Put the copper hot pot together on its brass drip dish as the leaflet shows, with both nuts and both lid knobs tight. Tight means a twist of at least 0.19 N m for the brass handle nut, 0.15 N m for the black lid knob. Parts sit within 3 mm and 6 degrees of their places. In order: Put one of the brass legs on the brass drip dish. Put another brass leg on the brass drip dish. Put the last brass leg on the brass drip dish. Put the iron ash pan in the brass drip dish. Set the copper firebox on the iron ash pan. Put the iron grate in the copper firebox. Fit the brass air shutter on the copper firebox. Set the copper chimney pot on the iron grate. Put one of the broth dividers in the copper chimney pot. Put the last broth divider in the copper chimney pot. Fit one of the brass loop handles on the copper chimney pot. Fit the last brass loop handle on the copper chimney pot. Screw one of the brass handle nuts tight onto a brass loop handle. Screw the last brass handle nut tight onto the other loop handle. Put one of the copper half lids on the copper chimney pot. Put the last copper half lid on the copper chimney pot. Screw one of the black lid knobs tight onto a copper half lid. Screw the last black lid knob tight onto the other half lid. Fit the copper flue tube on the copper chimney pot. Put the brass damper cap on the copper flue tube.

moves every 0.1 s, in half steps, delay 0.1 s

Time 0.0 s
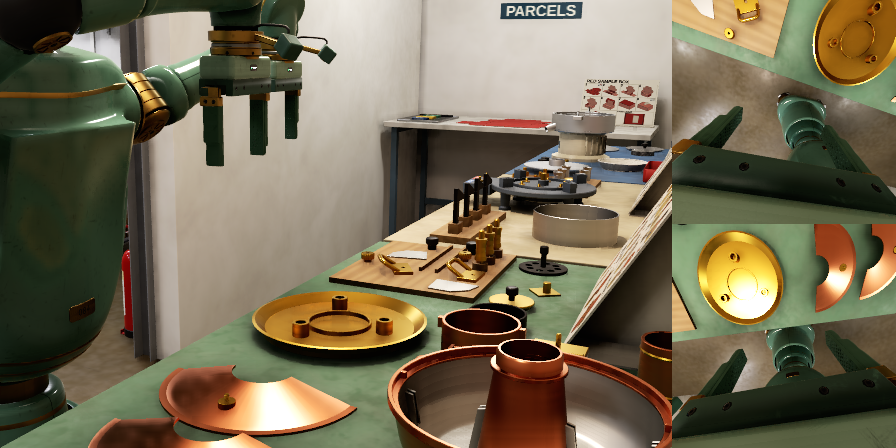C513 R467535497500600500465500406110e426489439 L474536569500600500466500406110e464496639

hold
R498500500
R498500504502500500500
R497498508506502501500 L498498500
R495498512510504503500e496496498
R490500517512504503500e494496495
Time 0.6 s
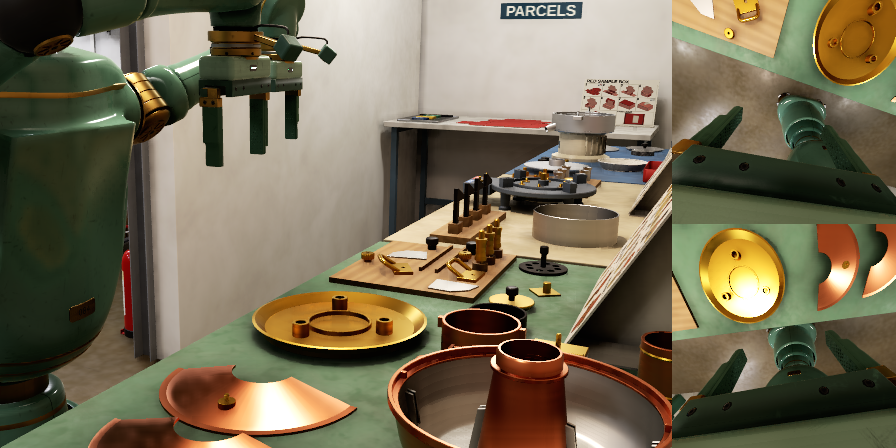C513 R467535498500600502464502407110e426490438 L474536569500600500466500406110e464496639

R490498523516506504500e494496495
R487496529519508506500e493496493
R487492533525510509500e493498491
R484490541529512509500e489498487
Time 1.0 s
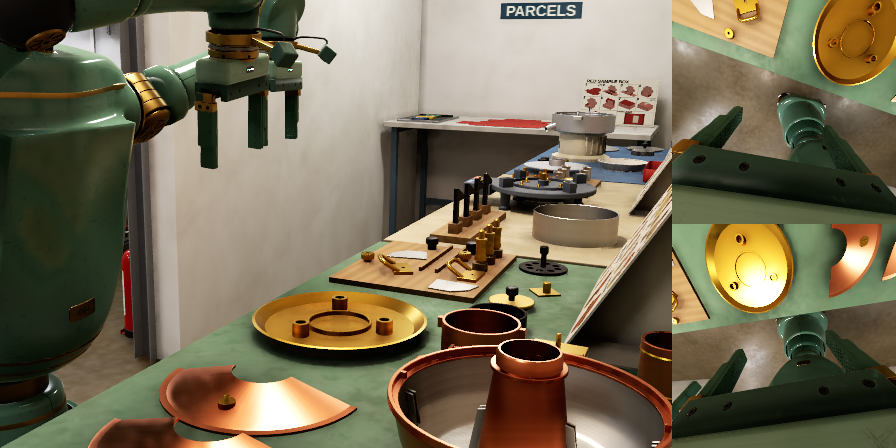C513 R465534503496599515459512409110e425489438 L474536569500600500466500406110e464496639

R483486545533516511500e491498489
R481478550537520514500e489502485
R482470555541524516500e489502485
R486462559544528521500e488502483
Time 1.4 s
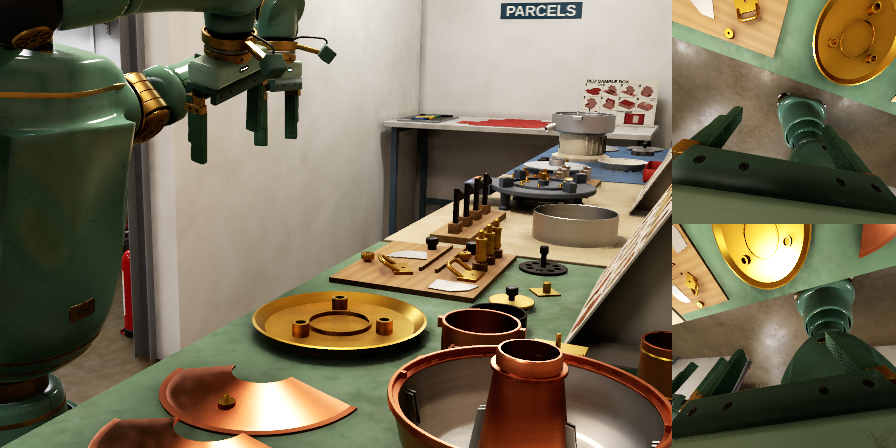C513 R461531513491592539447529420110e423488435 L474536569500600500466500406110e464496639

R490450559548532525500e486500482
R494440560552536527500e484498482
R503428555553542531500e482502478
R513418548556548538500e482502478
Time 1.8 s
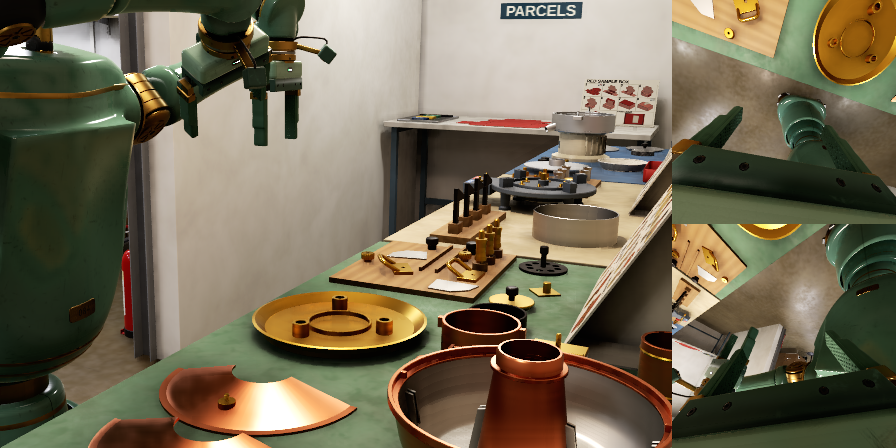C513 R460520526490571570424540449110e420488432 L474536569500600500466500406110e464496639

R524412539558552544500e482500480
R540408526557554548500e482504478
R555406510561558554500e482506478
R569410491560560560500e480504478
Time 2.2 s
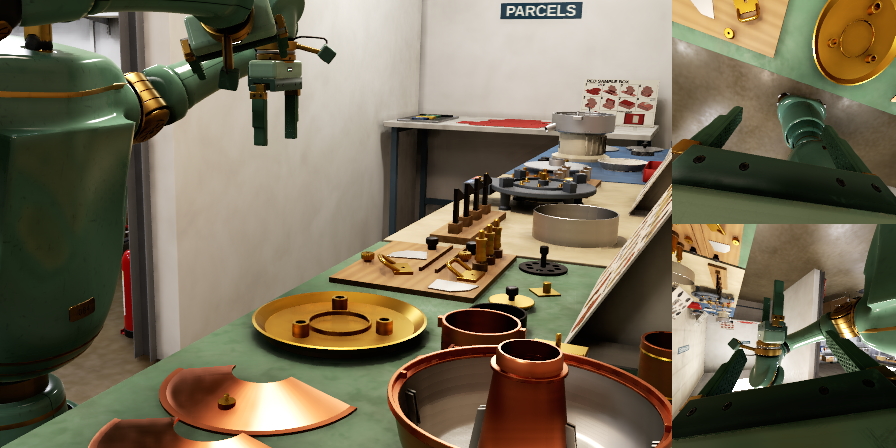C513 R466502533505536593402522496110e416487428 L474536569500600500466500406110e464496639

R579420470560562564500e478500480
R587434452560564566500e478504478
R593456433559566570500e478506478
R595476413559568574500
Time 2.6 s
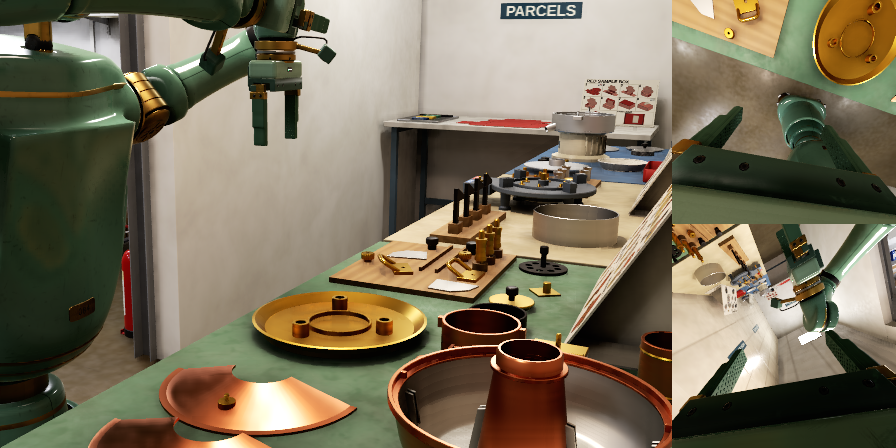C513 R483487526539505592413468538110e412487425 L474536569500600500466500406110e464496639

R591502399557568576500
R580524385555568576500
R565550376554568578500e476506479
R545570374550568577500e476510477
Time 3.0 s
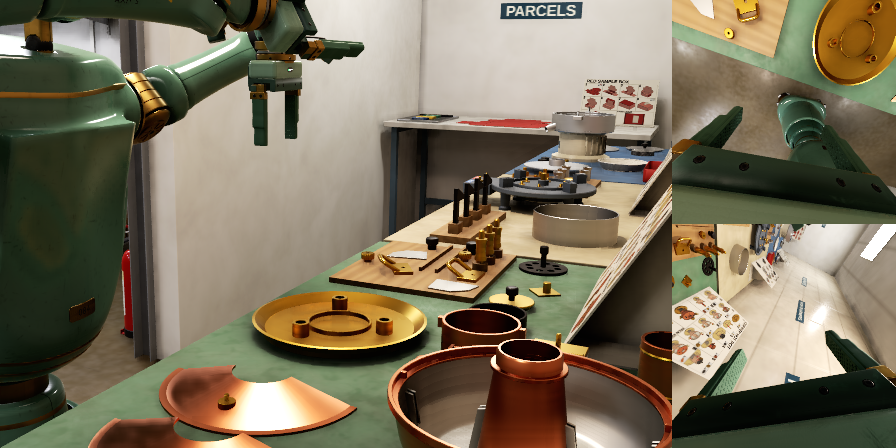C513 R501488505576505565469415543110e407488421 L474536569500600500466500406110e464496639

R523590374546570579500e476512477
R498602377543568577500e476508481
R473608385539566574500e474504483
R450608396533562574500e473502485
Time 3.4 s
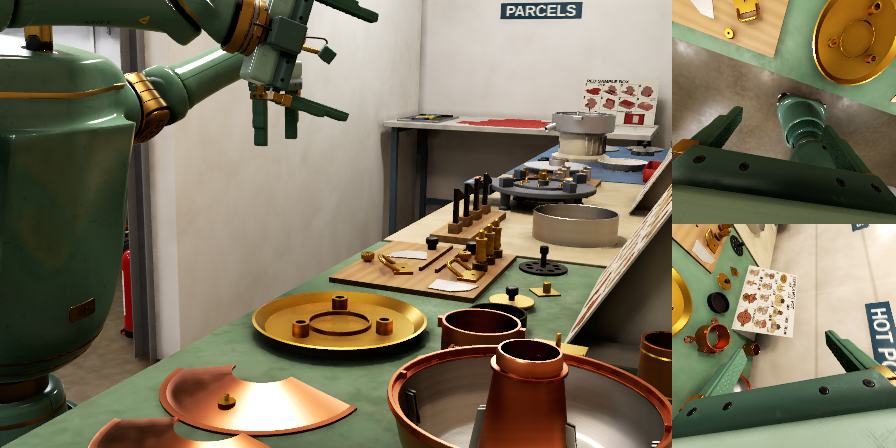C513 R505507479588536530535407509110e402490416 L474536569500600500466500406110e464496639

R431604411529558571500e475504485
R419596426523552569500e477506486
R408588436517548566500e479508486
R403576450514544562500e481504490
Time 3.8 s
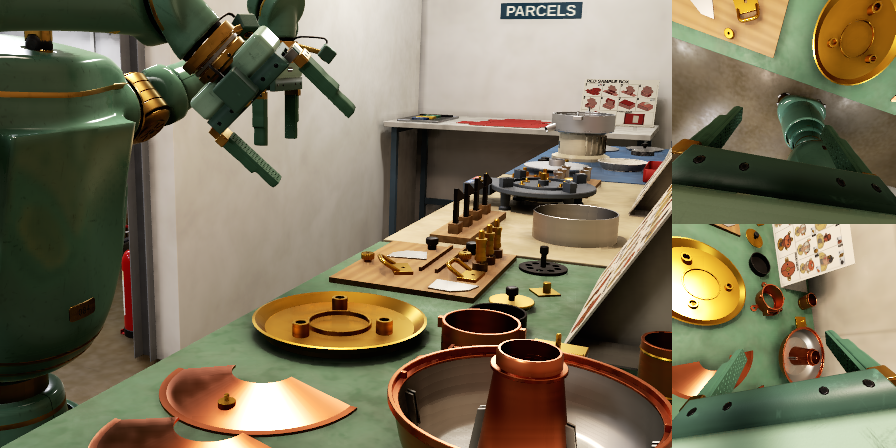C513 R490528461568573508571437470110e396492412 L474536569500600500466500406110e464496639

R402562460510538557500e483502492
R403550468509532553500e483502492
R406538474505526547500e485504492
R414528477504522543500e487506493
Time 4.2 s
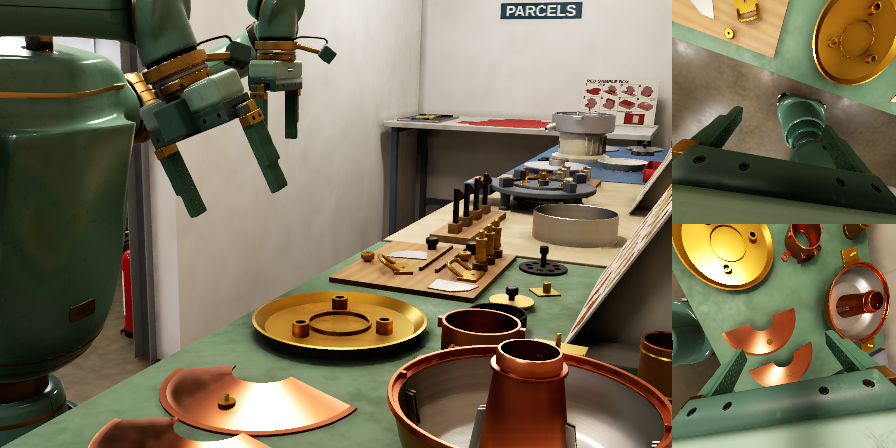C513 R470541452536593502579470446110e392493410 L474536569500600500466500406110e464496639

R423520482502518538500e492506495
R433514487501514532500e490504495
R443510490501510528500e492502497
R453506491500508522500e494502497
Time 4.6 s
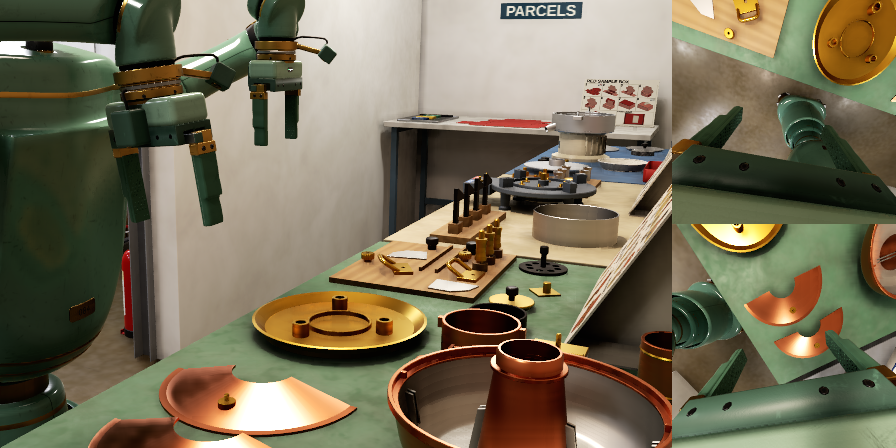C513 R455545449512599500577491437110e388495408 L474536569500600500466500406110e464496639

R465504492500506518500e496502498
R474502495501504512500e498500500
R484502498499502508500
hold
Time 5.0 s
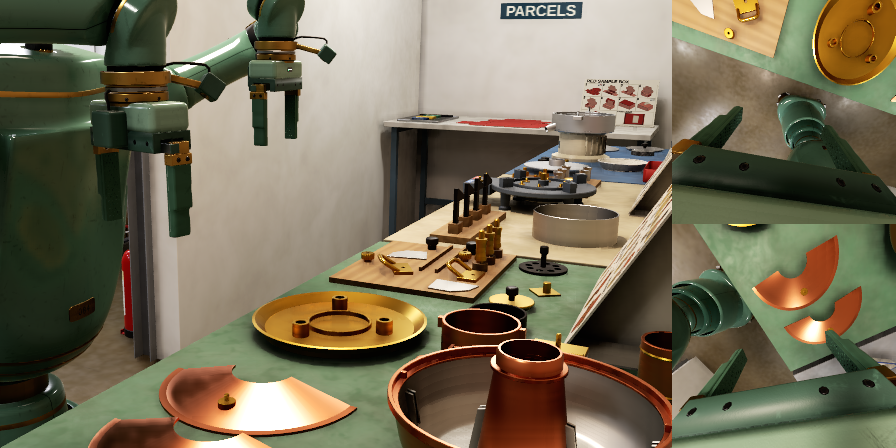C513 R448546448501600501575499433110e387495407 L474536569500600500466500406110e464496639

hold
hold
L500500500
R500500500e500498500 L500502500e500498502
Re500494500 Le500492502
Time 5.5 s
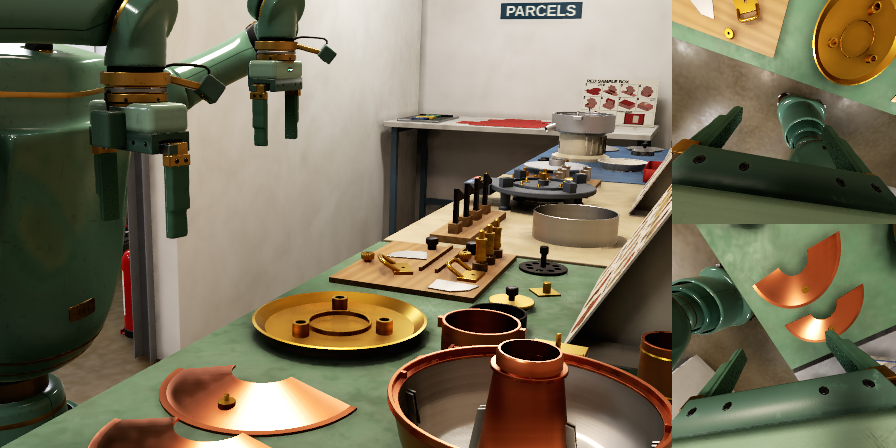C513 R448546448500600500575500434110e387495408 L474536569500600500466500406110e464496639

Re500488500 Le498488502
R498500500e498484500 Le498484504
R498502500e498482500 Le498482504
Re498480502 Le498480504
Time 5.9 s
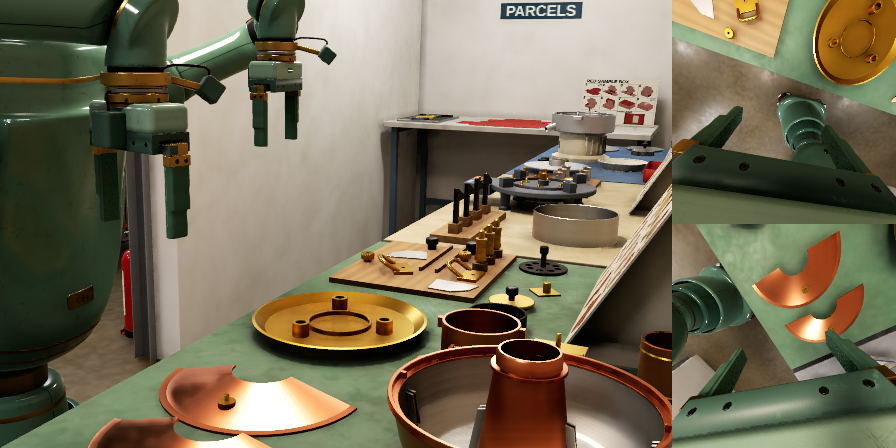C513 R448546448500600500575500434110e387492408 L474536569500600500466500406110e464493639

Re500480502 Le498482504
Re500480502 Le498480504
Re498476502 Le496476504
Re498478502 Le496478502
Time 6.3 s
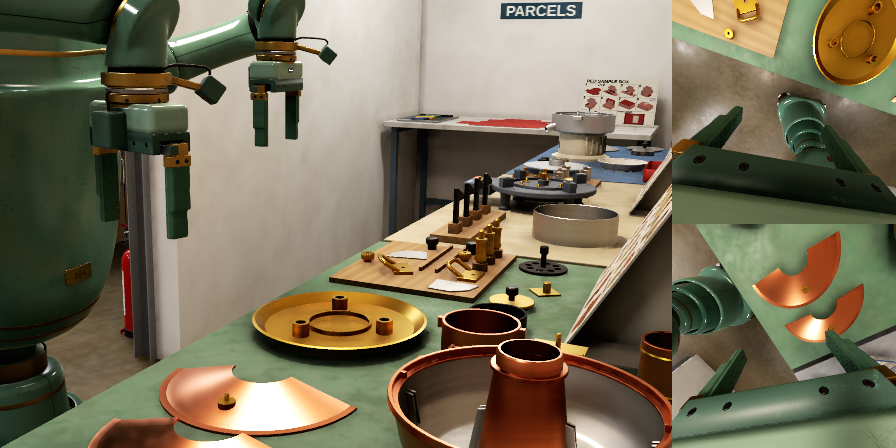C513 R448546448500600500575500434110e387488408 L474537569500600500466500406110e463489640

Re500480502 Le498480502
Re500480502 Le498480502
R500496500e500480502 L498498502e496480502
Re500486502 L498498502e496484502
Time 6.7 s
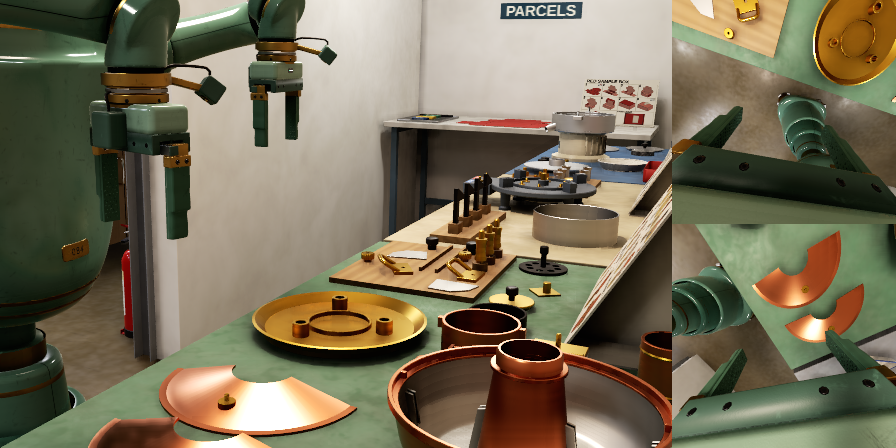C513 R448546448500600500575500434110e387483409 L474537569500600500466500406110e462484640

R498498500e498492500 Le498492502
Re498496500 L500496500
hold
L498498500
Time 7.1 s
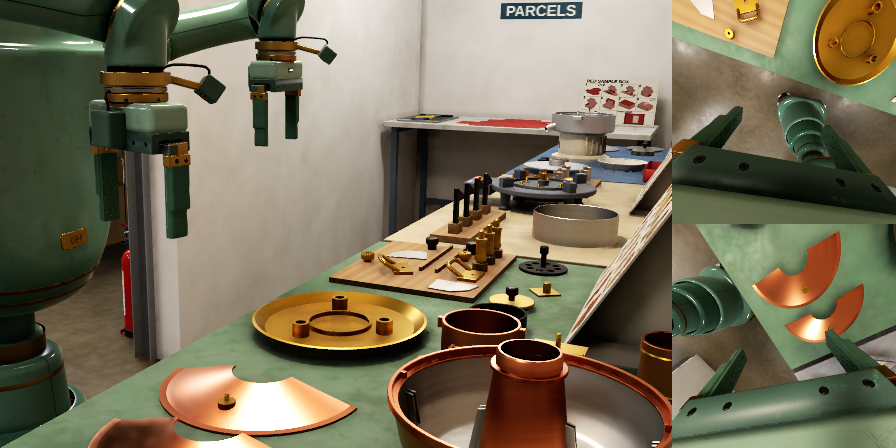C513 R448546448500600500575500434110e387481409 L474537569500600500466500406110e462482640

hold
hold
hold
hold
B503503499
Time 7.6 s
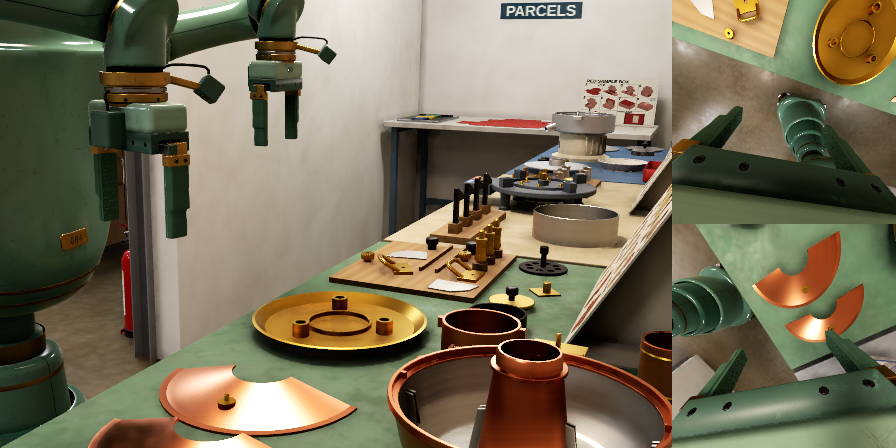C513 R448546448500600500575500434110e387481409 L474536569500600500466500406110e462482640

B507506498
B510509497
B513511497
B517515496
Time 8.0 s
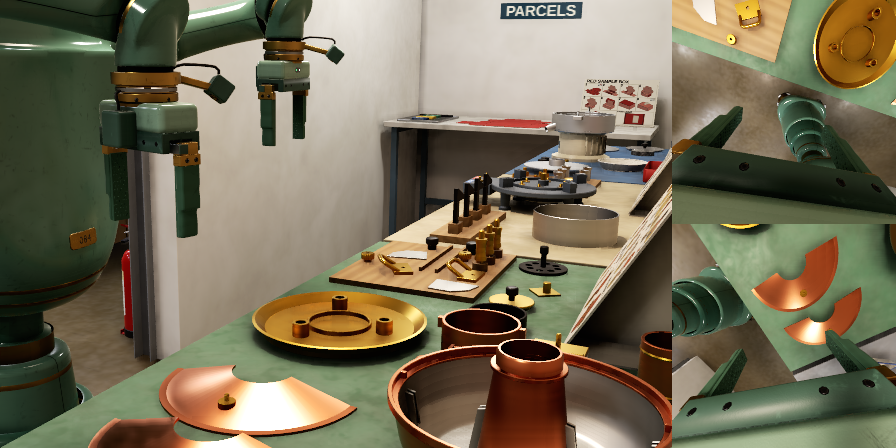C513 R451546449500600500574500433110e389481410 L478536570500600500466500406110e466482641

B520517495
B522519494
B524521493
B526523493
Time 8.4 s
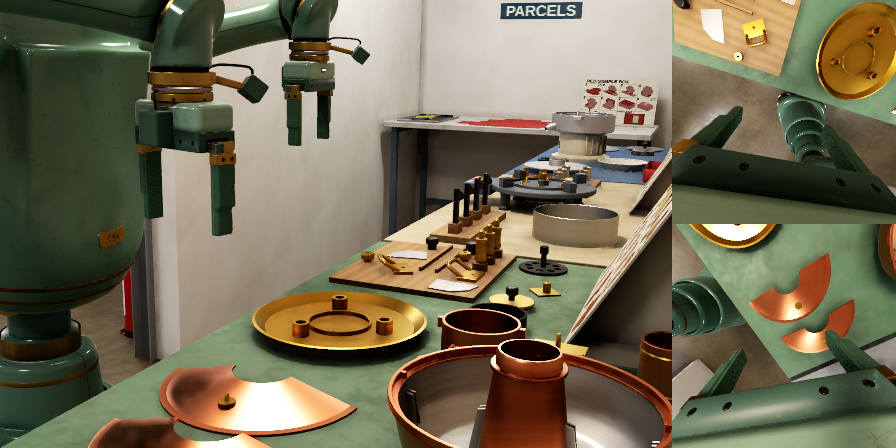C513 R460546451500600500573500432110e397481413 L489536572500600500464500407110e477482643

B527524493
B528525492
B529525492
B529525493
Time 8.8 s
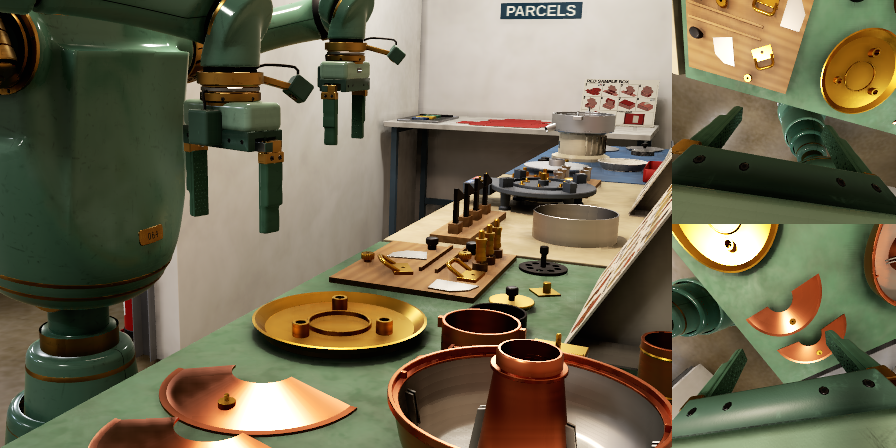C513 R473546455500600500572500430110e409481418 L504536575500600500462500408110e493482646

B528524493
B526523493
B525522493
B523520494
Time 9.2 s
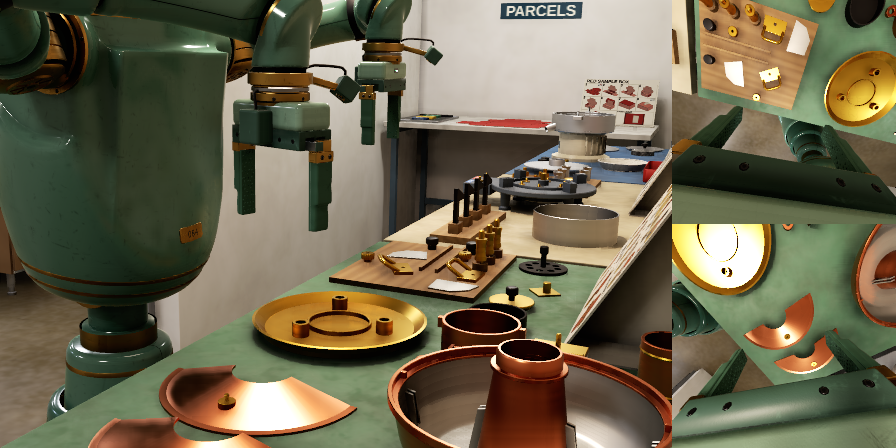C513 R486546458500600500570500429110e421481423 L519536577500600500460500408110e510482649

B520518494
B517515495
B514512496
B511509497
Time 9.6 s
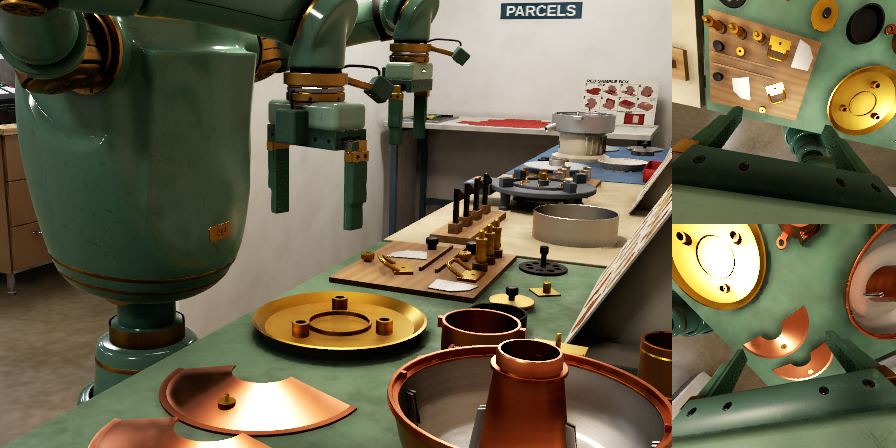C513 R494546460500600500569500428110e429481426 L530536579500600500459500409110e523482650

B508507498
hold
hold
hold
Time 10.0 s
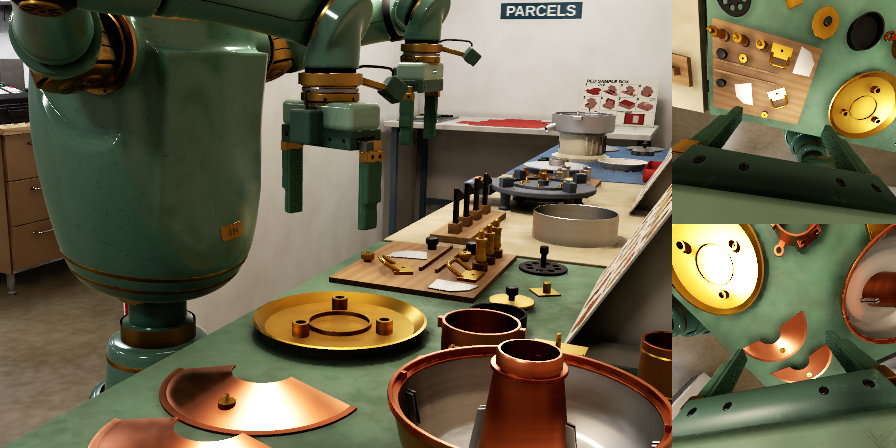C513 R497546460500600500569500427110e433481427 L534537579500600500458500409110e528482651

hold
hold
hold
hold
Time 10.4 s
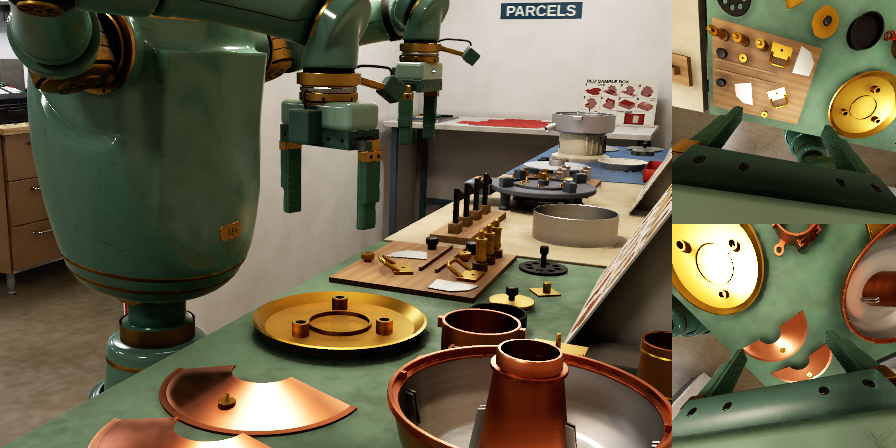C513 R497546460500600500569500427110e433481427 L533536579500600500458500409110e528482651

L519506506500514500460
L545520513500532500460
L573544517500550500460
L591566519500564500468
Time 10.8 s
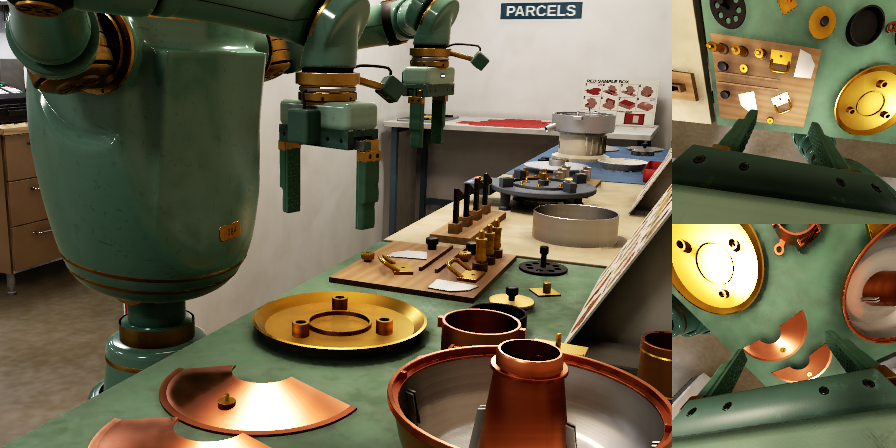C513 R497546460500600500569500427110e433481427 L539539580500600500445500417070e528484652

L594584524500568498500
L590592527500564498500
L574596522500554498500
L557596514498542498500
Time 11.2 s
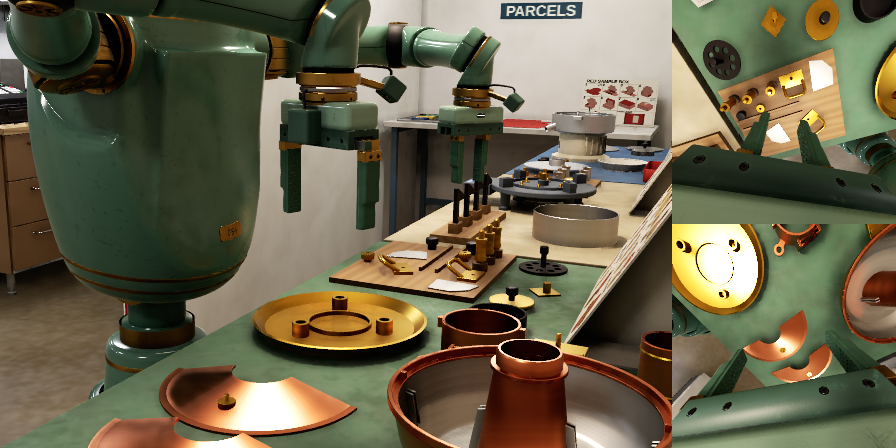C513 R497546460500600500569500427110e433481427 L559557586499600500413499451040e530496651

L535580508498526496500
L518556504500512496500
L506530503500504498500
hold
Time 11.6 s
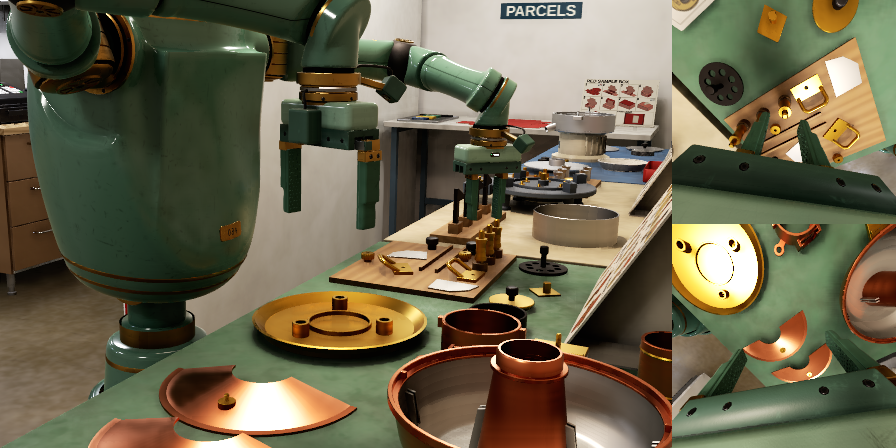C513 R497546460500600500569500427110e433481427 L565573587500600500406500466040e531504649

hold
hold
hold
L496520498
L494542499
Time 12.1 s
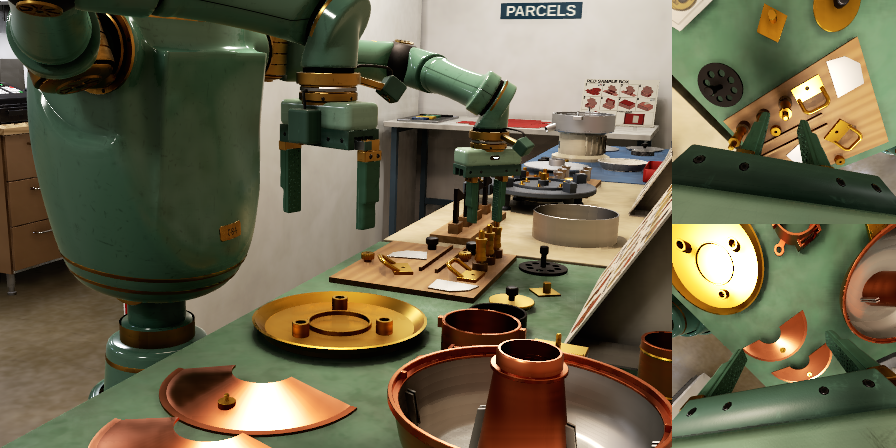C513 R497546460500600500569500427110e433481427 L566573587500600500406500466040e531505649

L496556502
L498558502498500498500
L498554500
L496546500
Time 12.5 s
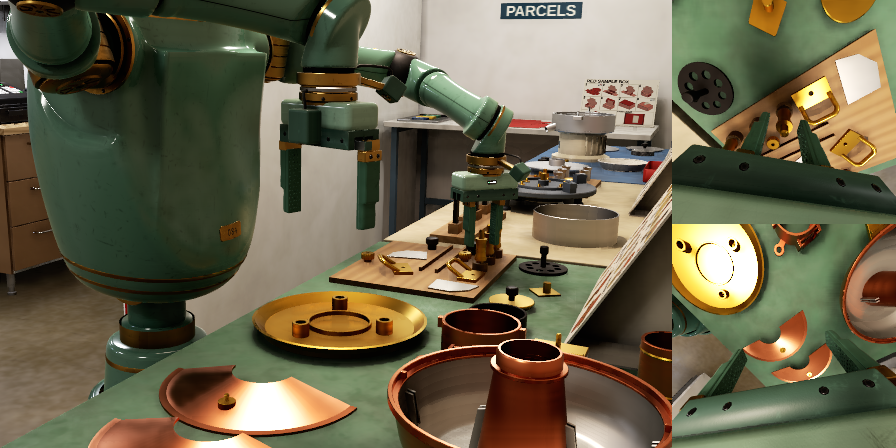C513 R497546460500600500569500427110e433481427 L565585587500600499406500466040e531509647

L498526500
L498510500500500500469
hold
hold
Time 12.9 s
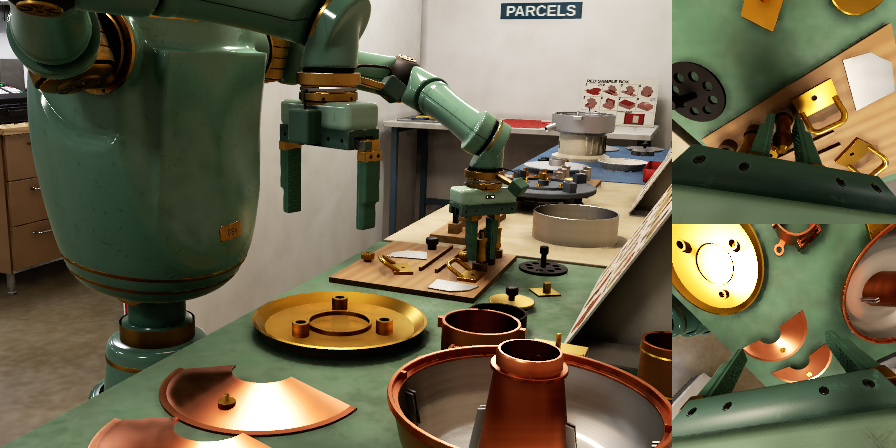C513 R497546460500600500569500427110e433481427 L565590587501600499406500466020e531512647

hold
L498496500
L496480498
L492460495
L480448480e504472500
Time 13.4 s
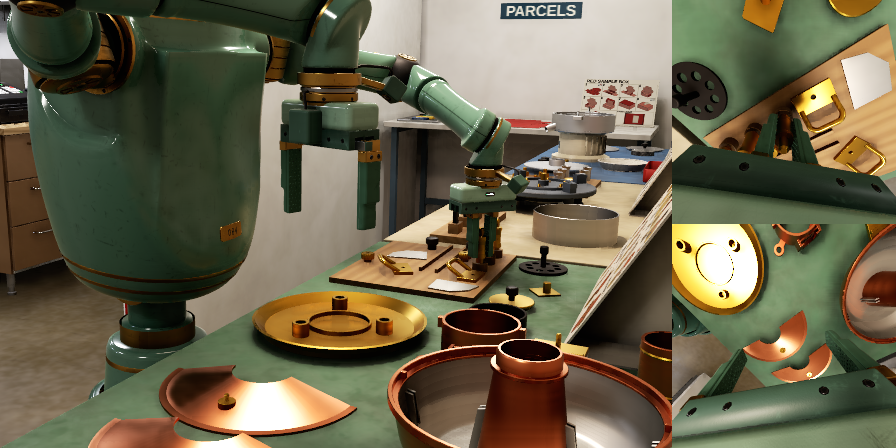C513 R497546460500600500569500427110e433481427 L565588587501600500406501466020e531512647

L462446462
L442456440
L424470420
L415480407
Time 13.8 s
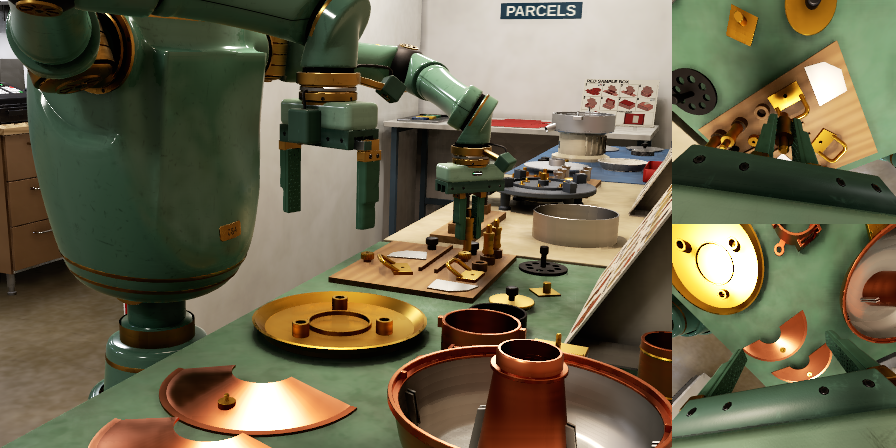C513 R497546460500600500569500427110e433481427 L555578577501600499406501466020e533507645

L413484403
L412488401
L413490405
L413492407
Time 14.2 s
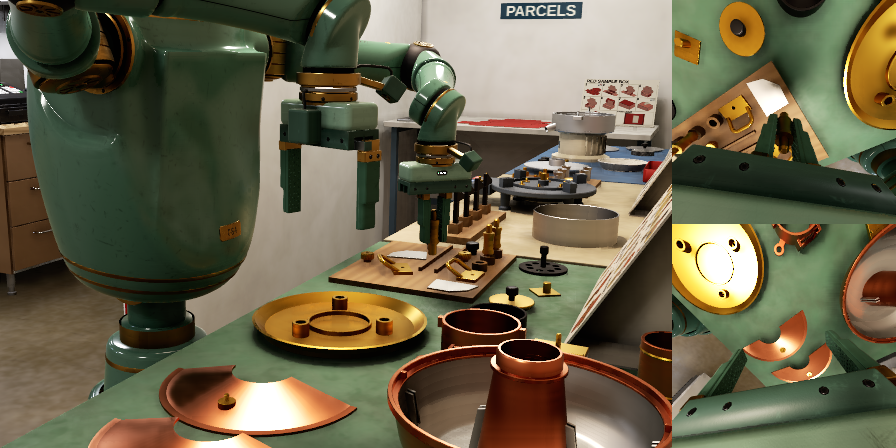C513 R497546460500600500569500427110e433481427 L537576557501600500406501466020e539506630

L414494413
L414496411
L415500409
L415506409
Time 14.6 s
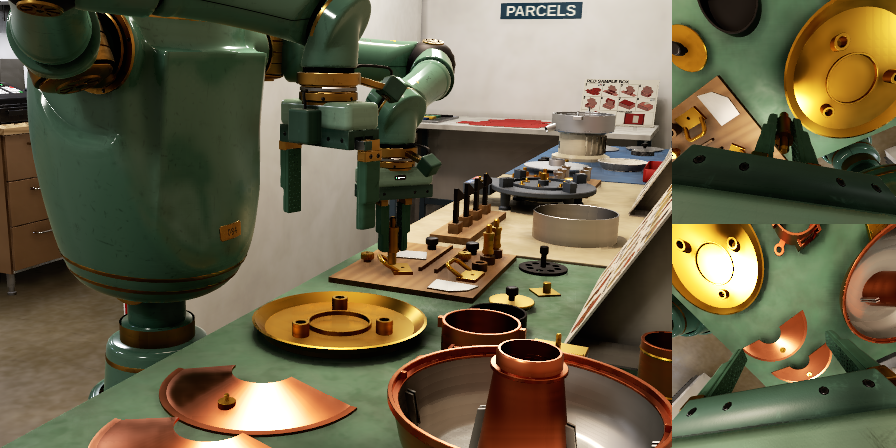C513 R497546460500600500569500427110e433481427 L519575538501600500406501466020e541505607

L412510413
L412512413
L416512413
L420516414
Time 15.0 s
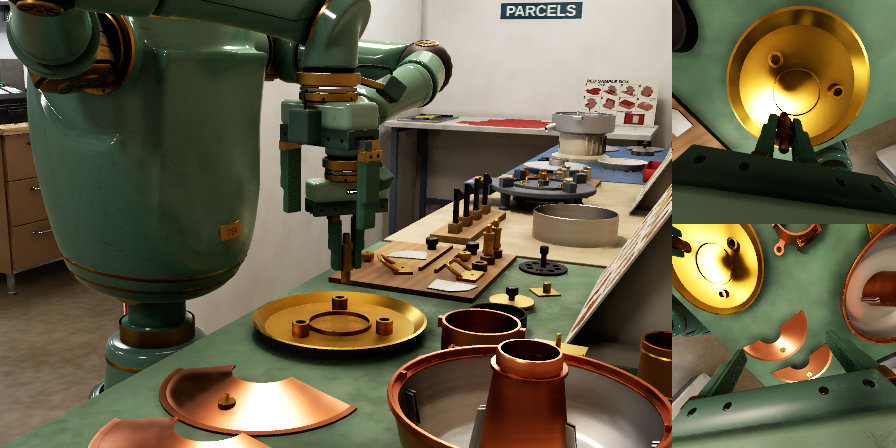C513 R497546460500600500569500427110e433481427 L501577519501600500406501466020e536506582

L426522416
L448524438
L470522463
L487514485
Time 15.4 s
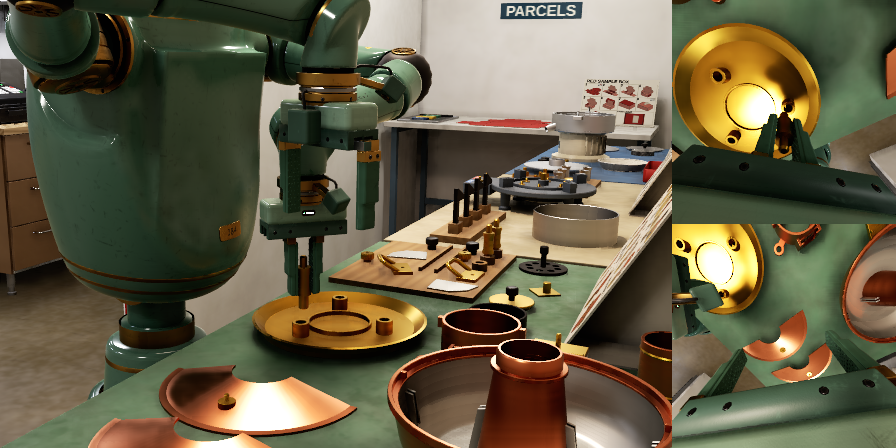C513 R497546460500600500569500427110e433481427 L487582504501600500406501466020e526510563

hold
hold
hold
L500500502
L502504502
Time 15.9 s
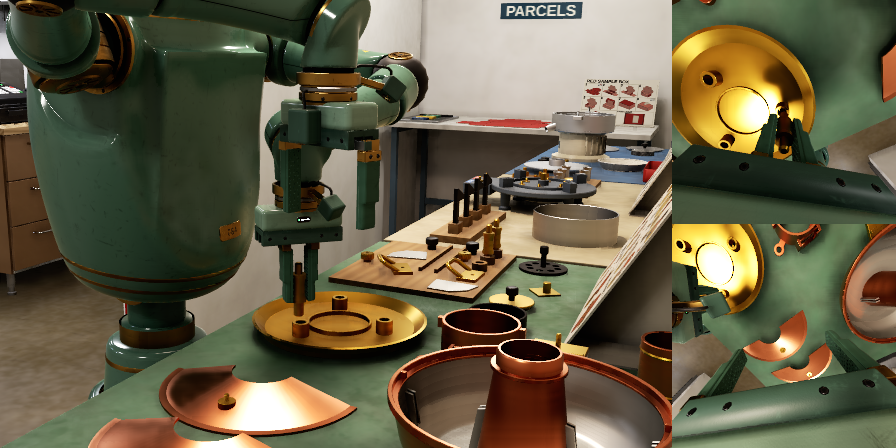C513 R497546460500600500569500427110e433481427 L486583503501600499406500466020e524511562

L502508502
L502508502
L500506500
L498504500
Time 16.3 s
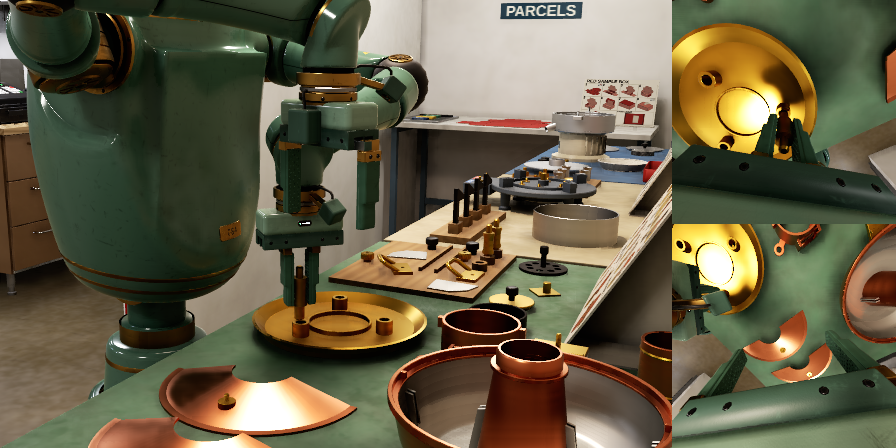C513 R497546460500600500569500427110e433481427 L487585503501600500406500466020e524512562

L498504502
L498504502
L498506502
L498510500
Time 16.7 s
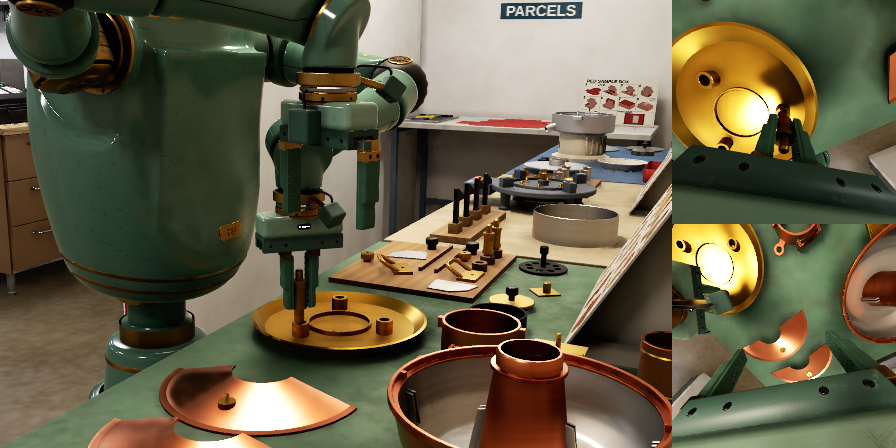C513 R497546460500600500569500427110e433481427 L486586503501600499406500466020e524513562

L500498500
hold
hold
hold
hold
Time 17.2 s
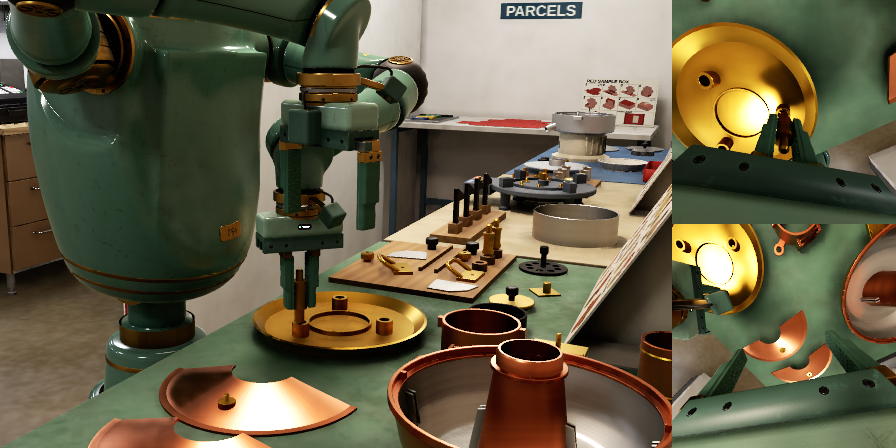C513 R497546460500600500569500427110e433481427 L487586503501600500406500466020e524513562

hold
hold
L498494502
L498492502
L502494500498500500500
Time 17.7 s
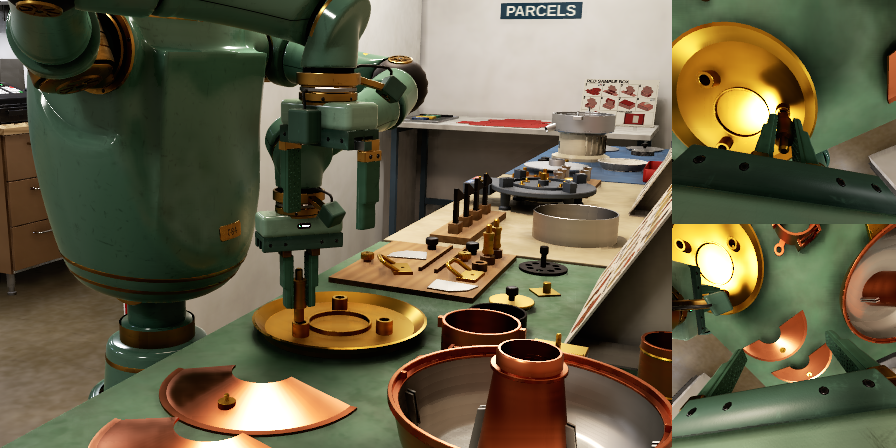C513 R497546460500600500569500427110e433481427 L486585503501600499406500466020e524513562

L504498500
L502502500
L500504500
L500506500
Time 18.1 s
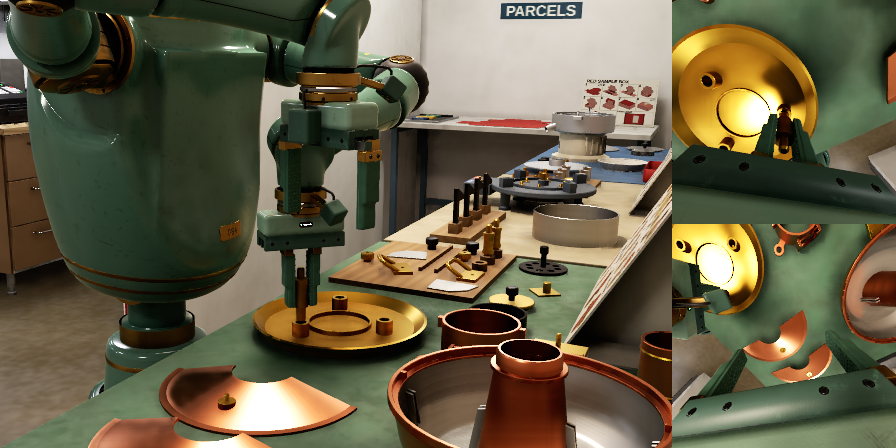C513 R497546460500600500569500427110e433481427 L487585503501600499406500466020e524513562

L500506500
L500508500
L500510500
L500508500
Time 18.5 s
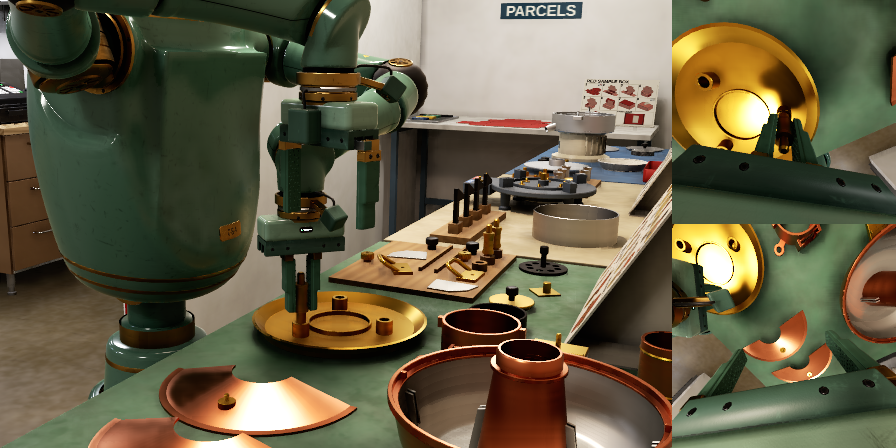C513 R497546460500600500569500427110e433481427 L487587503501600499406500466020e524514562

L500508498
L500510498
L500510500
L500510500
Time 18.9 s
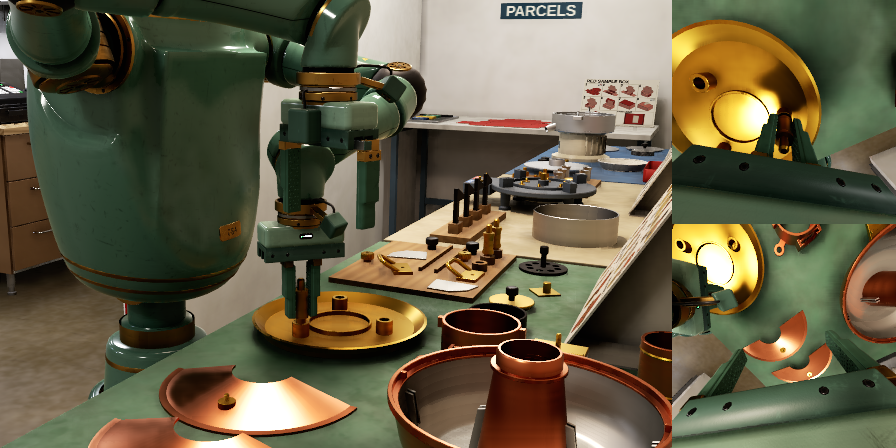C513 R497546460500600500569500427110e433481427 L487589503501600499406500466020e523515562

L500506500
L500502500
hold
hold
L500500500500500500515
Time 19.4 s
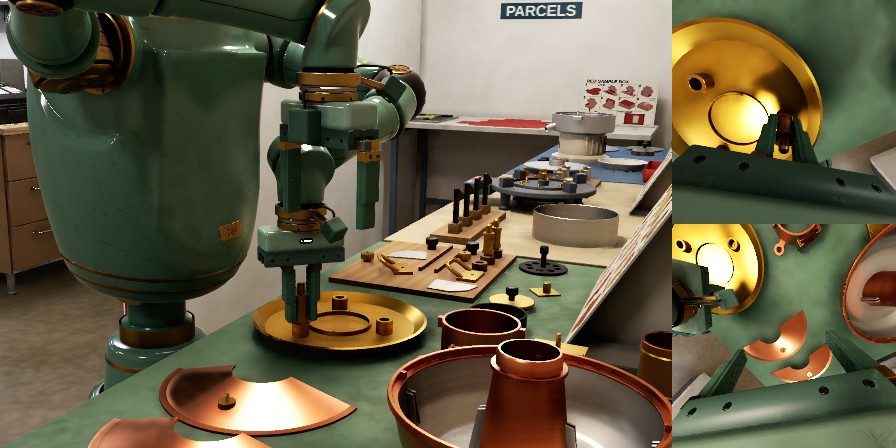C513 R497546460500600500569500427110e433481427 L487591503501600499406500466020e523516562

L498500500500500500512
hold
hold
L500492502
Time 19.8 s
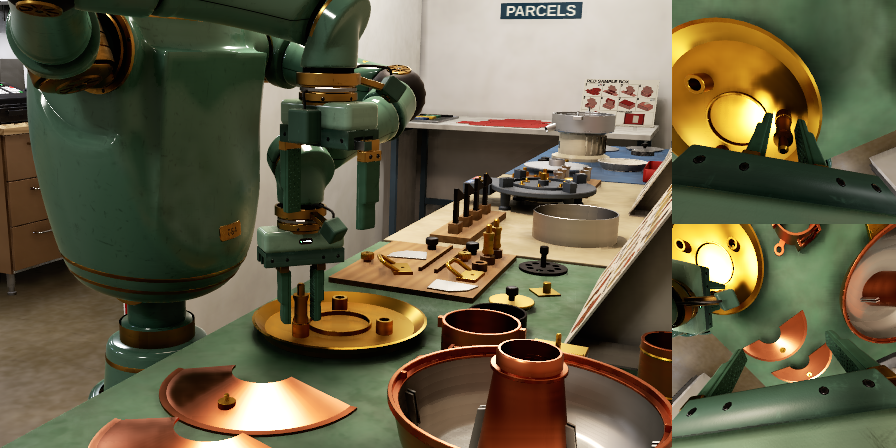C513 R497546460500600500569500427110e433481427 L487591503501600499406500466032e523517562

L502478502
L502468502
L500470500
L498472500
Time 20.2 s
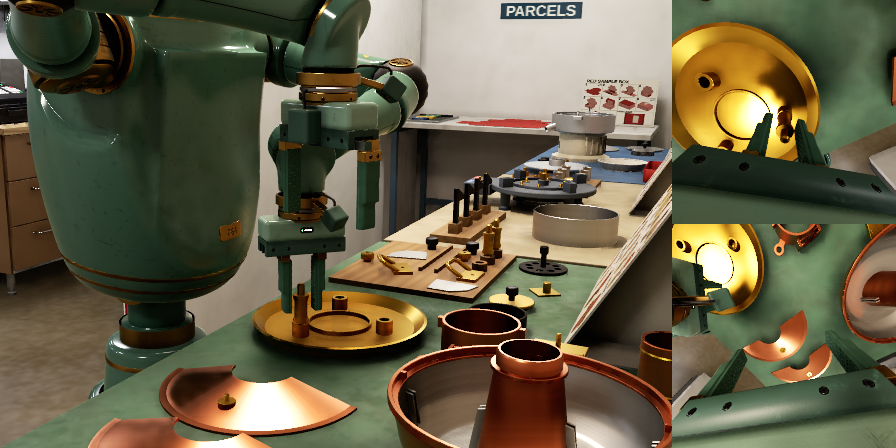C513 R497546460500600500569500427110e433481427 L487586503501600499406500466032e524514563

L498474502
L498476502
L498476500
L498476500
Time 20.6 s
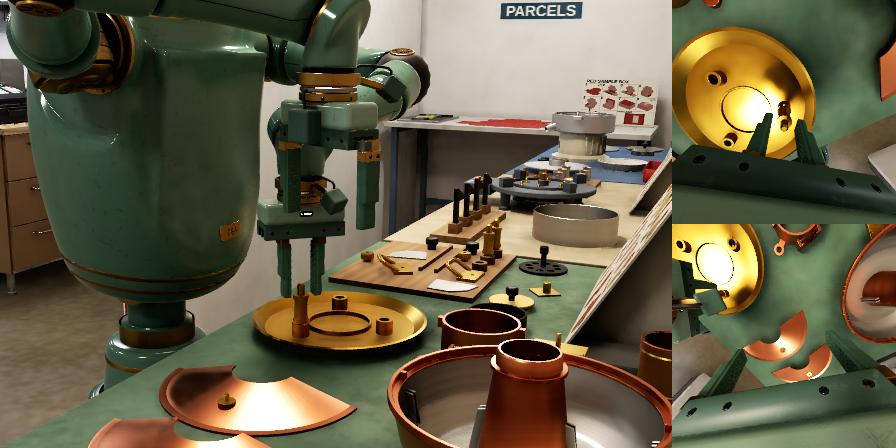C513 R497546460500600500569500427110e433481427 L487581503501600499406500466032e525510562

L498476500
L502476502
L505480509
L509484513500500500508
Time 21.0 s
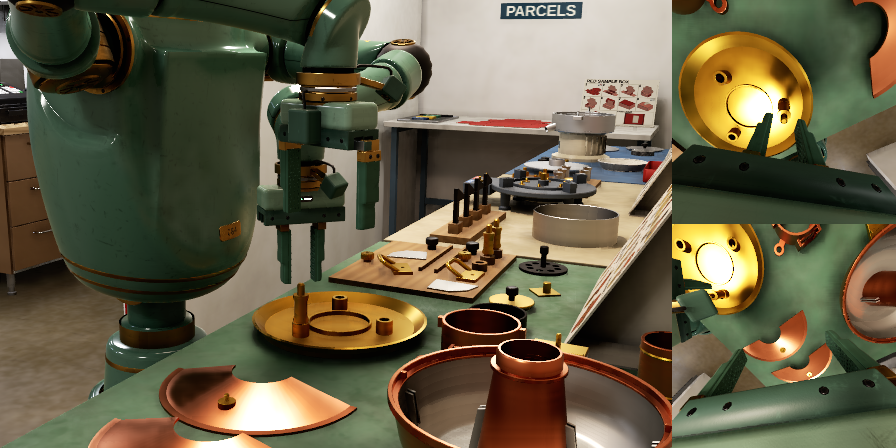C513 R497546460500600500569500427110e433481427 L487576503501600499406500466032e525506562

L513486515
L515488516
L514490518
L514492518
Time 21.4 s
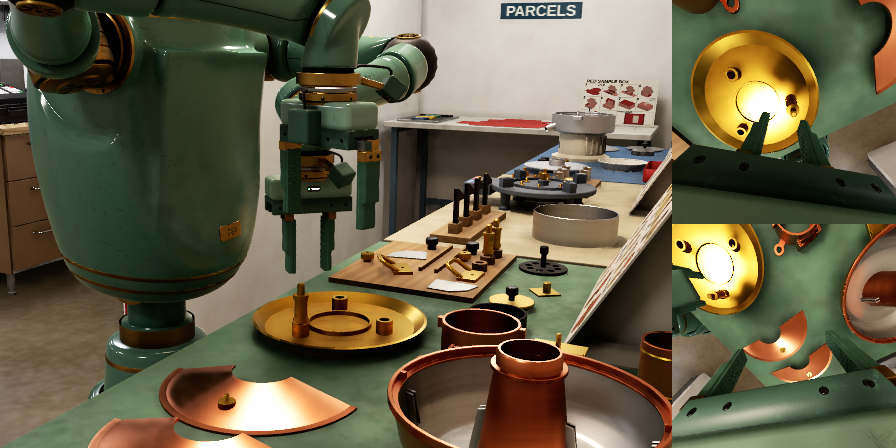C513 R497546460500600500569500427110e433481427 L490573506501600499406500466040e528504566

L512494519
L518492524
L527488533
L541486548
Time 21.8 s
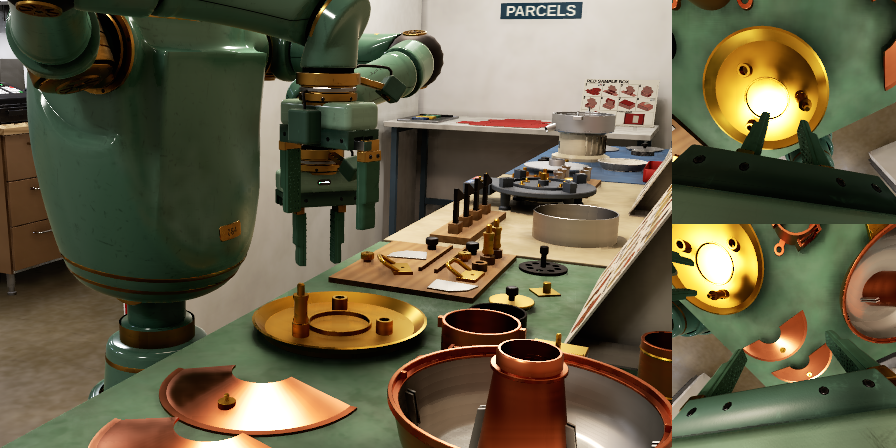C513 R497546460500600500569500427110e433481427 L494572511501600498406500466040e531502570

L561488568e536496580
L578486584e540496605
L583484597e534494620
L584484601
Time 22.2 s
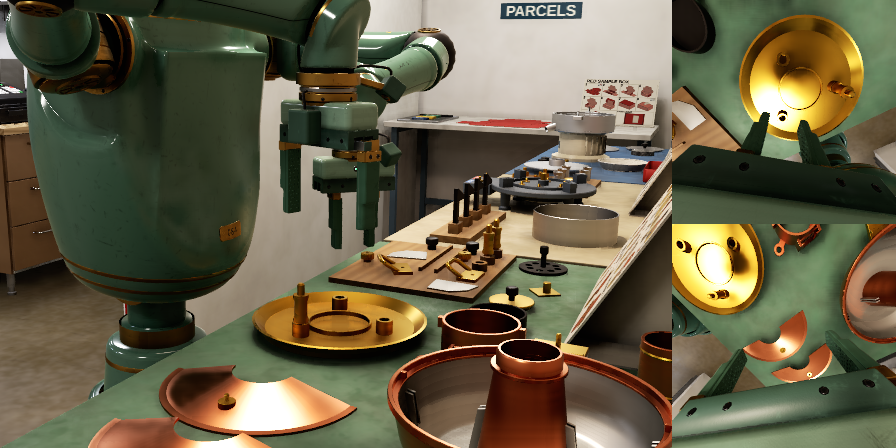C513 R497546460500600500569500427110e433481427 L507569526500600498406500466040e538501587

L584486603
L584488605
L584492605
L588498605
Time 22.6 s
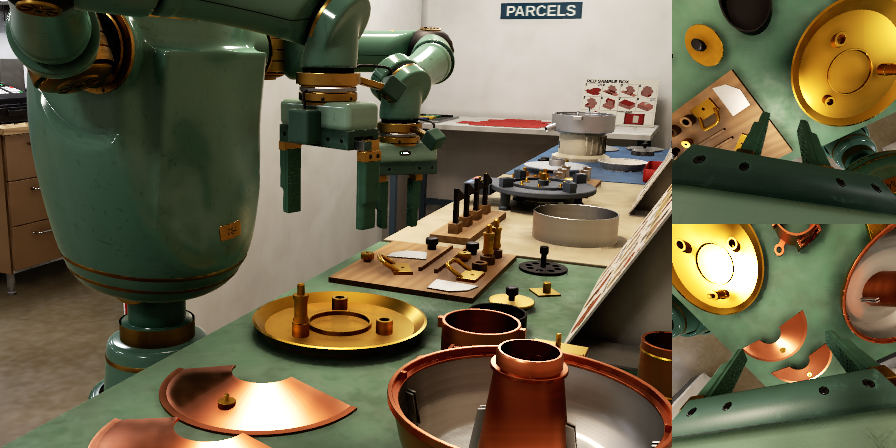C513 R497546460500600500569500427110e433481427 L525566547500600498406500466040e541499614

L588504603
L588508603
L585508597
L585510597
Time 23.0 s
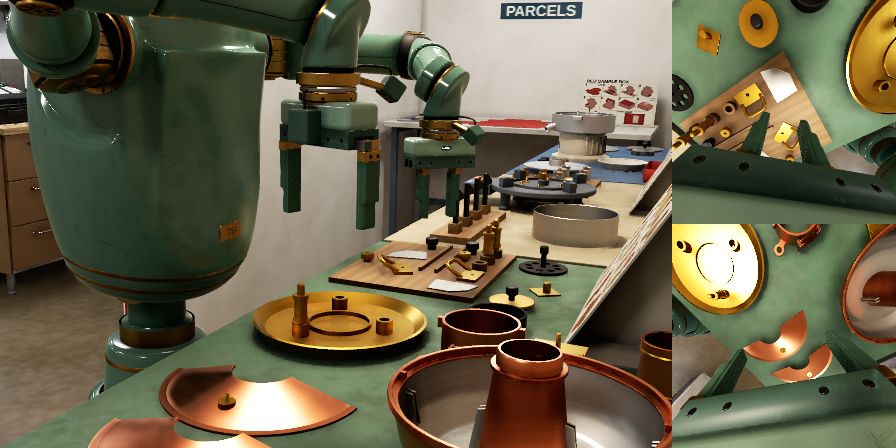C513 R497546460500600500569500427110e433481427 L544567569500600498406499466040e536501638

L587512599
L587514599502500498500
L583518595
L568522579
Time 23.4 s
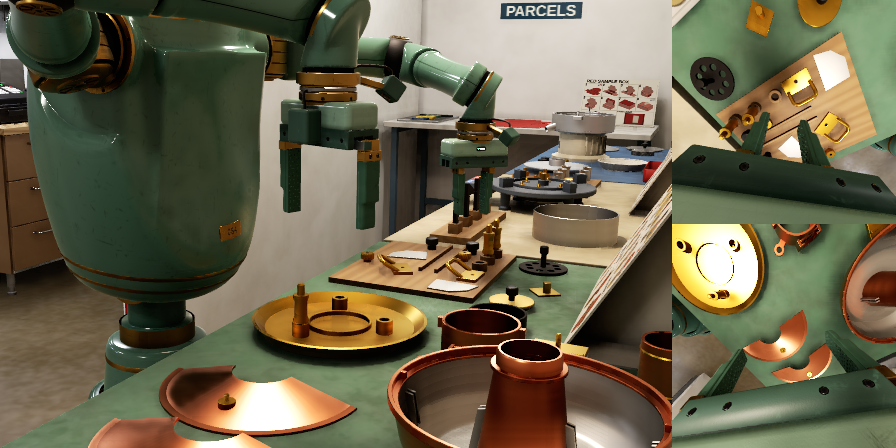C513 R497546460500600500569500427110e433481427 L562570589500600499406500466040e529503651

L545524553502500500500
L523522528
L509512511
hold
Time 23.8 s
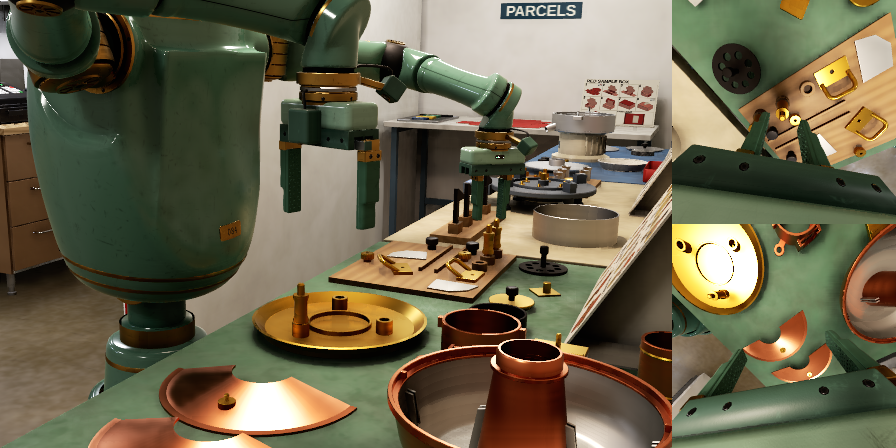C513 R497546460500600500569500427110e433481427 L570575599499600499406499466040e527505655

hold
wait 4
L498498498
hold
hold
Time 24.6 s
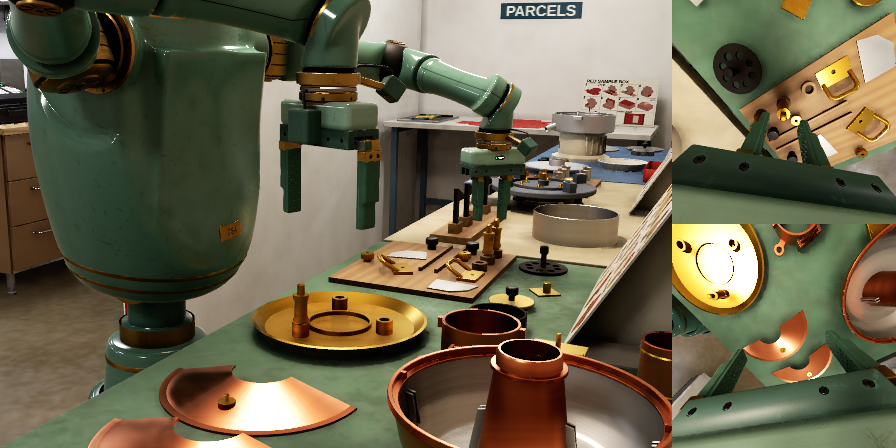C513 R497546460500600500569500427110e433481427 L570575599500600500406500466040e527505655

hold
L500518502
L500538502
L500550504
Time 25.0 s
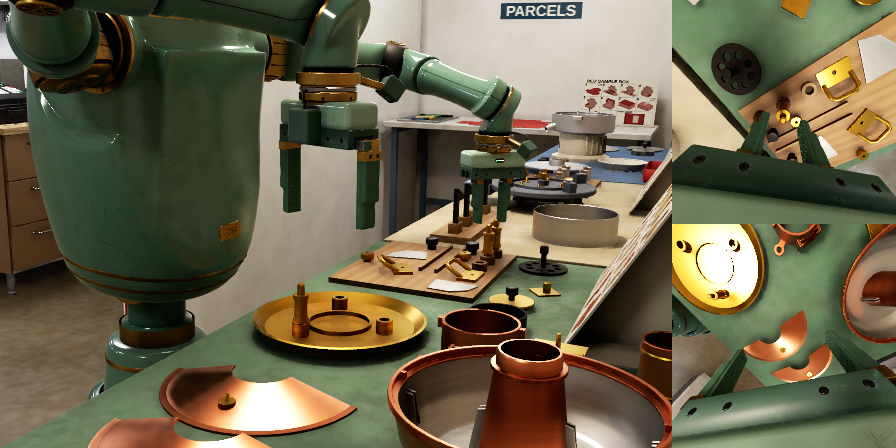C513 R497546460500600500569500427110e433481427 L570577599500600500406500466040e527505654

L502550504
L502548502
L502540502
L500522500
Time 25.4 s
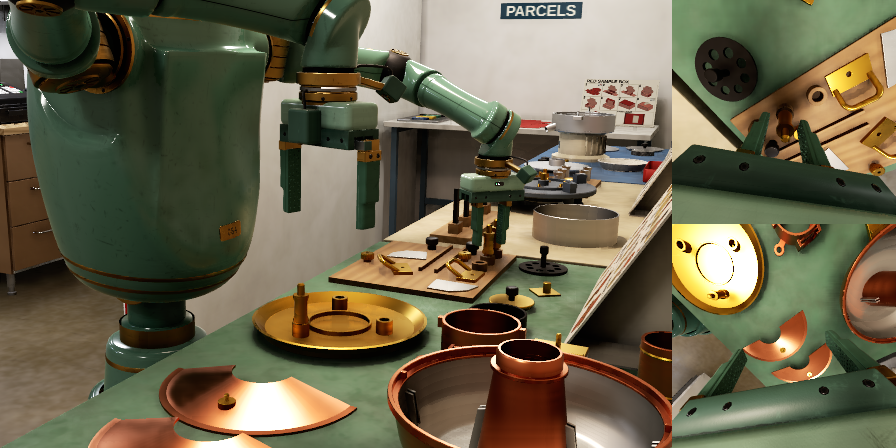C513 R497546460500600500569500427110e433481427 L571588600500600500406500466040e528510653

L500508500500500498468
hold
hold
hold
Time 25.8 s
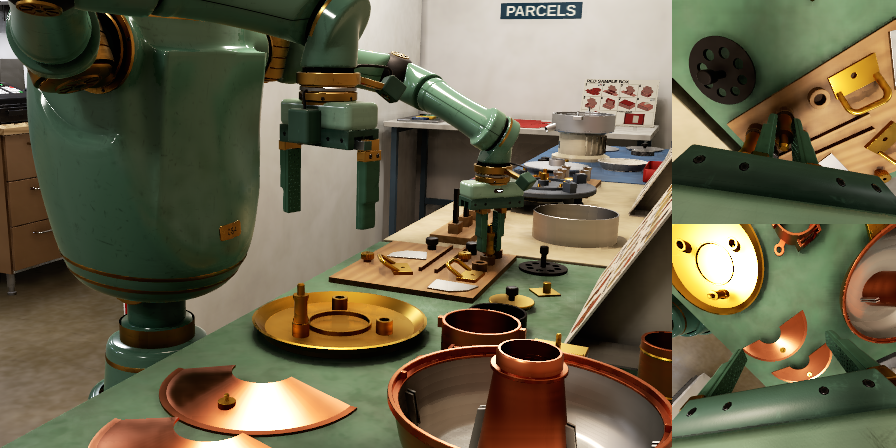C513 R497546460500600500569500427110e433481427 L571590600500600500406500466020e528511652

L500496500
L498480500
L496460498
L484448476
L469446449
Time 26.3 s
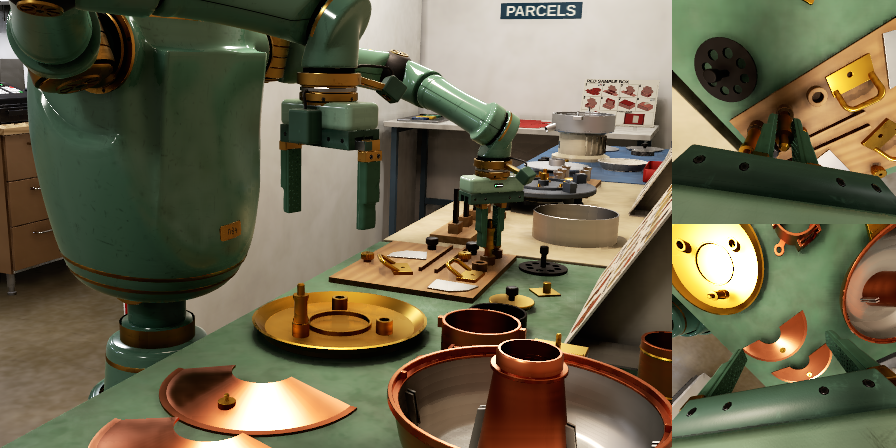C513 R497546460500600500569500427110e433481427 L571586599501600500406500466020e528509653

L450456417
L438470397e531486451
L432480393
L432484395
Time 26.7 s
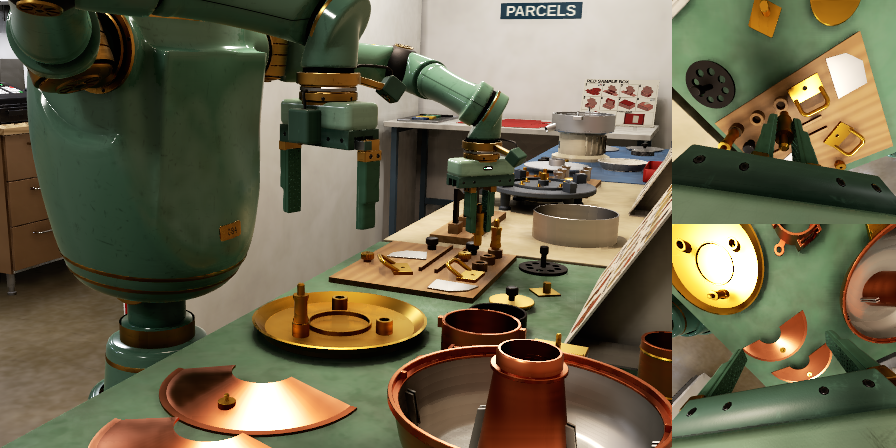C513 R497546460500600500569500427110e433481427 L561577584501600500406501466020e532506647

L431488391
L431490387
L429494382
L430498380
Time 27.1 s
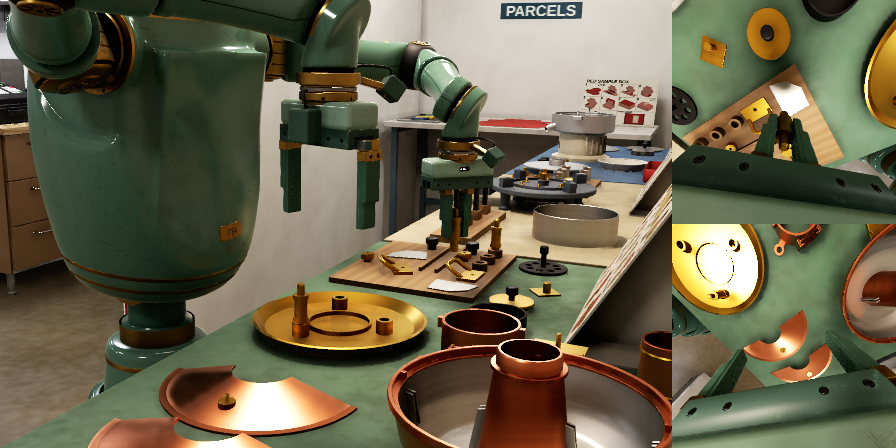C513 R497546460500600500569500427110e433481427 L547574561501600500406501466020e539505630

L431500383
L433502383
L433510383
L433516383
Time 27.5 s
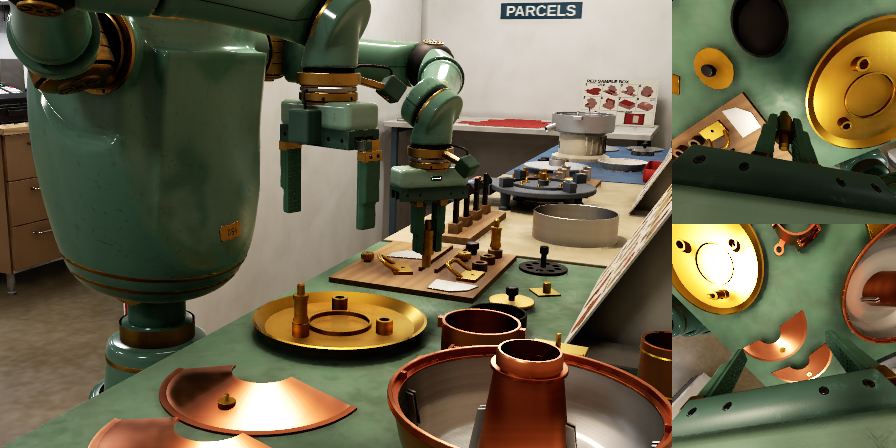C513 R497546460500600500569500427110e433481427 L533575536501600501406501466020e541506605

L435520387
L442524398
L457526425
L476524457
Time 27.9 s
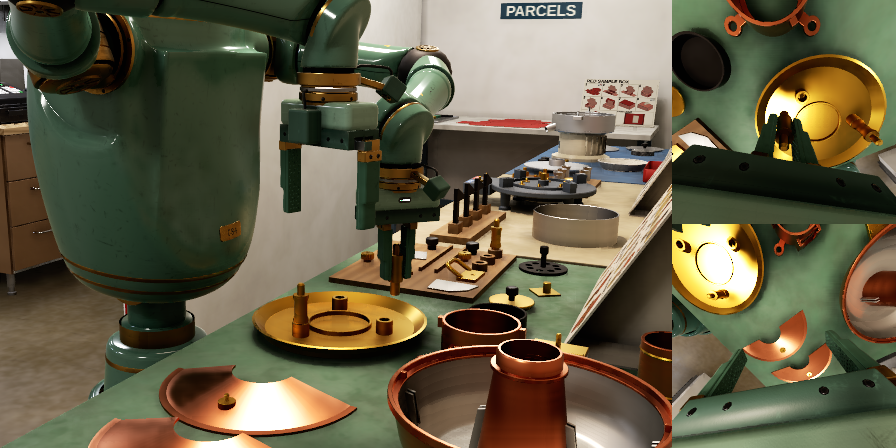C513 R497546460500600500569500427110e433481427 L519579512500600501406501466020e535509580

L492516481
hold
hold
hold
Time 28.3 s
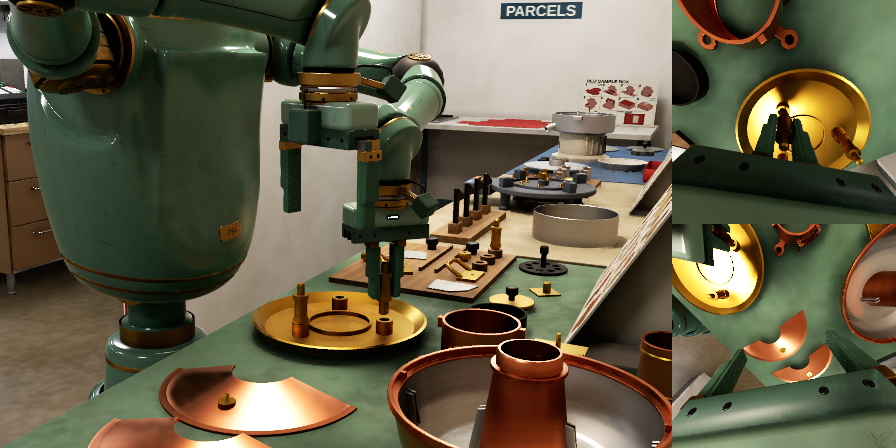C513 R497546460500600500569500427110e433481427 L516583506500600500406500466020e532512574

hold
hold
L500500502
L500500504
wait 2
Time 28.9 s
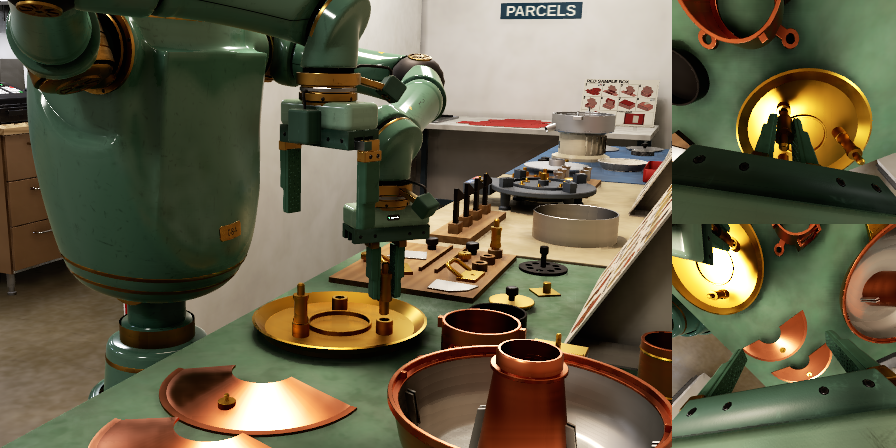C513 R497546460500600500569500427110e433481427 L516583507500600500406500466020e532512575

hold
L500500500
L500504500
L500506500
L500506500
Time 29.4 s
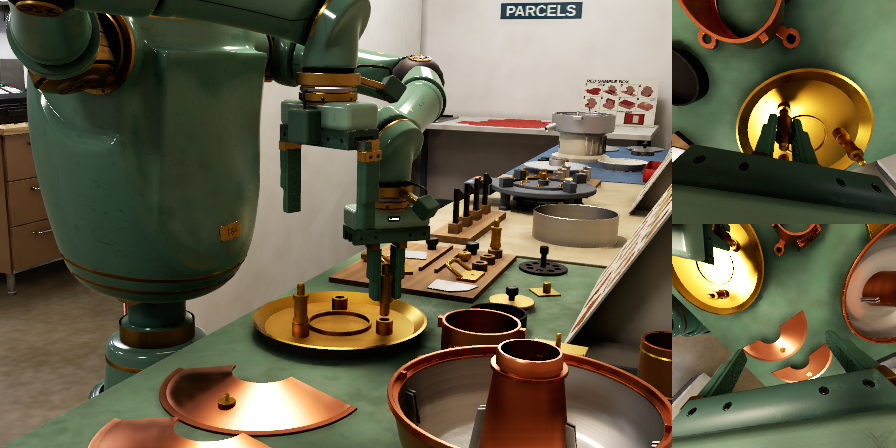C513 R497546460500600500569500427110e433481427 L516584507500600500406500466020e532512575

L500506500
L500504500
L500502500
L500502500
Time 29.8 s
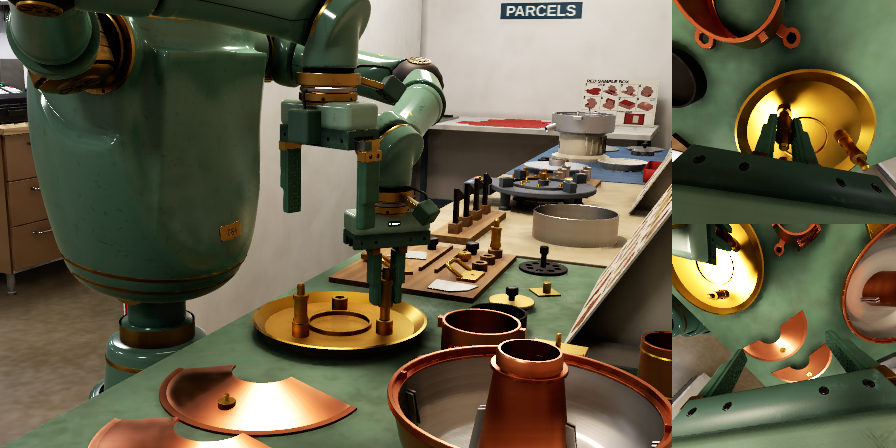C513 R497546460500600500569500427110e433481427 L516585506500600500406500466020e532513574

L500504502
L500508502
L500512500
L498512500
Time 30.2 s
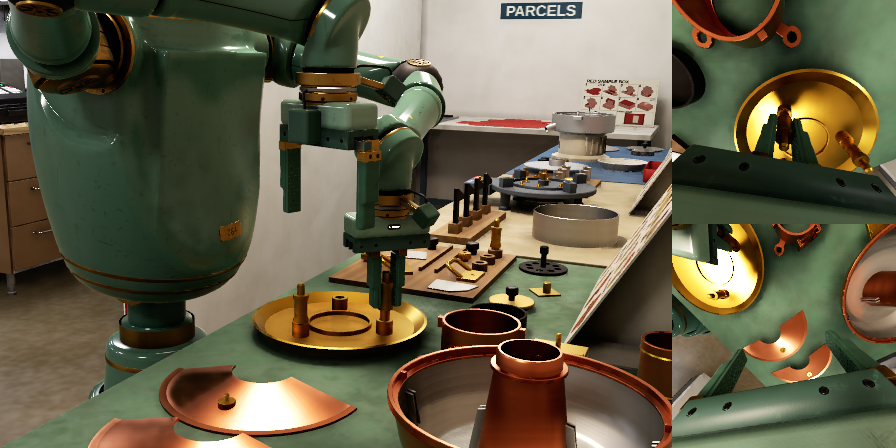C513 R497546460500600500569500427110e433481427 L516587507500600500406500466020e532514575

L500512500
L500512500
L500510500
L498506500500500500500
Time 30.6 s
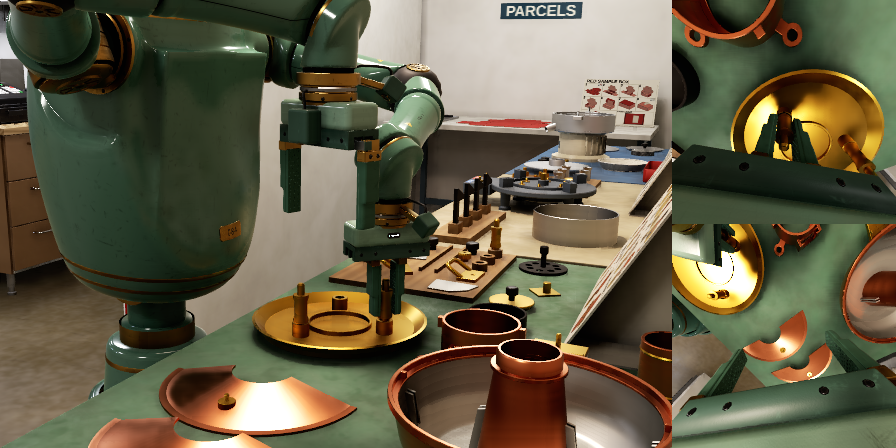C513 R497546460500600500569500427110e433481427 L516590507500600500406500466020e531516574

L498504500
hold
hold
L500498500
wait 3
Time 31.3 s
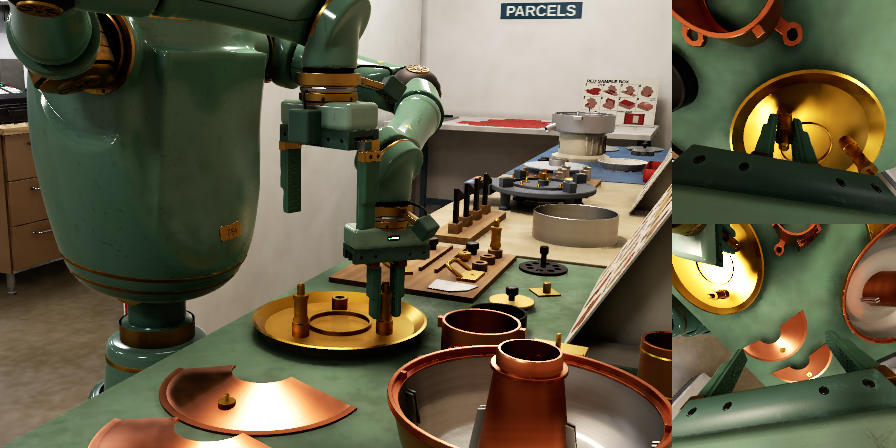C513 R497546460500600500569500427110e433481427 L516590507500600500406500466020e531517574

L498500500500500500514
L498500500500500500512
hold
hold
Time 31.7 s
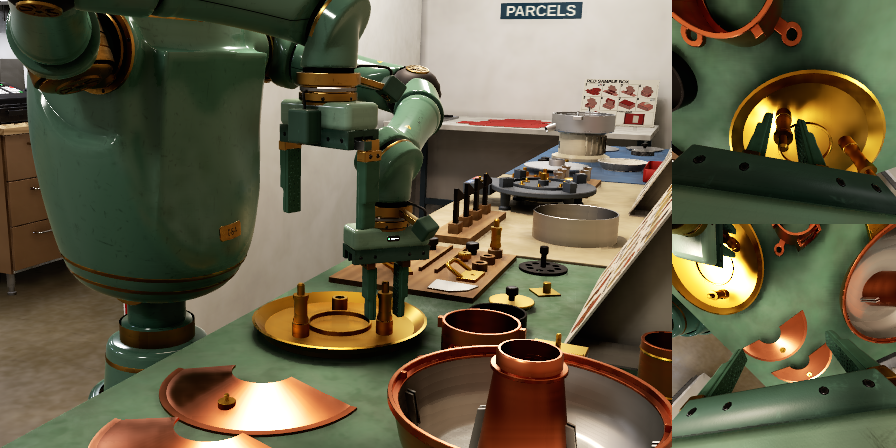C513 R497546460500600500569500427110e433481427 L516590506500600500406500466032e531517574

L500494502
L500480502
L500464500
L500454500
L498450500
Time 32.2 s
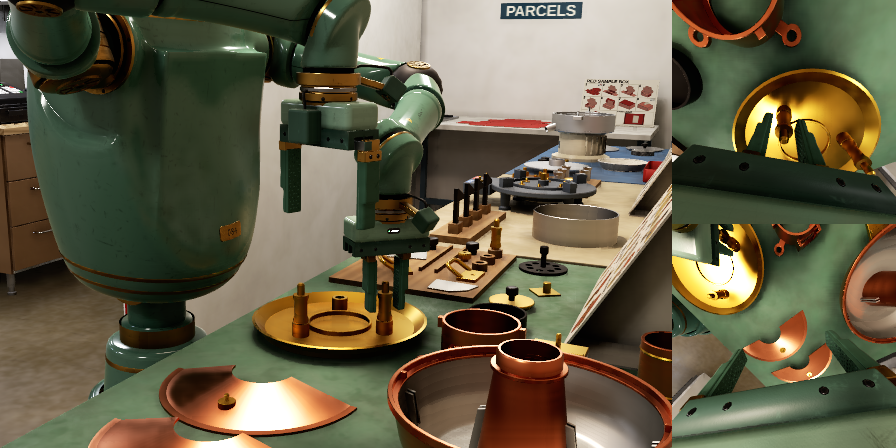C513 R497546460500600500569500427110e433481427 L516586506500600500406500466032e532514574

L500448502
L505452509500500500508
L512462523
L518470536
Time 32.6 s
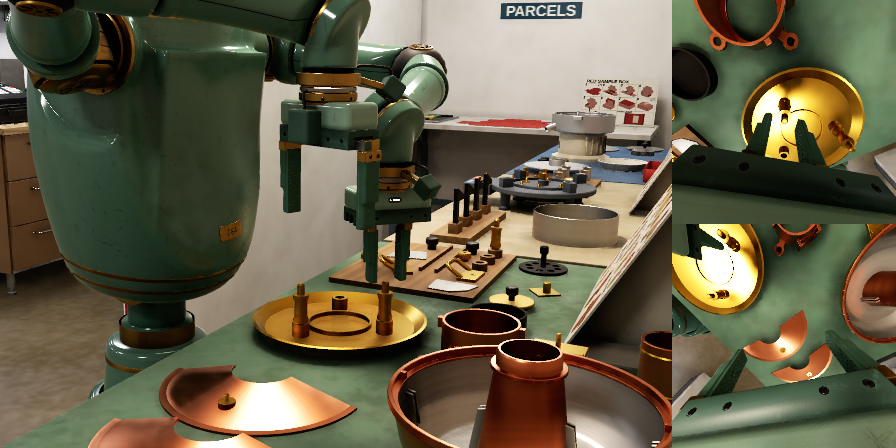C513 R497546460500600500569500427110e433481427 L517576507500600500406500466040e533507576

L522478544
L527482551
L539486570
L555486592
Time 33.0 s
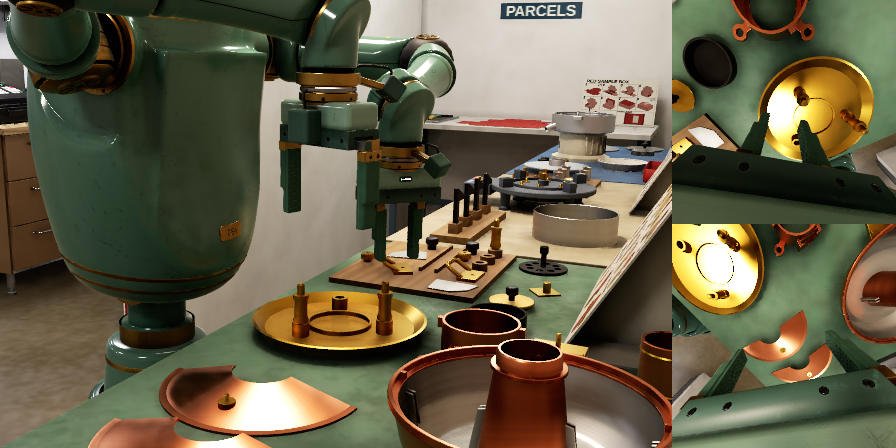C513 R497546460500600500569500427110e433481427 L521571516500600499406500466040e537503585

L563486611
L565488617
L563488617
L561490613
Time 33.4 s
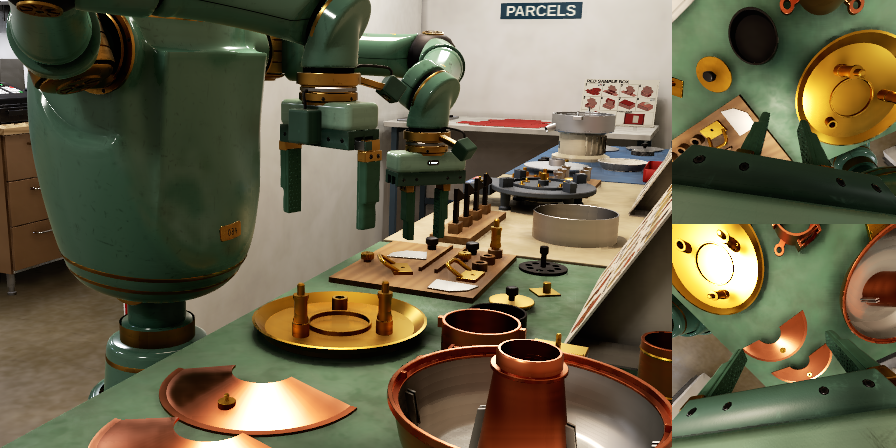C513 R497546460500600500569500427110e433481427 L534568538500600499406500466040e542501608

L561494611
L563498609
L565500613
L563500613
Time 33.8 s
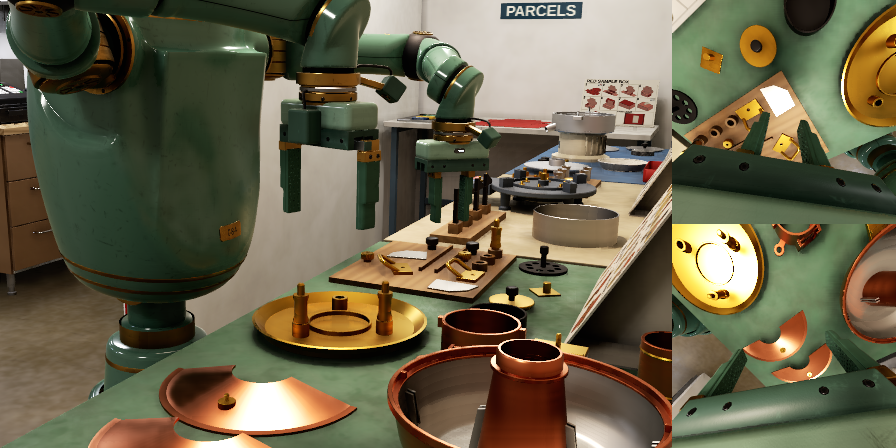C513 R497546460500600500569500427110e433481427 L547567561500600499406500467040e538501632

L563500613
L563502611
L559508608
L556514606
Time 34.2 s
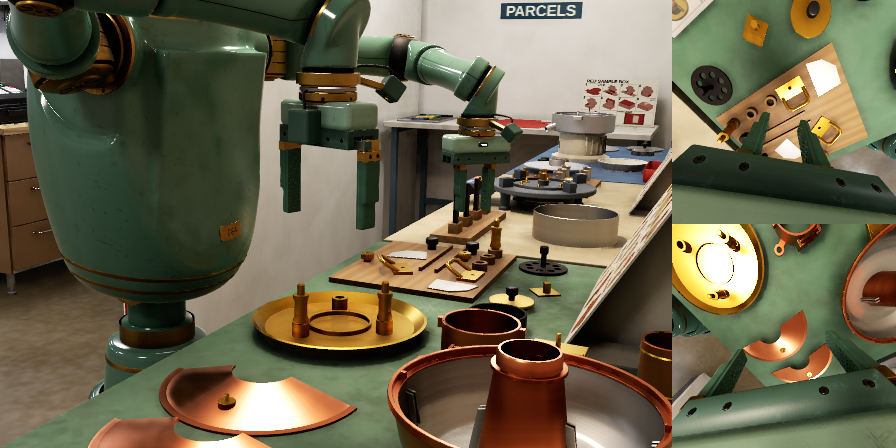C513 R497546460500600500569500427110e433481427 L561567585500600499406500467040e531502649

L554518606
L551518596
L537522568
L522524540
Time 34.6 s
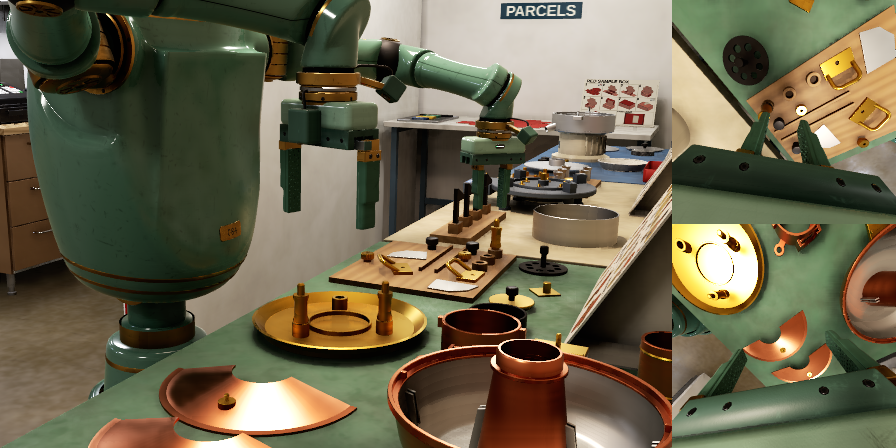C513 R497546460500600500569500427110e433481427 L572570606500600499406500467040e524504658

L510514517
hold
hold
L498500498
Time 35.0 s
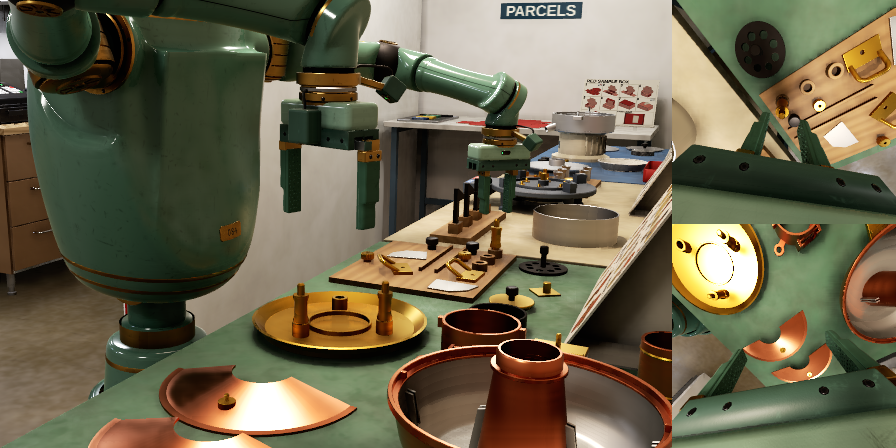C513 R497546460500600500569500427110e433481427 L576574612500600500406500466040e524505659

hold
hold
L498500498
hold
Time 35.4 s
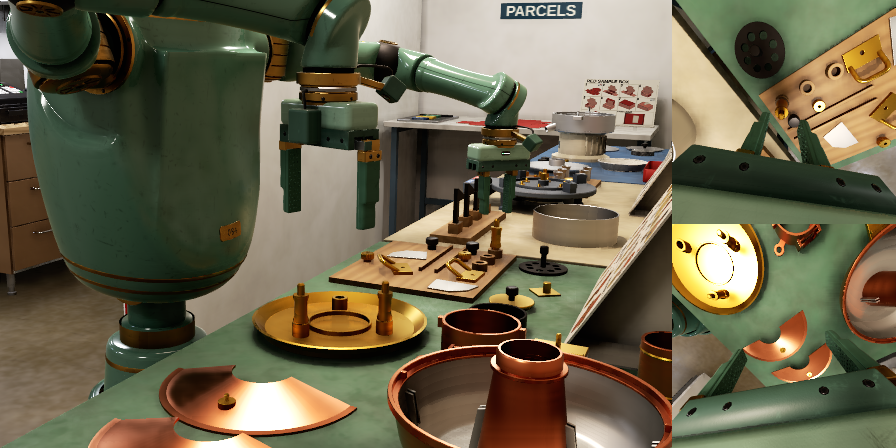C513 R497546460500600500569500427110e433481427 L576574612500600500406500466040e524505659

hold
L500502502
L504518504500498500500
L507538507
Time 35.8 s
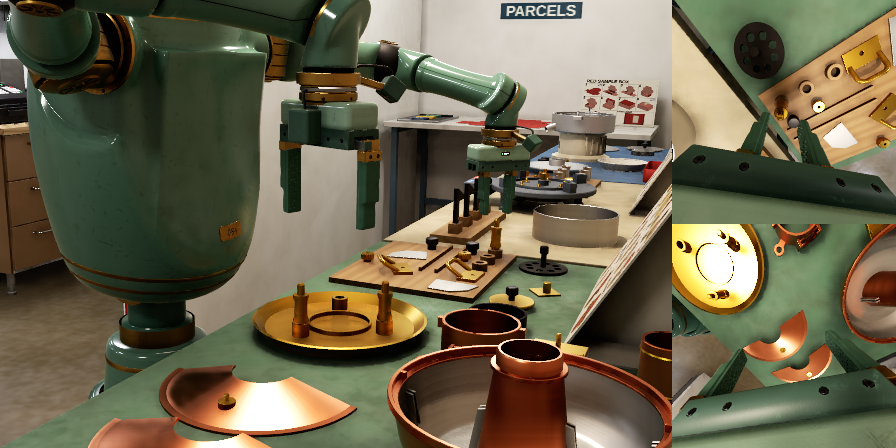C513 R497546460500600500569500427110e433481427 L576574611500600500406500466040e524505659

L506554505
L502558500
L500550500
L500538500
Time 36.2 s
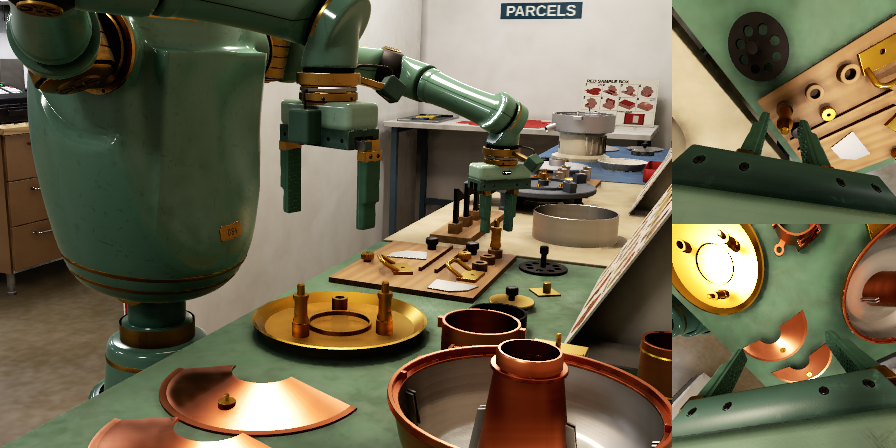C513 R497546460500600500569500427110e433481427 L577585612500600500406500466040e525509657

L500520500
L500506500498500498468
hold
L500500502500500500500
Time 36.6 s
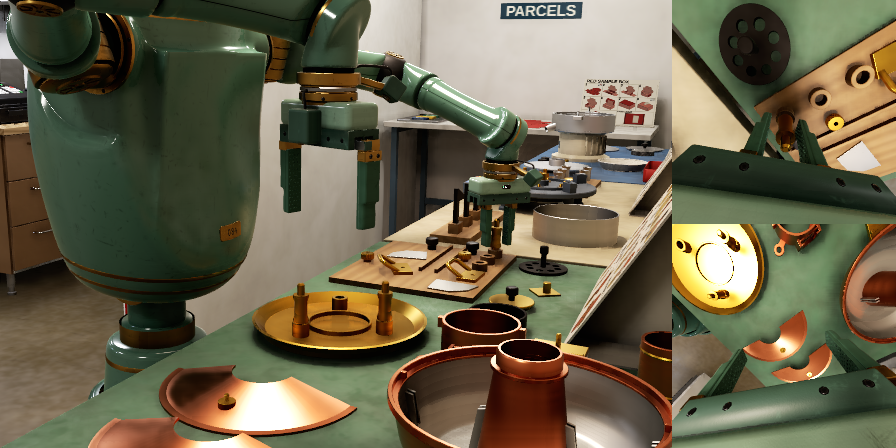C513 R497546460500600500569500427110e433481427 L577590612500600499406500466020e525511656

hold
L500496500
L500480502
L500462500
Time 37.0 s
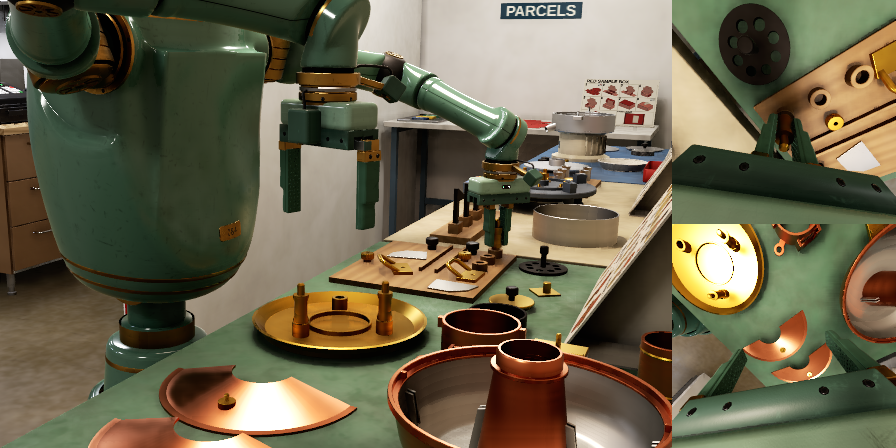C513 R497546460500600500569500427110e433481427 L577590612500600499406500466020e525511656

L489450485
L471450465
L450456441
L431464423e509484491
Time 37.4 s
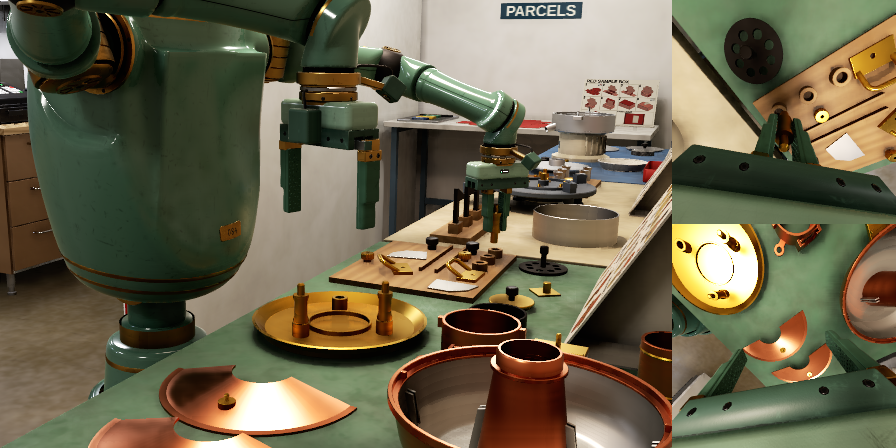C513 R497546460500600500569500427110e433481427 L574581609501600499406500466020e525508658

L420476414e516490480
L417486409e521494472
L417490407
L415490405
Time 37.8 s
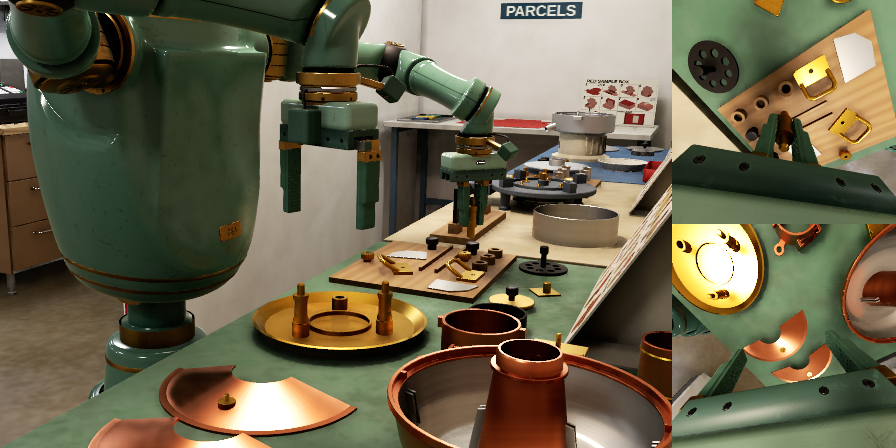C513 R497546460500600500569500427110e433481427 L559576592501600500406501466020e527506654

L413490409
L407492410
L409494410
L413498409
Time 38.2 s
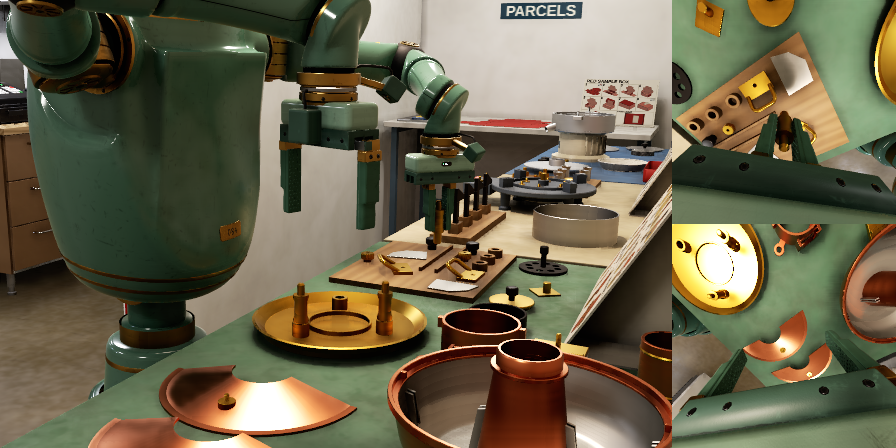C513 R497546460500600500569500427110e433481427 L541574572501600500406501465020e534506643

L417502409
L416508411
L414510413
L412514415
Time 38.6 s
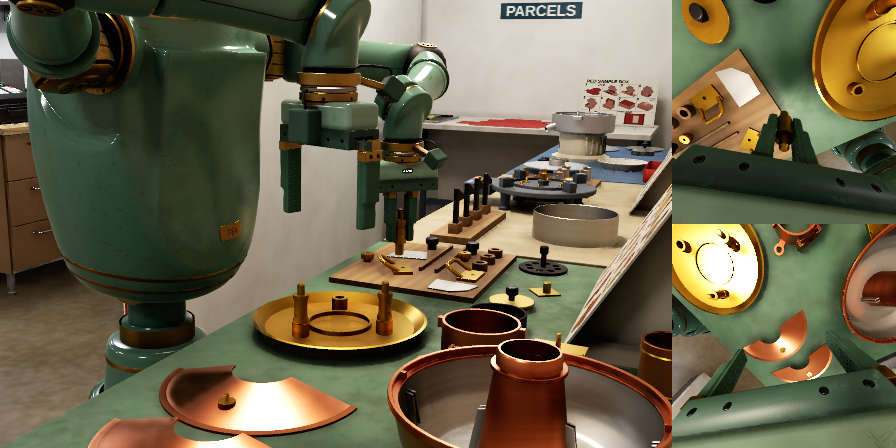C513 R497546460500600500569500427110e433481427 L523575553501600500406501466020e540507622

L418516419
L429520429
L449522449
L469522469
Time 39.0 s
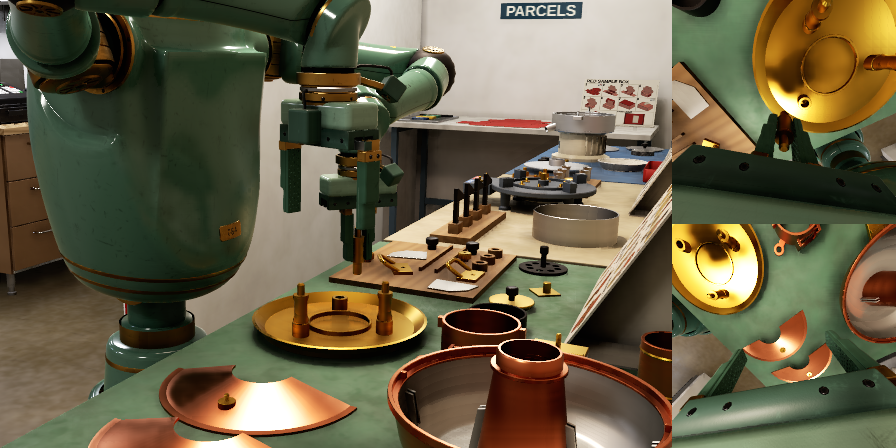C513 R497546460500600500569500427110e433481427 L506579536501600500406501466020e540509598

L485514486
hold
hold
hold
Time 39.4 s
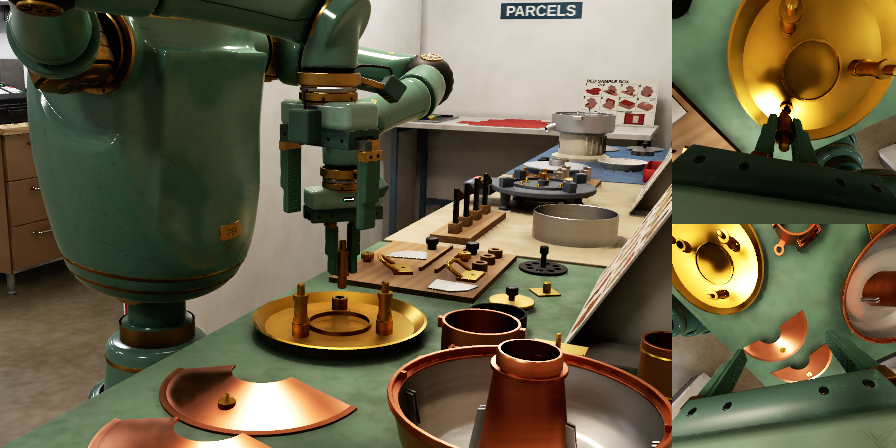C513 R497546460500600500569500427110e433481427 L502582532500600500406500466020e539512592

hold
hold
hold
L500498502
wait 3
L498500500
L496502498
L494504497
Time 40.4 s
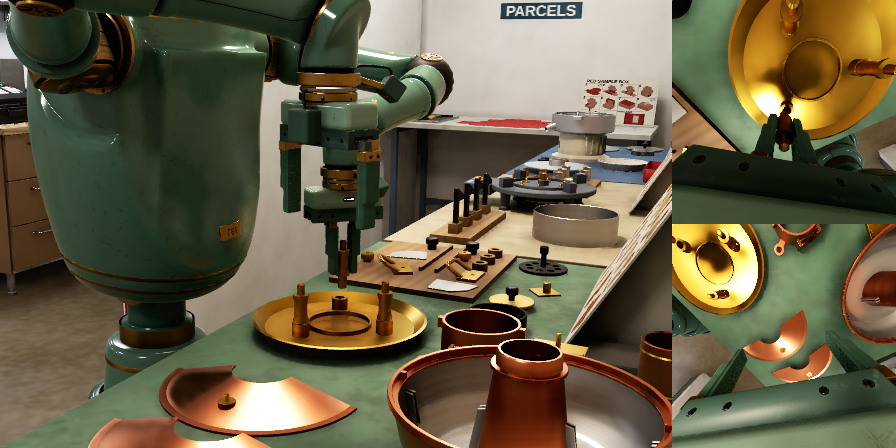C513 R497546460500600500569500427110e433481427 L501582532500600500406500466020e539512592

L494506497
L496508498
L498510498
L498508498
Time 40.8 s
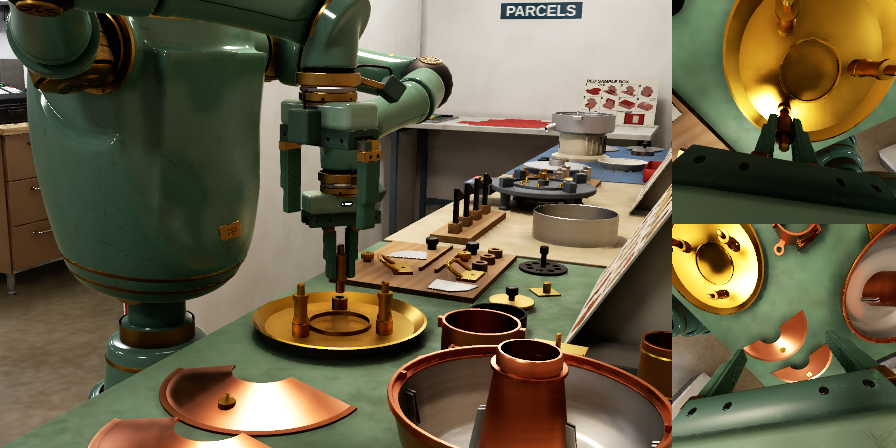C513 R497546460500600500569500427110e433481427 L501584532500600500406500466020e538513591

L498506500
L498506500
L498506500
L498504500
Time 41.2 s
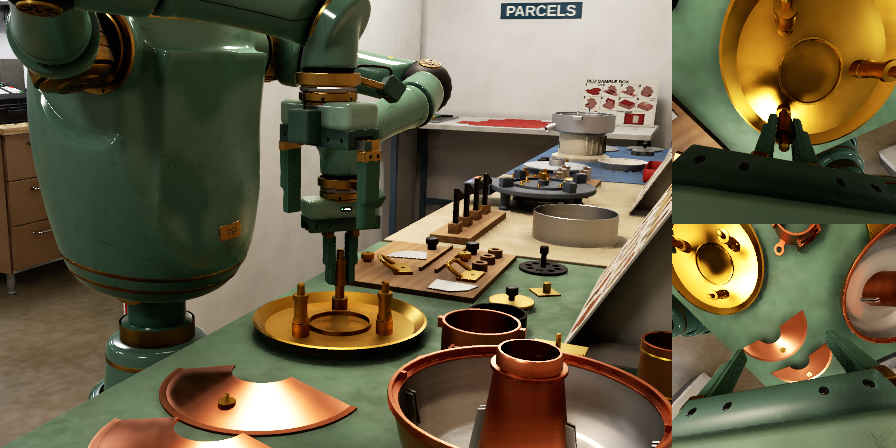C513 R497546460500600500569500427110e433481427 L501586531500600500406500466020e538514591

L500498500
hold
hold
hold
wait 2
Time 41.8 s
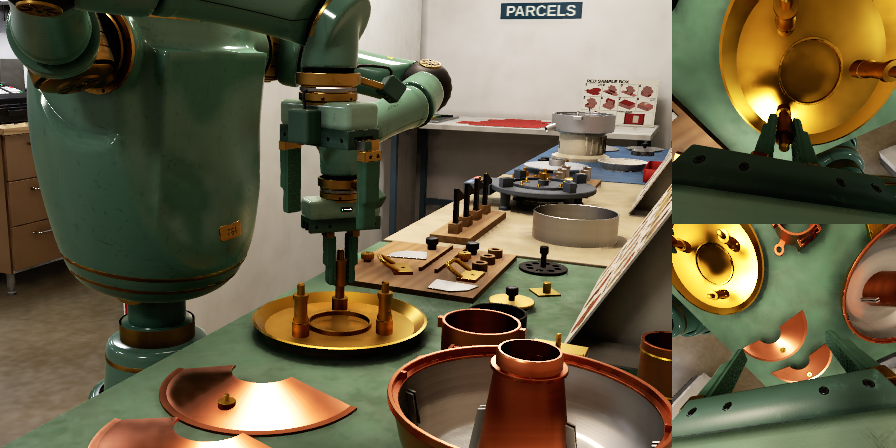C513 R497546460500600500569500427110e433481427 L501586531500600500406500466020e538514591

L498498500
L498494500
hold
L500496502
hold
L500500502
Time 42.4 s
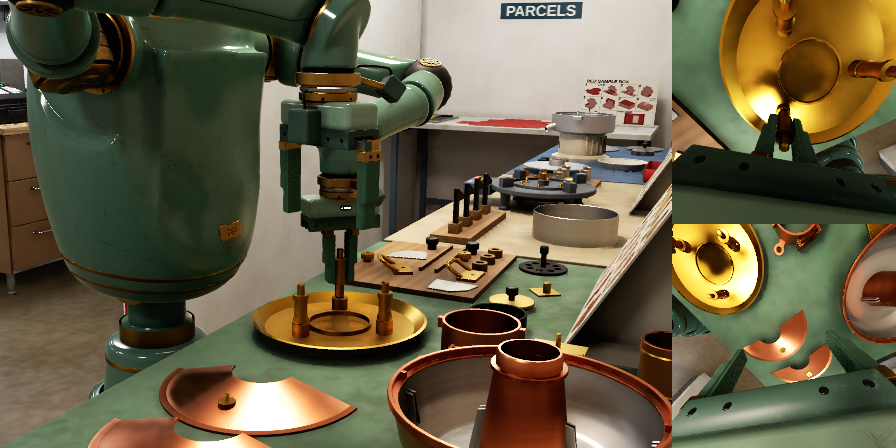C513 R497546460500600500569500427110e433481427 L501585531500600500406500466020e538514591

L498504502502500498500
L498506502
L498506500500500500500
L500510500
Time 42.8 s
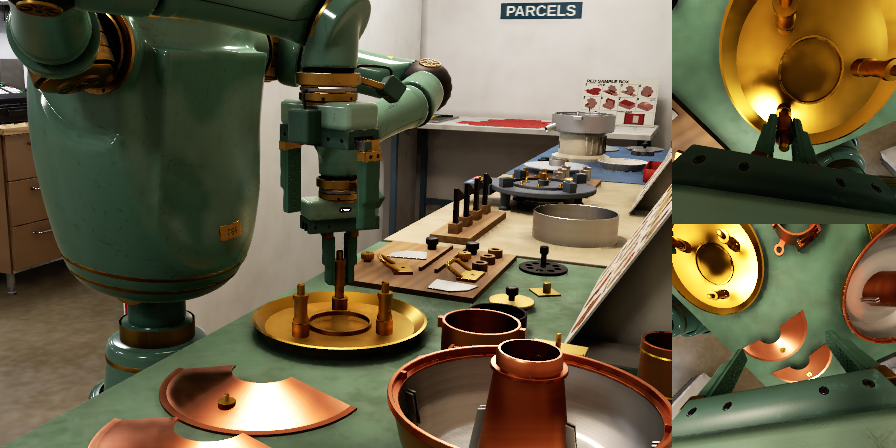C513 R497546460500600500569500427110e433481427 L500586532501600500406501466020e538514590

L498498500500500500500
hold
hold
hold
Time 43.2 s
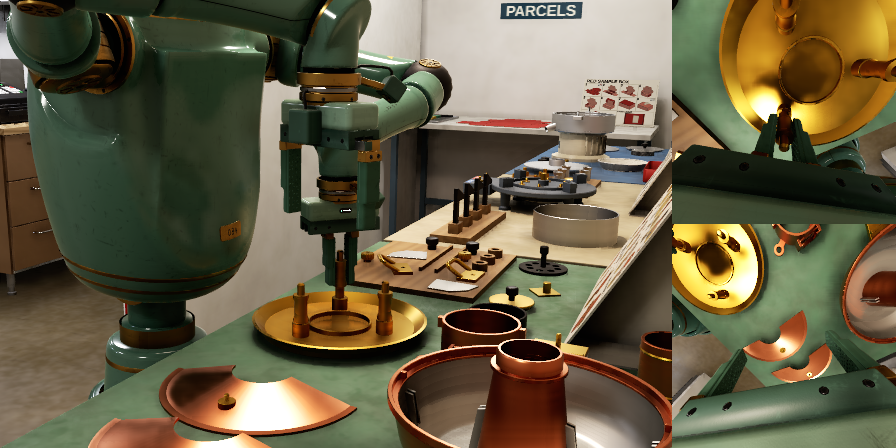C513 R497546460500600500569500427110e433481427 L501586532501600501406501466020e538514590

hold
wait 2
L500496500
L500494500
L500494500498500500500
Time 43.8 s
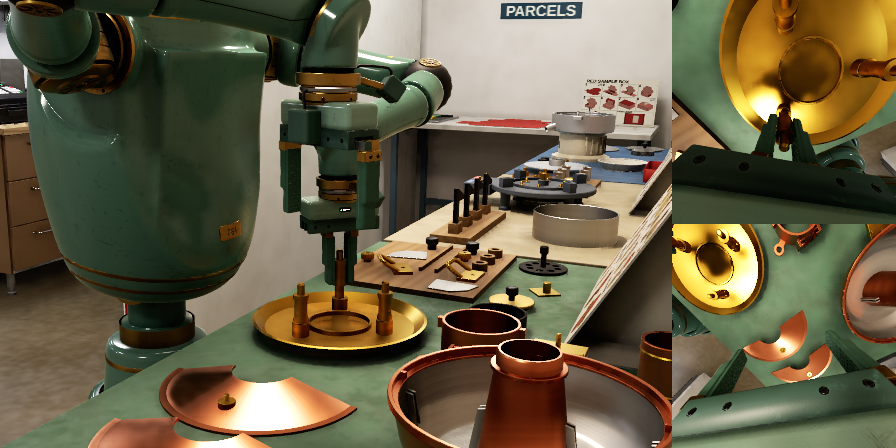C513 R497546460500600500569500427110e433481427 L501585532501600500406501466020e538514590

L502498502
L502502502
L500504502
L500506500
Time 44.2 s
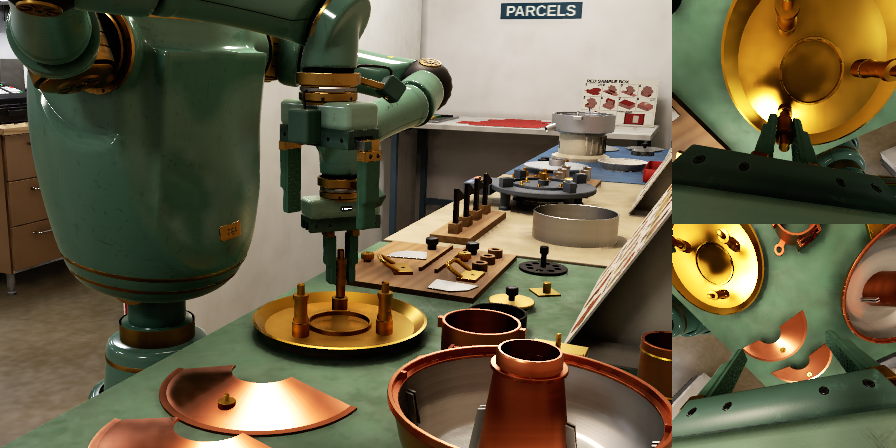C513 R497546460500600500569500427110e433481427 L501585532501600500406501466020e538514591

L500506500
L502508500
L502510500
L502510500
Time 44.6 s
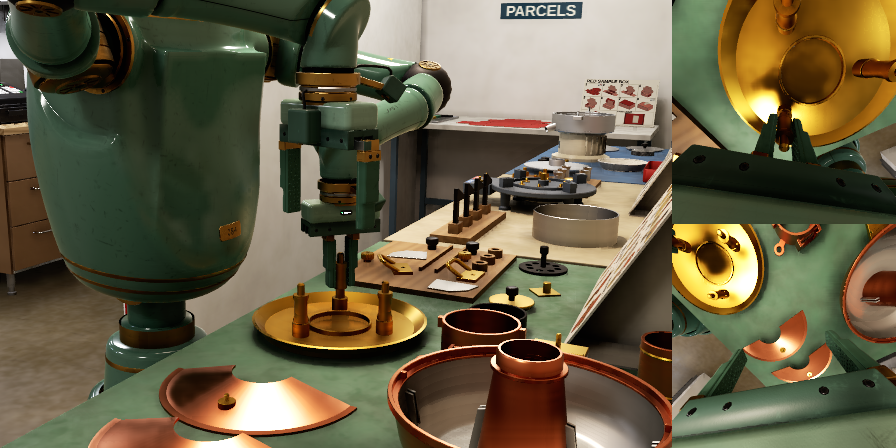C513 R497546460500600500569500427110e433481427 L501587532501600500406501466020e538515591

L500510500
L498510500
L498510500
L500510500
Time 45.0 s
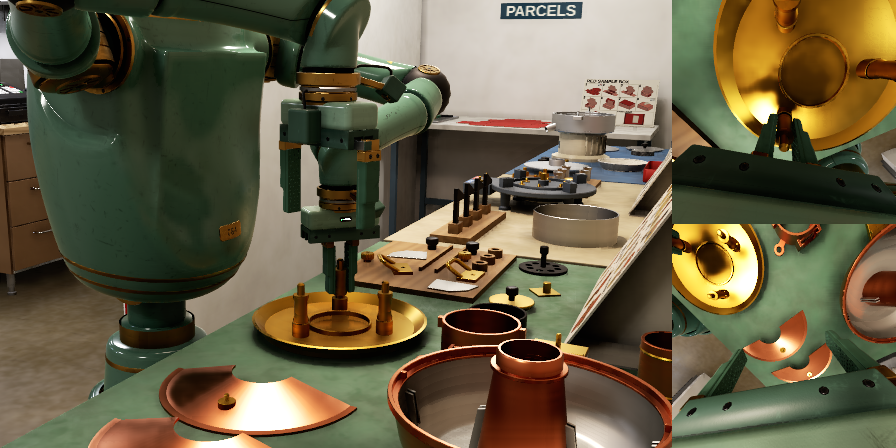C513 R497546460500600500569500427110e433481427 L501590532501600500406501466020e537517591

L500508500
L500504500
L500498500
hold
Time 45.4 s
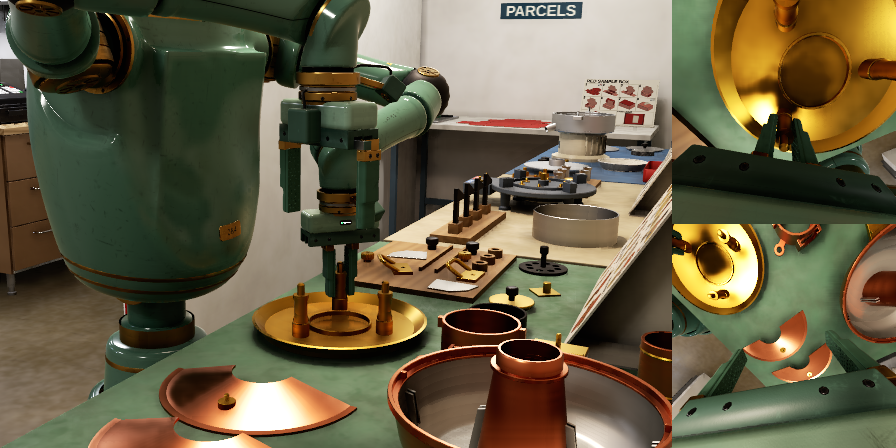C513 R497546460500600500569500427110e433481427 L501590532501600500406501466020e537518591

hold
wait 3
L500500500500500500515
L500500500498500500512
hold
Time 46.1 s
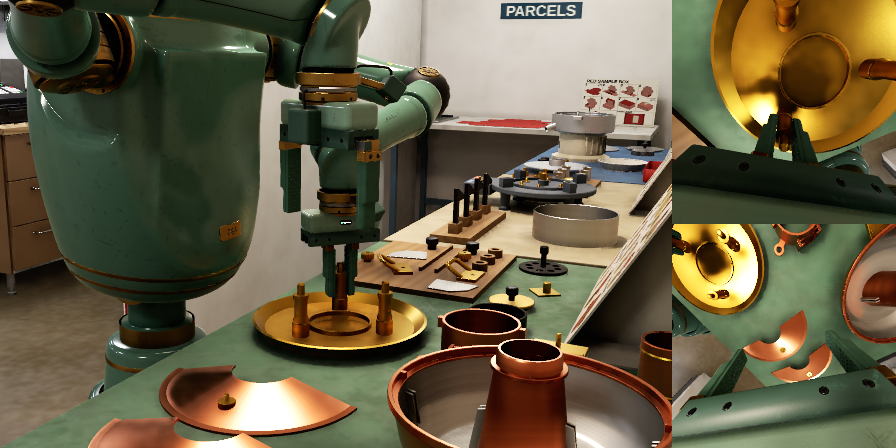C513 R497546460500600500569500427110e433481427 L501590532501600500406501466027e537518591

hold
L498490502
L498472502
L500460502
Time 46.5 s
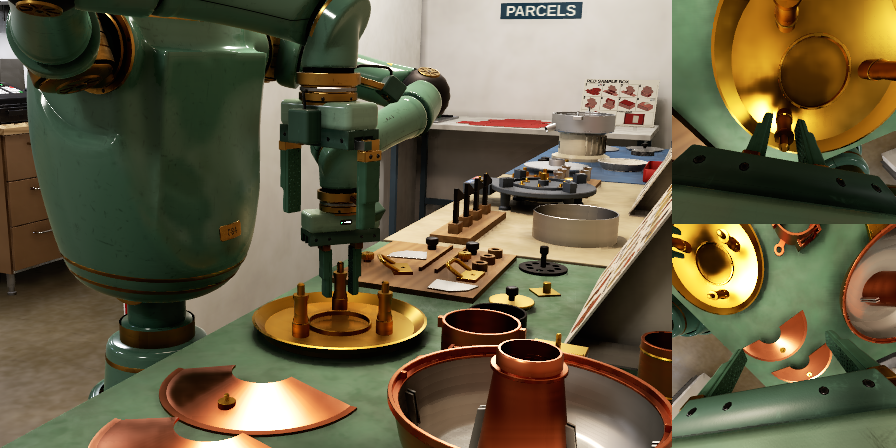C513 R497546460500600500569500427110e433481427 L501590532501600499406501466032e537517591

L498458502
L498460504
L500464502
L500468500
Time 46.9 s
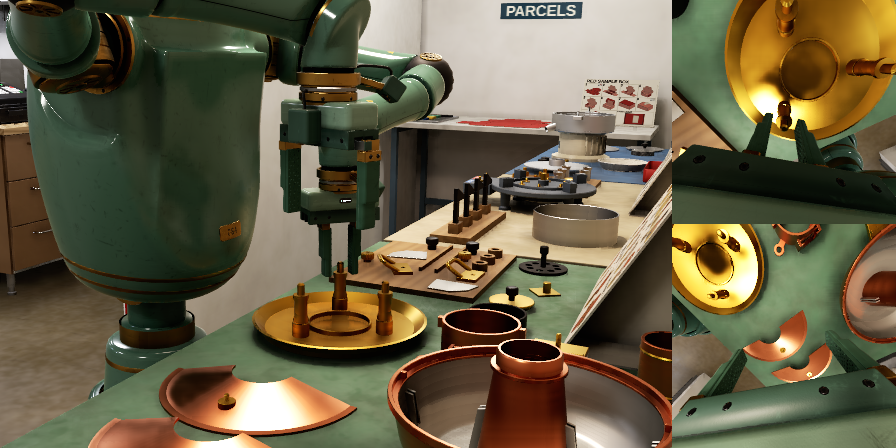C513 R497546460500600500569500427110e433481427 L501581532501600499406501466032e539511591

L504470498
L511474495
L521484494
L529490493502500500540
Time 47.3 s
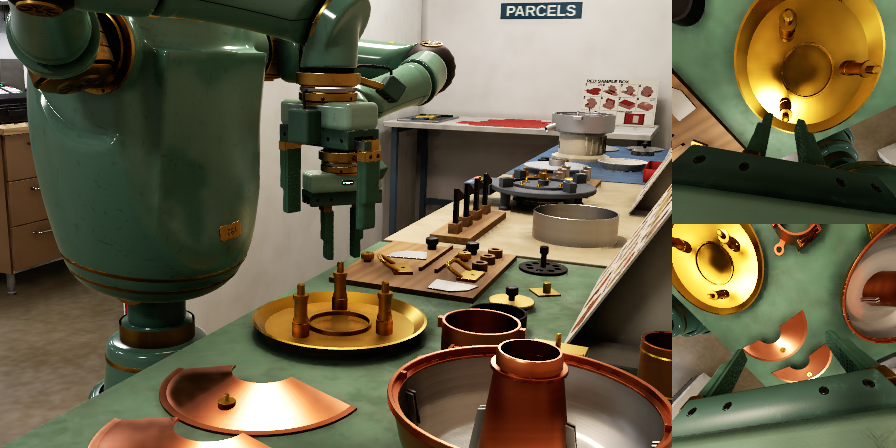C513 R497546460500600500569500427110e433481427 L502575532501600499406501466032e539506592

L533494493502500500540
L533494493500500500540
L531498493500500500532
L535500491
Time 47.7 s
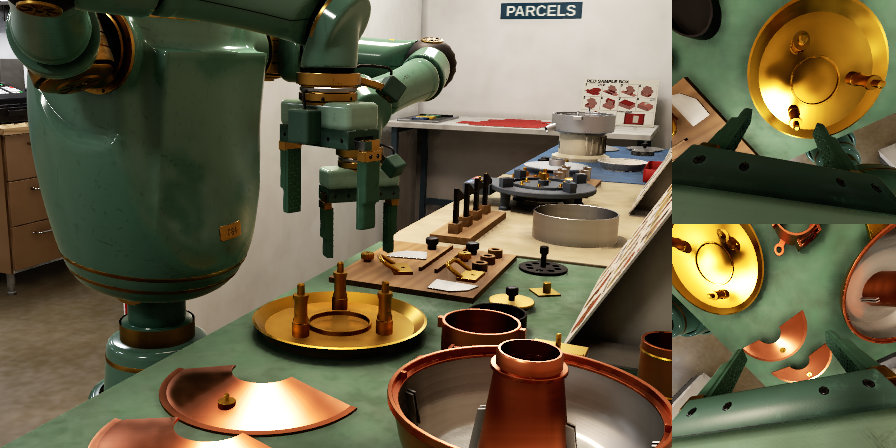C513 R497546460500600500569500427110e433481427 L508574530501600500406501466092e540505593

L545498488
L566498483
L593504477e499518508
L617512474
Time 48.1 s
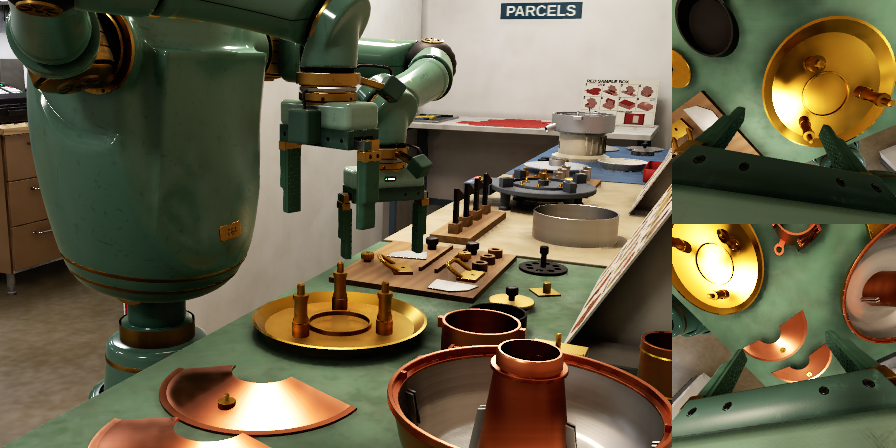C513 R497546460500600500569500427110e433481427 L518573527501600500406501466104e540505594

L629522475
L629532475498500500500
L621540474
L597544476
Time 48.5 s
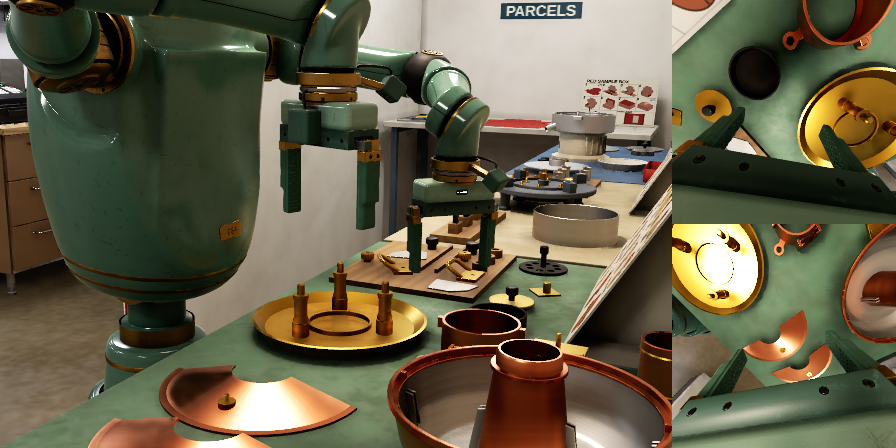C513 R497546460500600500569500427110e433481427 L544578522499600500406499466104e539511592

L560542484
L529534493
hold
L500504498
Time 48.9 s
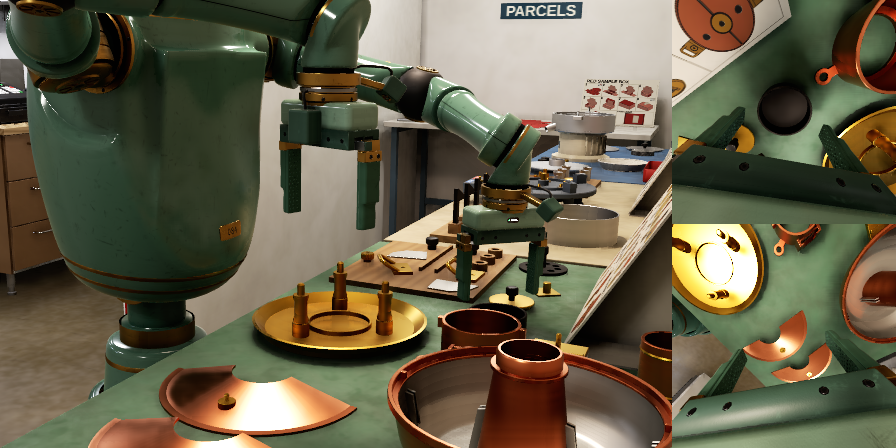C513 R497546460500600500569500427110e433481427 L559587518499600500406499466104e535517584

hold
hold
hold
L496518500
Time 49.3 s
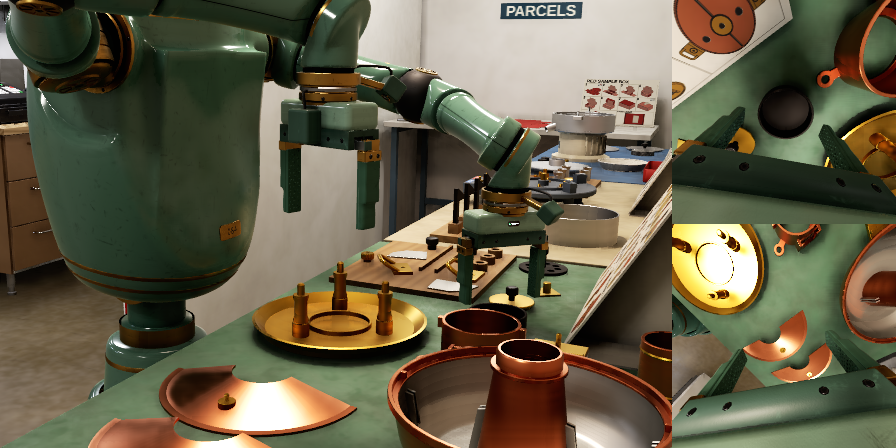C513 R497546460500600500569500427110e433481427 L559587518500600499406500466104e535518584

L492536497
L492542499
L496536502
L498522502
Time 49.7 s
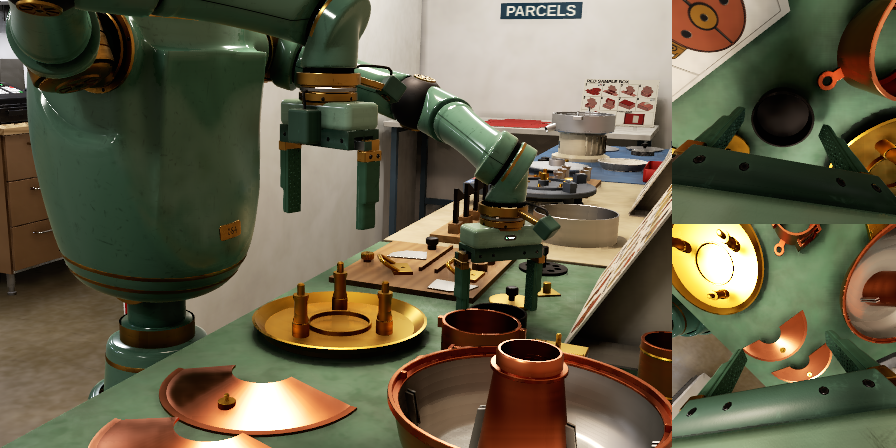C513 R497546460500600500569500427110e433481427 L558593518500600500406500466104e533521583

L498510500500500500467
L500502500
hold
hold
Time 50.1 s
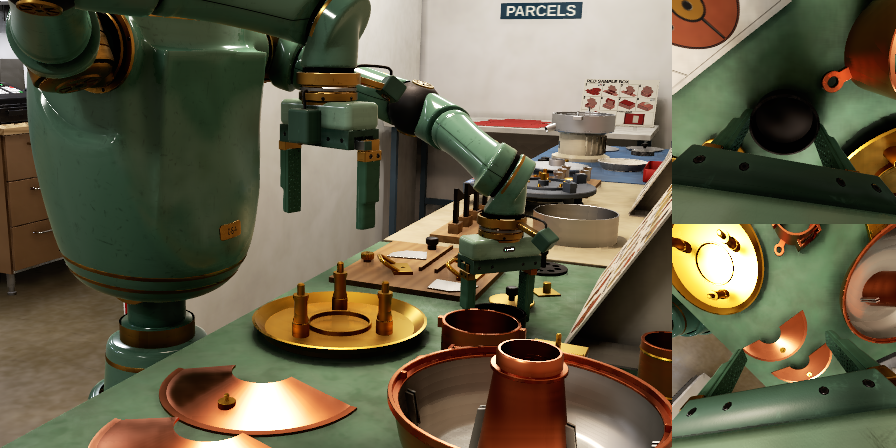C513 R497546460500600500569500427110e433481427 L558597518500600500406500466082e533523583

L498496500
L498480500
L496458500
L482432500500502500500
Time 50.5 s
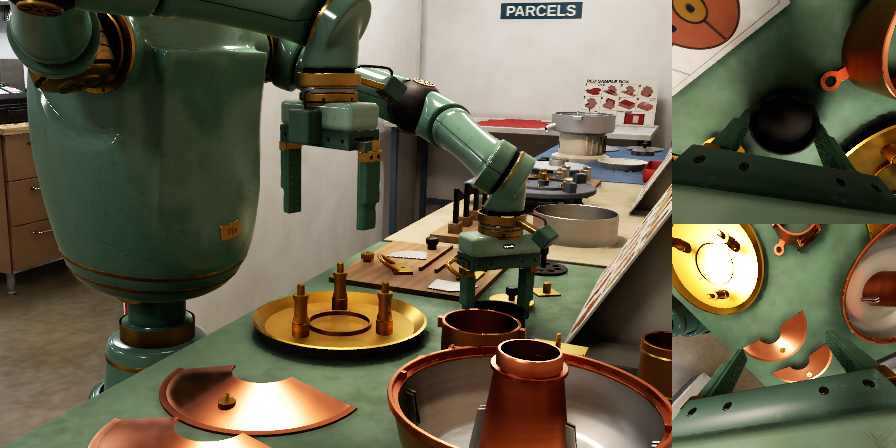C513 R497546460500600500569500427110e433481427 L558594518500600500406500466082e533522583

L462416500500506500500
L434414497500510500500
L410422497502512500500e515448514
L392440495502514500500e508456499
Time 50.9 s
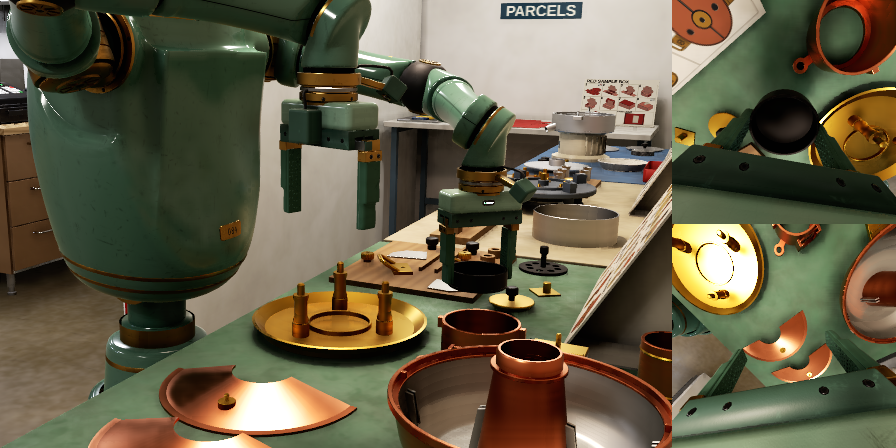C513 R497546460500600500569500427110e433481427 L548578517501600499404501471082e537514588

L386454493502514502500e503464490
L384468490500514502500
L388482491500514502500
L402498494500514502500
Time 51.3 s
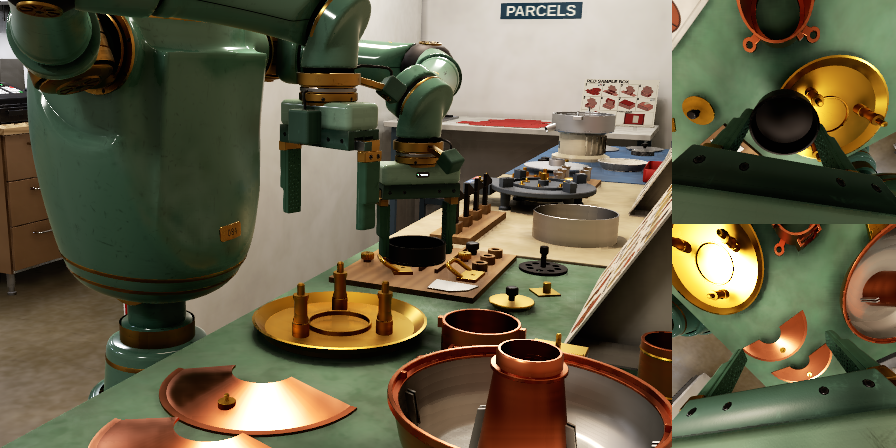C513 R497546460500600500569500427110e433481427 L525570516501600499402501480082e538506587

L416508496502512502500
L428520497502510502500
L432532497500508500500
L446546497498506500500
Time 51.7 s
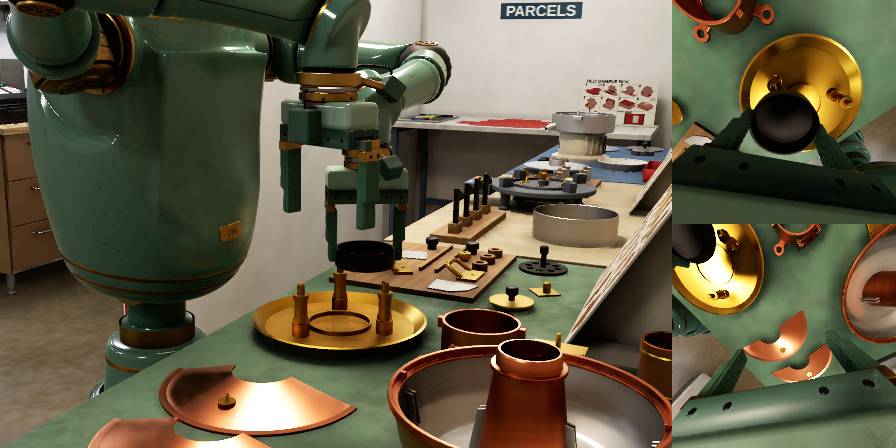C513 R497546460500600500569500427110e433481427 L508573515500600500401500489082e536506581

L460554498500504500500
L478552500500502500500
L490544501
L496524502
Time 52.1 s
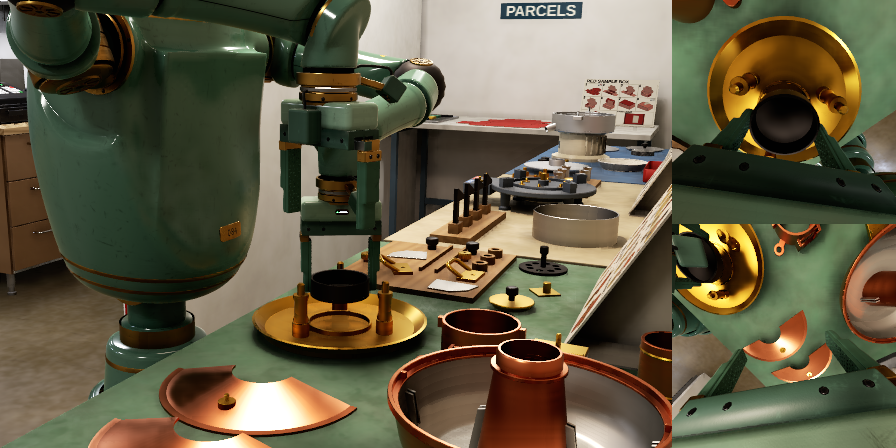C513 R497546460500600500569500427110e433481427 L500584514501600500400501491082e533514577

hold
hold
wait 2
L502502502
L502508502500500502500
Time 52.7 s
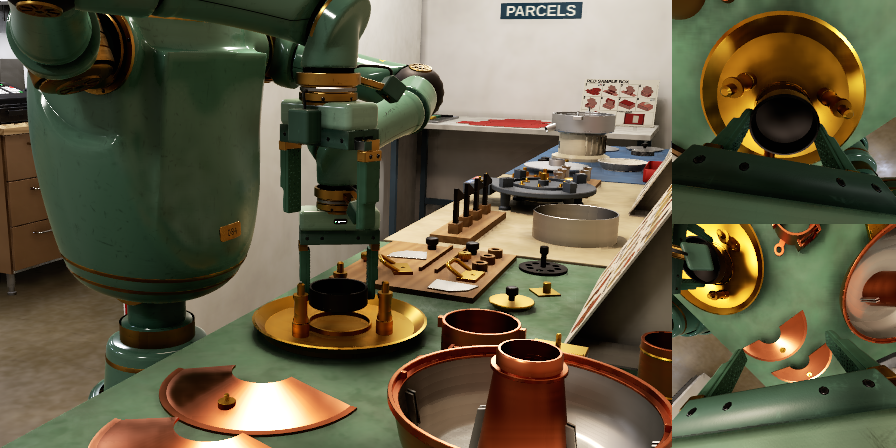C513 R497546460500600500569500427110e433481427 L500586514500600500400500491082e532516577

L500512502
L500510500
L498510500
L498510502
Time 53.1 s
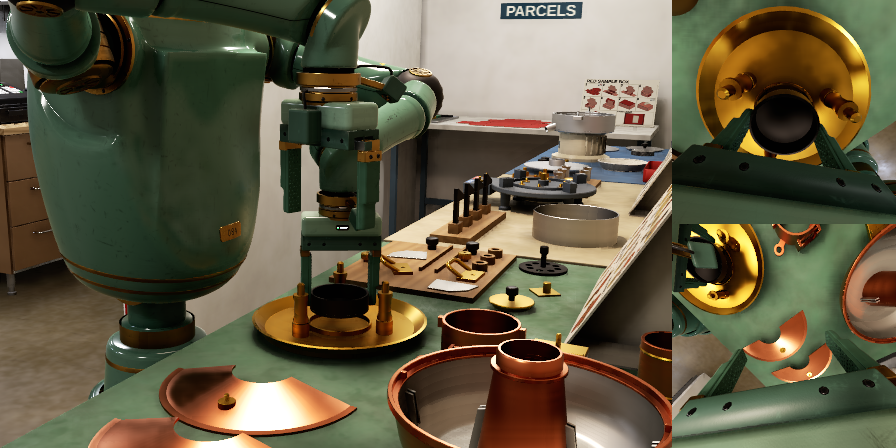C513 R497546460500600500569500427110e433481427 L501589515499600500400499491082e532518577

L500510502
L502510502
L500508502
L500504500
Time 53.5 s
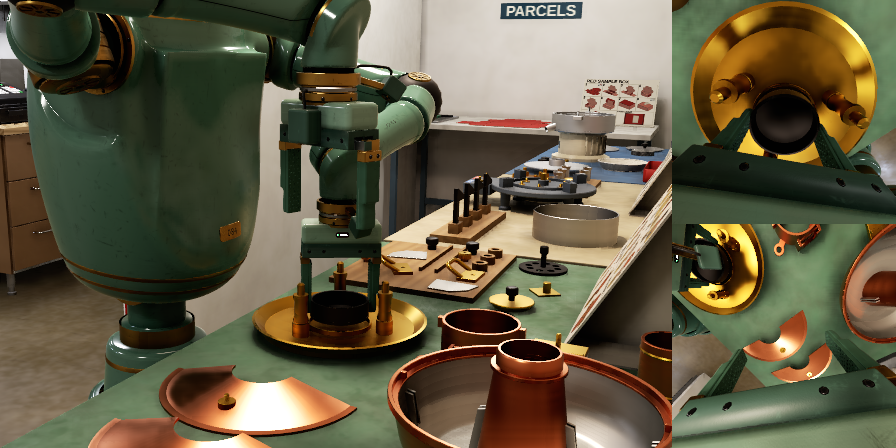C513 R497546460500600500569500427110e433481427 L501591515500600500400499491082e532520578

L500504500
L500504500
L500504502
L500504502
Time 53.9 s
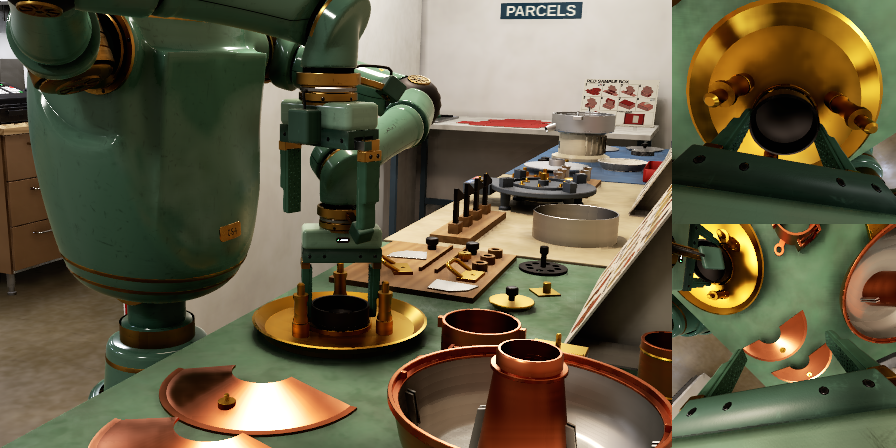C513 R497546460500600500569500427110e433481427 L501593515500600500400500491082e531521578

L500506502
L500508500
L500508502
L500494502
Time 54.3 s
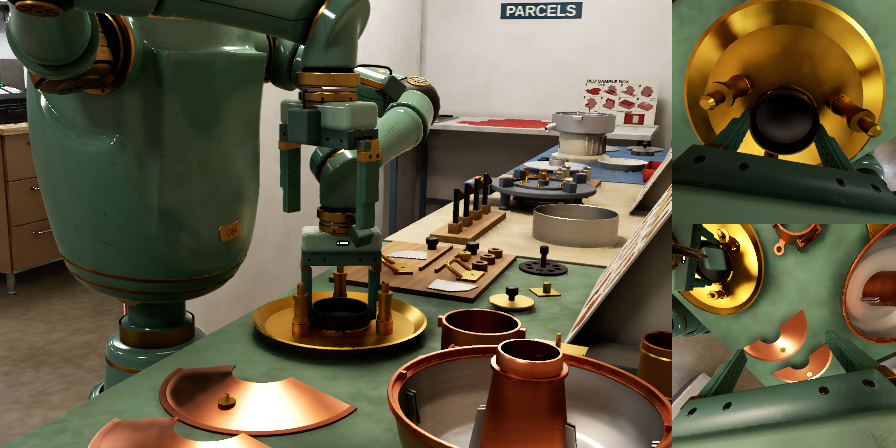C513 R497546460500600500569500427110e433481427 L501594515500600500400500491082e531522577

hold
hold
hold
hold
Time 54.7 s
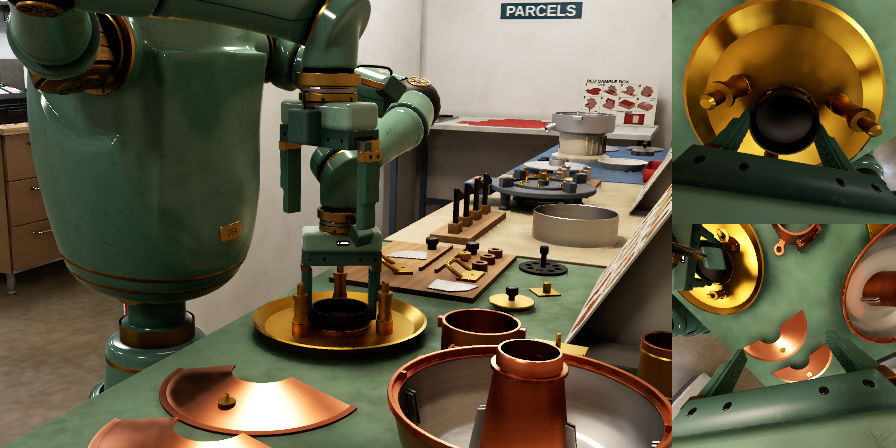C513 R497546460500600500569500427110e433481427 L501594515499600500400499491082e531522578

hold
L500496502
L500492500
L500490500
L498492498
L498496498
L498500498
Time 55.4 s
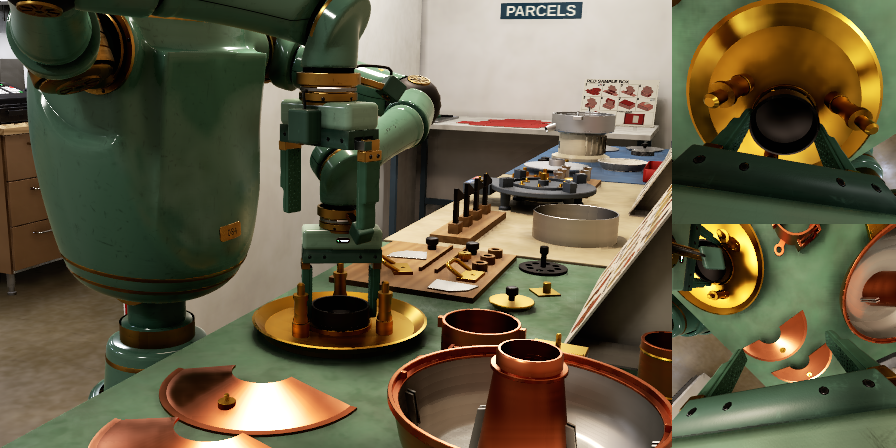C513 R497546460500600500569500427110e433481427 L501593515500600500400500491082e531521577

L500504500
L500506502
L500506502
L500498500
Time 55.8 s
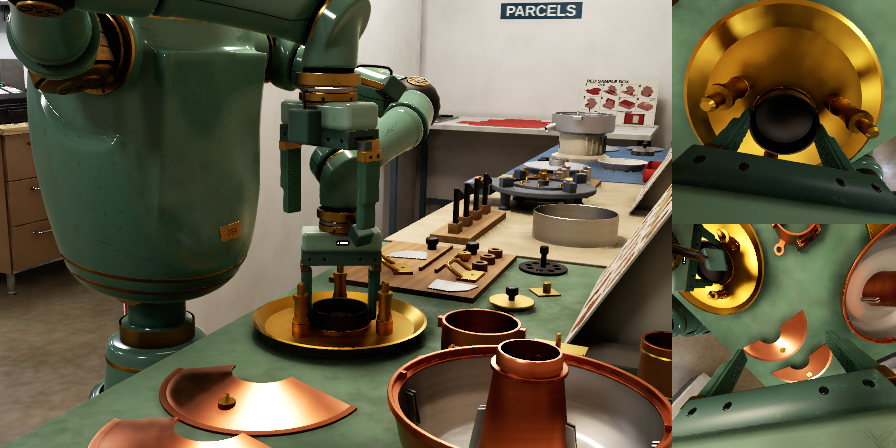C513 R497546460500600500569500427110e433481427 L501594514500600499400500491082e531521577

L500496500
hold
hold
hold
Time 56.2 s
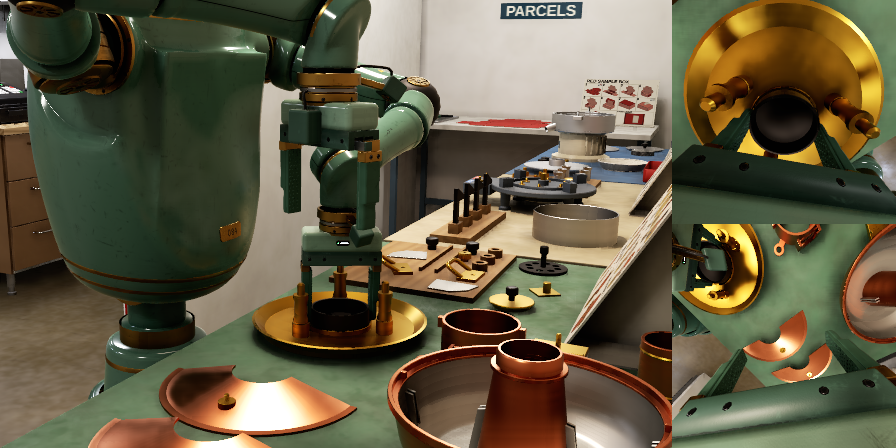C513 R497546460500600500569500427110e433481427 L501594514499600500400499491082e531521577

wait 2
L498494502
L498490502
L498492504
L498498504
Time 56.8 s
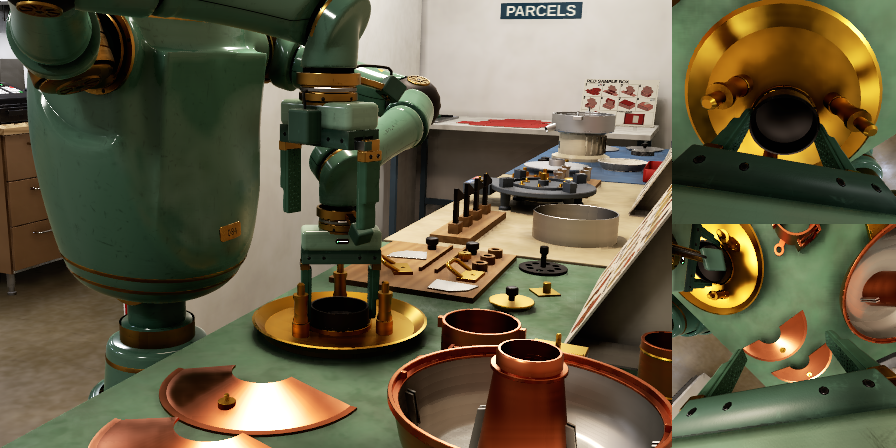C513 R497546460500600500569500427110e433481427 L501593514500600500400500491082e531521577

L500502504
L500504502502500500500
L498506502
L498508500
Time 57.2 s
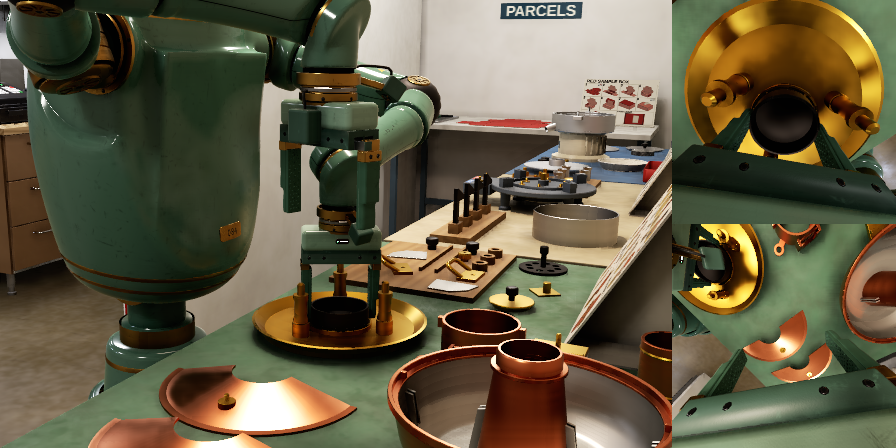C513 R497546460500600500569500427110e433481427 L501594515499600500400499491082e531521577

L498498502
L498496502
hold
hold
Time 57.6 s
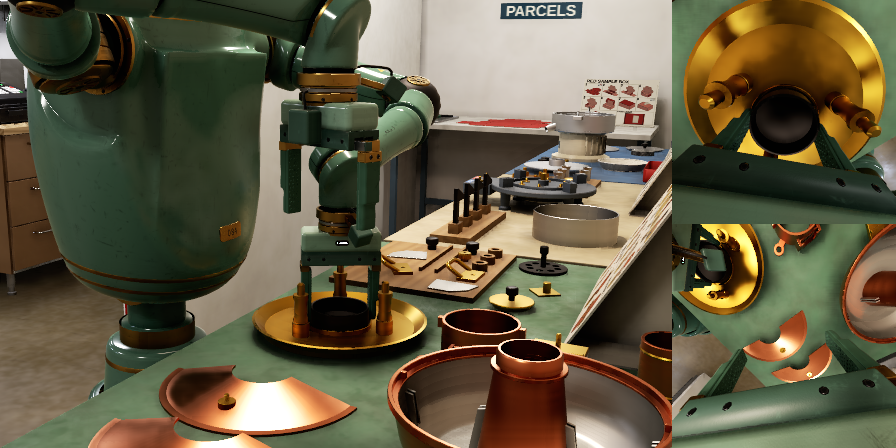C513 R497546460500600500569500427110e433481427 L501594515500600500400500491082e531521577

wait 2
L498496502500500500500
L498492502
L498490502
L498492498500500500500
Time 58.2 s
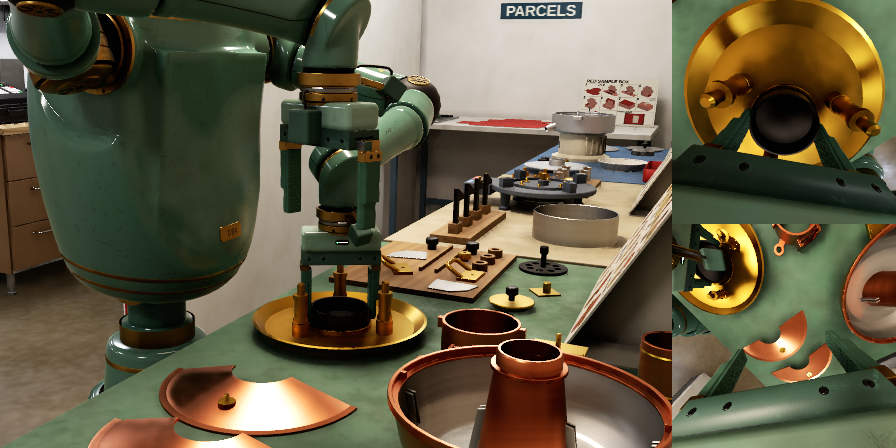C513 R497546460500600500569500427110e433481427 L501594515500600500400500491082e531521577

L500496496
L500500496498500500500
L500504498
L500506500
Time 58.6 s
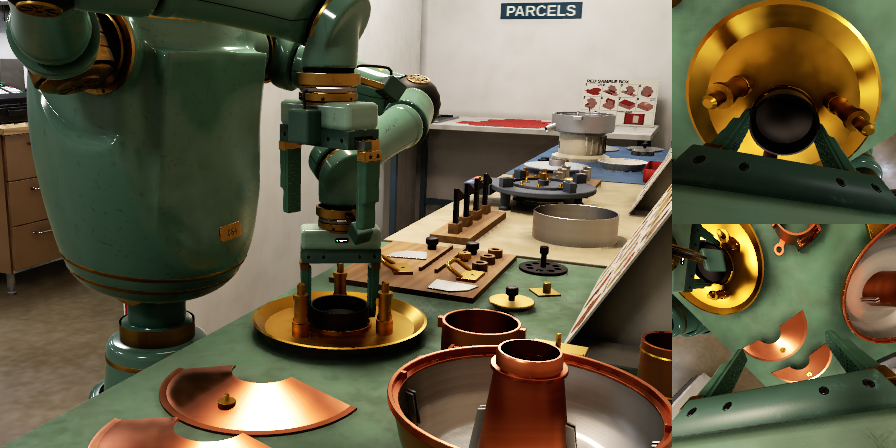C513 R497546460500600500569500427110e433481427 L501593514500600500400500491082e531521577

L500506502
L498498500
hold
L500496500
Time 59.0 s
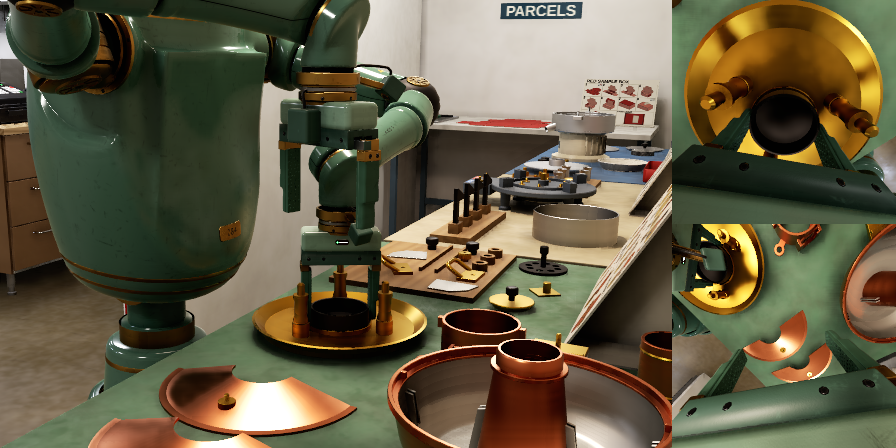C513 R497546460500600500569500427110e433481427 L501594514500600499400500491082e531521577

hold
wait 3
L498494500
L498492502
L498492502
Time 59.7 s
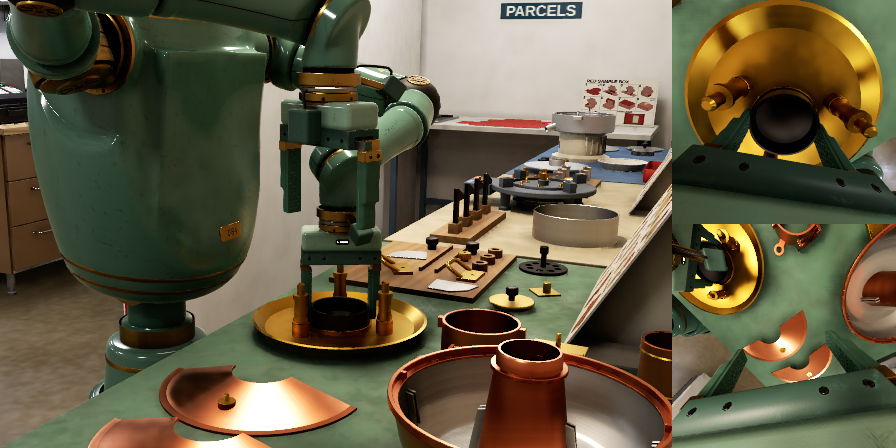C513 R497546460500600500569500427110e433481427 L501593514500600499400500491082e531521577

L500496502498500500500
L500500502
L500504502
L498506502
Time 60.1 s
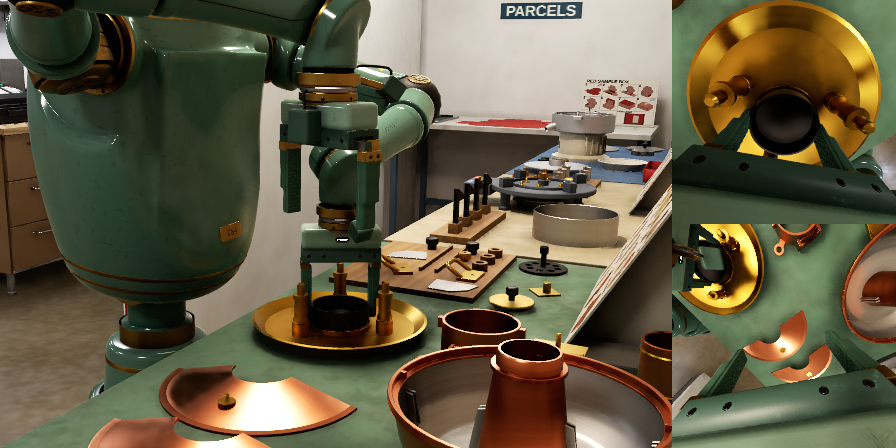C513 R497546460500600500569500427110e433481427 L501593514500600499400500491082e532521578

L498506500
L498506500
L500504500
hold
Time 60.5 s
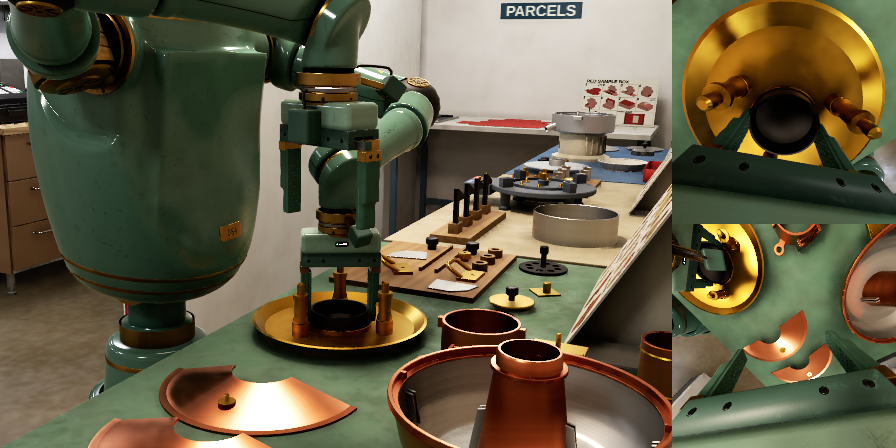C513 R497546460500600500569500427110e433481427 L501595514500600499400500491082e531522578

L500498500
hold
L498498502
L498498502
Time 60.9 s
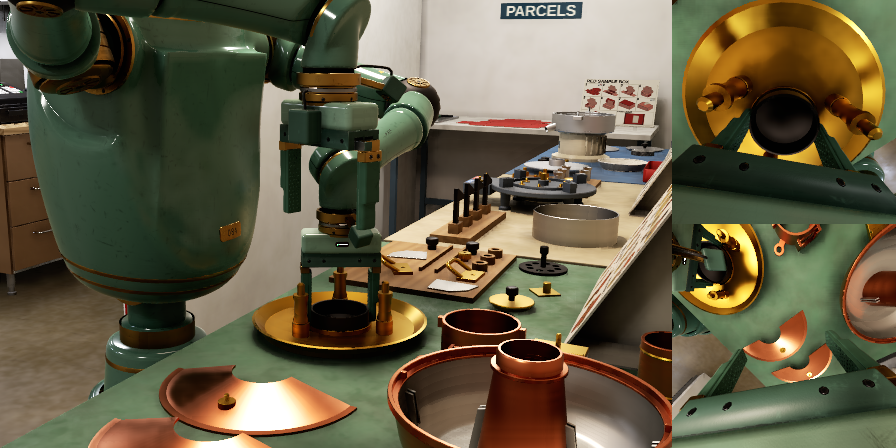C513 R497546460500600500569500427110e433481427 L501595514500600499400500491082e531522578

hold
hold
L500500500500500500514
hold
L500500502
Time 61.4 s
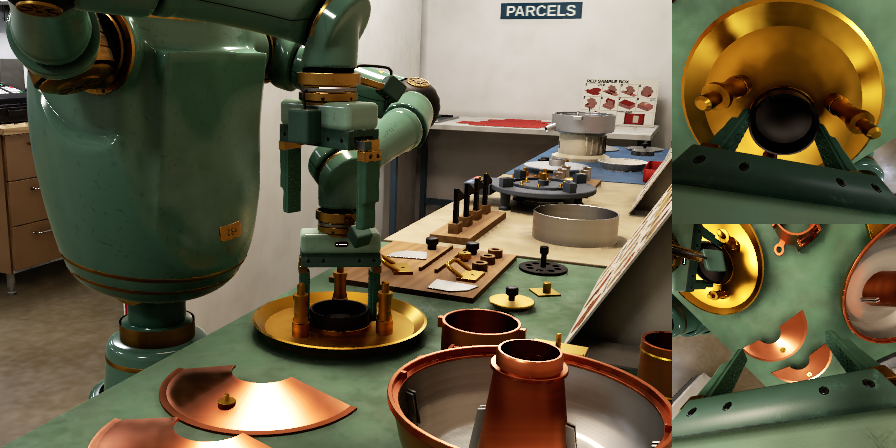C513 R497546460500600500569500427110e433481427 L501595514500600499400500491096e531522578

hold
L498496500
L498482500
L500462498500500500514
L506438497
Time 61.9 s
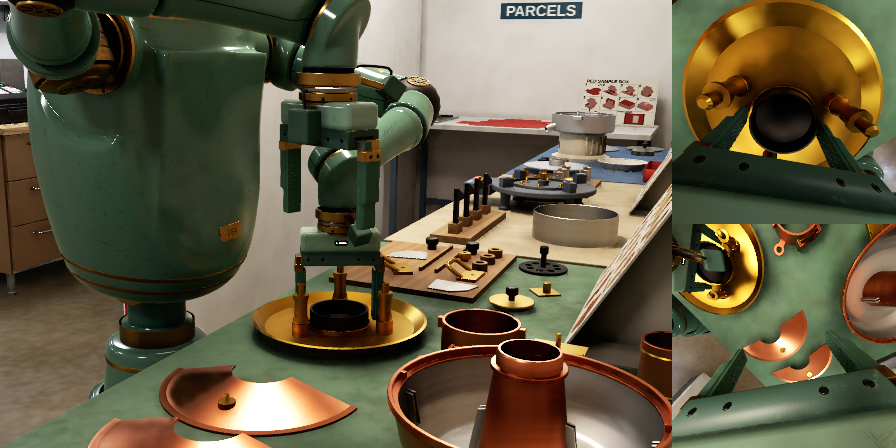C513 R497546460500600500569500427110e433481427 L500593514500600499400500491096e531521577

L513422491498500500500
L539424476492498499500
L568438459486496499500
L594462447480494498500
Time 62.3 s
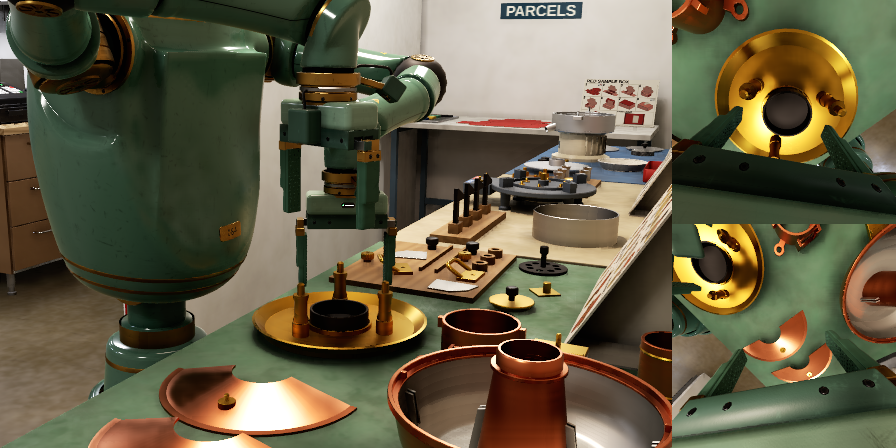C513 R497546460500600500569500427110e433481427 L504579512500600496400500491110e534511578

L605480438478494496500
L605496436476494496500
L603504438474494495500
L599514440476494496500
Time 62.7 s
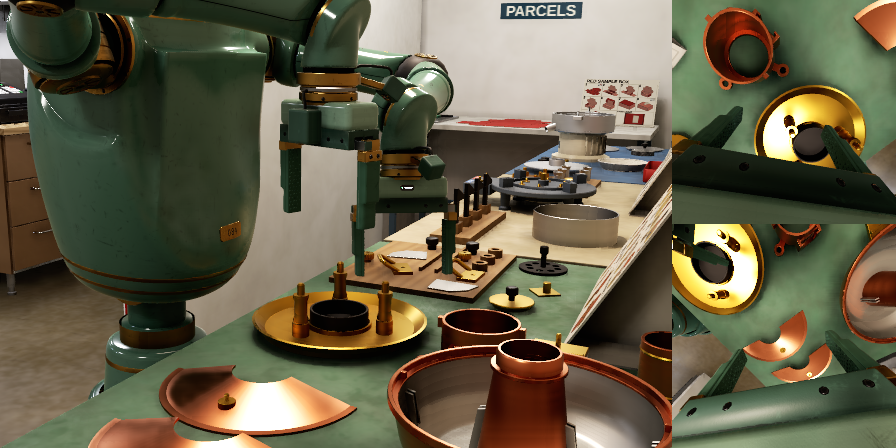C513 R497546460500600500569500427110e433481427 L525574499502598482401500487110e535512580

L590520443478494496500
L563526456484496496500
L533530475490498497500
L513522489
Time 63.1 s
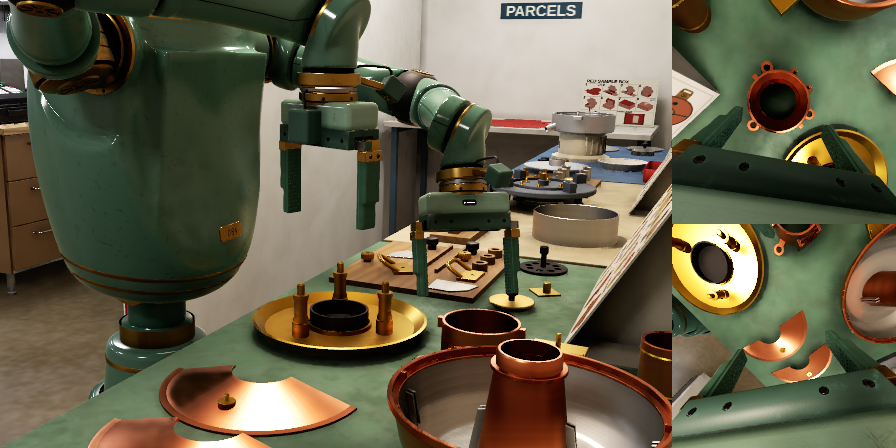C513 R497546460500600500569500427110e433481427 L543578488504595468401499483110e531519576

hold
L500502500498498498500
L498500500
hold
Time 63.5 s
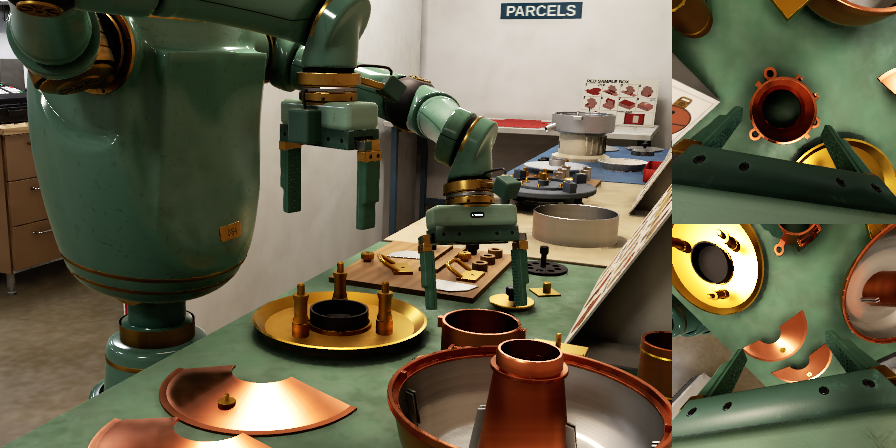C513 R497546460500600500569500427110e433481427 L545580487506594466402500482110e530521575

L498500500
L500512496
L503528490
L503538486
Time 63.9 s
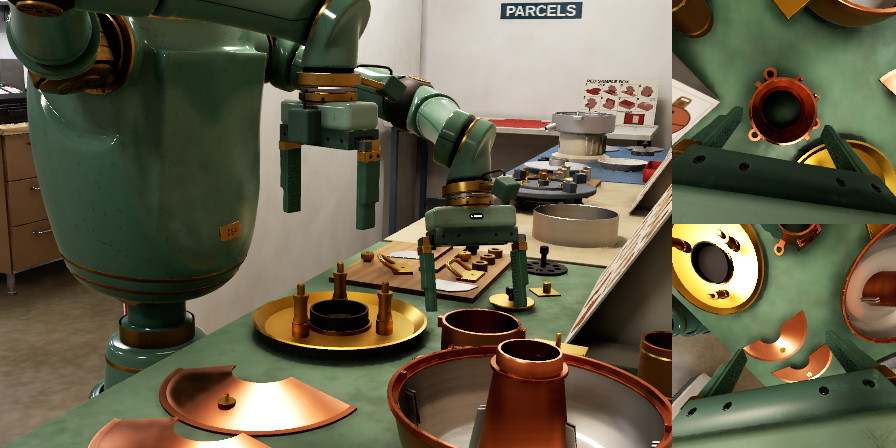C513 R497546460500600500569500427110e433481427 L545581486506594466402500482110e530521575

L504540482
L504536484
L501528488
L501516494
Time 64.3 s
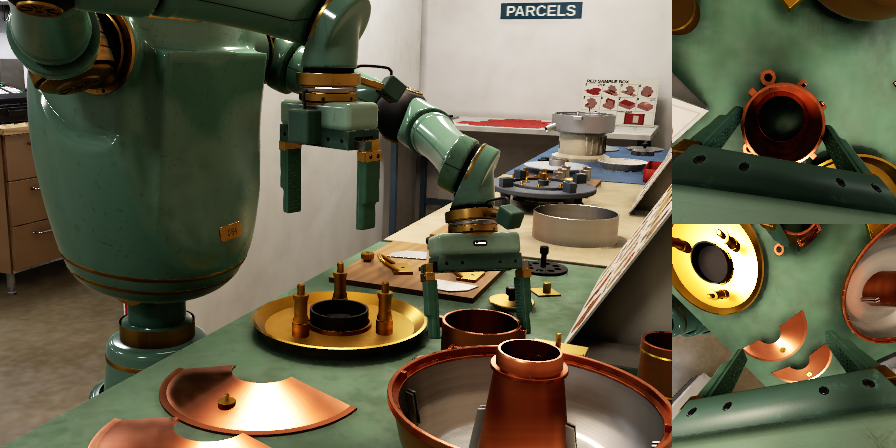C513 R497546460500600500569500427110e433481427 L546590483506594466402500482110e526525570

L500506498500500498476
hold
hold
hold
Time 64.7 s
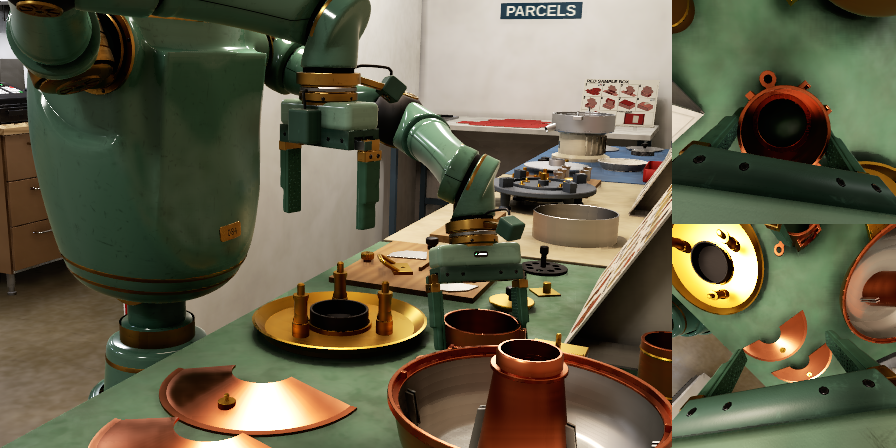C513 R497546460500600500569500427110e433481427 L546592482507594466402500482098e524526568

L498496500
L498480500
L496458500
L492424503498508502500
L483398512498520500500
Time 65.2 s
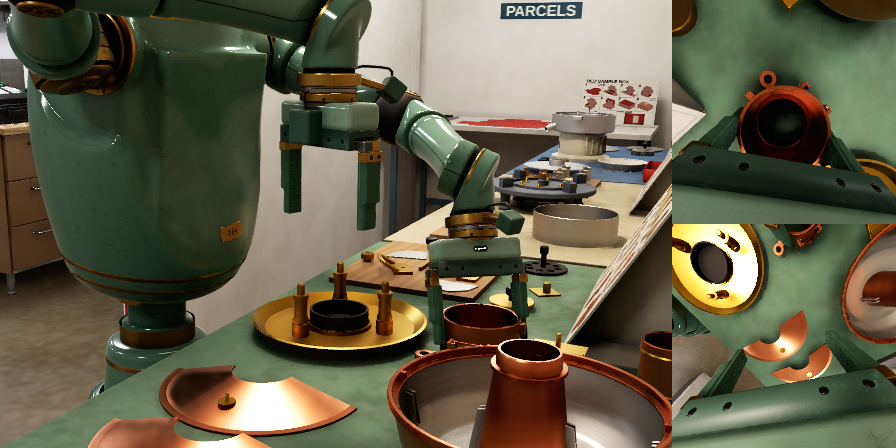C513 R497546460500600500569500427110e433481427 L546589482506594467402500482098e525525569

L461392526498540500500
L438406538500560500500e534462546
L423428547500574502500e528474545
L416446554500580502500e520486540
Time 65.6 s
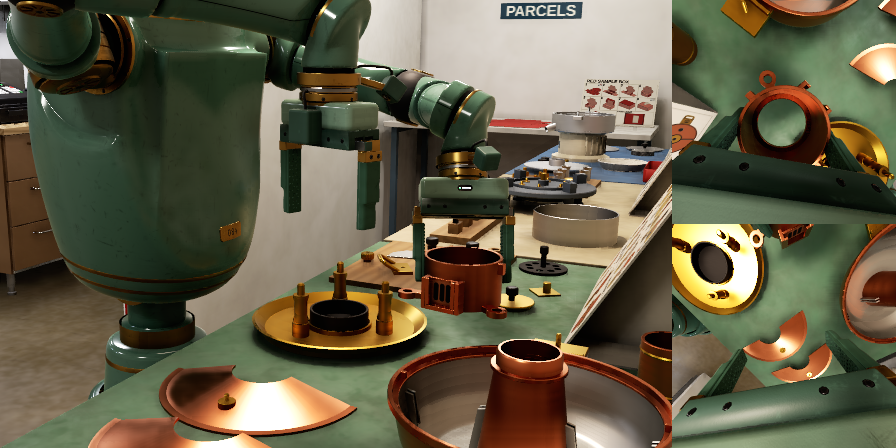C513 R497546460500600500569500427110e433481427 L538569487497594466400500510098e532517577

L412462557500582500500e515498534
L412472557500582500500e510502525
L410484559500584502500e504508517
L412494559500584502500e501508512
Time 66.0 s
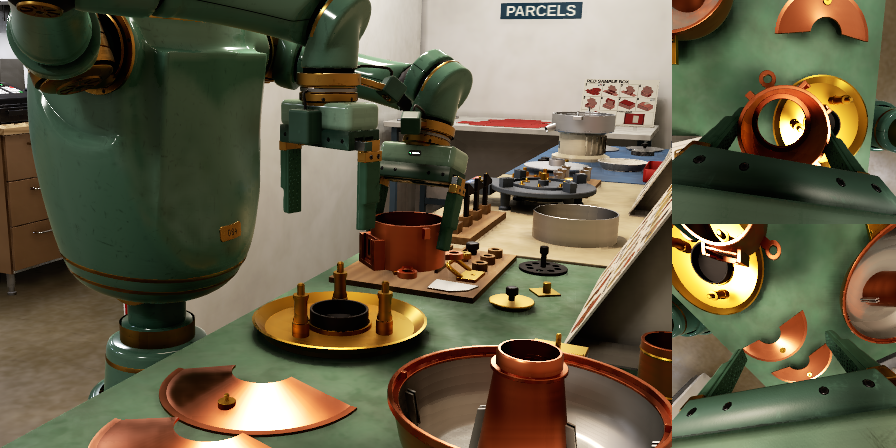C513 R497546460500600500569500427110e433481427 L520562498479594474423500564098e536516584

L416508558500580502500
L426520555500572502500
L448526541500550502500
L472528523500528500500
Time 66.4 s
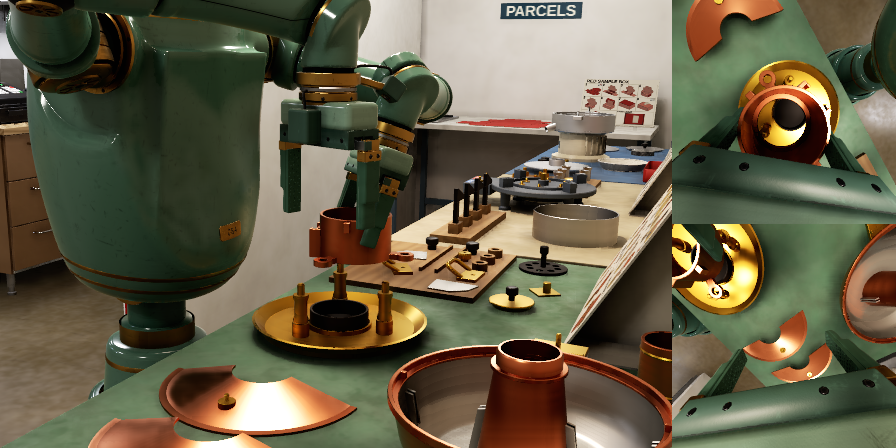C513 R497546460500600500569500427110e433481427 L504564510467594490470500596098e535519586

L489518511500514500500
L496504504
hold
hold
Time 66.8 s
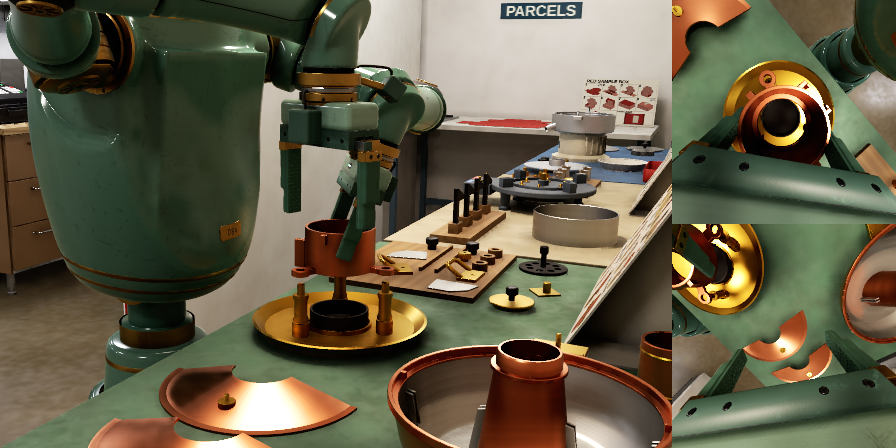C513 R497546460500600500569500427110e433481427 L500568513466594494484500599098e534522586

L500496502
L500502504
L500506504
L500506504
L500502504
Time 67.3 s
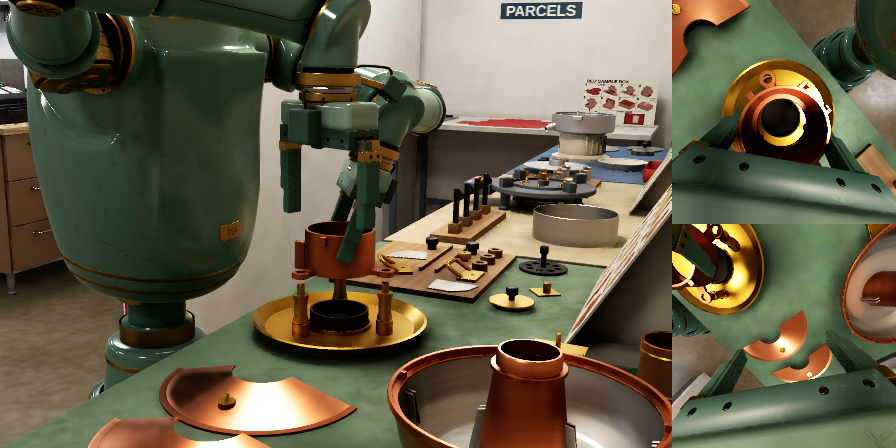C513 R497546460500600500569500427110e433481427 L500569513466594494484500599098e534523587

L500502502
L500502502
L500502502
L500502502
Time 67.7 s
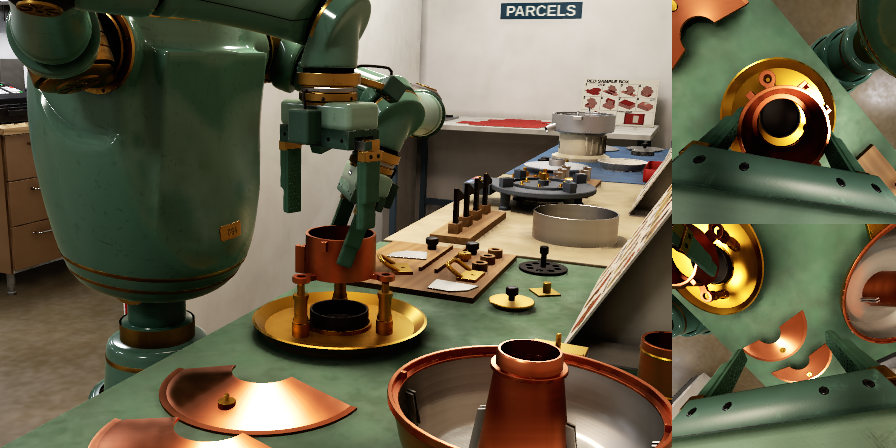C513 R497546460500600500569500427110e433481427 L500571514466594494484500599098e534524587

L500504500
L498506500
L498508500
L498508502
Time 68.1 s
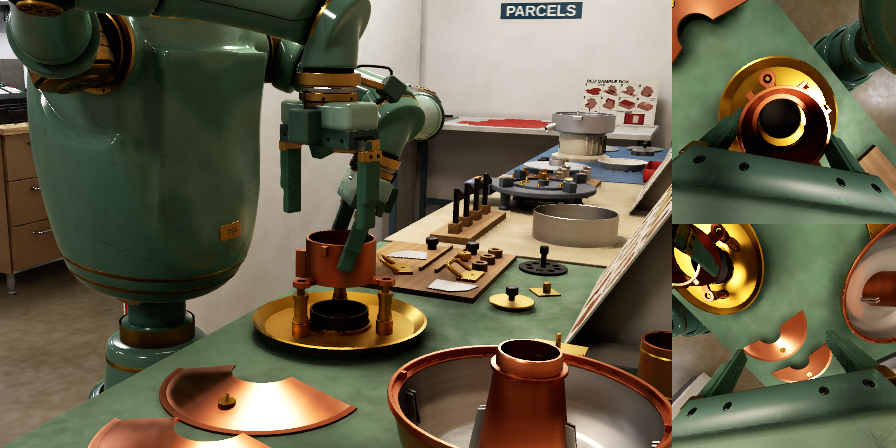C513 R497546460500600500569500427110e433481427 L500573514466594494483500599098e534525587

L500508502
L500504500
L500500500
hold
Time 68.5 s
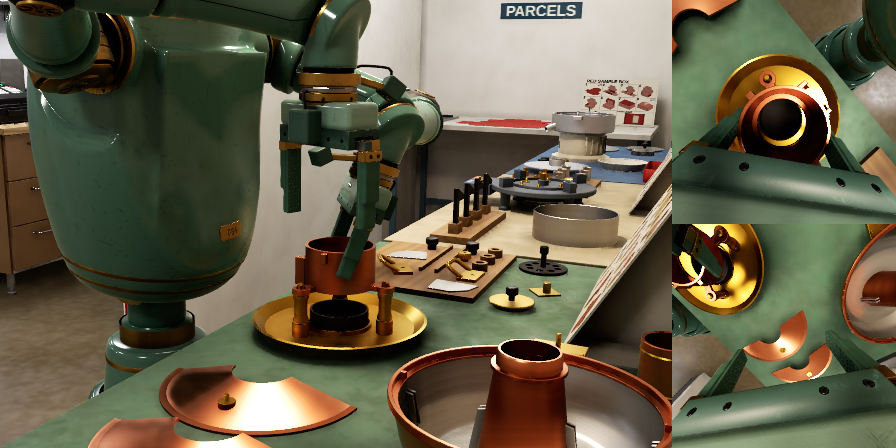C513 R497546460500600500569500427110e433481427 L500575514466594494484500599098e533527587

L500496502500500500500
hold
L500500500500500498514
hold
L500500502500500500500
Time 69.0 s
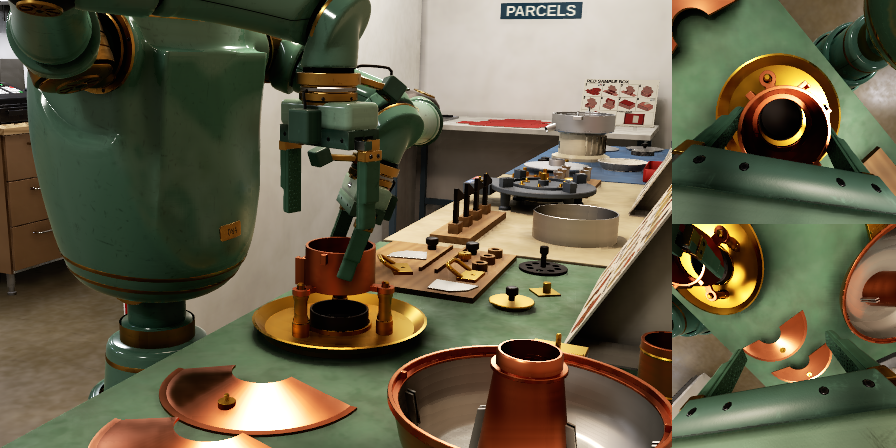C513 R497546460500600500569500427110e433481427 L500575513467594494484500599110e533527587

hold
L500494502
L506476503
L514458505
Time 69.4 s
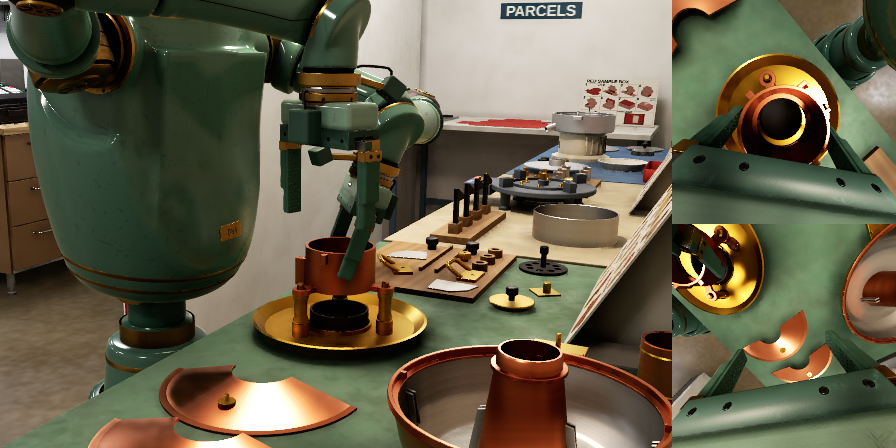C513 R497546460500600500569500427110e433481427 L500574514467594494484500599110e533527587

L521446510
L532444521500500498460
L556460546503498494460
L575478570503496492460
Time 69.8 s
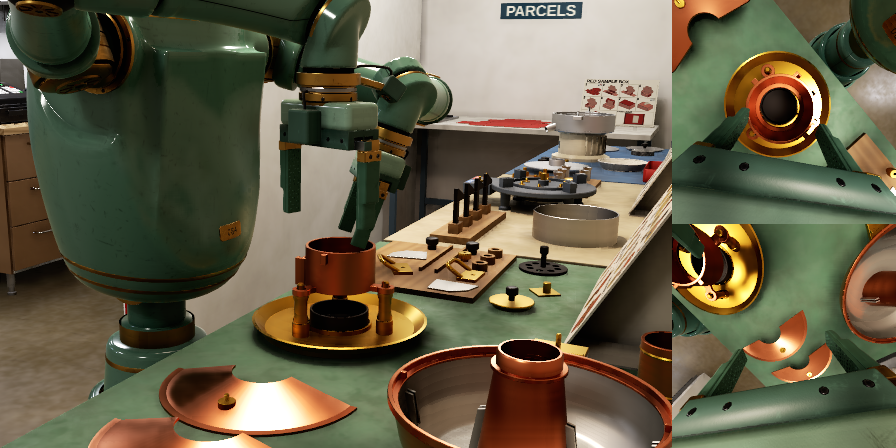C513 R497546460500600500569500427110e433481427 L506563517468595494483500599078e536519590

L590490587503494490468
L595498594501494490500
L597504594503496490500
L599506590503496490500
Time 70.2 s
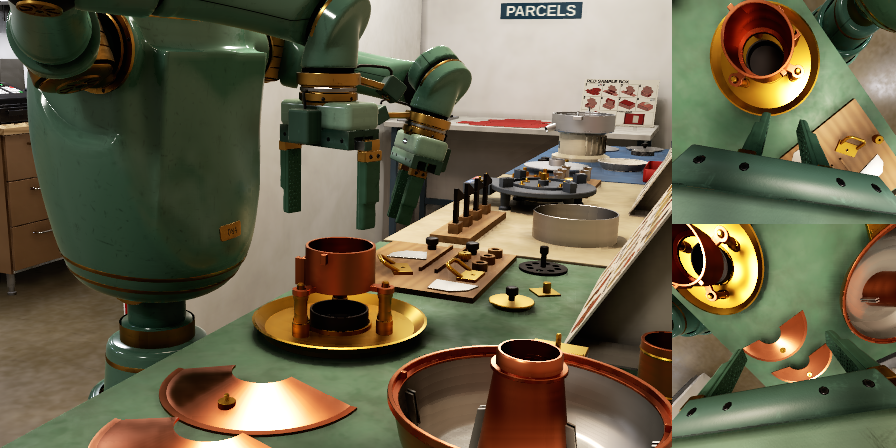C513 R497546460500600500569500427110e433481427 L526562535475597494479501598038e540515608

L601508591503494490500
L601508593503494490500e489504573
L599508590505494488500
L598512586505494488500
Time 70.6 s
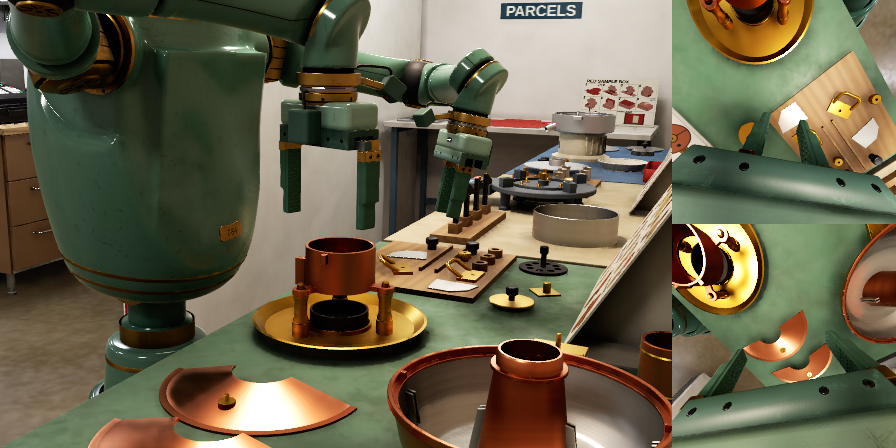C513 R497546460500600500569500427110e433481427 L547563554481598495475501597038e539514625

L598518584503494488500
L598524586503496488500
L598528588503496490500
L599530590503494490500
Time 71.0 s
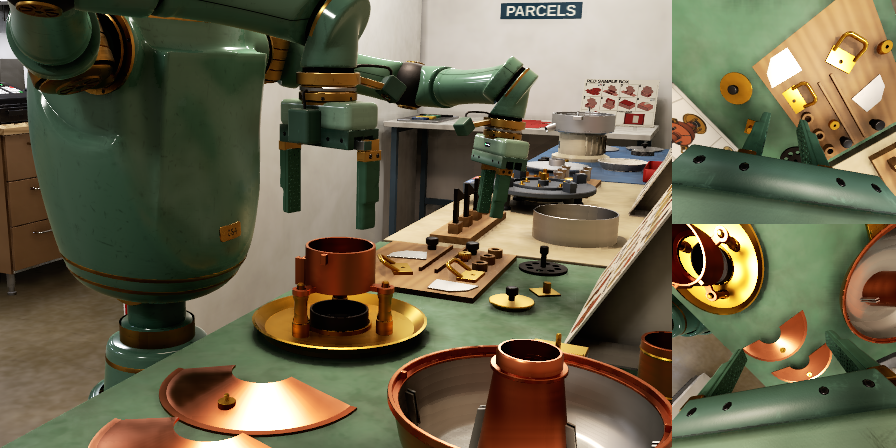C513 R497546460500600500569500427110e433481427 L568567572489599497472500596038e536515635

L599532590503494488500
L598536586503494488500
L589542577505496488500
L574546564505496490500
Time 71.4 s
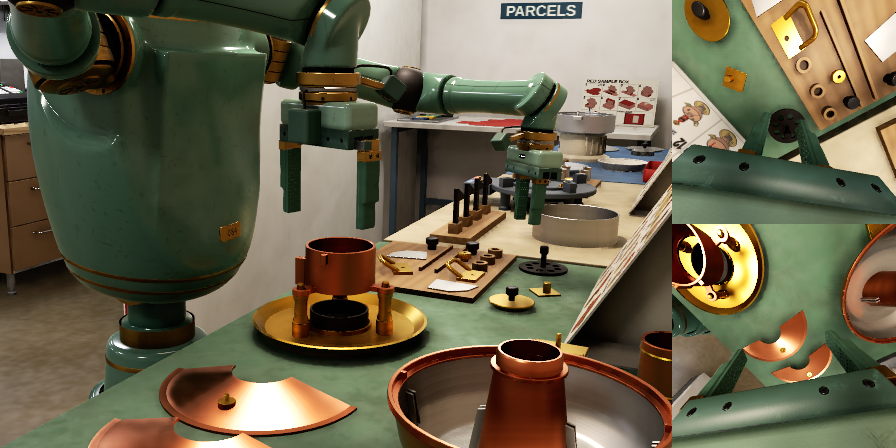C513 R497546460500600500569500427110e433481427 L588574591495600498468500595038e534518638

L546544541503496492500
L522536520
L507520507500500496500
L502506500
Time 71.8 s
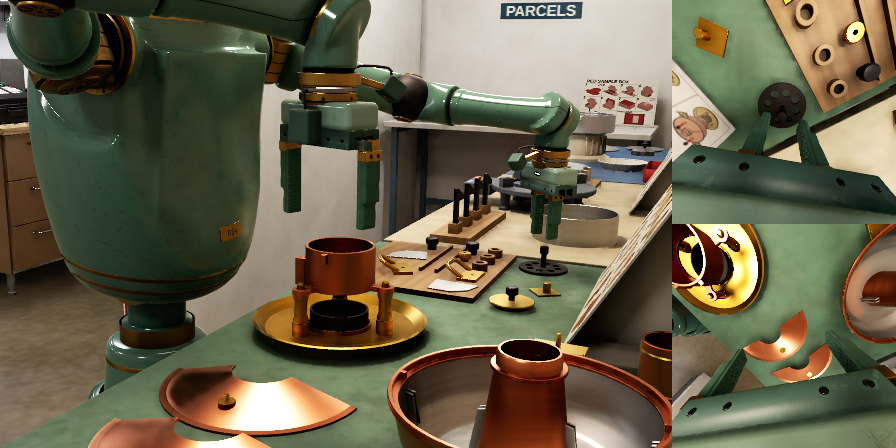C513 R497546460500600500569500427110e433481427 L597583599499600500466500594038e534521635

hold
hold
hold
L500518498
L500536496
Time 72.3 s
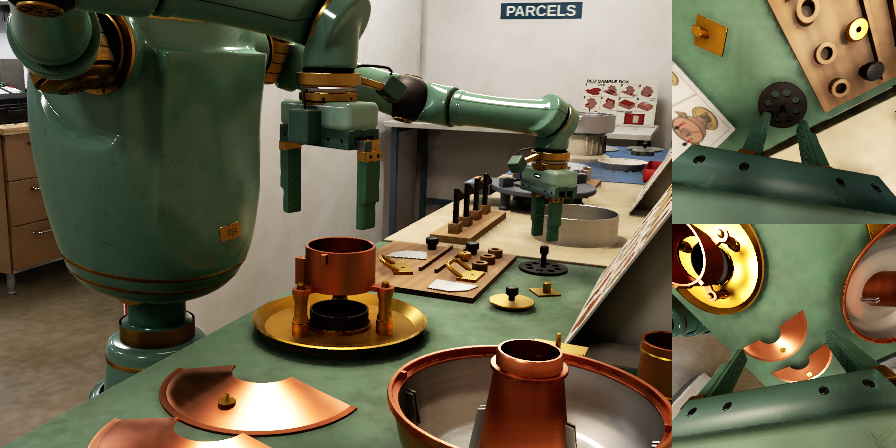C513 R497546460500600500569500427110e433481427 L597583599500600500466500594038e534522635

L500544496
L502538500
L500524500
L500510500500500500469
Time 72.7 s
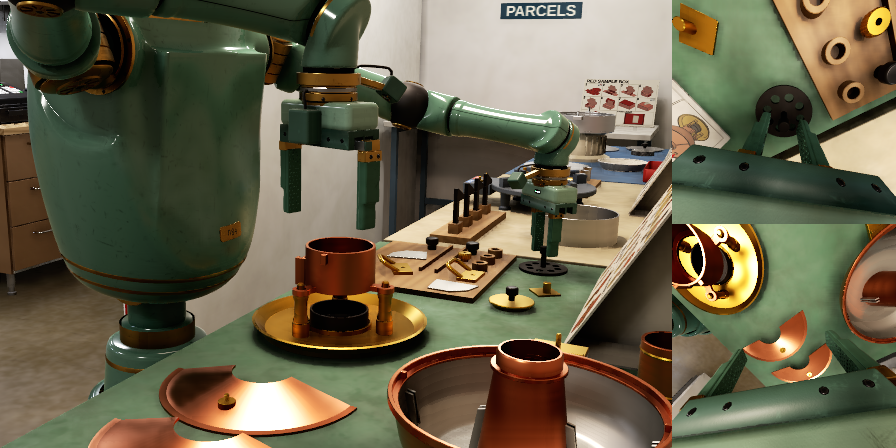C513 R497546460500600500569500427110e433481427 L598591598499600500466500594038e534525632

hold
hold
hold
L500496500
L500478498
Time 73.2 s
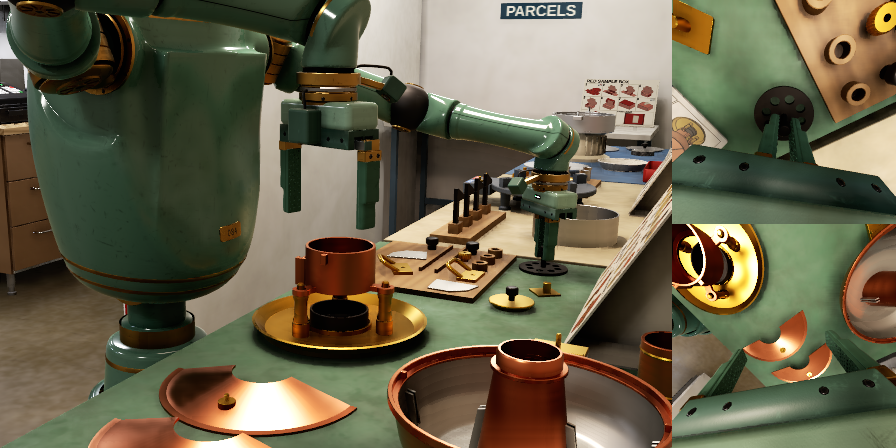C513 R497546460500600500569500427110e433481427 L598593598499600500466500594015e534526631

L496458496
L478436480
L456422461
L433422443
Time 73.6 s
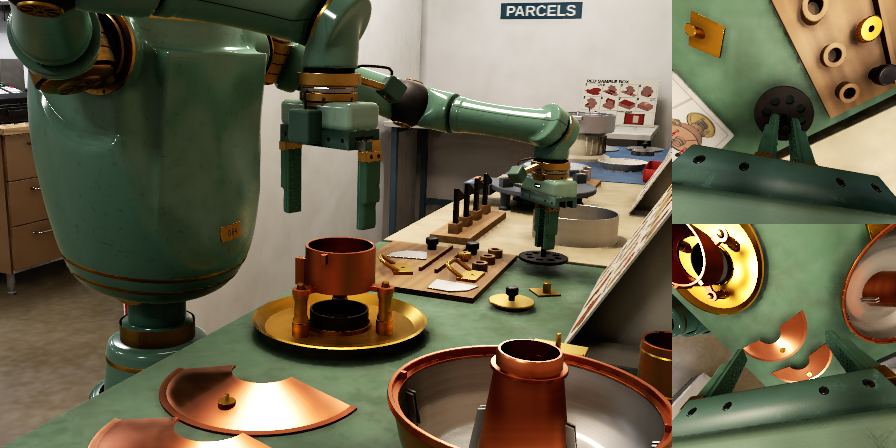C513 R497546460500600500569500427110e433481427 L596585596500600499466500594015e534523634

L418434433e500470522
L411448427e503472510
L409456423
L406460418
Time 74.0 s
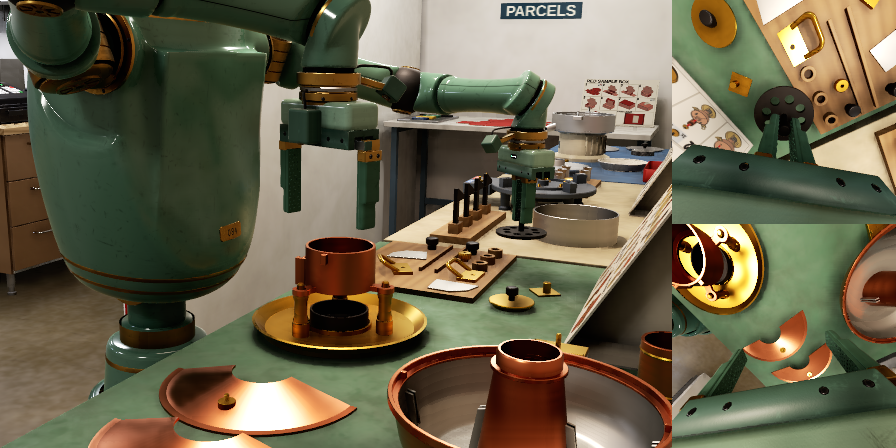C513 R497546460500600500569500427110e433481427 L581571583500600500466500594015e534517639

L404462416
L404466416
L404472418
L400474420
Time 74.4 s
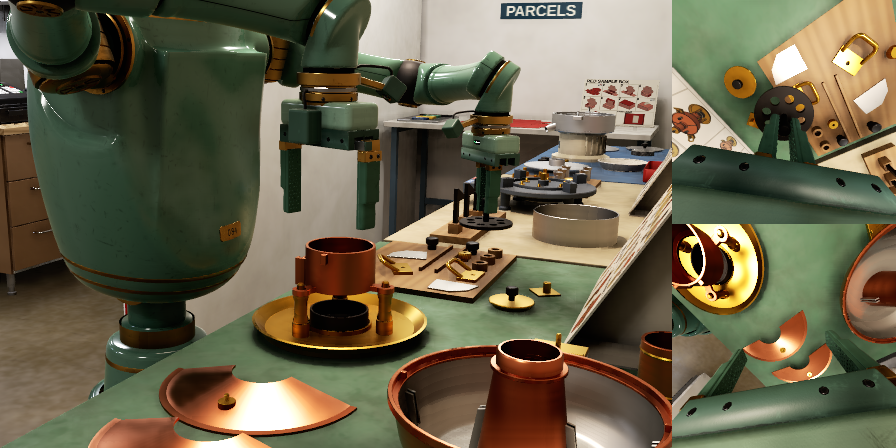C513 R497546460500600500569500427110e433481427 L561564566500600500466500594015e536514634

L398474417
L400470416
L404470414
L404472416
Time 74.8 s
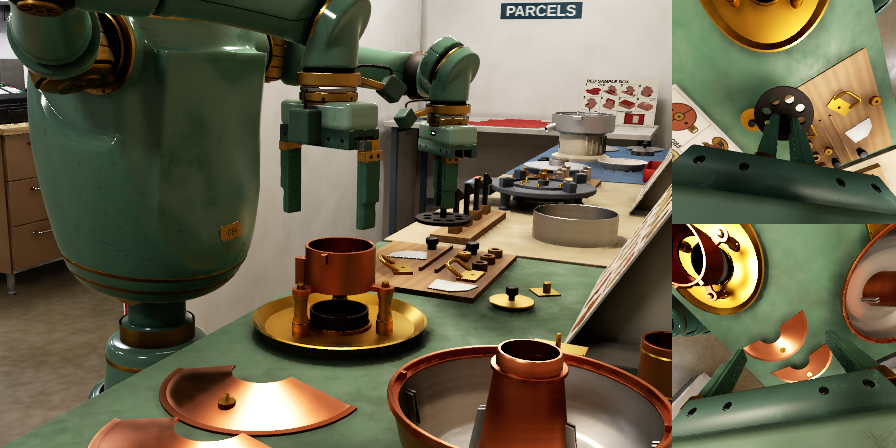C513 R497546460500600500569500427110e433481427 L540559549500600500466500594015e540510621

L402474416
L400480418
L400488418e485486390
L404496420e477496393
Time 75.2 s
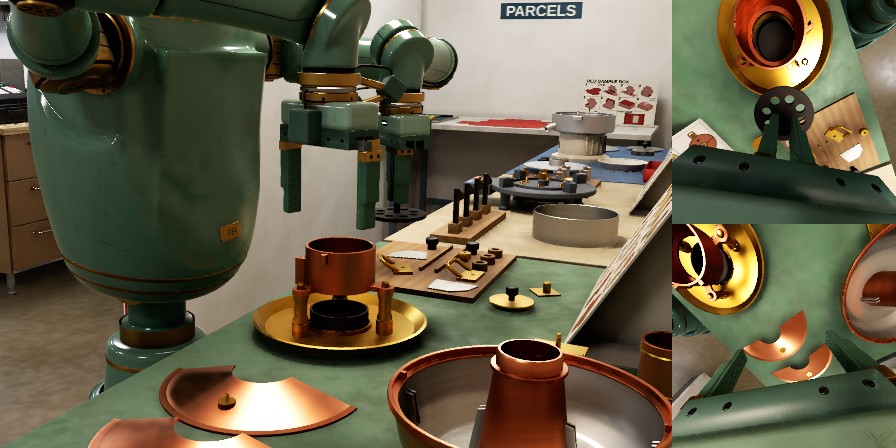C513 R497546460500600500569500427110e433481427 L520554531500600500466500594015e541504600

L413504427
L439512448
L465516468
L485510486
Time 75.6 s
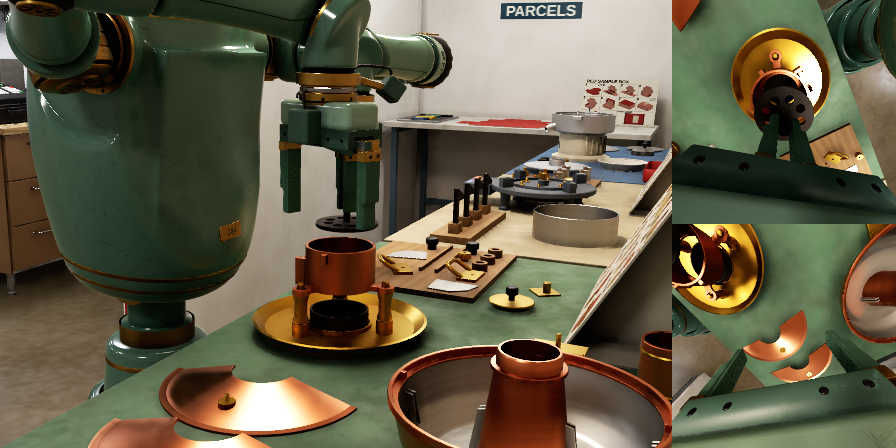C513 R497546460500600500569500427110e433481427 L503555516500600500466500594015e536503580

hold
hold
L500500500
L500504500498500504500
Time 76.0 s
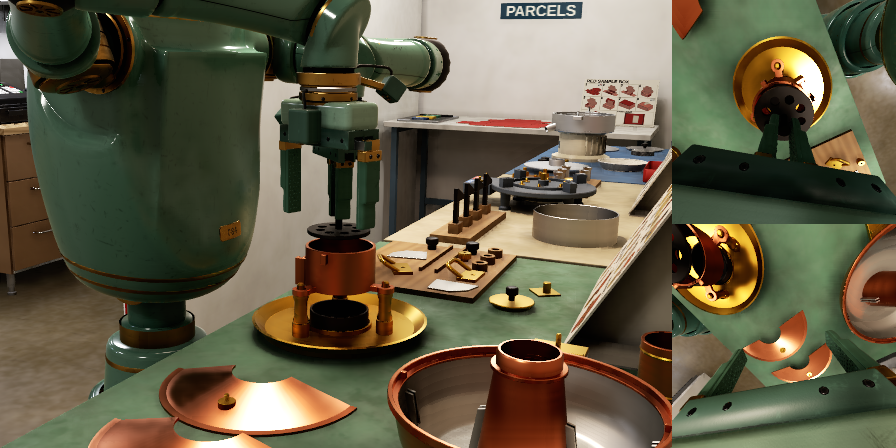C513 R497546460500600500569500427110e433481427 L501557514499600500466500594015e535504578

L504508498497500510500
L506508499497500512500
L504506498495500512500
L502508500
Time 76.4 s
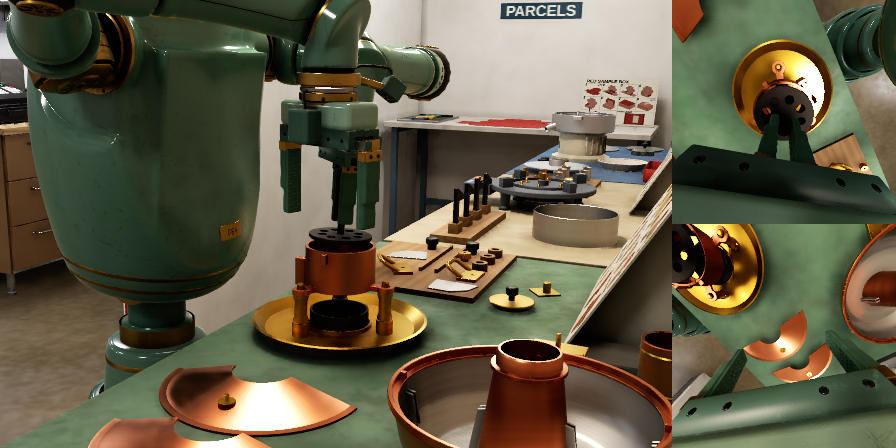C513 R497546460500600500569500427110e433481427 L502559514493600497466500594015e535508580

L502508500
L502508500500500500500
L502508500
L504506500
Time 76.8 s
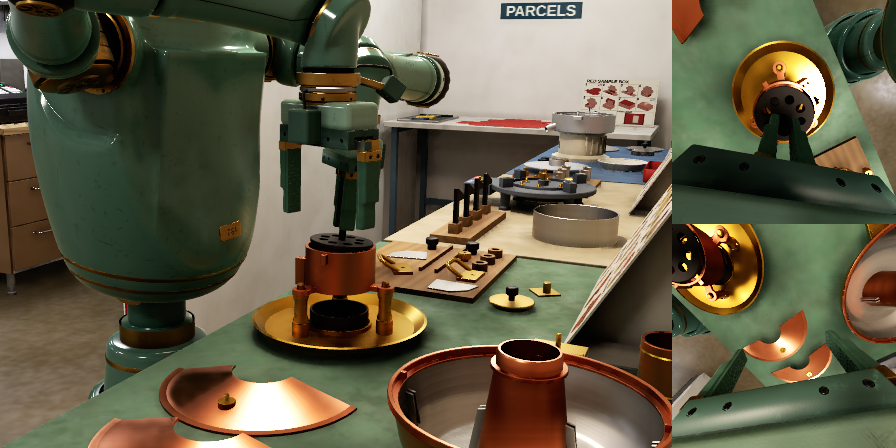C513 R497546460500600500569500427110e433481427 L502561514491600496466500594015e535511582

L504504500
L502504500
L502508500
L500510500500500496500
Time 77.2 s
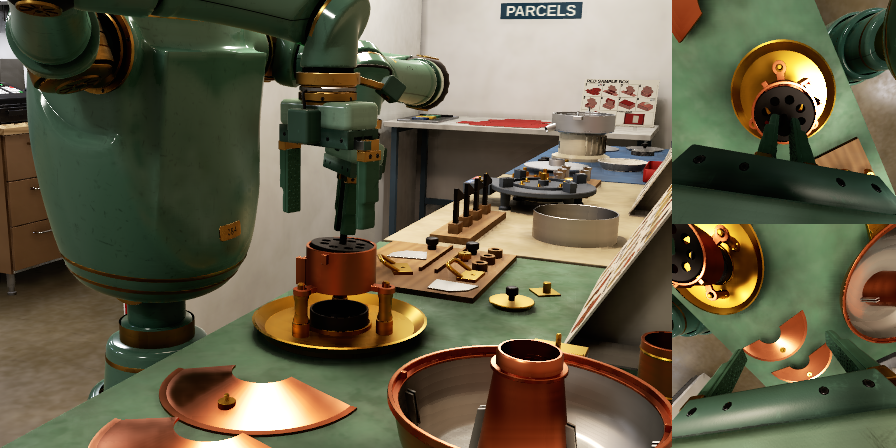C513 R497546460500600500569500427110e433481427 L503562514490599496466500594015e535512582

L500508500503500492500
L498508500503500490500
L496508500503500490500
L496508500503500492500
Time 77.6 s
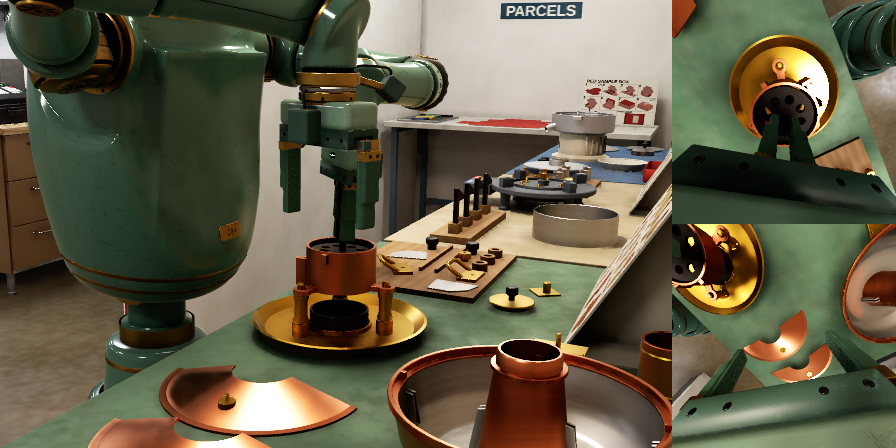C513 R497546460500600500569500427110e433481427 L502565514495600498466500594015e535512580

L498508500503500494500
L498510500501500494500
L498510500
L498508500
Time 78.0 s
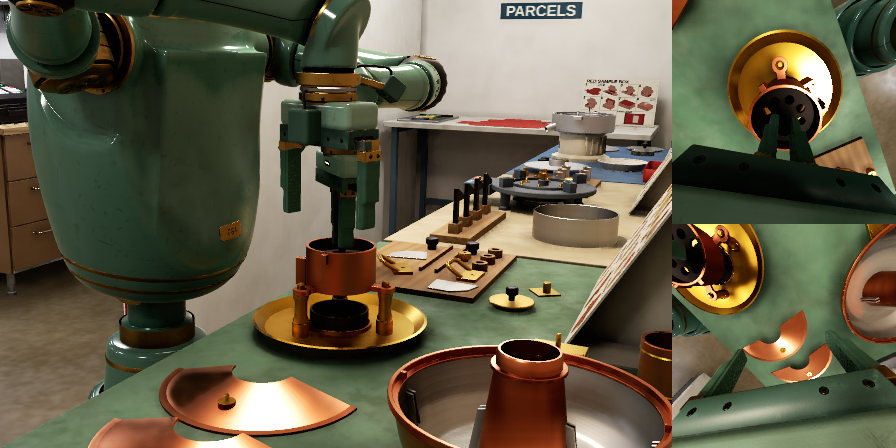C513 R497546460500600500569500427110e433481427 L502567514500600499466501594015e534512578

L500508502
L500508502
L500510502
L500510500
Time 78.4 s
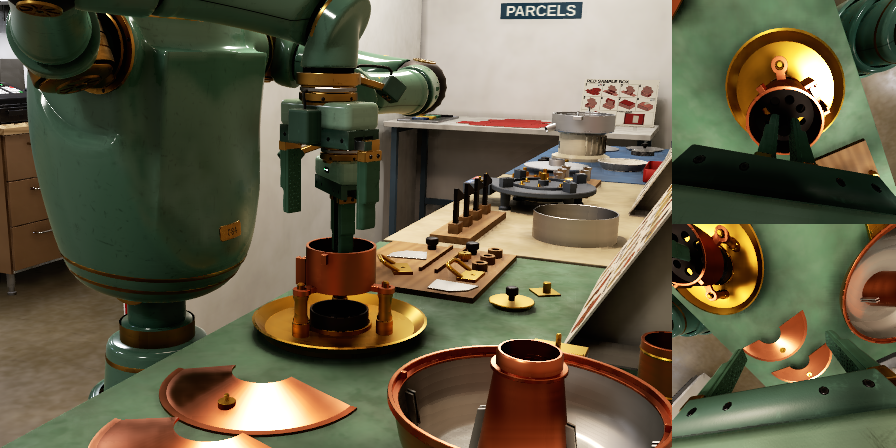C513 R497546460500600500569500427110e433481427 L502569514500600499466501594015e534514578

L500508500
L498506500
L500508500
L500510502
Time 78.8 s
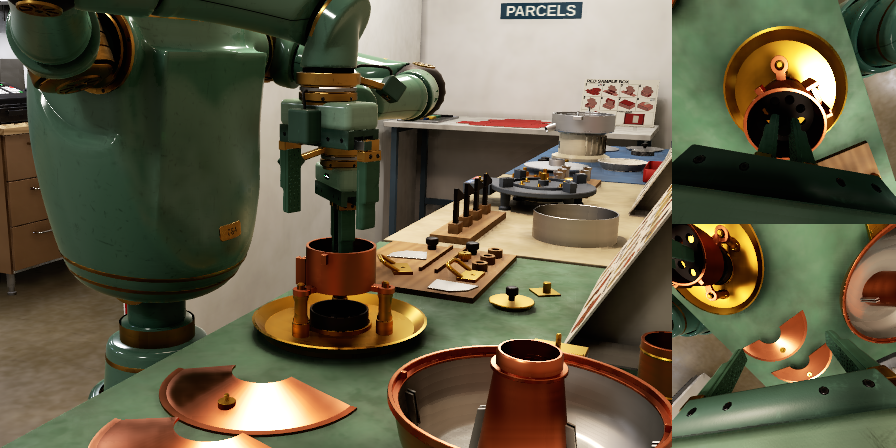C513 R497546460500600500569500427110e433481427 L502571514500600499466501594015e533515578

L500508502
L500508502e498514502
L500508500
L500506500
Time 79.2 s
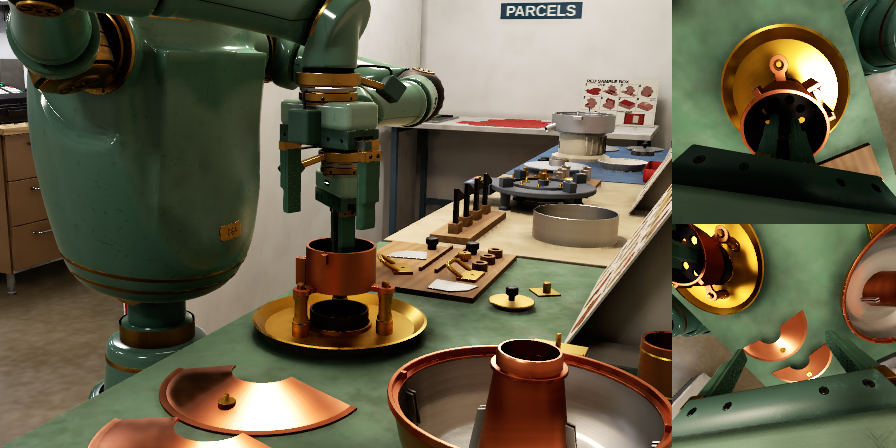C513 R497546460500600500569500427110e433481427 L502574514500600499466501594015e533517579

L500502500
hold
hold
L500498500
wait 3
L500500500500500500515
hold
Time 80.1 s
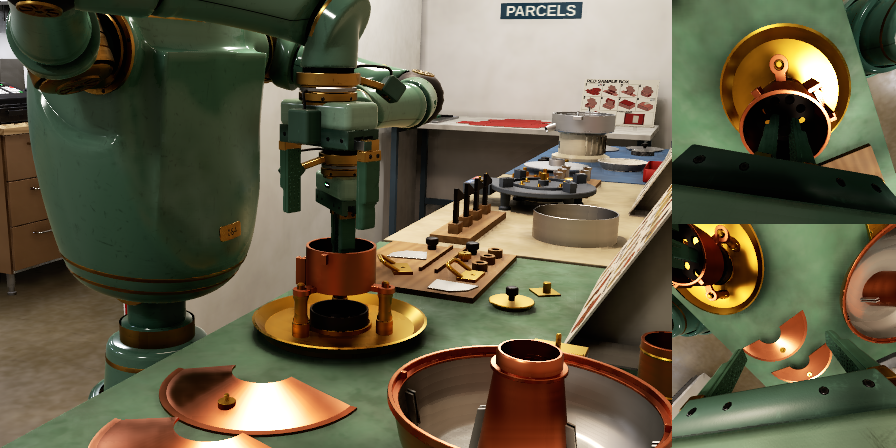C513 R497546460500600500569500427110e433481427 L502574514500600499466500594015e533518579

hold
hold
L498494502
L500478502
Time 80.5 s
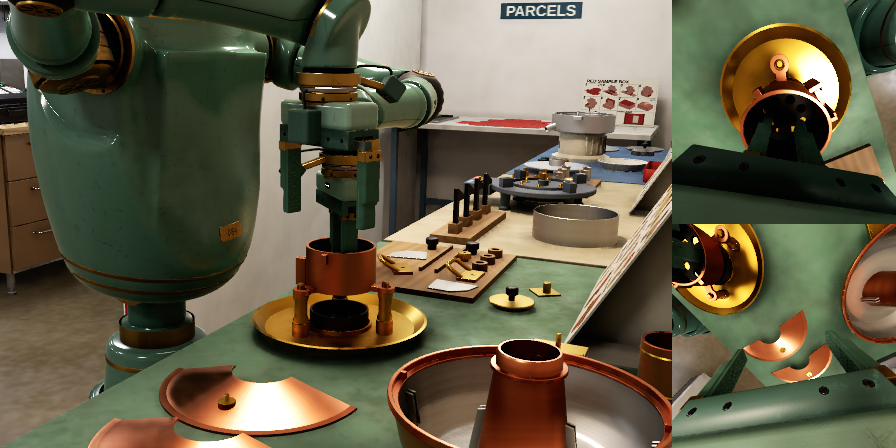C513 R497546460500600500569500427110e433481427 L502574514500600500466500594030e533518579

L502460500
L504448500
L513444507500502500505
L546456527500504500500
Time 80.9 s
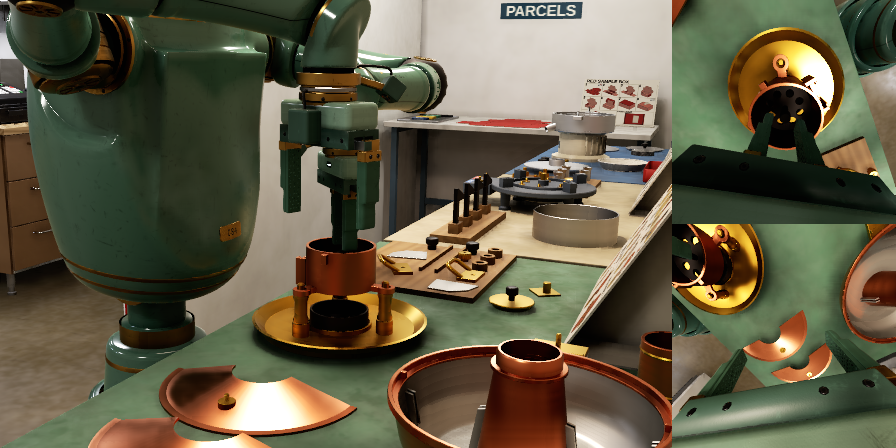C513 R497546460500600500569500427110e433481427 L503566514500600499466501594030e534513579

L578472544500504500500
L599486556502504500497
L609496559502506500500e518512582
L607506559500506500500e512524580
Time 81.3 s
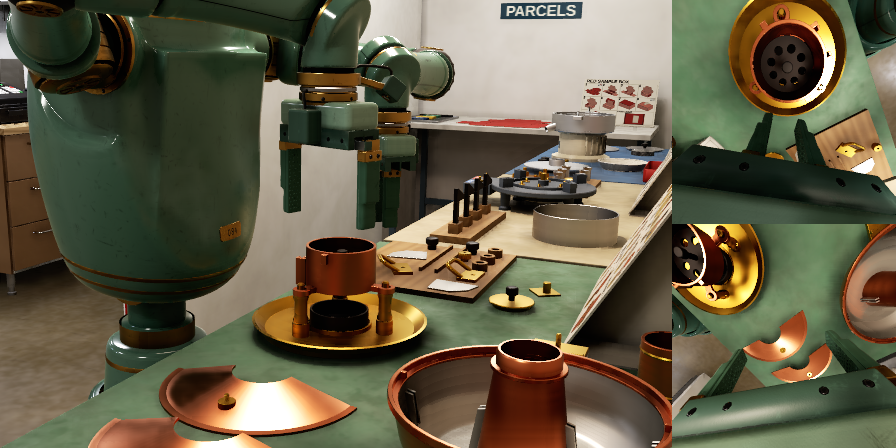C513 R497546460500600500569500427110e433481427 L520560523500600499469500595032e539508590

L607516559500506500500
L605522557500506500500
L605524557500506498500
L603526559500506498500
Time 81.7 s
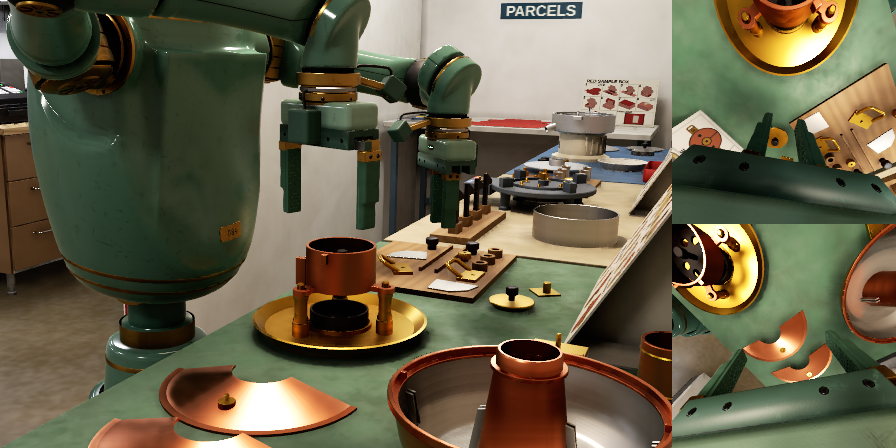C513 R497546460500600500569500427110e433481427 L543564535499600499474501596032e540514606

L603528559500506498500
L599530554500506498500
L597534550500506498500
L596540548500506498500
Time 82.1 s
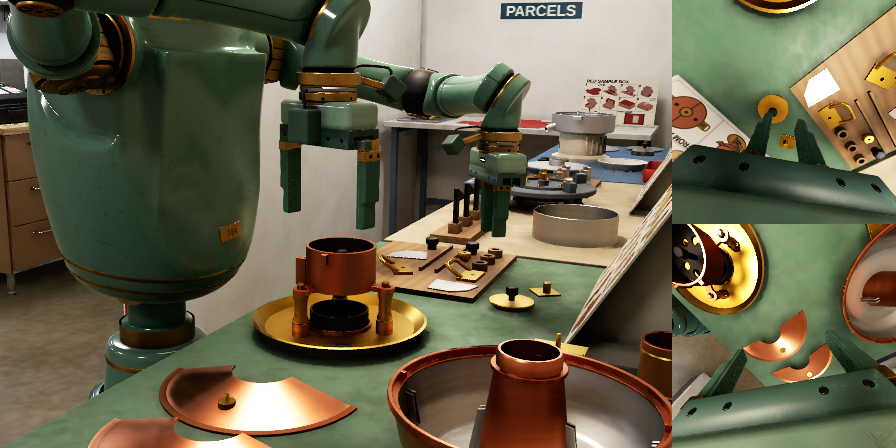C513 R497546460500600500569500427110e433481427 L565570547499600499478500598032e539518615

L595548550500506498500
L590556545500504498500
L577558536500504498500
L548552521
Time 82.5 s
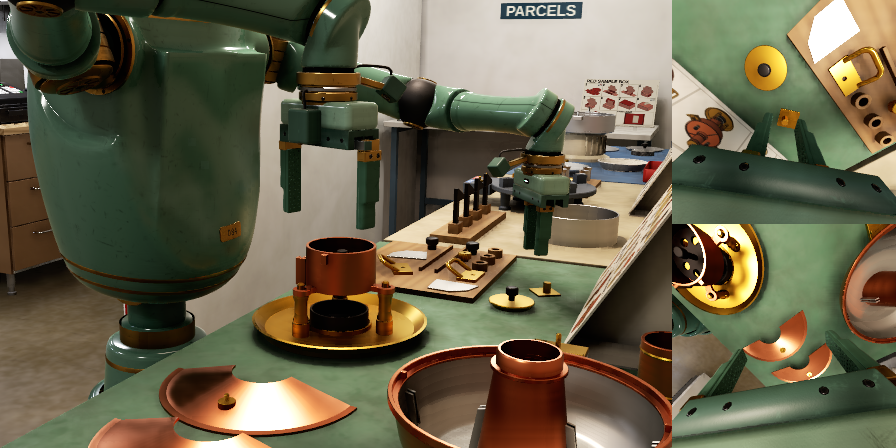C513 R497546460500600500569500427110e433481427 L584581557498600500482500598032e538523614

L523538508
L508520503
L502506498
hold
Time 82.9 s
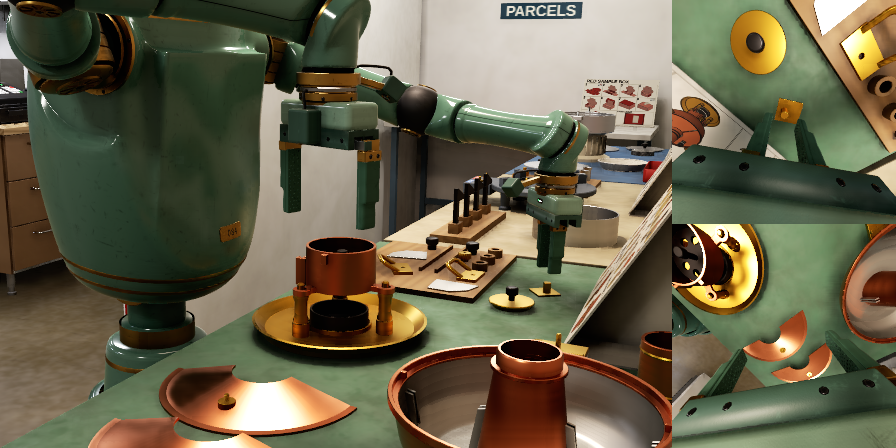C513 R497546460500600500569500427110e433481427 L589588559499600500483500598032e537526610

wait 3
L498498500
hold
L498498500
hold
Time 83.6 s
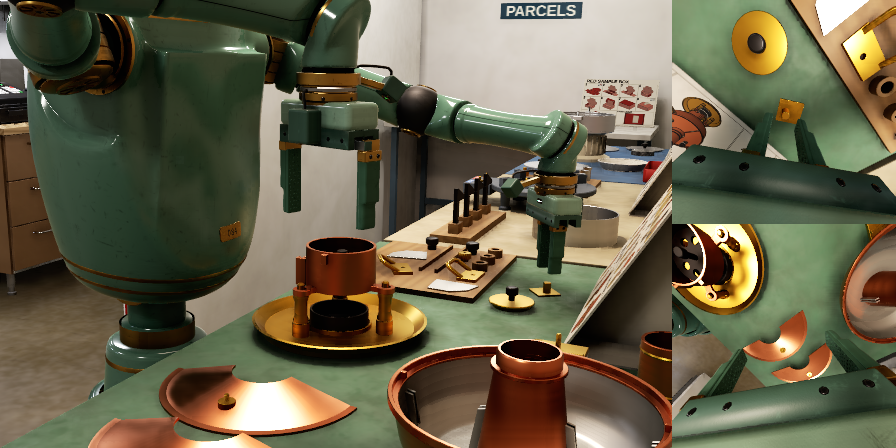C513 R497546460500600500569500427110e433481427 L589588559500600500483500599032e537526610

hold
L502518502
L501536506
L502544504
L502538502
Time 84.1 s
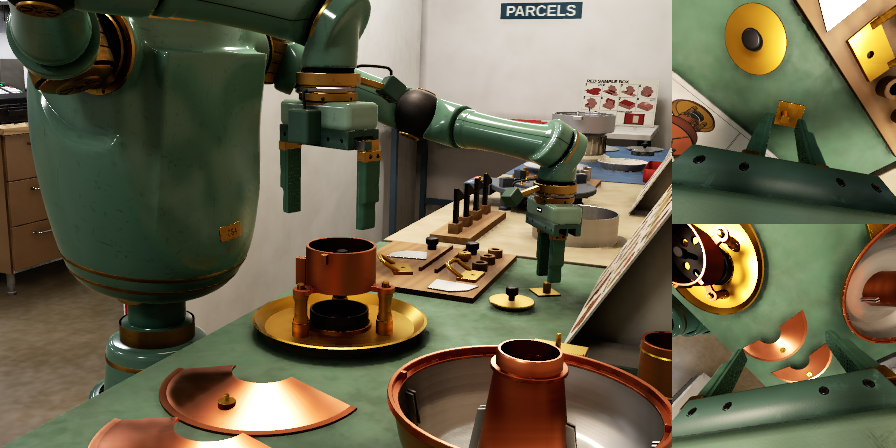C513 R497546460500600500569500427110e433481427 L589593560499600500483500598032e537527609

L500524500
L498510502500500500468
hold
hold
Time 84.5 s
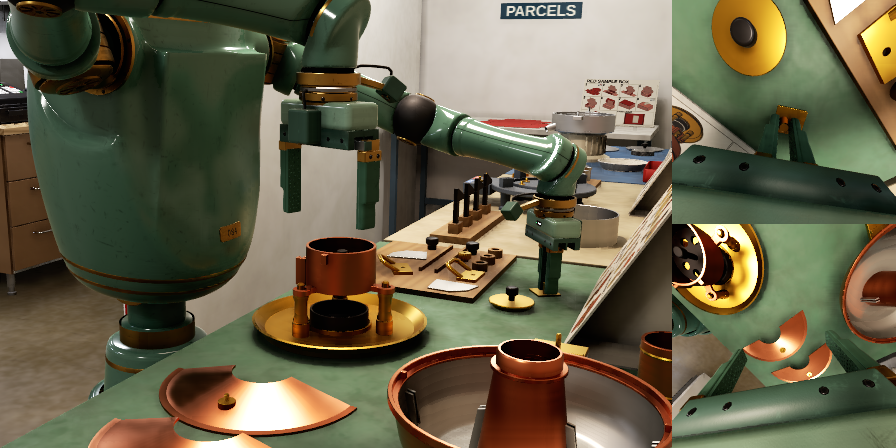C513 R497546460500600500569500427110e433481427 L589597560499600500483500598012e536530607

hold
L500496500
L498484500
L496466498
L482450480
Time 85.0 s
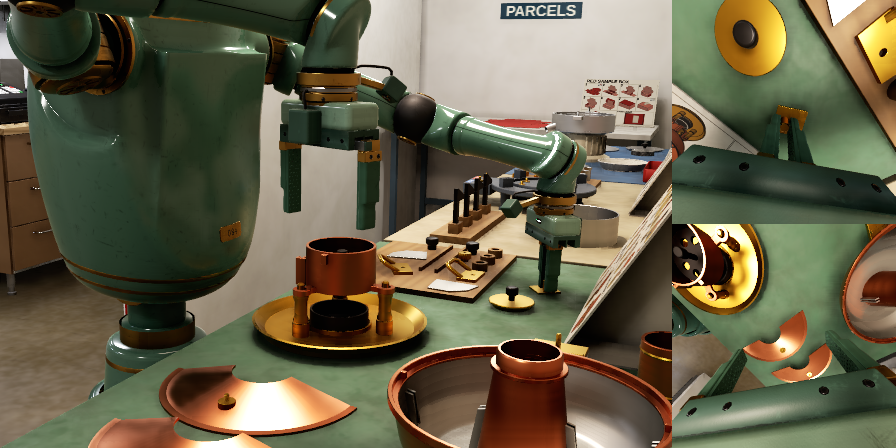C513 R497546460500600500569500427110e433481427 L589595560499600500483500598012e536529608

L464440456
L446446438
L433458429
L427470428
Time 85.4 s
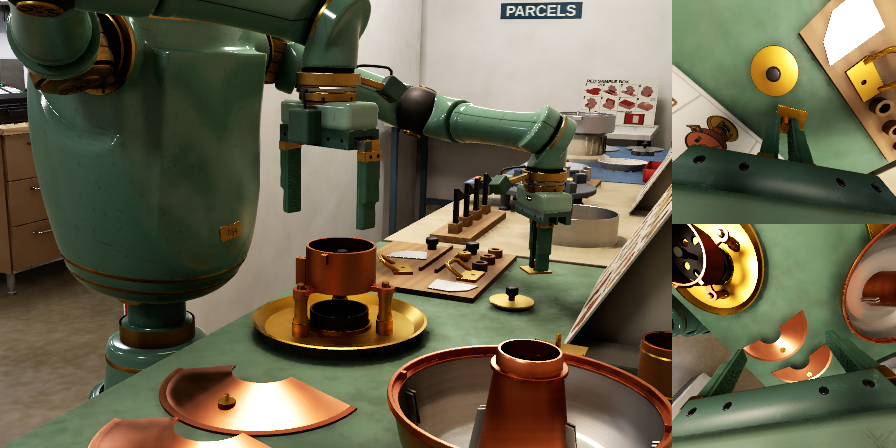C513 R497546460500600500569500427110e433481427 L581584550500600500483500598012e537526609

L432480433
L449494449
L469504467
L487504485
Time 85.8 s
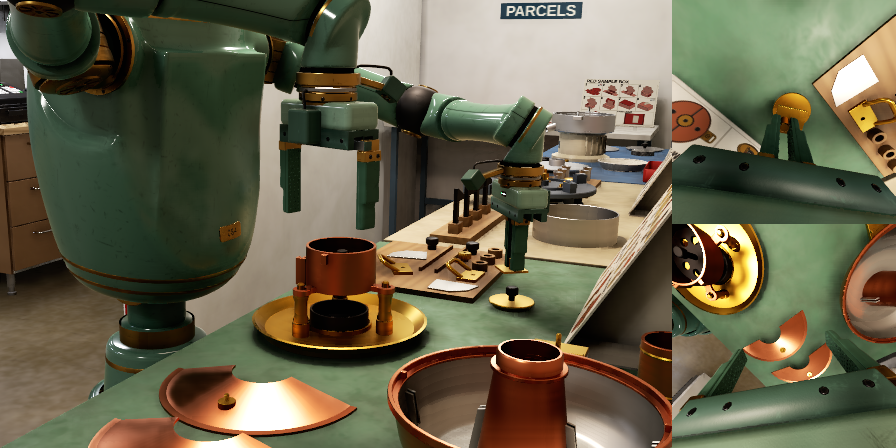C513 R497546460500600500569500427110e433481427 L569581538500600500483500598012e537526603

hold
L498500500
hold
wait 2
B497499500
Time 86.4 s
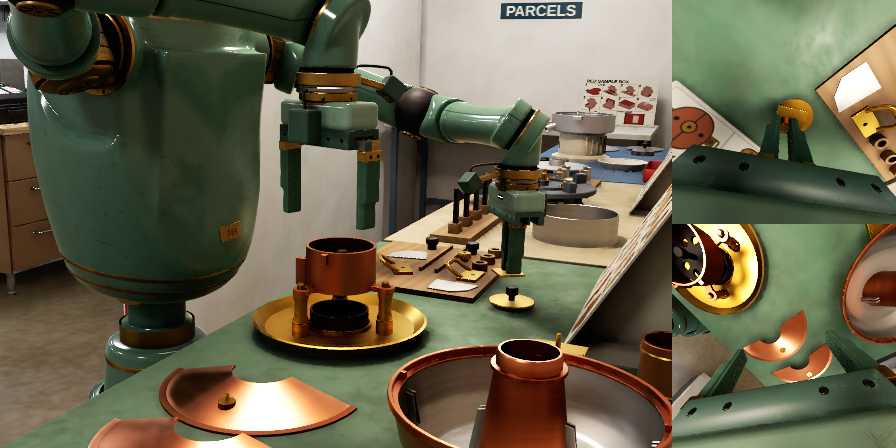C513 R497546460500600500569500427110e433481427 L568582536499600500483500599012e537526602

B489496500
B477492500
B465487500
B456484500
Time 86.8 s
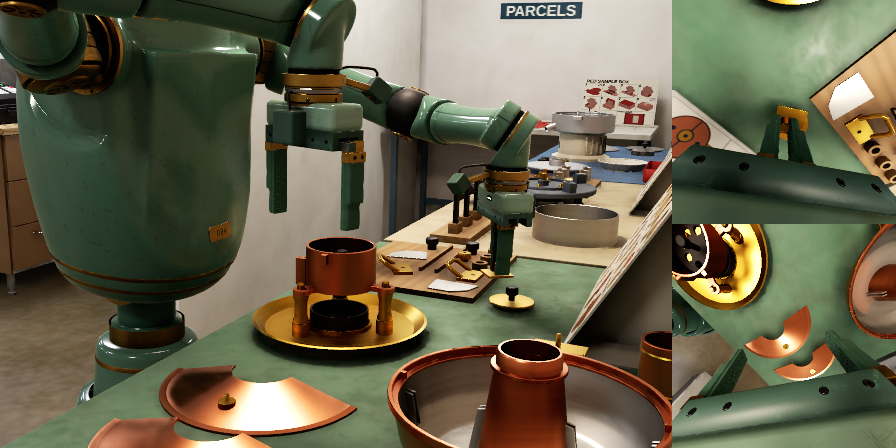C513 R491546461500600500569500427110e428481428 L561582537499600500483500598012e531526602

L496494500500500498500 B449482500
B444480500
L498498502 B443479500
B444480500
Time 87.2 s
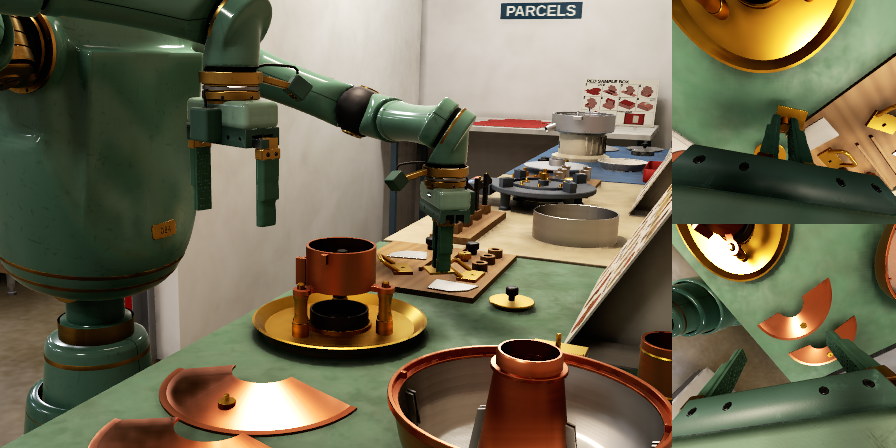C513 R467546463500600500569500427110e406481430 L538582539500600500483500599012e509526604

B449481499
B457484499
B466488500
B478492500
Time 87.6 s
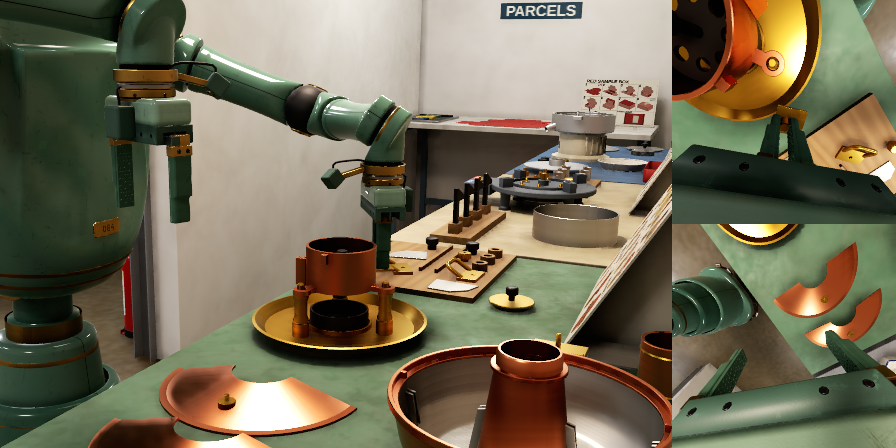C513 R445546465501600500569500427110e383481432 L516582541500600500483500599012e487526606

hold
hold
hold
hold
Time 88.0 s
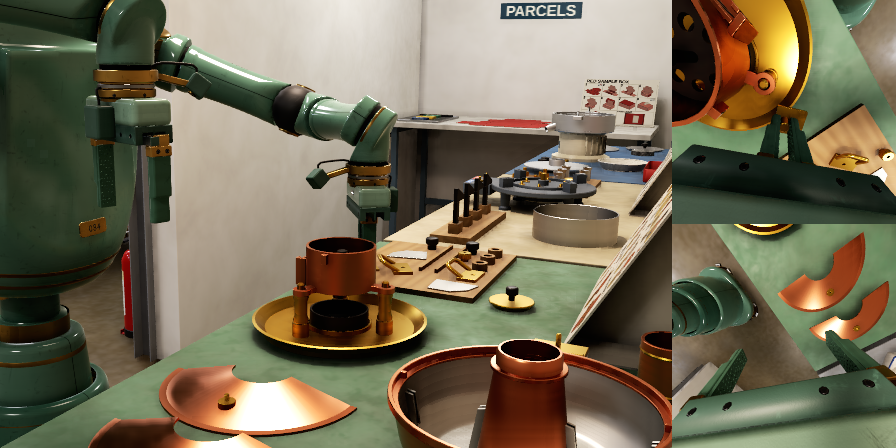C513 R441546465500600500569500427110e377481432 L512582541500600500483500599012e481526607

hold
hold
hold
hold
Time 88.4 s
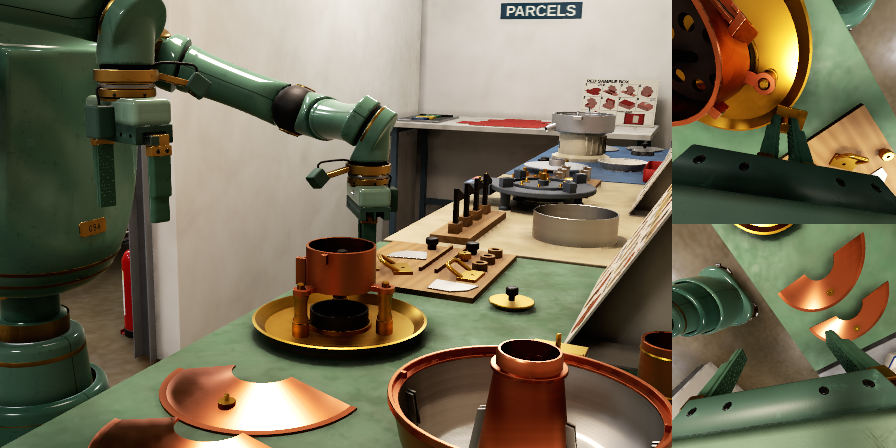C513 R441546465500600500569500427110e377481432 L512582541500600500483500599012e481526607

hold
hold
L498470498496498500500
L493442491490494497500
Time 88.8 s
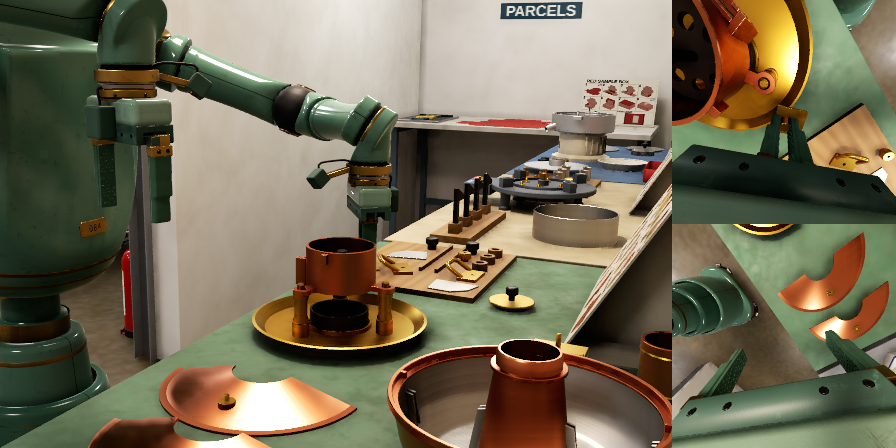C513 R441546465500600500569500427110e377481432 L512582541500600500483500599012e481526607

L480414478471482493500
L465404466451468487500
L460418462440462482500
L462438460436460475500
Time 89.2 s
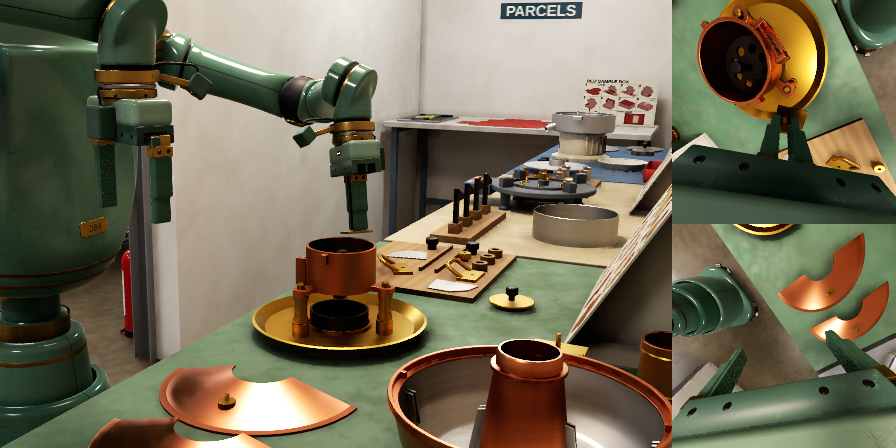C513 R441546465500600500569500427110e377481432 L507564536510596475468527591012e483523616

L464454458435458467500
L464464458437458464500
L466472462442460460500e459582508
L467478467446460456500
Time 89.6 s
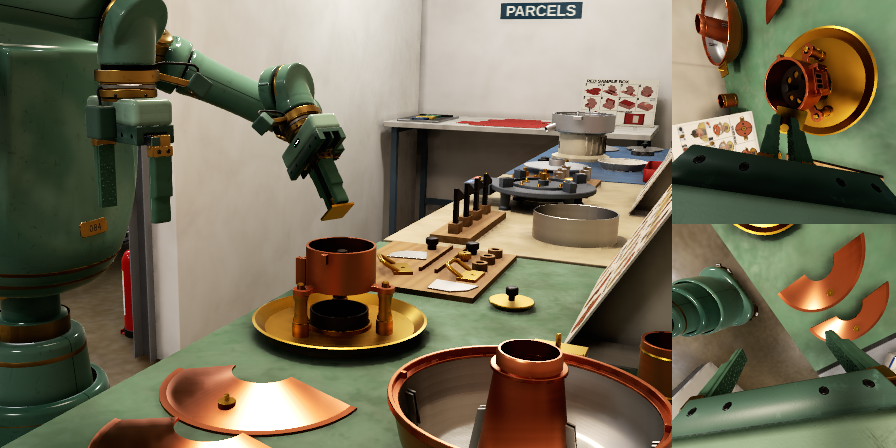C513 R441546465500600500569500427110e377481432 L500555528543571444457570557012e478532628

L467484469448458453500
L465490472453460449500
L462504476459460446500
L462516482465462446500e425574444
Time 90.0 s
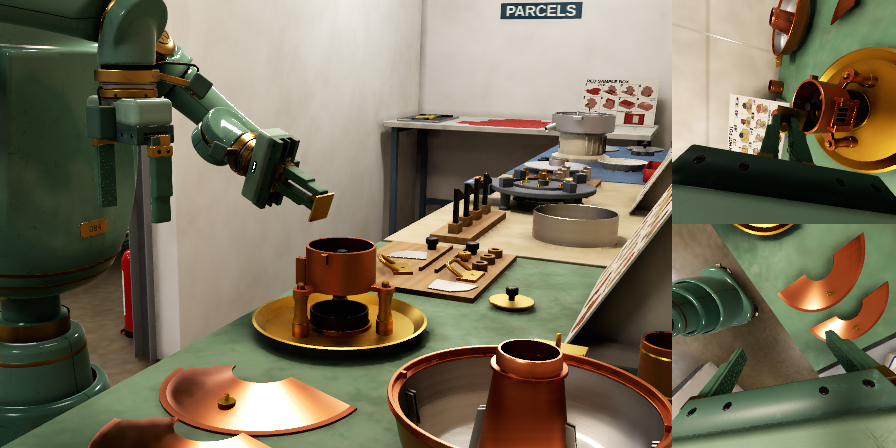C513 R441546465500600500569500427110e377481432 L493553522577530444475595517012e466552622

L469528489476472459500e442548458
L481534494486484475500e464526476
L490524499493492487500
L496510500498498496500
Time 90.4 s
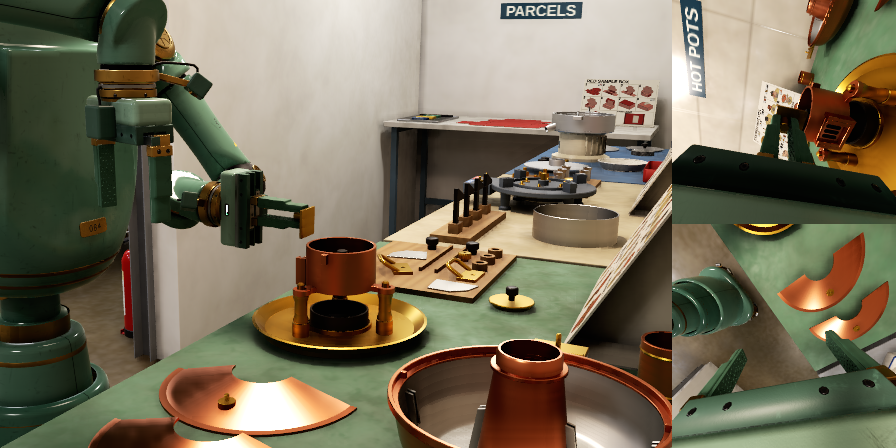C513 R441546465500600500569500427110e377481432 L488559520590501456499600500012e454563614

hold
hold
hold
L500500504
L502504504500502500500
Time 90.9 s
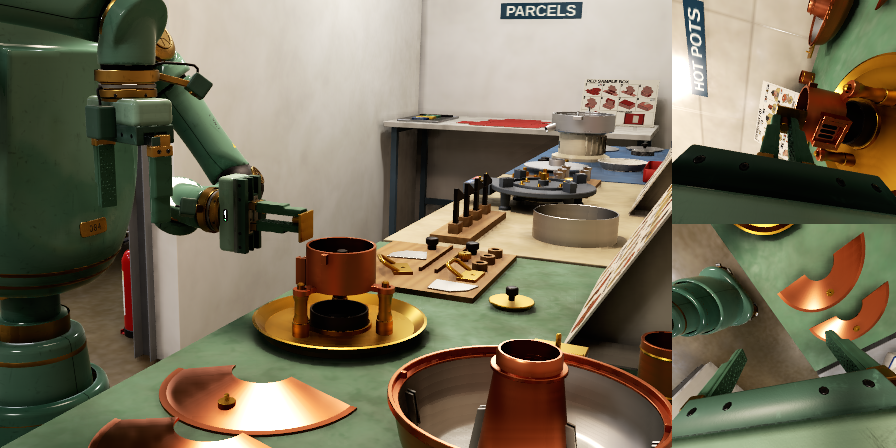C513 R441546465500600500569500427110e377481432 L488559520590500457499600500012e453563613

L501506506
L501506506500502498500
L500506504
L500508502
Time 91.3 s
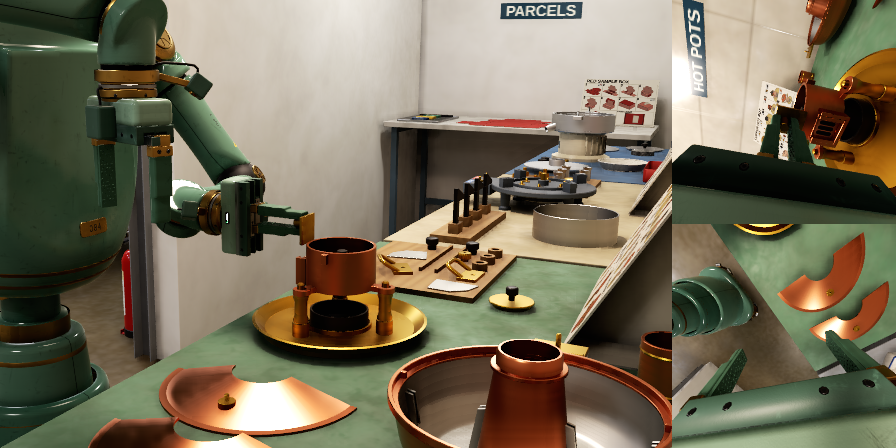C513 R441546465500600500569500427110e377481432 L488561521589500455500600500012e454563615

L498512500
L498512500
L498510502
L500506502
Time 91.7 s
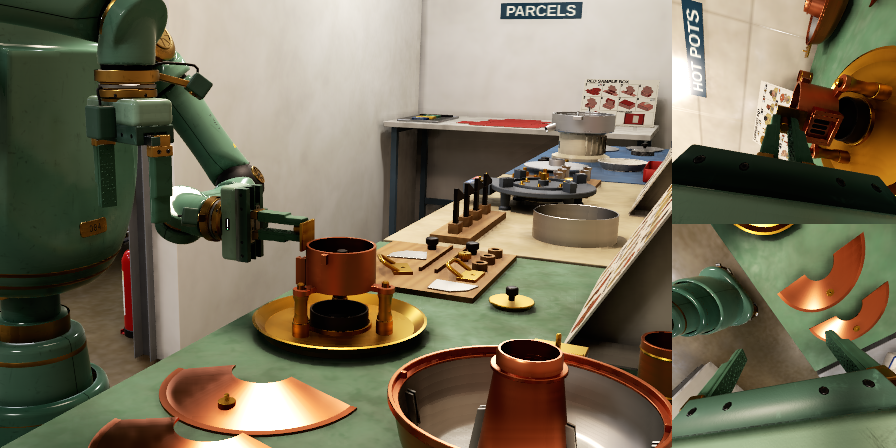C513 R441546465500600500569500427110e377481432 L488563521589500455500600500012e453563615

L500506502
L500506500
L500506500
L500506502
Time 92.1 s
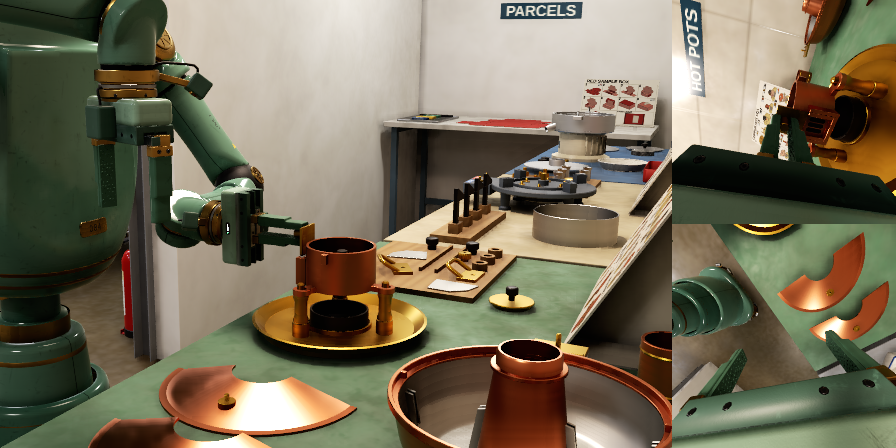C513 R441546465500600500569500427110e377481432 L488565521589500455500600500012e453564616

L498508502
L498510502
L500510502
L498510504
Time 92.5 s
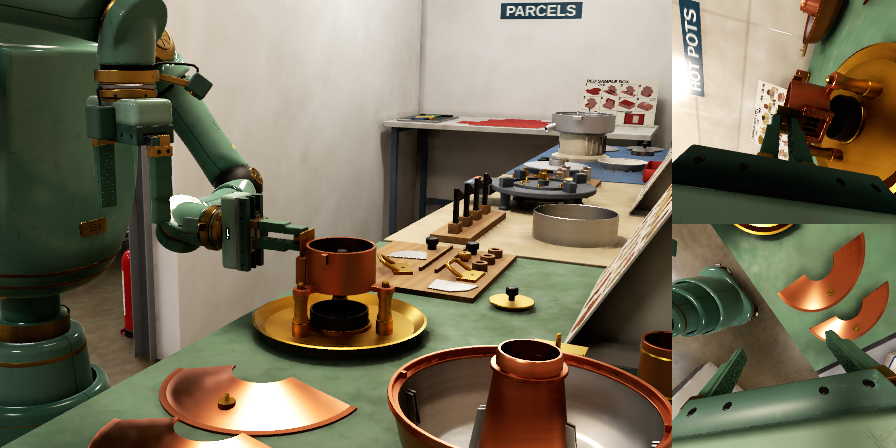C513 R441546465500600500569500427110e377481432 L488567521589500455500600500012e452564616

L498510504
L498512502
L500510502
L500510502
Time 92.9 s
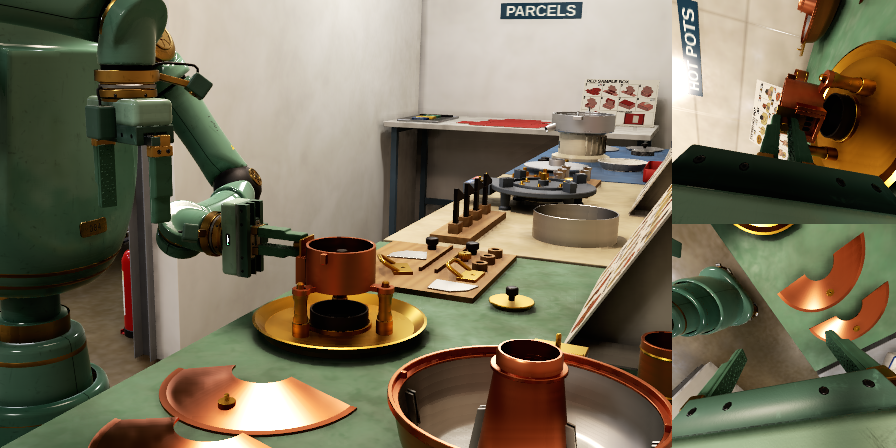C513 R441546465500600500569500427110e377481432 L488569521589500455500600500012e452564616

L500510502
L500510500
L500510500
L498510500
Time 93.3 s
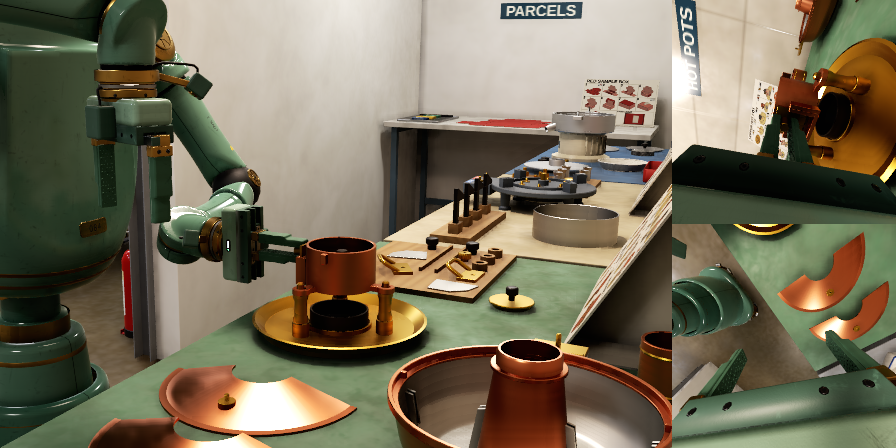C513 R441546465500600500569500427110e377481432 L488571521589500455500600500012e451565616

L500510500
L500508500
hold
hold
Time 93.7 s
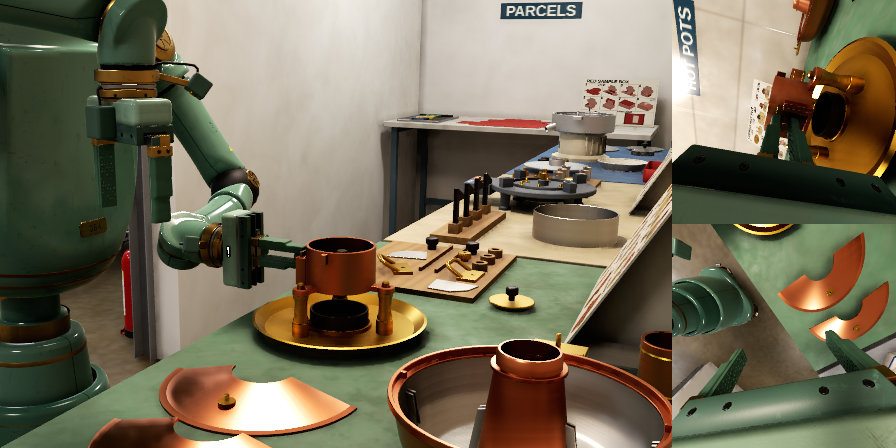C513 R441546465500600500569500427110e377481432 L488573521589499455500600499012e451565616

L500500502500500502514
L500500502502500502510
L500500502502500500500
hold
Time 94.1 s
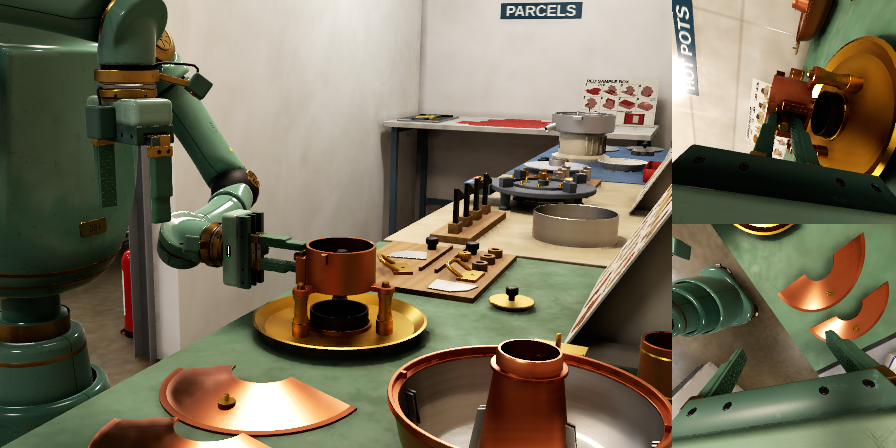C513 R441546465500600500569500427110e377481432 L488573521589500455499600500022e451565616

L496500502
L481498508e498502504
L466494515
L468486515
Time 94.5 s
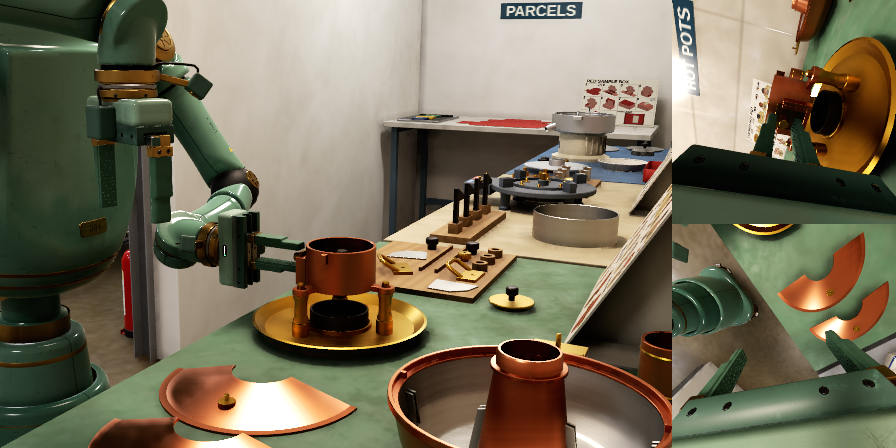C513 R441546465500600500569500427110e377481432 L486573522589500455500600500022e450565616

L479478512
L497468510500502502500
L511460509501504506500
L523458508505506509500
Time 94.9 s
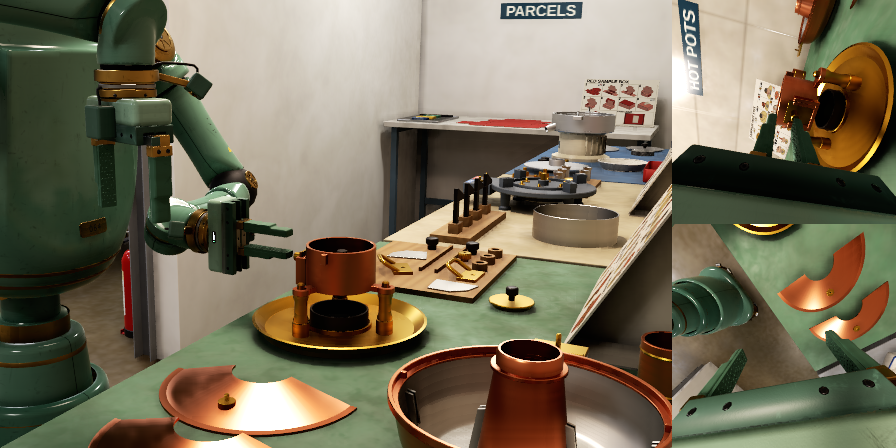C513 R441546465500600500569500427110e377481432 L483568525589502454498600500022e449566619

L529462507505508511500
L537466512507510513500e542464526
L544466523510512517500e548454539
L561466536517520526500e564426563
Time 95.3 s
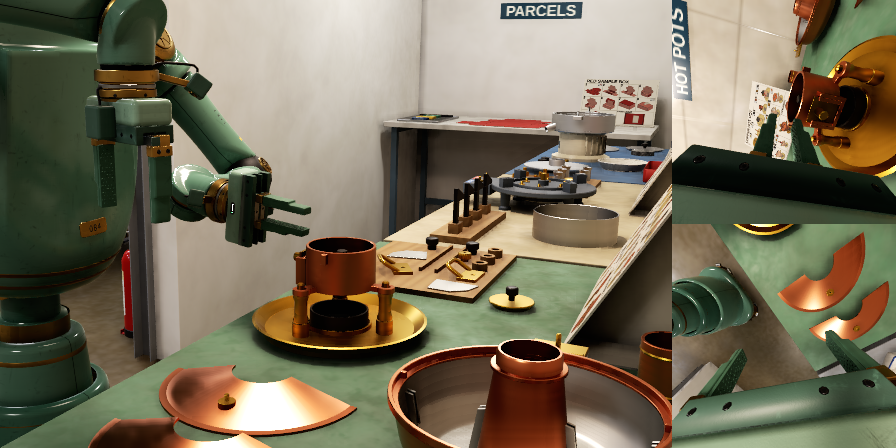C513 R441546465500600500569500427110e377481432 L490560527585512449490599506022e456561624

L578468548525528535500
L584474565532532539500
L579478578538534542500
L562482583538534540500
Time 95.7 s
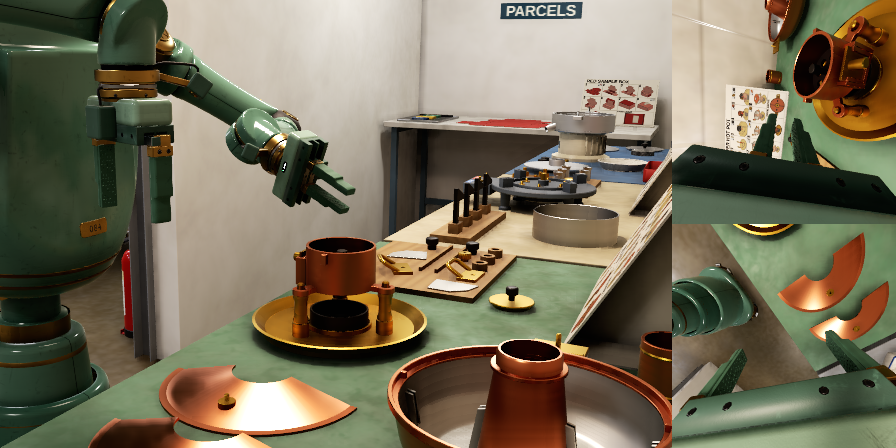C513 R441546465500600500569500427110e377481432 L506555538567542439469591529022e470540640

L548486585538532538500
L537492592541532534500
L528496603545534533500
L514502624551538531500
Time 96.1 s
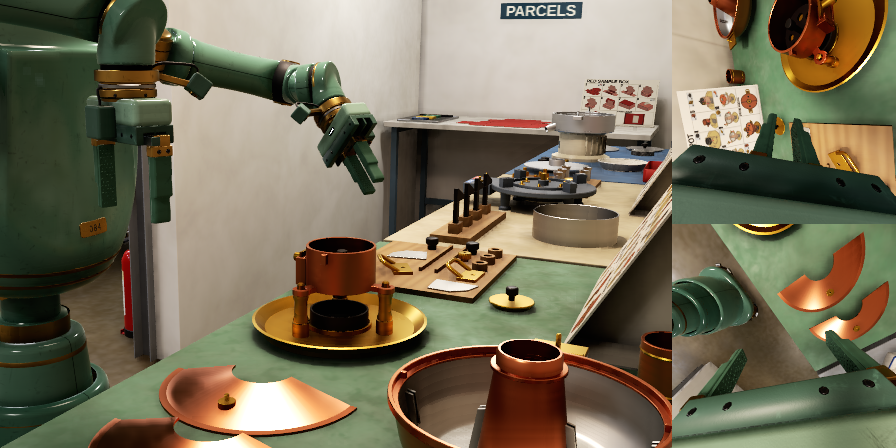C513 R441546465500600500569500427110e377481432 L516552557538573444459568561022e473515655

L496508640557540530500
L479516645560540526500
L471522644558538522500
L465532629553534517500
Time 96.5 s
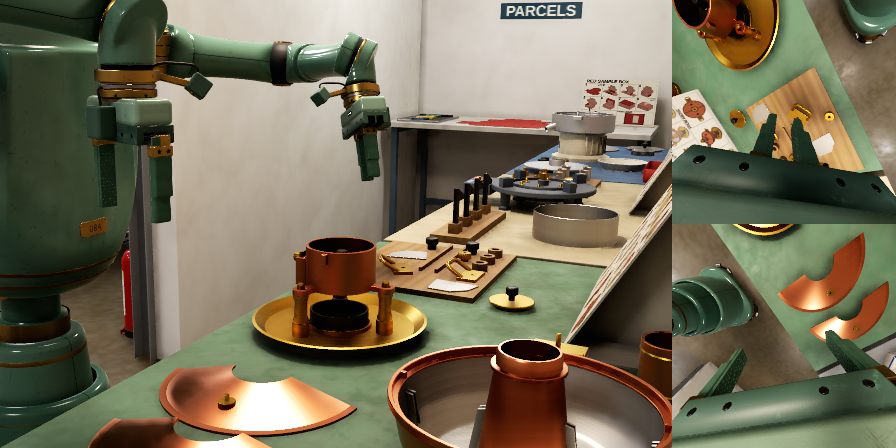C513 R441546465500600500569500427110e377481432 L514554585510595471472530591022e470506661

L463538613547528513500
L472540578533520507500
L483536545522510504500
L494524519512504501500
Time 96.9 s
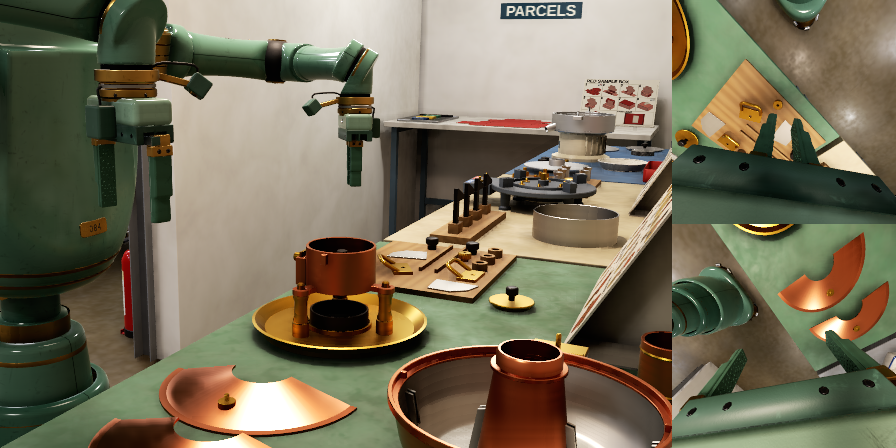C513 R441546465500600500569500427110e377481432 L508561605500600497487503599022e467505666

L497510508
hold
hold
L500500500
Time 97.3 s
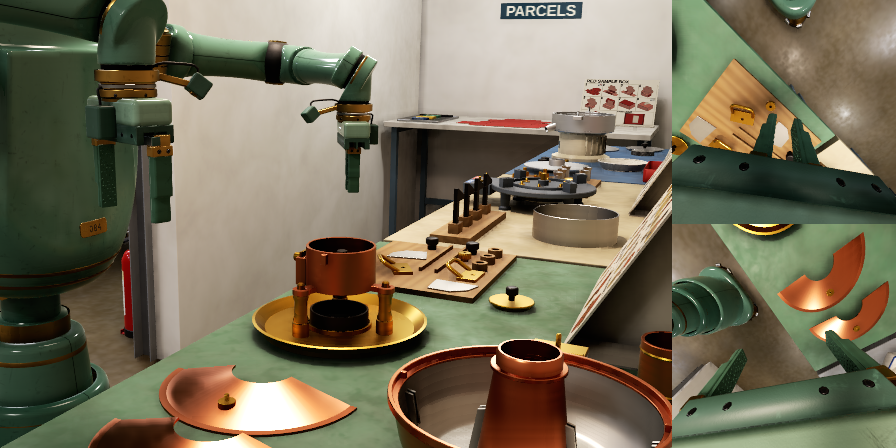C513 R441546465500600500569500427110e377481432 L507563606500600500488500599022e467505666

hold
L500500500
L500500500
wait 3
B503499502
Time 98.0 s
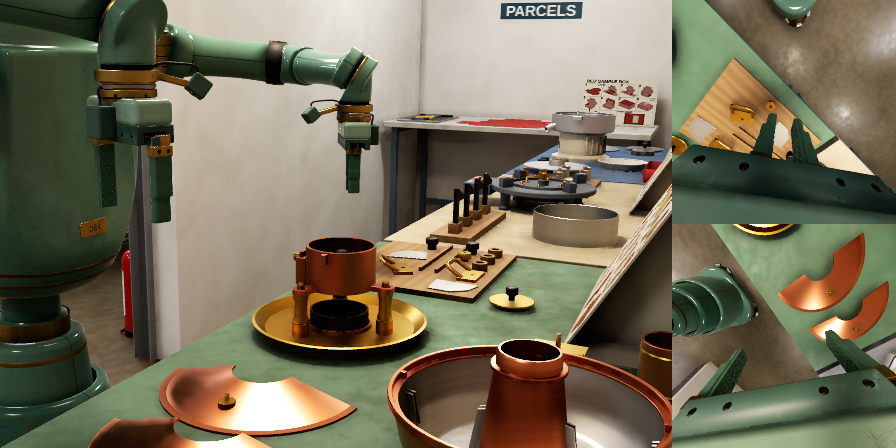C513 R441546465500600500569500427110e377481432 L508563606499600500488500599022e467505666

B507498505
B511496507
B514495508
B517494511
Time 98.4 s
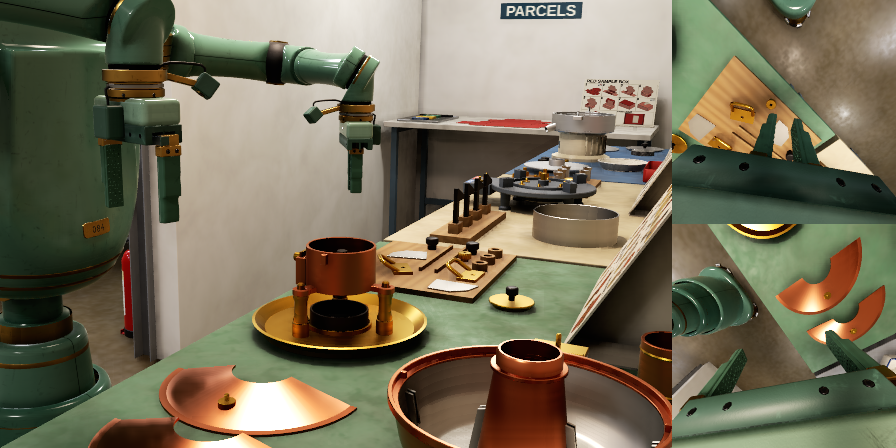C513 R444546464500600500570500428110e381481430 L509563606500600500487500599022e468505665

B520494513
B523493514
B525492516
B526491517
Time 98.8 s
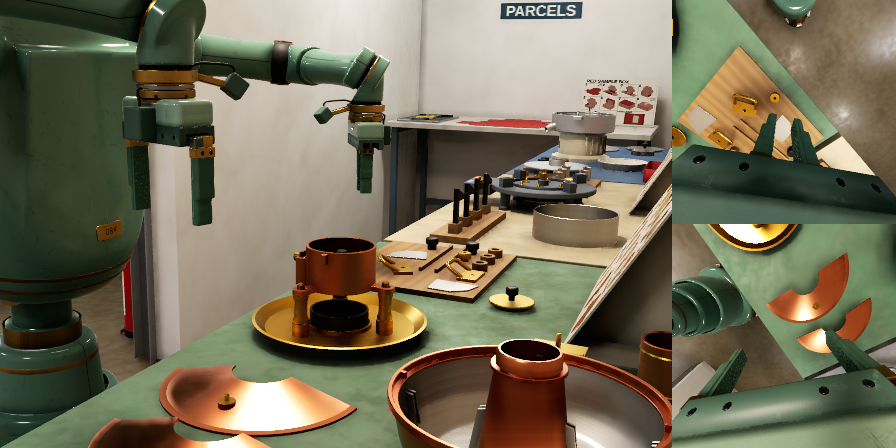C513 R454546461500600500572500431110e392481425 L514563605500600500483500599022e470505663

B528491517
B528491518
B528491518
B528491518
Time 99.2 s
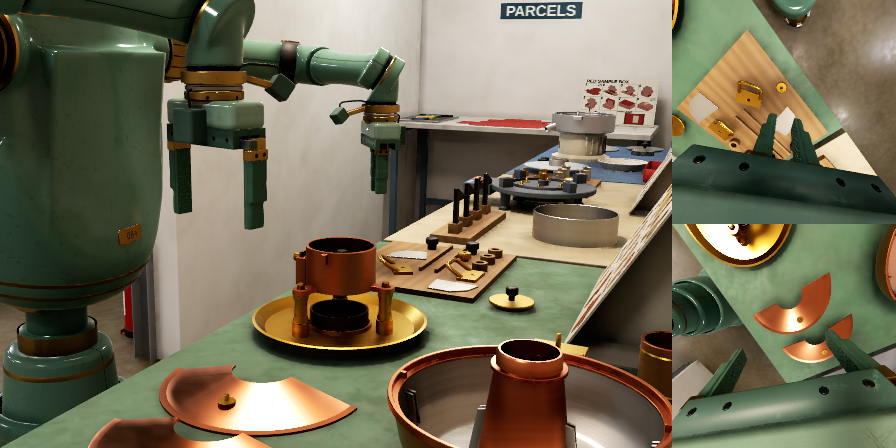C513 R468546458500600500575500434110e408481418 L521563604500600500478500598022e474505660

B528491517
B526492516
B524492515
B521493514
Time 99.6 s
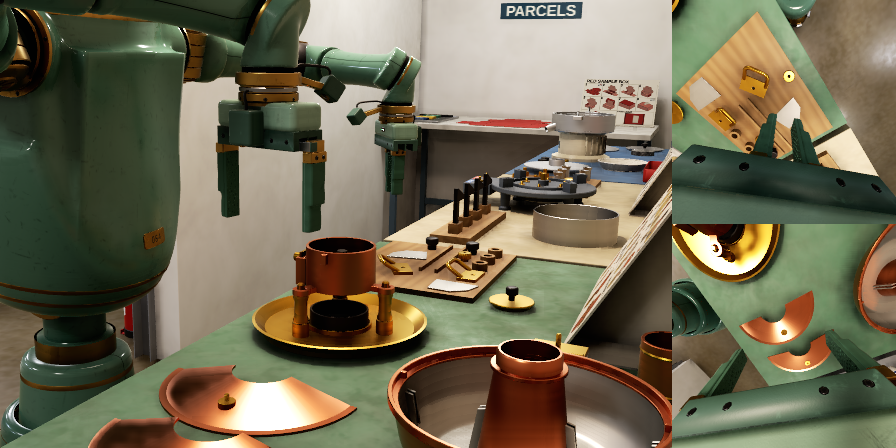C513 R483546455500600500579500438110e424481412 L528563604499600500474500596022e478505657

B518494512
B516495510
B513496508
B509497505
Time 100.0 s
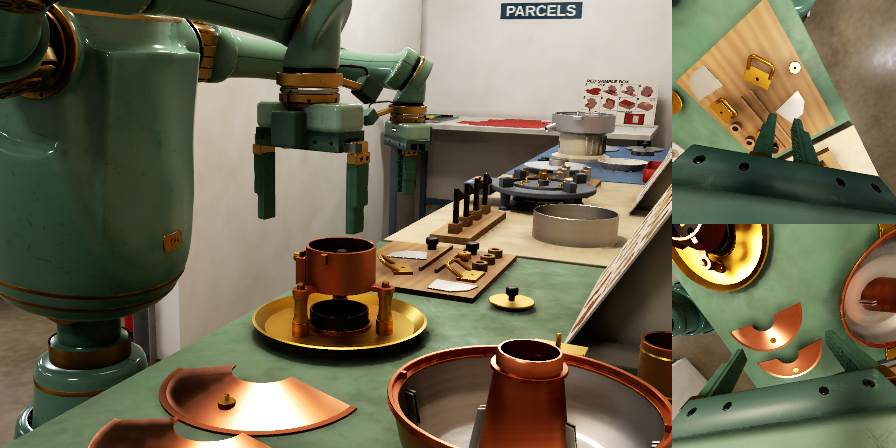C513 R493546453500600500581500441110e436481409 L532563604499600500470500595022e481505655

B505498503
hold
hold
hold
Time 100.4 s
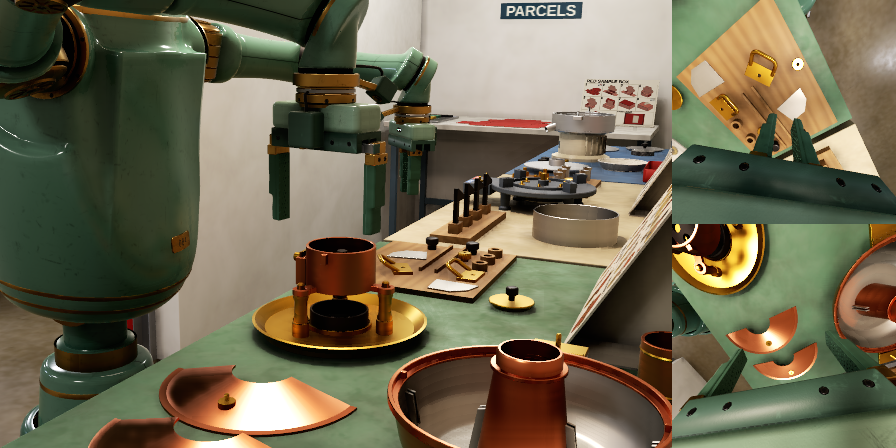C513 R496546453500600500582500442110e440481407 L534563603499600500469500595022e482505654

hold
R516490483502506498484
R536482463507516495500
R562490442511526491500
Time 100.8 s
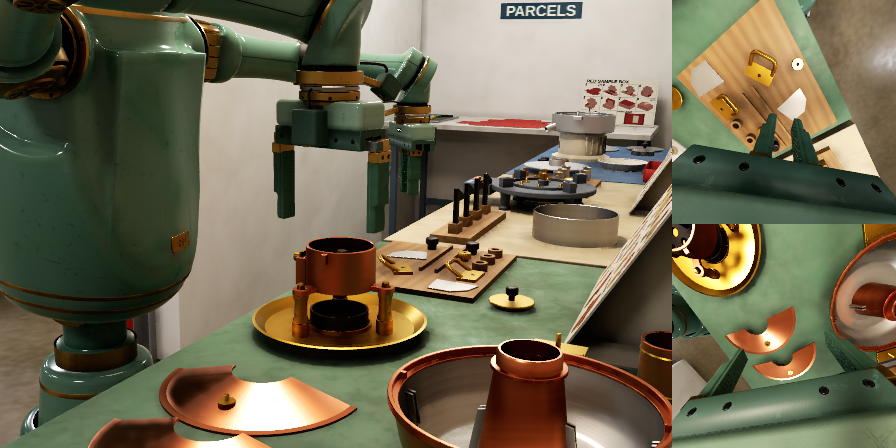C513 R499545450501600501580500440095e440481407 L534563604499600500469500595022e482505654

R584504426511534489500
R595514417511540487500
R595522415512540485500
R595532413510540483500
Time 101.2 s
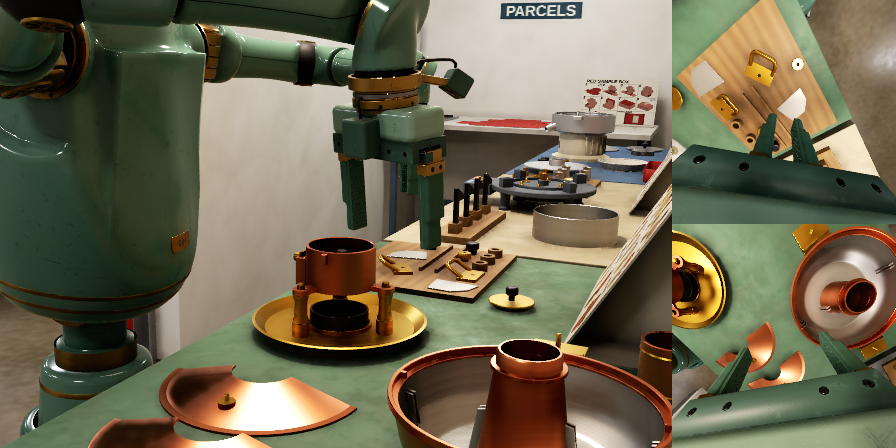C513 R516546435510599509562501421094e441485407 L534563604499600500469500595022e482505654

R595540411510540481500
R589548418508536483500e540532522
R573552429504532484500e540536522
R551548453501522488500e530534519
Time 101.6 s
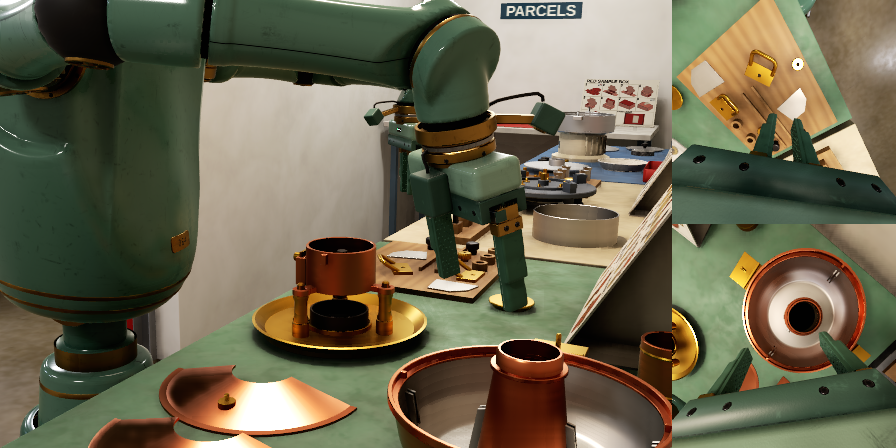C513 R535555417523597511539502408094e449492411 L534563603500600500469500595022e482505654

R529542475501512492500
R513522491
hold
R502498500498500498500
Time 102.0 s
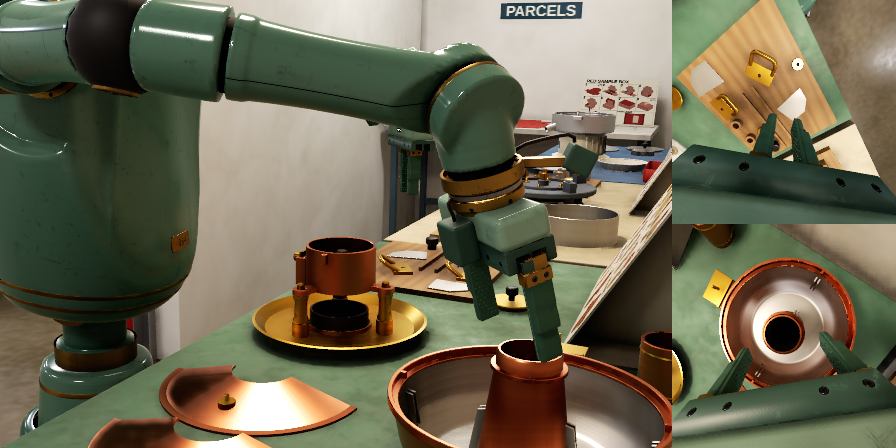C513 R541562412528595510531501405094e454498414 L534563603499600500469500595022e482505654

R500498500
R500502502
R506516505
R515532508498498500500
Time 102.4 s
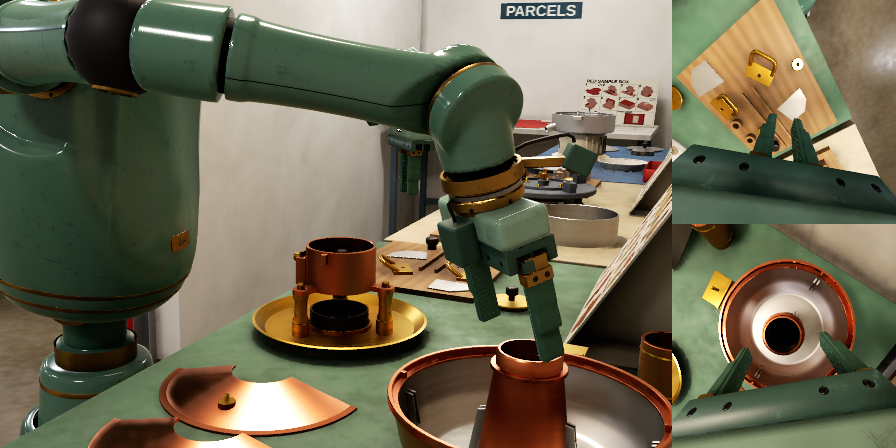C513 R541562412529595509531500405094e454498414 L534563603499600500469500595022e482505654

R519546506
R519550506
R514544503
R510536501500500498500
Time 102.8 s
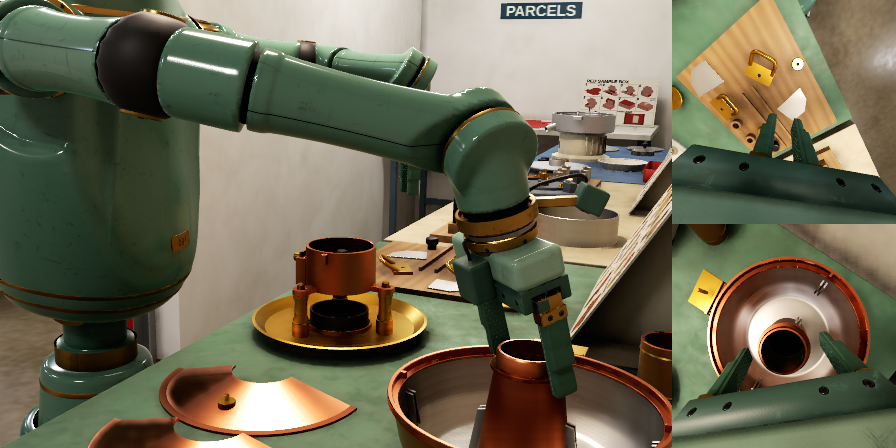C513 R545572413528596509532500405094e458504418 L534563604499600500469500595022e482505654

R506522501
R502510502500500500462
hold
R500498500
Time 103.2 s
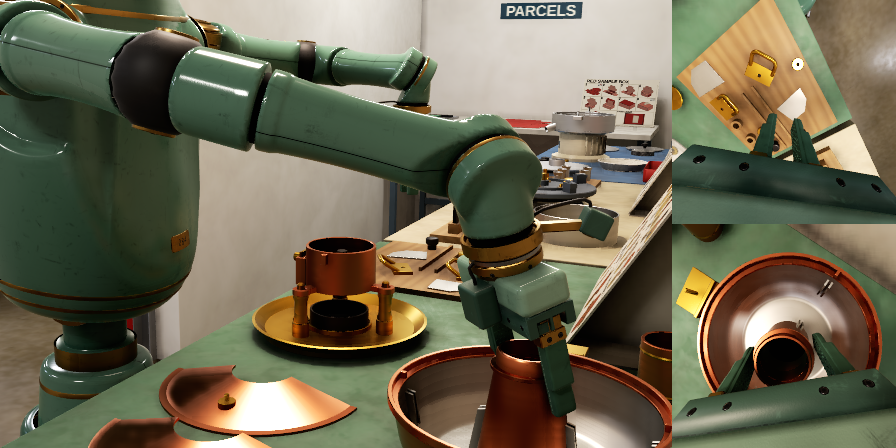C513 R546576414528595510532500405067e461507421 L534563603499600500469500595022e482505654

hold
R500496498
R500482498
R502466500
R501444510
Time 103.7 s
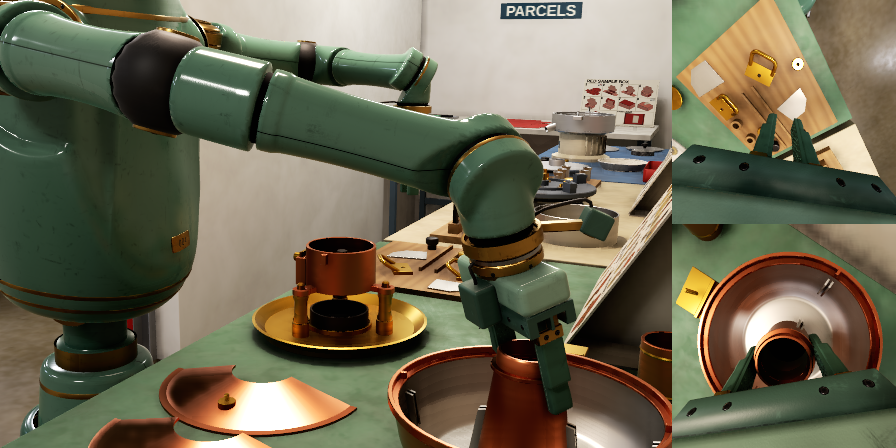C513 R546576413528596509532500405067e461507421 L534564603499600500469499595022e482505654

R495424526e486452482
R484410543
R476414558
R469426571
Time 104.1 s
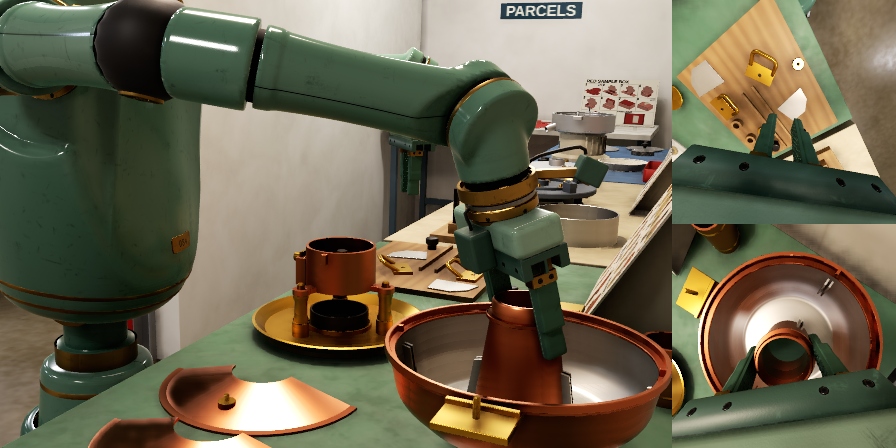C513 R545563419528596509531499405067e458500418 L534563603499600500469499595022e482505654

R464442579
R462446579
R462448579e481458492
R462454579
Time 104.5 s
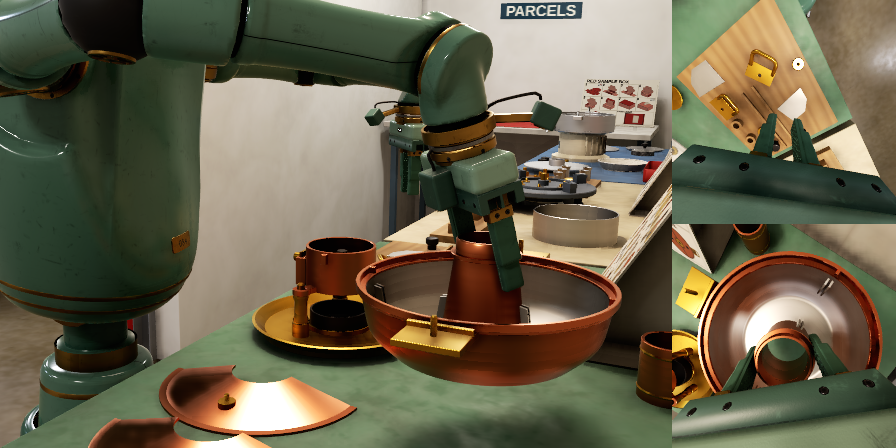C513 R538554435528596509531499405068e453491414 L534563603499600500469499595022e482505654

R464456581
R462462583
R464462583
R463462585
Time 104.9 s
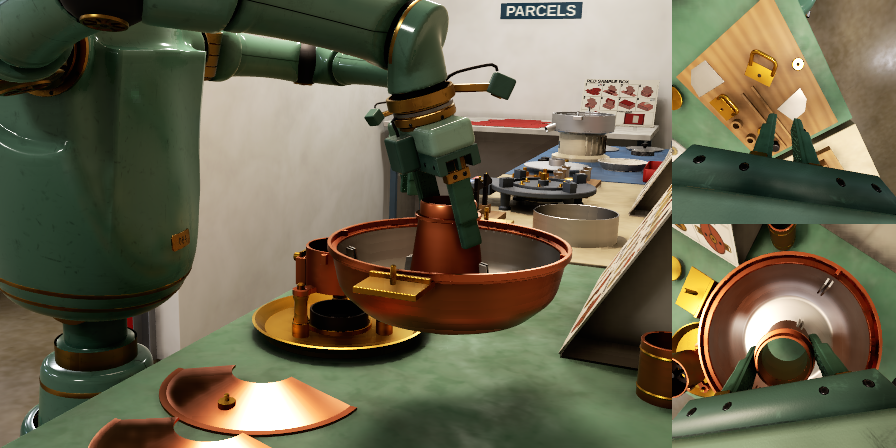C513 R530548451528596509531499405068e451484414 L534564603499600500469499595022e482505654

R463460587
R465462587e514464523
R467464587e517466528
R468468583e517466530
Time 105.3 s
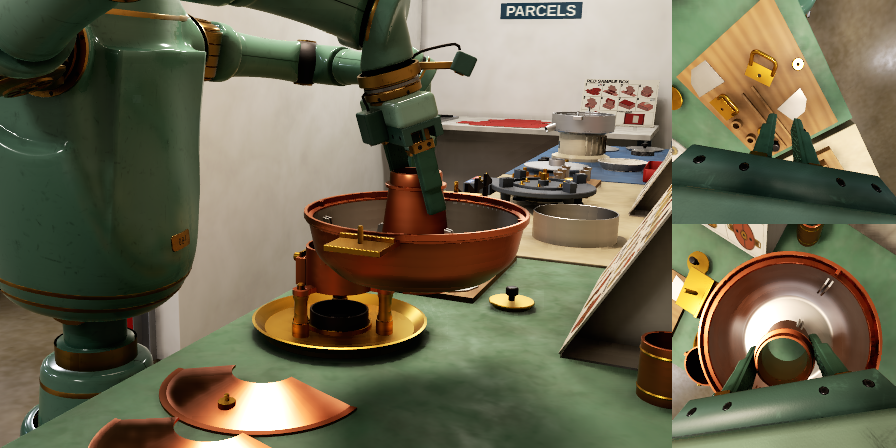C513 R524542469528596509531499405068e453478417 L534563603499600500469499595022e482505654

R466472581e519470532
R462472583e519468534
R460474582e520466540
R460474580e518464542
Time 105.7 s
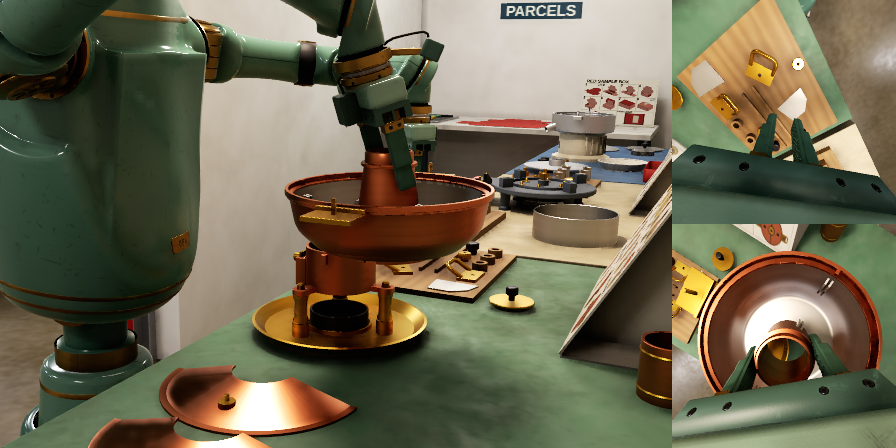C513 R517539486528595509531499405068e457472424 L534563603499600500469500595022e482506654

R460476580e519466548
R460480580e521468552
R462488577e521474552
R465496567e519480550
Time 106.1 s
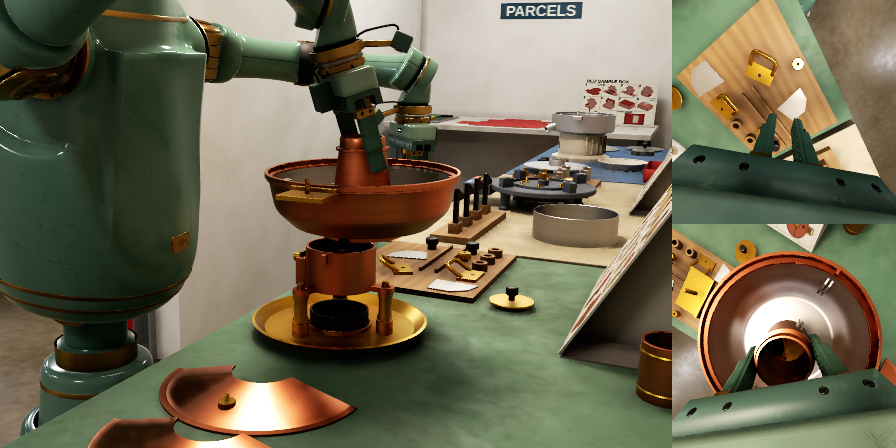C513 R509537503529595509531499405068e462465434 L534563603499600500469500595022e482505654

R471502553e516488540
R483502532e511494527
R490504517e508500517
Re503502506
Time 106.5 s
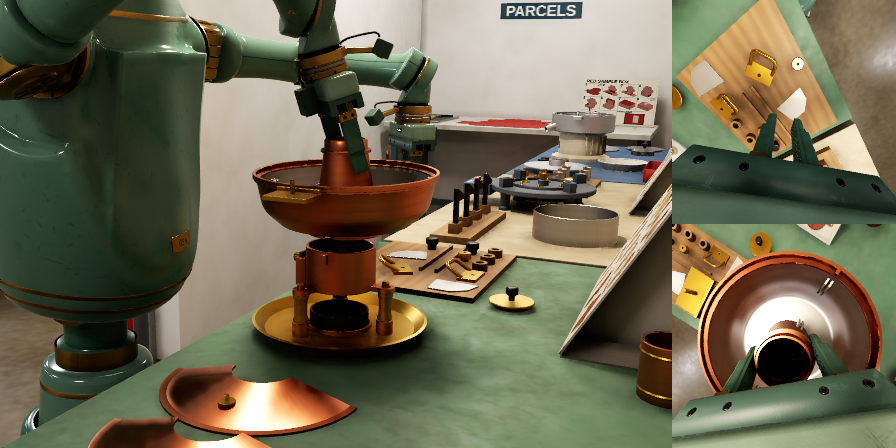C513 R505539513529595509532500405068e466463443 L534563604499600500469500595022e482505654

R494492499e498496502
Re496496498
Re498494502
Re496494502
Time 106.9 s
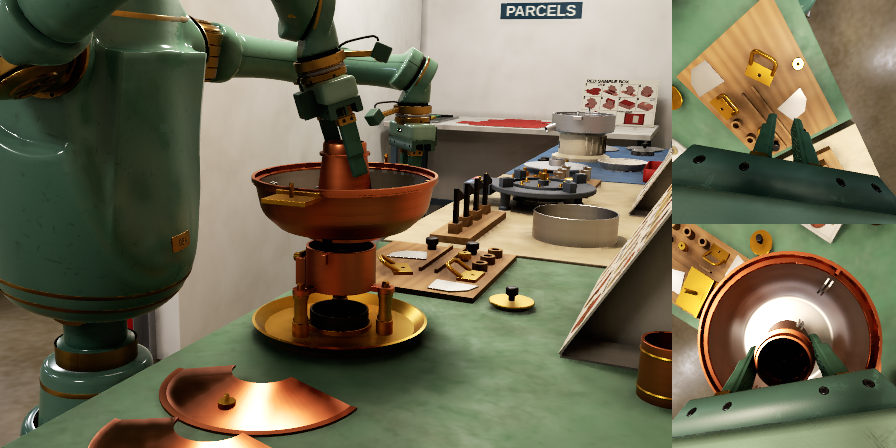C513 R504540514528595509532500405068e467464444 L534563604499600500469500595022e482505654

R498490500
hold
R494492501
R492496503500498500500
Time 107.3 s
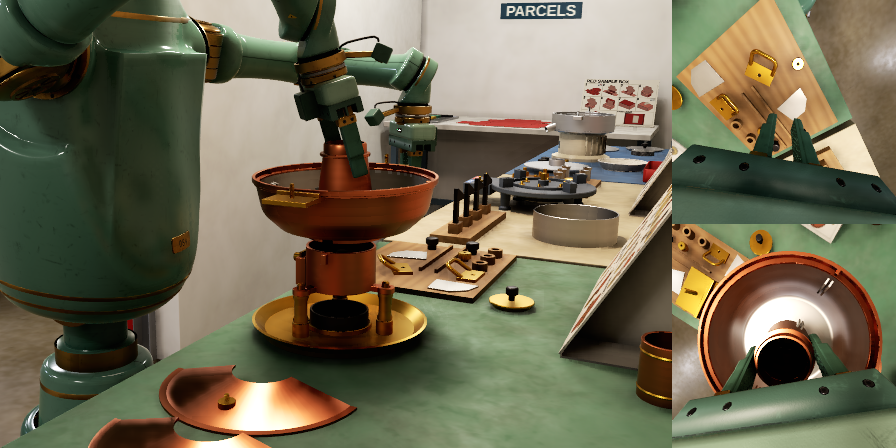C513 R505540514528595509532500405068e467463444 L534563603499600500469500595022e482506654

R492500501500498502500
R496500500
R496500500
R496496502
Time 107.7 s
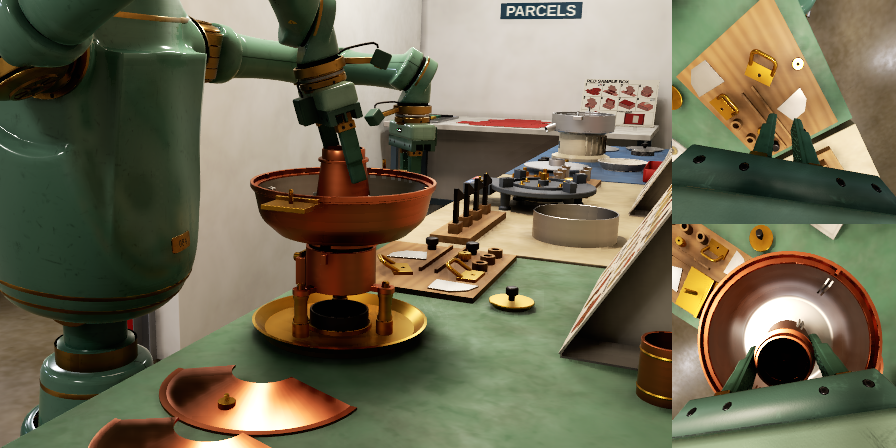C513 R504543514527596510533500406068e468465444 L534563603499600500469500595022e482506654

R494496501
R496496500
R496496500
R498494500
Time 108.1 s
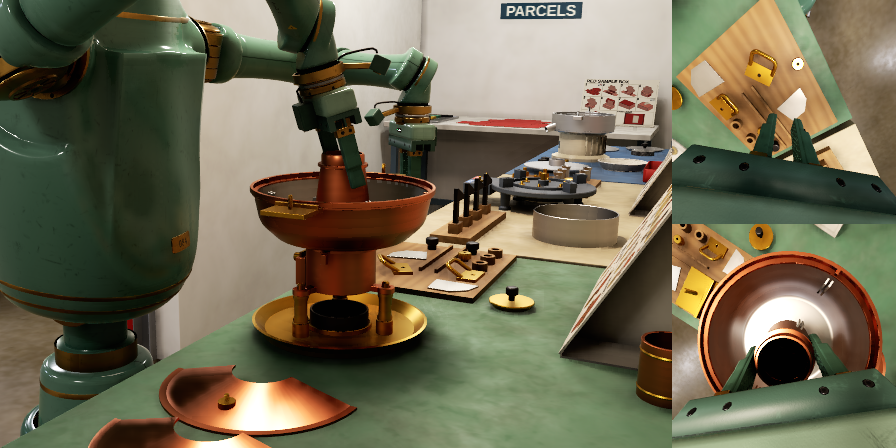C513 R504544514527596510533500406068e468466444 L534563604499600500469500595022e482506654

R496496500
R496498502
R496500502500498498500
R496500500
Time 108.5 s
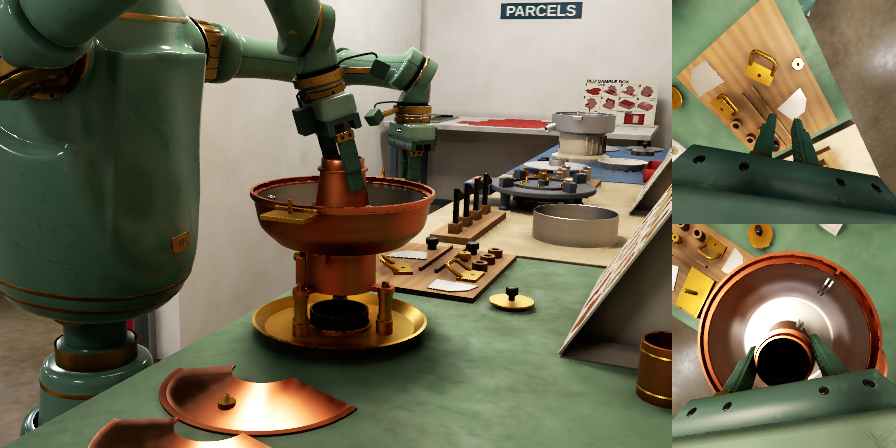C513 R504546514527596510533500406068e469466445 L534563603499600500469500595022e482506654

R496500500
hold
hold
R496488500
R496484500
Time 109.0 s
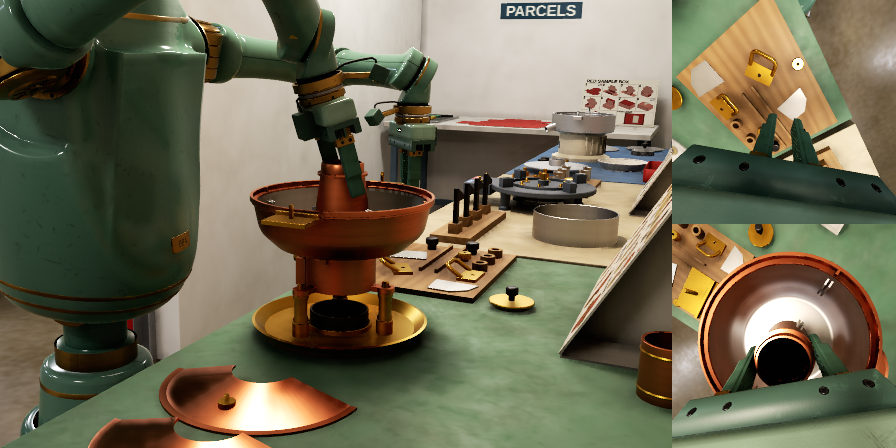C513 R504547514528596510534500406068e469467445 L534563604499600500469500595022e482506654

R496482500
R496482502
R494486501
hold
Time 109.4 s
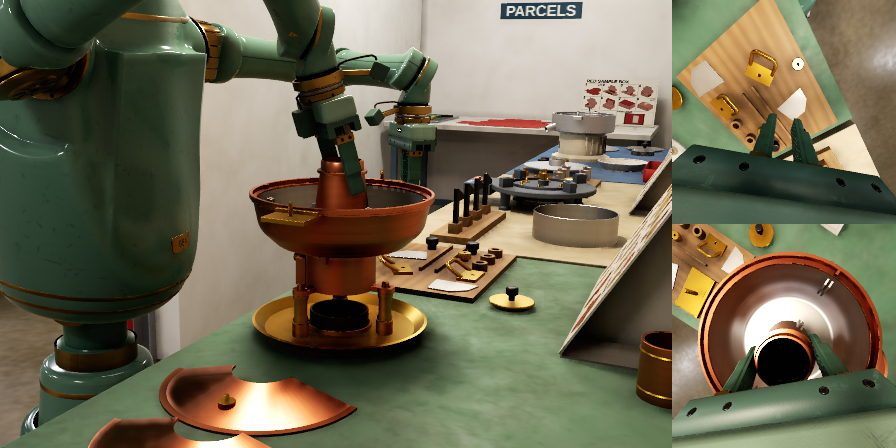C513 R504546514527596510534500406068e469467444 L534563603499600500469500595022e482506654

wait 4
R494488499
hold
hold
hold
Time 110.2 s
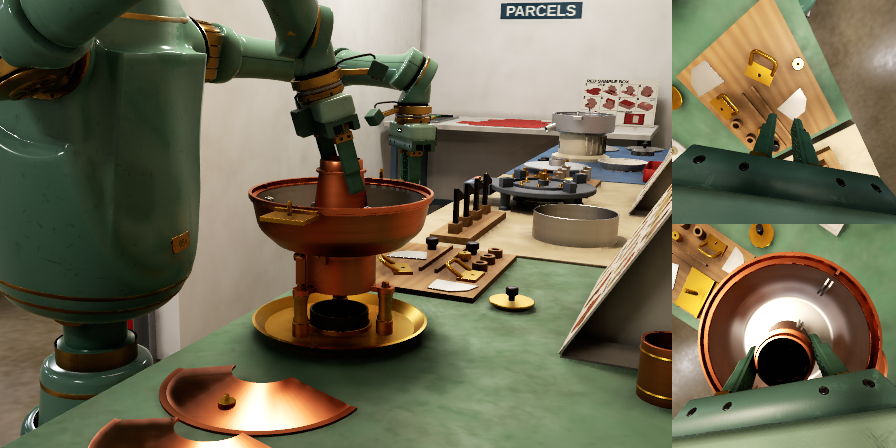C513 R503546514528596510534500406068e469466444 L534563604499600500469500595022e482506654

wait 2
R494492501
R494494501
R494496501
R496496500
hold
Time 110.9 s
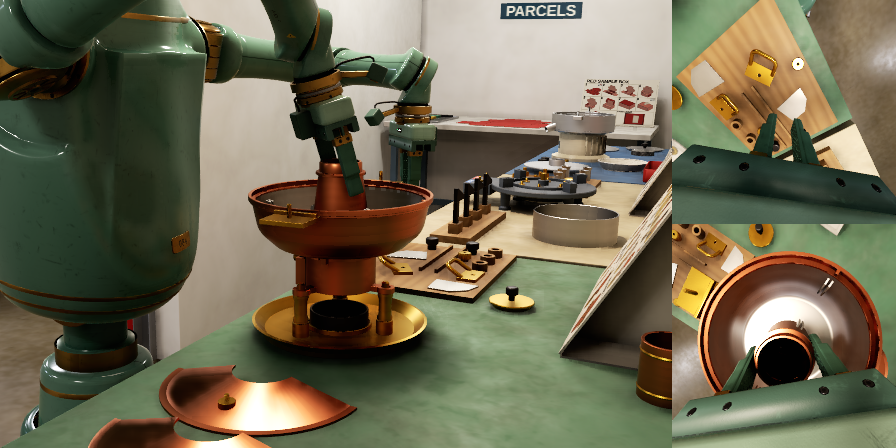C513 R503547514528596509534499406068e469467445 L534563603499600500469500595022e482506654

hold
hold
R496488500
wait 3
R498498500500500500522
hold
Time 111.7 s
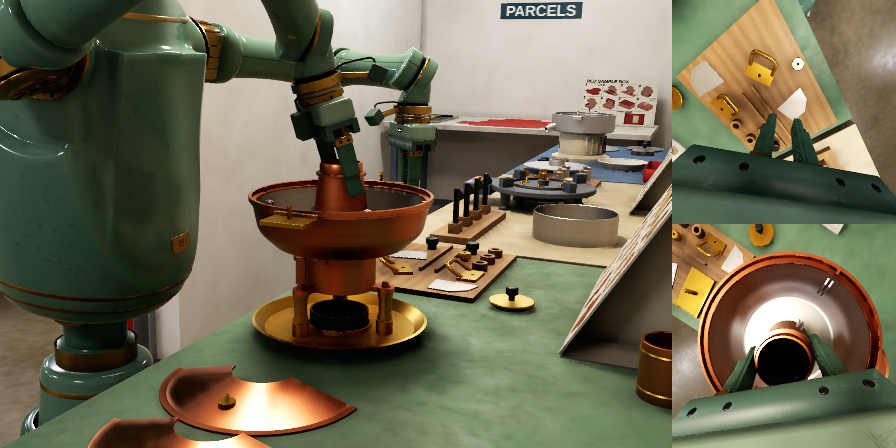C513 R503547514528596510534500406068e469467444 L534563603499600500469500595022e482506654

hold
hold
R496498500 L502504502500504500540
R494484497 L505516509500516500540
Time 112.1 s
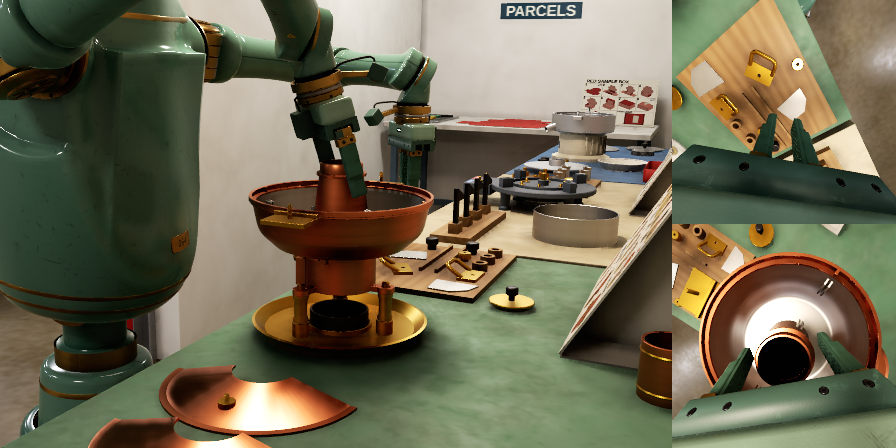C513 R503547514528596510534500406090e469467444 L534564604499600500469500595023e482506654

R490468495 L508534517500532500534
R486458495 L513560527500550500500
R486458497 L517576534498558500500
R488464497 L517576532498554498500
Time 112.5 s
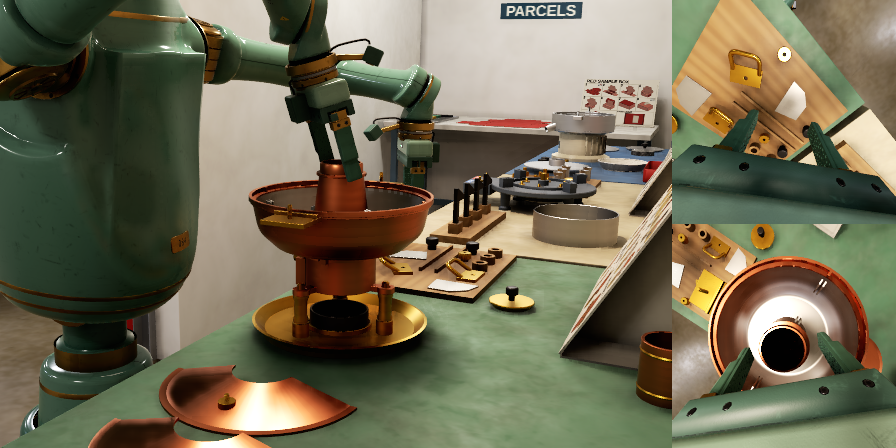C513 R501540513528596510534500406090e467464443 L536573608499600500496500600070e482508654

R490474497 L514566523500542498500
R494486499 L507550515500528498500
L501532508500514498500
L500514504500506498500
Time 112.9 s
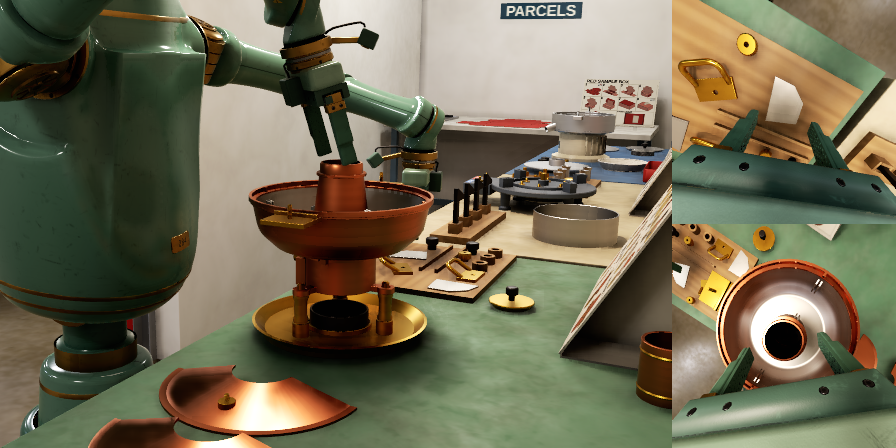C513 R500536513528596510534500406090e464460442 L539586612499600500523500597070e482514653

hold
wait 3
R500498500
L498496500
hold
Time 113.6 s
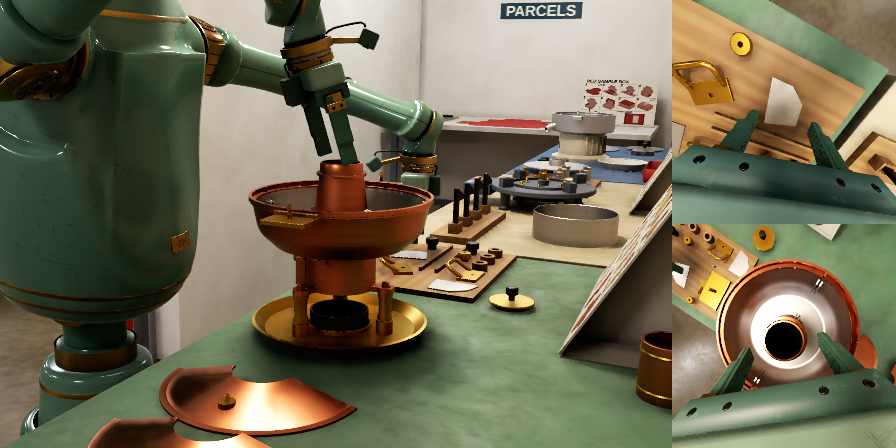C513 R500536513528596510534500406090e464460442 L539587612500600500525500597070e481514653

R500500498
hold
hold
L500518498
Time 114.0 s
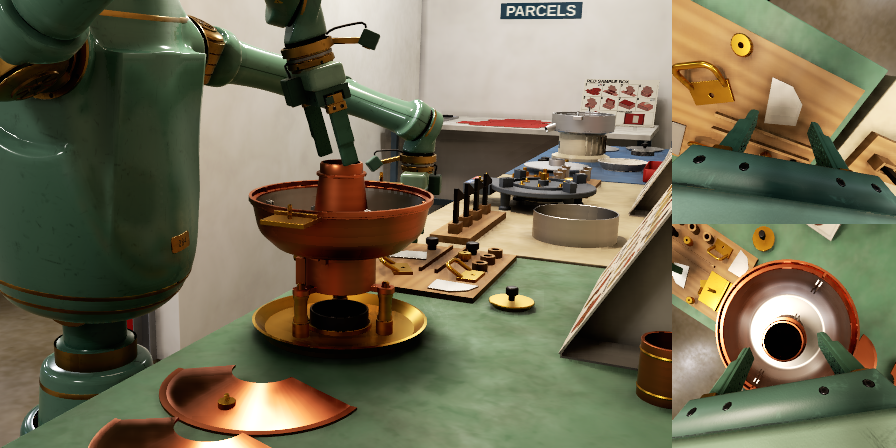C513 R500536513528596510534500406090e464460442 L539587612500600500525500597070e481514654

L498536496
L498540498
L498534500
L500522502
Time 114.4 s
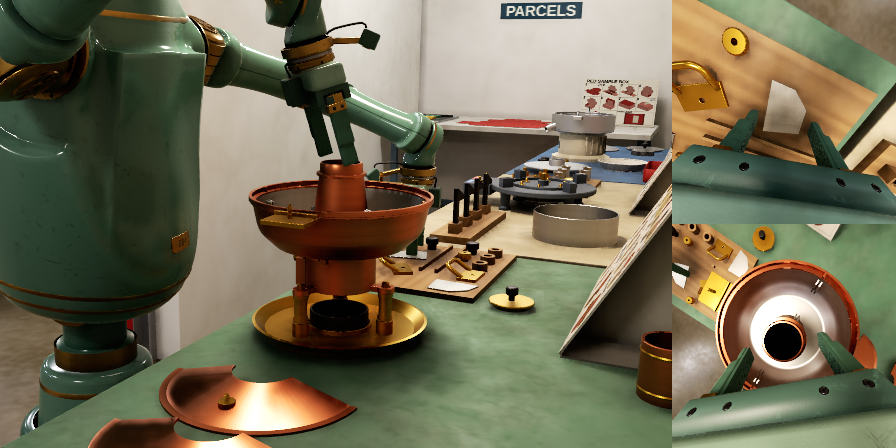C513 R500536513528596510534500406090e464460442 L539594612500600500525500597070e482516652

L498510502500500500470
hold
hold
hold
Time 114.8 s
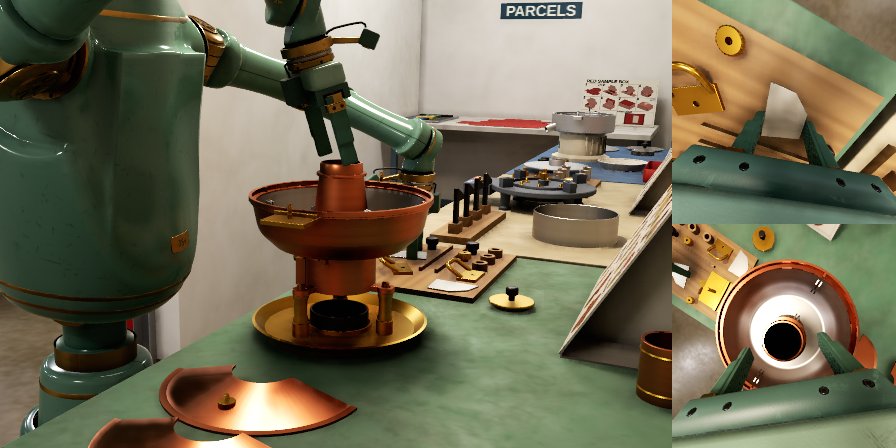C513 R500536513528596510534500406090e464460442 L538596612499600500525500597053e482518652

R500496502498496500460 L500498502
R497486508492478499460 L500482502
R494474516486458497460 L498458498
R492474521481440494463 L491428487494500499500
R491480525477428492500 L483410474490500503500
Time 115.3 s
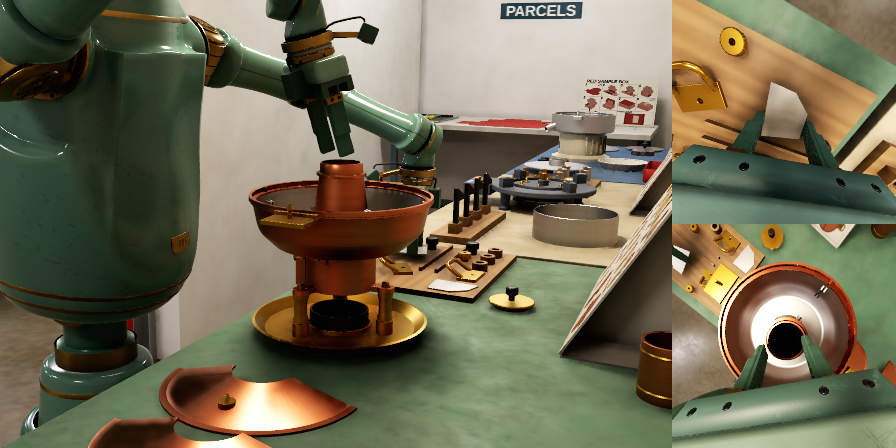C513 R500533515527596509548495413048e464460443 L539592612500600500525500597053e482516653

R495484528477422488500 L475400453483500506500
R497486530480422484500 L468400435477500508500
R499488530482422482500 L461404424473502507500
R499488532484422478500 L456412417471502509500e500474504
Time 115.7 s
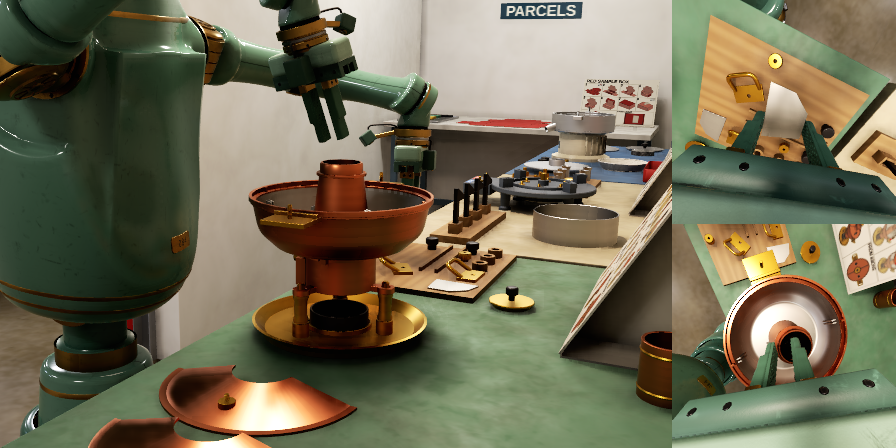C513 R499529521530595509585477453020e467462446 L534572603497599489524512596053e479510656

R499488532488422477500 L452418413469502511500
R497490534492422475500 L451424411467500511500
R494490536496422476500 L449426406465500511500
R494490536499422474500 L447426404463502510500
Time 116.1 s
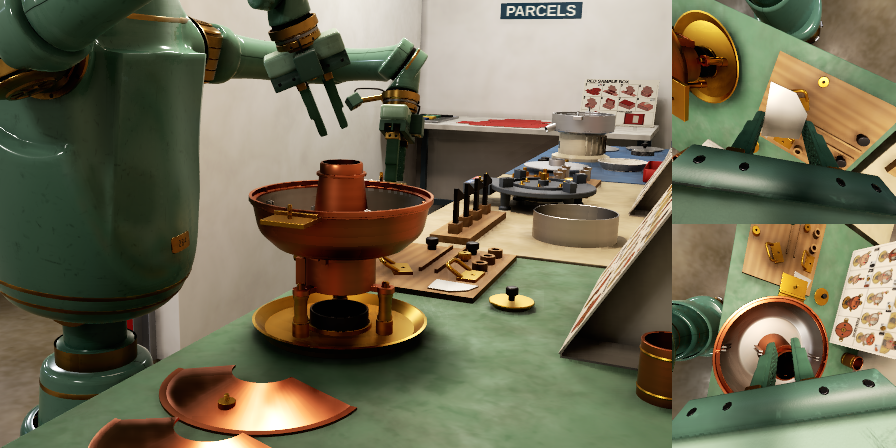C513 R498527528538590520591460509020e470469445 L524555585491594468524533591053e479506657

R494490536503422474500 L448430400463502510500
R494490538507422475500 L446436398463500510500
R492492537511422475500 L446446402463500510500
R488496535514424477500 L449458410465502511500
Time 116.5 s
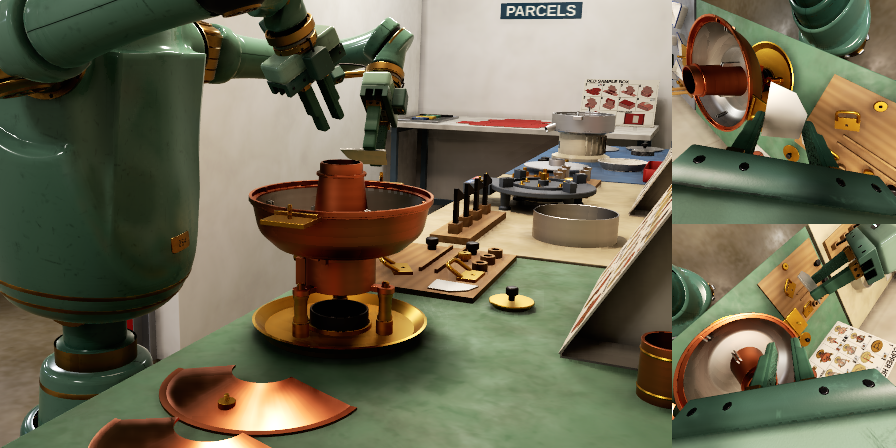C513 R497525536536583543564445554020e473482440 L513541565485582445521557580053e481505655

R489502529514434481500 L458478434473502509500
R492504523514446485500 L472494457481500506500e505506494
R494502516509468491500 L486500478
L493500493496500500500
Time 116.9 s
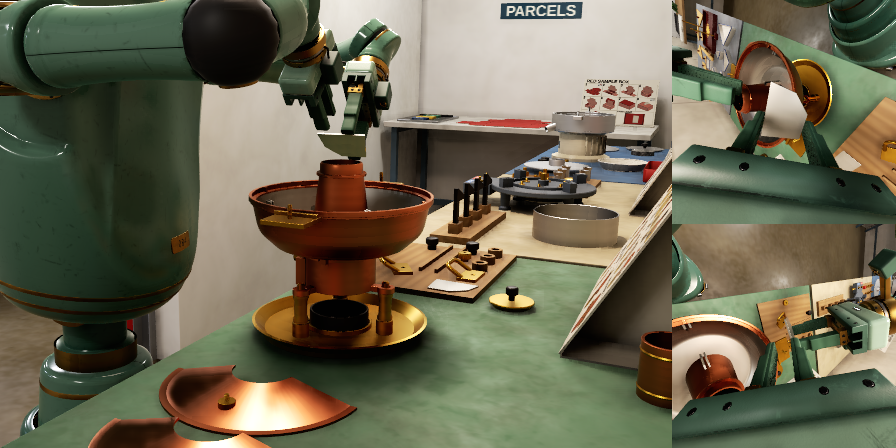C513 R495525542520574564524433570020e473499436 L505536551480570431518572567053e483508653

R498500502
hold
hold
hold
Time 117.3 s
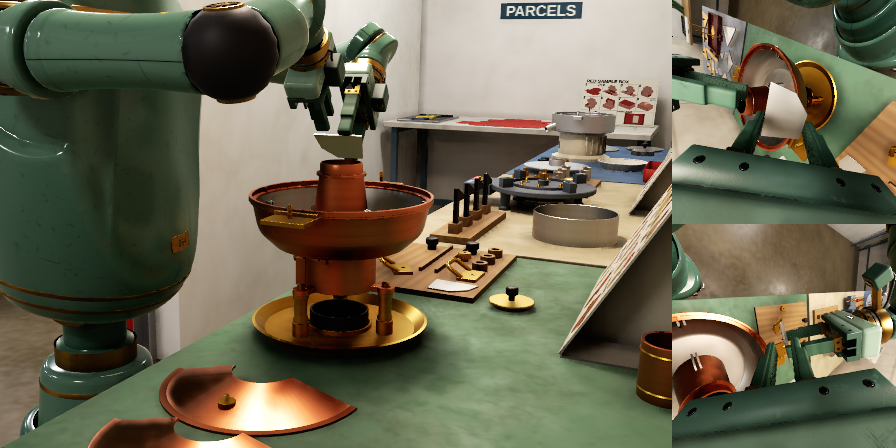C513 R494525543518573566520431570020e473501436 L504536550480568430518573566053e483508653

R499510510 L500498500
R500520522500498500500
R503528528
R505532531
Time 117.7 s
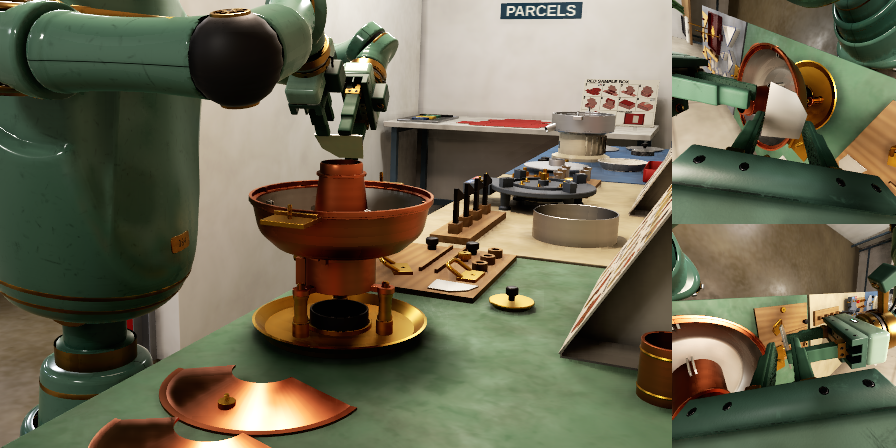C513 R495528546518573566519431570020e474502438 L504536550480568430518573566053e483508653

R505530527
R504524522
R503514512
R502506504500500500480
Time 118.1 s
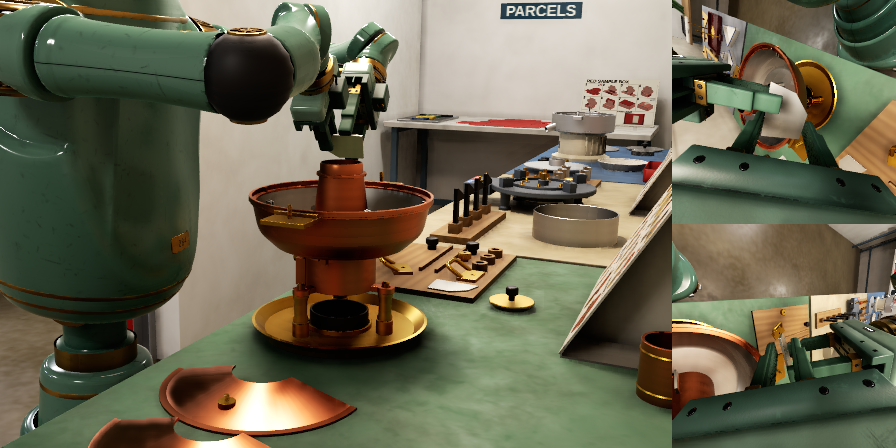C513 R496534551517573566519431570020e476506443 L504536550480568430518573566053e483508653

hold
hold
hold
L500498500500500500515
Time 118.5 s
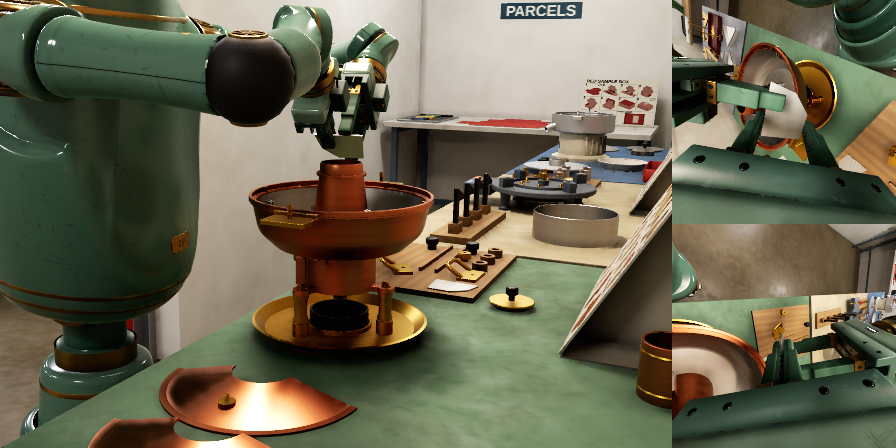C513 R496535551517573566519431570002e476507444 L504536550480568430518573566053e483508653

L498498500500500500513
L498500500
hold
L500498502
L505484515
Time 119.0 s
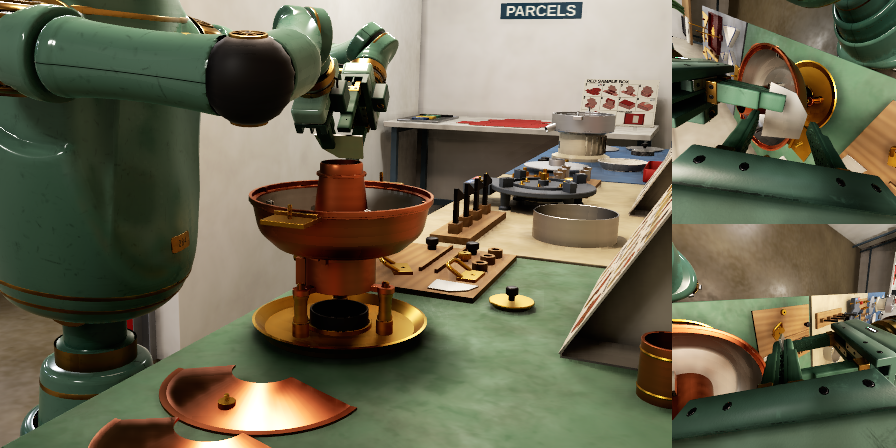C513 R496535551517573566519431570002e476507444 L504536550480568430518573566066e483508653

R498496500 L511470527
R495488491498500500500 L517460528504502498500
R490482479492502501500 L526466523513504495500
R478490458473506507500 L553496515533512489500
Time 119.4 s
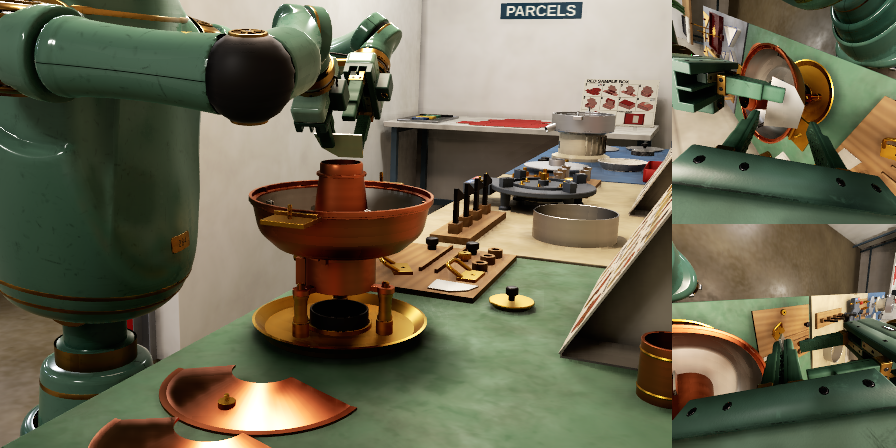C513 R496534551517573566519432571002e476506443 L506531554480569430518572567066e482505655

R464502442454512514500 L581532514552518483500
R451512427442514520500 L597558514558520480500
R446520420435514524500 L597574514557518478500
R446526420437514524500 L589588513553516477500e554500425
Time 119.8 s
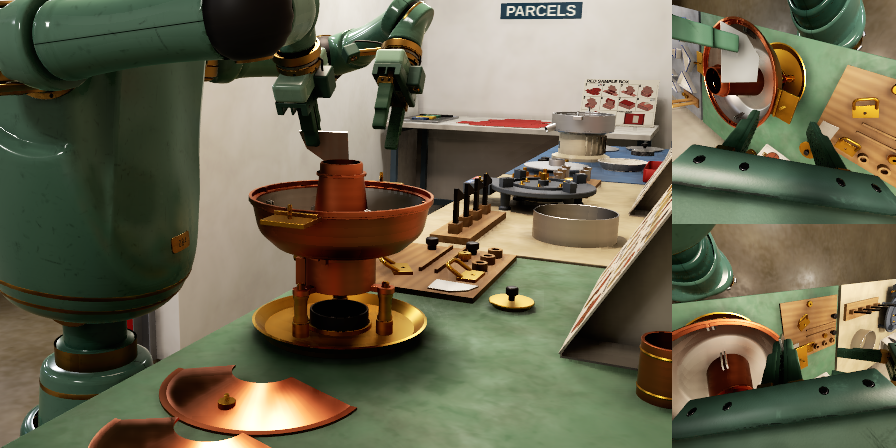C513 R489534539514590542530456585002e476488444 L522535558482589457533547582066e495503642

R451526431445514523500 L579598514547514477500
R467524450462510516500 L565608513536512480500
R483520472477506510500 L551614511528510483500
R493512489489502505500 L533610509520508486500
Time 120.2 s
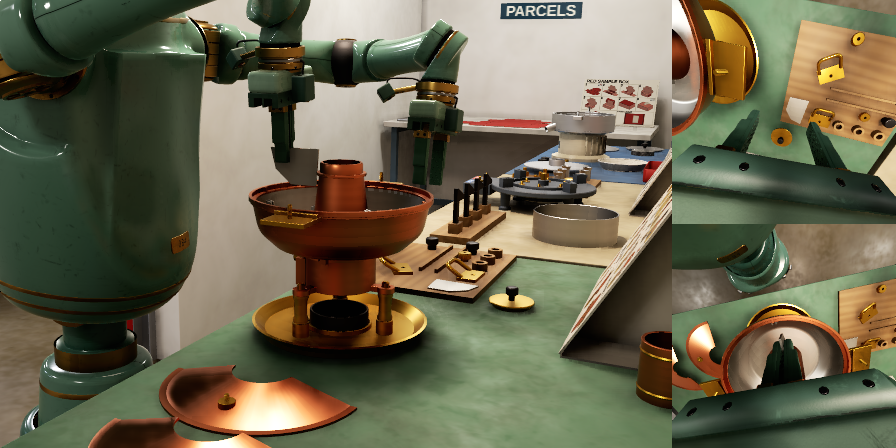C513 R479539525502600505542494591002e475474451 L539555560493599489546513588066e504506628

R496502498496500502500 L518602506513506491500
L506582505507502495500
L502556502
L500528500
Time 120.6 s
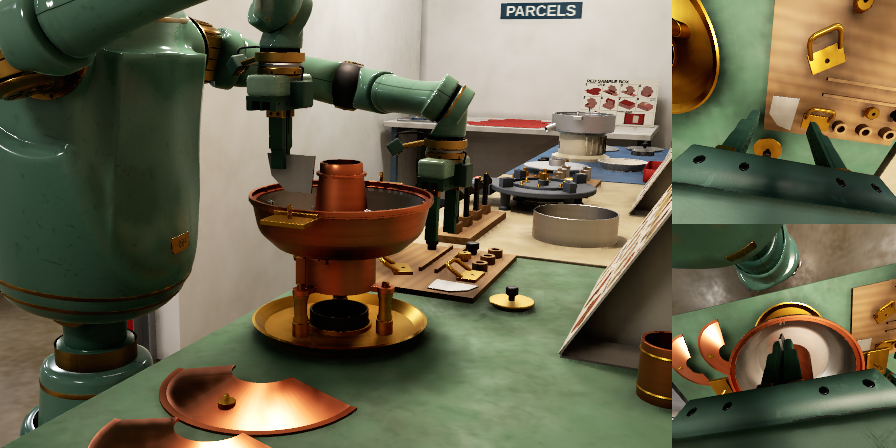C513 R479541524500600500542500591002e475473452 L544576562498600500550501587066e505516623

hold
hold
L498500500
hold
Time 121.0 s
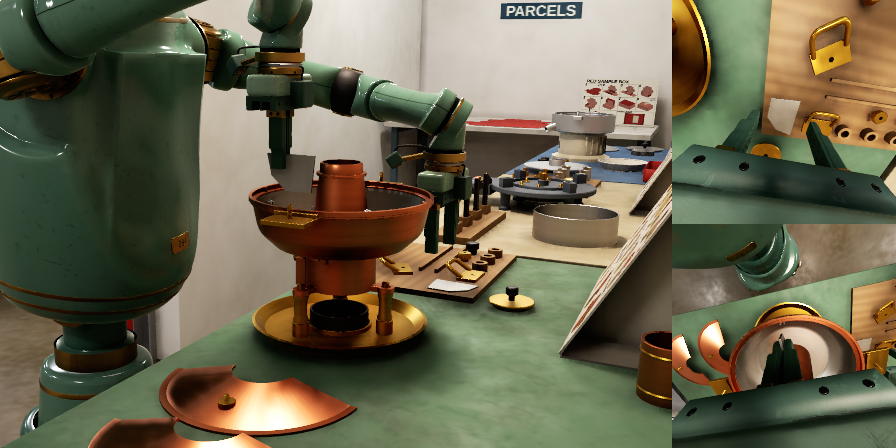C513 R479541524500600501542500591002e475473452 L544579562499600500550500587066e504518623

hold
R498502500
R498506500
R500510500
R500508502
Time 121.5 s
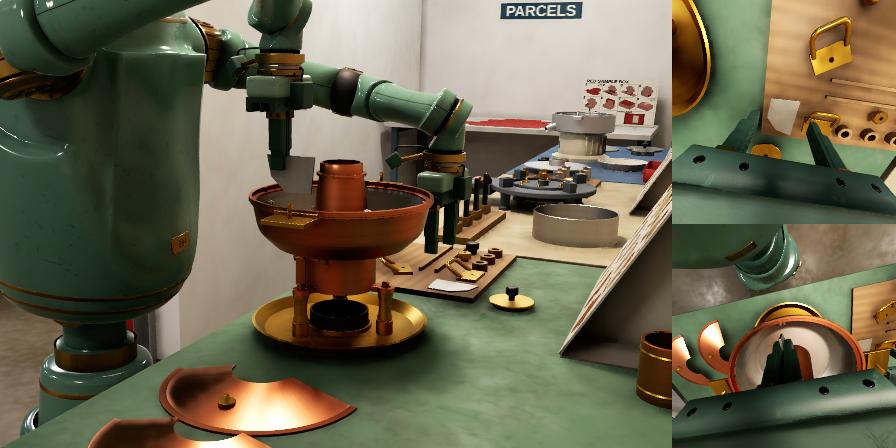C513 R479542524500600501542500591002e475473452 L544580562499600500550500587066e504518623

R500506502
R498506502
R498506502
R498506502
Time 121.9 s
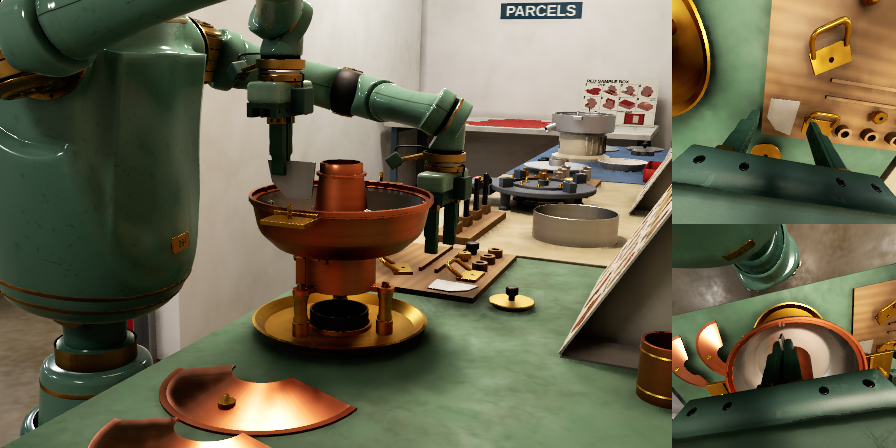C513 R479543524500600501542500591002e476475453 L544580562499600500550500587066e504518623

R500506502
R498508502
R498510502
R500510500
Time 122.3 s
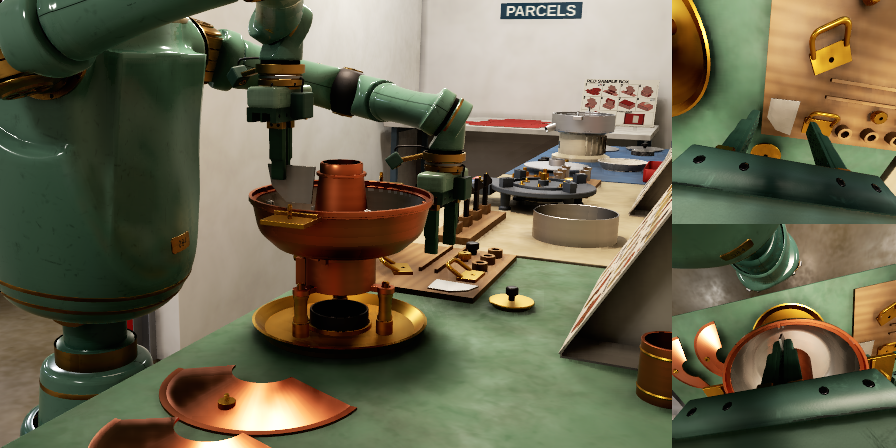C513 R479545525500600501542500591002e476476453 L544580562499600500550500587066e504518623

R500508498
R500506498
R498508500
R498510500
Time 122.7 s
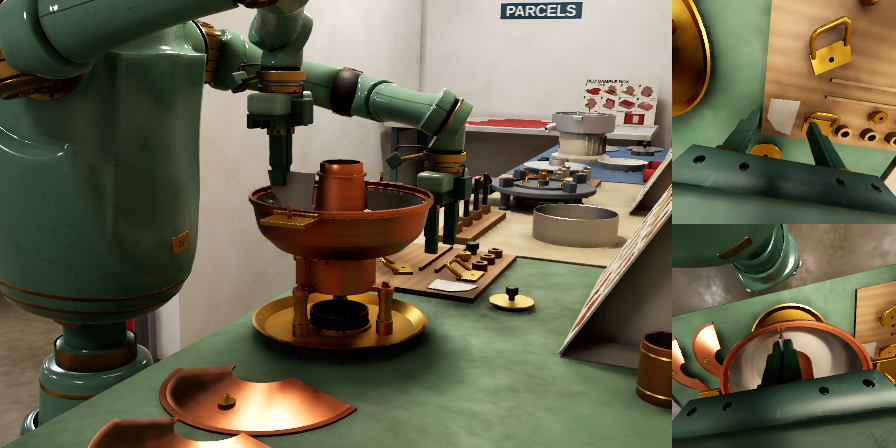C513 R479547525500600501542500591002e477477453 L544580562499600500550500587066e504518623

R498510500
R500510500
R500510500
R500510500
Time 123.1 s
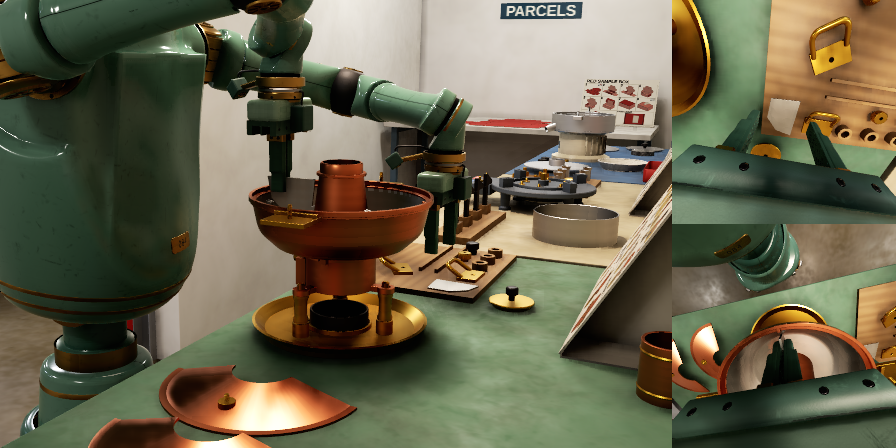C513 R479550525500600501542500591002e477479453 L544580562499600500550500587066e504518623

R500510500
R500498500
hold
hold
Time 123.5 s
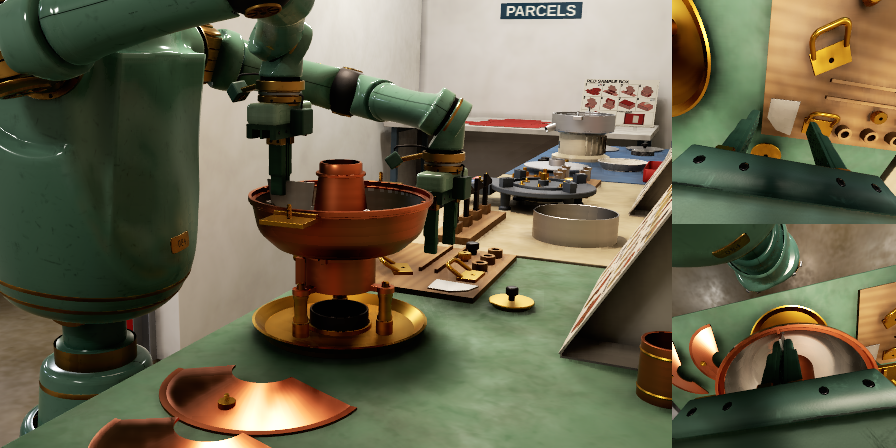C513 R479550525500600501542499591002e477480453 L544580562499600500550500587066e504518623

hold
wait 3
R500496498
R500494498
R500494498
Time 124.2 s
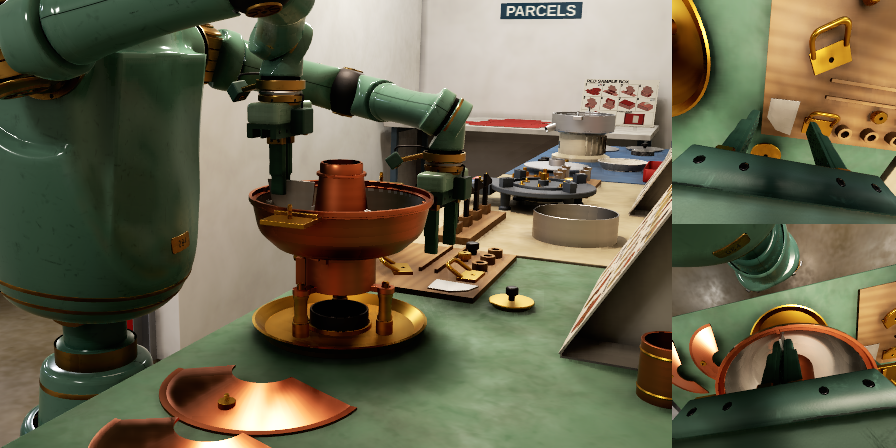C513 R479550525500600501542500591002e477479453 L544580562499600500550500587066e504518623

R498498496
R498506496
R498510498
R498510500
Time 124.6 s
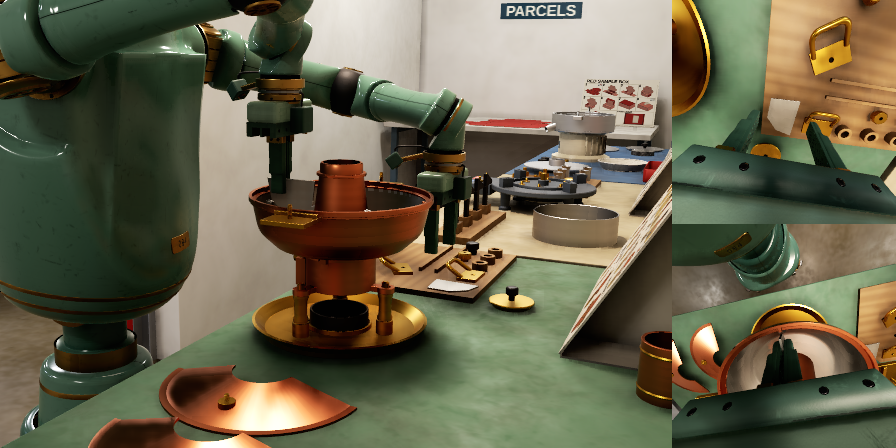C513 R479550524500600501542499591002e477479453 L544580562499600500550500587066e504518623

R498510500
R496510502
R496512502
R496512502
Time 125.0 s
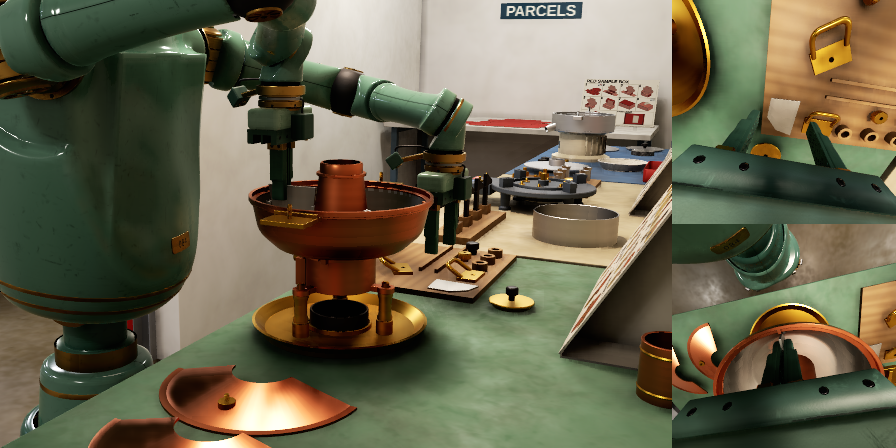C513 R479552524500600500542499591002e478481453 L544580562499600500550500587066e504518623

R496514502
R496512502
R496512502
R498512502
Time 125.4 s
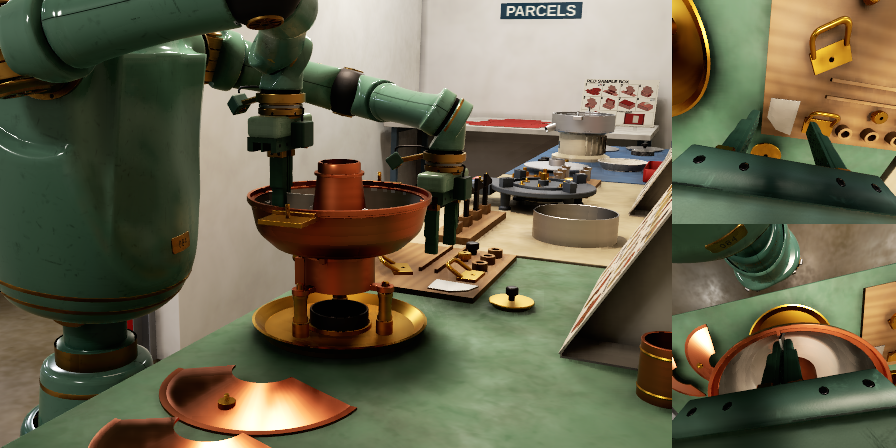C513 R479555524500600500542500591002e478483453 L544580562499600500550500587066e504518623

R498512502
R498494500
hold
R500492500
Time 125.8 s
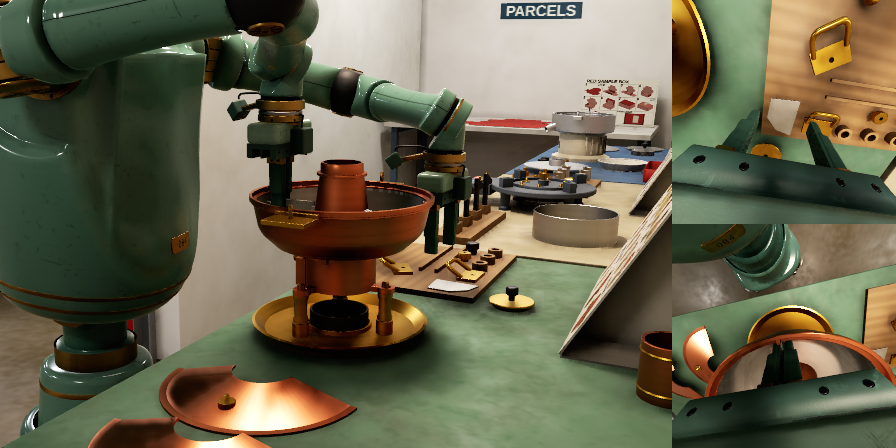C513 R479557524500600501542500591002e479484453 L544580562499600500550500587066e504518623

hold
hold
hold
R498498502
R498494500
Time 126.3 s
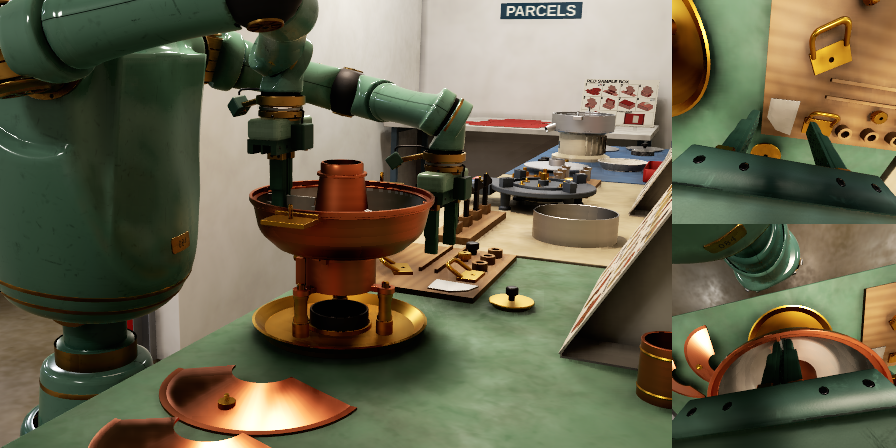C513 R479556524500600501542500591002e478483453 L544580562499600500550500587066e504518623

R498492500
R500494500
R502498500
R502504500
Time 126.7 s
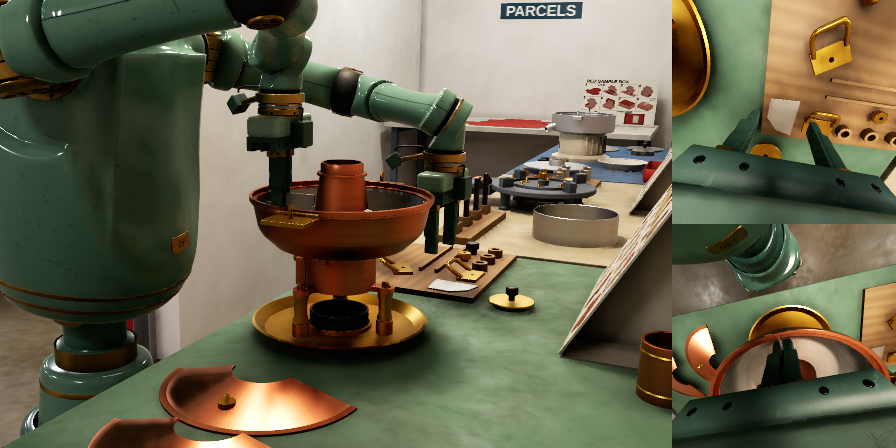C513 R479555524500600501542500591002e478483453 L544580562499600500550500587066e504518623

R500510500
R498512500
R498508498
R498504498
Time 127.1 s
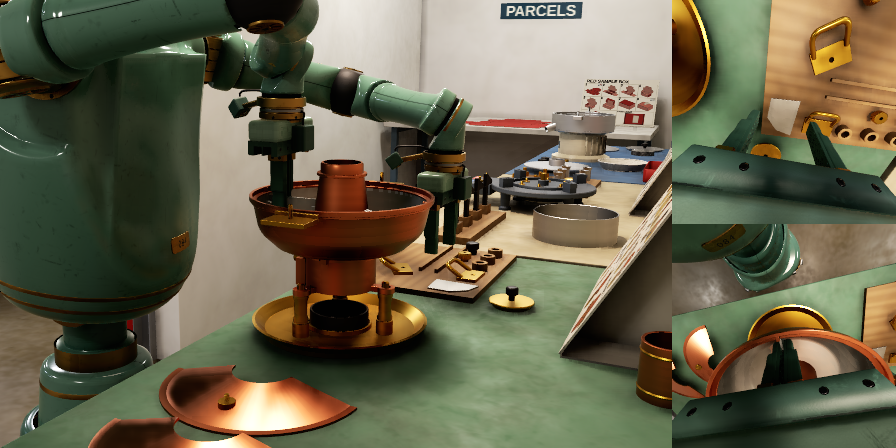C513 R479557524500600501542500591002e479484453 L544580562499600500550500587066e504518623

R500502500
R500500500
hold
hold
R498500500500500500515
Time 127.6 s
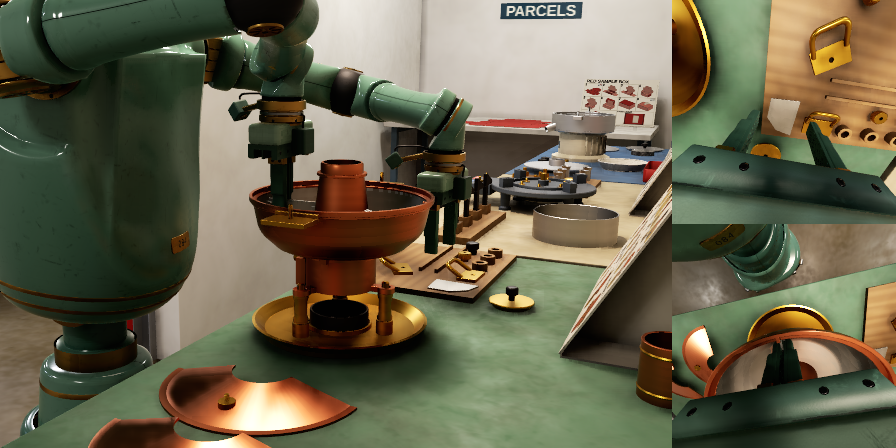C513 R479557524500600501542500591002e479484453 L544580562499600500550500587066e504518623

R498500500500500500511
hold
hold
R500492500 L500504500500500500497
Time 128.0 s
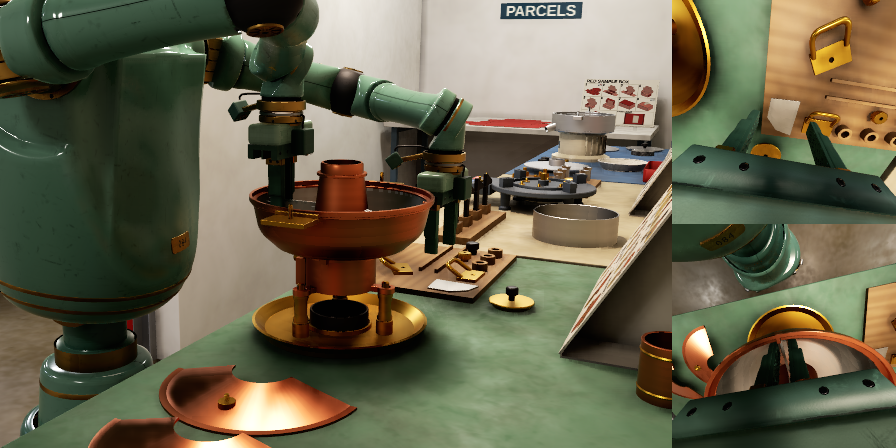C513 R479557524500600501542500591013e479485453 L544580562499600500550500587066e504518623

R500476500 L500520502
R498462500 L500532502500500500507
R498458500 L498534500
R498466500 L498526498
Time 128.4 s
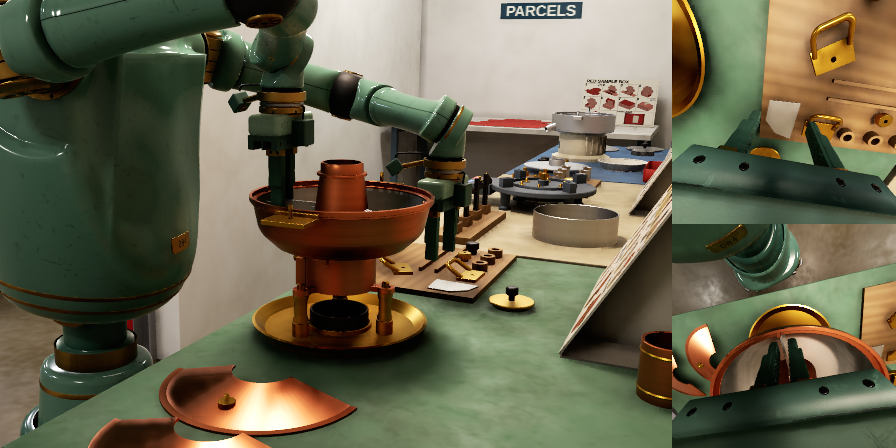C513 R479553524500600501542499591013e478481453 L544583562499600500550500587063e504520622

R498482500 L498512498
L498504500
hold
hold
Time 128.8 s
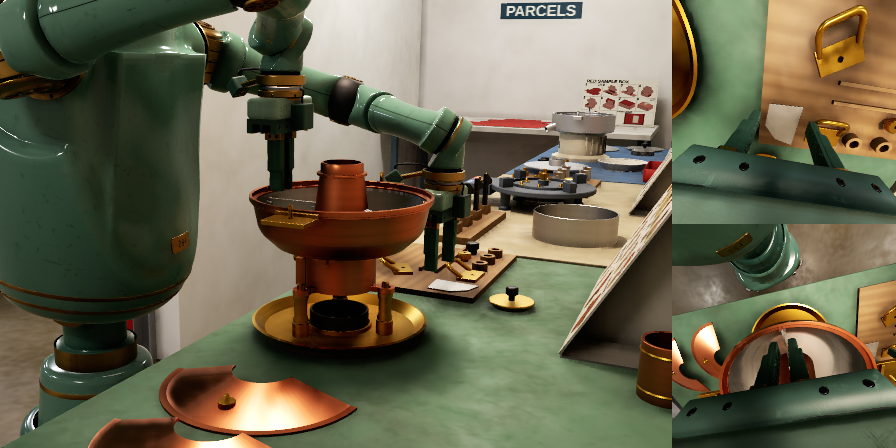C513 R479549524500600501542499591013e477478453 L544587562499600500550500587063e503522622

L500498500
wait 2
L498518500
L498536502
L500542502
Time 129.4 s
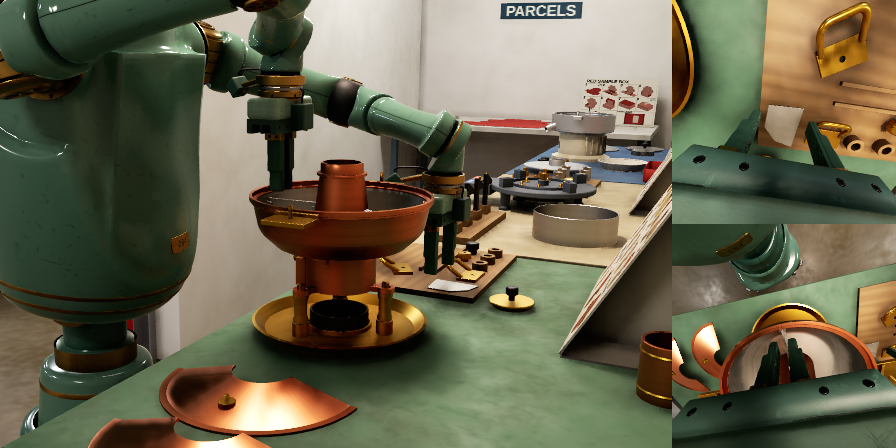C513 R479549524500600501542500591013e477478453 L544590562499600500550500587063e503523622

L500534500
L500520500500502498500
L500508500500502498476
hold
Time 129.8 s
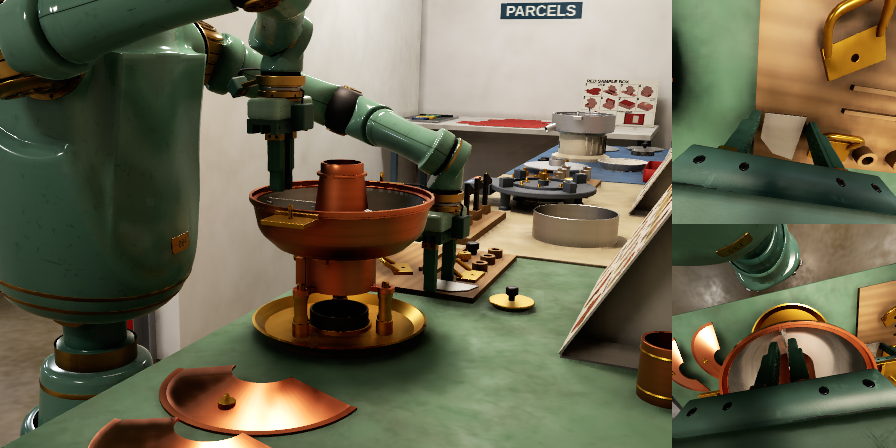C513 R479549524500600501542500591013e477478453 L544596562500600500551500586062e502527620

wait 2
L498498500
L498482502
L496460502500498500500
L496432500500494500500
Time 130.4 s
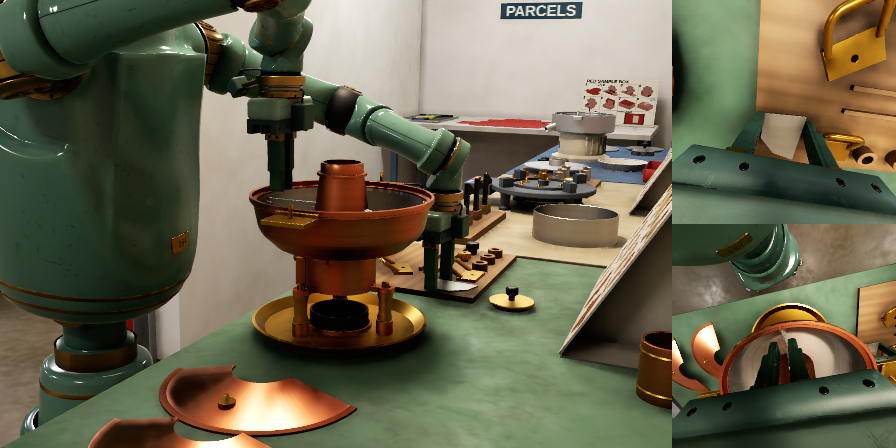C513 R479549524500600501542500591013e477478453 L544595562500600500551500586053e502526621

L496412498502488500500
L492400499504472498500
L484398498506452499500
L476406500508438499500
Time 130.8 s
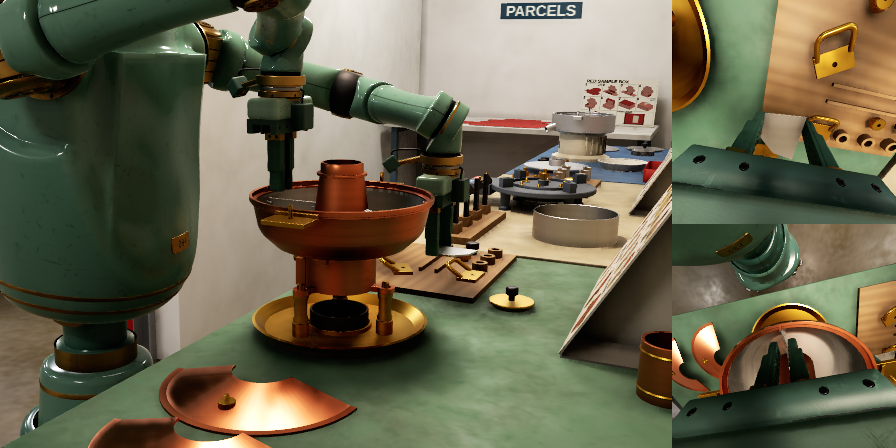C513 R479549524500600501542500591013e477478453 L543578562501600501541499591053e504518623

L472420499510430501500
L472434499512424501500
L472440497512422503500
L470448497512422505500
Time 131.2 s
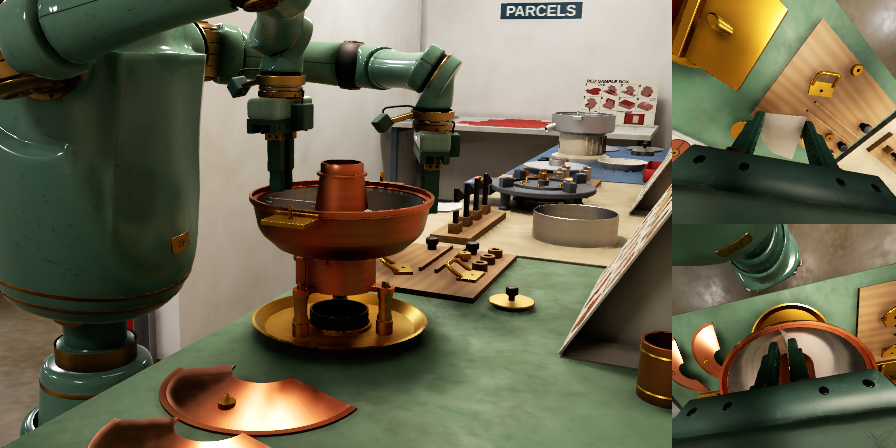C513 R479549524500600501542500591013e477478453 L538561562500600508492492599053e506504623

L468452497512422505500
L466456497511422507500
L466456495509422507500
L469458493507422509500
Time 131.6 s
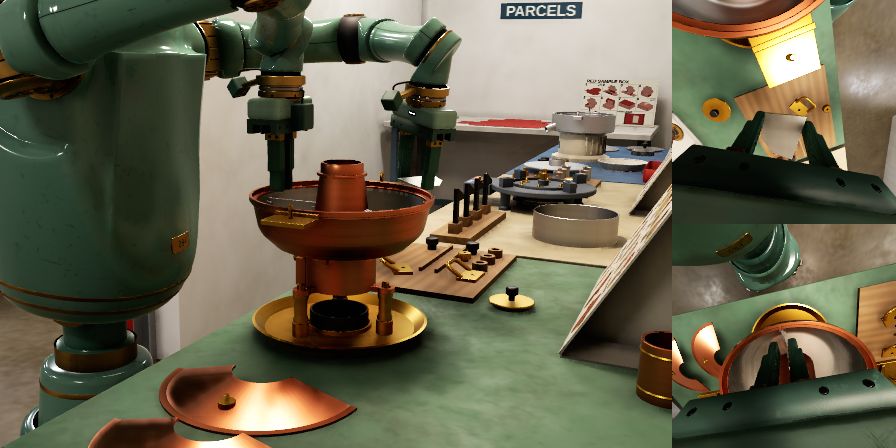C513 R479549524500600501542500591013e477478453 L531551562490599513441484579053e507492621

R500496502502500500507 L469462491507422511500
R507478509511500495500 L469466491505422511500
R516458518523502488500 L471466491505422511500e485456509
R529446533544502480500 L469466489503424512500
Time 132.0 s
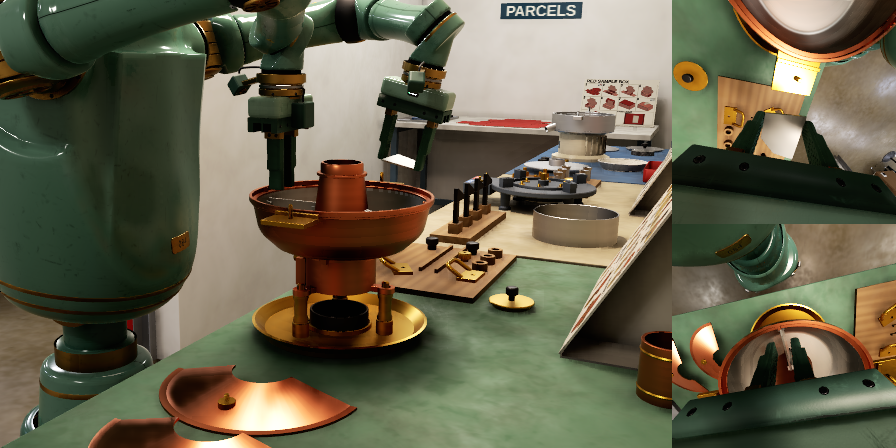C513 R480547525501600504542496591020e476478451 L524543560478597508409476534053e506483620

R540444546561502472500 L469468487501424512500
R547444553570502467500 L471472487499424512500
R551446555572502465500 L473472489497422512500
R549448555572502465500 L475472489495422510500
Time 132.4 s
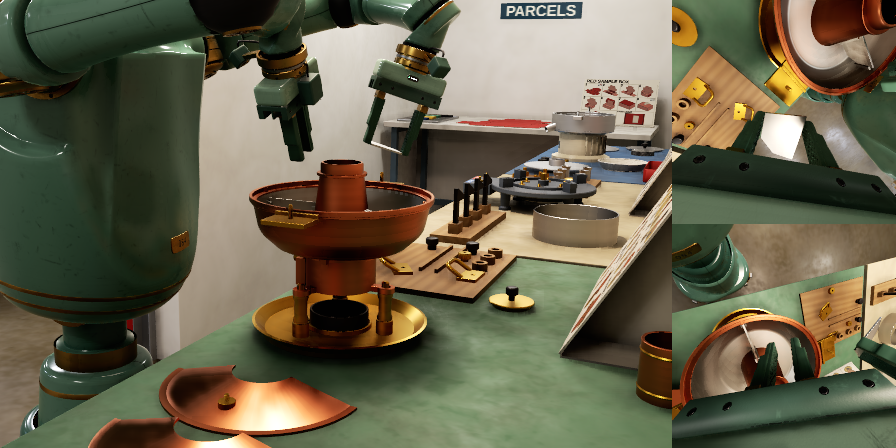C513 R487535533519589541539455580020e473487438 L518537558469595494407468480053e502476625

R543454551568502467500 L477476490495424510500
R534468540559502472500 L475480487493424509500
R525482527544502478500 L475484487491428509500
R513492515525502486500 L481494492491440505500e468496539
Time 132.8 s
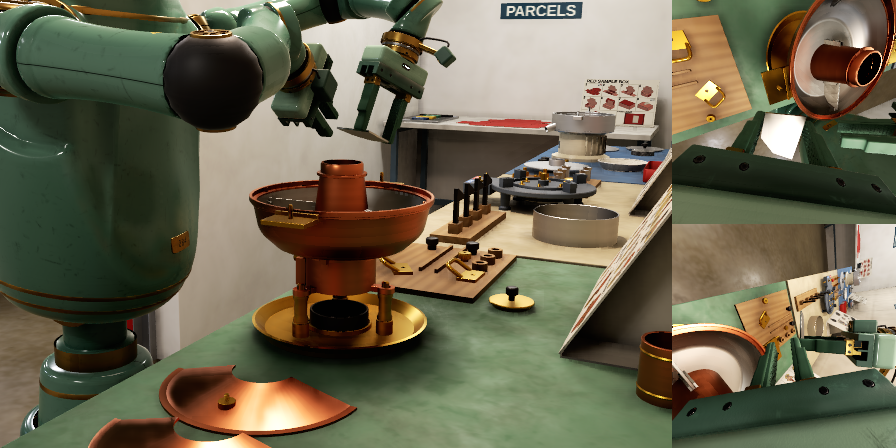C513 R497526543536555575525416549020e469510431 L513532555472592473435461435053e496474634

L486504497494458503500
R500500500502500498500 L494504499498478502500
R500500500 L498502500
hold
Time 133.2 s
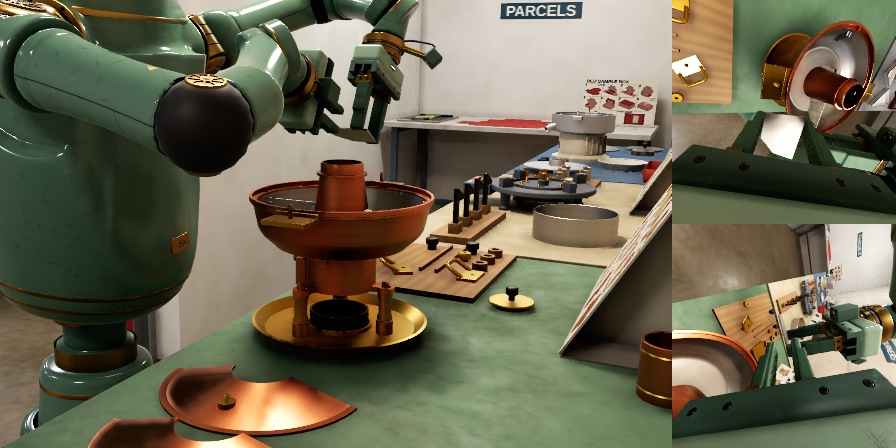C513 R498525545540544580520410539020e467518431 L509532554481590461460456419053e491474640

hold
R503506512
R508512525502498500500
R513516535 L500498500
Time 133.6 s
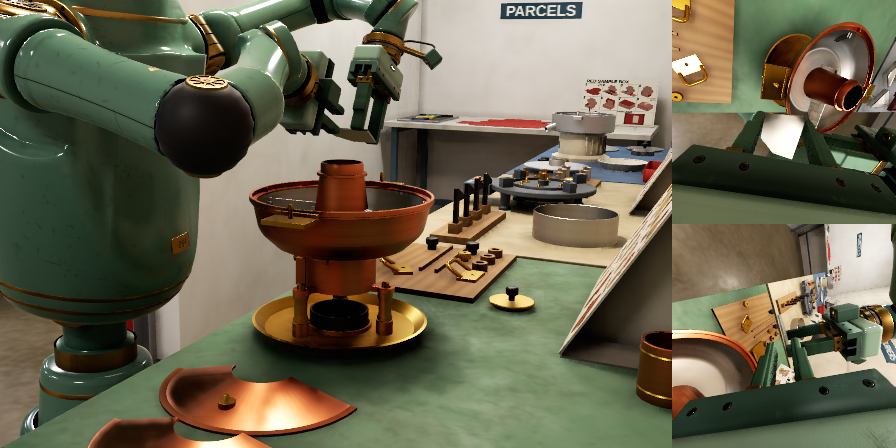C513 R499526546540544581520410539020e468518432 L509532554481590461461456419053e491474640

R514518538
R513516535
R509512527
R505508515
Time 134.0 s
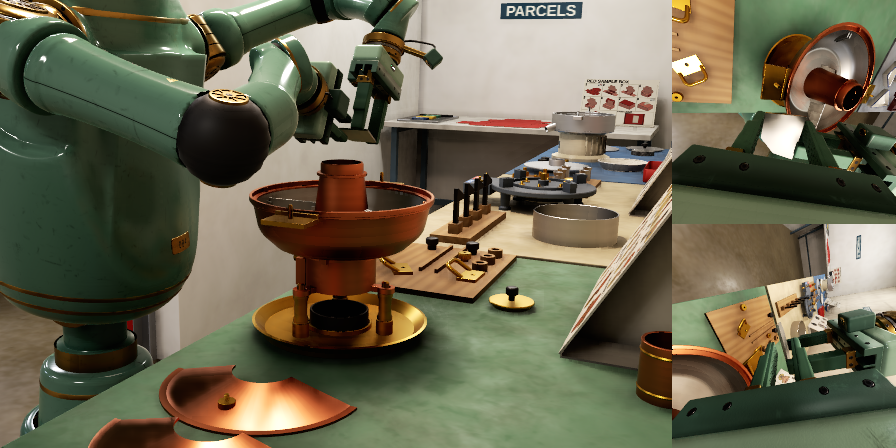C513 R502530554539543581520410539020e471522439 L510532554481590461461456419053e491474640

R502502504500500500480
hold
R500498500
hold
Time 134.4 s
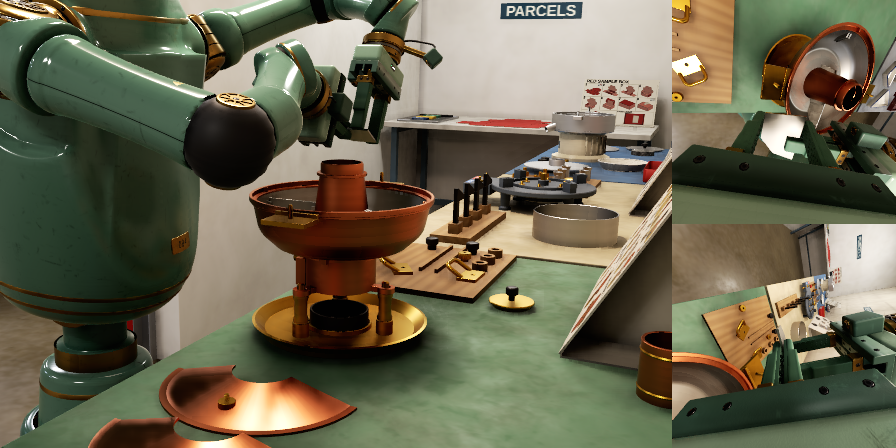C513 R503531555539543581520410539002e472522441 L510532554481590461461456419053e491474640

L498500500500500500514
hold
hold
hold
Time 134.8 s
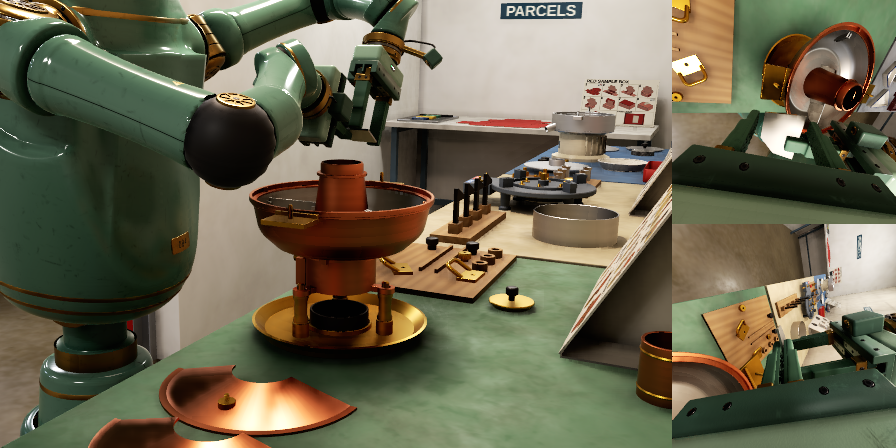C513 R503531555539543581520410539002e472522441 L509532554481590461461456419067e491474640

L500496502
L505480511
R498498500 L510466521500498500500
R499492492498504500500 L517480532506492497500
R504486484496512502500 L526508539515484495500
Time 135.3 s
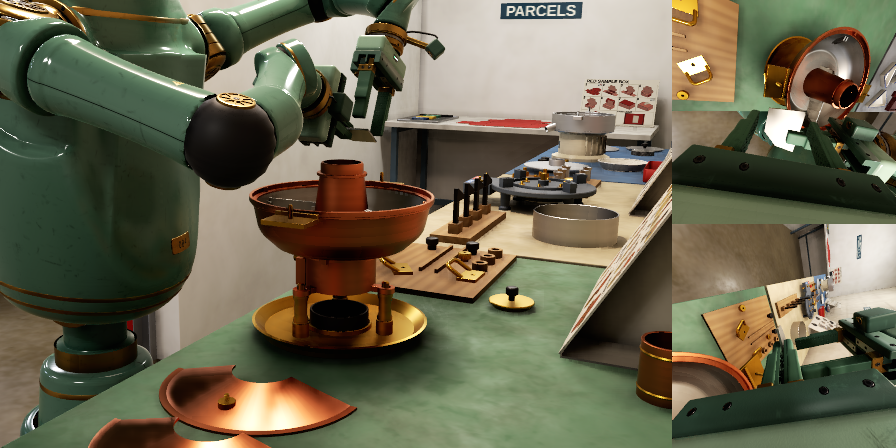C513 R503531555539544581520410539002e472522441 L511528557482590461462457419067e489473642

R530488481489532507500 L537546554523472492500e495514514
R556490480485554511500e529472547 L544578567529462491500e500526516
R566494479482568516500 L545600573531462491500e507540511
R565492472482574516500 L539612570533464493500e514538501
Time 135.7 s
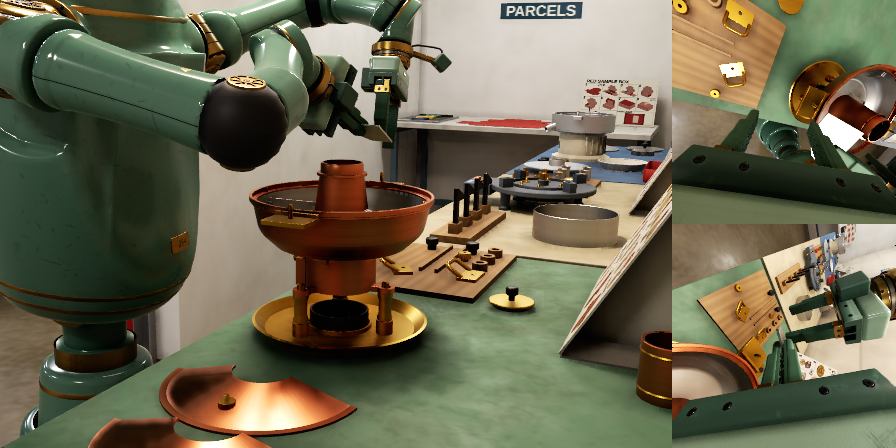C513 R511529551556553564536415538003e475518444 L519539569494596474479473406067e488476645

R558498466484578522500 L534614564531466495500e518546498
R550500463486578523500 L528612557526470497500e519546494
R546500464489576525500 L521612550522474498500e521546490
R542504464493576527500 L514604538516480498500e519552490
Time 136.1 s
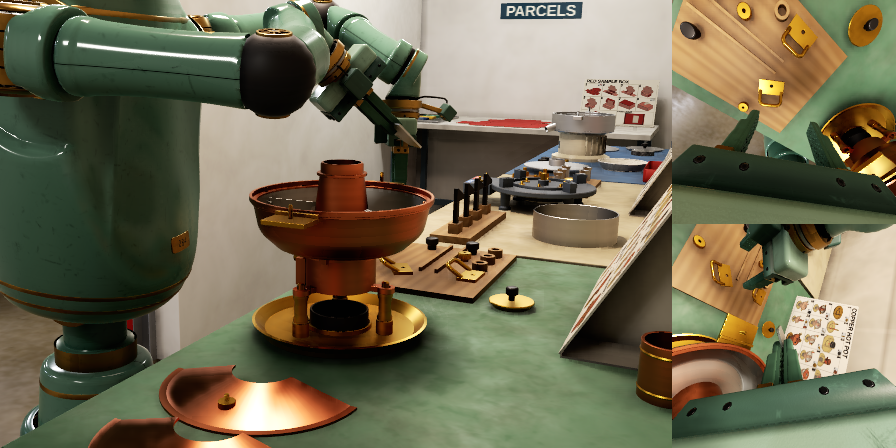C513 R523529544570568521566427518002e481506459 L526563581499600494501494400067e491485644

R534502459497578528500 L510578521510490499500e515544491
R523504456501576526500 L505550511504496498500
R515504455505576527500 L500524502
R509506455510576525500 L498508498
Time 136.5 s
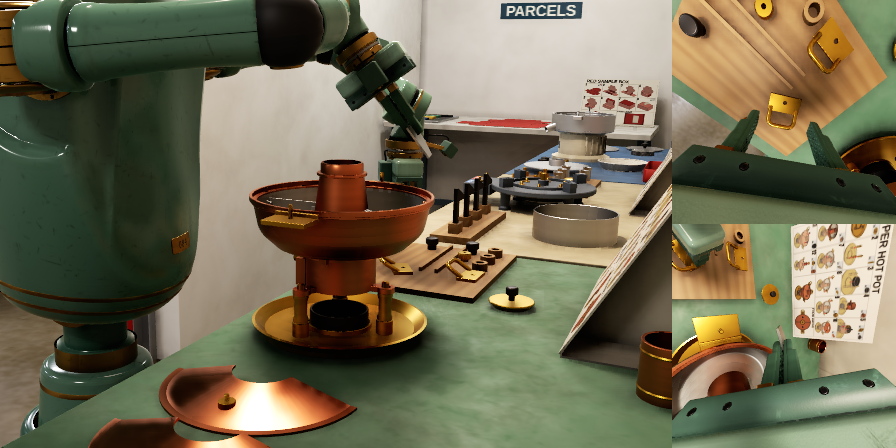C513 R530530536556581485578442477002e483493472 L528578586500600500509500400067e494494642

R502506456514574523500
R498504458516574522500
R494504455518574520500
R490506457520574516500
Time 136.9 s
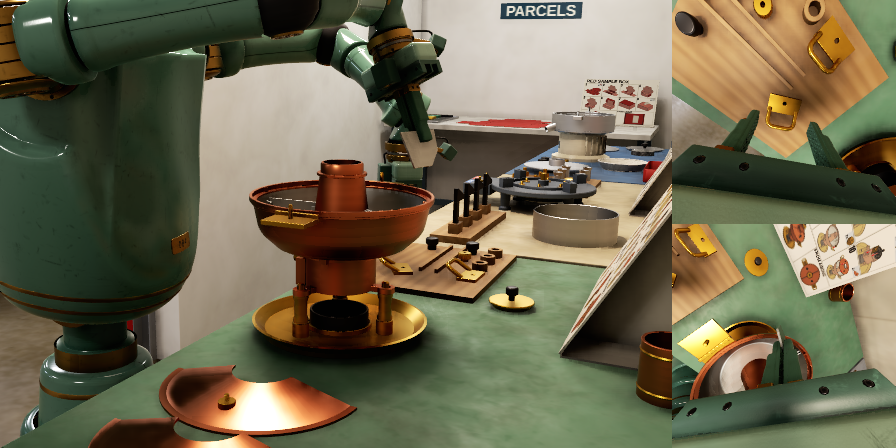C513 R531531526528591470561459432002e482485478 L528578585500600500509500400067e495494642

R484510456525574513500
R481512454525574509500
R477514453527576507500
R475514453528574503500
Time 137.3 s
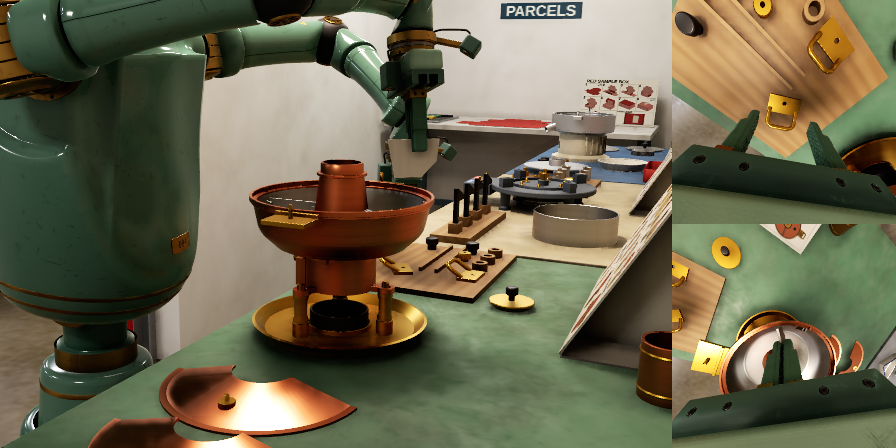C513 R528534516505598479517478404002e481481472 L528578585500600500509500400067e495494642

R473516451526572499500
R471520449524568498500e479506405
R476522461518550498500e482516424
R484522474510532497500
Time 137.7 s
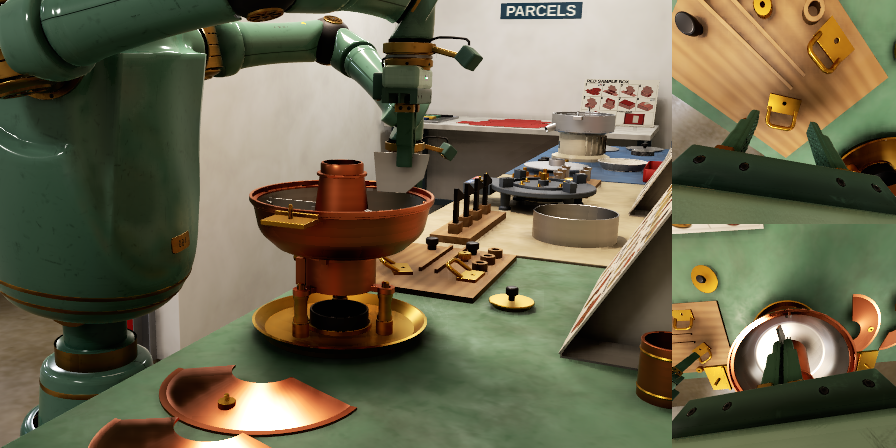C513 R522538506499600497467497406002e478481453 L528578585500600500509500400067e495494642

R493514489504514498500
hold
hold
hold
R498500500
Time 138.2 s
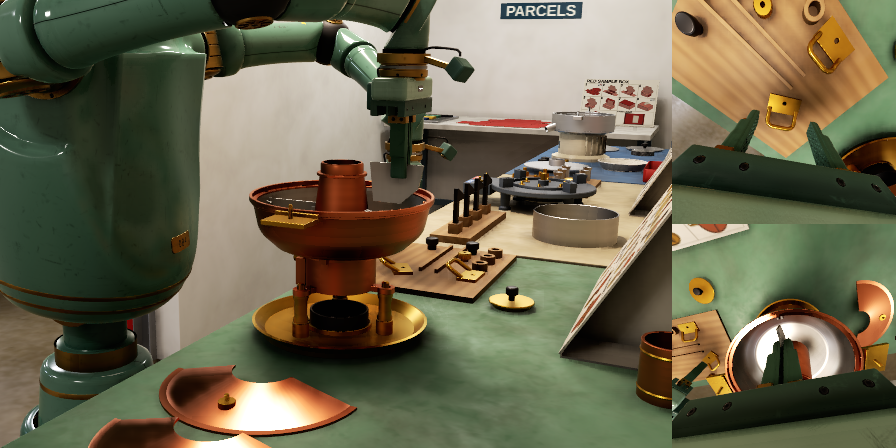C513 R521541504500600500458500409002e476483447 L528578585500600500509500400067e495494642

R496504502
R496508504
R496508504
R498508502
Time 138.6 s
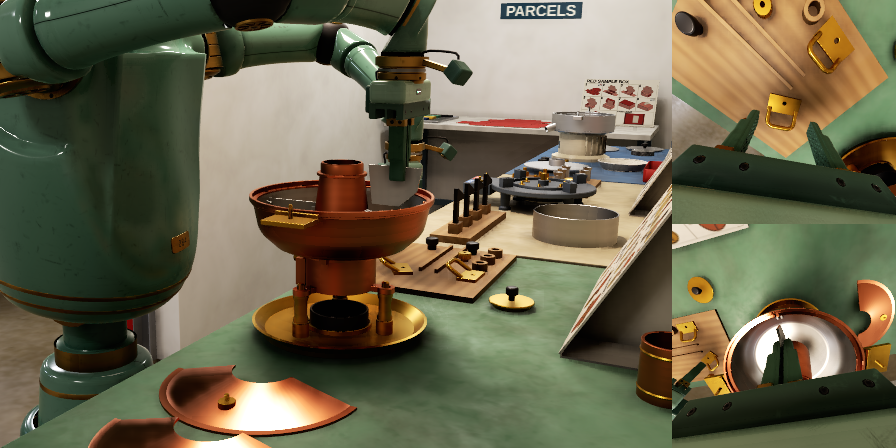C513 R520542504500600500458500409002e476483447 L528578585500600500509500400067e495494642

R498508502
R498508502
R498506502
R500506500
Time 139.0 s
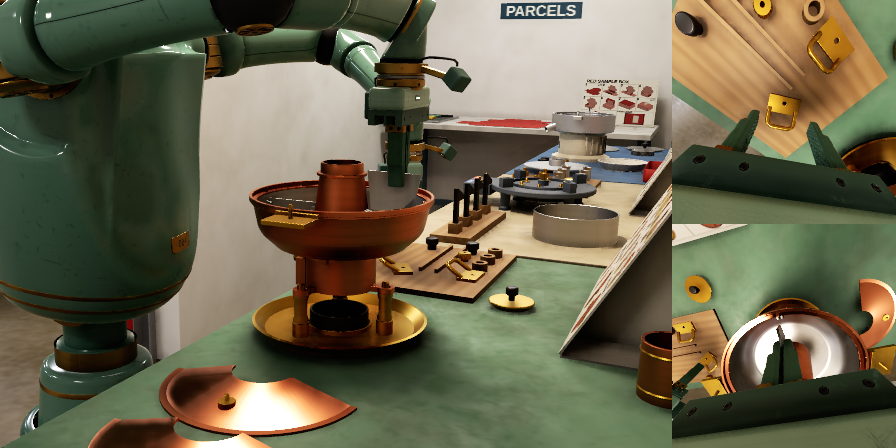C513 R520544504500600500458500409002e476484447 L528578585500600500509500400067e495494642

R500508500
R498510502
R498510502
R498510502
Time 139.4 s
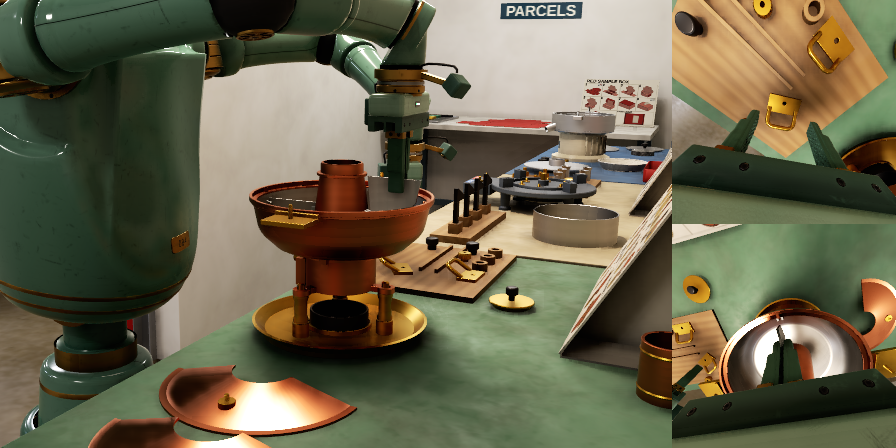C513 R520546505500600500458500409002e477486447 L528578585500600500509500400067e495494642

R498510500
R498510500
R500510500
R500510500
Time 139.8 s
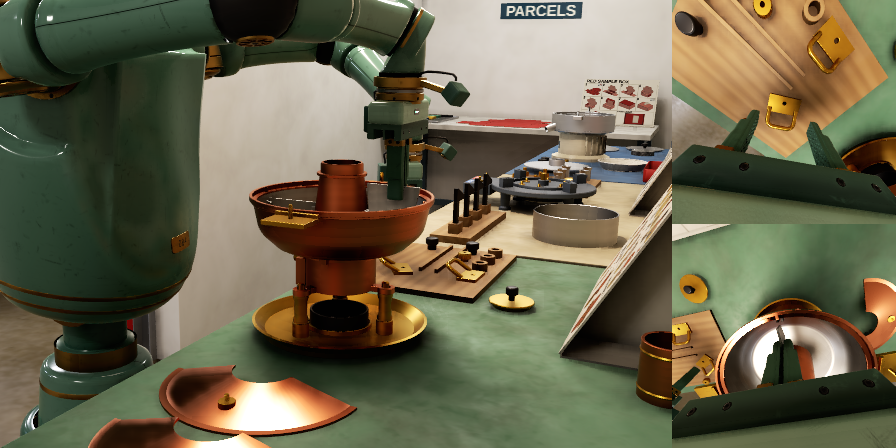C513 R520549505500600500458500409002e477487447 L528578585500600500509500400067e495494642

R500510500
R500510500
R500510500
R500510500
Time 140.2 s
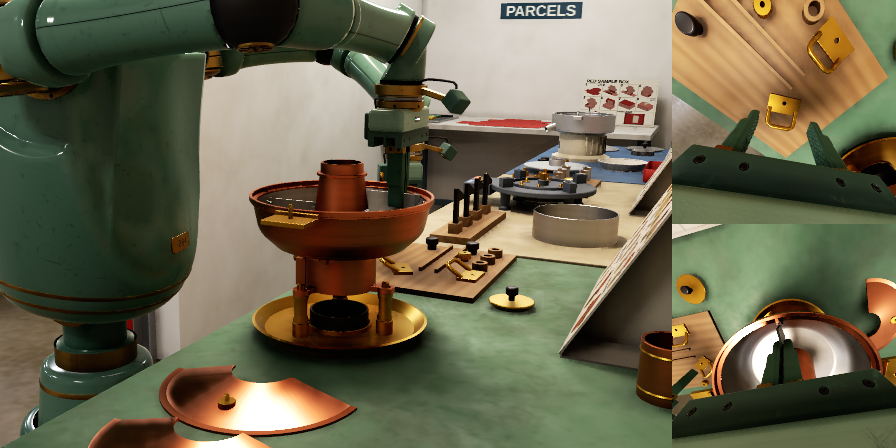C513 R520551505500600500458500409002e477489447 L528578585500600500509500400067e495494642

R500510500
R500510500
R500512500
R502512498
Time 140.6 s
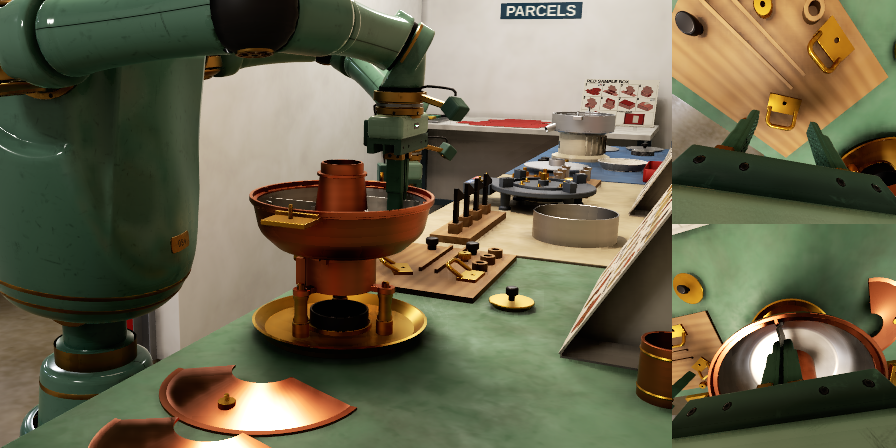C513 R520553505500600500458500409002e477490447 L528578585500600500509500400067e495494642

R502512498
R500500500500500500500
R500498498
hold
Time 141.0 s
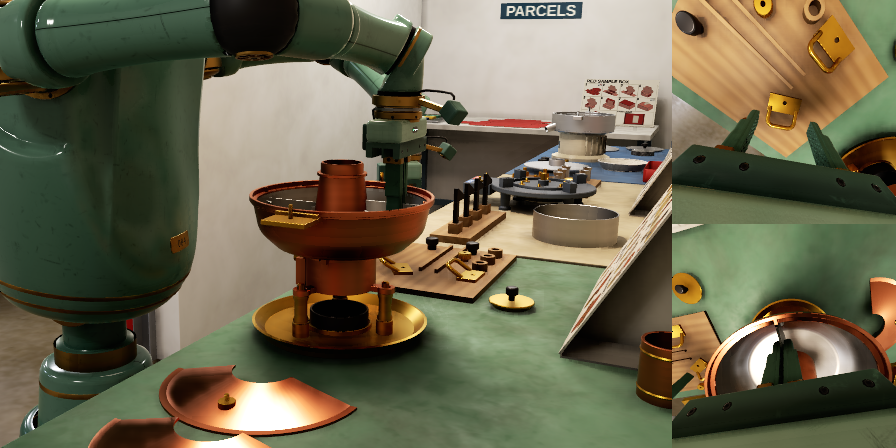C513 R520554505500600499458500409002e478491447 L528578585500600500509500400067e495494642

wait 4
R500498498
R498498498500502500500
R496500498
R496506498
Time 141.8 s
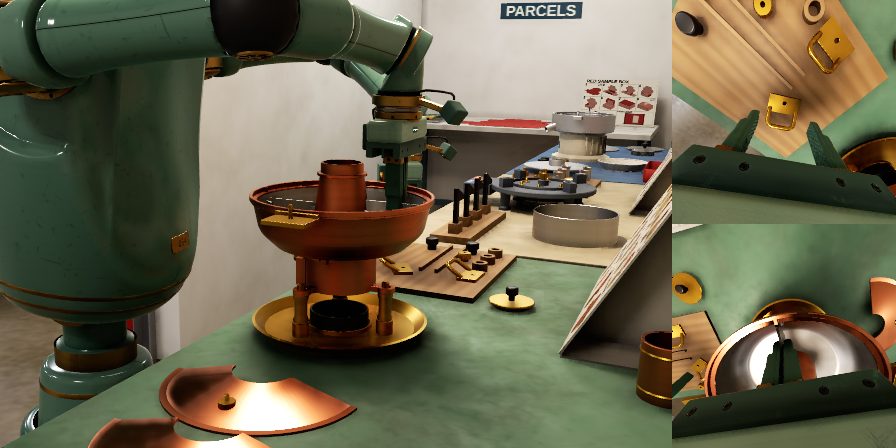C513 R520554505501600500458500409002e477491447 L528578585500600500509500400067e495494642

R498510500
R498512500
R498510500
R498508502
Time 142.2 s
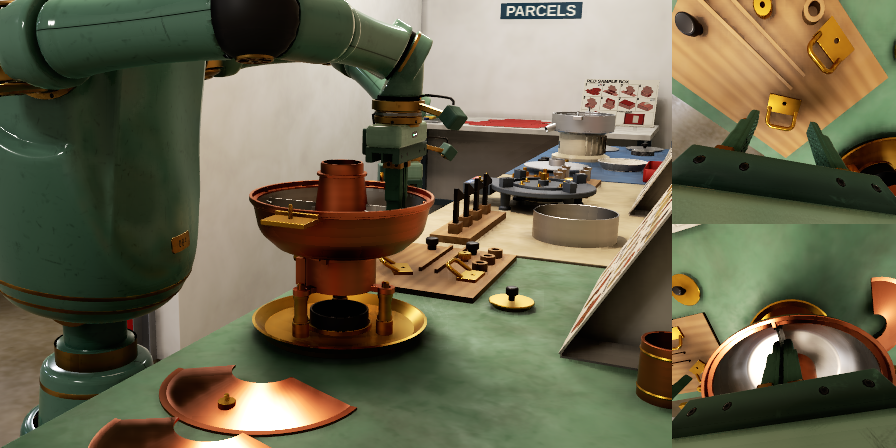C513 R520556504501600500457500409002e477492446 L528578585500600500509500400067e495494642

hold
R498498500500500500500
hold
hold
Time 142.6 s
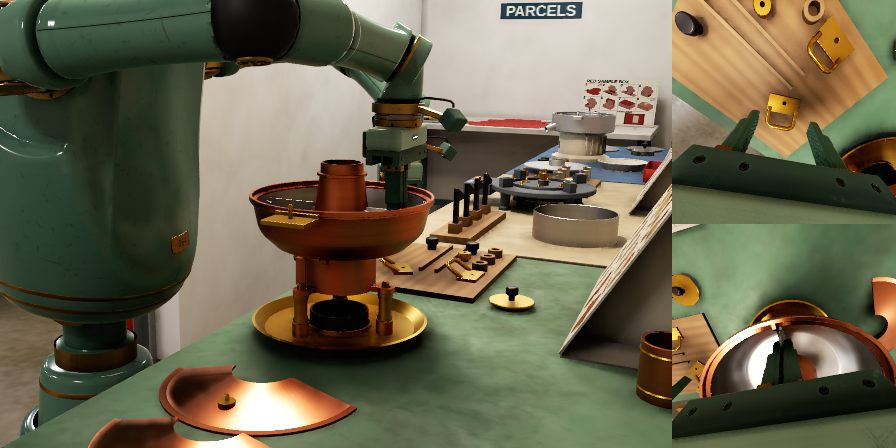C513 R520557504501600499457500409002e477492447 L528578585500600500509500400067e495494642

hold
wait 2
R496500502500500500514
R496500502500500502511
R498498500
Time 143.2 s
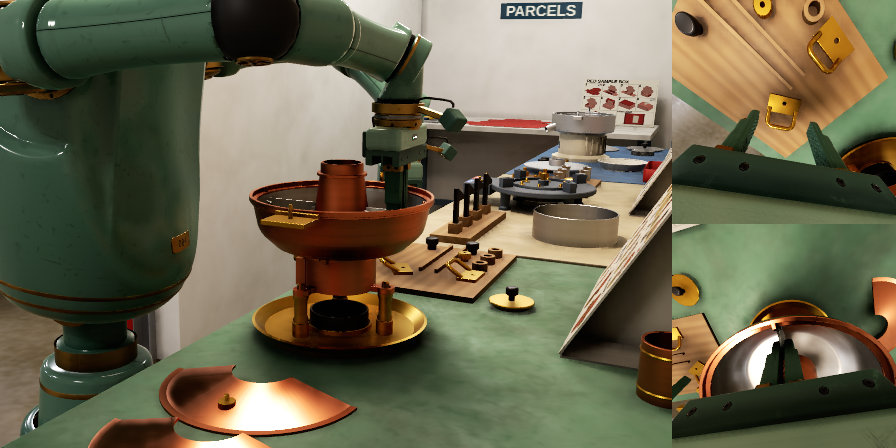C513 R520557504501600499457500409017e477492446 L528578585500600500509500400067e495494642

R500484500 L508496497500486500500
R500466500 L521490494500468500460
R498458500 L535490489500450500460
R496462500 L545496488500438500479
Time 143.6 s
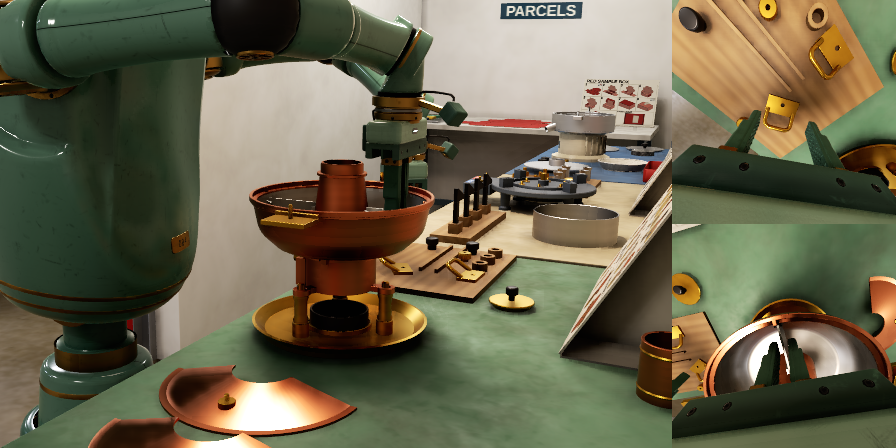C513 R520553505500600499458499409013e477490447 L530577585500600500519500402047e496493641

R496474500 L554502487500432500500
L556506487500430500500
L554510487500432498500
L550514485500432498500
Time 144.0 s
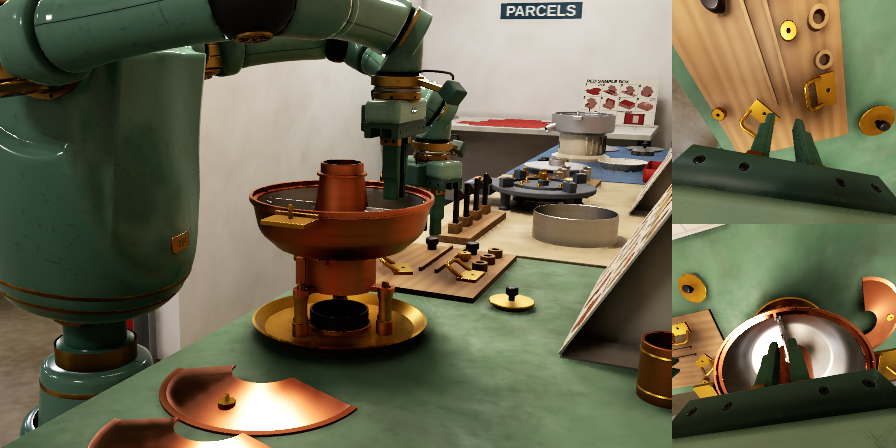C513 R519548505500600499458499409013e477486447 L541578582500600500563500422026e501493633

L539518488500446498500e519518468
L527520493500464498500e512522479
L514514497500482498500
hold
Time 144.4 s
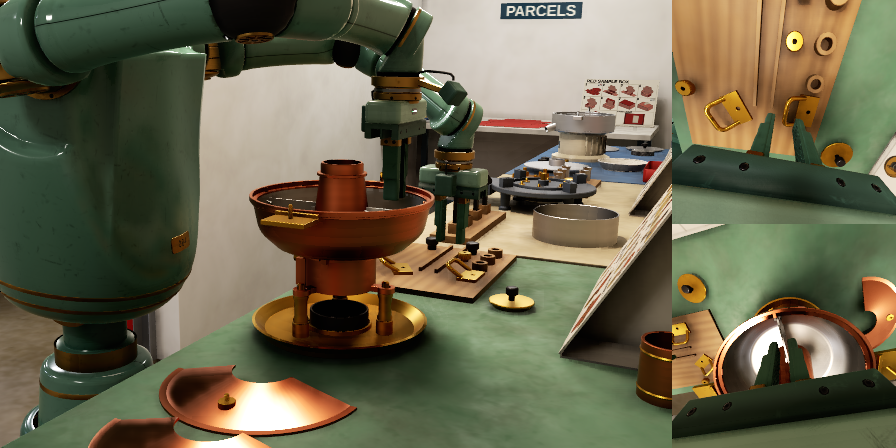C513 R519548504500600499458499409013e477486447 L550582579500600501588500453026e505496626

L500500500500500500500
hold
hold
L496518498
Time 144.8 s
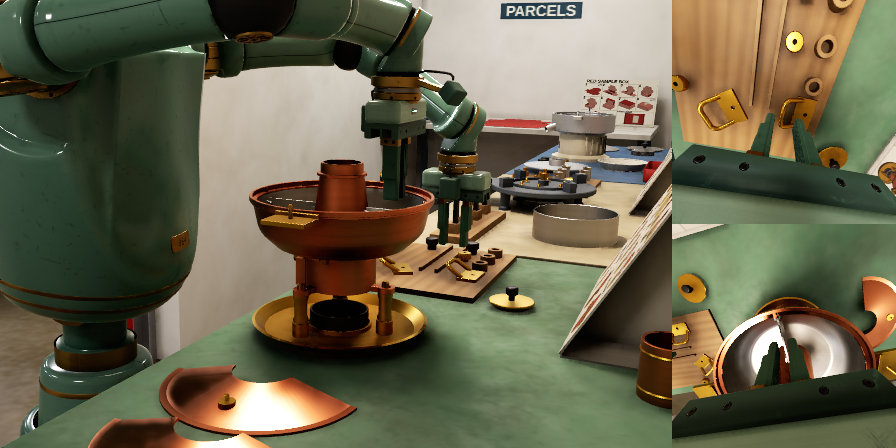C513 R519548504500600499457499409013e477486447 L551582579500600501589500455026e505496626

L492538497
L494544497500498500500
L498538500
L498524500
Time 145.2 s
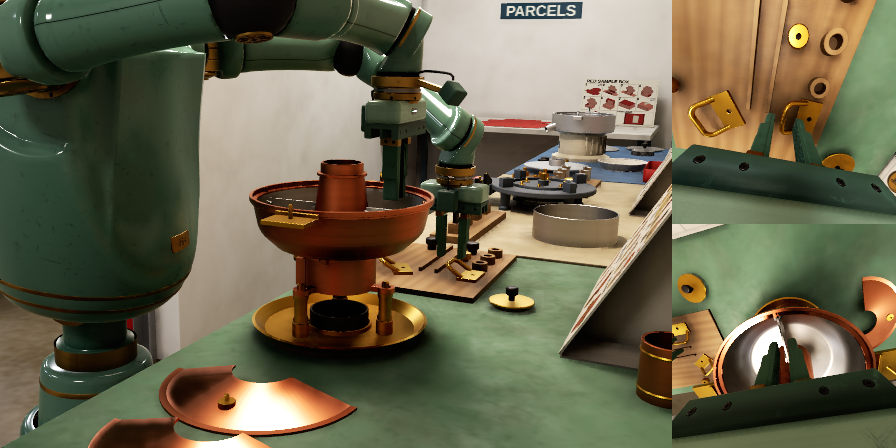C513 R519548505500600499457499409013e477486447 L551589579500600501589500455026e506500624

L498510500500500498474
hold
hold
hold
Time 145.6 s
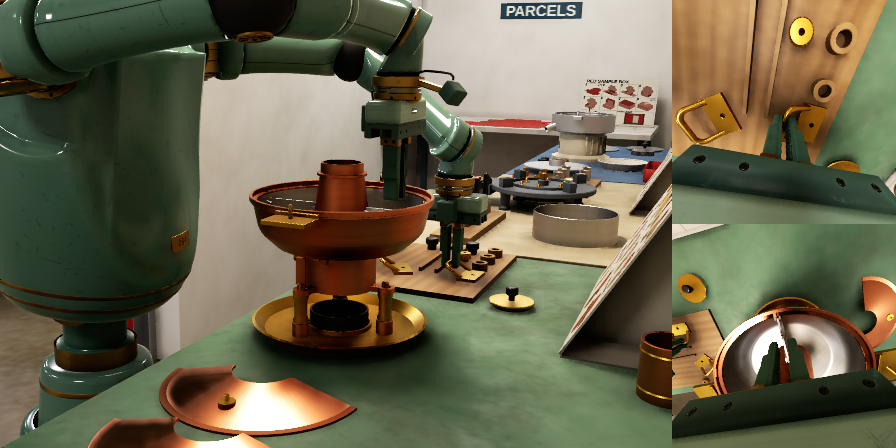C513 R519548505500600499458499409013e477486447 L550592578500600501590500456007e506501624

L500496500
L500478500
L498454498500502500500
L492422495500508500500
L487396491500516500500
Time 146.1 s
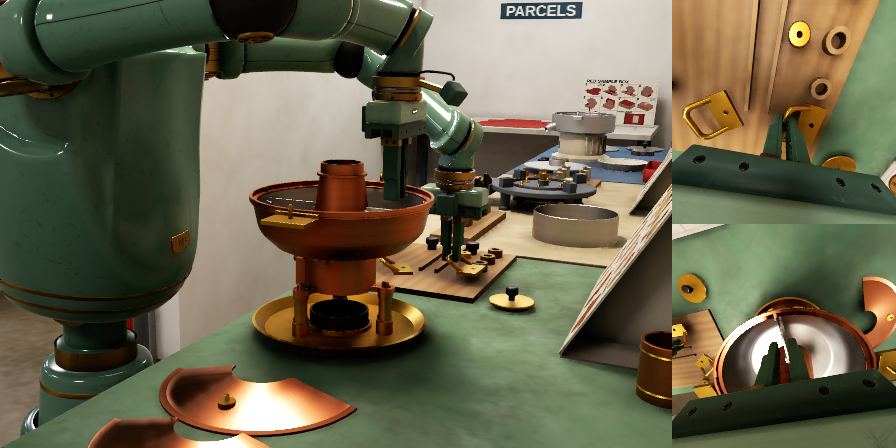C513 R519548505500600499457499409013e477486447 L550588578500600501589500455007e506499625

L476378483500528502500
L466374480500544502500
L459382472500560502500
L455390465500570500500
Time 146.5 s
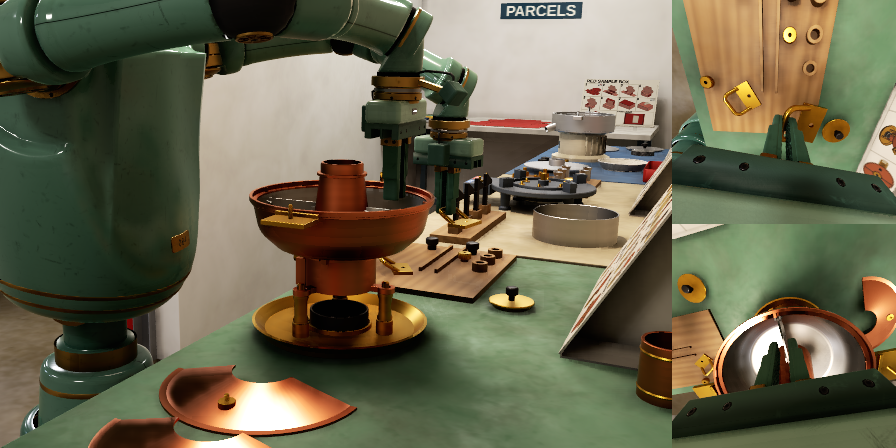C513 R519548504500600499457499409013e477486447 L546564576501600500579500438007e502488630

L451404463502576500500
L450414461502580502500e493462493
L448426459500580502500e495466489
L446436456500580500500
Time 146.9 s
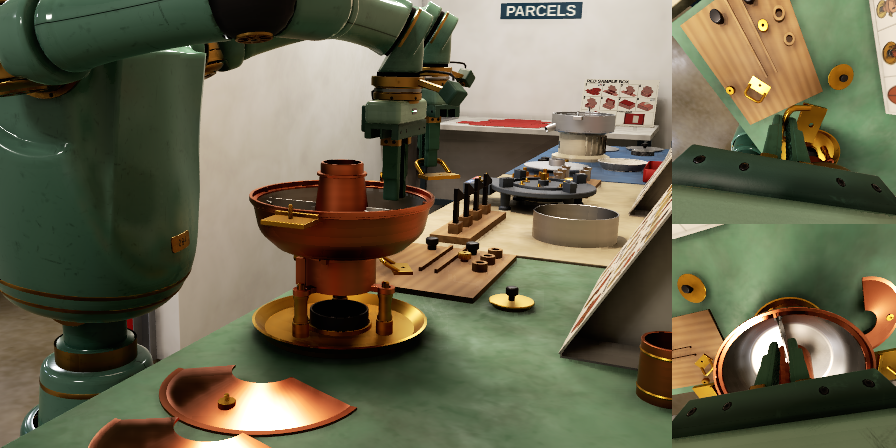C513 R519548505500600499457499409013e477486447 L536544568501600500535500406007e500479630

L444452458500582500500
L445472462500578502500
L457498470500564502500
L470520479500546500500
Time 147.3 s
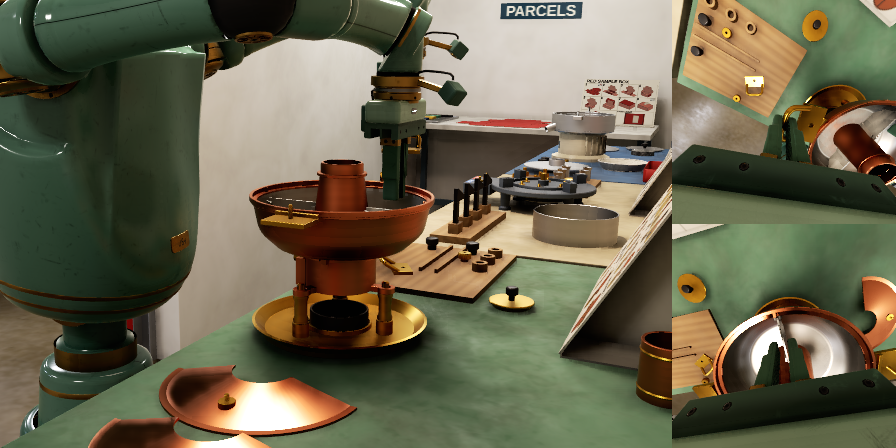C513 R519548504500600499457499409013e477486447 L525534560501600500479500402007e500475628

L483526490500524500500
L492520497
L496510500
L498502500
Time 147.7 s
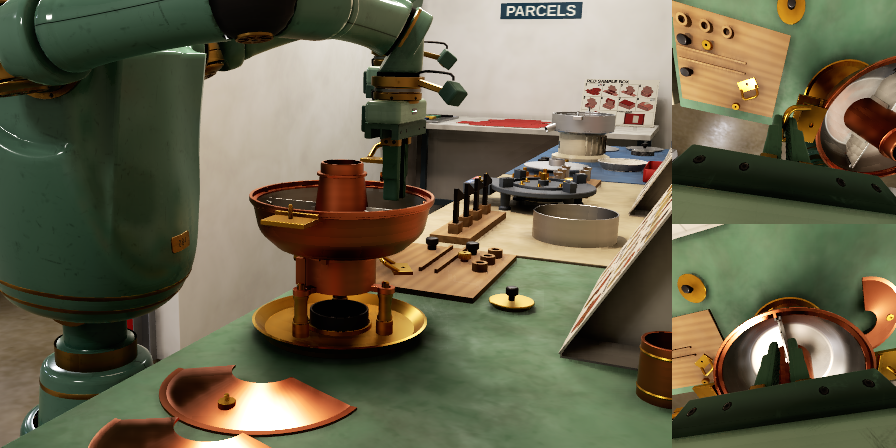C513 R519548505500600499458499409013e477486447 L520538558500600500458500409007e501478627

hold
hold
L500500500
L502504500500498500500
L502506498
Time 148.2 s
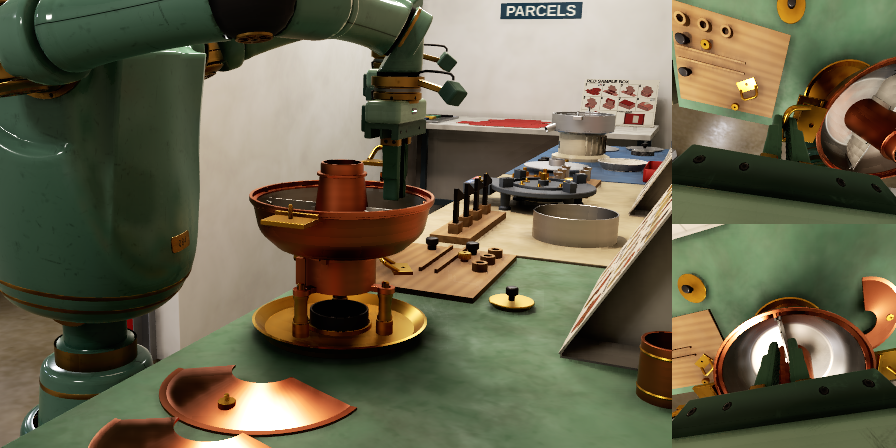C513 R519548505500600499457499409013e477486447 L521539558500600500459500409007e501479627

L500506498
L498506500
L498506502
L500504502
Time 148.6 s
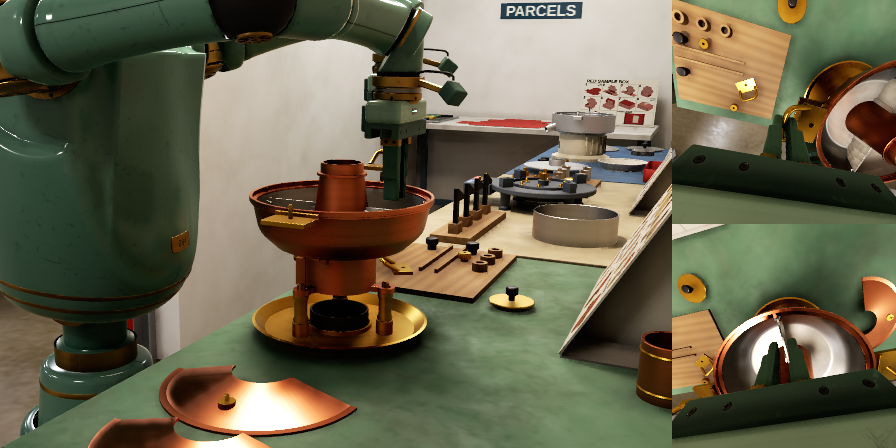C513 R519548504500600499457499409013e477486447 L521541557500600500459500409007e502480627

L500504502
L500506502
L498508500
L498508500
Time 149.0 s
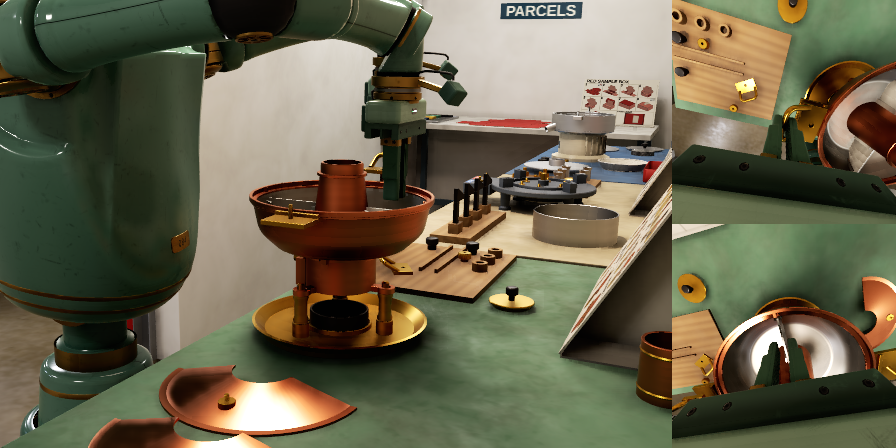C513 R519548504500600499457499409013e477486447 L521542558500600500459500409007e502481627

L498510500
L498510500
L500512500
L500510498
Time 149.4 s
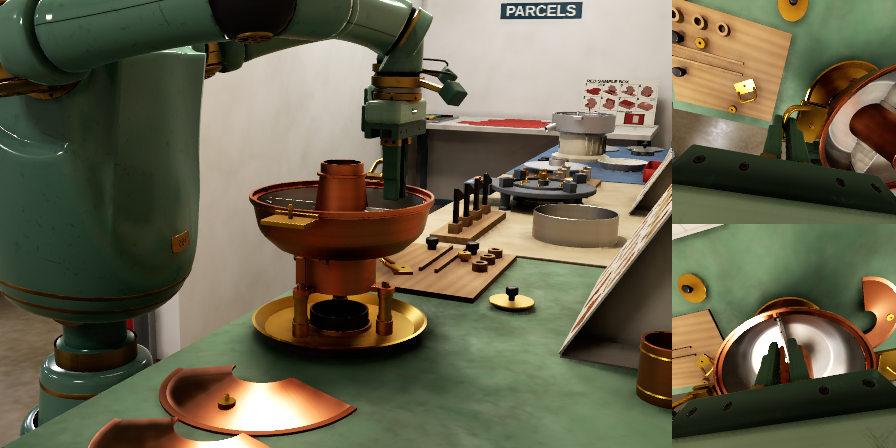C513 R519548504500600499457499409013e477486447 L521545558500600500459500409007e502482627

L500508498
L498504500
hold
hold
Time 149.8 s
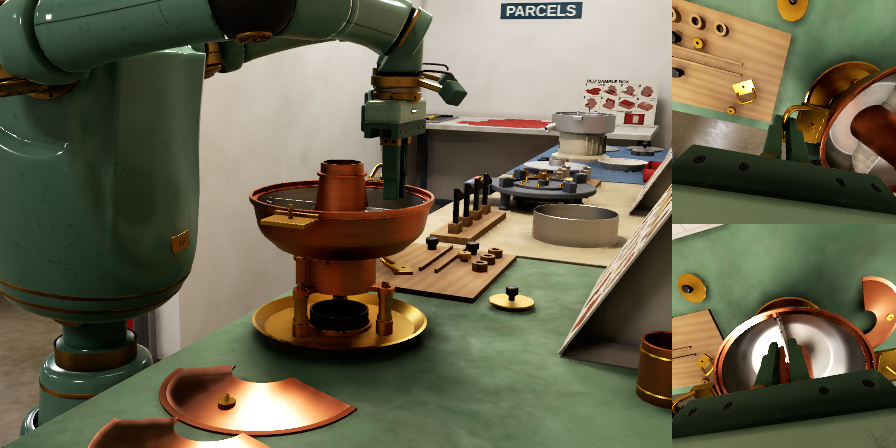C513 R519548505500600499457499409013e477486447 L521546558500600500459500409007e503483627

L500498500
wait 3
L498500500500500500515
L498500500500500500512
hold
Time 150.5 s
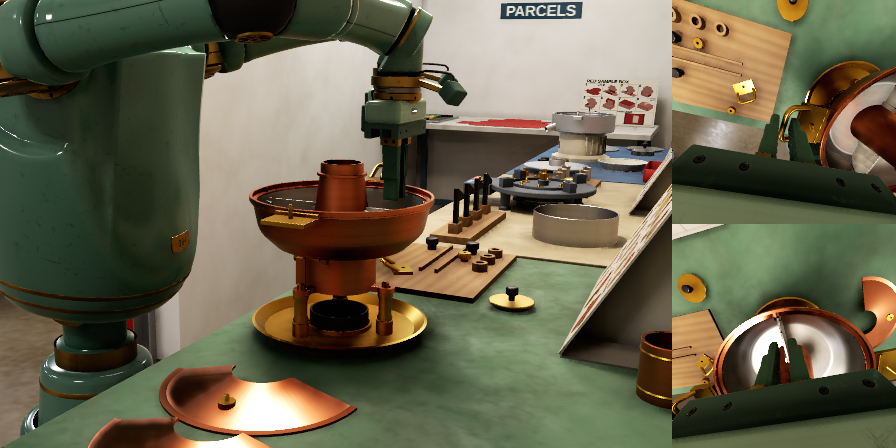C513 R519548505500600499457499409013e477486447 L521546557500600500459500409021e503483627

hold
R498496498 L500494500
R495482485 L500476500
R487470467 L500458502500502500540
R476470435 L500446504500516500540
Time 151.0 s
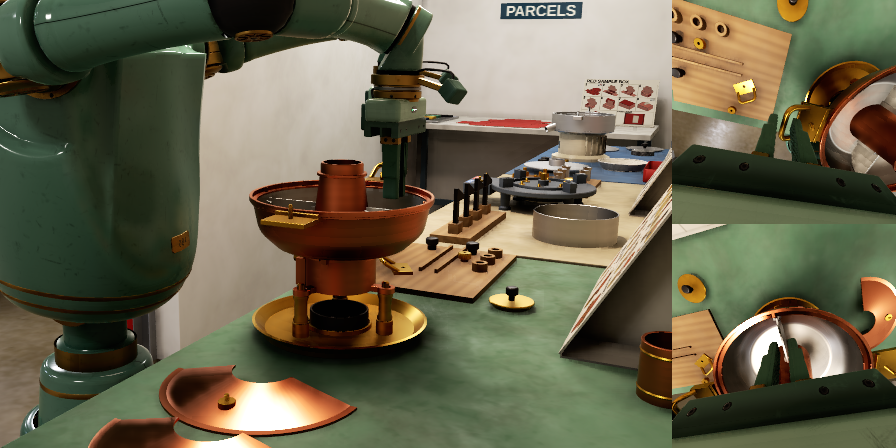C513 R519547503500600499458499409013e476485446 L521544558500600500459500409019e502482627

R467476404 L503444510500532500540
R463490390 L504460517500554500500
R461502388500500500500 L506482523500572500500
R459510385 L507502531500580500500
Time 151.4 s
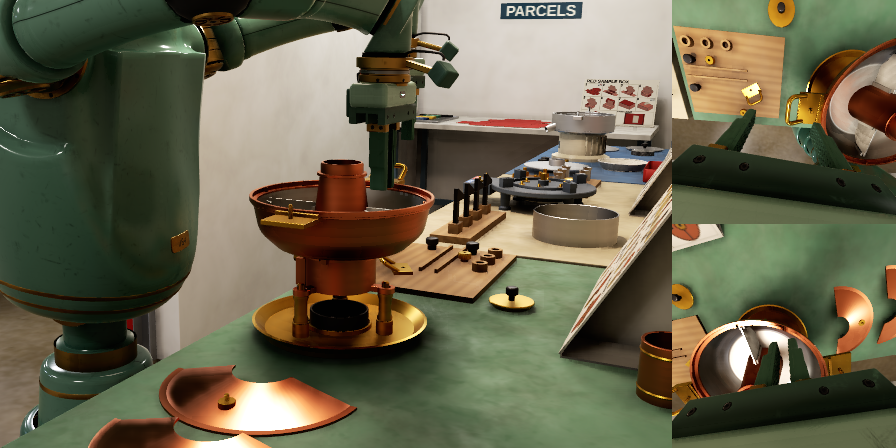C513 R513542486501600500457500409013e467483430 L522534560500600499439500420076e500479629

R457516385 L507512533502580500500
R456520381 L505518533502580500500
R456522381 L503520530500578498500
R454522383 L505526531500578500500
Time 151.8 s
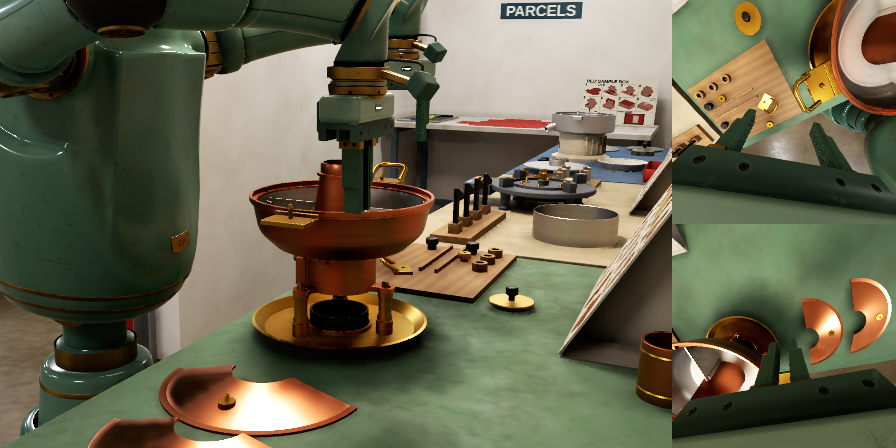C513 R504545462501600500457500409013e450487413 L524536567500600500405500468076e499485634

R453524385 L507530529500580500500
R457530389 L509532527500580500500
R460538394 L508536525500580498500
R464548402 L505542527500580498500
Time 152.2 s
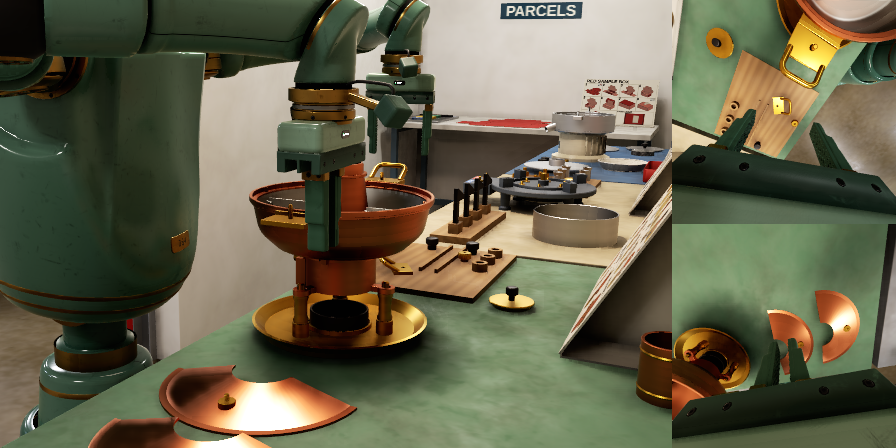C513 R495550438501600500458500409013e432493402 L526542573500600499403500525076e497494638

R470552415 L505546529500580500500
R484546444 L507554531500578500500
R493536473 L507564531500578500500
R499520492 L505582531500578498500
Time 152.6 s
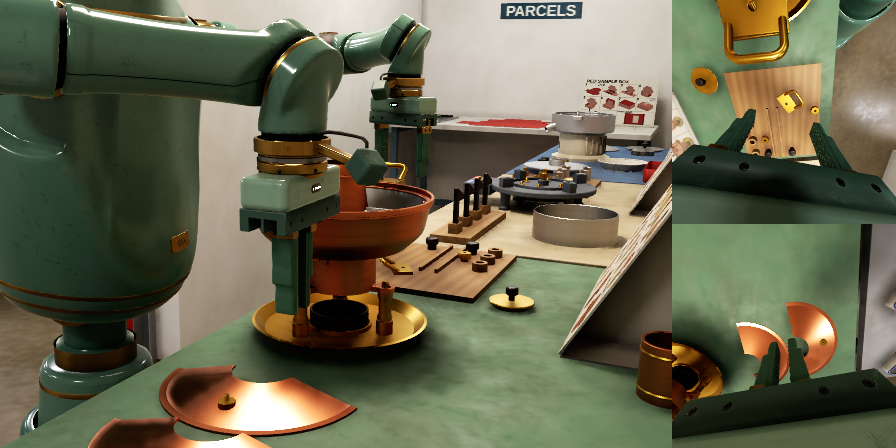C513 R489561420500600500458500409013e420498398 L527552578499600499433500575076e495503642

L503596526500576498500
L504606522500562498500
L504606517500544500500
L503586510500526500500
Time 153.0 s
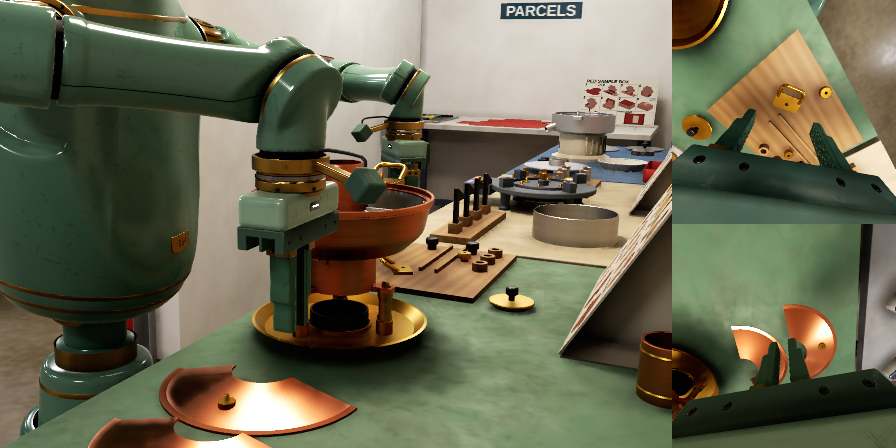C513 R489563419500600500458500409013e420499398 L529572584499600500480500598076e491514645

L502558504
L500528502500502498500
L498508500
hold
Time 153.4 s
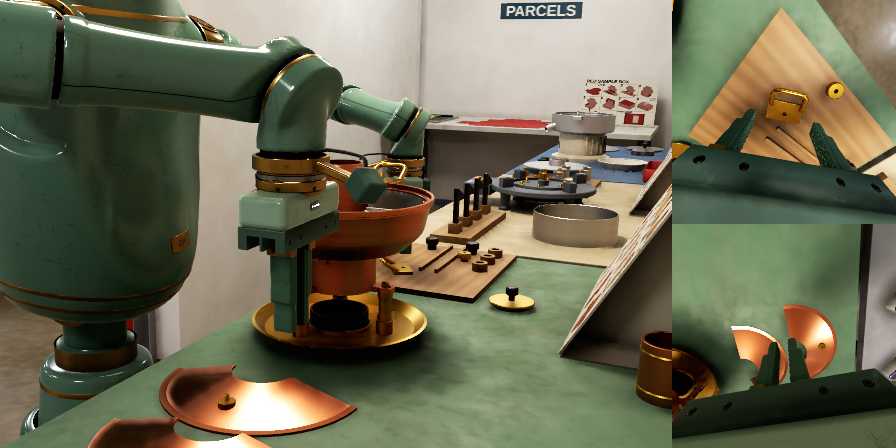C513 R489563419500600500458500409013e420499398 L529585585499600500492500600076e489520644

hold
L502520502
L504538502
L502546502
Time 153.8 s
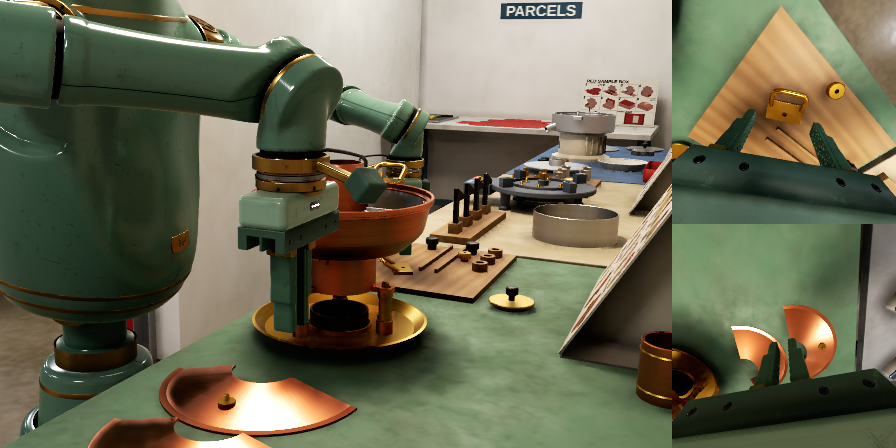C513 R489563419500600500458500409013e420499398 L530587585499600500492500600076e489521644

L502538502
L500524502
L498510500498500498470
hold
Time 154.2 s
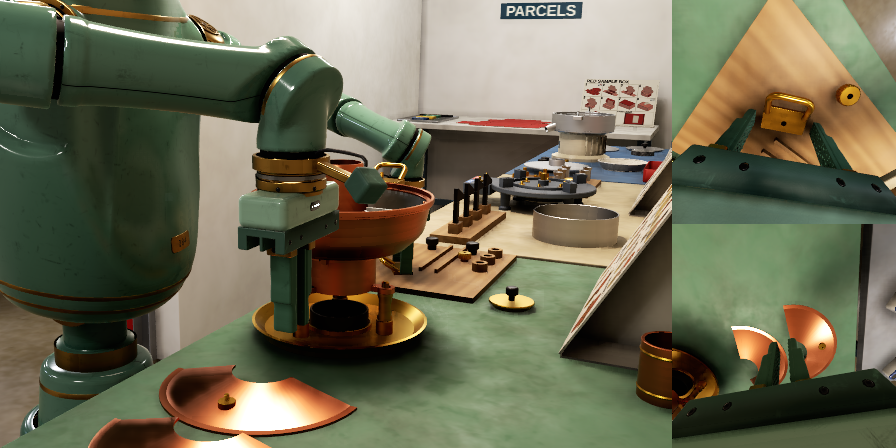C513 R489563419500600500458500409013e420499398 L530595586499600500492500600076e489525643

L498500500500500500500
hold
L500496500
L500478500
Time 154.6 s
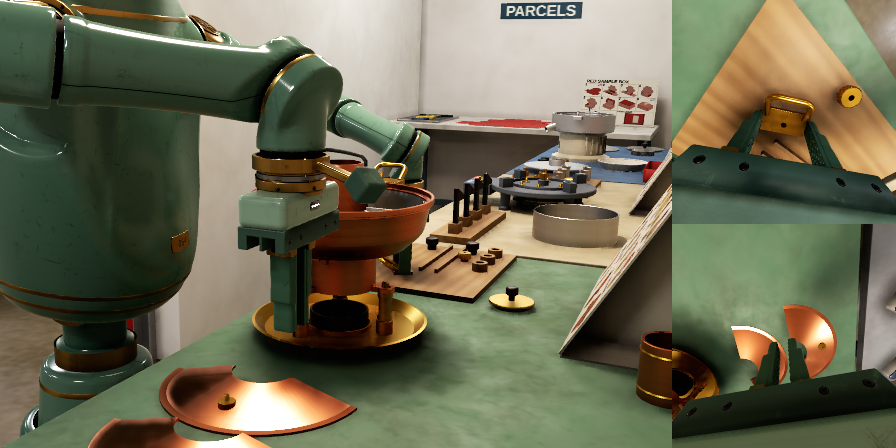C513 R489563419500600500458500409013e420499398 L530595586500600500492500600060e489525643

L500456500
L500426498
L501402494500498500500
L497384490
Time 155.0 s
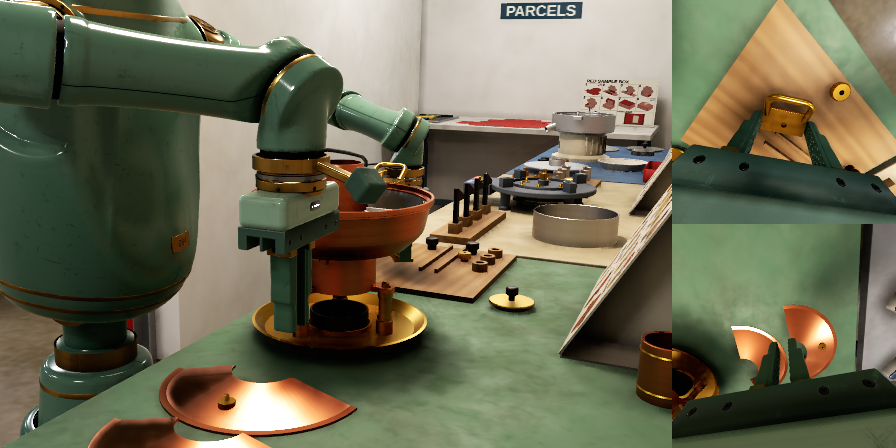C513 R489563419500600500458500409013e420499398 L530587585500600500492500600060e489521644

L493378487500496502500
L490372479500494502500
L485374468500492500500
L479380452502488500500
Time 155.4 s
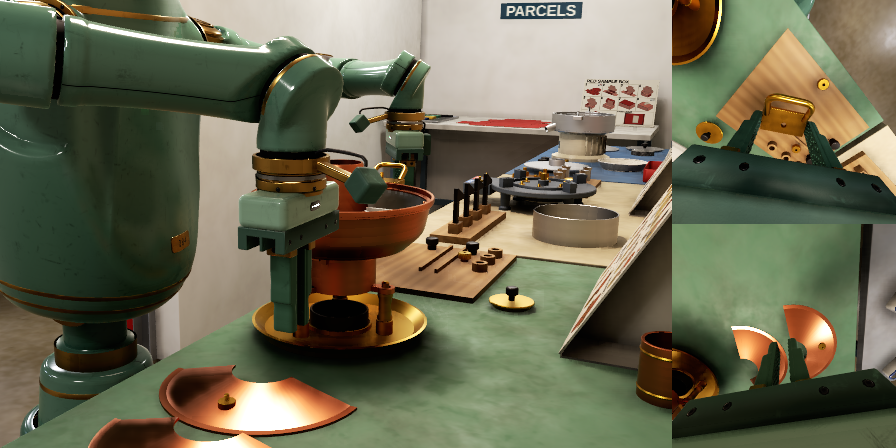C513 R489563419500600500458500409013e420499398 L529562582500600499489501599060e491510645

L472388439502484502500
L466406422500478502500
L459424407500474502500
L456442399500472500500
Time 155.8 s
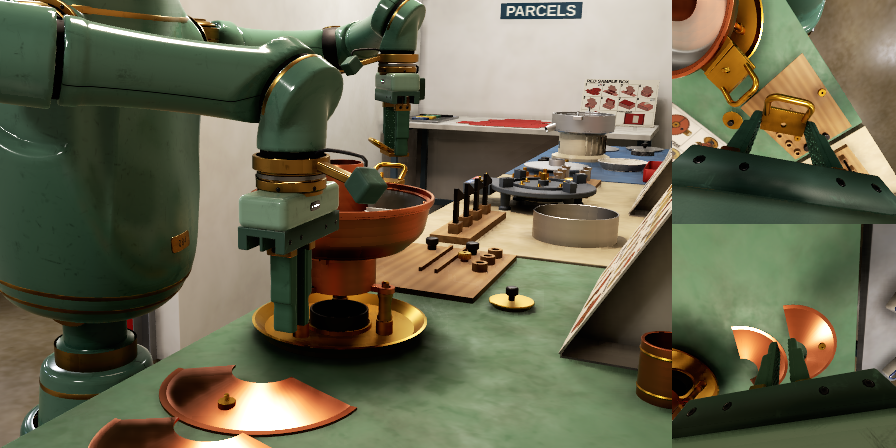C513 R489563419500600499458500409013e420499398 L523539570500600500477500597060e499497637

L454452395500470500500
L453466391500468500500
L451476389498466502500
L450482382498466500500
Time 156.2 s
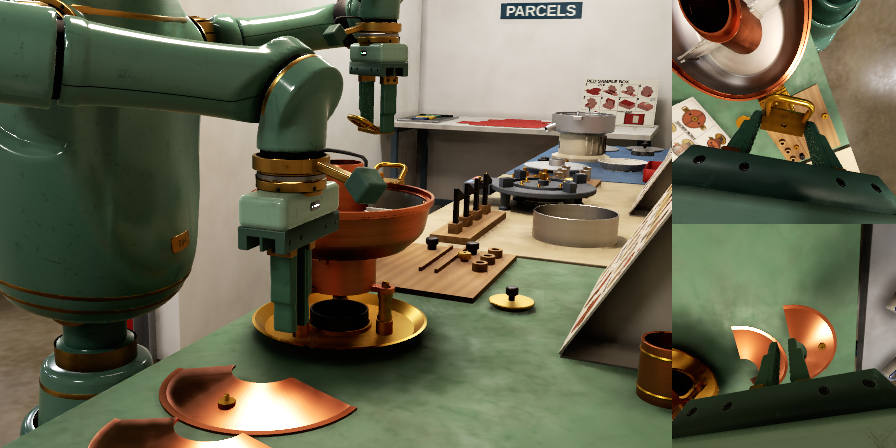C513 R489563419500600499458500409013e420499398 L514529548500600501457499590060e507485619

L450486378498466500500
L450490378498468500500
L450492378498468500500
L449494386498468500500
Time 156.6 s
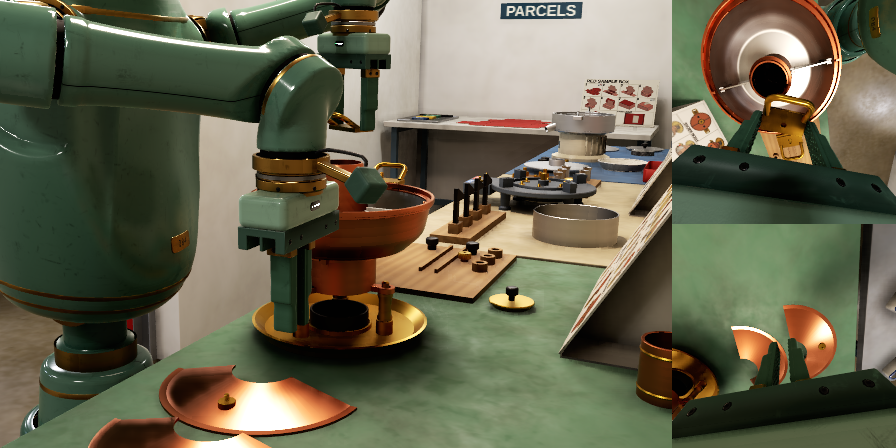C513 R489563419500600499458500409013e420499398 L503526523500600501436499577060e509475594

L447498390498466500500
L449508388498466500500
L453520385498468500500
L457538389496470500500
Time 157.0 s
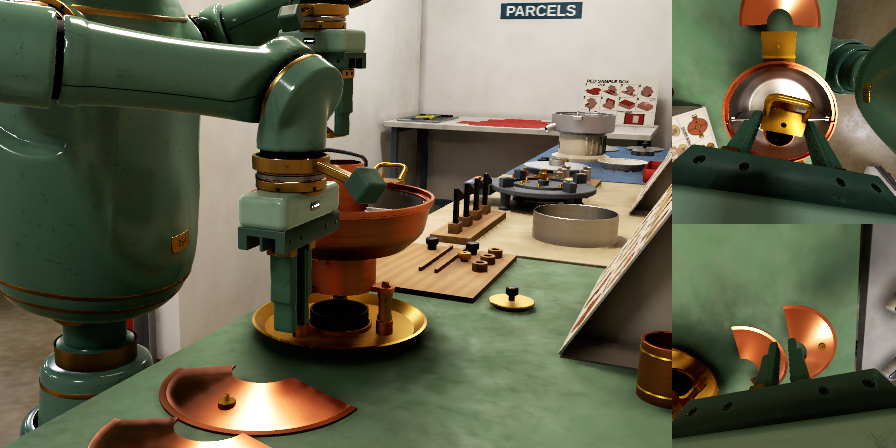C513 R489563419500600499458500409013e420499398 L493526500500600501419499559060e503470570

L463550406496474500500
L474554437496482500500
L487550467498490500500
L495536487
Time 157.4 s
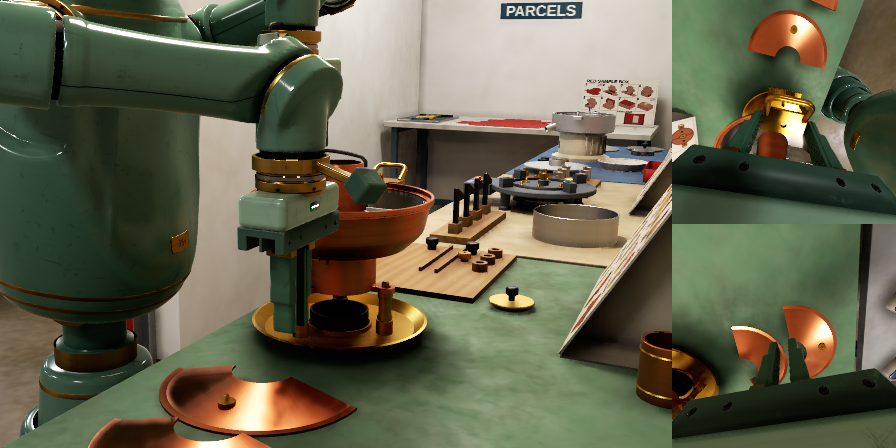C513 R489563419500600500458500409013e420499398 L485536481500600501410499543060e496475551

L498522496
L498510500
hold
hold
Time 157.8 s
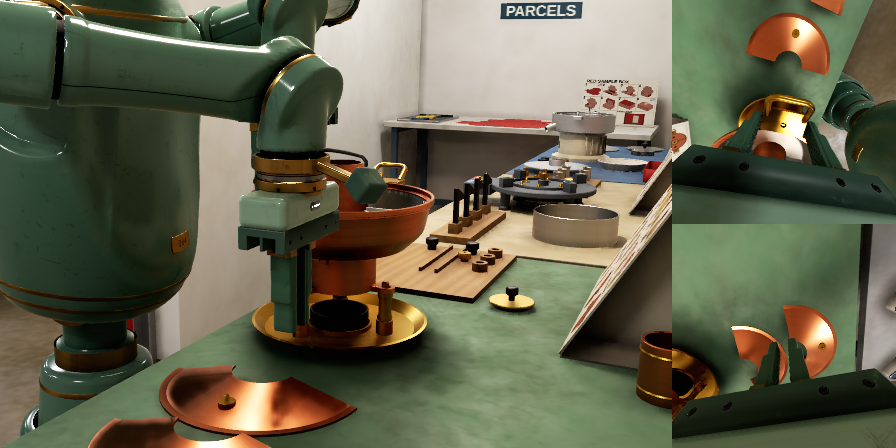C513 R489563419500600500458500409013e420499398 L484542479500600500409500541060e496479549

L500500500
L502504502
L502506504498500500500
L502506504
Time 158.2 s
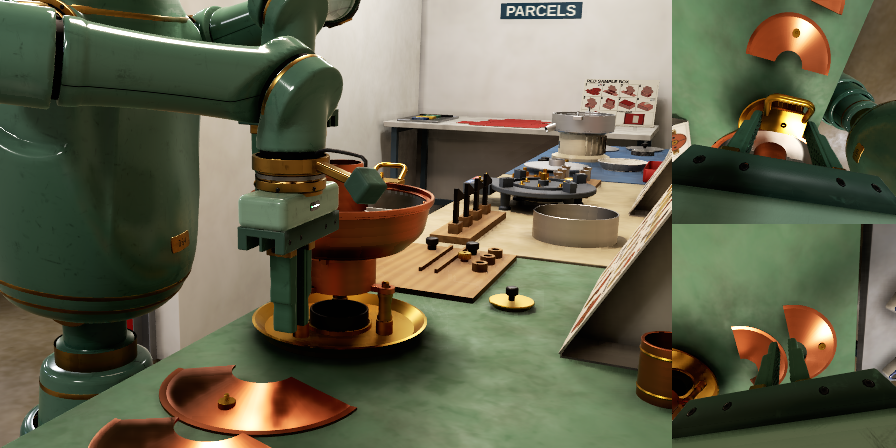C513 R489563419500600500458500409013e420499398 L485543479500600500409500542060e496479549

L500506502
L500506500
L500506500
L500506500
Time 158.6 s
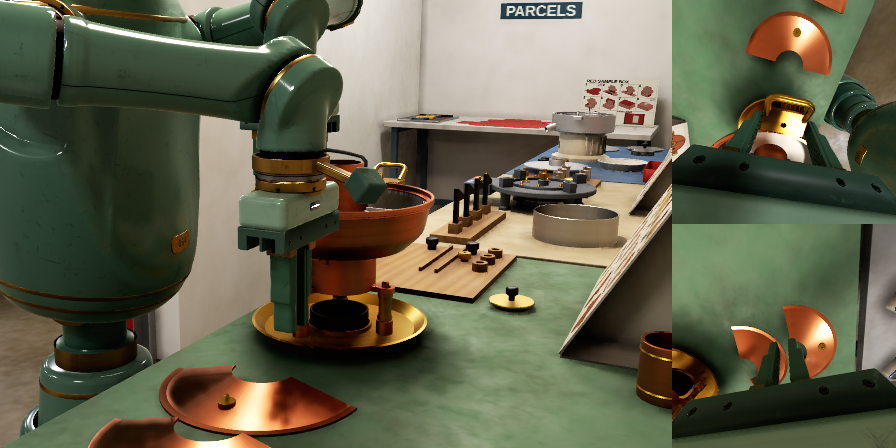C513 R489563419500600500458500409013e420499398 L485544479500600499409500541060e497480550

L498506500
L498506500
L498508500
L500510502
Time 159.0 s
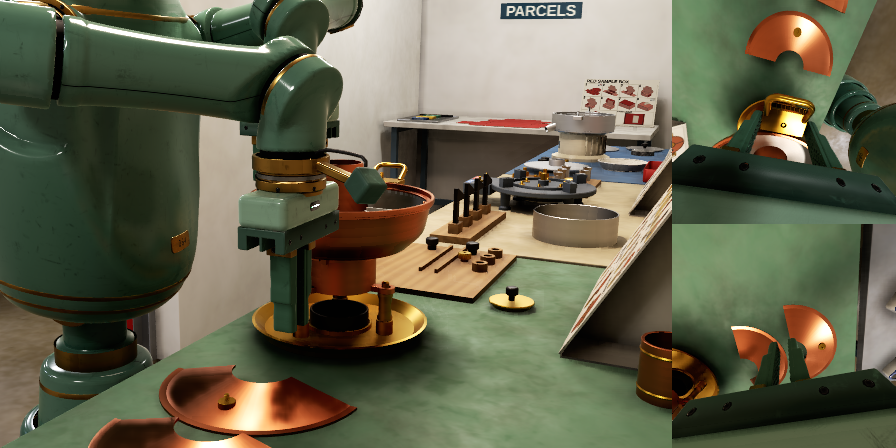C513 R489563419500600500458500409013e420499398 L485546479500600499409500541060e497481549

L498512502
L498510500
L498510500
L500508500
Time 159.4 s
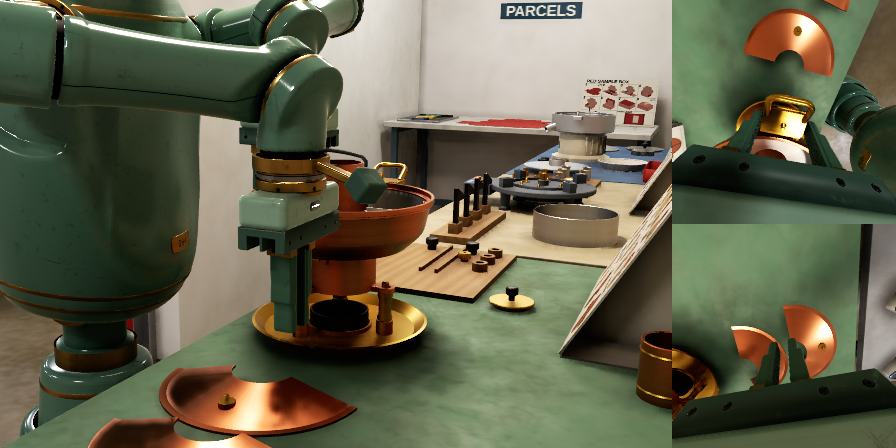C513 R489563419500600500458500409013e420499398 L485549479500600499409500541060e497483549

L500504502
L500504502
hold
L500498500
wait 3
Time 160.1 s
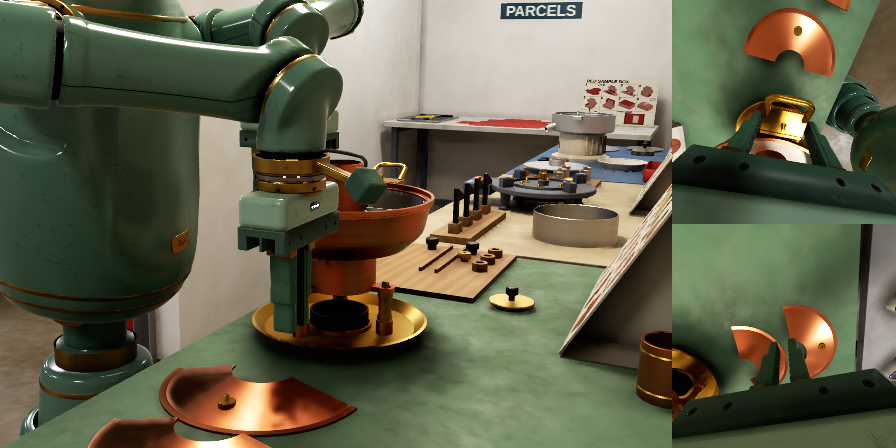C513 R489563419500600500458500409013e420499398 L485549479500600499409500541060e497483549

hold
hold
L498500502500500500514
L498500502500500500508
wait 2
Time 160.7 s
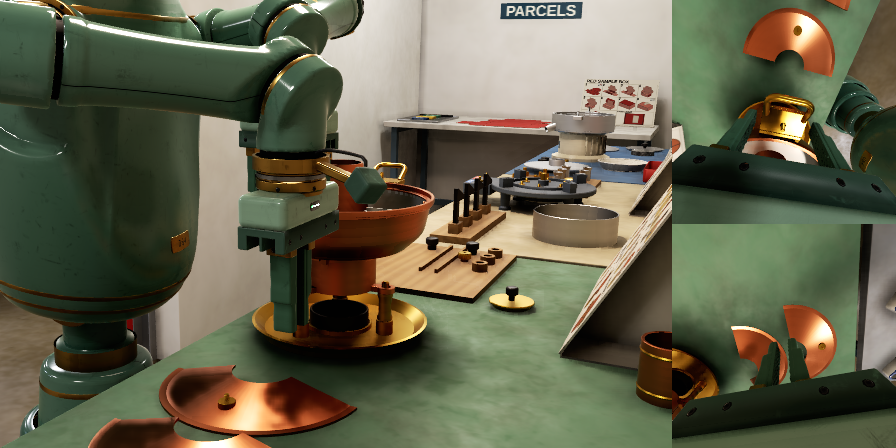C513 R489563419500600500458500409013e420499398 L485549479500600499409500541068e497483549

L500488502
L500468502
L501446508500500500474
L504434517500498500500
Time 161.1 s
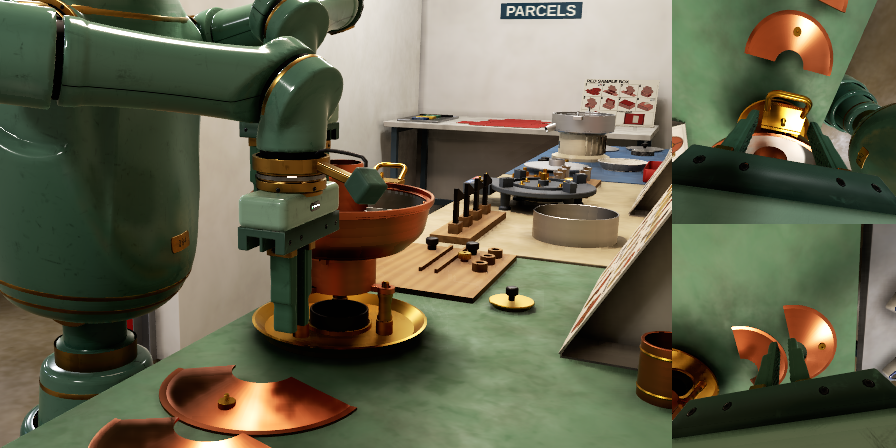C513 R489563419500600500458500409013e420499398 L485545479500600499409500541054e497481549

L510434539500492500500
L518442576500486500500
L524456605500482500500
L524472619502478500500
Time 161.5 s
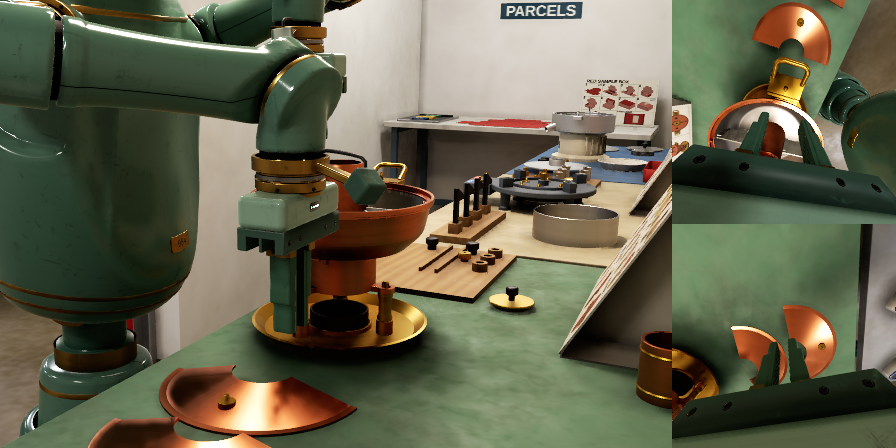C513 R489563419500600500458500409013e420499398 L488532490500600499406501535042e499472559

L528486625502476500500
L532498626502476500500
L535504628502478502500
L537504630502478502500
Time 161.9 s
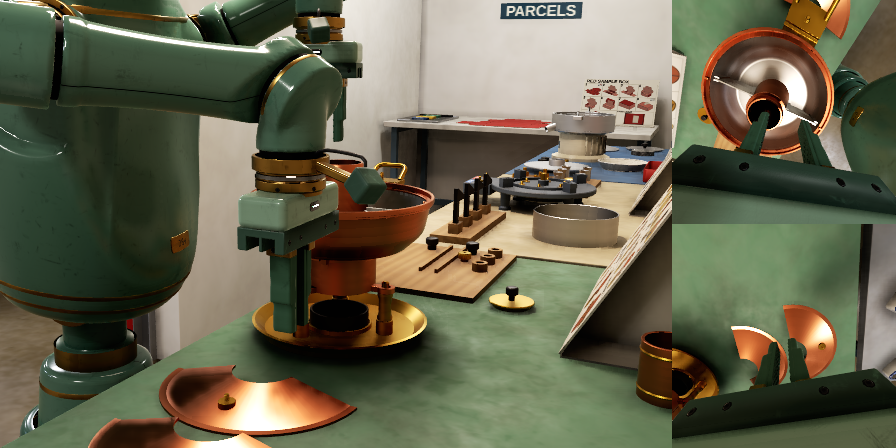C513 R489563419500600500458500409013e420499398 L494530516501600498402501519042e505466584

L535506630504476500500
L529510628504476500500
L528518623502478502500
L530524624502478500500
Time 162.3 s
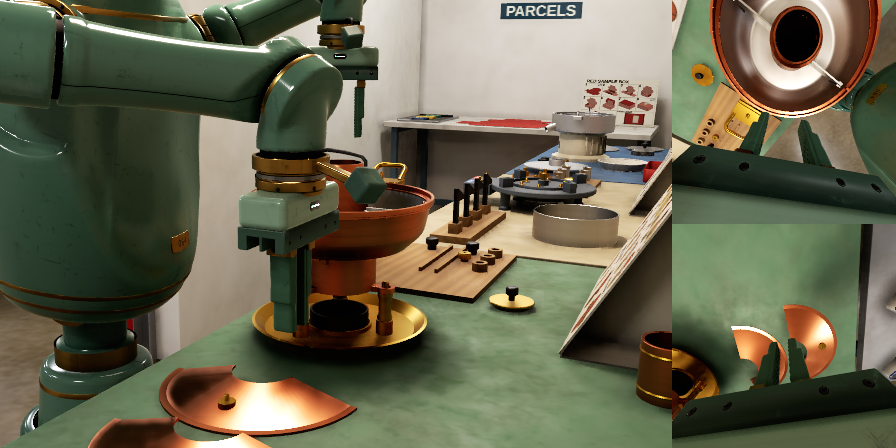C513 R489563419500600500458500409013e420499398 L501531543500600499400500502042e503468612

L530532622502478500500
L528540623502478500500
L526548621502478500500
L526556619502478500500
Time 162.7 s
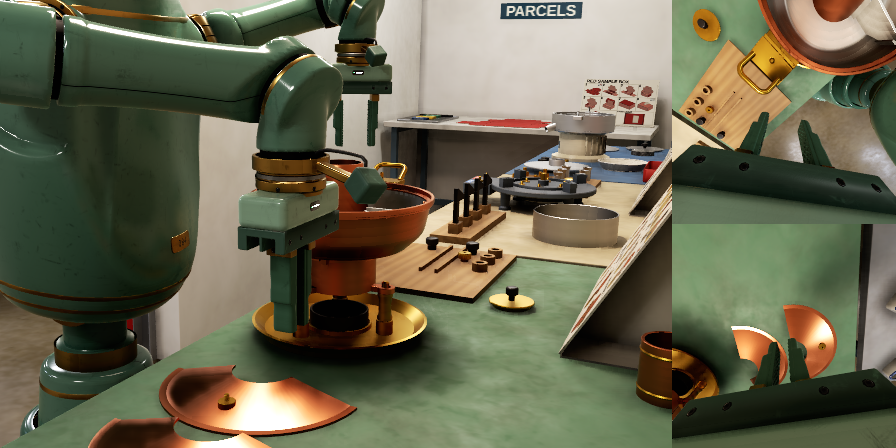C513 R489563419500600500458500409013e420499398 L507538569500600498401500486042e495476637

L525566609504480500500
L523582595504482500500
L518596582502484500500
L513604568502488500500
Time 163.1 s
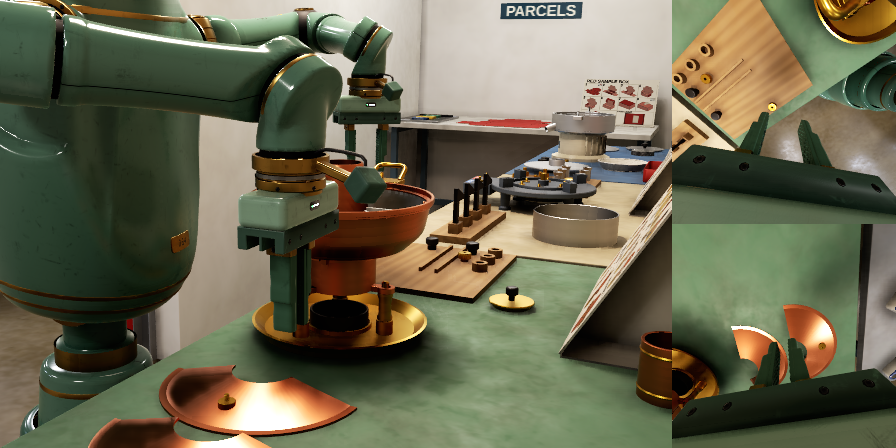C513 R489563419500600500458500409013e420499398 L512554590500600499404500472042e483489653

L509610555502490500500
L504612541
L499602526500496498500e500526500
L497576512e506512497
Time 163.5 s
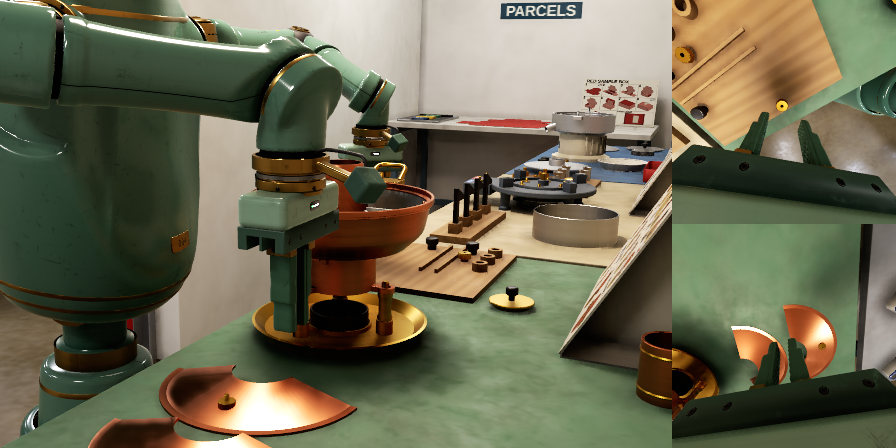C513 R489563419500600500458500409013e420499398 L514576600499600500406499467042e478499658

L498548504e509506495
L498520502e504506496
hold
hold
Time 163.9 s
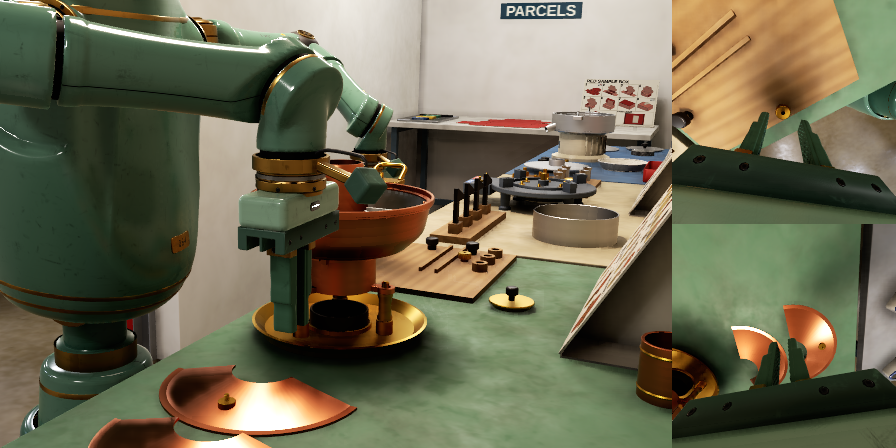C513 R489563419500600500458500409013e420499398 L514585601500600500406500466042e479501657

L500500500
L500508500
L498524502
L498534502
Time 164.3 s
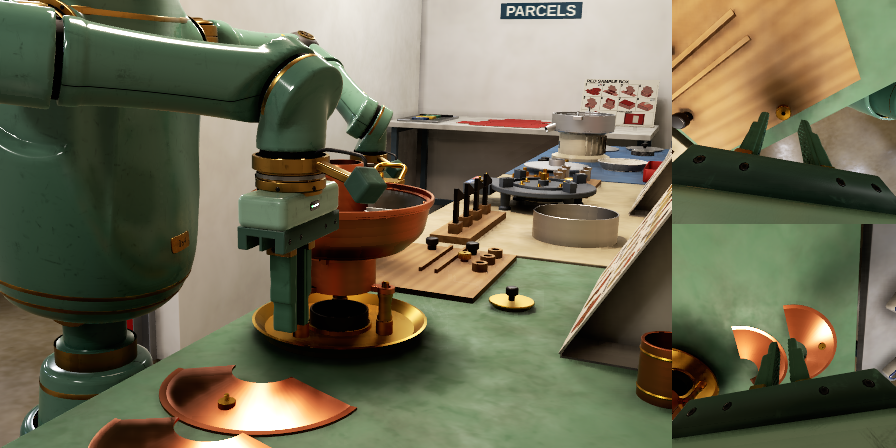C513 R489563419500600500458500409013e420499398 L514586601500600500406500466042e479501657

L500536502
L502530500
L502516498
L500506498500500500468
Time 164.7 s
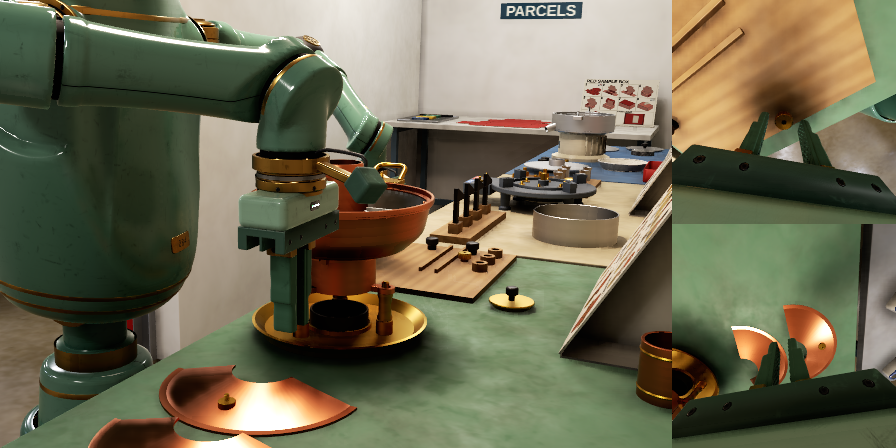C513 R489563419500600500458500409013e420499398 L514593601500600500406500466042e481503655

hold
hold
hold
L500488500
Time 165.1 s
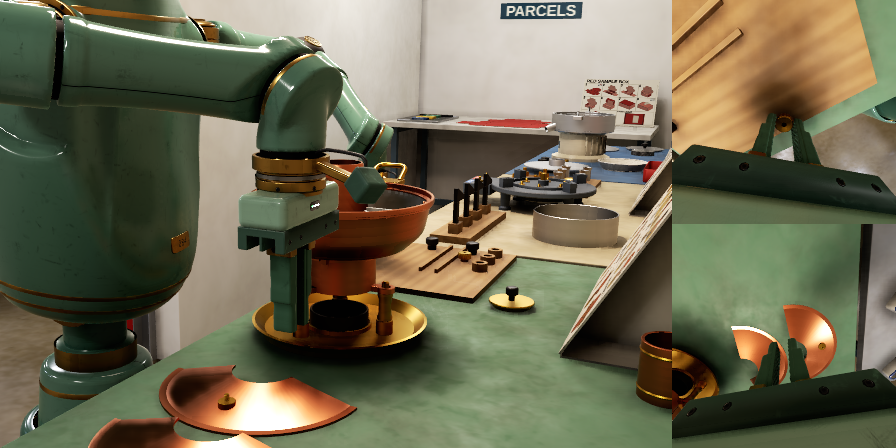C513 R489563419500600500458500409013e420499398 L514593601500600500406500466024e482504655

L500470500
L500440496500498500500
L501408488500494500500
L500386478500488500500
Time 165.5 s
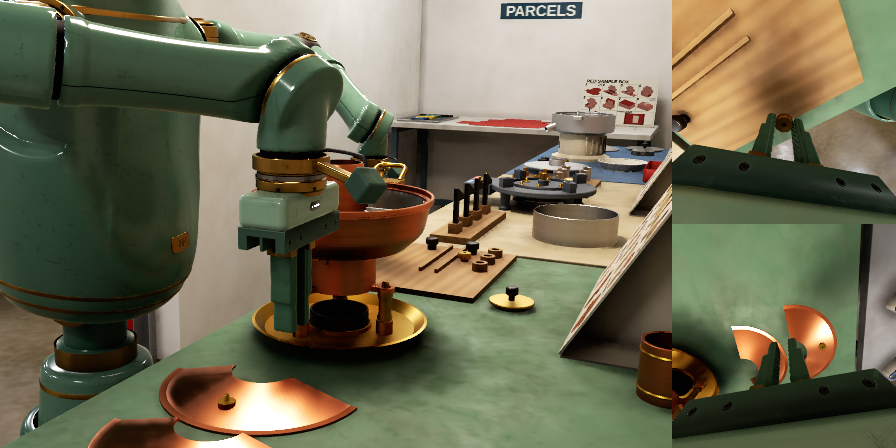C513 R489563419500600500458500409013e420499398 L514584600500600499406500465024e480502656

L497378468500478500500
L499376454502468502500e522448484
L501384432502460502500
L503390414500450502500
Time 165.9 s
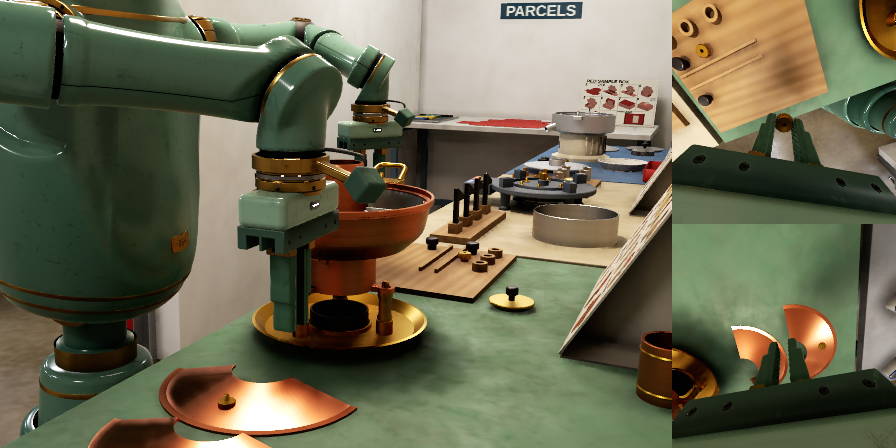C513 R489563419500600499457500409013e420499398 L514559592501600500414501448024e480494656

L503398406500444502500
L504408400500438500500
L503424392500430500500
L503444388498426500500
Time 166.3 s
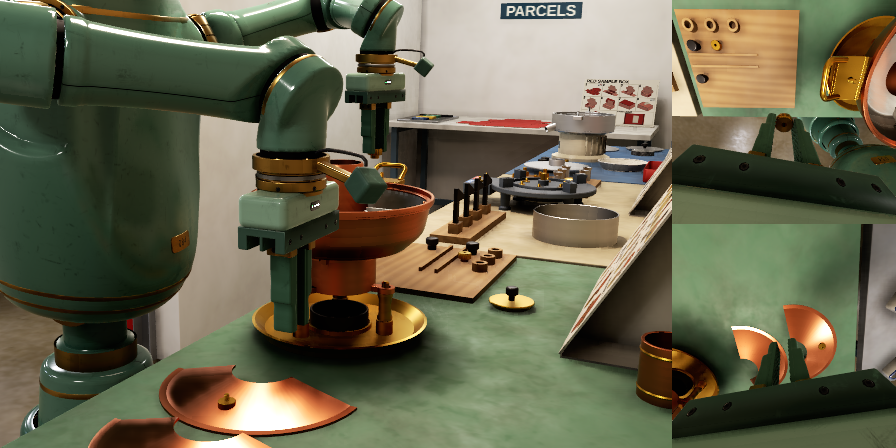C513 R489563419500600499458500409013e420499398 L515539572501600501444501417024e491478642

L505464386498424500500
L506490402498434500500
L505520432498456500500
L503536466498478500500
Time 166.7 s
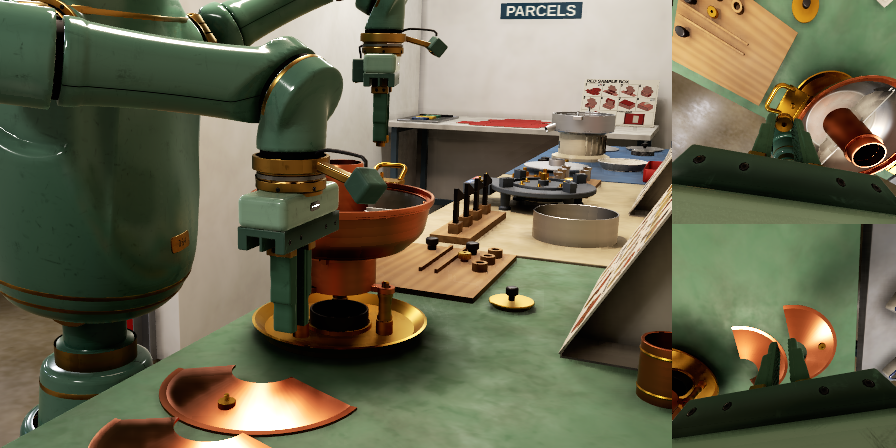C513 R489563419500600500458500409013e420499398 L516534550500600501490501401024e499464620

L501534490498490500500
L498524500
hold
hold
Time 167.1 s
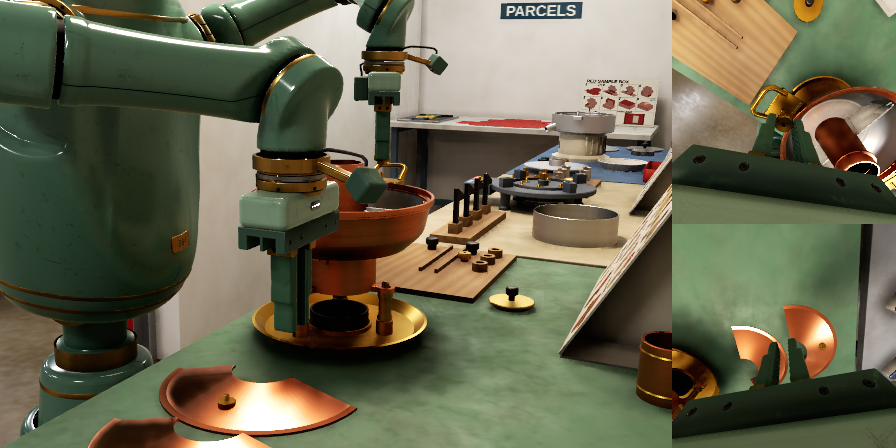C513 R489563419500600500458500409013e420499398 L516540547500600500497500400024e501466616

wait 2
L500500502
L502504502
L502508504
L502510504
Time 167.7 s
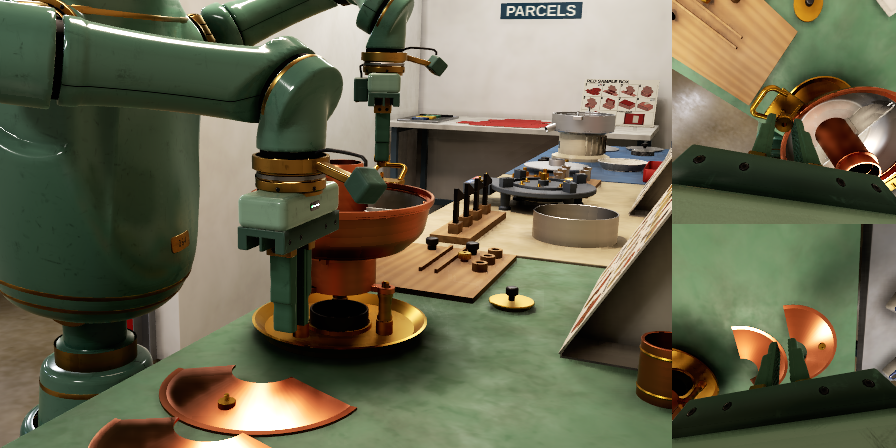C513 R489563419500600500458500409013e420499398 L516540548500600500497500400024e501467616

L500508504
L498506502
L498506502
L500506502
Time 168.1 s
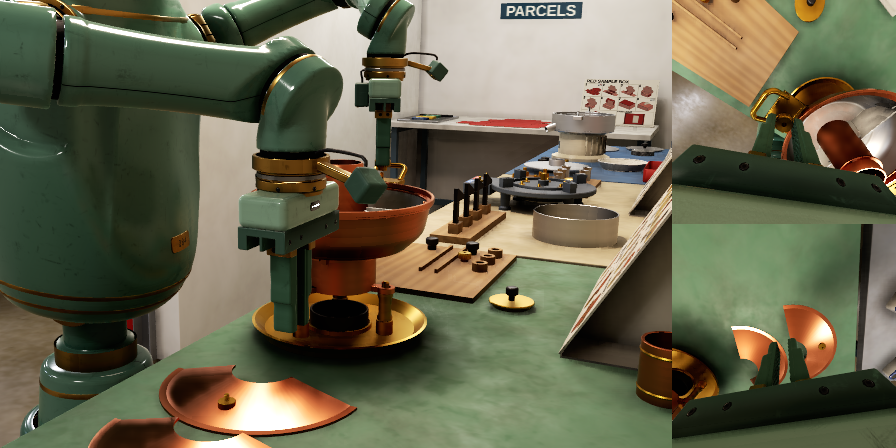C513 R489563419500600500458500409013e420499398 L516542548500600500497500400024e502468616

L500506502
L500508502
L500512502
L500508502
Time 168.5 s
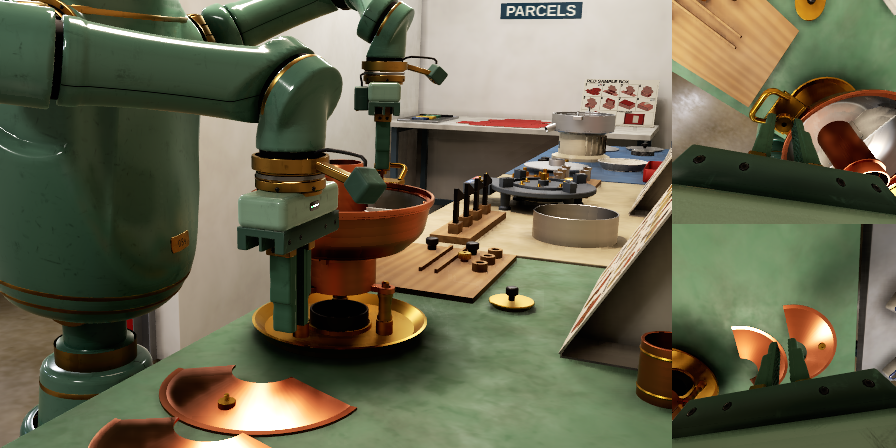C513 R489563419500600500458500409013e420499398 L516544548500600500497500400024e502469616

L500504502
hold
hold
L500502502502548500500
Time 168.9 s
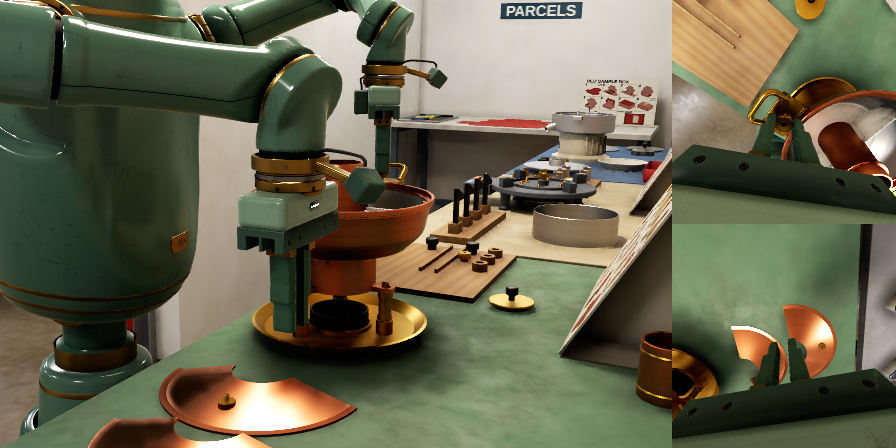C513 R489563419500600500458500409013e420499398 L516545548500600500497500400023e503469616

L502502502500594500500
L502502504500616500500
L502500504500616500500
L502500502500618500500
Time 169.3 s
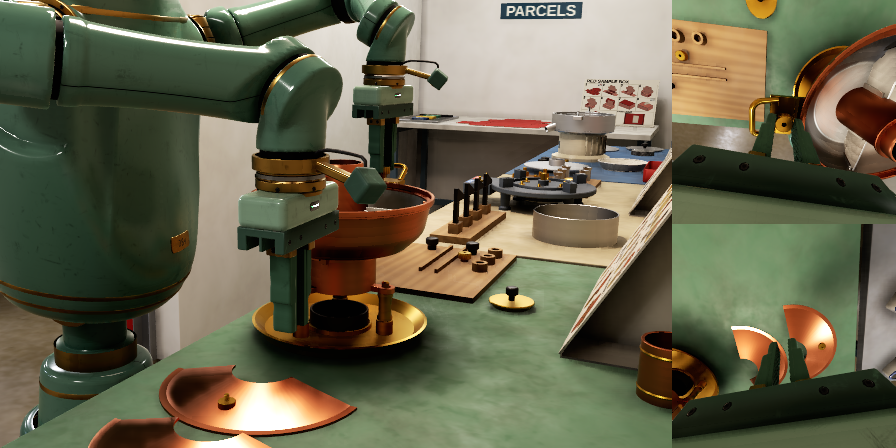C513 R489563419500600500458500409013e420499398 L516545549500600500437500422023e504475618

L500500502500618500500
L500500502500618500500
L500500502500616500500
L500500502500616500500
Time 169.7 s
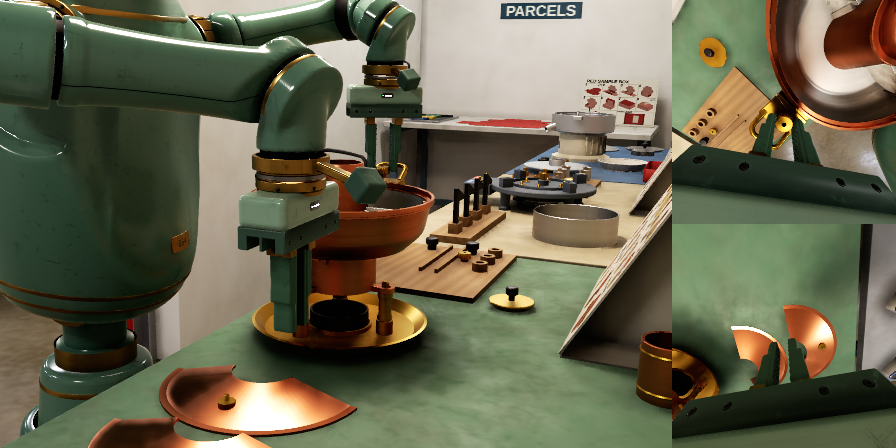C513 R489563419500600500458500409013e420499398 L517545549500600500400500496023e506482619

L500500502500616500500
L500500502500616500500
L500500502500614500500
L500500502500614500500
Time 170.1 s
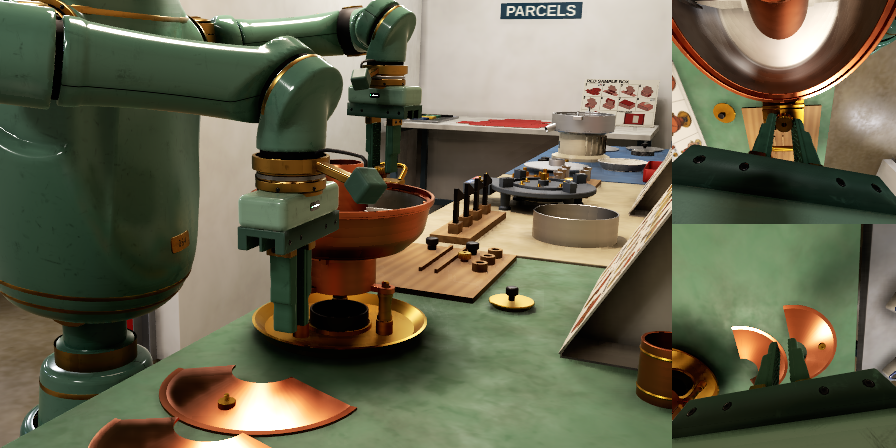C513 R489563419500600500458500409013e420499398 L518545549500600500431500572023e507490620

L500502502500616500500
L500502502500616500500
L500502502500616500500
L500502502500614500500
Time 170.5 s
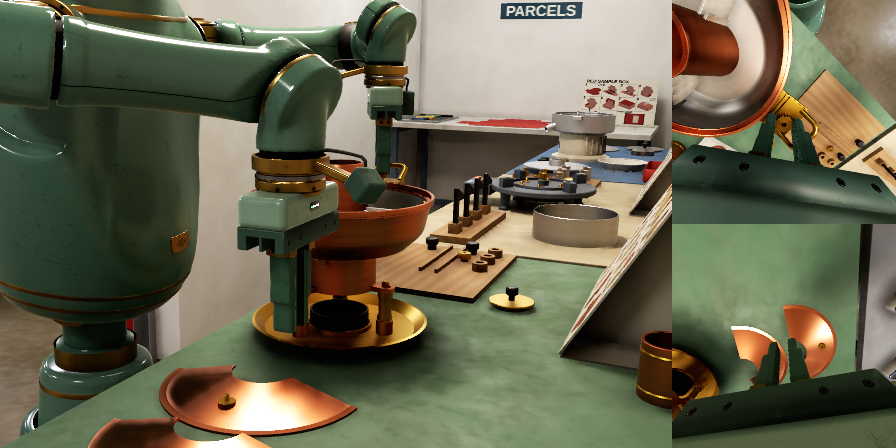C513 R489563419500600500458500409013e420499398 L518545548499600500509500600023e508497620

L500502502500614500500
L500502502500616500500
L500502502500616500500
L498502502500616500500
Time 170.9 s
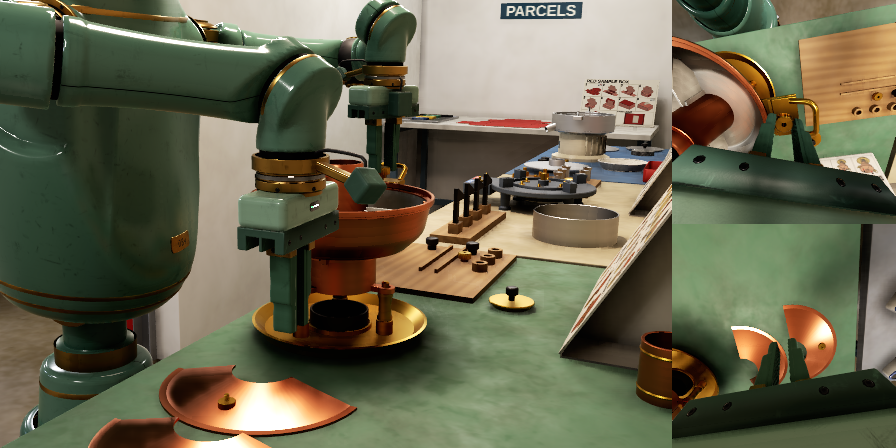C513 R489563419500600500458500409013e420499398 L518545548500600500581500559023e508505619

L498502502500616500500
L498502502500616500500
L498502502500616500500e497542486
L500502502500614500500
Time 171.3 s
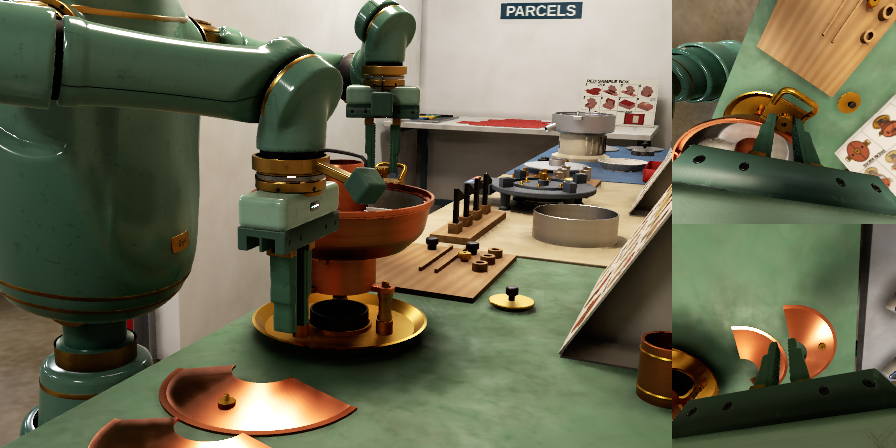C513 R489563419500600500458500409013e420499398 L517545547500600500598500478023e508512617

L500502502500608500500
L500502502500570500500
hold
hold
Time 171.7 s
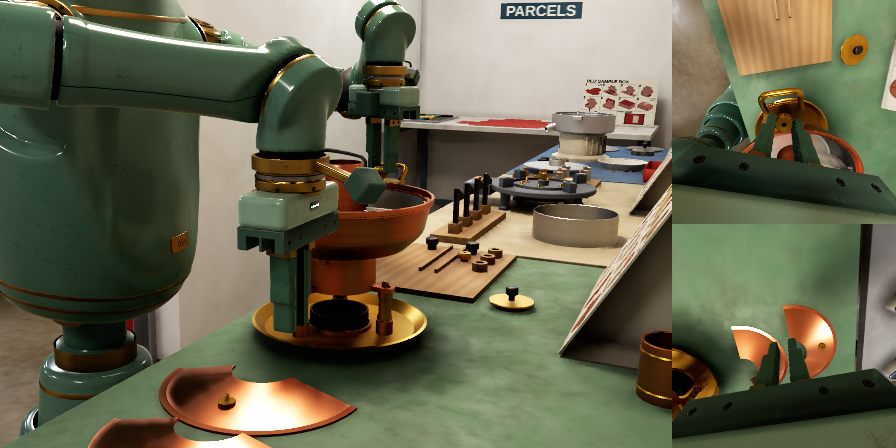C513 R489563419500600500458500409013e420499398 L517545548500600500567500426023e507518614

L500502502502500500500
hold
hold
L500500502500500500500
hold
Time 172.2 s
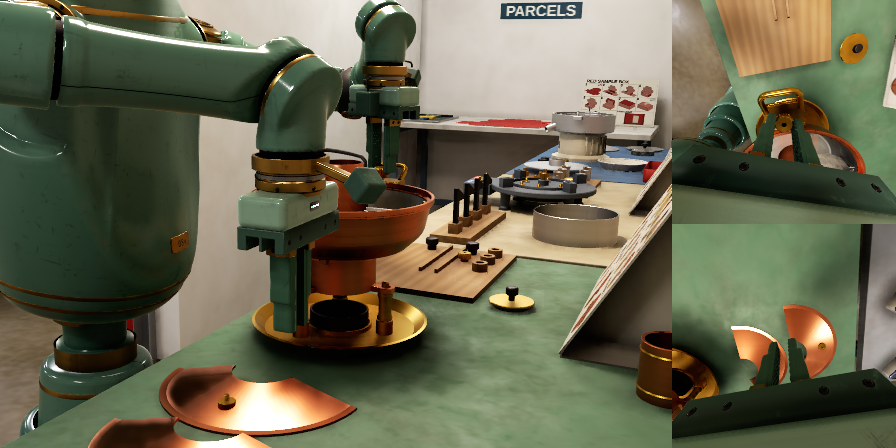C513 R489563419500600500458500409013e420499398 L517545548500600500566500425023e507518614

hold
hold
L500500502500498500514
L500500502500498500508
hold
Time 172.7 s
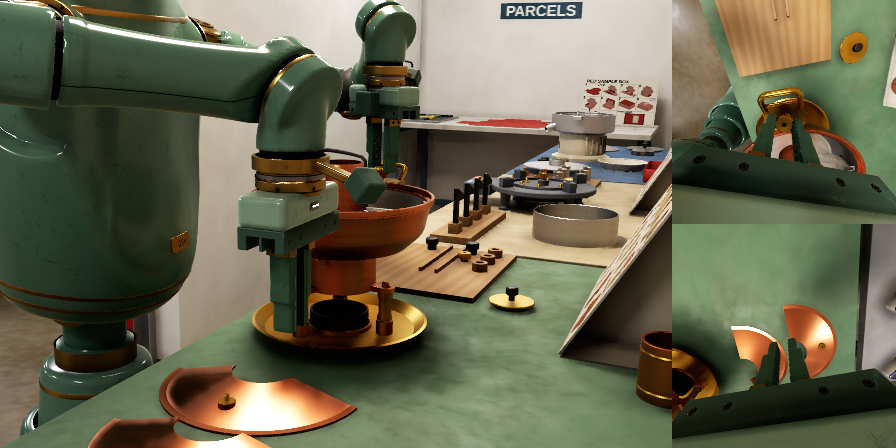C513 R489563419500600500458500409013e420499398 L517545548500600500566500425028e507519614

hold
L498498498500496500500
L498500500502460500500
L500500502502416500500
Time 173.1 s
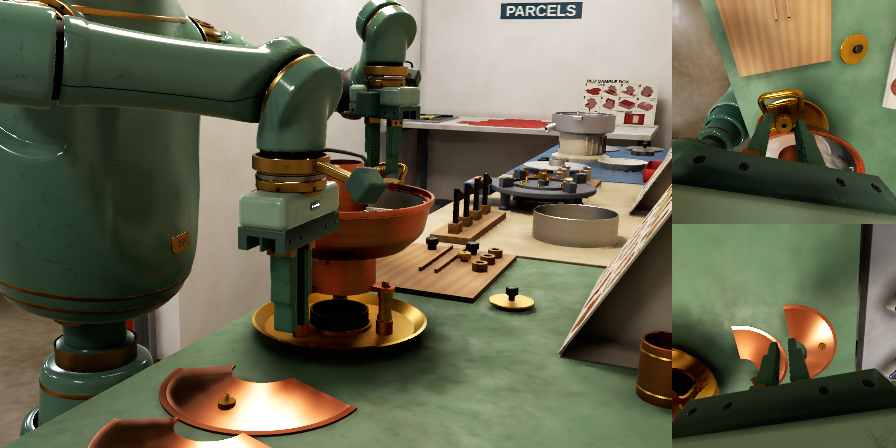C513 R489563419500600500458500409013e420499398 L517545548500600500567500426031e507519614

L502498502500390498500
L500498500500386498500
L498500500498386500500e501470510
L498500502498384500500
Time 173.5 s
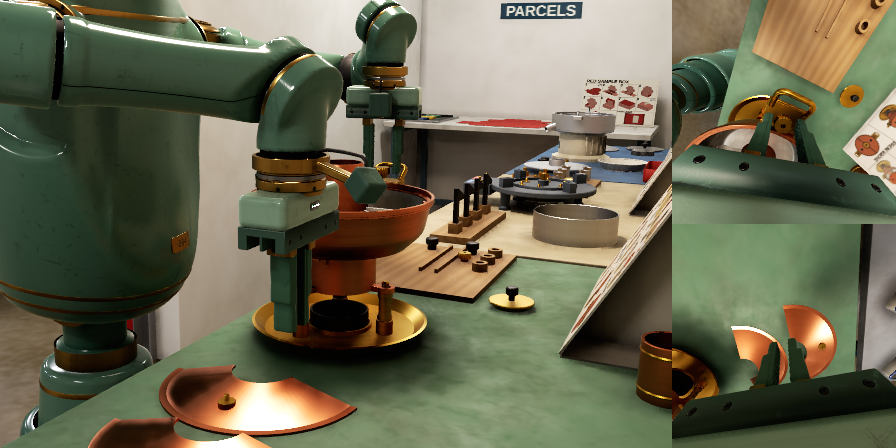C513 R489563419500600500458500409013e420499398 L517545548500600501599500487031e508511617

L498500502500384500500
L500498500500384500500
L500498500500386500500
L500498500500386498500
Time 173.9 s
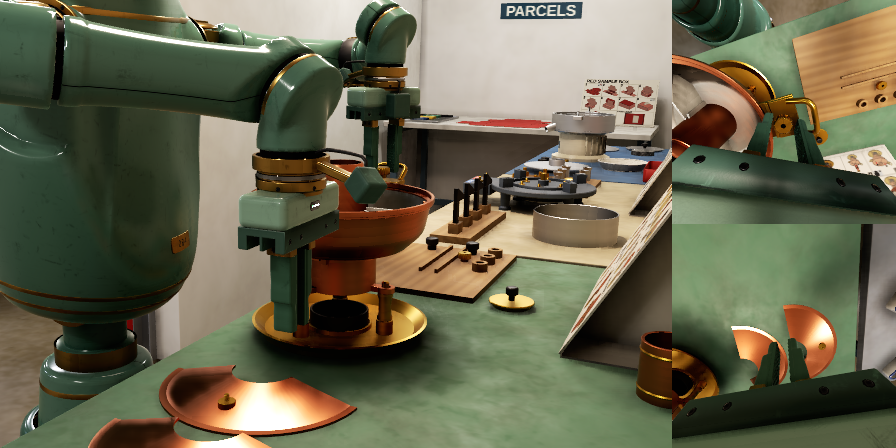C513 R489563419500600500458500409013e420499398 L518546548499600501575500566031e508503619

L500498500500384498500
L500496500500384500500
L500498500500384500500e498472502
L500500500500386500500
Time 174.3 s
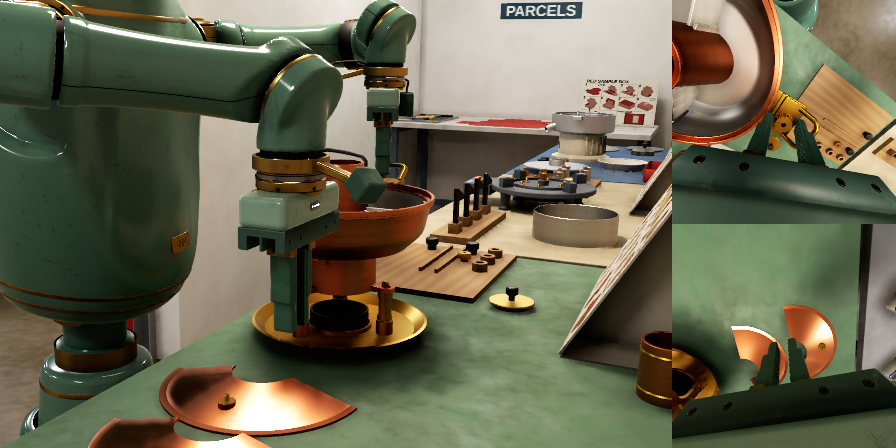C513 R489563419500600500458500409013e420499398 L518545548500600500500500600031e508495620

L498500500500384500500
L498500500500384500500
L498498500500386500500
L500498502500384500500
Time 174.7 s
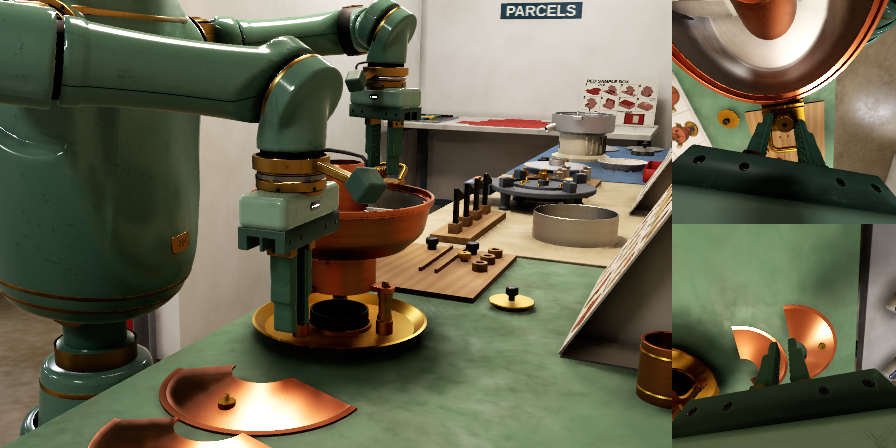C513 R489563419500600500458500409013e420499398 L518546549500600500425500566031e507489620

L500498502500386500500
L498498500500386500500
L498498500500384500500
L498498502500384500500
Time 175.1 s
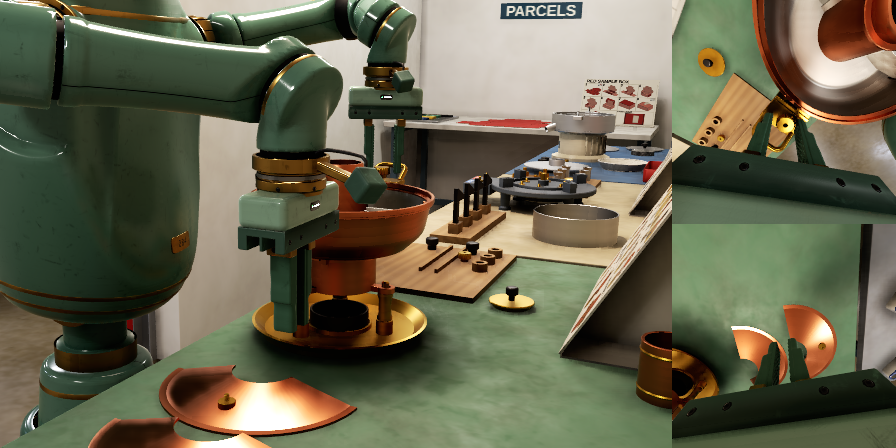C513 R489563419500600500458500409013e420499398 L517546549500600500401500487031e506481619

L498500502500386500500
L498500500500384500500
L498498500500384500500
L498498500500384500500
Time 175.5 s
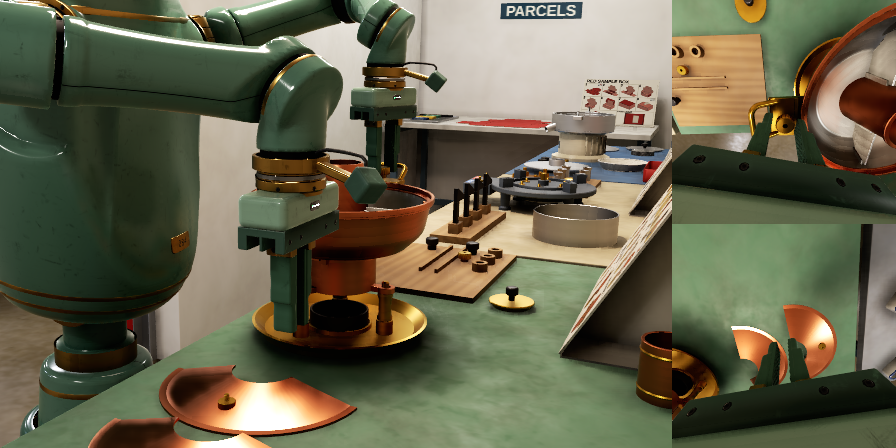C513 R489563419500600500458500409013e420499398 L517546549500600500444500417031e504474617

L498498500500386500500
L500500500500384500500
L500500500500384500500
L498498500500384500500
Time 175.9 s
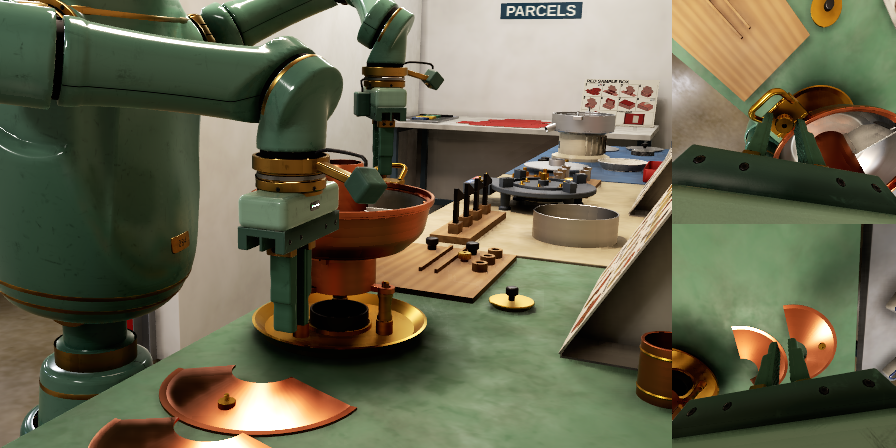C513 R489563419500600500458500409013e420499398 L517546548500600500525500403031e501465614

L498498500500384500500
L500500502500388500500
L502500502500422498500
L500498502500468498500
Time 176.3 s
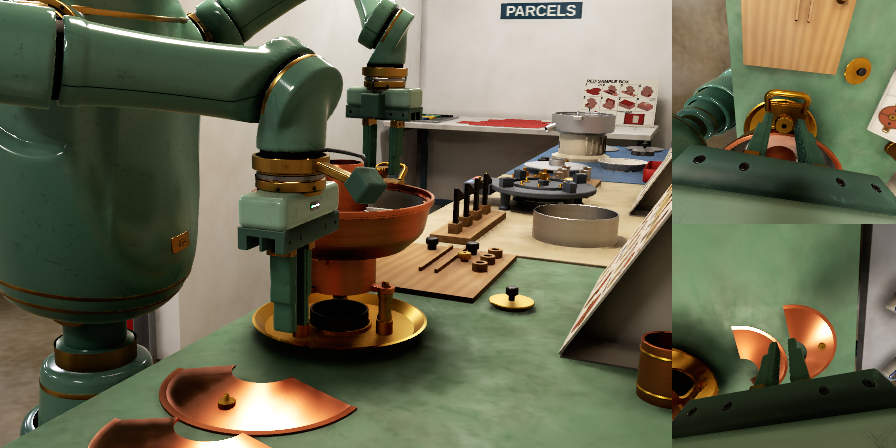C513 R489563419500600500458500409013e420499398 L517546548500600500589501455031e498457609

hold
hold
L500500500500500500479
hold
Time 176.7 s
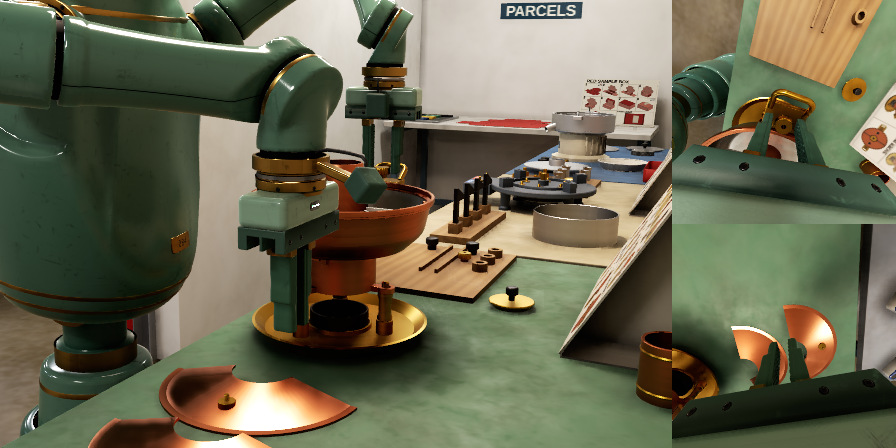C513 R489563419500600500458500409013e420499398 L517546548500600500595500468031e497455608

hold
hold
L500500500500504500500
L498500500500540500500
L498500500500584500500
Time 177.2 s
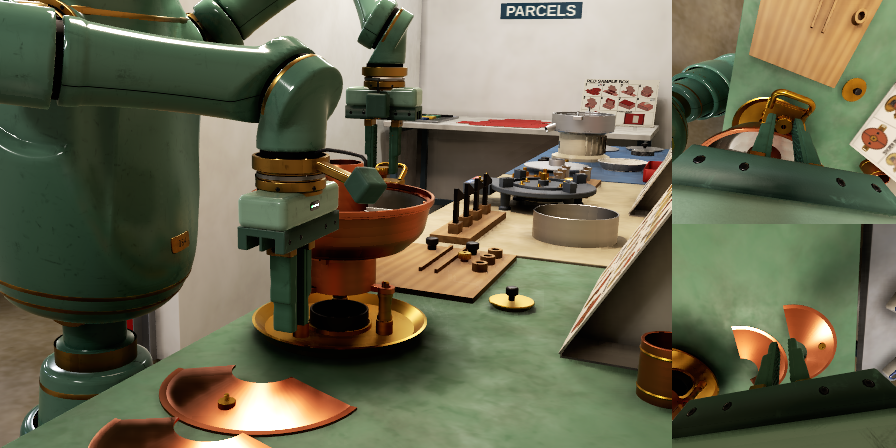C513 R489563419500600500458500409013e420499398 L517546548500600501595500468024e497455608

L498500500500608502500
L498500500500616502500
L498498500500616502500
L496498500500616500500
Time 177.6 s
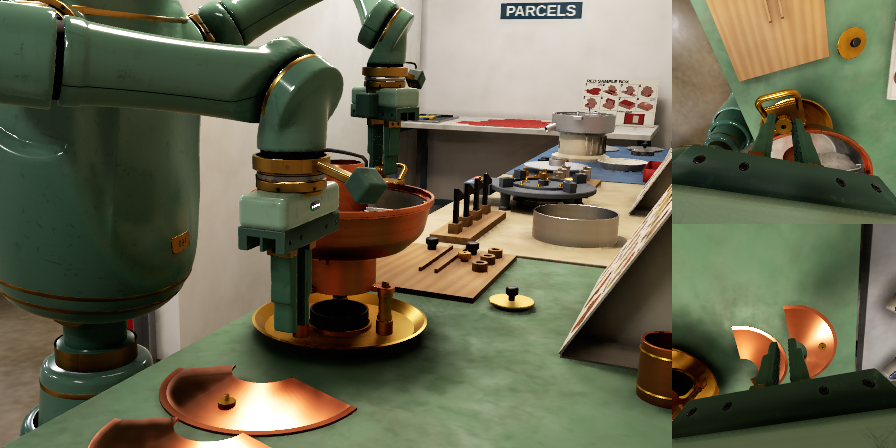C513 R489563419500600500458500409013e420499398 L517546548500600500551500414024e500463613

L498498500500614500500
L498498502500616500500
L498498502500616500500
L498498502500616500500
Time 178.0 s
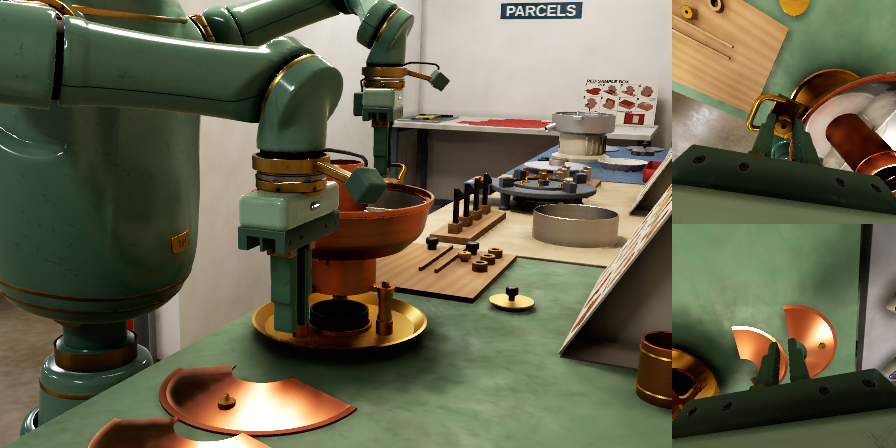C513 R489563419500600500458500409013e420499398 L516546548501600500469500405024e503472617

L500498502500616500500
L500498502502614500500
L502498504502614500500
L502498504500614500500
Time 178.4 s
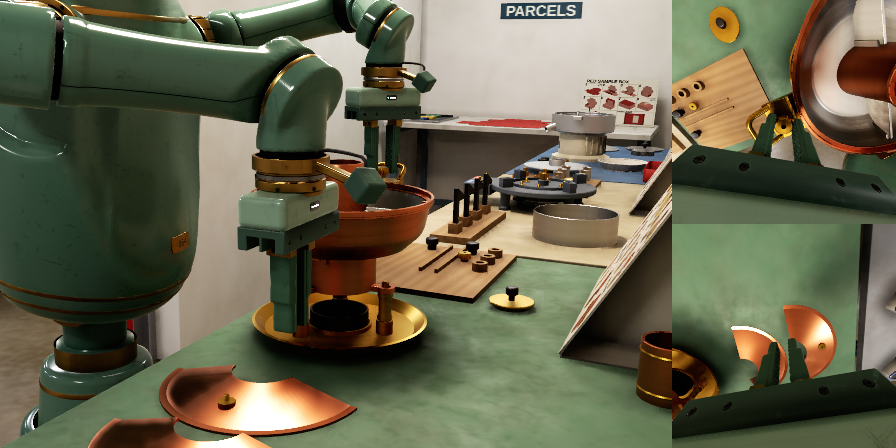C513 R489563419500600500457500409013e420499398 L517546549500600500408500461024e505480619

L502498504500614500500
L502498504500616500500
L502498504500616500500
L500498504500616500500
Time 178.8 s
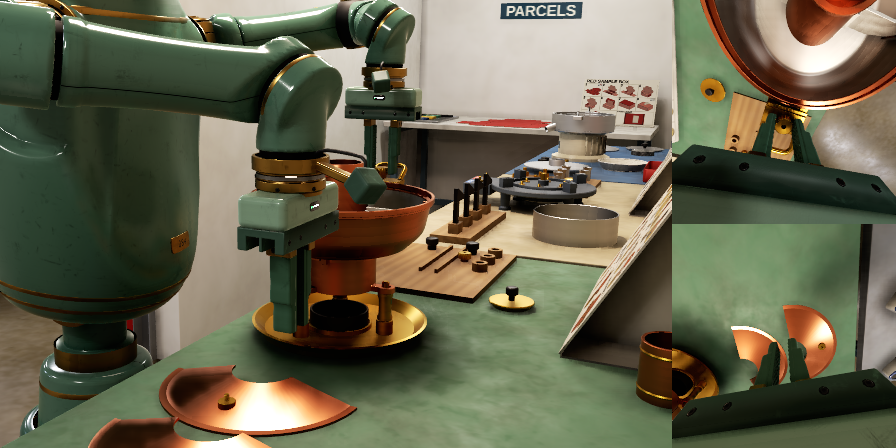C513 R489563419500600500458500409013e420499398 L517546549500600499410500543024e507487620

L500498504500614498500
L500498504500616498500
L500498502500616500500
L500498502500616500500
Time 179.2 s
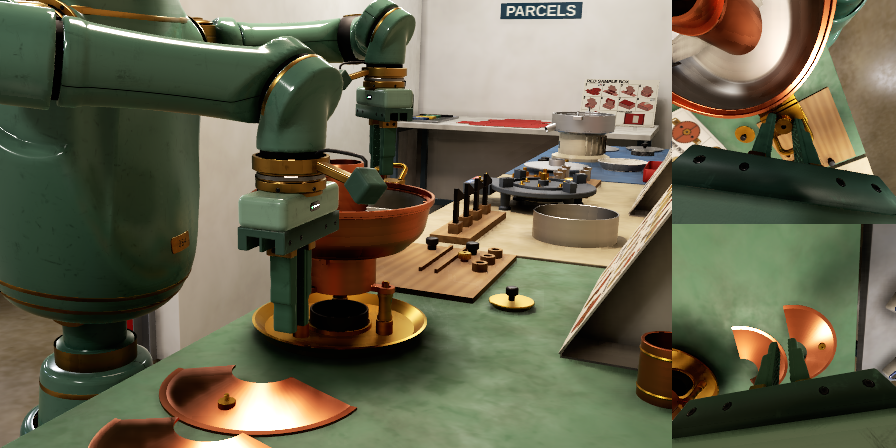C513 R489563419500600500458500409013e420499398 L517546549499600500473500596024e507495620

L500498500500616500500
L500498500500616500500
L500498500500616500500
L498498500500616500500
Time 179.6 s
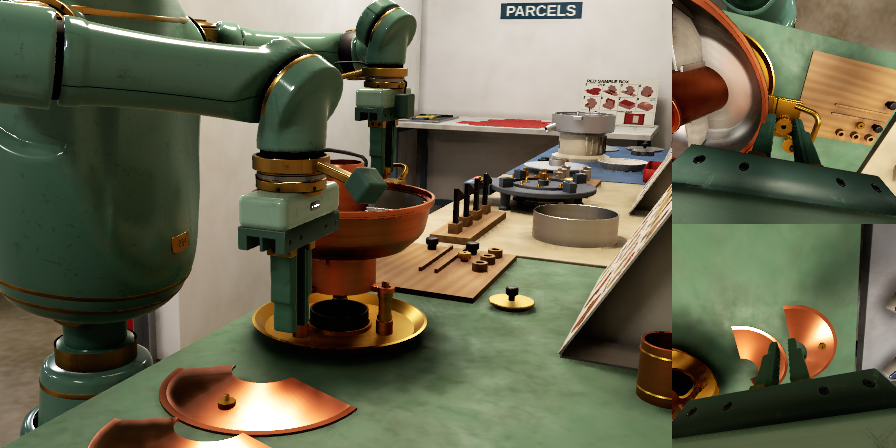C513 R489563419500600500458500409013e420499398 L518546548499600501555500584024e508502619

L498498498498616500500
L498498498498616500500
L498496500500616500500
L498496500500616500500
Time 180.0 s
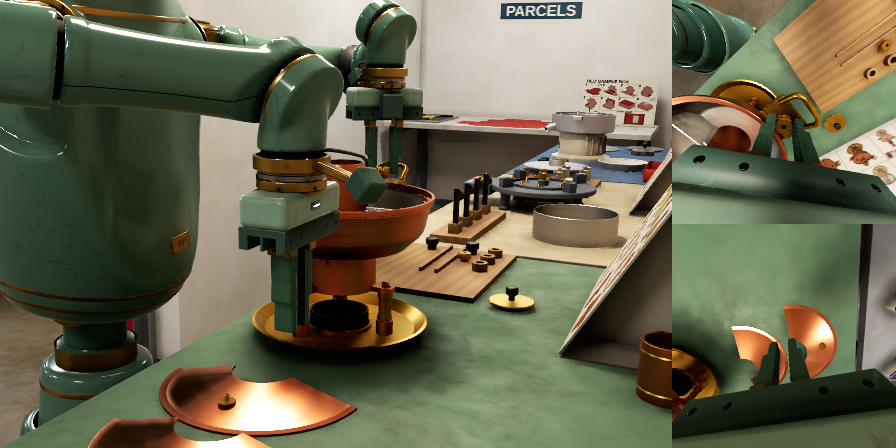C513 R489563419500600500458500409013e420499398 L517546548500600501599500514024e508509618

L498498500500616502500e497542486
L496498500500612502500
L496498500500578502500
L496498500500532500500
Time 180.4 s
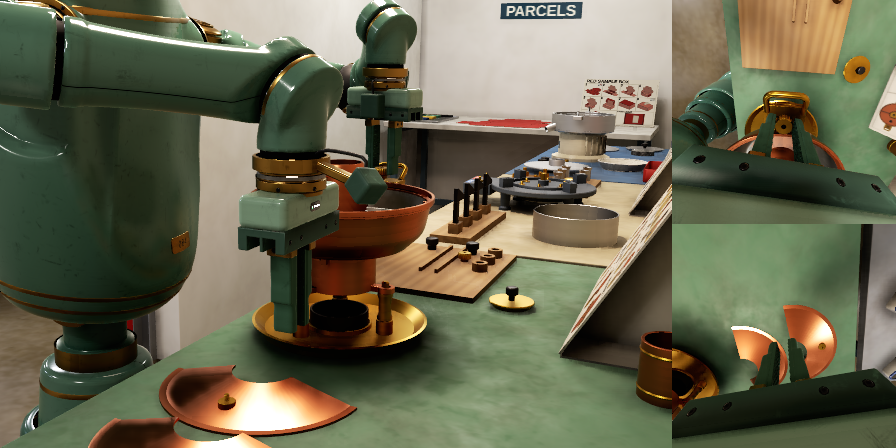C513 R489563419500600500458500409013e420499398 L517546548500600501576500435024e507517615

hold
hold
L498498500500500500514
L498498500500500500507
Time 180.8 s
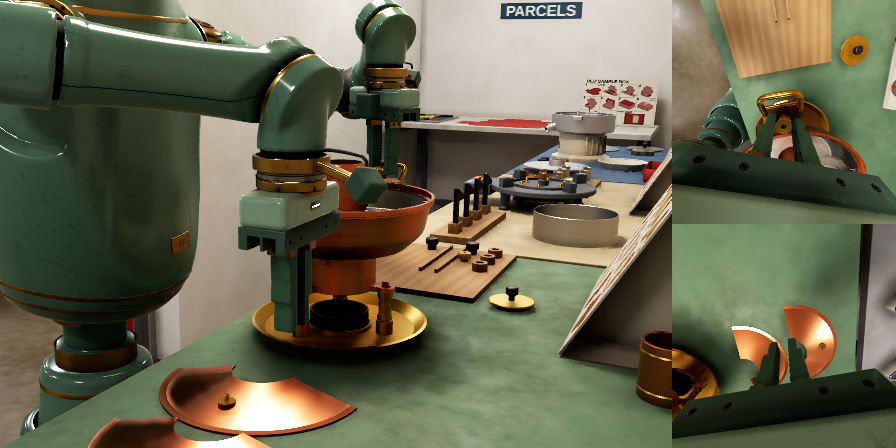C513 R489563419500600500458500409013e420499398 L517546548501600501566500425024e507518615

L498498500
hold
L500500500500496500500
L500500500500460500500
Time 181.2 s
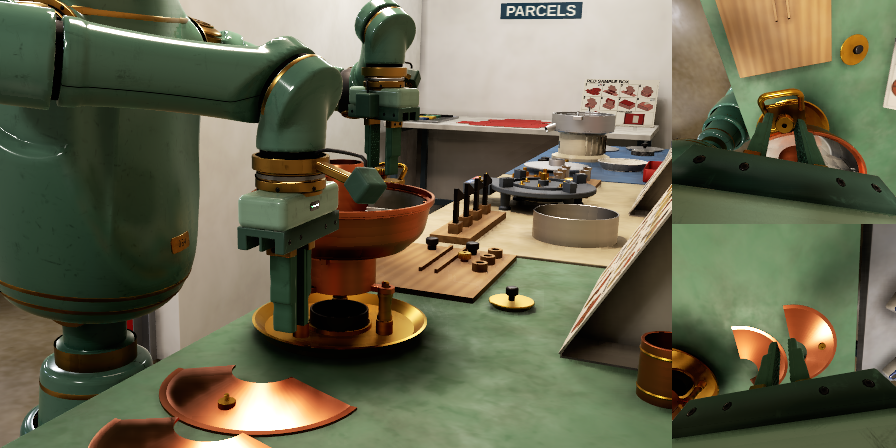C513 R489563419500600500458500409013e420499398 L517546548501600501566500425031e507518615

L498498502500416500500
L500498502500390500500
L500498500498382500500e501468512
L500500500498382500500
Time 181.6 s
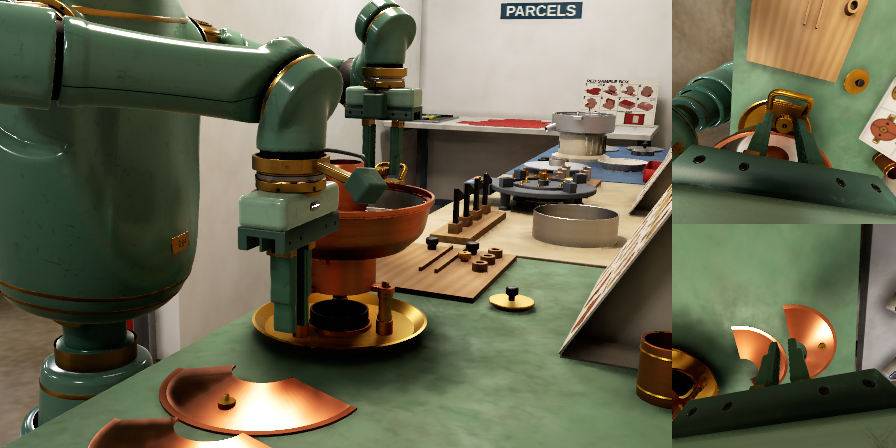C513 R489563419500600500458500409013e420499398 L517546548500600501594501467031e508513616

L498500500500384500500
L498498500500382500500
L500496500500384498500
L500498500500386498500
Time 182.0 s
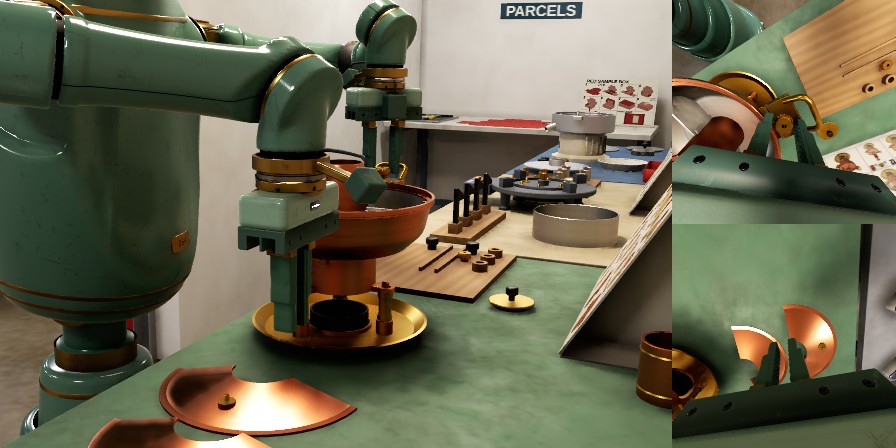C513 R489563419500600500458500409013e420499398 L517546548499600501586500551031e508505619

L500498500500384500500
L498498502500384500500
L500498502500382500500e498470504
L500498500500384500500
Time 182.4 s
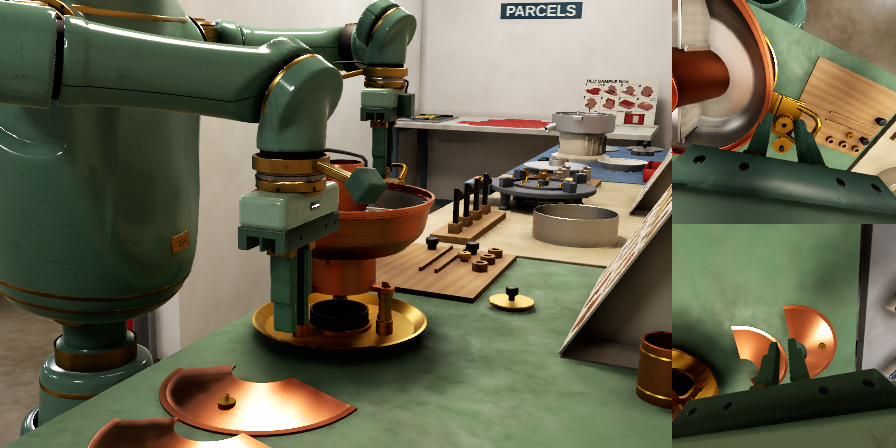C513 R489563419500600500458500409013e420499398 L518546548499600500518500598031e508497620

L500498500500384500500
L498500500500384498500
L498500502500382498500
L498498502500384500500
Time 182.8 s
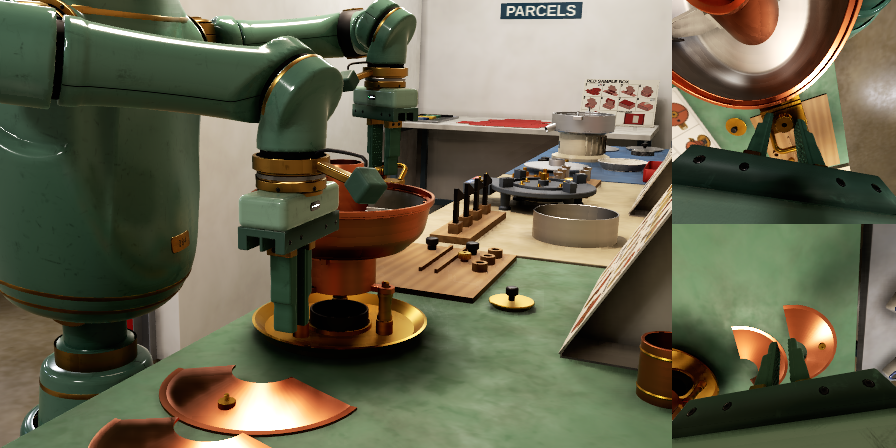C513 R489563419500600500458500409013e420499398 L518546549500600500437500578031e507490620

L500496500500382500500
L500498500500384500500
L498500500500384500500
L498500500500384500500
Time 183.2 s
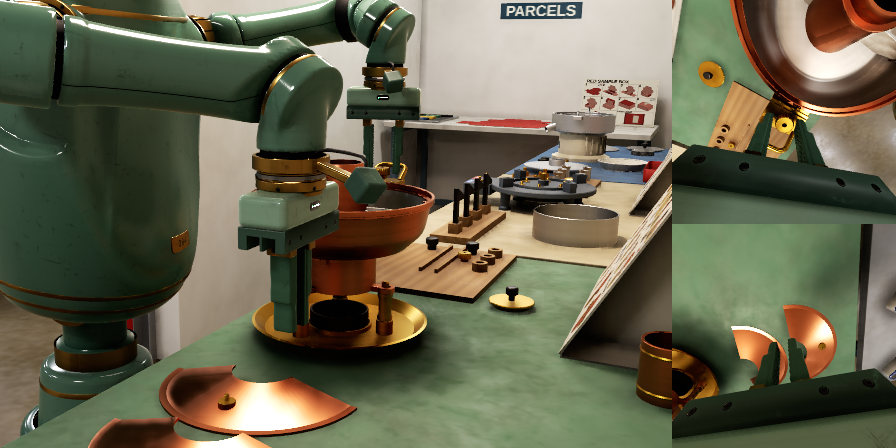C513 R489563419500600500458500409013e420499398 L517546549500600500400500503031e506482619

L500498500500384500500
L500498500500382500500
L498498502500382500500
L498498502500384498500
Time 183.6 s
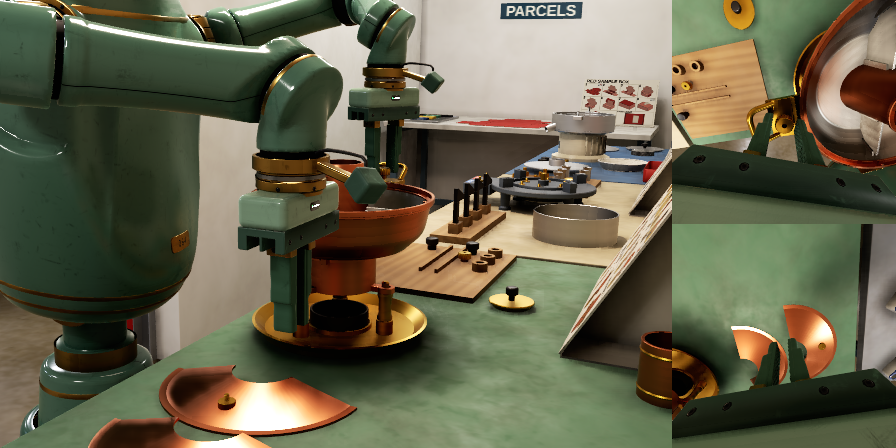C513 R489563419500600500458500409013e420499398 L517546549500600501432500426031e504475617

L498500502500386498500
L500500502498384500500
L500498502498382500500
L500498500500384500500
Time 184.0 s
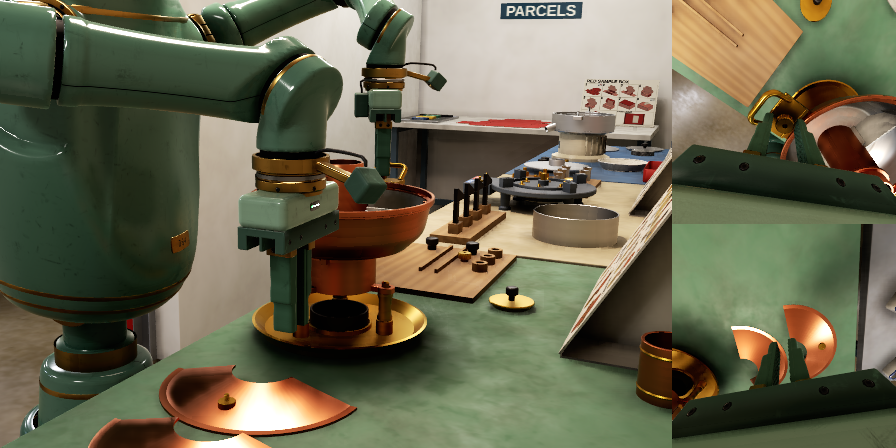C513 R489563419500600500458500409013e420499398 L517546548500600501512501401031e502467615

L498498498500386500500
L498498498500384500500
L498500500500386500500
L498500502500422500500
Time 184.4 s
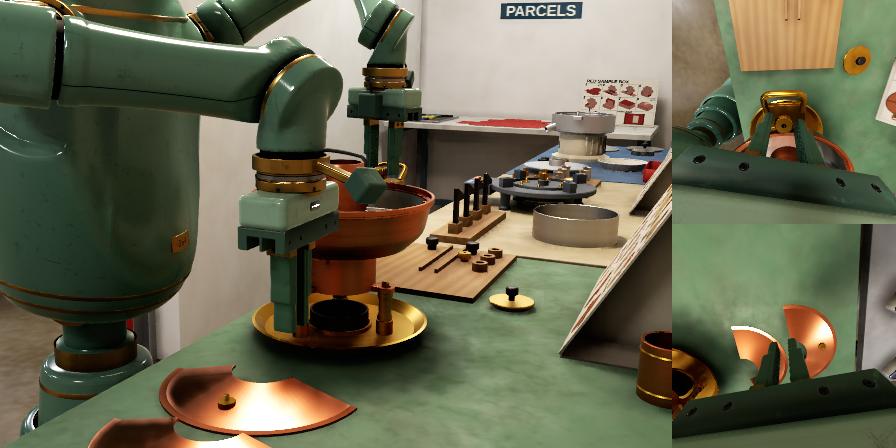C513 R489563419500600500458500409013e420499398 L517546548500600501583501444031e498458610

L498498502500468498500
hold
L500500500
L500500500500502500479
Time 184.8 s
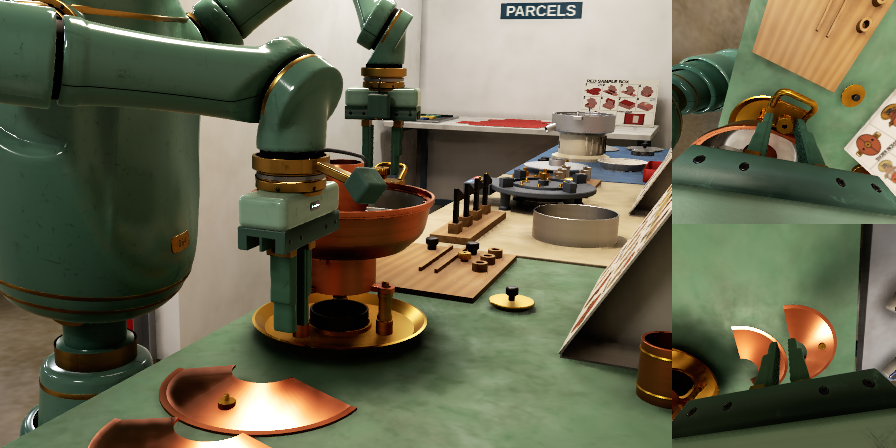C513 R489563419500600500458500409013e420499398 L517546548500600501597500476031e496454607

hold
hold
hold
L498498500500502500500
L500498500500538500500
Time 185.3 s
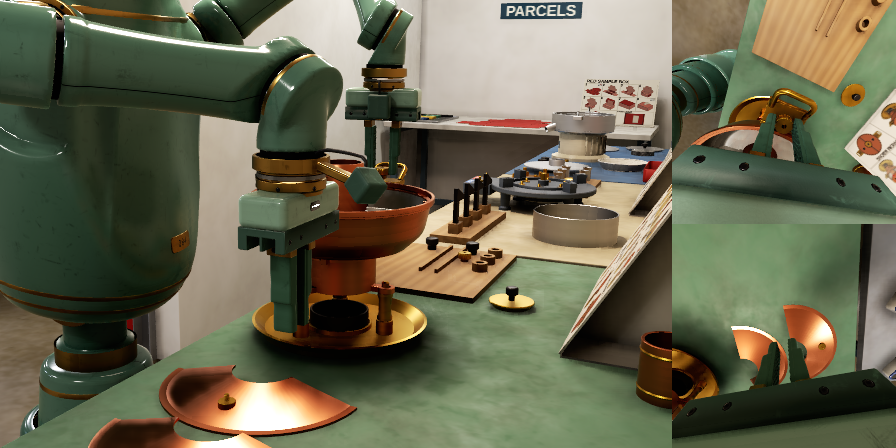C513 R489563419500600500458500409013e420499398 L517546548500600501597500476024e496454607

L500498500500584500500
L500498502500608502500
L500498502500614502500
L498498500500616502500
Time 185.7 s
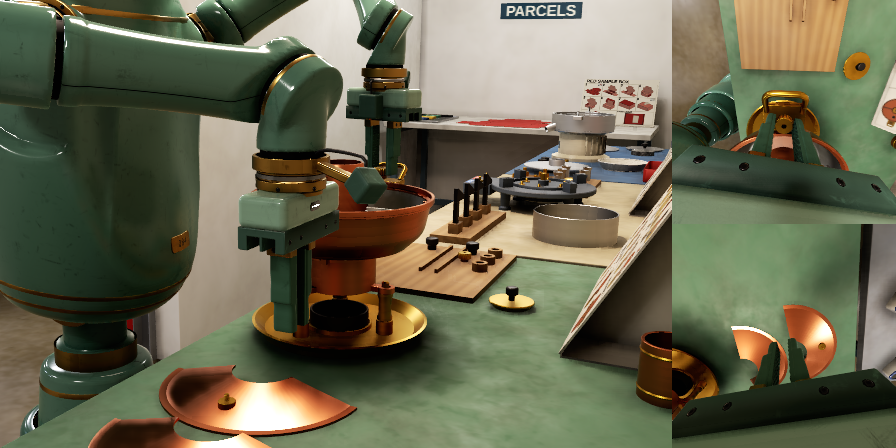C513 R489563419500600500458500409013e420499398 L517546548500600501573500432024e499460611

L498496500500614500500
L498498502500616500500
L498498502500614500500
L500498500500616500500
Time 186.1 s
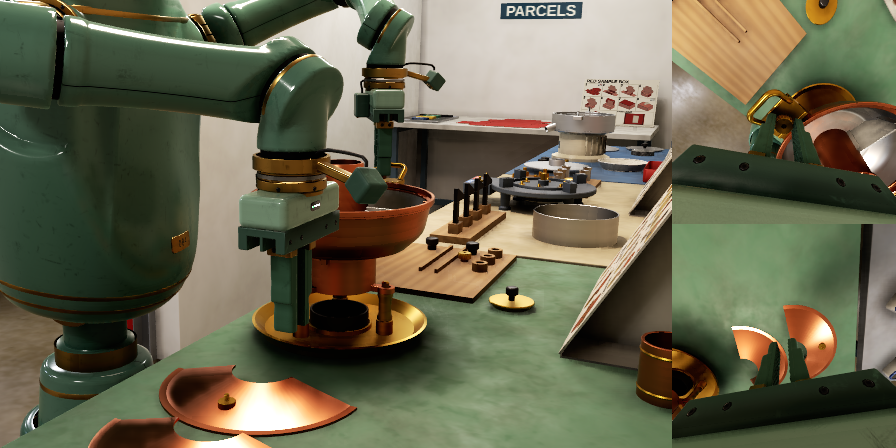C513 R489563419500600500458500409013e420499398 L517546548500600500498500400024e502469616

L500498500500614500500
L500498500500616500500
L500498500500616500500
L500498500500614500500
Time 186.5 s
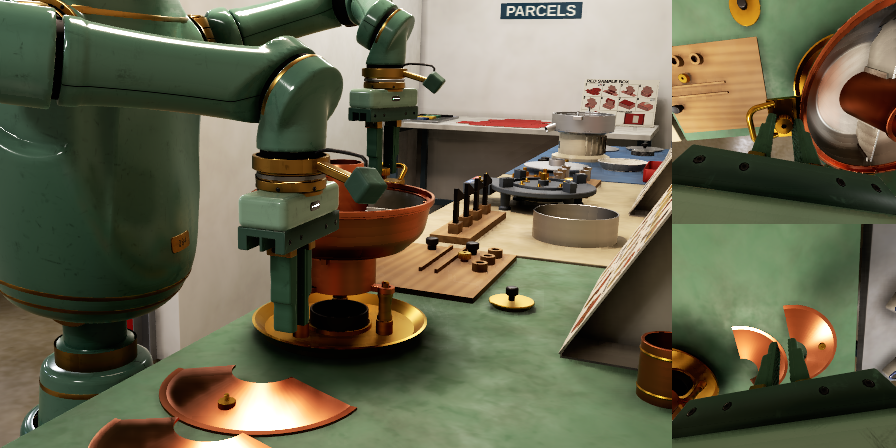C513 R489563419500600500458500409013e420499398 L517546549501600500423500436024e505477618

L500498502500614500500
L500498502500616500500
L502498500500616500500
L502500500500616500500
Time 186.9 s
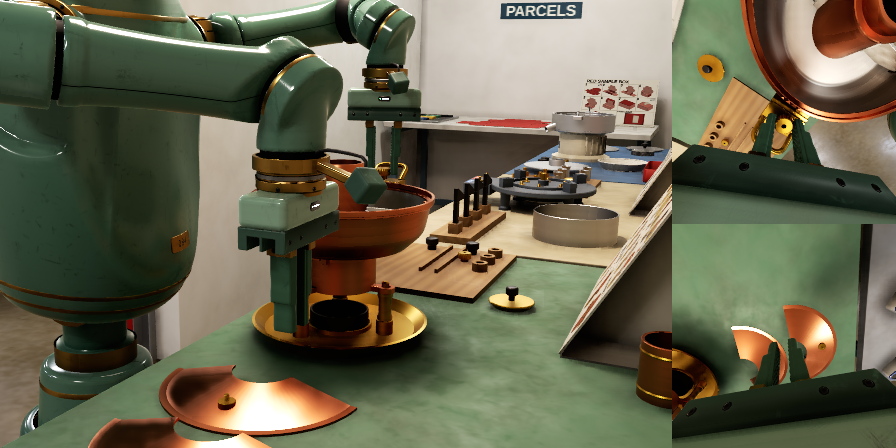C513 R489563419500600500458500409013e420499398 L517546549500600500401500515024e506485620

L500500500500616500500
L500500500500616500500
L500498500500616500500
L500498500500616500500
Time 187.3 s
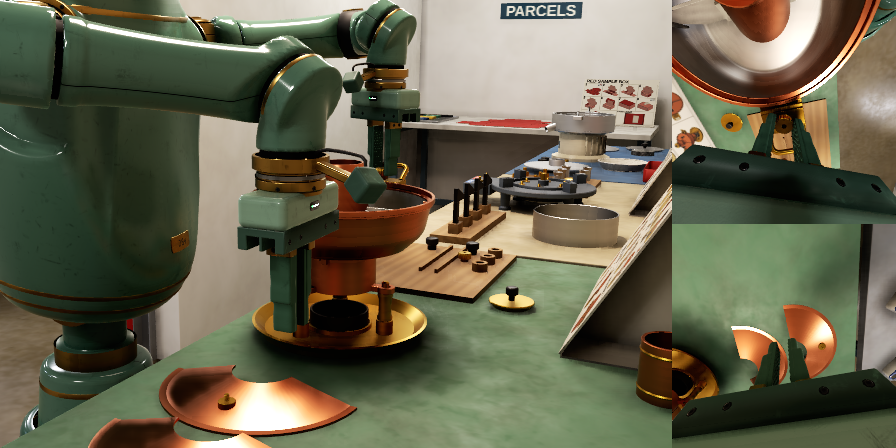C513 R489563419500600500458500409013e420499398 L518546549500600500446500584024e507492620

L498498500500616500500
L498498500500614500500
L500498500500614500500
L500498500500618500500
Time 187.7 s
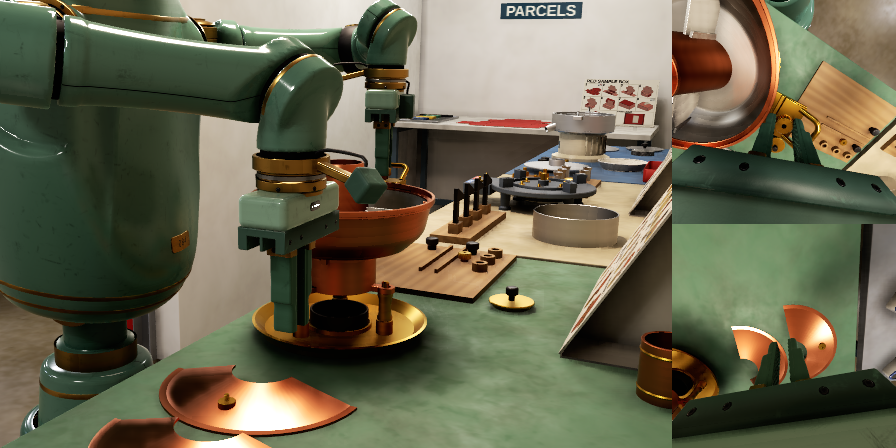C513 R489563419500600500458500409013e420499398 L518546548499600500528500596024e508499619

L500498500500616500500
L500498500500616500500
L500496500500614500500
L500496500500616500500
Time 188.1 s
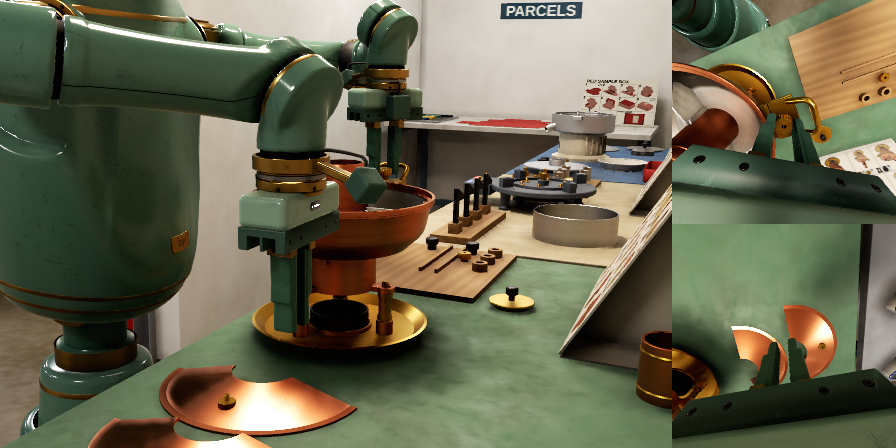C513 R489563419500600500458500409013e420499398 L518546548500600501590500543024e508507618

L498498500500616500500e497544488
L498498500500616500500
L498498500500614502500
L500498500500578502500
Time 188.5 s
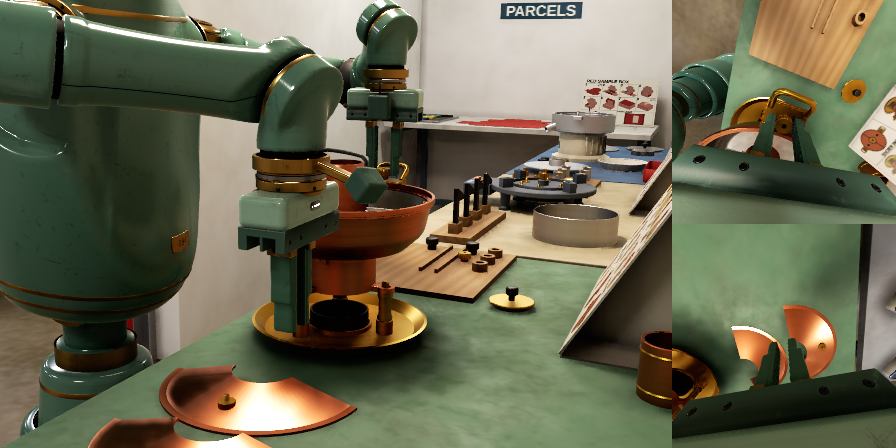C513 R489563419500600500458500409013e420499398 L518546548500600501591500460024e508515616

hold
L498498500500506500500
hold
L498498500500500500515
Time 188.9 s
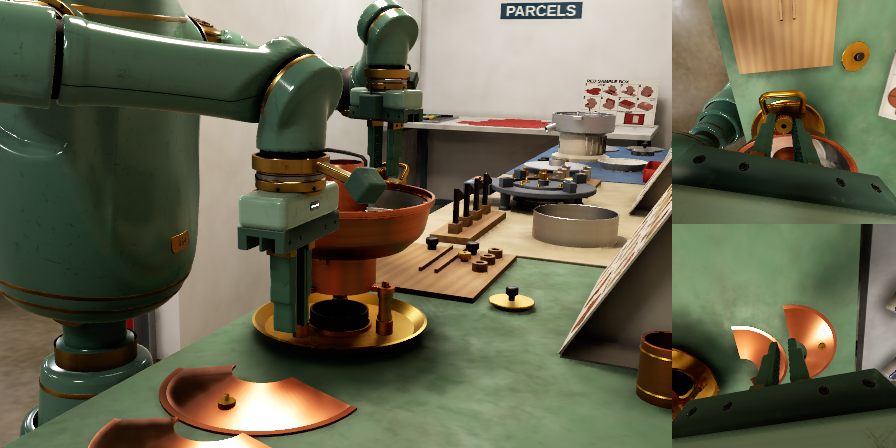C513 R489563419500600500458500409013e420499398 L517546548500600501572500431024e507518615

L498498500500500500507
hold
hold
hold
hold
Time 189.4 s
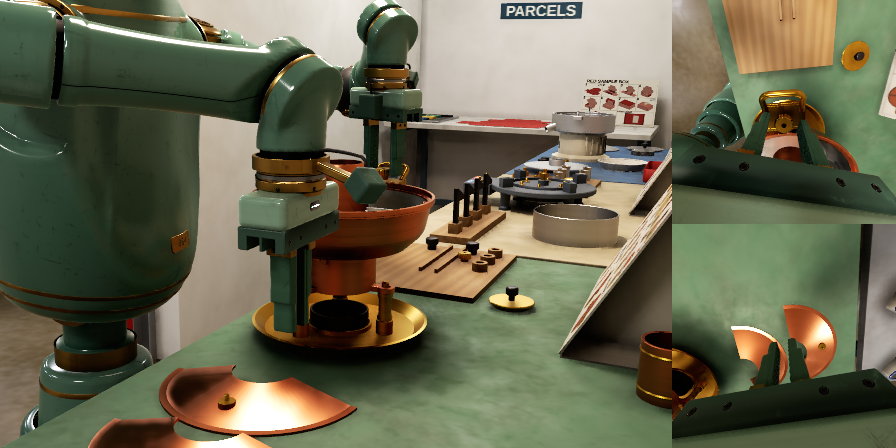C513 R489563419500600500458500409013e420499398 L517546548500600501572500431039e507518614

hold
hold
L500500502500496500500
L500498502500462500500
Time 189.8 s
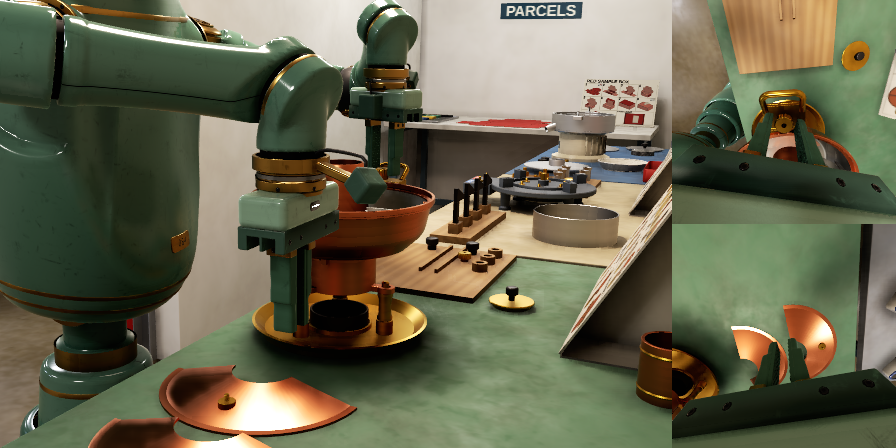C513 R489563419500600500458500409013e420499398 L517546548500600501572501431031e507518614

L498498500500418500500
L498498500500392498500
L498498502500386498500e503468514
L498498502498386500500
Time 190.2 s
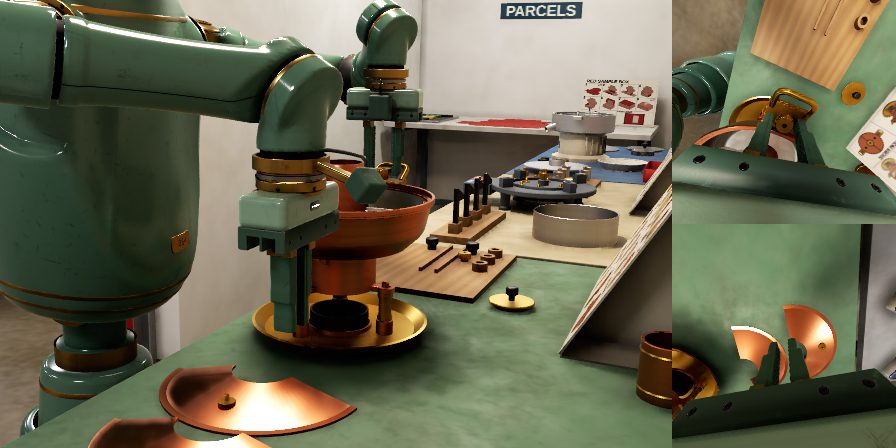C513 R489563419500600500458500409013e420499398 L517546548500600501599500484031e508513616

L500498502498386500500
L500498500500386500500
L498498500500386500500
L500498500500386500500
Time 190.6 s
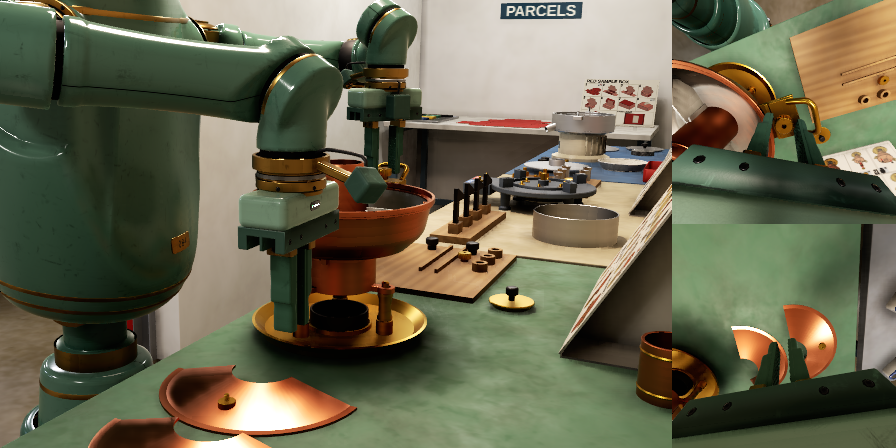C513 R489563419500600500457500409013e420499398 L518546548499600501578500563031e508505619

L500498500500386500500
L500498500500386498500
L500498500500386498500
L500498500500386500500
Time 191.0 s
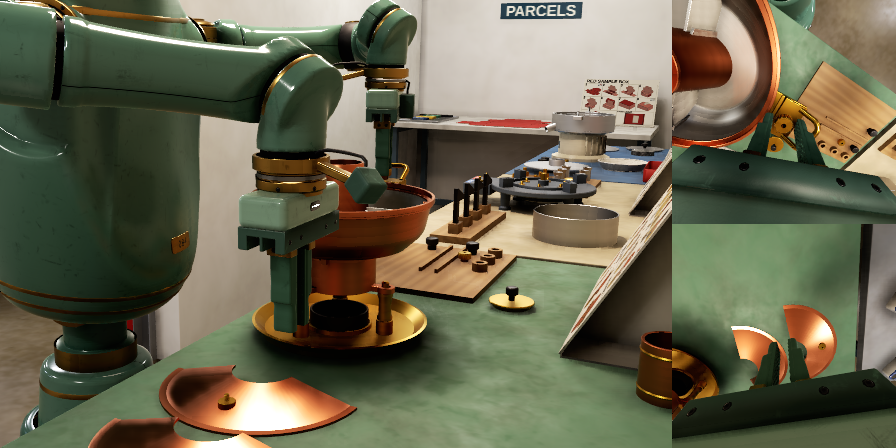C513 R489563419500600500458500409013e420499398 L518546548500600500505500600031e508497620

L500498502500386500500
L498498502500386500500
L498498500500386500500
L498498500500386500500e496474498
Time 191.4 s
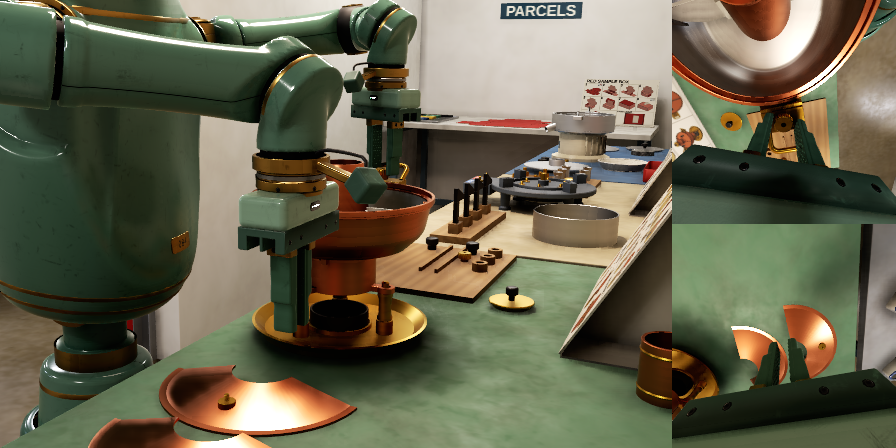C513 R489563419500600500458500409013e420499398 L518546549500600500429500570031e507489620

L498500502500386500500
L500500502500386500500
L500500500500386498500
L500498500500386498500
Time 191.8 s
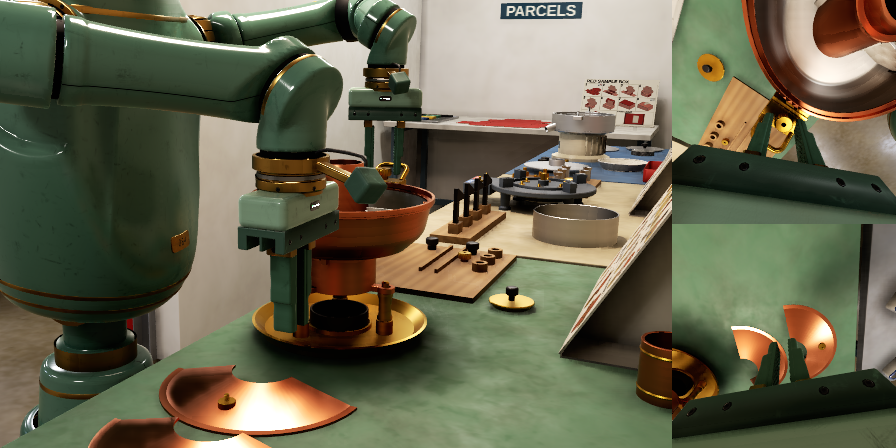C513 R489563419500600500458500409013e420499398 L518546549500600500400500495031e506483619

L498498500500386500500
L498498500500386500500
L498498498500386500500
L498498500500386500500
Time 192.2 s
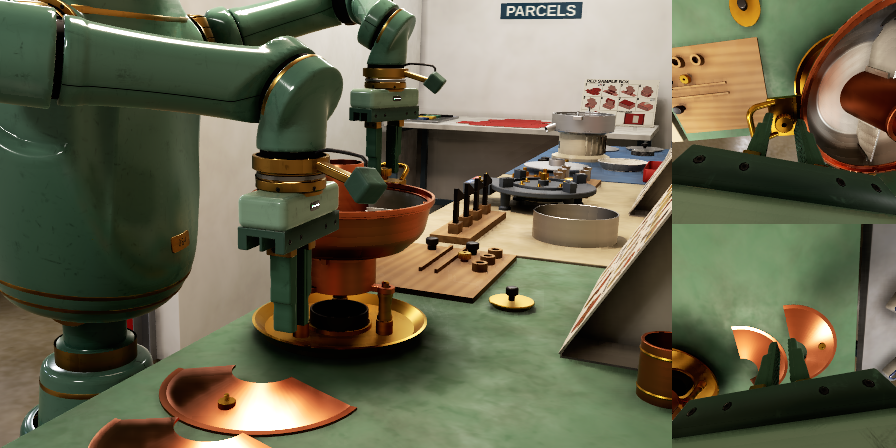C513 R489563419500600500458500409013e420499398 L517546549501600501438501422031e505475617

L498498500498386500500
L500498500498386500500
L498500500500386500500
L500500500500386500500e489470485
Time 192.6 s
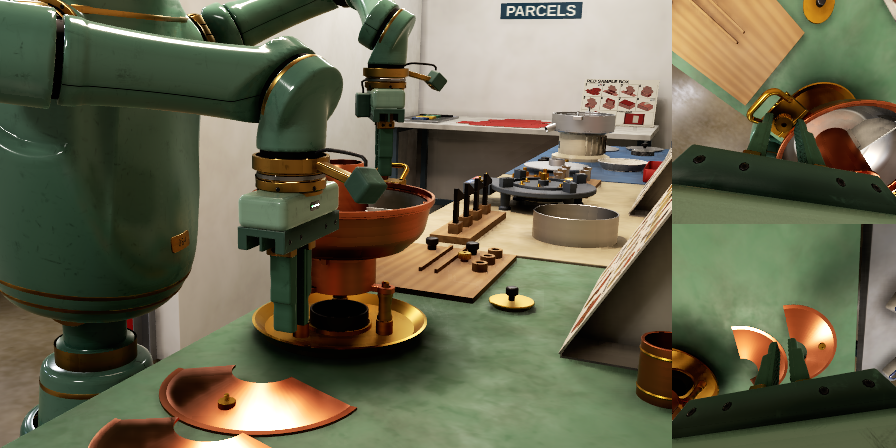C513 R489563419500600500458500409013e420499398 L517546548500600500516500401031e502468615

L500498500500386498500e491478487
L500498500500386498500
L498498500500390500500
L498498500500422500500
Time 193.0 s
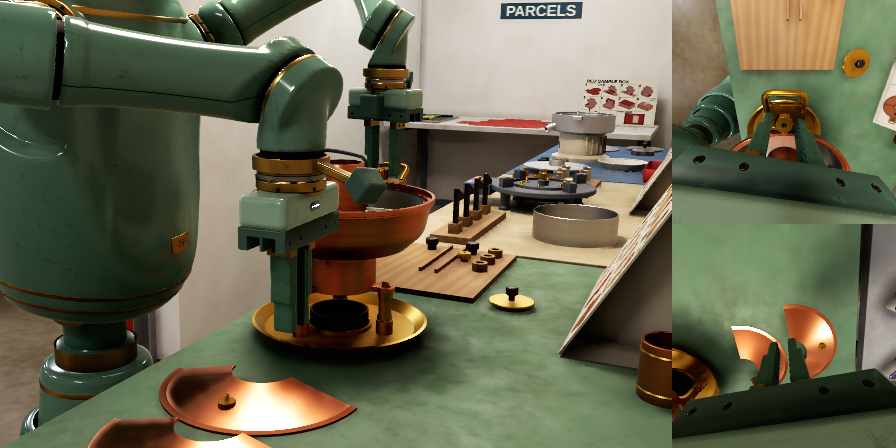C513 R489563419500600500458500409013e420499398 L517546547500600501584500446031e500461611

hold
L500500502500494500500
hold
L498498500500500500479
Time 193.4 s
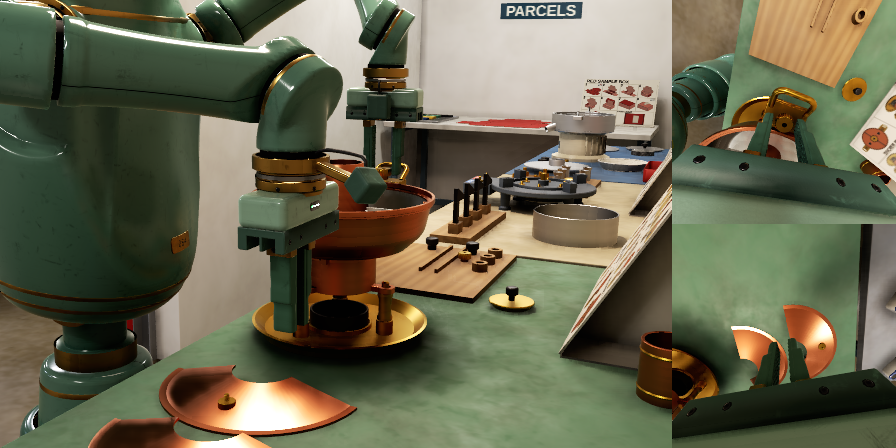C513 R489563419500600500458500409013e420499398 L517546547500600501595500468031e498458609

L498498500
hold
hold
L498498500500504500500
L498498500500538500500
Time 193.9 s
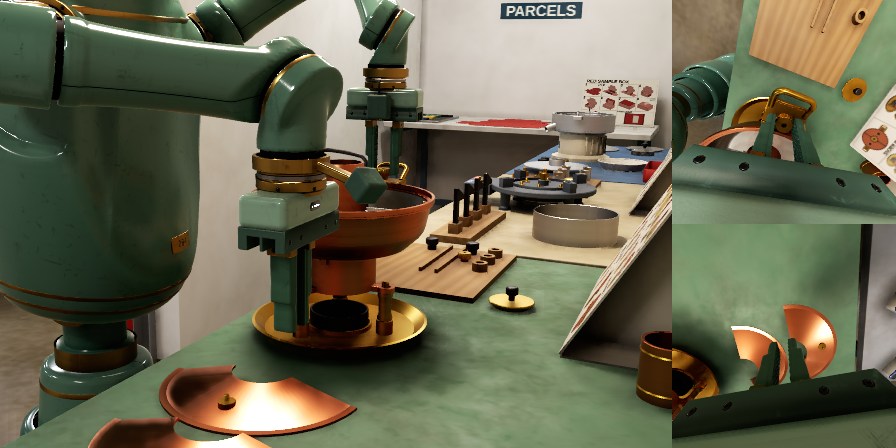C513 R489563419500600500458500409013e420499398 L517546547500600501595500468024e498458609

L498498500500582500500
L498498500500608500500
L498498500500612502500
L498498500500612502500
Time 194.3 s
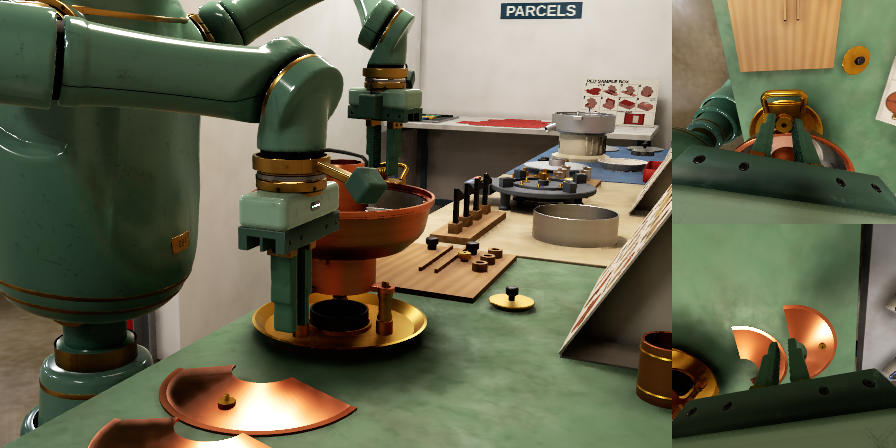C513 R489563419500600500458500409013e420499398 L517546548501600501568500427024e501463612

L498498500500612502500
L498498500500612502500
L498498500500612502500
L498498500500614500500
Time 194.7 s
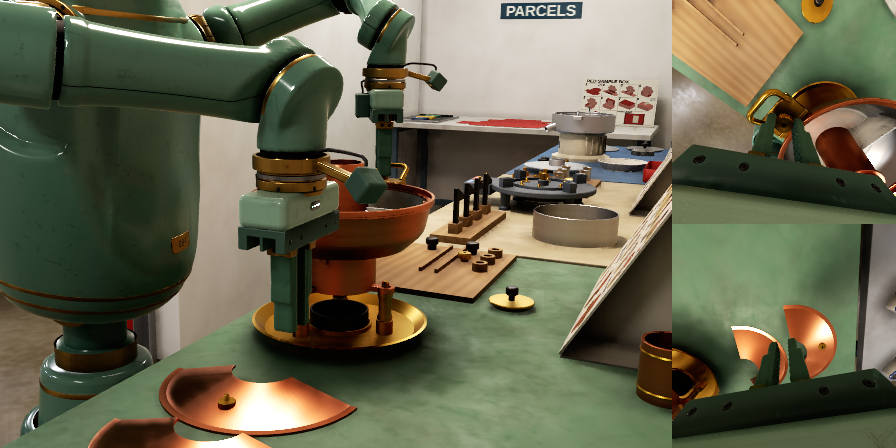C513 R489563419500600500458500409013e420499398 L517546548500600501493501400024e503471616

L498498500500614500500
L498498500500612502500
L498498500500612502500
L498500500500612500500
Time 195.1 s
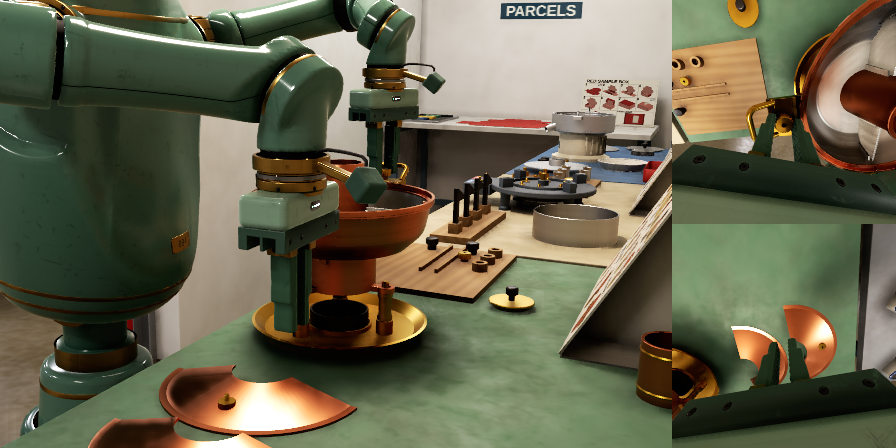C513 R489563419500600500458500409013e420499398 L517546549500600500422501438024e505479618

L498500500500612500500
L498500500500612500500
L498500500500614502500
L498500500500614502500
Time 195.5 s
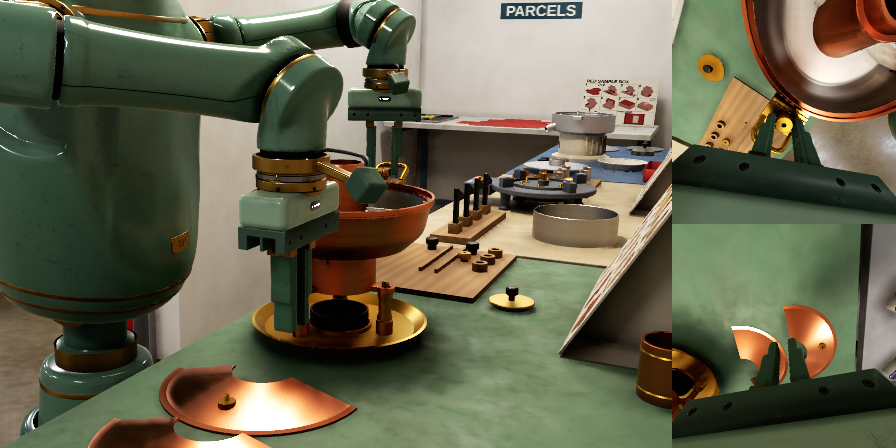C513 R489563419500600500458500409013e420499398 L518546549500600500401500516024e507487619

L498500500500614502500
L498500500500612500500
L498500500500612500500
L498500500500612502500
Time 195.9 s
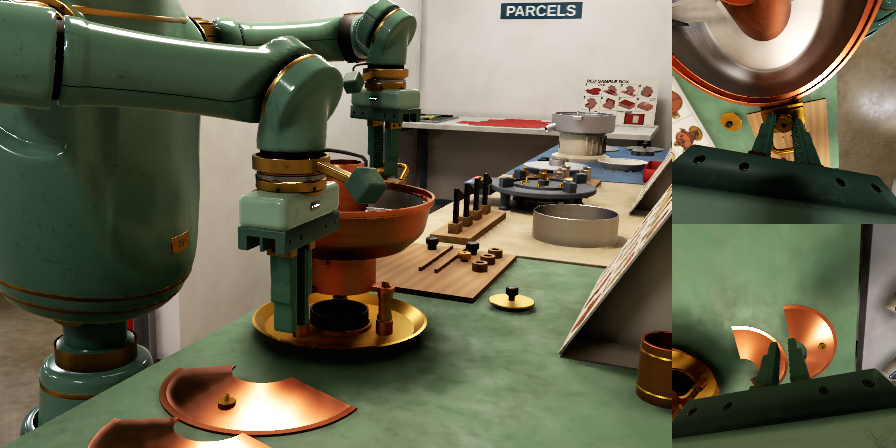C513 R489563419500600500458500409013e420499398 L518546549500600500445500583024e508494620

L498500502500612502500
L498500502500612500500
L498500500500612500500
L498500500500612500500
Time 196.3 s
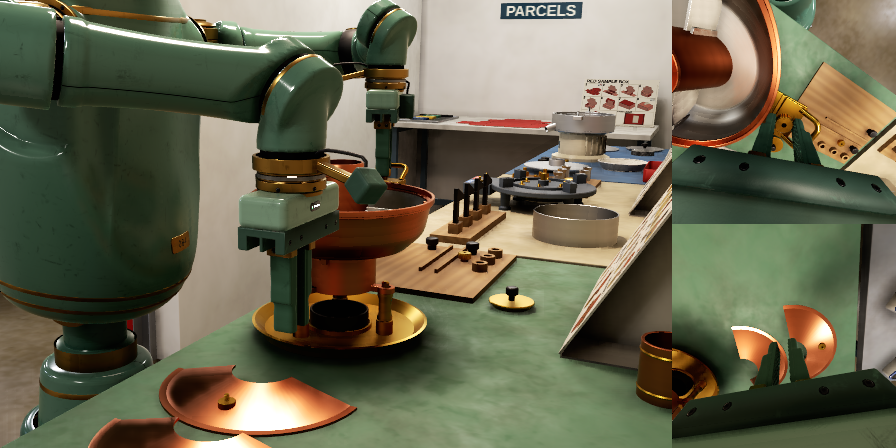C513 R489563419500600500458500409013e420499398 L518546548500600500524500597024e508501619

L498500502500612500500
L498500502500612500500
L498500500500612500500e499542490
L500500500500604502500
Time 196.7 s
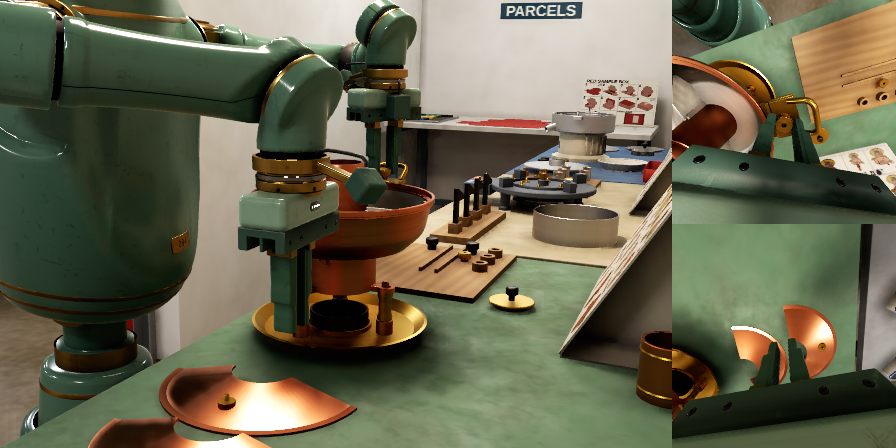C513 R489563419500600500458500409013e420499398 L518546548500600500588500548024e508508618

L500500500500588500500e499520494
L500500502500572500500
L498500502500558500500
L498500502500544500500
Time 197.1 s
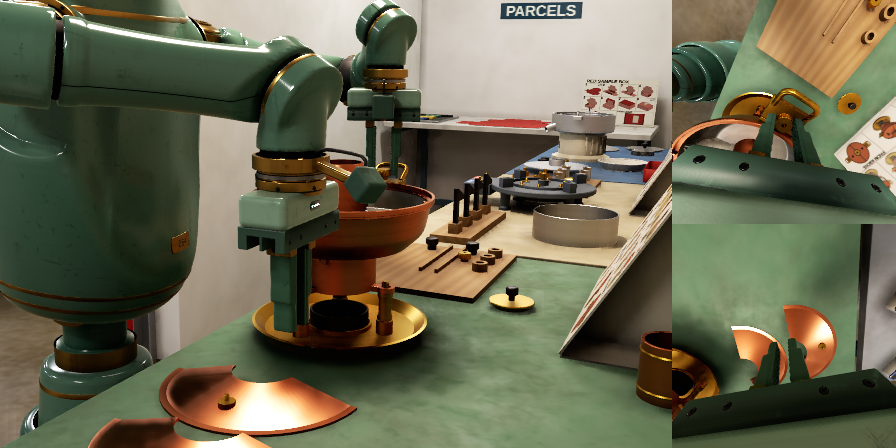C513 R489563419500600500458500409013e420499398 L517546548500600500599500483024e508513617

L498500500500532500500
L498500500500518500500
L498500500500508500500
hold
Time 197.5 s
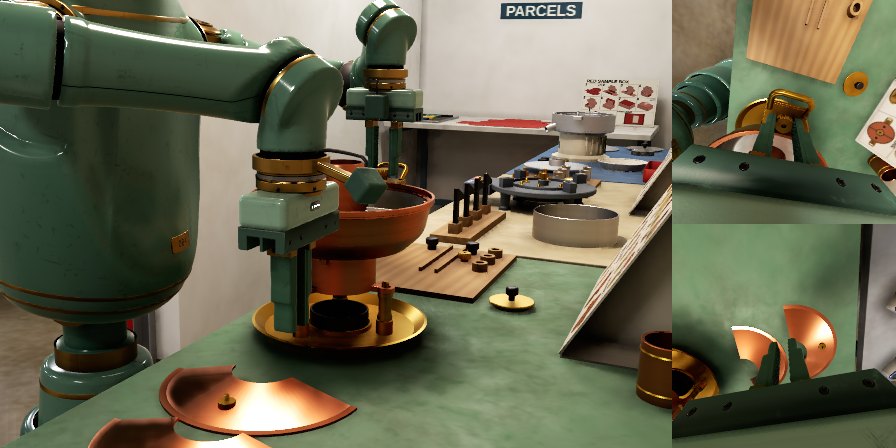C513 R489563419500600500458500409013e420499398 L517546548500600500592500460023e507515616

hold
L498500500500510500500
L498500500500520500500
L498500500500522500500
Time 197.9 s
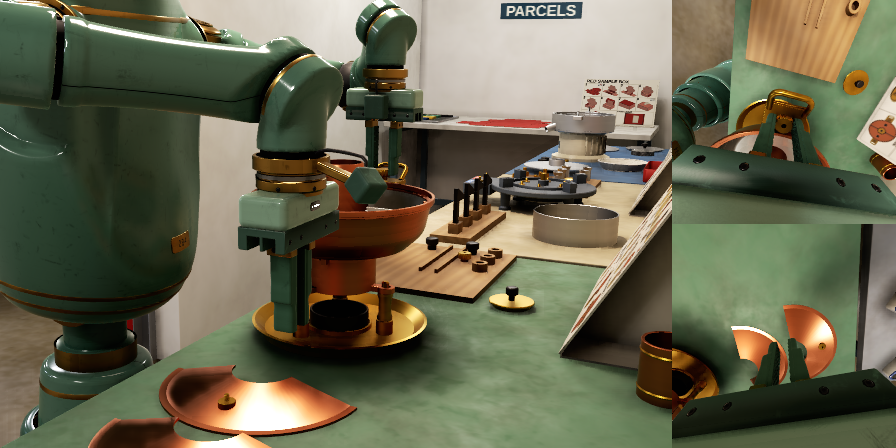C513 R489563419500600500458500409013e420499398 L517546548500600501590500457023e507516616

L498500500500518500500
hold
hold
L498500500500502500515
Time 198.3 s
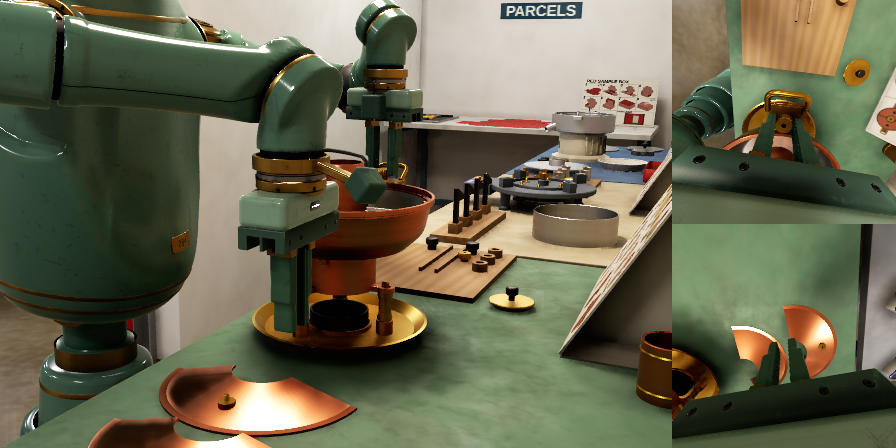C513 R489563419500600500458500409013e420499398 L517546548500600501585500447023e507517615

L498500500500502500508
hold
hold
L498494500
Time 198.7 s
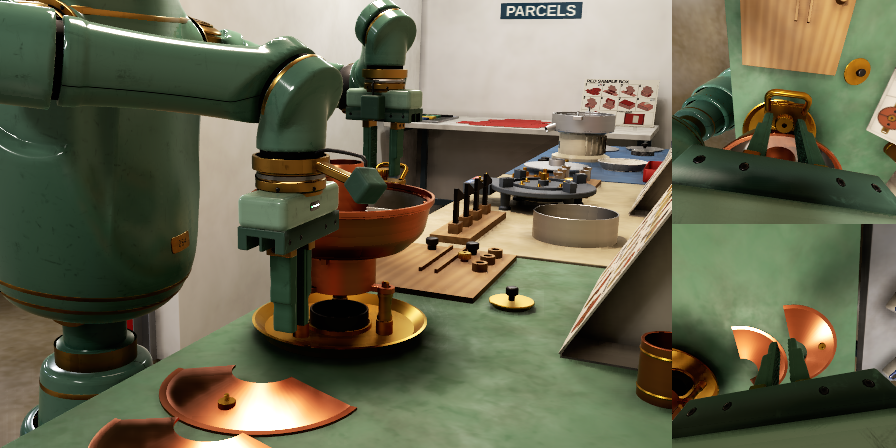C513 R489563419500600500458500409013e420499398 L517546548500600501584500446031e507517615

L500474500
L502454504500498500511
L514444520500482500500
L530448539500464500500
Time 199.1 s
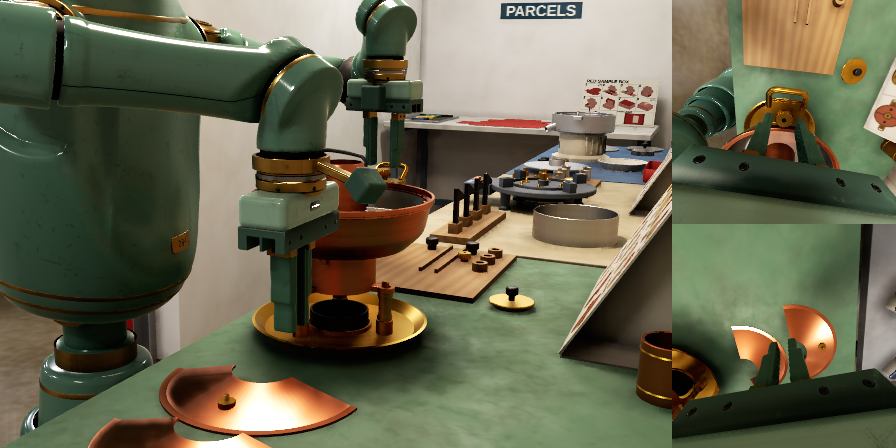C513 R489563419500600500458500409013e420499398 L517541548500600501585500447042e508512616

L552474566500442502500
L566506583500426502500
L575530594500418500500
L579544598500418498500
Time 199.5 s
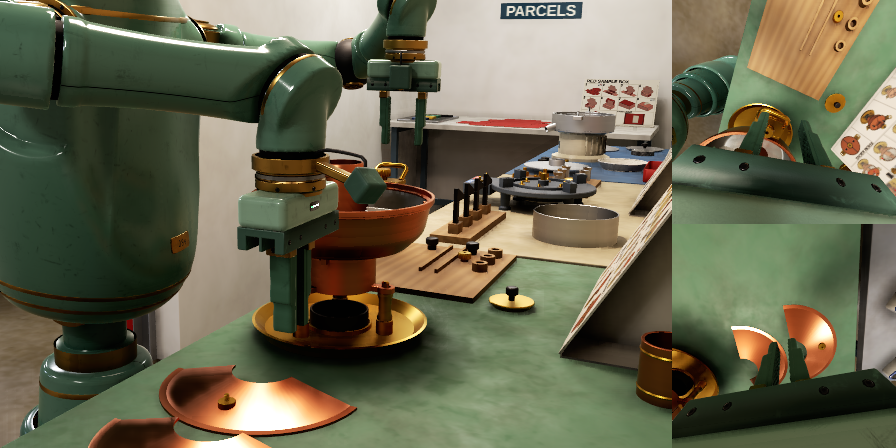C513 R489563419500600500458500409013e420499398 L527536560499600500599501483042e505505625

L575552596500420498500
L571558594500420498500
L568570587502422498500
L564584581502426498500
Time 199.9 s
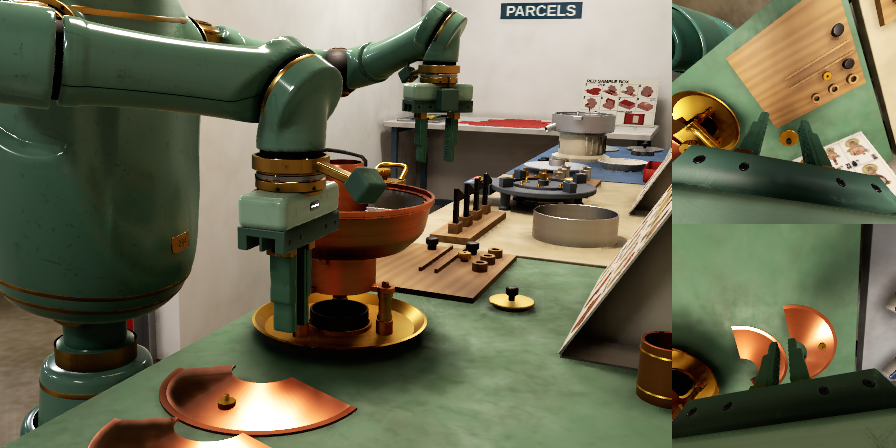C513 R489563419500600500458500409013e420499398 L544547580499600500591501542042e499510635

L559598574500432498500
L554604566500440498500
L543606551500452498500
L532604537500462498500
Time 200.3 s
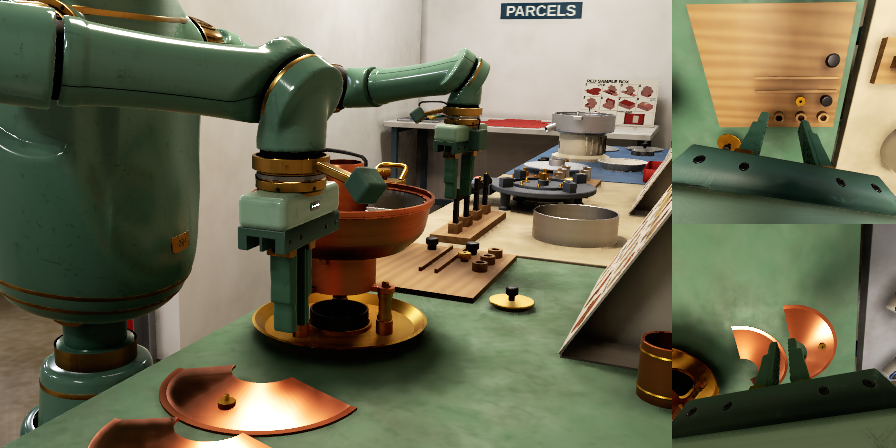C513 R489563419500600500458500409013e420499398 L557566597498600500559501581042e496518637

L518582522502478496500
L507556509502492496500
L502530502500498498500
hold
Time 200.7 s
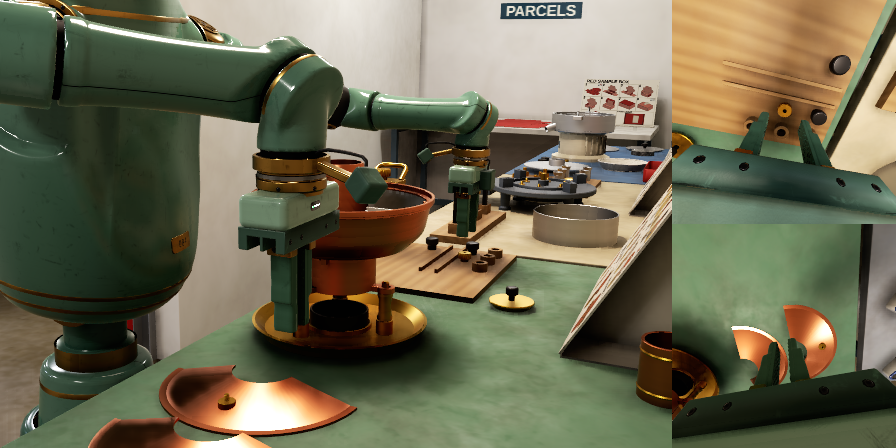C513 R489563419500600500458500409013e420499398 L562584602499600500543500590042e496526634

hold
hold
hold
hold
L498518498
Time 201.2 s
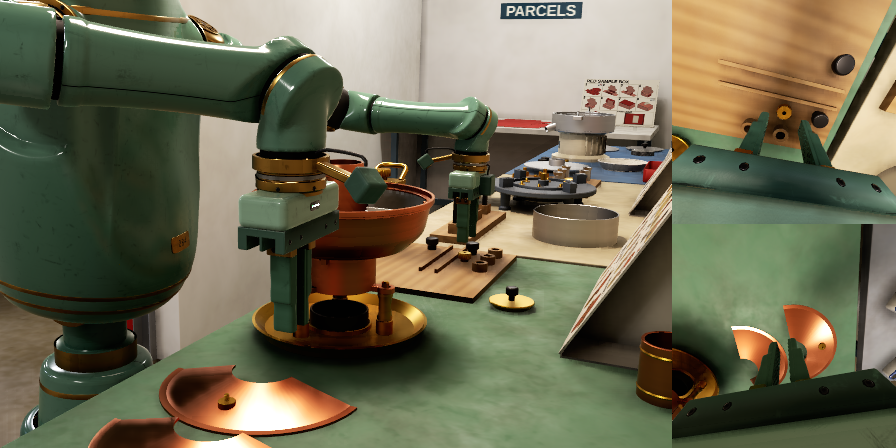C513 R489563419500600500458500409013e420499398 L562585602499600500543500590042e496526633

L496534498
L496542500
L498536502
L500522502
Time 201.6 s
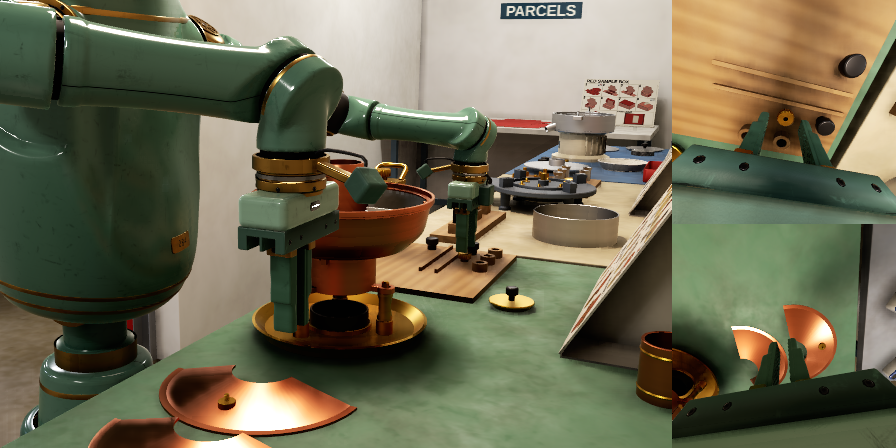C513 R489563419500600500458500409013e420499398 L561591602499600500543500590042e495529632

L500506502500500498468
L500500502
L500500502500500500500
hold
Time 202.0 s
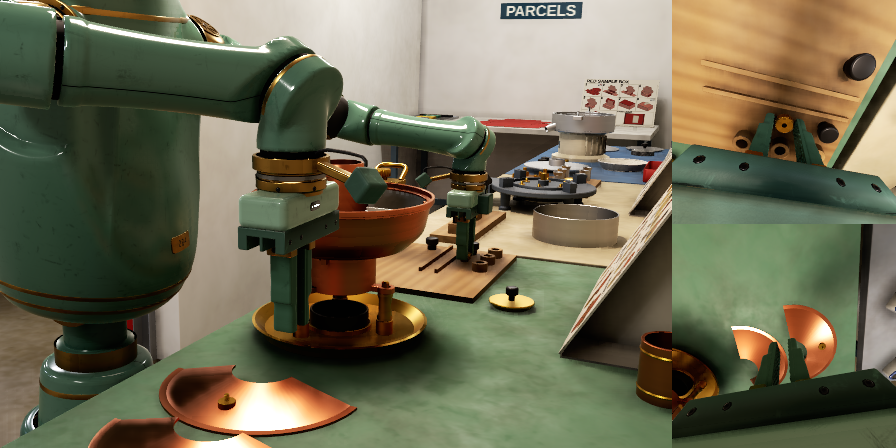C513 R489563419500600500458500409013e420499398 L561594602500600500543500590024e495530632

L498496500
L498480500
L498458500
L494426495500494500500
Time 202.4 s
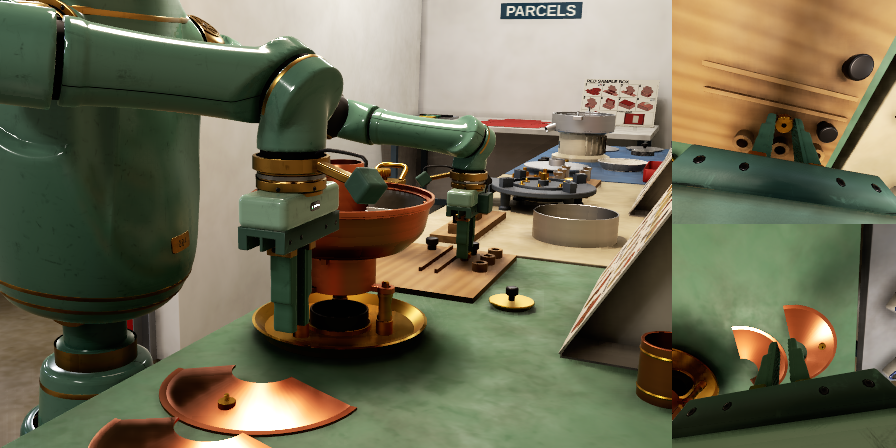C513 R489563419500600500458500409013e420499398 L561592603500600500543500590024e495529632

L491398485500488500500
L481386470500478502500
L472390455500468502500
L462398442500456502500
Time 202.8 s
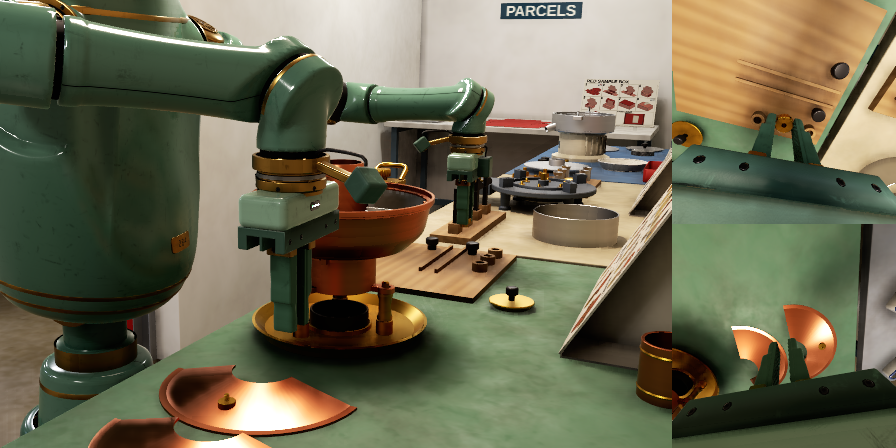C513 R489563419500600500458500409013e420499398 L559574599500600500535500594024e496522636

L453406431500448502500
L448414420500442502500
L445418412500436502500
L443428406500432502500
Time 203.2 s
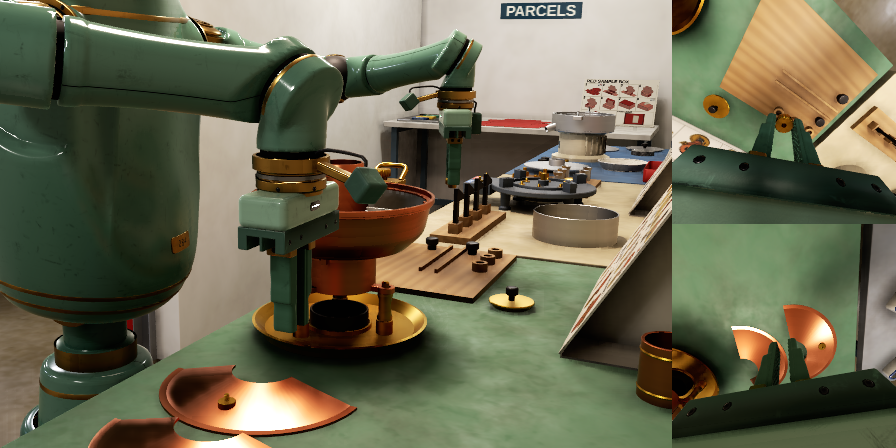C513 R489563419500600500458500409013e420499398 L550554586501600500499500600024e499511636

L441436404500430502500
L438444401498428502500
L432450397498426502500
L430456398500426502500
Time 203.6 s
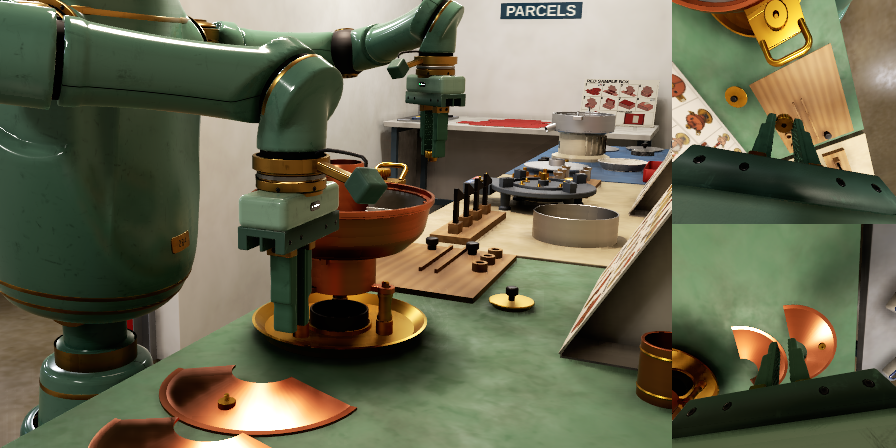C513 R489563419500600500458500409013e420499398 L538540566501600500451501587024e504499629

L430460398500424502500
L434462395500422500500
L438466393500422500500
L437470391498422500500
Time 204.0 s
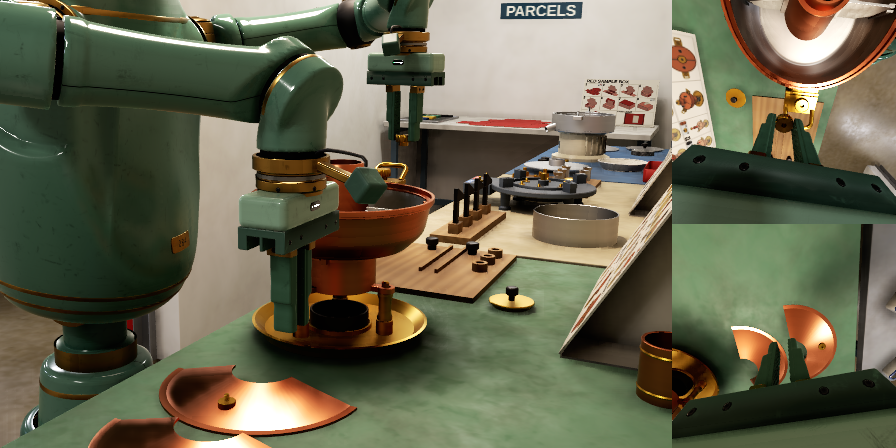C513 R489563419500600499458500409013e420499398 L524532545501600500412500548024e508485614

L435476389498422500500
L435480389498420500500
L437484389498420500500
L433490391498420500500
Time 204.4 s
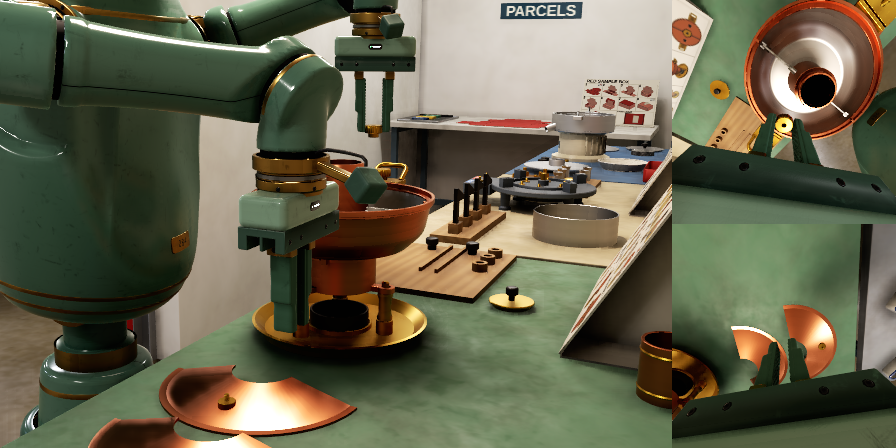C513 R489563419500600499458500409013e420499398 L510527522501600501400501494024e507471593

L432496395498422500500
L432506393498420500500
L438516395498422500500
L440530399498426500500e464516400
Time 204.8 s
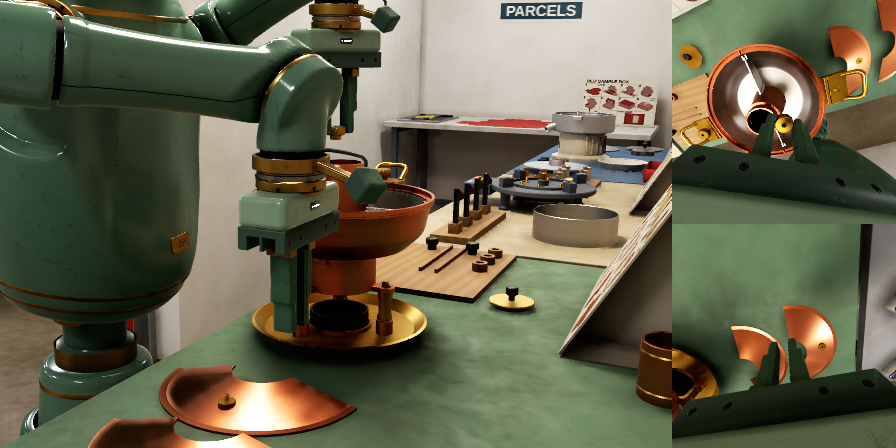C513 R489563419500600499458500409013e420499398 L496526500501600501420501440024e499461570

L444540414496436500500e480542416
L460546442496458500500e495550445
L477546468498476500500e503546468
L491536485498490500500e507534487
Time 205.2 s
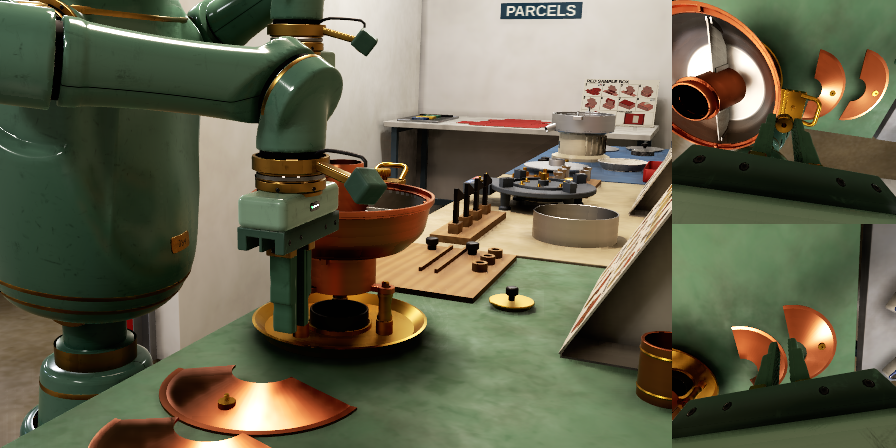C513 R489563419500600500458500409013e420499398 L485534482500600501453501411024e493467553

L497526494
hold
L498504500
hold
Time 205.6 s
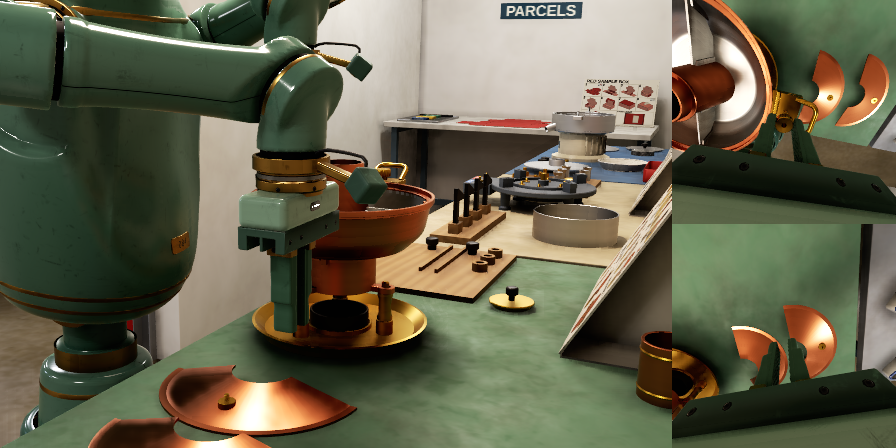C513 R489563419500600500458500409013e420499398 L484540480500600500457501410024e494472550

hold
L500502500
L498506500
L496508500
L498508500
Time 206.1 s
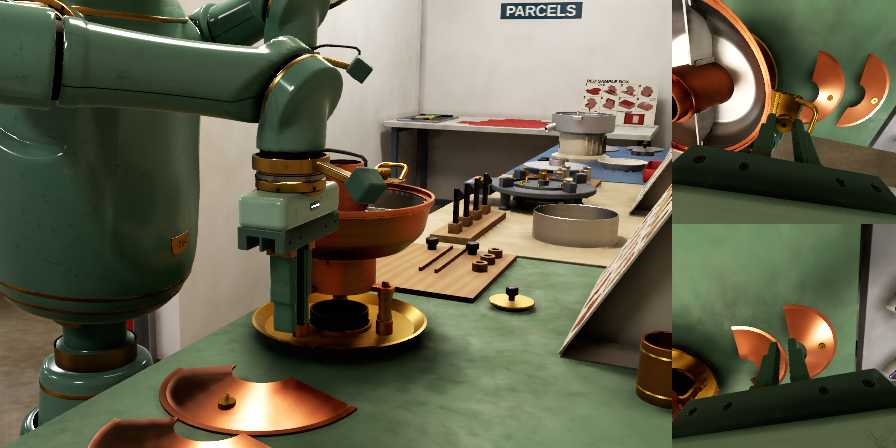C513 R489563419500600500458500409013e420499398 L484541480500600500457500410024e494472550

L500508500
L500506500
L500506500
L500506500
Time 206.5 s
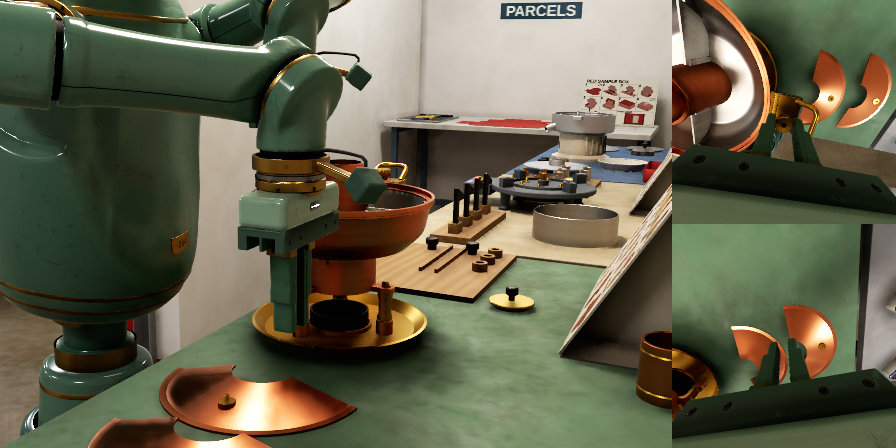C513 R489563419500600500458500409013e420499398 L484543480500600500457500410024e494473550

L500506500
L498506502
L498506502
L500508502
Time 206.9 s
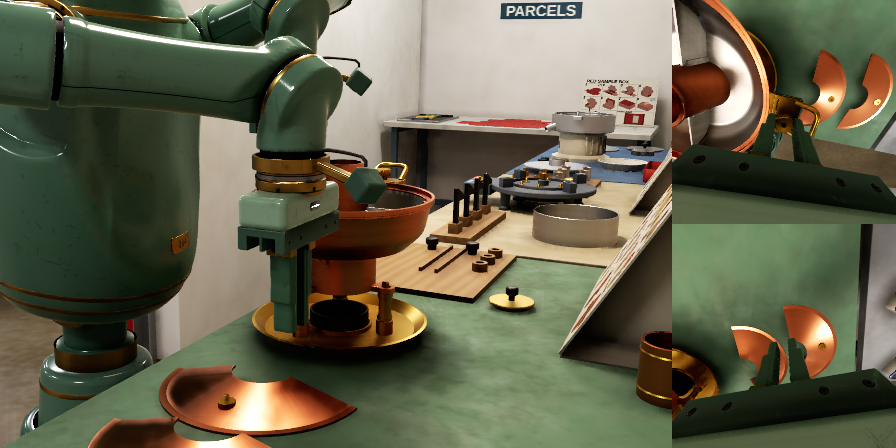C513 R489563419500600500458500409013e420499398 L484544480500600500457500410024e495474549

L502508502
hold
hold
L500500502500546500500
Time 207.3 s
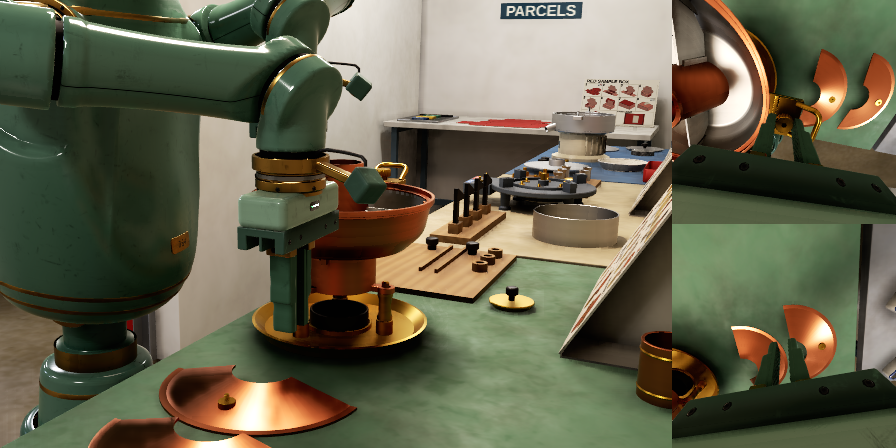C513 R489563419500600500458500409013e420499398 L484545480500600500457500410023e495475550

L500500502500590500500
L500500500500610502500
L498500500500612502500
L498500500500612500500
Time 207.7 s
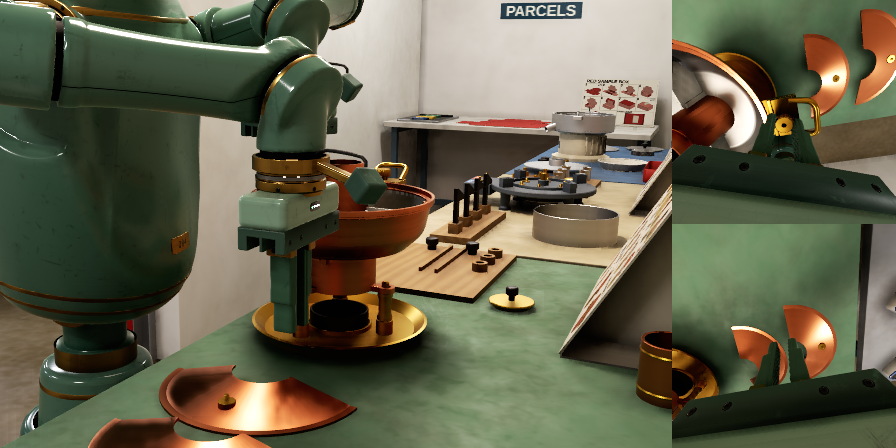C513 R489563419500600500458500409013e420499398 L485545480500600500418500443023e498481550

L498500500498610500500
L498502500498612500500
L500502500500612500500
L500502500500610502500
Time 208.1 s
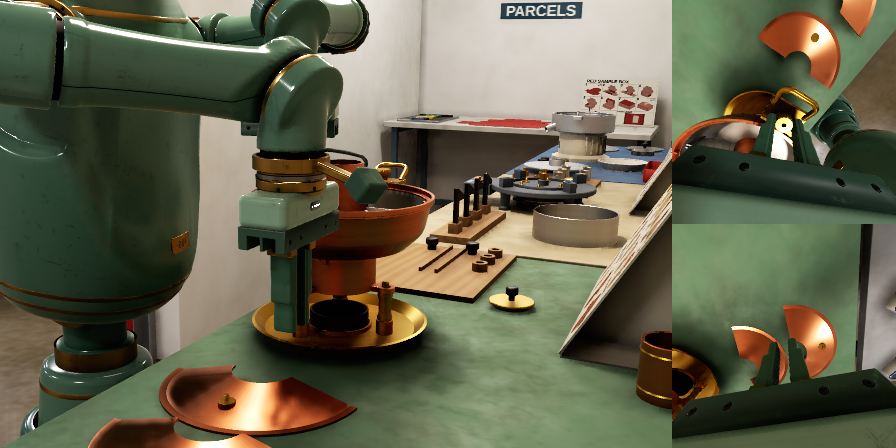C513 R489563419500600500458500409013e420499398 L485545480500600500402500521023e500490550

L500502502500610502500
L500502502500612500500
L500502500500610500500
L500502500500610500500e494548495
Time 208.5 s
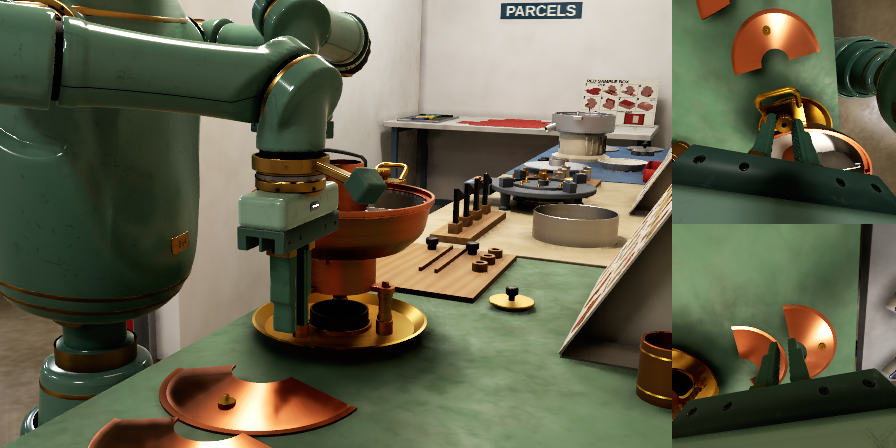C513 R489563419500600500457500409013e420499398 L486545480500600500449500586023e500499550

L500502500500612500500
L500502500500612502500
L500500502498612502500
L498500502498610500500e496516498
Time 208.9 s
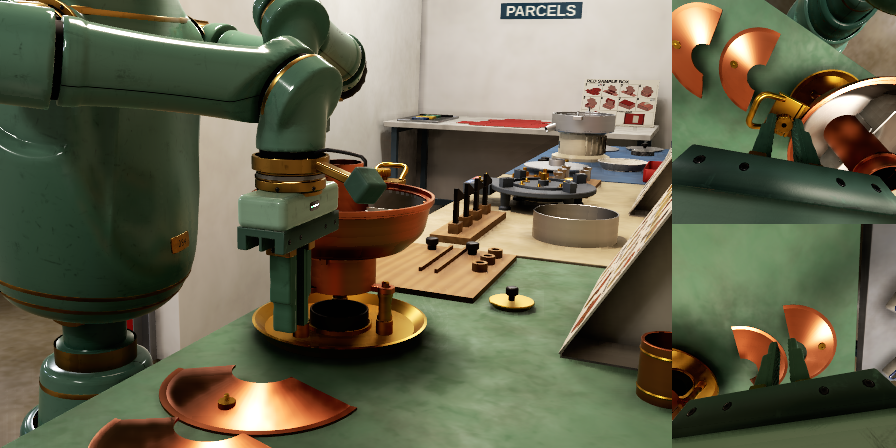C513 R489563419500600500458500409013e420499398 L486545479499600501527500596023e499507548

L498500502500604500500
L498500502500568500500e498506498
hold
hold
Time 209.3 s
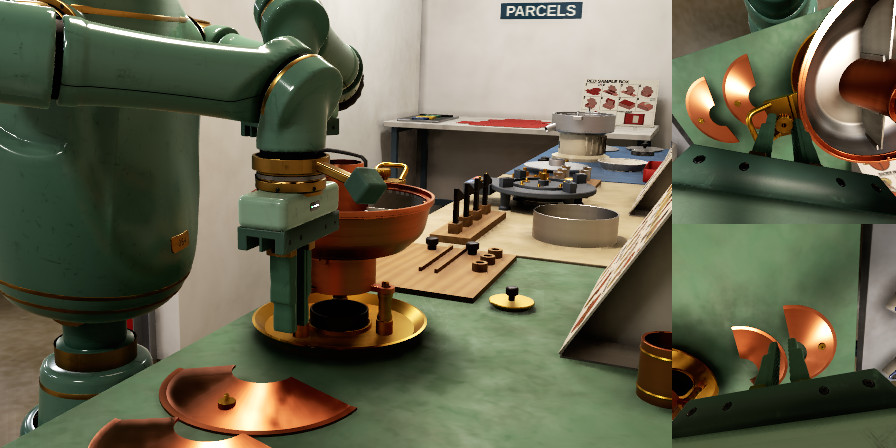C513 R489563419500600500458500409013e420499398 L485546479499600501582500557023e498511548

hold
L500500502500500500514
L500500502500500500508
hold
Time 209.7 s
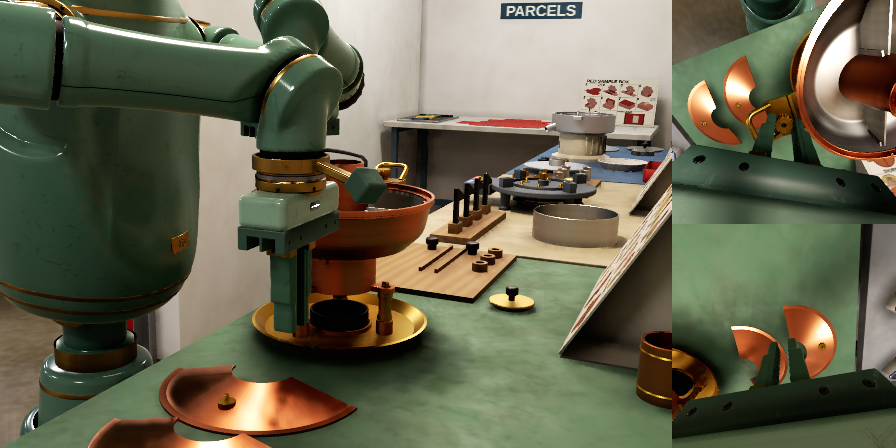C513 R489563419500600500458500409013e420499398 L485546479499600500583500556024e498510548

hold
L498500500500492500500
L498498500500452500500
L500498502500410500500
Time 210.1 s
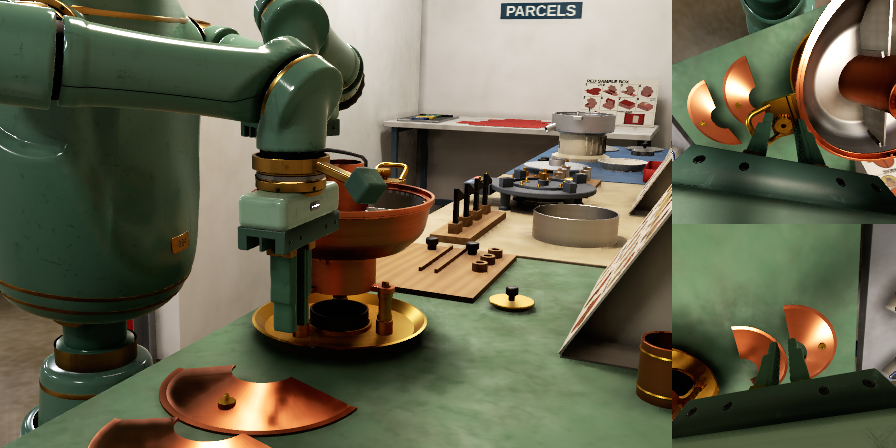C513 R489563419500600500458500409013e420499398 L485546479499600501582500557031e498510548

L500498502500388500500
L500498500500384500500
L500498500500384500500e504460504
L500500500500384500500
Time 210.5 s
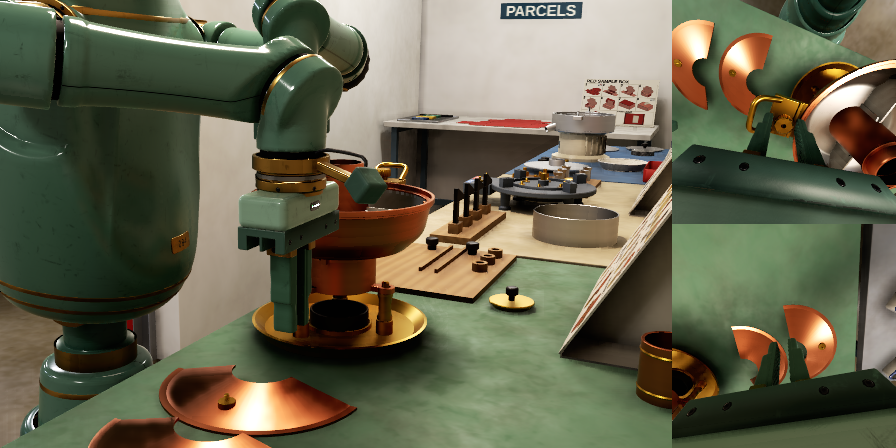C513 R489563419500600500458500409013e420499398 L486546479499600500522500598031e500502550

L498500500500384500500
L498498500502384500500
L498498500502386500500
L498498500500384500500
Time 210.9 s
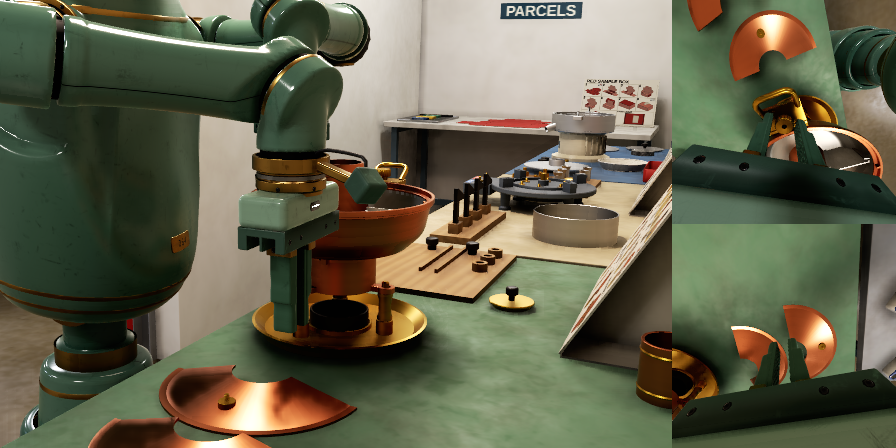C513 R489563419500600500458500409013e420499398 L485546480500600500441500580031e500492550

L500498502500384500500
L500498504500386500500
L500498502500384500500
L500498500500384500500
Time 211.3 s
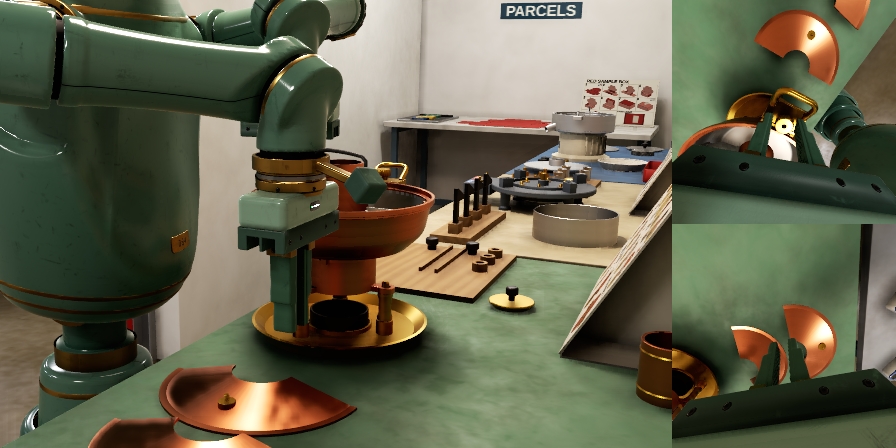C513 R489563419500600500458500409013e420499398 L485546480500600500400500508031e498483550

L500498500500386500500
L500498500500384500500e488476497
L500498500500384500500e498496500
L500498500500392500500e504508500
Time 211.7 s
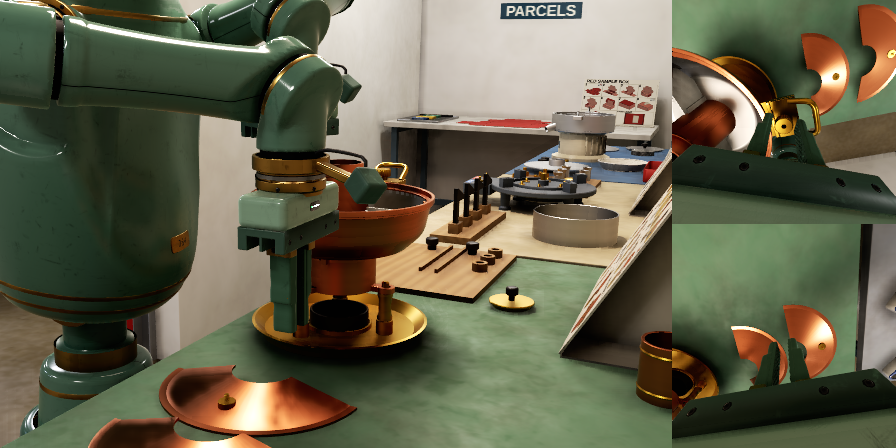C513 R489563419500600500458500409013e420499398 L485546480500600500429500430031e495475549

L500498502500432500500
L498500502500476500500
hold
hold
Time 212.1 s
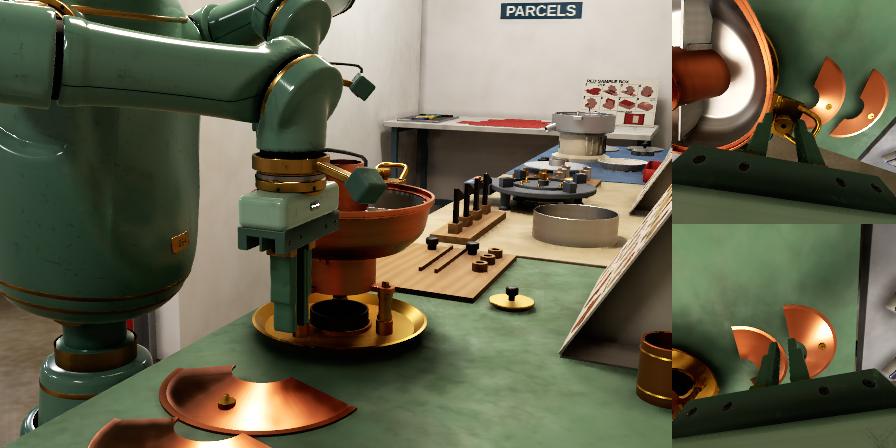C513 R489563419500600500458500409013e420499398 L485546480500600500472500404031e495475549

L500500500500500500479
hold
hold
hold
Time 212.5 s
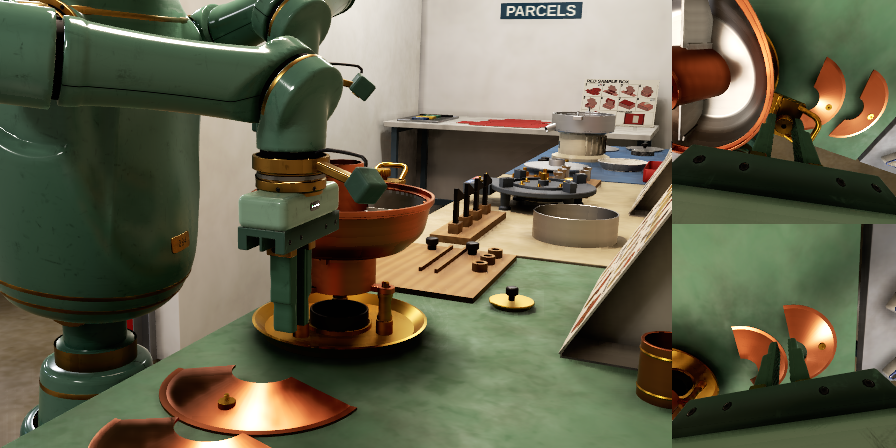C513 R489563419500600500458500409013e420499398 L485546479500600500473500404023e495475549

L498500500500508500500
L498500500500546500500
L498500500500588500500
L498500502500606502500
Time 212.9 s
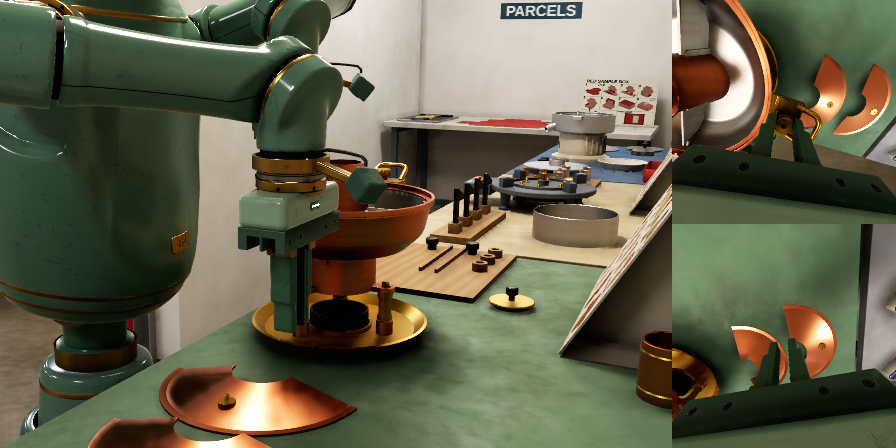C513 R489563419500600500458500409013e420499398 L485546480500600501460501408023e495477549

L498500502500612502500
L500500500500612500500
L500502500498610500500
L500502500498612500500e510552501
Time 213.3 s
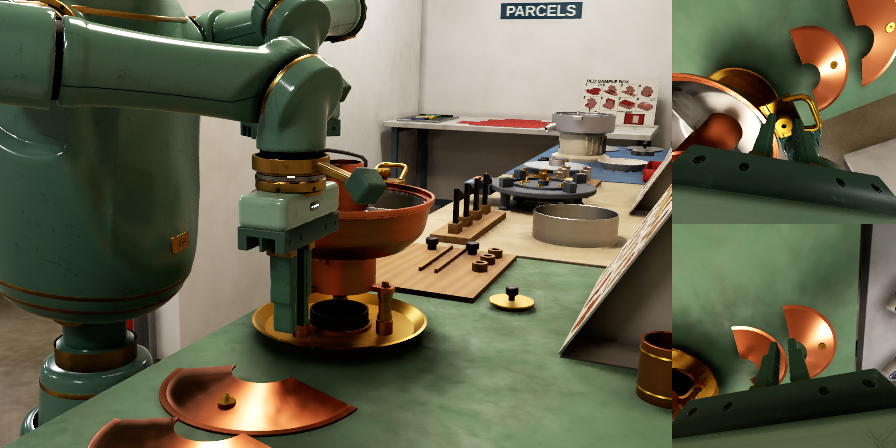C513 R489563419500600500458500409013e420499398 L485546480500600501406500465023e499486550

L500502502500612500500
L502502502500612502500
L502500502500612502500
L502500502500612500500
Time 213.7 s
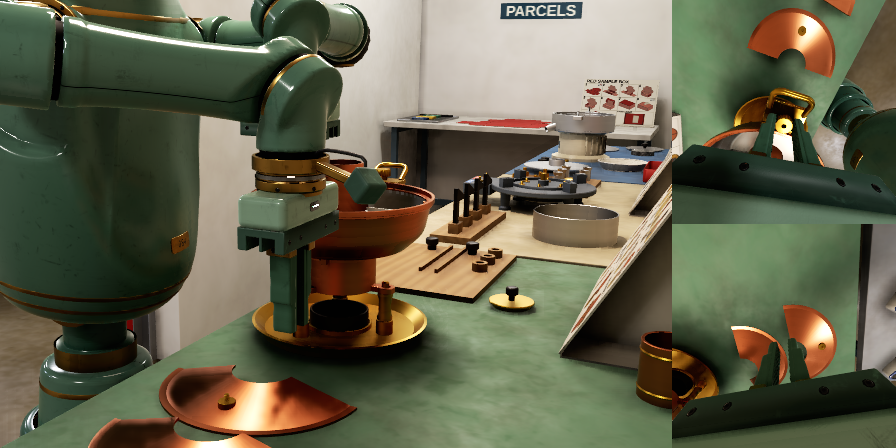C513 R489563419500600500458500409013e420499398 L485546480500600500410500544023e500495550

L500502502500610500500e496546496
L500502502500612500500
L500502502500612500500
L500502502500610500500
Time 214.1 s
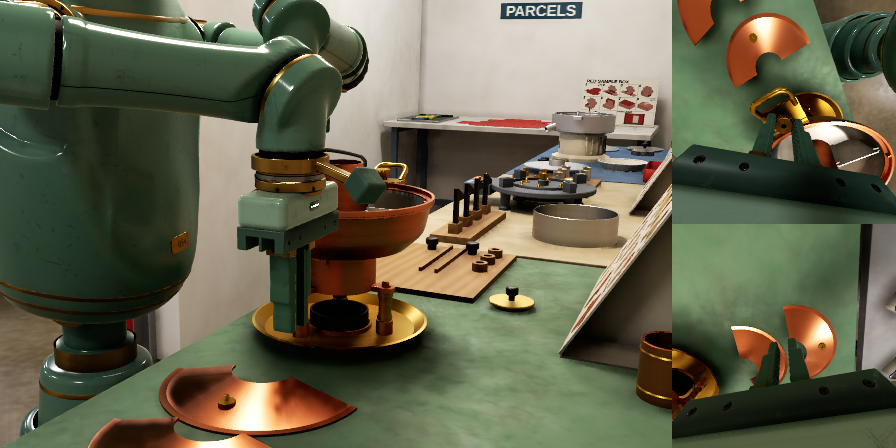C513 R489563419500600500457500409013e420499398 L486546480499600500471500596023e499504549

L500502502500610500500e494528497
L500502502500610500500e498514502
L500500500500604502500e498506500
L500500500500568502500
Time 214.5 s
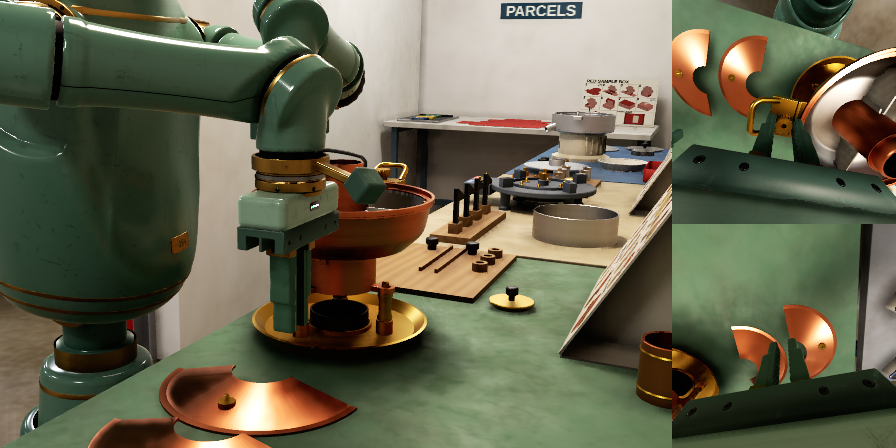C513 R489563419500600500458500409013e420499398 L486546479500600501550500587023e498509548

hold
hold
hold
L500500500498500500514
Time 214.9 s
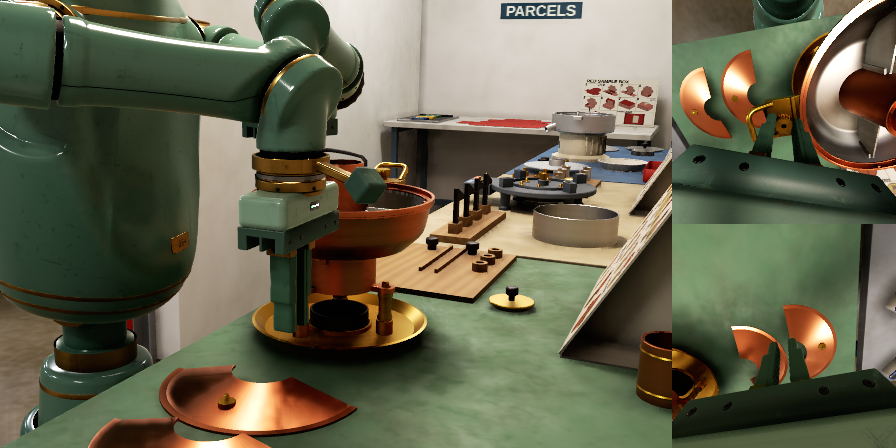C513 R489563419500600500458500409013e420499398 L486546479499600501573500568023e498510548

L500500500498500500508
hold
hold
L498500502500476500500
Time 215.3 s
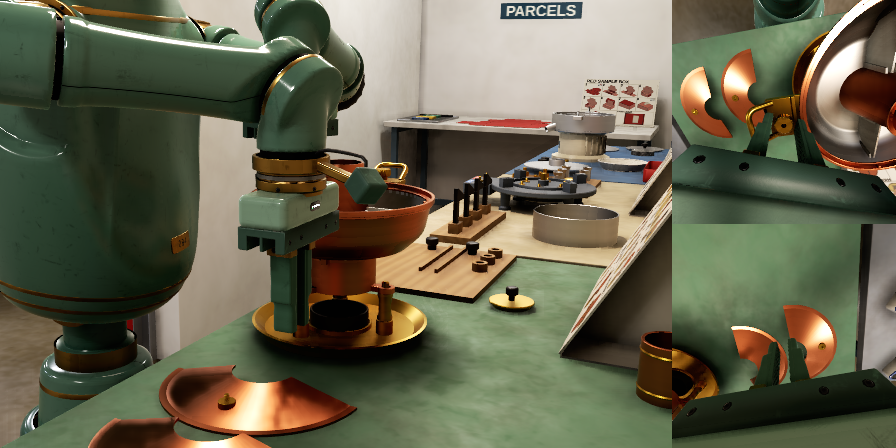C513 R489563419500600500458500409013e420499398 L486546479499600500573501568031e498510548

L500500502500434500500
L500500502500404500500
L500498500502394500500
L500498500502394500500
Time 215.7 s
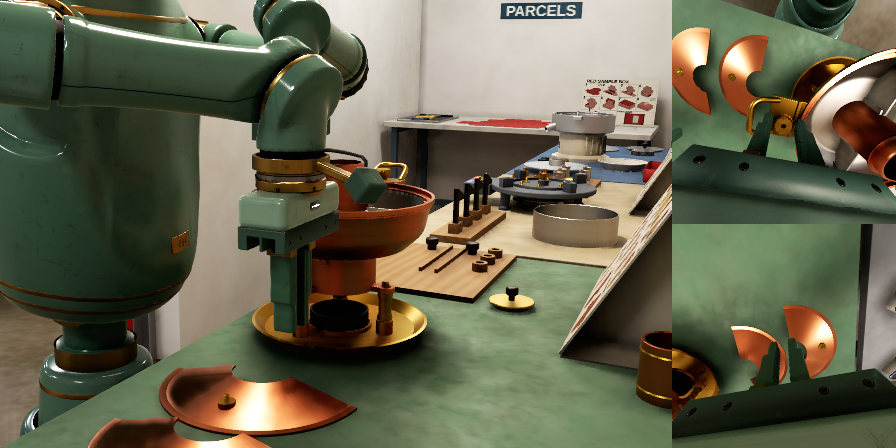C513 R489563419500600500458500409013e420499398 L486546479499600500531500595031e499506549

L498498500500392500500
L498498502500392500500e502464502
L500498502500394500500
L500498502500394500500
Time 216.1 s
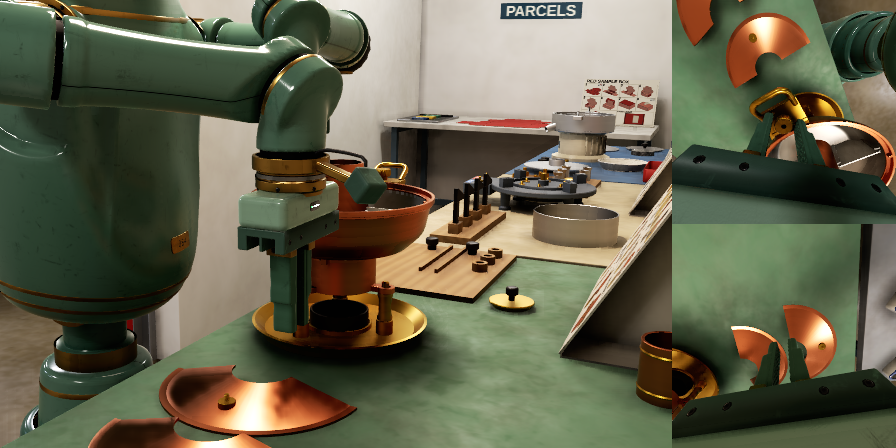C513 R489563419500600500458500409013e420499398 L486546480499600500453500588031e500497550

L500498502500394500500
L500498502502392500500
L498498502502392500500
L498498500500392500500
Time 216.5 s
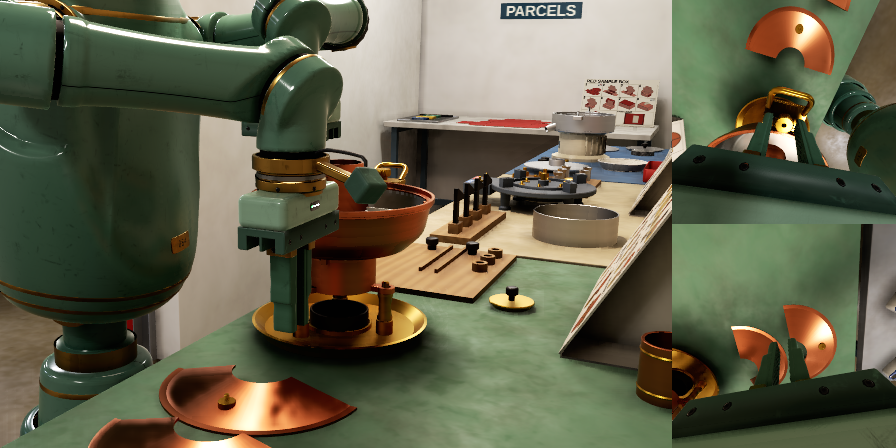C513 R489563419500600500458500409013e420499398 L485546480500600500404500529031e499488550

L498500500500394500500
L500500500500392500500
L500500502500392500500
L500498502500416500500
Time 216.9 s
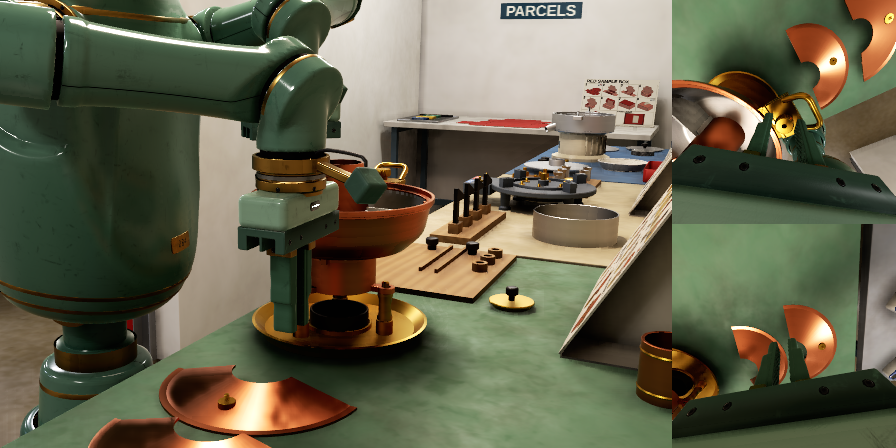C513 R489563419500600500458500409013e420499398 L485546480500600500412500452031e497479550

L500498502500460500500
hold
L500500500500500500500
hold
L498498500500500500479
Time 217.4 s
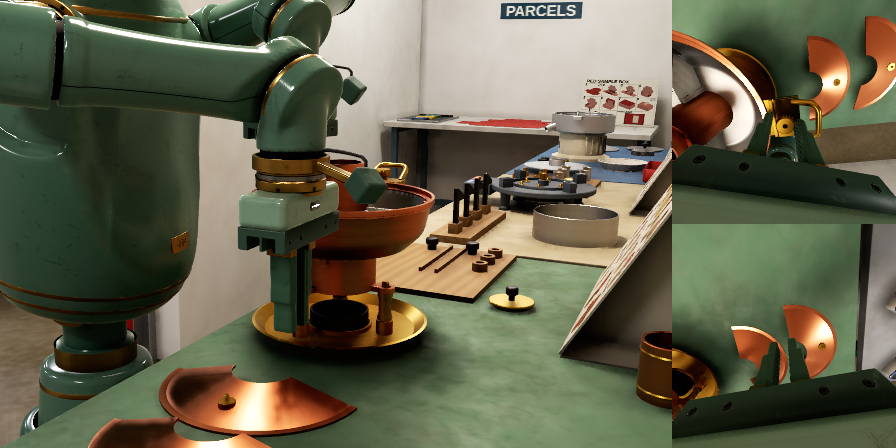C513 R489563419500600500458500409013e420499398 L485546480500600500429500430031e495475549

hold
hold
L500498502
L500498502500526500500
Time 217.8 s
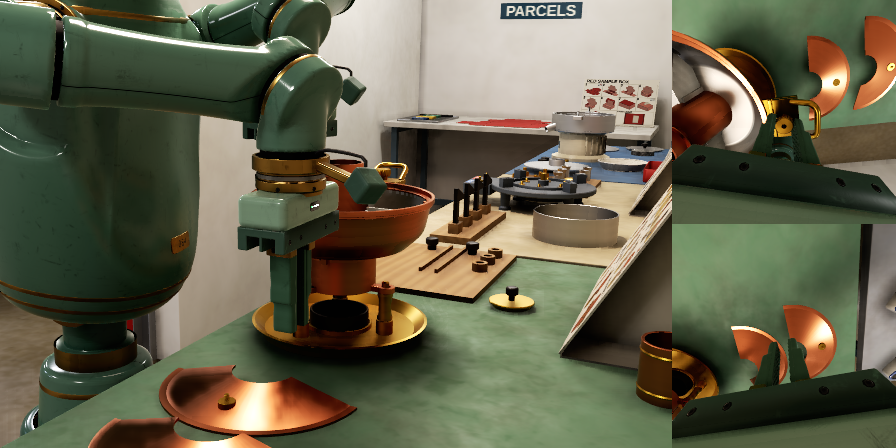C513 R489563419500600500458500409013e420499398 L485546480500600500429500430023e495475549

L500498502500570500500
L500498502500602500500
L498498502500612500500
L498498502500612500500
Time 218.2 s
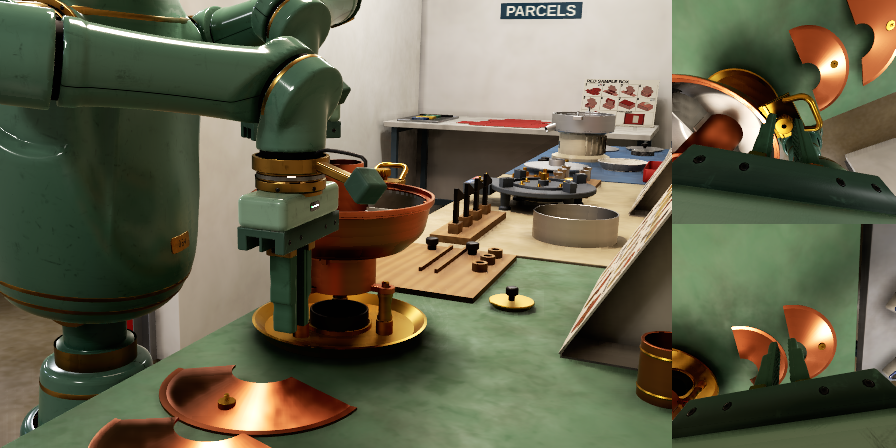C513 R489563419500600500458500409013e420499398 L485546480500600500406500466023e497480550

L500498500500614502500
L500498500500614502500
L498498500498612502500
L498498502498612502500
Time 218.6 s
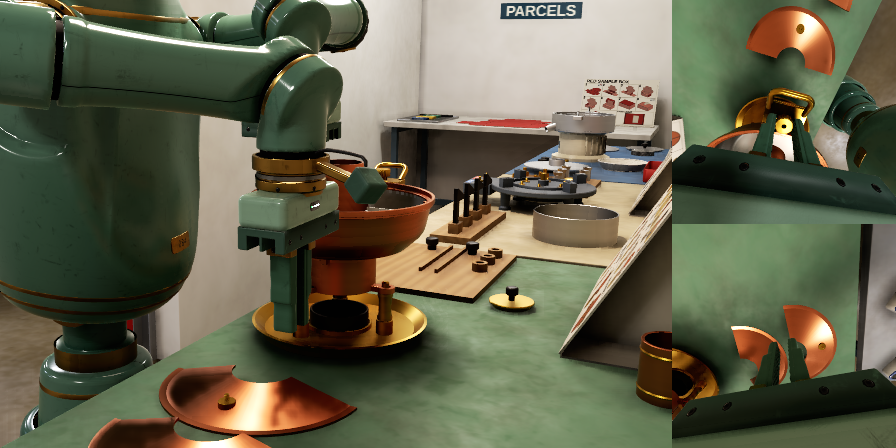C513 R489563419500600500458500409013e420499398 L486546480500600501412500548023e499490550

L498498502500612502500
L498498502500614500500
L498498502500614500500
L498498502500614500500
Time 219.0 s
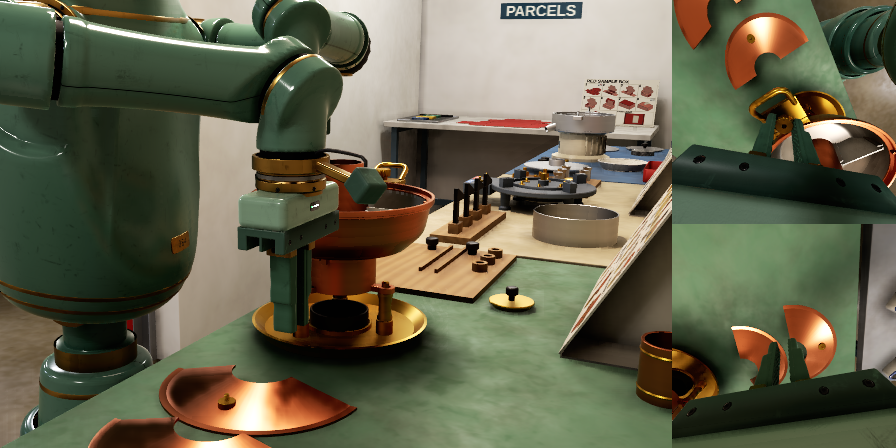C513 R489563419500600500458500409013e420499398 L486546480500600500476500597023e500498550

L498498502500612502500e493546493
L498498502500612502500
L500500502500612500500
L500498502498616500500e496516498
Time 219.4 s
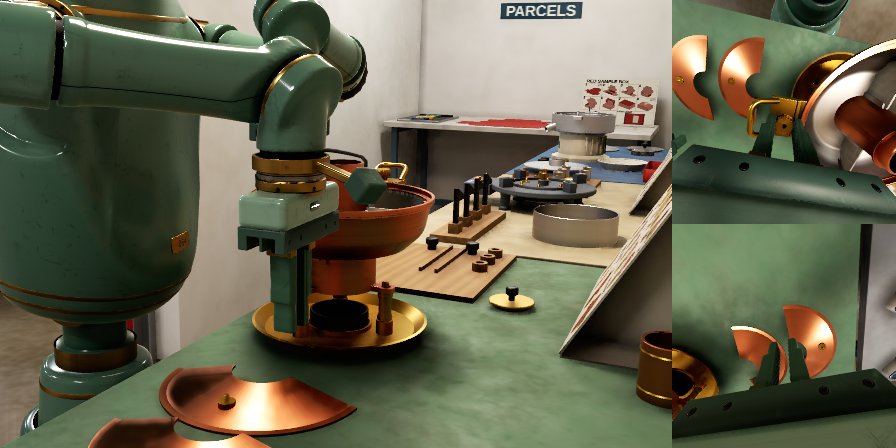C513 R489563419500600500458500409013e420499398 L486546479499600501555500584023e499508549

L500498502498616502500e500504500
L500498502500588502500
L498498502500544500500e502498502
hold
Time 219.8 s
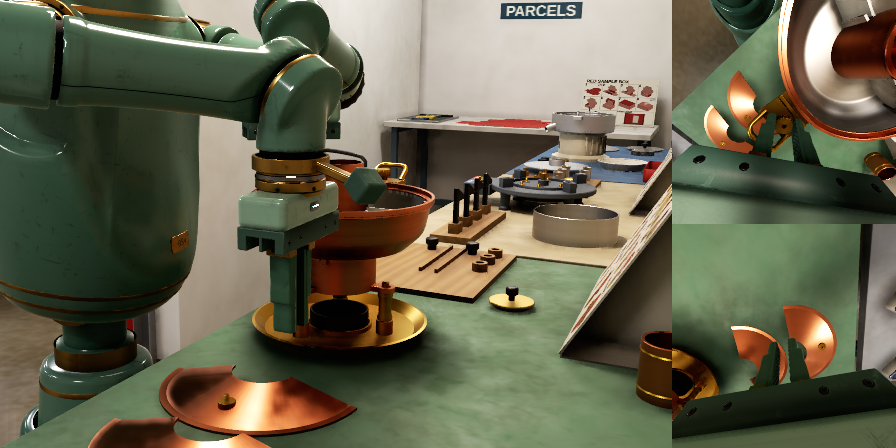C513 R489563419500600500458500409013e420499398 L485546479499600501598500521023e498511548

hold
L500498502
L500498502500500500515
L500498502500500500508
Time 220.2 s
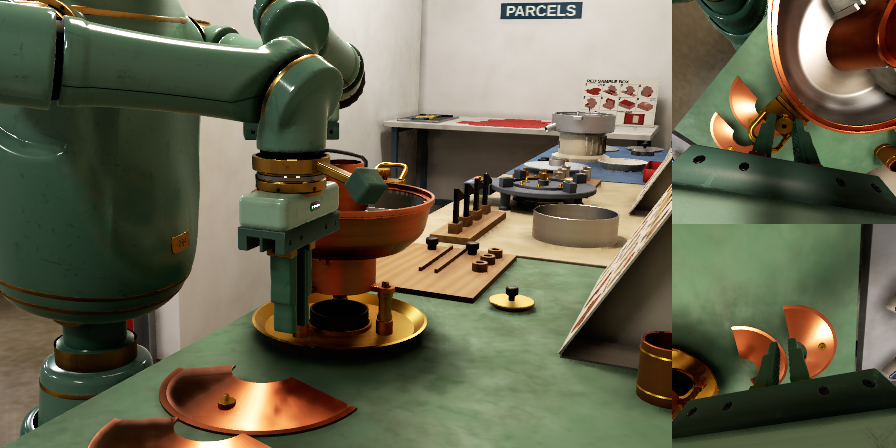C513 R489563419500600500458500409013e420499398 L485546479500600501599500516023e498510548

hold
hold
L498500500500476500500
L498500500500434500500
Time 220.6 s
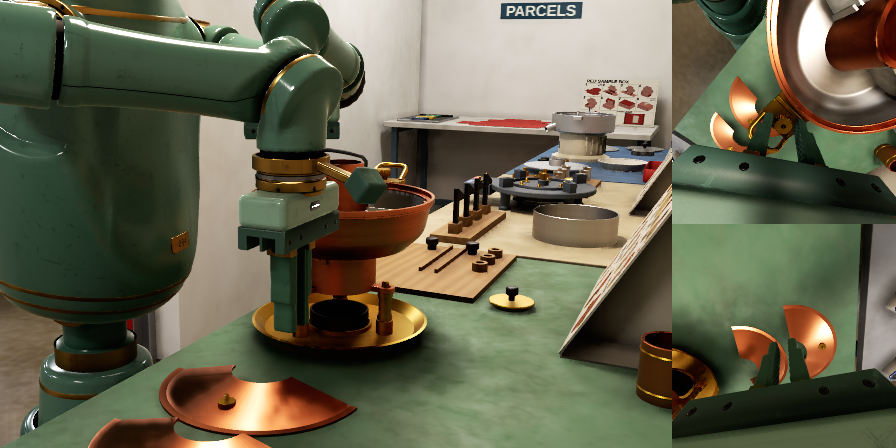C513 R489563419500600500458500409013e420499398 L485546479500600501599500516031e498510548

L500498502500402500500
L500498502500392500500
L500498500500392500500
L500498500500392500500e504466504
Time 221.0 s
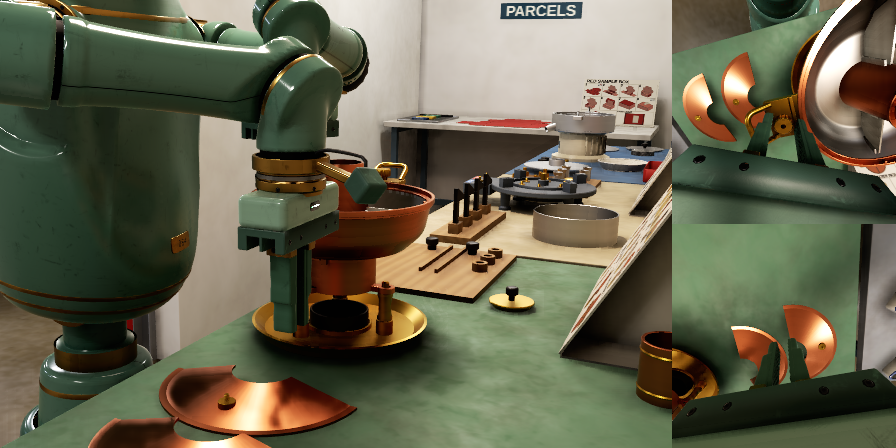C513 R489563419500600500458500409013e420499398 L486546479499600501572500570031e500503550

L500498502500392500500
L500498502500394500500
L500498502500392500500
L498498500500392500500
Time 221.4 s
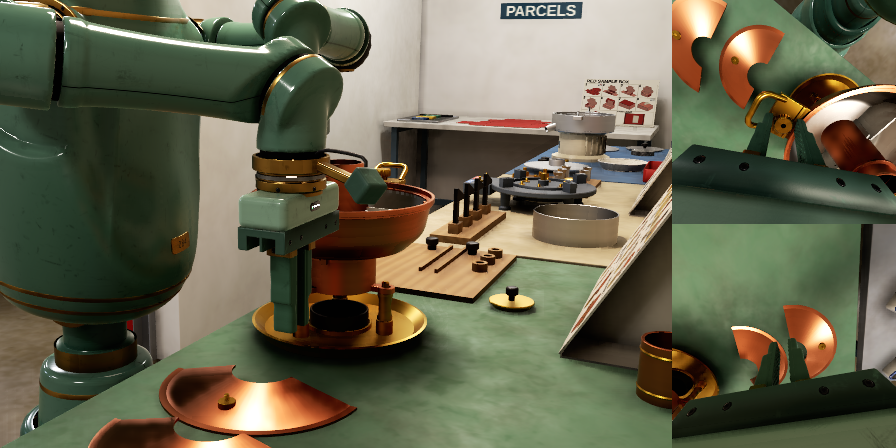C513 R489563419500600500458500409013e420499398 L486546480499600500501500600031e500495550

L498498500502394500500
L498498500502392500500
L500498500500392500500
L500498500500394500500
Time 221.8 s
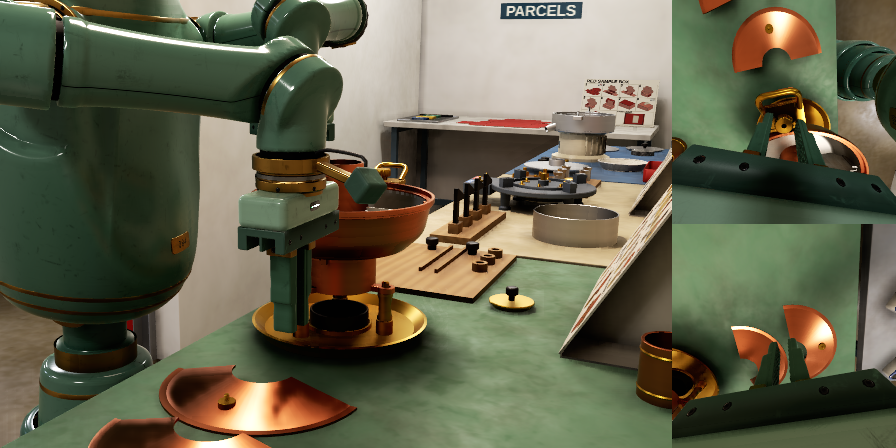C513 R489563419500600500458500409013e420499398 L485546480500600500429499570031e499486550

L500498502500392500500
L498498502500392500500
L498498502500416500500
L500498500500458500500
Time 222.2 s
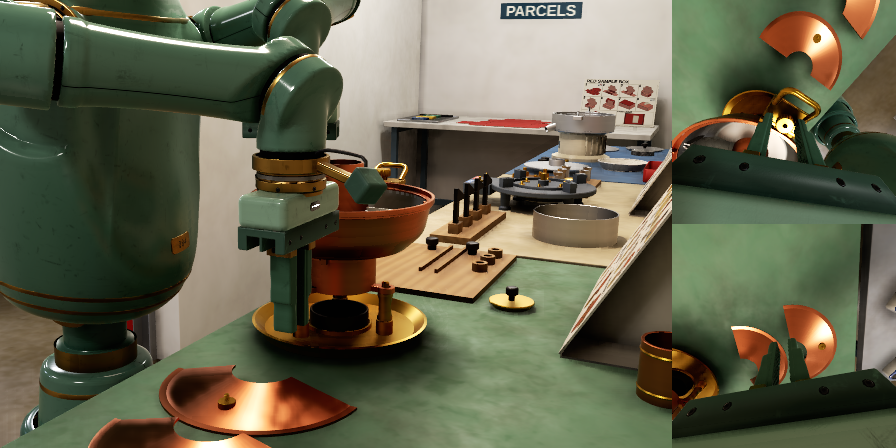C513 R489563419500600500458500409013e420499398 L485546480500600500400500499031e496477550

hold
L500500502
hold
hold
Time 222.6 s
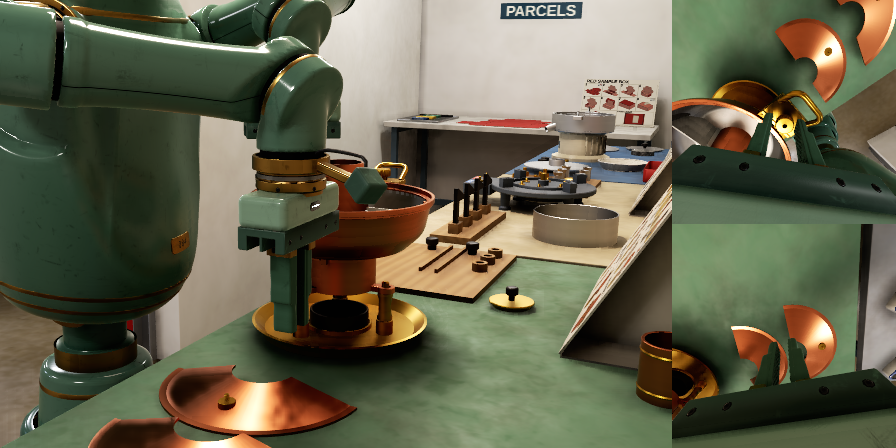C513 R489563419500600500458500409013e420499398 L485546480500600500402500480031e495475549

hold
L500498500500500500479
hold
hold
hold
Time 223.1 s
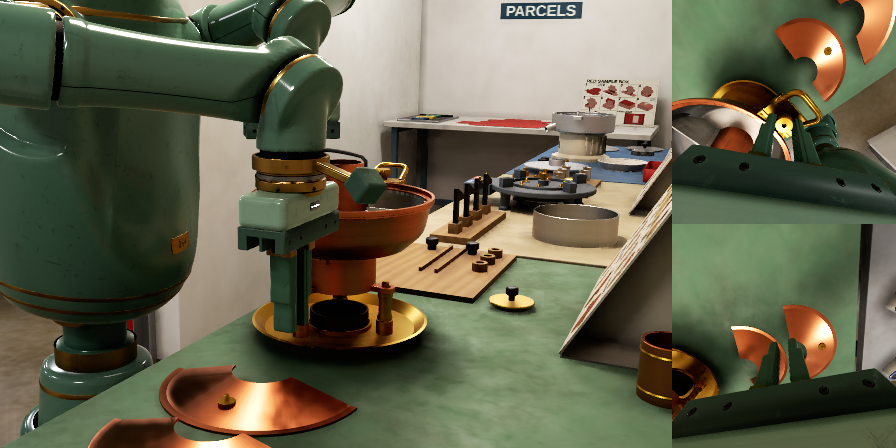C513 R489563419500600500458500409013e420499398 L485546480500600500402500480023e495475549

L500498500500508500500
L500500500500546500500
L500500500500588500500
L500500502500610500500
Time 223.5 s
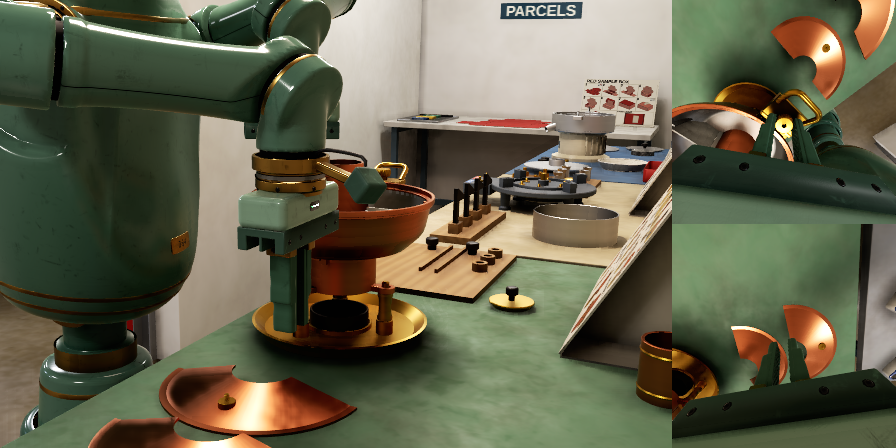C513 R489563419500600500458500409013e420499398 L485546480500600500400500493023e496477549

L500500502500614500500
L500500502500614502500
L500500502500614502500
L498500500500614502500
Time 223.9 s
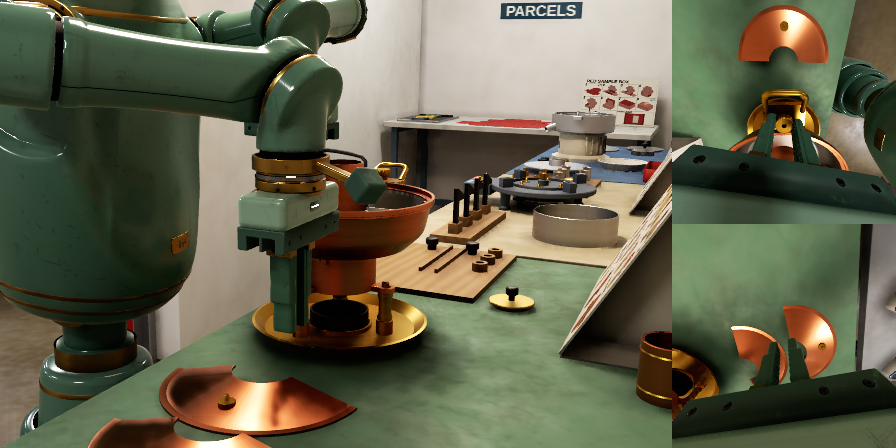C513 R489563419500600500458500409013e420499398 L486546480500600500427500568023e499486550

L498500500500614502500
L498498500498614502500
L498498500498612500500
L498498500500614500500
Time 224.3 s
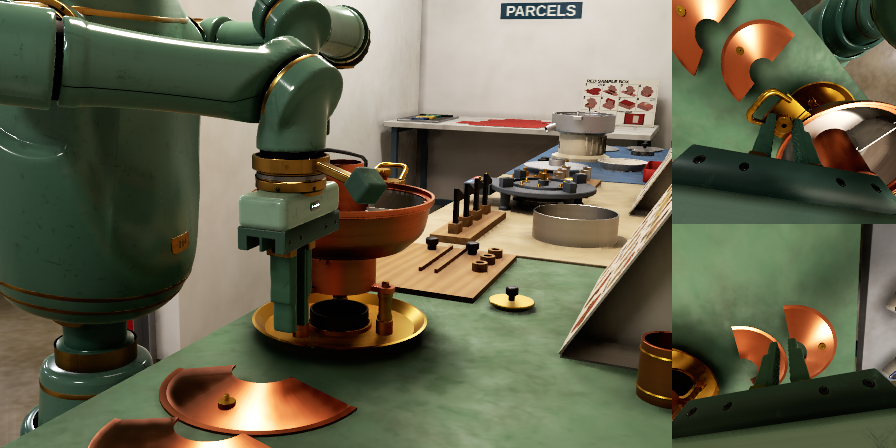C513 R489563419500600500458500409013e420499398 L486546480499600500502500600023e500496550

L498500502500614500500
L498500502498612502500
L498500502498614502500
L498500502500614502500
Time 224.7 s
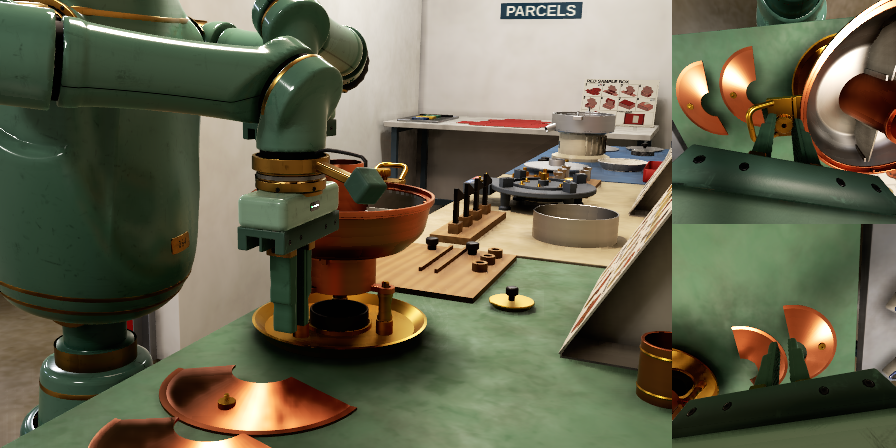C513 R489563419500600500458500409013e420499398 L486546479499600501576500565023e500504549

L498500502500612502500e492530495
L498500502498612502500e498512500
L498500502498604502500
L498500502500566500500
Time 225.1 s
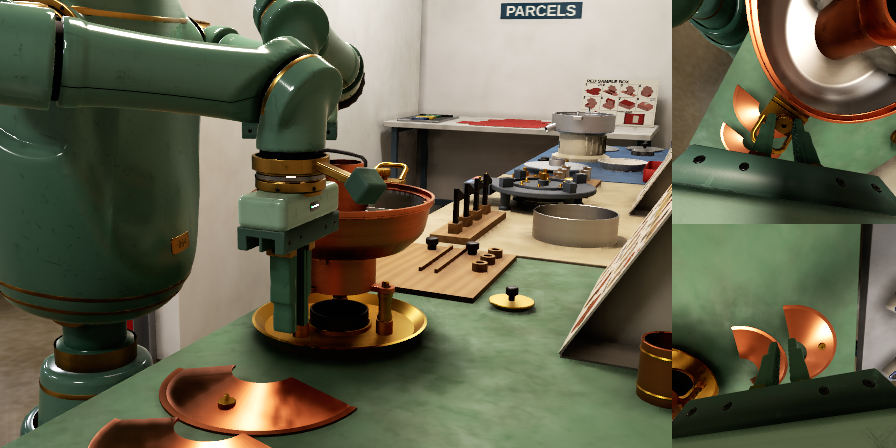C513 R489563419500600500458500409013e420499398 L485546479500600501599500488023e498510548

L498500502500526500500
hold
hold
L500500502500500500514
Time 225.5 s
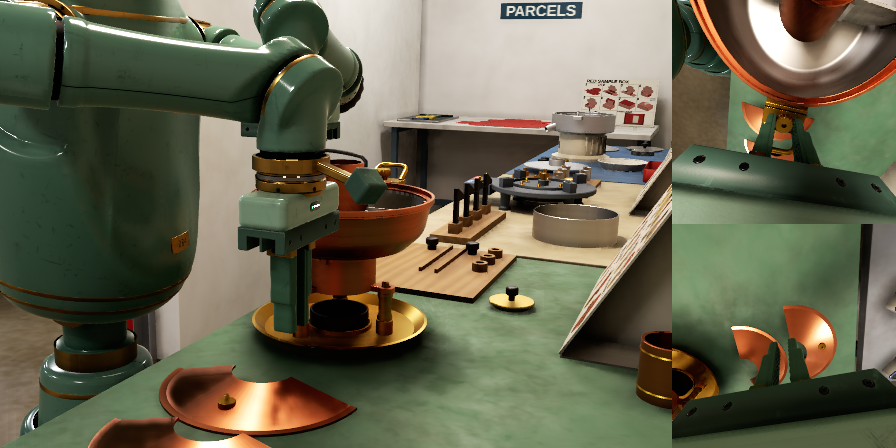C513 R489563419500600500458500409013e420499398 L485546479500600500591500459023e498512548

L500500502500500500508
hold
hold
L498498500500492500500
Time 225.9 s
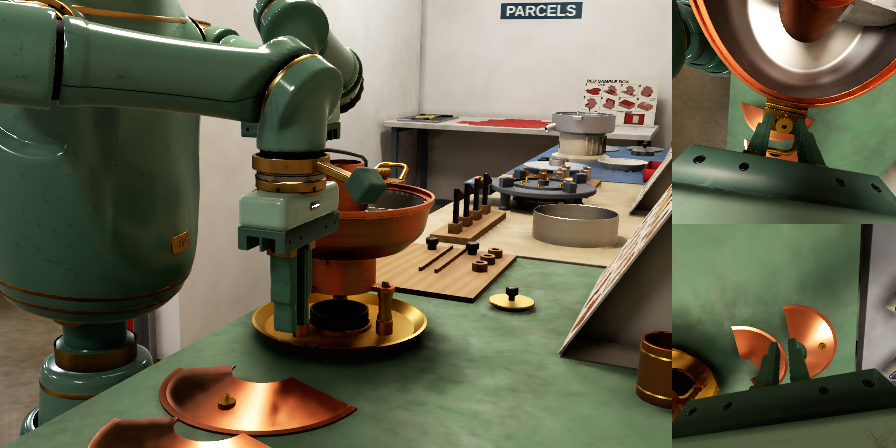C513 R489563419500600500458500409013e420499398 L485546479500600500591500459031e498512548

L500498500500456500500
L500500502500416500500
L500500502500396500500
L500498500500390500500
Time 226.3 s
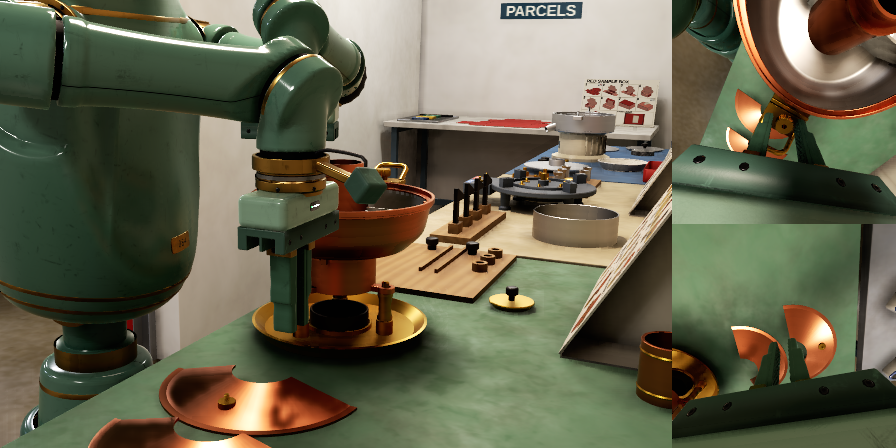C513 R489563419500600500458500409013e420499398 L485546479500600501600500499031e499508549

L500498500500390500500
L500498500500392500500
L500498500500392500500
L500500502500392500500
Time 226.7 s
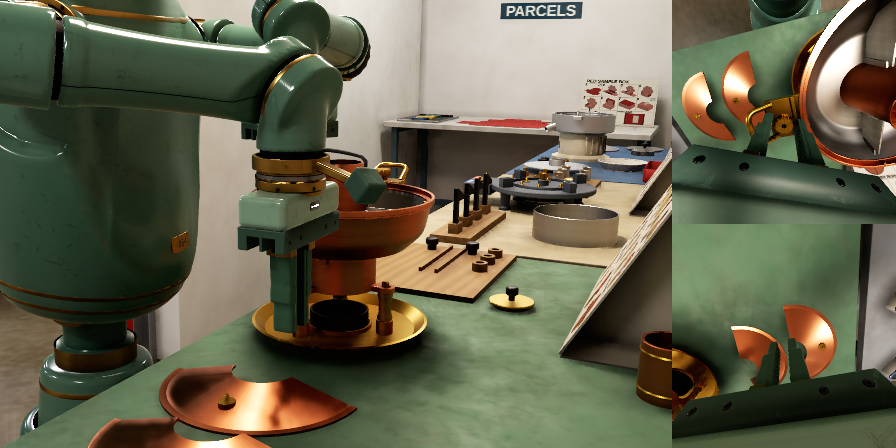C513 R489563419500600500458500409013e420499398 L486546479500600500570500571031e500499550

L500500502500392500500
L498498502500390500500
L498498502500390500500
L498498502500392500500
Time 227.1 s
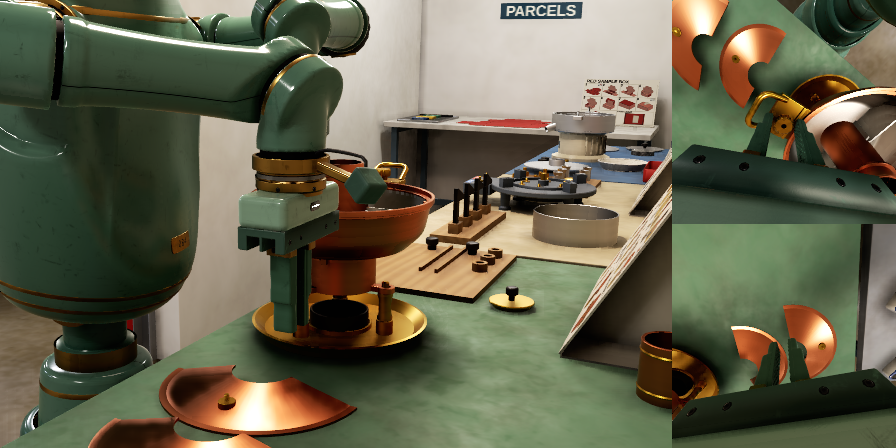C513 R489563419500600500458500409013e420499398 L486546480500600500498500600031e500490550

L500498500500392500500
L500498500500390500500
L500498500500392500500
L500498502500398500500
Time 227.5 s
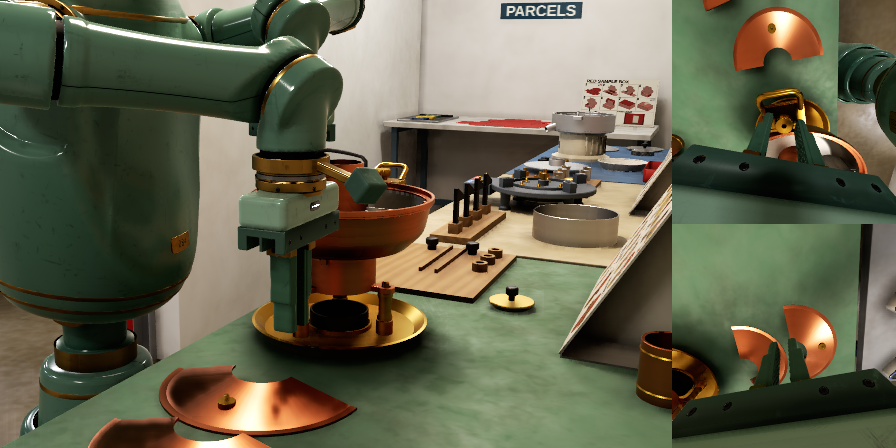C513 R489563419500600500458500409013e420499398 L486546480500600500427500568031e498482550

L500498502500436500500
L498498500500476502500
hold
hold
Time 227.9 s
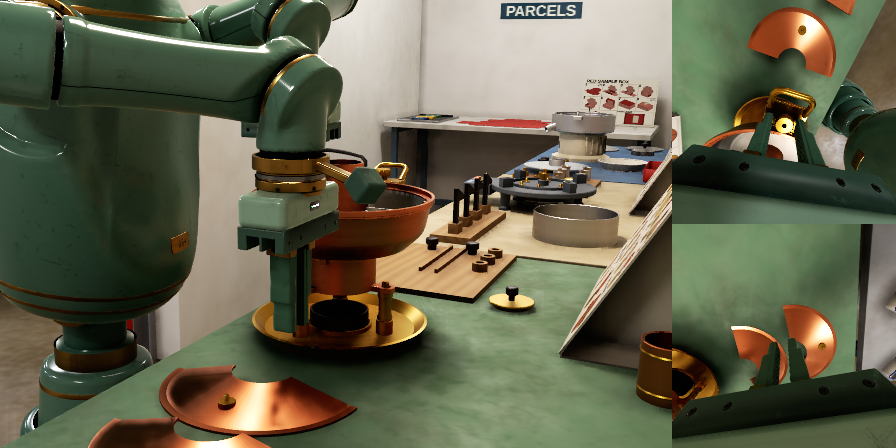C513 R489563419500600500458500409013e420499398 L485546480499600500406500535031e496476550

L500500502500502500479
hold
hold
hold
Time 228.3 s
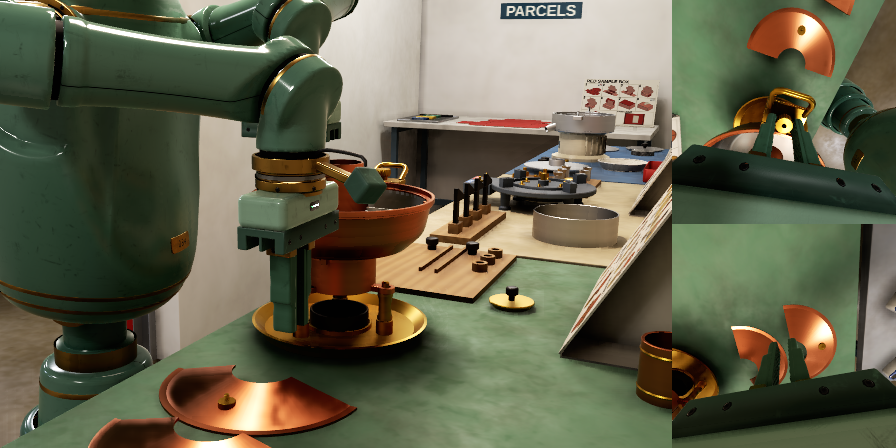C513 R489563419500600500458500409013e420499398 L485546480499600500406499535023e496477550

L500498500500508498500
L500498500500546500500
L498498500500588500500e510528501
L498498500500610500500
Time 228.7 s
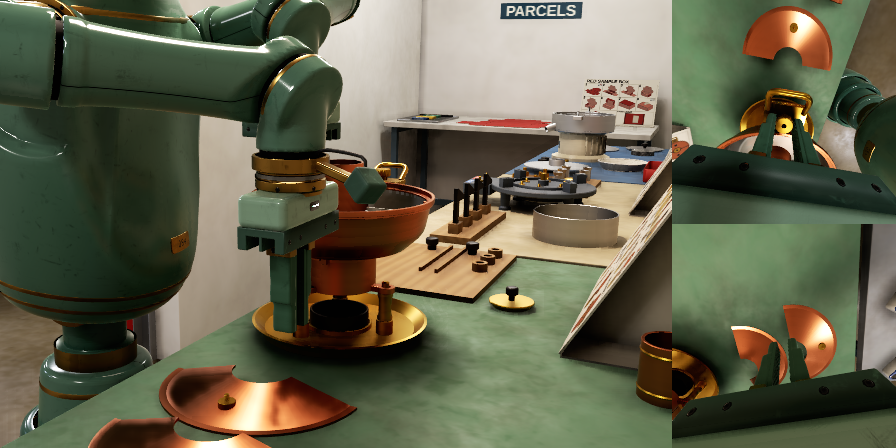C513 R489563419500600500458500409013e420499398 L485546480500600500417500555023e496478550

L498498500500614500500
L498498500500612502500
L498498500500612502500
L498498500500614502500
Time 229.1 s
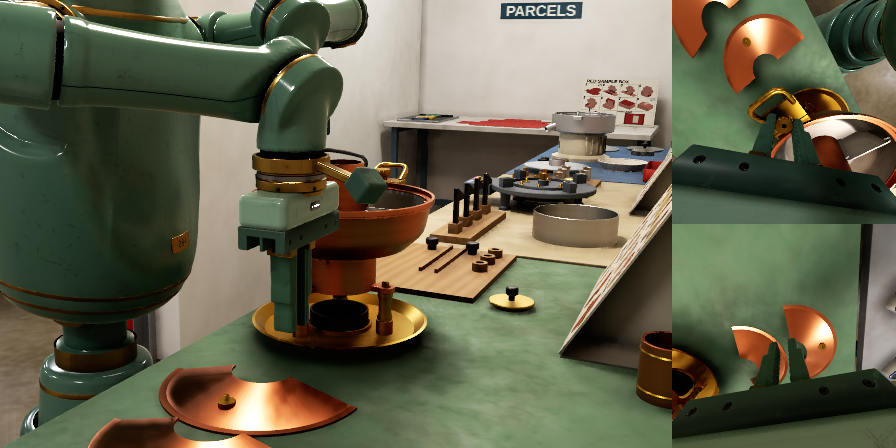C513 R489563419500600500458500409013e420499398 L486546480500600500485499599023e499487550

L498498500498614502500
L498498502498614502500
L498498502498612500500
L498500502500612500500
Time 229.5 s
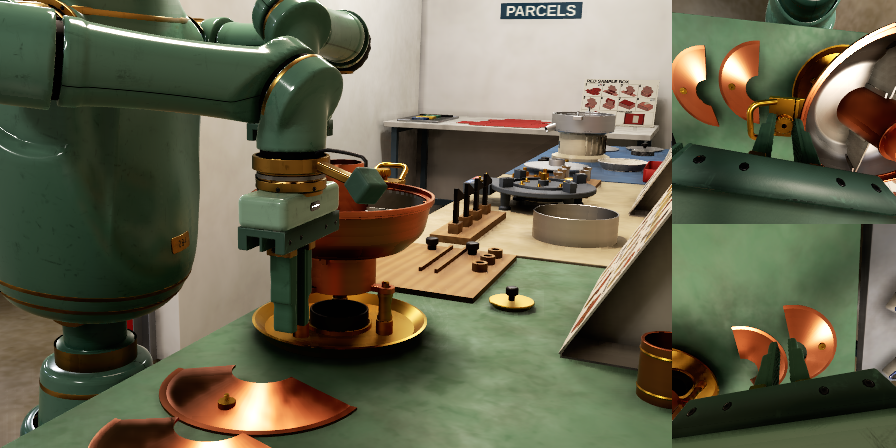C513 R489563419500600500458500409013e420499398 L486546479499600501563500577023e500497550

L498500500500614502500
L500500500500614502500
L498500500498614502500
L498500502498614502500
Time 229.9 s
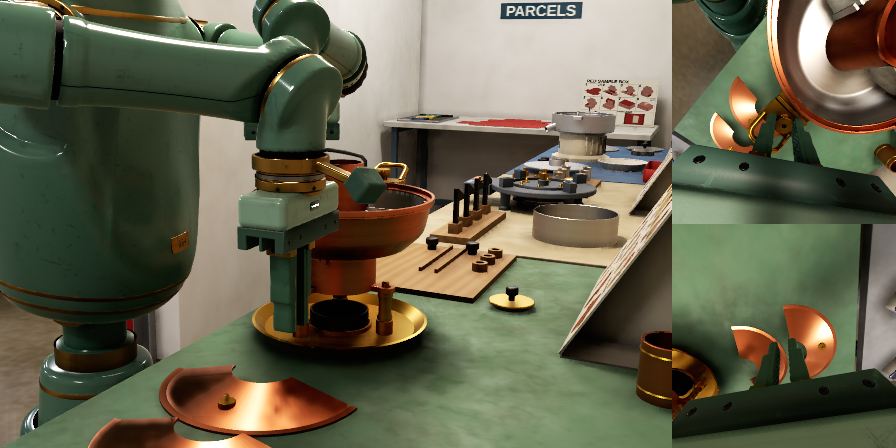C513 R489563419500600500458500409013e420499398 L485546479500600501600500505023e499505549

L498500502498612502500
L498500502500614502500
L498500502500606500500
L498500502500568500500
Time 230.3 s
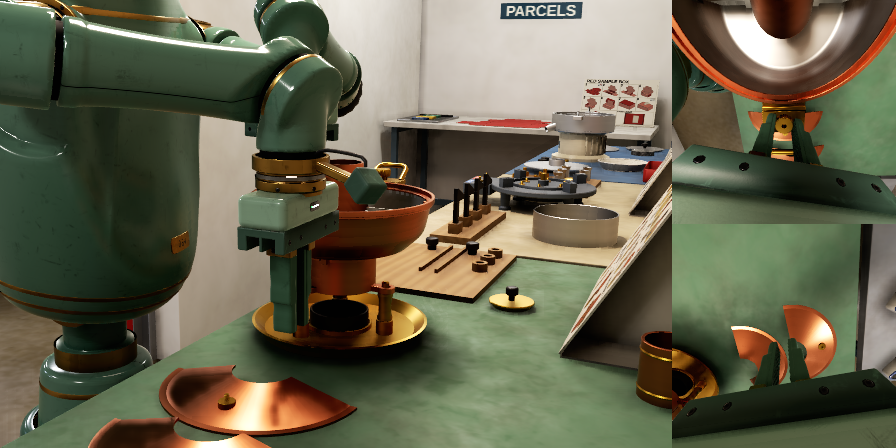C513 R489563419500600500458500409013e420499398 L485546479500600501571500430023e497513548

hold
hold
hold
L498500502500500502515
L498500502500500502508
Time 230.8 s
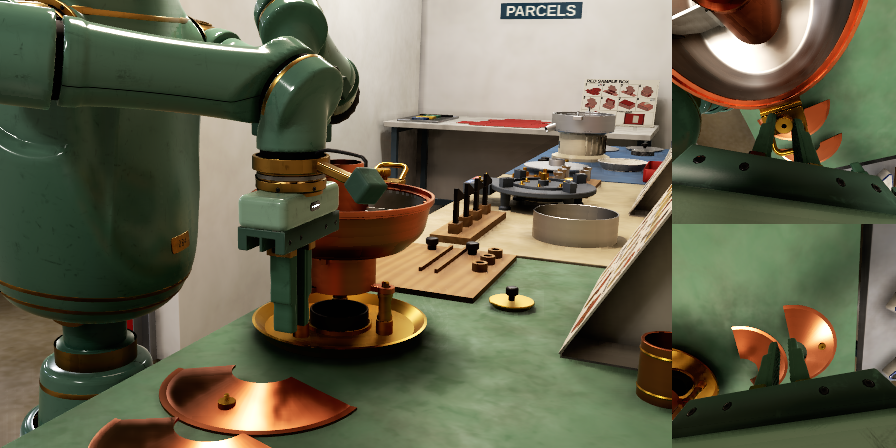C513 R489563419500600500458500409013e420499398 L485546479500600500556500417023e496516547

hold
hold
L500498500500474498500e500496500
L500498500500430498500
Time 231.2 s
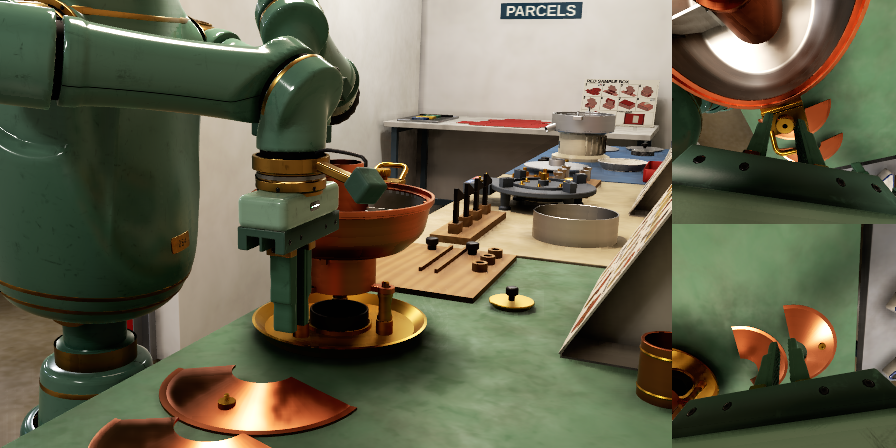C513 R489563419500600500458500409013e420499398 L484547479499600500556501417031e496516547

L500498500500398500500
L500498502500386500500
L500498502500384500500
L498498500500386500500e509464507
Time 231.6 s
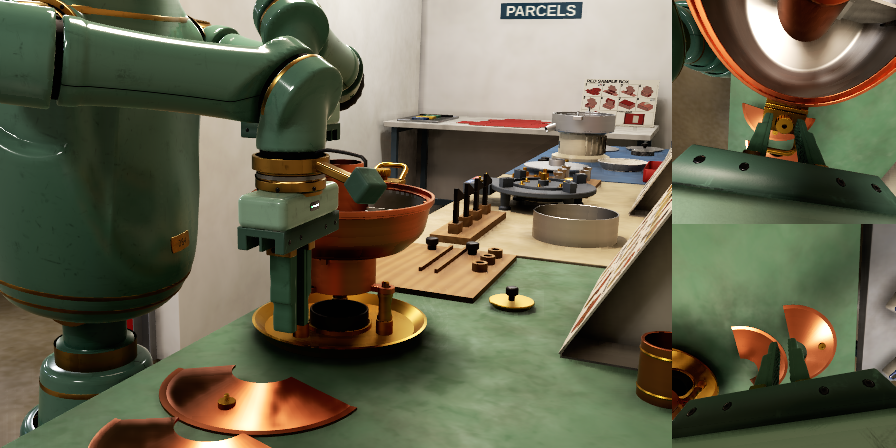C513 R489563419500600500458500409013e420499398 L485546479500600501595500467031e498509548

L498498500500384500500
L500498500500386500500
L500498500500386500500
L498498500500384500500
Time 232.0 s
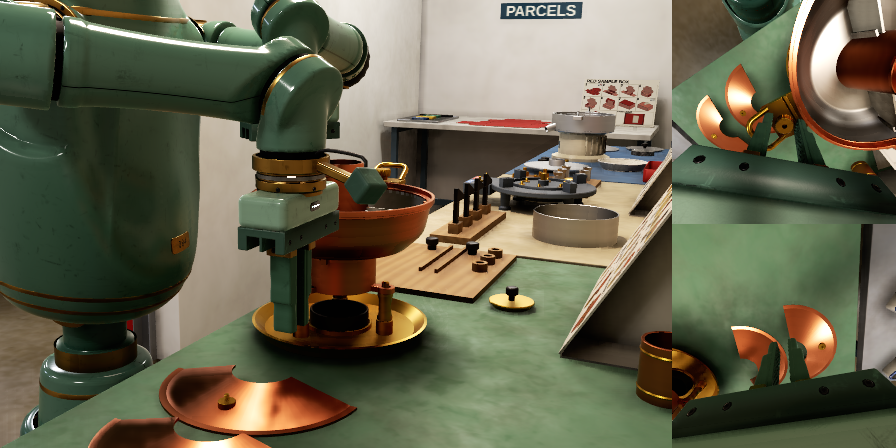C513 R489563419500600500458500409013e420499398 L485546479500600501587500549031e500501550

L498498500500386500500
L498498502500386500500
L500498502500384500500
L500498502500386500500
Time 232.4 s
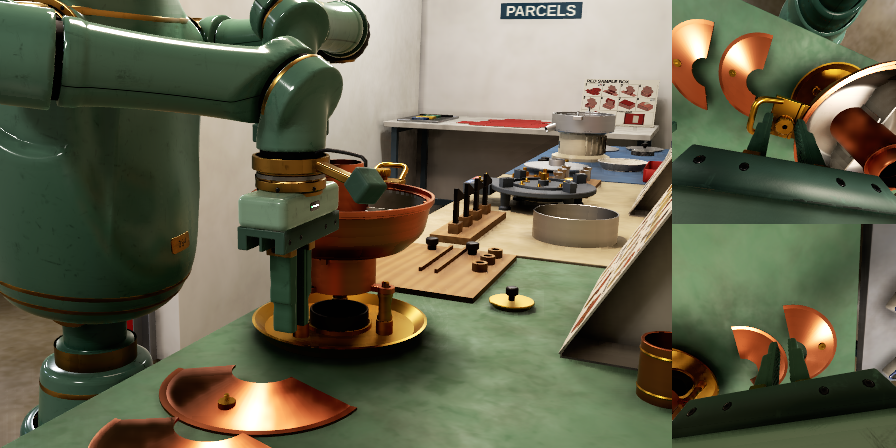C513 R489563419500600500458500409013e420499398 L485546479500600500521500598031e500491550

L500498502500386500500
L500498502500386500500
L500498502500386500500
L498500500500384500500
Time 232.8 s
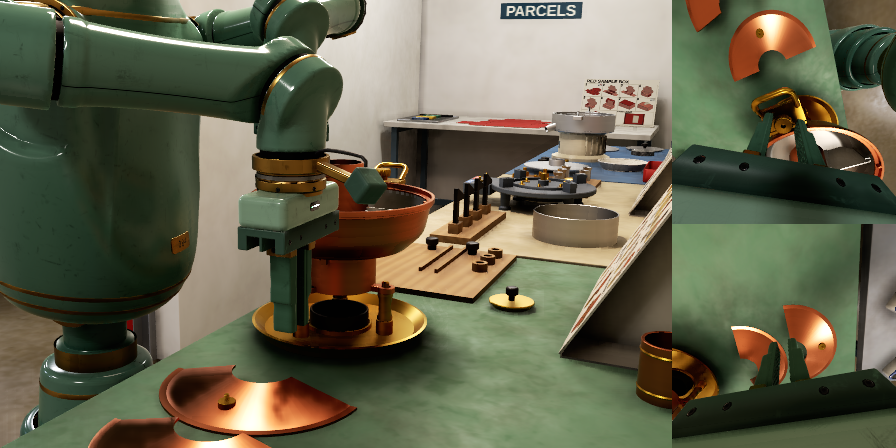C513 R489563419500600500458500409013e420499398 L485546480500600500441500581031e498482550

L498500500502410500500
L500498500500456500500
hold
hold
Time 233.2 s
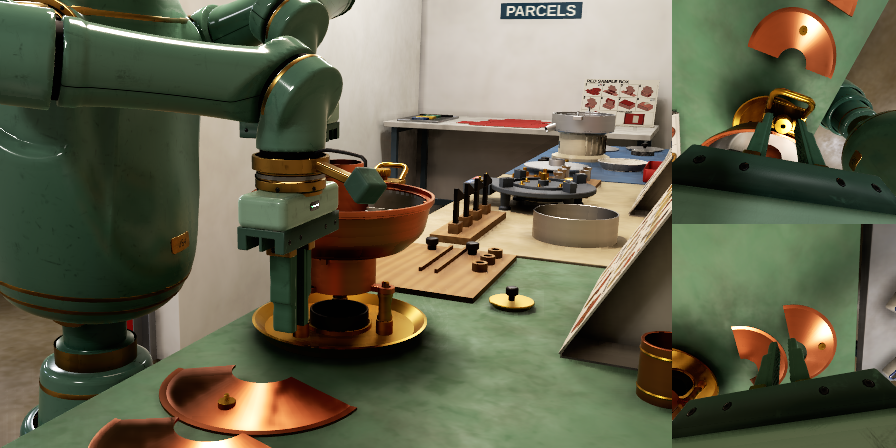C513 R489563419500600500458500409013e420499398 L485546480500600500405500532031e495476549

hold
L498500500500500500479
hold
hold
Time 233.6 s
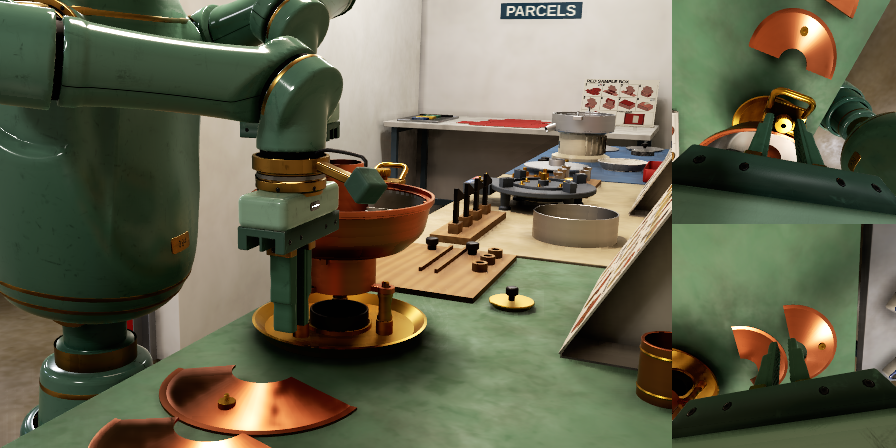C513 R489563419500600500458500409013e420499398 L485546480500600500405500531023e495476549

hold
L498500502500526500500
L498500502500572500500
L500500500500604502500
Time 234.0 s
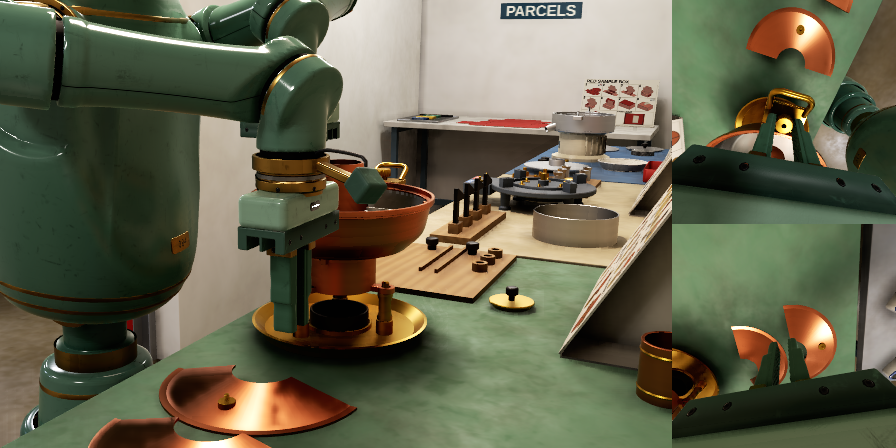C513 R489563419500600500458500409013e420499398 L485546480500600500410500544023e495476549

L500500500500614502500e514544499
L498500500500616500500
L498500500500618500500
L500500500500616500500
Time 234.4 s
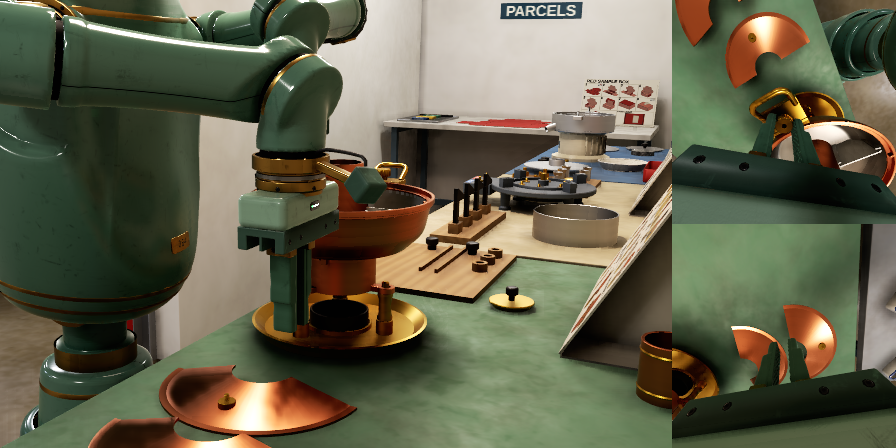C513 R489563419500600500458500409013e420499398 L486546480500600500473500596023e499485550

L498498500500616502500
L498498500500616502500
L498498500498616502500
L498500500498616500500
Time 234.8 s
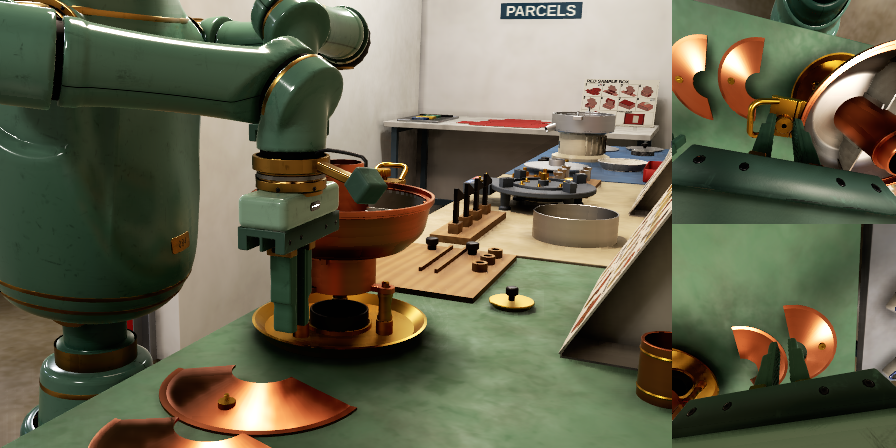C513 R489563419500600500458500409013e420499398 L486546479499600501554500584023e500495550

L498500500498616500500
L498500500500616502500
L496500500500616502500
L496500500498616502500
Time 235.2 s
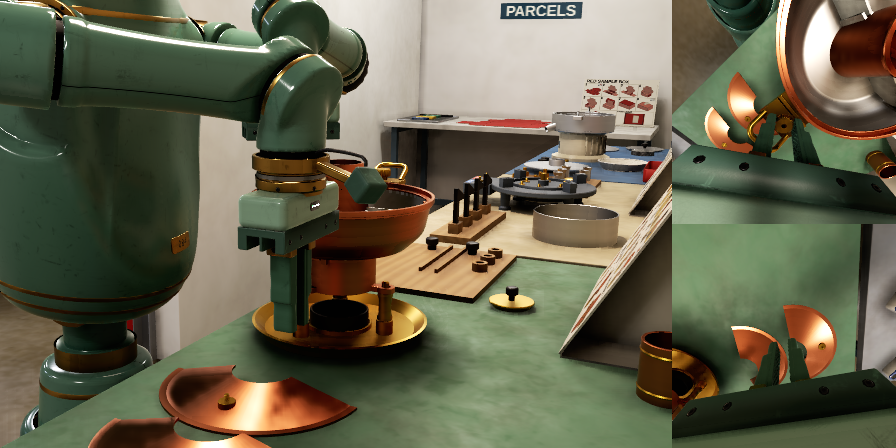C513 R489563419500600500458500409013e420499398 L485546479500600501599500514023e499504549

L496500500498616502500
L496500500500616502500
L498500500500616502500
L498500500500590502500
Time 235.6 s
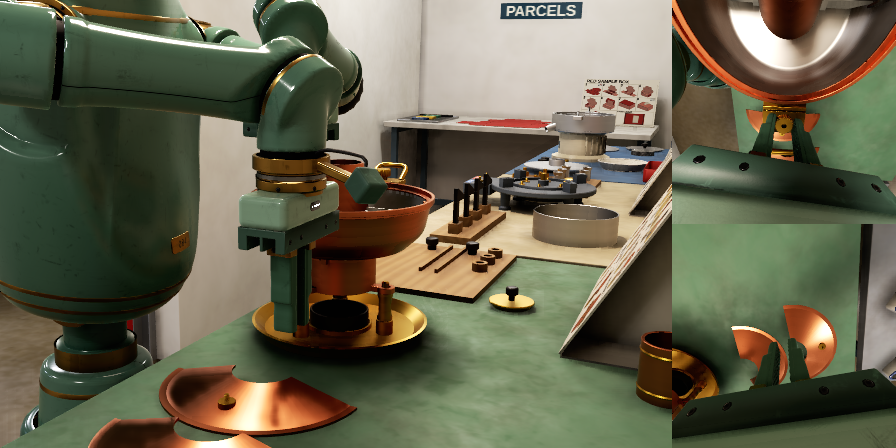C513 R489563419500600500458500409013e420499398 L485546479500600501575500434023e497512548

L498500500500544502500
hold
hold
L498500500500500500515
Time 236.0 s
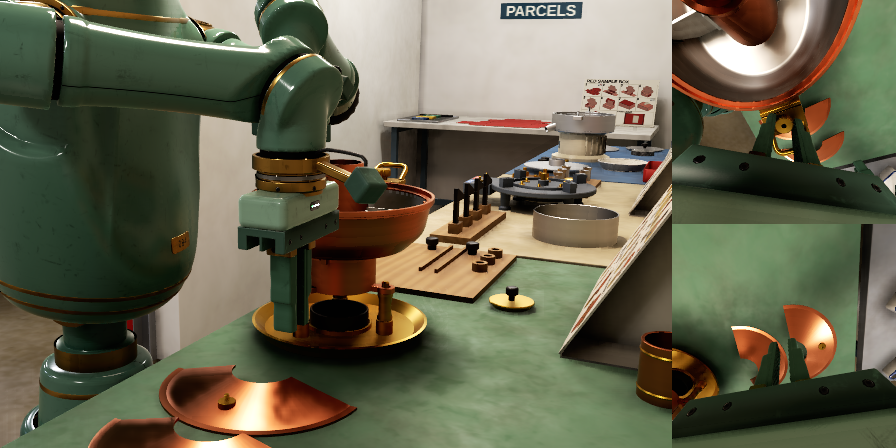C513 R489563419500600500458500409013e420499398 L485546479500600500552500415023e496516547

L498500500500500500508
hold
hold
L498498502500492500500e498504500
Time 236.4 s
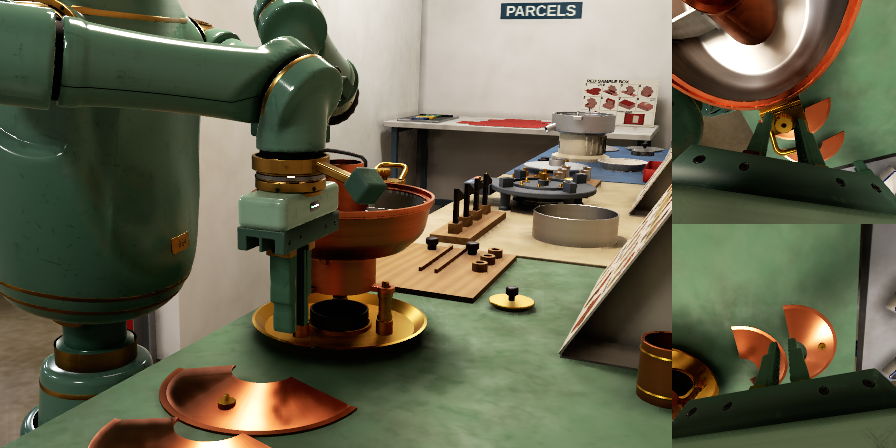C513 R489563419500600500458500409013e420499398 L484547479500600500552500415031e496516547

L498498500500452500500
L498500500500410500500
L502500500500390500500
L500498502500384500500
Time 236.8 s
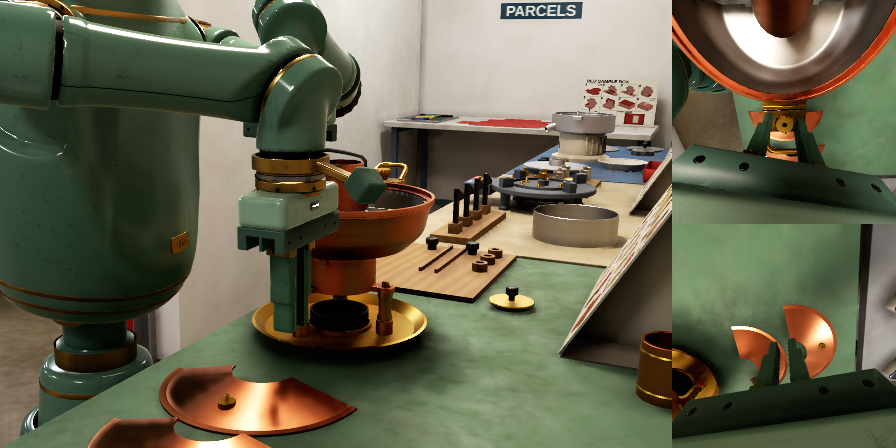C513 R489563419500600500458500409013e420499398 L484547479500600501583500445031e497513547

L500498500500382500500e509464507
L500498500500384500500
L500500502500384500500
L500498502500386500500
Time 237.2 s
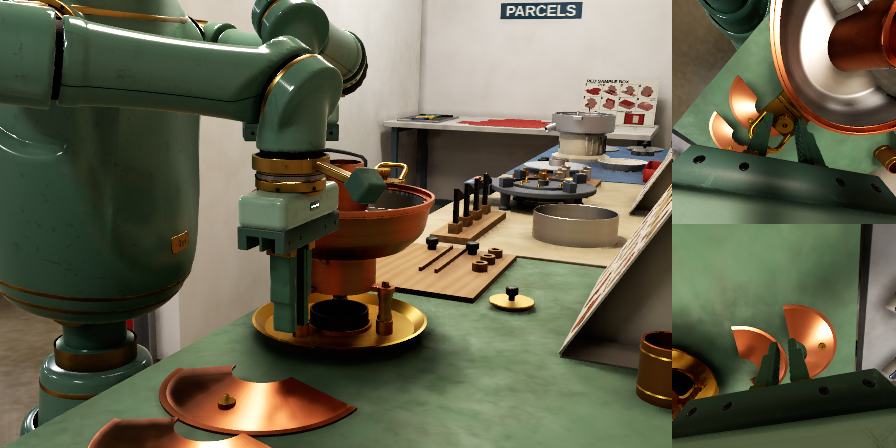C513 R489563419500600500458500409013e420499398 L485547479500600501596500527031e499505549

L498498502500384500500
L498498500500384500500
L498498500500384500500
L500498502500384500500
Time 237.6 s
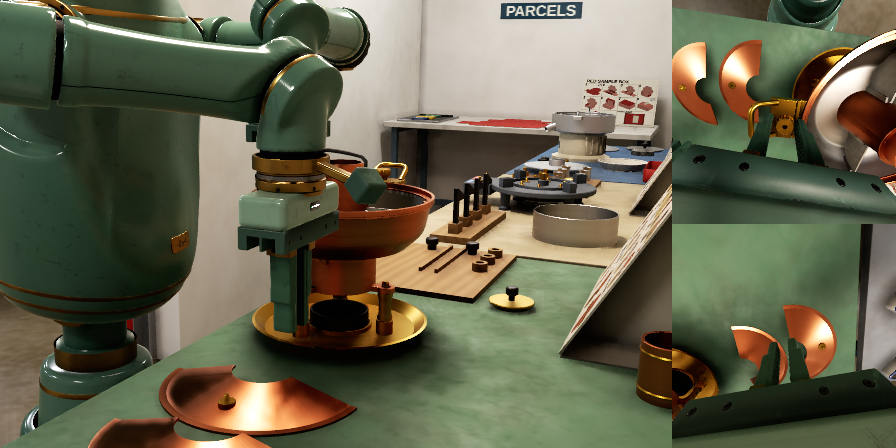C513 R489563419500600500458500409013e420499398 L485547479499600500543500590031e500495550

L500498502500384500500
L500500500500384500500
L500500500500384500500
L500498500502384500500
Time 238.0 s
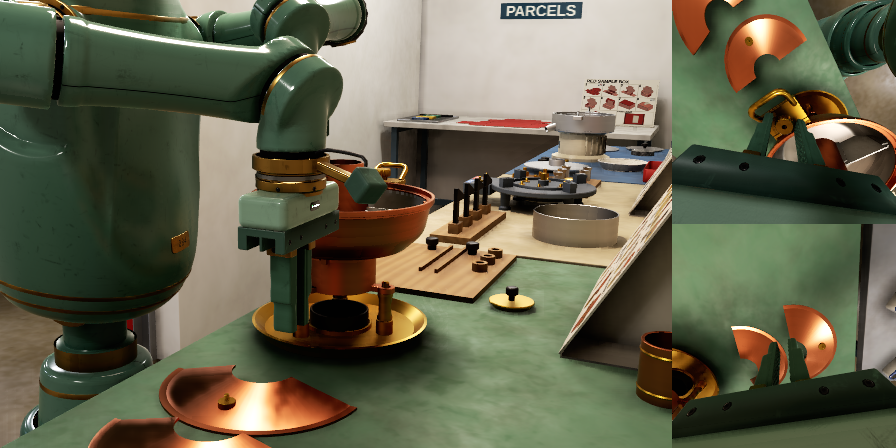C513 R489563419500600500458500409013e420499398 L485547480500600500460500592031e499486550

L498498502502384500500
L498498502500392500500
L500498502500432500500
L500498500500476500500
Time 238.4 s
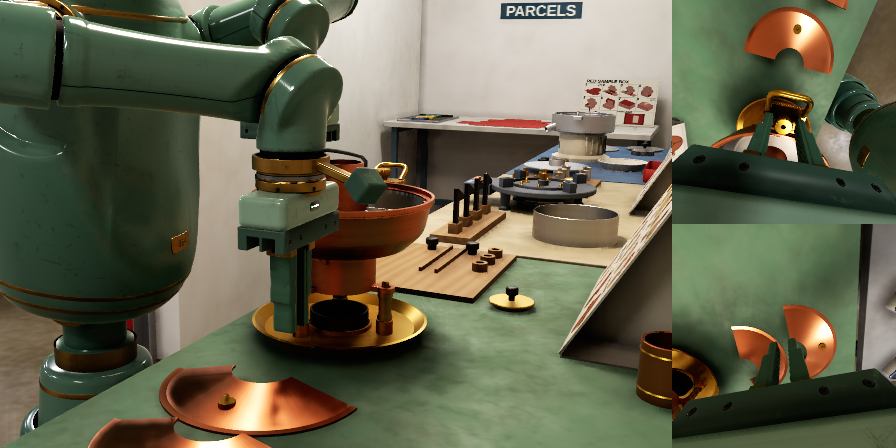C513 R489563419500600500458500409013e420499398 L485547480500600500407500536031e496477549

hold
hold
L500500502500500500479
hold
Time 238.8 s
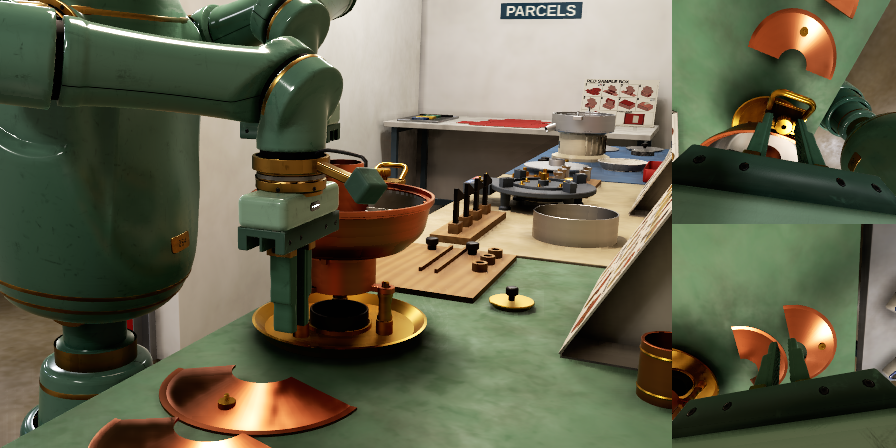C513 R489563419500600500458500409013e420499398 L485547480500600500405500532031e495476549

hold
hold
L500500502500508500500
L500500502500546500500
L500498502500586500500
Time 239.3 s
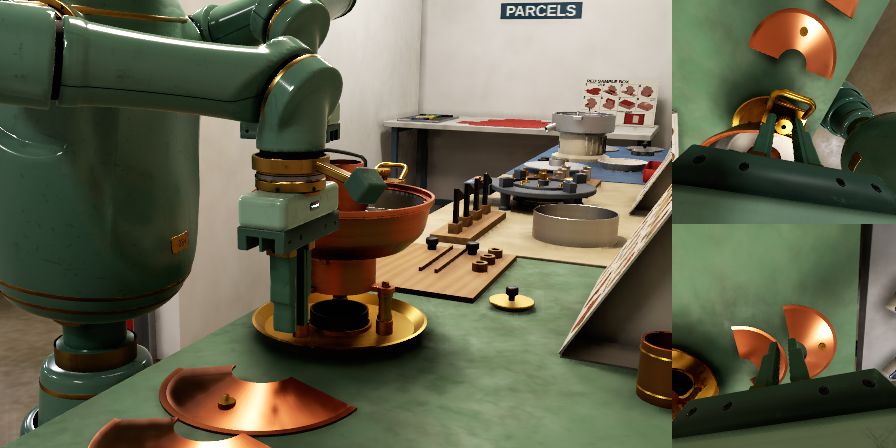C513 R489563419500600500458500409013e420499398 L485547480500600500406500533023e495476549

L500498502500606500500e514538501
L500498502500610500500
L498498500500612500500
L498498500500610502500
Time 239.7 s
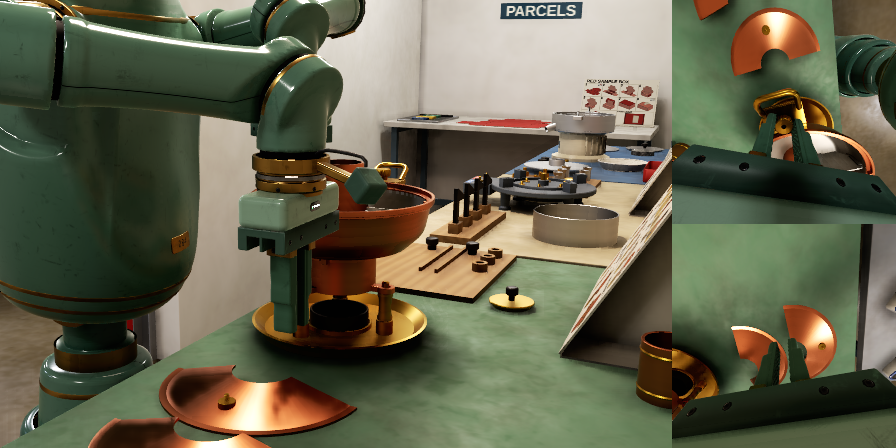C513 R489563419500600500458500409013e420499398 L485547480500600500450500587023e498484550

L498498500500608502500
L498498500500610502500
L498498500498612502500
L498498500498612502500
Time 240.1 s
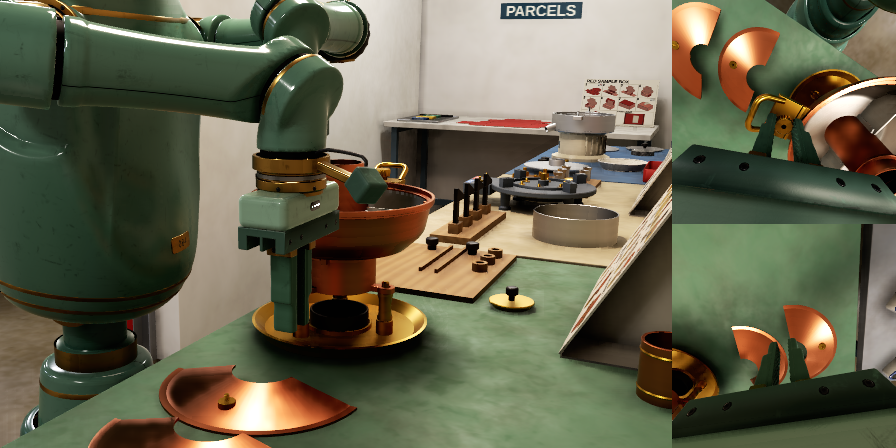C513 R489563419500600500458500409013e420499398 L486547479500600501528499596023e500493550

L496498500498610500500
L496498500498608500500
L498498500500600502500
L498498500500586502500
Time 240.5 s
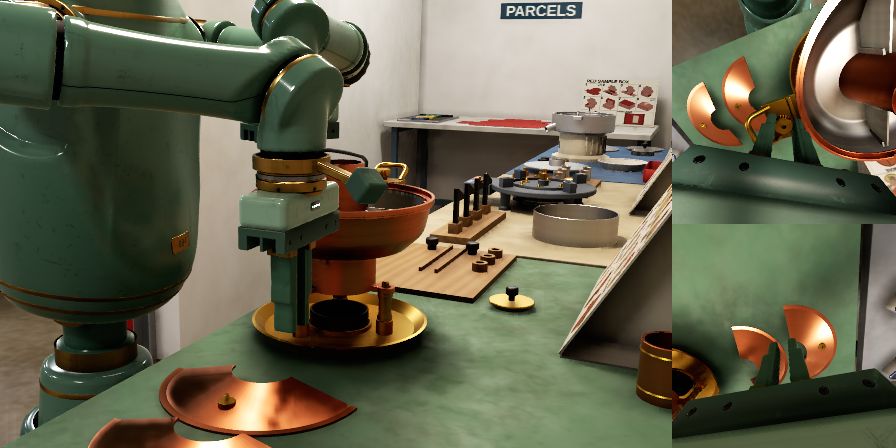C513 R489563419500600500458500409013e420499398 L485547479500600501589500546023e500502549

L498498500498568502500
L496498500498554502500
L496498500500540500500
L496498498500530500500
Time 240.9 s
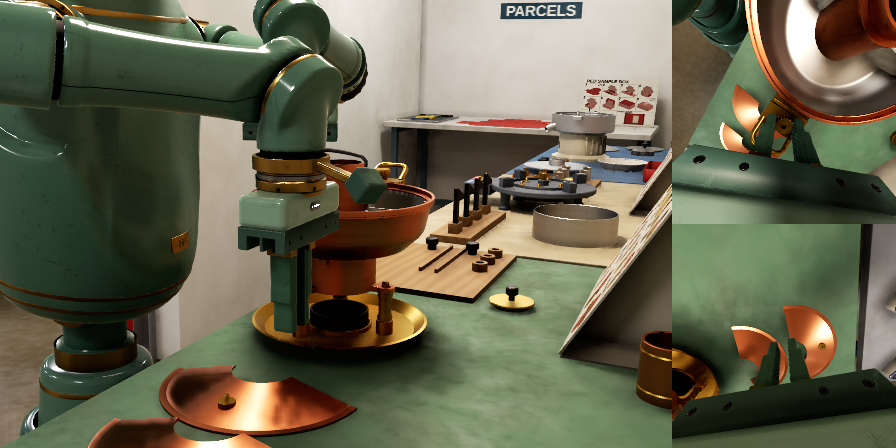C513 R489563419500600500458500409013e420499398 L485547479500600501600500495023e499508549

L496498498500518500500
hold
hold
L496498500500508502500
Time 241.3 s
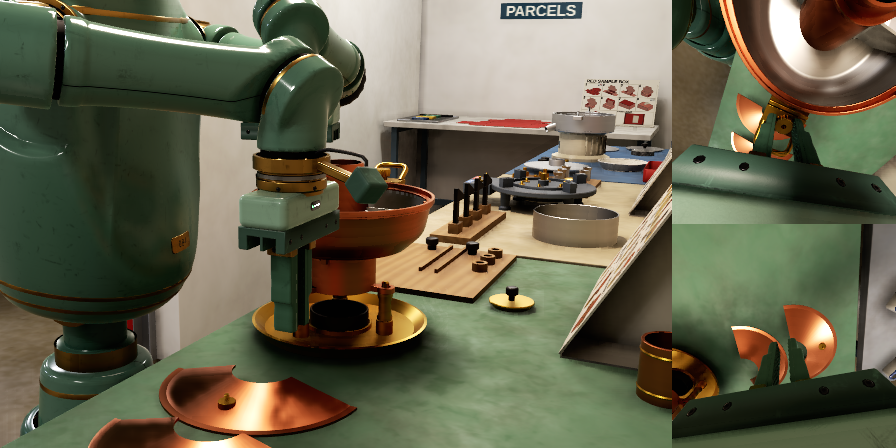C513 R489563419500600500458500409013e420499398 L485547479500600501598500480023e498509548

L496498500500518502500
L496500500500524500500
L496500500500524500500
L496500500500528502500
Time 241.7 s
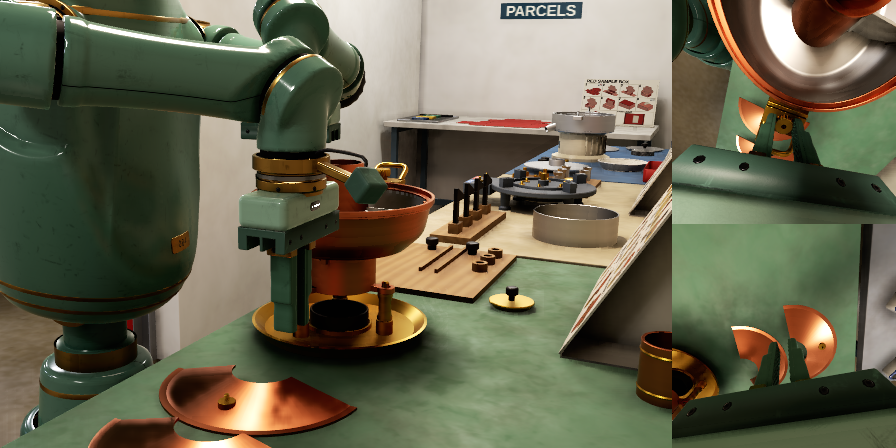C513 R489563419500600500458500409013e420499398 L485547479500600501595500469023e498510548

L496498500500528502500
L494498499500520500500
hold
hold
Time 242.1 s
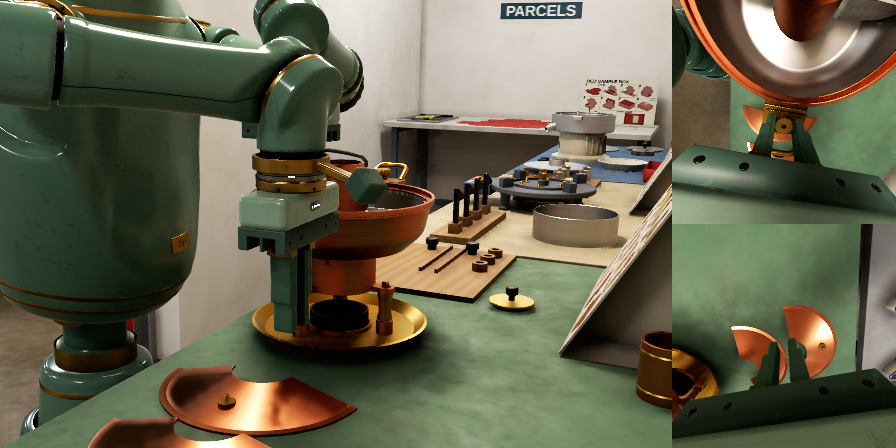C513 R489563419500600500458500409013e420499398 L485547479500600501588500453023e498511548

hold
L498498498498512502500
L498498498498524502500
L498500500500526500500
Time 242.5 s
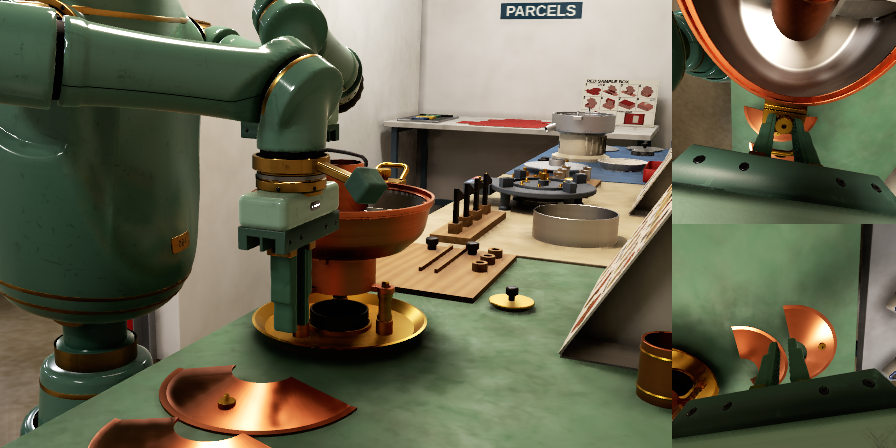C513 R489563419500600500458500409013e420499398 L485547479500600501586501450023e497512548

L498500500500522500500
L498500500500514500500
hold
hold
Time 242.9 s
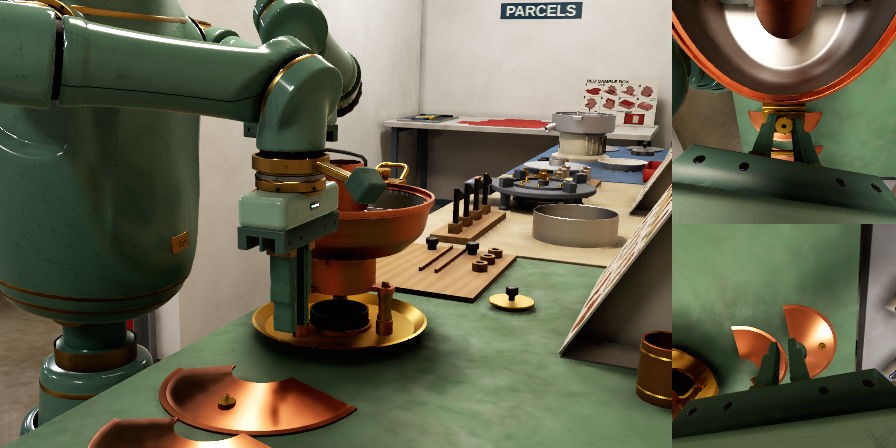C513 R489563419500600500458500409013e420499398 L484547479500600501578500438023e497513547

L500500500500502500515
L500500500500502500508
hold
hold
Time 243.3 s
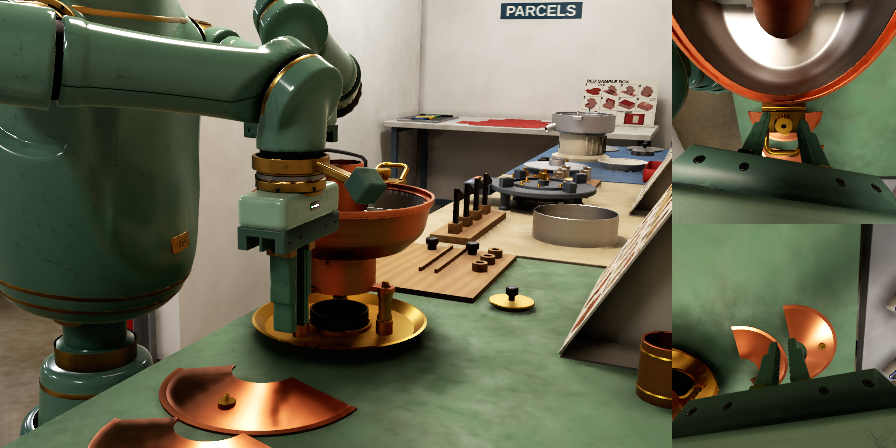C513 R489563419500600500458500409013e420499398 L485547479500600501578501437034e497513547

R498498504 L498496500
R483500524 L500478500
R465508547 L502456504
R446532575 L508440519500496500500
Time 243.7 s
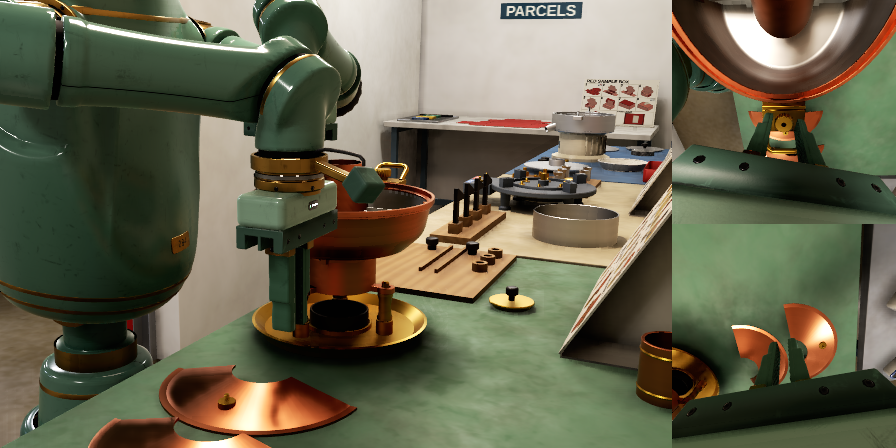C513 R488563421500600500458500409013e419499398 L485545479500600501578501437031e497512547

R434558594500502500500 L514434540500488500500
R434576594 L527442569500480500500
R446582581 L539454594500472500500
R465572553 L549474609500468502500
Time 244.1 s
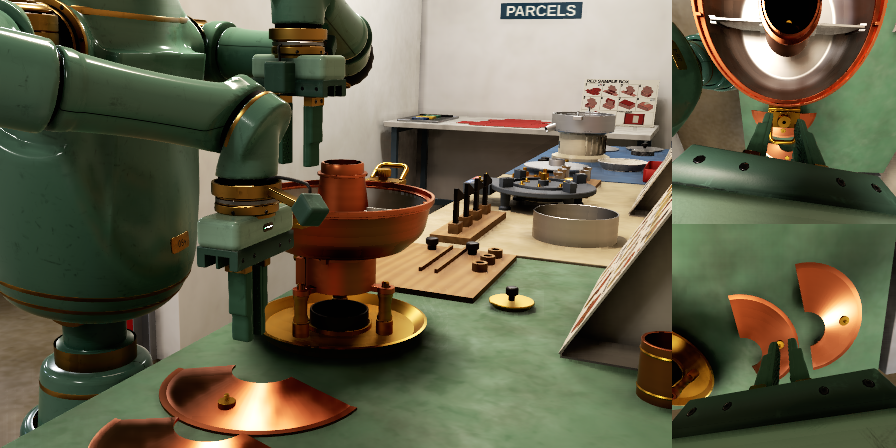C513 R476574438501600499457499410013e418503398 L488533487500600500582500443031e503500555

R479554526 L553488614502466502500e539488614
R491528509 L551496616502468502500
L548496617502468500500
L548500617502466500500
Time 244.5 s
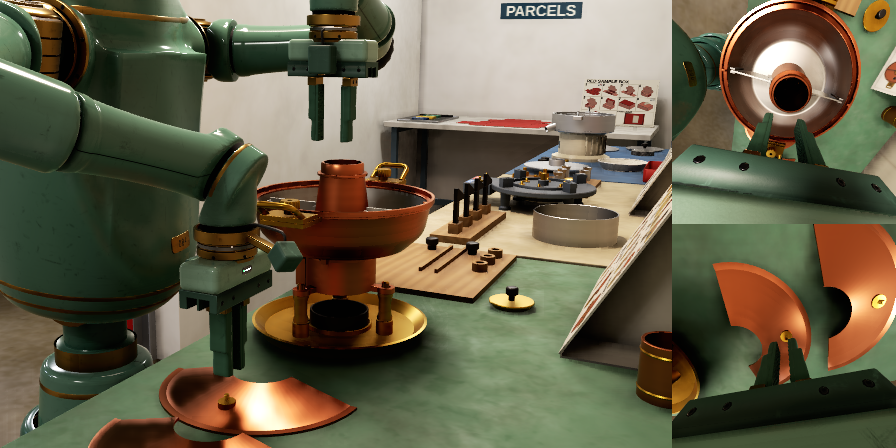C513 R470586445500600499457499410013e420508399 L499529510500600499593500464031e511497578

L548506619502466500500
L550512620502466500500
L548516617502466500500
L550522618502466500500
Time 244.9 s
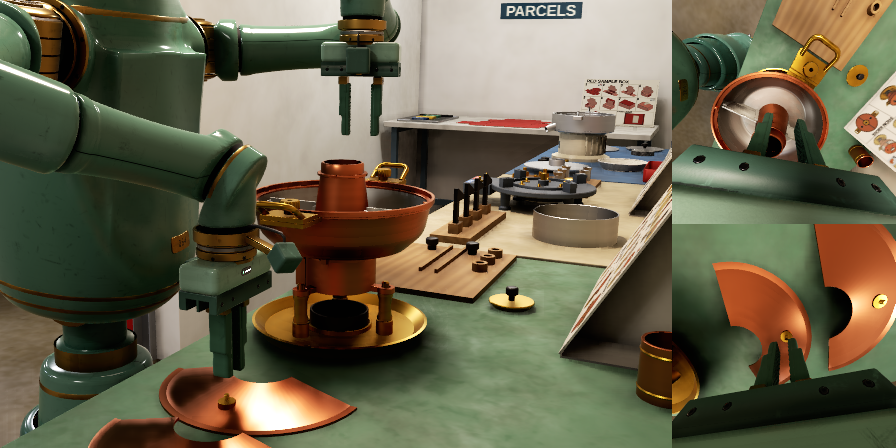C513 R470586445501600499457500410013e420508399 L509530534500600499599500487031e512496604

L549530615502468500500
L547540611502470500500e461538593
L546550607502470500500
L541560597502472500500
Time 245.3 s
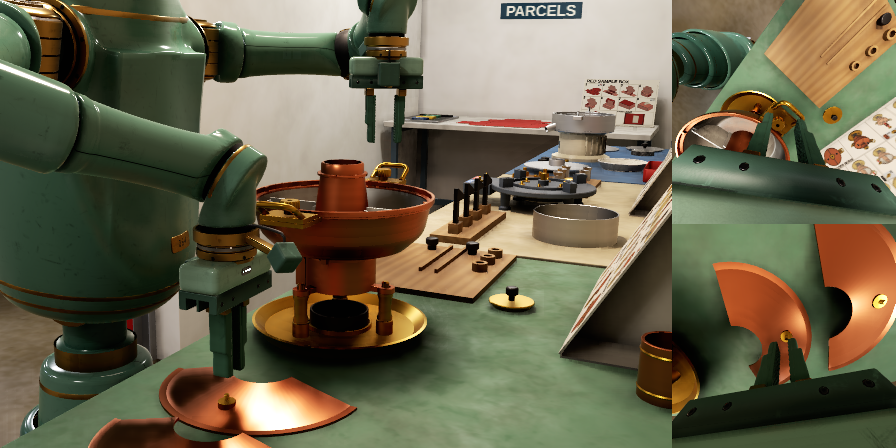C513 R470586445501600499457500410013e420508399 L520536558500600499599500511031e505502627

L538574584502474500500
L530588565502480500500
L520596544502488500500
L508578525500494498500
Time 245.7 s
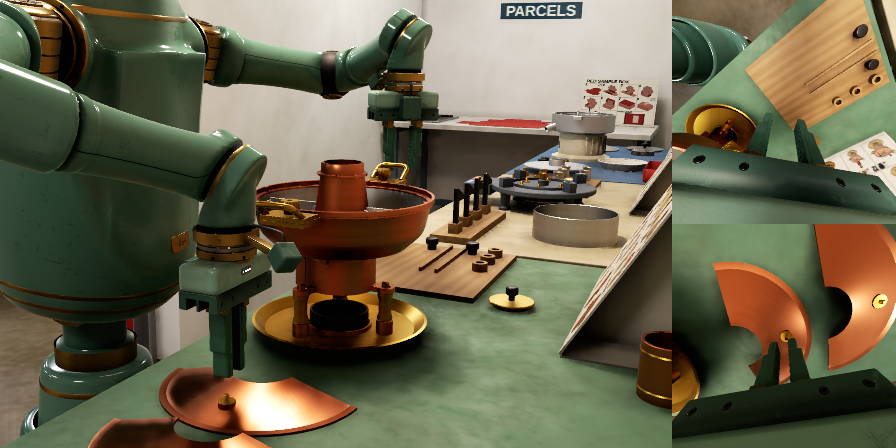C513 R470586445501600499457500410013e420508399 L528551575499600500596501529031e496512639

L503554512500498498500
R498500500 L500526504
hold
hold
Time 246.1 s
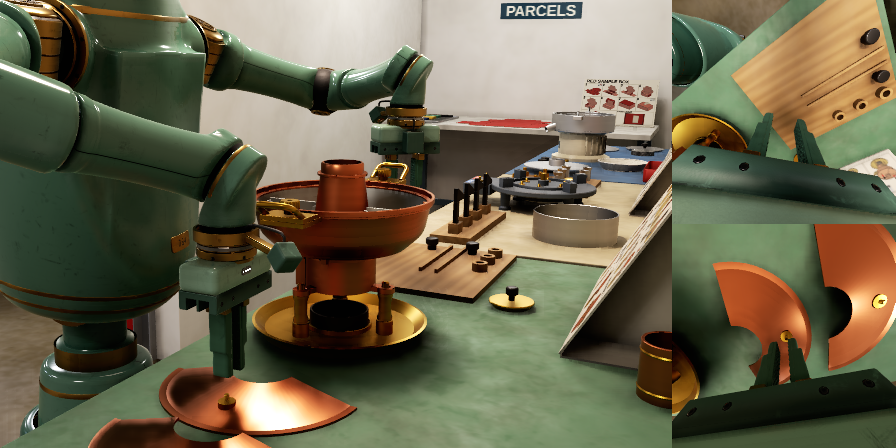C513 R470586445501600499457500410013e420508399 L529563579500600500595500531031e492519641

hold
R498516500
R496534500500502500500
R496540498
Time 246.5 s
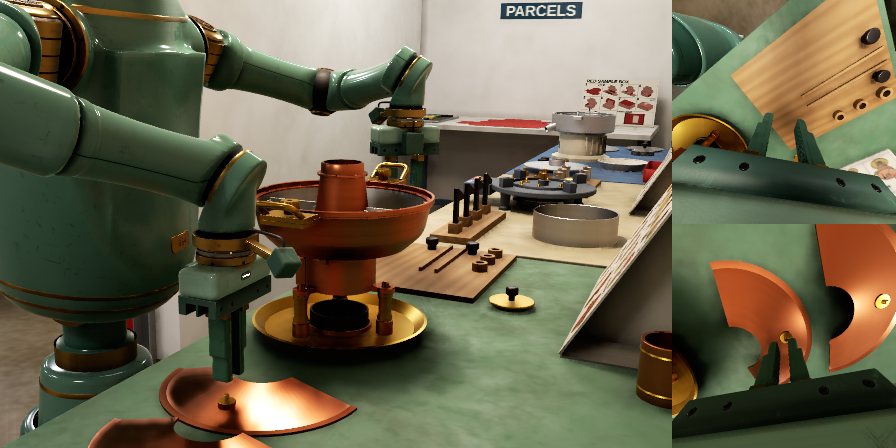C513 R470589445500600499457500410013e420508399 L529563579500600500595500531031e492519641

R496536500
R498522500
R498508500500500500487
hold
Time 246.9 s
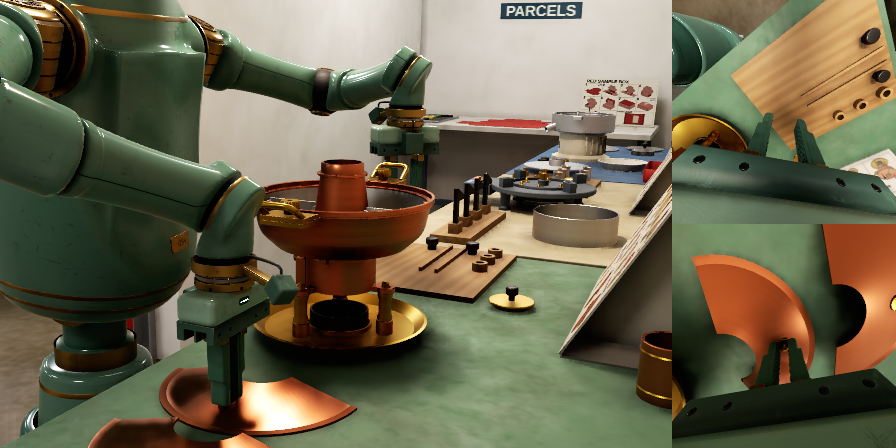C513 R470594445500600499456500410011e421511399 L529563579500600500595500531031e492519641

hold
hold
R500502498
R500488498
R500470498
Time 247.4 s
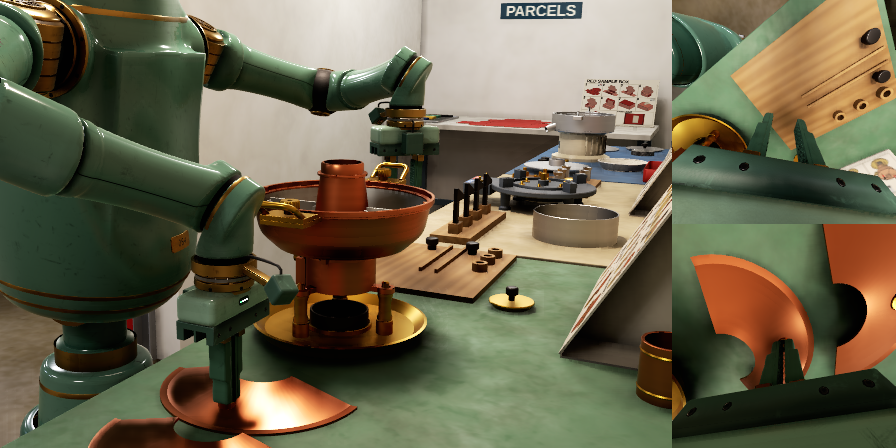C513 R470594445500600500456500410005e421511399 L529563579500600500595500531031e492519641

R502442500
R502420500
R504404504
R503396510
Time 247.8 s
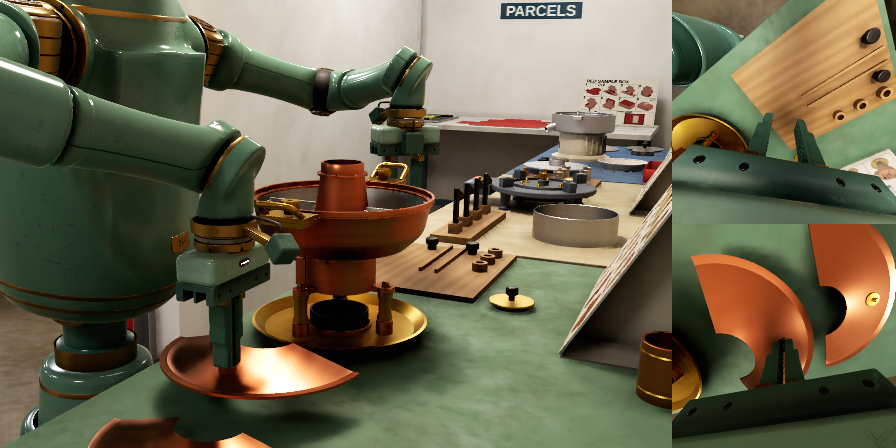C513 R470581445500600499456500410005e419507399 L529563579500600500595500531031e492519641

R504396517e504456498
R508398521
R513400527
R515404534
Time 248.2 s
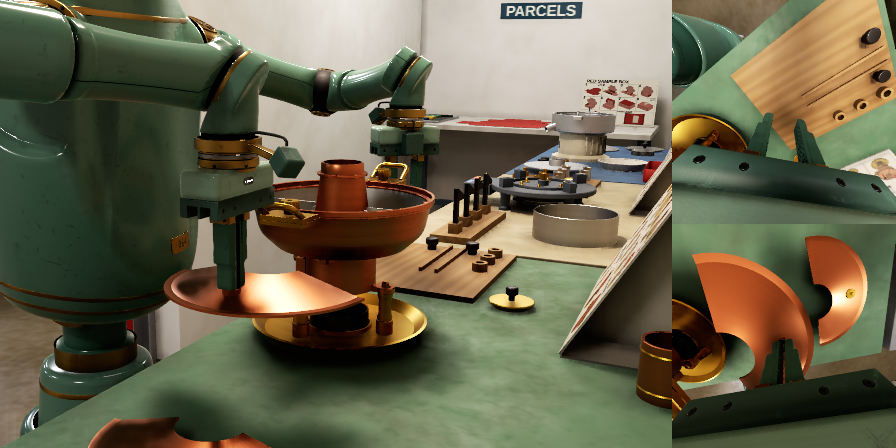C513 R471560448500600499456500410005e419499398 L529563579500600500595500531031e492520641

R516410538
R520414544
R527422555
R530430563
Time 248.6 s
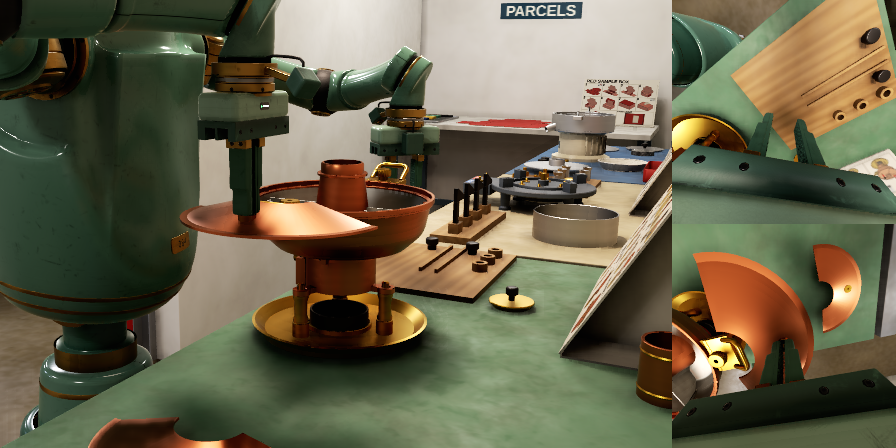C513 R475542457500600499456499410005e427489401 L529563579500600500595500531031e492520641

R533440570
R535450574
R538460580502498498500
R540468584
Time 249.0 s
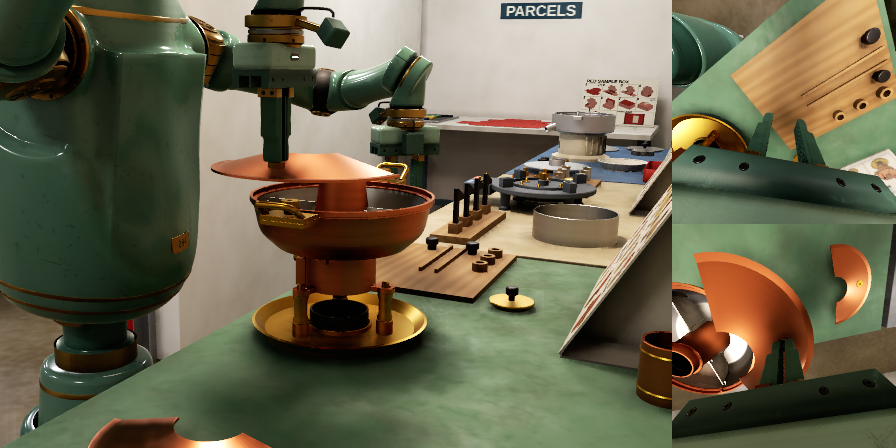C513 R483530472500600499456499410005e442478410 L529563579500600500595500531031e492520641

R541486591
R537504588
R529526573
R521538552
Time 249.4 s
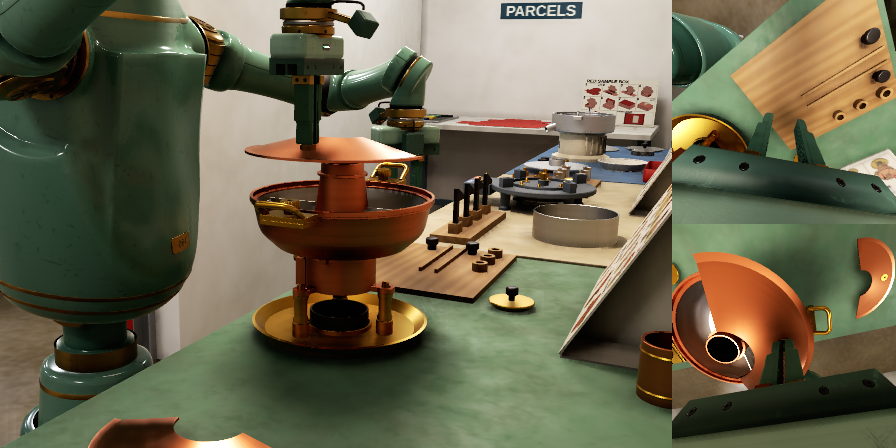C513 R491529490500600499457499410005e457472424 L529563579500600500595500531031e492520641

R509538527 L498498498
R503530510
hold
R498504500
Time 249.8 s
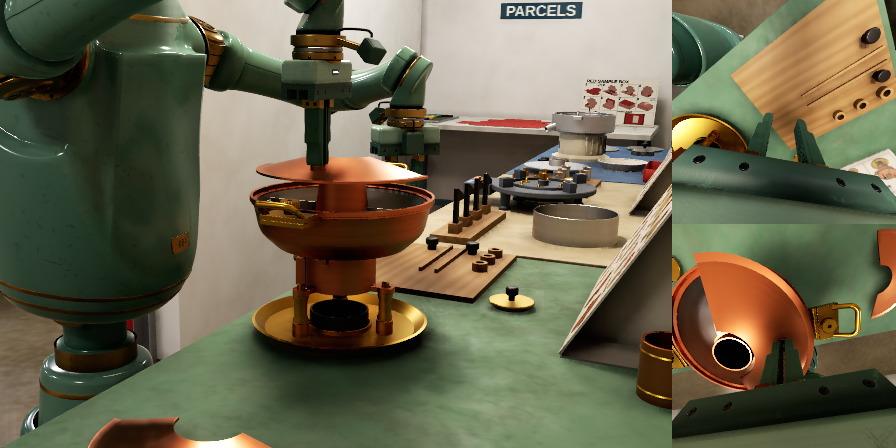C513 R493536496500600500457500410005e464475430 L529563579500600500595500531031e492520641

R498498500500500500500
hold
R500498498
R500502498504498498500
R498506498508498497500
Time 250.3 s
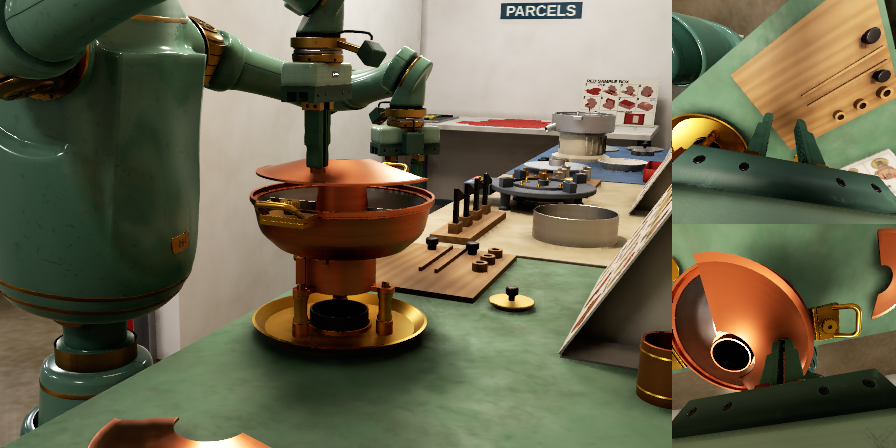C513 R493536495500600500457500410005e464475430 L529563579500600500595500531031e492520641

R498510498510498497500
R498510500510496497500
R498508500
R500508500e499520490
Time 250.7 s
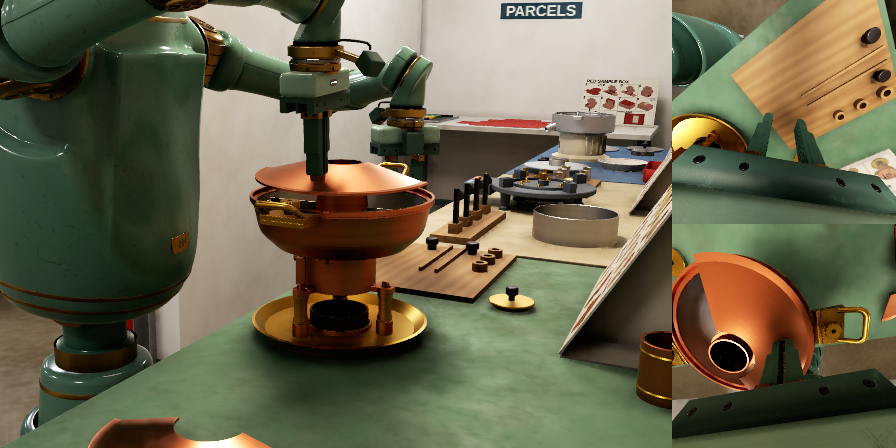C513 R493539495502600507459507409005e463480426 L529563579500600500595500531031e492520641

R498508500502500500500e501518494
R498508500e499510494
R498508500
R498510500
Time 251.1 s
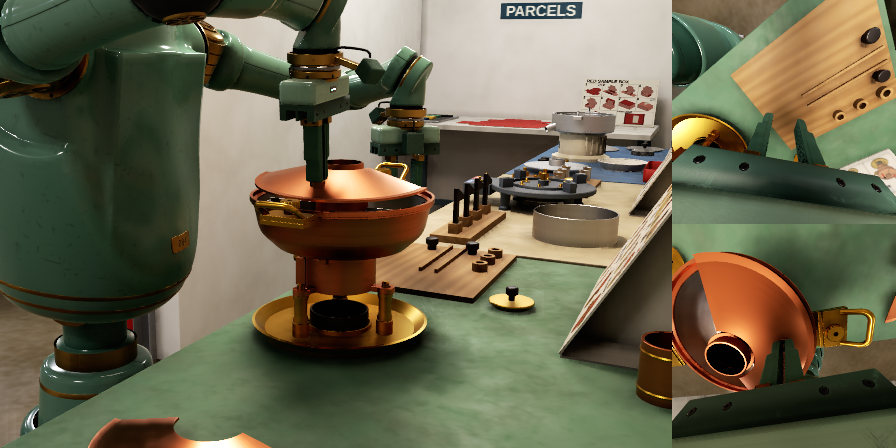C513 R493541495502600508459508409005e463483425 L529563579500600500595500531031e492519641

R498508502
R496506500
R498506500
R498508500
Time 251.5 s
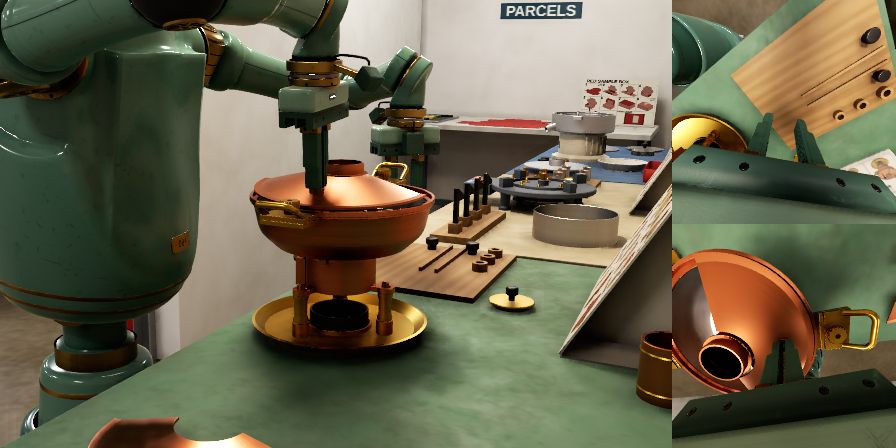C513 R493543495502600507459508409005e463484425 L529563579500600500595500531031e492519641

R500508500
R500506498
R498504498498500500500
R498502498496500500500
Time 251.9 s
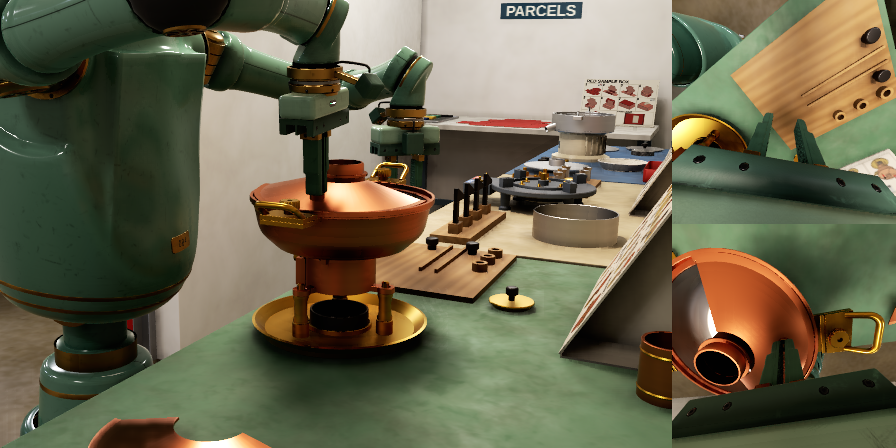C513 R493545495502600507459508409005e463485425 L529563579500600500595500531031e492519641

R500500500496500502500
R500500500494500503500
R500502500
R500502502498500502500
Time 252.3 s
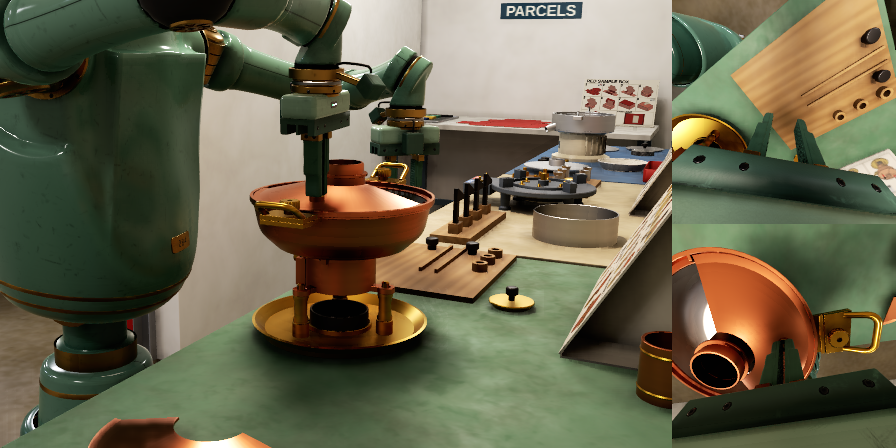C513 R493546495500600503459503409005e464484427 L529563579500600500595500531031e492519641

hold
R498500500500500500500
hold
hold
R498498500
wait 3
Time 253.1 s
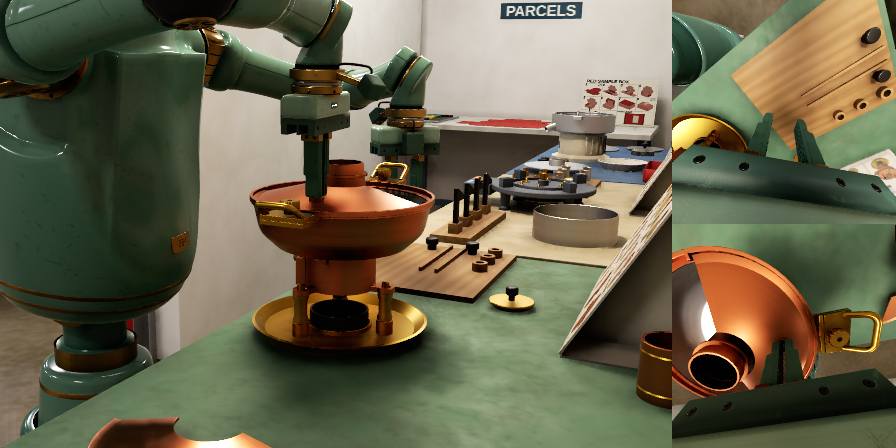C513 R493546495500600502459502409005e465484427 L529563579500600500595500531031e492519641

R500500500500500500514
R500500500500500500510
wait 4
R498498500
R498482500
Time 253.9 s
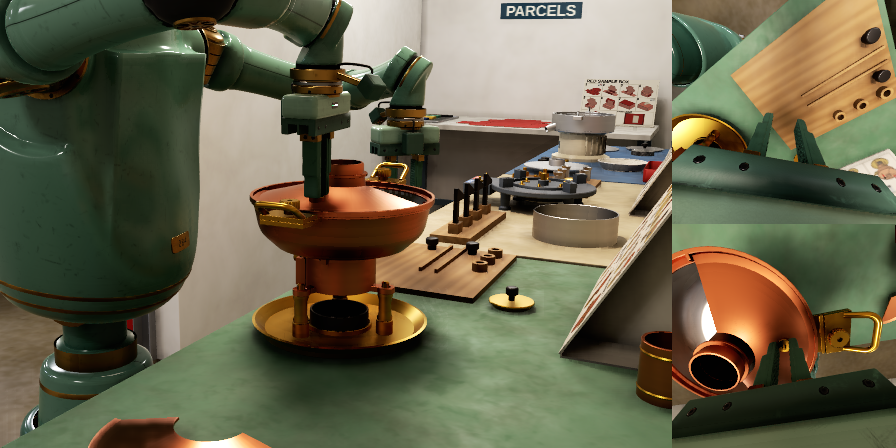C513 R493546495500600502459502409015e465484428 L529563579500600500595500531031e492519641

R496464498
R493448485
R487440469500502500503
R475452433
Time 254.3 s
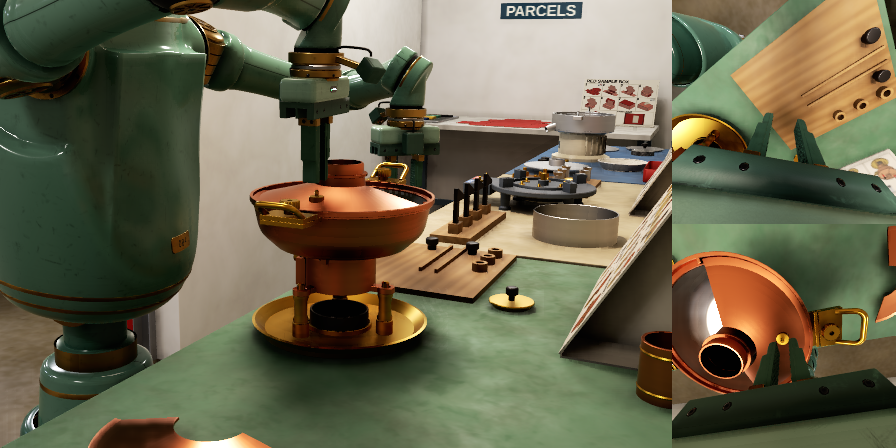C513 R492539494500600502459502409015e463479427 L529563579500600500595500531031e492519641

R464472398498500500497
R457496383
R455512385
R453530391498502502500
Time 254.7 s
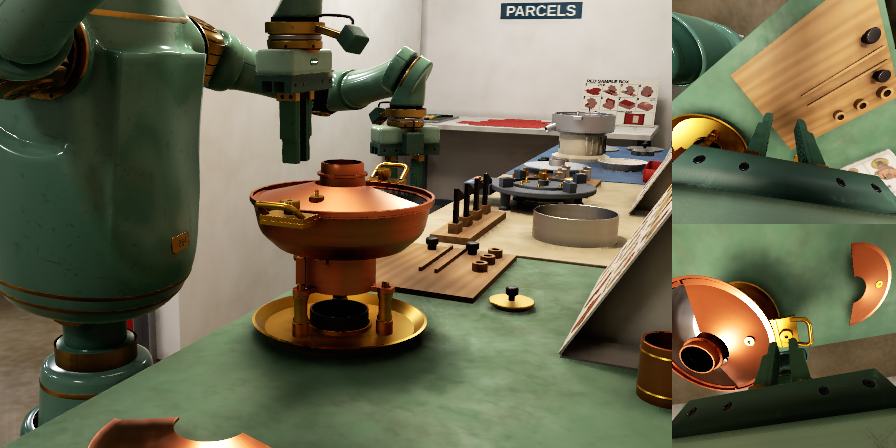C513 R486533475501600502459502409015e447478413 L529563579500600500595500531031e492519641

R451544391
R451552391
R453554387
R455560391
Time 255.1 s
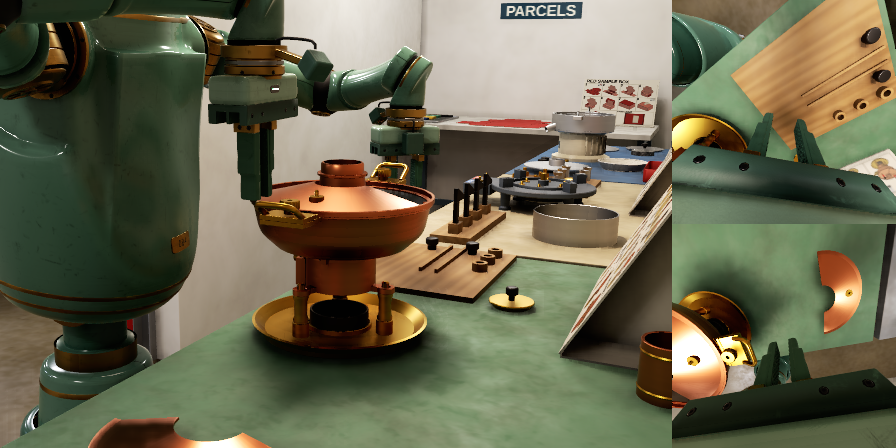C513 R476541452501600502458502409015e425488400 L529563579500600500595500531031e492519641

R456568395
R462574400496502502500
R465576404
R466582414
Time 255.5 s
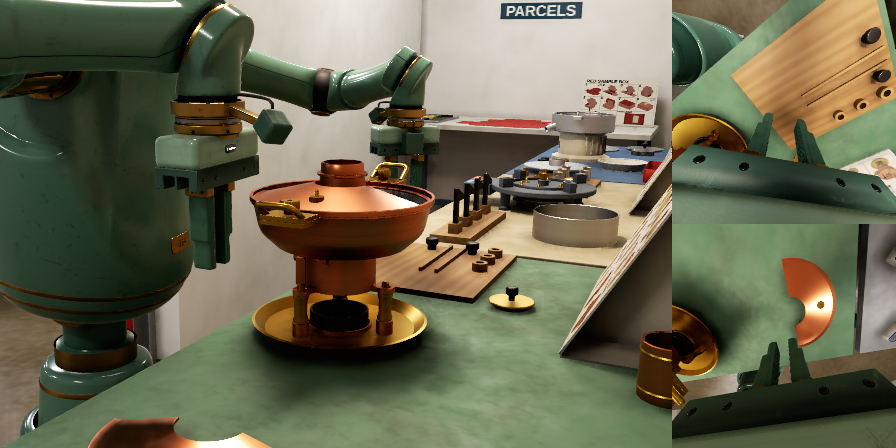C513 R468554430500600501457501410015e403498397 L529563579500600500595500531031e492519641

R468590422
R474596439
R485598454
R491582471
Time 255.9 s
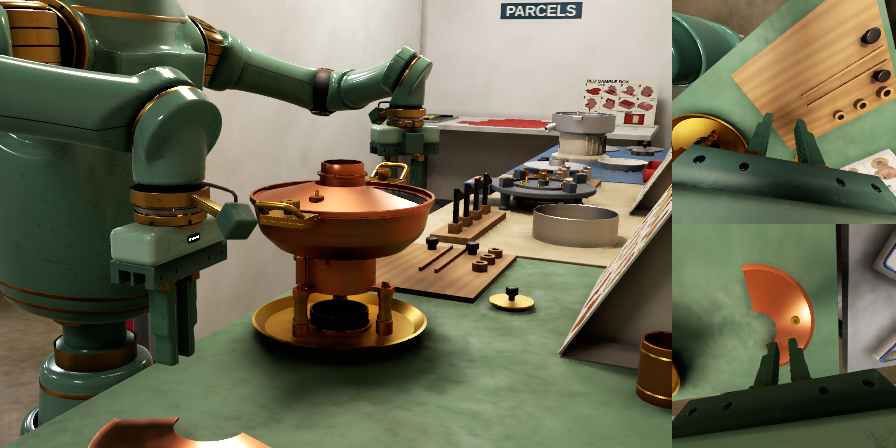C513 R462573414500600501457501410015e393502398 L529563579500600500595500531031e492519641

R493558485
R494530495498500498500
hold
hold
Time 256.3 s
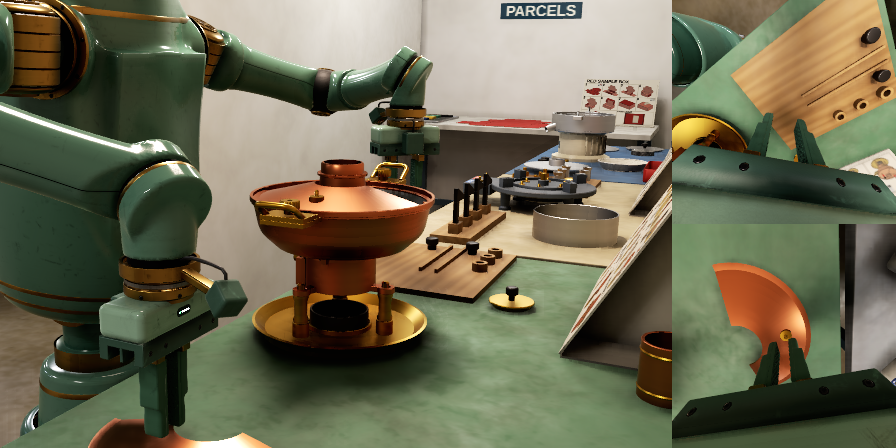C513 R460586410500600500457500410015e394503398 L529563579500600500595500531031e492519641

R500500500
hold
hold
R498518500
R496534500500498500500
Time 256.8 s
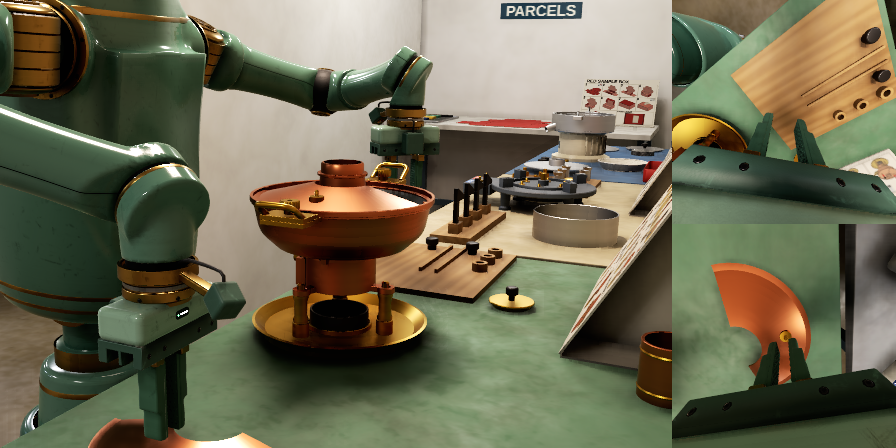C513 R460586410500600500457500410015e394503398 L529563579500600500595500531031e492519641

R494540497
R496534498
R498520498
R498508498500500500486
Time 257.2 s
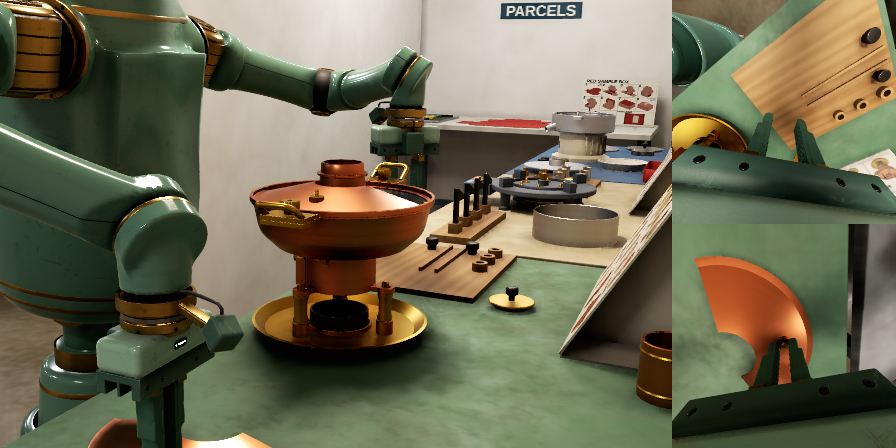C513 R460594410500600500458500409015e397504397 L529563579500600500595500531031e492519641

hold
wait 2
R500500500
R500484500
R502464500
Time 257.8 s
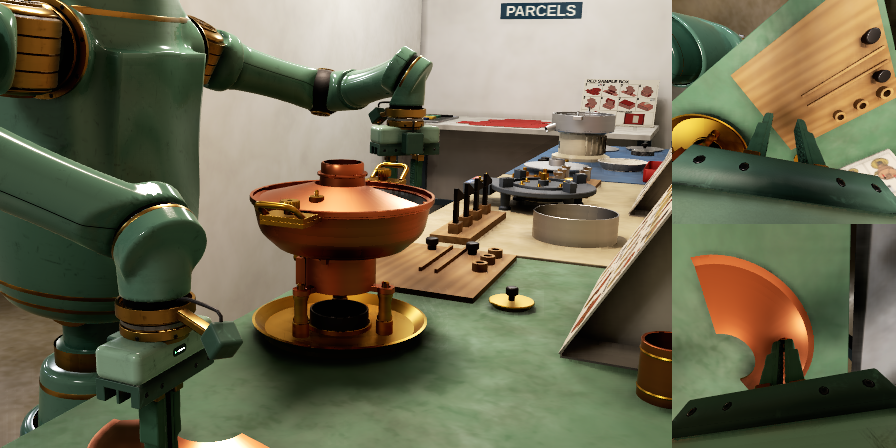C513 R459594410500600500458500409005e397504397 L529563579500600500595500531031e492519641

R508436505500496498500
R513418511500492500500
R524408519500484500500
R534408524500476500500
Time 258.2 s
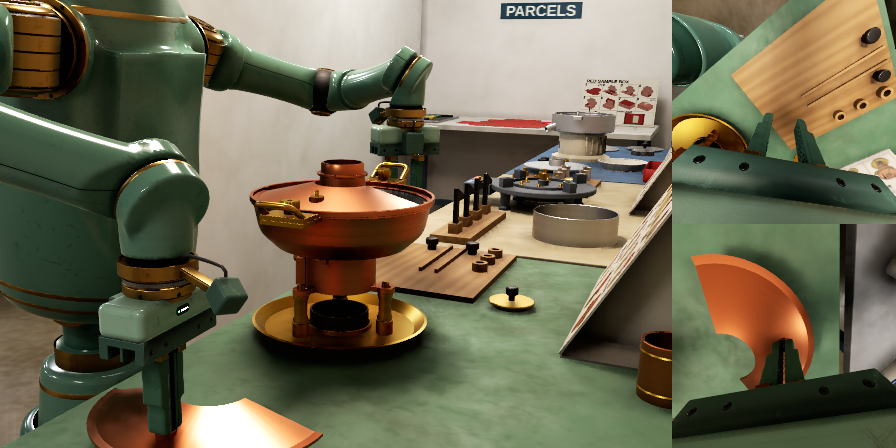C513 R461583411500600500460500408005e394503398 L529563579500600500595500531031e492519641

R545412533500468500500
R552418541500462500500
R558422546500456500500e567476495
R559424550500454500500e570470499
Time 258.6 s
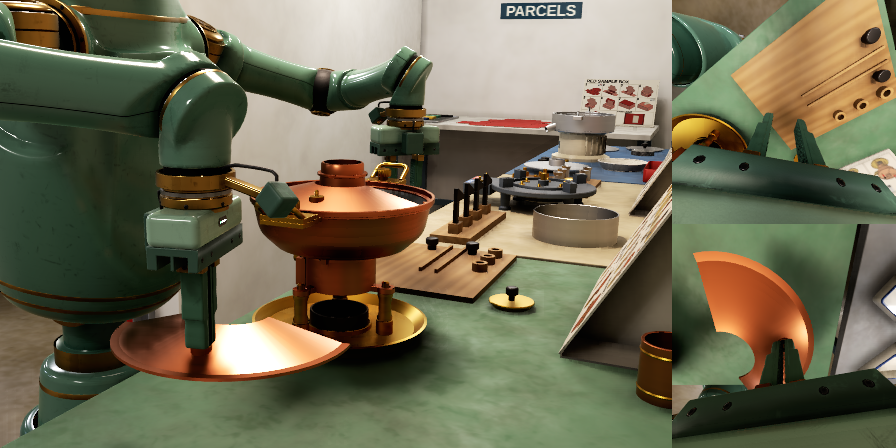C513 R470565417501600500481500402005e400501397 L529563579500600500595500531031e492519641

R559428552500452500500e578472506
R557436556500450500500
R556440560500446500500
R558444564500444498500
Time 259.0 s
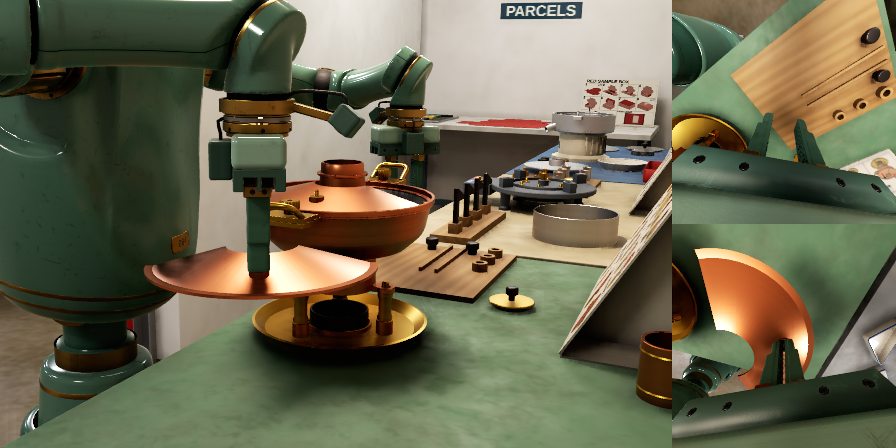C513 R482550428500600500517500401005e416495398 L529563579500600500595500531031e492519641

R557450568502444498500
R555456570502444500500
R553458572500442500500
R549460573500440498500
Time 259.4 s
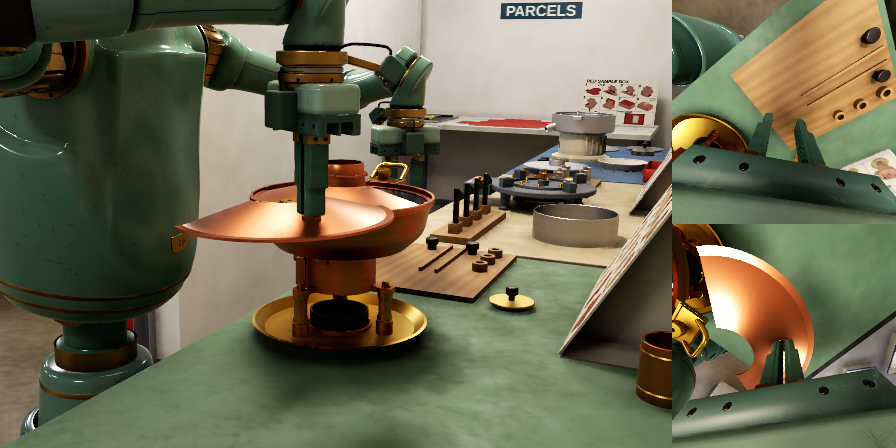C513 R495540442500600500555500417005e433490403 L529563579500600500595500531031e492519641

R545464573500442498500
R543468575500442500500
R536468578500442500500
R530468579500442498500
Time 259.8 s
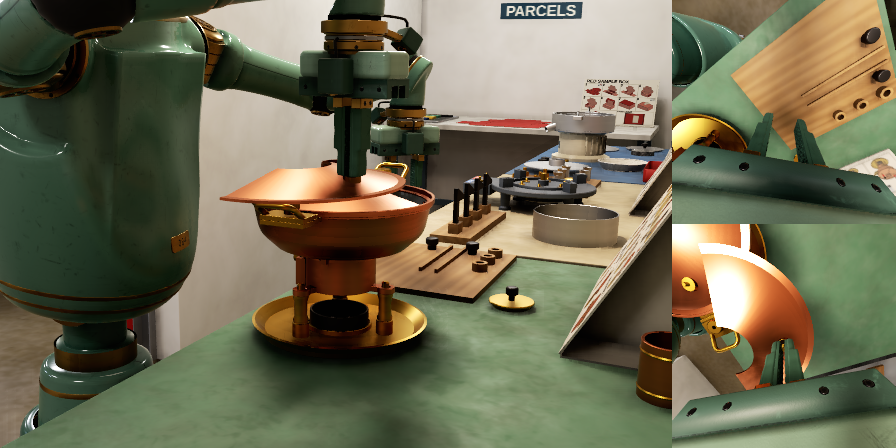C513 R505532458500600500586500449005e449486412 L529563579500600500595500531031e492519641

R524470583502442498500
R520474582502442500500
R518478582500442500500
R516480584500442498500
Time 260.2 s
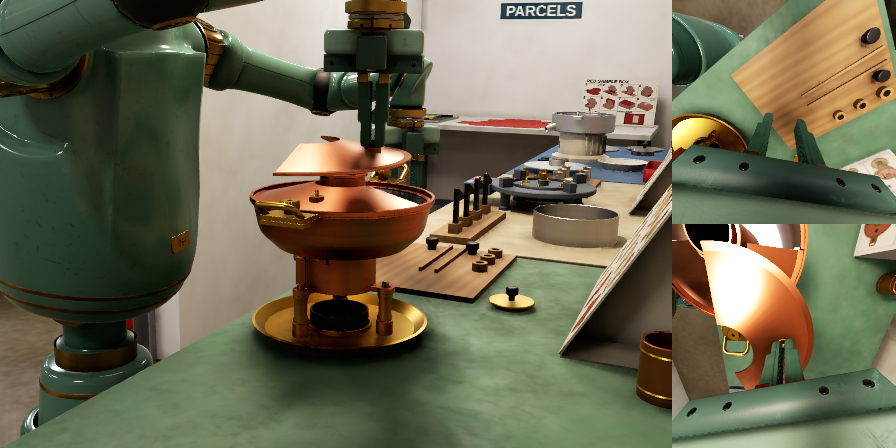C513 R510526476500600501599500489005e461484423 L529563579500600500595500531031e492519641

R511484590500442498500
R507488593500442500500
R505490595500442500500
R503492595502442500500
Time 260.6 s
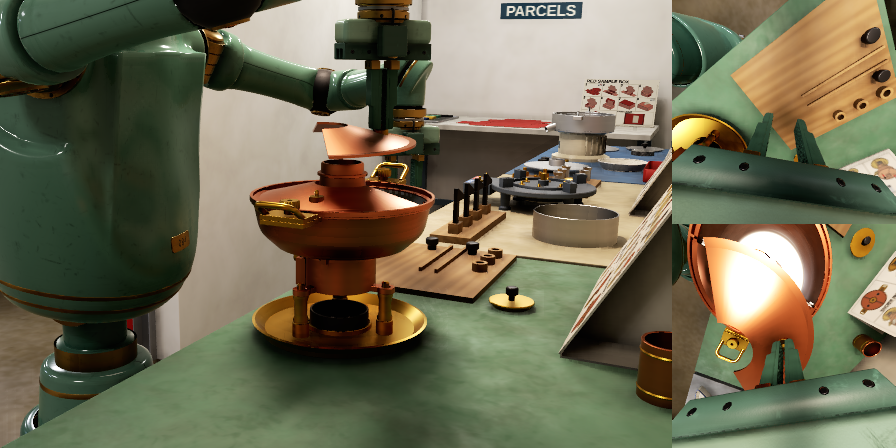C513 R513523495500600500595500533005e471484437 L529563579500600500595500531031e492519641

R499500594502442500500
R496508596500442498500
R490522596500444498500e528538577
R485534591500446500500
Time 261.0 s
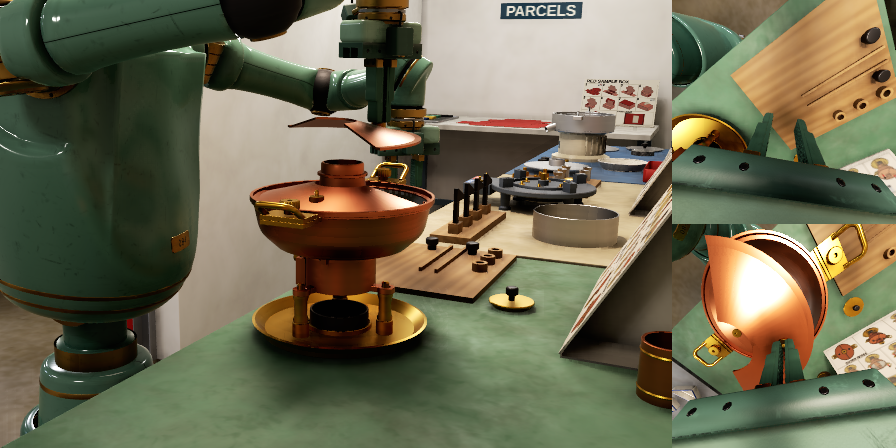C513 R513523515500600500572500569005e479486453 L529563579500600500595500531031e492519641

R485544571500458500500
R489546549500470498500
R493542527502484498500
R497532512502494500500
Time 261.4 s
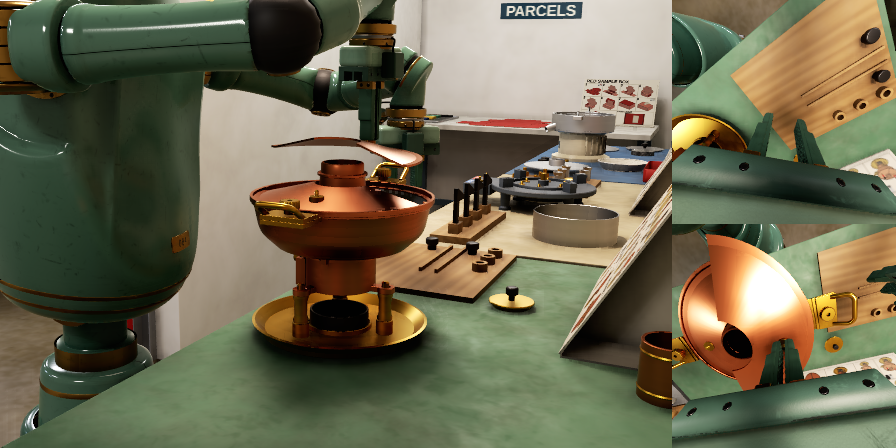C513 R510532530500600500546500589005e483496466 L529563579500600500595500531031e492519641

R498516504
R498504500
hold
hold
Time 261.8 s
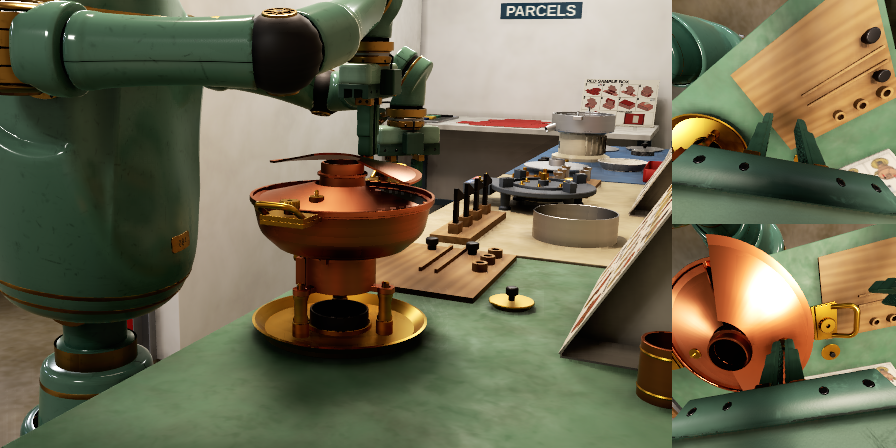C513 R510537532500600501544499590005e483500467 L529563579500600500595500531031e492519641

R498496500498486500500
R496494500496474500500
R494492499496472500500
R494492499496476500500
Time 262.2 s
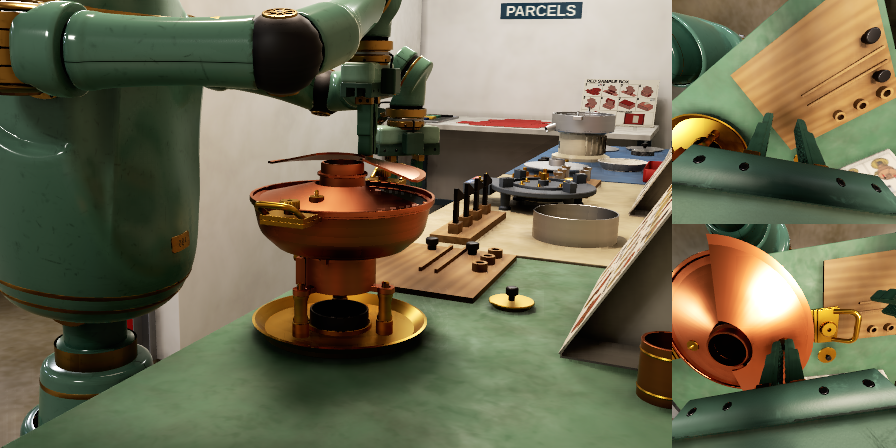C513 R510536532500600499533501595005e483500468 L529563579500600500595500531031e492519641

R494494499498484500500
hold
hold
hold
R498500500498500500500
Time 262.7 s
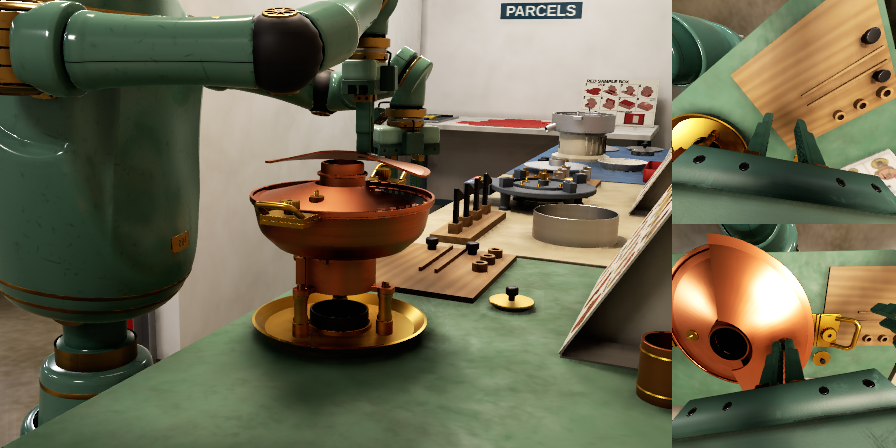C513 R509536532500600498523502597005e483500468 L529563579500600500595500531031e492519641

R498504498496500500500
R498508500494498499500
R498508500494498501500
R498508500494500501500
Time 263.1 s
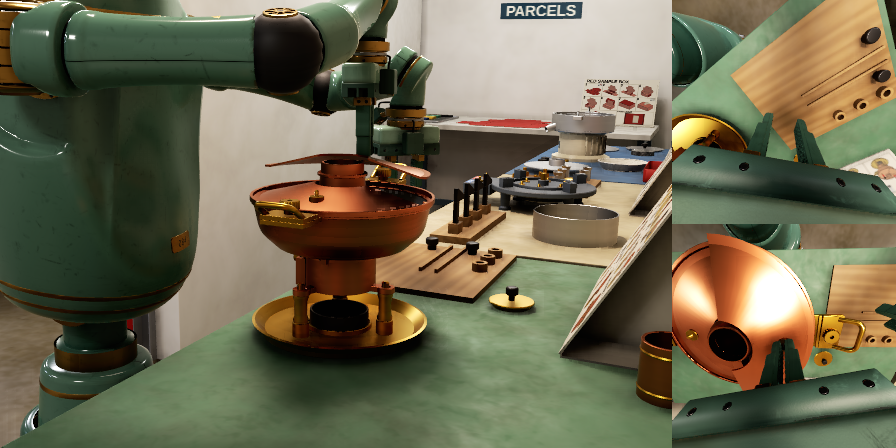C513 R509537532500600495523505597005e483500469 L529563579500600500595500531031e492519641

R500510500
R500510500e500518504
R500510500e500518502
R500508500
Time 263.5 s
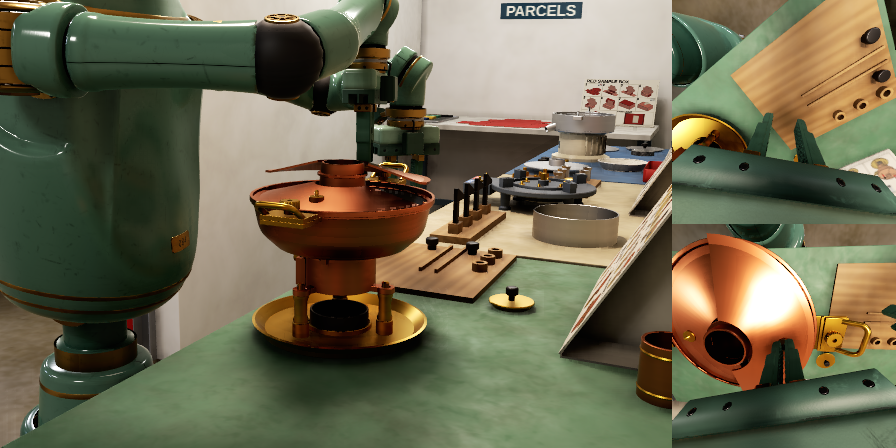C513 R509540532500600493523507597005e483502470 L529563579500600500595500531031e492519641

R498508502
R496508500
R498508500
R500508498
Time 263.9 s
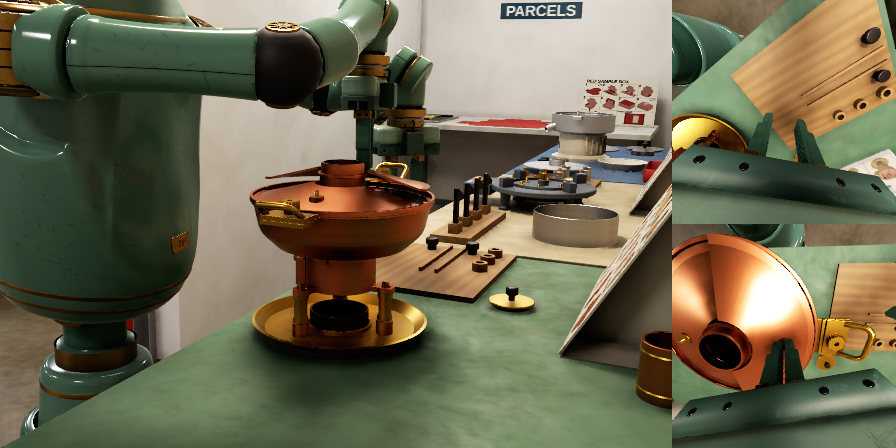C513 R509542532500600493523507597005e483504470 L529563579500600500595500531031e492519641

R498508500
R498508500
R498506502
R500504502
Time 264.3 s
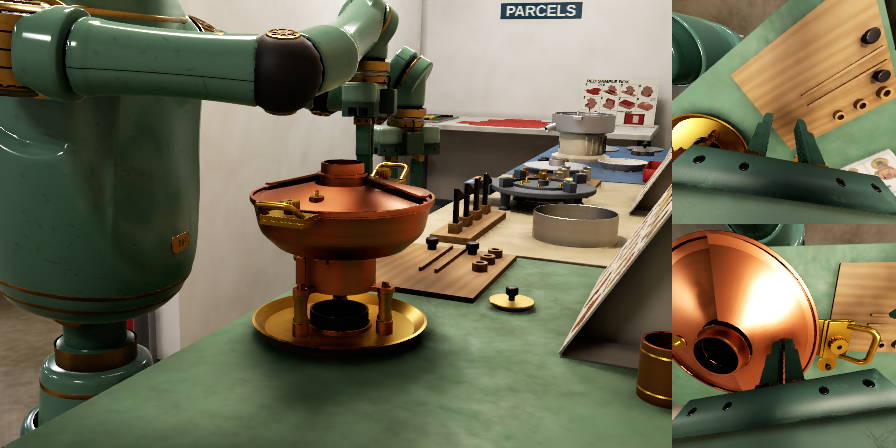C513 R509544532500600493523507597005e483506470 L529563579500600500595500531031e492519641

R500502502502498498500
R500500502504498496500
R500500500506500497500
R498502500506502497500
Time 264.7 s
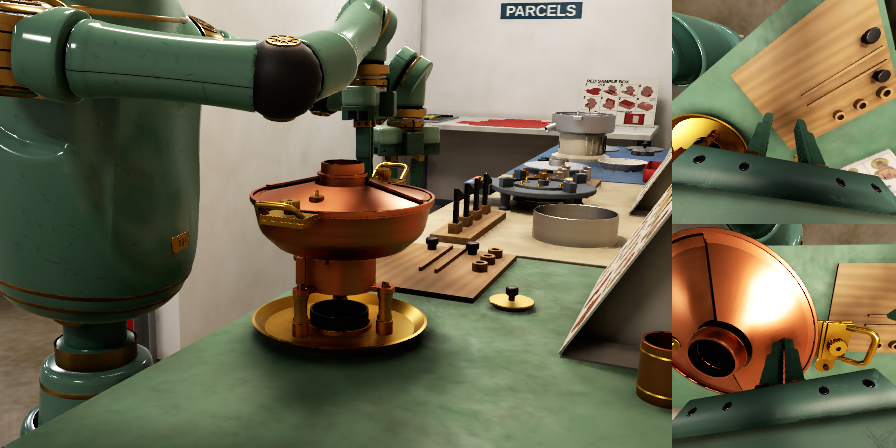C513 R509545532501600495522504597005e483508470 L529563579500600500595500531031e492519641

R498502500
R498502500502500498500
hold
hold
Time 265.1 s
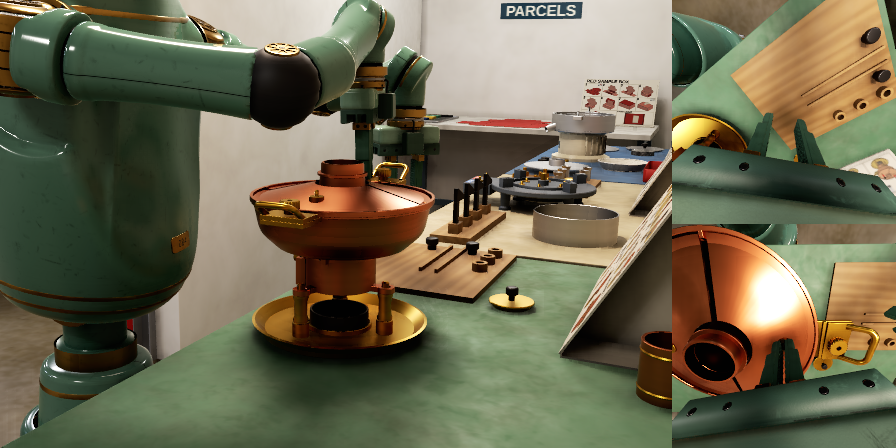C513 R509546532503600498523501597005e482510468 L529563579500600500595500531031e492519641

R498500500500500500515
R498500500500500500510
R498498500 L500498502500498500513
R498484502 L511494513500490500500
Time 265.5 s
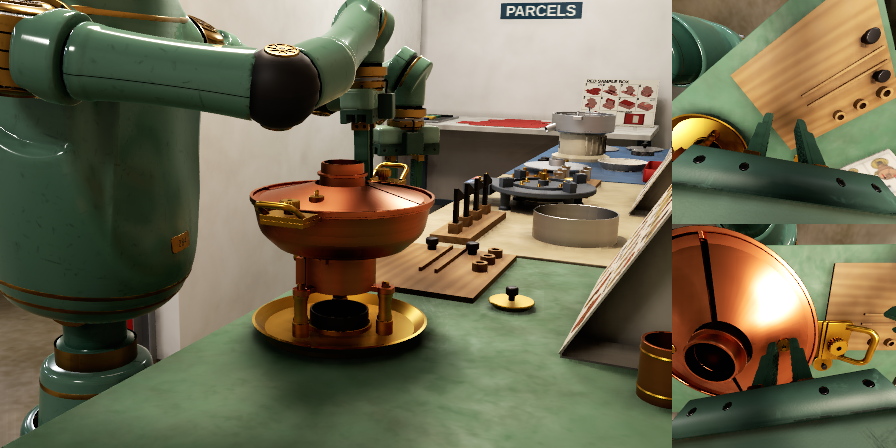C513 R509546532503600498523501597015e482510468 L529563579500600500595500531033e492519641

R500464502 L525490527500476500500
R497446488500504500500 L548496547500454500500
R493438465500512500500 L570508565500436500500
R487446428500522500500 L587520577500426500500
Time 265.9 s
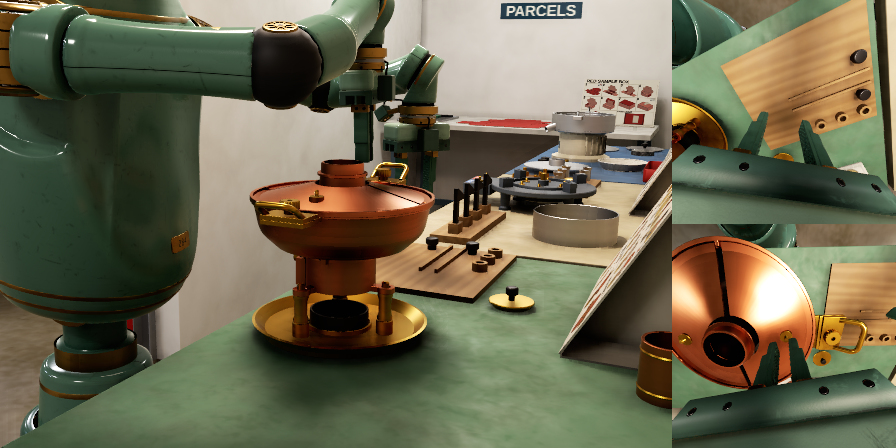C513 R509538531503600498525501597015e483504467 L536563586499600500585501553044e492518643

R482462398502532502500e478462401 L592528580502422498500
R476482379502540502500e465480386 L589536579502424498500
R473496373502542502500e455490385 L583544577502424498500
R470508374500540504500e447498390 L571556569500432498500
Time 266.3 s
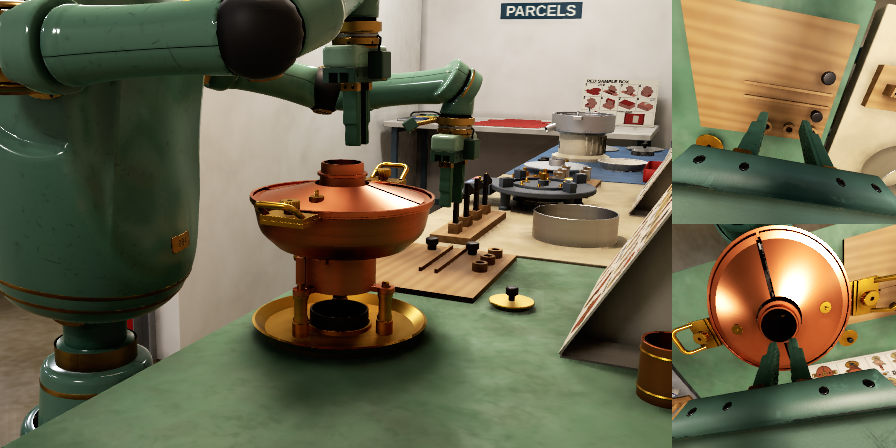C513 R505531509503600499547499588015e478496448 L556569603498600500544501590044e493518641

R473516373500540504500e436506393 L562564563500440496500
R476524375500542502500e430514400 L544560545502460496500
R478530375500542502500e425520410 L524548523502478498500
R478540377500538502500e418530417 L509528507
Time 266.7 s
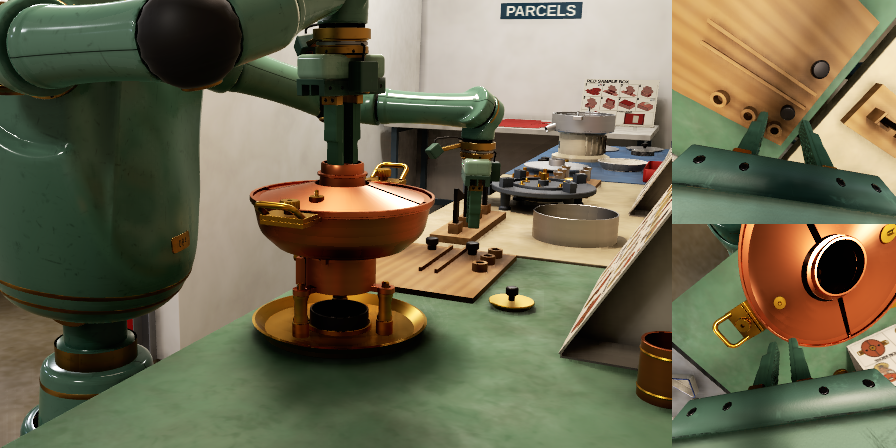C513 R500535483502600500571499570015e465497425 L567582615498600499508501600044e497522634

R478546375500538502500e413536425
R480556381500538502500
R483564394500536502500 L500498500500500498500
R487574412500530502500
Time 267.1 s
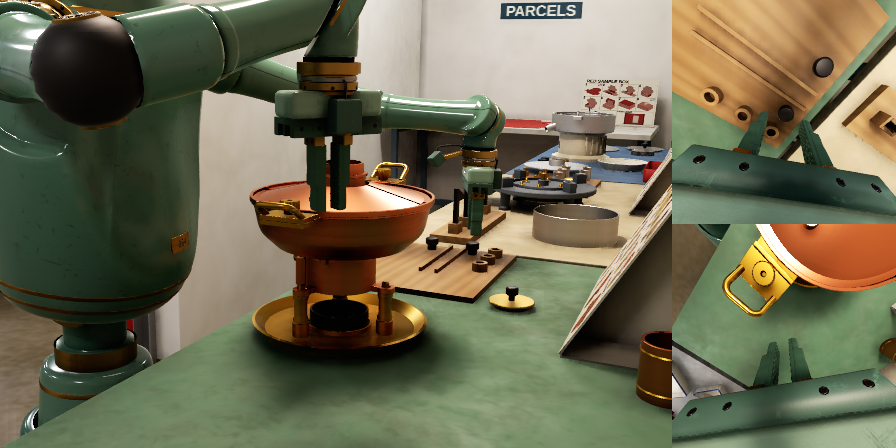C513 R496545458500600500588500548015e448505410 L568584615499600500506500600044e497524633

R489580431500524500500
R494572455500516500500
R498554480
R501530494498502500500
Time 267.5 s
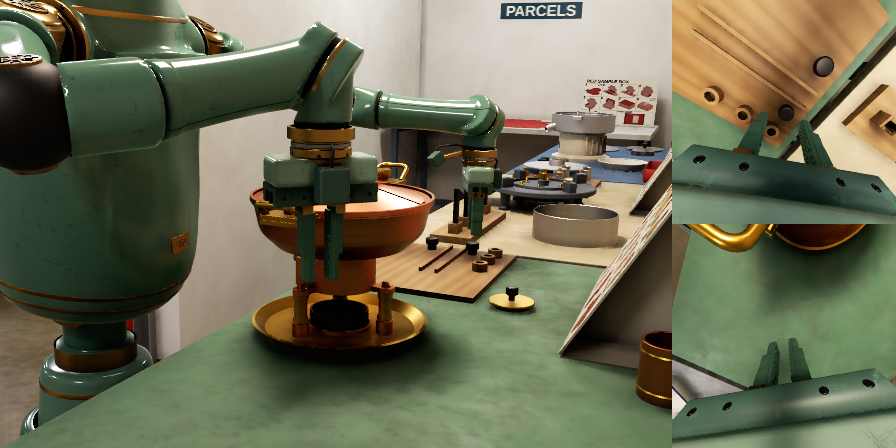C513 R495561446500600501594500534015e436513404 L568584615500600500506500600044e497524633

hold
hold
hold
L498516504
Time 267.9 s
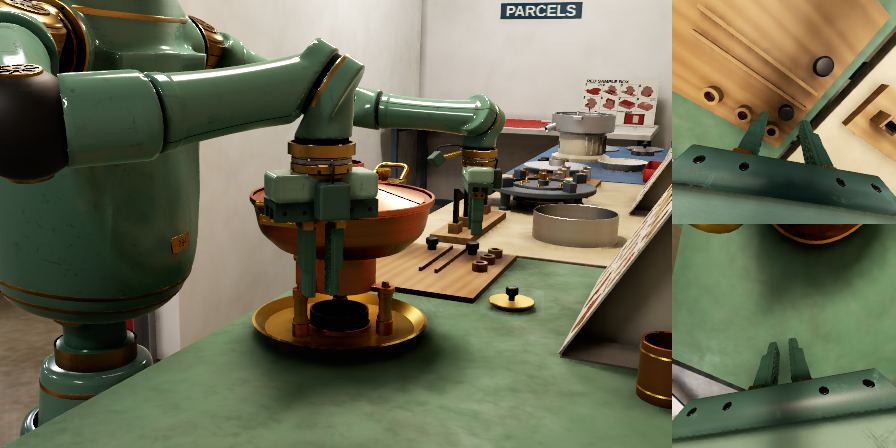C513 R495563445500600500594500534015e435515405 L568584615500600500506500600044e497524633

L497534508
L499540508
L499534506
L500520502
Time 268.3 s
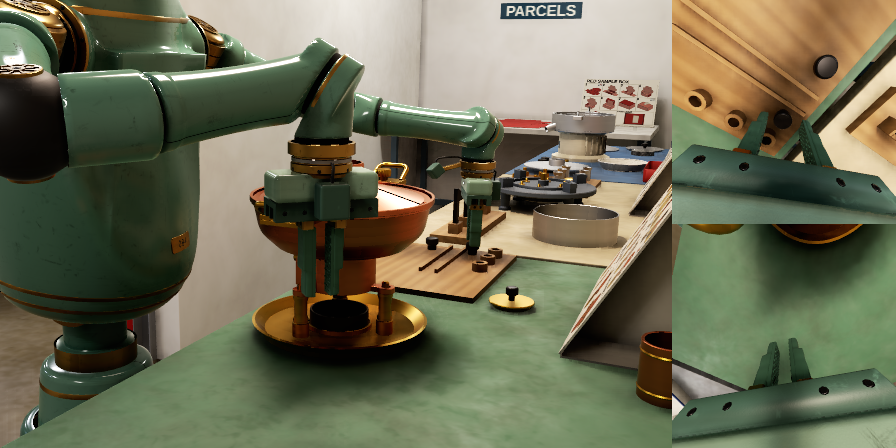C513 R495563445500600500594500534015e435515405 L568591617499600500506500600044e497526632

L498508500500500500467
hold
hold
L500500500
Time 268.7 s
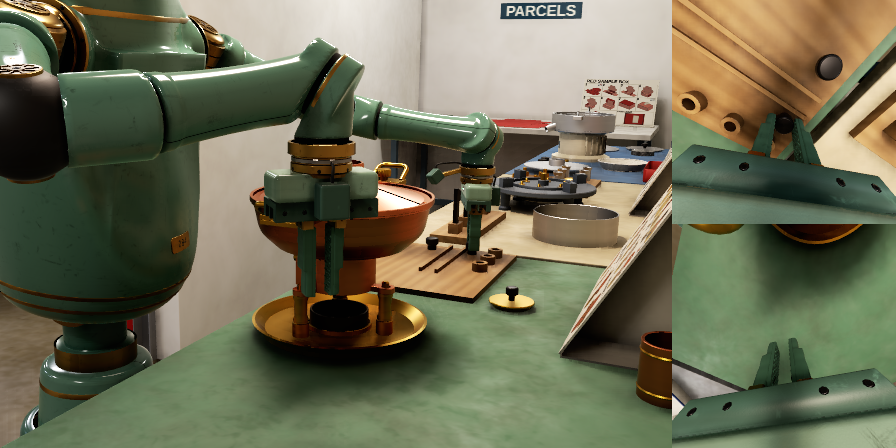C513 R495563445500600500594500534015e435515405 L568593617499600500506500600024e497527631

L500496500
L500478498
L498454496500498498500
L491422487500492500500
L480398476500482500500
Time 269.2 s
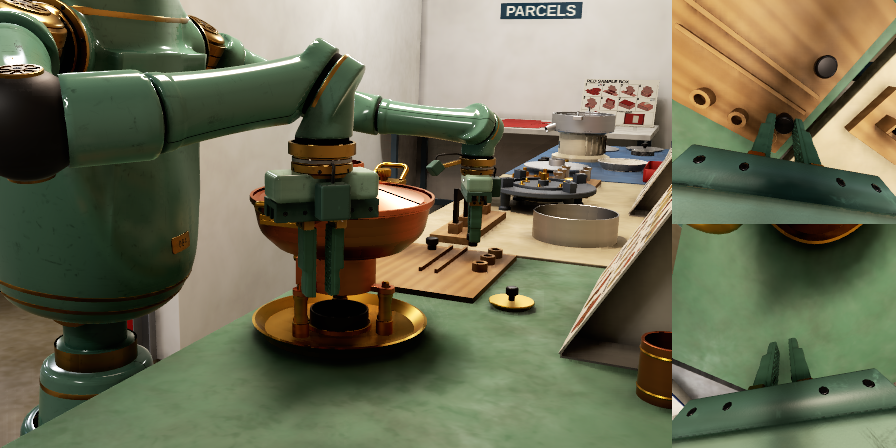C513 R495563445500600500594500534015e435515405 L567587616500600500505500600024e497526632

L470394459500470502500
L460402442500460502500
L453408427500452502500
L448412422500448502500
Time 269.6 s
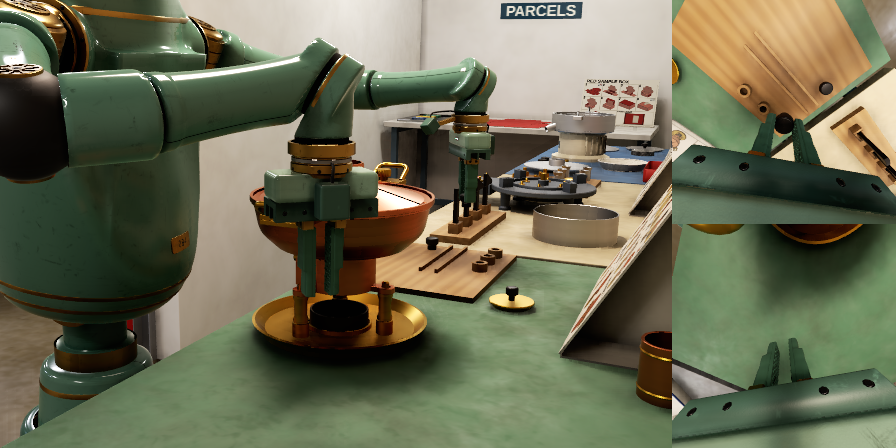C513 R495563445500600500594500534015e435515405 L561565606501600500481500598024e495518638

L444420416498442504500
L439426411498440504500
L437432405500438502500
L435438405500436502500
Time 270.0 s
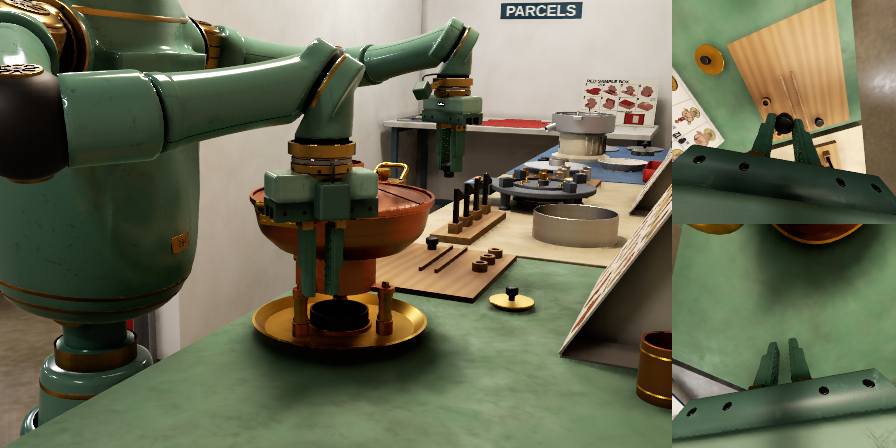C513 R495563445500600500594500534015e435515405 L549549588501600500442501582024e497508639

L433444403500434502500
L432448401498434502500
L430452398498432502500
L426458398500430502500
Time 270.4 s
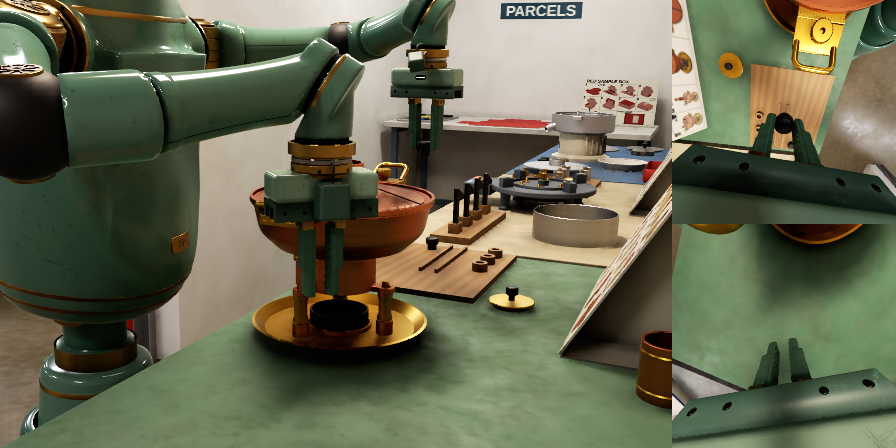C513 R495563445500600500594500534015e435515405 L535537568501600500411501546024e502497633

L424464392500430502500
L427468388498430502500
L427480390498430502500
L431494403498436502500
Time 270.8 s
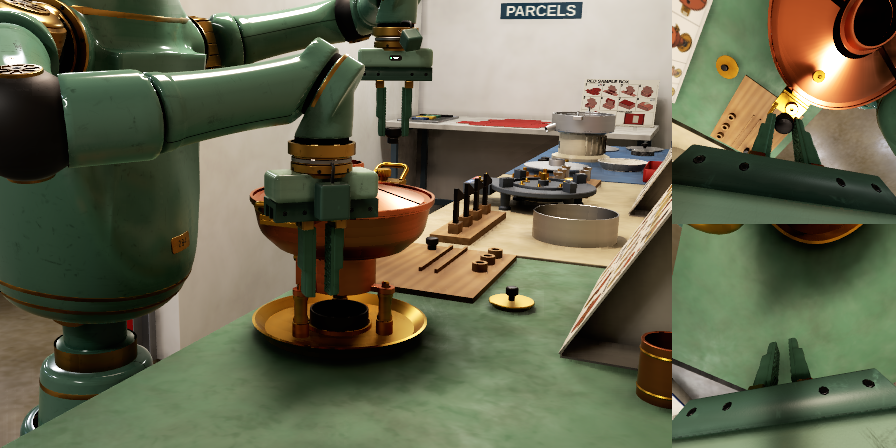C513 R495563445500600500594500534015e435515405 L519530546501600500400501496024e507484618

L451516431498454500500
L470534459498472500500
R500500502 L486536480498486502500
L495526491
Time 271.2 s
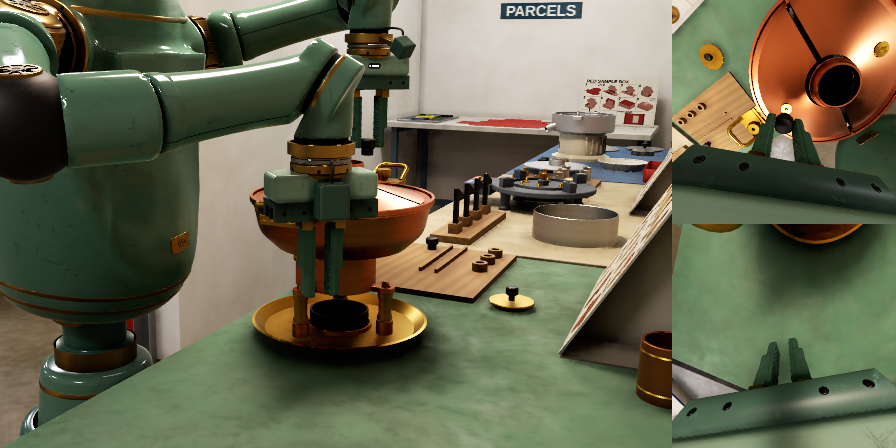C513 R495563445500600500594500534015e435515405 L510535533501600500405500467024e509478605

hold
hold
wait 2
L498502502
L498504504
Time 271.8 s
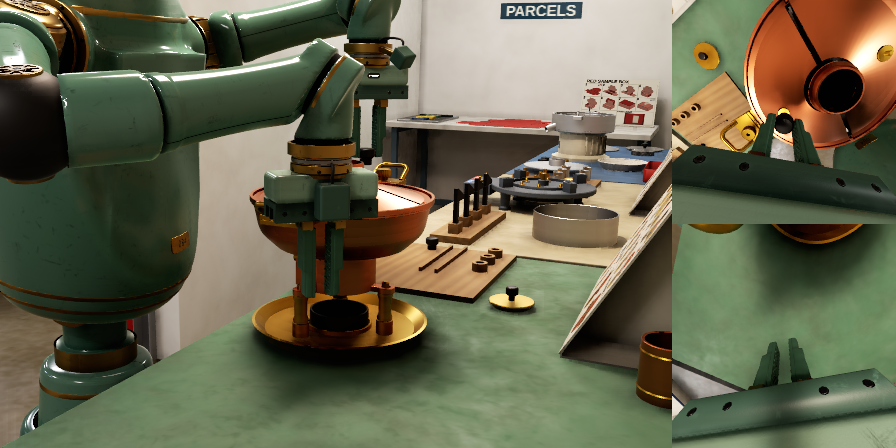C513 R495563445500600500594500534015e435515405 L510537532500600499406500466024e509480604

L497506506502500500500
L497506506
L498508504
L498510502
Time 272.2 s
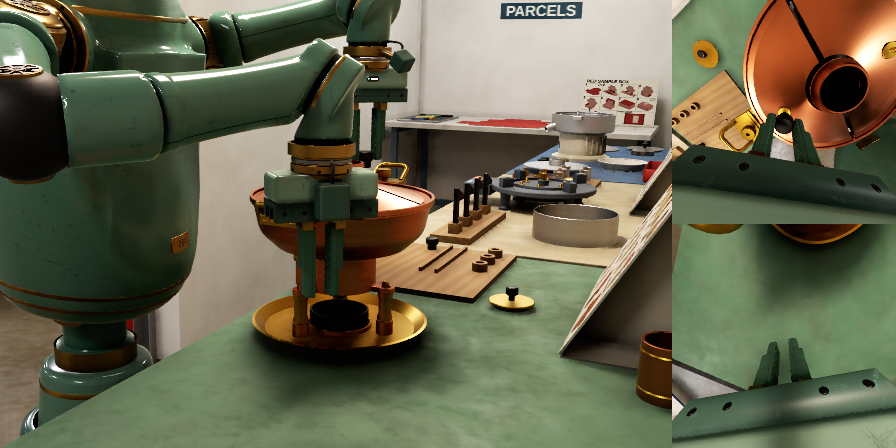C513 R495563445500600500594500534015e435515405 L509539533500600500406500466024e509480604

L498510500
L498508500
L498506500
L498506502
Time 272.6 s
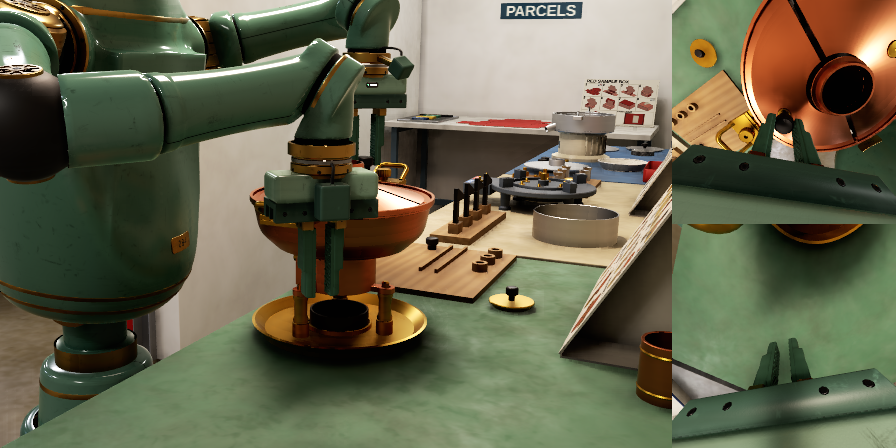C513 R495563445500600500594500534015e435515405 L509541533500600500406500466024e510482604

hold
L500506502
hold
hold
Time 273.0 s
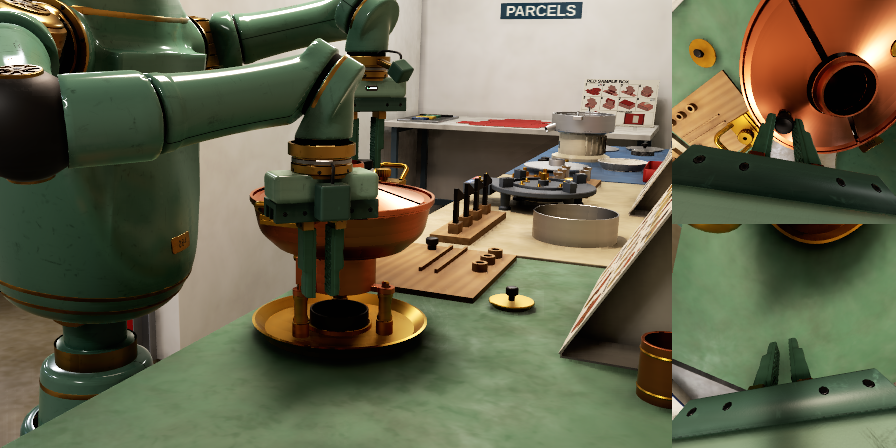C513 R495563445500600500594500534015e435515405 L509542533500600500406500466024e510482605

hold
L498500502500548502500
L498500502500596502500
L498500502500616502500
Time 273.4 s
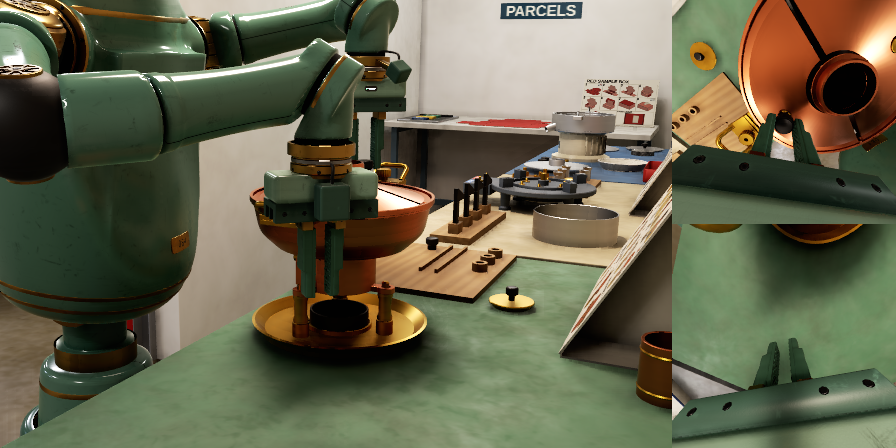C513 R495563445500600500594500534015e435515405 L509542533501600500402501478024e510484604

L498500502500616502500
L498500502500618502500
L498500502502618502500e505548494
L496500504502618502500
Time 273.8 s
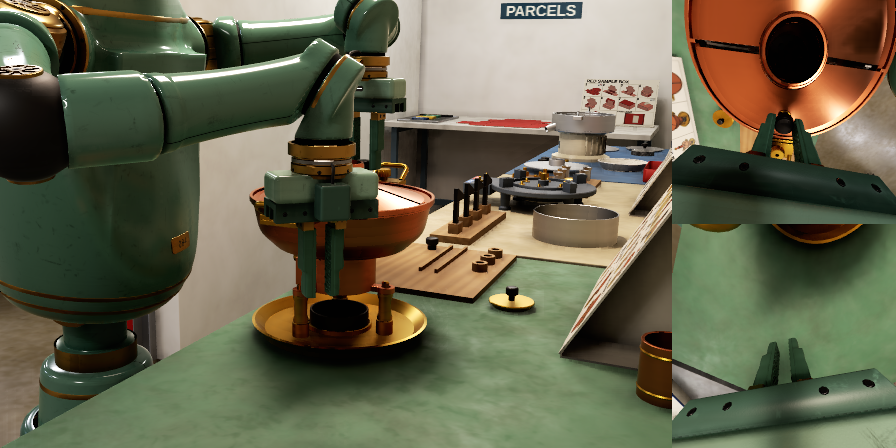C513 R495563445500600500594500534015e435515405 L510542533501600500419501559024e511492605

L496500502502616502500
L496500502502618502500e501546488
L496500502502618502500
L498502502502618502500
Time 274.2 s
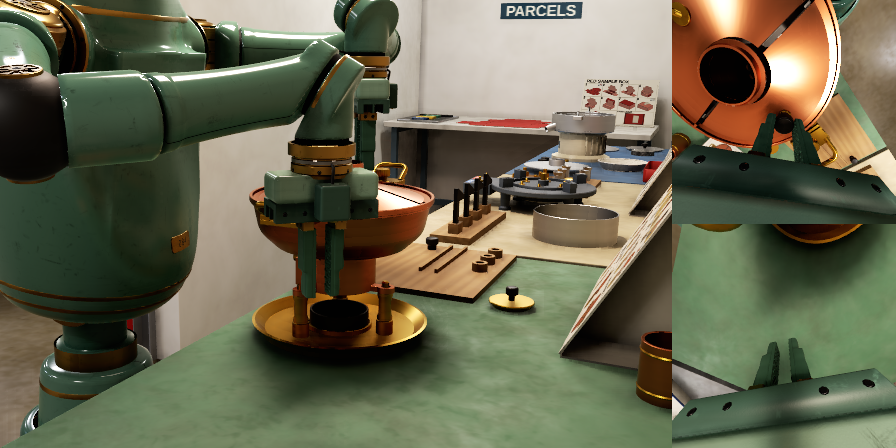C513 R495563445500600500594500534015e435515405 L510542533500600500492500600024e512502603

L498502502502618502500e499528492
L498500504502616502500e500510496
L498500504502618500500e500502500
L500500504500618500500e500498500
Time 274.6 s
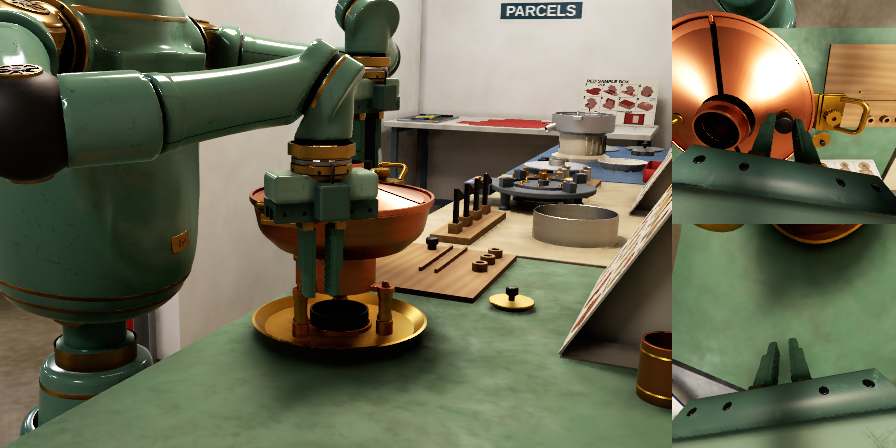C513 R495563445500600500594500534015e435515405 L510542532500600500570500571024e512508602

L500502504500610500500e500496502
L500500504502570500500
L500500504502528500500
hold
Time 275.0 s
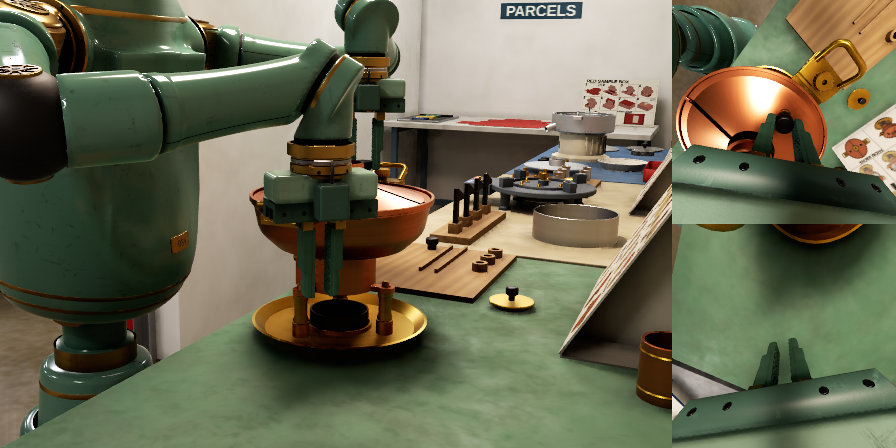C513 R495563445500600500594500534015e435515405 L509542532500600501600500507024e512508602

hold
L500500502500500500500
hold
hold
hold
L500500502500500500500
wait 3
L500500502500500500515
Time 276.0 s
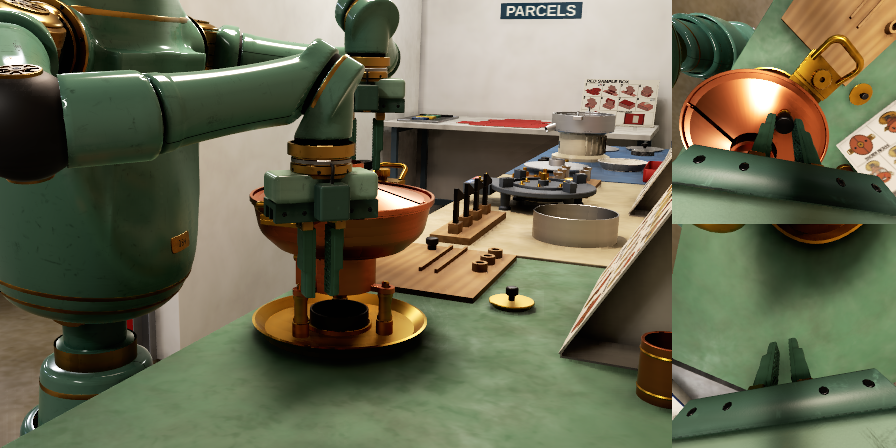C513 R495563445500600500594500534015e435515405 L509542531500600500600500503024e512508601

L500500502500500500510
hold
L498498500
L498498500500498500500
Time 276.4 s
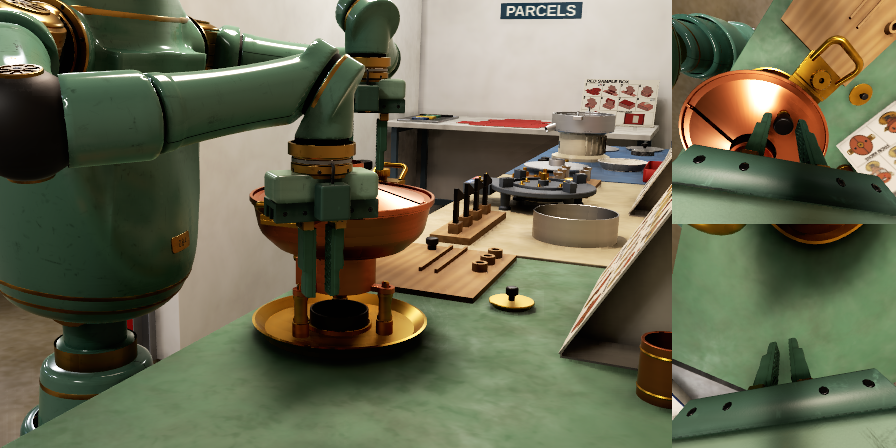C513 R495563445500600500594500534015e435515405 L510542532500600500600500503034e512508602

L498500502502470500500
L500500504502426500500
L500500502500398498500
L498498502500390498500
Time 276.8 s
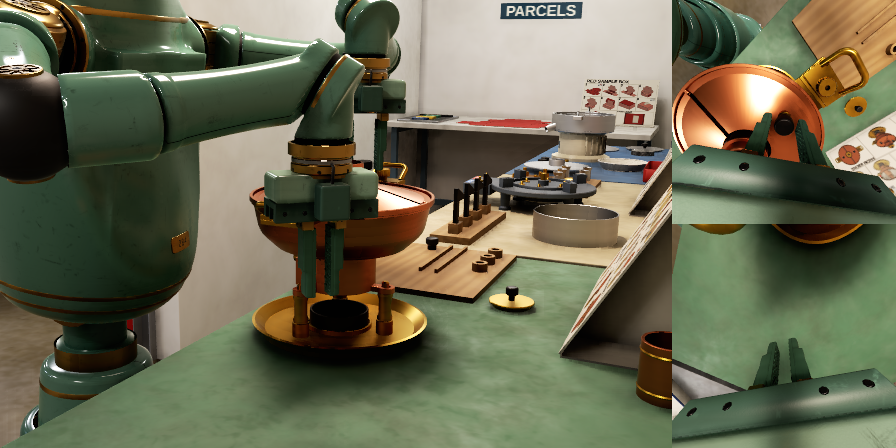C513 R495563445500600500594500534015e435515405 L510542532499600501596500528034e512505602

L498498502500390500500e499462508
L500498500500390500500
L500500500500390498500
L500498500500388498500
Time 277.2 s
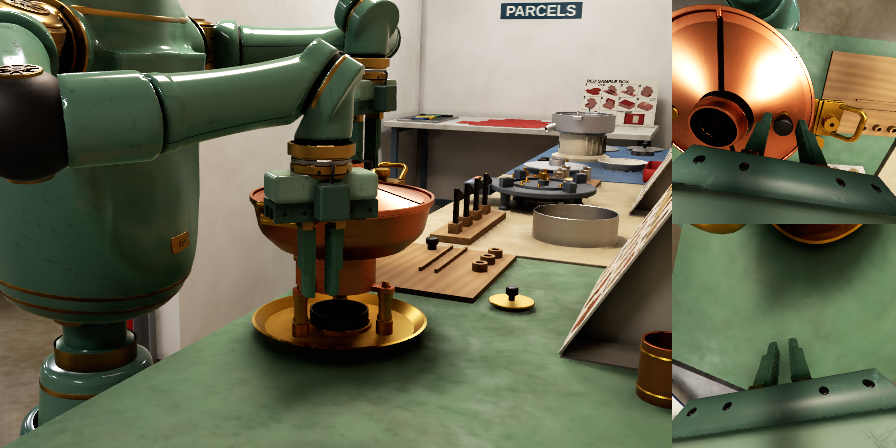C513 R495563445500600500594500534015e435515405 L510542532499600501546499589034e512496604

L498498500500388500500
L500498500500390500500
L500498500500390498500
L500498500500392498500
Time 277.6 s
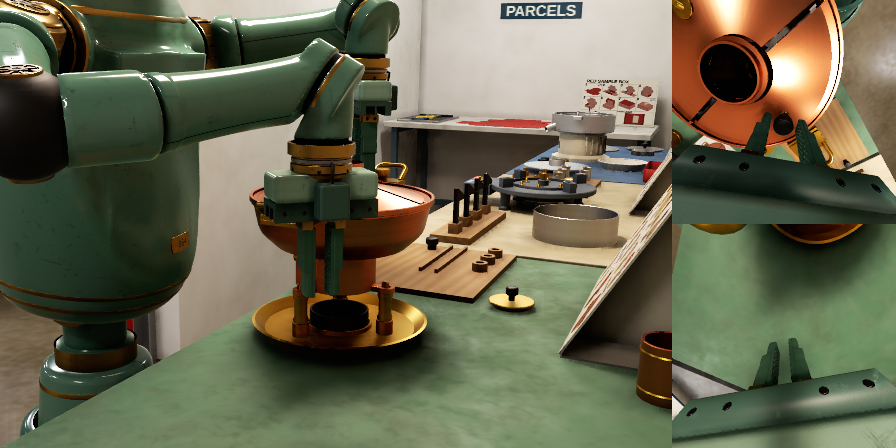C513 R495563445500600500594500534015e435515405 L510542533499600501466499594034e511487604

L498498500500390500500
L498498500500390500500
L500498500500390498500e490464497
L500498502500390498500
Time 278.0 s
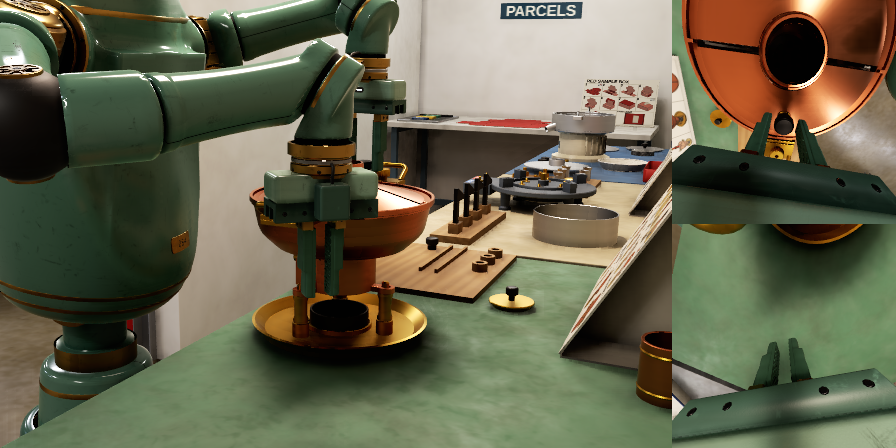C513 R495563445500600500594500534015e435515405 L509542533500600501408499540034e509478604

L498498502500390500500
L498498500500390500500
L500498500500390500500
L500498500500388498500
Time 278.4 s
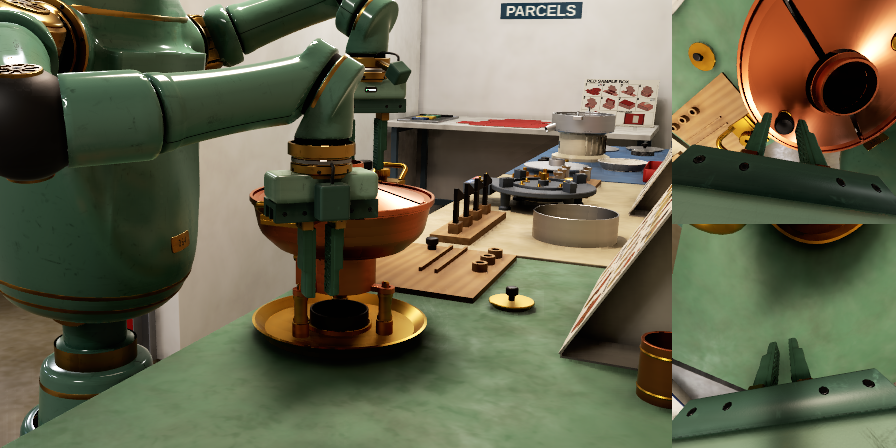C513 R495563445500600500594500534015e435515405 L509542533500600501408500461034e506470602

L500498502500390498500
L498498502500392500500
L498498502498418500500
L500498500498462500500
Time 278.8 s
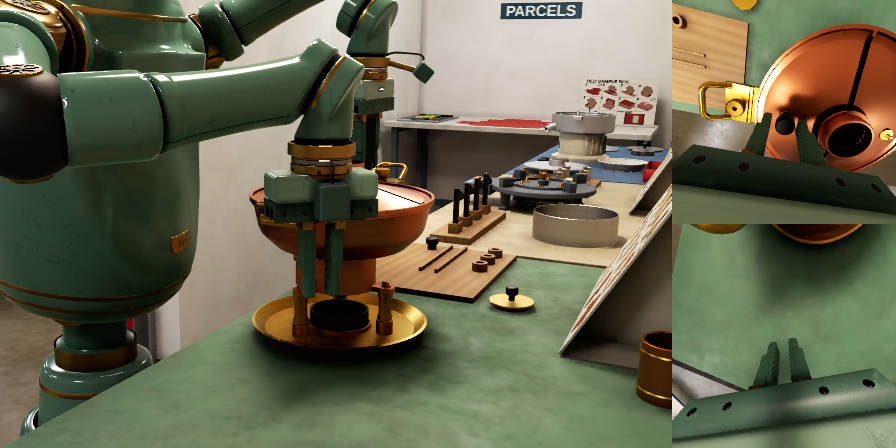C513 R495563445500600500594500534015e435515405 L509542533500600501465501406034e502461599

L500498500500490500500
hold
L498500500500500500477
hold
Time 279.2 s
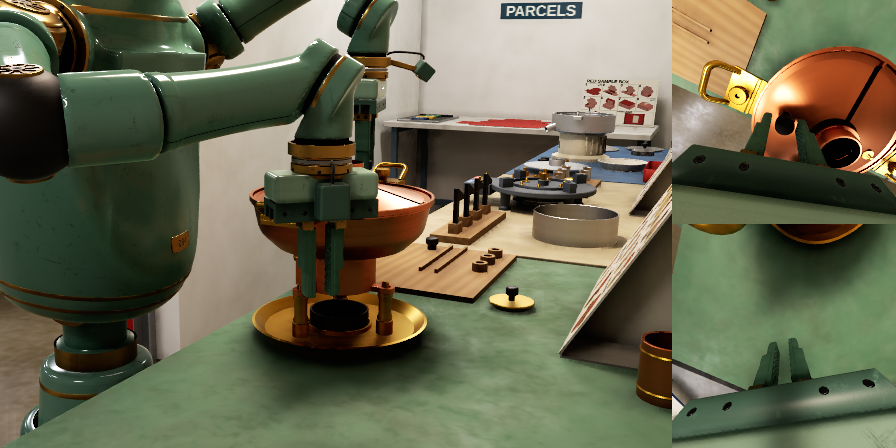C513 R495563445500600500594500534015e435515405 L509542533500600501482501402034e501459598

hold
L500500502500502500500
hold
L500500502500530500500
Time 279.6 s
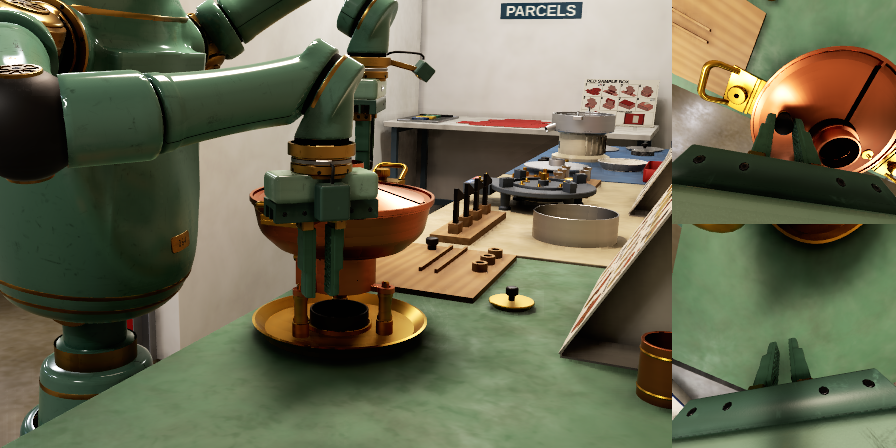C513 R495563445500600500594500534015e435515405 L509542532500600501482501402024e501459598

L500500502500576500500
L498500502500608500500
L498500502500616500500
L498500502500618502500
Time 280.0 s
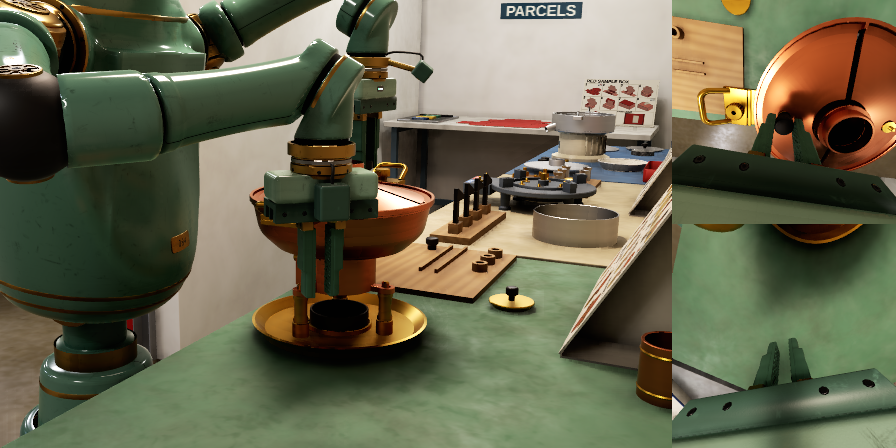C513 R495563445500600500594500534015e435515405 L509542533501600501440501420024e504464601

L498500502500618502500
L498500502500618502500
L498500502500618502500
L498500502500618502500
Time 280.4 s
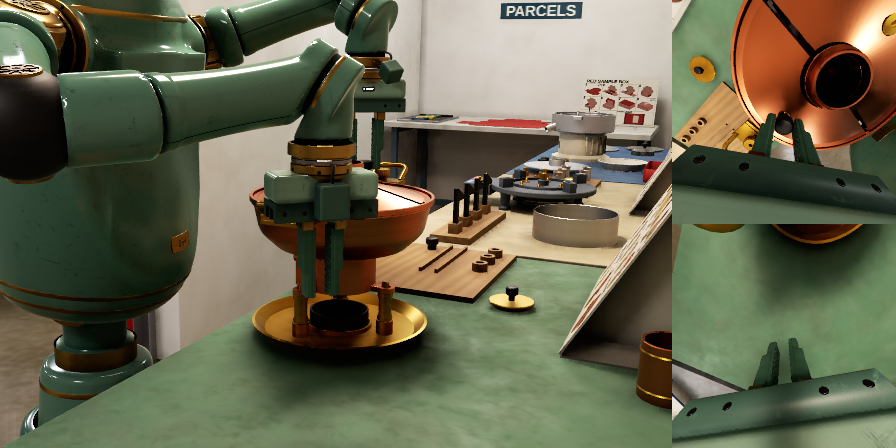C513 R495563445500600500594500534015e435515405 L509542533500600500400500494024e508474603

L498502502500618502500
L498502502502616502500
L500502504502616502500
L500502504502618502500
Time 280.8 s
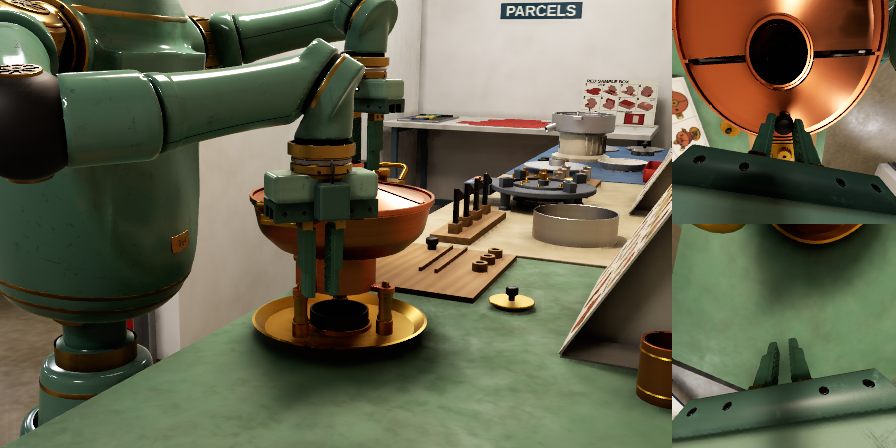C513 R495563445500600500594500534015e435515405 L510542533500600500430500572024e510484604

L500502504502618502500
L500502504502616502500
L500502502502616500500
L500502502502616500500
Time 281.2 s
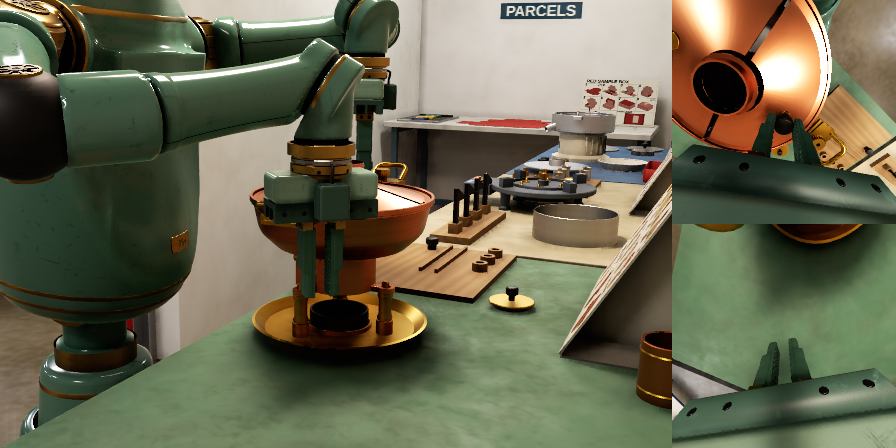C513 R495563445500600500594500534015e435515405 L510542532499600500510500600024e511493605

L500502502502618500500
L498500502500618500500
L498500502500616500500
L500500502500616500500e499546488
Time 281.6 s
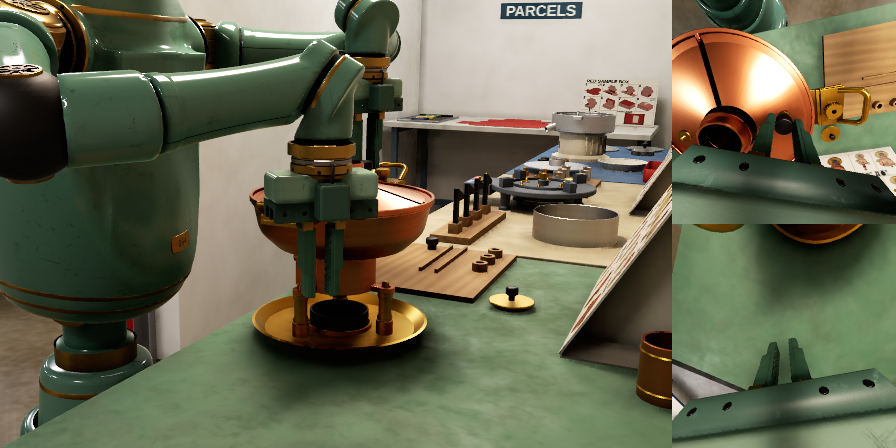C513 R495563445500600500594500534015e435515405 L510542532500600501582500557024e512502603

L500502502502618500500e499536490
L500502502500618502500
L498502502500618502500
L498502502500618500500
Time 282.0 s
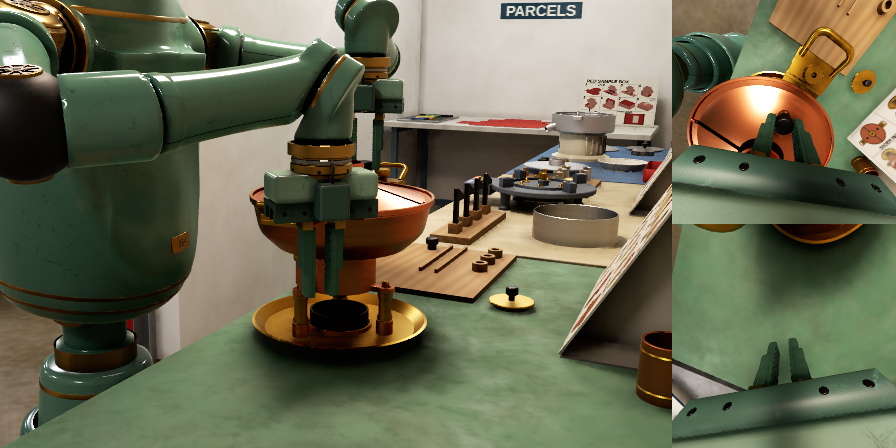C513 R495563445500600500594500534015e435515405 L509542532500600501597500476024e512510601

L498502502502616500500
L498502502502588502500
L498502502500542502500
hold
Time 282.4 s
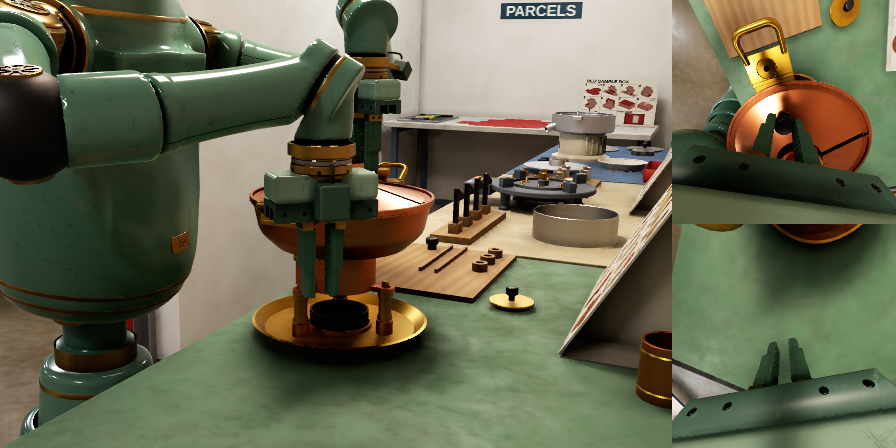C513 R495563445500600500594500534015e435515405 L509542532501600501552500414024e511516599

L498502502502500500500
hold
L498502502502500500514
L498502502502498500510
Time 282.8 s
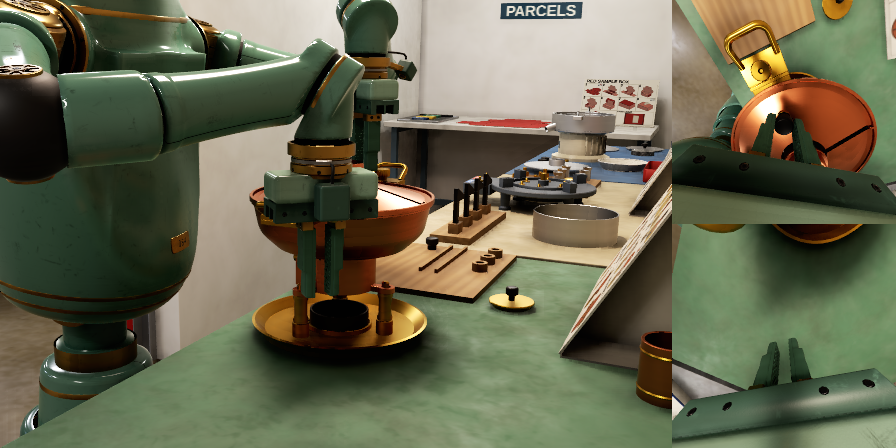C513 R495563445500600500594500534015e435515405 L509542532501600500547500412024e511516599

hold
L498498502500470500500
L498498500500424500500
L500498500500392500500e505470513
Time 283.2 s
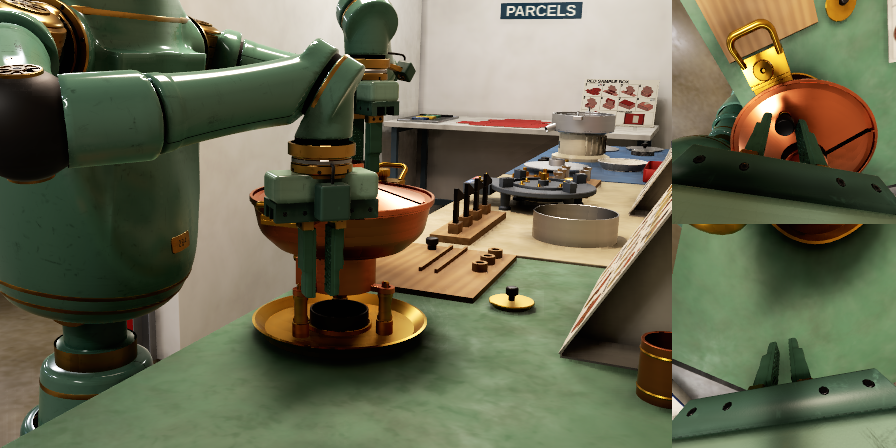C513 R495563445500600500594500534015e435515405 L509542532500600501554501416034e511516599

L500498500500384500500
L498498500498382500500
L498498500498384498500
L498498500500384498500
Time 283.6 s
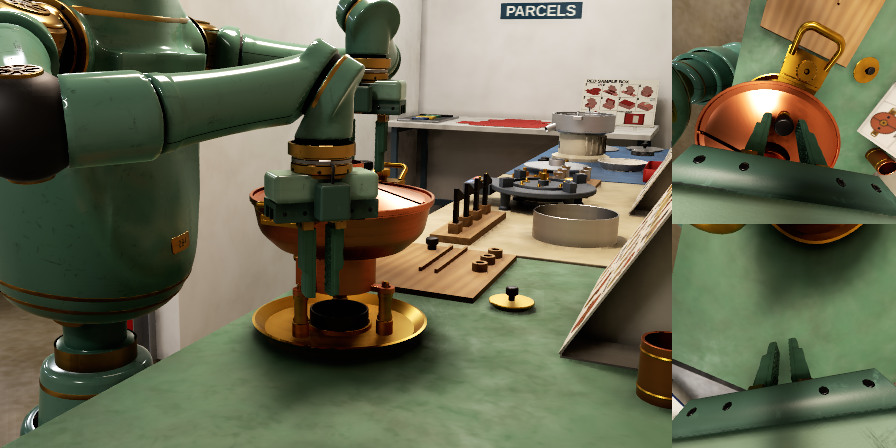C513 R495563445500600500594500534015e435515405 L509542532500600501598501483034e512508602

L500498500500382500500e499460506
L500498500500382500500
L498498500500384500500
L498498500500384498500
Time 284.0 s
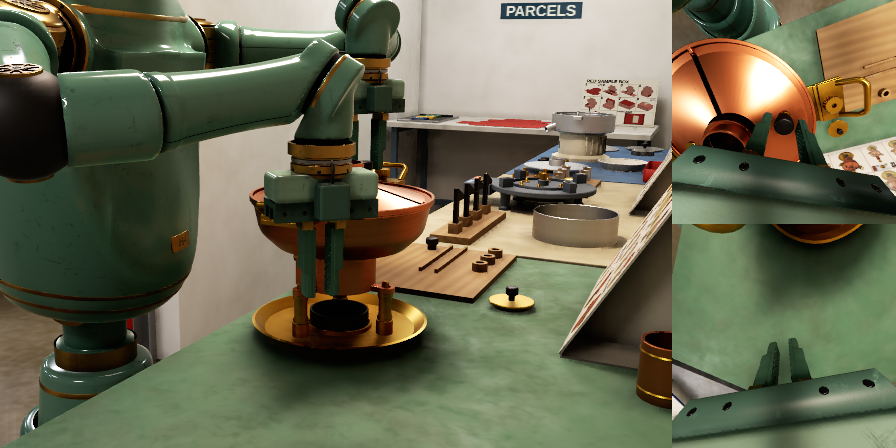C513 R495563445500600500594500534015e435515405 L510542532499600501577500564034e512498604

L500498500500384498500
L500498500500384498500
L500498502500382500500
L498498502500382500500
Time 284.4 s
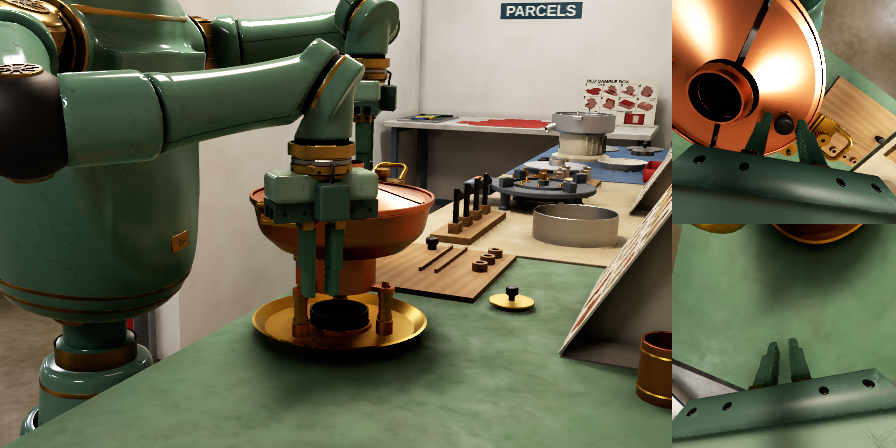C513 R495563445500600500594500534015e435515405 L510542532500600501503499600034e511489604

L498498500500384500500
L498500500500384498500
L498500500500382498500
L498498502500384500500
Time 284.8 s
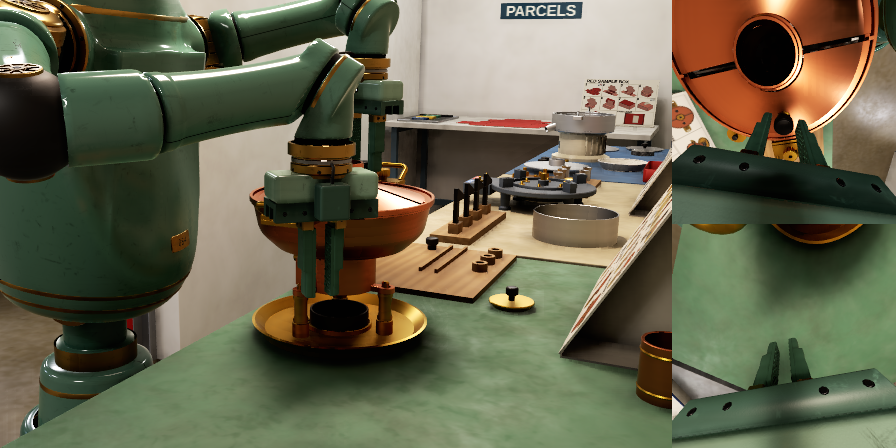C513 R495563445500600500594500534015e435515405 L510542533500600501425499567034e509479604

L498498502500384500500
L500498502500384500500
L498498502500384498500
L498498500500384498500
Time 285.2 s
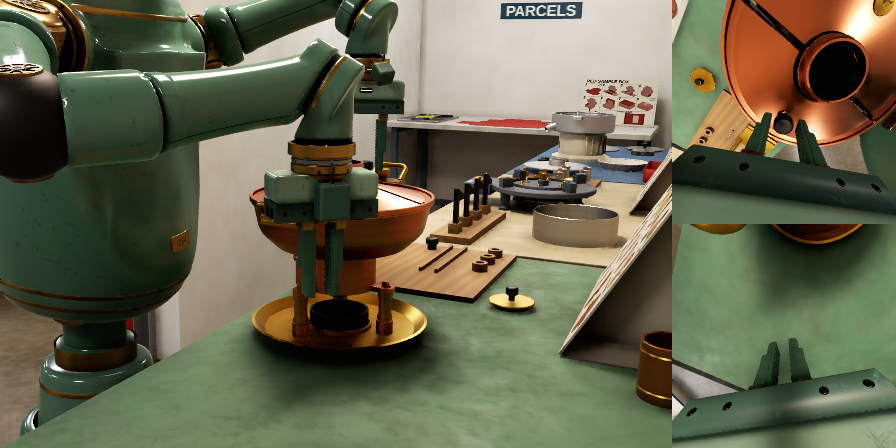C513 R495563445500600500594500534015e435515405 L509542533500600500401500487034e506470602

L500498500500382500500
L500498500500384500500
L498498500500384500500
L498500502500414498500e485476490
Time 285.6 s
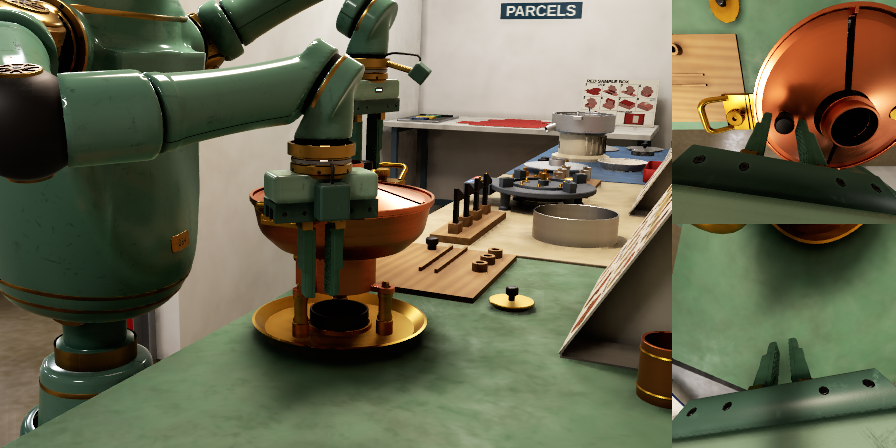C513 R495563445500600500594500534015e435515405 L509542533500600501445501416034e502460599

L500498502500460498500
L500500502500490500500
L500498500
L498500500500502500477
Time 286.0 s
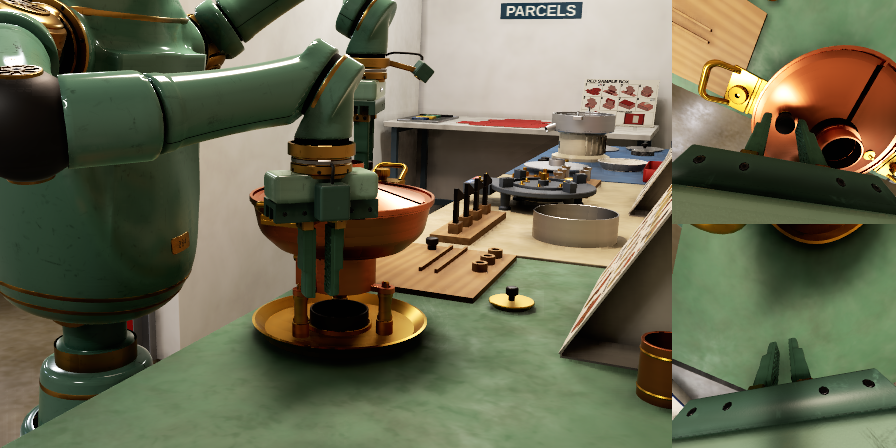C513 R495563445500600500594500534015e435515405 L509542533500600501482501402034e500457597

hold
hold
hold
hold
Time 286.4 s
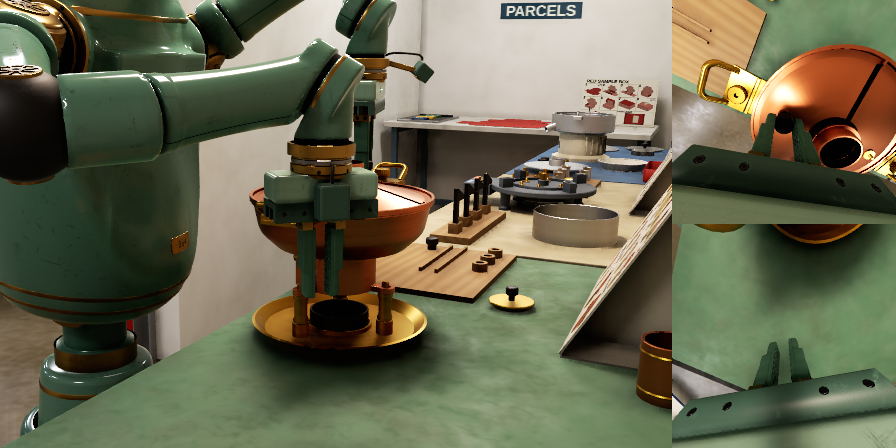C513 R495563445500600500594500534015e435515405 L508542533500600501482501402024e500457597

L500500502498530500500
L500500502498576502500
L500500502500606502500
L500500500500616502500
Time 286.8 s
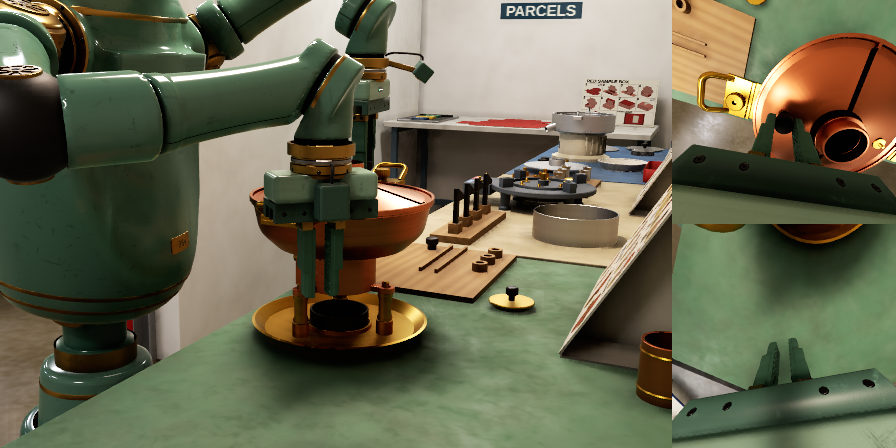C513 R495563445500600500594500534015e435515405 L508542533500600501458501409024e502460599

L500500500500618502500
L500500498500618502500
L498500498500618502500
L498500500500618502500
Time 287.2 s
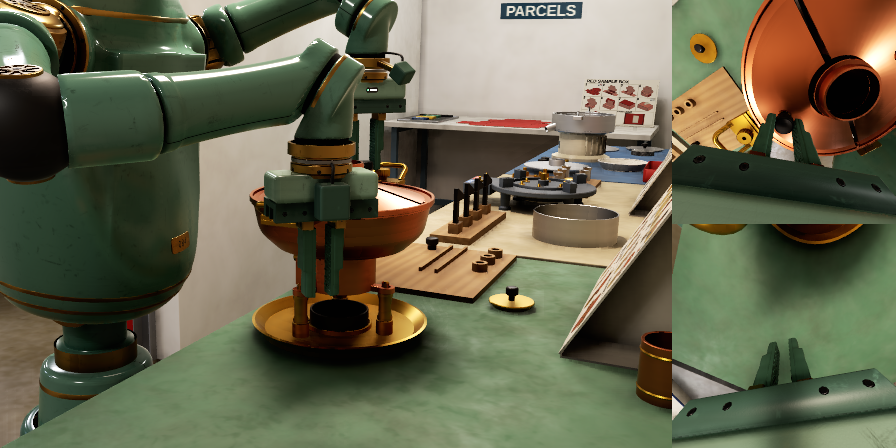C513 R495563445500600500594500534015e435515405 L509542533501600501404501473024e506470602

L496500500500616502500
L498502500500618502500
L498502500500618504500
L498500500502616504500
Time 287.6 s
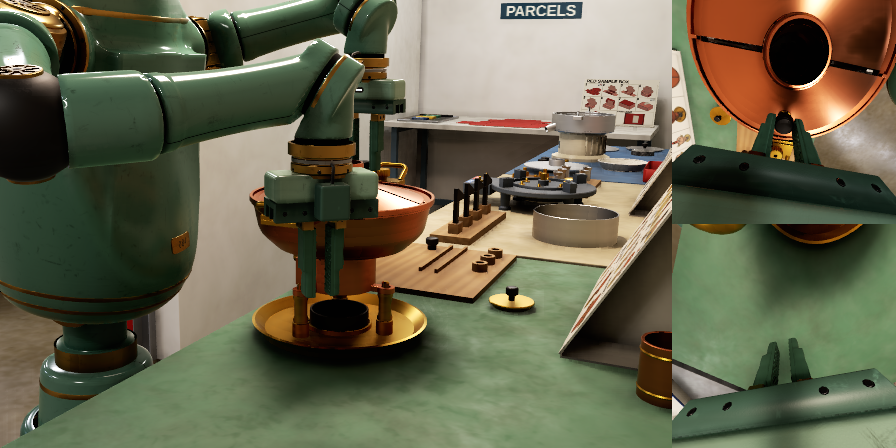C513 R495563445500600500594500534015e435515405 L510542533501600500417501555024e509480604

L498500502502618502500
L498500502502616502500
L498500502502616502500
L498500502502618500500
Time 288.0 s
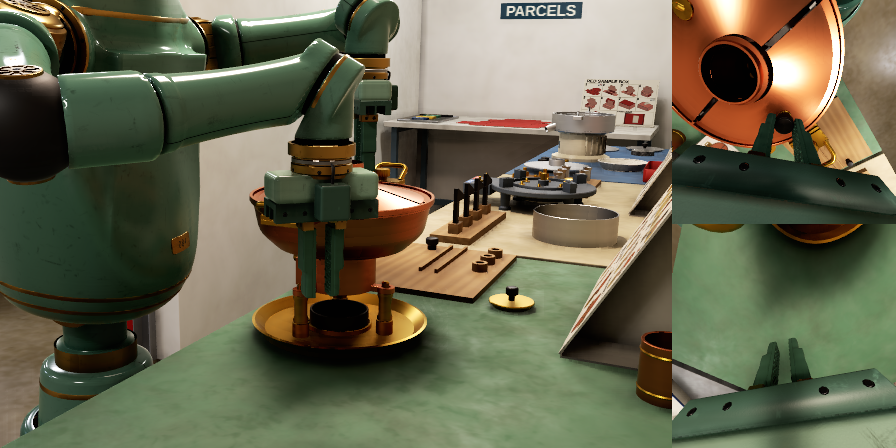C513 R495563445500600500594500534015e435515405 L510542532500600500487500599024e511490605

L498500502500618500500
L498502502500618502500
L498502504502616500500
L498500504502616500500
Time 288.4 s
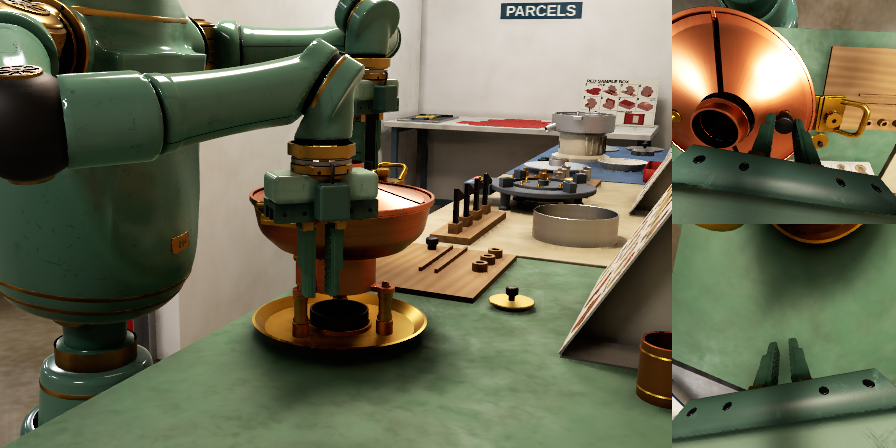C513 R495563445500600500594500534015e435515405 L510542532500600500568500574024e512499604

L498500502502618500500
L498500504500618500500
L500500504500616500500
L500500504500618500500
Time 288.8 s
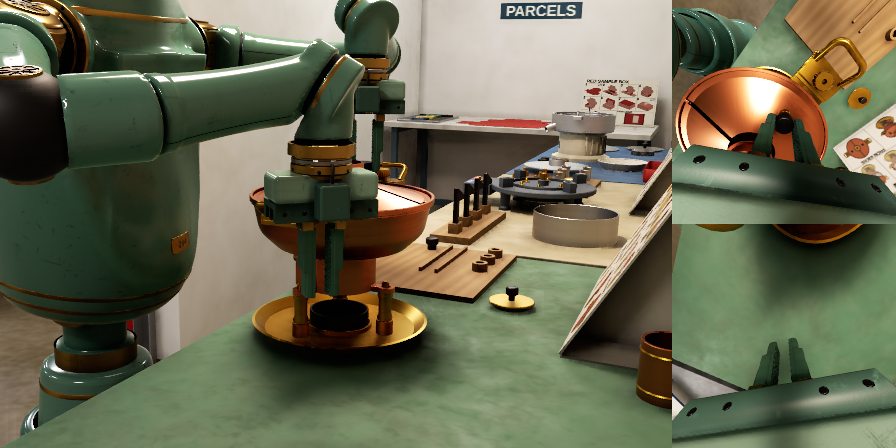C513 R495563445500600500594500534015e435515405 L509542532500600501600500497024e512507602

L500500504502618500500
L502500502502616500500
L502500502502586500500
L500500502500542500500
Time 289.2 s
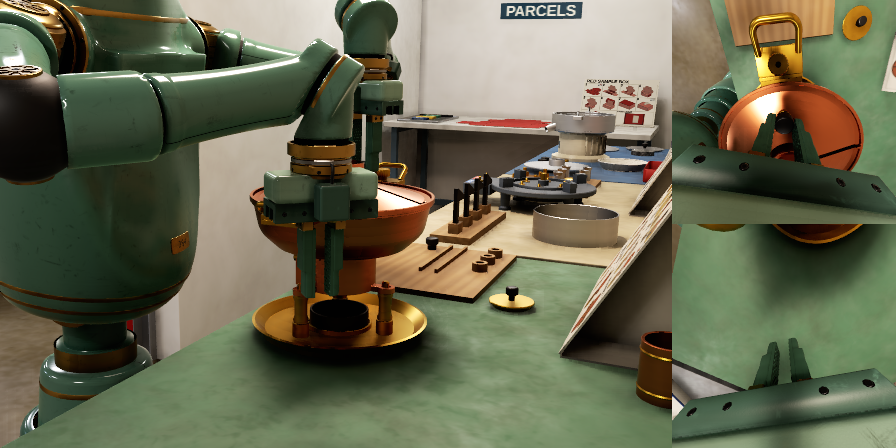C513 R495563445500600500594500534015e435515405 L509542532500600501563500423024e511515599

hold
hold
L502500502502498500514
L502500502502498500510
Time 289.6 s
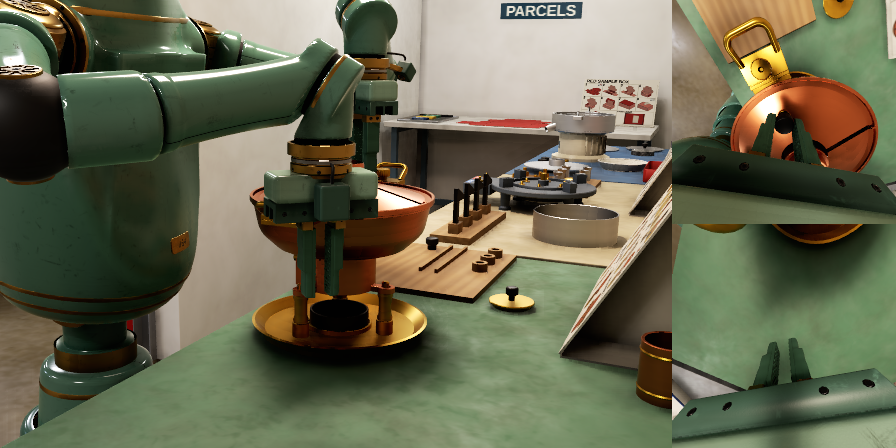C513 R495563445500600500594500534015e435515405 L509542532500600500548500412024e511516599

hold
hold
L498498500500488500500
L498498500500448500500
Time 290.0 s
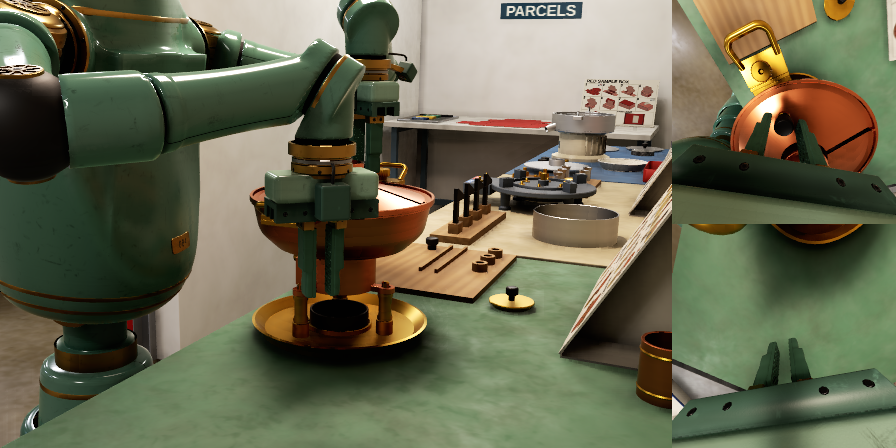C513 R495563445500600500594500534015e435515405 L509543532500600501548501412034e511516599

L498498500500406500500
L498500502500386498500
L498498502498384498500
L500498500498384498500e501462512
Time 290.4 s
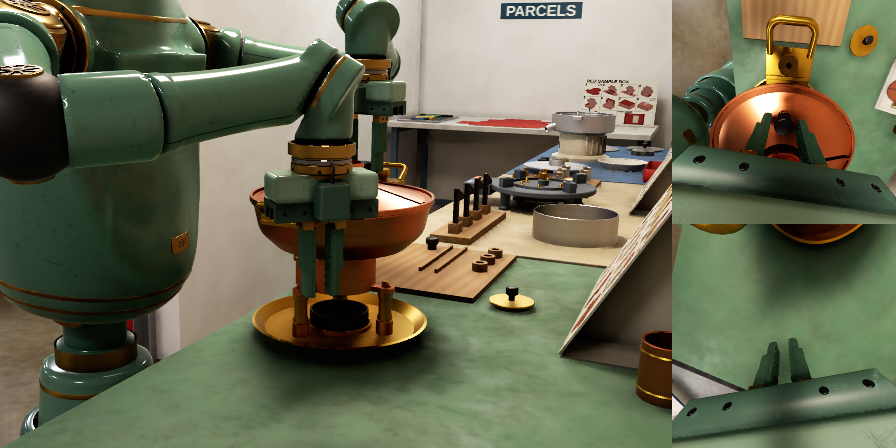C513 R495563445500600500594500534015e435515405 L509543532500600502588501453034e512509601

L500498500500384500500
L500500500500384500500
L500500500500382500500
L500498500500384498500
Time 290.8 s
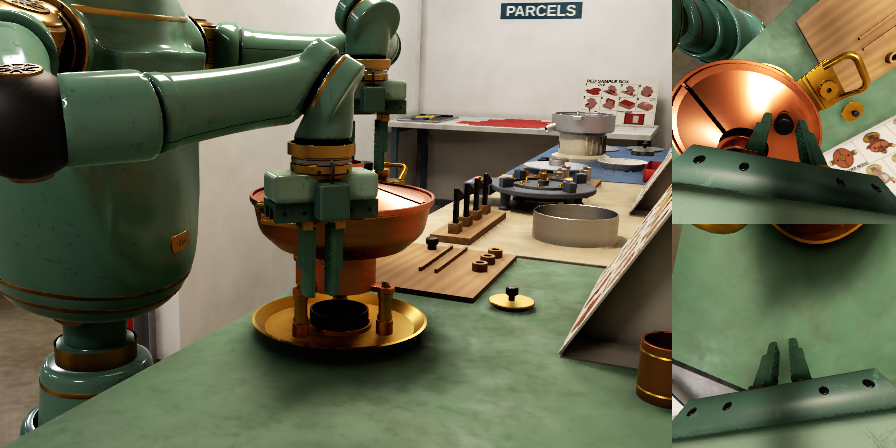C513 R495563445500600500594500534015e435515405 L510543532500600501593500536034e512500603

L498498500500384498500
L498498500498384498500e496462502
L500498502498382500500
L498498502500384500500
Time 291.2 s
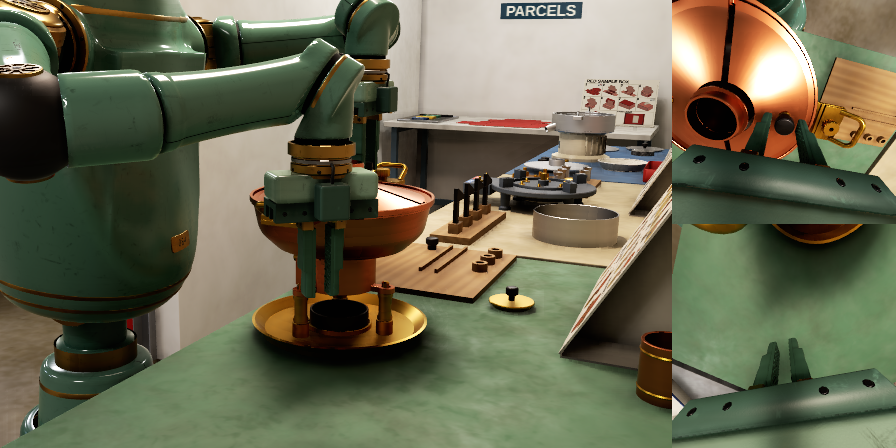C513 R495563445500600500594500534015e435515405 L510543532500600501533499594034e511491604

L498498502500384500500
L498498500500382500500
L498498502500382500500
L498498502500382500500
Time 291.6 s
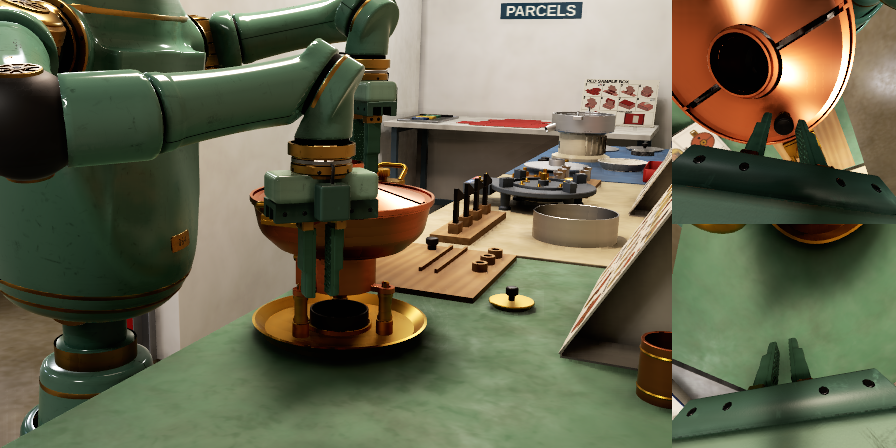C513 R495563445500600500594500534015e435515405 L510543533500600500450500587034e510482604

L498498500500384498500
L498500498500384498500
L500500500500384500500
L500498500500384500500
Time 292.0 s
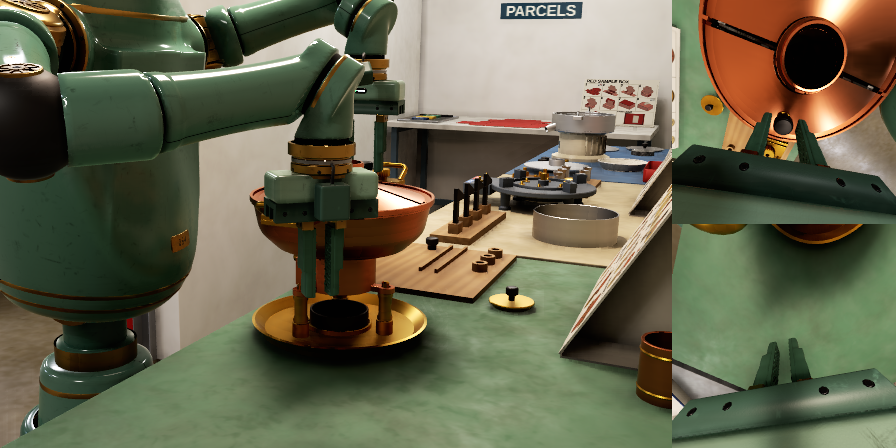C513 R495563445500600500594500534015e435515405 L509543533500600500402500519034e507473603

L500496500500382500500
L498498500500382500500
L498498500500384500500
L500500500500384500500
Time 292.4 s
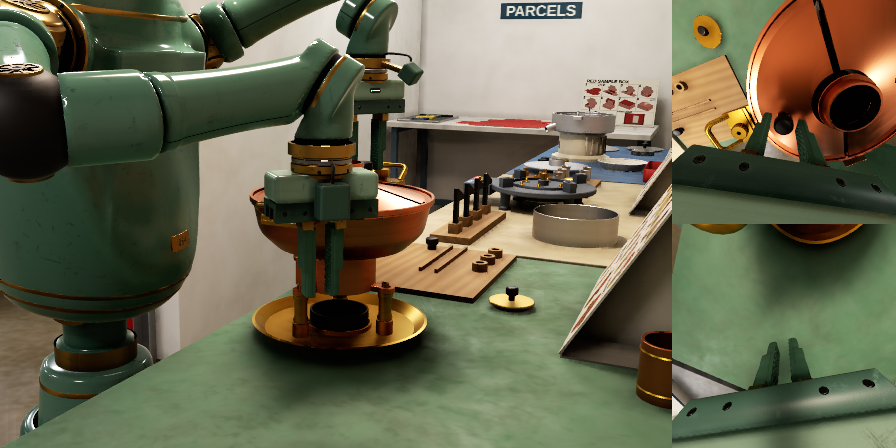C513 R495563445500600500594500534015e435515405 L509543533500600500422500437034e503463600

L500498500500394498500e483472486
L498498500500436500500
L498500502500478500500
hold
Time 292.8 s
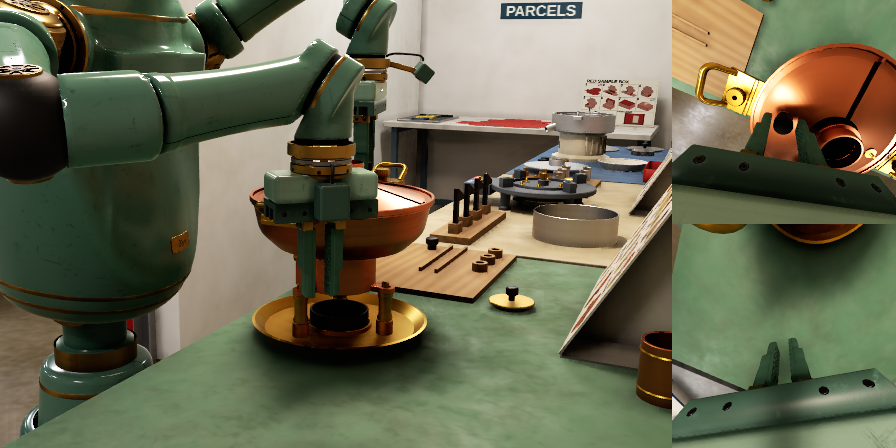C513 R495563445500600500594500534015e435515405 L509542532500600501481501402034e500457597

hold
L500498500500500500477
hold
hold
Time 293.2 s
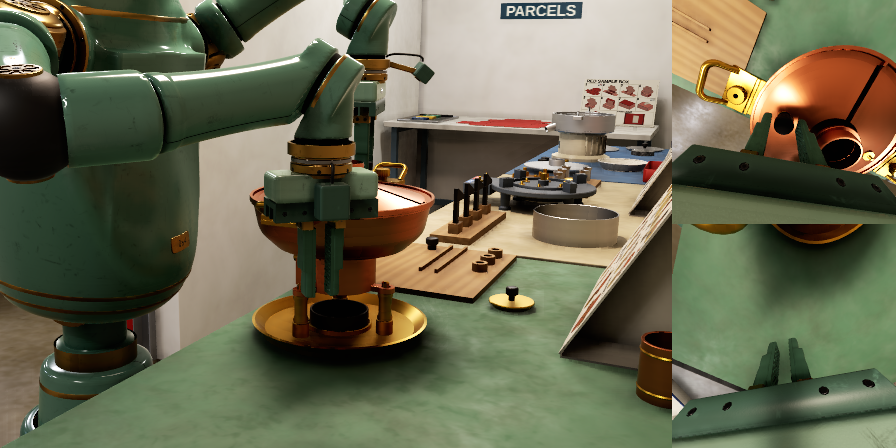C513 R495563445500600500594500534015e435515405 L509543532500600501483501402025e500457597

hold
L498500500500512500500
L498500500500554500500
L498500500500594502500
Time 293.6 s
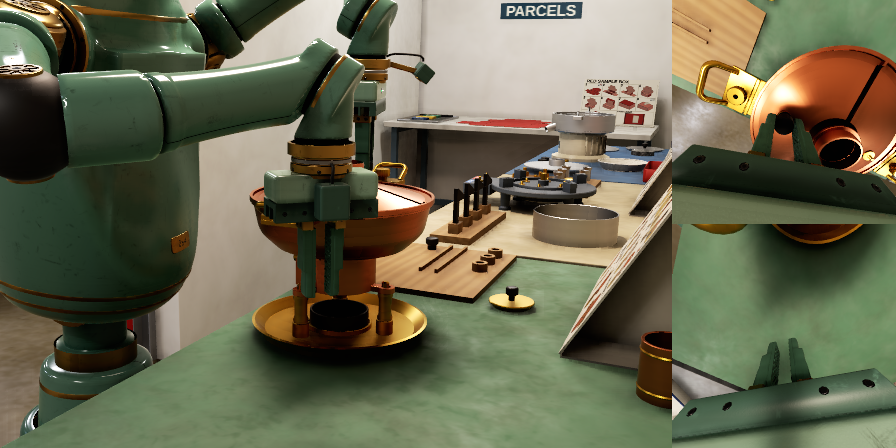C513 R495563445500600500594500534015e435515405 L509543532500600501480501402024e500458597

L500500502500612502500
L500500500500616502500
L498500500500618502500
L498500500500618502500
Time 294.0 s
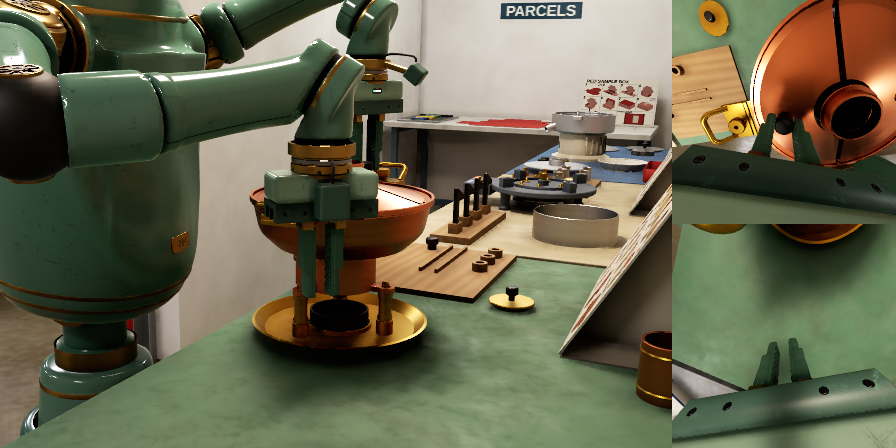C513 R495563445500600500594500534015e435515405 L509543533500600501418501443024e505467601

L498500502500616502500
L498500502500616502500
L498500500500618502500
L498500500500618502500
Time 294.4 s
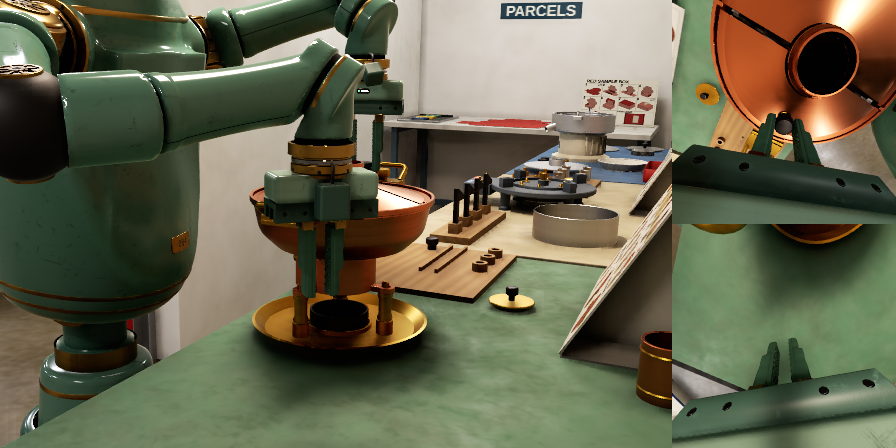C513 R495563445500600500594500534015e435515405 L509543533501600501403500525024e508476603

L498500500500618502500
L498500500502618502500
L498500500502618502500
L498502500502616502500
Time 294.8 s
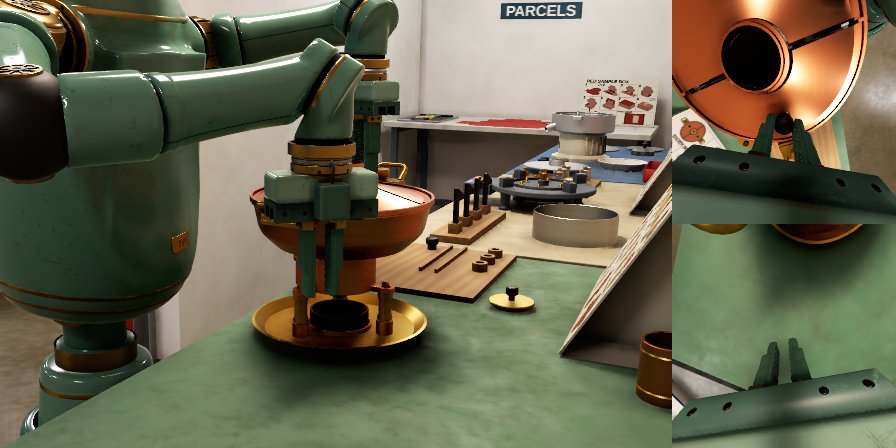C513 R495563445500600500594500534015e435515405 L510543533500600500457500590024e511486604

L498502502502618502500
L500500502502618500500
L500500500502616500500
L500500500500618500500
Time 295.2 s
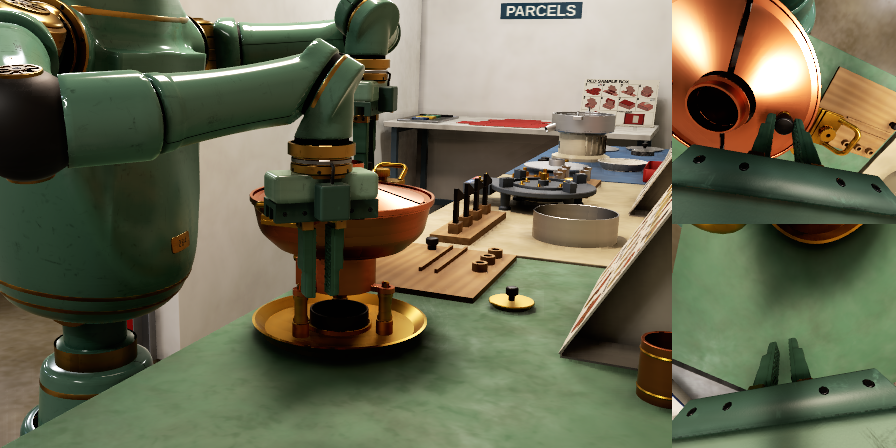C513 R495563445500600500594500534015e435515405 L510543532500600500539500592024e512495604

L498500502500616500500
L498500502500616500500
L498500502500618500500
L498500502500618500500
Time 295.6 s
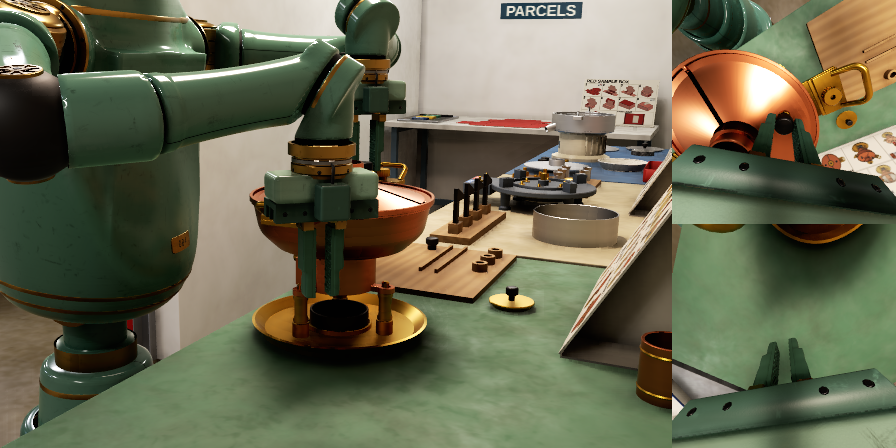C513 R495563445500600500594500534015e435515405 L510543532500600501595500530024e512504603

L498500500500618500500
L498500500500616500500
L500500500500618500500
L500500500500606500500
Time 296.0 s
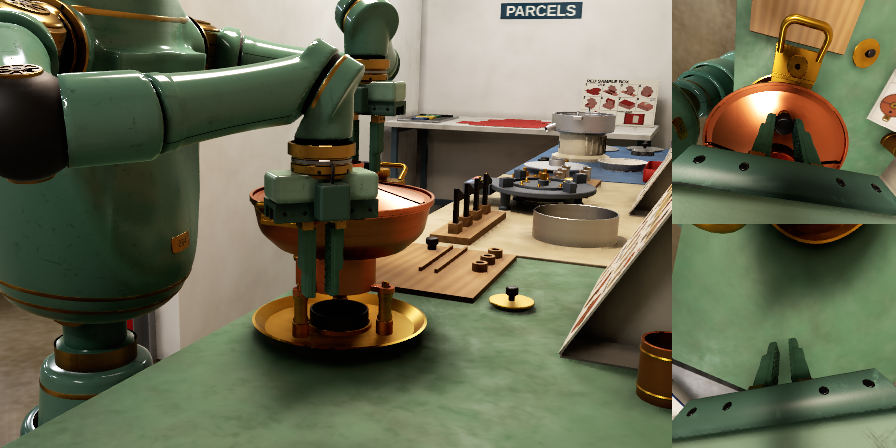C513 R495563445500600500594500534015e435515405 L509543532500600501585500447024e511512600

L500500500500564500500
hold
hold
hold
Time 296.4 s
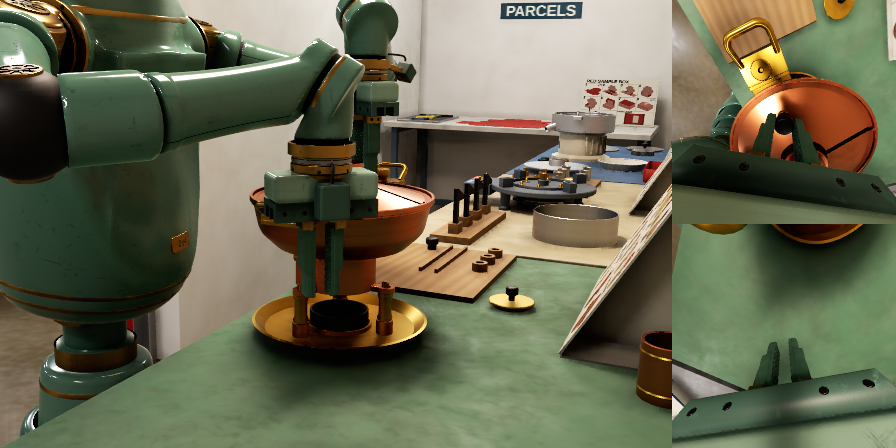C513 R495563445500600500594500534015e435515405 L509543532500600501548500412024e511516599

hold
L498500500500500500514
L500500500500500500510
hold
hold
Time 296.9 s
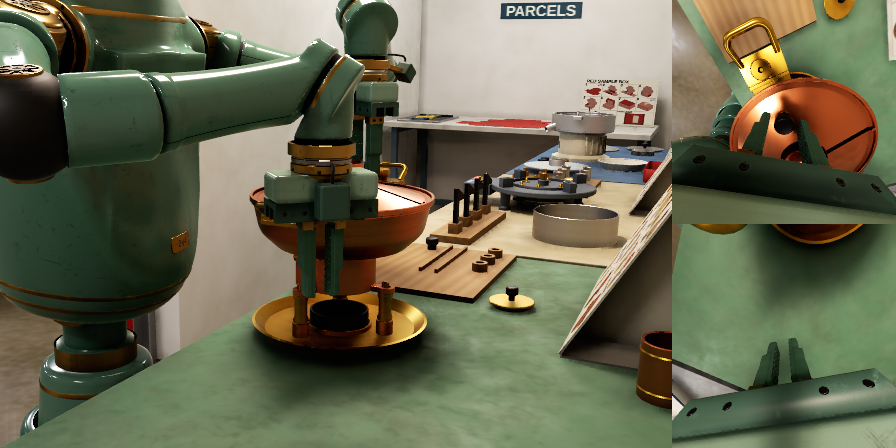C513 R495563445500600500594500534015e435515405 L509543532500600501548500412037e511516599

L498498500500490500500
L498498500500448500500
L500498500500406500500
L500498500500384500500
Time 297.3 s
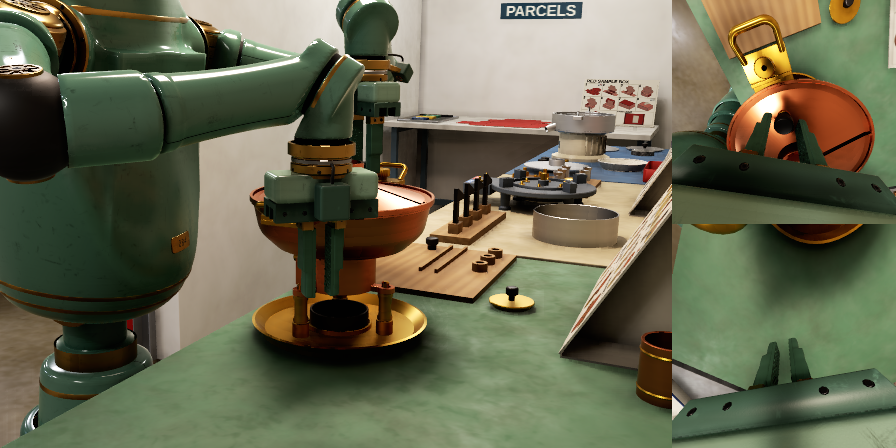C513 R495563445500600500594500534015e435515405 L509543532500600501561501421034e511514599

L498498502500384500500e503460510
L498498502500384498500
L498498500500382498500
L500498500500384498500
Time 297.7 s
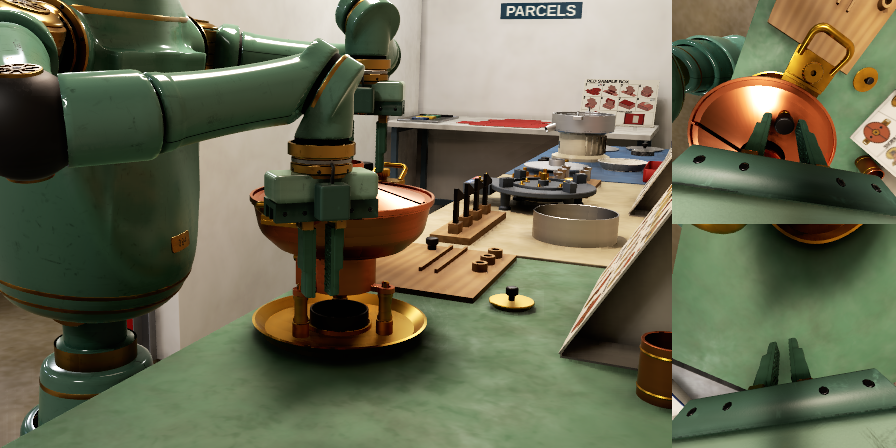C513 R495563445500600500594500534015e435515405 L509543532500600501600500494034e512505602

L500498500498382500500
L498498500498382500500
L498498502500384500500
L500498502500384498500e496460502
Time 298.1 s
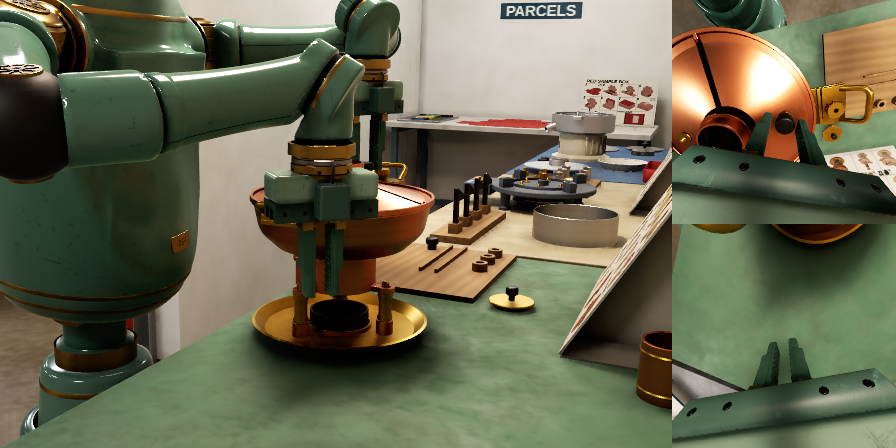C513 R495563445500600500594500534015e435515405 L510543532499600501569500572034e512495604

L500500502500382498500
L500500502500384500500
L500498502500384500500
L498498500500382500500
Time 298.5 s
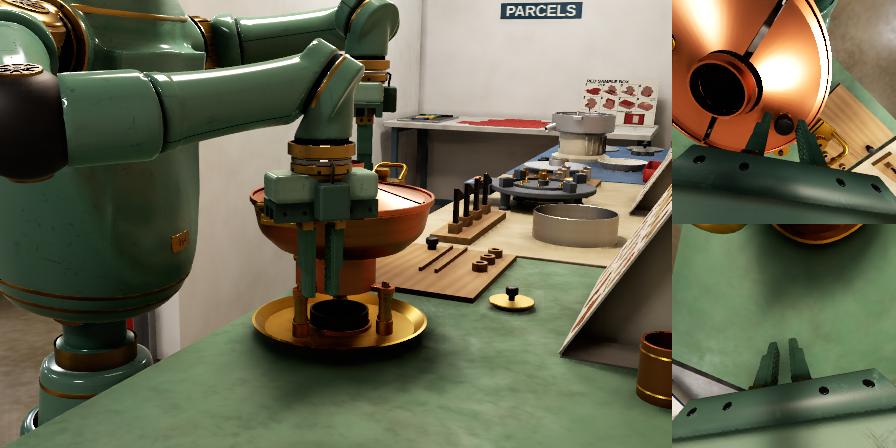C513 R495563445500600500594500534015e435515405 L510543533500600501490499600034e511487604

L498498500500384500500
L498498500500384500500
L498498500500384498500
L498498500500382498500
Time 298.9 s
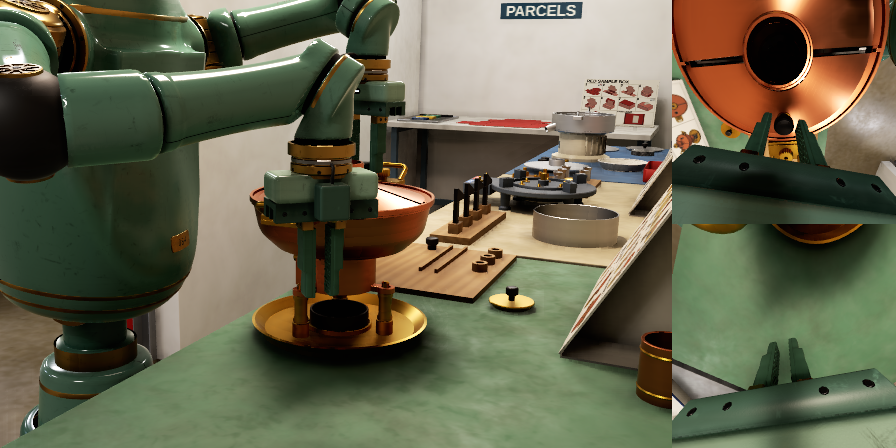C513 R495563445500600500594500534015e435515405 L510543533499600500418499558034e509477604

L498500500500384500500
L500500500500382500500
L500498502500382500500
L498498502500382500500
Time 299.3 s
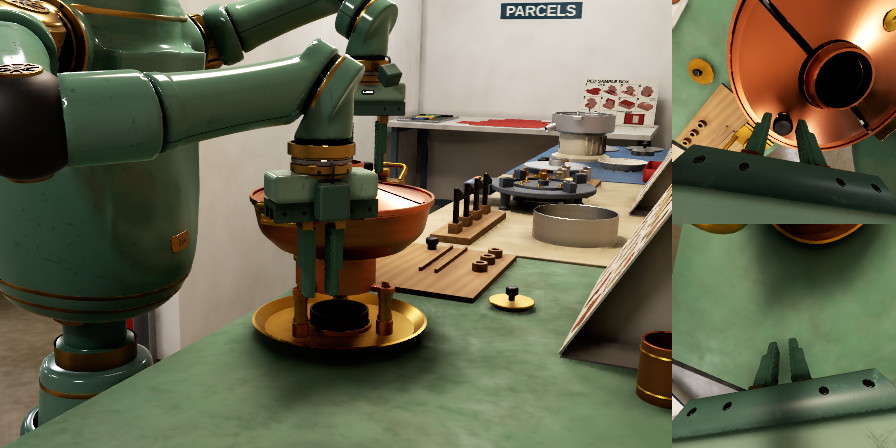C513 R495563445500600500594500534015e435515405 L509543533500600500403500475034e505468601

L498500500500384500500
L500500500500384498500
L500498500500394498500e483472486
L498498502500436500500
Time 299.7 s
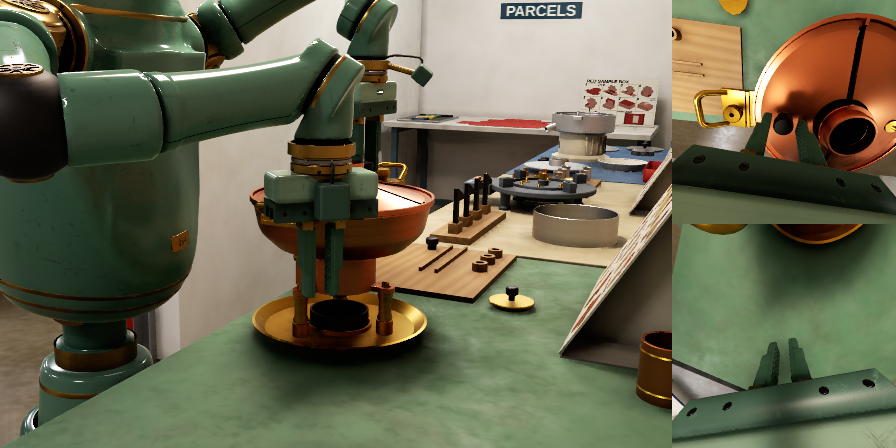C513 R495563445500600500594500534015e435515405 L509543532500600501456501410034e501459597

hold
L500500502500498500500
hold
L500498500500500500477
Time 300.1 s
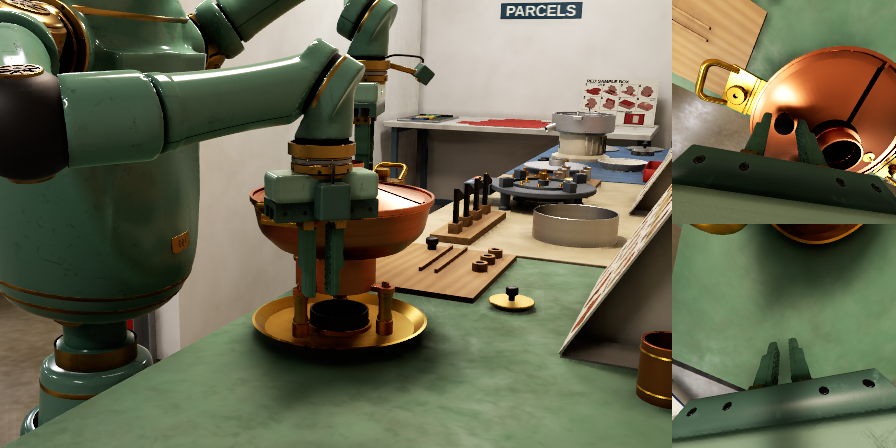C513 R495563445500600500594500534015e435515405 L509543533500600501484501401034e500457597

L500498500
hold
hold
L500498500500512500500
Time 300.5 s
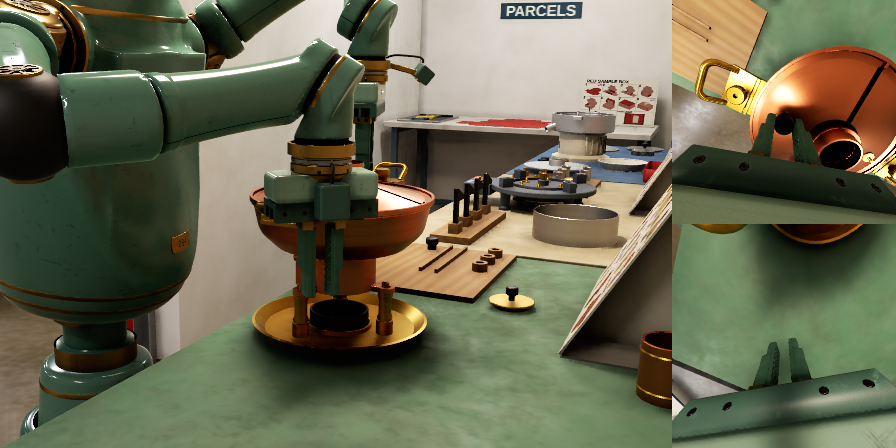C513 R495563445500600500594500534015e435515405 L509543532500600501484501401024e500457597

L500500500500550500500
L498500498500590500500
L498500500500608502500
L500498500500614502500
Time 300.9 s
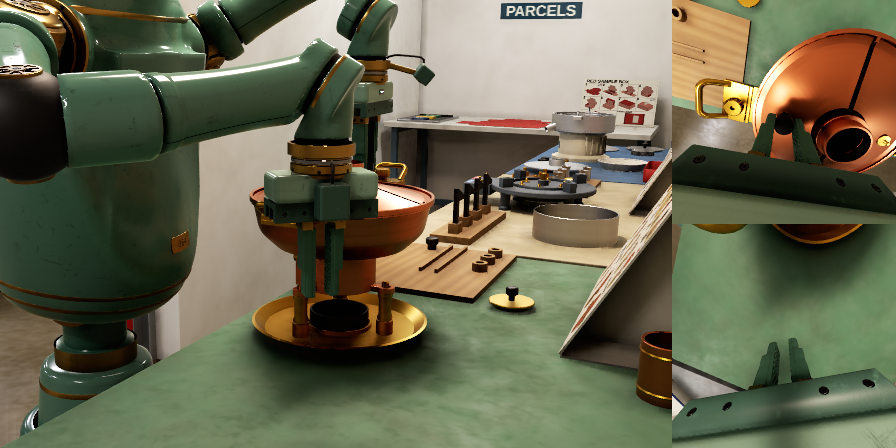C513 R495563445500600500594500534015e435515405 L509543532500600501451501413024e502461599

L500498500500612502500
L498500498500612500500
L498500498498612500500
L498498500500612502500
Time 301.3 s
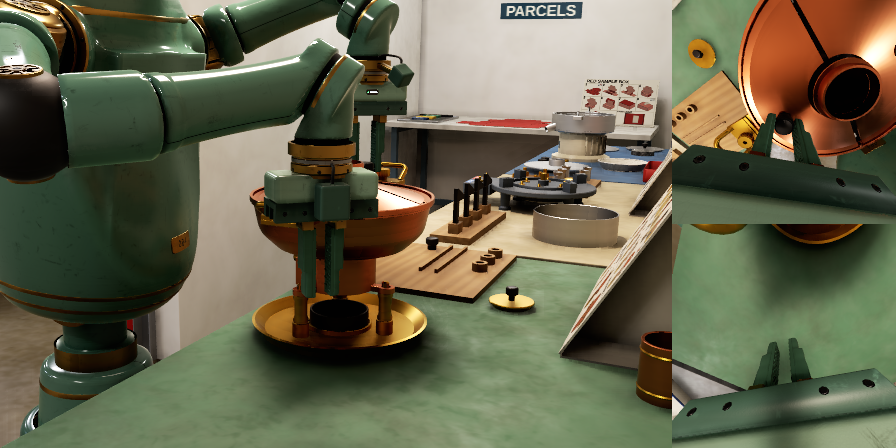C513 R495563445500600500594500534015e435515405 L509543533500600501403501477024e507471602

L498498502500612502500
L498498502500612502500
L498500502500612502500
L498500500500612502500
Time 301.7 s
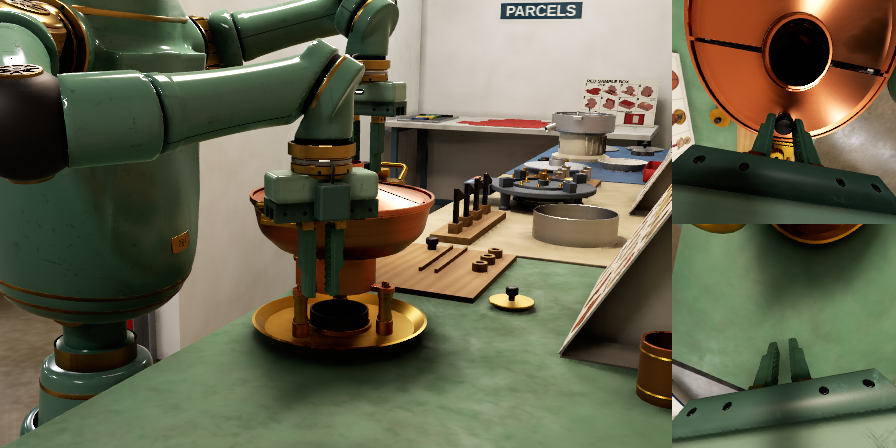C513 R495563445500600500594500534015e435515405 L510543533500600500417500556024e509480604

L498500500502612500500
L498498500502612500500
L496500500502612502500
L498500500500612502500
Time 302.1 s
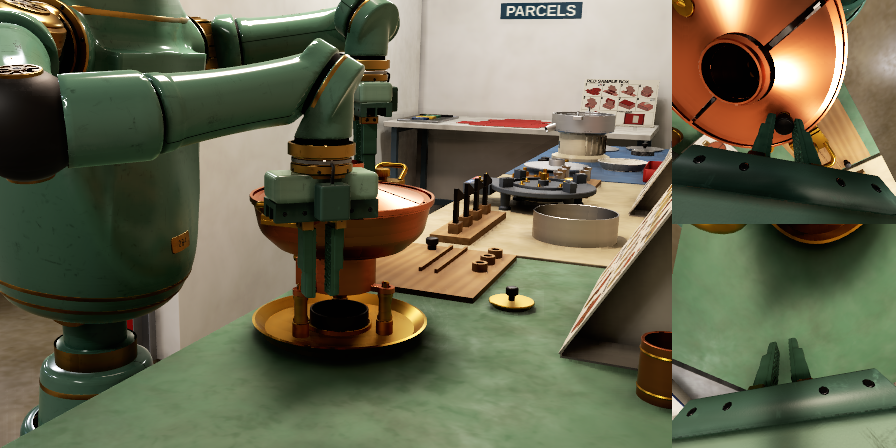C513 R495563445500600500594500534015e435515405 L510543532500600501485499599024e511489604

L498500500500612502500
L498498500500612500500
L498498500500612500500
L498500502500608500500
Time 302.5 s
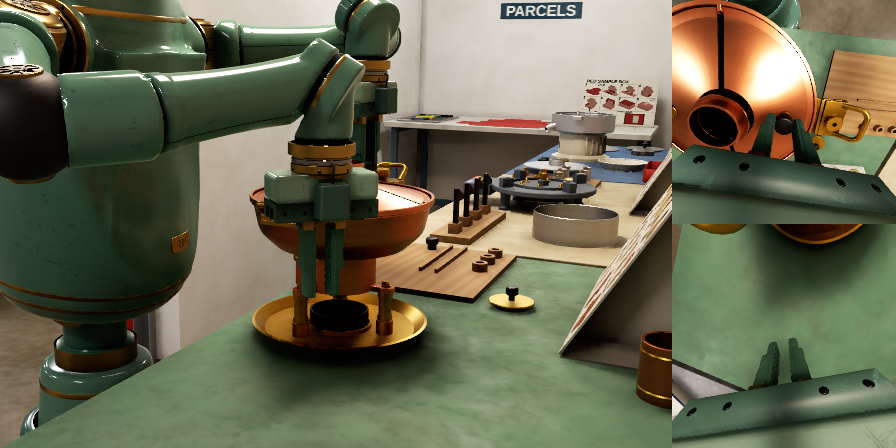C513 R495563445500600500594500534015e435515405 L510543532500600501563500578024e512498603

L500500502500598500500
L500500500500586500500
L500498500500568500500e499530492
L498498502500552500500
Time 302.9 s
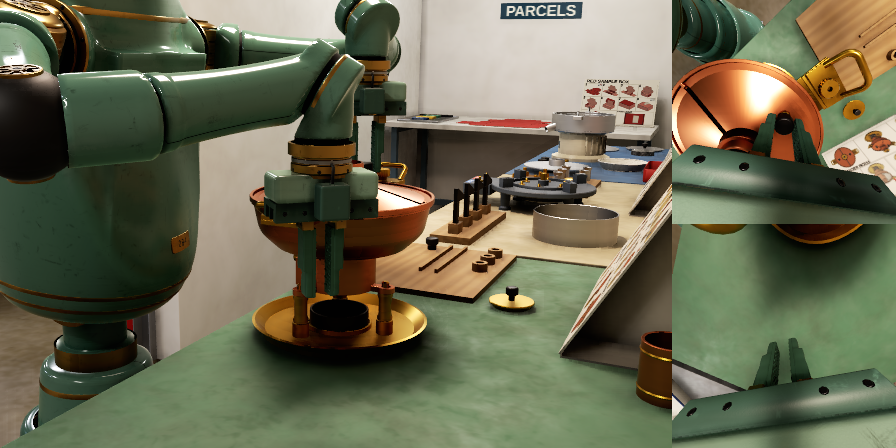C513 R495563445500600500594500534015e435515405 L510543531500600501599500517024e512505602

L498498502500540500500
L498498502500530500500
L498498502500516500500
hold
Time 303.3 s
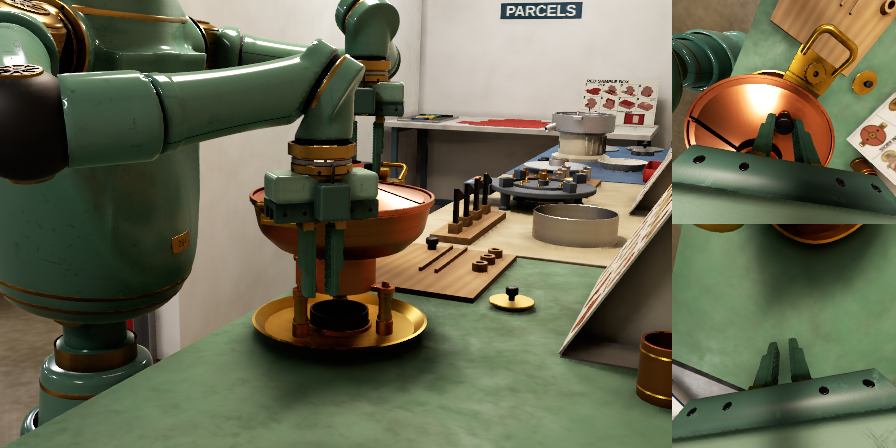C513 R495563445500600500594500534015e435515405 L509543531500600501599500486024e512509601

hold
L498498502500500500514
L498498502500500500510
hold
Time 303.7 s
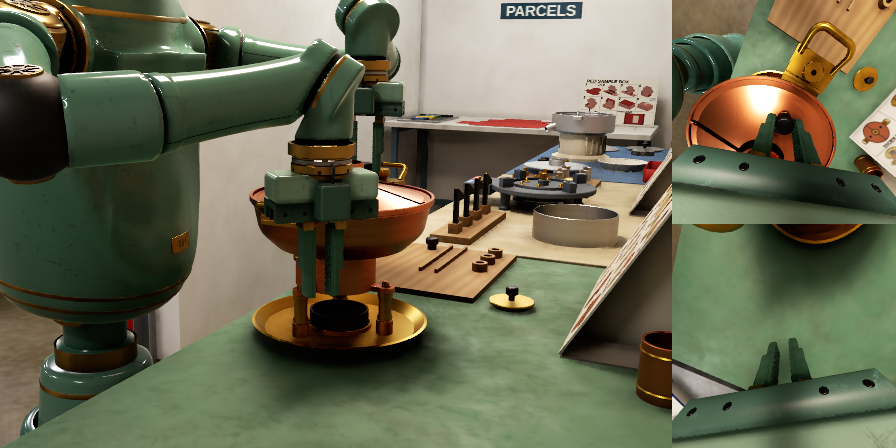C513 R495563445500600500594500534015e435515405 L509543531500600501599500484029e512509601

hold
L500496500
L498476502
L499456508500498500510
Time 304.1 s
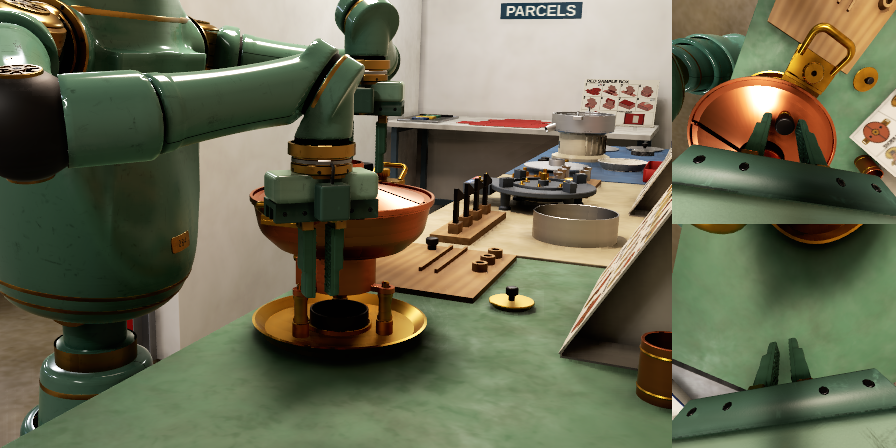C513 R495563445500600500594500534015e435515405 L509543532500600501599500484034e512509601

L507446529500488500500
L521450554500474500500
L533470588500456500500
L541494611500444500500
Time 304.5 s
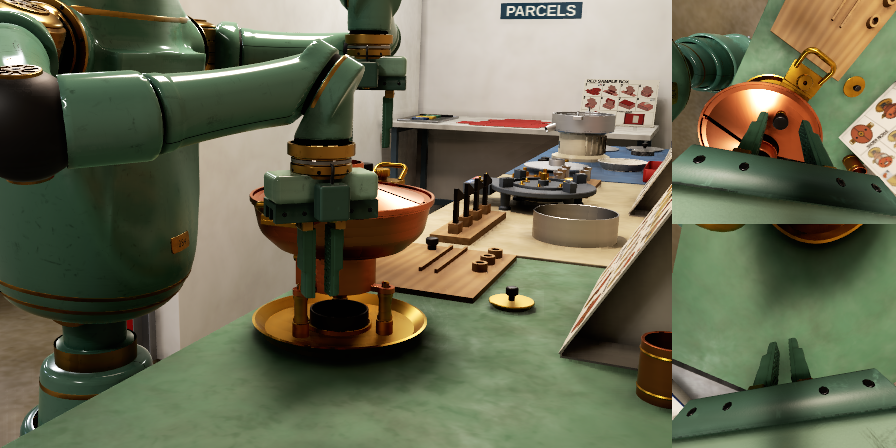C513 R495563445500600500594500534015e435515405 L511533537500600501600500493044e511500607

L548516621500438502500
L552530622502438502500
L552538620502438500500
L549540615502440498500
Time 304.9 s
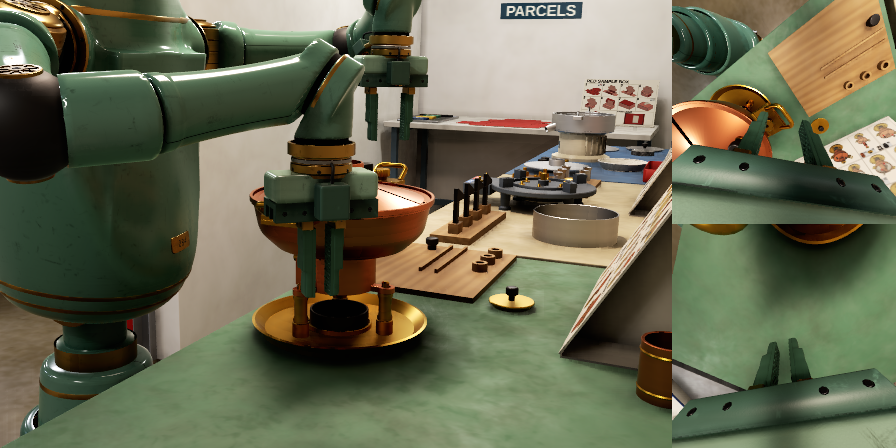C513 R495563445500600500594500534015e435515405 L522535562499600500594501535044e503500630

L545542615502440500500
L543544613500442500500
L543552611500442498500
L541558609502444498500
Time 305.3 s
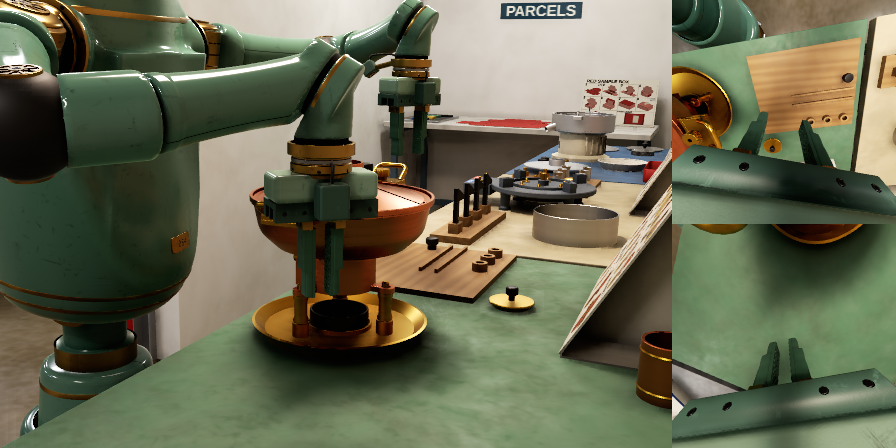C513 R495563445500600500594500534015e435515405 L532544586499600500569501572044e492504645

L542566607502446500500
L544572603500448498500
L543580597500452498500
L537586588502456498500
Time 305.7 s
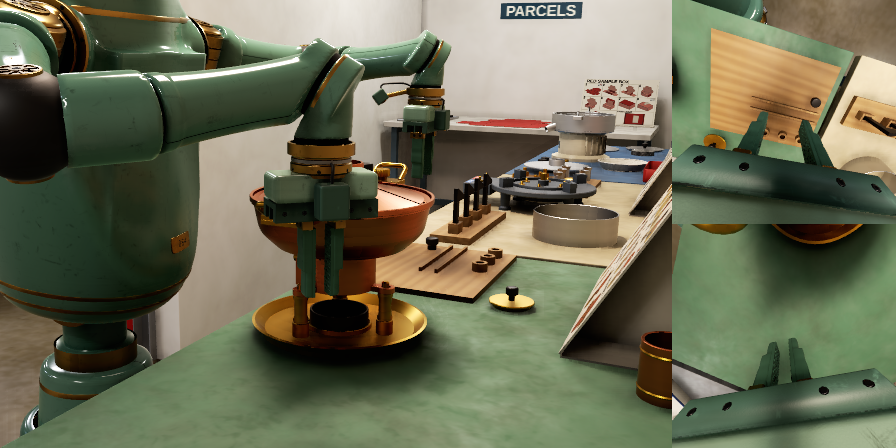C513 R495563445500600500594500534015e435515405 L541558609499600500536501593044e483508653

L529592571502462498500
L521590550500472498500
L511574527500484498500
L505552511
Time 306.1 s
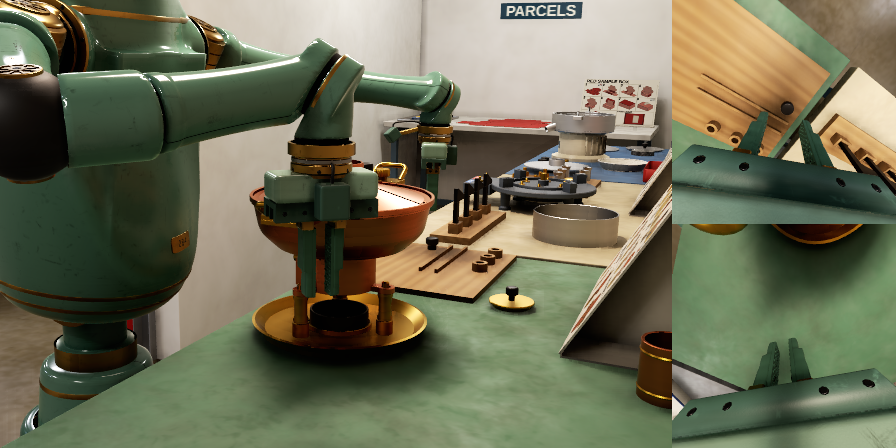C513 R495563445500600500594500534015e435515405 L548577625499600500508500600044e481514654

L500528500
hold
hold
hold
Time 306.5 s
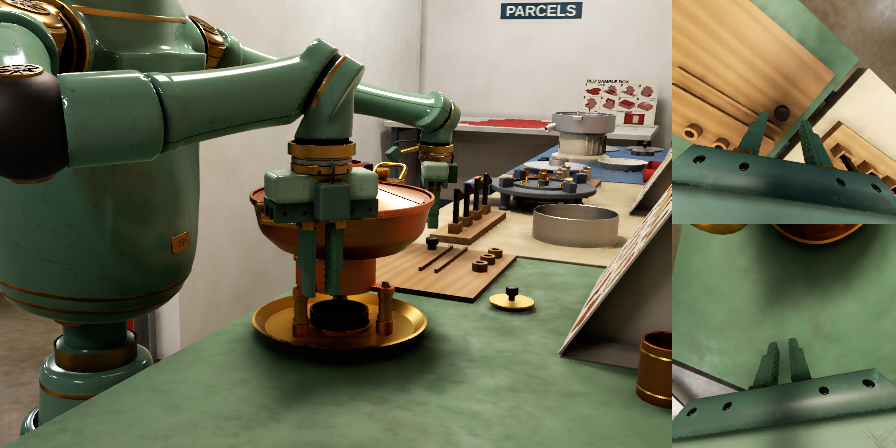C513 R495563445500600500594500534015e435515405 L548584626499600500506500600044e482516653

L500500500
hold
L502510498
L503528494
L502538496
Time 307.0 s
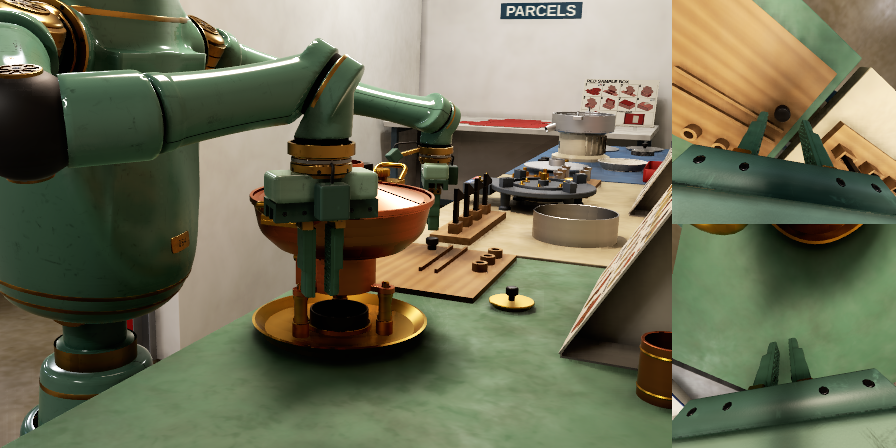C513 R495563445500600500594500534015e435515405 L549585626500600500506500600044e482517653

L502538498
L500526500
L500512500500498500467
L500504500
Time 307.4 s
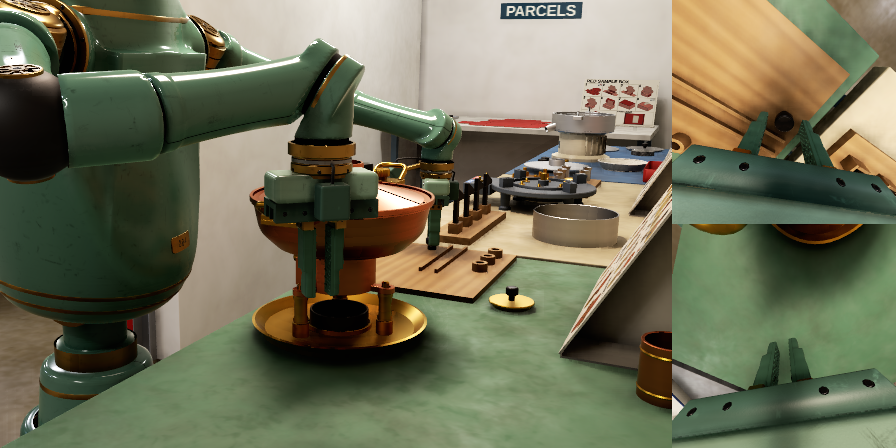C513 R495563445500600500594500534015e435515405 L549592626499600500506500600044e483520651

hold
hold
hold
L500486500
L500464500
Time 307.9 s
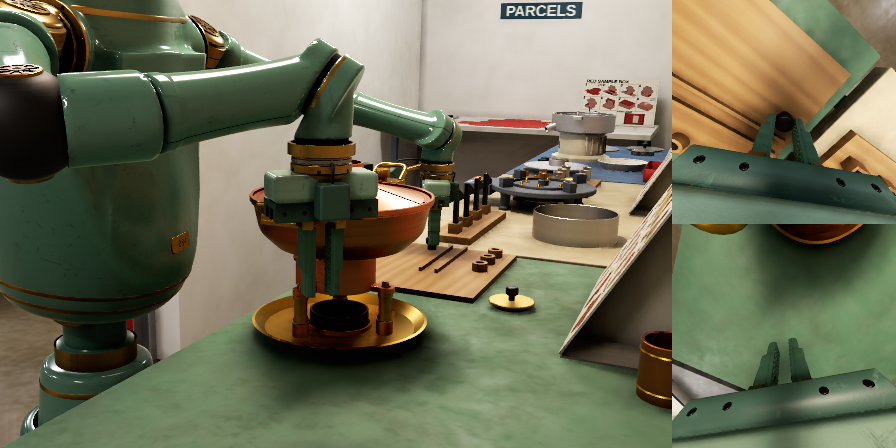C513 R495563445500600500594500534015e435515405 L549592625499600500505500600024e483520650

L497436494500498500500e497468512
L492410481500494500500
L486398462500488500500
L477398447500482502500
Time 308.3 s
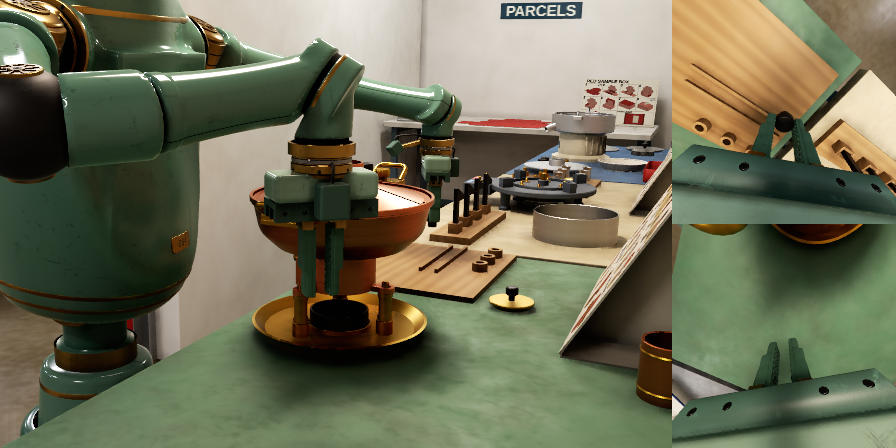C513 R495563445500600500594500534015e435515405 L548578623500600500502500600024e482514653

L471402433500476502500
L466406422500470502500
L463414410500466502500
L458424401500466502500
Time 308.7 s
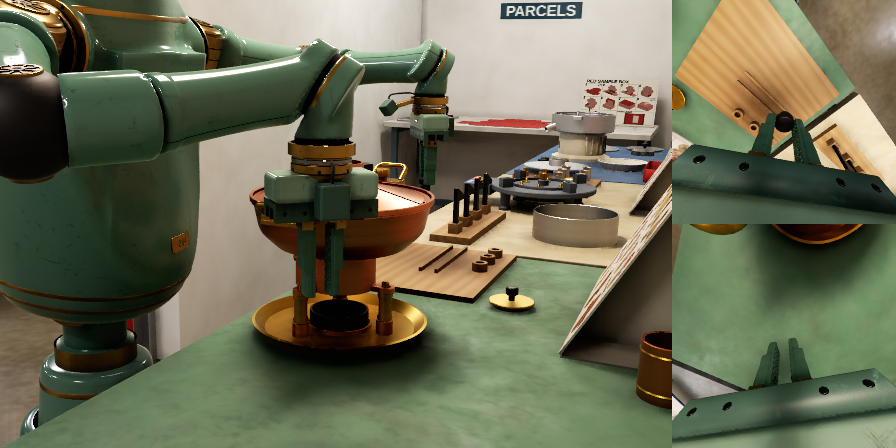C513 R495563445500600500594500534015e435515405 L542557608500600500483500599024e484508653

L454430393500464502500
L451434387500462502500
L450442382500462502500
L449450384498462500500
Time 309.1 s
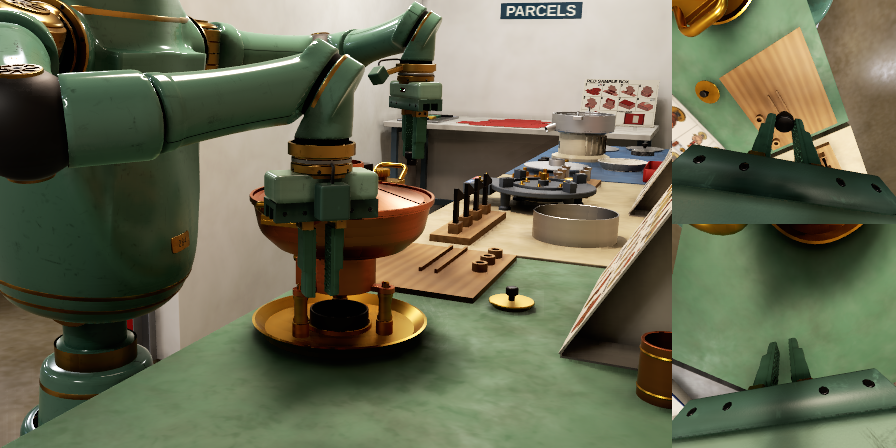C513 R495563445500600500594500534015e435515405 L532543586500600500458500591024e491502646

L447454386498460500500
L445458388498458502500
L447464388500458502500
L449470388500460502500
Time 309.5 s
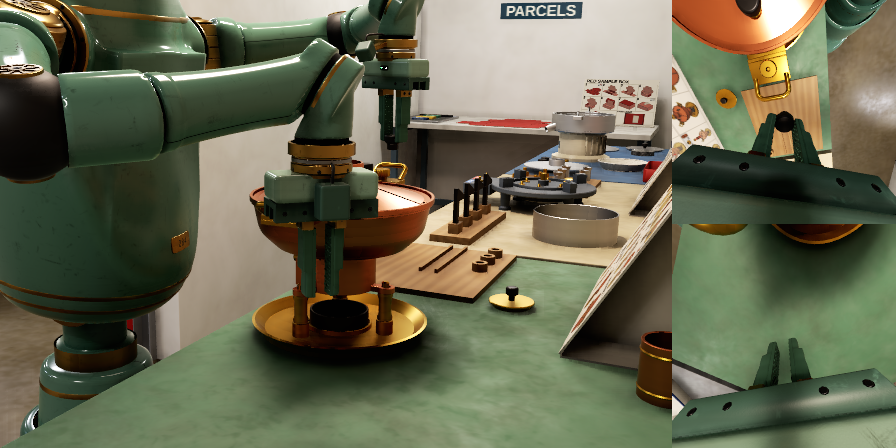C513 R495563445500600500594500534015e435515405 L522534562500600500433500574024e501492633

L449476384500460500500
L449480384498458500500
L449482384498458500500
L448482382498458500500
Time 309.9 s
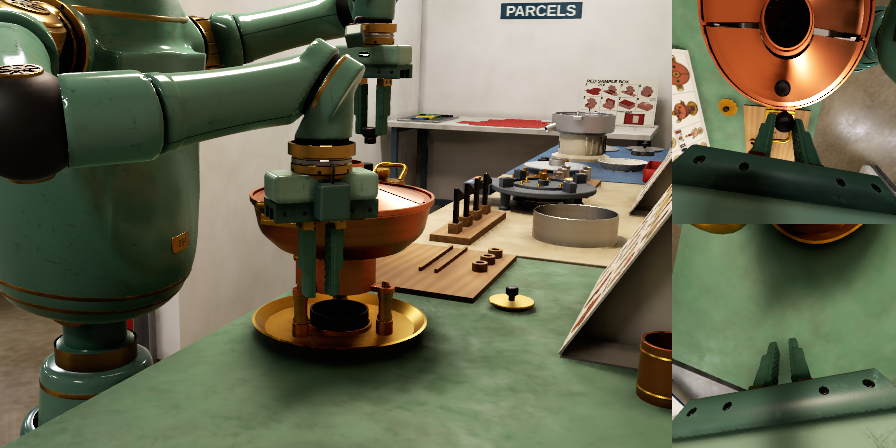C513 R495563445500600500594500534015e435515405 L511529539500600501414500551024e508481612

L446486380498458500500
L444494378498458500500
L446506382498458500500
L449520386498460500500
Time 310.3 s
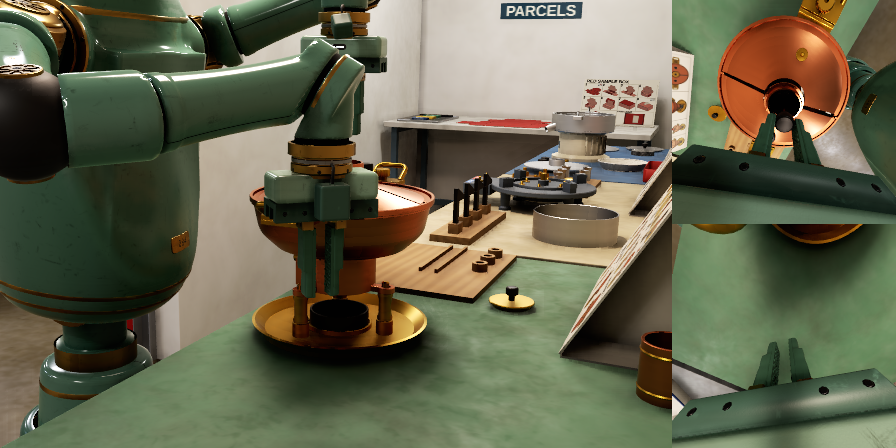C513 R495563445500600500594500534015e435515405 L500528514500600501403500523024e507472588

L461532410496470500500
L476540441496482500500
L489538471496490500500
L497530490
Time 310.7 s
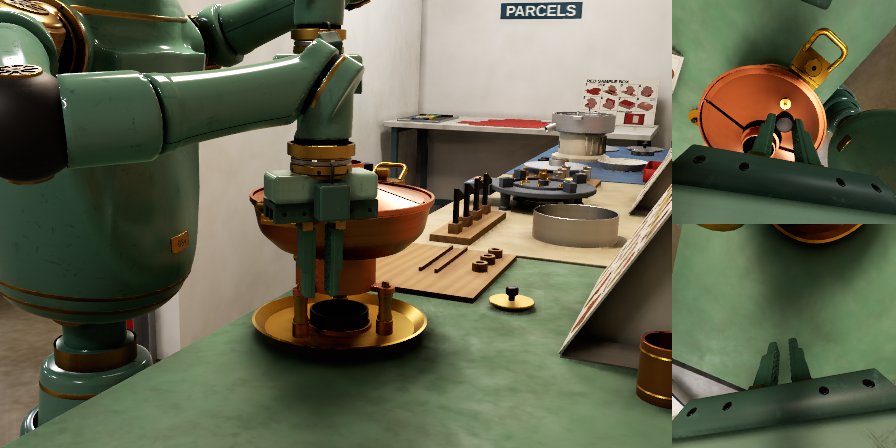C513 R495563445500600500594500534015e435515405 L493535498500600501400500504024e503472569

L500516498
hold
L498500500
hold
hold
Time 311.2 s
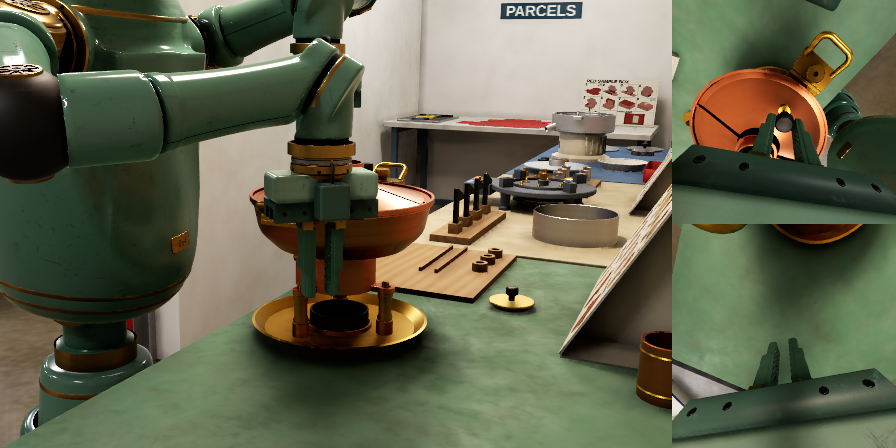C513 R495563445500600500594500534015e435515405 L493538497500600500400500503024e504474567

L500502500
L500506498502500500500
L500508498
L500508498
L500506500
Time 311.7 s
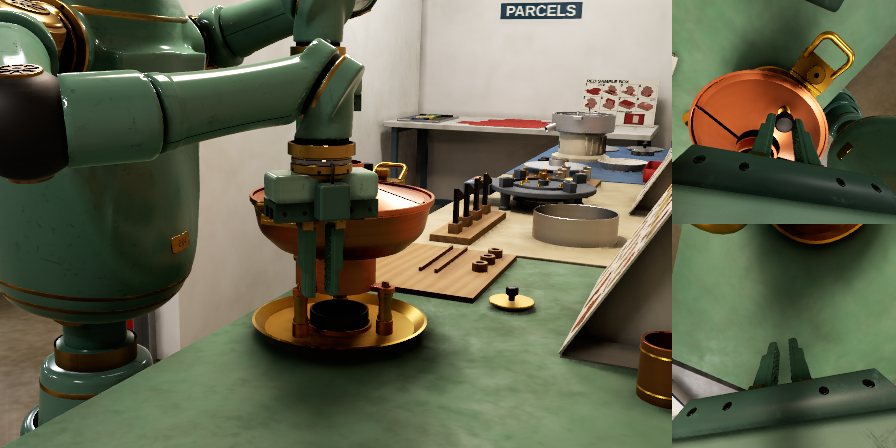C513 R495563445500600500594500534015e435515405 L493539496500600501400500503024e504475566

L498506500
L496506500
L498508500
L500508502
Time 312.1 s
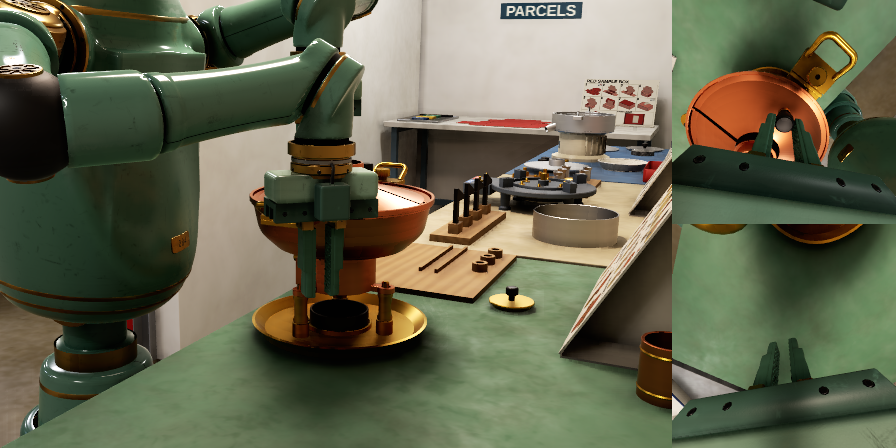C513 R495563445500600500594500534015e435515405 L493540496500600500400500503024e504476566

L500500500
hold
hold
L498500502
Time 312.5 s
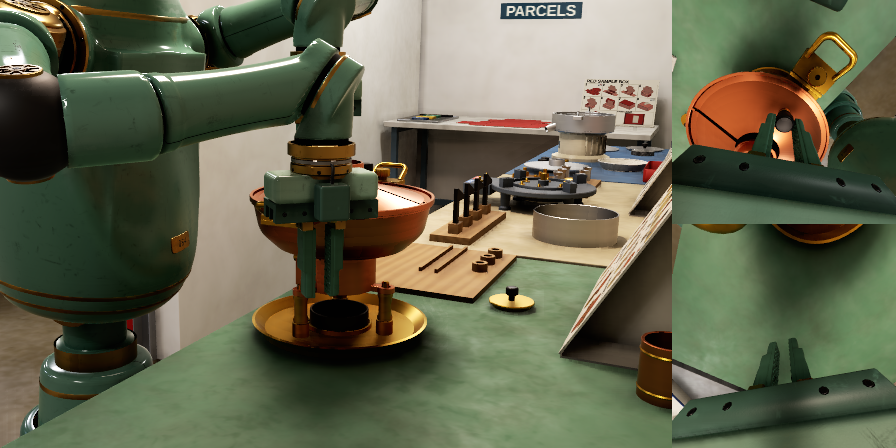C513 R495563445500600500594500534015e435515405 L493540496500600501400500503024e504476566

hold
hold
L500498502
L500496502
L500492502
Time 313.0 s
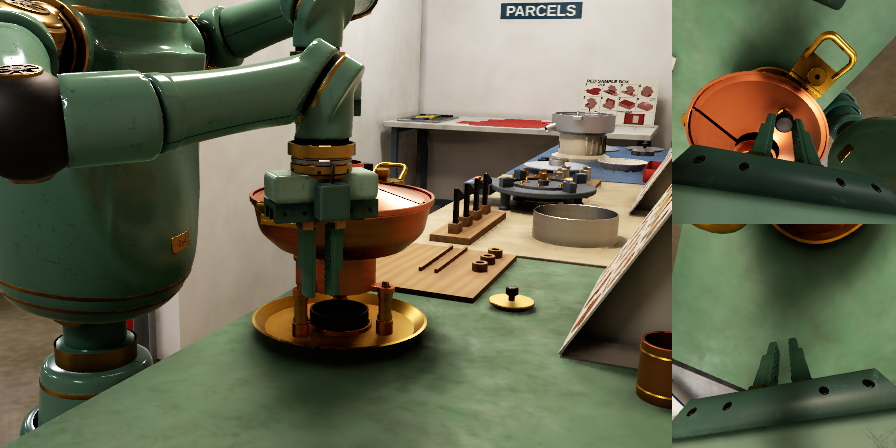C513 R495563445500600500594500534015e435515405 L493540496500600500400500503024e504476566

hold
L500496502
L502502502
L500504500
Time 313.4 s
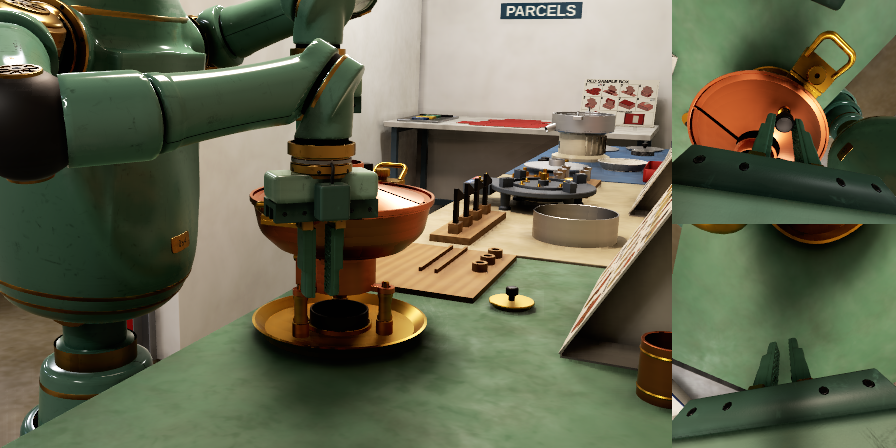C513 R495563445500600500594500534015e435515405 L493539496500600501400500503024e504475566

L500506500
L500506500
L498506500
L498508500
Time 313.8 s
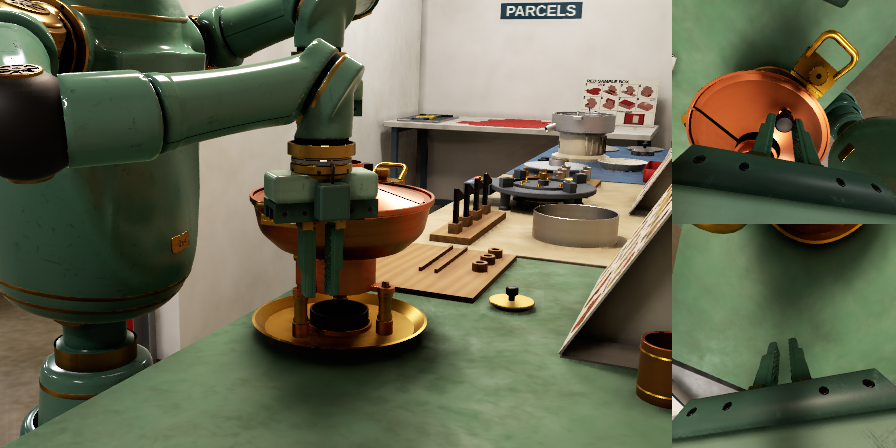C513 R495563445500600500594500534015e435515405 L493540496500600500400500503024e504476566

hold
L500502500
L500500500
hold
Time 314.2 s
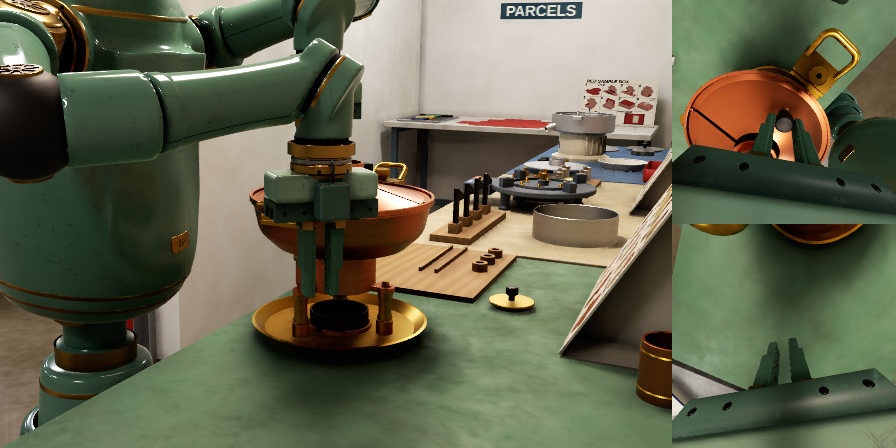C513 R495563445500600500594500534015e435515405 L493541497500600501400500503024e504476566

hold
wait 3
L500500500500548500500
L500498500500598500500
L498498500500620502500
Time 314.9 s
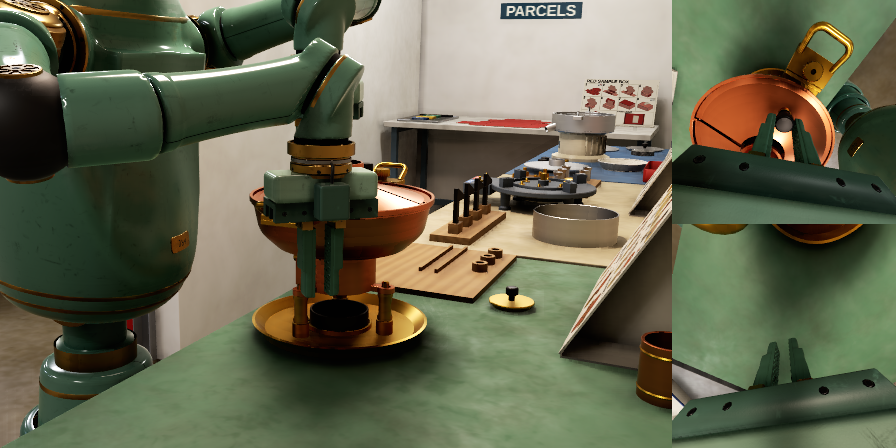C513 R495563445500600500594500534015e435515405 L493541497500600501403500526024e505478566

L498498500500620502500
L498498500500620500500
L500500500500620500500
L500500500500618500500
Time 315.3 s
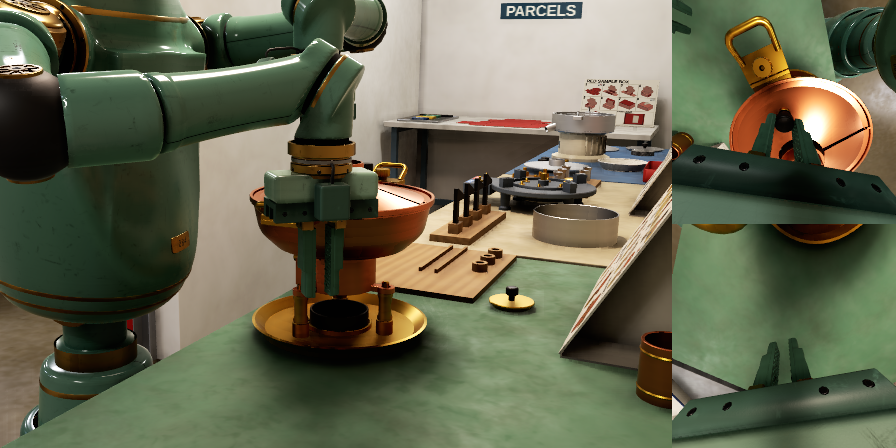C513 R495563445500600500594500534015e435515405 L494541496500600501459500591024e507488566

L500500500502618502500e501554492
L498500500502620502500
L498500500500618500500
L498500502500620500500
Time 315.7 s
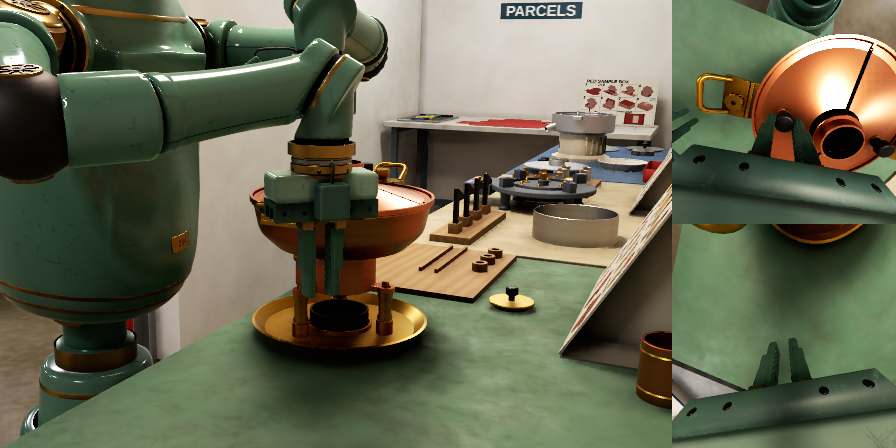C513 R495563445500600500594500534015e435515405 L494541496500600501543499590024e508500565

L498500502500622500500
L498500500500618500500e495526491
L498500500500618500500e496512496
L500500502502618500500e498502496
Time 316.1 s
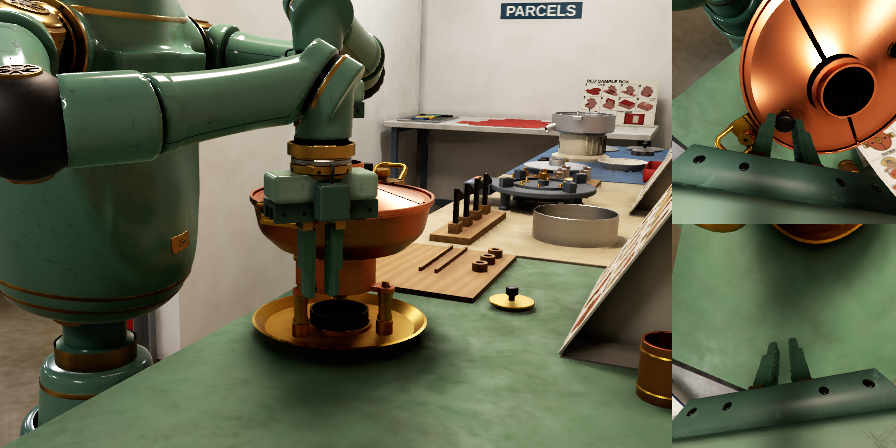C513 R495563445500600500594500534015e435515405 L493541495500600501597500524024e507507563

L502500502502612500500e500504500
L502498502500572500500
hold
hold
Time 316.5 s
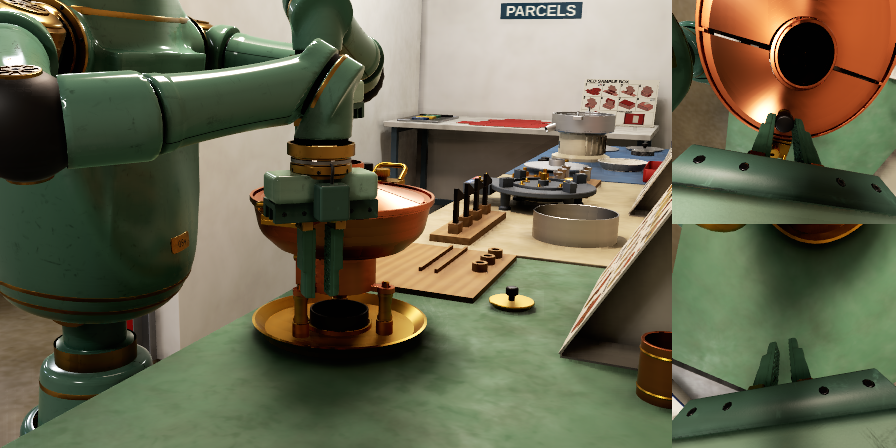C513 R495563445500600500594500534015e435515405 L493541495501600501592500460024e506509563

L500500502502500500500
hold
hold
L500500502500498500515
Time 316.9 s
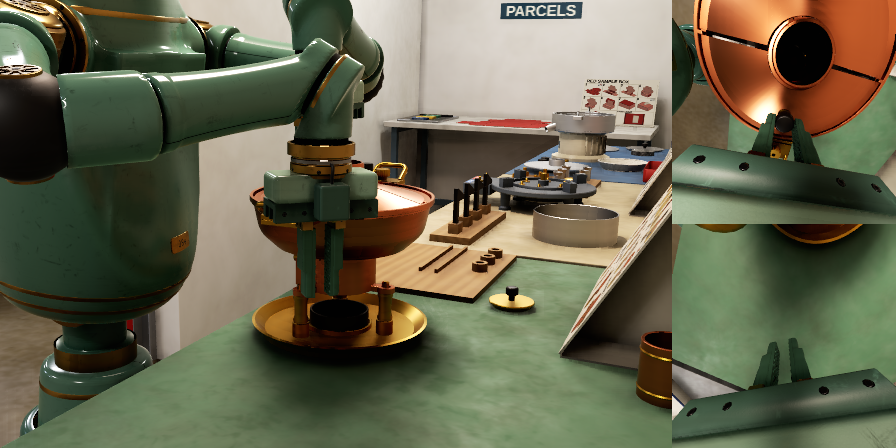C513 R495563445500600500594500534015e435515405 L493541495501600501591500459024e506509563

L500500502500498500510
hold
hold
L500498500500492500500
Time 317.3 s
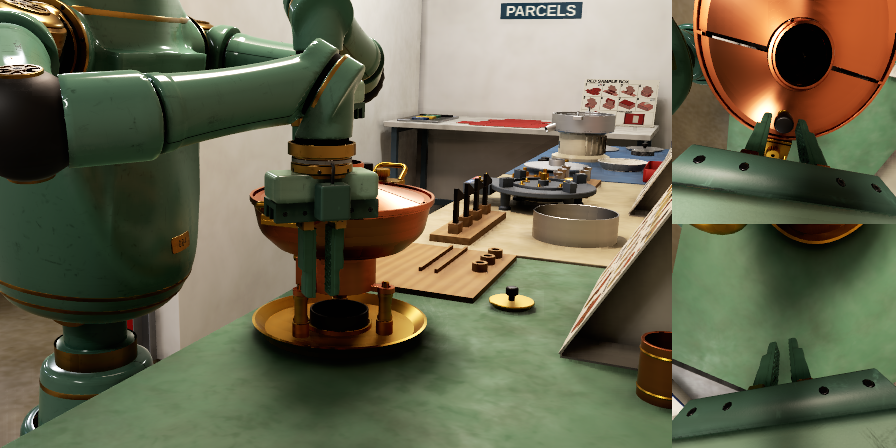C513 R495563445500600500594500534015e435515405 L493541495501600501592500460034e506509563

L500498502500452500500
L500500502500406500500
L498500502500386500500
L498498502500382500500
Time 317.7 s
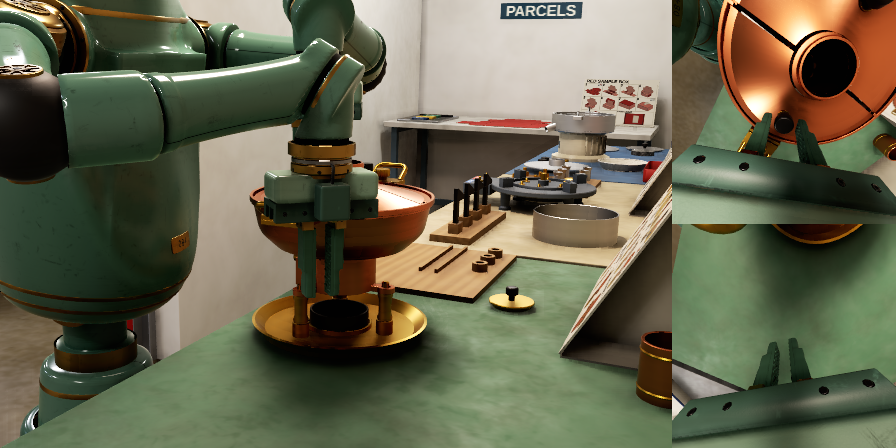C513 R495563445500600500594500534015e435515405 L493542495500600501600500505034e507505564

L498498500500384498500
L500498500498382498500e500458504
L500498500498382498500
L498500502500382500500
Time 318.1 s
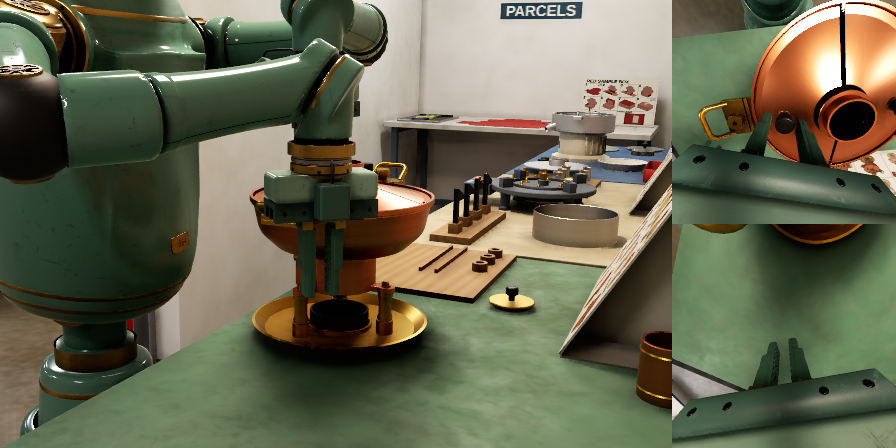C513 R495563445500600500594500534015e435515405 L493542495501600501562499579034e508494566

L500498502500382500500
L502498500498382500500
L500498500498382498500
L500498500500382500500
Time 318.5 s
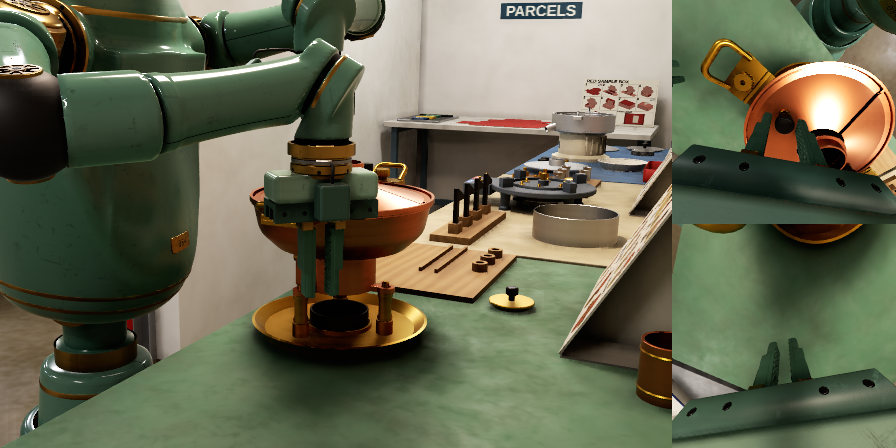C513 R495563445500600500594500534015e435515405 L494542496500600500479500598034e506484566

L500496500500382500500
L500496500500382500500
L498498502500382498500
L496500502500384498500
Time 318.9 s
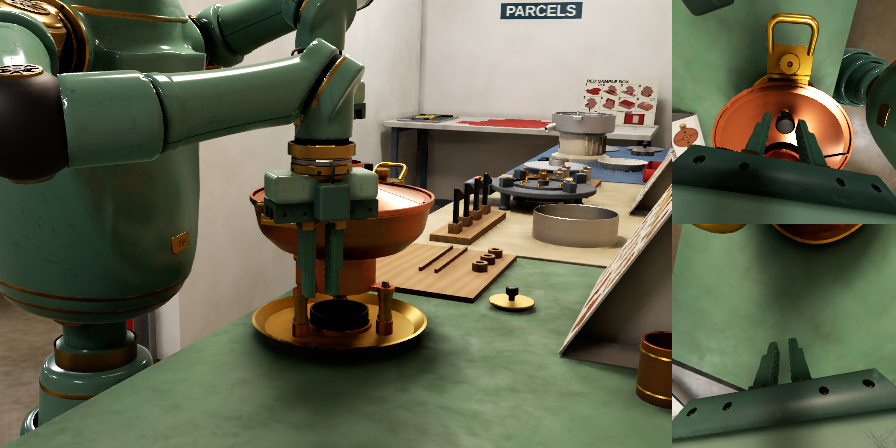C513 R495563445500600500594500534015e435515405 L494541496500600501412500547034e503473566

L498500502500384500500
L500498500498382500500e467450489
L500498500498382500500e471460487
L498496500500382498500e486482495
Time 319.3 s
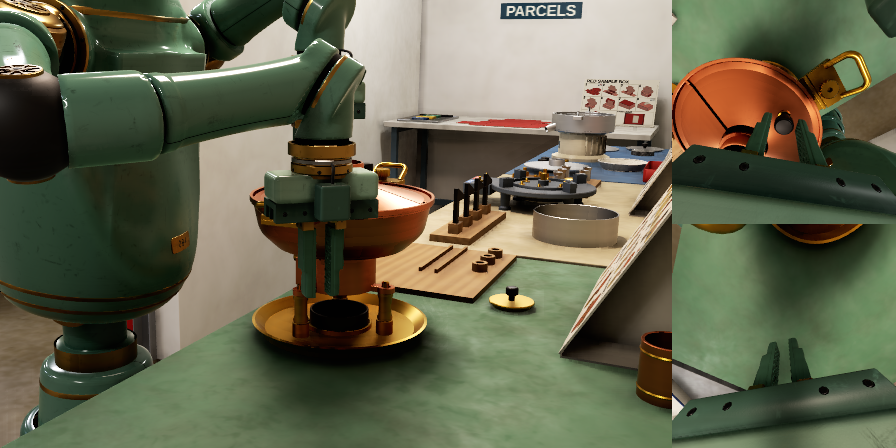C513 R495563445500600500594500534015e435515405 L493541496501600500407501463034e497463563

L498498502500382500500e498496500
L500500502498390500500e504504502
L500500500500432500500
L498500500500474500500e504506500
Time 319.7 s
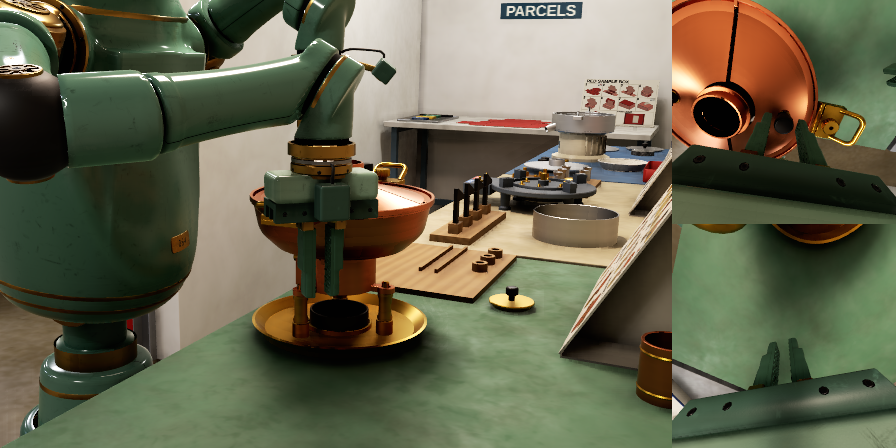C513 R495563445500600500594500534015e435515405 L493541496500600501462501407034e495460563

hold
hold
L500498502500500500477
hold
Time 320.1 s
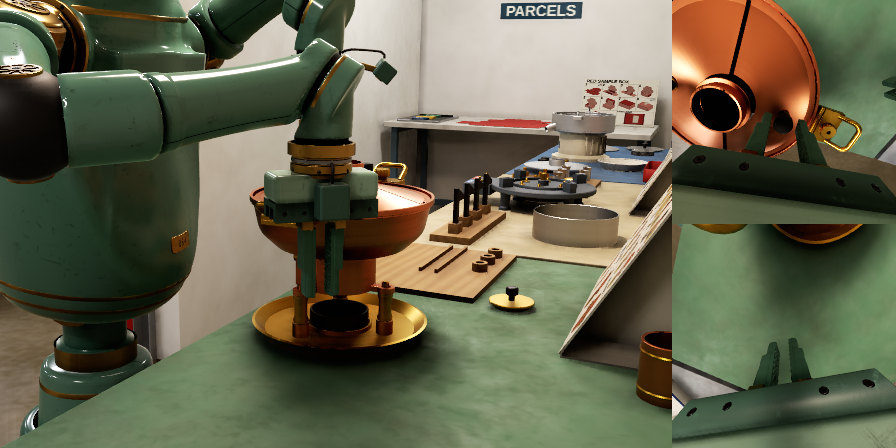C513 R495563445500600500594500534015e435515405 L492541496500600501467501406034e496461563

hold
hold
L500500500500510500500
L500500500500550500500
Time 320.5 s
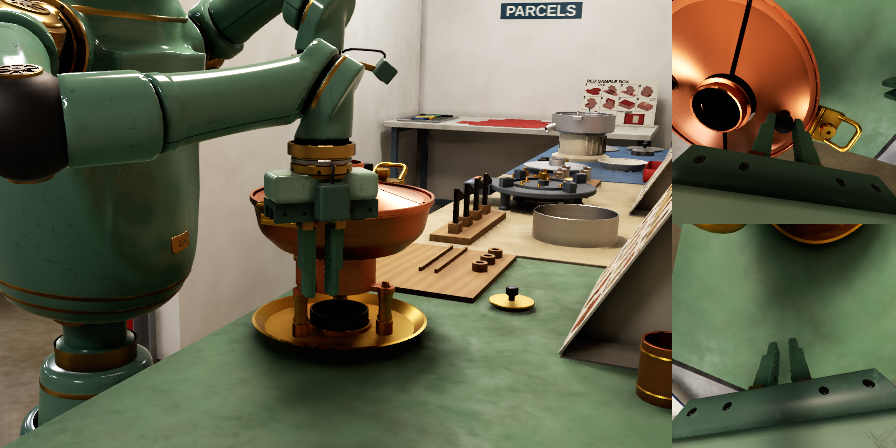C513 R495563445500600500594500534015e435515405 L492541496500600501467501406024e496461563

L498500500500592500500
L498500500500614500500
L500500500500618500500
L498500502500618500500
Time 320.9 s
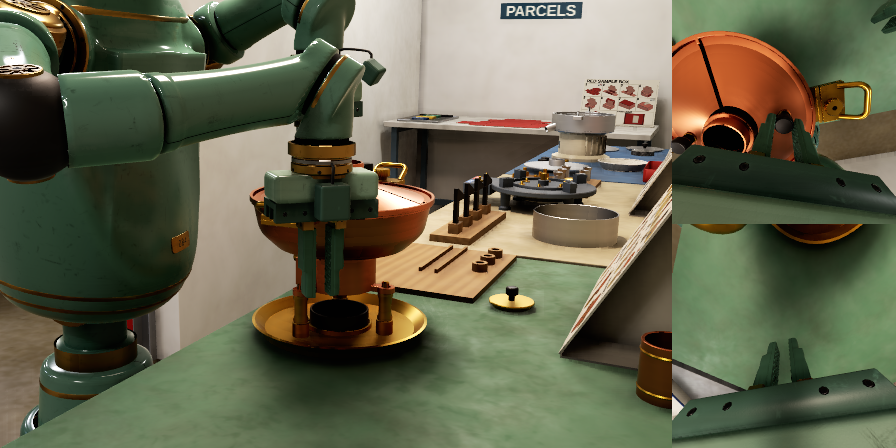C513 R495563445500600500594500534015e435515405 L493541496501600500415501447024e500468565

L498500502502618500500
L498498500502618500500
L500500500502620502500
L500500500500620502500
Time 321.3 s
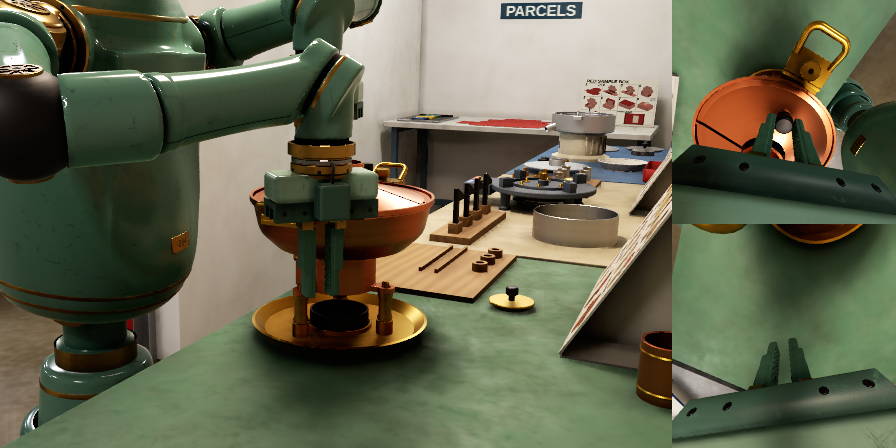C513 R495563445500600500594500534015e435515405 L493541496500600501405500530024e505478566

L500500500500618502500
L500500500500618502500
L500500500502620500500
L498500500502618500500
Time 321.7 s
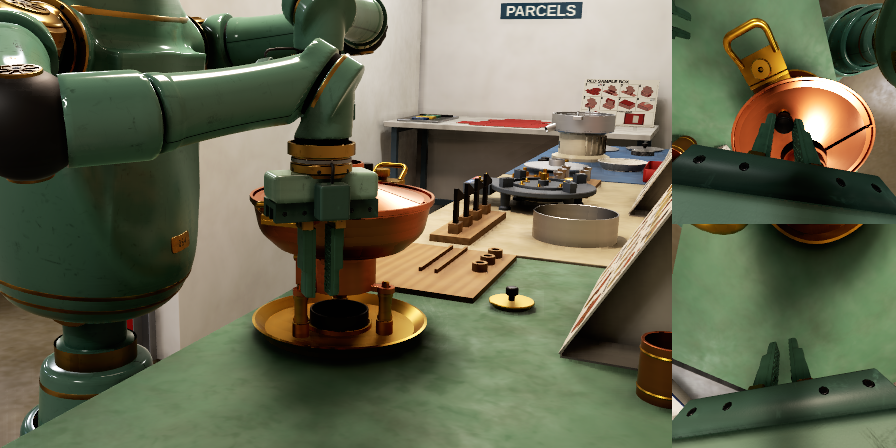C513 R495563445500600500594500534015e435515405 L494541496500600500462500592024e507489566

L498498500502618500500
L498498502500618502500
L500500502500618502500e497554492
L500500500500618500500
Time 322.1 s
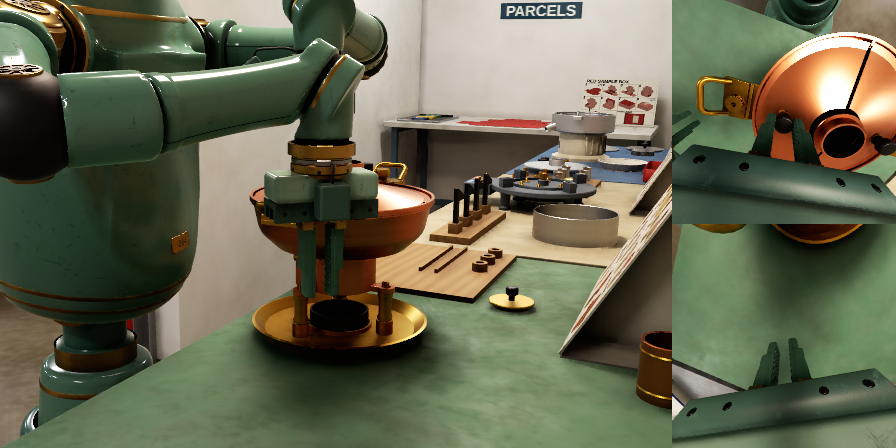C513 R495563445500600500594500534015e435515405 L494541496500600501547499588024e508499565

L498500500500618500500
L498500500500620500500e497522494
L500500500500618500500e500502500
L500500500502618500500e500496500
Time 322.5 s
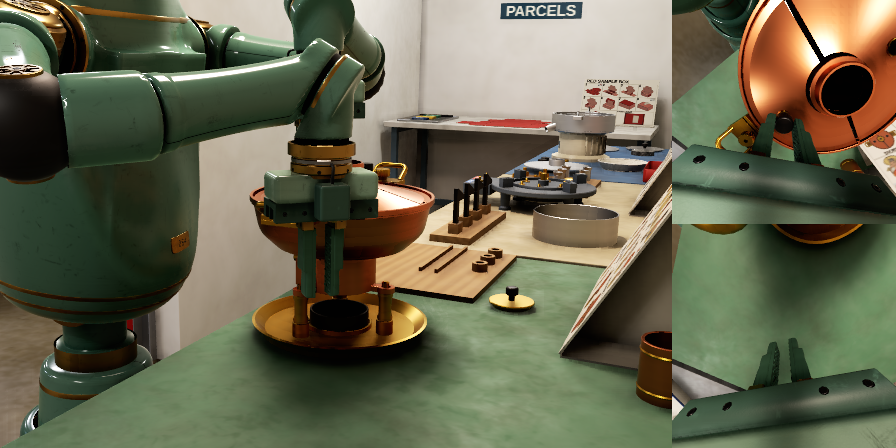C513 R495563445500600500594500534015e435515405 L493541495500600501598500521024e507508563

L500500500502610500500
L500500500500570500500
hold
L500500500500504500500e502494502
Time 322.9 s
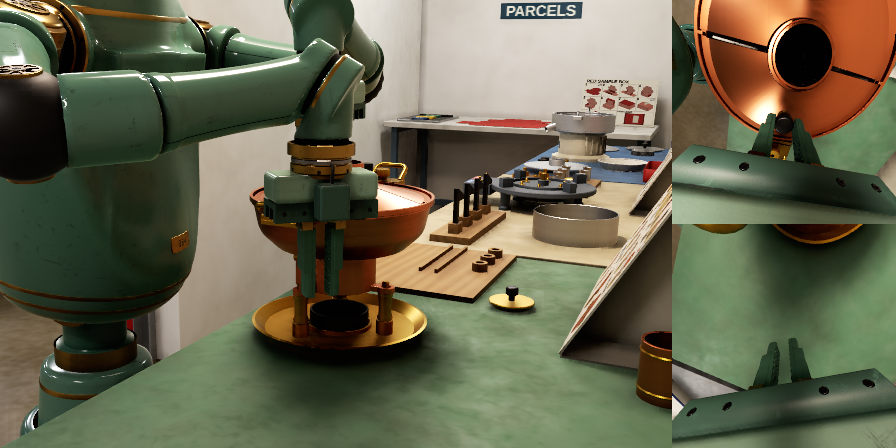C513 R495563445500600500594500534015e435515405 L493542495500600501591500459024e506509563

hold
hold
L500500502500500500514
L500500502500500500510
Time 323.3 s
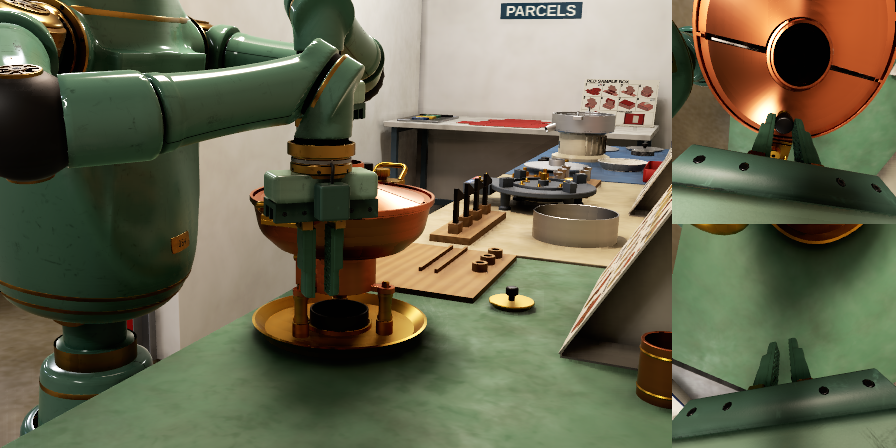C513 R495563445500600500594500534015e435515405 L493542495500600501591500458026e506508563

hold
L498498500
L498498500500492500500
L498498500500456500500
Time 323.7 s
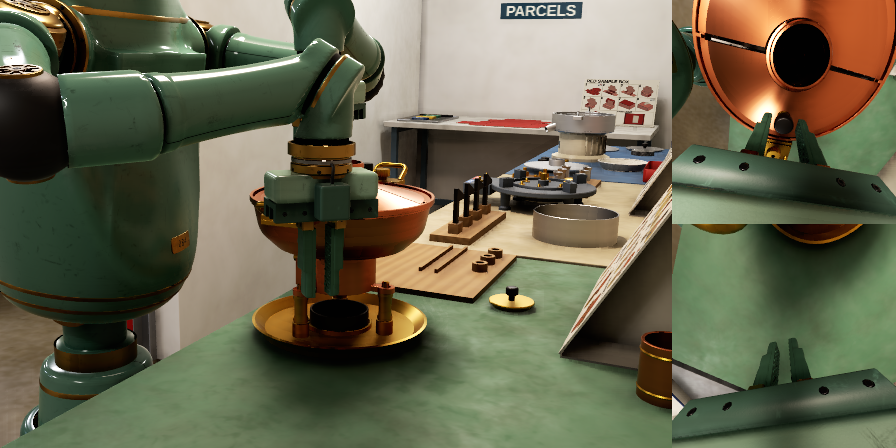C513 R495563445500600500594500534015e435515405 L493542495500600501591500459034e506508563

L500500500500416500500
L500498502498396498500
L498498502498392498500e505460511
L498498502500392500500
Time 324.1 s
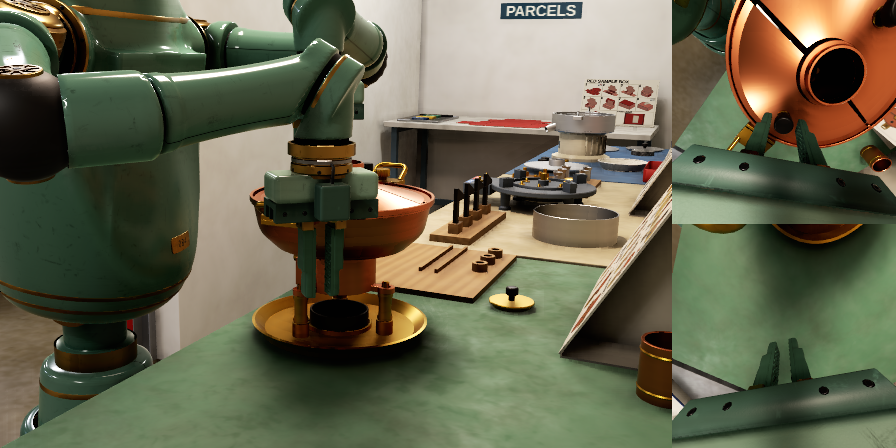C513 R495563445500600500594500534015e435515405 L493542495501600501598499518034e508502565

L498498502500390500500
L500498500500390500500
L500500500500394498500
L500500500500394498500
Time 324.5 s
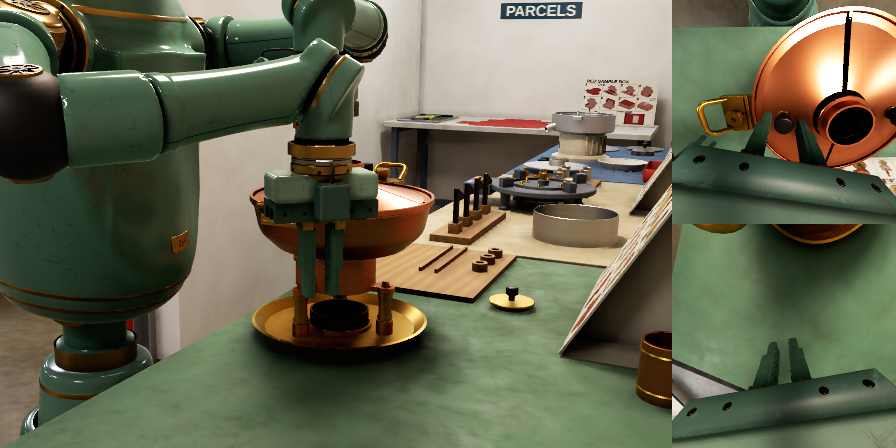C513 R495563445500600500594500534015e435515405 L494542495500600501555499583034e508492566

L498498500498394500500
L498496500498392500500
L498496500500392500500
L498498500500392498500
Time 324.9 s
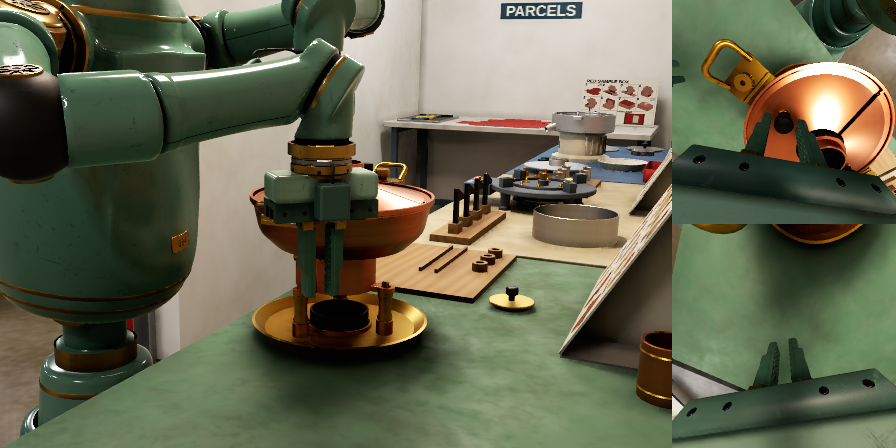C513 R495563445500600500594500534015e435515405 L494542496500600501479499598034e506483566

L500498500500392498500
L500498502500392500500
L500498500498392500500
L498500500500394500500
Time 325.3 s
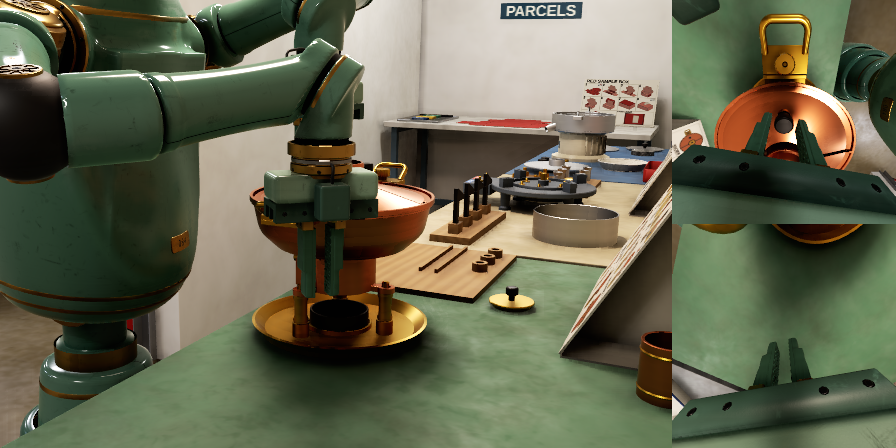C513 R495563445500600500594500534015e435515405 L493541496500600501415500553034e503473565

L498500502500400500500
L500498502500436500500
L500498502500476500500
hold
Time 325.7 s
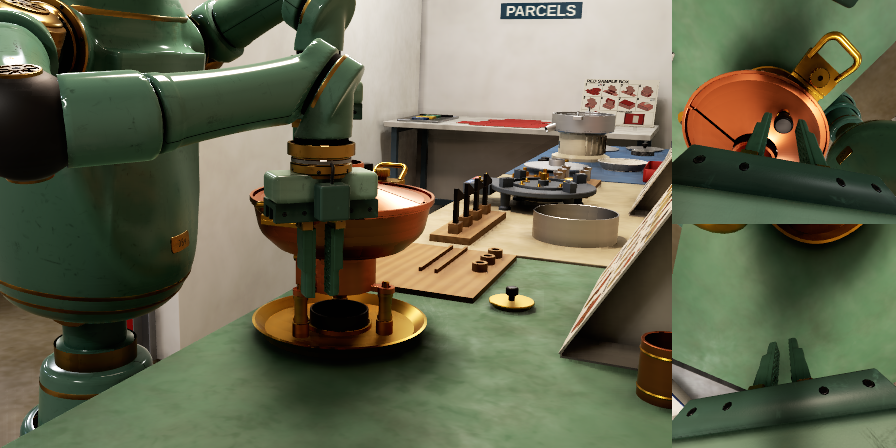C513 R495563445500600500594500534015e435515405 L493541496500600501400500499034e499465564

hold
L498498500500502500477
hold
hold
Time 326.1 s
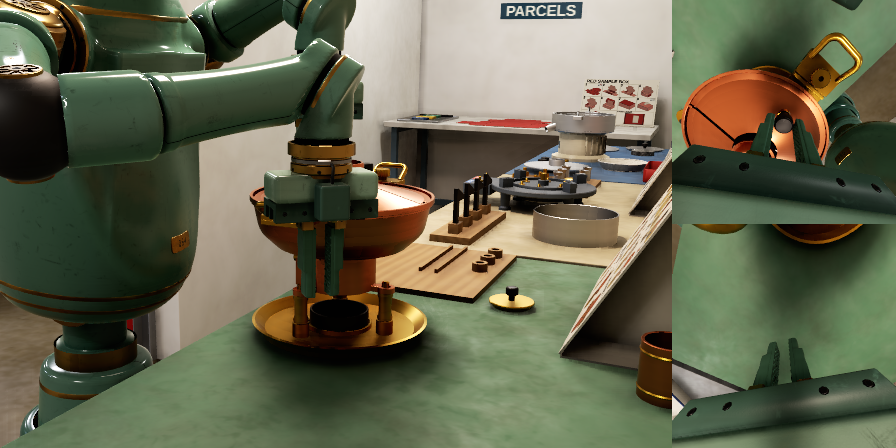C513 R495563445500600500594500534015e435515405 L493541496500600501400500499024e499465564

hold
L500500502500508500500
L500500500500548500500
L500500500500592500500
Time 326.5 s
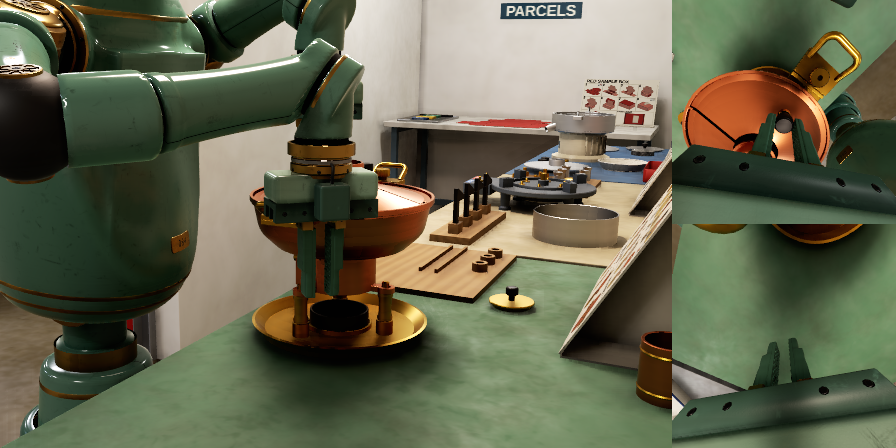C513 R495563445500600500594500534015e435515405 L493541496500600501400500505024e499465564

L500500500500616500500
L500500502500620502500
L498500502500618502500
L498500502500620502500
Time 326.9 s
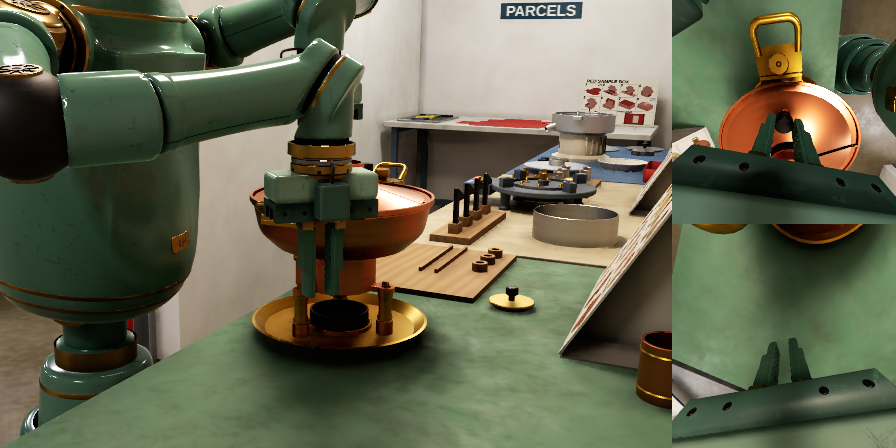C513 R495563445500600500594500534015e435515405 L494541496500600501436500577024e504475566

L498500500500620502500
L498500500500618500500
L498500502500618500500
L498500500500620500500
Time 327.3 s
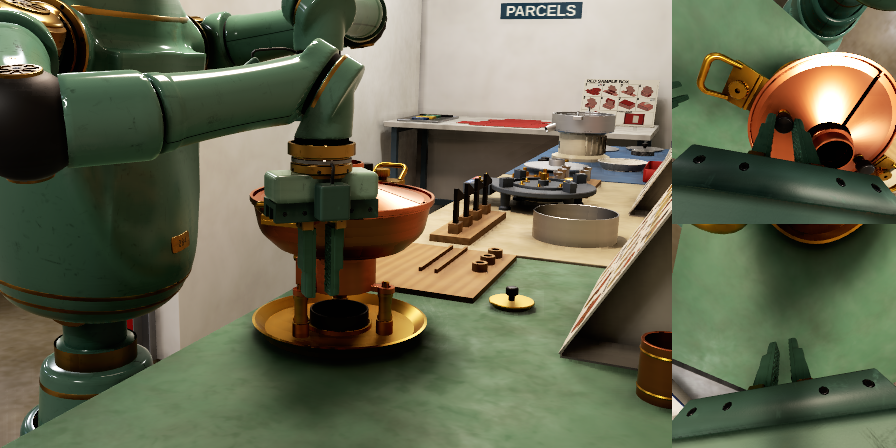C513 R495563445500600500594500534015e435515405 L494541496500600500518500598024e507487566

L500500500502622500500
L498502500502620500500
L498502500500620502500
L498502500500618502500
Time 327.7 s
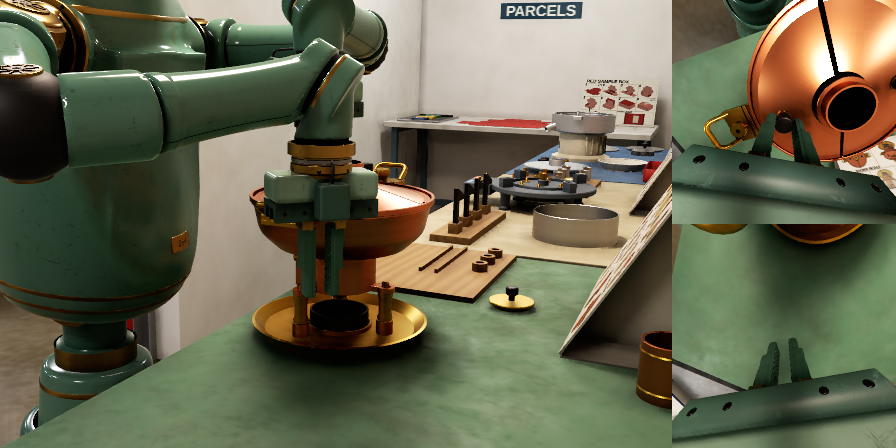C513 R495563445500600500594500534015e435515405 L493541495500600501588499548024e508497565

L498502500500618500500
L498502500500620502500
L498502500502620502500
L498502500502620502500e487548485
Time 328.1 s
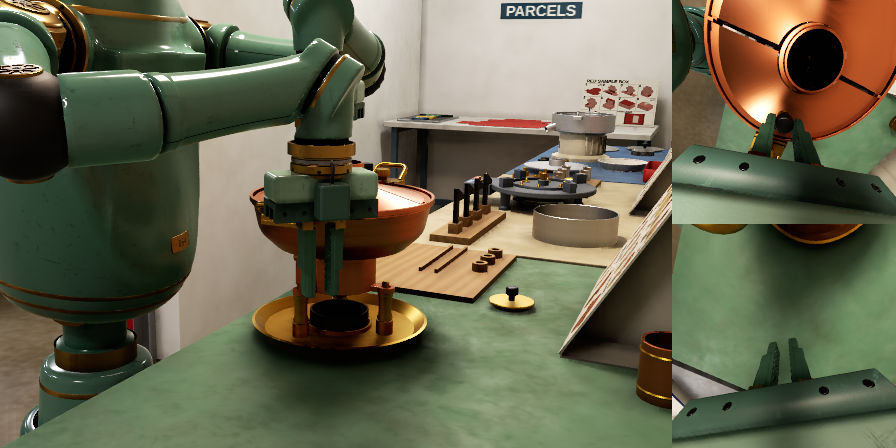C513 R495563445500600500594500534015e435515405 L493542495501600501593500463024e507506564

L500502500500620502500
L500502500500612502500
L500500502502572500500
L498500500502528500500
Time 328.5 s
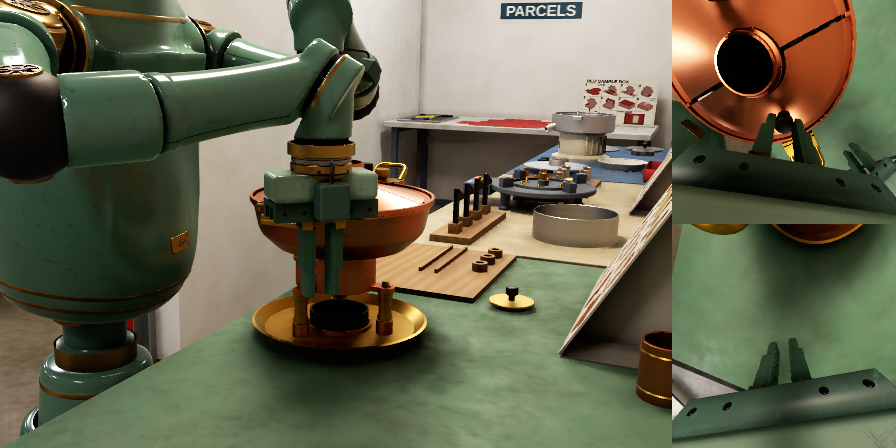C513 R495563445500600500594500534015e435515405 L493542495501600501537500407024e504515561

hold
hold
L498500502500498500514
L500500502500500500510
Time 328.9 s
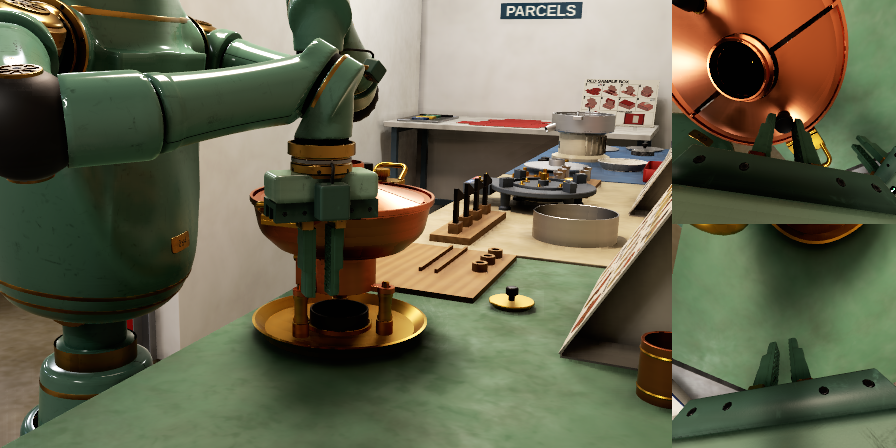C513 R495563445500600500594500534015e435515405 L493542495501600501532500405024e504516561

L500500500
hold
L498500500502490500500
L498500502500450500500
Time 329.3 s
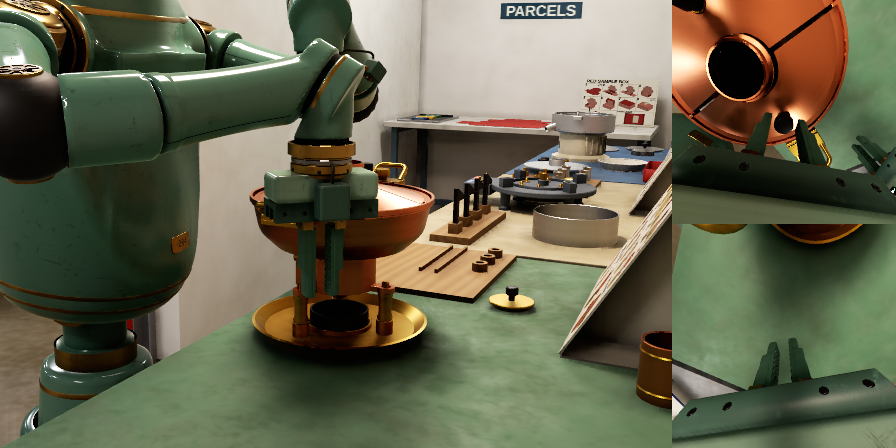C513 R495563445500600500594500534015e435515405 L493542495501600501532500405034e504516561

L498500502500408500500e509476509
L500498502500386500500
L500498500500380500500
L500498500498380498500e511458515
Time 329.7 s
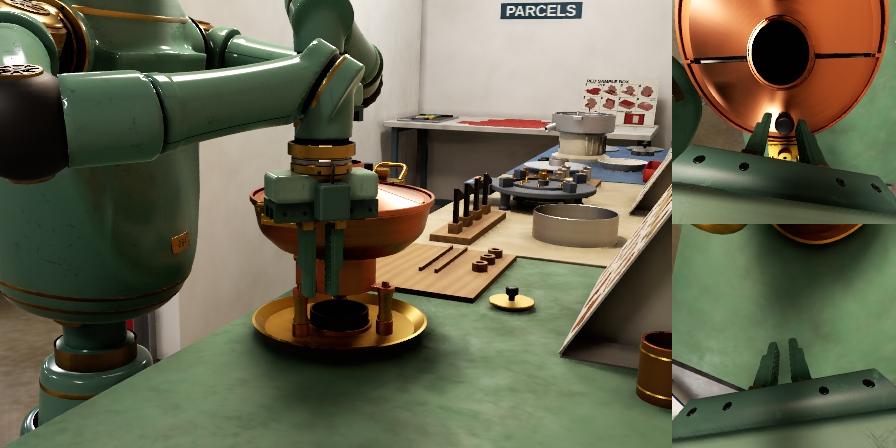C513 R495563445500600500594500534015e435515405 L493542495500600502584501446034e506511562

L498498500498382498500
L498500500500382500500
L498500500500380500500
L498500500498380498500e501456506
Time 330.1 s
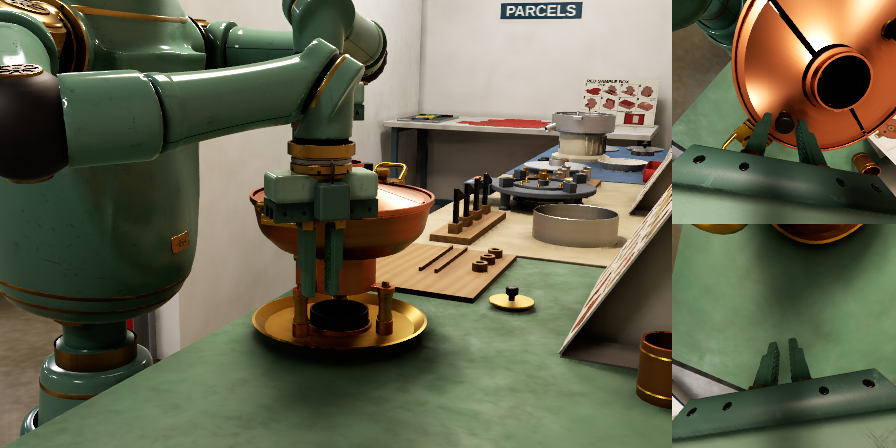C513 R495563445500600500594500534015e435515405 L493542495500600502596500530034e508501565

L500498502498382498500
L500498502500382500500
L498498502500380500500
L498498500500380500500
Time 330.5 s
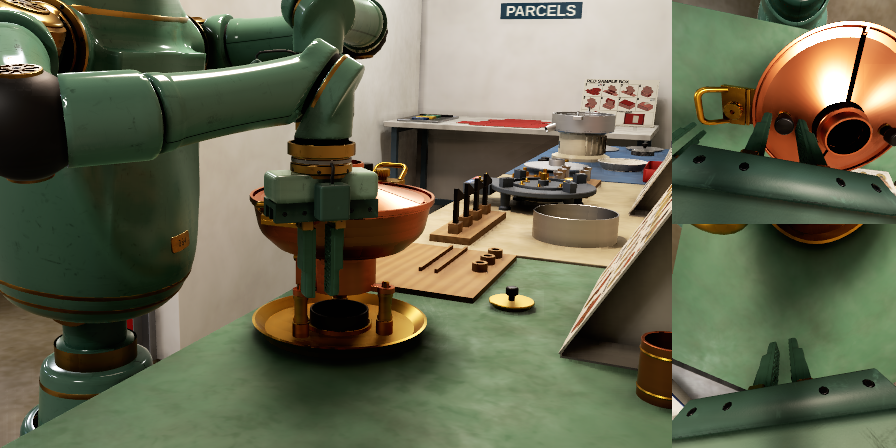C513 R495563445500600500594500534015e435515405 L494542496500600501538499592034e507491566

L498498500498382498500
L500498500500382498500
L500498502500380500500
L500498500498380500500
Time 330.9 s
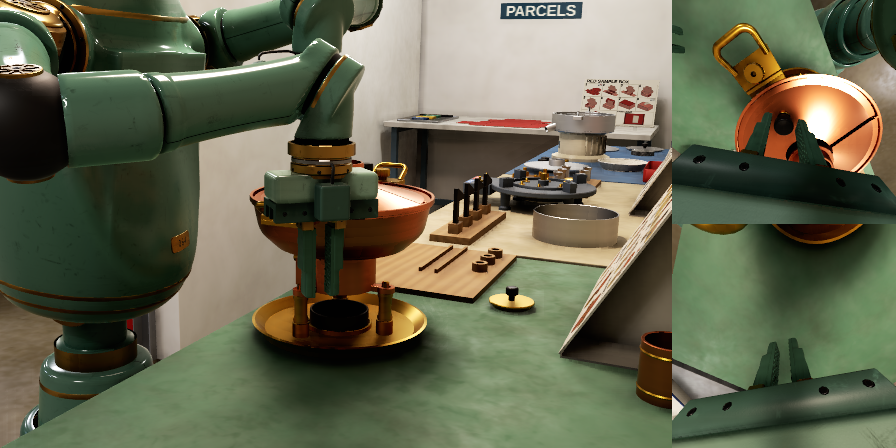C513 R495563445500600500594500534015e435515405 L493542496500600501453499588034e505480566

L498498500498382500500
L500498500500384500500
L500498502500392500500
L500498502500428500500
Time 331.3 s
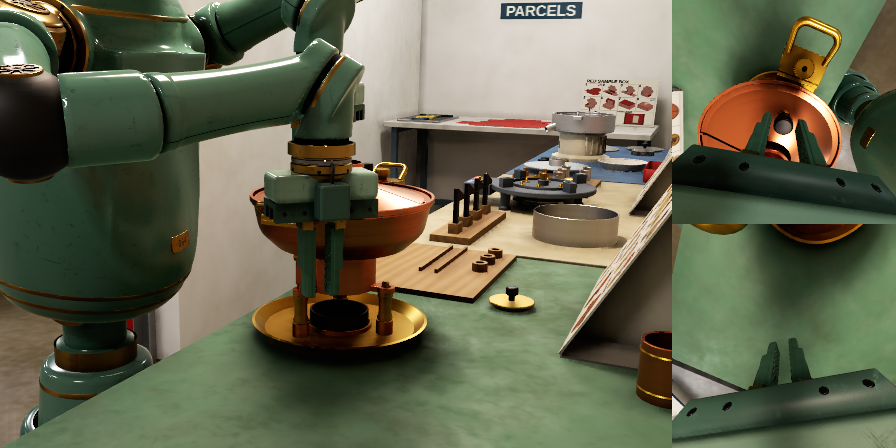C513 R495563445500600500594500534015e435515405 L493542496500600500402500522034e501470565

hold
hold
L500500500
L500500500500500500477
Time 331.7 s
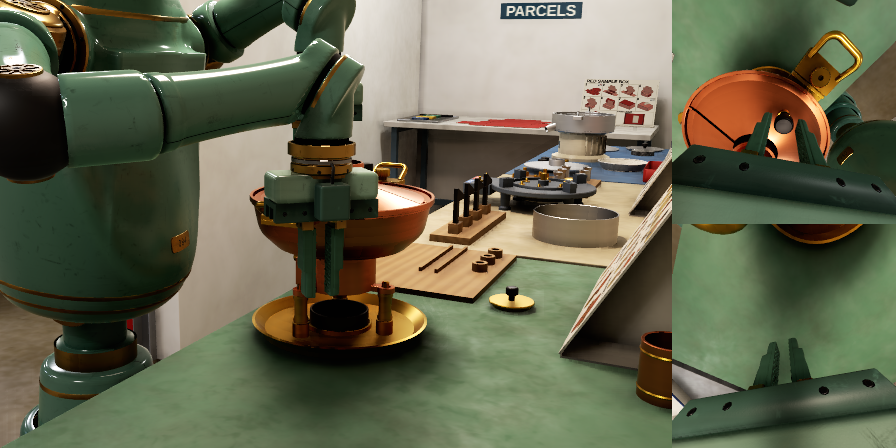C513 R495563445500600500594500534015e435515405 L493542496500600500400500501034e499466564

hold
hold
hold
L498498500500510500500
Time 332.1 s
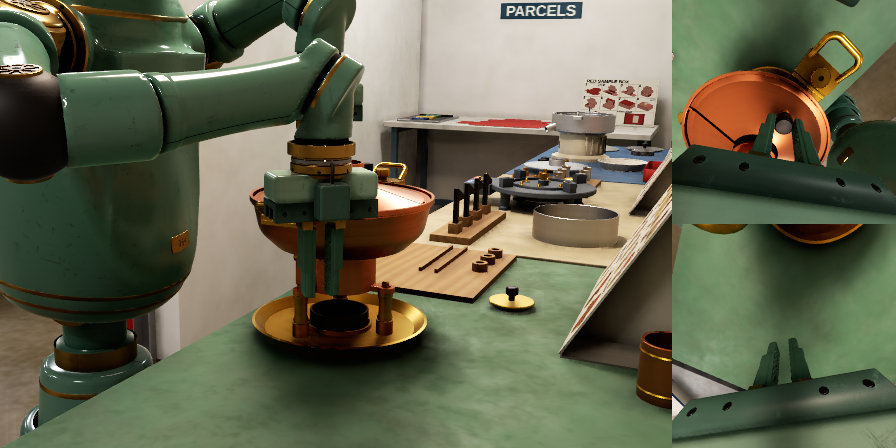C513 R495563445500600500594500534015e435515405 L493542496500600500400500500024e499466564

L498500500500550500500
L498500500500592500500
L500498502500616500500e521542508
L500498502500620500500
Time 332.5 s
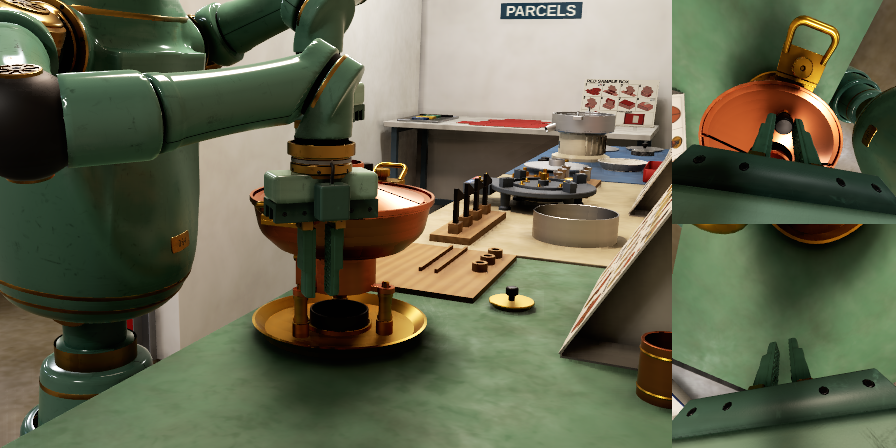C513 R495563445500600500594500534015e435515405 L493542496500600500410500544024e502471565

L498498500500620502500
L498498500502618502500
L498498500500618500500
L498500500500622500500
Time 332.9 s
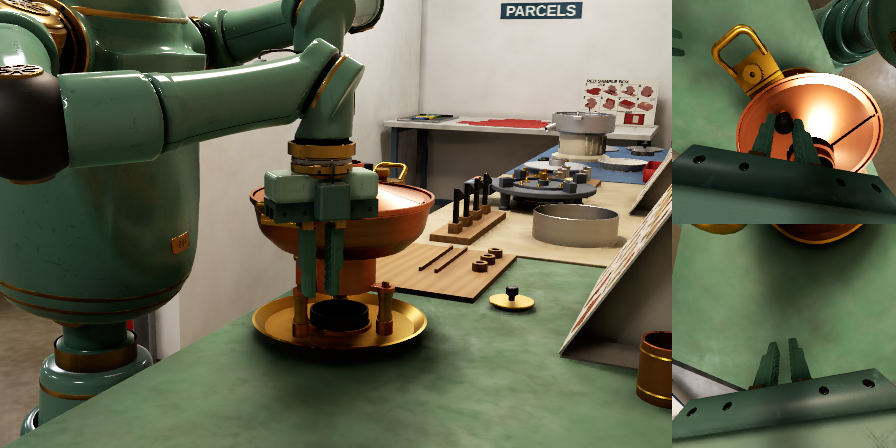C513 R495563445500600500594500534015e435515405 L493542496500600501477499597024e506481566

L498500500500620500500
L498498500500618502500
L498498502500620502500
L498498502500620500500
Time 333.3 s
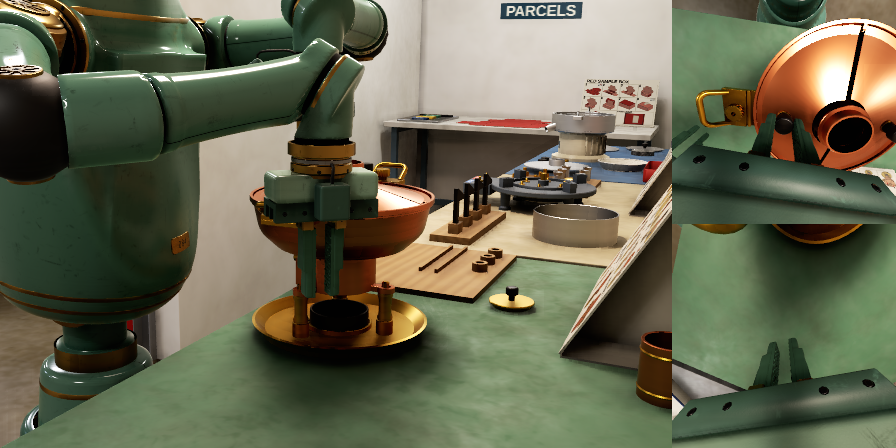C513 R495563445500600500594500534015e435515405 L493542495499600501560500580024e508492566

L500500500500620500500
L500500500502618500500
L500498500502620500500
L498498500500620500500e491550489
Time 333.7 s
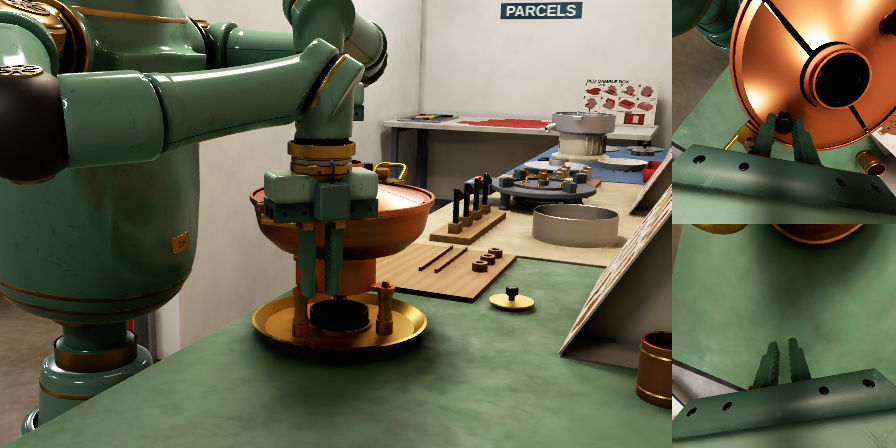C513 R495563445500600500594500534015e435515405 L493542495500600501600500504024e508502565

L498498502500620502500
L498498502500620502500
L498500500500620500500
L498502500500612500500e485538484
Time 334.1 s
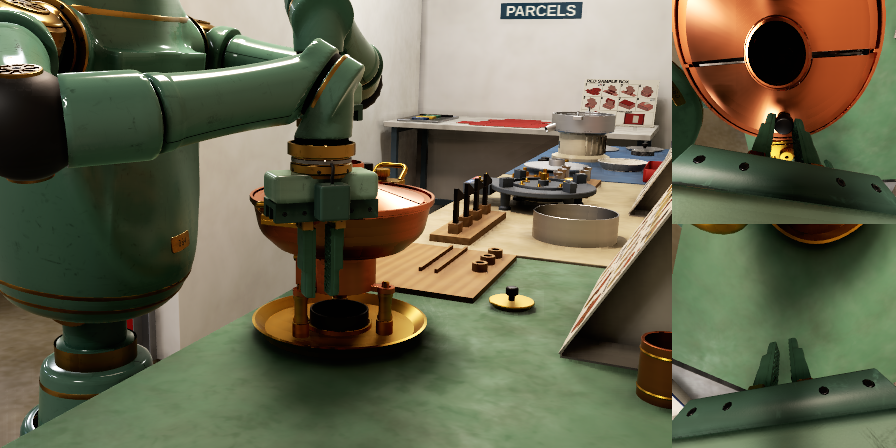C513 R495563445500600500594500534015e435515405 L493542495500600501566500425024e506511562

L498500500502568500500
L498498500502526500500
hold
hold
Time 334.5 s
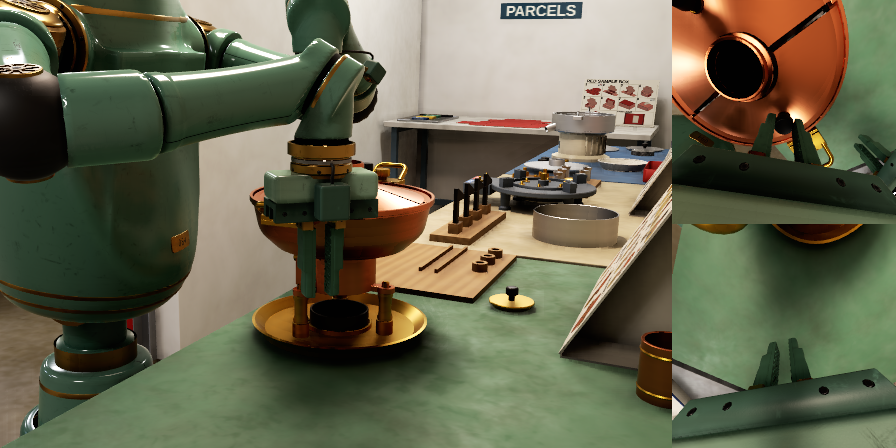C513 R495563445500600500594500534015e435515405 L492542495501600501530501405024e504516560

L498500500500500500515
L498500500500500500510
hold
L500498502
L500498502500492500500
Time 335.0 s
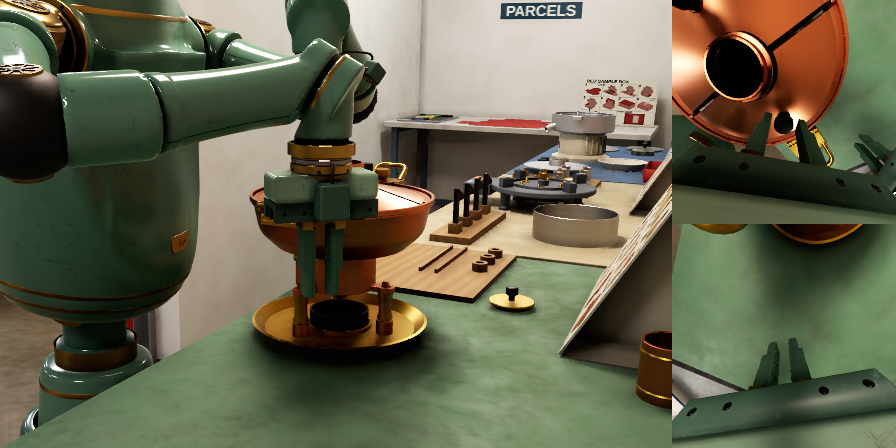C513 R495563445500600500594500534015e435515405 L492542495501600501530501405034e504517560

L500498502500452500500
L500500500500408500500
L500500500500386500500e511466509
L500498502498380498500
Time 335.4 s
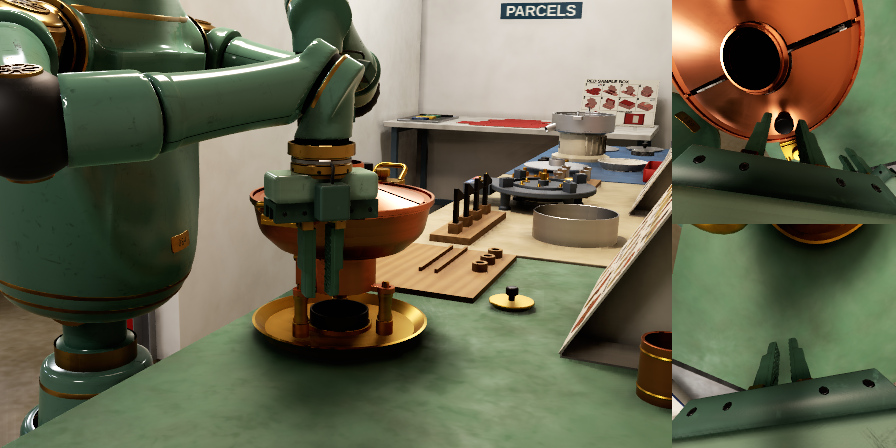C513 R495563445500600500594500534015e435515405 L492542495500600501560501420034e505513562

L498496502498380498500
L498496500498380500500
L500498500500382500500e505456507
L500500502500382500500
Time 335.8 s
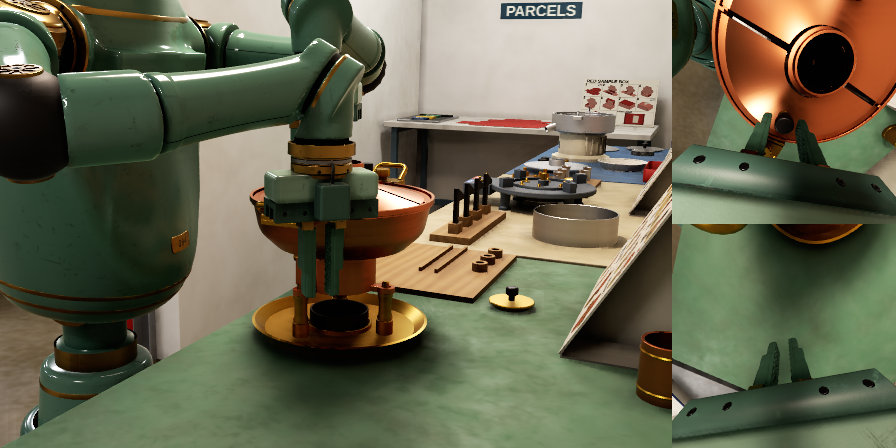C513 R495563445500600500594500534015e435515405 L493542495500600501600500495034e507504564

L498500502500382500500
L498498502498382498500
L500498500498382498500
L500498500500382500500
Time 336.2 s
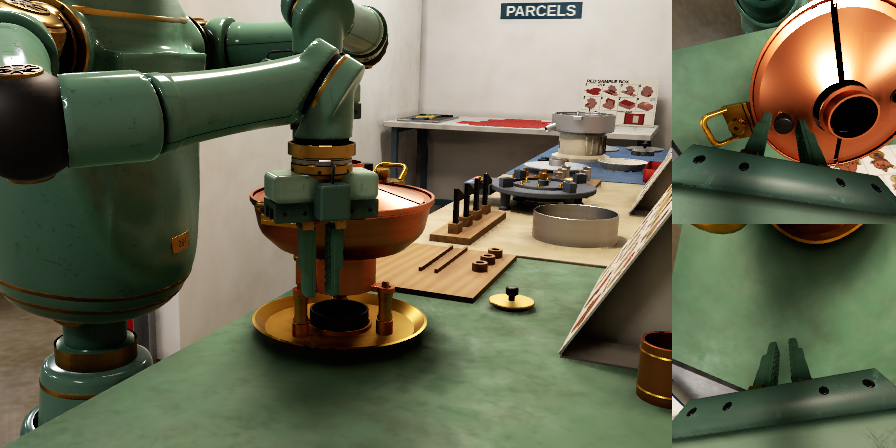C513 R495563445500600500594500534015e435515405 L493542495500600501568499574034e508493566

L500498500500382500500
L498498502500382500500
L498498502500382500500
L498498500500382500500
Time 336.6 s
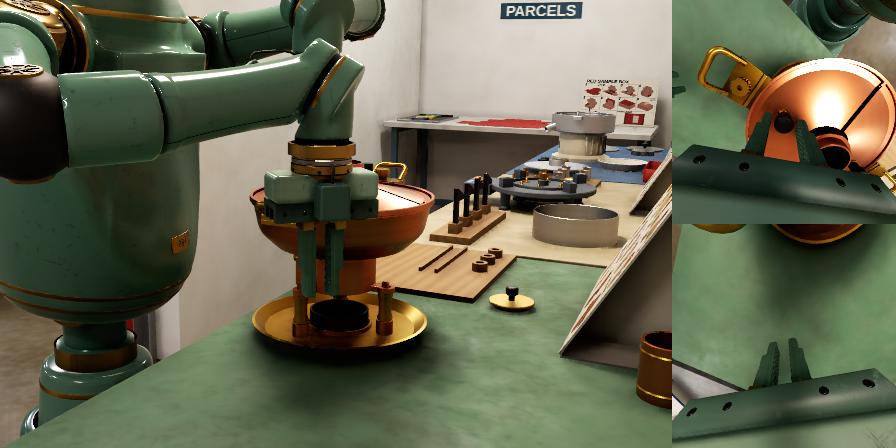C513 R495563445500600500594500534015e435515405 L493542496500600501488499599034e506482566

L498498500500382498500
L498498500500382498500
L500498500500382498500
L502498500498388500500
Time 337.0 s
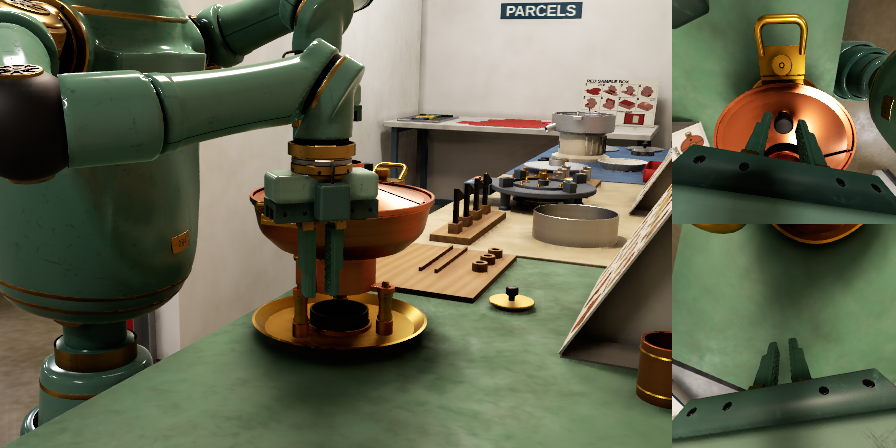C513 R495563445500600500594500534015e435515405 L493542496500600501416500555034e502472565

L500500500498430500500
hold
hold
hold
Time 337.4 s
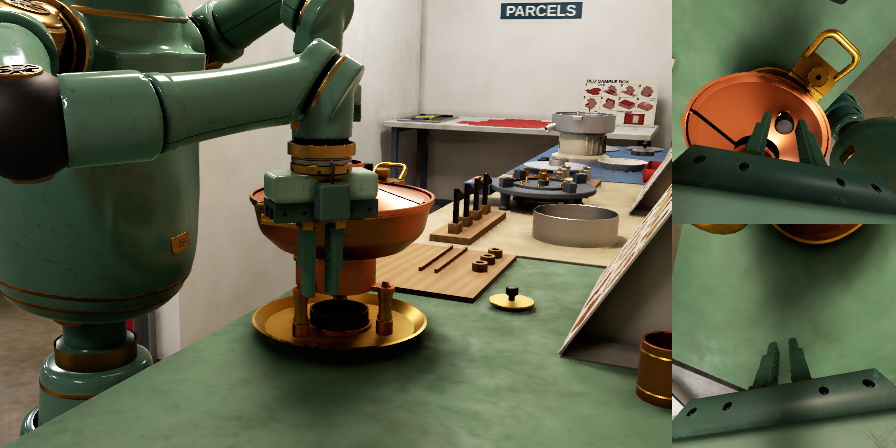C513 R495563445500600500594500534015e435515405 L493542496501600500400501504034e499466564

L500498502500500500477
hold
hold
hold
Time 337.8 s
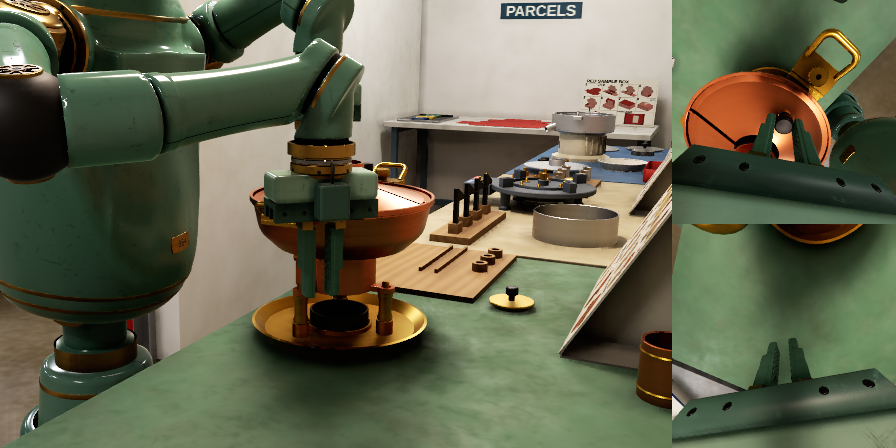C513 R495563445500600500594500534015e435515405 L493542496501600500400501504024e499466564

L498498500500526500500
L498498500500572500500
L500498500500606500500
L500500500502616502500
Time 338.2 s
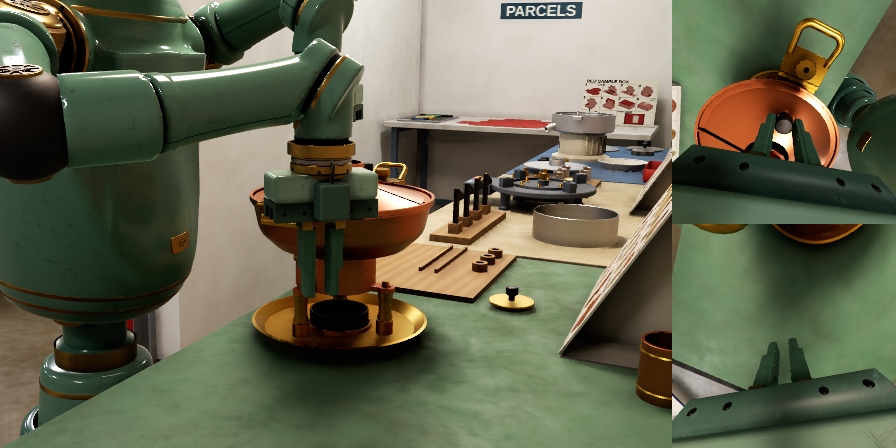C513 R495563445500600500594500534015e435515405 L493542496501600500407500537024e501469565

L500500500502618502500
L498500502500616500500
L500500502500616502500
L500500502502618502500
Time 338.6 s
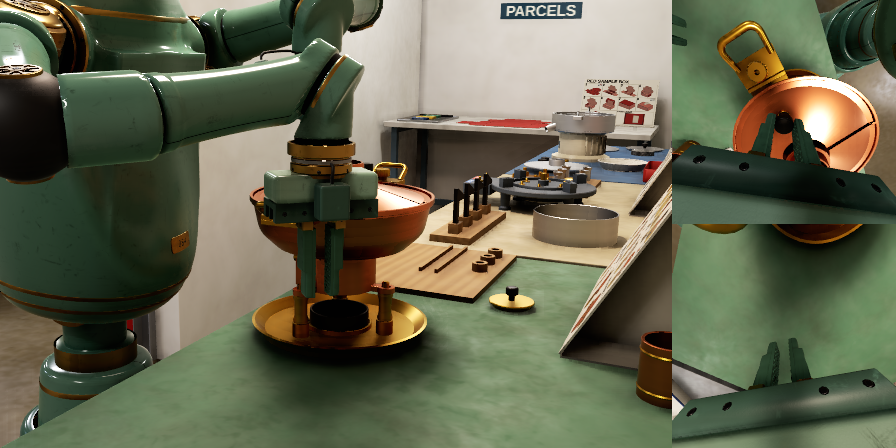C513 R495563445500600500594500534015e435515405 L493542496501600500468500595024e505480566

L500500500502618500500
L498500500500618500500
L498498500500618502500
L498500500500616500500
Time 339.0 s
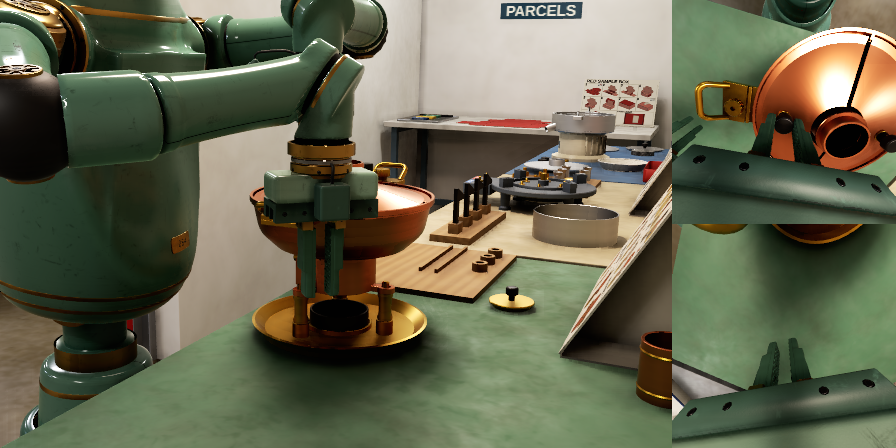C513 R495563445500600500594500534015e435515405 L493542495500600501551500586024e508491566

L498500500500618500500
L498498500502618500500
L498498500502618500500
L498498500500616500500
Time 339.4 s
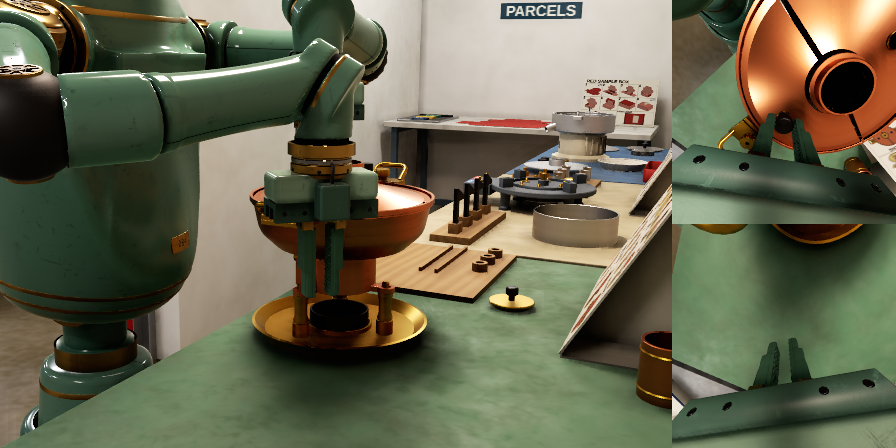C513 R495563445500600500594500534015e435515405 L493542495500600501599500517024e508501565

L496498502500616502500
L496498502500616502500e489546487
L498500500500618500500
L498500500500618500500
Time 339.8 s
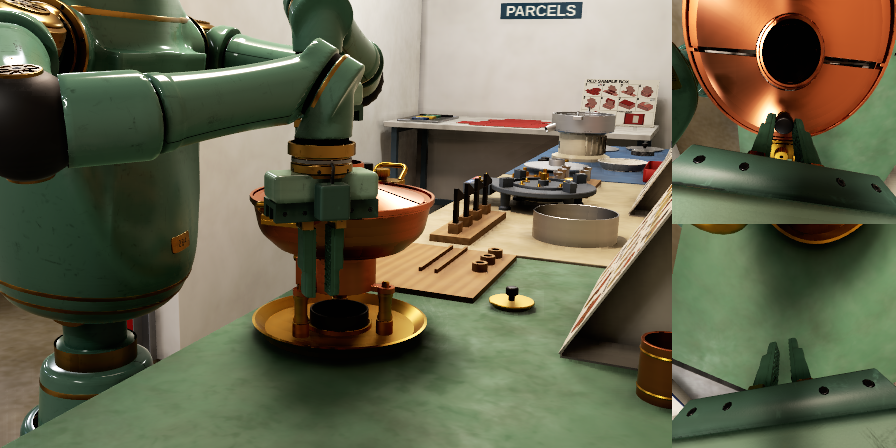C513 R495563445500600500594500534015e435515405 L492542495500600501577500436024e506510563

L498498500500592500500
L498498500500548500500
hold
hold
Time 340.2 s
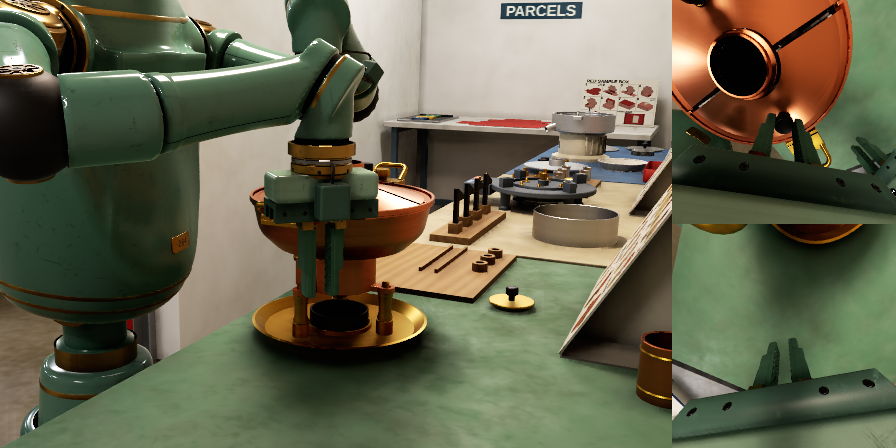C513 R495563445500600500594500534015e435515405 L492542495501600501534500406024e504516561

L498498500500498500515
L498498500500500500510
hold
hold
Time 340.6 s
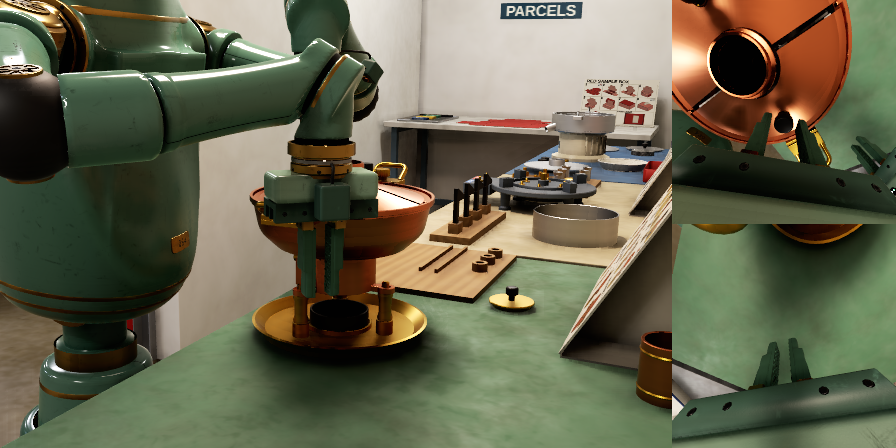C513 R495563445500600500594500534015e435515405 L492542495501600501534500406034e504516561

L500500502500490500500
L500500500500450500500
L500500500500406500500e508474505
L500500500500384500500
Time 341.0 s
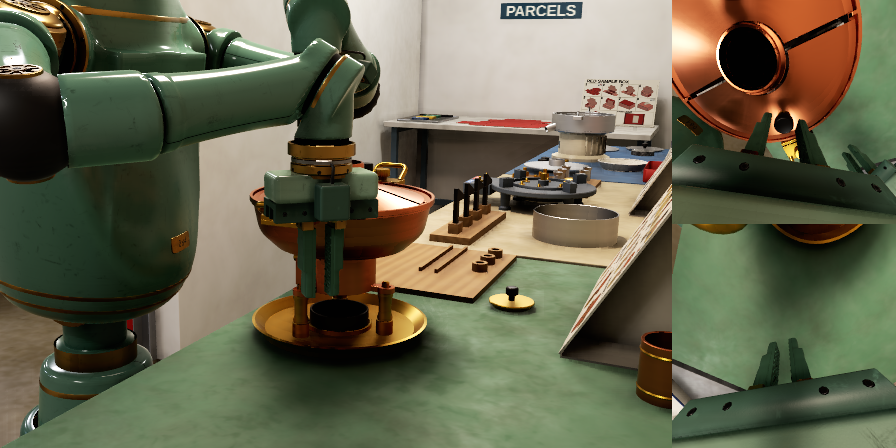C513 R495563445500600500594500534015e435515405 L492542495501600501555500417034e505515561

L500500502500380500500
L500498502500380498500e511456513
L500498502498380498500
L500498502498380500500
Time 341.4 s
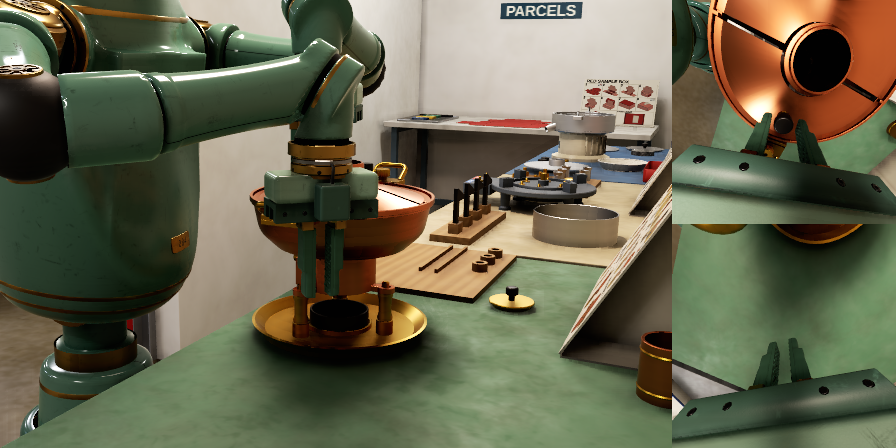C513 R495563445500600500594500534015e435515405 L493542495500600502599500490034e507506563

L500498502498380500500
L498498502500380500500
L498498500500382500500
L500498500500380500500
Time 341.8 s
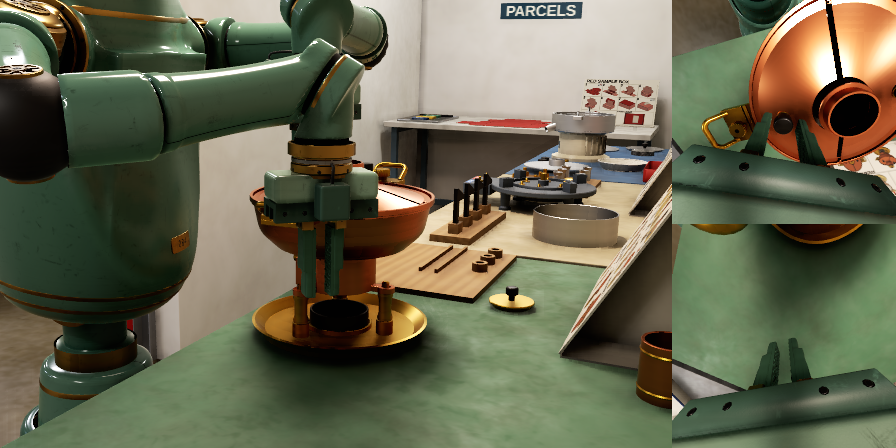C513 R495563445500600500594500534015e435515405 L493542495500600501572499570034e508495566

L500498502500380500500
L500498502500380498500e493456505
L500498502500380498500
L498498500500380500500
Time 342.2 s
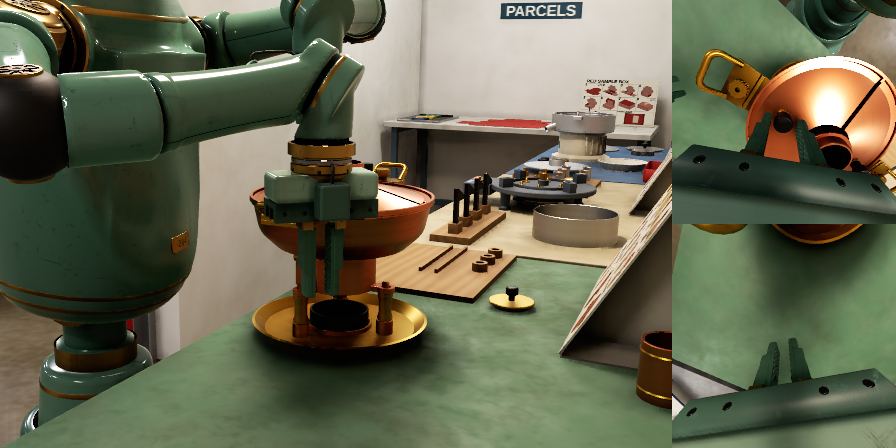C513 R495563445500600500594500534015e435515405 L493542496500600501491499600034e507485566

L498496500498380500500
L498498500498380498500
L498500500500382498500
L498498500500382500500
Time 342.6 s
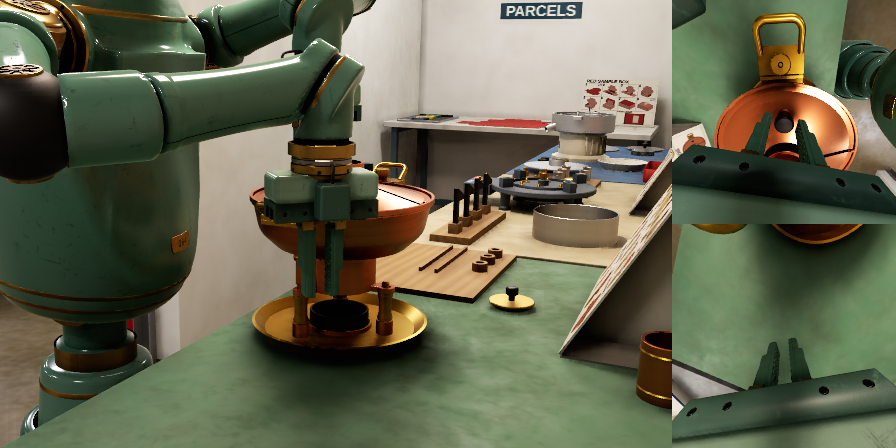C513 R495563445500600500594500534015e435515405 L493542496501600500417500556034e503474566

L498496500500390500500e473452489
L500498502500428500500
L500498502500474500500
hold
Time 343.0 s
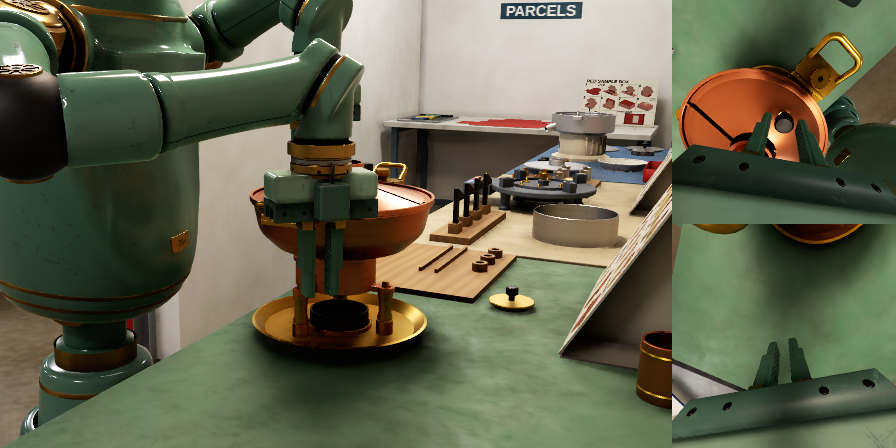C513 R495563445500600500594500534015e435515405 L492542496501600501400501495034e498465564

hold
L498500500500502500477
hold
hold
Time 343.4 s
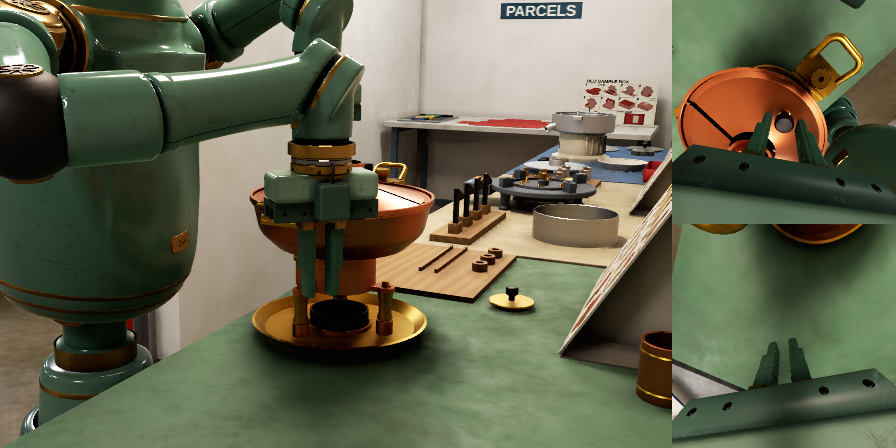C513 R495563445500600500594500534015e435515405 L492542496500600501400500495025e498465564

hold
L500498500500508500500
L500498500500546500500
L500498500500588500500
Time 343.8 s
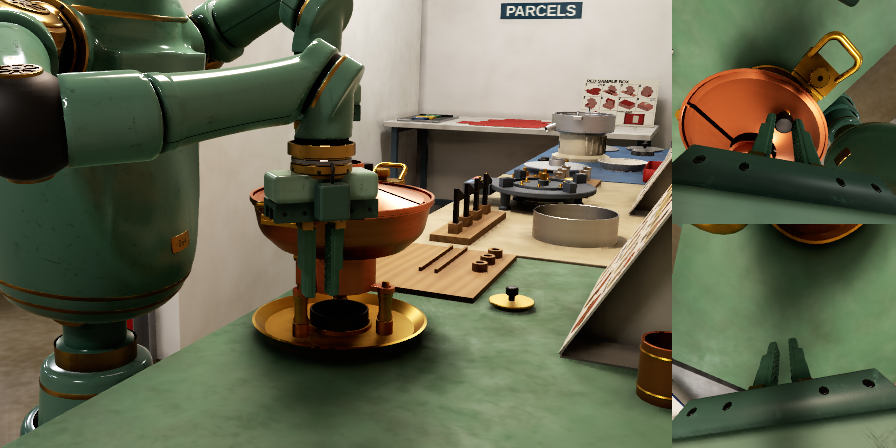C513 R495563445500600500594500534015e435515405 L492542496501600501400501502024e499465564

L498498500500608502500
L498498500500612502500e521544508
L500500500500612502500
L498500502500614502500
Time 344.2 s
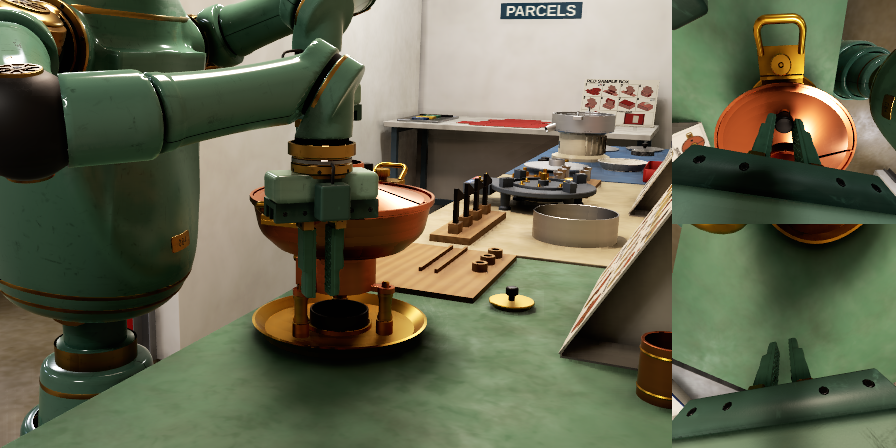C513 R495563445500600500594500534015e435515405 L493542496500600501431500572024e503474566

L498500500500614502500
L500500500500616500500
L500500500500614500500
L500500502500612500500
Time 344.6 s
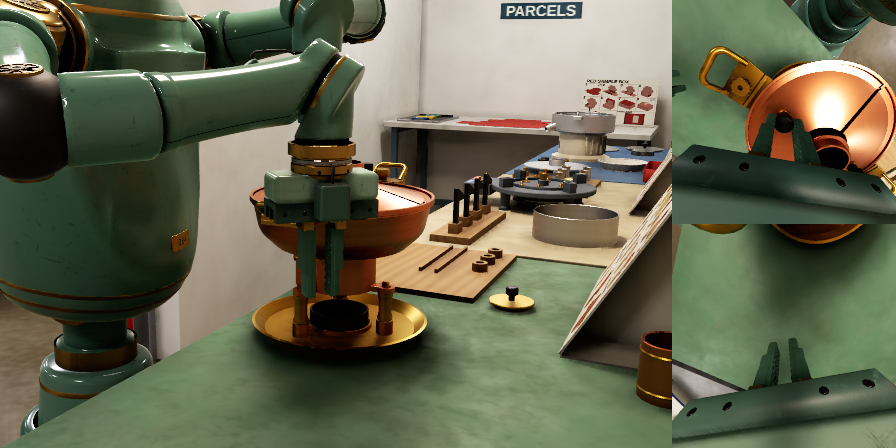C513 R495563445500600500594500534015e435515405 L493542496500600500508500600024e507485566

L498500502502612500500
L498502502502614500500
L498502500502614500500
L498502500502612500500
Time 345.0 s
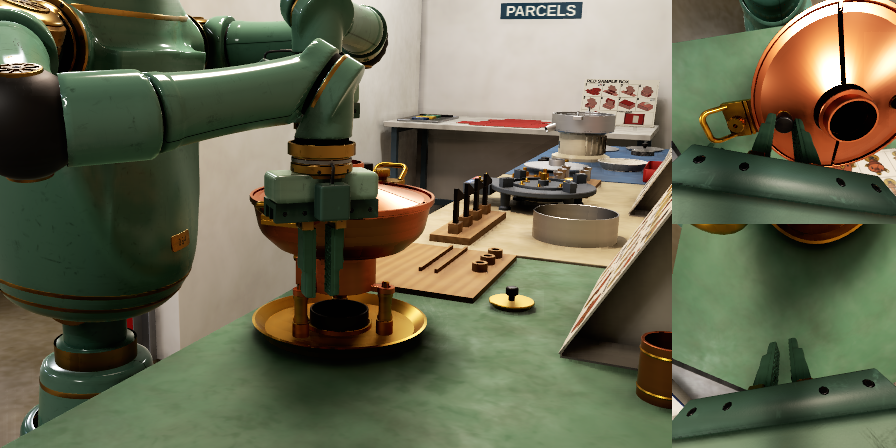C513 R495563445500600500594500534015e435515405 L493542495500600501579500562024e508495566

L498502500502600500500
L498502500500586500500
L498500500500570500500
L498500500500554500500
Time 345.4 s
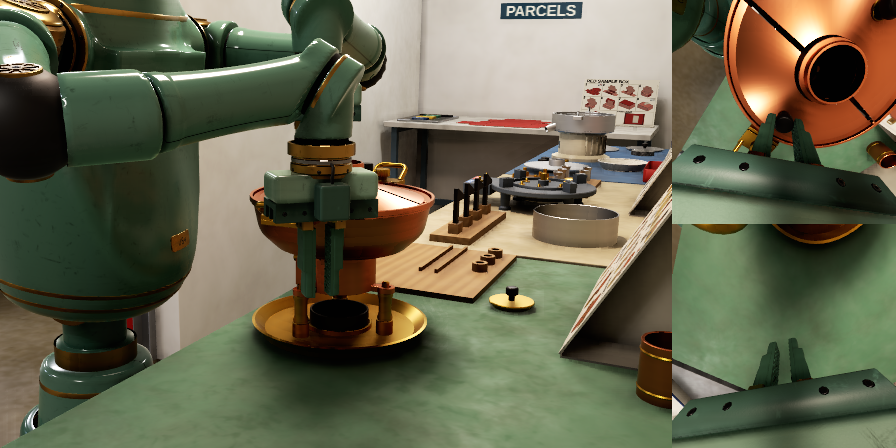C513 R495563445500600500594500534015e435515405 L493542495500600501600500496024e507503565

L498500500500540500500
L500500500500530500500e497518492
L500500500500518500500
hold
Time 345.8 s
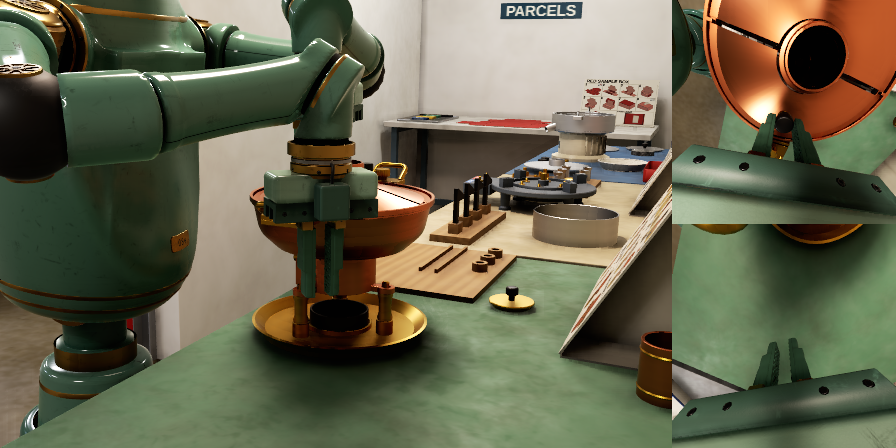C513 R495563445500600500594500534015e435515405 L492542495500600501595500469024e507507563

hold
hold
L498500500500510500500
L498500500500518500500
L498500500500520500500
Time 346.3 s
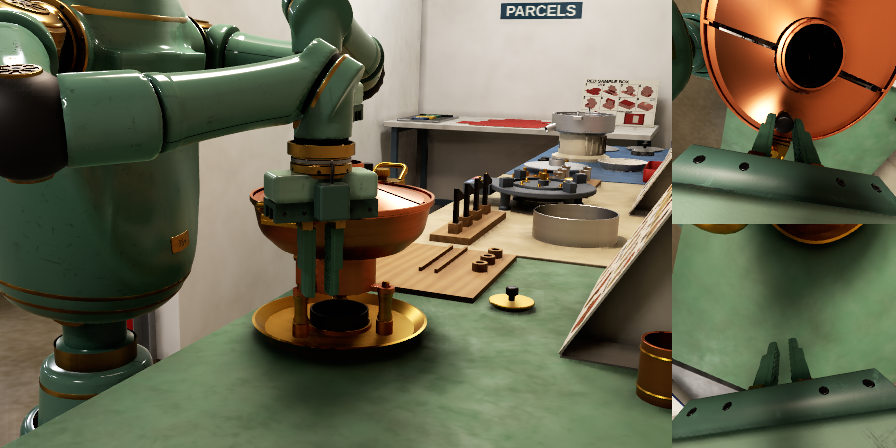C513 R495563445500600500594500534015e435515405 L492542495500600501594500466024e506508563

L498500500500516500500
L498500500500510500500
hold
hold
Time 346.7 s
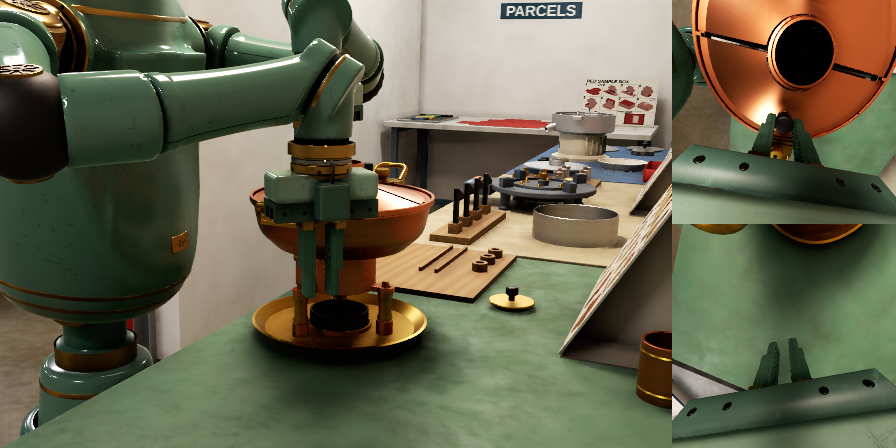C513 R495563445500600500594500534015e435515405 L492542495500600501590500457024e506509563

L498500500500502500514
L498500500500502500510
hold
hold
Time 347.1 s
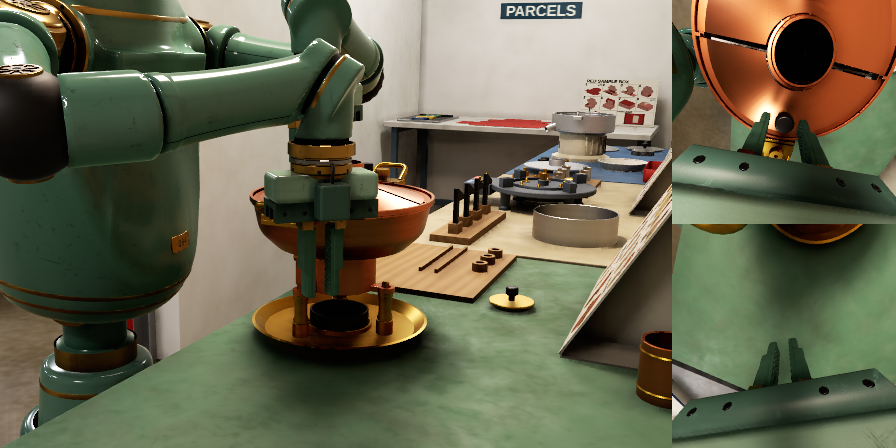C513 R495563445500600500594500534015e435515405 L492542495500600501590500456038e506509563

L500490502
L500474502
L505460515500500500540
L513454535500498500540e516452536
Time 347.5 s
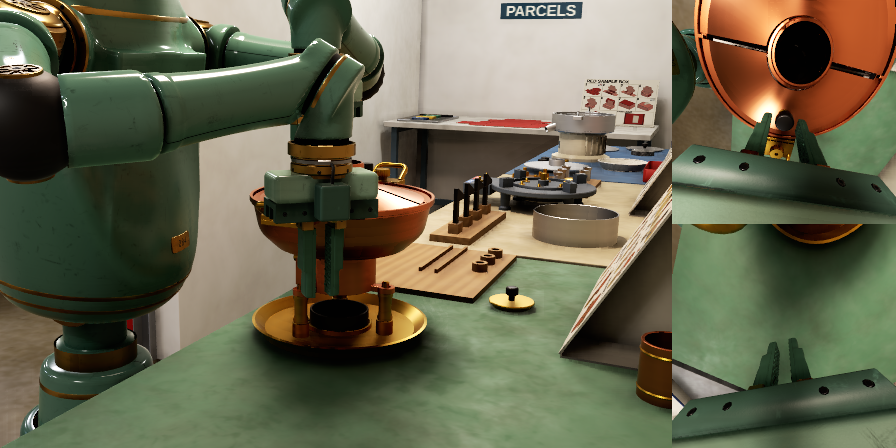C513 R495563445500600500594500534015e435515405 L492540495500600501590500456034e506507563

L526462561500496500540e522454563
L536476578500496502515
L535488576
L522502557500498502500
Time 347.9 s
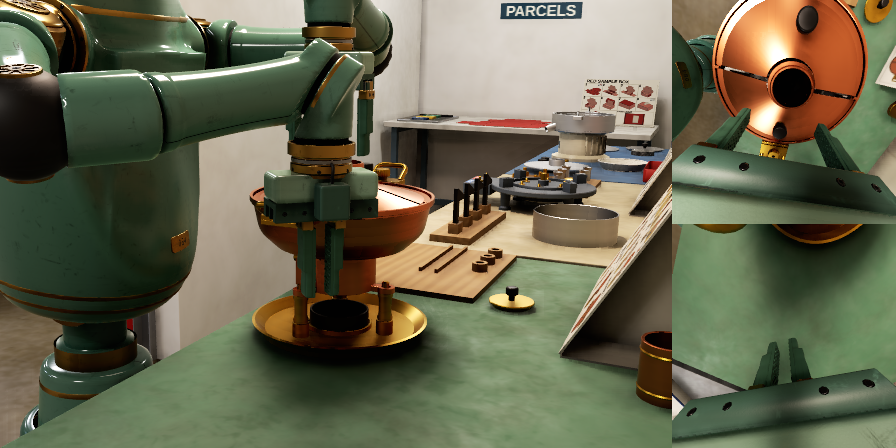C513 R495563445500600500594500534015e435515405 L497532506500600501591500458090e511499575

L513506533
hold
hold
L498500500
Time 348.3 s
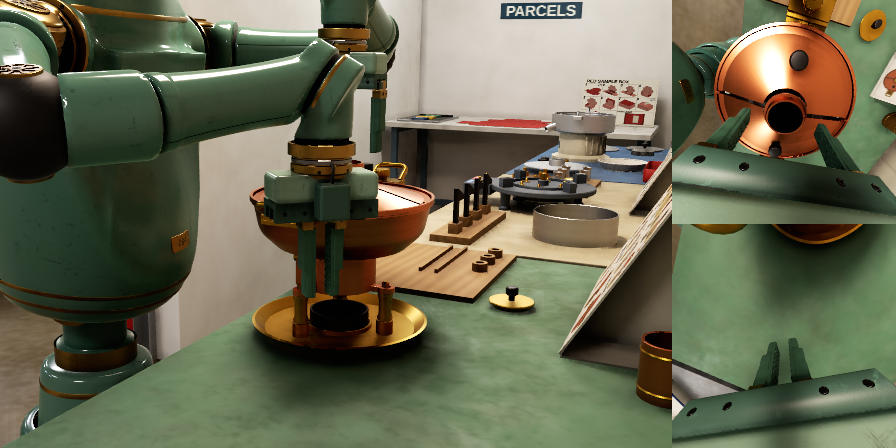C513 R495563445500600500594500534015e435515405 L501533514500600500591500459090e512500583

hold
hold
L502520498
L502540496
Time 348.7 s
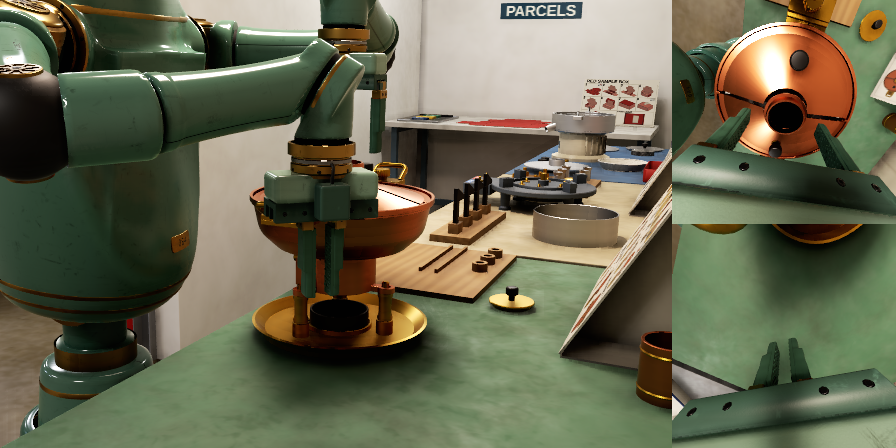C513 R495563445500600500594500534015e435515405 L501533514500600500591501459090e512500583

L502548498
L500542498
L498526500
L498510500500500498465
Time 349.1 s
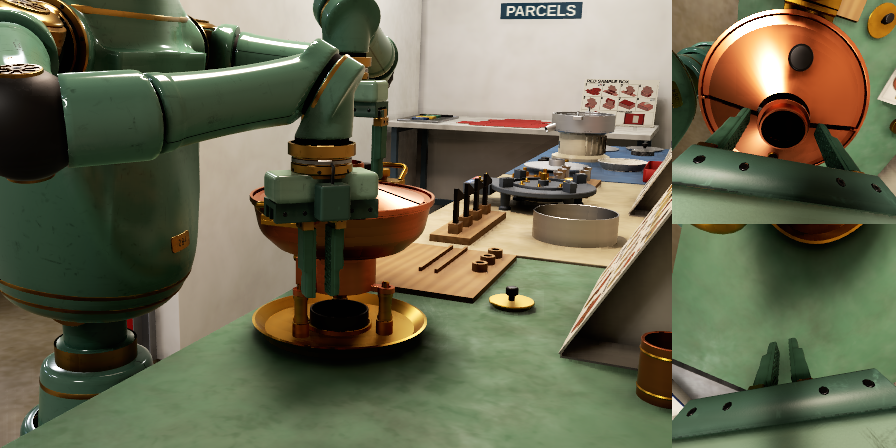C513 R495563445500600500594500534015e435515405 L501543513499600501591501459090e512508583

L500502500
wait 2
L500498500
L500494500
L500488500
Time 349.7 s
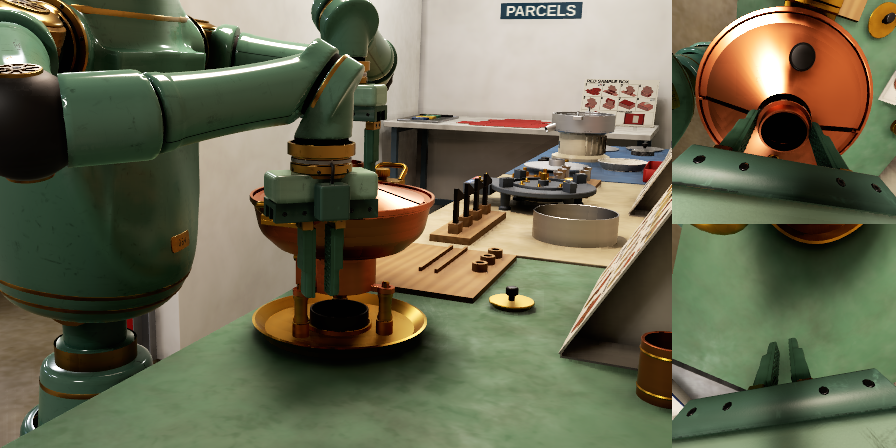C513 R495563445500600500594500534015e435515405 L501543513500600501591500459070e511509582

L500484498
L498482496
L498482496
L498484496
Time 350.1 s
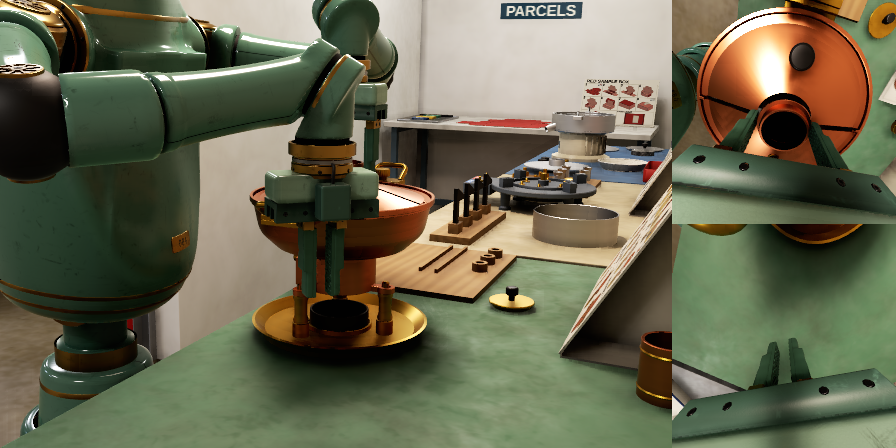C513 R495563445500600500594500534015e435515405 L501543513499600501591501459070e512508582

hold
hold
L496488498498502500500
L496488496498504500500
hold
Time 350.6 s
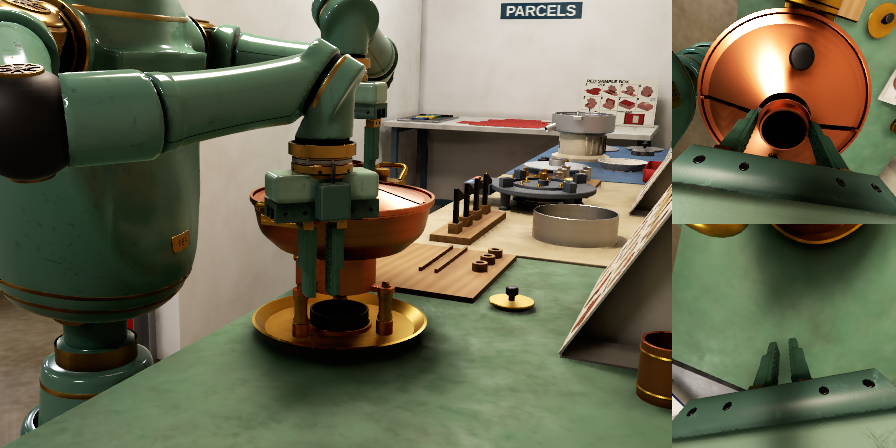C513 R495563445500600500594500534015e435515405 L501542513500600501591501458070e512508582

hold
L496492498
L496496498
L496500498
L494504497
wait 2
L496500498
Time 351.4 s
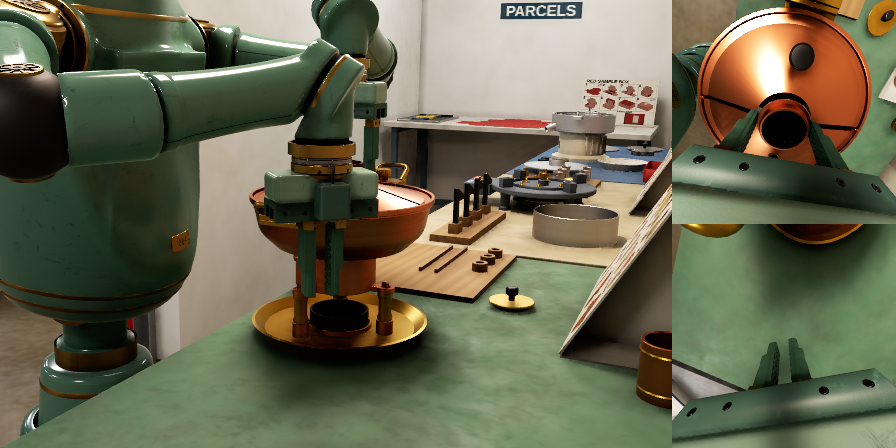C513 R495563445500600500594500534015e435515405 L501542513500600501590501457070e511508582

L494494497
L494490497
L492488497
L492486497
hold
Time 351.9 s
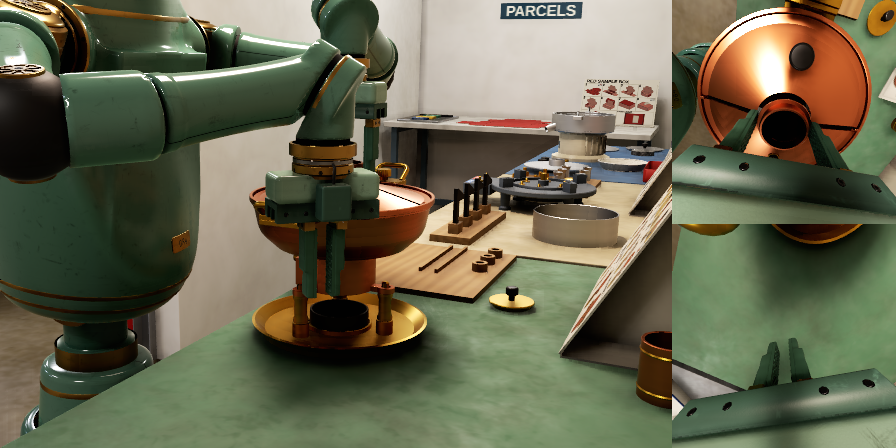C513 R495563445500600500594500534015e435515405 L501542513500600501590500457070e512507582

L494490499
L494496499
L494500499500498500500
L494502499
L496504500
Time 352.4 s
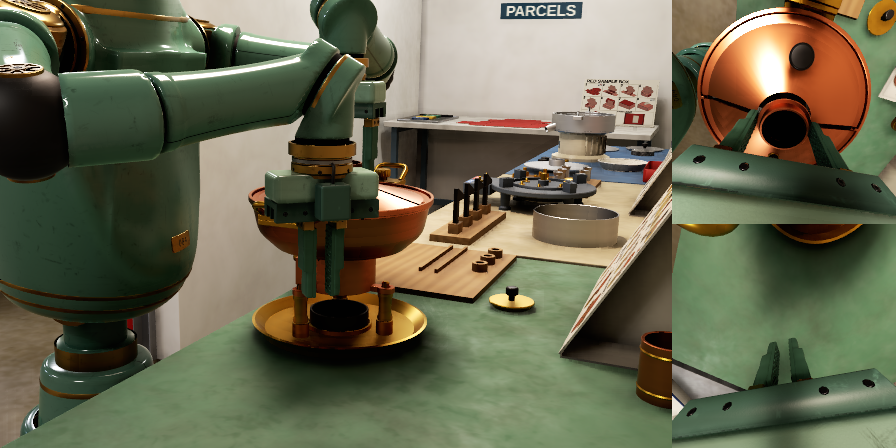C513 R495563445500600500594500534015e435515405 L501542513500600501590500457070e511507582

hold
hold
L498498500500500500500
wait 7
L498498500500500500520
hold
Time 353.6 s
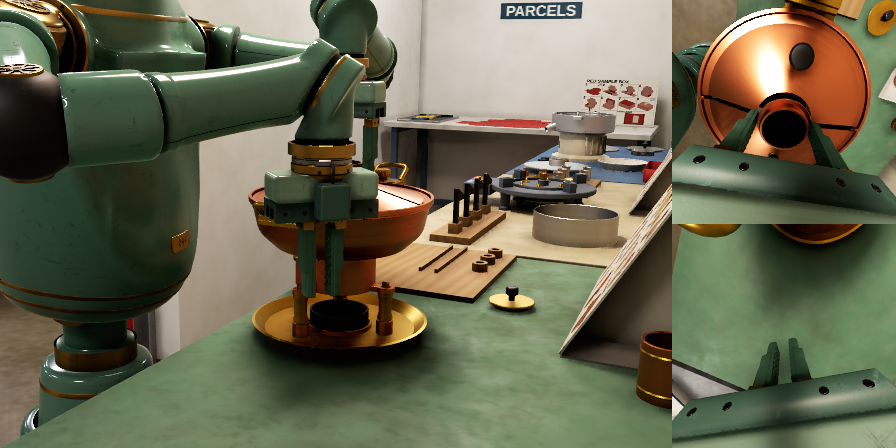C513 R495563445500600500594500534015e435515405 L501542513500600501590500457070e511507582

hold
hold
R500494500 L500496502
R500476502 L500476502
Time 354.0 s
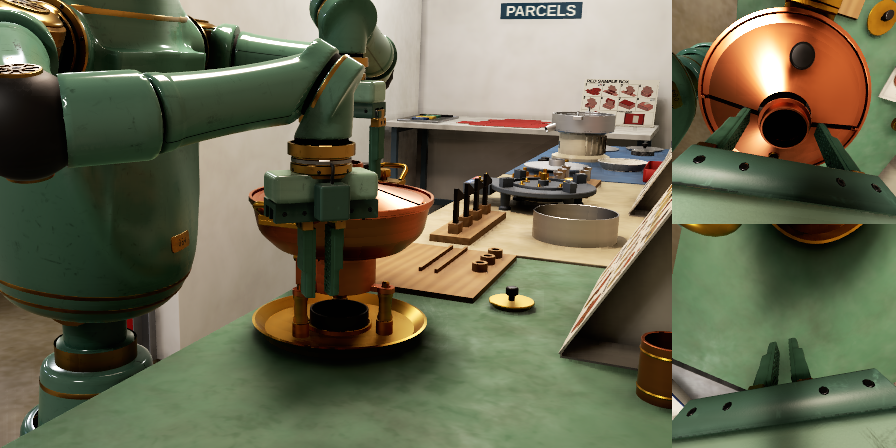C513 R495563445500600500594500534015e435515405 L500542513500600501590500457090e511507582

R502454502 L500458502
R502430500 L498450502
R500418500 L498456500
R498430500 L500474500
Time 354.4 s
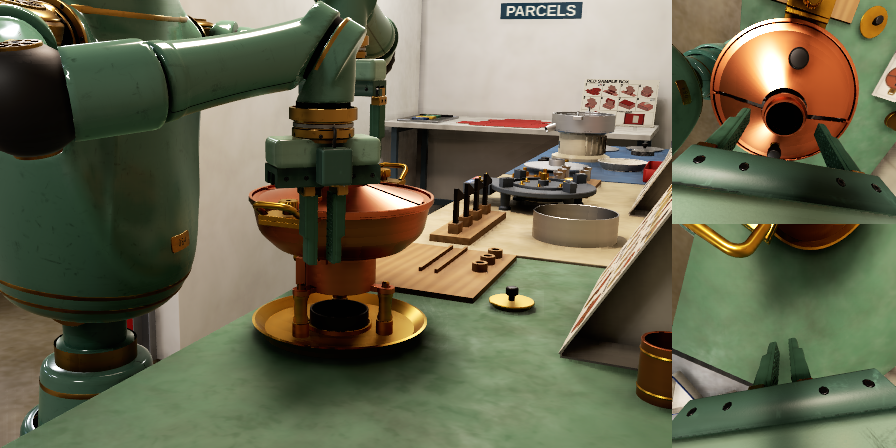C513 R495552445500600500594500534015e436510404 L500534513500600501590500457090e512501582

R498452500 L500490500
R498476500
hold
hold
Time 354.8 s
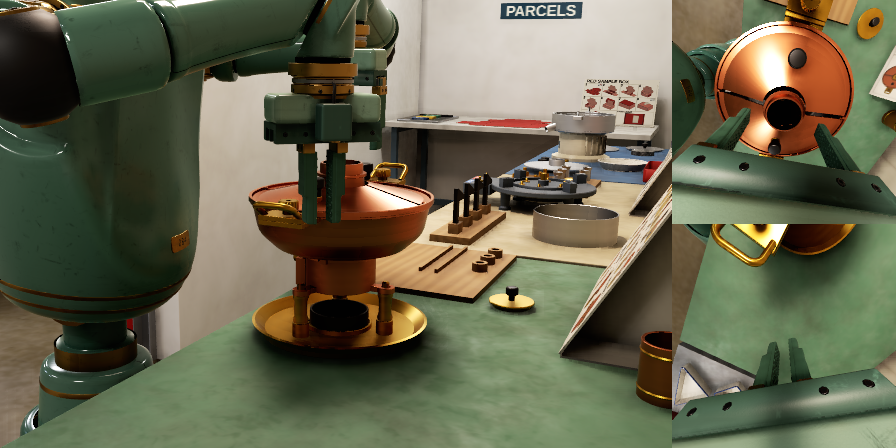C513 R495543445500600500594500534015e437504404 L501532513500600501590500457090e512498582

B500500501
B500500510
B501499525
B502498540
B503497554
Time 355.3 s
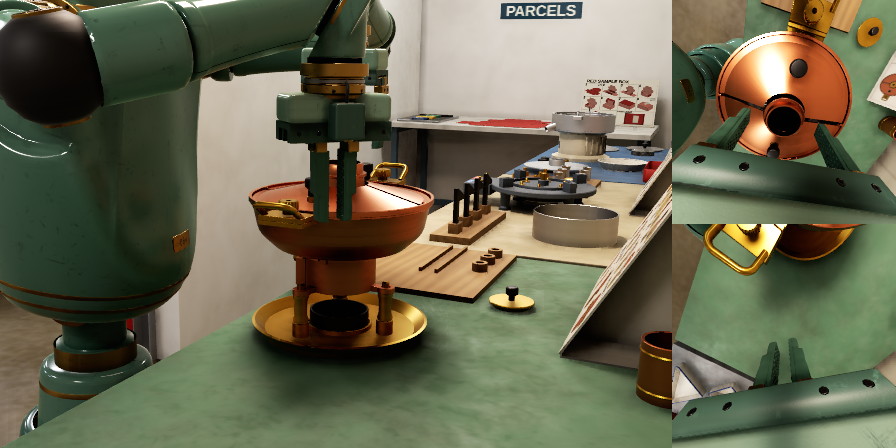C513 R499543449500600500592500538015e442504405 L502532517500600501592500462090e510498585

B503497565
B503497569
B504497570
B504497567
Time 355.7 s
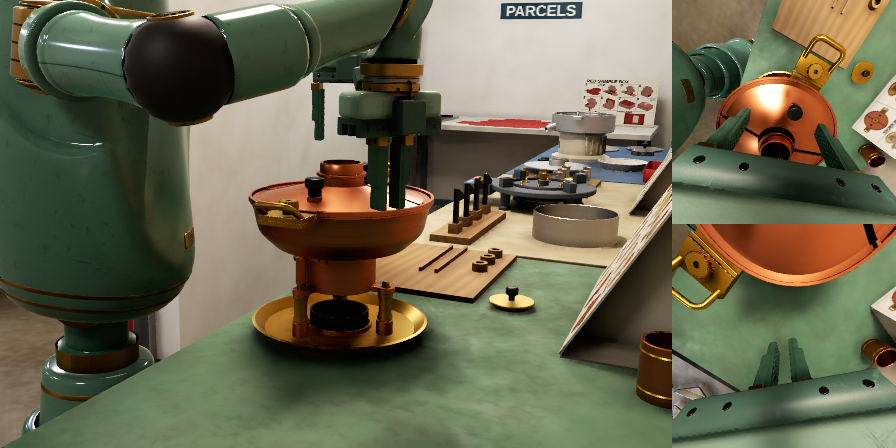C513 R516544468500600500583500555015e466504412 L505532534500600501598500480090e501498601

B503498558
B502498547
B501498531
B501499515
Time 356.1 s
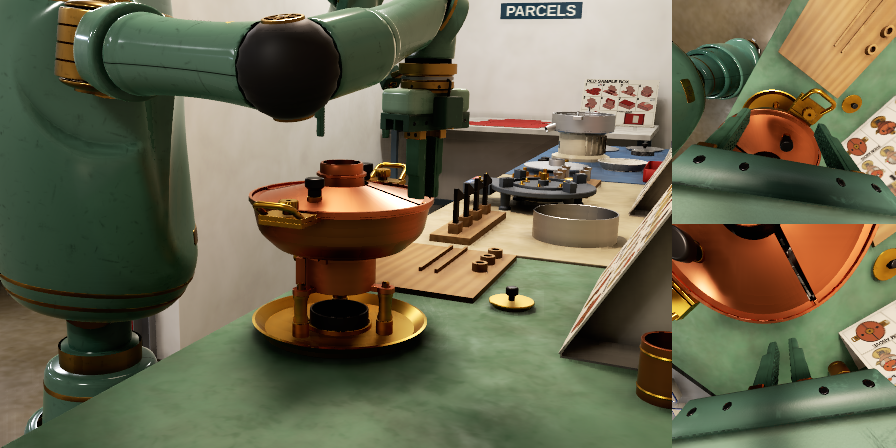C513 R526544485500600500574500568015e487504424 L505532549500600501600500496090e490498616

hold
hold
hold
hold
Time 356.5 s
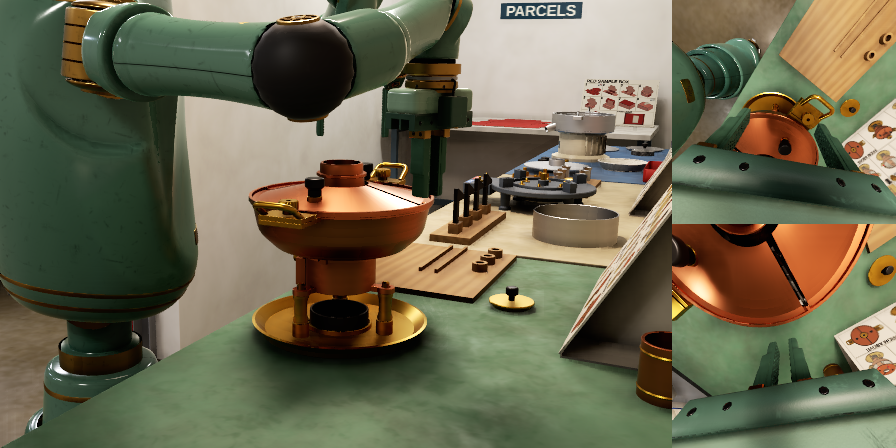C513 R527544486500600500573500569015e491504426 L505532550500600501600500497090e488498618

R515494491506516505540
R532490483511534509540
R549496477517552512540
R561506472523566510539
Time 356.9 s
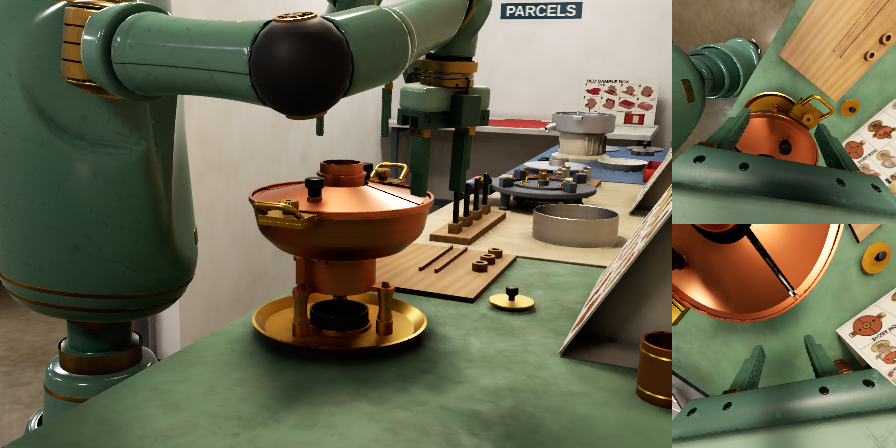C513 R532542484496600506583500556055e490503425 L505532550500600501600500497090e488498618

R569516469527572509500
R574522467529574507500
R574526467530574503500
R574528467528574497500
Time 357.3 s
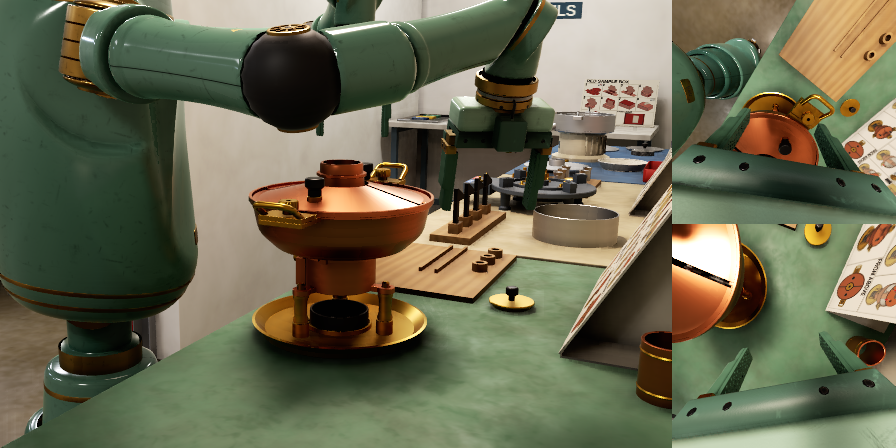C513 R547546477497596528600501507094e489506424 L505532550500600501600500497090e488498618

R578532464529574493500
R580534462527574489500
R582536460526574484500
R583538458524574482500
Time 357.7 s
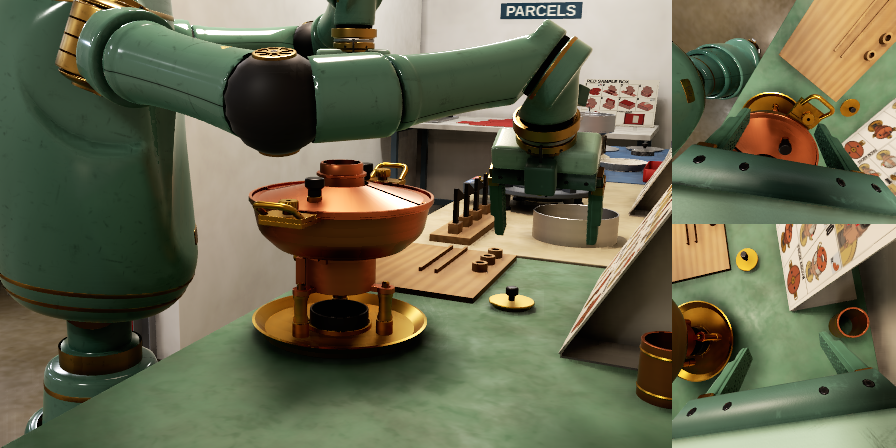C513 R564553469521588542589501454094e485511421 L505532550500600501600500497090e488498618

R583546456522574478500
R583556454521574476500
R575566457517566476500
R564572466510558477500
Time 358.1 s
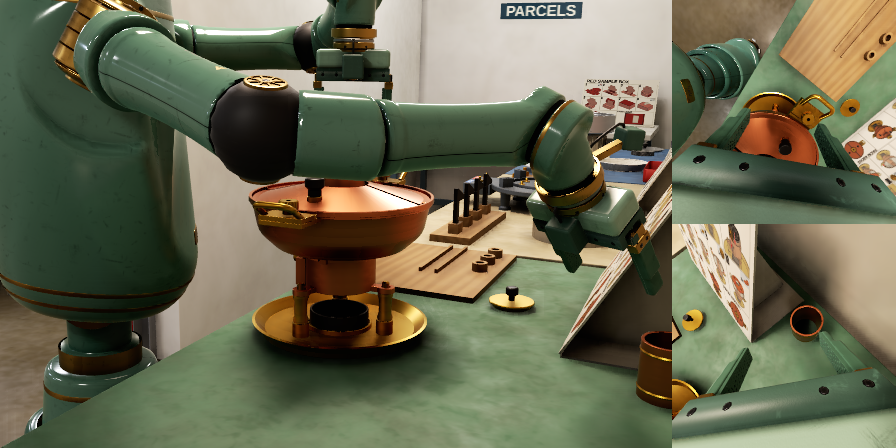C513 R581564460554577535554501416094e482517420 L505532550500600501600500497090e488498618

R540564480506538482500
R519548492503518490500
R504526496500508496500
hold
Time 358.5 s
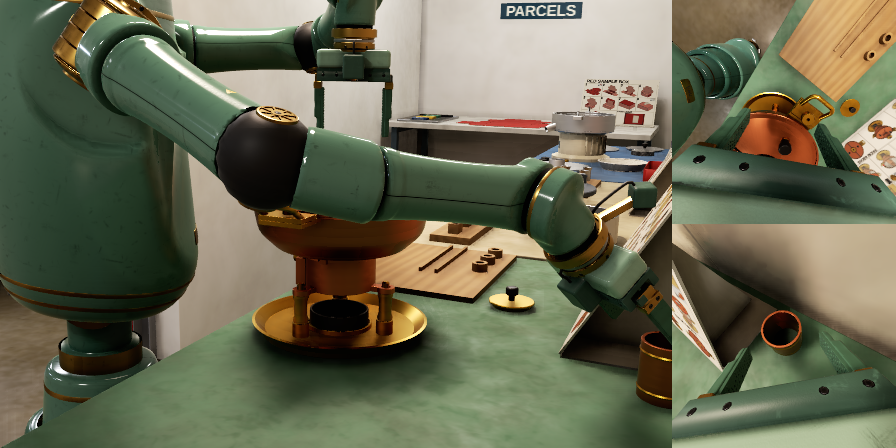C513 R589576455567570524533501406094e483524423 L505532550500600501600500497090e488498618

hold
R500498502
R502500502
R511512509
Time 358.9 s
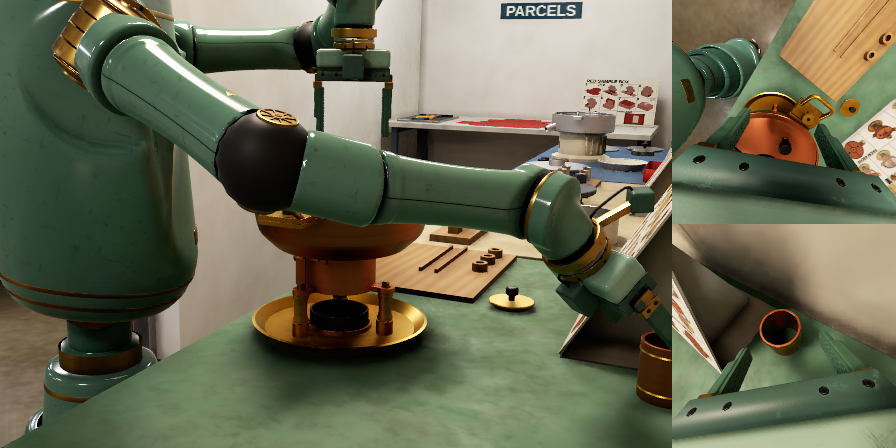C513 R589576455568570523532500405094e483525423 L505532550500600501600500497090e488498618

R520524516500498498500
R528534517
R533538513
R537538510
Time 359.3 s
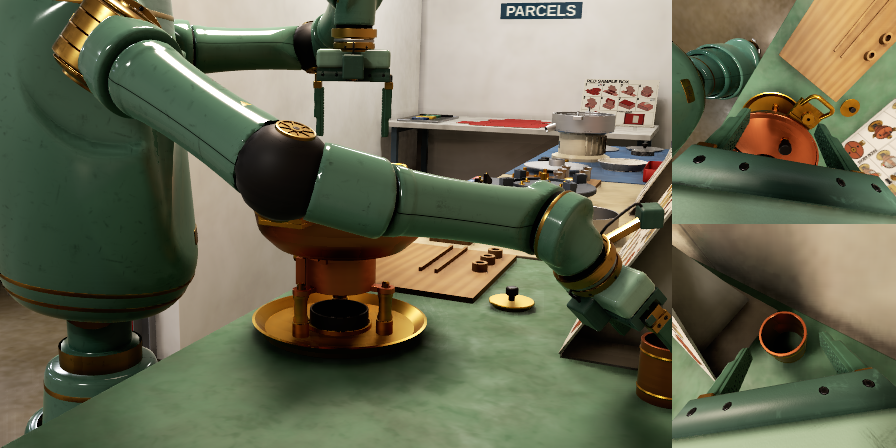C513 R594582458568569524533500406094e486528428 L505532550500600501600500497090e488498618

R537536508
R533532509
R527526509
R516514506
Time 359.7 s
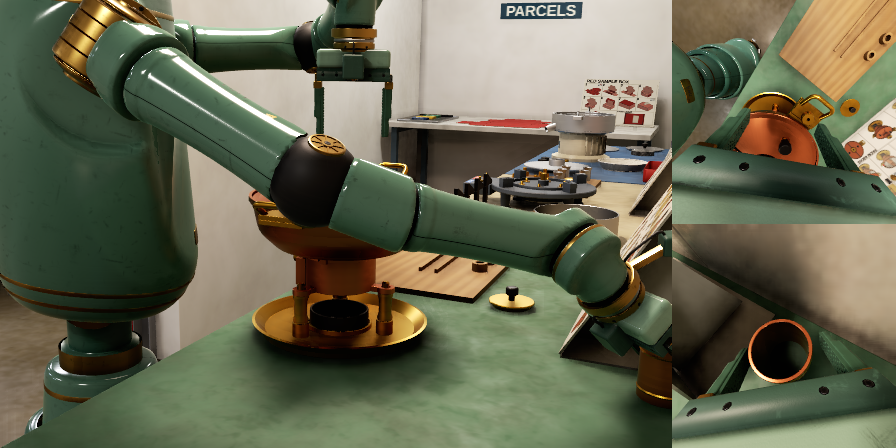C513 R601590460568569524533501406094e493532441 L505532550500600501600500497090e488498618

R508506501498500500461
hold
hold
R498500500
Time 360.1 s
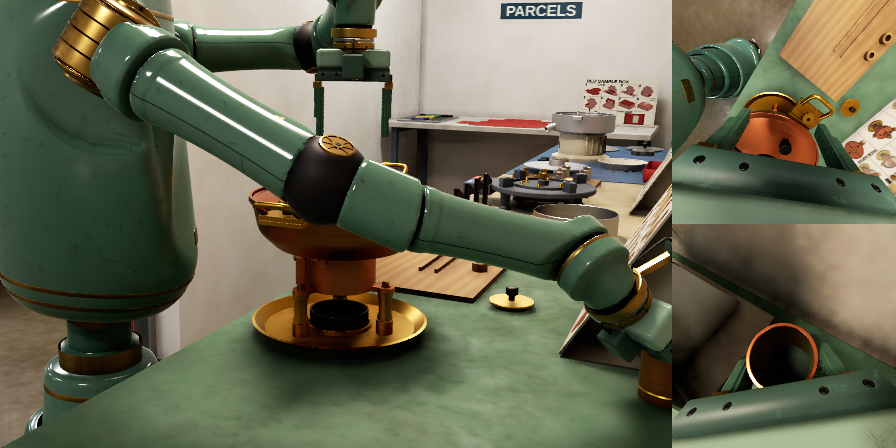C513 R603591461568569524533500406069e496533446 L505532550500600501600500497090e488498618

R498496500
R498480502
R496456504
R487428511500494500500e487466448
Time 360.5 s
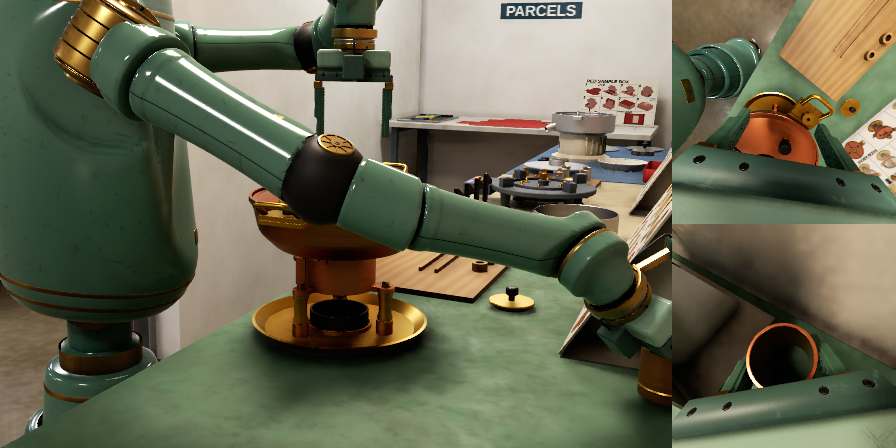C513 R603589461568569523533500406069e496532445 L505532550500600501600500497090e488498618

R474410517500488500500e480458438
R455404528502480500500e470460435
R440406538502472500500e464462436
R425412543502468500500
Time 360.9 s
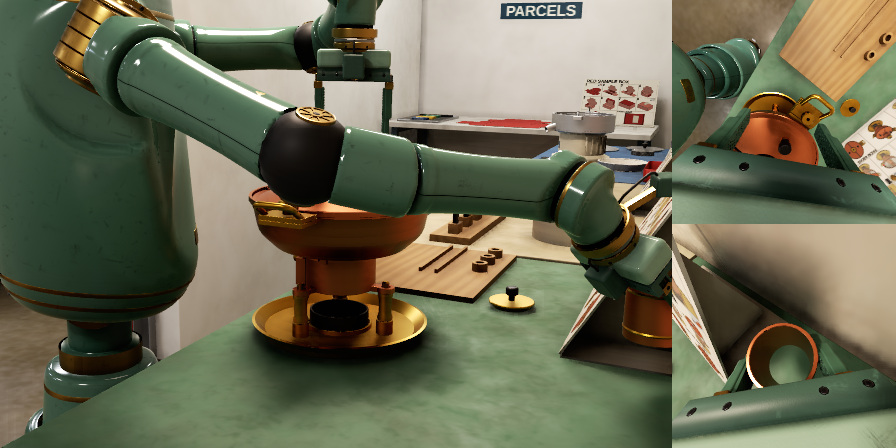C513 R596571465566569530542500409069e491525433 L505532550500600501600500497090e488498618

R419420548500464500500
R417422550500462500500
R412426551500460502500
R410432553502458502500
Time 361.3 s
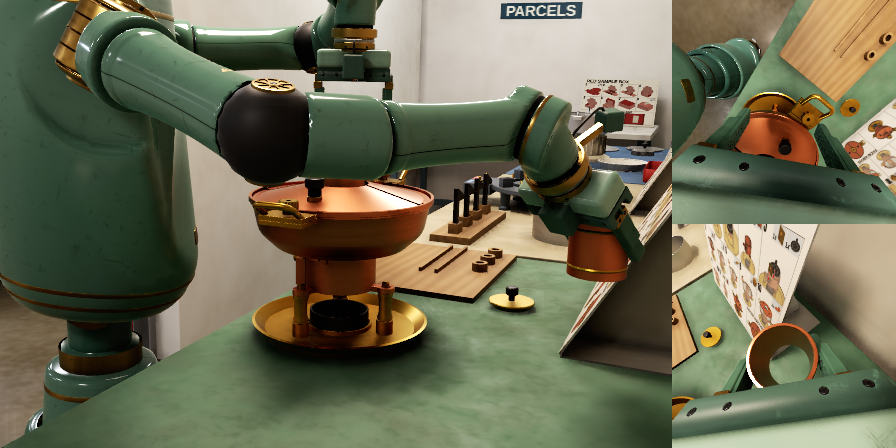C513 R580555475556569545563499422069e483518421 L505532550500600501600500497090e488498618

R408438557502458500500
R406442559502458500500
R404444559500456500500
R402446558500456502500
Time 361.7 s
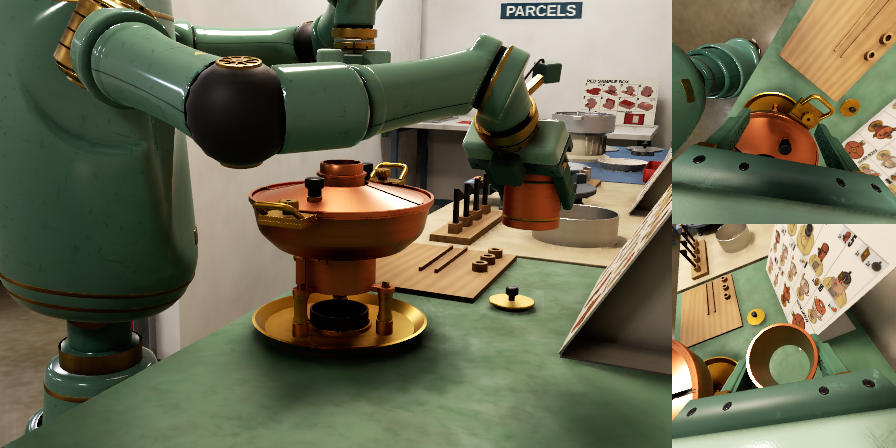C513 R560543487541569560583499444069e478513415 L505532550500600501600500497090e488498618

R400448556502456502500
R398452556502456500500
R400456556502454500500
R400458558500454500500
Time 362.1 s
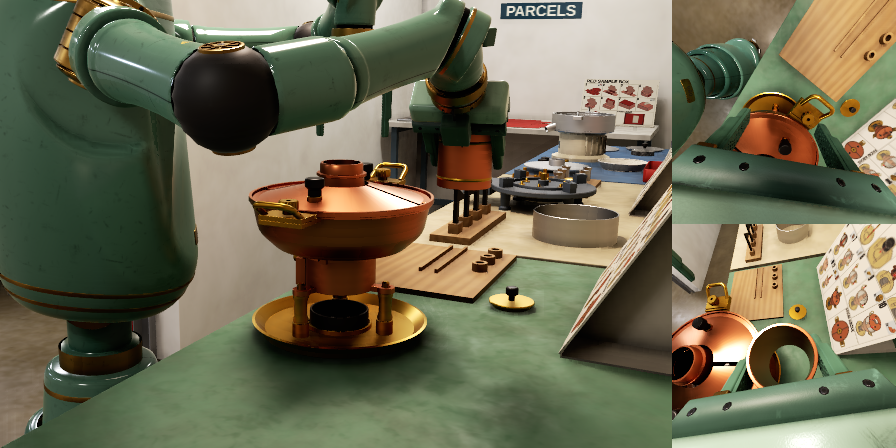C513 R539533499520569569596500472069e475510413 L505532550500600501600500497090e488498618

R398460558500454500500
R394462556500452500500
R394466552502452502500e523488514
R399476548502454502500e526494521
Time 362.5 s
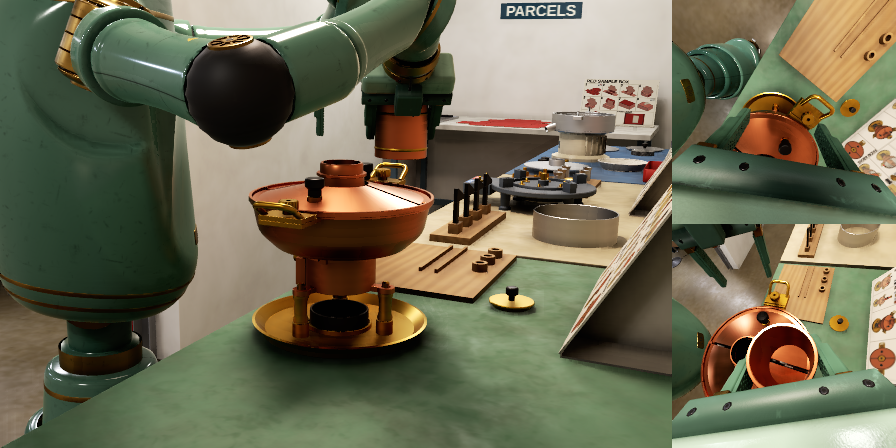C513 R518525510497570572600500505069e478509415 L505532550500600501600500497090e488498618

R407488545500458500500e528502523
R430504535500468500500
R458518520502480500500
R481514508
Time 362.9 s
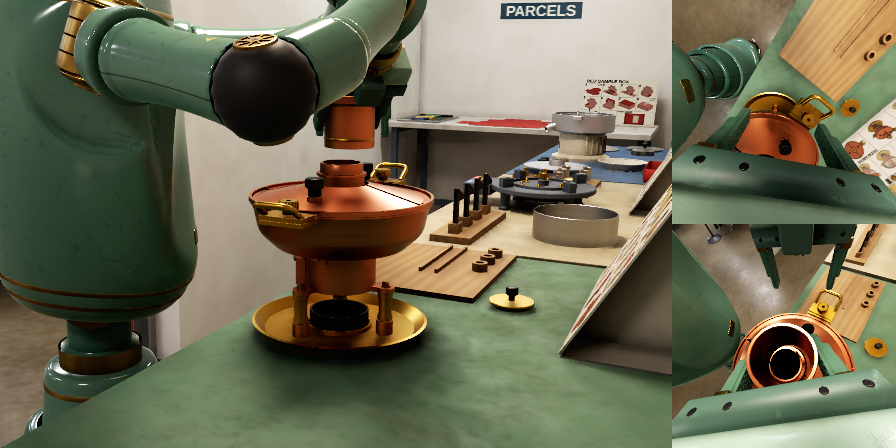C513 R501525519478570568595500530069e483509418 L505532550500600501600500497090e488498618

hold
hold
hold
hold
hold
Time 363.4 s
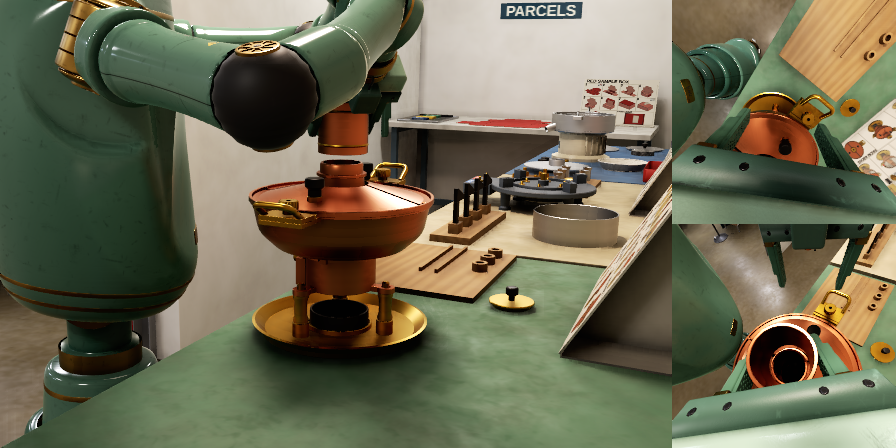C513 R500526519477569568595500532069e483510419 L505532550500600501600500497090e488498618

R498504500498500500500
R496508500
R496510500498500500500
R496508500
R496508500
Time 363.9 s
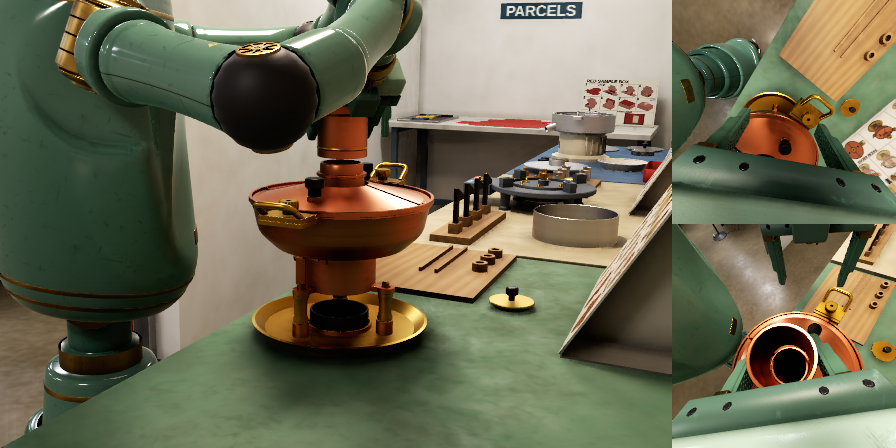C513 R499528519477570568595500532069e483510419 L505532550500600501600500497090e488498618

R498506500
R500506500
R500506502
R498506500
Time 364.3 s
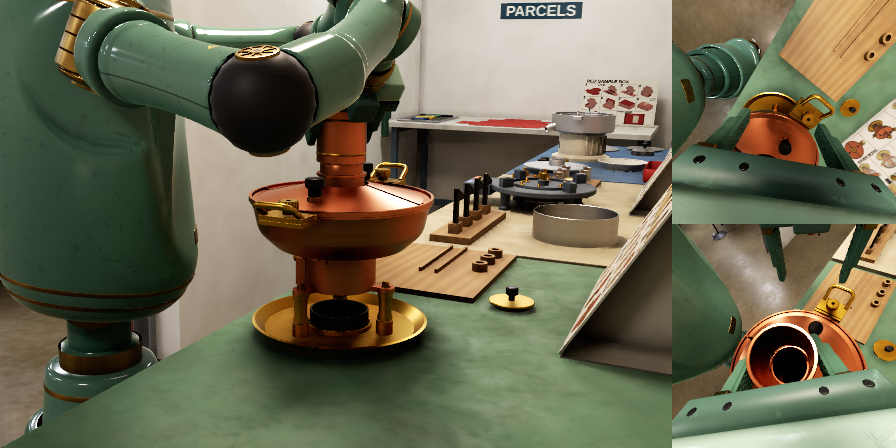C513 R499530519477570568595500532069e482511419 L505532550500600501600500497090e488498618

R498508500
R498510500
R498512500
R498512502
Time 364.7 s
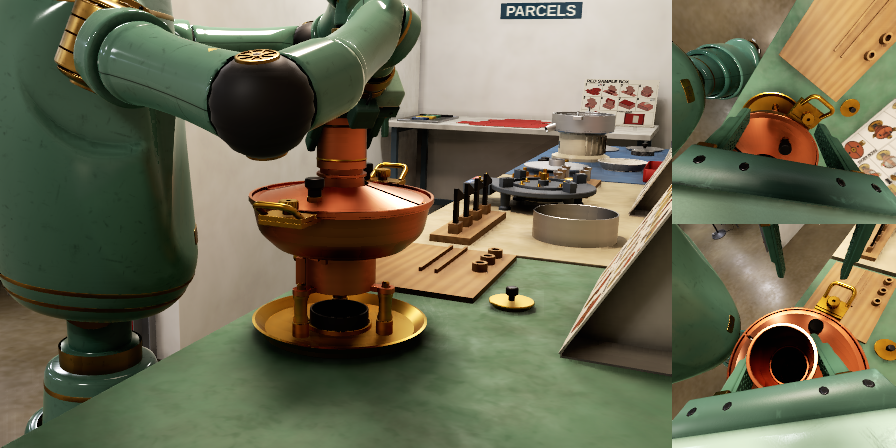C513 R499532519477570567595500532069e482512418 L505532550500600501600500497090e488498618

R498510502
R498498500
R498498502
hold
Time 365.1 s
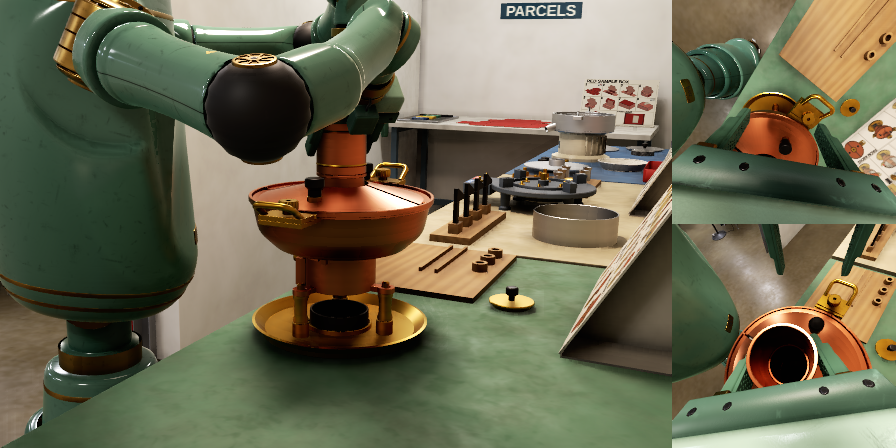C513 R499533519477570568595500532069e481513418 L505532550500600501600500497090e488498618

hold
hold
hold
R498498502500500500515
hold
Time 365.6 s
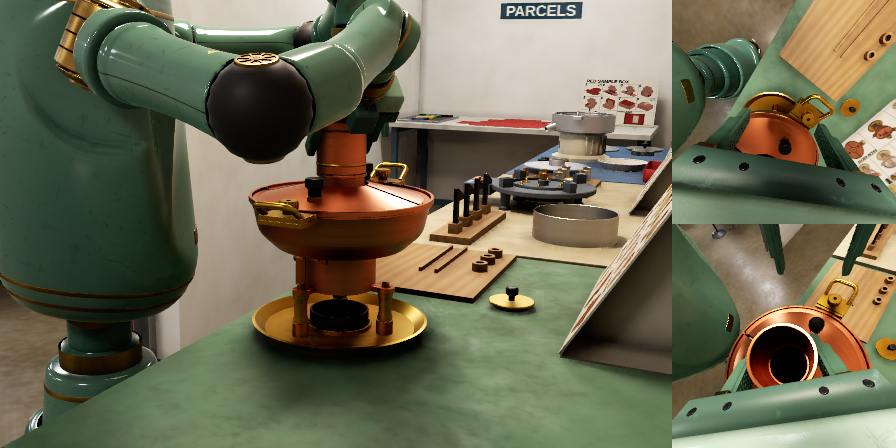C513 R499533519477570567595500532069e482512418 L505532550500600501600500497090e488498618

hold
hold
hold
R503488490
R508472477
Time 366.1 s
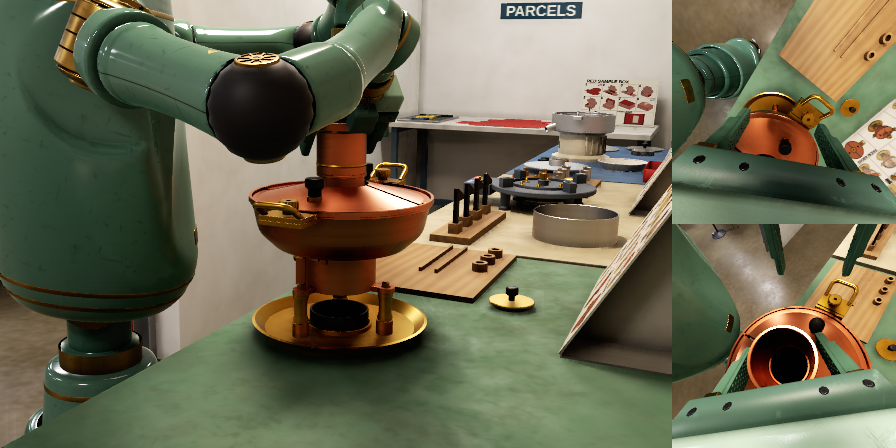C513 R499533519477570567595500532084e482512418 L505532550500600501600500497090e488498618

R512462465
R512458461
R514456461
R518460464496498500500
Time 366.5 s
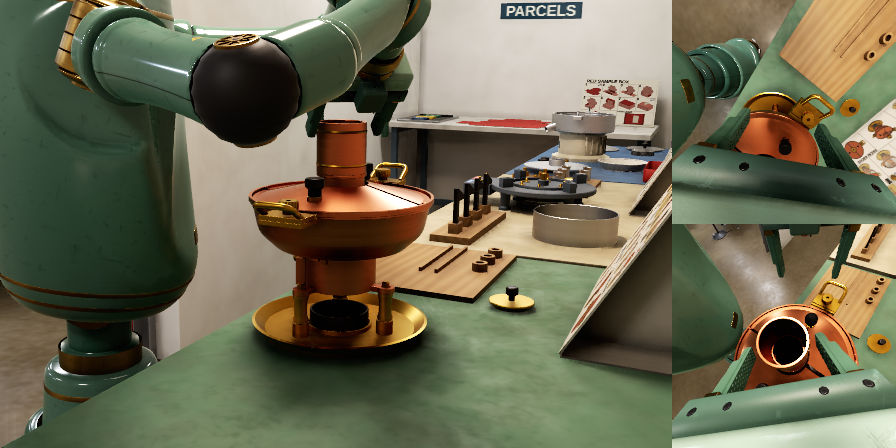C513 R502525512477570568595500532084e479509415 L505532550500600501600500497090e488498618

R533482455479498494500
R554510445455500485500
R573538433438500478500
R582554426428500475500
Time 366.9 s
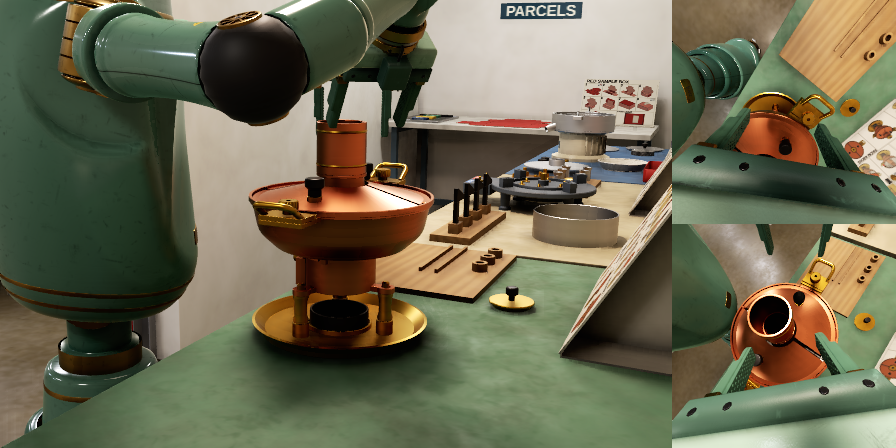C513 R510523501482584551595500533084e481504416 L505532550500600501600500497090e488498618

R578566427430500475500
R571572437438500478500
R549564455455500483500
R525548472473500489500
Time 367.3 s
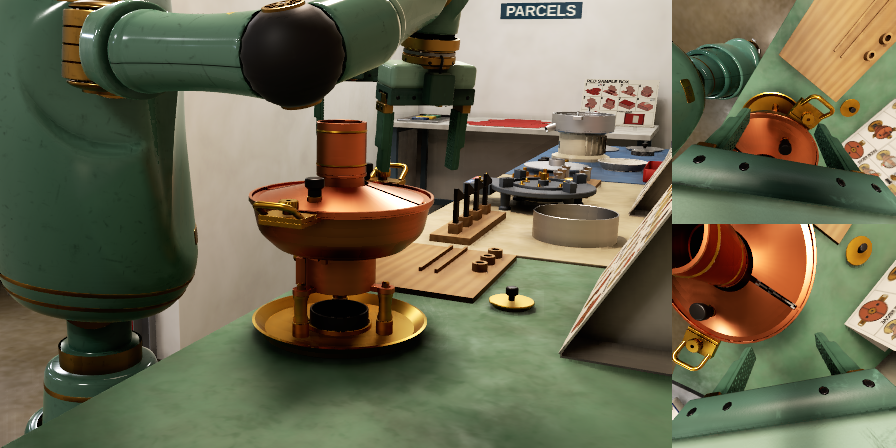C513 R526537487496600508594501533084e489501423 L505532550500600501600500497090e488498618

R507528487
hold
R498502500498500498500
hold
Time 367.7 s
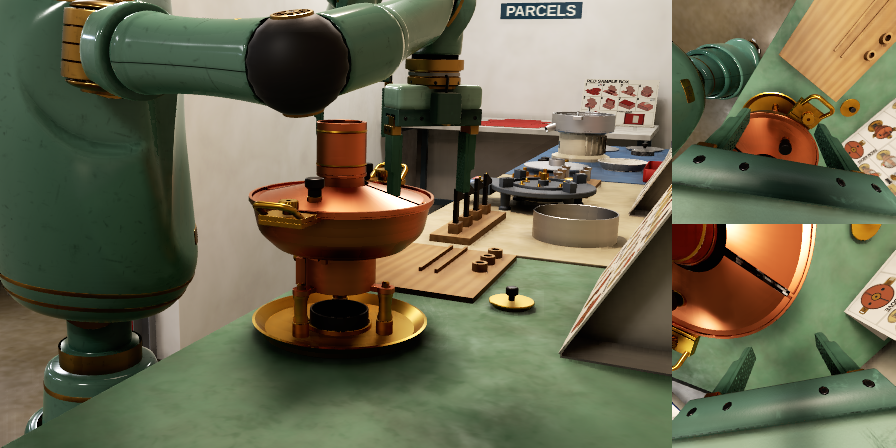C513 R528542485499600501595500533084e490503424 L505532550500600501600500497090e488498618

hold
B502502492
B506507475
B510512458
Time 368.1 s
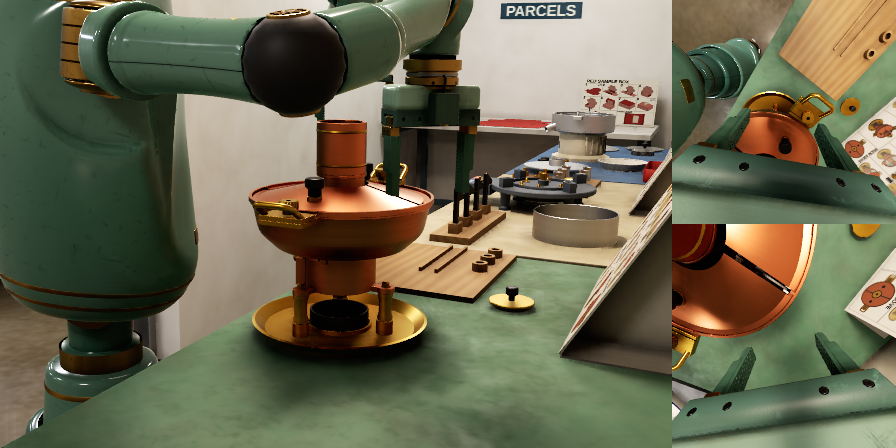C513 R527542483500600500595500531084e489503424 L506532549500600501600500495090e489498618

B512515446
B513515444
R498498500 B512513450
B509510463
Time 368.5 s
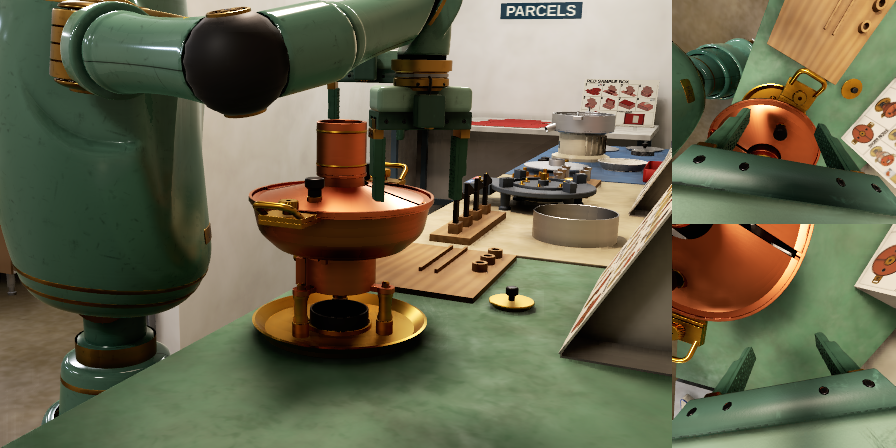C513 R522542472500600500599500516084e477503420 L511532541500600501598500480090e504498611

B504505482
hold
hold
hold
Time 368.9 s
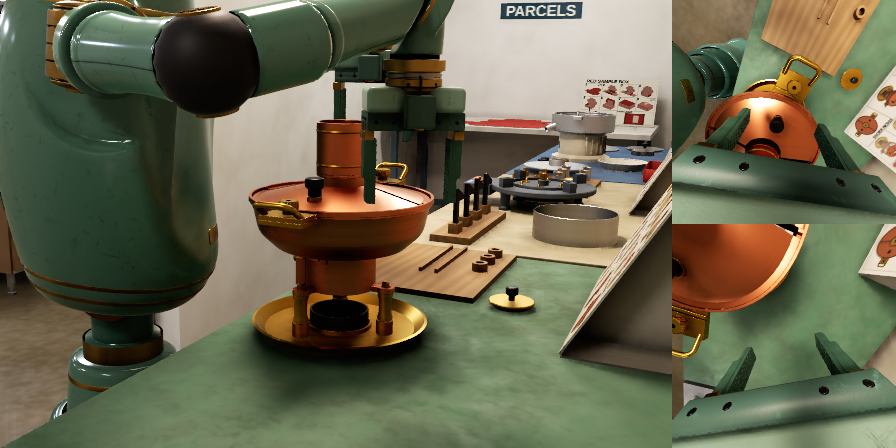C513 R520542469500600500599500512084e470503418 L513532538500600501597500475090e511498608

hold
hold
hold
hold
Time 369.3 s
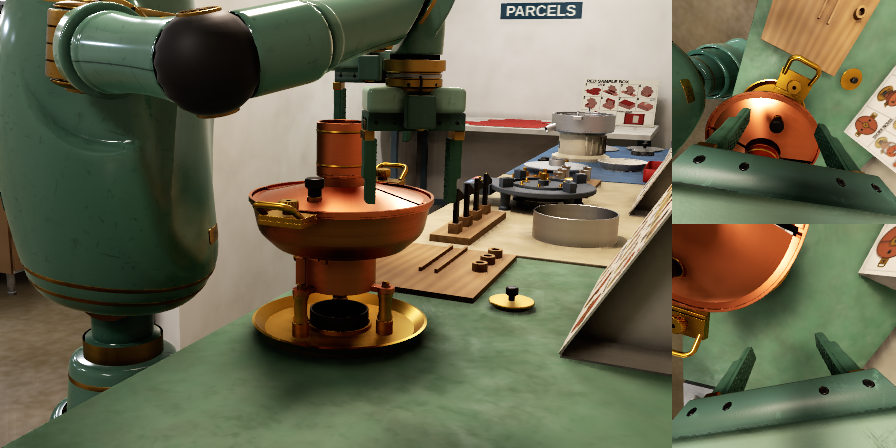C513 R521542469500600500599500512084e471503418 L513532538500600501597500475090e510498608

hold
L516488502496488502460
L536480504492472501460
L562494506484452500460
L584520508478436500486
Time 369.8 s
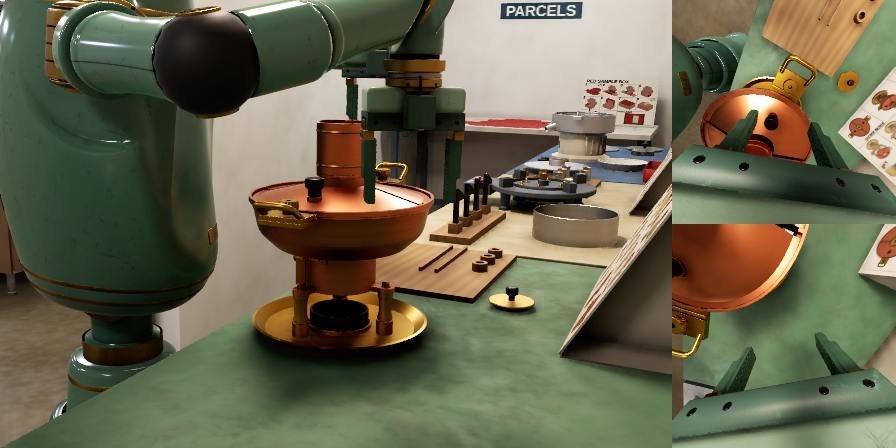C513 R521542469500600500599500512084e471503418 L516530538499600498599500485055e510497609

L596544508476428498500
L602560508477426494500
L603572510477426490500
L601578514479428486500
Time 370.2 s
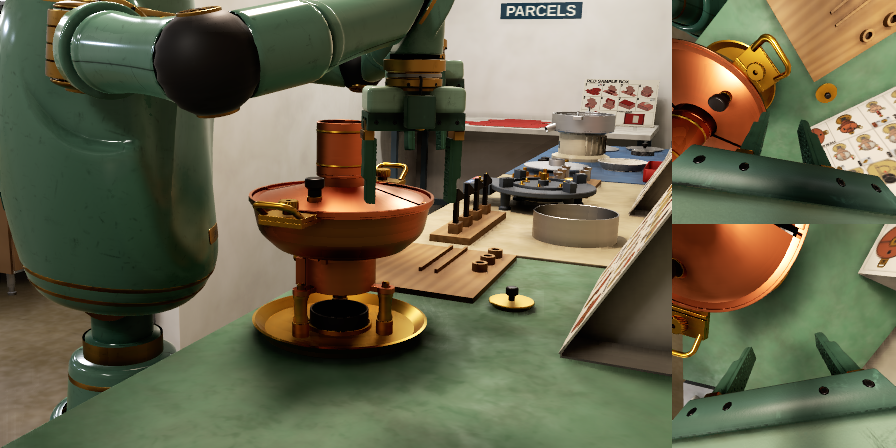C513 R521542469500600500599500512084e471503418 L536537540505598483594501534041e509508614

L595586514482432484500
L585592513483438484500
L571600509487446485500
L559608510491454485500
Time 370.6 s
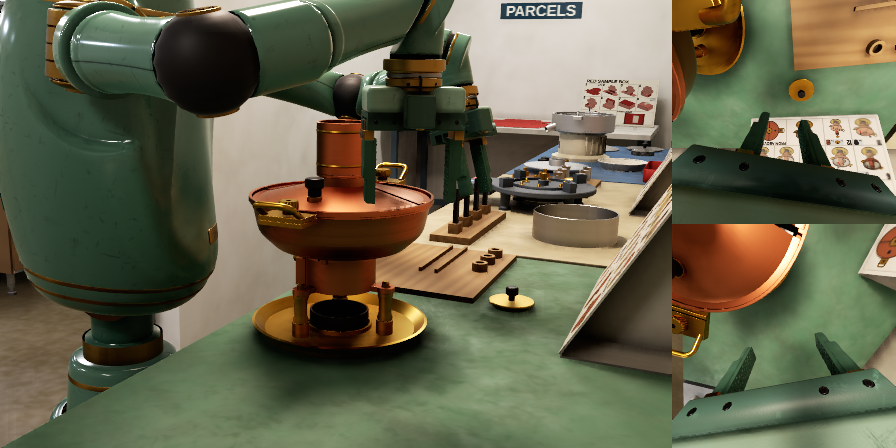C513 R521542469500600500599500512084e471503418 L556555543524594477567501574041e506523615

L545610509493464487500
L530602505495476489500
L516580502497486492500
L506558501
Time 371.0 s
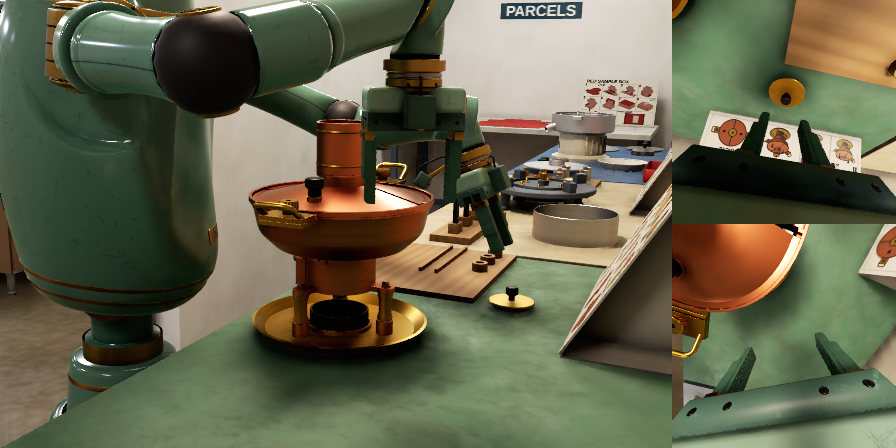C513 R521542469500600500599500512084e471503418 L567577545536591481545501589041e502534612

L502530500
hold
hold
hold
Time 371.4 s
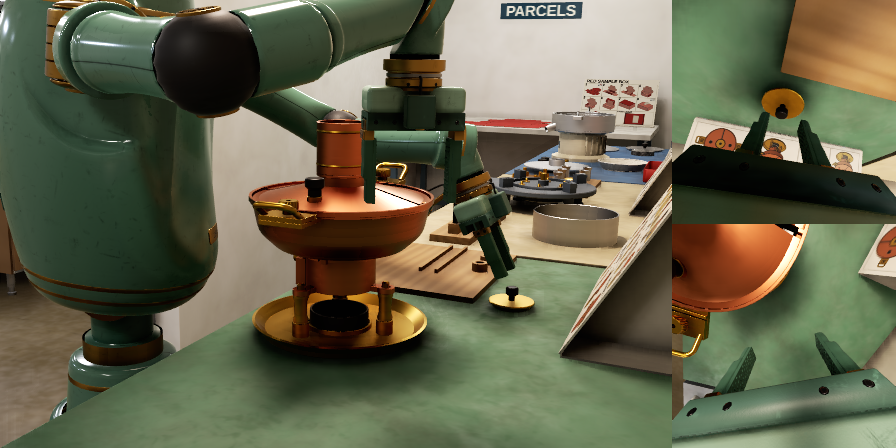C513 R521542469500600500599500512084e471503418 L568585545539590481542501591041e500538611

L505516494
L511534489
L513542489
L513536493
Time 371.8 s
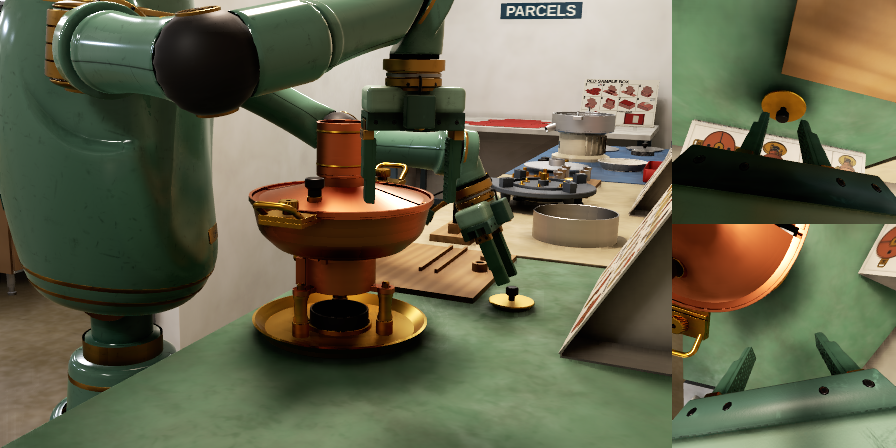C513 R521542469500600500599500512084e471503418 L569589544539590481542501591041e500539609

L509522495
L504510496500500500467
L502502498
hold
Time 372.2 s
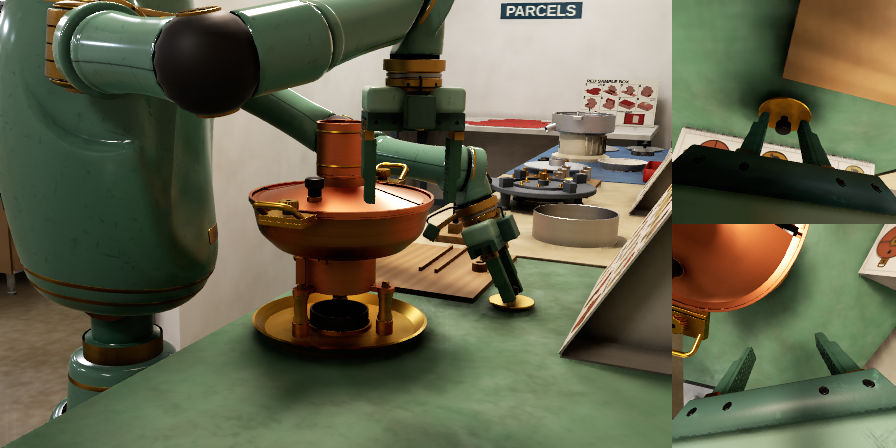C513 R521542469500600500599500512084e471503418 L571594542538590481543501590030e500540605

hold
L500494502
L500480500
L498458498
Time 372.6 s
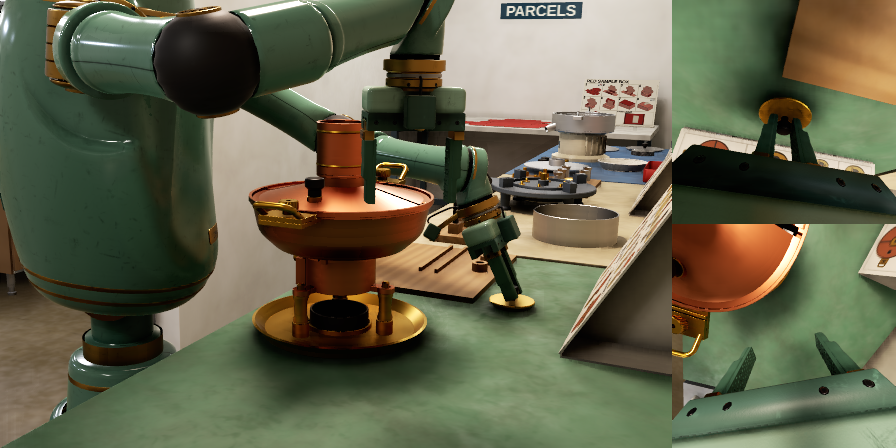C513 R521543469500600500599500512084e471503418 L571594542538590481543501591019e500539605

L492428495500502500500
L483404492500504500500
L475388489500508500500
L467384489500510500500
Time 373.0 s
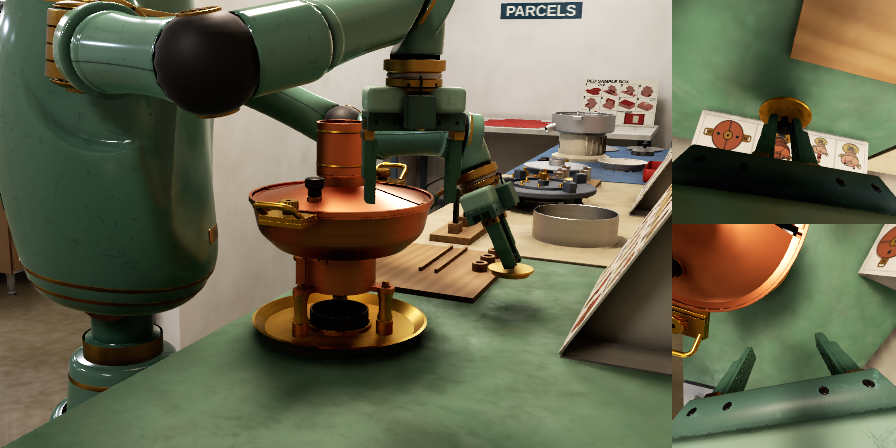C513 R521542469500600500599500512084e471503418 L569578541539590480544501590019e502535608

L455384483502514500500
L444386478502518502500
L435390471500520502500
L429396469500522502500
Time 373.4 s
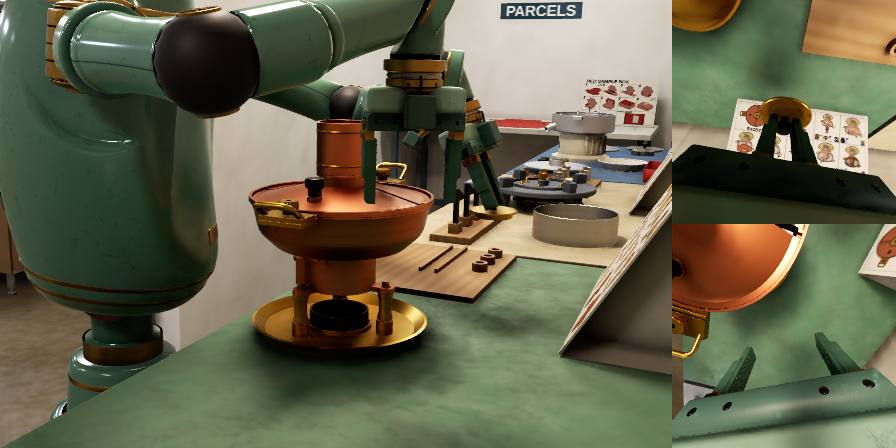C513 R521542469500600500599500512084e471503418 L559554537536590477554500584019e505526612

L423400466500524500500
L419404466500526500500
L413406465500528502500
L405406462502530502500e512436481
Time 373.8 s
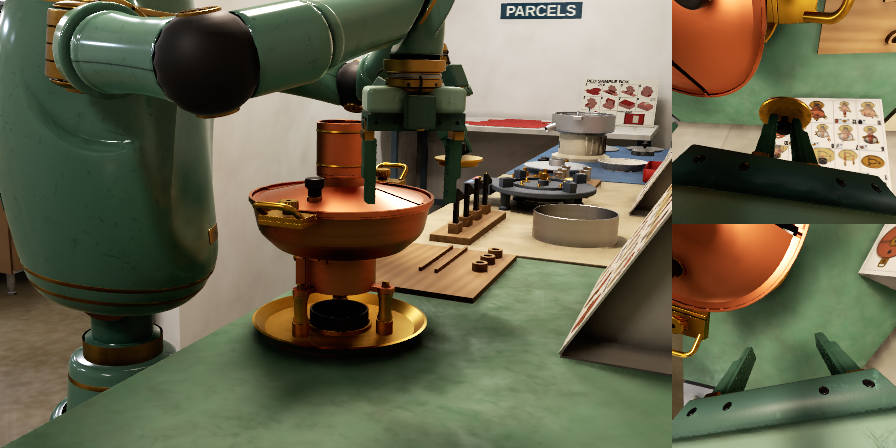C513 R521543469500600500599500512084e471503418 L543533530532590470568500574019e509515612

L402416460502532502500
L402428458500532502500
L398436458500532502500
L396446459500534500500
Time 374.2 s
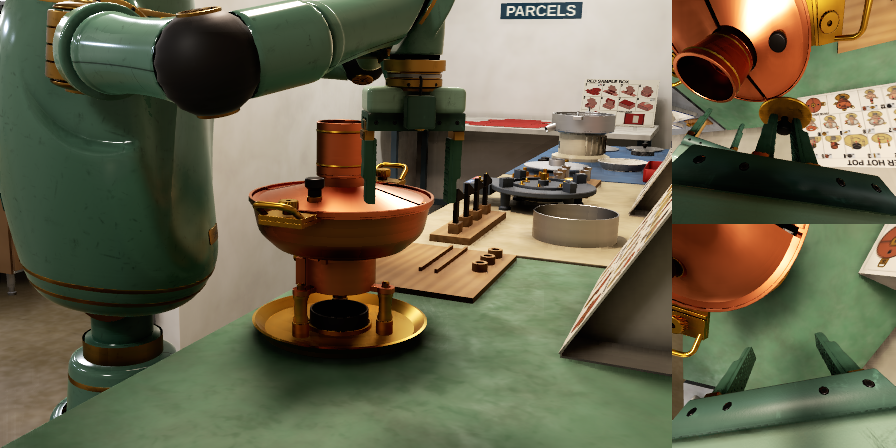C513 R521542469500600500599500512084e471503418 L523517522524590464582500557019e510502607

L396466459500534500500
L405488462500532502500
L435512471500522502500
L469526485e500530482
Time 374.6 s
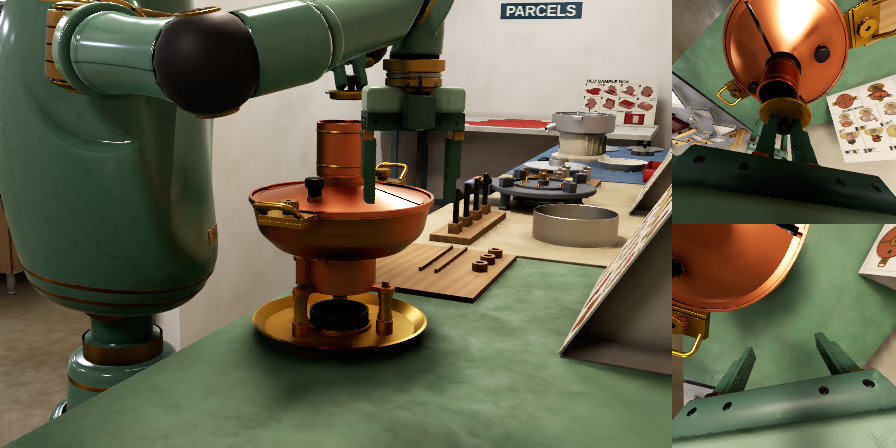C513 R520542469500600500599500512084e471503418 L503511514516590460593500536019e510495600

L490522495498504500500e501530494
hold
L498498500500500500500
hold
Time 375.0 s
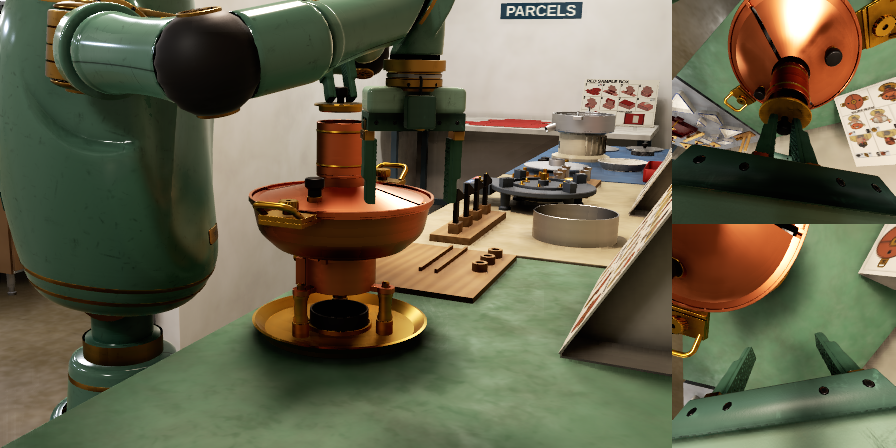C513 R521542469500600500599500512084e471503418 L501515513515590459594500534019e510499598

hold
L500500500
L504502500
L506506499498500500500
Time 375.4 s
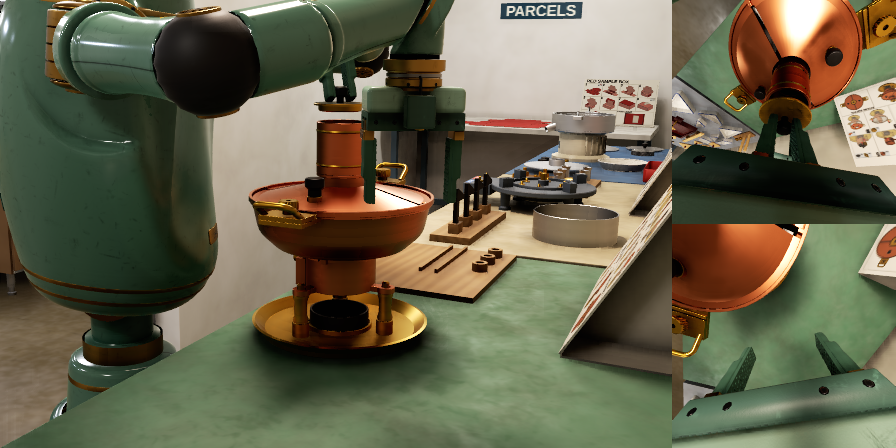C513 R521542469500600500599500512084e471503418 L501515512514590459594500534019e510499597

L506508499
L502506498
L500504498
L498506498
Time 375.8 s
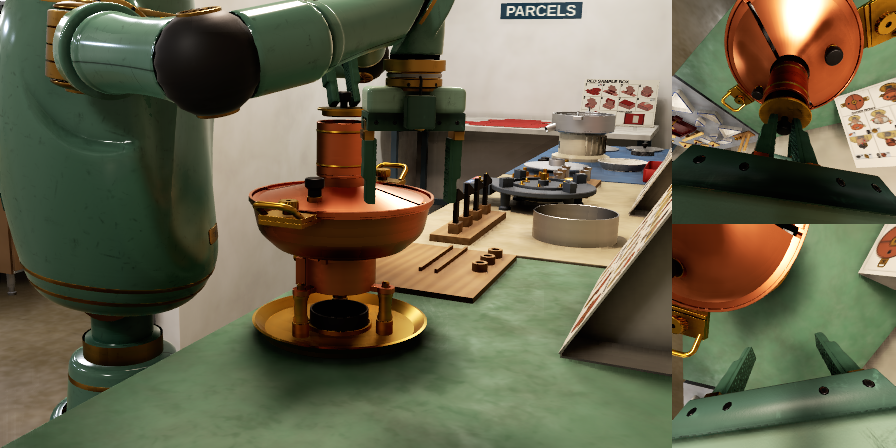C513 R521542469500600500599500512084e471503418 L502517512514590459594501534019e510501598

L498506500
L498506502
L500506500
L500506500
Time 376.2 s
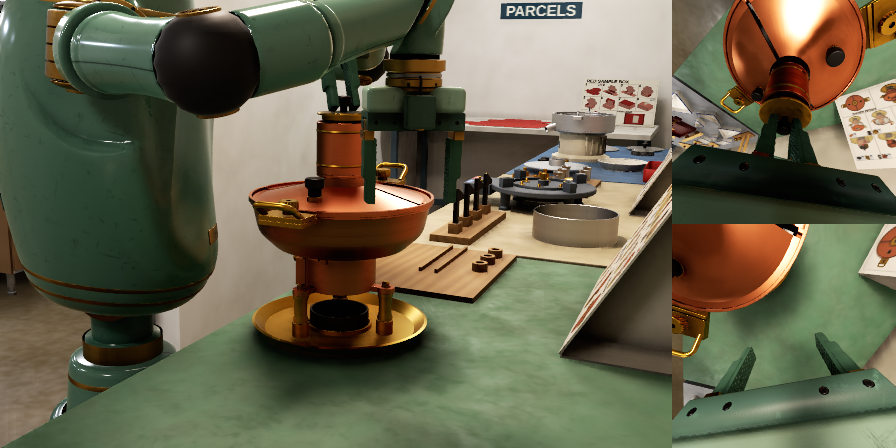C513 R521542469500600500599500512084e471503418 L502518512515590459594501534019e510502597

L500508500
L500512500
L500498500500500500500
hold
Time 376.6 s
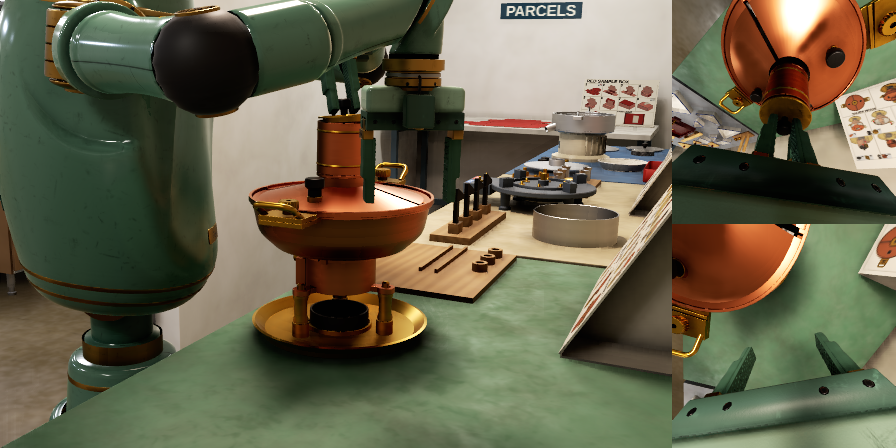C513 R520542469500600500599500512084e471503418 L502519512515590458594500534019e510503598

hold
hold
hold
hold
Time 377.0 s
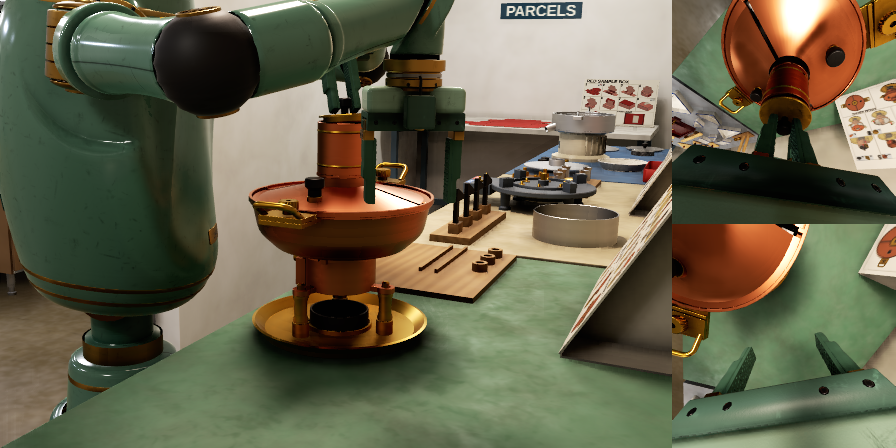C513 R521542469500600500599500512084e471503418 L502519512515590459594500534019e510503598

L498498500
L498496500
L498494500
L498494502502500500500
L498496502504500502500
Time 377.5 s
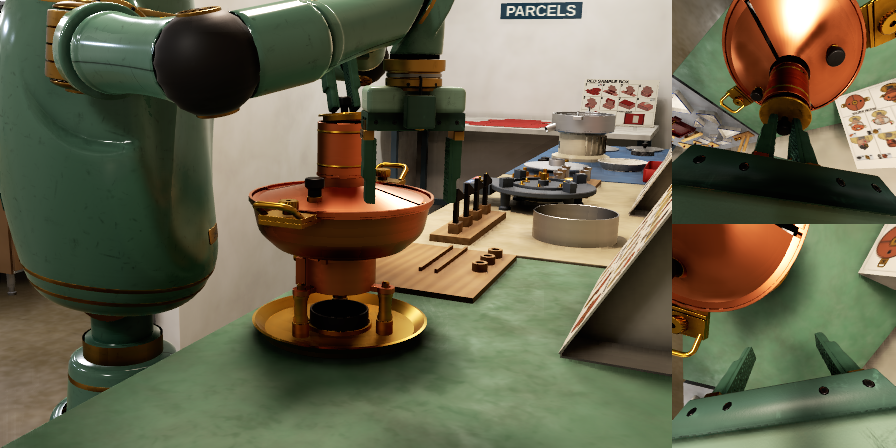C513 R521542469500600500599500512084e471503418 L502518512515590459594500534019e510502597

L498498502506500503500
L496500504506500503500
hold
L498502502
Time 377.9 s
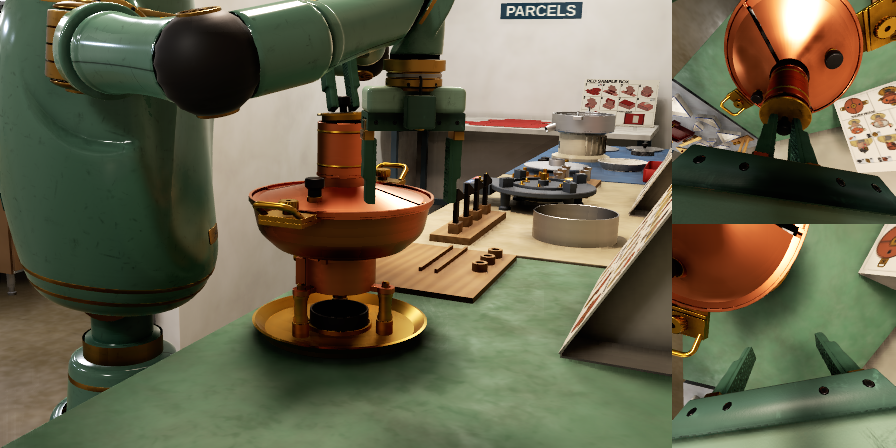C513 R521542469500600500599500512084e471503418 L501519512513592462594501534019e510500597

L500506502
L500510500
L498508500
hold
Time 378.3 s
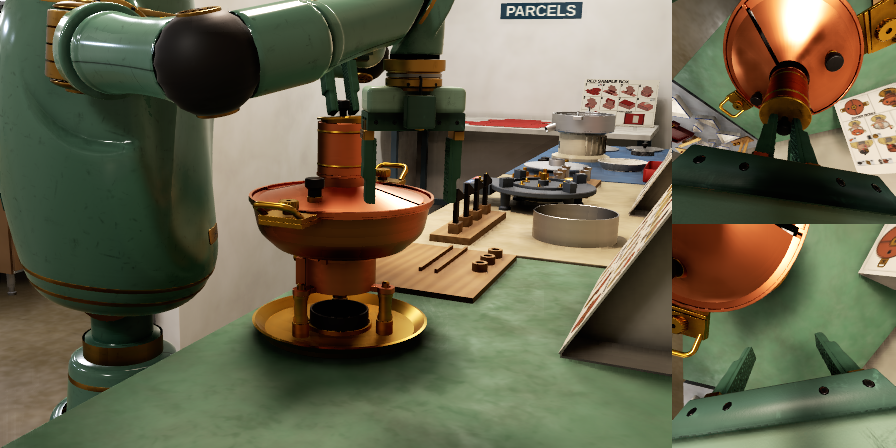C513 R521542469500600500599500512084e471503418 L501520512513592462594501534019e510501597

hold
hold
L500502500500500500515
L500502500500500500513
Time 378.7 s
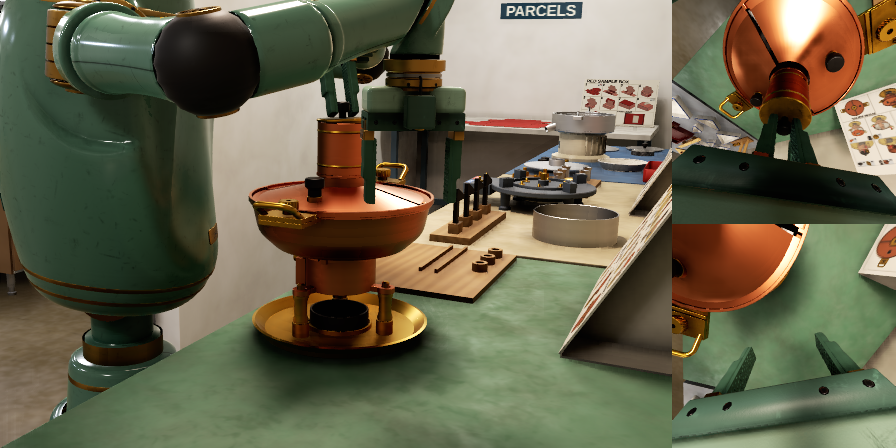C513 R521542469500600500599500512084e471503418 L501520512513592462594501534019e510501597

hold
hold
R501496494 L496490504
R506492479 L493472511
R514490459 L492454523500500500528
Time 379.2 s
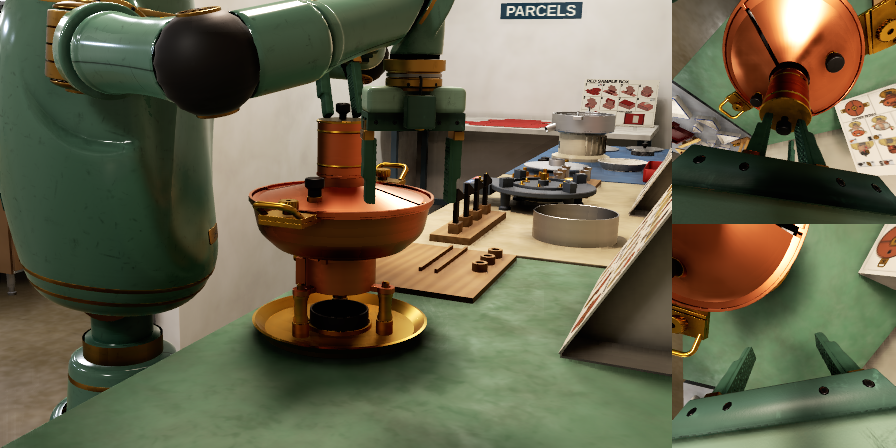C513 R521542469500600500599500512084e470503418 L501520512513592462594501534032e510501597

R526492438 L492442539
R529500435 L494440562
R523506450 L493448590
R513508471 L491460610e488478599
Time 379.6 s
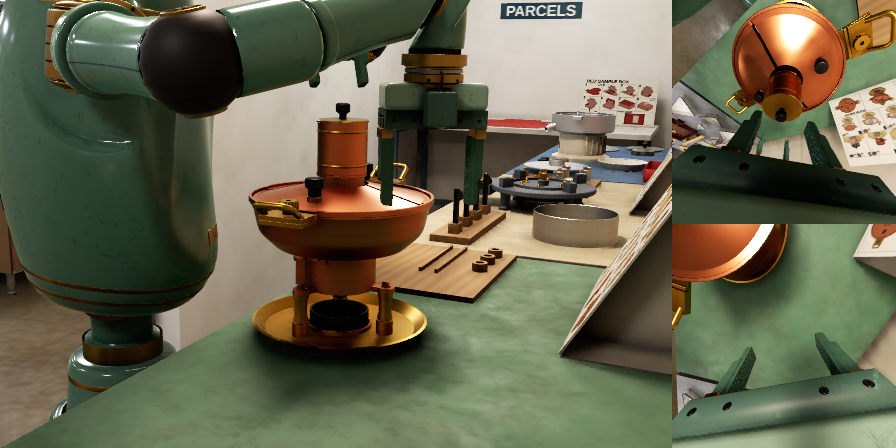C513 R525541457500600501599500512084e468503416 L500509521513592462594500534060e510491605

R505504488 L490472616
L494486602
L495500574
L497508546
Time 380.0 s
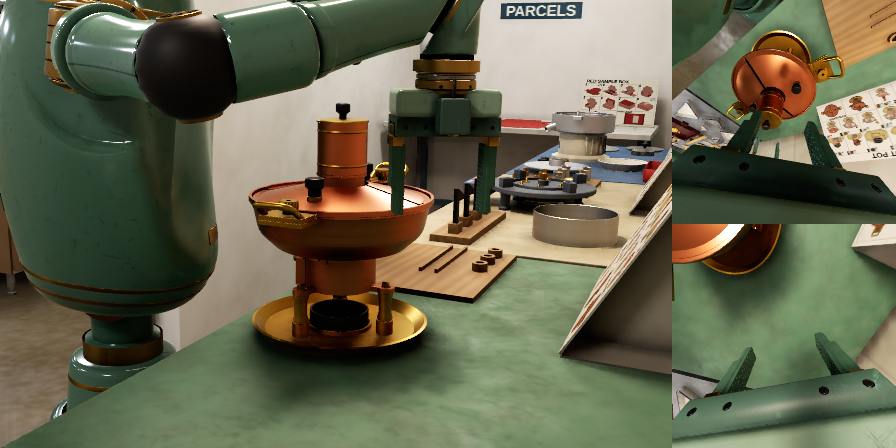C513 R527542454500600500599500512084e467504416 L499503543514591461594501534060e507489626

L498506520
hold
hold
hold
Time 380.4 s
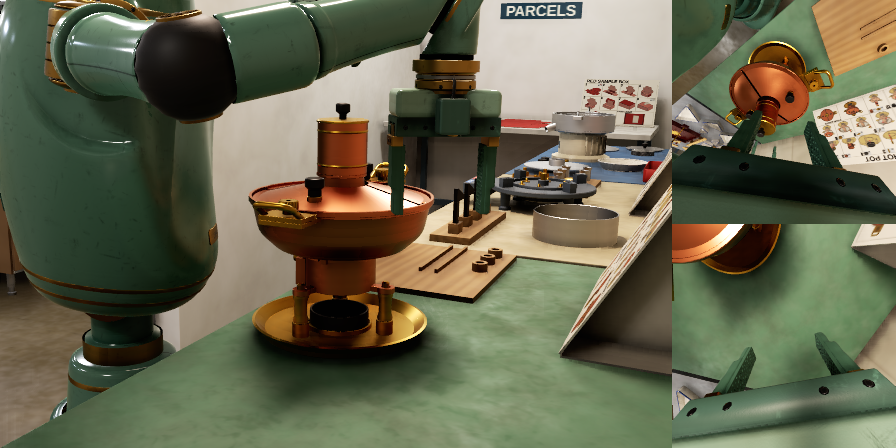C513 R527542454500600500599500512084e467504416 L498504549513592462594501534060e505490632

L500500502
hold
hold
hold
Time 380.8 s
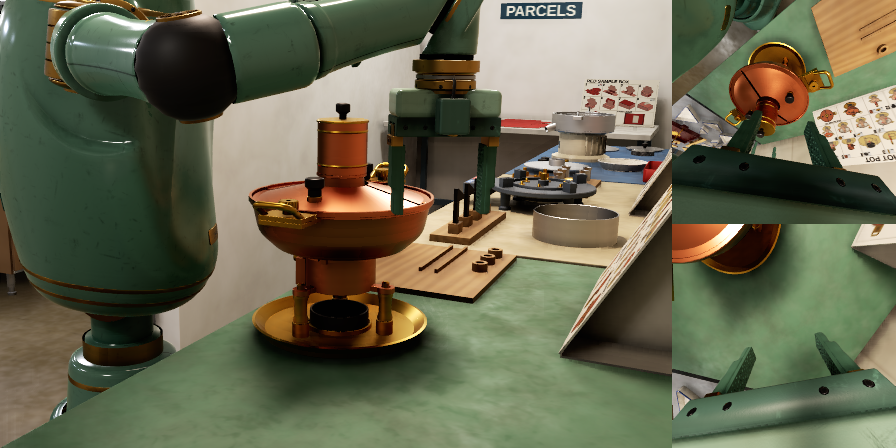C513 R527542454500600500599500512084e467504416 L498504549513592462594501534060e505490632

hold
hold
hold
hold
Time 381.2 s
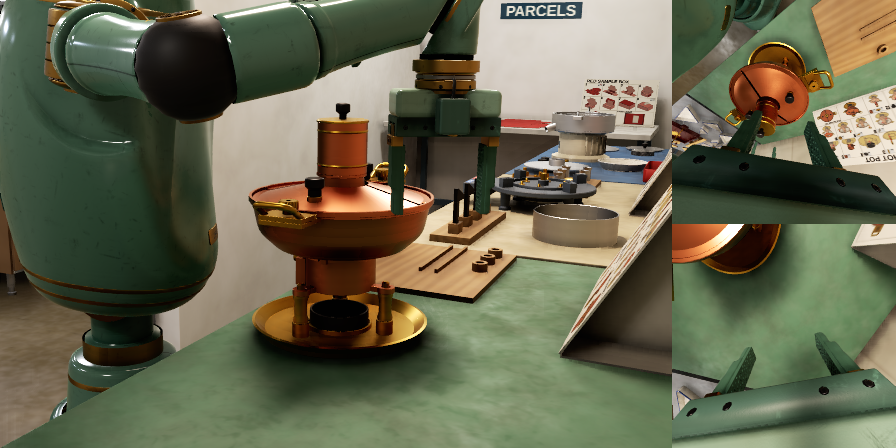C513 R527542454500600500599500512084e467504416 L498504549513592462594501534060e505490632

hold
hold
hold
hold
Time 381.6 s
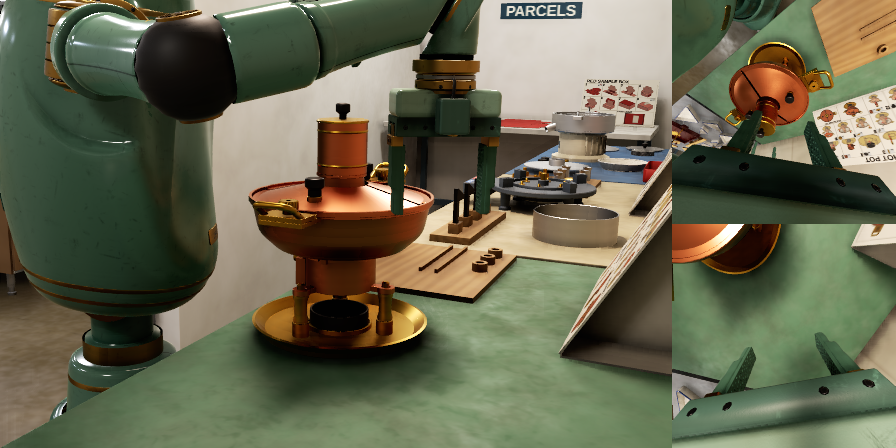C513 R527542454500600500599500512084e467504416 L498504549513592462594501534060e505490632

done
